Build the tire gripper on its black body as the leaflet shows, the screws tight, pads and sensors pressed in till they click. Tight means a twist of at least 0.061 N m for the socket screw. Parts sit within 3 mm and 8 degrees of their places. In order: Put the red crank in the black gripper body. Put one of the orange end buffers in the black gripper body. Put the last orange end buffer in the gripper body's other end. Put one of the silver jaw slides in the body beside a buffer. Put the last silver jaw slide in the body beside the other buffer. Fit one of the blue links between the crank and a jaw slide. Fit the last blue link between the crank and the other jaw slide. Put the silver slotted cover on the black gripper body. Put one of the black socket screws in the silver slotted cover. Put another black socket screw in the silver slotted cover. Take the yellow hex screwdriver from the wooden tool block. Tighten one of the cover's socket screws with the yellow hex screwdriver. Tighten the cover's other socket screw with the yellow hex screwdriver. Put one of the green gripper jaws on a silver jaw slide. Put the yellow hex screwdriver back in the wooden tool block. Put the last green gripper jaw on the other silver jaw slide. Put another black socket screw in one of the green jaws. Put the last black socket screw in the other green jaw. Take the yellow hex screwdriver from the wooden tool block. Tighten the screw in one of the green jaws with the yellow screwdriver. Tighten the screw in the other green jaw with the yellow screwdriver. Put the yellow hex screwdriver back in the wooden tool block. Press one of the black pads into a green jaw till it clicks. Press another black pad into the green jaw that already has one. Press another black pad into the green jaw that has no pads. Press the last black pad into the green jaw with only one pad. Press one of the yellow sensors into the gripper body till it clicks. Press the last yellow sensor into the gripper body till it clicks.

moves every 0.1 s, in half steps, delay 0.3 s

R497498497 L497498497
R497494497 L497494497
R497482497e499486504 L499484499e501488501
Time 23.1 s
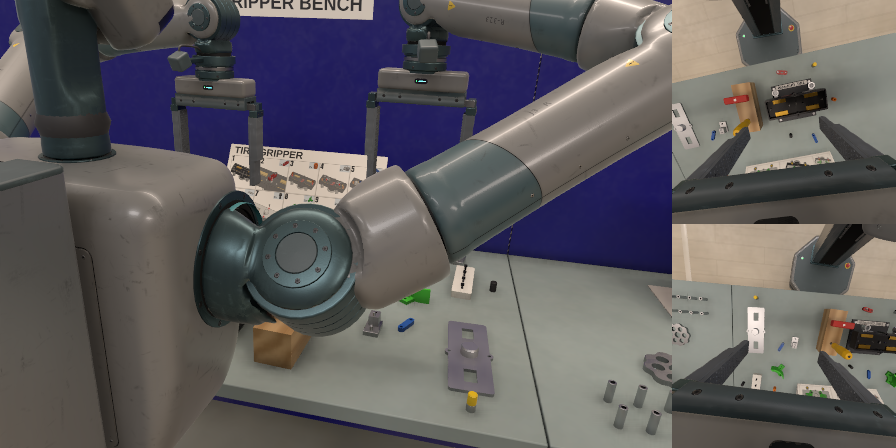C520 R531552439500600500404500529128e586500376 L448560464500600500404500529128e367507486

R497466500e499468504 L499468499e501472501
R497448500e499452504 L499450499e501456501
R496436499e497444506 L496436499e500446500
R497434497e499444504 L496434499e500444500
R497438497e499444504 L496438499e500446500
R497444497e499446504 L497446497e501450501
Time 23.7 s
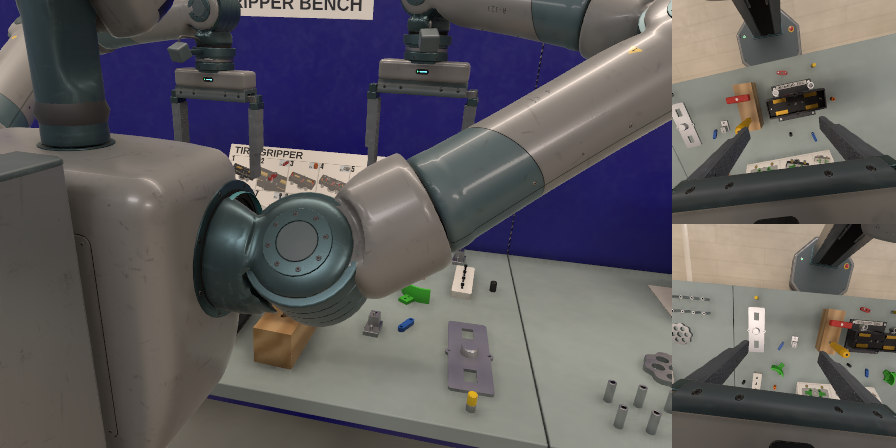C520 R531548439500600500404500529128e586496376 L448555464500600500404500529128e367503486

R499444499e499448504 L499446499e501450501
R497446500e499448504 L499446499e501450501
R497446500e500448506 L499446499e501450501
R497446497e500448506 L497446497e500450503
R497446497e501446504 L497446497e500450503
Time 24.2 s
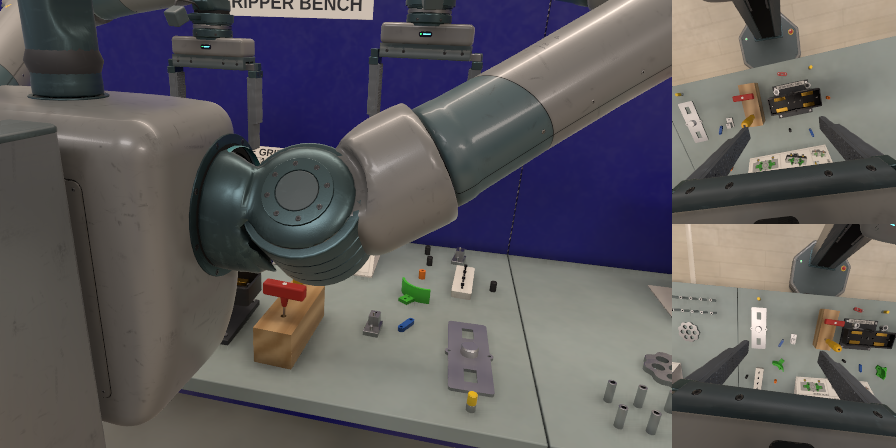C520 R531535439500600500404500529128e585484376 L448543464500600500404500529128e367491485

R497452497e501448504 L496452499e499452504
R497464497e501456504 L496464499e499462504
hold
hold
hold
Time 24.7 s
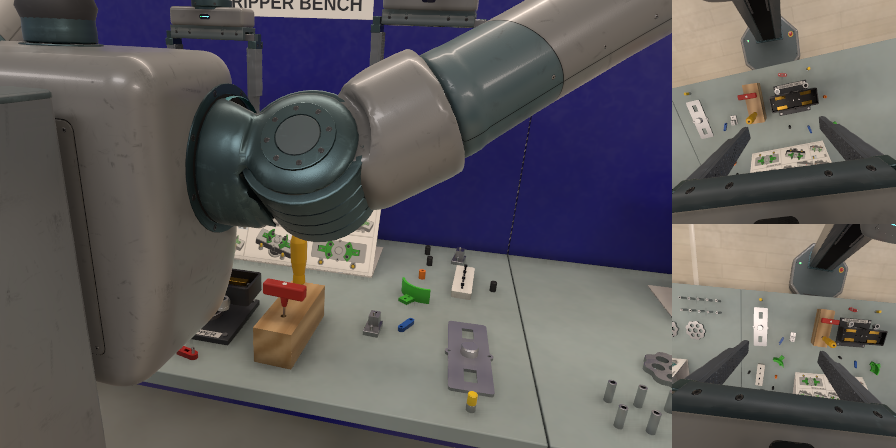C520 R531523439500600500404500529128e586471376 L448531464500600500404500529128e367478486

hold
hold
R496496499
hold
B494501500
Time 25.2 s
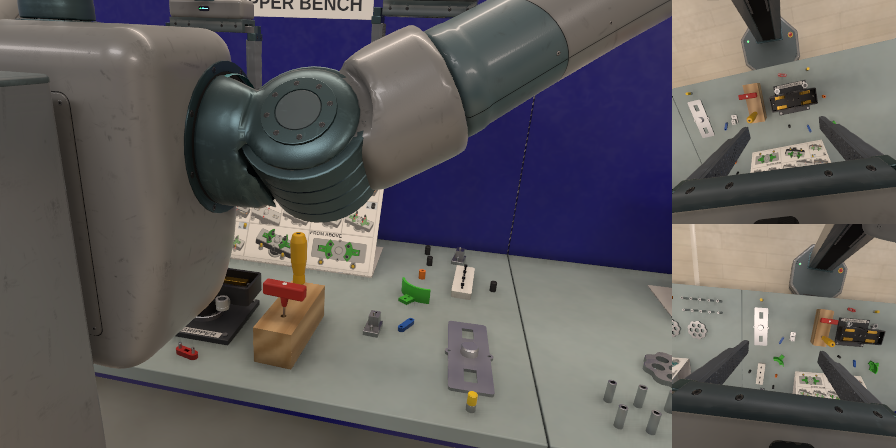C520 R531522439500600500404500529128e586470376 L448529464500600500404500529128e367477486

B480504500
B466506500
B461507500
B467506501
L499498499 B482504500
hold
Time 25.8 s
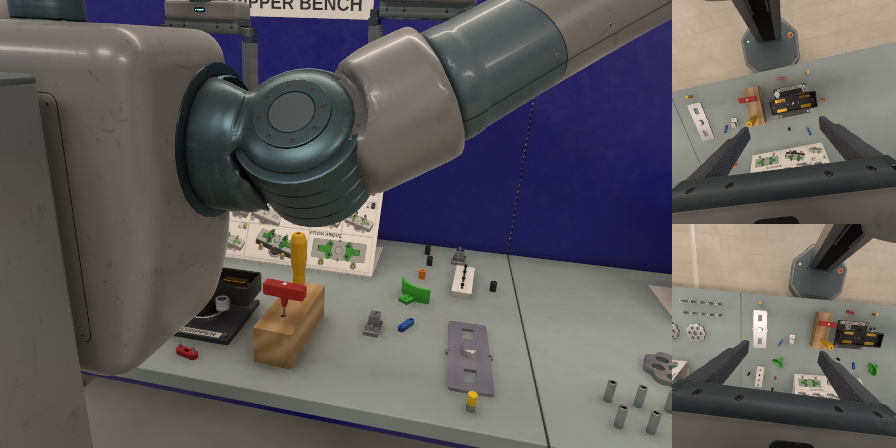C520 R528523434499600499404500529128e583470370 L445530459499600499404500529128e364476479

hold
hold
hold
hold
hold
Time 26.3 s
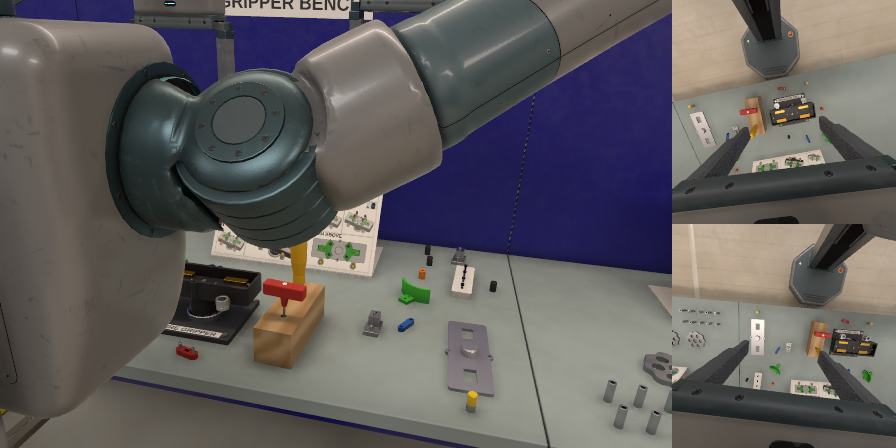C520 R523522425500600500404500529128e578470363 L440529450500600500404500528128e360477472

hold
hold
hold
hold
hold
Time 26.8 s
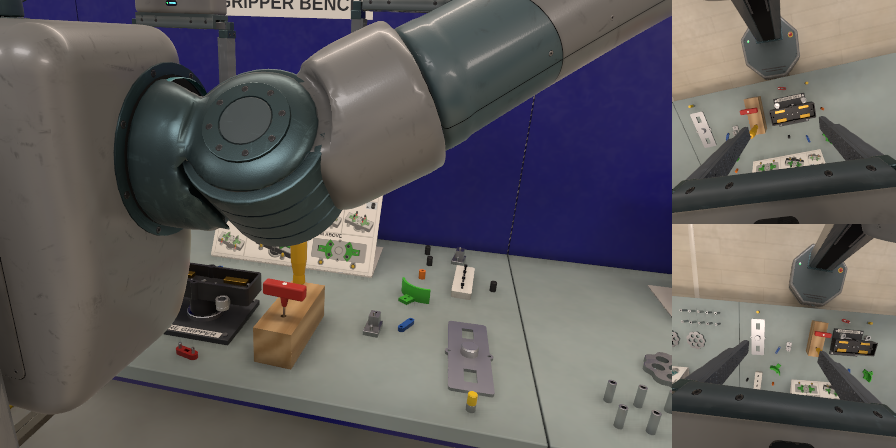C520 R523521424500600500404500529128e578470362 L440529449500600500404500529128e360476472

hold
R496498496 L496506493500510500460
L496520493500524500460
L494556489500546500460
L492592480500564500460
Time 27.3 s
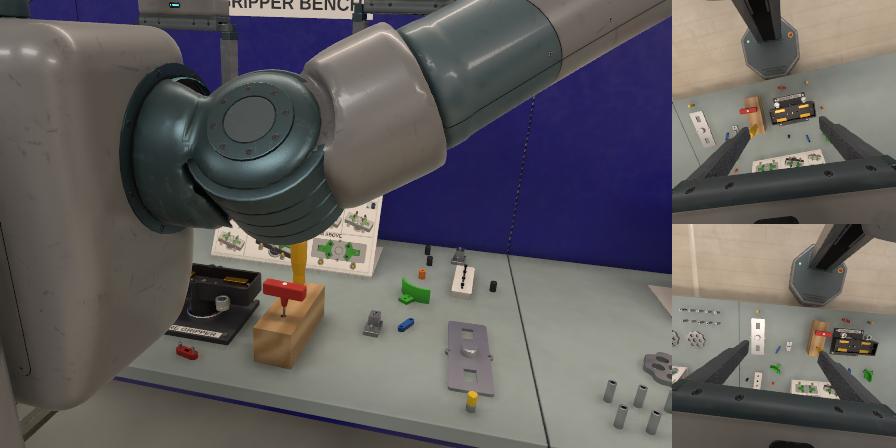C520 R524522425500600500404500529128e578470362 L440529450500600500404500529128e360476472

L490622473500578500464
L489632469500586500500
L490636467500588500500
L489636466500590500500
L490638467500588497500
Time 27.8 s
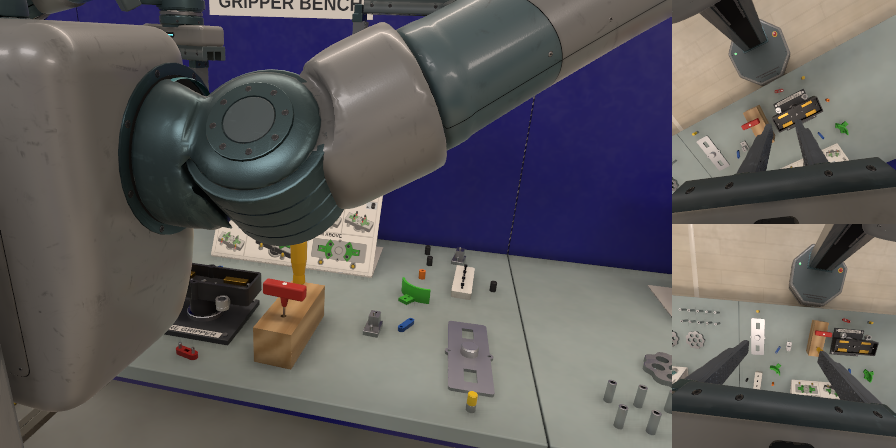C520 R524522425500600500404500529128e578470362 L440542447499600500419500558041e361487476

L490638467500588497500
L490638467500588500500
Re499500504 L490638467500590500500e508604503
L489638469500590500500
L489636472501586499500
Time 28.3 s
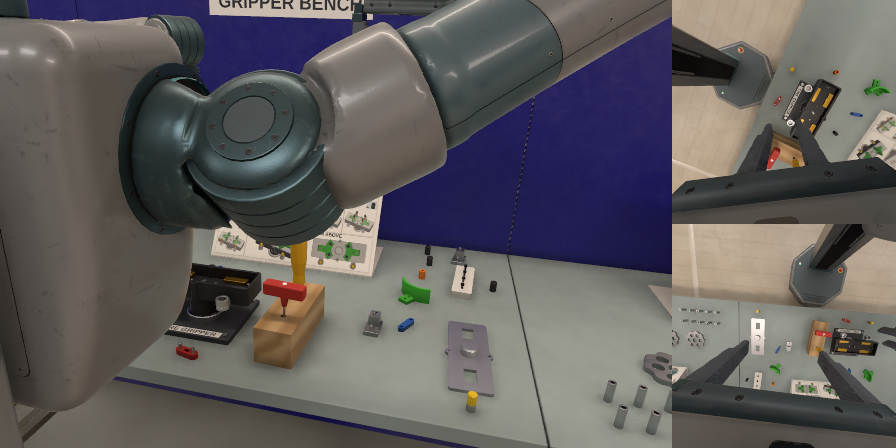C520 R524522425500600500404500529128e578470362 L438572441500600500470500595041e364510481

L492634477501572499500
L494630486501554499500
L497620494
L497606497500514500500
L499580499
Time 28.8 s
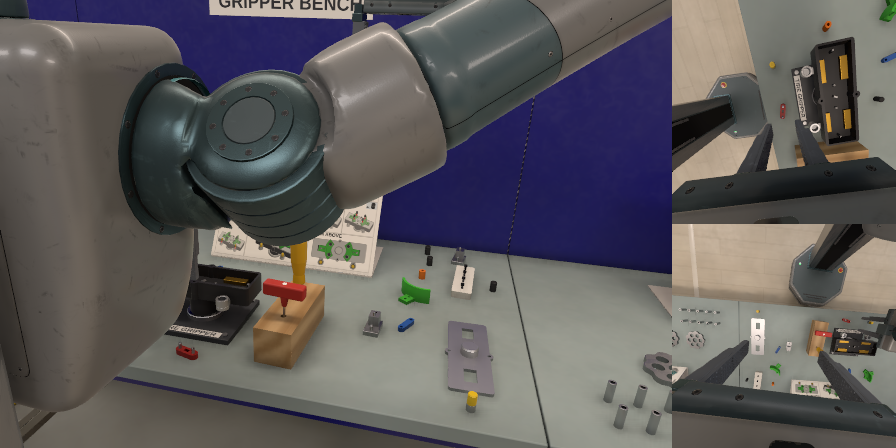C520 R524522425500600500404500529128e578470362 L436604435500600500536500593041e366536480

L499556499
L499528499
hold
hold
hold
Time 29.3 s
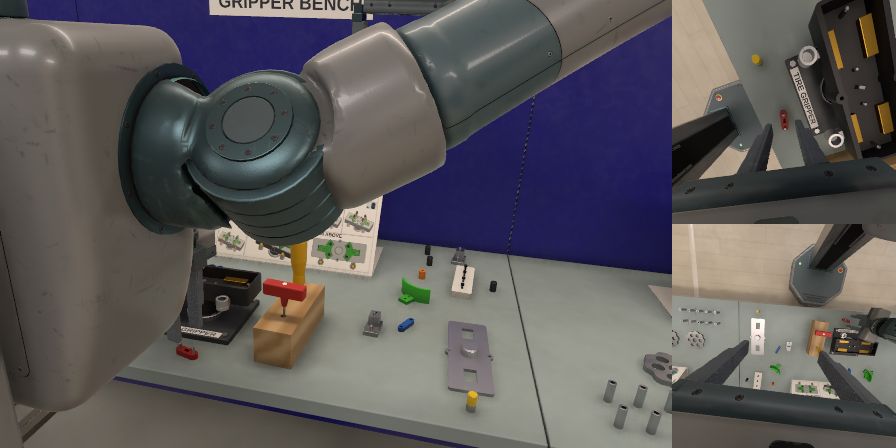C520 R523522425500600500404500529128e578470362 L436623434499600500545500589041e365548478

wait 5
L496498499
hold
hold
hold
L497508500500500497484
L497518500
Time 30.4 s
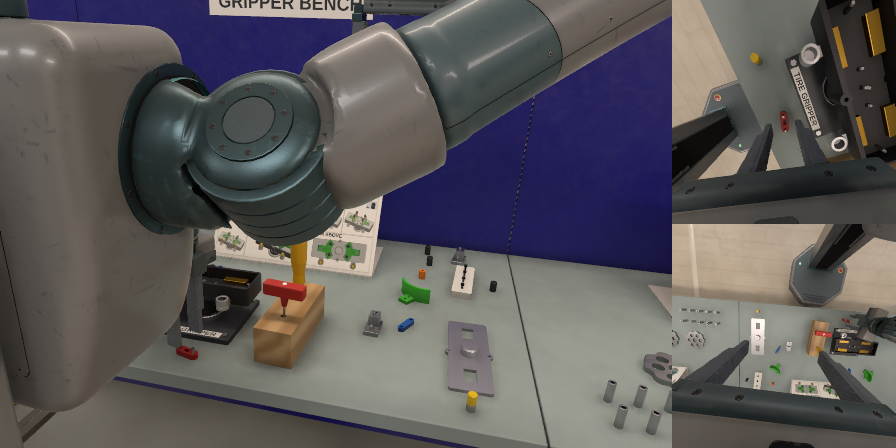C520 R524522425500600500404500529128e578470362 L436623434500600500545500589041e364548478

L497534500
L499542499500500500500
L499538499
L499528499
L499516499
hold
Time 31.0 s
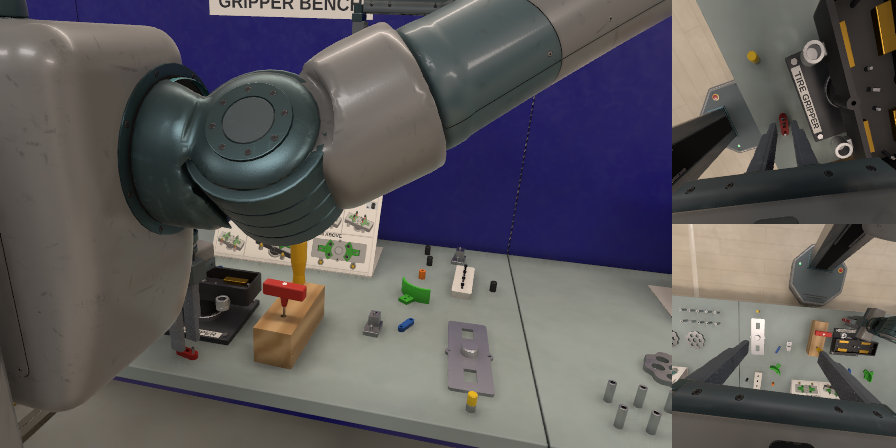C520 R523522425500600500404500529128e578470362 L436628435501600500545500589025e363551477

hold
hold
L499498499500500500494
hold
hold
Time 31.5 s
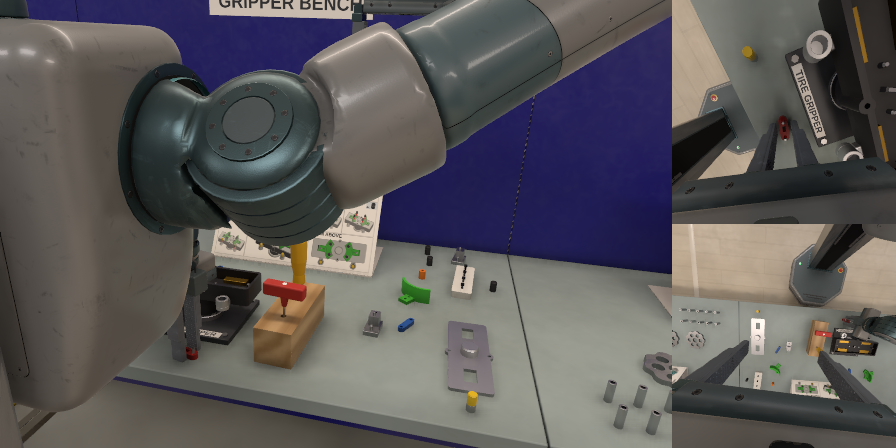C520 R523522425500600500404500529128e578470362 L436632434500600500545500589025e363553476

hold
L497498500500500500489
hold
hold
hold
hold
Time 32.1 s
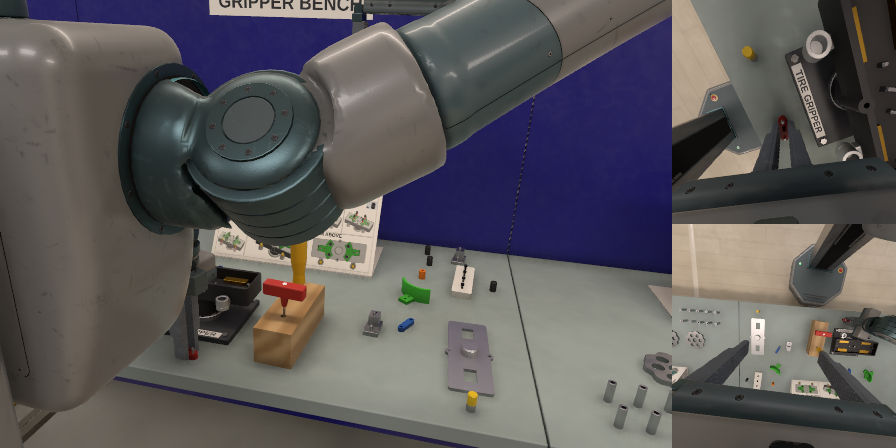C520 R524522425500600500404500529128e578470362 L436632435500600500545500589015e363553476

hold
L497484497500496500500
L497464497500490500500
L499432499501470499500
L497404500500450500500e501454513
L499384504500430500500e500440517
L497378514499420501500
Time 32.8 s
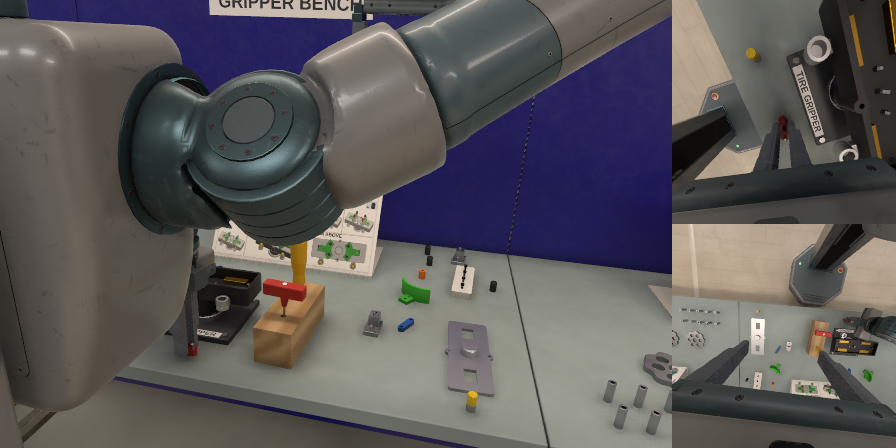C520 R523522425500600500404500529128e578470362 L436627435500600500539500592015e363551477

L497392534500416500500
L497412557500414500500
L498442583500414500500
L500464607500414500500
L500486622499418499500
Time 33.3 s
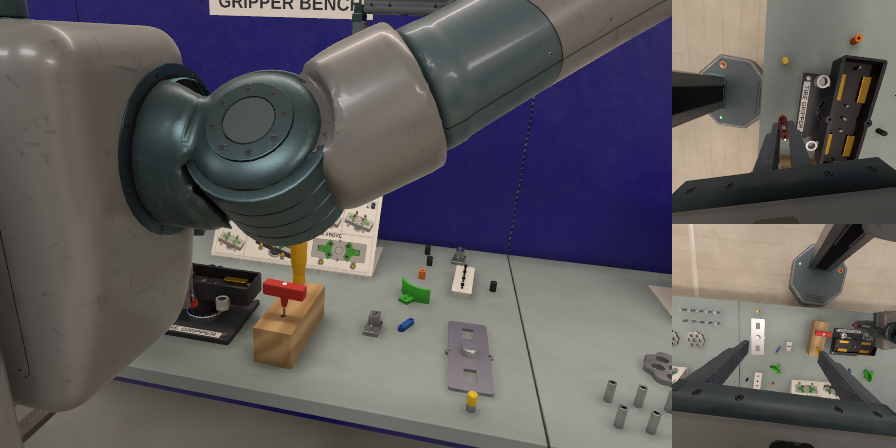C520 R524522425500600500404500529128e578470362 L436606438500600501491500600015e363541479

L500500622500420500500
L500524596501430499500
L498542564503442500500
L499548530503464500500
L499540510
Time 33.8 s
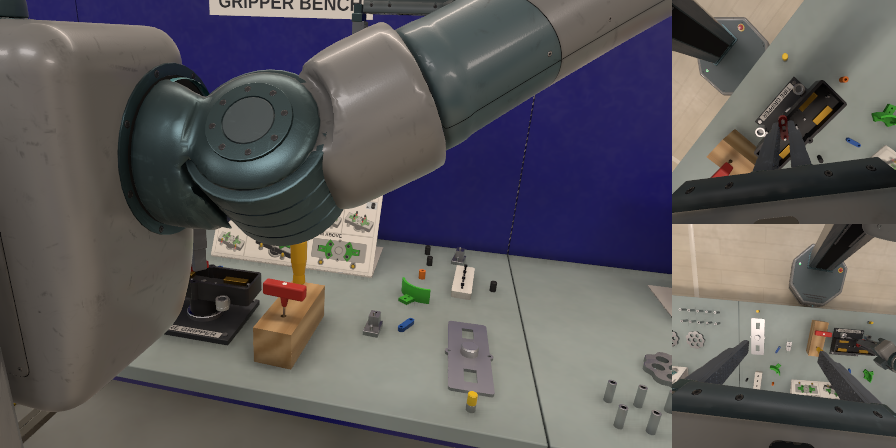C520 R523522425500600500404500529128e578470362 L436601463500600499432501573015e353537479

L500524500
hold
hold
hold
hold
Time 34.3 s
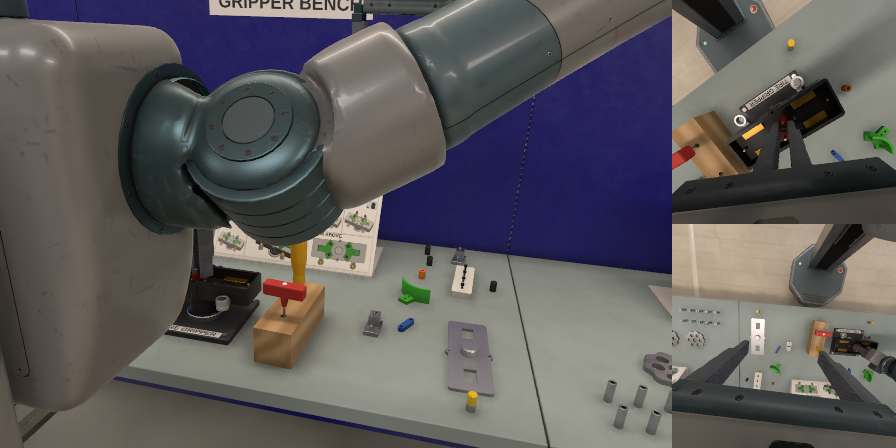C520 R523522425500600500404500529128e578470362 L436609467500600500421500561015e352541478

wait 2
L499504499
L499508499
L499514499
L499514499
L499516499
L499516499
L497512497
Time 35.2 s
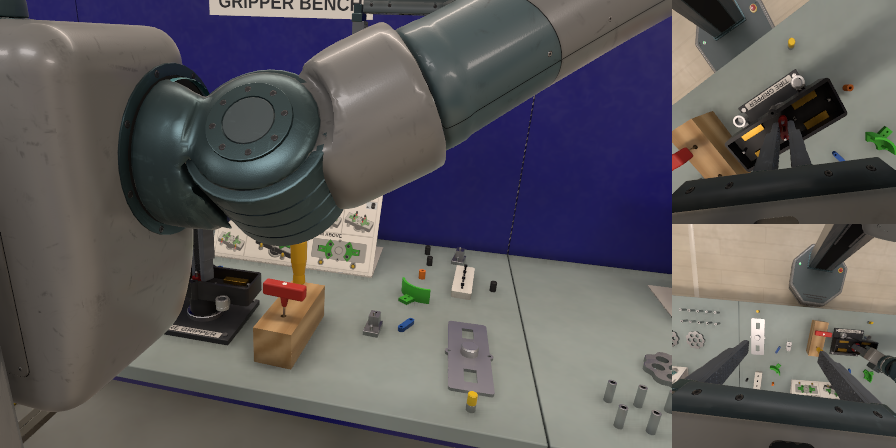C520 R523522425500600500404500529128e578470362 L437610467500600500421500562015e352542478

hold
hold
hold
hold
hold
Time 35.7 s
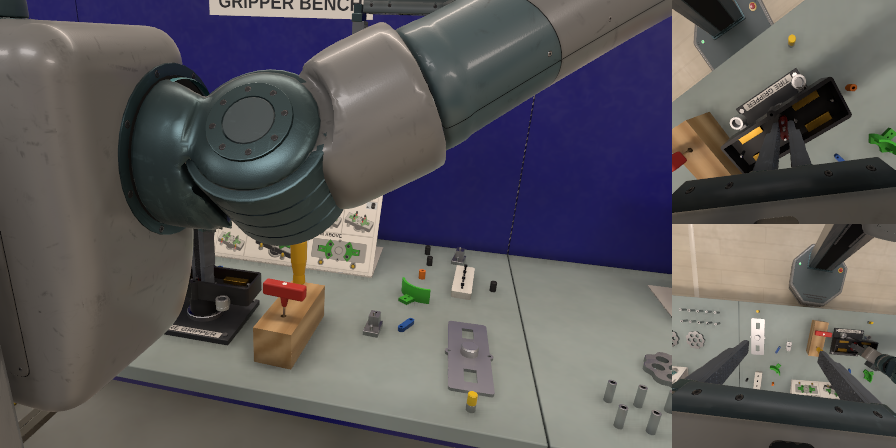C520 R523522425500600500404500529128e578470362 L437613467500600500421500562015e352544477

L497498497500500500510
L497498497500500500503
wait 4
L499482499
L494462500500502500500e497474506
L483432506501512499500e486454506
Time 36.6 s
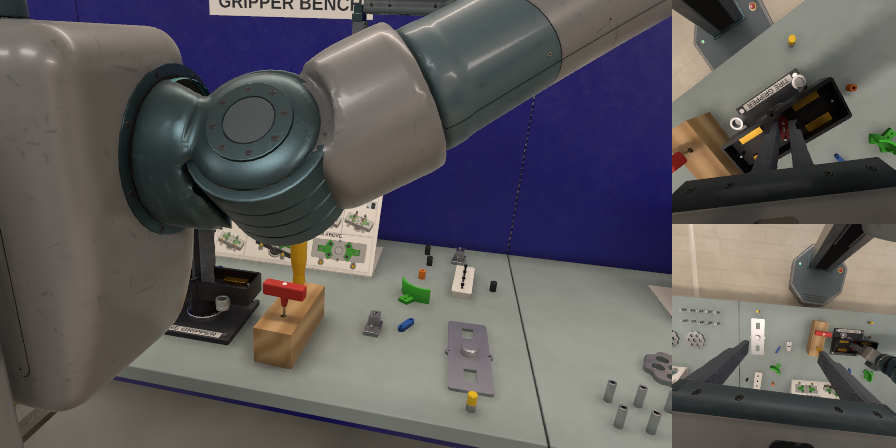C520 R523522425500600500404500529128e578470362 L437613467500600500421500562017e352544477

L465416513500524500500e465440504
L431424527500534500500
L401448539500540500524
L378470548500544500500
L371484552500548500500
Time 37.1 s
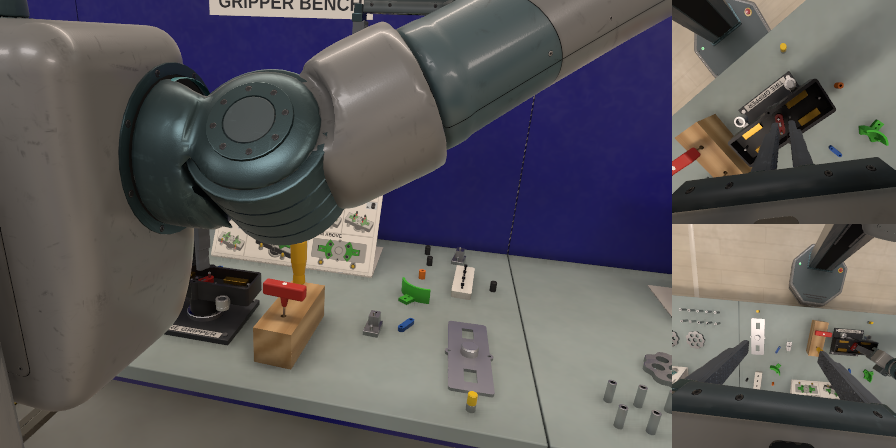C520 R524522425500600500404500529128e578470362 L432601469500600501428500570018e347535478

L374506549499554501500
L383534546499560501500
L408574535500562500500
L436602524501560501500e455536469
L466612511501552501500e483542483
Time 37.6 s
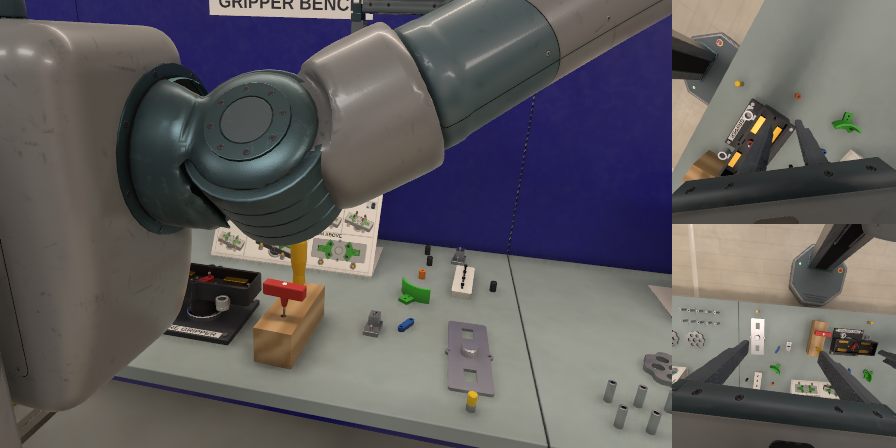C520 R523522425500600500404500529128e578470362 L407599479501600500458500591042e322532469

L486604506501542501500e499538493
L496578501503528500500
L499552499503518500500
L500526497501510499500
hold
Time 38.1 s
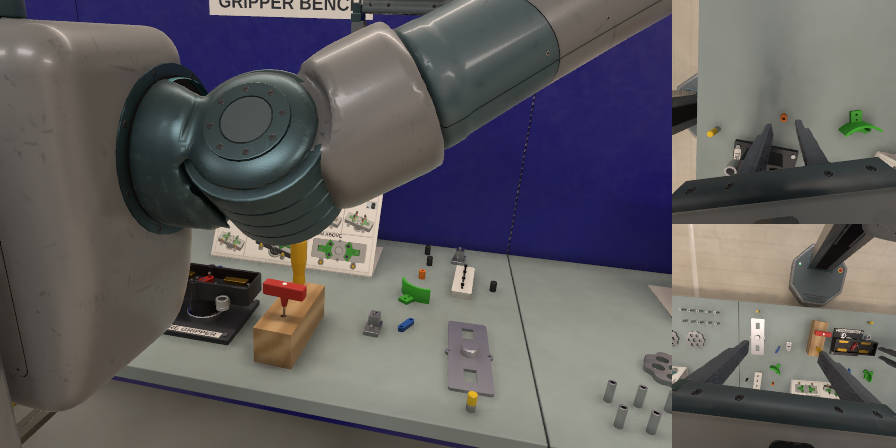C520 R523522425500600500404500529128e578470362 L399620483500600499492501600042e316540464

hold
hold
hold
hold
hold
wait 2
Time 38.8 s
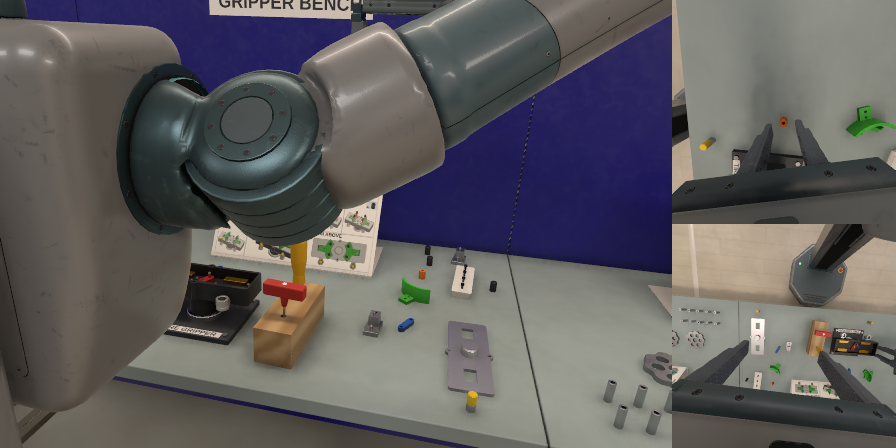C520 R523522425500600500404500529128e578470362 L399624482501600500497500600042e316541464

hold
L501498499
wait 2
L500512497500500500484
L501526496
L501536496
L500532497501500501500
L499520499
hold
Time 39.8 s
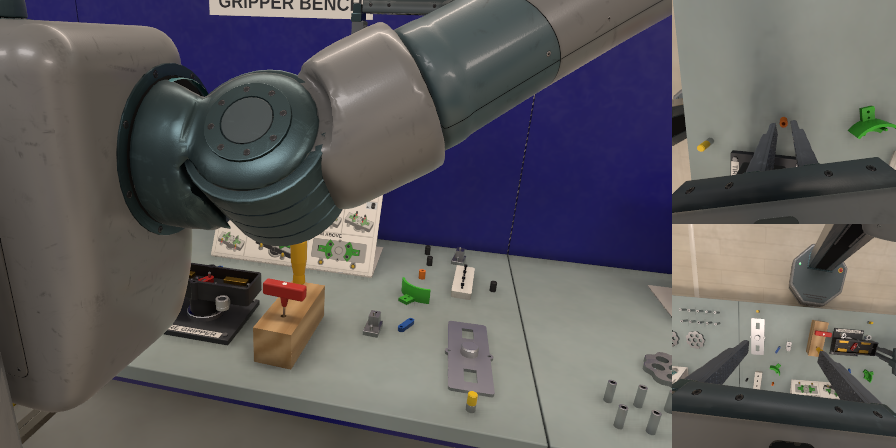C520 R523522425500600500404500529128e578470362 L399627482501600500497500600026e317542464

hold
hold
L500500497500500500494
hold
hold
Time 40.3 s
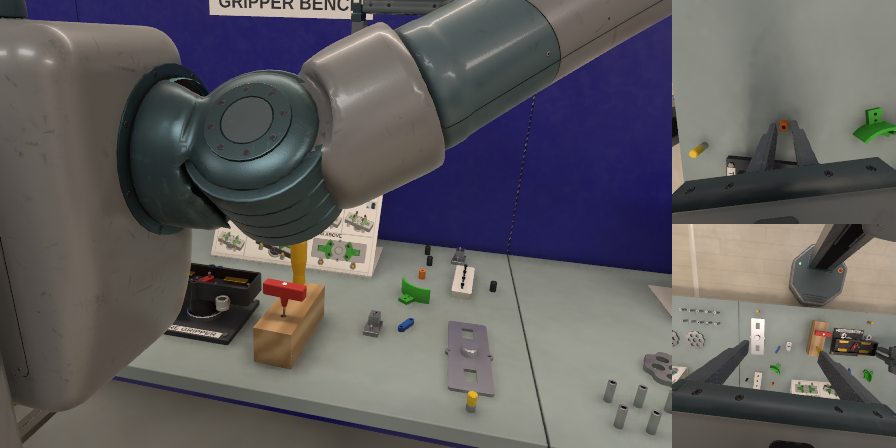C520 R523522425500600500404500529128e578470362 L399630482500600500497500600026e318544464

hold
L499498499500500500489
hold
hold
hold
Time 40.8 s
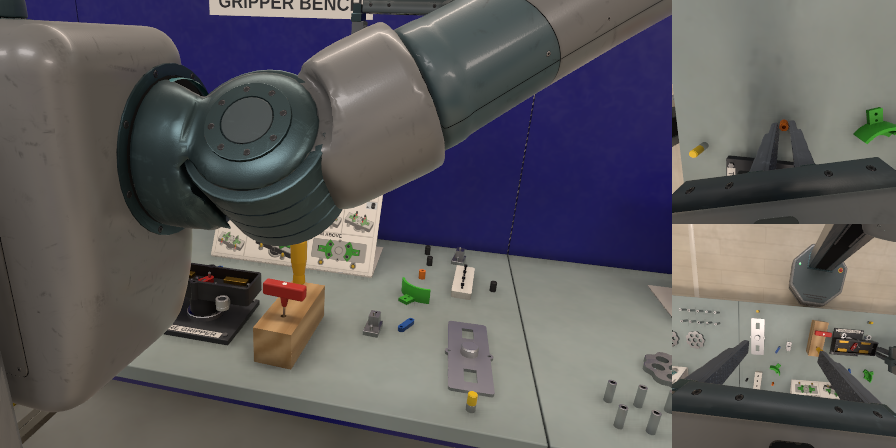C520 R523522425500600500404500529128e578470362 L399630482500600500497500600014e318545464

L500498500501500499494
hold
hold
L500498497500500500500
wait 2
L499480499
L499458499500504500500
L499422499500508500500
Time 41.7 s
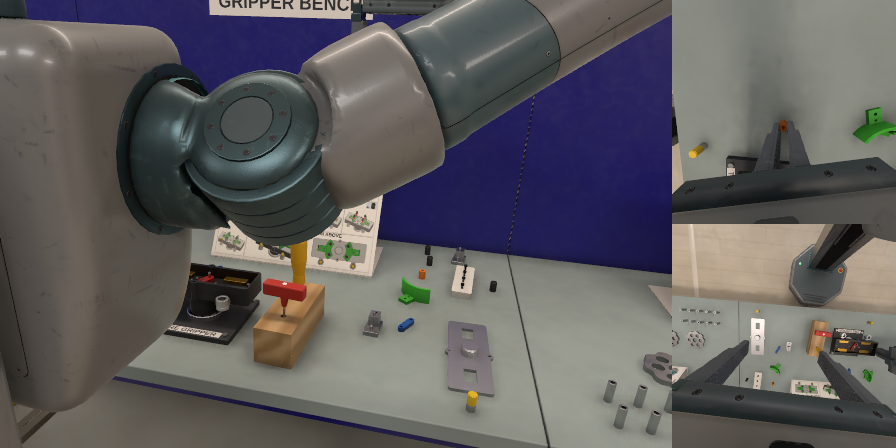C520 R523522425500600500404500529128e578470362 L399630482500600500497500600012e318545464

L500392497500514500500
L503370494500518500500
L511364489499520501500e507432516
L541388470499522501500e534444528
L571422452499524501500
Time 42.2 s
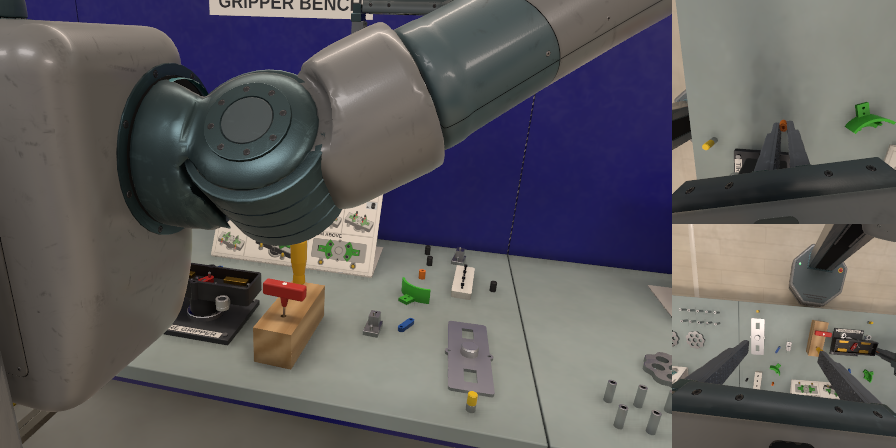C520 R523522425500600500404500529128e578470362 L399620482501600501501499600012e316540464

L584470442499522501500
L579504446499520501500
L552526462500514500500
L527532479
L506522492
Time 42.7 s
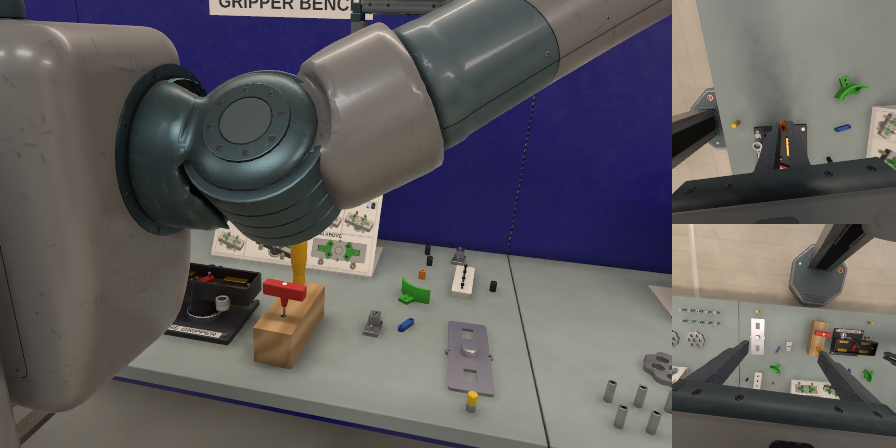C520 R523522425500600500404500529128e578470362 L410599475500600500518500598012e327531471

hold
L499502499499500499504
hold
hold
hold
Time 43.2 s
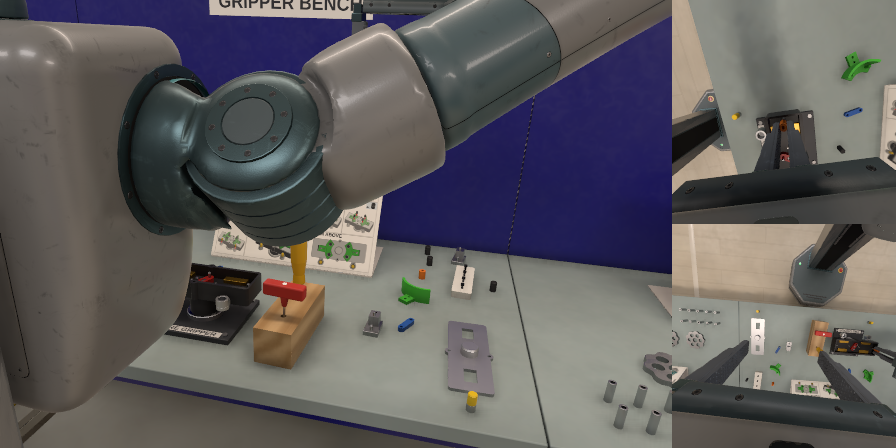C520 R523522425500600500404500529128e578470362 L415604472500600500522500597012e330534473

hold
L497506497
L497512497
L499516499
L499516499
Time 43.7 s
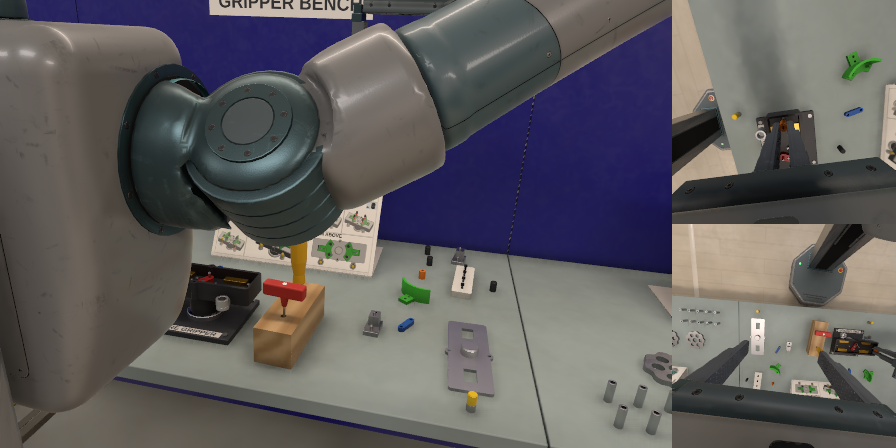C520 R523522425500600500404500529128e578470362 L415604472500600500522500597013e330534472

L499514499
L499512499
L499508499
hold
hold
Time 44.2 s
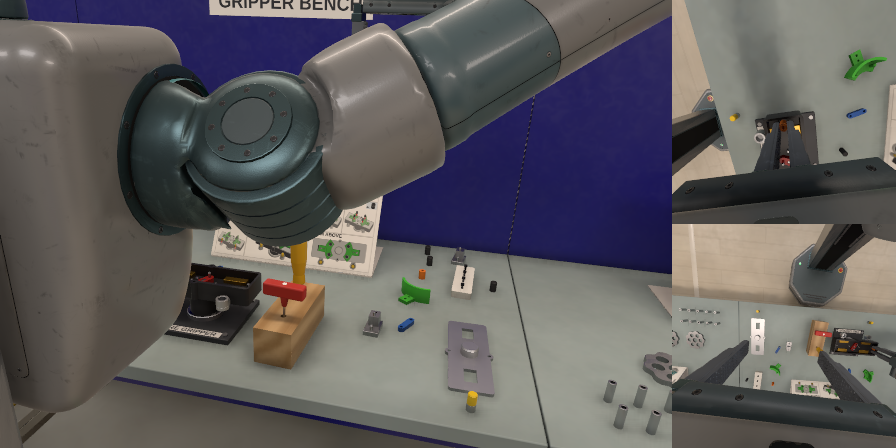C520 R523522425500600500404500529128e578470362 L415608472500600500522500597013e330535472

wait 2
L499504499501500501490
L499512499
L499516499
L499516499
L499510499
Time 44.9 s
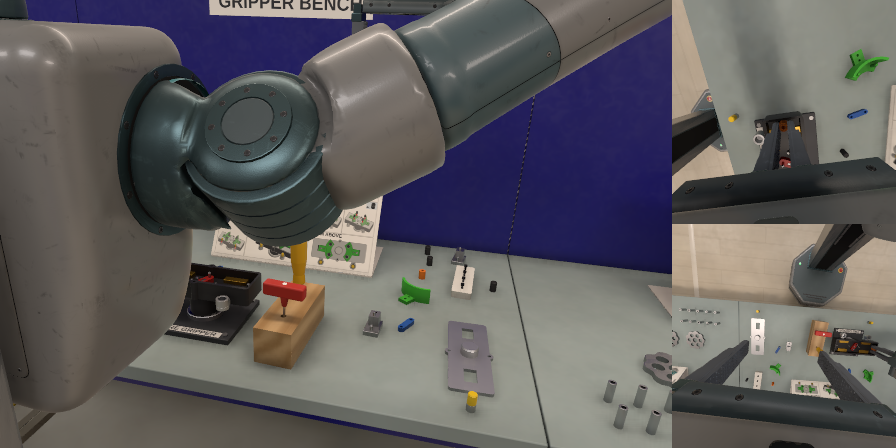C520 R523522425500600500404500529128e578470362 L415609472500600500522500597014e330536472

hold
hold
hold
hold
hold
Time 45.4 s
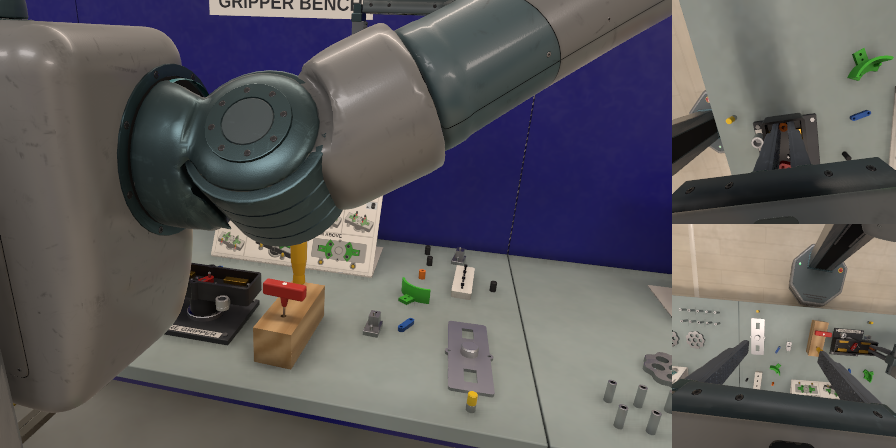C520 R523522425500600500404500529128e578470362 L415612472500600500522500597014e331538472

L499498499500500500510
L499498499500500500505
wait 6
L500482497
L500462497501500499521
L500426497
L499398499e499438507
L499384499
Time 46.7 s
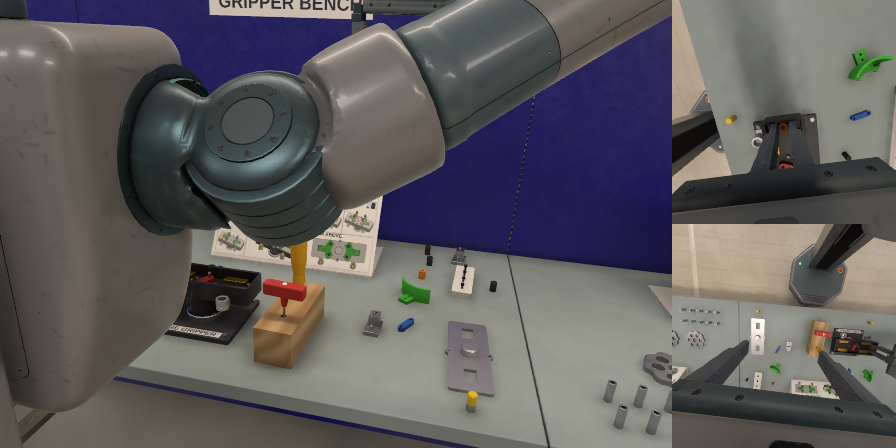C520 R523522425500600500404500529128e578470362 L415611472500600500522500597019e330537472

L497390497
L499418496
R499498499 L499442499
L499470499
hold
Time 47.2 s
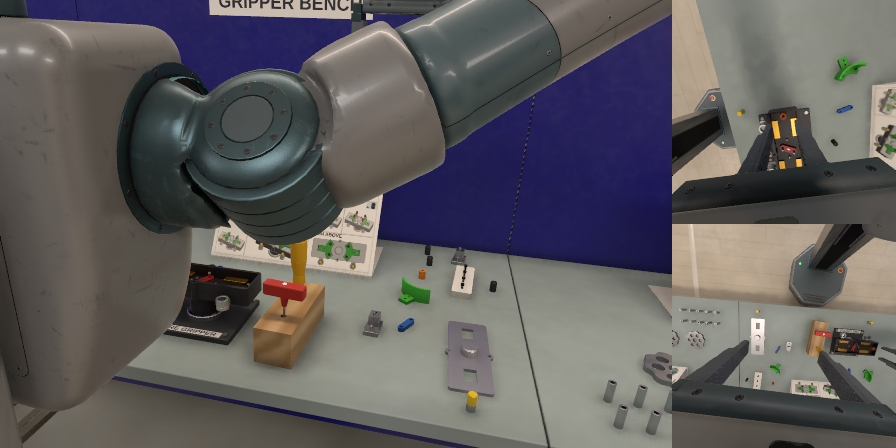C520 R523522425500600500404500529128e578470362 L415590472501600501522499597040e330525473

hold
hold
B501500501
B504496508
B510488521
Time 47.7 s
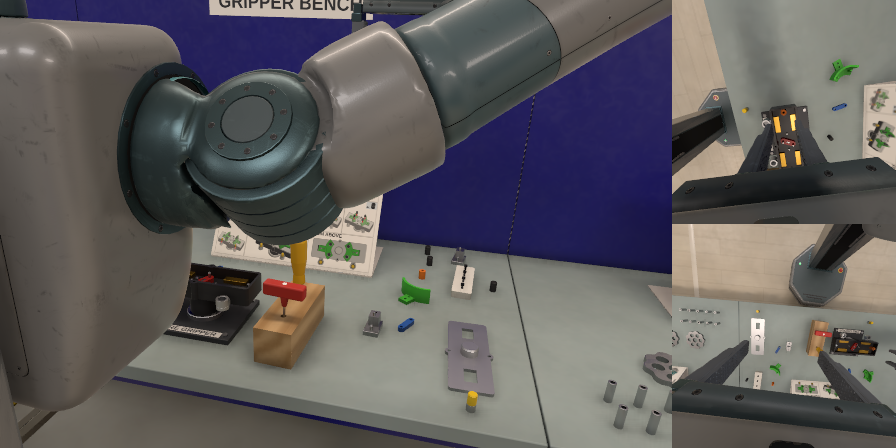C520 R523522425500600500404500529128e578470362 L415585472500600501522499597040e330523473

B519480536
B527473550
L506500503 B533467561
B537462569
B540461574
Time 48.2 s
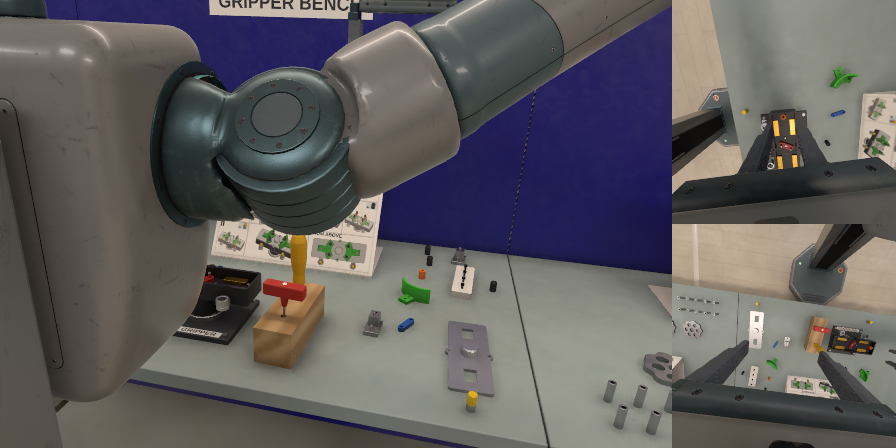C520 R523521435500600500402500522128e582470374 L412585474500600501515499599040e328523471

B540461576
B539462574
B536464568
B531469559
B525475547
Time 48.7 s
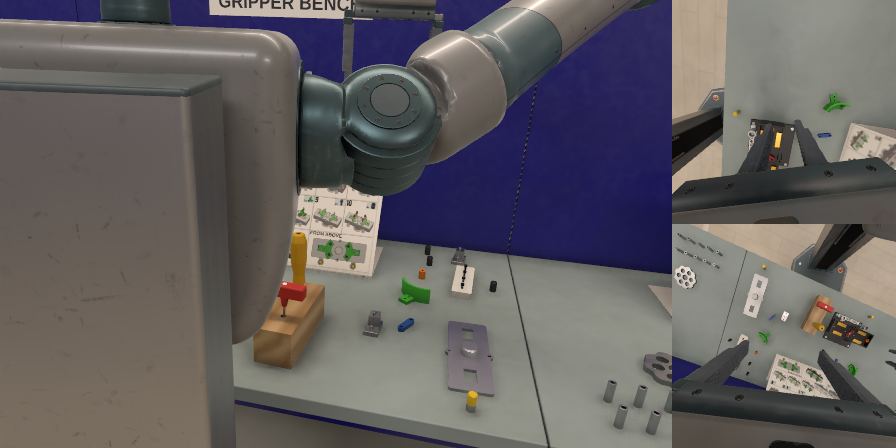C520 R520522473500600500400500496128e592470425 L403585482500600501490499599040e322523458

B517482533
B509490518
hold
hold
hold
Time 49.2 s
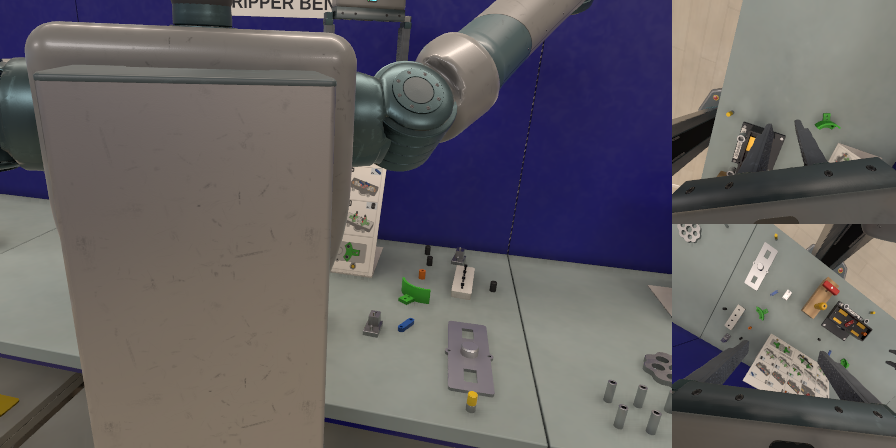C520 R512522497500600499402500479128e590470467 L395585486500600500473500596040e319522446

hold
hold
hold
hold
hold
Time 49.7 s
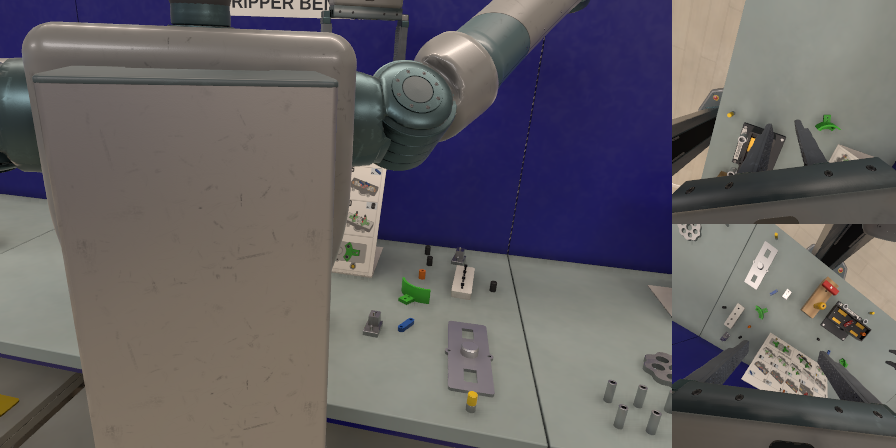C520 R511522497500600500402500479128e590470469 L394585485500600501472499596040e319522445

hold
hold
hold
R501500499500502500460
R504504499500508500460
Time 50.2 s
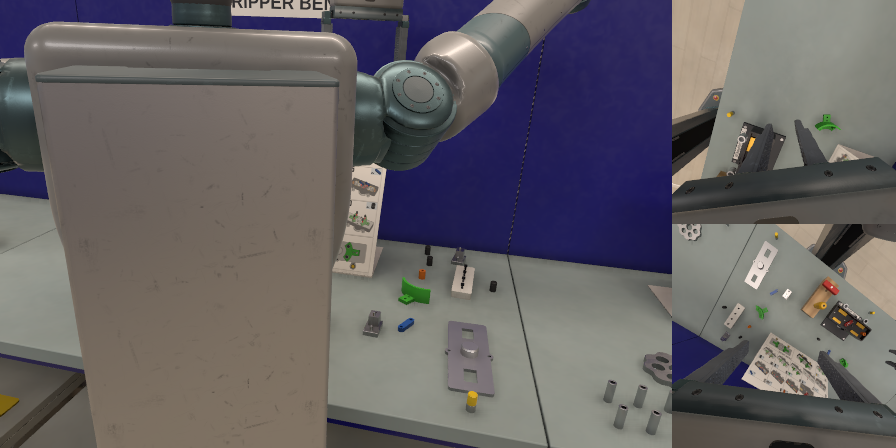C520 R511522497500600500402500479128e590470469 L394585485500600501472499596040e319523446

R511514503500518500460
R524544510500534500460
R537576517500548500474
R547602521500560500500e538552493
R552614524500564500500e540556492
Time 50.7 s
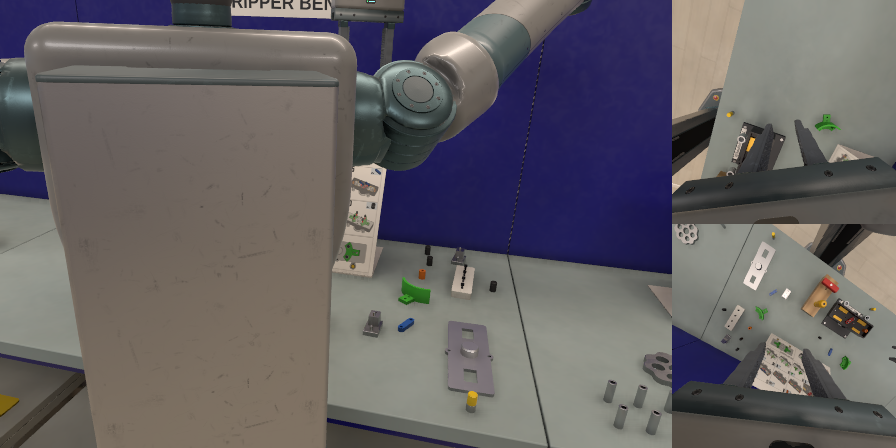C520 R513524498500600500401500487048e591471469 L394585485500600501472499596040e319523446

R552618524501566499500e537556492
R552618524501568499500e537560492
R552618524503568500500e534564492
R552618524501568501500e533564490
R552620524501566501500e528562492
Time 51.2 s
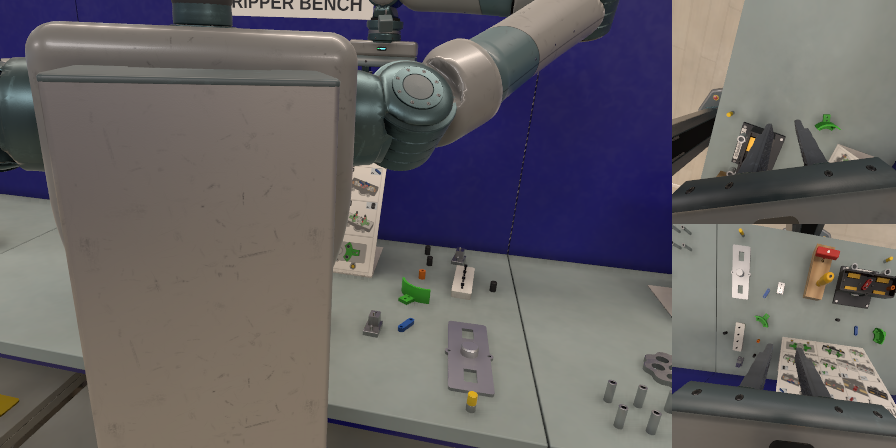C520 R522545503500600499404500528041e598481467 L394585485500600501472499596040e319522446

R552620524500566500500e525568494
R554618526501568499500e524574496
R554618526501568499500e523572494
R552618527501568499500e516560496
R551618526501566499500e516564496
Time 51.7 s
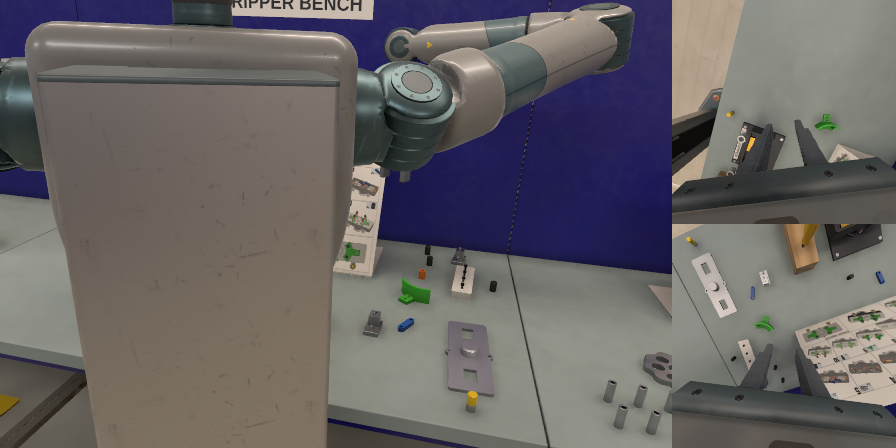C520 R533571509500600499429500570041e605494465 L394585485500600501472499596040e319522445

R551618526503566500500e513560496
R552618524503566500500e507552499
R554618526503568500500e503538503
R549616524501566499500e500544506
R541604521501560499500e497546508 Le500502500
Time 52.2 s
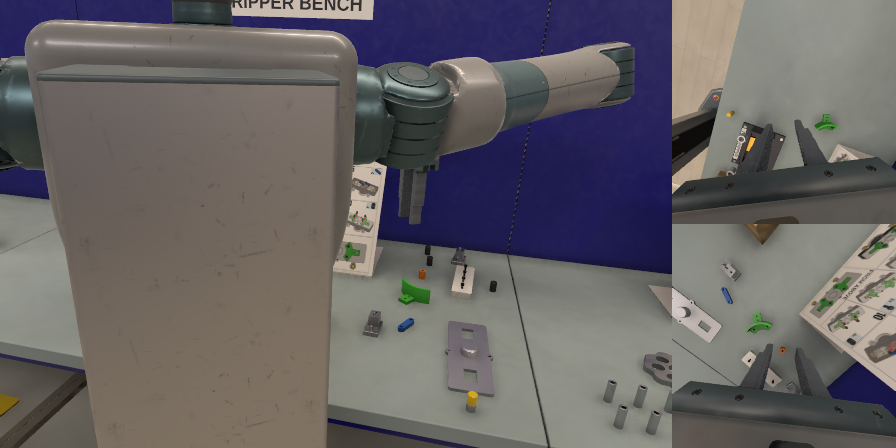C520 R544596515500600499470501596041e609508464 L394585485500600501472499596040e319522446

R531594514501552499500e496540510
R520566509503538500500
R508544503503526500500
R501522499
hold
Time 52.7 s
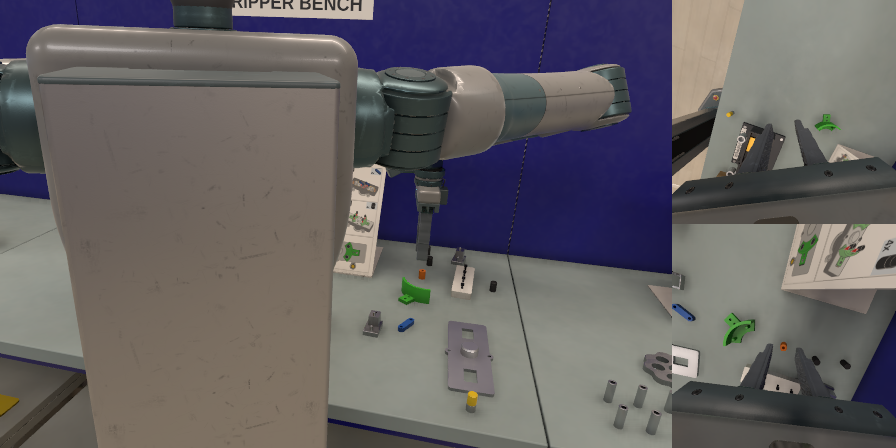C520 R554619519500600499514501599041e609518464 L394585485500600501472499596040e319523445

hold
R499498499500500500500
R499498499
hold
hold
hold
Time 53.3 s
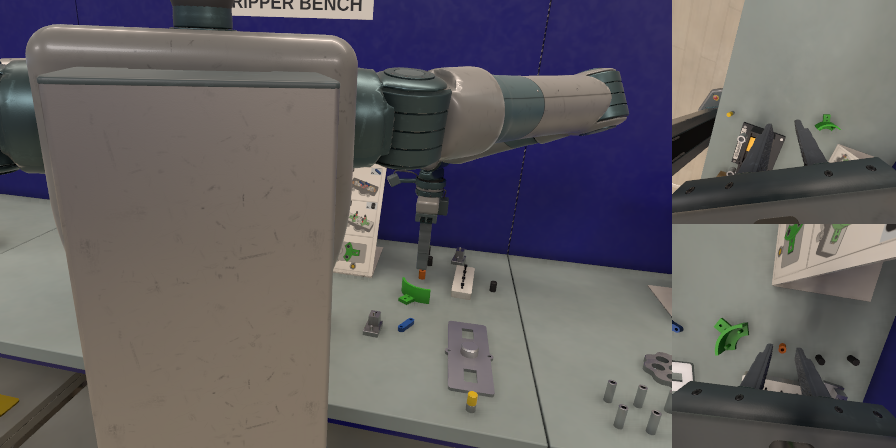C520 R554624520500600500522500597041e609520465 L394585485500600501472499596040e319523446

hold
R499496496
hold
R499494496
R497496497
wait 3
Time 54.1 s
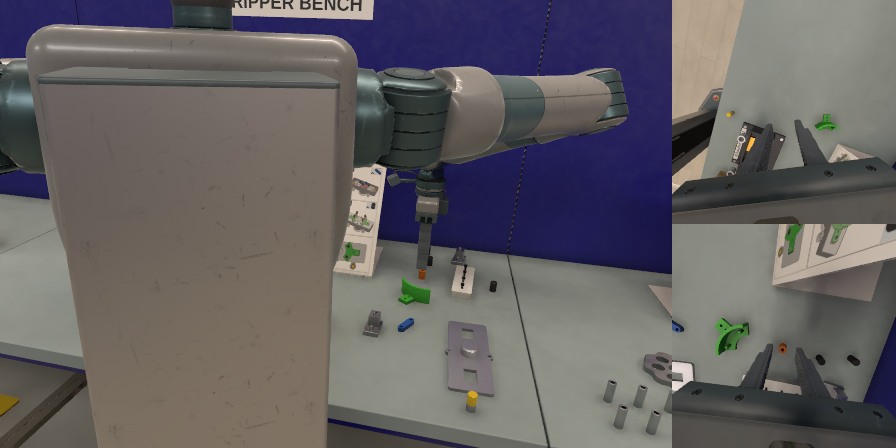C520 R554624520500600500522500597041e609520465 L394585485500600501472499596040e319523446

R499512496
R497526494
R497536494
R499534496
hold
R500510497
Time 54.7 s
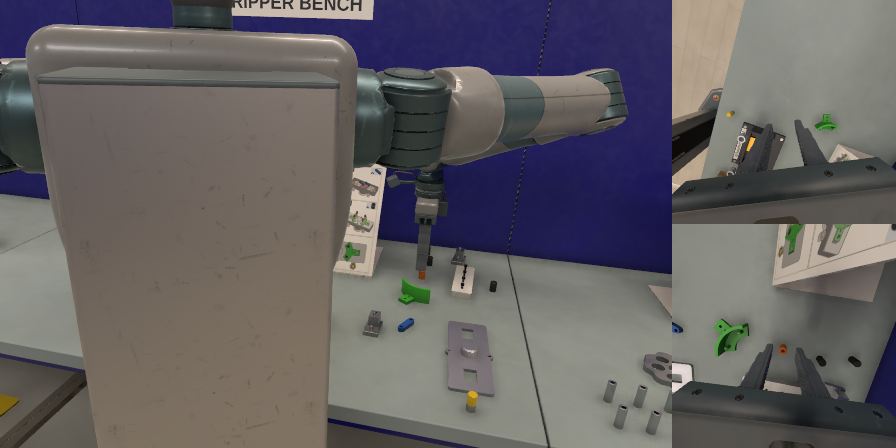C520 R554625519500600500523500597041e608520466 L394585485500600501472499596040e319523446

hold
R497498497501500501484
hold
hold
R500498497500500500500
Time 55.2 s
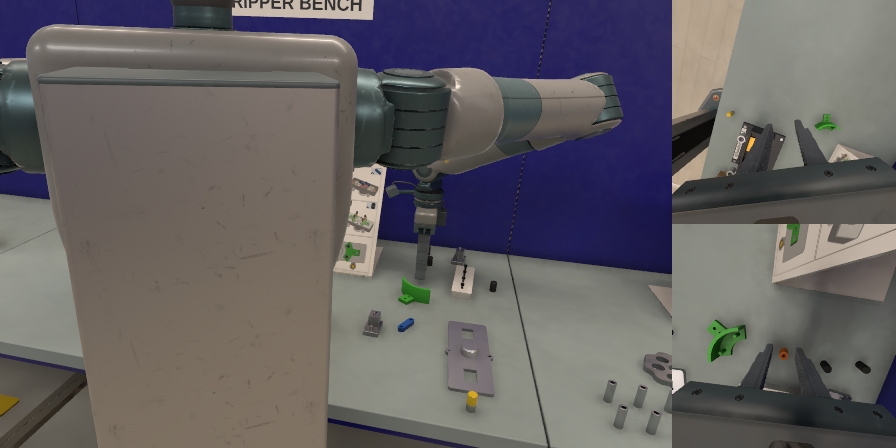C520 R554630519500600500522500597041e608522467 L394585485500600501472499596040e319523446

R500498497500500500494
hold
R499496499500500500489
hold
hold
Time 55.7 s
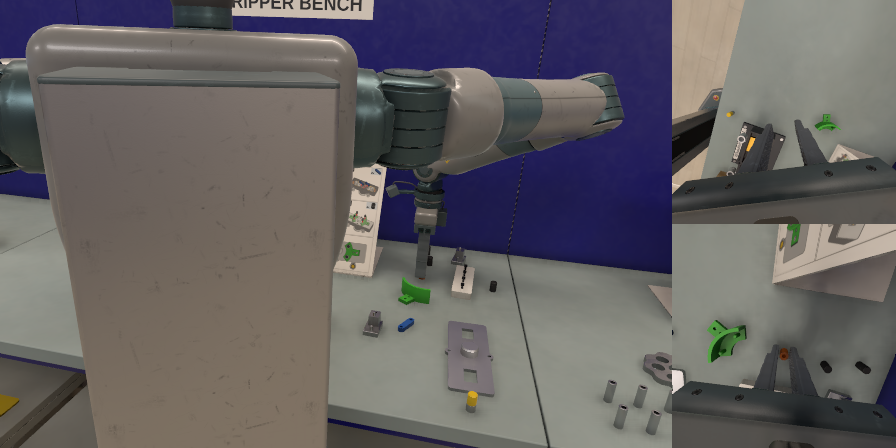C520 R554630519500600500522500597019e608522467 L394585485500600501472499596040e319523446

hold
R499498499500500500495
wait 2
R500480497
R500458497
R497420497
R489394494
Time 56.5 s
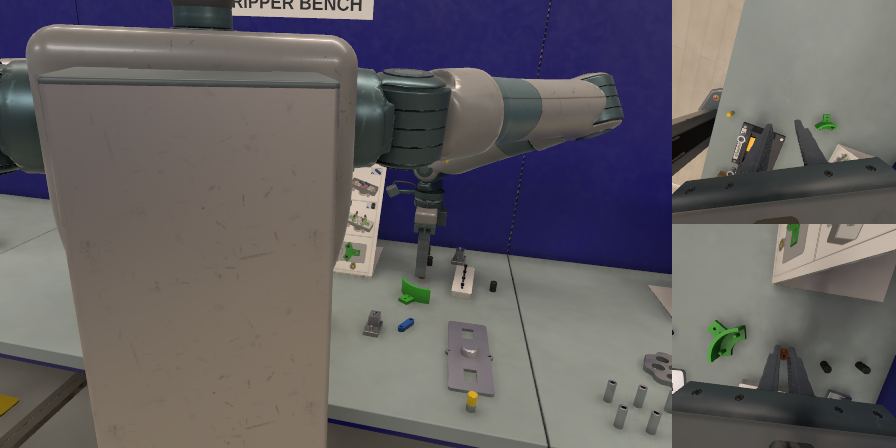C520 R554630519500600500522500597013e608522467 L394585485500600501472499596040e319523446

R460384489e500462497
R428396479
R394426473
R374456467
R361476463
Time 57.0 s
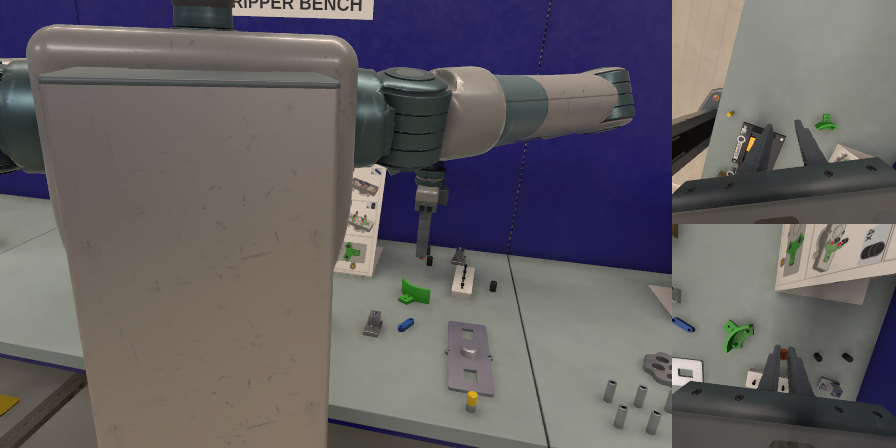C520 R552615519499600501523500597013e610518463 L394585485500600501472499596040e319523446

R359486460
R359486457e411480592
R360488450
R364486443
R369488433
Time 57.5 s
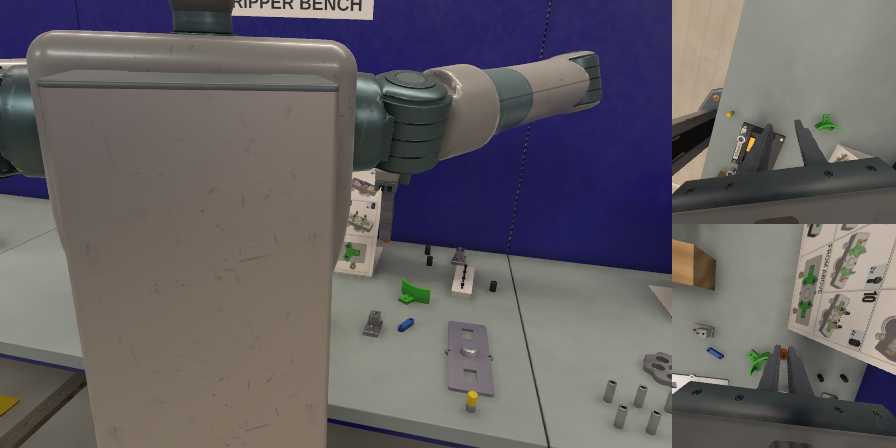C520 R527605513500600500522500597013e600512476 L394585485500600501472499596040e319523446

R373486426e391488575
R379486418e384488570
R384488409e380488566
R390488401
R396488395
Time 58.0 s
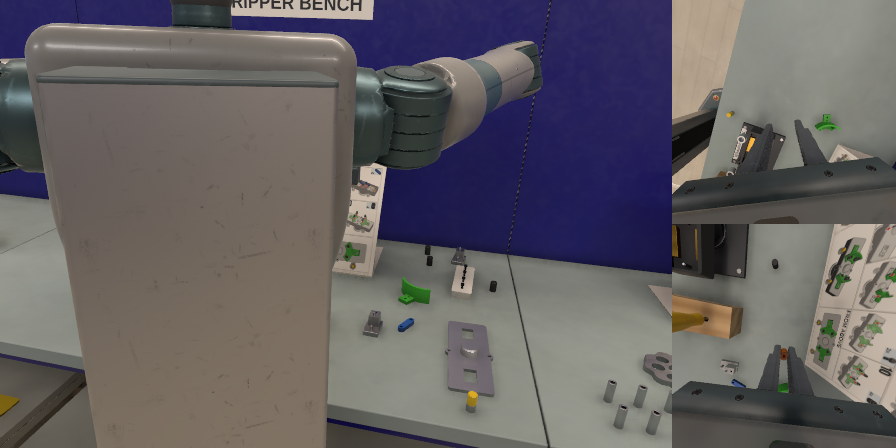C520 R499602501500600500522500597013e579509494 L394585485500600501472499596040e319522446

R401488392
R403488391e349498541
R407490392500502500500
R417502402
R432516418
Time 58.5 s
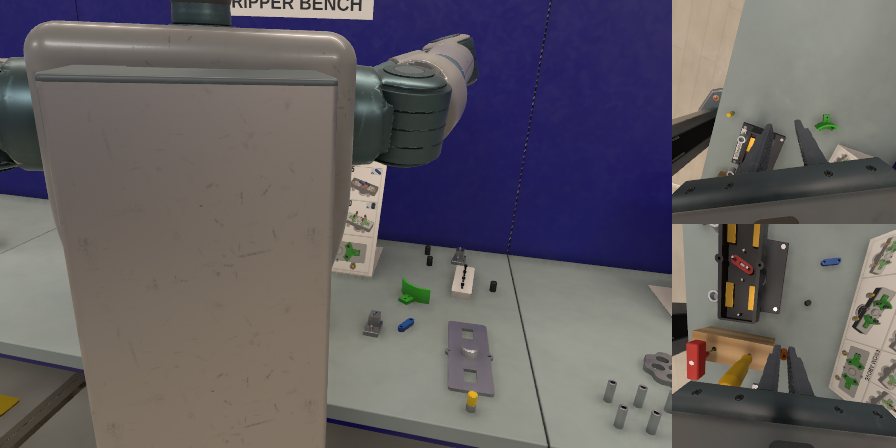C520 R474600479500600501522499597013e546507508 L394585485500600501472499596040e319522446

R458528446499500501500
R482530473
R497522492
hold
hold
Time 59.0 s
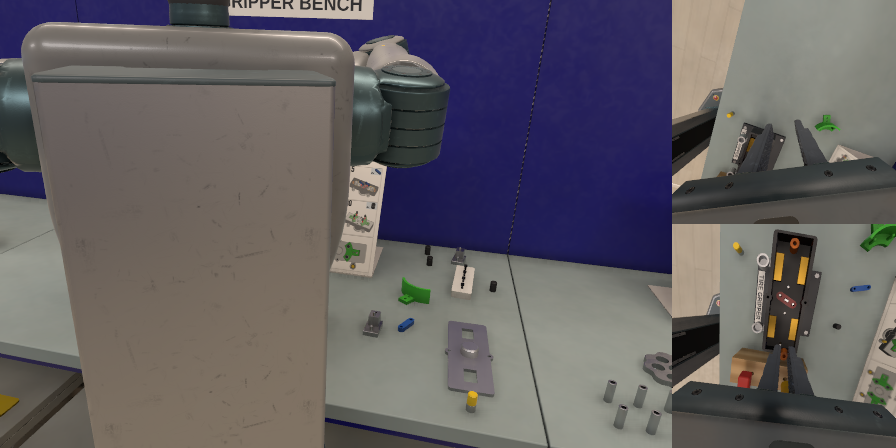C520 R459601462501600501523499597013e523510512 L393585485500600501472499596040e319522446

hold
hold
hold
hold
hold
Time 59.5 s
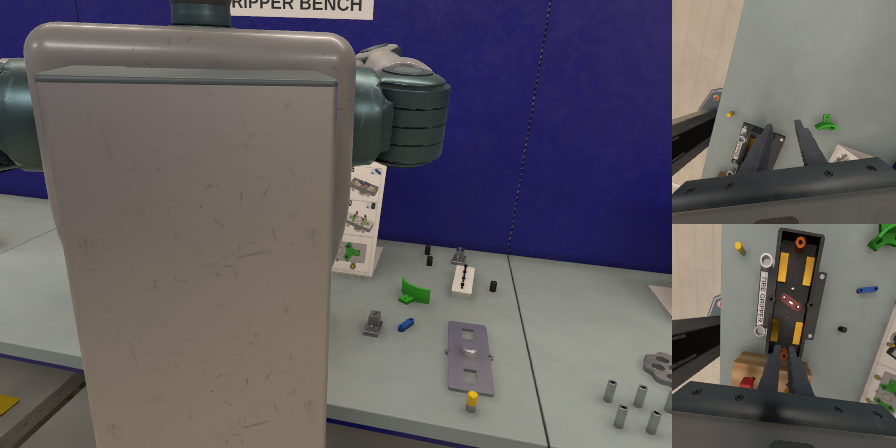C520 R458604461500600500523500597013e522513512 L394585485500600501472499596040e319522446

hold
hold
R504500499
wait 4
R501506499
R501512499
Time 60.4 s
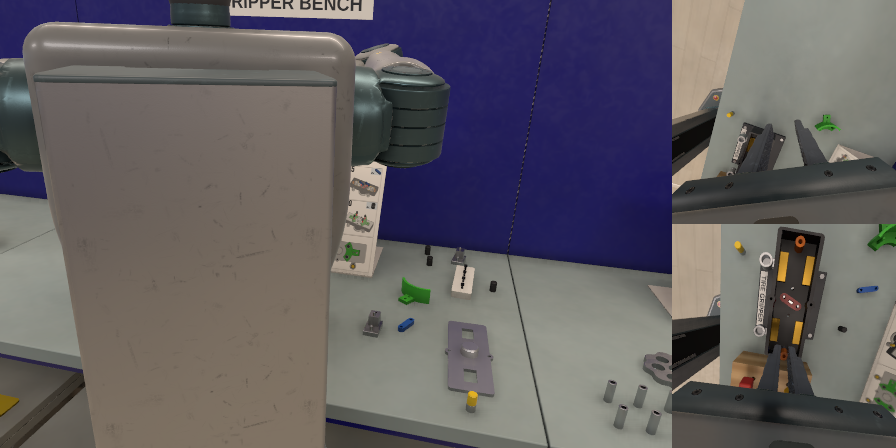C520 R459604462500600500523500597013e522513512 L394585485500600501472499596040e319522445

R501516499
R501514499e501508501
R500514497e499504501
R500512497e497506500
hold
R501502499
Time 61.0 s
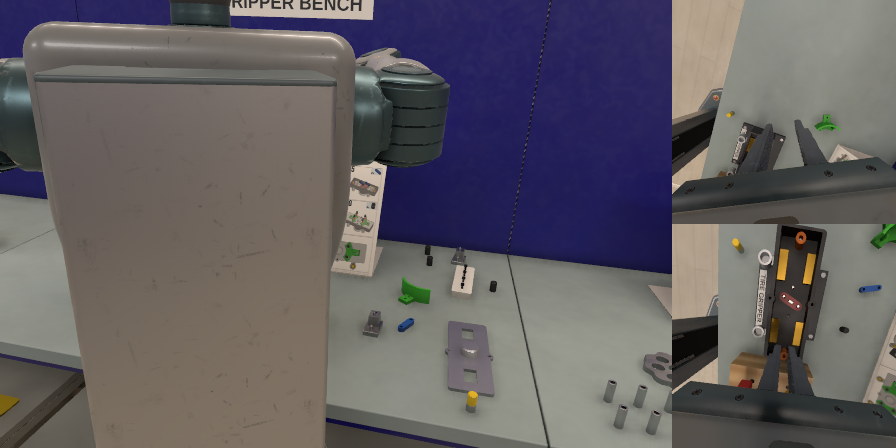C520 R459607462500600500523500597013e522515512 L394585485500600501472499596040e319522446

hold
hold
hold
hold
R501506499
R501512499
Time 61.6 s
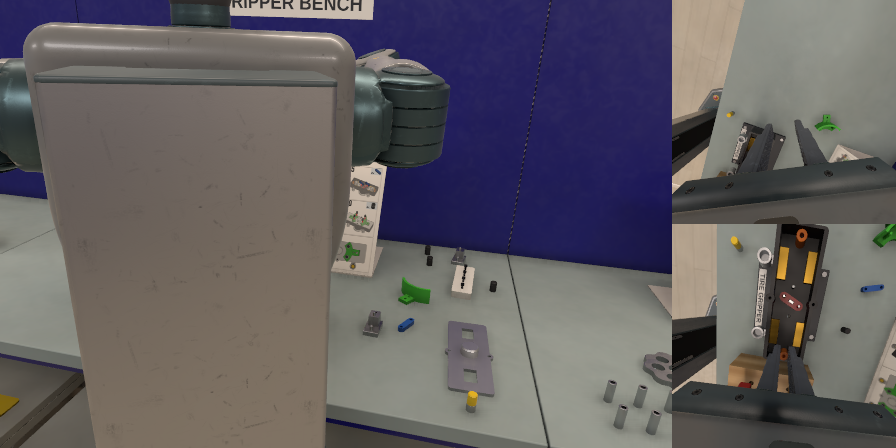C520 R459609462500600500523500597014e521516512 L394585485500600501472499596040e319522446

R501518499
R501516499
R501512499
hold
hold
hold
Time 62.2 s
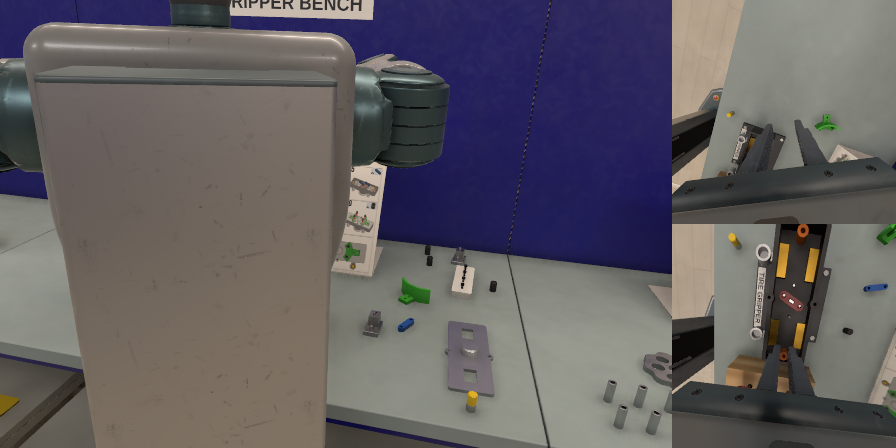C520 R459611462500600500523500597014e521518512 L394585485500600501472499596040e319522446

hold
hold
R501498499500500500510
R501498499500500500505
hold
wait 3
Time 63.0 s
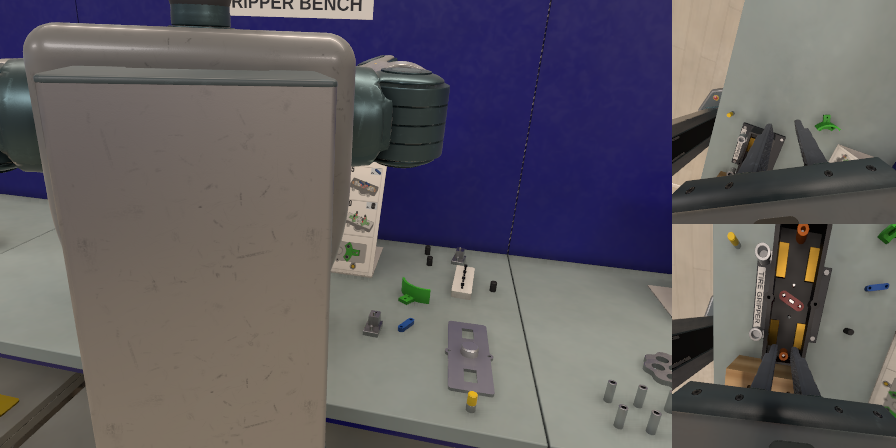C520 R458612462500600500523500597021e521519512 L394585485500600501472499596040e319522446

R503484497
R503462497500498500500
R501424499500492500500
R501394499500484500500e516406493
R508372503500476500500e533388487
R520364509500470500527e554384480
R540370523500464500500e586400473
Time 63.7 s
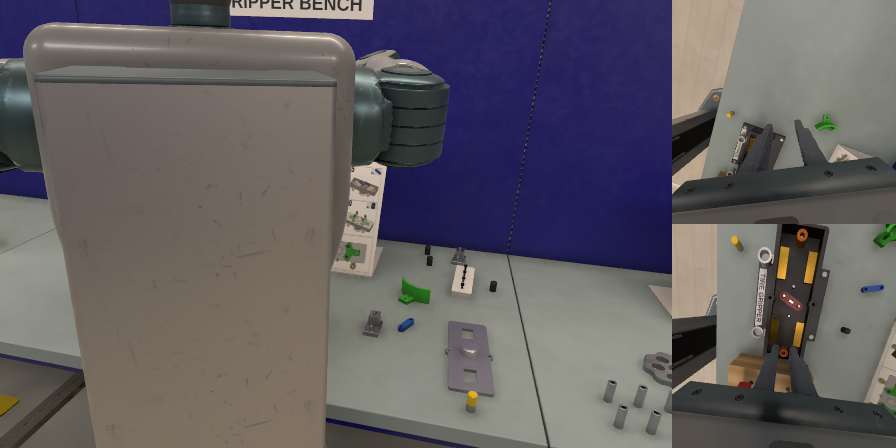C520 R459604462500600500521500598019e522511512 L394585485500600501472499596040e319522446

R562386537500460500500e616422466
R586416555499460499500
R606448567499460499500
R614482575499464499500
R619508577500466500500e664542447
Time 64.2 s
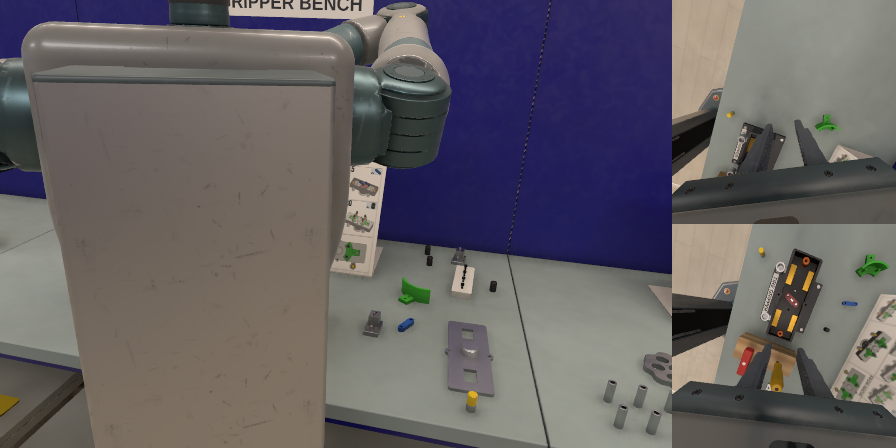C520 R463580465499600501500499600046e534492507 L394585485500600501472499596040e319522445

R619524577501470499500
R619532577501472499500
R617534575501472499500
R616536577501472499500e616552427
R616536577501472499500e599544427
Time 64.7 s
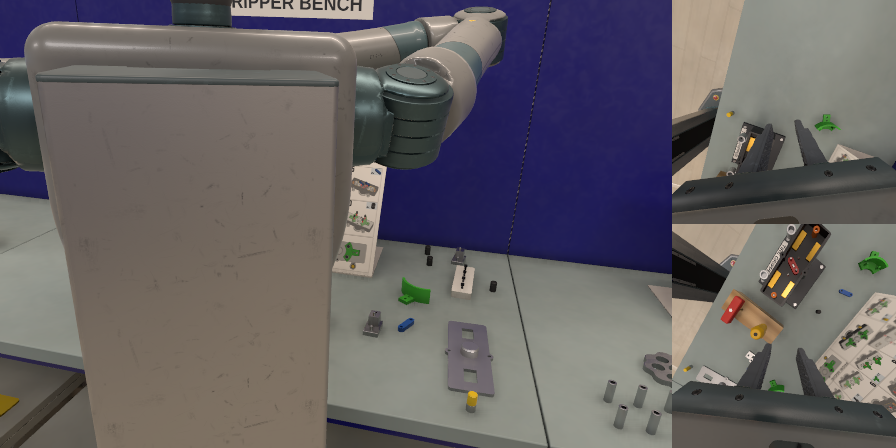C520 R488576482499600500472500596046e575498495 L394585485500600501472499596040e319522445

R617534578503474497500e586538428
R616534577501474499500e575538431
R616534577501474499500e565534435
R616536577501472499500e552528442
R614536578503472497500
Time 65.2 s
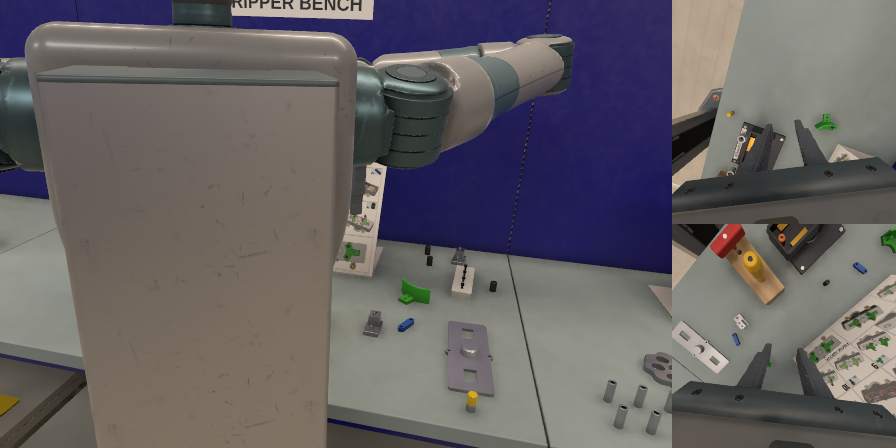C520 R510583497499600499455500589046e594506482 L394585485500600501472499596040e319522445

R614534578503472497500
R614534578501472499500
R614534578501472499500
R614534578503472500500
R614534578504474499500e507512490
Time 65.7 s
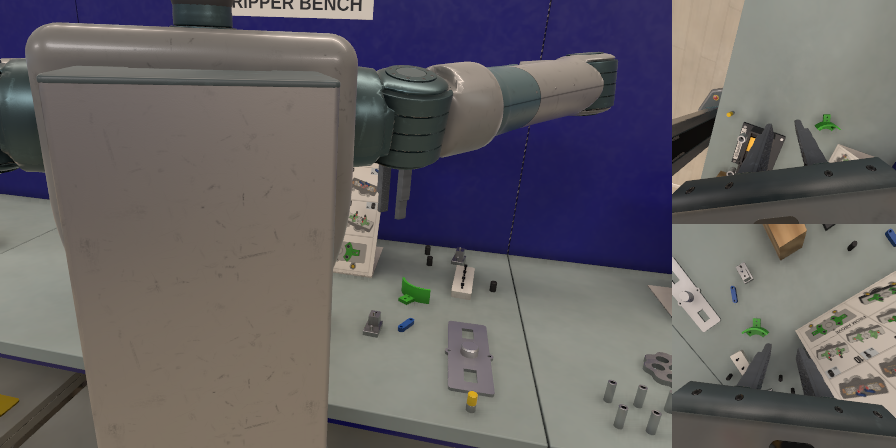C520 R535591513500600499438500579046e606513468 L394585485500600501472499596040e319522445

R614534578504474499500e501510499
R614534578503474497500e496508507
R612534578501472499500e490512516
R607542577501470499500e483512525
R600552572503470497500e479516532
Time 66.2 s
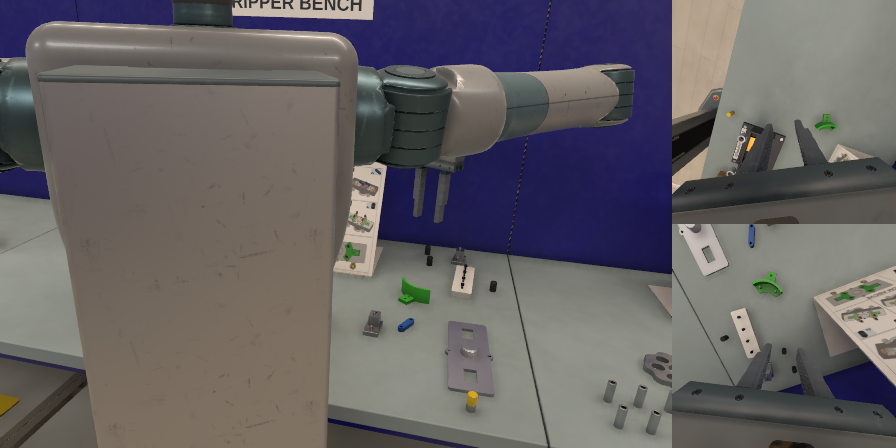C520 R561599531499600499423500564046e610517463 L394585485500600501472499596040e319522446

R580568555503472497500e476520535
R554576540503476497500
R527568521503482497500
R508550509503486497500
R500526503
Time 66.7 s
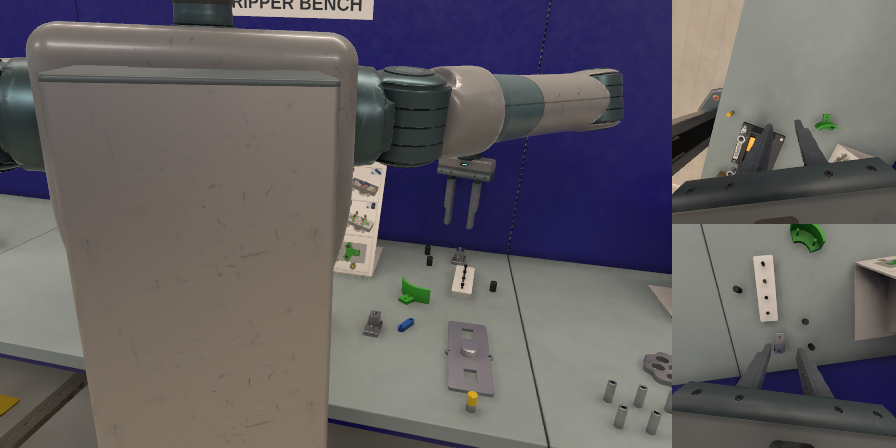C520 R581609545499600499412500548046e608519467 L394585485500600501472499596040e319522446

R499510499
hold
hold
hold
hold
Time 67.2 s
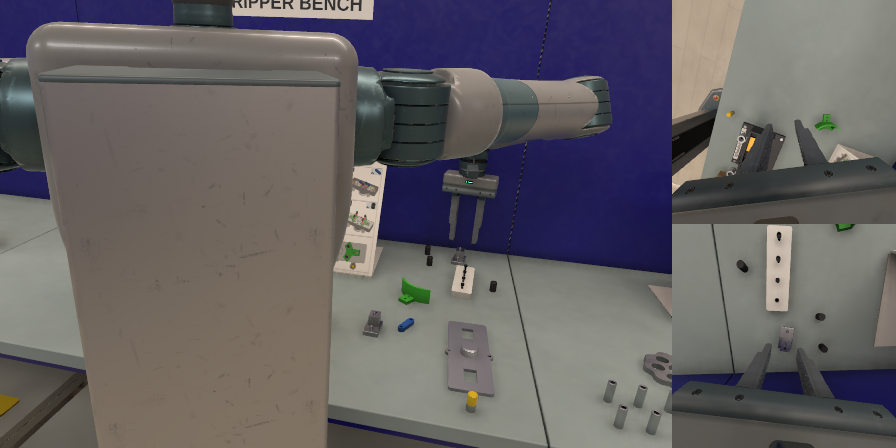C520 R585619548500600500408500540046e606523470 L394585485500600501472499596040e319522445

hold
hold
hold
R494494497
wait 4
R497510497500500500484
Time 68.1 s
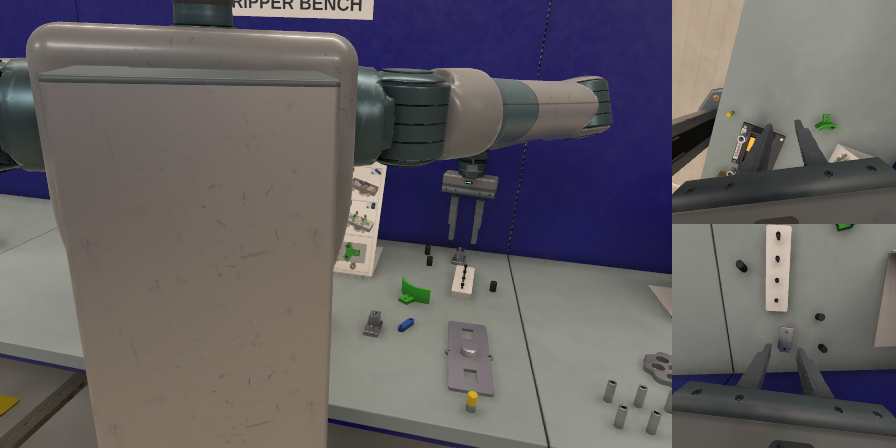C520 R585619548500600500408500540046e606523470 L394585485500600501472499596040e319522445

R499522496
R497540494500502500500
R497550497
R497546497
R497534497
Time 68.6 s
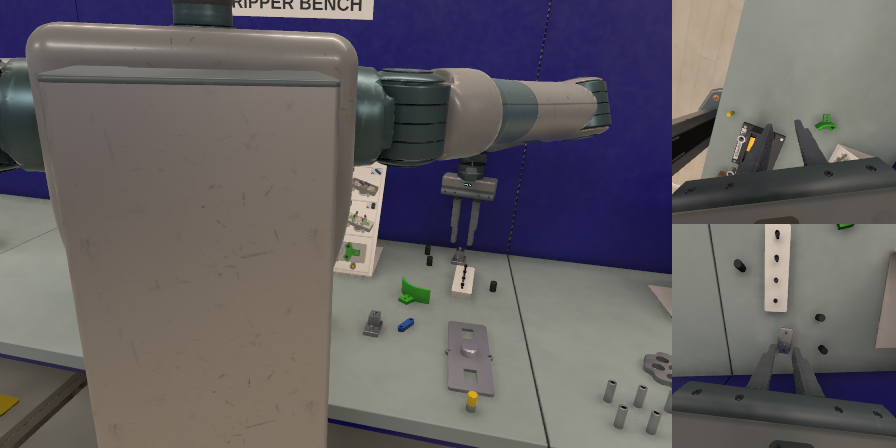C520 R584622547500600500408500540030e605524470 L394585485500600501472499596040e319522445

R499516499
hold
hold
hold
R499498499500500500494
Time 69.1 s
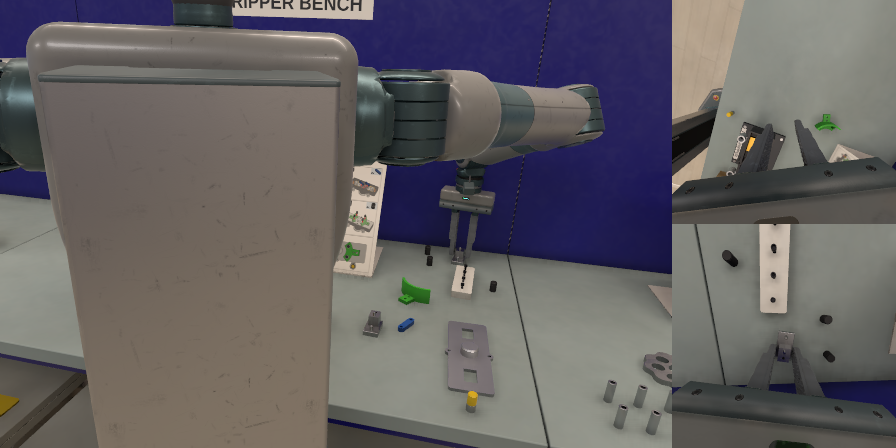C520 R584629547500600500409500540030e604527472 L394585485500600501472499596040e319522445

hold
hold
hold
R499496496500500500487
hold
hold
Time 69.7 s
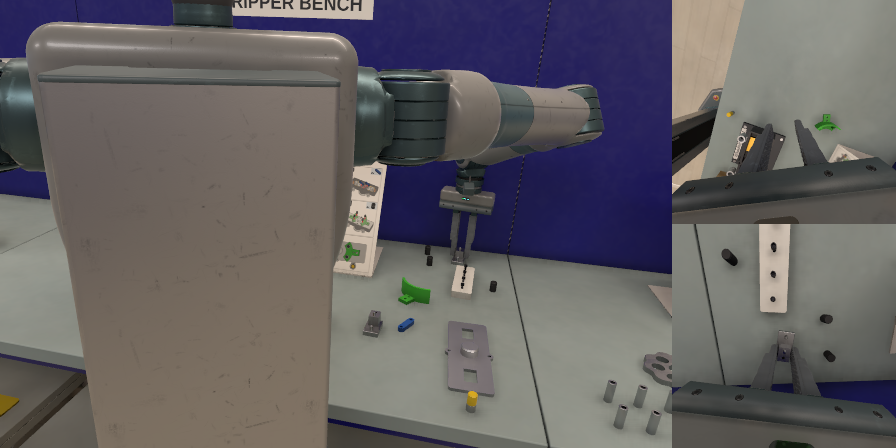C520 R584630548500600500409500540024e604527472 L394585485500600501472499596040e319522446

hold
R497480497500502500500
R492462494500504500500
R468440479501512501500
R438428457500520500500
R408428439500524500500e518468479
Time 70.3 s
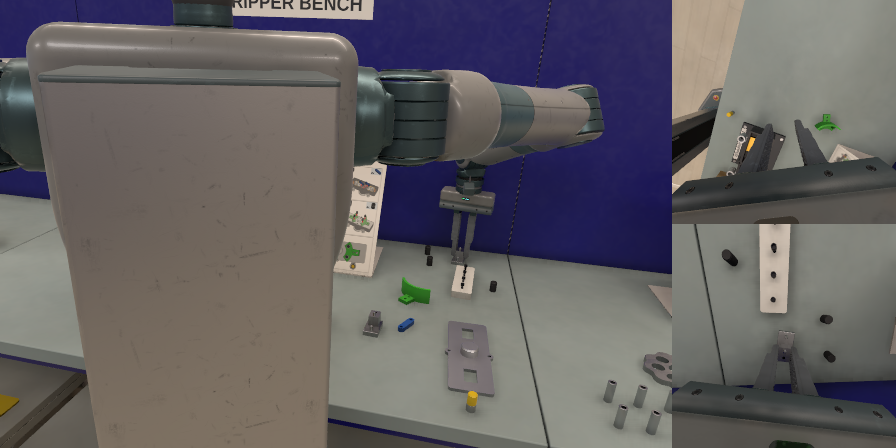C520 R584629547500600500409500541020e604526471 L394585485500600501472499596040e319522445

R393434429500526500500
R386442425499528501500
R384444423499528501500
R384444423499528501500
R383444422499528501500
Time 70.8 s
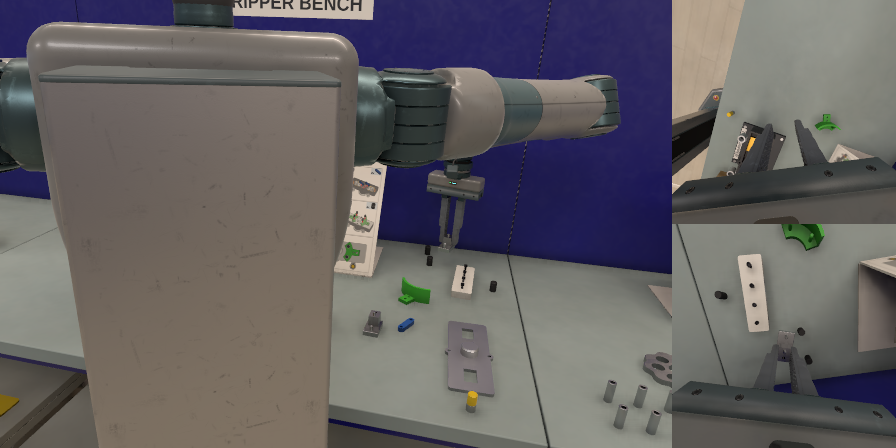C520 R572617540500600501415500552020e608521467 L394585485500600501472499596040e319522445

R383444422499528501500e484482521
R383444422499526501500e477480531
R381446423499526501500e467476541
R381446423499526501500e460476548
R383446422499528501500e456474552
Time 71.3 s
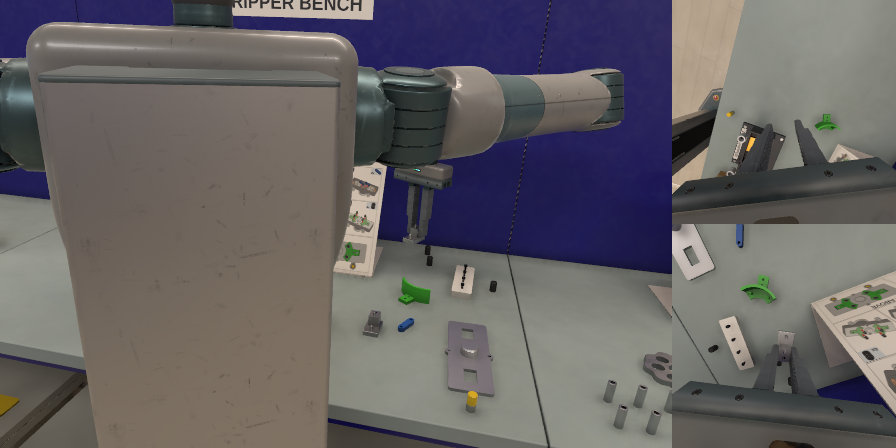C520 R548606524500600501427499569020e608518466 L394585485500600501472499596040e319522446

R383444422497528500500e449472559
R383444422499528501500e438468565
R383446422497528500500e428468572
R383446422499528501500e415462573
R383446422499526501500e405456575
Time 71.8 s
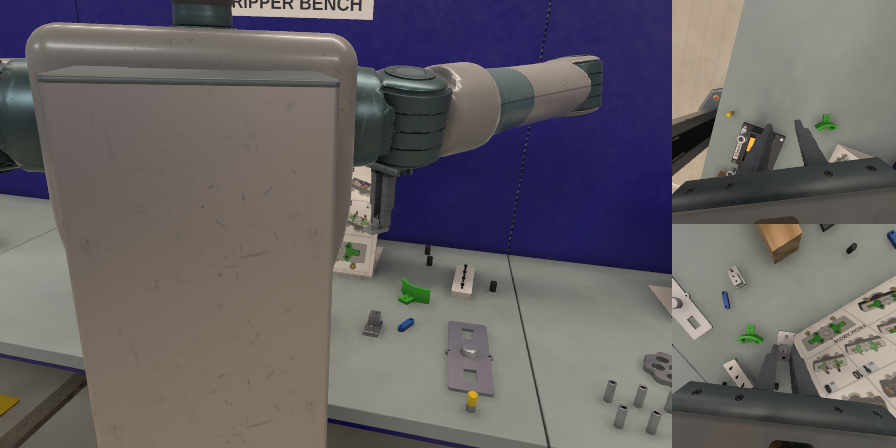C520 R521594507500600501444499583020e598512478 L394585485500600501472499596040e319522446

R384444423499526501500
R384444423499526501500
R384444423499528501500
R383446422499528501500e366440561
R383450422499528501500
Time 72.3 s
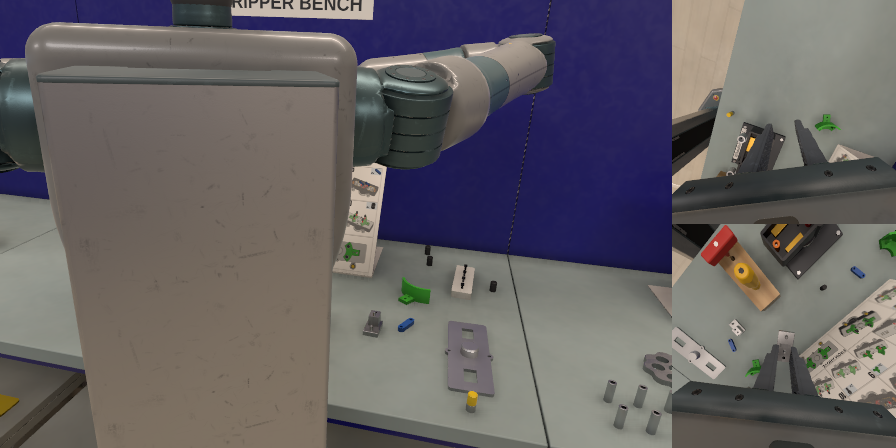C520 R497583492500600501461499592020e579502493 L394585485500600501472499596040e319522446

R381456421499530501500
R380474419499534501500
R383498422499538501500e333470531
R395540429499540501500e346500529
R415578443499542501500
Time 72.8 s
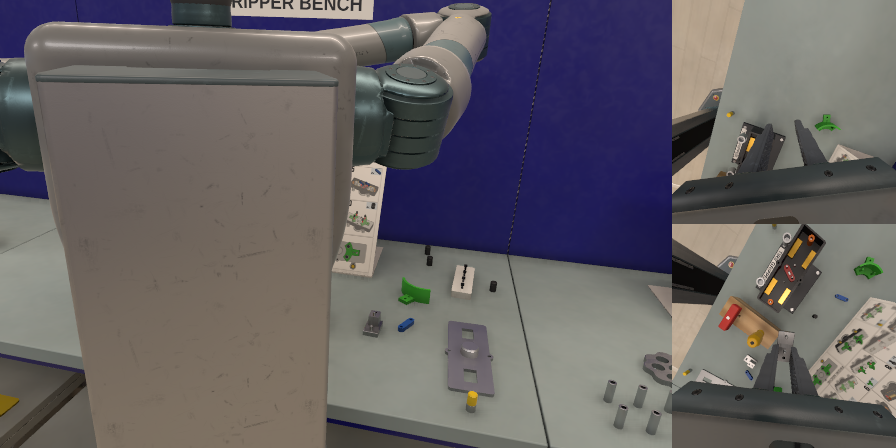C520 R476573478500600501479499598020e555492502 L394585485500600501472499596040e319522446

R442612459500540503500
R466628474500536503500
R484626487500530503500e458600520
R497614494500522503500e476592513
R500586497501514501500
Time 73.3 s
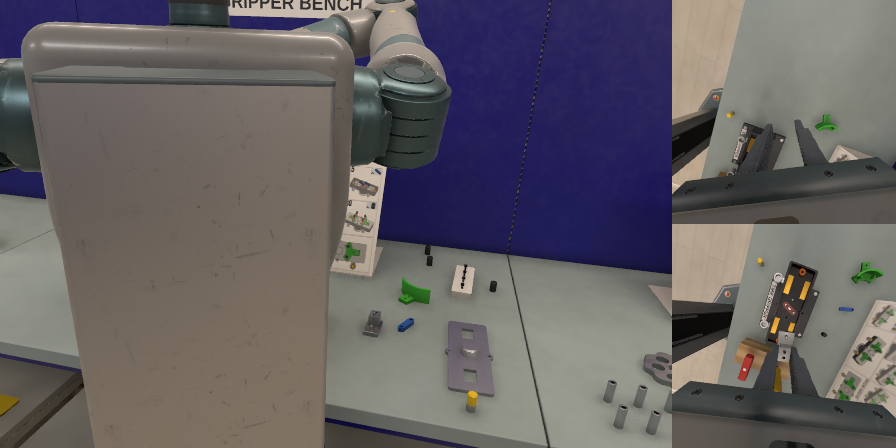C520 R455582464501600500507500600020e523493509 L394585485500600501472499596040e319522446

R503558497
R501528499500502500500
hold
hold
R503500497
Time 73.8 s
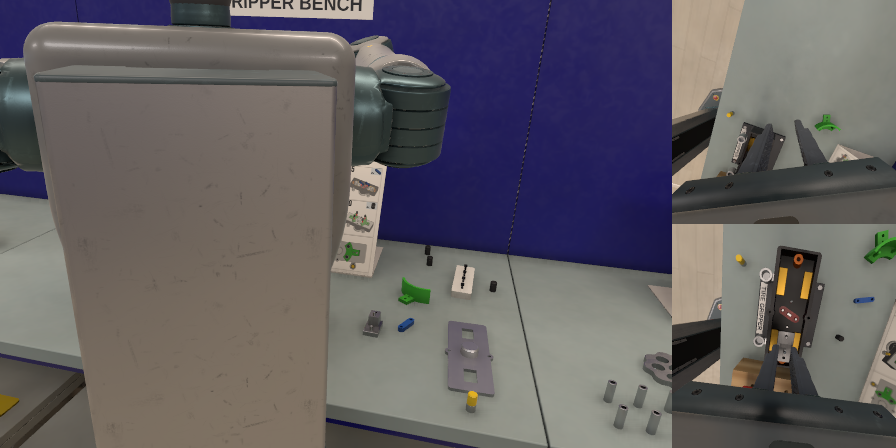C520 R453605463500600500523500597020e516510512 L394585485500600501472499596040e319522446

hold
R503498497
hold
hold
hold
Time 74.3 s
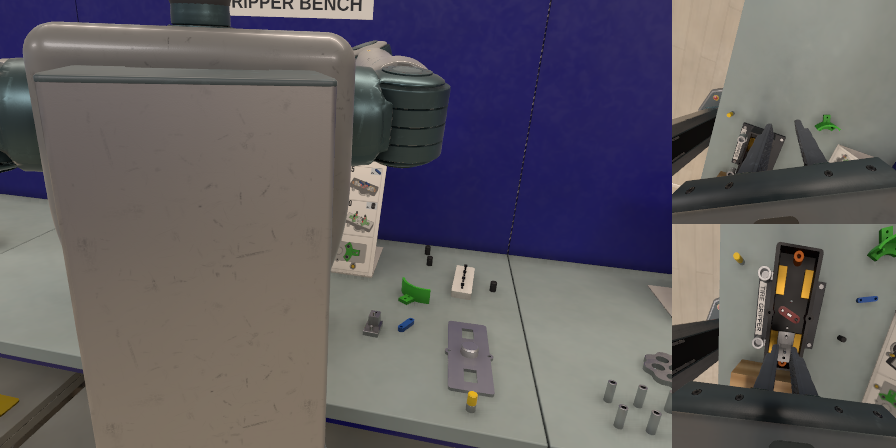C520 R453606463500600500523500597020e516512512 L394585485500600501472499596040e319522445

hold
R504500499
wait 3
R504500499493500501500
R504500499486500503500
R504504499480500506500
R504504499482502507500
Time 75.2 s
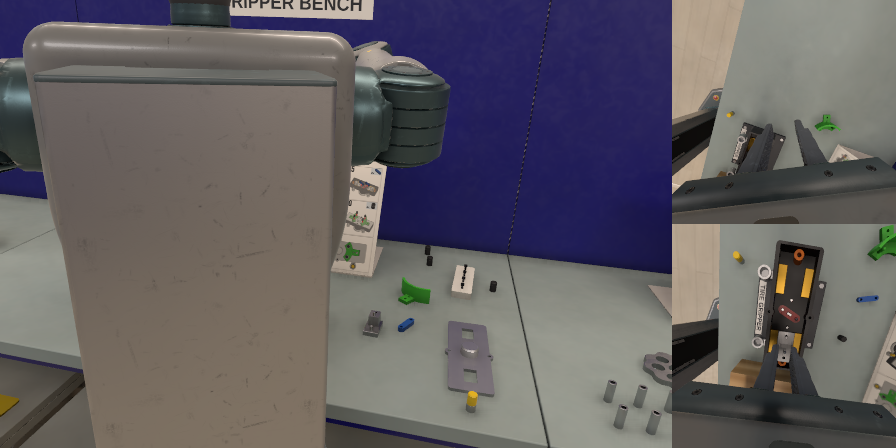C520 R453607463500600500523500597020e517512512 L394585485500600501472499596040e319522445

R503508500
R501506499494500503500
R501506499
R501504499
hold
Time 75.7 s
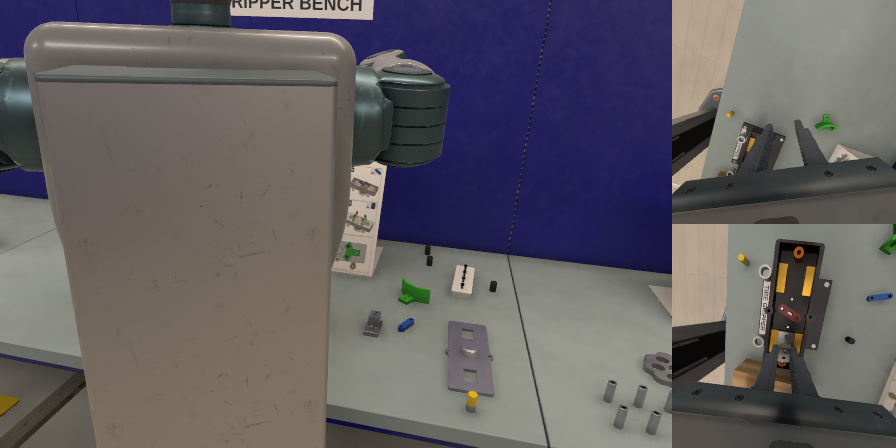C520 R454608463496599488523512597020e525516512 L394585485500600501472499596040e319522446

R503500503503500500500
R501500501508500497500
R501502499516500496500
R501504496520500494500
R501506496518500496500
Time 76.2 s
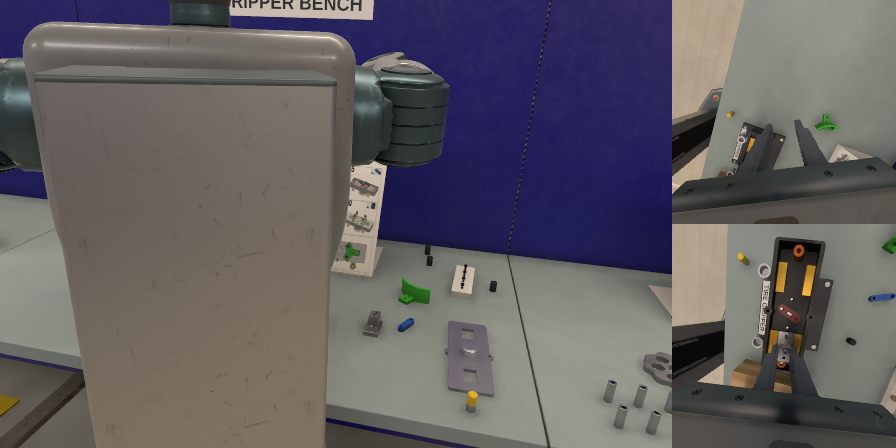C520 R454609463497599488523512597020e526517512 L394585485500600501472499596040e319522446

R500506497
R503506497506500500500
hold
hold
R503500497
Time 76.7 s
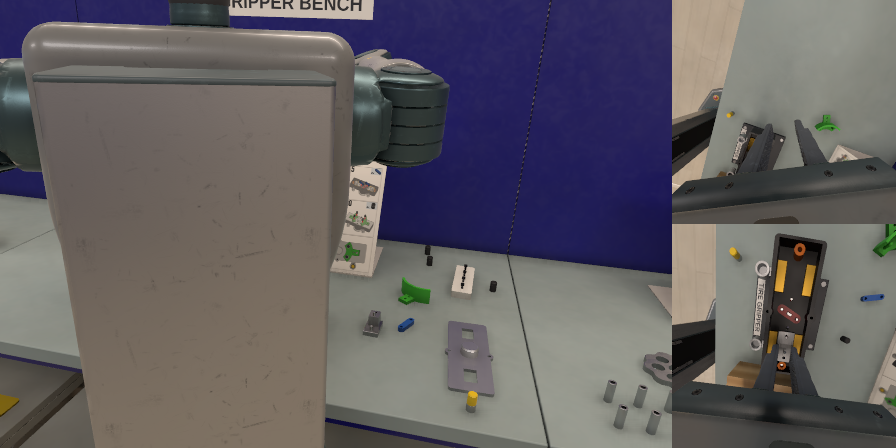C520 R453611463500600500523501597020e517516512 L394585485500600501472499596040e319522446

hold
hold
R501498499
R501498499500500500510e499496499
R501498499500500500503e500492500
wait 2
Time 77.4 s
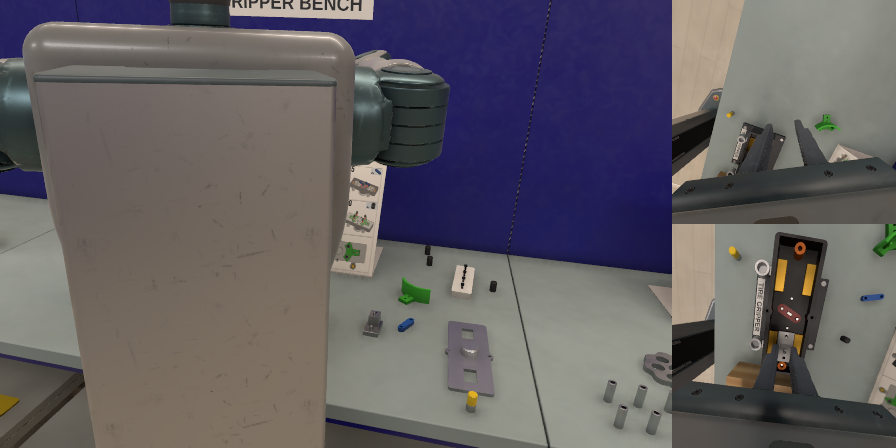C520 R453611463500600500523500597022e517517512 L394585485500600501472499596040e319522446

hold
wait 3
R503482497
R503462497500498500517
R504426501500488500500
R506400511500474500500
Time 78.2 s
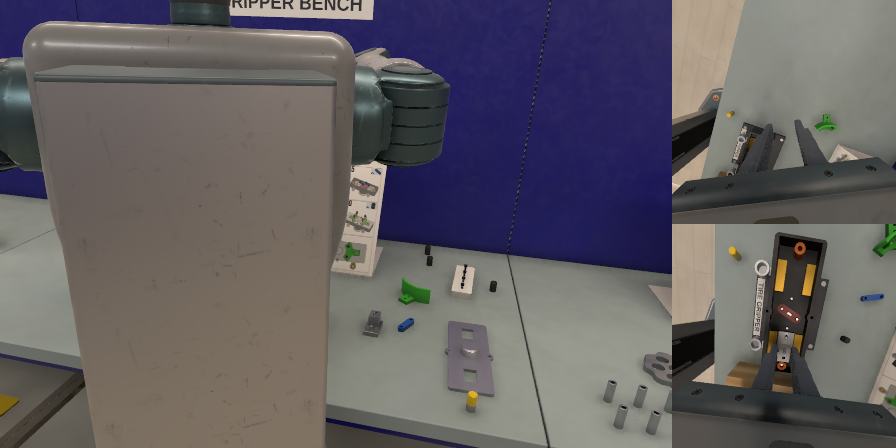C520 R453611463500600500523500597023e517515512 L394585485500600501472499596040e319522445

R515390538500454500500
R528402568500440500500e583422482
R541430598500434500500e609450482
R546456615500436500500e612476482
R546476615500444500500e599494483
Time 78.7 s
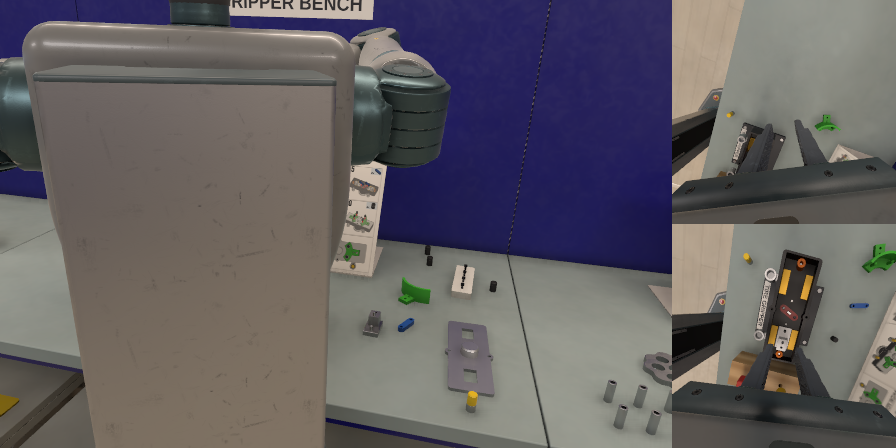C520 R455594466500600500506500600040e525500510 L394585485500600501472499596040e319522446

R539484602501452499500e578506487
R530488575501464499500e552506490
R520492548501474499500e531506494
R511494525
hold
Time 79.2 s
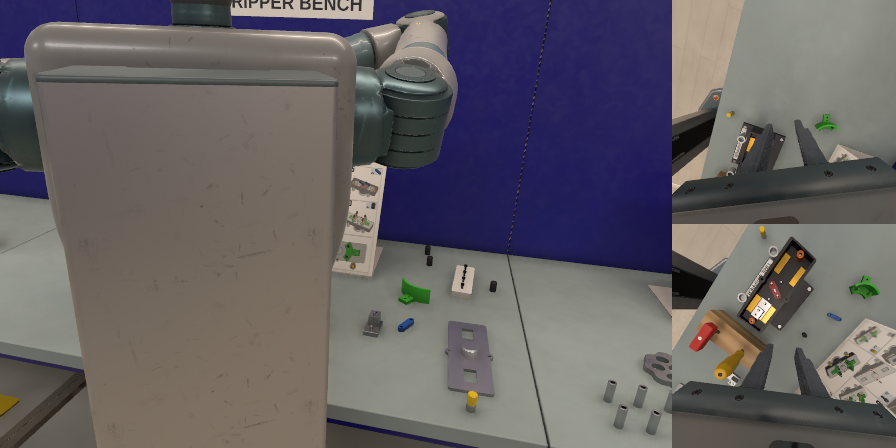C520 R463586489500600499465500594040e544498507 L394585485500600501472499596040e319522445

hold
R501500499
hold
hold
hold
hold
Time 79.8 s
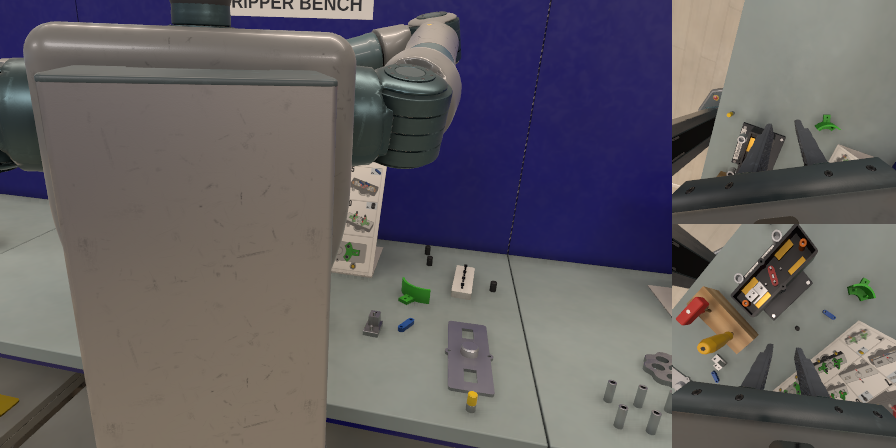C520 R465585494500600500457500590040e546497506 L394585485500600501472499596040e319522446

R500498497
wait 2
B500503497
B500512488
B499524474
R496498496 B499538460
B500549449
B500558440
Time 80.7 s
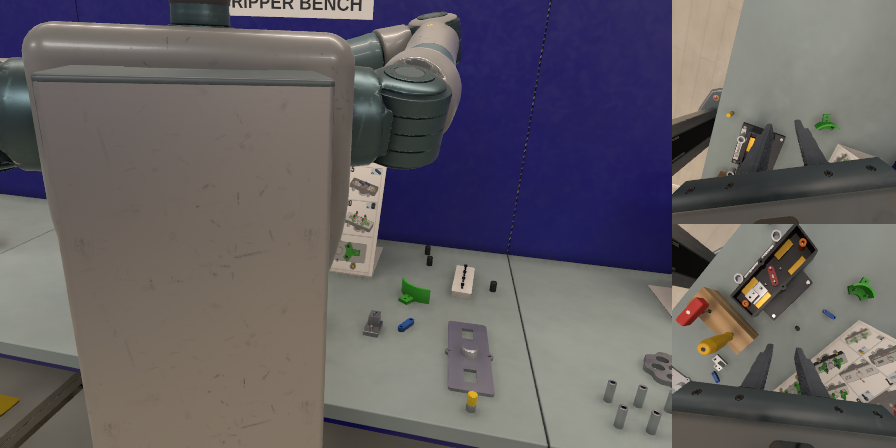C520 R465585493500600500458500591040e546498505 L394585486500600501474499596040e318522447

B501563433
B501566429
B501567429
B501564432
B501559437
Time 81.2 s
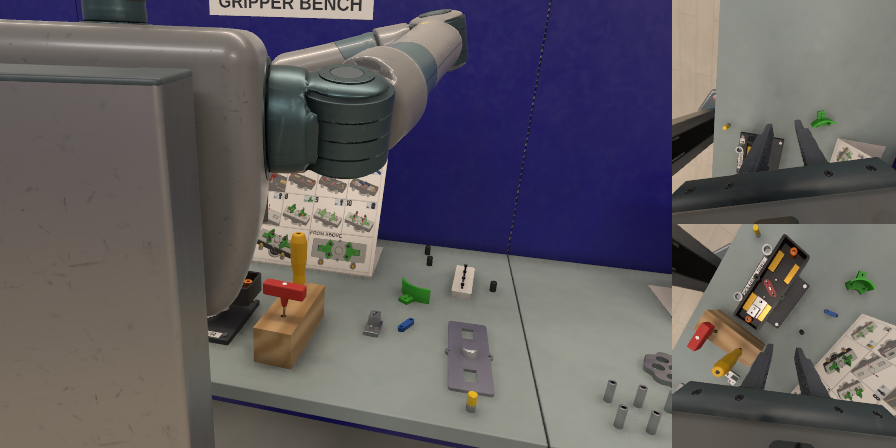C520 R462585486500600500476500597040e544498483 L390585493500600501492499600040e309522469

B500551446
B500540457
B500528470
B500515484
hold
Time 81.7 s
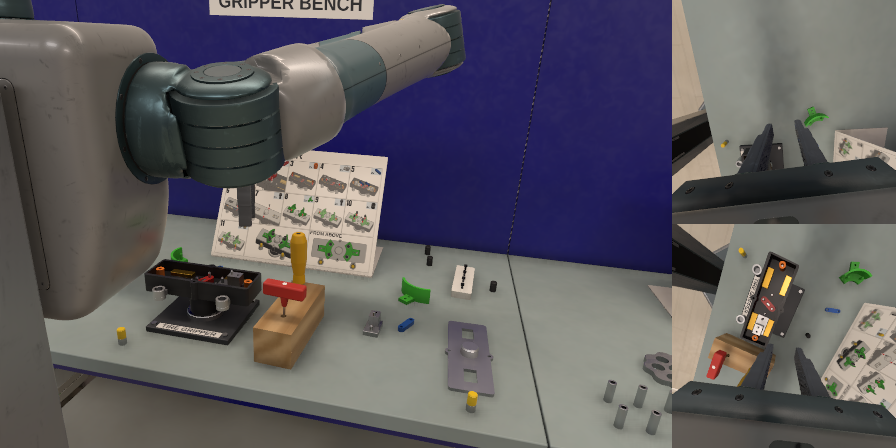C520 R456585480500600500499500600040e536498457 L388585502500600501515499599040e304522498

hold
hold
hold
hold
R508498500500510500506 L499484504
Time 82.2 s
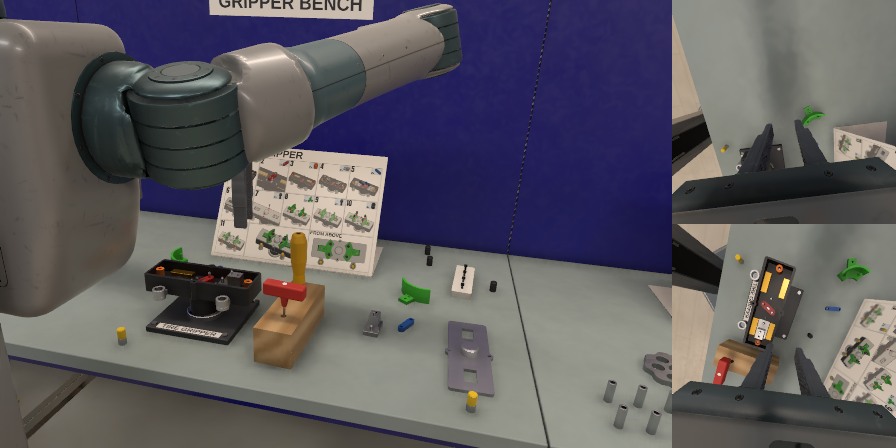C520 R456585478500600500505500600040e533498451 L389585505500600501521499598040e304522505

R527500504500522500500 L501472513500498500500
R559514511500544500500 L511474545500494500500
R590530520500560500500 L517488579500492500500
R615544524500574500500 L521504612500490500500
R626548524500582500500e567534431 L521514623500492500500
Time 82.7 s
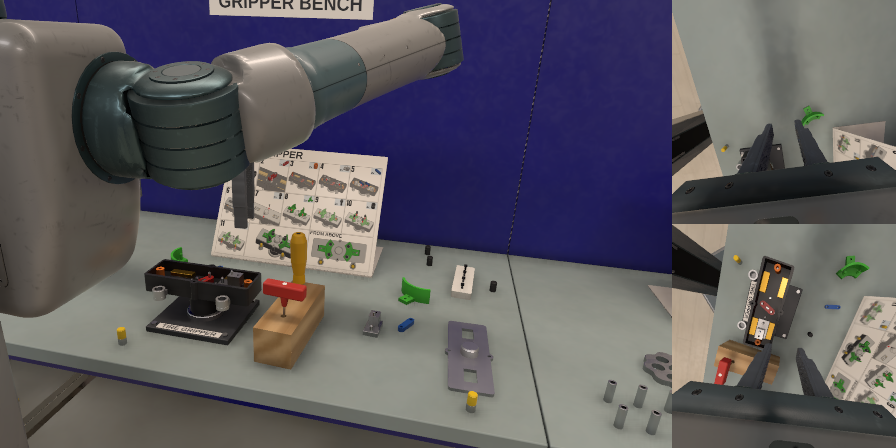C520 R457585479500600500512500599046e535498449 L389583506500600501521499598040e304521505

R629550516501586499500e565532427 L518516617500492500500
R627552503501588499500e561532425 L515516600501494501500
R626554485501588499500e561536417 L508510574503494500500
R622554466501590499500e560538410 L507506550503496500500
R617552448501590499500e558538400 L503502525
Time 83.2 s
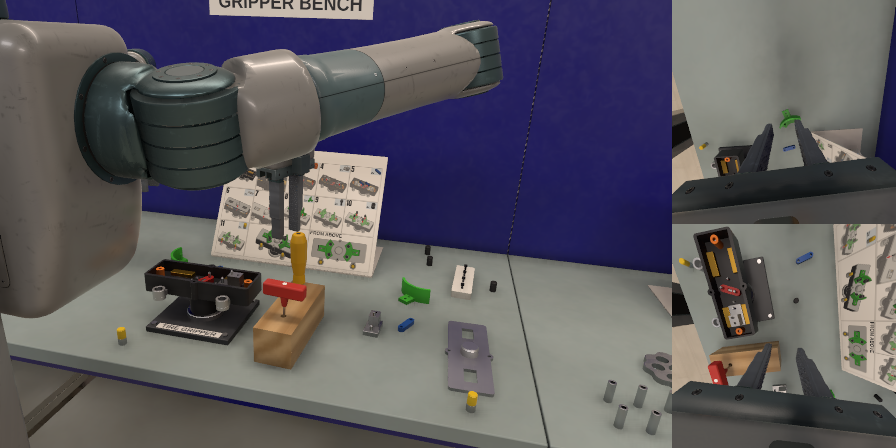C520 R478594484500600499557501582046e547504438 L393584527500600499515501599040e310522507

R609550434501588499500e553536397
R603550422500584500500e550534388
R596550421500582500500e543534390
R582552427499576499500e534530404
R565552441499568499500
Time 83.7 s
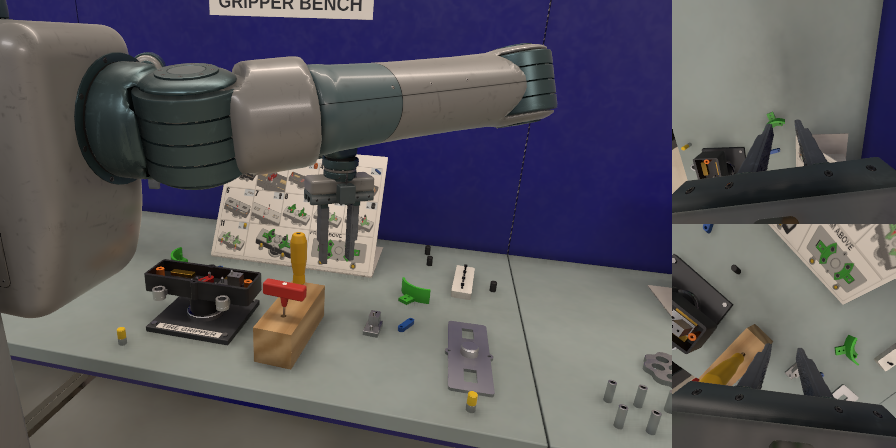C520 R504605477500600500595500530046e560511418 L394585537500600500512500599040e314523509

R540546463500550497500
R520536480500534497500
R504520493501518499500 L497500500
R500508497
hold
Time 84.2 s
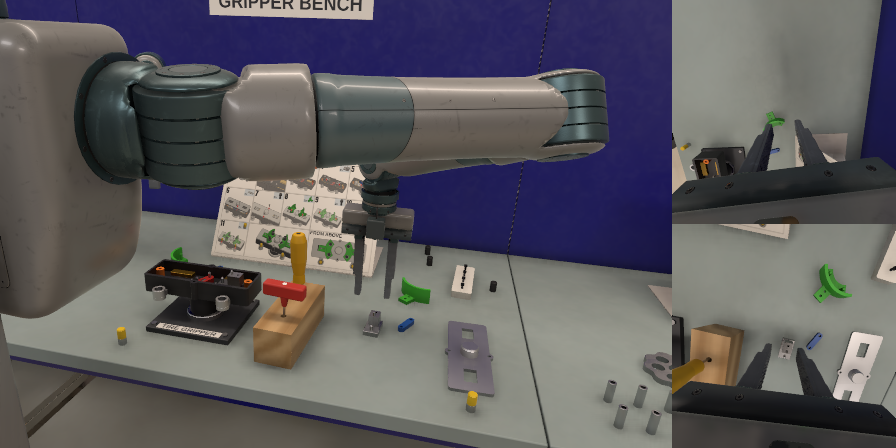C520 R521616464499600500597500477046e566518399 L394585537500600500512500599040e314522509

R499498499500500500500
hold
hold
hold
hold
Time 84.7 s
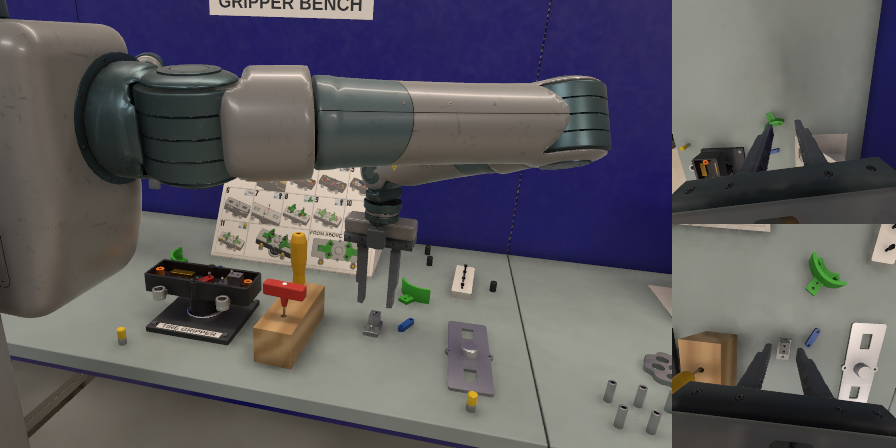C520 R522619463500600500595500470046e567519398 L394586538500600500512500599040e314523509

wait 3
R497496500
hold
hold
R497508494500498500500
R497522492500496500500
R497540492
R499550496
R497546497
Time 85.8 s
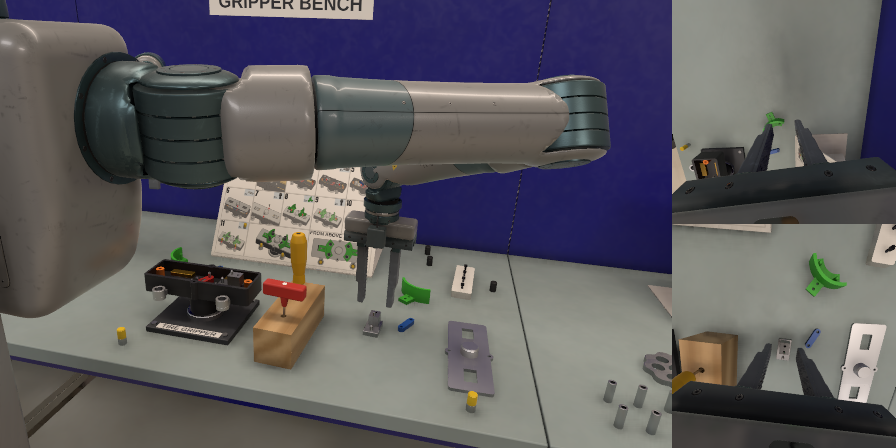C520 R522619463500600500595500470046e567519398 L394585538500600500512500599040e314523509

R499534499
hold
R499506499
hold
R499500499500500500484
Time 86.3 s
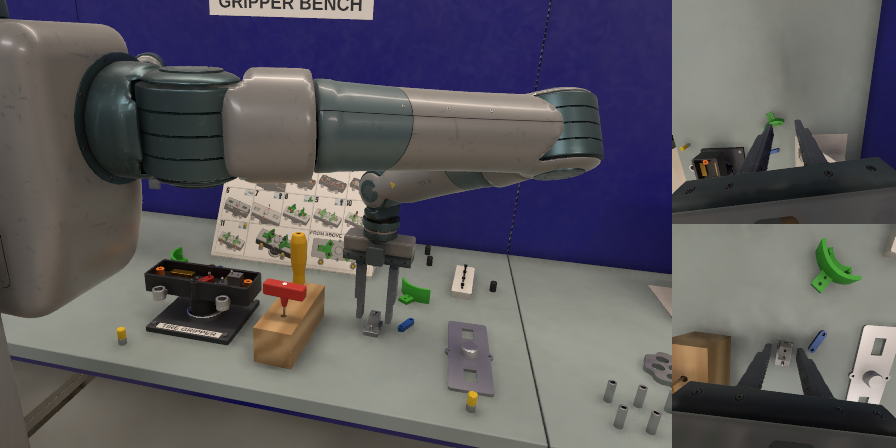C520 R521628462500600500596500472046e566523400 L394586538500600500512500599040e314523509

R499498499
hold
hold
R497498497501500499494
hold
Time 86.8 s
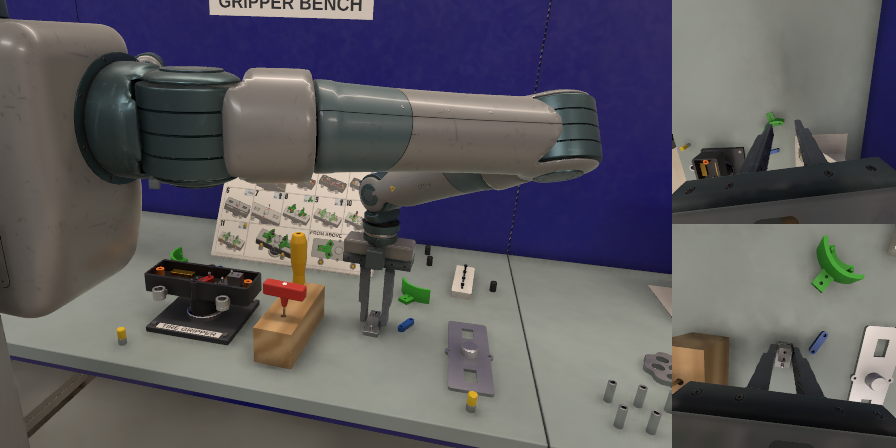C520 R522629462500600500596500472030e566524400 L394585538500600500512500599040e314523509

hold
hold
hold
R499498499500500500487
hold
hold
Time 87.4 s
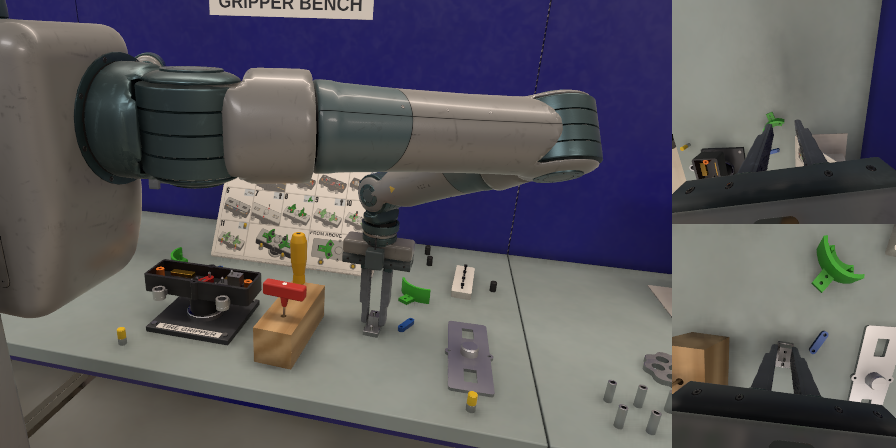C520 R521629462500600500596500472024e566524400 L394585538500600500512500599040e314523509

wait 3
R499482499500498500500
R497460500500494500500e500478503
R492424506500480500500
R480398514500468500500
R459386530500456500500
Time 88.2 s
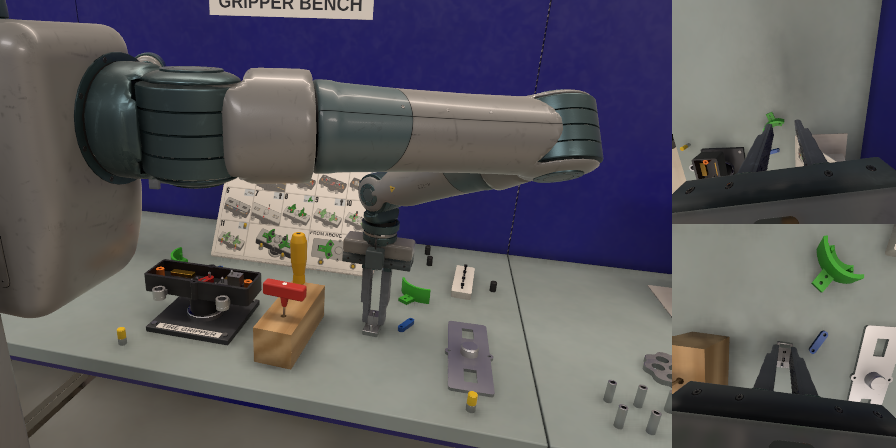C520 R521628462500600500596500472020e566524400 L394586538500600500512500599040e314523509

R439392547499450499500
R418414565499448499500e469454596
R404438576499450499500e454460622
R394460583500454500500e443472633
R390472585500456500500e438476630
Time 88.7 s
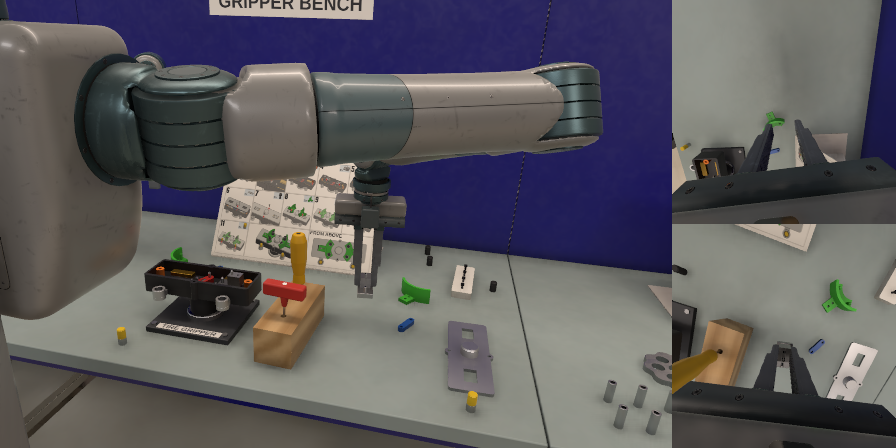C520 R515609468500600500600500498020e566515402 L394585537500600500512500599040e314523509

R385478578501458501500
R382478572501456501500
R374474558501454501500
R368476544500452500500e415484607
R363476524500450500500
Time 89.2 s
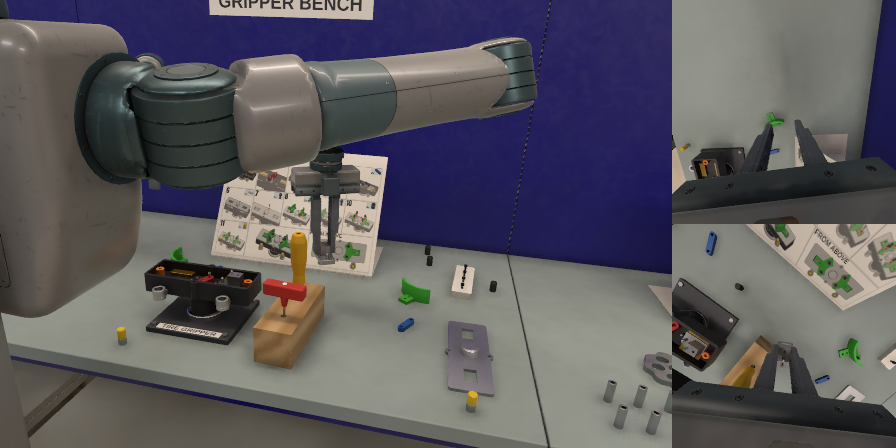C520 R490601486500600500594500534020e551508433 L394586538500600500512500599040e314523509

R361474505501450501500
R363476481501452501500
R367476463501454501500
R371478447500456500500e419484563
R373478438499456501500e414482561
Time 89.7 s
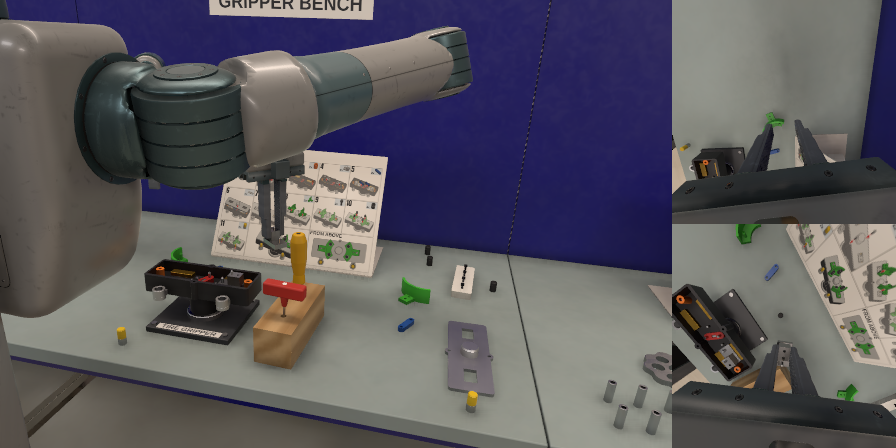C520 R465597492501600500578500562020e537505450 L394586538500600500512500599040e314523509

R376480432499456501500
R379482429499456501500
R386500430500454500500
R394522436500452500500
R421554452499456501500
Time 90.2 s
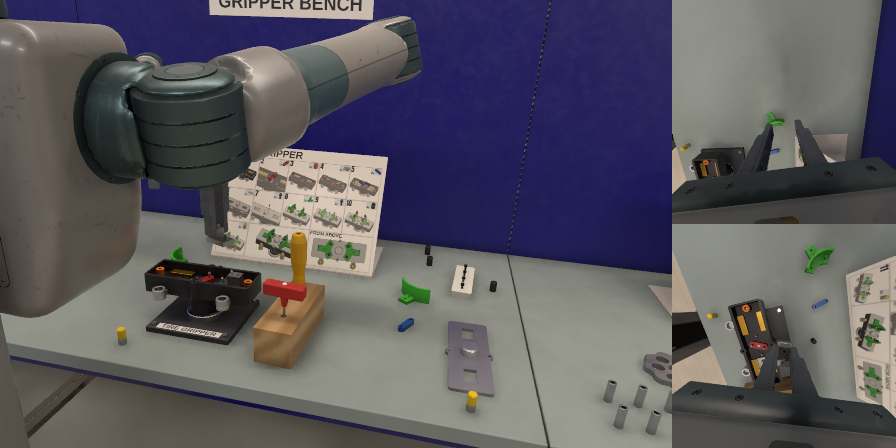C520 R438593481500600500554500584020e519502463 L394586538500600500512500599040e314523509

R452572469499462501500e450556530
R482568484499476501500e479550516
R499550493
R501526496
hold
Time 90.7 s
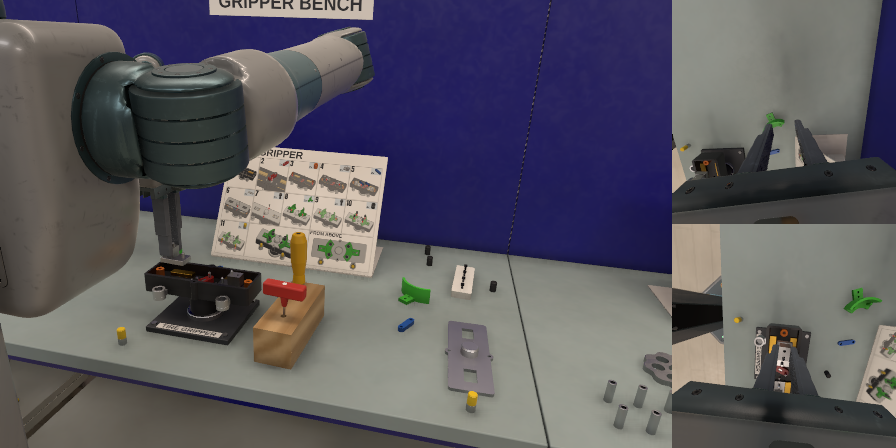C520 R420603471501600500524500597020e500509474 L394586538500600500512500599040e314523509

hold
hold
hold
hold
hold
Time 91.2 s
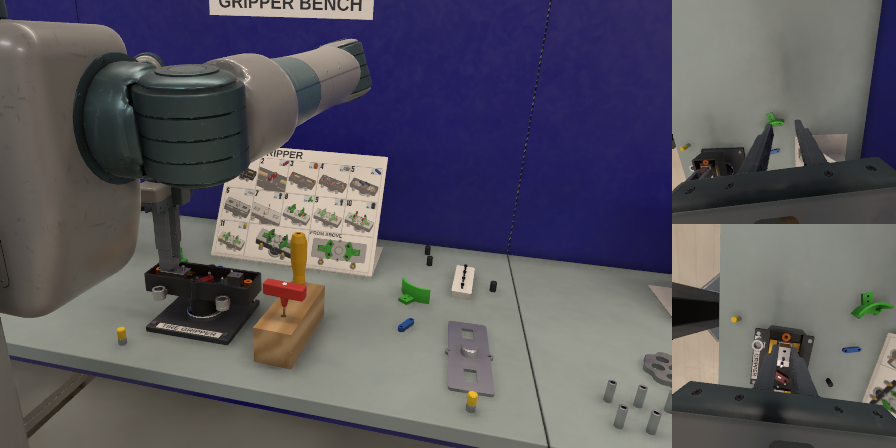C520 R420606470500600500522500597020e500511474 L394586538500600500512500599040e314523509

hold
hold
R504498496
hold
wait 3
R503498497508500500500
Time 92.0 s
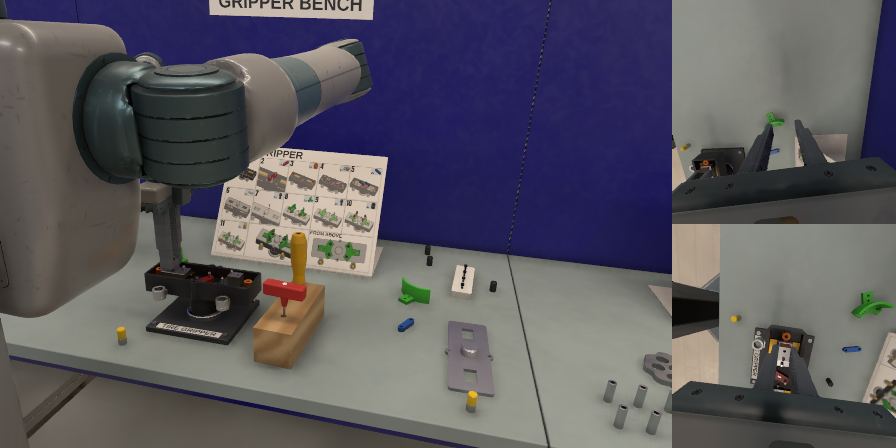C520 R420606470500600500523500597020e500511474 L394586538500600500512500599040e314523509

R504500499517502497500
R506502497521502496500
R503504497518500496500
R501506499511500497500
R501508499
R501506499
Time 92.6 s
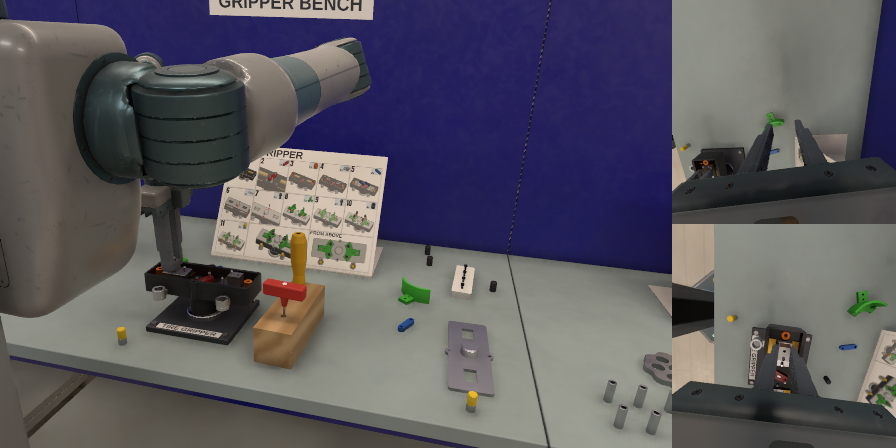C520 R421607470501600507523493597020e499511475 L394586538500600500512500599040e314523509

R501504496
hold
R501504493
R501504493492500503500
R500506494484500504500
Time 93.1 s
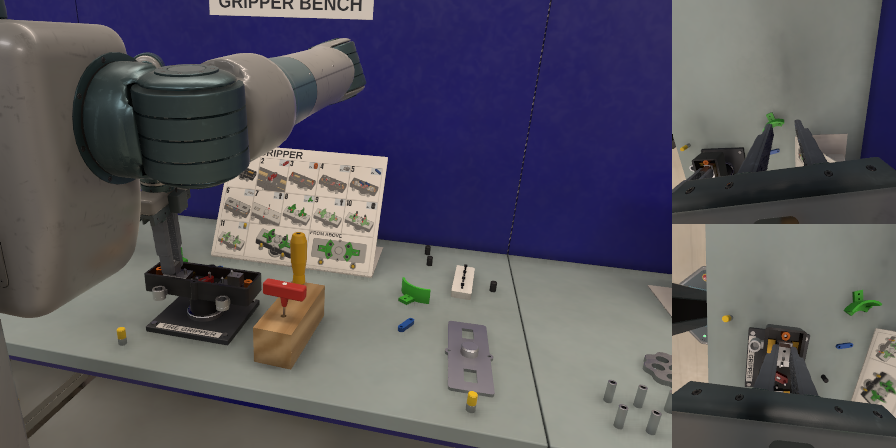C520 R421608470503599512523488597020e497511475 L394586538500600500512500599040e314523509

R501510496479500507500
R501514499482500507500
R501516499486500506500
R503520497
hold
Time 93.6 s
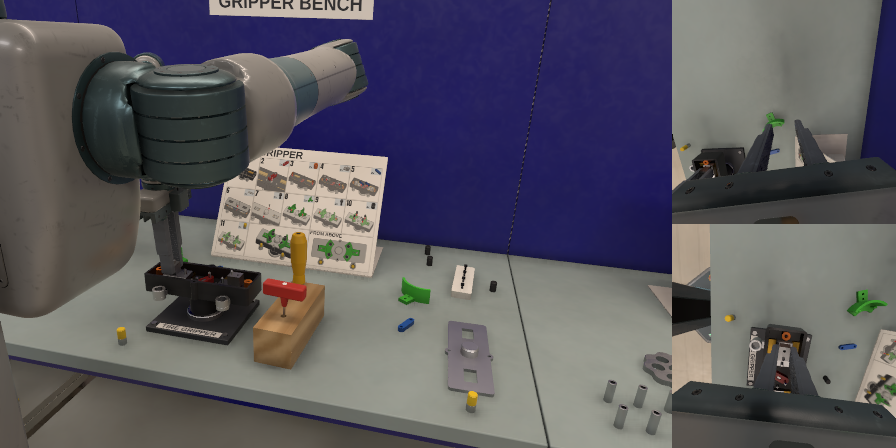C520 R421608470502600506523494597020e498512475 L394586538500600500512500599040e314523509

hold
R501514496497500500500
hold
hold
hold
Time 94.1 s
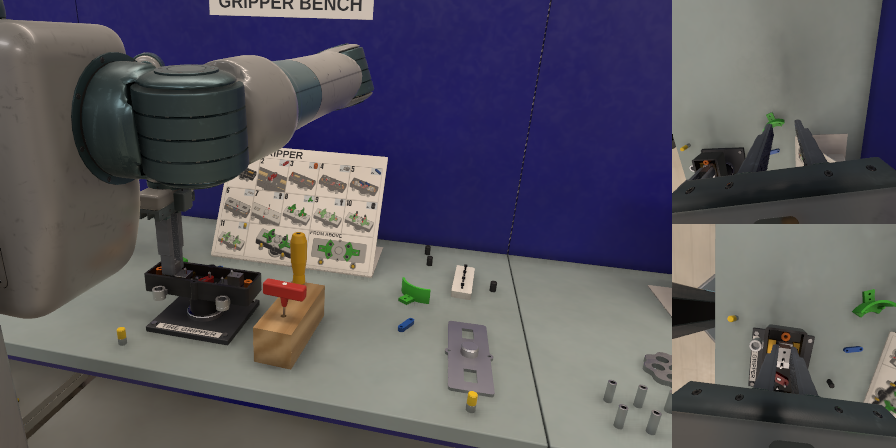C520 R421609471500600501523499597020e501514474 L394586538500600500512500599040e314523509

hold
R501500496
R501490496e501490499
R501482496e501482499
R501476496
R501480496
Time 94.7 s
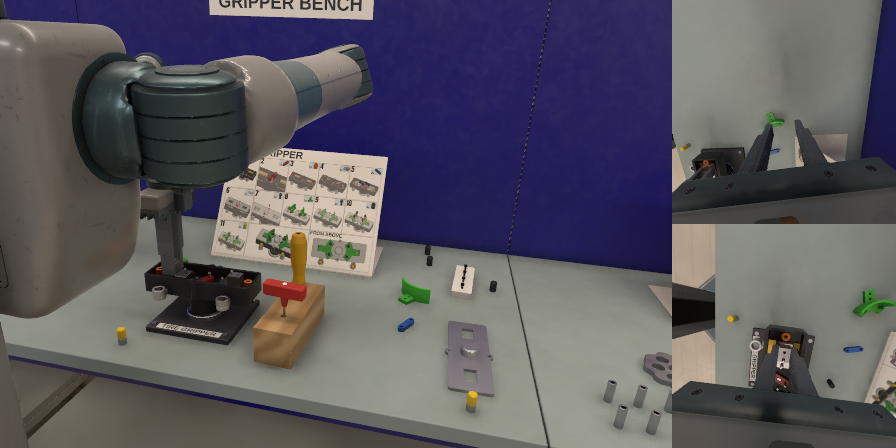C520 R421609470500600500523500597020e500514474 L394586538500600500512500599040e314523509

R501488496
hold
hold
hold
hold
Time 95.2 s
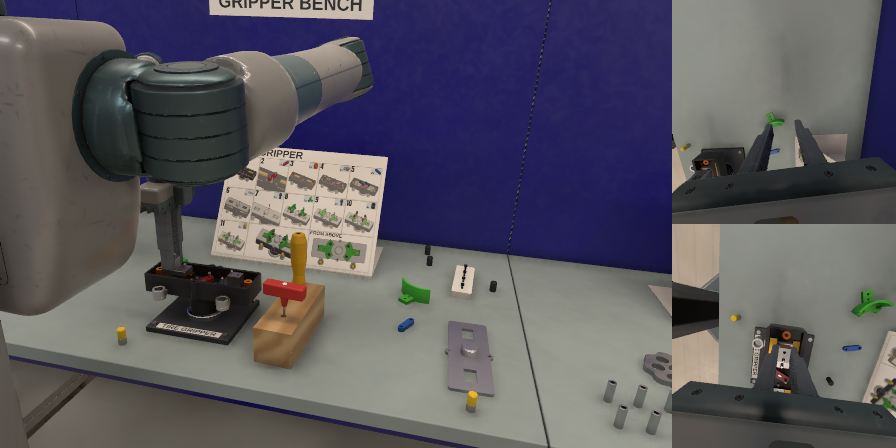C520 R421606470500600500523500597020e500511474 L394585538500600500512500599040e314522509

hold
R499498499508500500500
R496500499517500500500
R497504497521498499500
R499506496520500497500
R500508497
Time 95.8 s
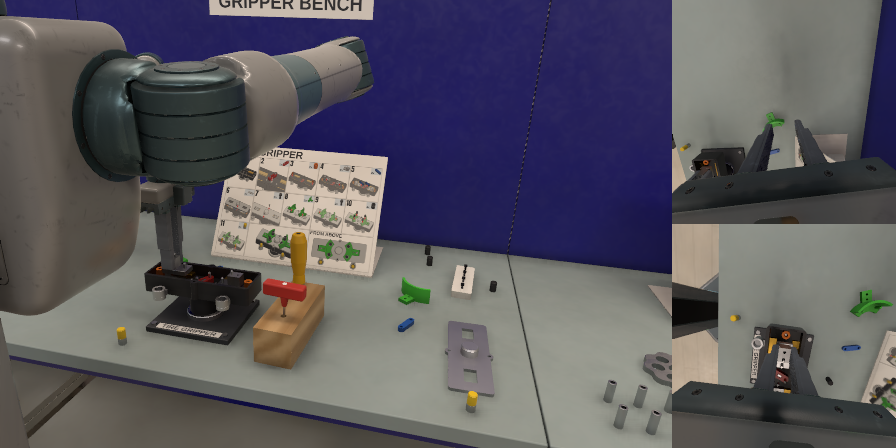C520 R421606471500600503523497597020e500510474 L394586538500600500512500599040e314522509

R500508497
R501506499
R501504496
hold
R499500493
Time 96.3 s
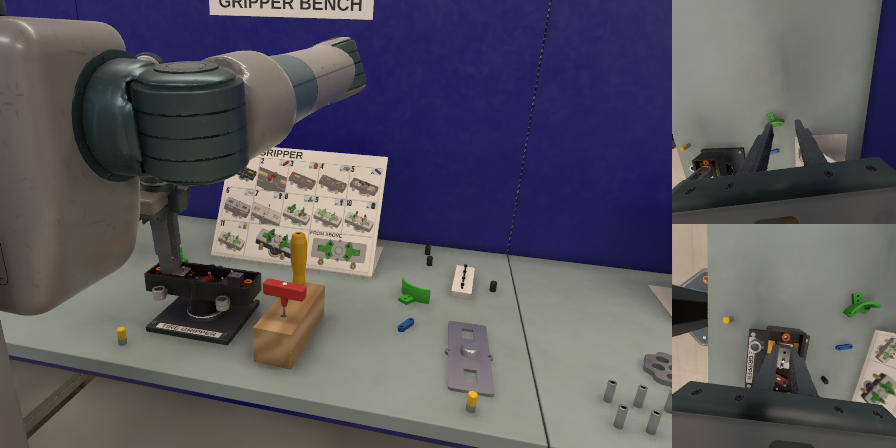C520 R420608470501599512523488597020e497511475 L394586538500600500512500599040e314522509

R500500494493500501500
R500502497486500503500
R501504499480500506500
R503506500483500506500
R503506500
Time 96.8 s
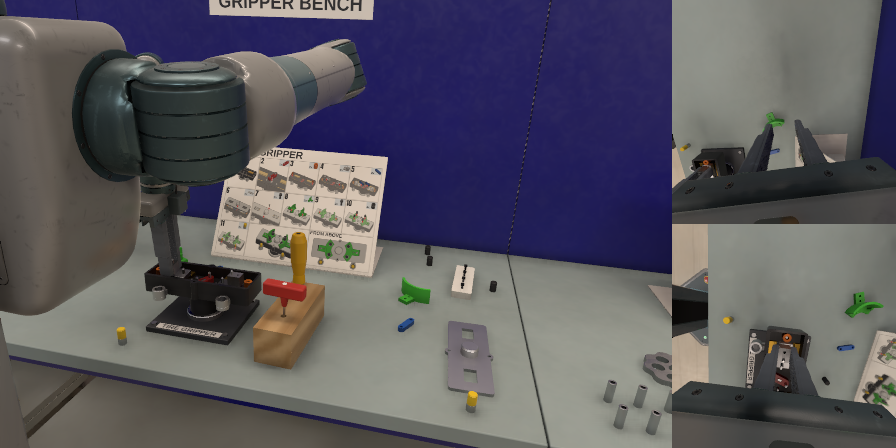C520 R420609470501599510523490597020e497512475 L394586538500600500512500599040e314522509

R501506499496500501500
hold
hold
hold
hold
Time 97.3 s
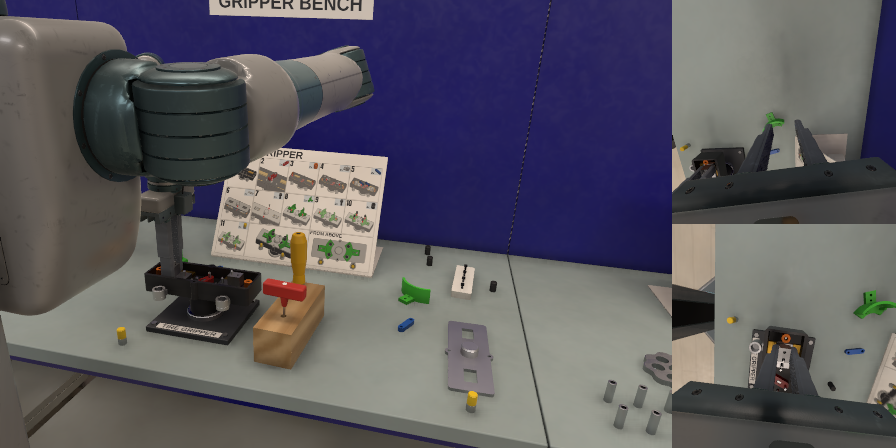C520 R420611471499600501523500597020e501514474 L394586538500600500512500599040e314522509

hold
hold
R500498497500500500510
R501498499500500500503
hold
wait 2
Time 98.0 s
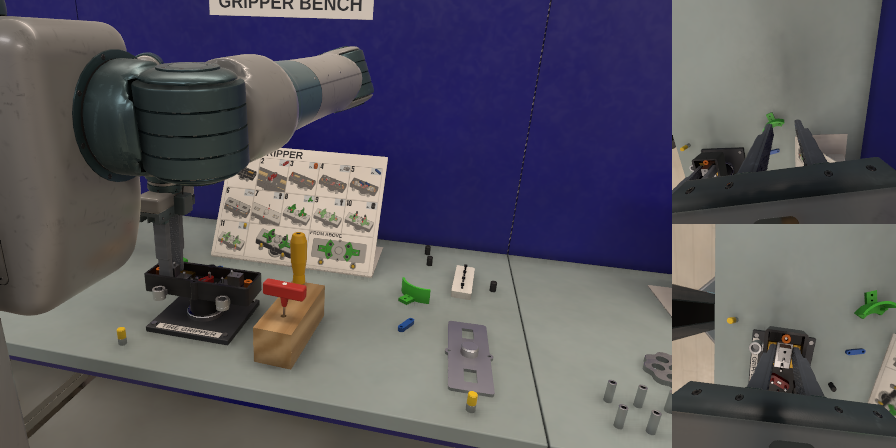C520 R420611470499600500523500597030e501515474 L394586538500600500512500599040e314522509

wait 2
R501484496 L510500493500510500500
R501464496500498500517e507470496 L521508487500524500500
R503430497e509444492 L545532475500548500500
R506402497500494500500 L568558461500568500500
R520380497500490500500 L585578452500584500500
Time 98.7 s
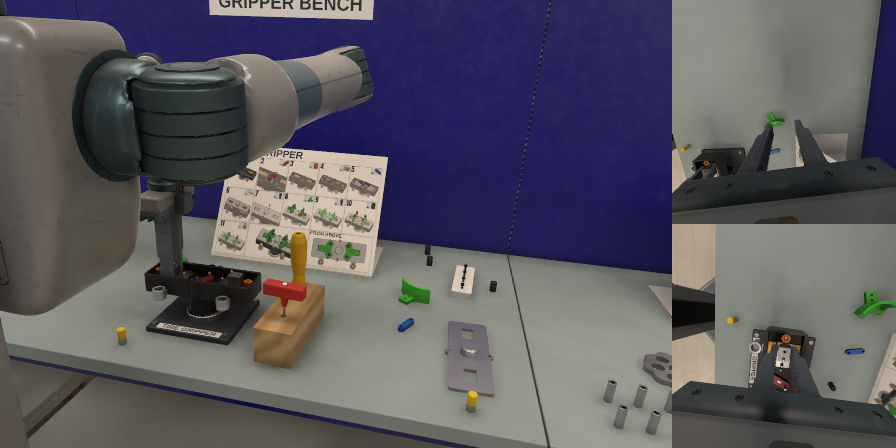C520 R420609470499600500523500597039e501513474 L395586537500600500517500599040e314523509

R540378494500486500500 L595590448500590500500e579546514
R568390492499484499500 L598592448501592499500
R592408490499484499500 L599592446501592499500
R613434489499486499500e612464422 L596592446501592499500
R624454489500486500500e619482413 L595592448501590499500
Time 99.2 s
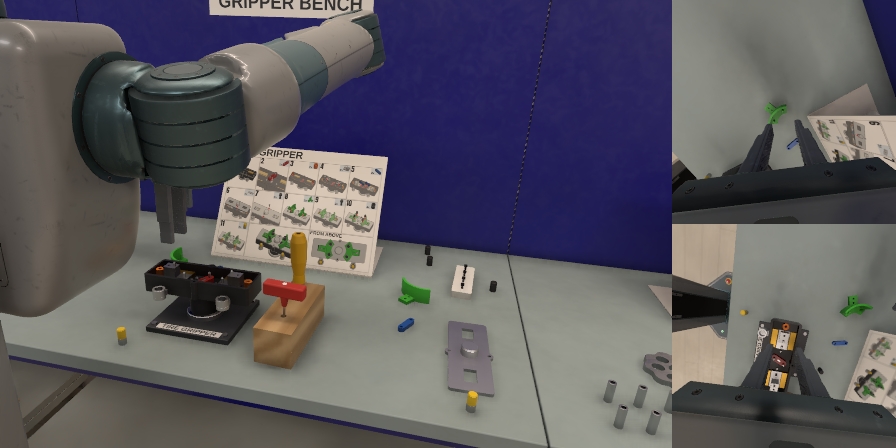C520 R424589470499600501517500599040e505500470 L409600530500600499562501578040e325529511

R633470489499486499500e625494404 L581586456501584499500
R636476489499486499500e619506398 L562578463501574499500
R634480488500488497500e612510394 L537562477501556499500
R633480489500488497500e602514390 L518546487501538499500
R633480489500488497500e596518384 L506524494
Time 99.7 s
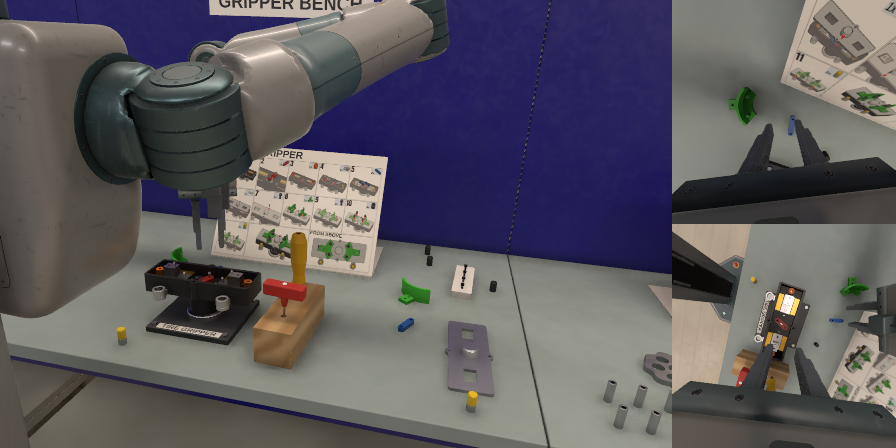C520 R448577469498600500506500600040e528491454 L429619520500600500597500524040e343539512

R633480489500486497500e588520381 L500510497500508500500
R633480489500486497500e575518383
R633484489500486497500
R626504490499486499500
R617526490500486497500
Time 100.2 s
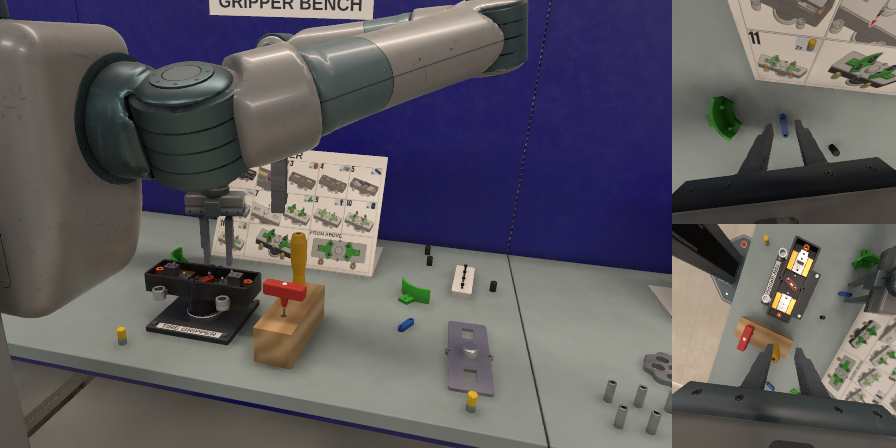C520 R480572467499600500495499600040e553495425 L432627518500600500600500502040e349544511

R589554493500486497500
R557568494500488497500
R525564497500490497500e507532493
R507548499e503518503
R500524500
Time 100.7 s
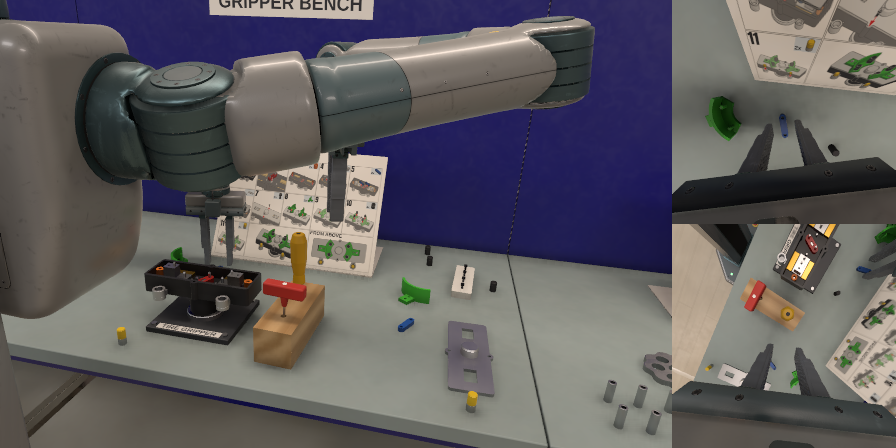C520 R502579465499600500485500599040e563504406 L433627518500600500600500502040e349544511

hold
hold
R497498497
hold
hold
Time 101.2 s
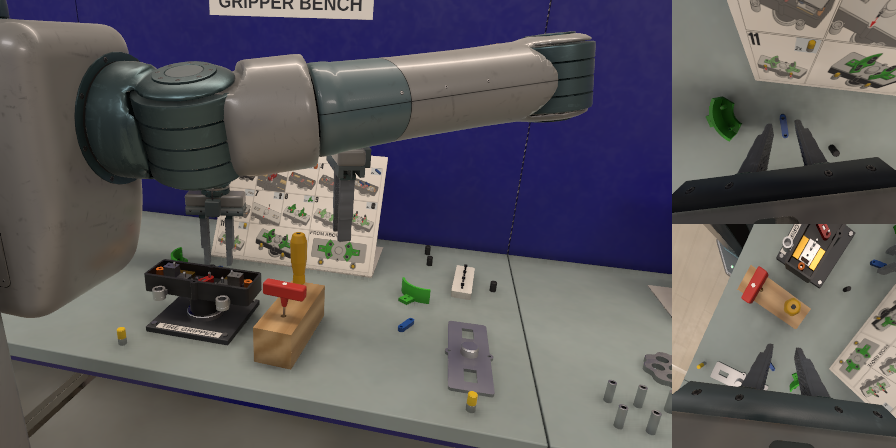C520 R504585465500600500483500599040e563506406 L432627518500600500600500502040e349544511

hold
hold
R494498500
hold
R494498500
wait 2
L496510496
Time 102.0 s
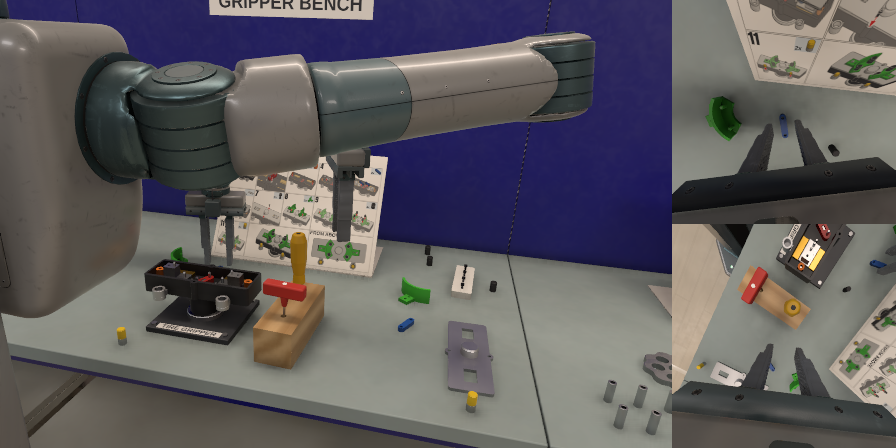C520 R503585465500600500483500599040e563506407 L432627518500600500600500502040e349544511

L497522494501502499500
L496530496
L497528497
L497518497
hold
hold
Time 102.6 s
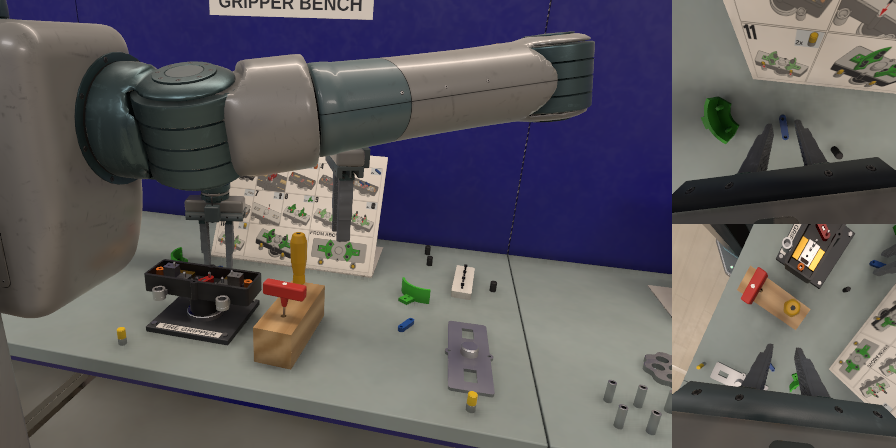C520 R503585465500600500483500599040e563506407 L432630517500600500600500502040e349546511

L499498499500500500483
hold
hold
hold
L497498500500500500494
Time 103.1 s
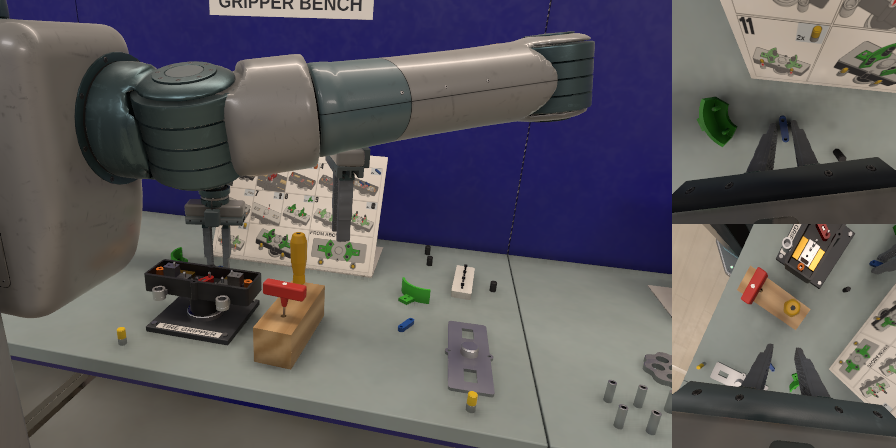C520 R503585465500600500483500599040e563506407 L432632517500600500600500501023e349547511

hold
L499498499500500500490
hold
L497498497
hold
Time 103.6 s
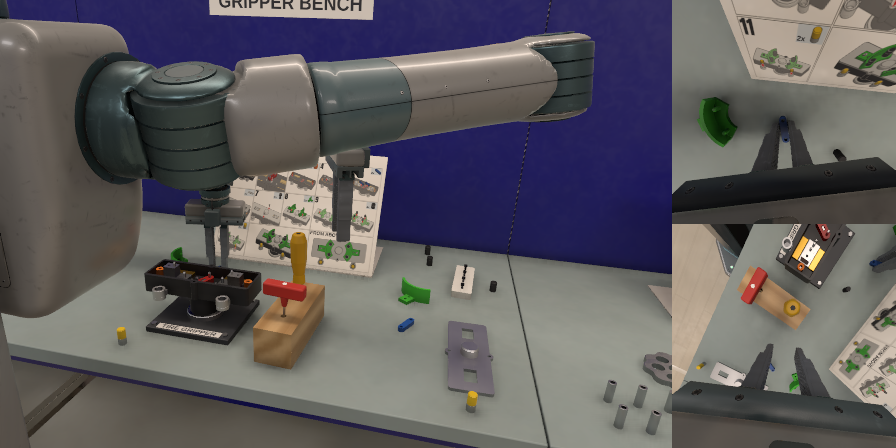C520 R503585465500600500483500599040e563506407 L432632517500600500600500502012e349547511

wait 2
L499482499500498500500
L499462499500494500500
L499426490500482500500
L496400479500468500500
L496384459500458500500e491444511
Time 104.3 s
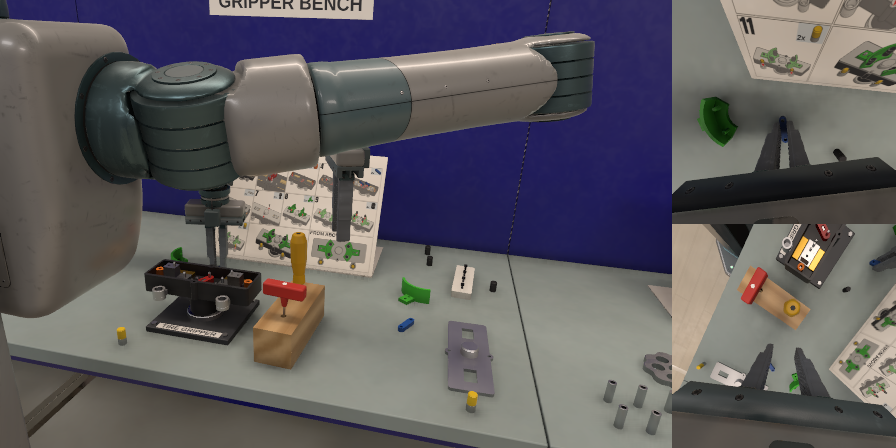C520 R503585465500600500483500599040e563506407 L432631517500600500600500502012e349546511

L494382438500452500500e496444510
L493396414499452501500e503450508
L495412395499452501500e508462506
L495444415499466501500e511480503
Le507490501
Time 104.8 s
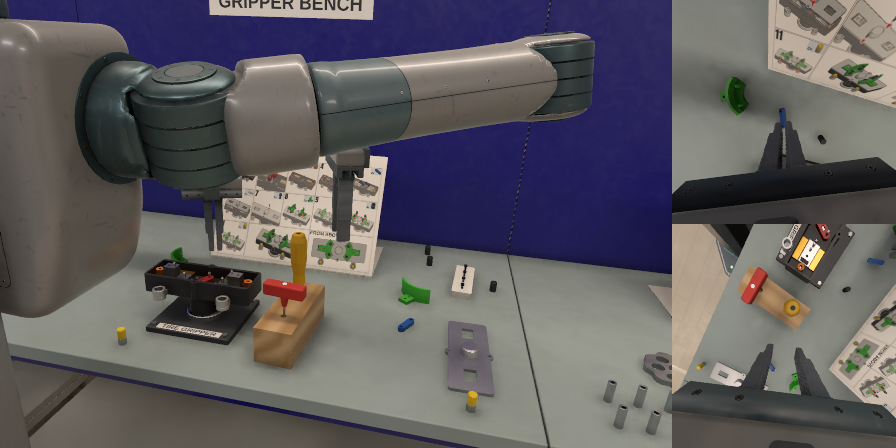C520 R503585465500600500483500599040e563506407 L432613512500600501597499523004e347537513

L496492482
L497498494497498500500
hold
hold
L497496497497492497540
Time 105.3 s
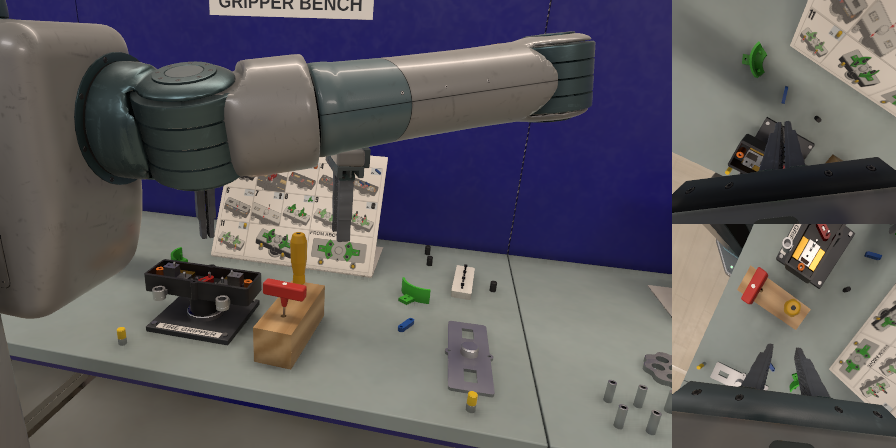C520 R503585465500600500483500599040e563506407 L432601498500600501590500544004e348532513

L496496499492480494540
L492510506482460487540
L487528513475444480519
L483542520472432474500
L483550523470426470500
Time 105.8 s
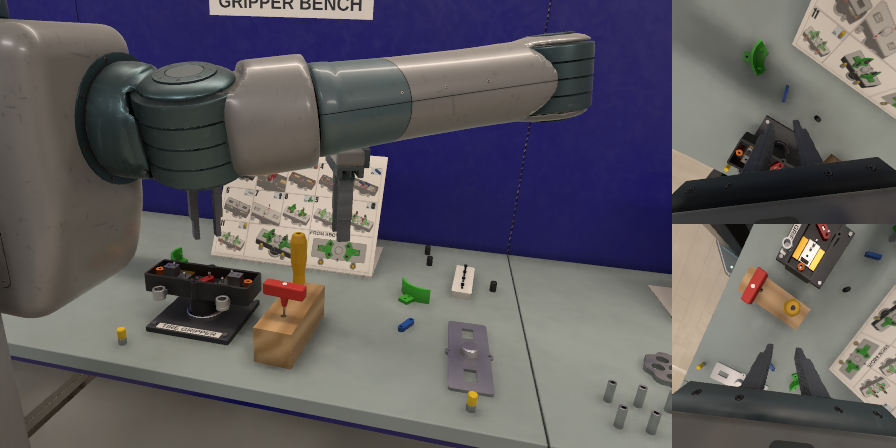C520 R503585465500600500483500599040e563506407 L432601498501600499588500548044e347533513

L483550525473422465500
L486550528476422462500
L486548531482422459500
L486546534486424458500
L487542530492430460500e398566438
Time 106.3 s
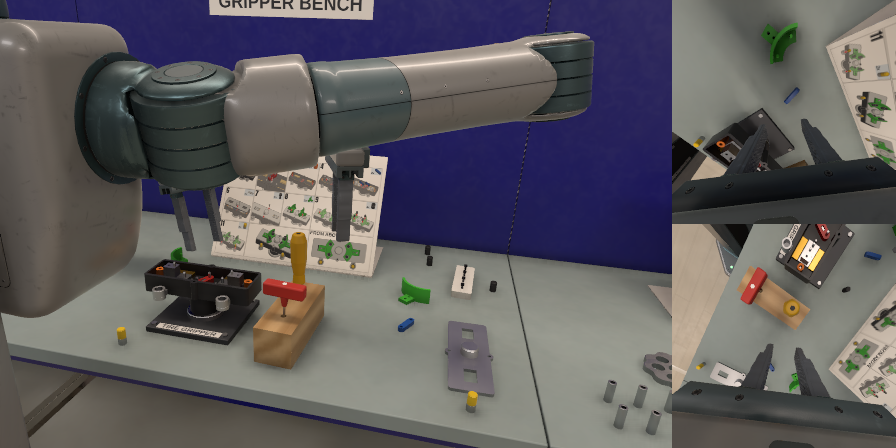C520 R503585466500600500483500599040e563506407 L429609502523596485556500583063e328546509

L490536524496440465500
L496528516499454473500
L499518510501470482500
L501510504501484490500
hold
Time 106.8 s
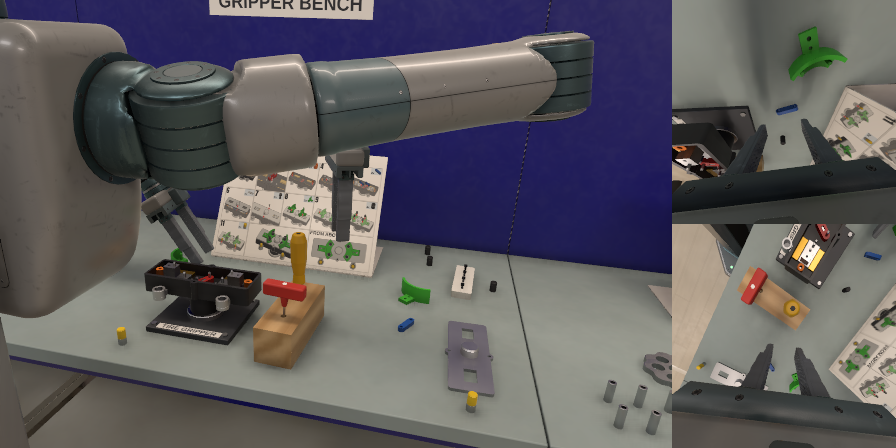C520 R503585465500600500483500599040e563506407 L427619508555584497506500600063e306561497

hold
hold
hold
hold
hold
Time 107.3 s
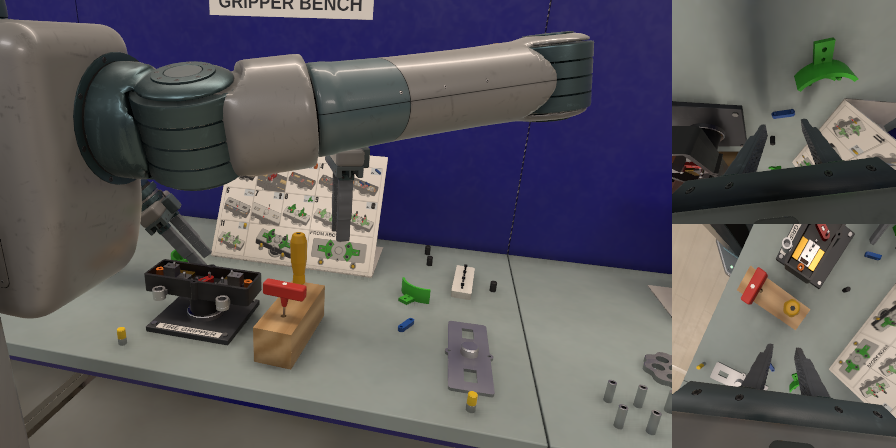C520 R503585465500600500483500599040e563506407 L427622510561579505492500600063e301566493

L499510499
L499522499500500500488
L499534499
L499536499
L499534499
L499528499
L499518499
hold
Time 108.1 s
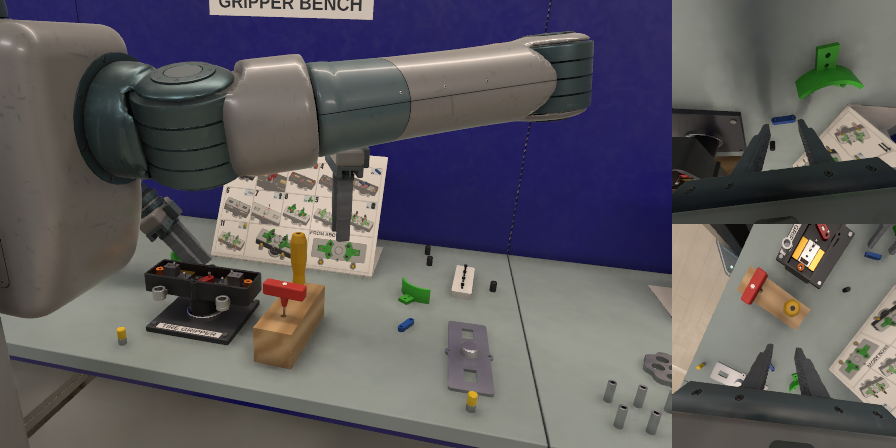C520 R503585465500600500483500599040e563506407 L427626510561579505492500600051e302568492

hold
L499498499
L499498499500500500483
hold
hold
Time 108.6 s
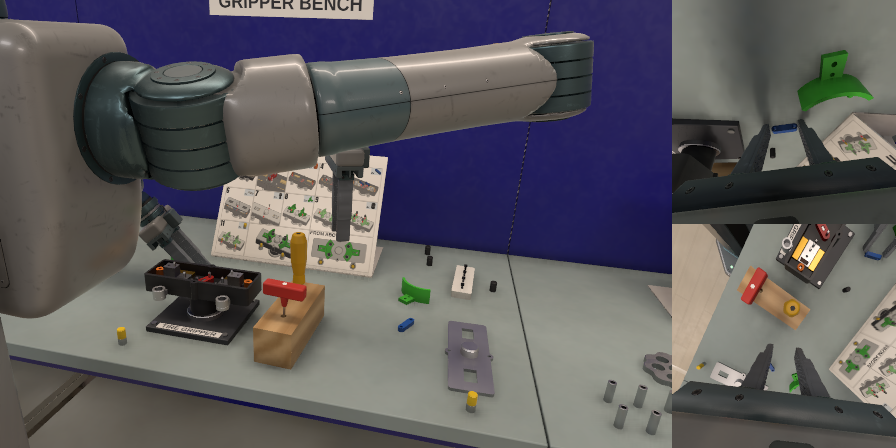C520 R503585465500600500483500599040e563506407 L427631510561579505492500600051e302570491

hold
hold
hold
L499498499500500500532
hold
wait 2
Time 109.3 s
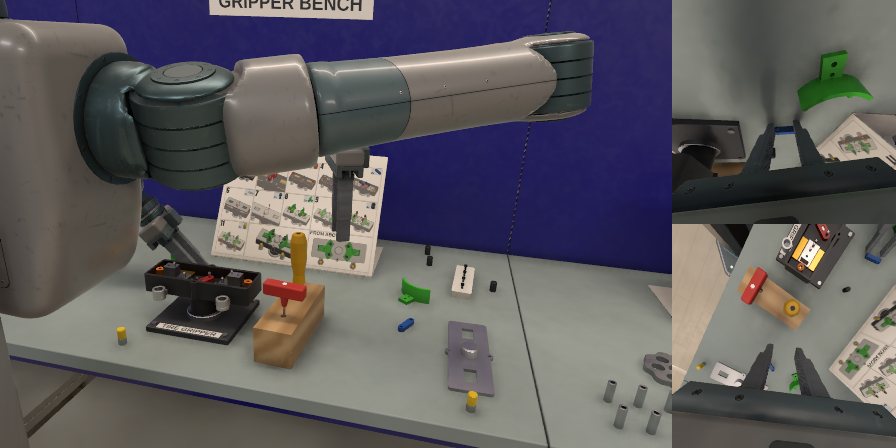C520 R503585465500600500483500599040e563506407 L427631510561579504492500600034e302570491

L501498499501502499500
L503496500501506493500
L506494500500514489500
L506492503500520483500
L507492504501522482500
L504492504501516484500
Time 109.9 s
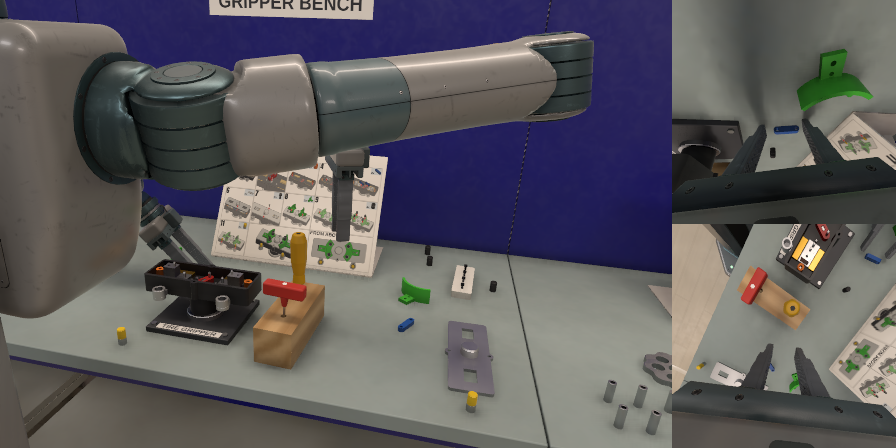C520 R503585465500600500483500599040e563506407 L427630510563578504494500600066e301570491

L504494501500510489500
hold
L501496499500502497500
hold
hold
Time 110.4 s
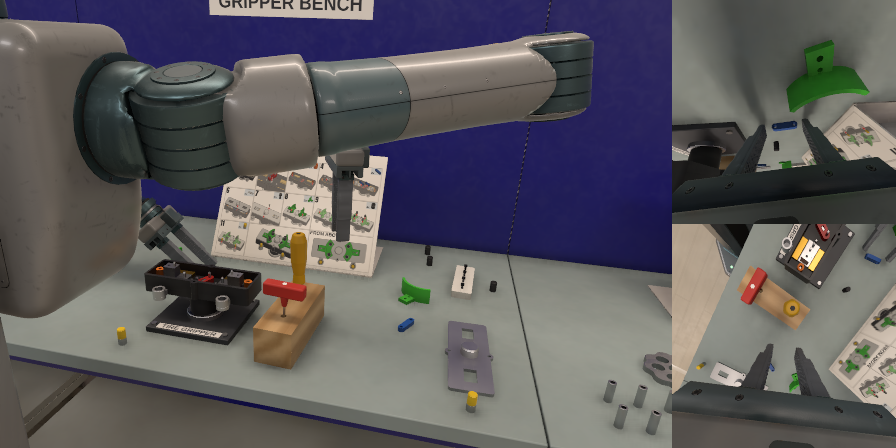C520 R503585465500600500483500599040e563506407 L428629511570571496506500600066e300569490

hold
L506500497500500500492
L514502497
L520504497
L518506499
L513504499
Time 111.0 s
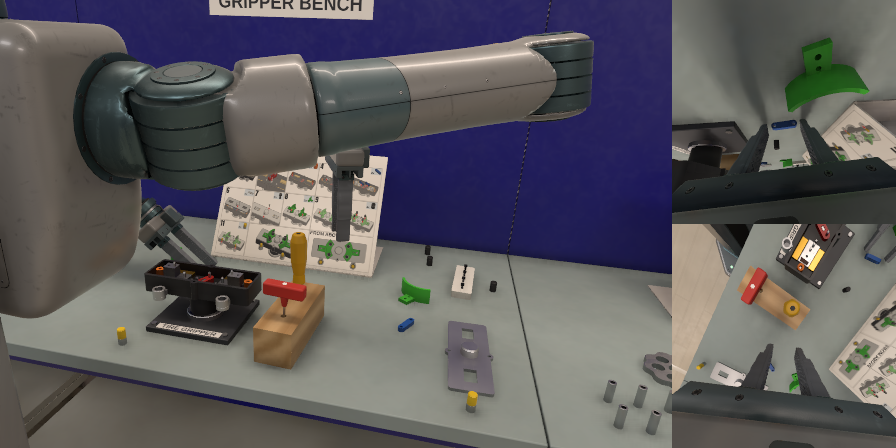C520 R503585465500600500483500599040e563506407 L429629511571571495507500600058e300569490

hold
hold
hold
L497498497500500500482
hold
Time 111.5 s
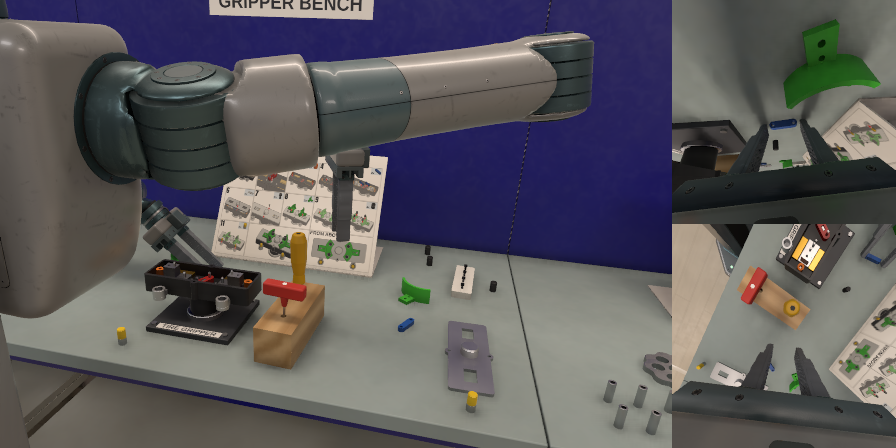C520 R503585465500600500483500599040e563506407 L432630511571571495507500600058e303570491

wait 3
L499498499500500500490
hold
hold
L501496499501500510500
L501494499503500523500
L503494497503502545500e571458554
L500496497504500564500
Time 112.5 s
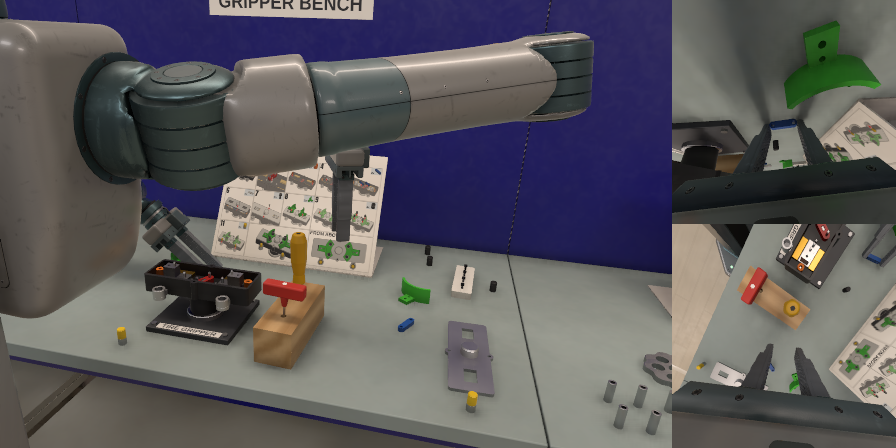C520 R503585465500600500483500599040e563506407 L432630511570571495507500600048e303570491

L501498499505500579500
L497502500507500589500
L496504501508500593500
L494502500507500592500
L494500500507500581500
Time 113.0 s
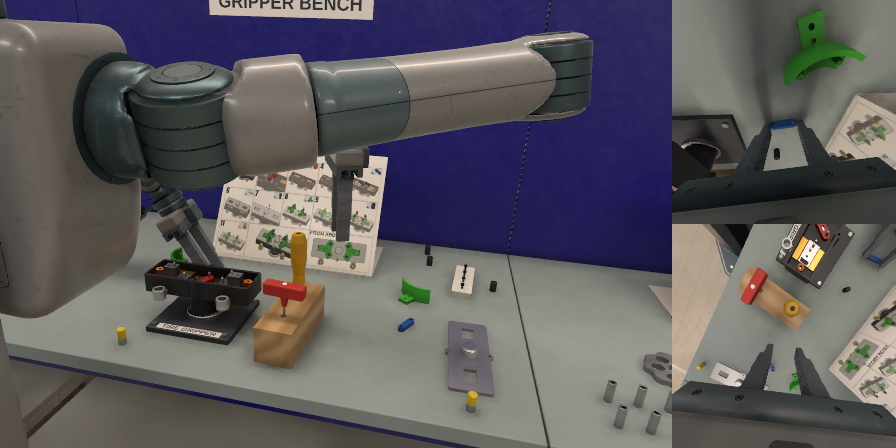C520 R503585465500600500483500599040e563506407 L433630510545589496507501600048e318563501

L494498497506500565500e658462503
L494498497504500544500
L496500499504500524500
L496500499503500511500
hold
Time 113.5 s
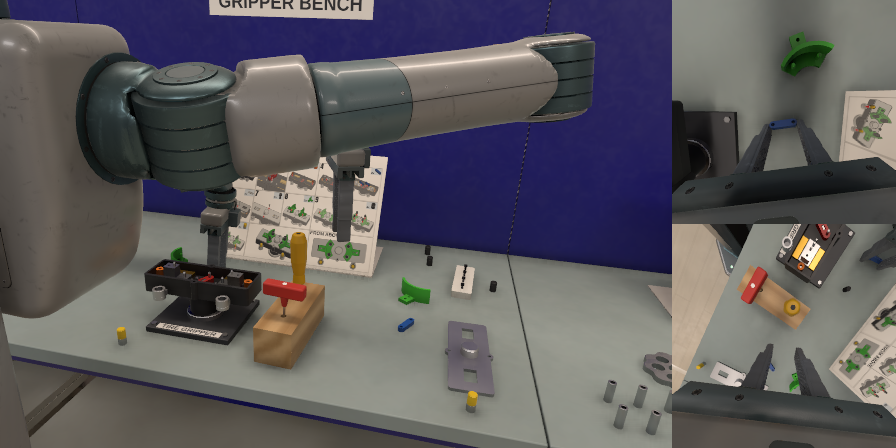C520 R503585465500600500483500599040e563506407 L432631511483599501507501600048e361550509

hold
hold
hold
L499498499499500499512
hold
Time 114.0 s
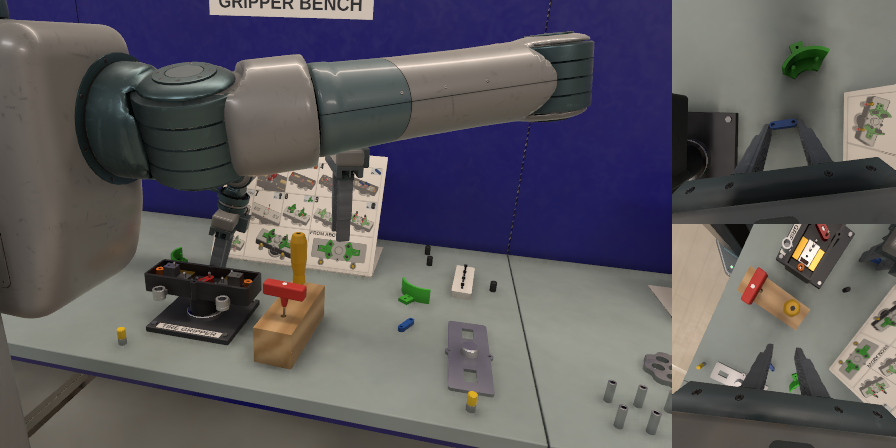C520 R503585465500600500483500599040e563506407 L432632511476597502507500600048e365550508

hold
hold
hold
hold
hold
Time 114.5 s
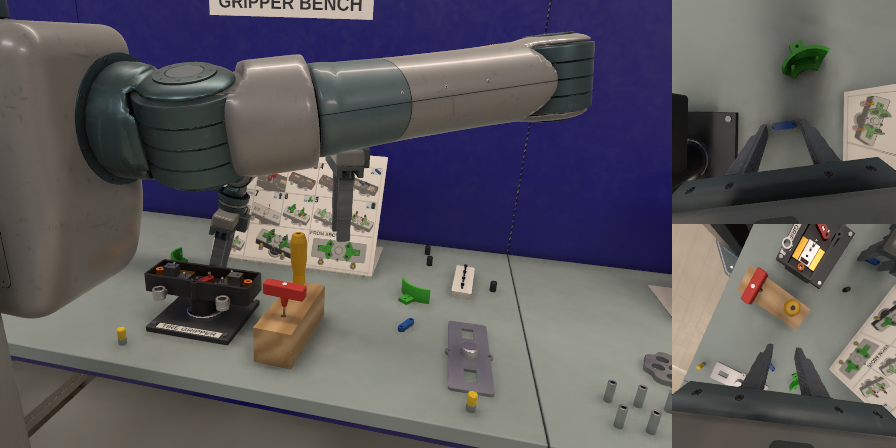C520 R503585465500600500483500599040e563506407 L432632511476597501507500600060e364550508

hold
L496500499
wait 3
L496482499
L497468500500506500500
L499460501501528496500
L501466501500554492479
L501470501497576489500
L501474501494586489500
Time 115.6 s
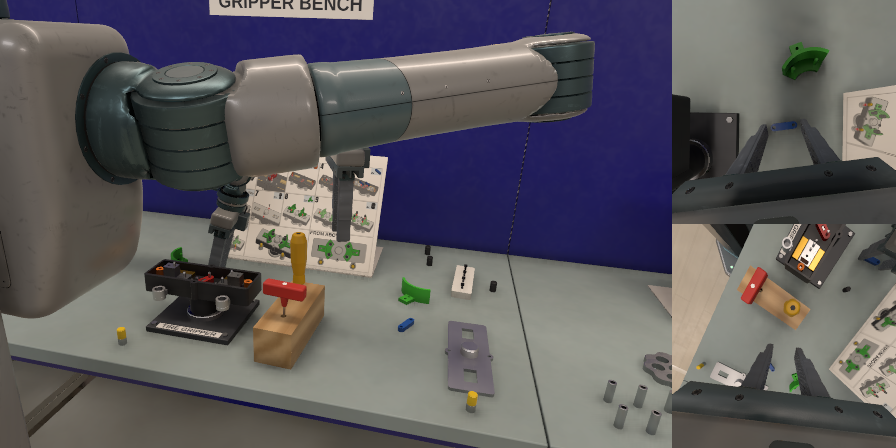C520 R503585465500600500483500599040e563506407 L432629511476597502509500600060e364548509

L499476501492590489500
L493480501490592487500
L489488500489592489500e449478508
L487496499489592489500e453480507
L490506499489590491500e465488504
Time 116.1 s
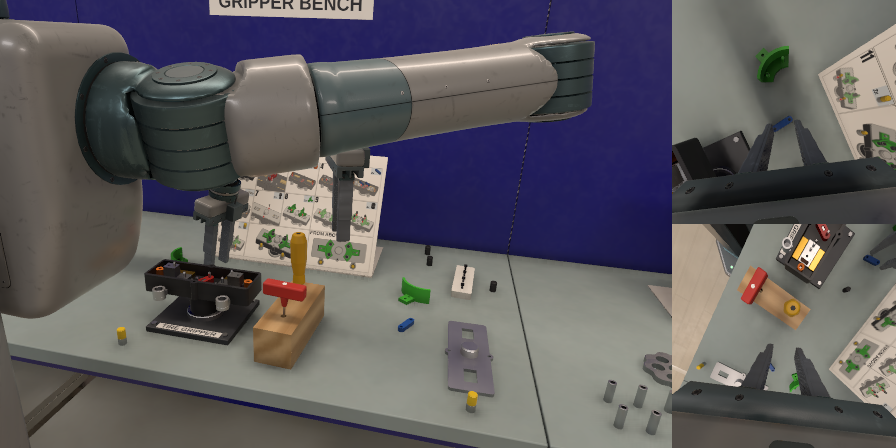C520 R503585465500600500483500599040e563506407 L432623511487599509560500580039e356543511

L494514497487588493500
L499518496487582496500
L499518496489572497500
L499514496492554500500
L497510497494536500500
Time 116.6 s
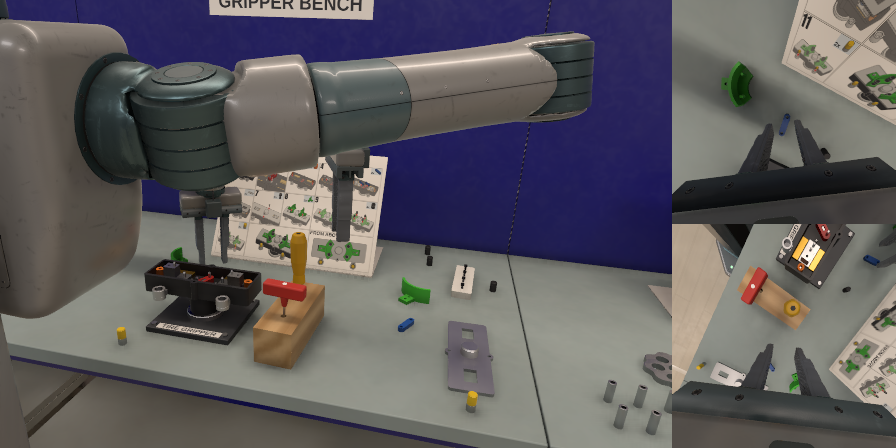C520 R503585465500600500483500599040e563506407 L431624511498600506595500532039e349540512

hold
L499502499499508499500
hold
hold
hold
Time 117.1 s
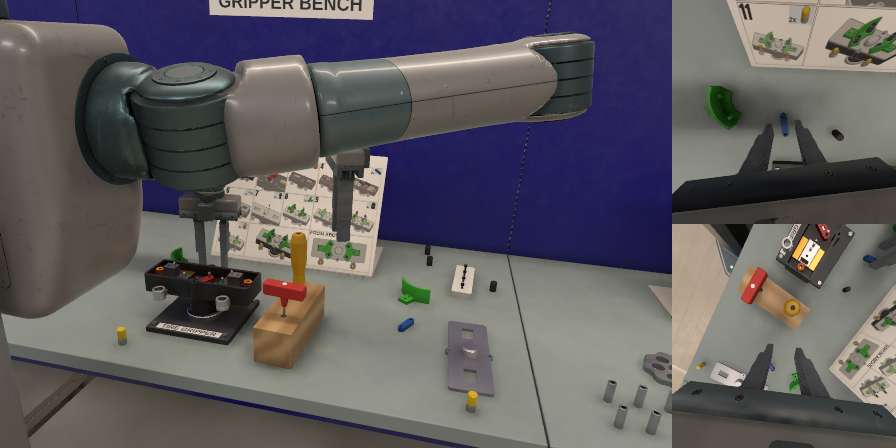C520 R503585465500600500483500599040e563506407 L431627511500600500600500495039e348541512

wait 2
L496510499500500500484
L496520499500502500500
L496528499
L499526499
L499518499
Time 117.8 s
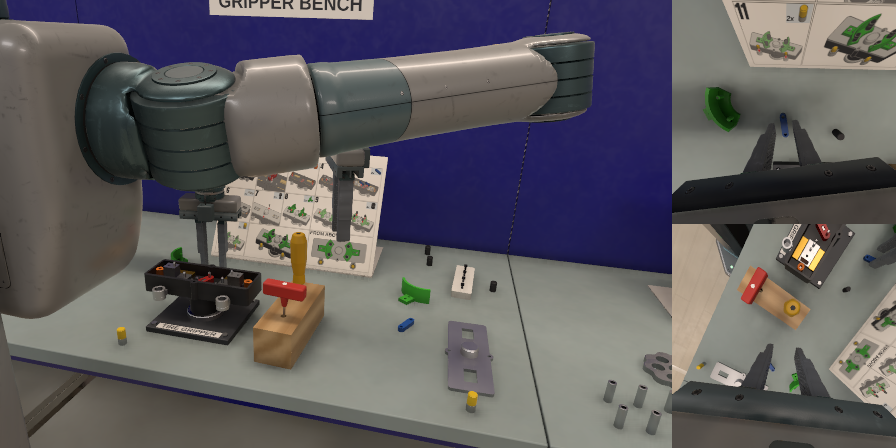C520 R503585465500600500483500599040e563506407 L431628511500600500600500494023e348542512

hold
hold
hold
L499498499500500500494
hold
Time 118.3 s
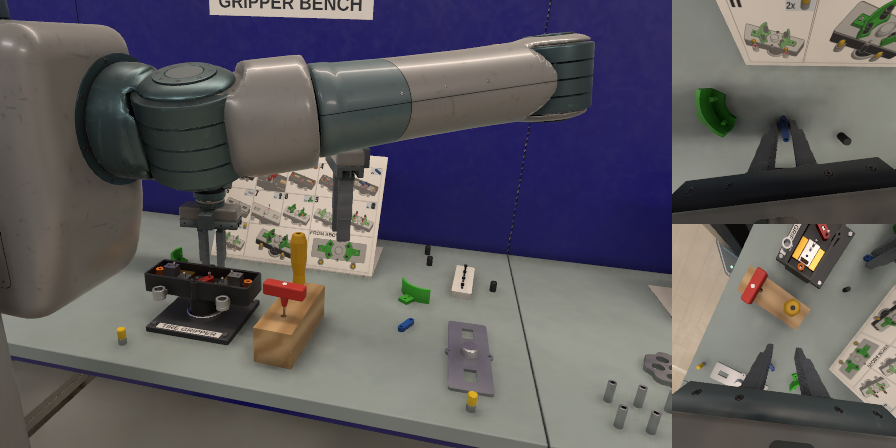C520 R503585465500600500483500599040e563506407 L431632511500600500600500493023e348544511

hold
hold
L499498499501500499490
hold
hold
hold
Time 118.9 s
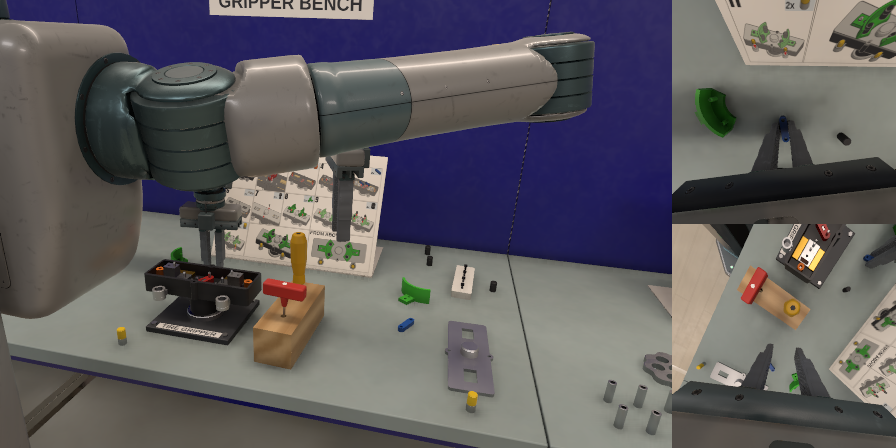C520 R503585465500600500483500599040e563506407 L431632511500600500600500493012e348544511

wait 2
L496484499500498500500
L497466497500492500500
L499432493500480500500
L497406483500466500500
L496388467500456500500e496442510
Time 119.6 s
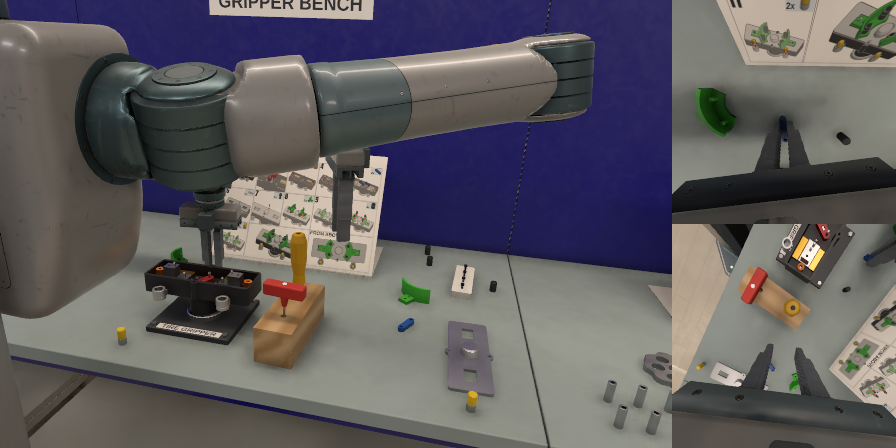C520 R503585465500600500483500599040e563506407 L431630511500600500600500494012e348543512

L496386448499450501500e500442508
L497394426499446501500e507446507
L497406407499446501500e518456504
L497422393499448501500e525466503
L497434384499450501500e528474503
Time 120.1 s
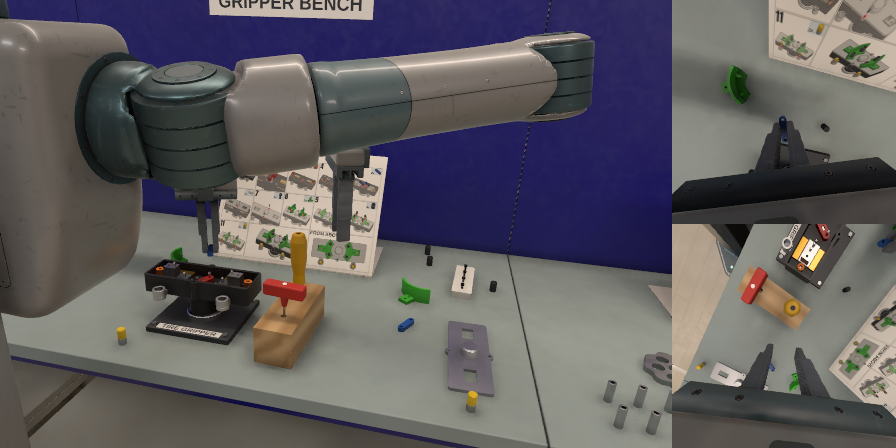C520 R503585465500600500483500599040e563506407 L431612505501600501598499520012e346535513

L495442378497452500500e537478500
L495450378499450501500
L495478384499446501500
L496514397499440501500
L497550426497448500500
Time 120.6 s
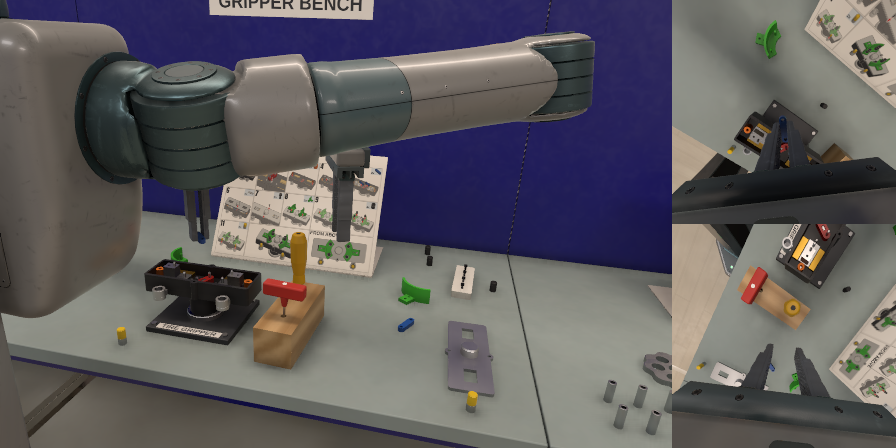C520 R503585465500600500483500599040e563506407 L431595480501600501582499558012e353526514

L499566459497462500500
L497560483499480499500
L497544494
L497524497
hold
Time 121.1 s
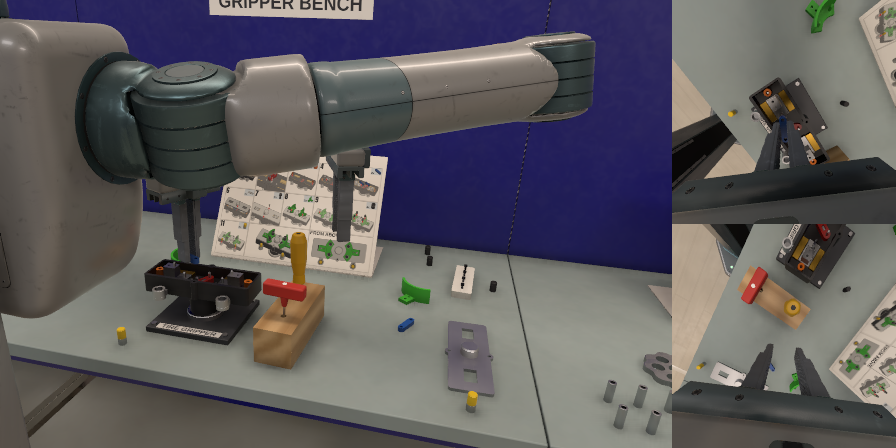C520 R503585465500600500483500599040e563506407 L430602467499600500559500581012e359531513

hold
hold
hold
hold
hold
L496502499500498500500
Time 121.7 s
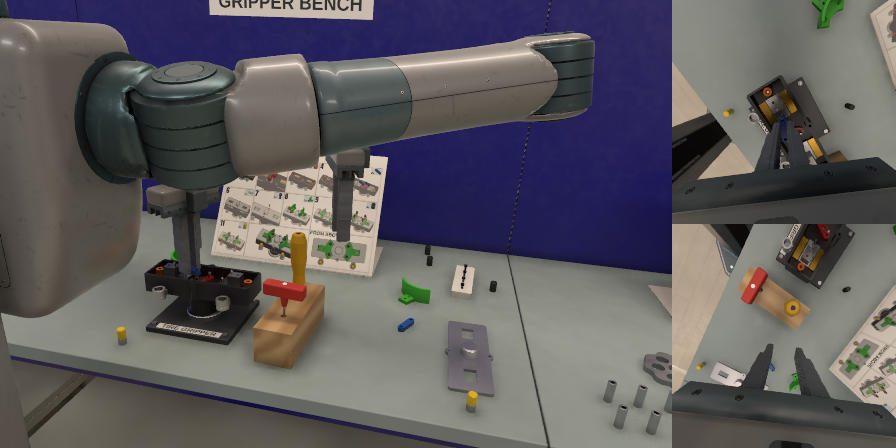C520 R503585465500600500483500599040e563506407 L430607466500600500558500582012e359536512

L496508499500496500500
L496514499
L497516500500496500500
L497518500
L497518500
L497514500
hold
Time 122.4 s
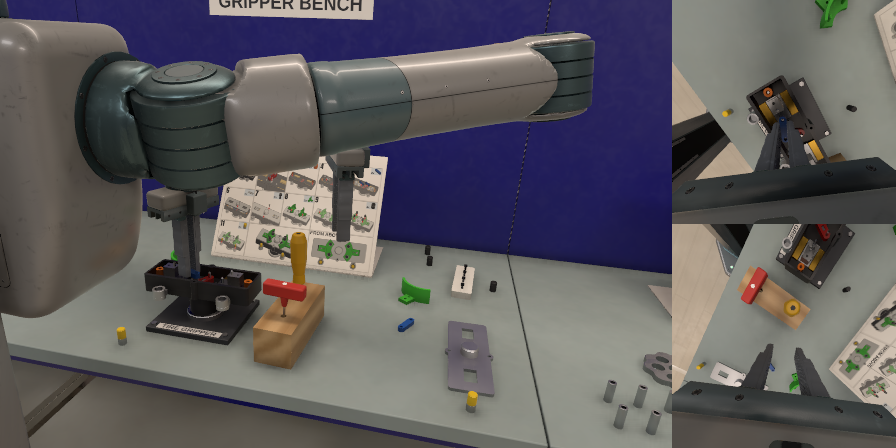C520 R503585465500600500483500599040e563506407 L430609466500600500556500583012e359538512

hold
hold
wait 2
L499498499500500500510
L499498499500500500503
hold
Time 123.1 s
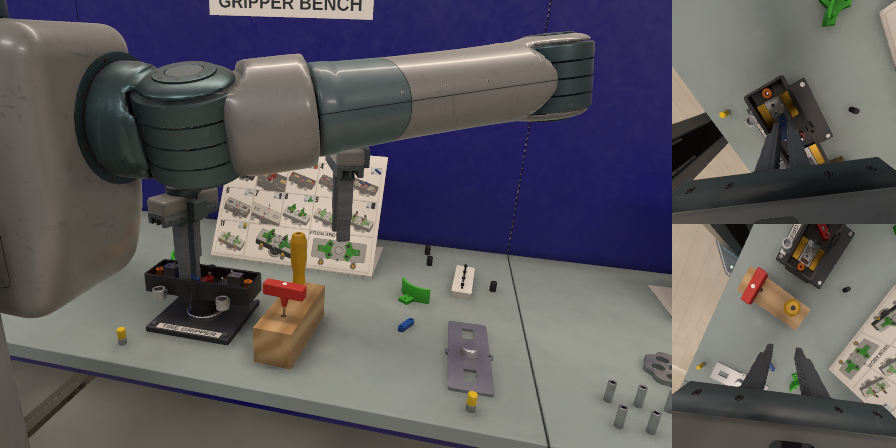C520 R503585465500600500483500599040e563506407 L430611467500600500556500583012e358539512

hold
L497498497
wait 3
R507502499500494500500 L499484499
R517510497500488500500 L497466500500500500525
R540534497500476500500 L496434504
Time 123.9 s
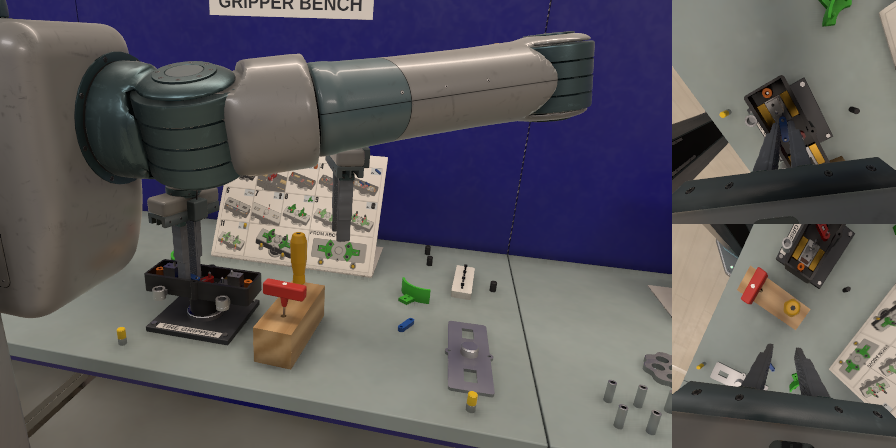C520 R503585465500600500483500599040e563506407 L430611467500600500556500583015e359539512

R561560496500468500500 L491410511500502500500
R575580493500460500500 L477392528500504500500
R583588490501458499500 L467404564500506500500
R588594495501456499500 L460424593
R589594499501456499500e509534463 L457432607499506501500
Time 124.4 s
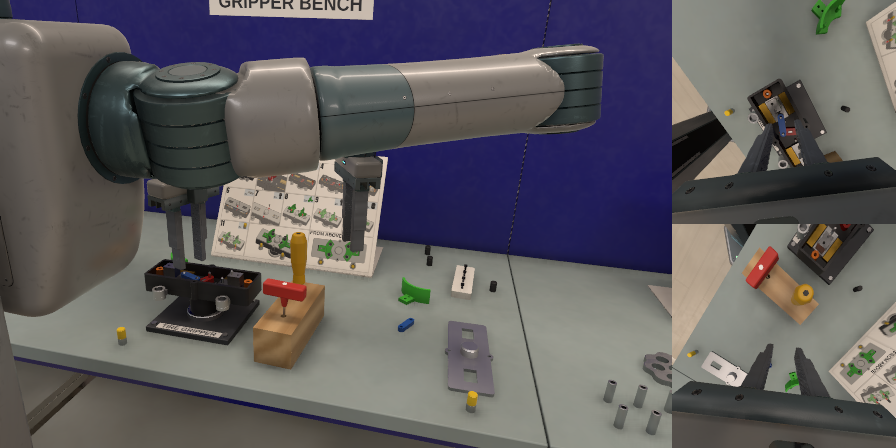C520 R512594465500600500467500594040e566511401 L429598469500600500556499583040e357530513

R589594499501454499500 L456434609
R585592497501456499500 L456432606500506500500
R571586494501460499500 L456432603
R554576494501466499500 L457434602501504499500
R531558497501474499500 L460442593501504501500
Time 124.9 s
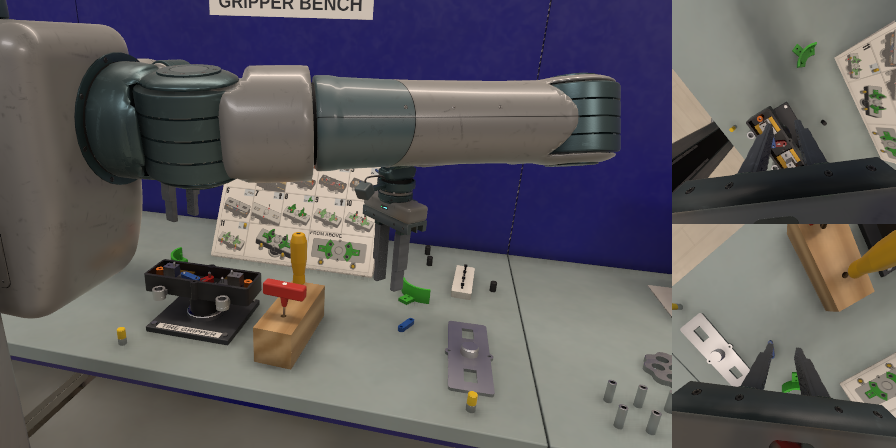C520 R529612465500600500441500580040e567518394 L422585488500600500559500581040e343521514

R516540499501482499500 L464450581501504501500
R503522500 L473464558e479478496
L482474538e486484497
Le493490499
hold
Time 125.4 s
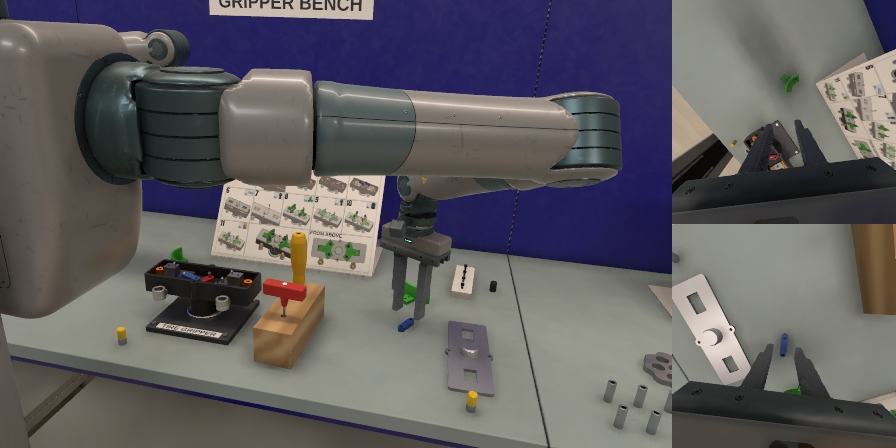C520 R539626464500600500425500566040e568523392 L414573508500600499562501579040e331514513

L496498501
L497498500
hold
hold
R496510496500498500500
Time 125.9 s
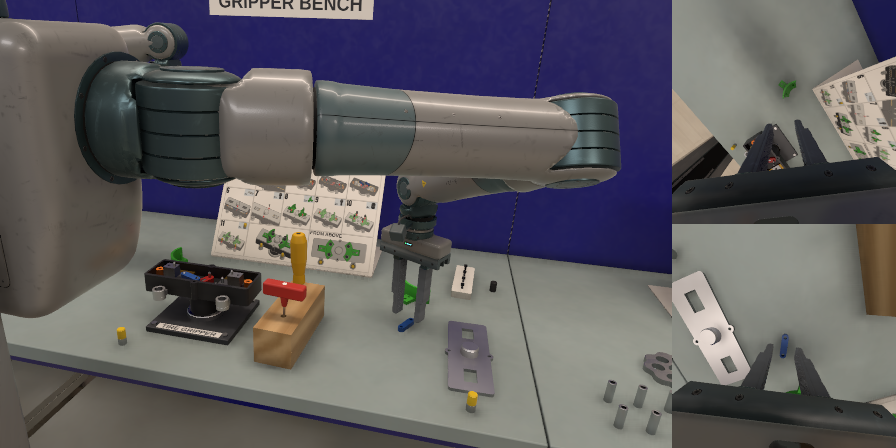C520 R539627464500600500425500566040e568524392 L413570511500600500562500579040e328512512

R496520493
R496528493
R497526497
R497518497
hold
hold
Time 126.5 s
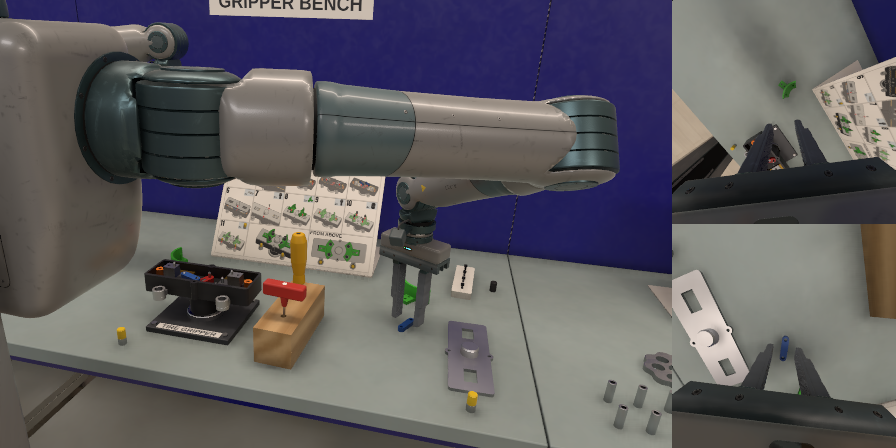C520 R538630464500600500424500565040e568525393 L413570511499600500562500579040e328512512

R499498499500500500483
hold
hold
hold
R497496500501500499494
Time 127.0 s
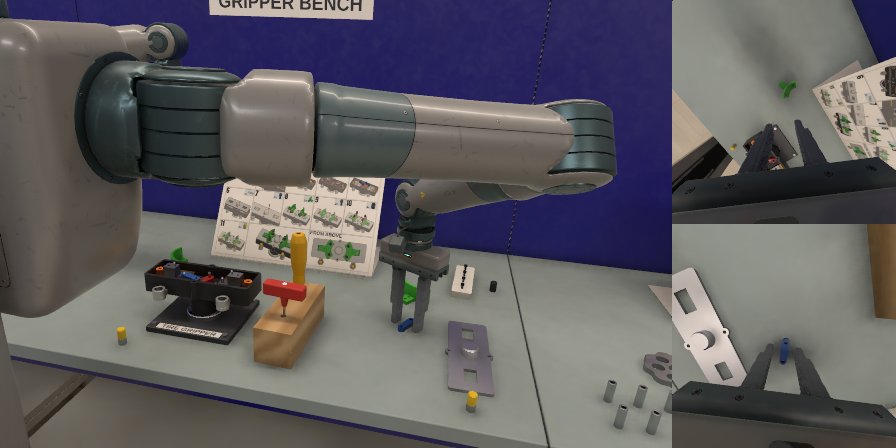C520 R538632464500600500424500565023e567526393 L413570511500600500562500579040e328512512

hold
hold
hold
hold
R497498497500498500490
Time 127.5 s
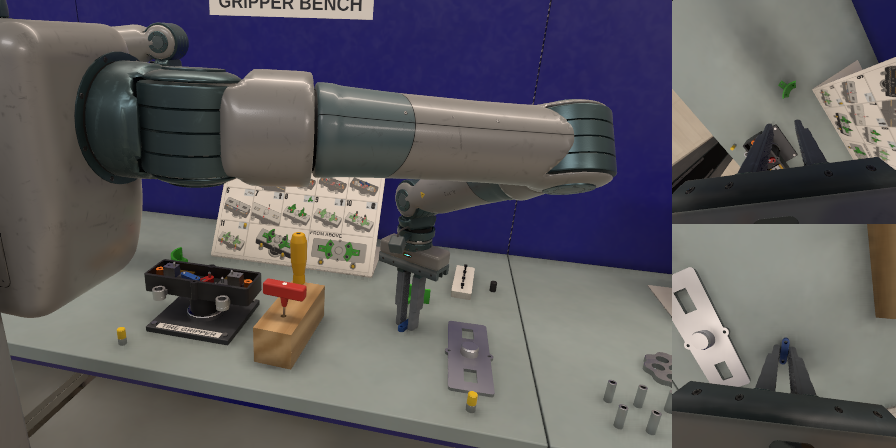C520 R538632464500600500424500565017e567526393 L413570511499600500562500579040e328512512

hold
hold
hold
R499498499
hold
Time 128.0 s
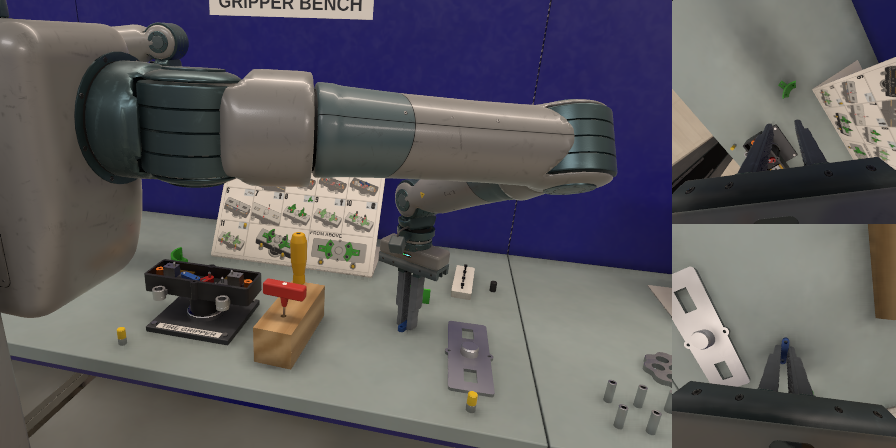C520 R538632464500600500424500564012e567526393 L413570511499600500562500579040e328512512

hold
R497482500500504500500
R496462501500508500500
R483430511500522500500e500474506
R466410523499534499500e499464521
R438414545499544499500
R414432563499546499500
R399452578500546500500
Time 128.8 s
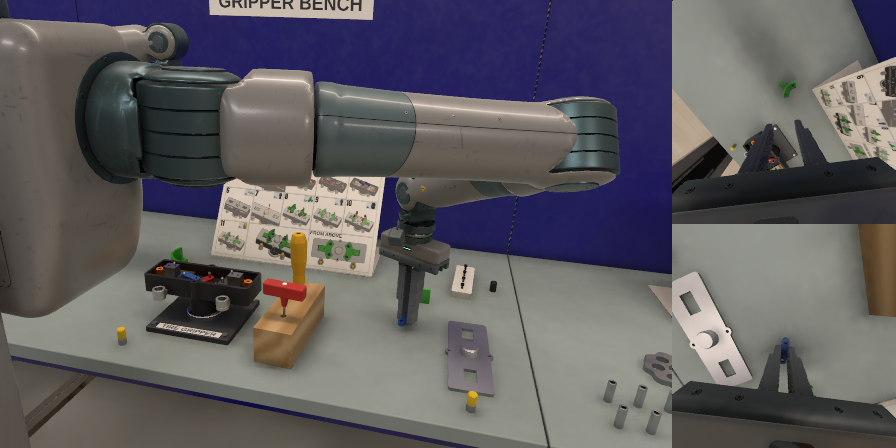C520 R538627464500600501427500568012e568524392 L413570511499600500562500579040e329512512

R392464582500544500500
R388470580501544501500e454488622
R384472576501546501500
R378470565501548501500
R373470553501550501500
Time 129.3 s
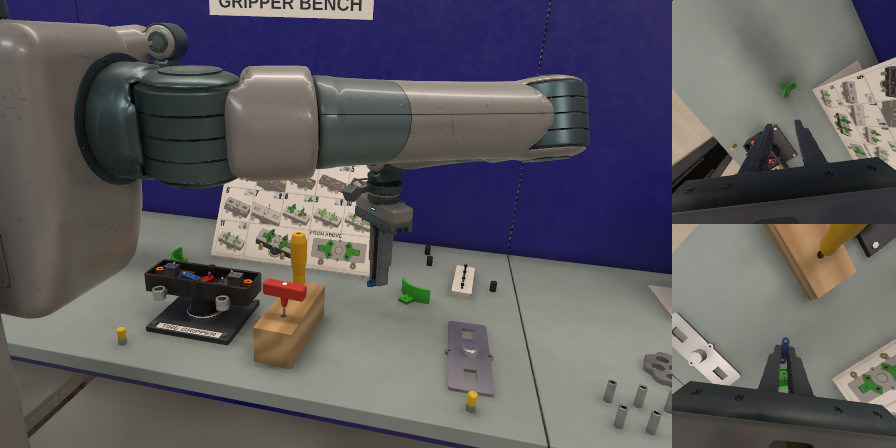C520 R522614477501600500452501588012e564519409 L413570511499600500562500579040e329512512

R368470532500550500500
R364468514500552500500e440486590
R364468488500552500500e443484579
R367468469501550501500e443482571
R373470449501548501500
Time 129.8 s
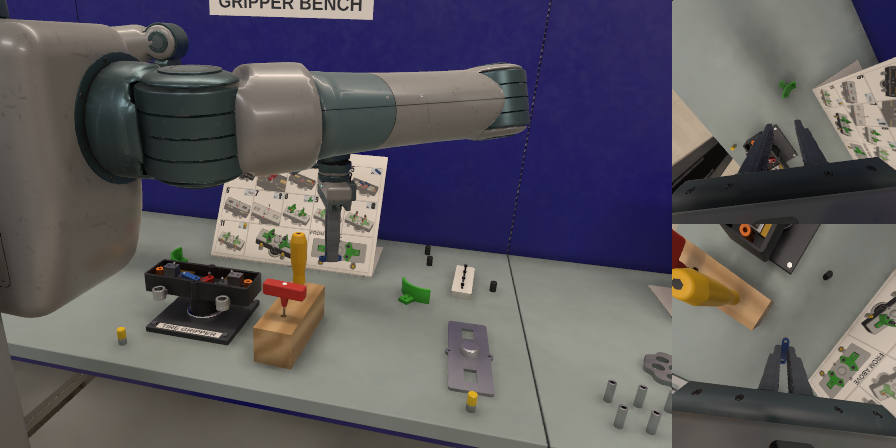C520 R494608491501600500489500599012e550516435 L413570511499600500562500579040e329512512

R377472436501546501500
R381472426499546501500
R383474422499546501500
R387476421499544501500
R391482425500544500500e423494565
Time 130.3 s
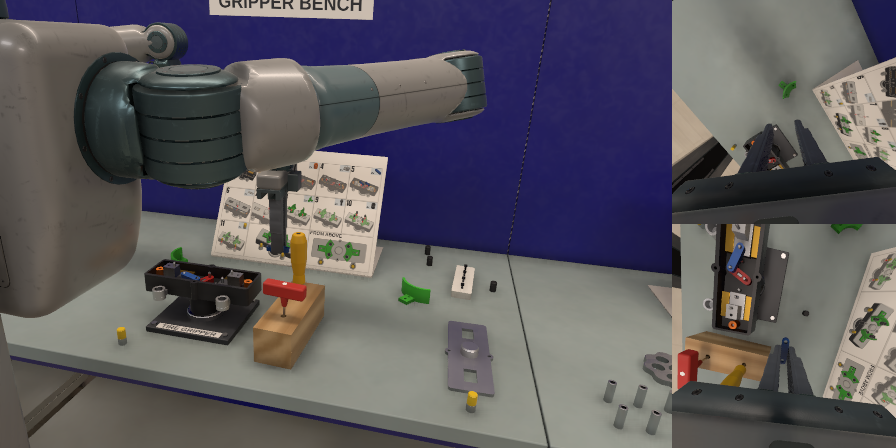C520 R467602483501600501524499597012e539513448 L413570511500600500562500579040e329512512

R415510440500538500500
R444538460499532501500
R473550479499520501500
R492544489
R499526496
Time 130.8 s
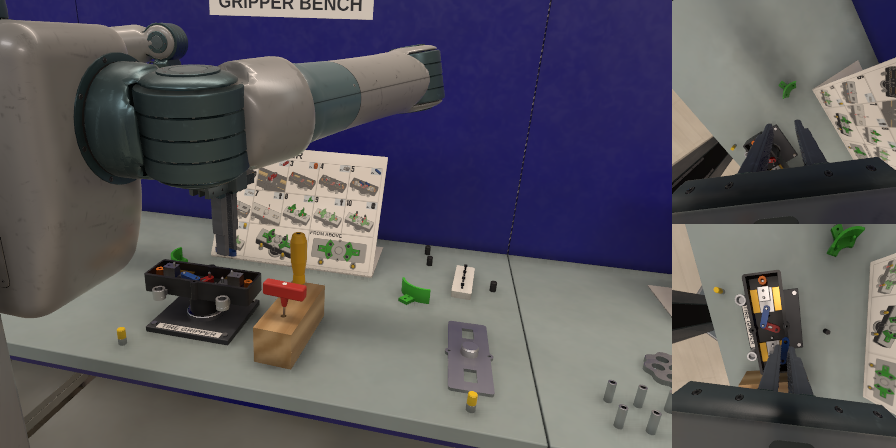C520 R446598470501600501550499586012e527512459 L413570511500600500562500579040e329512512

hold
hold
hold
R500498497
hold
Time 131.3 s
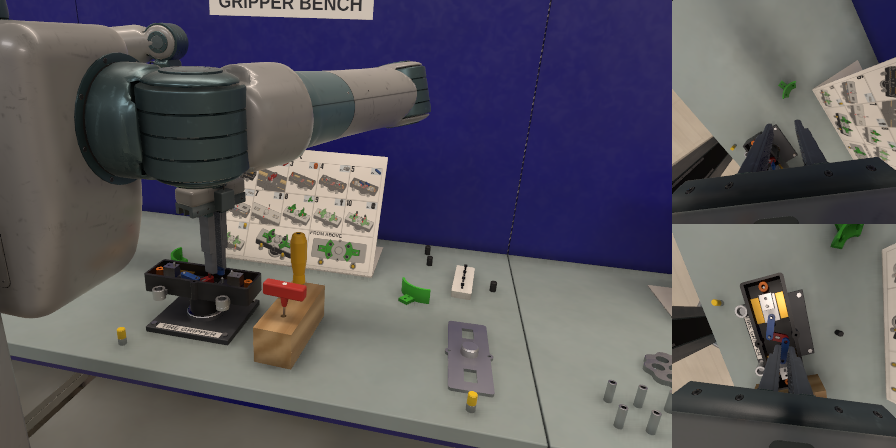C520 R443606467500600500558500582012e524519462 L413570511500600500562500579040e329512512

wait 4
R501498499
hold
hold
hold
R501504496500498500500
R503508494500496500500
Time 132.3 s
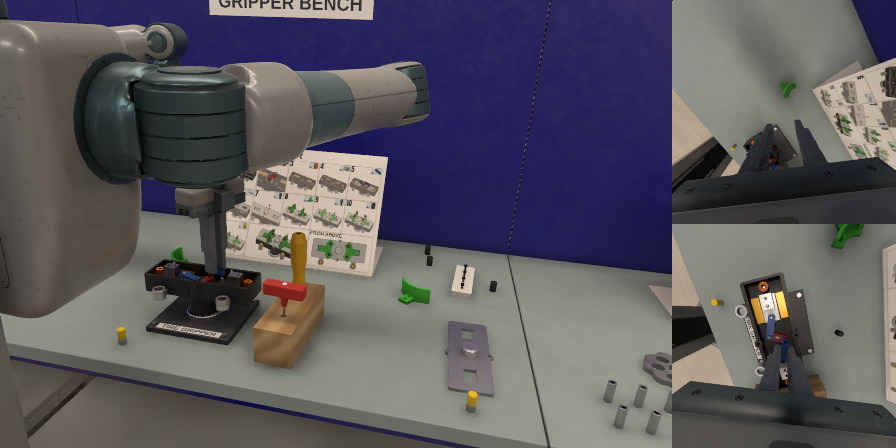C520 R443606467500600500558500582012e525519461 L413570511500600500562500579040e329512512

R501514493
R501516496
R500518497
R500520497
R500514497
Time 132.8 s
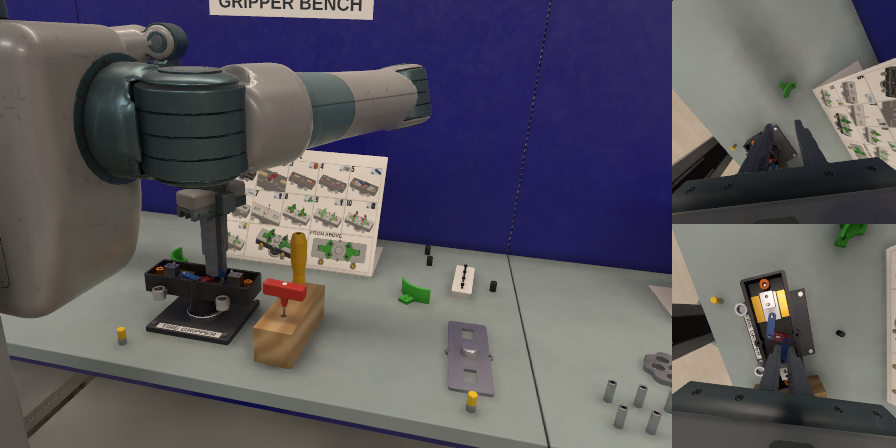C520 R443608467500600500556500583012e525520461 L413570511500600500562500579040e329512512

hold
hold
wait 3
R500500500500500500510
R500500500500500500503
hold
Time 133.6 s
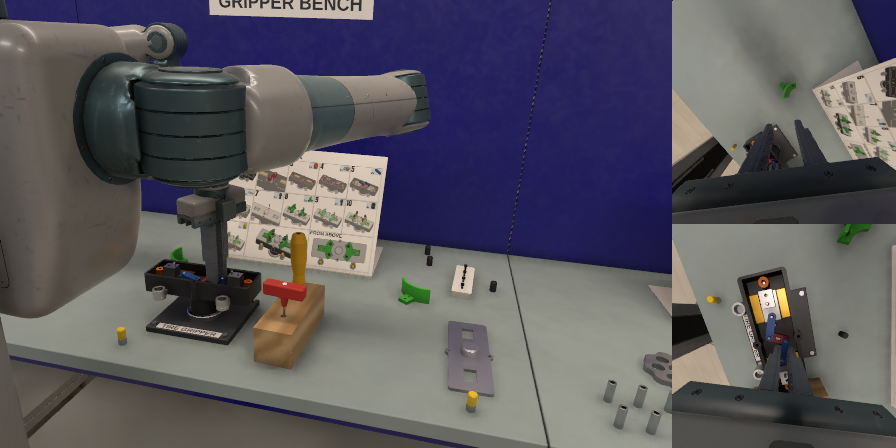C520 R443611466500600500556500583012e525522461 L413570511500600500562500579040e329512512

R500498497
hold
hold
hold
hold
hold
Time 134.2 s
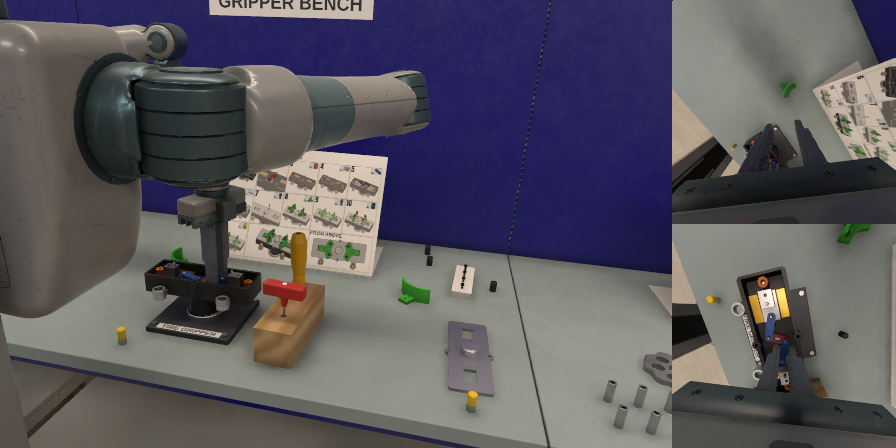C520 R443611467500600500556500583015e525523461 L413570511500600500562500579040e329512512

R499482499
R499460499e501466499 Le503500500
R499422499500498500500e507438496
R501392496e507416490
R508368494500498500500
R520364492500498500540
R544368487500496500540
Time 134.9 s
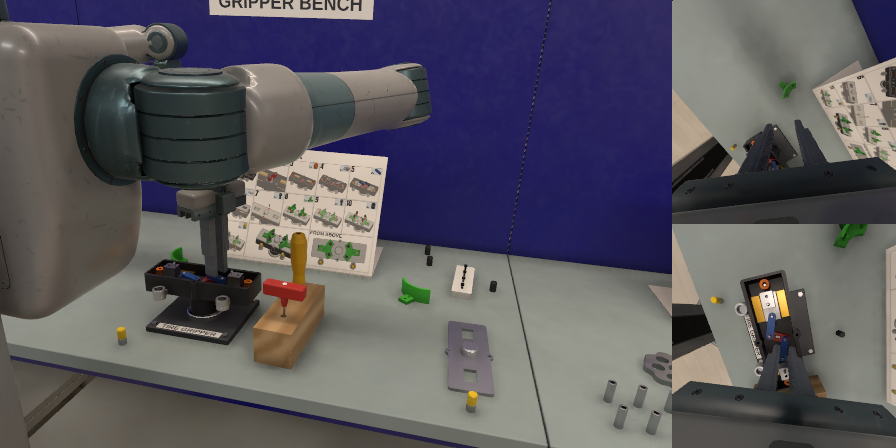C520 R443603467500600500556500583015e525514461 L413570511500600500562500579040e328511512

R567380482500496500538
R595406476e586448403
R616432472499496499500e596468387
R632464468
R637488468
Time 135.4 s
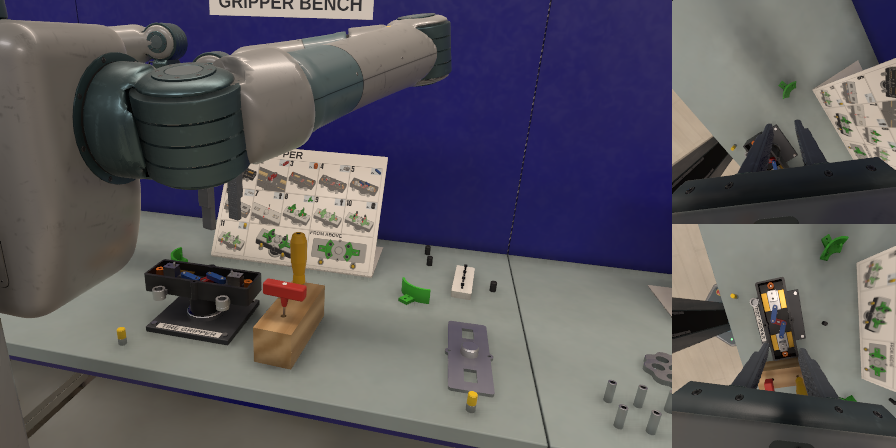C520 R451577465500600501554499584058e536497449 L412570511500600500562500579040e328511512

R639506466499498499500
R639514466
R639518466500498500500e572542352
R639518466500498500500
R639518466
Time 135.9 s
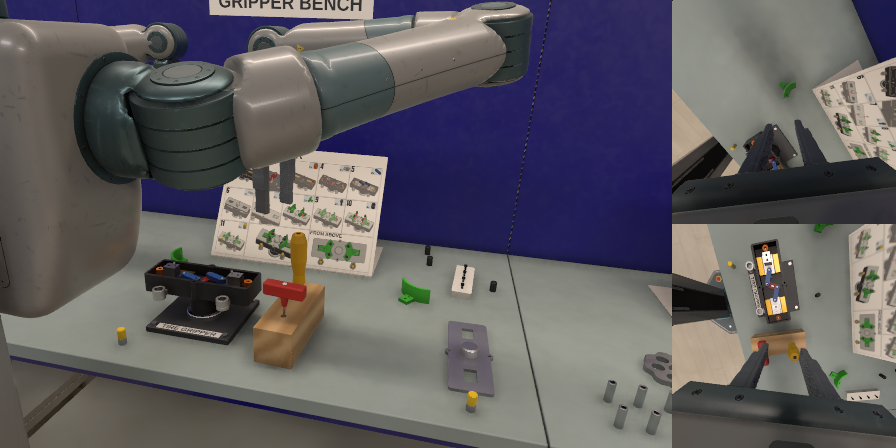C520 R476571460500600500552500585057e553498426 L413570511500600500562500579040e328511512

R639518466500498497500
R637520468500498497500
R637518468500496497500
R637518468
R637520468
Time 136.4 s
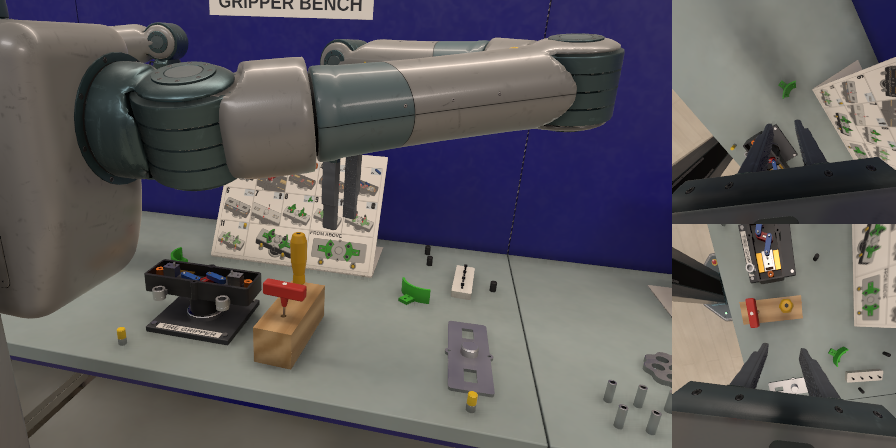C520 R508575452499600500551500586057e568510388 L413570511500600500562500579040e328511512

R636526469500498497500
R633534469500498497500
R626550471
R617568473500498497500
R602590478500496497500
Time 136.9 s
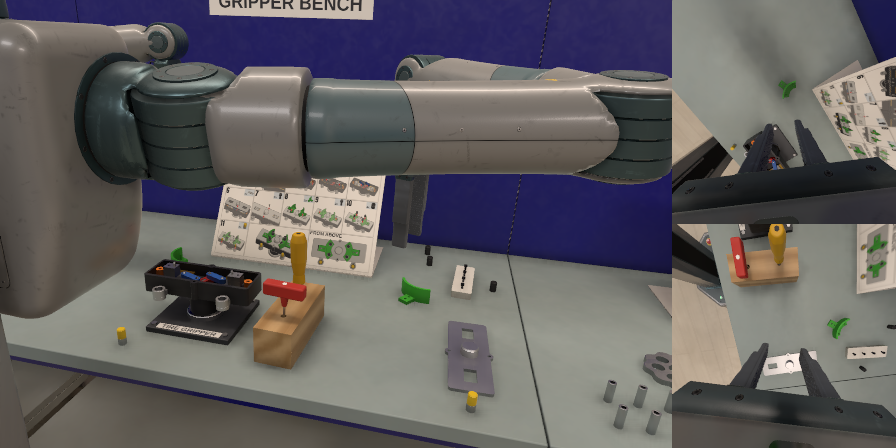C520 R534580446499600500549500587057e569516368 L413570511500600500562500579040e328511512

R583606482
R561622487
R541630490500498497500
R521626496
R508612500501496499500e506510531
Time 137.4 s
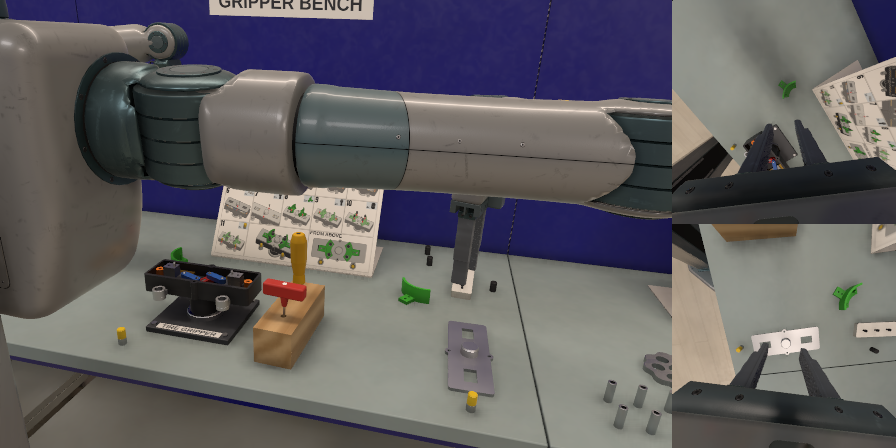C520 R560597441499600500547501588057e568521356 L413570511500600500562500579040e328511512

R500584500e504508527
R497554500e504504521
R497528500e503502511
Re501500510
hold
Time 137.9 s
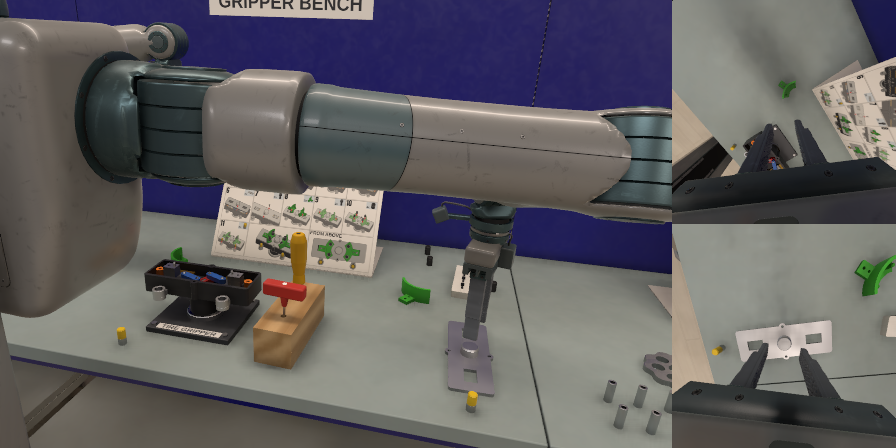C520 R565620440500600499546501589057e568523360 L413570511499600500562500579040e328511512

hold
hold
hold
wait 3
R496496499
R494496500
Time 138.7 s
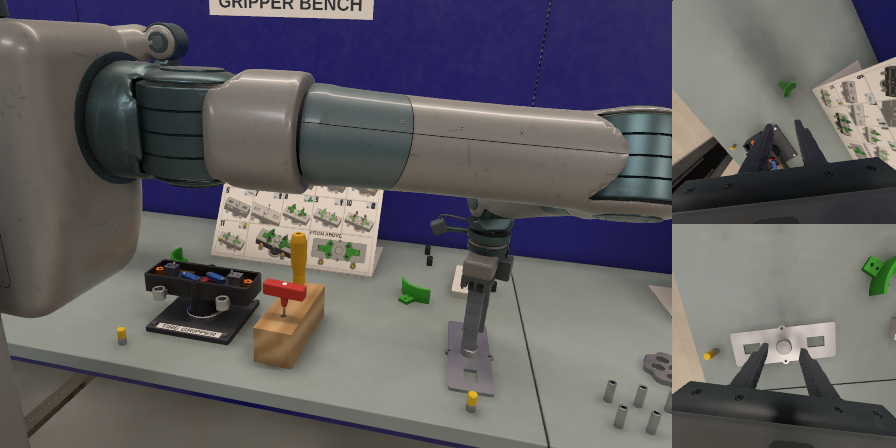C520 R564624440500600500546500589057e569523361 L413570511499600500562500579040e328511512

hold
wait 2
R497506497500500500484
R497514497
R497526497
R497532497
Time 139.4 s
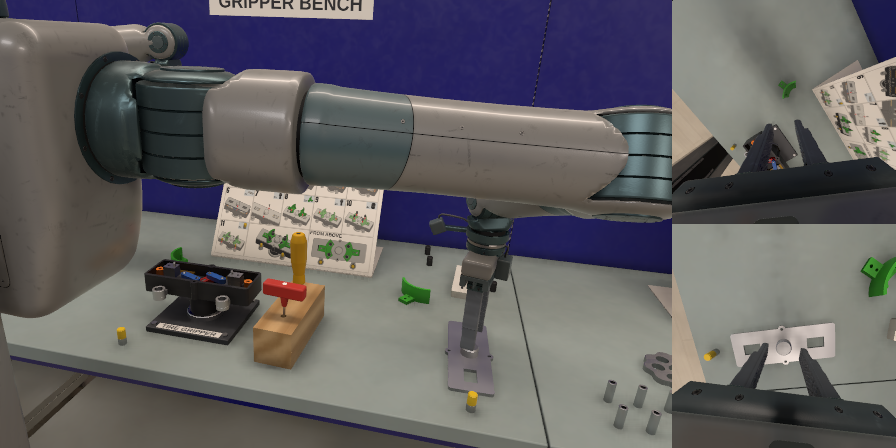C520 R564624440500600500545500589046e569523362 L413570511499600500562500579040e328511512

R497530497
R499522499
hold
R499504499
hold
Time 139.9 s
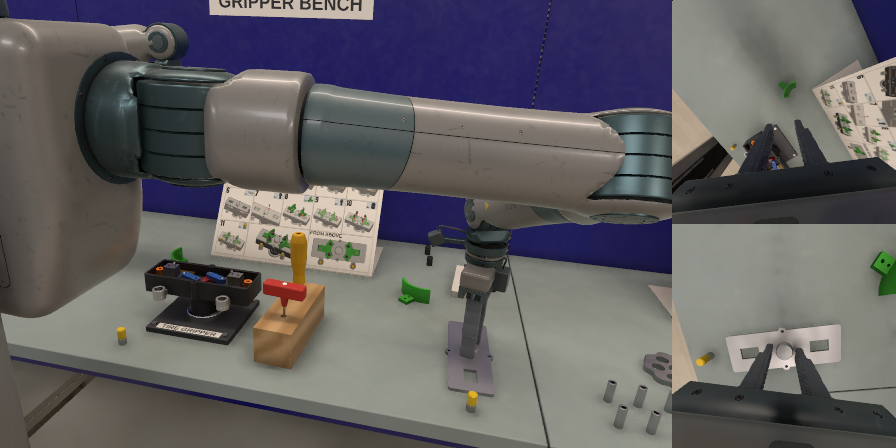C520 R564630440500600500545500589041e569524364 L413570511499600500562500579040e328511512

R496498499501500499494
hold
hold
hold
hold
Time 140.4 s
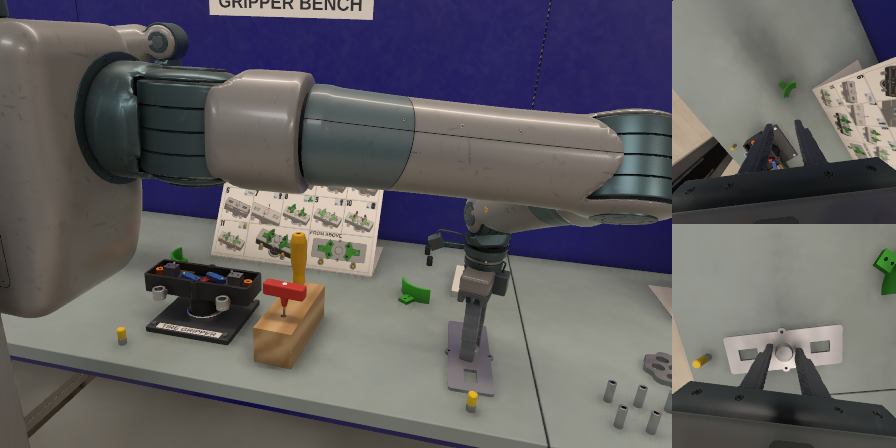C520 R564631440500600500545500589041e569524364 L413570511499600500562500579040e328511512

hold
R499498499500500500488
hold
hold
hold
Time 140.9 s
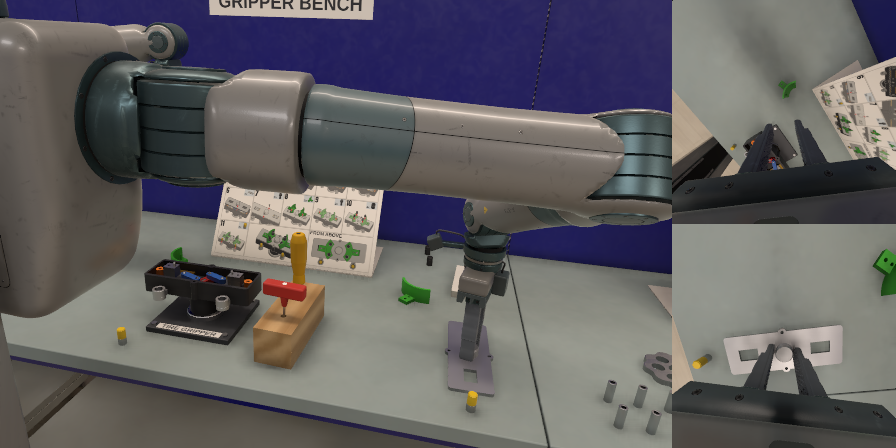C520 R564631440500600500545500589031e569524364 L413570511499600500562500579040e328511512

hold
R499480499500498500490
R499458499500496500500
R497418500500488500500
R496386499500480500500
R496362499500474500500
R496354499500472500500
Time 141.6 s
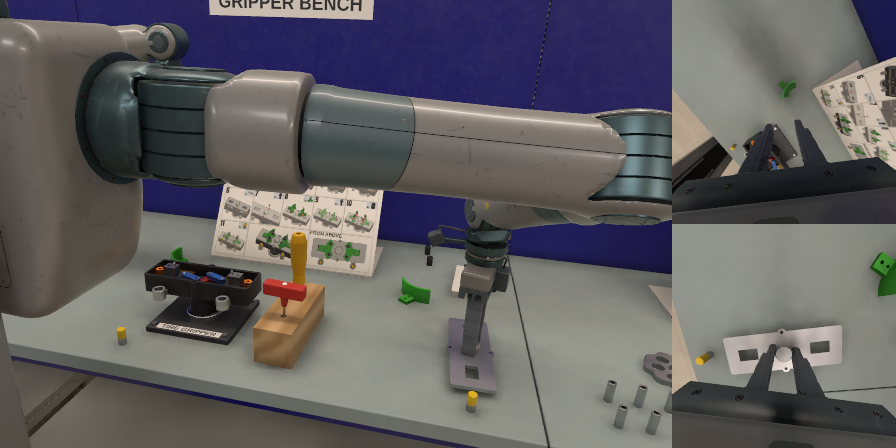C520 R564627440500600500544500590031e569524363 L413570511499600500562500579040e328511512

R493350499500470500500
R486352500500468500500
R472354506499466499500
R452362508499464499500
R425376515499460499500
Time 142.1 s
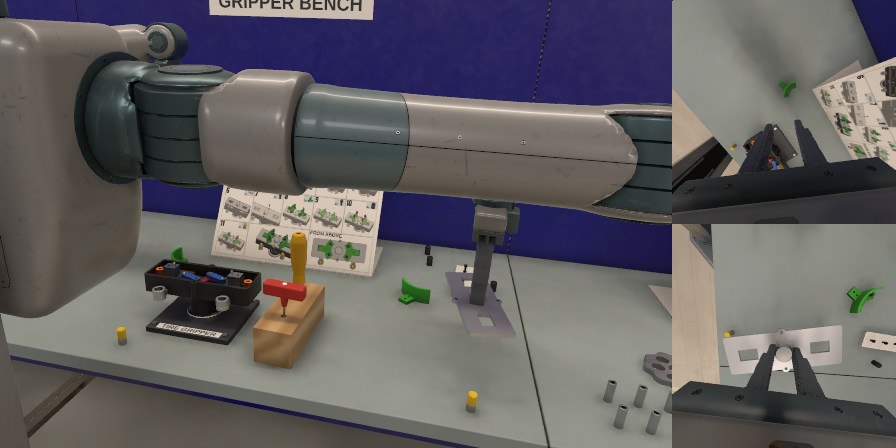C520 R564599440500600501526499596031e568521355 L413570511499600500562500579040e328511512

R401396520500458500500
R380422524499460501500e506470565
R367446525499462501500e505464576
R359468528499466501500
R354482529500468500500
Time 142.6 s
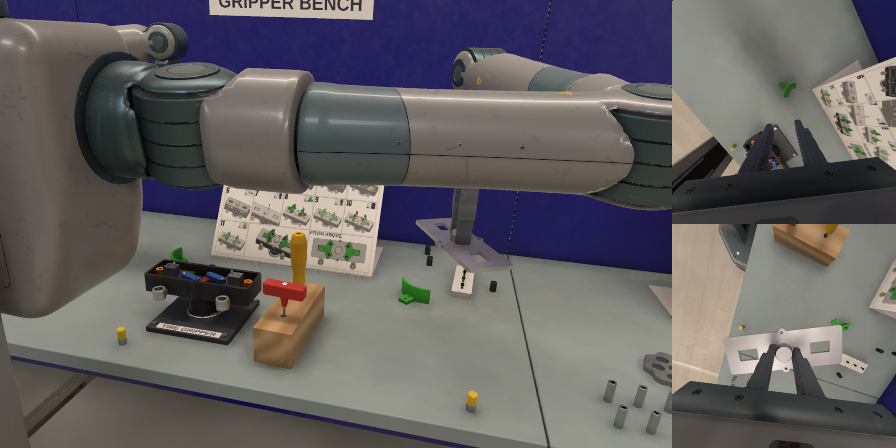C520 R551574443501600501499499600031e568518359 L413570511499600500562500579040e328511512

R351492529500470500500
R350496528500470503500
R350498528500470503500e484464629
R350498528500470503500e474460639
R350500528500470500500e466456647
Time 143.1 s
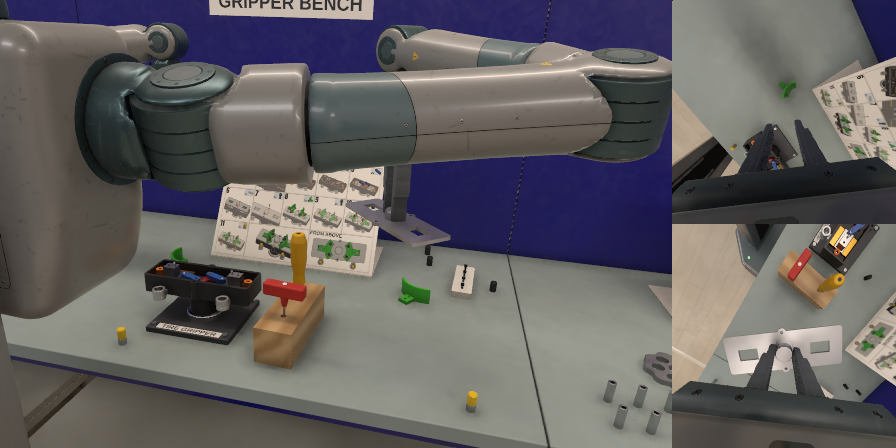C520 R522569449501600500476500597031e569511376 L413570511499600500562500579040e328511512

R350500528500470500500
R350500528499470501500
R350498528500470503500
R350498528500470503500e415470655
R350500528500468503500e401472653
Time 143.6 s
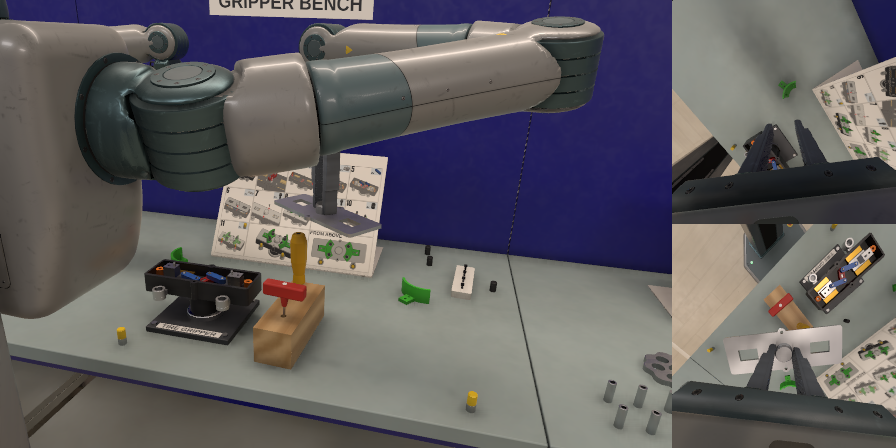C520 R492569455501600500455500590031e563502405 L413570511499600500562500579040e328511512

R350506528501468501500e391480648
R353516528501466501500e385494640
R360538527501464501500e388516628
R371560524499462501500e389536616
R394590518499462501500e402564597
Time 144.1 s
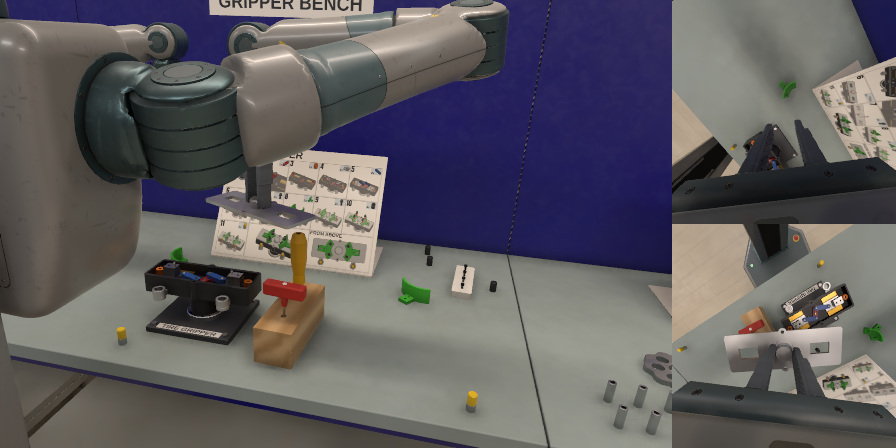C520 R462570461501600500437500577031e546496437 L413570511499600500562500579040e329511512

R417610513500462503500e425584575
R445616507501466501500e450590552
R469608503501470501500e472584531
R484584499501480501500e487564516
R493558499500488500500
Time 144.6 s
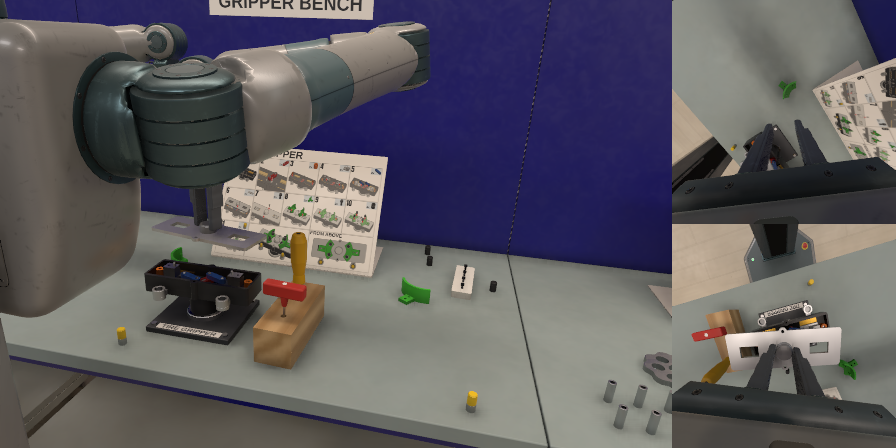C520 R439586466501600500418501558031e524504461 L412570511500600500562500579040e329511512

R497530497
R497512497500498500500
hold
R500498497
hold
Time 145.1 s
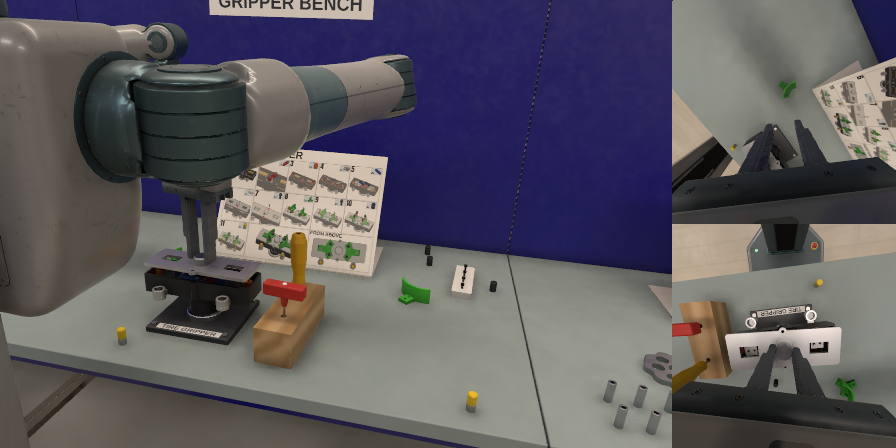C520 R437601467500600500412500547031e519516465 L413570511500600500562500579040e328511512

hold
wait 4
R503498497
hold
hold
hold
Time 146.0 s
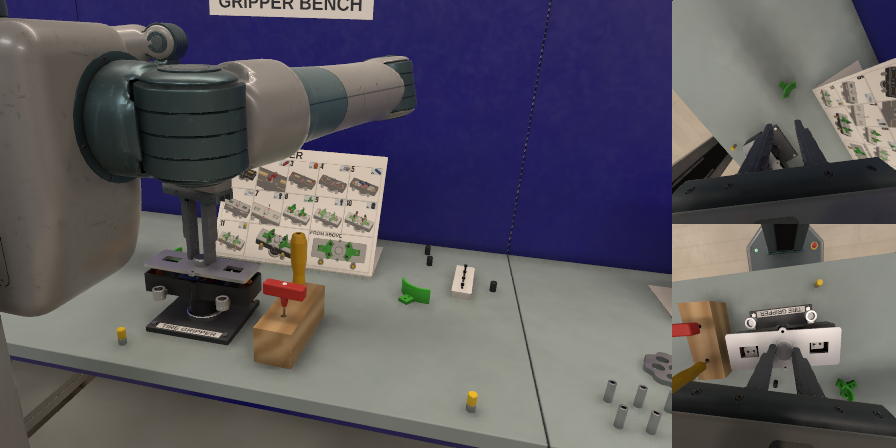C520 R437601467500600500412500547031e519517465 L413570511500600500562500579040e328511512

hold
R499502499499496499500
R499508499499492499500
R500512497499492499500
R500514497
R500514497
R500518497
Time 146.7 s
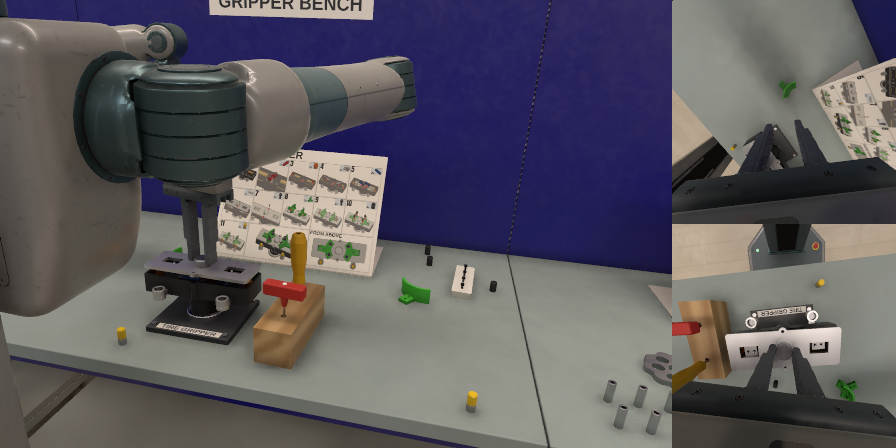C520 R437602467501600500411501546031e519517465 L413570511500600500562500579040e328511512

R500520497
hold
hold
hold
hold
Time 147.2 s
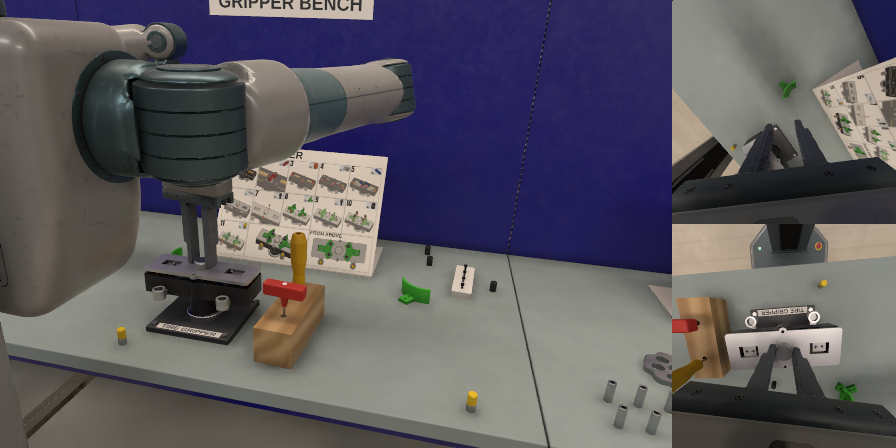C520 R437603467501600500410501544031e519518465 L412570511500600500562500579040e328511512

hold
hold
hold
hold
R500498497
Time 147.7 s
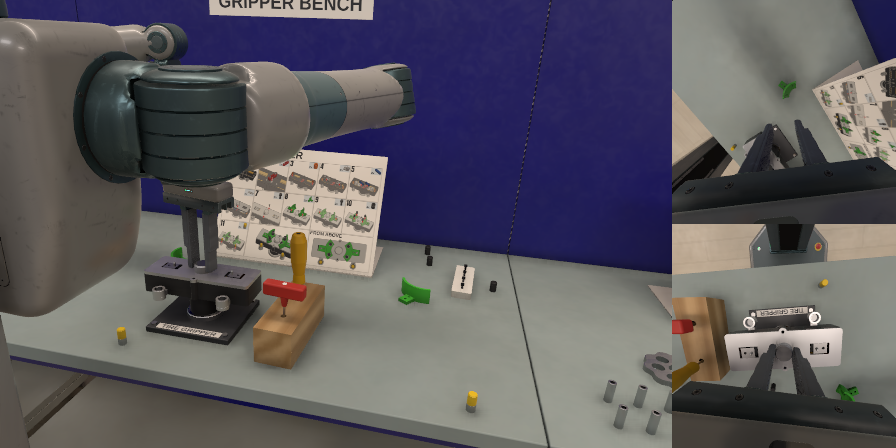C520 R437605467500600500410501544031e519520465 L413570511500600500562500579040e328511512

R500500497500500500510
R500498497500500500507
hold
R500498497
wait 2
R500482497
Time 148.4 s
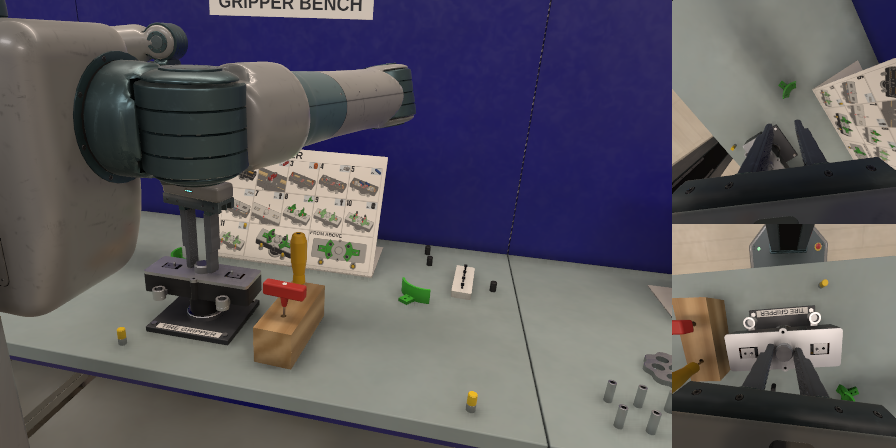C520 R437605467500600500410501544038e519520465 L413570511500600500562500579040e328511512

R506464500
R527448513
R555446527500502500500
R588464543
R612486555500504500497e589486428
R624506560e588496424
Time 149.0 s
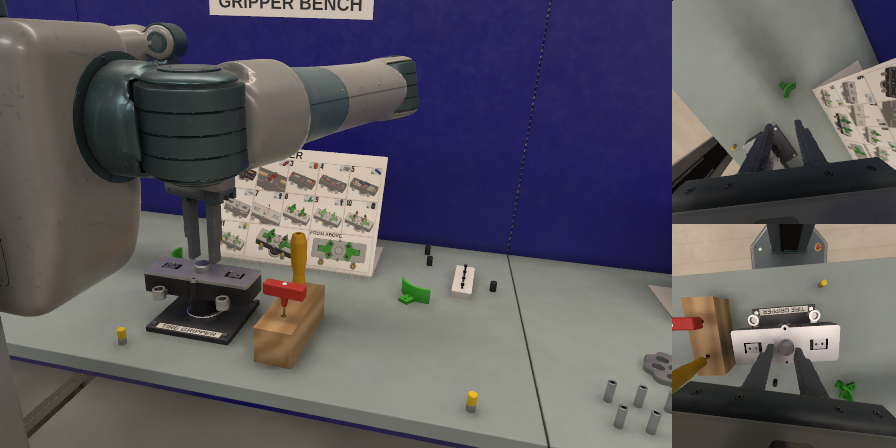C520 R440599469501600500410501544038e523515463 L412570511500600500562500579040e328511512

R630512562500504500500
R630512562
R629512561
R629512558501502499500
R631512555501504499500
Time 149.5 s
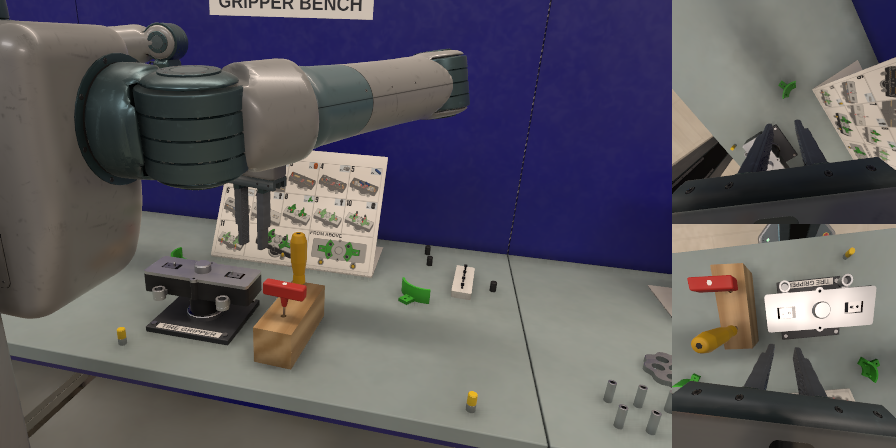C520 R462598480500600499411500546035e537513450 L413570511500600500562500579040e328511512

R634512550
R637512544501504499500e537508446
R639512537e533502451
R639512531501504499500
R640512527
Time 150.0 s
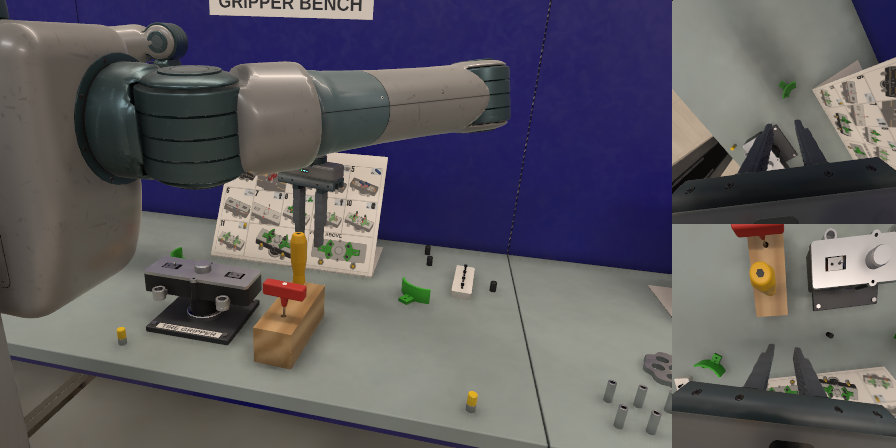C520 R490601492499600499412500548035e550516436 L413570511500600500562500579040e328511512

R640514522501504499500
R641514514
R641512509503504497500
R641512503
R641510500
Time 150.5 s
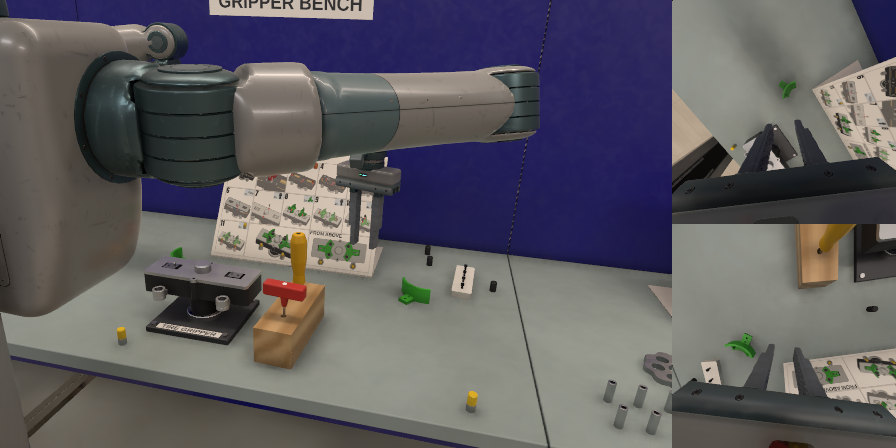C520 R520604499499600499413500550035e556517425 L413570511500600500562500579040e328511512

R641510497501504499500e510508482
R641512497
R639520497
R633532497500504497500
R605552497
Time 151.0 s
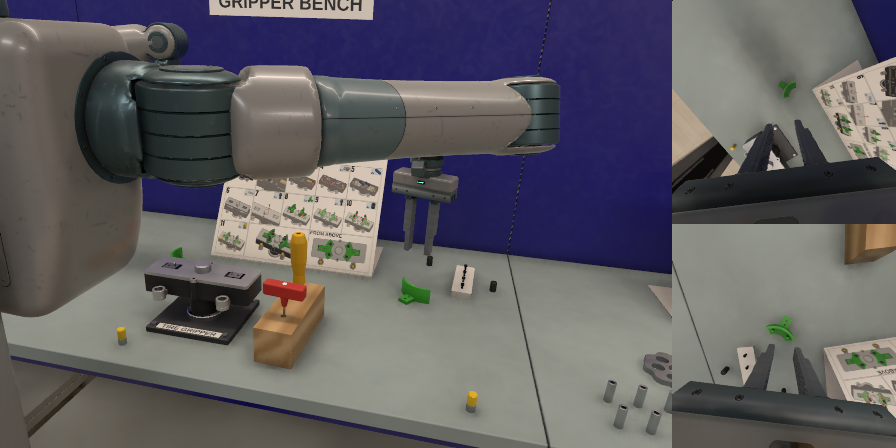C520 R550607499499600500414499551035e560520417 L413570511500600500562500579040e328511512

R572566499
R538564499
R514548500501502499500
R501526499
R497510500
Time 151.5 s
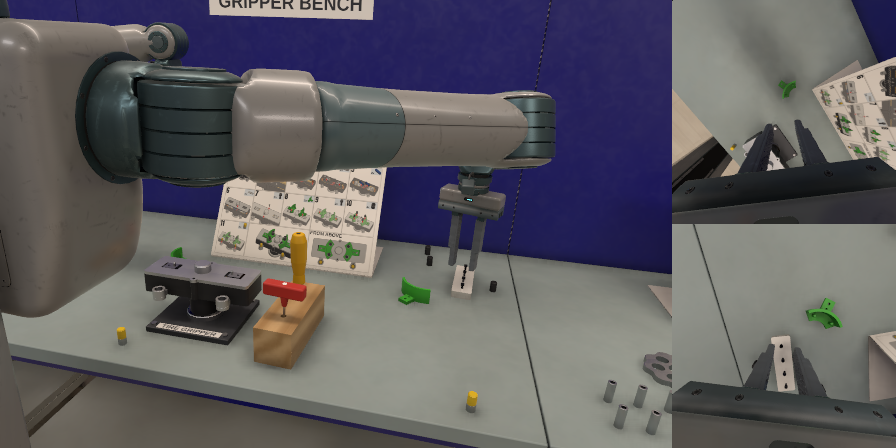C520 R574617499499600499415500553035e560525418 L413570511499600500562500579040e328511512

hold
hold
hold
hold
hold
hold
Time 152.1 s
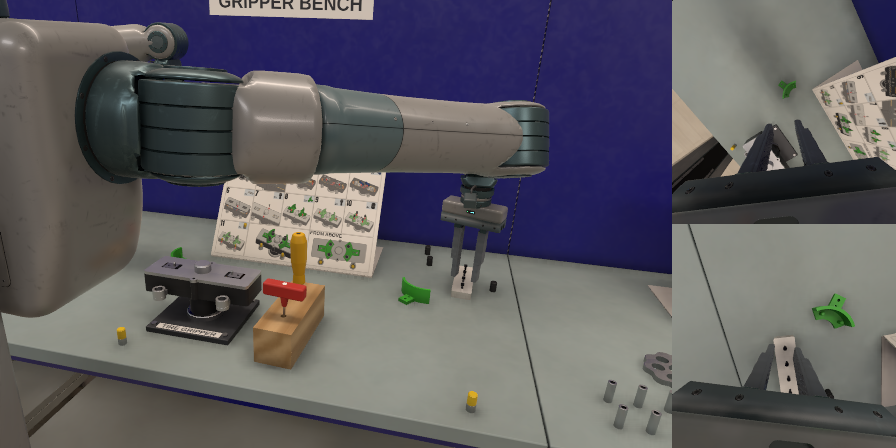C520 R575622499500600500416500554035e559529419 L413570511500600500562500579040e328511512

hold
R494494497
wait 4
R497508500500500500484
R496518501
R496526501
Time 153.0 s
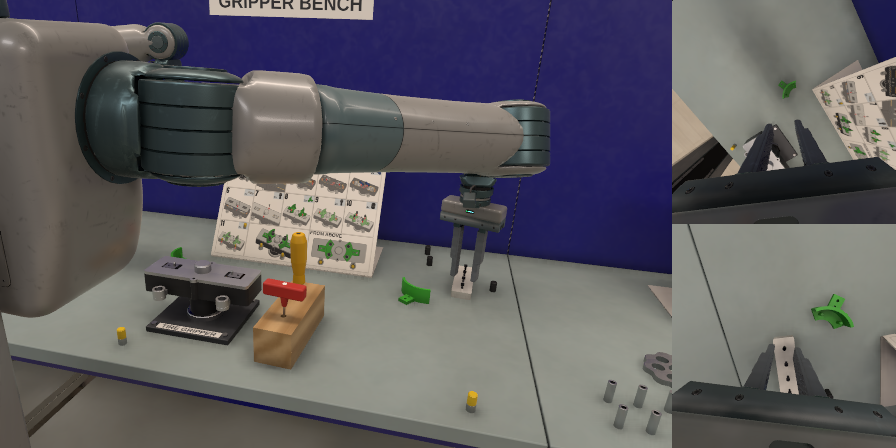C520 R574622499500600500416500554035e559528419 L413570511499600500562500579040e328511512

R497524500
R499516499
hold
hold
hold
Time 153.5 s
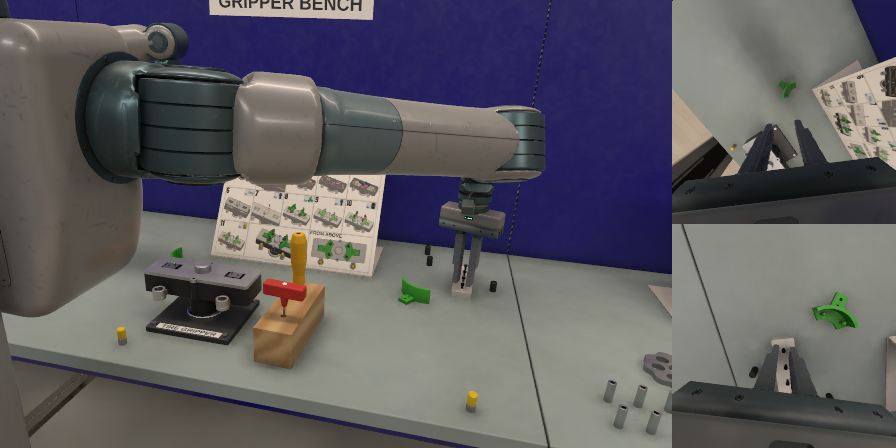C520 R574626500499600500416500554019e558530420 L413570511499600500562500579040e328511512

R497496497501500499494
hold
hold
hold
hold
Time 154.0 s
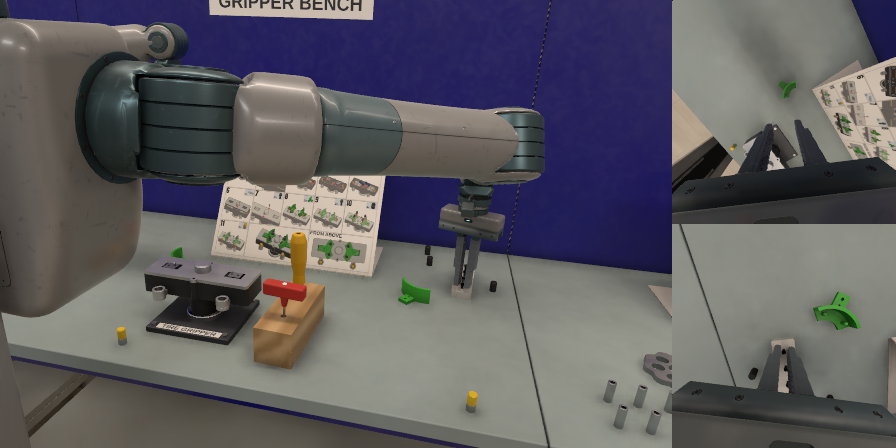C520 R574627500500600500416500554013e558531420 L413570511500600500562500579040e328511512

R497496500500500500487
hold
hold
R497498497
hold
hold
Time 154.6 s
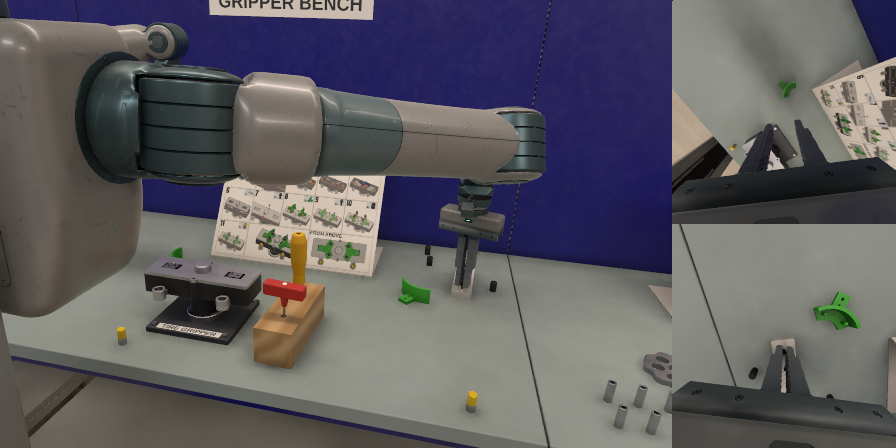C520 R574627500500600500416500554007e559531420 L413570511499600500562500579040e328511512

hold
R499482499
R496464499
R483440497500498500500e504466496
R463428491500496500500
R426434486500492500500
R394450479497492500500
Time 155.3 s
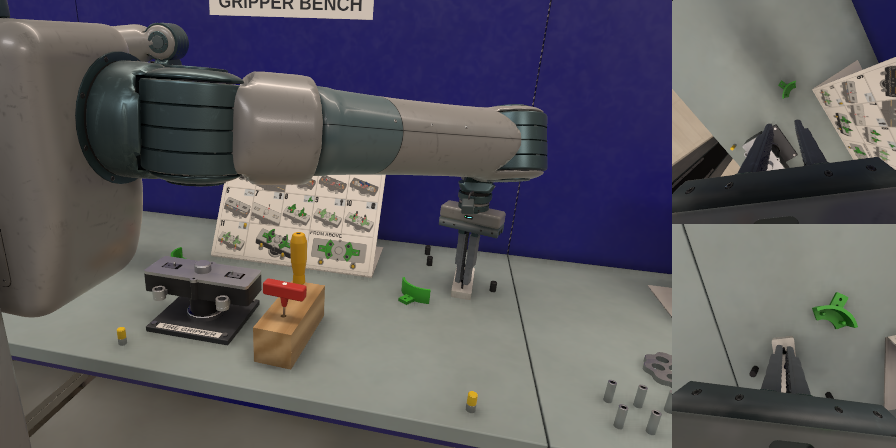C520 R574623500500600501416500554007e559529419 L413570511499600500562500579040e328511512

R371466476499490501500
R363470476499490501500
R361472474499490501500
R360472473499492501500
R360474473499492501500e494486520
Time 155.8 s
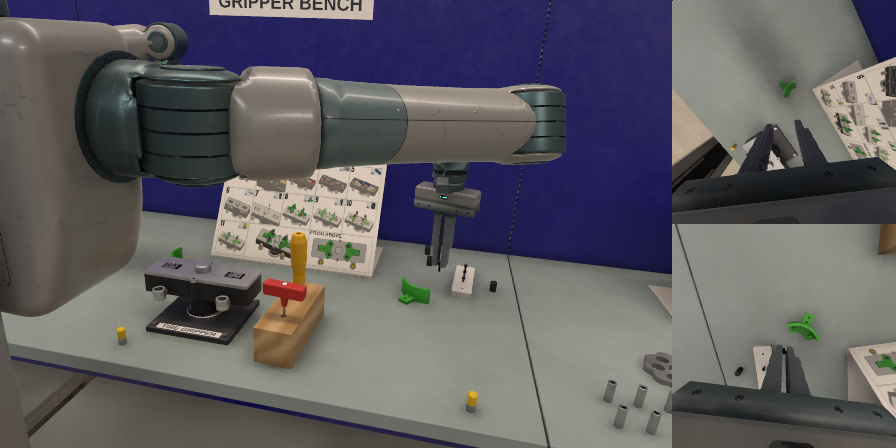C520 R554612496501600500413500549007e562522414 L413570511499600500562500579040e328511512

R359474474499492501500e487486530
R360472476499490501500e486484534
R359474474499490501500e480488545
R360472476499490501500e479488547
R361472474499490501500e473488558
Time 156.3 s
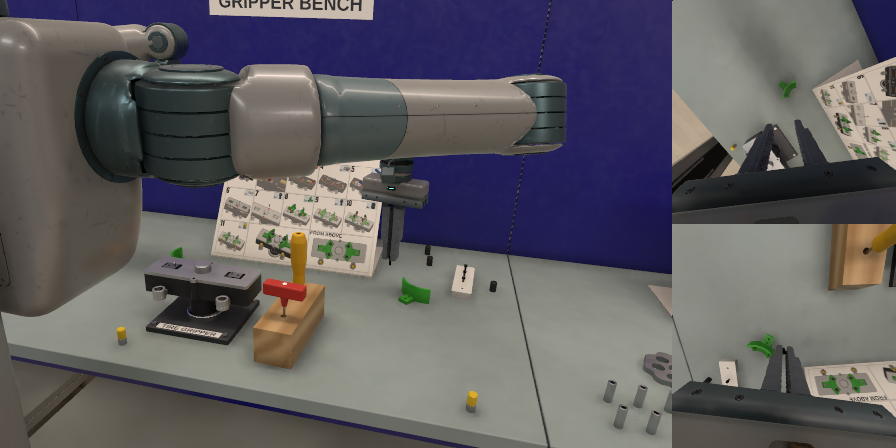C520 R525607491501600500410501543007e561519416 L413570511499600500562500579040e328511512

R361474474499490501500e466490565
R361472474499490501500e462488569
R360476473500492503500e453490575
R360474473500492503500
R361472474500492500500
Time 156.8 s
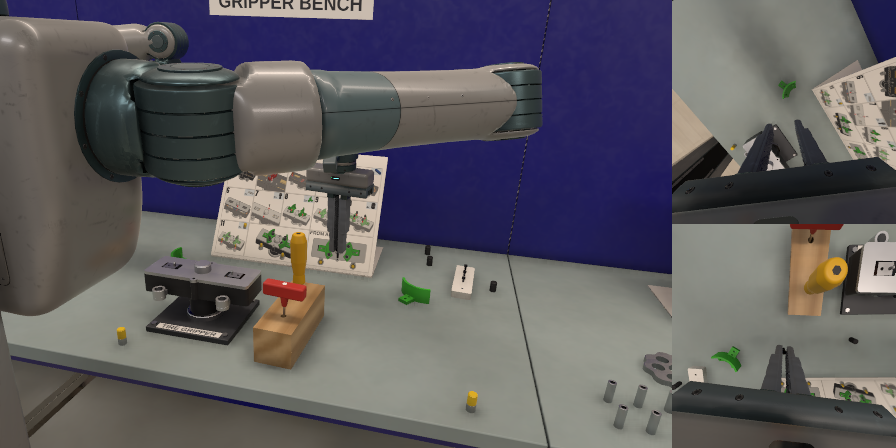C520 R500602487501600500407501537007e557516424 L413570511499600500562500579040e328511512

R363472473500490500500
R363474473500490500500
R363474473499490501500e419486589
R363474473499490501500e406482590
R366476476499492501500
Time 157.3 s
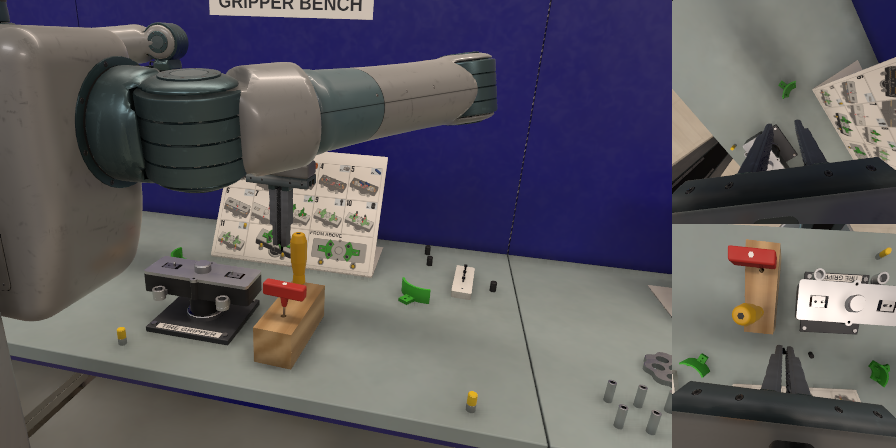C520 R471597481501600500405501531007e546514441 L413570511500600500562500579040e329512512

R381492477500492503500
R405508481500492503500
R441522486
R472526491
R493520496500498500500
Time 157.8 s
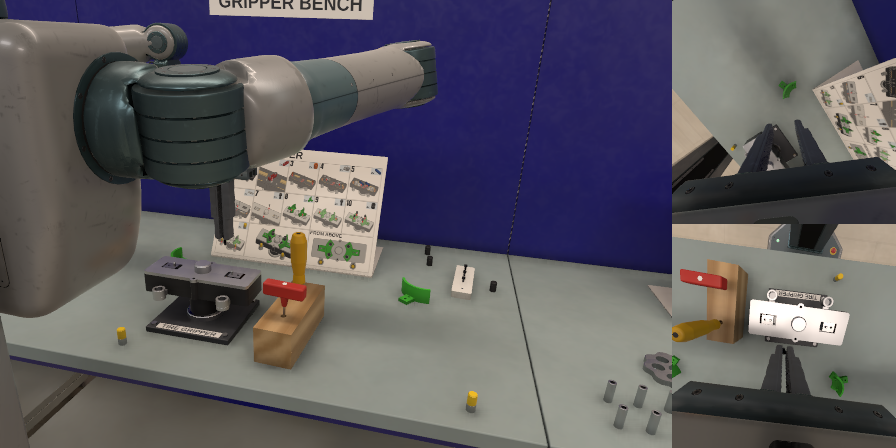C520 R444593477501600500403501525007e527510459 L412570511500600500562500579040e329511512

R500510497
hold
hold
hold
hold
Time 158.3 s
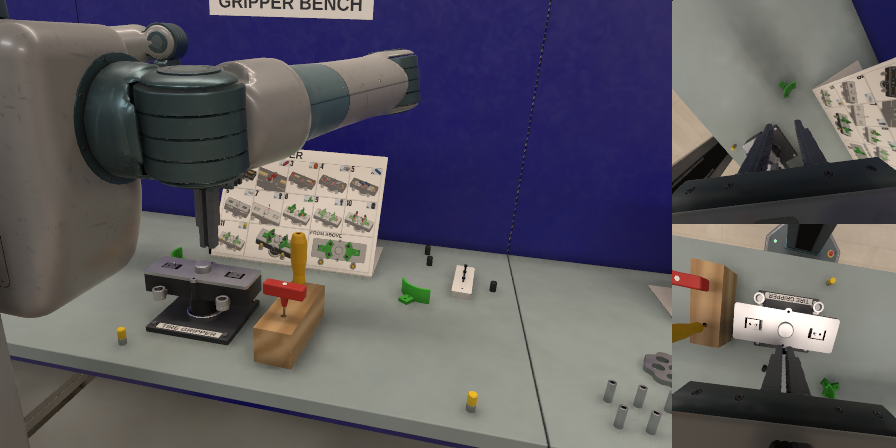C520 R438597476500600500403500523007e520514464 L413570511500600500562500579040e328511512

hold
hold
hold
R501500499
R503500497
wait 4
R500506497501500504500
R500512497501500507500
R501518496503500508500
R503520497501500510500
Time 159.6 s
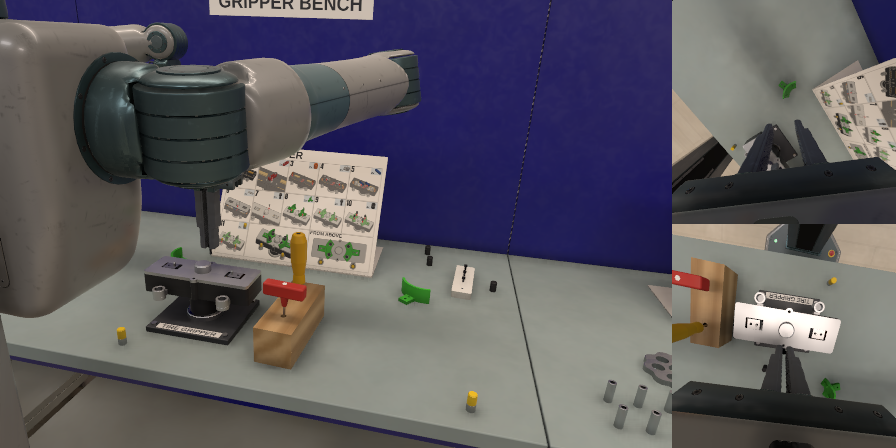C520 R439598475500600500403500523007e521514464 L413570511500600500562500579040e328511512

R503518497
R500516497
R500514497
R499512499
R499508499
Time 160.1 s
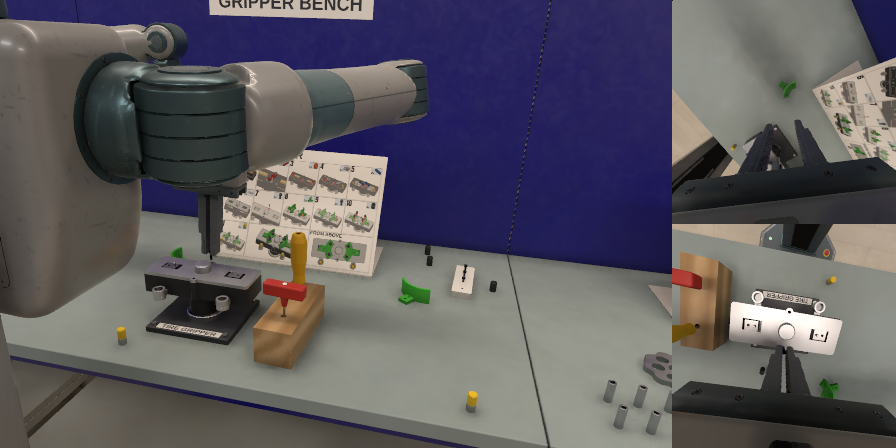C520 R439601475494600501403494522007e525519461 L413570511500600500562500579040e328511512

hold
hold
hold
hold
R500504497
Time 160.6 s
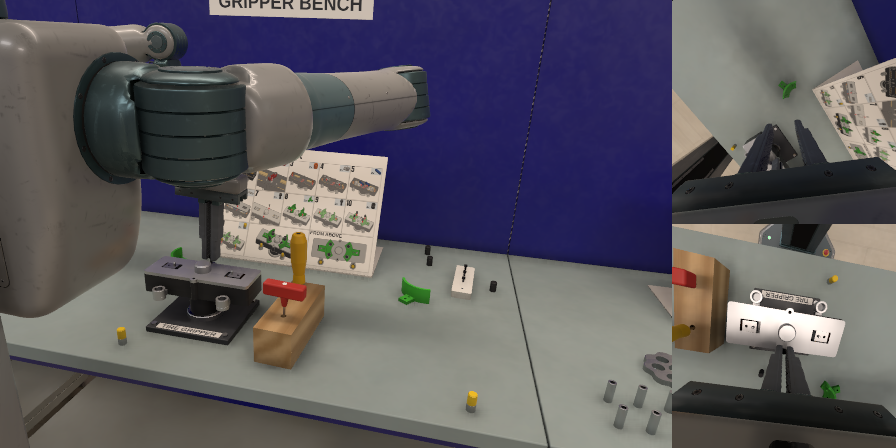C520 R439604475494600501403494523007e525520461 L413570511500600500562500579040e328511512

R500510497
hold
hold
hold
hold
hold
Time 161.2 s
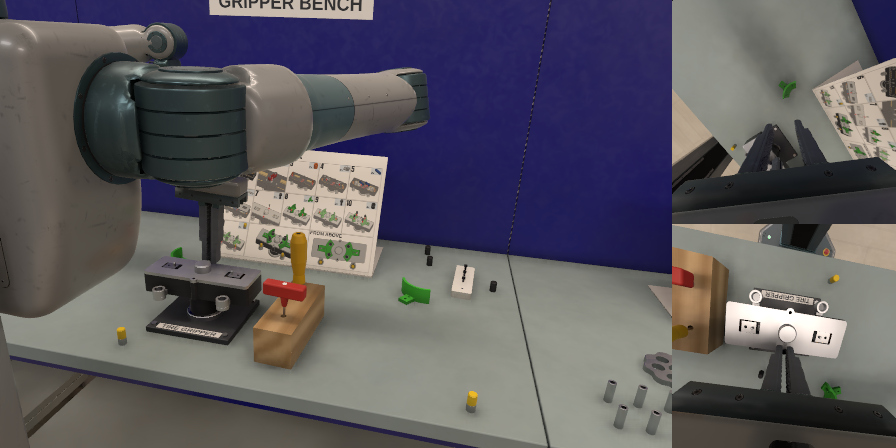C520 R439605475494600501403494523007e525521461 L413570511500600500562500579040e328511512

R499500499500500500510
R499500499500500500505
hold
R500498497
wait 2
R500482497
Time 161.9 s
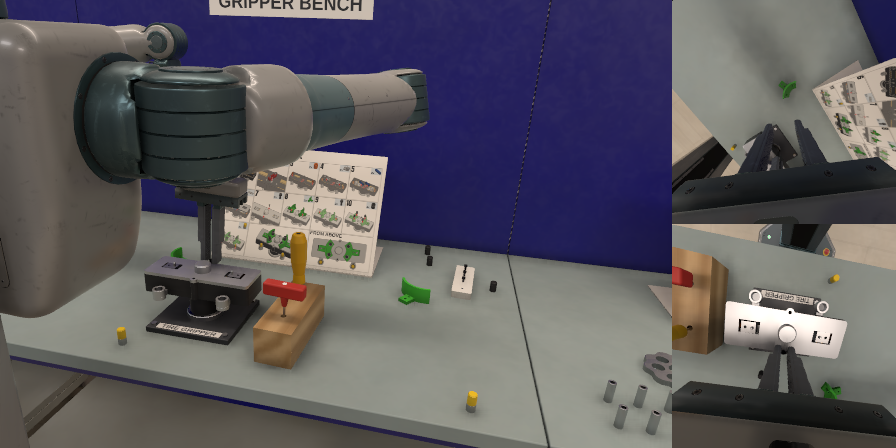C520 R439605475494600501403494523012e524521461 L413570511500600500562500579040e328511512

R504464499e507472496 Le503500500
R528448506500504500500e525460480
R558446513500506500500e548458461 Le501508501
R593464520500508500500
R620488524501508499522
R636506529500508497500
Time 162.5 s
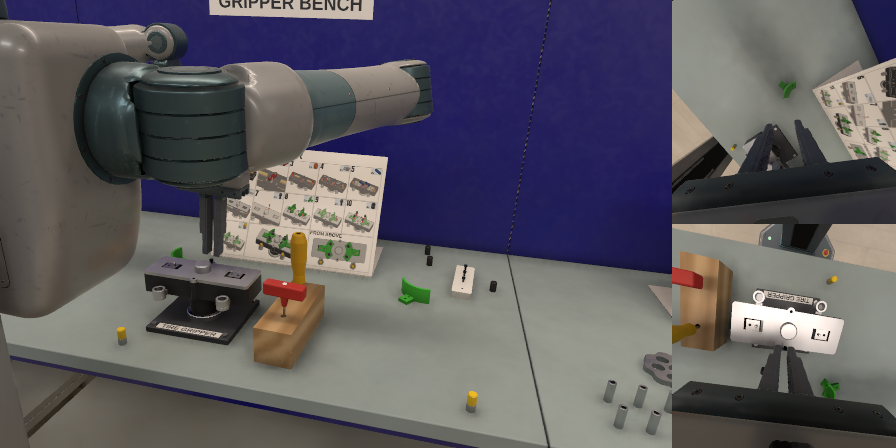C520 R442599476494600501403494524012e528516459 L412570511500600500562500579040e328511512

R640512530500510497500
R639512531500510497500
R637512530500510497500e562502421
R637512530500508497500
R637512530500508497500
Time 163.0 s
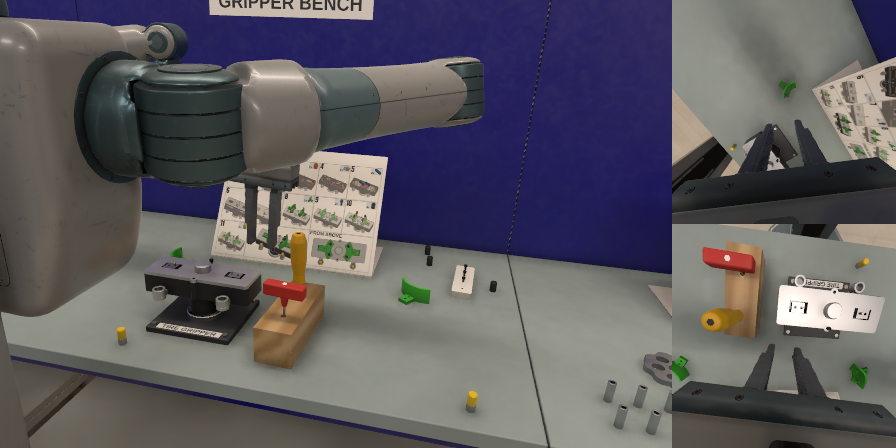C520 R466598482495600501405495529034e542515445 L413570511500600500562500579040e328512512

R637514530500508497500
R639512531500510497500
R639512531500510497500
R637512530500510497500
R637512530501508496500
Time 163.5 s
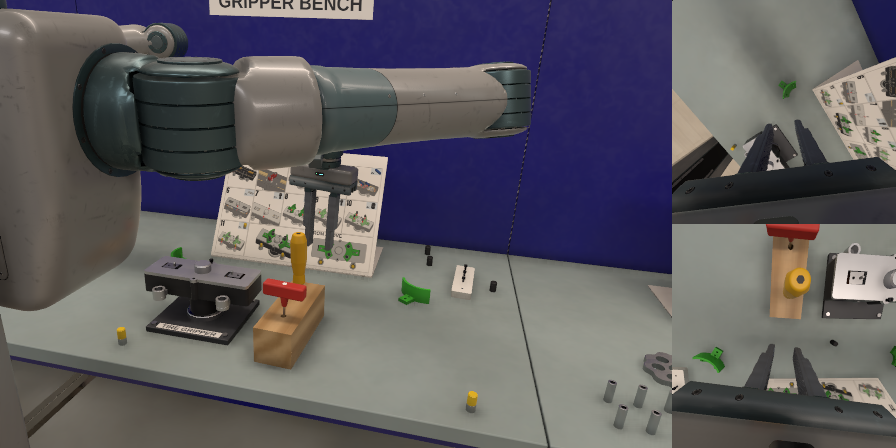C520 R495601489496600501407496535034e554516429 L413570511500600500562500579040e328511512

R637510530501508496500
R639510531501508496500
R636510531500510497500e503506494
R636512531500510497500e500508506
R636512531500510497500e496506513
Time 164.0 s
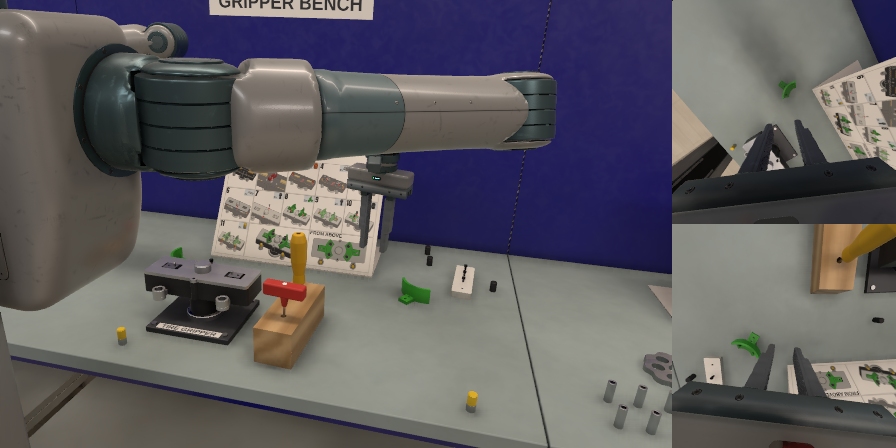C520 R525604495497600501409497541034e560519419 L413570511500600500562500579040e328511512

R636510531501508496500
R637510533501508496500
R633520531501508496500
R624532529501510496500
R599552523501510496500
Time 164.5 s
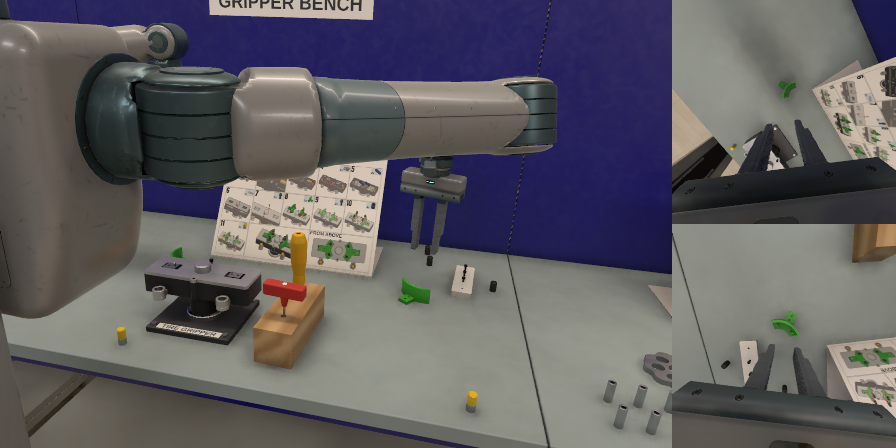C520 R554607502498600500412498547034e560520418 L413570511500600500562500579040e329512512

R568566517500508494500
R534564509499506496500
R513548504500504497500
R500526500
hold
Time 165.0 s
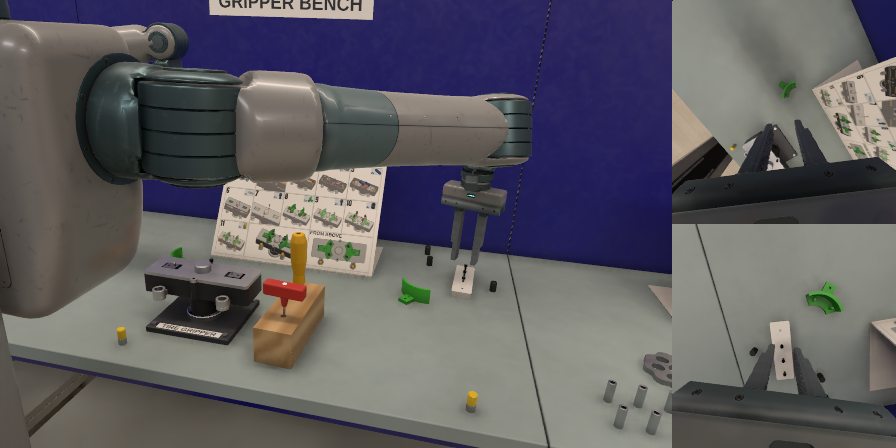C520 R576617507499600500415499553034e556527426 L413570511499600500562500579040e328512512

hold
hold
R497498500
hold
hold
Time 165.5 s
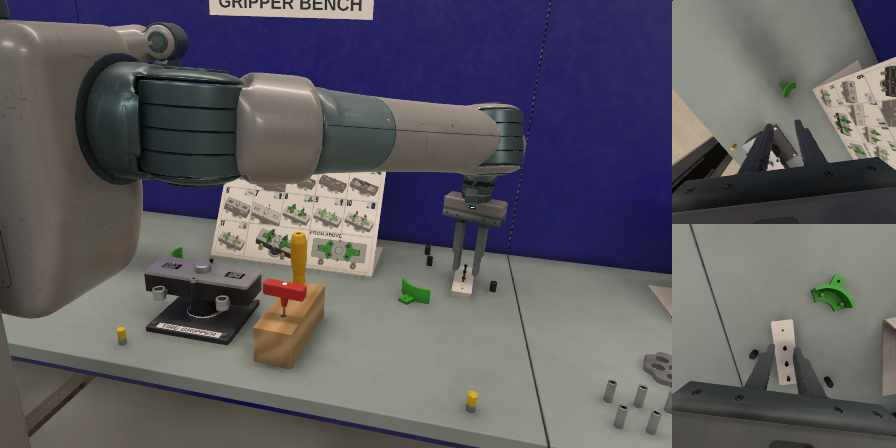C520 R577622508500600500416500554034e554531428 L413570511500600500562500579040e328512512

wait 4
R494494497
hold
hold
R496496499
hold
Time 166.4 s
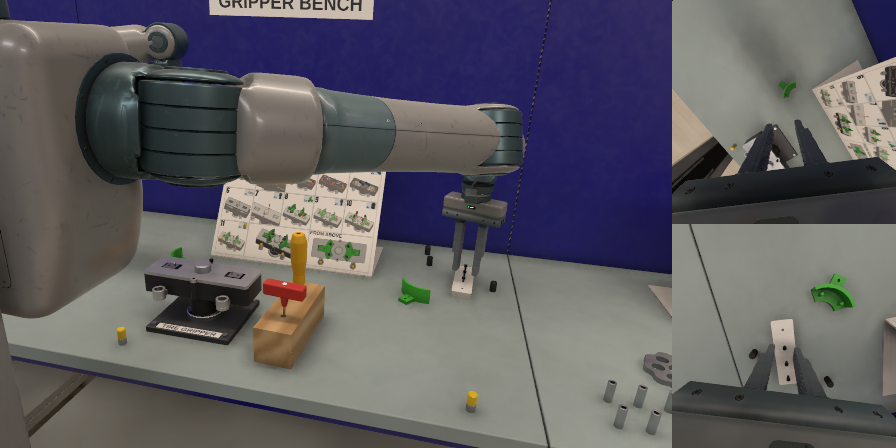C520 R577622508500600500416500554034e554530428 L413570511499600500562500579040e328512512

hold
R496508499500500500484
R497518497
R497524497
R499524499
R497514500501500499500
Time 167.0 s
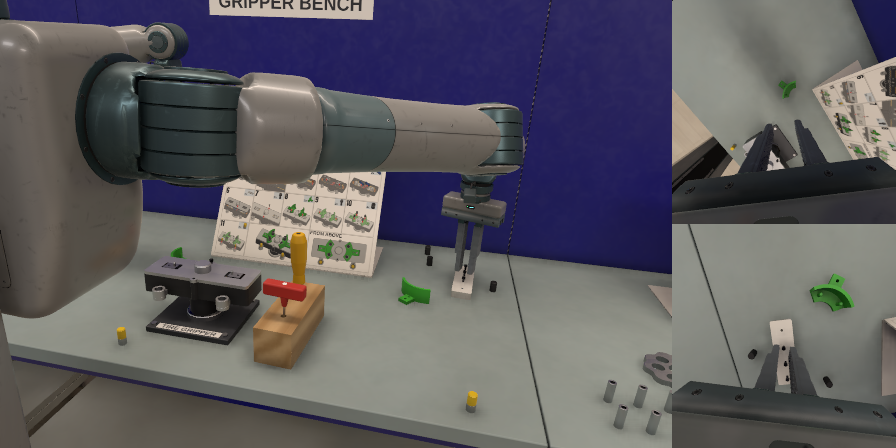C520 R577623508500600500416500554018e554531429 L413570511500600500562500579040e328512512

R497506500
hold
hold
hold
R497496497500500500494
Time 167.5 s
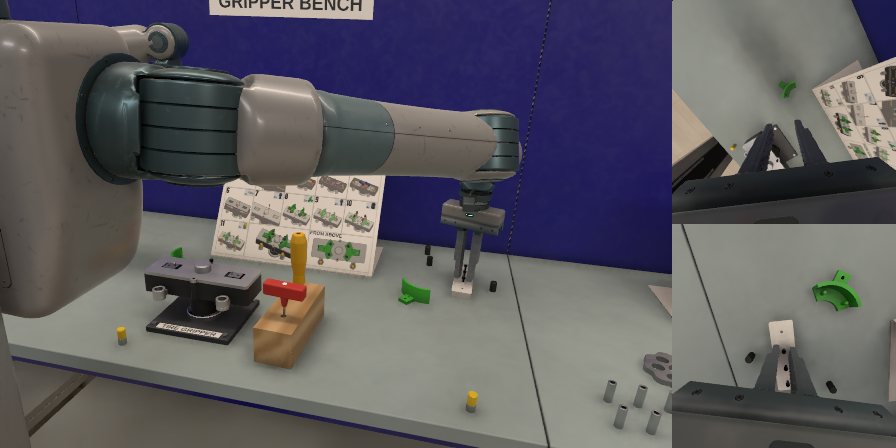C520 R577627508500600500416500554018e553533429 L413570511499600500562500579040e328512512

hold
hold
R496496499
R496496499500500500488
hold
hold
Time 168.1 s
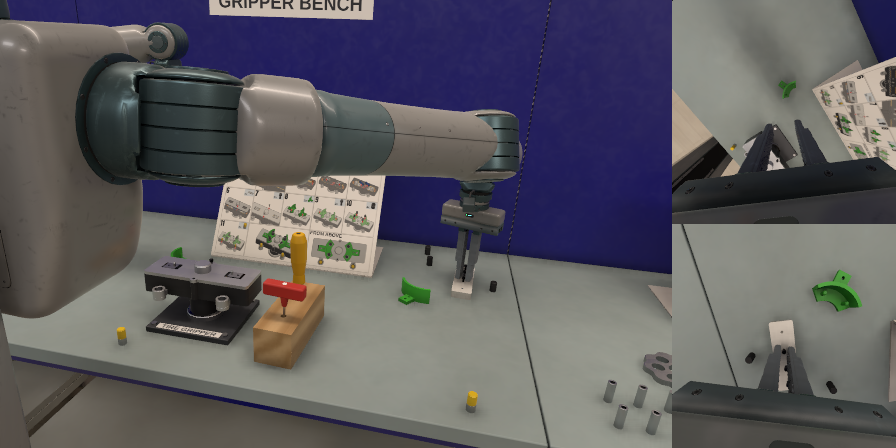C520 R577627508500600500416500554012e553533429 L413570511499600500562500579040e328512512

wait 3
R497482497
R494464497
R484440496500498500500
R466428494500496500500
R431434490500494500500e514456483
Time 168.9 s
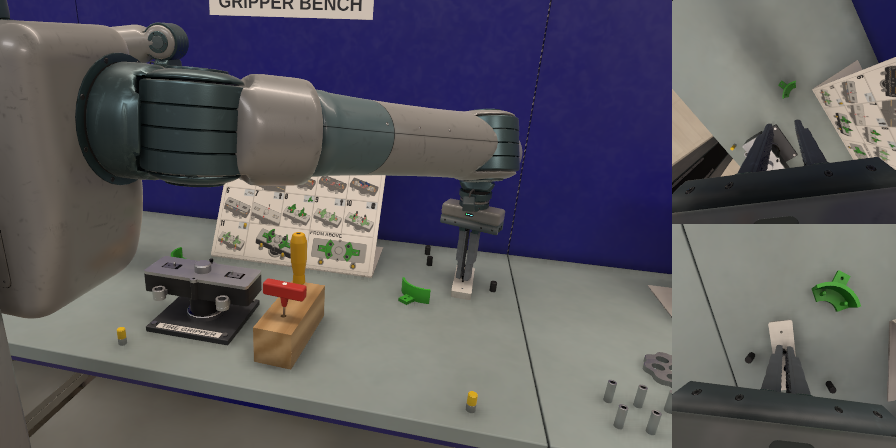C520 R577625508500600500416500554007e554532429 L413570511499600500562500579040e328512512

R397448487500494500500
R373462486500492500500
R364468483499492501500
R361468483499492501500
R361470483499492501500
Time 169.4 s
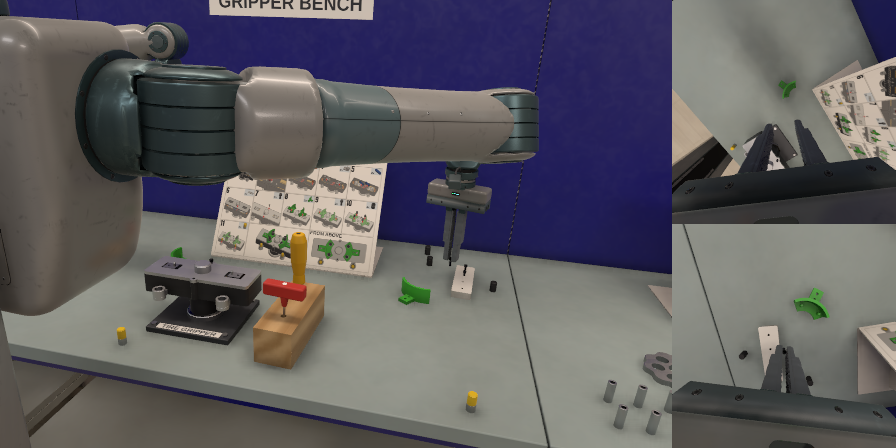C520 R562613507501600501414500551007e557523423 L413570511499600500562500579040e328512512

R361470483499492501500
R361470480499492501500e487482524 Le503500500
R361468477499492501500
R361468474499492501500
R363470470499492501500
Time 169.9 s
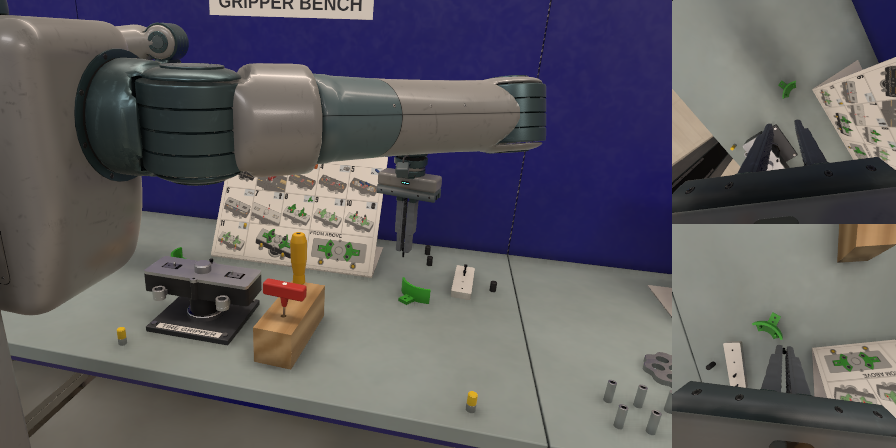C520 R537608504501600501411501546007e558520422 L413570511499600500562500579040e328512512

R364470466499492501500
R367470460499492501500e477482537
R369470456499492501500
R371468450499492501500
R373468446499492501500
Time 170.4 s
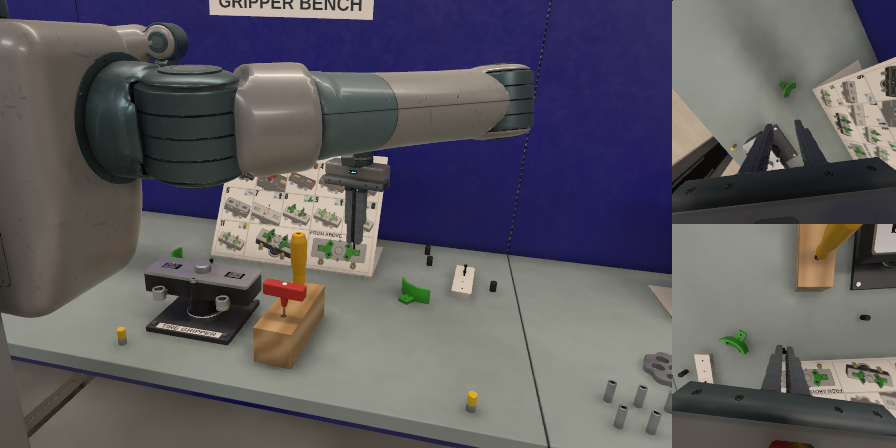C520 R509602498501600500409501541007e555517427 L413570511499600500562500579040e328511512

R376468443499492501500
R377470436499492501500
R380470433499492501500
R381470429499492501500e455480556
R383470428499492501500e448478561
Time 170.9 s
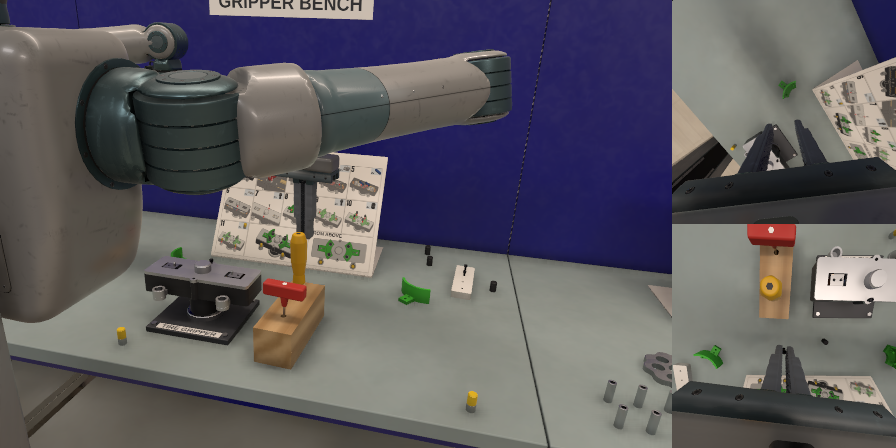C520 R483595488501600500407501536007e549513436 L413570511500600500562500579040e329512512

R383470428499492501500e436474566
R383472425499492501500
R384472426499492501500
R386484425499492501500
R391500428499492501500
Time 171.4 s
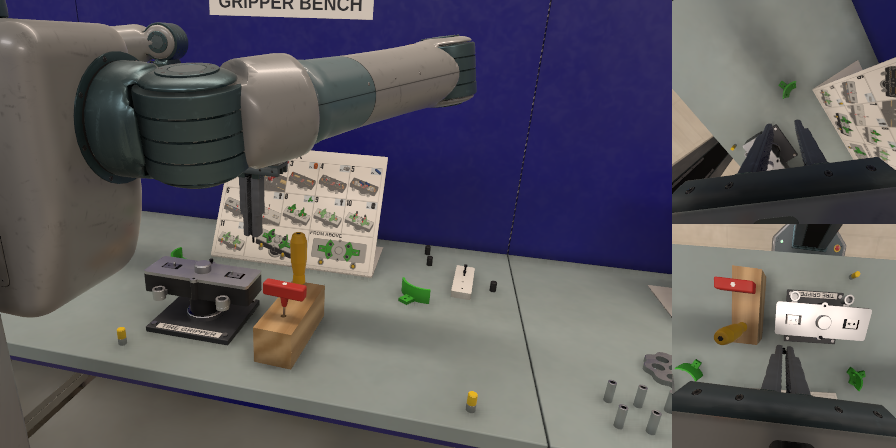C520 R458589473500600500405500530007e539508448 L413570511499600500562500579040e329511512

R415530443499492501500e416520561
R442554462499492501500
R472558480
R490546490
R499526496
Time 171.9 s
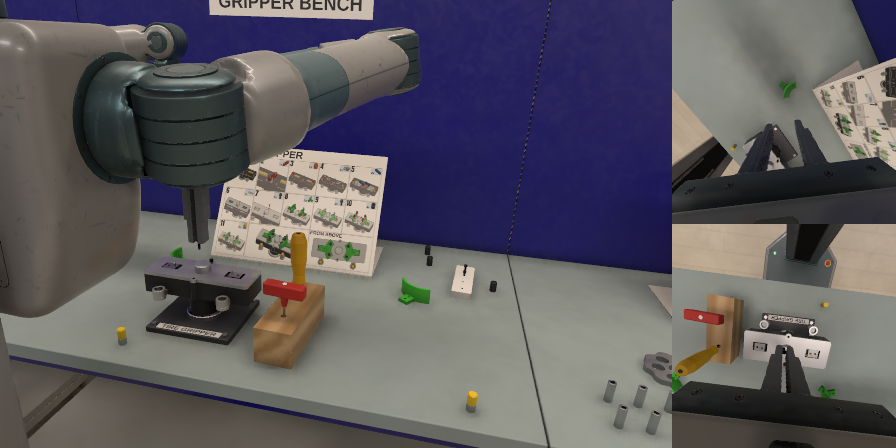C520 R436589459501600500403501525007e520506463 L412570511500600500562500579040e329511512

hold
R500502497
hold
hold
hold
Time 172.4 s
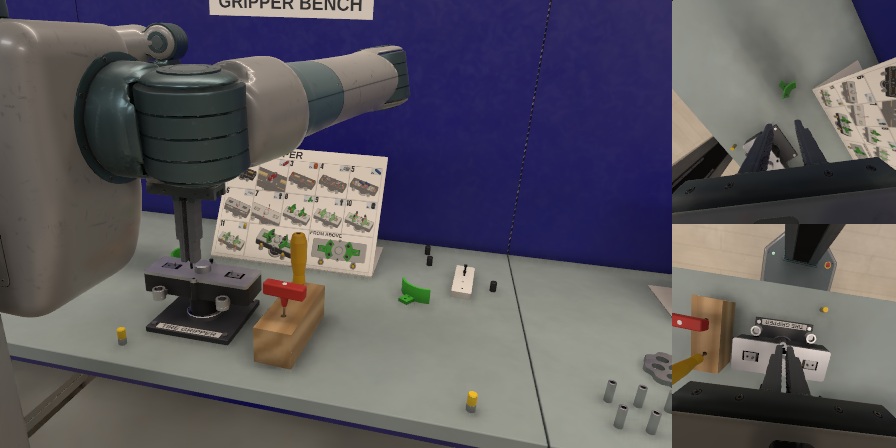C520 R434597458500600499403500523007e516513467 L413570511500600500562500579040e328511512

hold
hold
hold
R503500497
hold
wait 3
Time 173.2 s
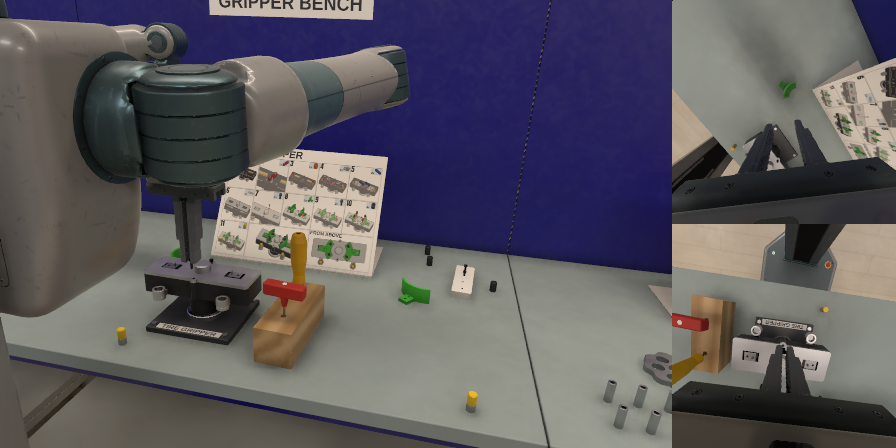C520 R434597458500600500403500523007e516513467 L412570511500600500562500579040e328511512

R500506497501500501500
R501512499
R501520499501500504500
R501522499500500506500
R501520499500500506500
R500516497
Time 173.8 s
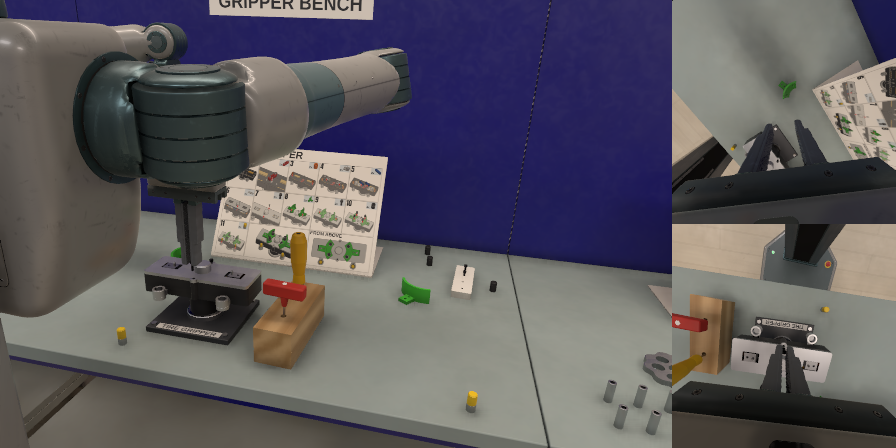C520 R434599458499600500403499523007e517515466 L412570511500600500562500579040e328511512

R500512497
R500512497
hold
hold
hold
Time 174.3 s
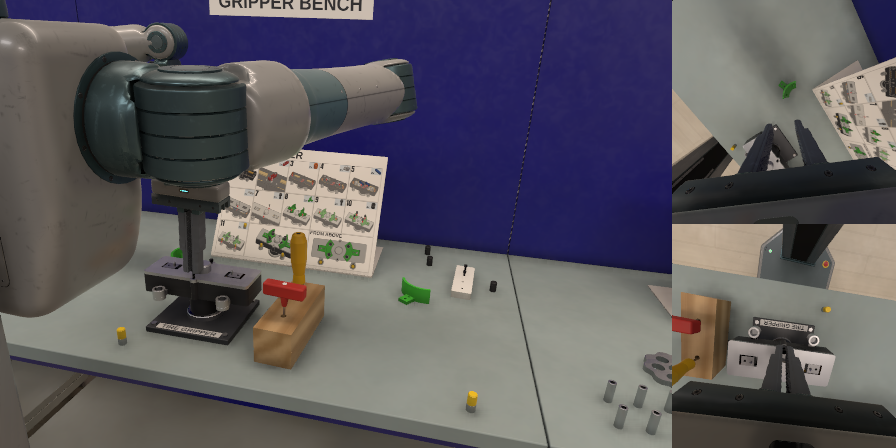C520 R435603458496600500403497523007e519518465 L413570511500600500562500579040e328511512

hold
hold
R500506497
R500510497
R500510497
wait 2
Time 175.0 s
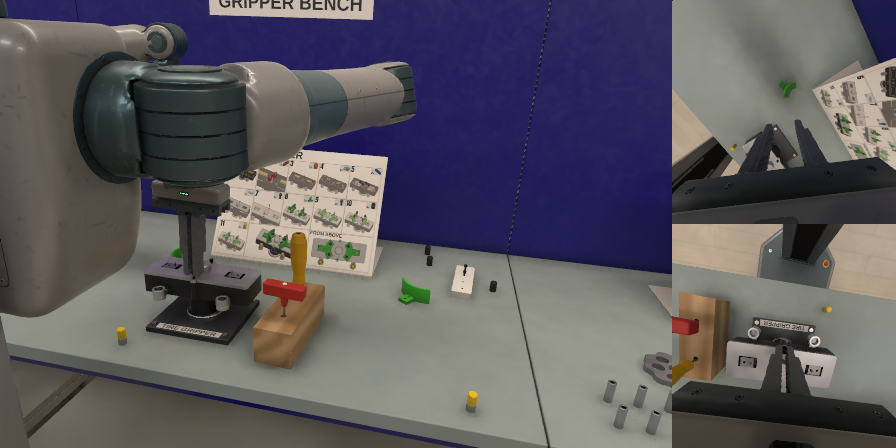C520 R435605458497600500403497523007e519520465 L412570511500600500562500579040e328511512

hold
hold
R500498497500500500510
R500498497500500500505
hold
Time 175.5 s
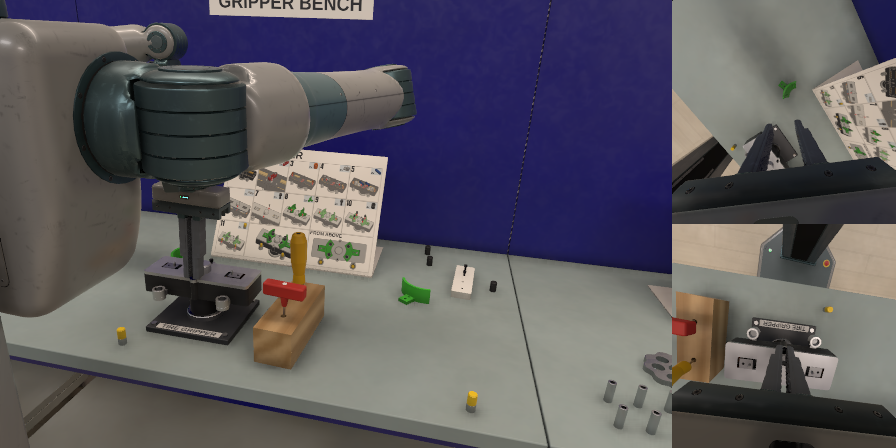C520 R435605458497600500403497523007e519520465 L412570511500600500562500579040e328511512

hold
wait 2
R500482497
R501462499
R510426499e516436487
R523400500501502499500
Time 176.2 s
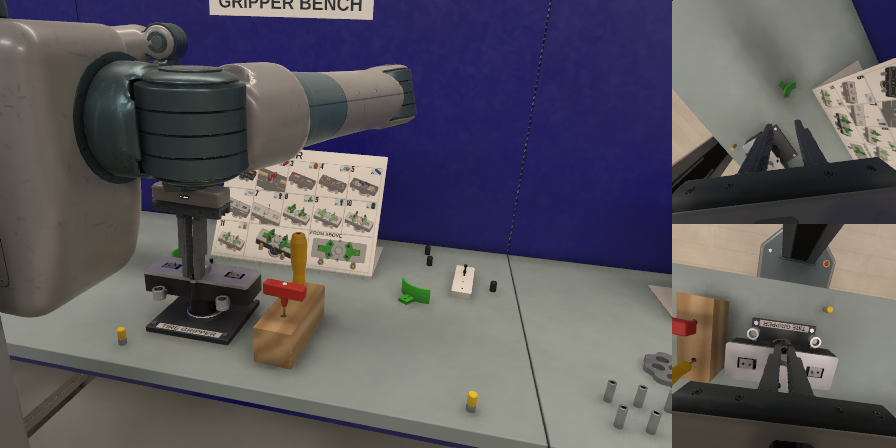C520 R435605458497600500403497523012e519520465 L413570511500600500562500579040e328511512

R552390502
R582398503500502497540
R610416506499502499540
R626430507499504499531e613462384
R632440507e609472374
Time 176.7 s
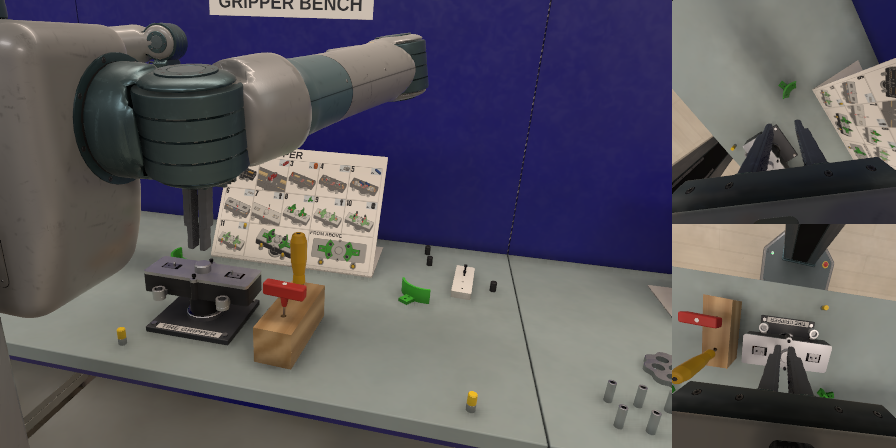C520 R440589458497600501403497524012e523508462 L412570511500600500562500579040e328511512

R633444509500502497500
R633450509499502496500
R629462507
R606500507499504496500
R575538504e534532446
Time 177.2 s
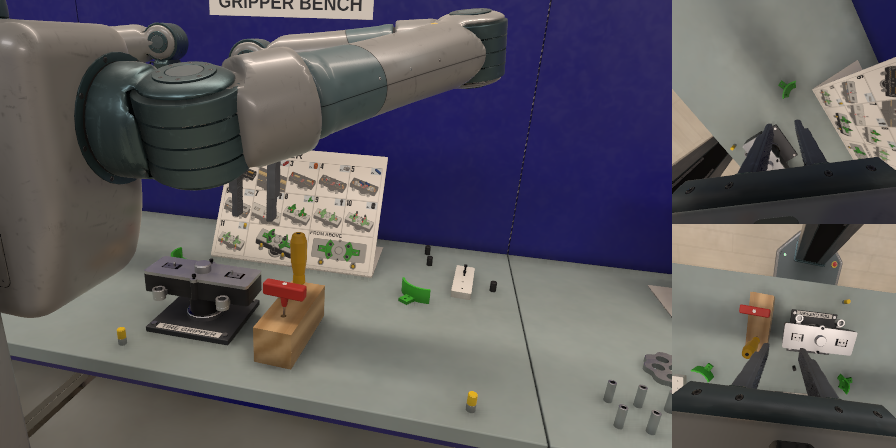C520 R466574461498600500403497526054e546499438 L413570511500600500562500579040e328511512

R542556503
R518548501501502496500
R503528500
hold
hold
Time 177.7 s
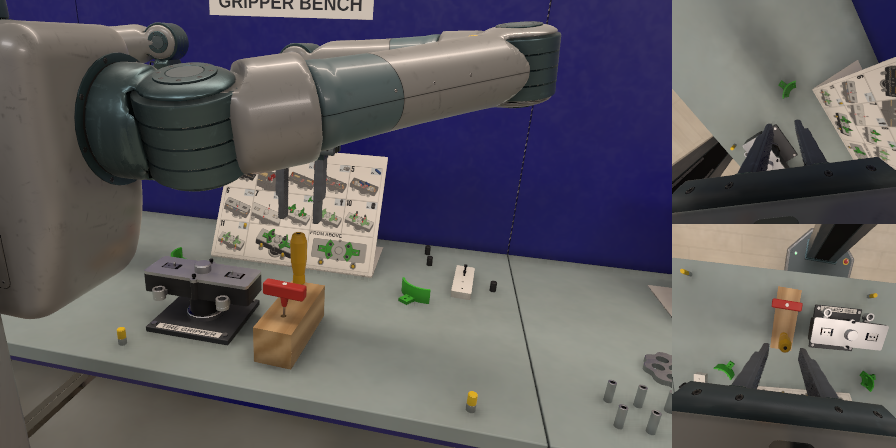C520 R485579462499600500404499527054e558504420 L413570511500600500562500579040e328512512

R497498497
hold
hold
hold
hold
hold
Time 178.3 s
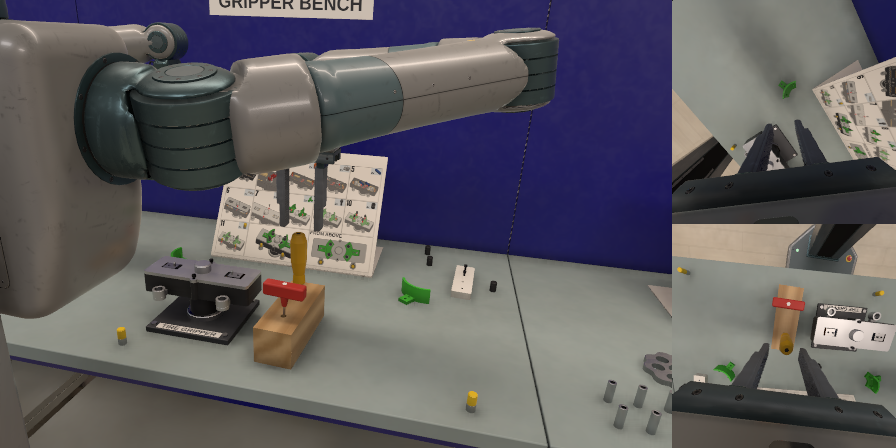C520 R485580462500600500404500528054e558505420 L413570511500600500562500579040e328511512

R496498499
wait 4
R497514500497498497500
R496534499496498496500
R496566499
R496590499497500497500
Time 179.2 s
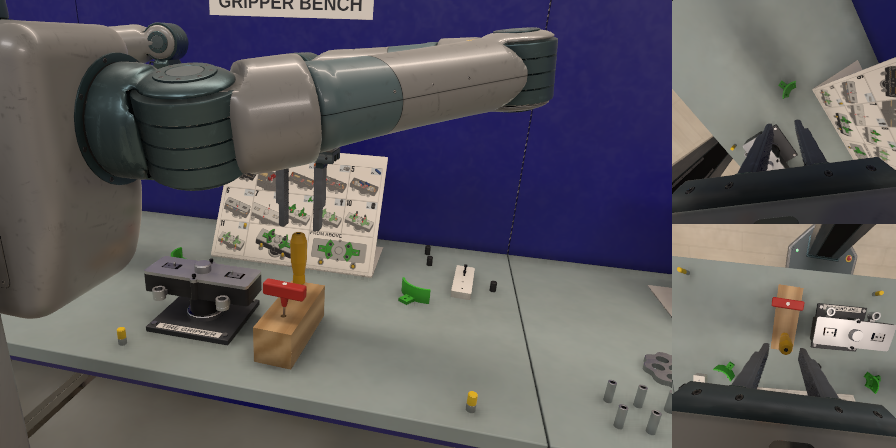C520 R484581462500600500404500528054e558505421 L413570511500600500562500579040e328511512

R499606499e494562520
R499610499e497562517
R500606497e496558513
R499596496501500501484
R499578496
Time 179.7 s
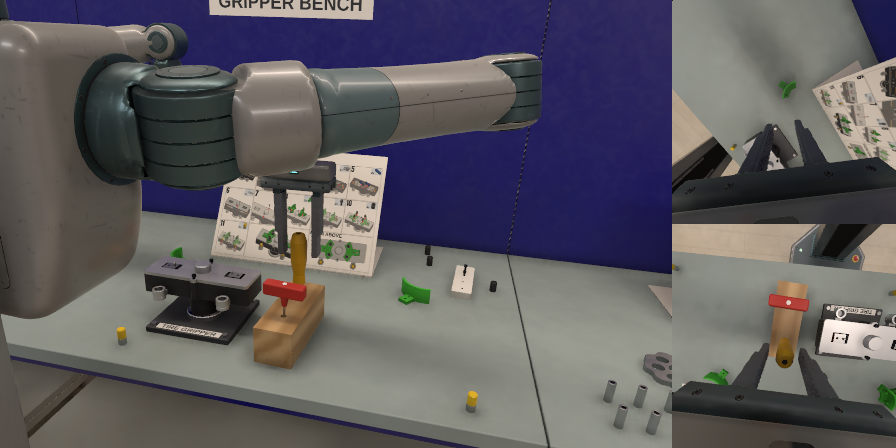C520 R484596462502600497404503527054e556513425 L413570511500600500562500579040e328512512

R499552499
R499526499
hold
hold
hold
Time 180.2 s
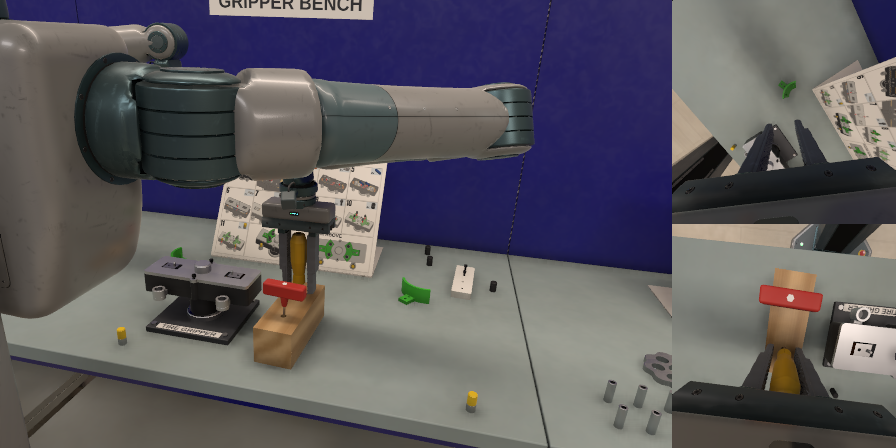C520 R484614462502600497404502527038e556524426 L413570511500600500562500579040e328511512

R499498499501500499494
hold
hold
hold
R499498499500500500487
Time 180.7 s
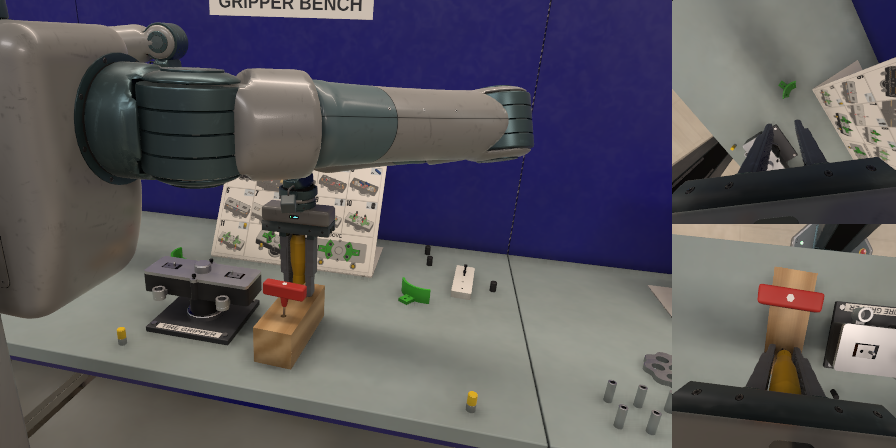C520 R484615462502600498404503527032e556525427 L413570511500600500562500579040e328511512

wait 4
R499498499500500500490
hold
hold
R499482499 L497486500500496500500
R499460499 L493478507501488499500
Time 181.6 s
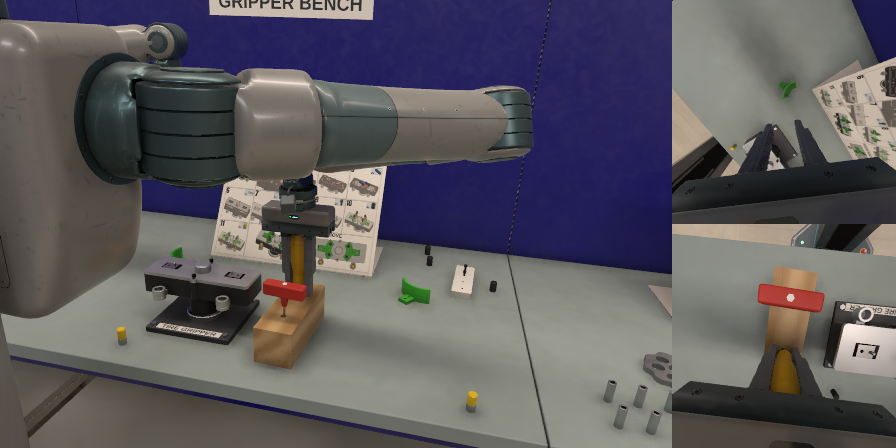C520 R484615462502600498404503527027e556525427 L413570511500600500562500579040e328511512

R497422500 L476480530501474499500
R497388497 L459492549500464500500
R496366499e504420490 L448506561500462500500
R489358500e499414496 L449514559500466500500
R465370504e480418523 L460514548500474500500
R434390510500500500500e462430552 L473512532500482500500
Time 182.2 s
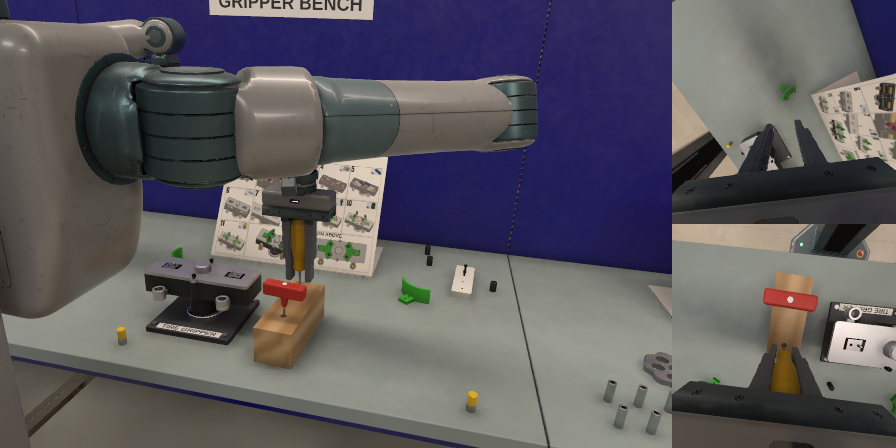C520 R484604462502600499404502527027e556519425 L410568515500600500552500585040e326510512

R398428517e439448589
R374464521500500503500e416466612
R360490524e398482624
R357500524e389490621
R367502522503500503500e395492604 L497498497
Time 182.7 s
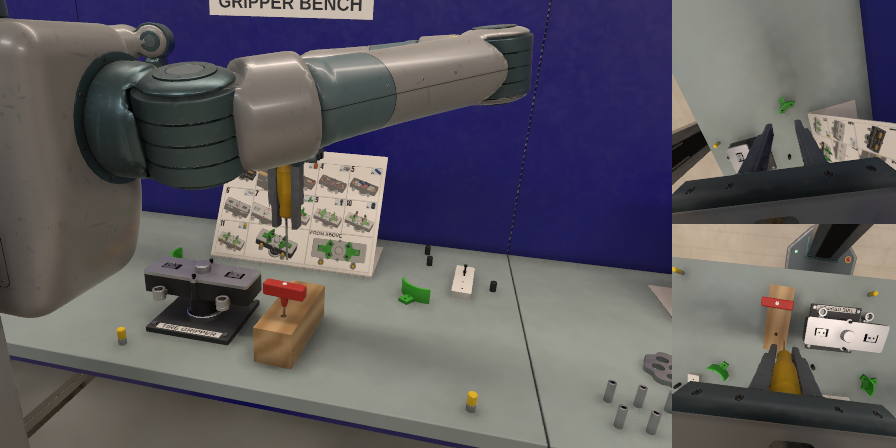C520 R476579464502600499404502527027e551503431 L403570525500600500536500593040e319512510

R383504518
R418508511
R449514506
R479512501
hold
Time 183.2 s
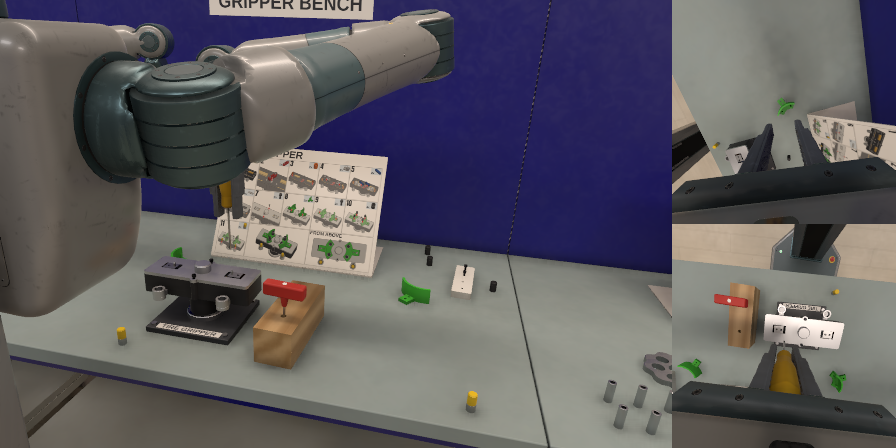C520 R448579469501600499404502527027e529499455 L402571525500600500536500593040e319512510

R501500499501500501500
hold
R500498497
hold
hold
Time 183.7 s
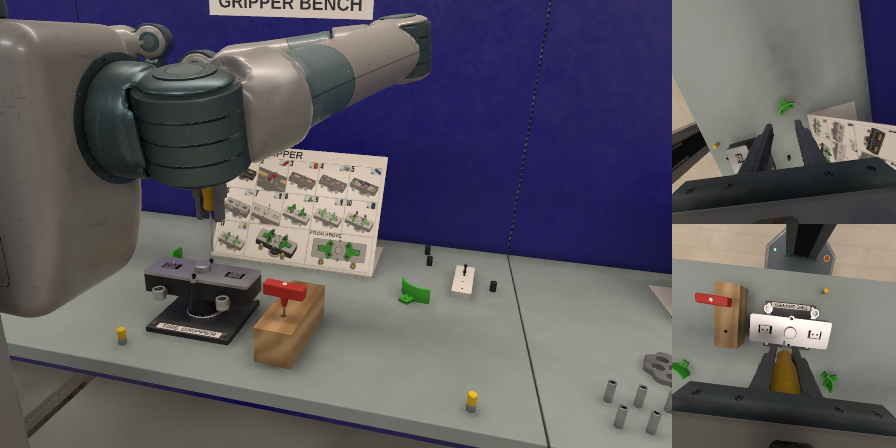C520 R441581470500600500404500527027e524501460 L402570525500600500536500593040e319512510

hold
hold
R503498497 L503496497
hold
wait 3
R494508508
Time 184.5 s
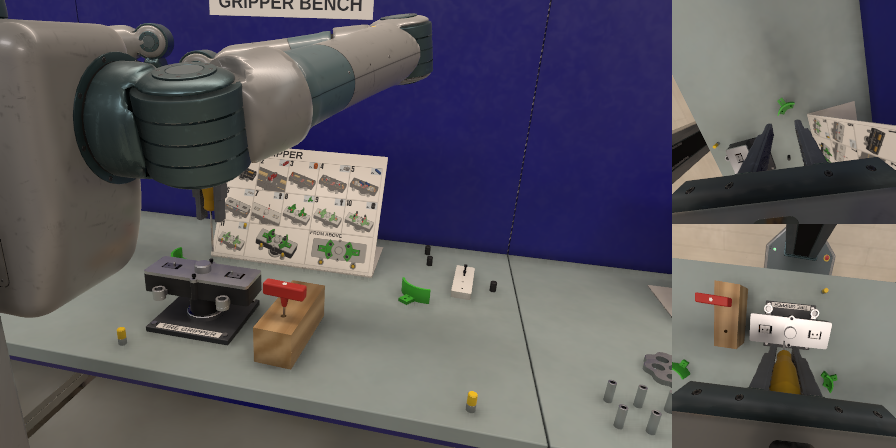C520 R441581470500600500404500527027e524501460 L402570525500600500536500593040e319512510

R490516518
R486524525
R484524527
R489520520
R494514508 L501498496
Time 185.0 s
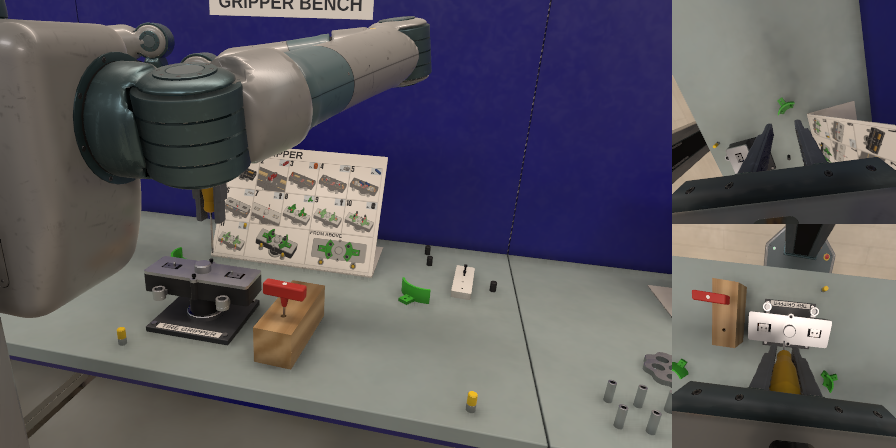C520 R440583473500600500404500527027e523503461 L402570525500600500536500593040e319512510

R499510501 L501498496
R500510497
R500512497
R500512497
R500508497
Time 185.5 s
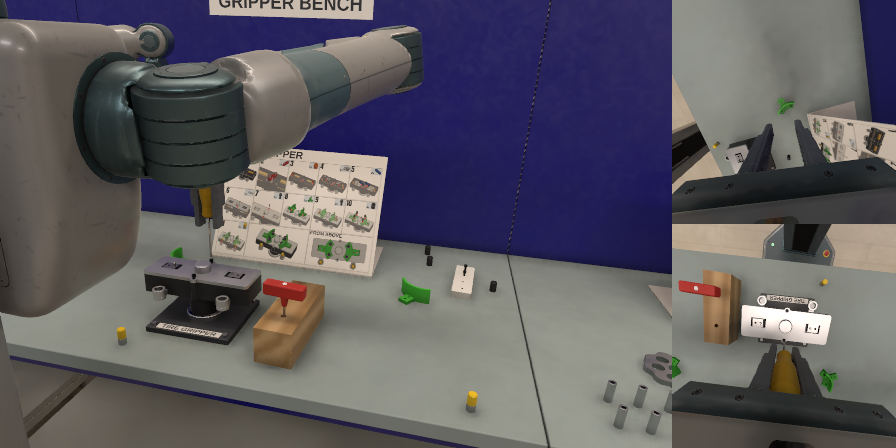C520 R439587476500600500404500527027e521505463 L403570525500600500536500593040e319512510

hold
hold
hold
hold
R501502499500546500500
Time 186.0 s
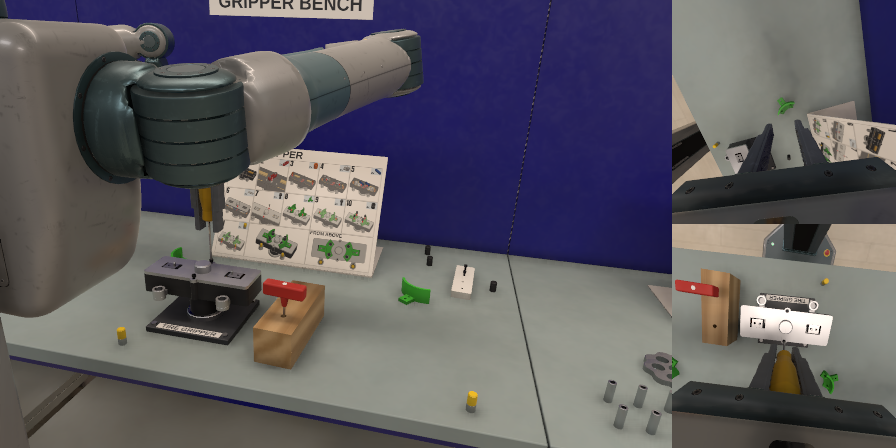C520 R439588475500600500404500527027e521506463 L403570525500600500536500593040e319512510

R501502499500592500500e504498499
R501504499501630501500
R500504497501642501500
R500504497500644500500e500500500
R500504497500644500500
R500504497500644500500
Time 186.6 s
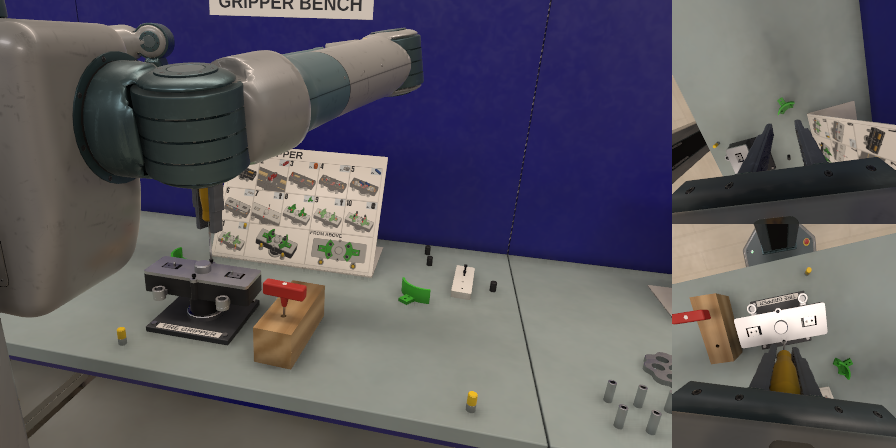C520 R439588476500600500422500563027e521506463 L403570525500600500536500593040e319512510

R500504497500646500500e500500500
R500504497501646501500
R500504497501646501500e499494499
R500504497501646501500
R500504497500644500500
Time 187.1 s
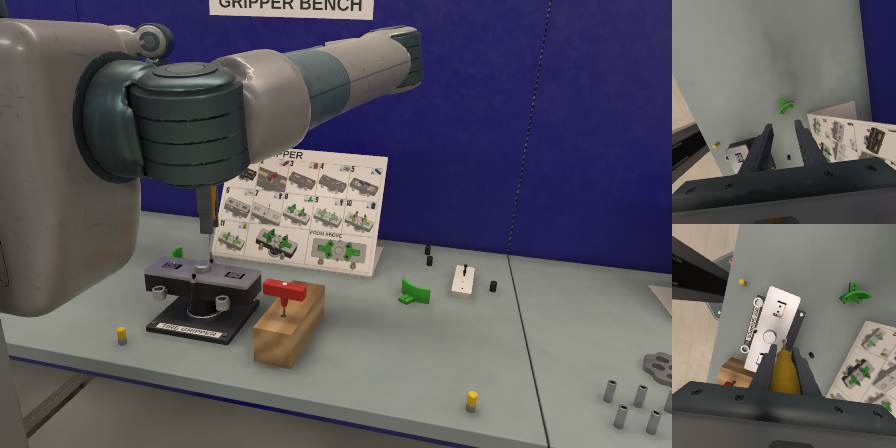C520 R439588475500600500525500597027e521505463 L403570525500600500536500593040e320512510

R500504497500644500500
R500504497500644500500e496498501
R500504497500646500500
R500504497500646500500
R500504497500646500500e496496501
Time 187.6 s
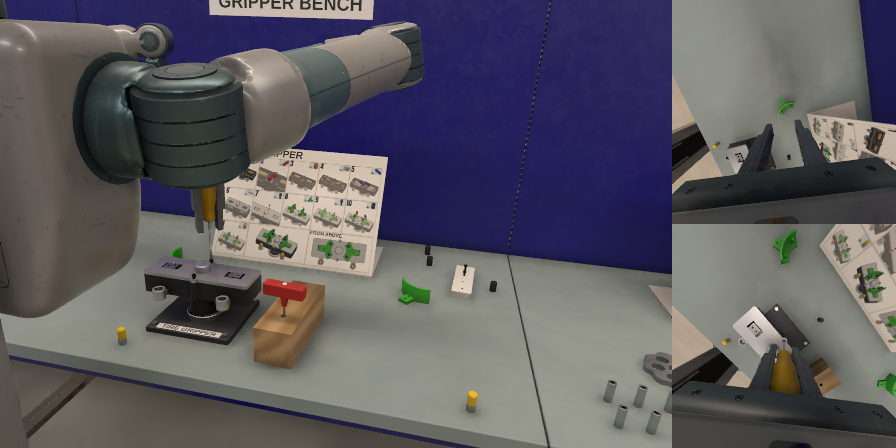C520 R439588475500600500596500527027e521504463 L403570525500600500536500593040e320512510

R501504499500646500500
R501504499500644500500
R501504499500638500500
R500504497500598500500e496498501
R500504497501554499500
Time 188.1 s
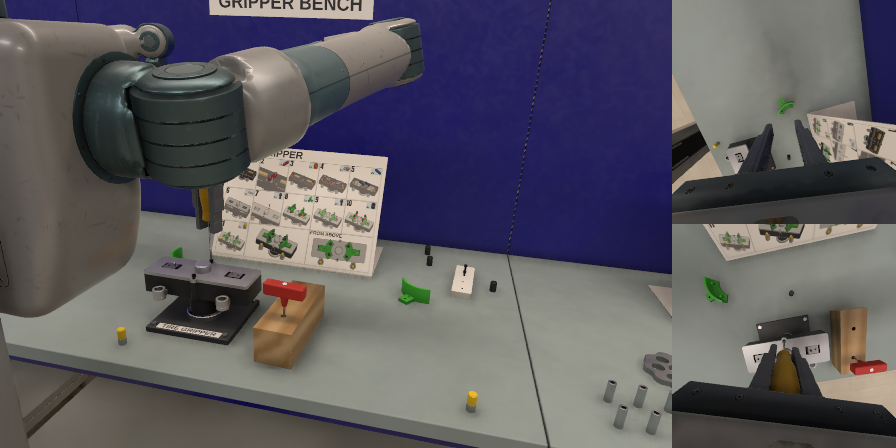C520 R439589475500600500579500438027e520502462 L403570525500600500536500593040e320512510

hold
hold
hold
hold
R501496499
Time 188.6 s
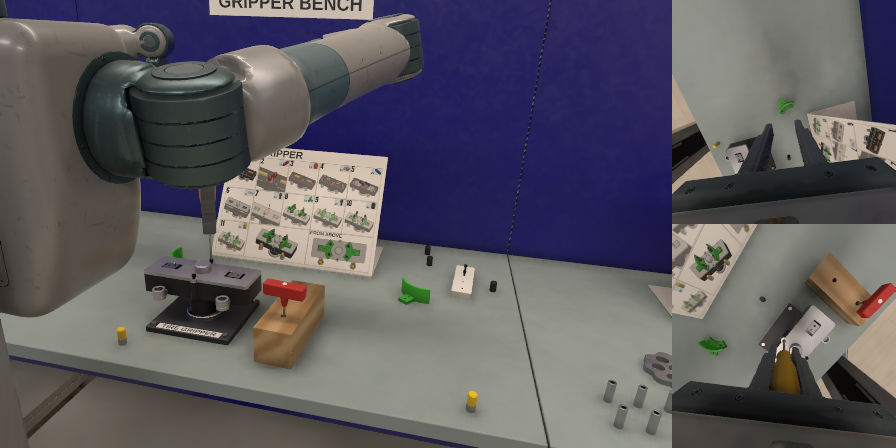C520 R439589475500600500526500403027e520501462 L403570525500600500536500593040e320512510

R500490497500494500500
R500488497500456500500
R500488497500412500500
R500492497500378500500
R500496497500366500500e503510500
R500498497500362500500
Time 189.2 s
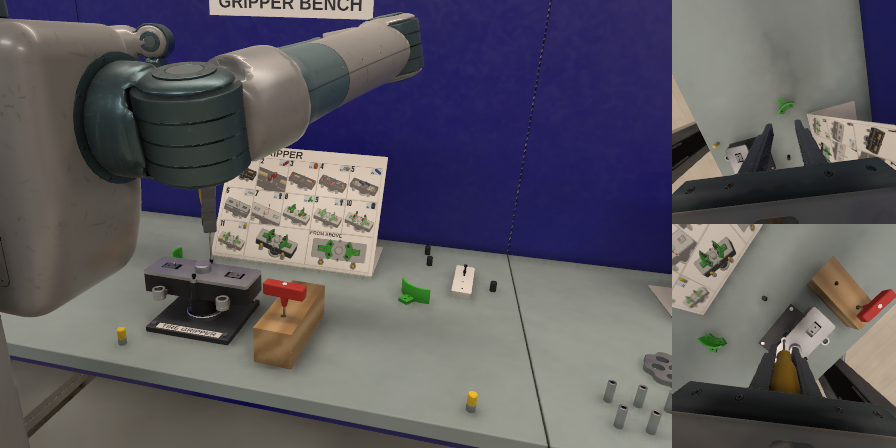C520 R439587475500600500545500411027e520501462 L403570525500600500536500593040e319512510

R500498497500362500500
R500498497500362500500e503510500
R503498497500362500500
R503500497500360500500
R501500499500360500500e503510500
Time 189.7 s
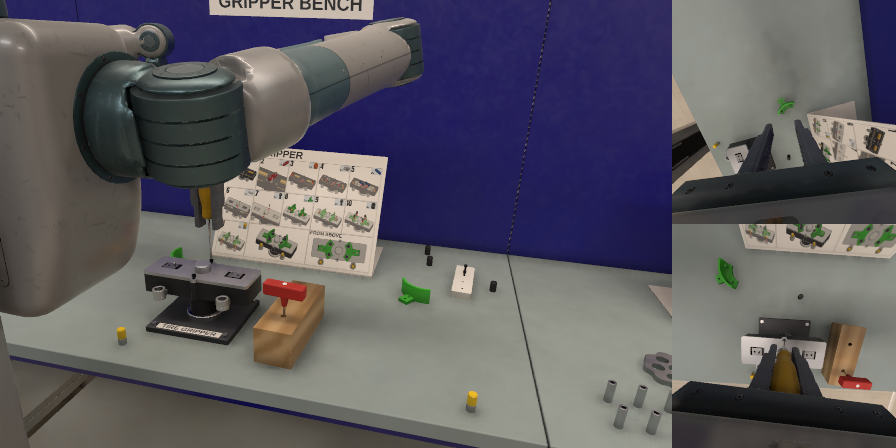C520 R439587475500600500599500488027e521503462 L403570525500600500536500593040e319512510

R501498499500360500500
R500498500500362500500
R500498497500362500500
R500498497500362500500e503510500
R500498497500360500500
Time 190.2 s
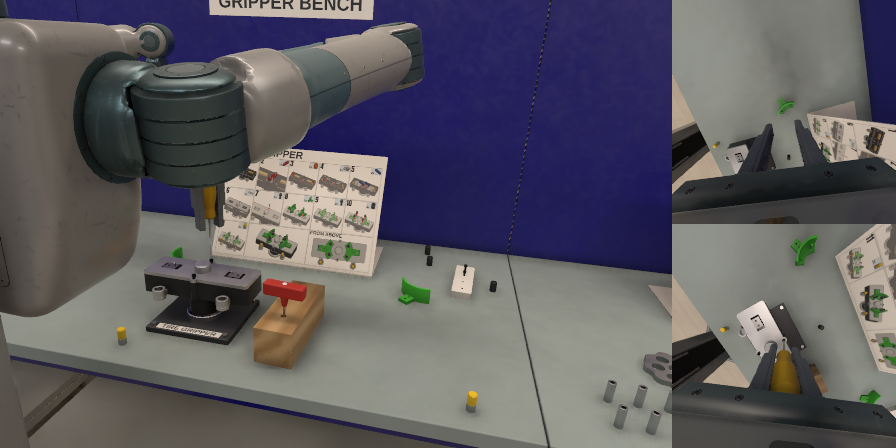C520 R439587475500600500570500571027e521504462 L403570525500600500536500593040e319512510

R500498497500360500500
R500498497500360500500e503510500
R501498499500362500500
R500498500500362500500e500504500
R499498499500362500500
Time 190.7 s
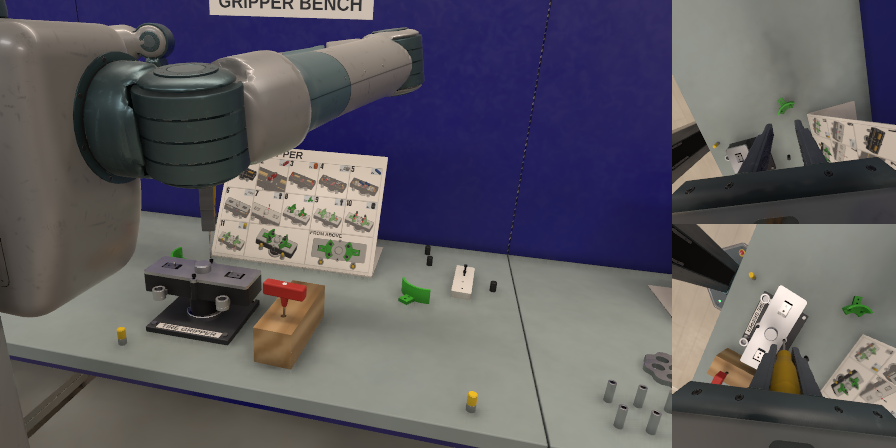C520 R439587475500600500477500597027e521506463 L403570525500600500536500593040e319512510

R499498499500360500500
R499498499500360500500e499506501
R500498497500360500500
R500498497500362500500
R499498496500362500500
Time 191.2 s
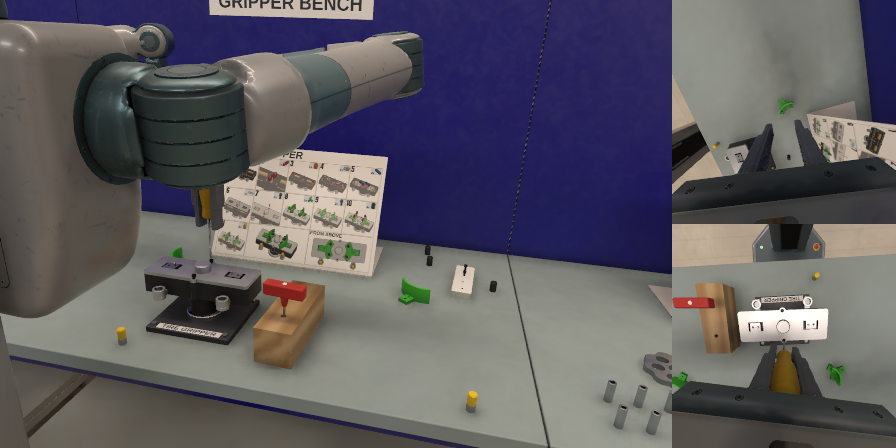C520 R439587476500600500405500532027e521507463 L403570525500600500536500593040e319512510

R500500497500360500500e503506500
R500500497501360499500
R500500497501368499500
R500502497501406499500
R500504497500450500500
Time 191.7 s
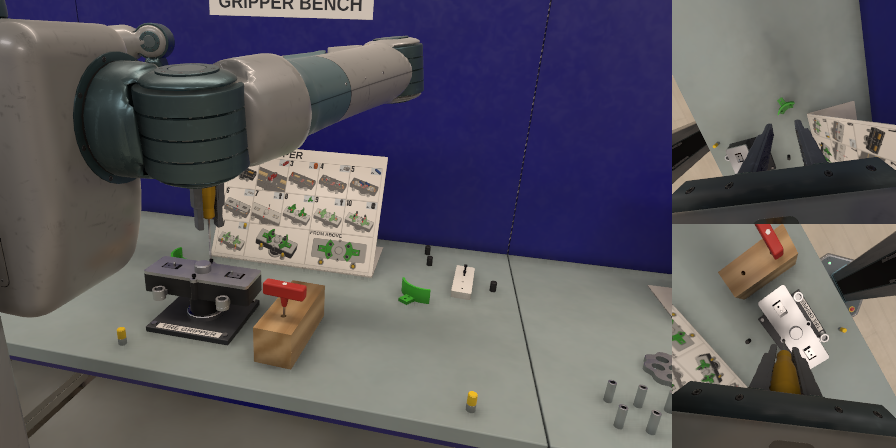C520 R439587475500600500423500437027e522509463 L403570525500600500536500593040e319512510

R500506497
R500508497500504500500
R500508497500544500500
R500504497500588500500e500502500
R500504497500622500500
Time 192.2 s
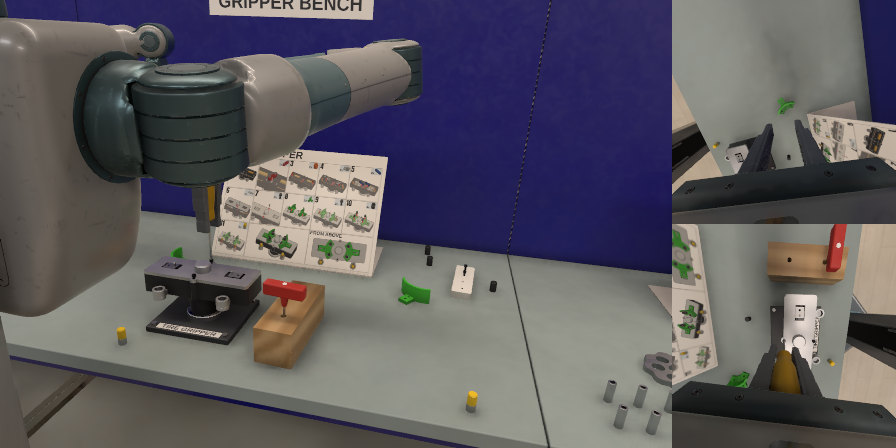C520 R439588475500600500463500407027e521510463 L403570525500600500536500593040e319512510

R501504499501636501500
R501504499501638501500e501502499
R501504499501640501500
R501504499500640500500
R501504499500642500500e500502500
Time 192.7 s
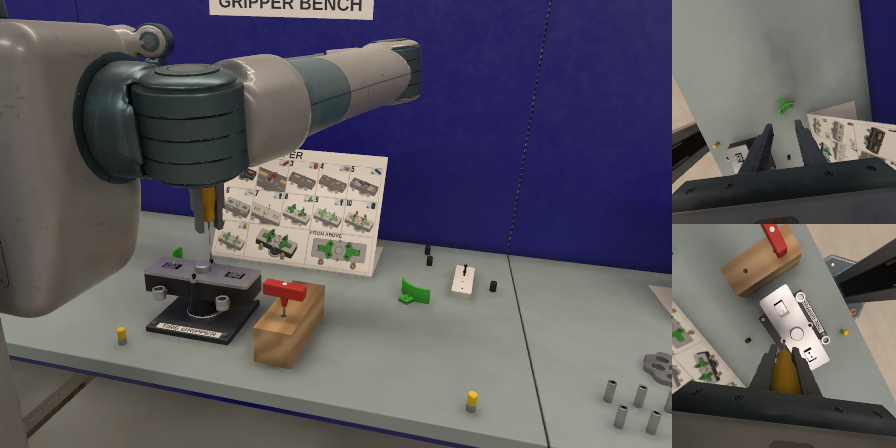C520 R439589475500600500413501451027e521510463 L403570525500600500536500593040e319512510

R500504497500642500500
R500504497501642501500
R500504497501640501500e501502499
R500504497501640501500
R500504497501640501500
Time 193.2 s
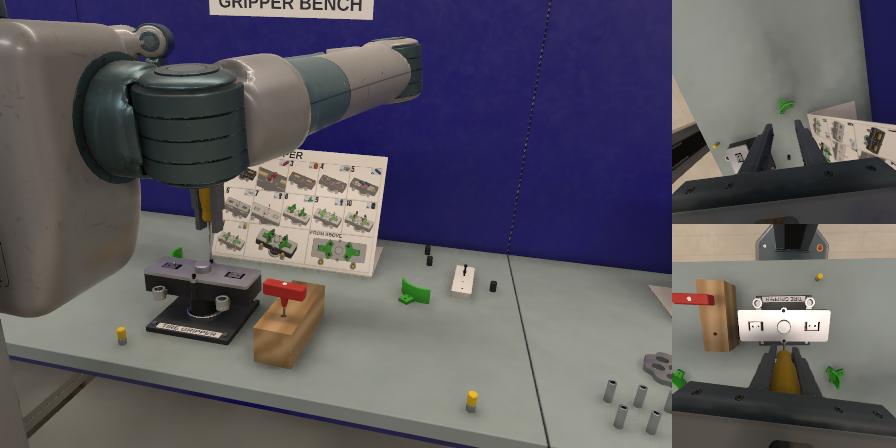C520 R439589476501600500417501556027e521509463 L403570525500600500536500593040e320512510

R500504497501642501500e501500499
R500504497501642501500
R500504497501642501500
R500504497500640500500e503504500
R500504497500640500500
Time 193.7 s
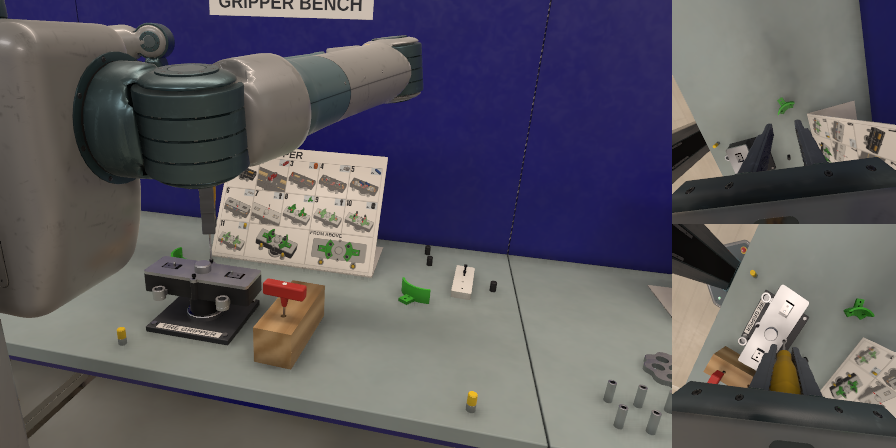C520 R439589475500600500493500600027e521509463 L403570525500600500536500593040e320512510

R500504497500640500500e500498500
R500504497501642501500
R500504497501642501500
R500504497501642501500e501498499
R500504497500640500500
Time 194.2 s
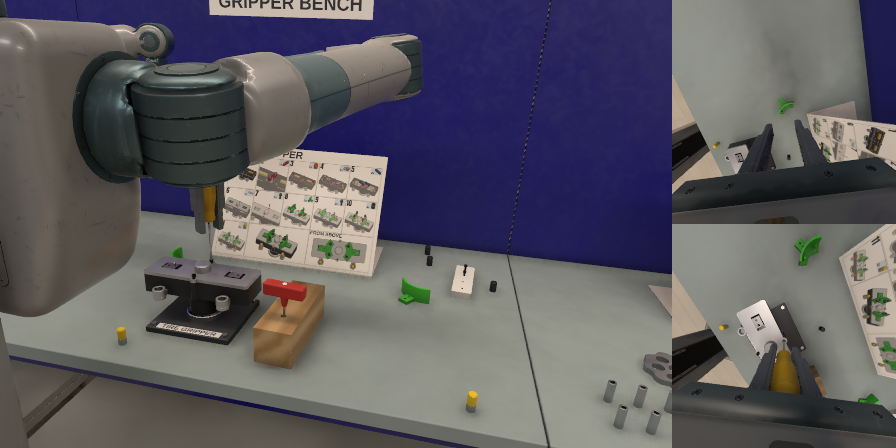C520 R439589475500600500581500559027e521508463 L403570525500600500536500593040e320512510

R500504497500640500500
R500504497500640500500
R500504497500642500500e496500501
R500504497500642500500
R500504497500634500500
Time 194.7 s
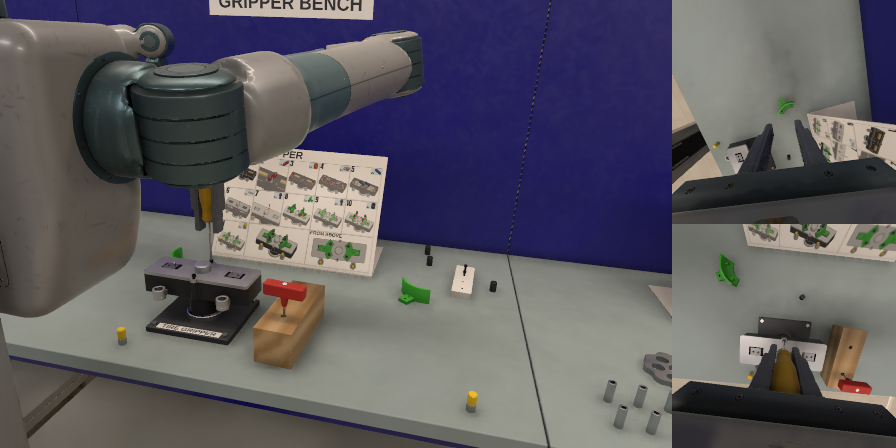C520 R439589475500600500593500463027e521507463 L403570525500600500536500593040e320512510

R500504497500596500500
R500504497500552500500
hold
hold
hold
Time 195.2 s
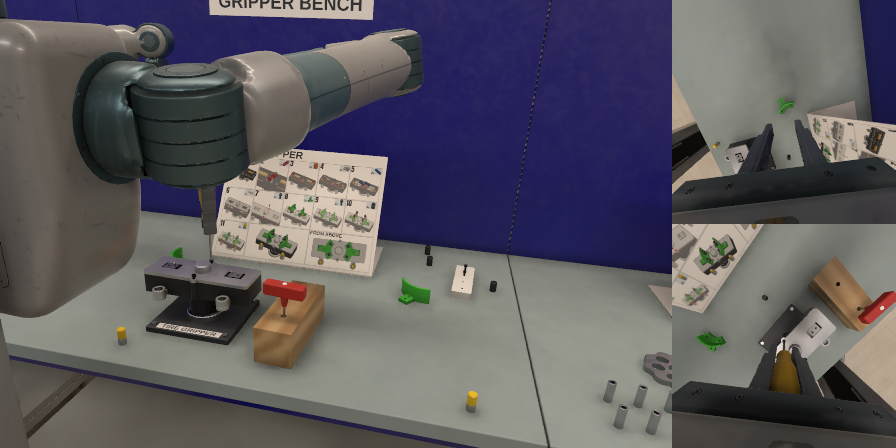C520 R439589475500600500530500405027e521506463 L403570525500600500536500593040e320512510

hold
R500496497
R500490497500494500500
R500488497500456500500
R500486497500412500500e501496499
R500490497500378500500e501498499
R500496497500366500500e500504500
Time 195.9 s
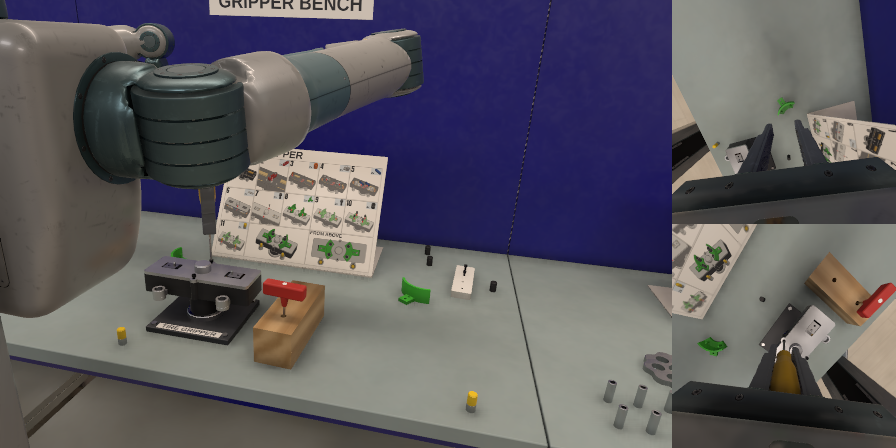C520 R439589475500600500528500404027e521506463 L403570525500600500536500593040e320512510

R501500499500362500500
R501500499500362500500
R503498497500362500500e504508499
R500498497500362500500
R500498497500360500500
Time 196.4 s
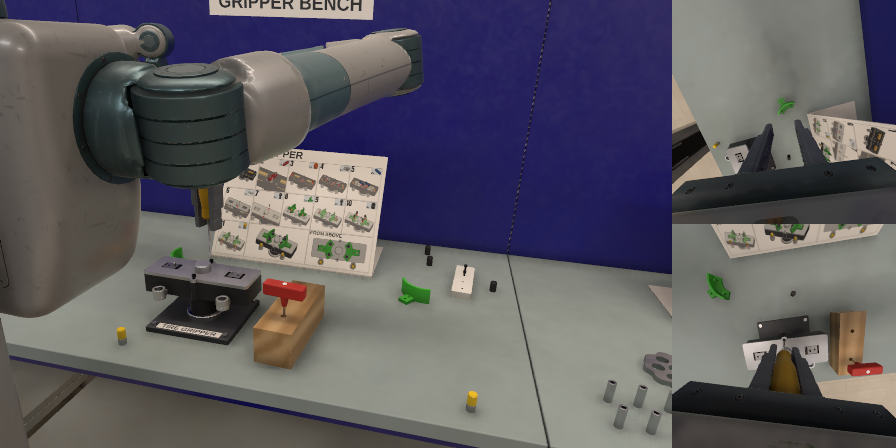C520 R439587475500600500592500460027e521506463 L403570525500600500536500593040e319512510

R500498497500360500500e503508500
R501498499500360500500
R501498499500362500500
R500500497500362500500e504506499
R500498497500362500500
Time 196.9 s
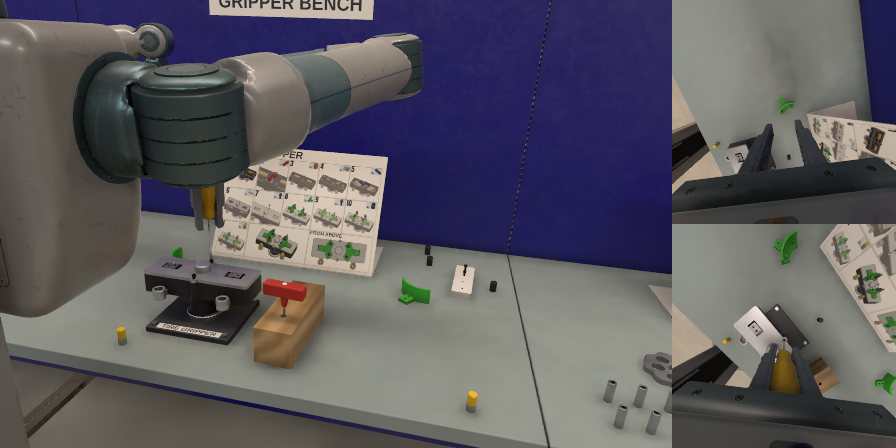C520 R439587475500600500577500564027e521508463 L403570525500600500536500593040e319512510

R500498497500360500500
R501498499500360500500
R501498499500360500500e504506499
R500498500500360500500
R499498499500362500500
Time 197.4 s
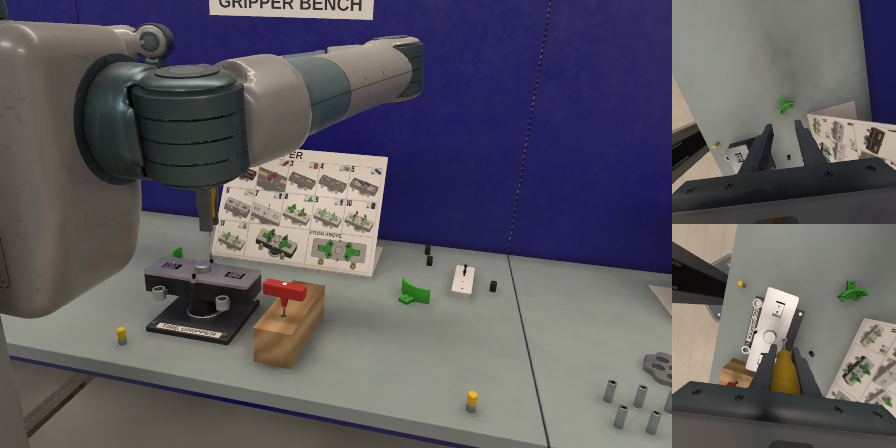C520 R439587475500600500487500599027e522509463 L403570525500600500536500593040e319512510

R497498497500362500500
R499498496500362500500e496506501
R500498497500360500500
R500498497499360499500
R500498497500360500500e500504500
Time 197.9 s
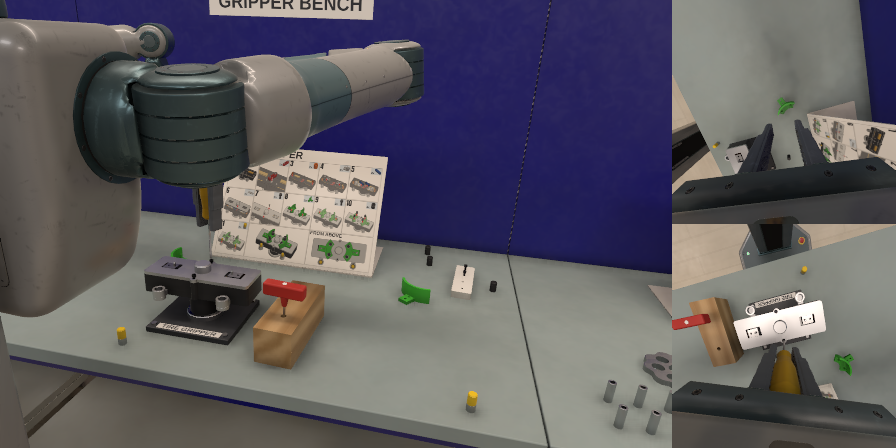C520 R439587476500600500409500542027e522510463 L403570525500600500536500593040e319512510

R500498497500360500500
R500500497501360499500
R500500497501360499500
R500500497501368499500e499506501
R500502497500406500500
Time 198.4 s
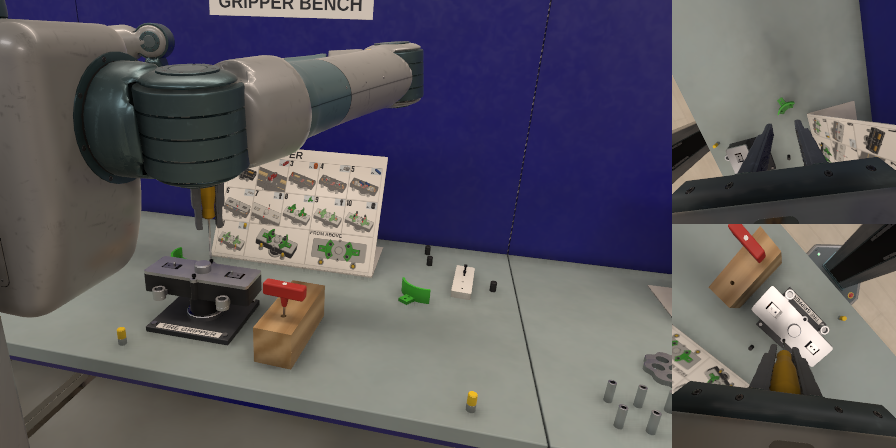C520 R439587476500600500417500444027e522511463 L403570525500600500536500593040e319512510

R500504497500450500500
R500506497
R500508497500504500500
R500506497500544500500
R501504499500588500500
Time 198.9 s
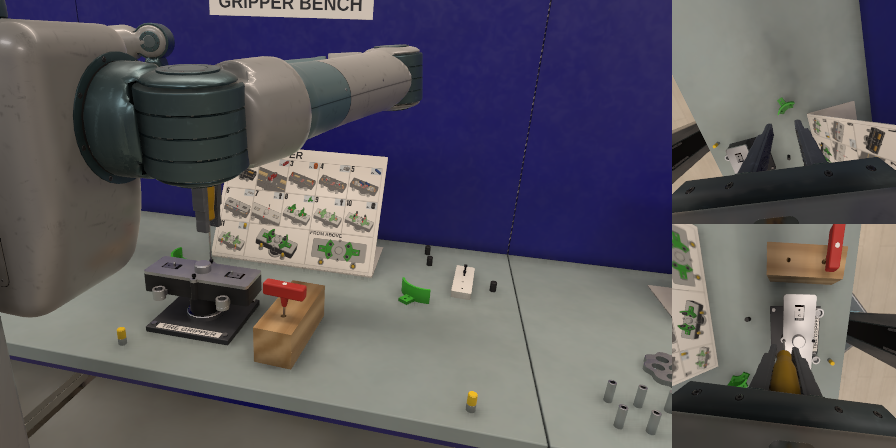C520 R439588475500600500464500407027e522512463 L403570525500600500536500593040e319512510

R501504499500622500500e504502499
R501504499500636500500
R501504499500640500500
R501504499500640500500
R500504497500640500500e504502499
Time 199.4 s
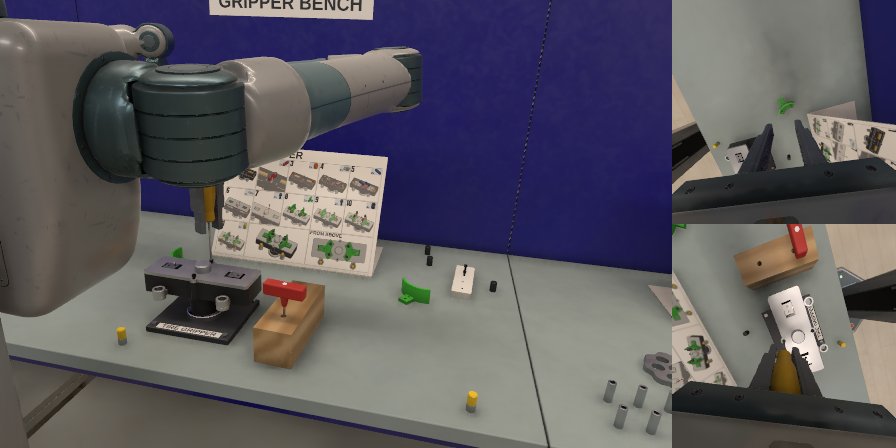C520 R439589475500600500425500434027e522513463 L403570525500600500536500593040e319512510

R500504497501640501500
R500504497501642501500
R500504497501642501500
R500504497500642500500e500504500
R500504497500640500500
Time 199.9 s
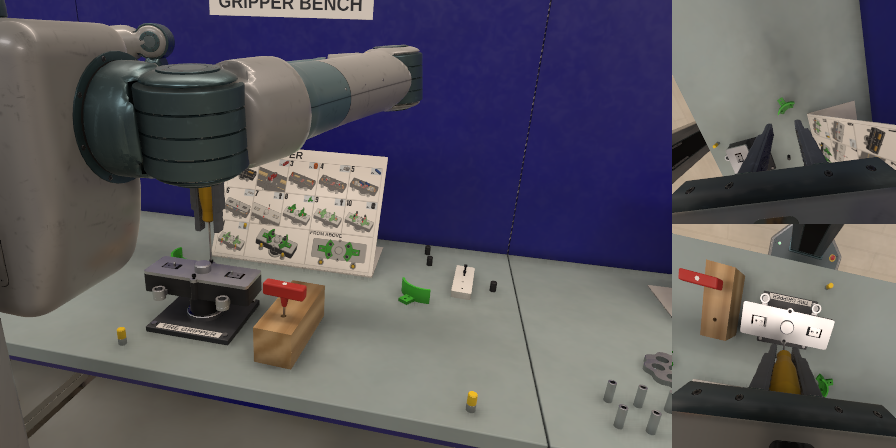C520 R439589476500600500404500528027e522512463 L403570525500600500536500593040e319512510

R500504497500640500500
R501504496501640501500e506504497
R501504496501642501500
R500504497501642501500
R500504497500642500500e500500500
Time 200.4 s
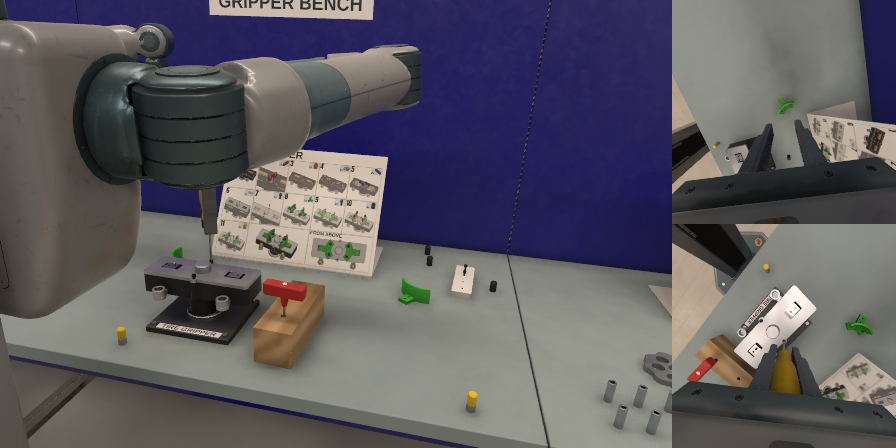C520 R439589475501600500482500598027e521512463 L403570525500600500536500593040e320512510

R500504497500640500500
R500504497500640500500
R500504497501640501500
R500504497501642501500e504506499
R500504497501642501500
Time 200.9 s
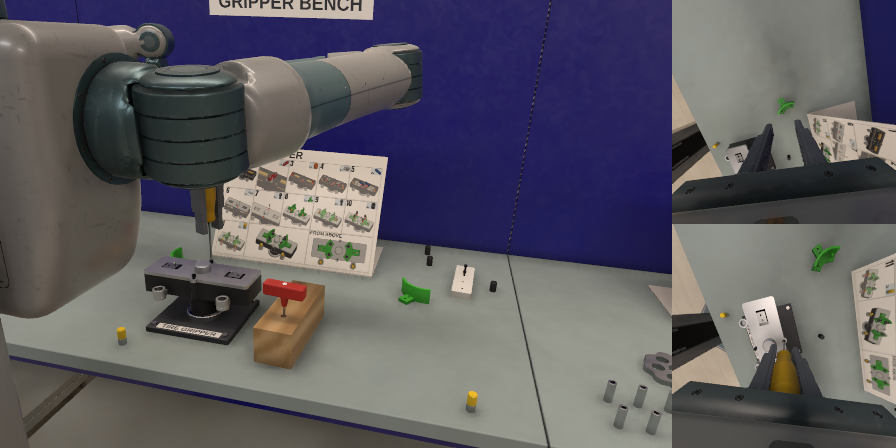C520 R439589475501600500567500574027e522511463 L403570525500600500536500593040e319512510

R500504497500642500500e500500500
R499504499500640500500
R499504499500640500500
R499504499500640500500
R500504497500642500500e500500500
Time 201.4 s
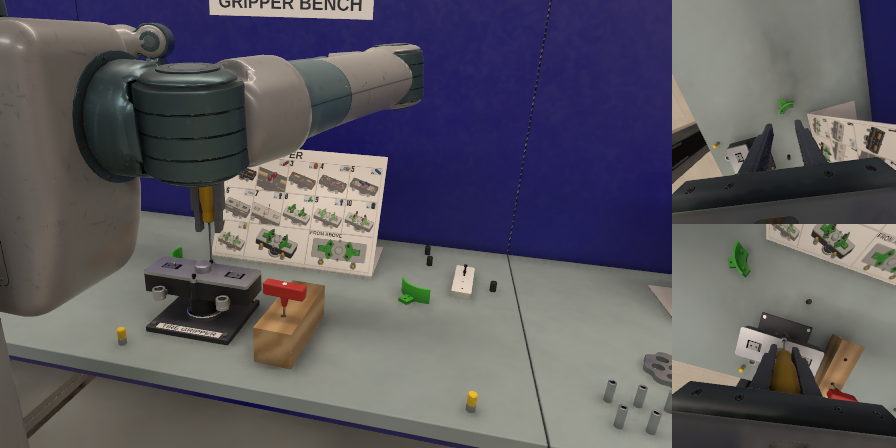C520 R439589475500600500598500482027e522511463 L403570525500600500536500593040e320512510

R500504497501634501500
R500504497500596500500
R500504497500552500500
hold
hold
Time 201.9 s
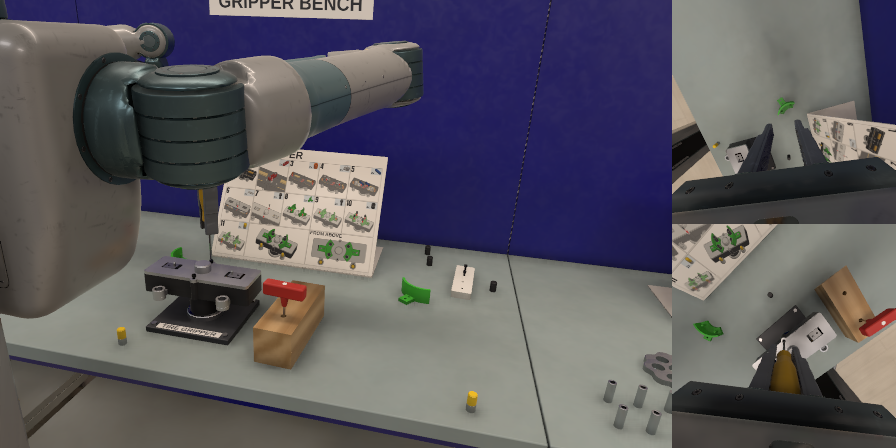C520 R439589475500600500534500406027e522511463 L403570525500600500536500593040e320512510

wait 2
R500496497
R500490497500494500500
R500488497500456500500
R500488497500412500500
R500492497500378500500e500502500
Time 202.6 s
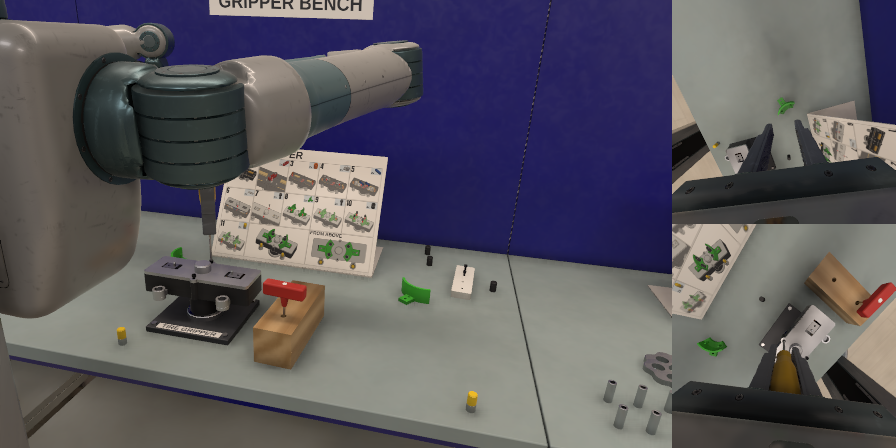C520 R439589475500600500526500404027e522511463 L403570525500600500536500593040e320512510

R500496497500366500500e500500500
R500498497500362500500
R500500497501362501500
R500498497501362501500
R503498497500362500500e504508499
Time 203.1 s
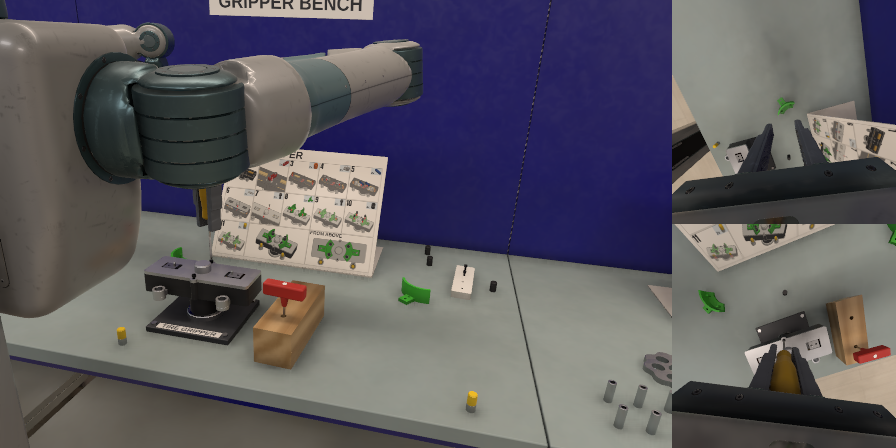C520 R439587475500600500587499451027e521510463 L403570525500600500536500593040e319512510

R503498497500360500500
R501498499500360500500
R500500497500360500500e504504499
R501498499500362500500
R501498499500362500500
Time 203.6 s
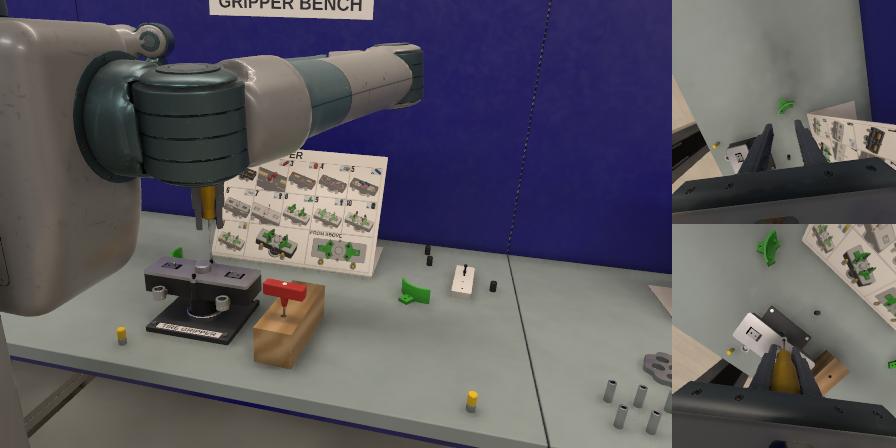C520 R439587475500600500592500539027e522511463 L403570525500600500536500593040e319512510

R499498499500362500500
R499498499500360500500e500502500
R499498499500360500500
R500498497500360500500
R500498497500362500500
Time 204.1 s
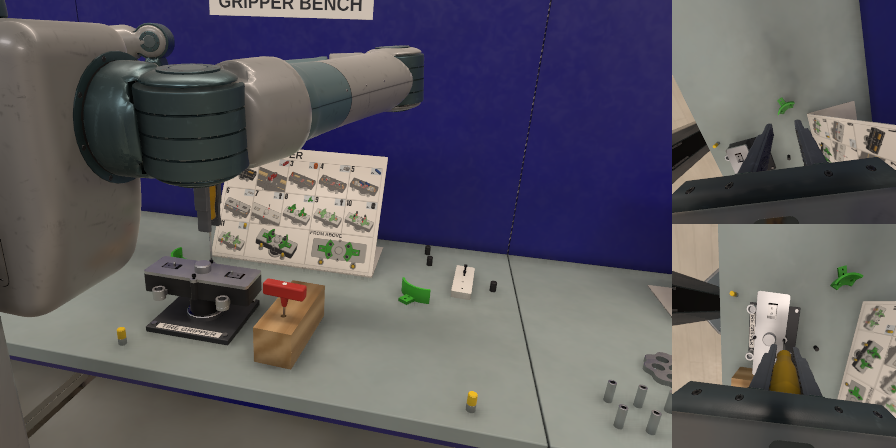C520 R439588475500600500517500599027e522512463 L403570525500600500536500593040e319512510

R500498497500362500500e500504500
R500498497500362500500
R500498497500360500500
R499498499500360500500
R499498499500360500500e503504500
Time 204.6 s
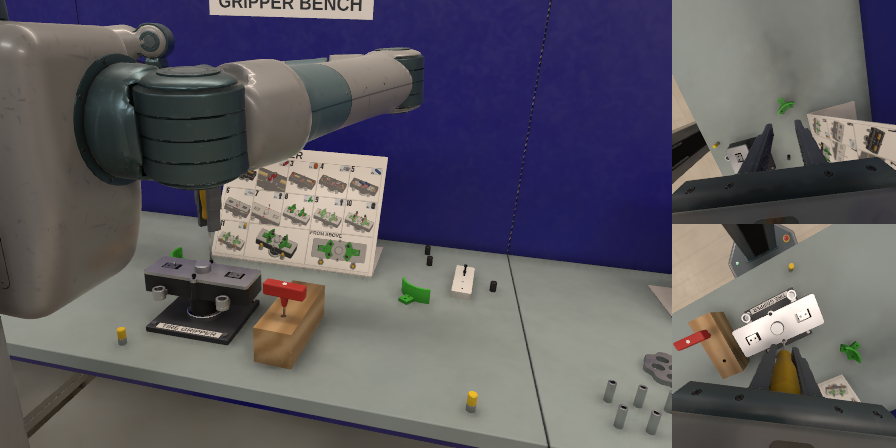C520 R439587475500600500425500567027e522513463 L403570525500600500536500593040e319512510

R500498497500362500500
R500498497501362499500
R500500497501360499500
R500500497501360499500e503504500
R500500497500368500500
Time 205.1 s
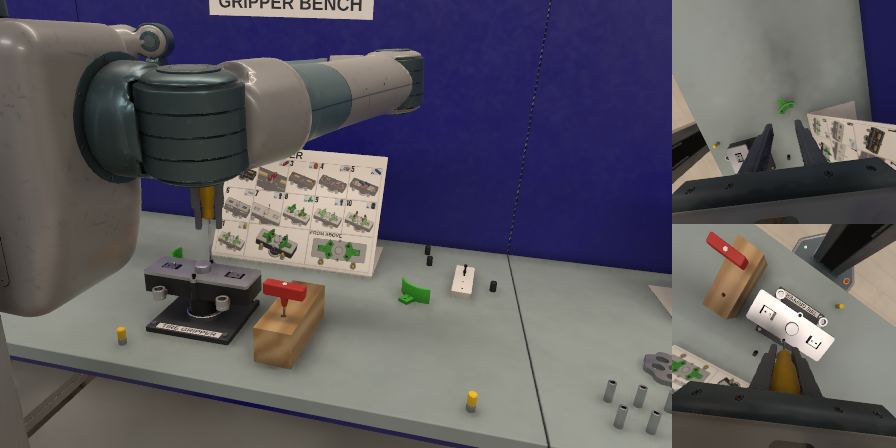C520 R439587476500600500404500472027e522513463 L403570525500600500536500593040e319512510

R500502497500406500500
R500504497500450500500
R500508497
R500508497500502500500
R500508497500544500500
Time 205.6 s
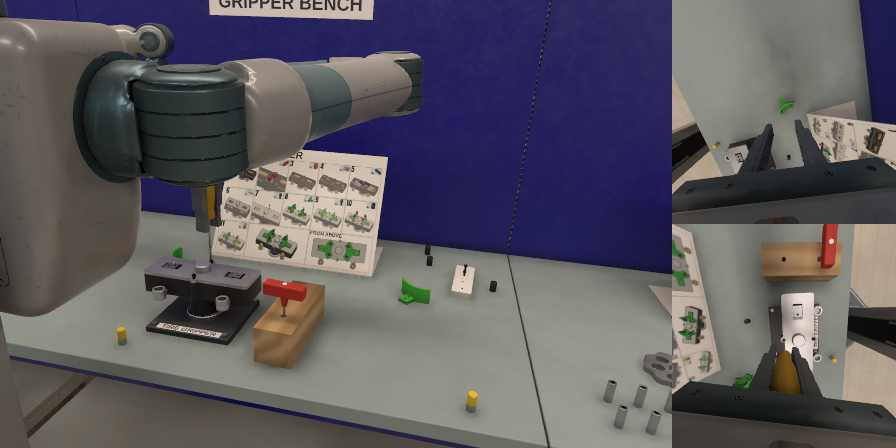C520 R439588475500600500463500407027e522515463 L403570525500600500536500593040e319512510

R500504497500588500500e504502499
R500504497500622500500
R501504499500636500500
R501504499500640500500
R501504499501640501500e501506499
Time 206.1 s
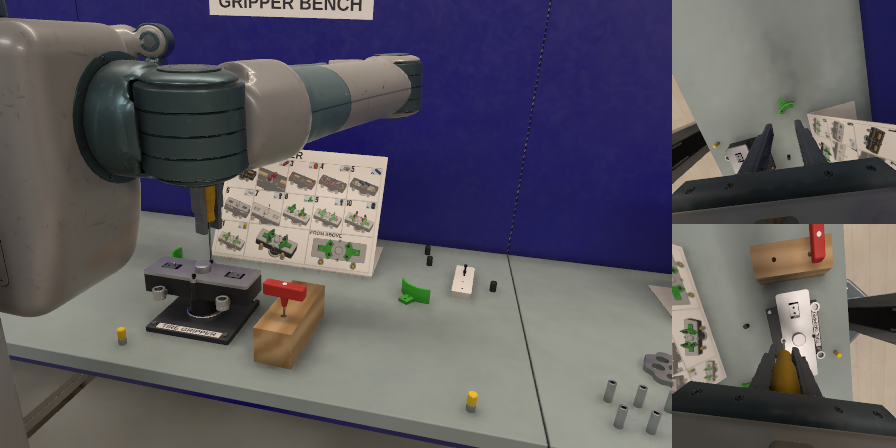C520 R439589475500600500432500427027e522515463 L403570525500600500536500593040e319512510

R500504497501640501500
R500504497501642501500
R500504497500642500500e504502499
R500504497499642501500
R500504497500640500500
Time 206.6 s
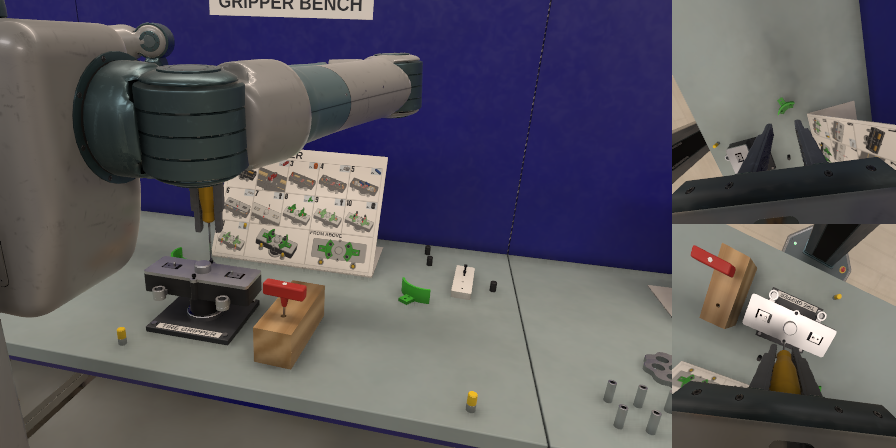C520 R439589475501600500402500518027e522515463 L403570525500600500536500593040e320512510

R500504497501640501500
R501504496501640501500
R501504496501642501500e506508497
R500504497501642501500
R500504497500642500500
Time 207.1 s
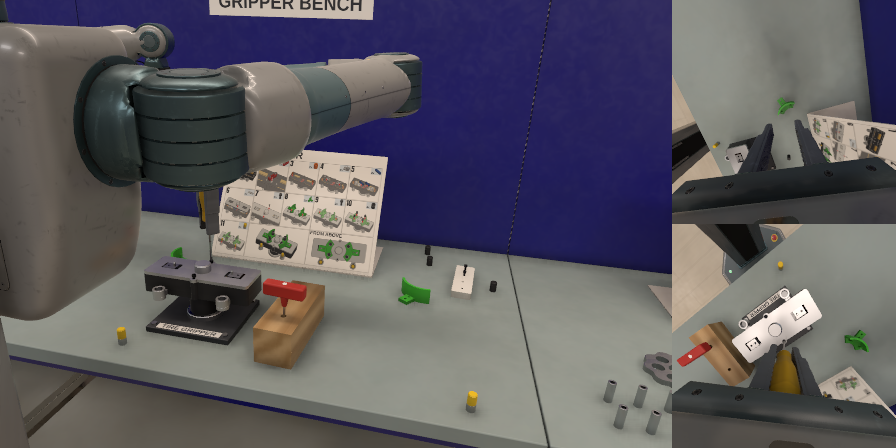C520 R439589475501600500454500589027e522515463 L403570525500600500536500593040e320513510

R500504497500640500500e500502500
R500504497500640500500
R500504497501640501500
R500504497501642501500
R500504497501642501500e501504499
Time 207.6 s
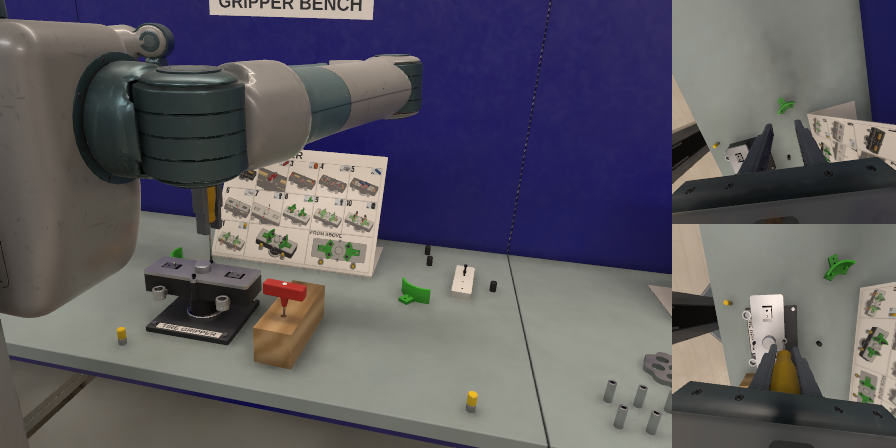C520 R439589475500600500559500581027e522515463 L403570525500600500536500593040e320512510

R500504497500642500500
R500504497500642500500
R500504497500640500500
R500504497500640500500e500506500
R500504497500640500500
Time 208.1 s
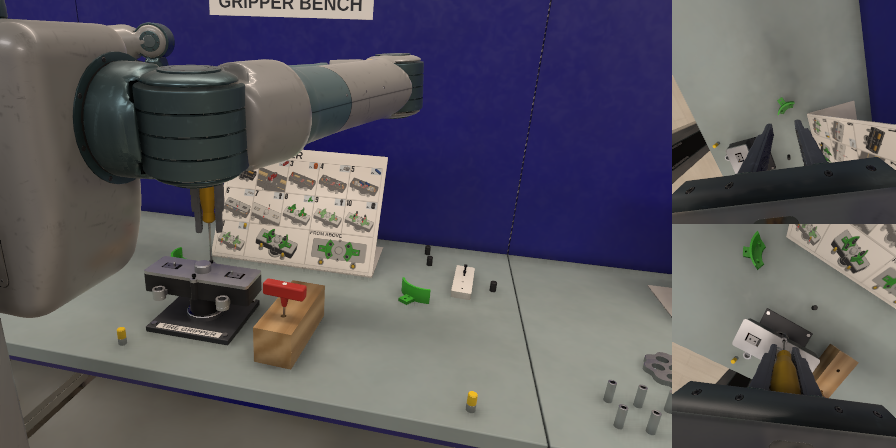C520 R439589475500600500600500493027e522515463 L403570525500600500536500593040e320512510

R500504497500642500500
R500504497500634500500e500506500
R500504497500596500500
R500504497500552500500
R500504497500520500500
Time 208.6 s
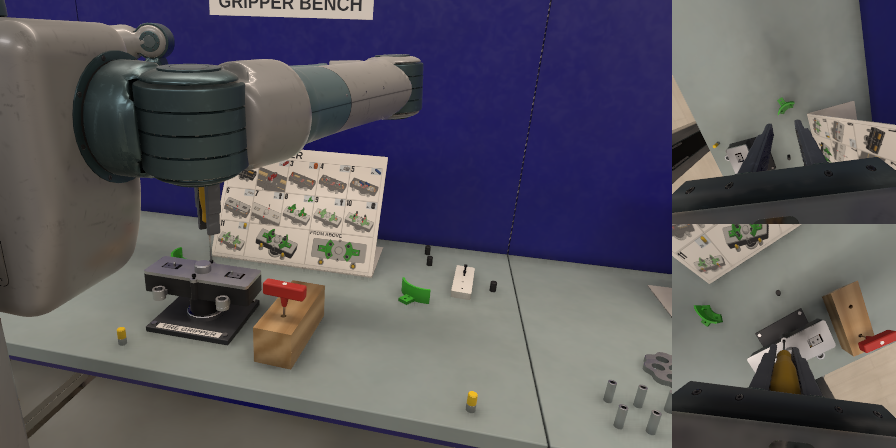C520 R439589475500600500548500412027e522516463 L403570525500600500536500593040e319512510

hold
hold
hold
R500496497
R500490497500494500500
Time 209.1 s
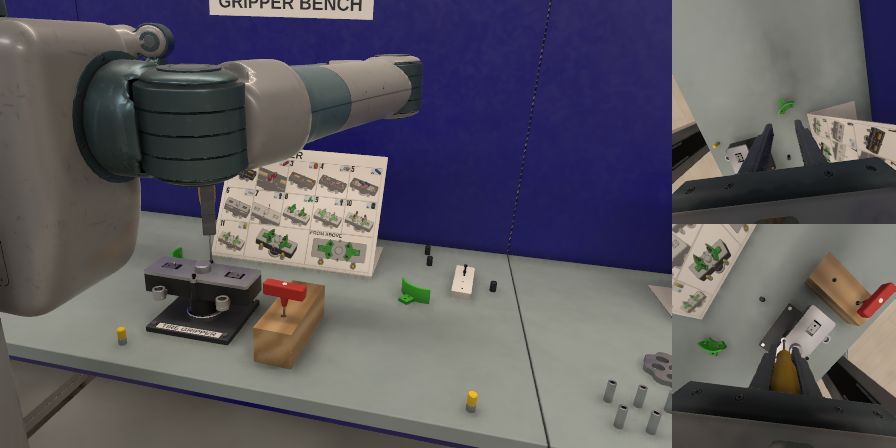C520 R439589475500600500526500404027e522516463 L403570525500600500536500593040e319512510

R500488497500456500500
R500488497500412500500
R500492497500378500500e501496499
R500496497500366500500e504498499
R501498499500362500500
R500498497500362500500
R500500497500360500500
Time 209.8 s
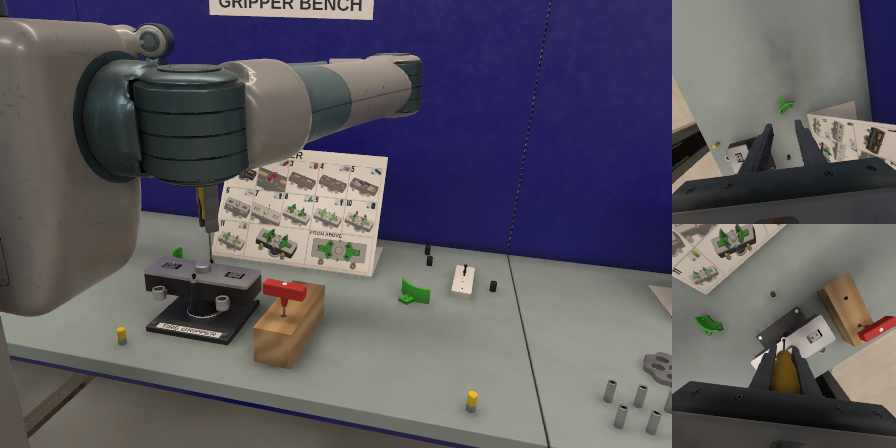C520 R439588475500600500561500421027e522515463 L403570525500600500536500593040e319512510

R500498497500360500500
R501498499500360500500e501504499
R501498499500362500500
R501498499500362500500
R500498497499362501500e506500497
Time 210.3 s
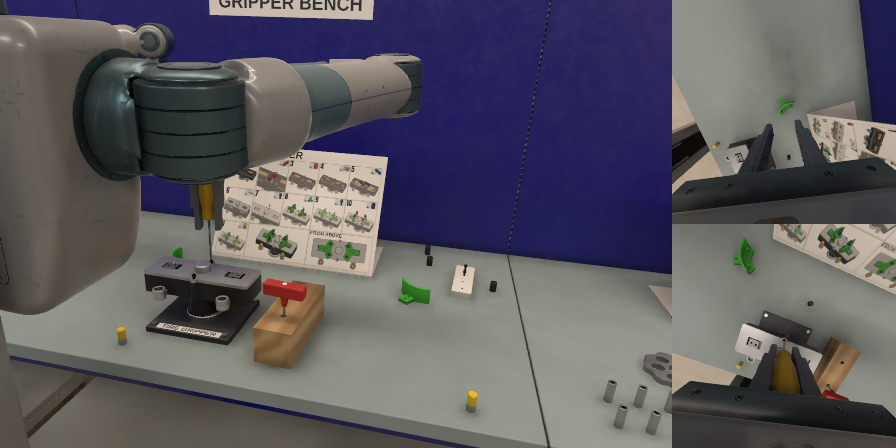C520 R439588475500600500600500510027e522515463 L403570525500600500536500593040e319512510

R500498497500362500500
R500498497500360500500
R500498497500360500500
R500498497500360500500
R501498499500362500500e501504499
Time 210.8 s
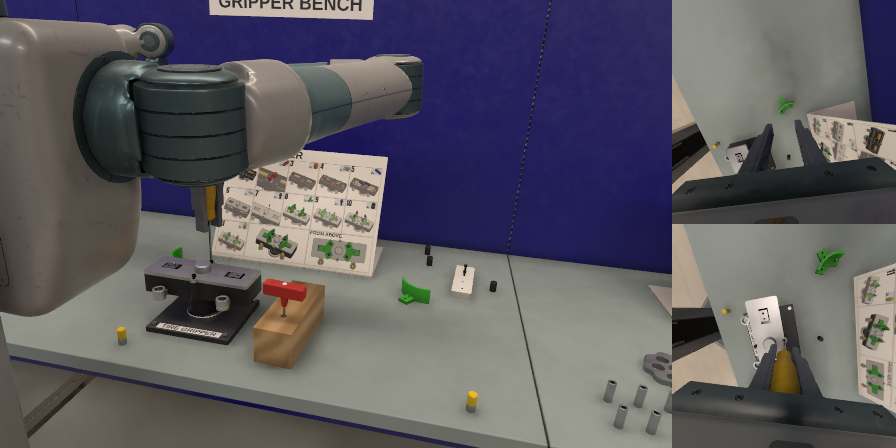C520 R439588475500600500536500593027e522515463 L403570525500600500536500593040e319512510

R501498499500362500500
R500498497500362500500
R499498499500360500500e500502500
R499500499500360500500
R499498499499360499500
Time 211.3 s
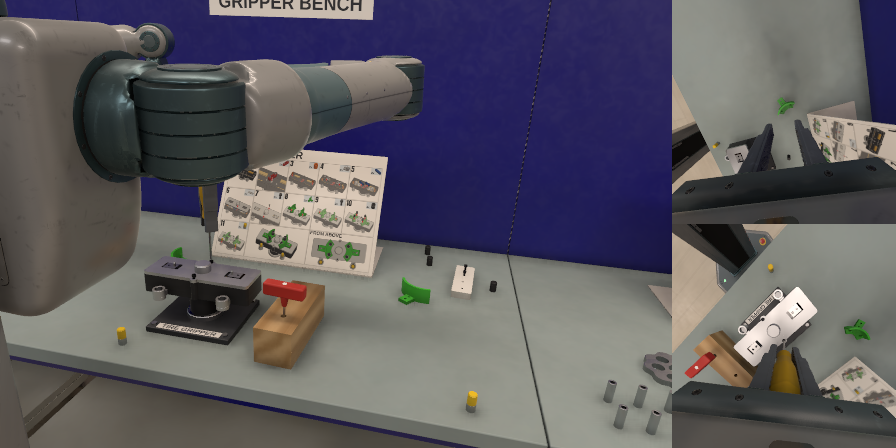C520 R439588475500600500449500586027e522516463 L403570525500600500536500593040e319512510

R500500497500362500500
R500498497501362499500e500498500
R500498497501362499500
R500498497501360499500
R500498497500360500500
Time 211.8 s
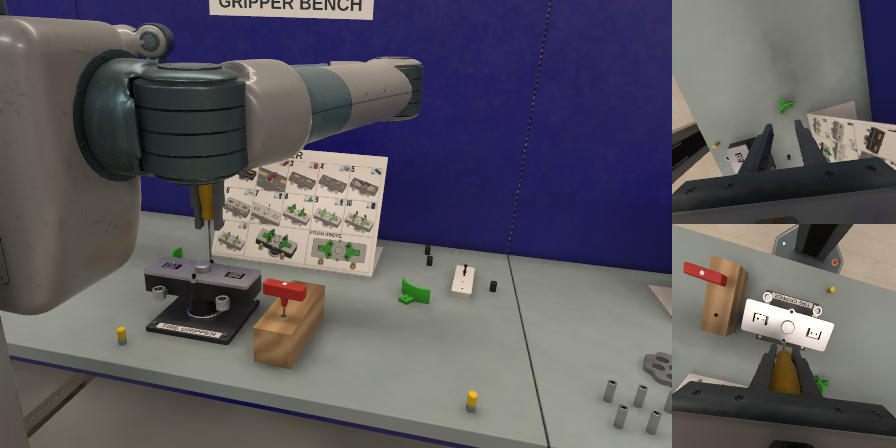C520 R439588476500600500400500502027e522517463 L403570525500600500536500593040e319512510

R500500497500368500500e504504499
R500502497500406500500
R500504497
R500508497500482500500
R500508497500502500500
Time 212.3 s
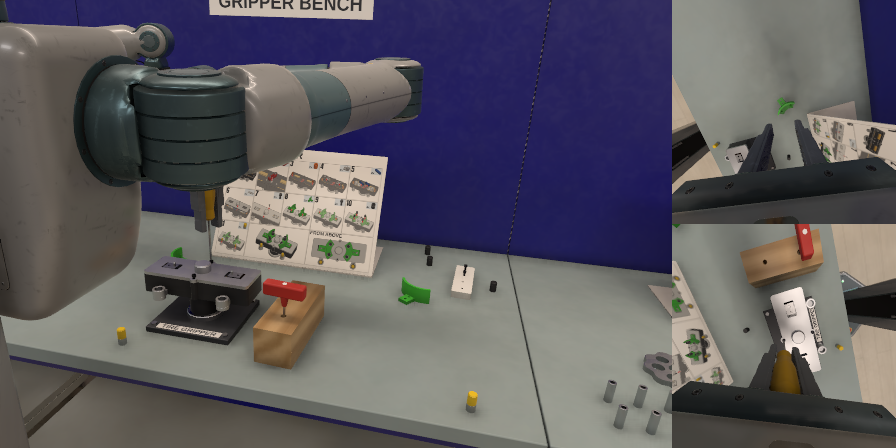C520 R439588475500600500445500417027e522517463 L403570525500600500536500593040e319512510

R500506497500544500500
R500504497500588500500
R500504497501622501500
R500504497501636501500e506504497
R501504499500640500500
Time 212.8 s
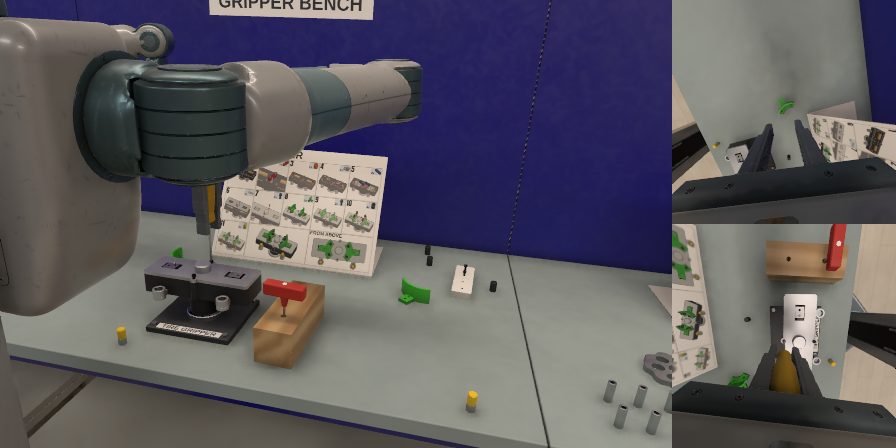C520 R439589475500600500459500409027e522517463 L403570525500600500536500593040e319512510

R501504499499640501500
R501504499499640501500
R500504497501640501500
R500504497501642501500e501508499
R500504497500642500500
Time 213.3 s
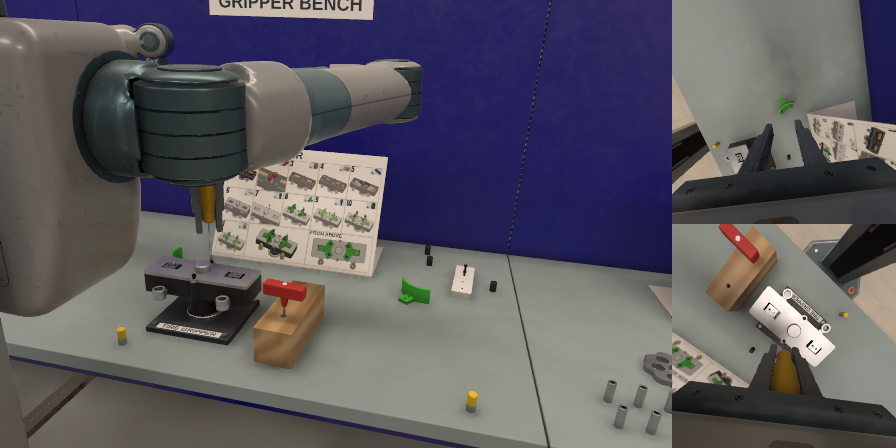C520 R439589476500600500402500478027e522518463 L403570525500600500536500593040e319512510

R500504497500642500500
R500504497500640500500e503506500
R500504497501640501500
R500504497501640501500e504504499
R500504497501642501500
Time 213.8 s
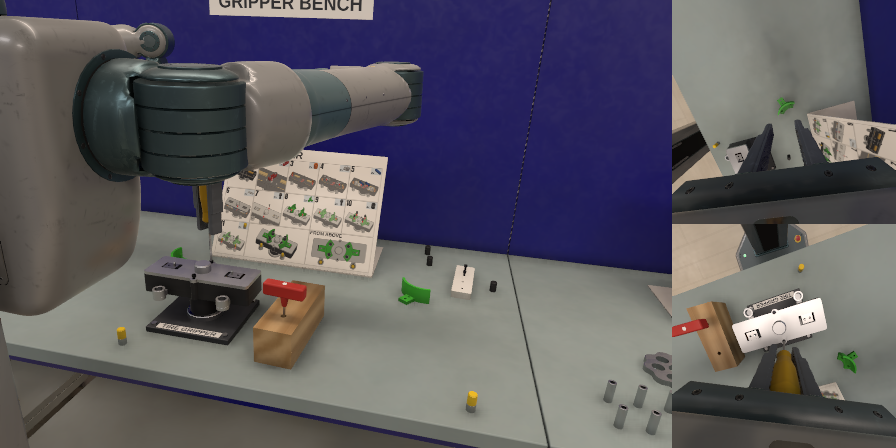C520 R439589476500600500430500571027e522519463 L403570525500600500536500593040e319512510

R500504497501642501500
R500504497500642500500e503506500
R500504497500640500500
R500504497500640500500
R500504497501640501500
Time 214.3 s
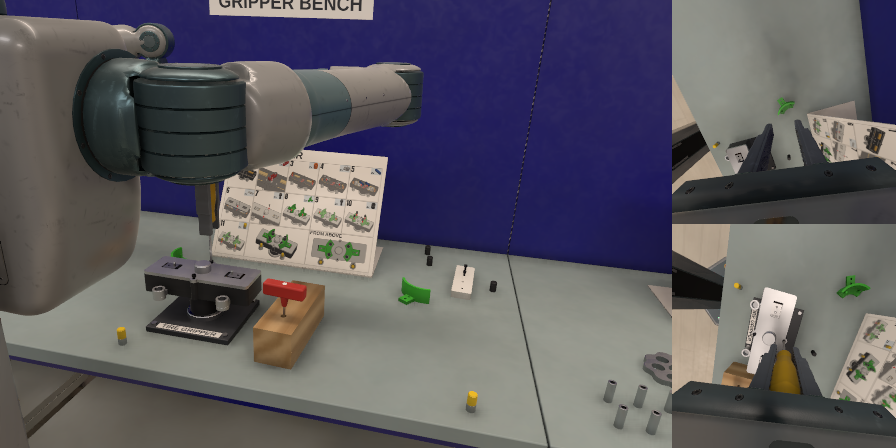C520 R439589475500600500532500595027e522519463 L403570525500600500536500593040e319512510

R500504497501642501500e501506499
R500504497501642501500
R500504497500642500500
R499504499500640500500
R499504499500640500500e499504501
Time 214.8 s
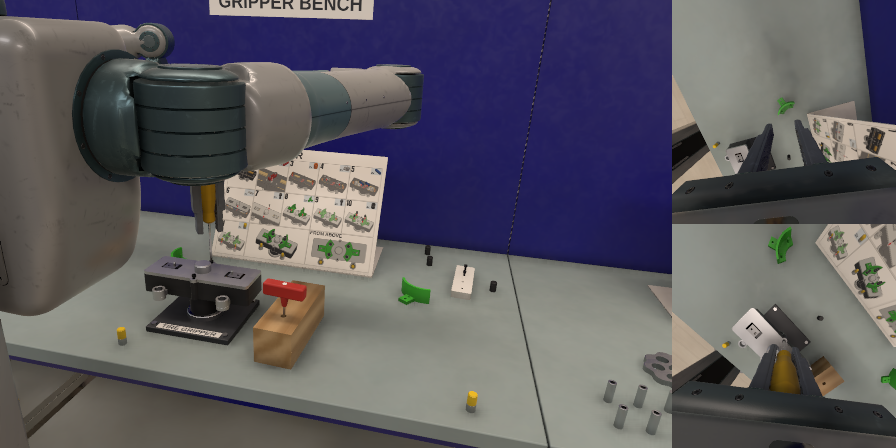C520 R439589475500600500594500533027e522520463 L403570525500600500536500593040e319512510

R499504499500640500500
R500504497500642500500
R500504497500634500500
R500504497500596500500
R500504497500552500500
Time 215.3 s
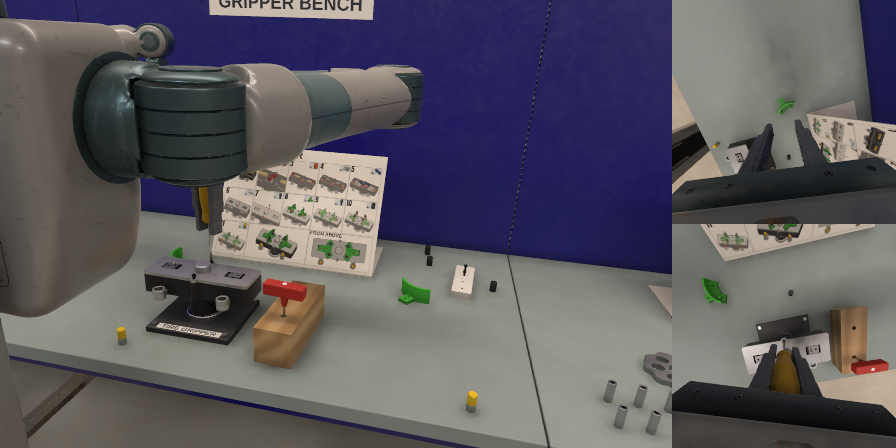C520 R439589475500600500578500437027e522520463 L403570525500600500536500593040e320512510

hold
R500504497500506500500
hold
hold
R500496497
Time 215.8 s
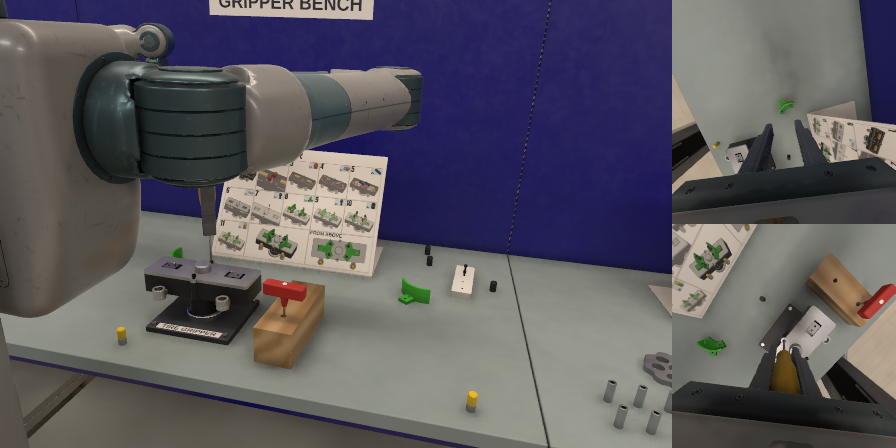C520 R439589475500600500527500404027e522520463 L403570525500600500536500593040e320512510

R500490497500494500500
R500488497500456500500
R500488497500412500500e500492500
R500494497500378500500e501494499
R500496497500366500500
R500498497500362500500
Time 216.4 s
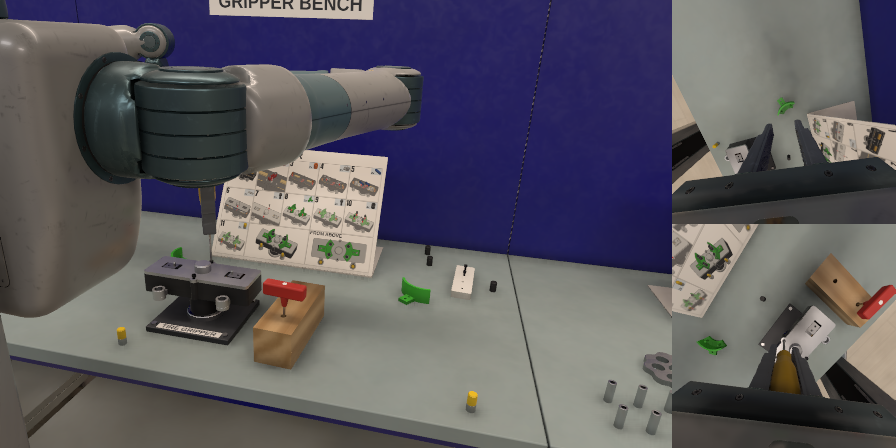C520 R439588475500600500538500408027e522520463 L403570525500600500536500593040e319512510

R501498499500362500500
R503498497500362500500e506500497
R503498497500362500500
R500498497500360500500
R500498497500360500500
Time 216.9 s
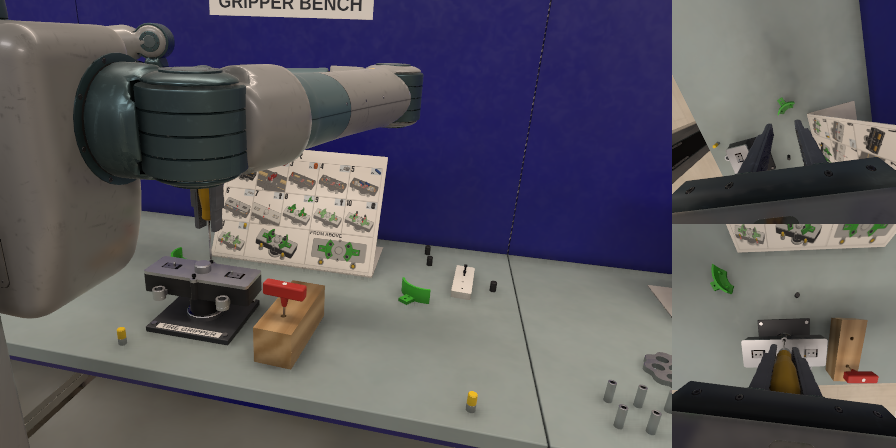C520 R439588475500600500598500479027e522519463 L403570525500600500536500593040e319512510

R500498497500360500500
R501498499500362500500e506498497
R501498499500362500500
R499498499500362500500
R499498499500360500500
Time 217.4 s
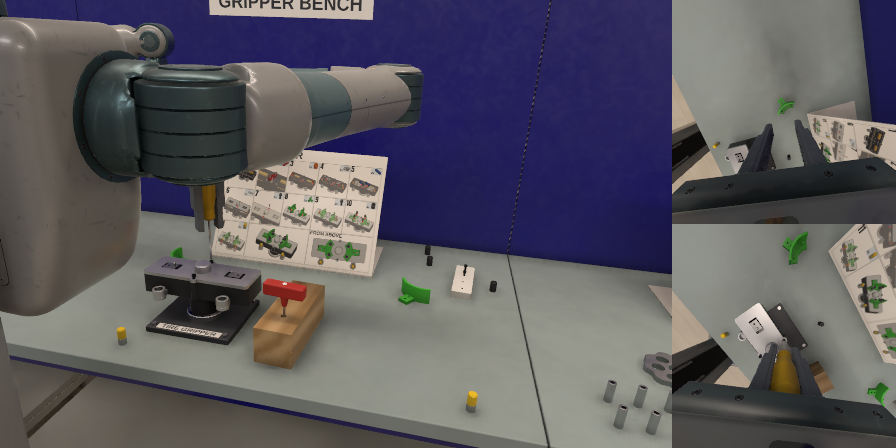C520 R439588475500600500576500564027e522519463 L403570525500600500536500593040e319512510

R499498499500360500500
R501498499500360500500
R500498497500362500500e503496497
R500498497500362500500
R500498497500362500500
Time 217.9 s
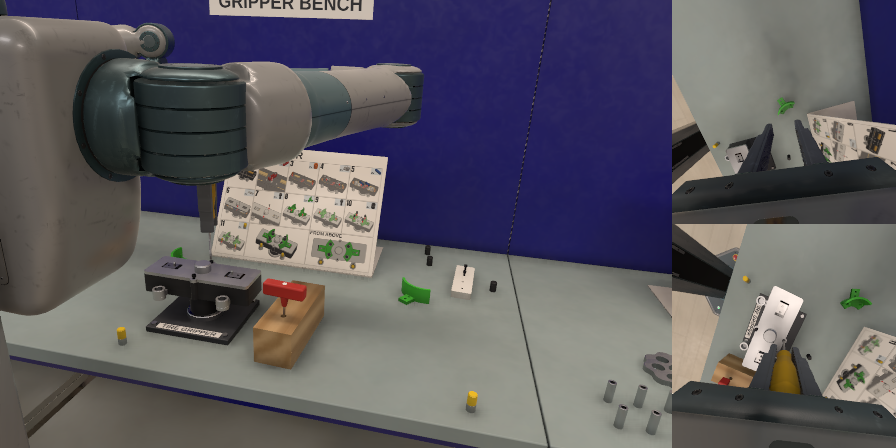C520 R439588476500600500476500597027e522519463 L403570525500600500536500593040e319512510

R500498497499360499500
R500498497499360499500
R499498499500360500500
R500498497500360500500e501500499
R500498497500362500500
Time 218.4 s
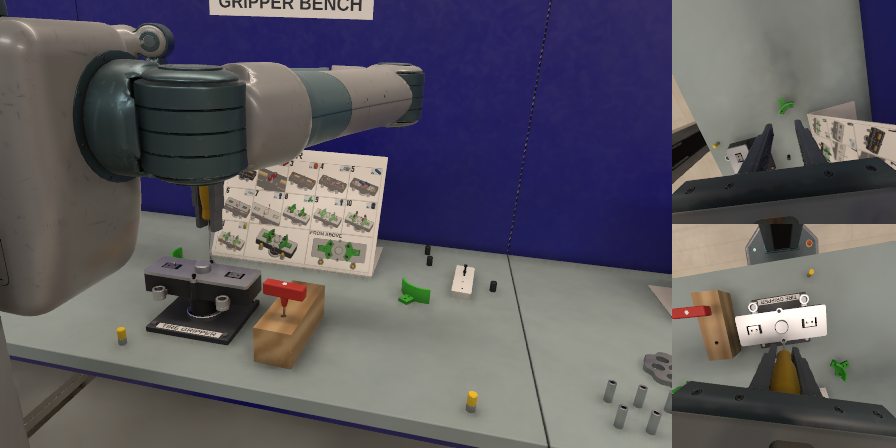C520 R439588475500600500409500541027e523519463 L403570525500600500536500593040e319512510

R500498497501362499500
R499500496500362500500
R500502497500368500500e500504500
R500502497500406500500
R500504497500448500500
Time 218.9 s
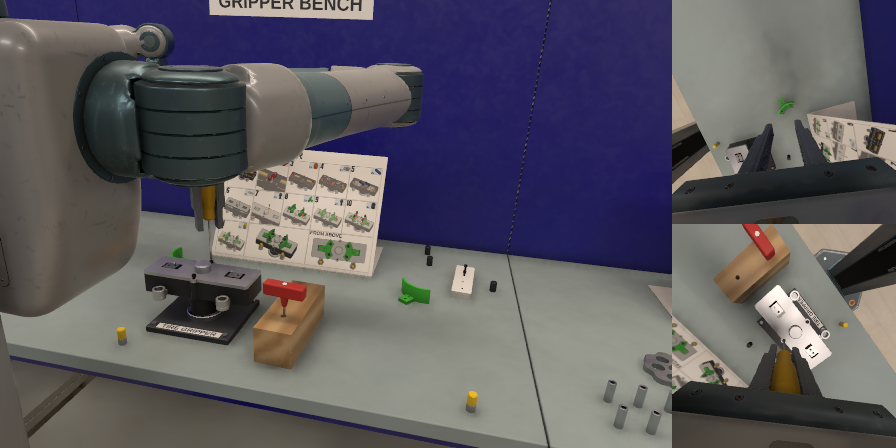C520 R439588476500600500417500445027e522519463 L403570525500600500536500593040e319512510

R500506497
R500510497500502500500
R500508497501542501500
R500504497501584501500
R501504499500616500500e500502500
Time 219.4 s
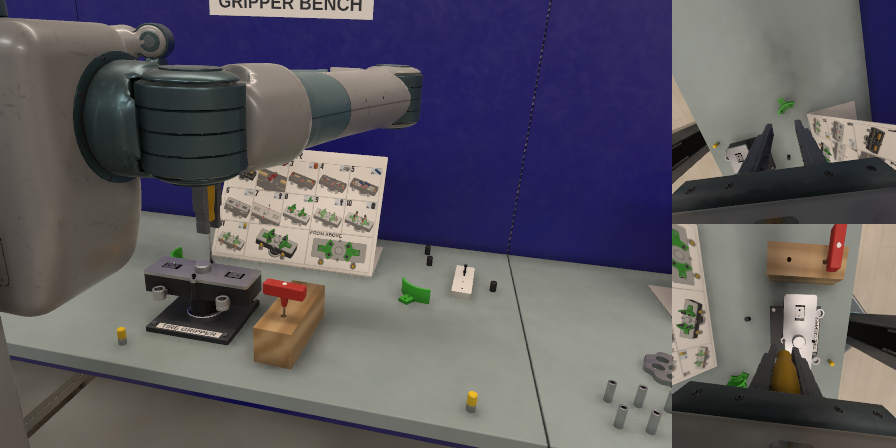C520 R439589475500600500465500407027e522520463 L403570525500600500536500593040e319512510

R501504499500630500500
R501504499500634500500
R501504499500634500500
R501504499500634500500
R501504499500634500500
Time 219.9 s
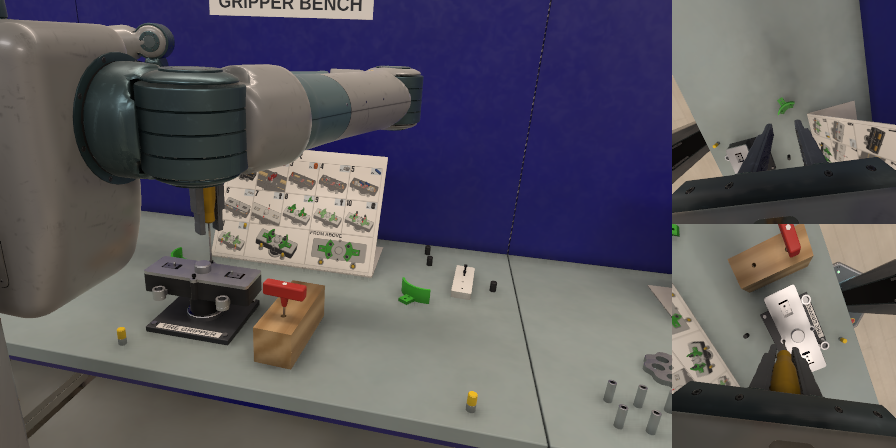C520 R439589475500600500415500447027e522520463 L403570525500600500536500593040e319512510

R500504497500636500500
R500504497500636500500
R500504497501634501500e503506497
R501504496501634501500
R501504496501634501500
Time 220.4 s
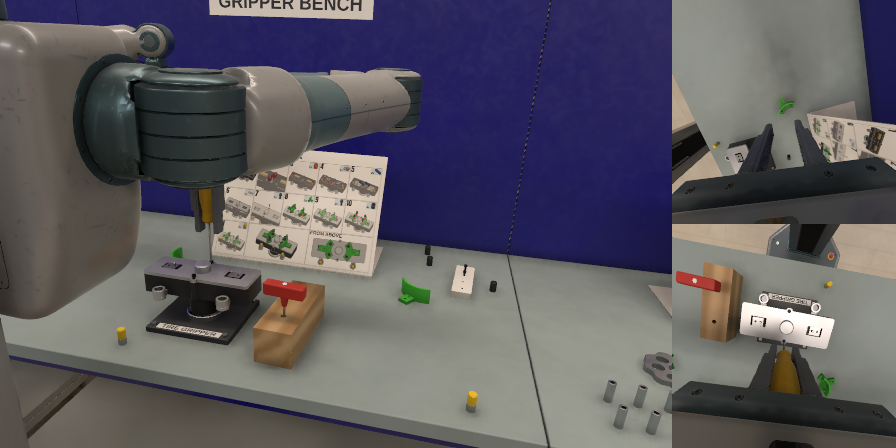C520 R439589476500600500405500530027e522521463 L403570525500600500536500593040e320512510

R500504497500636500500e504510499
R500504497500634500500
R500504497499634501500
R500504497500634500500e504506499
R500504497501628501500
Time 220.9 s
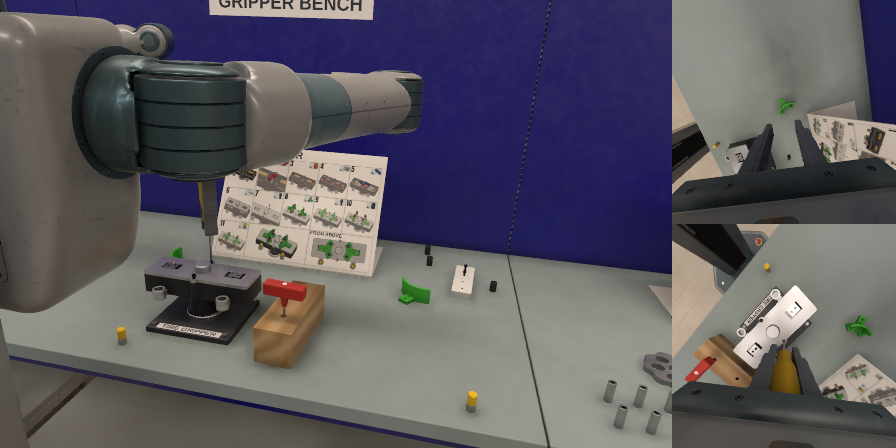C520 R439589475500600501471499596027e522522463 L403570525500600500536500593040e319512510

R500504497500592500500
R500504497500550500500
hold
R500504497500506500500
hold
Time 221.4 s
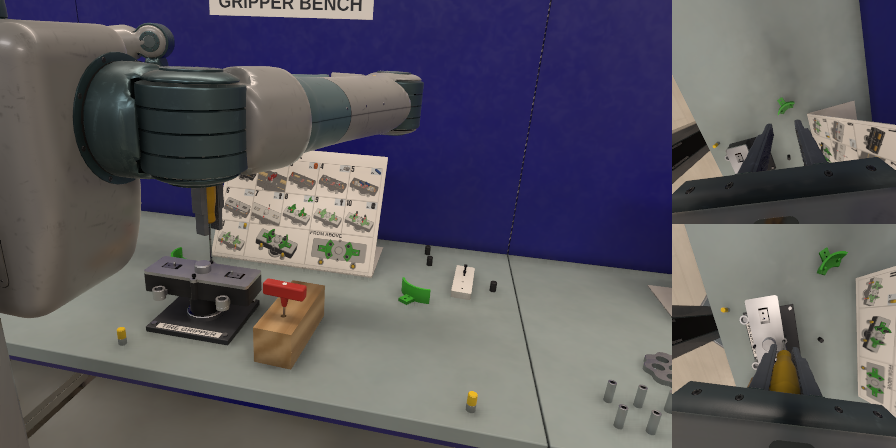C520 R439589475500600500557500582027e522522463 L403570525500600500536500593040e319512510

hold
hold
R500496497
R500490497500494500500
R500488497500458500500
R501488499500416500500
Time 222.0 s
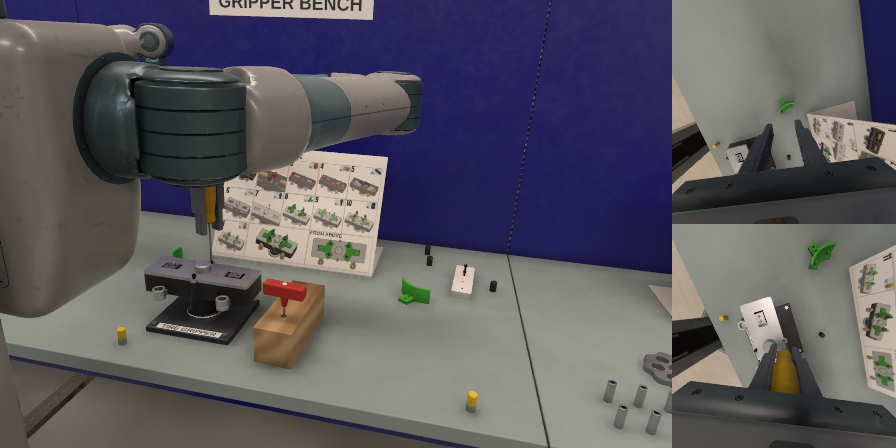C520 R439589475500600500563500577027e522522463 L403570525500600500536500593040e320512510

R501492499500384500500
R501496499500372500500e501498499
R499498499500368500500
R499498499500368500500
R499498499500368500500
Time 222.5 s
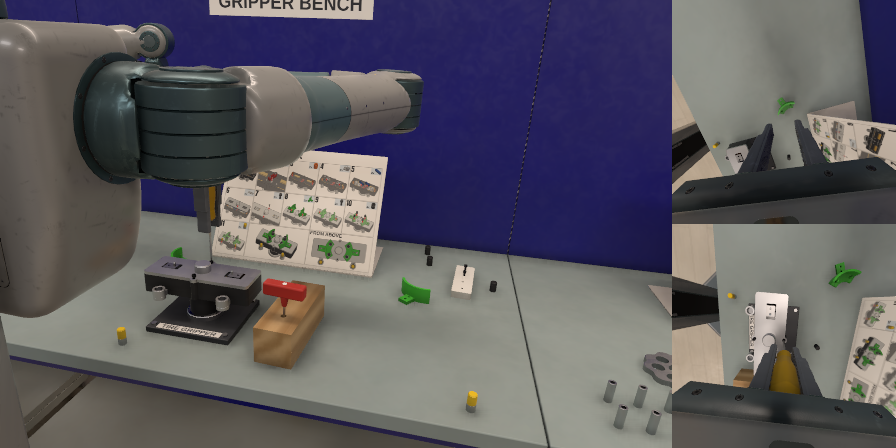C520 R439588475500600500522500598027e522522463 L403570525500600500536500593040e319512510

R500498497500368500500e500496500
R500498497500368500500
R500498497500368500500
R499496499500368500500
R499498499499368499500
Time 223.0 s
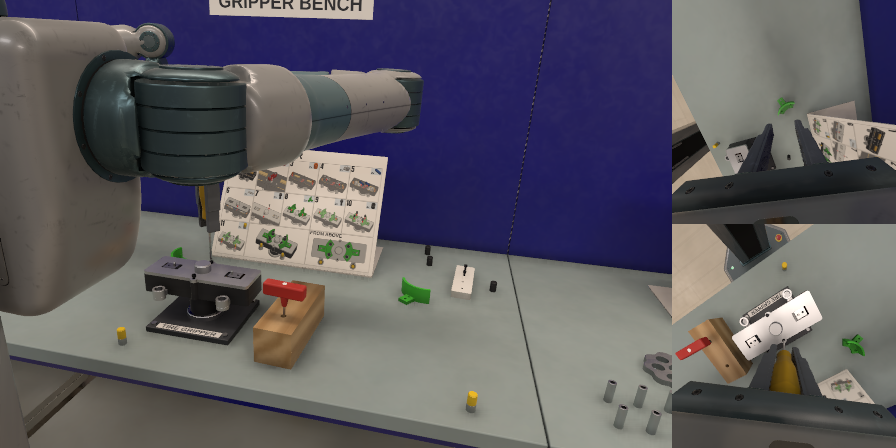C520 R439588476500600500426500567027e522521463 L403571525500600500536500593040e319512510

R500500497499368499500e503498500
R500500497500366500500
R500498497500366500500
R500498497500366500500
R500498497500368500500
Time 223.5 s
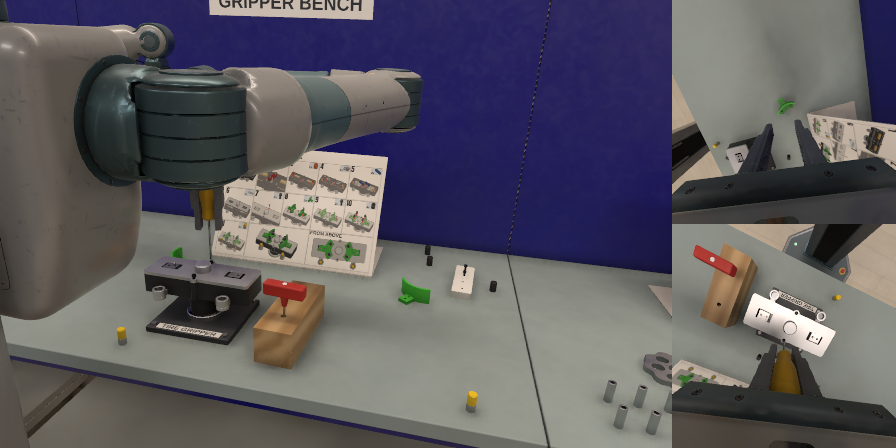C520 R439588476500600500401500487027e522521463 L403570525500600500536500593040e319512510

R500500497500376500500e500498500
R500502497500410500500
R500504497
R500506497
R500510497500504500500
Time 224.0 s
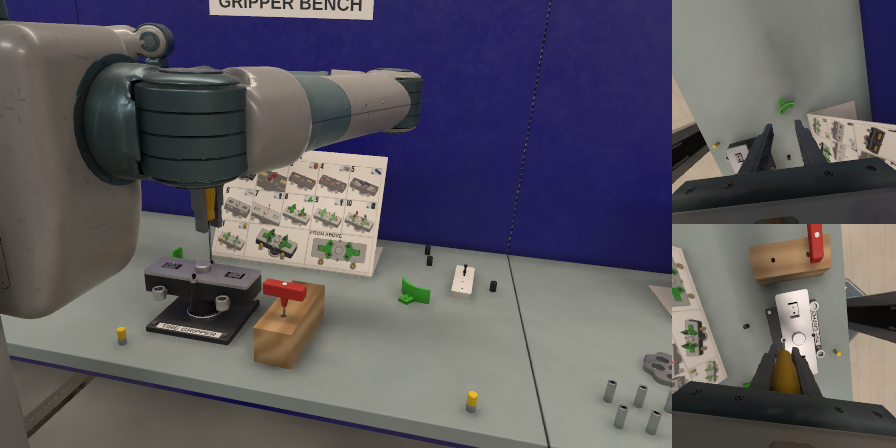C520 R439588476500600500452500412027e522521463 L403570525500600500536500593040e319512510

R500508497501546501500
R500504497501582501500
R500504497501580501500
hold
hold
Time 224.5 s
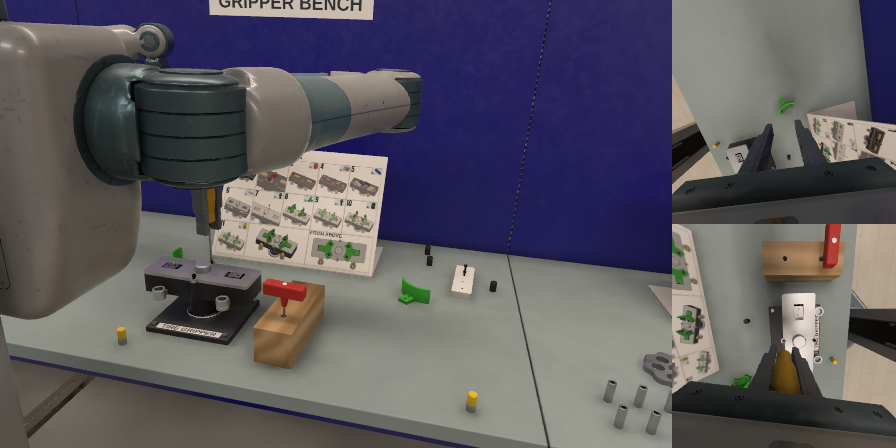C520 R439589475500600500453500412027e522521463 L403570525500600500536500593040e319512510

hold
R499504499500502500500
hold
hold
R499510499
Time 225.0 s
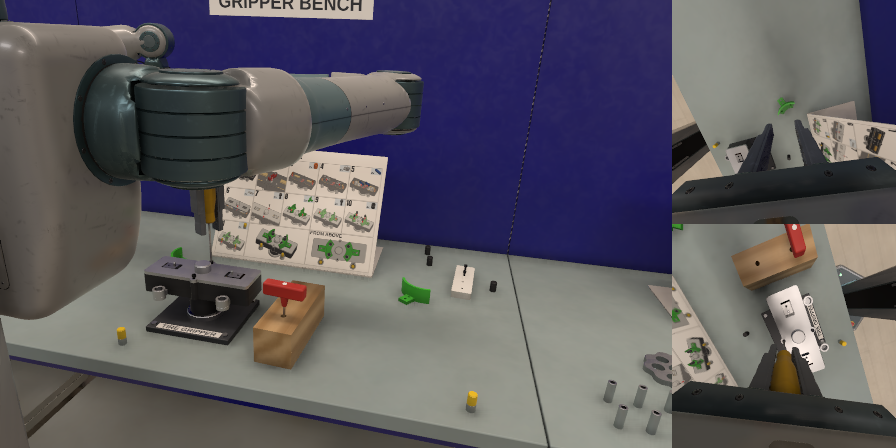C520 R439589475500600500430500428027e522522463 L403570525500600500536500593040e320512510

R499516499
R500522497
R501526499500508500500
R501528499499546501500
R503530497499588501500
R503528497499622501500
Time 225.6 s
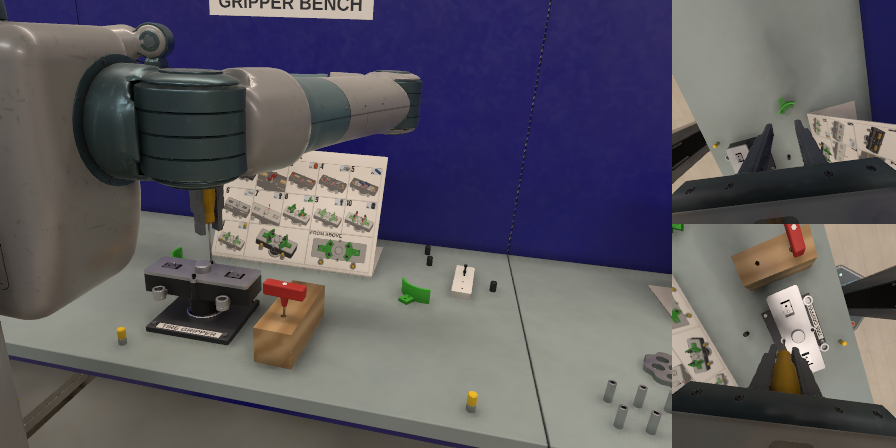C520 R438589476500600501430501429027e522522463 L403570525500600500536500593040e320512510

R504526496500636500500
R501524496499640501500e500524497
R501524496499640501500e500522497
R501526496499640501500e504526496
R501526496499640501500e504528496
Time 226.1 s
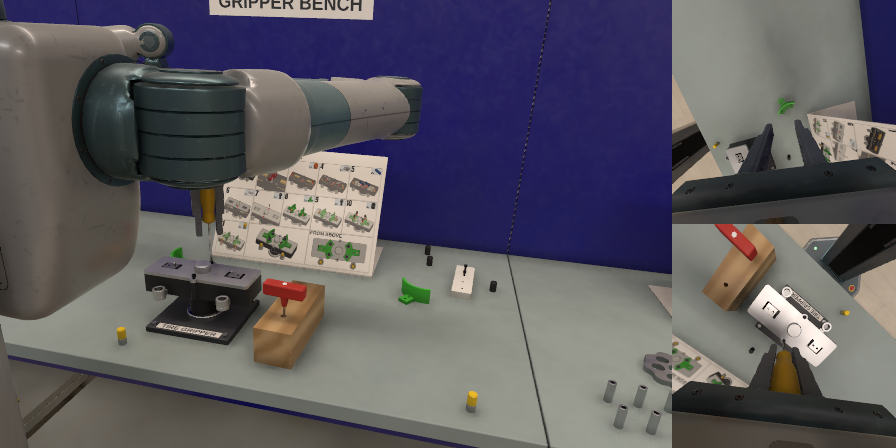C520 R439591476500600501402500479027e522525463 L403570525500600500536500593040e320513510

R500526494499642501500e504530496
R500526494499642501500
R499526496500642503500
R500526497500642503500
R500526497500642503500
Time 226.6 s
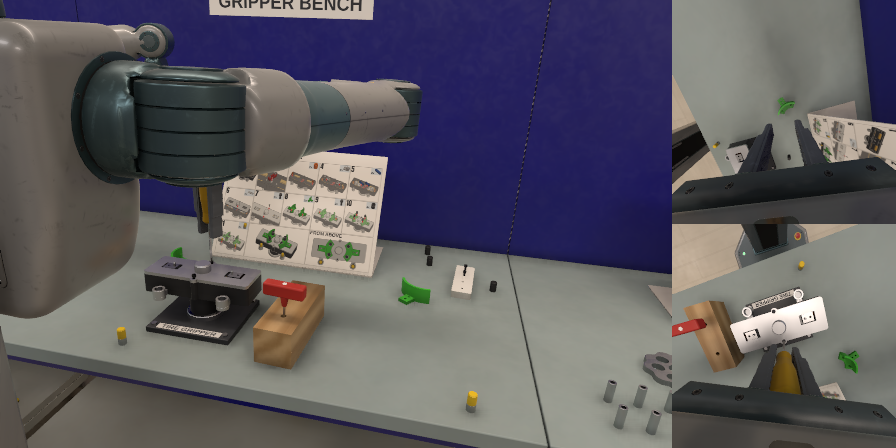C520 R439591476501600501430500571027e522526463 L403570525500600500536500593040e320512510

R500526497500642503500
R500526497501642501500e501528496
R500526497500642500500e500524497
R500526497500642500500
R501526496500642500500
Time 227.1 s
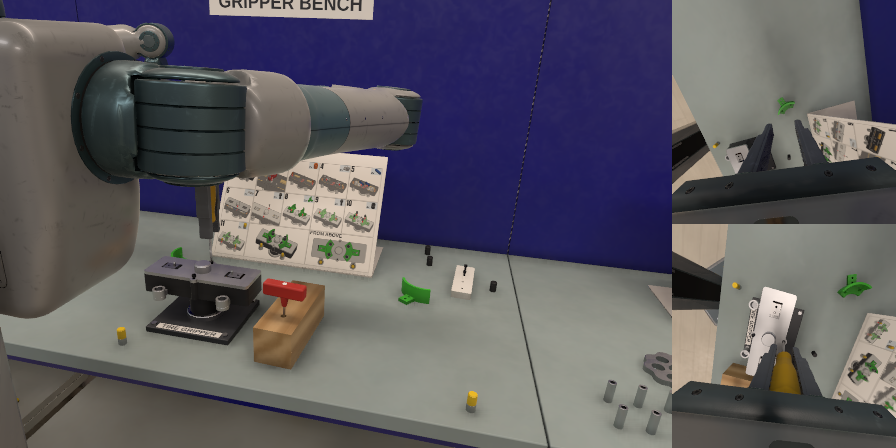C520 R439591475500600500523500597027e522529463 L403570525500600500536500593040e320512510

R501526496500642500500
R501526496501640501500
R500526497500640500500
R499526496500642500500
R499526496499642501500e499530496
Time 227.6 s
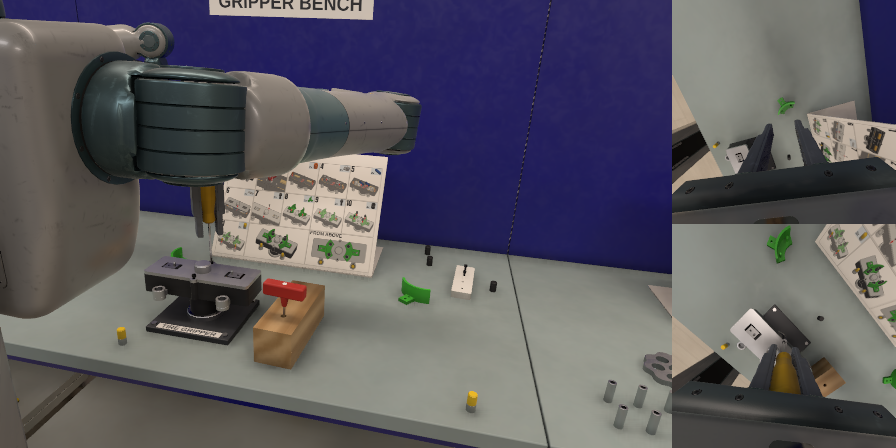C520 R439591476500600500595499532027e522531463 L402570525500600500536500593040e320512510

R500526497500642503500
R500526497500642503500
R500526497500634503500
R497526497500596500500
R497526497500554500500
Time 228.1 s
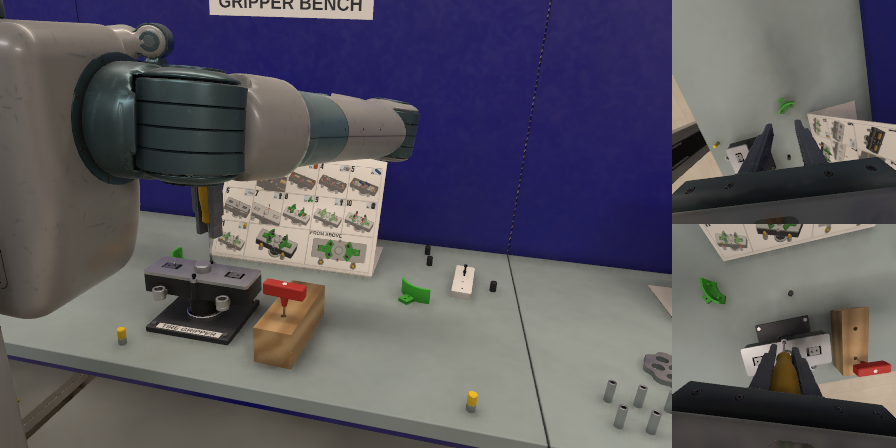C520 R439591475501600500578500437027e521534463 L403570525500600500536500593040e320512510

hold
hold
hold
hold
R500516497
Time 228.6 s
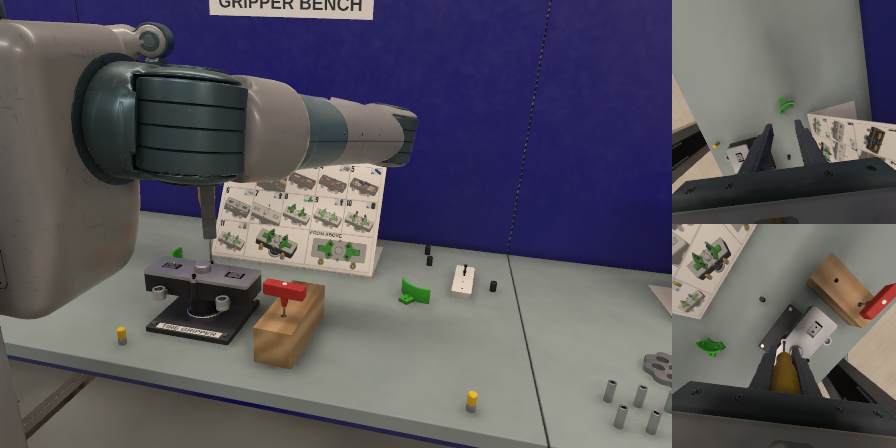C520 R439591475501600501527500404027e521536463 L403570525500600500536500593040e320512510

R500508497
R500500497
R500494497
R499488496
R499484496501492501500
R499486496500454500500
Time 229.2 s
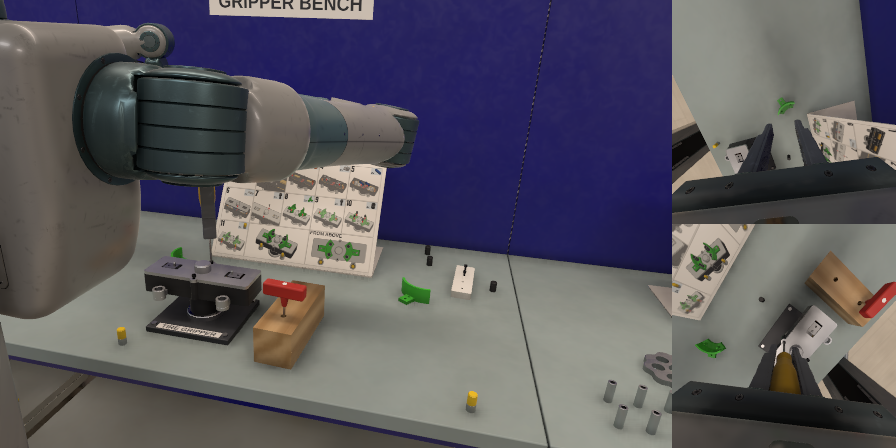C520 R439591475501600500526500403027e521536463 L403570525500600500536500593040e320512510

R500490497500412500500
R501492499500380500500
R501494499500366500500e504486499
R500494497500362500500
R500494497500362500500
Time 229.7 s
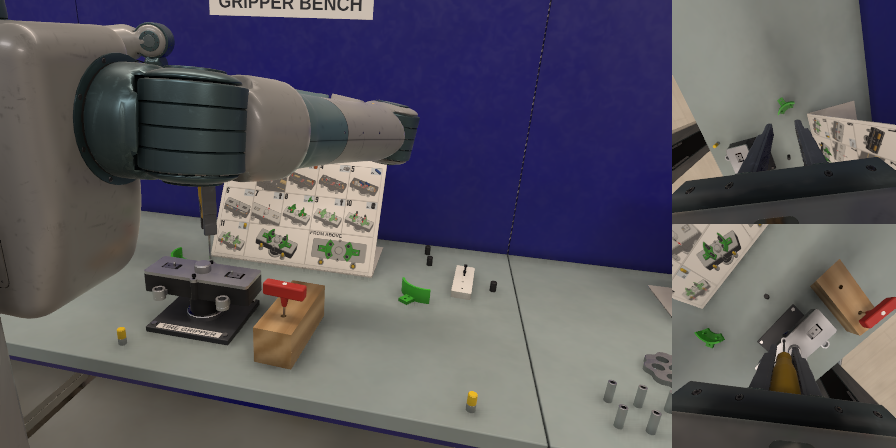C520 R439589475500600500546500411027e521535463 L402570525500600500536500593040e319512510

R500494497500362500500
R501492499500362500500
R501492499500360500500
R501492499500360500500
R503494497500360500500
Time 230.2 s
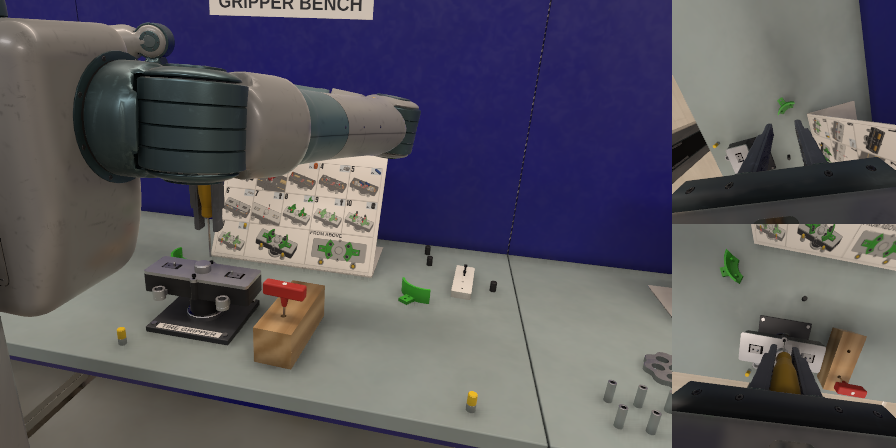C520 R439588475500600500600500499027e521532463 L403570525500600500536500593040e319512510

R501494496500362500500
R500494497500362500500e500490500
R500492497500368500500
R500482497500400500500
R499472490500438500500
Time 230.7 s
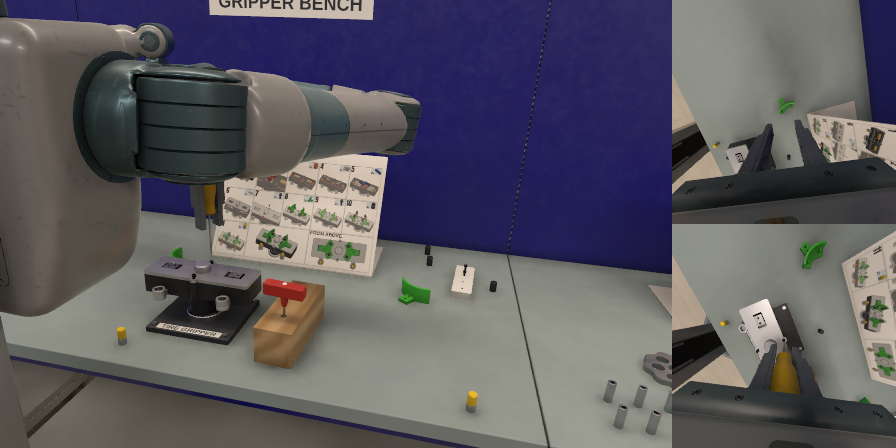C520 R439587475500600500554500584027e522530463 L403570525500600500536500593040e319512510

R494466463500462500500
R489470432500468500500
R486482412500468500500
R487492414499470499500
R492504435497476500500
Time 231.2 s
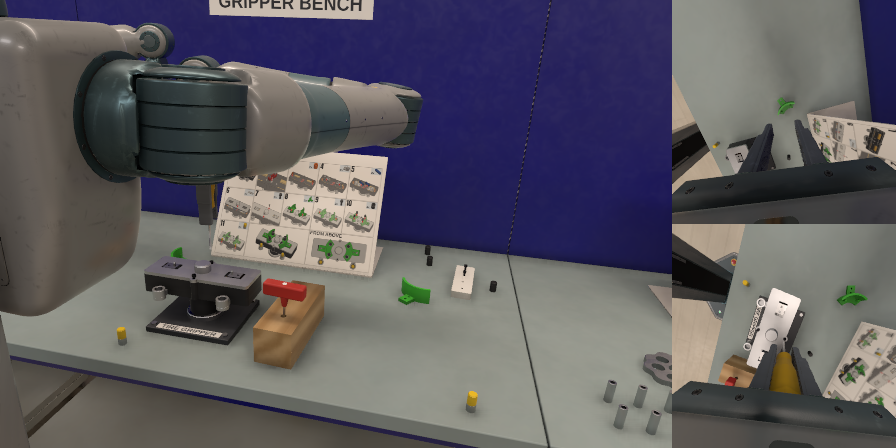C520 R439583474500600500500500600027e522527463 L403570525500600500536500593040e319512510

R494512460497484500500
hold
R499506493500496500500
hold
hold
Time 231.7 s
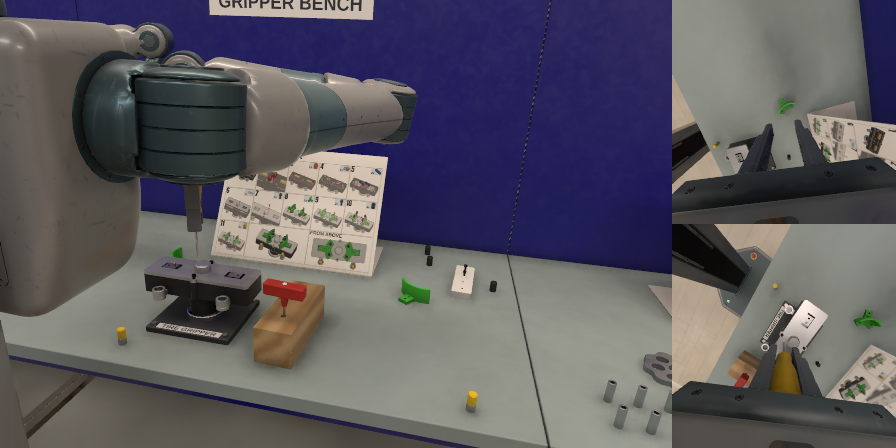C520 R436582459500600500480500598027e519527465 L402570525500600500536500593040e319512510

hold
hold
hold
R497510494
R493520493
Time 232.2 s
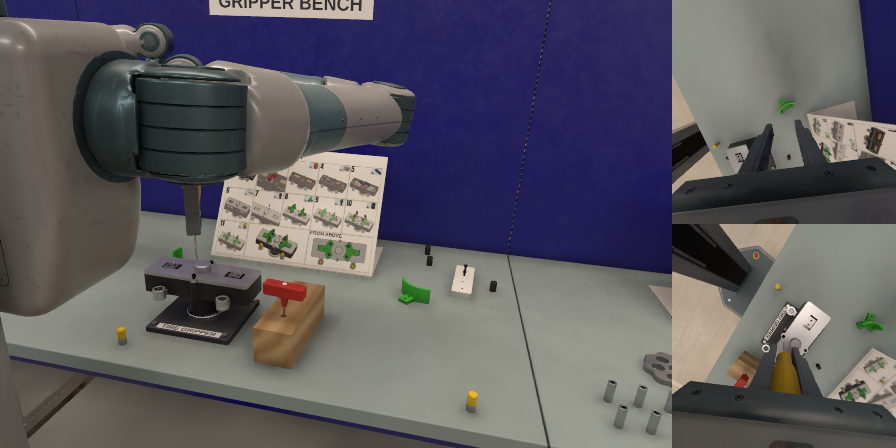C520 R436583459500600500478500598027e519527465 L403570525500600500536500593040e319512510

R490526490
R493524493
R494518494
R499514496
R500512497
R500510497
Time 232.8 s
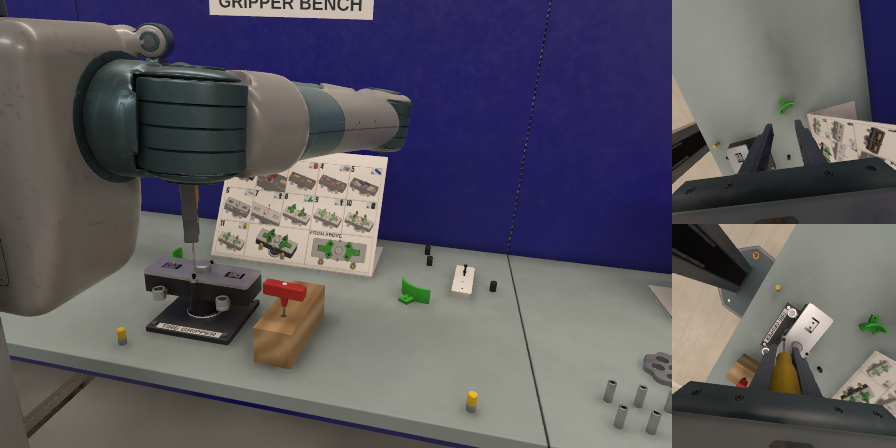C520 R435586458500600500478500598027e518530465 L403570525500600500536500593040e319512510

R500510497
R500510497
R500508497
hold
hold
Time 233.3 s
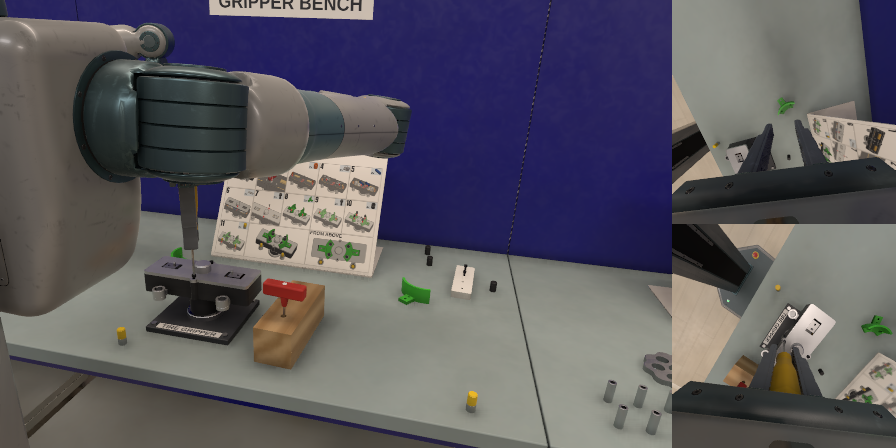C520 R435589458500600500479500598027e518533465 L403570525500600500536500593040e319512510

hold
hold
R500502497500546500500e504500499
R501504499500590500500
R501504499500628500500
R501504499500638500500
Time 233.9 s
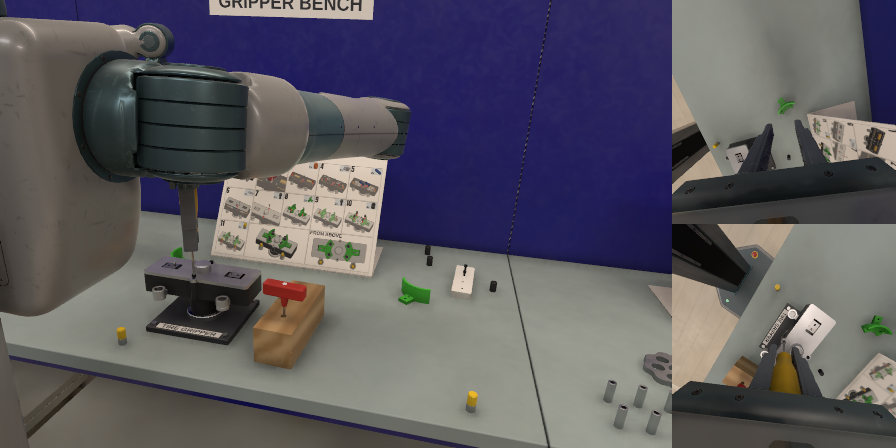C520 R435590458500600500479500598027e518534465 L402570525500600500536500593040e319512510

R501504499500642500500
R501504499500642500500
R501504499500642500500e504488499
R503504497500642500500e510470499
R503504497500642500500
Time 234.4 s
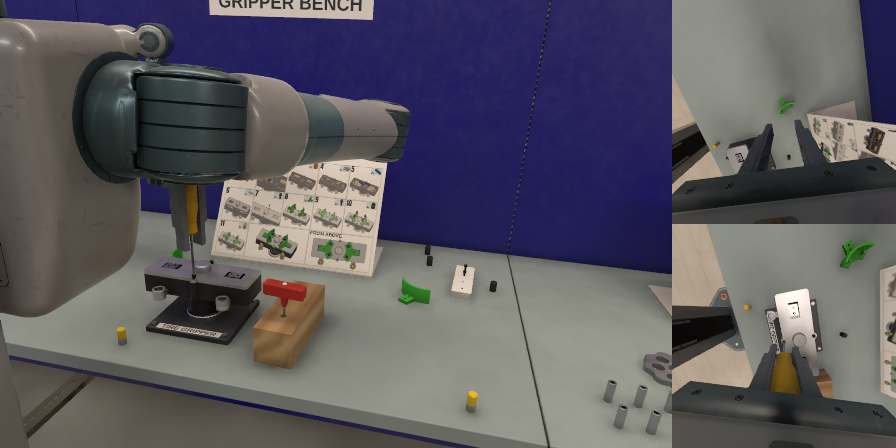C520 R435590458500600500563500577027e518535465 L402570525500600500536500593040e319512510

R503504497500644500500
R503504497500644500500
R503504497500644500500e500508497
R501504496499642499500
R501504496499634499500
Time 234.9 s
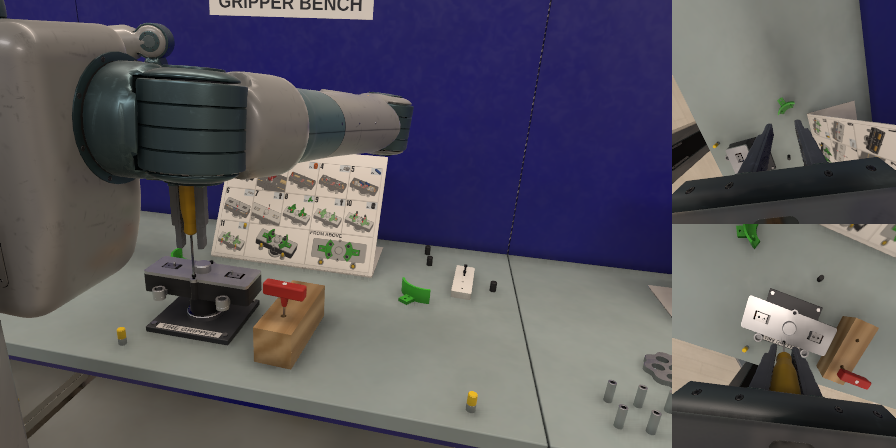C520 R435590458499600500599501486027e519532465 L402570525500600500536500593040e320512510

R500504497499596499500
R501504496500554500500
hold
R503504497500506500500
hold
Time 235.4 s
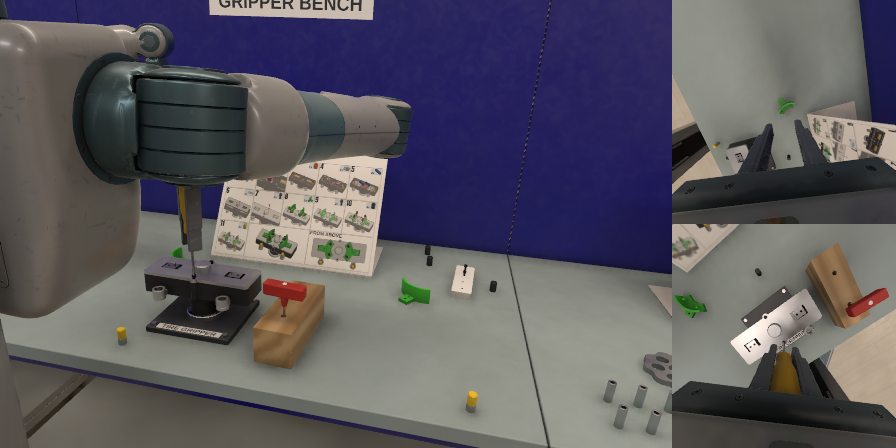C520 R435590458500600500549500413027e518533465 L402570525500600500536500593040e320512510

hold
R500496497
R500490497500492497500
R500488497500454497500
R500488497500412500500
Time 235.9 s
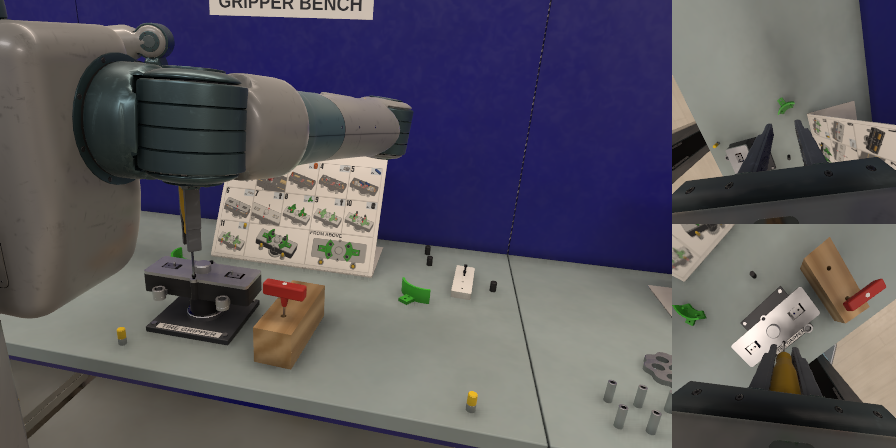C520 R435590458499600500547500412027e519533464 L402570525500600500536500593040e320512510

R500494497500378500500e504488499
R500496497500366500500
R500498497500362500500
R499498499500362500500
R499498499500362500500
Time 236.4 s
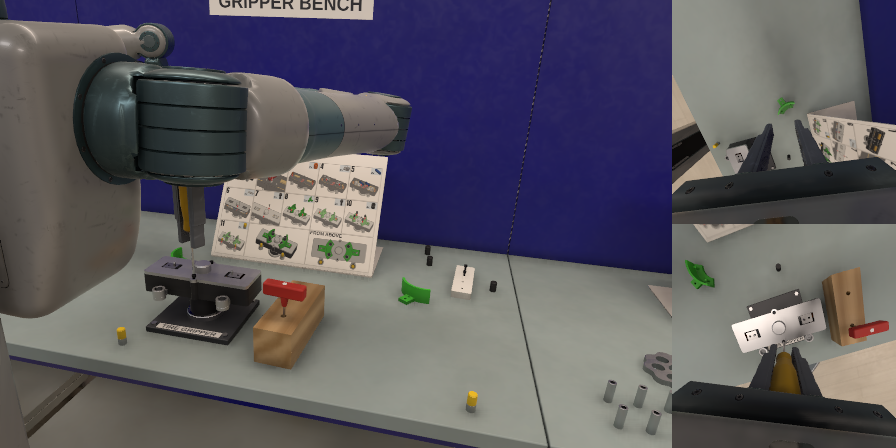C520 R435589458500600500583500445027e518532465 L403570525500600500536500593040e320512510

R499498499500362500500
R500498497500360500500e506496497
R500498497500360500500
R500498497500360500500
R500500497500362500500
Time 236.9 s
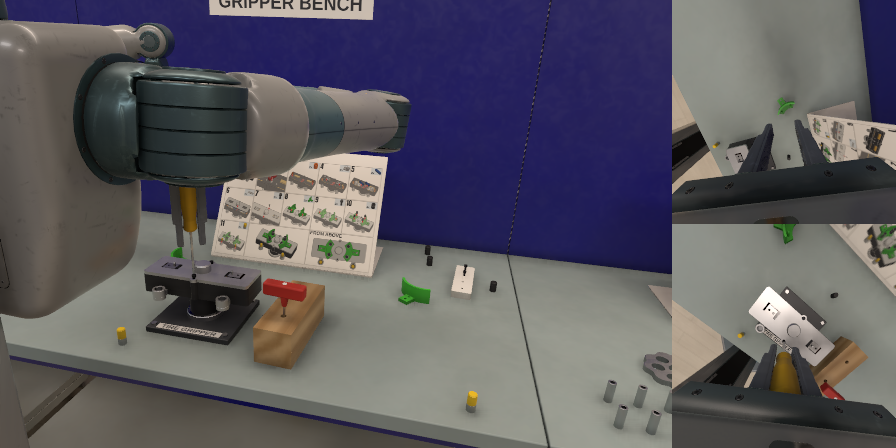C520 R435589458500600500591499540027e518531465 L403570525500600500536500593040e319512510

R500500497500362500500
R500498497500360500500e508494497
R500498497500360500500
R500498497500360500500
R501498496499362499500
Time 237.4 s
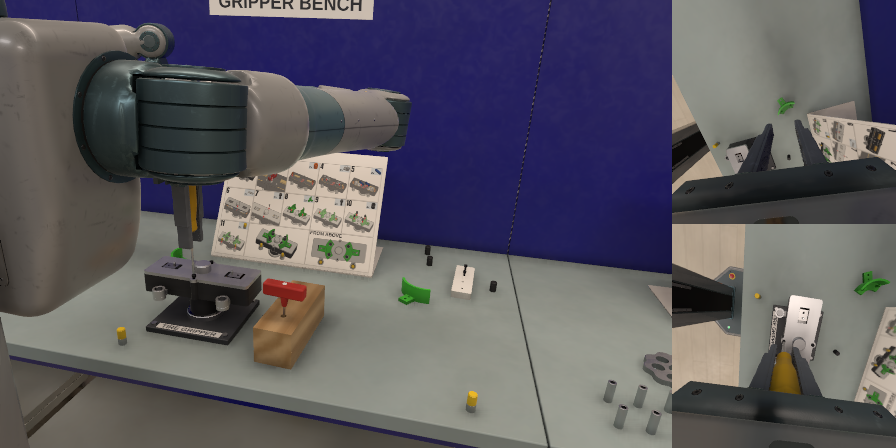C520 R435589458500600500514500599027e518530465 L403570525500600500536500593040e319512510

R501498496499362499500
R501498496499360499500e507494499
R500498497500360500500
R500498497500360500500
R500498497500362500500
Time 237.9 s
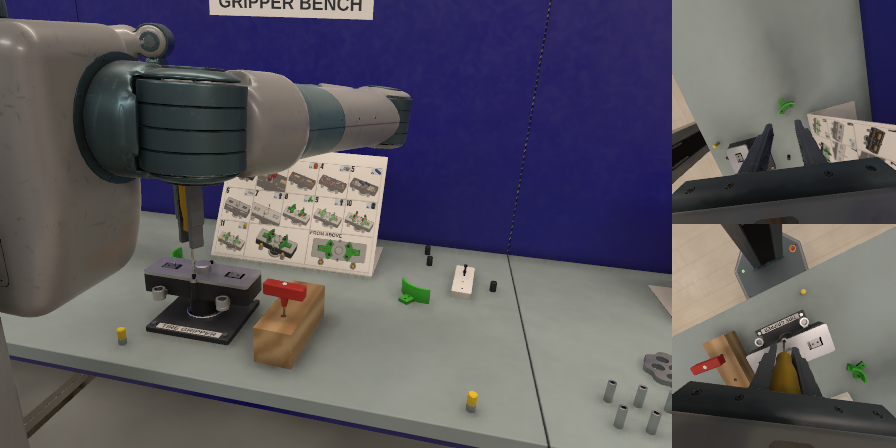C520 R435589458500600500417500556027e518529465 L403570525500600500536500593040e319512510

R501498499500360500500
R501498499500360500500
R501498499500360500500e501494499
R500498497500362500500
R500500497500362500500
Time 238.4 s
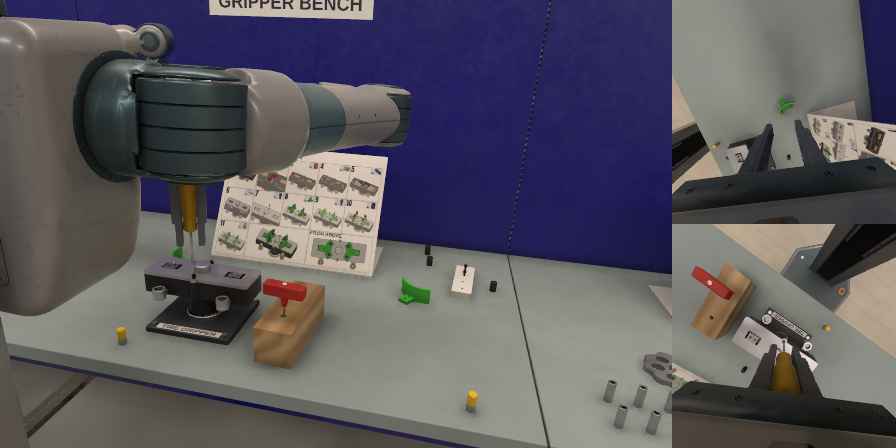C520 R435589458500600500409500460027e518528465 L403570525500600500536500593040e319512510

R500500497500368500500
R501502499500406500500
R501504499503448500500
R501508499e507502496
R500508497501502501500
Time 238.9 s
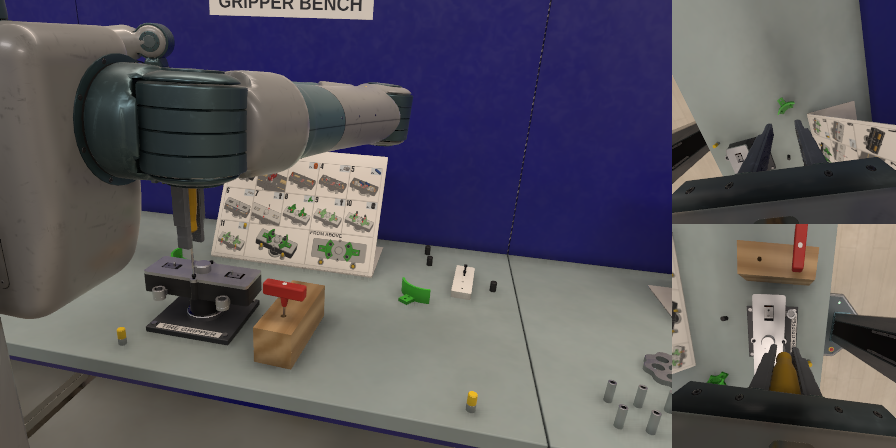C520 R435589458500600499479500402027e518528465 L403570525500600500536500593040e319512510

R500508497500544500500
R500504497500588500500
R500504497500622500500
R500504497500636500500
R500504497500640500500e504512499
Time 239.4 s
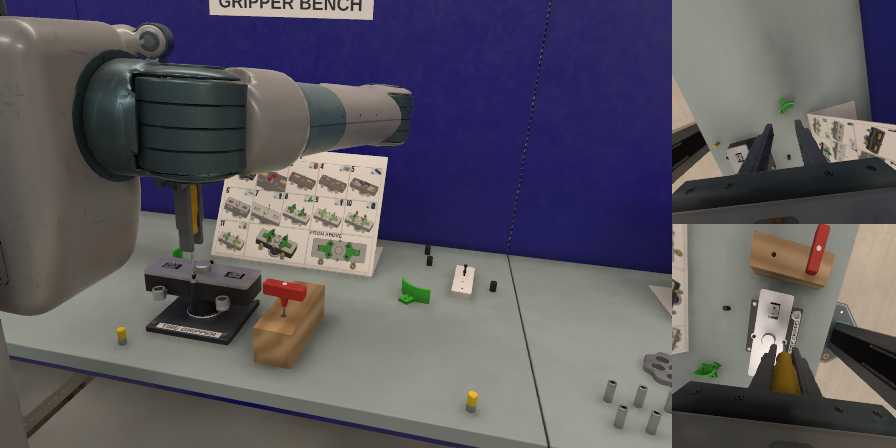C520 R435590458500600501475501403027e519528465 L403570525500600500536500593040e319512510

R500504497500642500500
R500506497500642500500
R501506499500642500500
R501506499500640500500e503512497
R501506499500640500500
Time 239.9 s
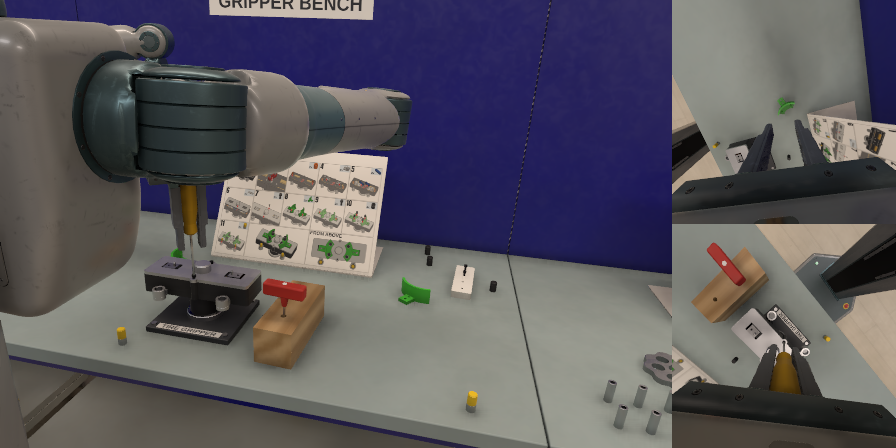C520 R435590458500600500406500466027e518530465 L402570525500600500536500593040e319512510

R501506499500642500500
R501506499501642501500
R501506499501642501500
R501504499500640500500e504514496
R501504499500640500500
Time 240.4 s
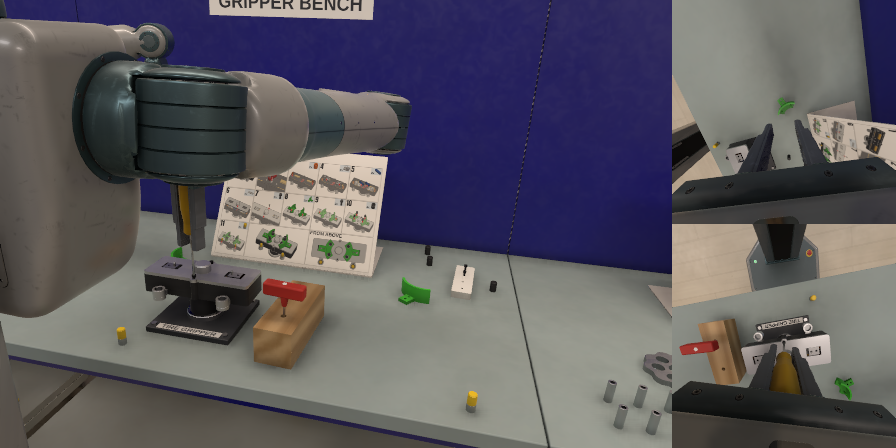C520 R435590458500600500421500561027e518531465 L402570525500600500536500593040e320512510

R501504499500642500500
R500504497501642499500
R500504497501642499500e501512499
R501504499501640499500
R501504499500640500500
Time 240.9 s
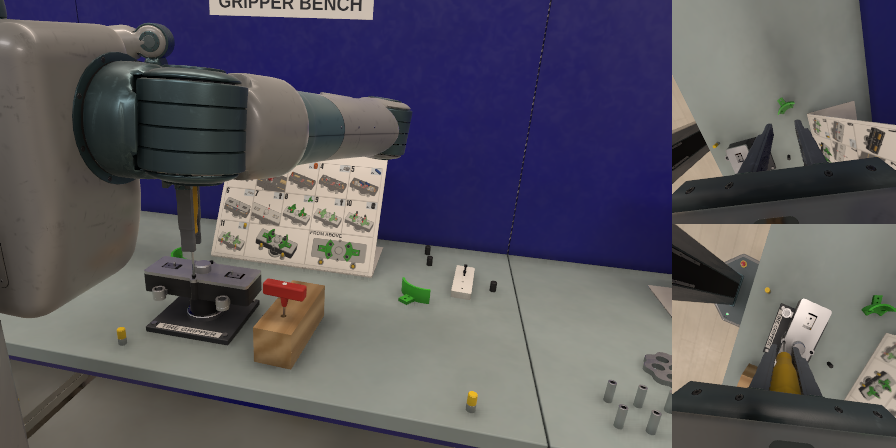C520 R435590458500600500510500599027e518533465 L402570525500600500536500593040e320512510

R503504497500640500500e501512496
R503504497500642500500e504480499
R501504496501642499500e507474501
R501504496501642499500
R501504496501640499500e500498500
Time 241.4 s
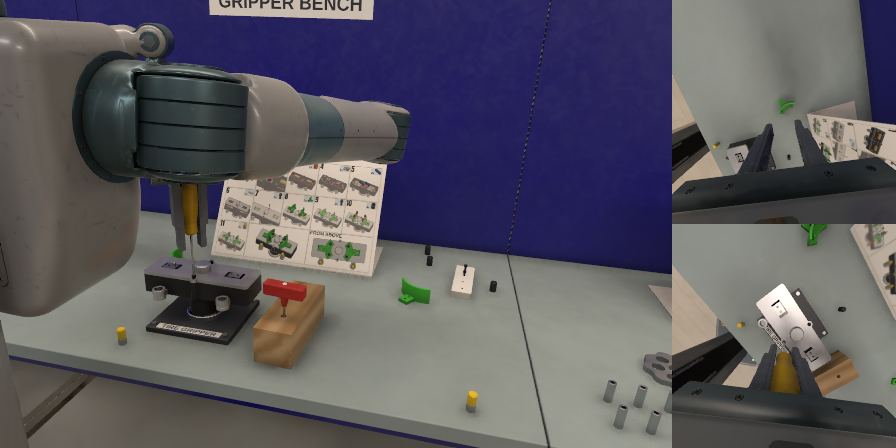C520 R435590458500600500594500535027e518535465 L403570525500600500536500593040e320512510

R500504497500640500500
R501504499500640500500
R500504497500634500500
R500504497500598500500
hold
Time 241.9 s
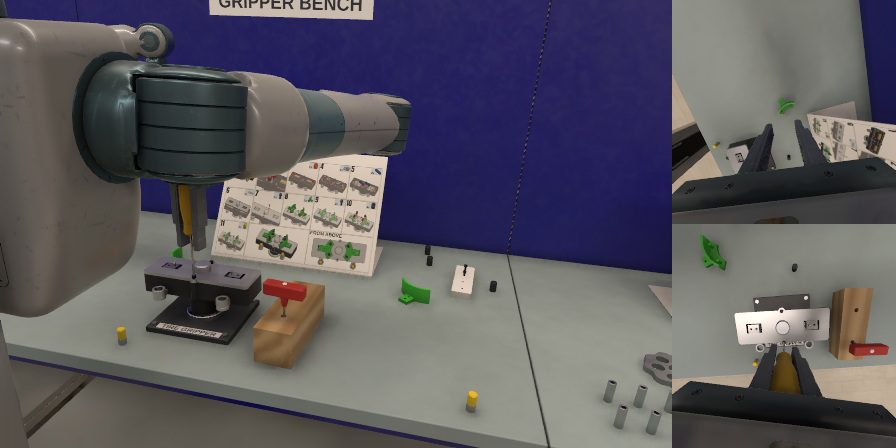C520 R435590458500600500585500448027e518532465 L402570525500600500536500593040e320512510

hold
hold
hold
R500496497
R500490497500494500500e503490500
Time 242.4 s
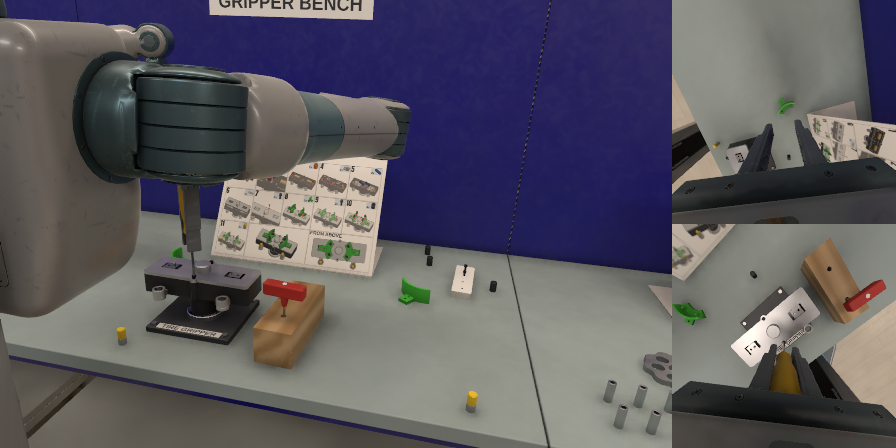C520 R435590458500600500547500412027e518534465 L403570525500600500536500593040e320512510

R500488497500456500500e506484500
R500488497500412500500
R500492497500378500500
R500496497500366500500
R501498499500362500500
R501498499500362500500
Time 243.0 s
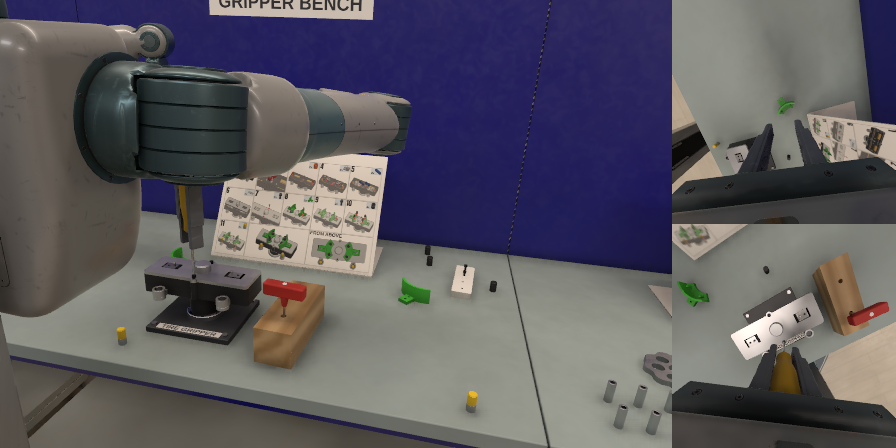C520 R435589458500600500571500430027e518531465 L403570525500600500536500593040e320512510

R500498497500362500500e504494499
R500498497500362500500
R499498496500360500500
R500498497500360500500
R500498497500360500500e501494499
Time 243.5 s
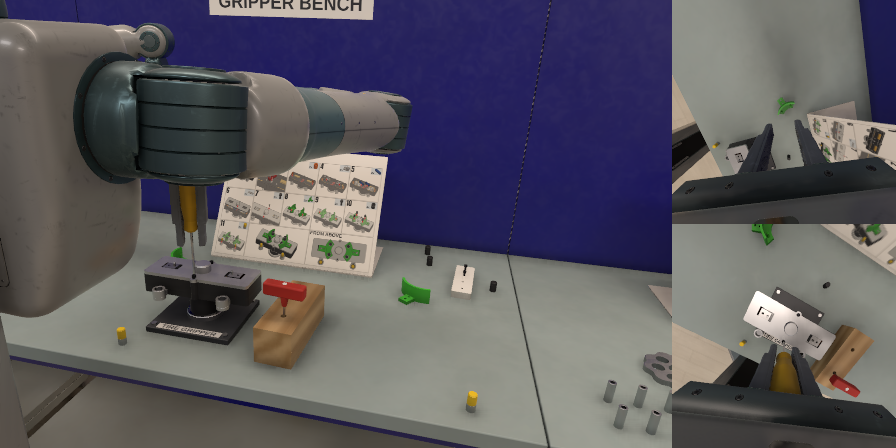C520 R435589458500600500598500521027e518531465 L403570525500600500536500593040e319512510

R500498497500360500500
R500498497500360500500
R500500497500362500500
R500500497500362500500e506496497
R500500497500362500500
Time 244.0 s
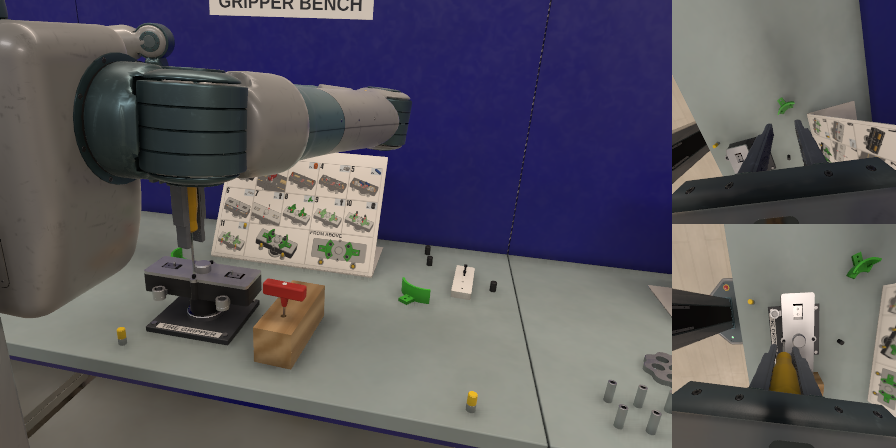C520 R435589458500600500533500594027e518529465 L403570525500600500536500593040e319512510

R500498497500360500500
R500498497500360500500
R500498497500360500500
R501498499499360499500
R500498497499362499500e506490500
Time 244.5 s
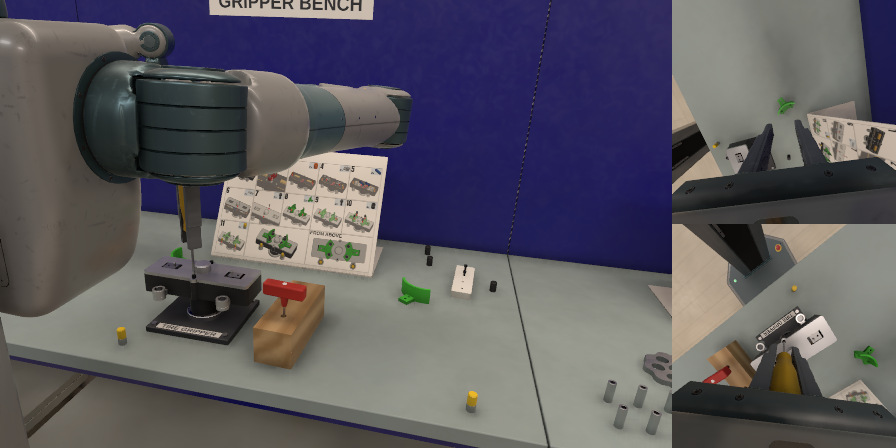C520 R435589458500600500438500578027e518529465 L403570525500600500536500593040e320512510

R501498499500362500500
R500498497500362500500
R500498497500360500500
R500498497500360500500
R501498499500360500500
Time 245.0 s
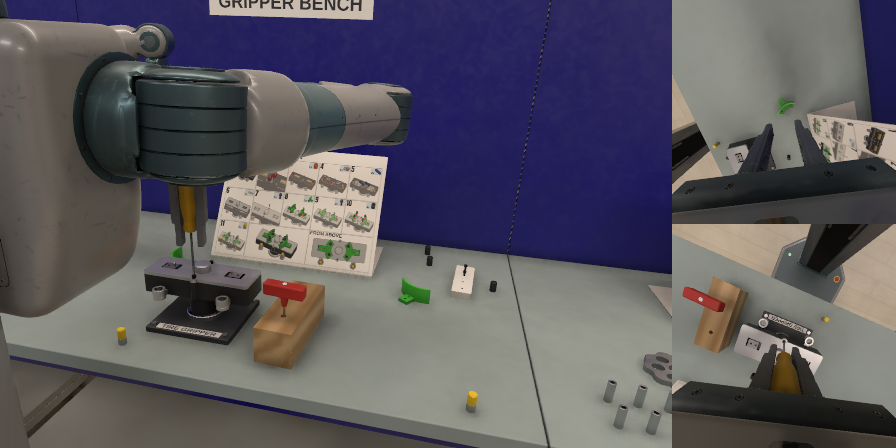C520 R435589458500600500401500489027e518528465 L403570525500600500536500593040e319512510

R501498499500360500500e501496499
R501500499501368499500
R500502497503406500500
R500504497501450501500
R500508497
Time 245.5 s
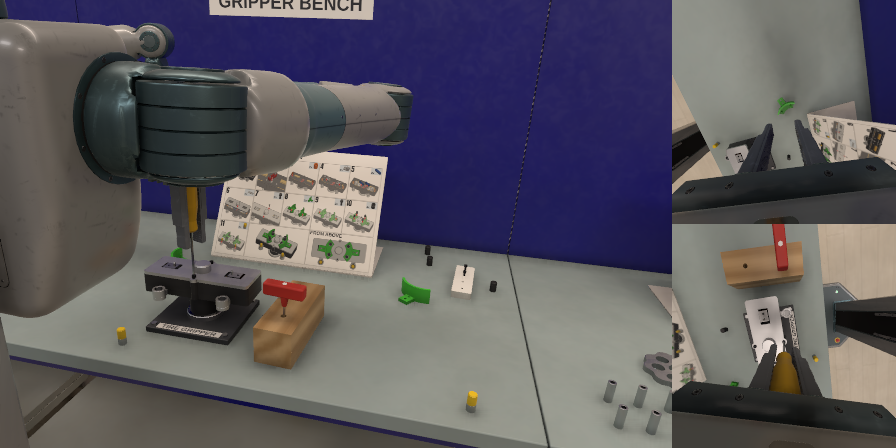C520 R435589458500600499457500410027e518527465 L403570525500600500536500593040e319512510

R500510497500504500500
R500508497500544500500
R500504497500588500500
R500504497500622500500e506508497
R500504497500636500500
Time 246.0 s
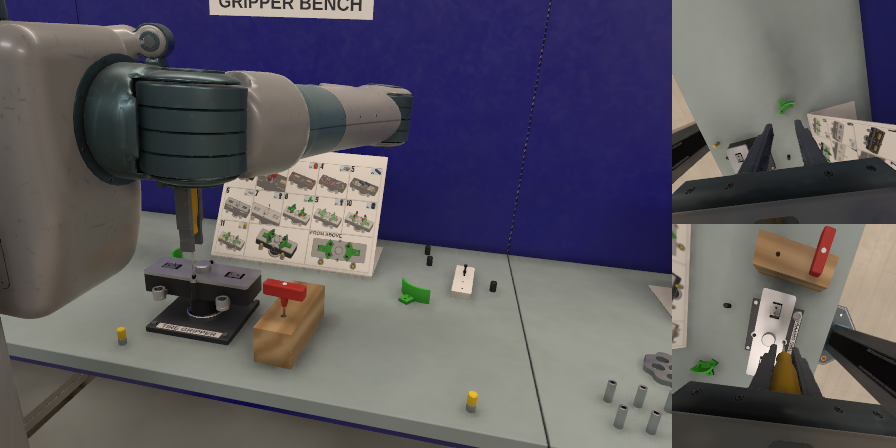C520 R435590458500600500485500401027e519528465 L403570525500600500536500593040e319512510

R500504497500640500500
R500504497500640500500
R500506497500640500500
R500506497500642500500
R500506497501642501500e504512496
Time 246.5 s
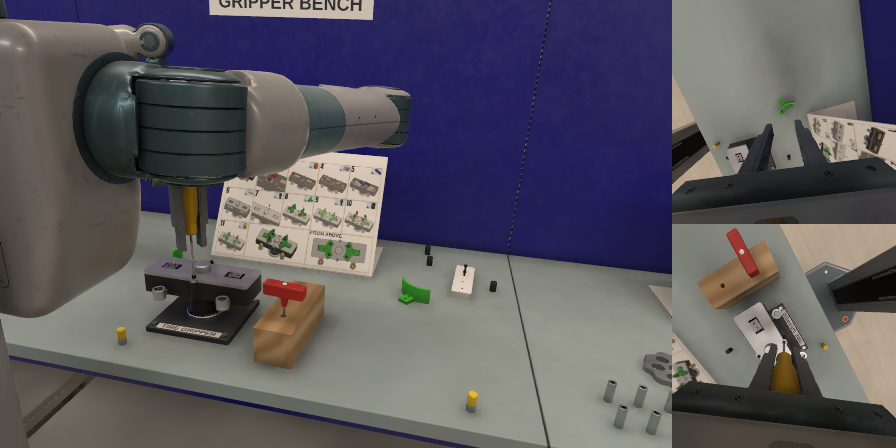C520 R435590458500600500415500448027e518529465 L403570525500600500536500593040e320512510

R501506499501642501500
R501506499501640501500
R501506499500642500500
R500506500500642500500
R501504499500642500500e503510497
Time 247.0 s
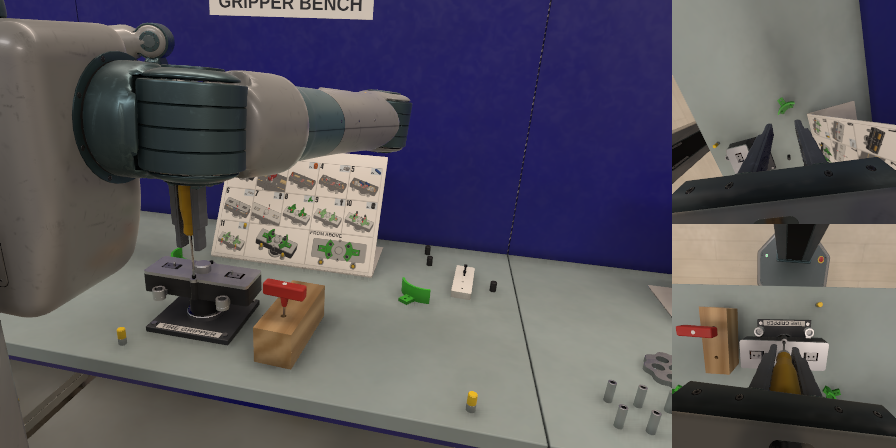C520 R435590458500600500415500553027e518531465 L403570525500600500536500593040e320512510

R501504499500640500500
R501504499500640500500
R501504499501642499500
R501504499501642499500
R501504499501642499500
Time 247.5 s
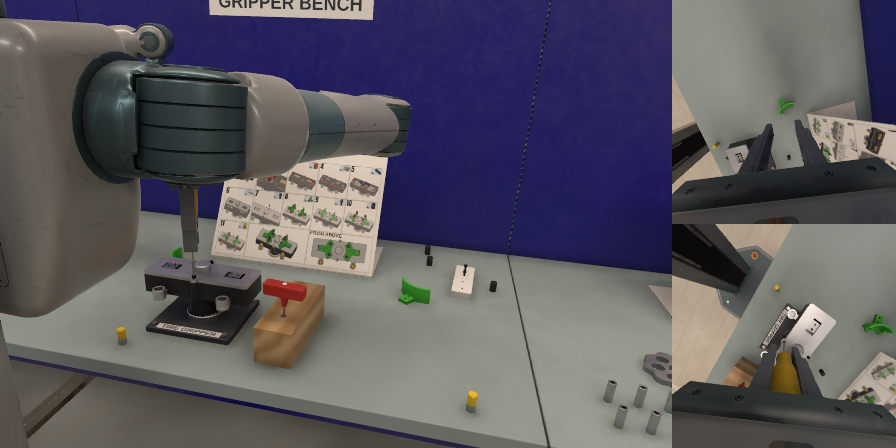C520 R435590458500600500490500599027e518532465 L402570525500600500536500593040e320512510

R501504499501640499500
R503504497500640500500
R503504497501640499500e504500499
R503504497501642499500e508474500
R501504496501642499500
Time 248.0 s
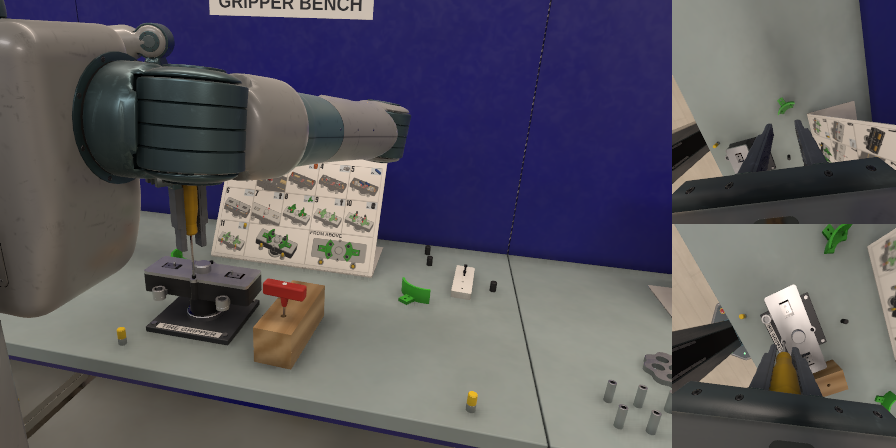C520 R435590458500600500579500561027e518535465 L402570525500600500536500593040e320512510

R501504496500642500500e501486499
R501504496500642500500
R503504497500642500500
R500504497500634500500
R500504497500596500500
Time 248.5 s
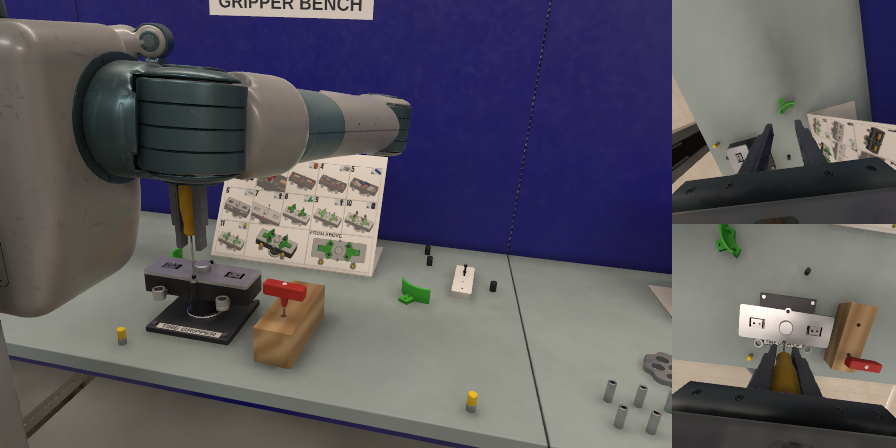C520 R435590458500600500590500456027e518532465 L403570525500600500536500593040e320512510

hold
hold
R501504499500506500500
hold
hold
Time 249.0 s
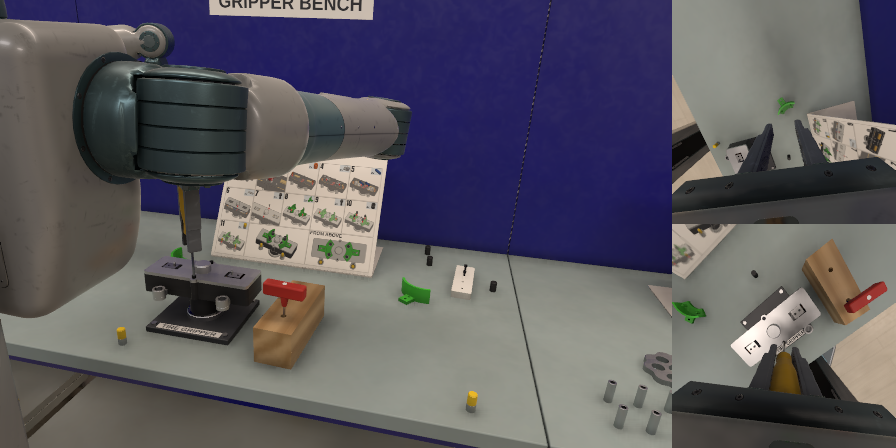C520 R435591458500600500548500412027e518534465 L403570525500600500536500593040e320512510

hold
R500496497
R500490497500494500500
R500488497500456500500e503484500
R500490497500412500500
R500494497500378500500
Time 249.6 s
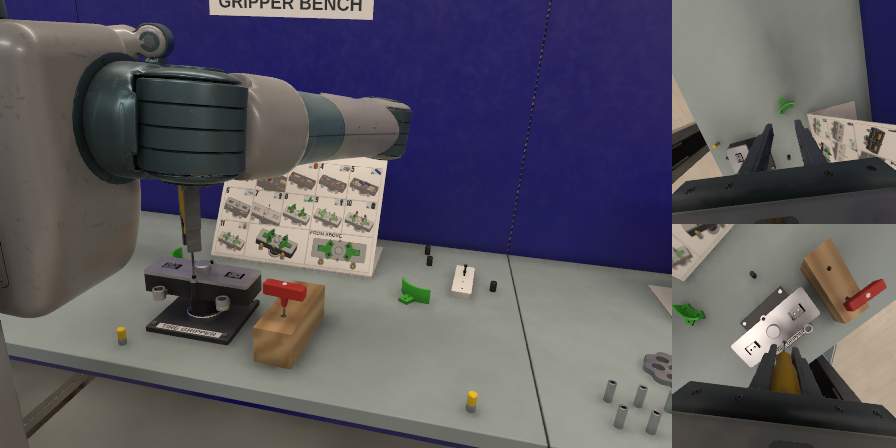C520 R435590458500600500547500412027e518534465 L403570525500600500536500593040e320512510

R500496497500366500500
R501498499500362500500
R501498499500362500500
R500498497500360500500e504494499
R500498497500360500500
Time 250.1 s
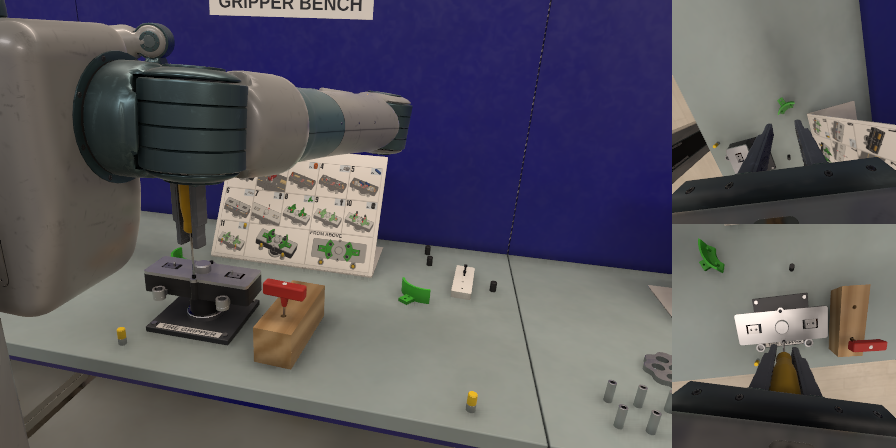C520 R435589458500600500593500462027e518531465 L403570525500600500536500593040e319512510

R499498496500360500500
R500498497500362500500
R500498497500362500500e504494499
R500498497500362500500
R500498497500360500500
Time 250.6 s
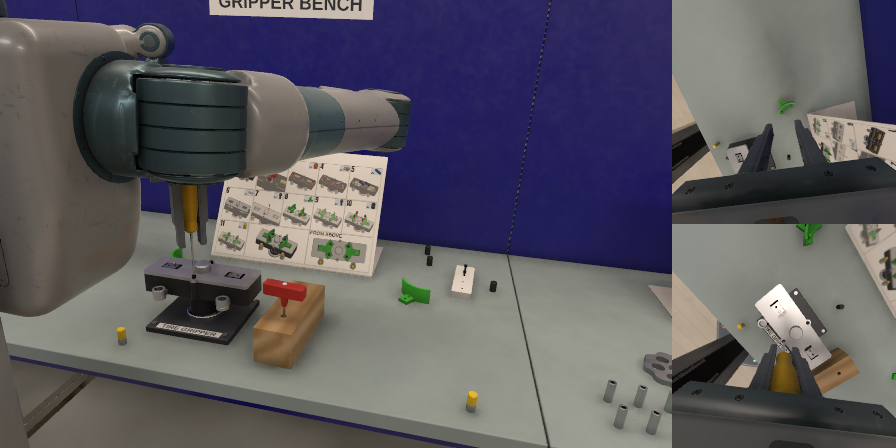C520 R435589458500600500581500558027e518530465 L403570525500600500536500593040e319512510

R500498497500360500500
R500498497500360500500
R500498497500360500500e508494497
R500500497500360500500
R500498497500362500500
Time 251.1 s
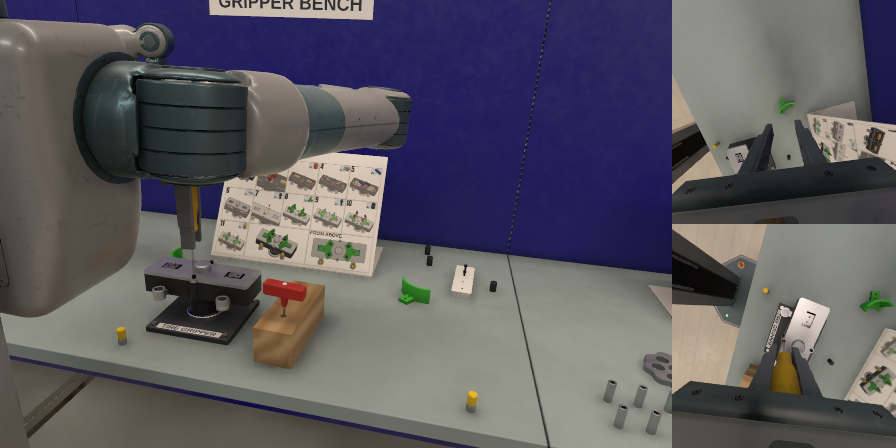C520 R435589458500600500484500599027e518529465 L403570525500600500536500593040e319512510

R500498497500362500500
R500498497500362500500
R501498499499360499500e503492500
R501498499499360499500
R501498499500360500500
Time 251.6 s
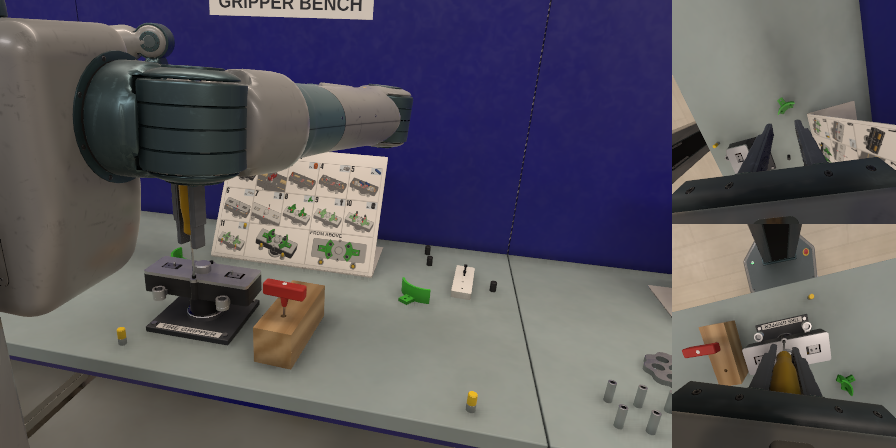C520 R435589458500600500412500548027e518528465 L403570525500600500536500593040e319512510

R500498497500360500500
R500498497501360499500e503496500
R500498497501362499500
R501500499501362499500
R500502497500368500500
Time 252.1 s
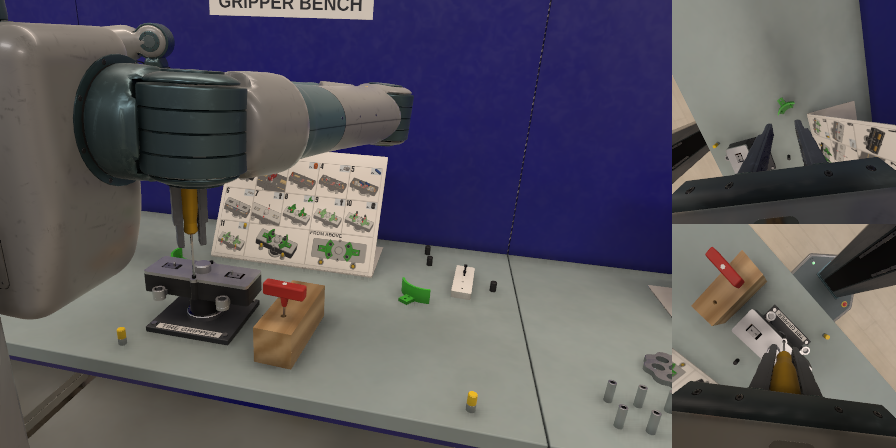C520 R435589458500600500413500451027e519527465 L403570525500600500536500593040e319512510

R501504499500406500500
R501504499500448500500
R501506499
R501510499501504499500
R500510497501546499500
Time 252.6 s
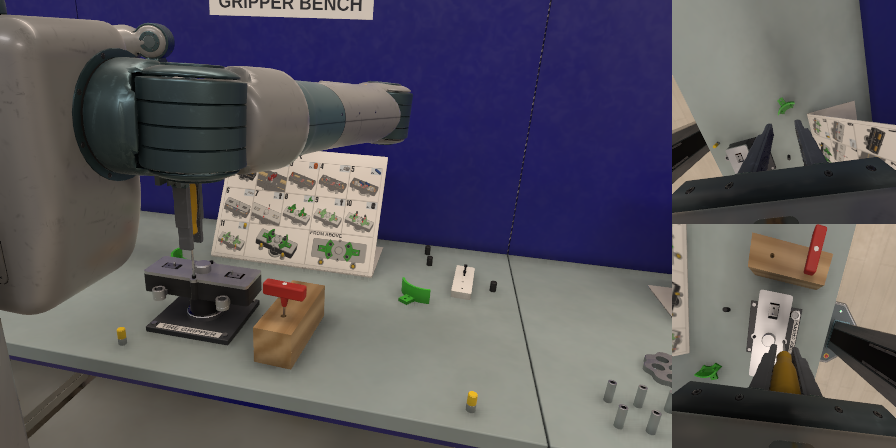C520 R435590458500600500483500401027e518527465 L402570525500600500536500593040e319512510

R500510497500590500500e501508499
R501510499500622500500
R501512499501636501500
R501512499501640501500
R500512497501642501500
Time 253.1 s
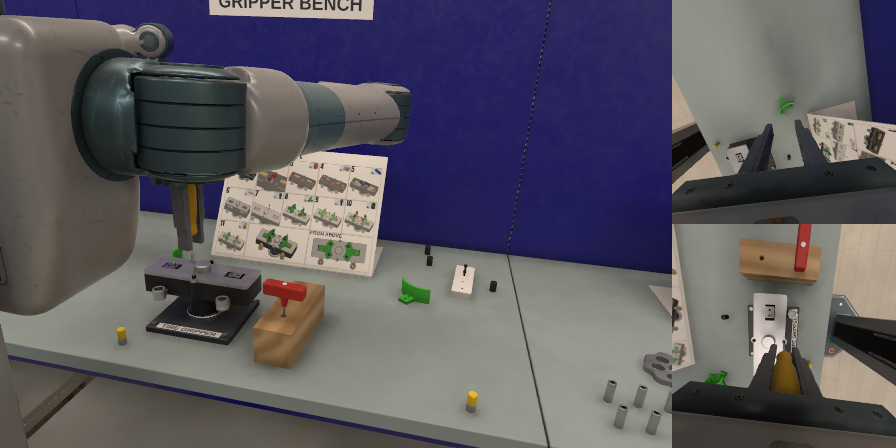C520 R435590458500600500451500413027e518527465 L402570525500600500536500593040e320512510

R500512497500642500500
R500512497500642500500
R500512497500642500500e503516497
R501512499500642500500e504516496
R501512499501642501500e506518494
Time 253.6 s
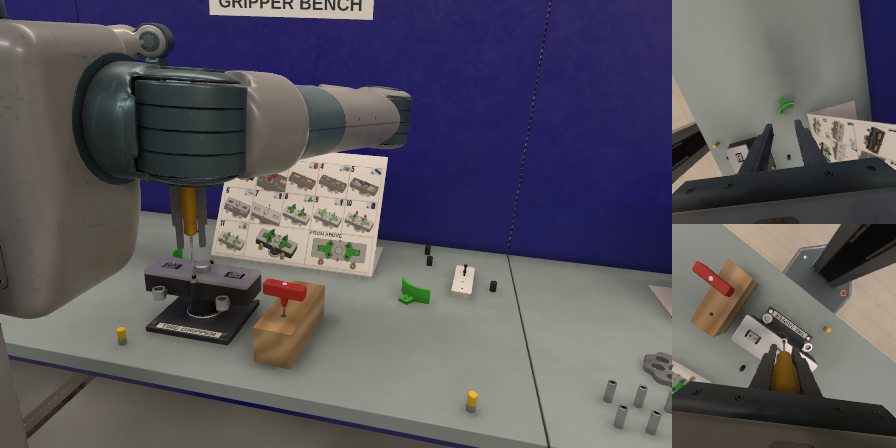C520 R435590458500600500400500495027e518530465 L403570525500600500536500593040e320512510

R501512499501642501500e506520494
R501512499501642501500e506518494
R501512499500642500500
R501512499500642500500
R501512499501642499500
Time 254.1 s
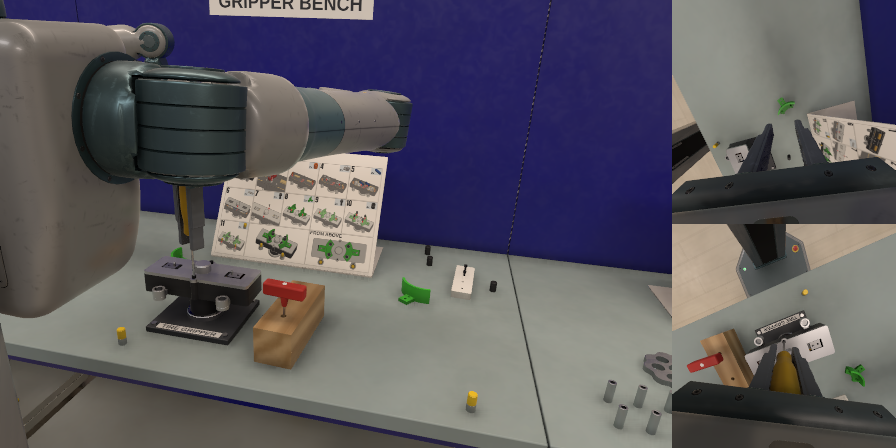C520 R435590458500600500443500582027e518531465 L403570525500600500536500593040e320512510

R500512497501642499500
R501512499501642499500
R501512499501642501500
R501512499501640501500e507520493
R501512499503642500500e504516496
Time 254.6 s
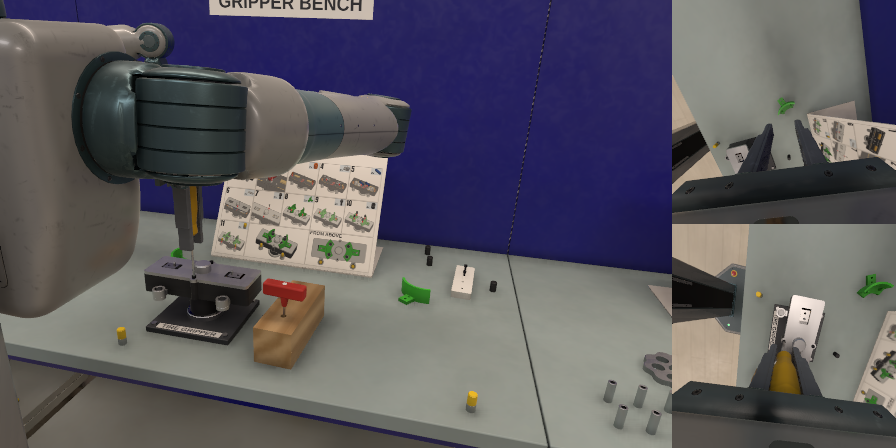C520 R435590458501600500530500595027e518533465 L402570525500600500536500593040e320512510

R501512499501642499500e503514497
R501512499501642499500e503486500
R501512499501642499500e508480500
R501512499501642499500e506484500
R503512497501642499500
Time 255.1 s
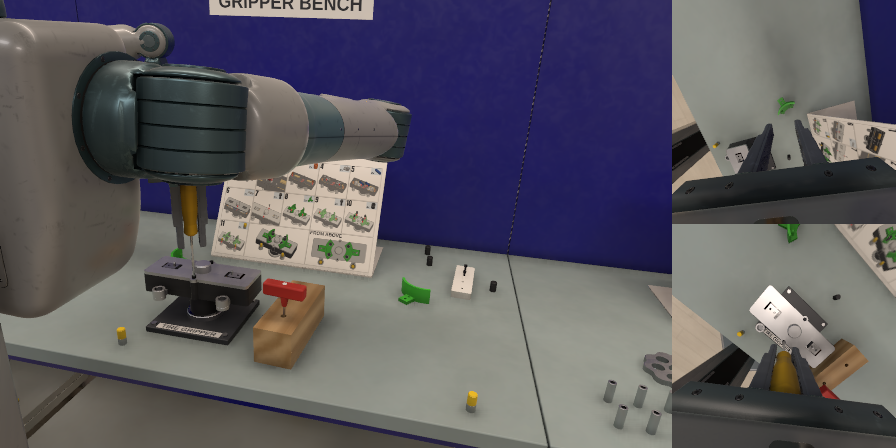C520 R435590458500600500599500515027e518534465 L402570525500600500536500593040e320512510

R501510496501642499500
R501510496501634499500
R501510496500596500500
R501510499500552500500
hold
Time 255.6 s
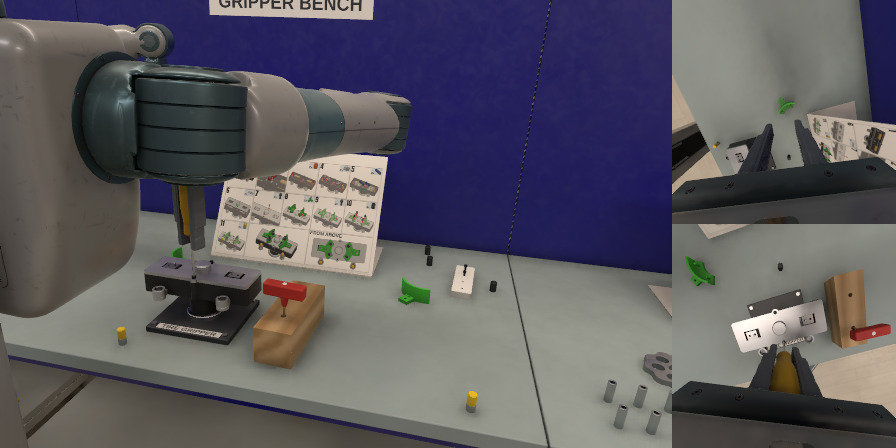C520 R435590458500600500566500425027e518532465 L402570525500600500536500593040e320512510

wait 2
R500506497
R500502497
R501500496
R501496496
R500494497
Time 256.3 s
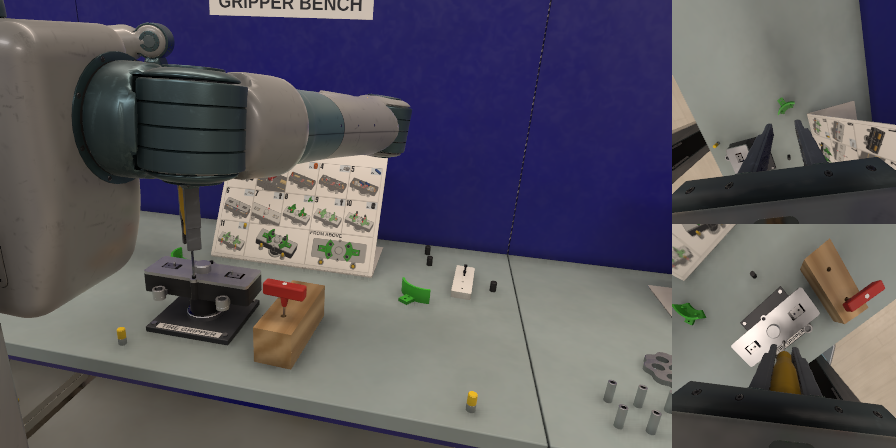C520 R435590458500600500548500412027e518533465 L402570525500600500536500593040e320512510

hold
R500498497
R500504497
R500508497
R500510497
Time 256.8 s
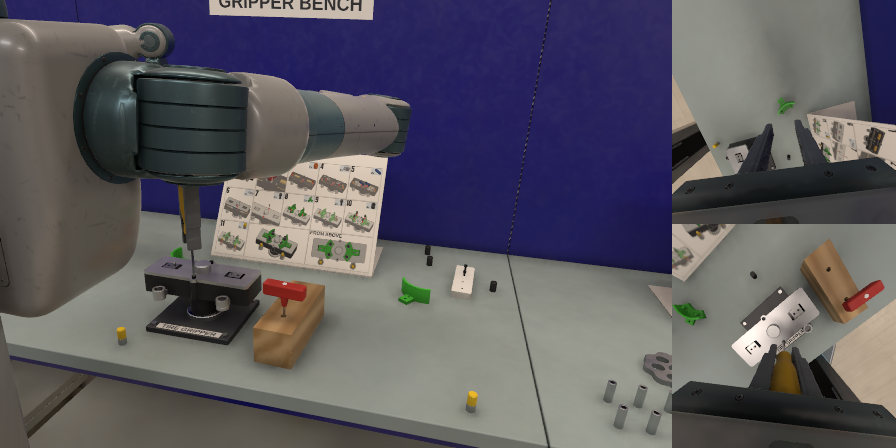C520 R435589458500600500547500412027e518532465 L403570525500600500536500593040e319512510

R500510497
hold
hold
hold
hold
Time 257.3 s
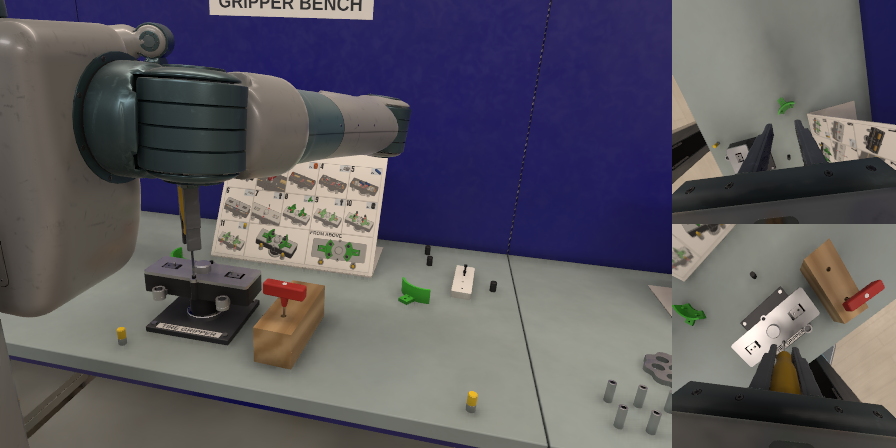C520 R435590458501600500547500412027e518533465 L403570525500600500536500593040e319512510

R500502497
R500498497
R500494497
hold
R499496496
R499502496
R499508496
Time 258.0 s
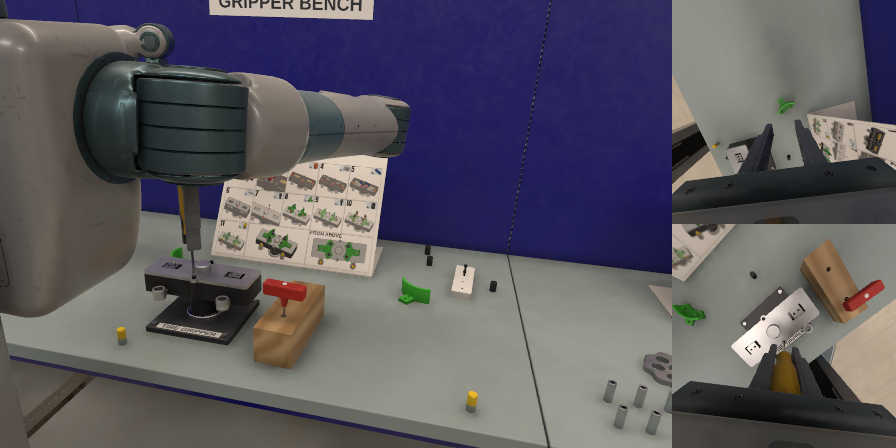C520 R435590458500600500547500412027e518533465 L403570525500600500536500593040e320512510

R500512497
hold
hold
hold
hold
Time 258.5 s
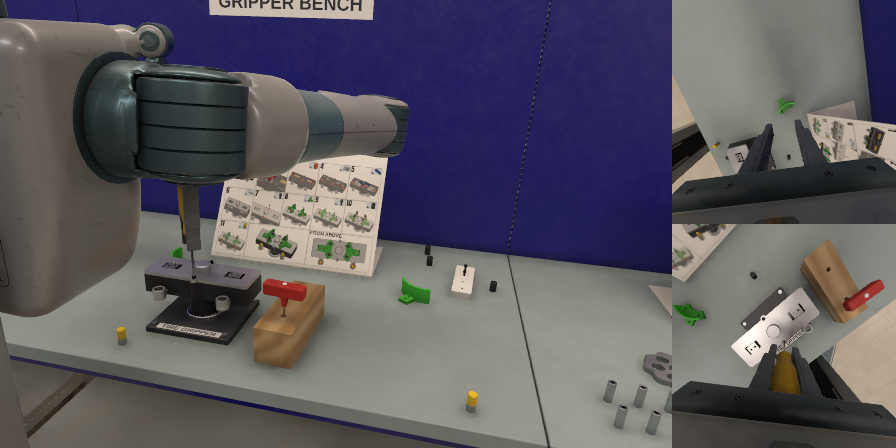C520 R435590458501600500547500412027e517533465 L403570525500600500536500593040e319512510

hold
R500502497
R500498497
R499494496
hold
R499496496
R499502496
R499508496
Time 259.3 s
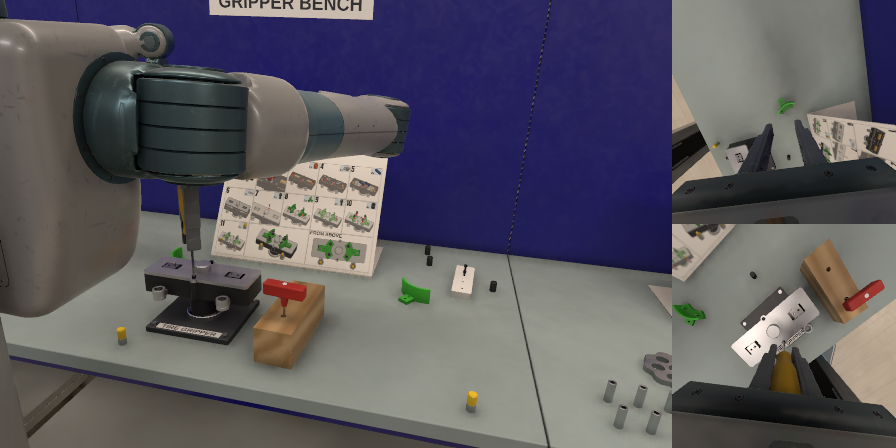C520 R435590458501600500547500412027e517532465 L403570525500600500536500593040e320512510

R499512496
hold
hold
R500510497
hold
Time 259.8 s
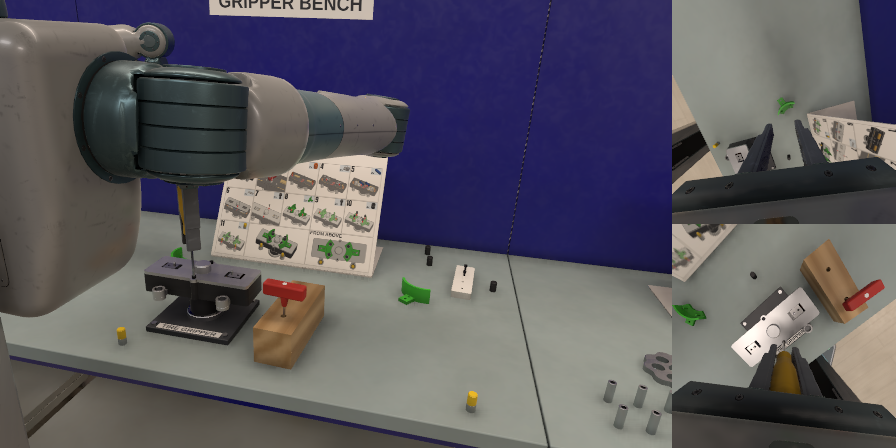C520 R435590458501600501547500412027e517533465 L403570525500600500536500593040e319512510

hold
R500502497
R500496497
R503494497
hold
R503496497
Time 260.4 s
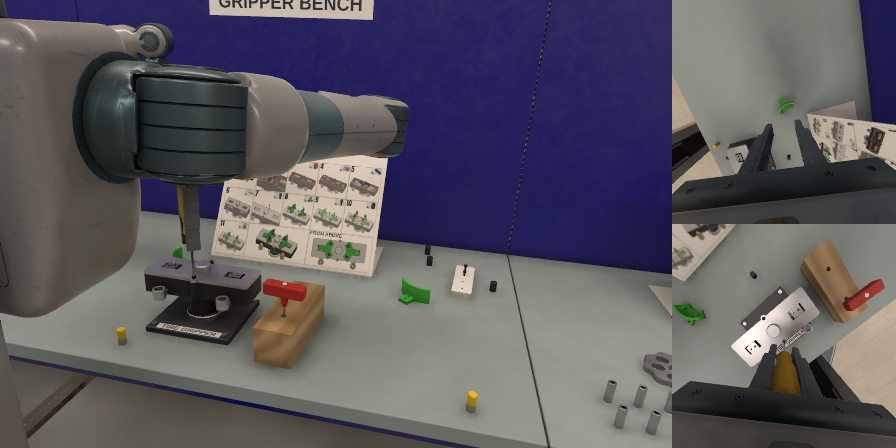C520 R435590458501600500547500412027e517533465 L403570525500600500536500593040e320512510

R503502497
R501508499
R501512499
hold
hold
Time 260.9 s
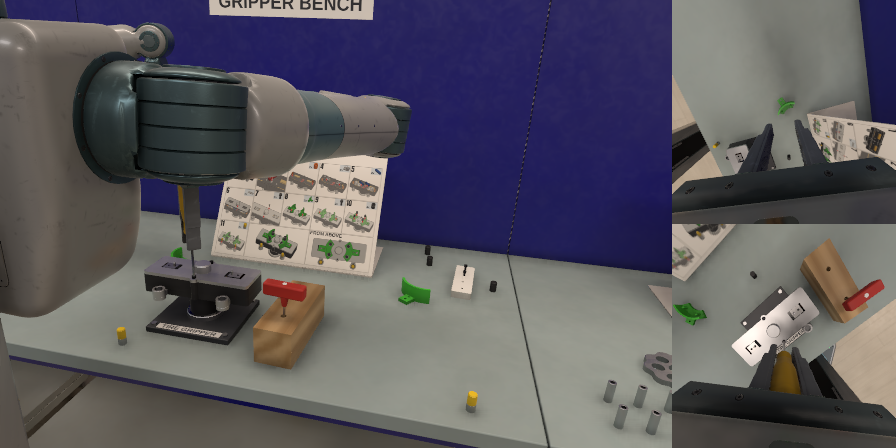C520 R435590458500600500547500412027e518533465 L402570525500600500536500593040e319512510

hold
hold
R503510497
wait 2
R503498497e503490500
R503484500e501482501
R500468508e501472504
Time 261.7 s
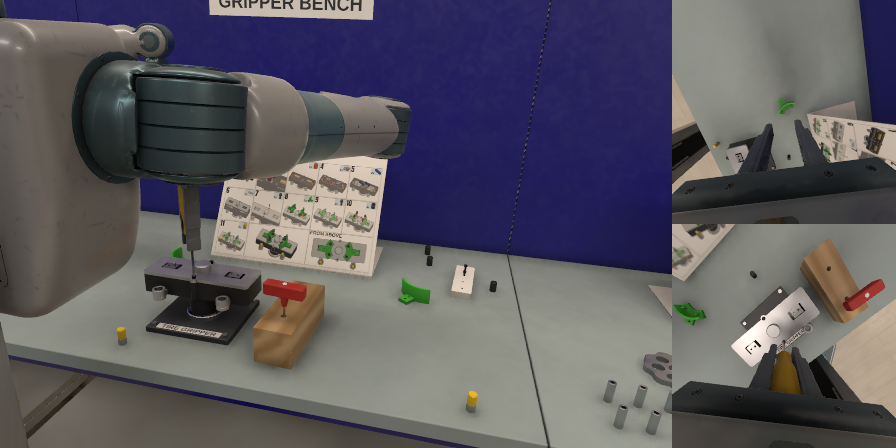C520 R435590458500600500547500412027e518533465 L402570525500600500536500593040e320512510

R499454518e497466506
R496458521e501470504
R496472518
R496486513
hold
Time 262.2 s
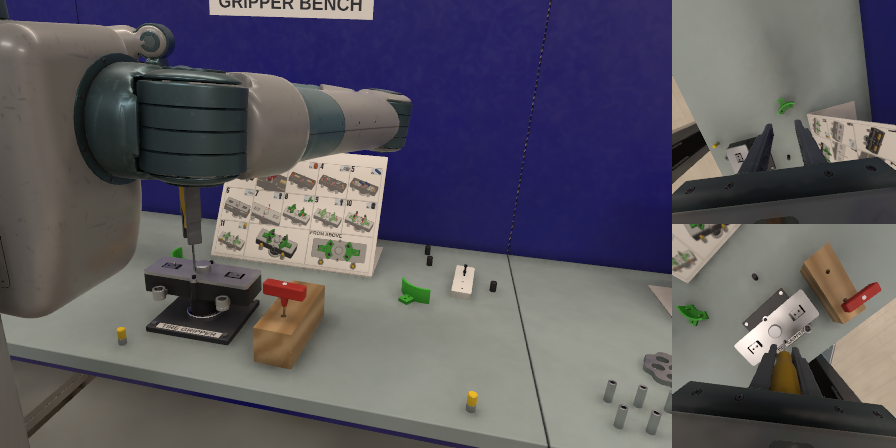C520 R435586459500600500547500412027e518529465 L403570525500600500536500593040e320512510

hold
R501498499
hold
hold
hold
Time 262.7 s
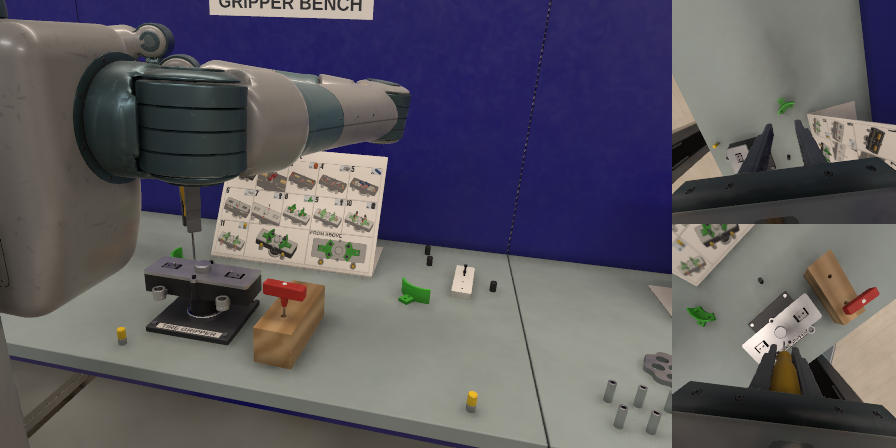C520 R434583462500600500547500412027e517526466 L403570525500600500536500593040e320512510

R501510487
R500520477
R501528470
R501526470
R501522479
R501516487
R500512494
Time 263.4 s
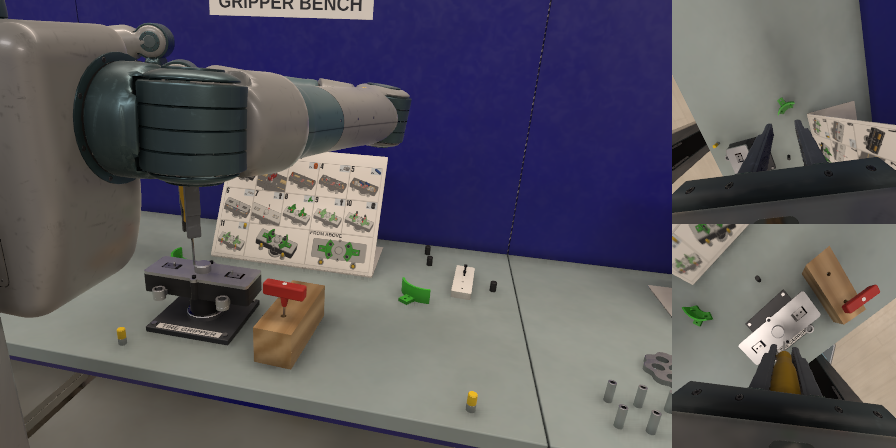C520 R434585460501600500547500412027e517529466 L403570525500600500536500593040e319512510

R500512497
R500512497
R500514497
R500516497
hold
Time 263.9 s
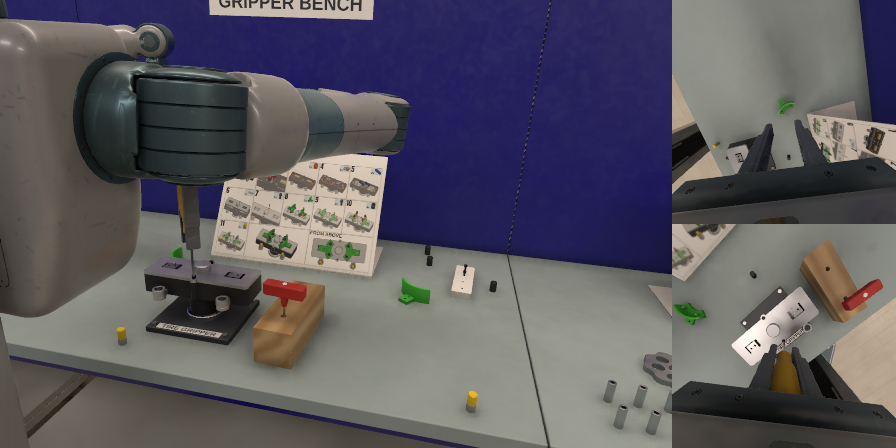C520 R434589458501600500547500412027e517532465 L403570525500600500536500593040e319512510

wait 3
R500510497
R500504497
R500500497
R499500499
R499502499
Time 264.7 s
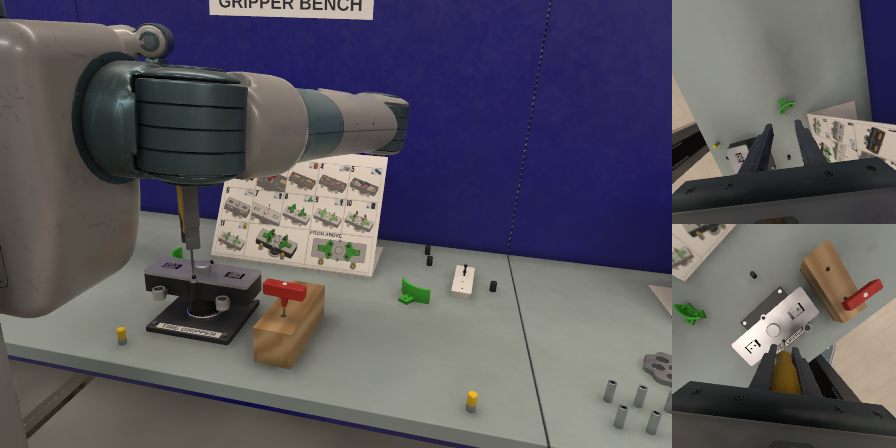C520 R434589458501600500547500412027e517532465 L403570525500600500536500593040e320512510

R499506499
R500512497
R500514497
R500516497
hold
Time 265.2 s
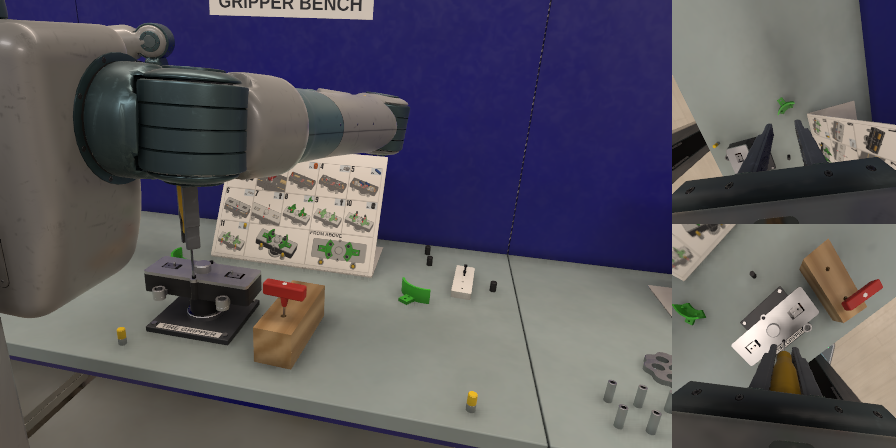C520 R434589458501600500547499412027e517532466 L403570525500600500536500593040e320512510

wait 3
R501508499
R501504499
R499500499
hold
R499502499
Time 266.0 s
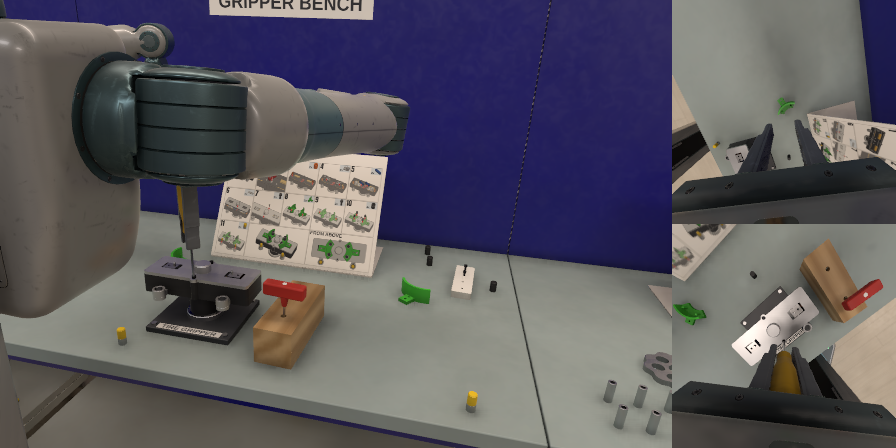C520 R434589458501600500547500412027e517532465 L403570525500600500536500593040e320512510

R499506499
R499510499
R499514499
R499516499
hold
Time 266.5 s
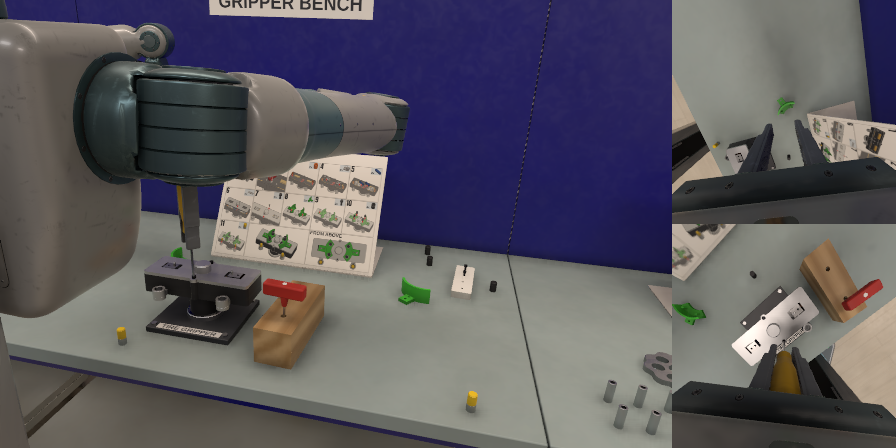C520 R434589458501600500547499412027e517532466 L403570525500600500536500593040e320512510

hold
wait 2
R500508497
R501502499
R501500499
hold
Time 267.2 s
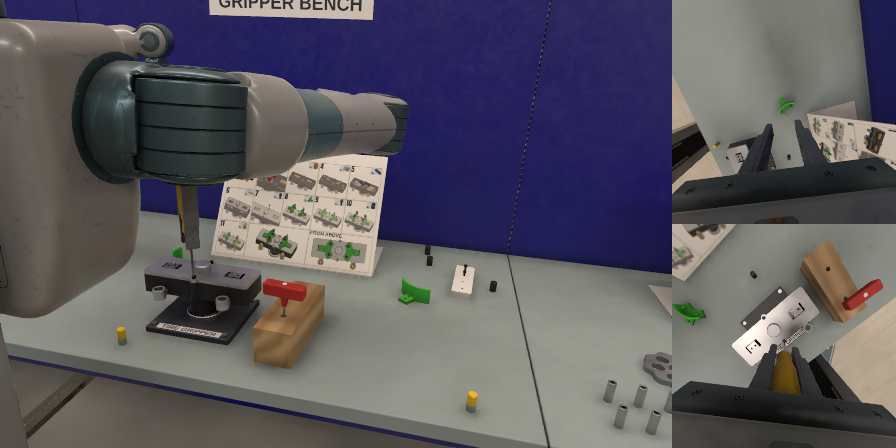C520 R434589458501600500547499412027e517532466 L403570525500600500536500593040e320512510

R501502499
R503506497
R501508496
R500510497
R500510497
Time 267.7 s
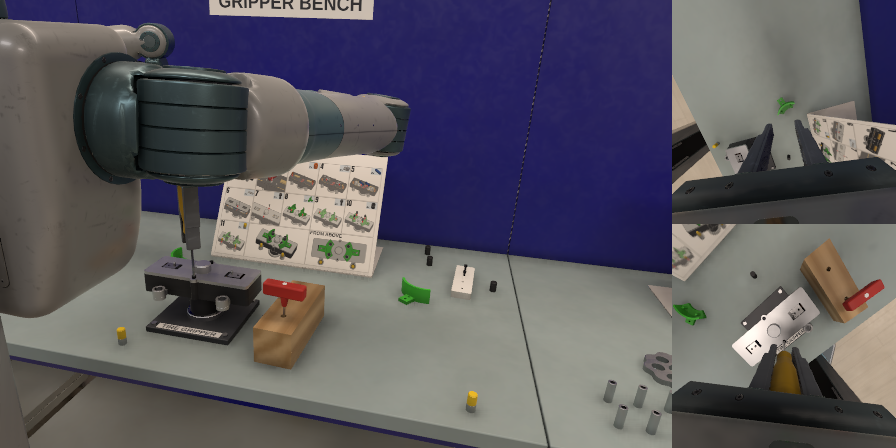C520 R434590458500600500547500412027e517532465 L403570525500600500536500593040e320512510

hold
hold
hold
hold
R501502499
R500496497
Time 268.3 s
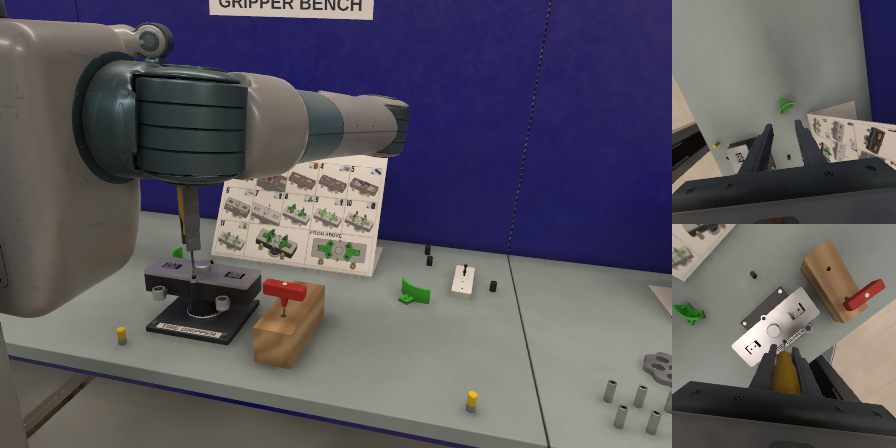C520 R434590458501600500547500412027e517533465 L402570525500600500536500593040e320512510

R500494497
R499494496
R497496494
R497502494
R499508496
R499512496
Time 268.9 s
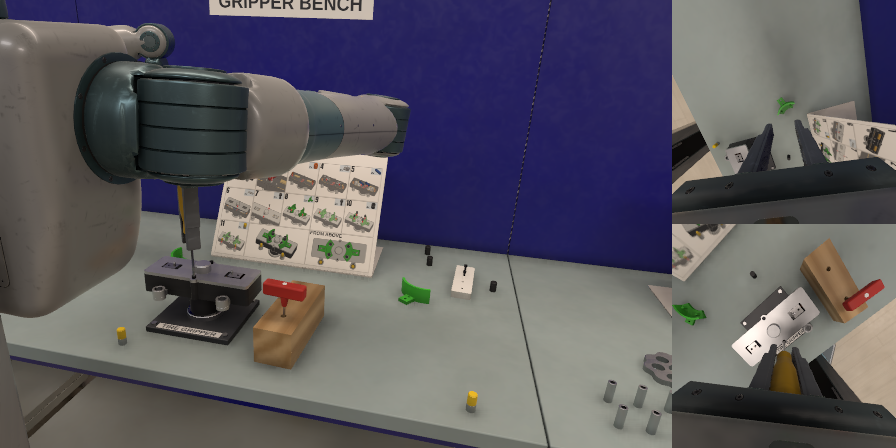C520 R434589458501600500547500412027e517532465 L403570525500600500536500593040e320512510

hold
hold
hold
R500510497
hold
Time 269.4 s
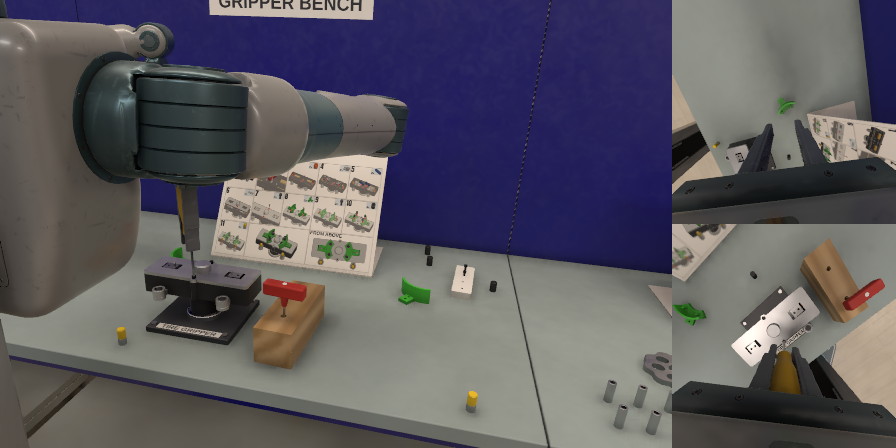C520 R434590458501600501547500412027e517533466 L403570525500600500536500593040e319512510

hold
R500502497
R500496497
R500494497
R499494496
R499496496
R499502496
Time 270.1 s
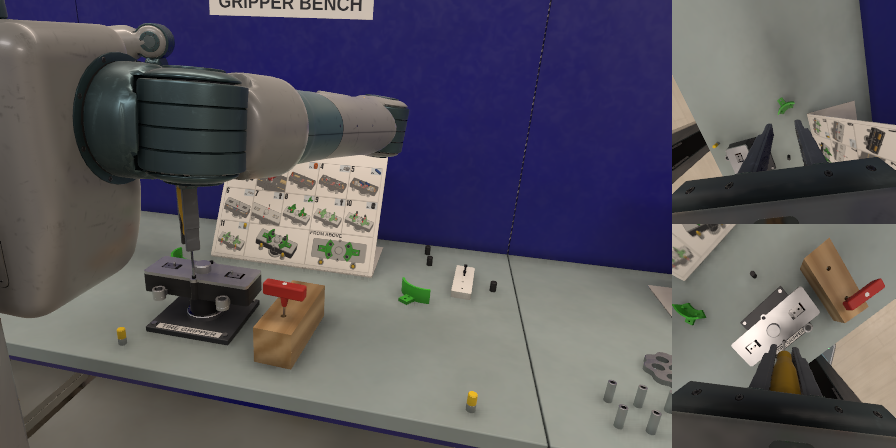C520 R434590458501600500547500412027e517533466 L403570525500600500536500593040e320512510

R499508496
R500512497
hold
hold
hold
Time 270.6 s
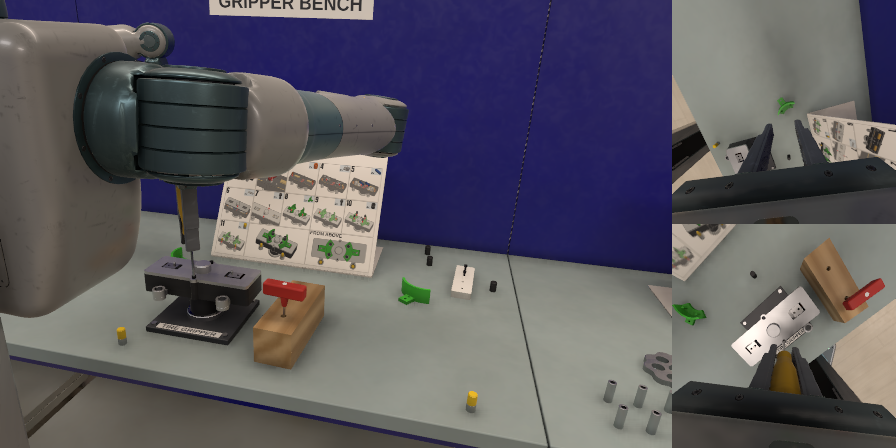C520 R434590458501600501547500412027e517533466 L403570525500600500536500593040e319512510

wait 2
R500502497
R500496497
R503494497
hold
R503496497
R503502497
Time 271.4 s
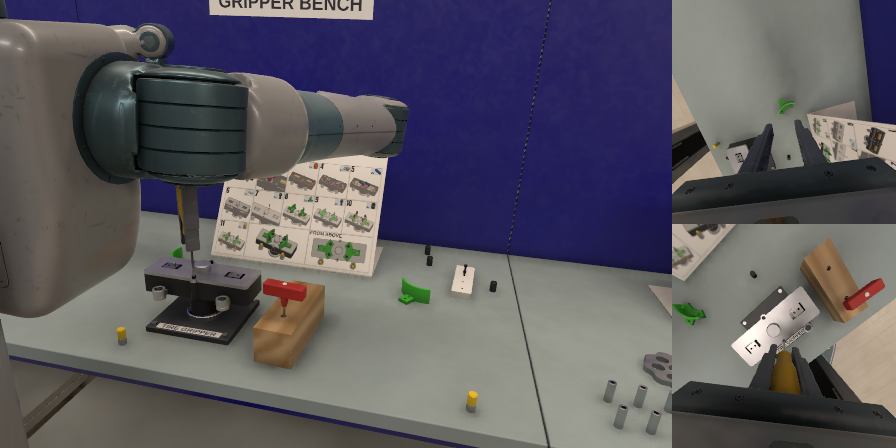C520 R434590458501600500547500412027e517533466 L403570525500600500536500593040e320512510

R503508497
R503512497
hold
hold
hold
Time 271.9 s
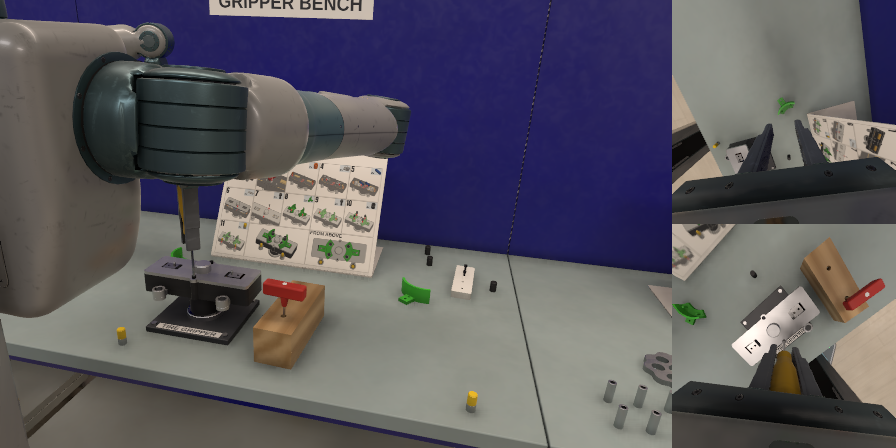C520 R434590458500600500547500412027e518533465 L402570525500600500536500593040e319512510

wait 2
R503498497e503492500
R501486499
R500470508
R497456517
R494460523
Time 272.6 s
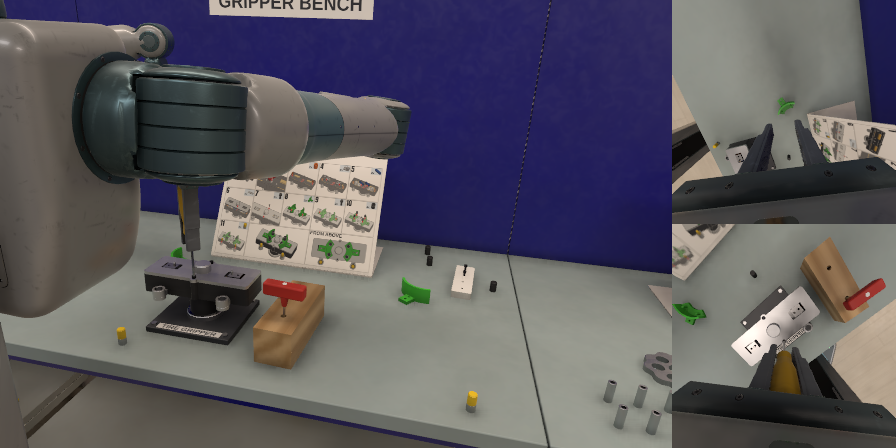C520 R434590458500600500547500412027e518532465 L402570525500600500536500593040e320512510

R494474520
R496488513
hold
hold
hold
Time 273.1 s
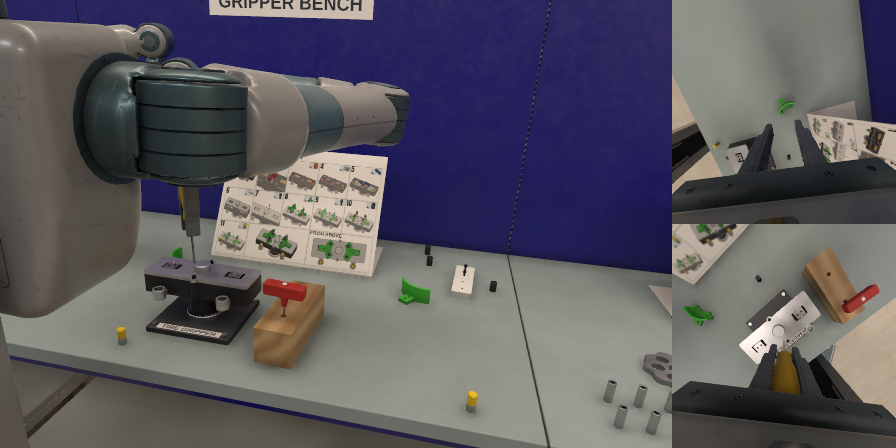C520 R434584461501600500547500412027e517527466 L403570525500600500536500593040e320512510

hold
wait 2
R501508487
R504516479
R503524472
R504524473
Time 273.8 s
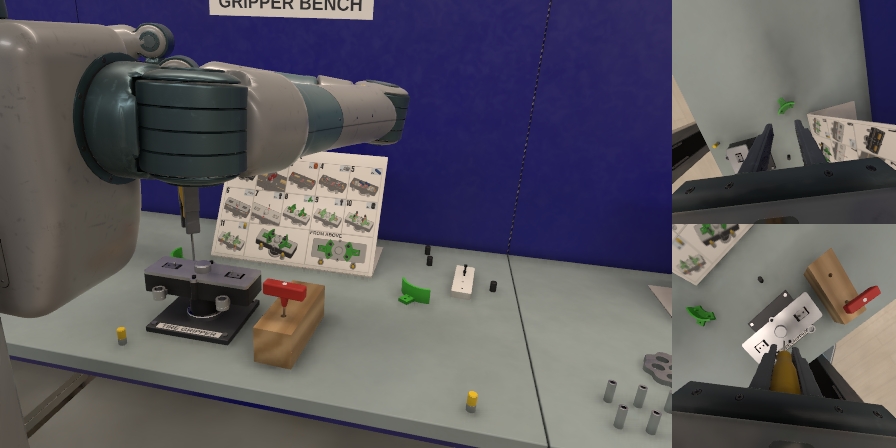C520 R434583462500600500547500412027e517527466 L403570525500600500536500593040e319512510

R503520480
R501514487
R500512494
R500512497
R500512497
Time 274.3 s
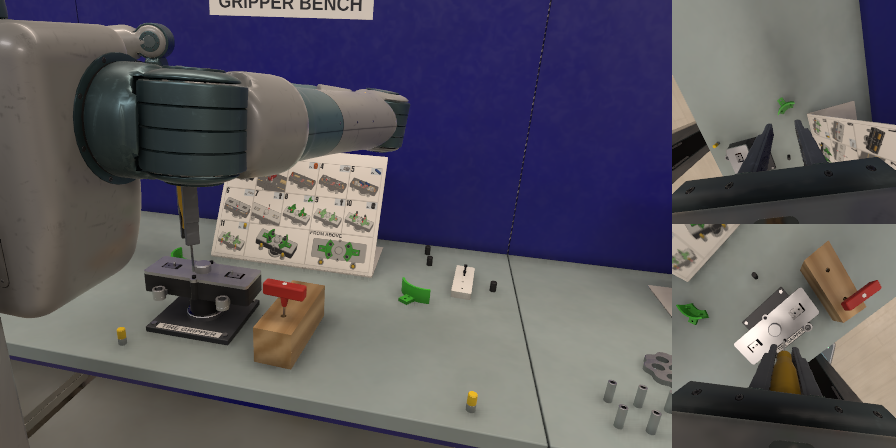C520 R434588458500600500547500412027e517531466 L403570525500600500536500593040e319512510

R500514497
hold
hold
hold
hold
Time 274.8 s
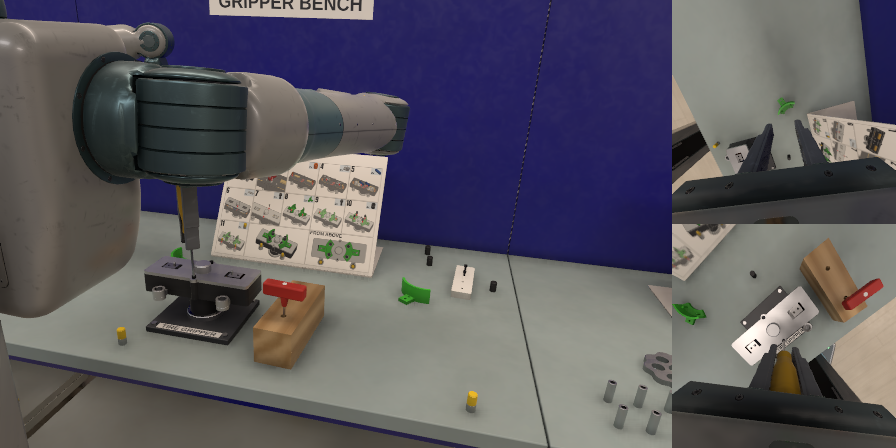C520 R434589457501600500547500412027e517532466 L402570525500600500536500593040e319512510

hold
R500508497
R500502497
R500500497
R499498499
R499502499
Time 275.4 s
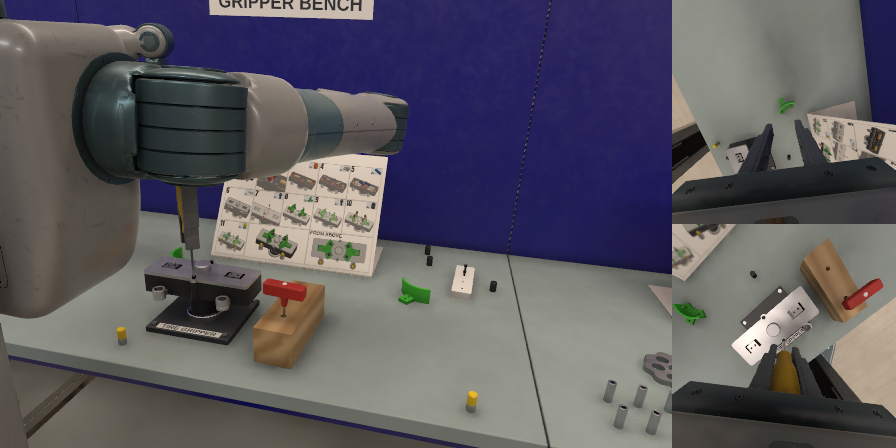C520 R434589457501600500547500412027e517532466 L403570525500600500536500593040e320512510

R499506499
R500508497
R500510497
hold
R500508497
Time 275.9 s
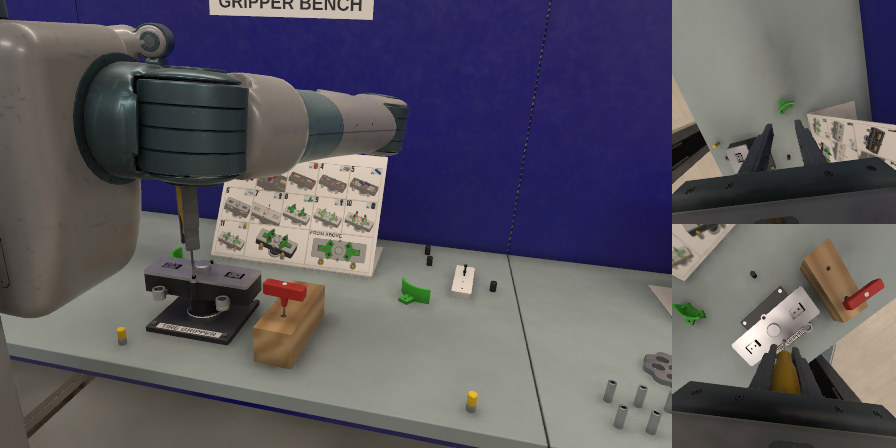C520 R434590458501600500547500412027e517532466 L403570525500600500536500593040e320512510

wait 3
R500502497
R500496497
R499494496
R499492496
R499496496
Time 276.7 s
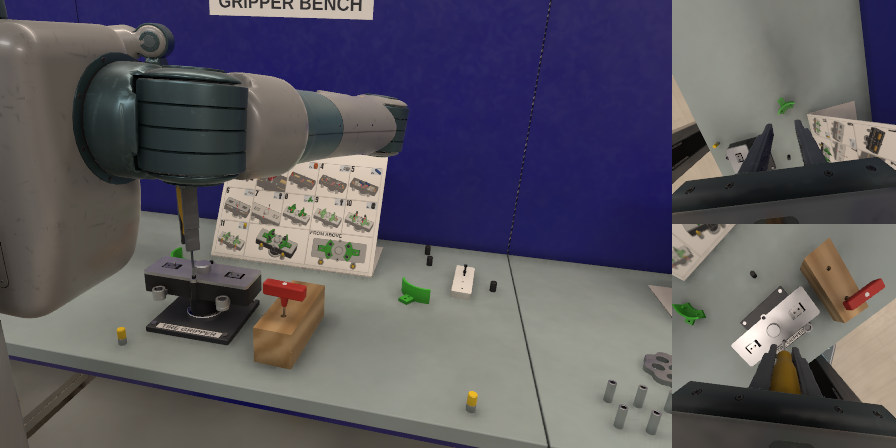C520 R434590458501600500547500412027e517533466 L403570525500600500536500593040e320512510

R499502496
R499508496
R499510496
R499508496
hold
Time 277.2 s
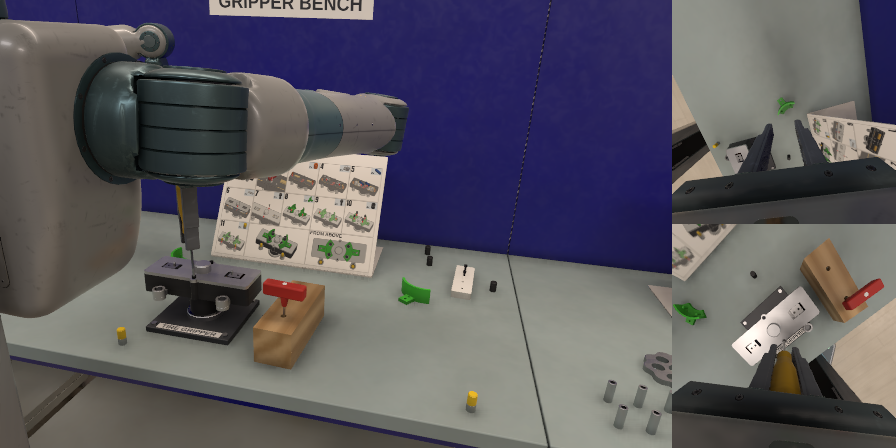C520 R434590458501600500547500412027e517532466 L403570525500600500536500593040e319512510

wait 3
R500502497
R500496497
R499494496
R499492496
R499496496
R499502496
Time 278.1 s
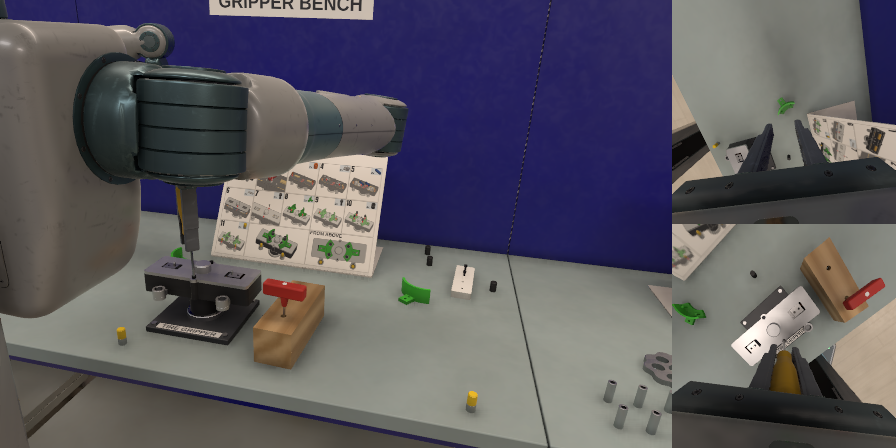C520 R434590458501600500547500412027e517533466 L403570525500600500536500593040e320512510

R499508496
R499510496
R499508496
hold
hold
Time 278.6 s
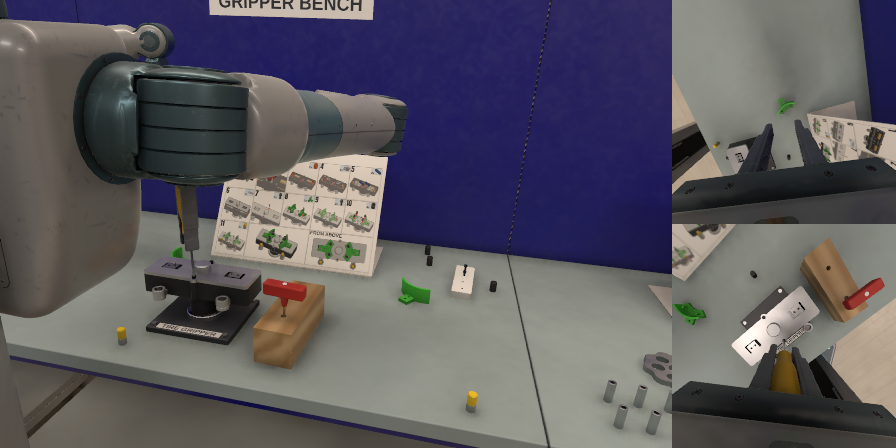C520 R434590457501600501547500412027e516533466 L403570525500600500536500593040e319512510

R500508497
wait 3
R500502497
R500496497
R500492497
R500492500
R500496500
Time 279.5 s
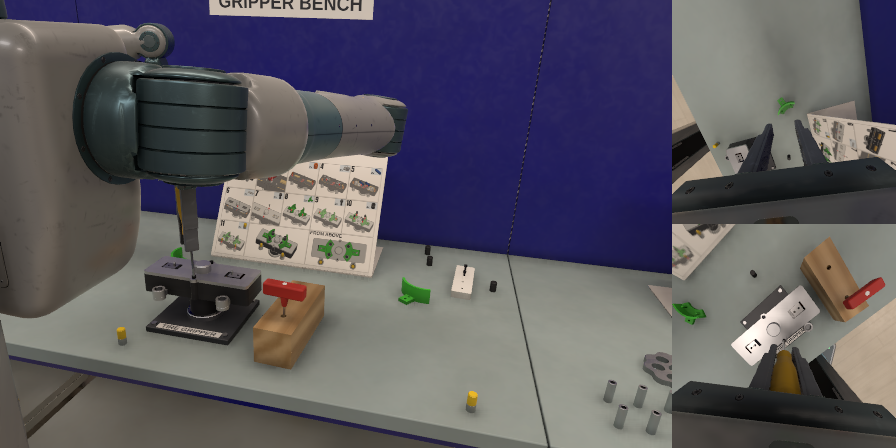C520 R434590457501600500547500412027e516533466 L403570525500600500536500593040e320512510

R500504500
R500508497
R500512497501500501500
hold
hold
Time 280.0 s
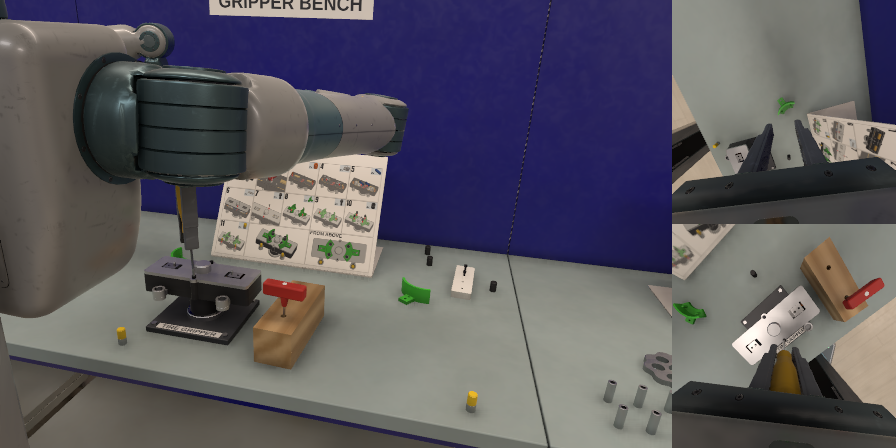C520 R434589458501600500547499412027e517532466 L403570525500600500536500593040e319512510

hold
R500508500
hold
hold
hold
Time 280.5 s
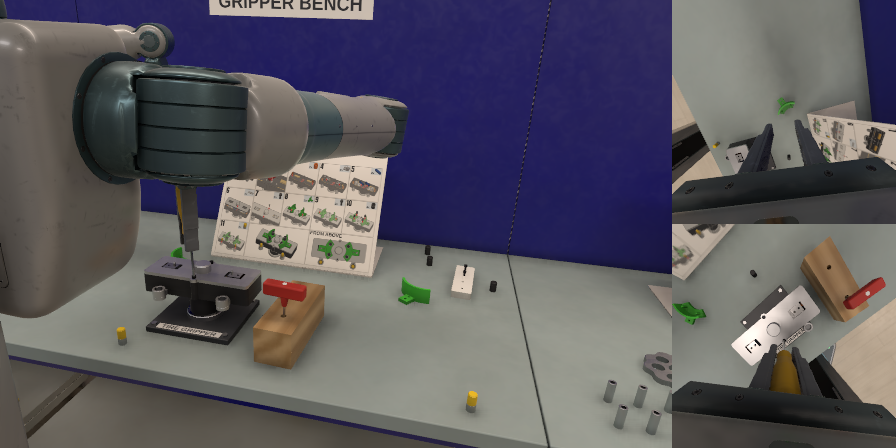C520 R434590457500600500547500412027e517533466 L403570525500600500536500593040e320512510

R500502497
R500496497
R501492499
R504492499
R504496499
R503502497
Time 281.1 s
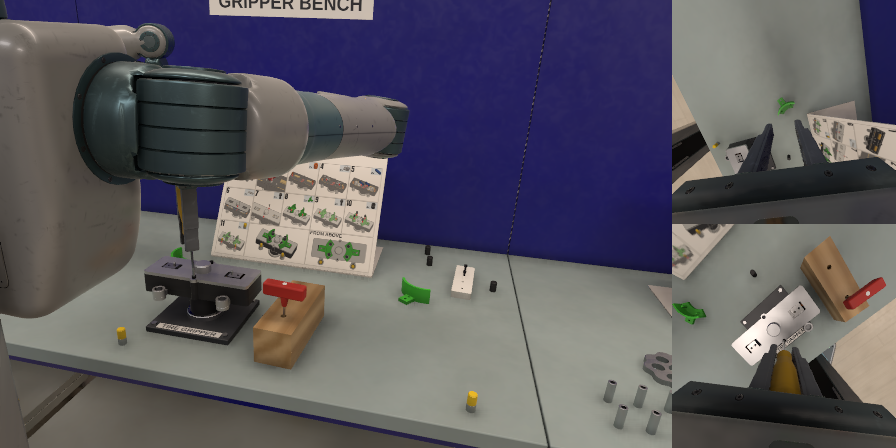C520 R434590458500600500547500412027e517533465 L403570525500600500536500593040e320512510

R503508497
R503512497e503504497
hold
R503508497
hold
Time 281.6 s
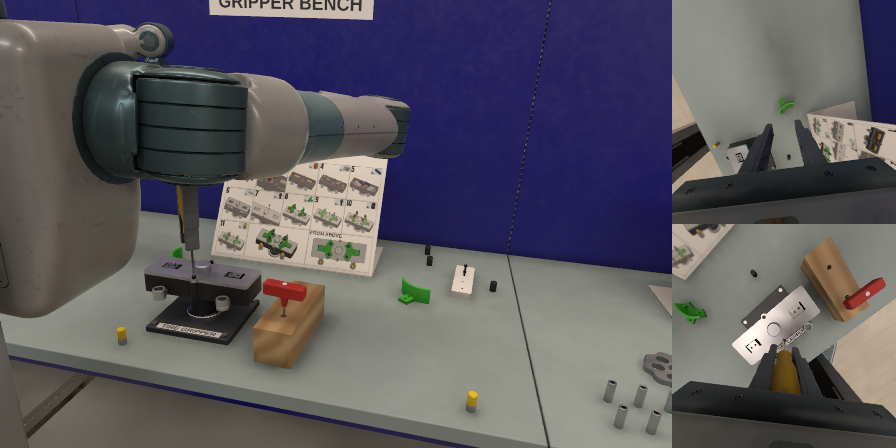C520 R434590458499600500547500412027e518533465 L402570525500600500536500593040e319512510

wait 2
R504502499
R504496499
R504492499
hold
R504496499
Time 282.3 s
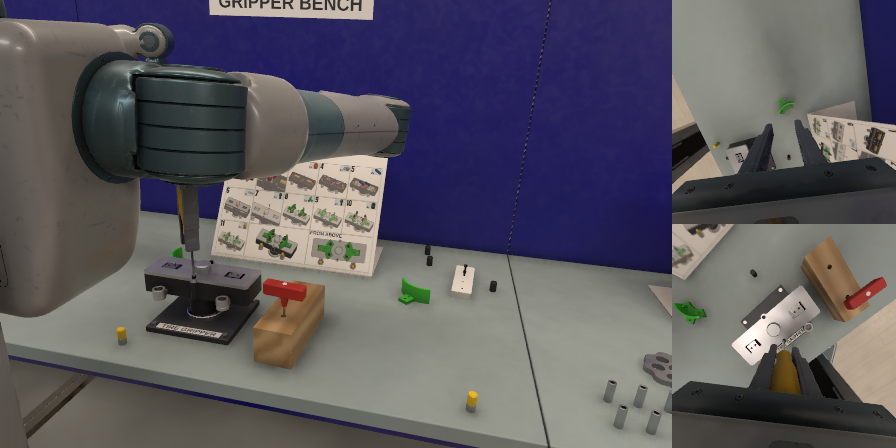C520 R434590457499600500547501412027e518533465 L402570525500600500536500593040e320512510

R503502497
R503508497
R503512497
hold
hold
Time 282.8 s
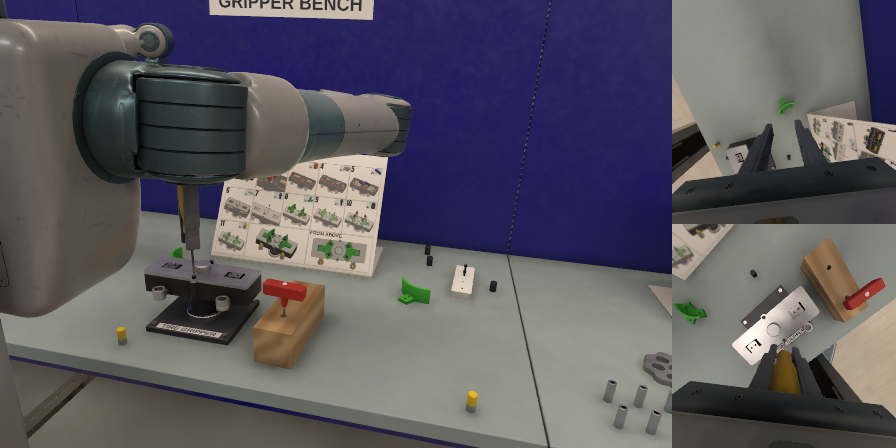C520 R434589458499600500547500412027e518532465 L402570525500600500536500593040e320512510

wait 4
R501498499
R500490497500492497500
R500488497500456497500
R500486497501412499500
R501492496500378500500
R501496496500366500500e508492497
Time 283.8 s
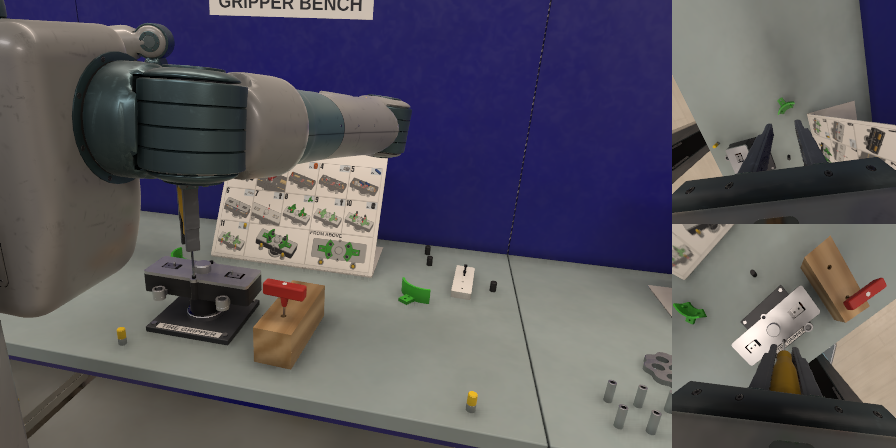C520 R434590458499600500548500412027e518533465 L402570525500600500536500593040e320512510

R503498497500362500500
R503498497500362500500
R501498499500362500500
R501498499500362500500
R503498500500360500500e510496496
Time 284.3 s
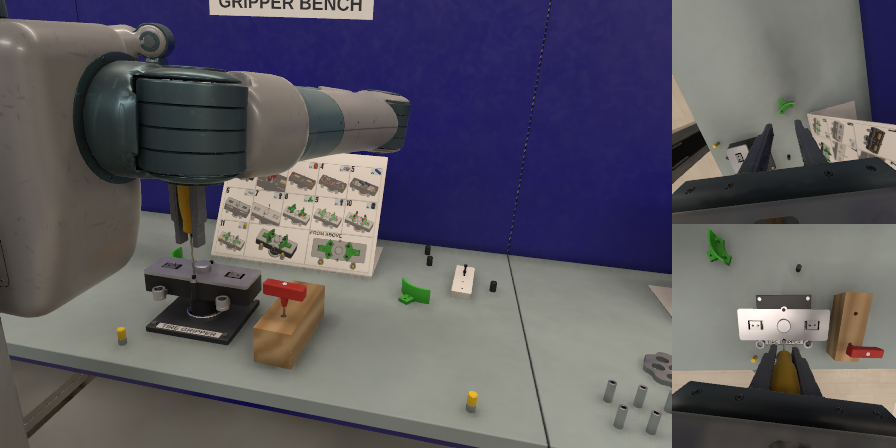C520 R434588457500600500596500472027e518530465 L403570525500600500536500593040e320512510

R503498500500360500500
R503498500500360500500
R500498500500362500500
R500498500500362500500
R499498499500362500500e504494499
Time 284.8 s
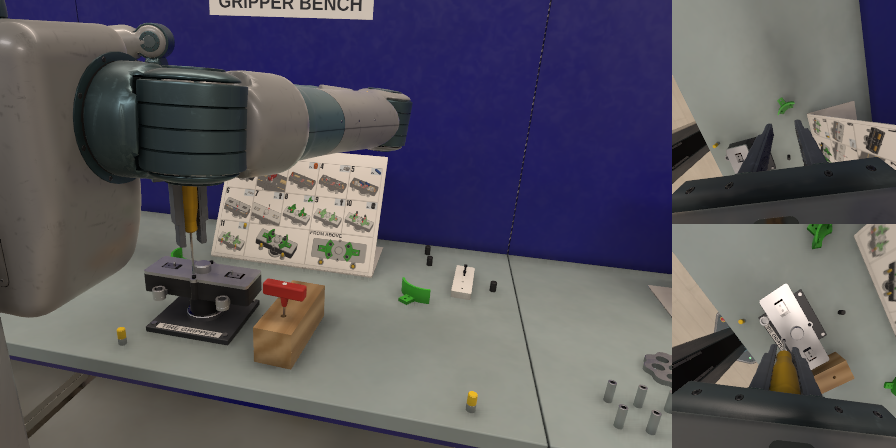C520 R435588458500600500575500566027e518530465 L403570525500600500536500593040e319512510

R499500499500360500500
R499498499500360500500
R499500499500360500500
R499498499500360500500
R499498499500360500500e501496499
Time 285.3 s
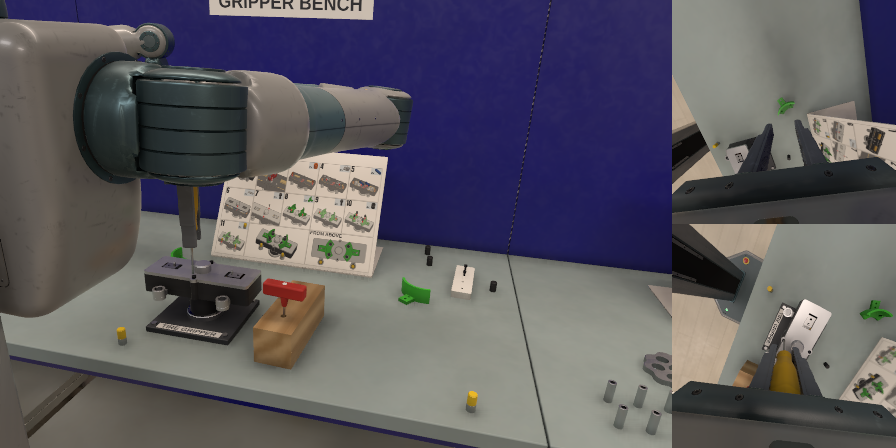C520 R435588458500600500484500599027e518529465 L403570525500600500536500593040e319512510

R499498499500362500500
R497498497500362500500
R497498497500362500500
R499498496500360500500
R499498496501360499500e499496501
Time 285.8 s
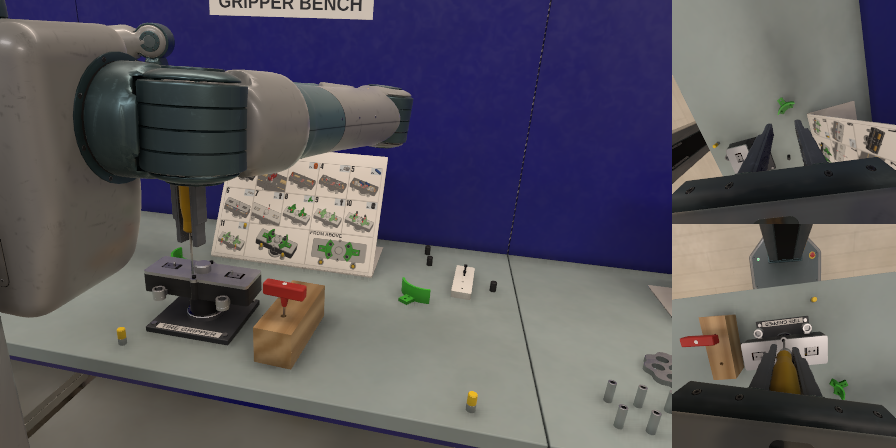C520 R434588458500600500404500529027e518528465 L403570525500600500536500593040e319512510

R499498496501360499500
R499498496501360499500
R499500496500360500500e504494499
R501500496500368500500
R501502496500406500500
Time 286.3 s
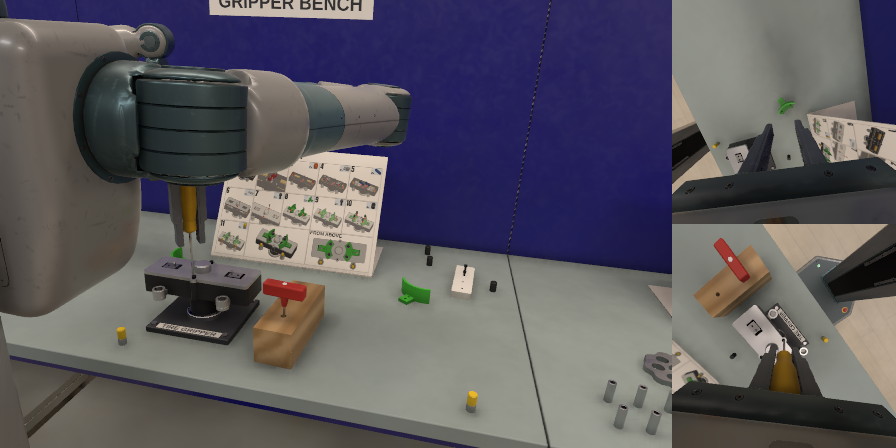C520 R434588458500600500425500434027e517528466 L403570525500600500536500593040e319512510

R500504497
R500508497
R500510497500496500500
R500510497
R500510497
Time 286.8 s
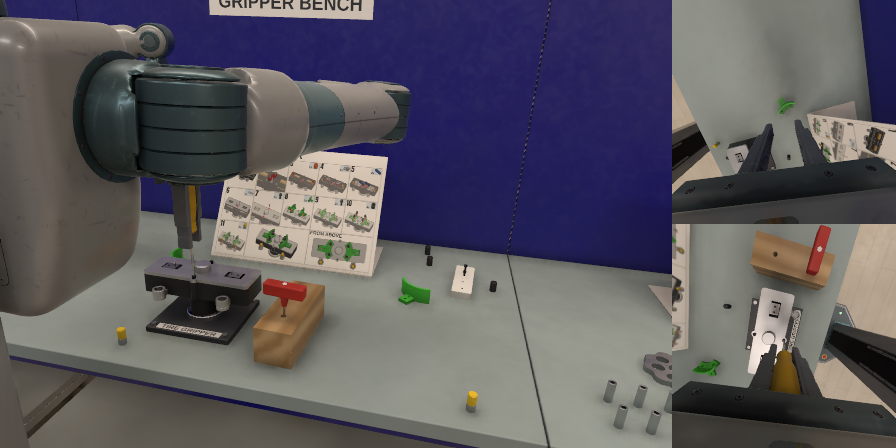C520 R434589458500600500485500401027e518527466 L403570525500600500536500593040e319512510

R500512497
R500516497500508500500
R500518497500544500500
R501520499499588501500
R501520499499622501500
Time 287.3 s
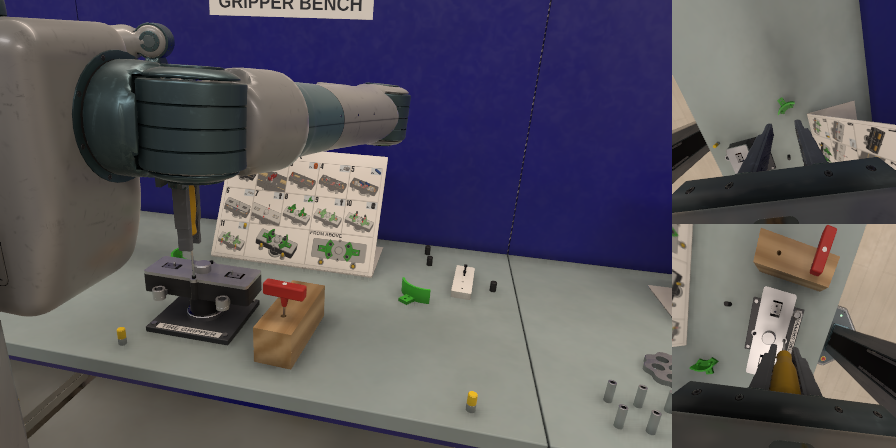C520 R434590458500600500487500401027e517528466 L402570525500600500536500593040e319512510

R501522499499636501500
R503522497499640501500
R503524497499642501500e504526493
R503524497499642501500
R503524497499642501500
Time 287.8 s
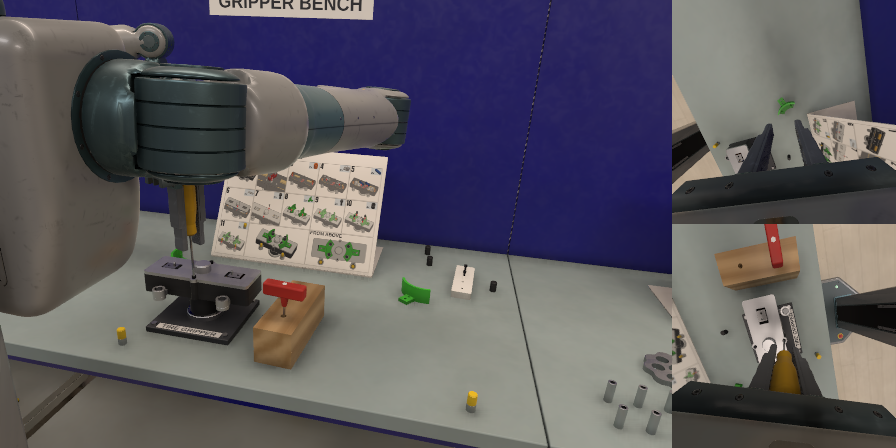C520 R434590458500600501435501424027e518530465 L402570525500600500536500593040e320512510

R503522497499640501500
R501522496499640501500
R501522496499640501500
R500522494500642503500
R500522494500642503500
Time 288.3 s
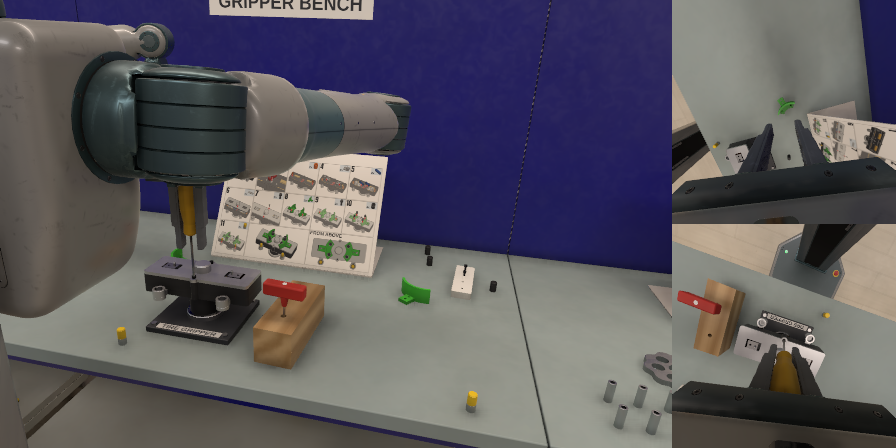C520 R435591459501600501401501515027e518532465 L403570525500600500536500593040e320512510

R500522494500642503500
R500522494500642503500e509534489
R500522494500642503500e509532489
R500522494501640501500e507520493
R500522494501640501500e507496496
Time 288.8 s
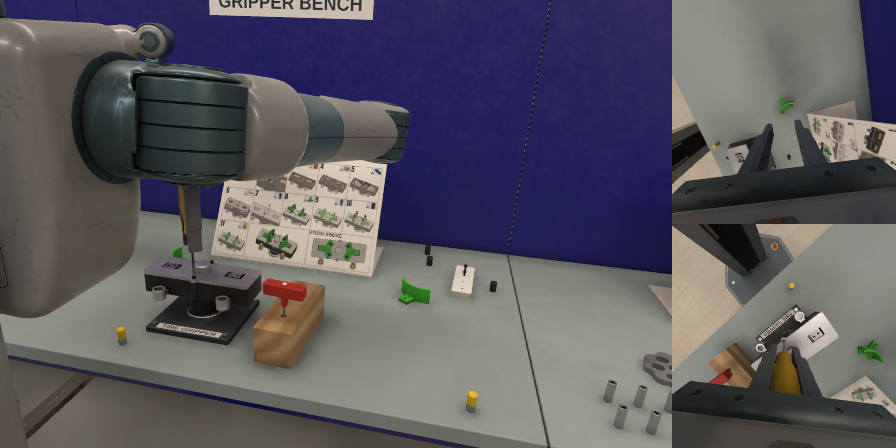C520 R435591458501600500461500592027e518536465 L403570525500600500536500593040e320512510

R500522494500640500500e508496497
R500522494500642500500e503504497
R500522494500642500500e504522496
R500522494500642500500e499528496
R499522496499642501500e501534493
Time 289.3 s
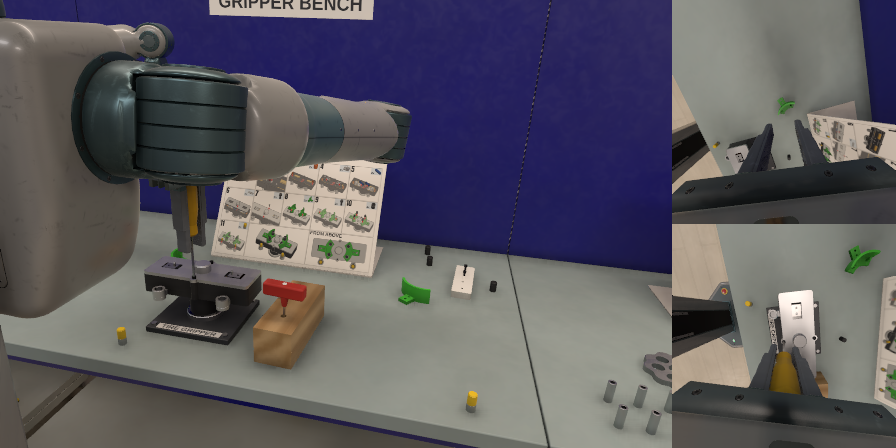C520 R435591458500600501557499582027e518535465 L402570525500600500536500593040e320512510

R499522496499642501500e503524494
R499522496499640501500e506498497
R499522496499640501500e503494497
R497522497499640501500e504508496
R497522497499634501500e503524494
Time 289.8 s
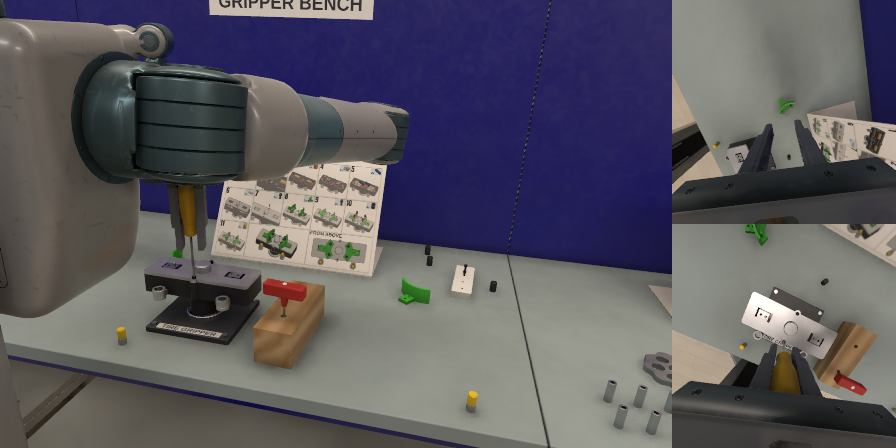C520 R435591458500600501599500485027e517535465 L403570525500600500536500593040e320512510

R497522497499596501500
R499522496499554501500
hold
hold
hold
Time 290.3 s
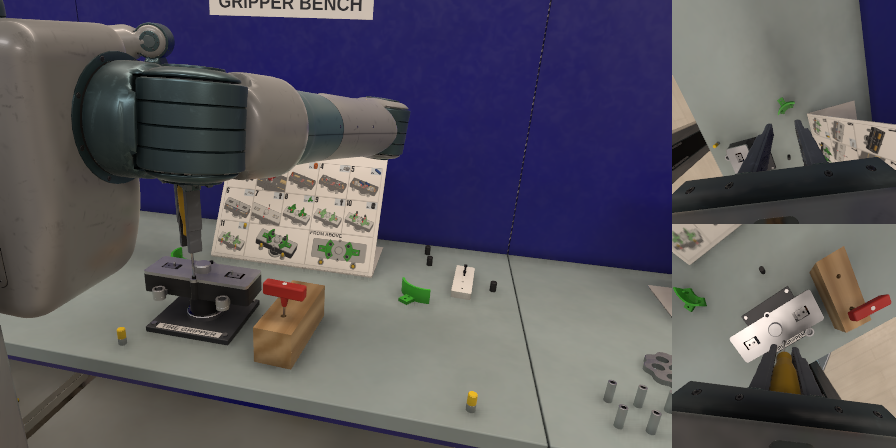C520 R434591458501600500551500414027e517534465 L403570525500600500536500593040e320512510

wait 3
R500512497
R501504499
R501496499
R503490497500494500500
R501488496503456500500
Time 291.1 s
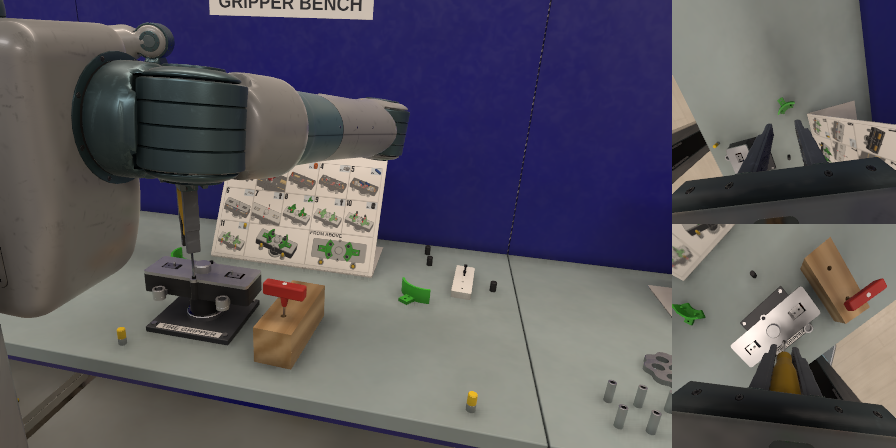C520 R434591458501600500547500412027e517534465 L403570525500600500536500593040e320512510

R500488497503412500500
R500492497500378500500
R500496500500366500500
R500498500500362500500e504490499
R501500499500362500500
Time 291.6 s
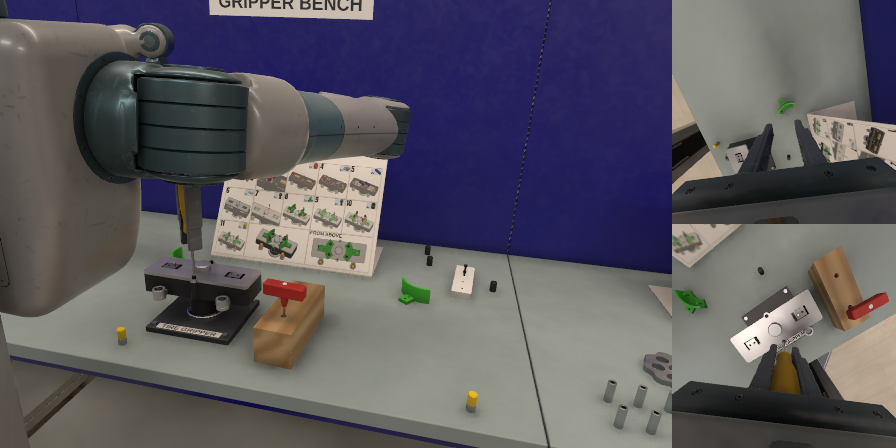C520 R435590458500600500564500423027e518533465 L403570525500600500536500593040e319512510

R500500497500362500500
R500498497500362500500
R500498497500362500500
R500498497500362500500e508494497
R500500497500362500500
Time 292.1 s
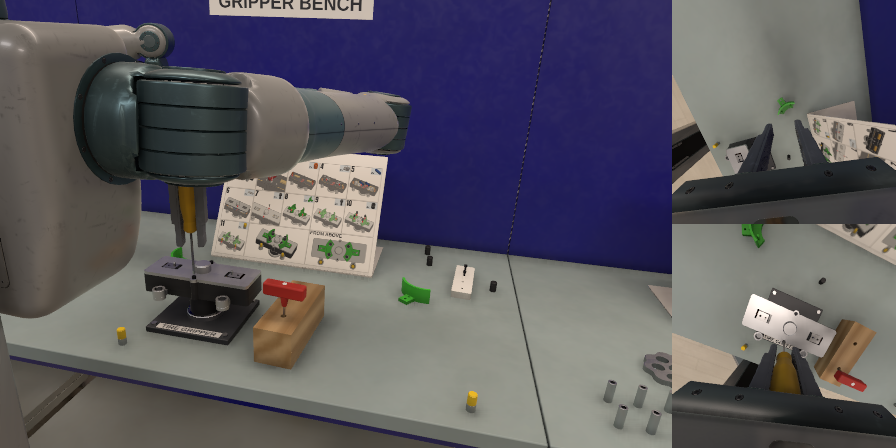C520 R435589458500600500599500512027e518531465 L403570525500600500536500593040e319512510

R499500499500362500500
R500500497500362500500
R499498499500360500500
R500498497500360500500e501494499
R500498497500360500500
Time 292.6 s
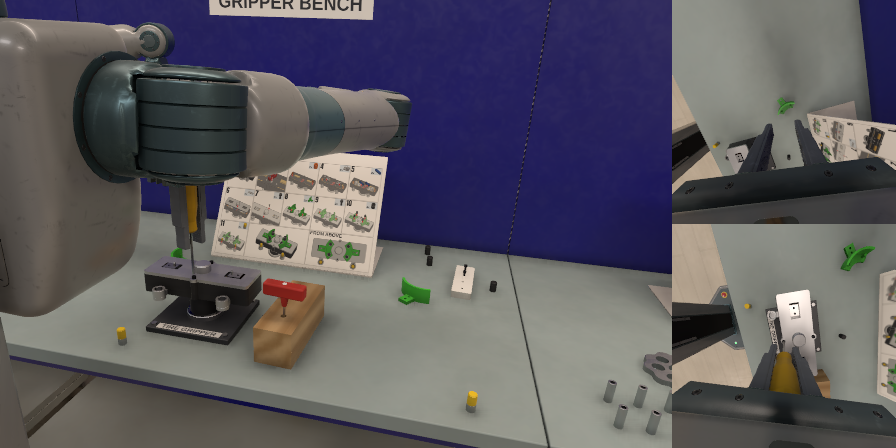C520 R434589458500600500534500594027e518530465 L403570525500600500536500593040e320512510

R500500497500362500500
R500500497500370500500
R500504497500406500500
R500506497
R500508497500482500500
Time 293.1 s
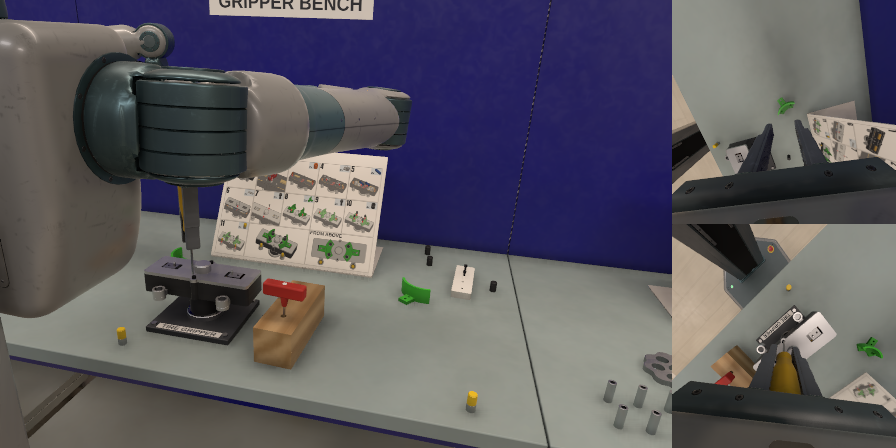C520 R434589458500600500439500579027e518529465 L403570525500600500536500593040e319512510

R500508497500504500500
R500508497500544500500e503504497
R500508497500588500500
R500508497500622500500
R500508497500636500500
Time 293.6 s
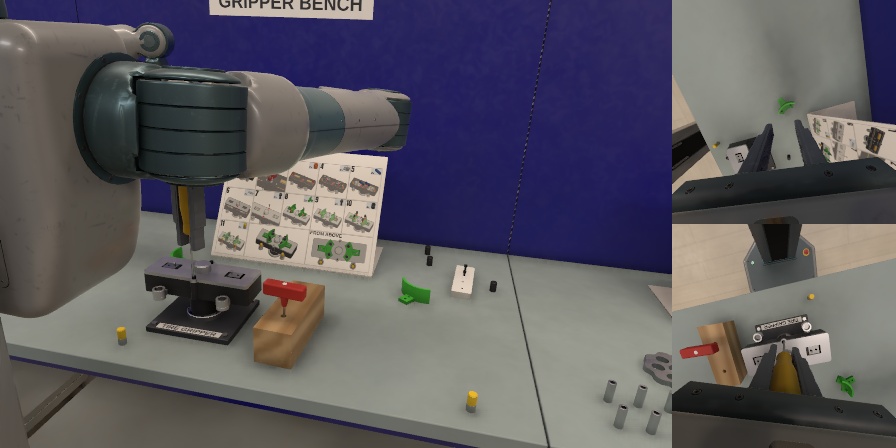C520 R434590458500600500417500556027e518530465 L403570525500600500536500593040e319512510

R500508497499640501500
R500508497499640501500
R500510497499640501500e506516494
R500510497500642500500
R501510496500642500500
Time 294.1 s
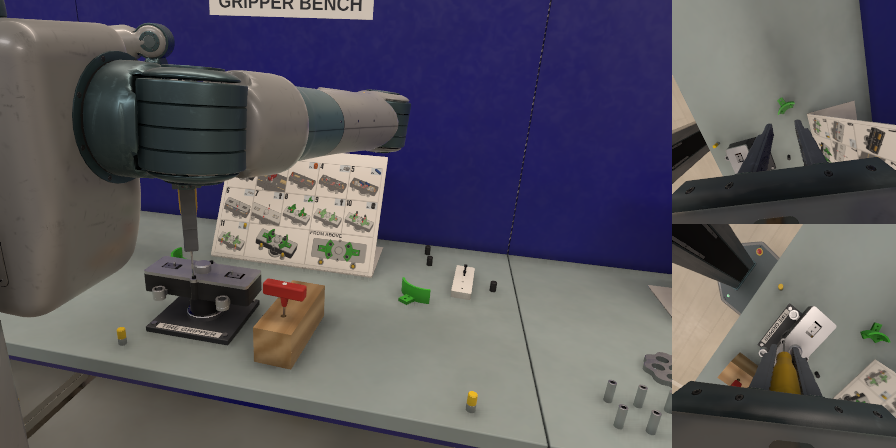C520 R434590458500600500491500600027e518532465 L403570525500600500536500593040e320512510

R501510496501642501500
R500510494501640501500
R499510496501640501500
R499510496499640501500e501518496
R499508496499642501500e504516496
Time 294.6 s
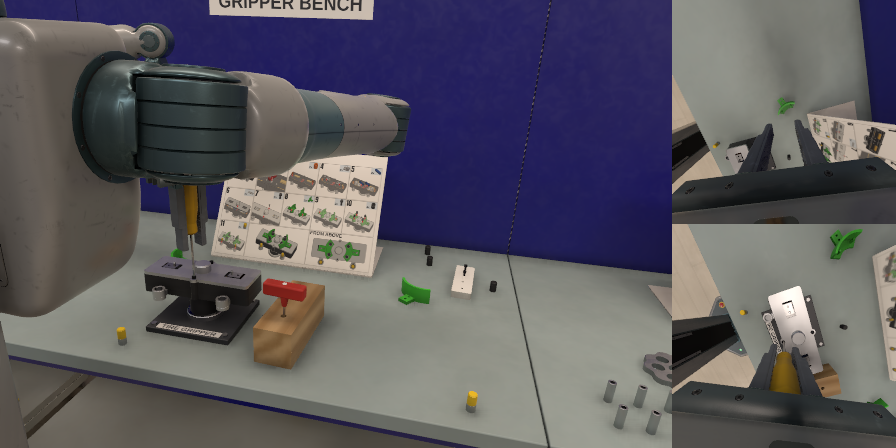C520 R435590458501600500573499569027e518533465 L402570525500600500536500593040e320512510

R499508496500642503500e506516494
R499508496500642503500e508500494
R499508496501640501500e507480499
R497508497500634503500e510486496
R497508497499596501500e506496497
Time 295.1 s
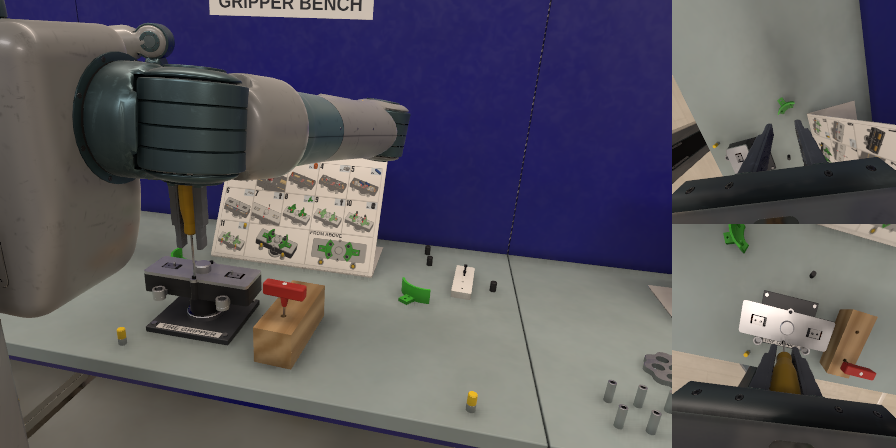C520 R435590458501600500594499465027e517534465 L403570525500600500536500593040e320512510

R497508497499554501500
hold
R497508497501506501500
hold
hold
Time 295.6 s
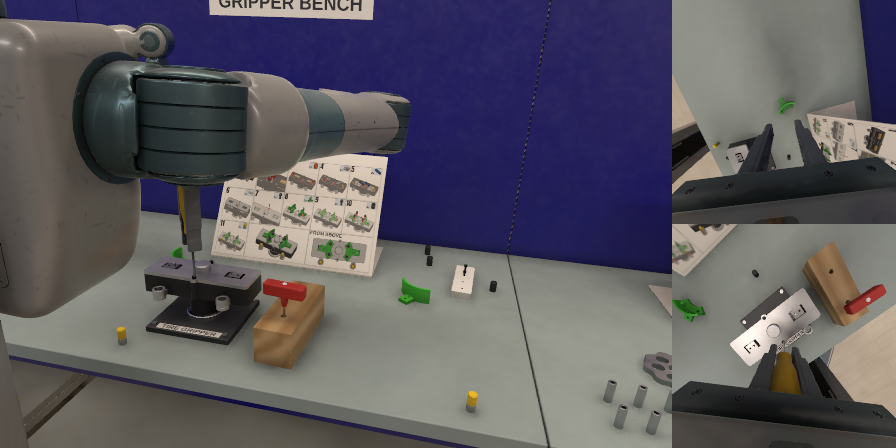C520 R435590458501600500549499413027e518531465 L403570525500600500536500593040e320512510

hold
R499504499
R499500499
R499498499
R497494497
R499492496
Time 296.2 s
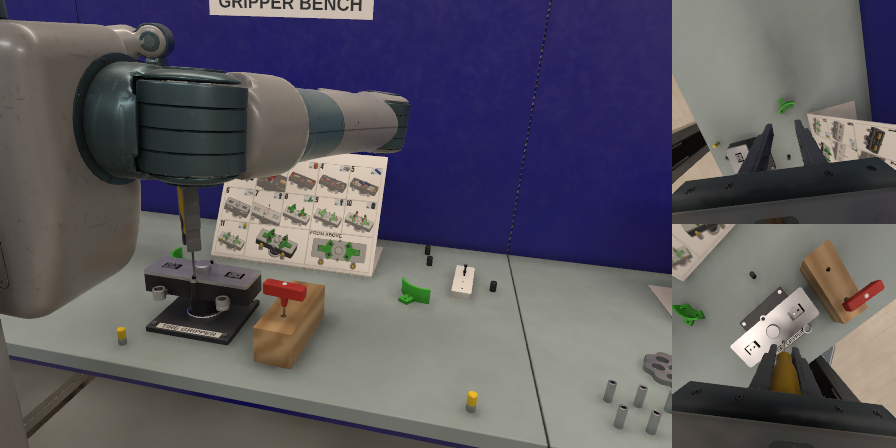C520 R435590458501600500547499412027e518531465 L403570525500600500536500593040e320512510

hold
R500498497
R500504497
R500508497
R500510497
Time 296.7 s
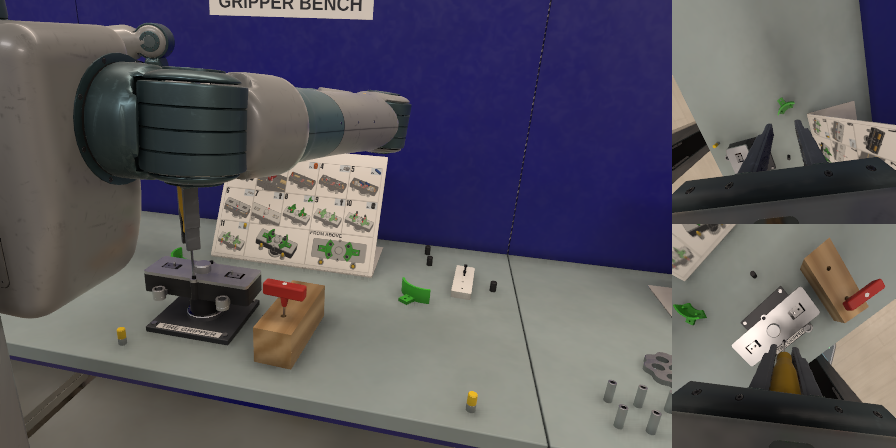C520 R434590458500600500547500412027e518531465 L403570525500600500536500593040e319512510

R500508497
hold
R500502497
hold
hold
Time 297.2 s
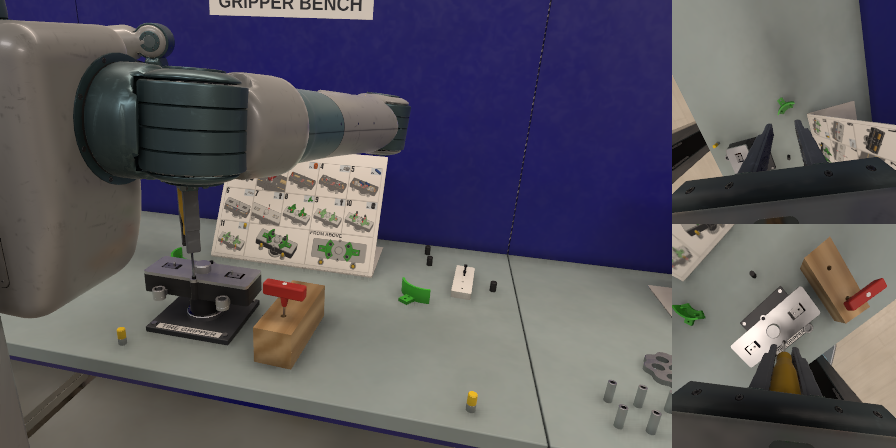C520 R434591458500600500547500412027e518532465 L403570525500600500536500593040e319512510

R500494497
R500490497500492500500
R501488499500454500500
R501490499500412500500
R501494499500378500500
R500496497500366500500e508492497
R500496497500362500500
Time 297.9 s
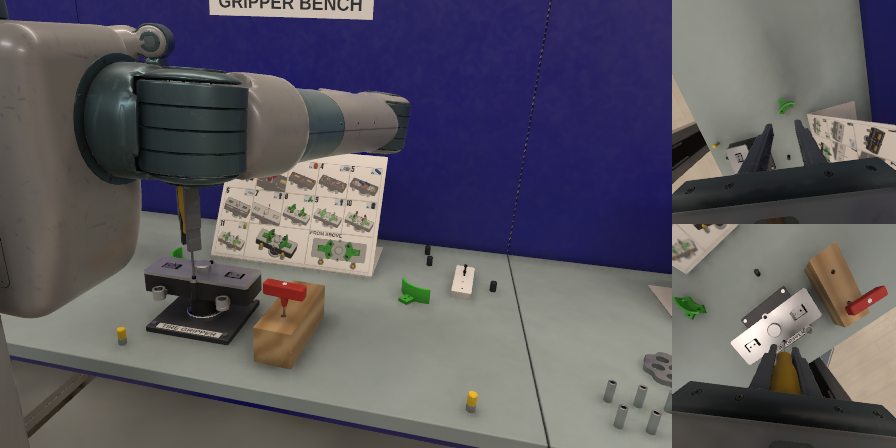C520 R435590458500600500558500419027e518531465 L403570525500600500536500593040e319512510

R500498497500362500500
R499498499500360500500
R499498499500360500500
R500498500500360500500e504492499
R500498497500362500500
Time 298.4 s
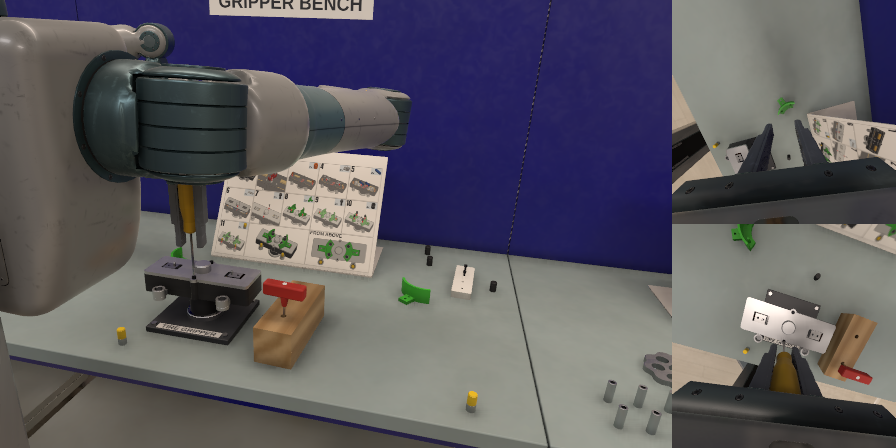C520 R435589458500600500600500502027e518530465 L403570525500600500536500593040e319512510

R500498497500362500500
R500498497500362500500
R500498497500360500500
R500498497500360500500e506496497
R500498497500360500500
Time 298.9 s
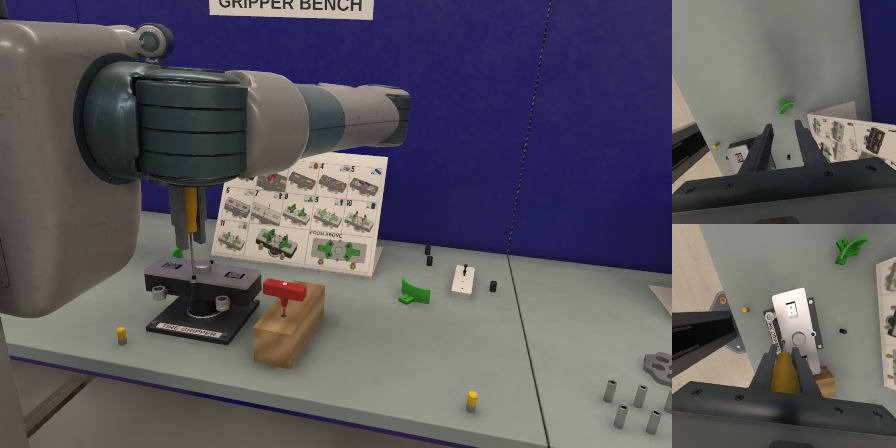C520 R434589458500600500552500586027e518528465 L403570525500600500536500593040e319512510

R500498497500362500500
R500500497500362500500
R500498497500360500500e506496497
R500498497500360500500
R500498497500360500500
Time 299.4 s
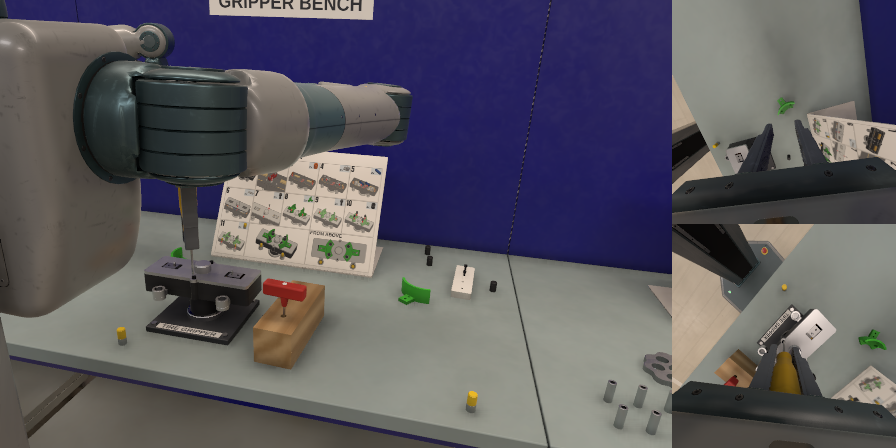C520 R434589458500600500455500589027e518528465 L403570525500600500536500593040e319512510

R500498497500362500500
R500498497501360499500e503492500
R500498497501360499500
R500498497501360499500
R500498497500362500500
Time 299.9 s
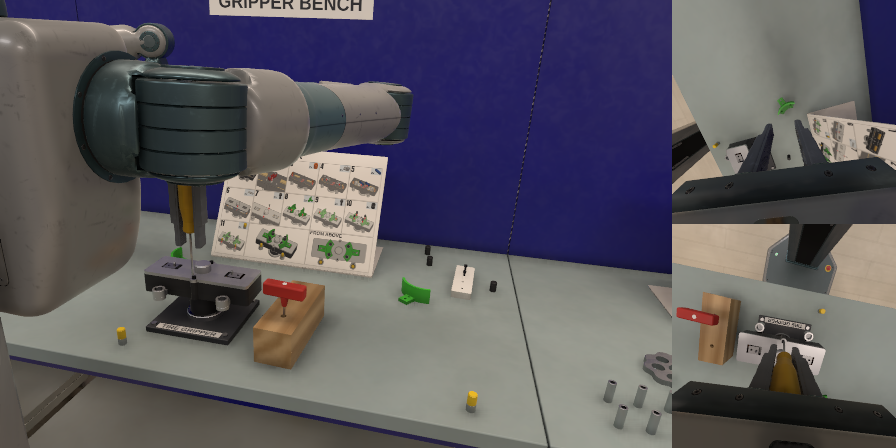C520 R434589458499600500400499509027e518527465 L403570525500600500536500593040e319512510

R500498497500362500500
R503500497500360500500e503494497
R503500497501368499500
R500502497501406499500
R500504497500450500500
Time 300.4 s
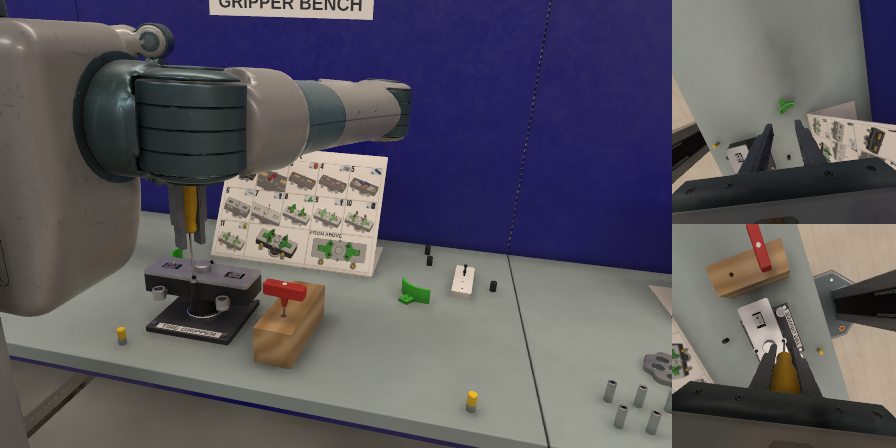C520 R434589458500600500440500420027e518526465 L403570525500600500536500593040e319512510

R500508497500482500500
R500510497500502500500
R500508497500546500500
R500504497500584500500
R500502497500580500500
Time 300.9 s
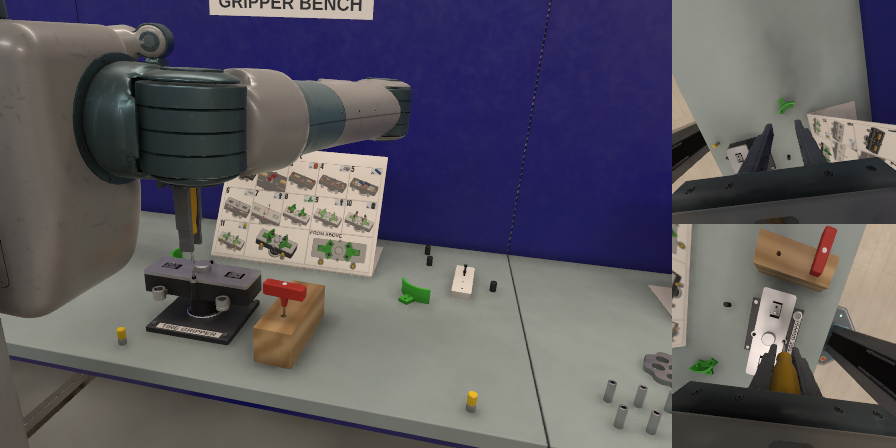C520 R435591458500600500487500401027e518526465 L403570525500600500536500593040e319512510

hold
R500502497499518501500
hold
hold
hold
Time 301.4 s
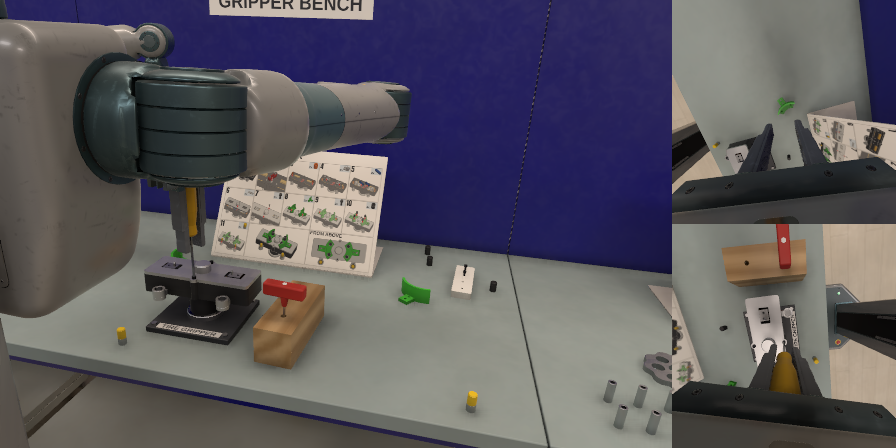C520 R435591458501600500449500414027e518527466 L403570525500600500536500593040e320512510

R499508496
R499512496500508500500
R499514496500544500500
R500516497500588500500
R500518497499622501500e506522494
R500520497500636503500
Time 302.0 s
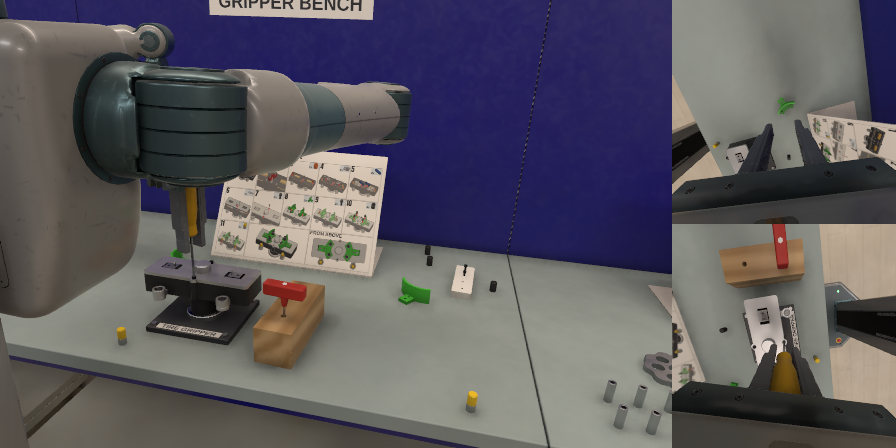C520 R435591458501600500447501415027e518527465 L403570525500600500536500593040e320512510

R500520497500640503500
R500522497500640503500
R501524499499640501500
R501524499499640501500
R500524497499642501500
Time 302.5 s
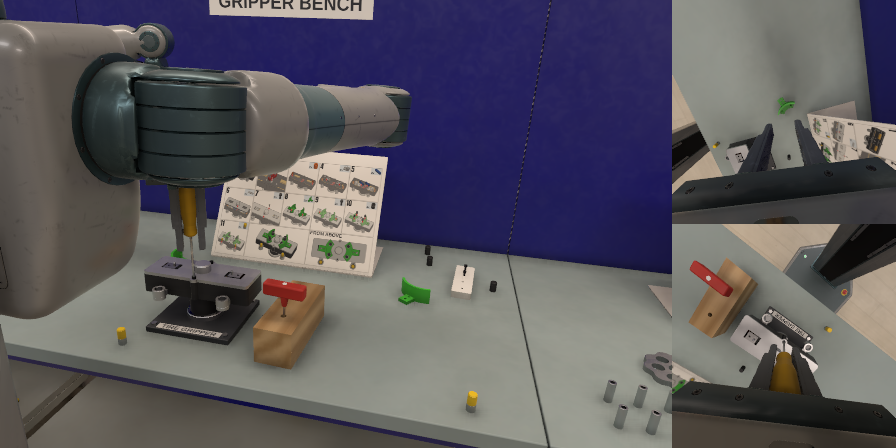C520 R435591458501600501401501486027e518528465 L403570525500600500536500593040e320512510

R500524497501642501500
R500524497501642501500e504532493
R500524497501640501500e504532493
R500524497500640503500e507534490
R500524497500640503500e507534490
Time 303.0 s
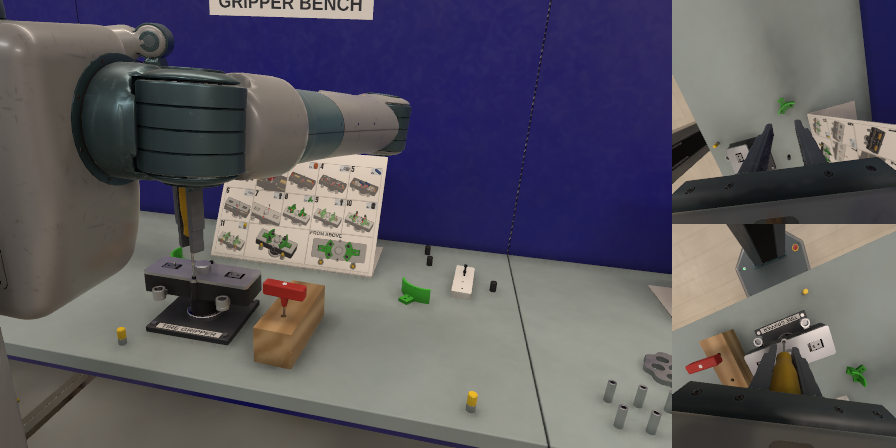C520 R435591458501600500435500576027e518532465 L403570525500600500536500593040e320512510

R500524497500642503500e504536490
R500524497500642500500e500534494
R500524497500642500500e500534494
R500524497500642500500e504514496
R500524497501642501500e510498496
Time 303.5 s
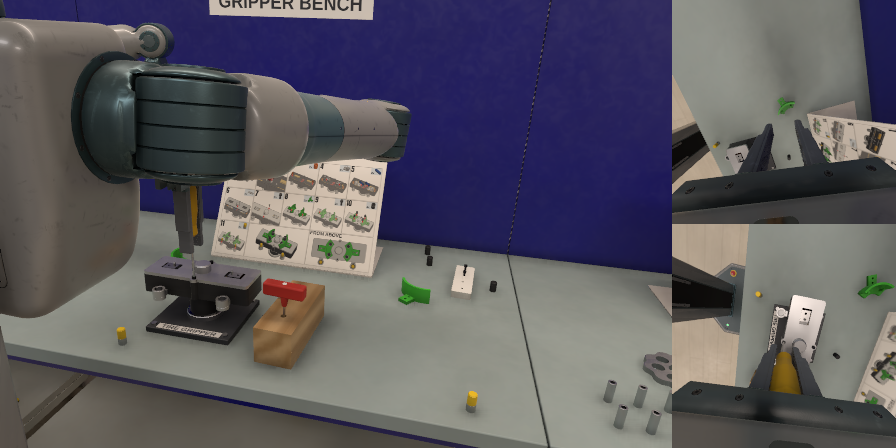C520 R435591458500600500530500595027e518535465 L403570525500600500536500593040e320512510

R500524497501642501500e507500496
R500524497500642500500e507516496
R500524497499642501500e504530493
R500524497499642501500e501532493
R500524497499642501500
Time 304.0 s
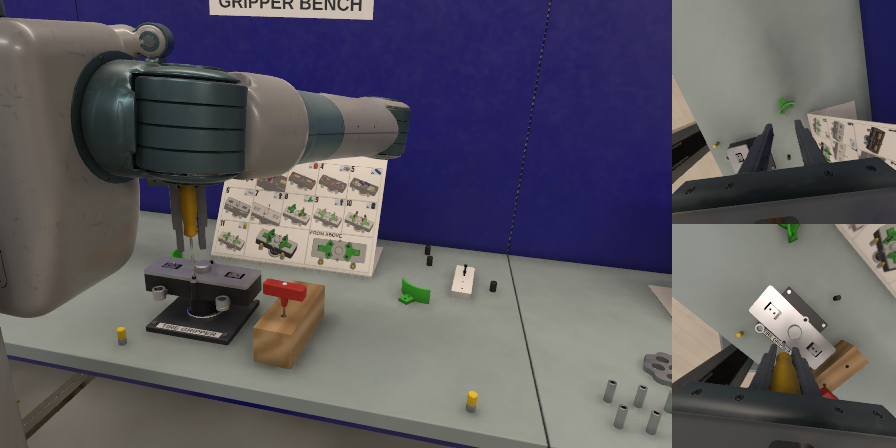C520 R435591458500600501597499526027e518534465 L403570525500600500536500593040e320512510

R499524496500642500500
R499524496500634500500
R499524496500596500500
R499524496500554503500
hold
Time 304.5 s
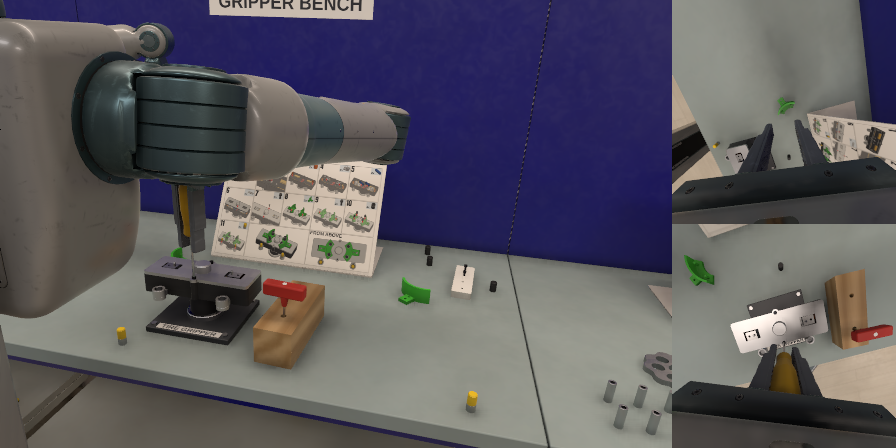C520 R435591458501600500573500432027e518536465 L403570525500600500536500593040e320512510

hold
R500524497499502501500
hold
hold
R499516496
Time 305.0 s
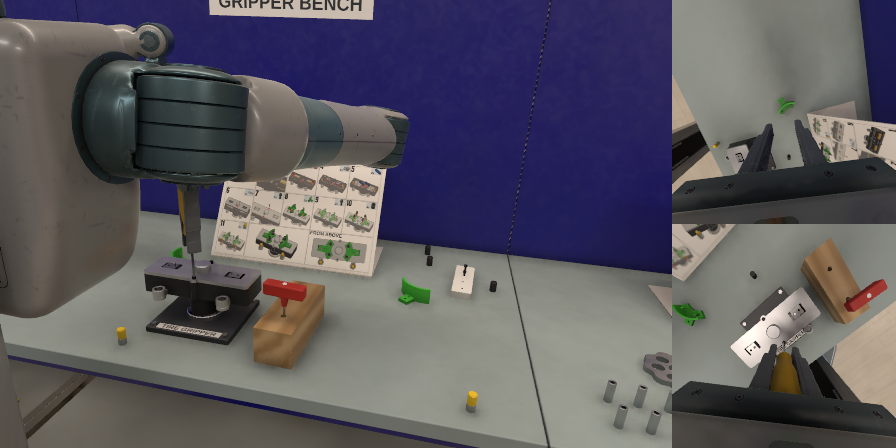C520 R435591458500600501547500412027e517538465 L403570525500600500536500593040e320512510

R499506496
R499500496e503486500
R499492496e508476500
R499488496e507462501
R499484496501492501500e508464500
R499486496500456500500e504468501
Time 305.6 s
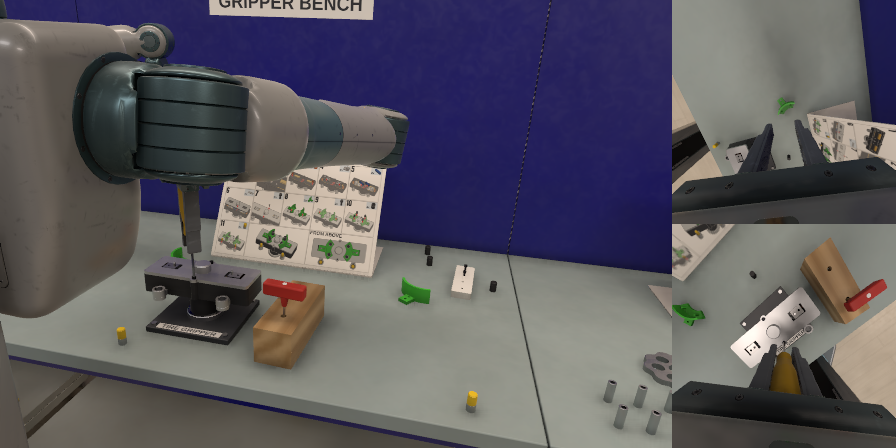C520 R435591458501600500547500412027e517536465 L403570525500600500536500593040e320512510

R500490497500412500500e507482499
R501494499500378500500e506490497
R501494499500366500500
R501494499500362500500
R500492497500362500500
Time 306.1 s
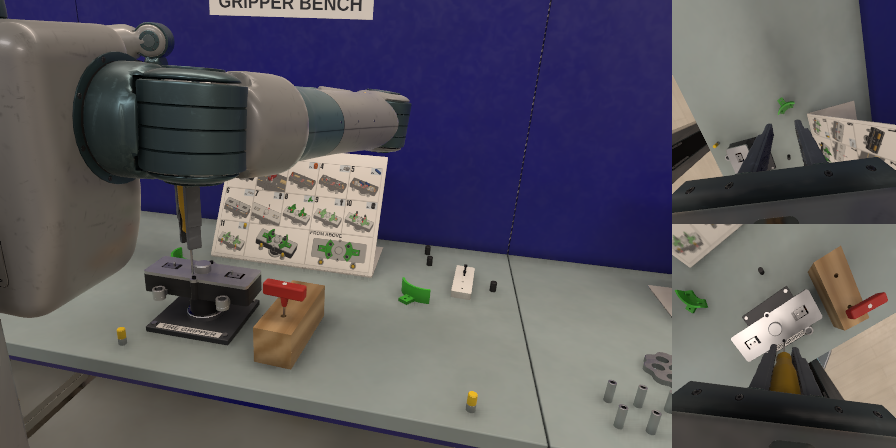C520 R434589458500600500564500423027e518530465 L402570525500600500536500593040e319512510

R500492497500360500500
R500492497500360500500e507490499
R501494499500360500500
R501494499500362500500
R500494497500362500500
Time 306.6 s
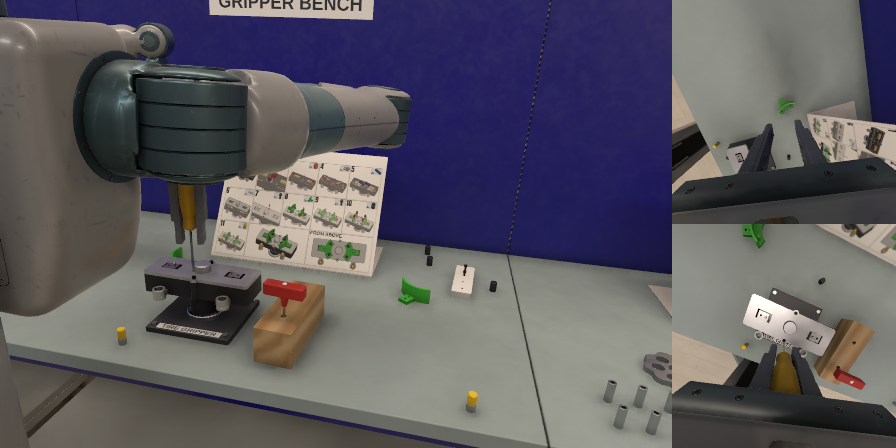C520 R435588458500600500599500512027e518529465 L403570525500600500536500593040e319512510

R499492499500362500500
R499492499500360500500
R499494499500368500500e504494499
R500496497500406500500
R500496497500448500500
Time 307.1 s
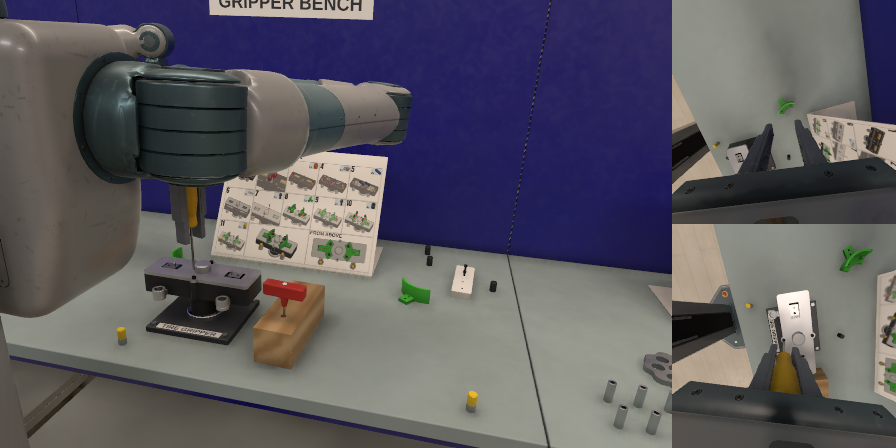C520 R435586458500600500533500594027e518527466 L403570525500600500536500593040e319512510

hold
R501498499
hold
hold
R504484499 L499510496500494500510
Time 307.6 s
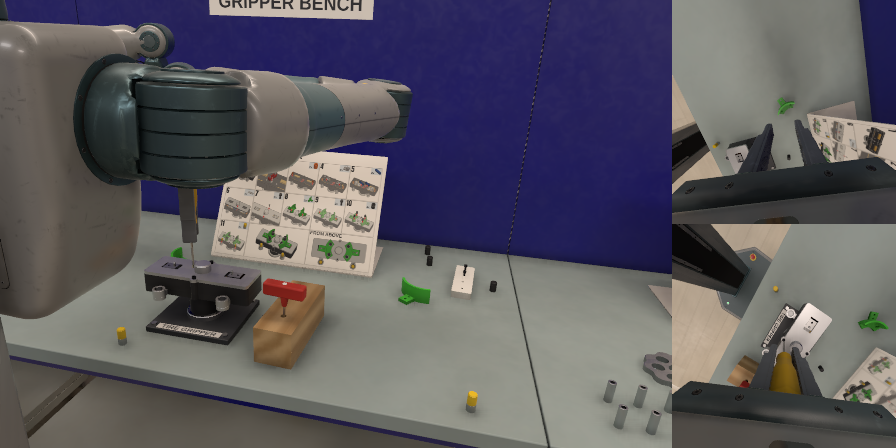C520 R435586458500600500482500598027e518526466 L403570525500600500536500593040e319512510

R513466501 L497526497500488500500
R545454511 L493564496500478500500
R582452523500498500500 L490598496500470500500
R614458533 L487626496500464500500e486566497
R630462537 L489638497500462500500
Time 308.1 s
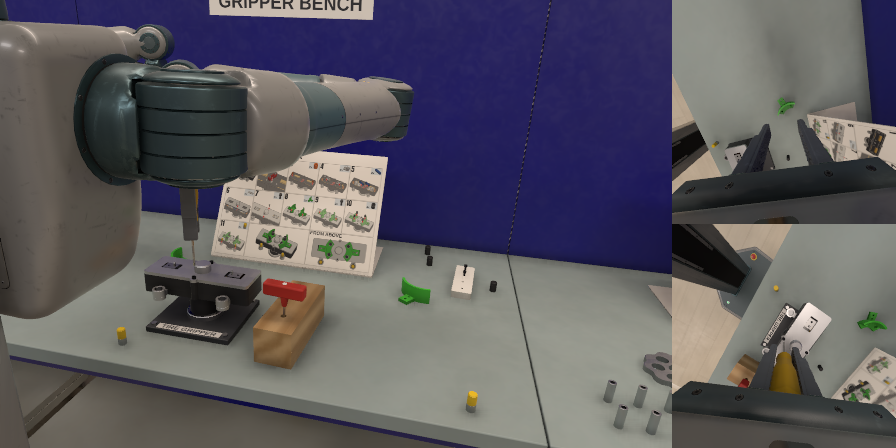C520 R435584458500600500482500598027e519525465 L402572525500600500533500594050e319513510

R636466537 L487642496501462499500
R634468538 L487640496501462499500
R622470534500498497500 L487628496503466500500
R606474530e561490422 L490612496501470501500
R579480523e543492444 L493584496500478500500
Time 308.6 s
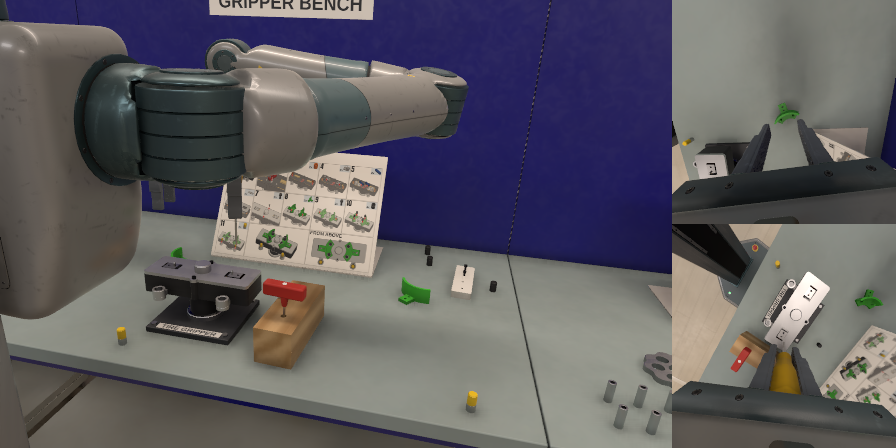C520 R457575465499600500481500598027e539520449 L400597525500600499509501600050e316526510

R555486516e527492462 L494556497500484500500
R528492509 L497530497
R511494503500500500500 L499510499501496499500
R501496499500500500500
hold
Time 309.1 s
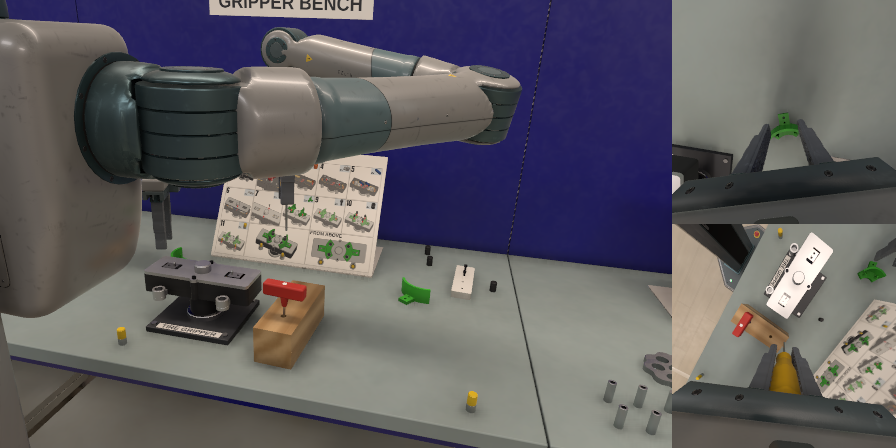C520 R479571472500600500480500598027e552518432 L398620524500600499488500599050e316540508

hold
R499498499
hold
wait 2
L499498499
R497498497 L497498500
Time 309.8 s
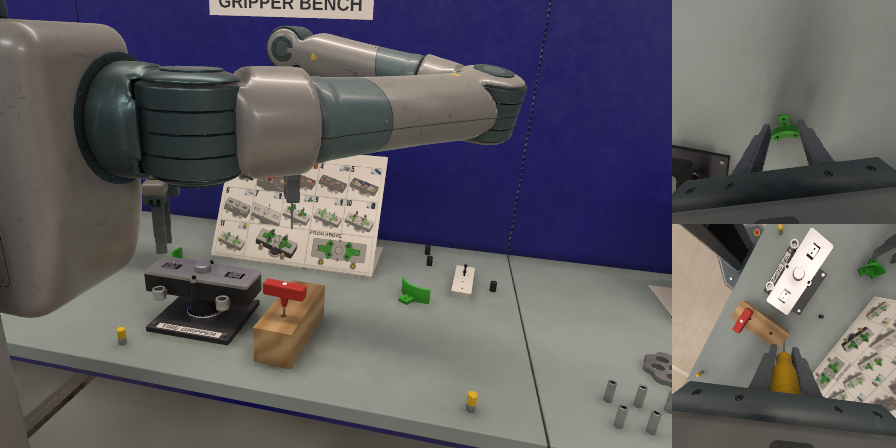C520 R479570472500600500480500598027e552518432 L398620524500600500487500599050e316540508

R496498499
hold
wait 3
L500512497500500500484
L501526496
L501548496
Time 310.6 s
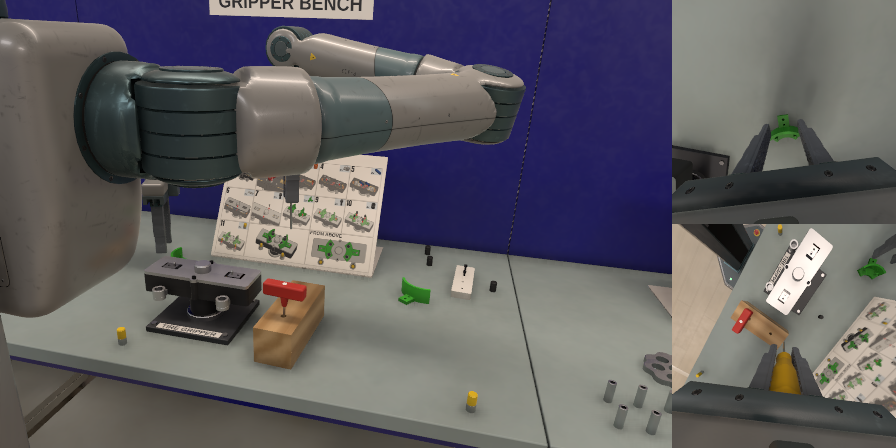C520 R479570472500600500480500598027e552518432 L398620524500600500487500599050e315540508

L500558497
L500554497
L500540497
L499522499
hold
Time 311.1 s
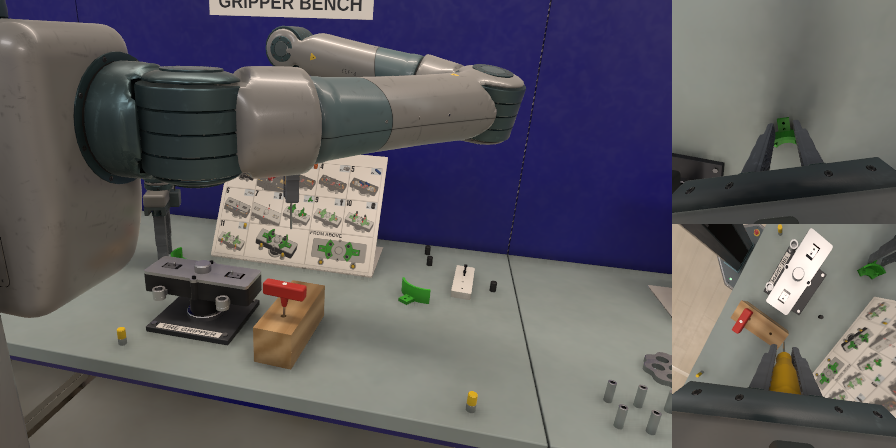C520 R479570472500600500480500598027e552518432 L398628524500600499487500599034e316544507

hold
hold
L500498497500500500494
hold
L500498497500502500487
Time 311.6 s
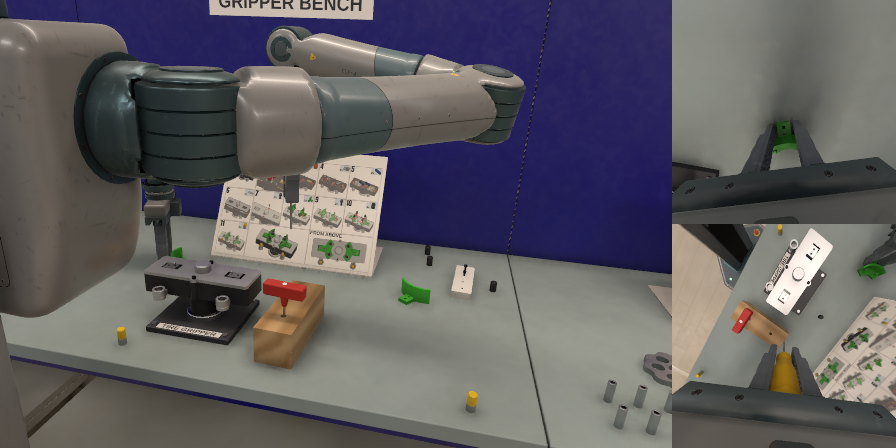C520 R479570472500600500480500598027e552518432 L398633524500600500487500599034e317547506

hold
hold
hold
L499482499
L499464499
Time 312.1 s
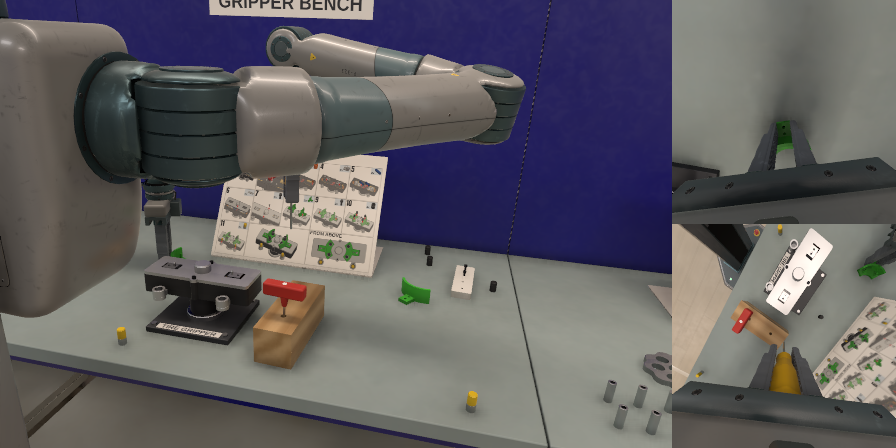C520 R479570472500600500480500598027e552518432 L398633524500600500488500599023e317547506

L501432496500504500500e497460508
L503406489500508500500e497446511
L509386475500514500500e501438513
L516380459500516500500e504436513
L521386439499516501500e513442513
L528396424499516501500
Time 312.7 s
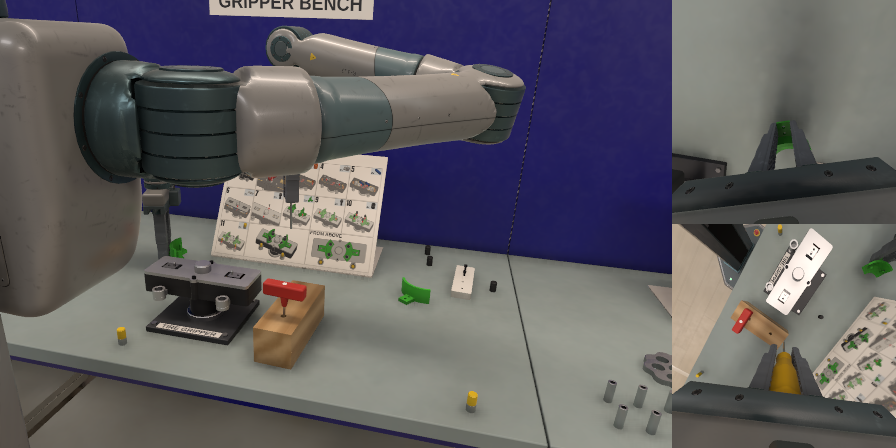C520 R479570472500600500480500598027e552518432 L399624524500600500490500599023e316541507

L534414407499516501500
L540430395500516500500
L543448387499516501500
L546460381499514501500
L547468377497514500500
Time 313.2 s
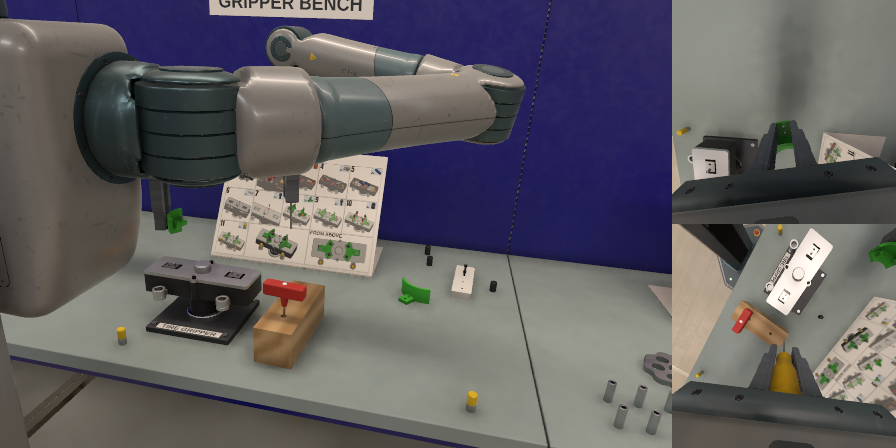C520 R479570472500600500480500598027e552518432 L404600509500600500502500600023e320528510

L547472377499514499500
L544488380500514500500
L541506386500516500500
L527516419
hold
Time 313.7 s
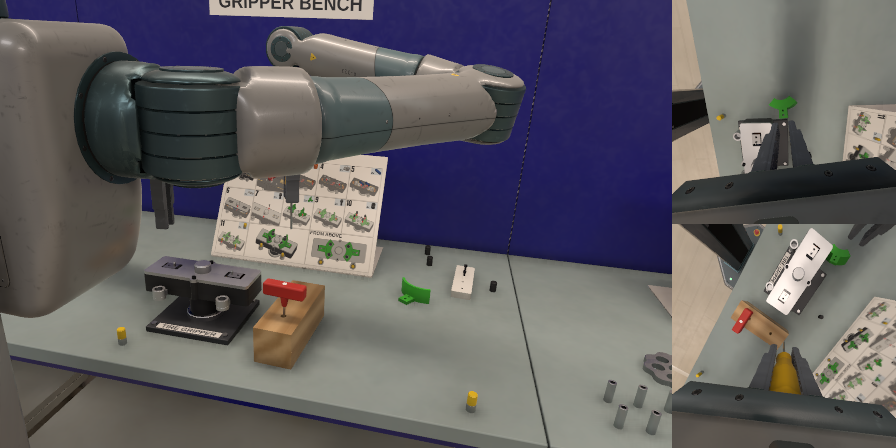C520 R479570472500600500480500598027e552518432 L413592487500600501512499599015e333526513

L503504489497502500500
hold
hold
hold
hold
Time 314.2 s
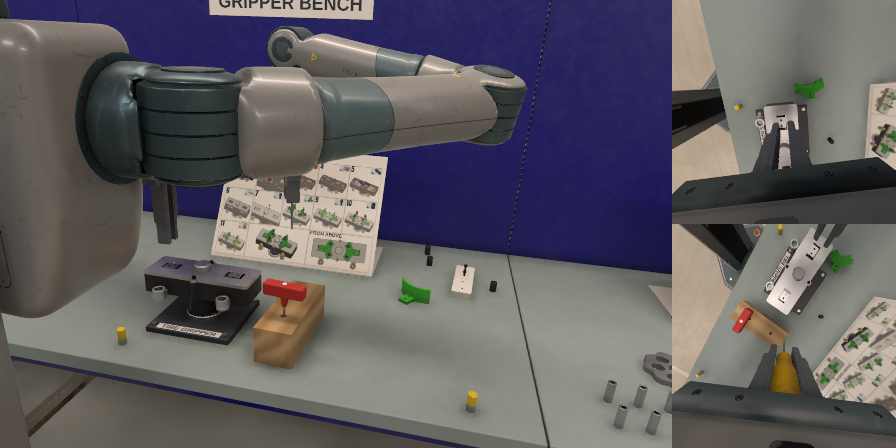C520 R479570472500600500480500598027e552518432 L419594473500600501519499598015e346528514

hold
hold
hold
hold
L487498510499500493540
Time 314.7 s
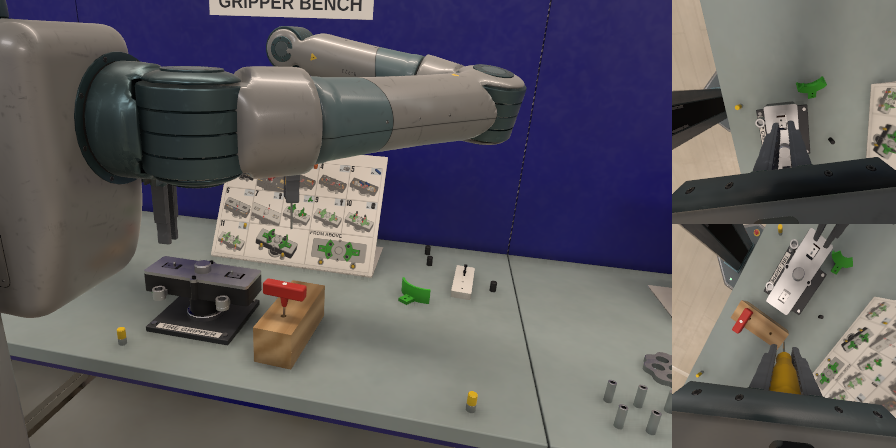C520 R479570472500600500480500598027e552518432 L419594473500600500519500598015e345528514

L476500524499498484540
L453500549496498470540
L436500569493496459540
L423502585492496449540e257566426
L419504589492494443518e253572396
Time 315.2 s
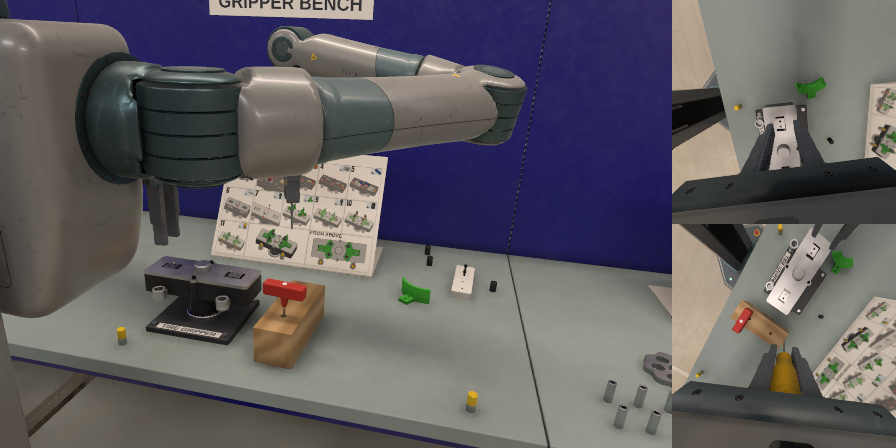C520 R480570472500600500480500598027e552518432 L418594474503600499519500598051e341529514

L428524583492494438500e268570372
L443544573492494435500
L467570552493494436500
L489588531494492441500
L504596513494494446500
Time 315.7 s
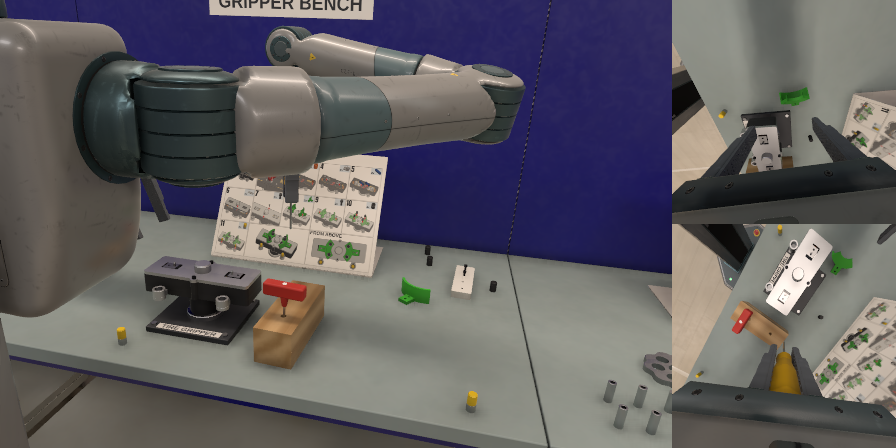C520 R479570472500600500480500598027e552518432 L404595491537593494516500599102e295540498

L514596503494494452500
L516578499494496463500
L513556496497496475500
L508530497499496484500
L504514496
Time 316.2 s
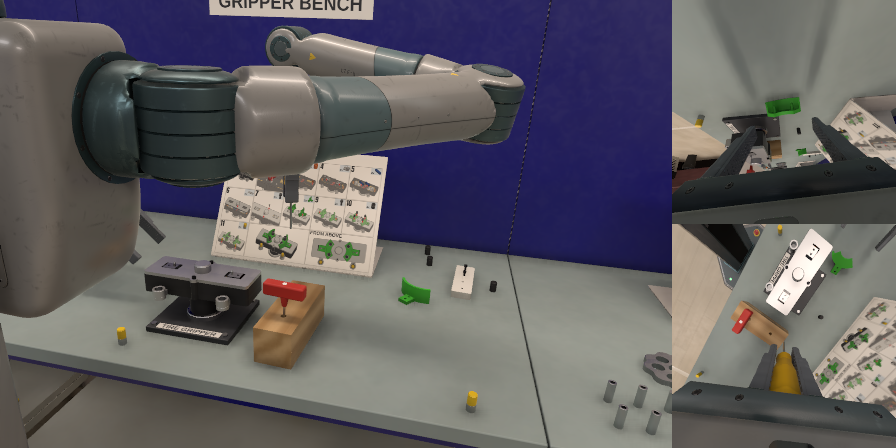C520 R479570472500600500480500598027e552518432 L401614498574567491512500599102e272555475

hold
hold
hold
hold
hold
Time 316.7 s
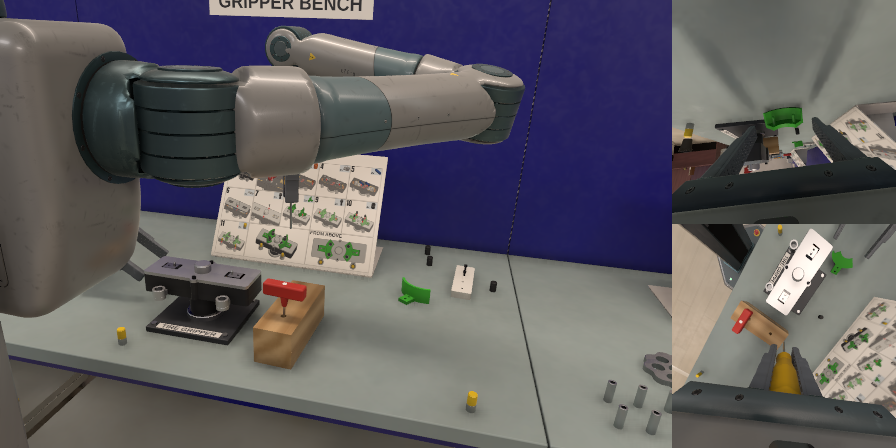C520 R479570472500600500480500598027e552518432 L402620498580560492510500599102e271558473

hold
hold
L503498497
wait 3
L508510497500500500490
L516522496
L525536494
L528542494
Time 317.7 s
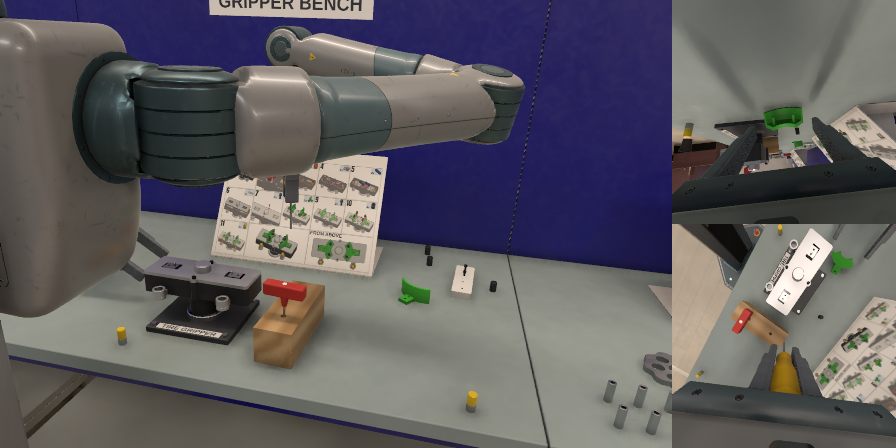C520 R479570472500600500480500598027e552518432 L402620498580560492510500599102e272559473

L527540496
L521532496
L513518499501500501500
L506508497
hold
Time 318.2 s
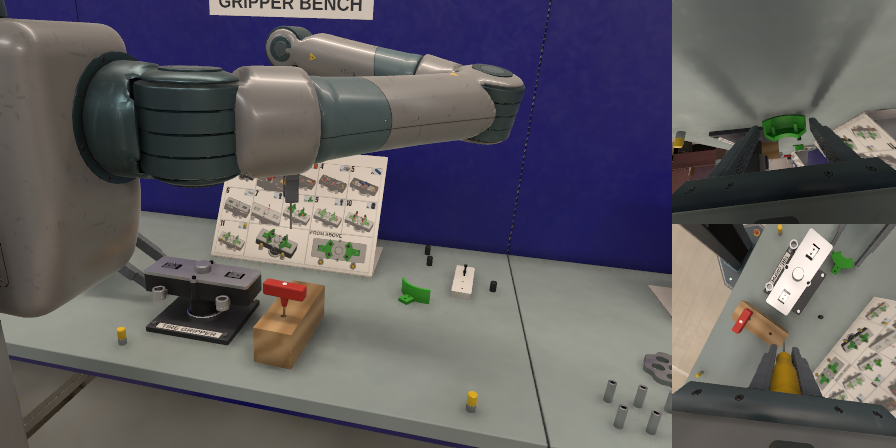C520 R479570472500600500480500598027e552518432 L407627497580560491511500599092e276564474

hold
hold
L500498497500500500478
hold
hold
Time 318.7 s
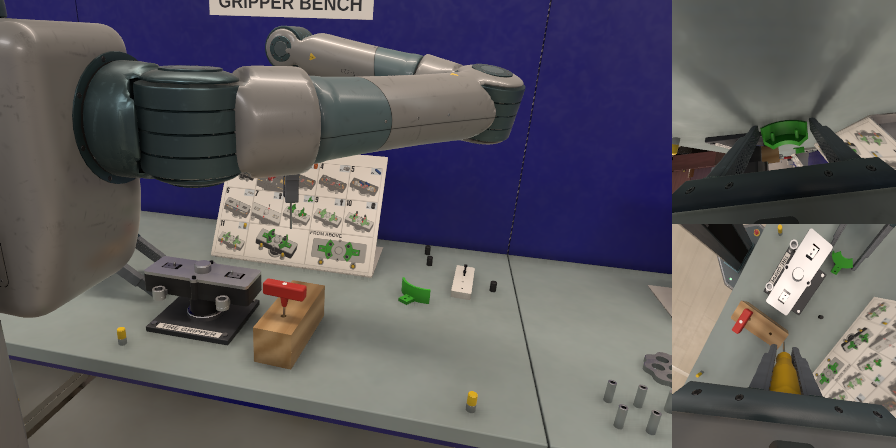C520 R479570472500600500480500598027e552518432 L408630497579560491511500599092e278566475

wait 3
L499484499
L497468500
L493452501499500501500e490470510
L490446504493496504500
L489456503473488513500
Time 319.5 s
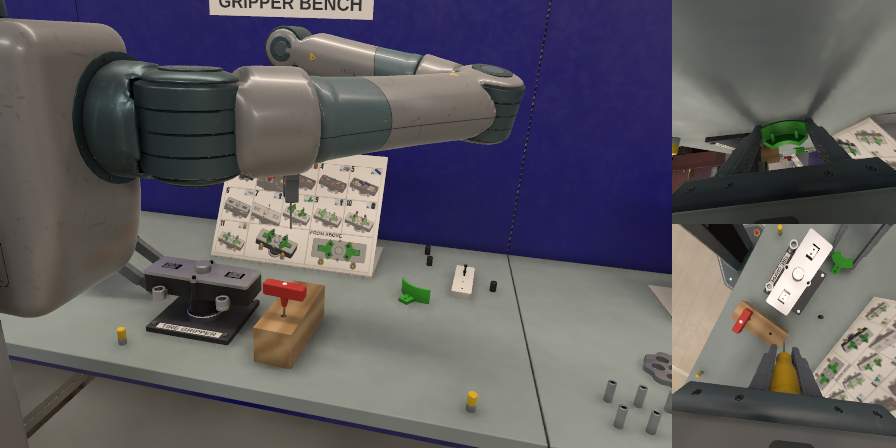C520 R479570472500600500480500598027e552518432 L408629497579560491511500599079e278566475

L490470501453478524500
L489482503436470532500
L489486503428464538500
L487486501425462541500
L487484501425462541500
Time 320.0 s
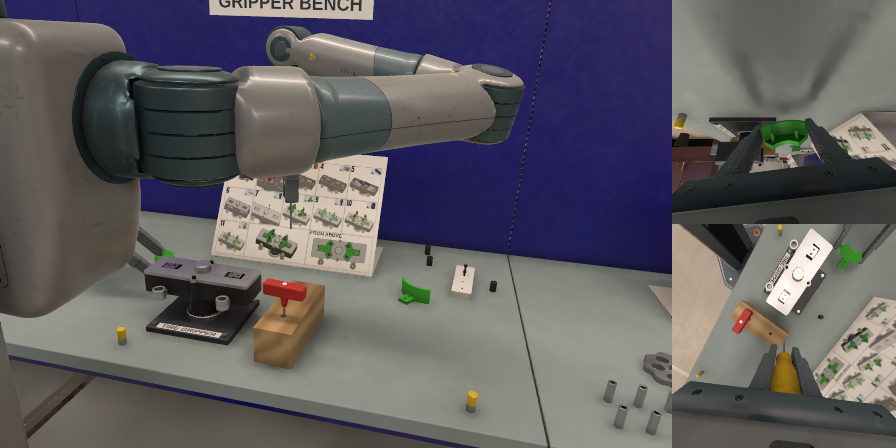C520 R479570472500600500480500598027e552518432 L406620498575565487502517598079e278558479

L487484501425464541500e545480545
L487484501424464539500
L490484501424462539500
L490486501425462541500
L494488500425462541500
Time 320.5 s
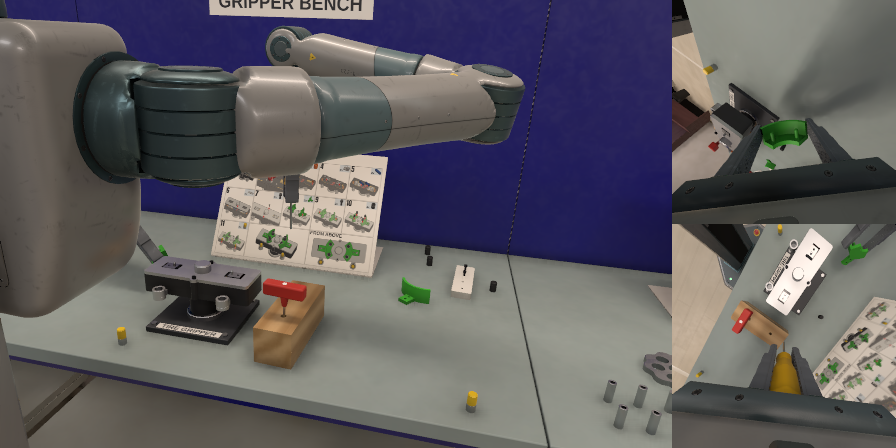C520 R479570472500600500480500598027e552518432 L404618499562572470469558576079e284555486

L496492501426464539500
L499496501425464538500e549506527
L500498503425462538500
L503500503425462541500
L506502503425462541500
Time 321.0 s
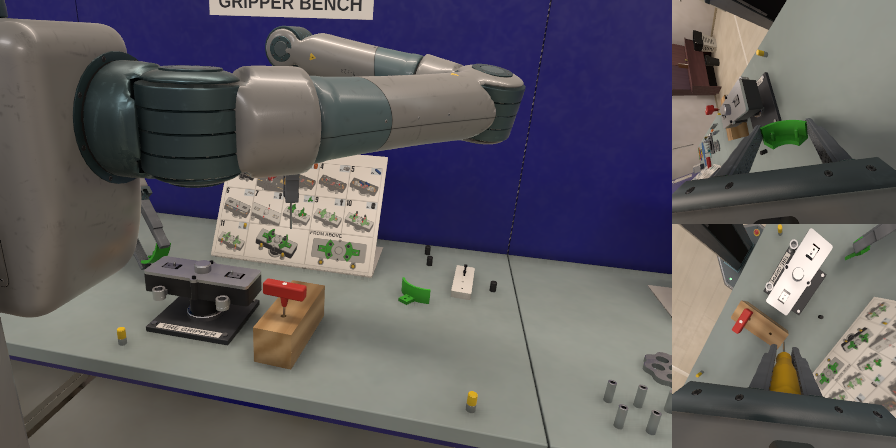C520 R479570472500600500480500598027e552518432 L402616499553566447435572524079e293555493

L507504504425462541500
L507506504426462539500
L508506506428464538500
L508508506431466535500e530548490
L507510504442472530500e524552484
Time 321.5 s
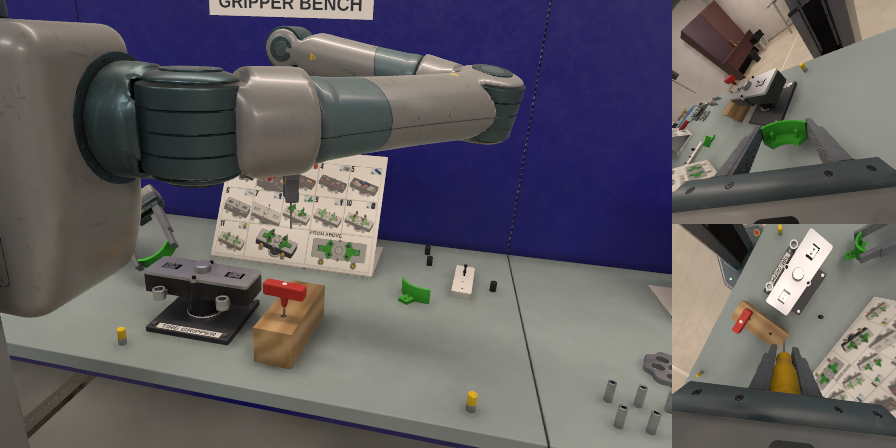C520 R479570472500600500480500598027e552518432 L402616501554546430418548468079e302558497

L504512504458478523500e517554480
L503522503476486513500e517540486
L501532501
L501538499
L501534499
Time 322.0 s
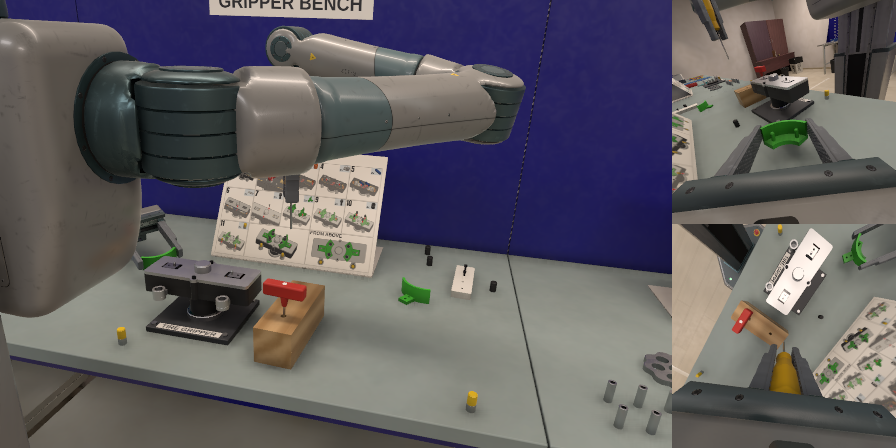C520 R479570472500600500480500598027e552518432 L404618502562526426423505437079e307567495

L500528497
L500520497
hold
hold
hold
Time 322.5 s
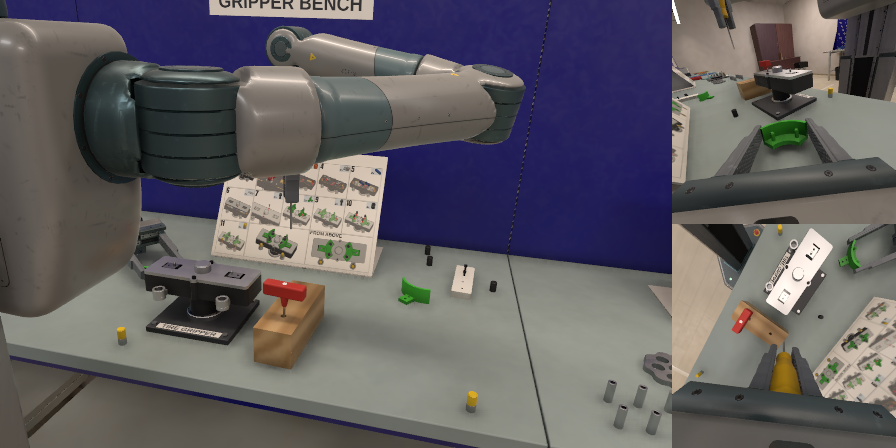C520 R479570472500600500480500598027e552518432 L404625502564524427425500434079e311572493

hold
hold
L499500499500500500515
hold
hold
hold
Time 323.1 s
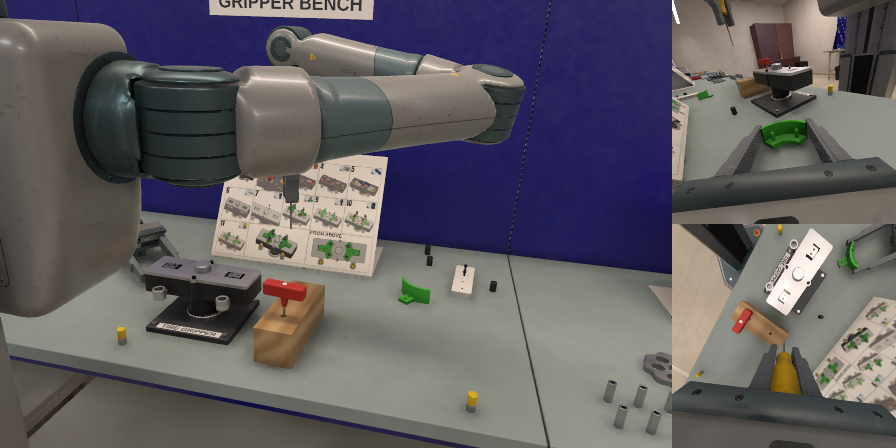C520 R479570472500600500480500598027e552518432 L404627503564524427425500434080e311573493

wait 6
L499484499
L499468499501500501500
L499448499508500509500
L500438497521500518500
L501446496538500533500
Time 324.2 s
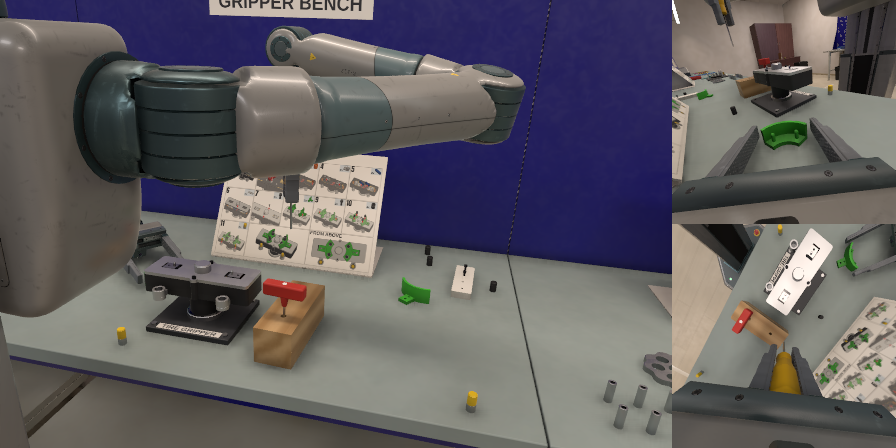C520 R479570472500600500480500598027e552518432 L404627503564524427425500434094e311573493

L504464493552500544460e455392528
L510480487561500552460
L514490483564500555467
L516494479565500557500
L516498479564500555500
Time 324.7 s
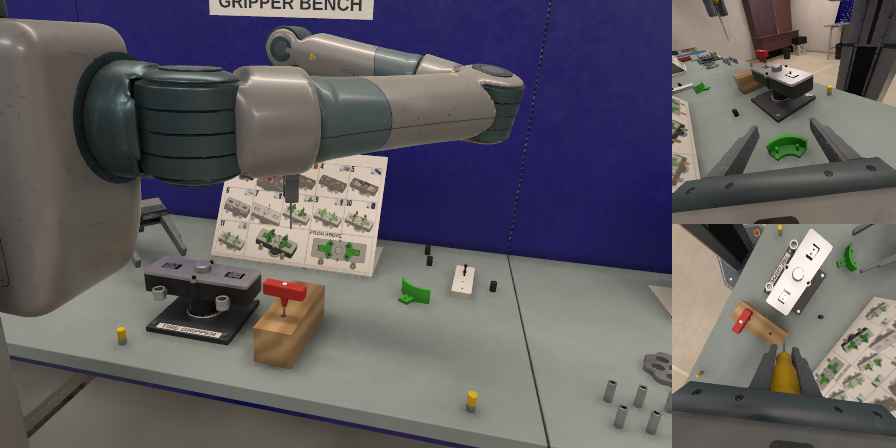C520 R479570472500600500480500598027e552518432 L404617502558546433425500434083e302559496

L514504483564500555500
L509510489562498554500
L503516497558498550500
L497518503551498543500
L496518507537500531500
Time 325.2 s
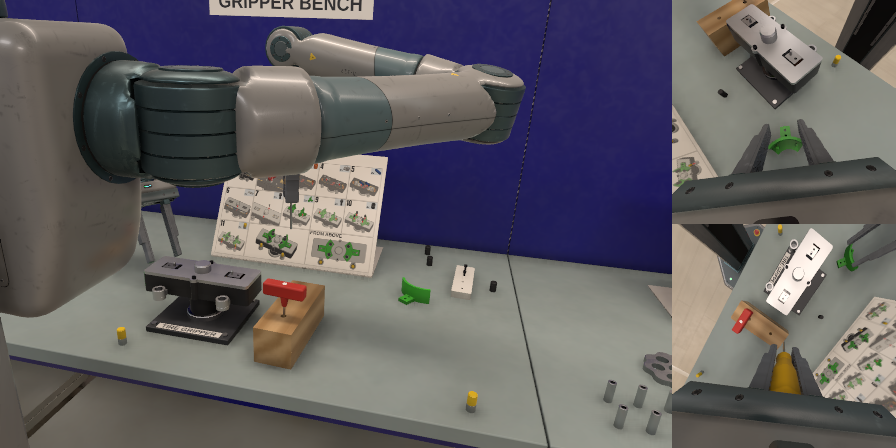C520 R479570472500600500480500598027e552518432 L407616498530589465425499434050e306537505

L496512504525500520500
L496508501514500511500
hold
hold
hold
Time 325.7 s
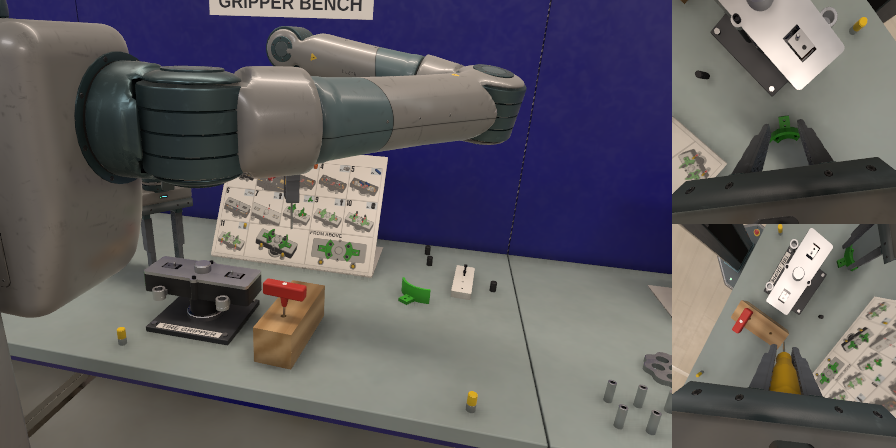C520 R479570472500600500480500598027e552518432 L408620499502600497425500433050e325529511

hold
hold
L499498499
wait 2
L497510500500500500484
L497526500500502500500e506510500
L497546500
L499558499
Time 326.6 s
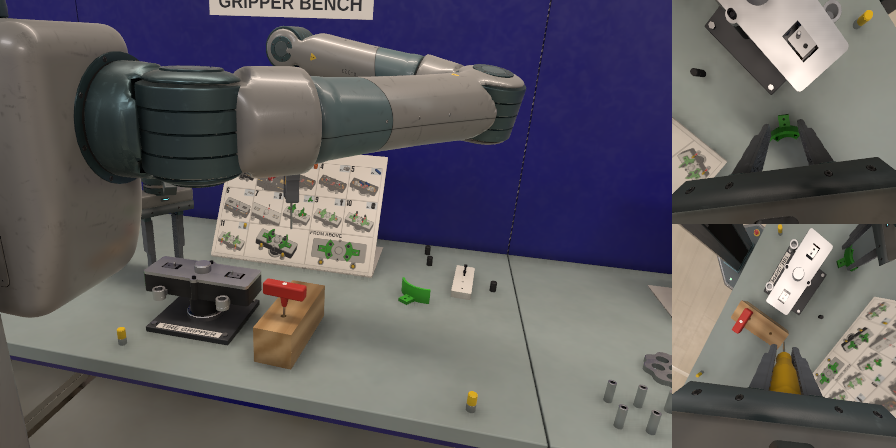C520 R479570472500600500480500598027e552518432 L408621499500600500425500433050e327529512

L497554497
L499540499
L499520499
L500508497
hold
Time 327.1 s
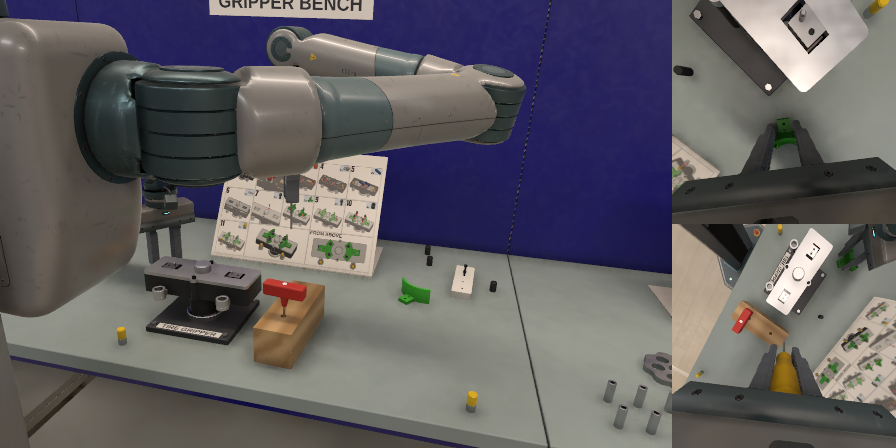C520 R479570472500600500480500598027e552518432 L407629499500600500425500434034e328534512

hold
hold
L499498499500500500494
hold
hold
hold
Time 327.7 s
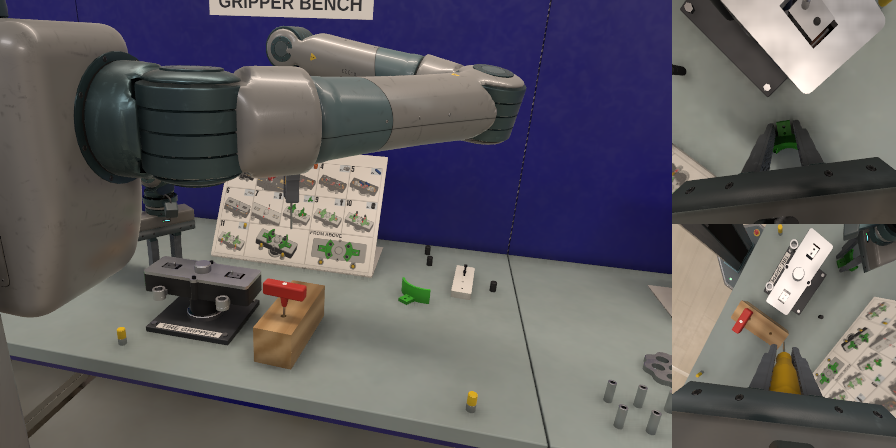C520 R479570472500600500480500598027e552518432 L407632499500600500425500434034e328536511

L499498499500500500487
hold
hold
hold
hold
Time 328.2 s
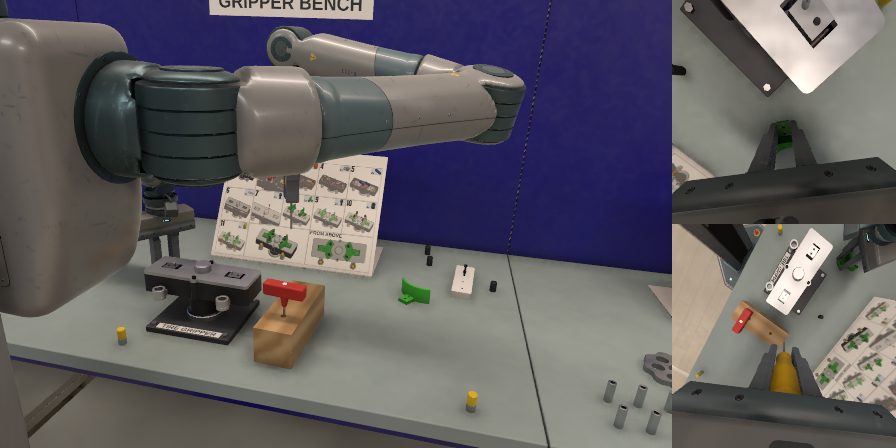C520 R479570472500600500480500598027e552518432 L407632499500600500425500434023e329536511

L499498499500500500490
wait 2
L499484499500506500500
L499468499500516500500
L499442499500540500500
L499422499500564500500e496434507
L499408496500584500500
L500402494500592500500
L501406487499594501500
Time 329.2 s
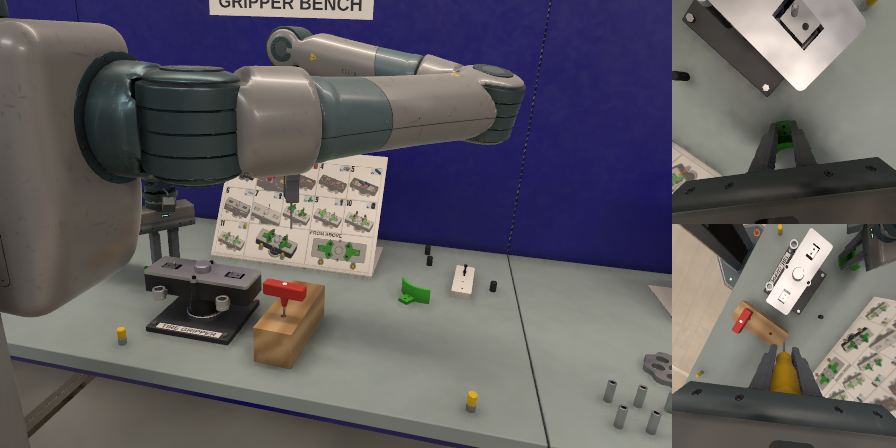C520 R479570472500600500480500598027e552518432 L407628499500600500419500441023e328533512

L506410480499596501500
L511420469499596501500e516440501
L516426459500596500500e521444501
L520434449500596500500e530452501
L524442439500596500500e541458501
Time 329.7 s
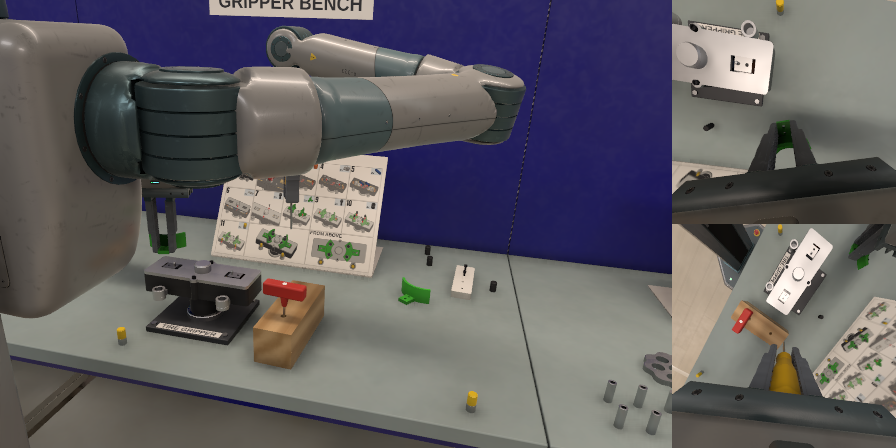C520 R479570472500600500480500598027e552518432 L408607497500600500400500508023e328516512

L528452429500596500500
L531458421500594500500
L531468421500594500500
L530482425500596500500
L524502436499596501500
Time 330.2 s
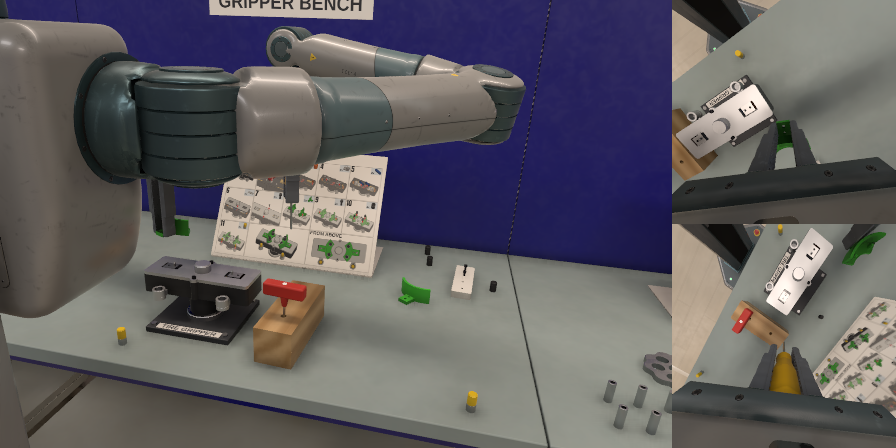C520 R479570472500600500480500598027e552518432 L412596488500600500424500565023e334507513

L520520449499594501500
L511538466499586499500e535526501
L507546479499576499500e523532503
L500544489499554499500
L499536493500534500500
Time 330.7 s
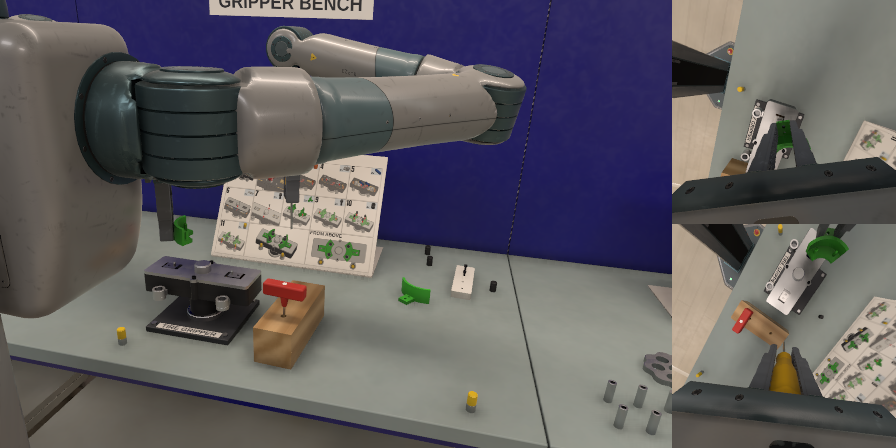C520 R479570472500600500480500598027e552518432 L419593473499600500484500599023e347506513

hold
L499508499501506499500
hold
hold
hold
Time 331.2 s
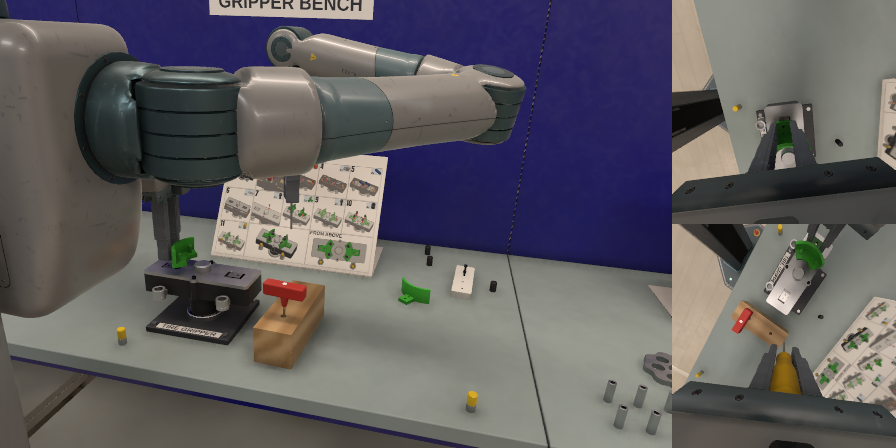C520 R479570472500600500480500598027e552518432 L420602471500600500522500598023e351512514

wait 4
L497500497
hold
hold
hold
L497502500500498500500
L497506500500496500500
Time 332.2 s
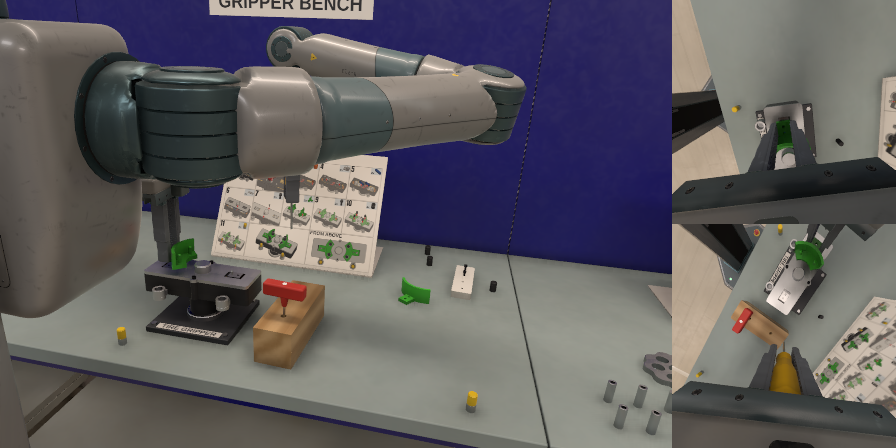C520 R479570472500600500480500598027e552518432 L420602471500600500523500597023e350512514

L497510500
L497512500
L499514499
L499516499
L499518499
hold
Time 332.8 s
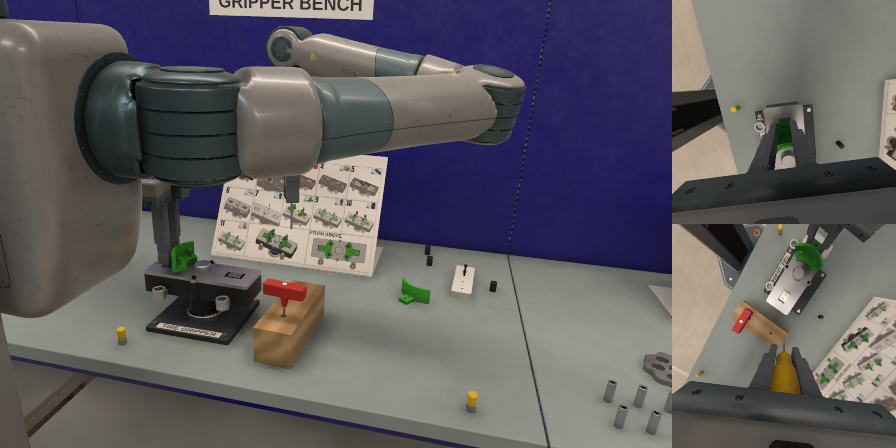C520 R479570472500600500480500598027e552518432 L419603471500600500521500598023e350513514

hold
hold
hold
hold
L496500499
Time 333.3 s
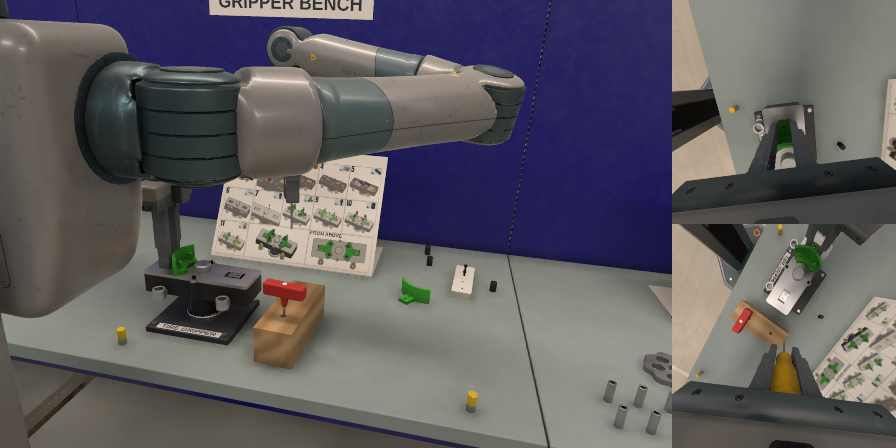C520 R479570472500600500480500598027e552518432 L420606471500600500521500598023e350515514

L496498499500500500510
L496498499500500500505
hold
L499498499
hold
hold
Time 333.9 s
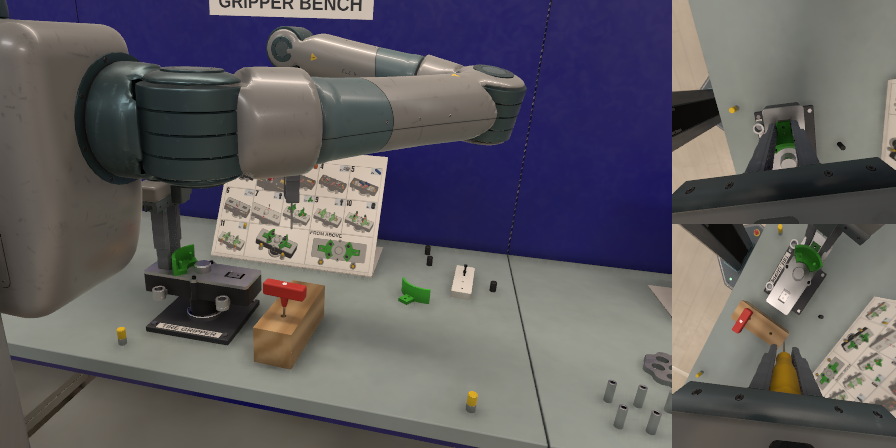C520 R479570472500600500480500598027e552518432 L419606471500600500521500598028e350515514

R499496496500490500500 L499486499
R500500494500478500500 L497470497500500500512
R504518487500456500500 L497442497
R509540480500436500500 L497420497
R514560475500422500500 L499412499
R516568470500414500500 L499416499
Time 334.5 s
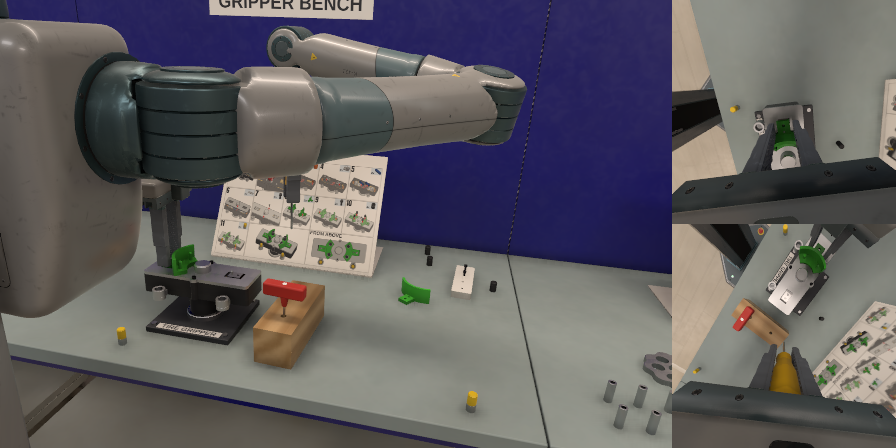C520 R479570472500600500473500596027e552518432 L419603471500600500521500598040e350514514

R516570470500412500500e517542466 L499436499
R514570472501412499500e516538465 L499456499e496464493
R513564476501420499500e514532469 L499476499e497480497
R510554479500432500500
R506540486500450500500
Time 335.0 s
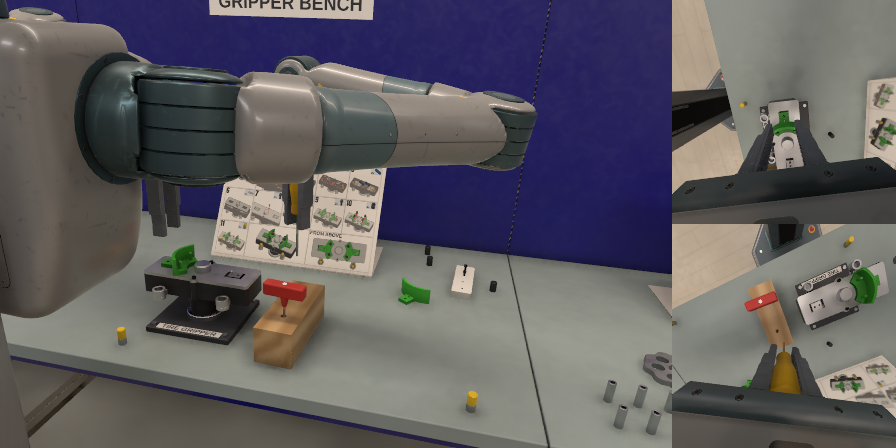C520 R483583467500600500425500566027e555527427 L420587471500600500521500598040e348502513

R503526492500466500500
R499512496500482500500
hold
hold
R497498500
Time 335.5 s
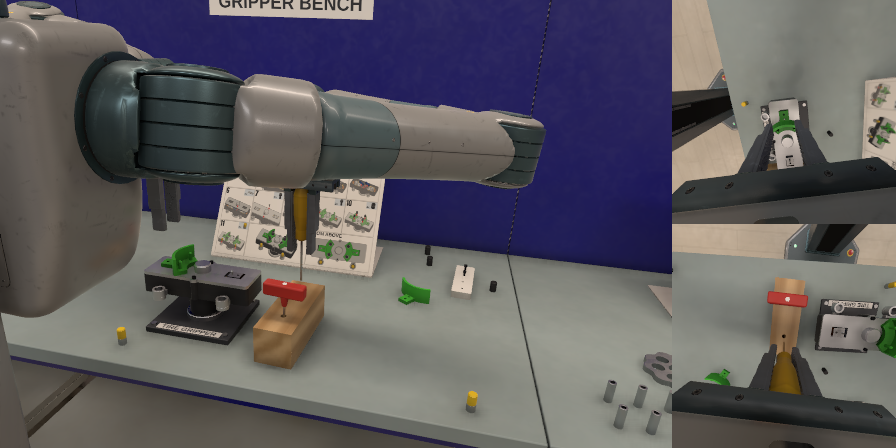C520 R485593464500600500405500530027e558532421 L420585471500600500521500598040e348500512

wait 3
R497504497
R497510494
R497516492
R496520490
R496520490
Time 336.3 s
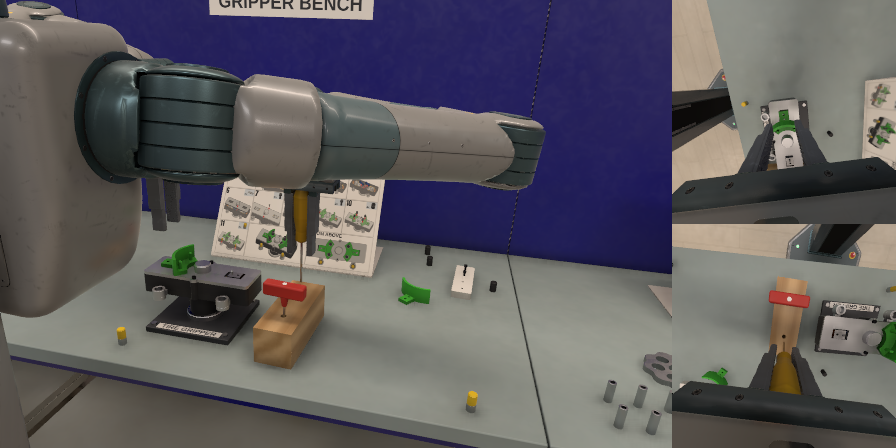C520 R485594464500600500404500528027e558533421 L420585471500600500521500598040e348500512

R496520490
R496518493
R496514496501498499500
R497512500
R497510500
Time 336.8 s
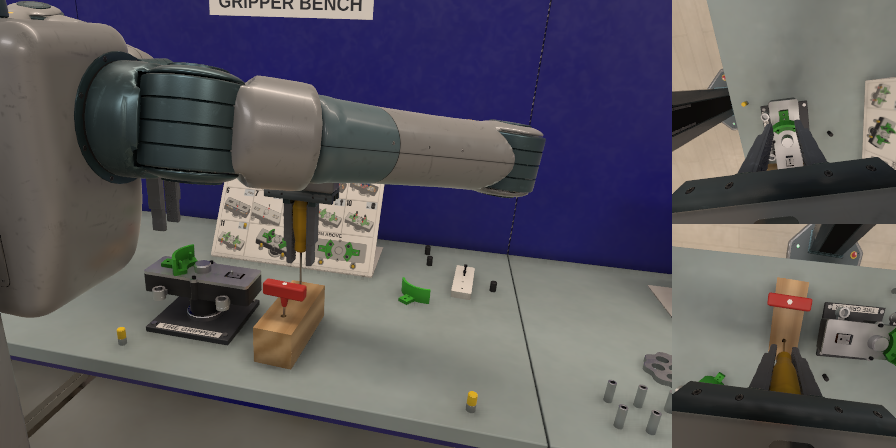C520 R485599462500600500404500528027e558536420 L420585471500600500521500598040e348500512

R499508499500500500500
hold
hold
hold
hold
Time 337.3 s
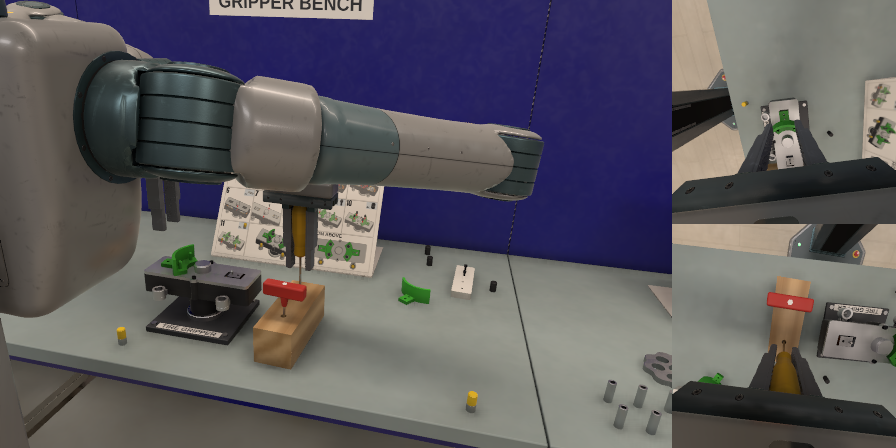C520 R484601462500600500404500527027e558537420 L420585471500600500521500598040e348500512

R497502497
R497498497
R497494497
R497492497
R497490497
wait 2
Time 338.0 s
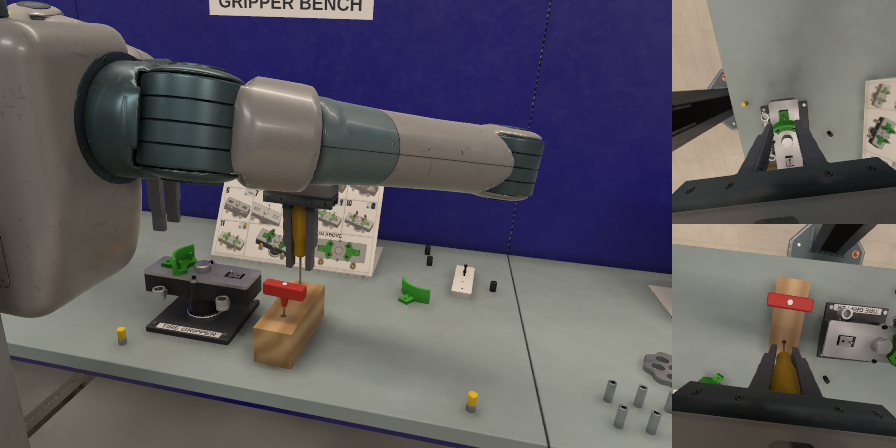C520 R484601462500600500404500527027e558537420 L420585471500600500521500598040e348500512

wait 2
R497500497
R497504494
R497508494
R497510494
R497508497
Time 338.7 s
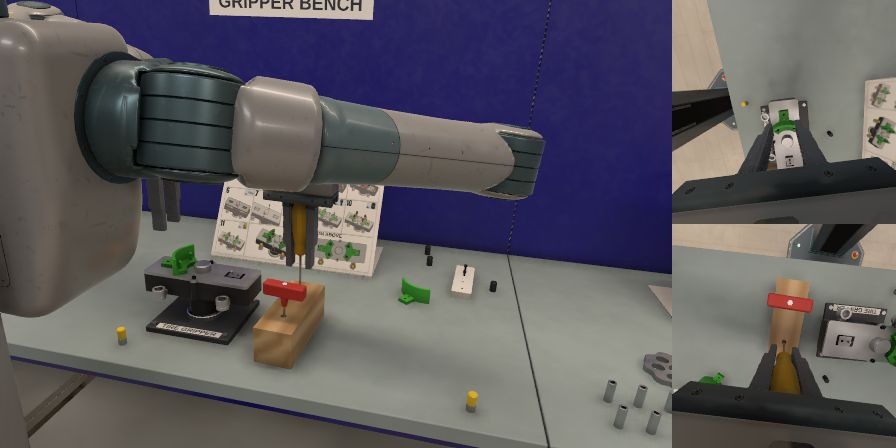C520 R484600462500600500404500527027e558536420 L420585471500600500521500598040e348500512

hold
hold
hold
hold
R499508499
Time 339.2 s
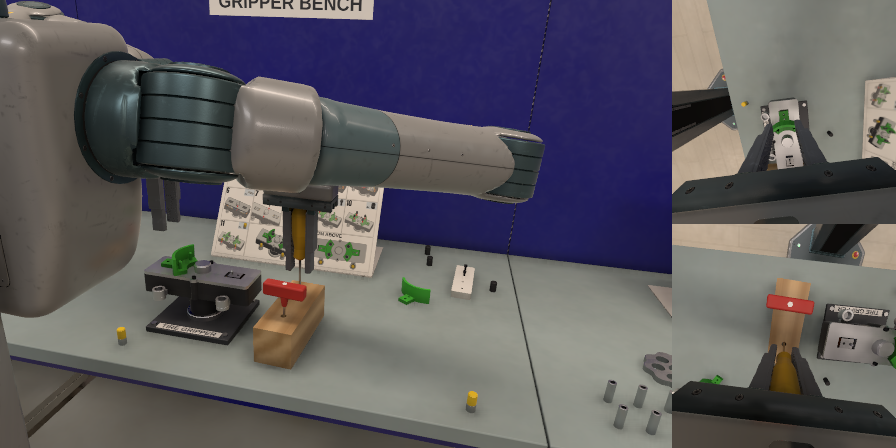C520 R484602461500600500404500527027e558537419 L420585471500600500521500598040e348500512

R499522499
R497540497
R497550497
R496550499
R497540500
R499530499
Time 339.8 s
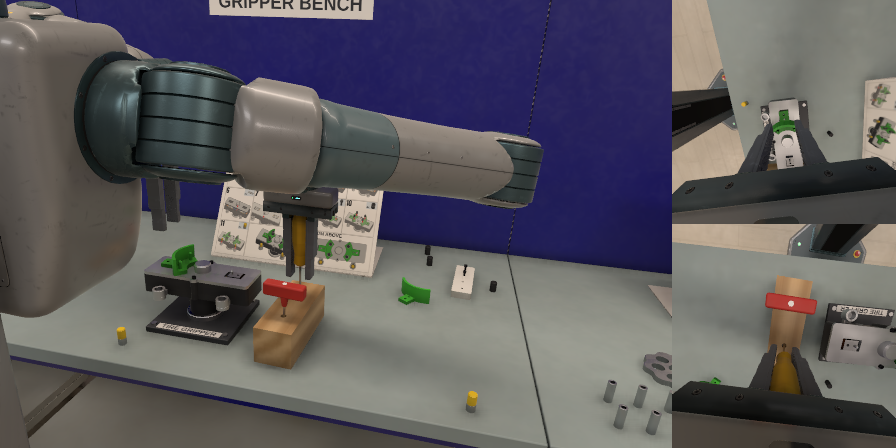C520 R484607461500600500404500527027e557541419 L420585471500600500521500598040e348500512

R499522499
R497514497
hold
hold
hold
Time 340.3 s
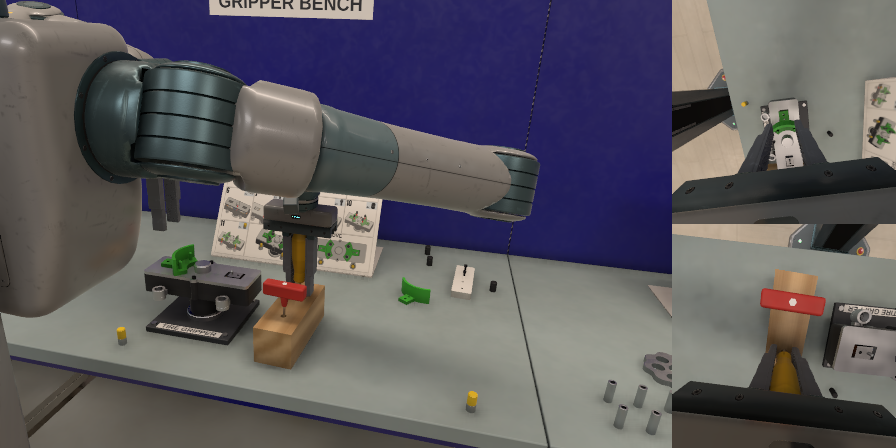C520 R484614461500600500404500527027e557544418 L420585471500600500521500598040e348500512

hold
hold
hold
R497498500500500500513
hold
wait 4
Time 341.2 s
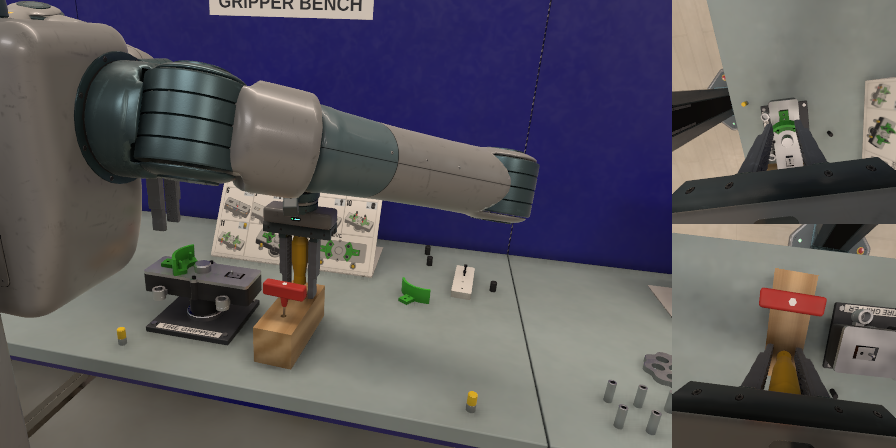C520 R484615461500600500404500527040e557545418 L420585471500600500521500598040e348500512

hold
hold
hold
R497482497 L494482500500506500500
R497460497 L492462506500512500500
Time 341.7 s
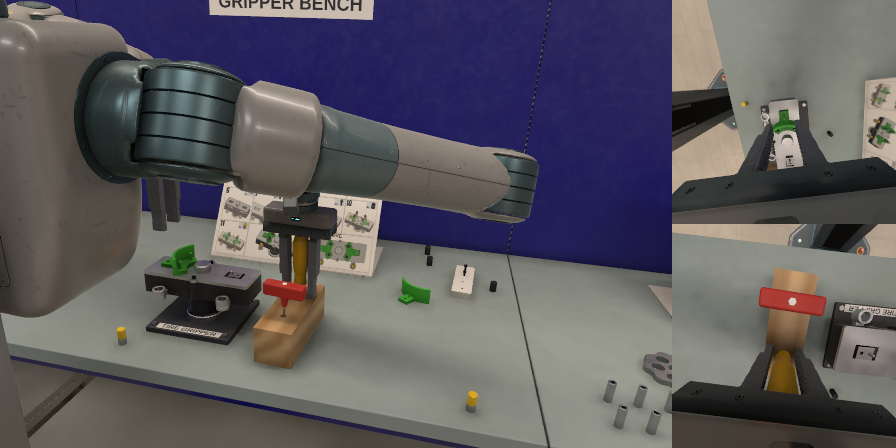C520 R484615461500600500404500527040e557545418 L420585471500600500521500598040e348500512

R499422499e506454511 L482434527501524499500
R497392497e508434514 L467414549501532499500
R499368499e506424517 L455402571500540500500
R496360499500502500500e504422516 L450398581500542500500
R499364499499514499500 L452406576500540500500
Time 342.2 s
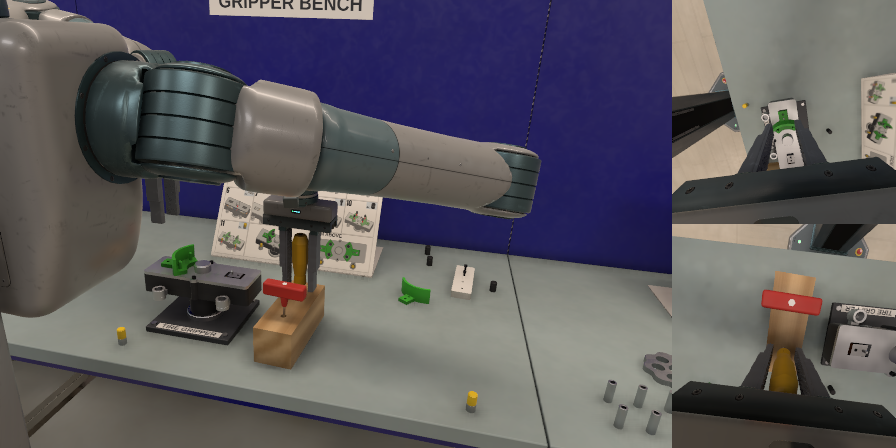C520 R484607461500600500404500527040e558539419 L418579473500600500529500596040e342495511

R500376500499528499500 L459418566501534501500
R504400501497554500500 L467438549501526501500
R510426504499574501510 L479458532501518501500
R520454509499588501500 L489476517
R528476511500592500500
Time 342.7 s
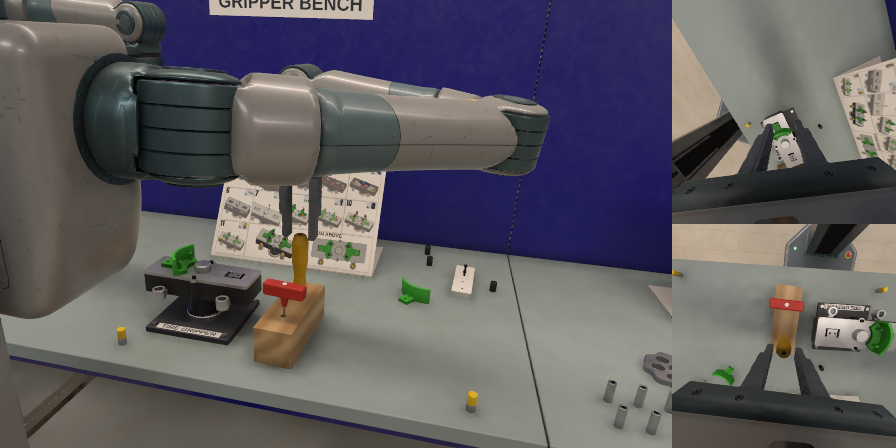C520 R484582461500600501406500534040e558526421 L410561488501600500553500585040e327489508

R538500516500594500500e511494475
R547518521500594500500e513500470
R554534526500594500500
R557544528500594500500
R559548528500596500500
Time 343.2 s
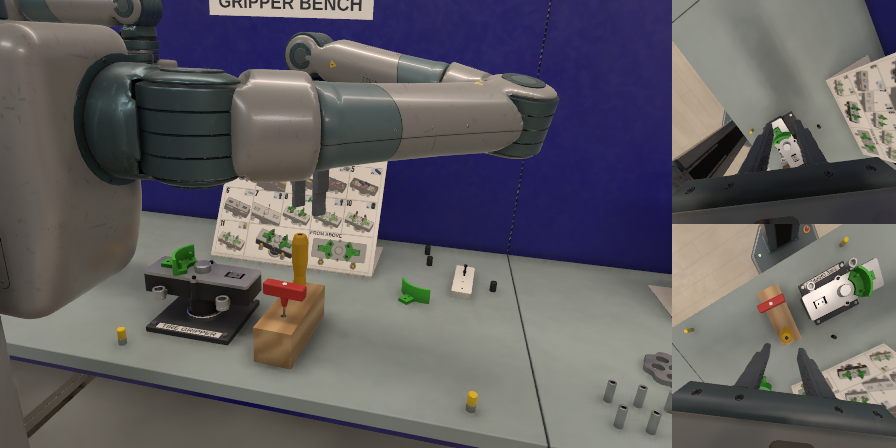C520 R489573464500600500441500581050e559520419 L407555492500600500559500581040e324488507

R559550528501594499500
R562550528501594499500
R561550530501594499500
R561550530501594499500
R559550528501594499500e503516486
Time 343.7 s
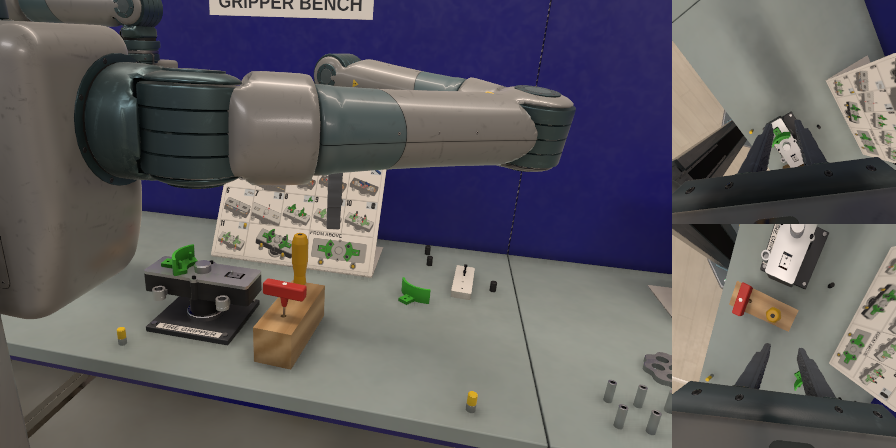C520 R502583470499600500513501599050e563525411 L407555492500600500559500581040e324488507

R561550530501594499500
R561550530501594499500
R561550530501594499500
R559550528501594499500
R559550528501594499500
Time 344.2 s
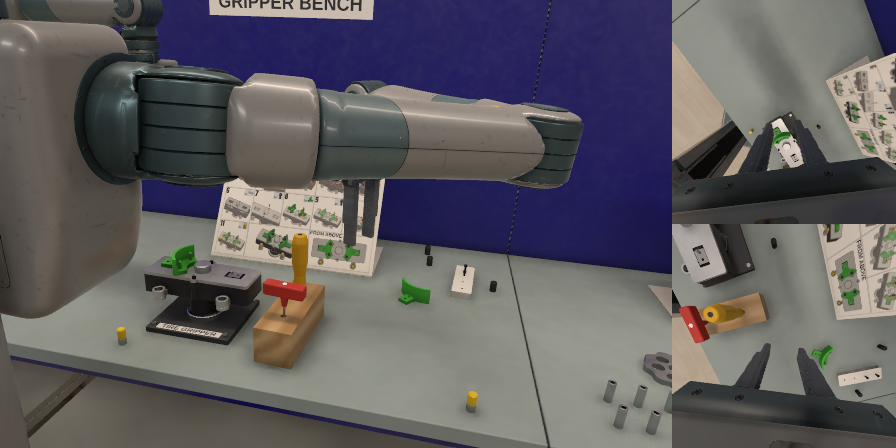C520 R514592476500600500568501573050e564528407 L407555492500600500559500581040e324488507

R559550528501594499500
R561550530501594499500
R559548531501594499500
R558550530501594499500e493520513
R555550527501592499500e491520517
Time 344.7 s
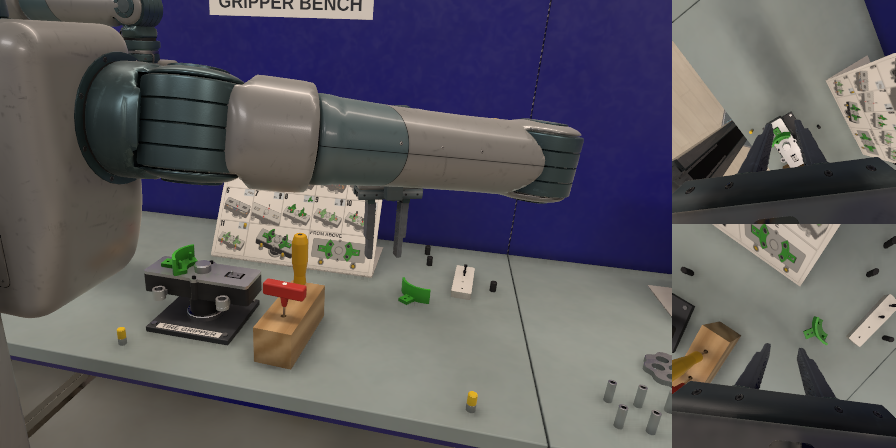C520 R527604483500600500599500513050e564533406 L407555492500600500559500581040e324488507

R544550521501586499500e493518513
R530548516501574499500
R514538509501556499500
R506528503501538499500
hold
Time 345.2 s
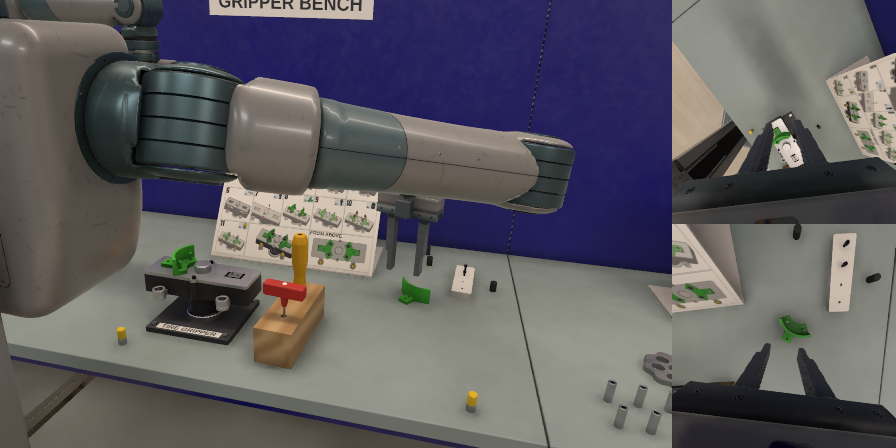C520 R540616489499600500582500443050e562538408 L407555492500600500559500581040e324488507

R499504499500508500500
R497498497500502500500
hold
hold
hold
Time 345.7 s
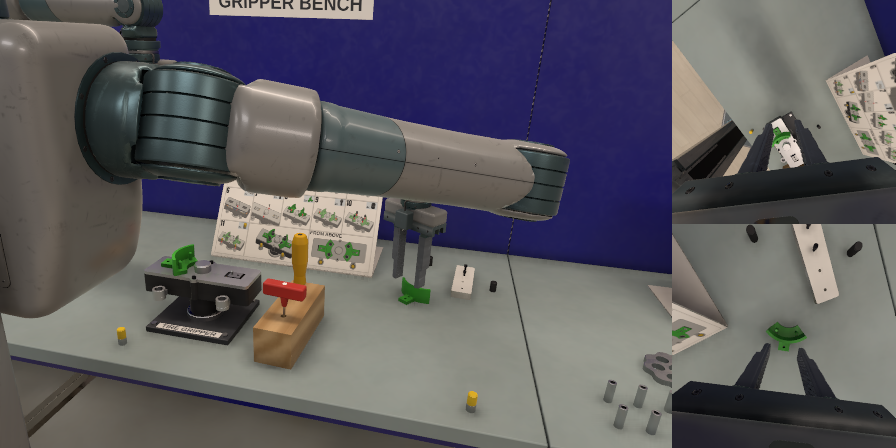C520 R542621490500600500568500426050e562540408 L407555492500600500559500581040e324488507

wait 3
R497496500
hold
hold
R496510499500500500484
R496524499
R497544497
R497556497
R497552497
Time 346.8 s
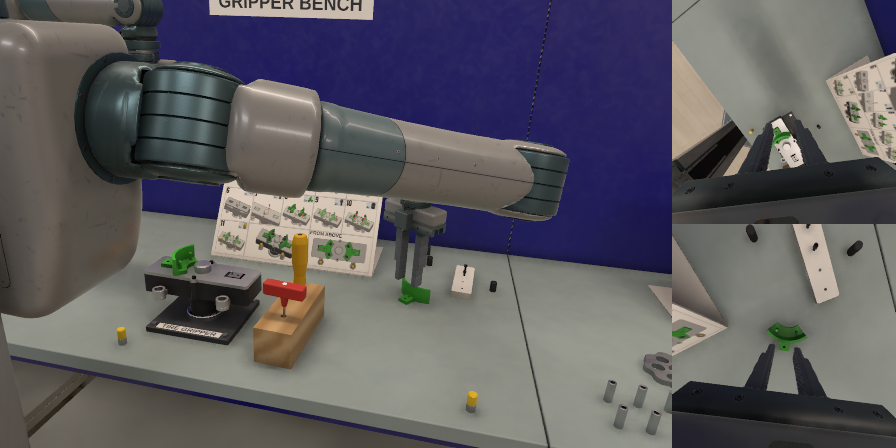C520 R541621490500600500567500426034e562540408 L407555492500600500559500581040e324488507

R496538499
R497518500
hold
R499500499
hold
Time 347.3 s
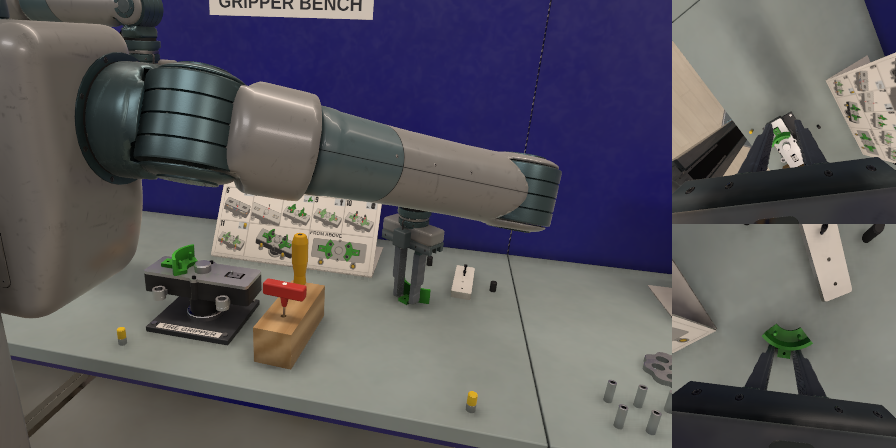C520 R541632490499600500567500426034e560545409 L407555492500600500559500581040e324488507

R499498499501502499494
hold
hold
R499496499500500500500
hold
R499498499500500500487
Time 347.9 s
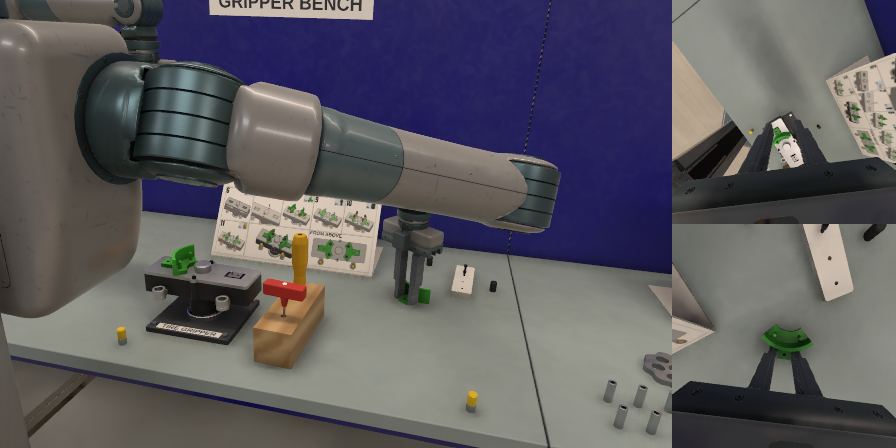C520 R541632490500600500567500426028e560545409 L407555492500600500559500581040e324488507

hold
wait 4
R496482499500496500500
R490466499500488500500
R465444501500468500500
R432434503500450500500
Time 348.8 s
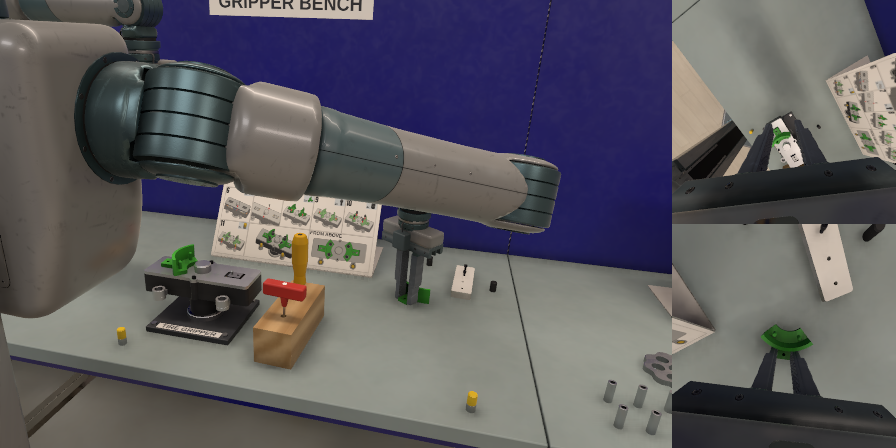C520 R541632490500600500567500426023e560545409 L407555492500600500559500581040e324488507

R401432505500436500500 L496498499
R381440505499430499500
R371444507499428499500e480486557
R368448504499428501500e474484565
R370448500499430501500
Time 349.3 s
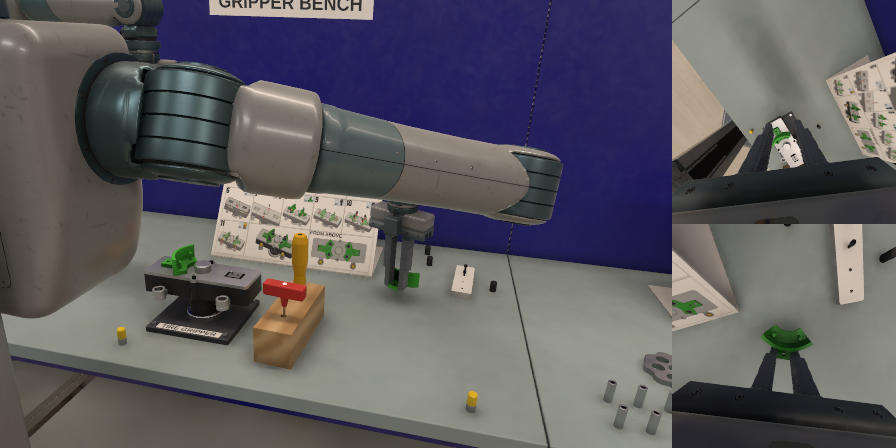C520 R530621491500600501586500448023e560541412 L407555492500600500559500581040e324488507

R370448491499428501500
R371448481500428500500
R373446471500426500500
R377446459499426501500
R380446447499426501500
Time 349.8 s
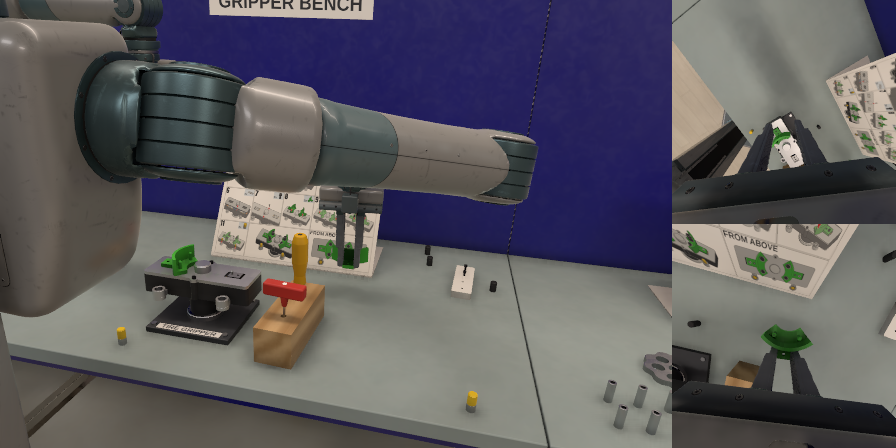C520 R503611491500600500600500498023e555538425 L407555492500600500559500581040e324488507

R386448439499428501500
R388448430499428501500e463476556
R393448423499428501500
R396452421500428500500
R400466422499426499500
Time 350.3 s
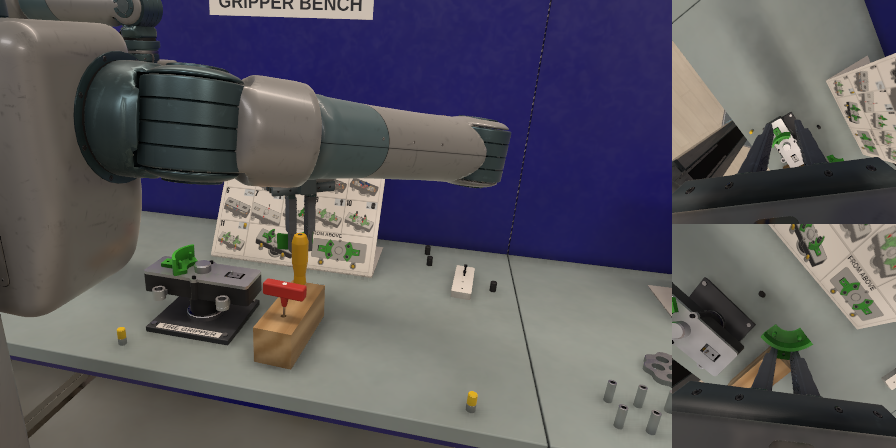C520 R478600482500600501587499550023e548535436 L407555492500600500559500581040e324488507

R407486426497422500500
R429518443497426500500
R453546462499434501500
R477554480499454501500
R490544490499472501500
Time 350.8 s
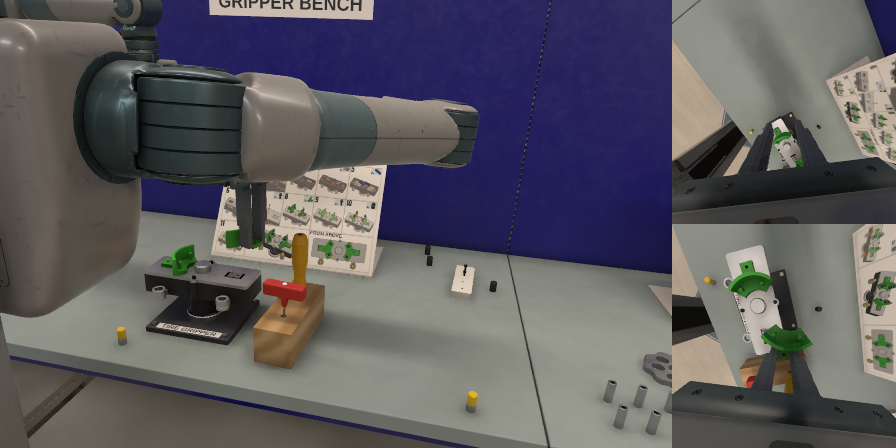C520 R459593468501600501553499585023e540532447 L407555492500600500559500581040e324488507

R499524496
hold
hold
R499498499
hold
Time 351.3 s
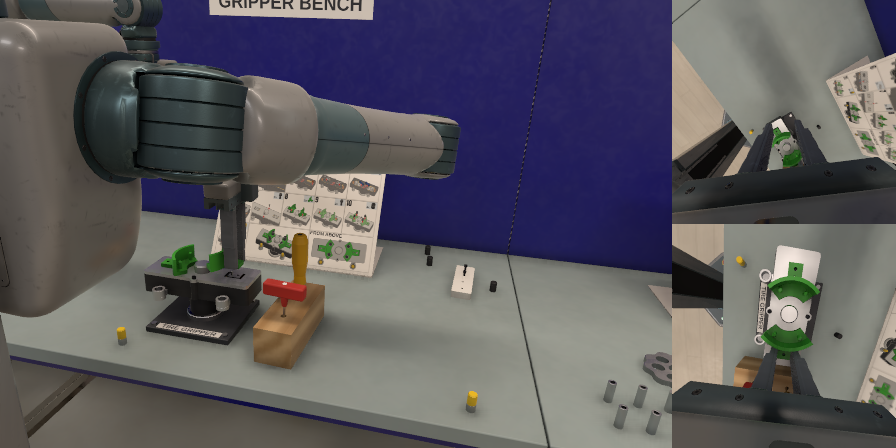C520 R453601463500600499523501597023e536538450 L407555492500600500559500581040e324488507

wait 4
R500500497
hold
hold
hold
R501502499
R503508497
R503512497
R501514496
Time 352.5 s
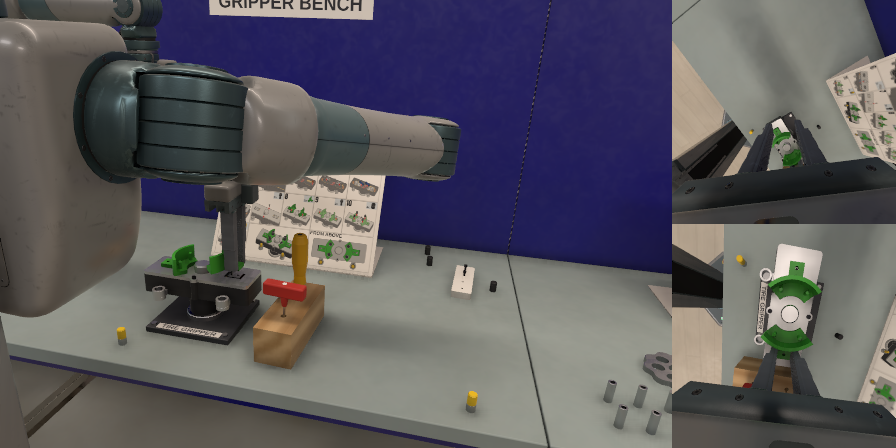C520 R453602463500600500523500597023e536539449 L407555492500600500559500581040e324488507

R500516497e504506496
R500516497
R500512497
hold
hold
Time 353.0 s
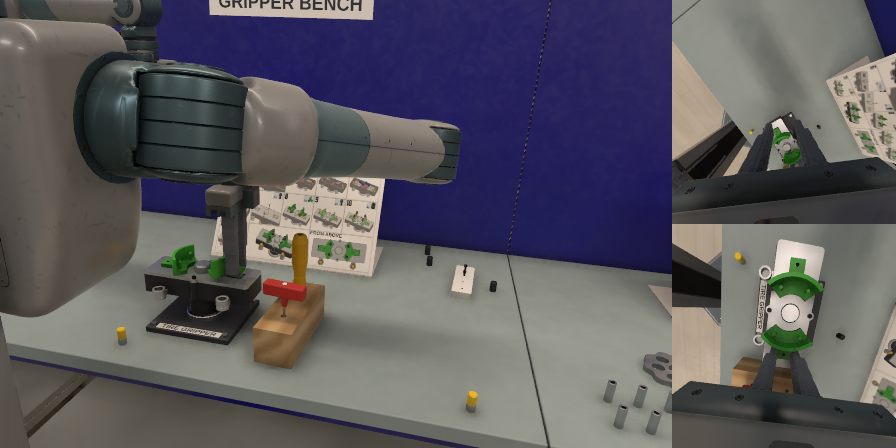C520 R454604463500600500523500597023e537540448 L407555492500600500559500581040e324488507

hold
hold
R500500497
R500498497500500500510
R500498497500500500505
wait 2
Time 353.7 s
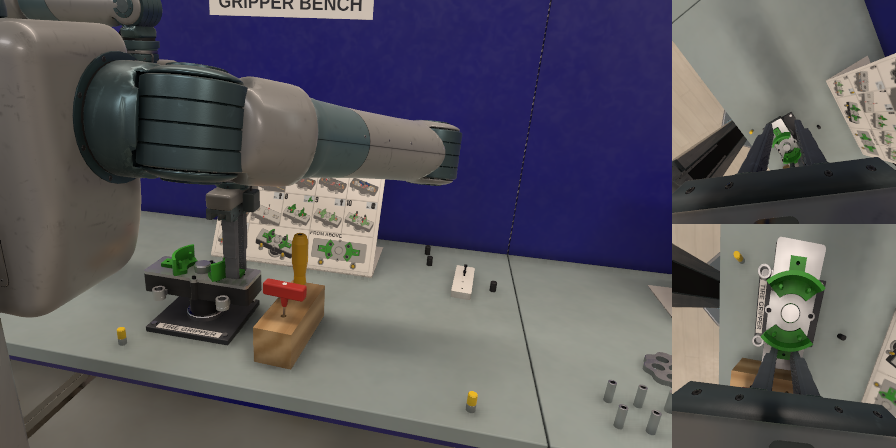C520 R454606463500600500523500597023e537540448 L407555492500600500559500581040e324488507

hold
hold
R499484499
R499468499501500499512
R501436501501498499500
R508414506500496500500
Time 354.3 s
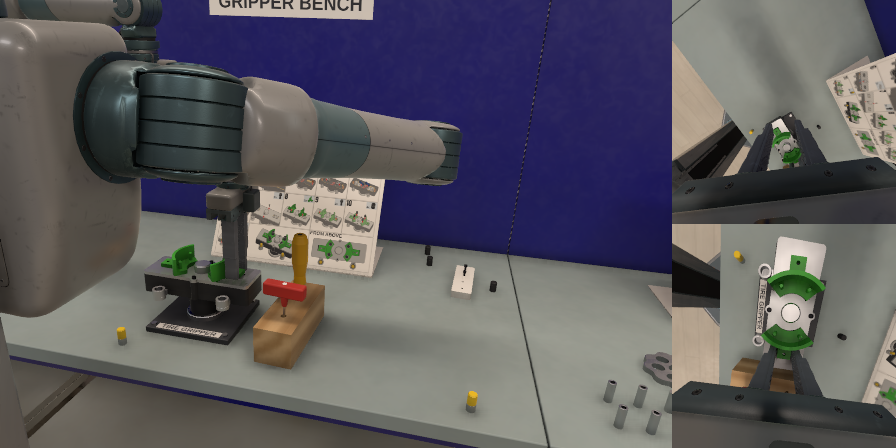C520 R454605463500600500523500597028e537540448 L407555492500600500559500581040e324488507

R532416530500492500500
R561436552500490500500
R583460572500488500500
R592474581500488500500
R595480584500486500500e540476455
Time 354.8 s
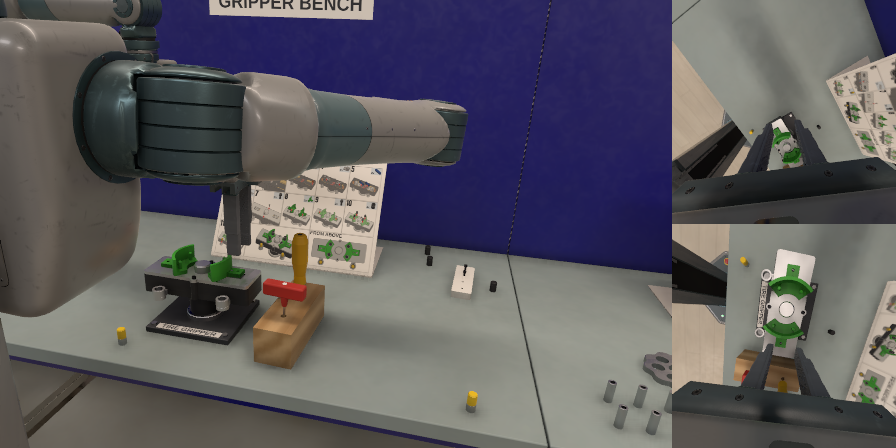C520 R457592465500600500520500598040e538532449 L407555492500600500559500581040e324488507

R592482584501486499500e530480465
R583482575501488499500
R569486564501490499500
R552488547
R535492530501496499500
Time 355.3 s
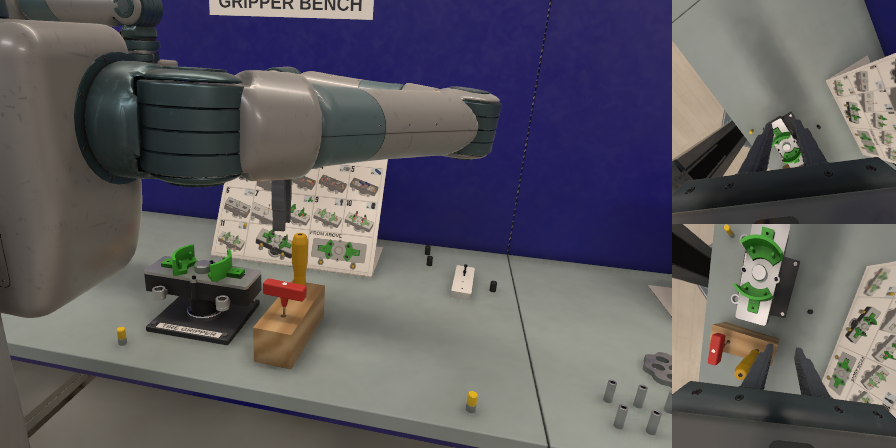C520 R476587483500600500511501599040e547526439 L407555492500600500559500581040e324488507

R518494516
hold
hold
hold
hold
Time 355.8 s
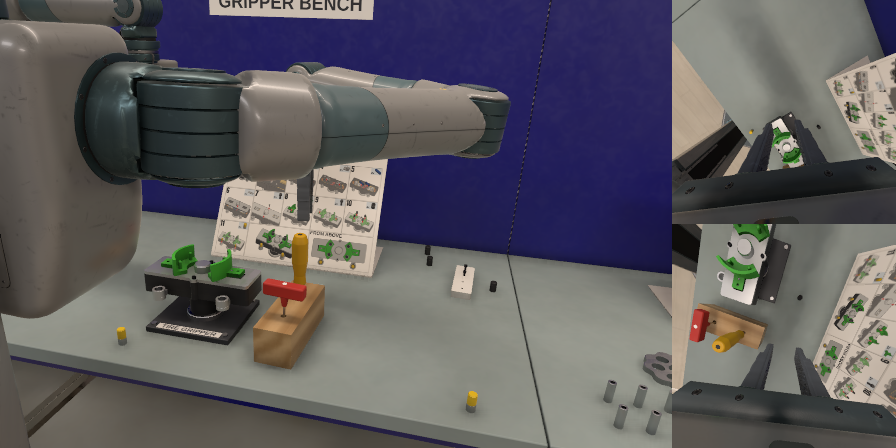C520 R485585491500600500507500600040e549525436 L407555492500600500559500581040e324488507

hold
B502496500
B507486499
B513472498
B519459497
B523451496
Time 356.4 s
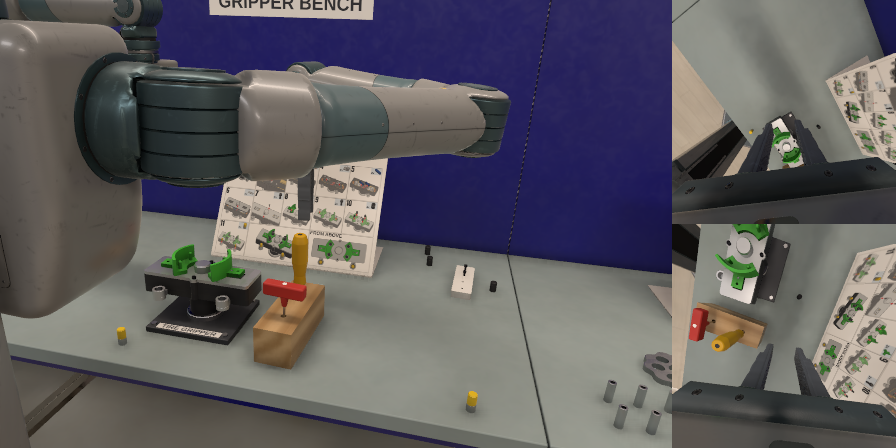C520 R486585491501600500507500600040e552525437 L408555492501600500559500581040e326488507

B523449496
B521455496
B516466497
B509481498
hold
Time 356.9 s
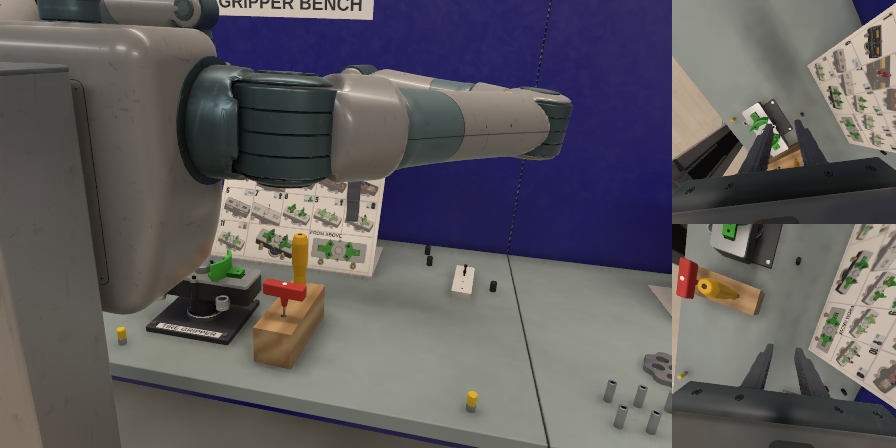C520 R513586494500600500508500600040e573525438 L435556496500600500560500580040e348488511

hold
hold
hold
hold
hold
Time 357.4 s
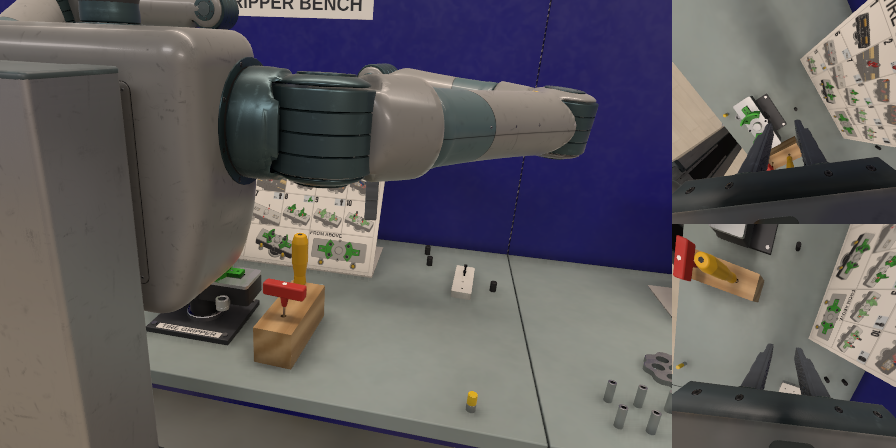C520 R519585495500600500508500600040e583525439 L441555497500600500560500580040e358488513

hold
hold
hold
hold
hold
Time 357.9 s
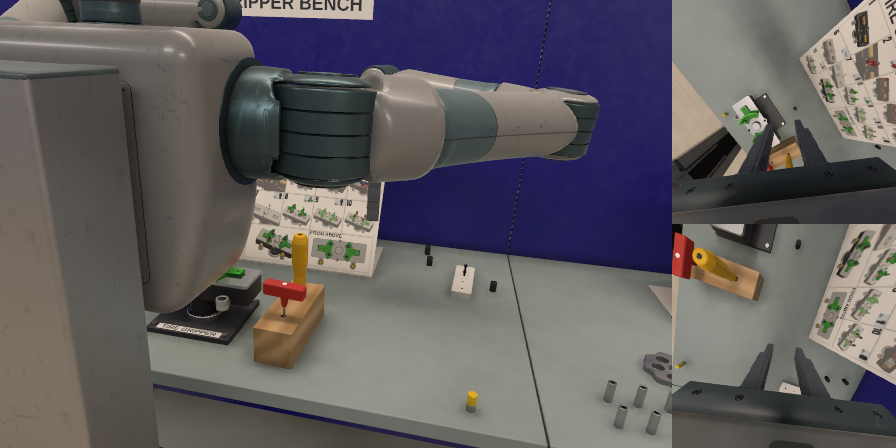C520 R520585495500600500509500600040e583525439 L442555497500600500560500580040e359488513

hold
R511500503500490500495 L500486503500492500500
R527504507500480500500 L501474510500484500500
R558522519500462500500 L511478540500470500500
R585540528500446500500 L521492569500460500500
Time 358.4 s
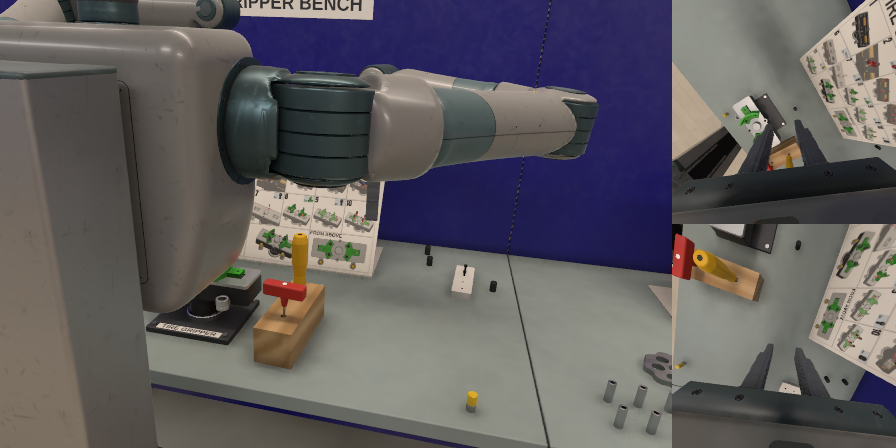C520 R520585495500600500508500600040e583525439 L442555497500600500560500580040e359488513

R607556537500434500500 L527508586500458500500
R617564541500430500500 L527516586500462500500
R622566543501428499500 L520516565500472500500e521510507
R620564541503428500500 L513510544503480500500
R622562540503428500500 L504504521503488500500
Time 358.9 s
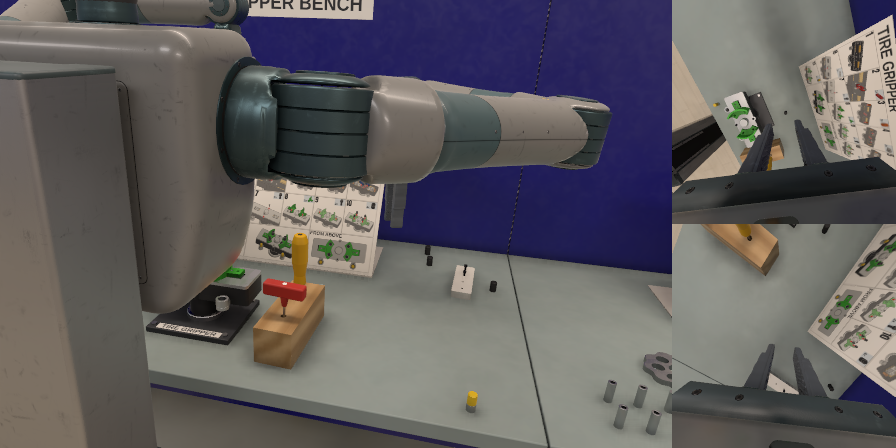C520 R535592500500600499475500597035e586527434 L445553509500600499540501592040e360487513

R620562541503428500500
R620564541503428497500
R619566543503428497500
R603566538503432497500
R585562531501440499500
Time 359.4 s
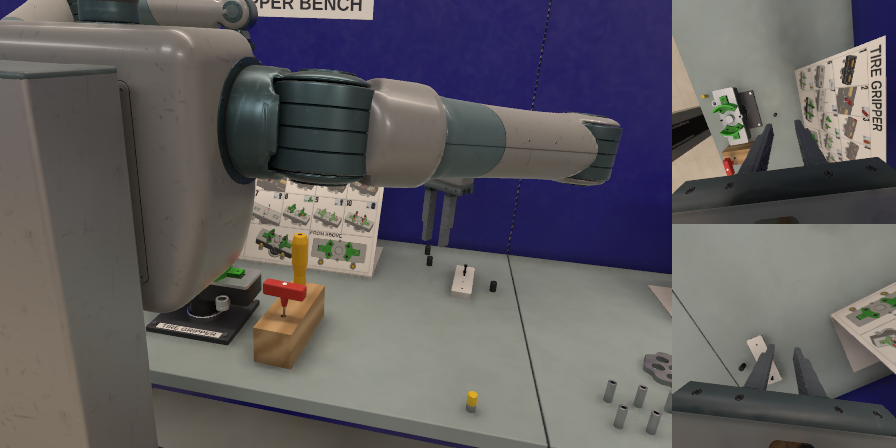C520 R563608510499600499427499568035e588533429 L448555516500600500529500596040e363488514

R554552520503454497500
R527540510503468497500
R506524503503482497500
hold
hold
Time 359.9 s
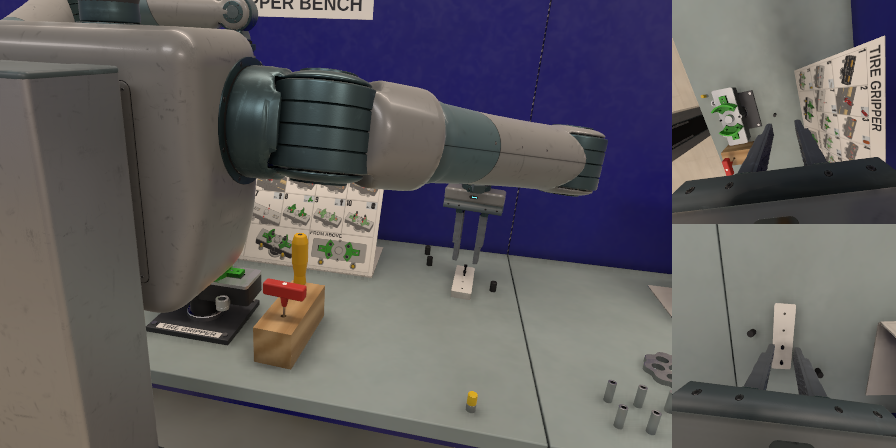C520 R579620516499600499407499536035e586537432 L448555516500600500529500596040e363488514

hold
hold
hold
hold
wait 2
R497496500
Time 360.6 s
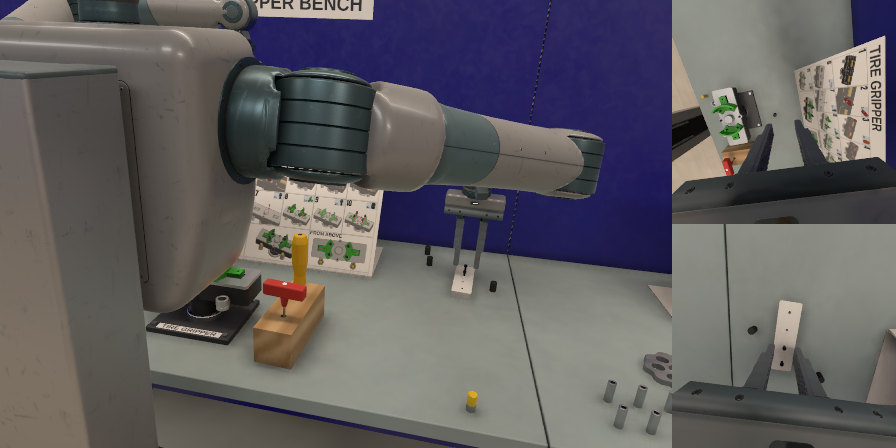C520 R580622516500600500405500531035e586539432 L448555516500600500529500596040e363488514

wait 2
R496506499500500500484
R496516499
R497524497
R497522497
R499514499
hold
R499500499
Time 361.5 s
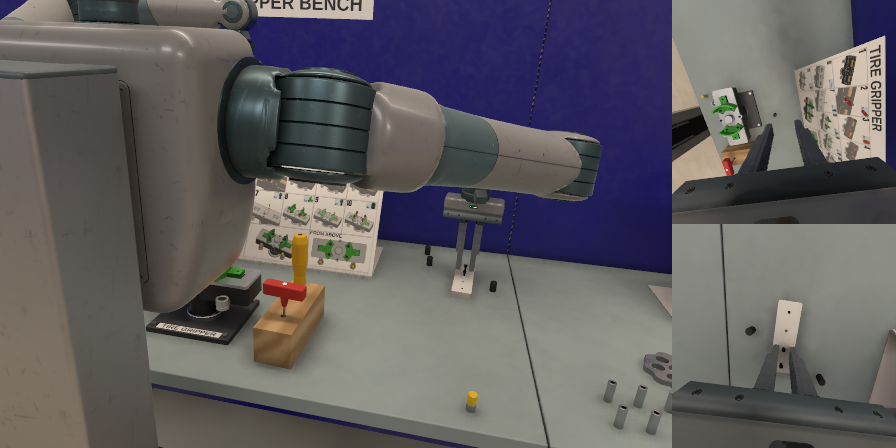C520 R579626516500600500405500531019e585541432 L448555516500600500529500596040e363488514

hold
R497498497499500499494
hold
hold
hold
R499496499500500500487
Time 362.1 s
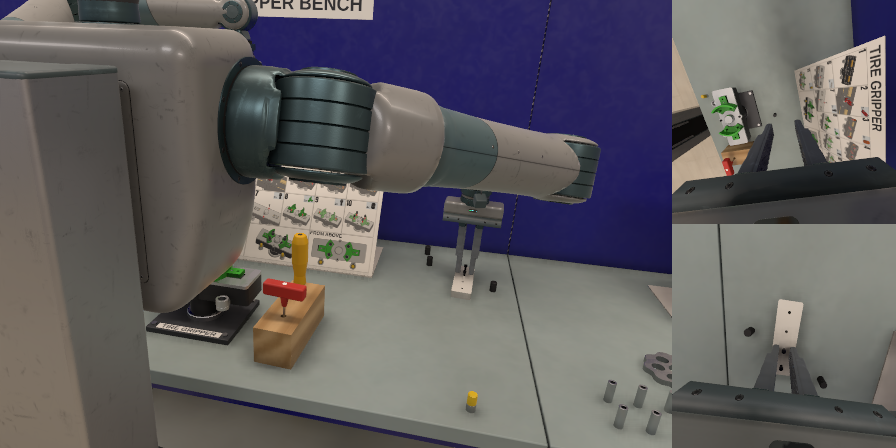C520 R580627516500600500405500531013e585541433 L448555516500600500529500596040e363488514

hold
hold
hold
hold
hold
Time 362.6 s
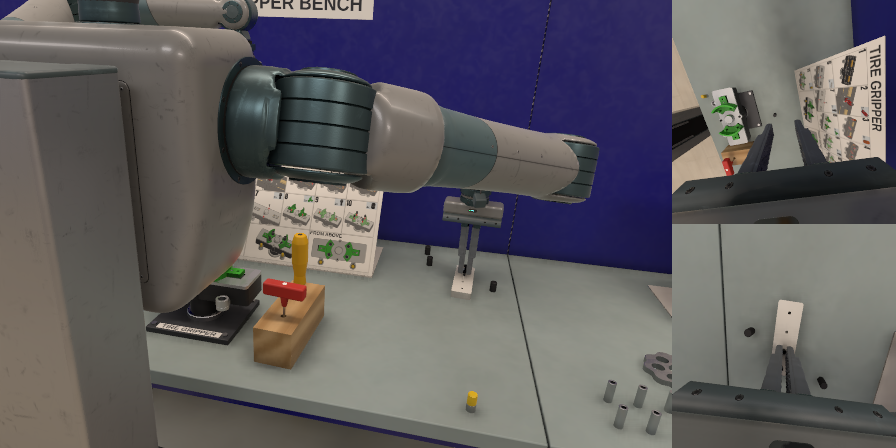C520 R580627516500600500405500531007e585541433 L448555516500600500529500596040e363488514

R496482499
R493464499
R482438496500510500500
R462426493500520500500
R424432486500530500500e504472501
R391448481500536500500e499478510
R367462477499538501500
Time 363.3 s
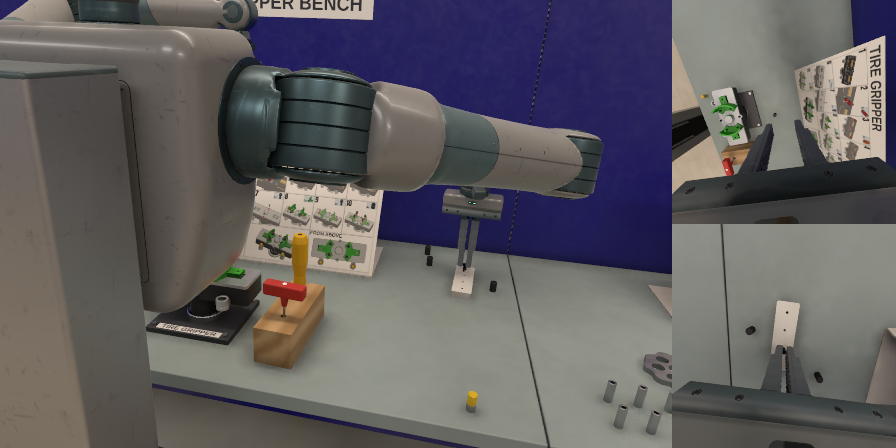C520 R578621516500600500406500533007e585539432 L448555516500600500529500596040e363488514

R359468477499540501500
R357468476499540501500
R357468476499540501500
R359468471499540501500
R359468469500540503500
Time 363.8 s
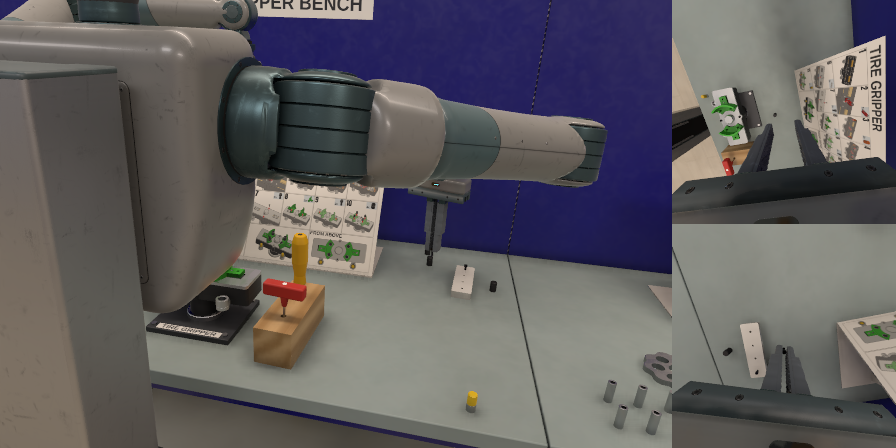C520 R555611513501600500417500556007e586534433 L448555516500600500529500596040e363488514

R361468463499542501500
R363466459499542501500
R366466453499542501500
R367466446500542500500
R371468439500540500500e457496551
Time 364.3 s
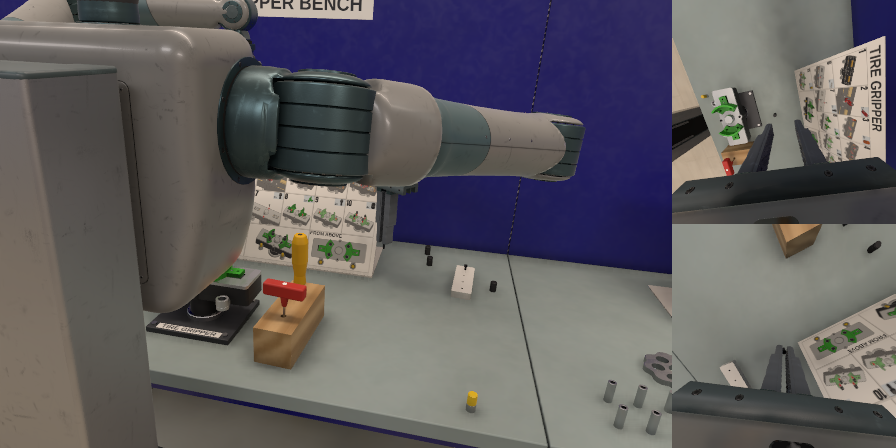C520 R526604507500600500438500578007e581534440 L448555516500600500529500596040e363488514

R374468433500540500500e452496554
R377468428499540501500e448496555
R379468423499542501500e443498556
R383470419499542501500e440500556
R386468416499542501500e432496559
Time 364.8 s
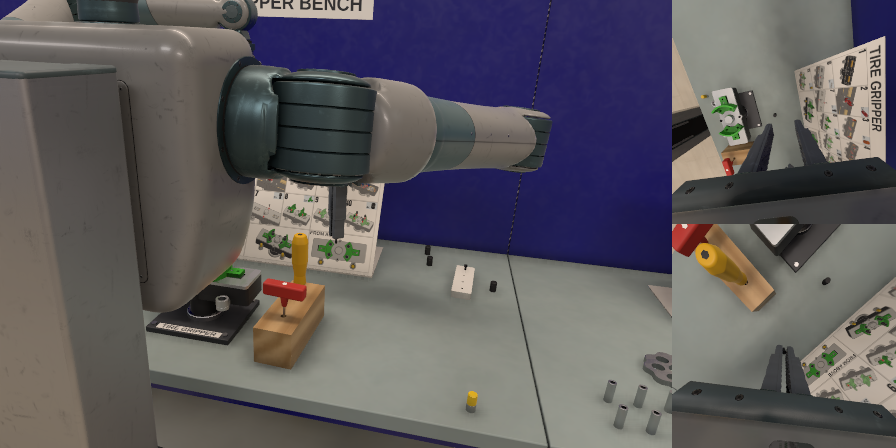C520 R496597494501600500466500594007e570533453 L448555516500600500529500596040e363488514

R388470414499540501500
R387468412499540501500
R388468411499540501500
R391472414499540501500
R411498428499538501500
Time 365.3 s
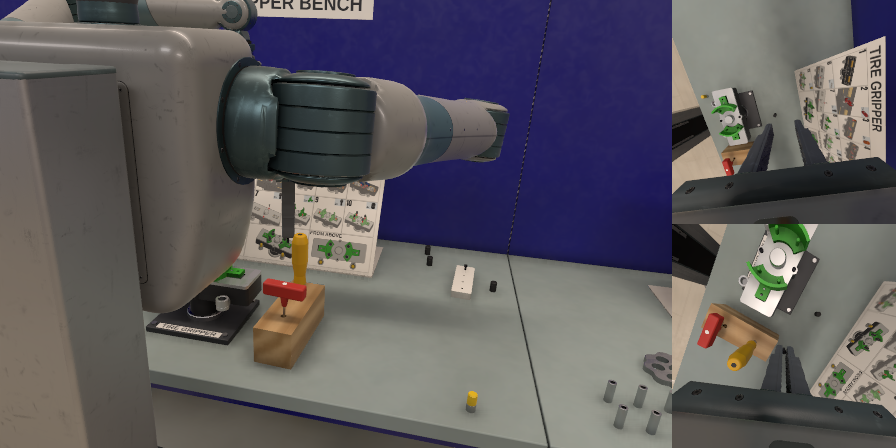C520 R475591478500600500492500600007e559533463 L448555516500600500529500596040e363488514

R434524445499534501500
R463540466499524501500
R483538483
R496524493500504500500
R500512497
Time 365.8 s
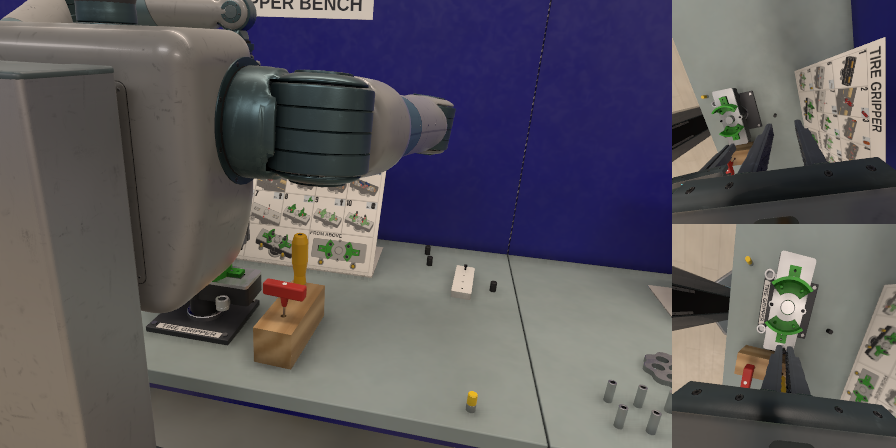C520 R455590463500600500519500598007e539533475 L447555516500600500529500596040e363488514

hold
hold
hold
hold
hold
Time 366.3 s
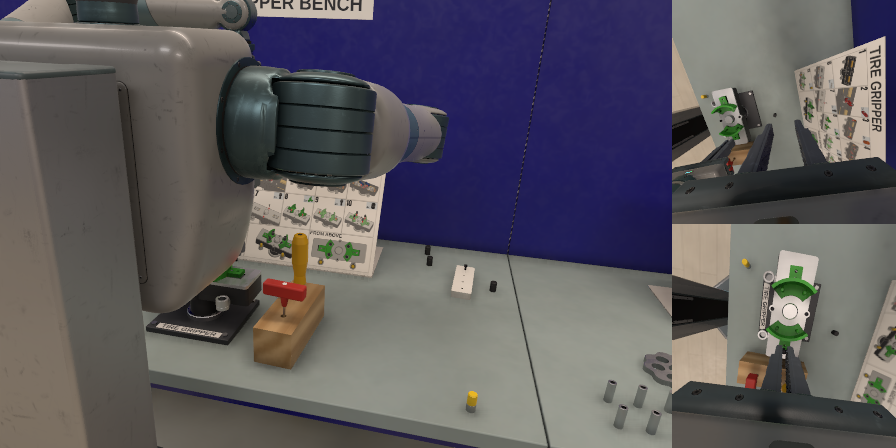C520 R454595462500600500523500597007e537537475 L448555516500600500529500596040e363488514

hold
hold
R503498497
hold
R503500497
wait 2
R500506497503500500500
R500512497
R501520496506500500500
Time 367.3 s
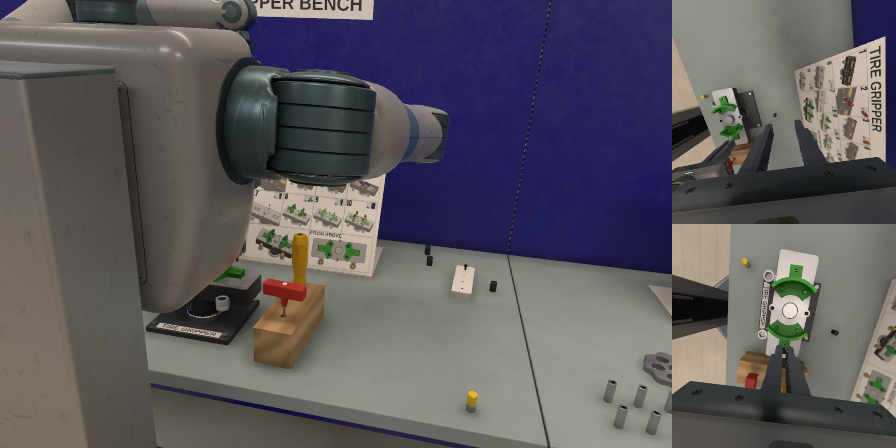C520 R455595462500600500523500597007e537537475 L448555516500600500529500596040e363488514

R500522497507500501500
R500520497
R501518499
R501516499
R501514499
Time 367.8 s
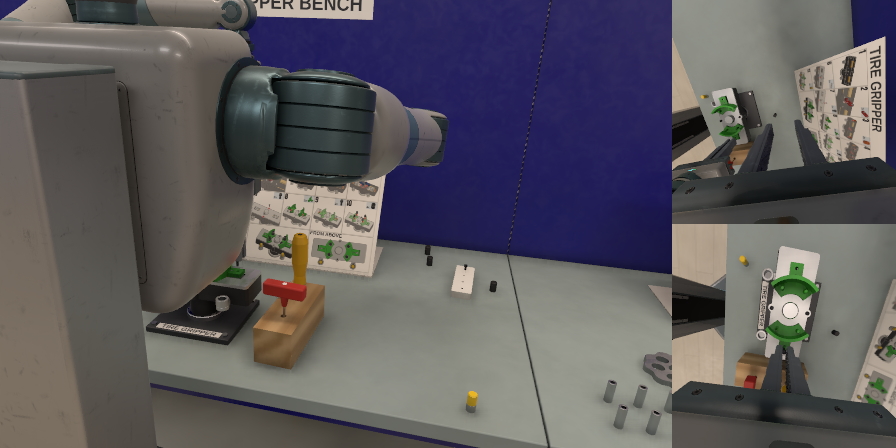C520 R455598462500600503523497597007e537540475 L448555516500600500529500596040e363488514

hold
hold
hold
hold
hold
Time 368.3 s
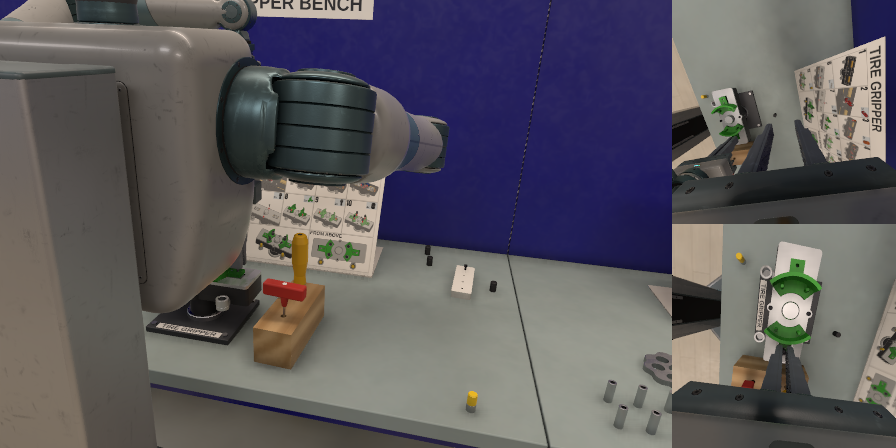C520 R455601462499600503522497597007e538542474 L448555516500600500529500596040e363488514

R500504497
R500510497
R500510497
hold
hold
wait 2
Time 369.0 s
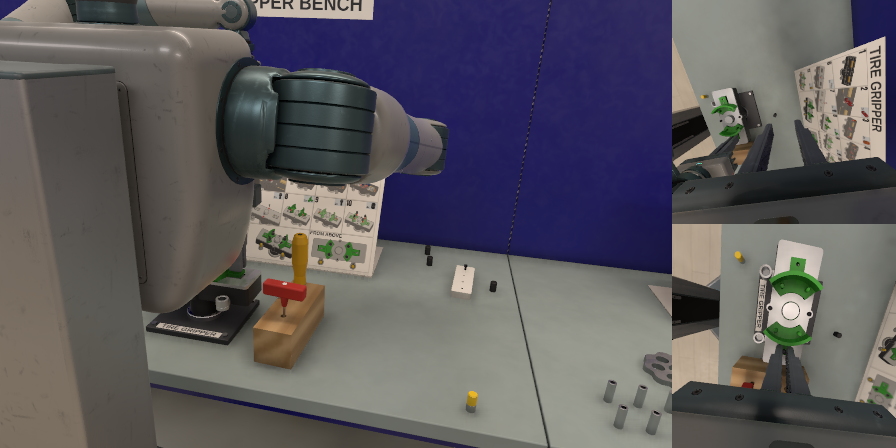C520 R455603462499600503522497597007e538543474 L448555516500600500529500596040e363488514

R500498497500500500510
R500498497500500500505
hold
hold
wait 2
R501484499
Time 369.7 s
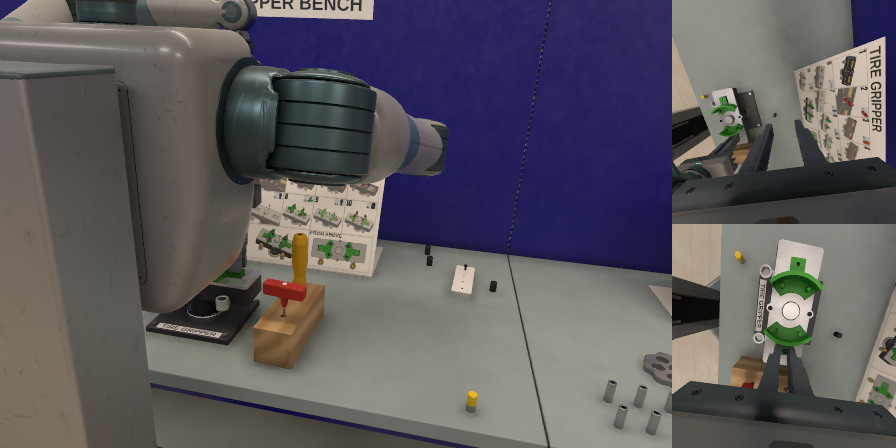C520 R455603462499600503523497597012e538543474 L448555516500600500529500596040e363488514

R501464499
R507430501
R514406509
R541412530500502500500
R568438554499502499522
R592478572
R603506581497502500500e602498438
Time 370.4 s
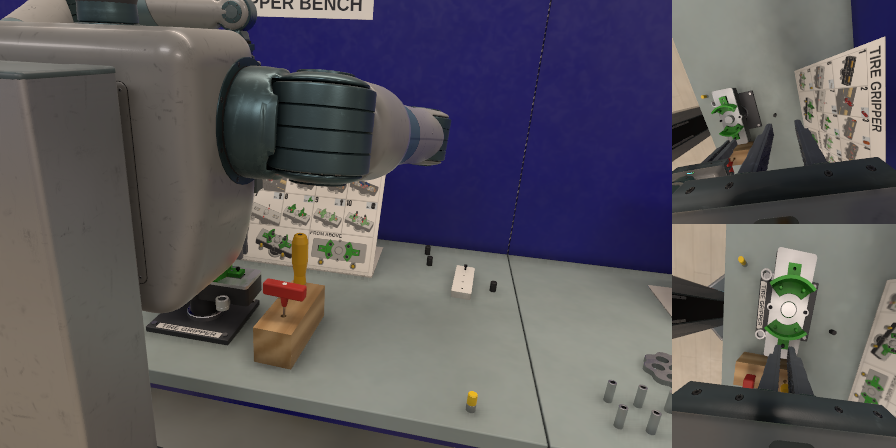C520 R456594463499600503523497597012e538537475 L448555516500600500529500596040e363488514

R606524584e598508434
R604530585500502500500
R604530582
R606530581501502499500
R609530581
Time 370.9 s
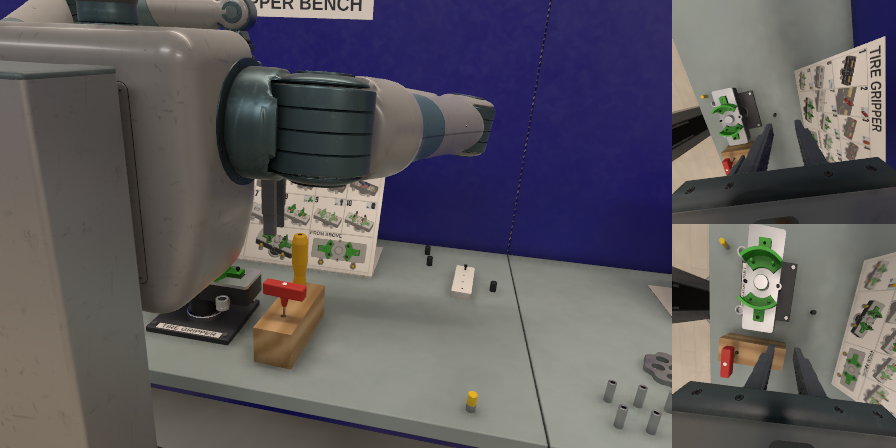C520 R473588477499600502524499597034e556531466 L448555516500600500529500596040e363488514

R612530578501504499500
R614532572
R617532567
R619532562501502499500
R620530558
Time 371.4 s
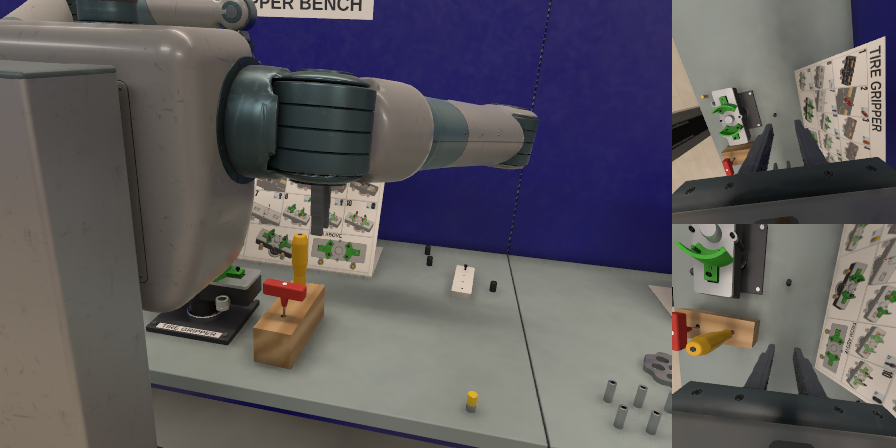C520 R498596497499600501525499597034e572534452 L448555516500600500529500596040e363488514

R622530554501502499500
R624530548
R627530543501502499500
R629530538
R630528534500502500500
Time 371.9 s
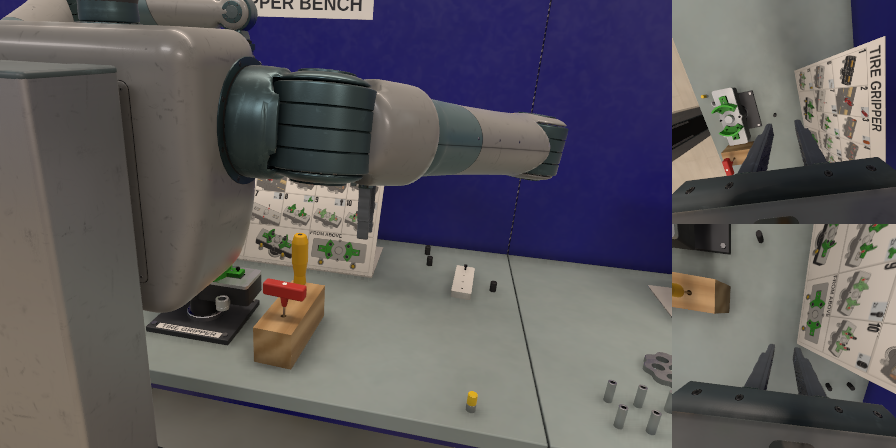C520 R520602509499600501527499596034e578535445 L448555516500600500529500596040e363488514

R630528531
R630528529501502499500
R631530527500504497500
R630530526
R627530526
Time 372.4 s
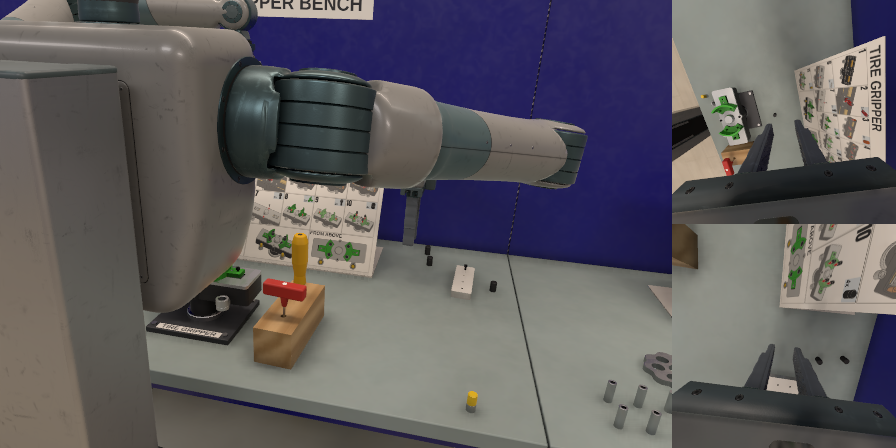C520 R550609518499600500528500596034e582537438 L448555516500600500529500596040e363488514

R610534523
R590536520501502499500
R555536513
R528530506
R506520503
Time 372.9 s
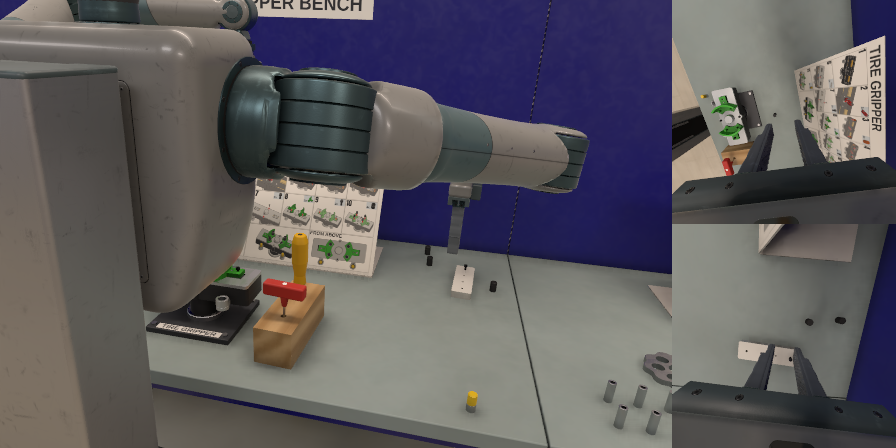C520 R575616523499600500529501596034e582539438 L448555516500600500529500596040e363488514

hold
hold
hold
hold
hold
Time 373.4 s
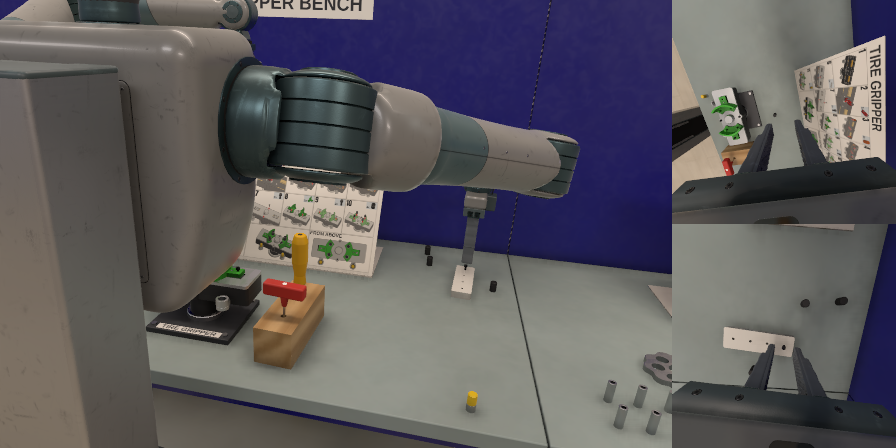C520 R583622525499600500530500595034e580541440 L448555516500600500529500596040e363488514

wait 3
R496496499
hold
R496496499
hold
hold
R497506497500500500484
R499518496
R499526496
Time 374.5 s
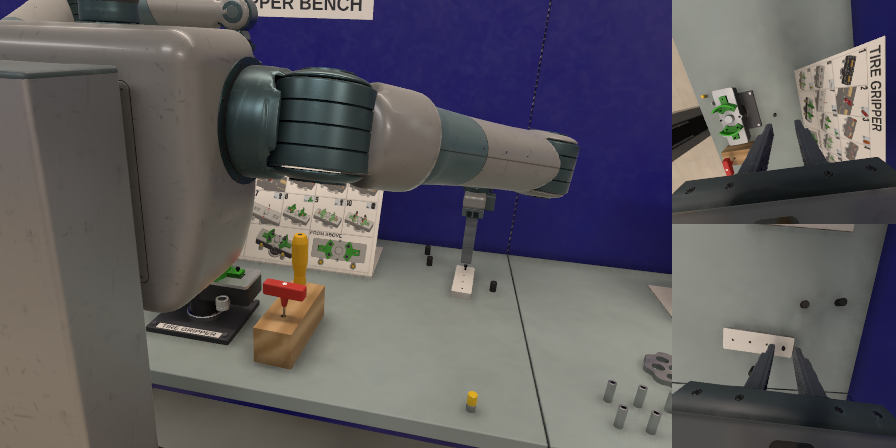C520 R582622525500600500530500595034e580541440 L448555516500600500529500596040e363488514

R497524497
R497516497
hold
hold
hold
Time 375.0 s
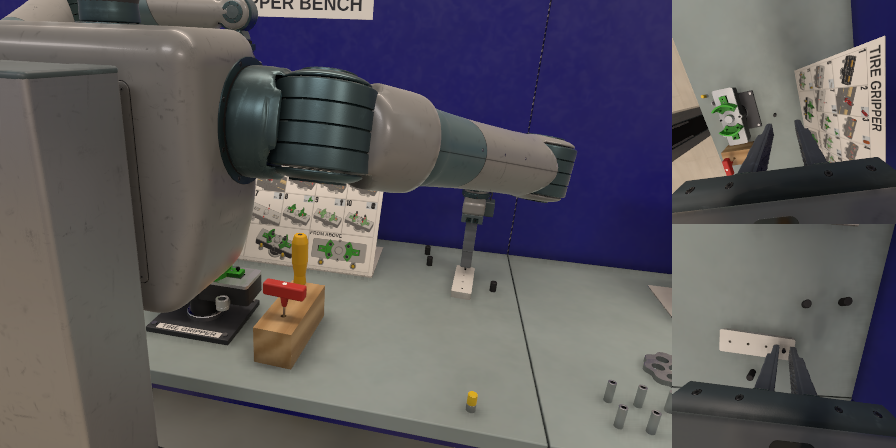C520 R582626525500600500530500595018e579543440 L448555516500600500529500596040e363488514

R499496499500500500494
hold
hold
hold
R497498497501500499488
hold
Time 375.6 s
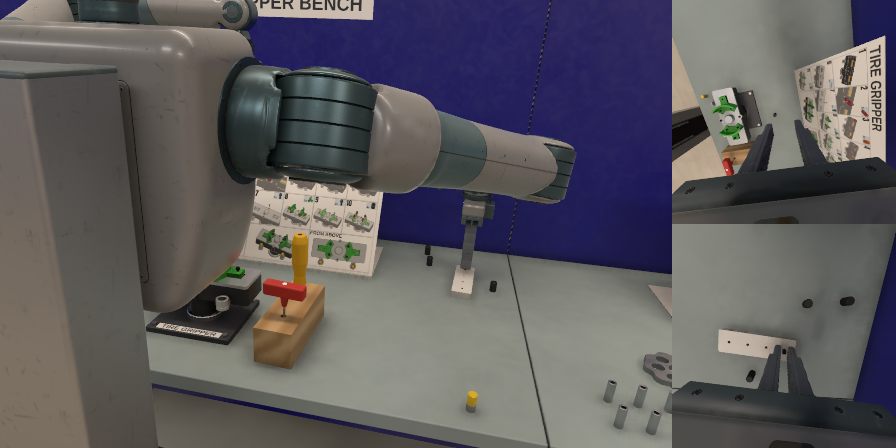C520 R582627525499600500530500595012e579543440 L448555516500600500529500596040e363488514

R497498497
hold
hold
R499480499
R494460497500504500500
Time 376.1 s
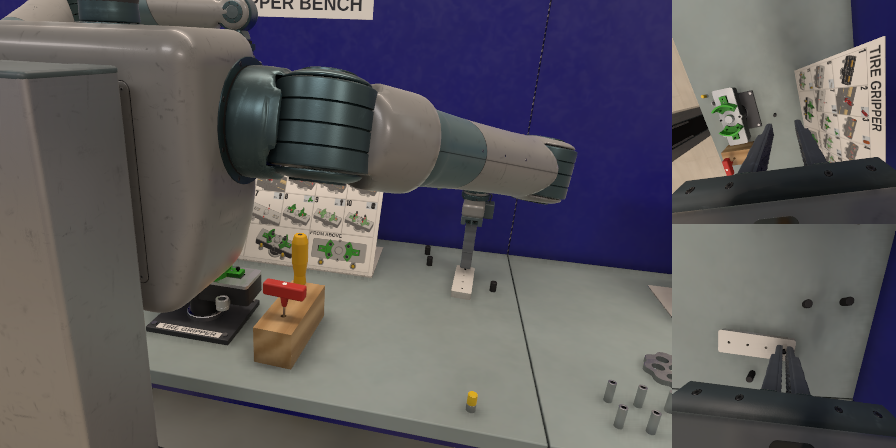C520 R582627525500600501530499595007e580543440 L448555516500600500529500596040e363488514

R477428494500522500500
R452408489499542501500e511458497
R419402484500558500500
R397410479499564501500
R381418477499568501500
R376420477499568501500
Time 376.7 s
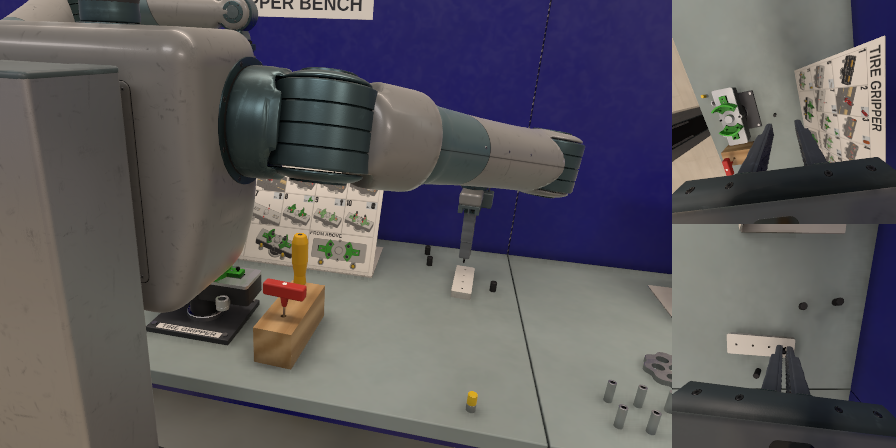C520 R579618524500600501539499592007e582539438 L448555516500600500529500596040e363488514

R374420476499570501500
R373422474499570501500
R373422474499570501500
R374424476499568501500
R384428477499564501500
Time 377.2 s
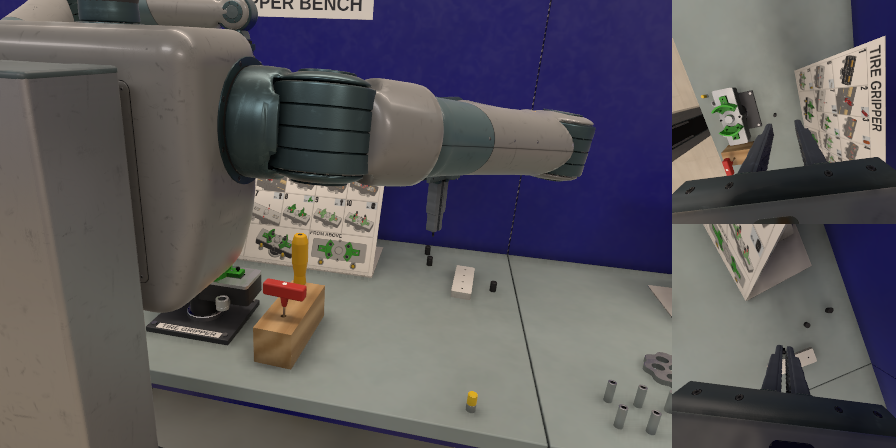C520 R556600520501600501578499563007e583532438 L448555516500600500529500596040e363488514

R398436480499556501500
R424454483499542501500
R449466489499528501500
R472482491
hold
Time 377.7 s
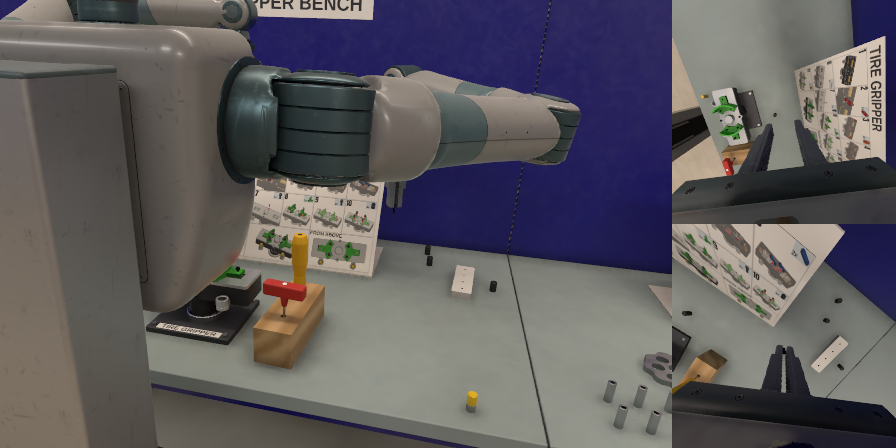C520 R532585515500600501598500520007e579528444 L448555516500600500529500596040e363488514

R494498497500502500500
R499498499
hold
hold
hold
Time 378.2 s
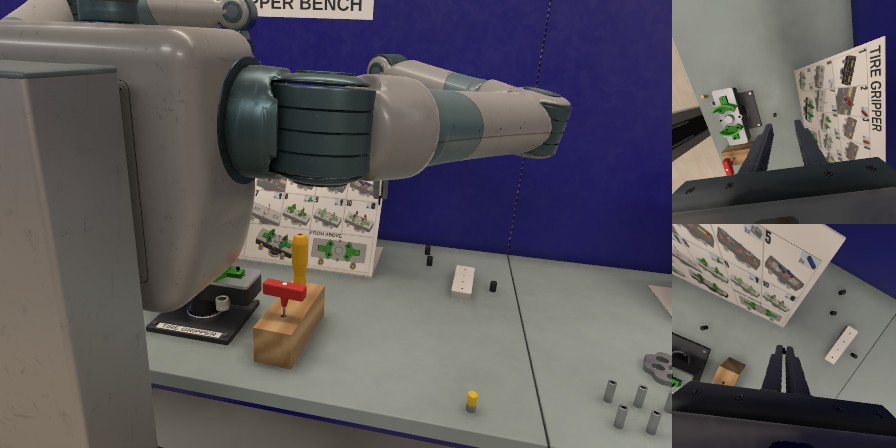C520 R525581514500600500600500507007e577526447 L448555516500600500529500596040e363488514

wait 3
B498503500
B493511500
R497498497 B485523500
B478535500
B472545500
B468551501
B466554501
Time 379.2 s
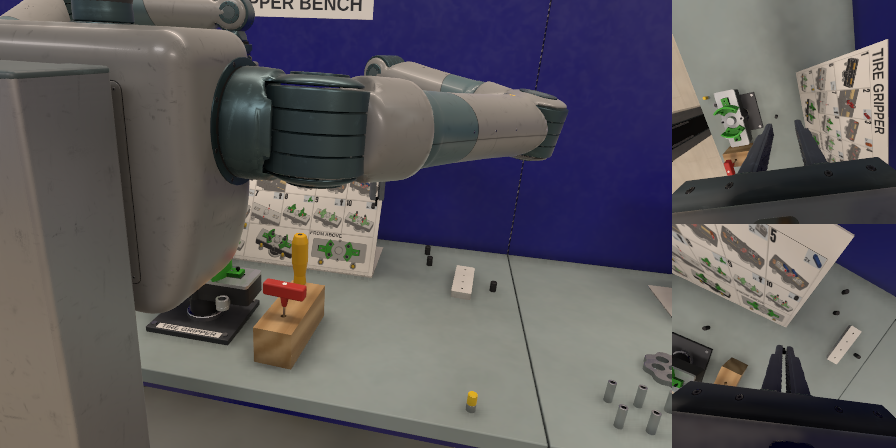C520 R522582513499600500600501507007e572526446 L445556515499600500529500596040e358488512

B466554500
B469550500
B473543500
B479533501
B486522500
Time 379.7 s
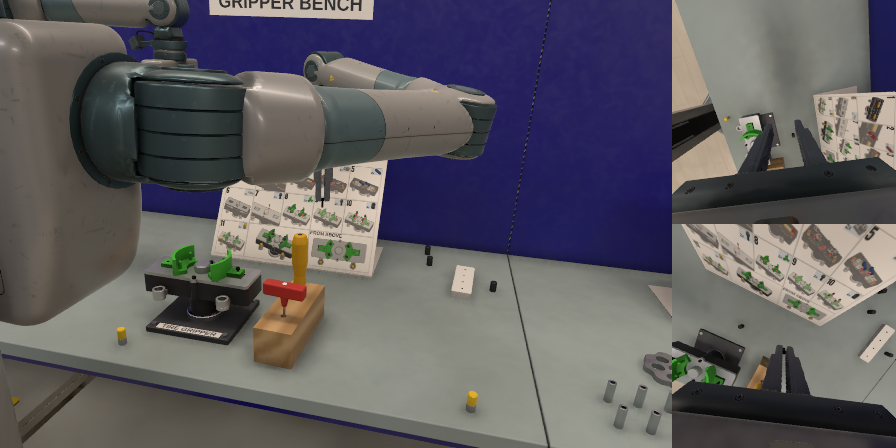C520 R490581504500600500600500508007e542526438 L413555507500600500529500596040e328488504

hold
hold
hold
R492496491500492500500 L500488497500498500500 B500501500
R469488483501480499500 L483476497500494500500
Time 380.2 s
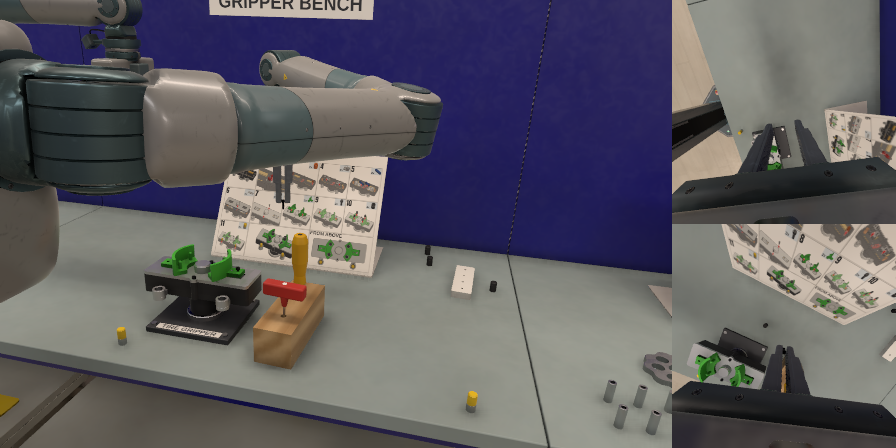C520 R473581500501600500600499508007e525526433 L395555502500600500529500596040e312488500

R436490467501462499500 L456472504501486499500
R411500453500448500500 L431482515500482500500
R395510443499436501500 L412498522500478500500
R387514438499430501500 L404510525500478500500e412514480
R381514435499428501500 L408516524500480500500
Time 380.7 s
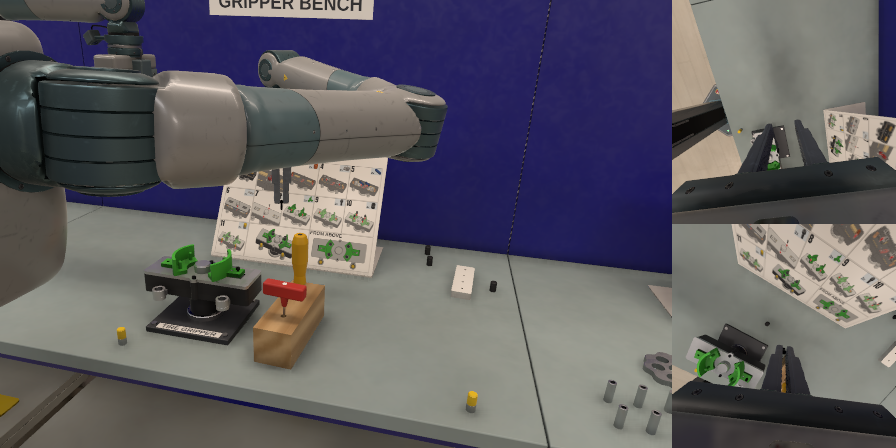C520 R470580498500600501599500517007e525526434 L394553503500600500526500597040e309487499

R380512433499428501500 L421514520500484500500
R380512433499428501500 L442508513500488500500
R383512433499428501500 L463504508501492501500
R383516433499428501500 L482502504
R388520436499428501500 L494500500500498503500
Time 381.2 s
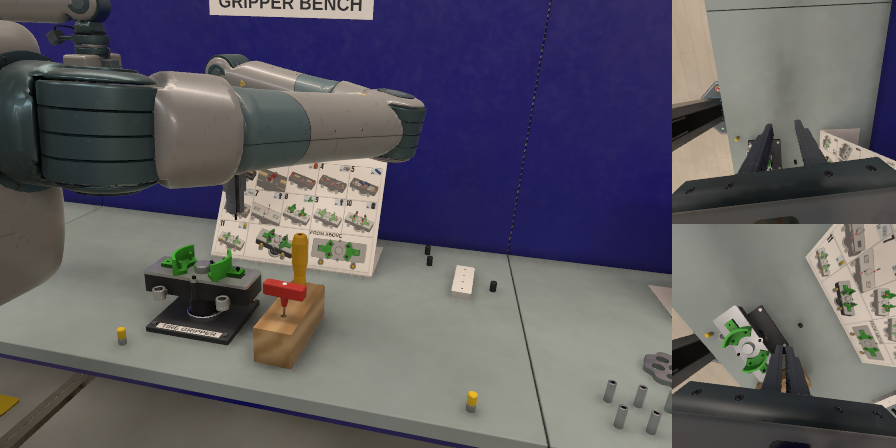C520 R447583486500600500579500562007e518528441 L376554508500600500511500599040e292490495

R412536449499434501500
R442550465499446501500 L500498497
R472552480499466501500
R490540490
R499522496501494501500
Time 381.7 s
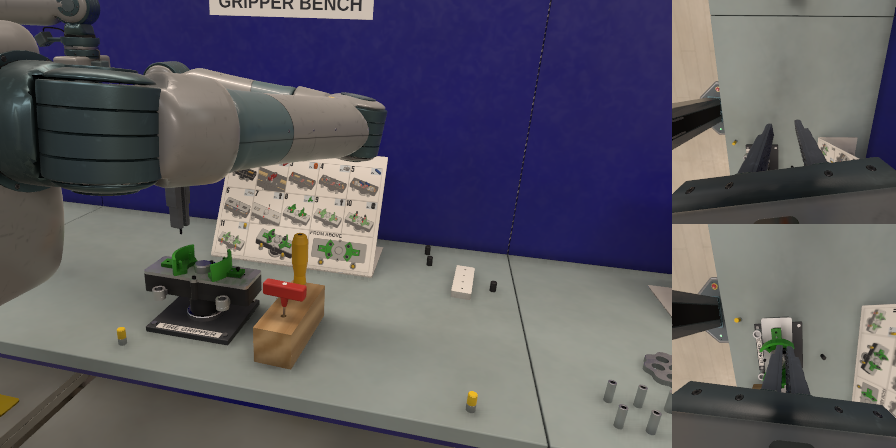C520 R423587473500600500537500593007e504532452 L371555509499600500508500600040e288491494

hold
hold
hold
hold
hold
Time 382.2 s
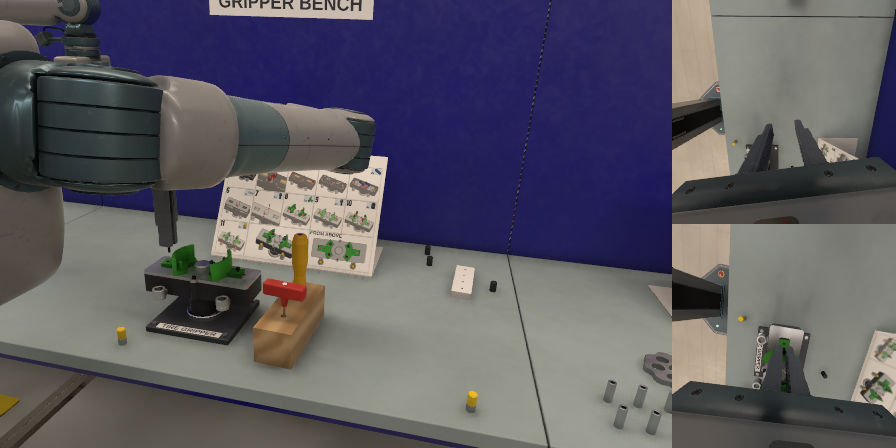C520 R420595471499600499523501597007e502537452 L371555509499600500508500600040e288491494

hold
hold
L501498496
R503500497 L503498494
hold
L504498496
R501498496
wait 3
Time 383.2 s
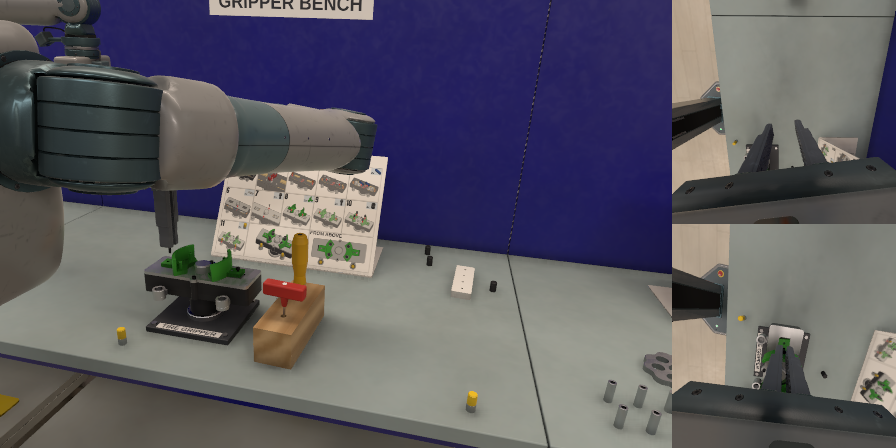C520 R420595471499600500523500597007e502537452 L372555509499600500508500600040e289491494

R499504499
R496512499
R493518499
R492520497
R494518497
R497516497
R499514499
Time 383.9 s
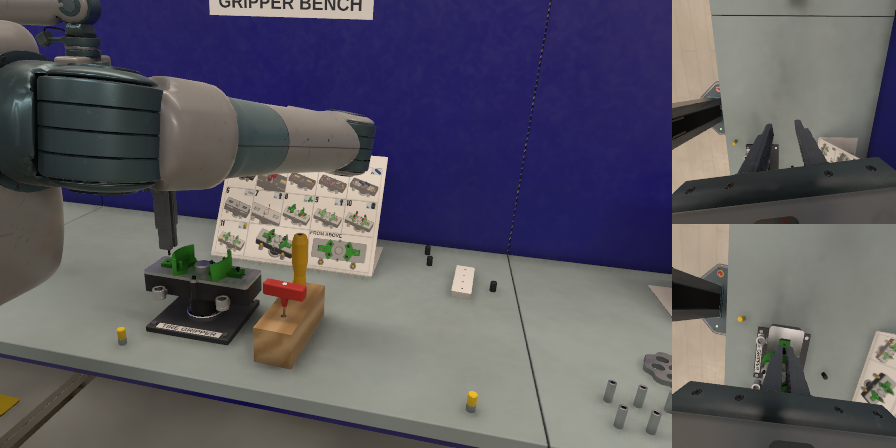C520 R419597471500600500523501597007e501539452 L372555509499600500508500600040e289491494

R501512499
hold
hold
R500500497
hold
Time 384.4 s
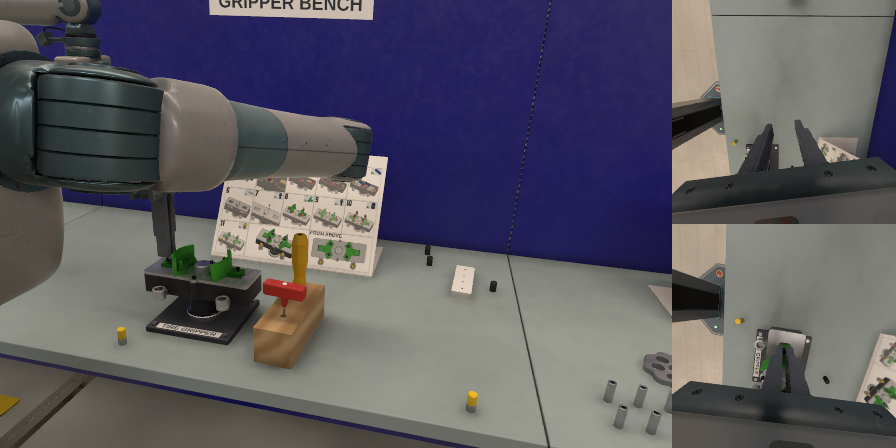C520 R418601471500600500523500597007e501541452 L372555509499600500508500600040e289491494

hold
hold
R500504497
R500510497
hold
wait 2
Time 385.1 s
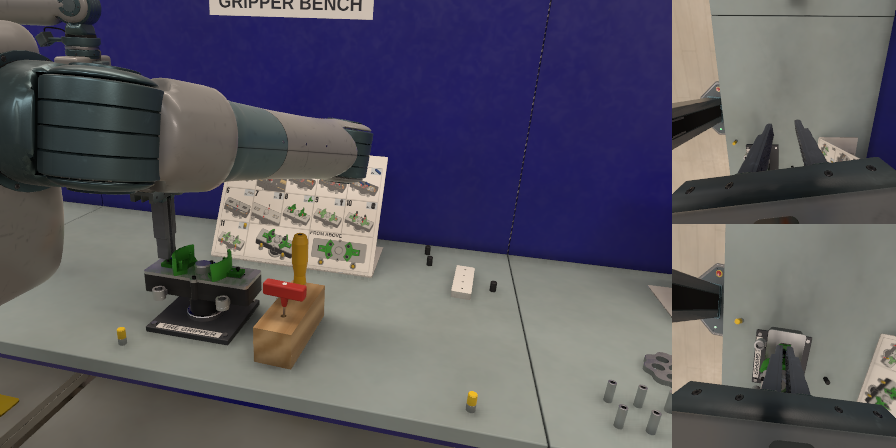C520 R418602471500600500523500597007e501541452 L372555509499600500508500600040e289491494

hold
hold
R501504499
R501502499
hold
hold
R500502497
hold
hold
R501502496
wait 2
R503502497
hold
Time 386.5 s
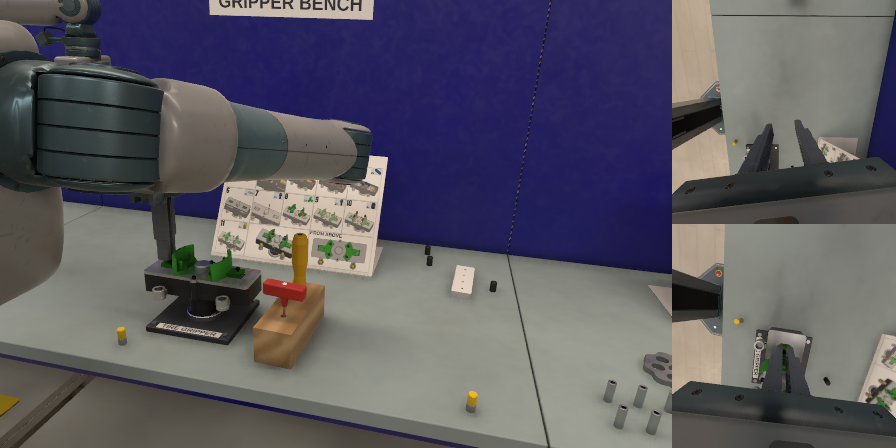C520 R418602471500600500523500597007e501542452 L372555509499600500508500600040e289491494

hold
R501502499
hold
R501504499
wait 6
R503502500
R500502500
hold
R497502497
R497498494
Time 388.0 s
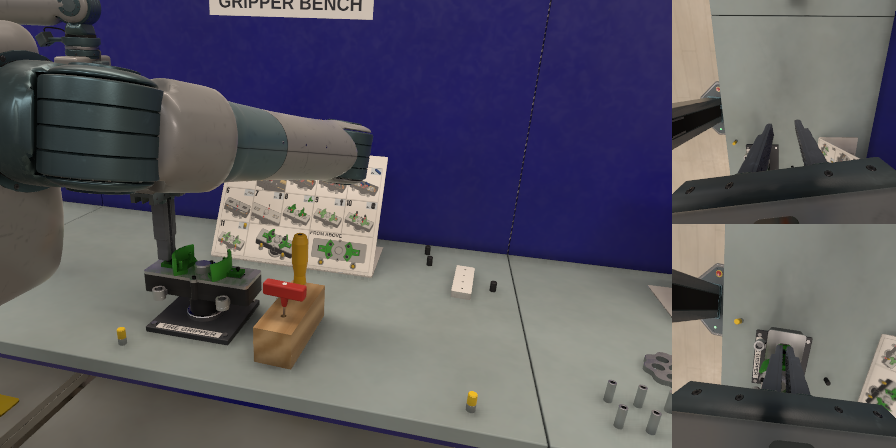C520 R418602471499600500523501597007e501542452 L372555509499600500508500600040e289491494

R499498493
R501498493
hold
R503498494
hold
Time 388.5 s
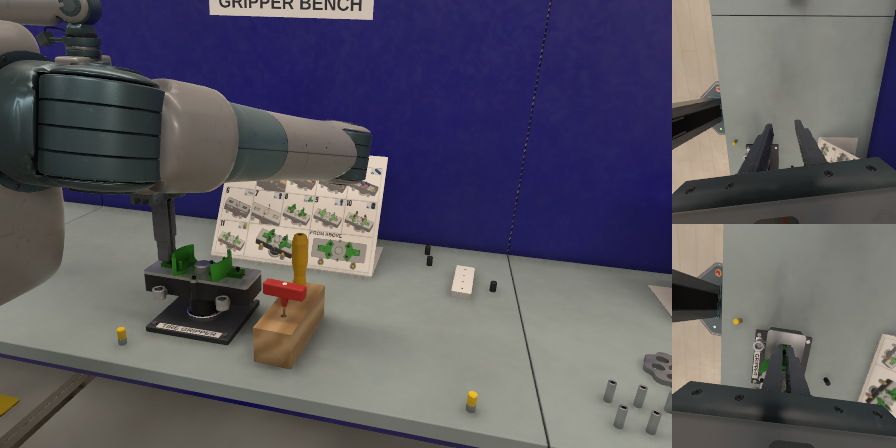C520 R418603471500600500523500597007e501542452 L372555509499600500508500600040e289491494

R503498497
hold
R500498497
hold
hold
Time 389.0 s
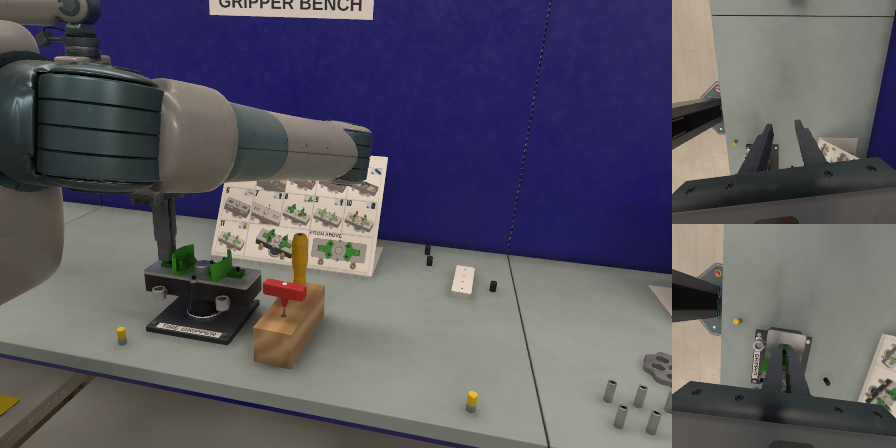C520 R419603471499600500523500597007e501542452 L372555509499600500508500600040e289491494

R500500497
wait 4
R500498497500500500510
R500498497500500500506
hold
hold
hold
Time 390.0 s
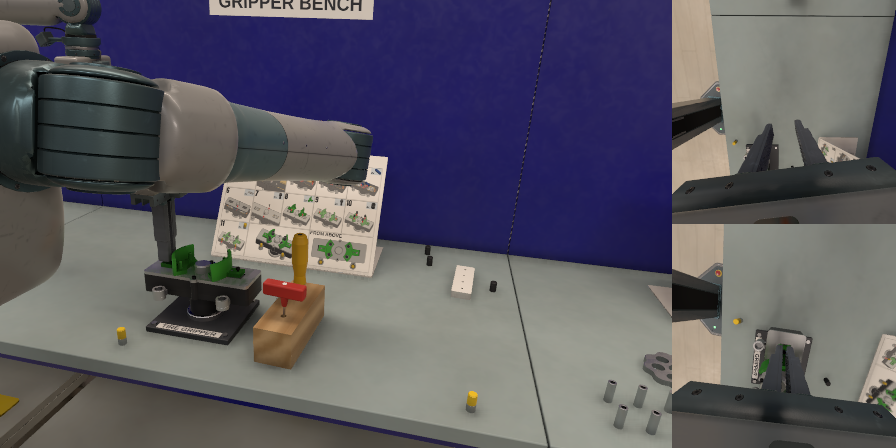C520 R418603471500600500523500597017e501542452 L372555509499600500508500600040e289491494

hold
R501482496
R503460497500498500500
R507424496500482500500e507444507
R520398494500462500500
R550394490501438499500
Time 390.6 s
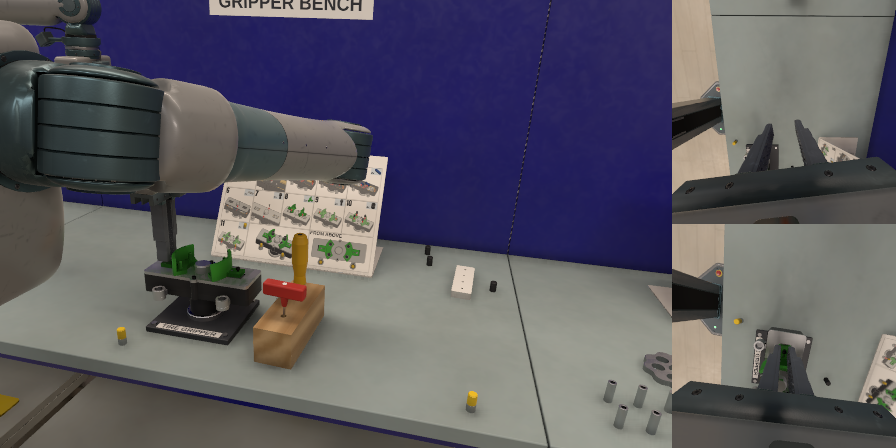C520 R418601471500600500522500597013e501541452 L372555509499600500508500600040e289491494

R583410485500424500540
R613438480500418500540
R634460479500420500524
R641474478500422500500
R643478476499424499500
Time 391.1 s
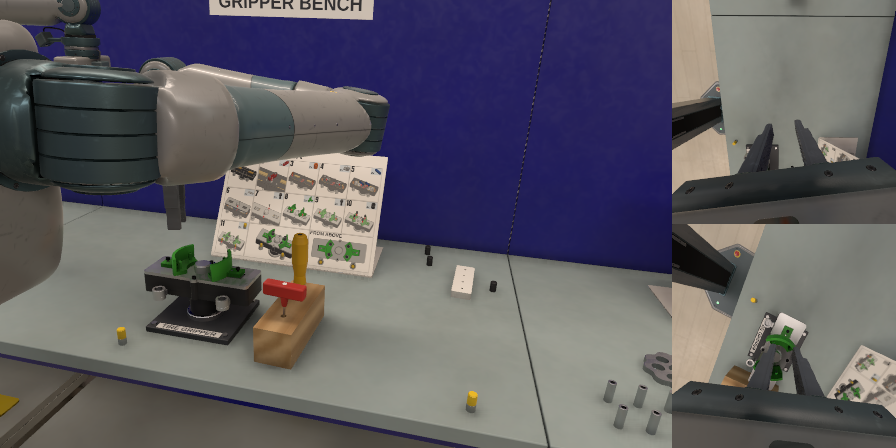C520 R427583470500600500487500599045e507529450 L371555509499600500508500600040e289491494

R641480478499426499500
R641480478500426497500
R640480479501426499500
R639482478500426497500e567486383
R622494480499428499500e553494400
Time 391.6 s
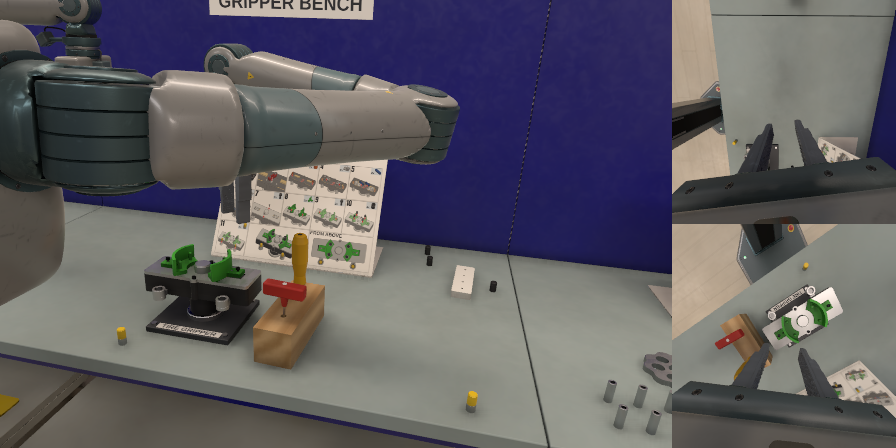C520 R460577465499600500432499574054e532526424 L372555509499600500508500600040e289491494

R598510485499434499500
R559526489499452499500
R528526494501470499500
R506520497
R500510497
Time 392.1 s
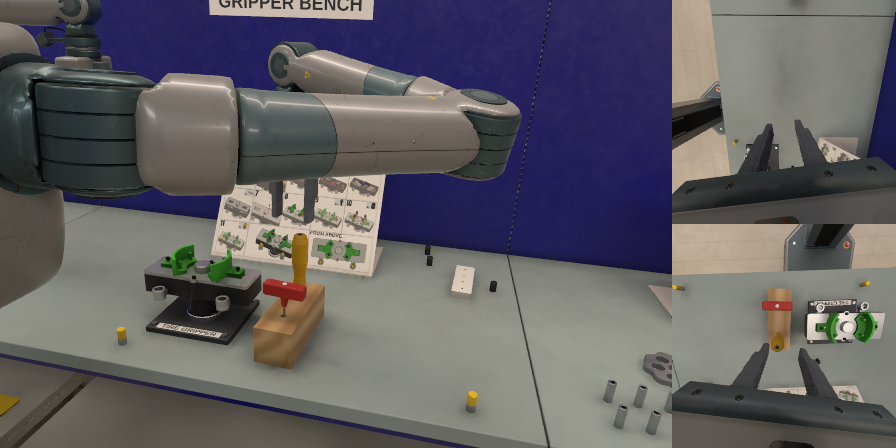C520 R484577462499600500406499533054e543525403 L372555509499600500508500600040e289491494

hold
hold
hold
hold
hold
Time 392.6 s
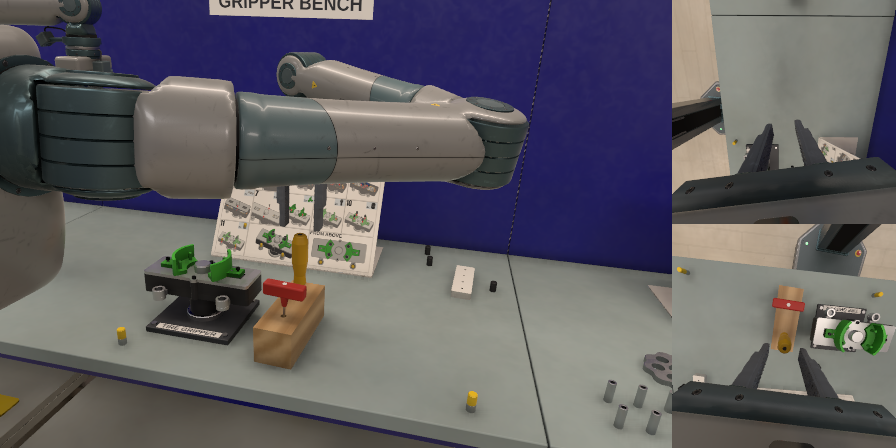C520 R485580462500600500404500528054e544527402 L372555509499600500508500600040e289491494

hold
R497498500
R494498500
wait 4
R500514497501500499484
R500534497
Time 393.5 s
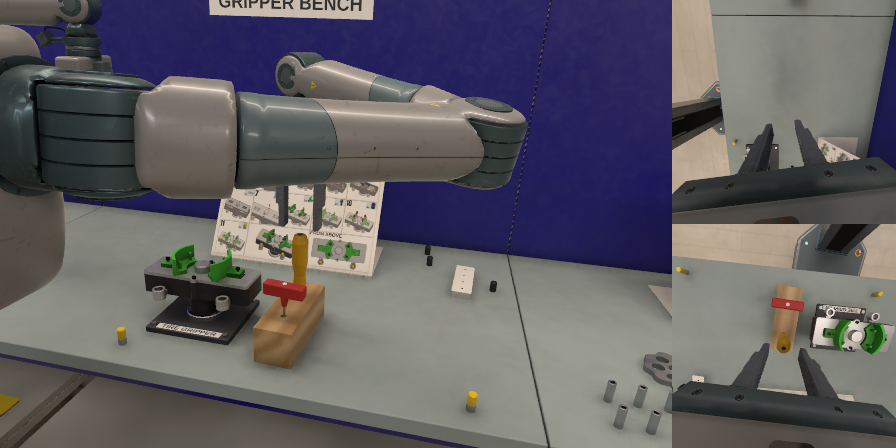C520 R484580462500600500404500528054e543527402 L372555509499600500508500600040e289491494

R500566497
R500590497
R499606499
R499612499
R499606499
R497598497
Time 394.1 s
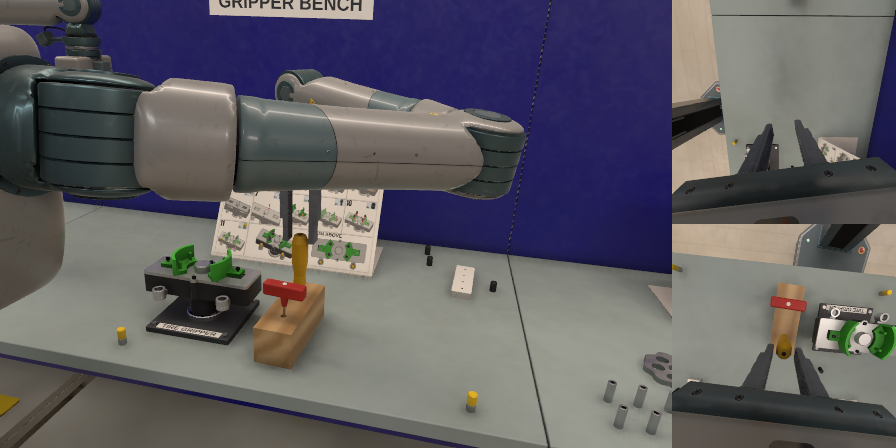C520 R484589462500600501404500528038e543531401 L372555509499600500508500600040e289491494

R499574496
R500552497
R499526499
hold
hold
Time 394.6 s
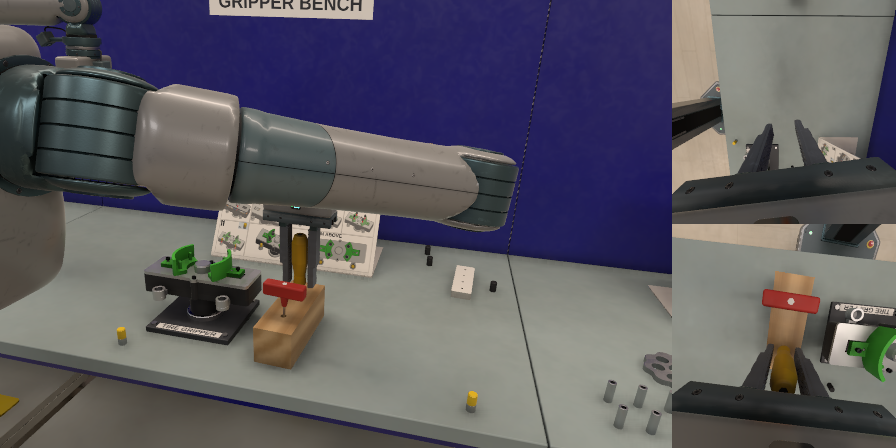C520 R484611462500600500404500528038e542542400 L372555509499600500508500600040e289491494

R499498499
R499498499500500500494
hold
hold
hold
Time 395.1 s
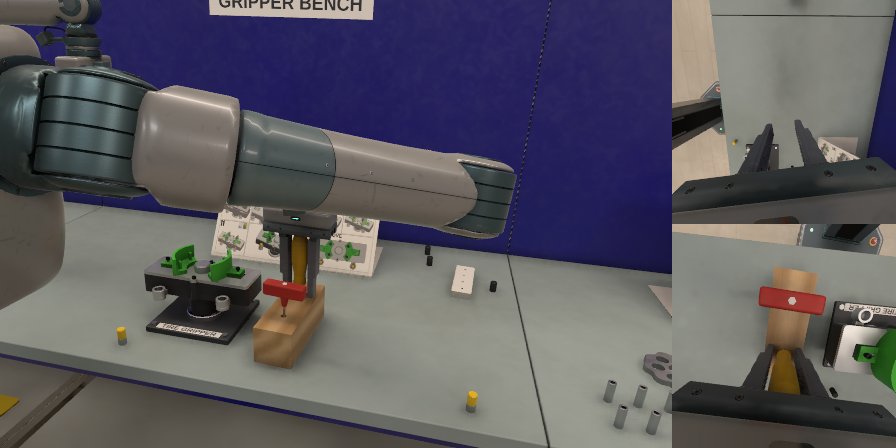C520 R484615462500600501404500528038e542543399 L372555509499600500508500600040e289491494

R499498499500500500487
hold
hold
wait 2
R499498499501500499490
hold
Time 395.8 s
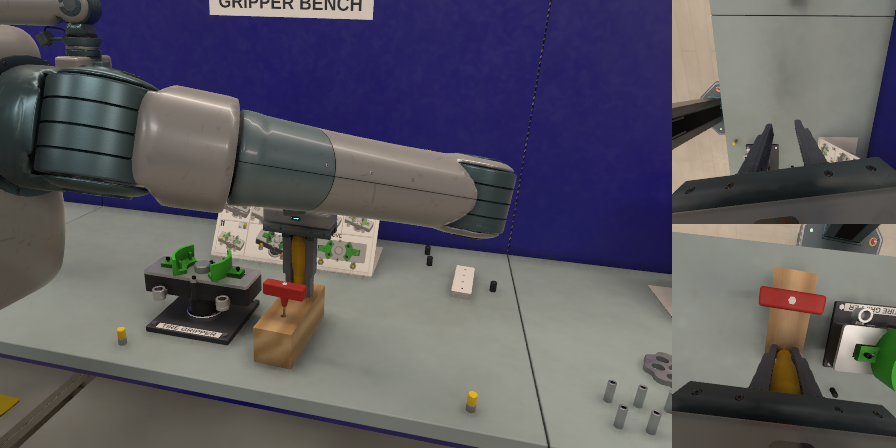C520 R484615462500600500404500528027e542543399 L372555509499600500508500600040e289491494

hold
R500498497500500500500
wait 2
R499482499
R499464499e501480507
R499428499e503460511
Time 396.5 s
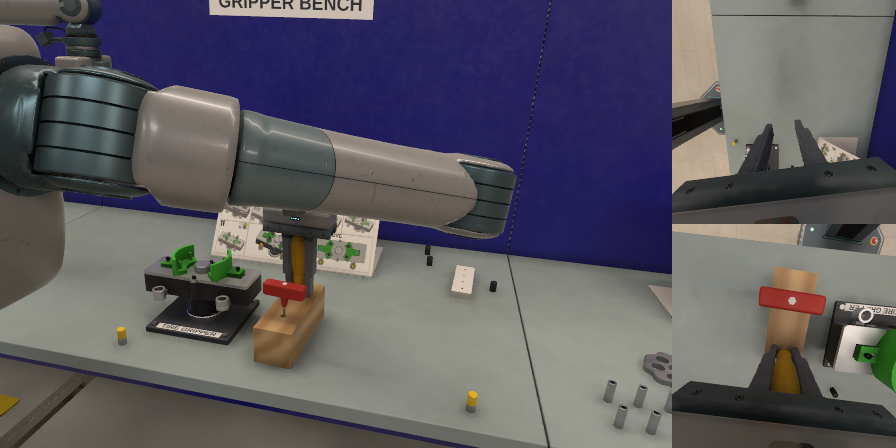C520 R484615462500600501404500528027e542543399 L372555509499600500508500600040e289491494

R499398499
R499376499
R490370499
R462384501
R429404506
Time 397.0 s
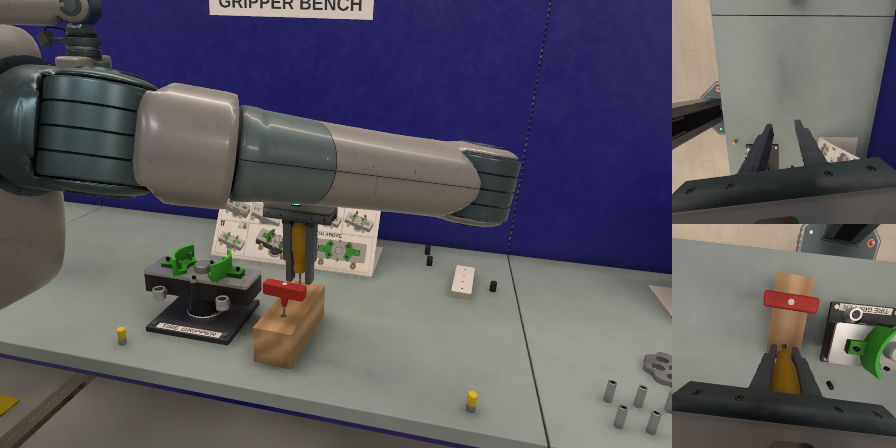C520 R484603462501600501404500528027e543536400 L372555509499600500508500600040e289491494

R398430508497500500500
R381448511
R384462508
R398470508e446482590
R428484504
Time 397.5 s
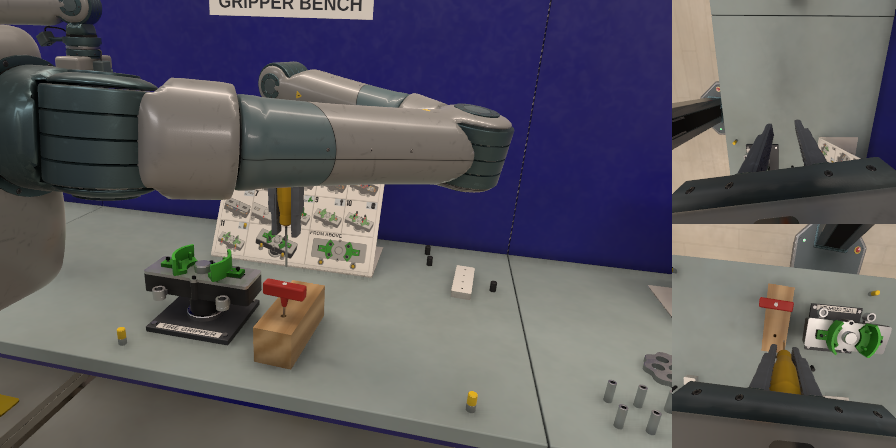C520 R473582463501600501404500528027e538528414 L372555509499600500508500600040e289491494

R456498501
R480506497
hold
hold
R499500499
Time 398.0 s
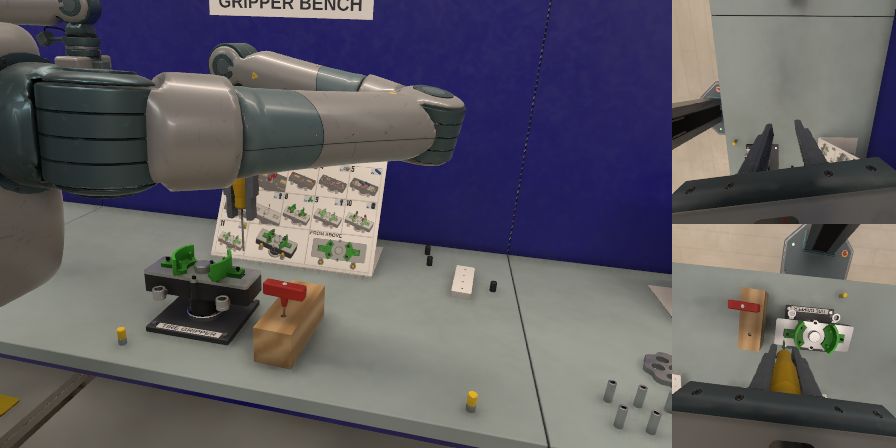C520 R456578465501600500404501528027e530526427 L372555509499600500508500600040e289491494

hold
hold
hold
R500498497
hold
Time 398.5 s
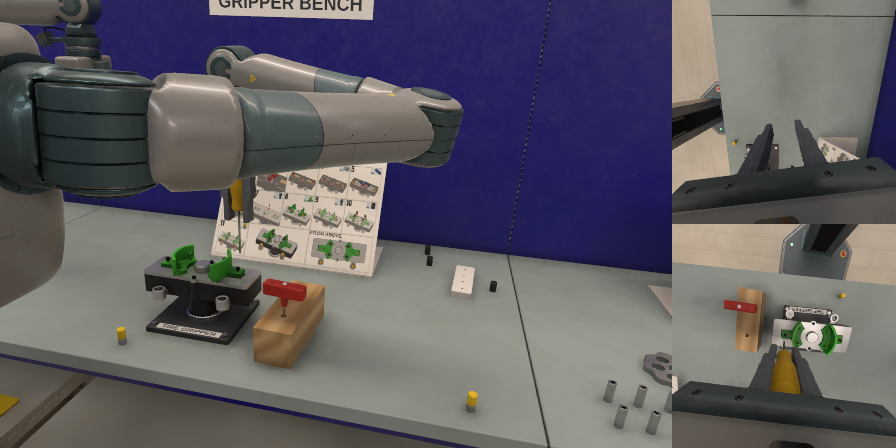C520 R456579465500600500404500528027e530526427 L372555509499600500508500600040e289491494

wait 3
R500498497
hold
hold
R499508493
R496518487
R494524486
R494522489
R496518493
R497514494
R499512496
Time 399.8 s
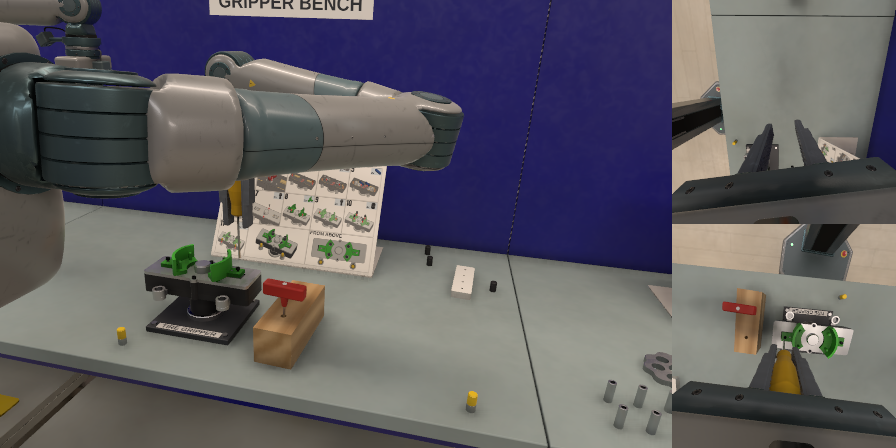C520 R455582463501600500404500528027e530529427 L372555509499600500508500600040e289491494

R500510497
R499510499
R499510499
hold
hold
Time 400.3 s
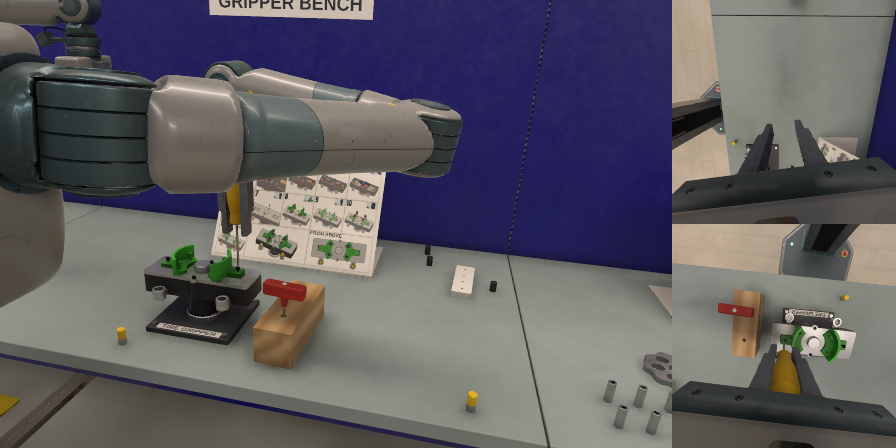C520 R455585462500600500404500528027e530530426 L372555509499600500508500600040e289491494

hold
hold
hold
R500500497 L500498497
R500494497
R499492499
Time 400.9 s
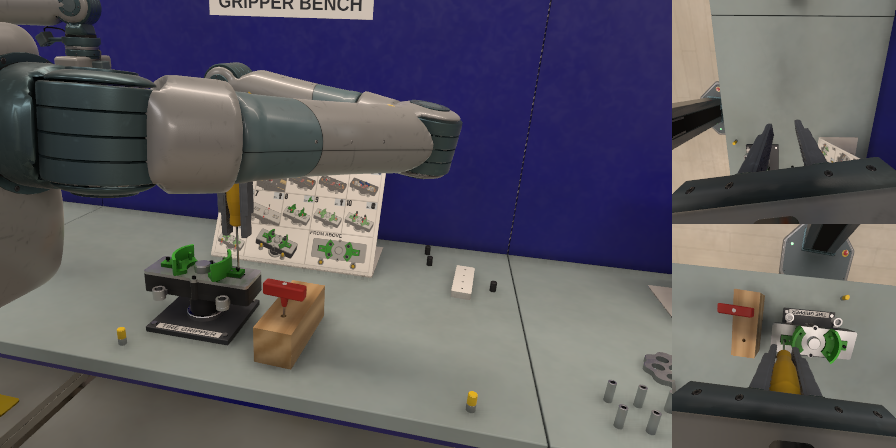C520 R455585463501600500404501528027e530531427 L372555509499600500508500600040e289491494

hold
R499496499
R499502499
R499508499
R499510499
hold
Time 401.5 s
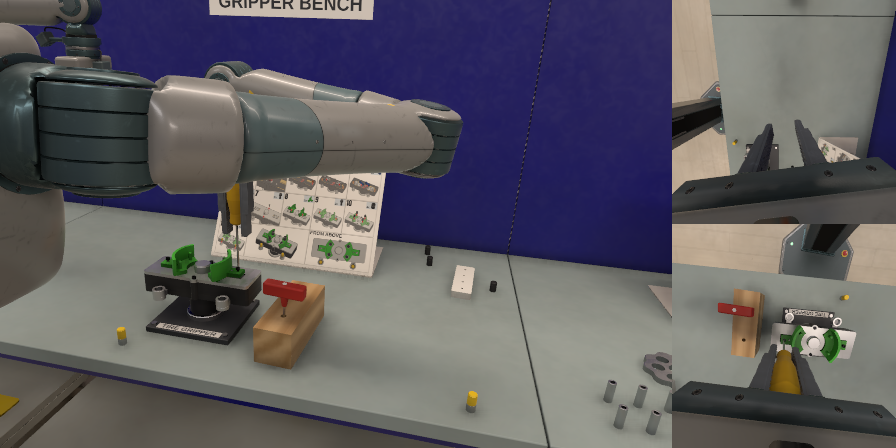C520 R455585463500600500404500528027e530531427 L372555509499600500508500600040e289491494

hold
hold
hold
hold
R500502497500544500500
R500502497500590500500
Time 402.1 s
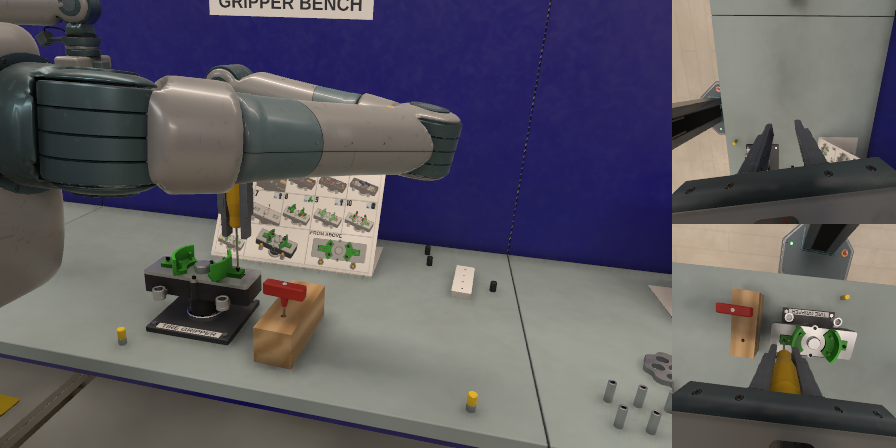C520 R455586463500600500404500528027e530531427 L372555509499600500508500600040e289491494

R501502496500626500500e501502499
R501502496500638500500
R501502496500640500500
R501502496500642500500
R500502497500642500500
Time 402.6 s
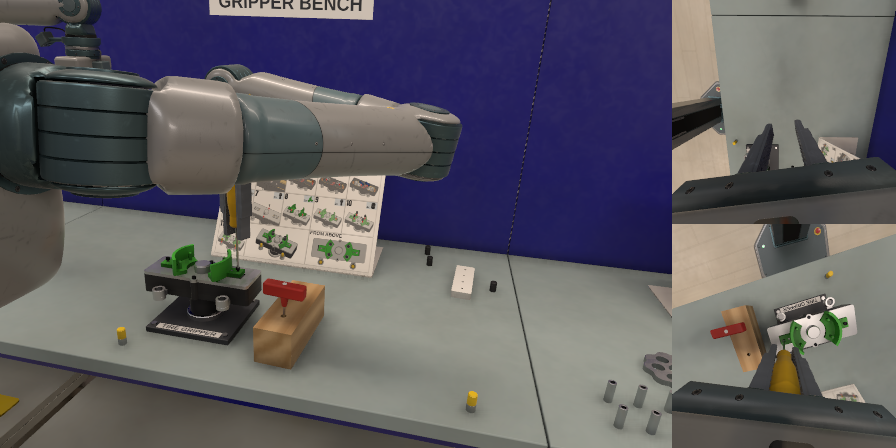C520 R455586463500600500435500576027e530531426 L372555509499600500508500600040e289491494

R500504497500642500500e501504499
R500504497500640500500
R500504497500640500500
R500504497500642500500
R500502497500642500500
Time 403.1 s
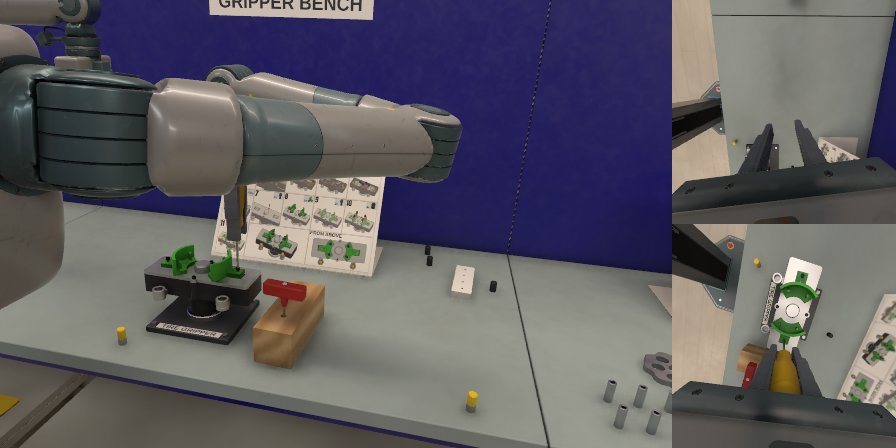C520 R455586462500600500521500598027e530532426 L372555509499600500508500600040e289491494

R500502497501642499500e500502500
R500502497501640499500
R500502497501642499500
R499502499501642499500
R499502499501642499500
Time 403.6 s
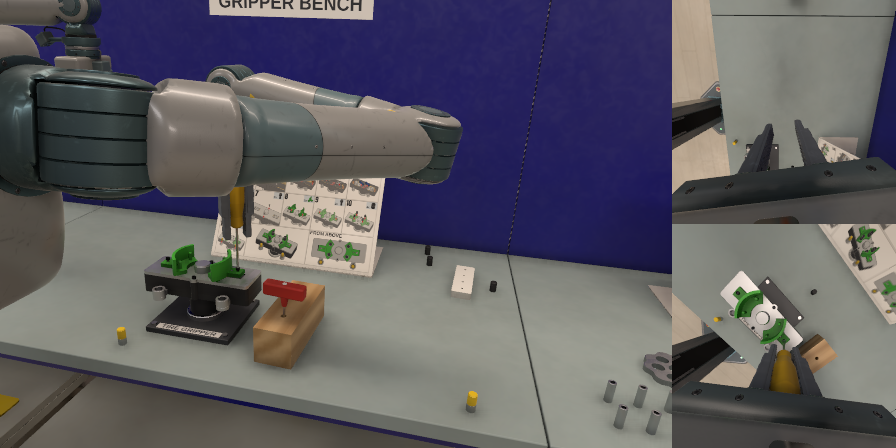C520 R455586462500600499594500534027e530533426 L372555509499600500508500600040e289491494

R499502499501640499500e497504503
R500502500500640500500
R500502500500642500500
R501502499500642500500e501502499
R501502499501634499500
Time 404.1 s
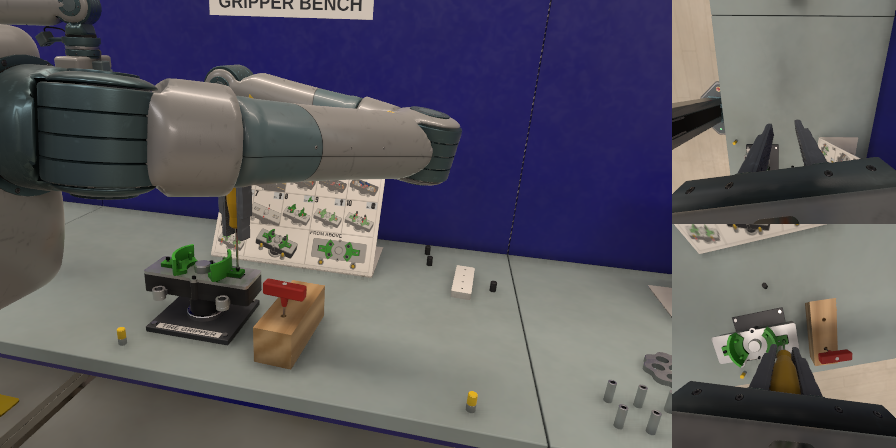C520 R454586462500600500572500430027e530533426 L372555509499600500508500600040e289491494

R501502499501596499500
hold
hold
hold
hold
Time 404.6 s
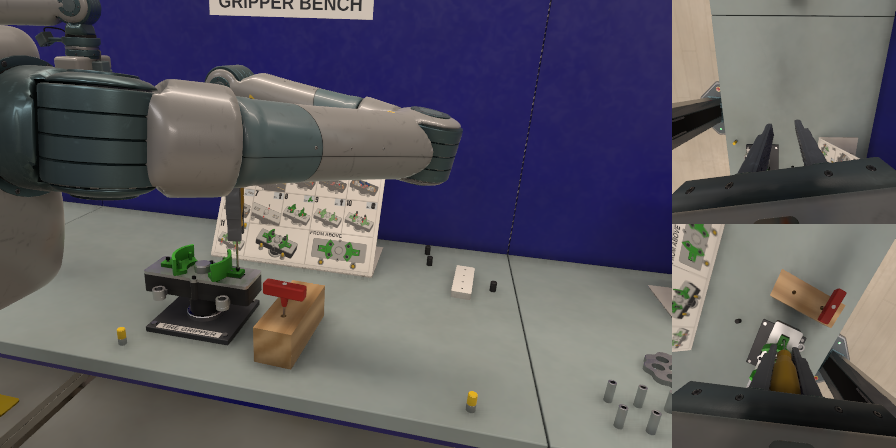C520 R454586462499600500501500400027e530533426 L372555509499600500508500600040e289491494

R500496497
R500488497500494500500
R500486497500456500500
R500488497500414500500
R500494494500380500500
R499496496501366499500e497498503
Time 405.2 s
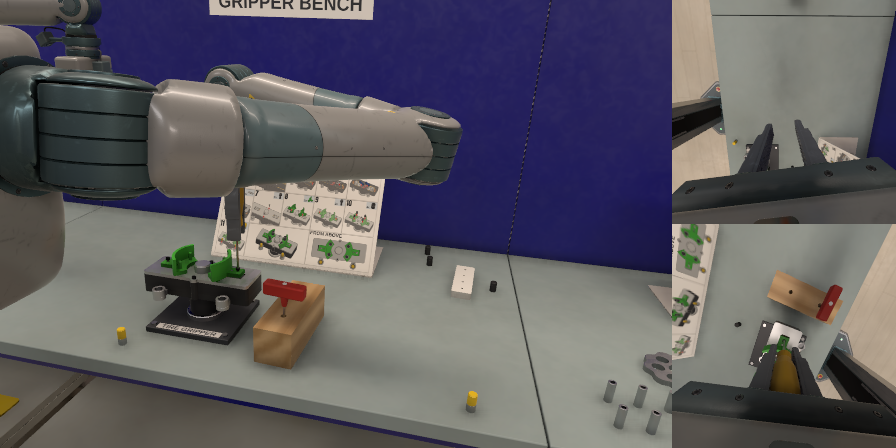C520 R454586462500600500499500400027e530533426 L372555509499600500508500600040e289491494

R500498497501362499500
R501498499501362499500
R500498497500362500500
R500498497500362500500e500498500
R500498497500360500500
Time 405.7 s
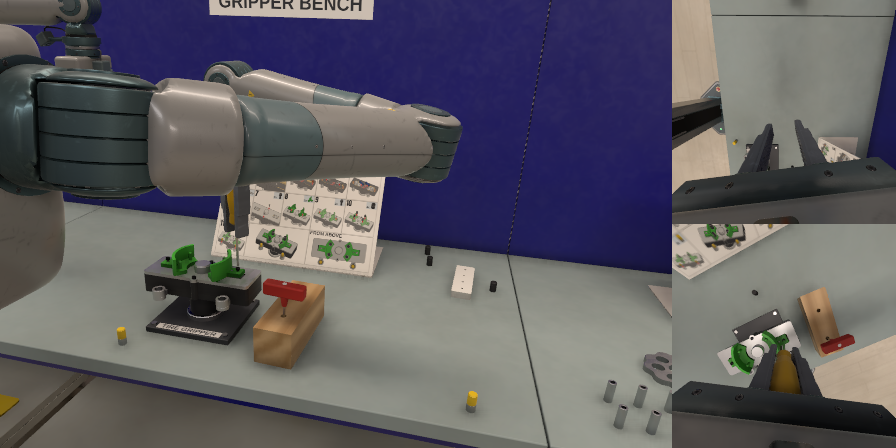C520 R455585462500600500582500443027e530532426 L372555509499600500508500600040e289491494

R501498499500360500500
R501498499500360500500
R501498499500362500500
R501498499500362500500e501498499
R499498499500362500500
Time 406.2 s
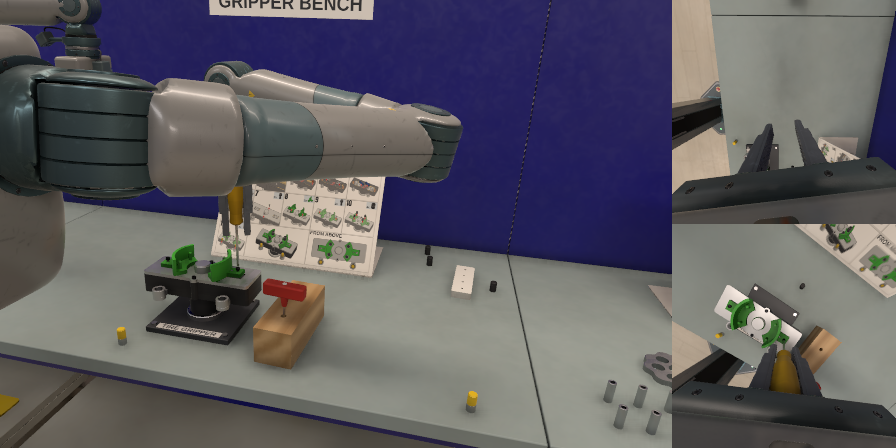C520 R455585462500600500592500539027e530532426 L372555509499600500508500600040e289491494

R499498499500362500500
R499498499500360500500
R500498500500360500500
R500498500500360500500
R499498499500362500500e497500503
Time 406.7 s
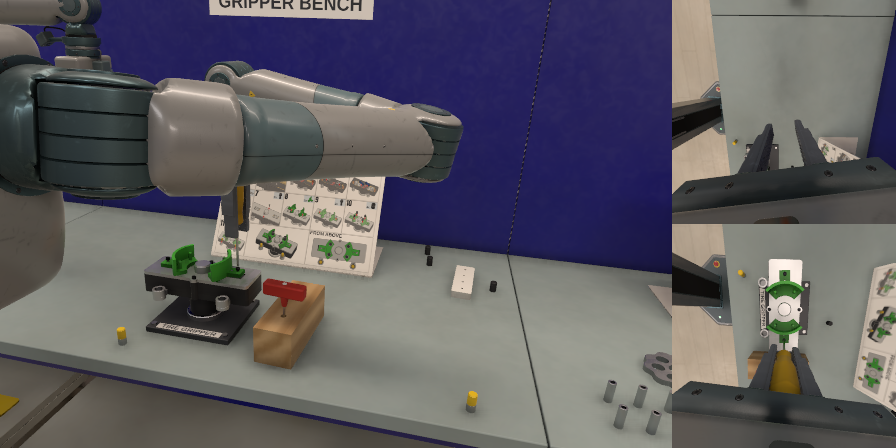C520 R455585462500600500517500599027e530532426 L372555509499600500508500600040e289491494

R499498499500362500500
R499498499500362500500
R499498499500360500500e496496504
R497498497500360500500
R497498497501360499500
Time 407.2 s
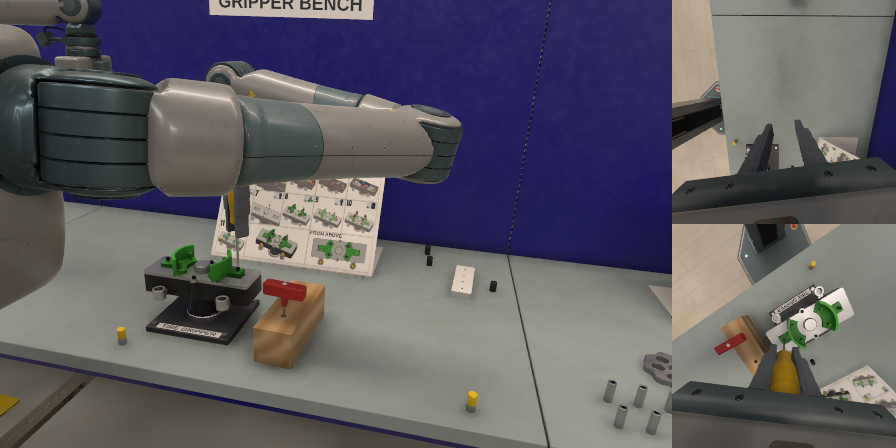C520 R455585463500600500432500574027e530532426 L372555509499600500508500600040e289491494

R497498497500362500500
R497498497500362500500
R499498496500362500500e499500501
R499500496501368499500
R500502497501406499500
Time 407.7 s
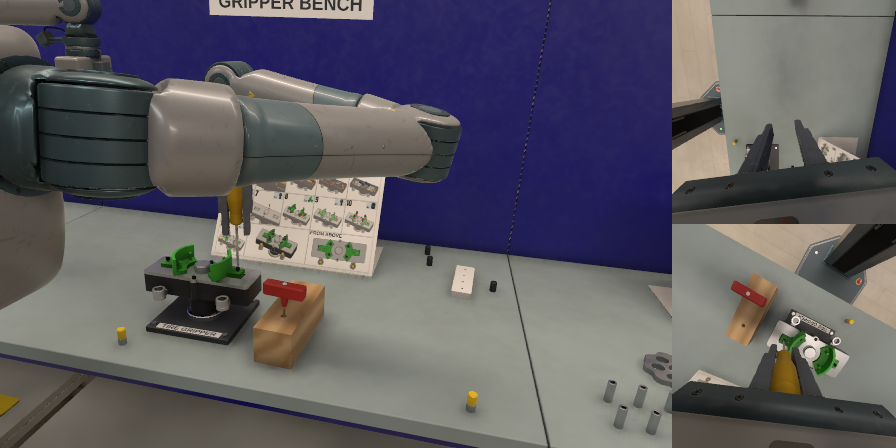C520 R455585463500600500404500472027e530532427 L372555509499600500508500600040e289491494

R500504497500448500500
R499508499
R499510499500502500500
R499508499500544500500
R501508499500588500500
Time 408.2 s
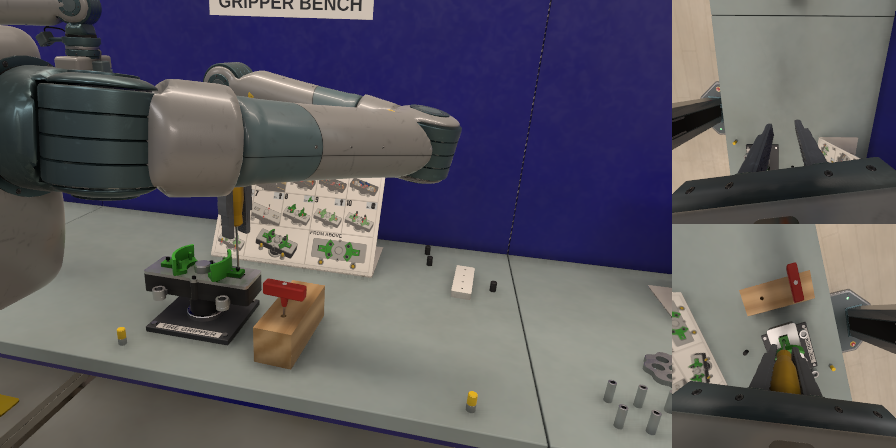C520 R455585462500600500438500422027e530532427 L372555509499600500508500600040e289491494

R501508499501624501500
R501508499501638501500e501504496
R501508499500640500500
R501510499500640500500
R501510499500640500500
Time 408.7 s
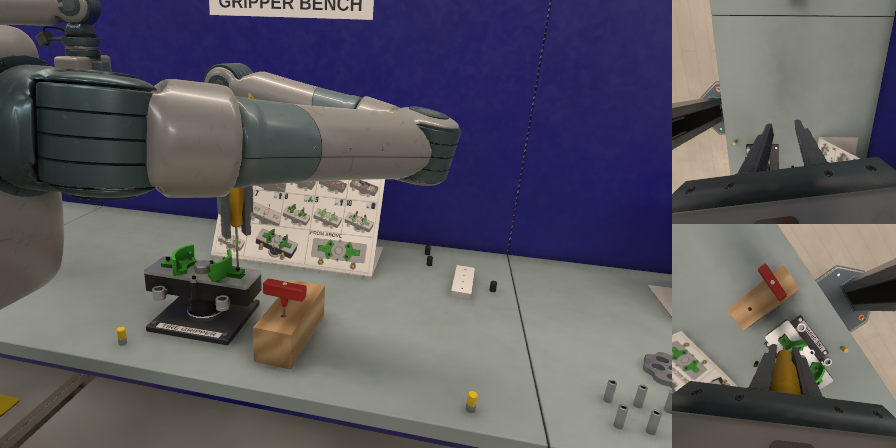C520 R455586462500600500409500459027e530533427 L372555509499600500508500600040e289491494

R501510499501642499500
R503510497500642500500
R503510497500642500500e499506499
R503510497500642500500e499504499
R501510496499642499500e500504500
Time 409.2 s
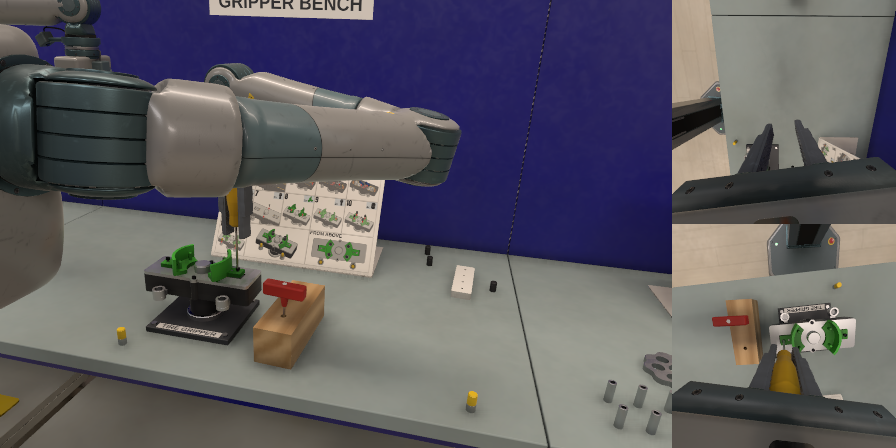C520 R455586463500600500423500563027e530534426 L372555509499600500508500600040e289491494

R501510496499642499500
R501510496500642500500
R501510496500640500500
R501508496500640500500
R501508496499642499500
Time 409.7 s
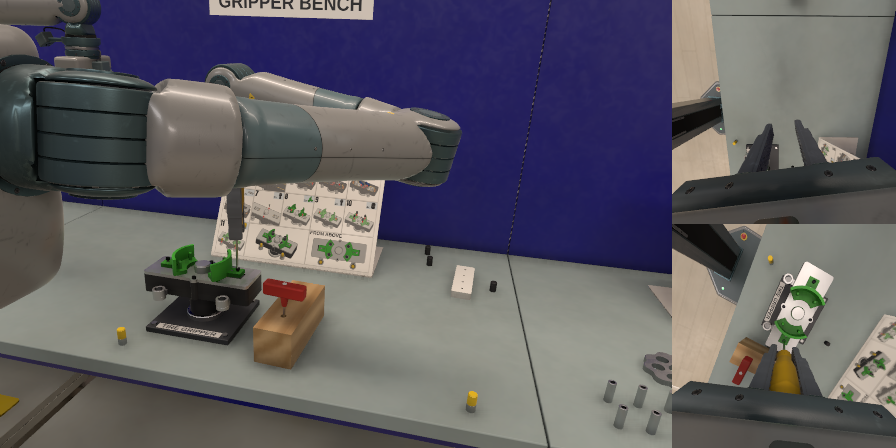C520 R455586463500600500503500600027e530534426 L372555509499600500508500600040e289491494

R500508494499642499500e499506501
R499508496499642499500e497506503
R499508496499642499500e497506503
R499508496500642500500e499502501
R499508496499642501500e506480497
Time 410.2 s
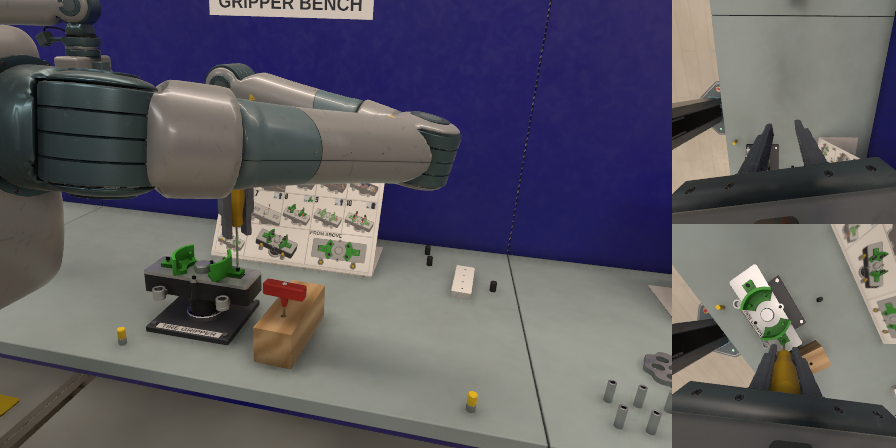C520 R455586462500600500591500542027e530535426 L372555509499600500508500600040e289491494

R499508496499640501500e506476497
R500508497499640501500e500484500
R500508497499640501500
R500508497499642501500
R499502499500642500500
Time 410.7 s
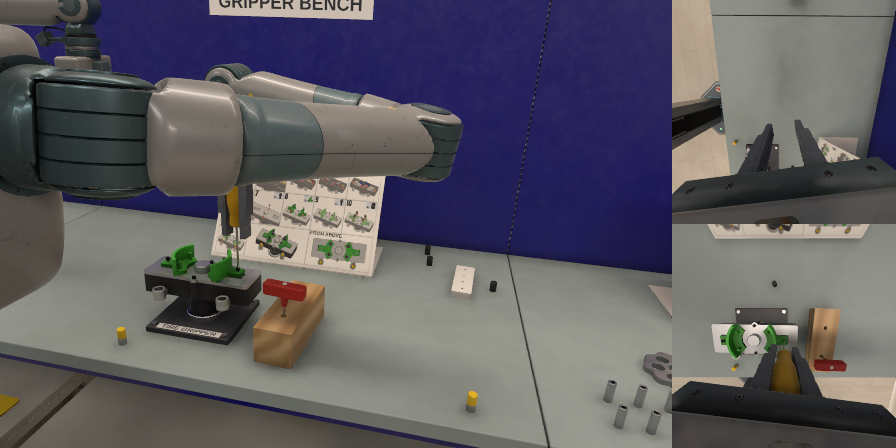C520 R455586462500600501589500454027e530532426 L372555509499600500508500600040e289491494

R500502497499634499500e496504504
R500502497499596499500
R500502497499552499500
hold
hold
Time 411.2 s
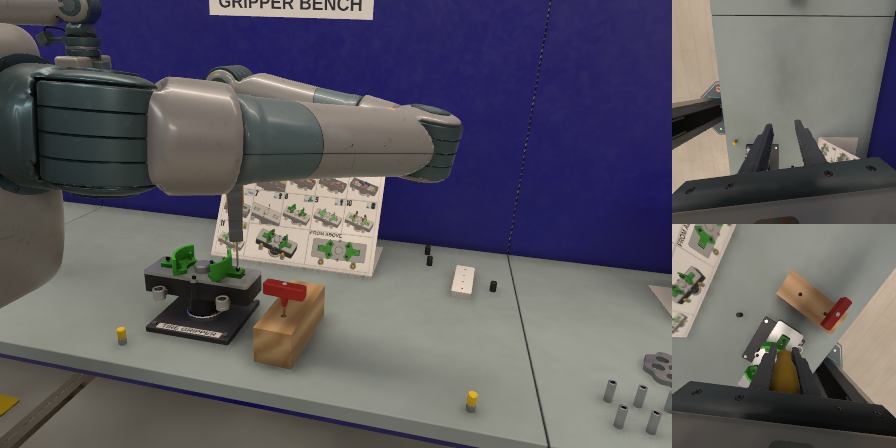C520 R454586462500600500510500401027e530532426 L372555509499600500508500600040e289491494

R500502497500502500500
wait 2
R500496497
R500488497500494500500
R500486497500456500500
R500488497500412500500
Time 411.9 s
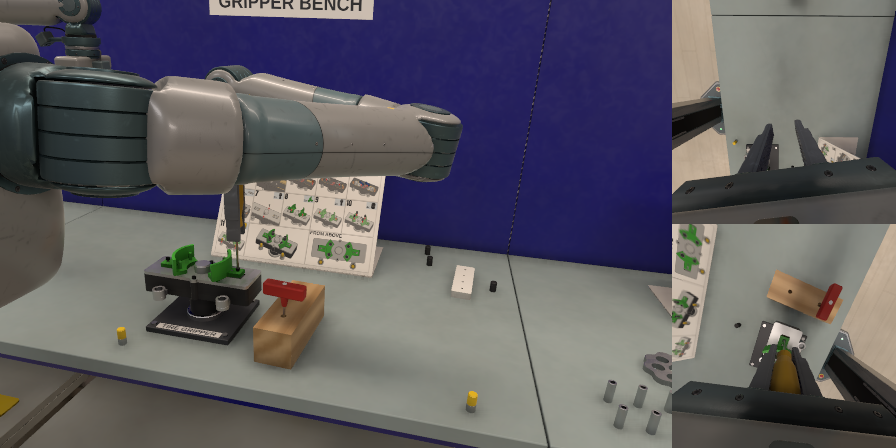C520 R454586462500600500496500400027e530532426 L372555509499600500508500600040e289491494

R500494497500378500500
R500496497500364500500e499498501
R500498497500362500500
R500498497500362500500
R500498497500362500500
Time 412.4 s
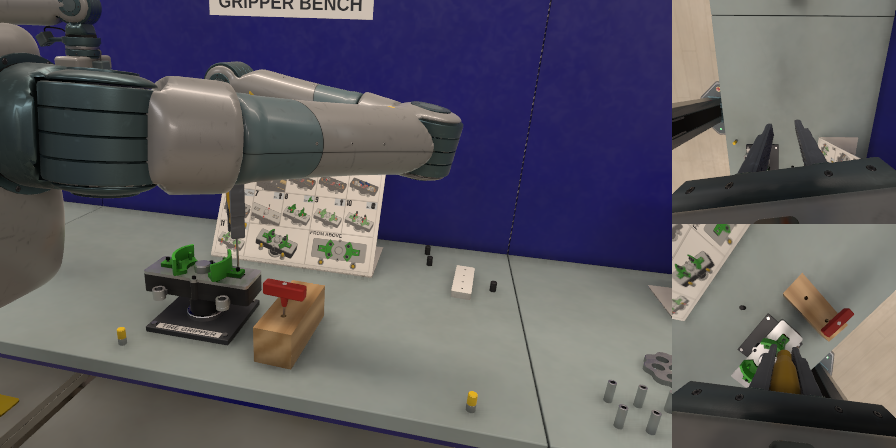C520 R455585462500600500553500415027e530531426 L372555509499600500508500600040e289491494

R500498497501360501500e503498497
R501498499501360501500
R501498499501360501500
R501496499500362500500
R501498499500362500500
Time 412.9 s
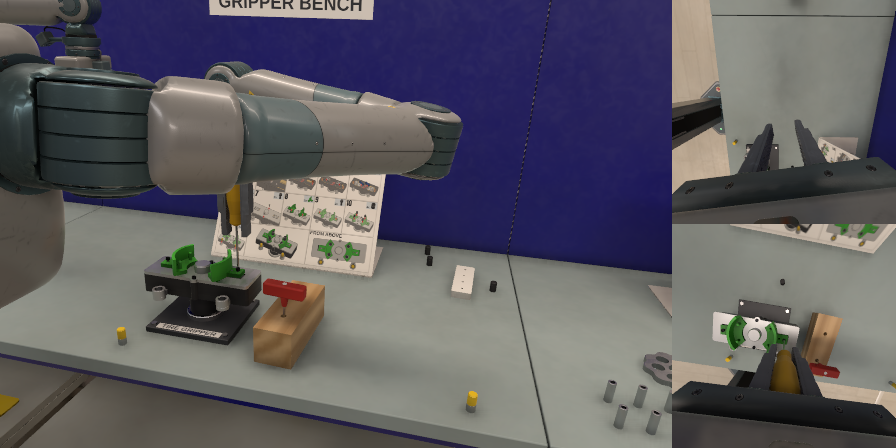C520 R455585462500600500599500489027e530531426 L372555509499600500508500600040e289491494

R501498499500362500500e500498500
R499498499500360500500
R499498499500360500500
R499498499500360500500
R500498500500362500500
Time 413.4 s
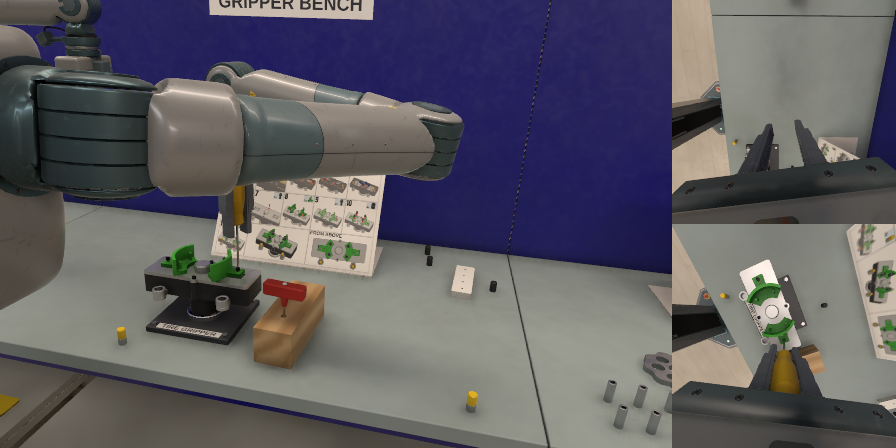C520 R455585462500600500554500584027e530531426 L372555509499600500508500600040e289491494

R500498500500362500500e499502501
R499498499500362500500
R499498499500360500500
R497498497500360500500e501498501
R499498499500360500500
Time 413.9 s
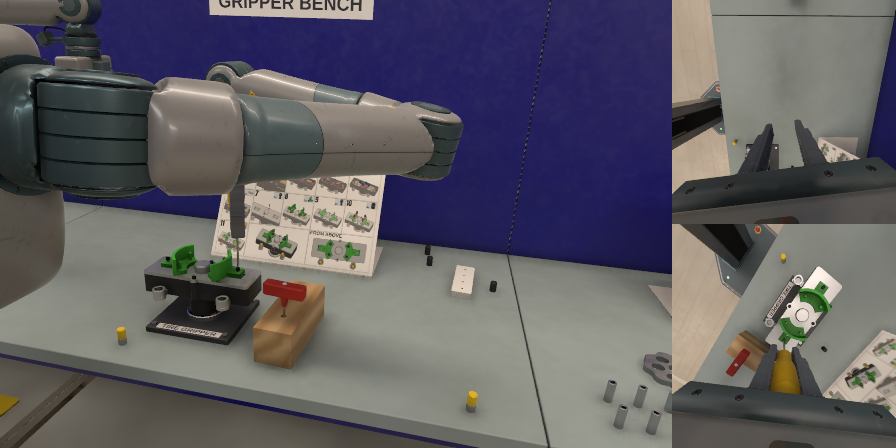C520 R455585463500600500467500594027e530531426 L372555509499600500508500600040e289491494

R497498497500360500500
R499498499500362500500
R497498497500362500500
R497498497500362500500e503498500
R497498497500360500500
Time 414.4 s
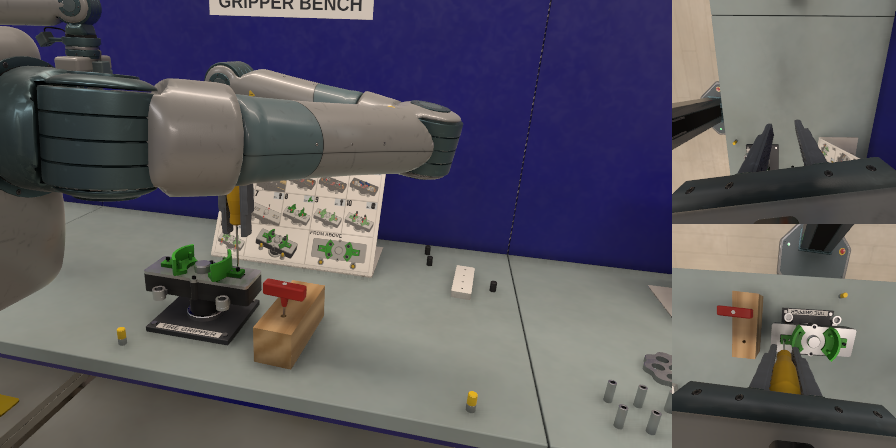C520 R455585463500600500402500522027e530531427 L372555509499600500508500600040e289491494

R500500497500368500500
R500502497500406500500
R500504497500450500500
R499508499
R499508499501502501500
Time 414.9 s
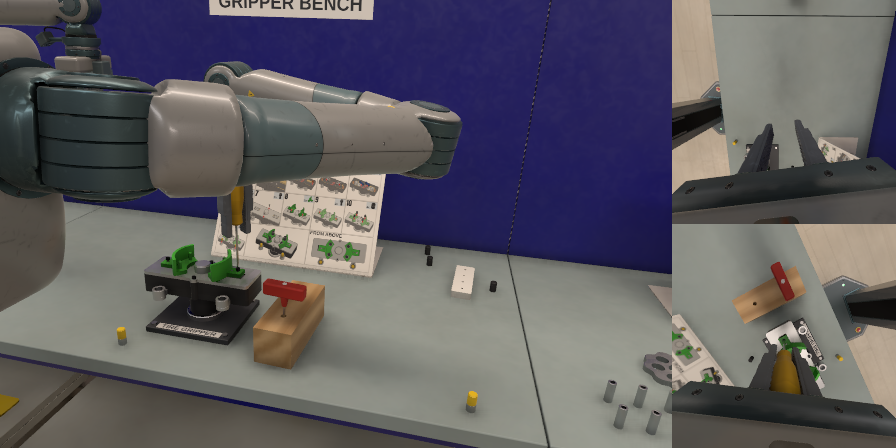C520 R455585463500600500428500430027e530531427 L372555509499600500508500600040e289491494

R499508499501544501500
R499508499501588501500
R499508499500622500500e501506499
R500508500500636500500e501502499
R500508500500640500500
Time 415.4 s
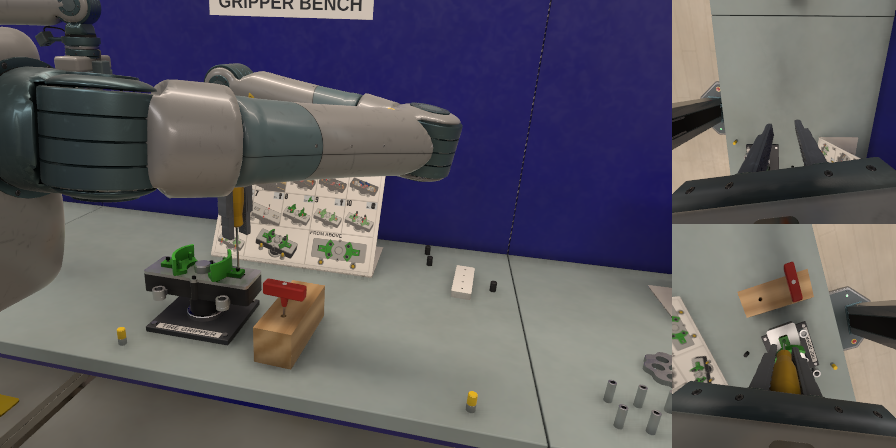C520 R455586462500600500429500429027e530532427 L372555509499600500508500600040e289491494

R501508499500642500500
R501510499503642500500
R501510499503642500500
R500510497503640500500
R500510497500640500500
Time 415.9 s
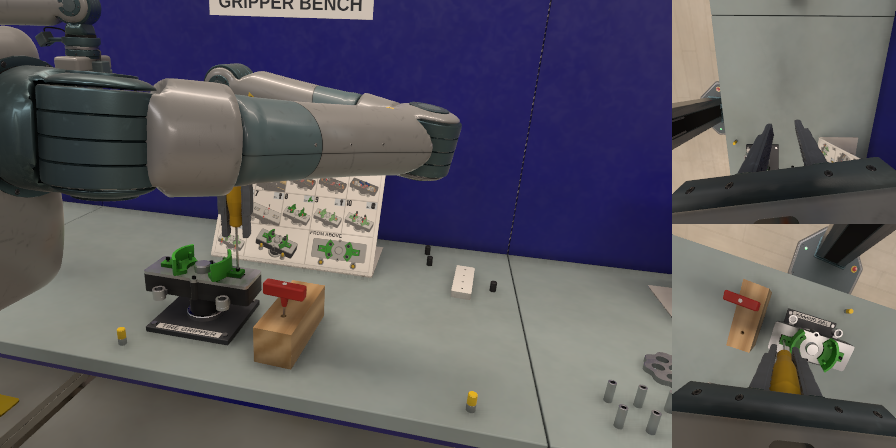C520 R455586463500600499402500518027e530532427 L372555509499600500508500600040e289491494

R500510497500642500500e504506496
R500510497500642500500
R501508496500642500500
R501508496500642500500
R501508496501642501500
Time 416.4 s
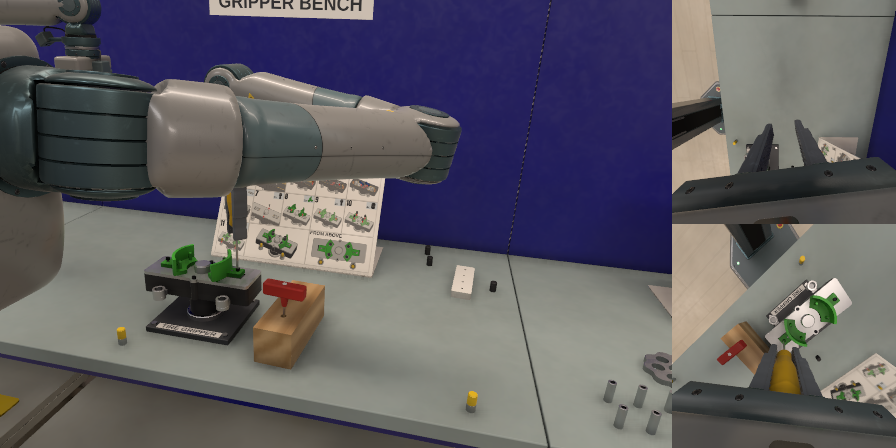C520 R455586463500600500463500593027e530533427 L372555509499600500508500600040e289491494

R500508497500642500500
R500508497501640499500e501506499
R499508496500640500500e496504501
R499508496500640500500e497504500
R500508497500642500500e497508500
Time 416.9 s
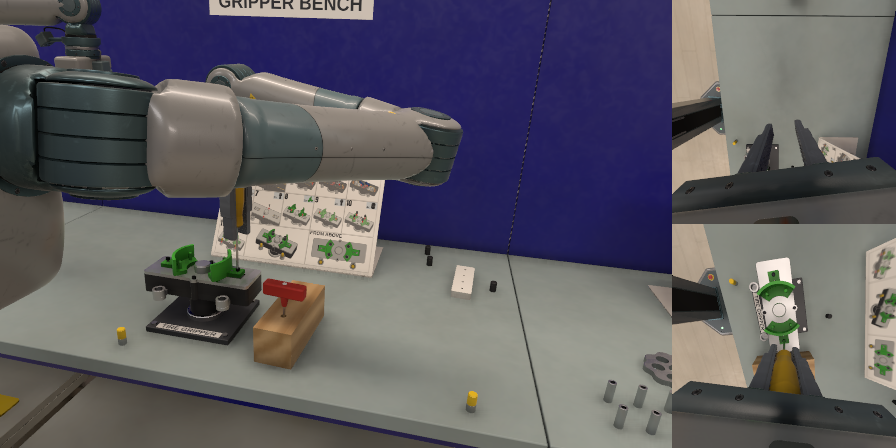C520 R455586462500600500559500581027e530533426 L372555509499600500508500600040e289491494

R500508497500642500500e501508499
R500508497500642500500
R500508497500642500500
R499508499500642500500
R499508499500642500500
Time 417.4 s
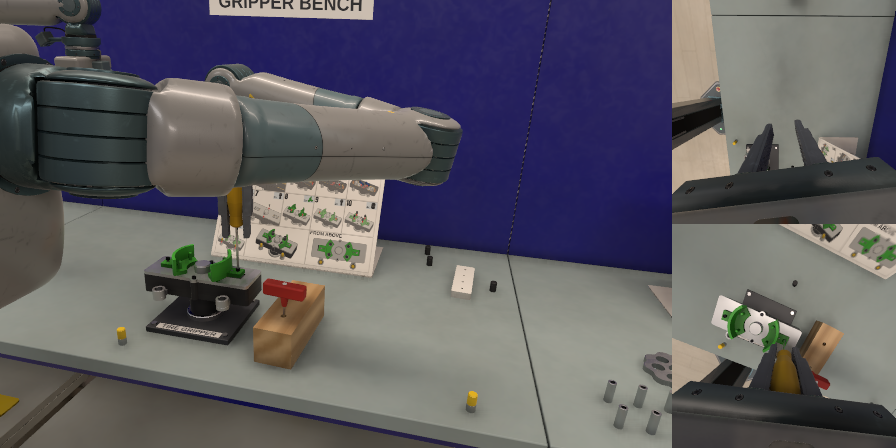C520 R455586462500600500600500493027e530533426 L372555509499600500508500600040e289491494

R499508499500640500500
R499508499500640500500e500504500
R499508499500634500500
R499508499500598500500
hold
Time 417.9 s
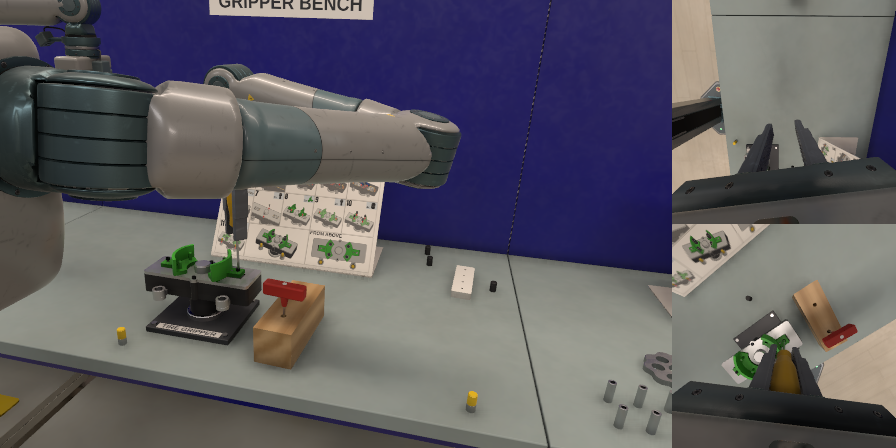C520 R454586462500600500547500412027e530534426 L372555509499600500508500600040e289491494

hold
hold
R500508497
hold
hold
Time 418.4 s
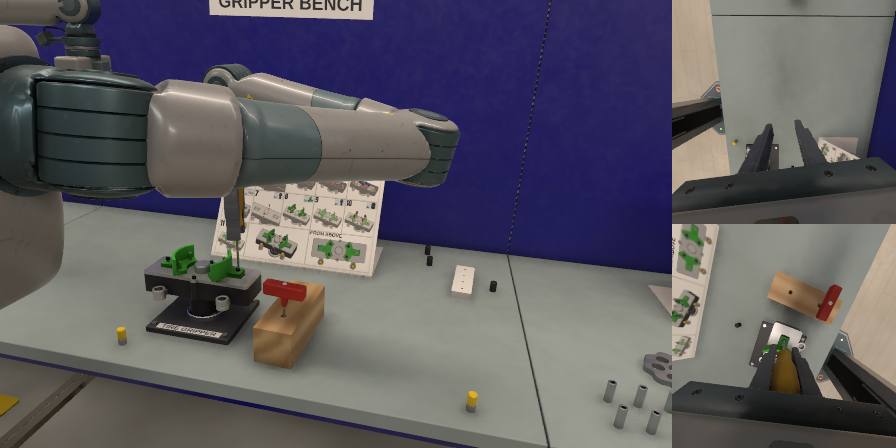C520 R454586462500600500497500400027e529534427 L372555509499600500508500600040e289491494

R500504497
R500500497
R500496497
R500494497
R500492497
R499492499
R497498497
R499504499
R499508499
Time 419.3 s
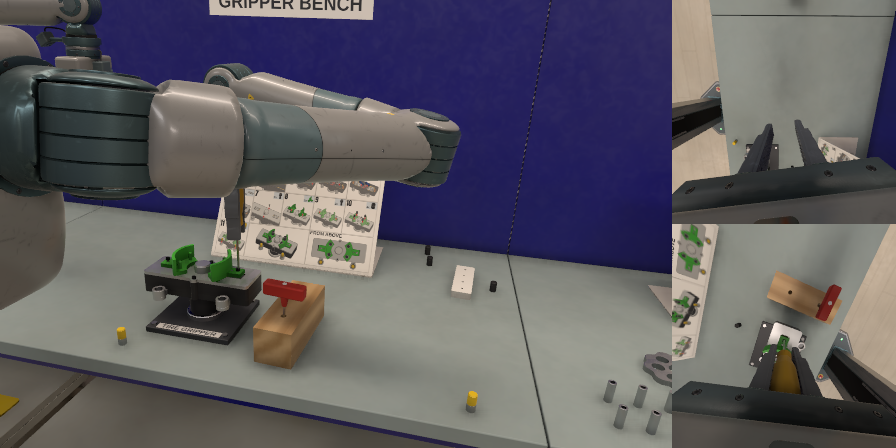C520 R455586462500600500497500400027e530534427 L372555509499600500508500600040e289491494

R499510499
hold
hold
hold
hold
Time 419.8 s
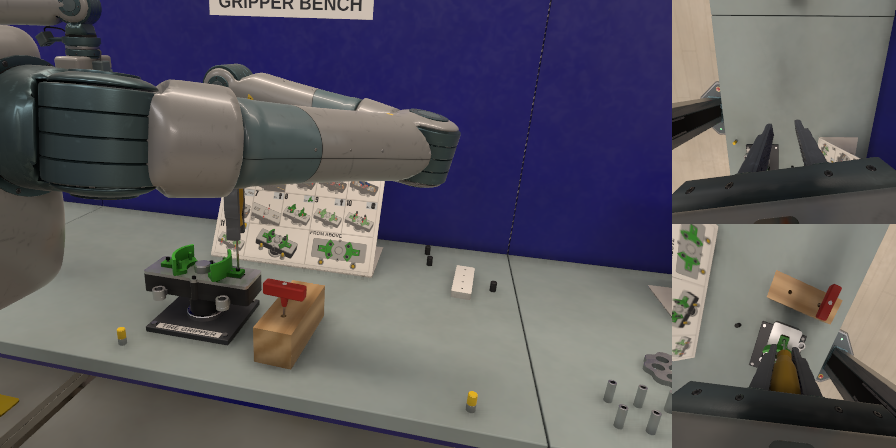C520 R454586462500600500496500400027e529534427 L372555509499600500508500600040e289491494

hold
R500494497
R500488497500492500500
R500486497500456500500
R500488497500412500500
R500492497500378500500
R500496497500366500500
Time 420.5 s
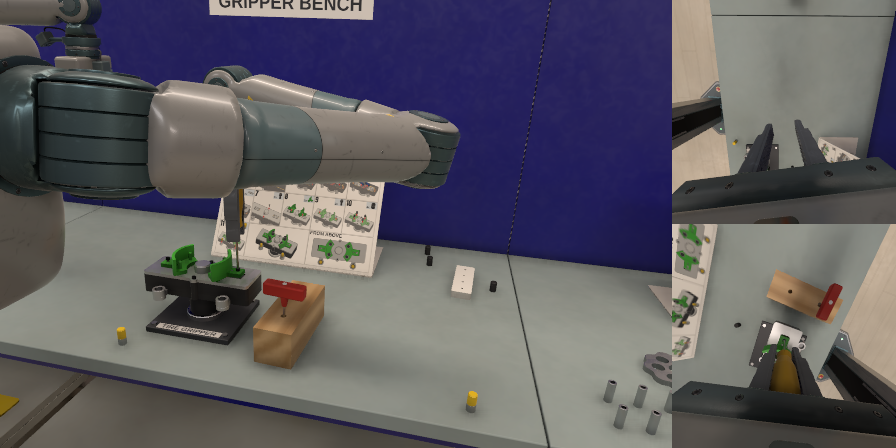C520 R454586462500600500497500400027e529534427 L372555509499600500508500600040e289491494

R500498497500362500500
R501500496500362500500e503498497
R501498496500360500500
R503498497500362500500
R501498499501362501500
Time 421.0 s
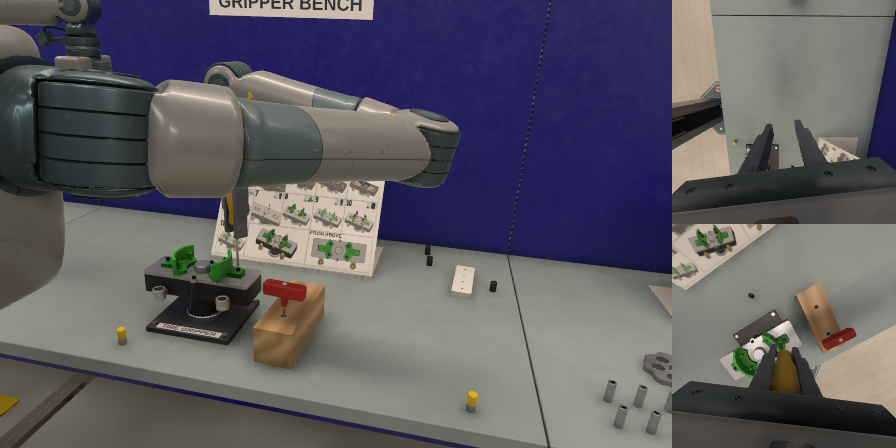C520 R454585462500600500569500427027e529534427 L372555509499600500508500600040e289491494

R500498500501362501500
R499498499500360500500e503498500
R499498499500360500500
R499498499500360500500
R500498500500362500500
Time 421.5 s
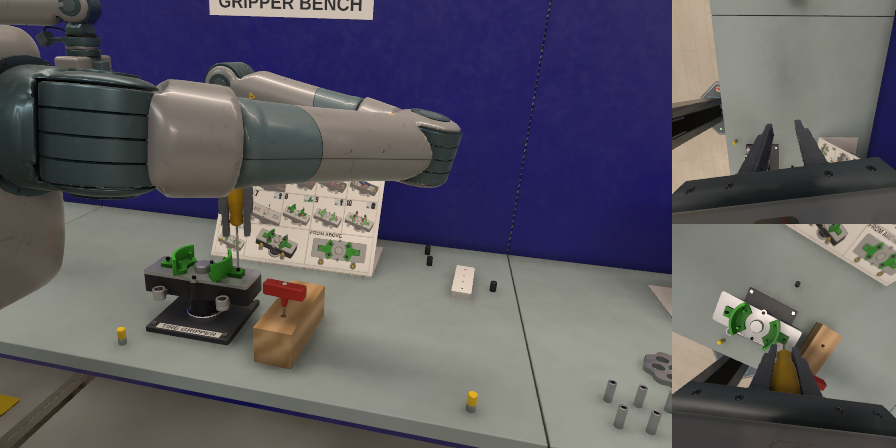C520 R455585462500600500596500529027e530534426 L372555509499600500508500600040e289491494

R501498499500362500500
R501498499500362500500e500498500
R499498499500360500500
R499498499500360500500
R499498499500360500500
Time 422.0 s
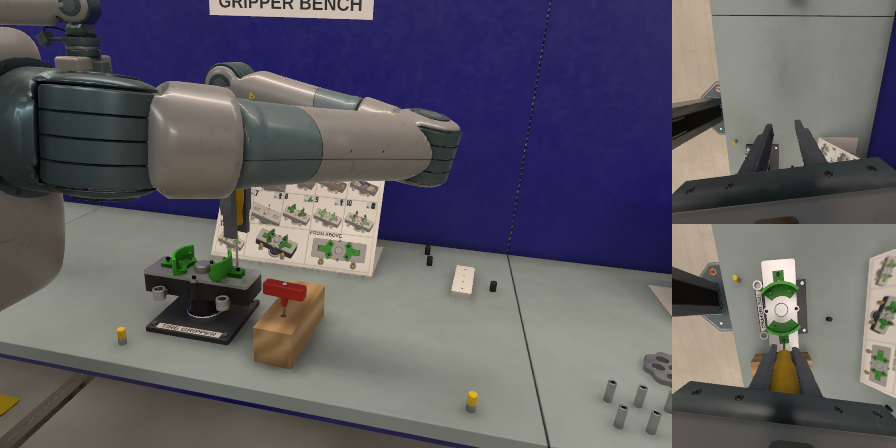C520 R455585462500600500536500593027e530534426 L372555509499600500508500600040e289491494

R499498499500360500500
R499498499500360500500e497498503
R499498499500362500500
R499498499500362500500
R497498497500362500500
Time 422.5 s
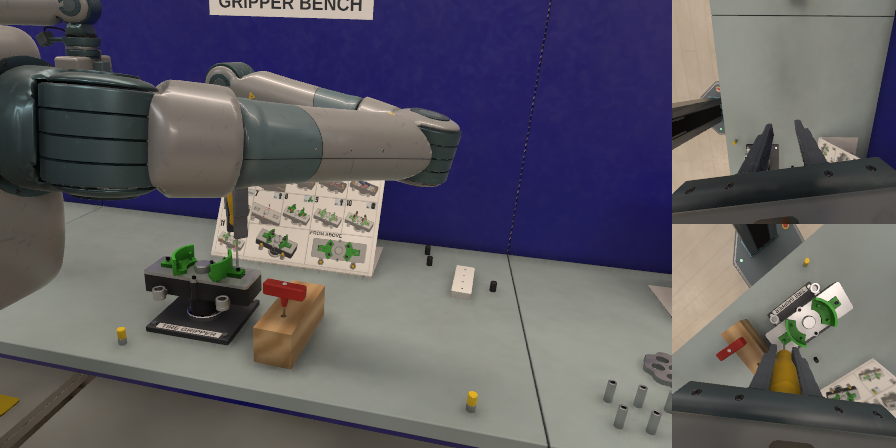C520 R455585463500600500432500573027e530534427 L372555509499600500508500600040e289491494

R497498497500360500500
R497498497500360500500e501494501
R499498499500360500500
R499500499500368500500
R500502497500406500500
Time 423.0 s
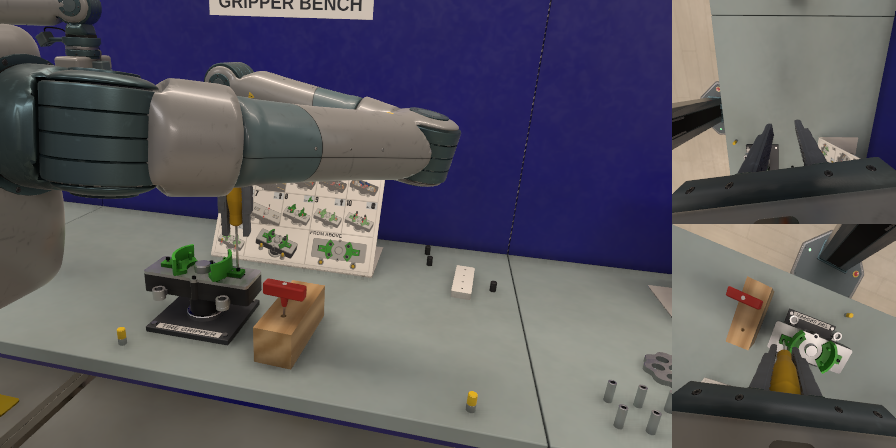C520 R455585463500600500402500481027e529534427 L372555509499600500508500600040e289491494

R499504496
R500506497
R500508497501502501500
R500508497501544501500
R500504497500588500500
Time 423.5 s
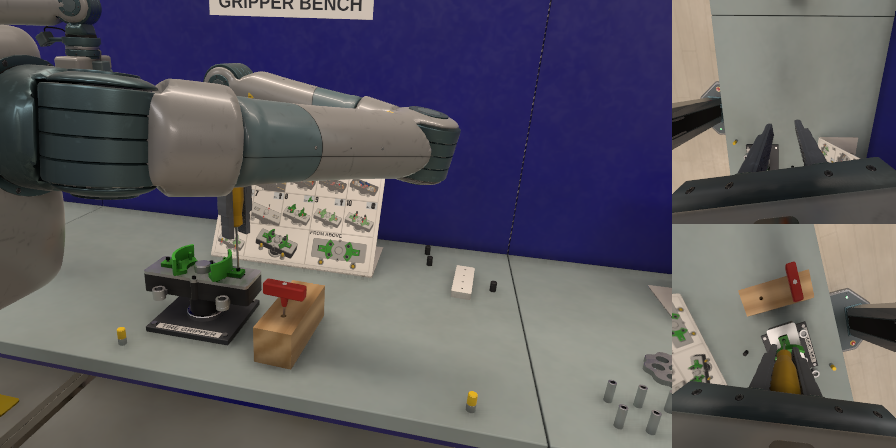C520 R454586463500600499437500422027e529533427 L372555509499600500508500600040e289491494

R500502497500622500500
R500502497499636499500
R500502497500640500500
R500504497499640501500e501500499
R500504497499640501500
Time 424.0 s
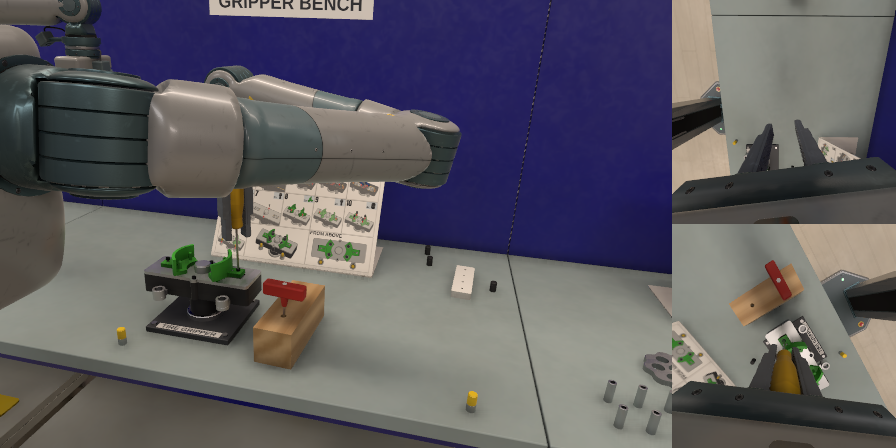C520 R454587463500600501413500450027e530534426 L372555509499600500508500600040e289491494

R500504497499640501500
R500504497499640501500
R499504496500640500500
R499504496500640500500e501502499
R499504496501642501500e503480497
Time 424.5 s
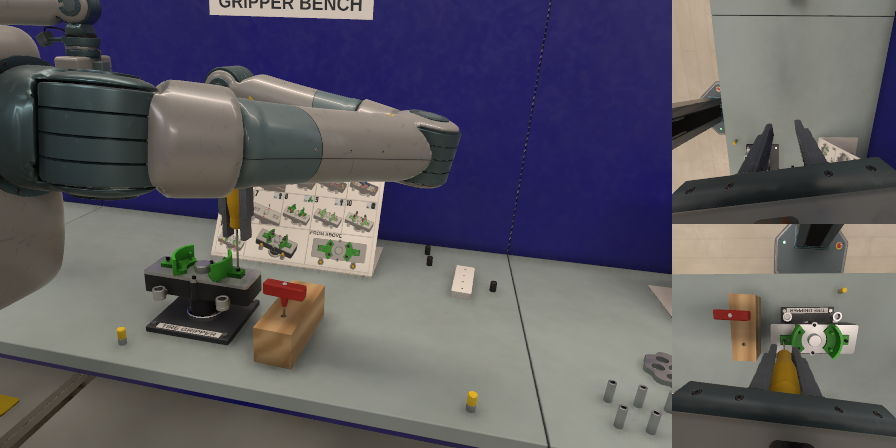C520 R455587463500600500411500546027e530534427 L372555509499600500508500600040e289491494

R499504496501642501500
R499504496501642501500e504488496
R499504496500640503500
R499504496500640503500
R497504497500640503500e499504499
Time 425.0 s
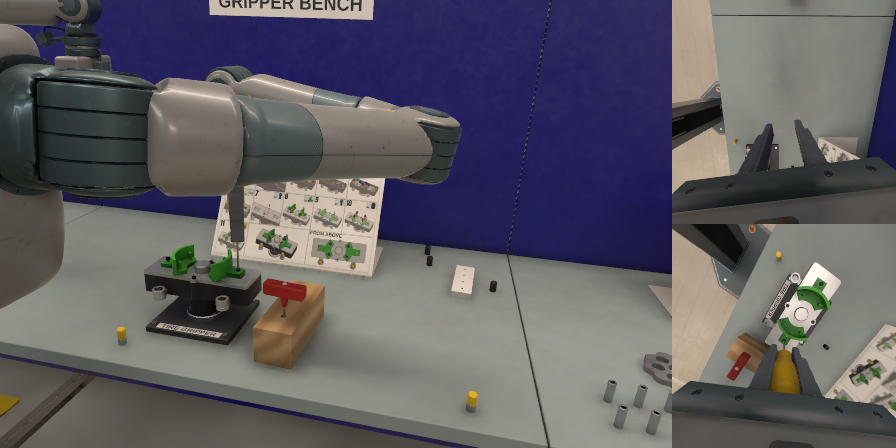C520 R455587462501600500492500600027e530532426 L372555509499600500508500600040e289491494

R497502497500640500500
R497502497500640500500
R497502497500642500500
R497502497501642501500e503502497
R497502497501642501500
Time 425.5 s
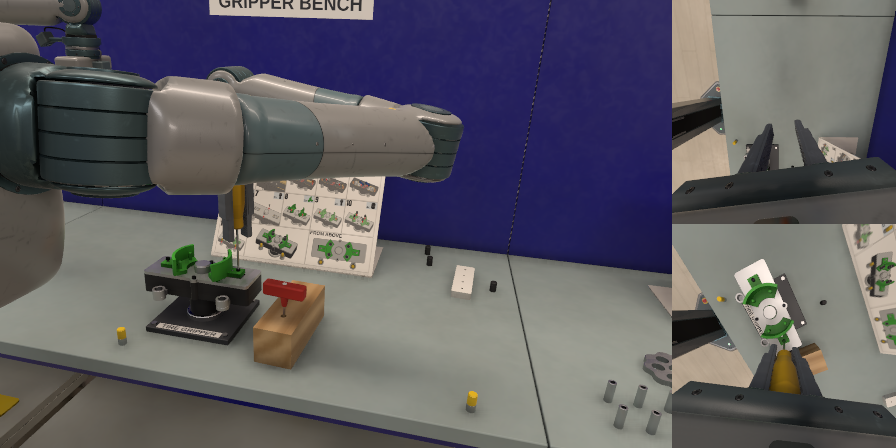C520 R455587462500600500580500560027e530532426 L372555509499600500508500600040e289491494

R497502497501640501500
R496502499500640500500
R497502500500640500500
R497502500500642500500
R499502499500642500500
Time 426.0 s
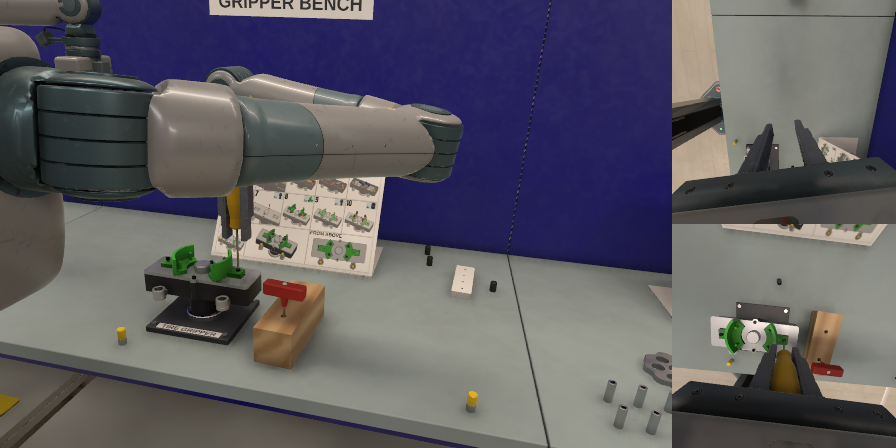C520 R455587462500600500593500464027e530532426 L372555509499600500508500600040e289491494

R499502499500634500500e500502500
R499502499500596500500
R499502499500552500500
hold
hold
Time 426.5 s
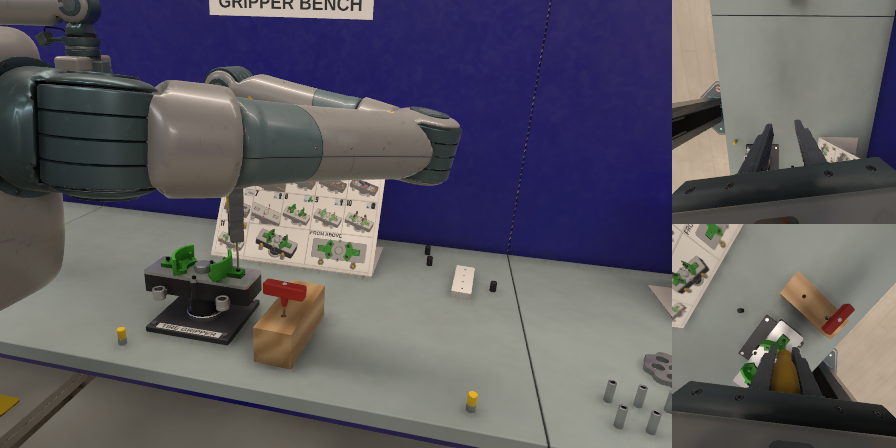C520 R454587462500600500519500402027e530533426 L372555509499600500508500600040e289491494

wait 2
R500496497
R500488497500494500500
R500486497500456500500
R500488497500412500500
R500494497500378500500
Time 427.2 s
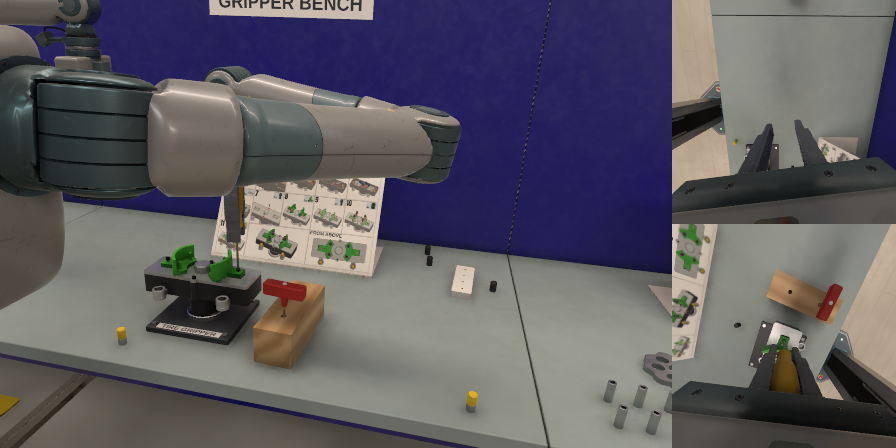C520 R454587462500600500497500400027e530533426 L372555509499600500508500600040e289491494

R500496497500366500500
R500498497500362500500e500498500
R500498497500362500500
R501498496500362500500
R500498497501362501500
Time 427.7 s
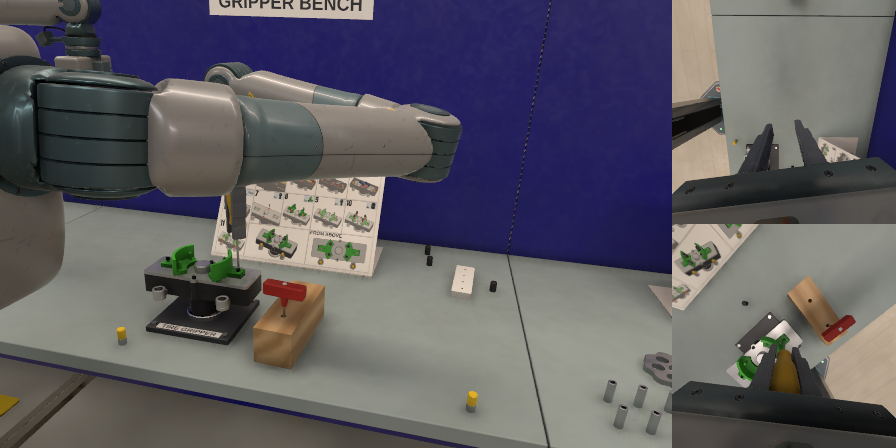C520 R455585462500600500553500415027e530532427 L372555509499600500508500600040e289491494

R501498499501360501500
R501498499500360500500e500498500
R501498499500360500500
R501498499500362500500
R499498499500362500500
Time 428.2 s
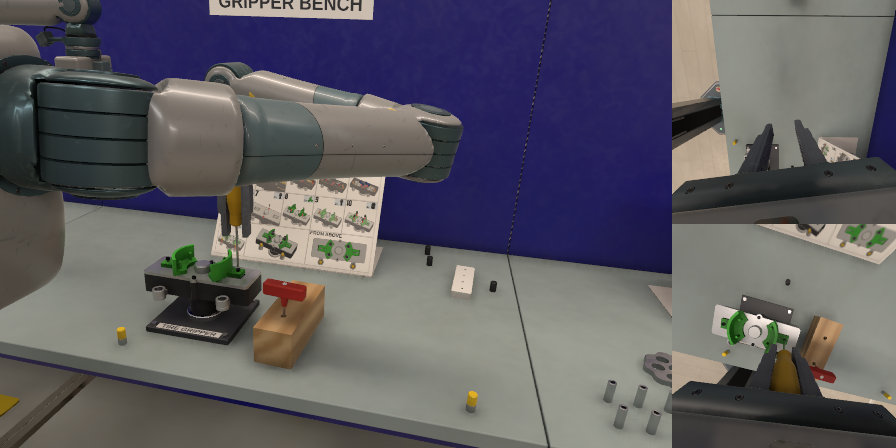C520 R455585462500600500600500499027e530532426 L372555509499600500508500600040e289491494

R499498499500362500500
R499498499500360500500e497500503
R500498500500360500500
R500498500500360500500
R499498499500362500500
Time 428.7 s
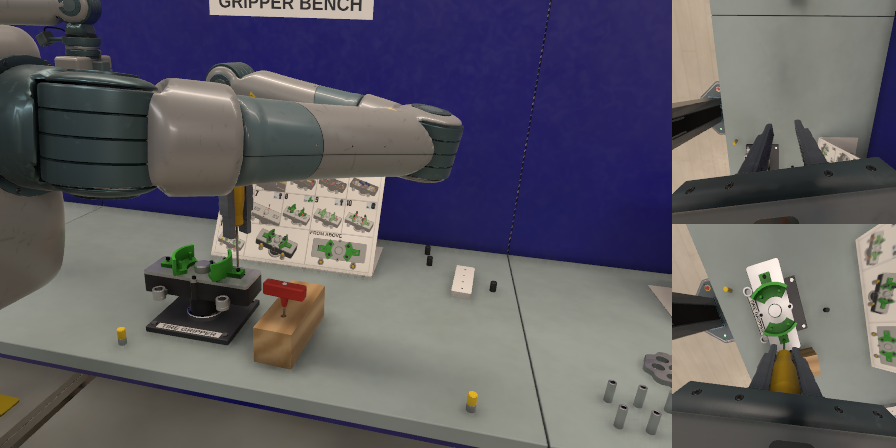C520 R455585462500600500554500584027e530532426 L372555509499600500508500600040e289491494

R499498499500362500500e501498501
R499498499500362500500
R499498499500360500500
R499498499500360500500
R497498497500360500500
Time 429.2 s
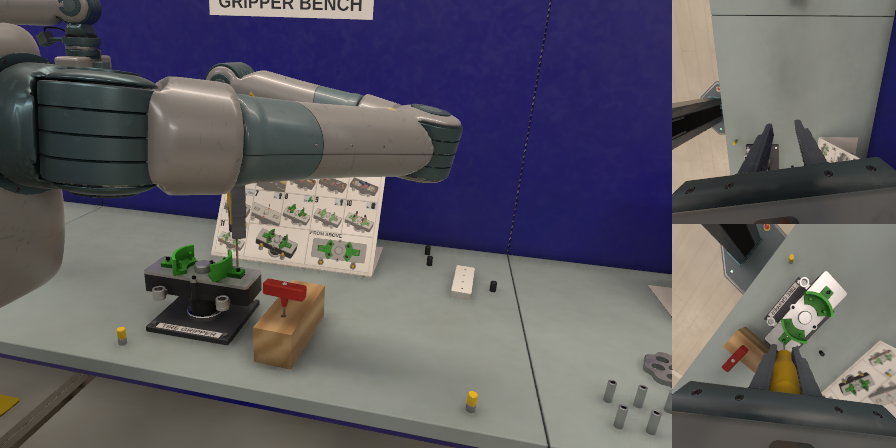C520 R455585463500600500457500590027e530532426 L372555509499600500508500600040e289491494

R497498497500362500500e497500503
R497498497500362500500
R499498499500360500500
R499500496500360500500e499500501
R500500497500368500500
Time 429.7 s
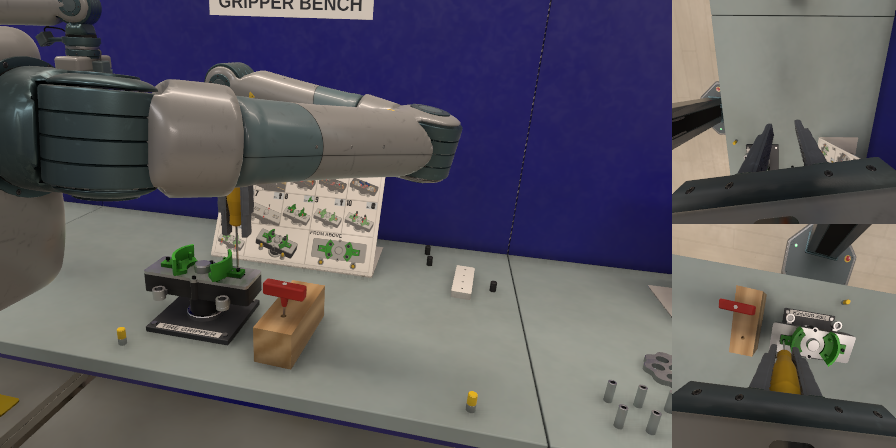C520 R455585463500600500400500502027e530532427 L372555509499600500508500600040e289491494

R499502496501406499500
R500504497
R499506499501482501500
R499508499501502501500
R499508499501544501500
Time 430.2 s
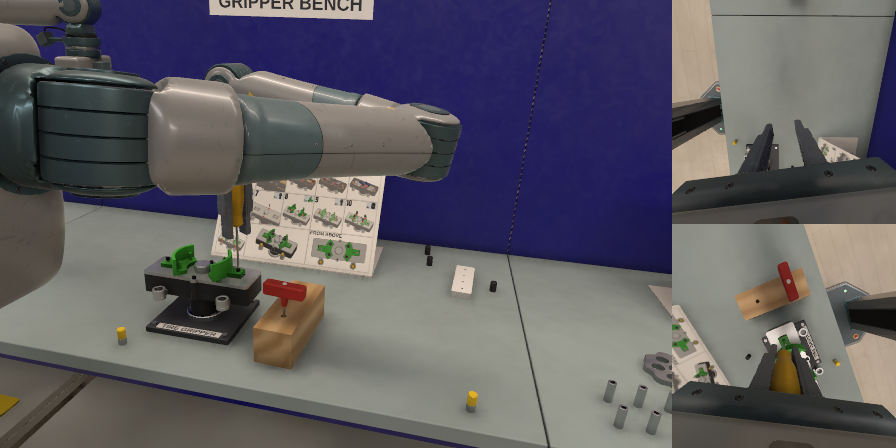C520 R455586462500600500436500424027e530532427 L372555509499600500508500600040e289491494

R499508499500590500500
R500508500500624500500e500508500
R500508500499636501500e501504499
R501508499501640501500
R501508499501640501500
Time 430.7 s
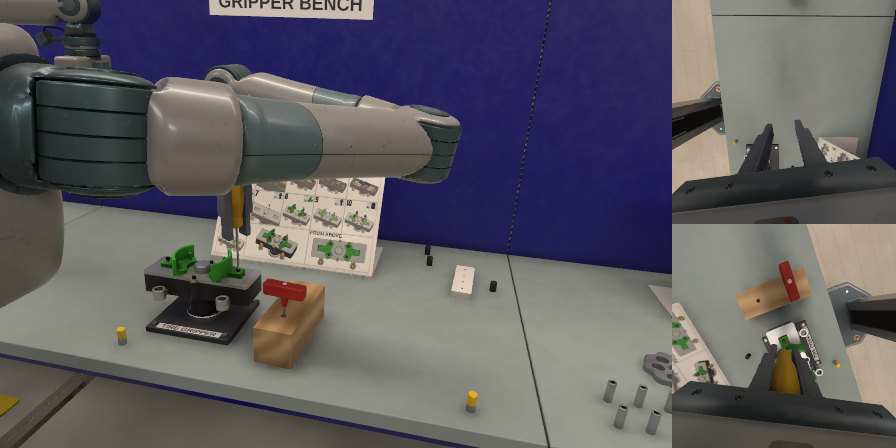C520 R455586462501600500424501435027e530533427 L372555509499600500508500600040e289491494

R501510499501642501500
R501510499500642500500
R500510497500642500500
R500510497500642500500e499508499
R500510497500640500500e504504496
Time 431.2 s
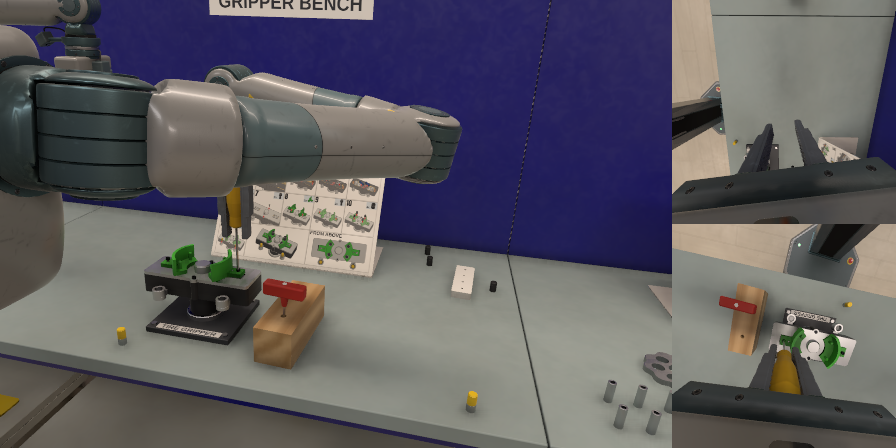C520 R455586463500600500404500527027e530533426 L372555509499600500508500600040e289491494

R501510496500640500500
R501510496500642500500
R501510496500642500500
R499510496500642500500
R499510496500642500500
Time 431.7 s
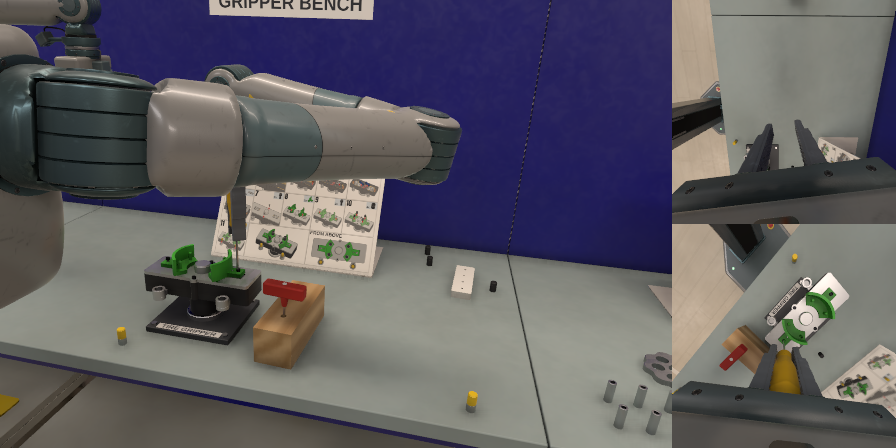C520 R455586463500600500472500596027e530533426 L372555509499600500508500600040e289491494

R499510496500642500500
R499508496500642500500e503506497
R499508496500640500500
R499508496500640500500
R499508496499640501500
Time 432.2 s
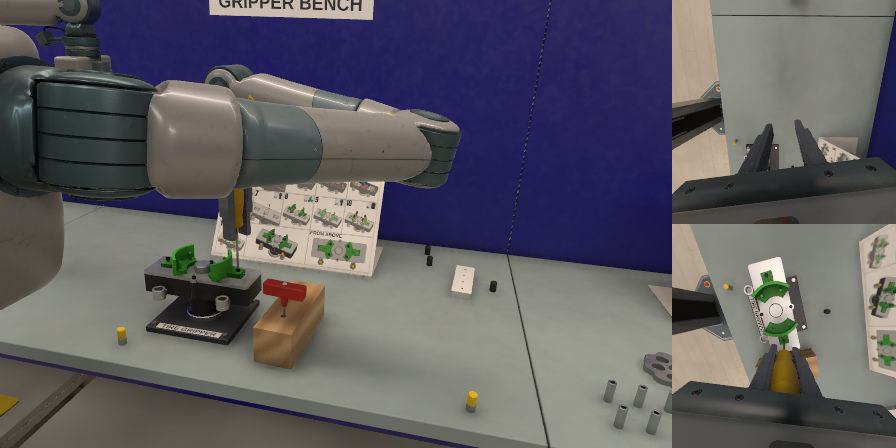C520 R455586462500600500567500574027e530534426 L372555509499600500508500600040e289491494

R497508497500642503500
R497508497500642503500
R497508497500642500500e500506500
R497508497500642500500e499506501
R497508497500642500500e499506501
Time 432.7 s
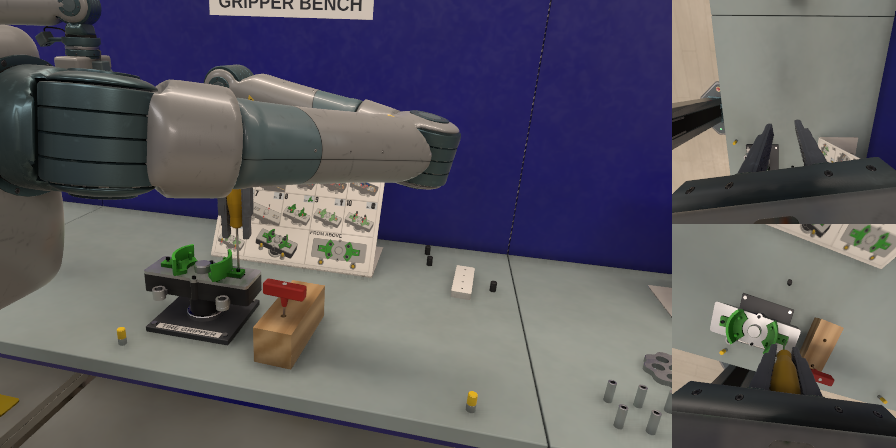C520 R455586462500600500599500484027e530535426 L372555509499600500508500600040e289491494

R499508499499642501500e497512500
R499508499499634501500e497512500
R499508499500596503500e500508497
R499508499501552501500
hold
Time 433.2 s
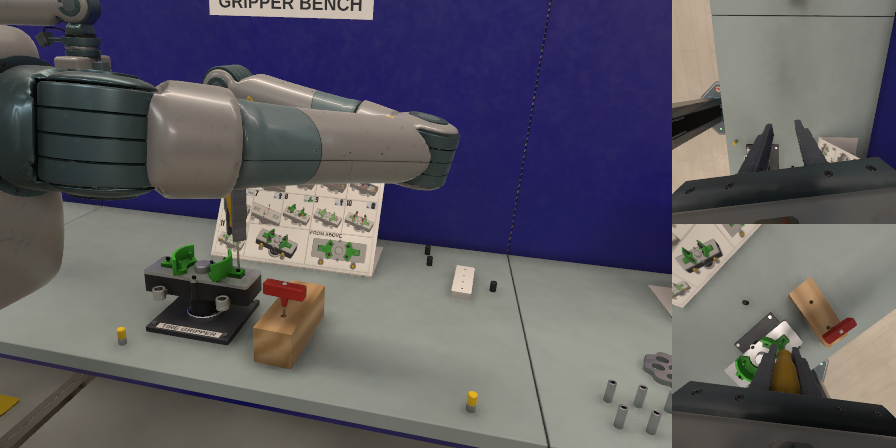C520 R455586462501600500538500408027e529535427 L372555509499600500508500600040e289491494

hold
hold
R499504499e503496497
R499500499e500486500
R499496499e506478497
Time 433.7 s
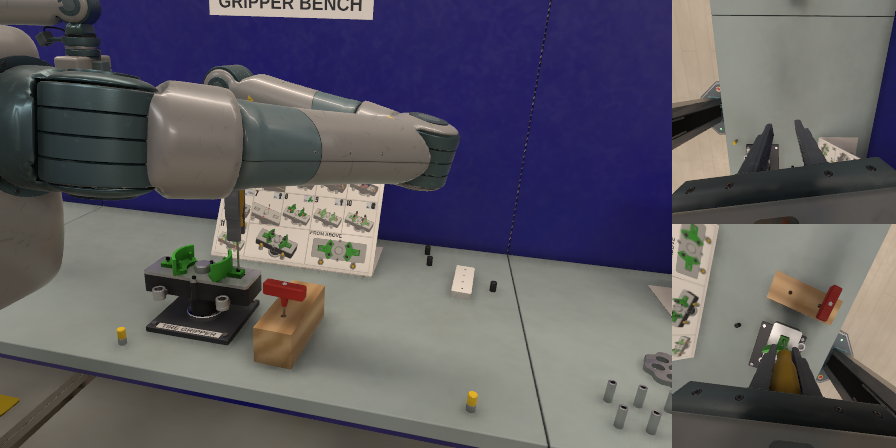C520 R455586462500600500497500400027e529535427 L372555509499600500508500600040e289491494

R499494499500502500500e501478501
R500492497e503482500
R497492497e500490503
R497498497e503498500
R499504499
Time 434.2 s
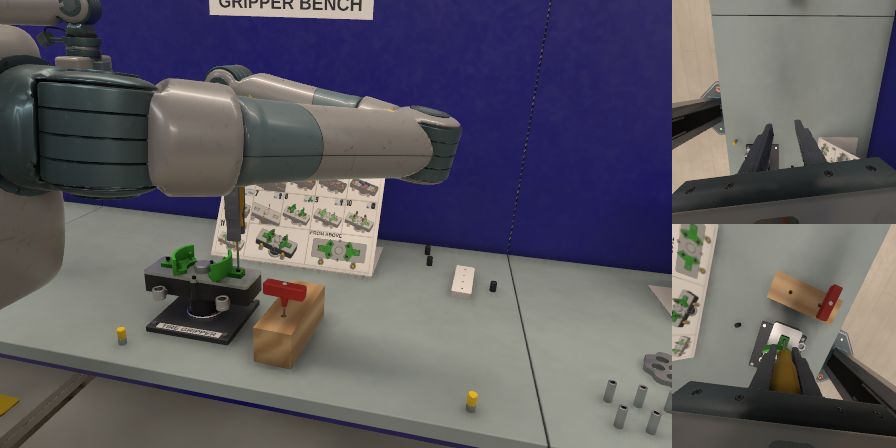C520 R455586462500600500497500400027e530532426 L372555509499600500508500600040e289491494

R500508497
R500510497
hold
hold
hold
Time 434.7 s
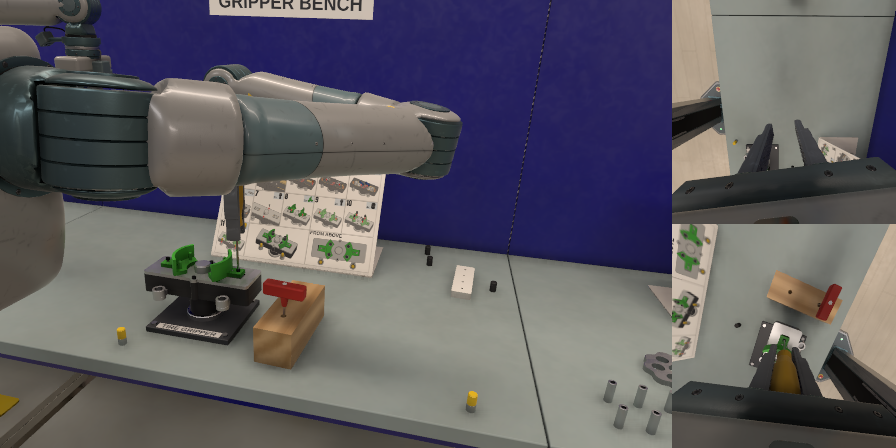C520 R454586462500600500496500400027e530531427 L372555509499600500508500600040e289491494

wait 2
R500494497
R500488497499492501500
R500486497500454500500
R500488497500412500500
R500494497500378500500
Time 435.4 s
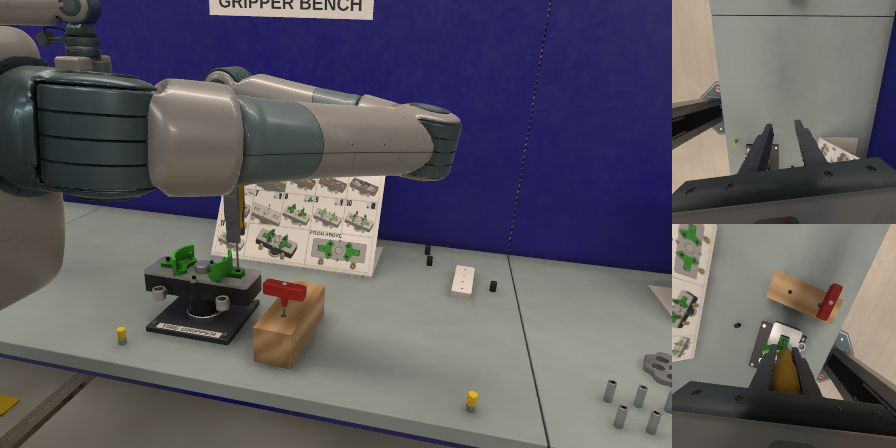C520 R454587462500600500497500400027e530531426 L372555509499600500508500600040e289491494

R500498497500366500500
R500498497500362500500e500496500
R500498497500362500500
R500498497501362501500
R501498496501362501500
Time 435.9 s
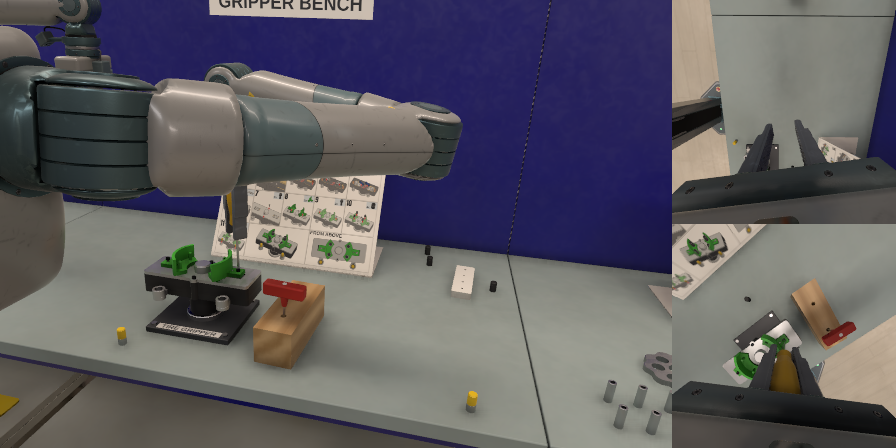C520 R455586462500600500569500428027e530531426 L372555509499600500508500600040e289491494

R503498497501360501500
R501498499500360500500e499496501
R501498499500360500500
R500498500500362500500
R500498500500362500500
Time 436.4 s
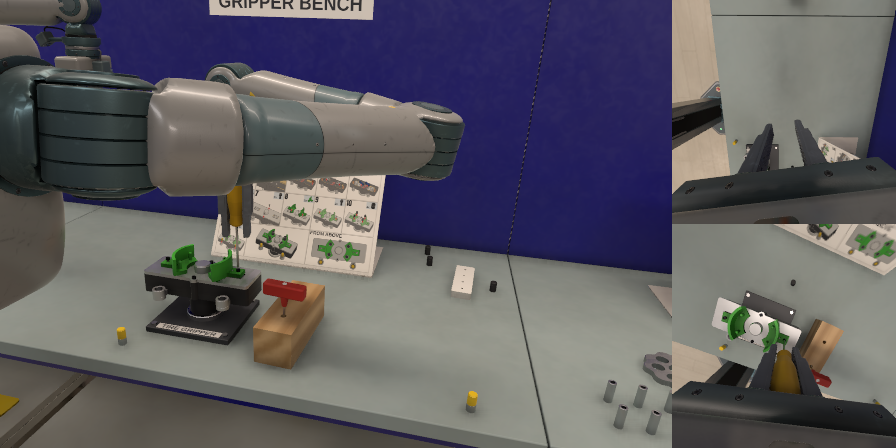C520 R455585462500600500598500520027e531531426 L372555509499600500508500600040e289491494

R500498500500362500500
R499498499500360500500
R499498499500360500500e501498501
R499498499500360500500
R499498499500362500500
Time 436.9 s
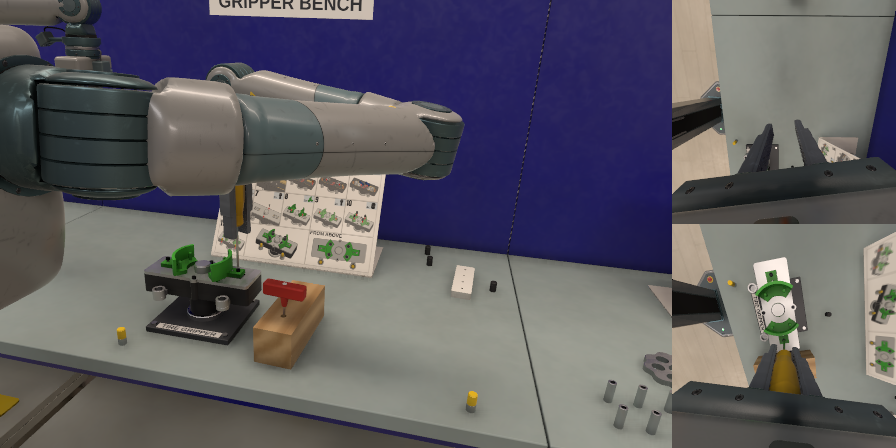C520 R455585462500600500536500593027e530531426 L372555509499600500508500600040e289491494

R499498499500362500500
R499498499500362500500e499502501
R499498499500360500500
R499498499500360500500
R497500497500360500500
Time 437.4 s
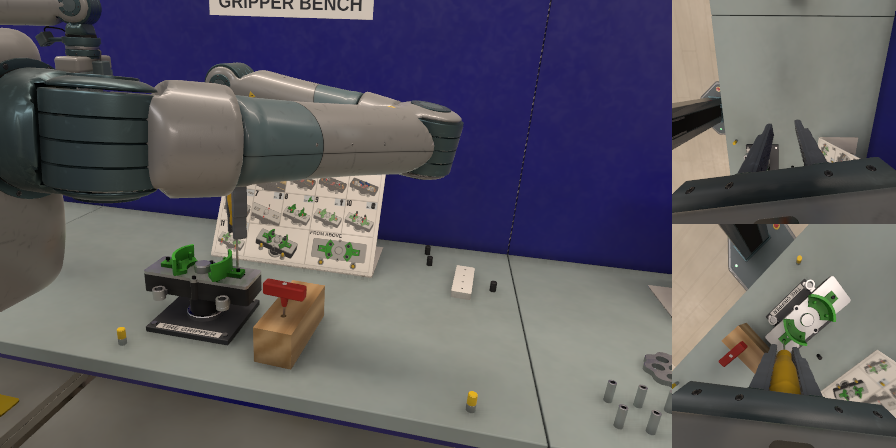C520 R455585463500600500448500586027e530531426 L372555509499600500508500600040e289492494

R499498499500360500500e503498500
R497498497500360500500
R499498499500362500500
R499498496500362500500
R499500496500368500500e500500500
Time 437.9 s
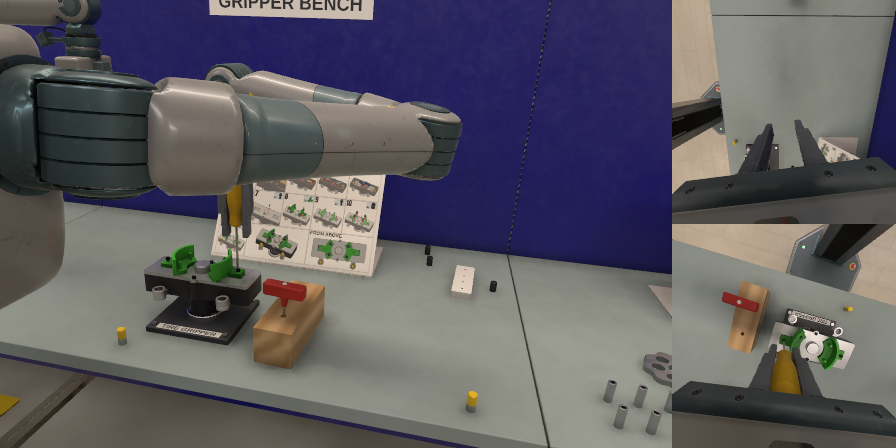C520 R455586463500600500400500491027e530531427 L372555509499600500508500600040e289491494

R499502496500406500500
R499504499500448500500
R499506499
R499508499501502501500
R500508497503544500500
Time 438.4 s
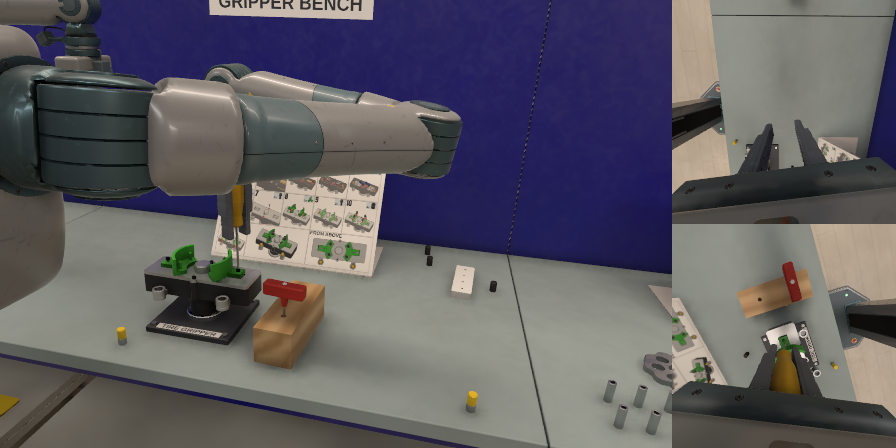C520 R455586462500600500436500423027e530531427 L372555509499600500508500600040e289491494

R501508499503588500500
R501508499500622500500
R500508500499636501500
R501508499500640500500e501506499
R501508499500640500500e503502497
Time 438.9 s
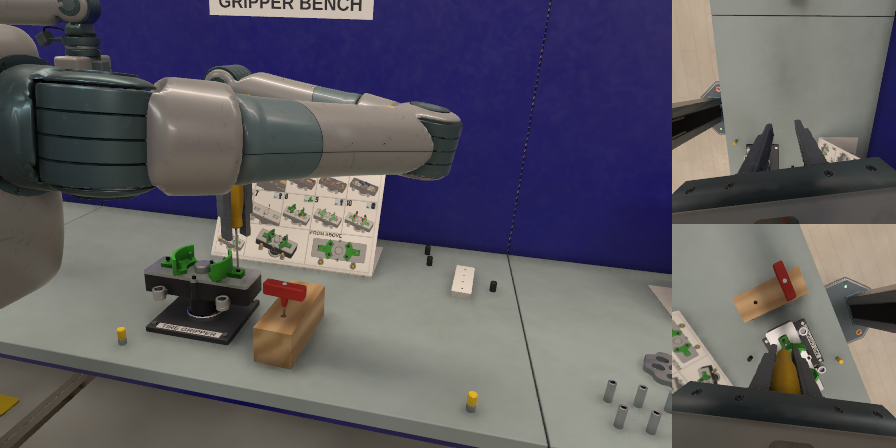C520 R454586462500600501419501441027e530531426 L372555509499600500508500600040e289491494

R501508499500640500500
R501508499500640500500
R501508496500640500500
R501508496500640500500
R501508496500640500500
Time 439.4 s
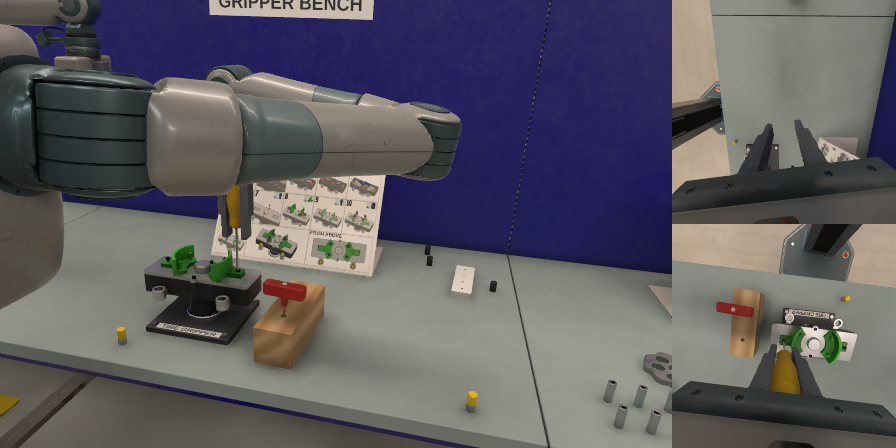C520 R455586463500600500407500536027e530531426 L372555509499600500508500600040e289491494

R501508496500640500500
R501508496500640500500e499506499
R499508496500640500500e501504499
R499508496500638500500
R499508496500632500500
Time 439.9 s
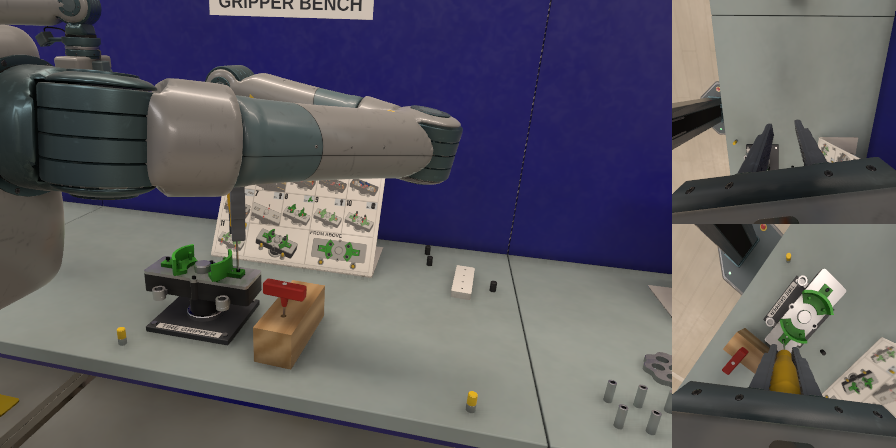C520 R455586463500600500480500598027e530533426 L372555509499600500508500600040e289491494

R499508496500594500500
R499508496500552500500
hold
hold
R500508497499504501500
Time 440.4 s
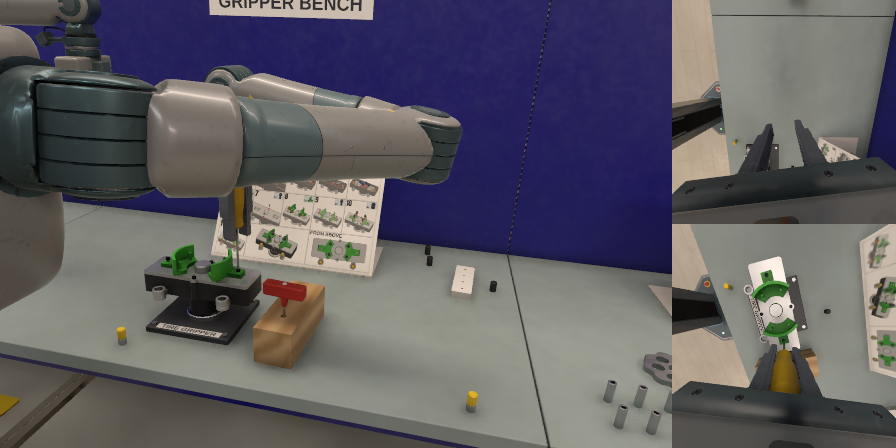C520 R455586462501600500562500579027e530533426 L372555509499600500508500600040e289491494

hold
hold
hold
R500504497
R500500497
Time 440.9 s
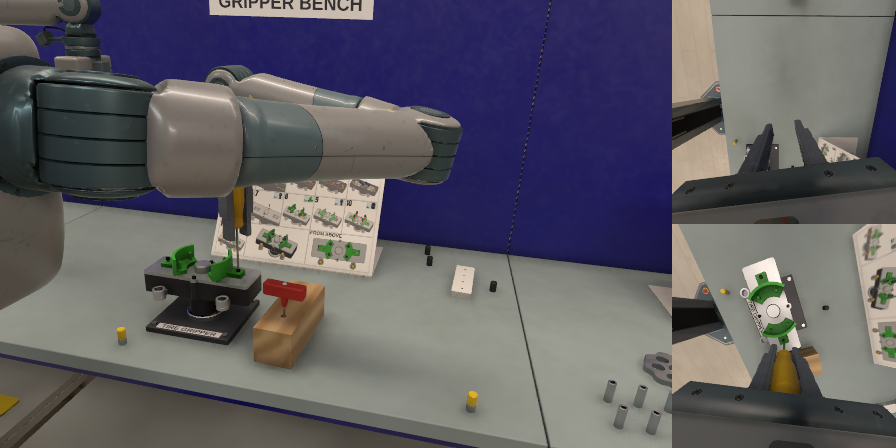C520 R455586462500600500565500576027e530533426 L372555509499600500508500600040e289491494

R500496497
R500494497
R497492497
R497492497
R497498497
R499504499
R499510499500498500500
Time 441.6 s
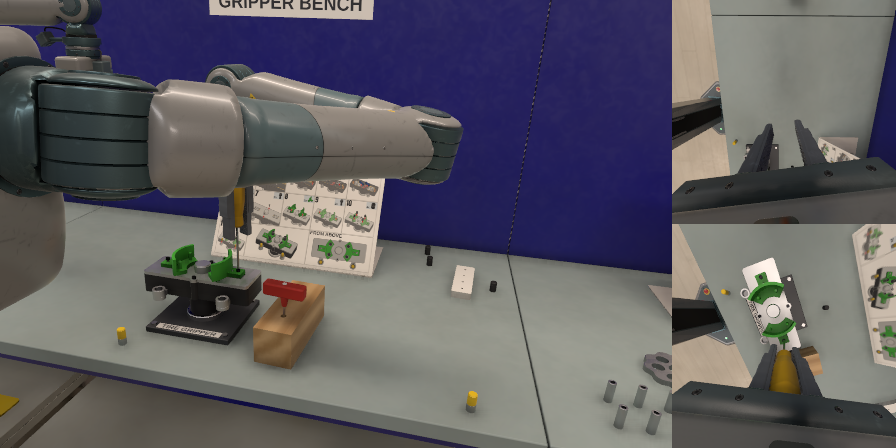C520 R455586462500600500566500575027e530533426 L372555509499600500508500600040e289491494

R500510497
hold
R500508497
hold
hold
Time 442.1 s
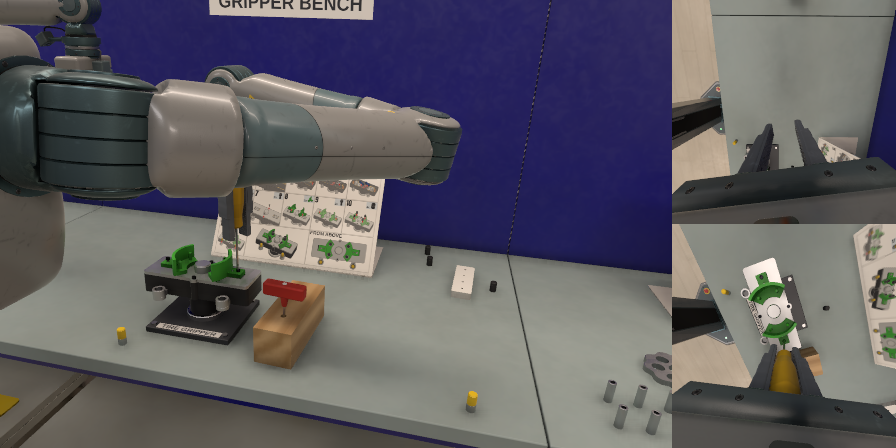C520 R455586462500600500565500576027e530533426 L372555509499600500508500600040e289491494

hold
R500500497
R500494497
R499492499
hold
R497496497
R497502497
R499508499
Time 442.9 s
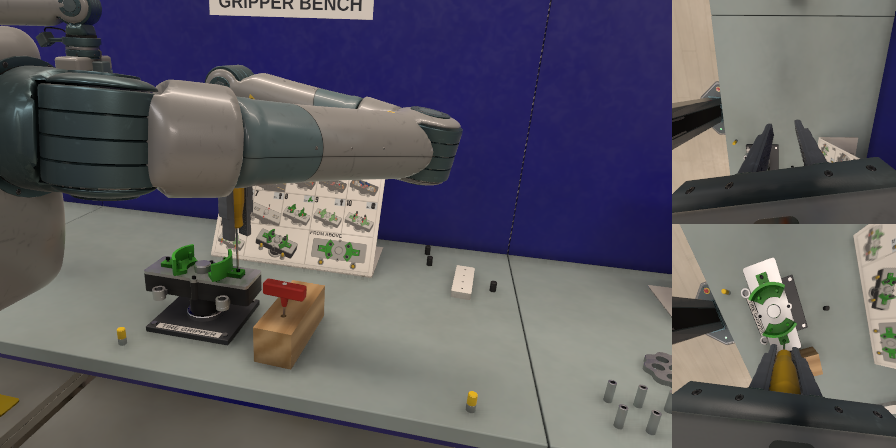C520 R455586462500600500565500576027e530533426 L372555509499600500508500600040e289491494

R499510499
hold
hold
hold
hold
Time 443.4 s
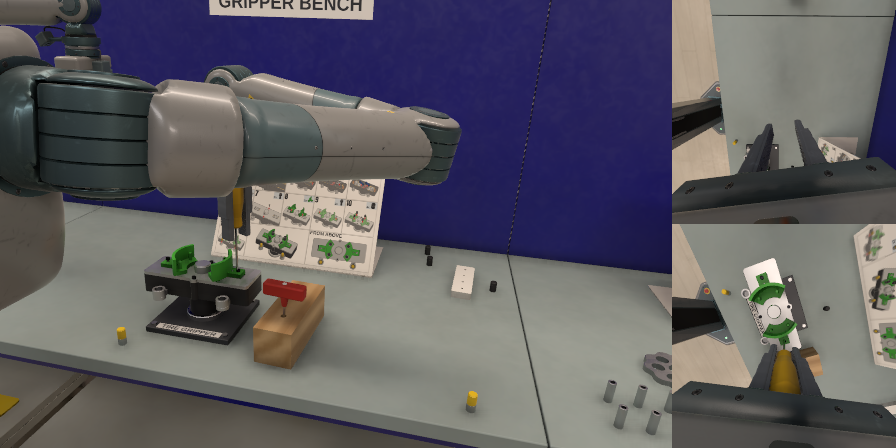C520 R455586462500600499565500576027e530533427 L372555509499600500508500600040e289491494

hold
R500500497
R500494497
R501492499
hold
R500496500
R499502499
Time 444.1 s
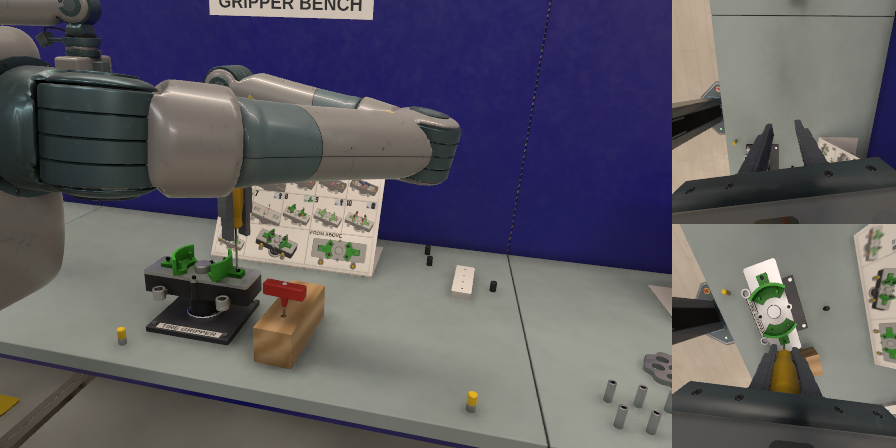C520 R455586462500600500565500576027e530533427 L372555509499600500508500600040e289491494

R499508499
R500510497
R500508497
hold
hold
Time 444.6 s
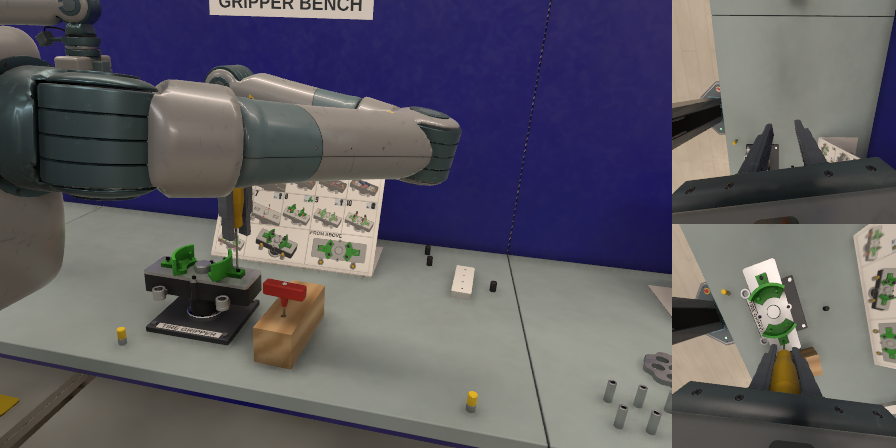C520 R455586463500600500565500576027e530533427 L372555509499600500508500600040e289491494

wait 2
R500500497
R500494497
R501492496
R503490494
R503496494
R501502496
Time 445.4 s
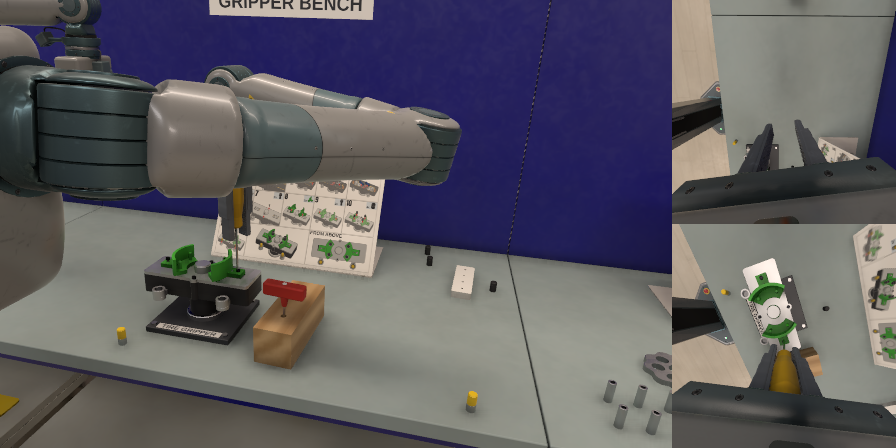C520 R455586463500600500565500576027e530533426 L372555509499600500508500600040e289491494

R500508497
R500510497
R500508497
hold
hold
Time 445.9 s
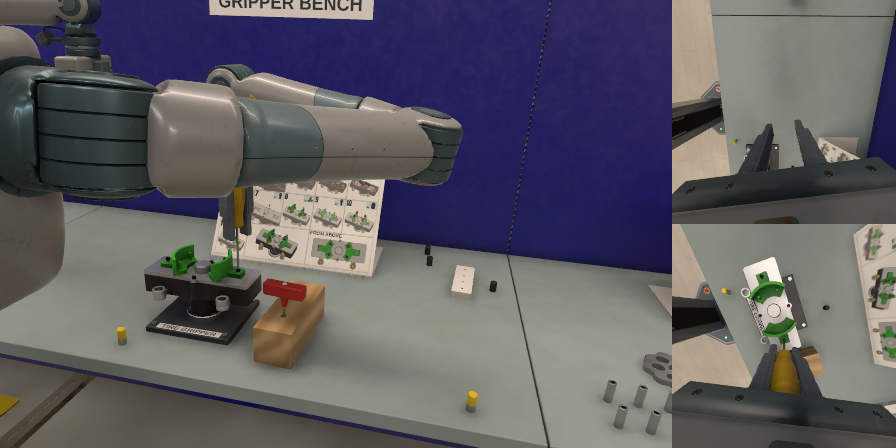C520 R455586462500600500565500576027e530533426 L372555509499600500508500600040e289491494

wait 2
R500494497
R500488497500494500500
R501486499500456500500
R501488499500414500500e503488500
R500494500500380500500
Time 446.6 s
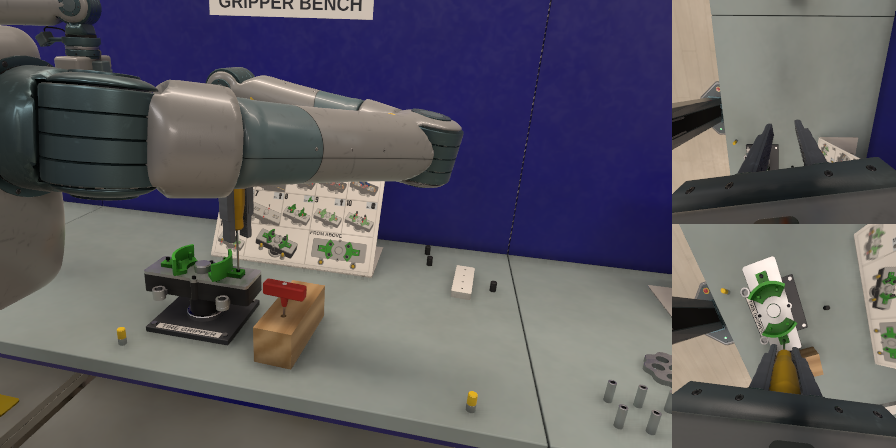C520 R455587462500600500565500576027e530534426 L372555509499600500508500600040e289491494

R499496499500368500500
R497498500500364500500
R499498499500364500500
R499498499500362500500e499498501
R499498499500362500500
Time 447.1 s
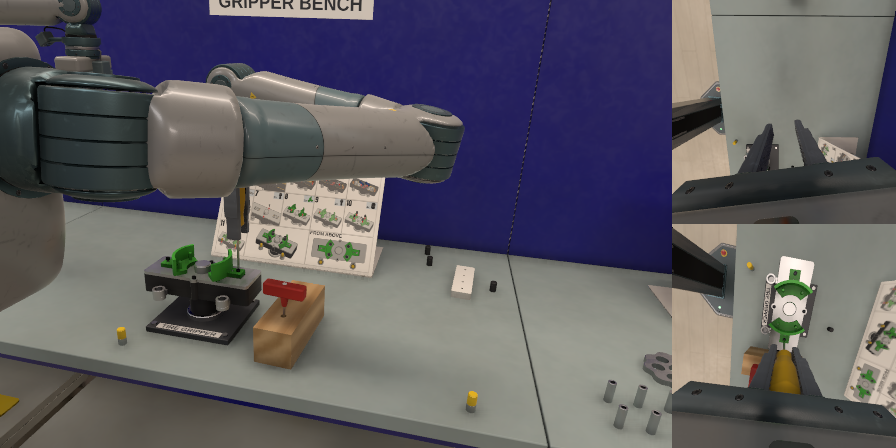C520 R455586462500600500513500599027e530532426 L372555509499600500508500600040e289491494

R499498499500362500500
R497500500500364500500
R497498500500364500500
R499498499500364500500
R497498497500362500500e501496501
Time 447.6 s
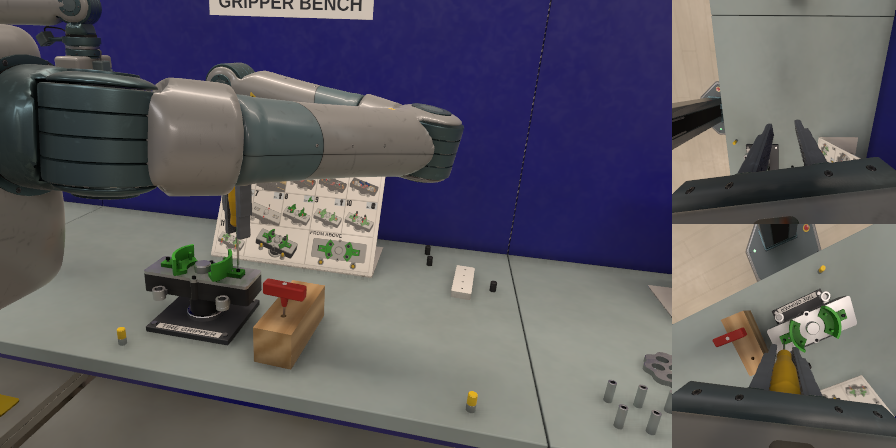C520 R455586462500600500417500556027e530532426 L372555509499600500508500600040e289491494

R497498497500362500500
R497498497501362499500
R497500497500370500500
R499502496500406500500
R500504497
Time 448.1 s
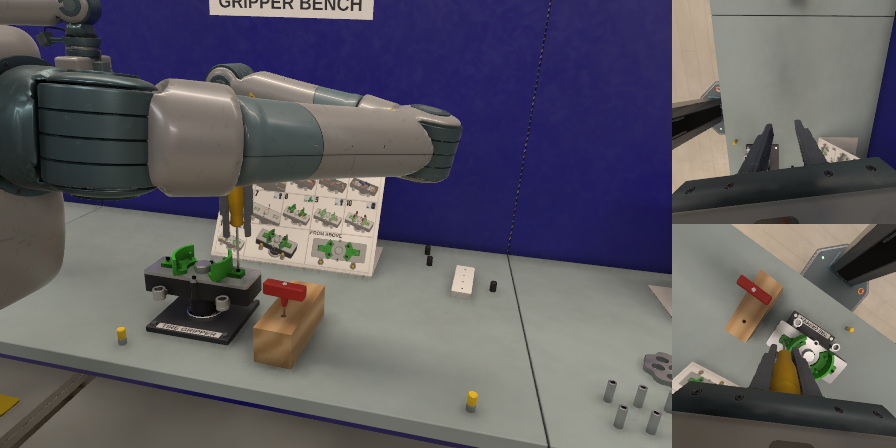C520 R455586463500600500404500471027e530532426 L372555509499600500508500600040e289491494

R500506497
R499508499501504501500
R499508499501546501500
R499508499500584500500
R500508500500580500500
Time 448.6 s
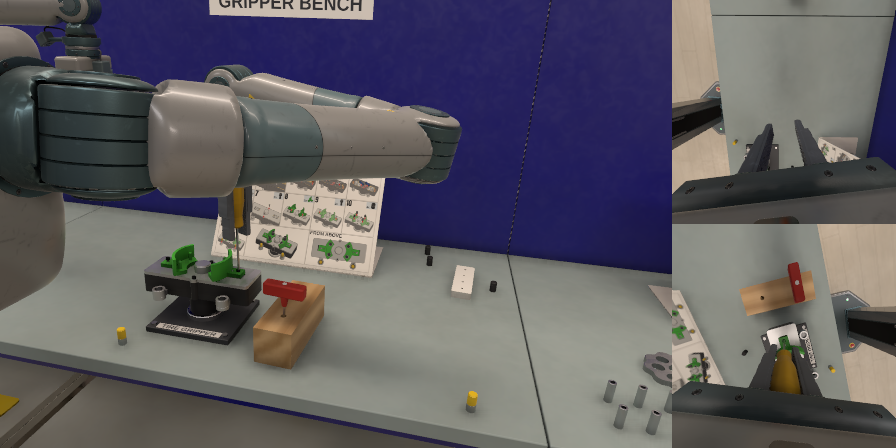C520 R455586462500600500438500421027e530533426 L372555509499600500508500600040e289491494

R500508500500550500500
hold
hold
hold
hold
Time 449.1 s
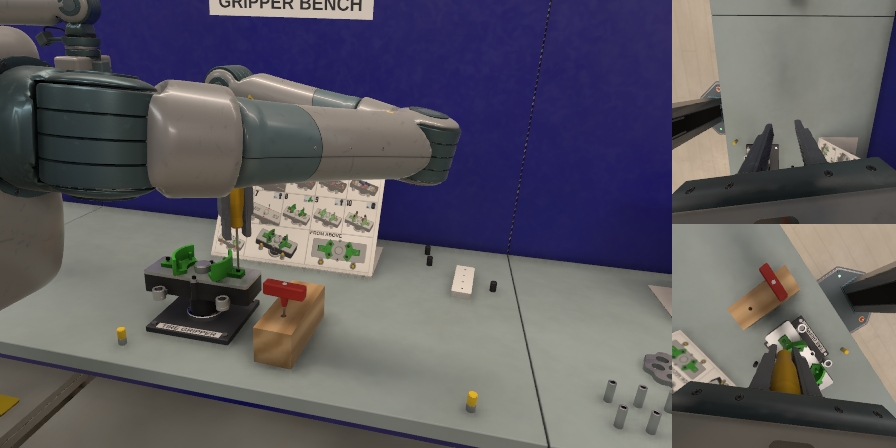C520 R455586462500600499413500451027e530533427 L372555509499600500508500600040e289491494

R500504497
R500500497
R500496497e501492499
R499494499
R499492499
R499492499
R499496499
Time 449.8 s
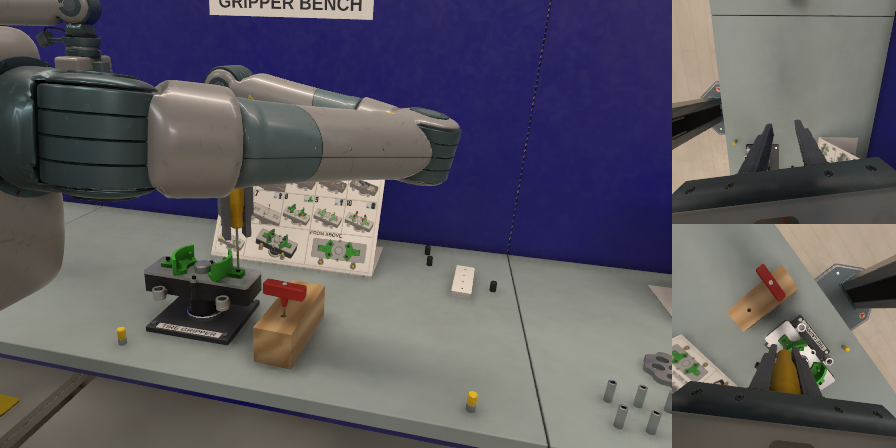C520 R455586462500600500412500453027e530532426 L372555509499600500508500600040e289491494

R499504499
R499508499
R500510497
R500508497
R500504497
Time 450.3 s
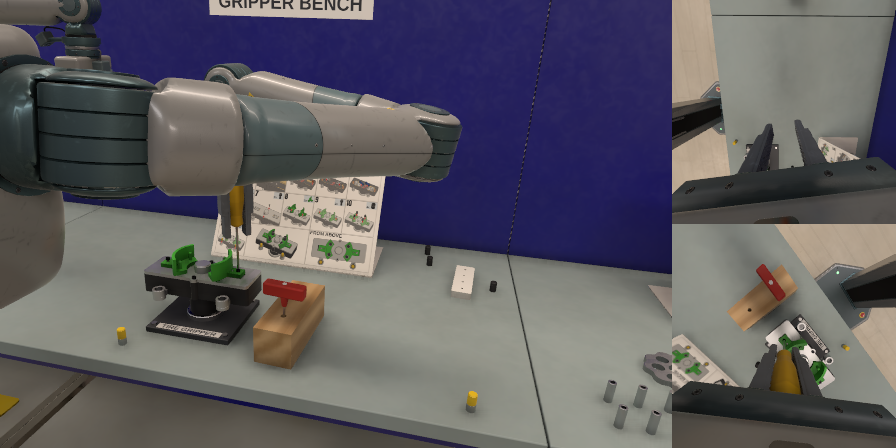C520 R455586463500600500412500453027e530532427 L372555509499600500508500600040e289491494

hold
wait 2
R500508497
R500514497
R500520497
R500524497500506500500
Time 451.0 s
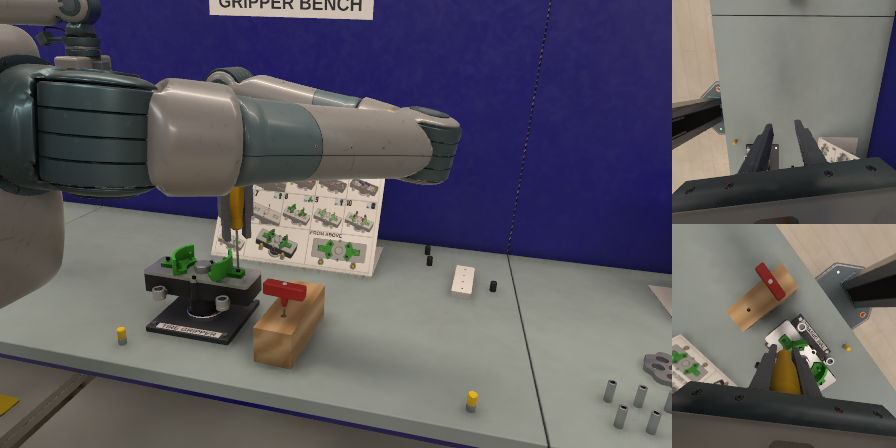C520 R455587463500600500412500453027e530533426 L372555509499600500508500600040e289491494

R501528499499544501500
R501528499499588501500
R503528497499622501500
R504526496499634501500
R504526493499638501500
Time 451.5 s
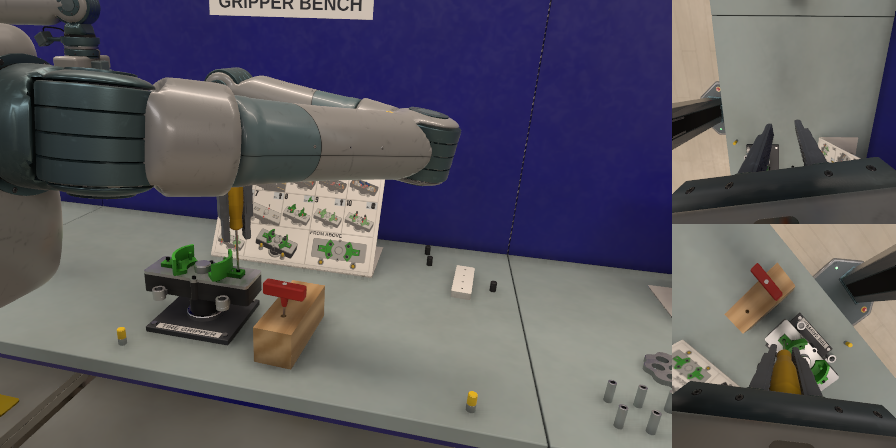C520 R454588463500600501404500471028e530534426 L372555509499600500508500600040e289491494

R503526494499640501500e500518494
R503526494497640500500
R503526494497640500500
R503524494499640501500
R501524493500642500500
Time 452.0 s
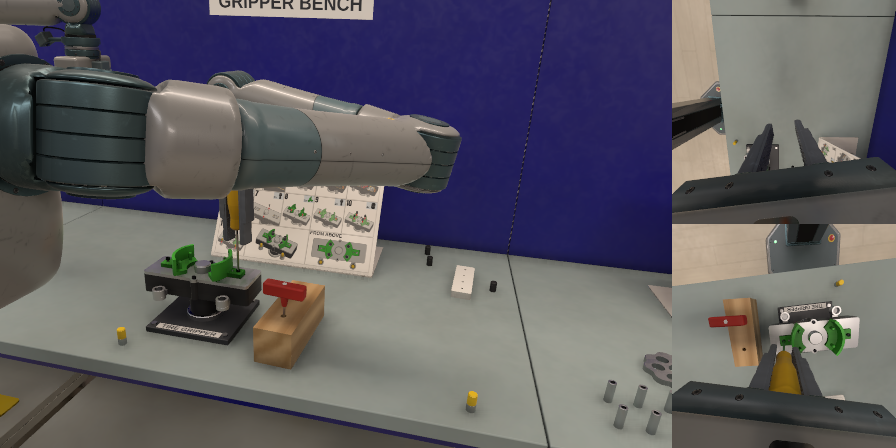C520 R455589463500600500423500564027e530536426 L372555509499600500508500600040e289491494

R500524494500642500500
R500524494500642500500
R500524494499640501500e500520494
R500524494500640503500e503512492
R500524494499640501500e506490494
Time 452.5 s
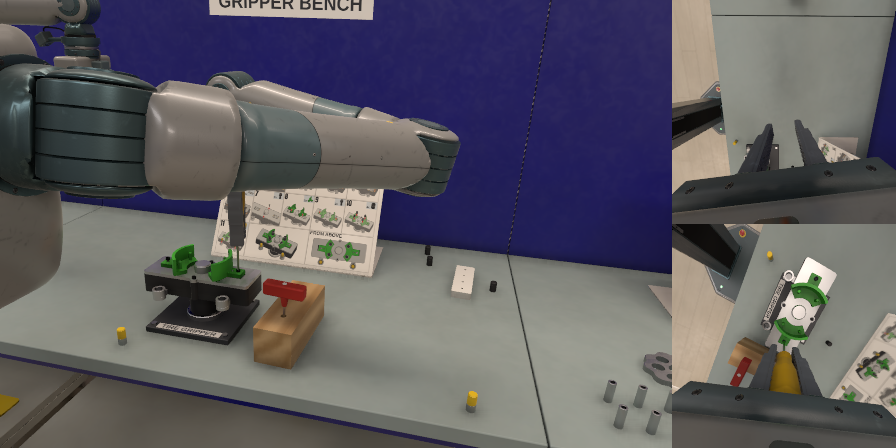C520 R455589462501600500503500600027e530537426 L372555509499600500508500600040e289491494

R500524494500642500500e503492497
R499524496500642500500e503500497
R499524496500642500500e500514497
R499524496499640501500e501518496
R499524496499640501500
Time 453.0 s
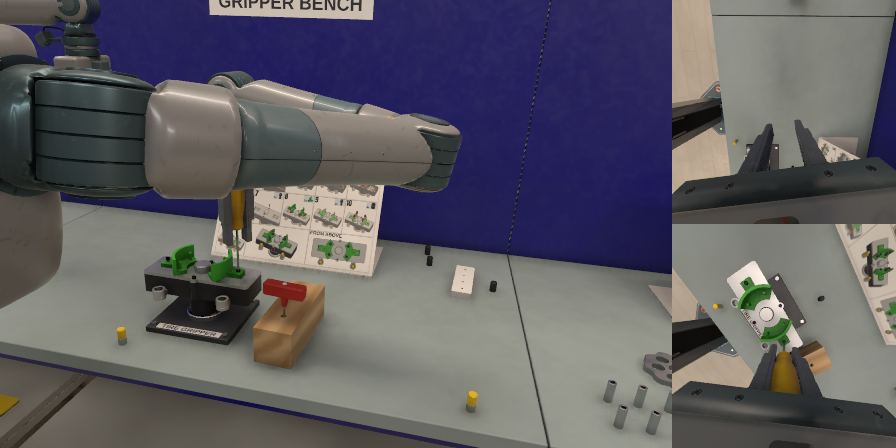C520 R455589462500600500586500551027e530536425 L372555509499600500508500600040e289491494

R499524496499640501500
R499524496499642501500
R499524496499642501500
R499524499499642501500
R499524499499640501500e497520497
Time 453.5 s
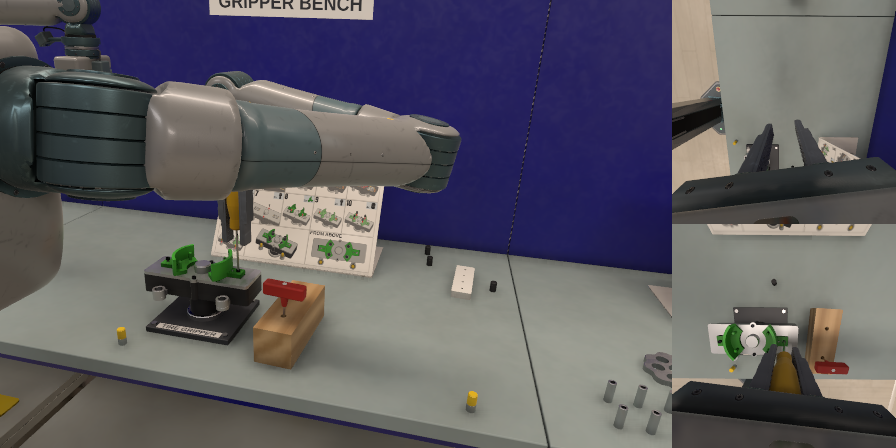C520 R455589462500600500584500446027e530536426 L372555509499600500508500600040e289491494

R499524499499634501500e497518497
R499524499500596500500
R500524497500554500500
hold
R500524497
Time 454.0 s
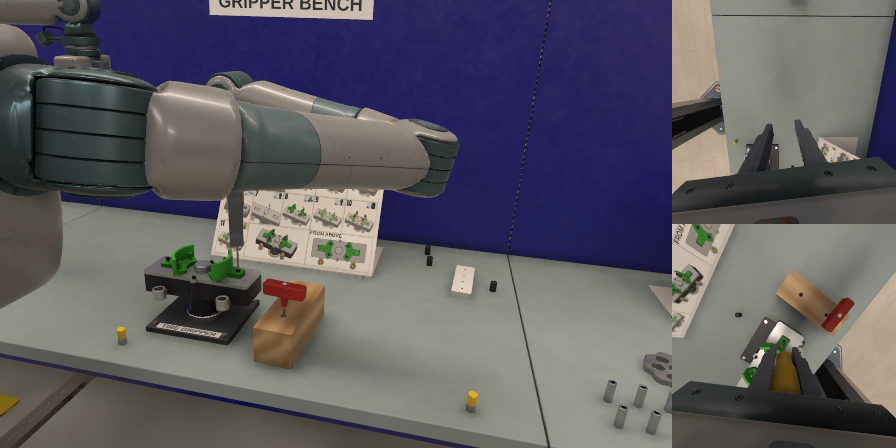C520 R455589462500600500511500401027e529538426 L372555509499600500508500600040e289491494

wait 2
R500514497
R500506497
R500498497e504490499
R499492496e501482501
R499488496e506472500
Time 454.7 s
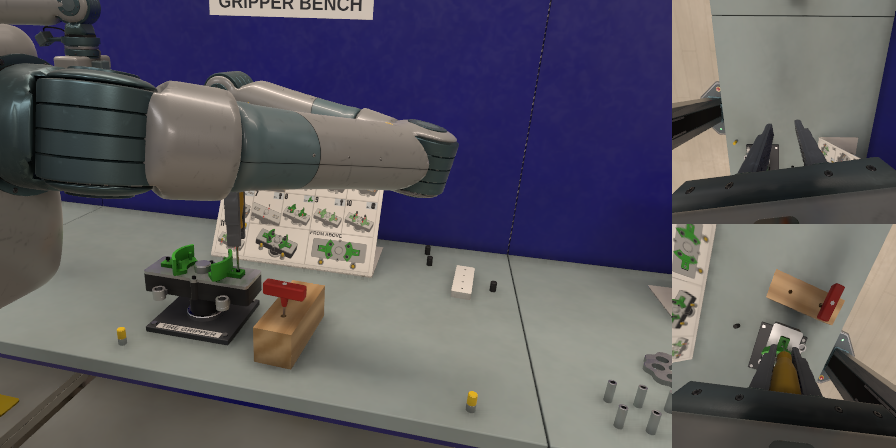C520 R455589462500600500497500400027e529538426 L372555509499600500508500600040e289491494

R499484496500492500500e504468501
R500484497500454500500
R501488496500412500500
R500492497500378500500
R500494497500366500500
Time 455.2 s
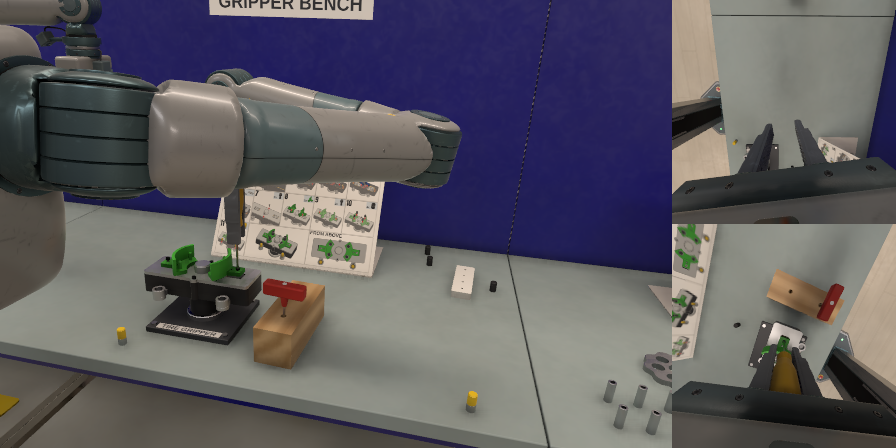C520 R454587462500600500503500400027e530533426 L372555509499600500508500600040e289491494

R500494497500362500500
R501494496500362500500e501494499
R501494496500362500500
R501494496500362500500
R500494497501362501500
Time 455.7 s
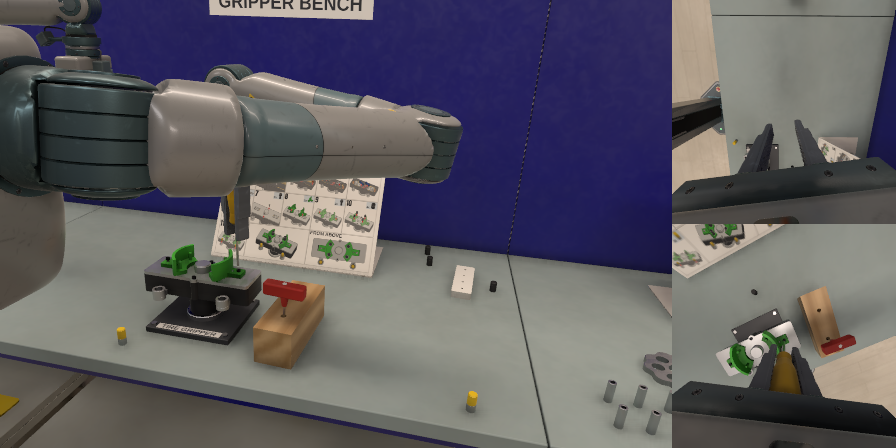C520 R455586462500600500582500443027e530532426 L372555509499600500508500600040e289491494

R501494499501360501500
R501494499500360500500e500498500
R501494499500360500500
R501492499500362500500
R500490500500368500500
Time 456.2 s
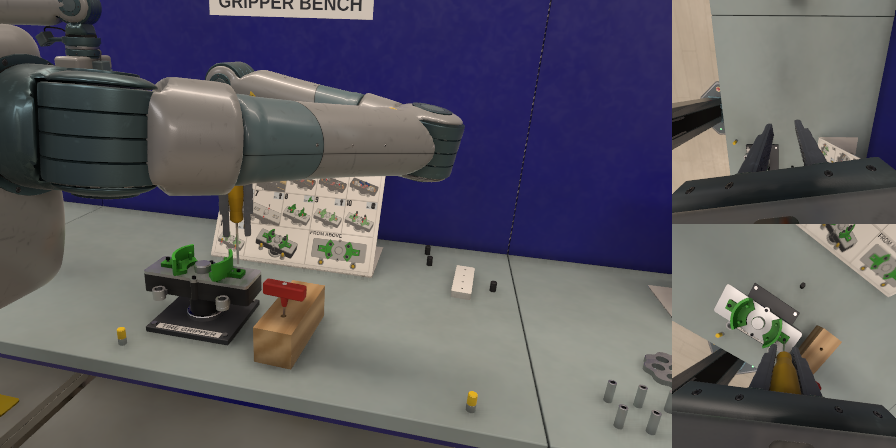C520 R455585462500600500596500529027e530532426 L372555509499600500508500600040e289491494

R500482500500406500500
R499470499500446500500
R493458501500460500500e493466513
R482452504500448500500e489442520 Le504502501
R459462510500432500500e476450538
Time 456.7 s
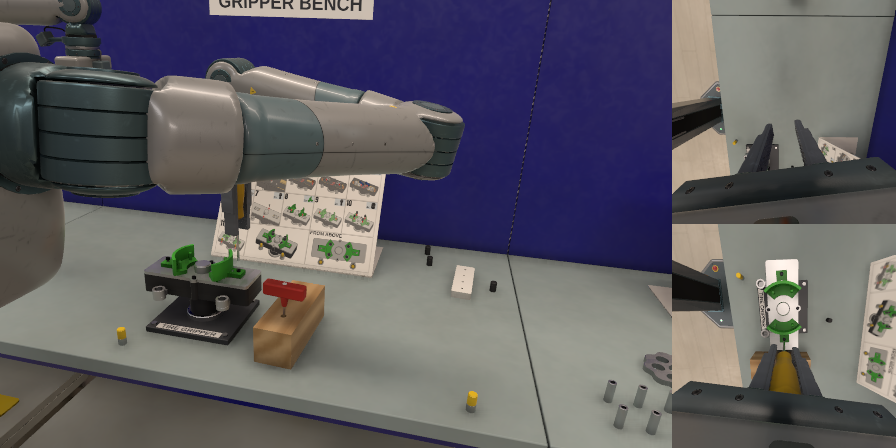C520 R455583462500600500538500593027e530531426 L372555509499600500508500600040e289491494

R438480517500422500500e459468555
R421496522500418500500
R414502527500416500500
R412506525501416501500
R412506525501416501500
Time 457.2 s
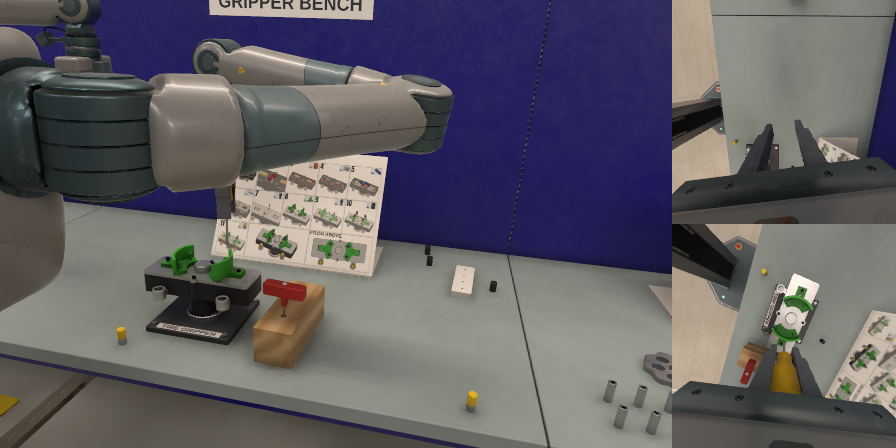C520 R447576465500600500490500599027e524522435 L372555509499600500508500600040e289491494

R414506524501416501500
R417506524501420501500
R426508520501428501500
R441510517501438501500
R463512508501454501500
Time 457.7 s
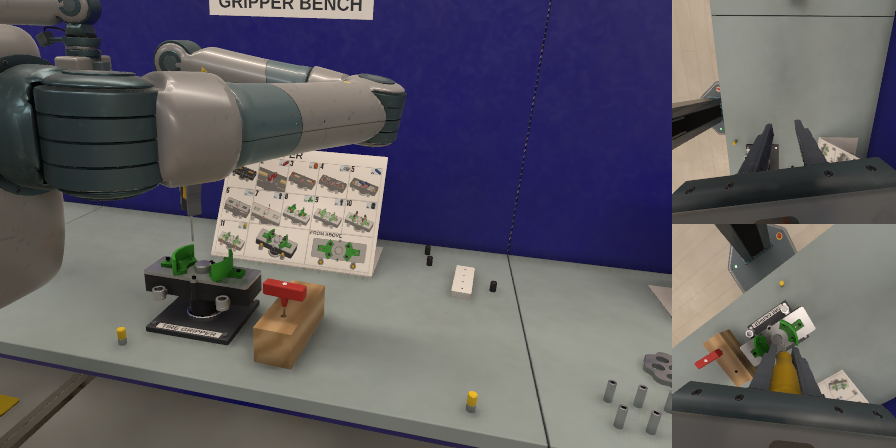C520 R430578470500600500439500579027e512524447 L372555509499600500508500600040e289491494

R482512504500470500500
R496508499500484500500
R500504497
hold
hold
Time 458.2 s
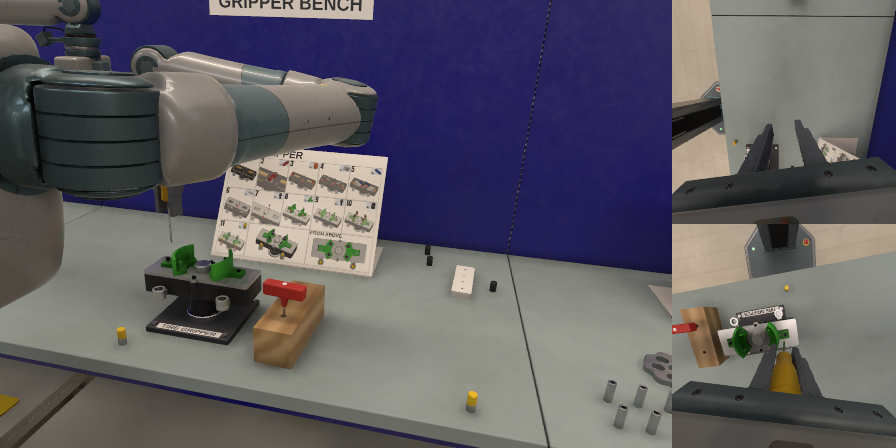C520 R420580473500600500414500551027e502526454 L372555509499600500508500600040e289491494

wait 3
R497508492
R493518487
R490524484
R492522486
R496516490
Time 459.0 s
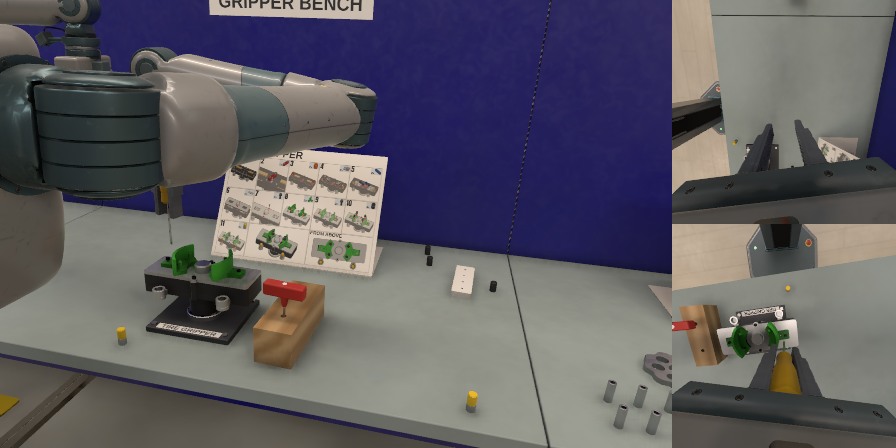C520 R420581473500600500413500550027e502527454 L372555509499600500508500600040e289491494

R499514493
R500510497
R500510497
R500510497
R500512497
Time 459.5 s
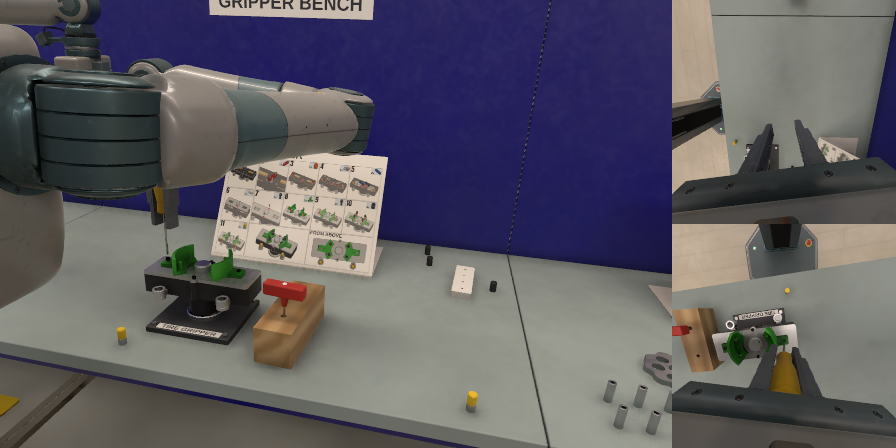C520 R419586471500600500413500550027e501530454 L372555509499600500508500600040e289491494

hold
hold
hold
hold
hold
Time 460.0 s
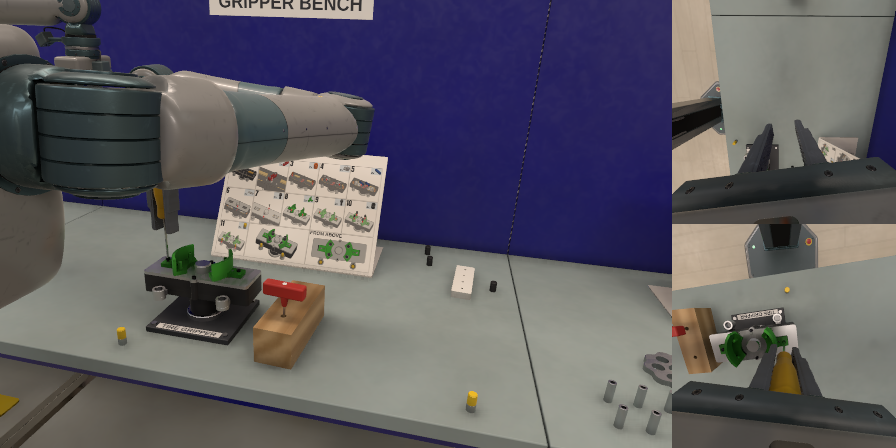C520 R419588471500600500413500550027e501531454 L372555509499600500508500600040e289491494

R501500496500544500500
R501502496500588500500
R501502496500624500500e501506499
R501502496500634500500
R501502496500636500500
R501502496500638500500
R500504497499638501500
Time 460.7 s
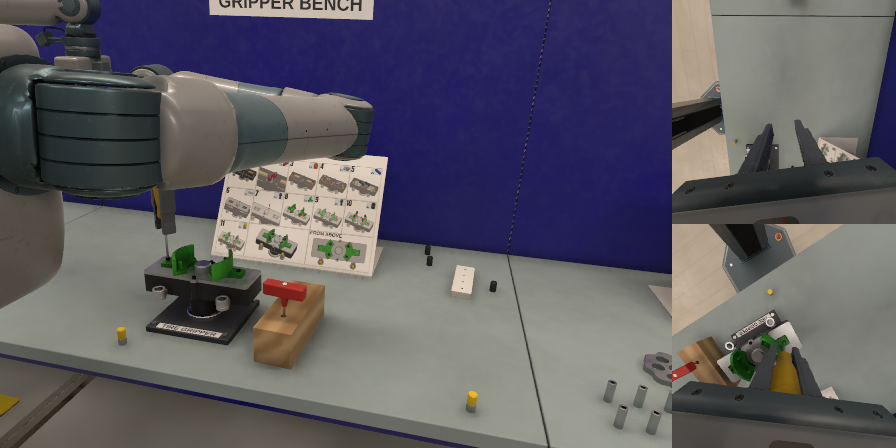C520 R419588471500600500446500584027e501532454 L372555509499600500508500600040e289491494

R500504497499638501500
R500504497500638500500
R500504497500638500500e501506499
R500504497500638500500e507484499
R500504497500638500500e506472500
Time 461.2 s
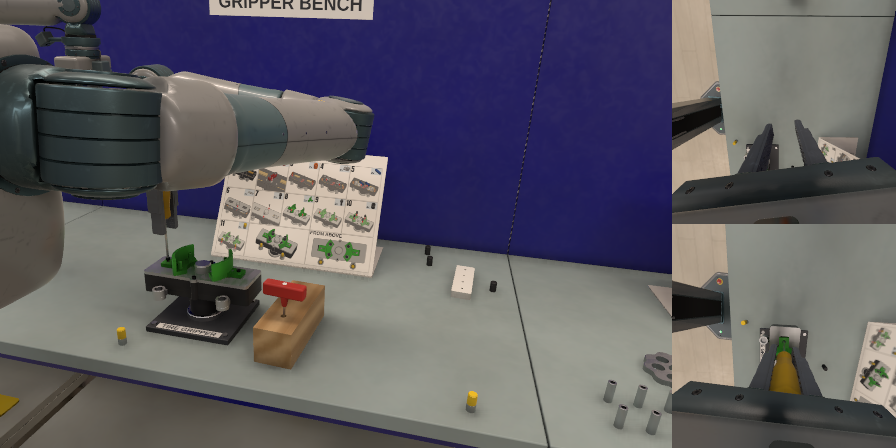C520 R419588471500600500541500591027e501533454 L372555509499600500508500600040e289491494

R500504497500638500500
R500504497500638500500
R500504497500638500500
R500504497500638500500e501506499
R500504497500640500500
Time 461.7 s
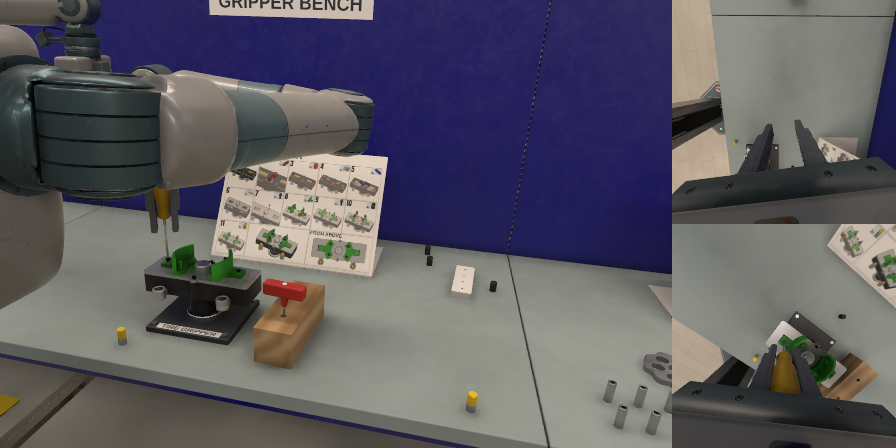C520 R419588471500600500599500515027e501530454 L372555509499600500508500600040e289491494

R500504497500640500500
R500502497500638500500
R500502497500630500500
R501502499500594500500
R500502497500552500500
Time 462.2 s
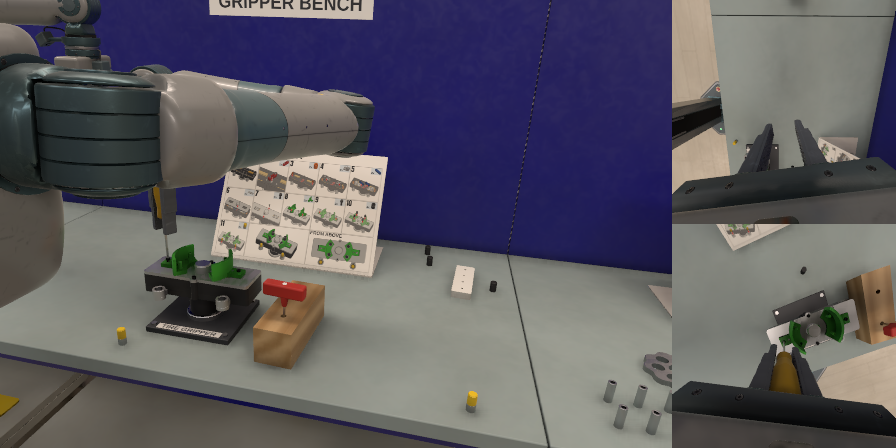C520 R418588471500600500566500425027e501530454 L372555509499600500508500600040e289491494

hold
hold
hold
hold
R501496496
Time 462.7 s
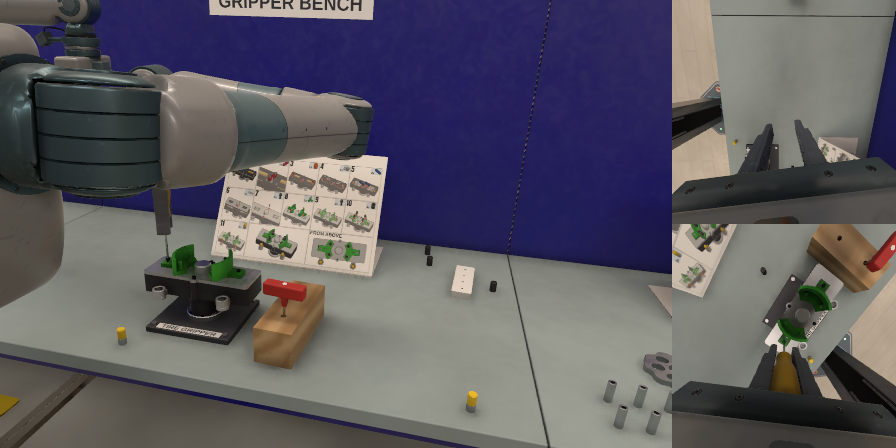C520 R418588471500600500521500402027e501532454 L372555509499600500508500600040e289491494

R500490497500492500500
R500488497500454500500
R500488497500412500500
R501492496500378500500
R503496497500366500500e504490499
R503496497500362500500
R501498499500362500500
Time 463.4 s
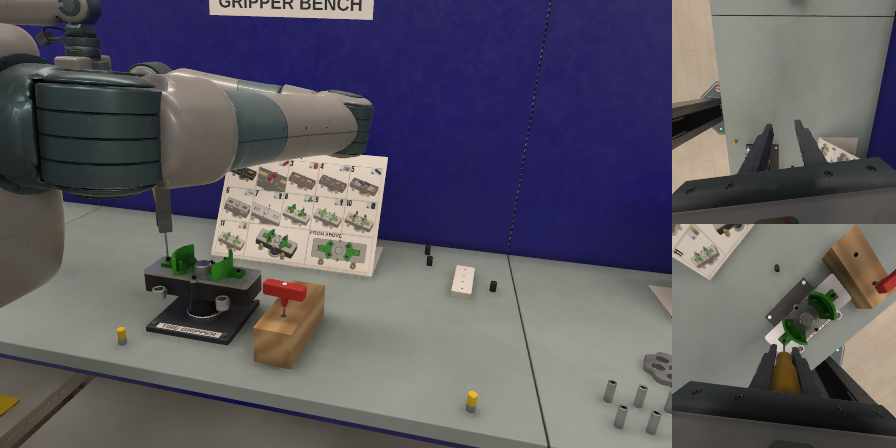C520 R418587471500600500549500413027e500531454 L372555509499600500508500600040e289491494

R500498497501362501500
R500498497501362501500
R500498497501362501500
R501498499500360500500
R501498499500360500500
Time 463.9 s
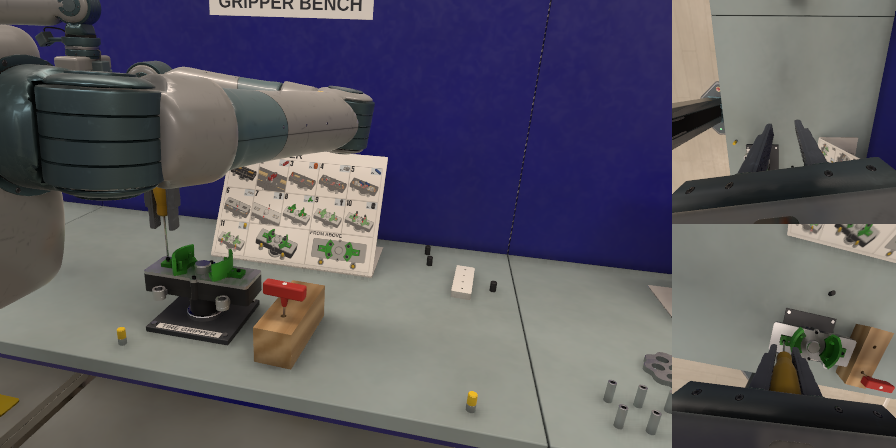C520 R418586471500600500600500494027e501529454 L372555509499600500508500600040e289491494

R501498499500360500500
R501498499500362500500
R501498499500362500500e500496500
R500498497500362500500
R500498497500360500500
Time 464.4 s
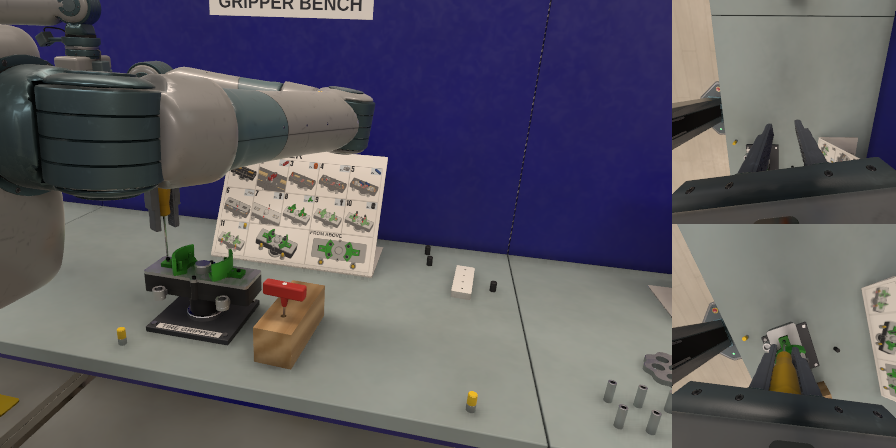C520 R419586471500600500558500581027e501529454 L372555509499600500508500600040e289491494

R500498497500360500500
R501498499500360500500
R501498499500362500500
R500498497500362500500e503492500
R500498497500362500500
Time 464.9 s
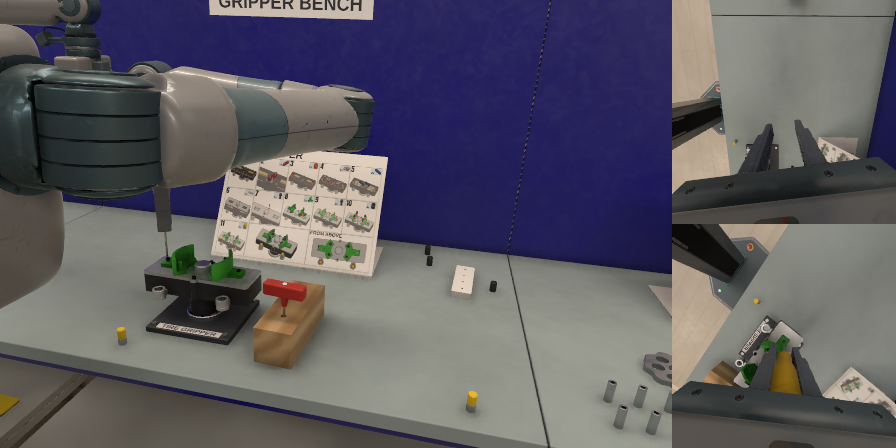C520 R418586471500600500462500593027e501528454 L372555509499600500508500600040e289491494

R500498497500360500500
R500498497500360500500
R500498497500360500500
R500498497500360500500
R500498497500362500500
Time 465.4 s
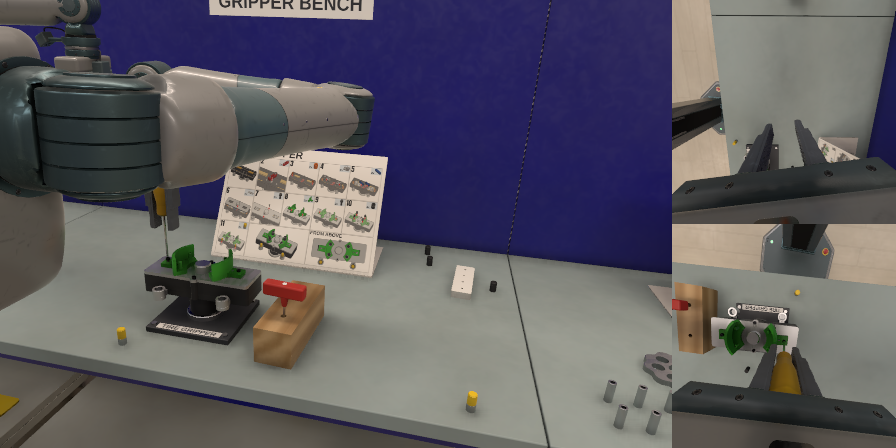C520 R418586471500600500402500517027e501527455 L372555509499600500508500600040e289491494

R500500497500362500500
R501500496501368501500
R501502496501406501500e503498497
R501504496501448501500
R501506499
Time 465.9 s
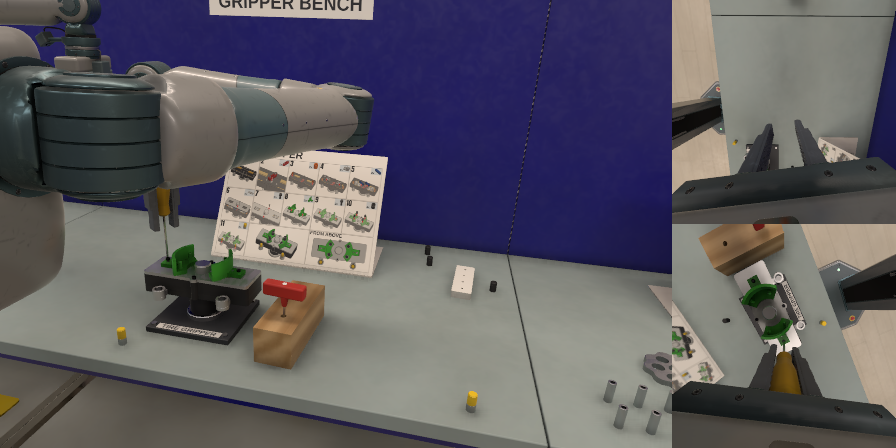C520 R418587471500600500440500420027e501528455 L372555509499600500508500600040e289491494

R500508497500502500500
R500506497500544500500
R500504497500588500500
R500502497500622500500
R501502499500636500500
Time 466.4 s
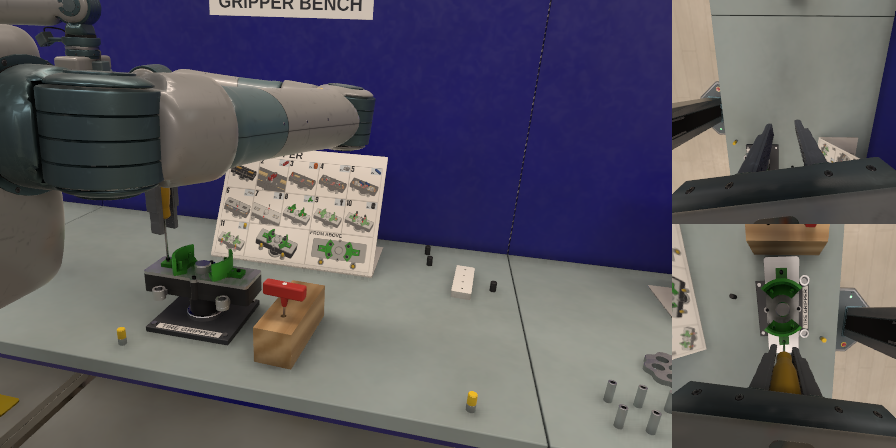C520 R418588471500600500454500411027e501528454 L372555509499600500508500600040e289491494

R501504499499640501500
R501504499499642501500
R503504497500642500500
R501504496500640500500
R501504496500640500500e501504499
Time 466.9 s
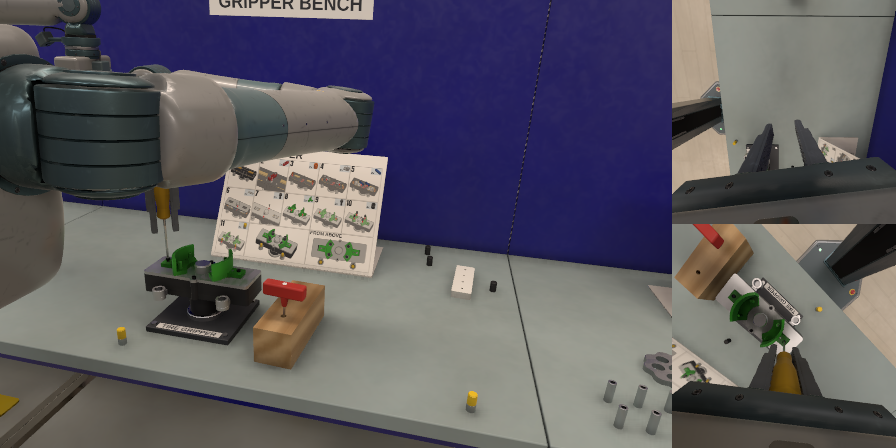C520 R418588471500600500404500473027e501529454 L372555509499600500508500600040e289491494

R501504496500640500500
R501504496500642500500
R501504496500642500500
R501504496500642500500
R501504496500640500500
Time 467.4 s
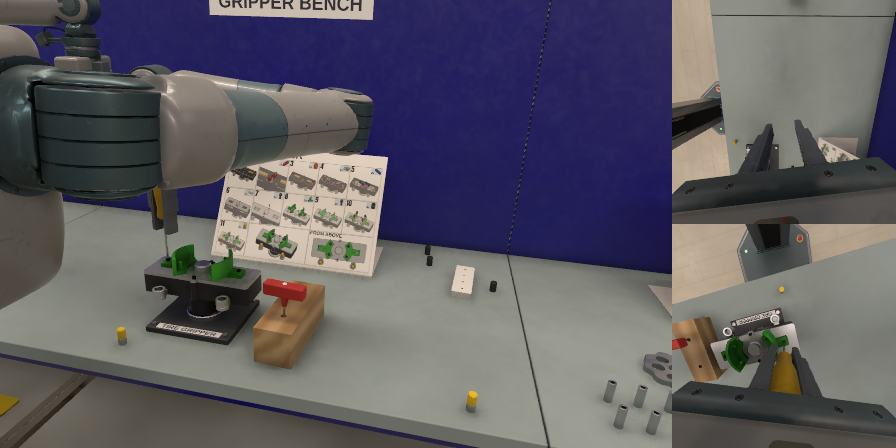C520 R419588471500600500426500567027e501530454 L372555509499600500508500600040e289491494

R501504496501640501500
R501504496501640501500
R501504496500642500500
R500504497499642501500
R500504497500642500500
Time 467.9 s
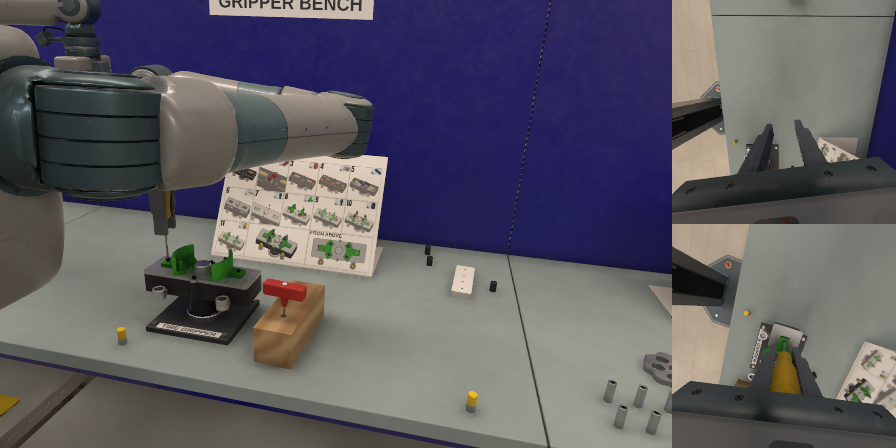C520 R419588471500600500518500598027e501531454 L372555509499600500508500600040e289491494

R500504497500640500500
R500504497500640500500
R500504497500640500500e501508499
R500504497500640500500e504496499
R500504497500642500500e506472500
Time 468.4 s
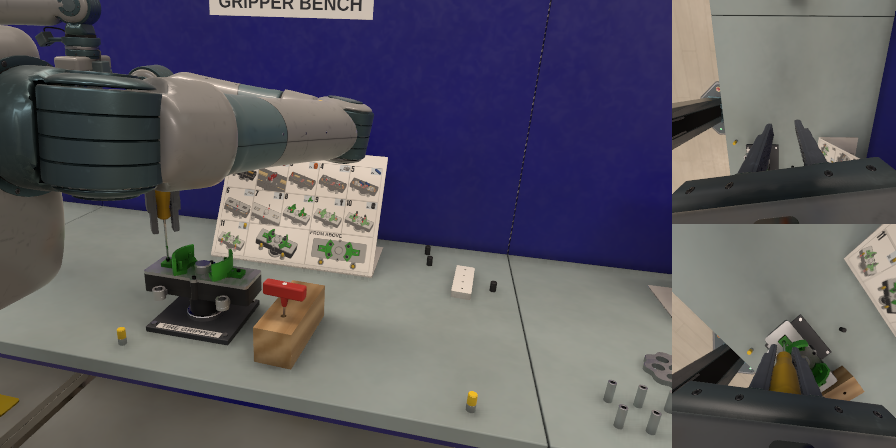C520 R419588471500600500593500537027e501533454 L372555509499600500508500600040e289491494

R500504497500642500500
R500504497500642500500
R500502497500640500500
R500502497500632500500e500502500
R500502497500596500500
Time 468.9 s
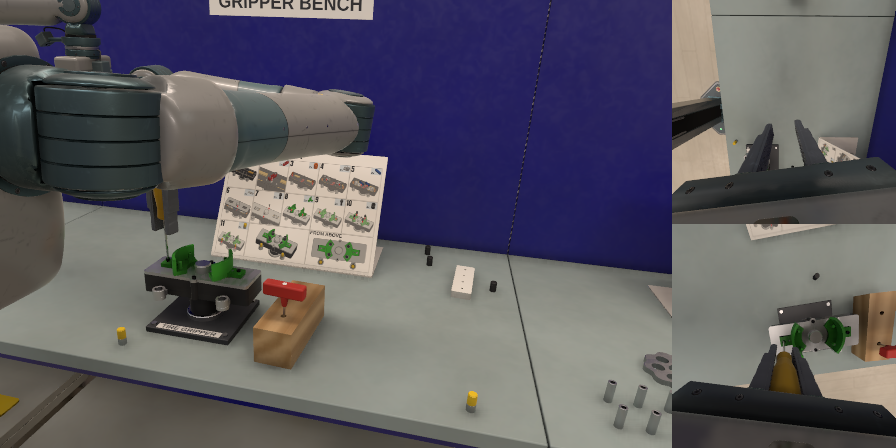C520 R418588471500600500580500441027e501530454 L372555509499600500508500600040e289491494

hold
R500502497500520500500
hold
hold
hold
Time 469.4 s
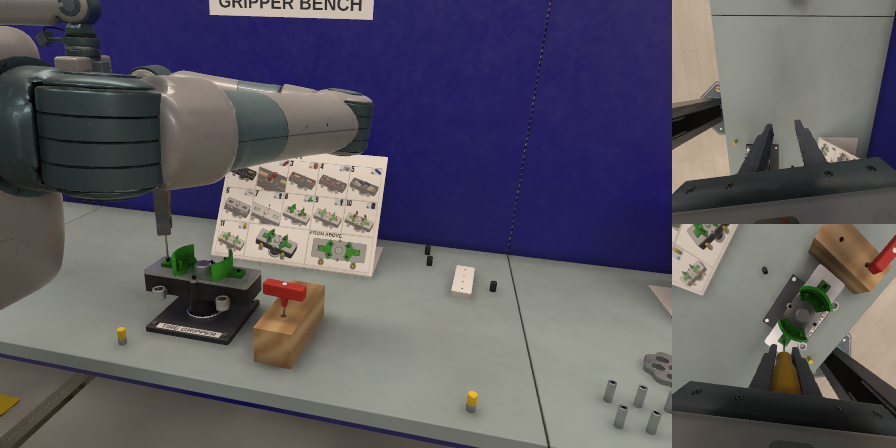C520 R418588471500600500522500402027e501530454 L372555509499600500508500600040e289491494

R501496496
R501490496500492500500
R501488496500456500500
R500486497500412500500
R500492497500378500500
R500496497500366500500
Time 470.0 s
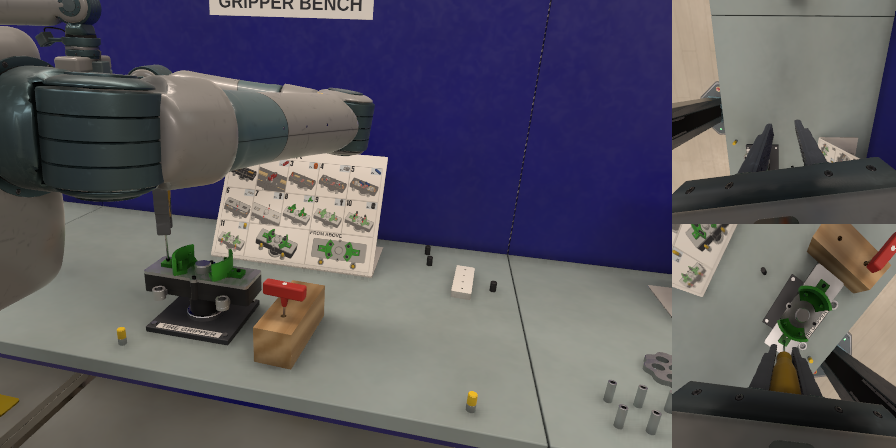C520 R419588471500600500523500403027e501530454 L372555509499600500508500600040e289491494

R501498499500362500500
R503498497501362501500
R503498497501362501500
R501498496501362501500e503496497
R500498497500360500500
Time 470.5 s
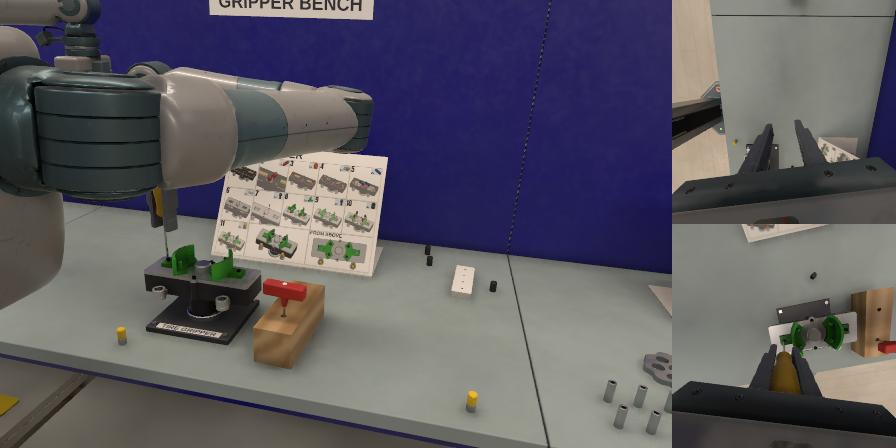C520 R418587471500600500589500455027e501529455 L372555509499600500508500600040e289491494

R501498499500360500500
R501498499500360500500
R501498499500362500500
R501498499500362500500
R500498497500362500500
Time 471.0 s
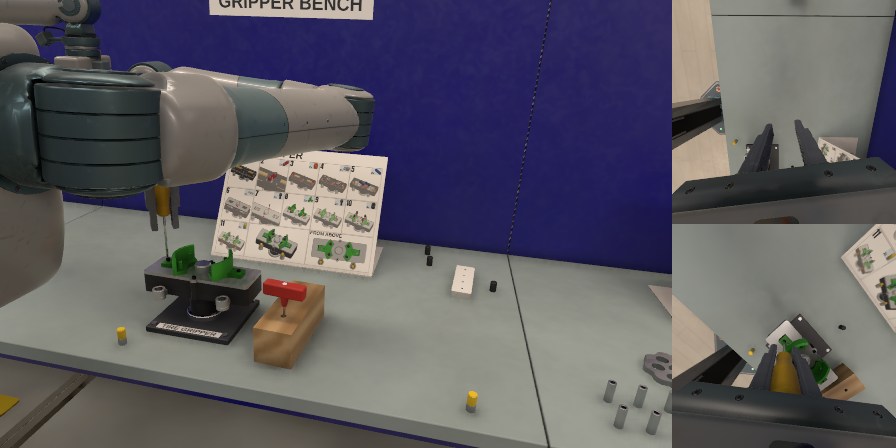C520 R419587471500600500586500552027e501528454 L372555509499600500508500600040e289491494

R500498497500360500500
R500498497500360500500
R501498499500360500500e504496499
R501498499500362500500
R501498499500362500500
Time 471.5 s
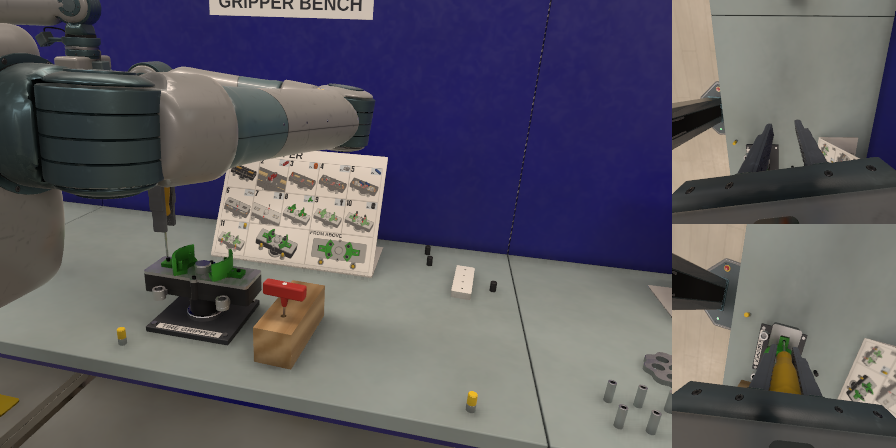C520 R419587471500600500502500600027e501528454 L372555509499600500508500600040e289491494

R500498497500362500500
R500498497500360500500
R500498497500360500500
R500498497500360500500
R500498497500360500500
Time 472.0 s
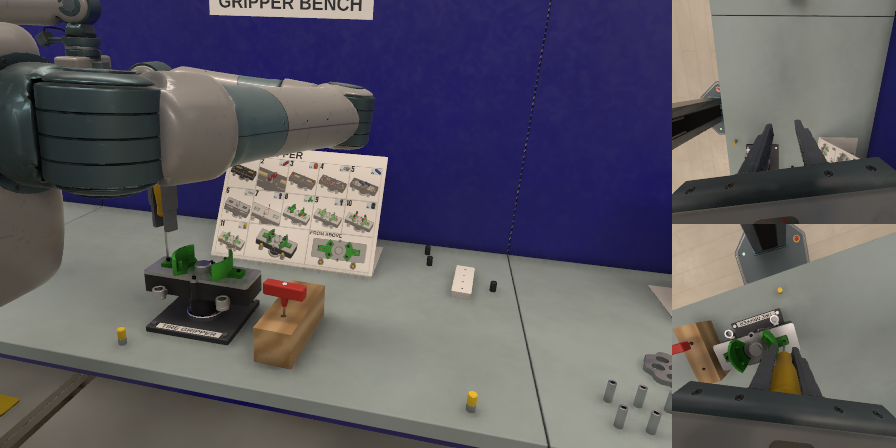C520 R419587471500600500416500555027e501527454 L372555509499600500508500600040e289491494

R500498497500360500500
R500498497500362500500e503492500
R500498497500362500500
R500500497500368500500
R500502497500406500500
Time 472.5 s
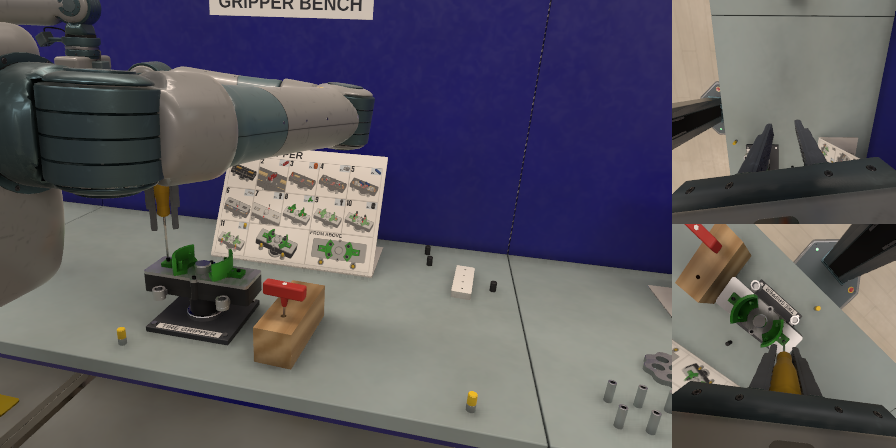C520 R418587471500600500409500458027e501527454 L372555509499600500508500600040e289491494

R500504497500448500500
R500508497
R500508497501504501500
R500508497501544501500
R500504497501588501500
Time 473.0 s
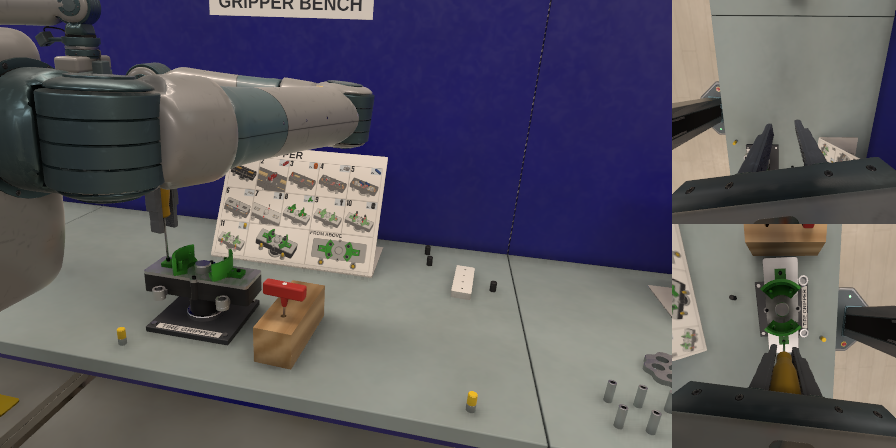C520 R418587471500600500460500408027e501527455 L372555509499600500508500600040e289491494

R501502499500622500500
R501502499499636501500
R501504499499640501500
R503504497500640500500
R501504496500640500500
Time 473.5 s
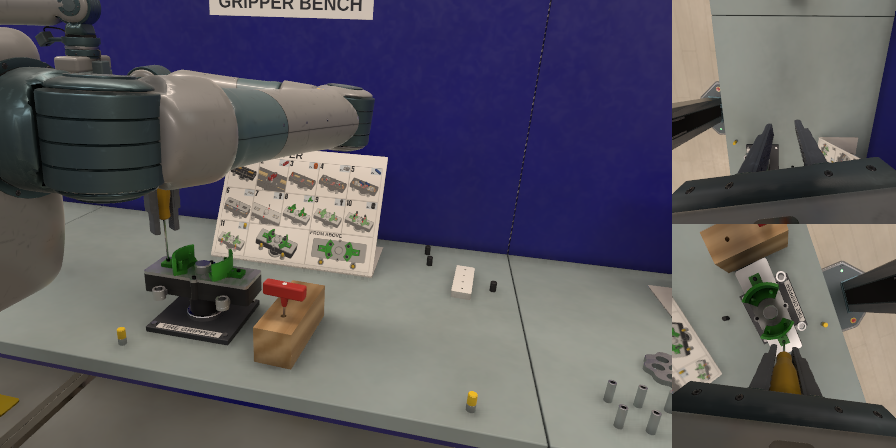C520 R418588471500600500422501438027e501528455 L372555509499600500508500600040e289491494

R501504496500642500500
R501504496500642500500e501504499
R501504496499642501500
R501504496499640501500
R501504496499640501500
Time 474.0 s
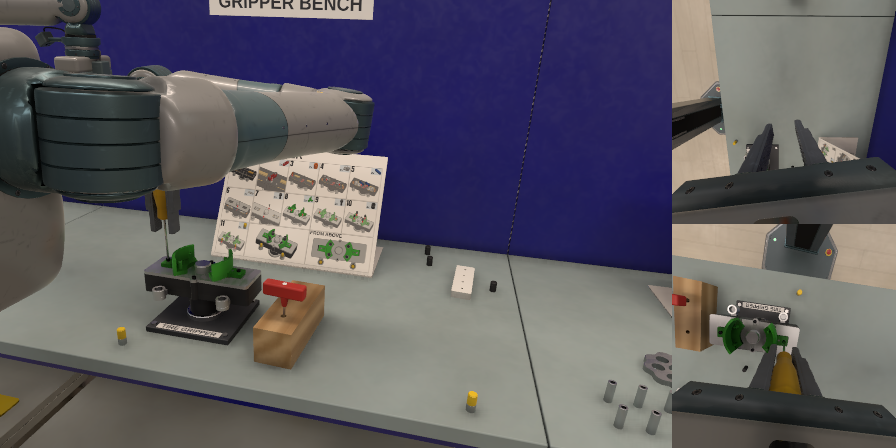C520 R419588471500600500406500533027e501529454 L372555509499600500508500600040e289491494

R501504496500640500500
R501504496500642500500
R501504496500642500500
R501504496501642501500
R500504497501640501500
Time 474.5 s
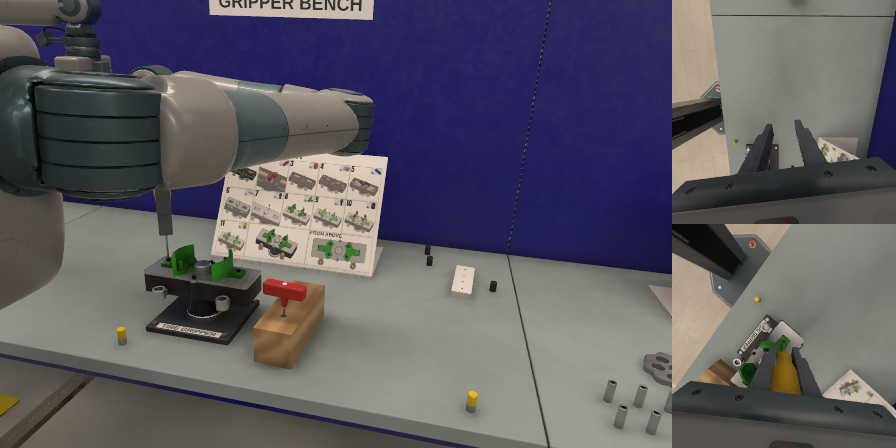C520 R419588471500600500488500599027e501530454 L372555509499600500508500600040e289491494

R499504496501640501500
R500504497500640500500
R500504497500642500500e501508499
R500504497499642501500
R500504497501642501500
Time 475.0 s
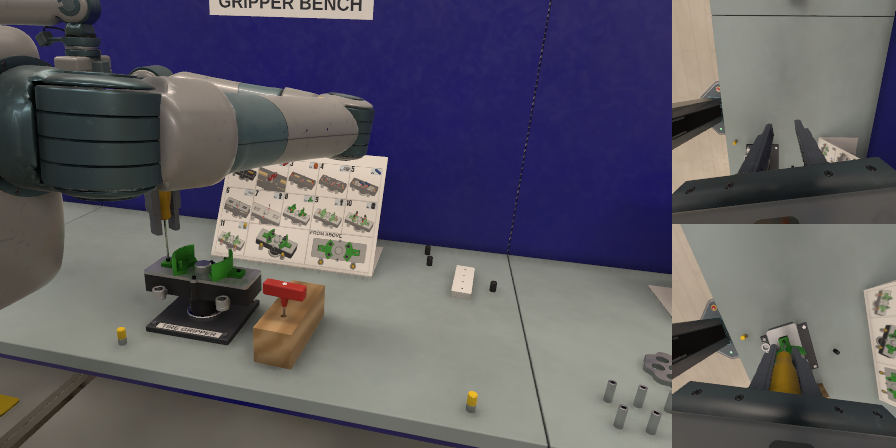C520 R419588471500600500571500570027e501532454 L372555509499600500508500600040e289491494

R500504497501640501500
R500504497500640500500
R500504497500640500500
R500502497500640500500
R500502497500642500500e501510499
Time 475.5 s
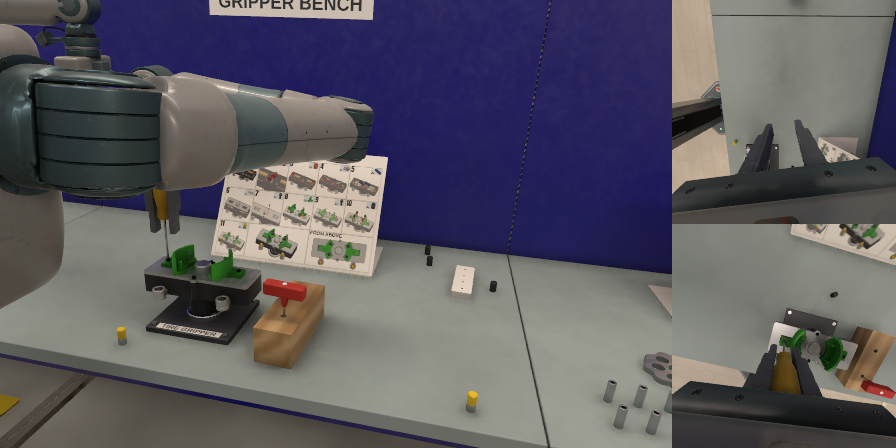C520 R419588471500600500597500477027e501533454 L372555509499600500508500600040e289491494

R500502497500634500500
R500502497500596500500
R500502497500552500500
hold
hold
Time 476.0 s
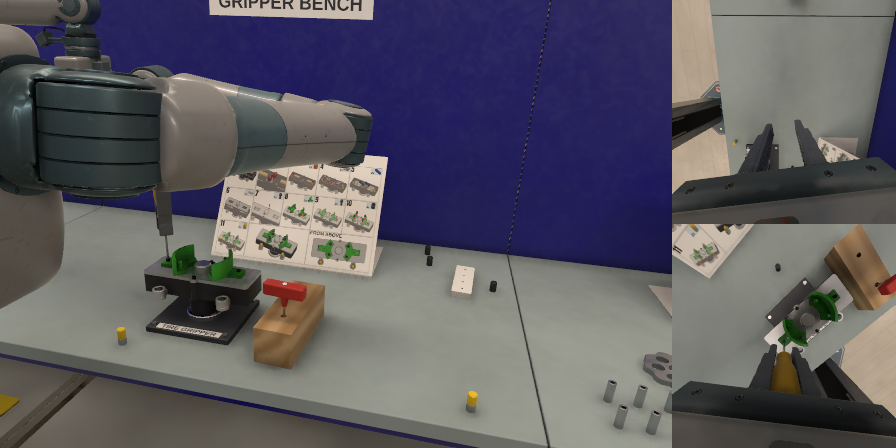C520 R418588471500600500529500404027e500535454 L372555509499600500508500600040e289491494

hold
hold
R500496497e503488500
R500490497500494500500e504468501
R501488496500456500500e508458500
R501488496500412500500e506466500
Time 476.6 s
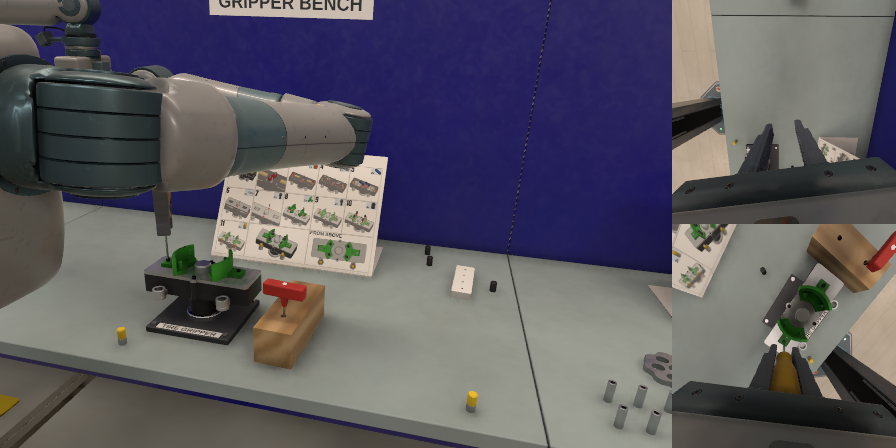C520 R418588471500600500521500402027e500535454 L372555509499600500508500600040e289491494

R501492496500378500500e507480499
R500494497500366500500
R501498499500362500500
R501498499500362500500
R503498497501362501500
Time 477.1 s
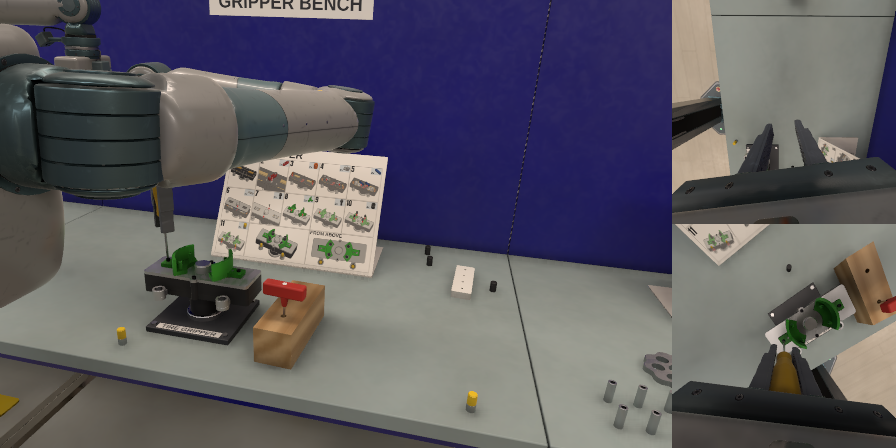C520 R418587471500600500565500424027e501529454 L372555509499600500508500600040e289491494

R503498497501362501500
R501498496501362501500
R500498497500360500500
R500498497500360500500e500494500
R501498499500360500500
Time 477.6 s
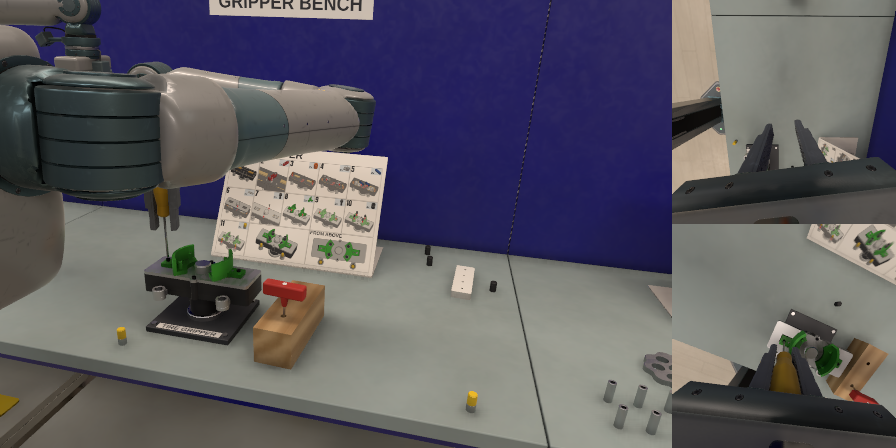C520 R419587471500600500599500514027e501528454 L372555509499600500508500600040e289491494

R501498499500362500500
R501498499500362500500
R501498499500362500500
R501498499500360500500
R500498497500360500500
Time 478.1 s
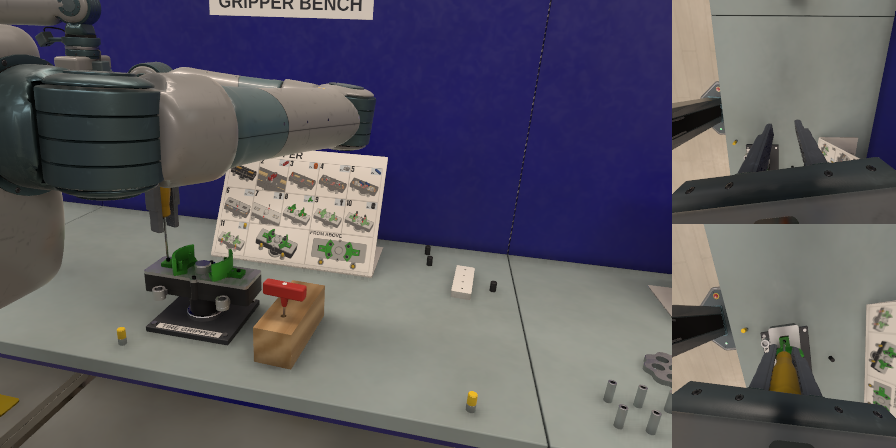C520 R419587471500600500541500591027e501528454 L372555509499600500508500600040e289491494

R499498499500360500500
R499498499500362500500e499496501
R500498497500362500500
R500498497500362500500
R500498497500360500500
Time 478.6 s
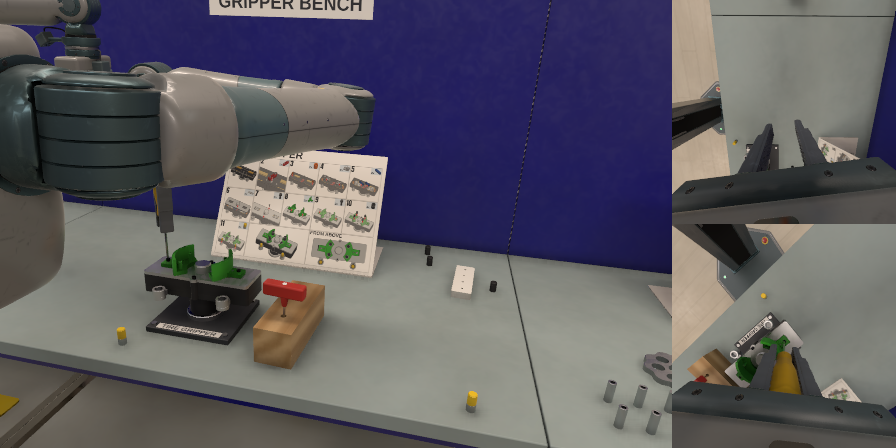C520 R419587471500600500436500577027e501528454 L372555509499600500508500600040e289491494

R500498497500360500500
R500498497500360500500
R500498497500362500500
R500498497500362500500e500496500
R500498497500362500500
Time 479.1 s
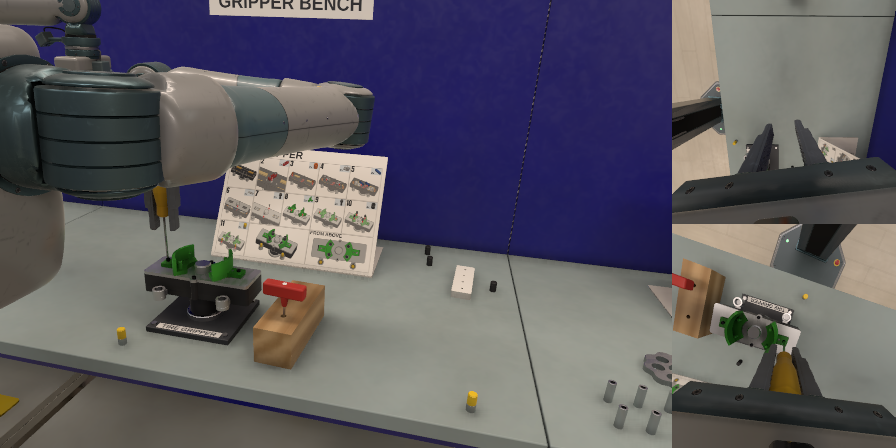C520 R418587471500600500400500497027e501527455 L372555509499600500508500600040e289491494

R500500497501368501500
R500502497501404501500
R503504497
R503506497
R503508497500504500500
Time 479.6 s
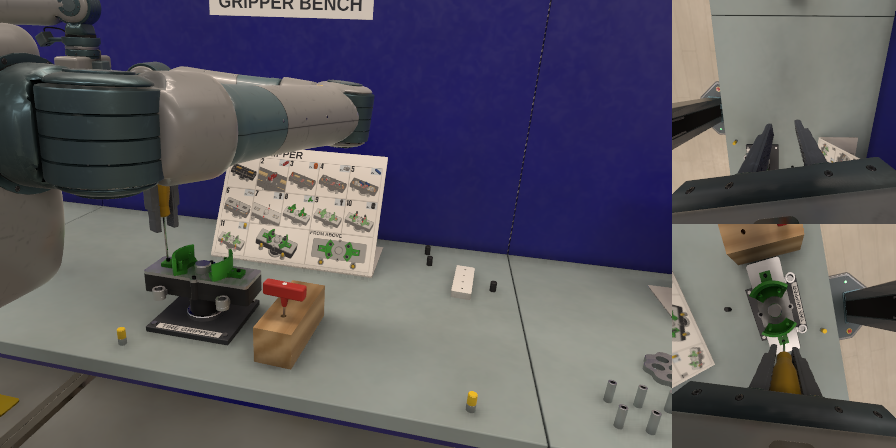C520 R418587471500600500447500415027e501527455 L372555509499600500508500600040e289491494

R500508497500544500500
R500504497500588500500
R500502497500622500500
R500502497500636500500e500506500
R500504497499640501500
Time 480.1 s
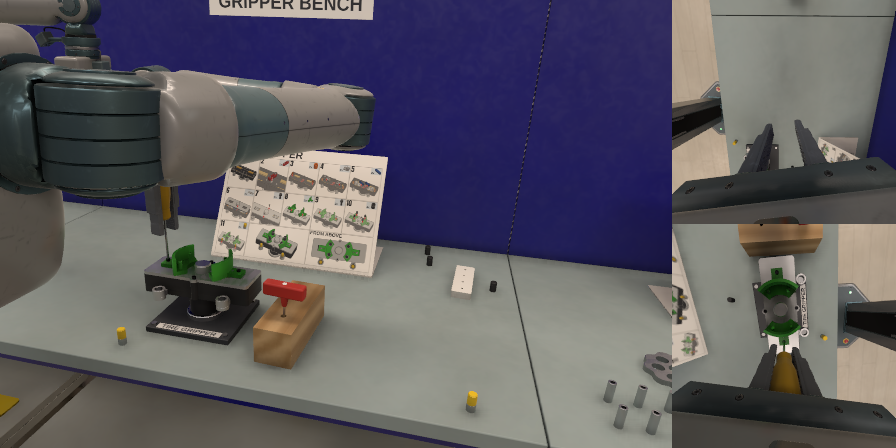C520 R418588471500600500442500419027e501528454 L372555509499600500508500600040e289491494

R500504497499640501500
R501504496499640501500
R501504496500640500500
R501504496500640500500e501508499
R501504496499640501500
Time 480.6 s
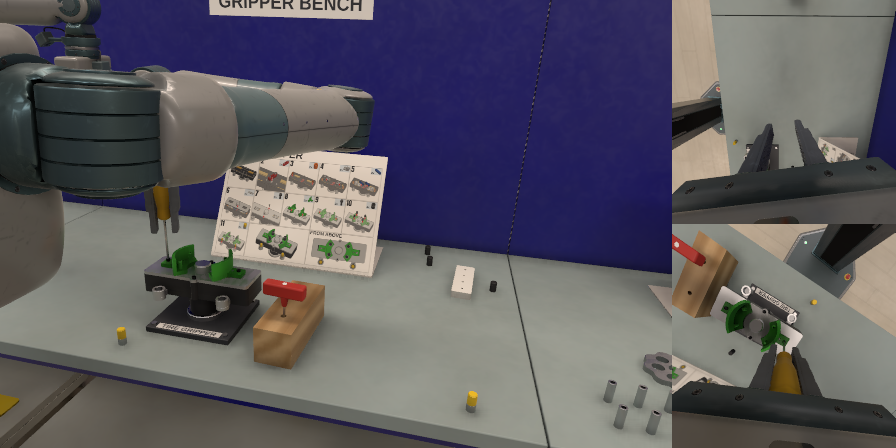C520 R419588471500600500400500494027e501528454 L372555509499600500508500600040e289491494

R501504496499642501500
R501504496499642501500
R500504497500642500500
R499504496500640500500e500506500
R499504496500640500500
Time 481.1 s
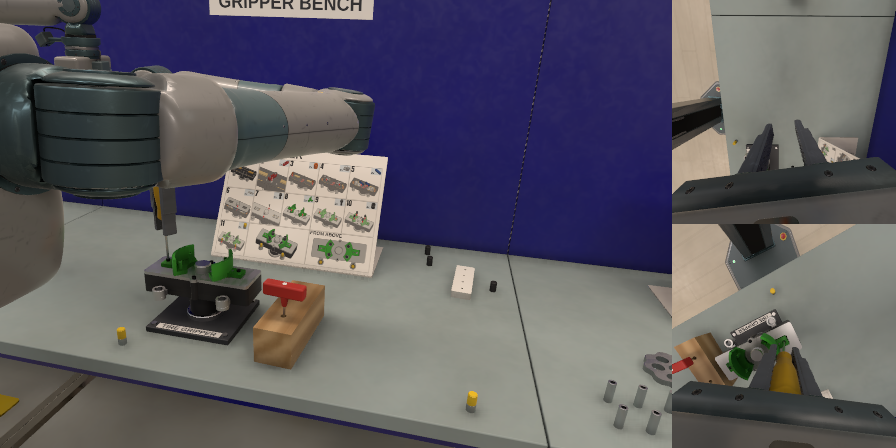C520 R419588471500600500442500581027e501530454 L372555509499600500508500600040e289491494

R500504497501640501500
R501504496501640501500
R500504497500642503500
R500504497499642501500
R500504497500642500500
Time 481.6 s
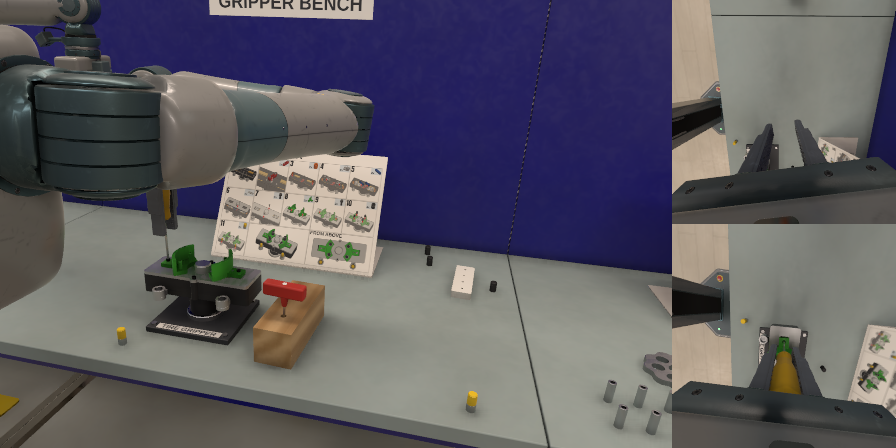C520 R419588471500600500538500593027e501530454 L372555509499600500508500600040e289491494

R499504496500640500500
R499504496500640500500
R500504497500640500500e501508499
R500504497500640500500
R500504497500642500500
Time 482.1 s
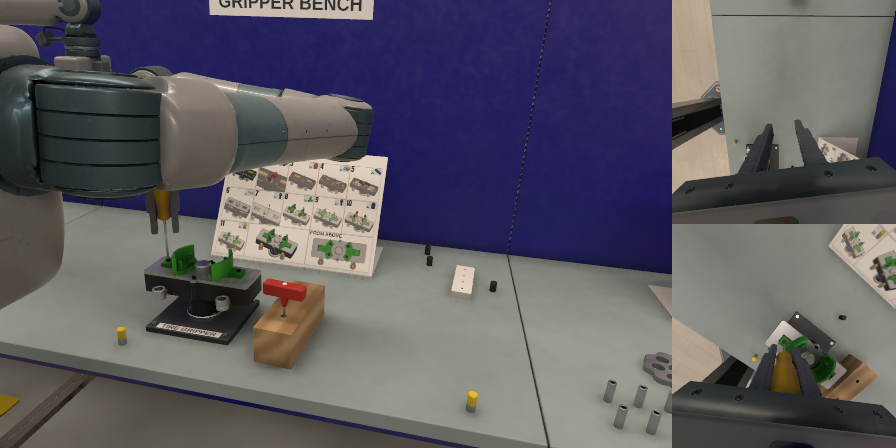C520 R419588471500600500599500517027e501532454 L372555509499600500508500600040e289491494

R500502497500642500500
R500502497500642500500
R500502497500632500500
R500502497500596500500
hold
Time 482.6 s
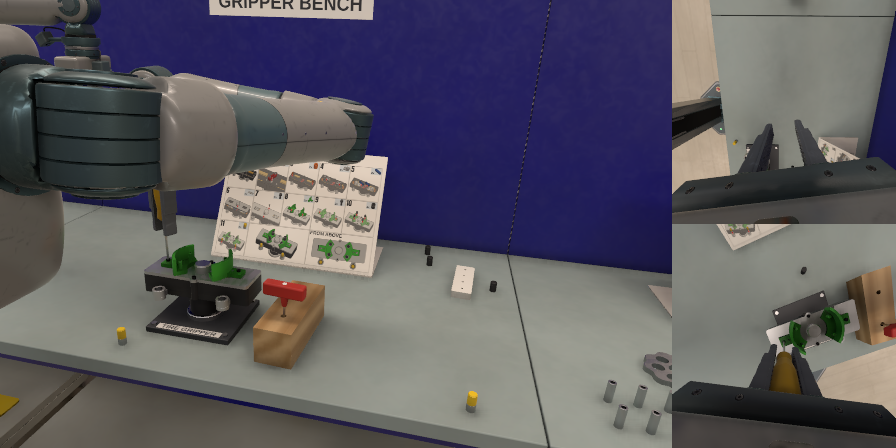C520 R418588471500600500566500425027e500534454 L372555509499600500508500600040e289491494

hold
hold
hold
R500496497e501484501
R501490496500494500500e504464501
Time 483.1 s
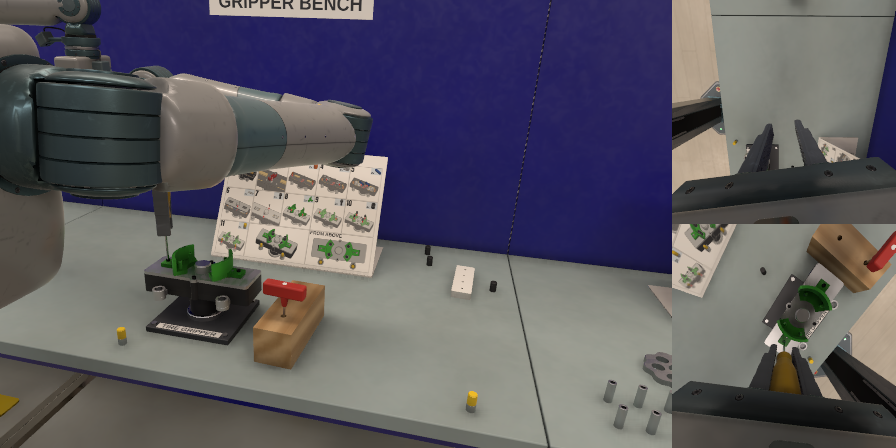C520 R418588471500600500521500402027e500535454 L372555509499600500508500600040e289491494

R501488496500456500500e508458500
R501486496500412500500e506466500
R501492496500378500500e504484499
R501496496500366500500e504492499
R501498499500362500500
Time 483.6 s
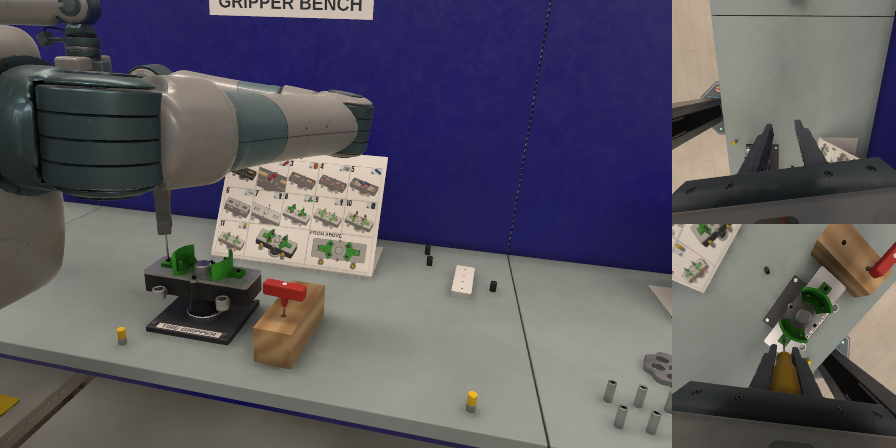C520 R419588471500600500533500405027e501531454 L372555509499600500508500600040e289491494

R501498499500362500500
R501498499501362501500
R500498497501362501500
R500498497501360501500
R501498499500360500500
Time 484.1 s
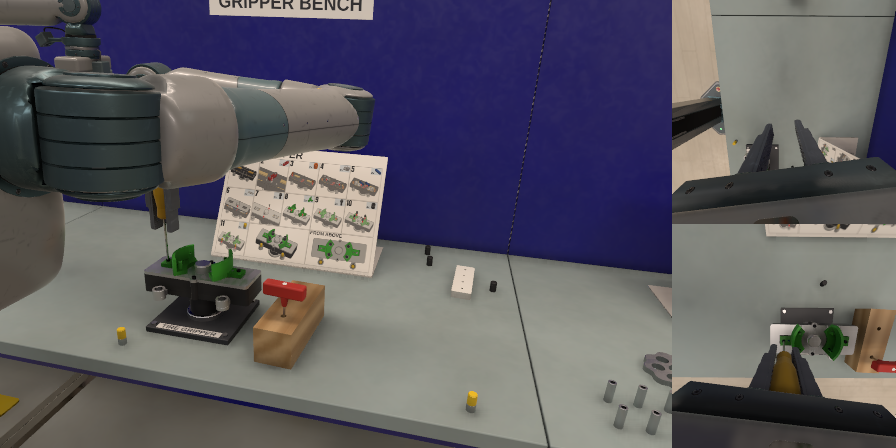C520 R419587471500600500599500483027e501528454 L372555509499600500508500600040e289491494

R501498499500360500500
R501498499500362500500e501496499
R500498497500362500500
R500498497500362500500
R500498497500360500500
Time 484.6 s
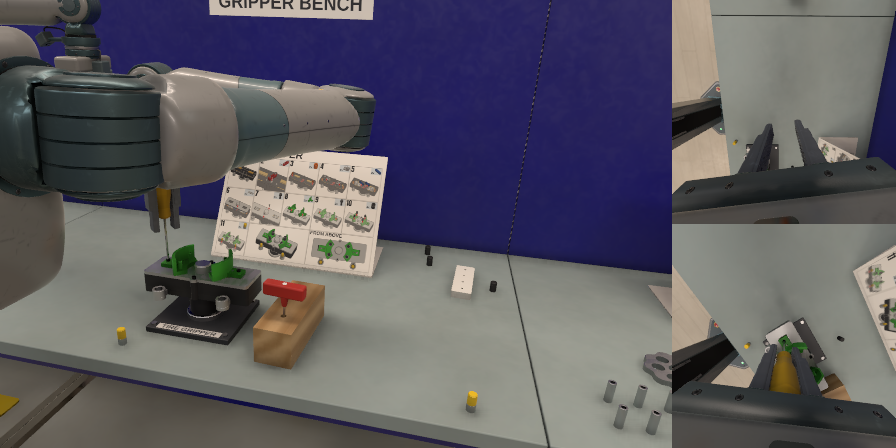C520 R419587471500600500574500568027e501528454 L372555509499600500508500600040e289491494

R501498499500360500500
R501498499500360500500
R501498499500362500500
R500498497500362500500
R500498497500360500500
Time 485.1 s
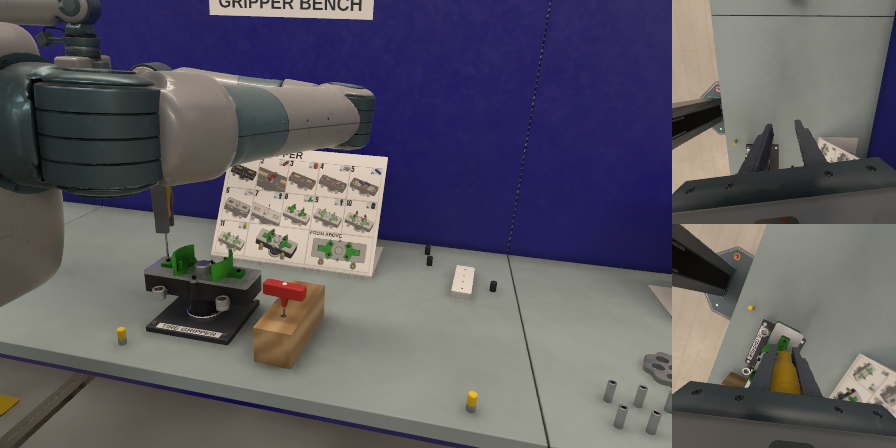C520 R419587471500600500482500598027e501527454 L372555509499600500508500600040e289491494

R500498497500360500500e503494500
R500498497500360500500
R500498497500362500500
R500498497500362500500
R500498497500360500500
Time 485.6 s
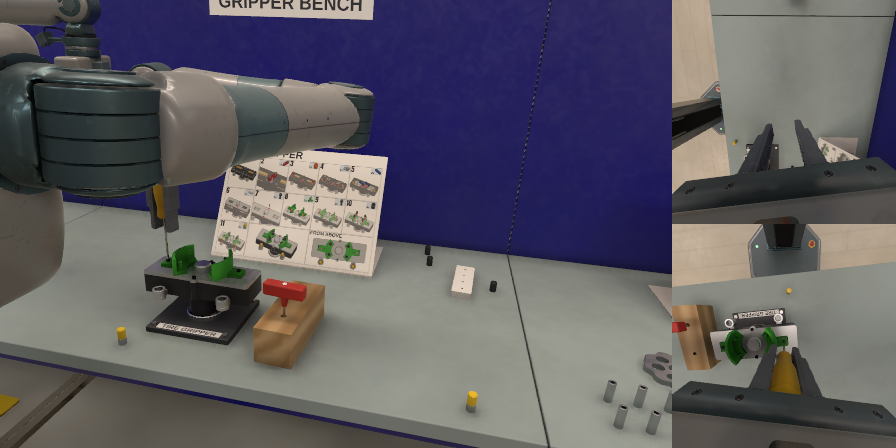C520 R419587471500600500407500537027e501527454 L372555509499600500508500600040e289491494

R500498497500360500500
R500498497500360500500
R500500497501368501500e501496499
R500502497501406501500
R503504497
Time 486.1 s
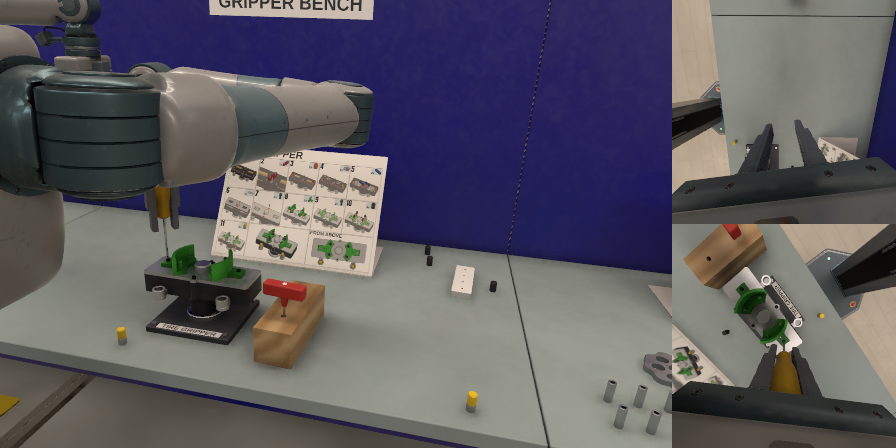C520 R418587471500600499419500441027e501527455 L372555509499600500508500600040e289491494

R503508497
R503512497500504500500
R501514499501544499500
R501514499500588500500
R501514499500622500500
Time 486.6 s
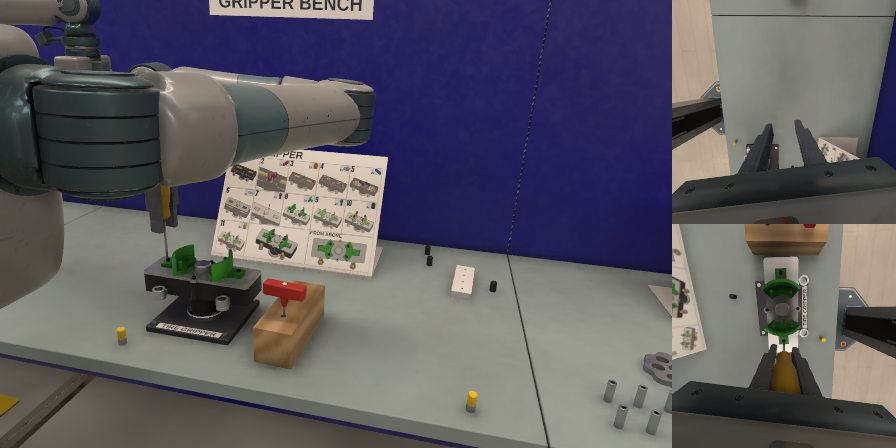C520 R418587471500600500459500409027e501526454 L372555509499600500508500600040e289491494

R503514497500636500500
R503514497500642500500
R503514497500642500500
R503514497499642501500
R503516497499642501500e503514497
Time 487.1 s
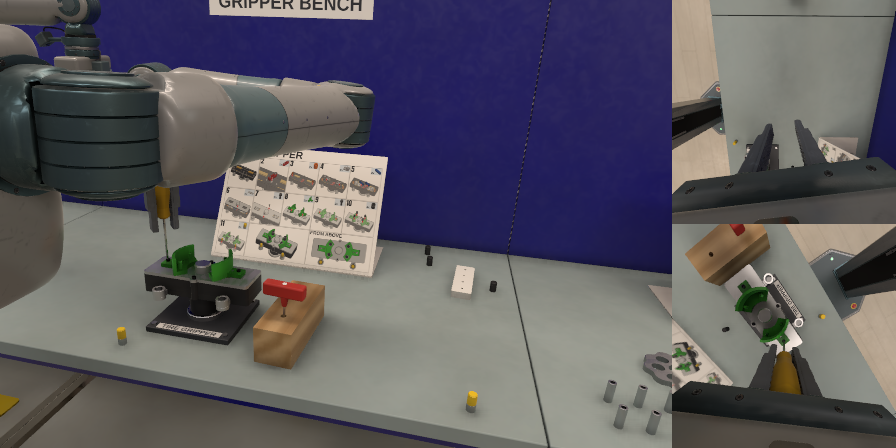C520 R418587471500600501407500464027e501527454 L372555509499600500508500600040e289491494

R501516496499642501500
R501514496499642501500
R501514496499642501500
R501514496499642501500
R501514496499642501500
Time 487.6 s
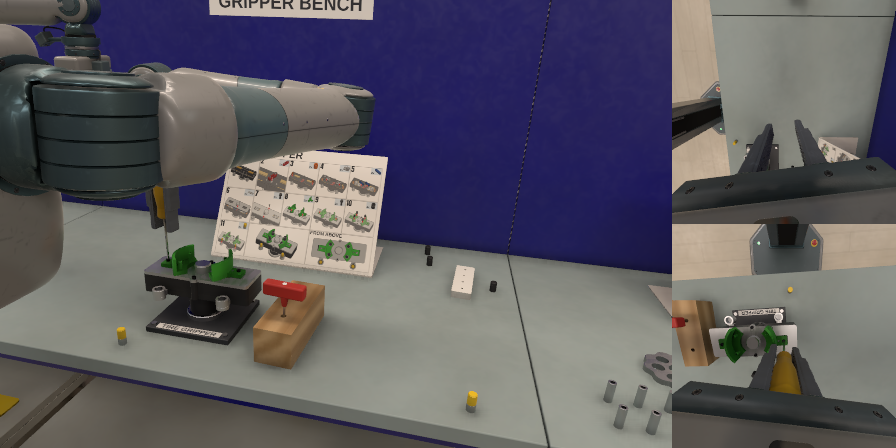C520 R419587471500600501420500560027e501528454 L372555509499600500508500600040e289491494

R500514494499642501500
R500514494499642501500e503514497
R500514494499642501500
R500514494499642501500
R500514494500642503500
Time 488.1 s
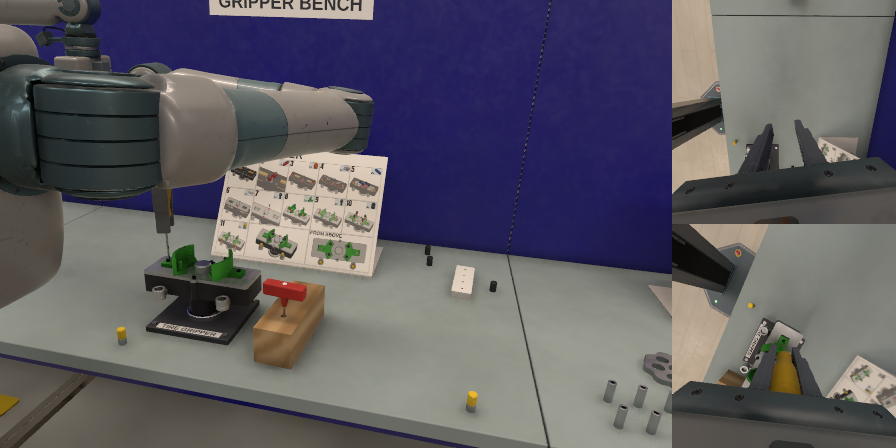C520 R419587471500600501508499600027e501529454 L372555509499600500508500600040e289491494

R500514494500642503500
R499514496500642503500
R499514496499642501500
R499514496499642501500
R500514497500642500500
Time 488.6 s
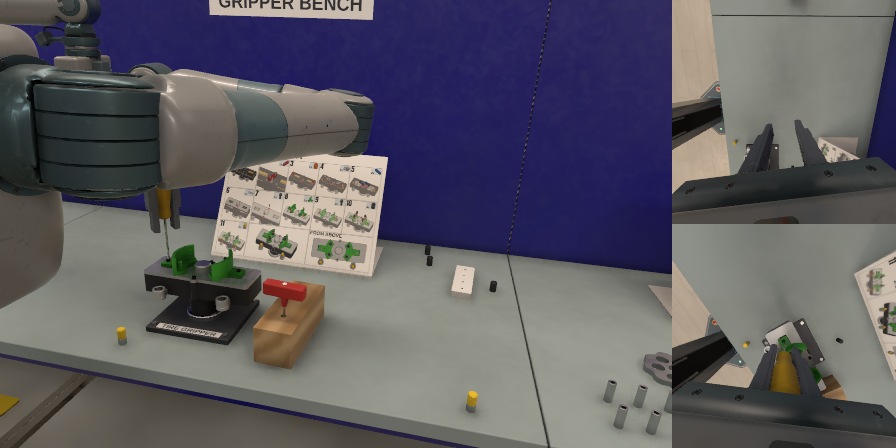C520 R419587471500600501589500546027e501531454 L372555509499600500508500600040e289491494

R500514497500642500500e503516497
R500514497500642500500e503516497
R500514497501642501500e500516497
R500514497501642501500e500518497
R500514497500634500500e499518499
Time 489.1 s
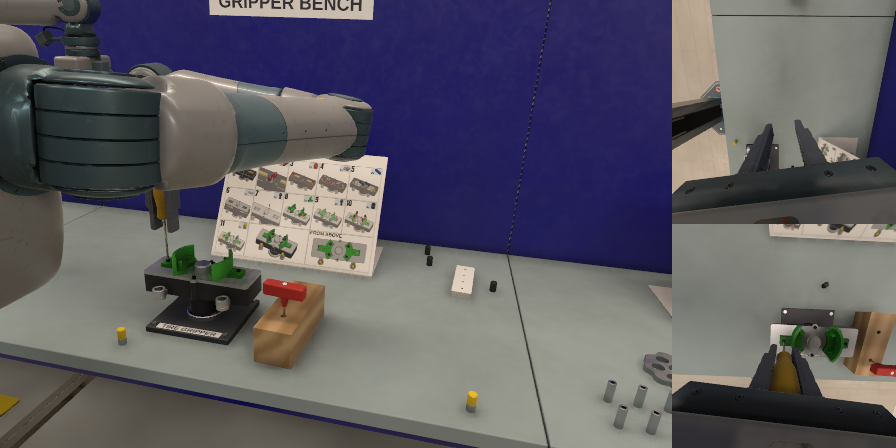C520 R419587471500600500586500449027e500532454 L372555509499600500508500600040e289491494

R500514497500596500500e499518499
R500514497500554500500e499516499
Re503512497
hold
hold
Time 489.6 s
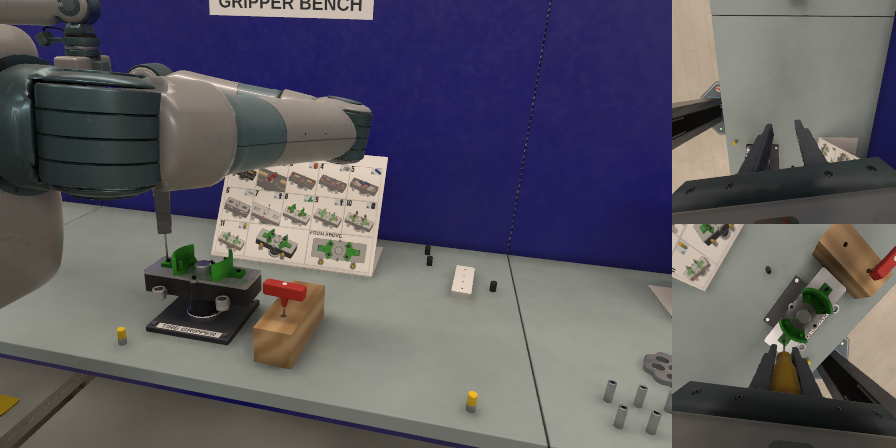C520 R418587471500600500523500403027e500534454 L372555509499600500508500600040e289491494

hold
R501510499
R501506499
R500502497
R500500497
R500498497
hold
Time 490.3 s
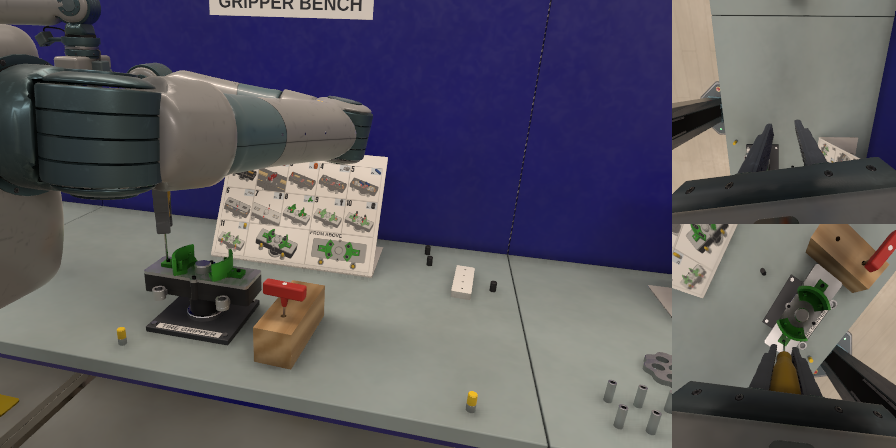C520 R418587471500600500520500402027e500533454 L372555509499600500508500600040e289491494

R499500499
R499504499
R500508497
R500512497
hold
hold
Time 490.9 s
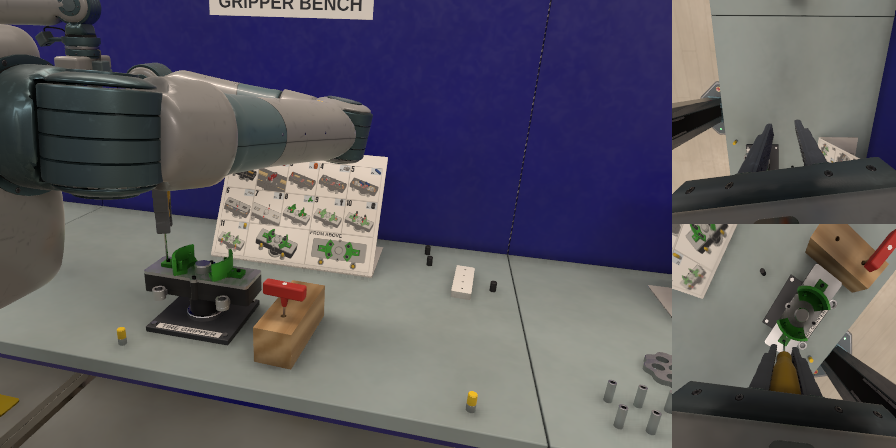C520 R418587471501600500520500402027e500533455 L372555509499600500508500600040e289491494

hold
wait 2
R503504497
R503496497499492501500
R504494499499454501500
R503492497500412500500
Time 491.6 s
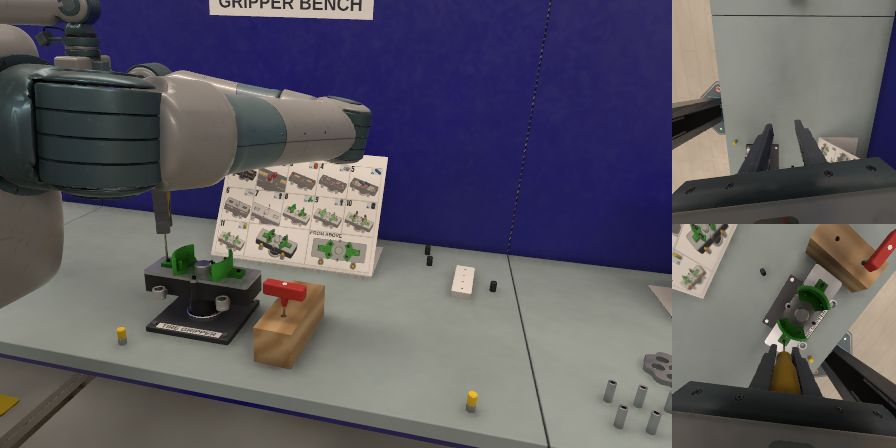C520 R418587471501600500520500402027e500533454 L372555509499600500508500600040e289491494

R501492499500378500500
R500494497503364500500
R500498497500360500500
R500498497500360500500
R500498497500360500500
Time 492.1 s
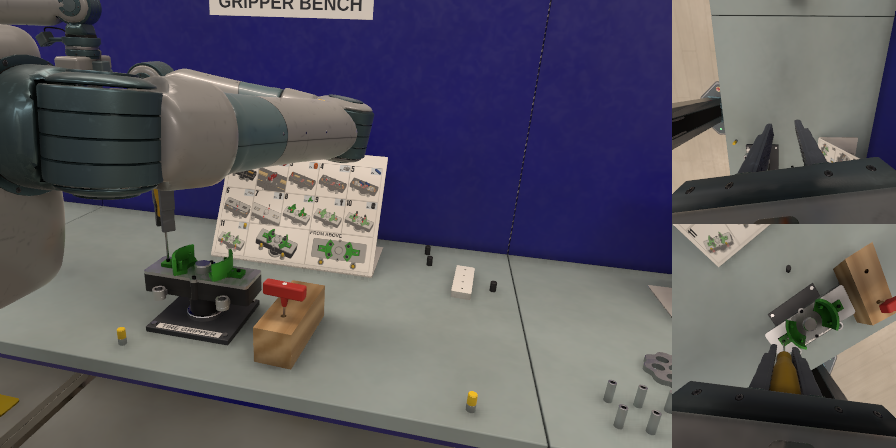C520 R419586471500600500564500423027e500533454 L372555509499600500508500600040e289491494

R499498499501360501500
R500498497501360501500
R500498497500360500500e503490500
R500498497500360500500
R500498497500358500500
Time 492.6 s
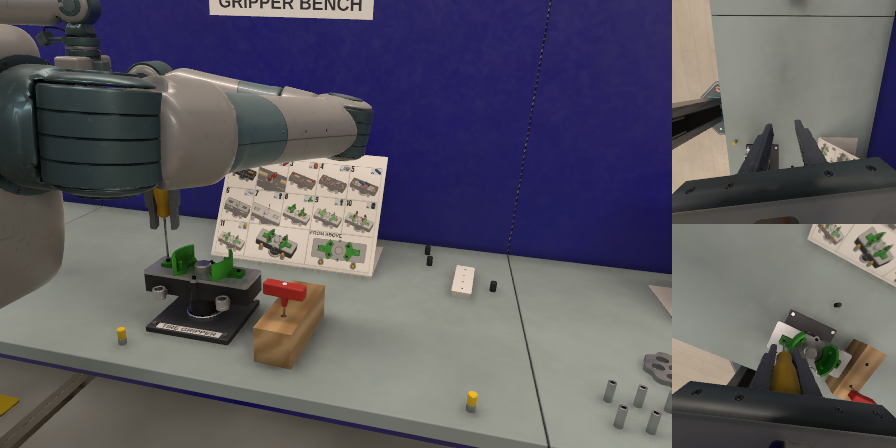C520 R418586471500600500597500525027e501532454 L372555509499600500508500600040e289491494

R500498497500358500500
R501500496500360500500
R501500496500360500500
R501500496500368500500
R500502497500404500500
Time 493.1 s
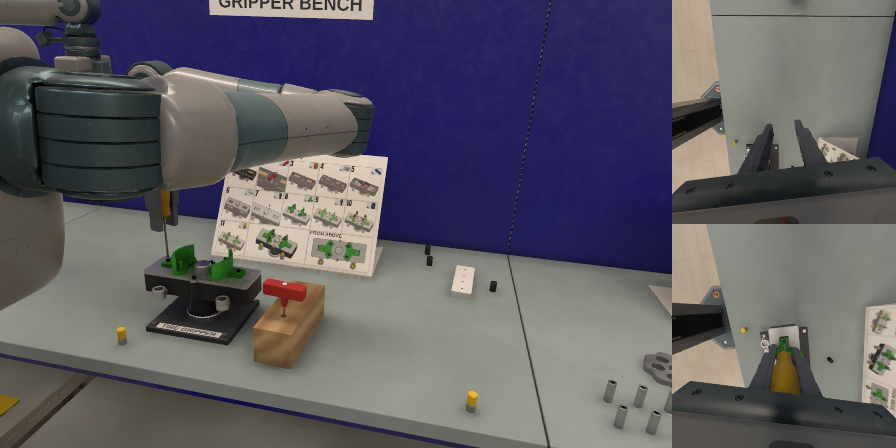C520 R418586471500600500539500592027e501530454 L372555509499600500508500600040e289491494

R500504497500448500500
R500508497
R500508497500504500500
R500506497500544500500
R500504497500588500500
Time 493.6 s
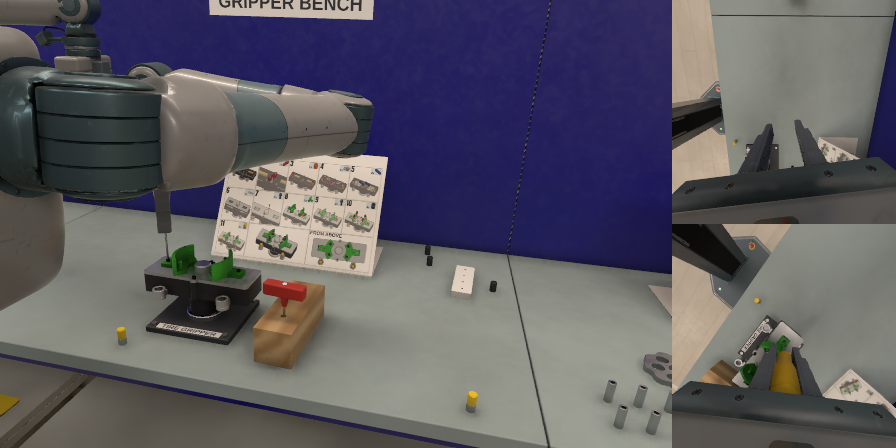C520 R418587471500600500468500595027e501531454 L372555509499600500508500600040e289491494

R500502497500622500500
R501502499500638500500
R501502499500642500500
R501502499500642500500e501504499
R503502497500642500500
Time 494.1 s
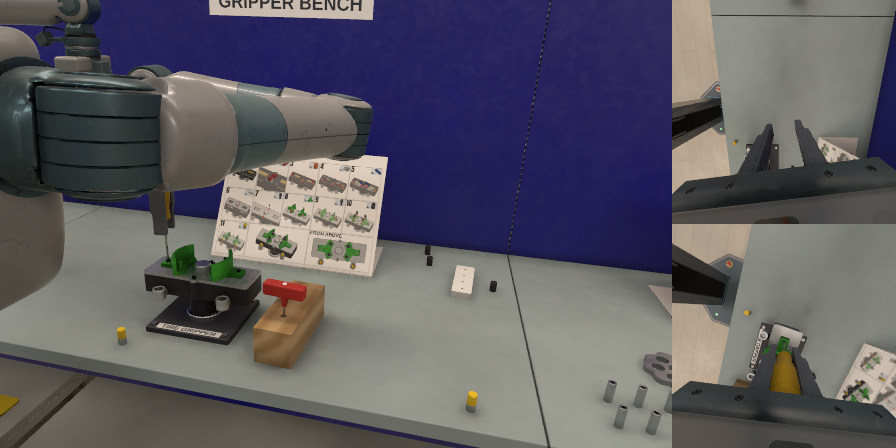C520 R418588471500600500516500599027e500532454 L372555509499600500508500600040e289491494

R503504497500642500500
R503504497500642500500
R501502496500642500500e501504499
R501502496500642500500e503476500
R501502496500642500500
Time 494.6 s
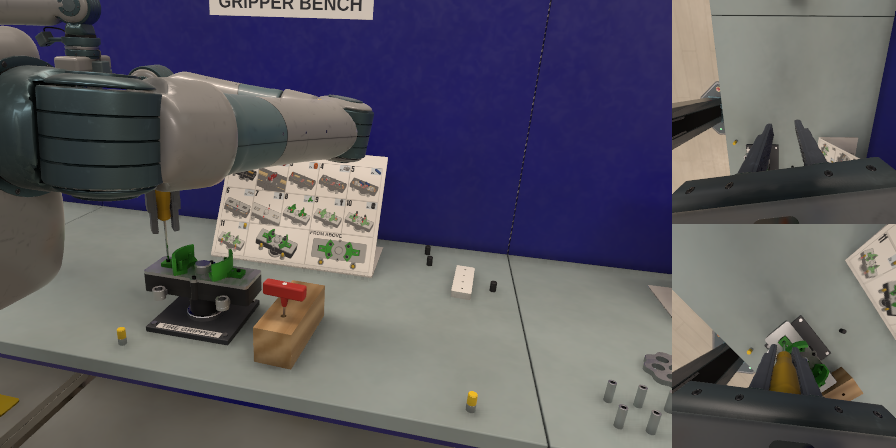C520 R419588471500600500596500529027e501533454 L372555509499600500508500600040e289491494

R501502496500642500500
R501502496500642500500
R501502496500642500500e501506499
R501502496499636501500
R501502496499598501500
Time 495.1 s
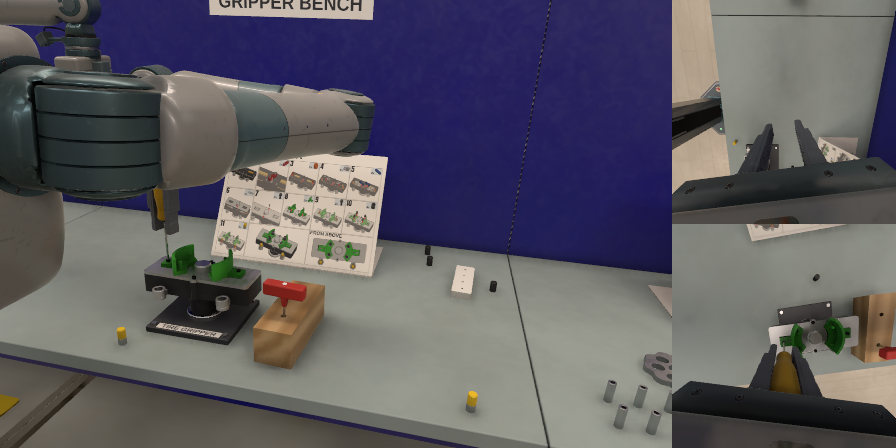C520 R419588471500600501581500441027e501530454 L372555509499600500508500600040e289491494

hold
hold
R500502497500506500500
hold
hold
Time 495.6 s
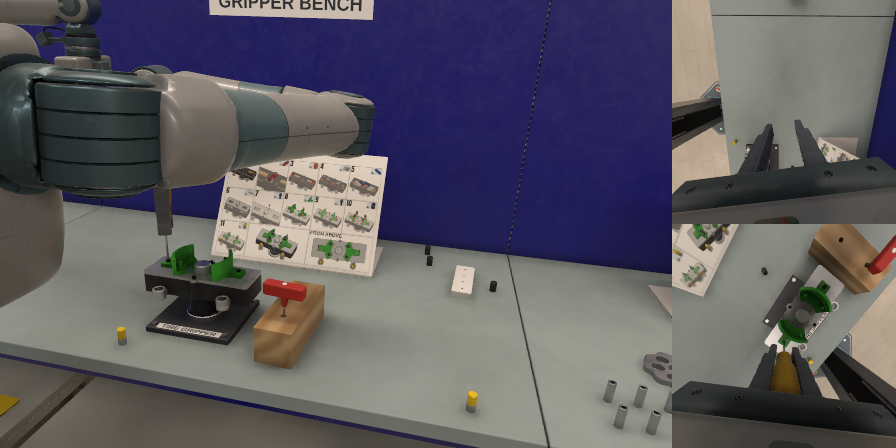C520 R419588471500600500521500402027e501531454 L372555509499600500508500600040e289491494

hold
R500496497
R500490497500492500500
R500486497500456500500
R500488497500412500500
R500492497500378500500
R501496499500366500500
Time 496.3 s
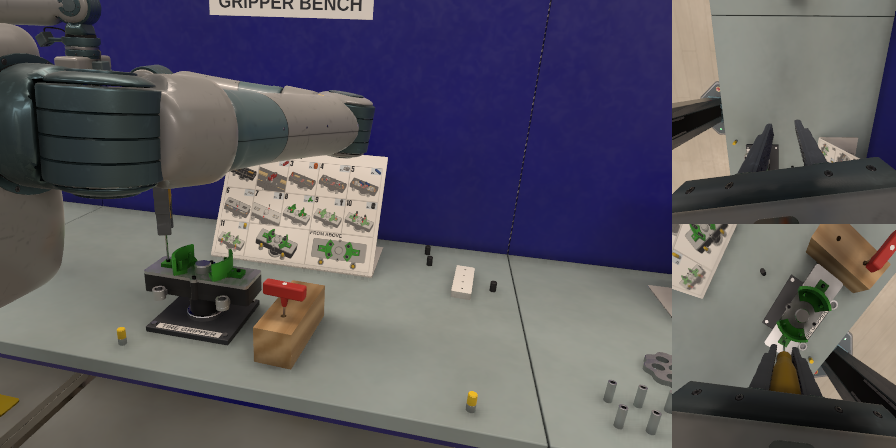C520 R419588471500600500521500402027e501531454 L372555509499600500508500600040e289491494

R501498499500362500500
R501498499500362500500e504496499
R500498497500362500500
R500498497500362500500
R499498496500360500500
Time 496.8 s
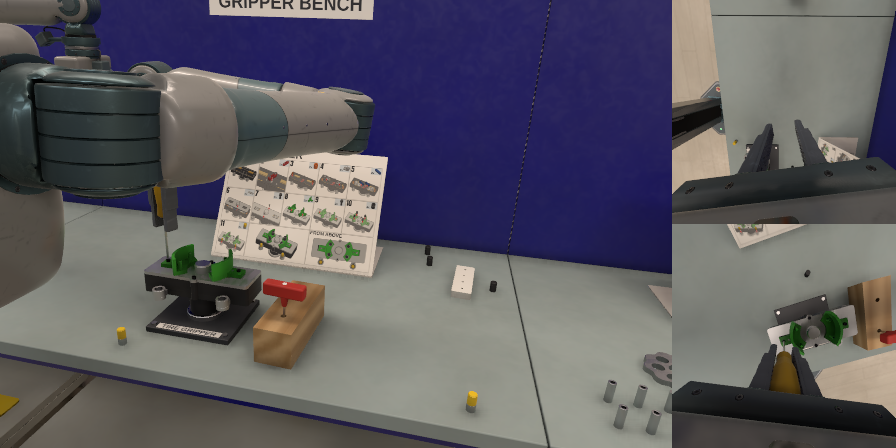C520 R419587471500600500584500446027e501529454 L372555509499600500508500600040e289491494

R500498497500360500500
R500498497500360500500
R500498497500362500500e500496500
R500498497500362500500
R500498497500360500500
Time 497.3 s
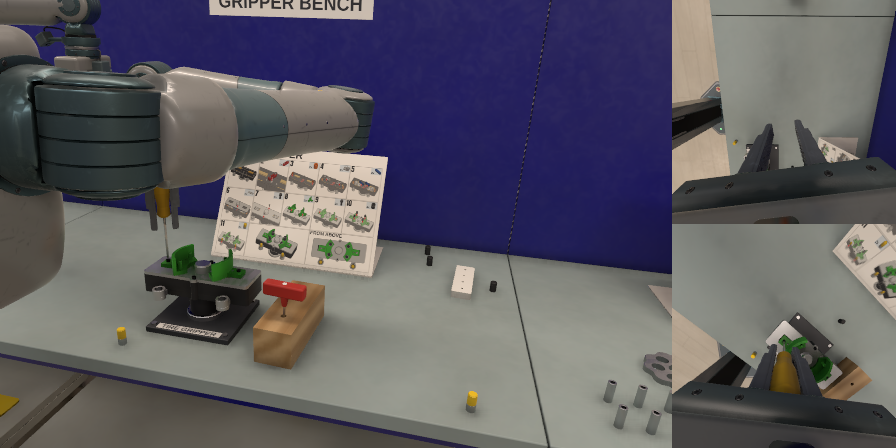C520 R418587471500600500591500542027e501529454 L372555509499600500508500600040e289491494

R501498496500360500500
R501498496500360500500
R501498496500362500500
R501498496500362500500
R501498496500360500500
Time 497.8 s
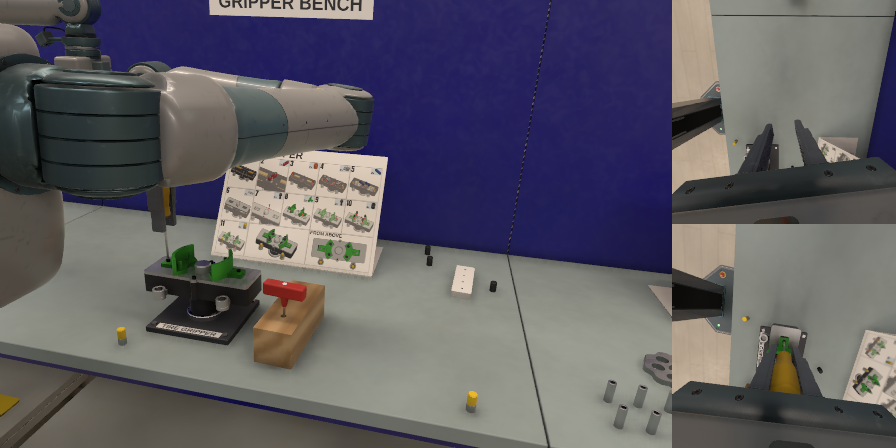C520 R418587471500600500512500599027e501528455 L372555509499600500508500600040e289491494

R501498496500360500500e504492499
R501498499500360500500
R501498499500362500500
R501498499500362500500
R501498496500362500500
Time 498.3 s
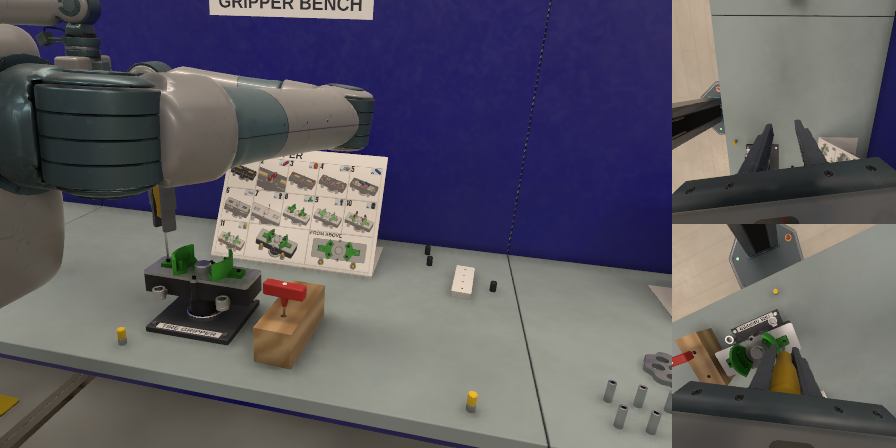C520 R419587471500600500416500555027e501527454 L372555509499600500508500600040e289491494

R503498497500360500500
R501498499500360500500
R501498499500360500500
R500500497501368499500
R500502497501406499500e500500500
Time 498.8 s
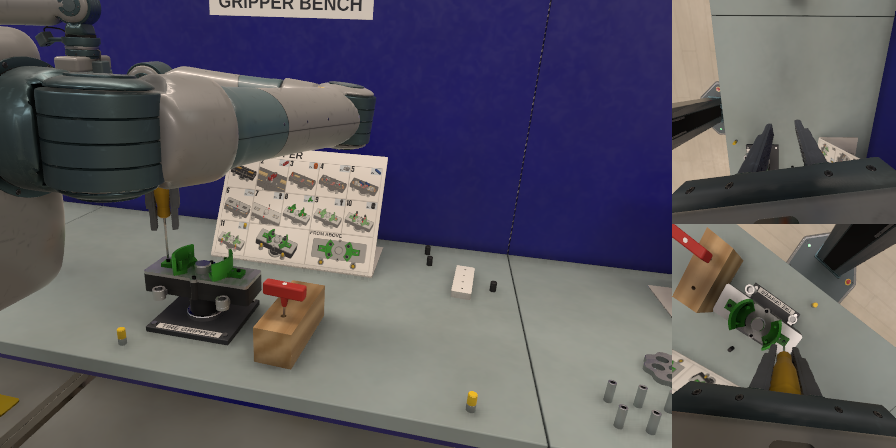C520 R419587471500600500405500468027e501527454 L372555509499600500508500600040e289491494

R500504497
R501508499500482500500
R501510499500504500500
R500508497501544501500
R500504497500584500500
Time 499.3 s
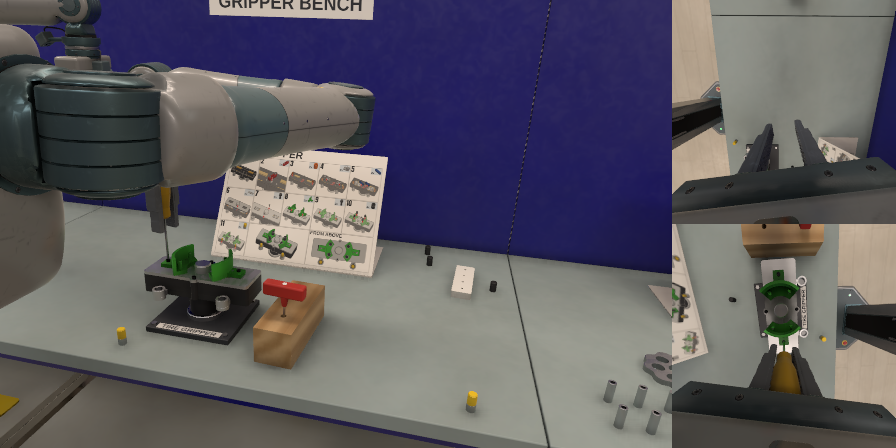C520 R419587471501600500458500409027e501527454 L372555509499600500508500600040e289491494

R500502497500580500500
hold
hold
hold
hold
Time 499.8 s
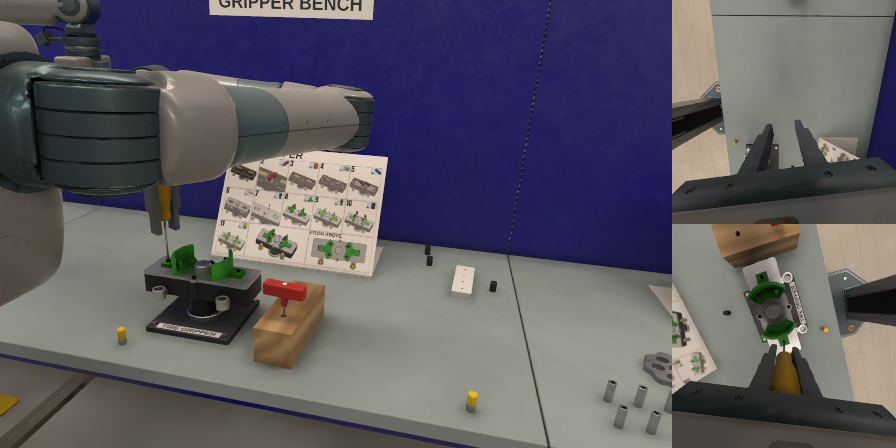C520 R419588471500600500432500427027e501528454 L372555509499600500508500600040e289491494

R501506496
R501510496
R501514496
R500518497500508500500
R500520497500546500500
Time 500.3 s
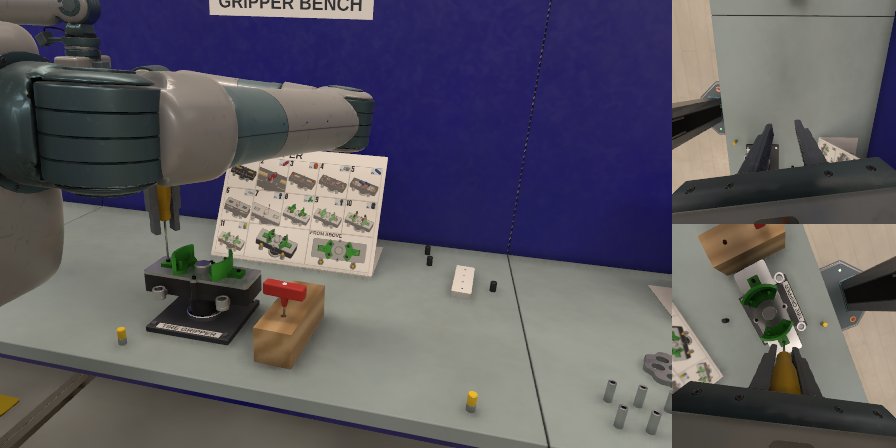C520 R419588471500600500426500432027e501529454 L372555509499600500508500600040e289491494

R500520497500590500500e501518499
R500522497499622501500e503518497
R501524496499636501500
R501524496499640501500
R501526496499642501500
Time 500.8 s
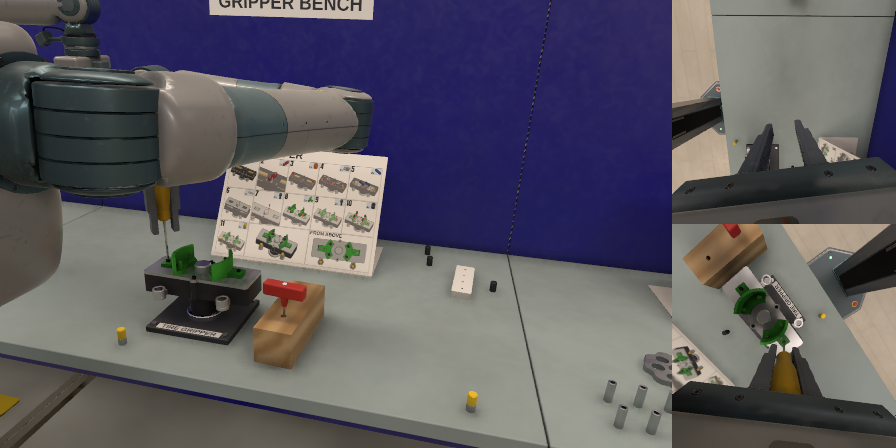C520 R419588471501600501410501457027e501529454 L372555509499600500508500600040e289491494

R501526496499642501500
R501526496499640501500
R503524497500640500500
R501524499500640500500
R501524499500642500500
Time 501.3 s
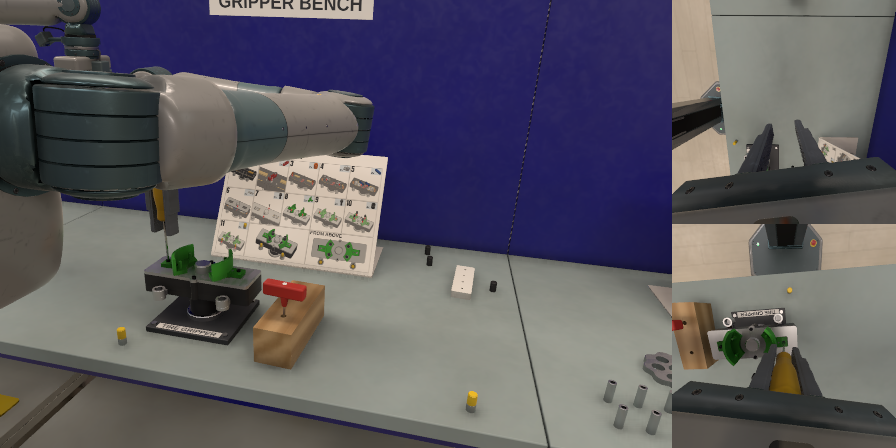C520 R418589471500600500421500561027e501531454 L372555509499600500508500600040e289491494

R501524499499642501500
R501524499499642501500
R501524499500642500500
R501524499500642500500e501524496
R501524499500642500500e501522496
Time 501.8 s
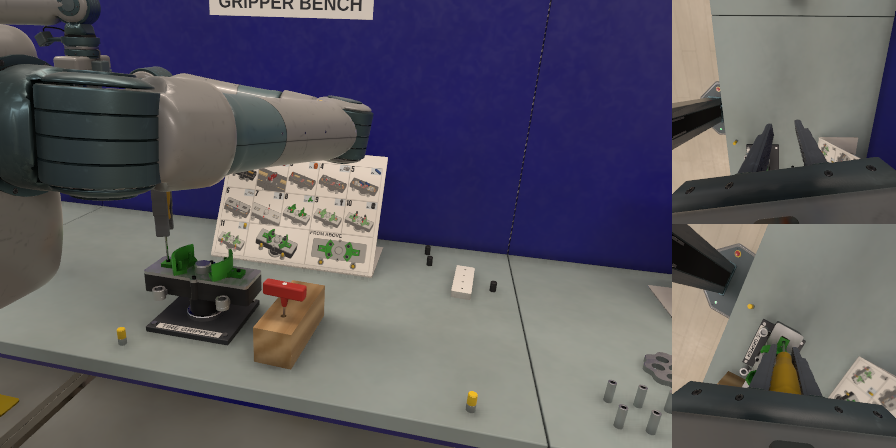C520 R418589471500600500509500600027e500534454 L372555509499600500508500600040e289491494

R501524499500642500500e508492497
R503524497500642500500e508488497
R503524497500642500500e510496496
R503524497500642500500e504516496
R503524497500642500500e501526496
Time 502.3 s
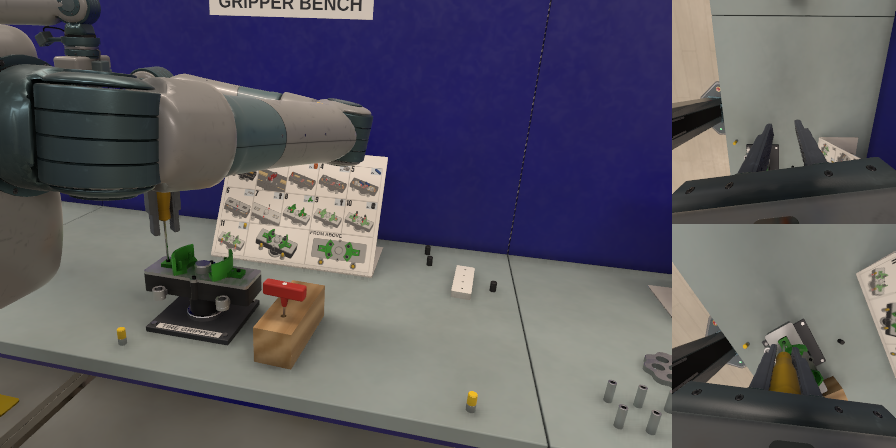C520 R418589471500600500584500554027e500534454 L372555509499600500508500600040e289491494

R503524497500642500500e501528496
R503524497500642500500e501528496
R503524497500642500500e501528496
R503524497499642501500e503526494
R503524497500636500500
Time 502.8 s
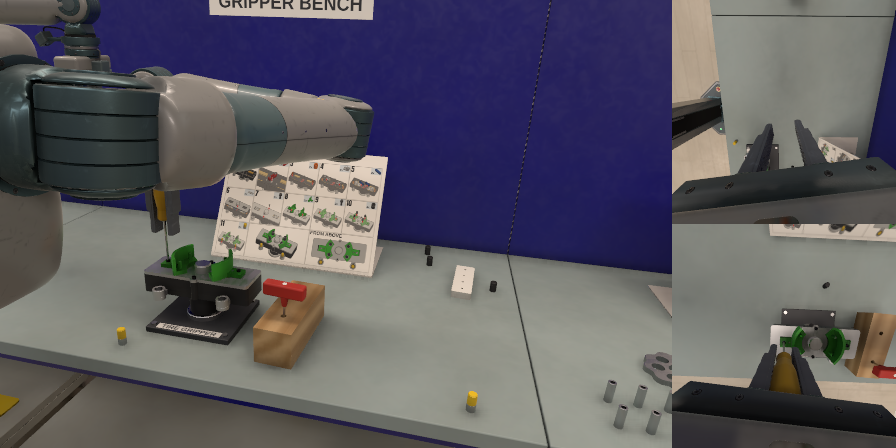C520 R419589471500600501591500458027e501533454 L372555509499600500508500600040e289491494

R503524497500598500500
R503524497500554500500
hold
hold
hold
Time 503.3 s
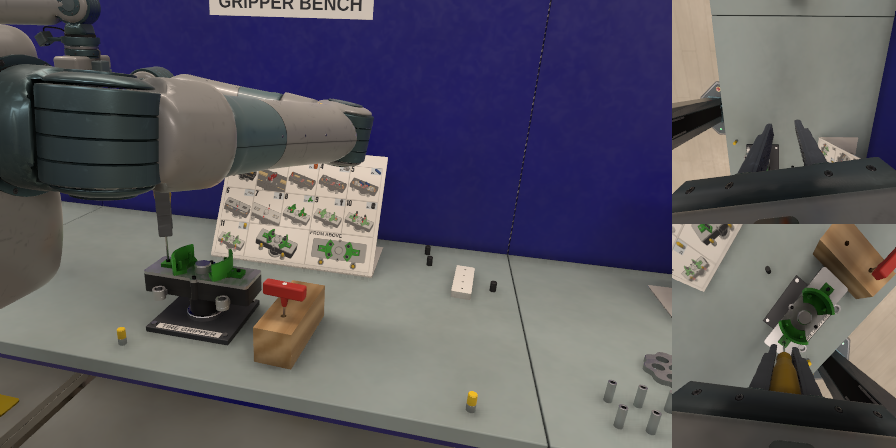C520 R419589471500600501524500403027e501535454 L372555509499600500508500600040e289491494

R503516497
R503506497
R501498496
R501492496
R501488496e501486501
R501484496501494499500e504470501
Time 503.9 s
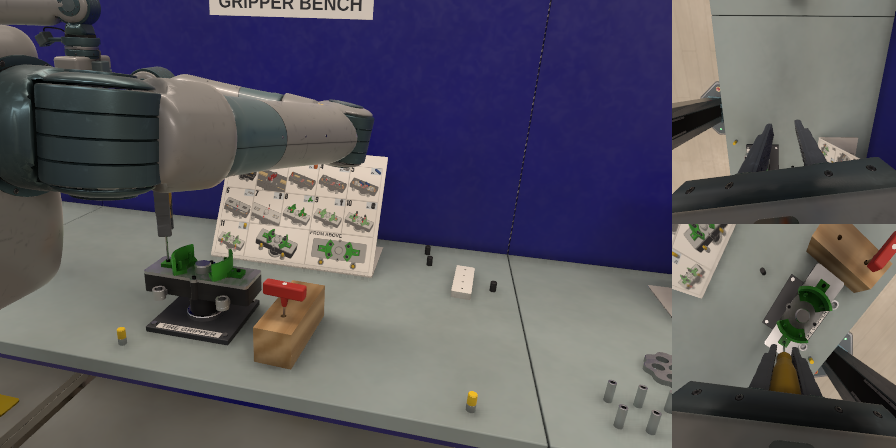C520 R419589471500600500520500402027e501535454 L372555509499600500508500600040e289491494

R500486497501456499500e503458503
R500490497500412500500e506466500
R501494499500378500500
R501494499499366501500
R501492499500362500500
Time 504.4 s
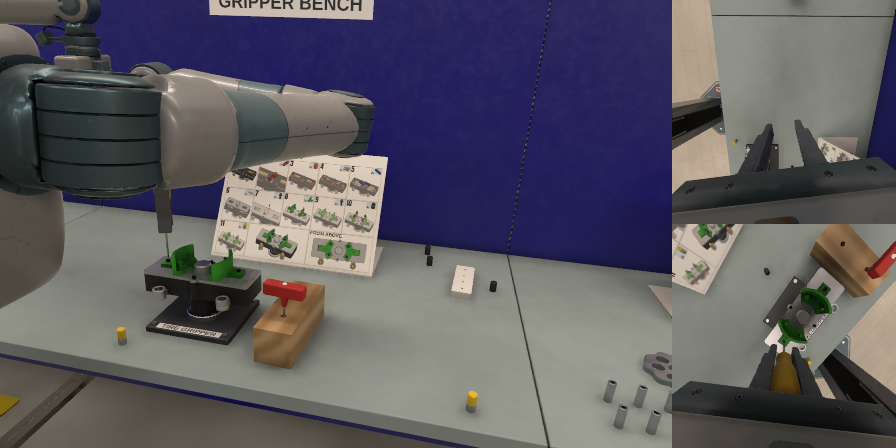C520 R419587471500600501532500405027e501531454 L372555509499600500508500600040e289491494

R500492497500362500500
R500492497500360500500
R500494497500362500500
R500494497501360501500
R500492497501362501500
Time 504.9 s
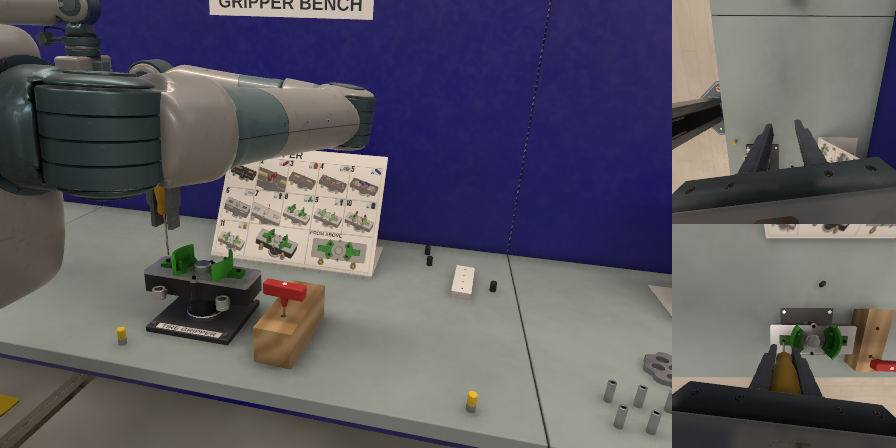C520 R419586471500600500598500483027e501528454 L372555509499600500508500600040e289491494

R500492497501360501500e497492500
R500492497500360500500
R499494496500360500500
R499494496500368500500
R500496497500406500500
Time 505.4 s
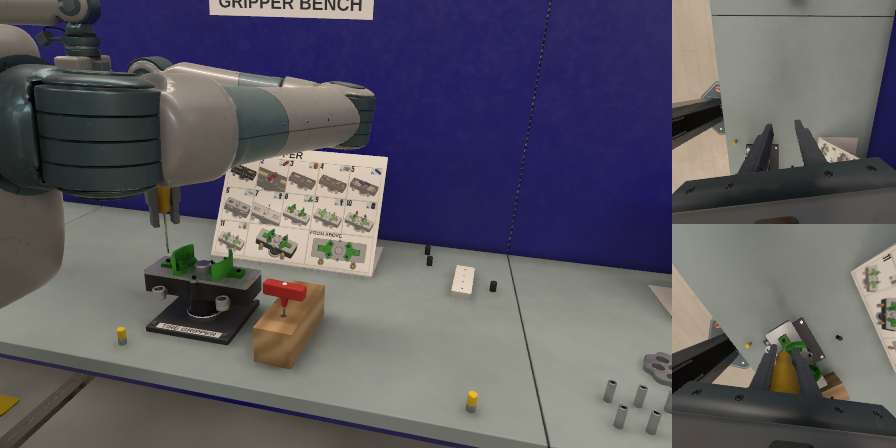C520 R419584471500600500567500574027e501526454 L372555509499600500508500600040e289491494

hold
hold
R501498496500496500500
hold
hold
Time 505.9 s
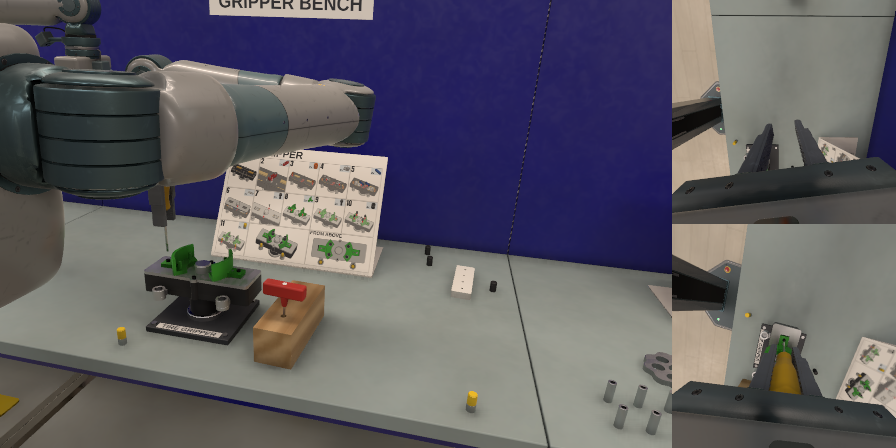C520 R419584471500600500512500599027e501526454 L372555509499600500508500600040e289491494

hold
R500482497
R506466497500494500500
R531450494500476500500
R566450490500456500500
R602462486500442500500
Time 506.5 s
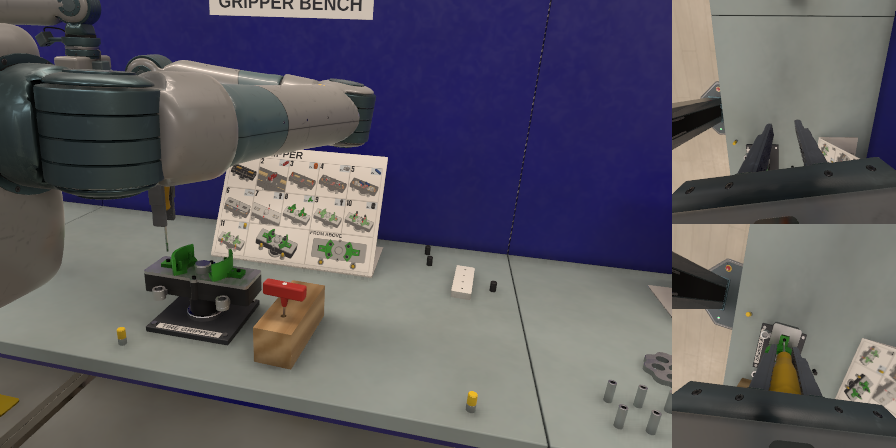C520 R419583471500600500511500599027e501525454 L372555509499600500508500600040e289491494

R626480482500438500500
R639494480500438500500
R640500479500438500500
R640500479500436497500e595504391
R640500479500436497500
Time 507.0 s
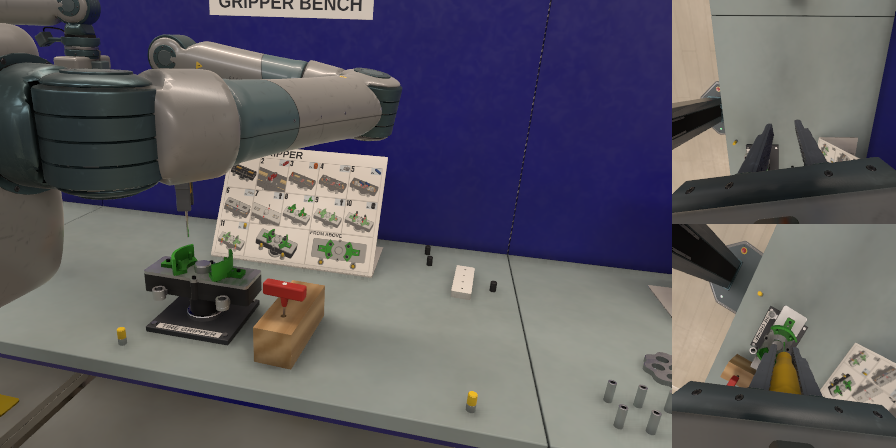C520 R432575469500600500482500598027e513522446 L372555509499600500508500600040e289491494

R639500480500436497500
R637508479500434500500
R629530482500428500500
R616554483501424499500
R583576487500428497500
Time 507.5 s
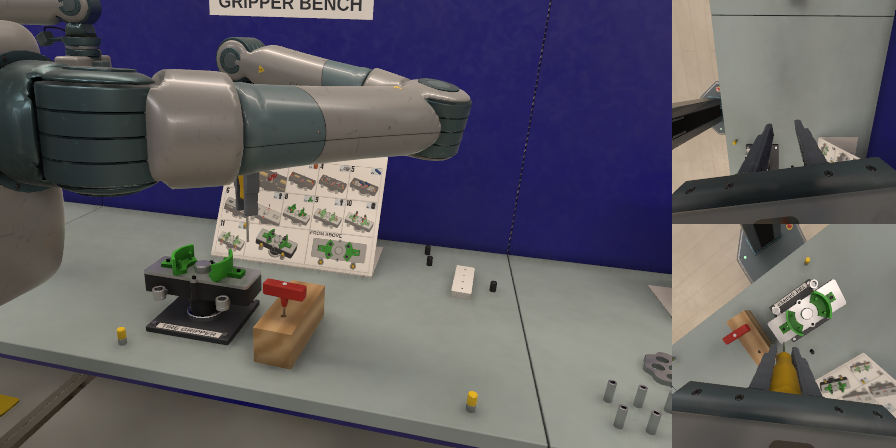C520 R462575466499600500440500580027e533523422 L372555509499600500508500600040e289490494

R552584493500438497500
R524572496500454497500
R508550497501470499500
R501526499
hold
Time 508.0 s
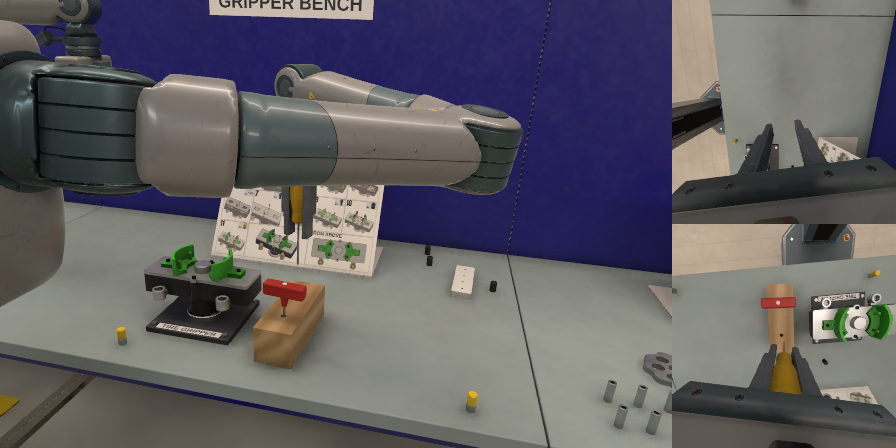C520 R484587463499600499409500541027e543530403 L372555509499600500508500600040e289490494

hold
hold
hold
hold
hold
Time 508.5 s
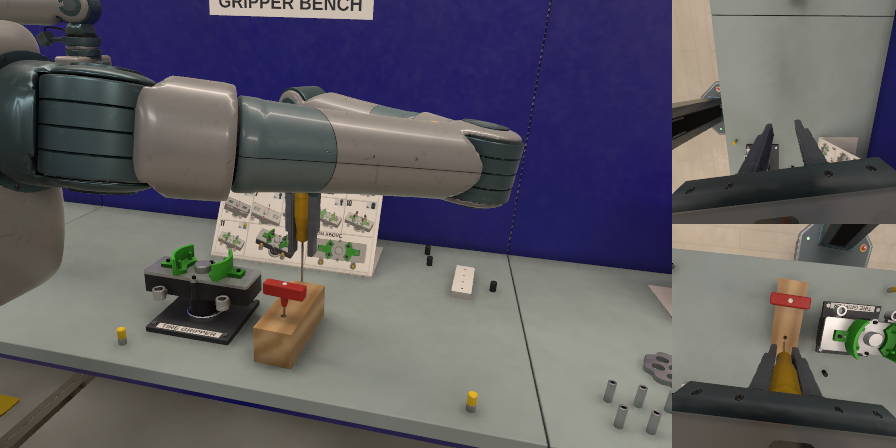C520 R485594463500600500404500529027e543533401 L372555509499600500508500600040e289490494

hold
R499504496
R497510494
R496518493
R496520493
R496520493
R496520493
R496518496
R496516496
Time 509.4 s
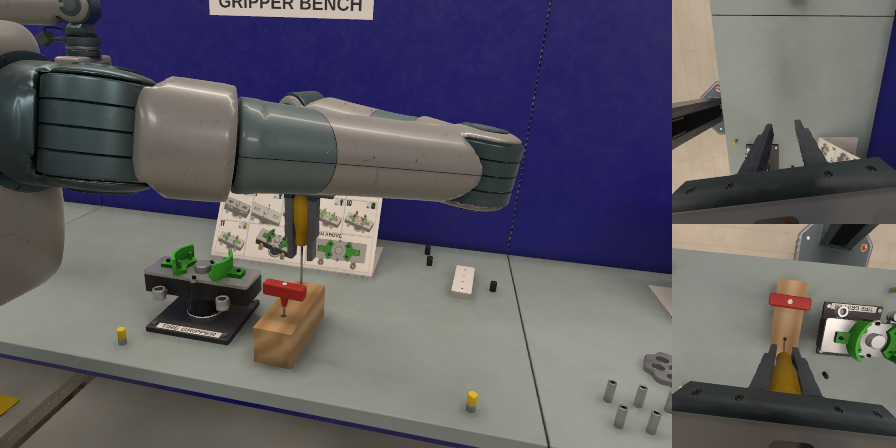C520 R485597462500600500404500529027e543535400 L372555509499600500508500600040e289490494

R497512497
R499510499
R499506499
hold
hold
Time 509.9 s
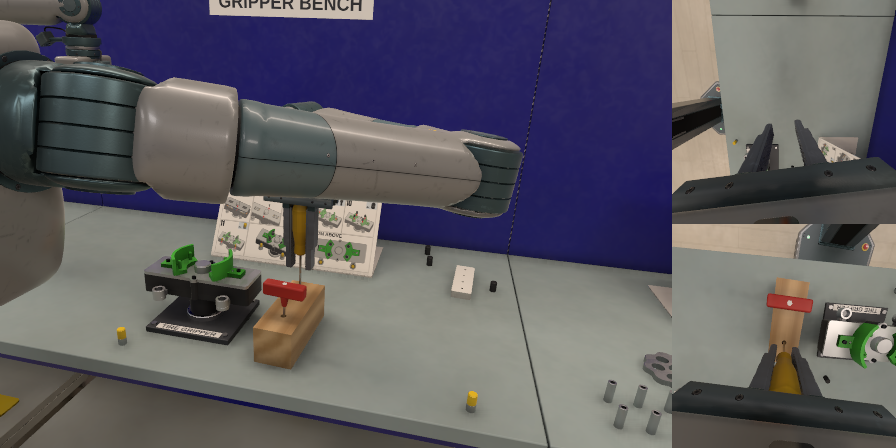C520 R484601462500600500404500529027e543536400 L372555509499600500508500600040e289490494

hold
hold
R499510499
R499522499
R499540499
R499550499
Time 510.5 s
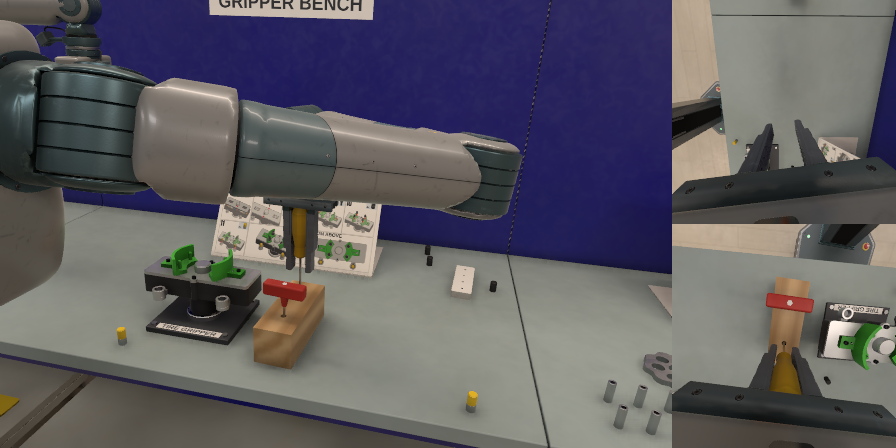C520 R484602462500600500404500529027e543537400 L372555509499600500508500600040e289490494

R500550497
R500542497
R499530499
R499522499
R499512499
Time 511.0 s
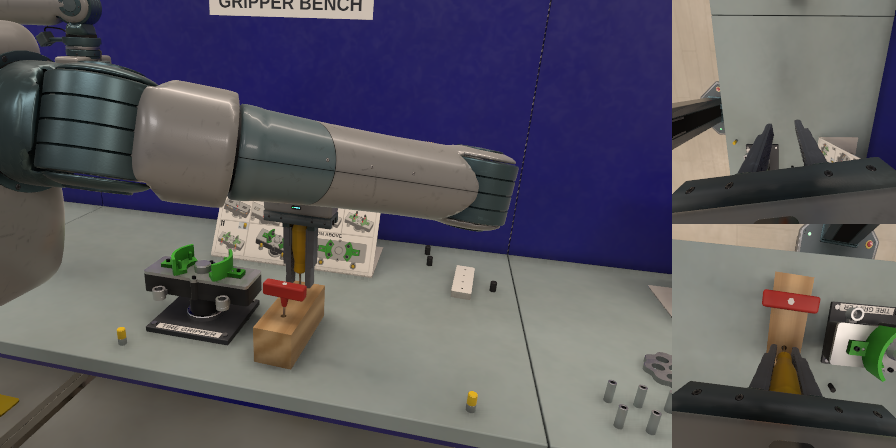C520 R485611462500600500404500529027e542541400 L372555509499600500508500600040e289490494

hold
hold
hold
hold
R499498499500498500513
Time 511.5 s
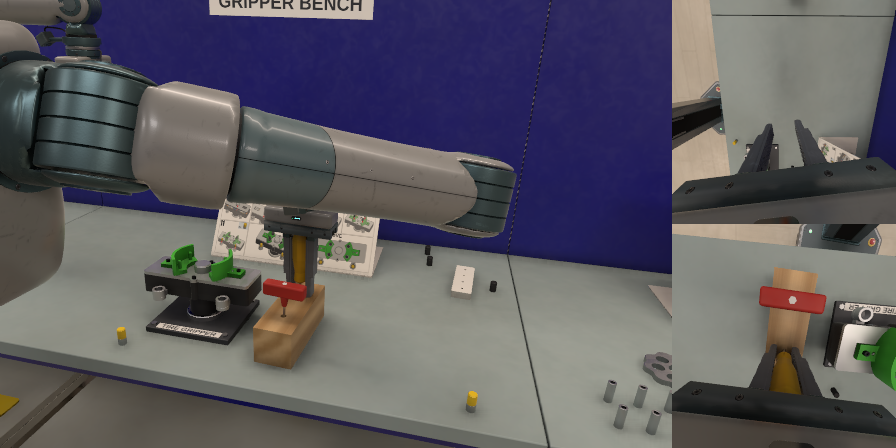C520 R485615462500600500404500529027e542543399 L372555509499600500508500600040e289490494

hold
hold
hold
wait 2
R499482499
R499462499
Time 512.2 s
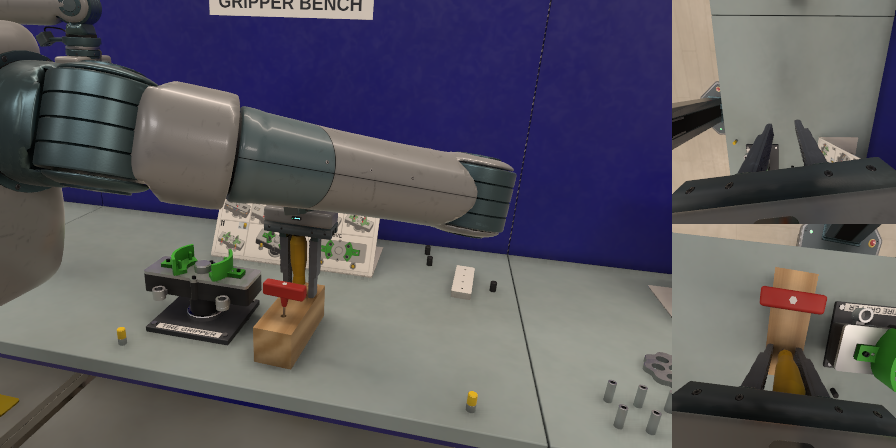C520 R485615462500600500404500528040e542543399 L372555509499600500508500600040e289490494

R499424499
R499396499
R499372499
R497362497500502500500e504434516
R497358497500506500500
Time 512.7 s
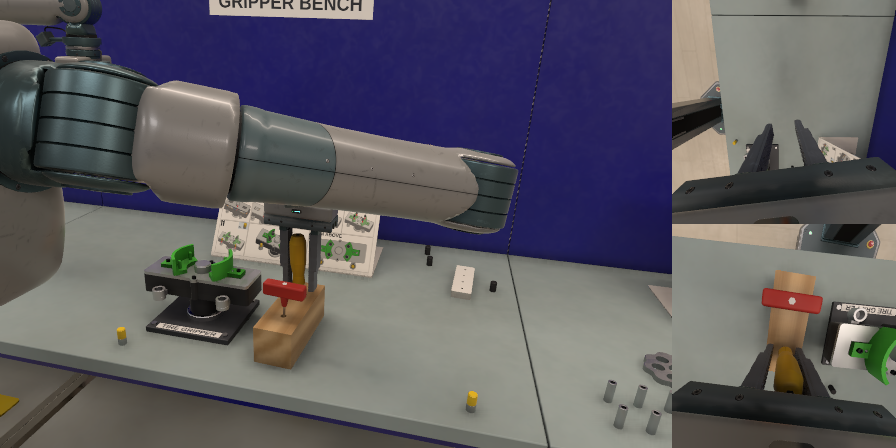C520 R485610462500600500404500528040e542541399 L372555509499600500508500600040e289490494

R494364503500512500500
R477390525499528499500
R456426555497544500500
R438478579497550500500
R426522593500548500500
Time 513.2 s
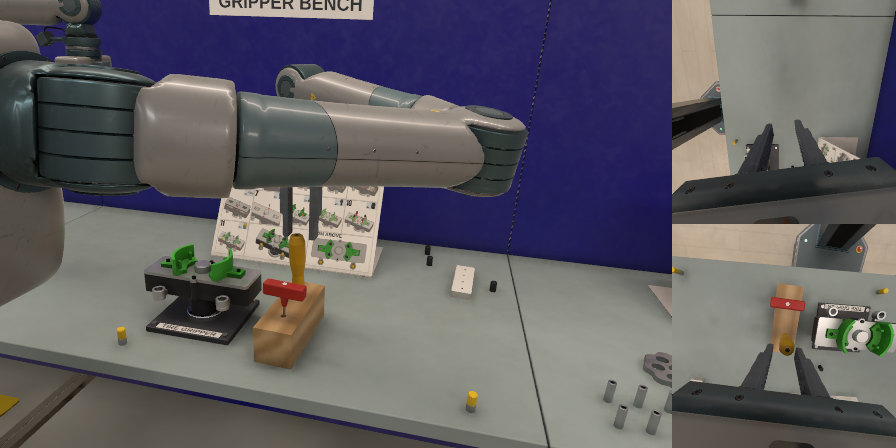C520 R484582462500600501405500531040e543528402 L372555509499600500508500600040e289490494

R423552596500544500500
R425566595503542500500
R428574592503544500500e432540588
R432584585503544500500e433544578
R439598575503546500500e436550566
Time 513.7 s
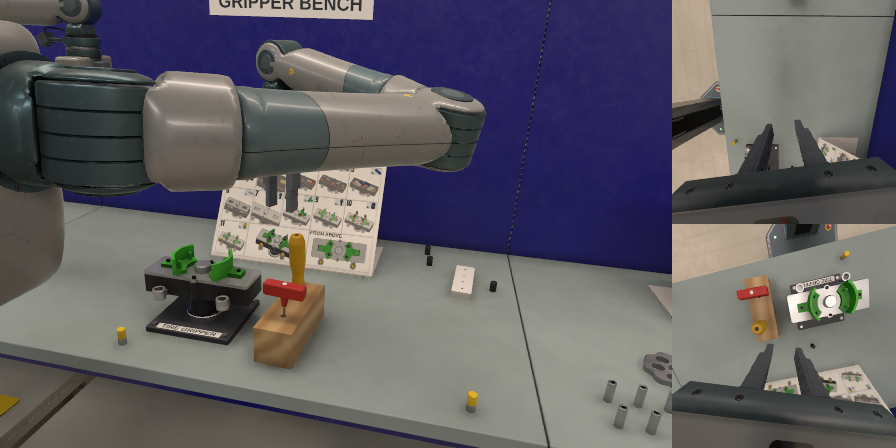C520 R473577477500600499419500559040e534526421 L372555509499600500508500600040e289490494

R448610566503546500500
R459622552503546500500
R469626540503544500500
R480622525503540500500
R490608513503534500500
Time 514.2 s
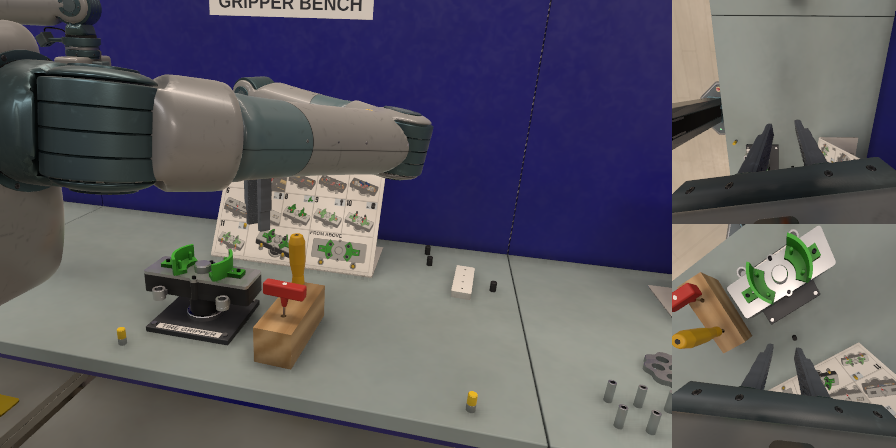C520 R459595495500600499442501582040e520536437 L372555509499600500508500600040e289490494

R496582504503526500500
R500556500503518500500
hold
R500512497
hold
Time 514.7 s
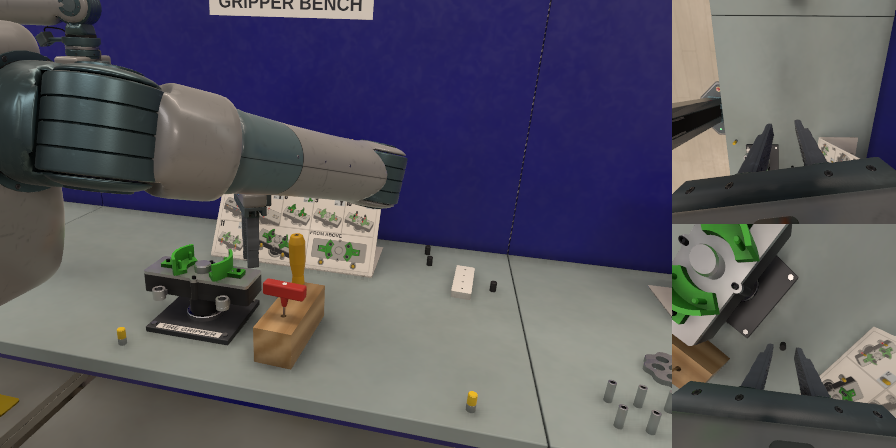C520 R454619501500600499467501594040e514549440 L372555509499600500508500600040e289490494

hold
hold
hold
hold
R501506496
R501516496
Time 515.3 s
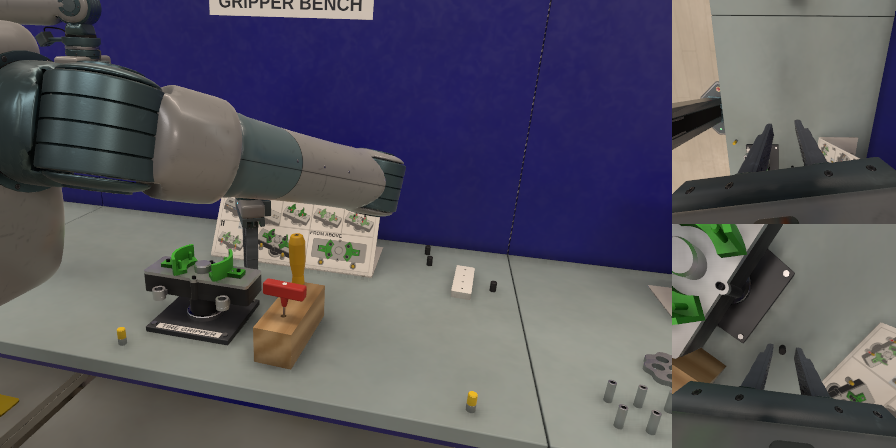C520 R454623501500600500471500596040e513551439 L372555509499600500508500600040e289490494

R501530493
R500538494
R500534494
R500524497500500500500
R500512500
R499506499
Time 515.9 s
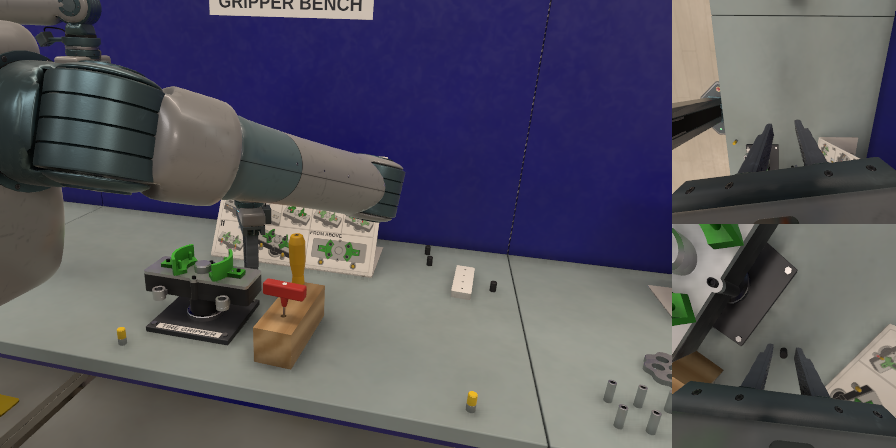C520 R455629500500600500471500596040e513554438 L372555509499600500508500600040e289490494

hold
R500498497500500500485
hold
hold
hold
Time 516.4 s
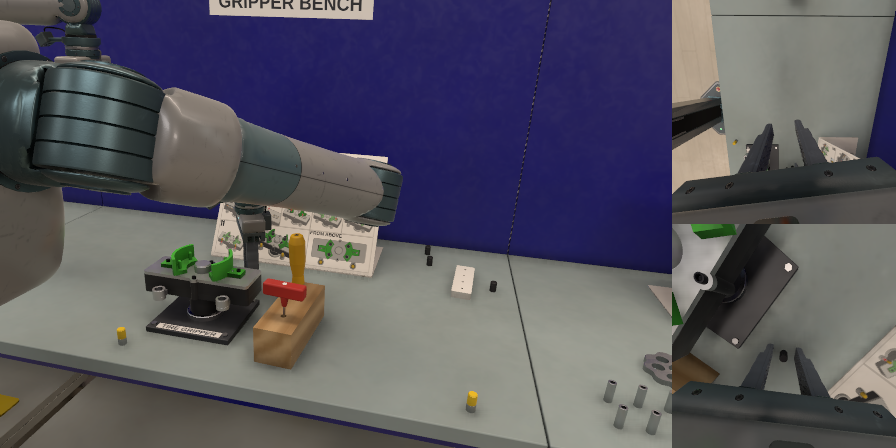C520 R454631500500600500471500596025e512555438 L372555509499600500508500600040e289490494

R500498497500500500494
hold
R500498497500500500489
hold
hold
hold
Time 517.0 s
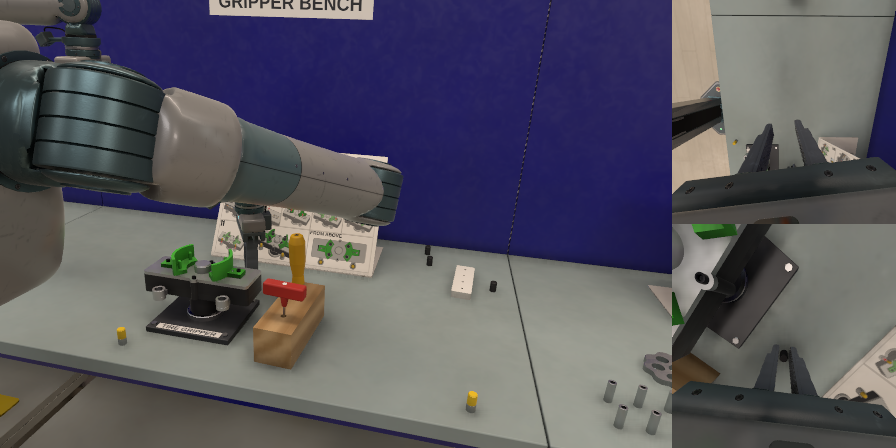C520 R455631500500600500471500596019e512555438 L372555509499600500508500600040e289490494

R500498500500500500494
hold
hold
R500498497
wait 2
R500484497
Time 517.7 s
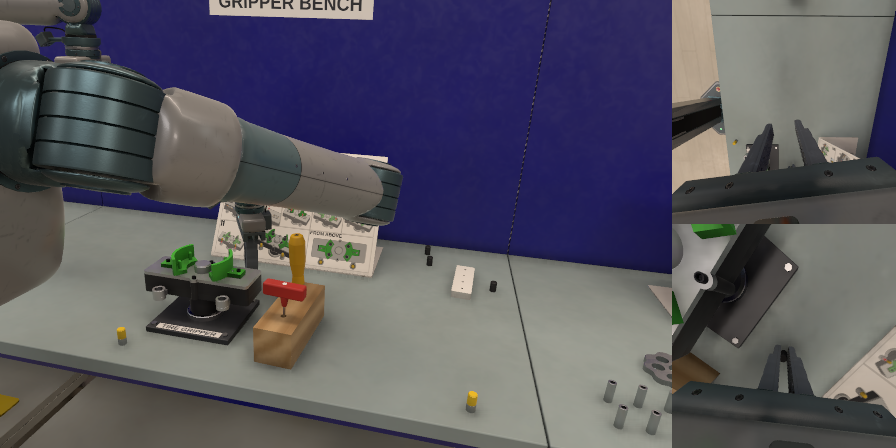C520 R455631500500600500471500596012e512555439 L372555509499600500508500600040e289490494

R500466497
R497434494
R496406487500502500500
R493386473
R489378460500504500500
R485382445
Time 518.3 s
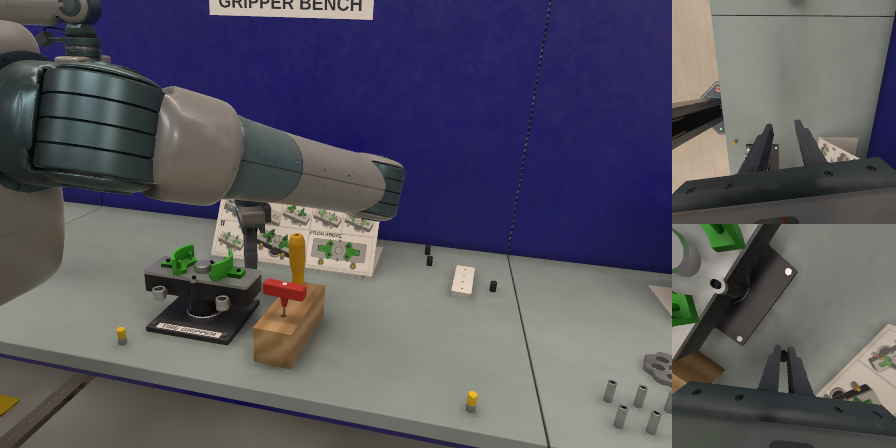C520 R454624500500600500471500596012e513553439 L372555509499600500508500600040e289490494

R480388432
R476398417497502500500
R472406407497502500500
R471418400497504500500e518446493
R469438398e518440493
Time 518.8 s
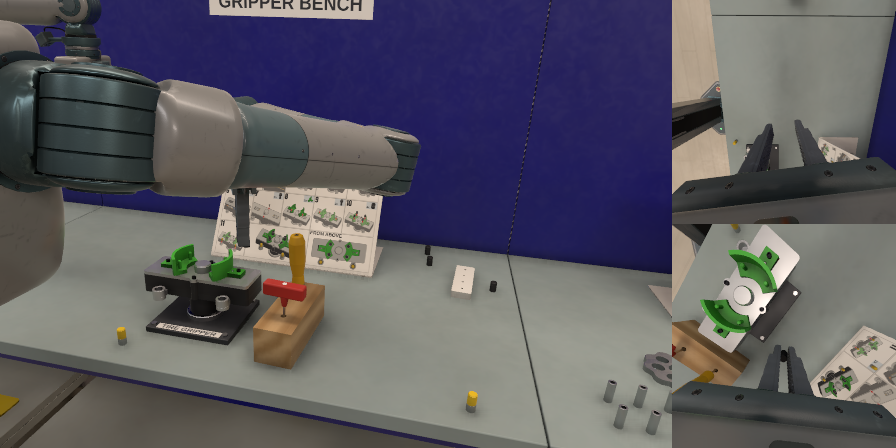C520 R452600491500600501473499596012e518542438 L372555509499600500508500600040e289490494

R476482417497504500500
R482524439
R490546467
R496540484
R499524493
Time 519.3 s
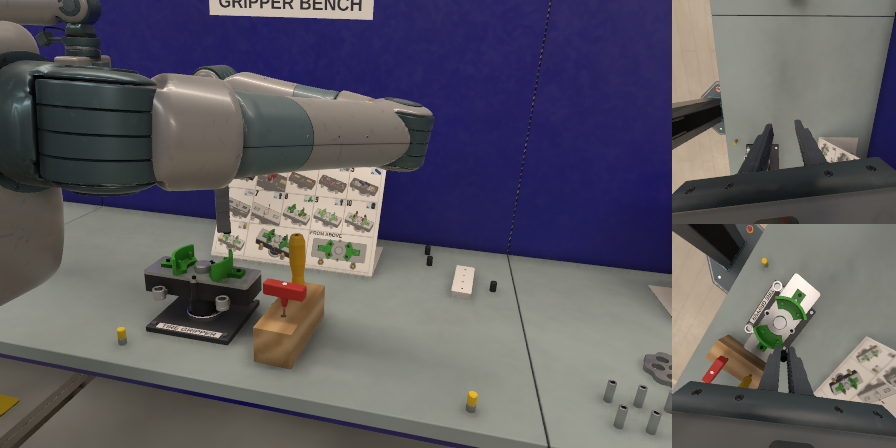C520 R446589471500600500475500597012e522532436 L372555509499600500508500600040e289491494

R500510497
hold
hold
hold
hold
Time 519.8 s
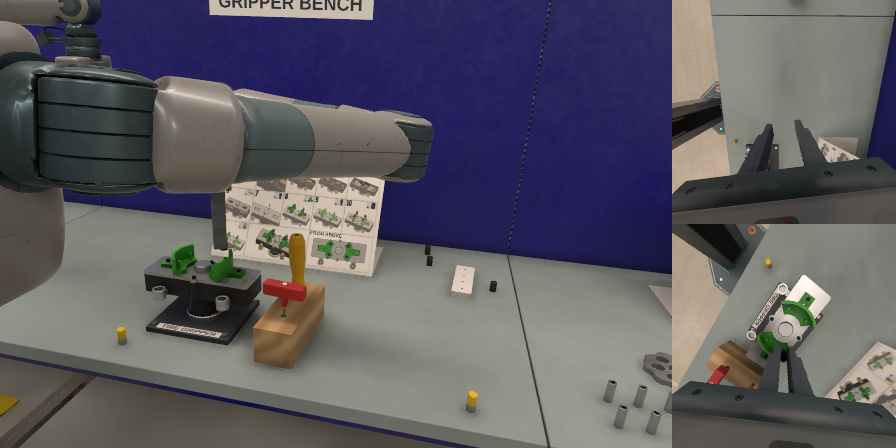C520 R445594469500600500476500597012e522535435 L372555509499600500508500600040e289491494

hold
R500506497
R503512497
R503518497
R503518497
R500518497
R500514497
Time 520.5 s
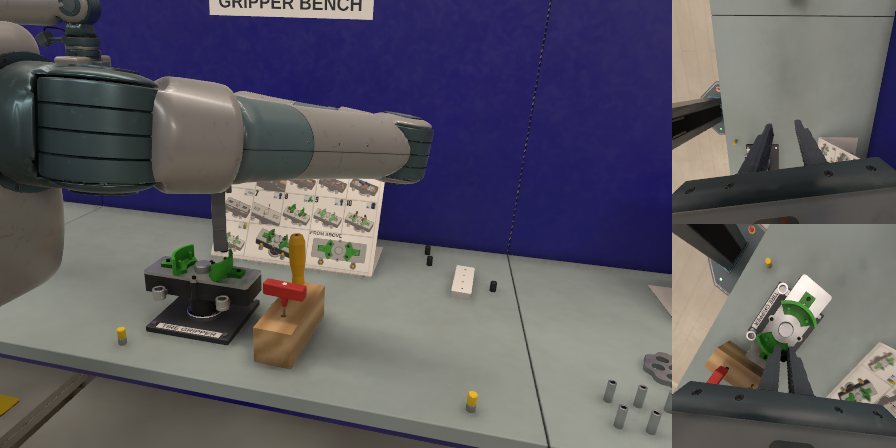C520 R445596469500600500476500597012e522536435 L372555509499600500508500600040e289491494

R500508497
hold
R500502497
hold
hold
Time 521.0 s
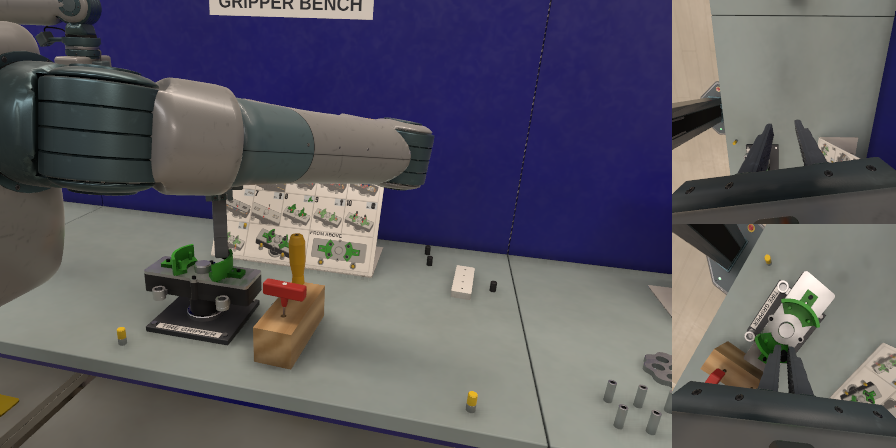C520 R446599469500600500476500597012e522538434 L372555509499600500508500600040e289491494

hold
R497504497
R496512499
R496518499
R496520499
R497518497
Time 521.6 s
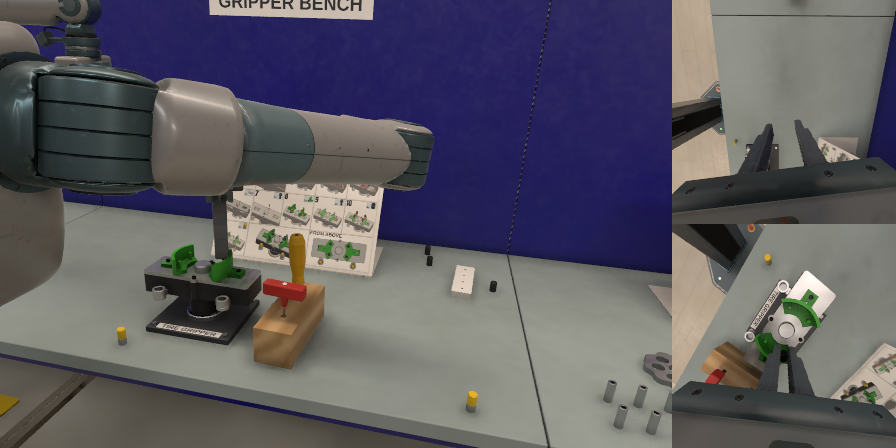C520 R446599469500600500476500597014e522538434 L372555509499600500508500600040e289491494

R499516499
hold
hold
hold
hold
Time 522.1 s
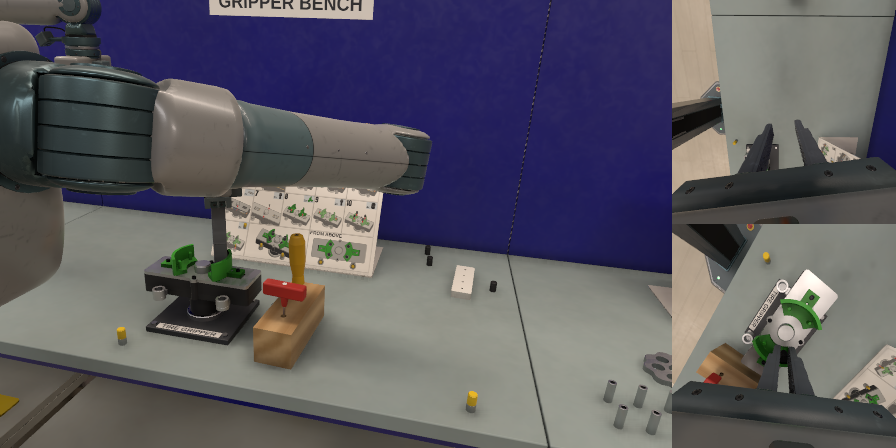C520 R445602469501600500476500597014e522540435 L372555509499600500508500600040e289490494

R499512496
hold
hold
R499504496
R499498496
R500492497
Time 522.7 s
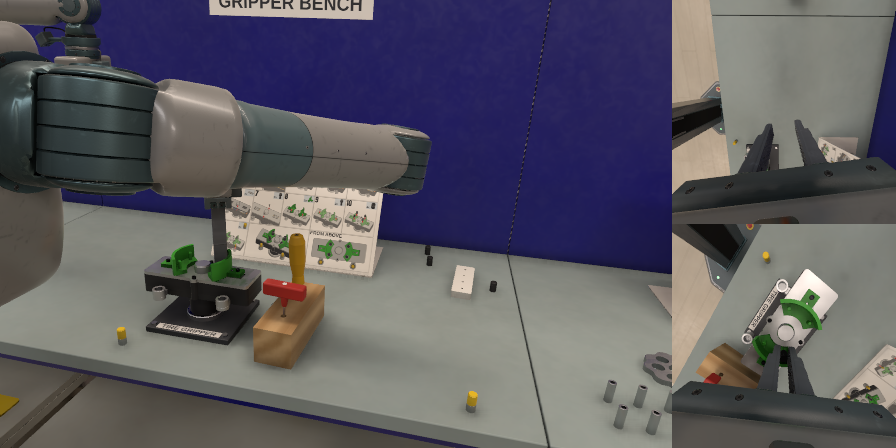C520 R445602469501600500476500597014e522540435 L372555509499600500508500600040e289491494

R500488497
R500486497
hold
hold
hold
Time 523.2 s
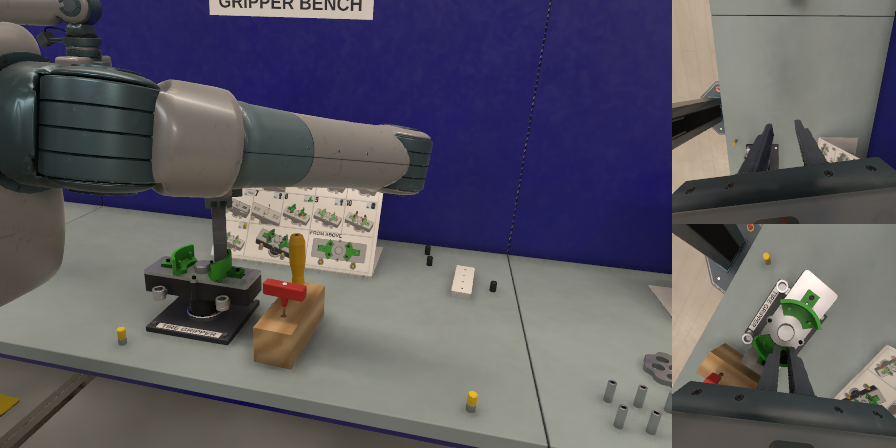C520 R445602469500600500476500597014e522540434 L372555509499600500508500600040e289491494

hold
R499498499
R499502499
hold
R499502499500500500510
R500500497500500500503
hold
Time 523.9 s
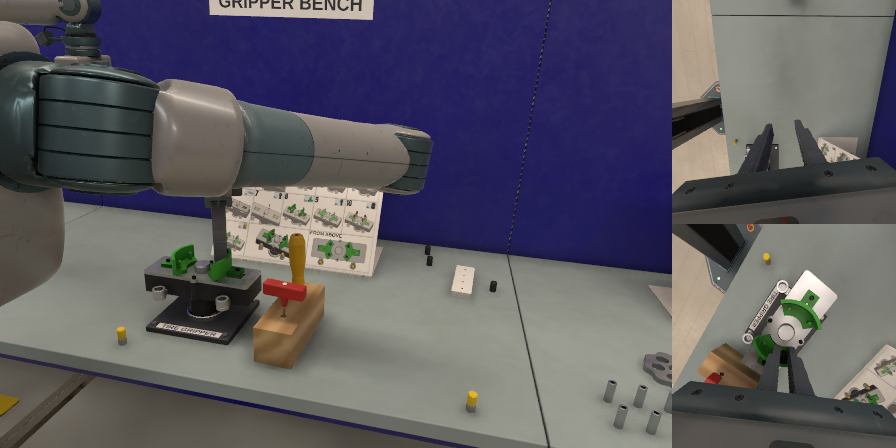C520 R445602469500600500476500597014e522540434 L372555509499600500508500600040e289490494

hold
R500500497
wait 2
R500484497
R501466499500504500523
R514438506500518500500
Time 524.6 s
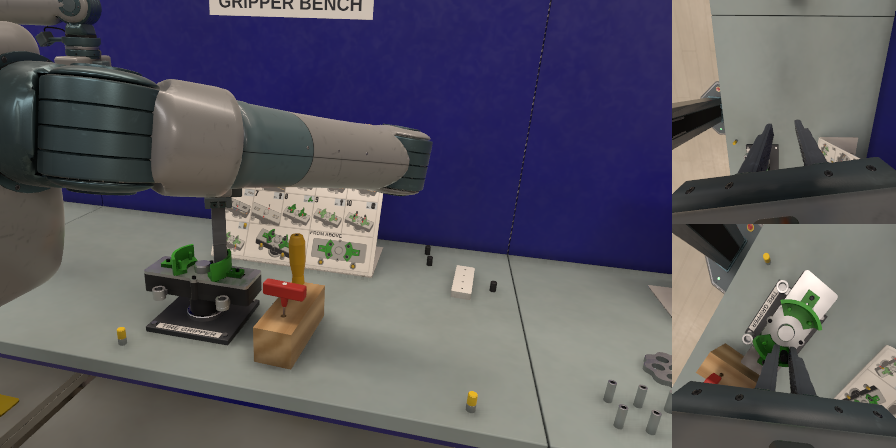C520 R445602469500600500476500597017e522540434 L372555509499600500508500600040e289491494

R532422516500536500500
R566426530500550500500
R590444543500556500500
R600464547500554500500e538470456
R590474543500548500500
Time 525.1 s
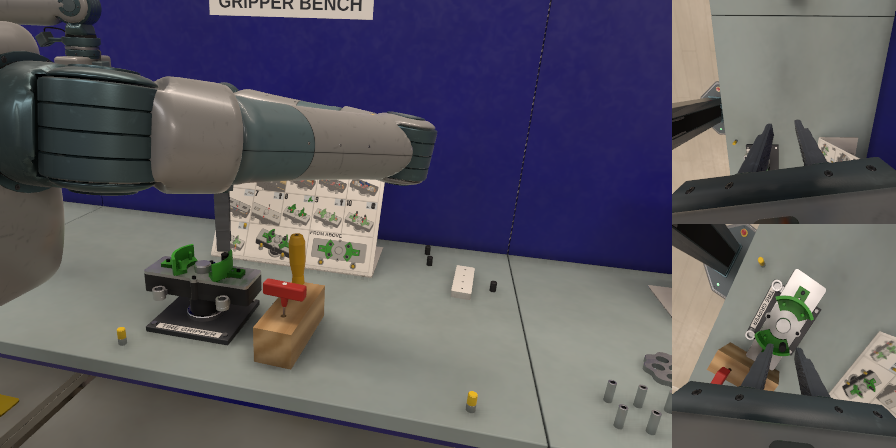C520 R448593471500600500488500599040e523536434 L372555509499600500508500600040e289491494

R566482533501536499500
R544486521501526499500
R521492510
hold
R501498499
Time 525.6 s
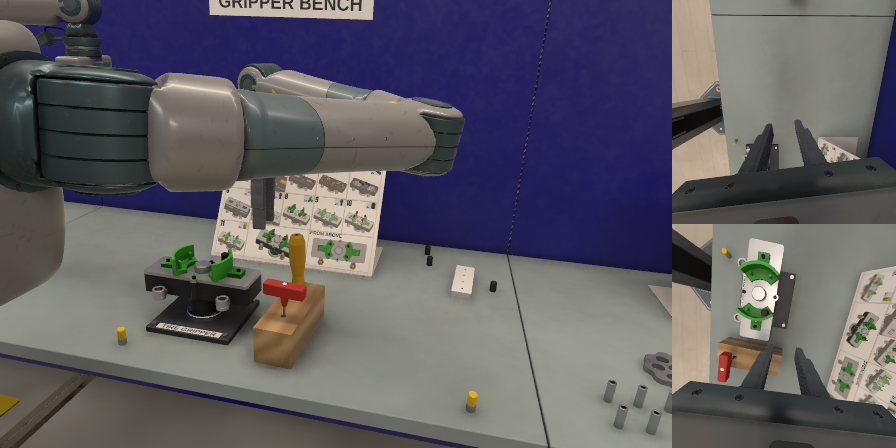C520 R466586480499600500522501598040e530530426 L372555509499600500508500600040e289490494

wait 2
B500497502
B501490508
B503479518
B505468528
B508458537
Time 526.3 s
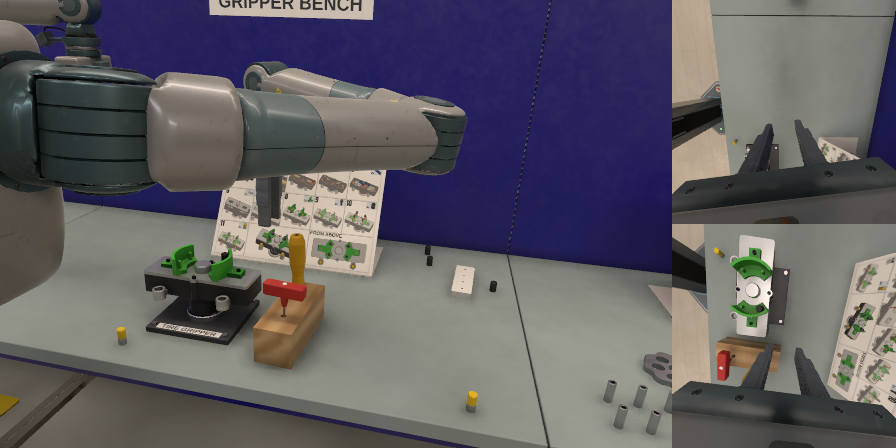C520 R468585481500600500526500597040e531529425 L372555509499600500507500600040e289490494

B510449544
B511442551
B512436556
B513433560
B514431561
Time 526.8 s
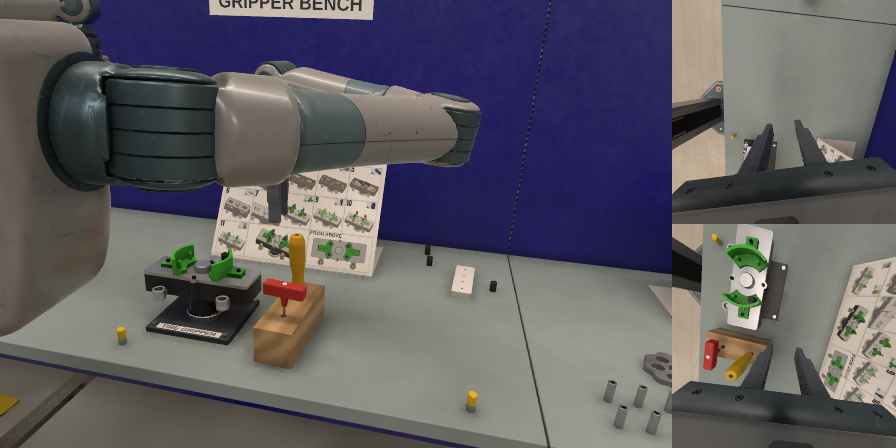C520 R472585488500600500515500599040e542529439 L374555505499600500497500600040e294490482

B514432560
B514434558
B512438555
B511444550
B509452543
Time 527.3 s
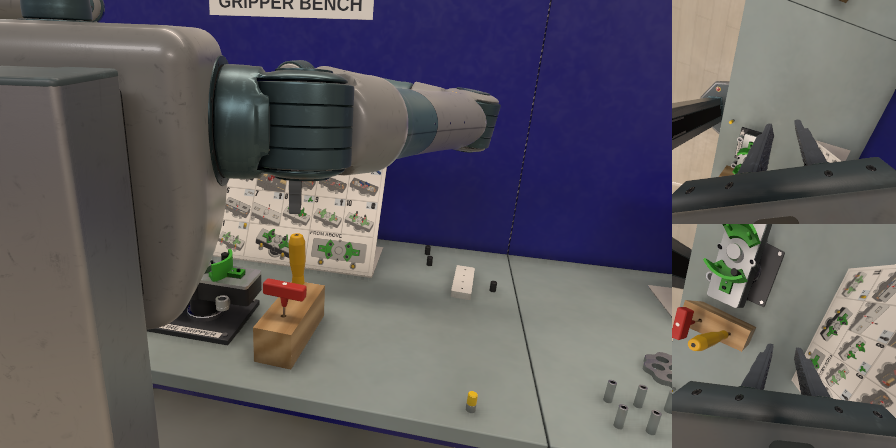C520 R480585502500600500494500600040e557529470 L380555499499600500476500597040e306490459

B507461535
B505471526
B503482516
hold
hold
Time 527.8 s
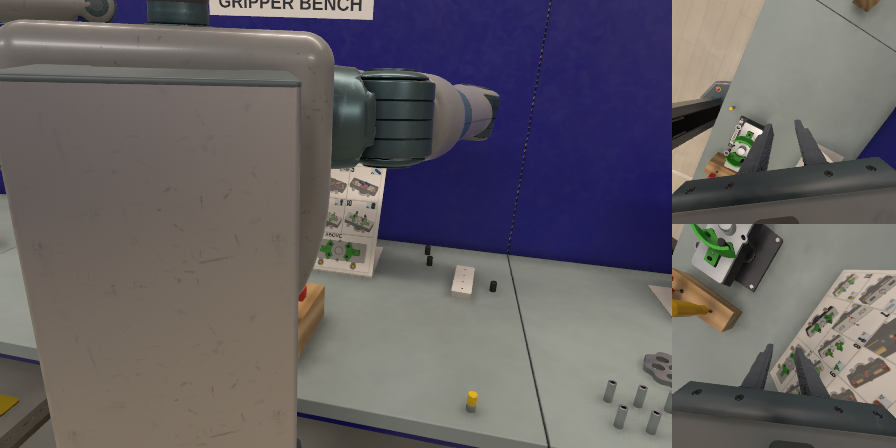C520 R483585517500600500477500597040e565529499 L386555495499600500459500591040e320490441

hold
hold
hold
hold
hold
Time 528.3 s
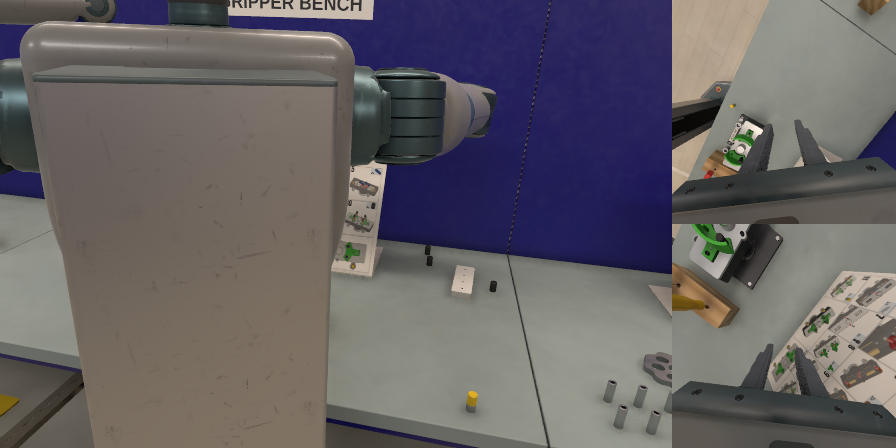C520 R483585518500600500475500597040e565529501 L385555495499600500457500590040e321490440

hold
hold
R513494496500502500500
R533492493500504500500
R568496489500508500500
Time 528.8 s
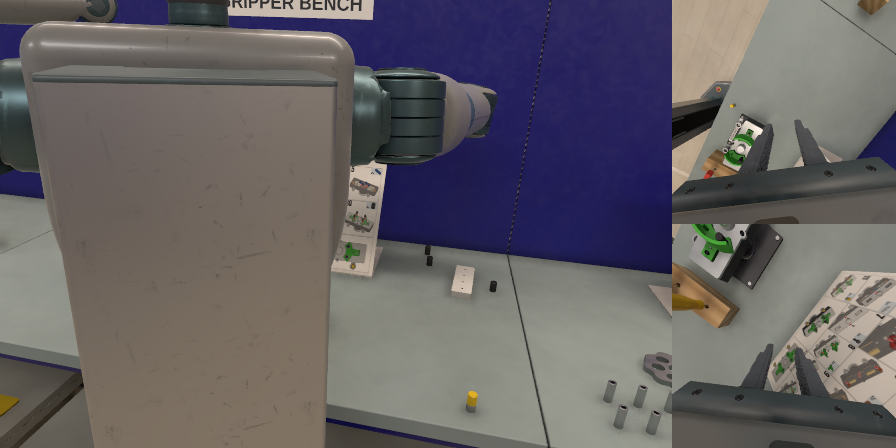C520 R483585518500600500475500597040e566529501 L386555495499600500457500590040e321490441

R599504483500512500500
R624510480500516500500
R636512480500516500500
R640512488500518500500
R640512496500518500500
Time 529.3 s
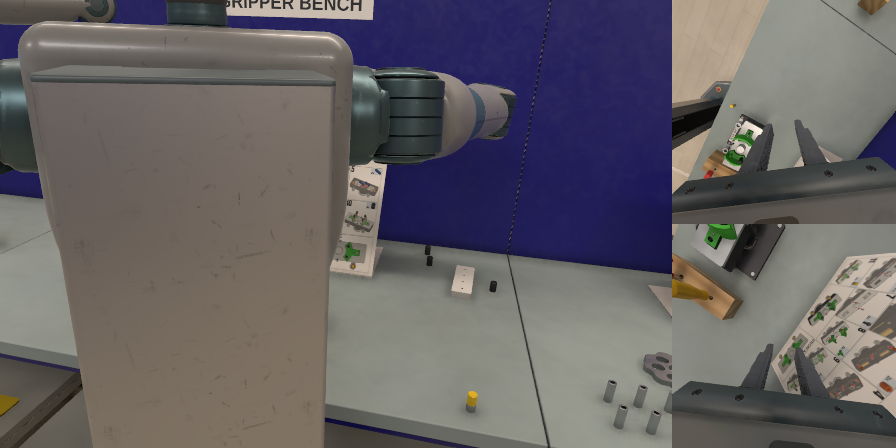C520 R494585516500600500480500598040e574529496 L386555495499600500457500590040e321490441

R639512512500518500500
R634514527499518499500
R630514546499518499500e557490435
R626514558500516497500e541486451
R617518570501516499500e528494463
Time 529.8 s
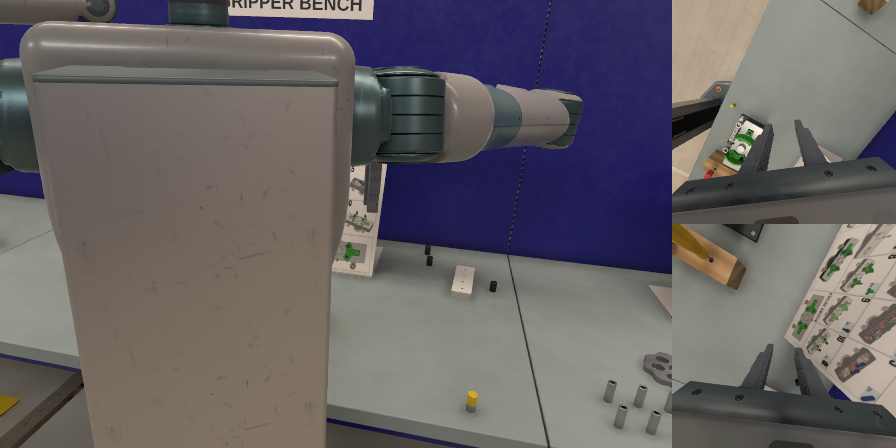C520 R523588516499600500492500600040e597529478 L386555495499600500457500590040e321490441

R610524577501518499500e516502479
R600544575501520499500e504510493
R589568569501520499500
R568596554501520499500
R547614538503520497500
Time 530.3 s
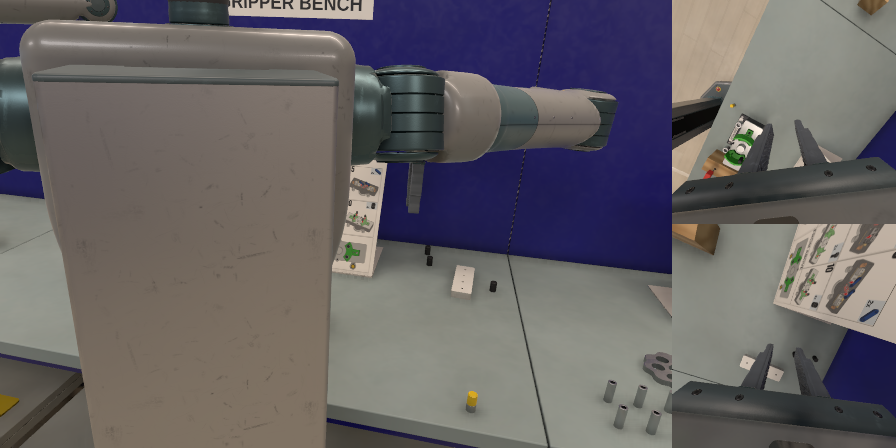C520 R549593529499600499505501600040e606527467 L386555495499600500457500590040e321490441

R525616520503518497500
R510604507503514497500
R500580500503510500500
R497554497
R497528497
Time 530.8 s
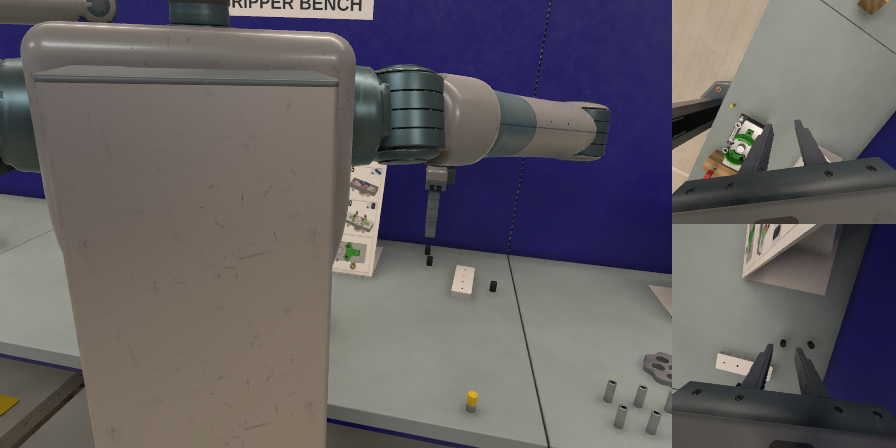C520 R561613539500600499519501598040e606532467 L386555495499600500457500590040e321490441

R499510499501502499500
hold
hold
hold
hold
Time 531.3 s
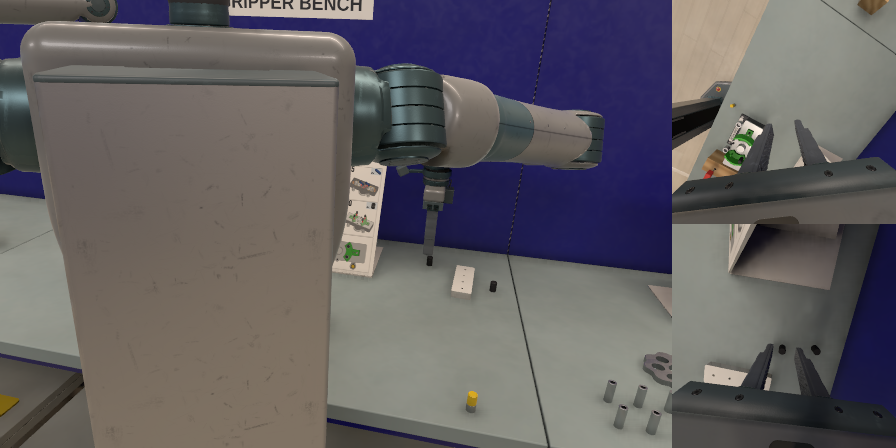C520 R561623539500600500523500597040e604537468 L386555495499600500457500590040e321490441

hold
hold
R497496497
R496496499
hold
R496496499
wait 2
R499506496
R499516493
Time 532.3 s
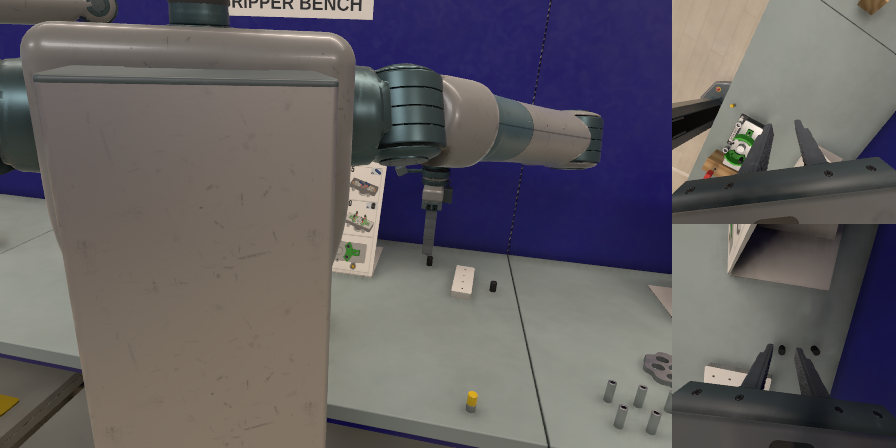C520 R561623539500600500523500597040e604537468 L386555495499600500457500590040e321490441

R500530492
R500538492
R500534494
R500526497
hold
hold
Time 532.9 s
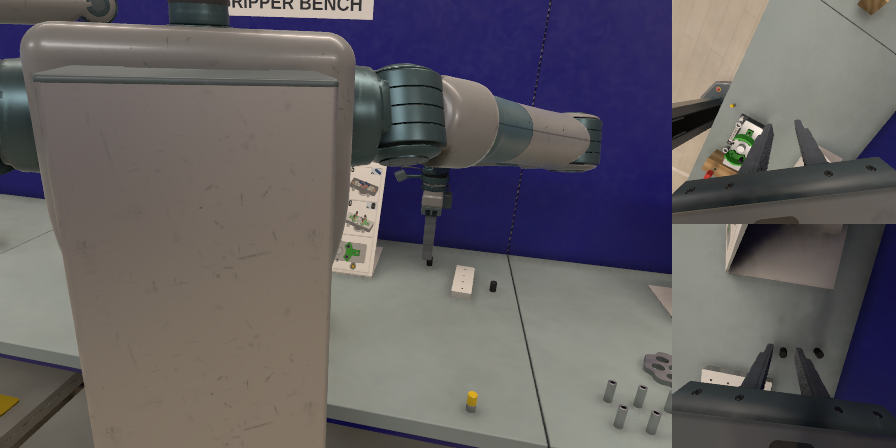C520 R561627539500600500523500597040e604538468 L386555495499600500457500590040e321490441

R497498497
R497498497500500500485
hold
hold
hold
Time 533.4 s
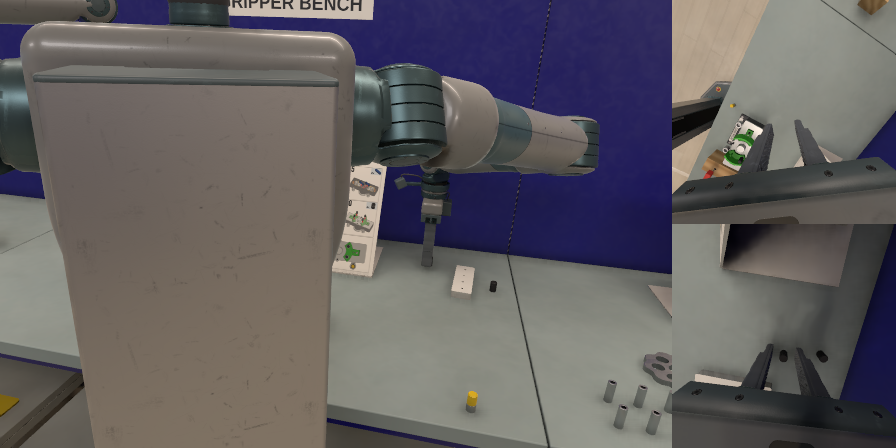C520 R561631538500600500523500597038e603539468 L386555495499600500457500590040e321490441

R499496499500500500494
hold
R499496499500500500489
hold
hold
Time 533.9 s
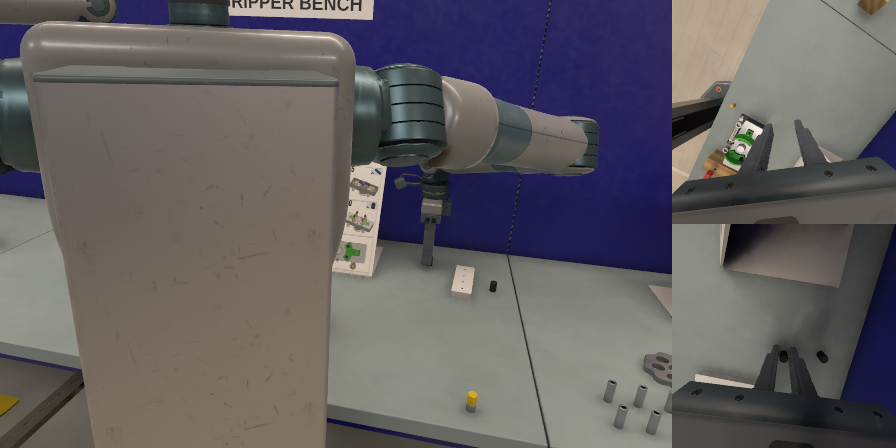C520 R561631538500600500523500597019e603540468 L386555495499600500457500590040e321490441

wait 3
R500480497
R499458496500502500500
R493422493501504501500
R483394489500508500500
R470376479500512500500
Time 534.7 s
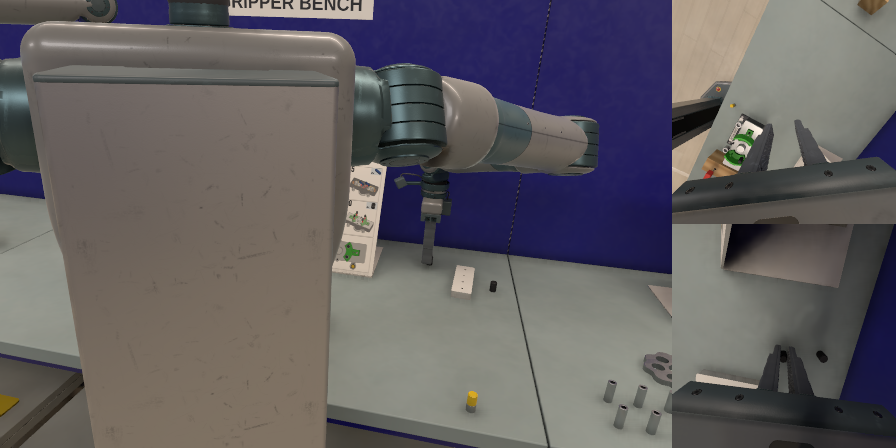C520 R561630538500600500523500597013e603539468 L386555495499600500457500590040e321490441

R452372466499512499500e504458504
R431386453499514501500
R414404442499514501500
R398428432497514500500
R388448425497512500500
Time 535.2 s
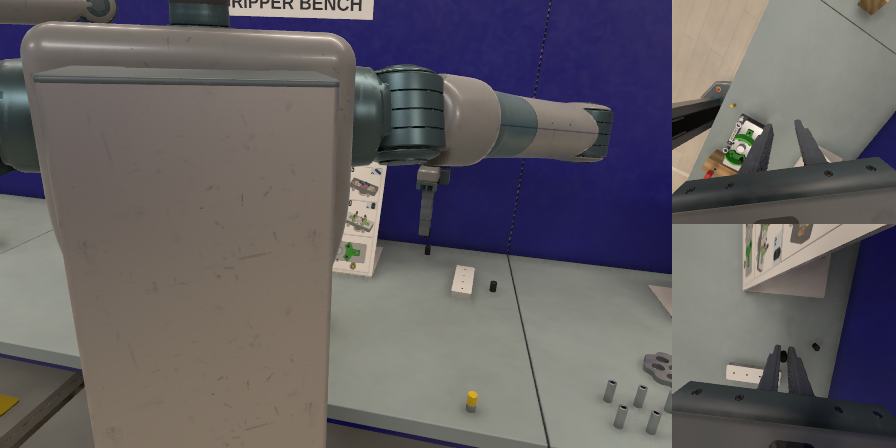C520 R554605534500600501530499595013e606531466 L386555495499600499457500590040e321491441

R381464421497510500500
R379474418499510501500
R377478416499510501500
R377480416499510501500
R377480419499510501500e431506569
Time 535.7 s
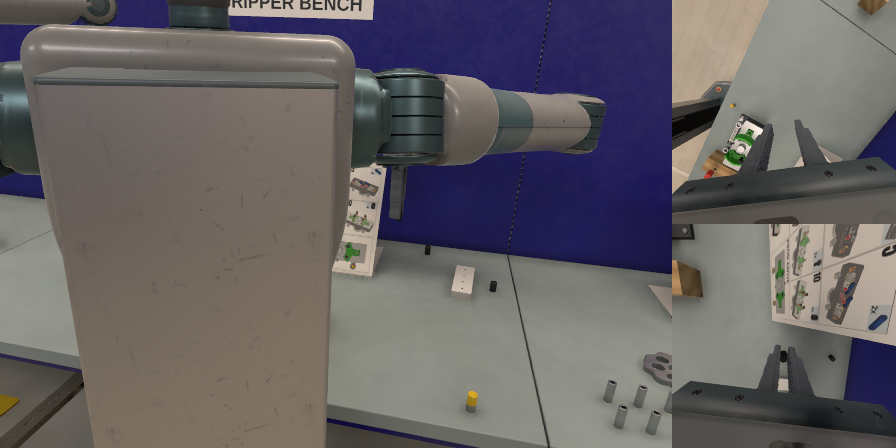C520 R534595521500600500538500593013e604529470 L386555495499600499457500590040e321491441

R377480419499510501500e423502573
R379482418500510500500
R379482418500510500500
R379480418499512501500
R379480418499512501500
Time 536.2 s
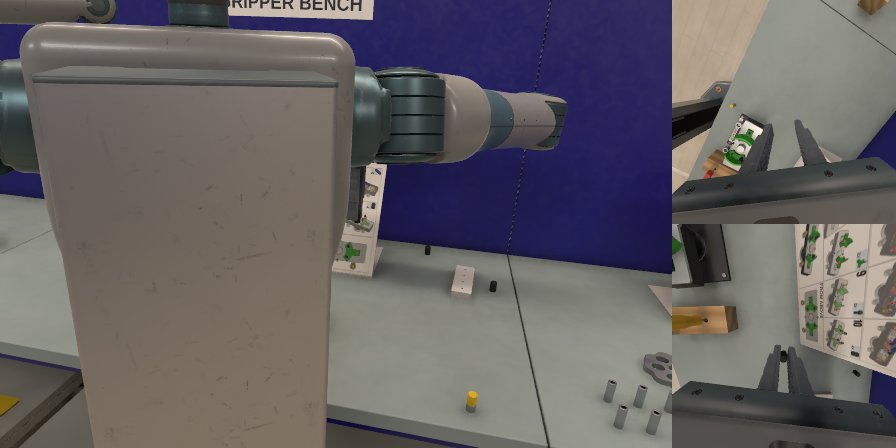C520 R509591504500600500545500589013e592531482 L386555495499600500457500590040e321490441

R379480418499510501500
R381480418499510501500
R381480418500510500500
R380480419499510501500e341486553
R379480418499510501500e336456545
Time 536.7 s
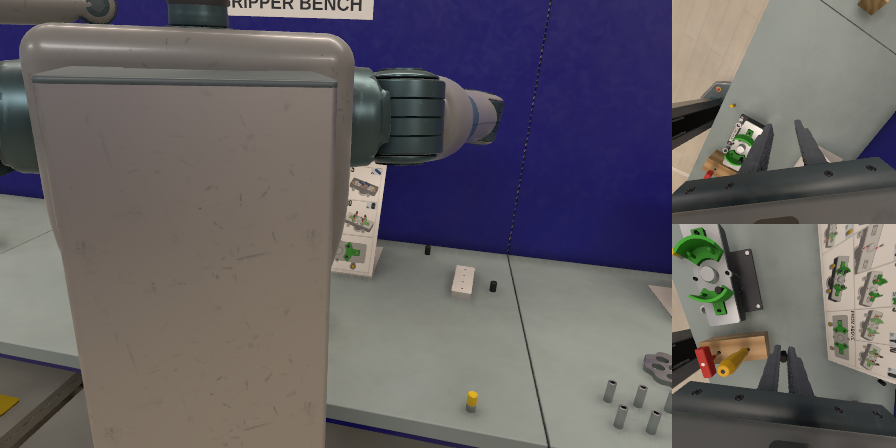C520 R483587487500600501552500586013e569532499 L386555495499600500457500590040e321491441

R380482419499510501500e334448532
R383492419500512500500e336464522
R388506422499512501500
R412534438499512501500
R441558457499510501500
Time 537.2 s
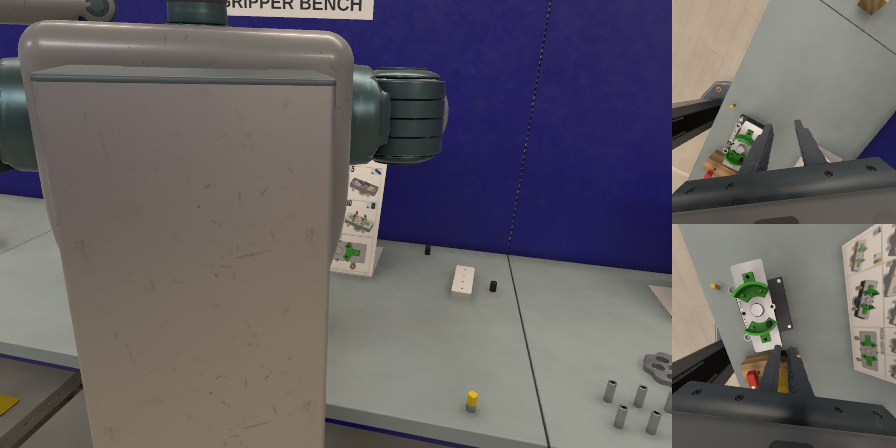C520 R455583469500600500559499581013e527525511 L386555495499600500457500590040e321490441

R470562476500508503500
R490550490
R499528496
hold
R503502497500500500500
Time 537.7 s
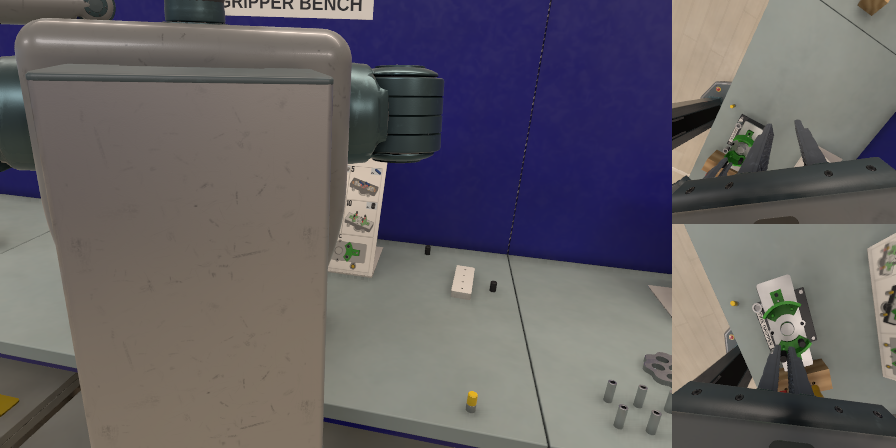C520 R442593461500600500564500577013e510532511 L385555495499600500457500590040e321490441

hold
hold
hold
hold
R501498499
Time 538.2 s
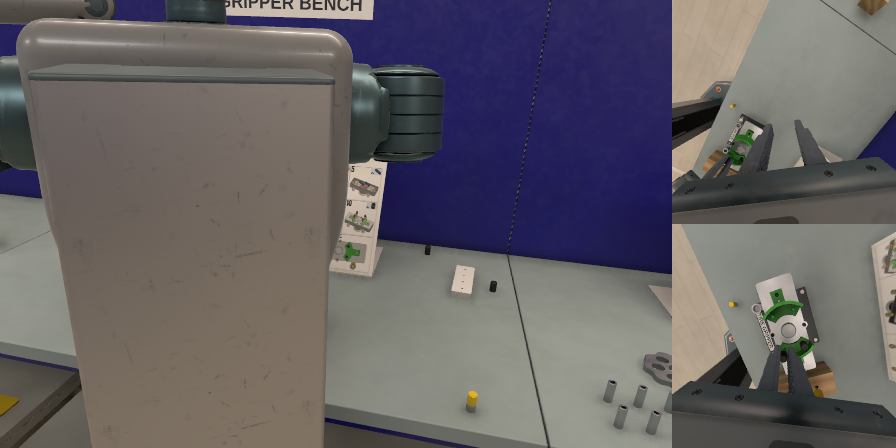C520 R442594460500600500564500576013e510534510 L385555495499600500457500590040e321490441

hold
R503500500
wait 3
R504506499
R507512499
R507518499
R507518499
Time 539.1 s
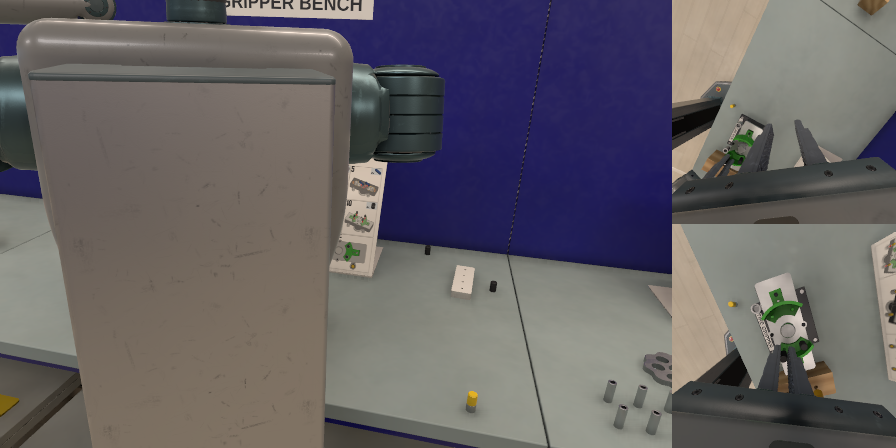C520 R443595461500600500564500576013e511534510 L385555495499600500457500590040e321490441

R504518499
R503514497
R501510499
hold
hold
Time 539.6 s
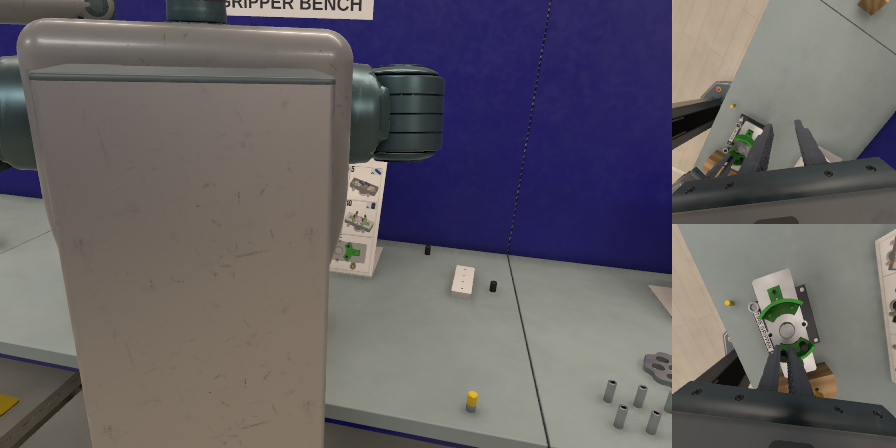C520 R443598461500600500564500577013e512536510 L385555495499600500457500590040e321490441

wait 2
R500504497
R500510497
R499518496
R500520497
R500518497
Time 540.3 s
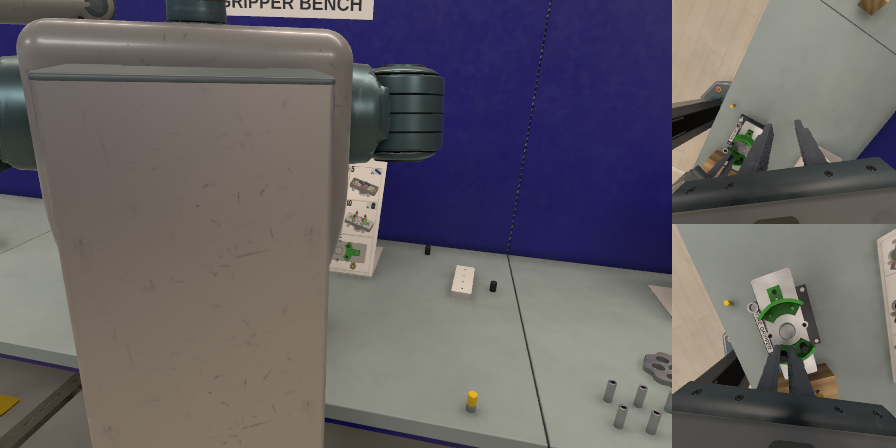C520 R443600461500600500564500576014e512538510 L385555495499600500457500590040e321490441

R501516499
hold
hold
hold
hold
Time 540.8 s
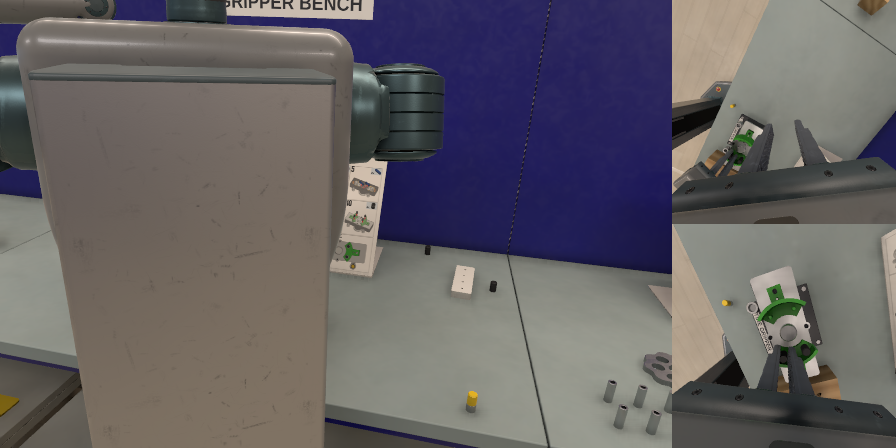C520 R443602460500600500564500576014e512540509 L386555495499600500457500590040e321490441

hold
R501506499
R501498499
R501492499
R501488499
R501486499
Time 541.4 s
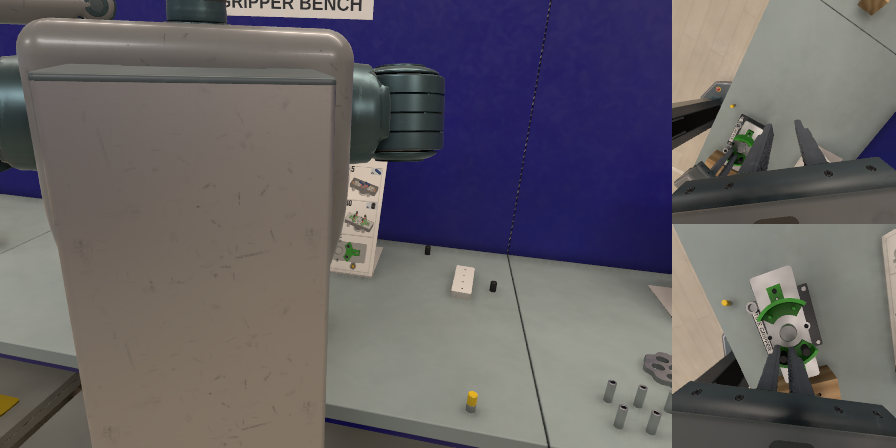C520 R443603461500600500564500576014e512540509 L386555495499600500457500590040e321490441

hold
hold
hold
hold
R500498497
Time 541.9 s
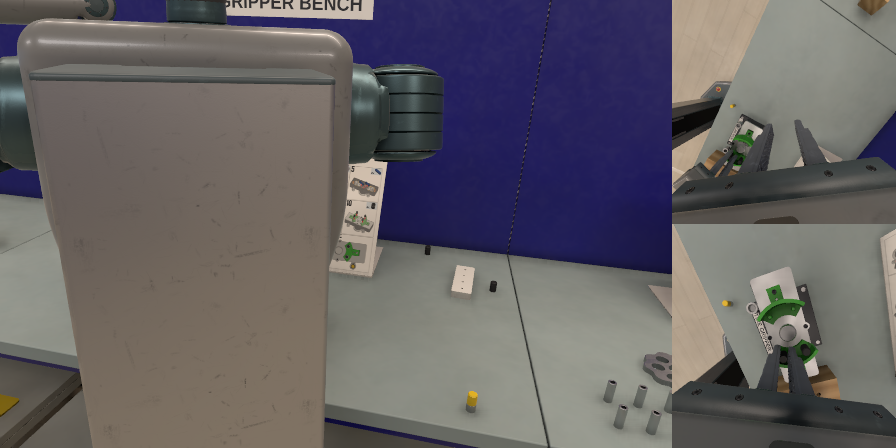C520 R443602461500600500564501576014e512539510 L386555495499600500457500590040e321490441

R500502497
R500504497
R503504497500500500510
R503500497500500500503
hold
hold
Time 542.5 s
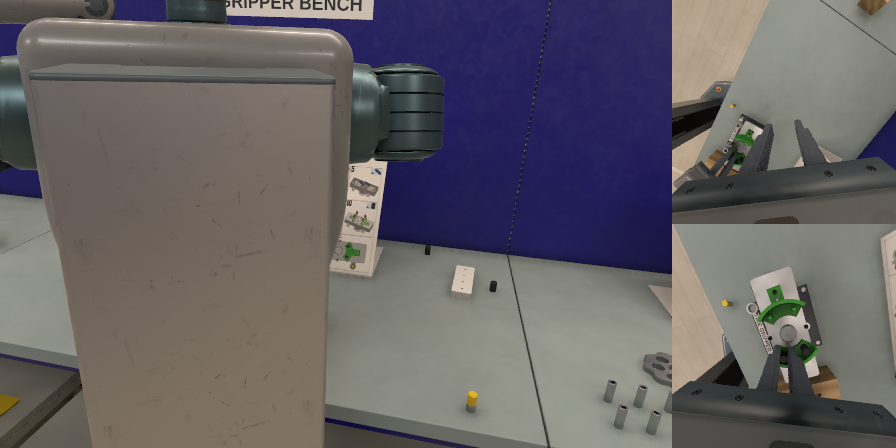C520 R443602461500600500564500577014e511540510 L385555495499600500457500590040e321490441

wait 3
R501482499
R503460500500498500500
R507422501500488500500
R517396506500476500500e516416513
R541386521500462500500
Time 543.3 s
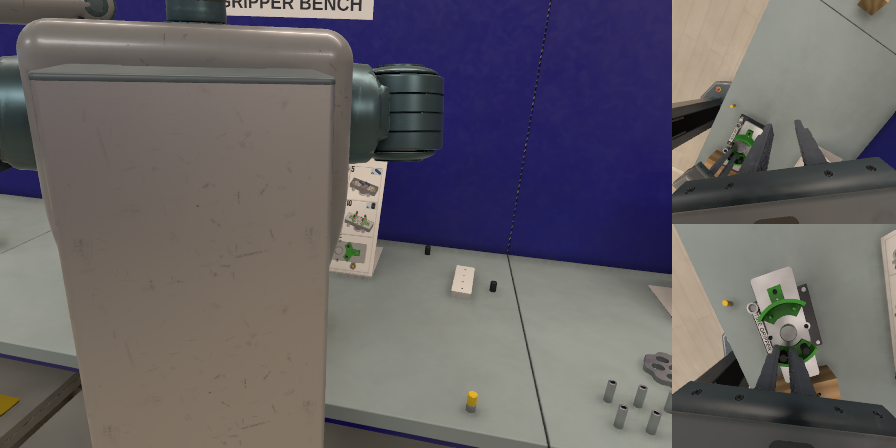C520 R443601461500600500564500577017e511539510 L385555495499600500457500590040e321490441

R569400535500452500524
R599438551500450500500
R617476564500452500500
R626508570500456500500
R629524570500460497500
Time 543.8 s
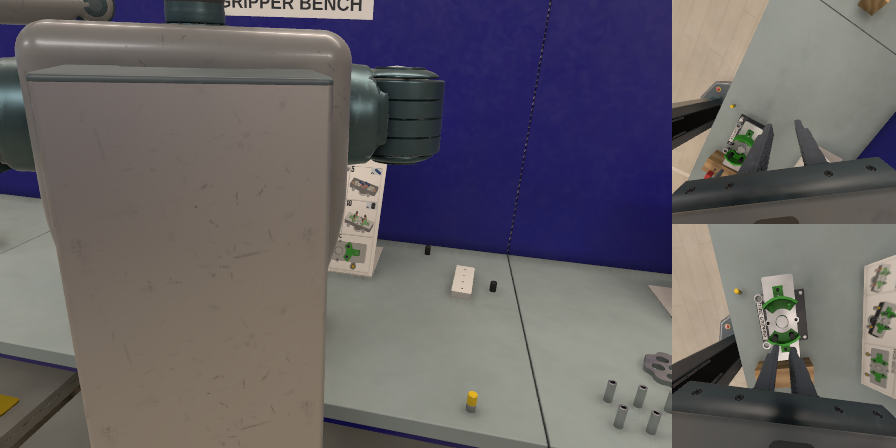C520 R450581465500600500546500589035e517524512 L385555495499600500457500590040e321490441

R627530568500462497500
R624532568501462499500
R624532568501462499500
R626532570501462499500
R626532570501462499500e642506415
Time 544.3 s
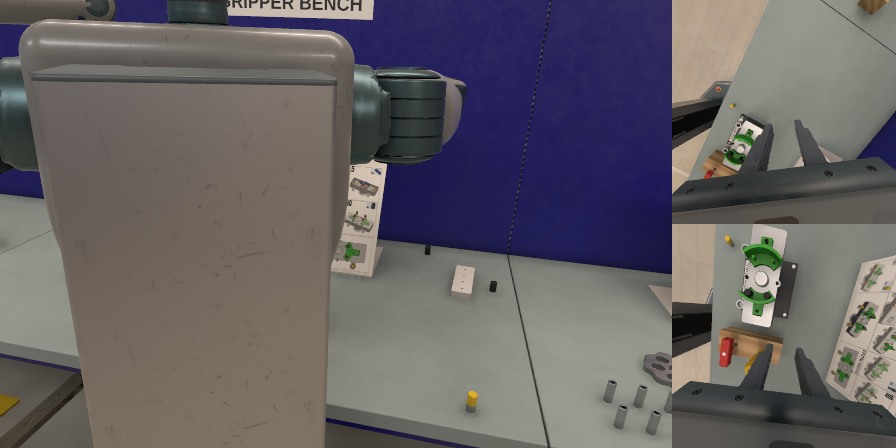C520 R475584480500600500516500599041e552526506 L386555495499600500457500590040e321490441

R626532570501462499500
R624532568500462500500
R624530568501462499500
R623530570501462499500
R624530571501460499500
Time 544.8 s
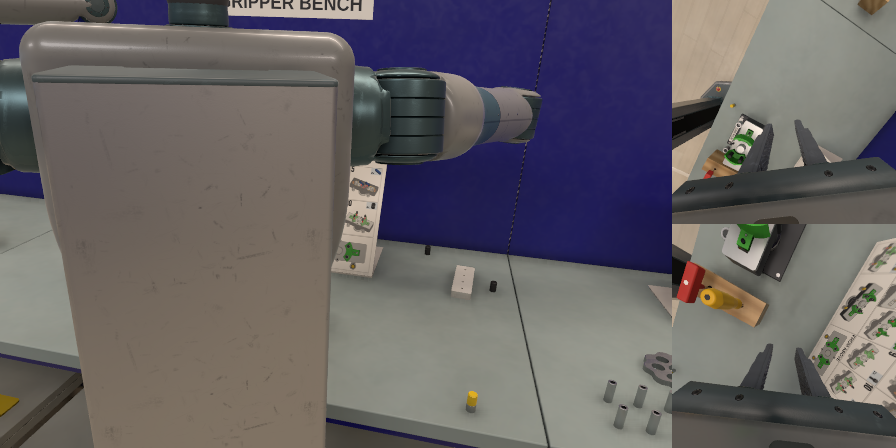C520 R502591495500600500489500599041e584529490 L386555495499600500457500590040e321491441

R624532571501460499500
R624532571503462500500e554488435
R624532568503462500500e543490444
R623530570501462499500
R616530577501460499500
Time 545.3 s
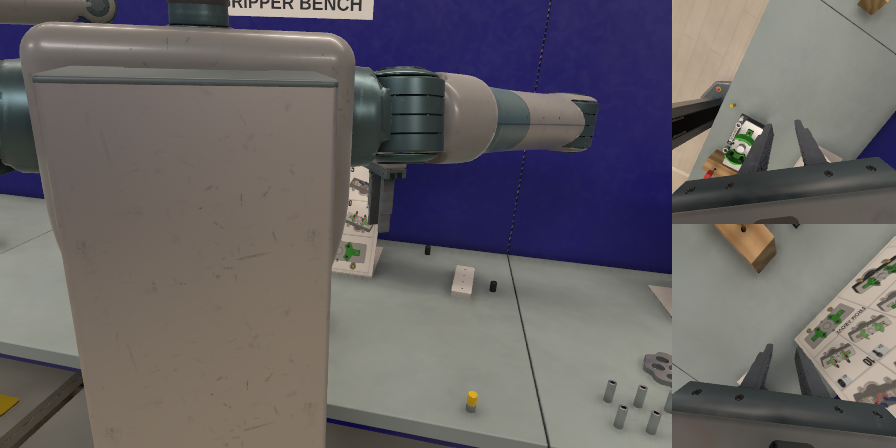C520 R528598510500600499461501592041e602529472 L386555495499600500457500590040e321491441

R607530588501460499500
R592530603501460499500
R573530616501460499500
R553534625503458500500
R539542625503458500500
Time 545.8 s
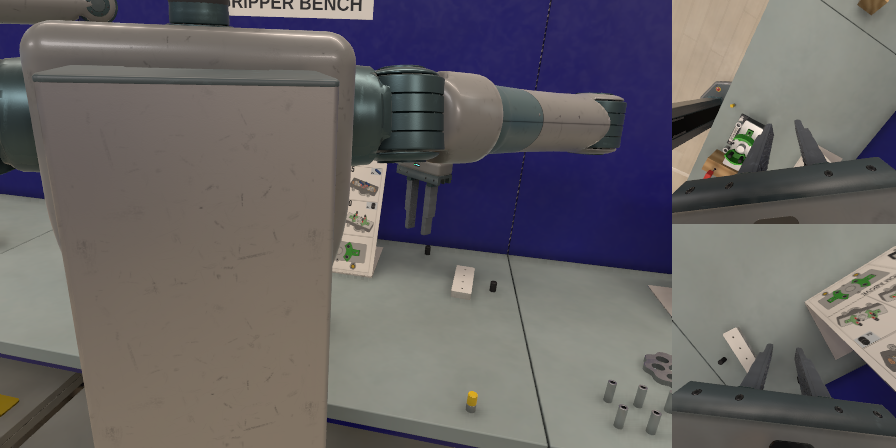C520 R555605529499600499435500576041e608529463 L386555495499600500457500590040e321490441

R525560602504460499500
R514572571503464497500
R506568537503472497500
R500550517503482497500e477518520
R496528504503490500500e487508513
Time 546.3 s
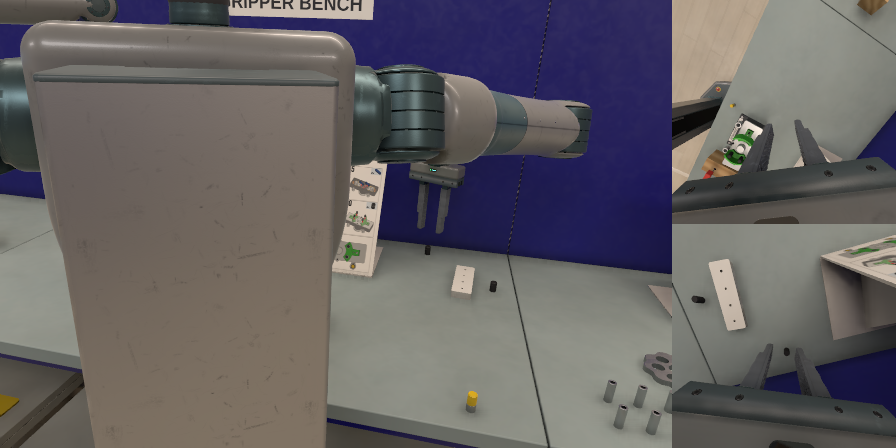C520 R564616552499600499416500554041e599534475 L386555495499600500457500590040e321490441

hold
hold
hold
hold
hold
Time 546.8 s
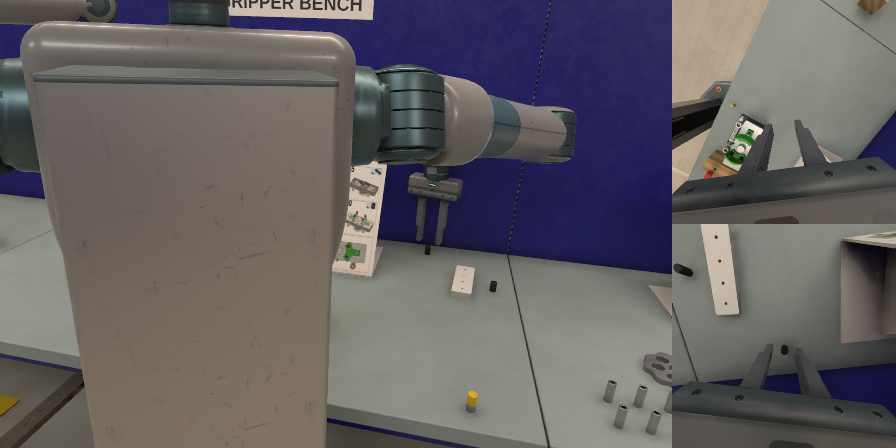C520 R564623554500600500412500547041e597536477 L386555495499600500457500590040e321490441

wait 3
R497496497
hold
hold
R499506496500500500484
R497516494
R497528494
R497534497
R499532499501500499500
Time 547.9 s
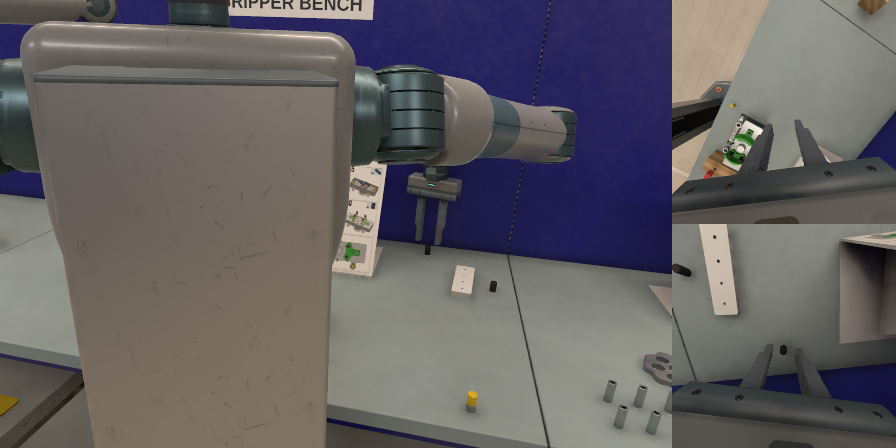C520 R564623554499600500412499547033e597536477 L386555495499600500457500590040e321490441

R499524499
hold
hold
R499498499
R499498499500500500494
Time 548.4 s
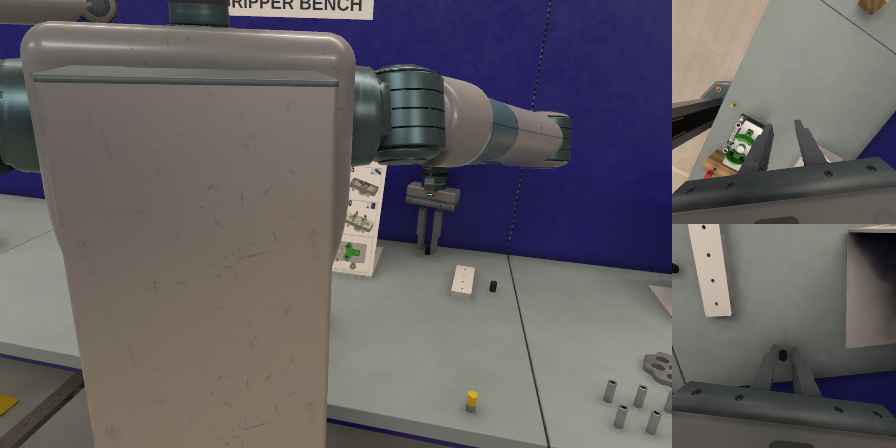C520 R563630554500600500412500547025e595539478 L386555495499600500457500590040e321490441

hold
hold
hold
R499496499500500500489
hold
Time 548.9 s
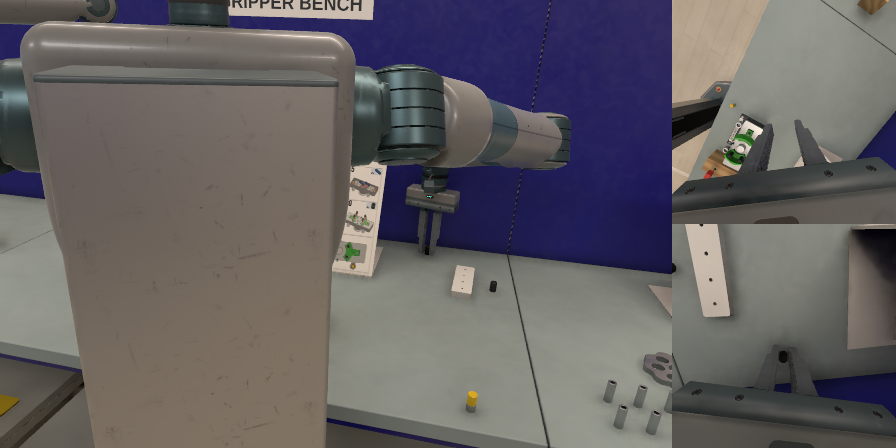C520 R563631554500600500412500547019e595539478 L386555495499600500457500590040e321490441

hold
hold
R499496496500500500495
hold
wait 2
R499482499500498500500
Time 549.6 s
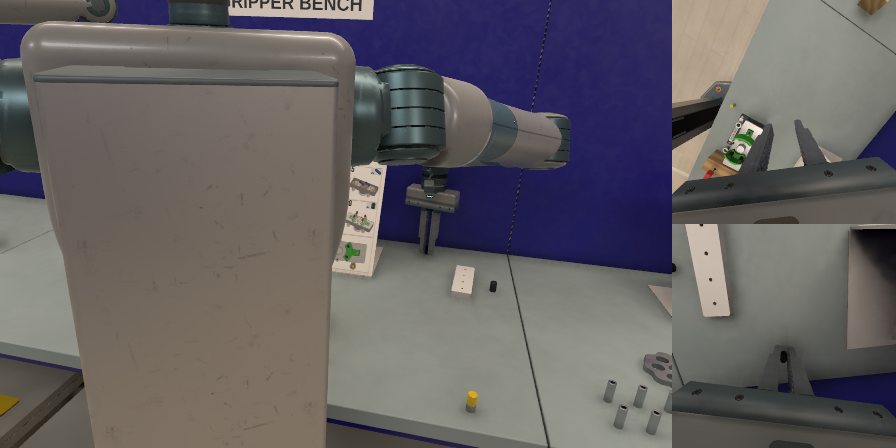C520 R563631554500600500412500547012e595539478 L386555495499600500457500590040e321490441

R499462499500496500500
R499424499501488499500
R499394496500482500500
R494372489500474500500
R490368476500470500500
R479384448499468499500
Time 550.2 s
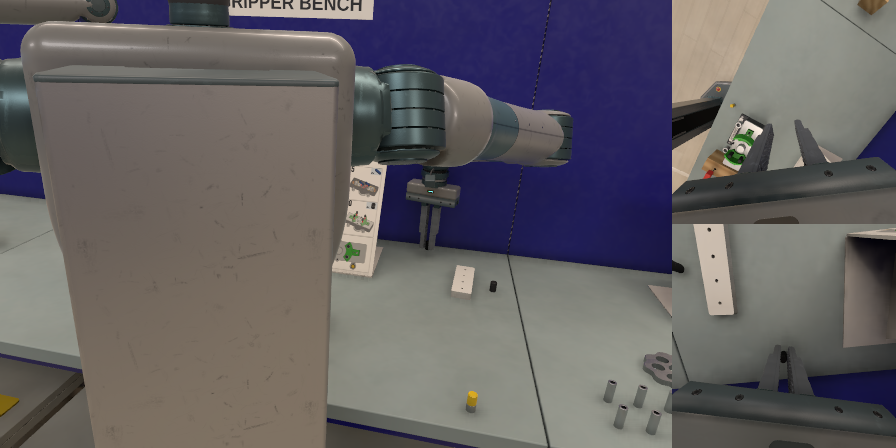C520 R563626554500600500411500545012e596537477 L386555495499600499457500590040e321490441

R468408416499466499500
R454440391497468500500
R441466378499468501500
R424482381499470501500
R408490391499470501500e507494490
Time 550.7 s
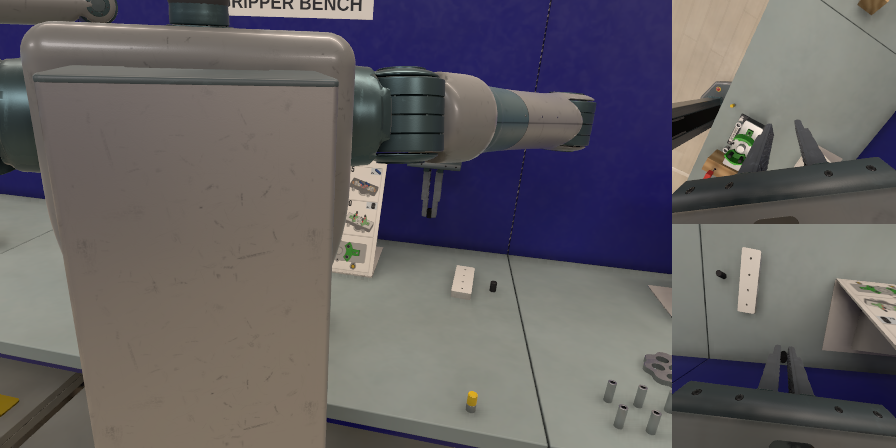C520 R561601547501600501403500525012e602528472 L386555495499600499457500590040e321490441

R391490408497470500500e489496517
R379490421496472501500
R371490430496472501500
R369490436499472501500
R369490439499472501500
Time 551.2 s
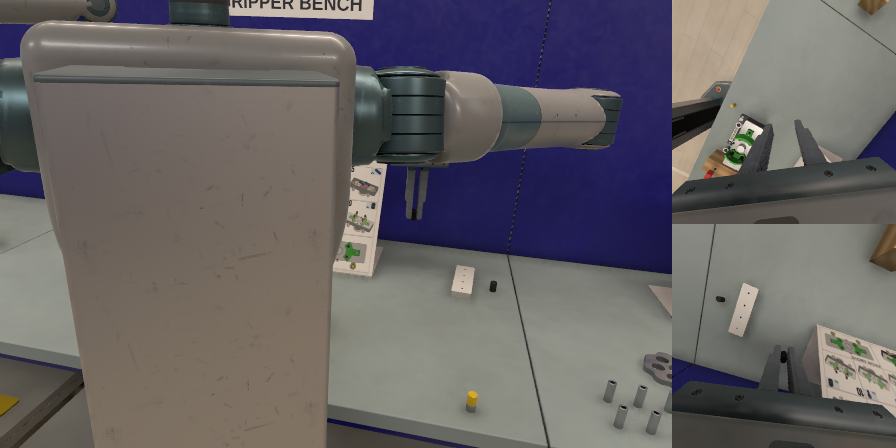C520 R545596524501600501400501503012e607526466 L386555495499600500457500590040e321490441

R369490439499472501500e429510576
R369490439499472501500e419506580
R369488439500472500500
R369488439500472500500
R370488438499472501500
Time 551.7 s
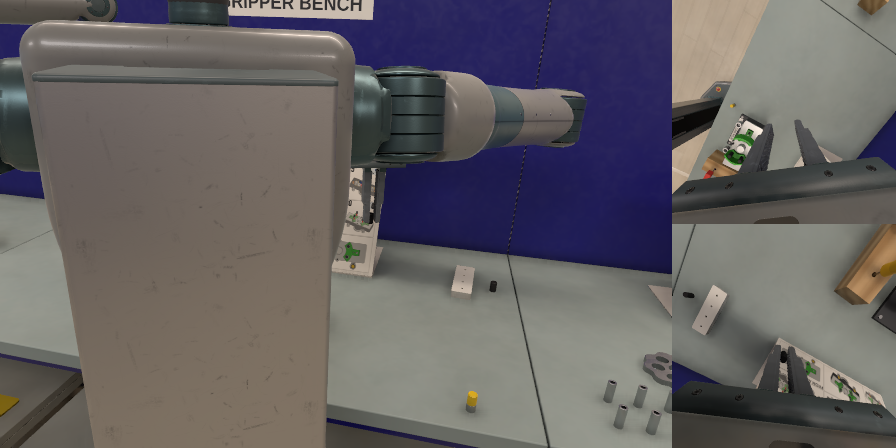C520 R516594510500600500402500481012e593528482 L386555495499600500457500590040e321490441

R371488439499472501500
R371490439499472501500
R371490439500472500500e366504569
R371490439500472500500e358500562
R371488439500472500500e350496553
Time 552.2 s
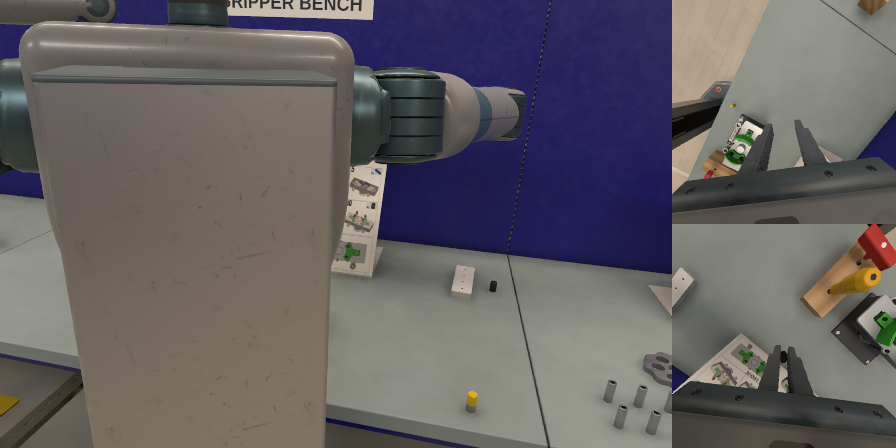C520 R489592498500600500408500461012e570530498 L386555495499600500457500590040e321490441

R371488439499472501500e351498544
R371488439499472501500
R373488440500472503500
R373488440500472503500
R376492440500472503500
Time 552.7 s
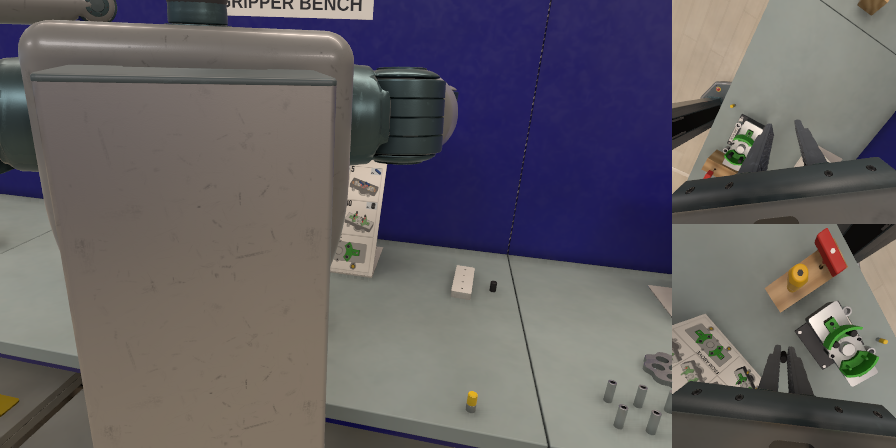C520 R464591487501600500416501445012e545529508 L386555495499600500457500590040e321490441

R391504447501472501500
R412520457501476501500
R446528474500482503500
R475530486499490501500
R496520496
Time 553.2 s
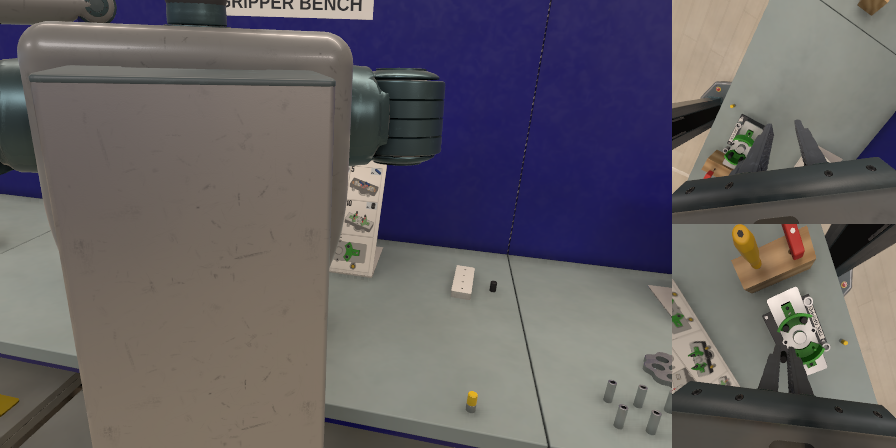C520 R436589474501600500431501428012e509530511 L385555495499600500457500590040e321490441

hold
hold
hold
hold
hold
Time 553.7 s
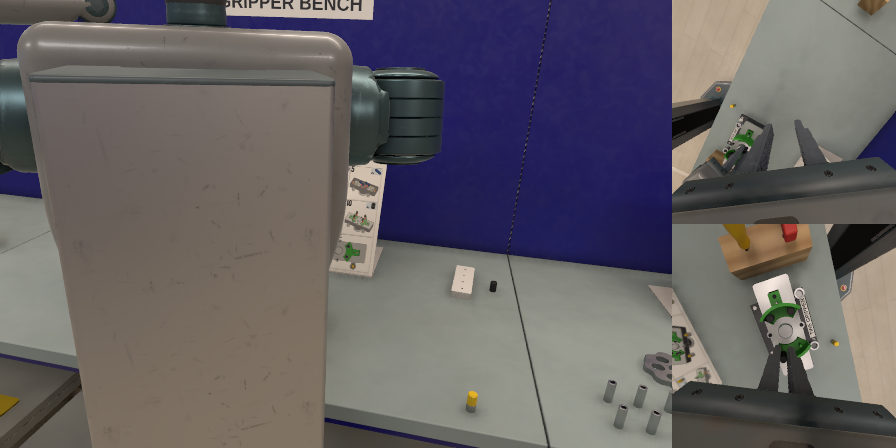C520 R431594472500600500435500424012e505533510 L386555495499600500457500590040e321490441

hold
hold
hold
R504500499
R507500499
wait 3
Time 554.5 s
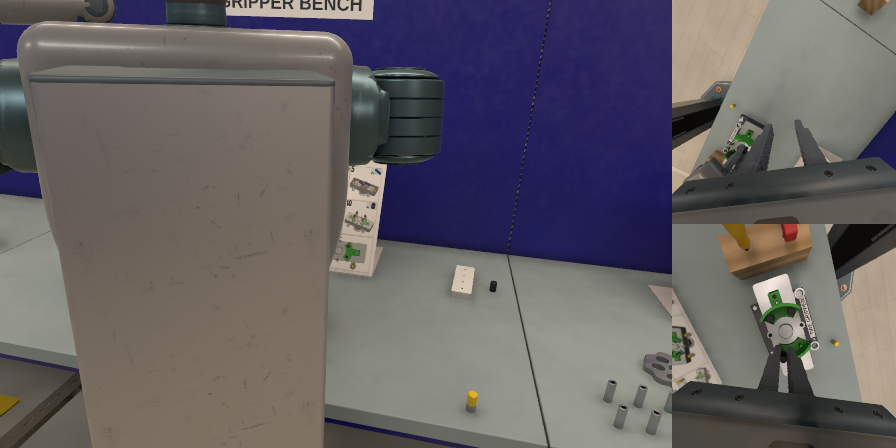C520 R431594472500600500435500424012e505533510 L385555495499600500457500590040e321490441

hold
R500506500
R497512503
R497518503
R499518504
R500516503501500501500
R501514501
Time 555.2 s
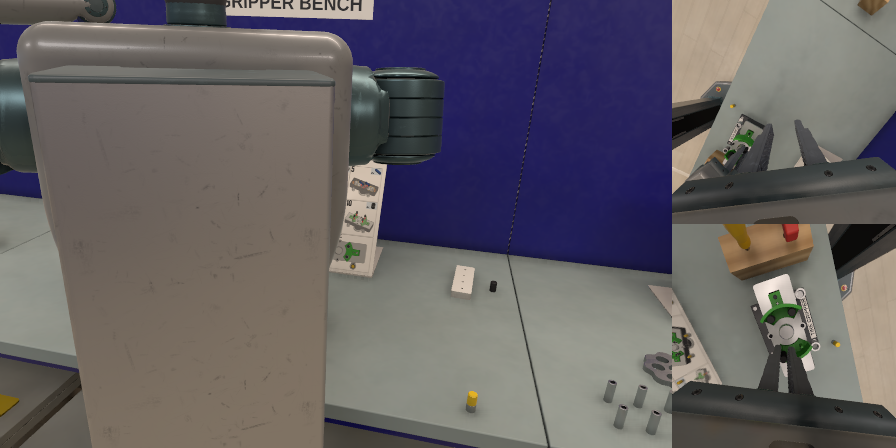C520 R431596472501600500435500424012e506533510 L385555495499600500457500590040e321490441

hold
R503504497
hold
hold
hold
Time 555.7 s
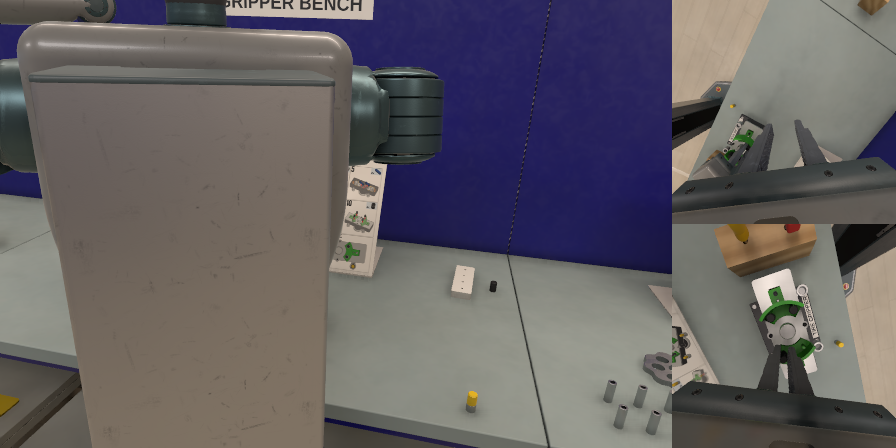C520 R430599473500600500435500424013e506536510 L385555495499600500457500590040e321490441

R504506496
R504512496
R506518494
R506520494
R506520494
R506518494
hold
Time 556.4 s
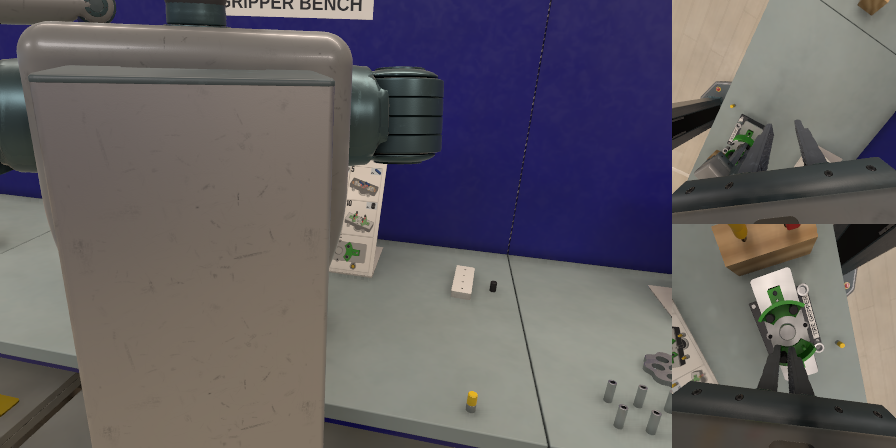C520 R430601473500600501435500424014e506537510 L385555495499600500457500590040e321490441

hold
hold
R506512494
hold
hold
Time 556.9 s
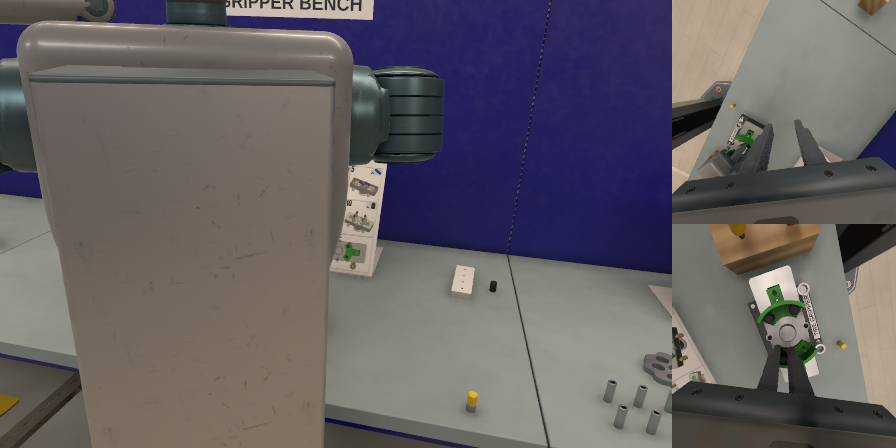C520 R430602473499600501435500424014e507538509 L386555495499600500457500590040e321490441

R506504494
R506498494
R506492494
R506488494
R506486494
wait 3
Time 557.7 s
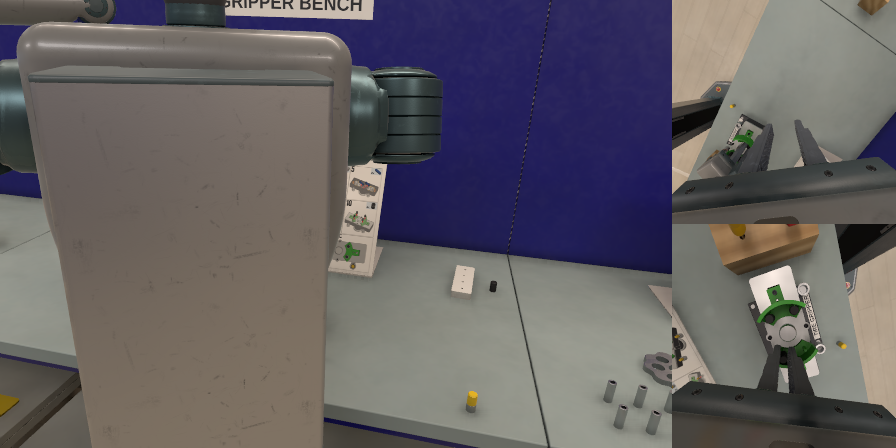C520 R430602473500600500435500424014e507538510 L385555495499600499457500590040e321490441

hold
R501498496
R501502496
hold
R501502496499498501510
R501502496500498500503
hold
R501500499500500500500
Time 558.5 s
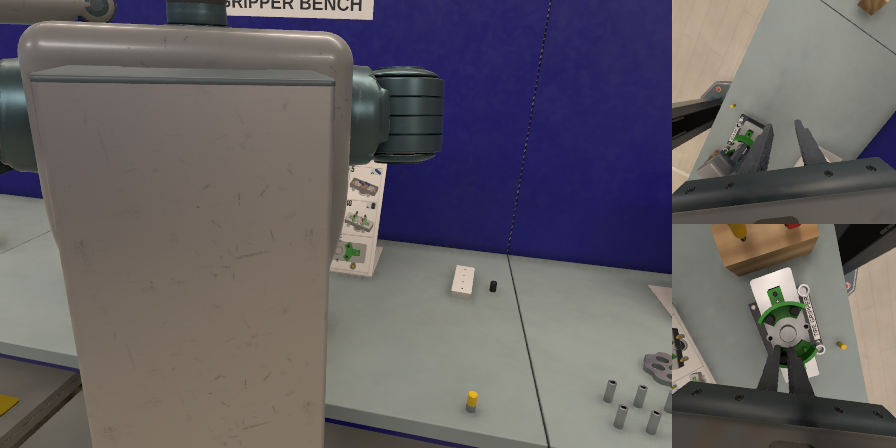C520 R431602473500600501435500424014e507538509 L386555495499600500457500590040e321490441

hold
hold
R503498497
hold
hold
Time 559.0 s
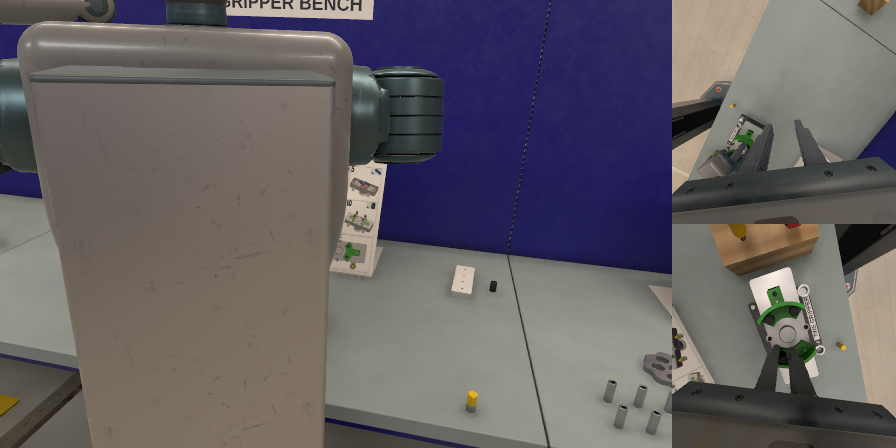C520 R431602472500600500436500423017e506538509 L386555495499600500457500590040e321490441

R503482497
R504460499
R513424501500506500500
R530404504500512500500
R566420510500520500500
R605454517500522500524
R631490521500522500500
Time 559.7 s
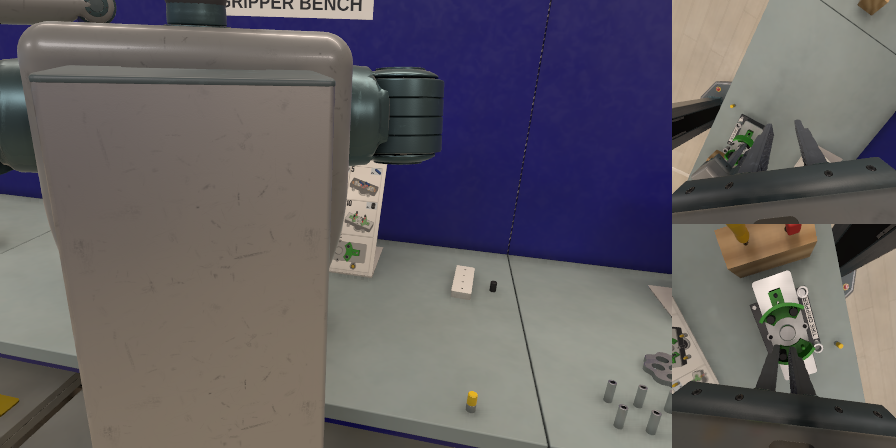C520 R431597472500600500435500424017e507535510 L385555495499600500457500590040e321490441

R643512524499520499500
R643524524499518499500
R641528523499518499500e664514469
R641528523499518499500
R641528523501520499500
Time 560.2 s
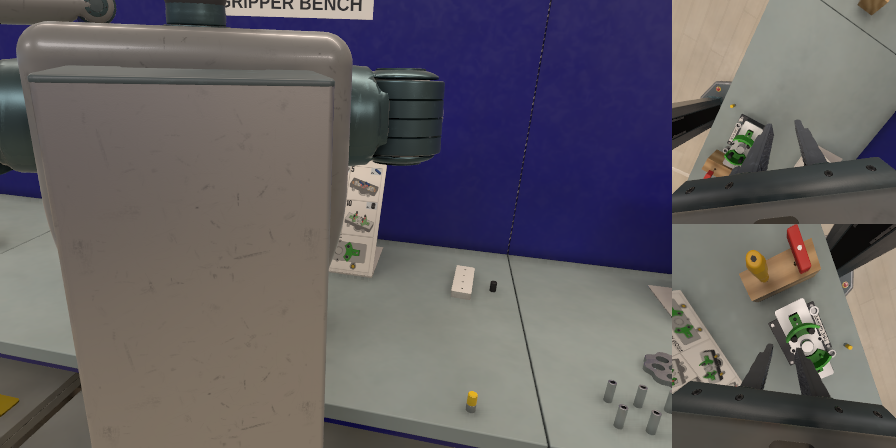C520 R451588476499600500425500434041e528529511 L386555495499600500457500590040e321490441

R641528523500520497500
R641528523501518499500
R641528526500518500500
R641528526500518500500
R641528526500520497500e642492390
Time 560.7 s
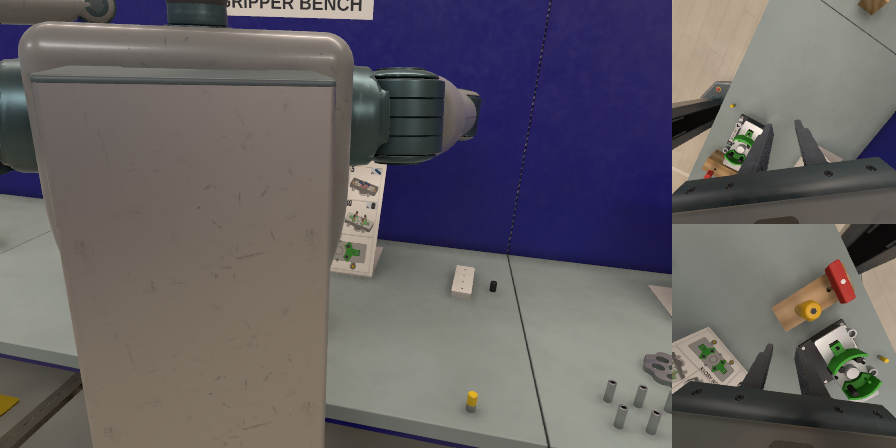C520 R480594482500600500417500445041e563532502 L386555495499600500457500590040e321490441

R640528524500518497500e625484387
R640528524501518499500
R639528523501518499500
R639526523501520499500
R640526524501520499500
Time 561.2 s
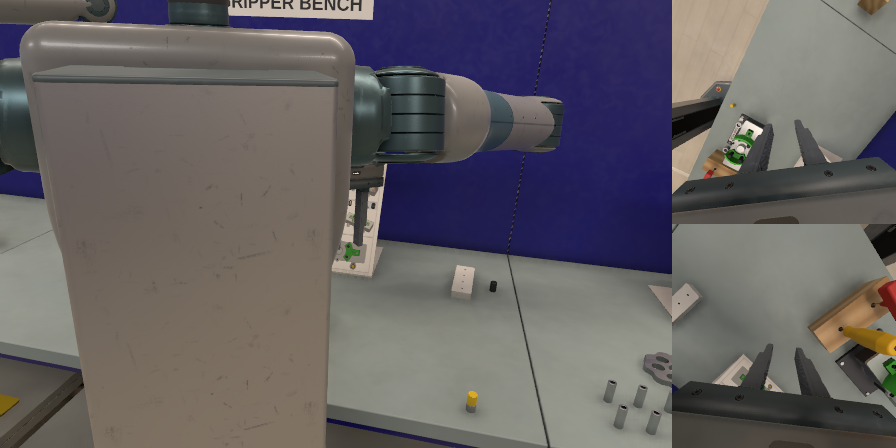C520 R513601488500600500409500458041e600531475 L386555495499600500457500590040e321490441

R640526524500520500500
R640528524500518500500
R639528526501518499500
R639528526501518499500
R639526526501520499500
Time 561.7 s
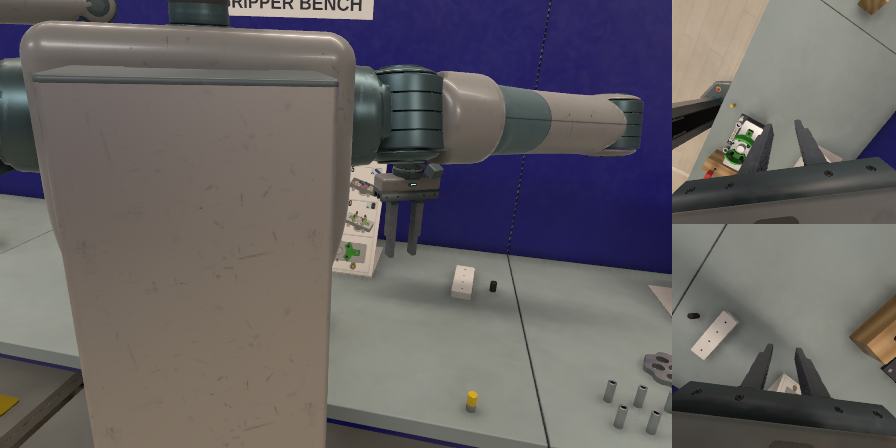C520 R539607493500600500405499469041e614527454 L386555495499600500457500590040e321490441

R640526524501520499500
R640526524501520499500
R636526523501518499500
R623530521501516499500
R600536516501516499500
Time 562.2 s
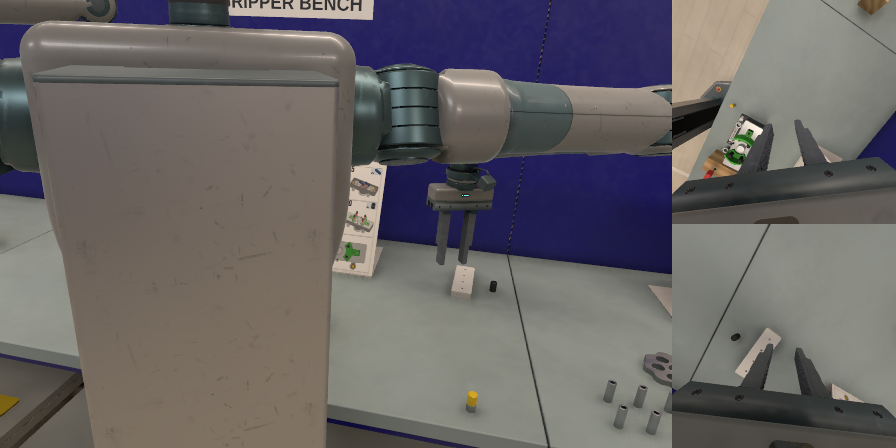C520 R572614499499600499401499484041e622522434 L386555495499600500457500590040e321491441

R566536510501512499500
R534534503500508497500
R511522500500504497500
hold
hold
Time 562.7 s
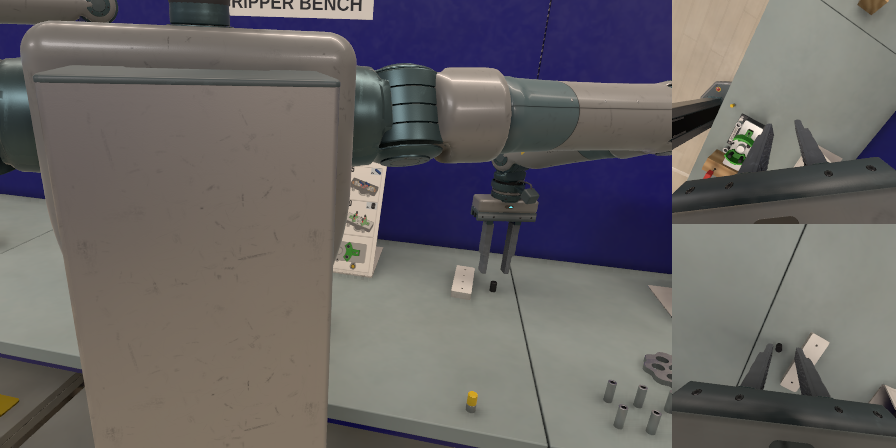C520 R593620503499600500400499495041e623520430 L386555495499600500457500590040e321491441

hold
hold
hold
hold
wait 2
R494496497
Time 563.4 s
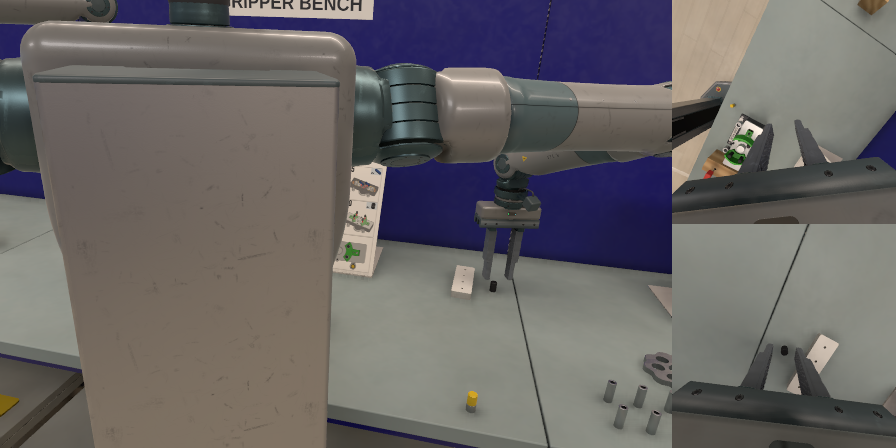C520 R595623504500600499400500497041e623521431 L386555495499600500457500590040e321491441

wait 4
R499506499501500501484
R499514499
R499528499
R499536499
R499534499
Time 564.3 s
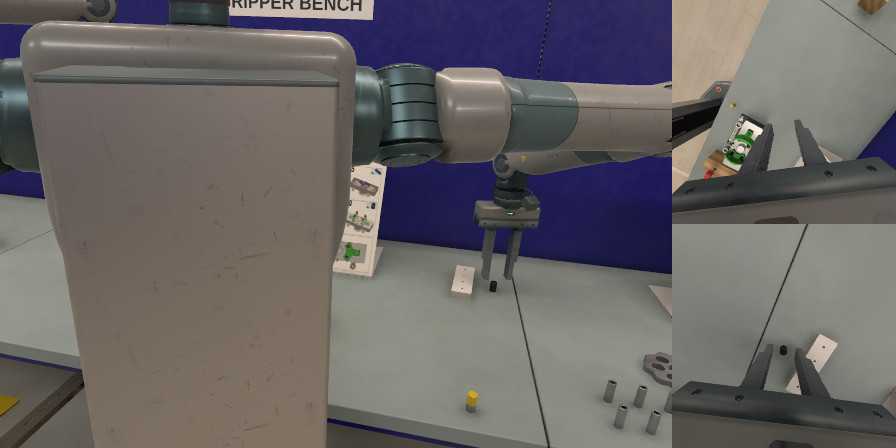C520 R594624504500600500400500497027e623521431 L386555495499600500457500590040e321491441

R497524497
R497512497
hold
hold
hold
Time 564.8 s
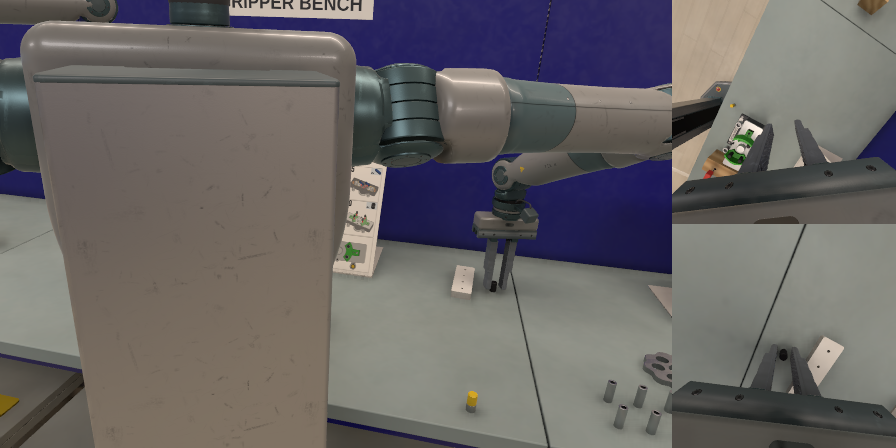C520 R594630504499600500400499496025e622523434 L386555495499600500457500590040e321491441

R499496499501500499494
hold
hold
hold
R500498497
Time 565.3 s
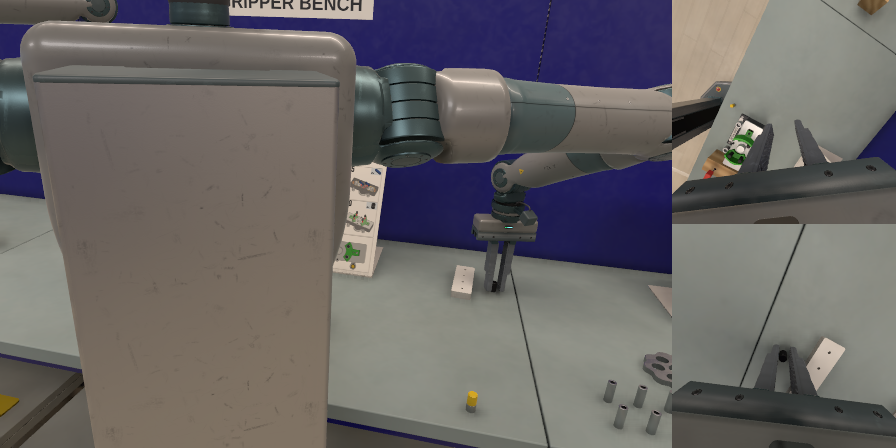C520 R594631504500600500400500496019e622523434 L386555495499600500457500590040e321491441

R500498497500500500489
hold
hold
hold
R499498499500500500495
hold
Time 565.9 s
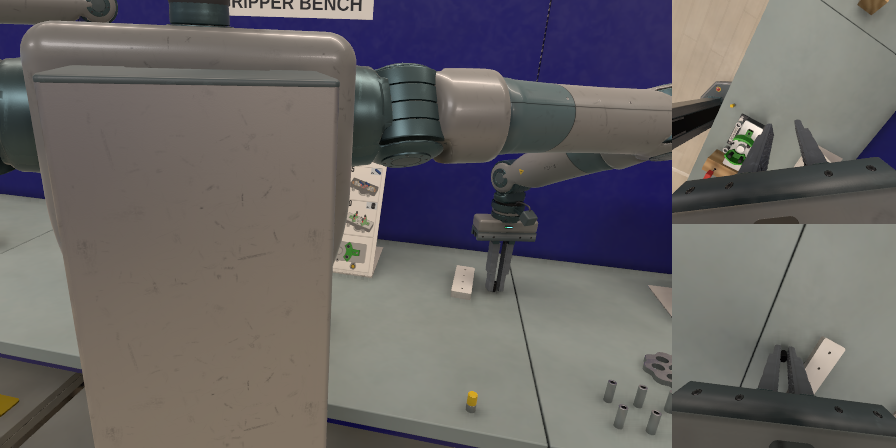C520 R594631503500600500400500496012e623523434 L386555495499600500457500590040e321491441

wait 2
R497480497500498500500
R494460497500494500500
R479430496500482500500
R458412491500470500500
R422416490500462500500
R393432486500460500500
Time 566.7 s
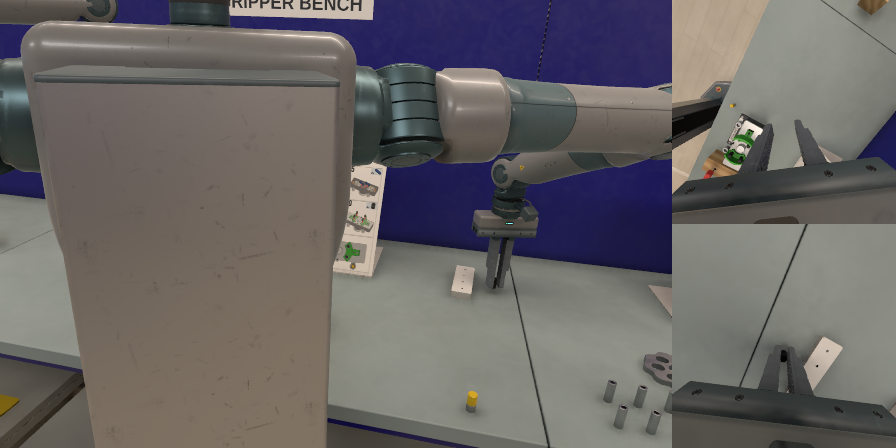C520 R594627504500600500400500495012e623522433 L386555495499600500457500590040e321491441

R371456484499462499500
R364468483499462499500
R361474483499462501500
R360476481499462501500e473524578
R360474481499464501500e466522588
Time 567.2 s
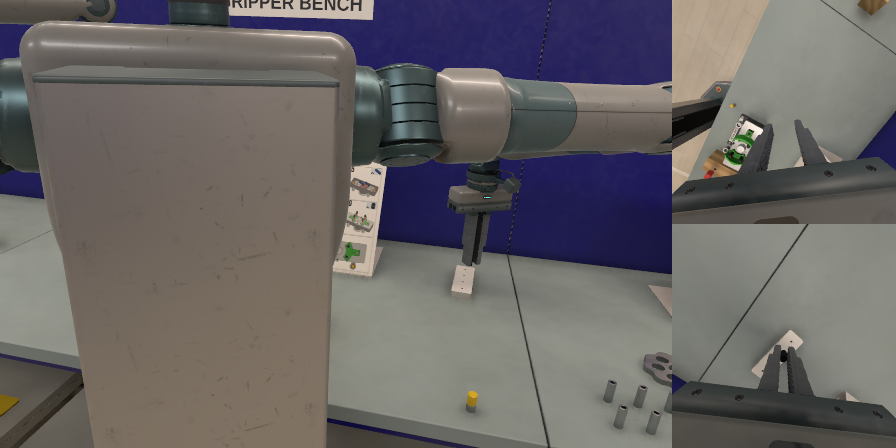C520 R575613501501600501405501469012e623521433 L386555495499600500457500590040e321491441

R360474481500464500500e455522599
R360474481500464500500e449520605
R360476481499462501500e439522609
R360476481499462501500
R360476481499464501500
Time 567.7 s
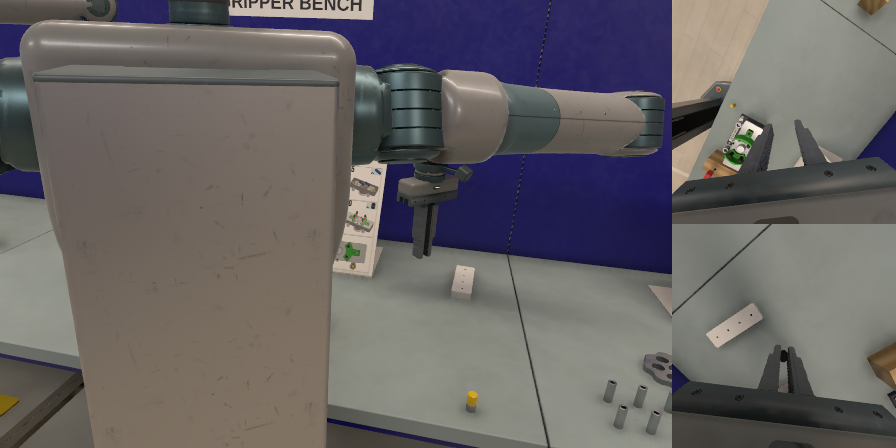C520 R546608498501600500417501445012e617526449 L386555495499600500457500590040e321490441

R360476481500464500500
R360476481500464500500
R360476481500462500500
R360474481500464500500e377510609
R360474481499464501500e367500602
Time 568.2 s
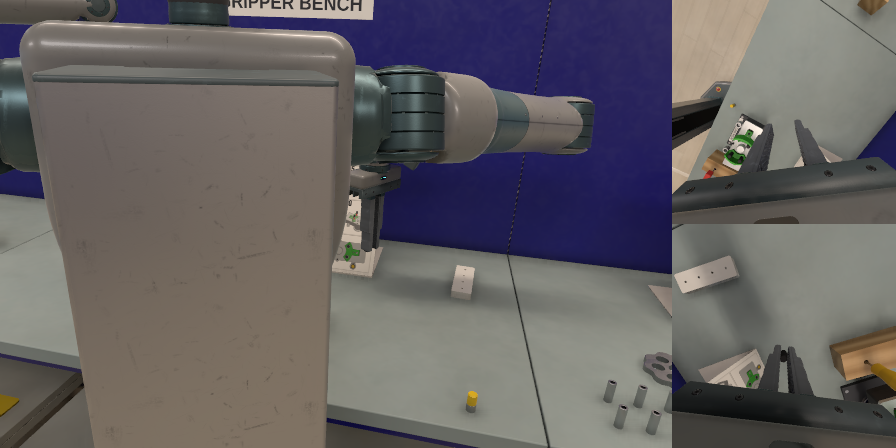C520 R517604495500600500435500424012e601531473 L386555495499600500457500590040e321490441

R363476481499464501500
R361476483501462501500
R363476481501462501500
R360476481501464501500
R361476480499464501500
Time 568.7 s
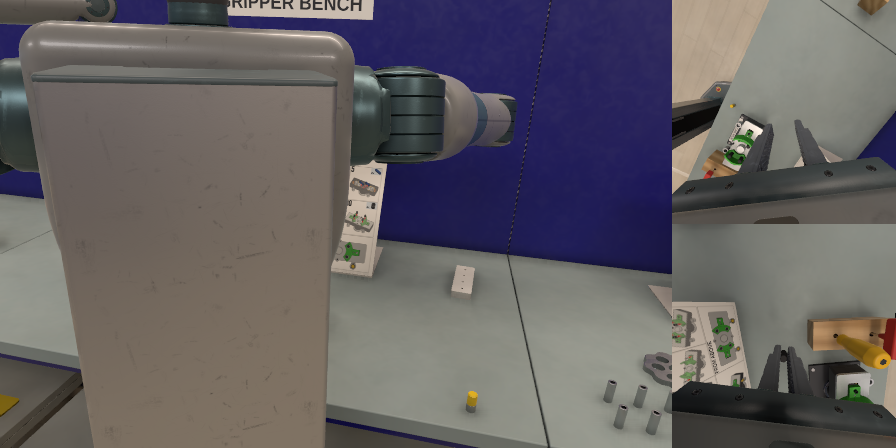C520 R488599492501600500457500410012e575533495 L386555495499600500457500590040e321490441

R364476471499464501500
R367474460501462501500
R374476445501462501500
R381476429501460501500e353484514
R393478415499462501500
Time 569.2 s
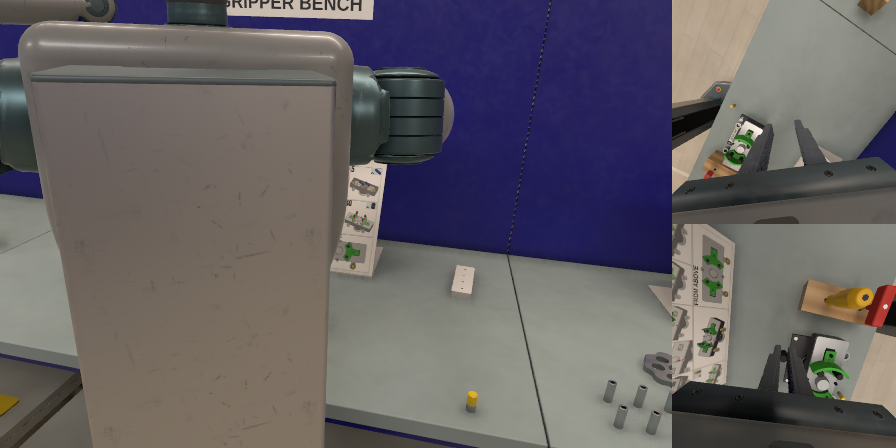C520 R456594487501600499485500401012e537532510 L386555495499600500457500590040e321490441

R403482405499462501500
R420496411499466501500
R437512425500468503500
R462524453500476503500
R484528476
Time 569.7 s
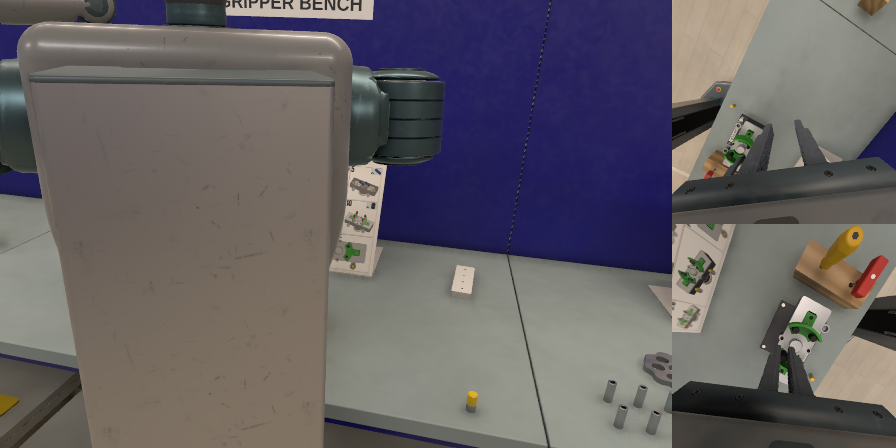C520 R435590472501600500511500401012e512529511 L385555495499600500457500590040e321490441

R497520492500494500500
hold
hold
hold
hold
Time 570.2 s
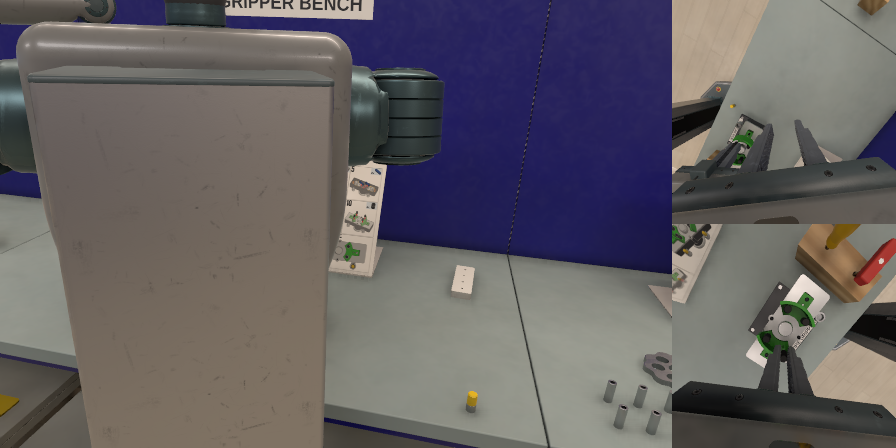C520 R428594464500600500524500403012e499532509 L386555495499600500457500590040e321490441

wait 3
R504498499
R506500500
R507500499
hold
hold
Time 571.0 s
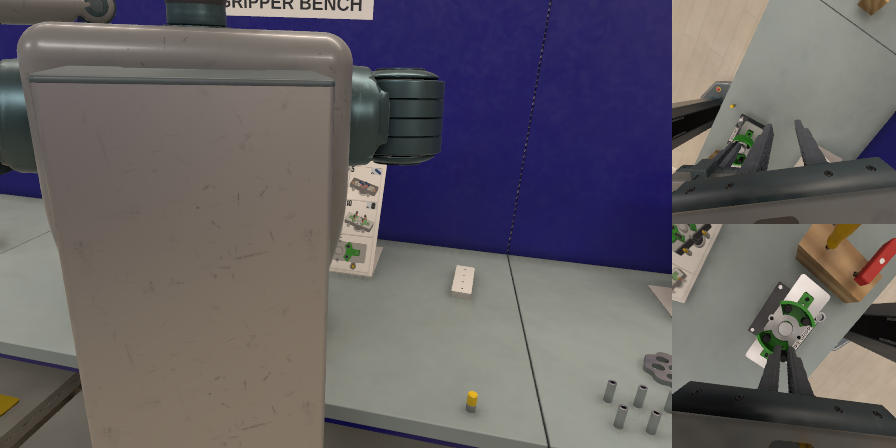C520 R428595464500600500524500403012e499532509 L385555495499600500457500590040e321490441

hold
R503506500
R503514500
R504518499
R503518497
R501516499
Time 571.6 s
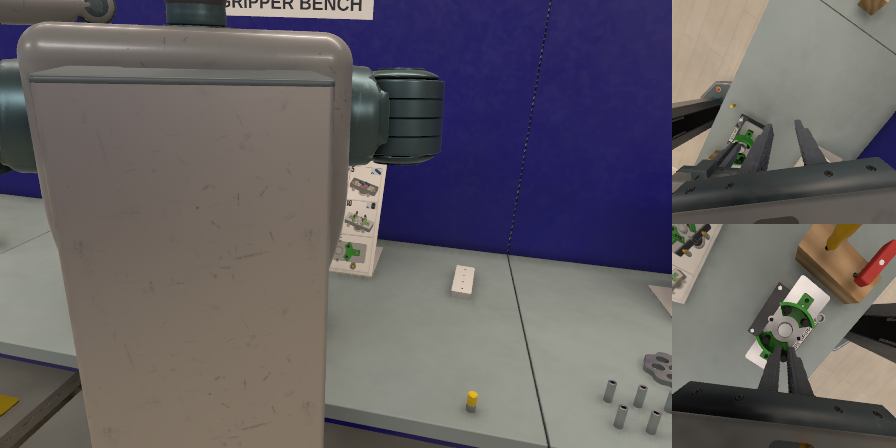C520 R429595464500600500524500403012e499533509 L385555495499600500457500590040e321490441

R501514499
hold
hold
hold
hold
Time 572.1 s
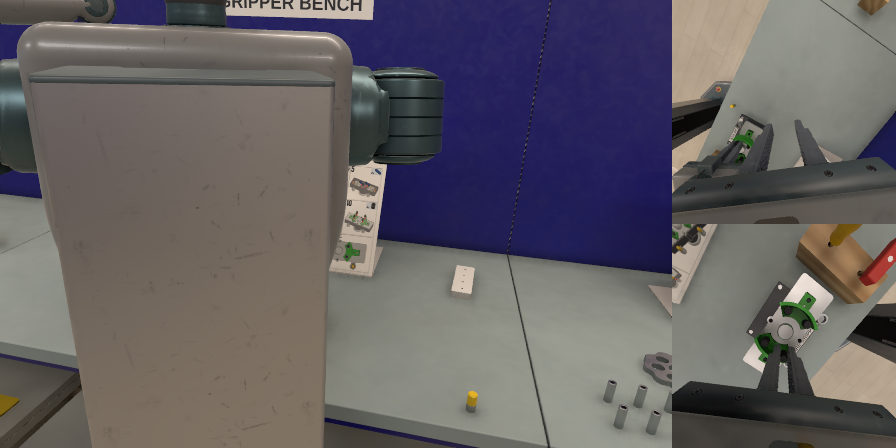C520 R429599464500600500524500403013e500536509 L385555495499600500457500590040e321490441

hold
R501506499
R500512497
R500518497
R501518496
R500518497
R500516497
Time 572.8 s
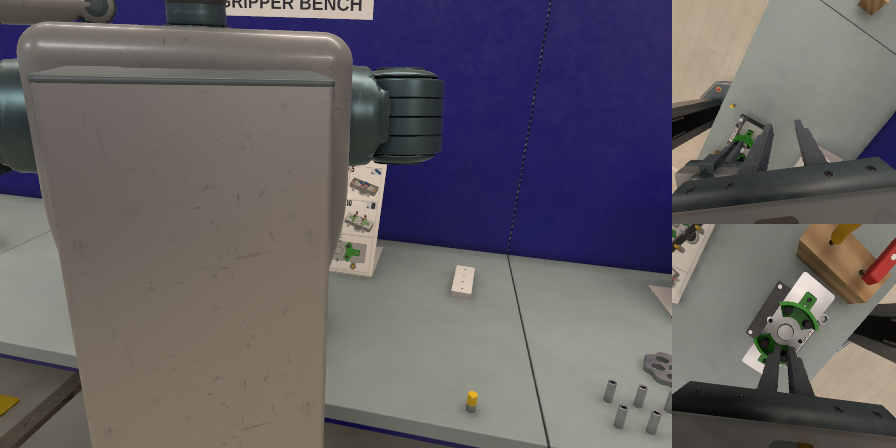C520 R429600464500600500524500403014e500536509 L385555495499600500457500590040e321490441

R501516499
hold
hold
hold
hold
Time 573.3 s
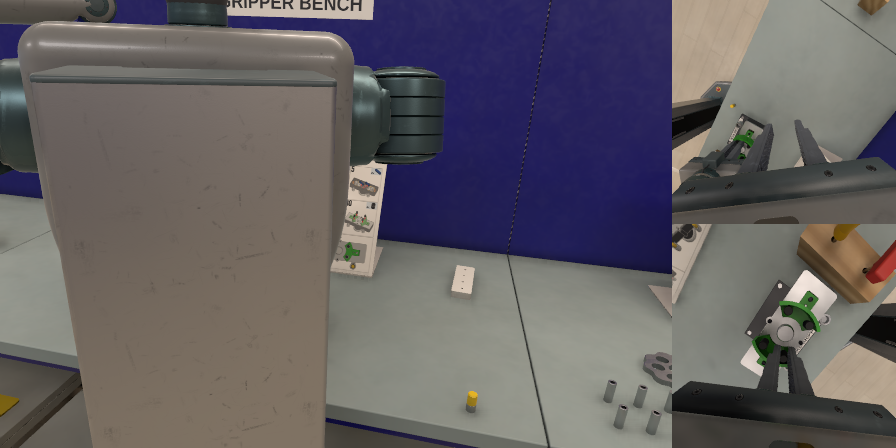C520 R429602464500600500524500403014e500538509 L386555495499600500457500590040e321490441

R500506497
R500500497
R500494497
R500488497
hold
R501488496
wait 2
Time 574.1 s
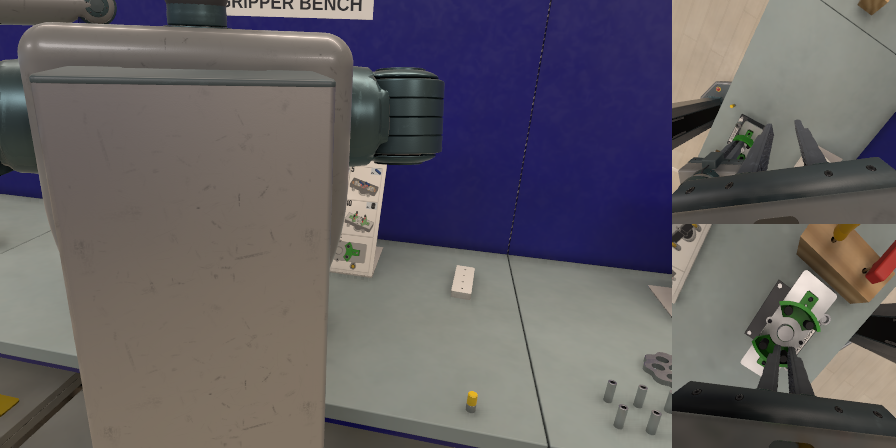C520 R429602464501600500524500403014e500537509 L385555495499600499457500590040e321491441

hold
R503498497
R503502497
R503504497
R503504497500500500510
R503502497500500500503
hold
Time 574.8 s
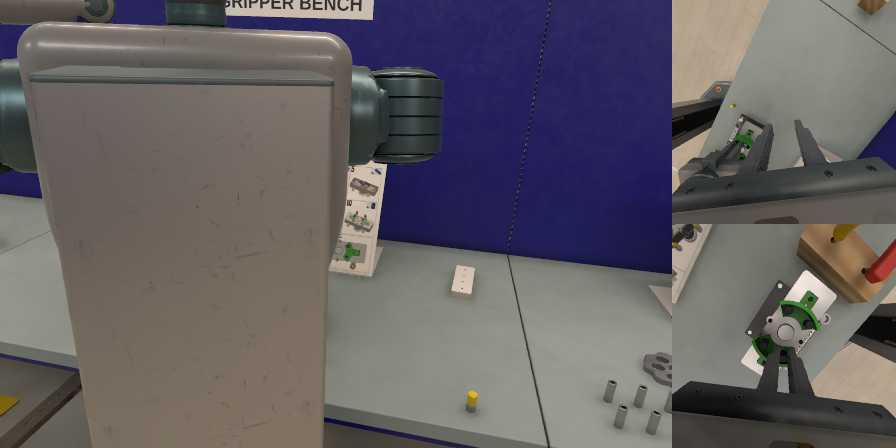C520 R428602464500600500524500403014e500537509 L385555495499600500457500590040e321490441

hold
hold
hold
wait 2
R501488499
R501476499500500500523
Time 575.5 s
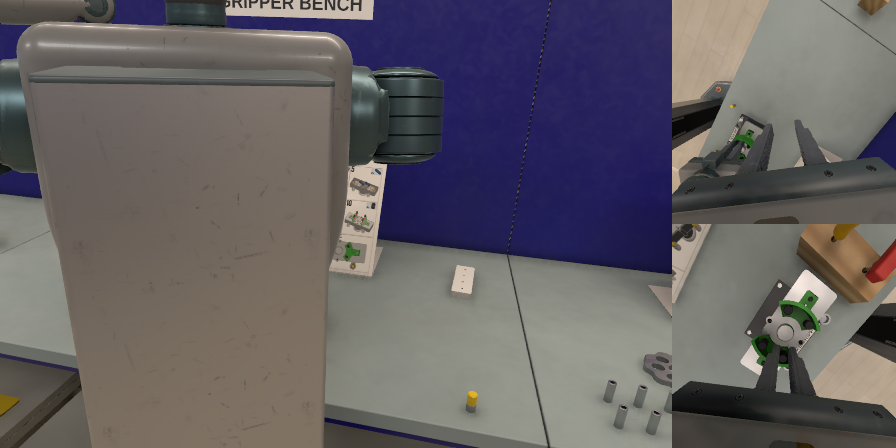C520 R429602464500600500524500403017e500537509 L385555495499600500457500590040e321490441

R503452497
R503434497
R501424499
R501430499
R501446499
R503464497
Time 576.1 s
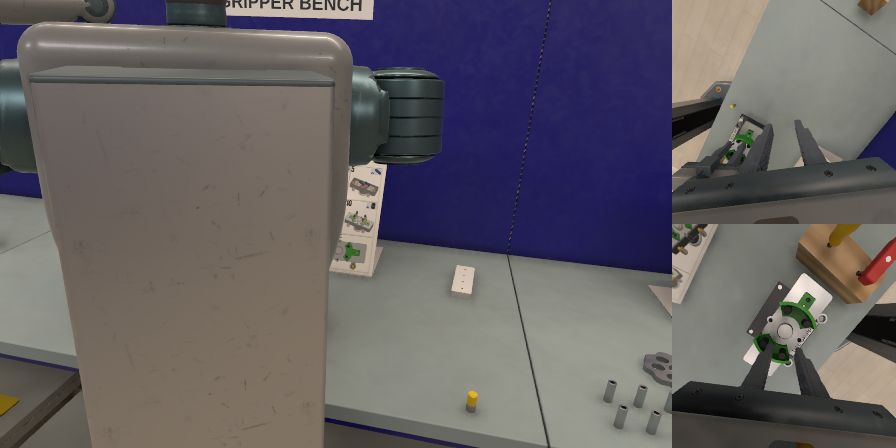C520 R428594464500600500524500403040e499531509 L385555495499600500457500590040e321490441

R503480497
hold
hold
hold
B499502498
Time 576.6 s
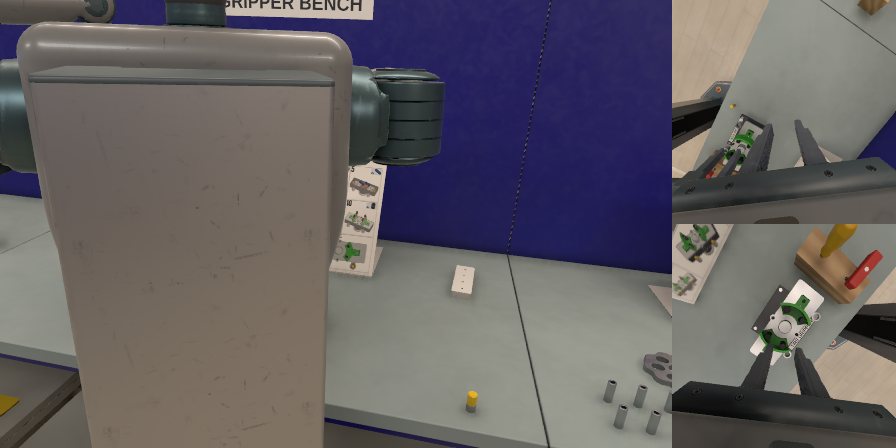C520 R428585464500600500524500403040e499526510 L385555495499600500457500590040e321490441

B497509492
R501498499 B495519484
B492530475
B490540467
B488548459
B487555453
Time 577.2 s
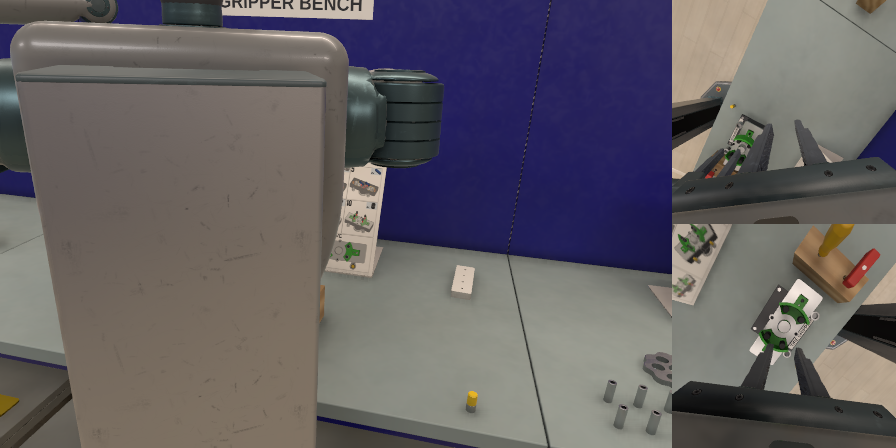C520 R428585463500600500522500402040e498526507 L386555495499600499459500591040e319490442

B485561448
B484565445
B484568442
B484569442
B484568442
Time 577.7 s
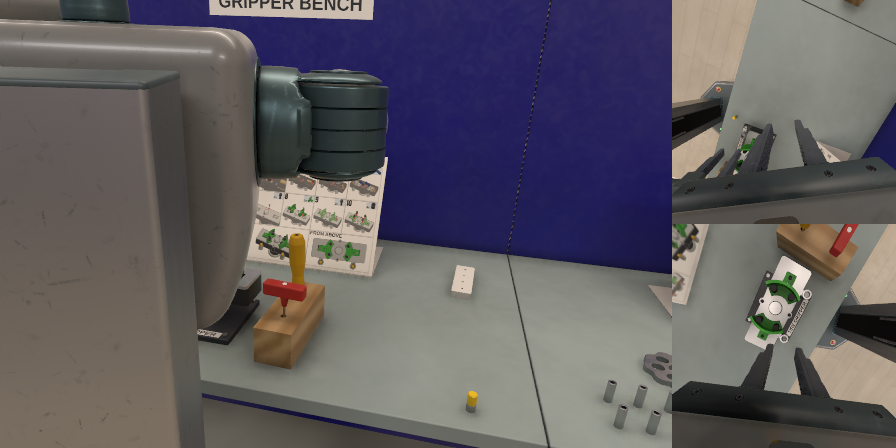C520 R417585457500600500507500400040e494526490 L380555494499600500473500596040e307490452

B485565444
B486561448
B487555453
B488548459
B490540466
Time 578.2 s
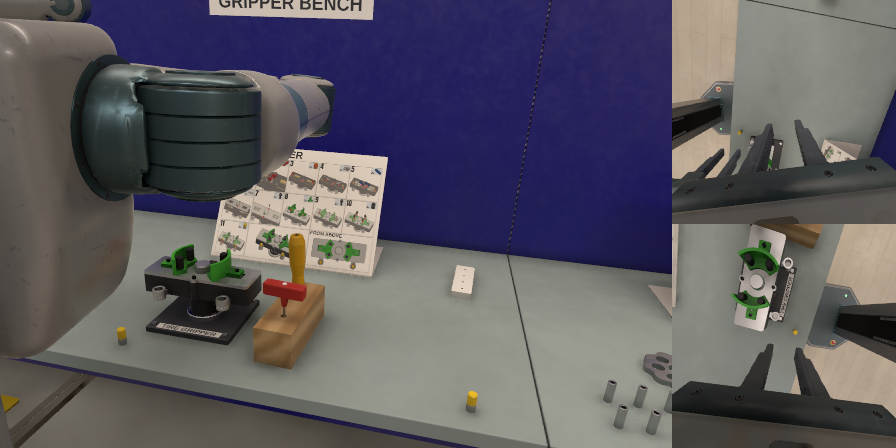C520 R402585450501600500486500401040e485526467 L374555495499600500494500600040e294490469

B492530474
B494520483
B497509492
hold
hold
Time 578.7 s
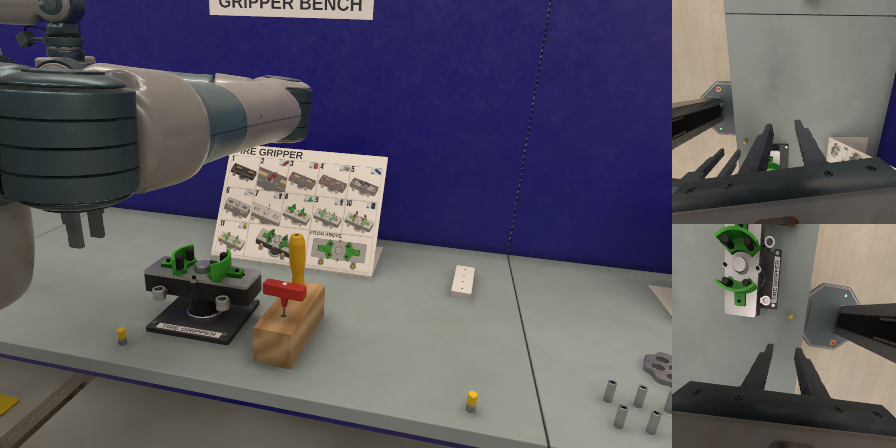C520 R391585448501600500473500404040e476526453 L369555496499600500508500600040e287490482

hold
hold
hold
hold
hold
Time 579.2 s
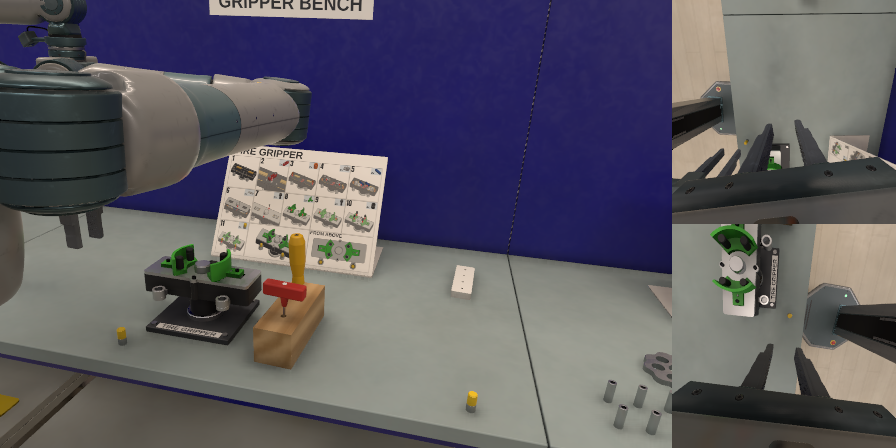C520 R391585448500600500471500404040e475526452 L370555496499600500509500600040e287490483

hold
hold
hold
hold
R503498497500508500500
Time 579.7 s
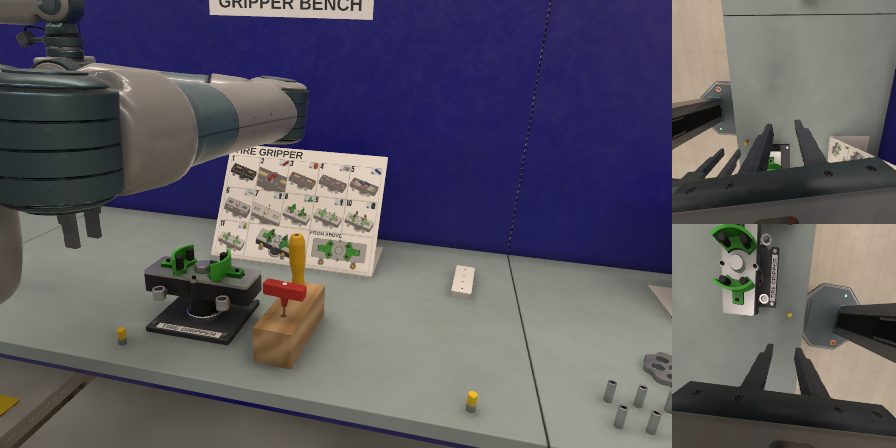C520 R391585448500600500471500404040e474526452 L369555496499600500509500600040e286490483

R508502494500520500500
R517524489500540500500
R527550484500558500500
R534572480500572500500
R538582479501580501500
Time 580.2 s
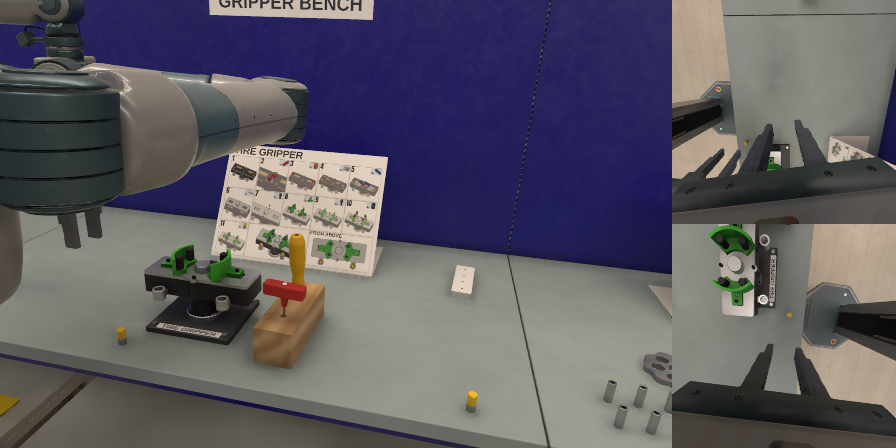C520 R391585448500600500467500405040e475526452 L369555496499600500509500600040e286490483

R540586477501584501500
R540586477500584500500
R540586477500584500500
R535584479500582500500
R528576483500574500500
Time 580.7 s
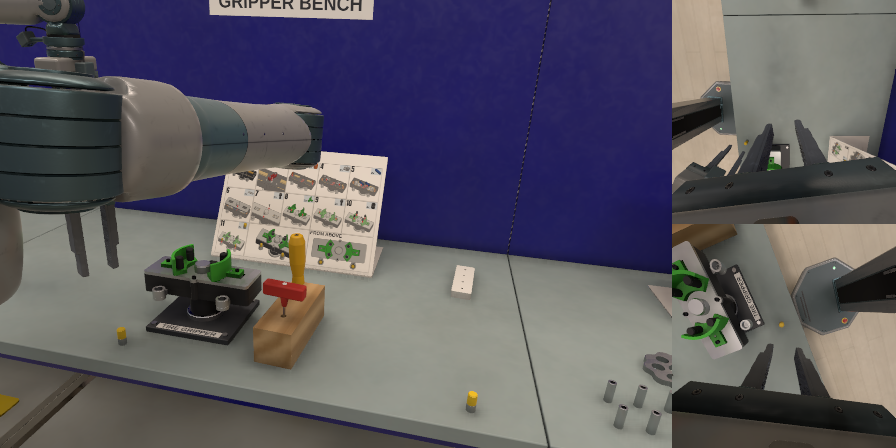C520 R398599445500600500426500433040e482537448 L369555496499600500509500600040e286490483

R520566486500562500500
R511548492500544500500
R506532494501530499500
R503516497
hold
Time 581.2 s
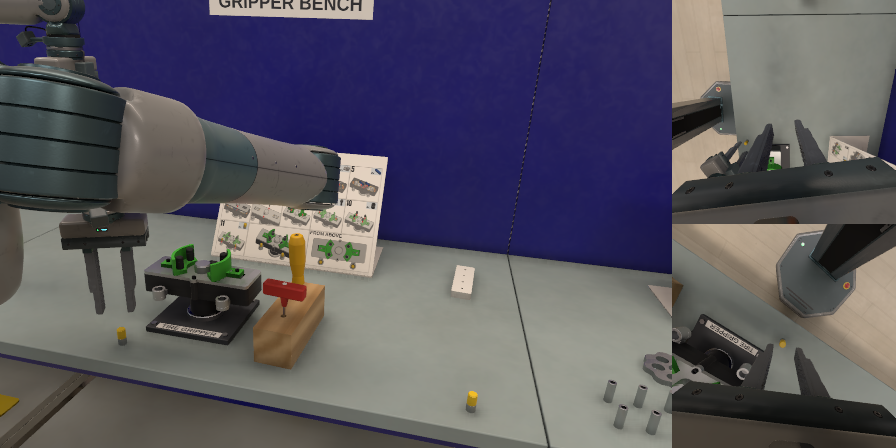C520 R404617441500600499401500483040e488552440 L370555496499600500509500600040e286490483

R500502500501502501500
hold
hold
R500498497
hold
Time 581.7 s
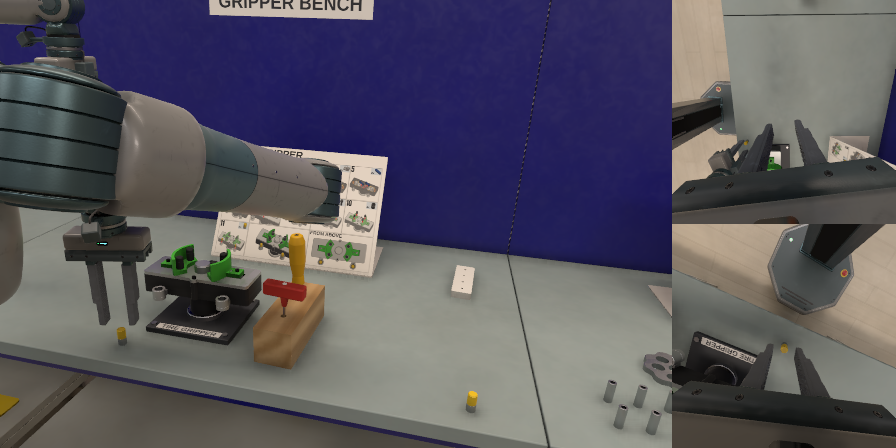C520 R405621441501600500400501496040e489556438 L369555496499600500509500600040e286490483

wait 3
R500498497
hold
hold
R500506497500500500485
R500516497
R501528496
R501536496
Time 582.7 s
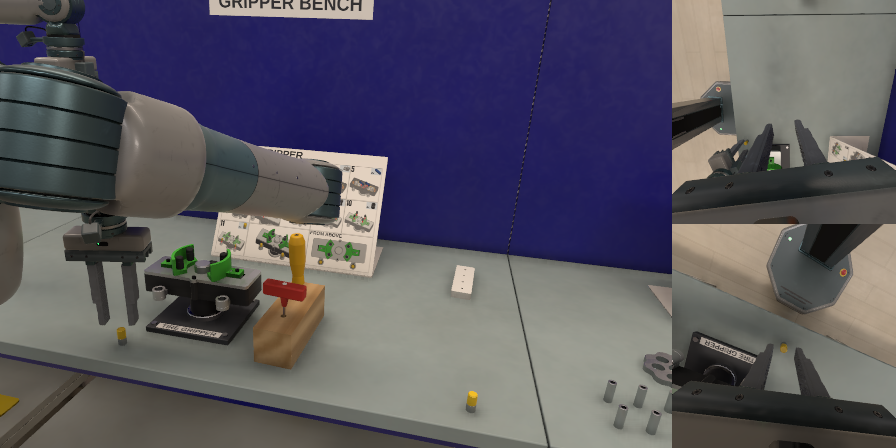C520 R405621441500600500400500496037e489556438 L369555496499600500509500600040e286490483

R501532499
R500524497
R500512497
hold
hold
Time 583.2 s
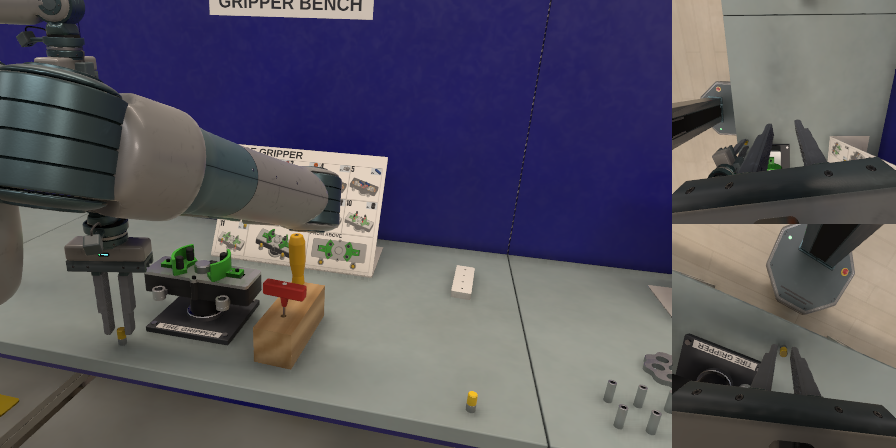C520 R405627441500600500400500496025e489559437 L369555496499600500509500600040e286490483

hold
R501498499500500500494
hold
hold
hold
R500498497500500500489
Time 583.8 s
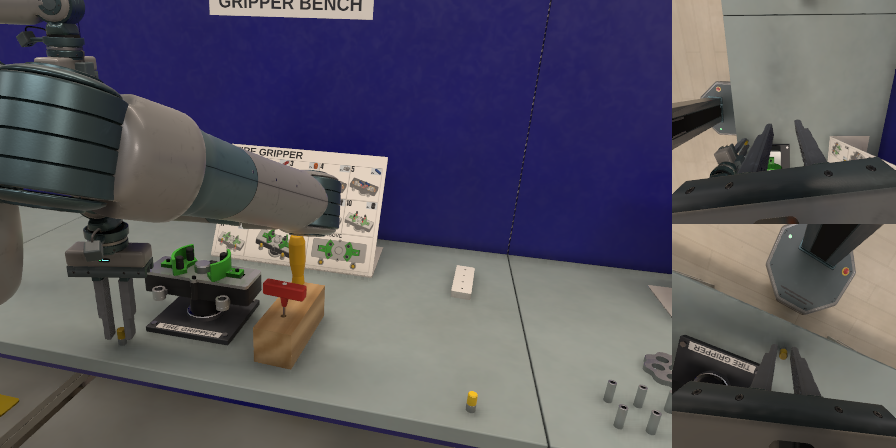C520 R405628441500600500400500496019e489560436 L369555496499600500509500600040e286490483

hold
hold
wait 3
R501482499
R501462499500504500500
R501424499500510500500
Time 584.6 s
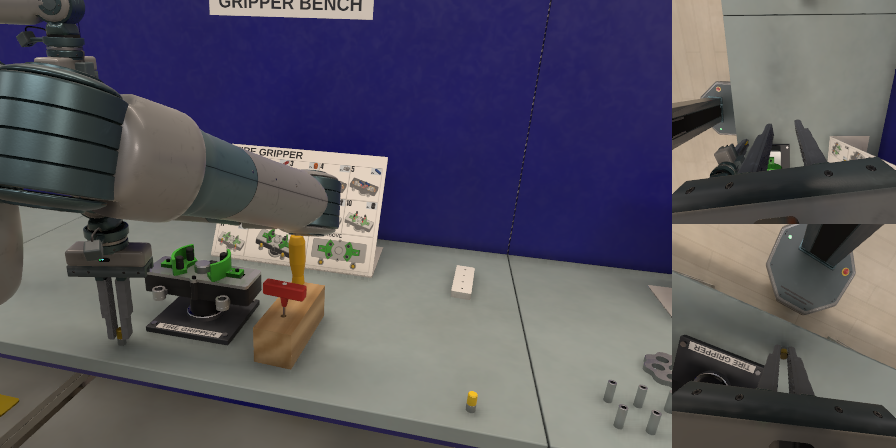C520 R405628441500600500400500496014e489560437 L369555496499600500509500600040e286490483

R504396501500516500500
R517378517500520500500
R531380534500524500500
R552396558500524500500
R565422574500524500500
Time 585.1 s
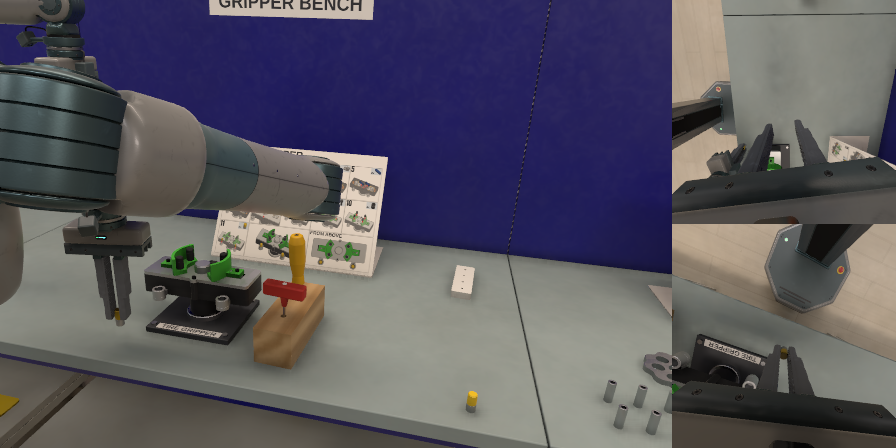C520 R405616441500600500400500502014e489555439 L369555496499600500509500600040e286490483

R562470568500520500500
R545516548500518500500
R524540524
R511540509501506499500
R503524503
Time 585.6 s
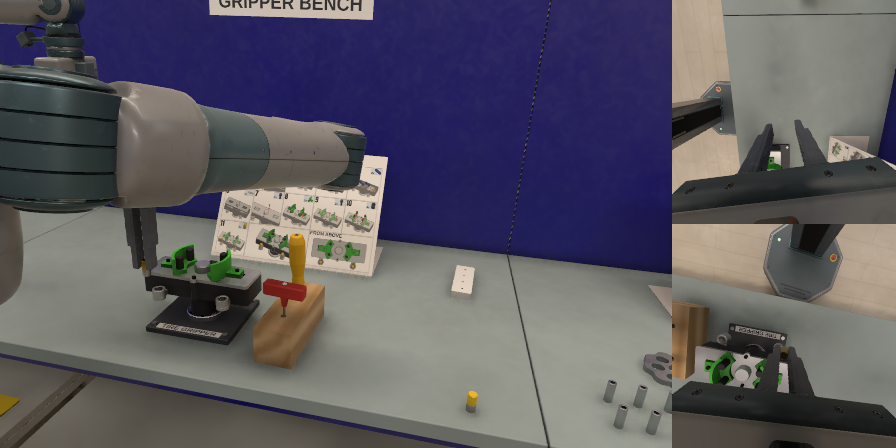C520 R416600455499600499402500520014e499541437 L370555496499600500509500600040e286490483

hold
R500502497
hold
hold
hold
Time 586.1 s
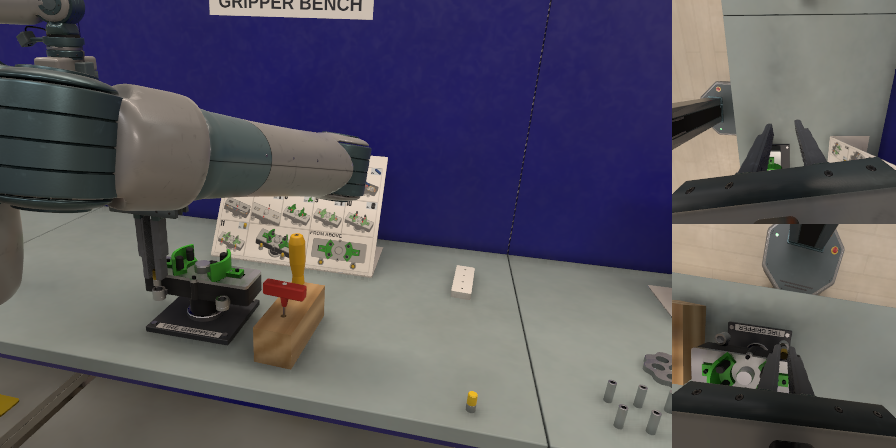C520 R417606456500600500403500523014e499544436 L369555496499600500509500600040e286490483

hold
R501502499
R501506499
R501510499
R501512499
R501510499
R500510497
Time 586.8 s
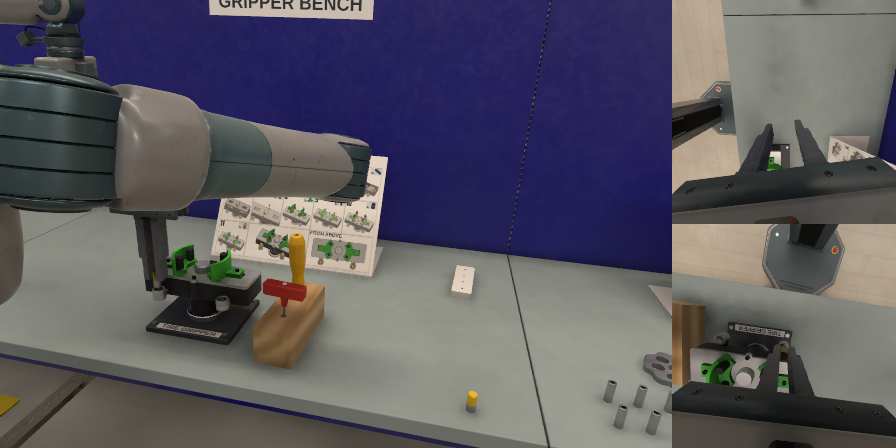C520 R418606456500600500403500522014e499545436 L369555496499600500509500600040e286490483

hold
R500504497
hold
hold
hold
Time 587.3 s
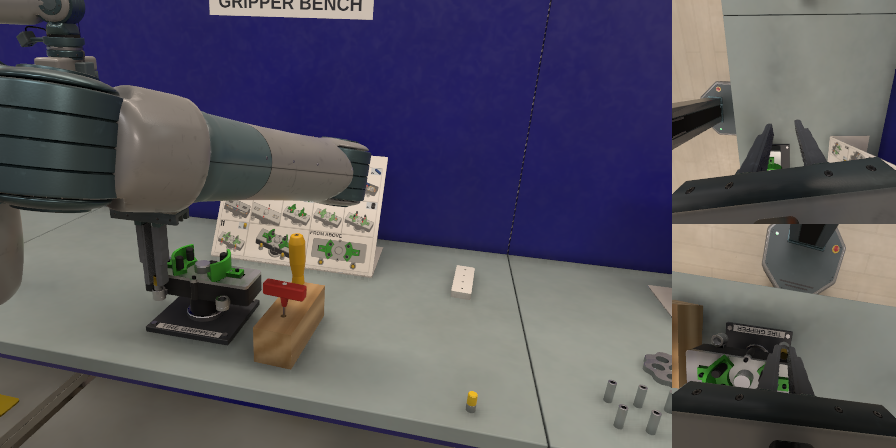C520 R418609456500600500403500522014e499546435 L370555496499600500509500600040e286490483

R500504497
R500510497
R500516497
R500518497
R500516497
R500516497
hold
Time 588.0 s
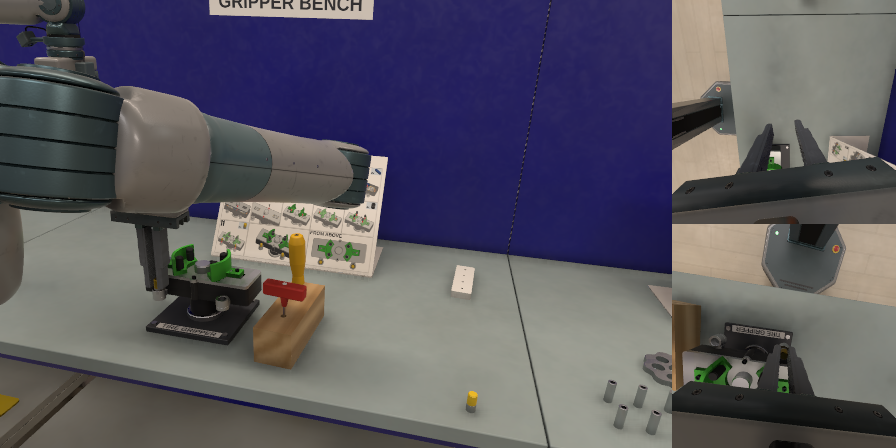C520 R418611456500600500403500523014e499548435 L370555496499600500509500600040e286490483

hold
R500514497
hold
R500514497
hold
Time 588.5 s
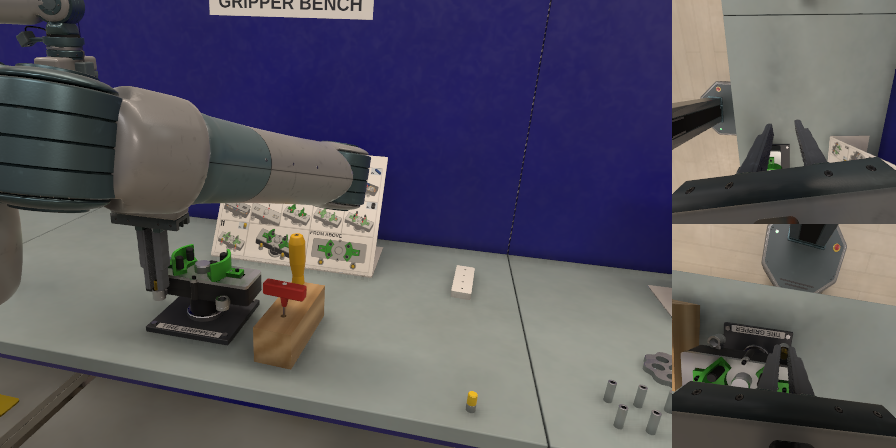C520 R418611456500600500403500522014e499548435 L370555496499600500509500600040e286491483

hold
R500508497
R500502497
R500498497
R500492497
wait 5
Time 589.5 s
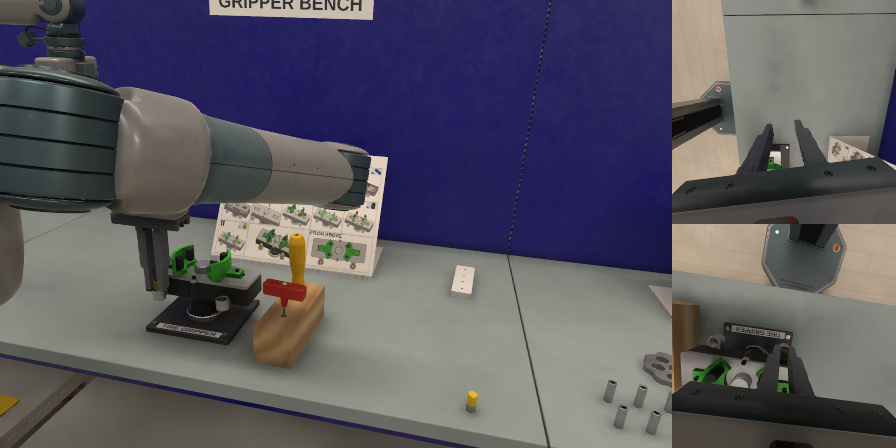C520 R418611456500600500403500522014e499548435 L370555497499600500509500600040e286491483

R500494497
R500496497500500500510
R500498497500500500505
hold
hold
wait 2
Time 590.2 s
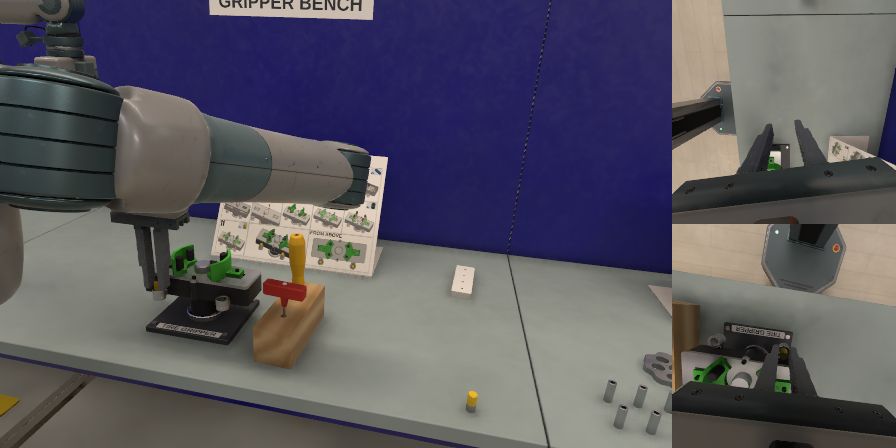C520 R418611456500600500403500522019e499548435 L369555496499600500509500600040e286490483

hold
R500498497
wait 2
R500480497
R500458497
R500420497
R507392496
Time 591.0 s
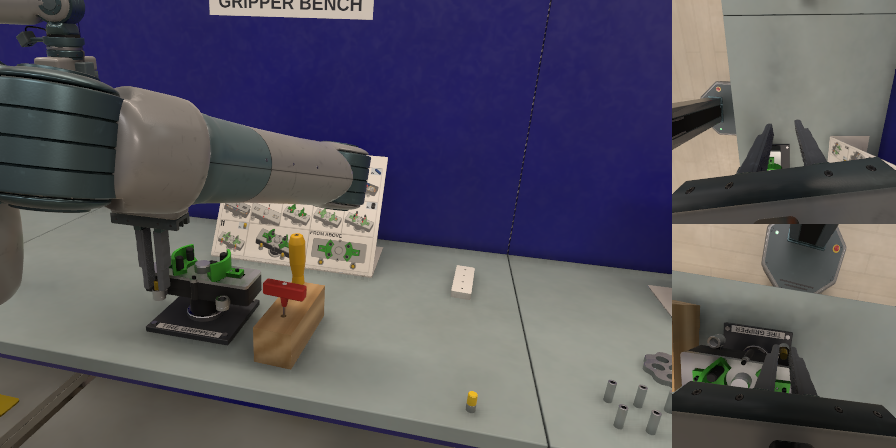C520 R418611456500600500403500522019e499548435 L370555496499600500509500600040e286490483

R527380487500504500500
R555388476500506500522e552420476
R591422463500508500500e582436444
R617458454e603462414
R633488447499506499500e615486391
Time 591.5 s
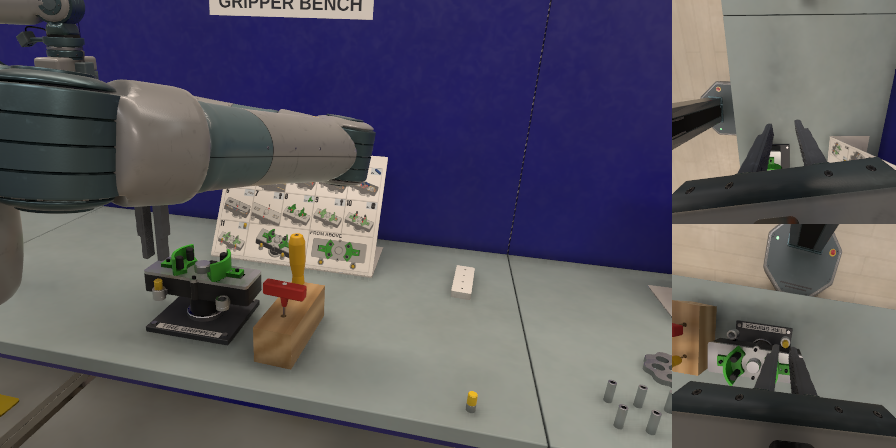C520 R420593456500600500403500523019e500538437 L369555496499600500509500600040e286490483

R637502445497506500500
R637504445499506499500
R634504445499506499500
R636504444499506499500
R636506444499506499500
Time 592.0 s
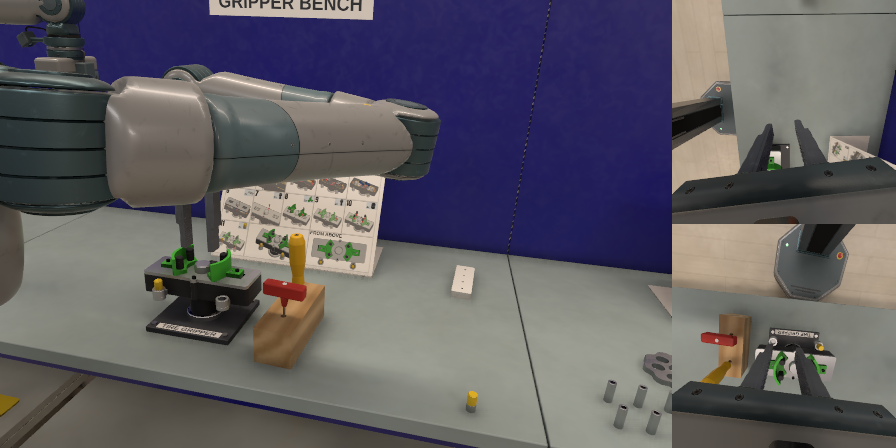C520 R444586446500600500404500528041e521530419 L370555496499600500509500600040e286491483

R637504445500506500500e567488338
R637506445500506500500e554482339
R636504447500506500500
R636506447500506497500
R636502447500506497500
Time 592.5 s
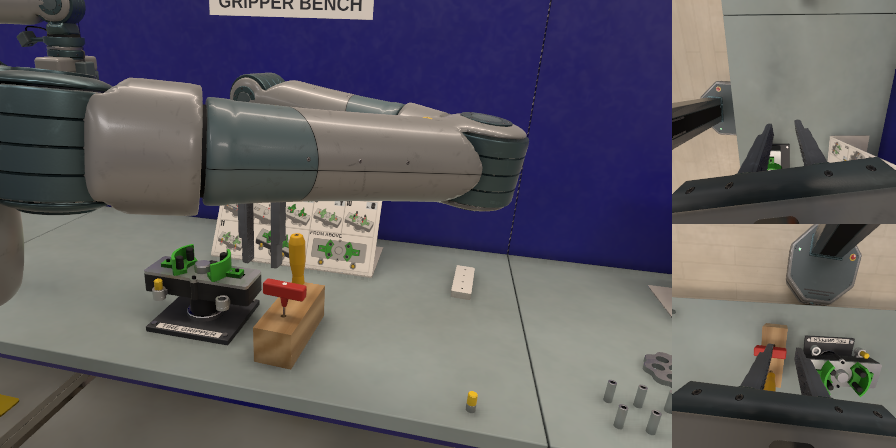C520 R476587434499600500405499532041e542528380 L370555496499600500509500600040e286490483

R636504447500506497500
R634504445499506499500
R634504445499506499500
R636504447501506499500
R636506447501506499500
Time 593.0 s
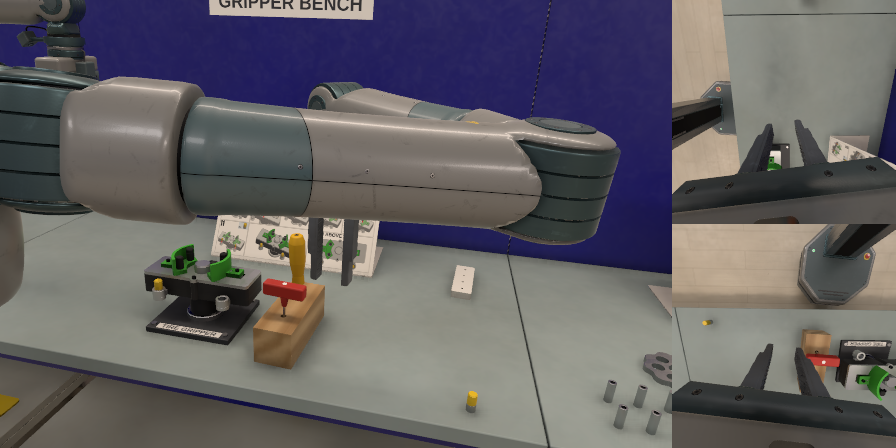C520 R502589424499600500407499536041e546525354 L370555496499600500509500600040e286491483

R636510447500506497500
R633518447500506497500
R625536449500508497500
R616558452500508497500
R596586461500508497500
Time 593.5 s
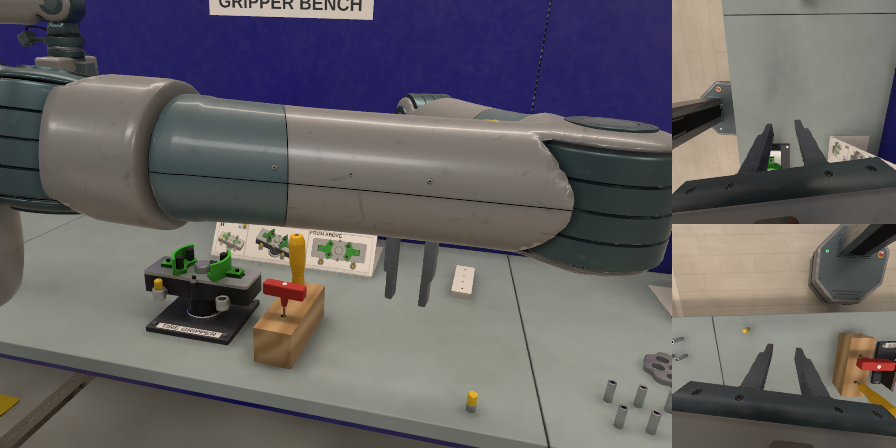C520 R531591413499600500408499540041e544522331 L370555496499600500509500600040e286491483

R578606468500508497500
R550614479
R530606487501506499500
R511582494
R503556497
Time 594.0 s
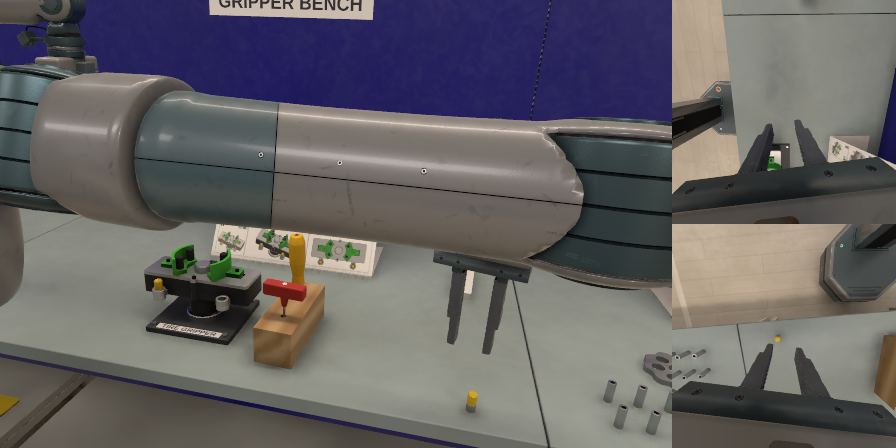C520 R553606405499600500411500545041e542520322 L370555496499600500509500600040e286491483

R499528499
hold
hold
R497498500
hold
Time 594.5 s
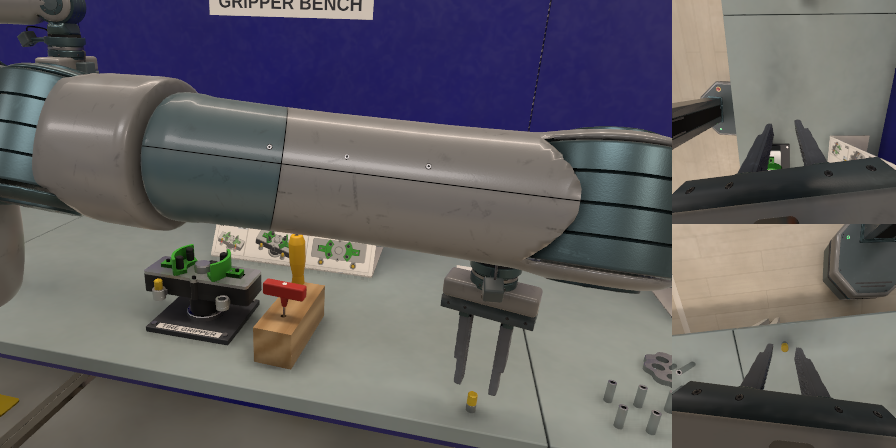C520 R556621404500600500412500547041e543523325 L370555496499600500509500600040e286491483

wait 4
R494496500
hold
hold
hold
R496506499
R496514499
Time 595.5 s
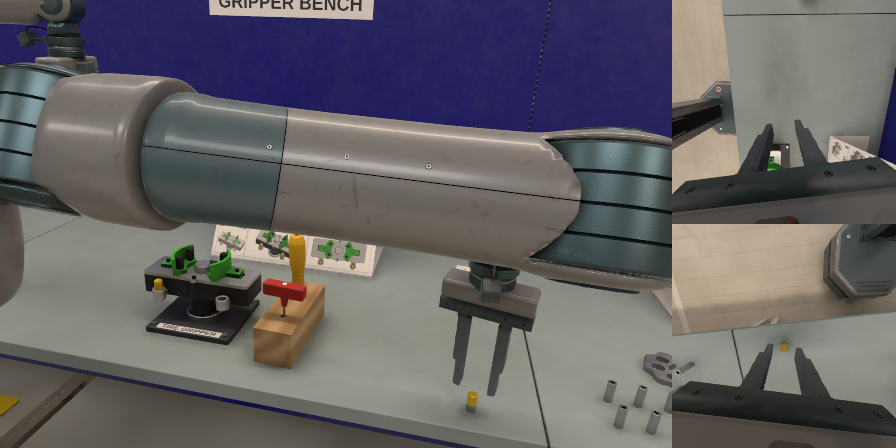C520 R556621404500600500412500547041e543523325 L370555496499600500509500600040e286491483

R496528496
R497534497
R497532497
R497522500
R497510497
R497504497
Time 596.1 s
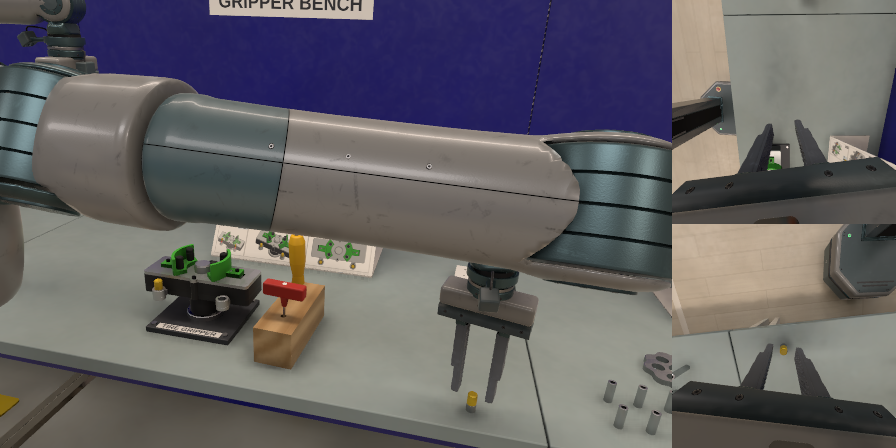C520 R555625404500600500412500547041e543524326 L370555496499600500509500600040e286491483

hold
R499498499500500500484
hold
hold
hold
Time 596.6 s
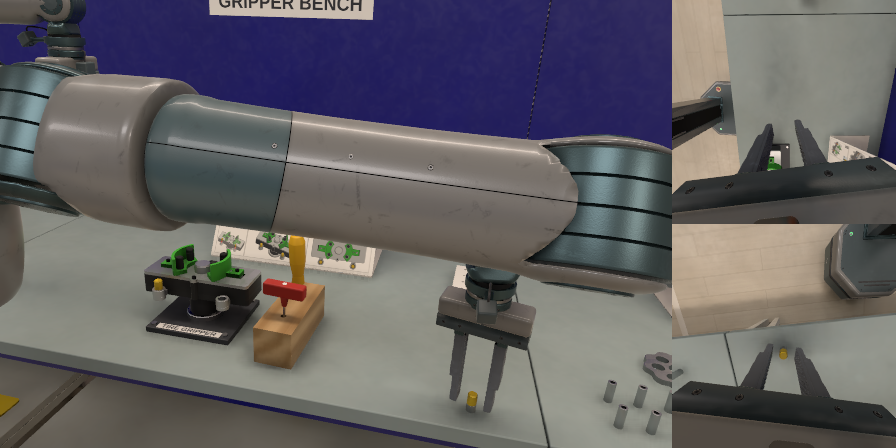C520 R555628404500600500412500547041e543525327 L370555496499600500509500600040e286491483

R497496500500500500494
hold
R497498500500500500490
R499498499
hold
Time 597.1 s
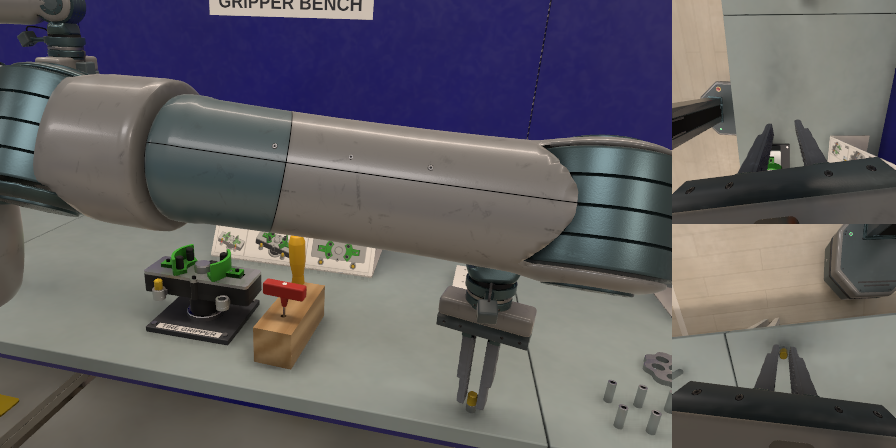C520 R555628404500600500412500547019e543525327 L370555496499600500509500600040e286491483

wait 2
R497480497
R493460499
R479426501500498500500
R456404504500494500500
R424402508500492500500
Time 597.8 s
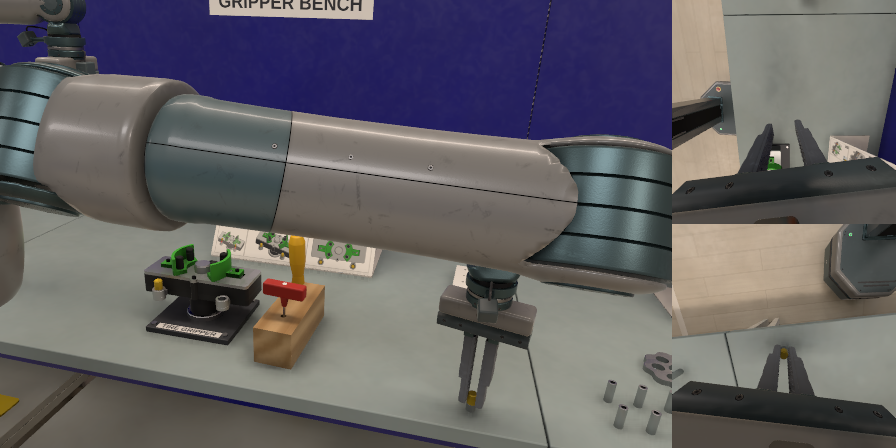C520 R555627404499600500412500547014e543525327 L370555496499600500509500600040e286491483

R394418510499492499500
R374436512500492500500
R364448514499494501500
R363452515499494501500
R360454518499494501500
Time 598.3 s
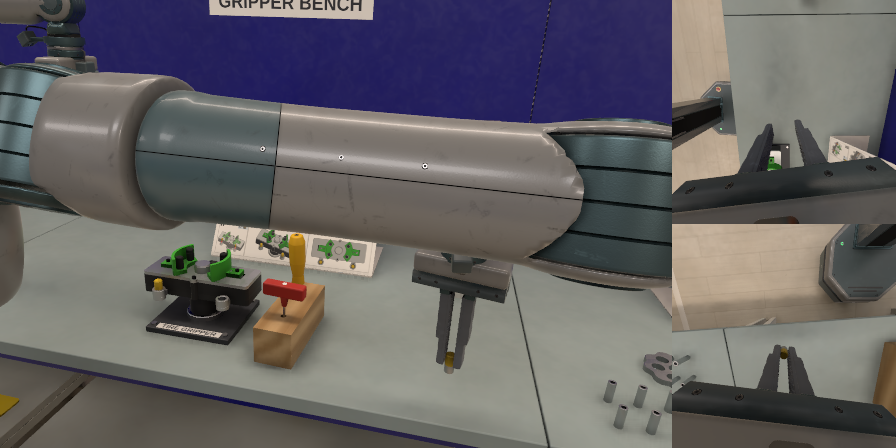C520 R542610405501600500410500543014e542521322 L370555496499600500509500600040e286491483

R361452522500492503500e514516565
R361452531500492503500e517518585
R364452536500492503500e515516606
R367454545499492501500
R371452552
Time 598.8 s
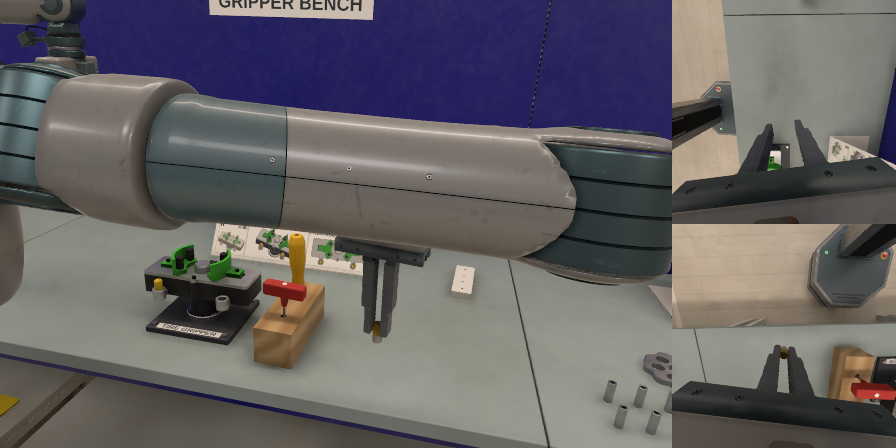C520 R514600409501600500408501539014e544523329 L370555496499600500509500600040e286491483

R374452558499494501500
R378452565500494500500
R382452572500492500500
R385452578500492500500
R388452583501492501500e449488672
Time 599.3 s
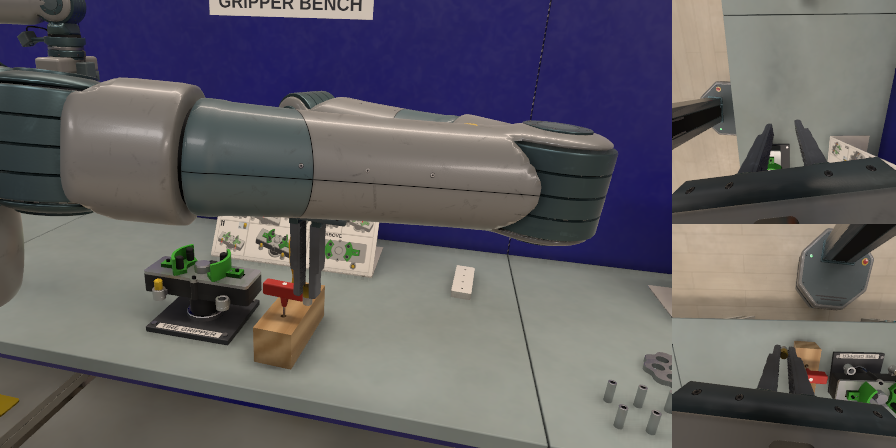C520 R488590420500600500406500534014e546526355 L370555496499600500509500600040e287491483

R391454586501492501500e442484663
R392458587501494501500e435482653
R398486582501492501500e426496638
R408518575500492500500
R433566552500490500500
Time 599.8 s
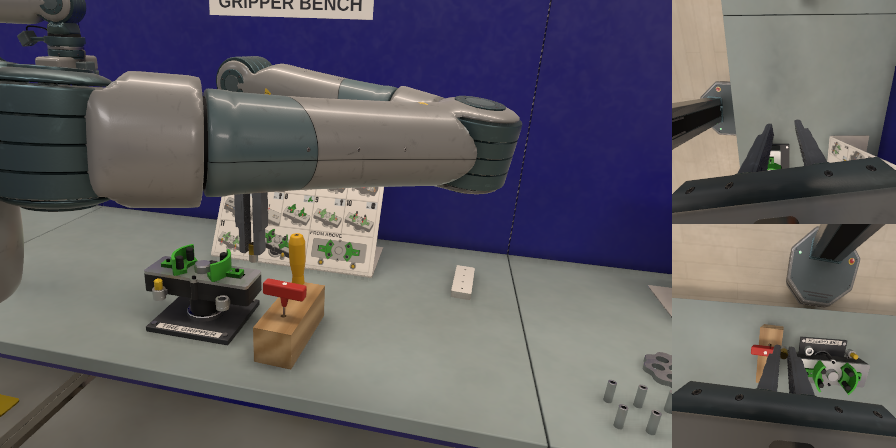C520 R464581437500600500404500529014e538525391 L370555496499600500509500600040e286490483

R462606527501492501500
R487620507
R499612499
R503586497
R501558496
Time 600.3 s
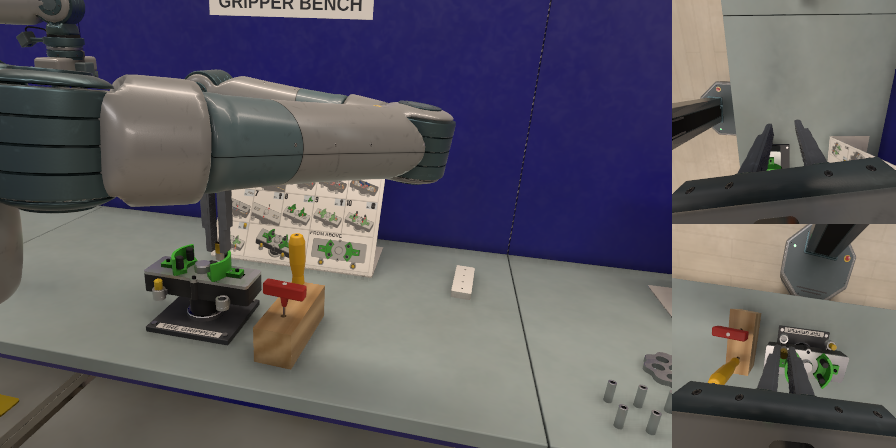C520 R449590449501600499403501523014e525530414 L369555497499600500509500600040e286490483

R500530497
hold
hold
R500500497
hold
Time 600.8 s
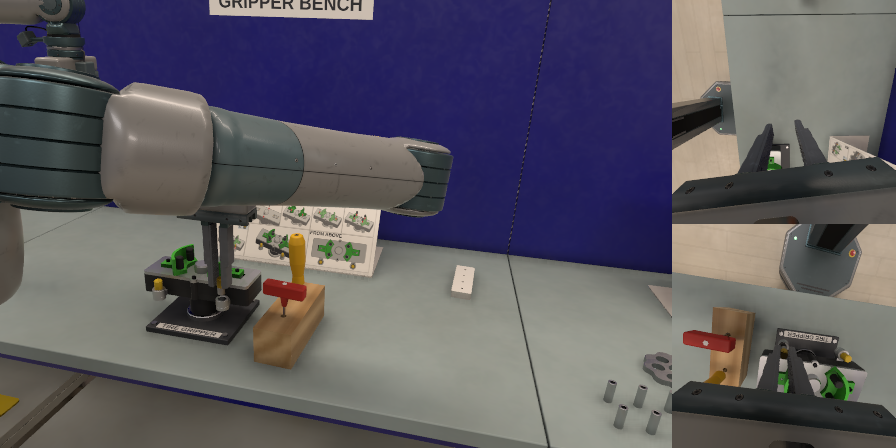C520 R449605449500600500403500523014e525541411 L370555496499600500509500600040e286490483

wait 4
R501498499
hold
hold
R500498497
hold
hold
R500504497
R500508497
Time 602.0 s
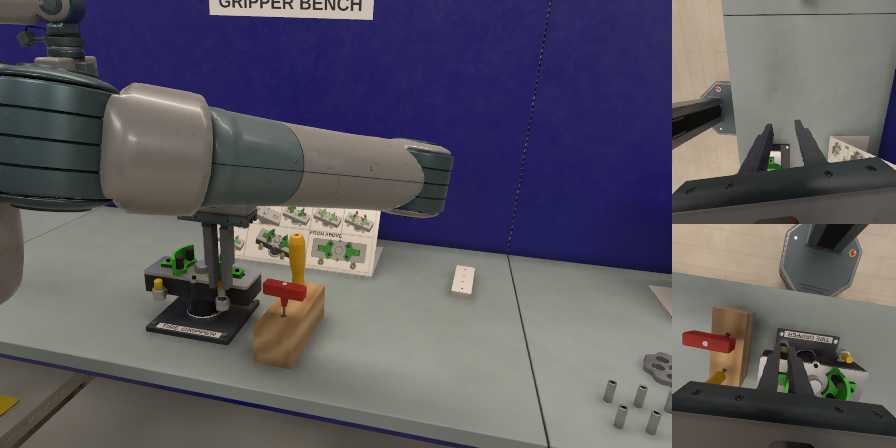C520 R449606449500600500403500523014e525541411 L370555496499600500509500600040e286490483

R500510497
R500510497
R500510497
R499510496
hold
hold
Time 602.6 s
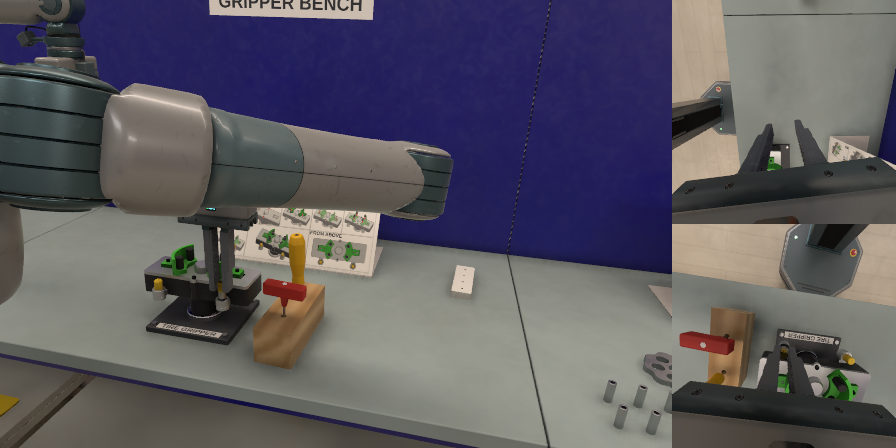C520 R449608449500600500403500523014e525542411 L370555496499600500509500600040e286490483

hold
hold
hold
R500504497
R500510497
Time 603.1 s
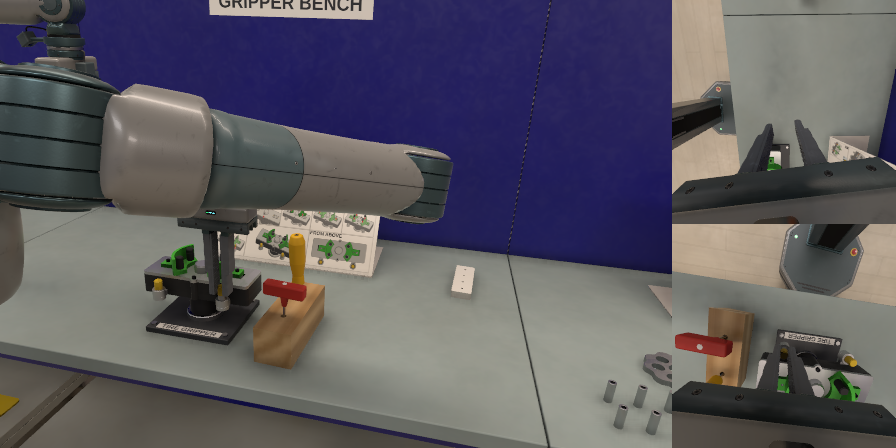C520 R449609449500600500403500523014e525543410 L370555496499600500509500600040e286490483

R500516497
R500518497
R499516499
R500518497
hold
hold
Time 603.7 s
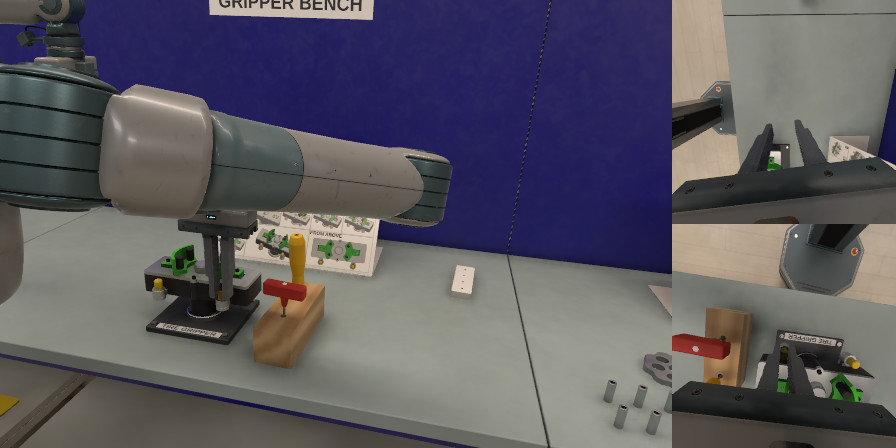C520 R449611449500600500403500523014e525544410 L370555496499600500509500600040e286490483

R500514497
hold
hold
R500506497
R500502497
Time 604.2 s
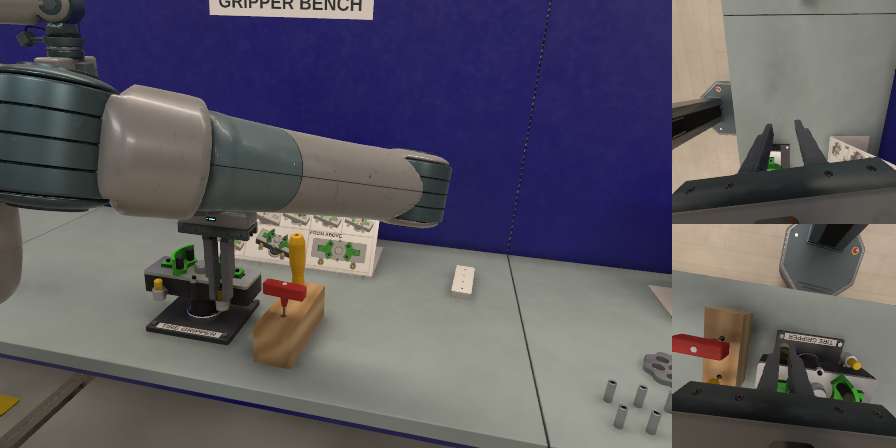C520 R449612449500600500403500523014e525545410 L370555496499600500509500600040e286490483

R500496497
R500494497
R500492497
hold
hold
hold
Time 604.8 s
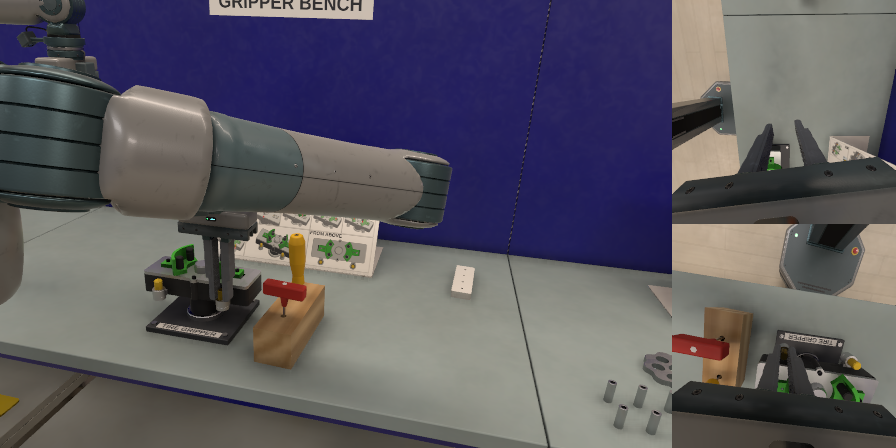C520 R449612449500600500403500523014e525545410 L370555496499600500509500600040e286490483

hold
R500494497
R500498497500500500510
R500498497500500500505
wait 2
R499500499
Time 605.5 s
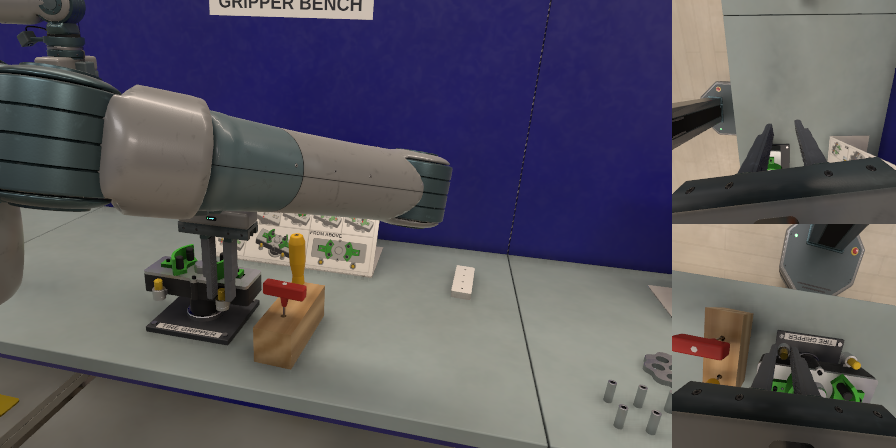C520 R449611449500600500403500523024e525545410 L370555496499600500509500600040e286490483

hold
hold
hold
hold
hold
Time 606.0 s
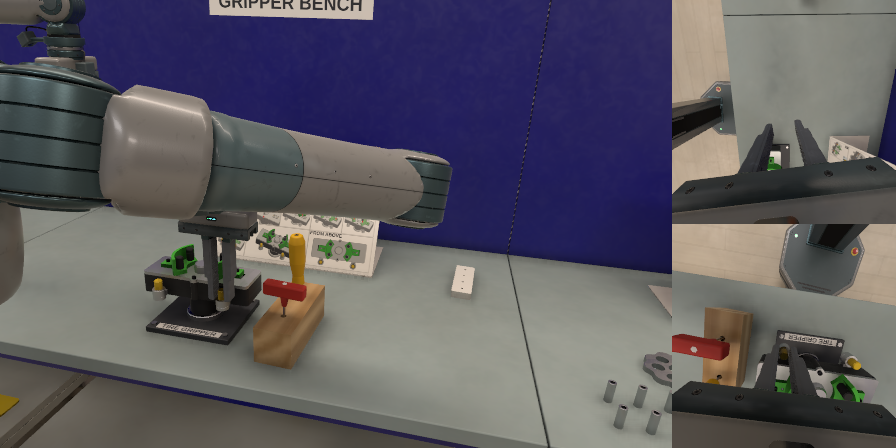C520 R449612449500600500403500523019e525545410 L370555496499600500509500600040e286490483

R500482497
R500460497e500474508
R499424499e503450514
R499394501
R493376516
R483374534499500499540
R469398565499500499540
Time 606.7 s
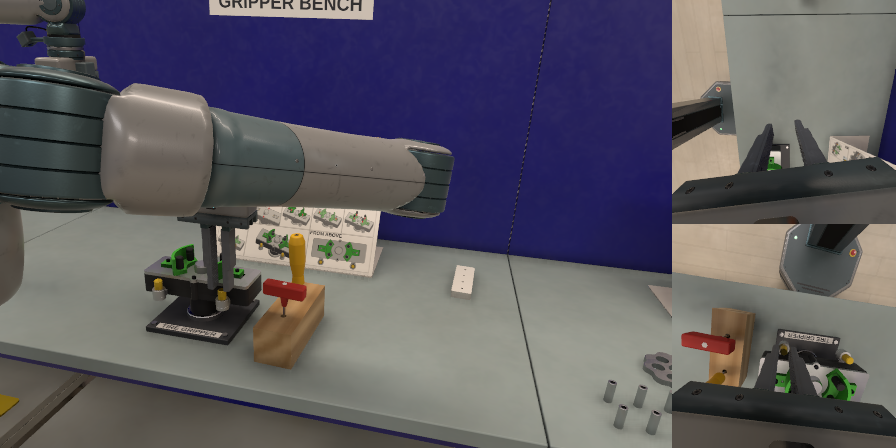C520 R449602449500600500403500523019e525538411 L370555496499600500509500600040e286491483

R457426593499500499540
R453452603500500500540
R455466596500500500530
R467478572
R477486548
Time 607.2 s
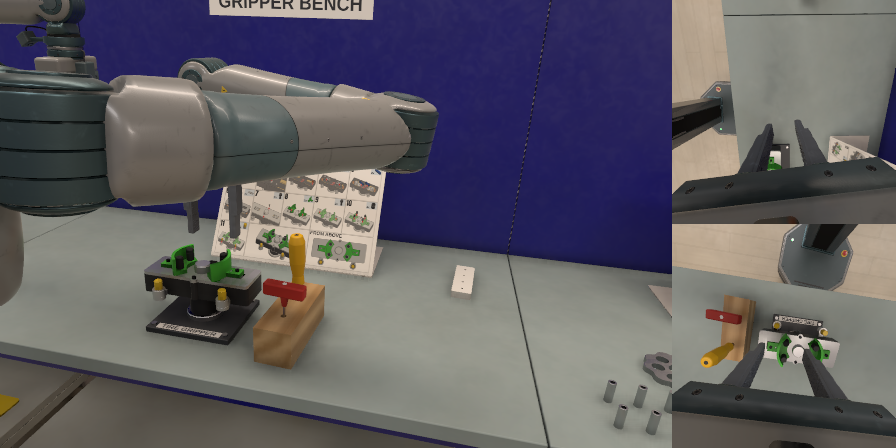C520 R444583461500600500403500523084e520527420 L370555496499600500509500600040e286491483

R489494525
hold
hold
hold
R500498497
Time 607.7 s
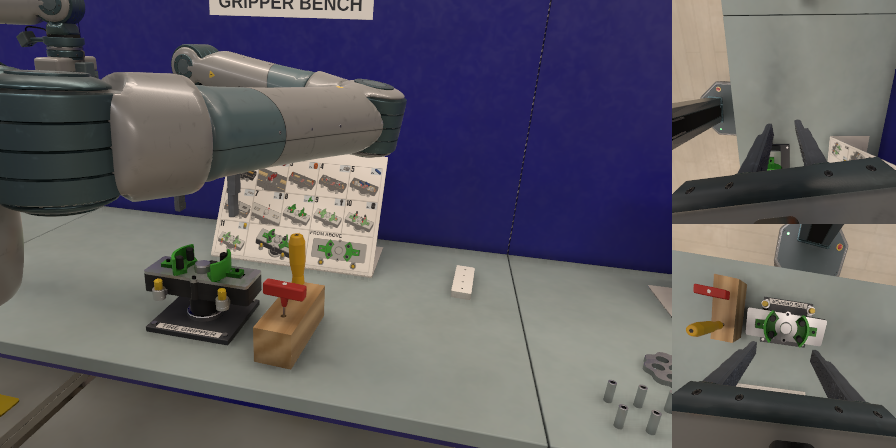C520 R438579474500600499403500523100e510524431 L370555496499600500509500600040e286490482

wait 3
R499496496500508500460
R493494496500522500460
R479502493500542500460
R463514491500562500472
R449526489500576500500
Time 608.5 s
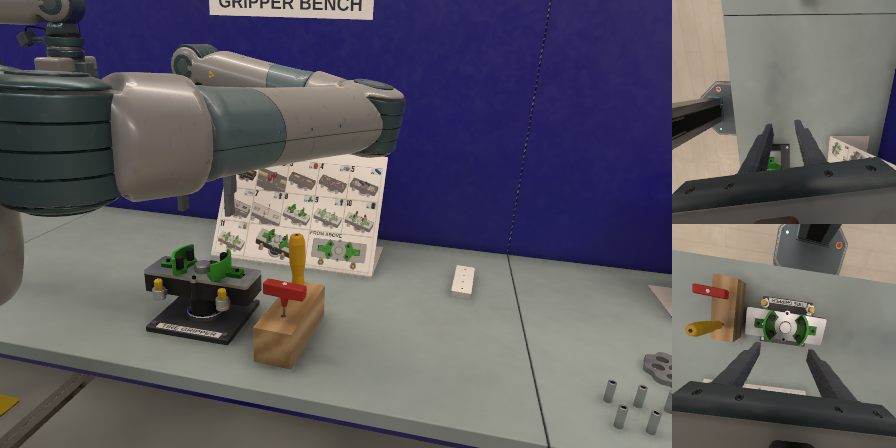C520 R438579474500600500403500525070e510524431 L370555496499600500509500600040e286491482

R443530489500584500500
R443534489501586501500
R448536490501588501500e465520524
R456542490501588501500
R462544490500588500500
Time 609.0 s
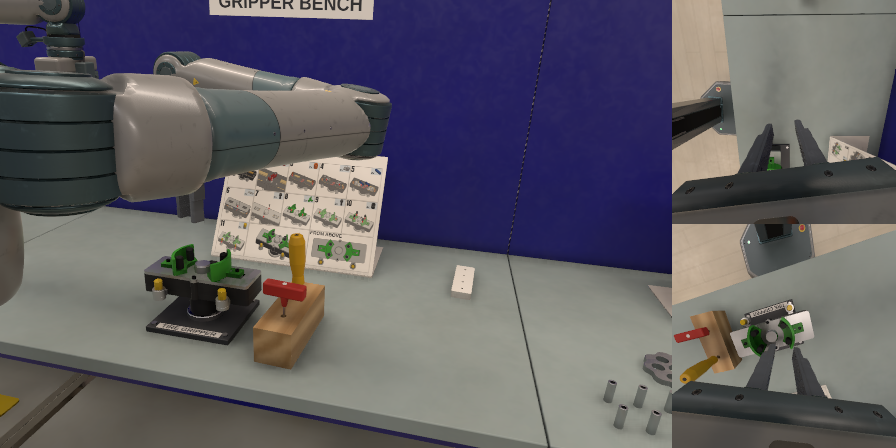C520 R430583472500600499426501567032e505527435 L370555496499600500509500600040e286491482

R470550493500588500500
R477552494500586500500
R486552494500578500500
R493546496501566501500
R497534497501550501500
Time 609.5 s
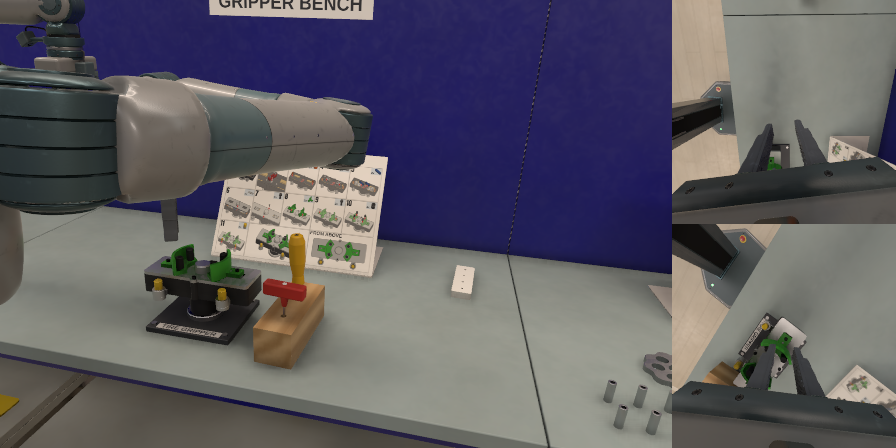C520 R421592471500600500480501598032e499532439 L370555496499600500509500600040e286490483

R500522497501534501500
hold
R500504497
hold
hold
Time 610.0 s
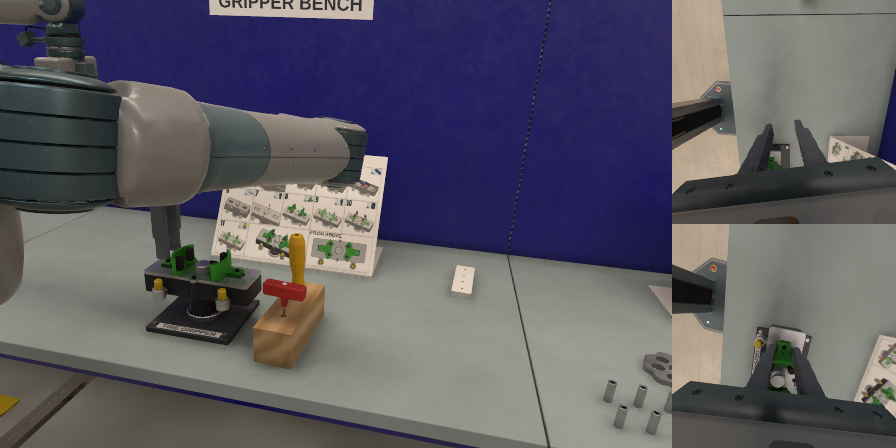C520 R419600471500600500521500598032e498539438 L370555496499600500509500600040e286490483

R501508499
R501518499
R503526497
R503526497
R501518496
R500510497
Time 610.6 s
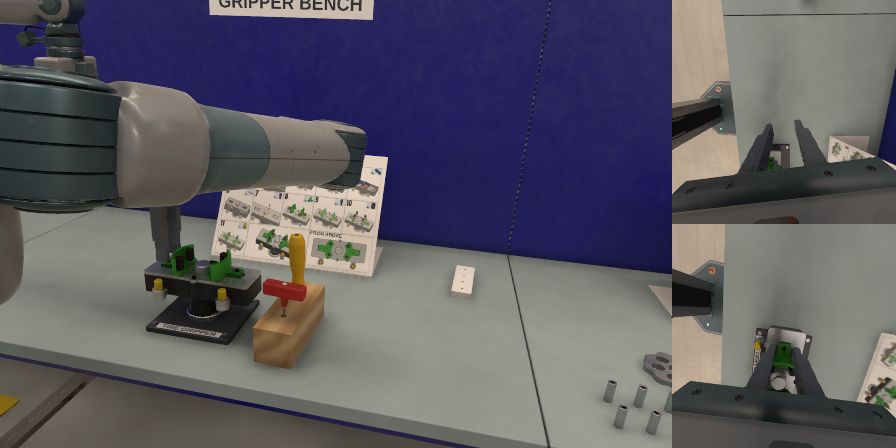C520 R419603471500600500522500597032e498541438 L369555496499600500509500600040e286490483

hold
hold
hold
R500498497501500499488
hold
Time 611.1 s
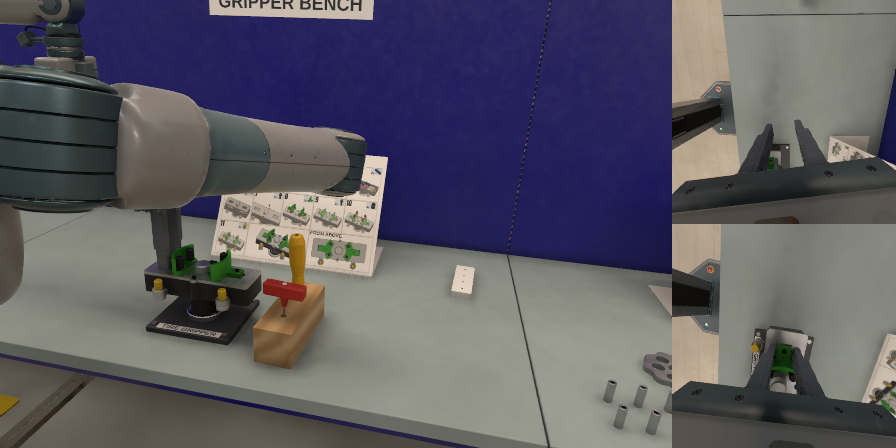C520 R419606471500600500522500597032e498543437 L369555496499600500509500600040e286490483

hold
hold
R501498499500502500500
R501498499500502500496
hold
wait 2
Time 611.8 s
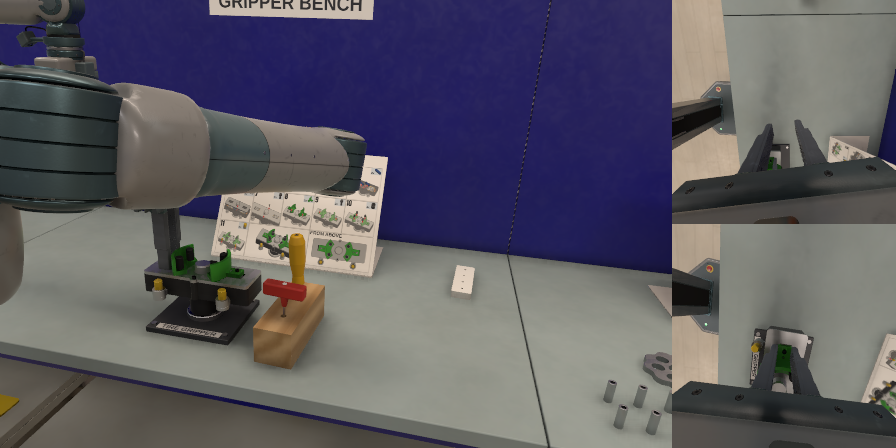C520 R419606471500600500522500597023e497543438 L370555496499600500509500600040e286490483

hold
hold
hold
R504496499
R506496497
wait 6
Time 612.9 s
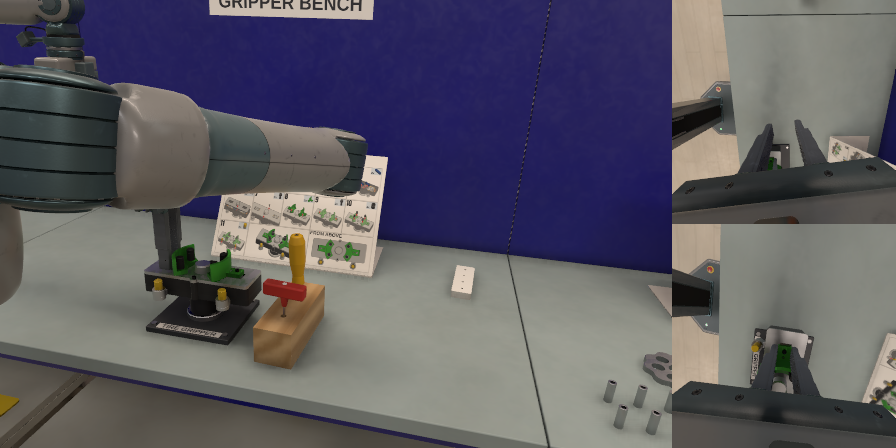C520 R420606471500600500523500597023e498543437 L369555496499600500509500600040e286490483

R501498499501500499510
R501498499501500499507
hold
R500498497500500500500
hold
hold
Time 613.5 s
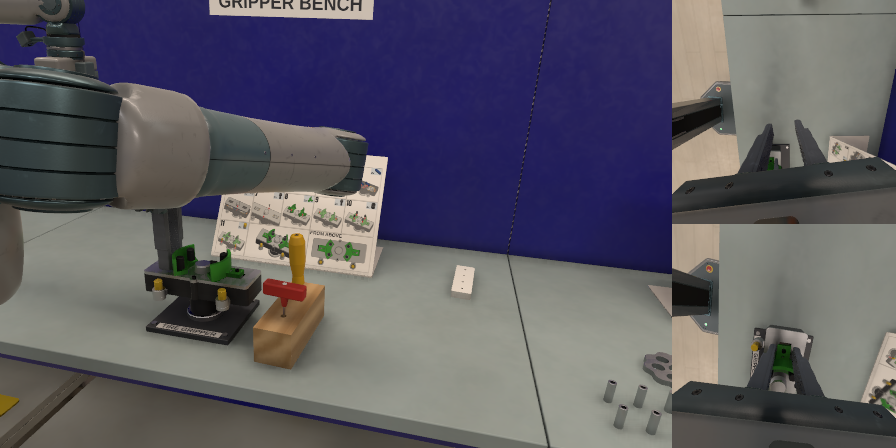C520 R420606471500600500523500597030e498543437 L370555496499600500509500600040e286490483

hold
R501486496
R501468496
R503436497
R506410497
R524396493
R545396486500500500540
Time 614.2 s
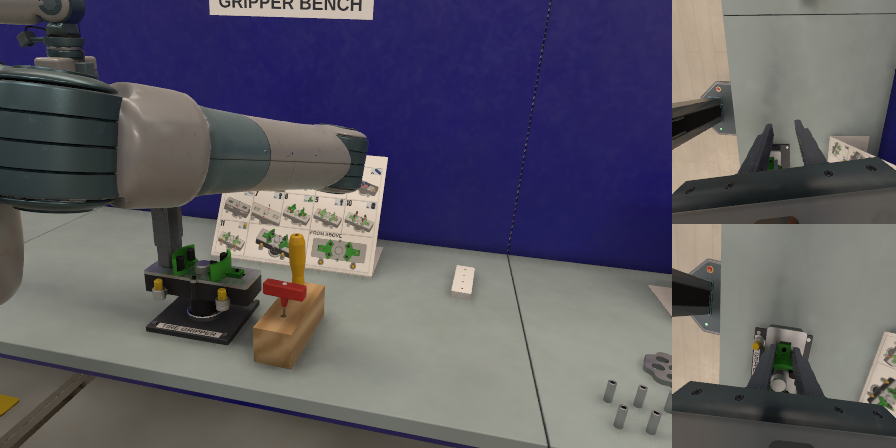C520 R420603471500600500523500597030e498542437 L370555496499600500509500600040e286490483

R576416478500500500540
R595438473500500500540
R599460472500500500529
R589472476
R567482482
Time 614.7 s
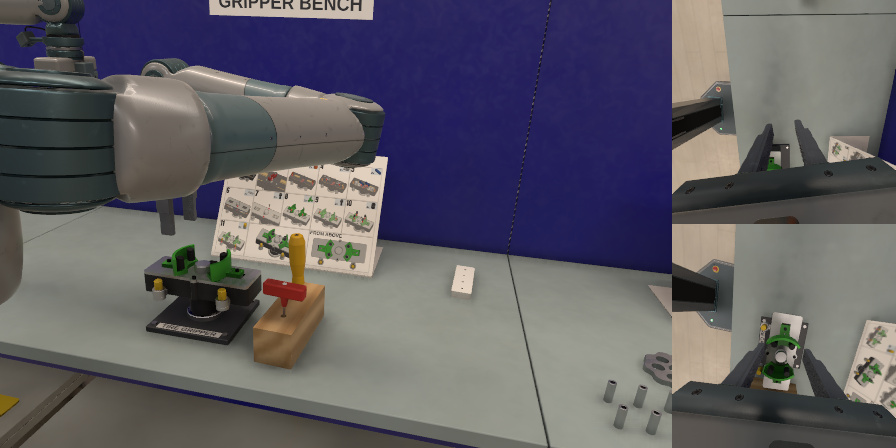C520 R430583468500600501523499597085e507529433 L369555496499600500509500600040e286490483

R544488487
R523494492
R510496496499500499500
R503498497
hold
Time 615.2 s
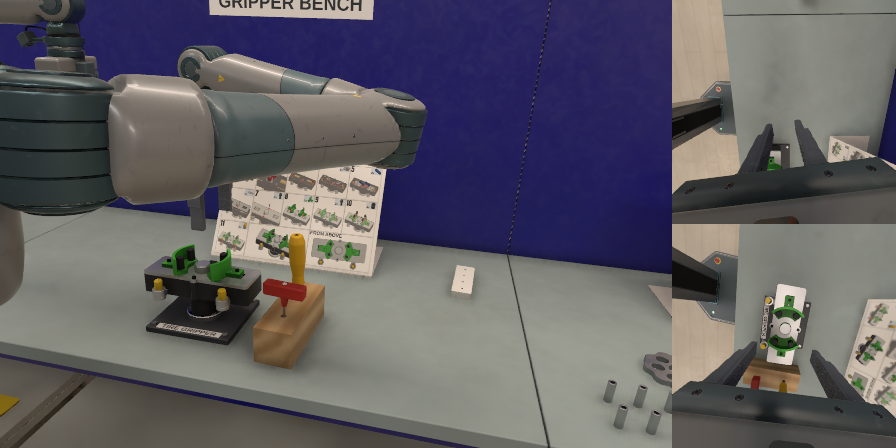C520 R444579465500600501523499597100e516527424 L370555496499600500509500600040e286490482

hold
hold
hold
hold
hold
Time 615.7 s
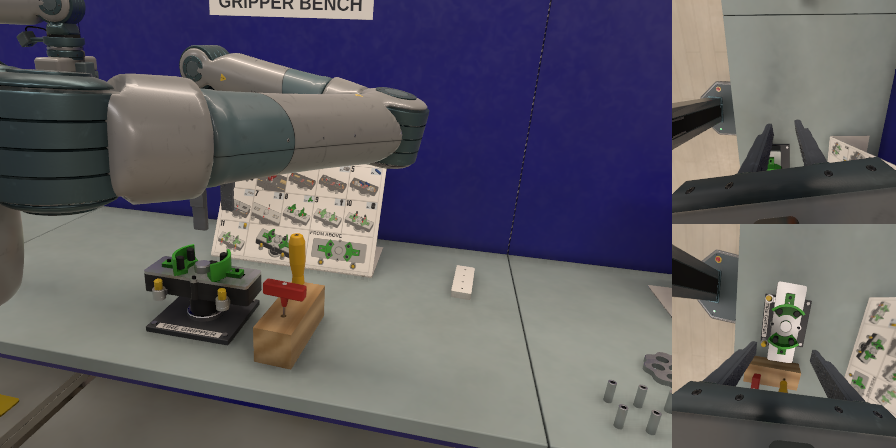C520 R444579465500600500523500597100e517527424 L370555496499600500509500600040e286490483

hold
hold
hold
hold
hold
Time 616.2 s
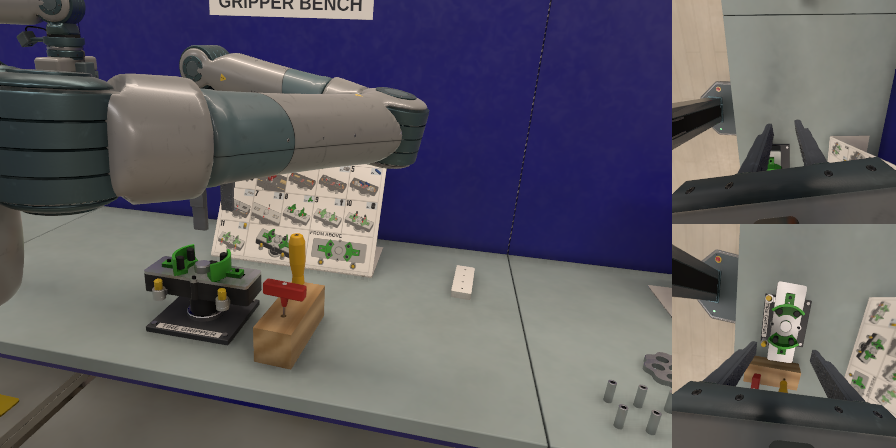C520 R444579465500600500523500597100e517527424 L370555496499600500509500600040e286490483

done
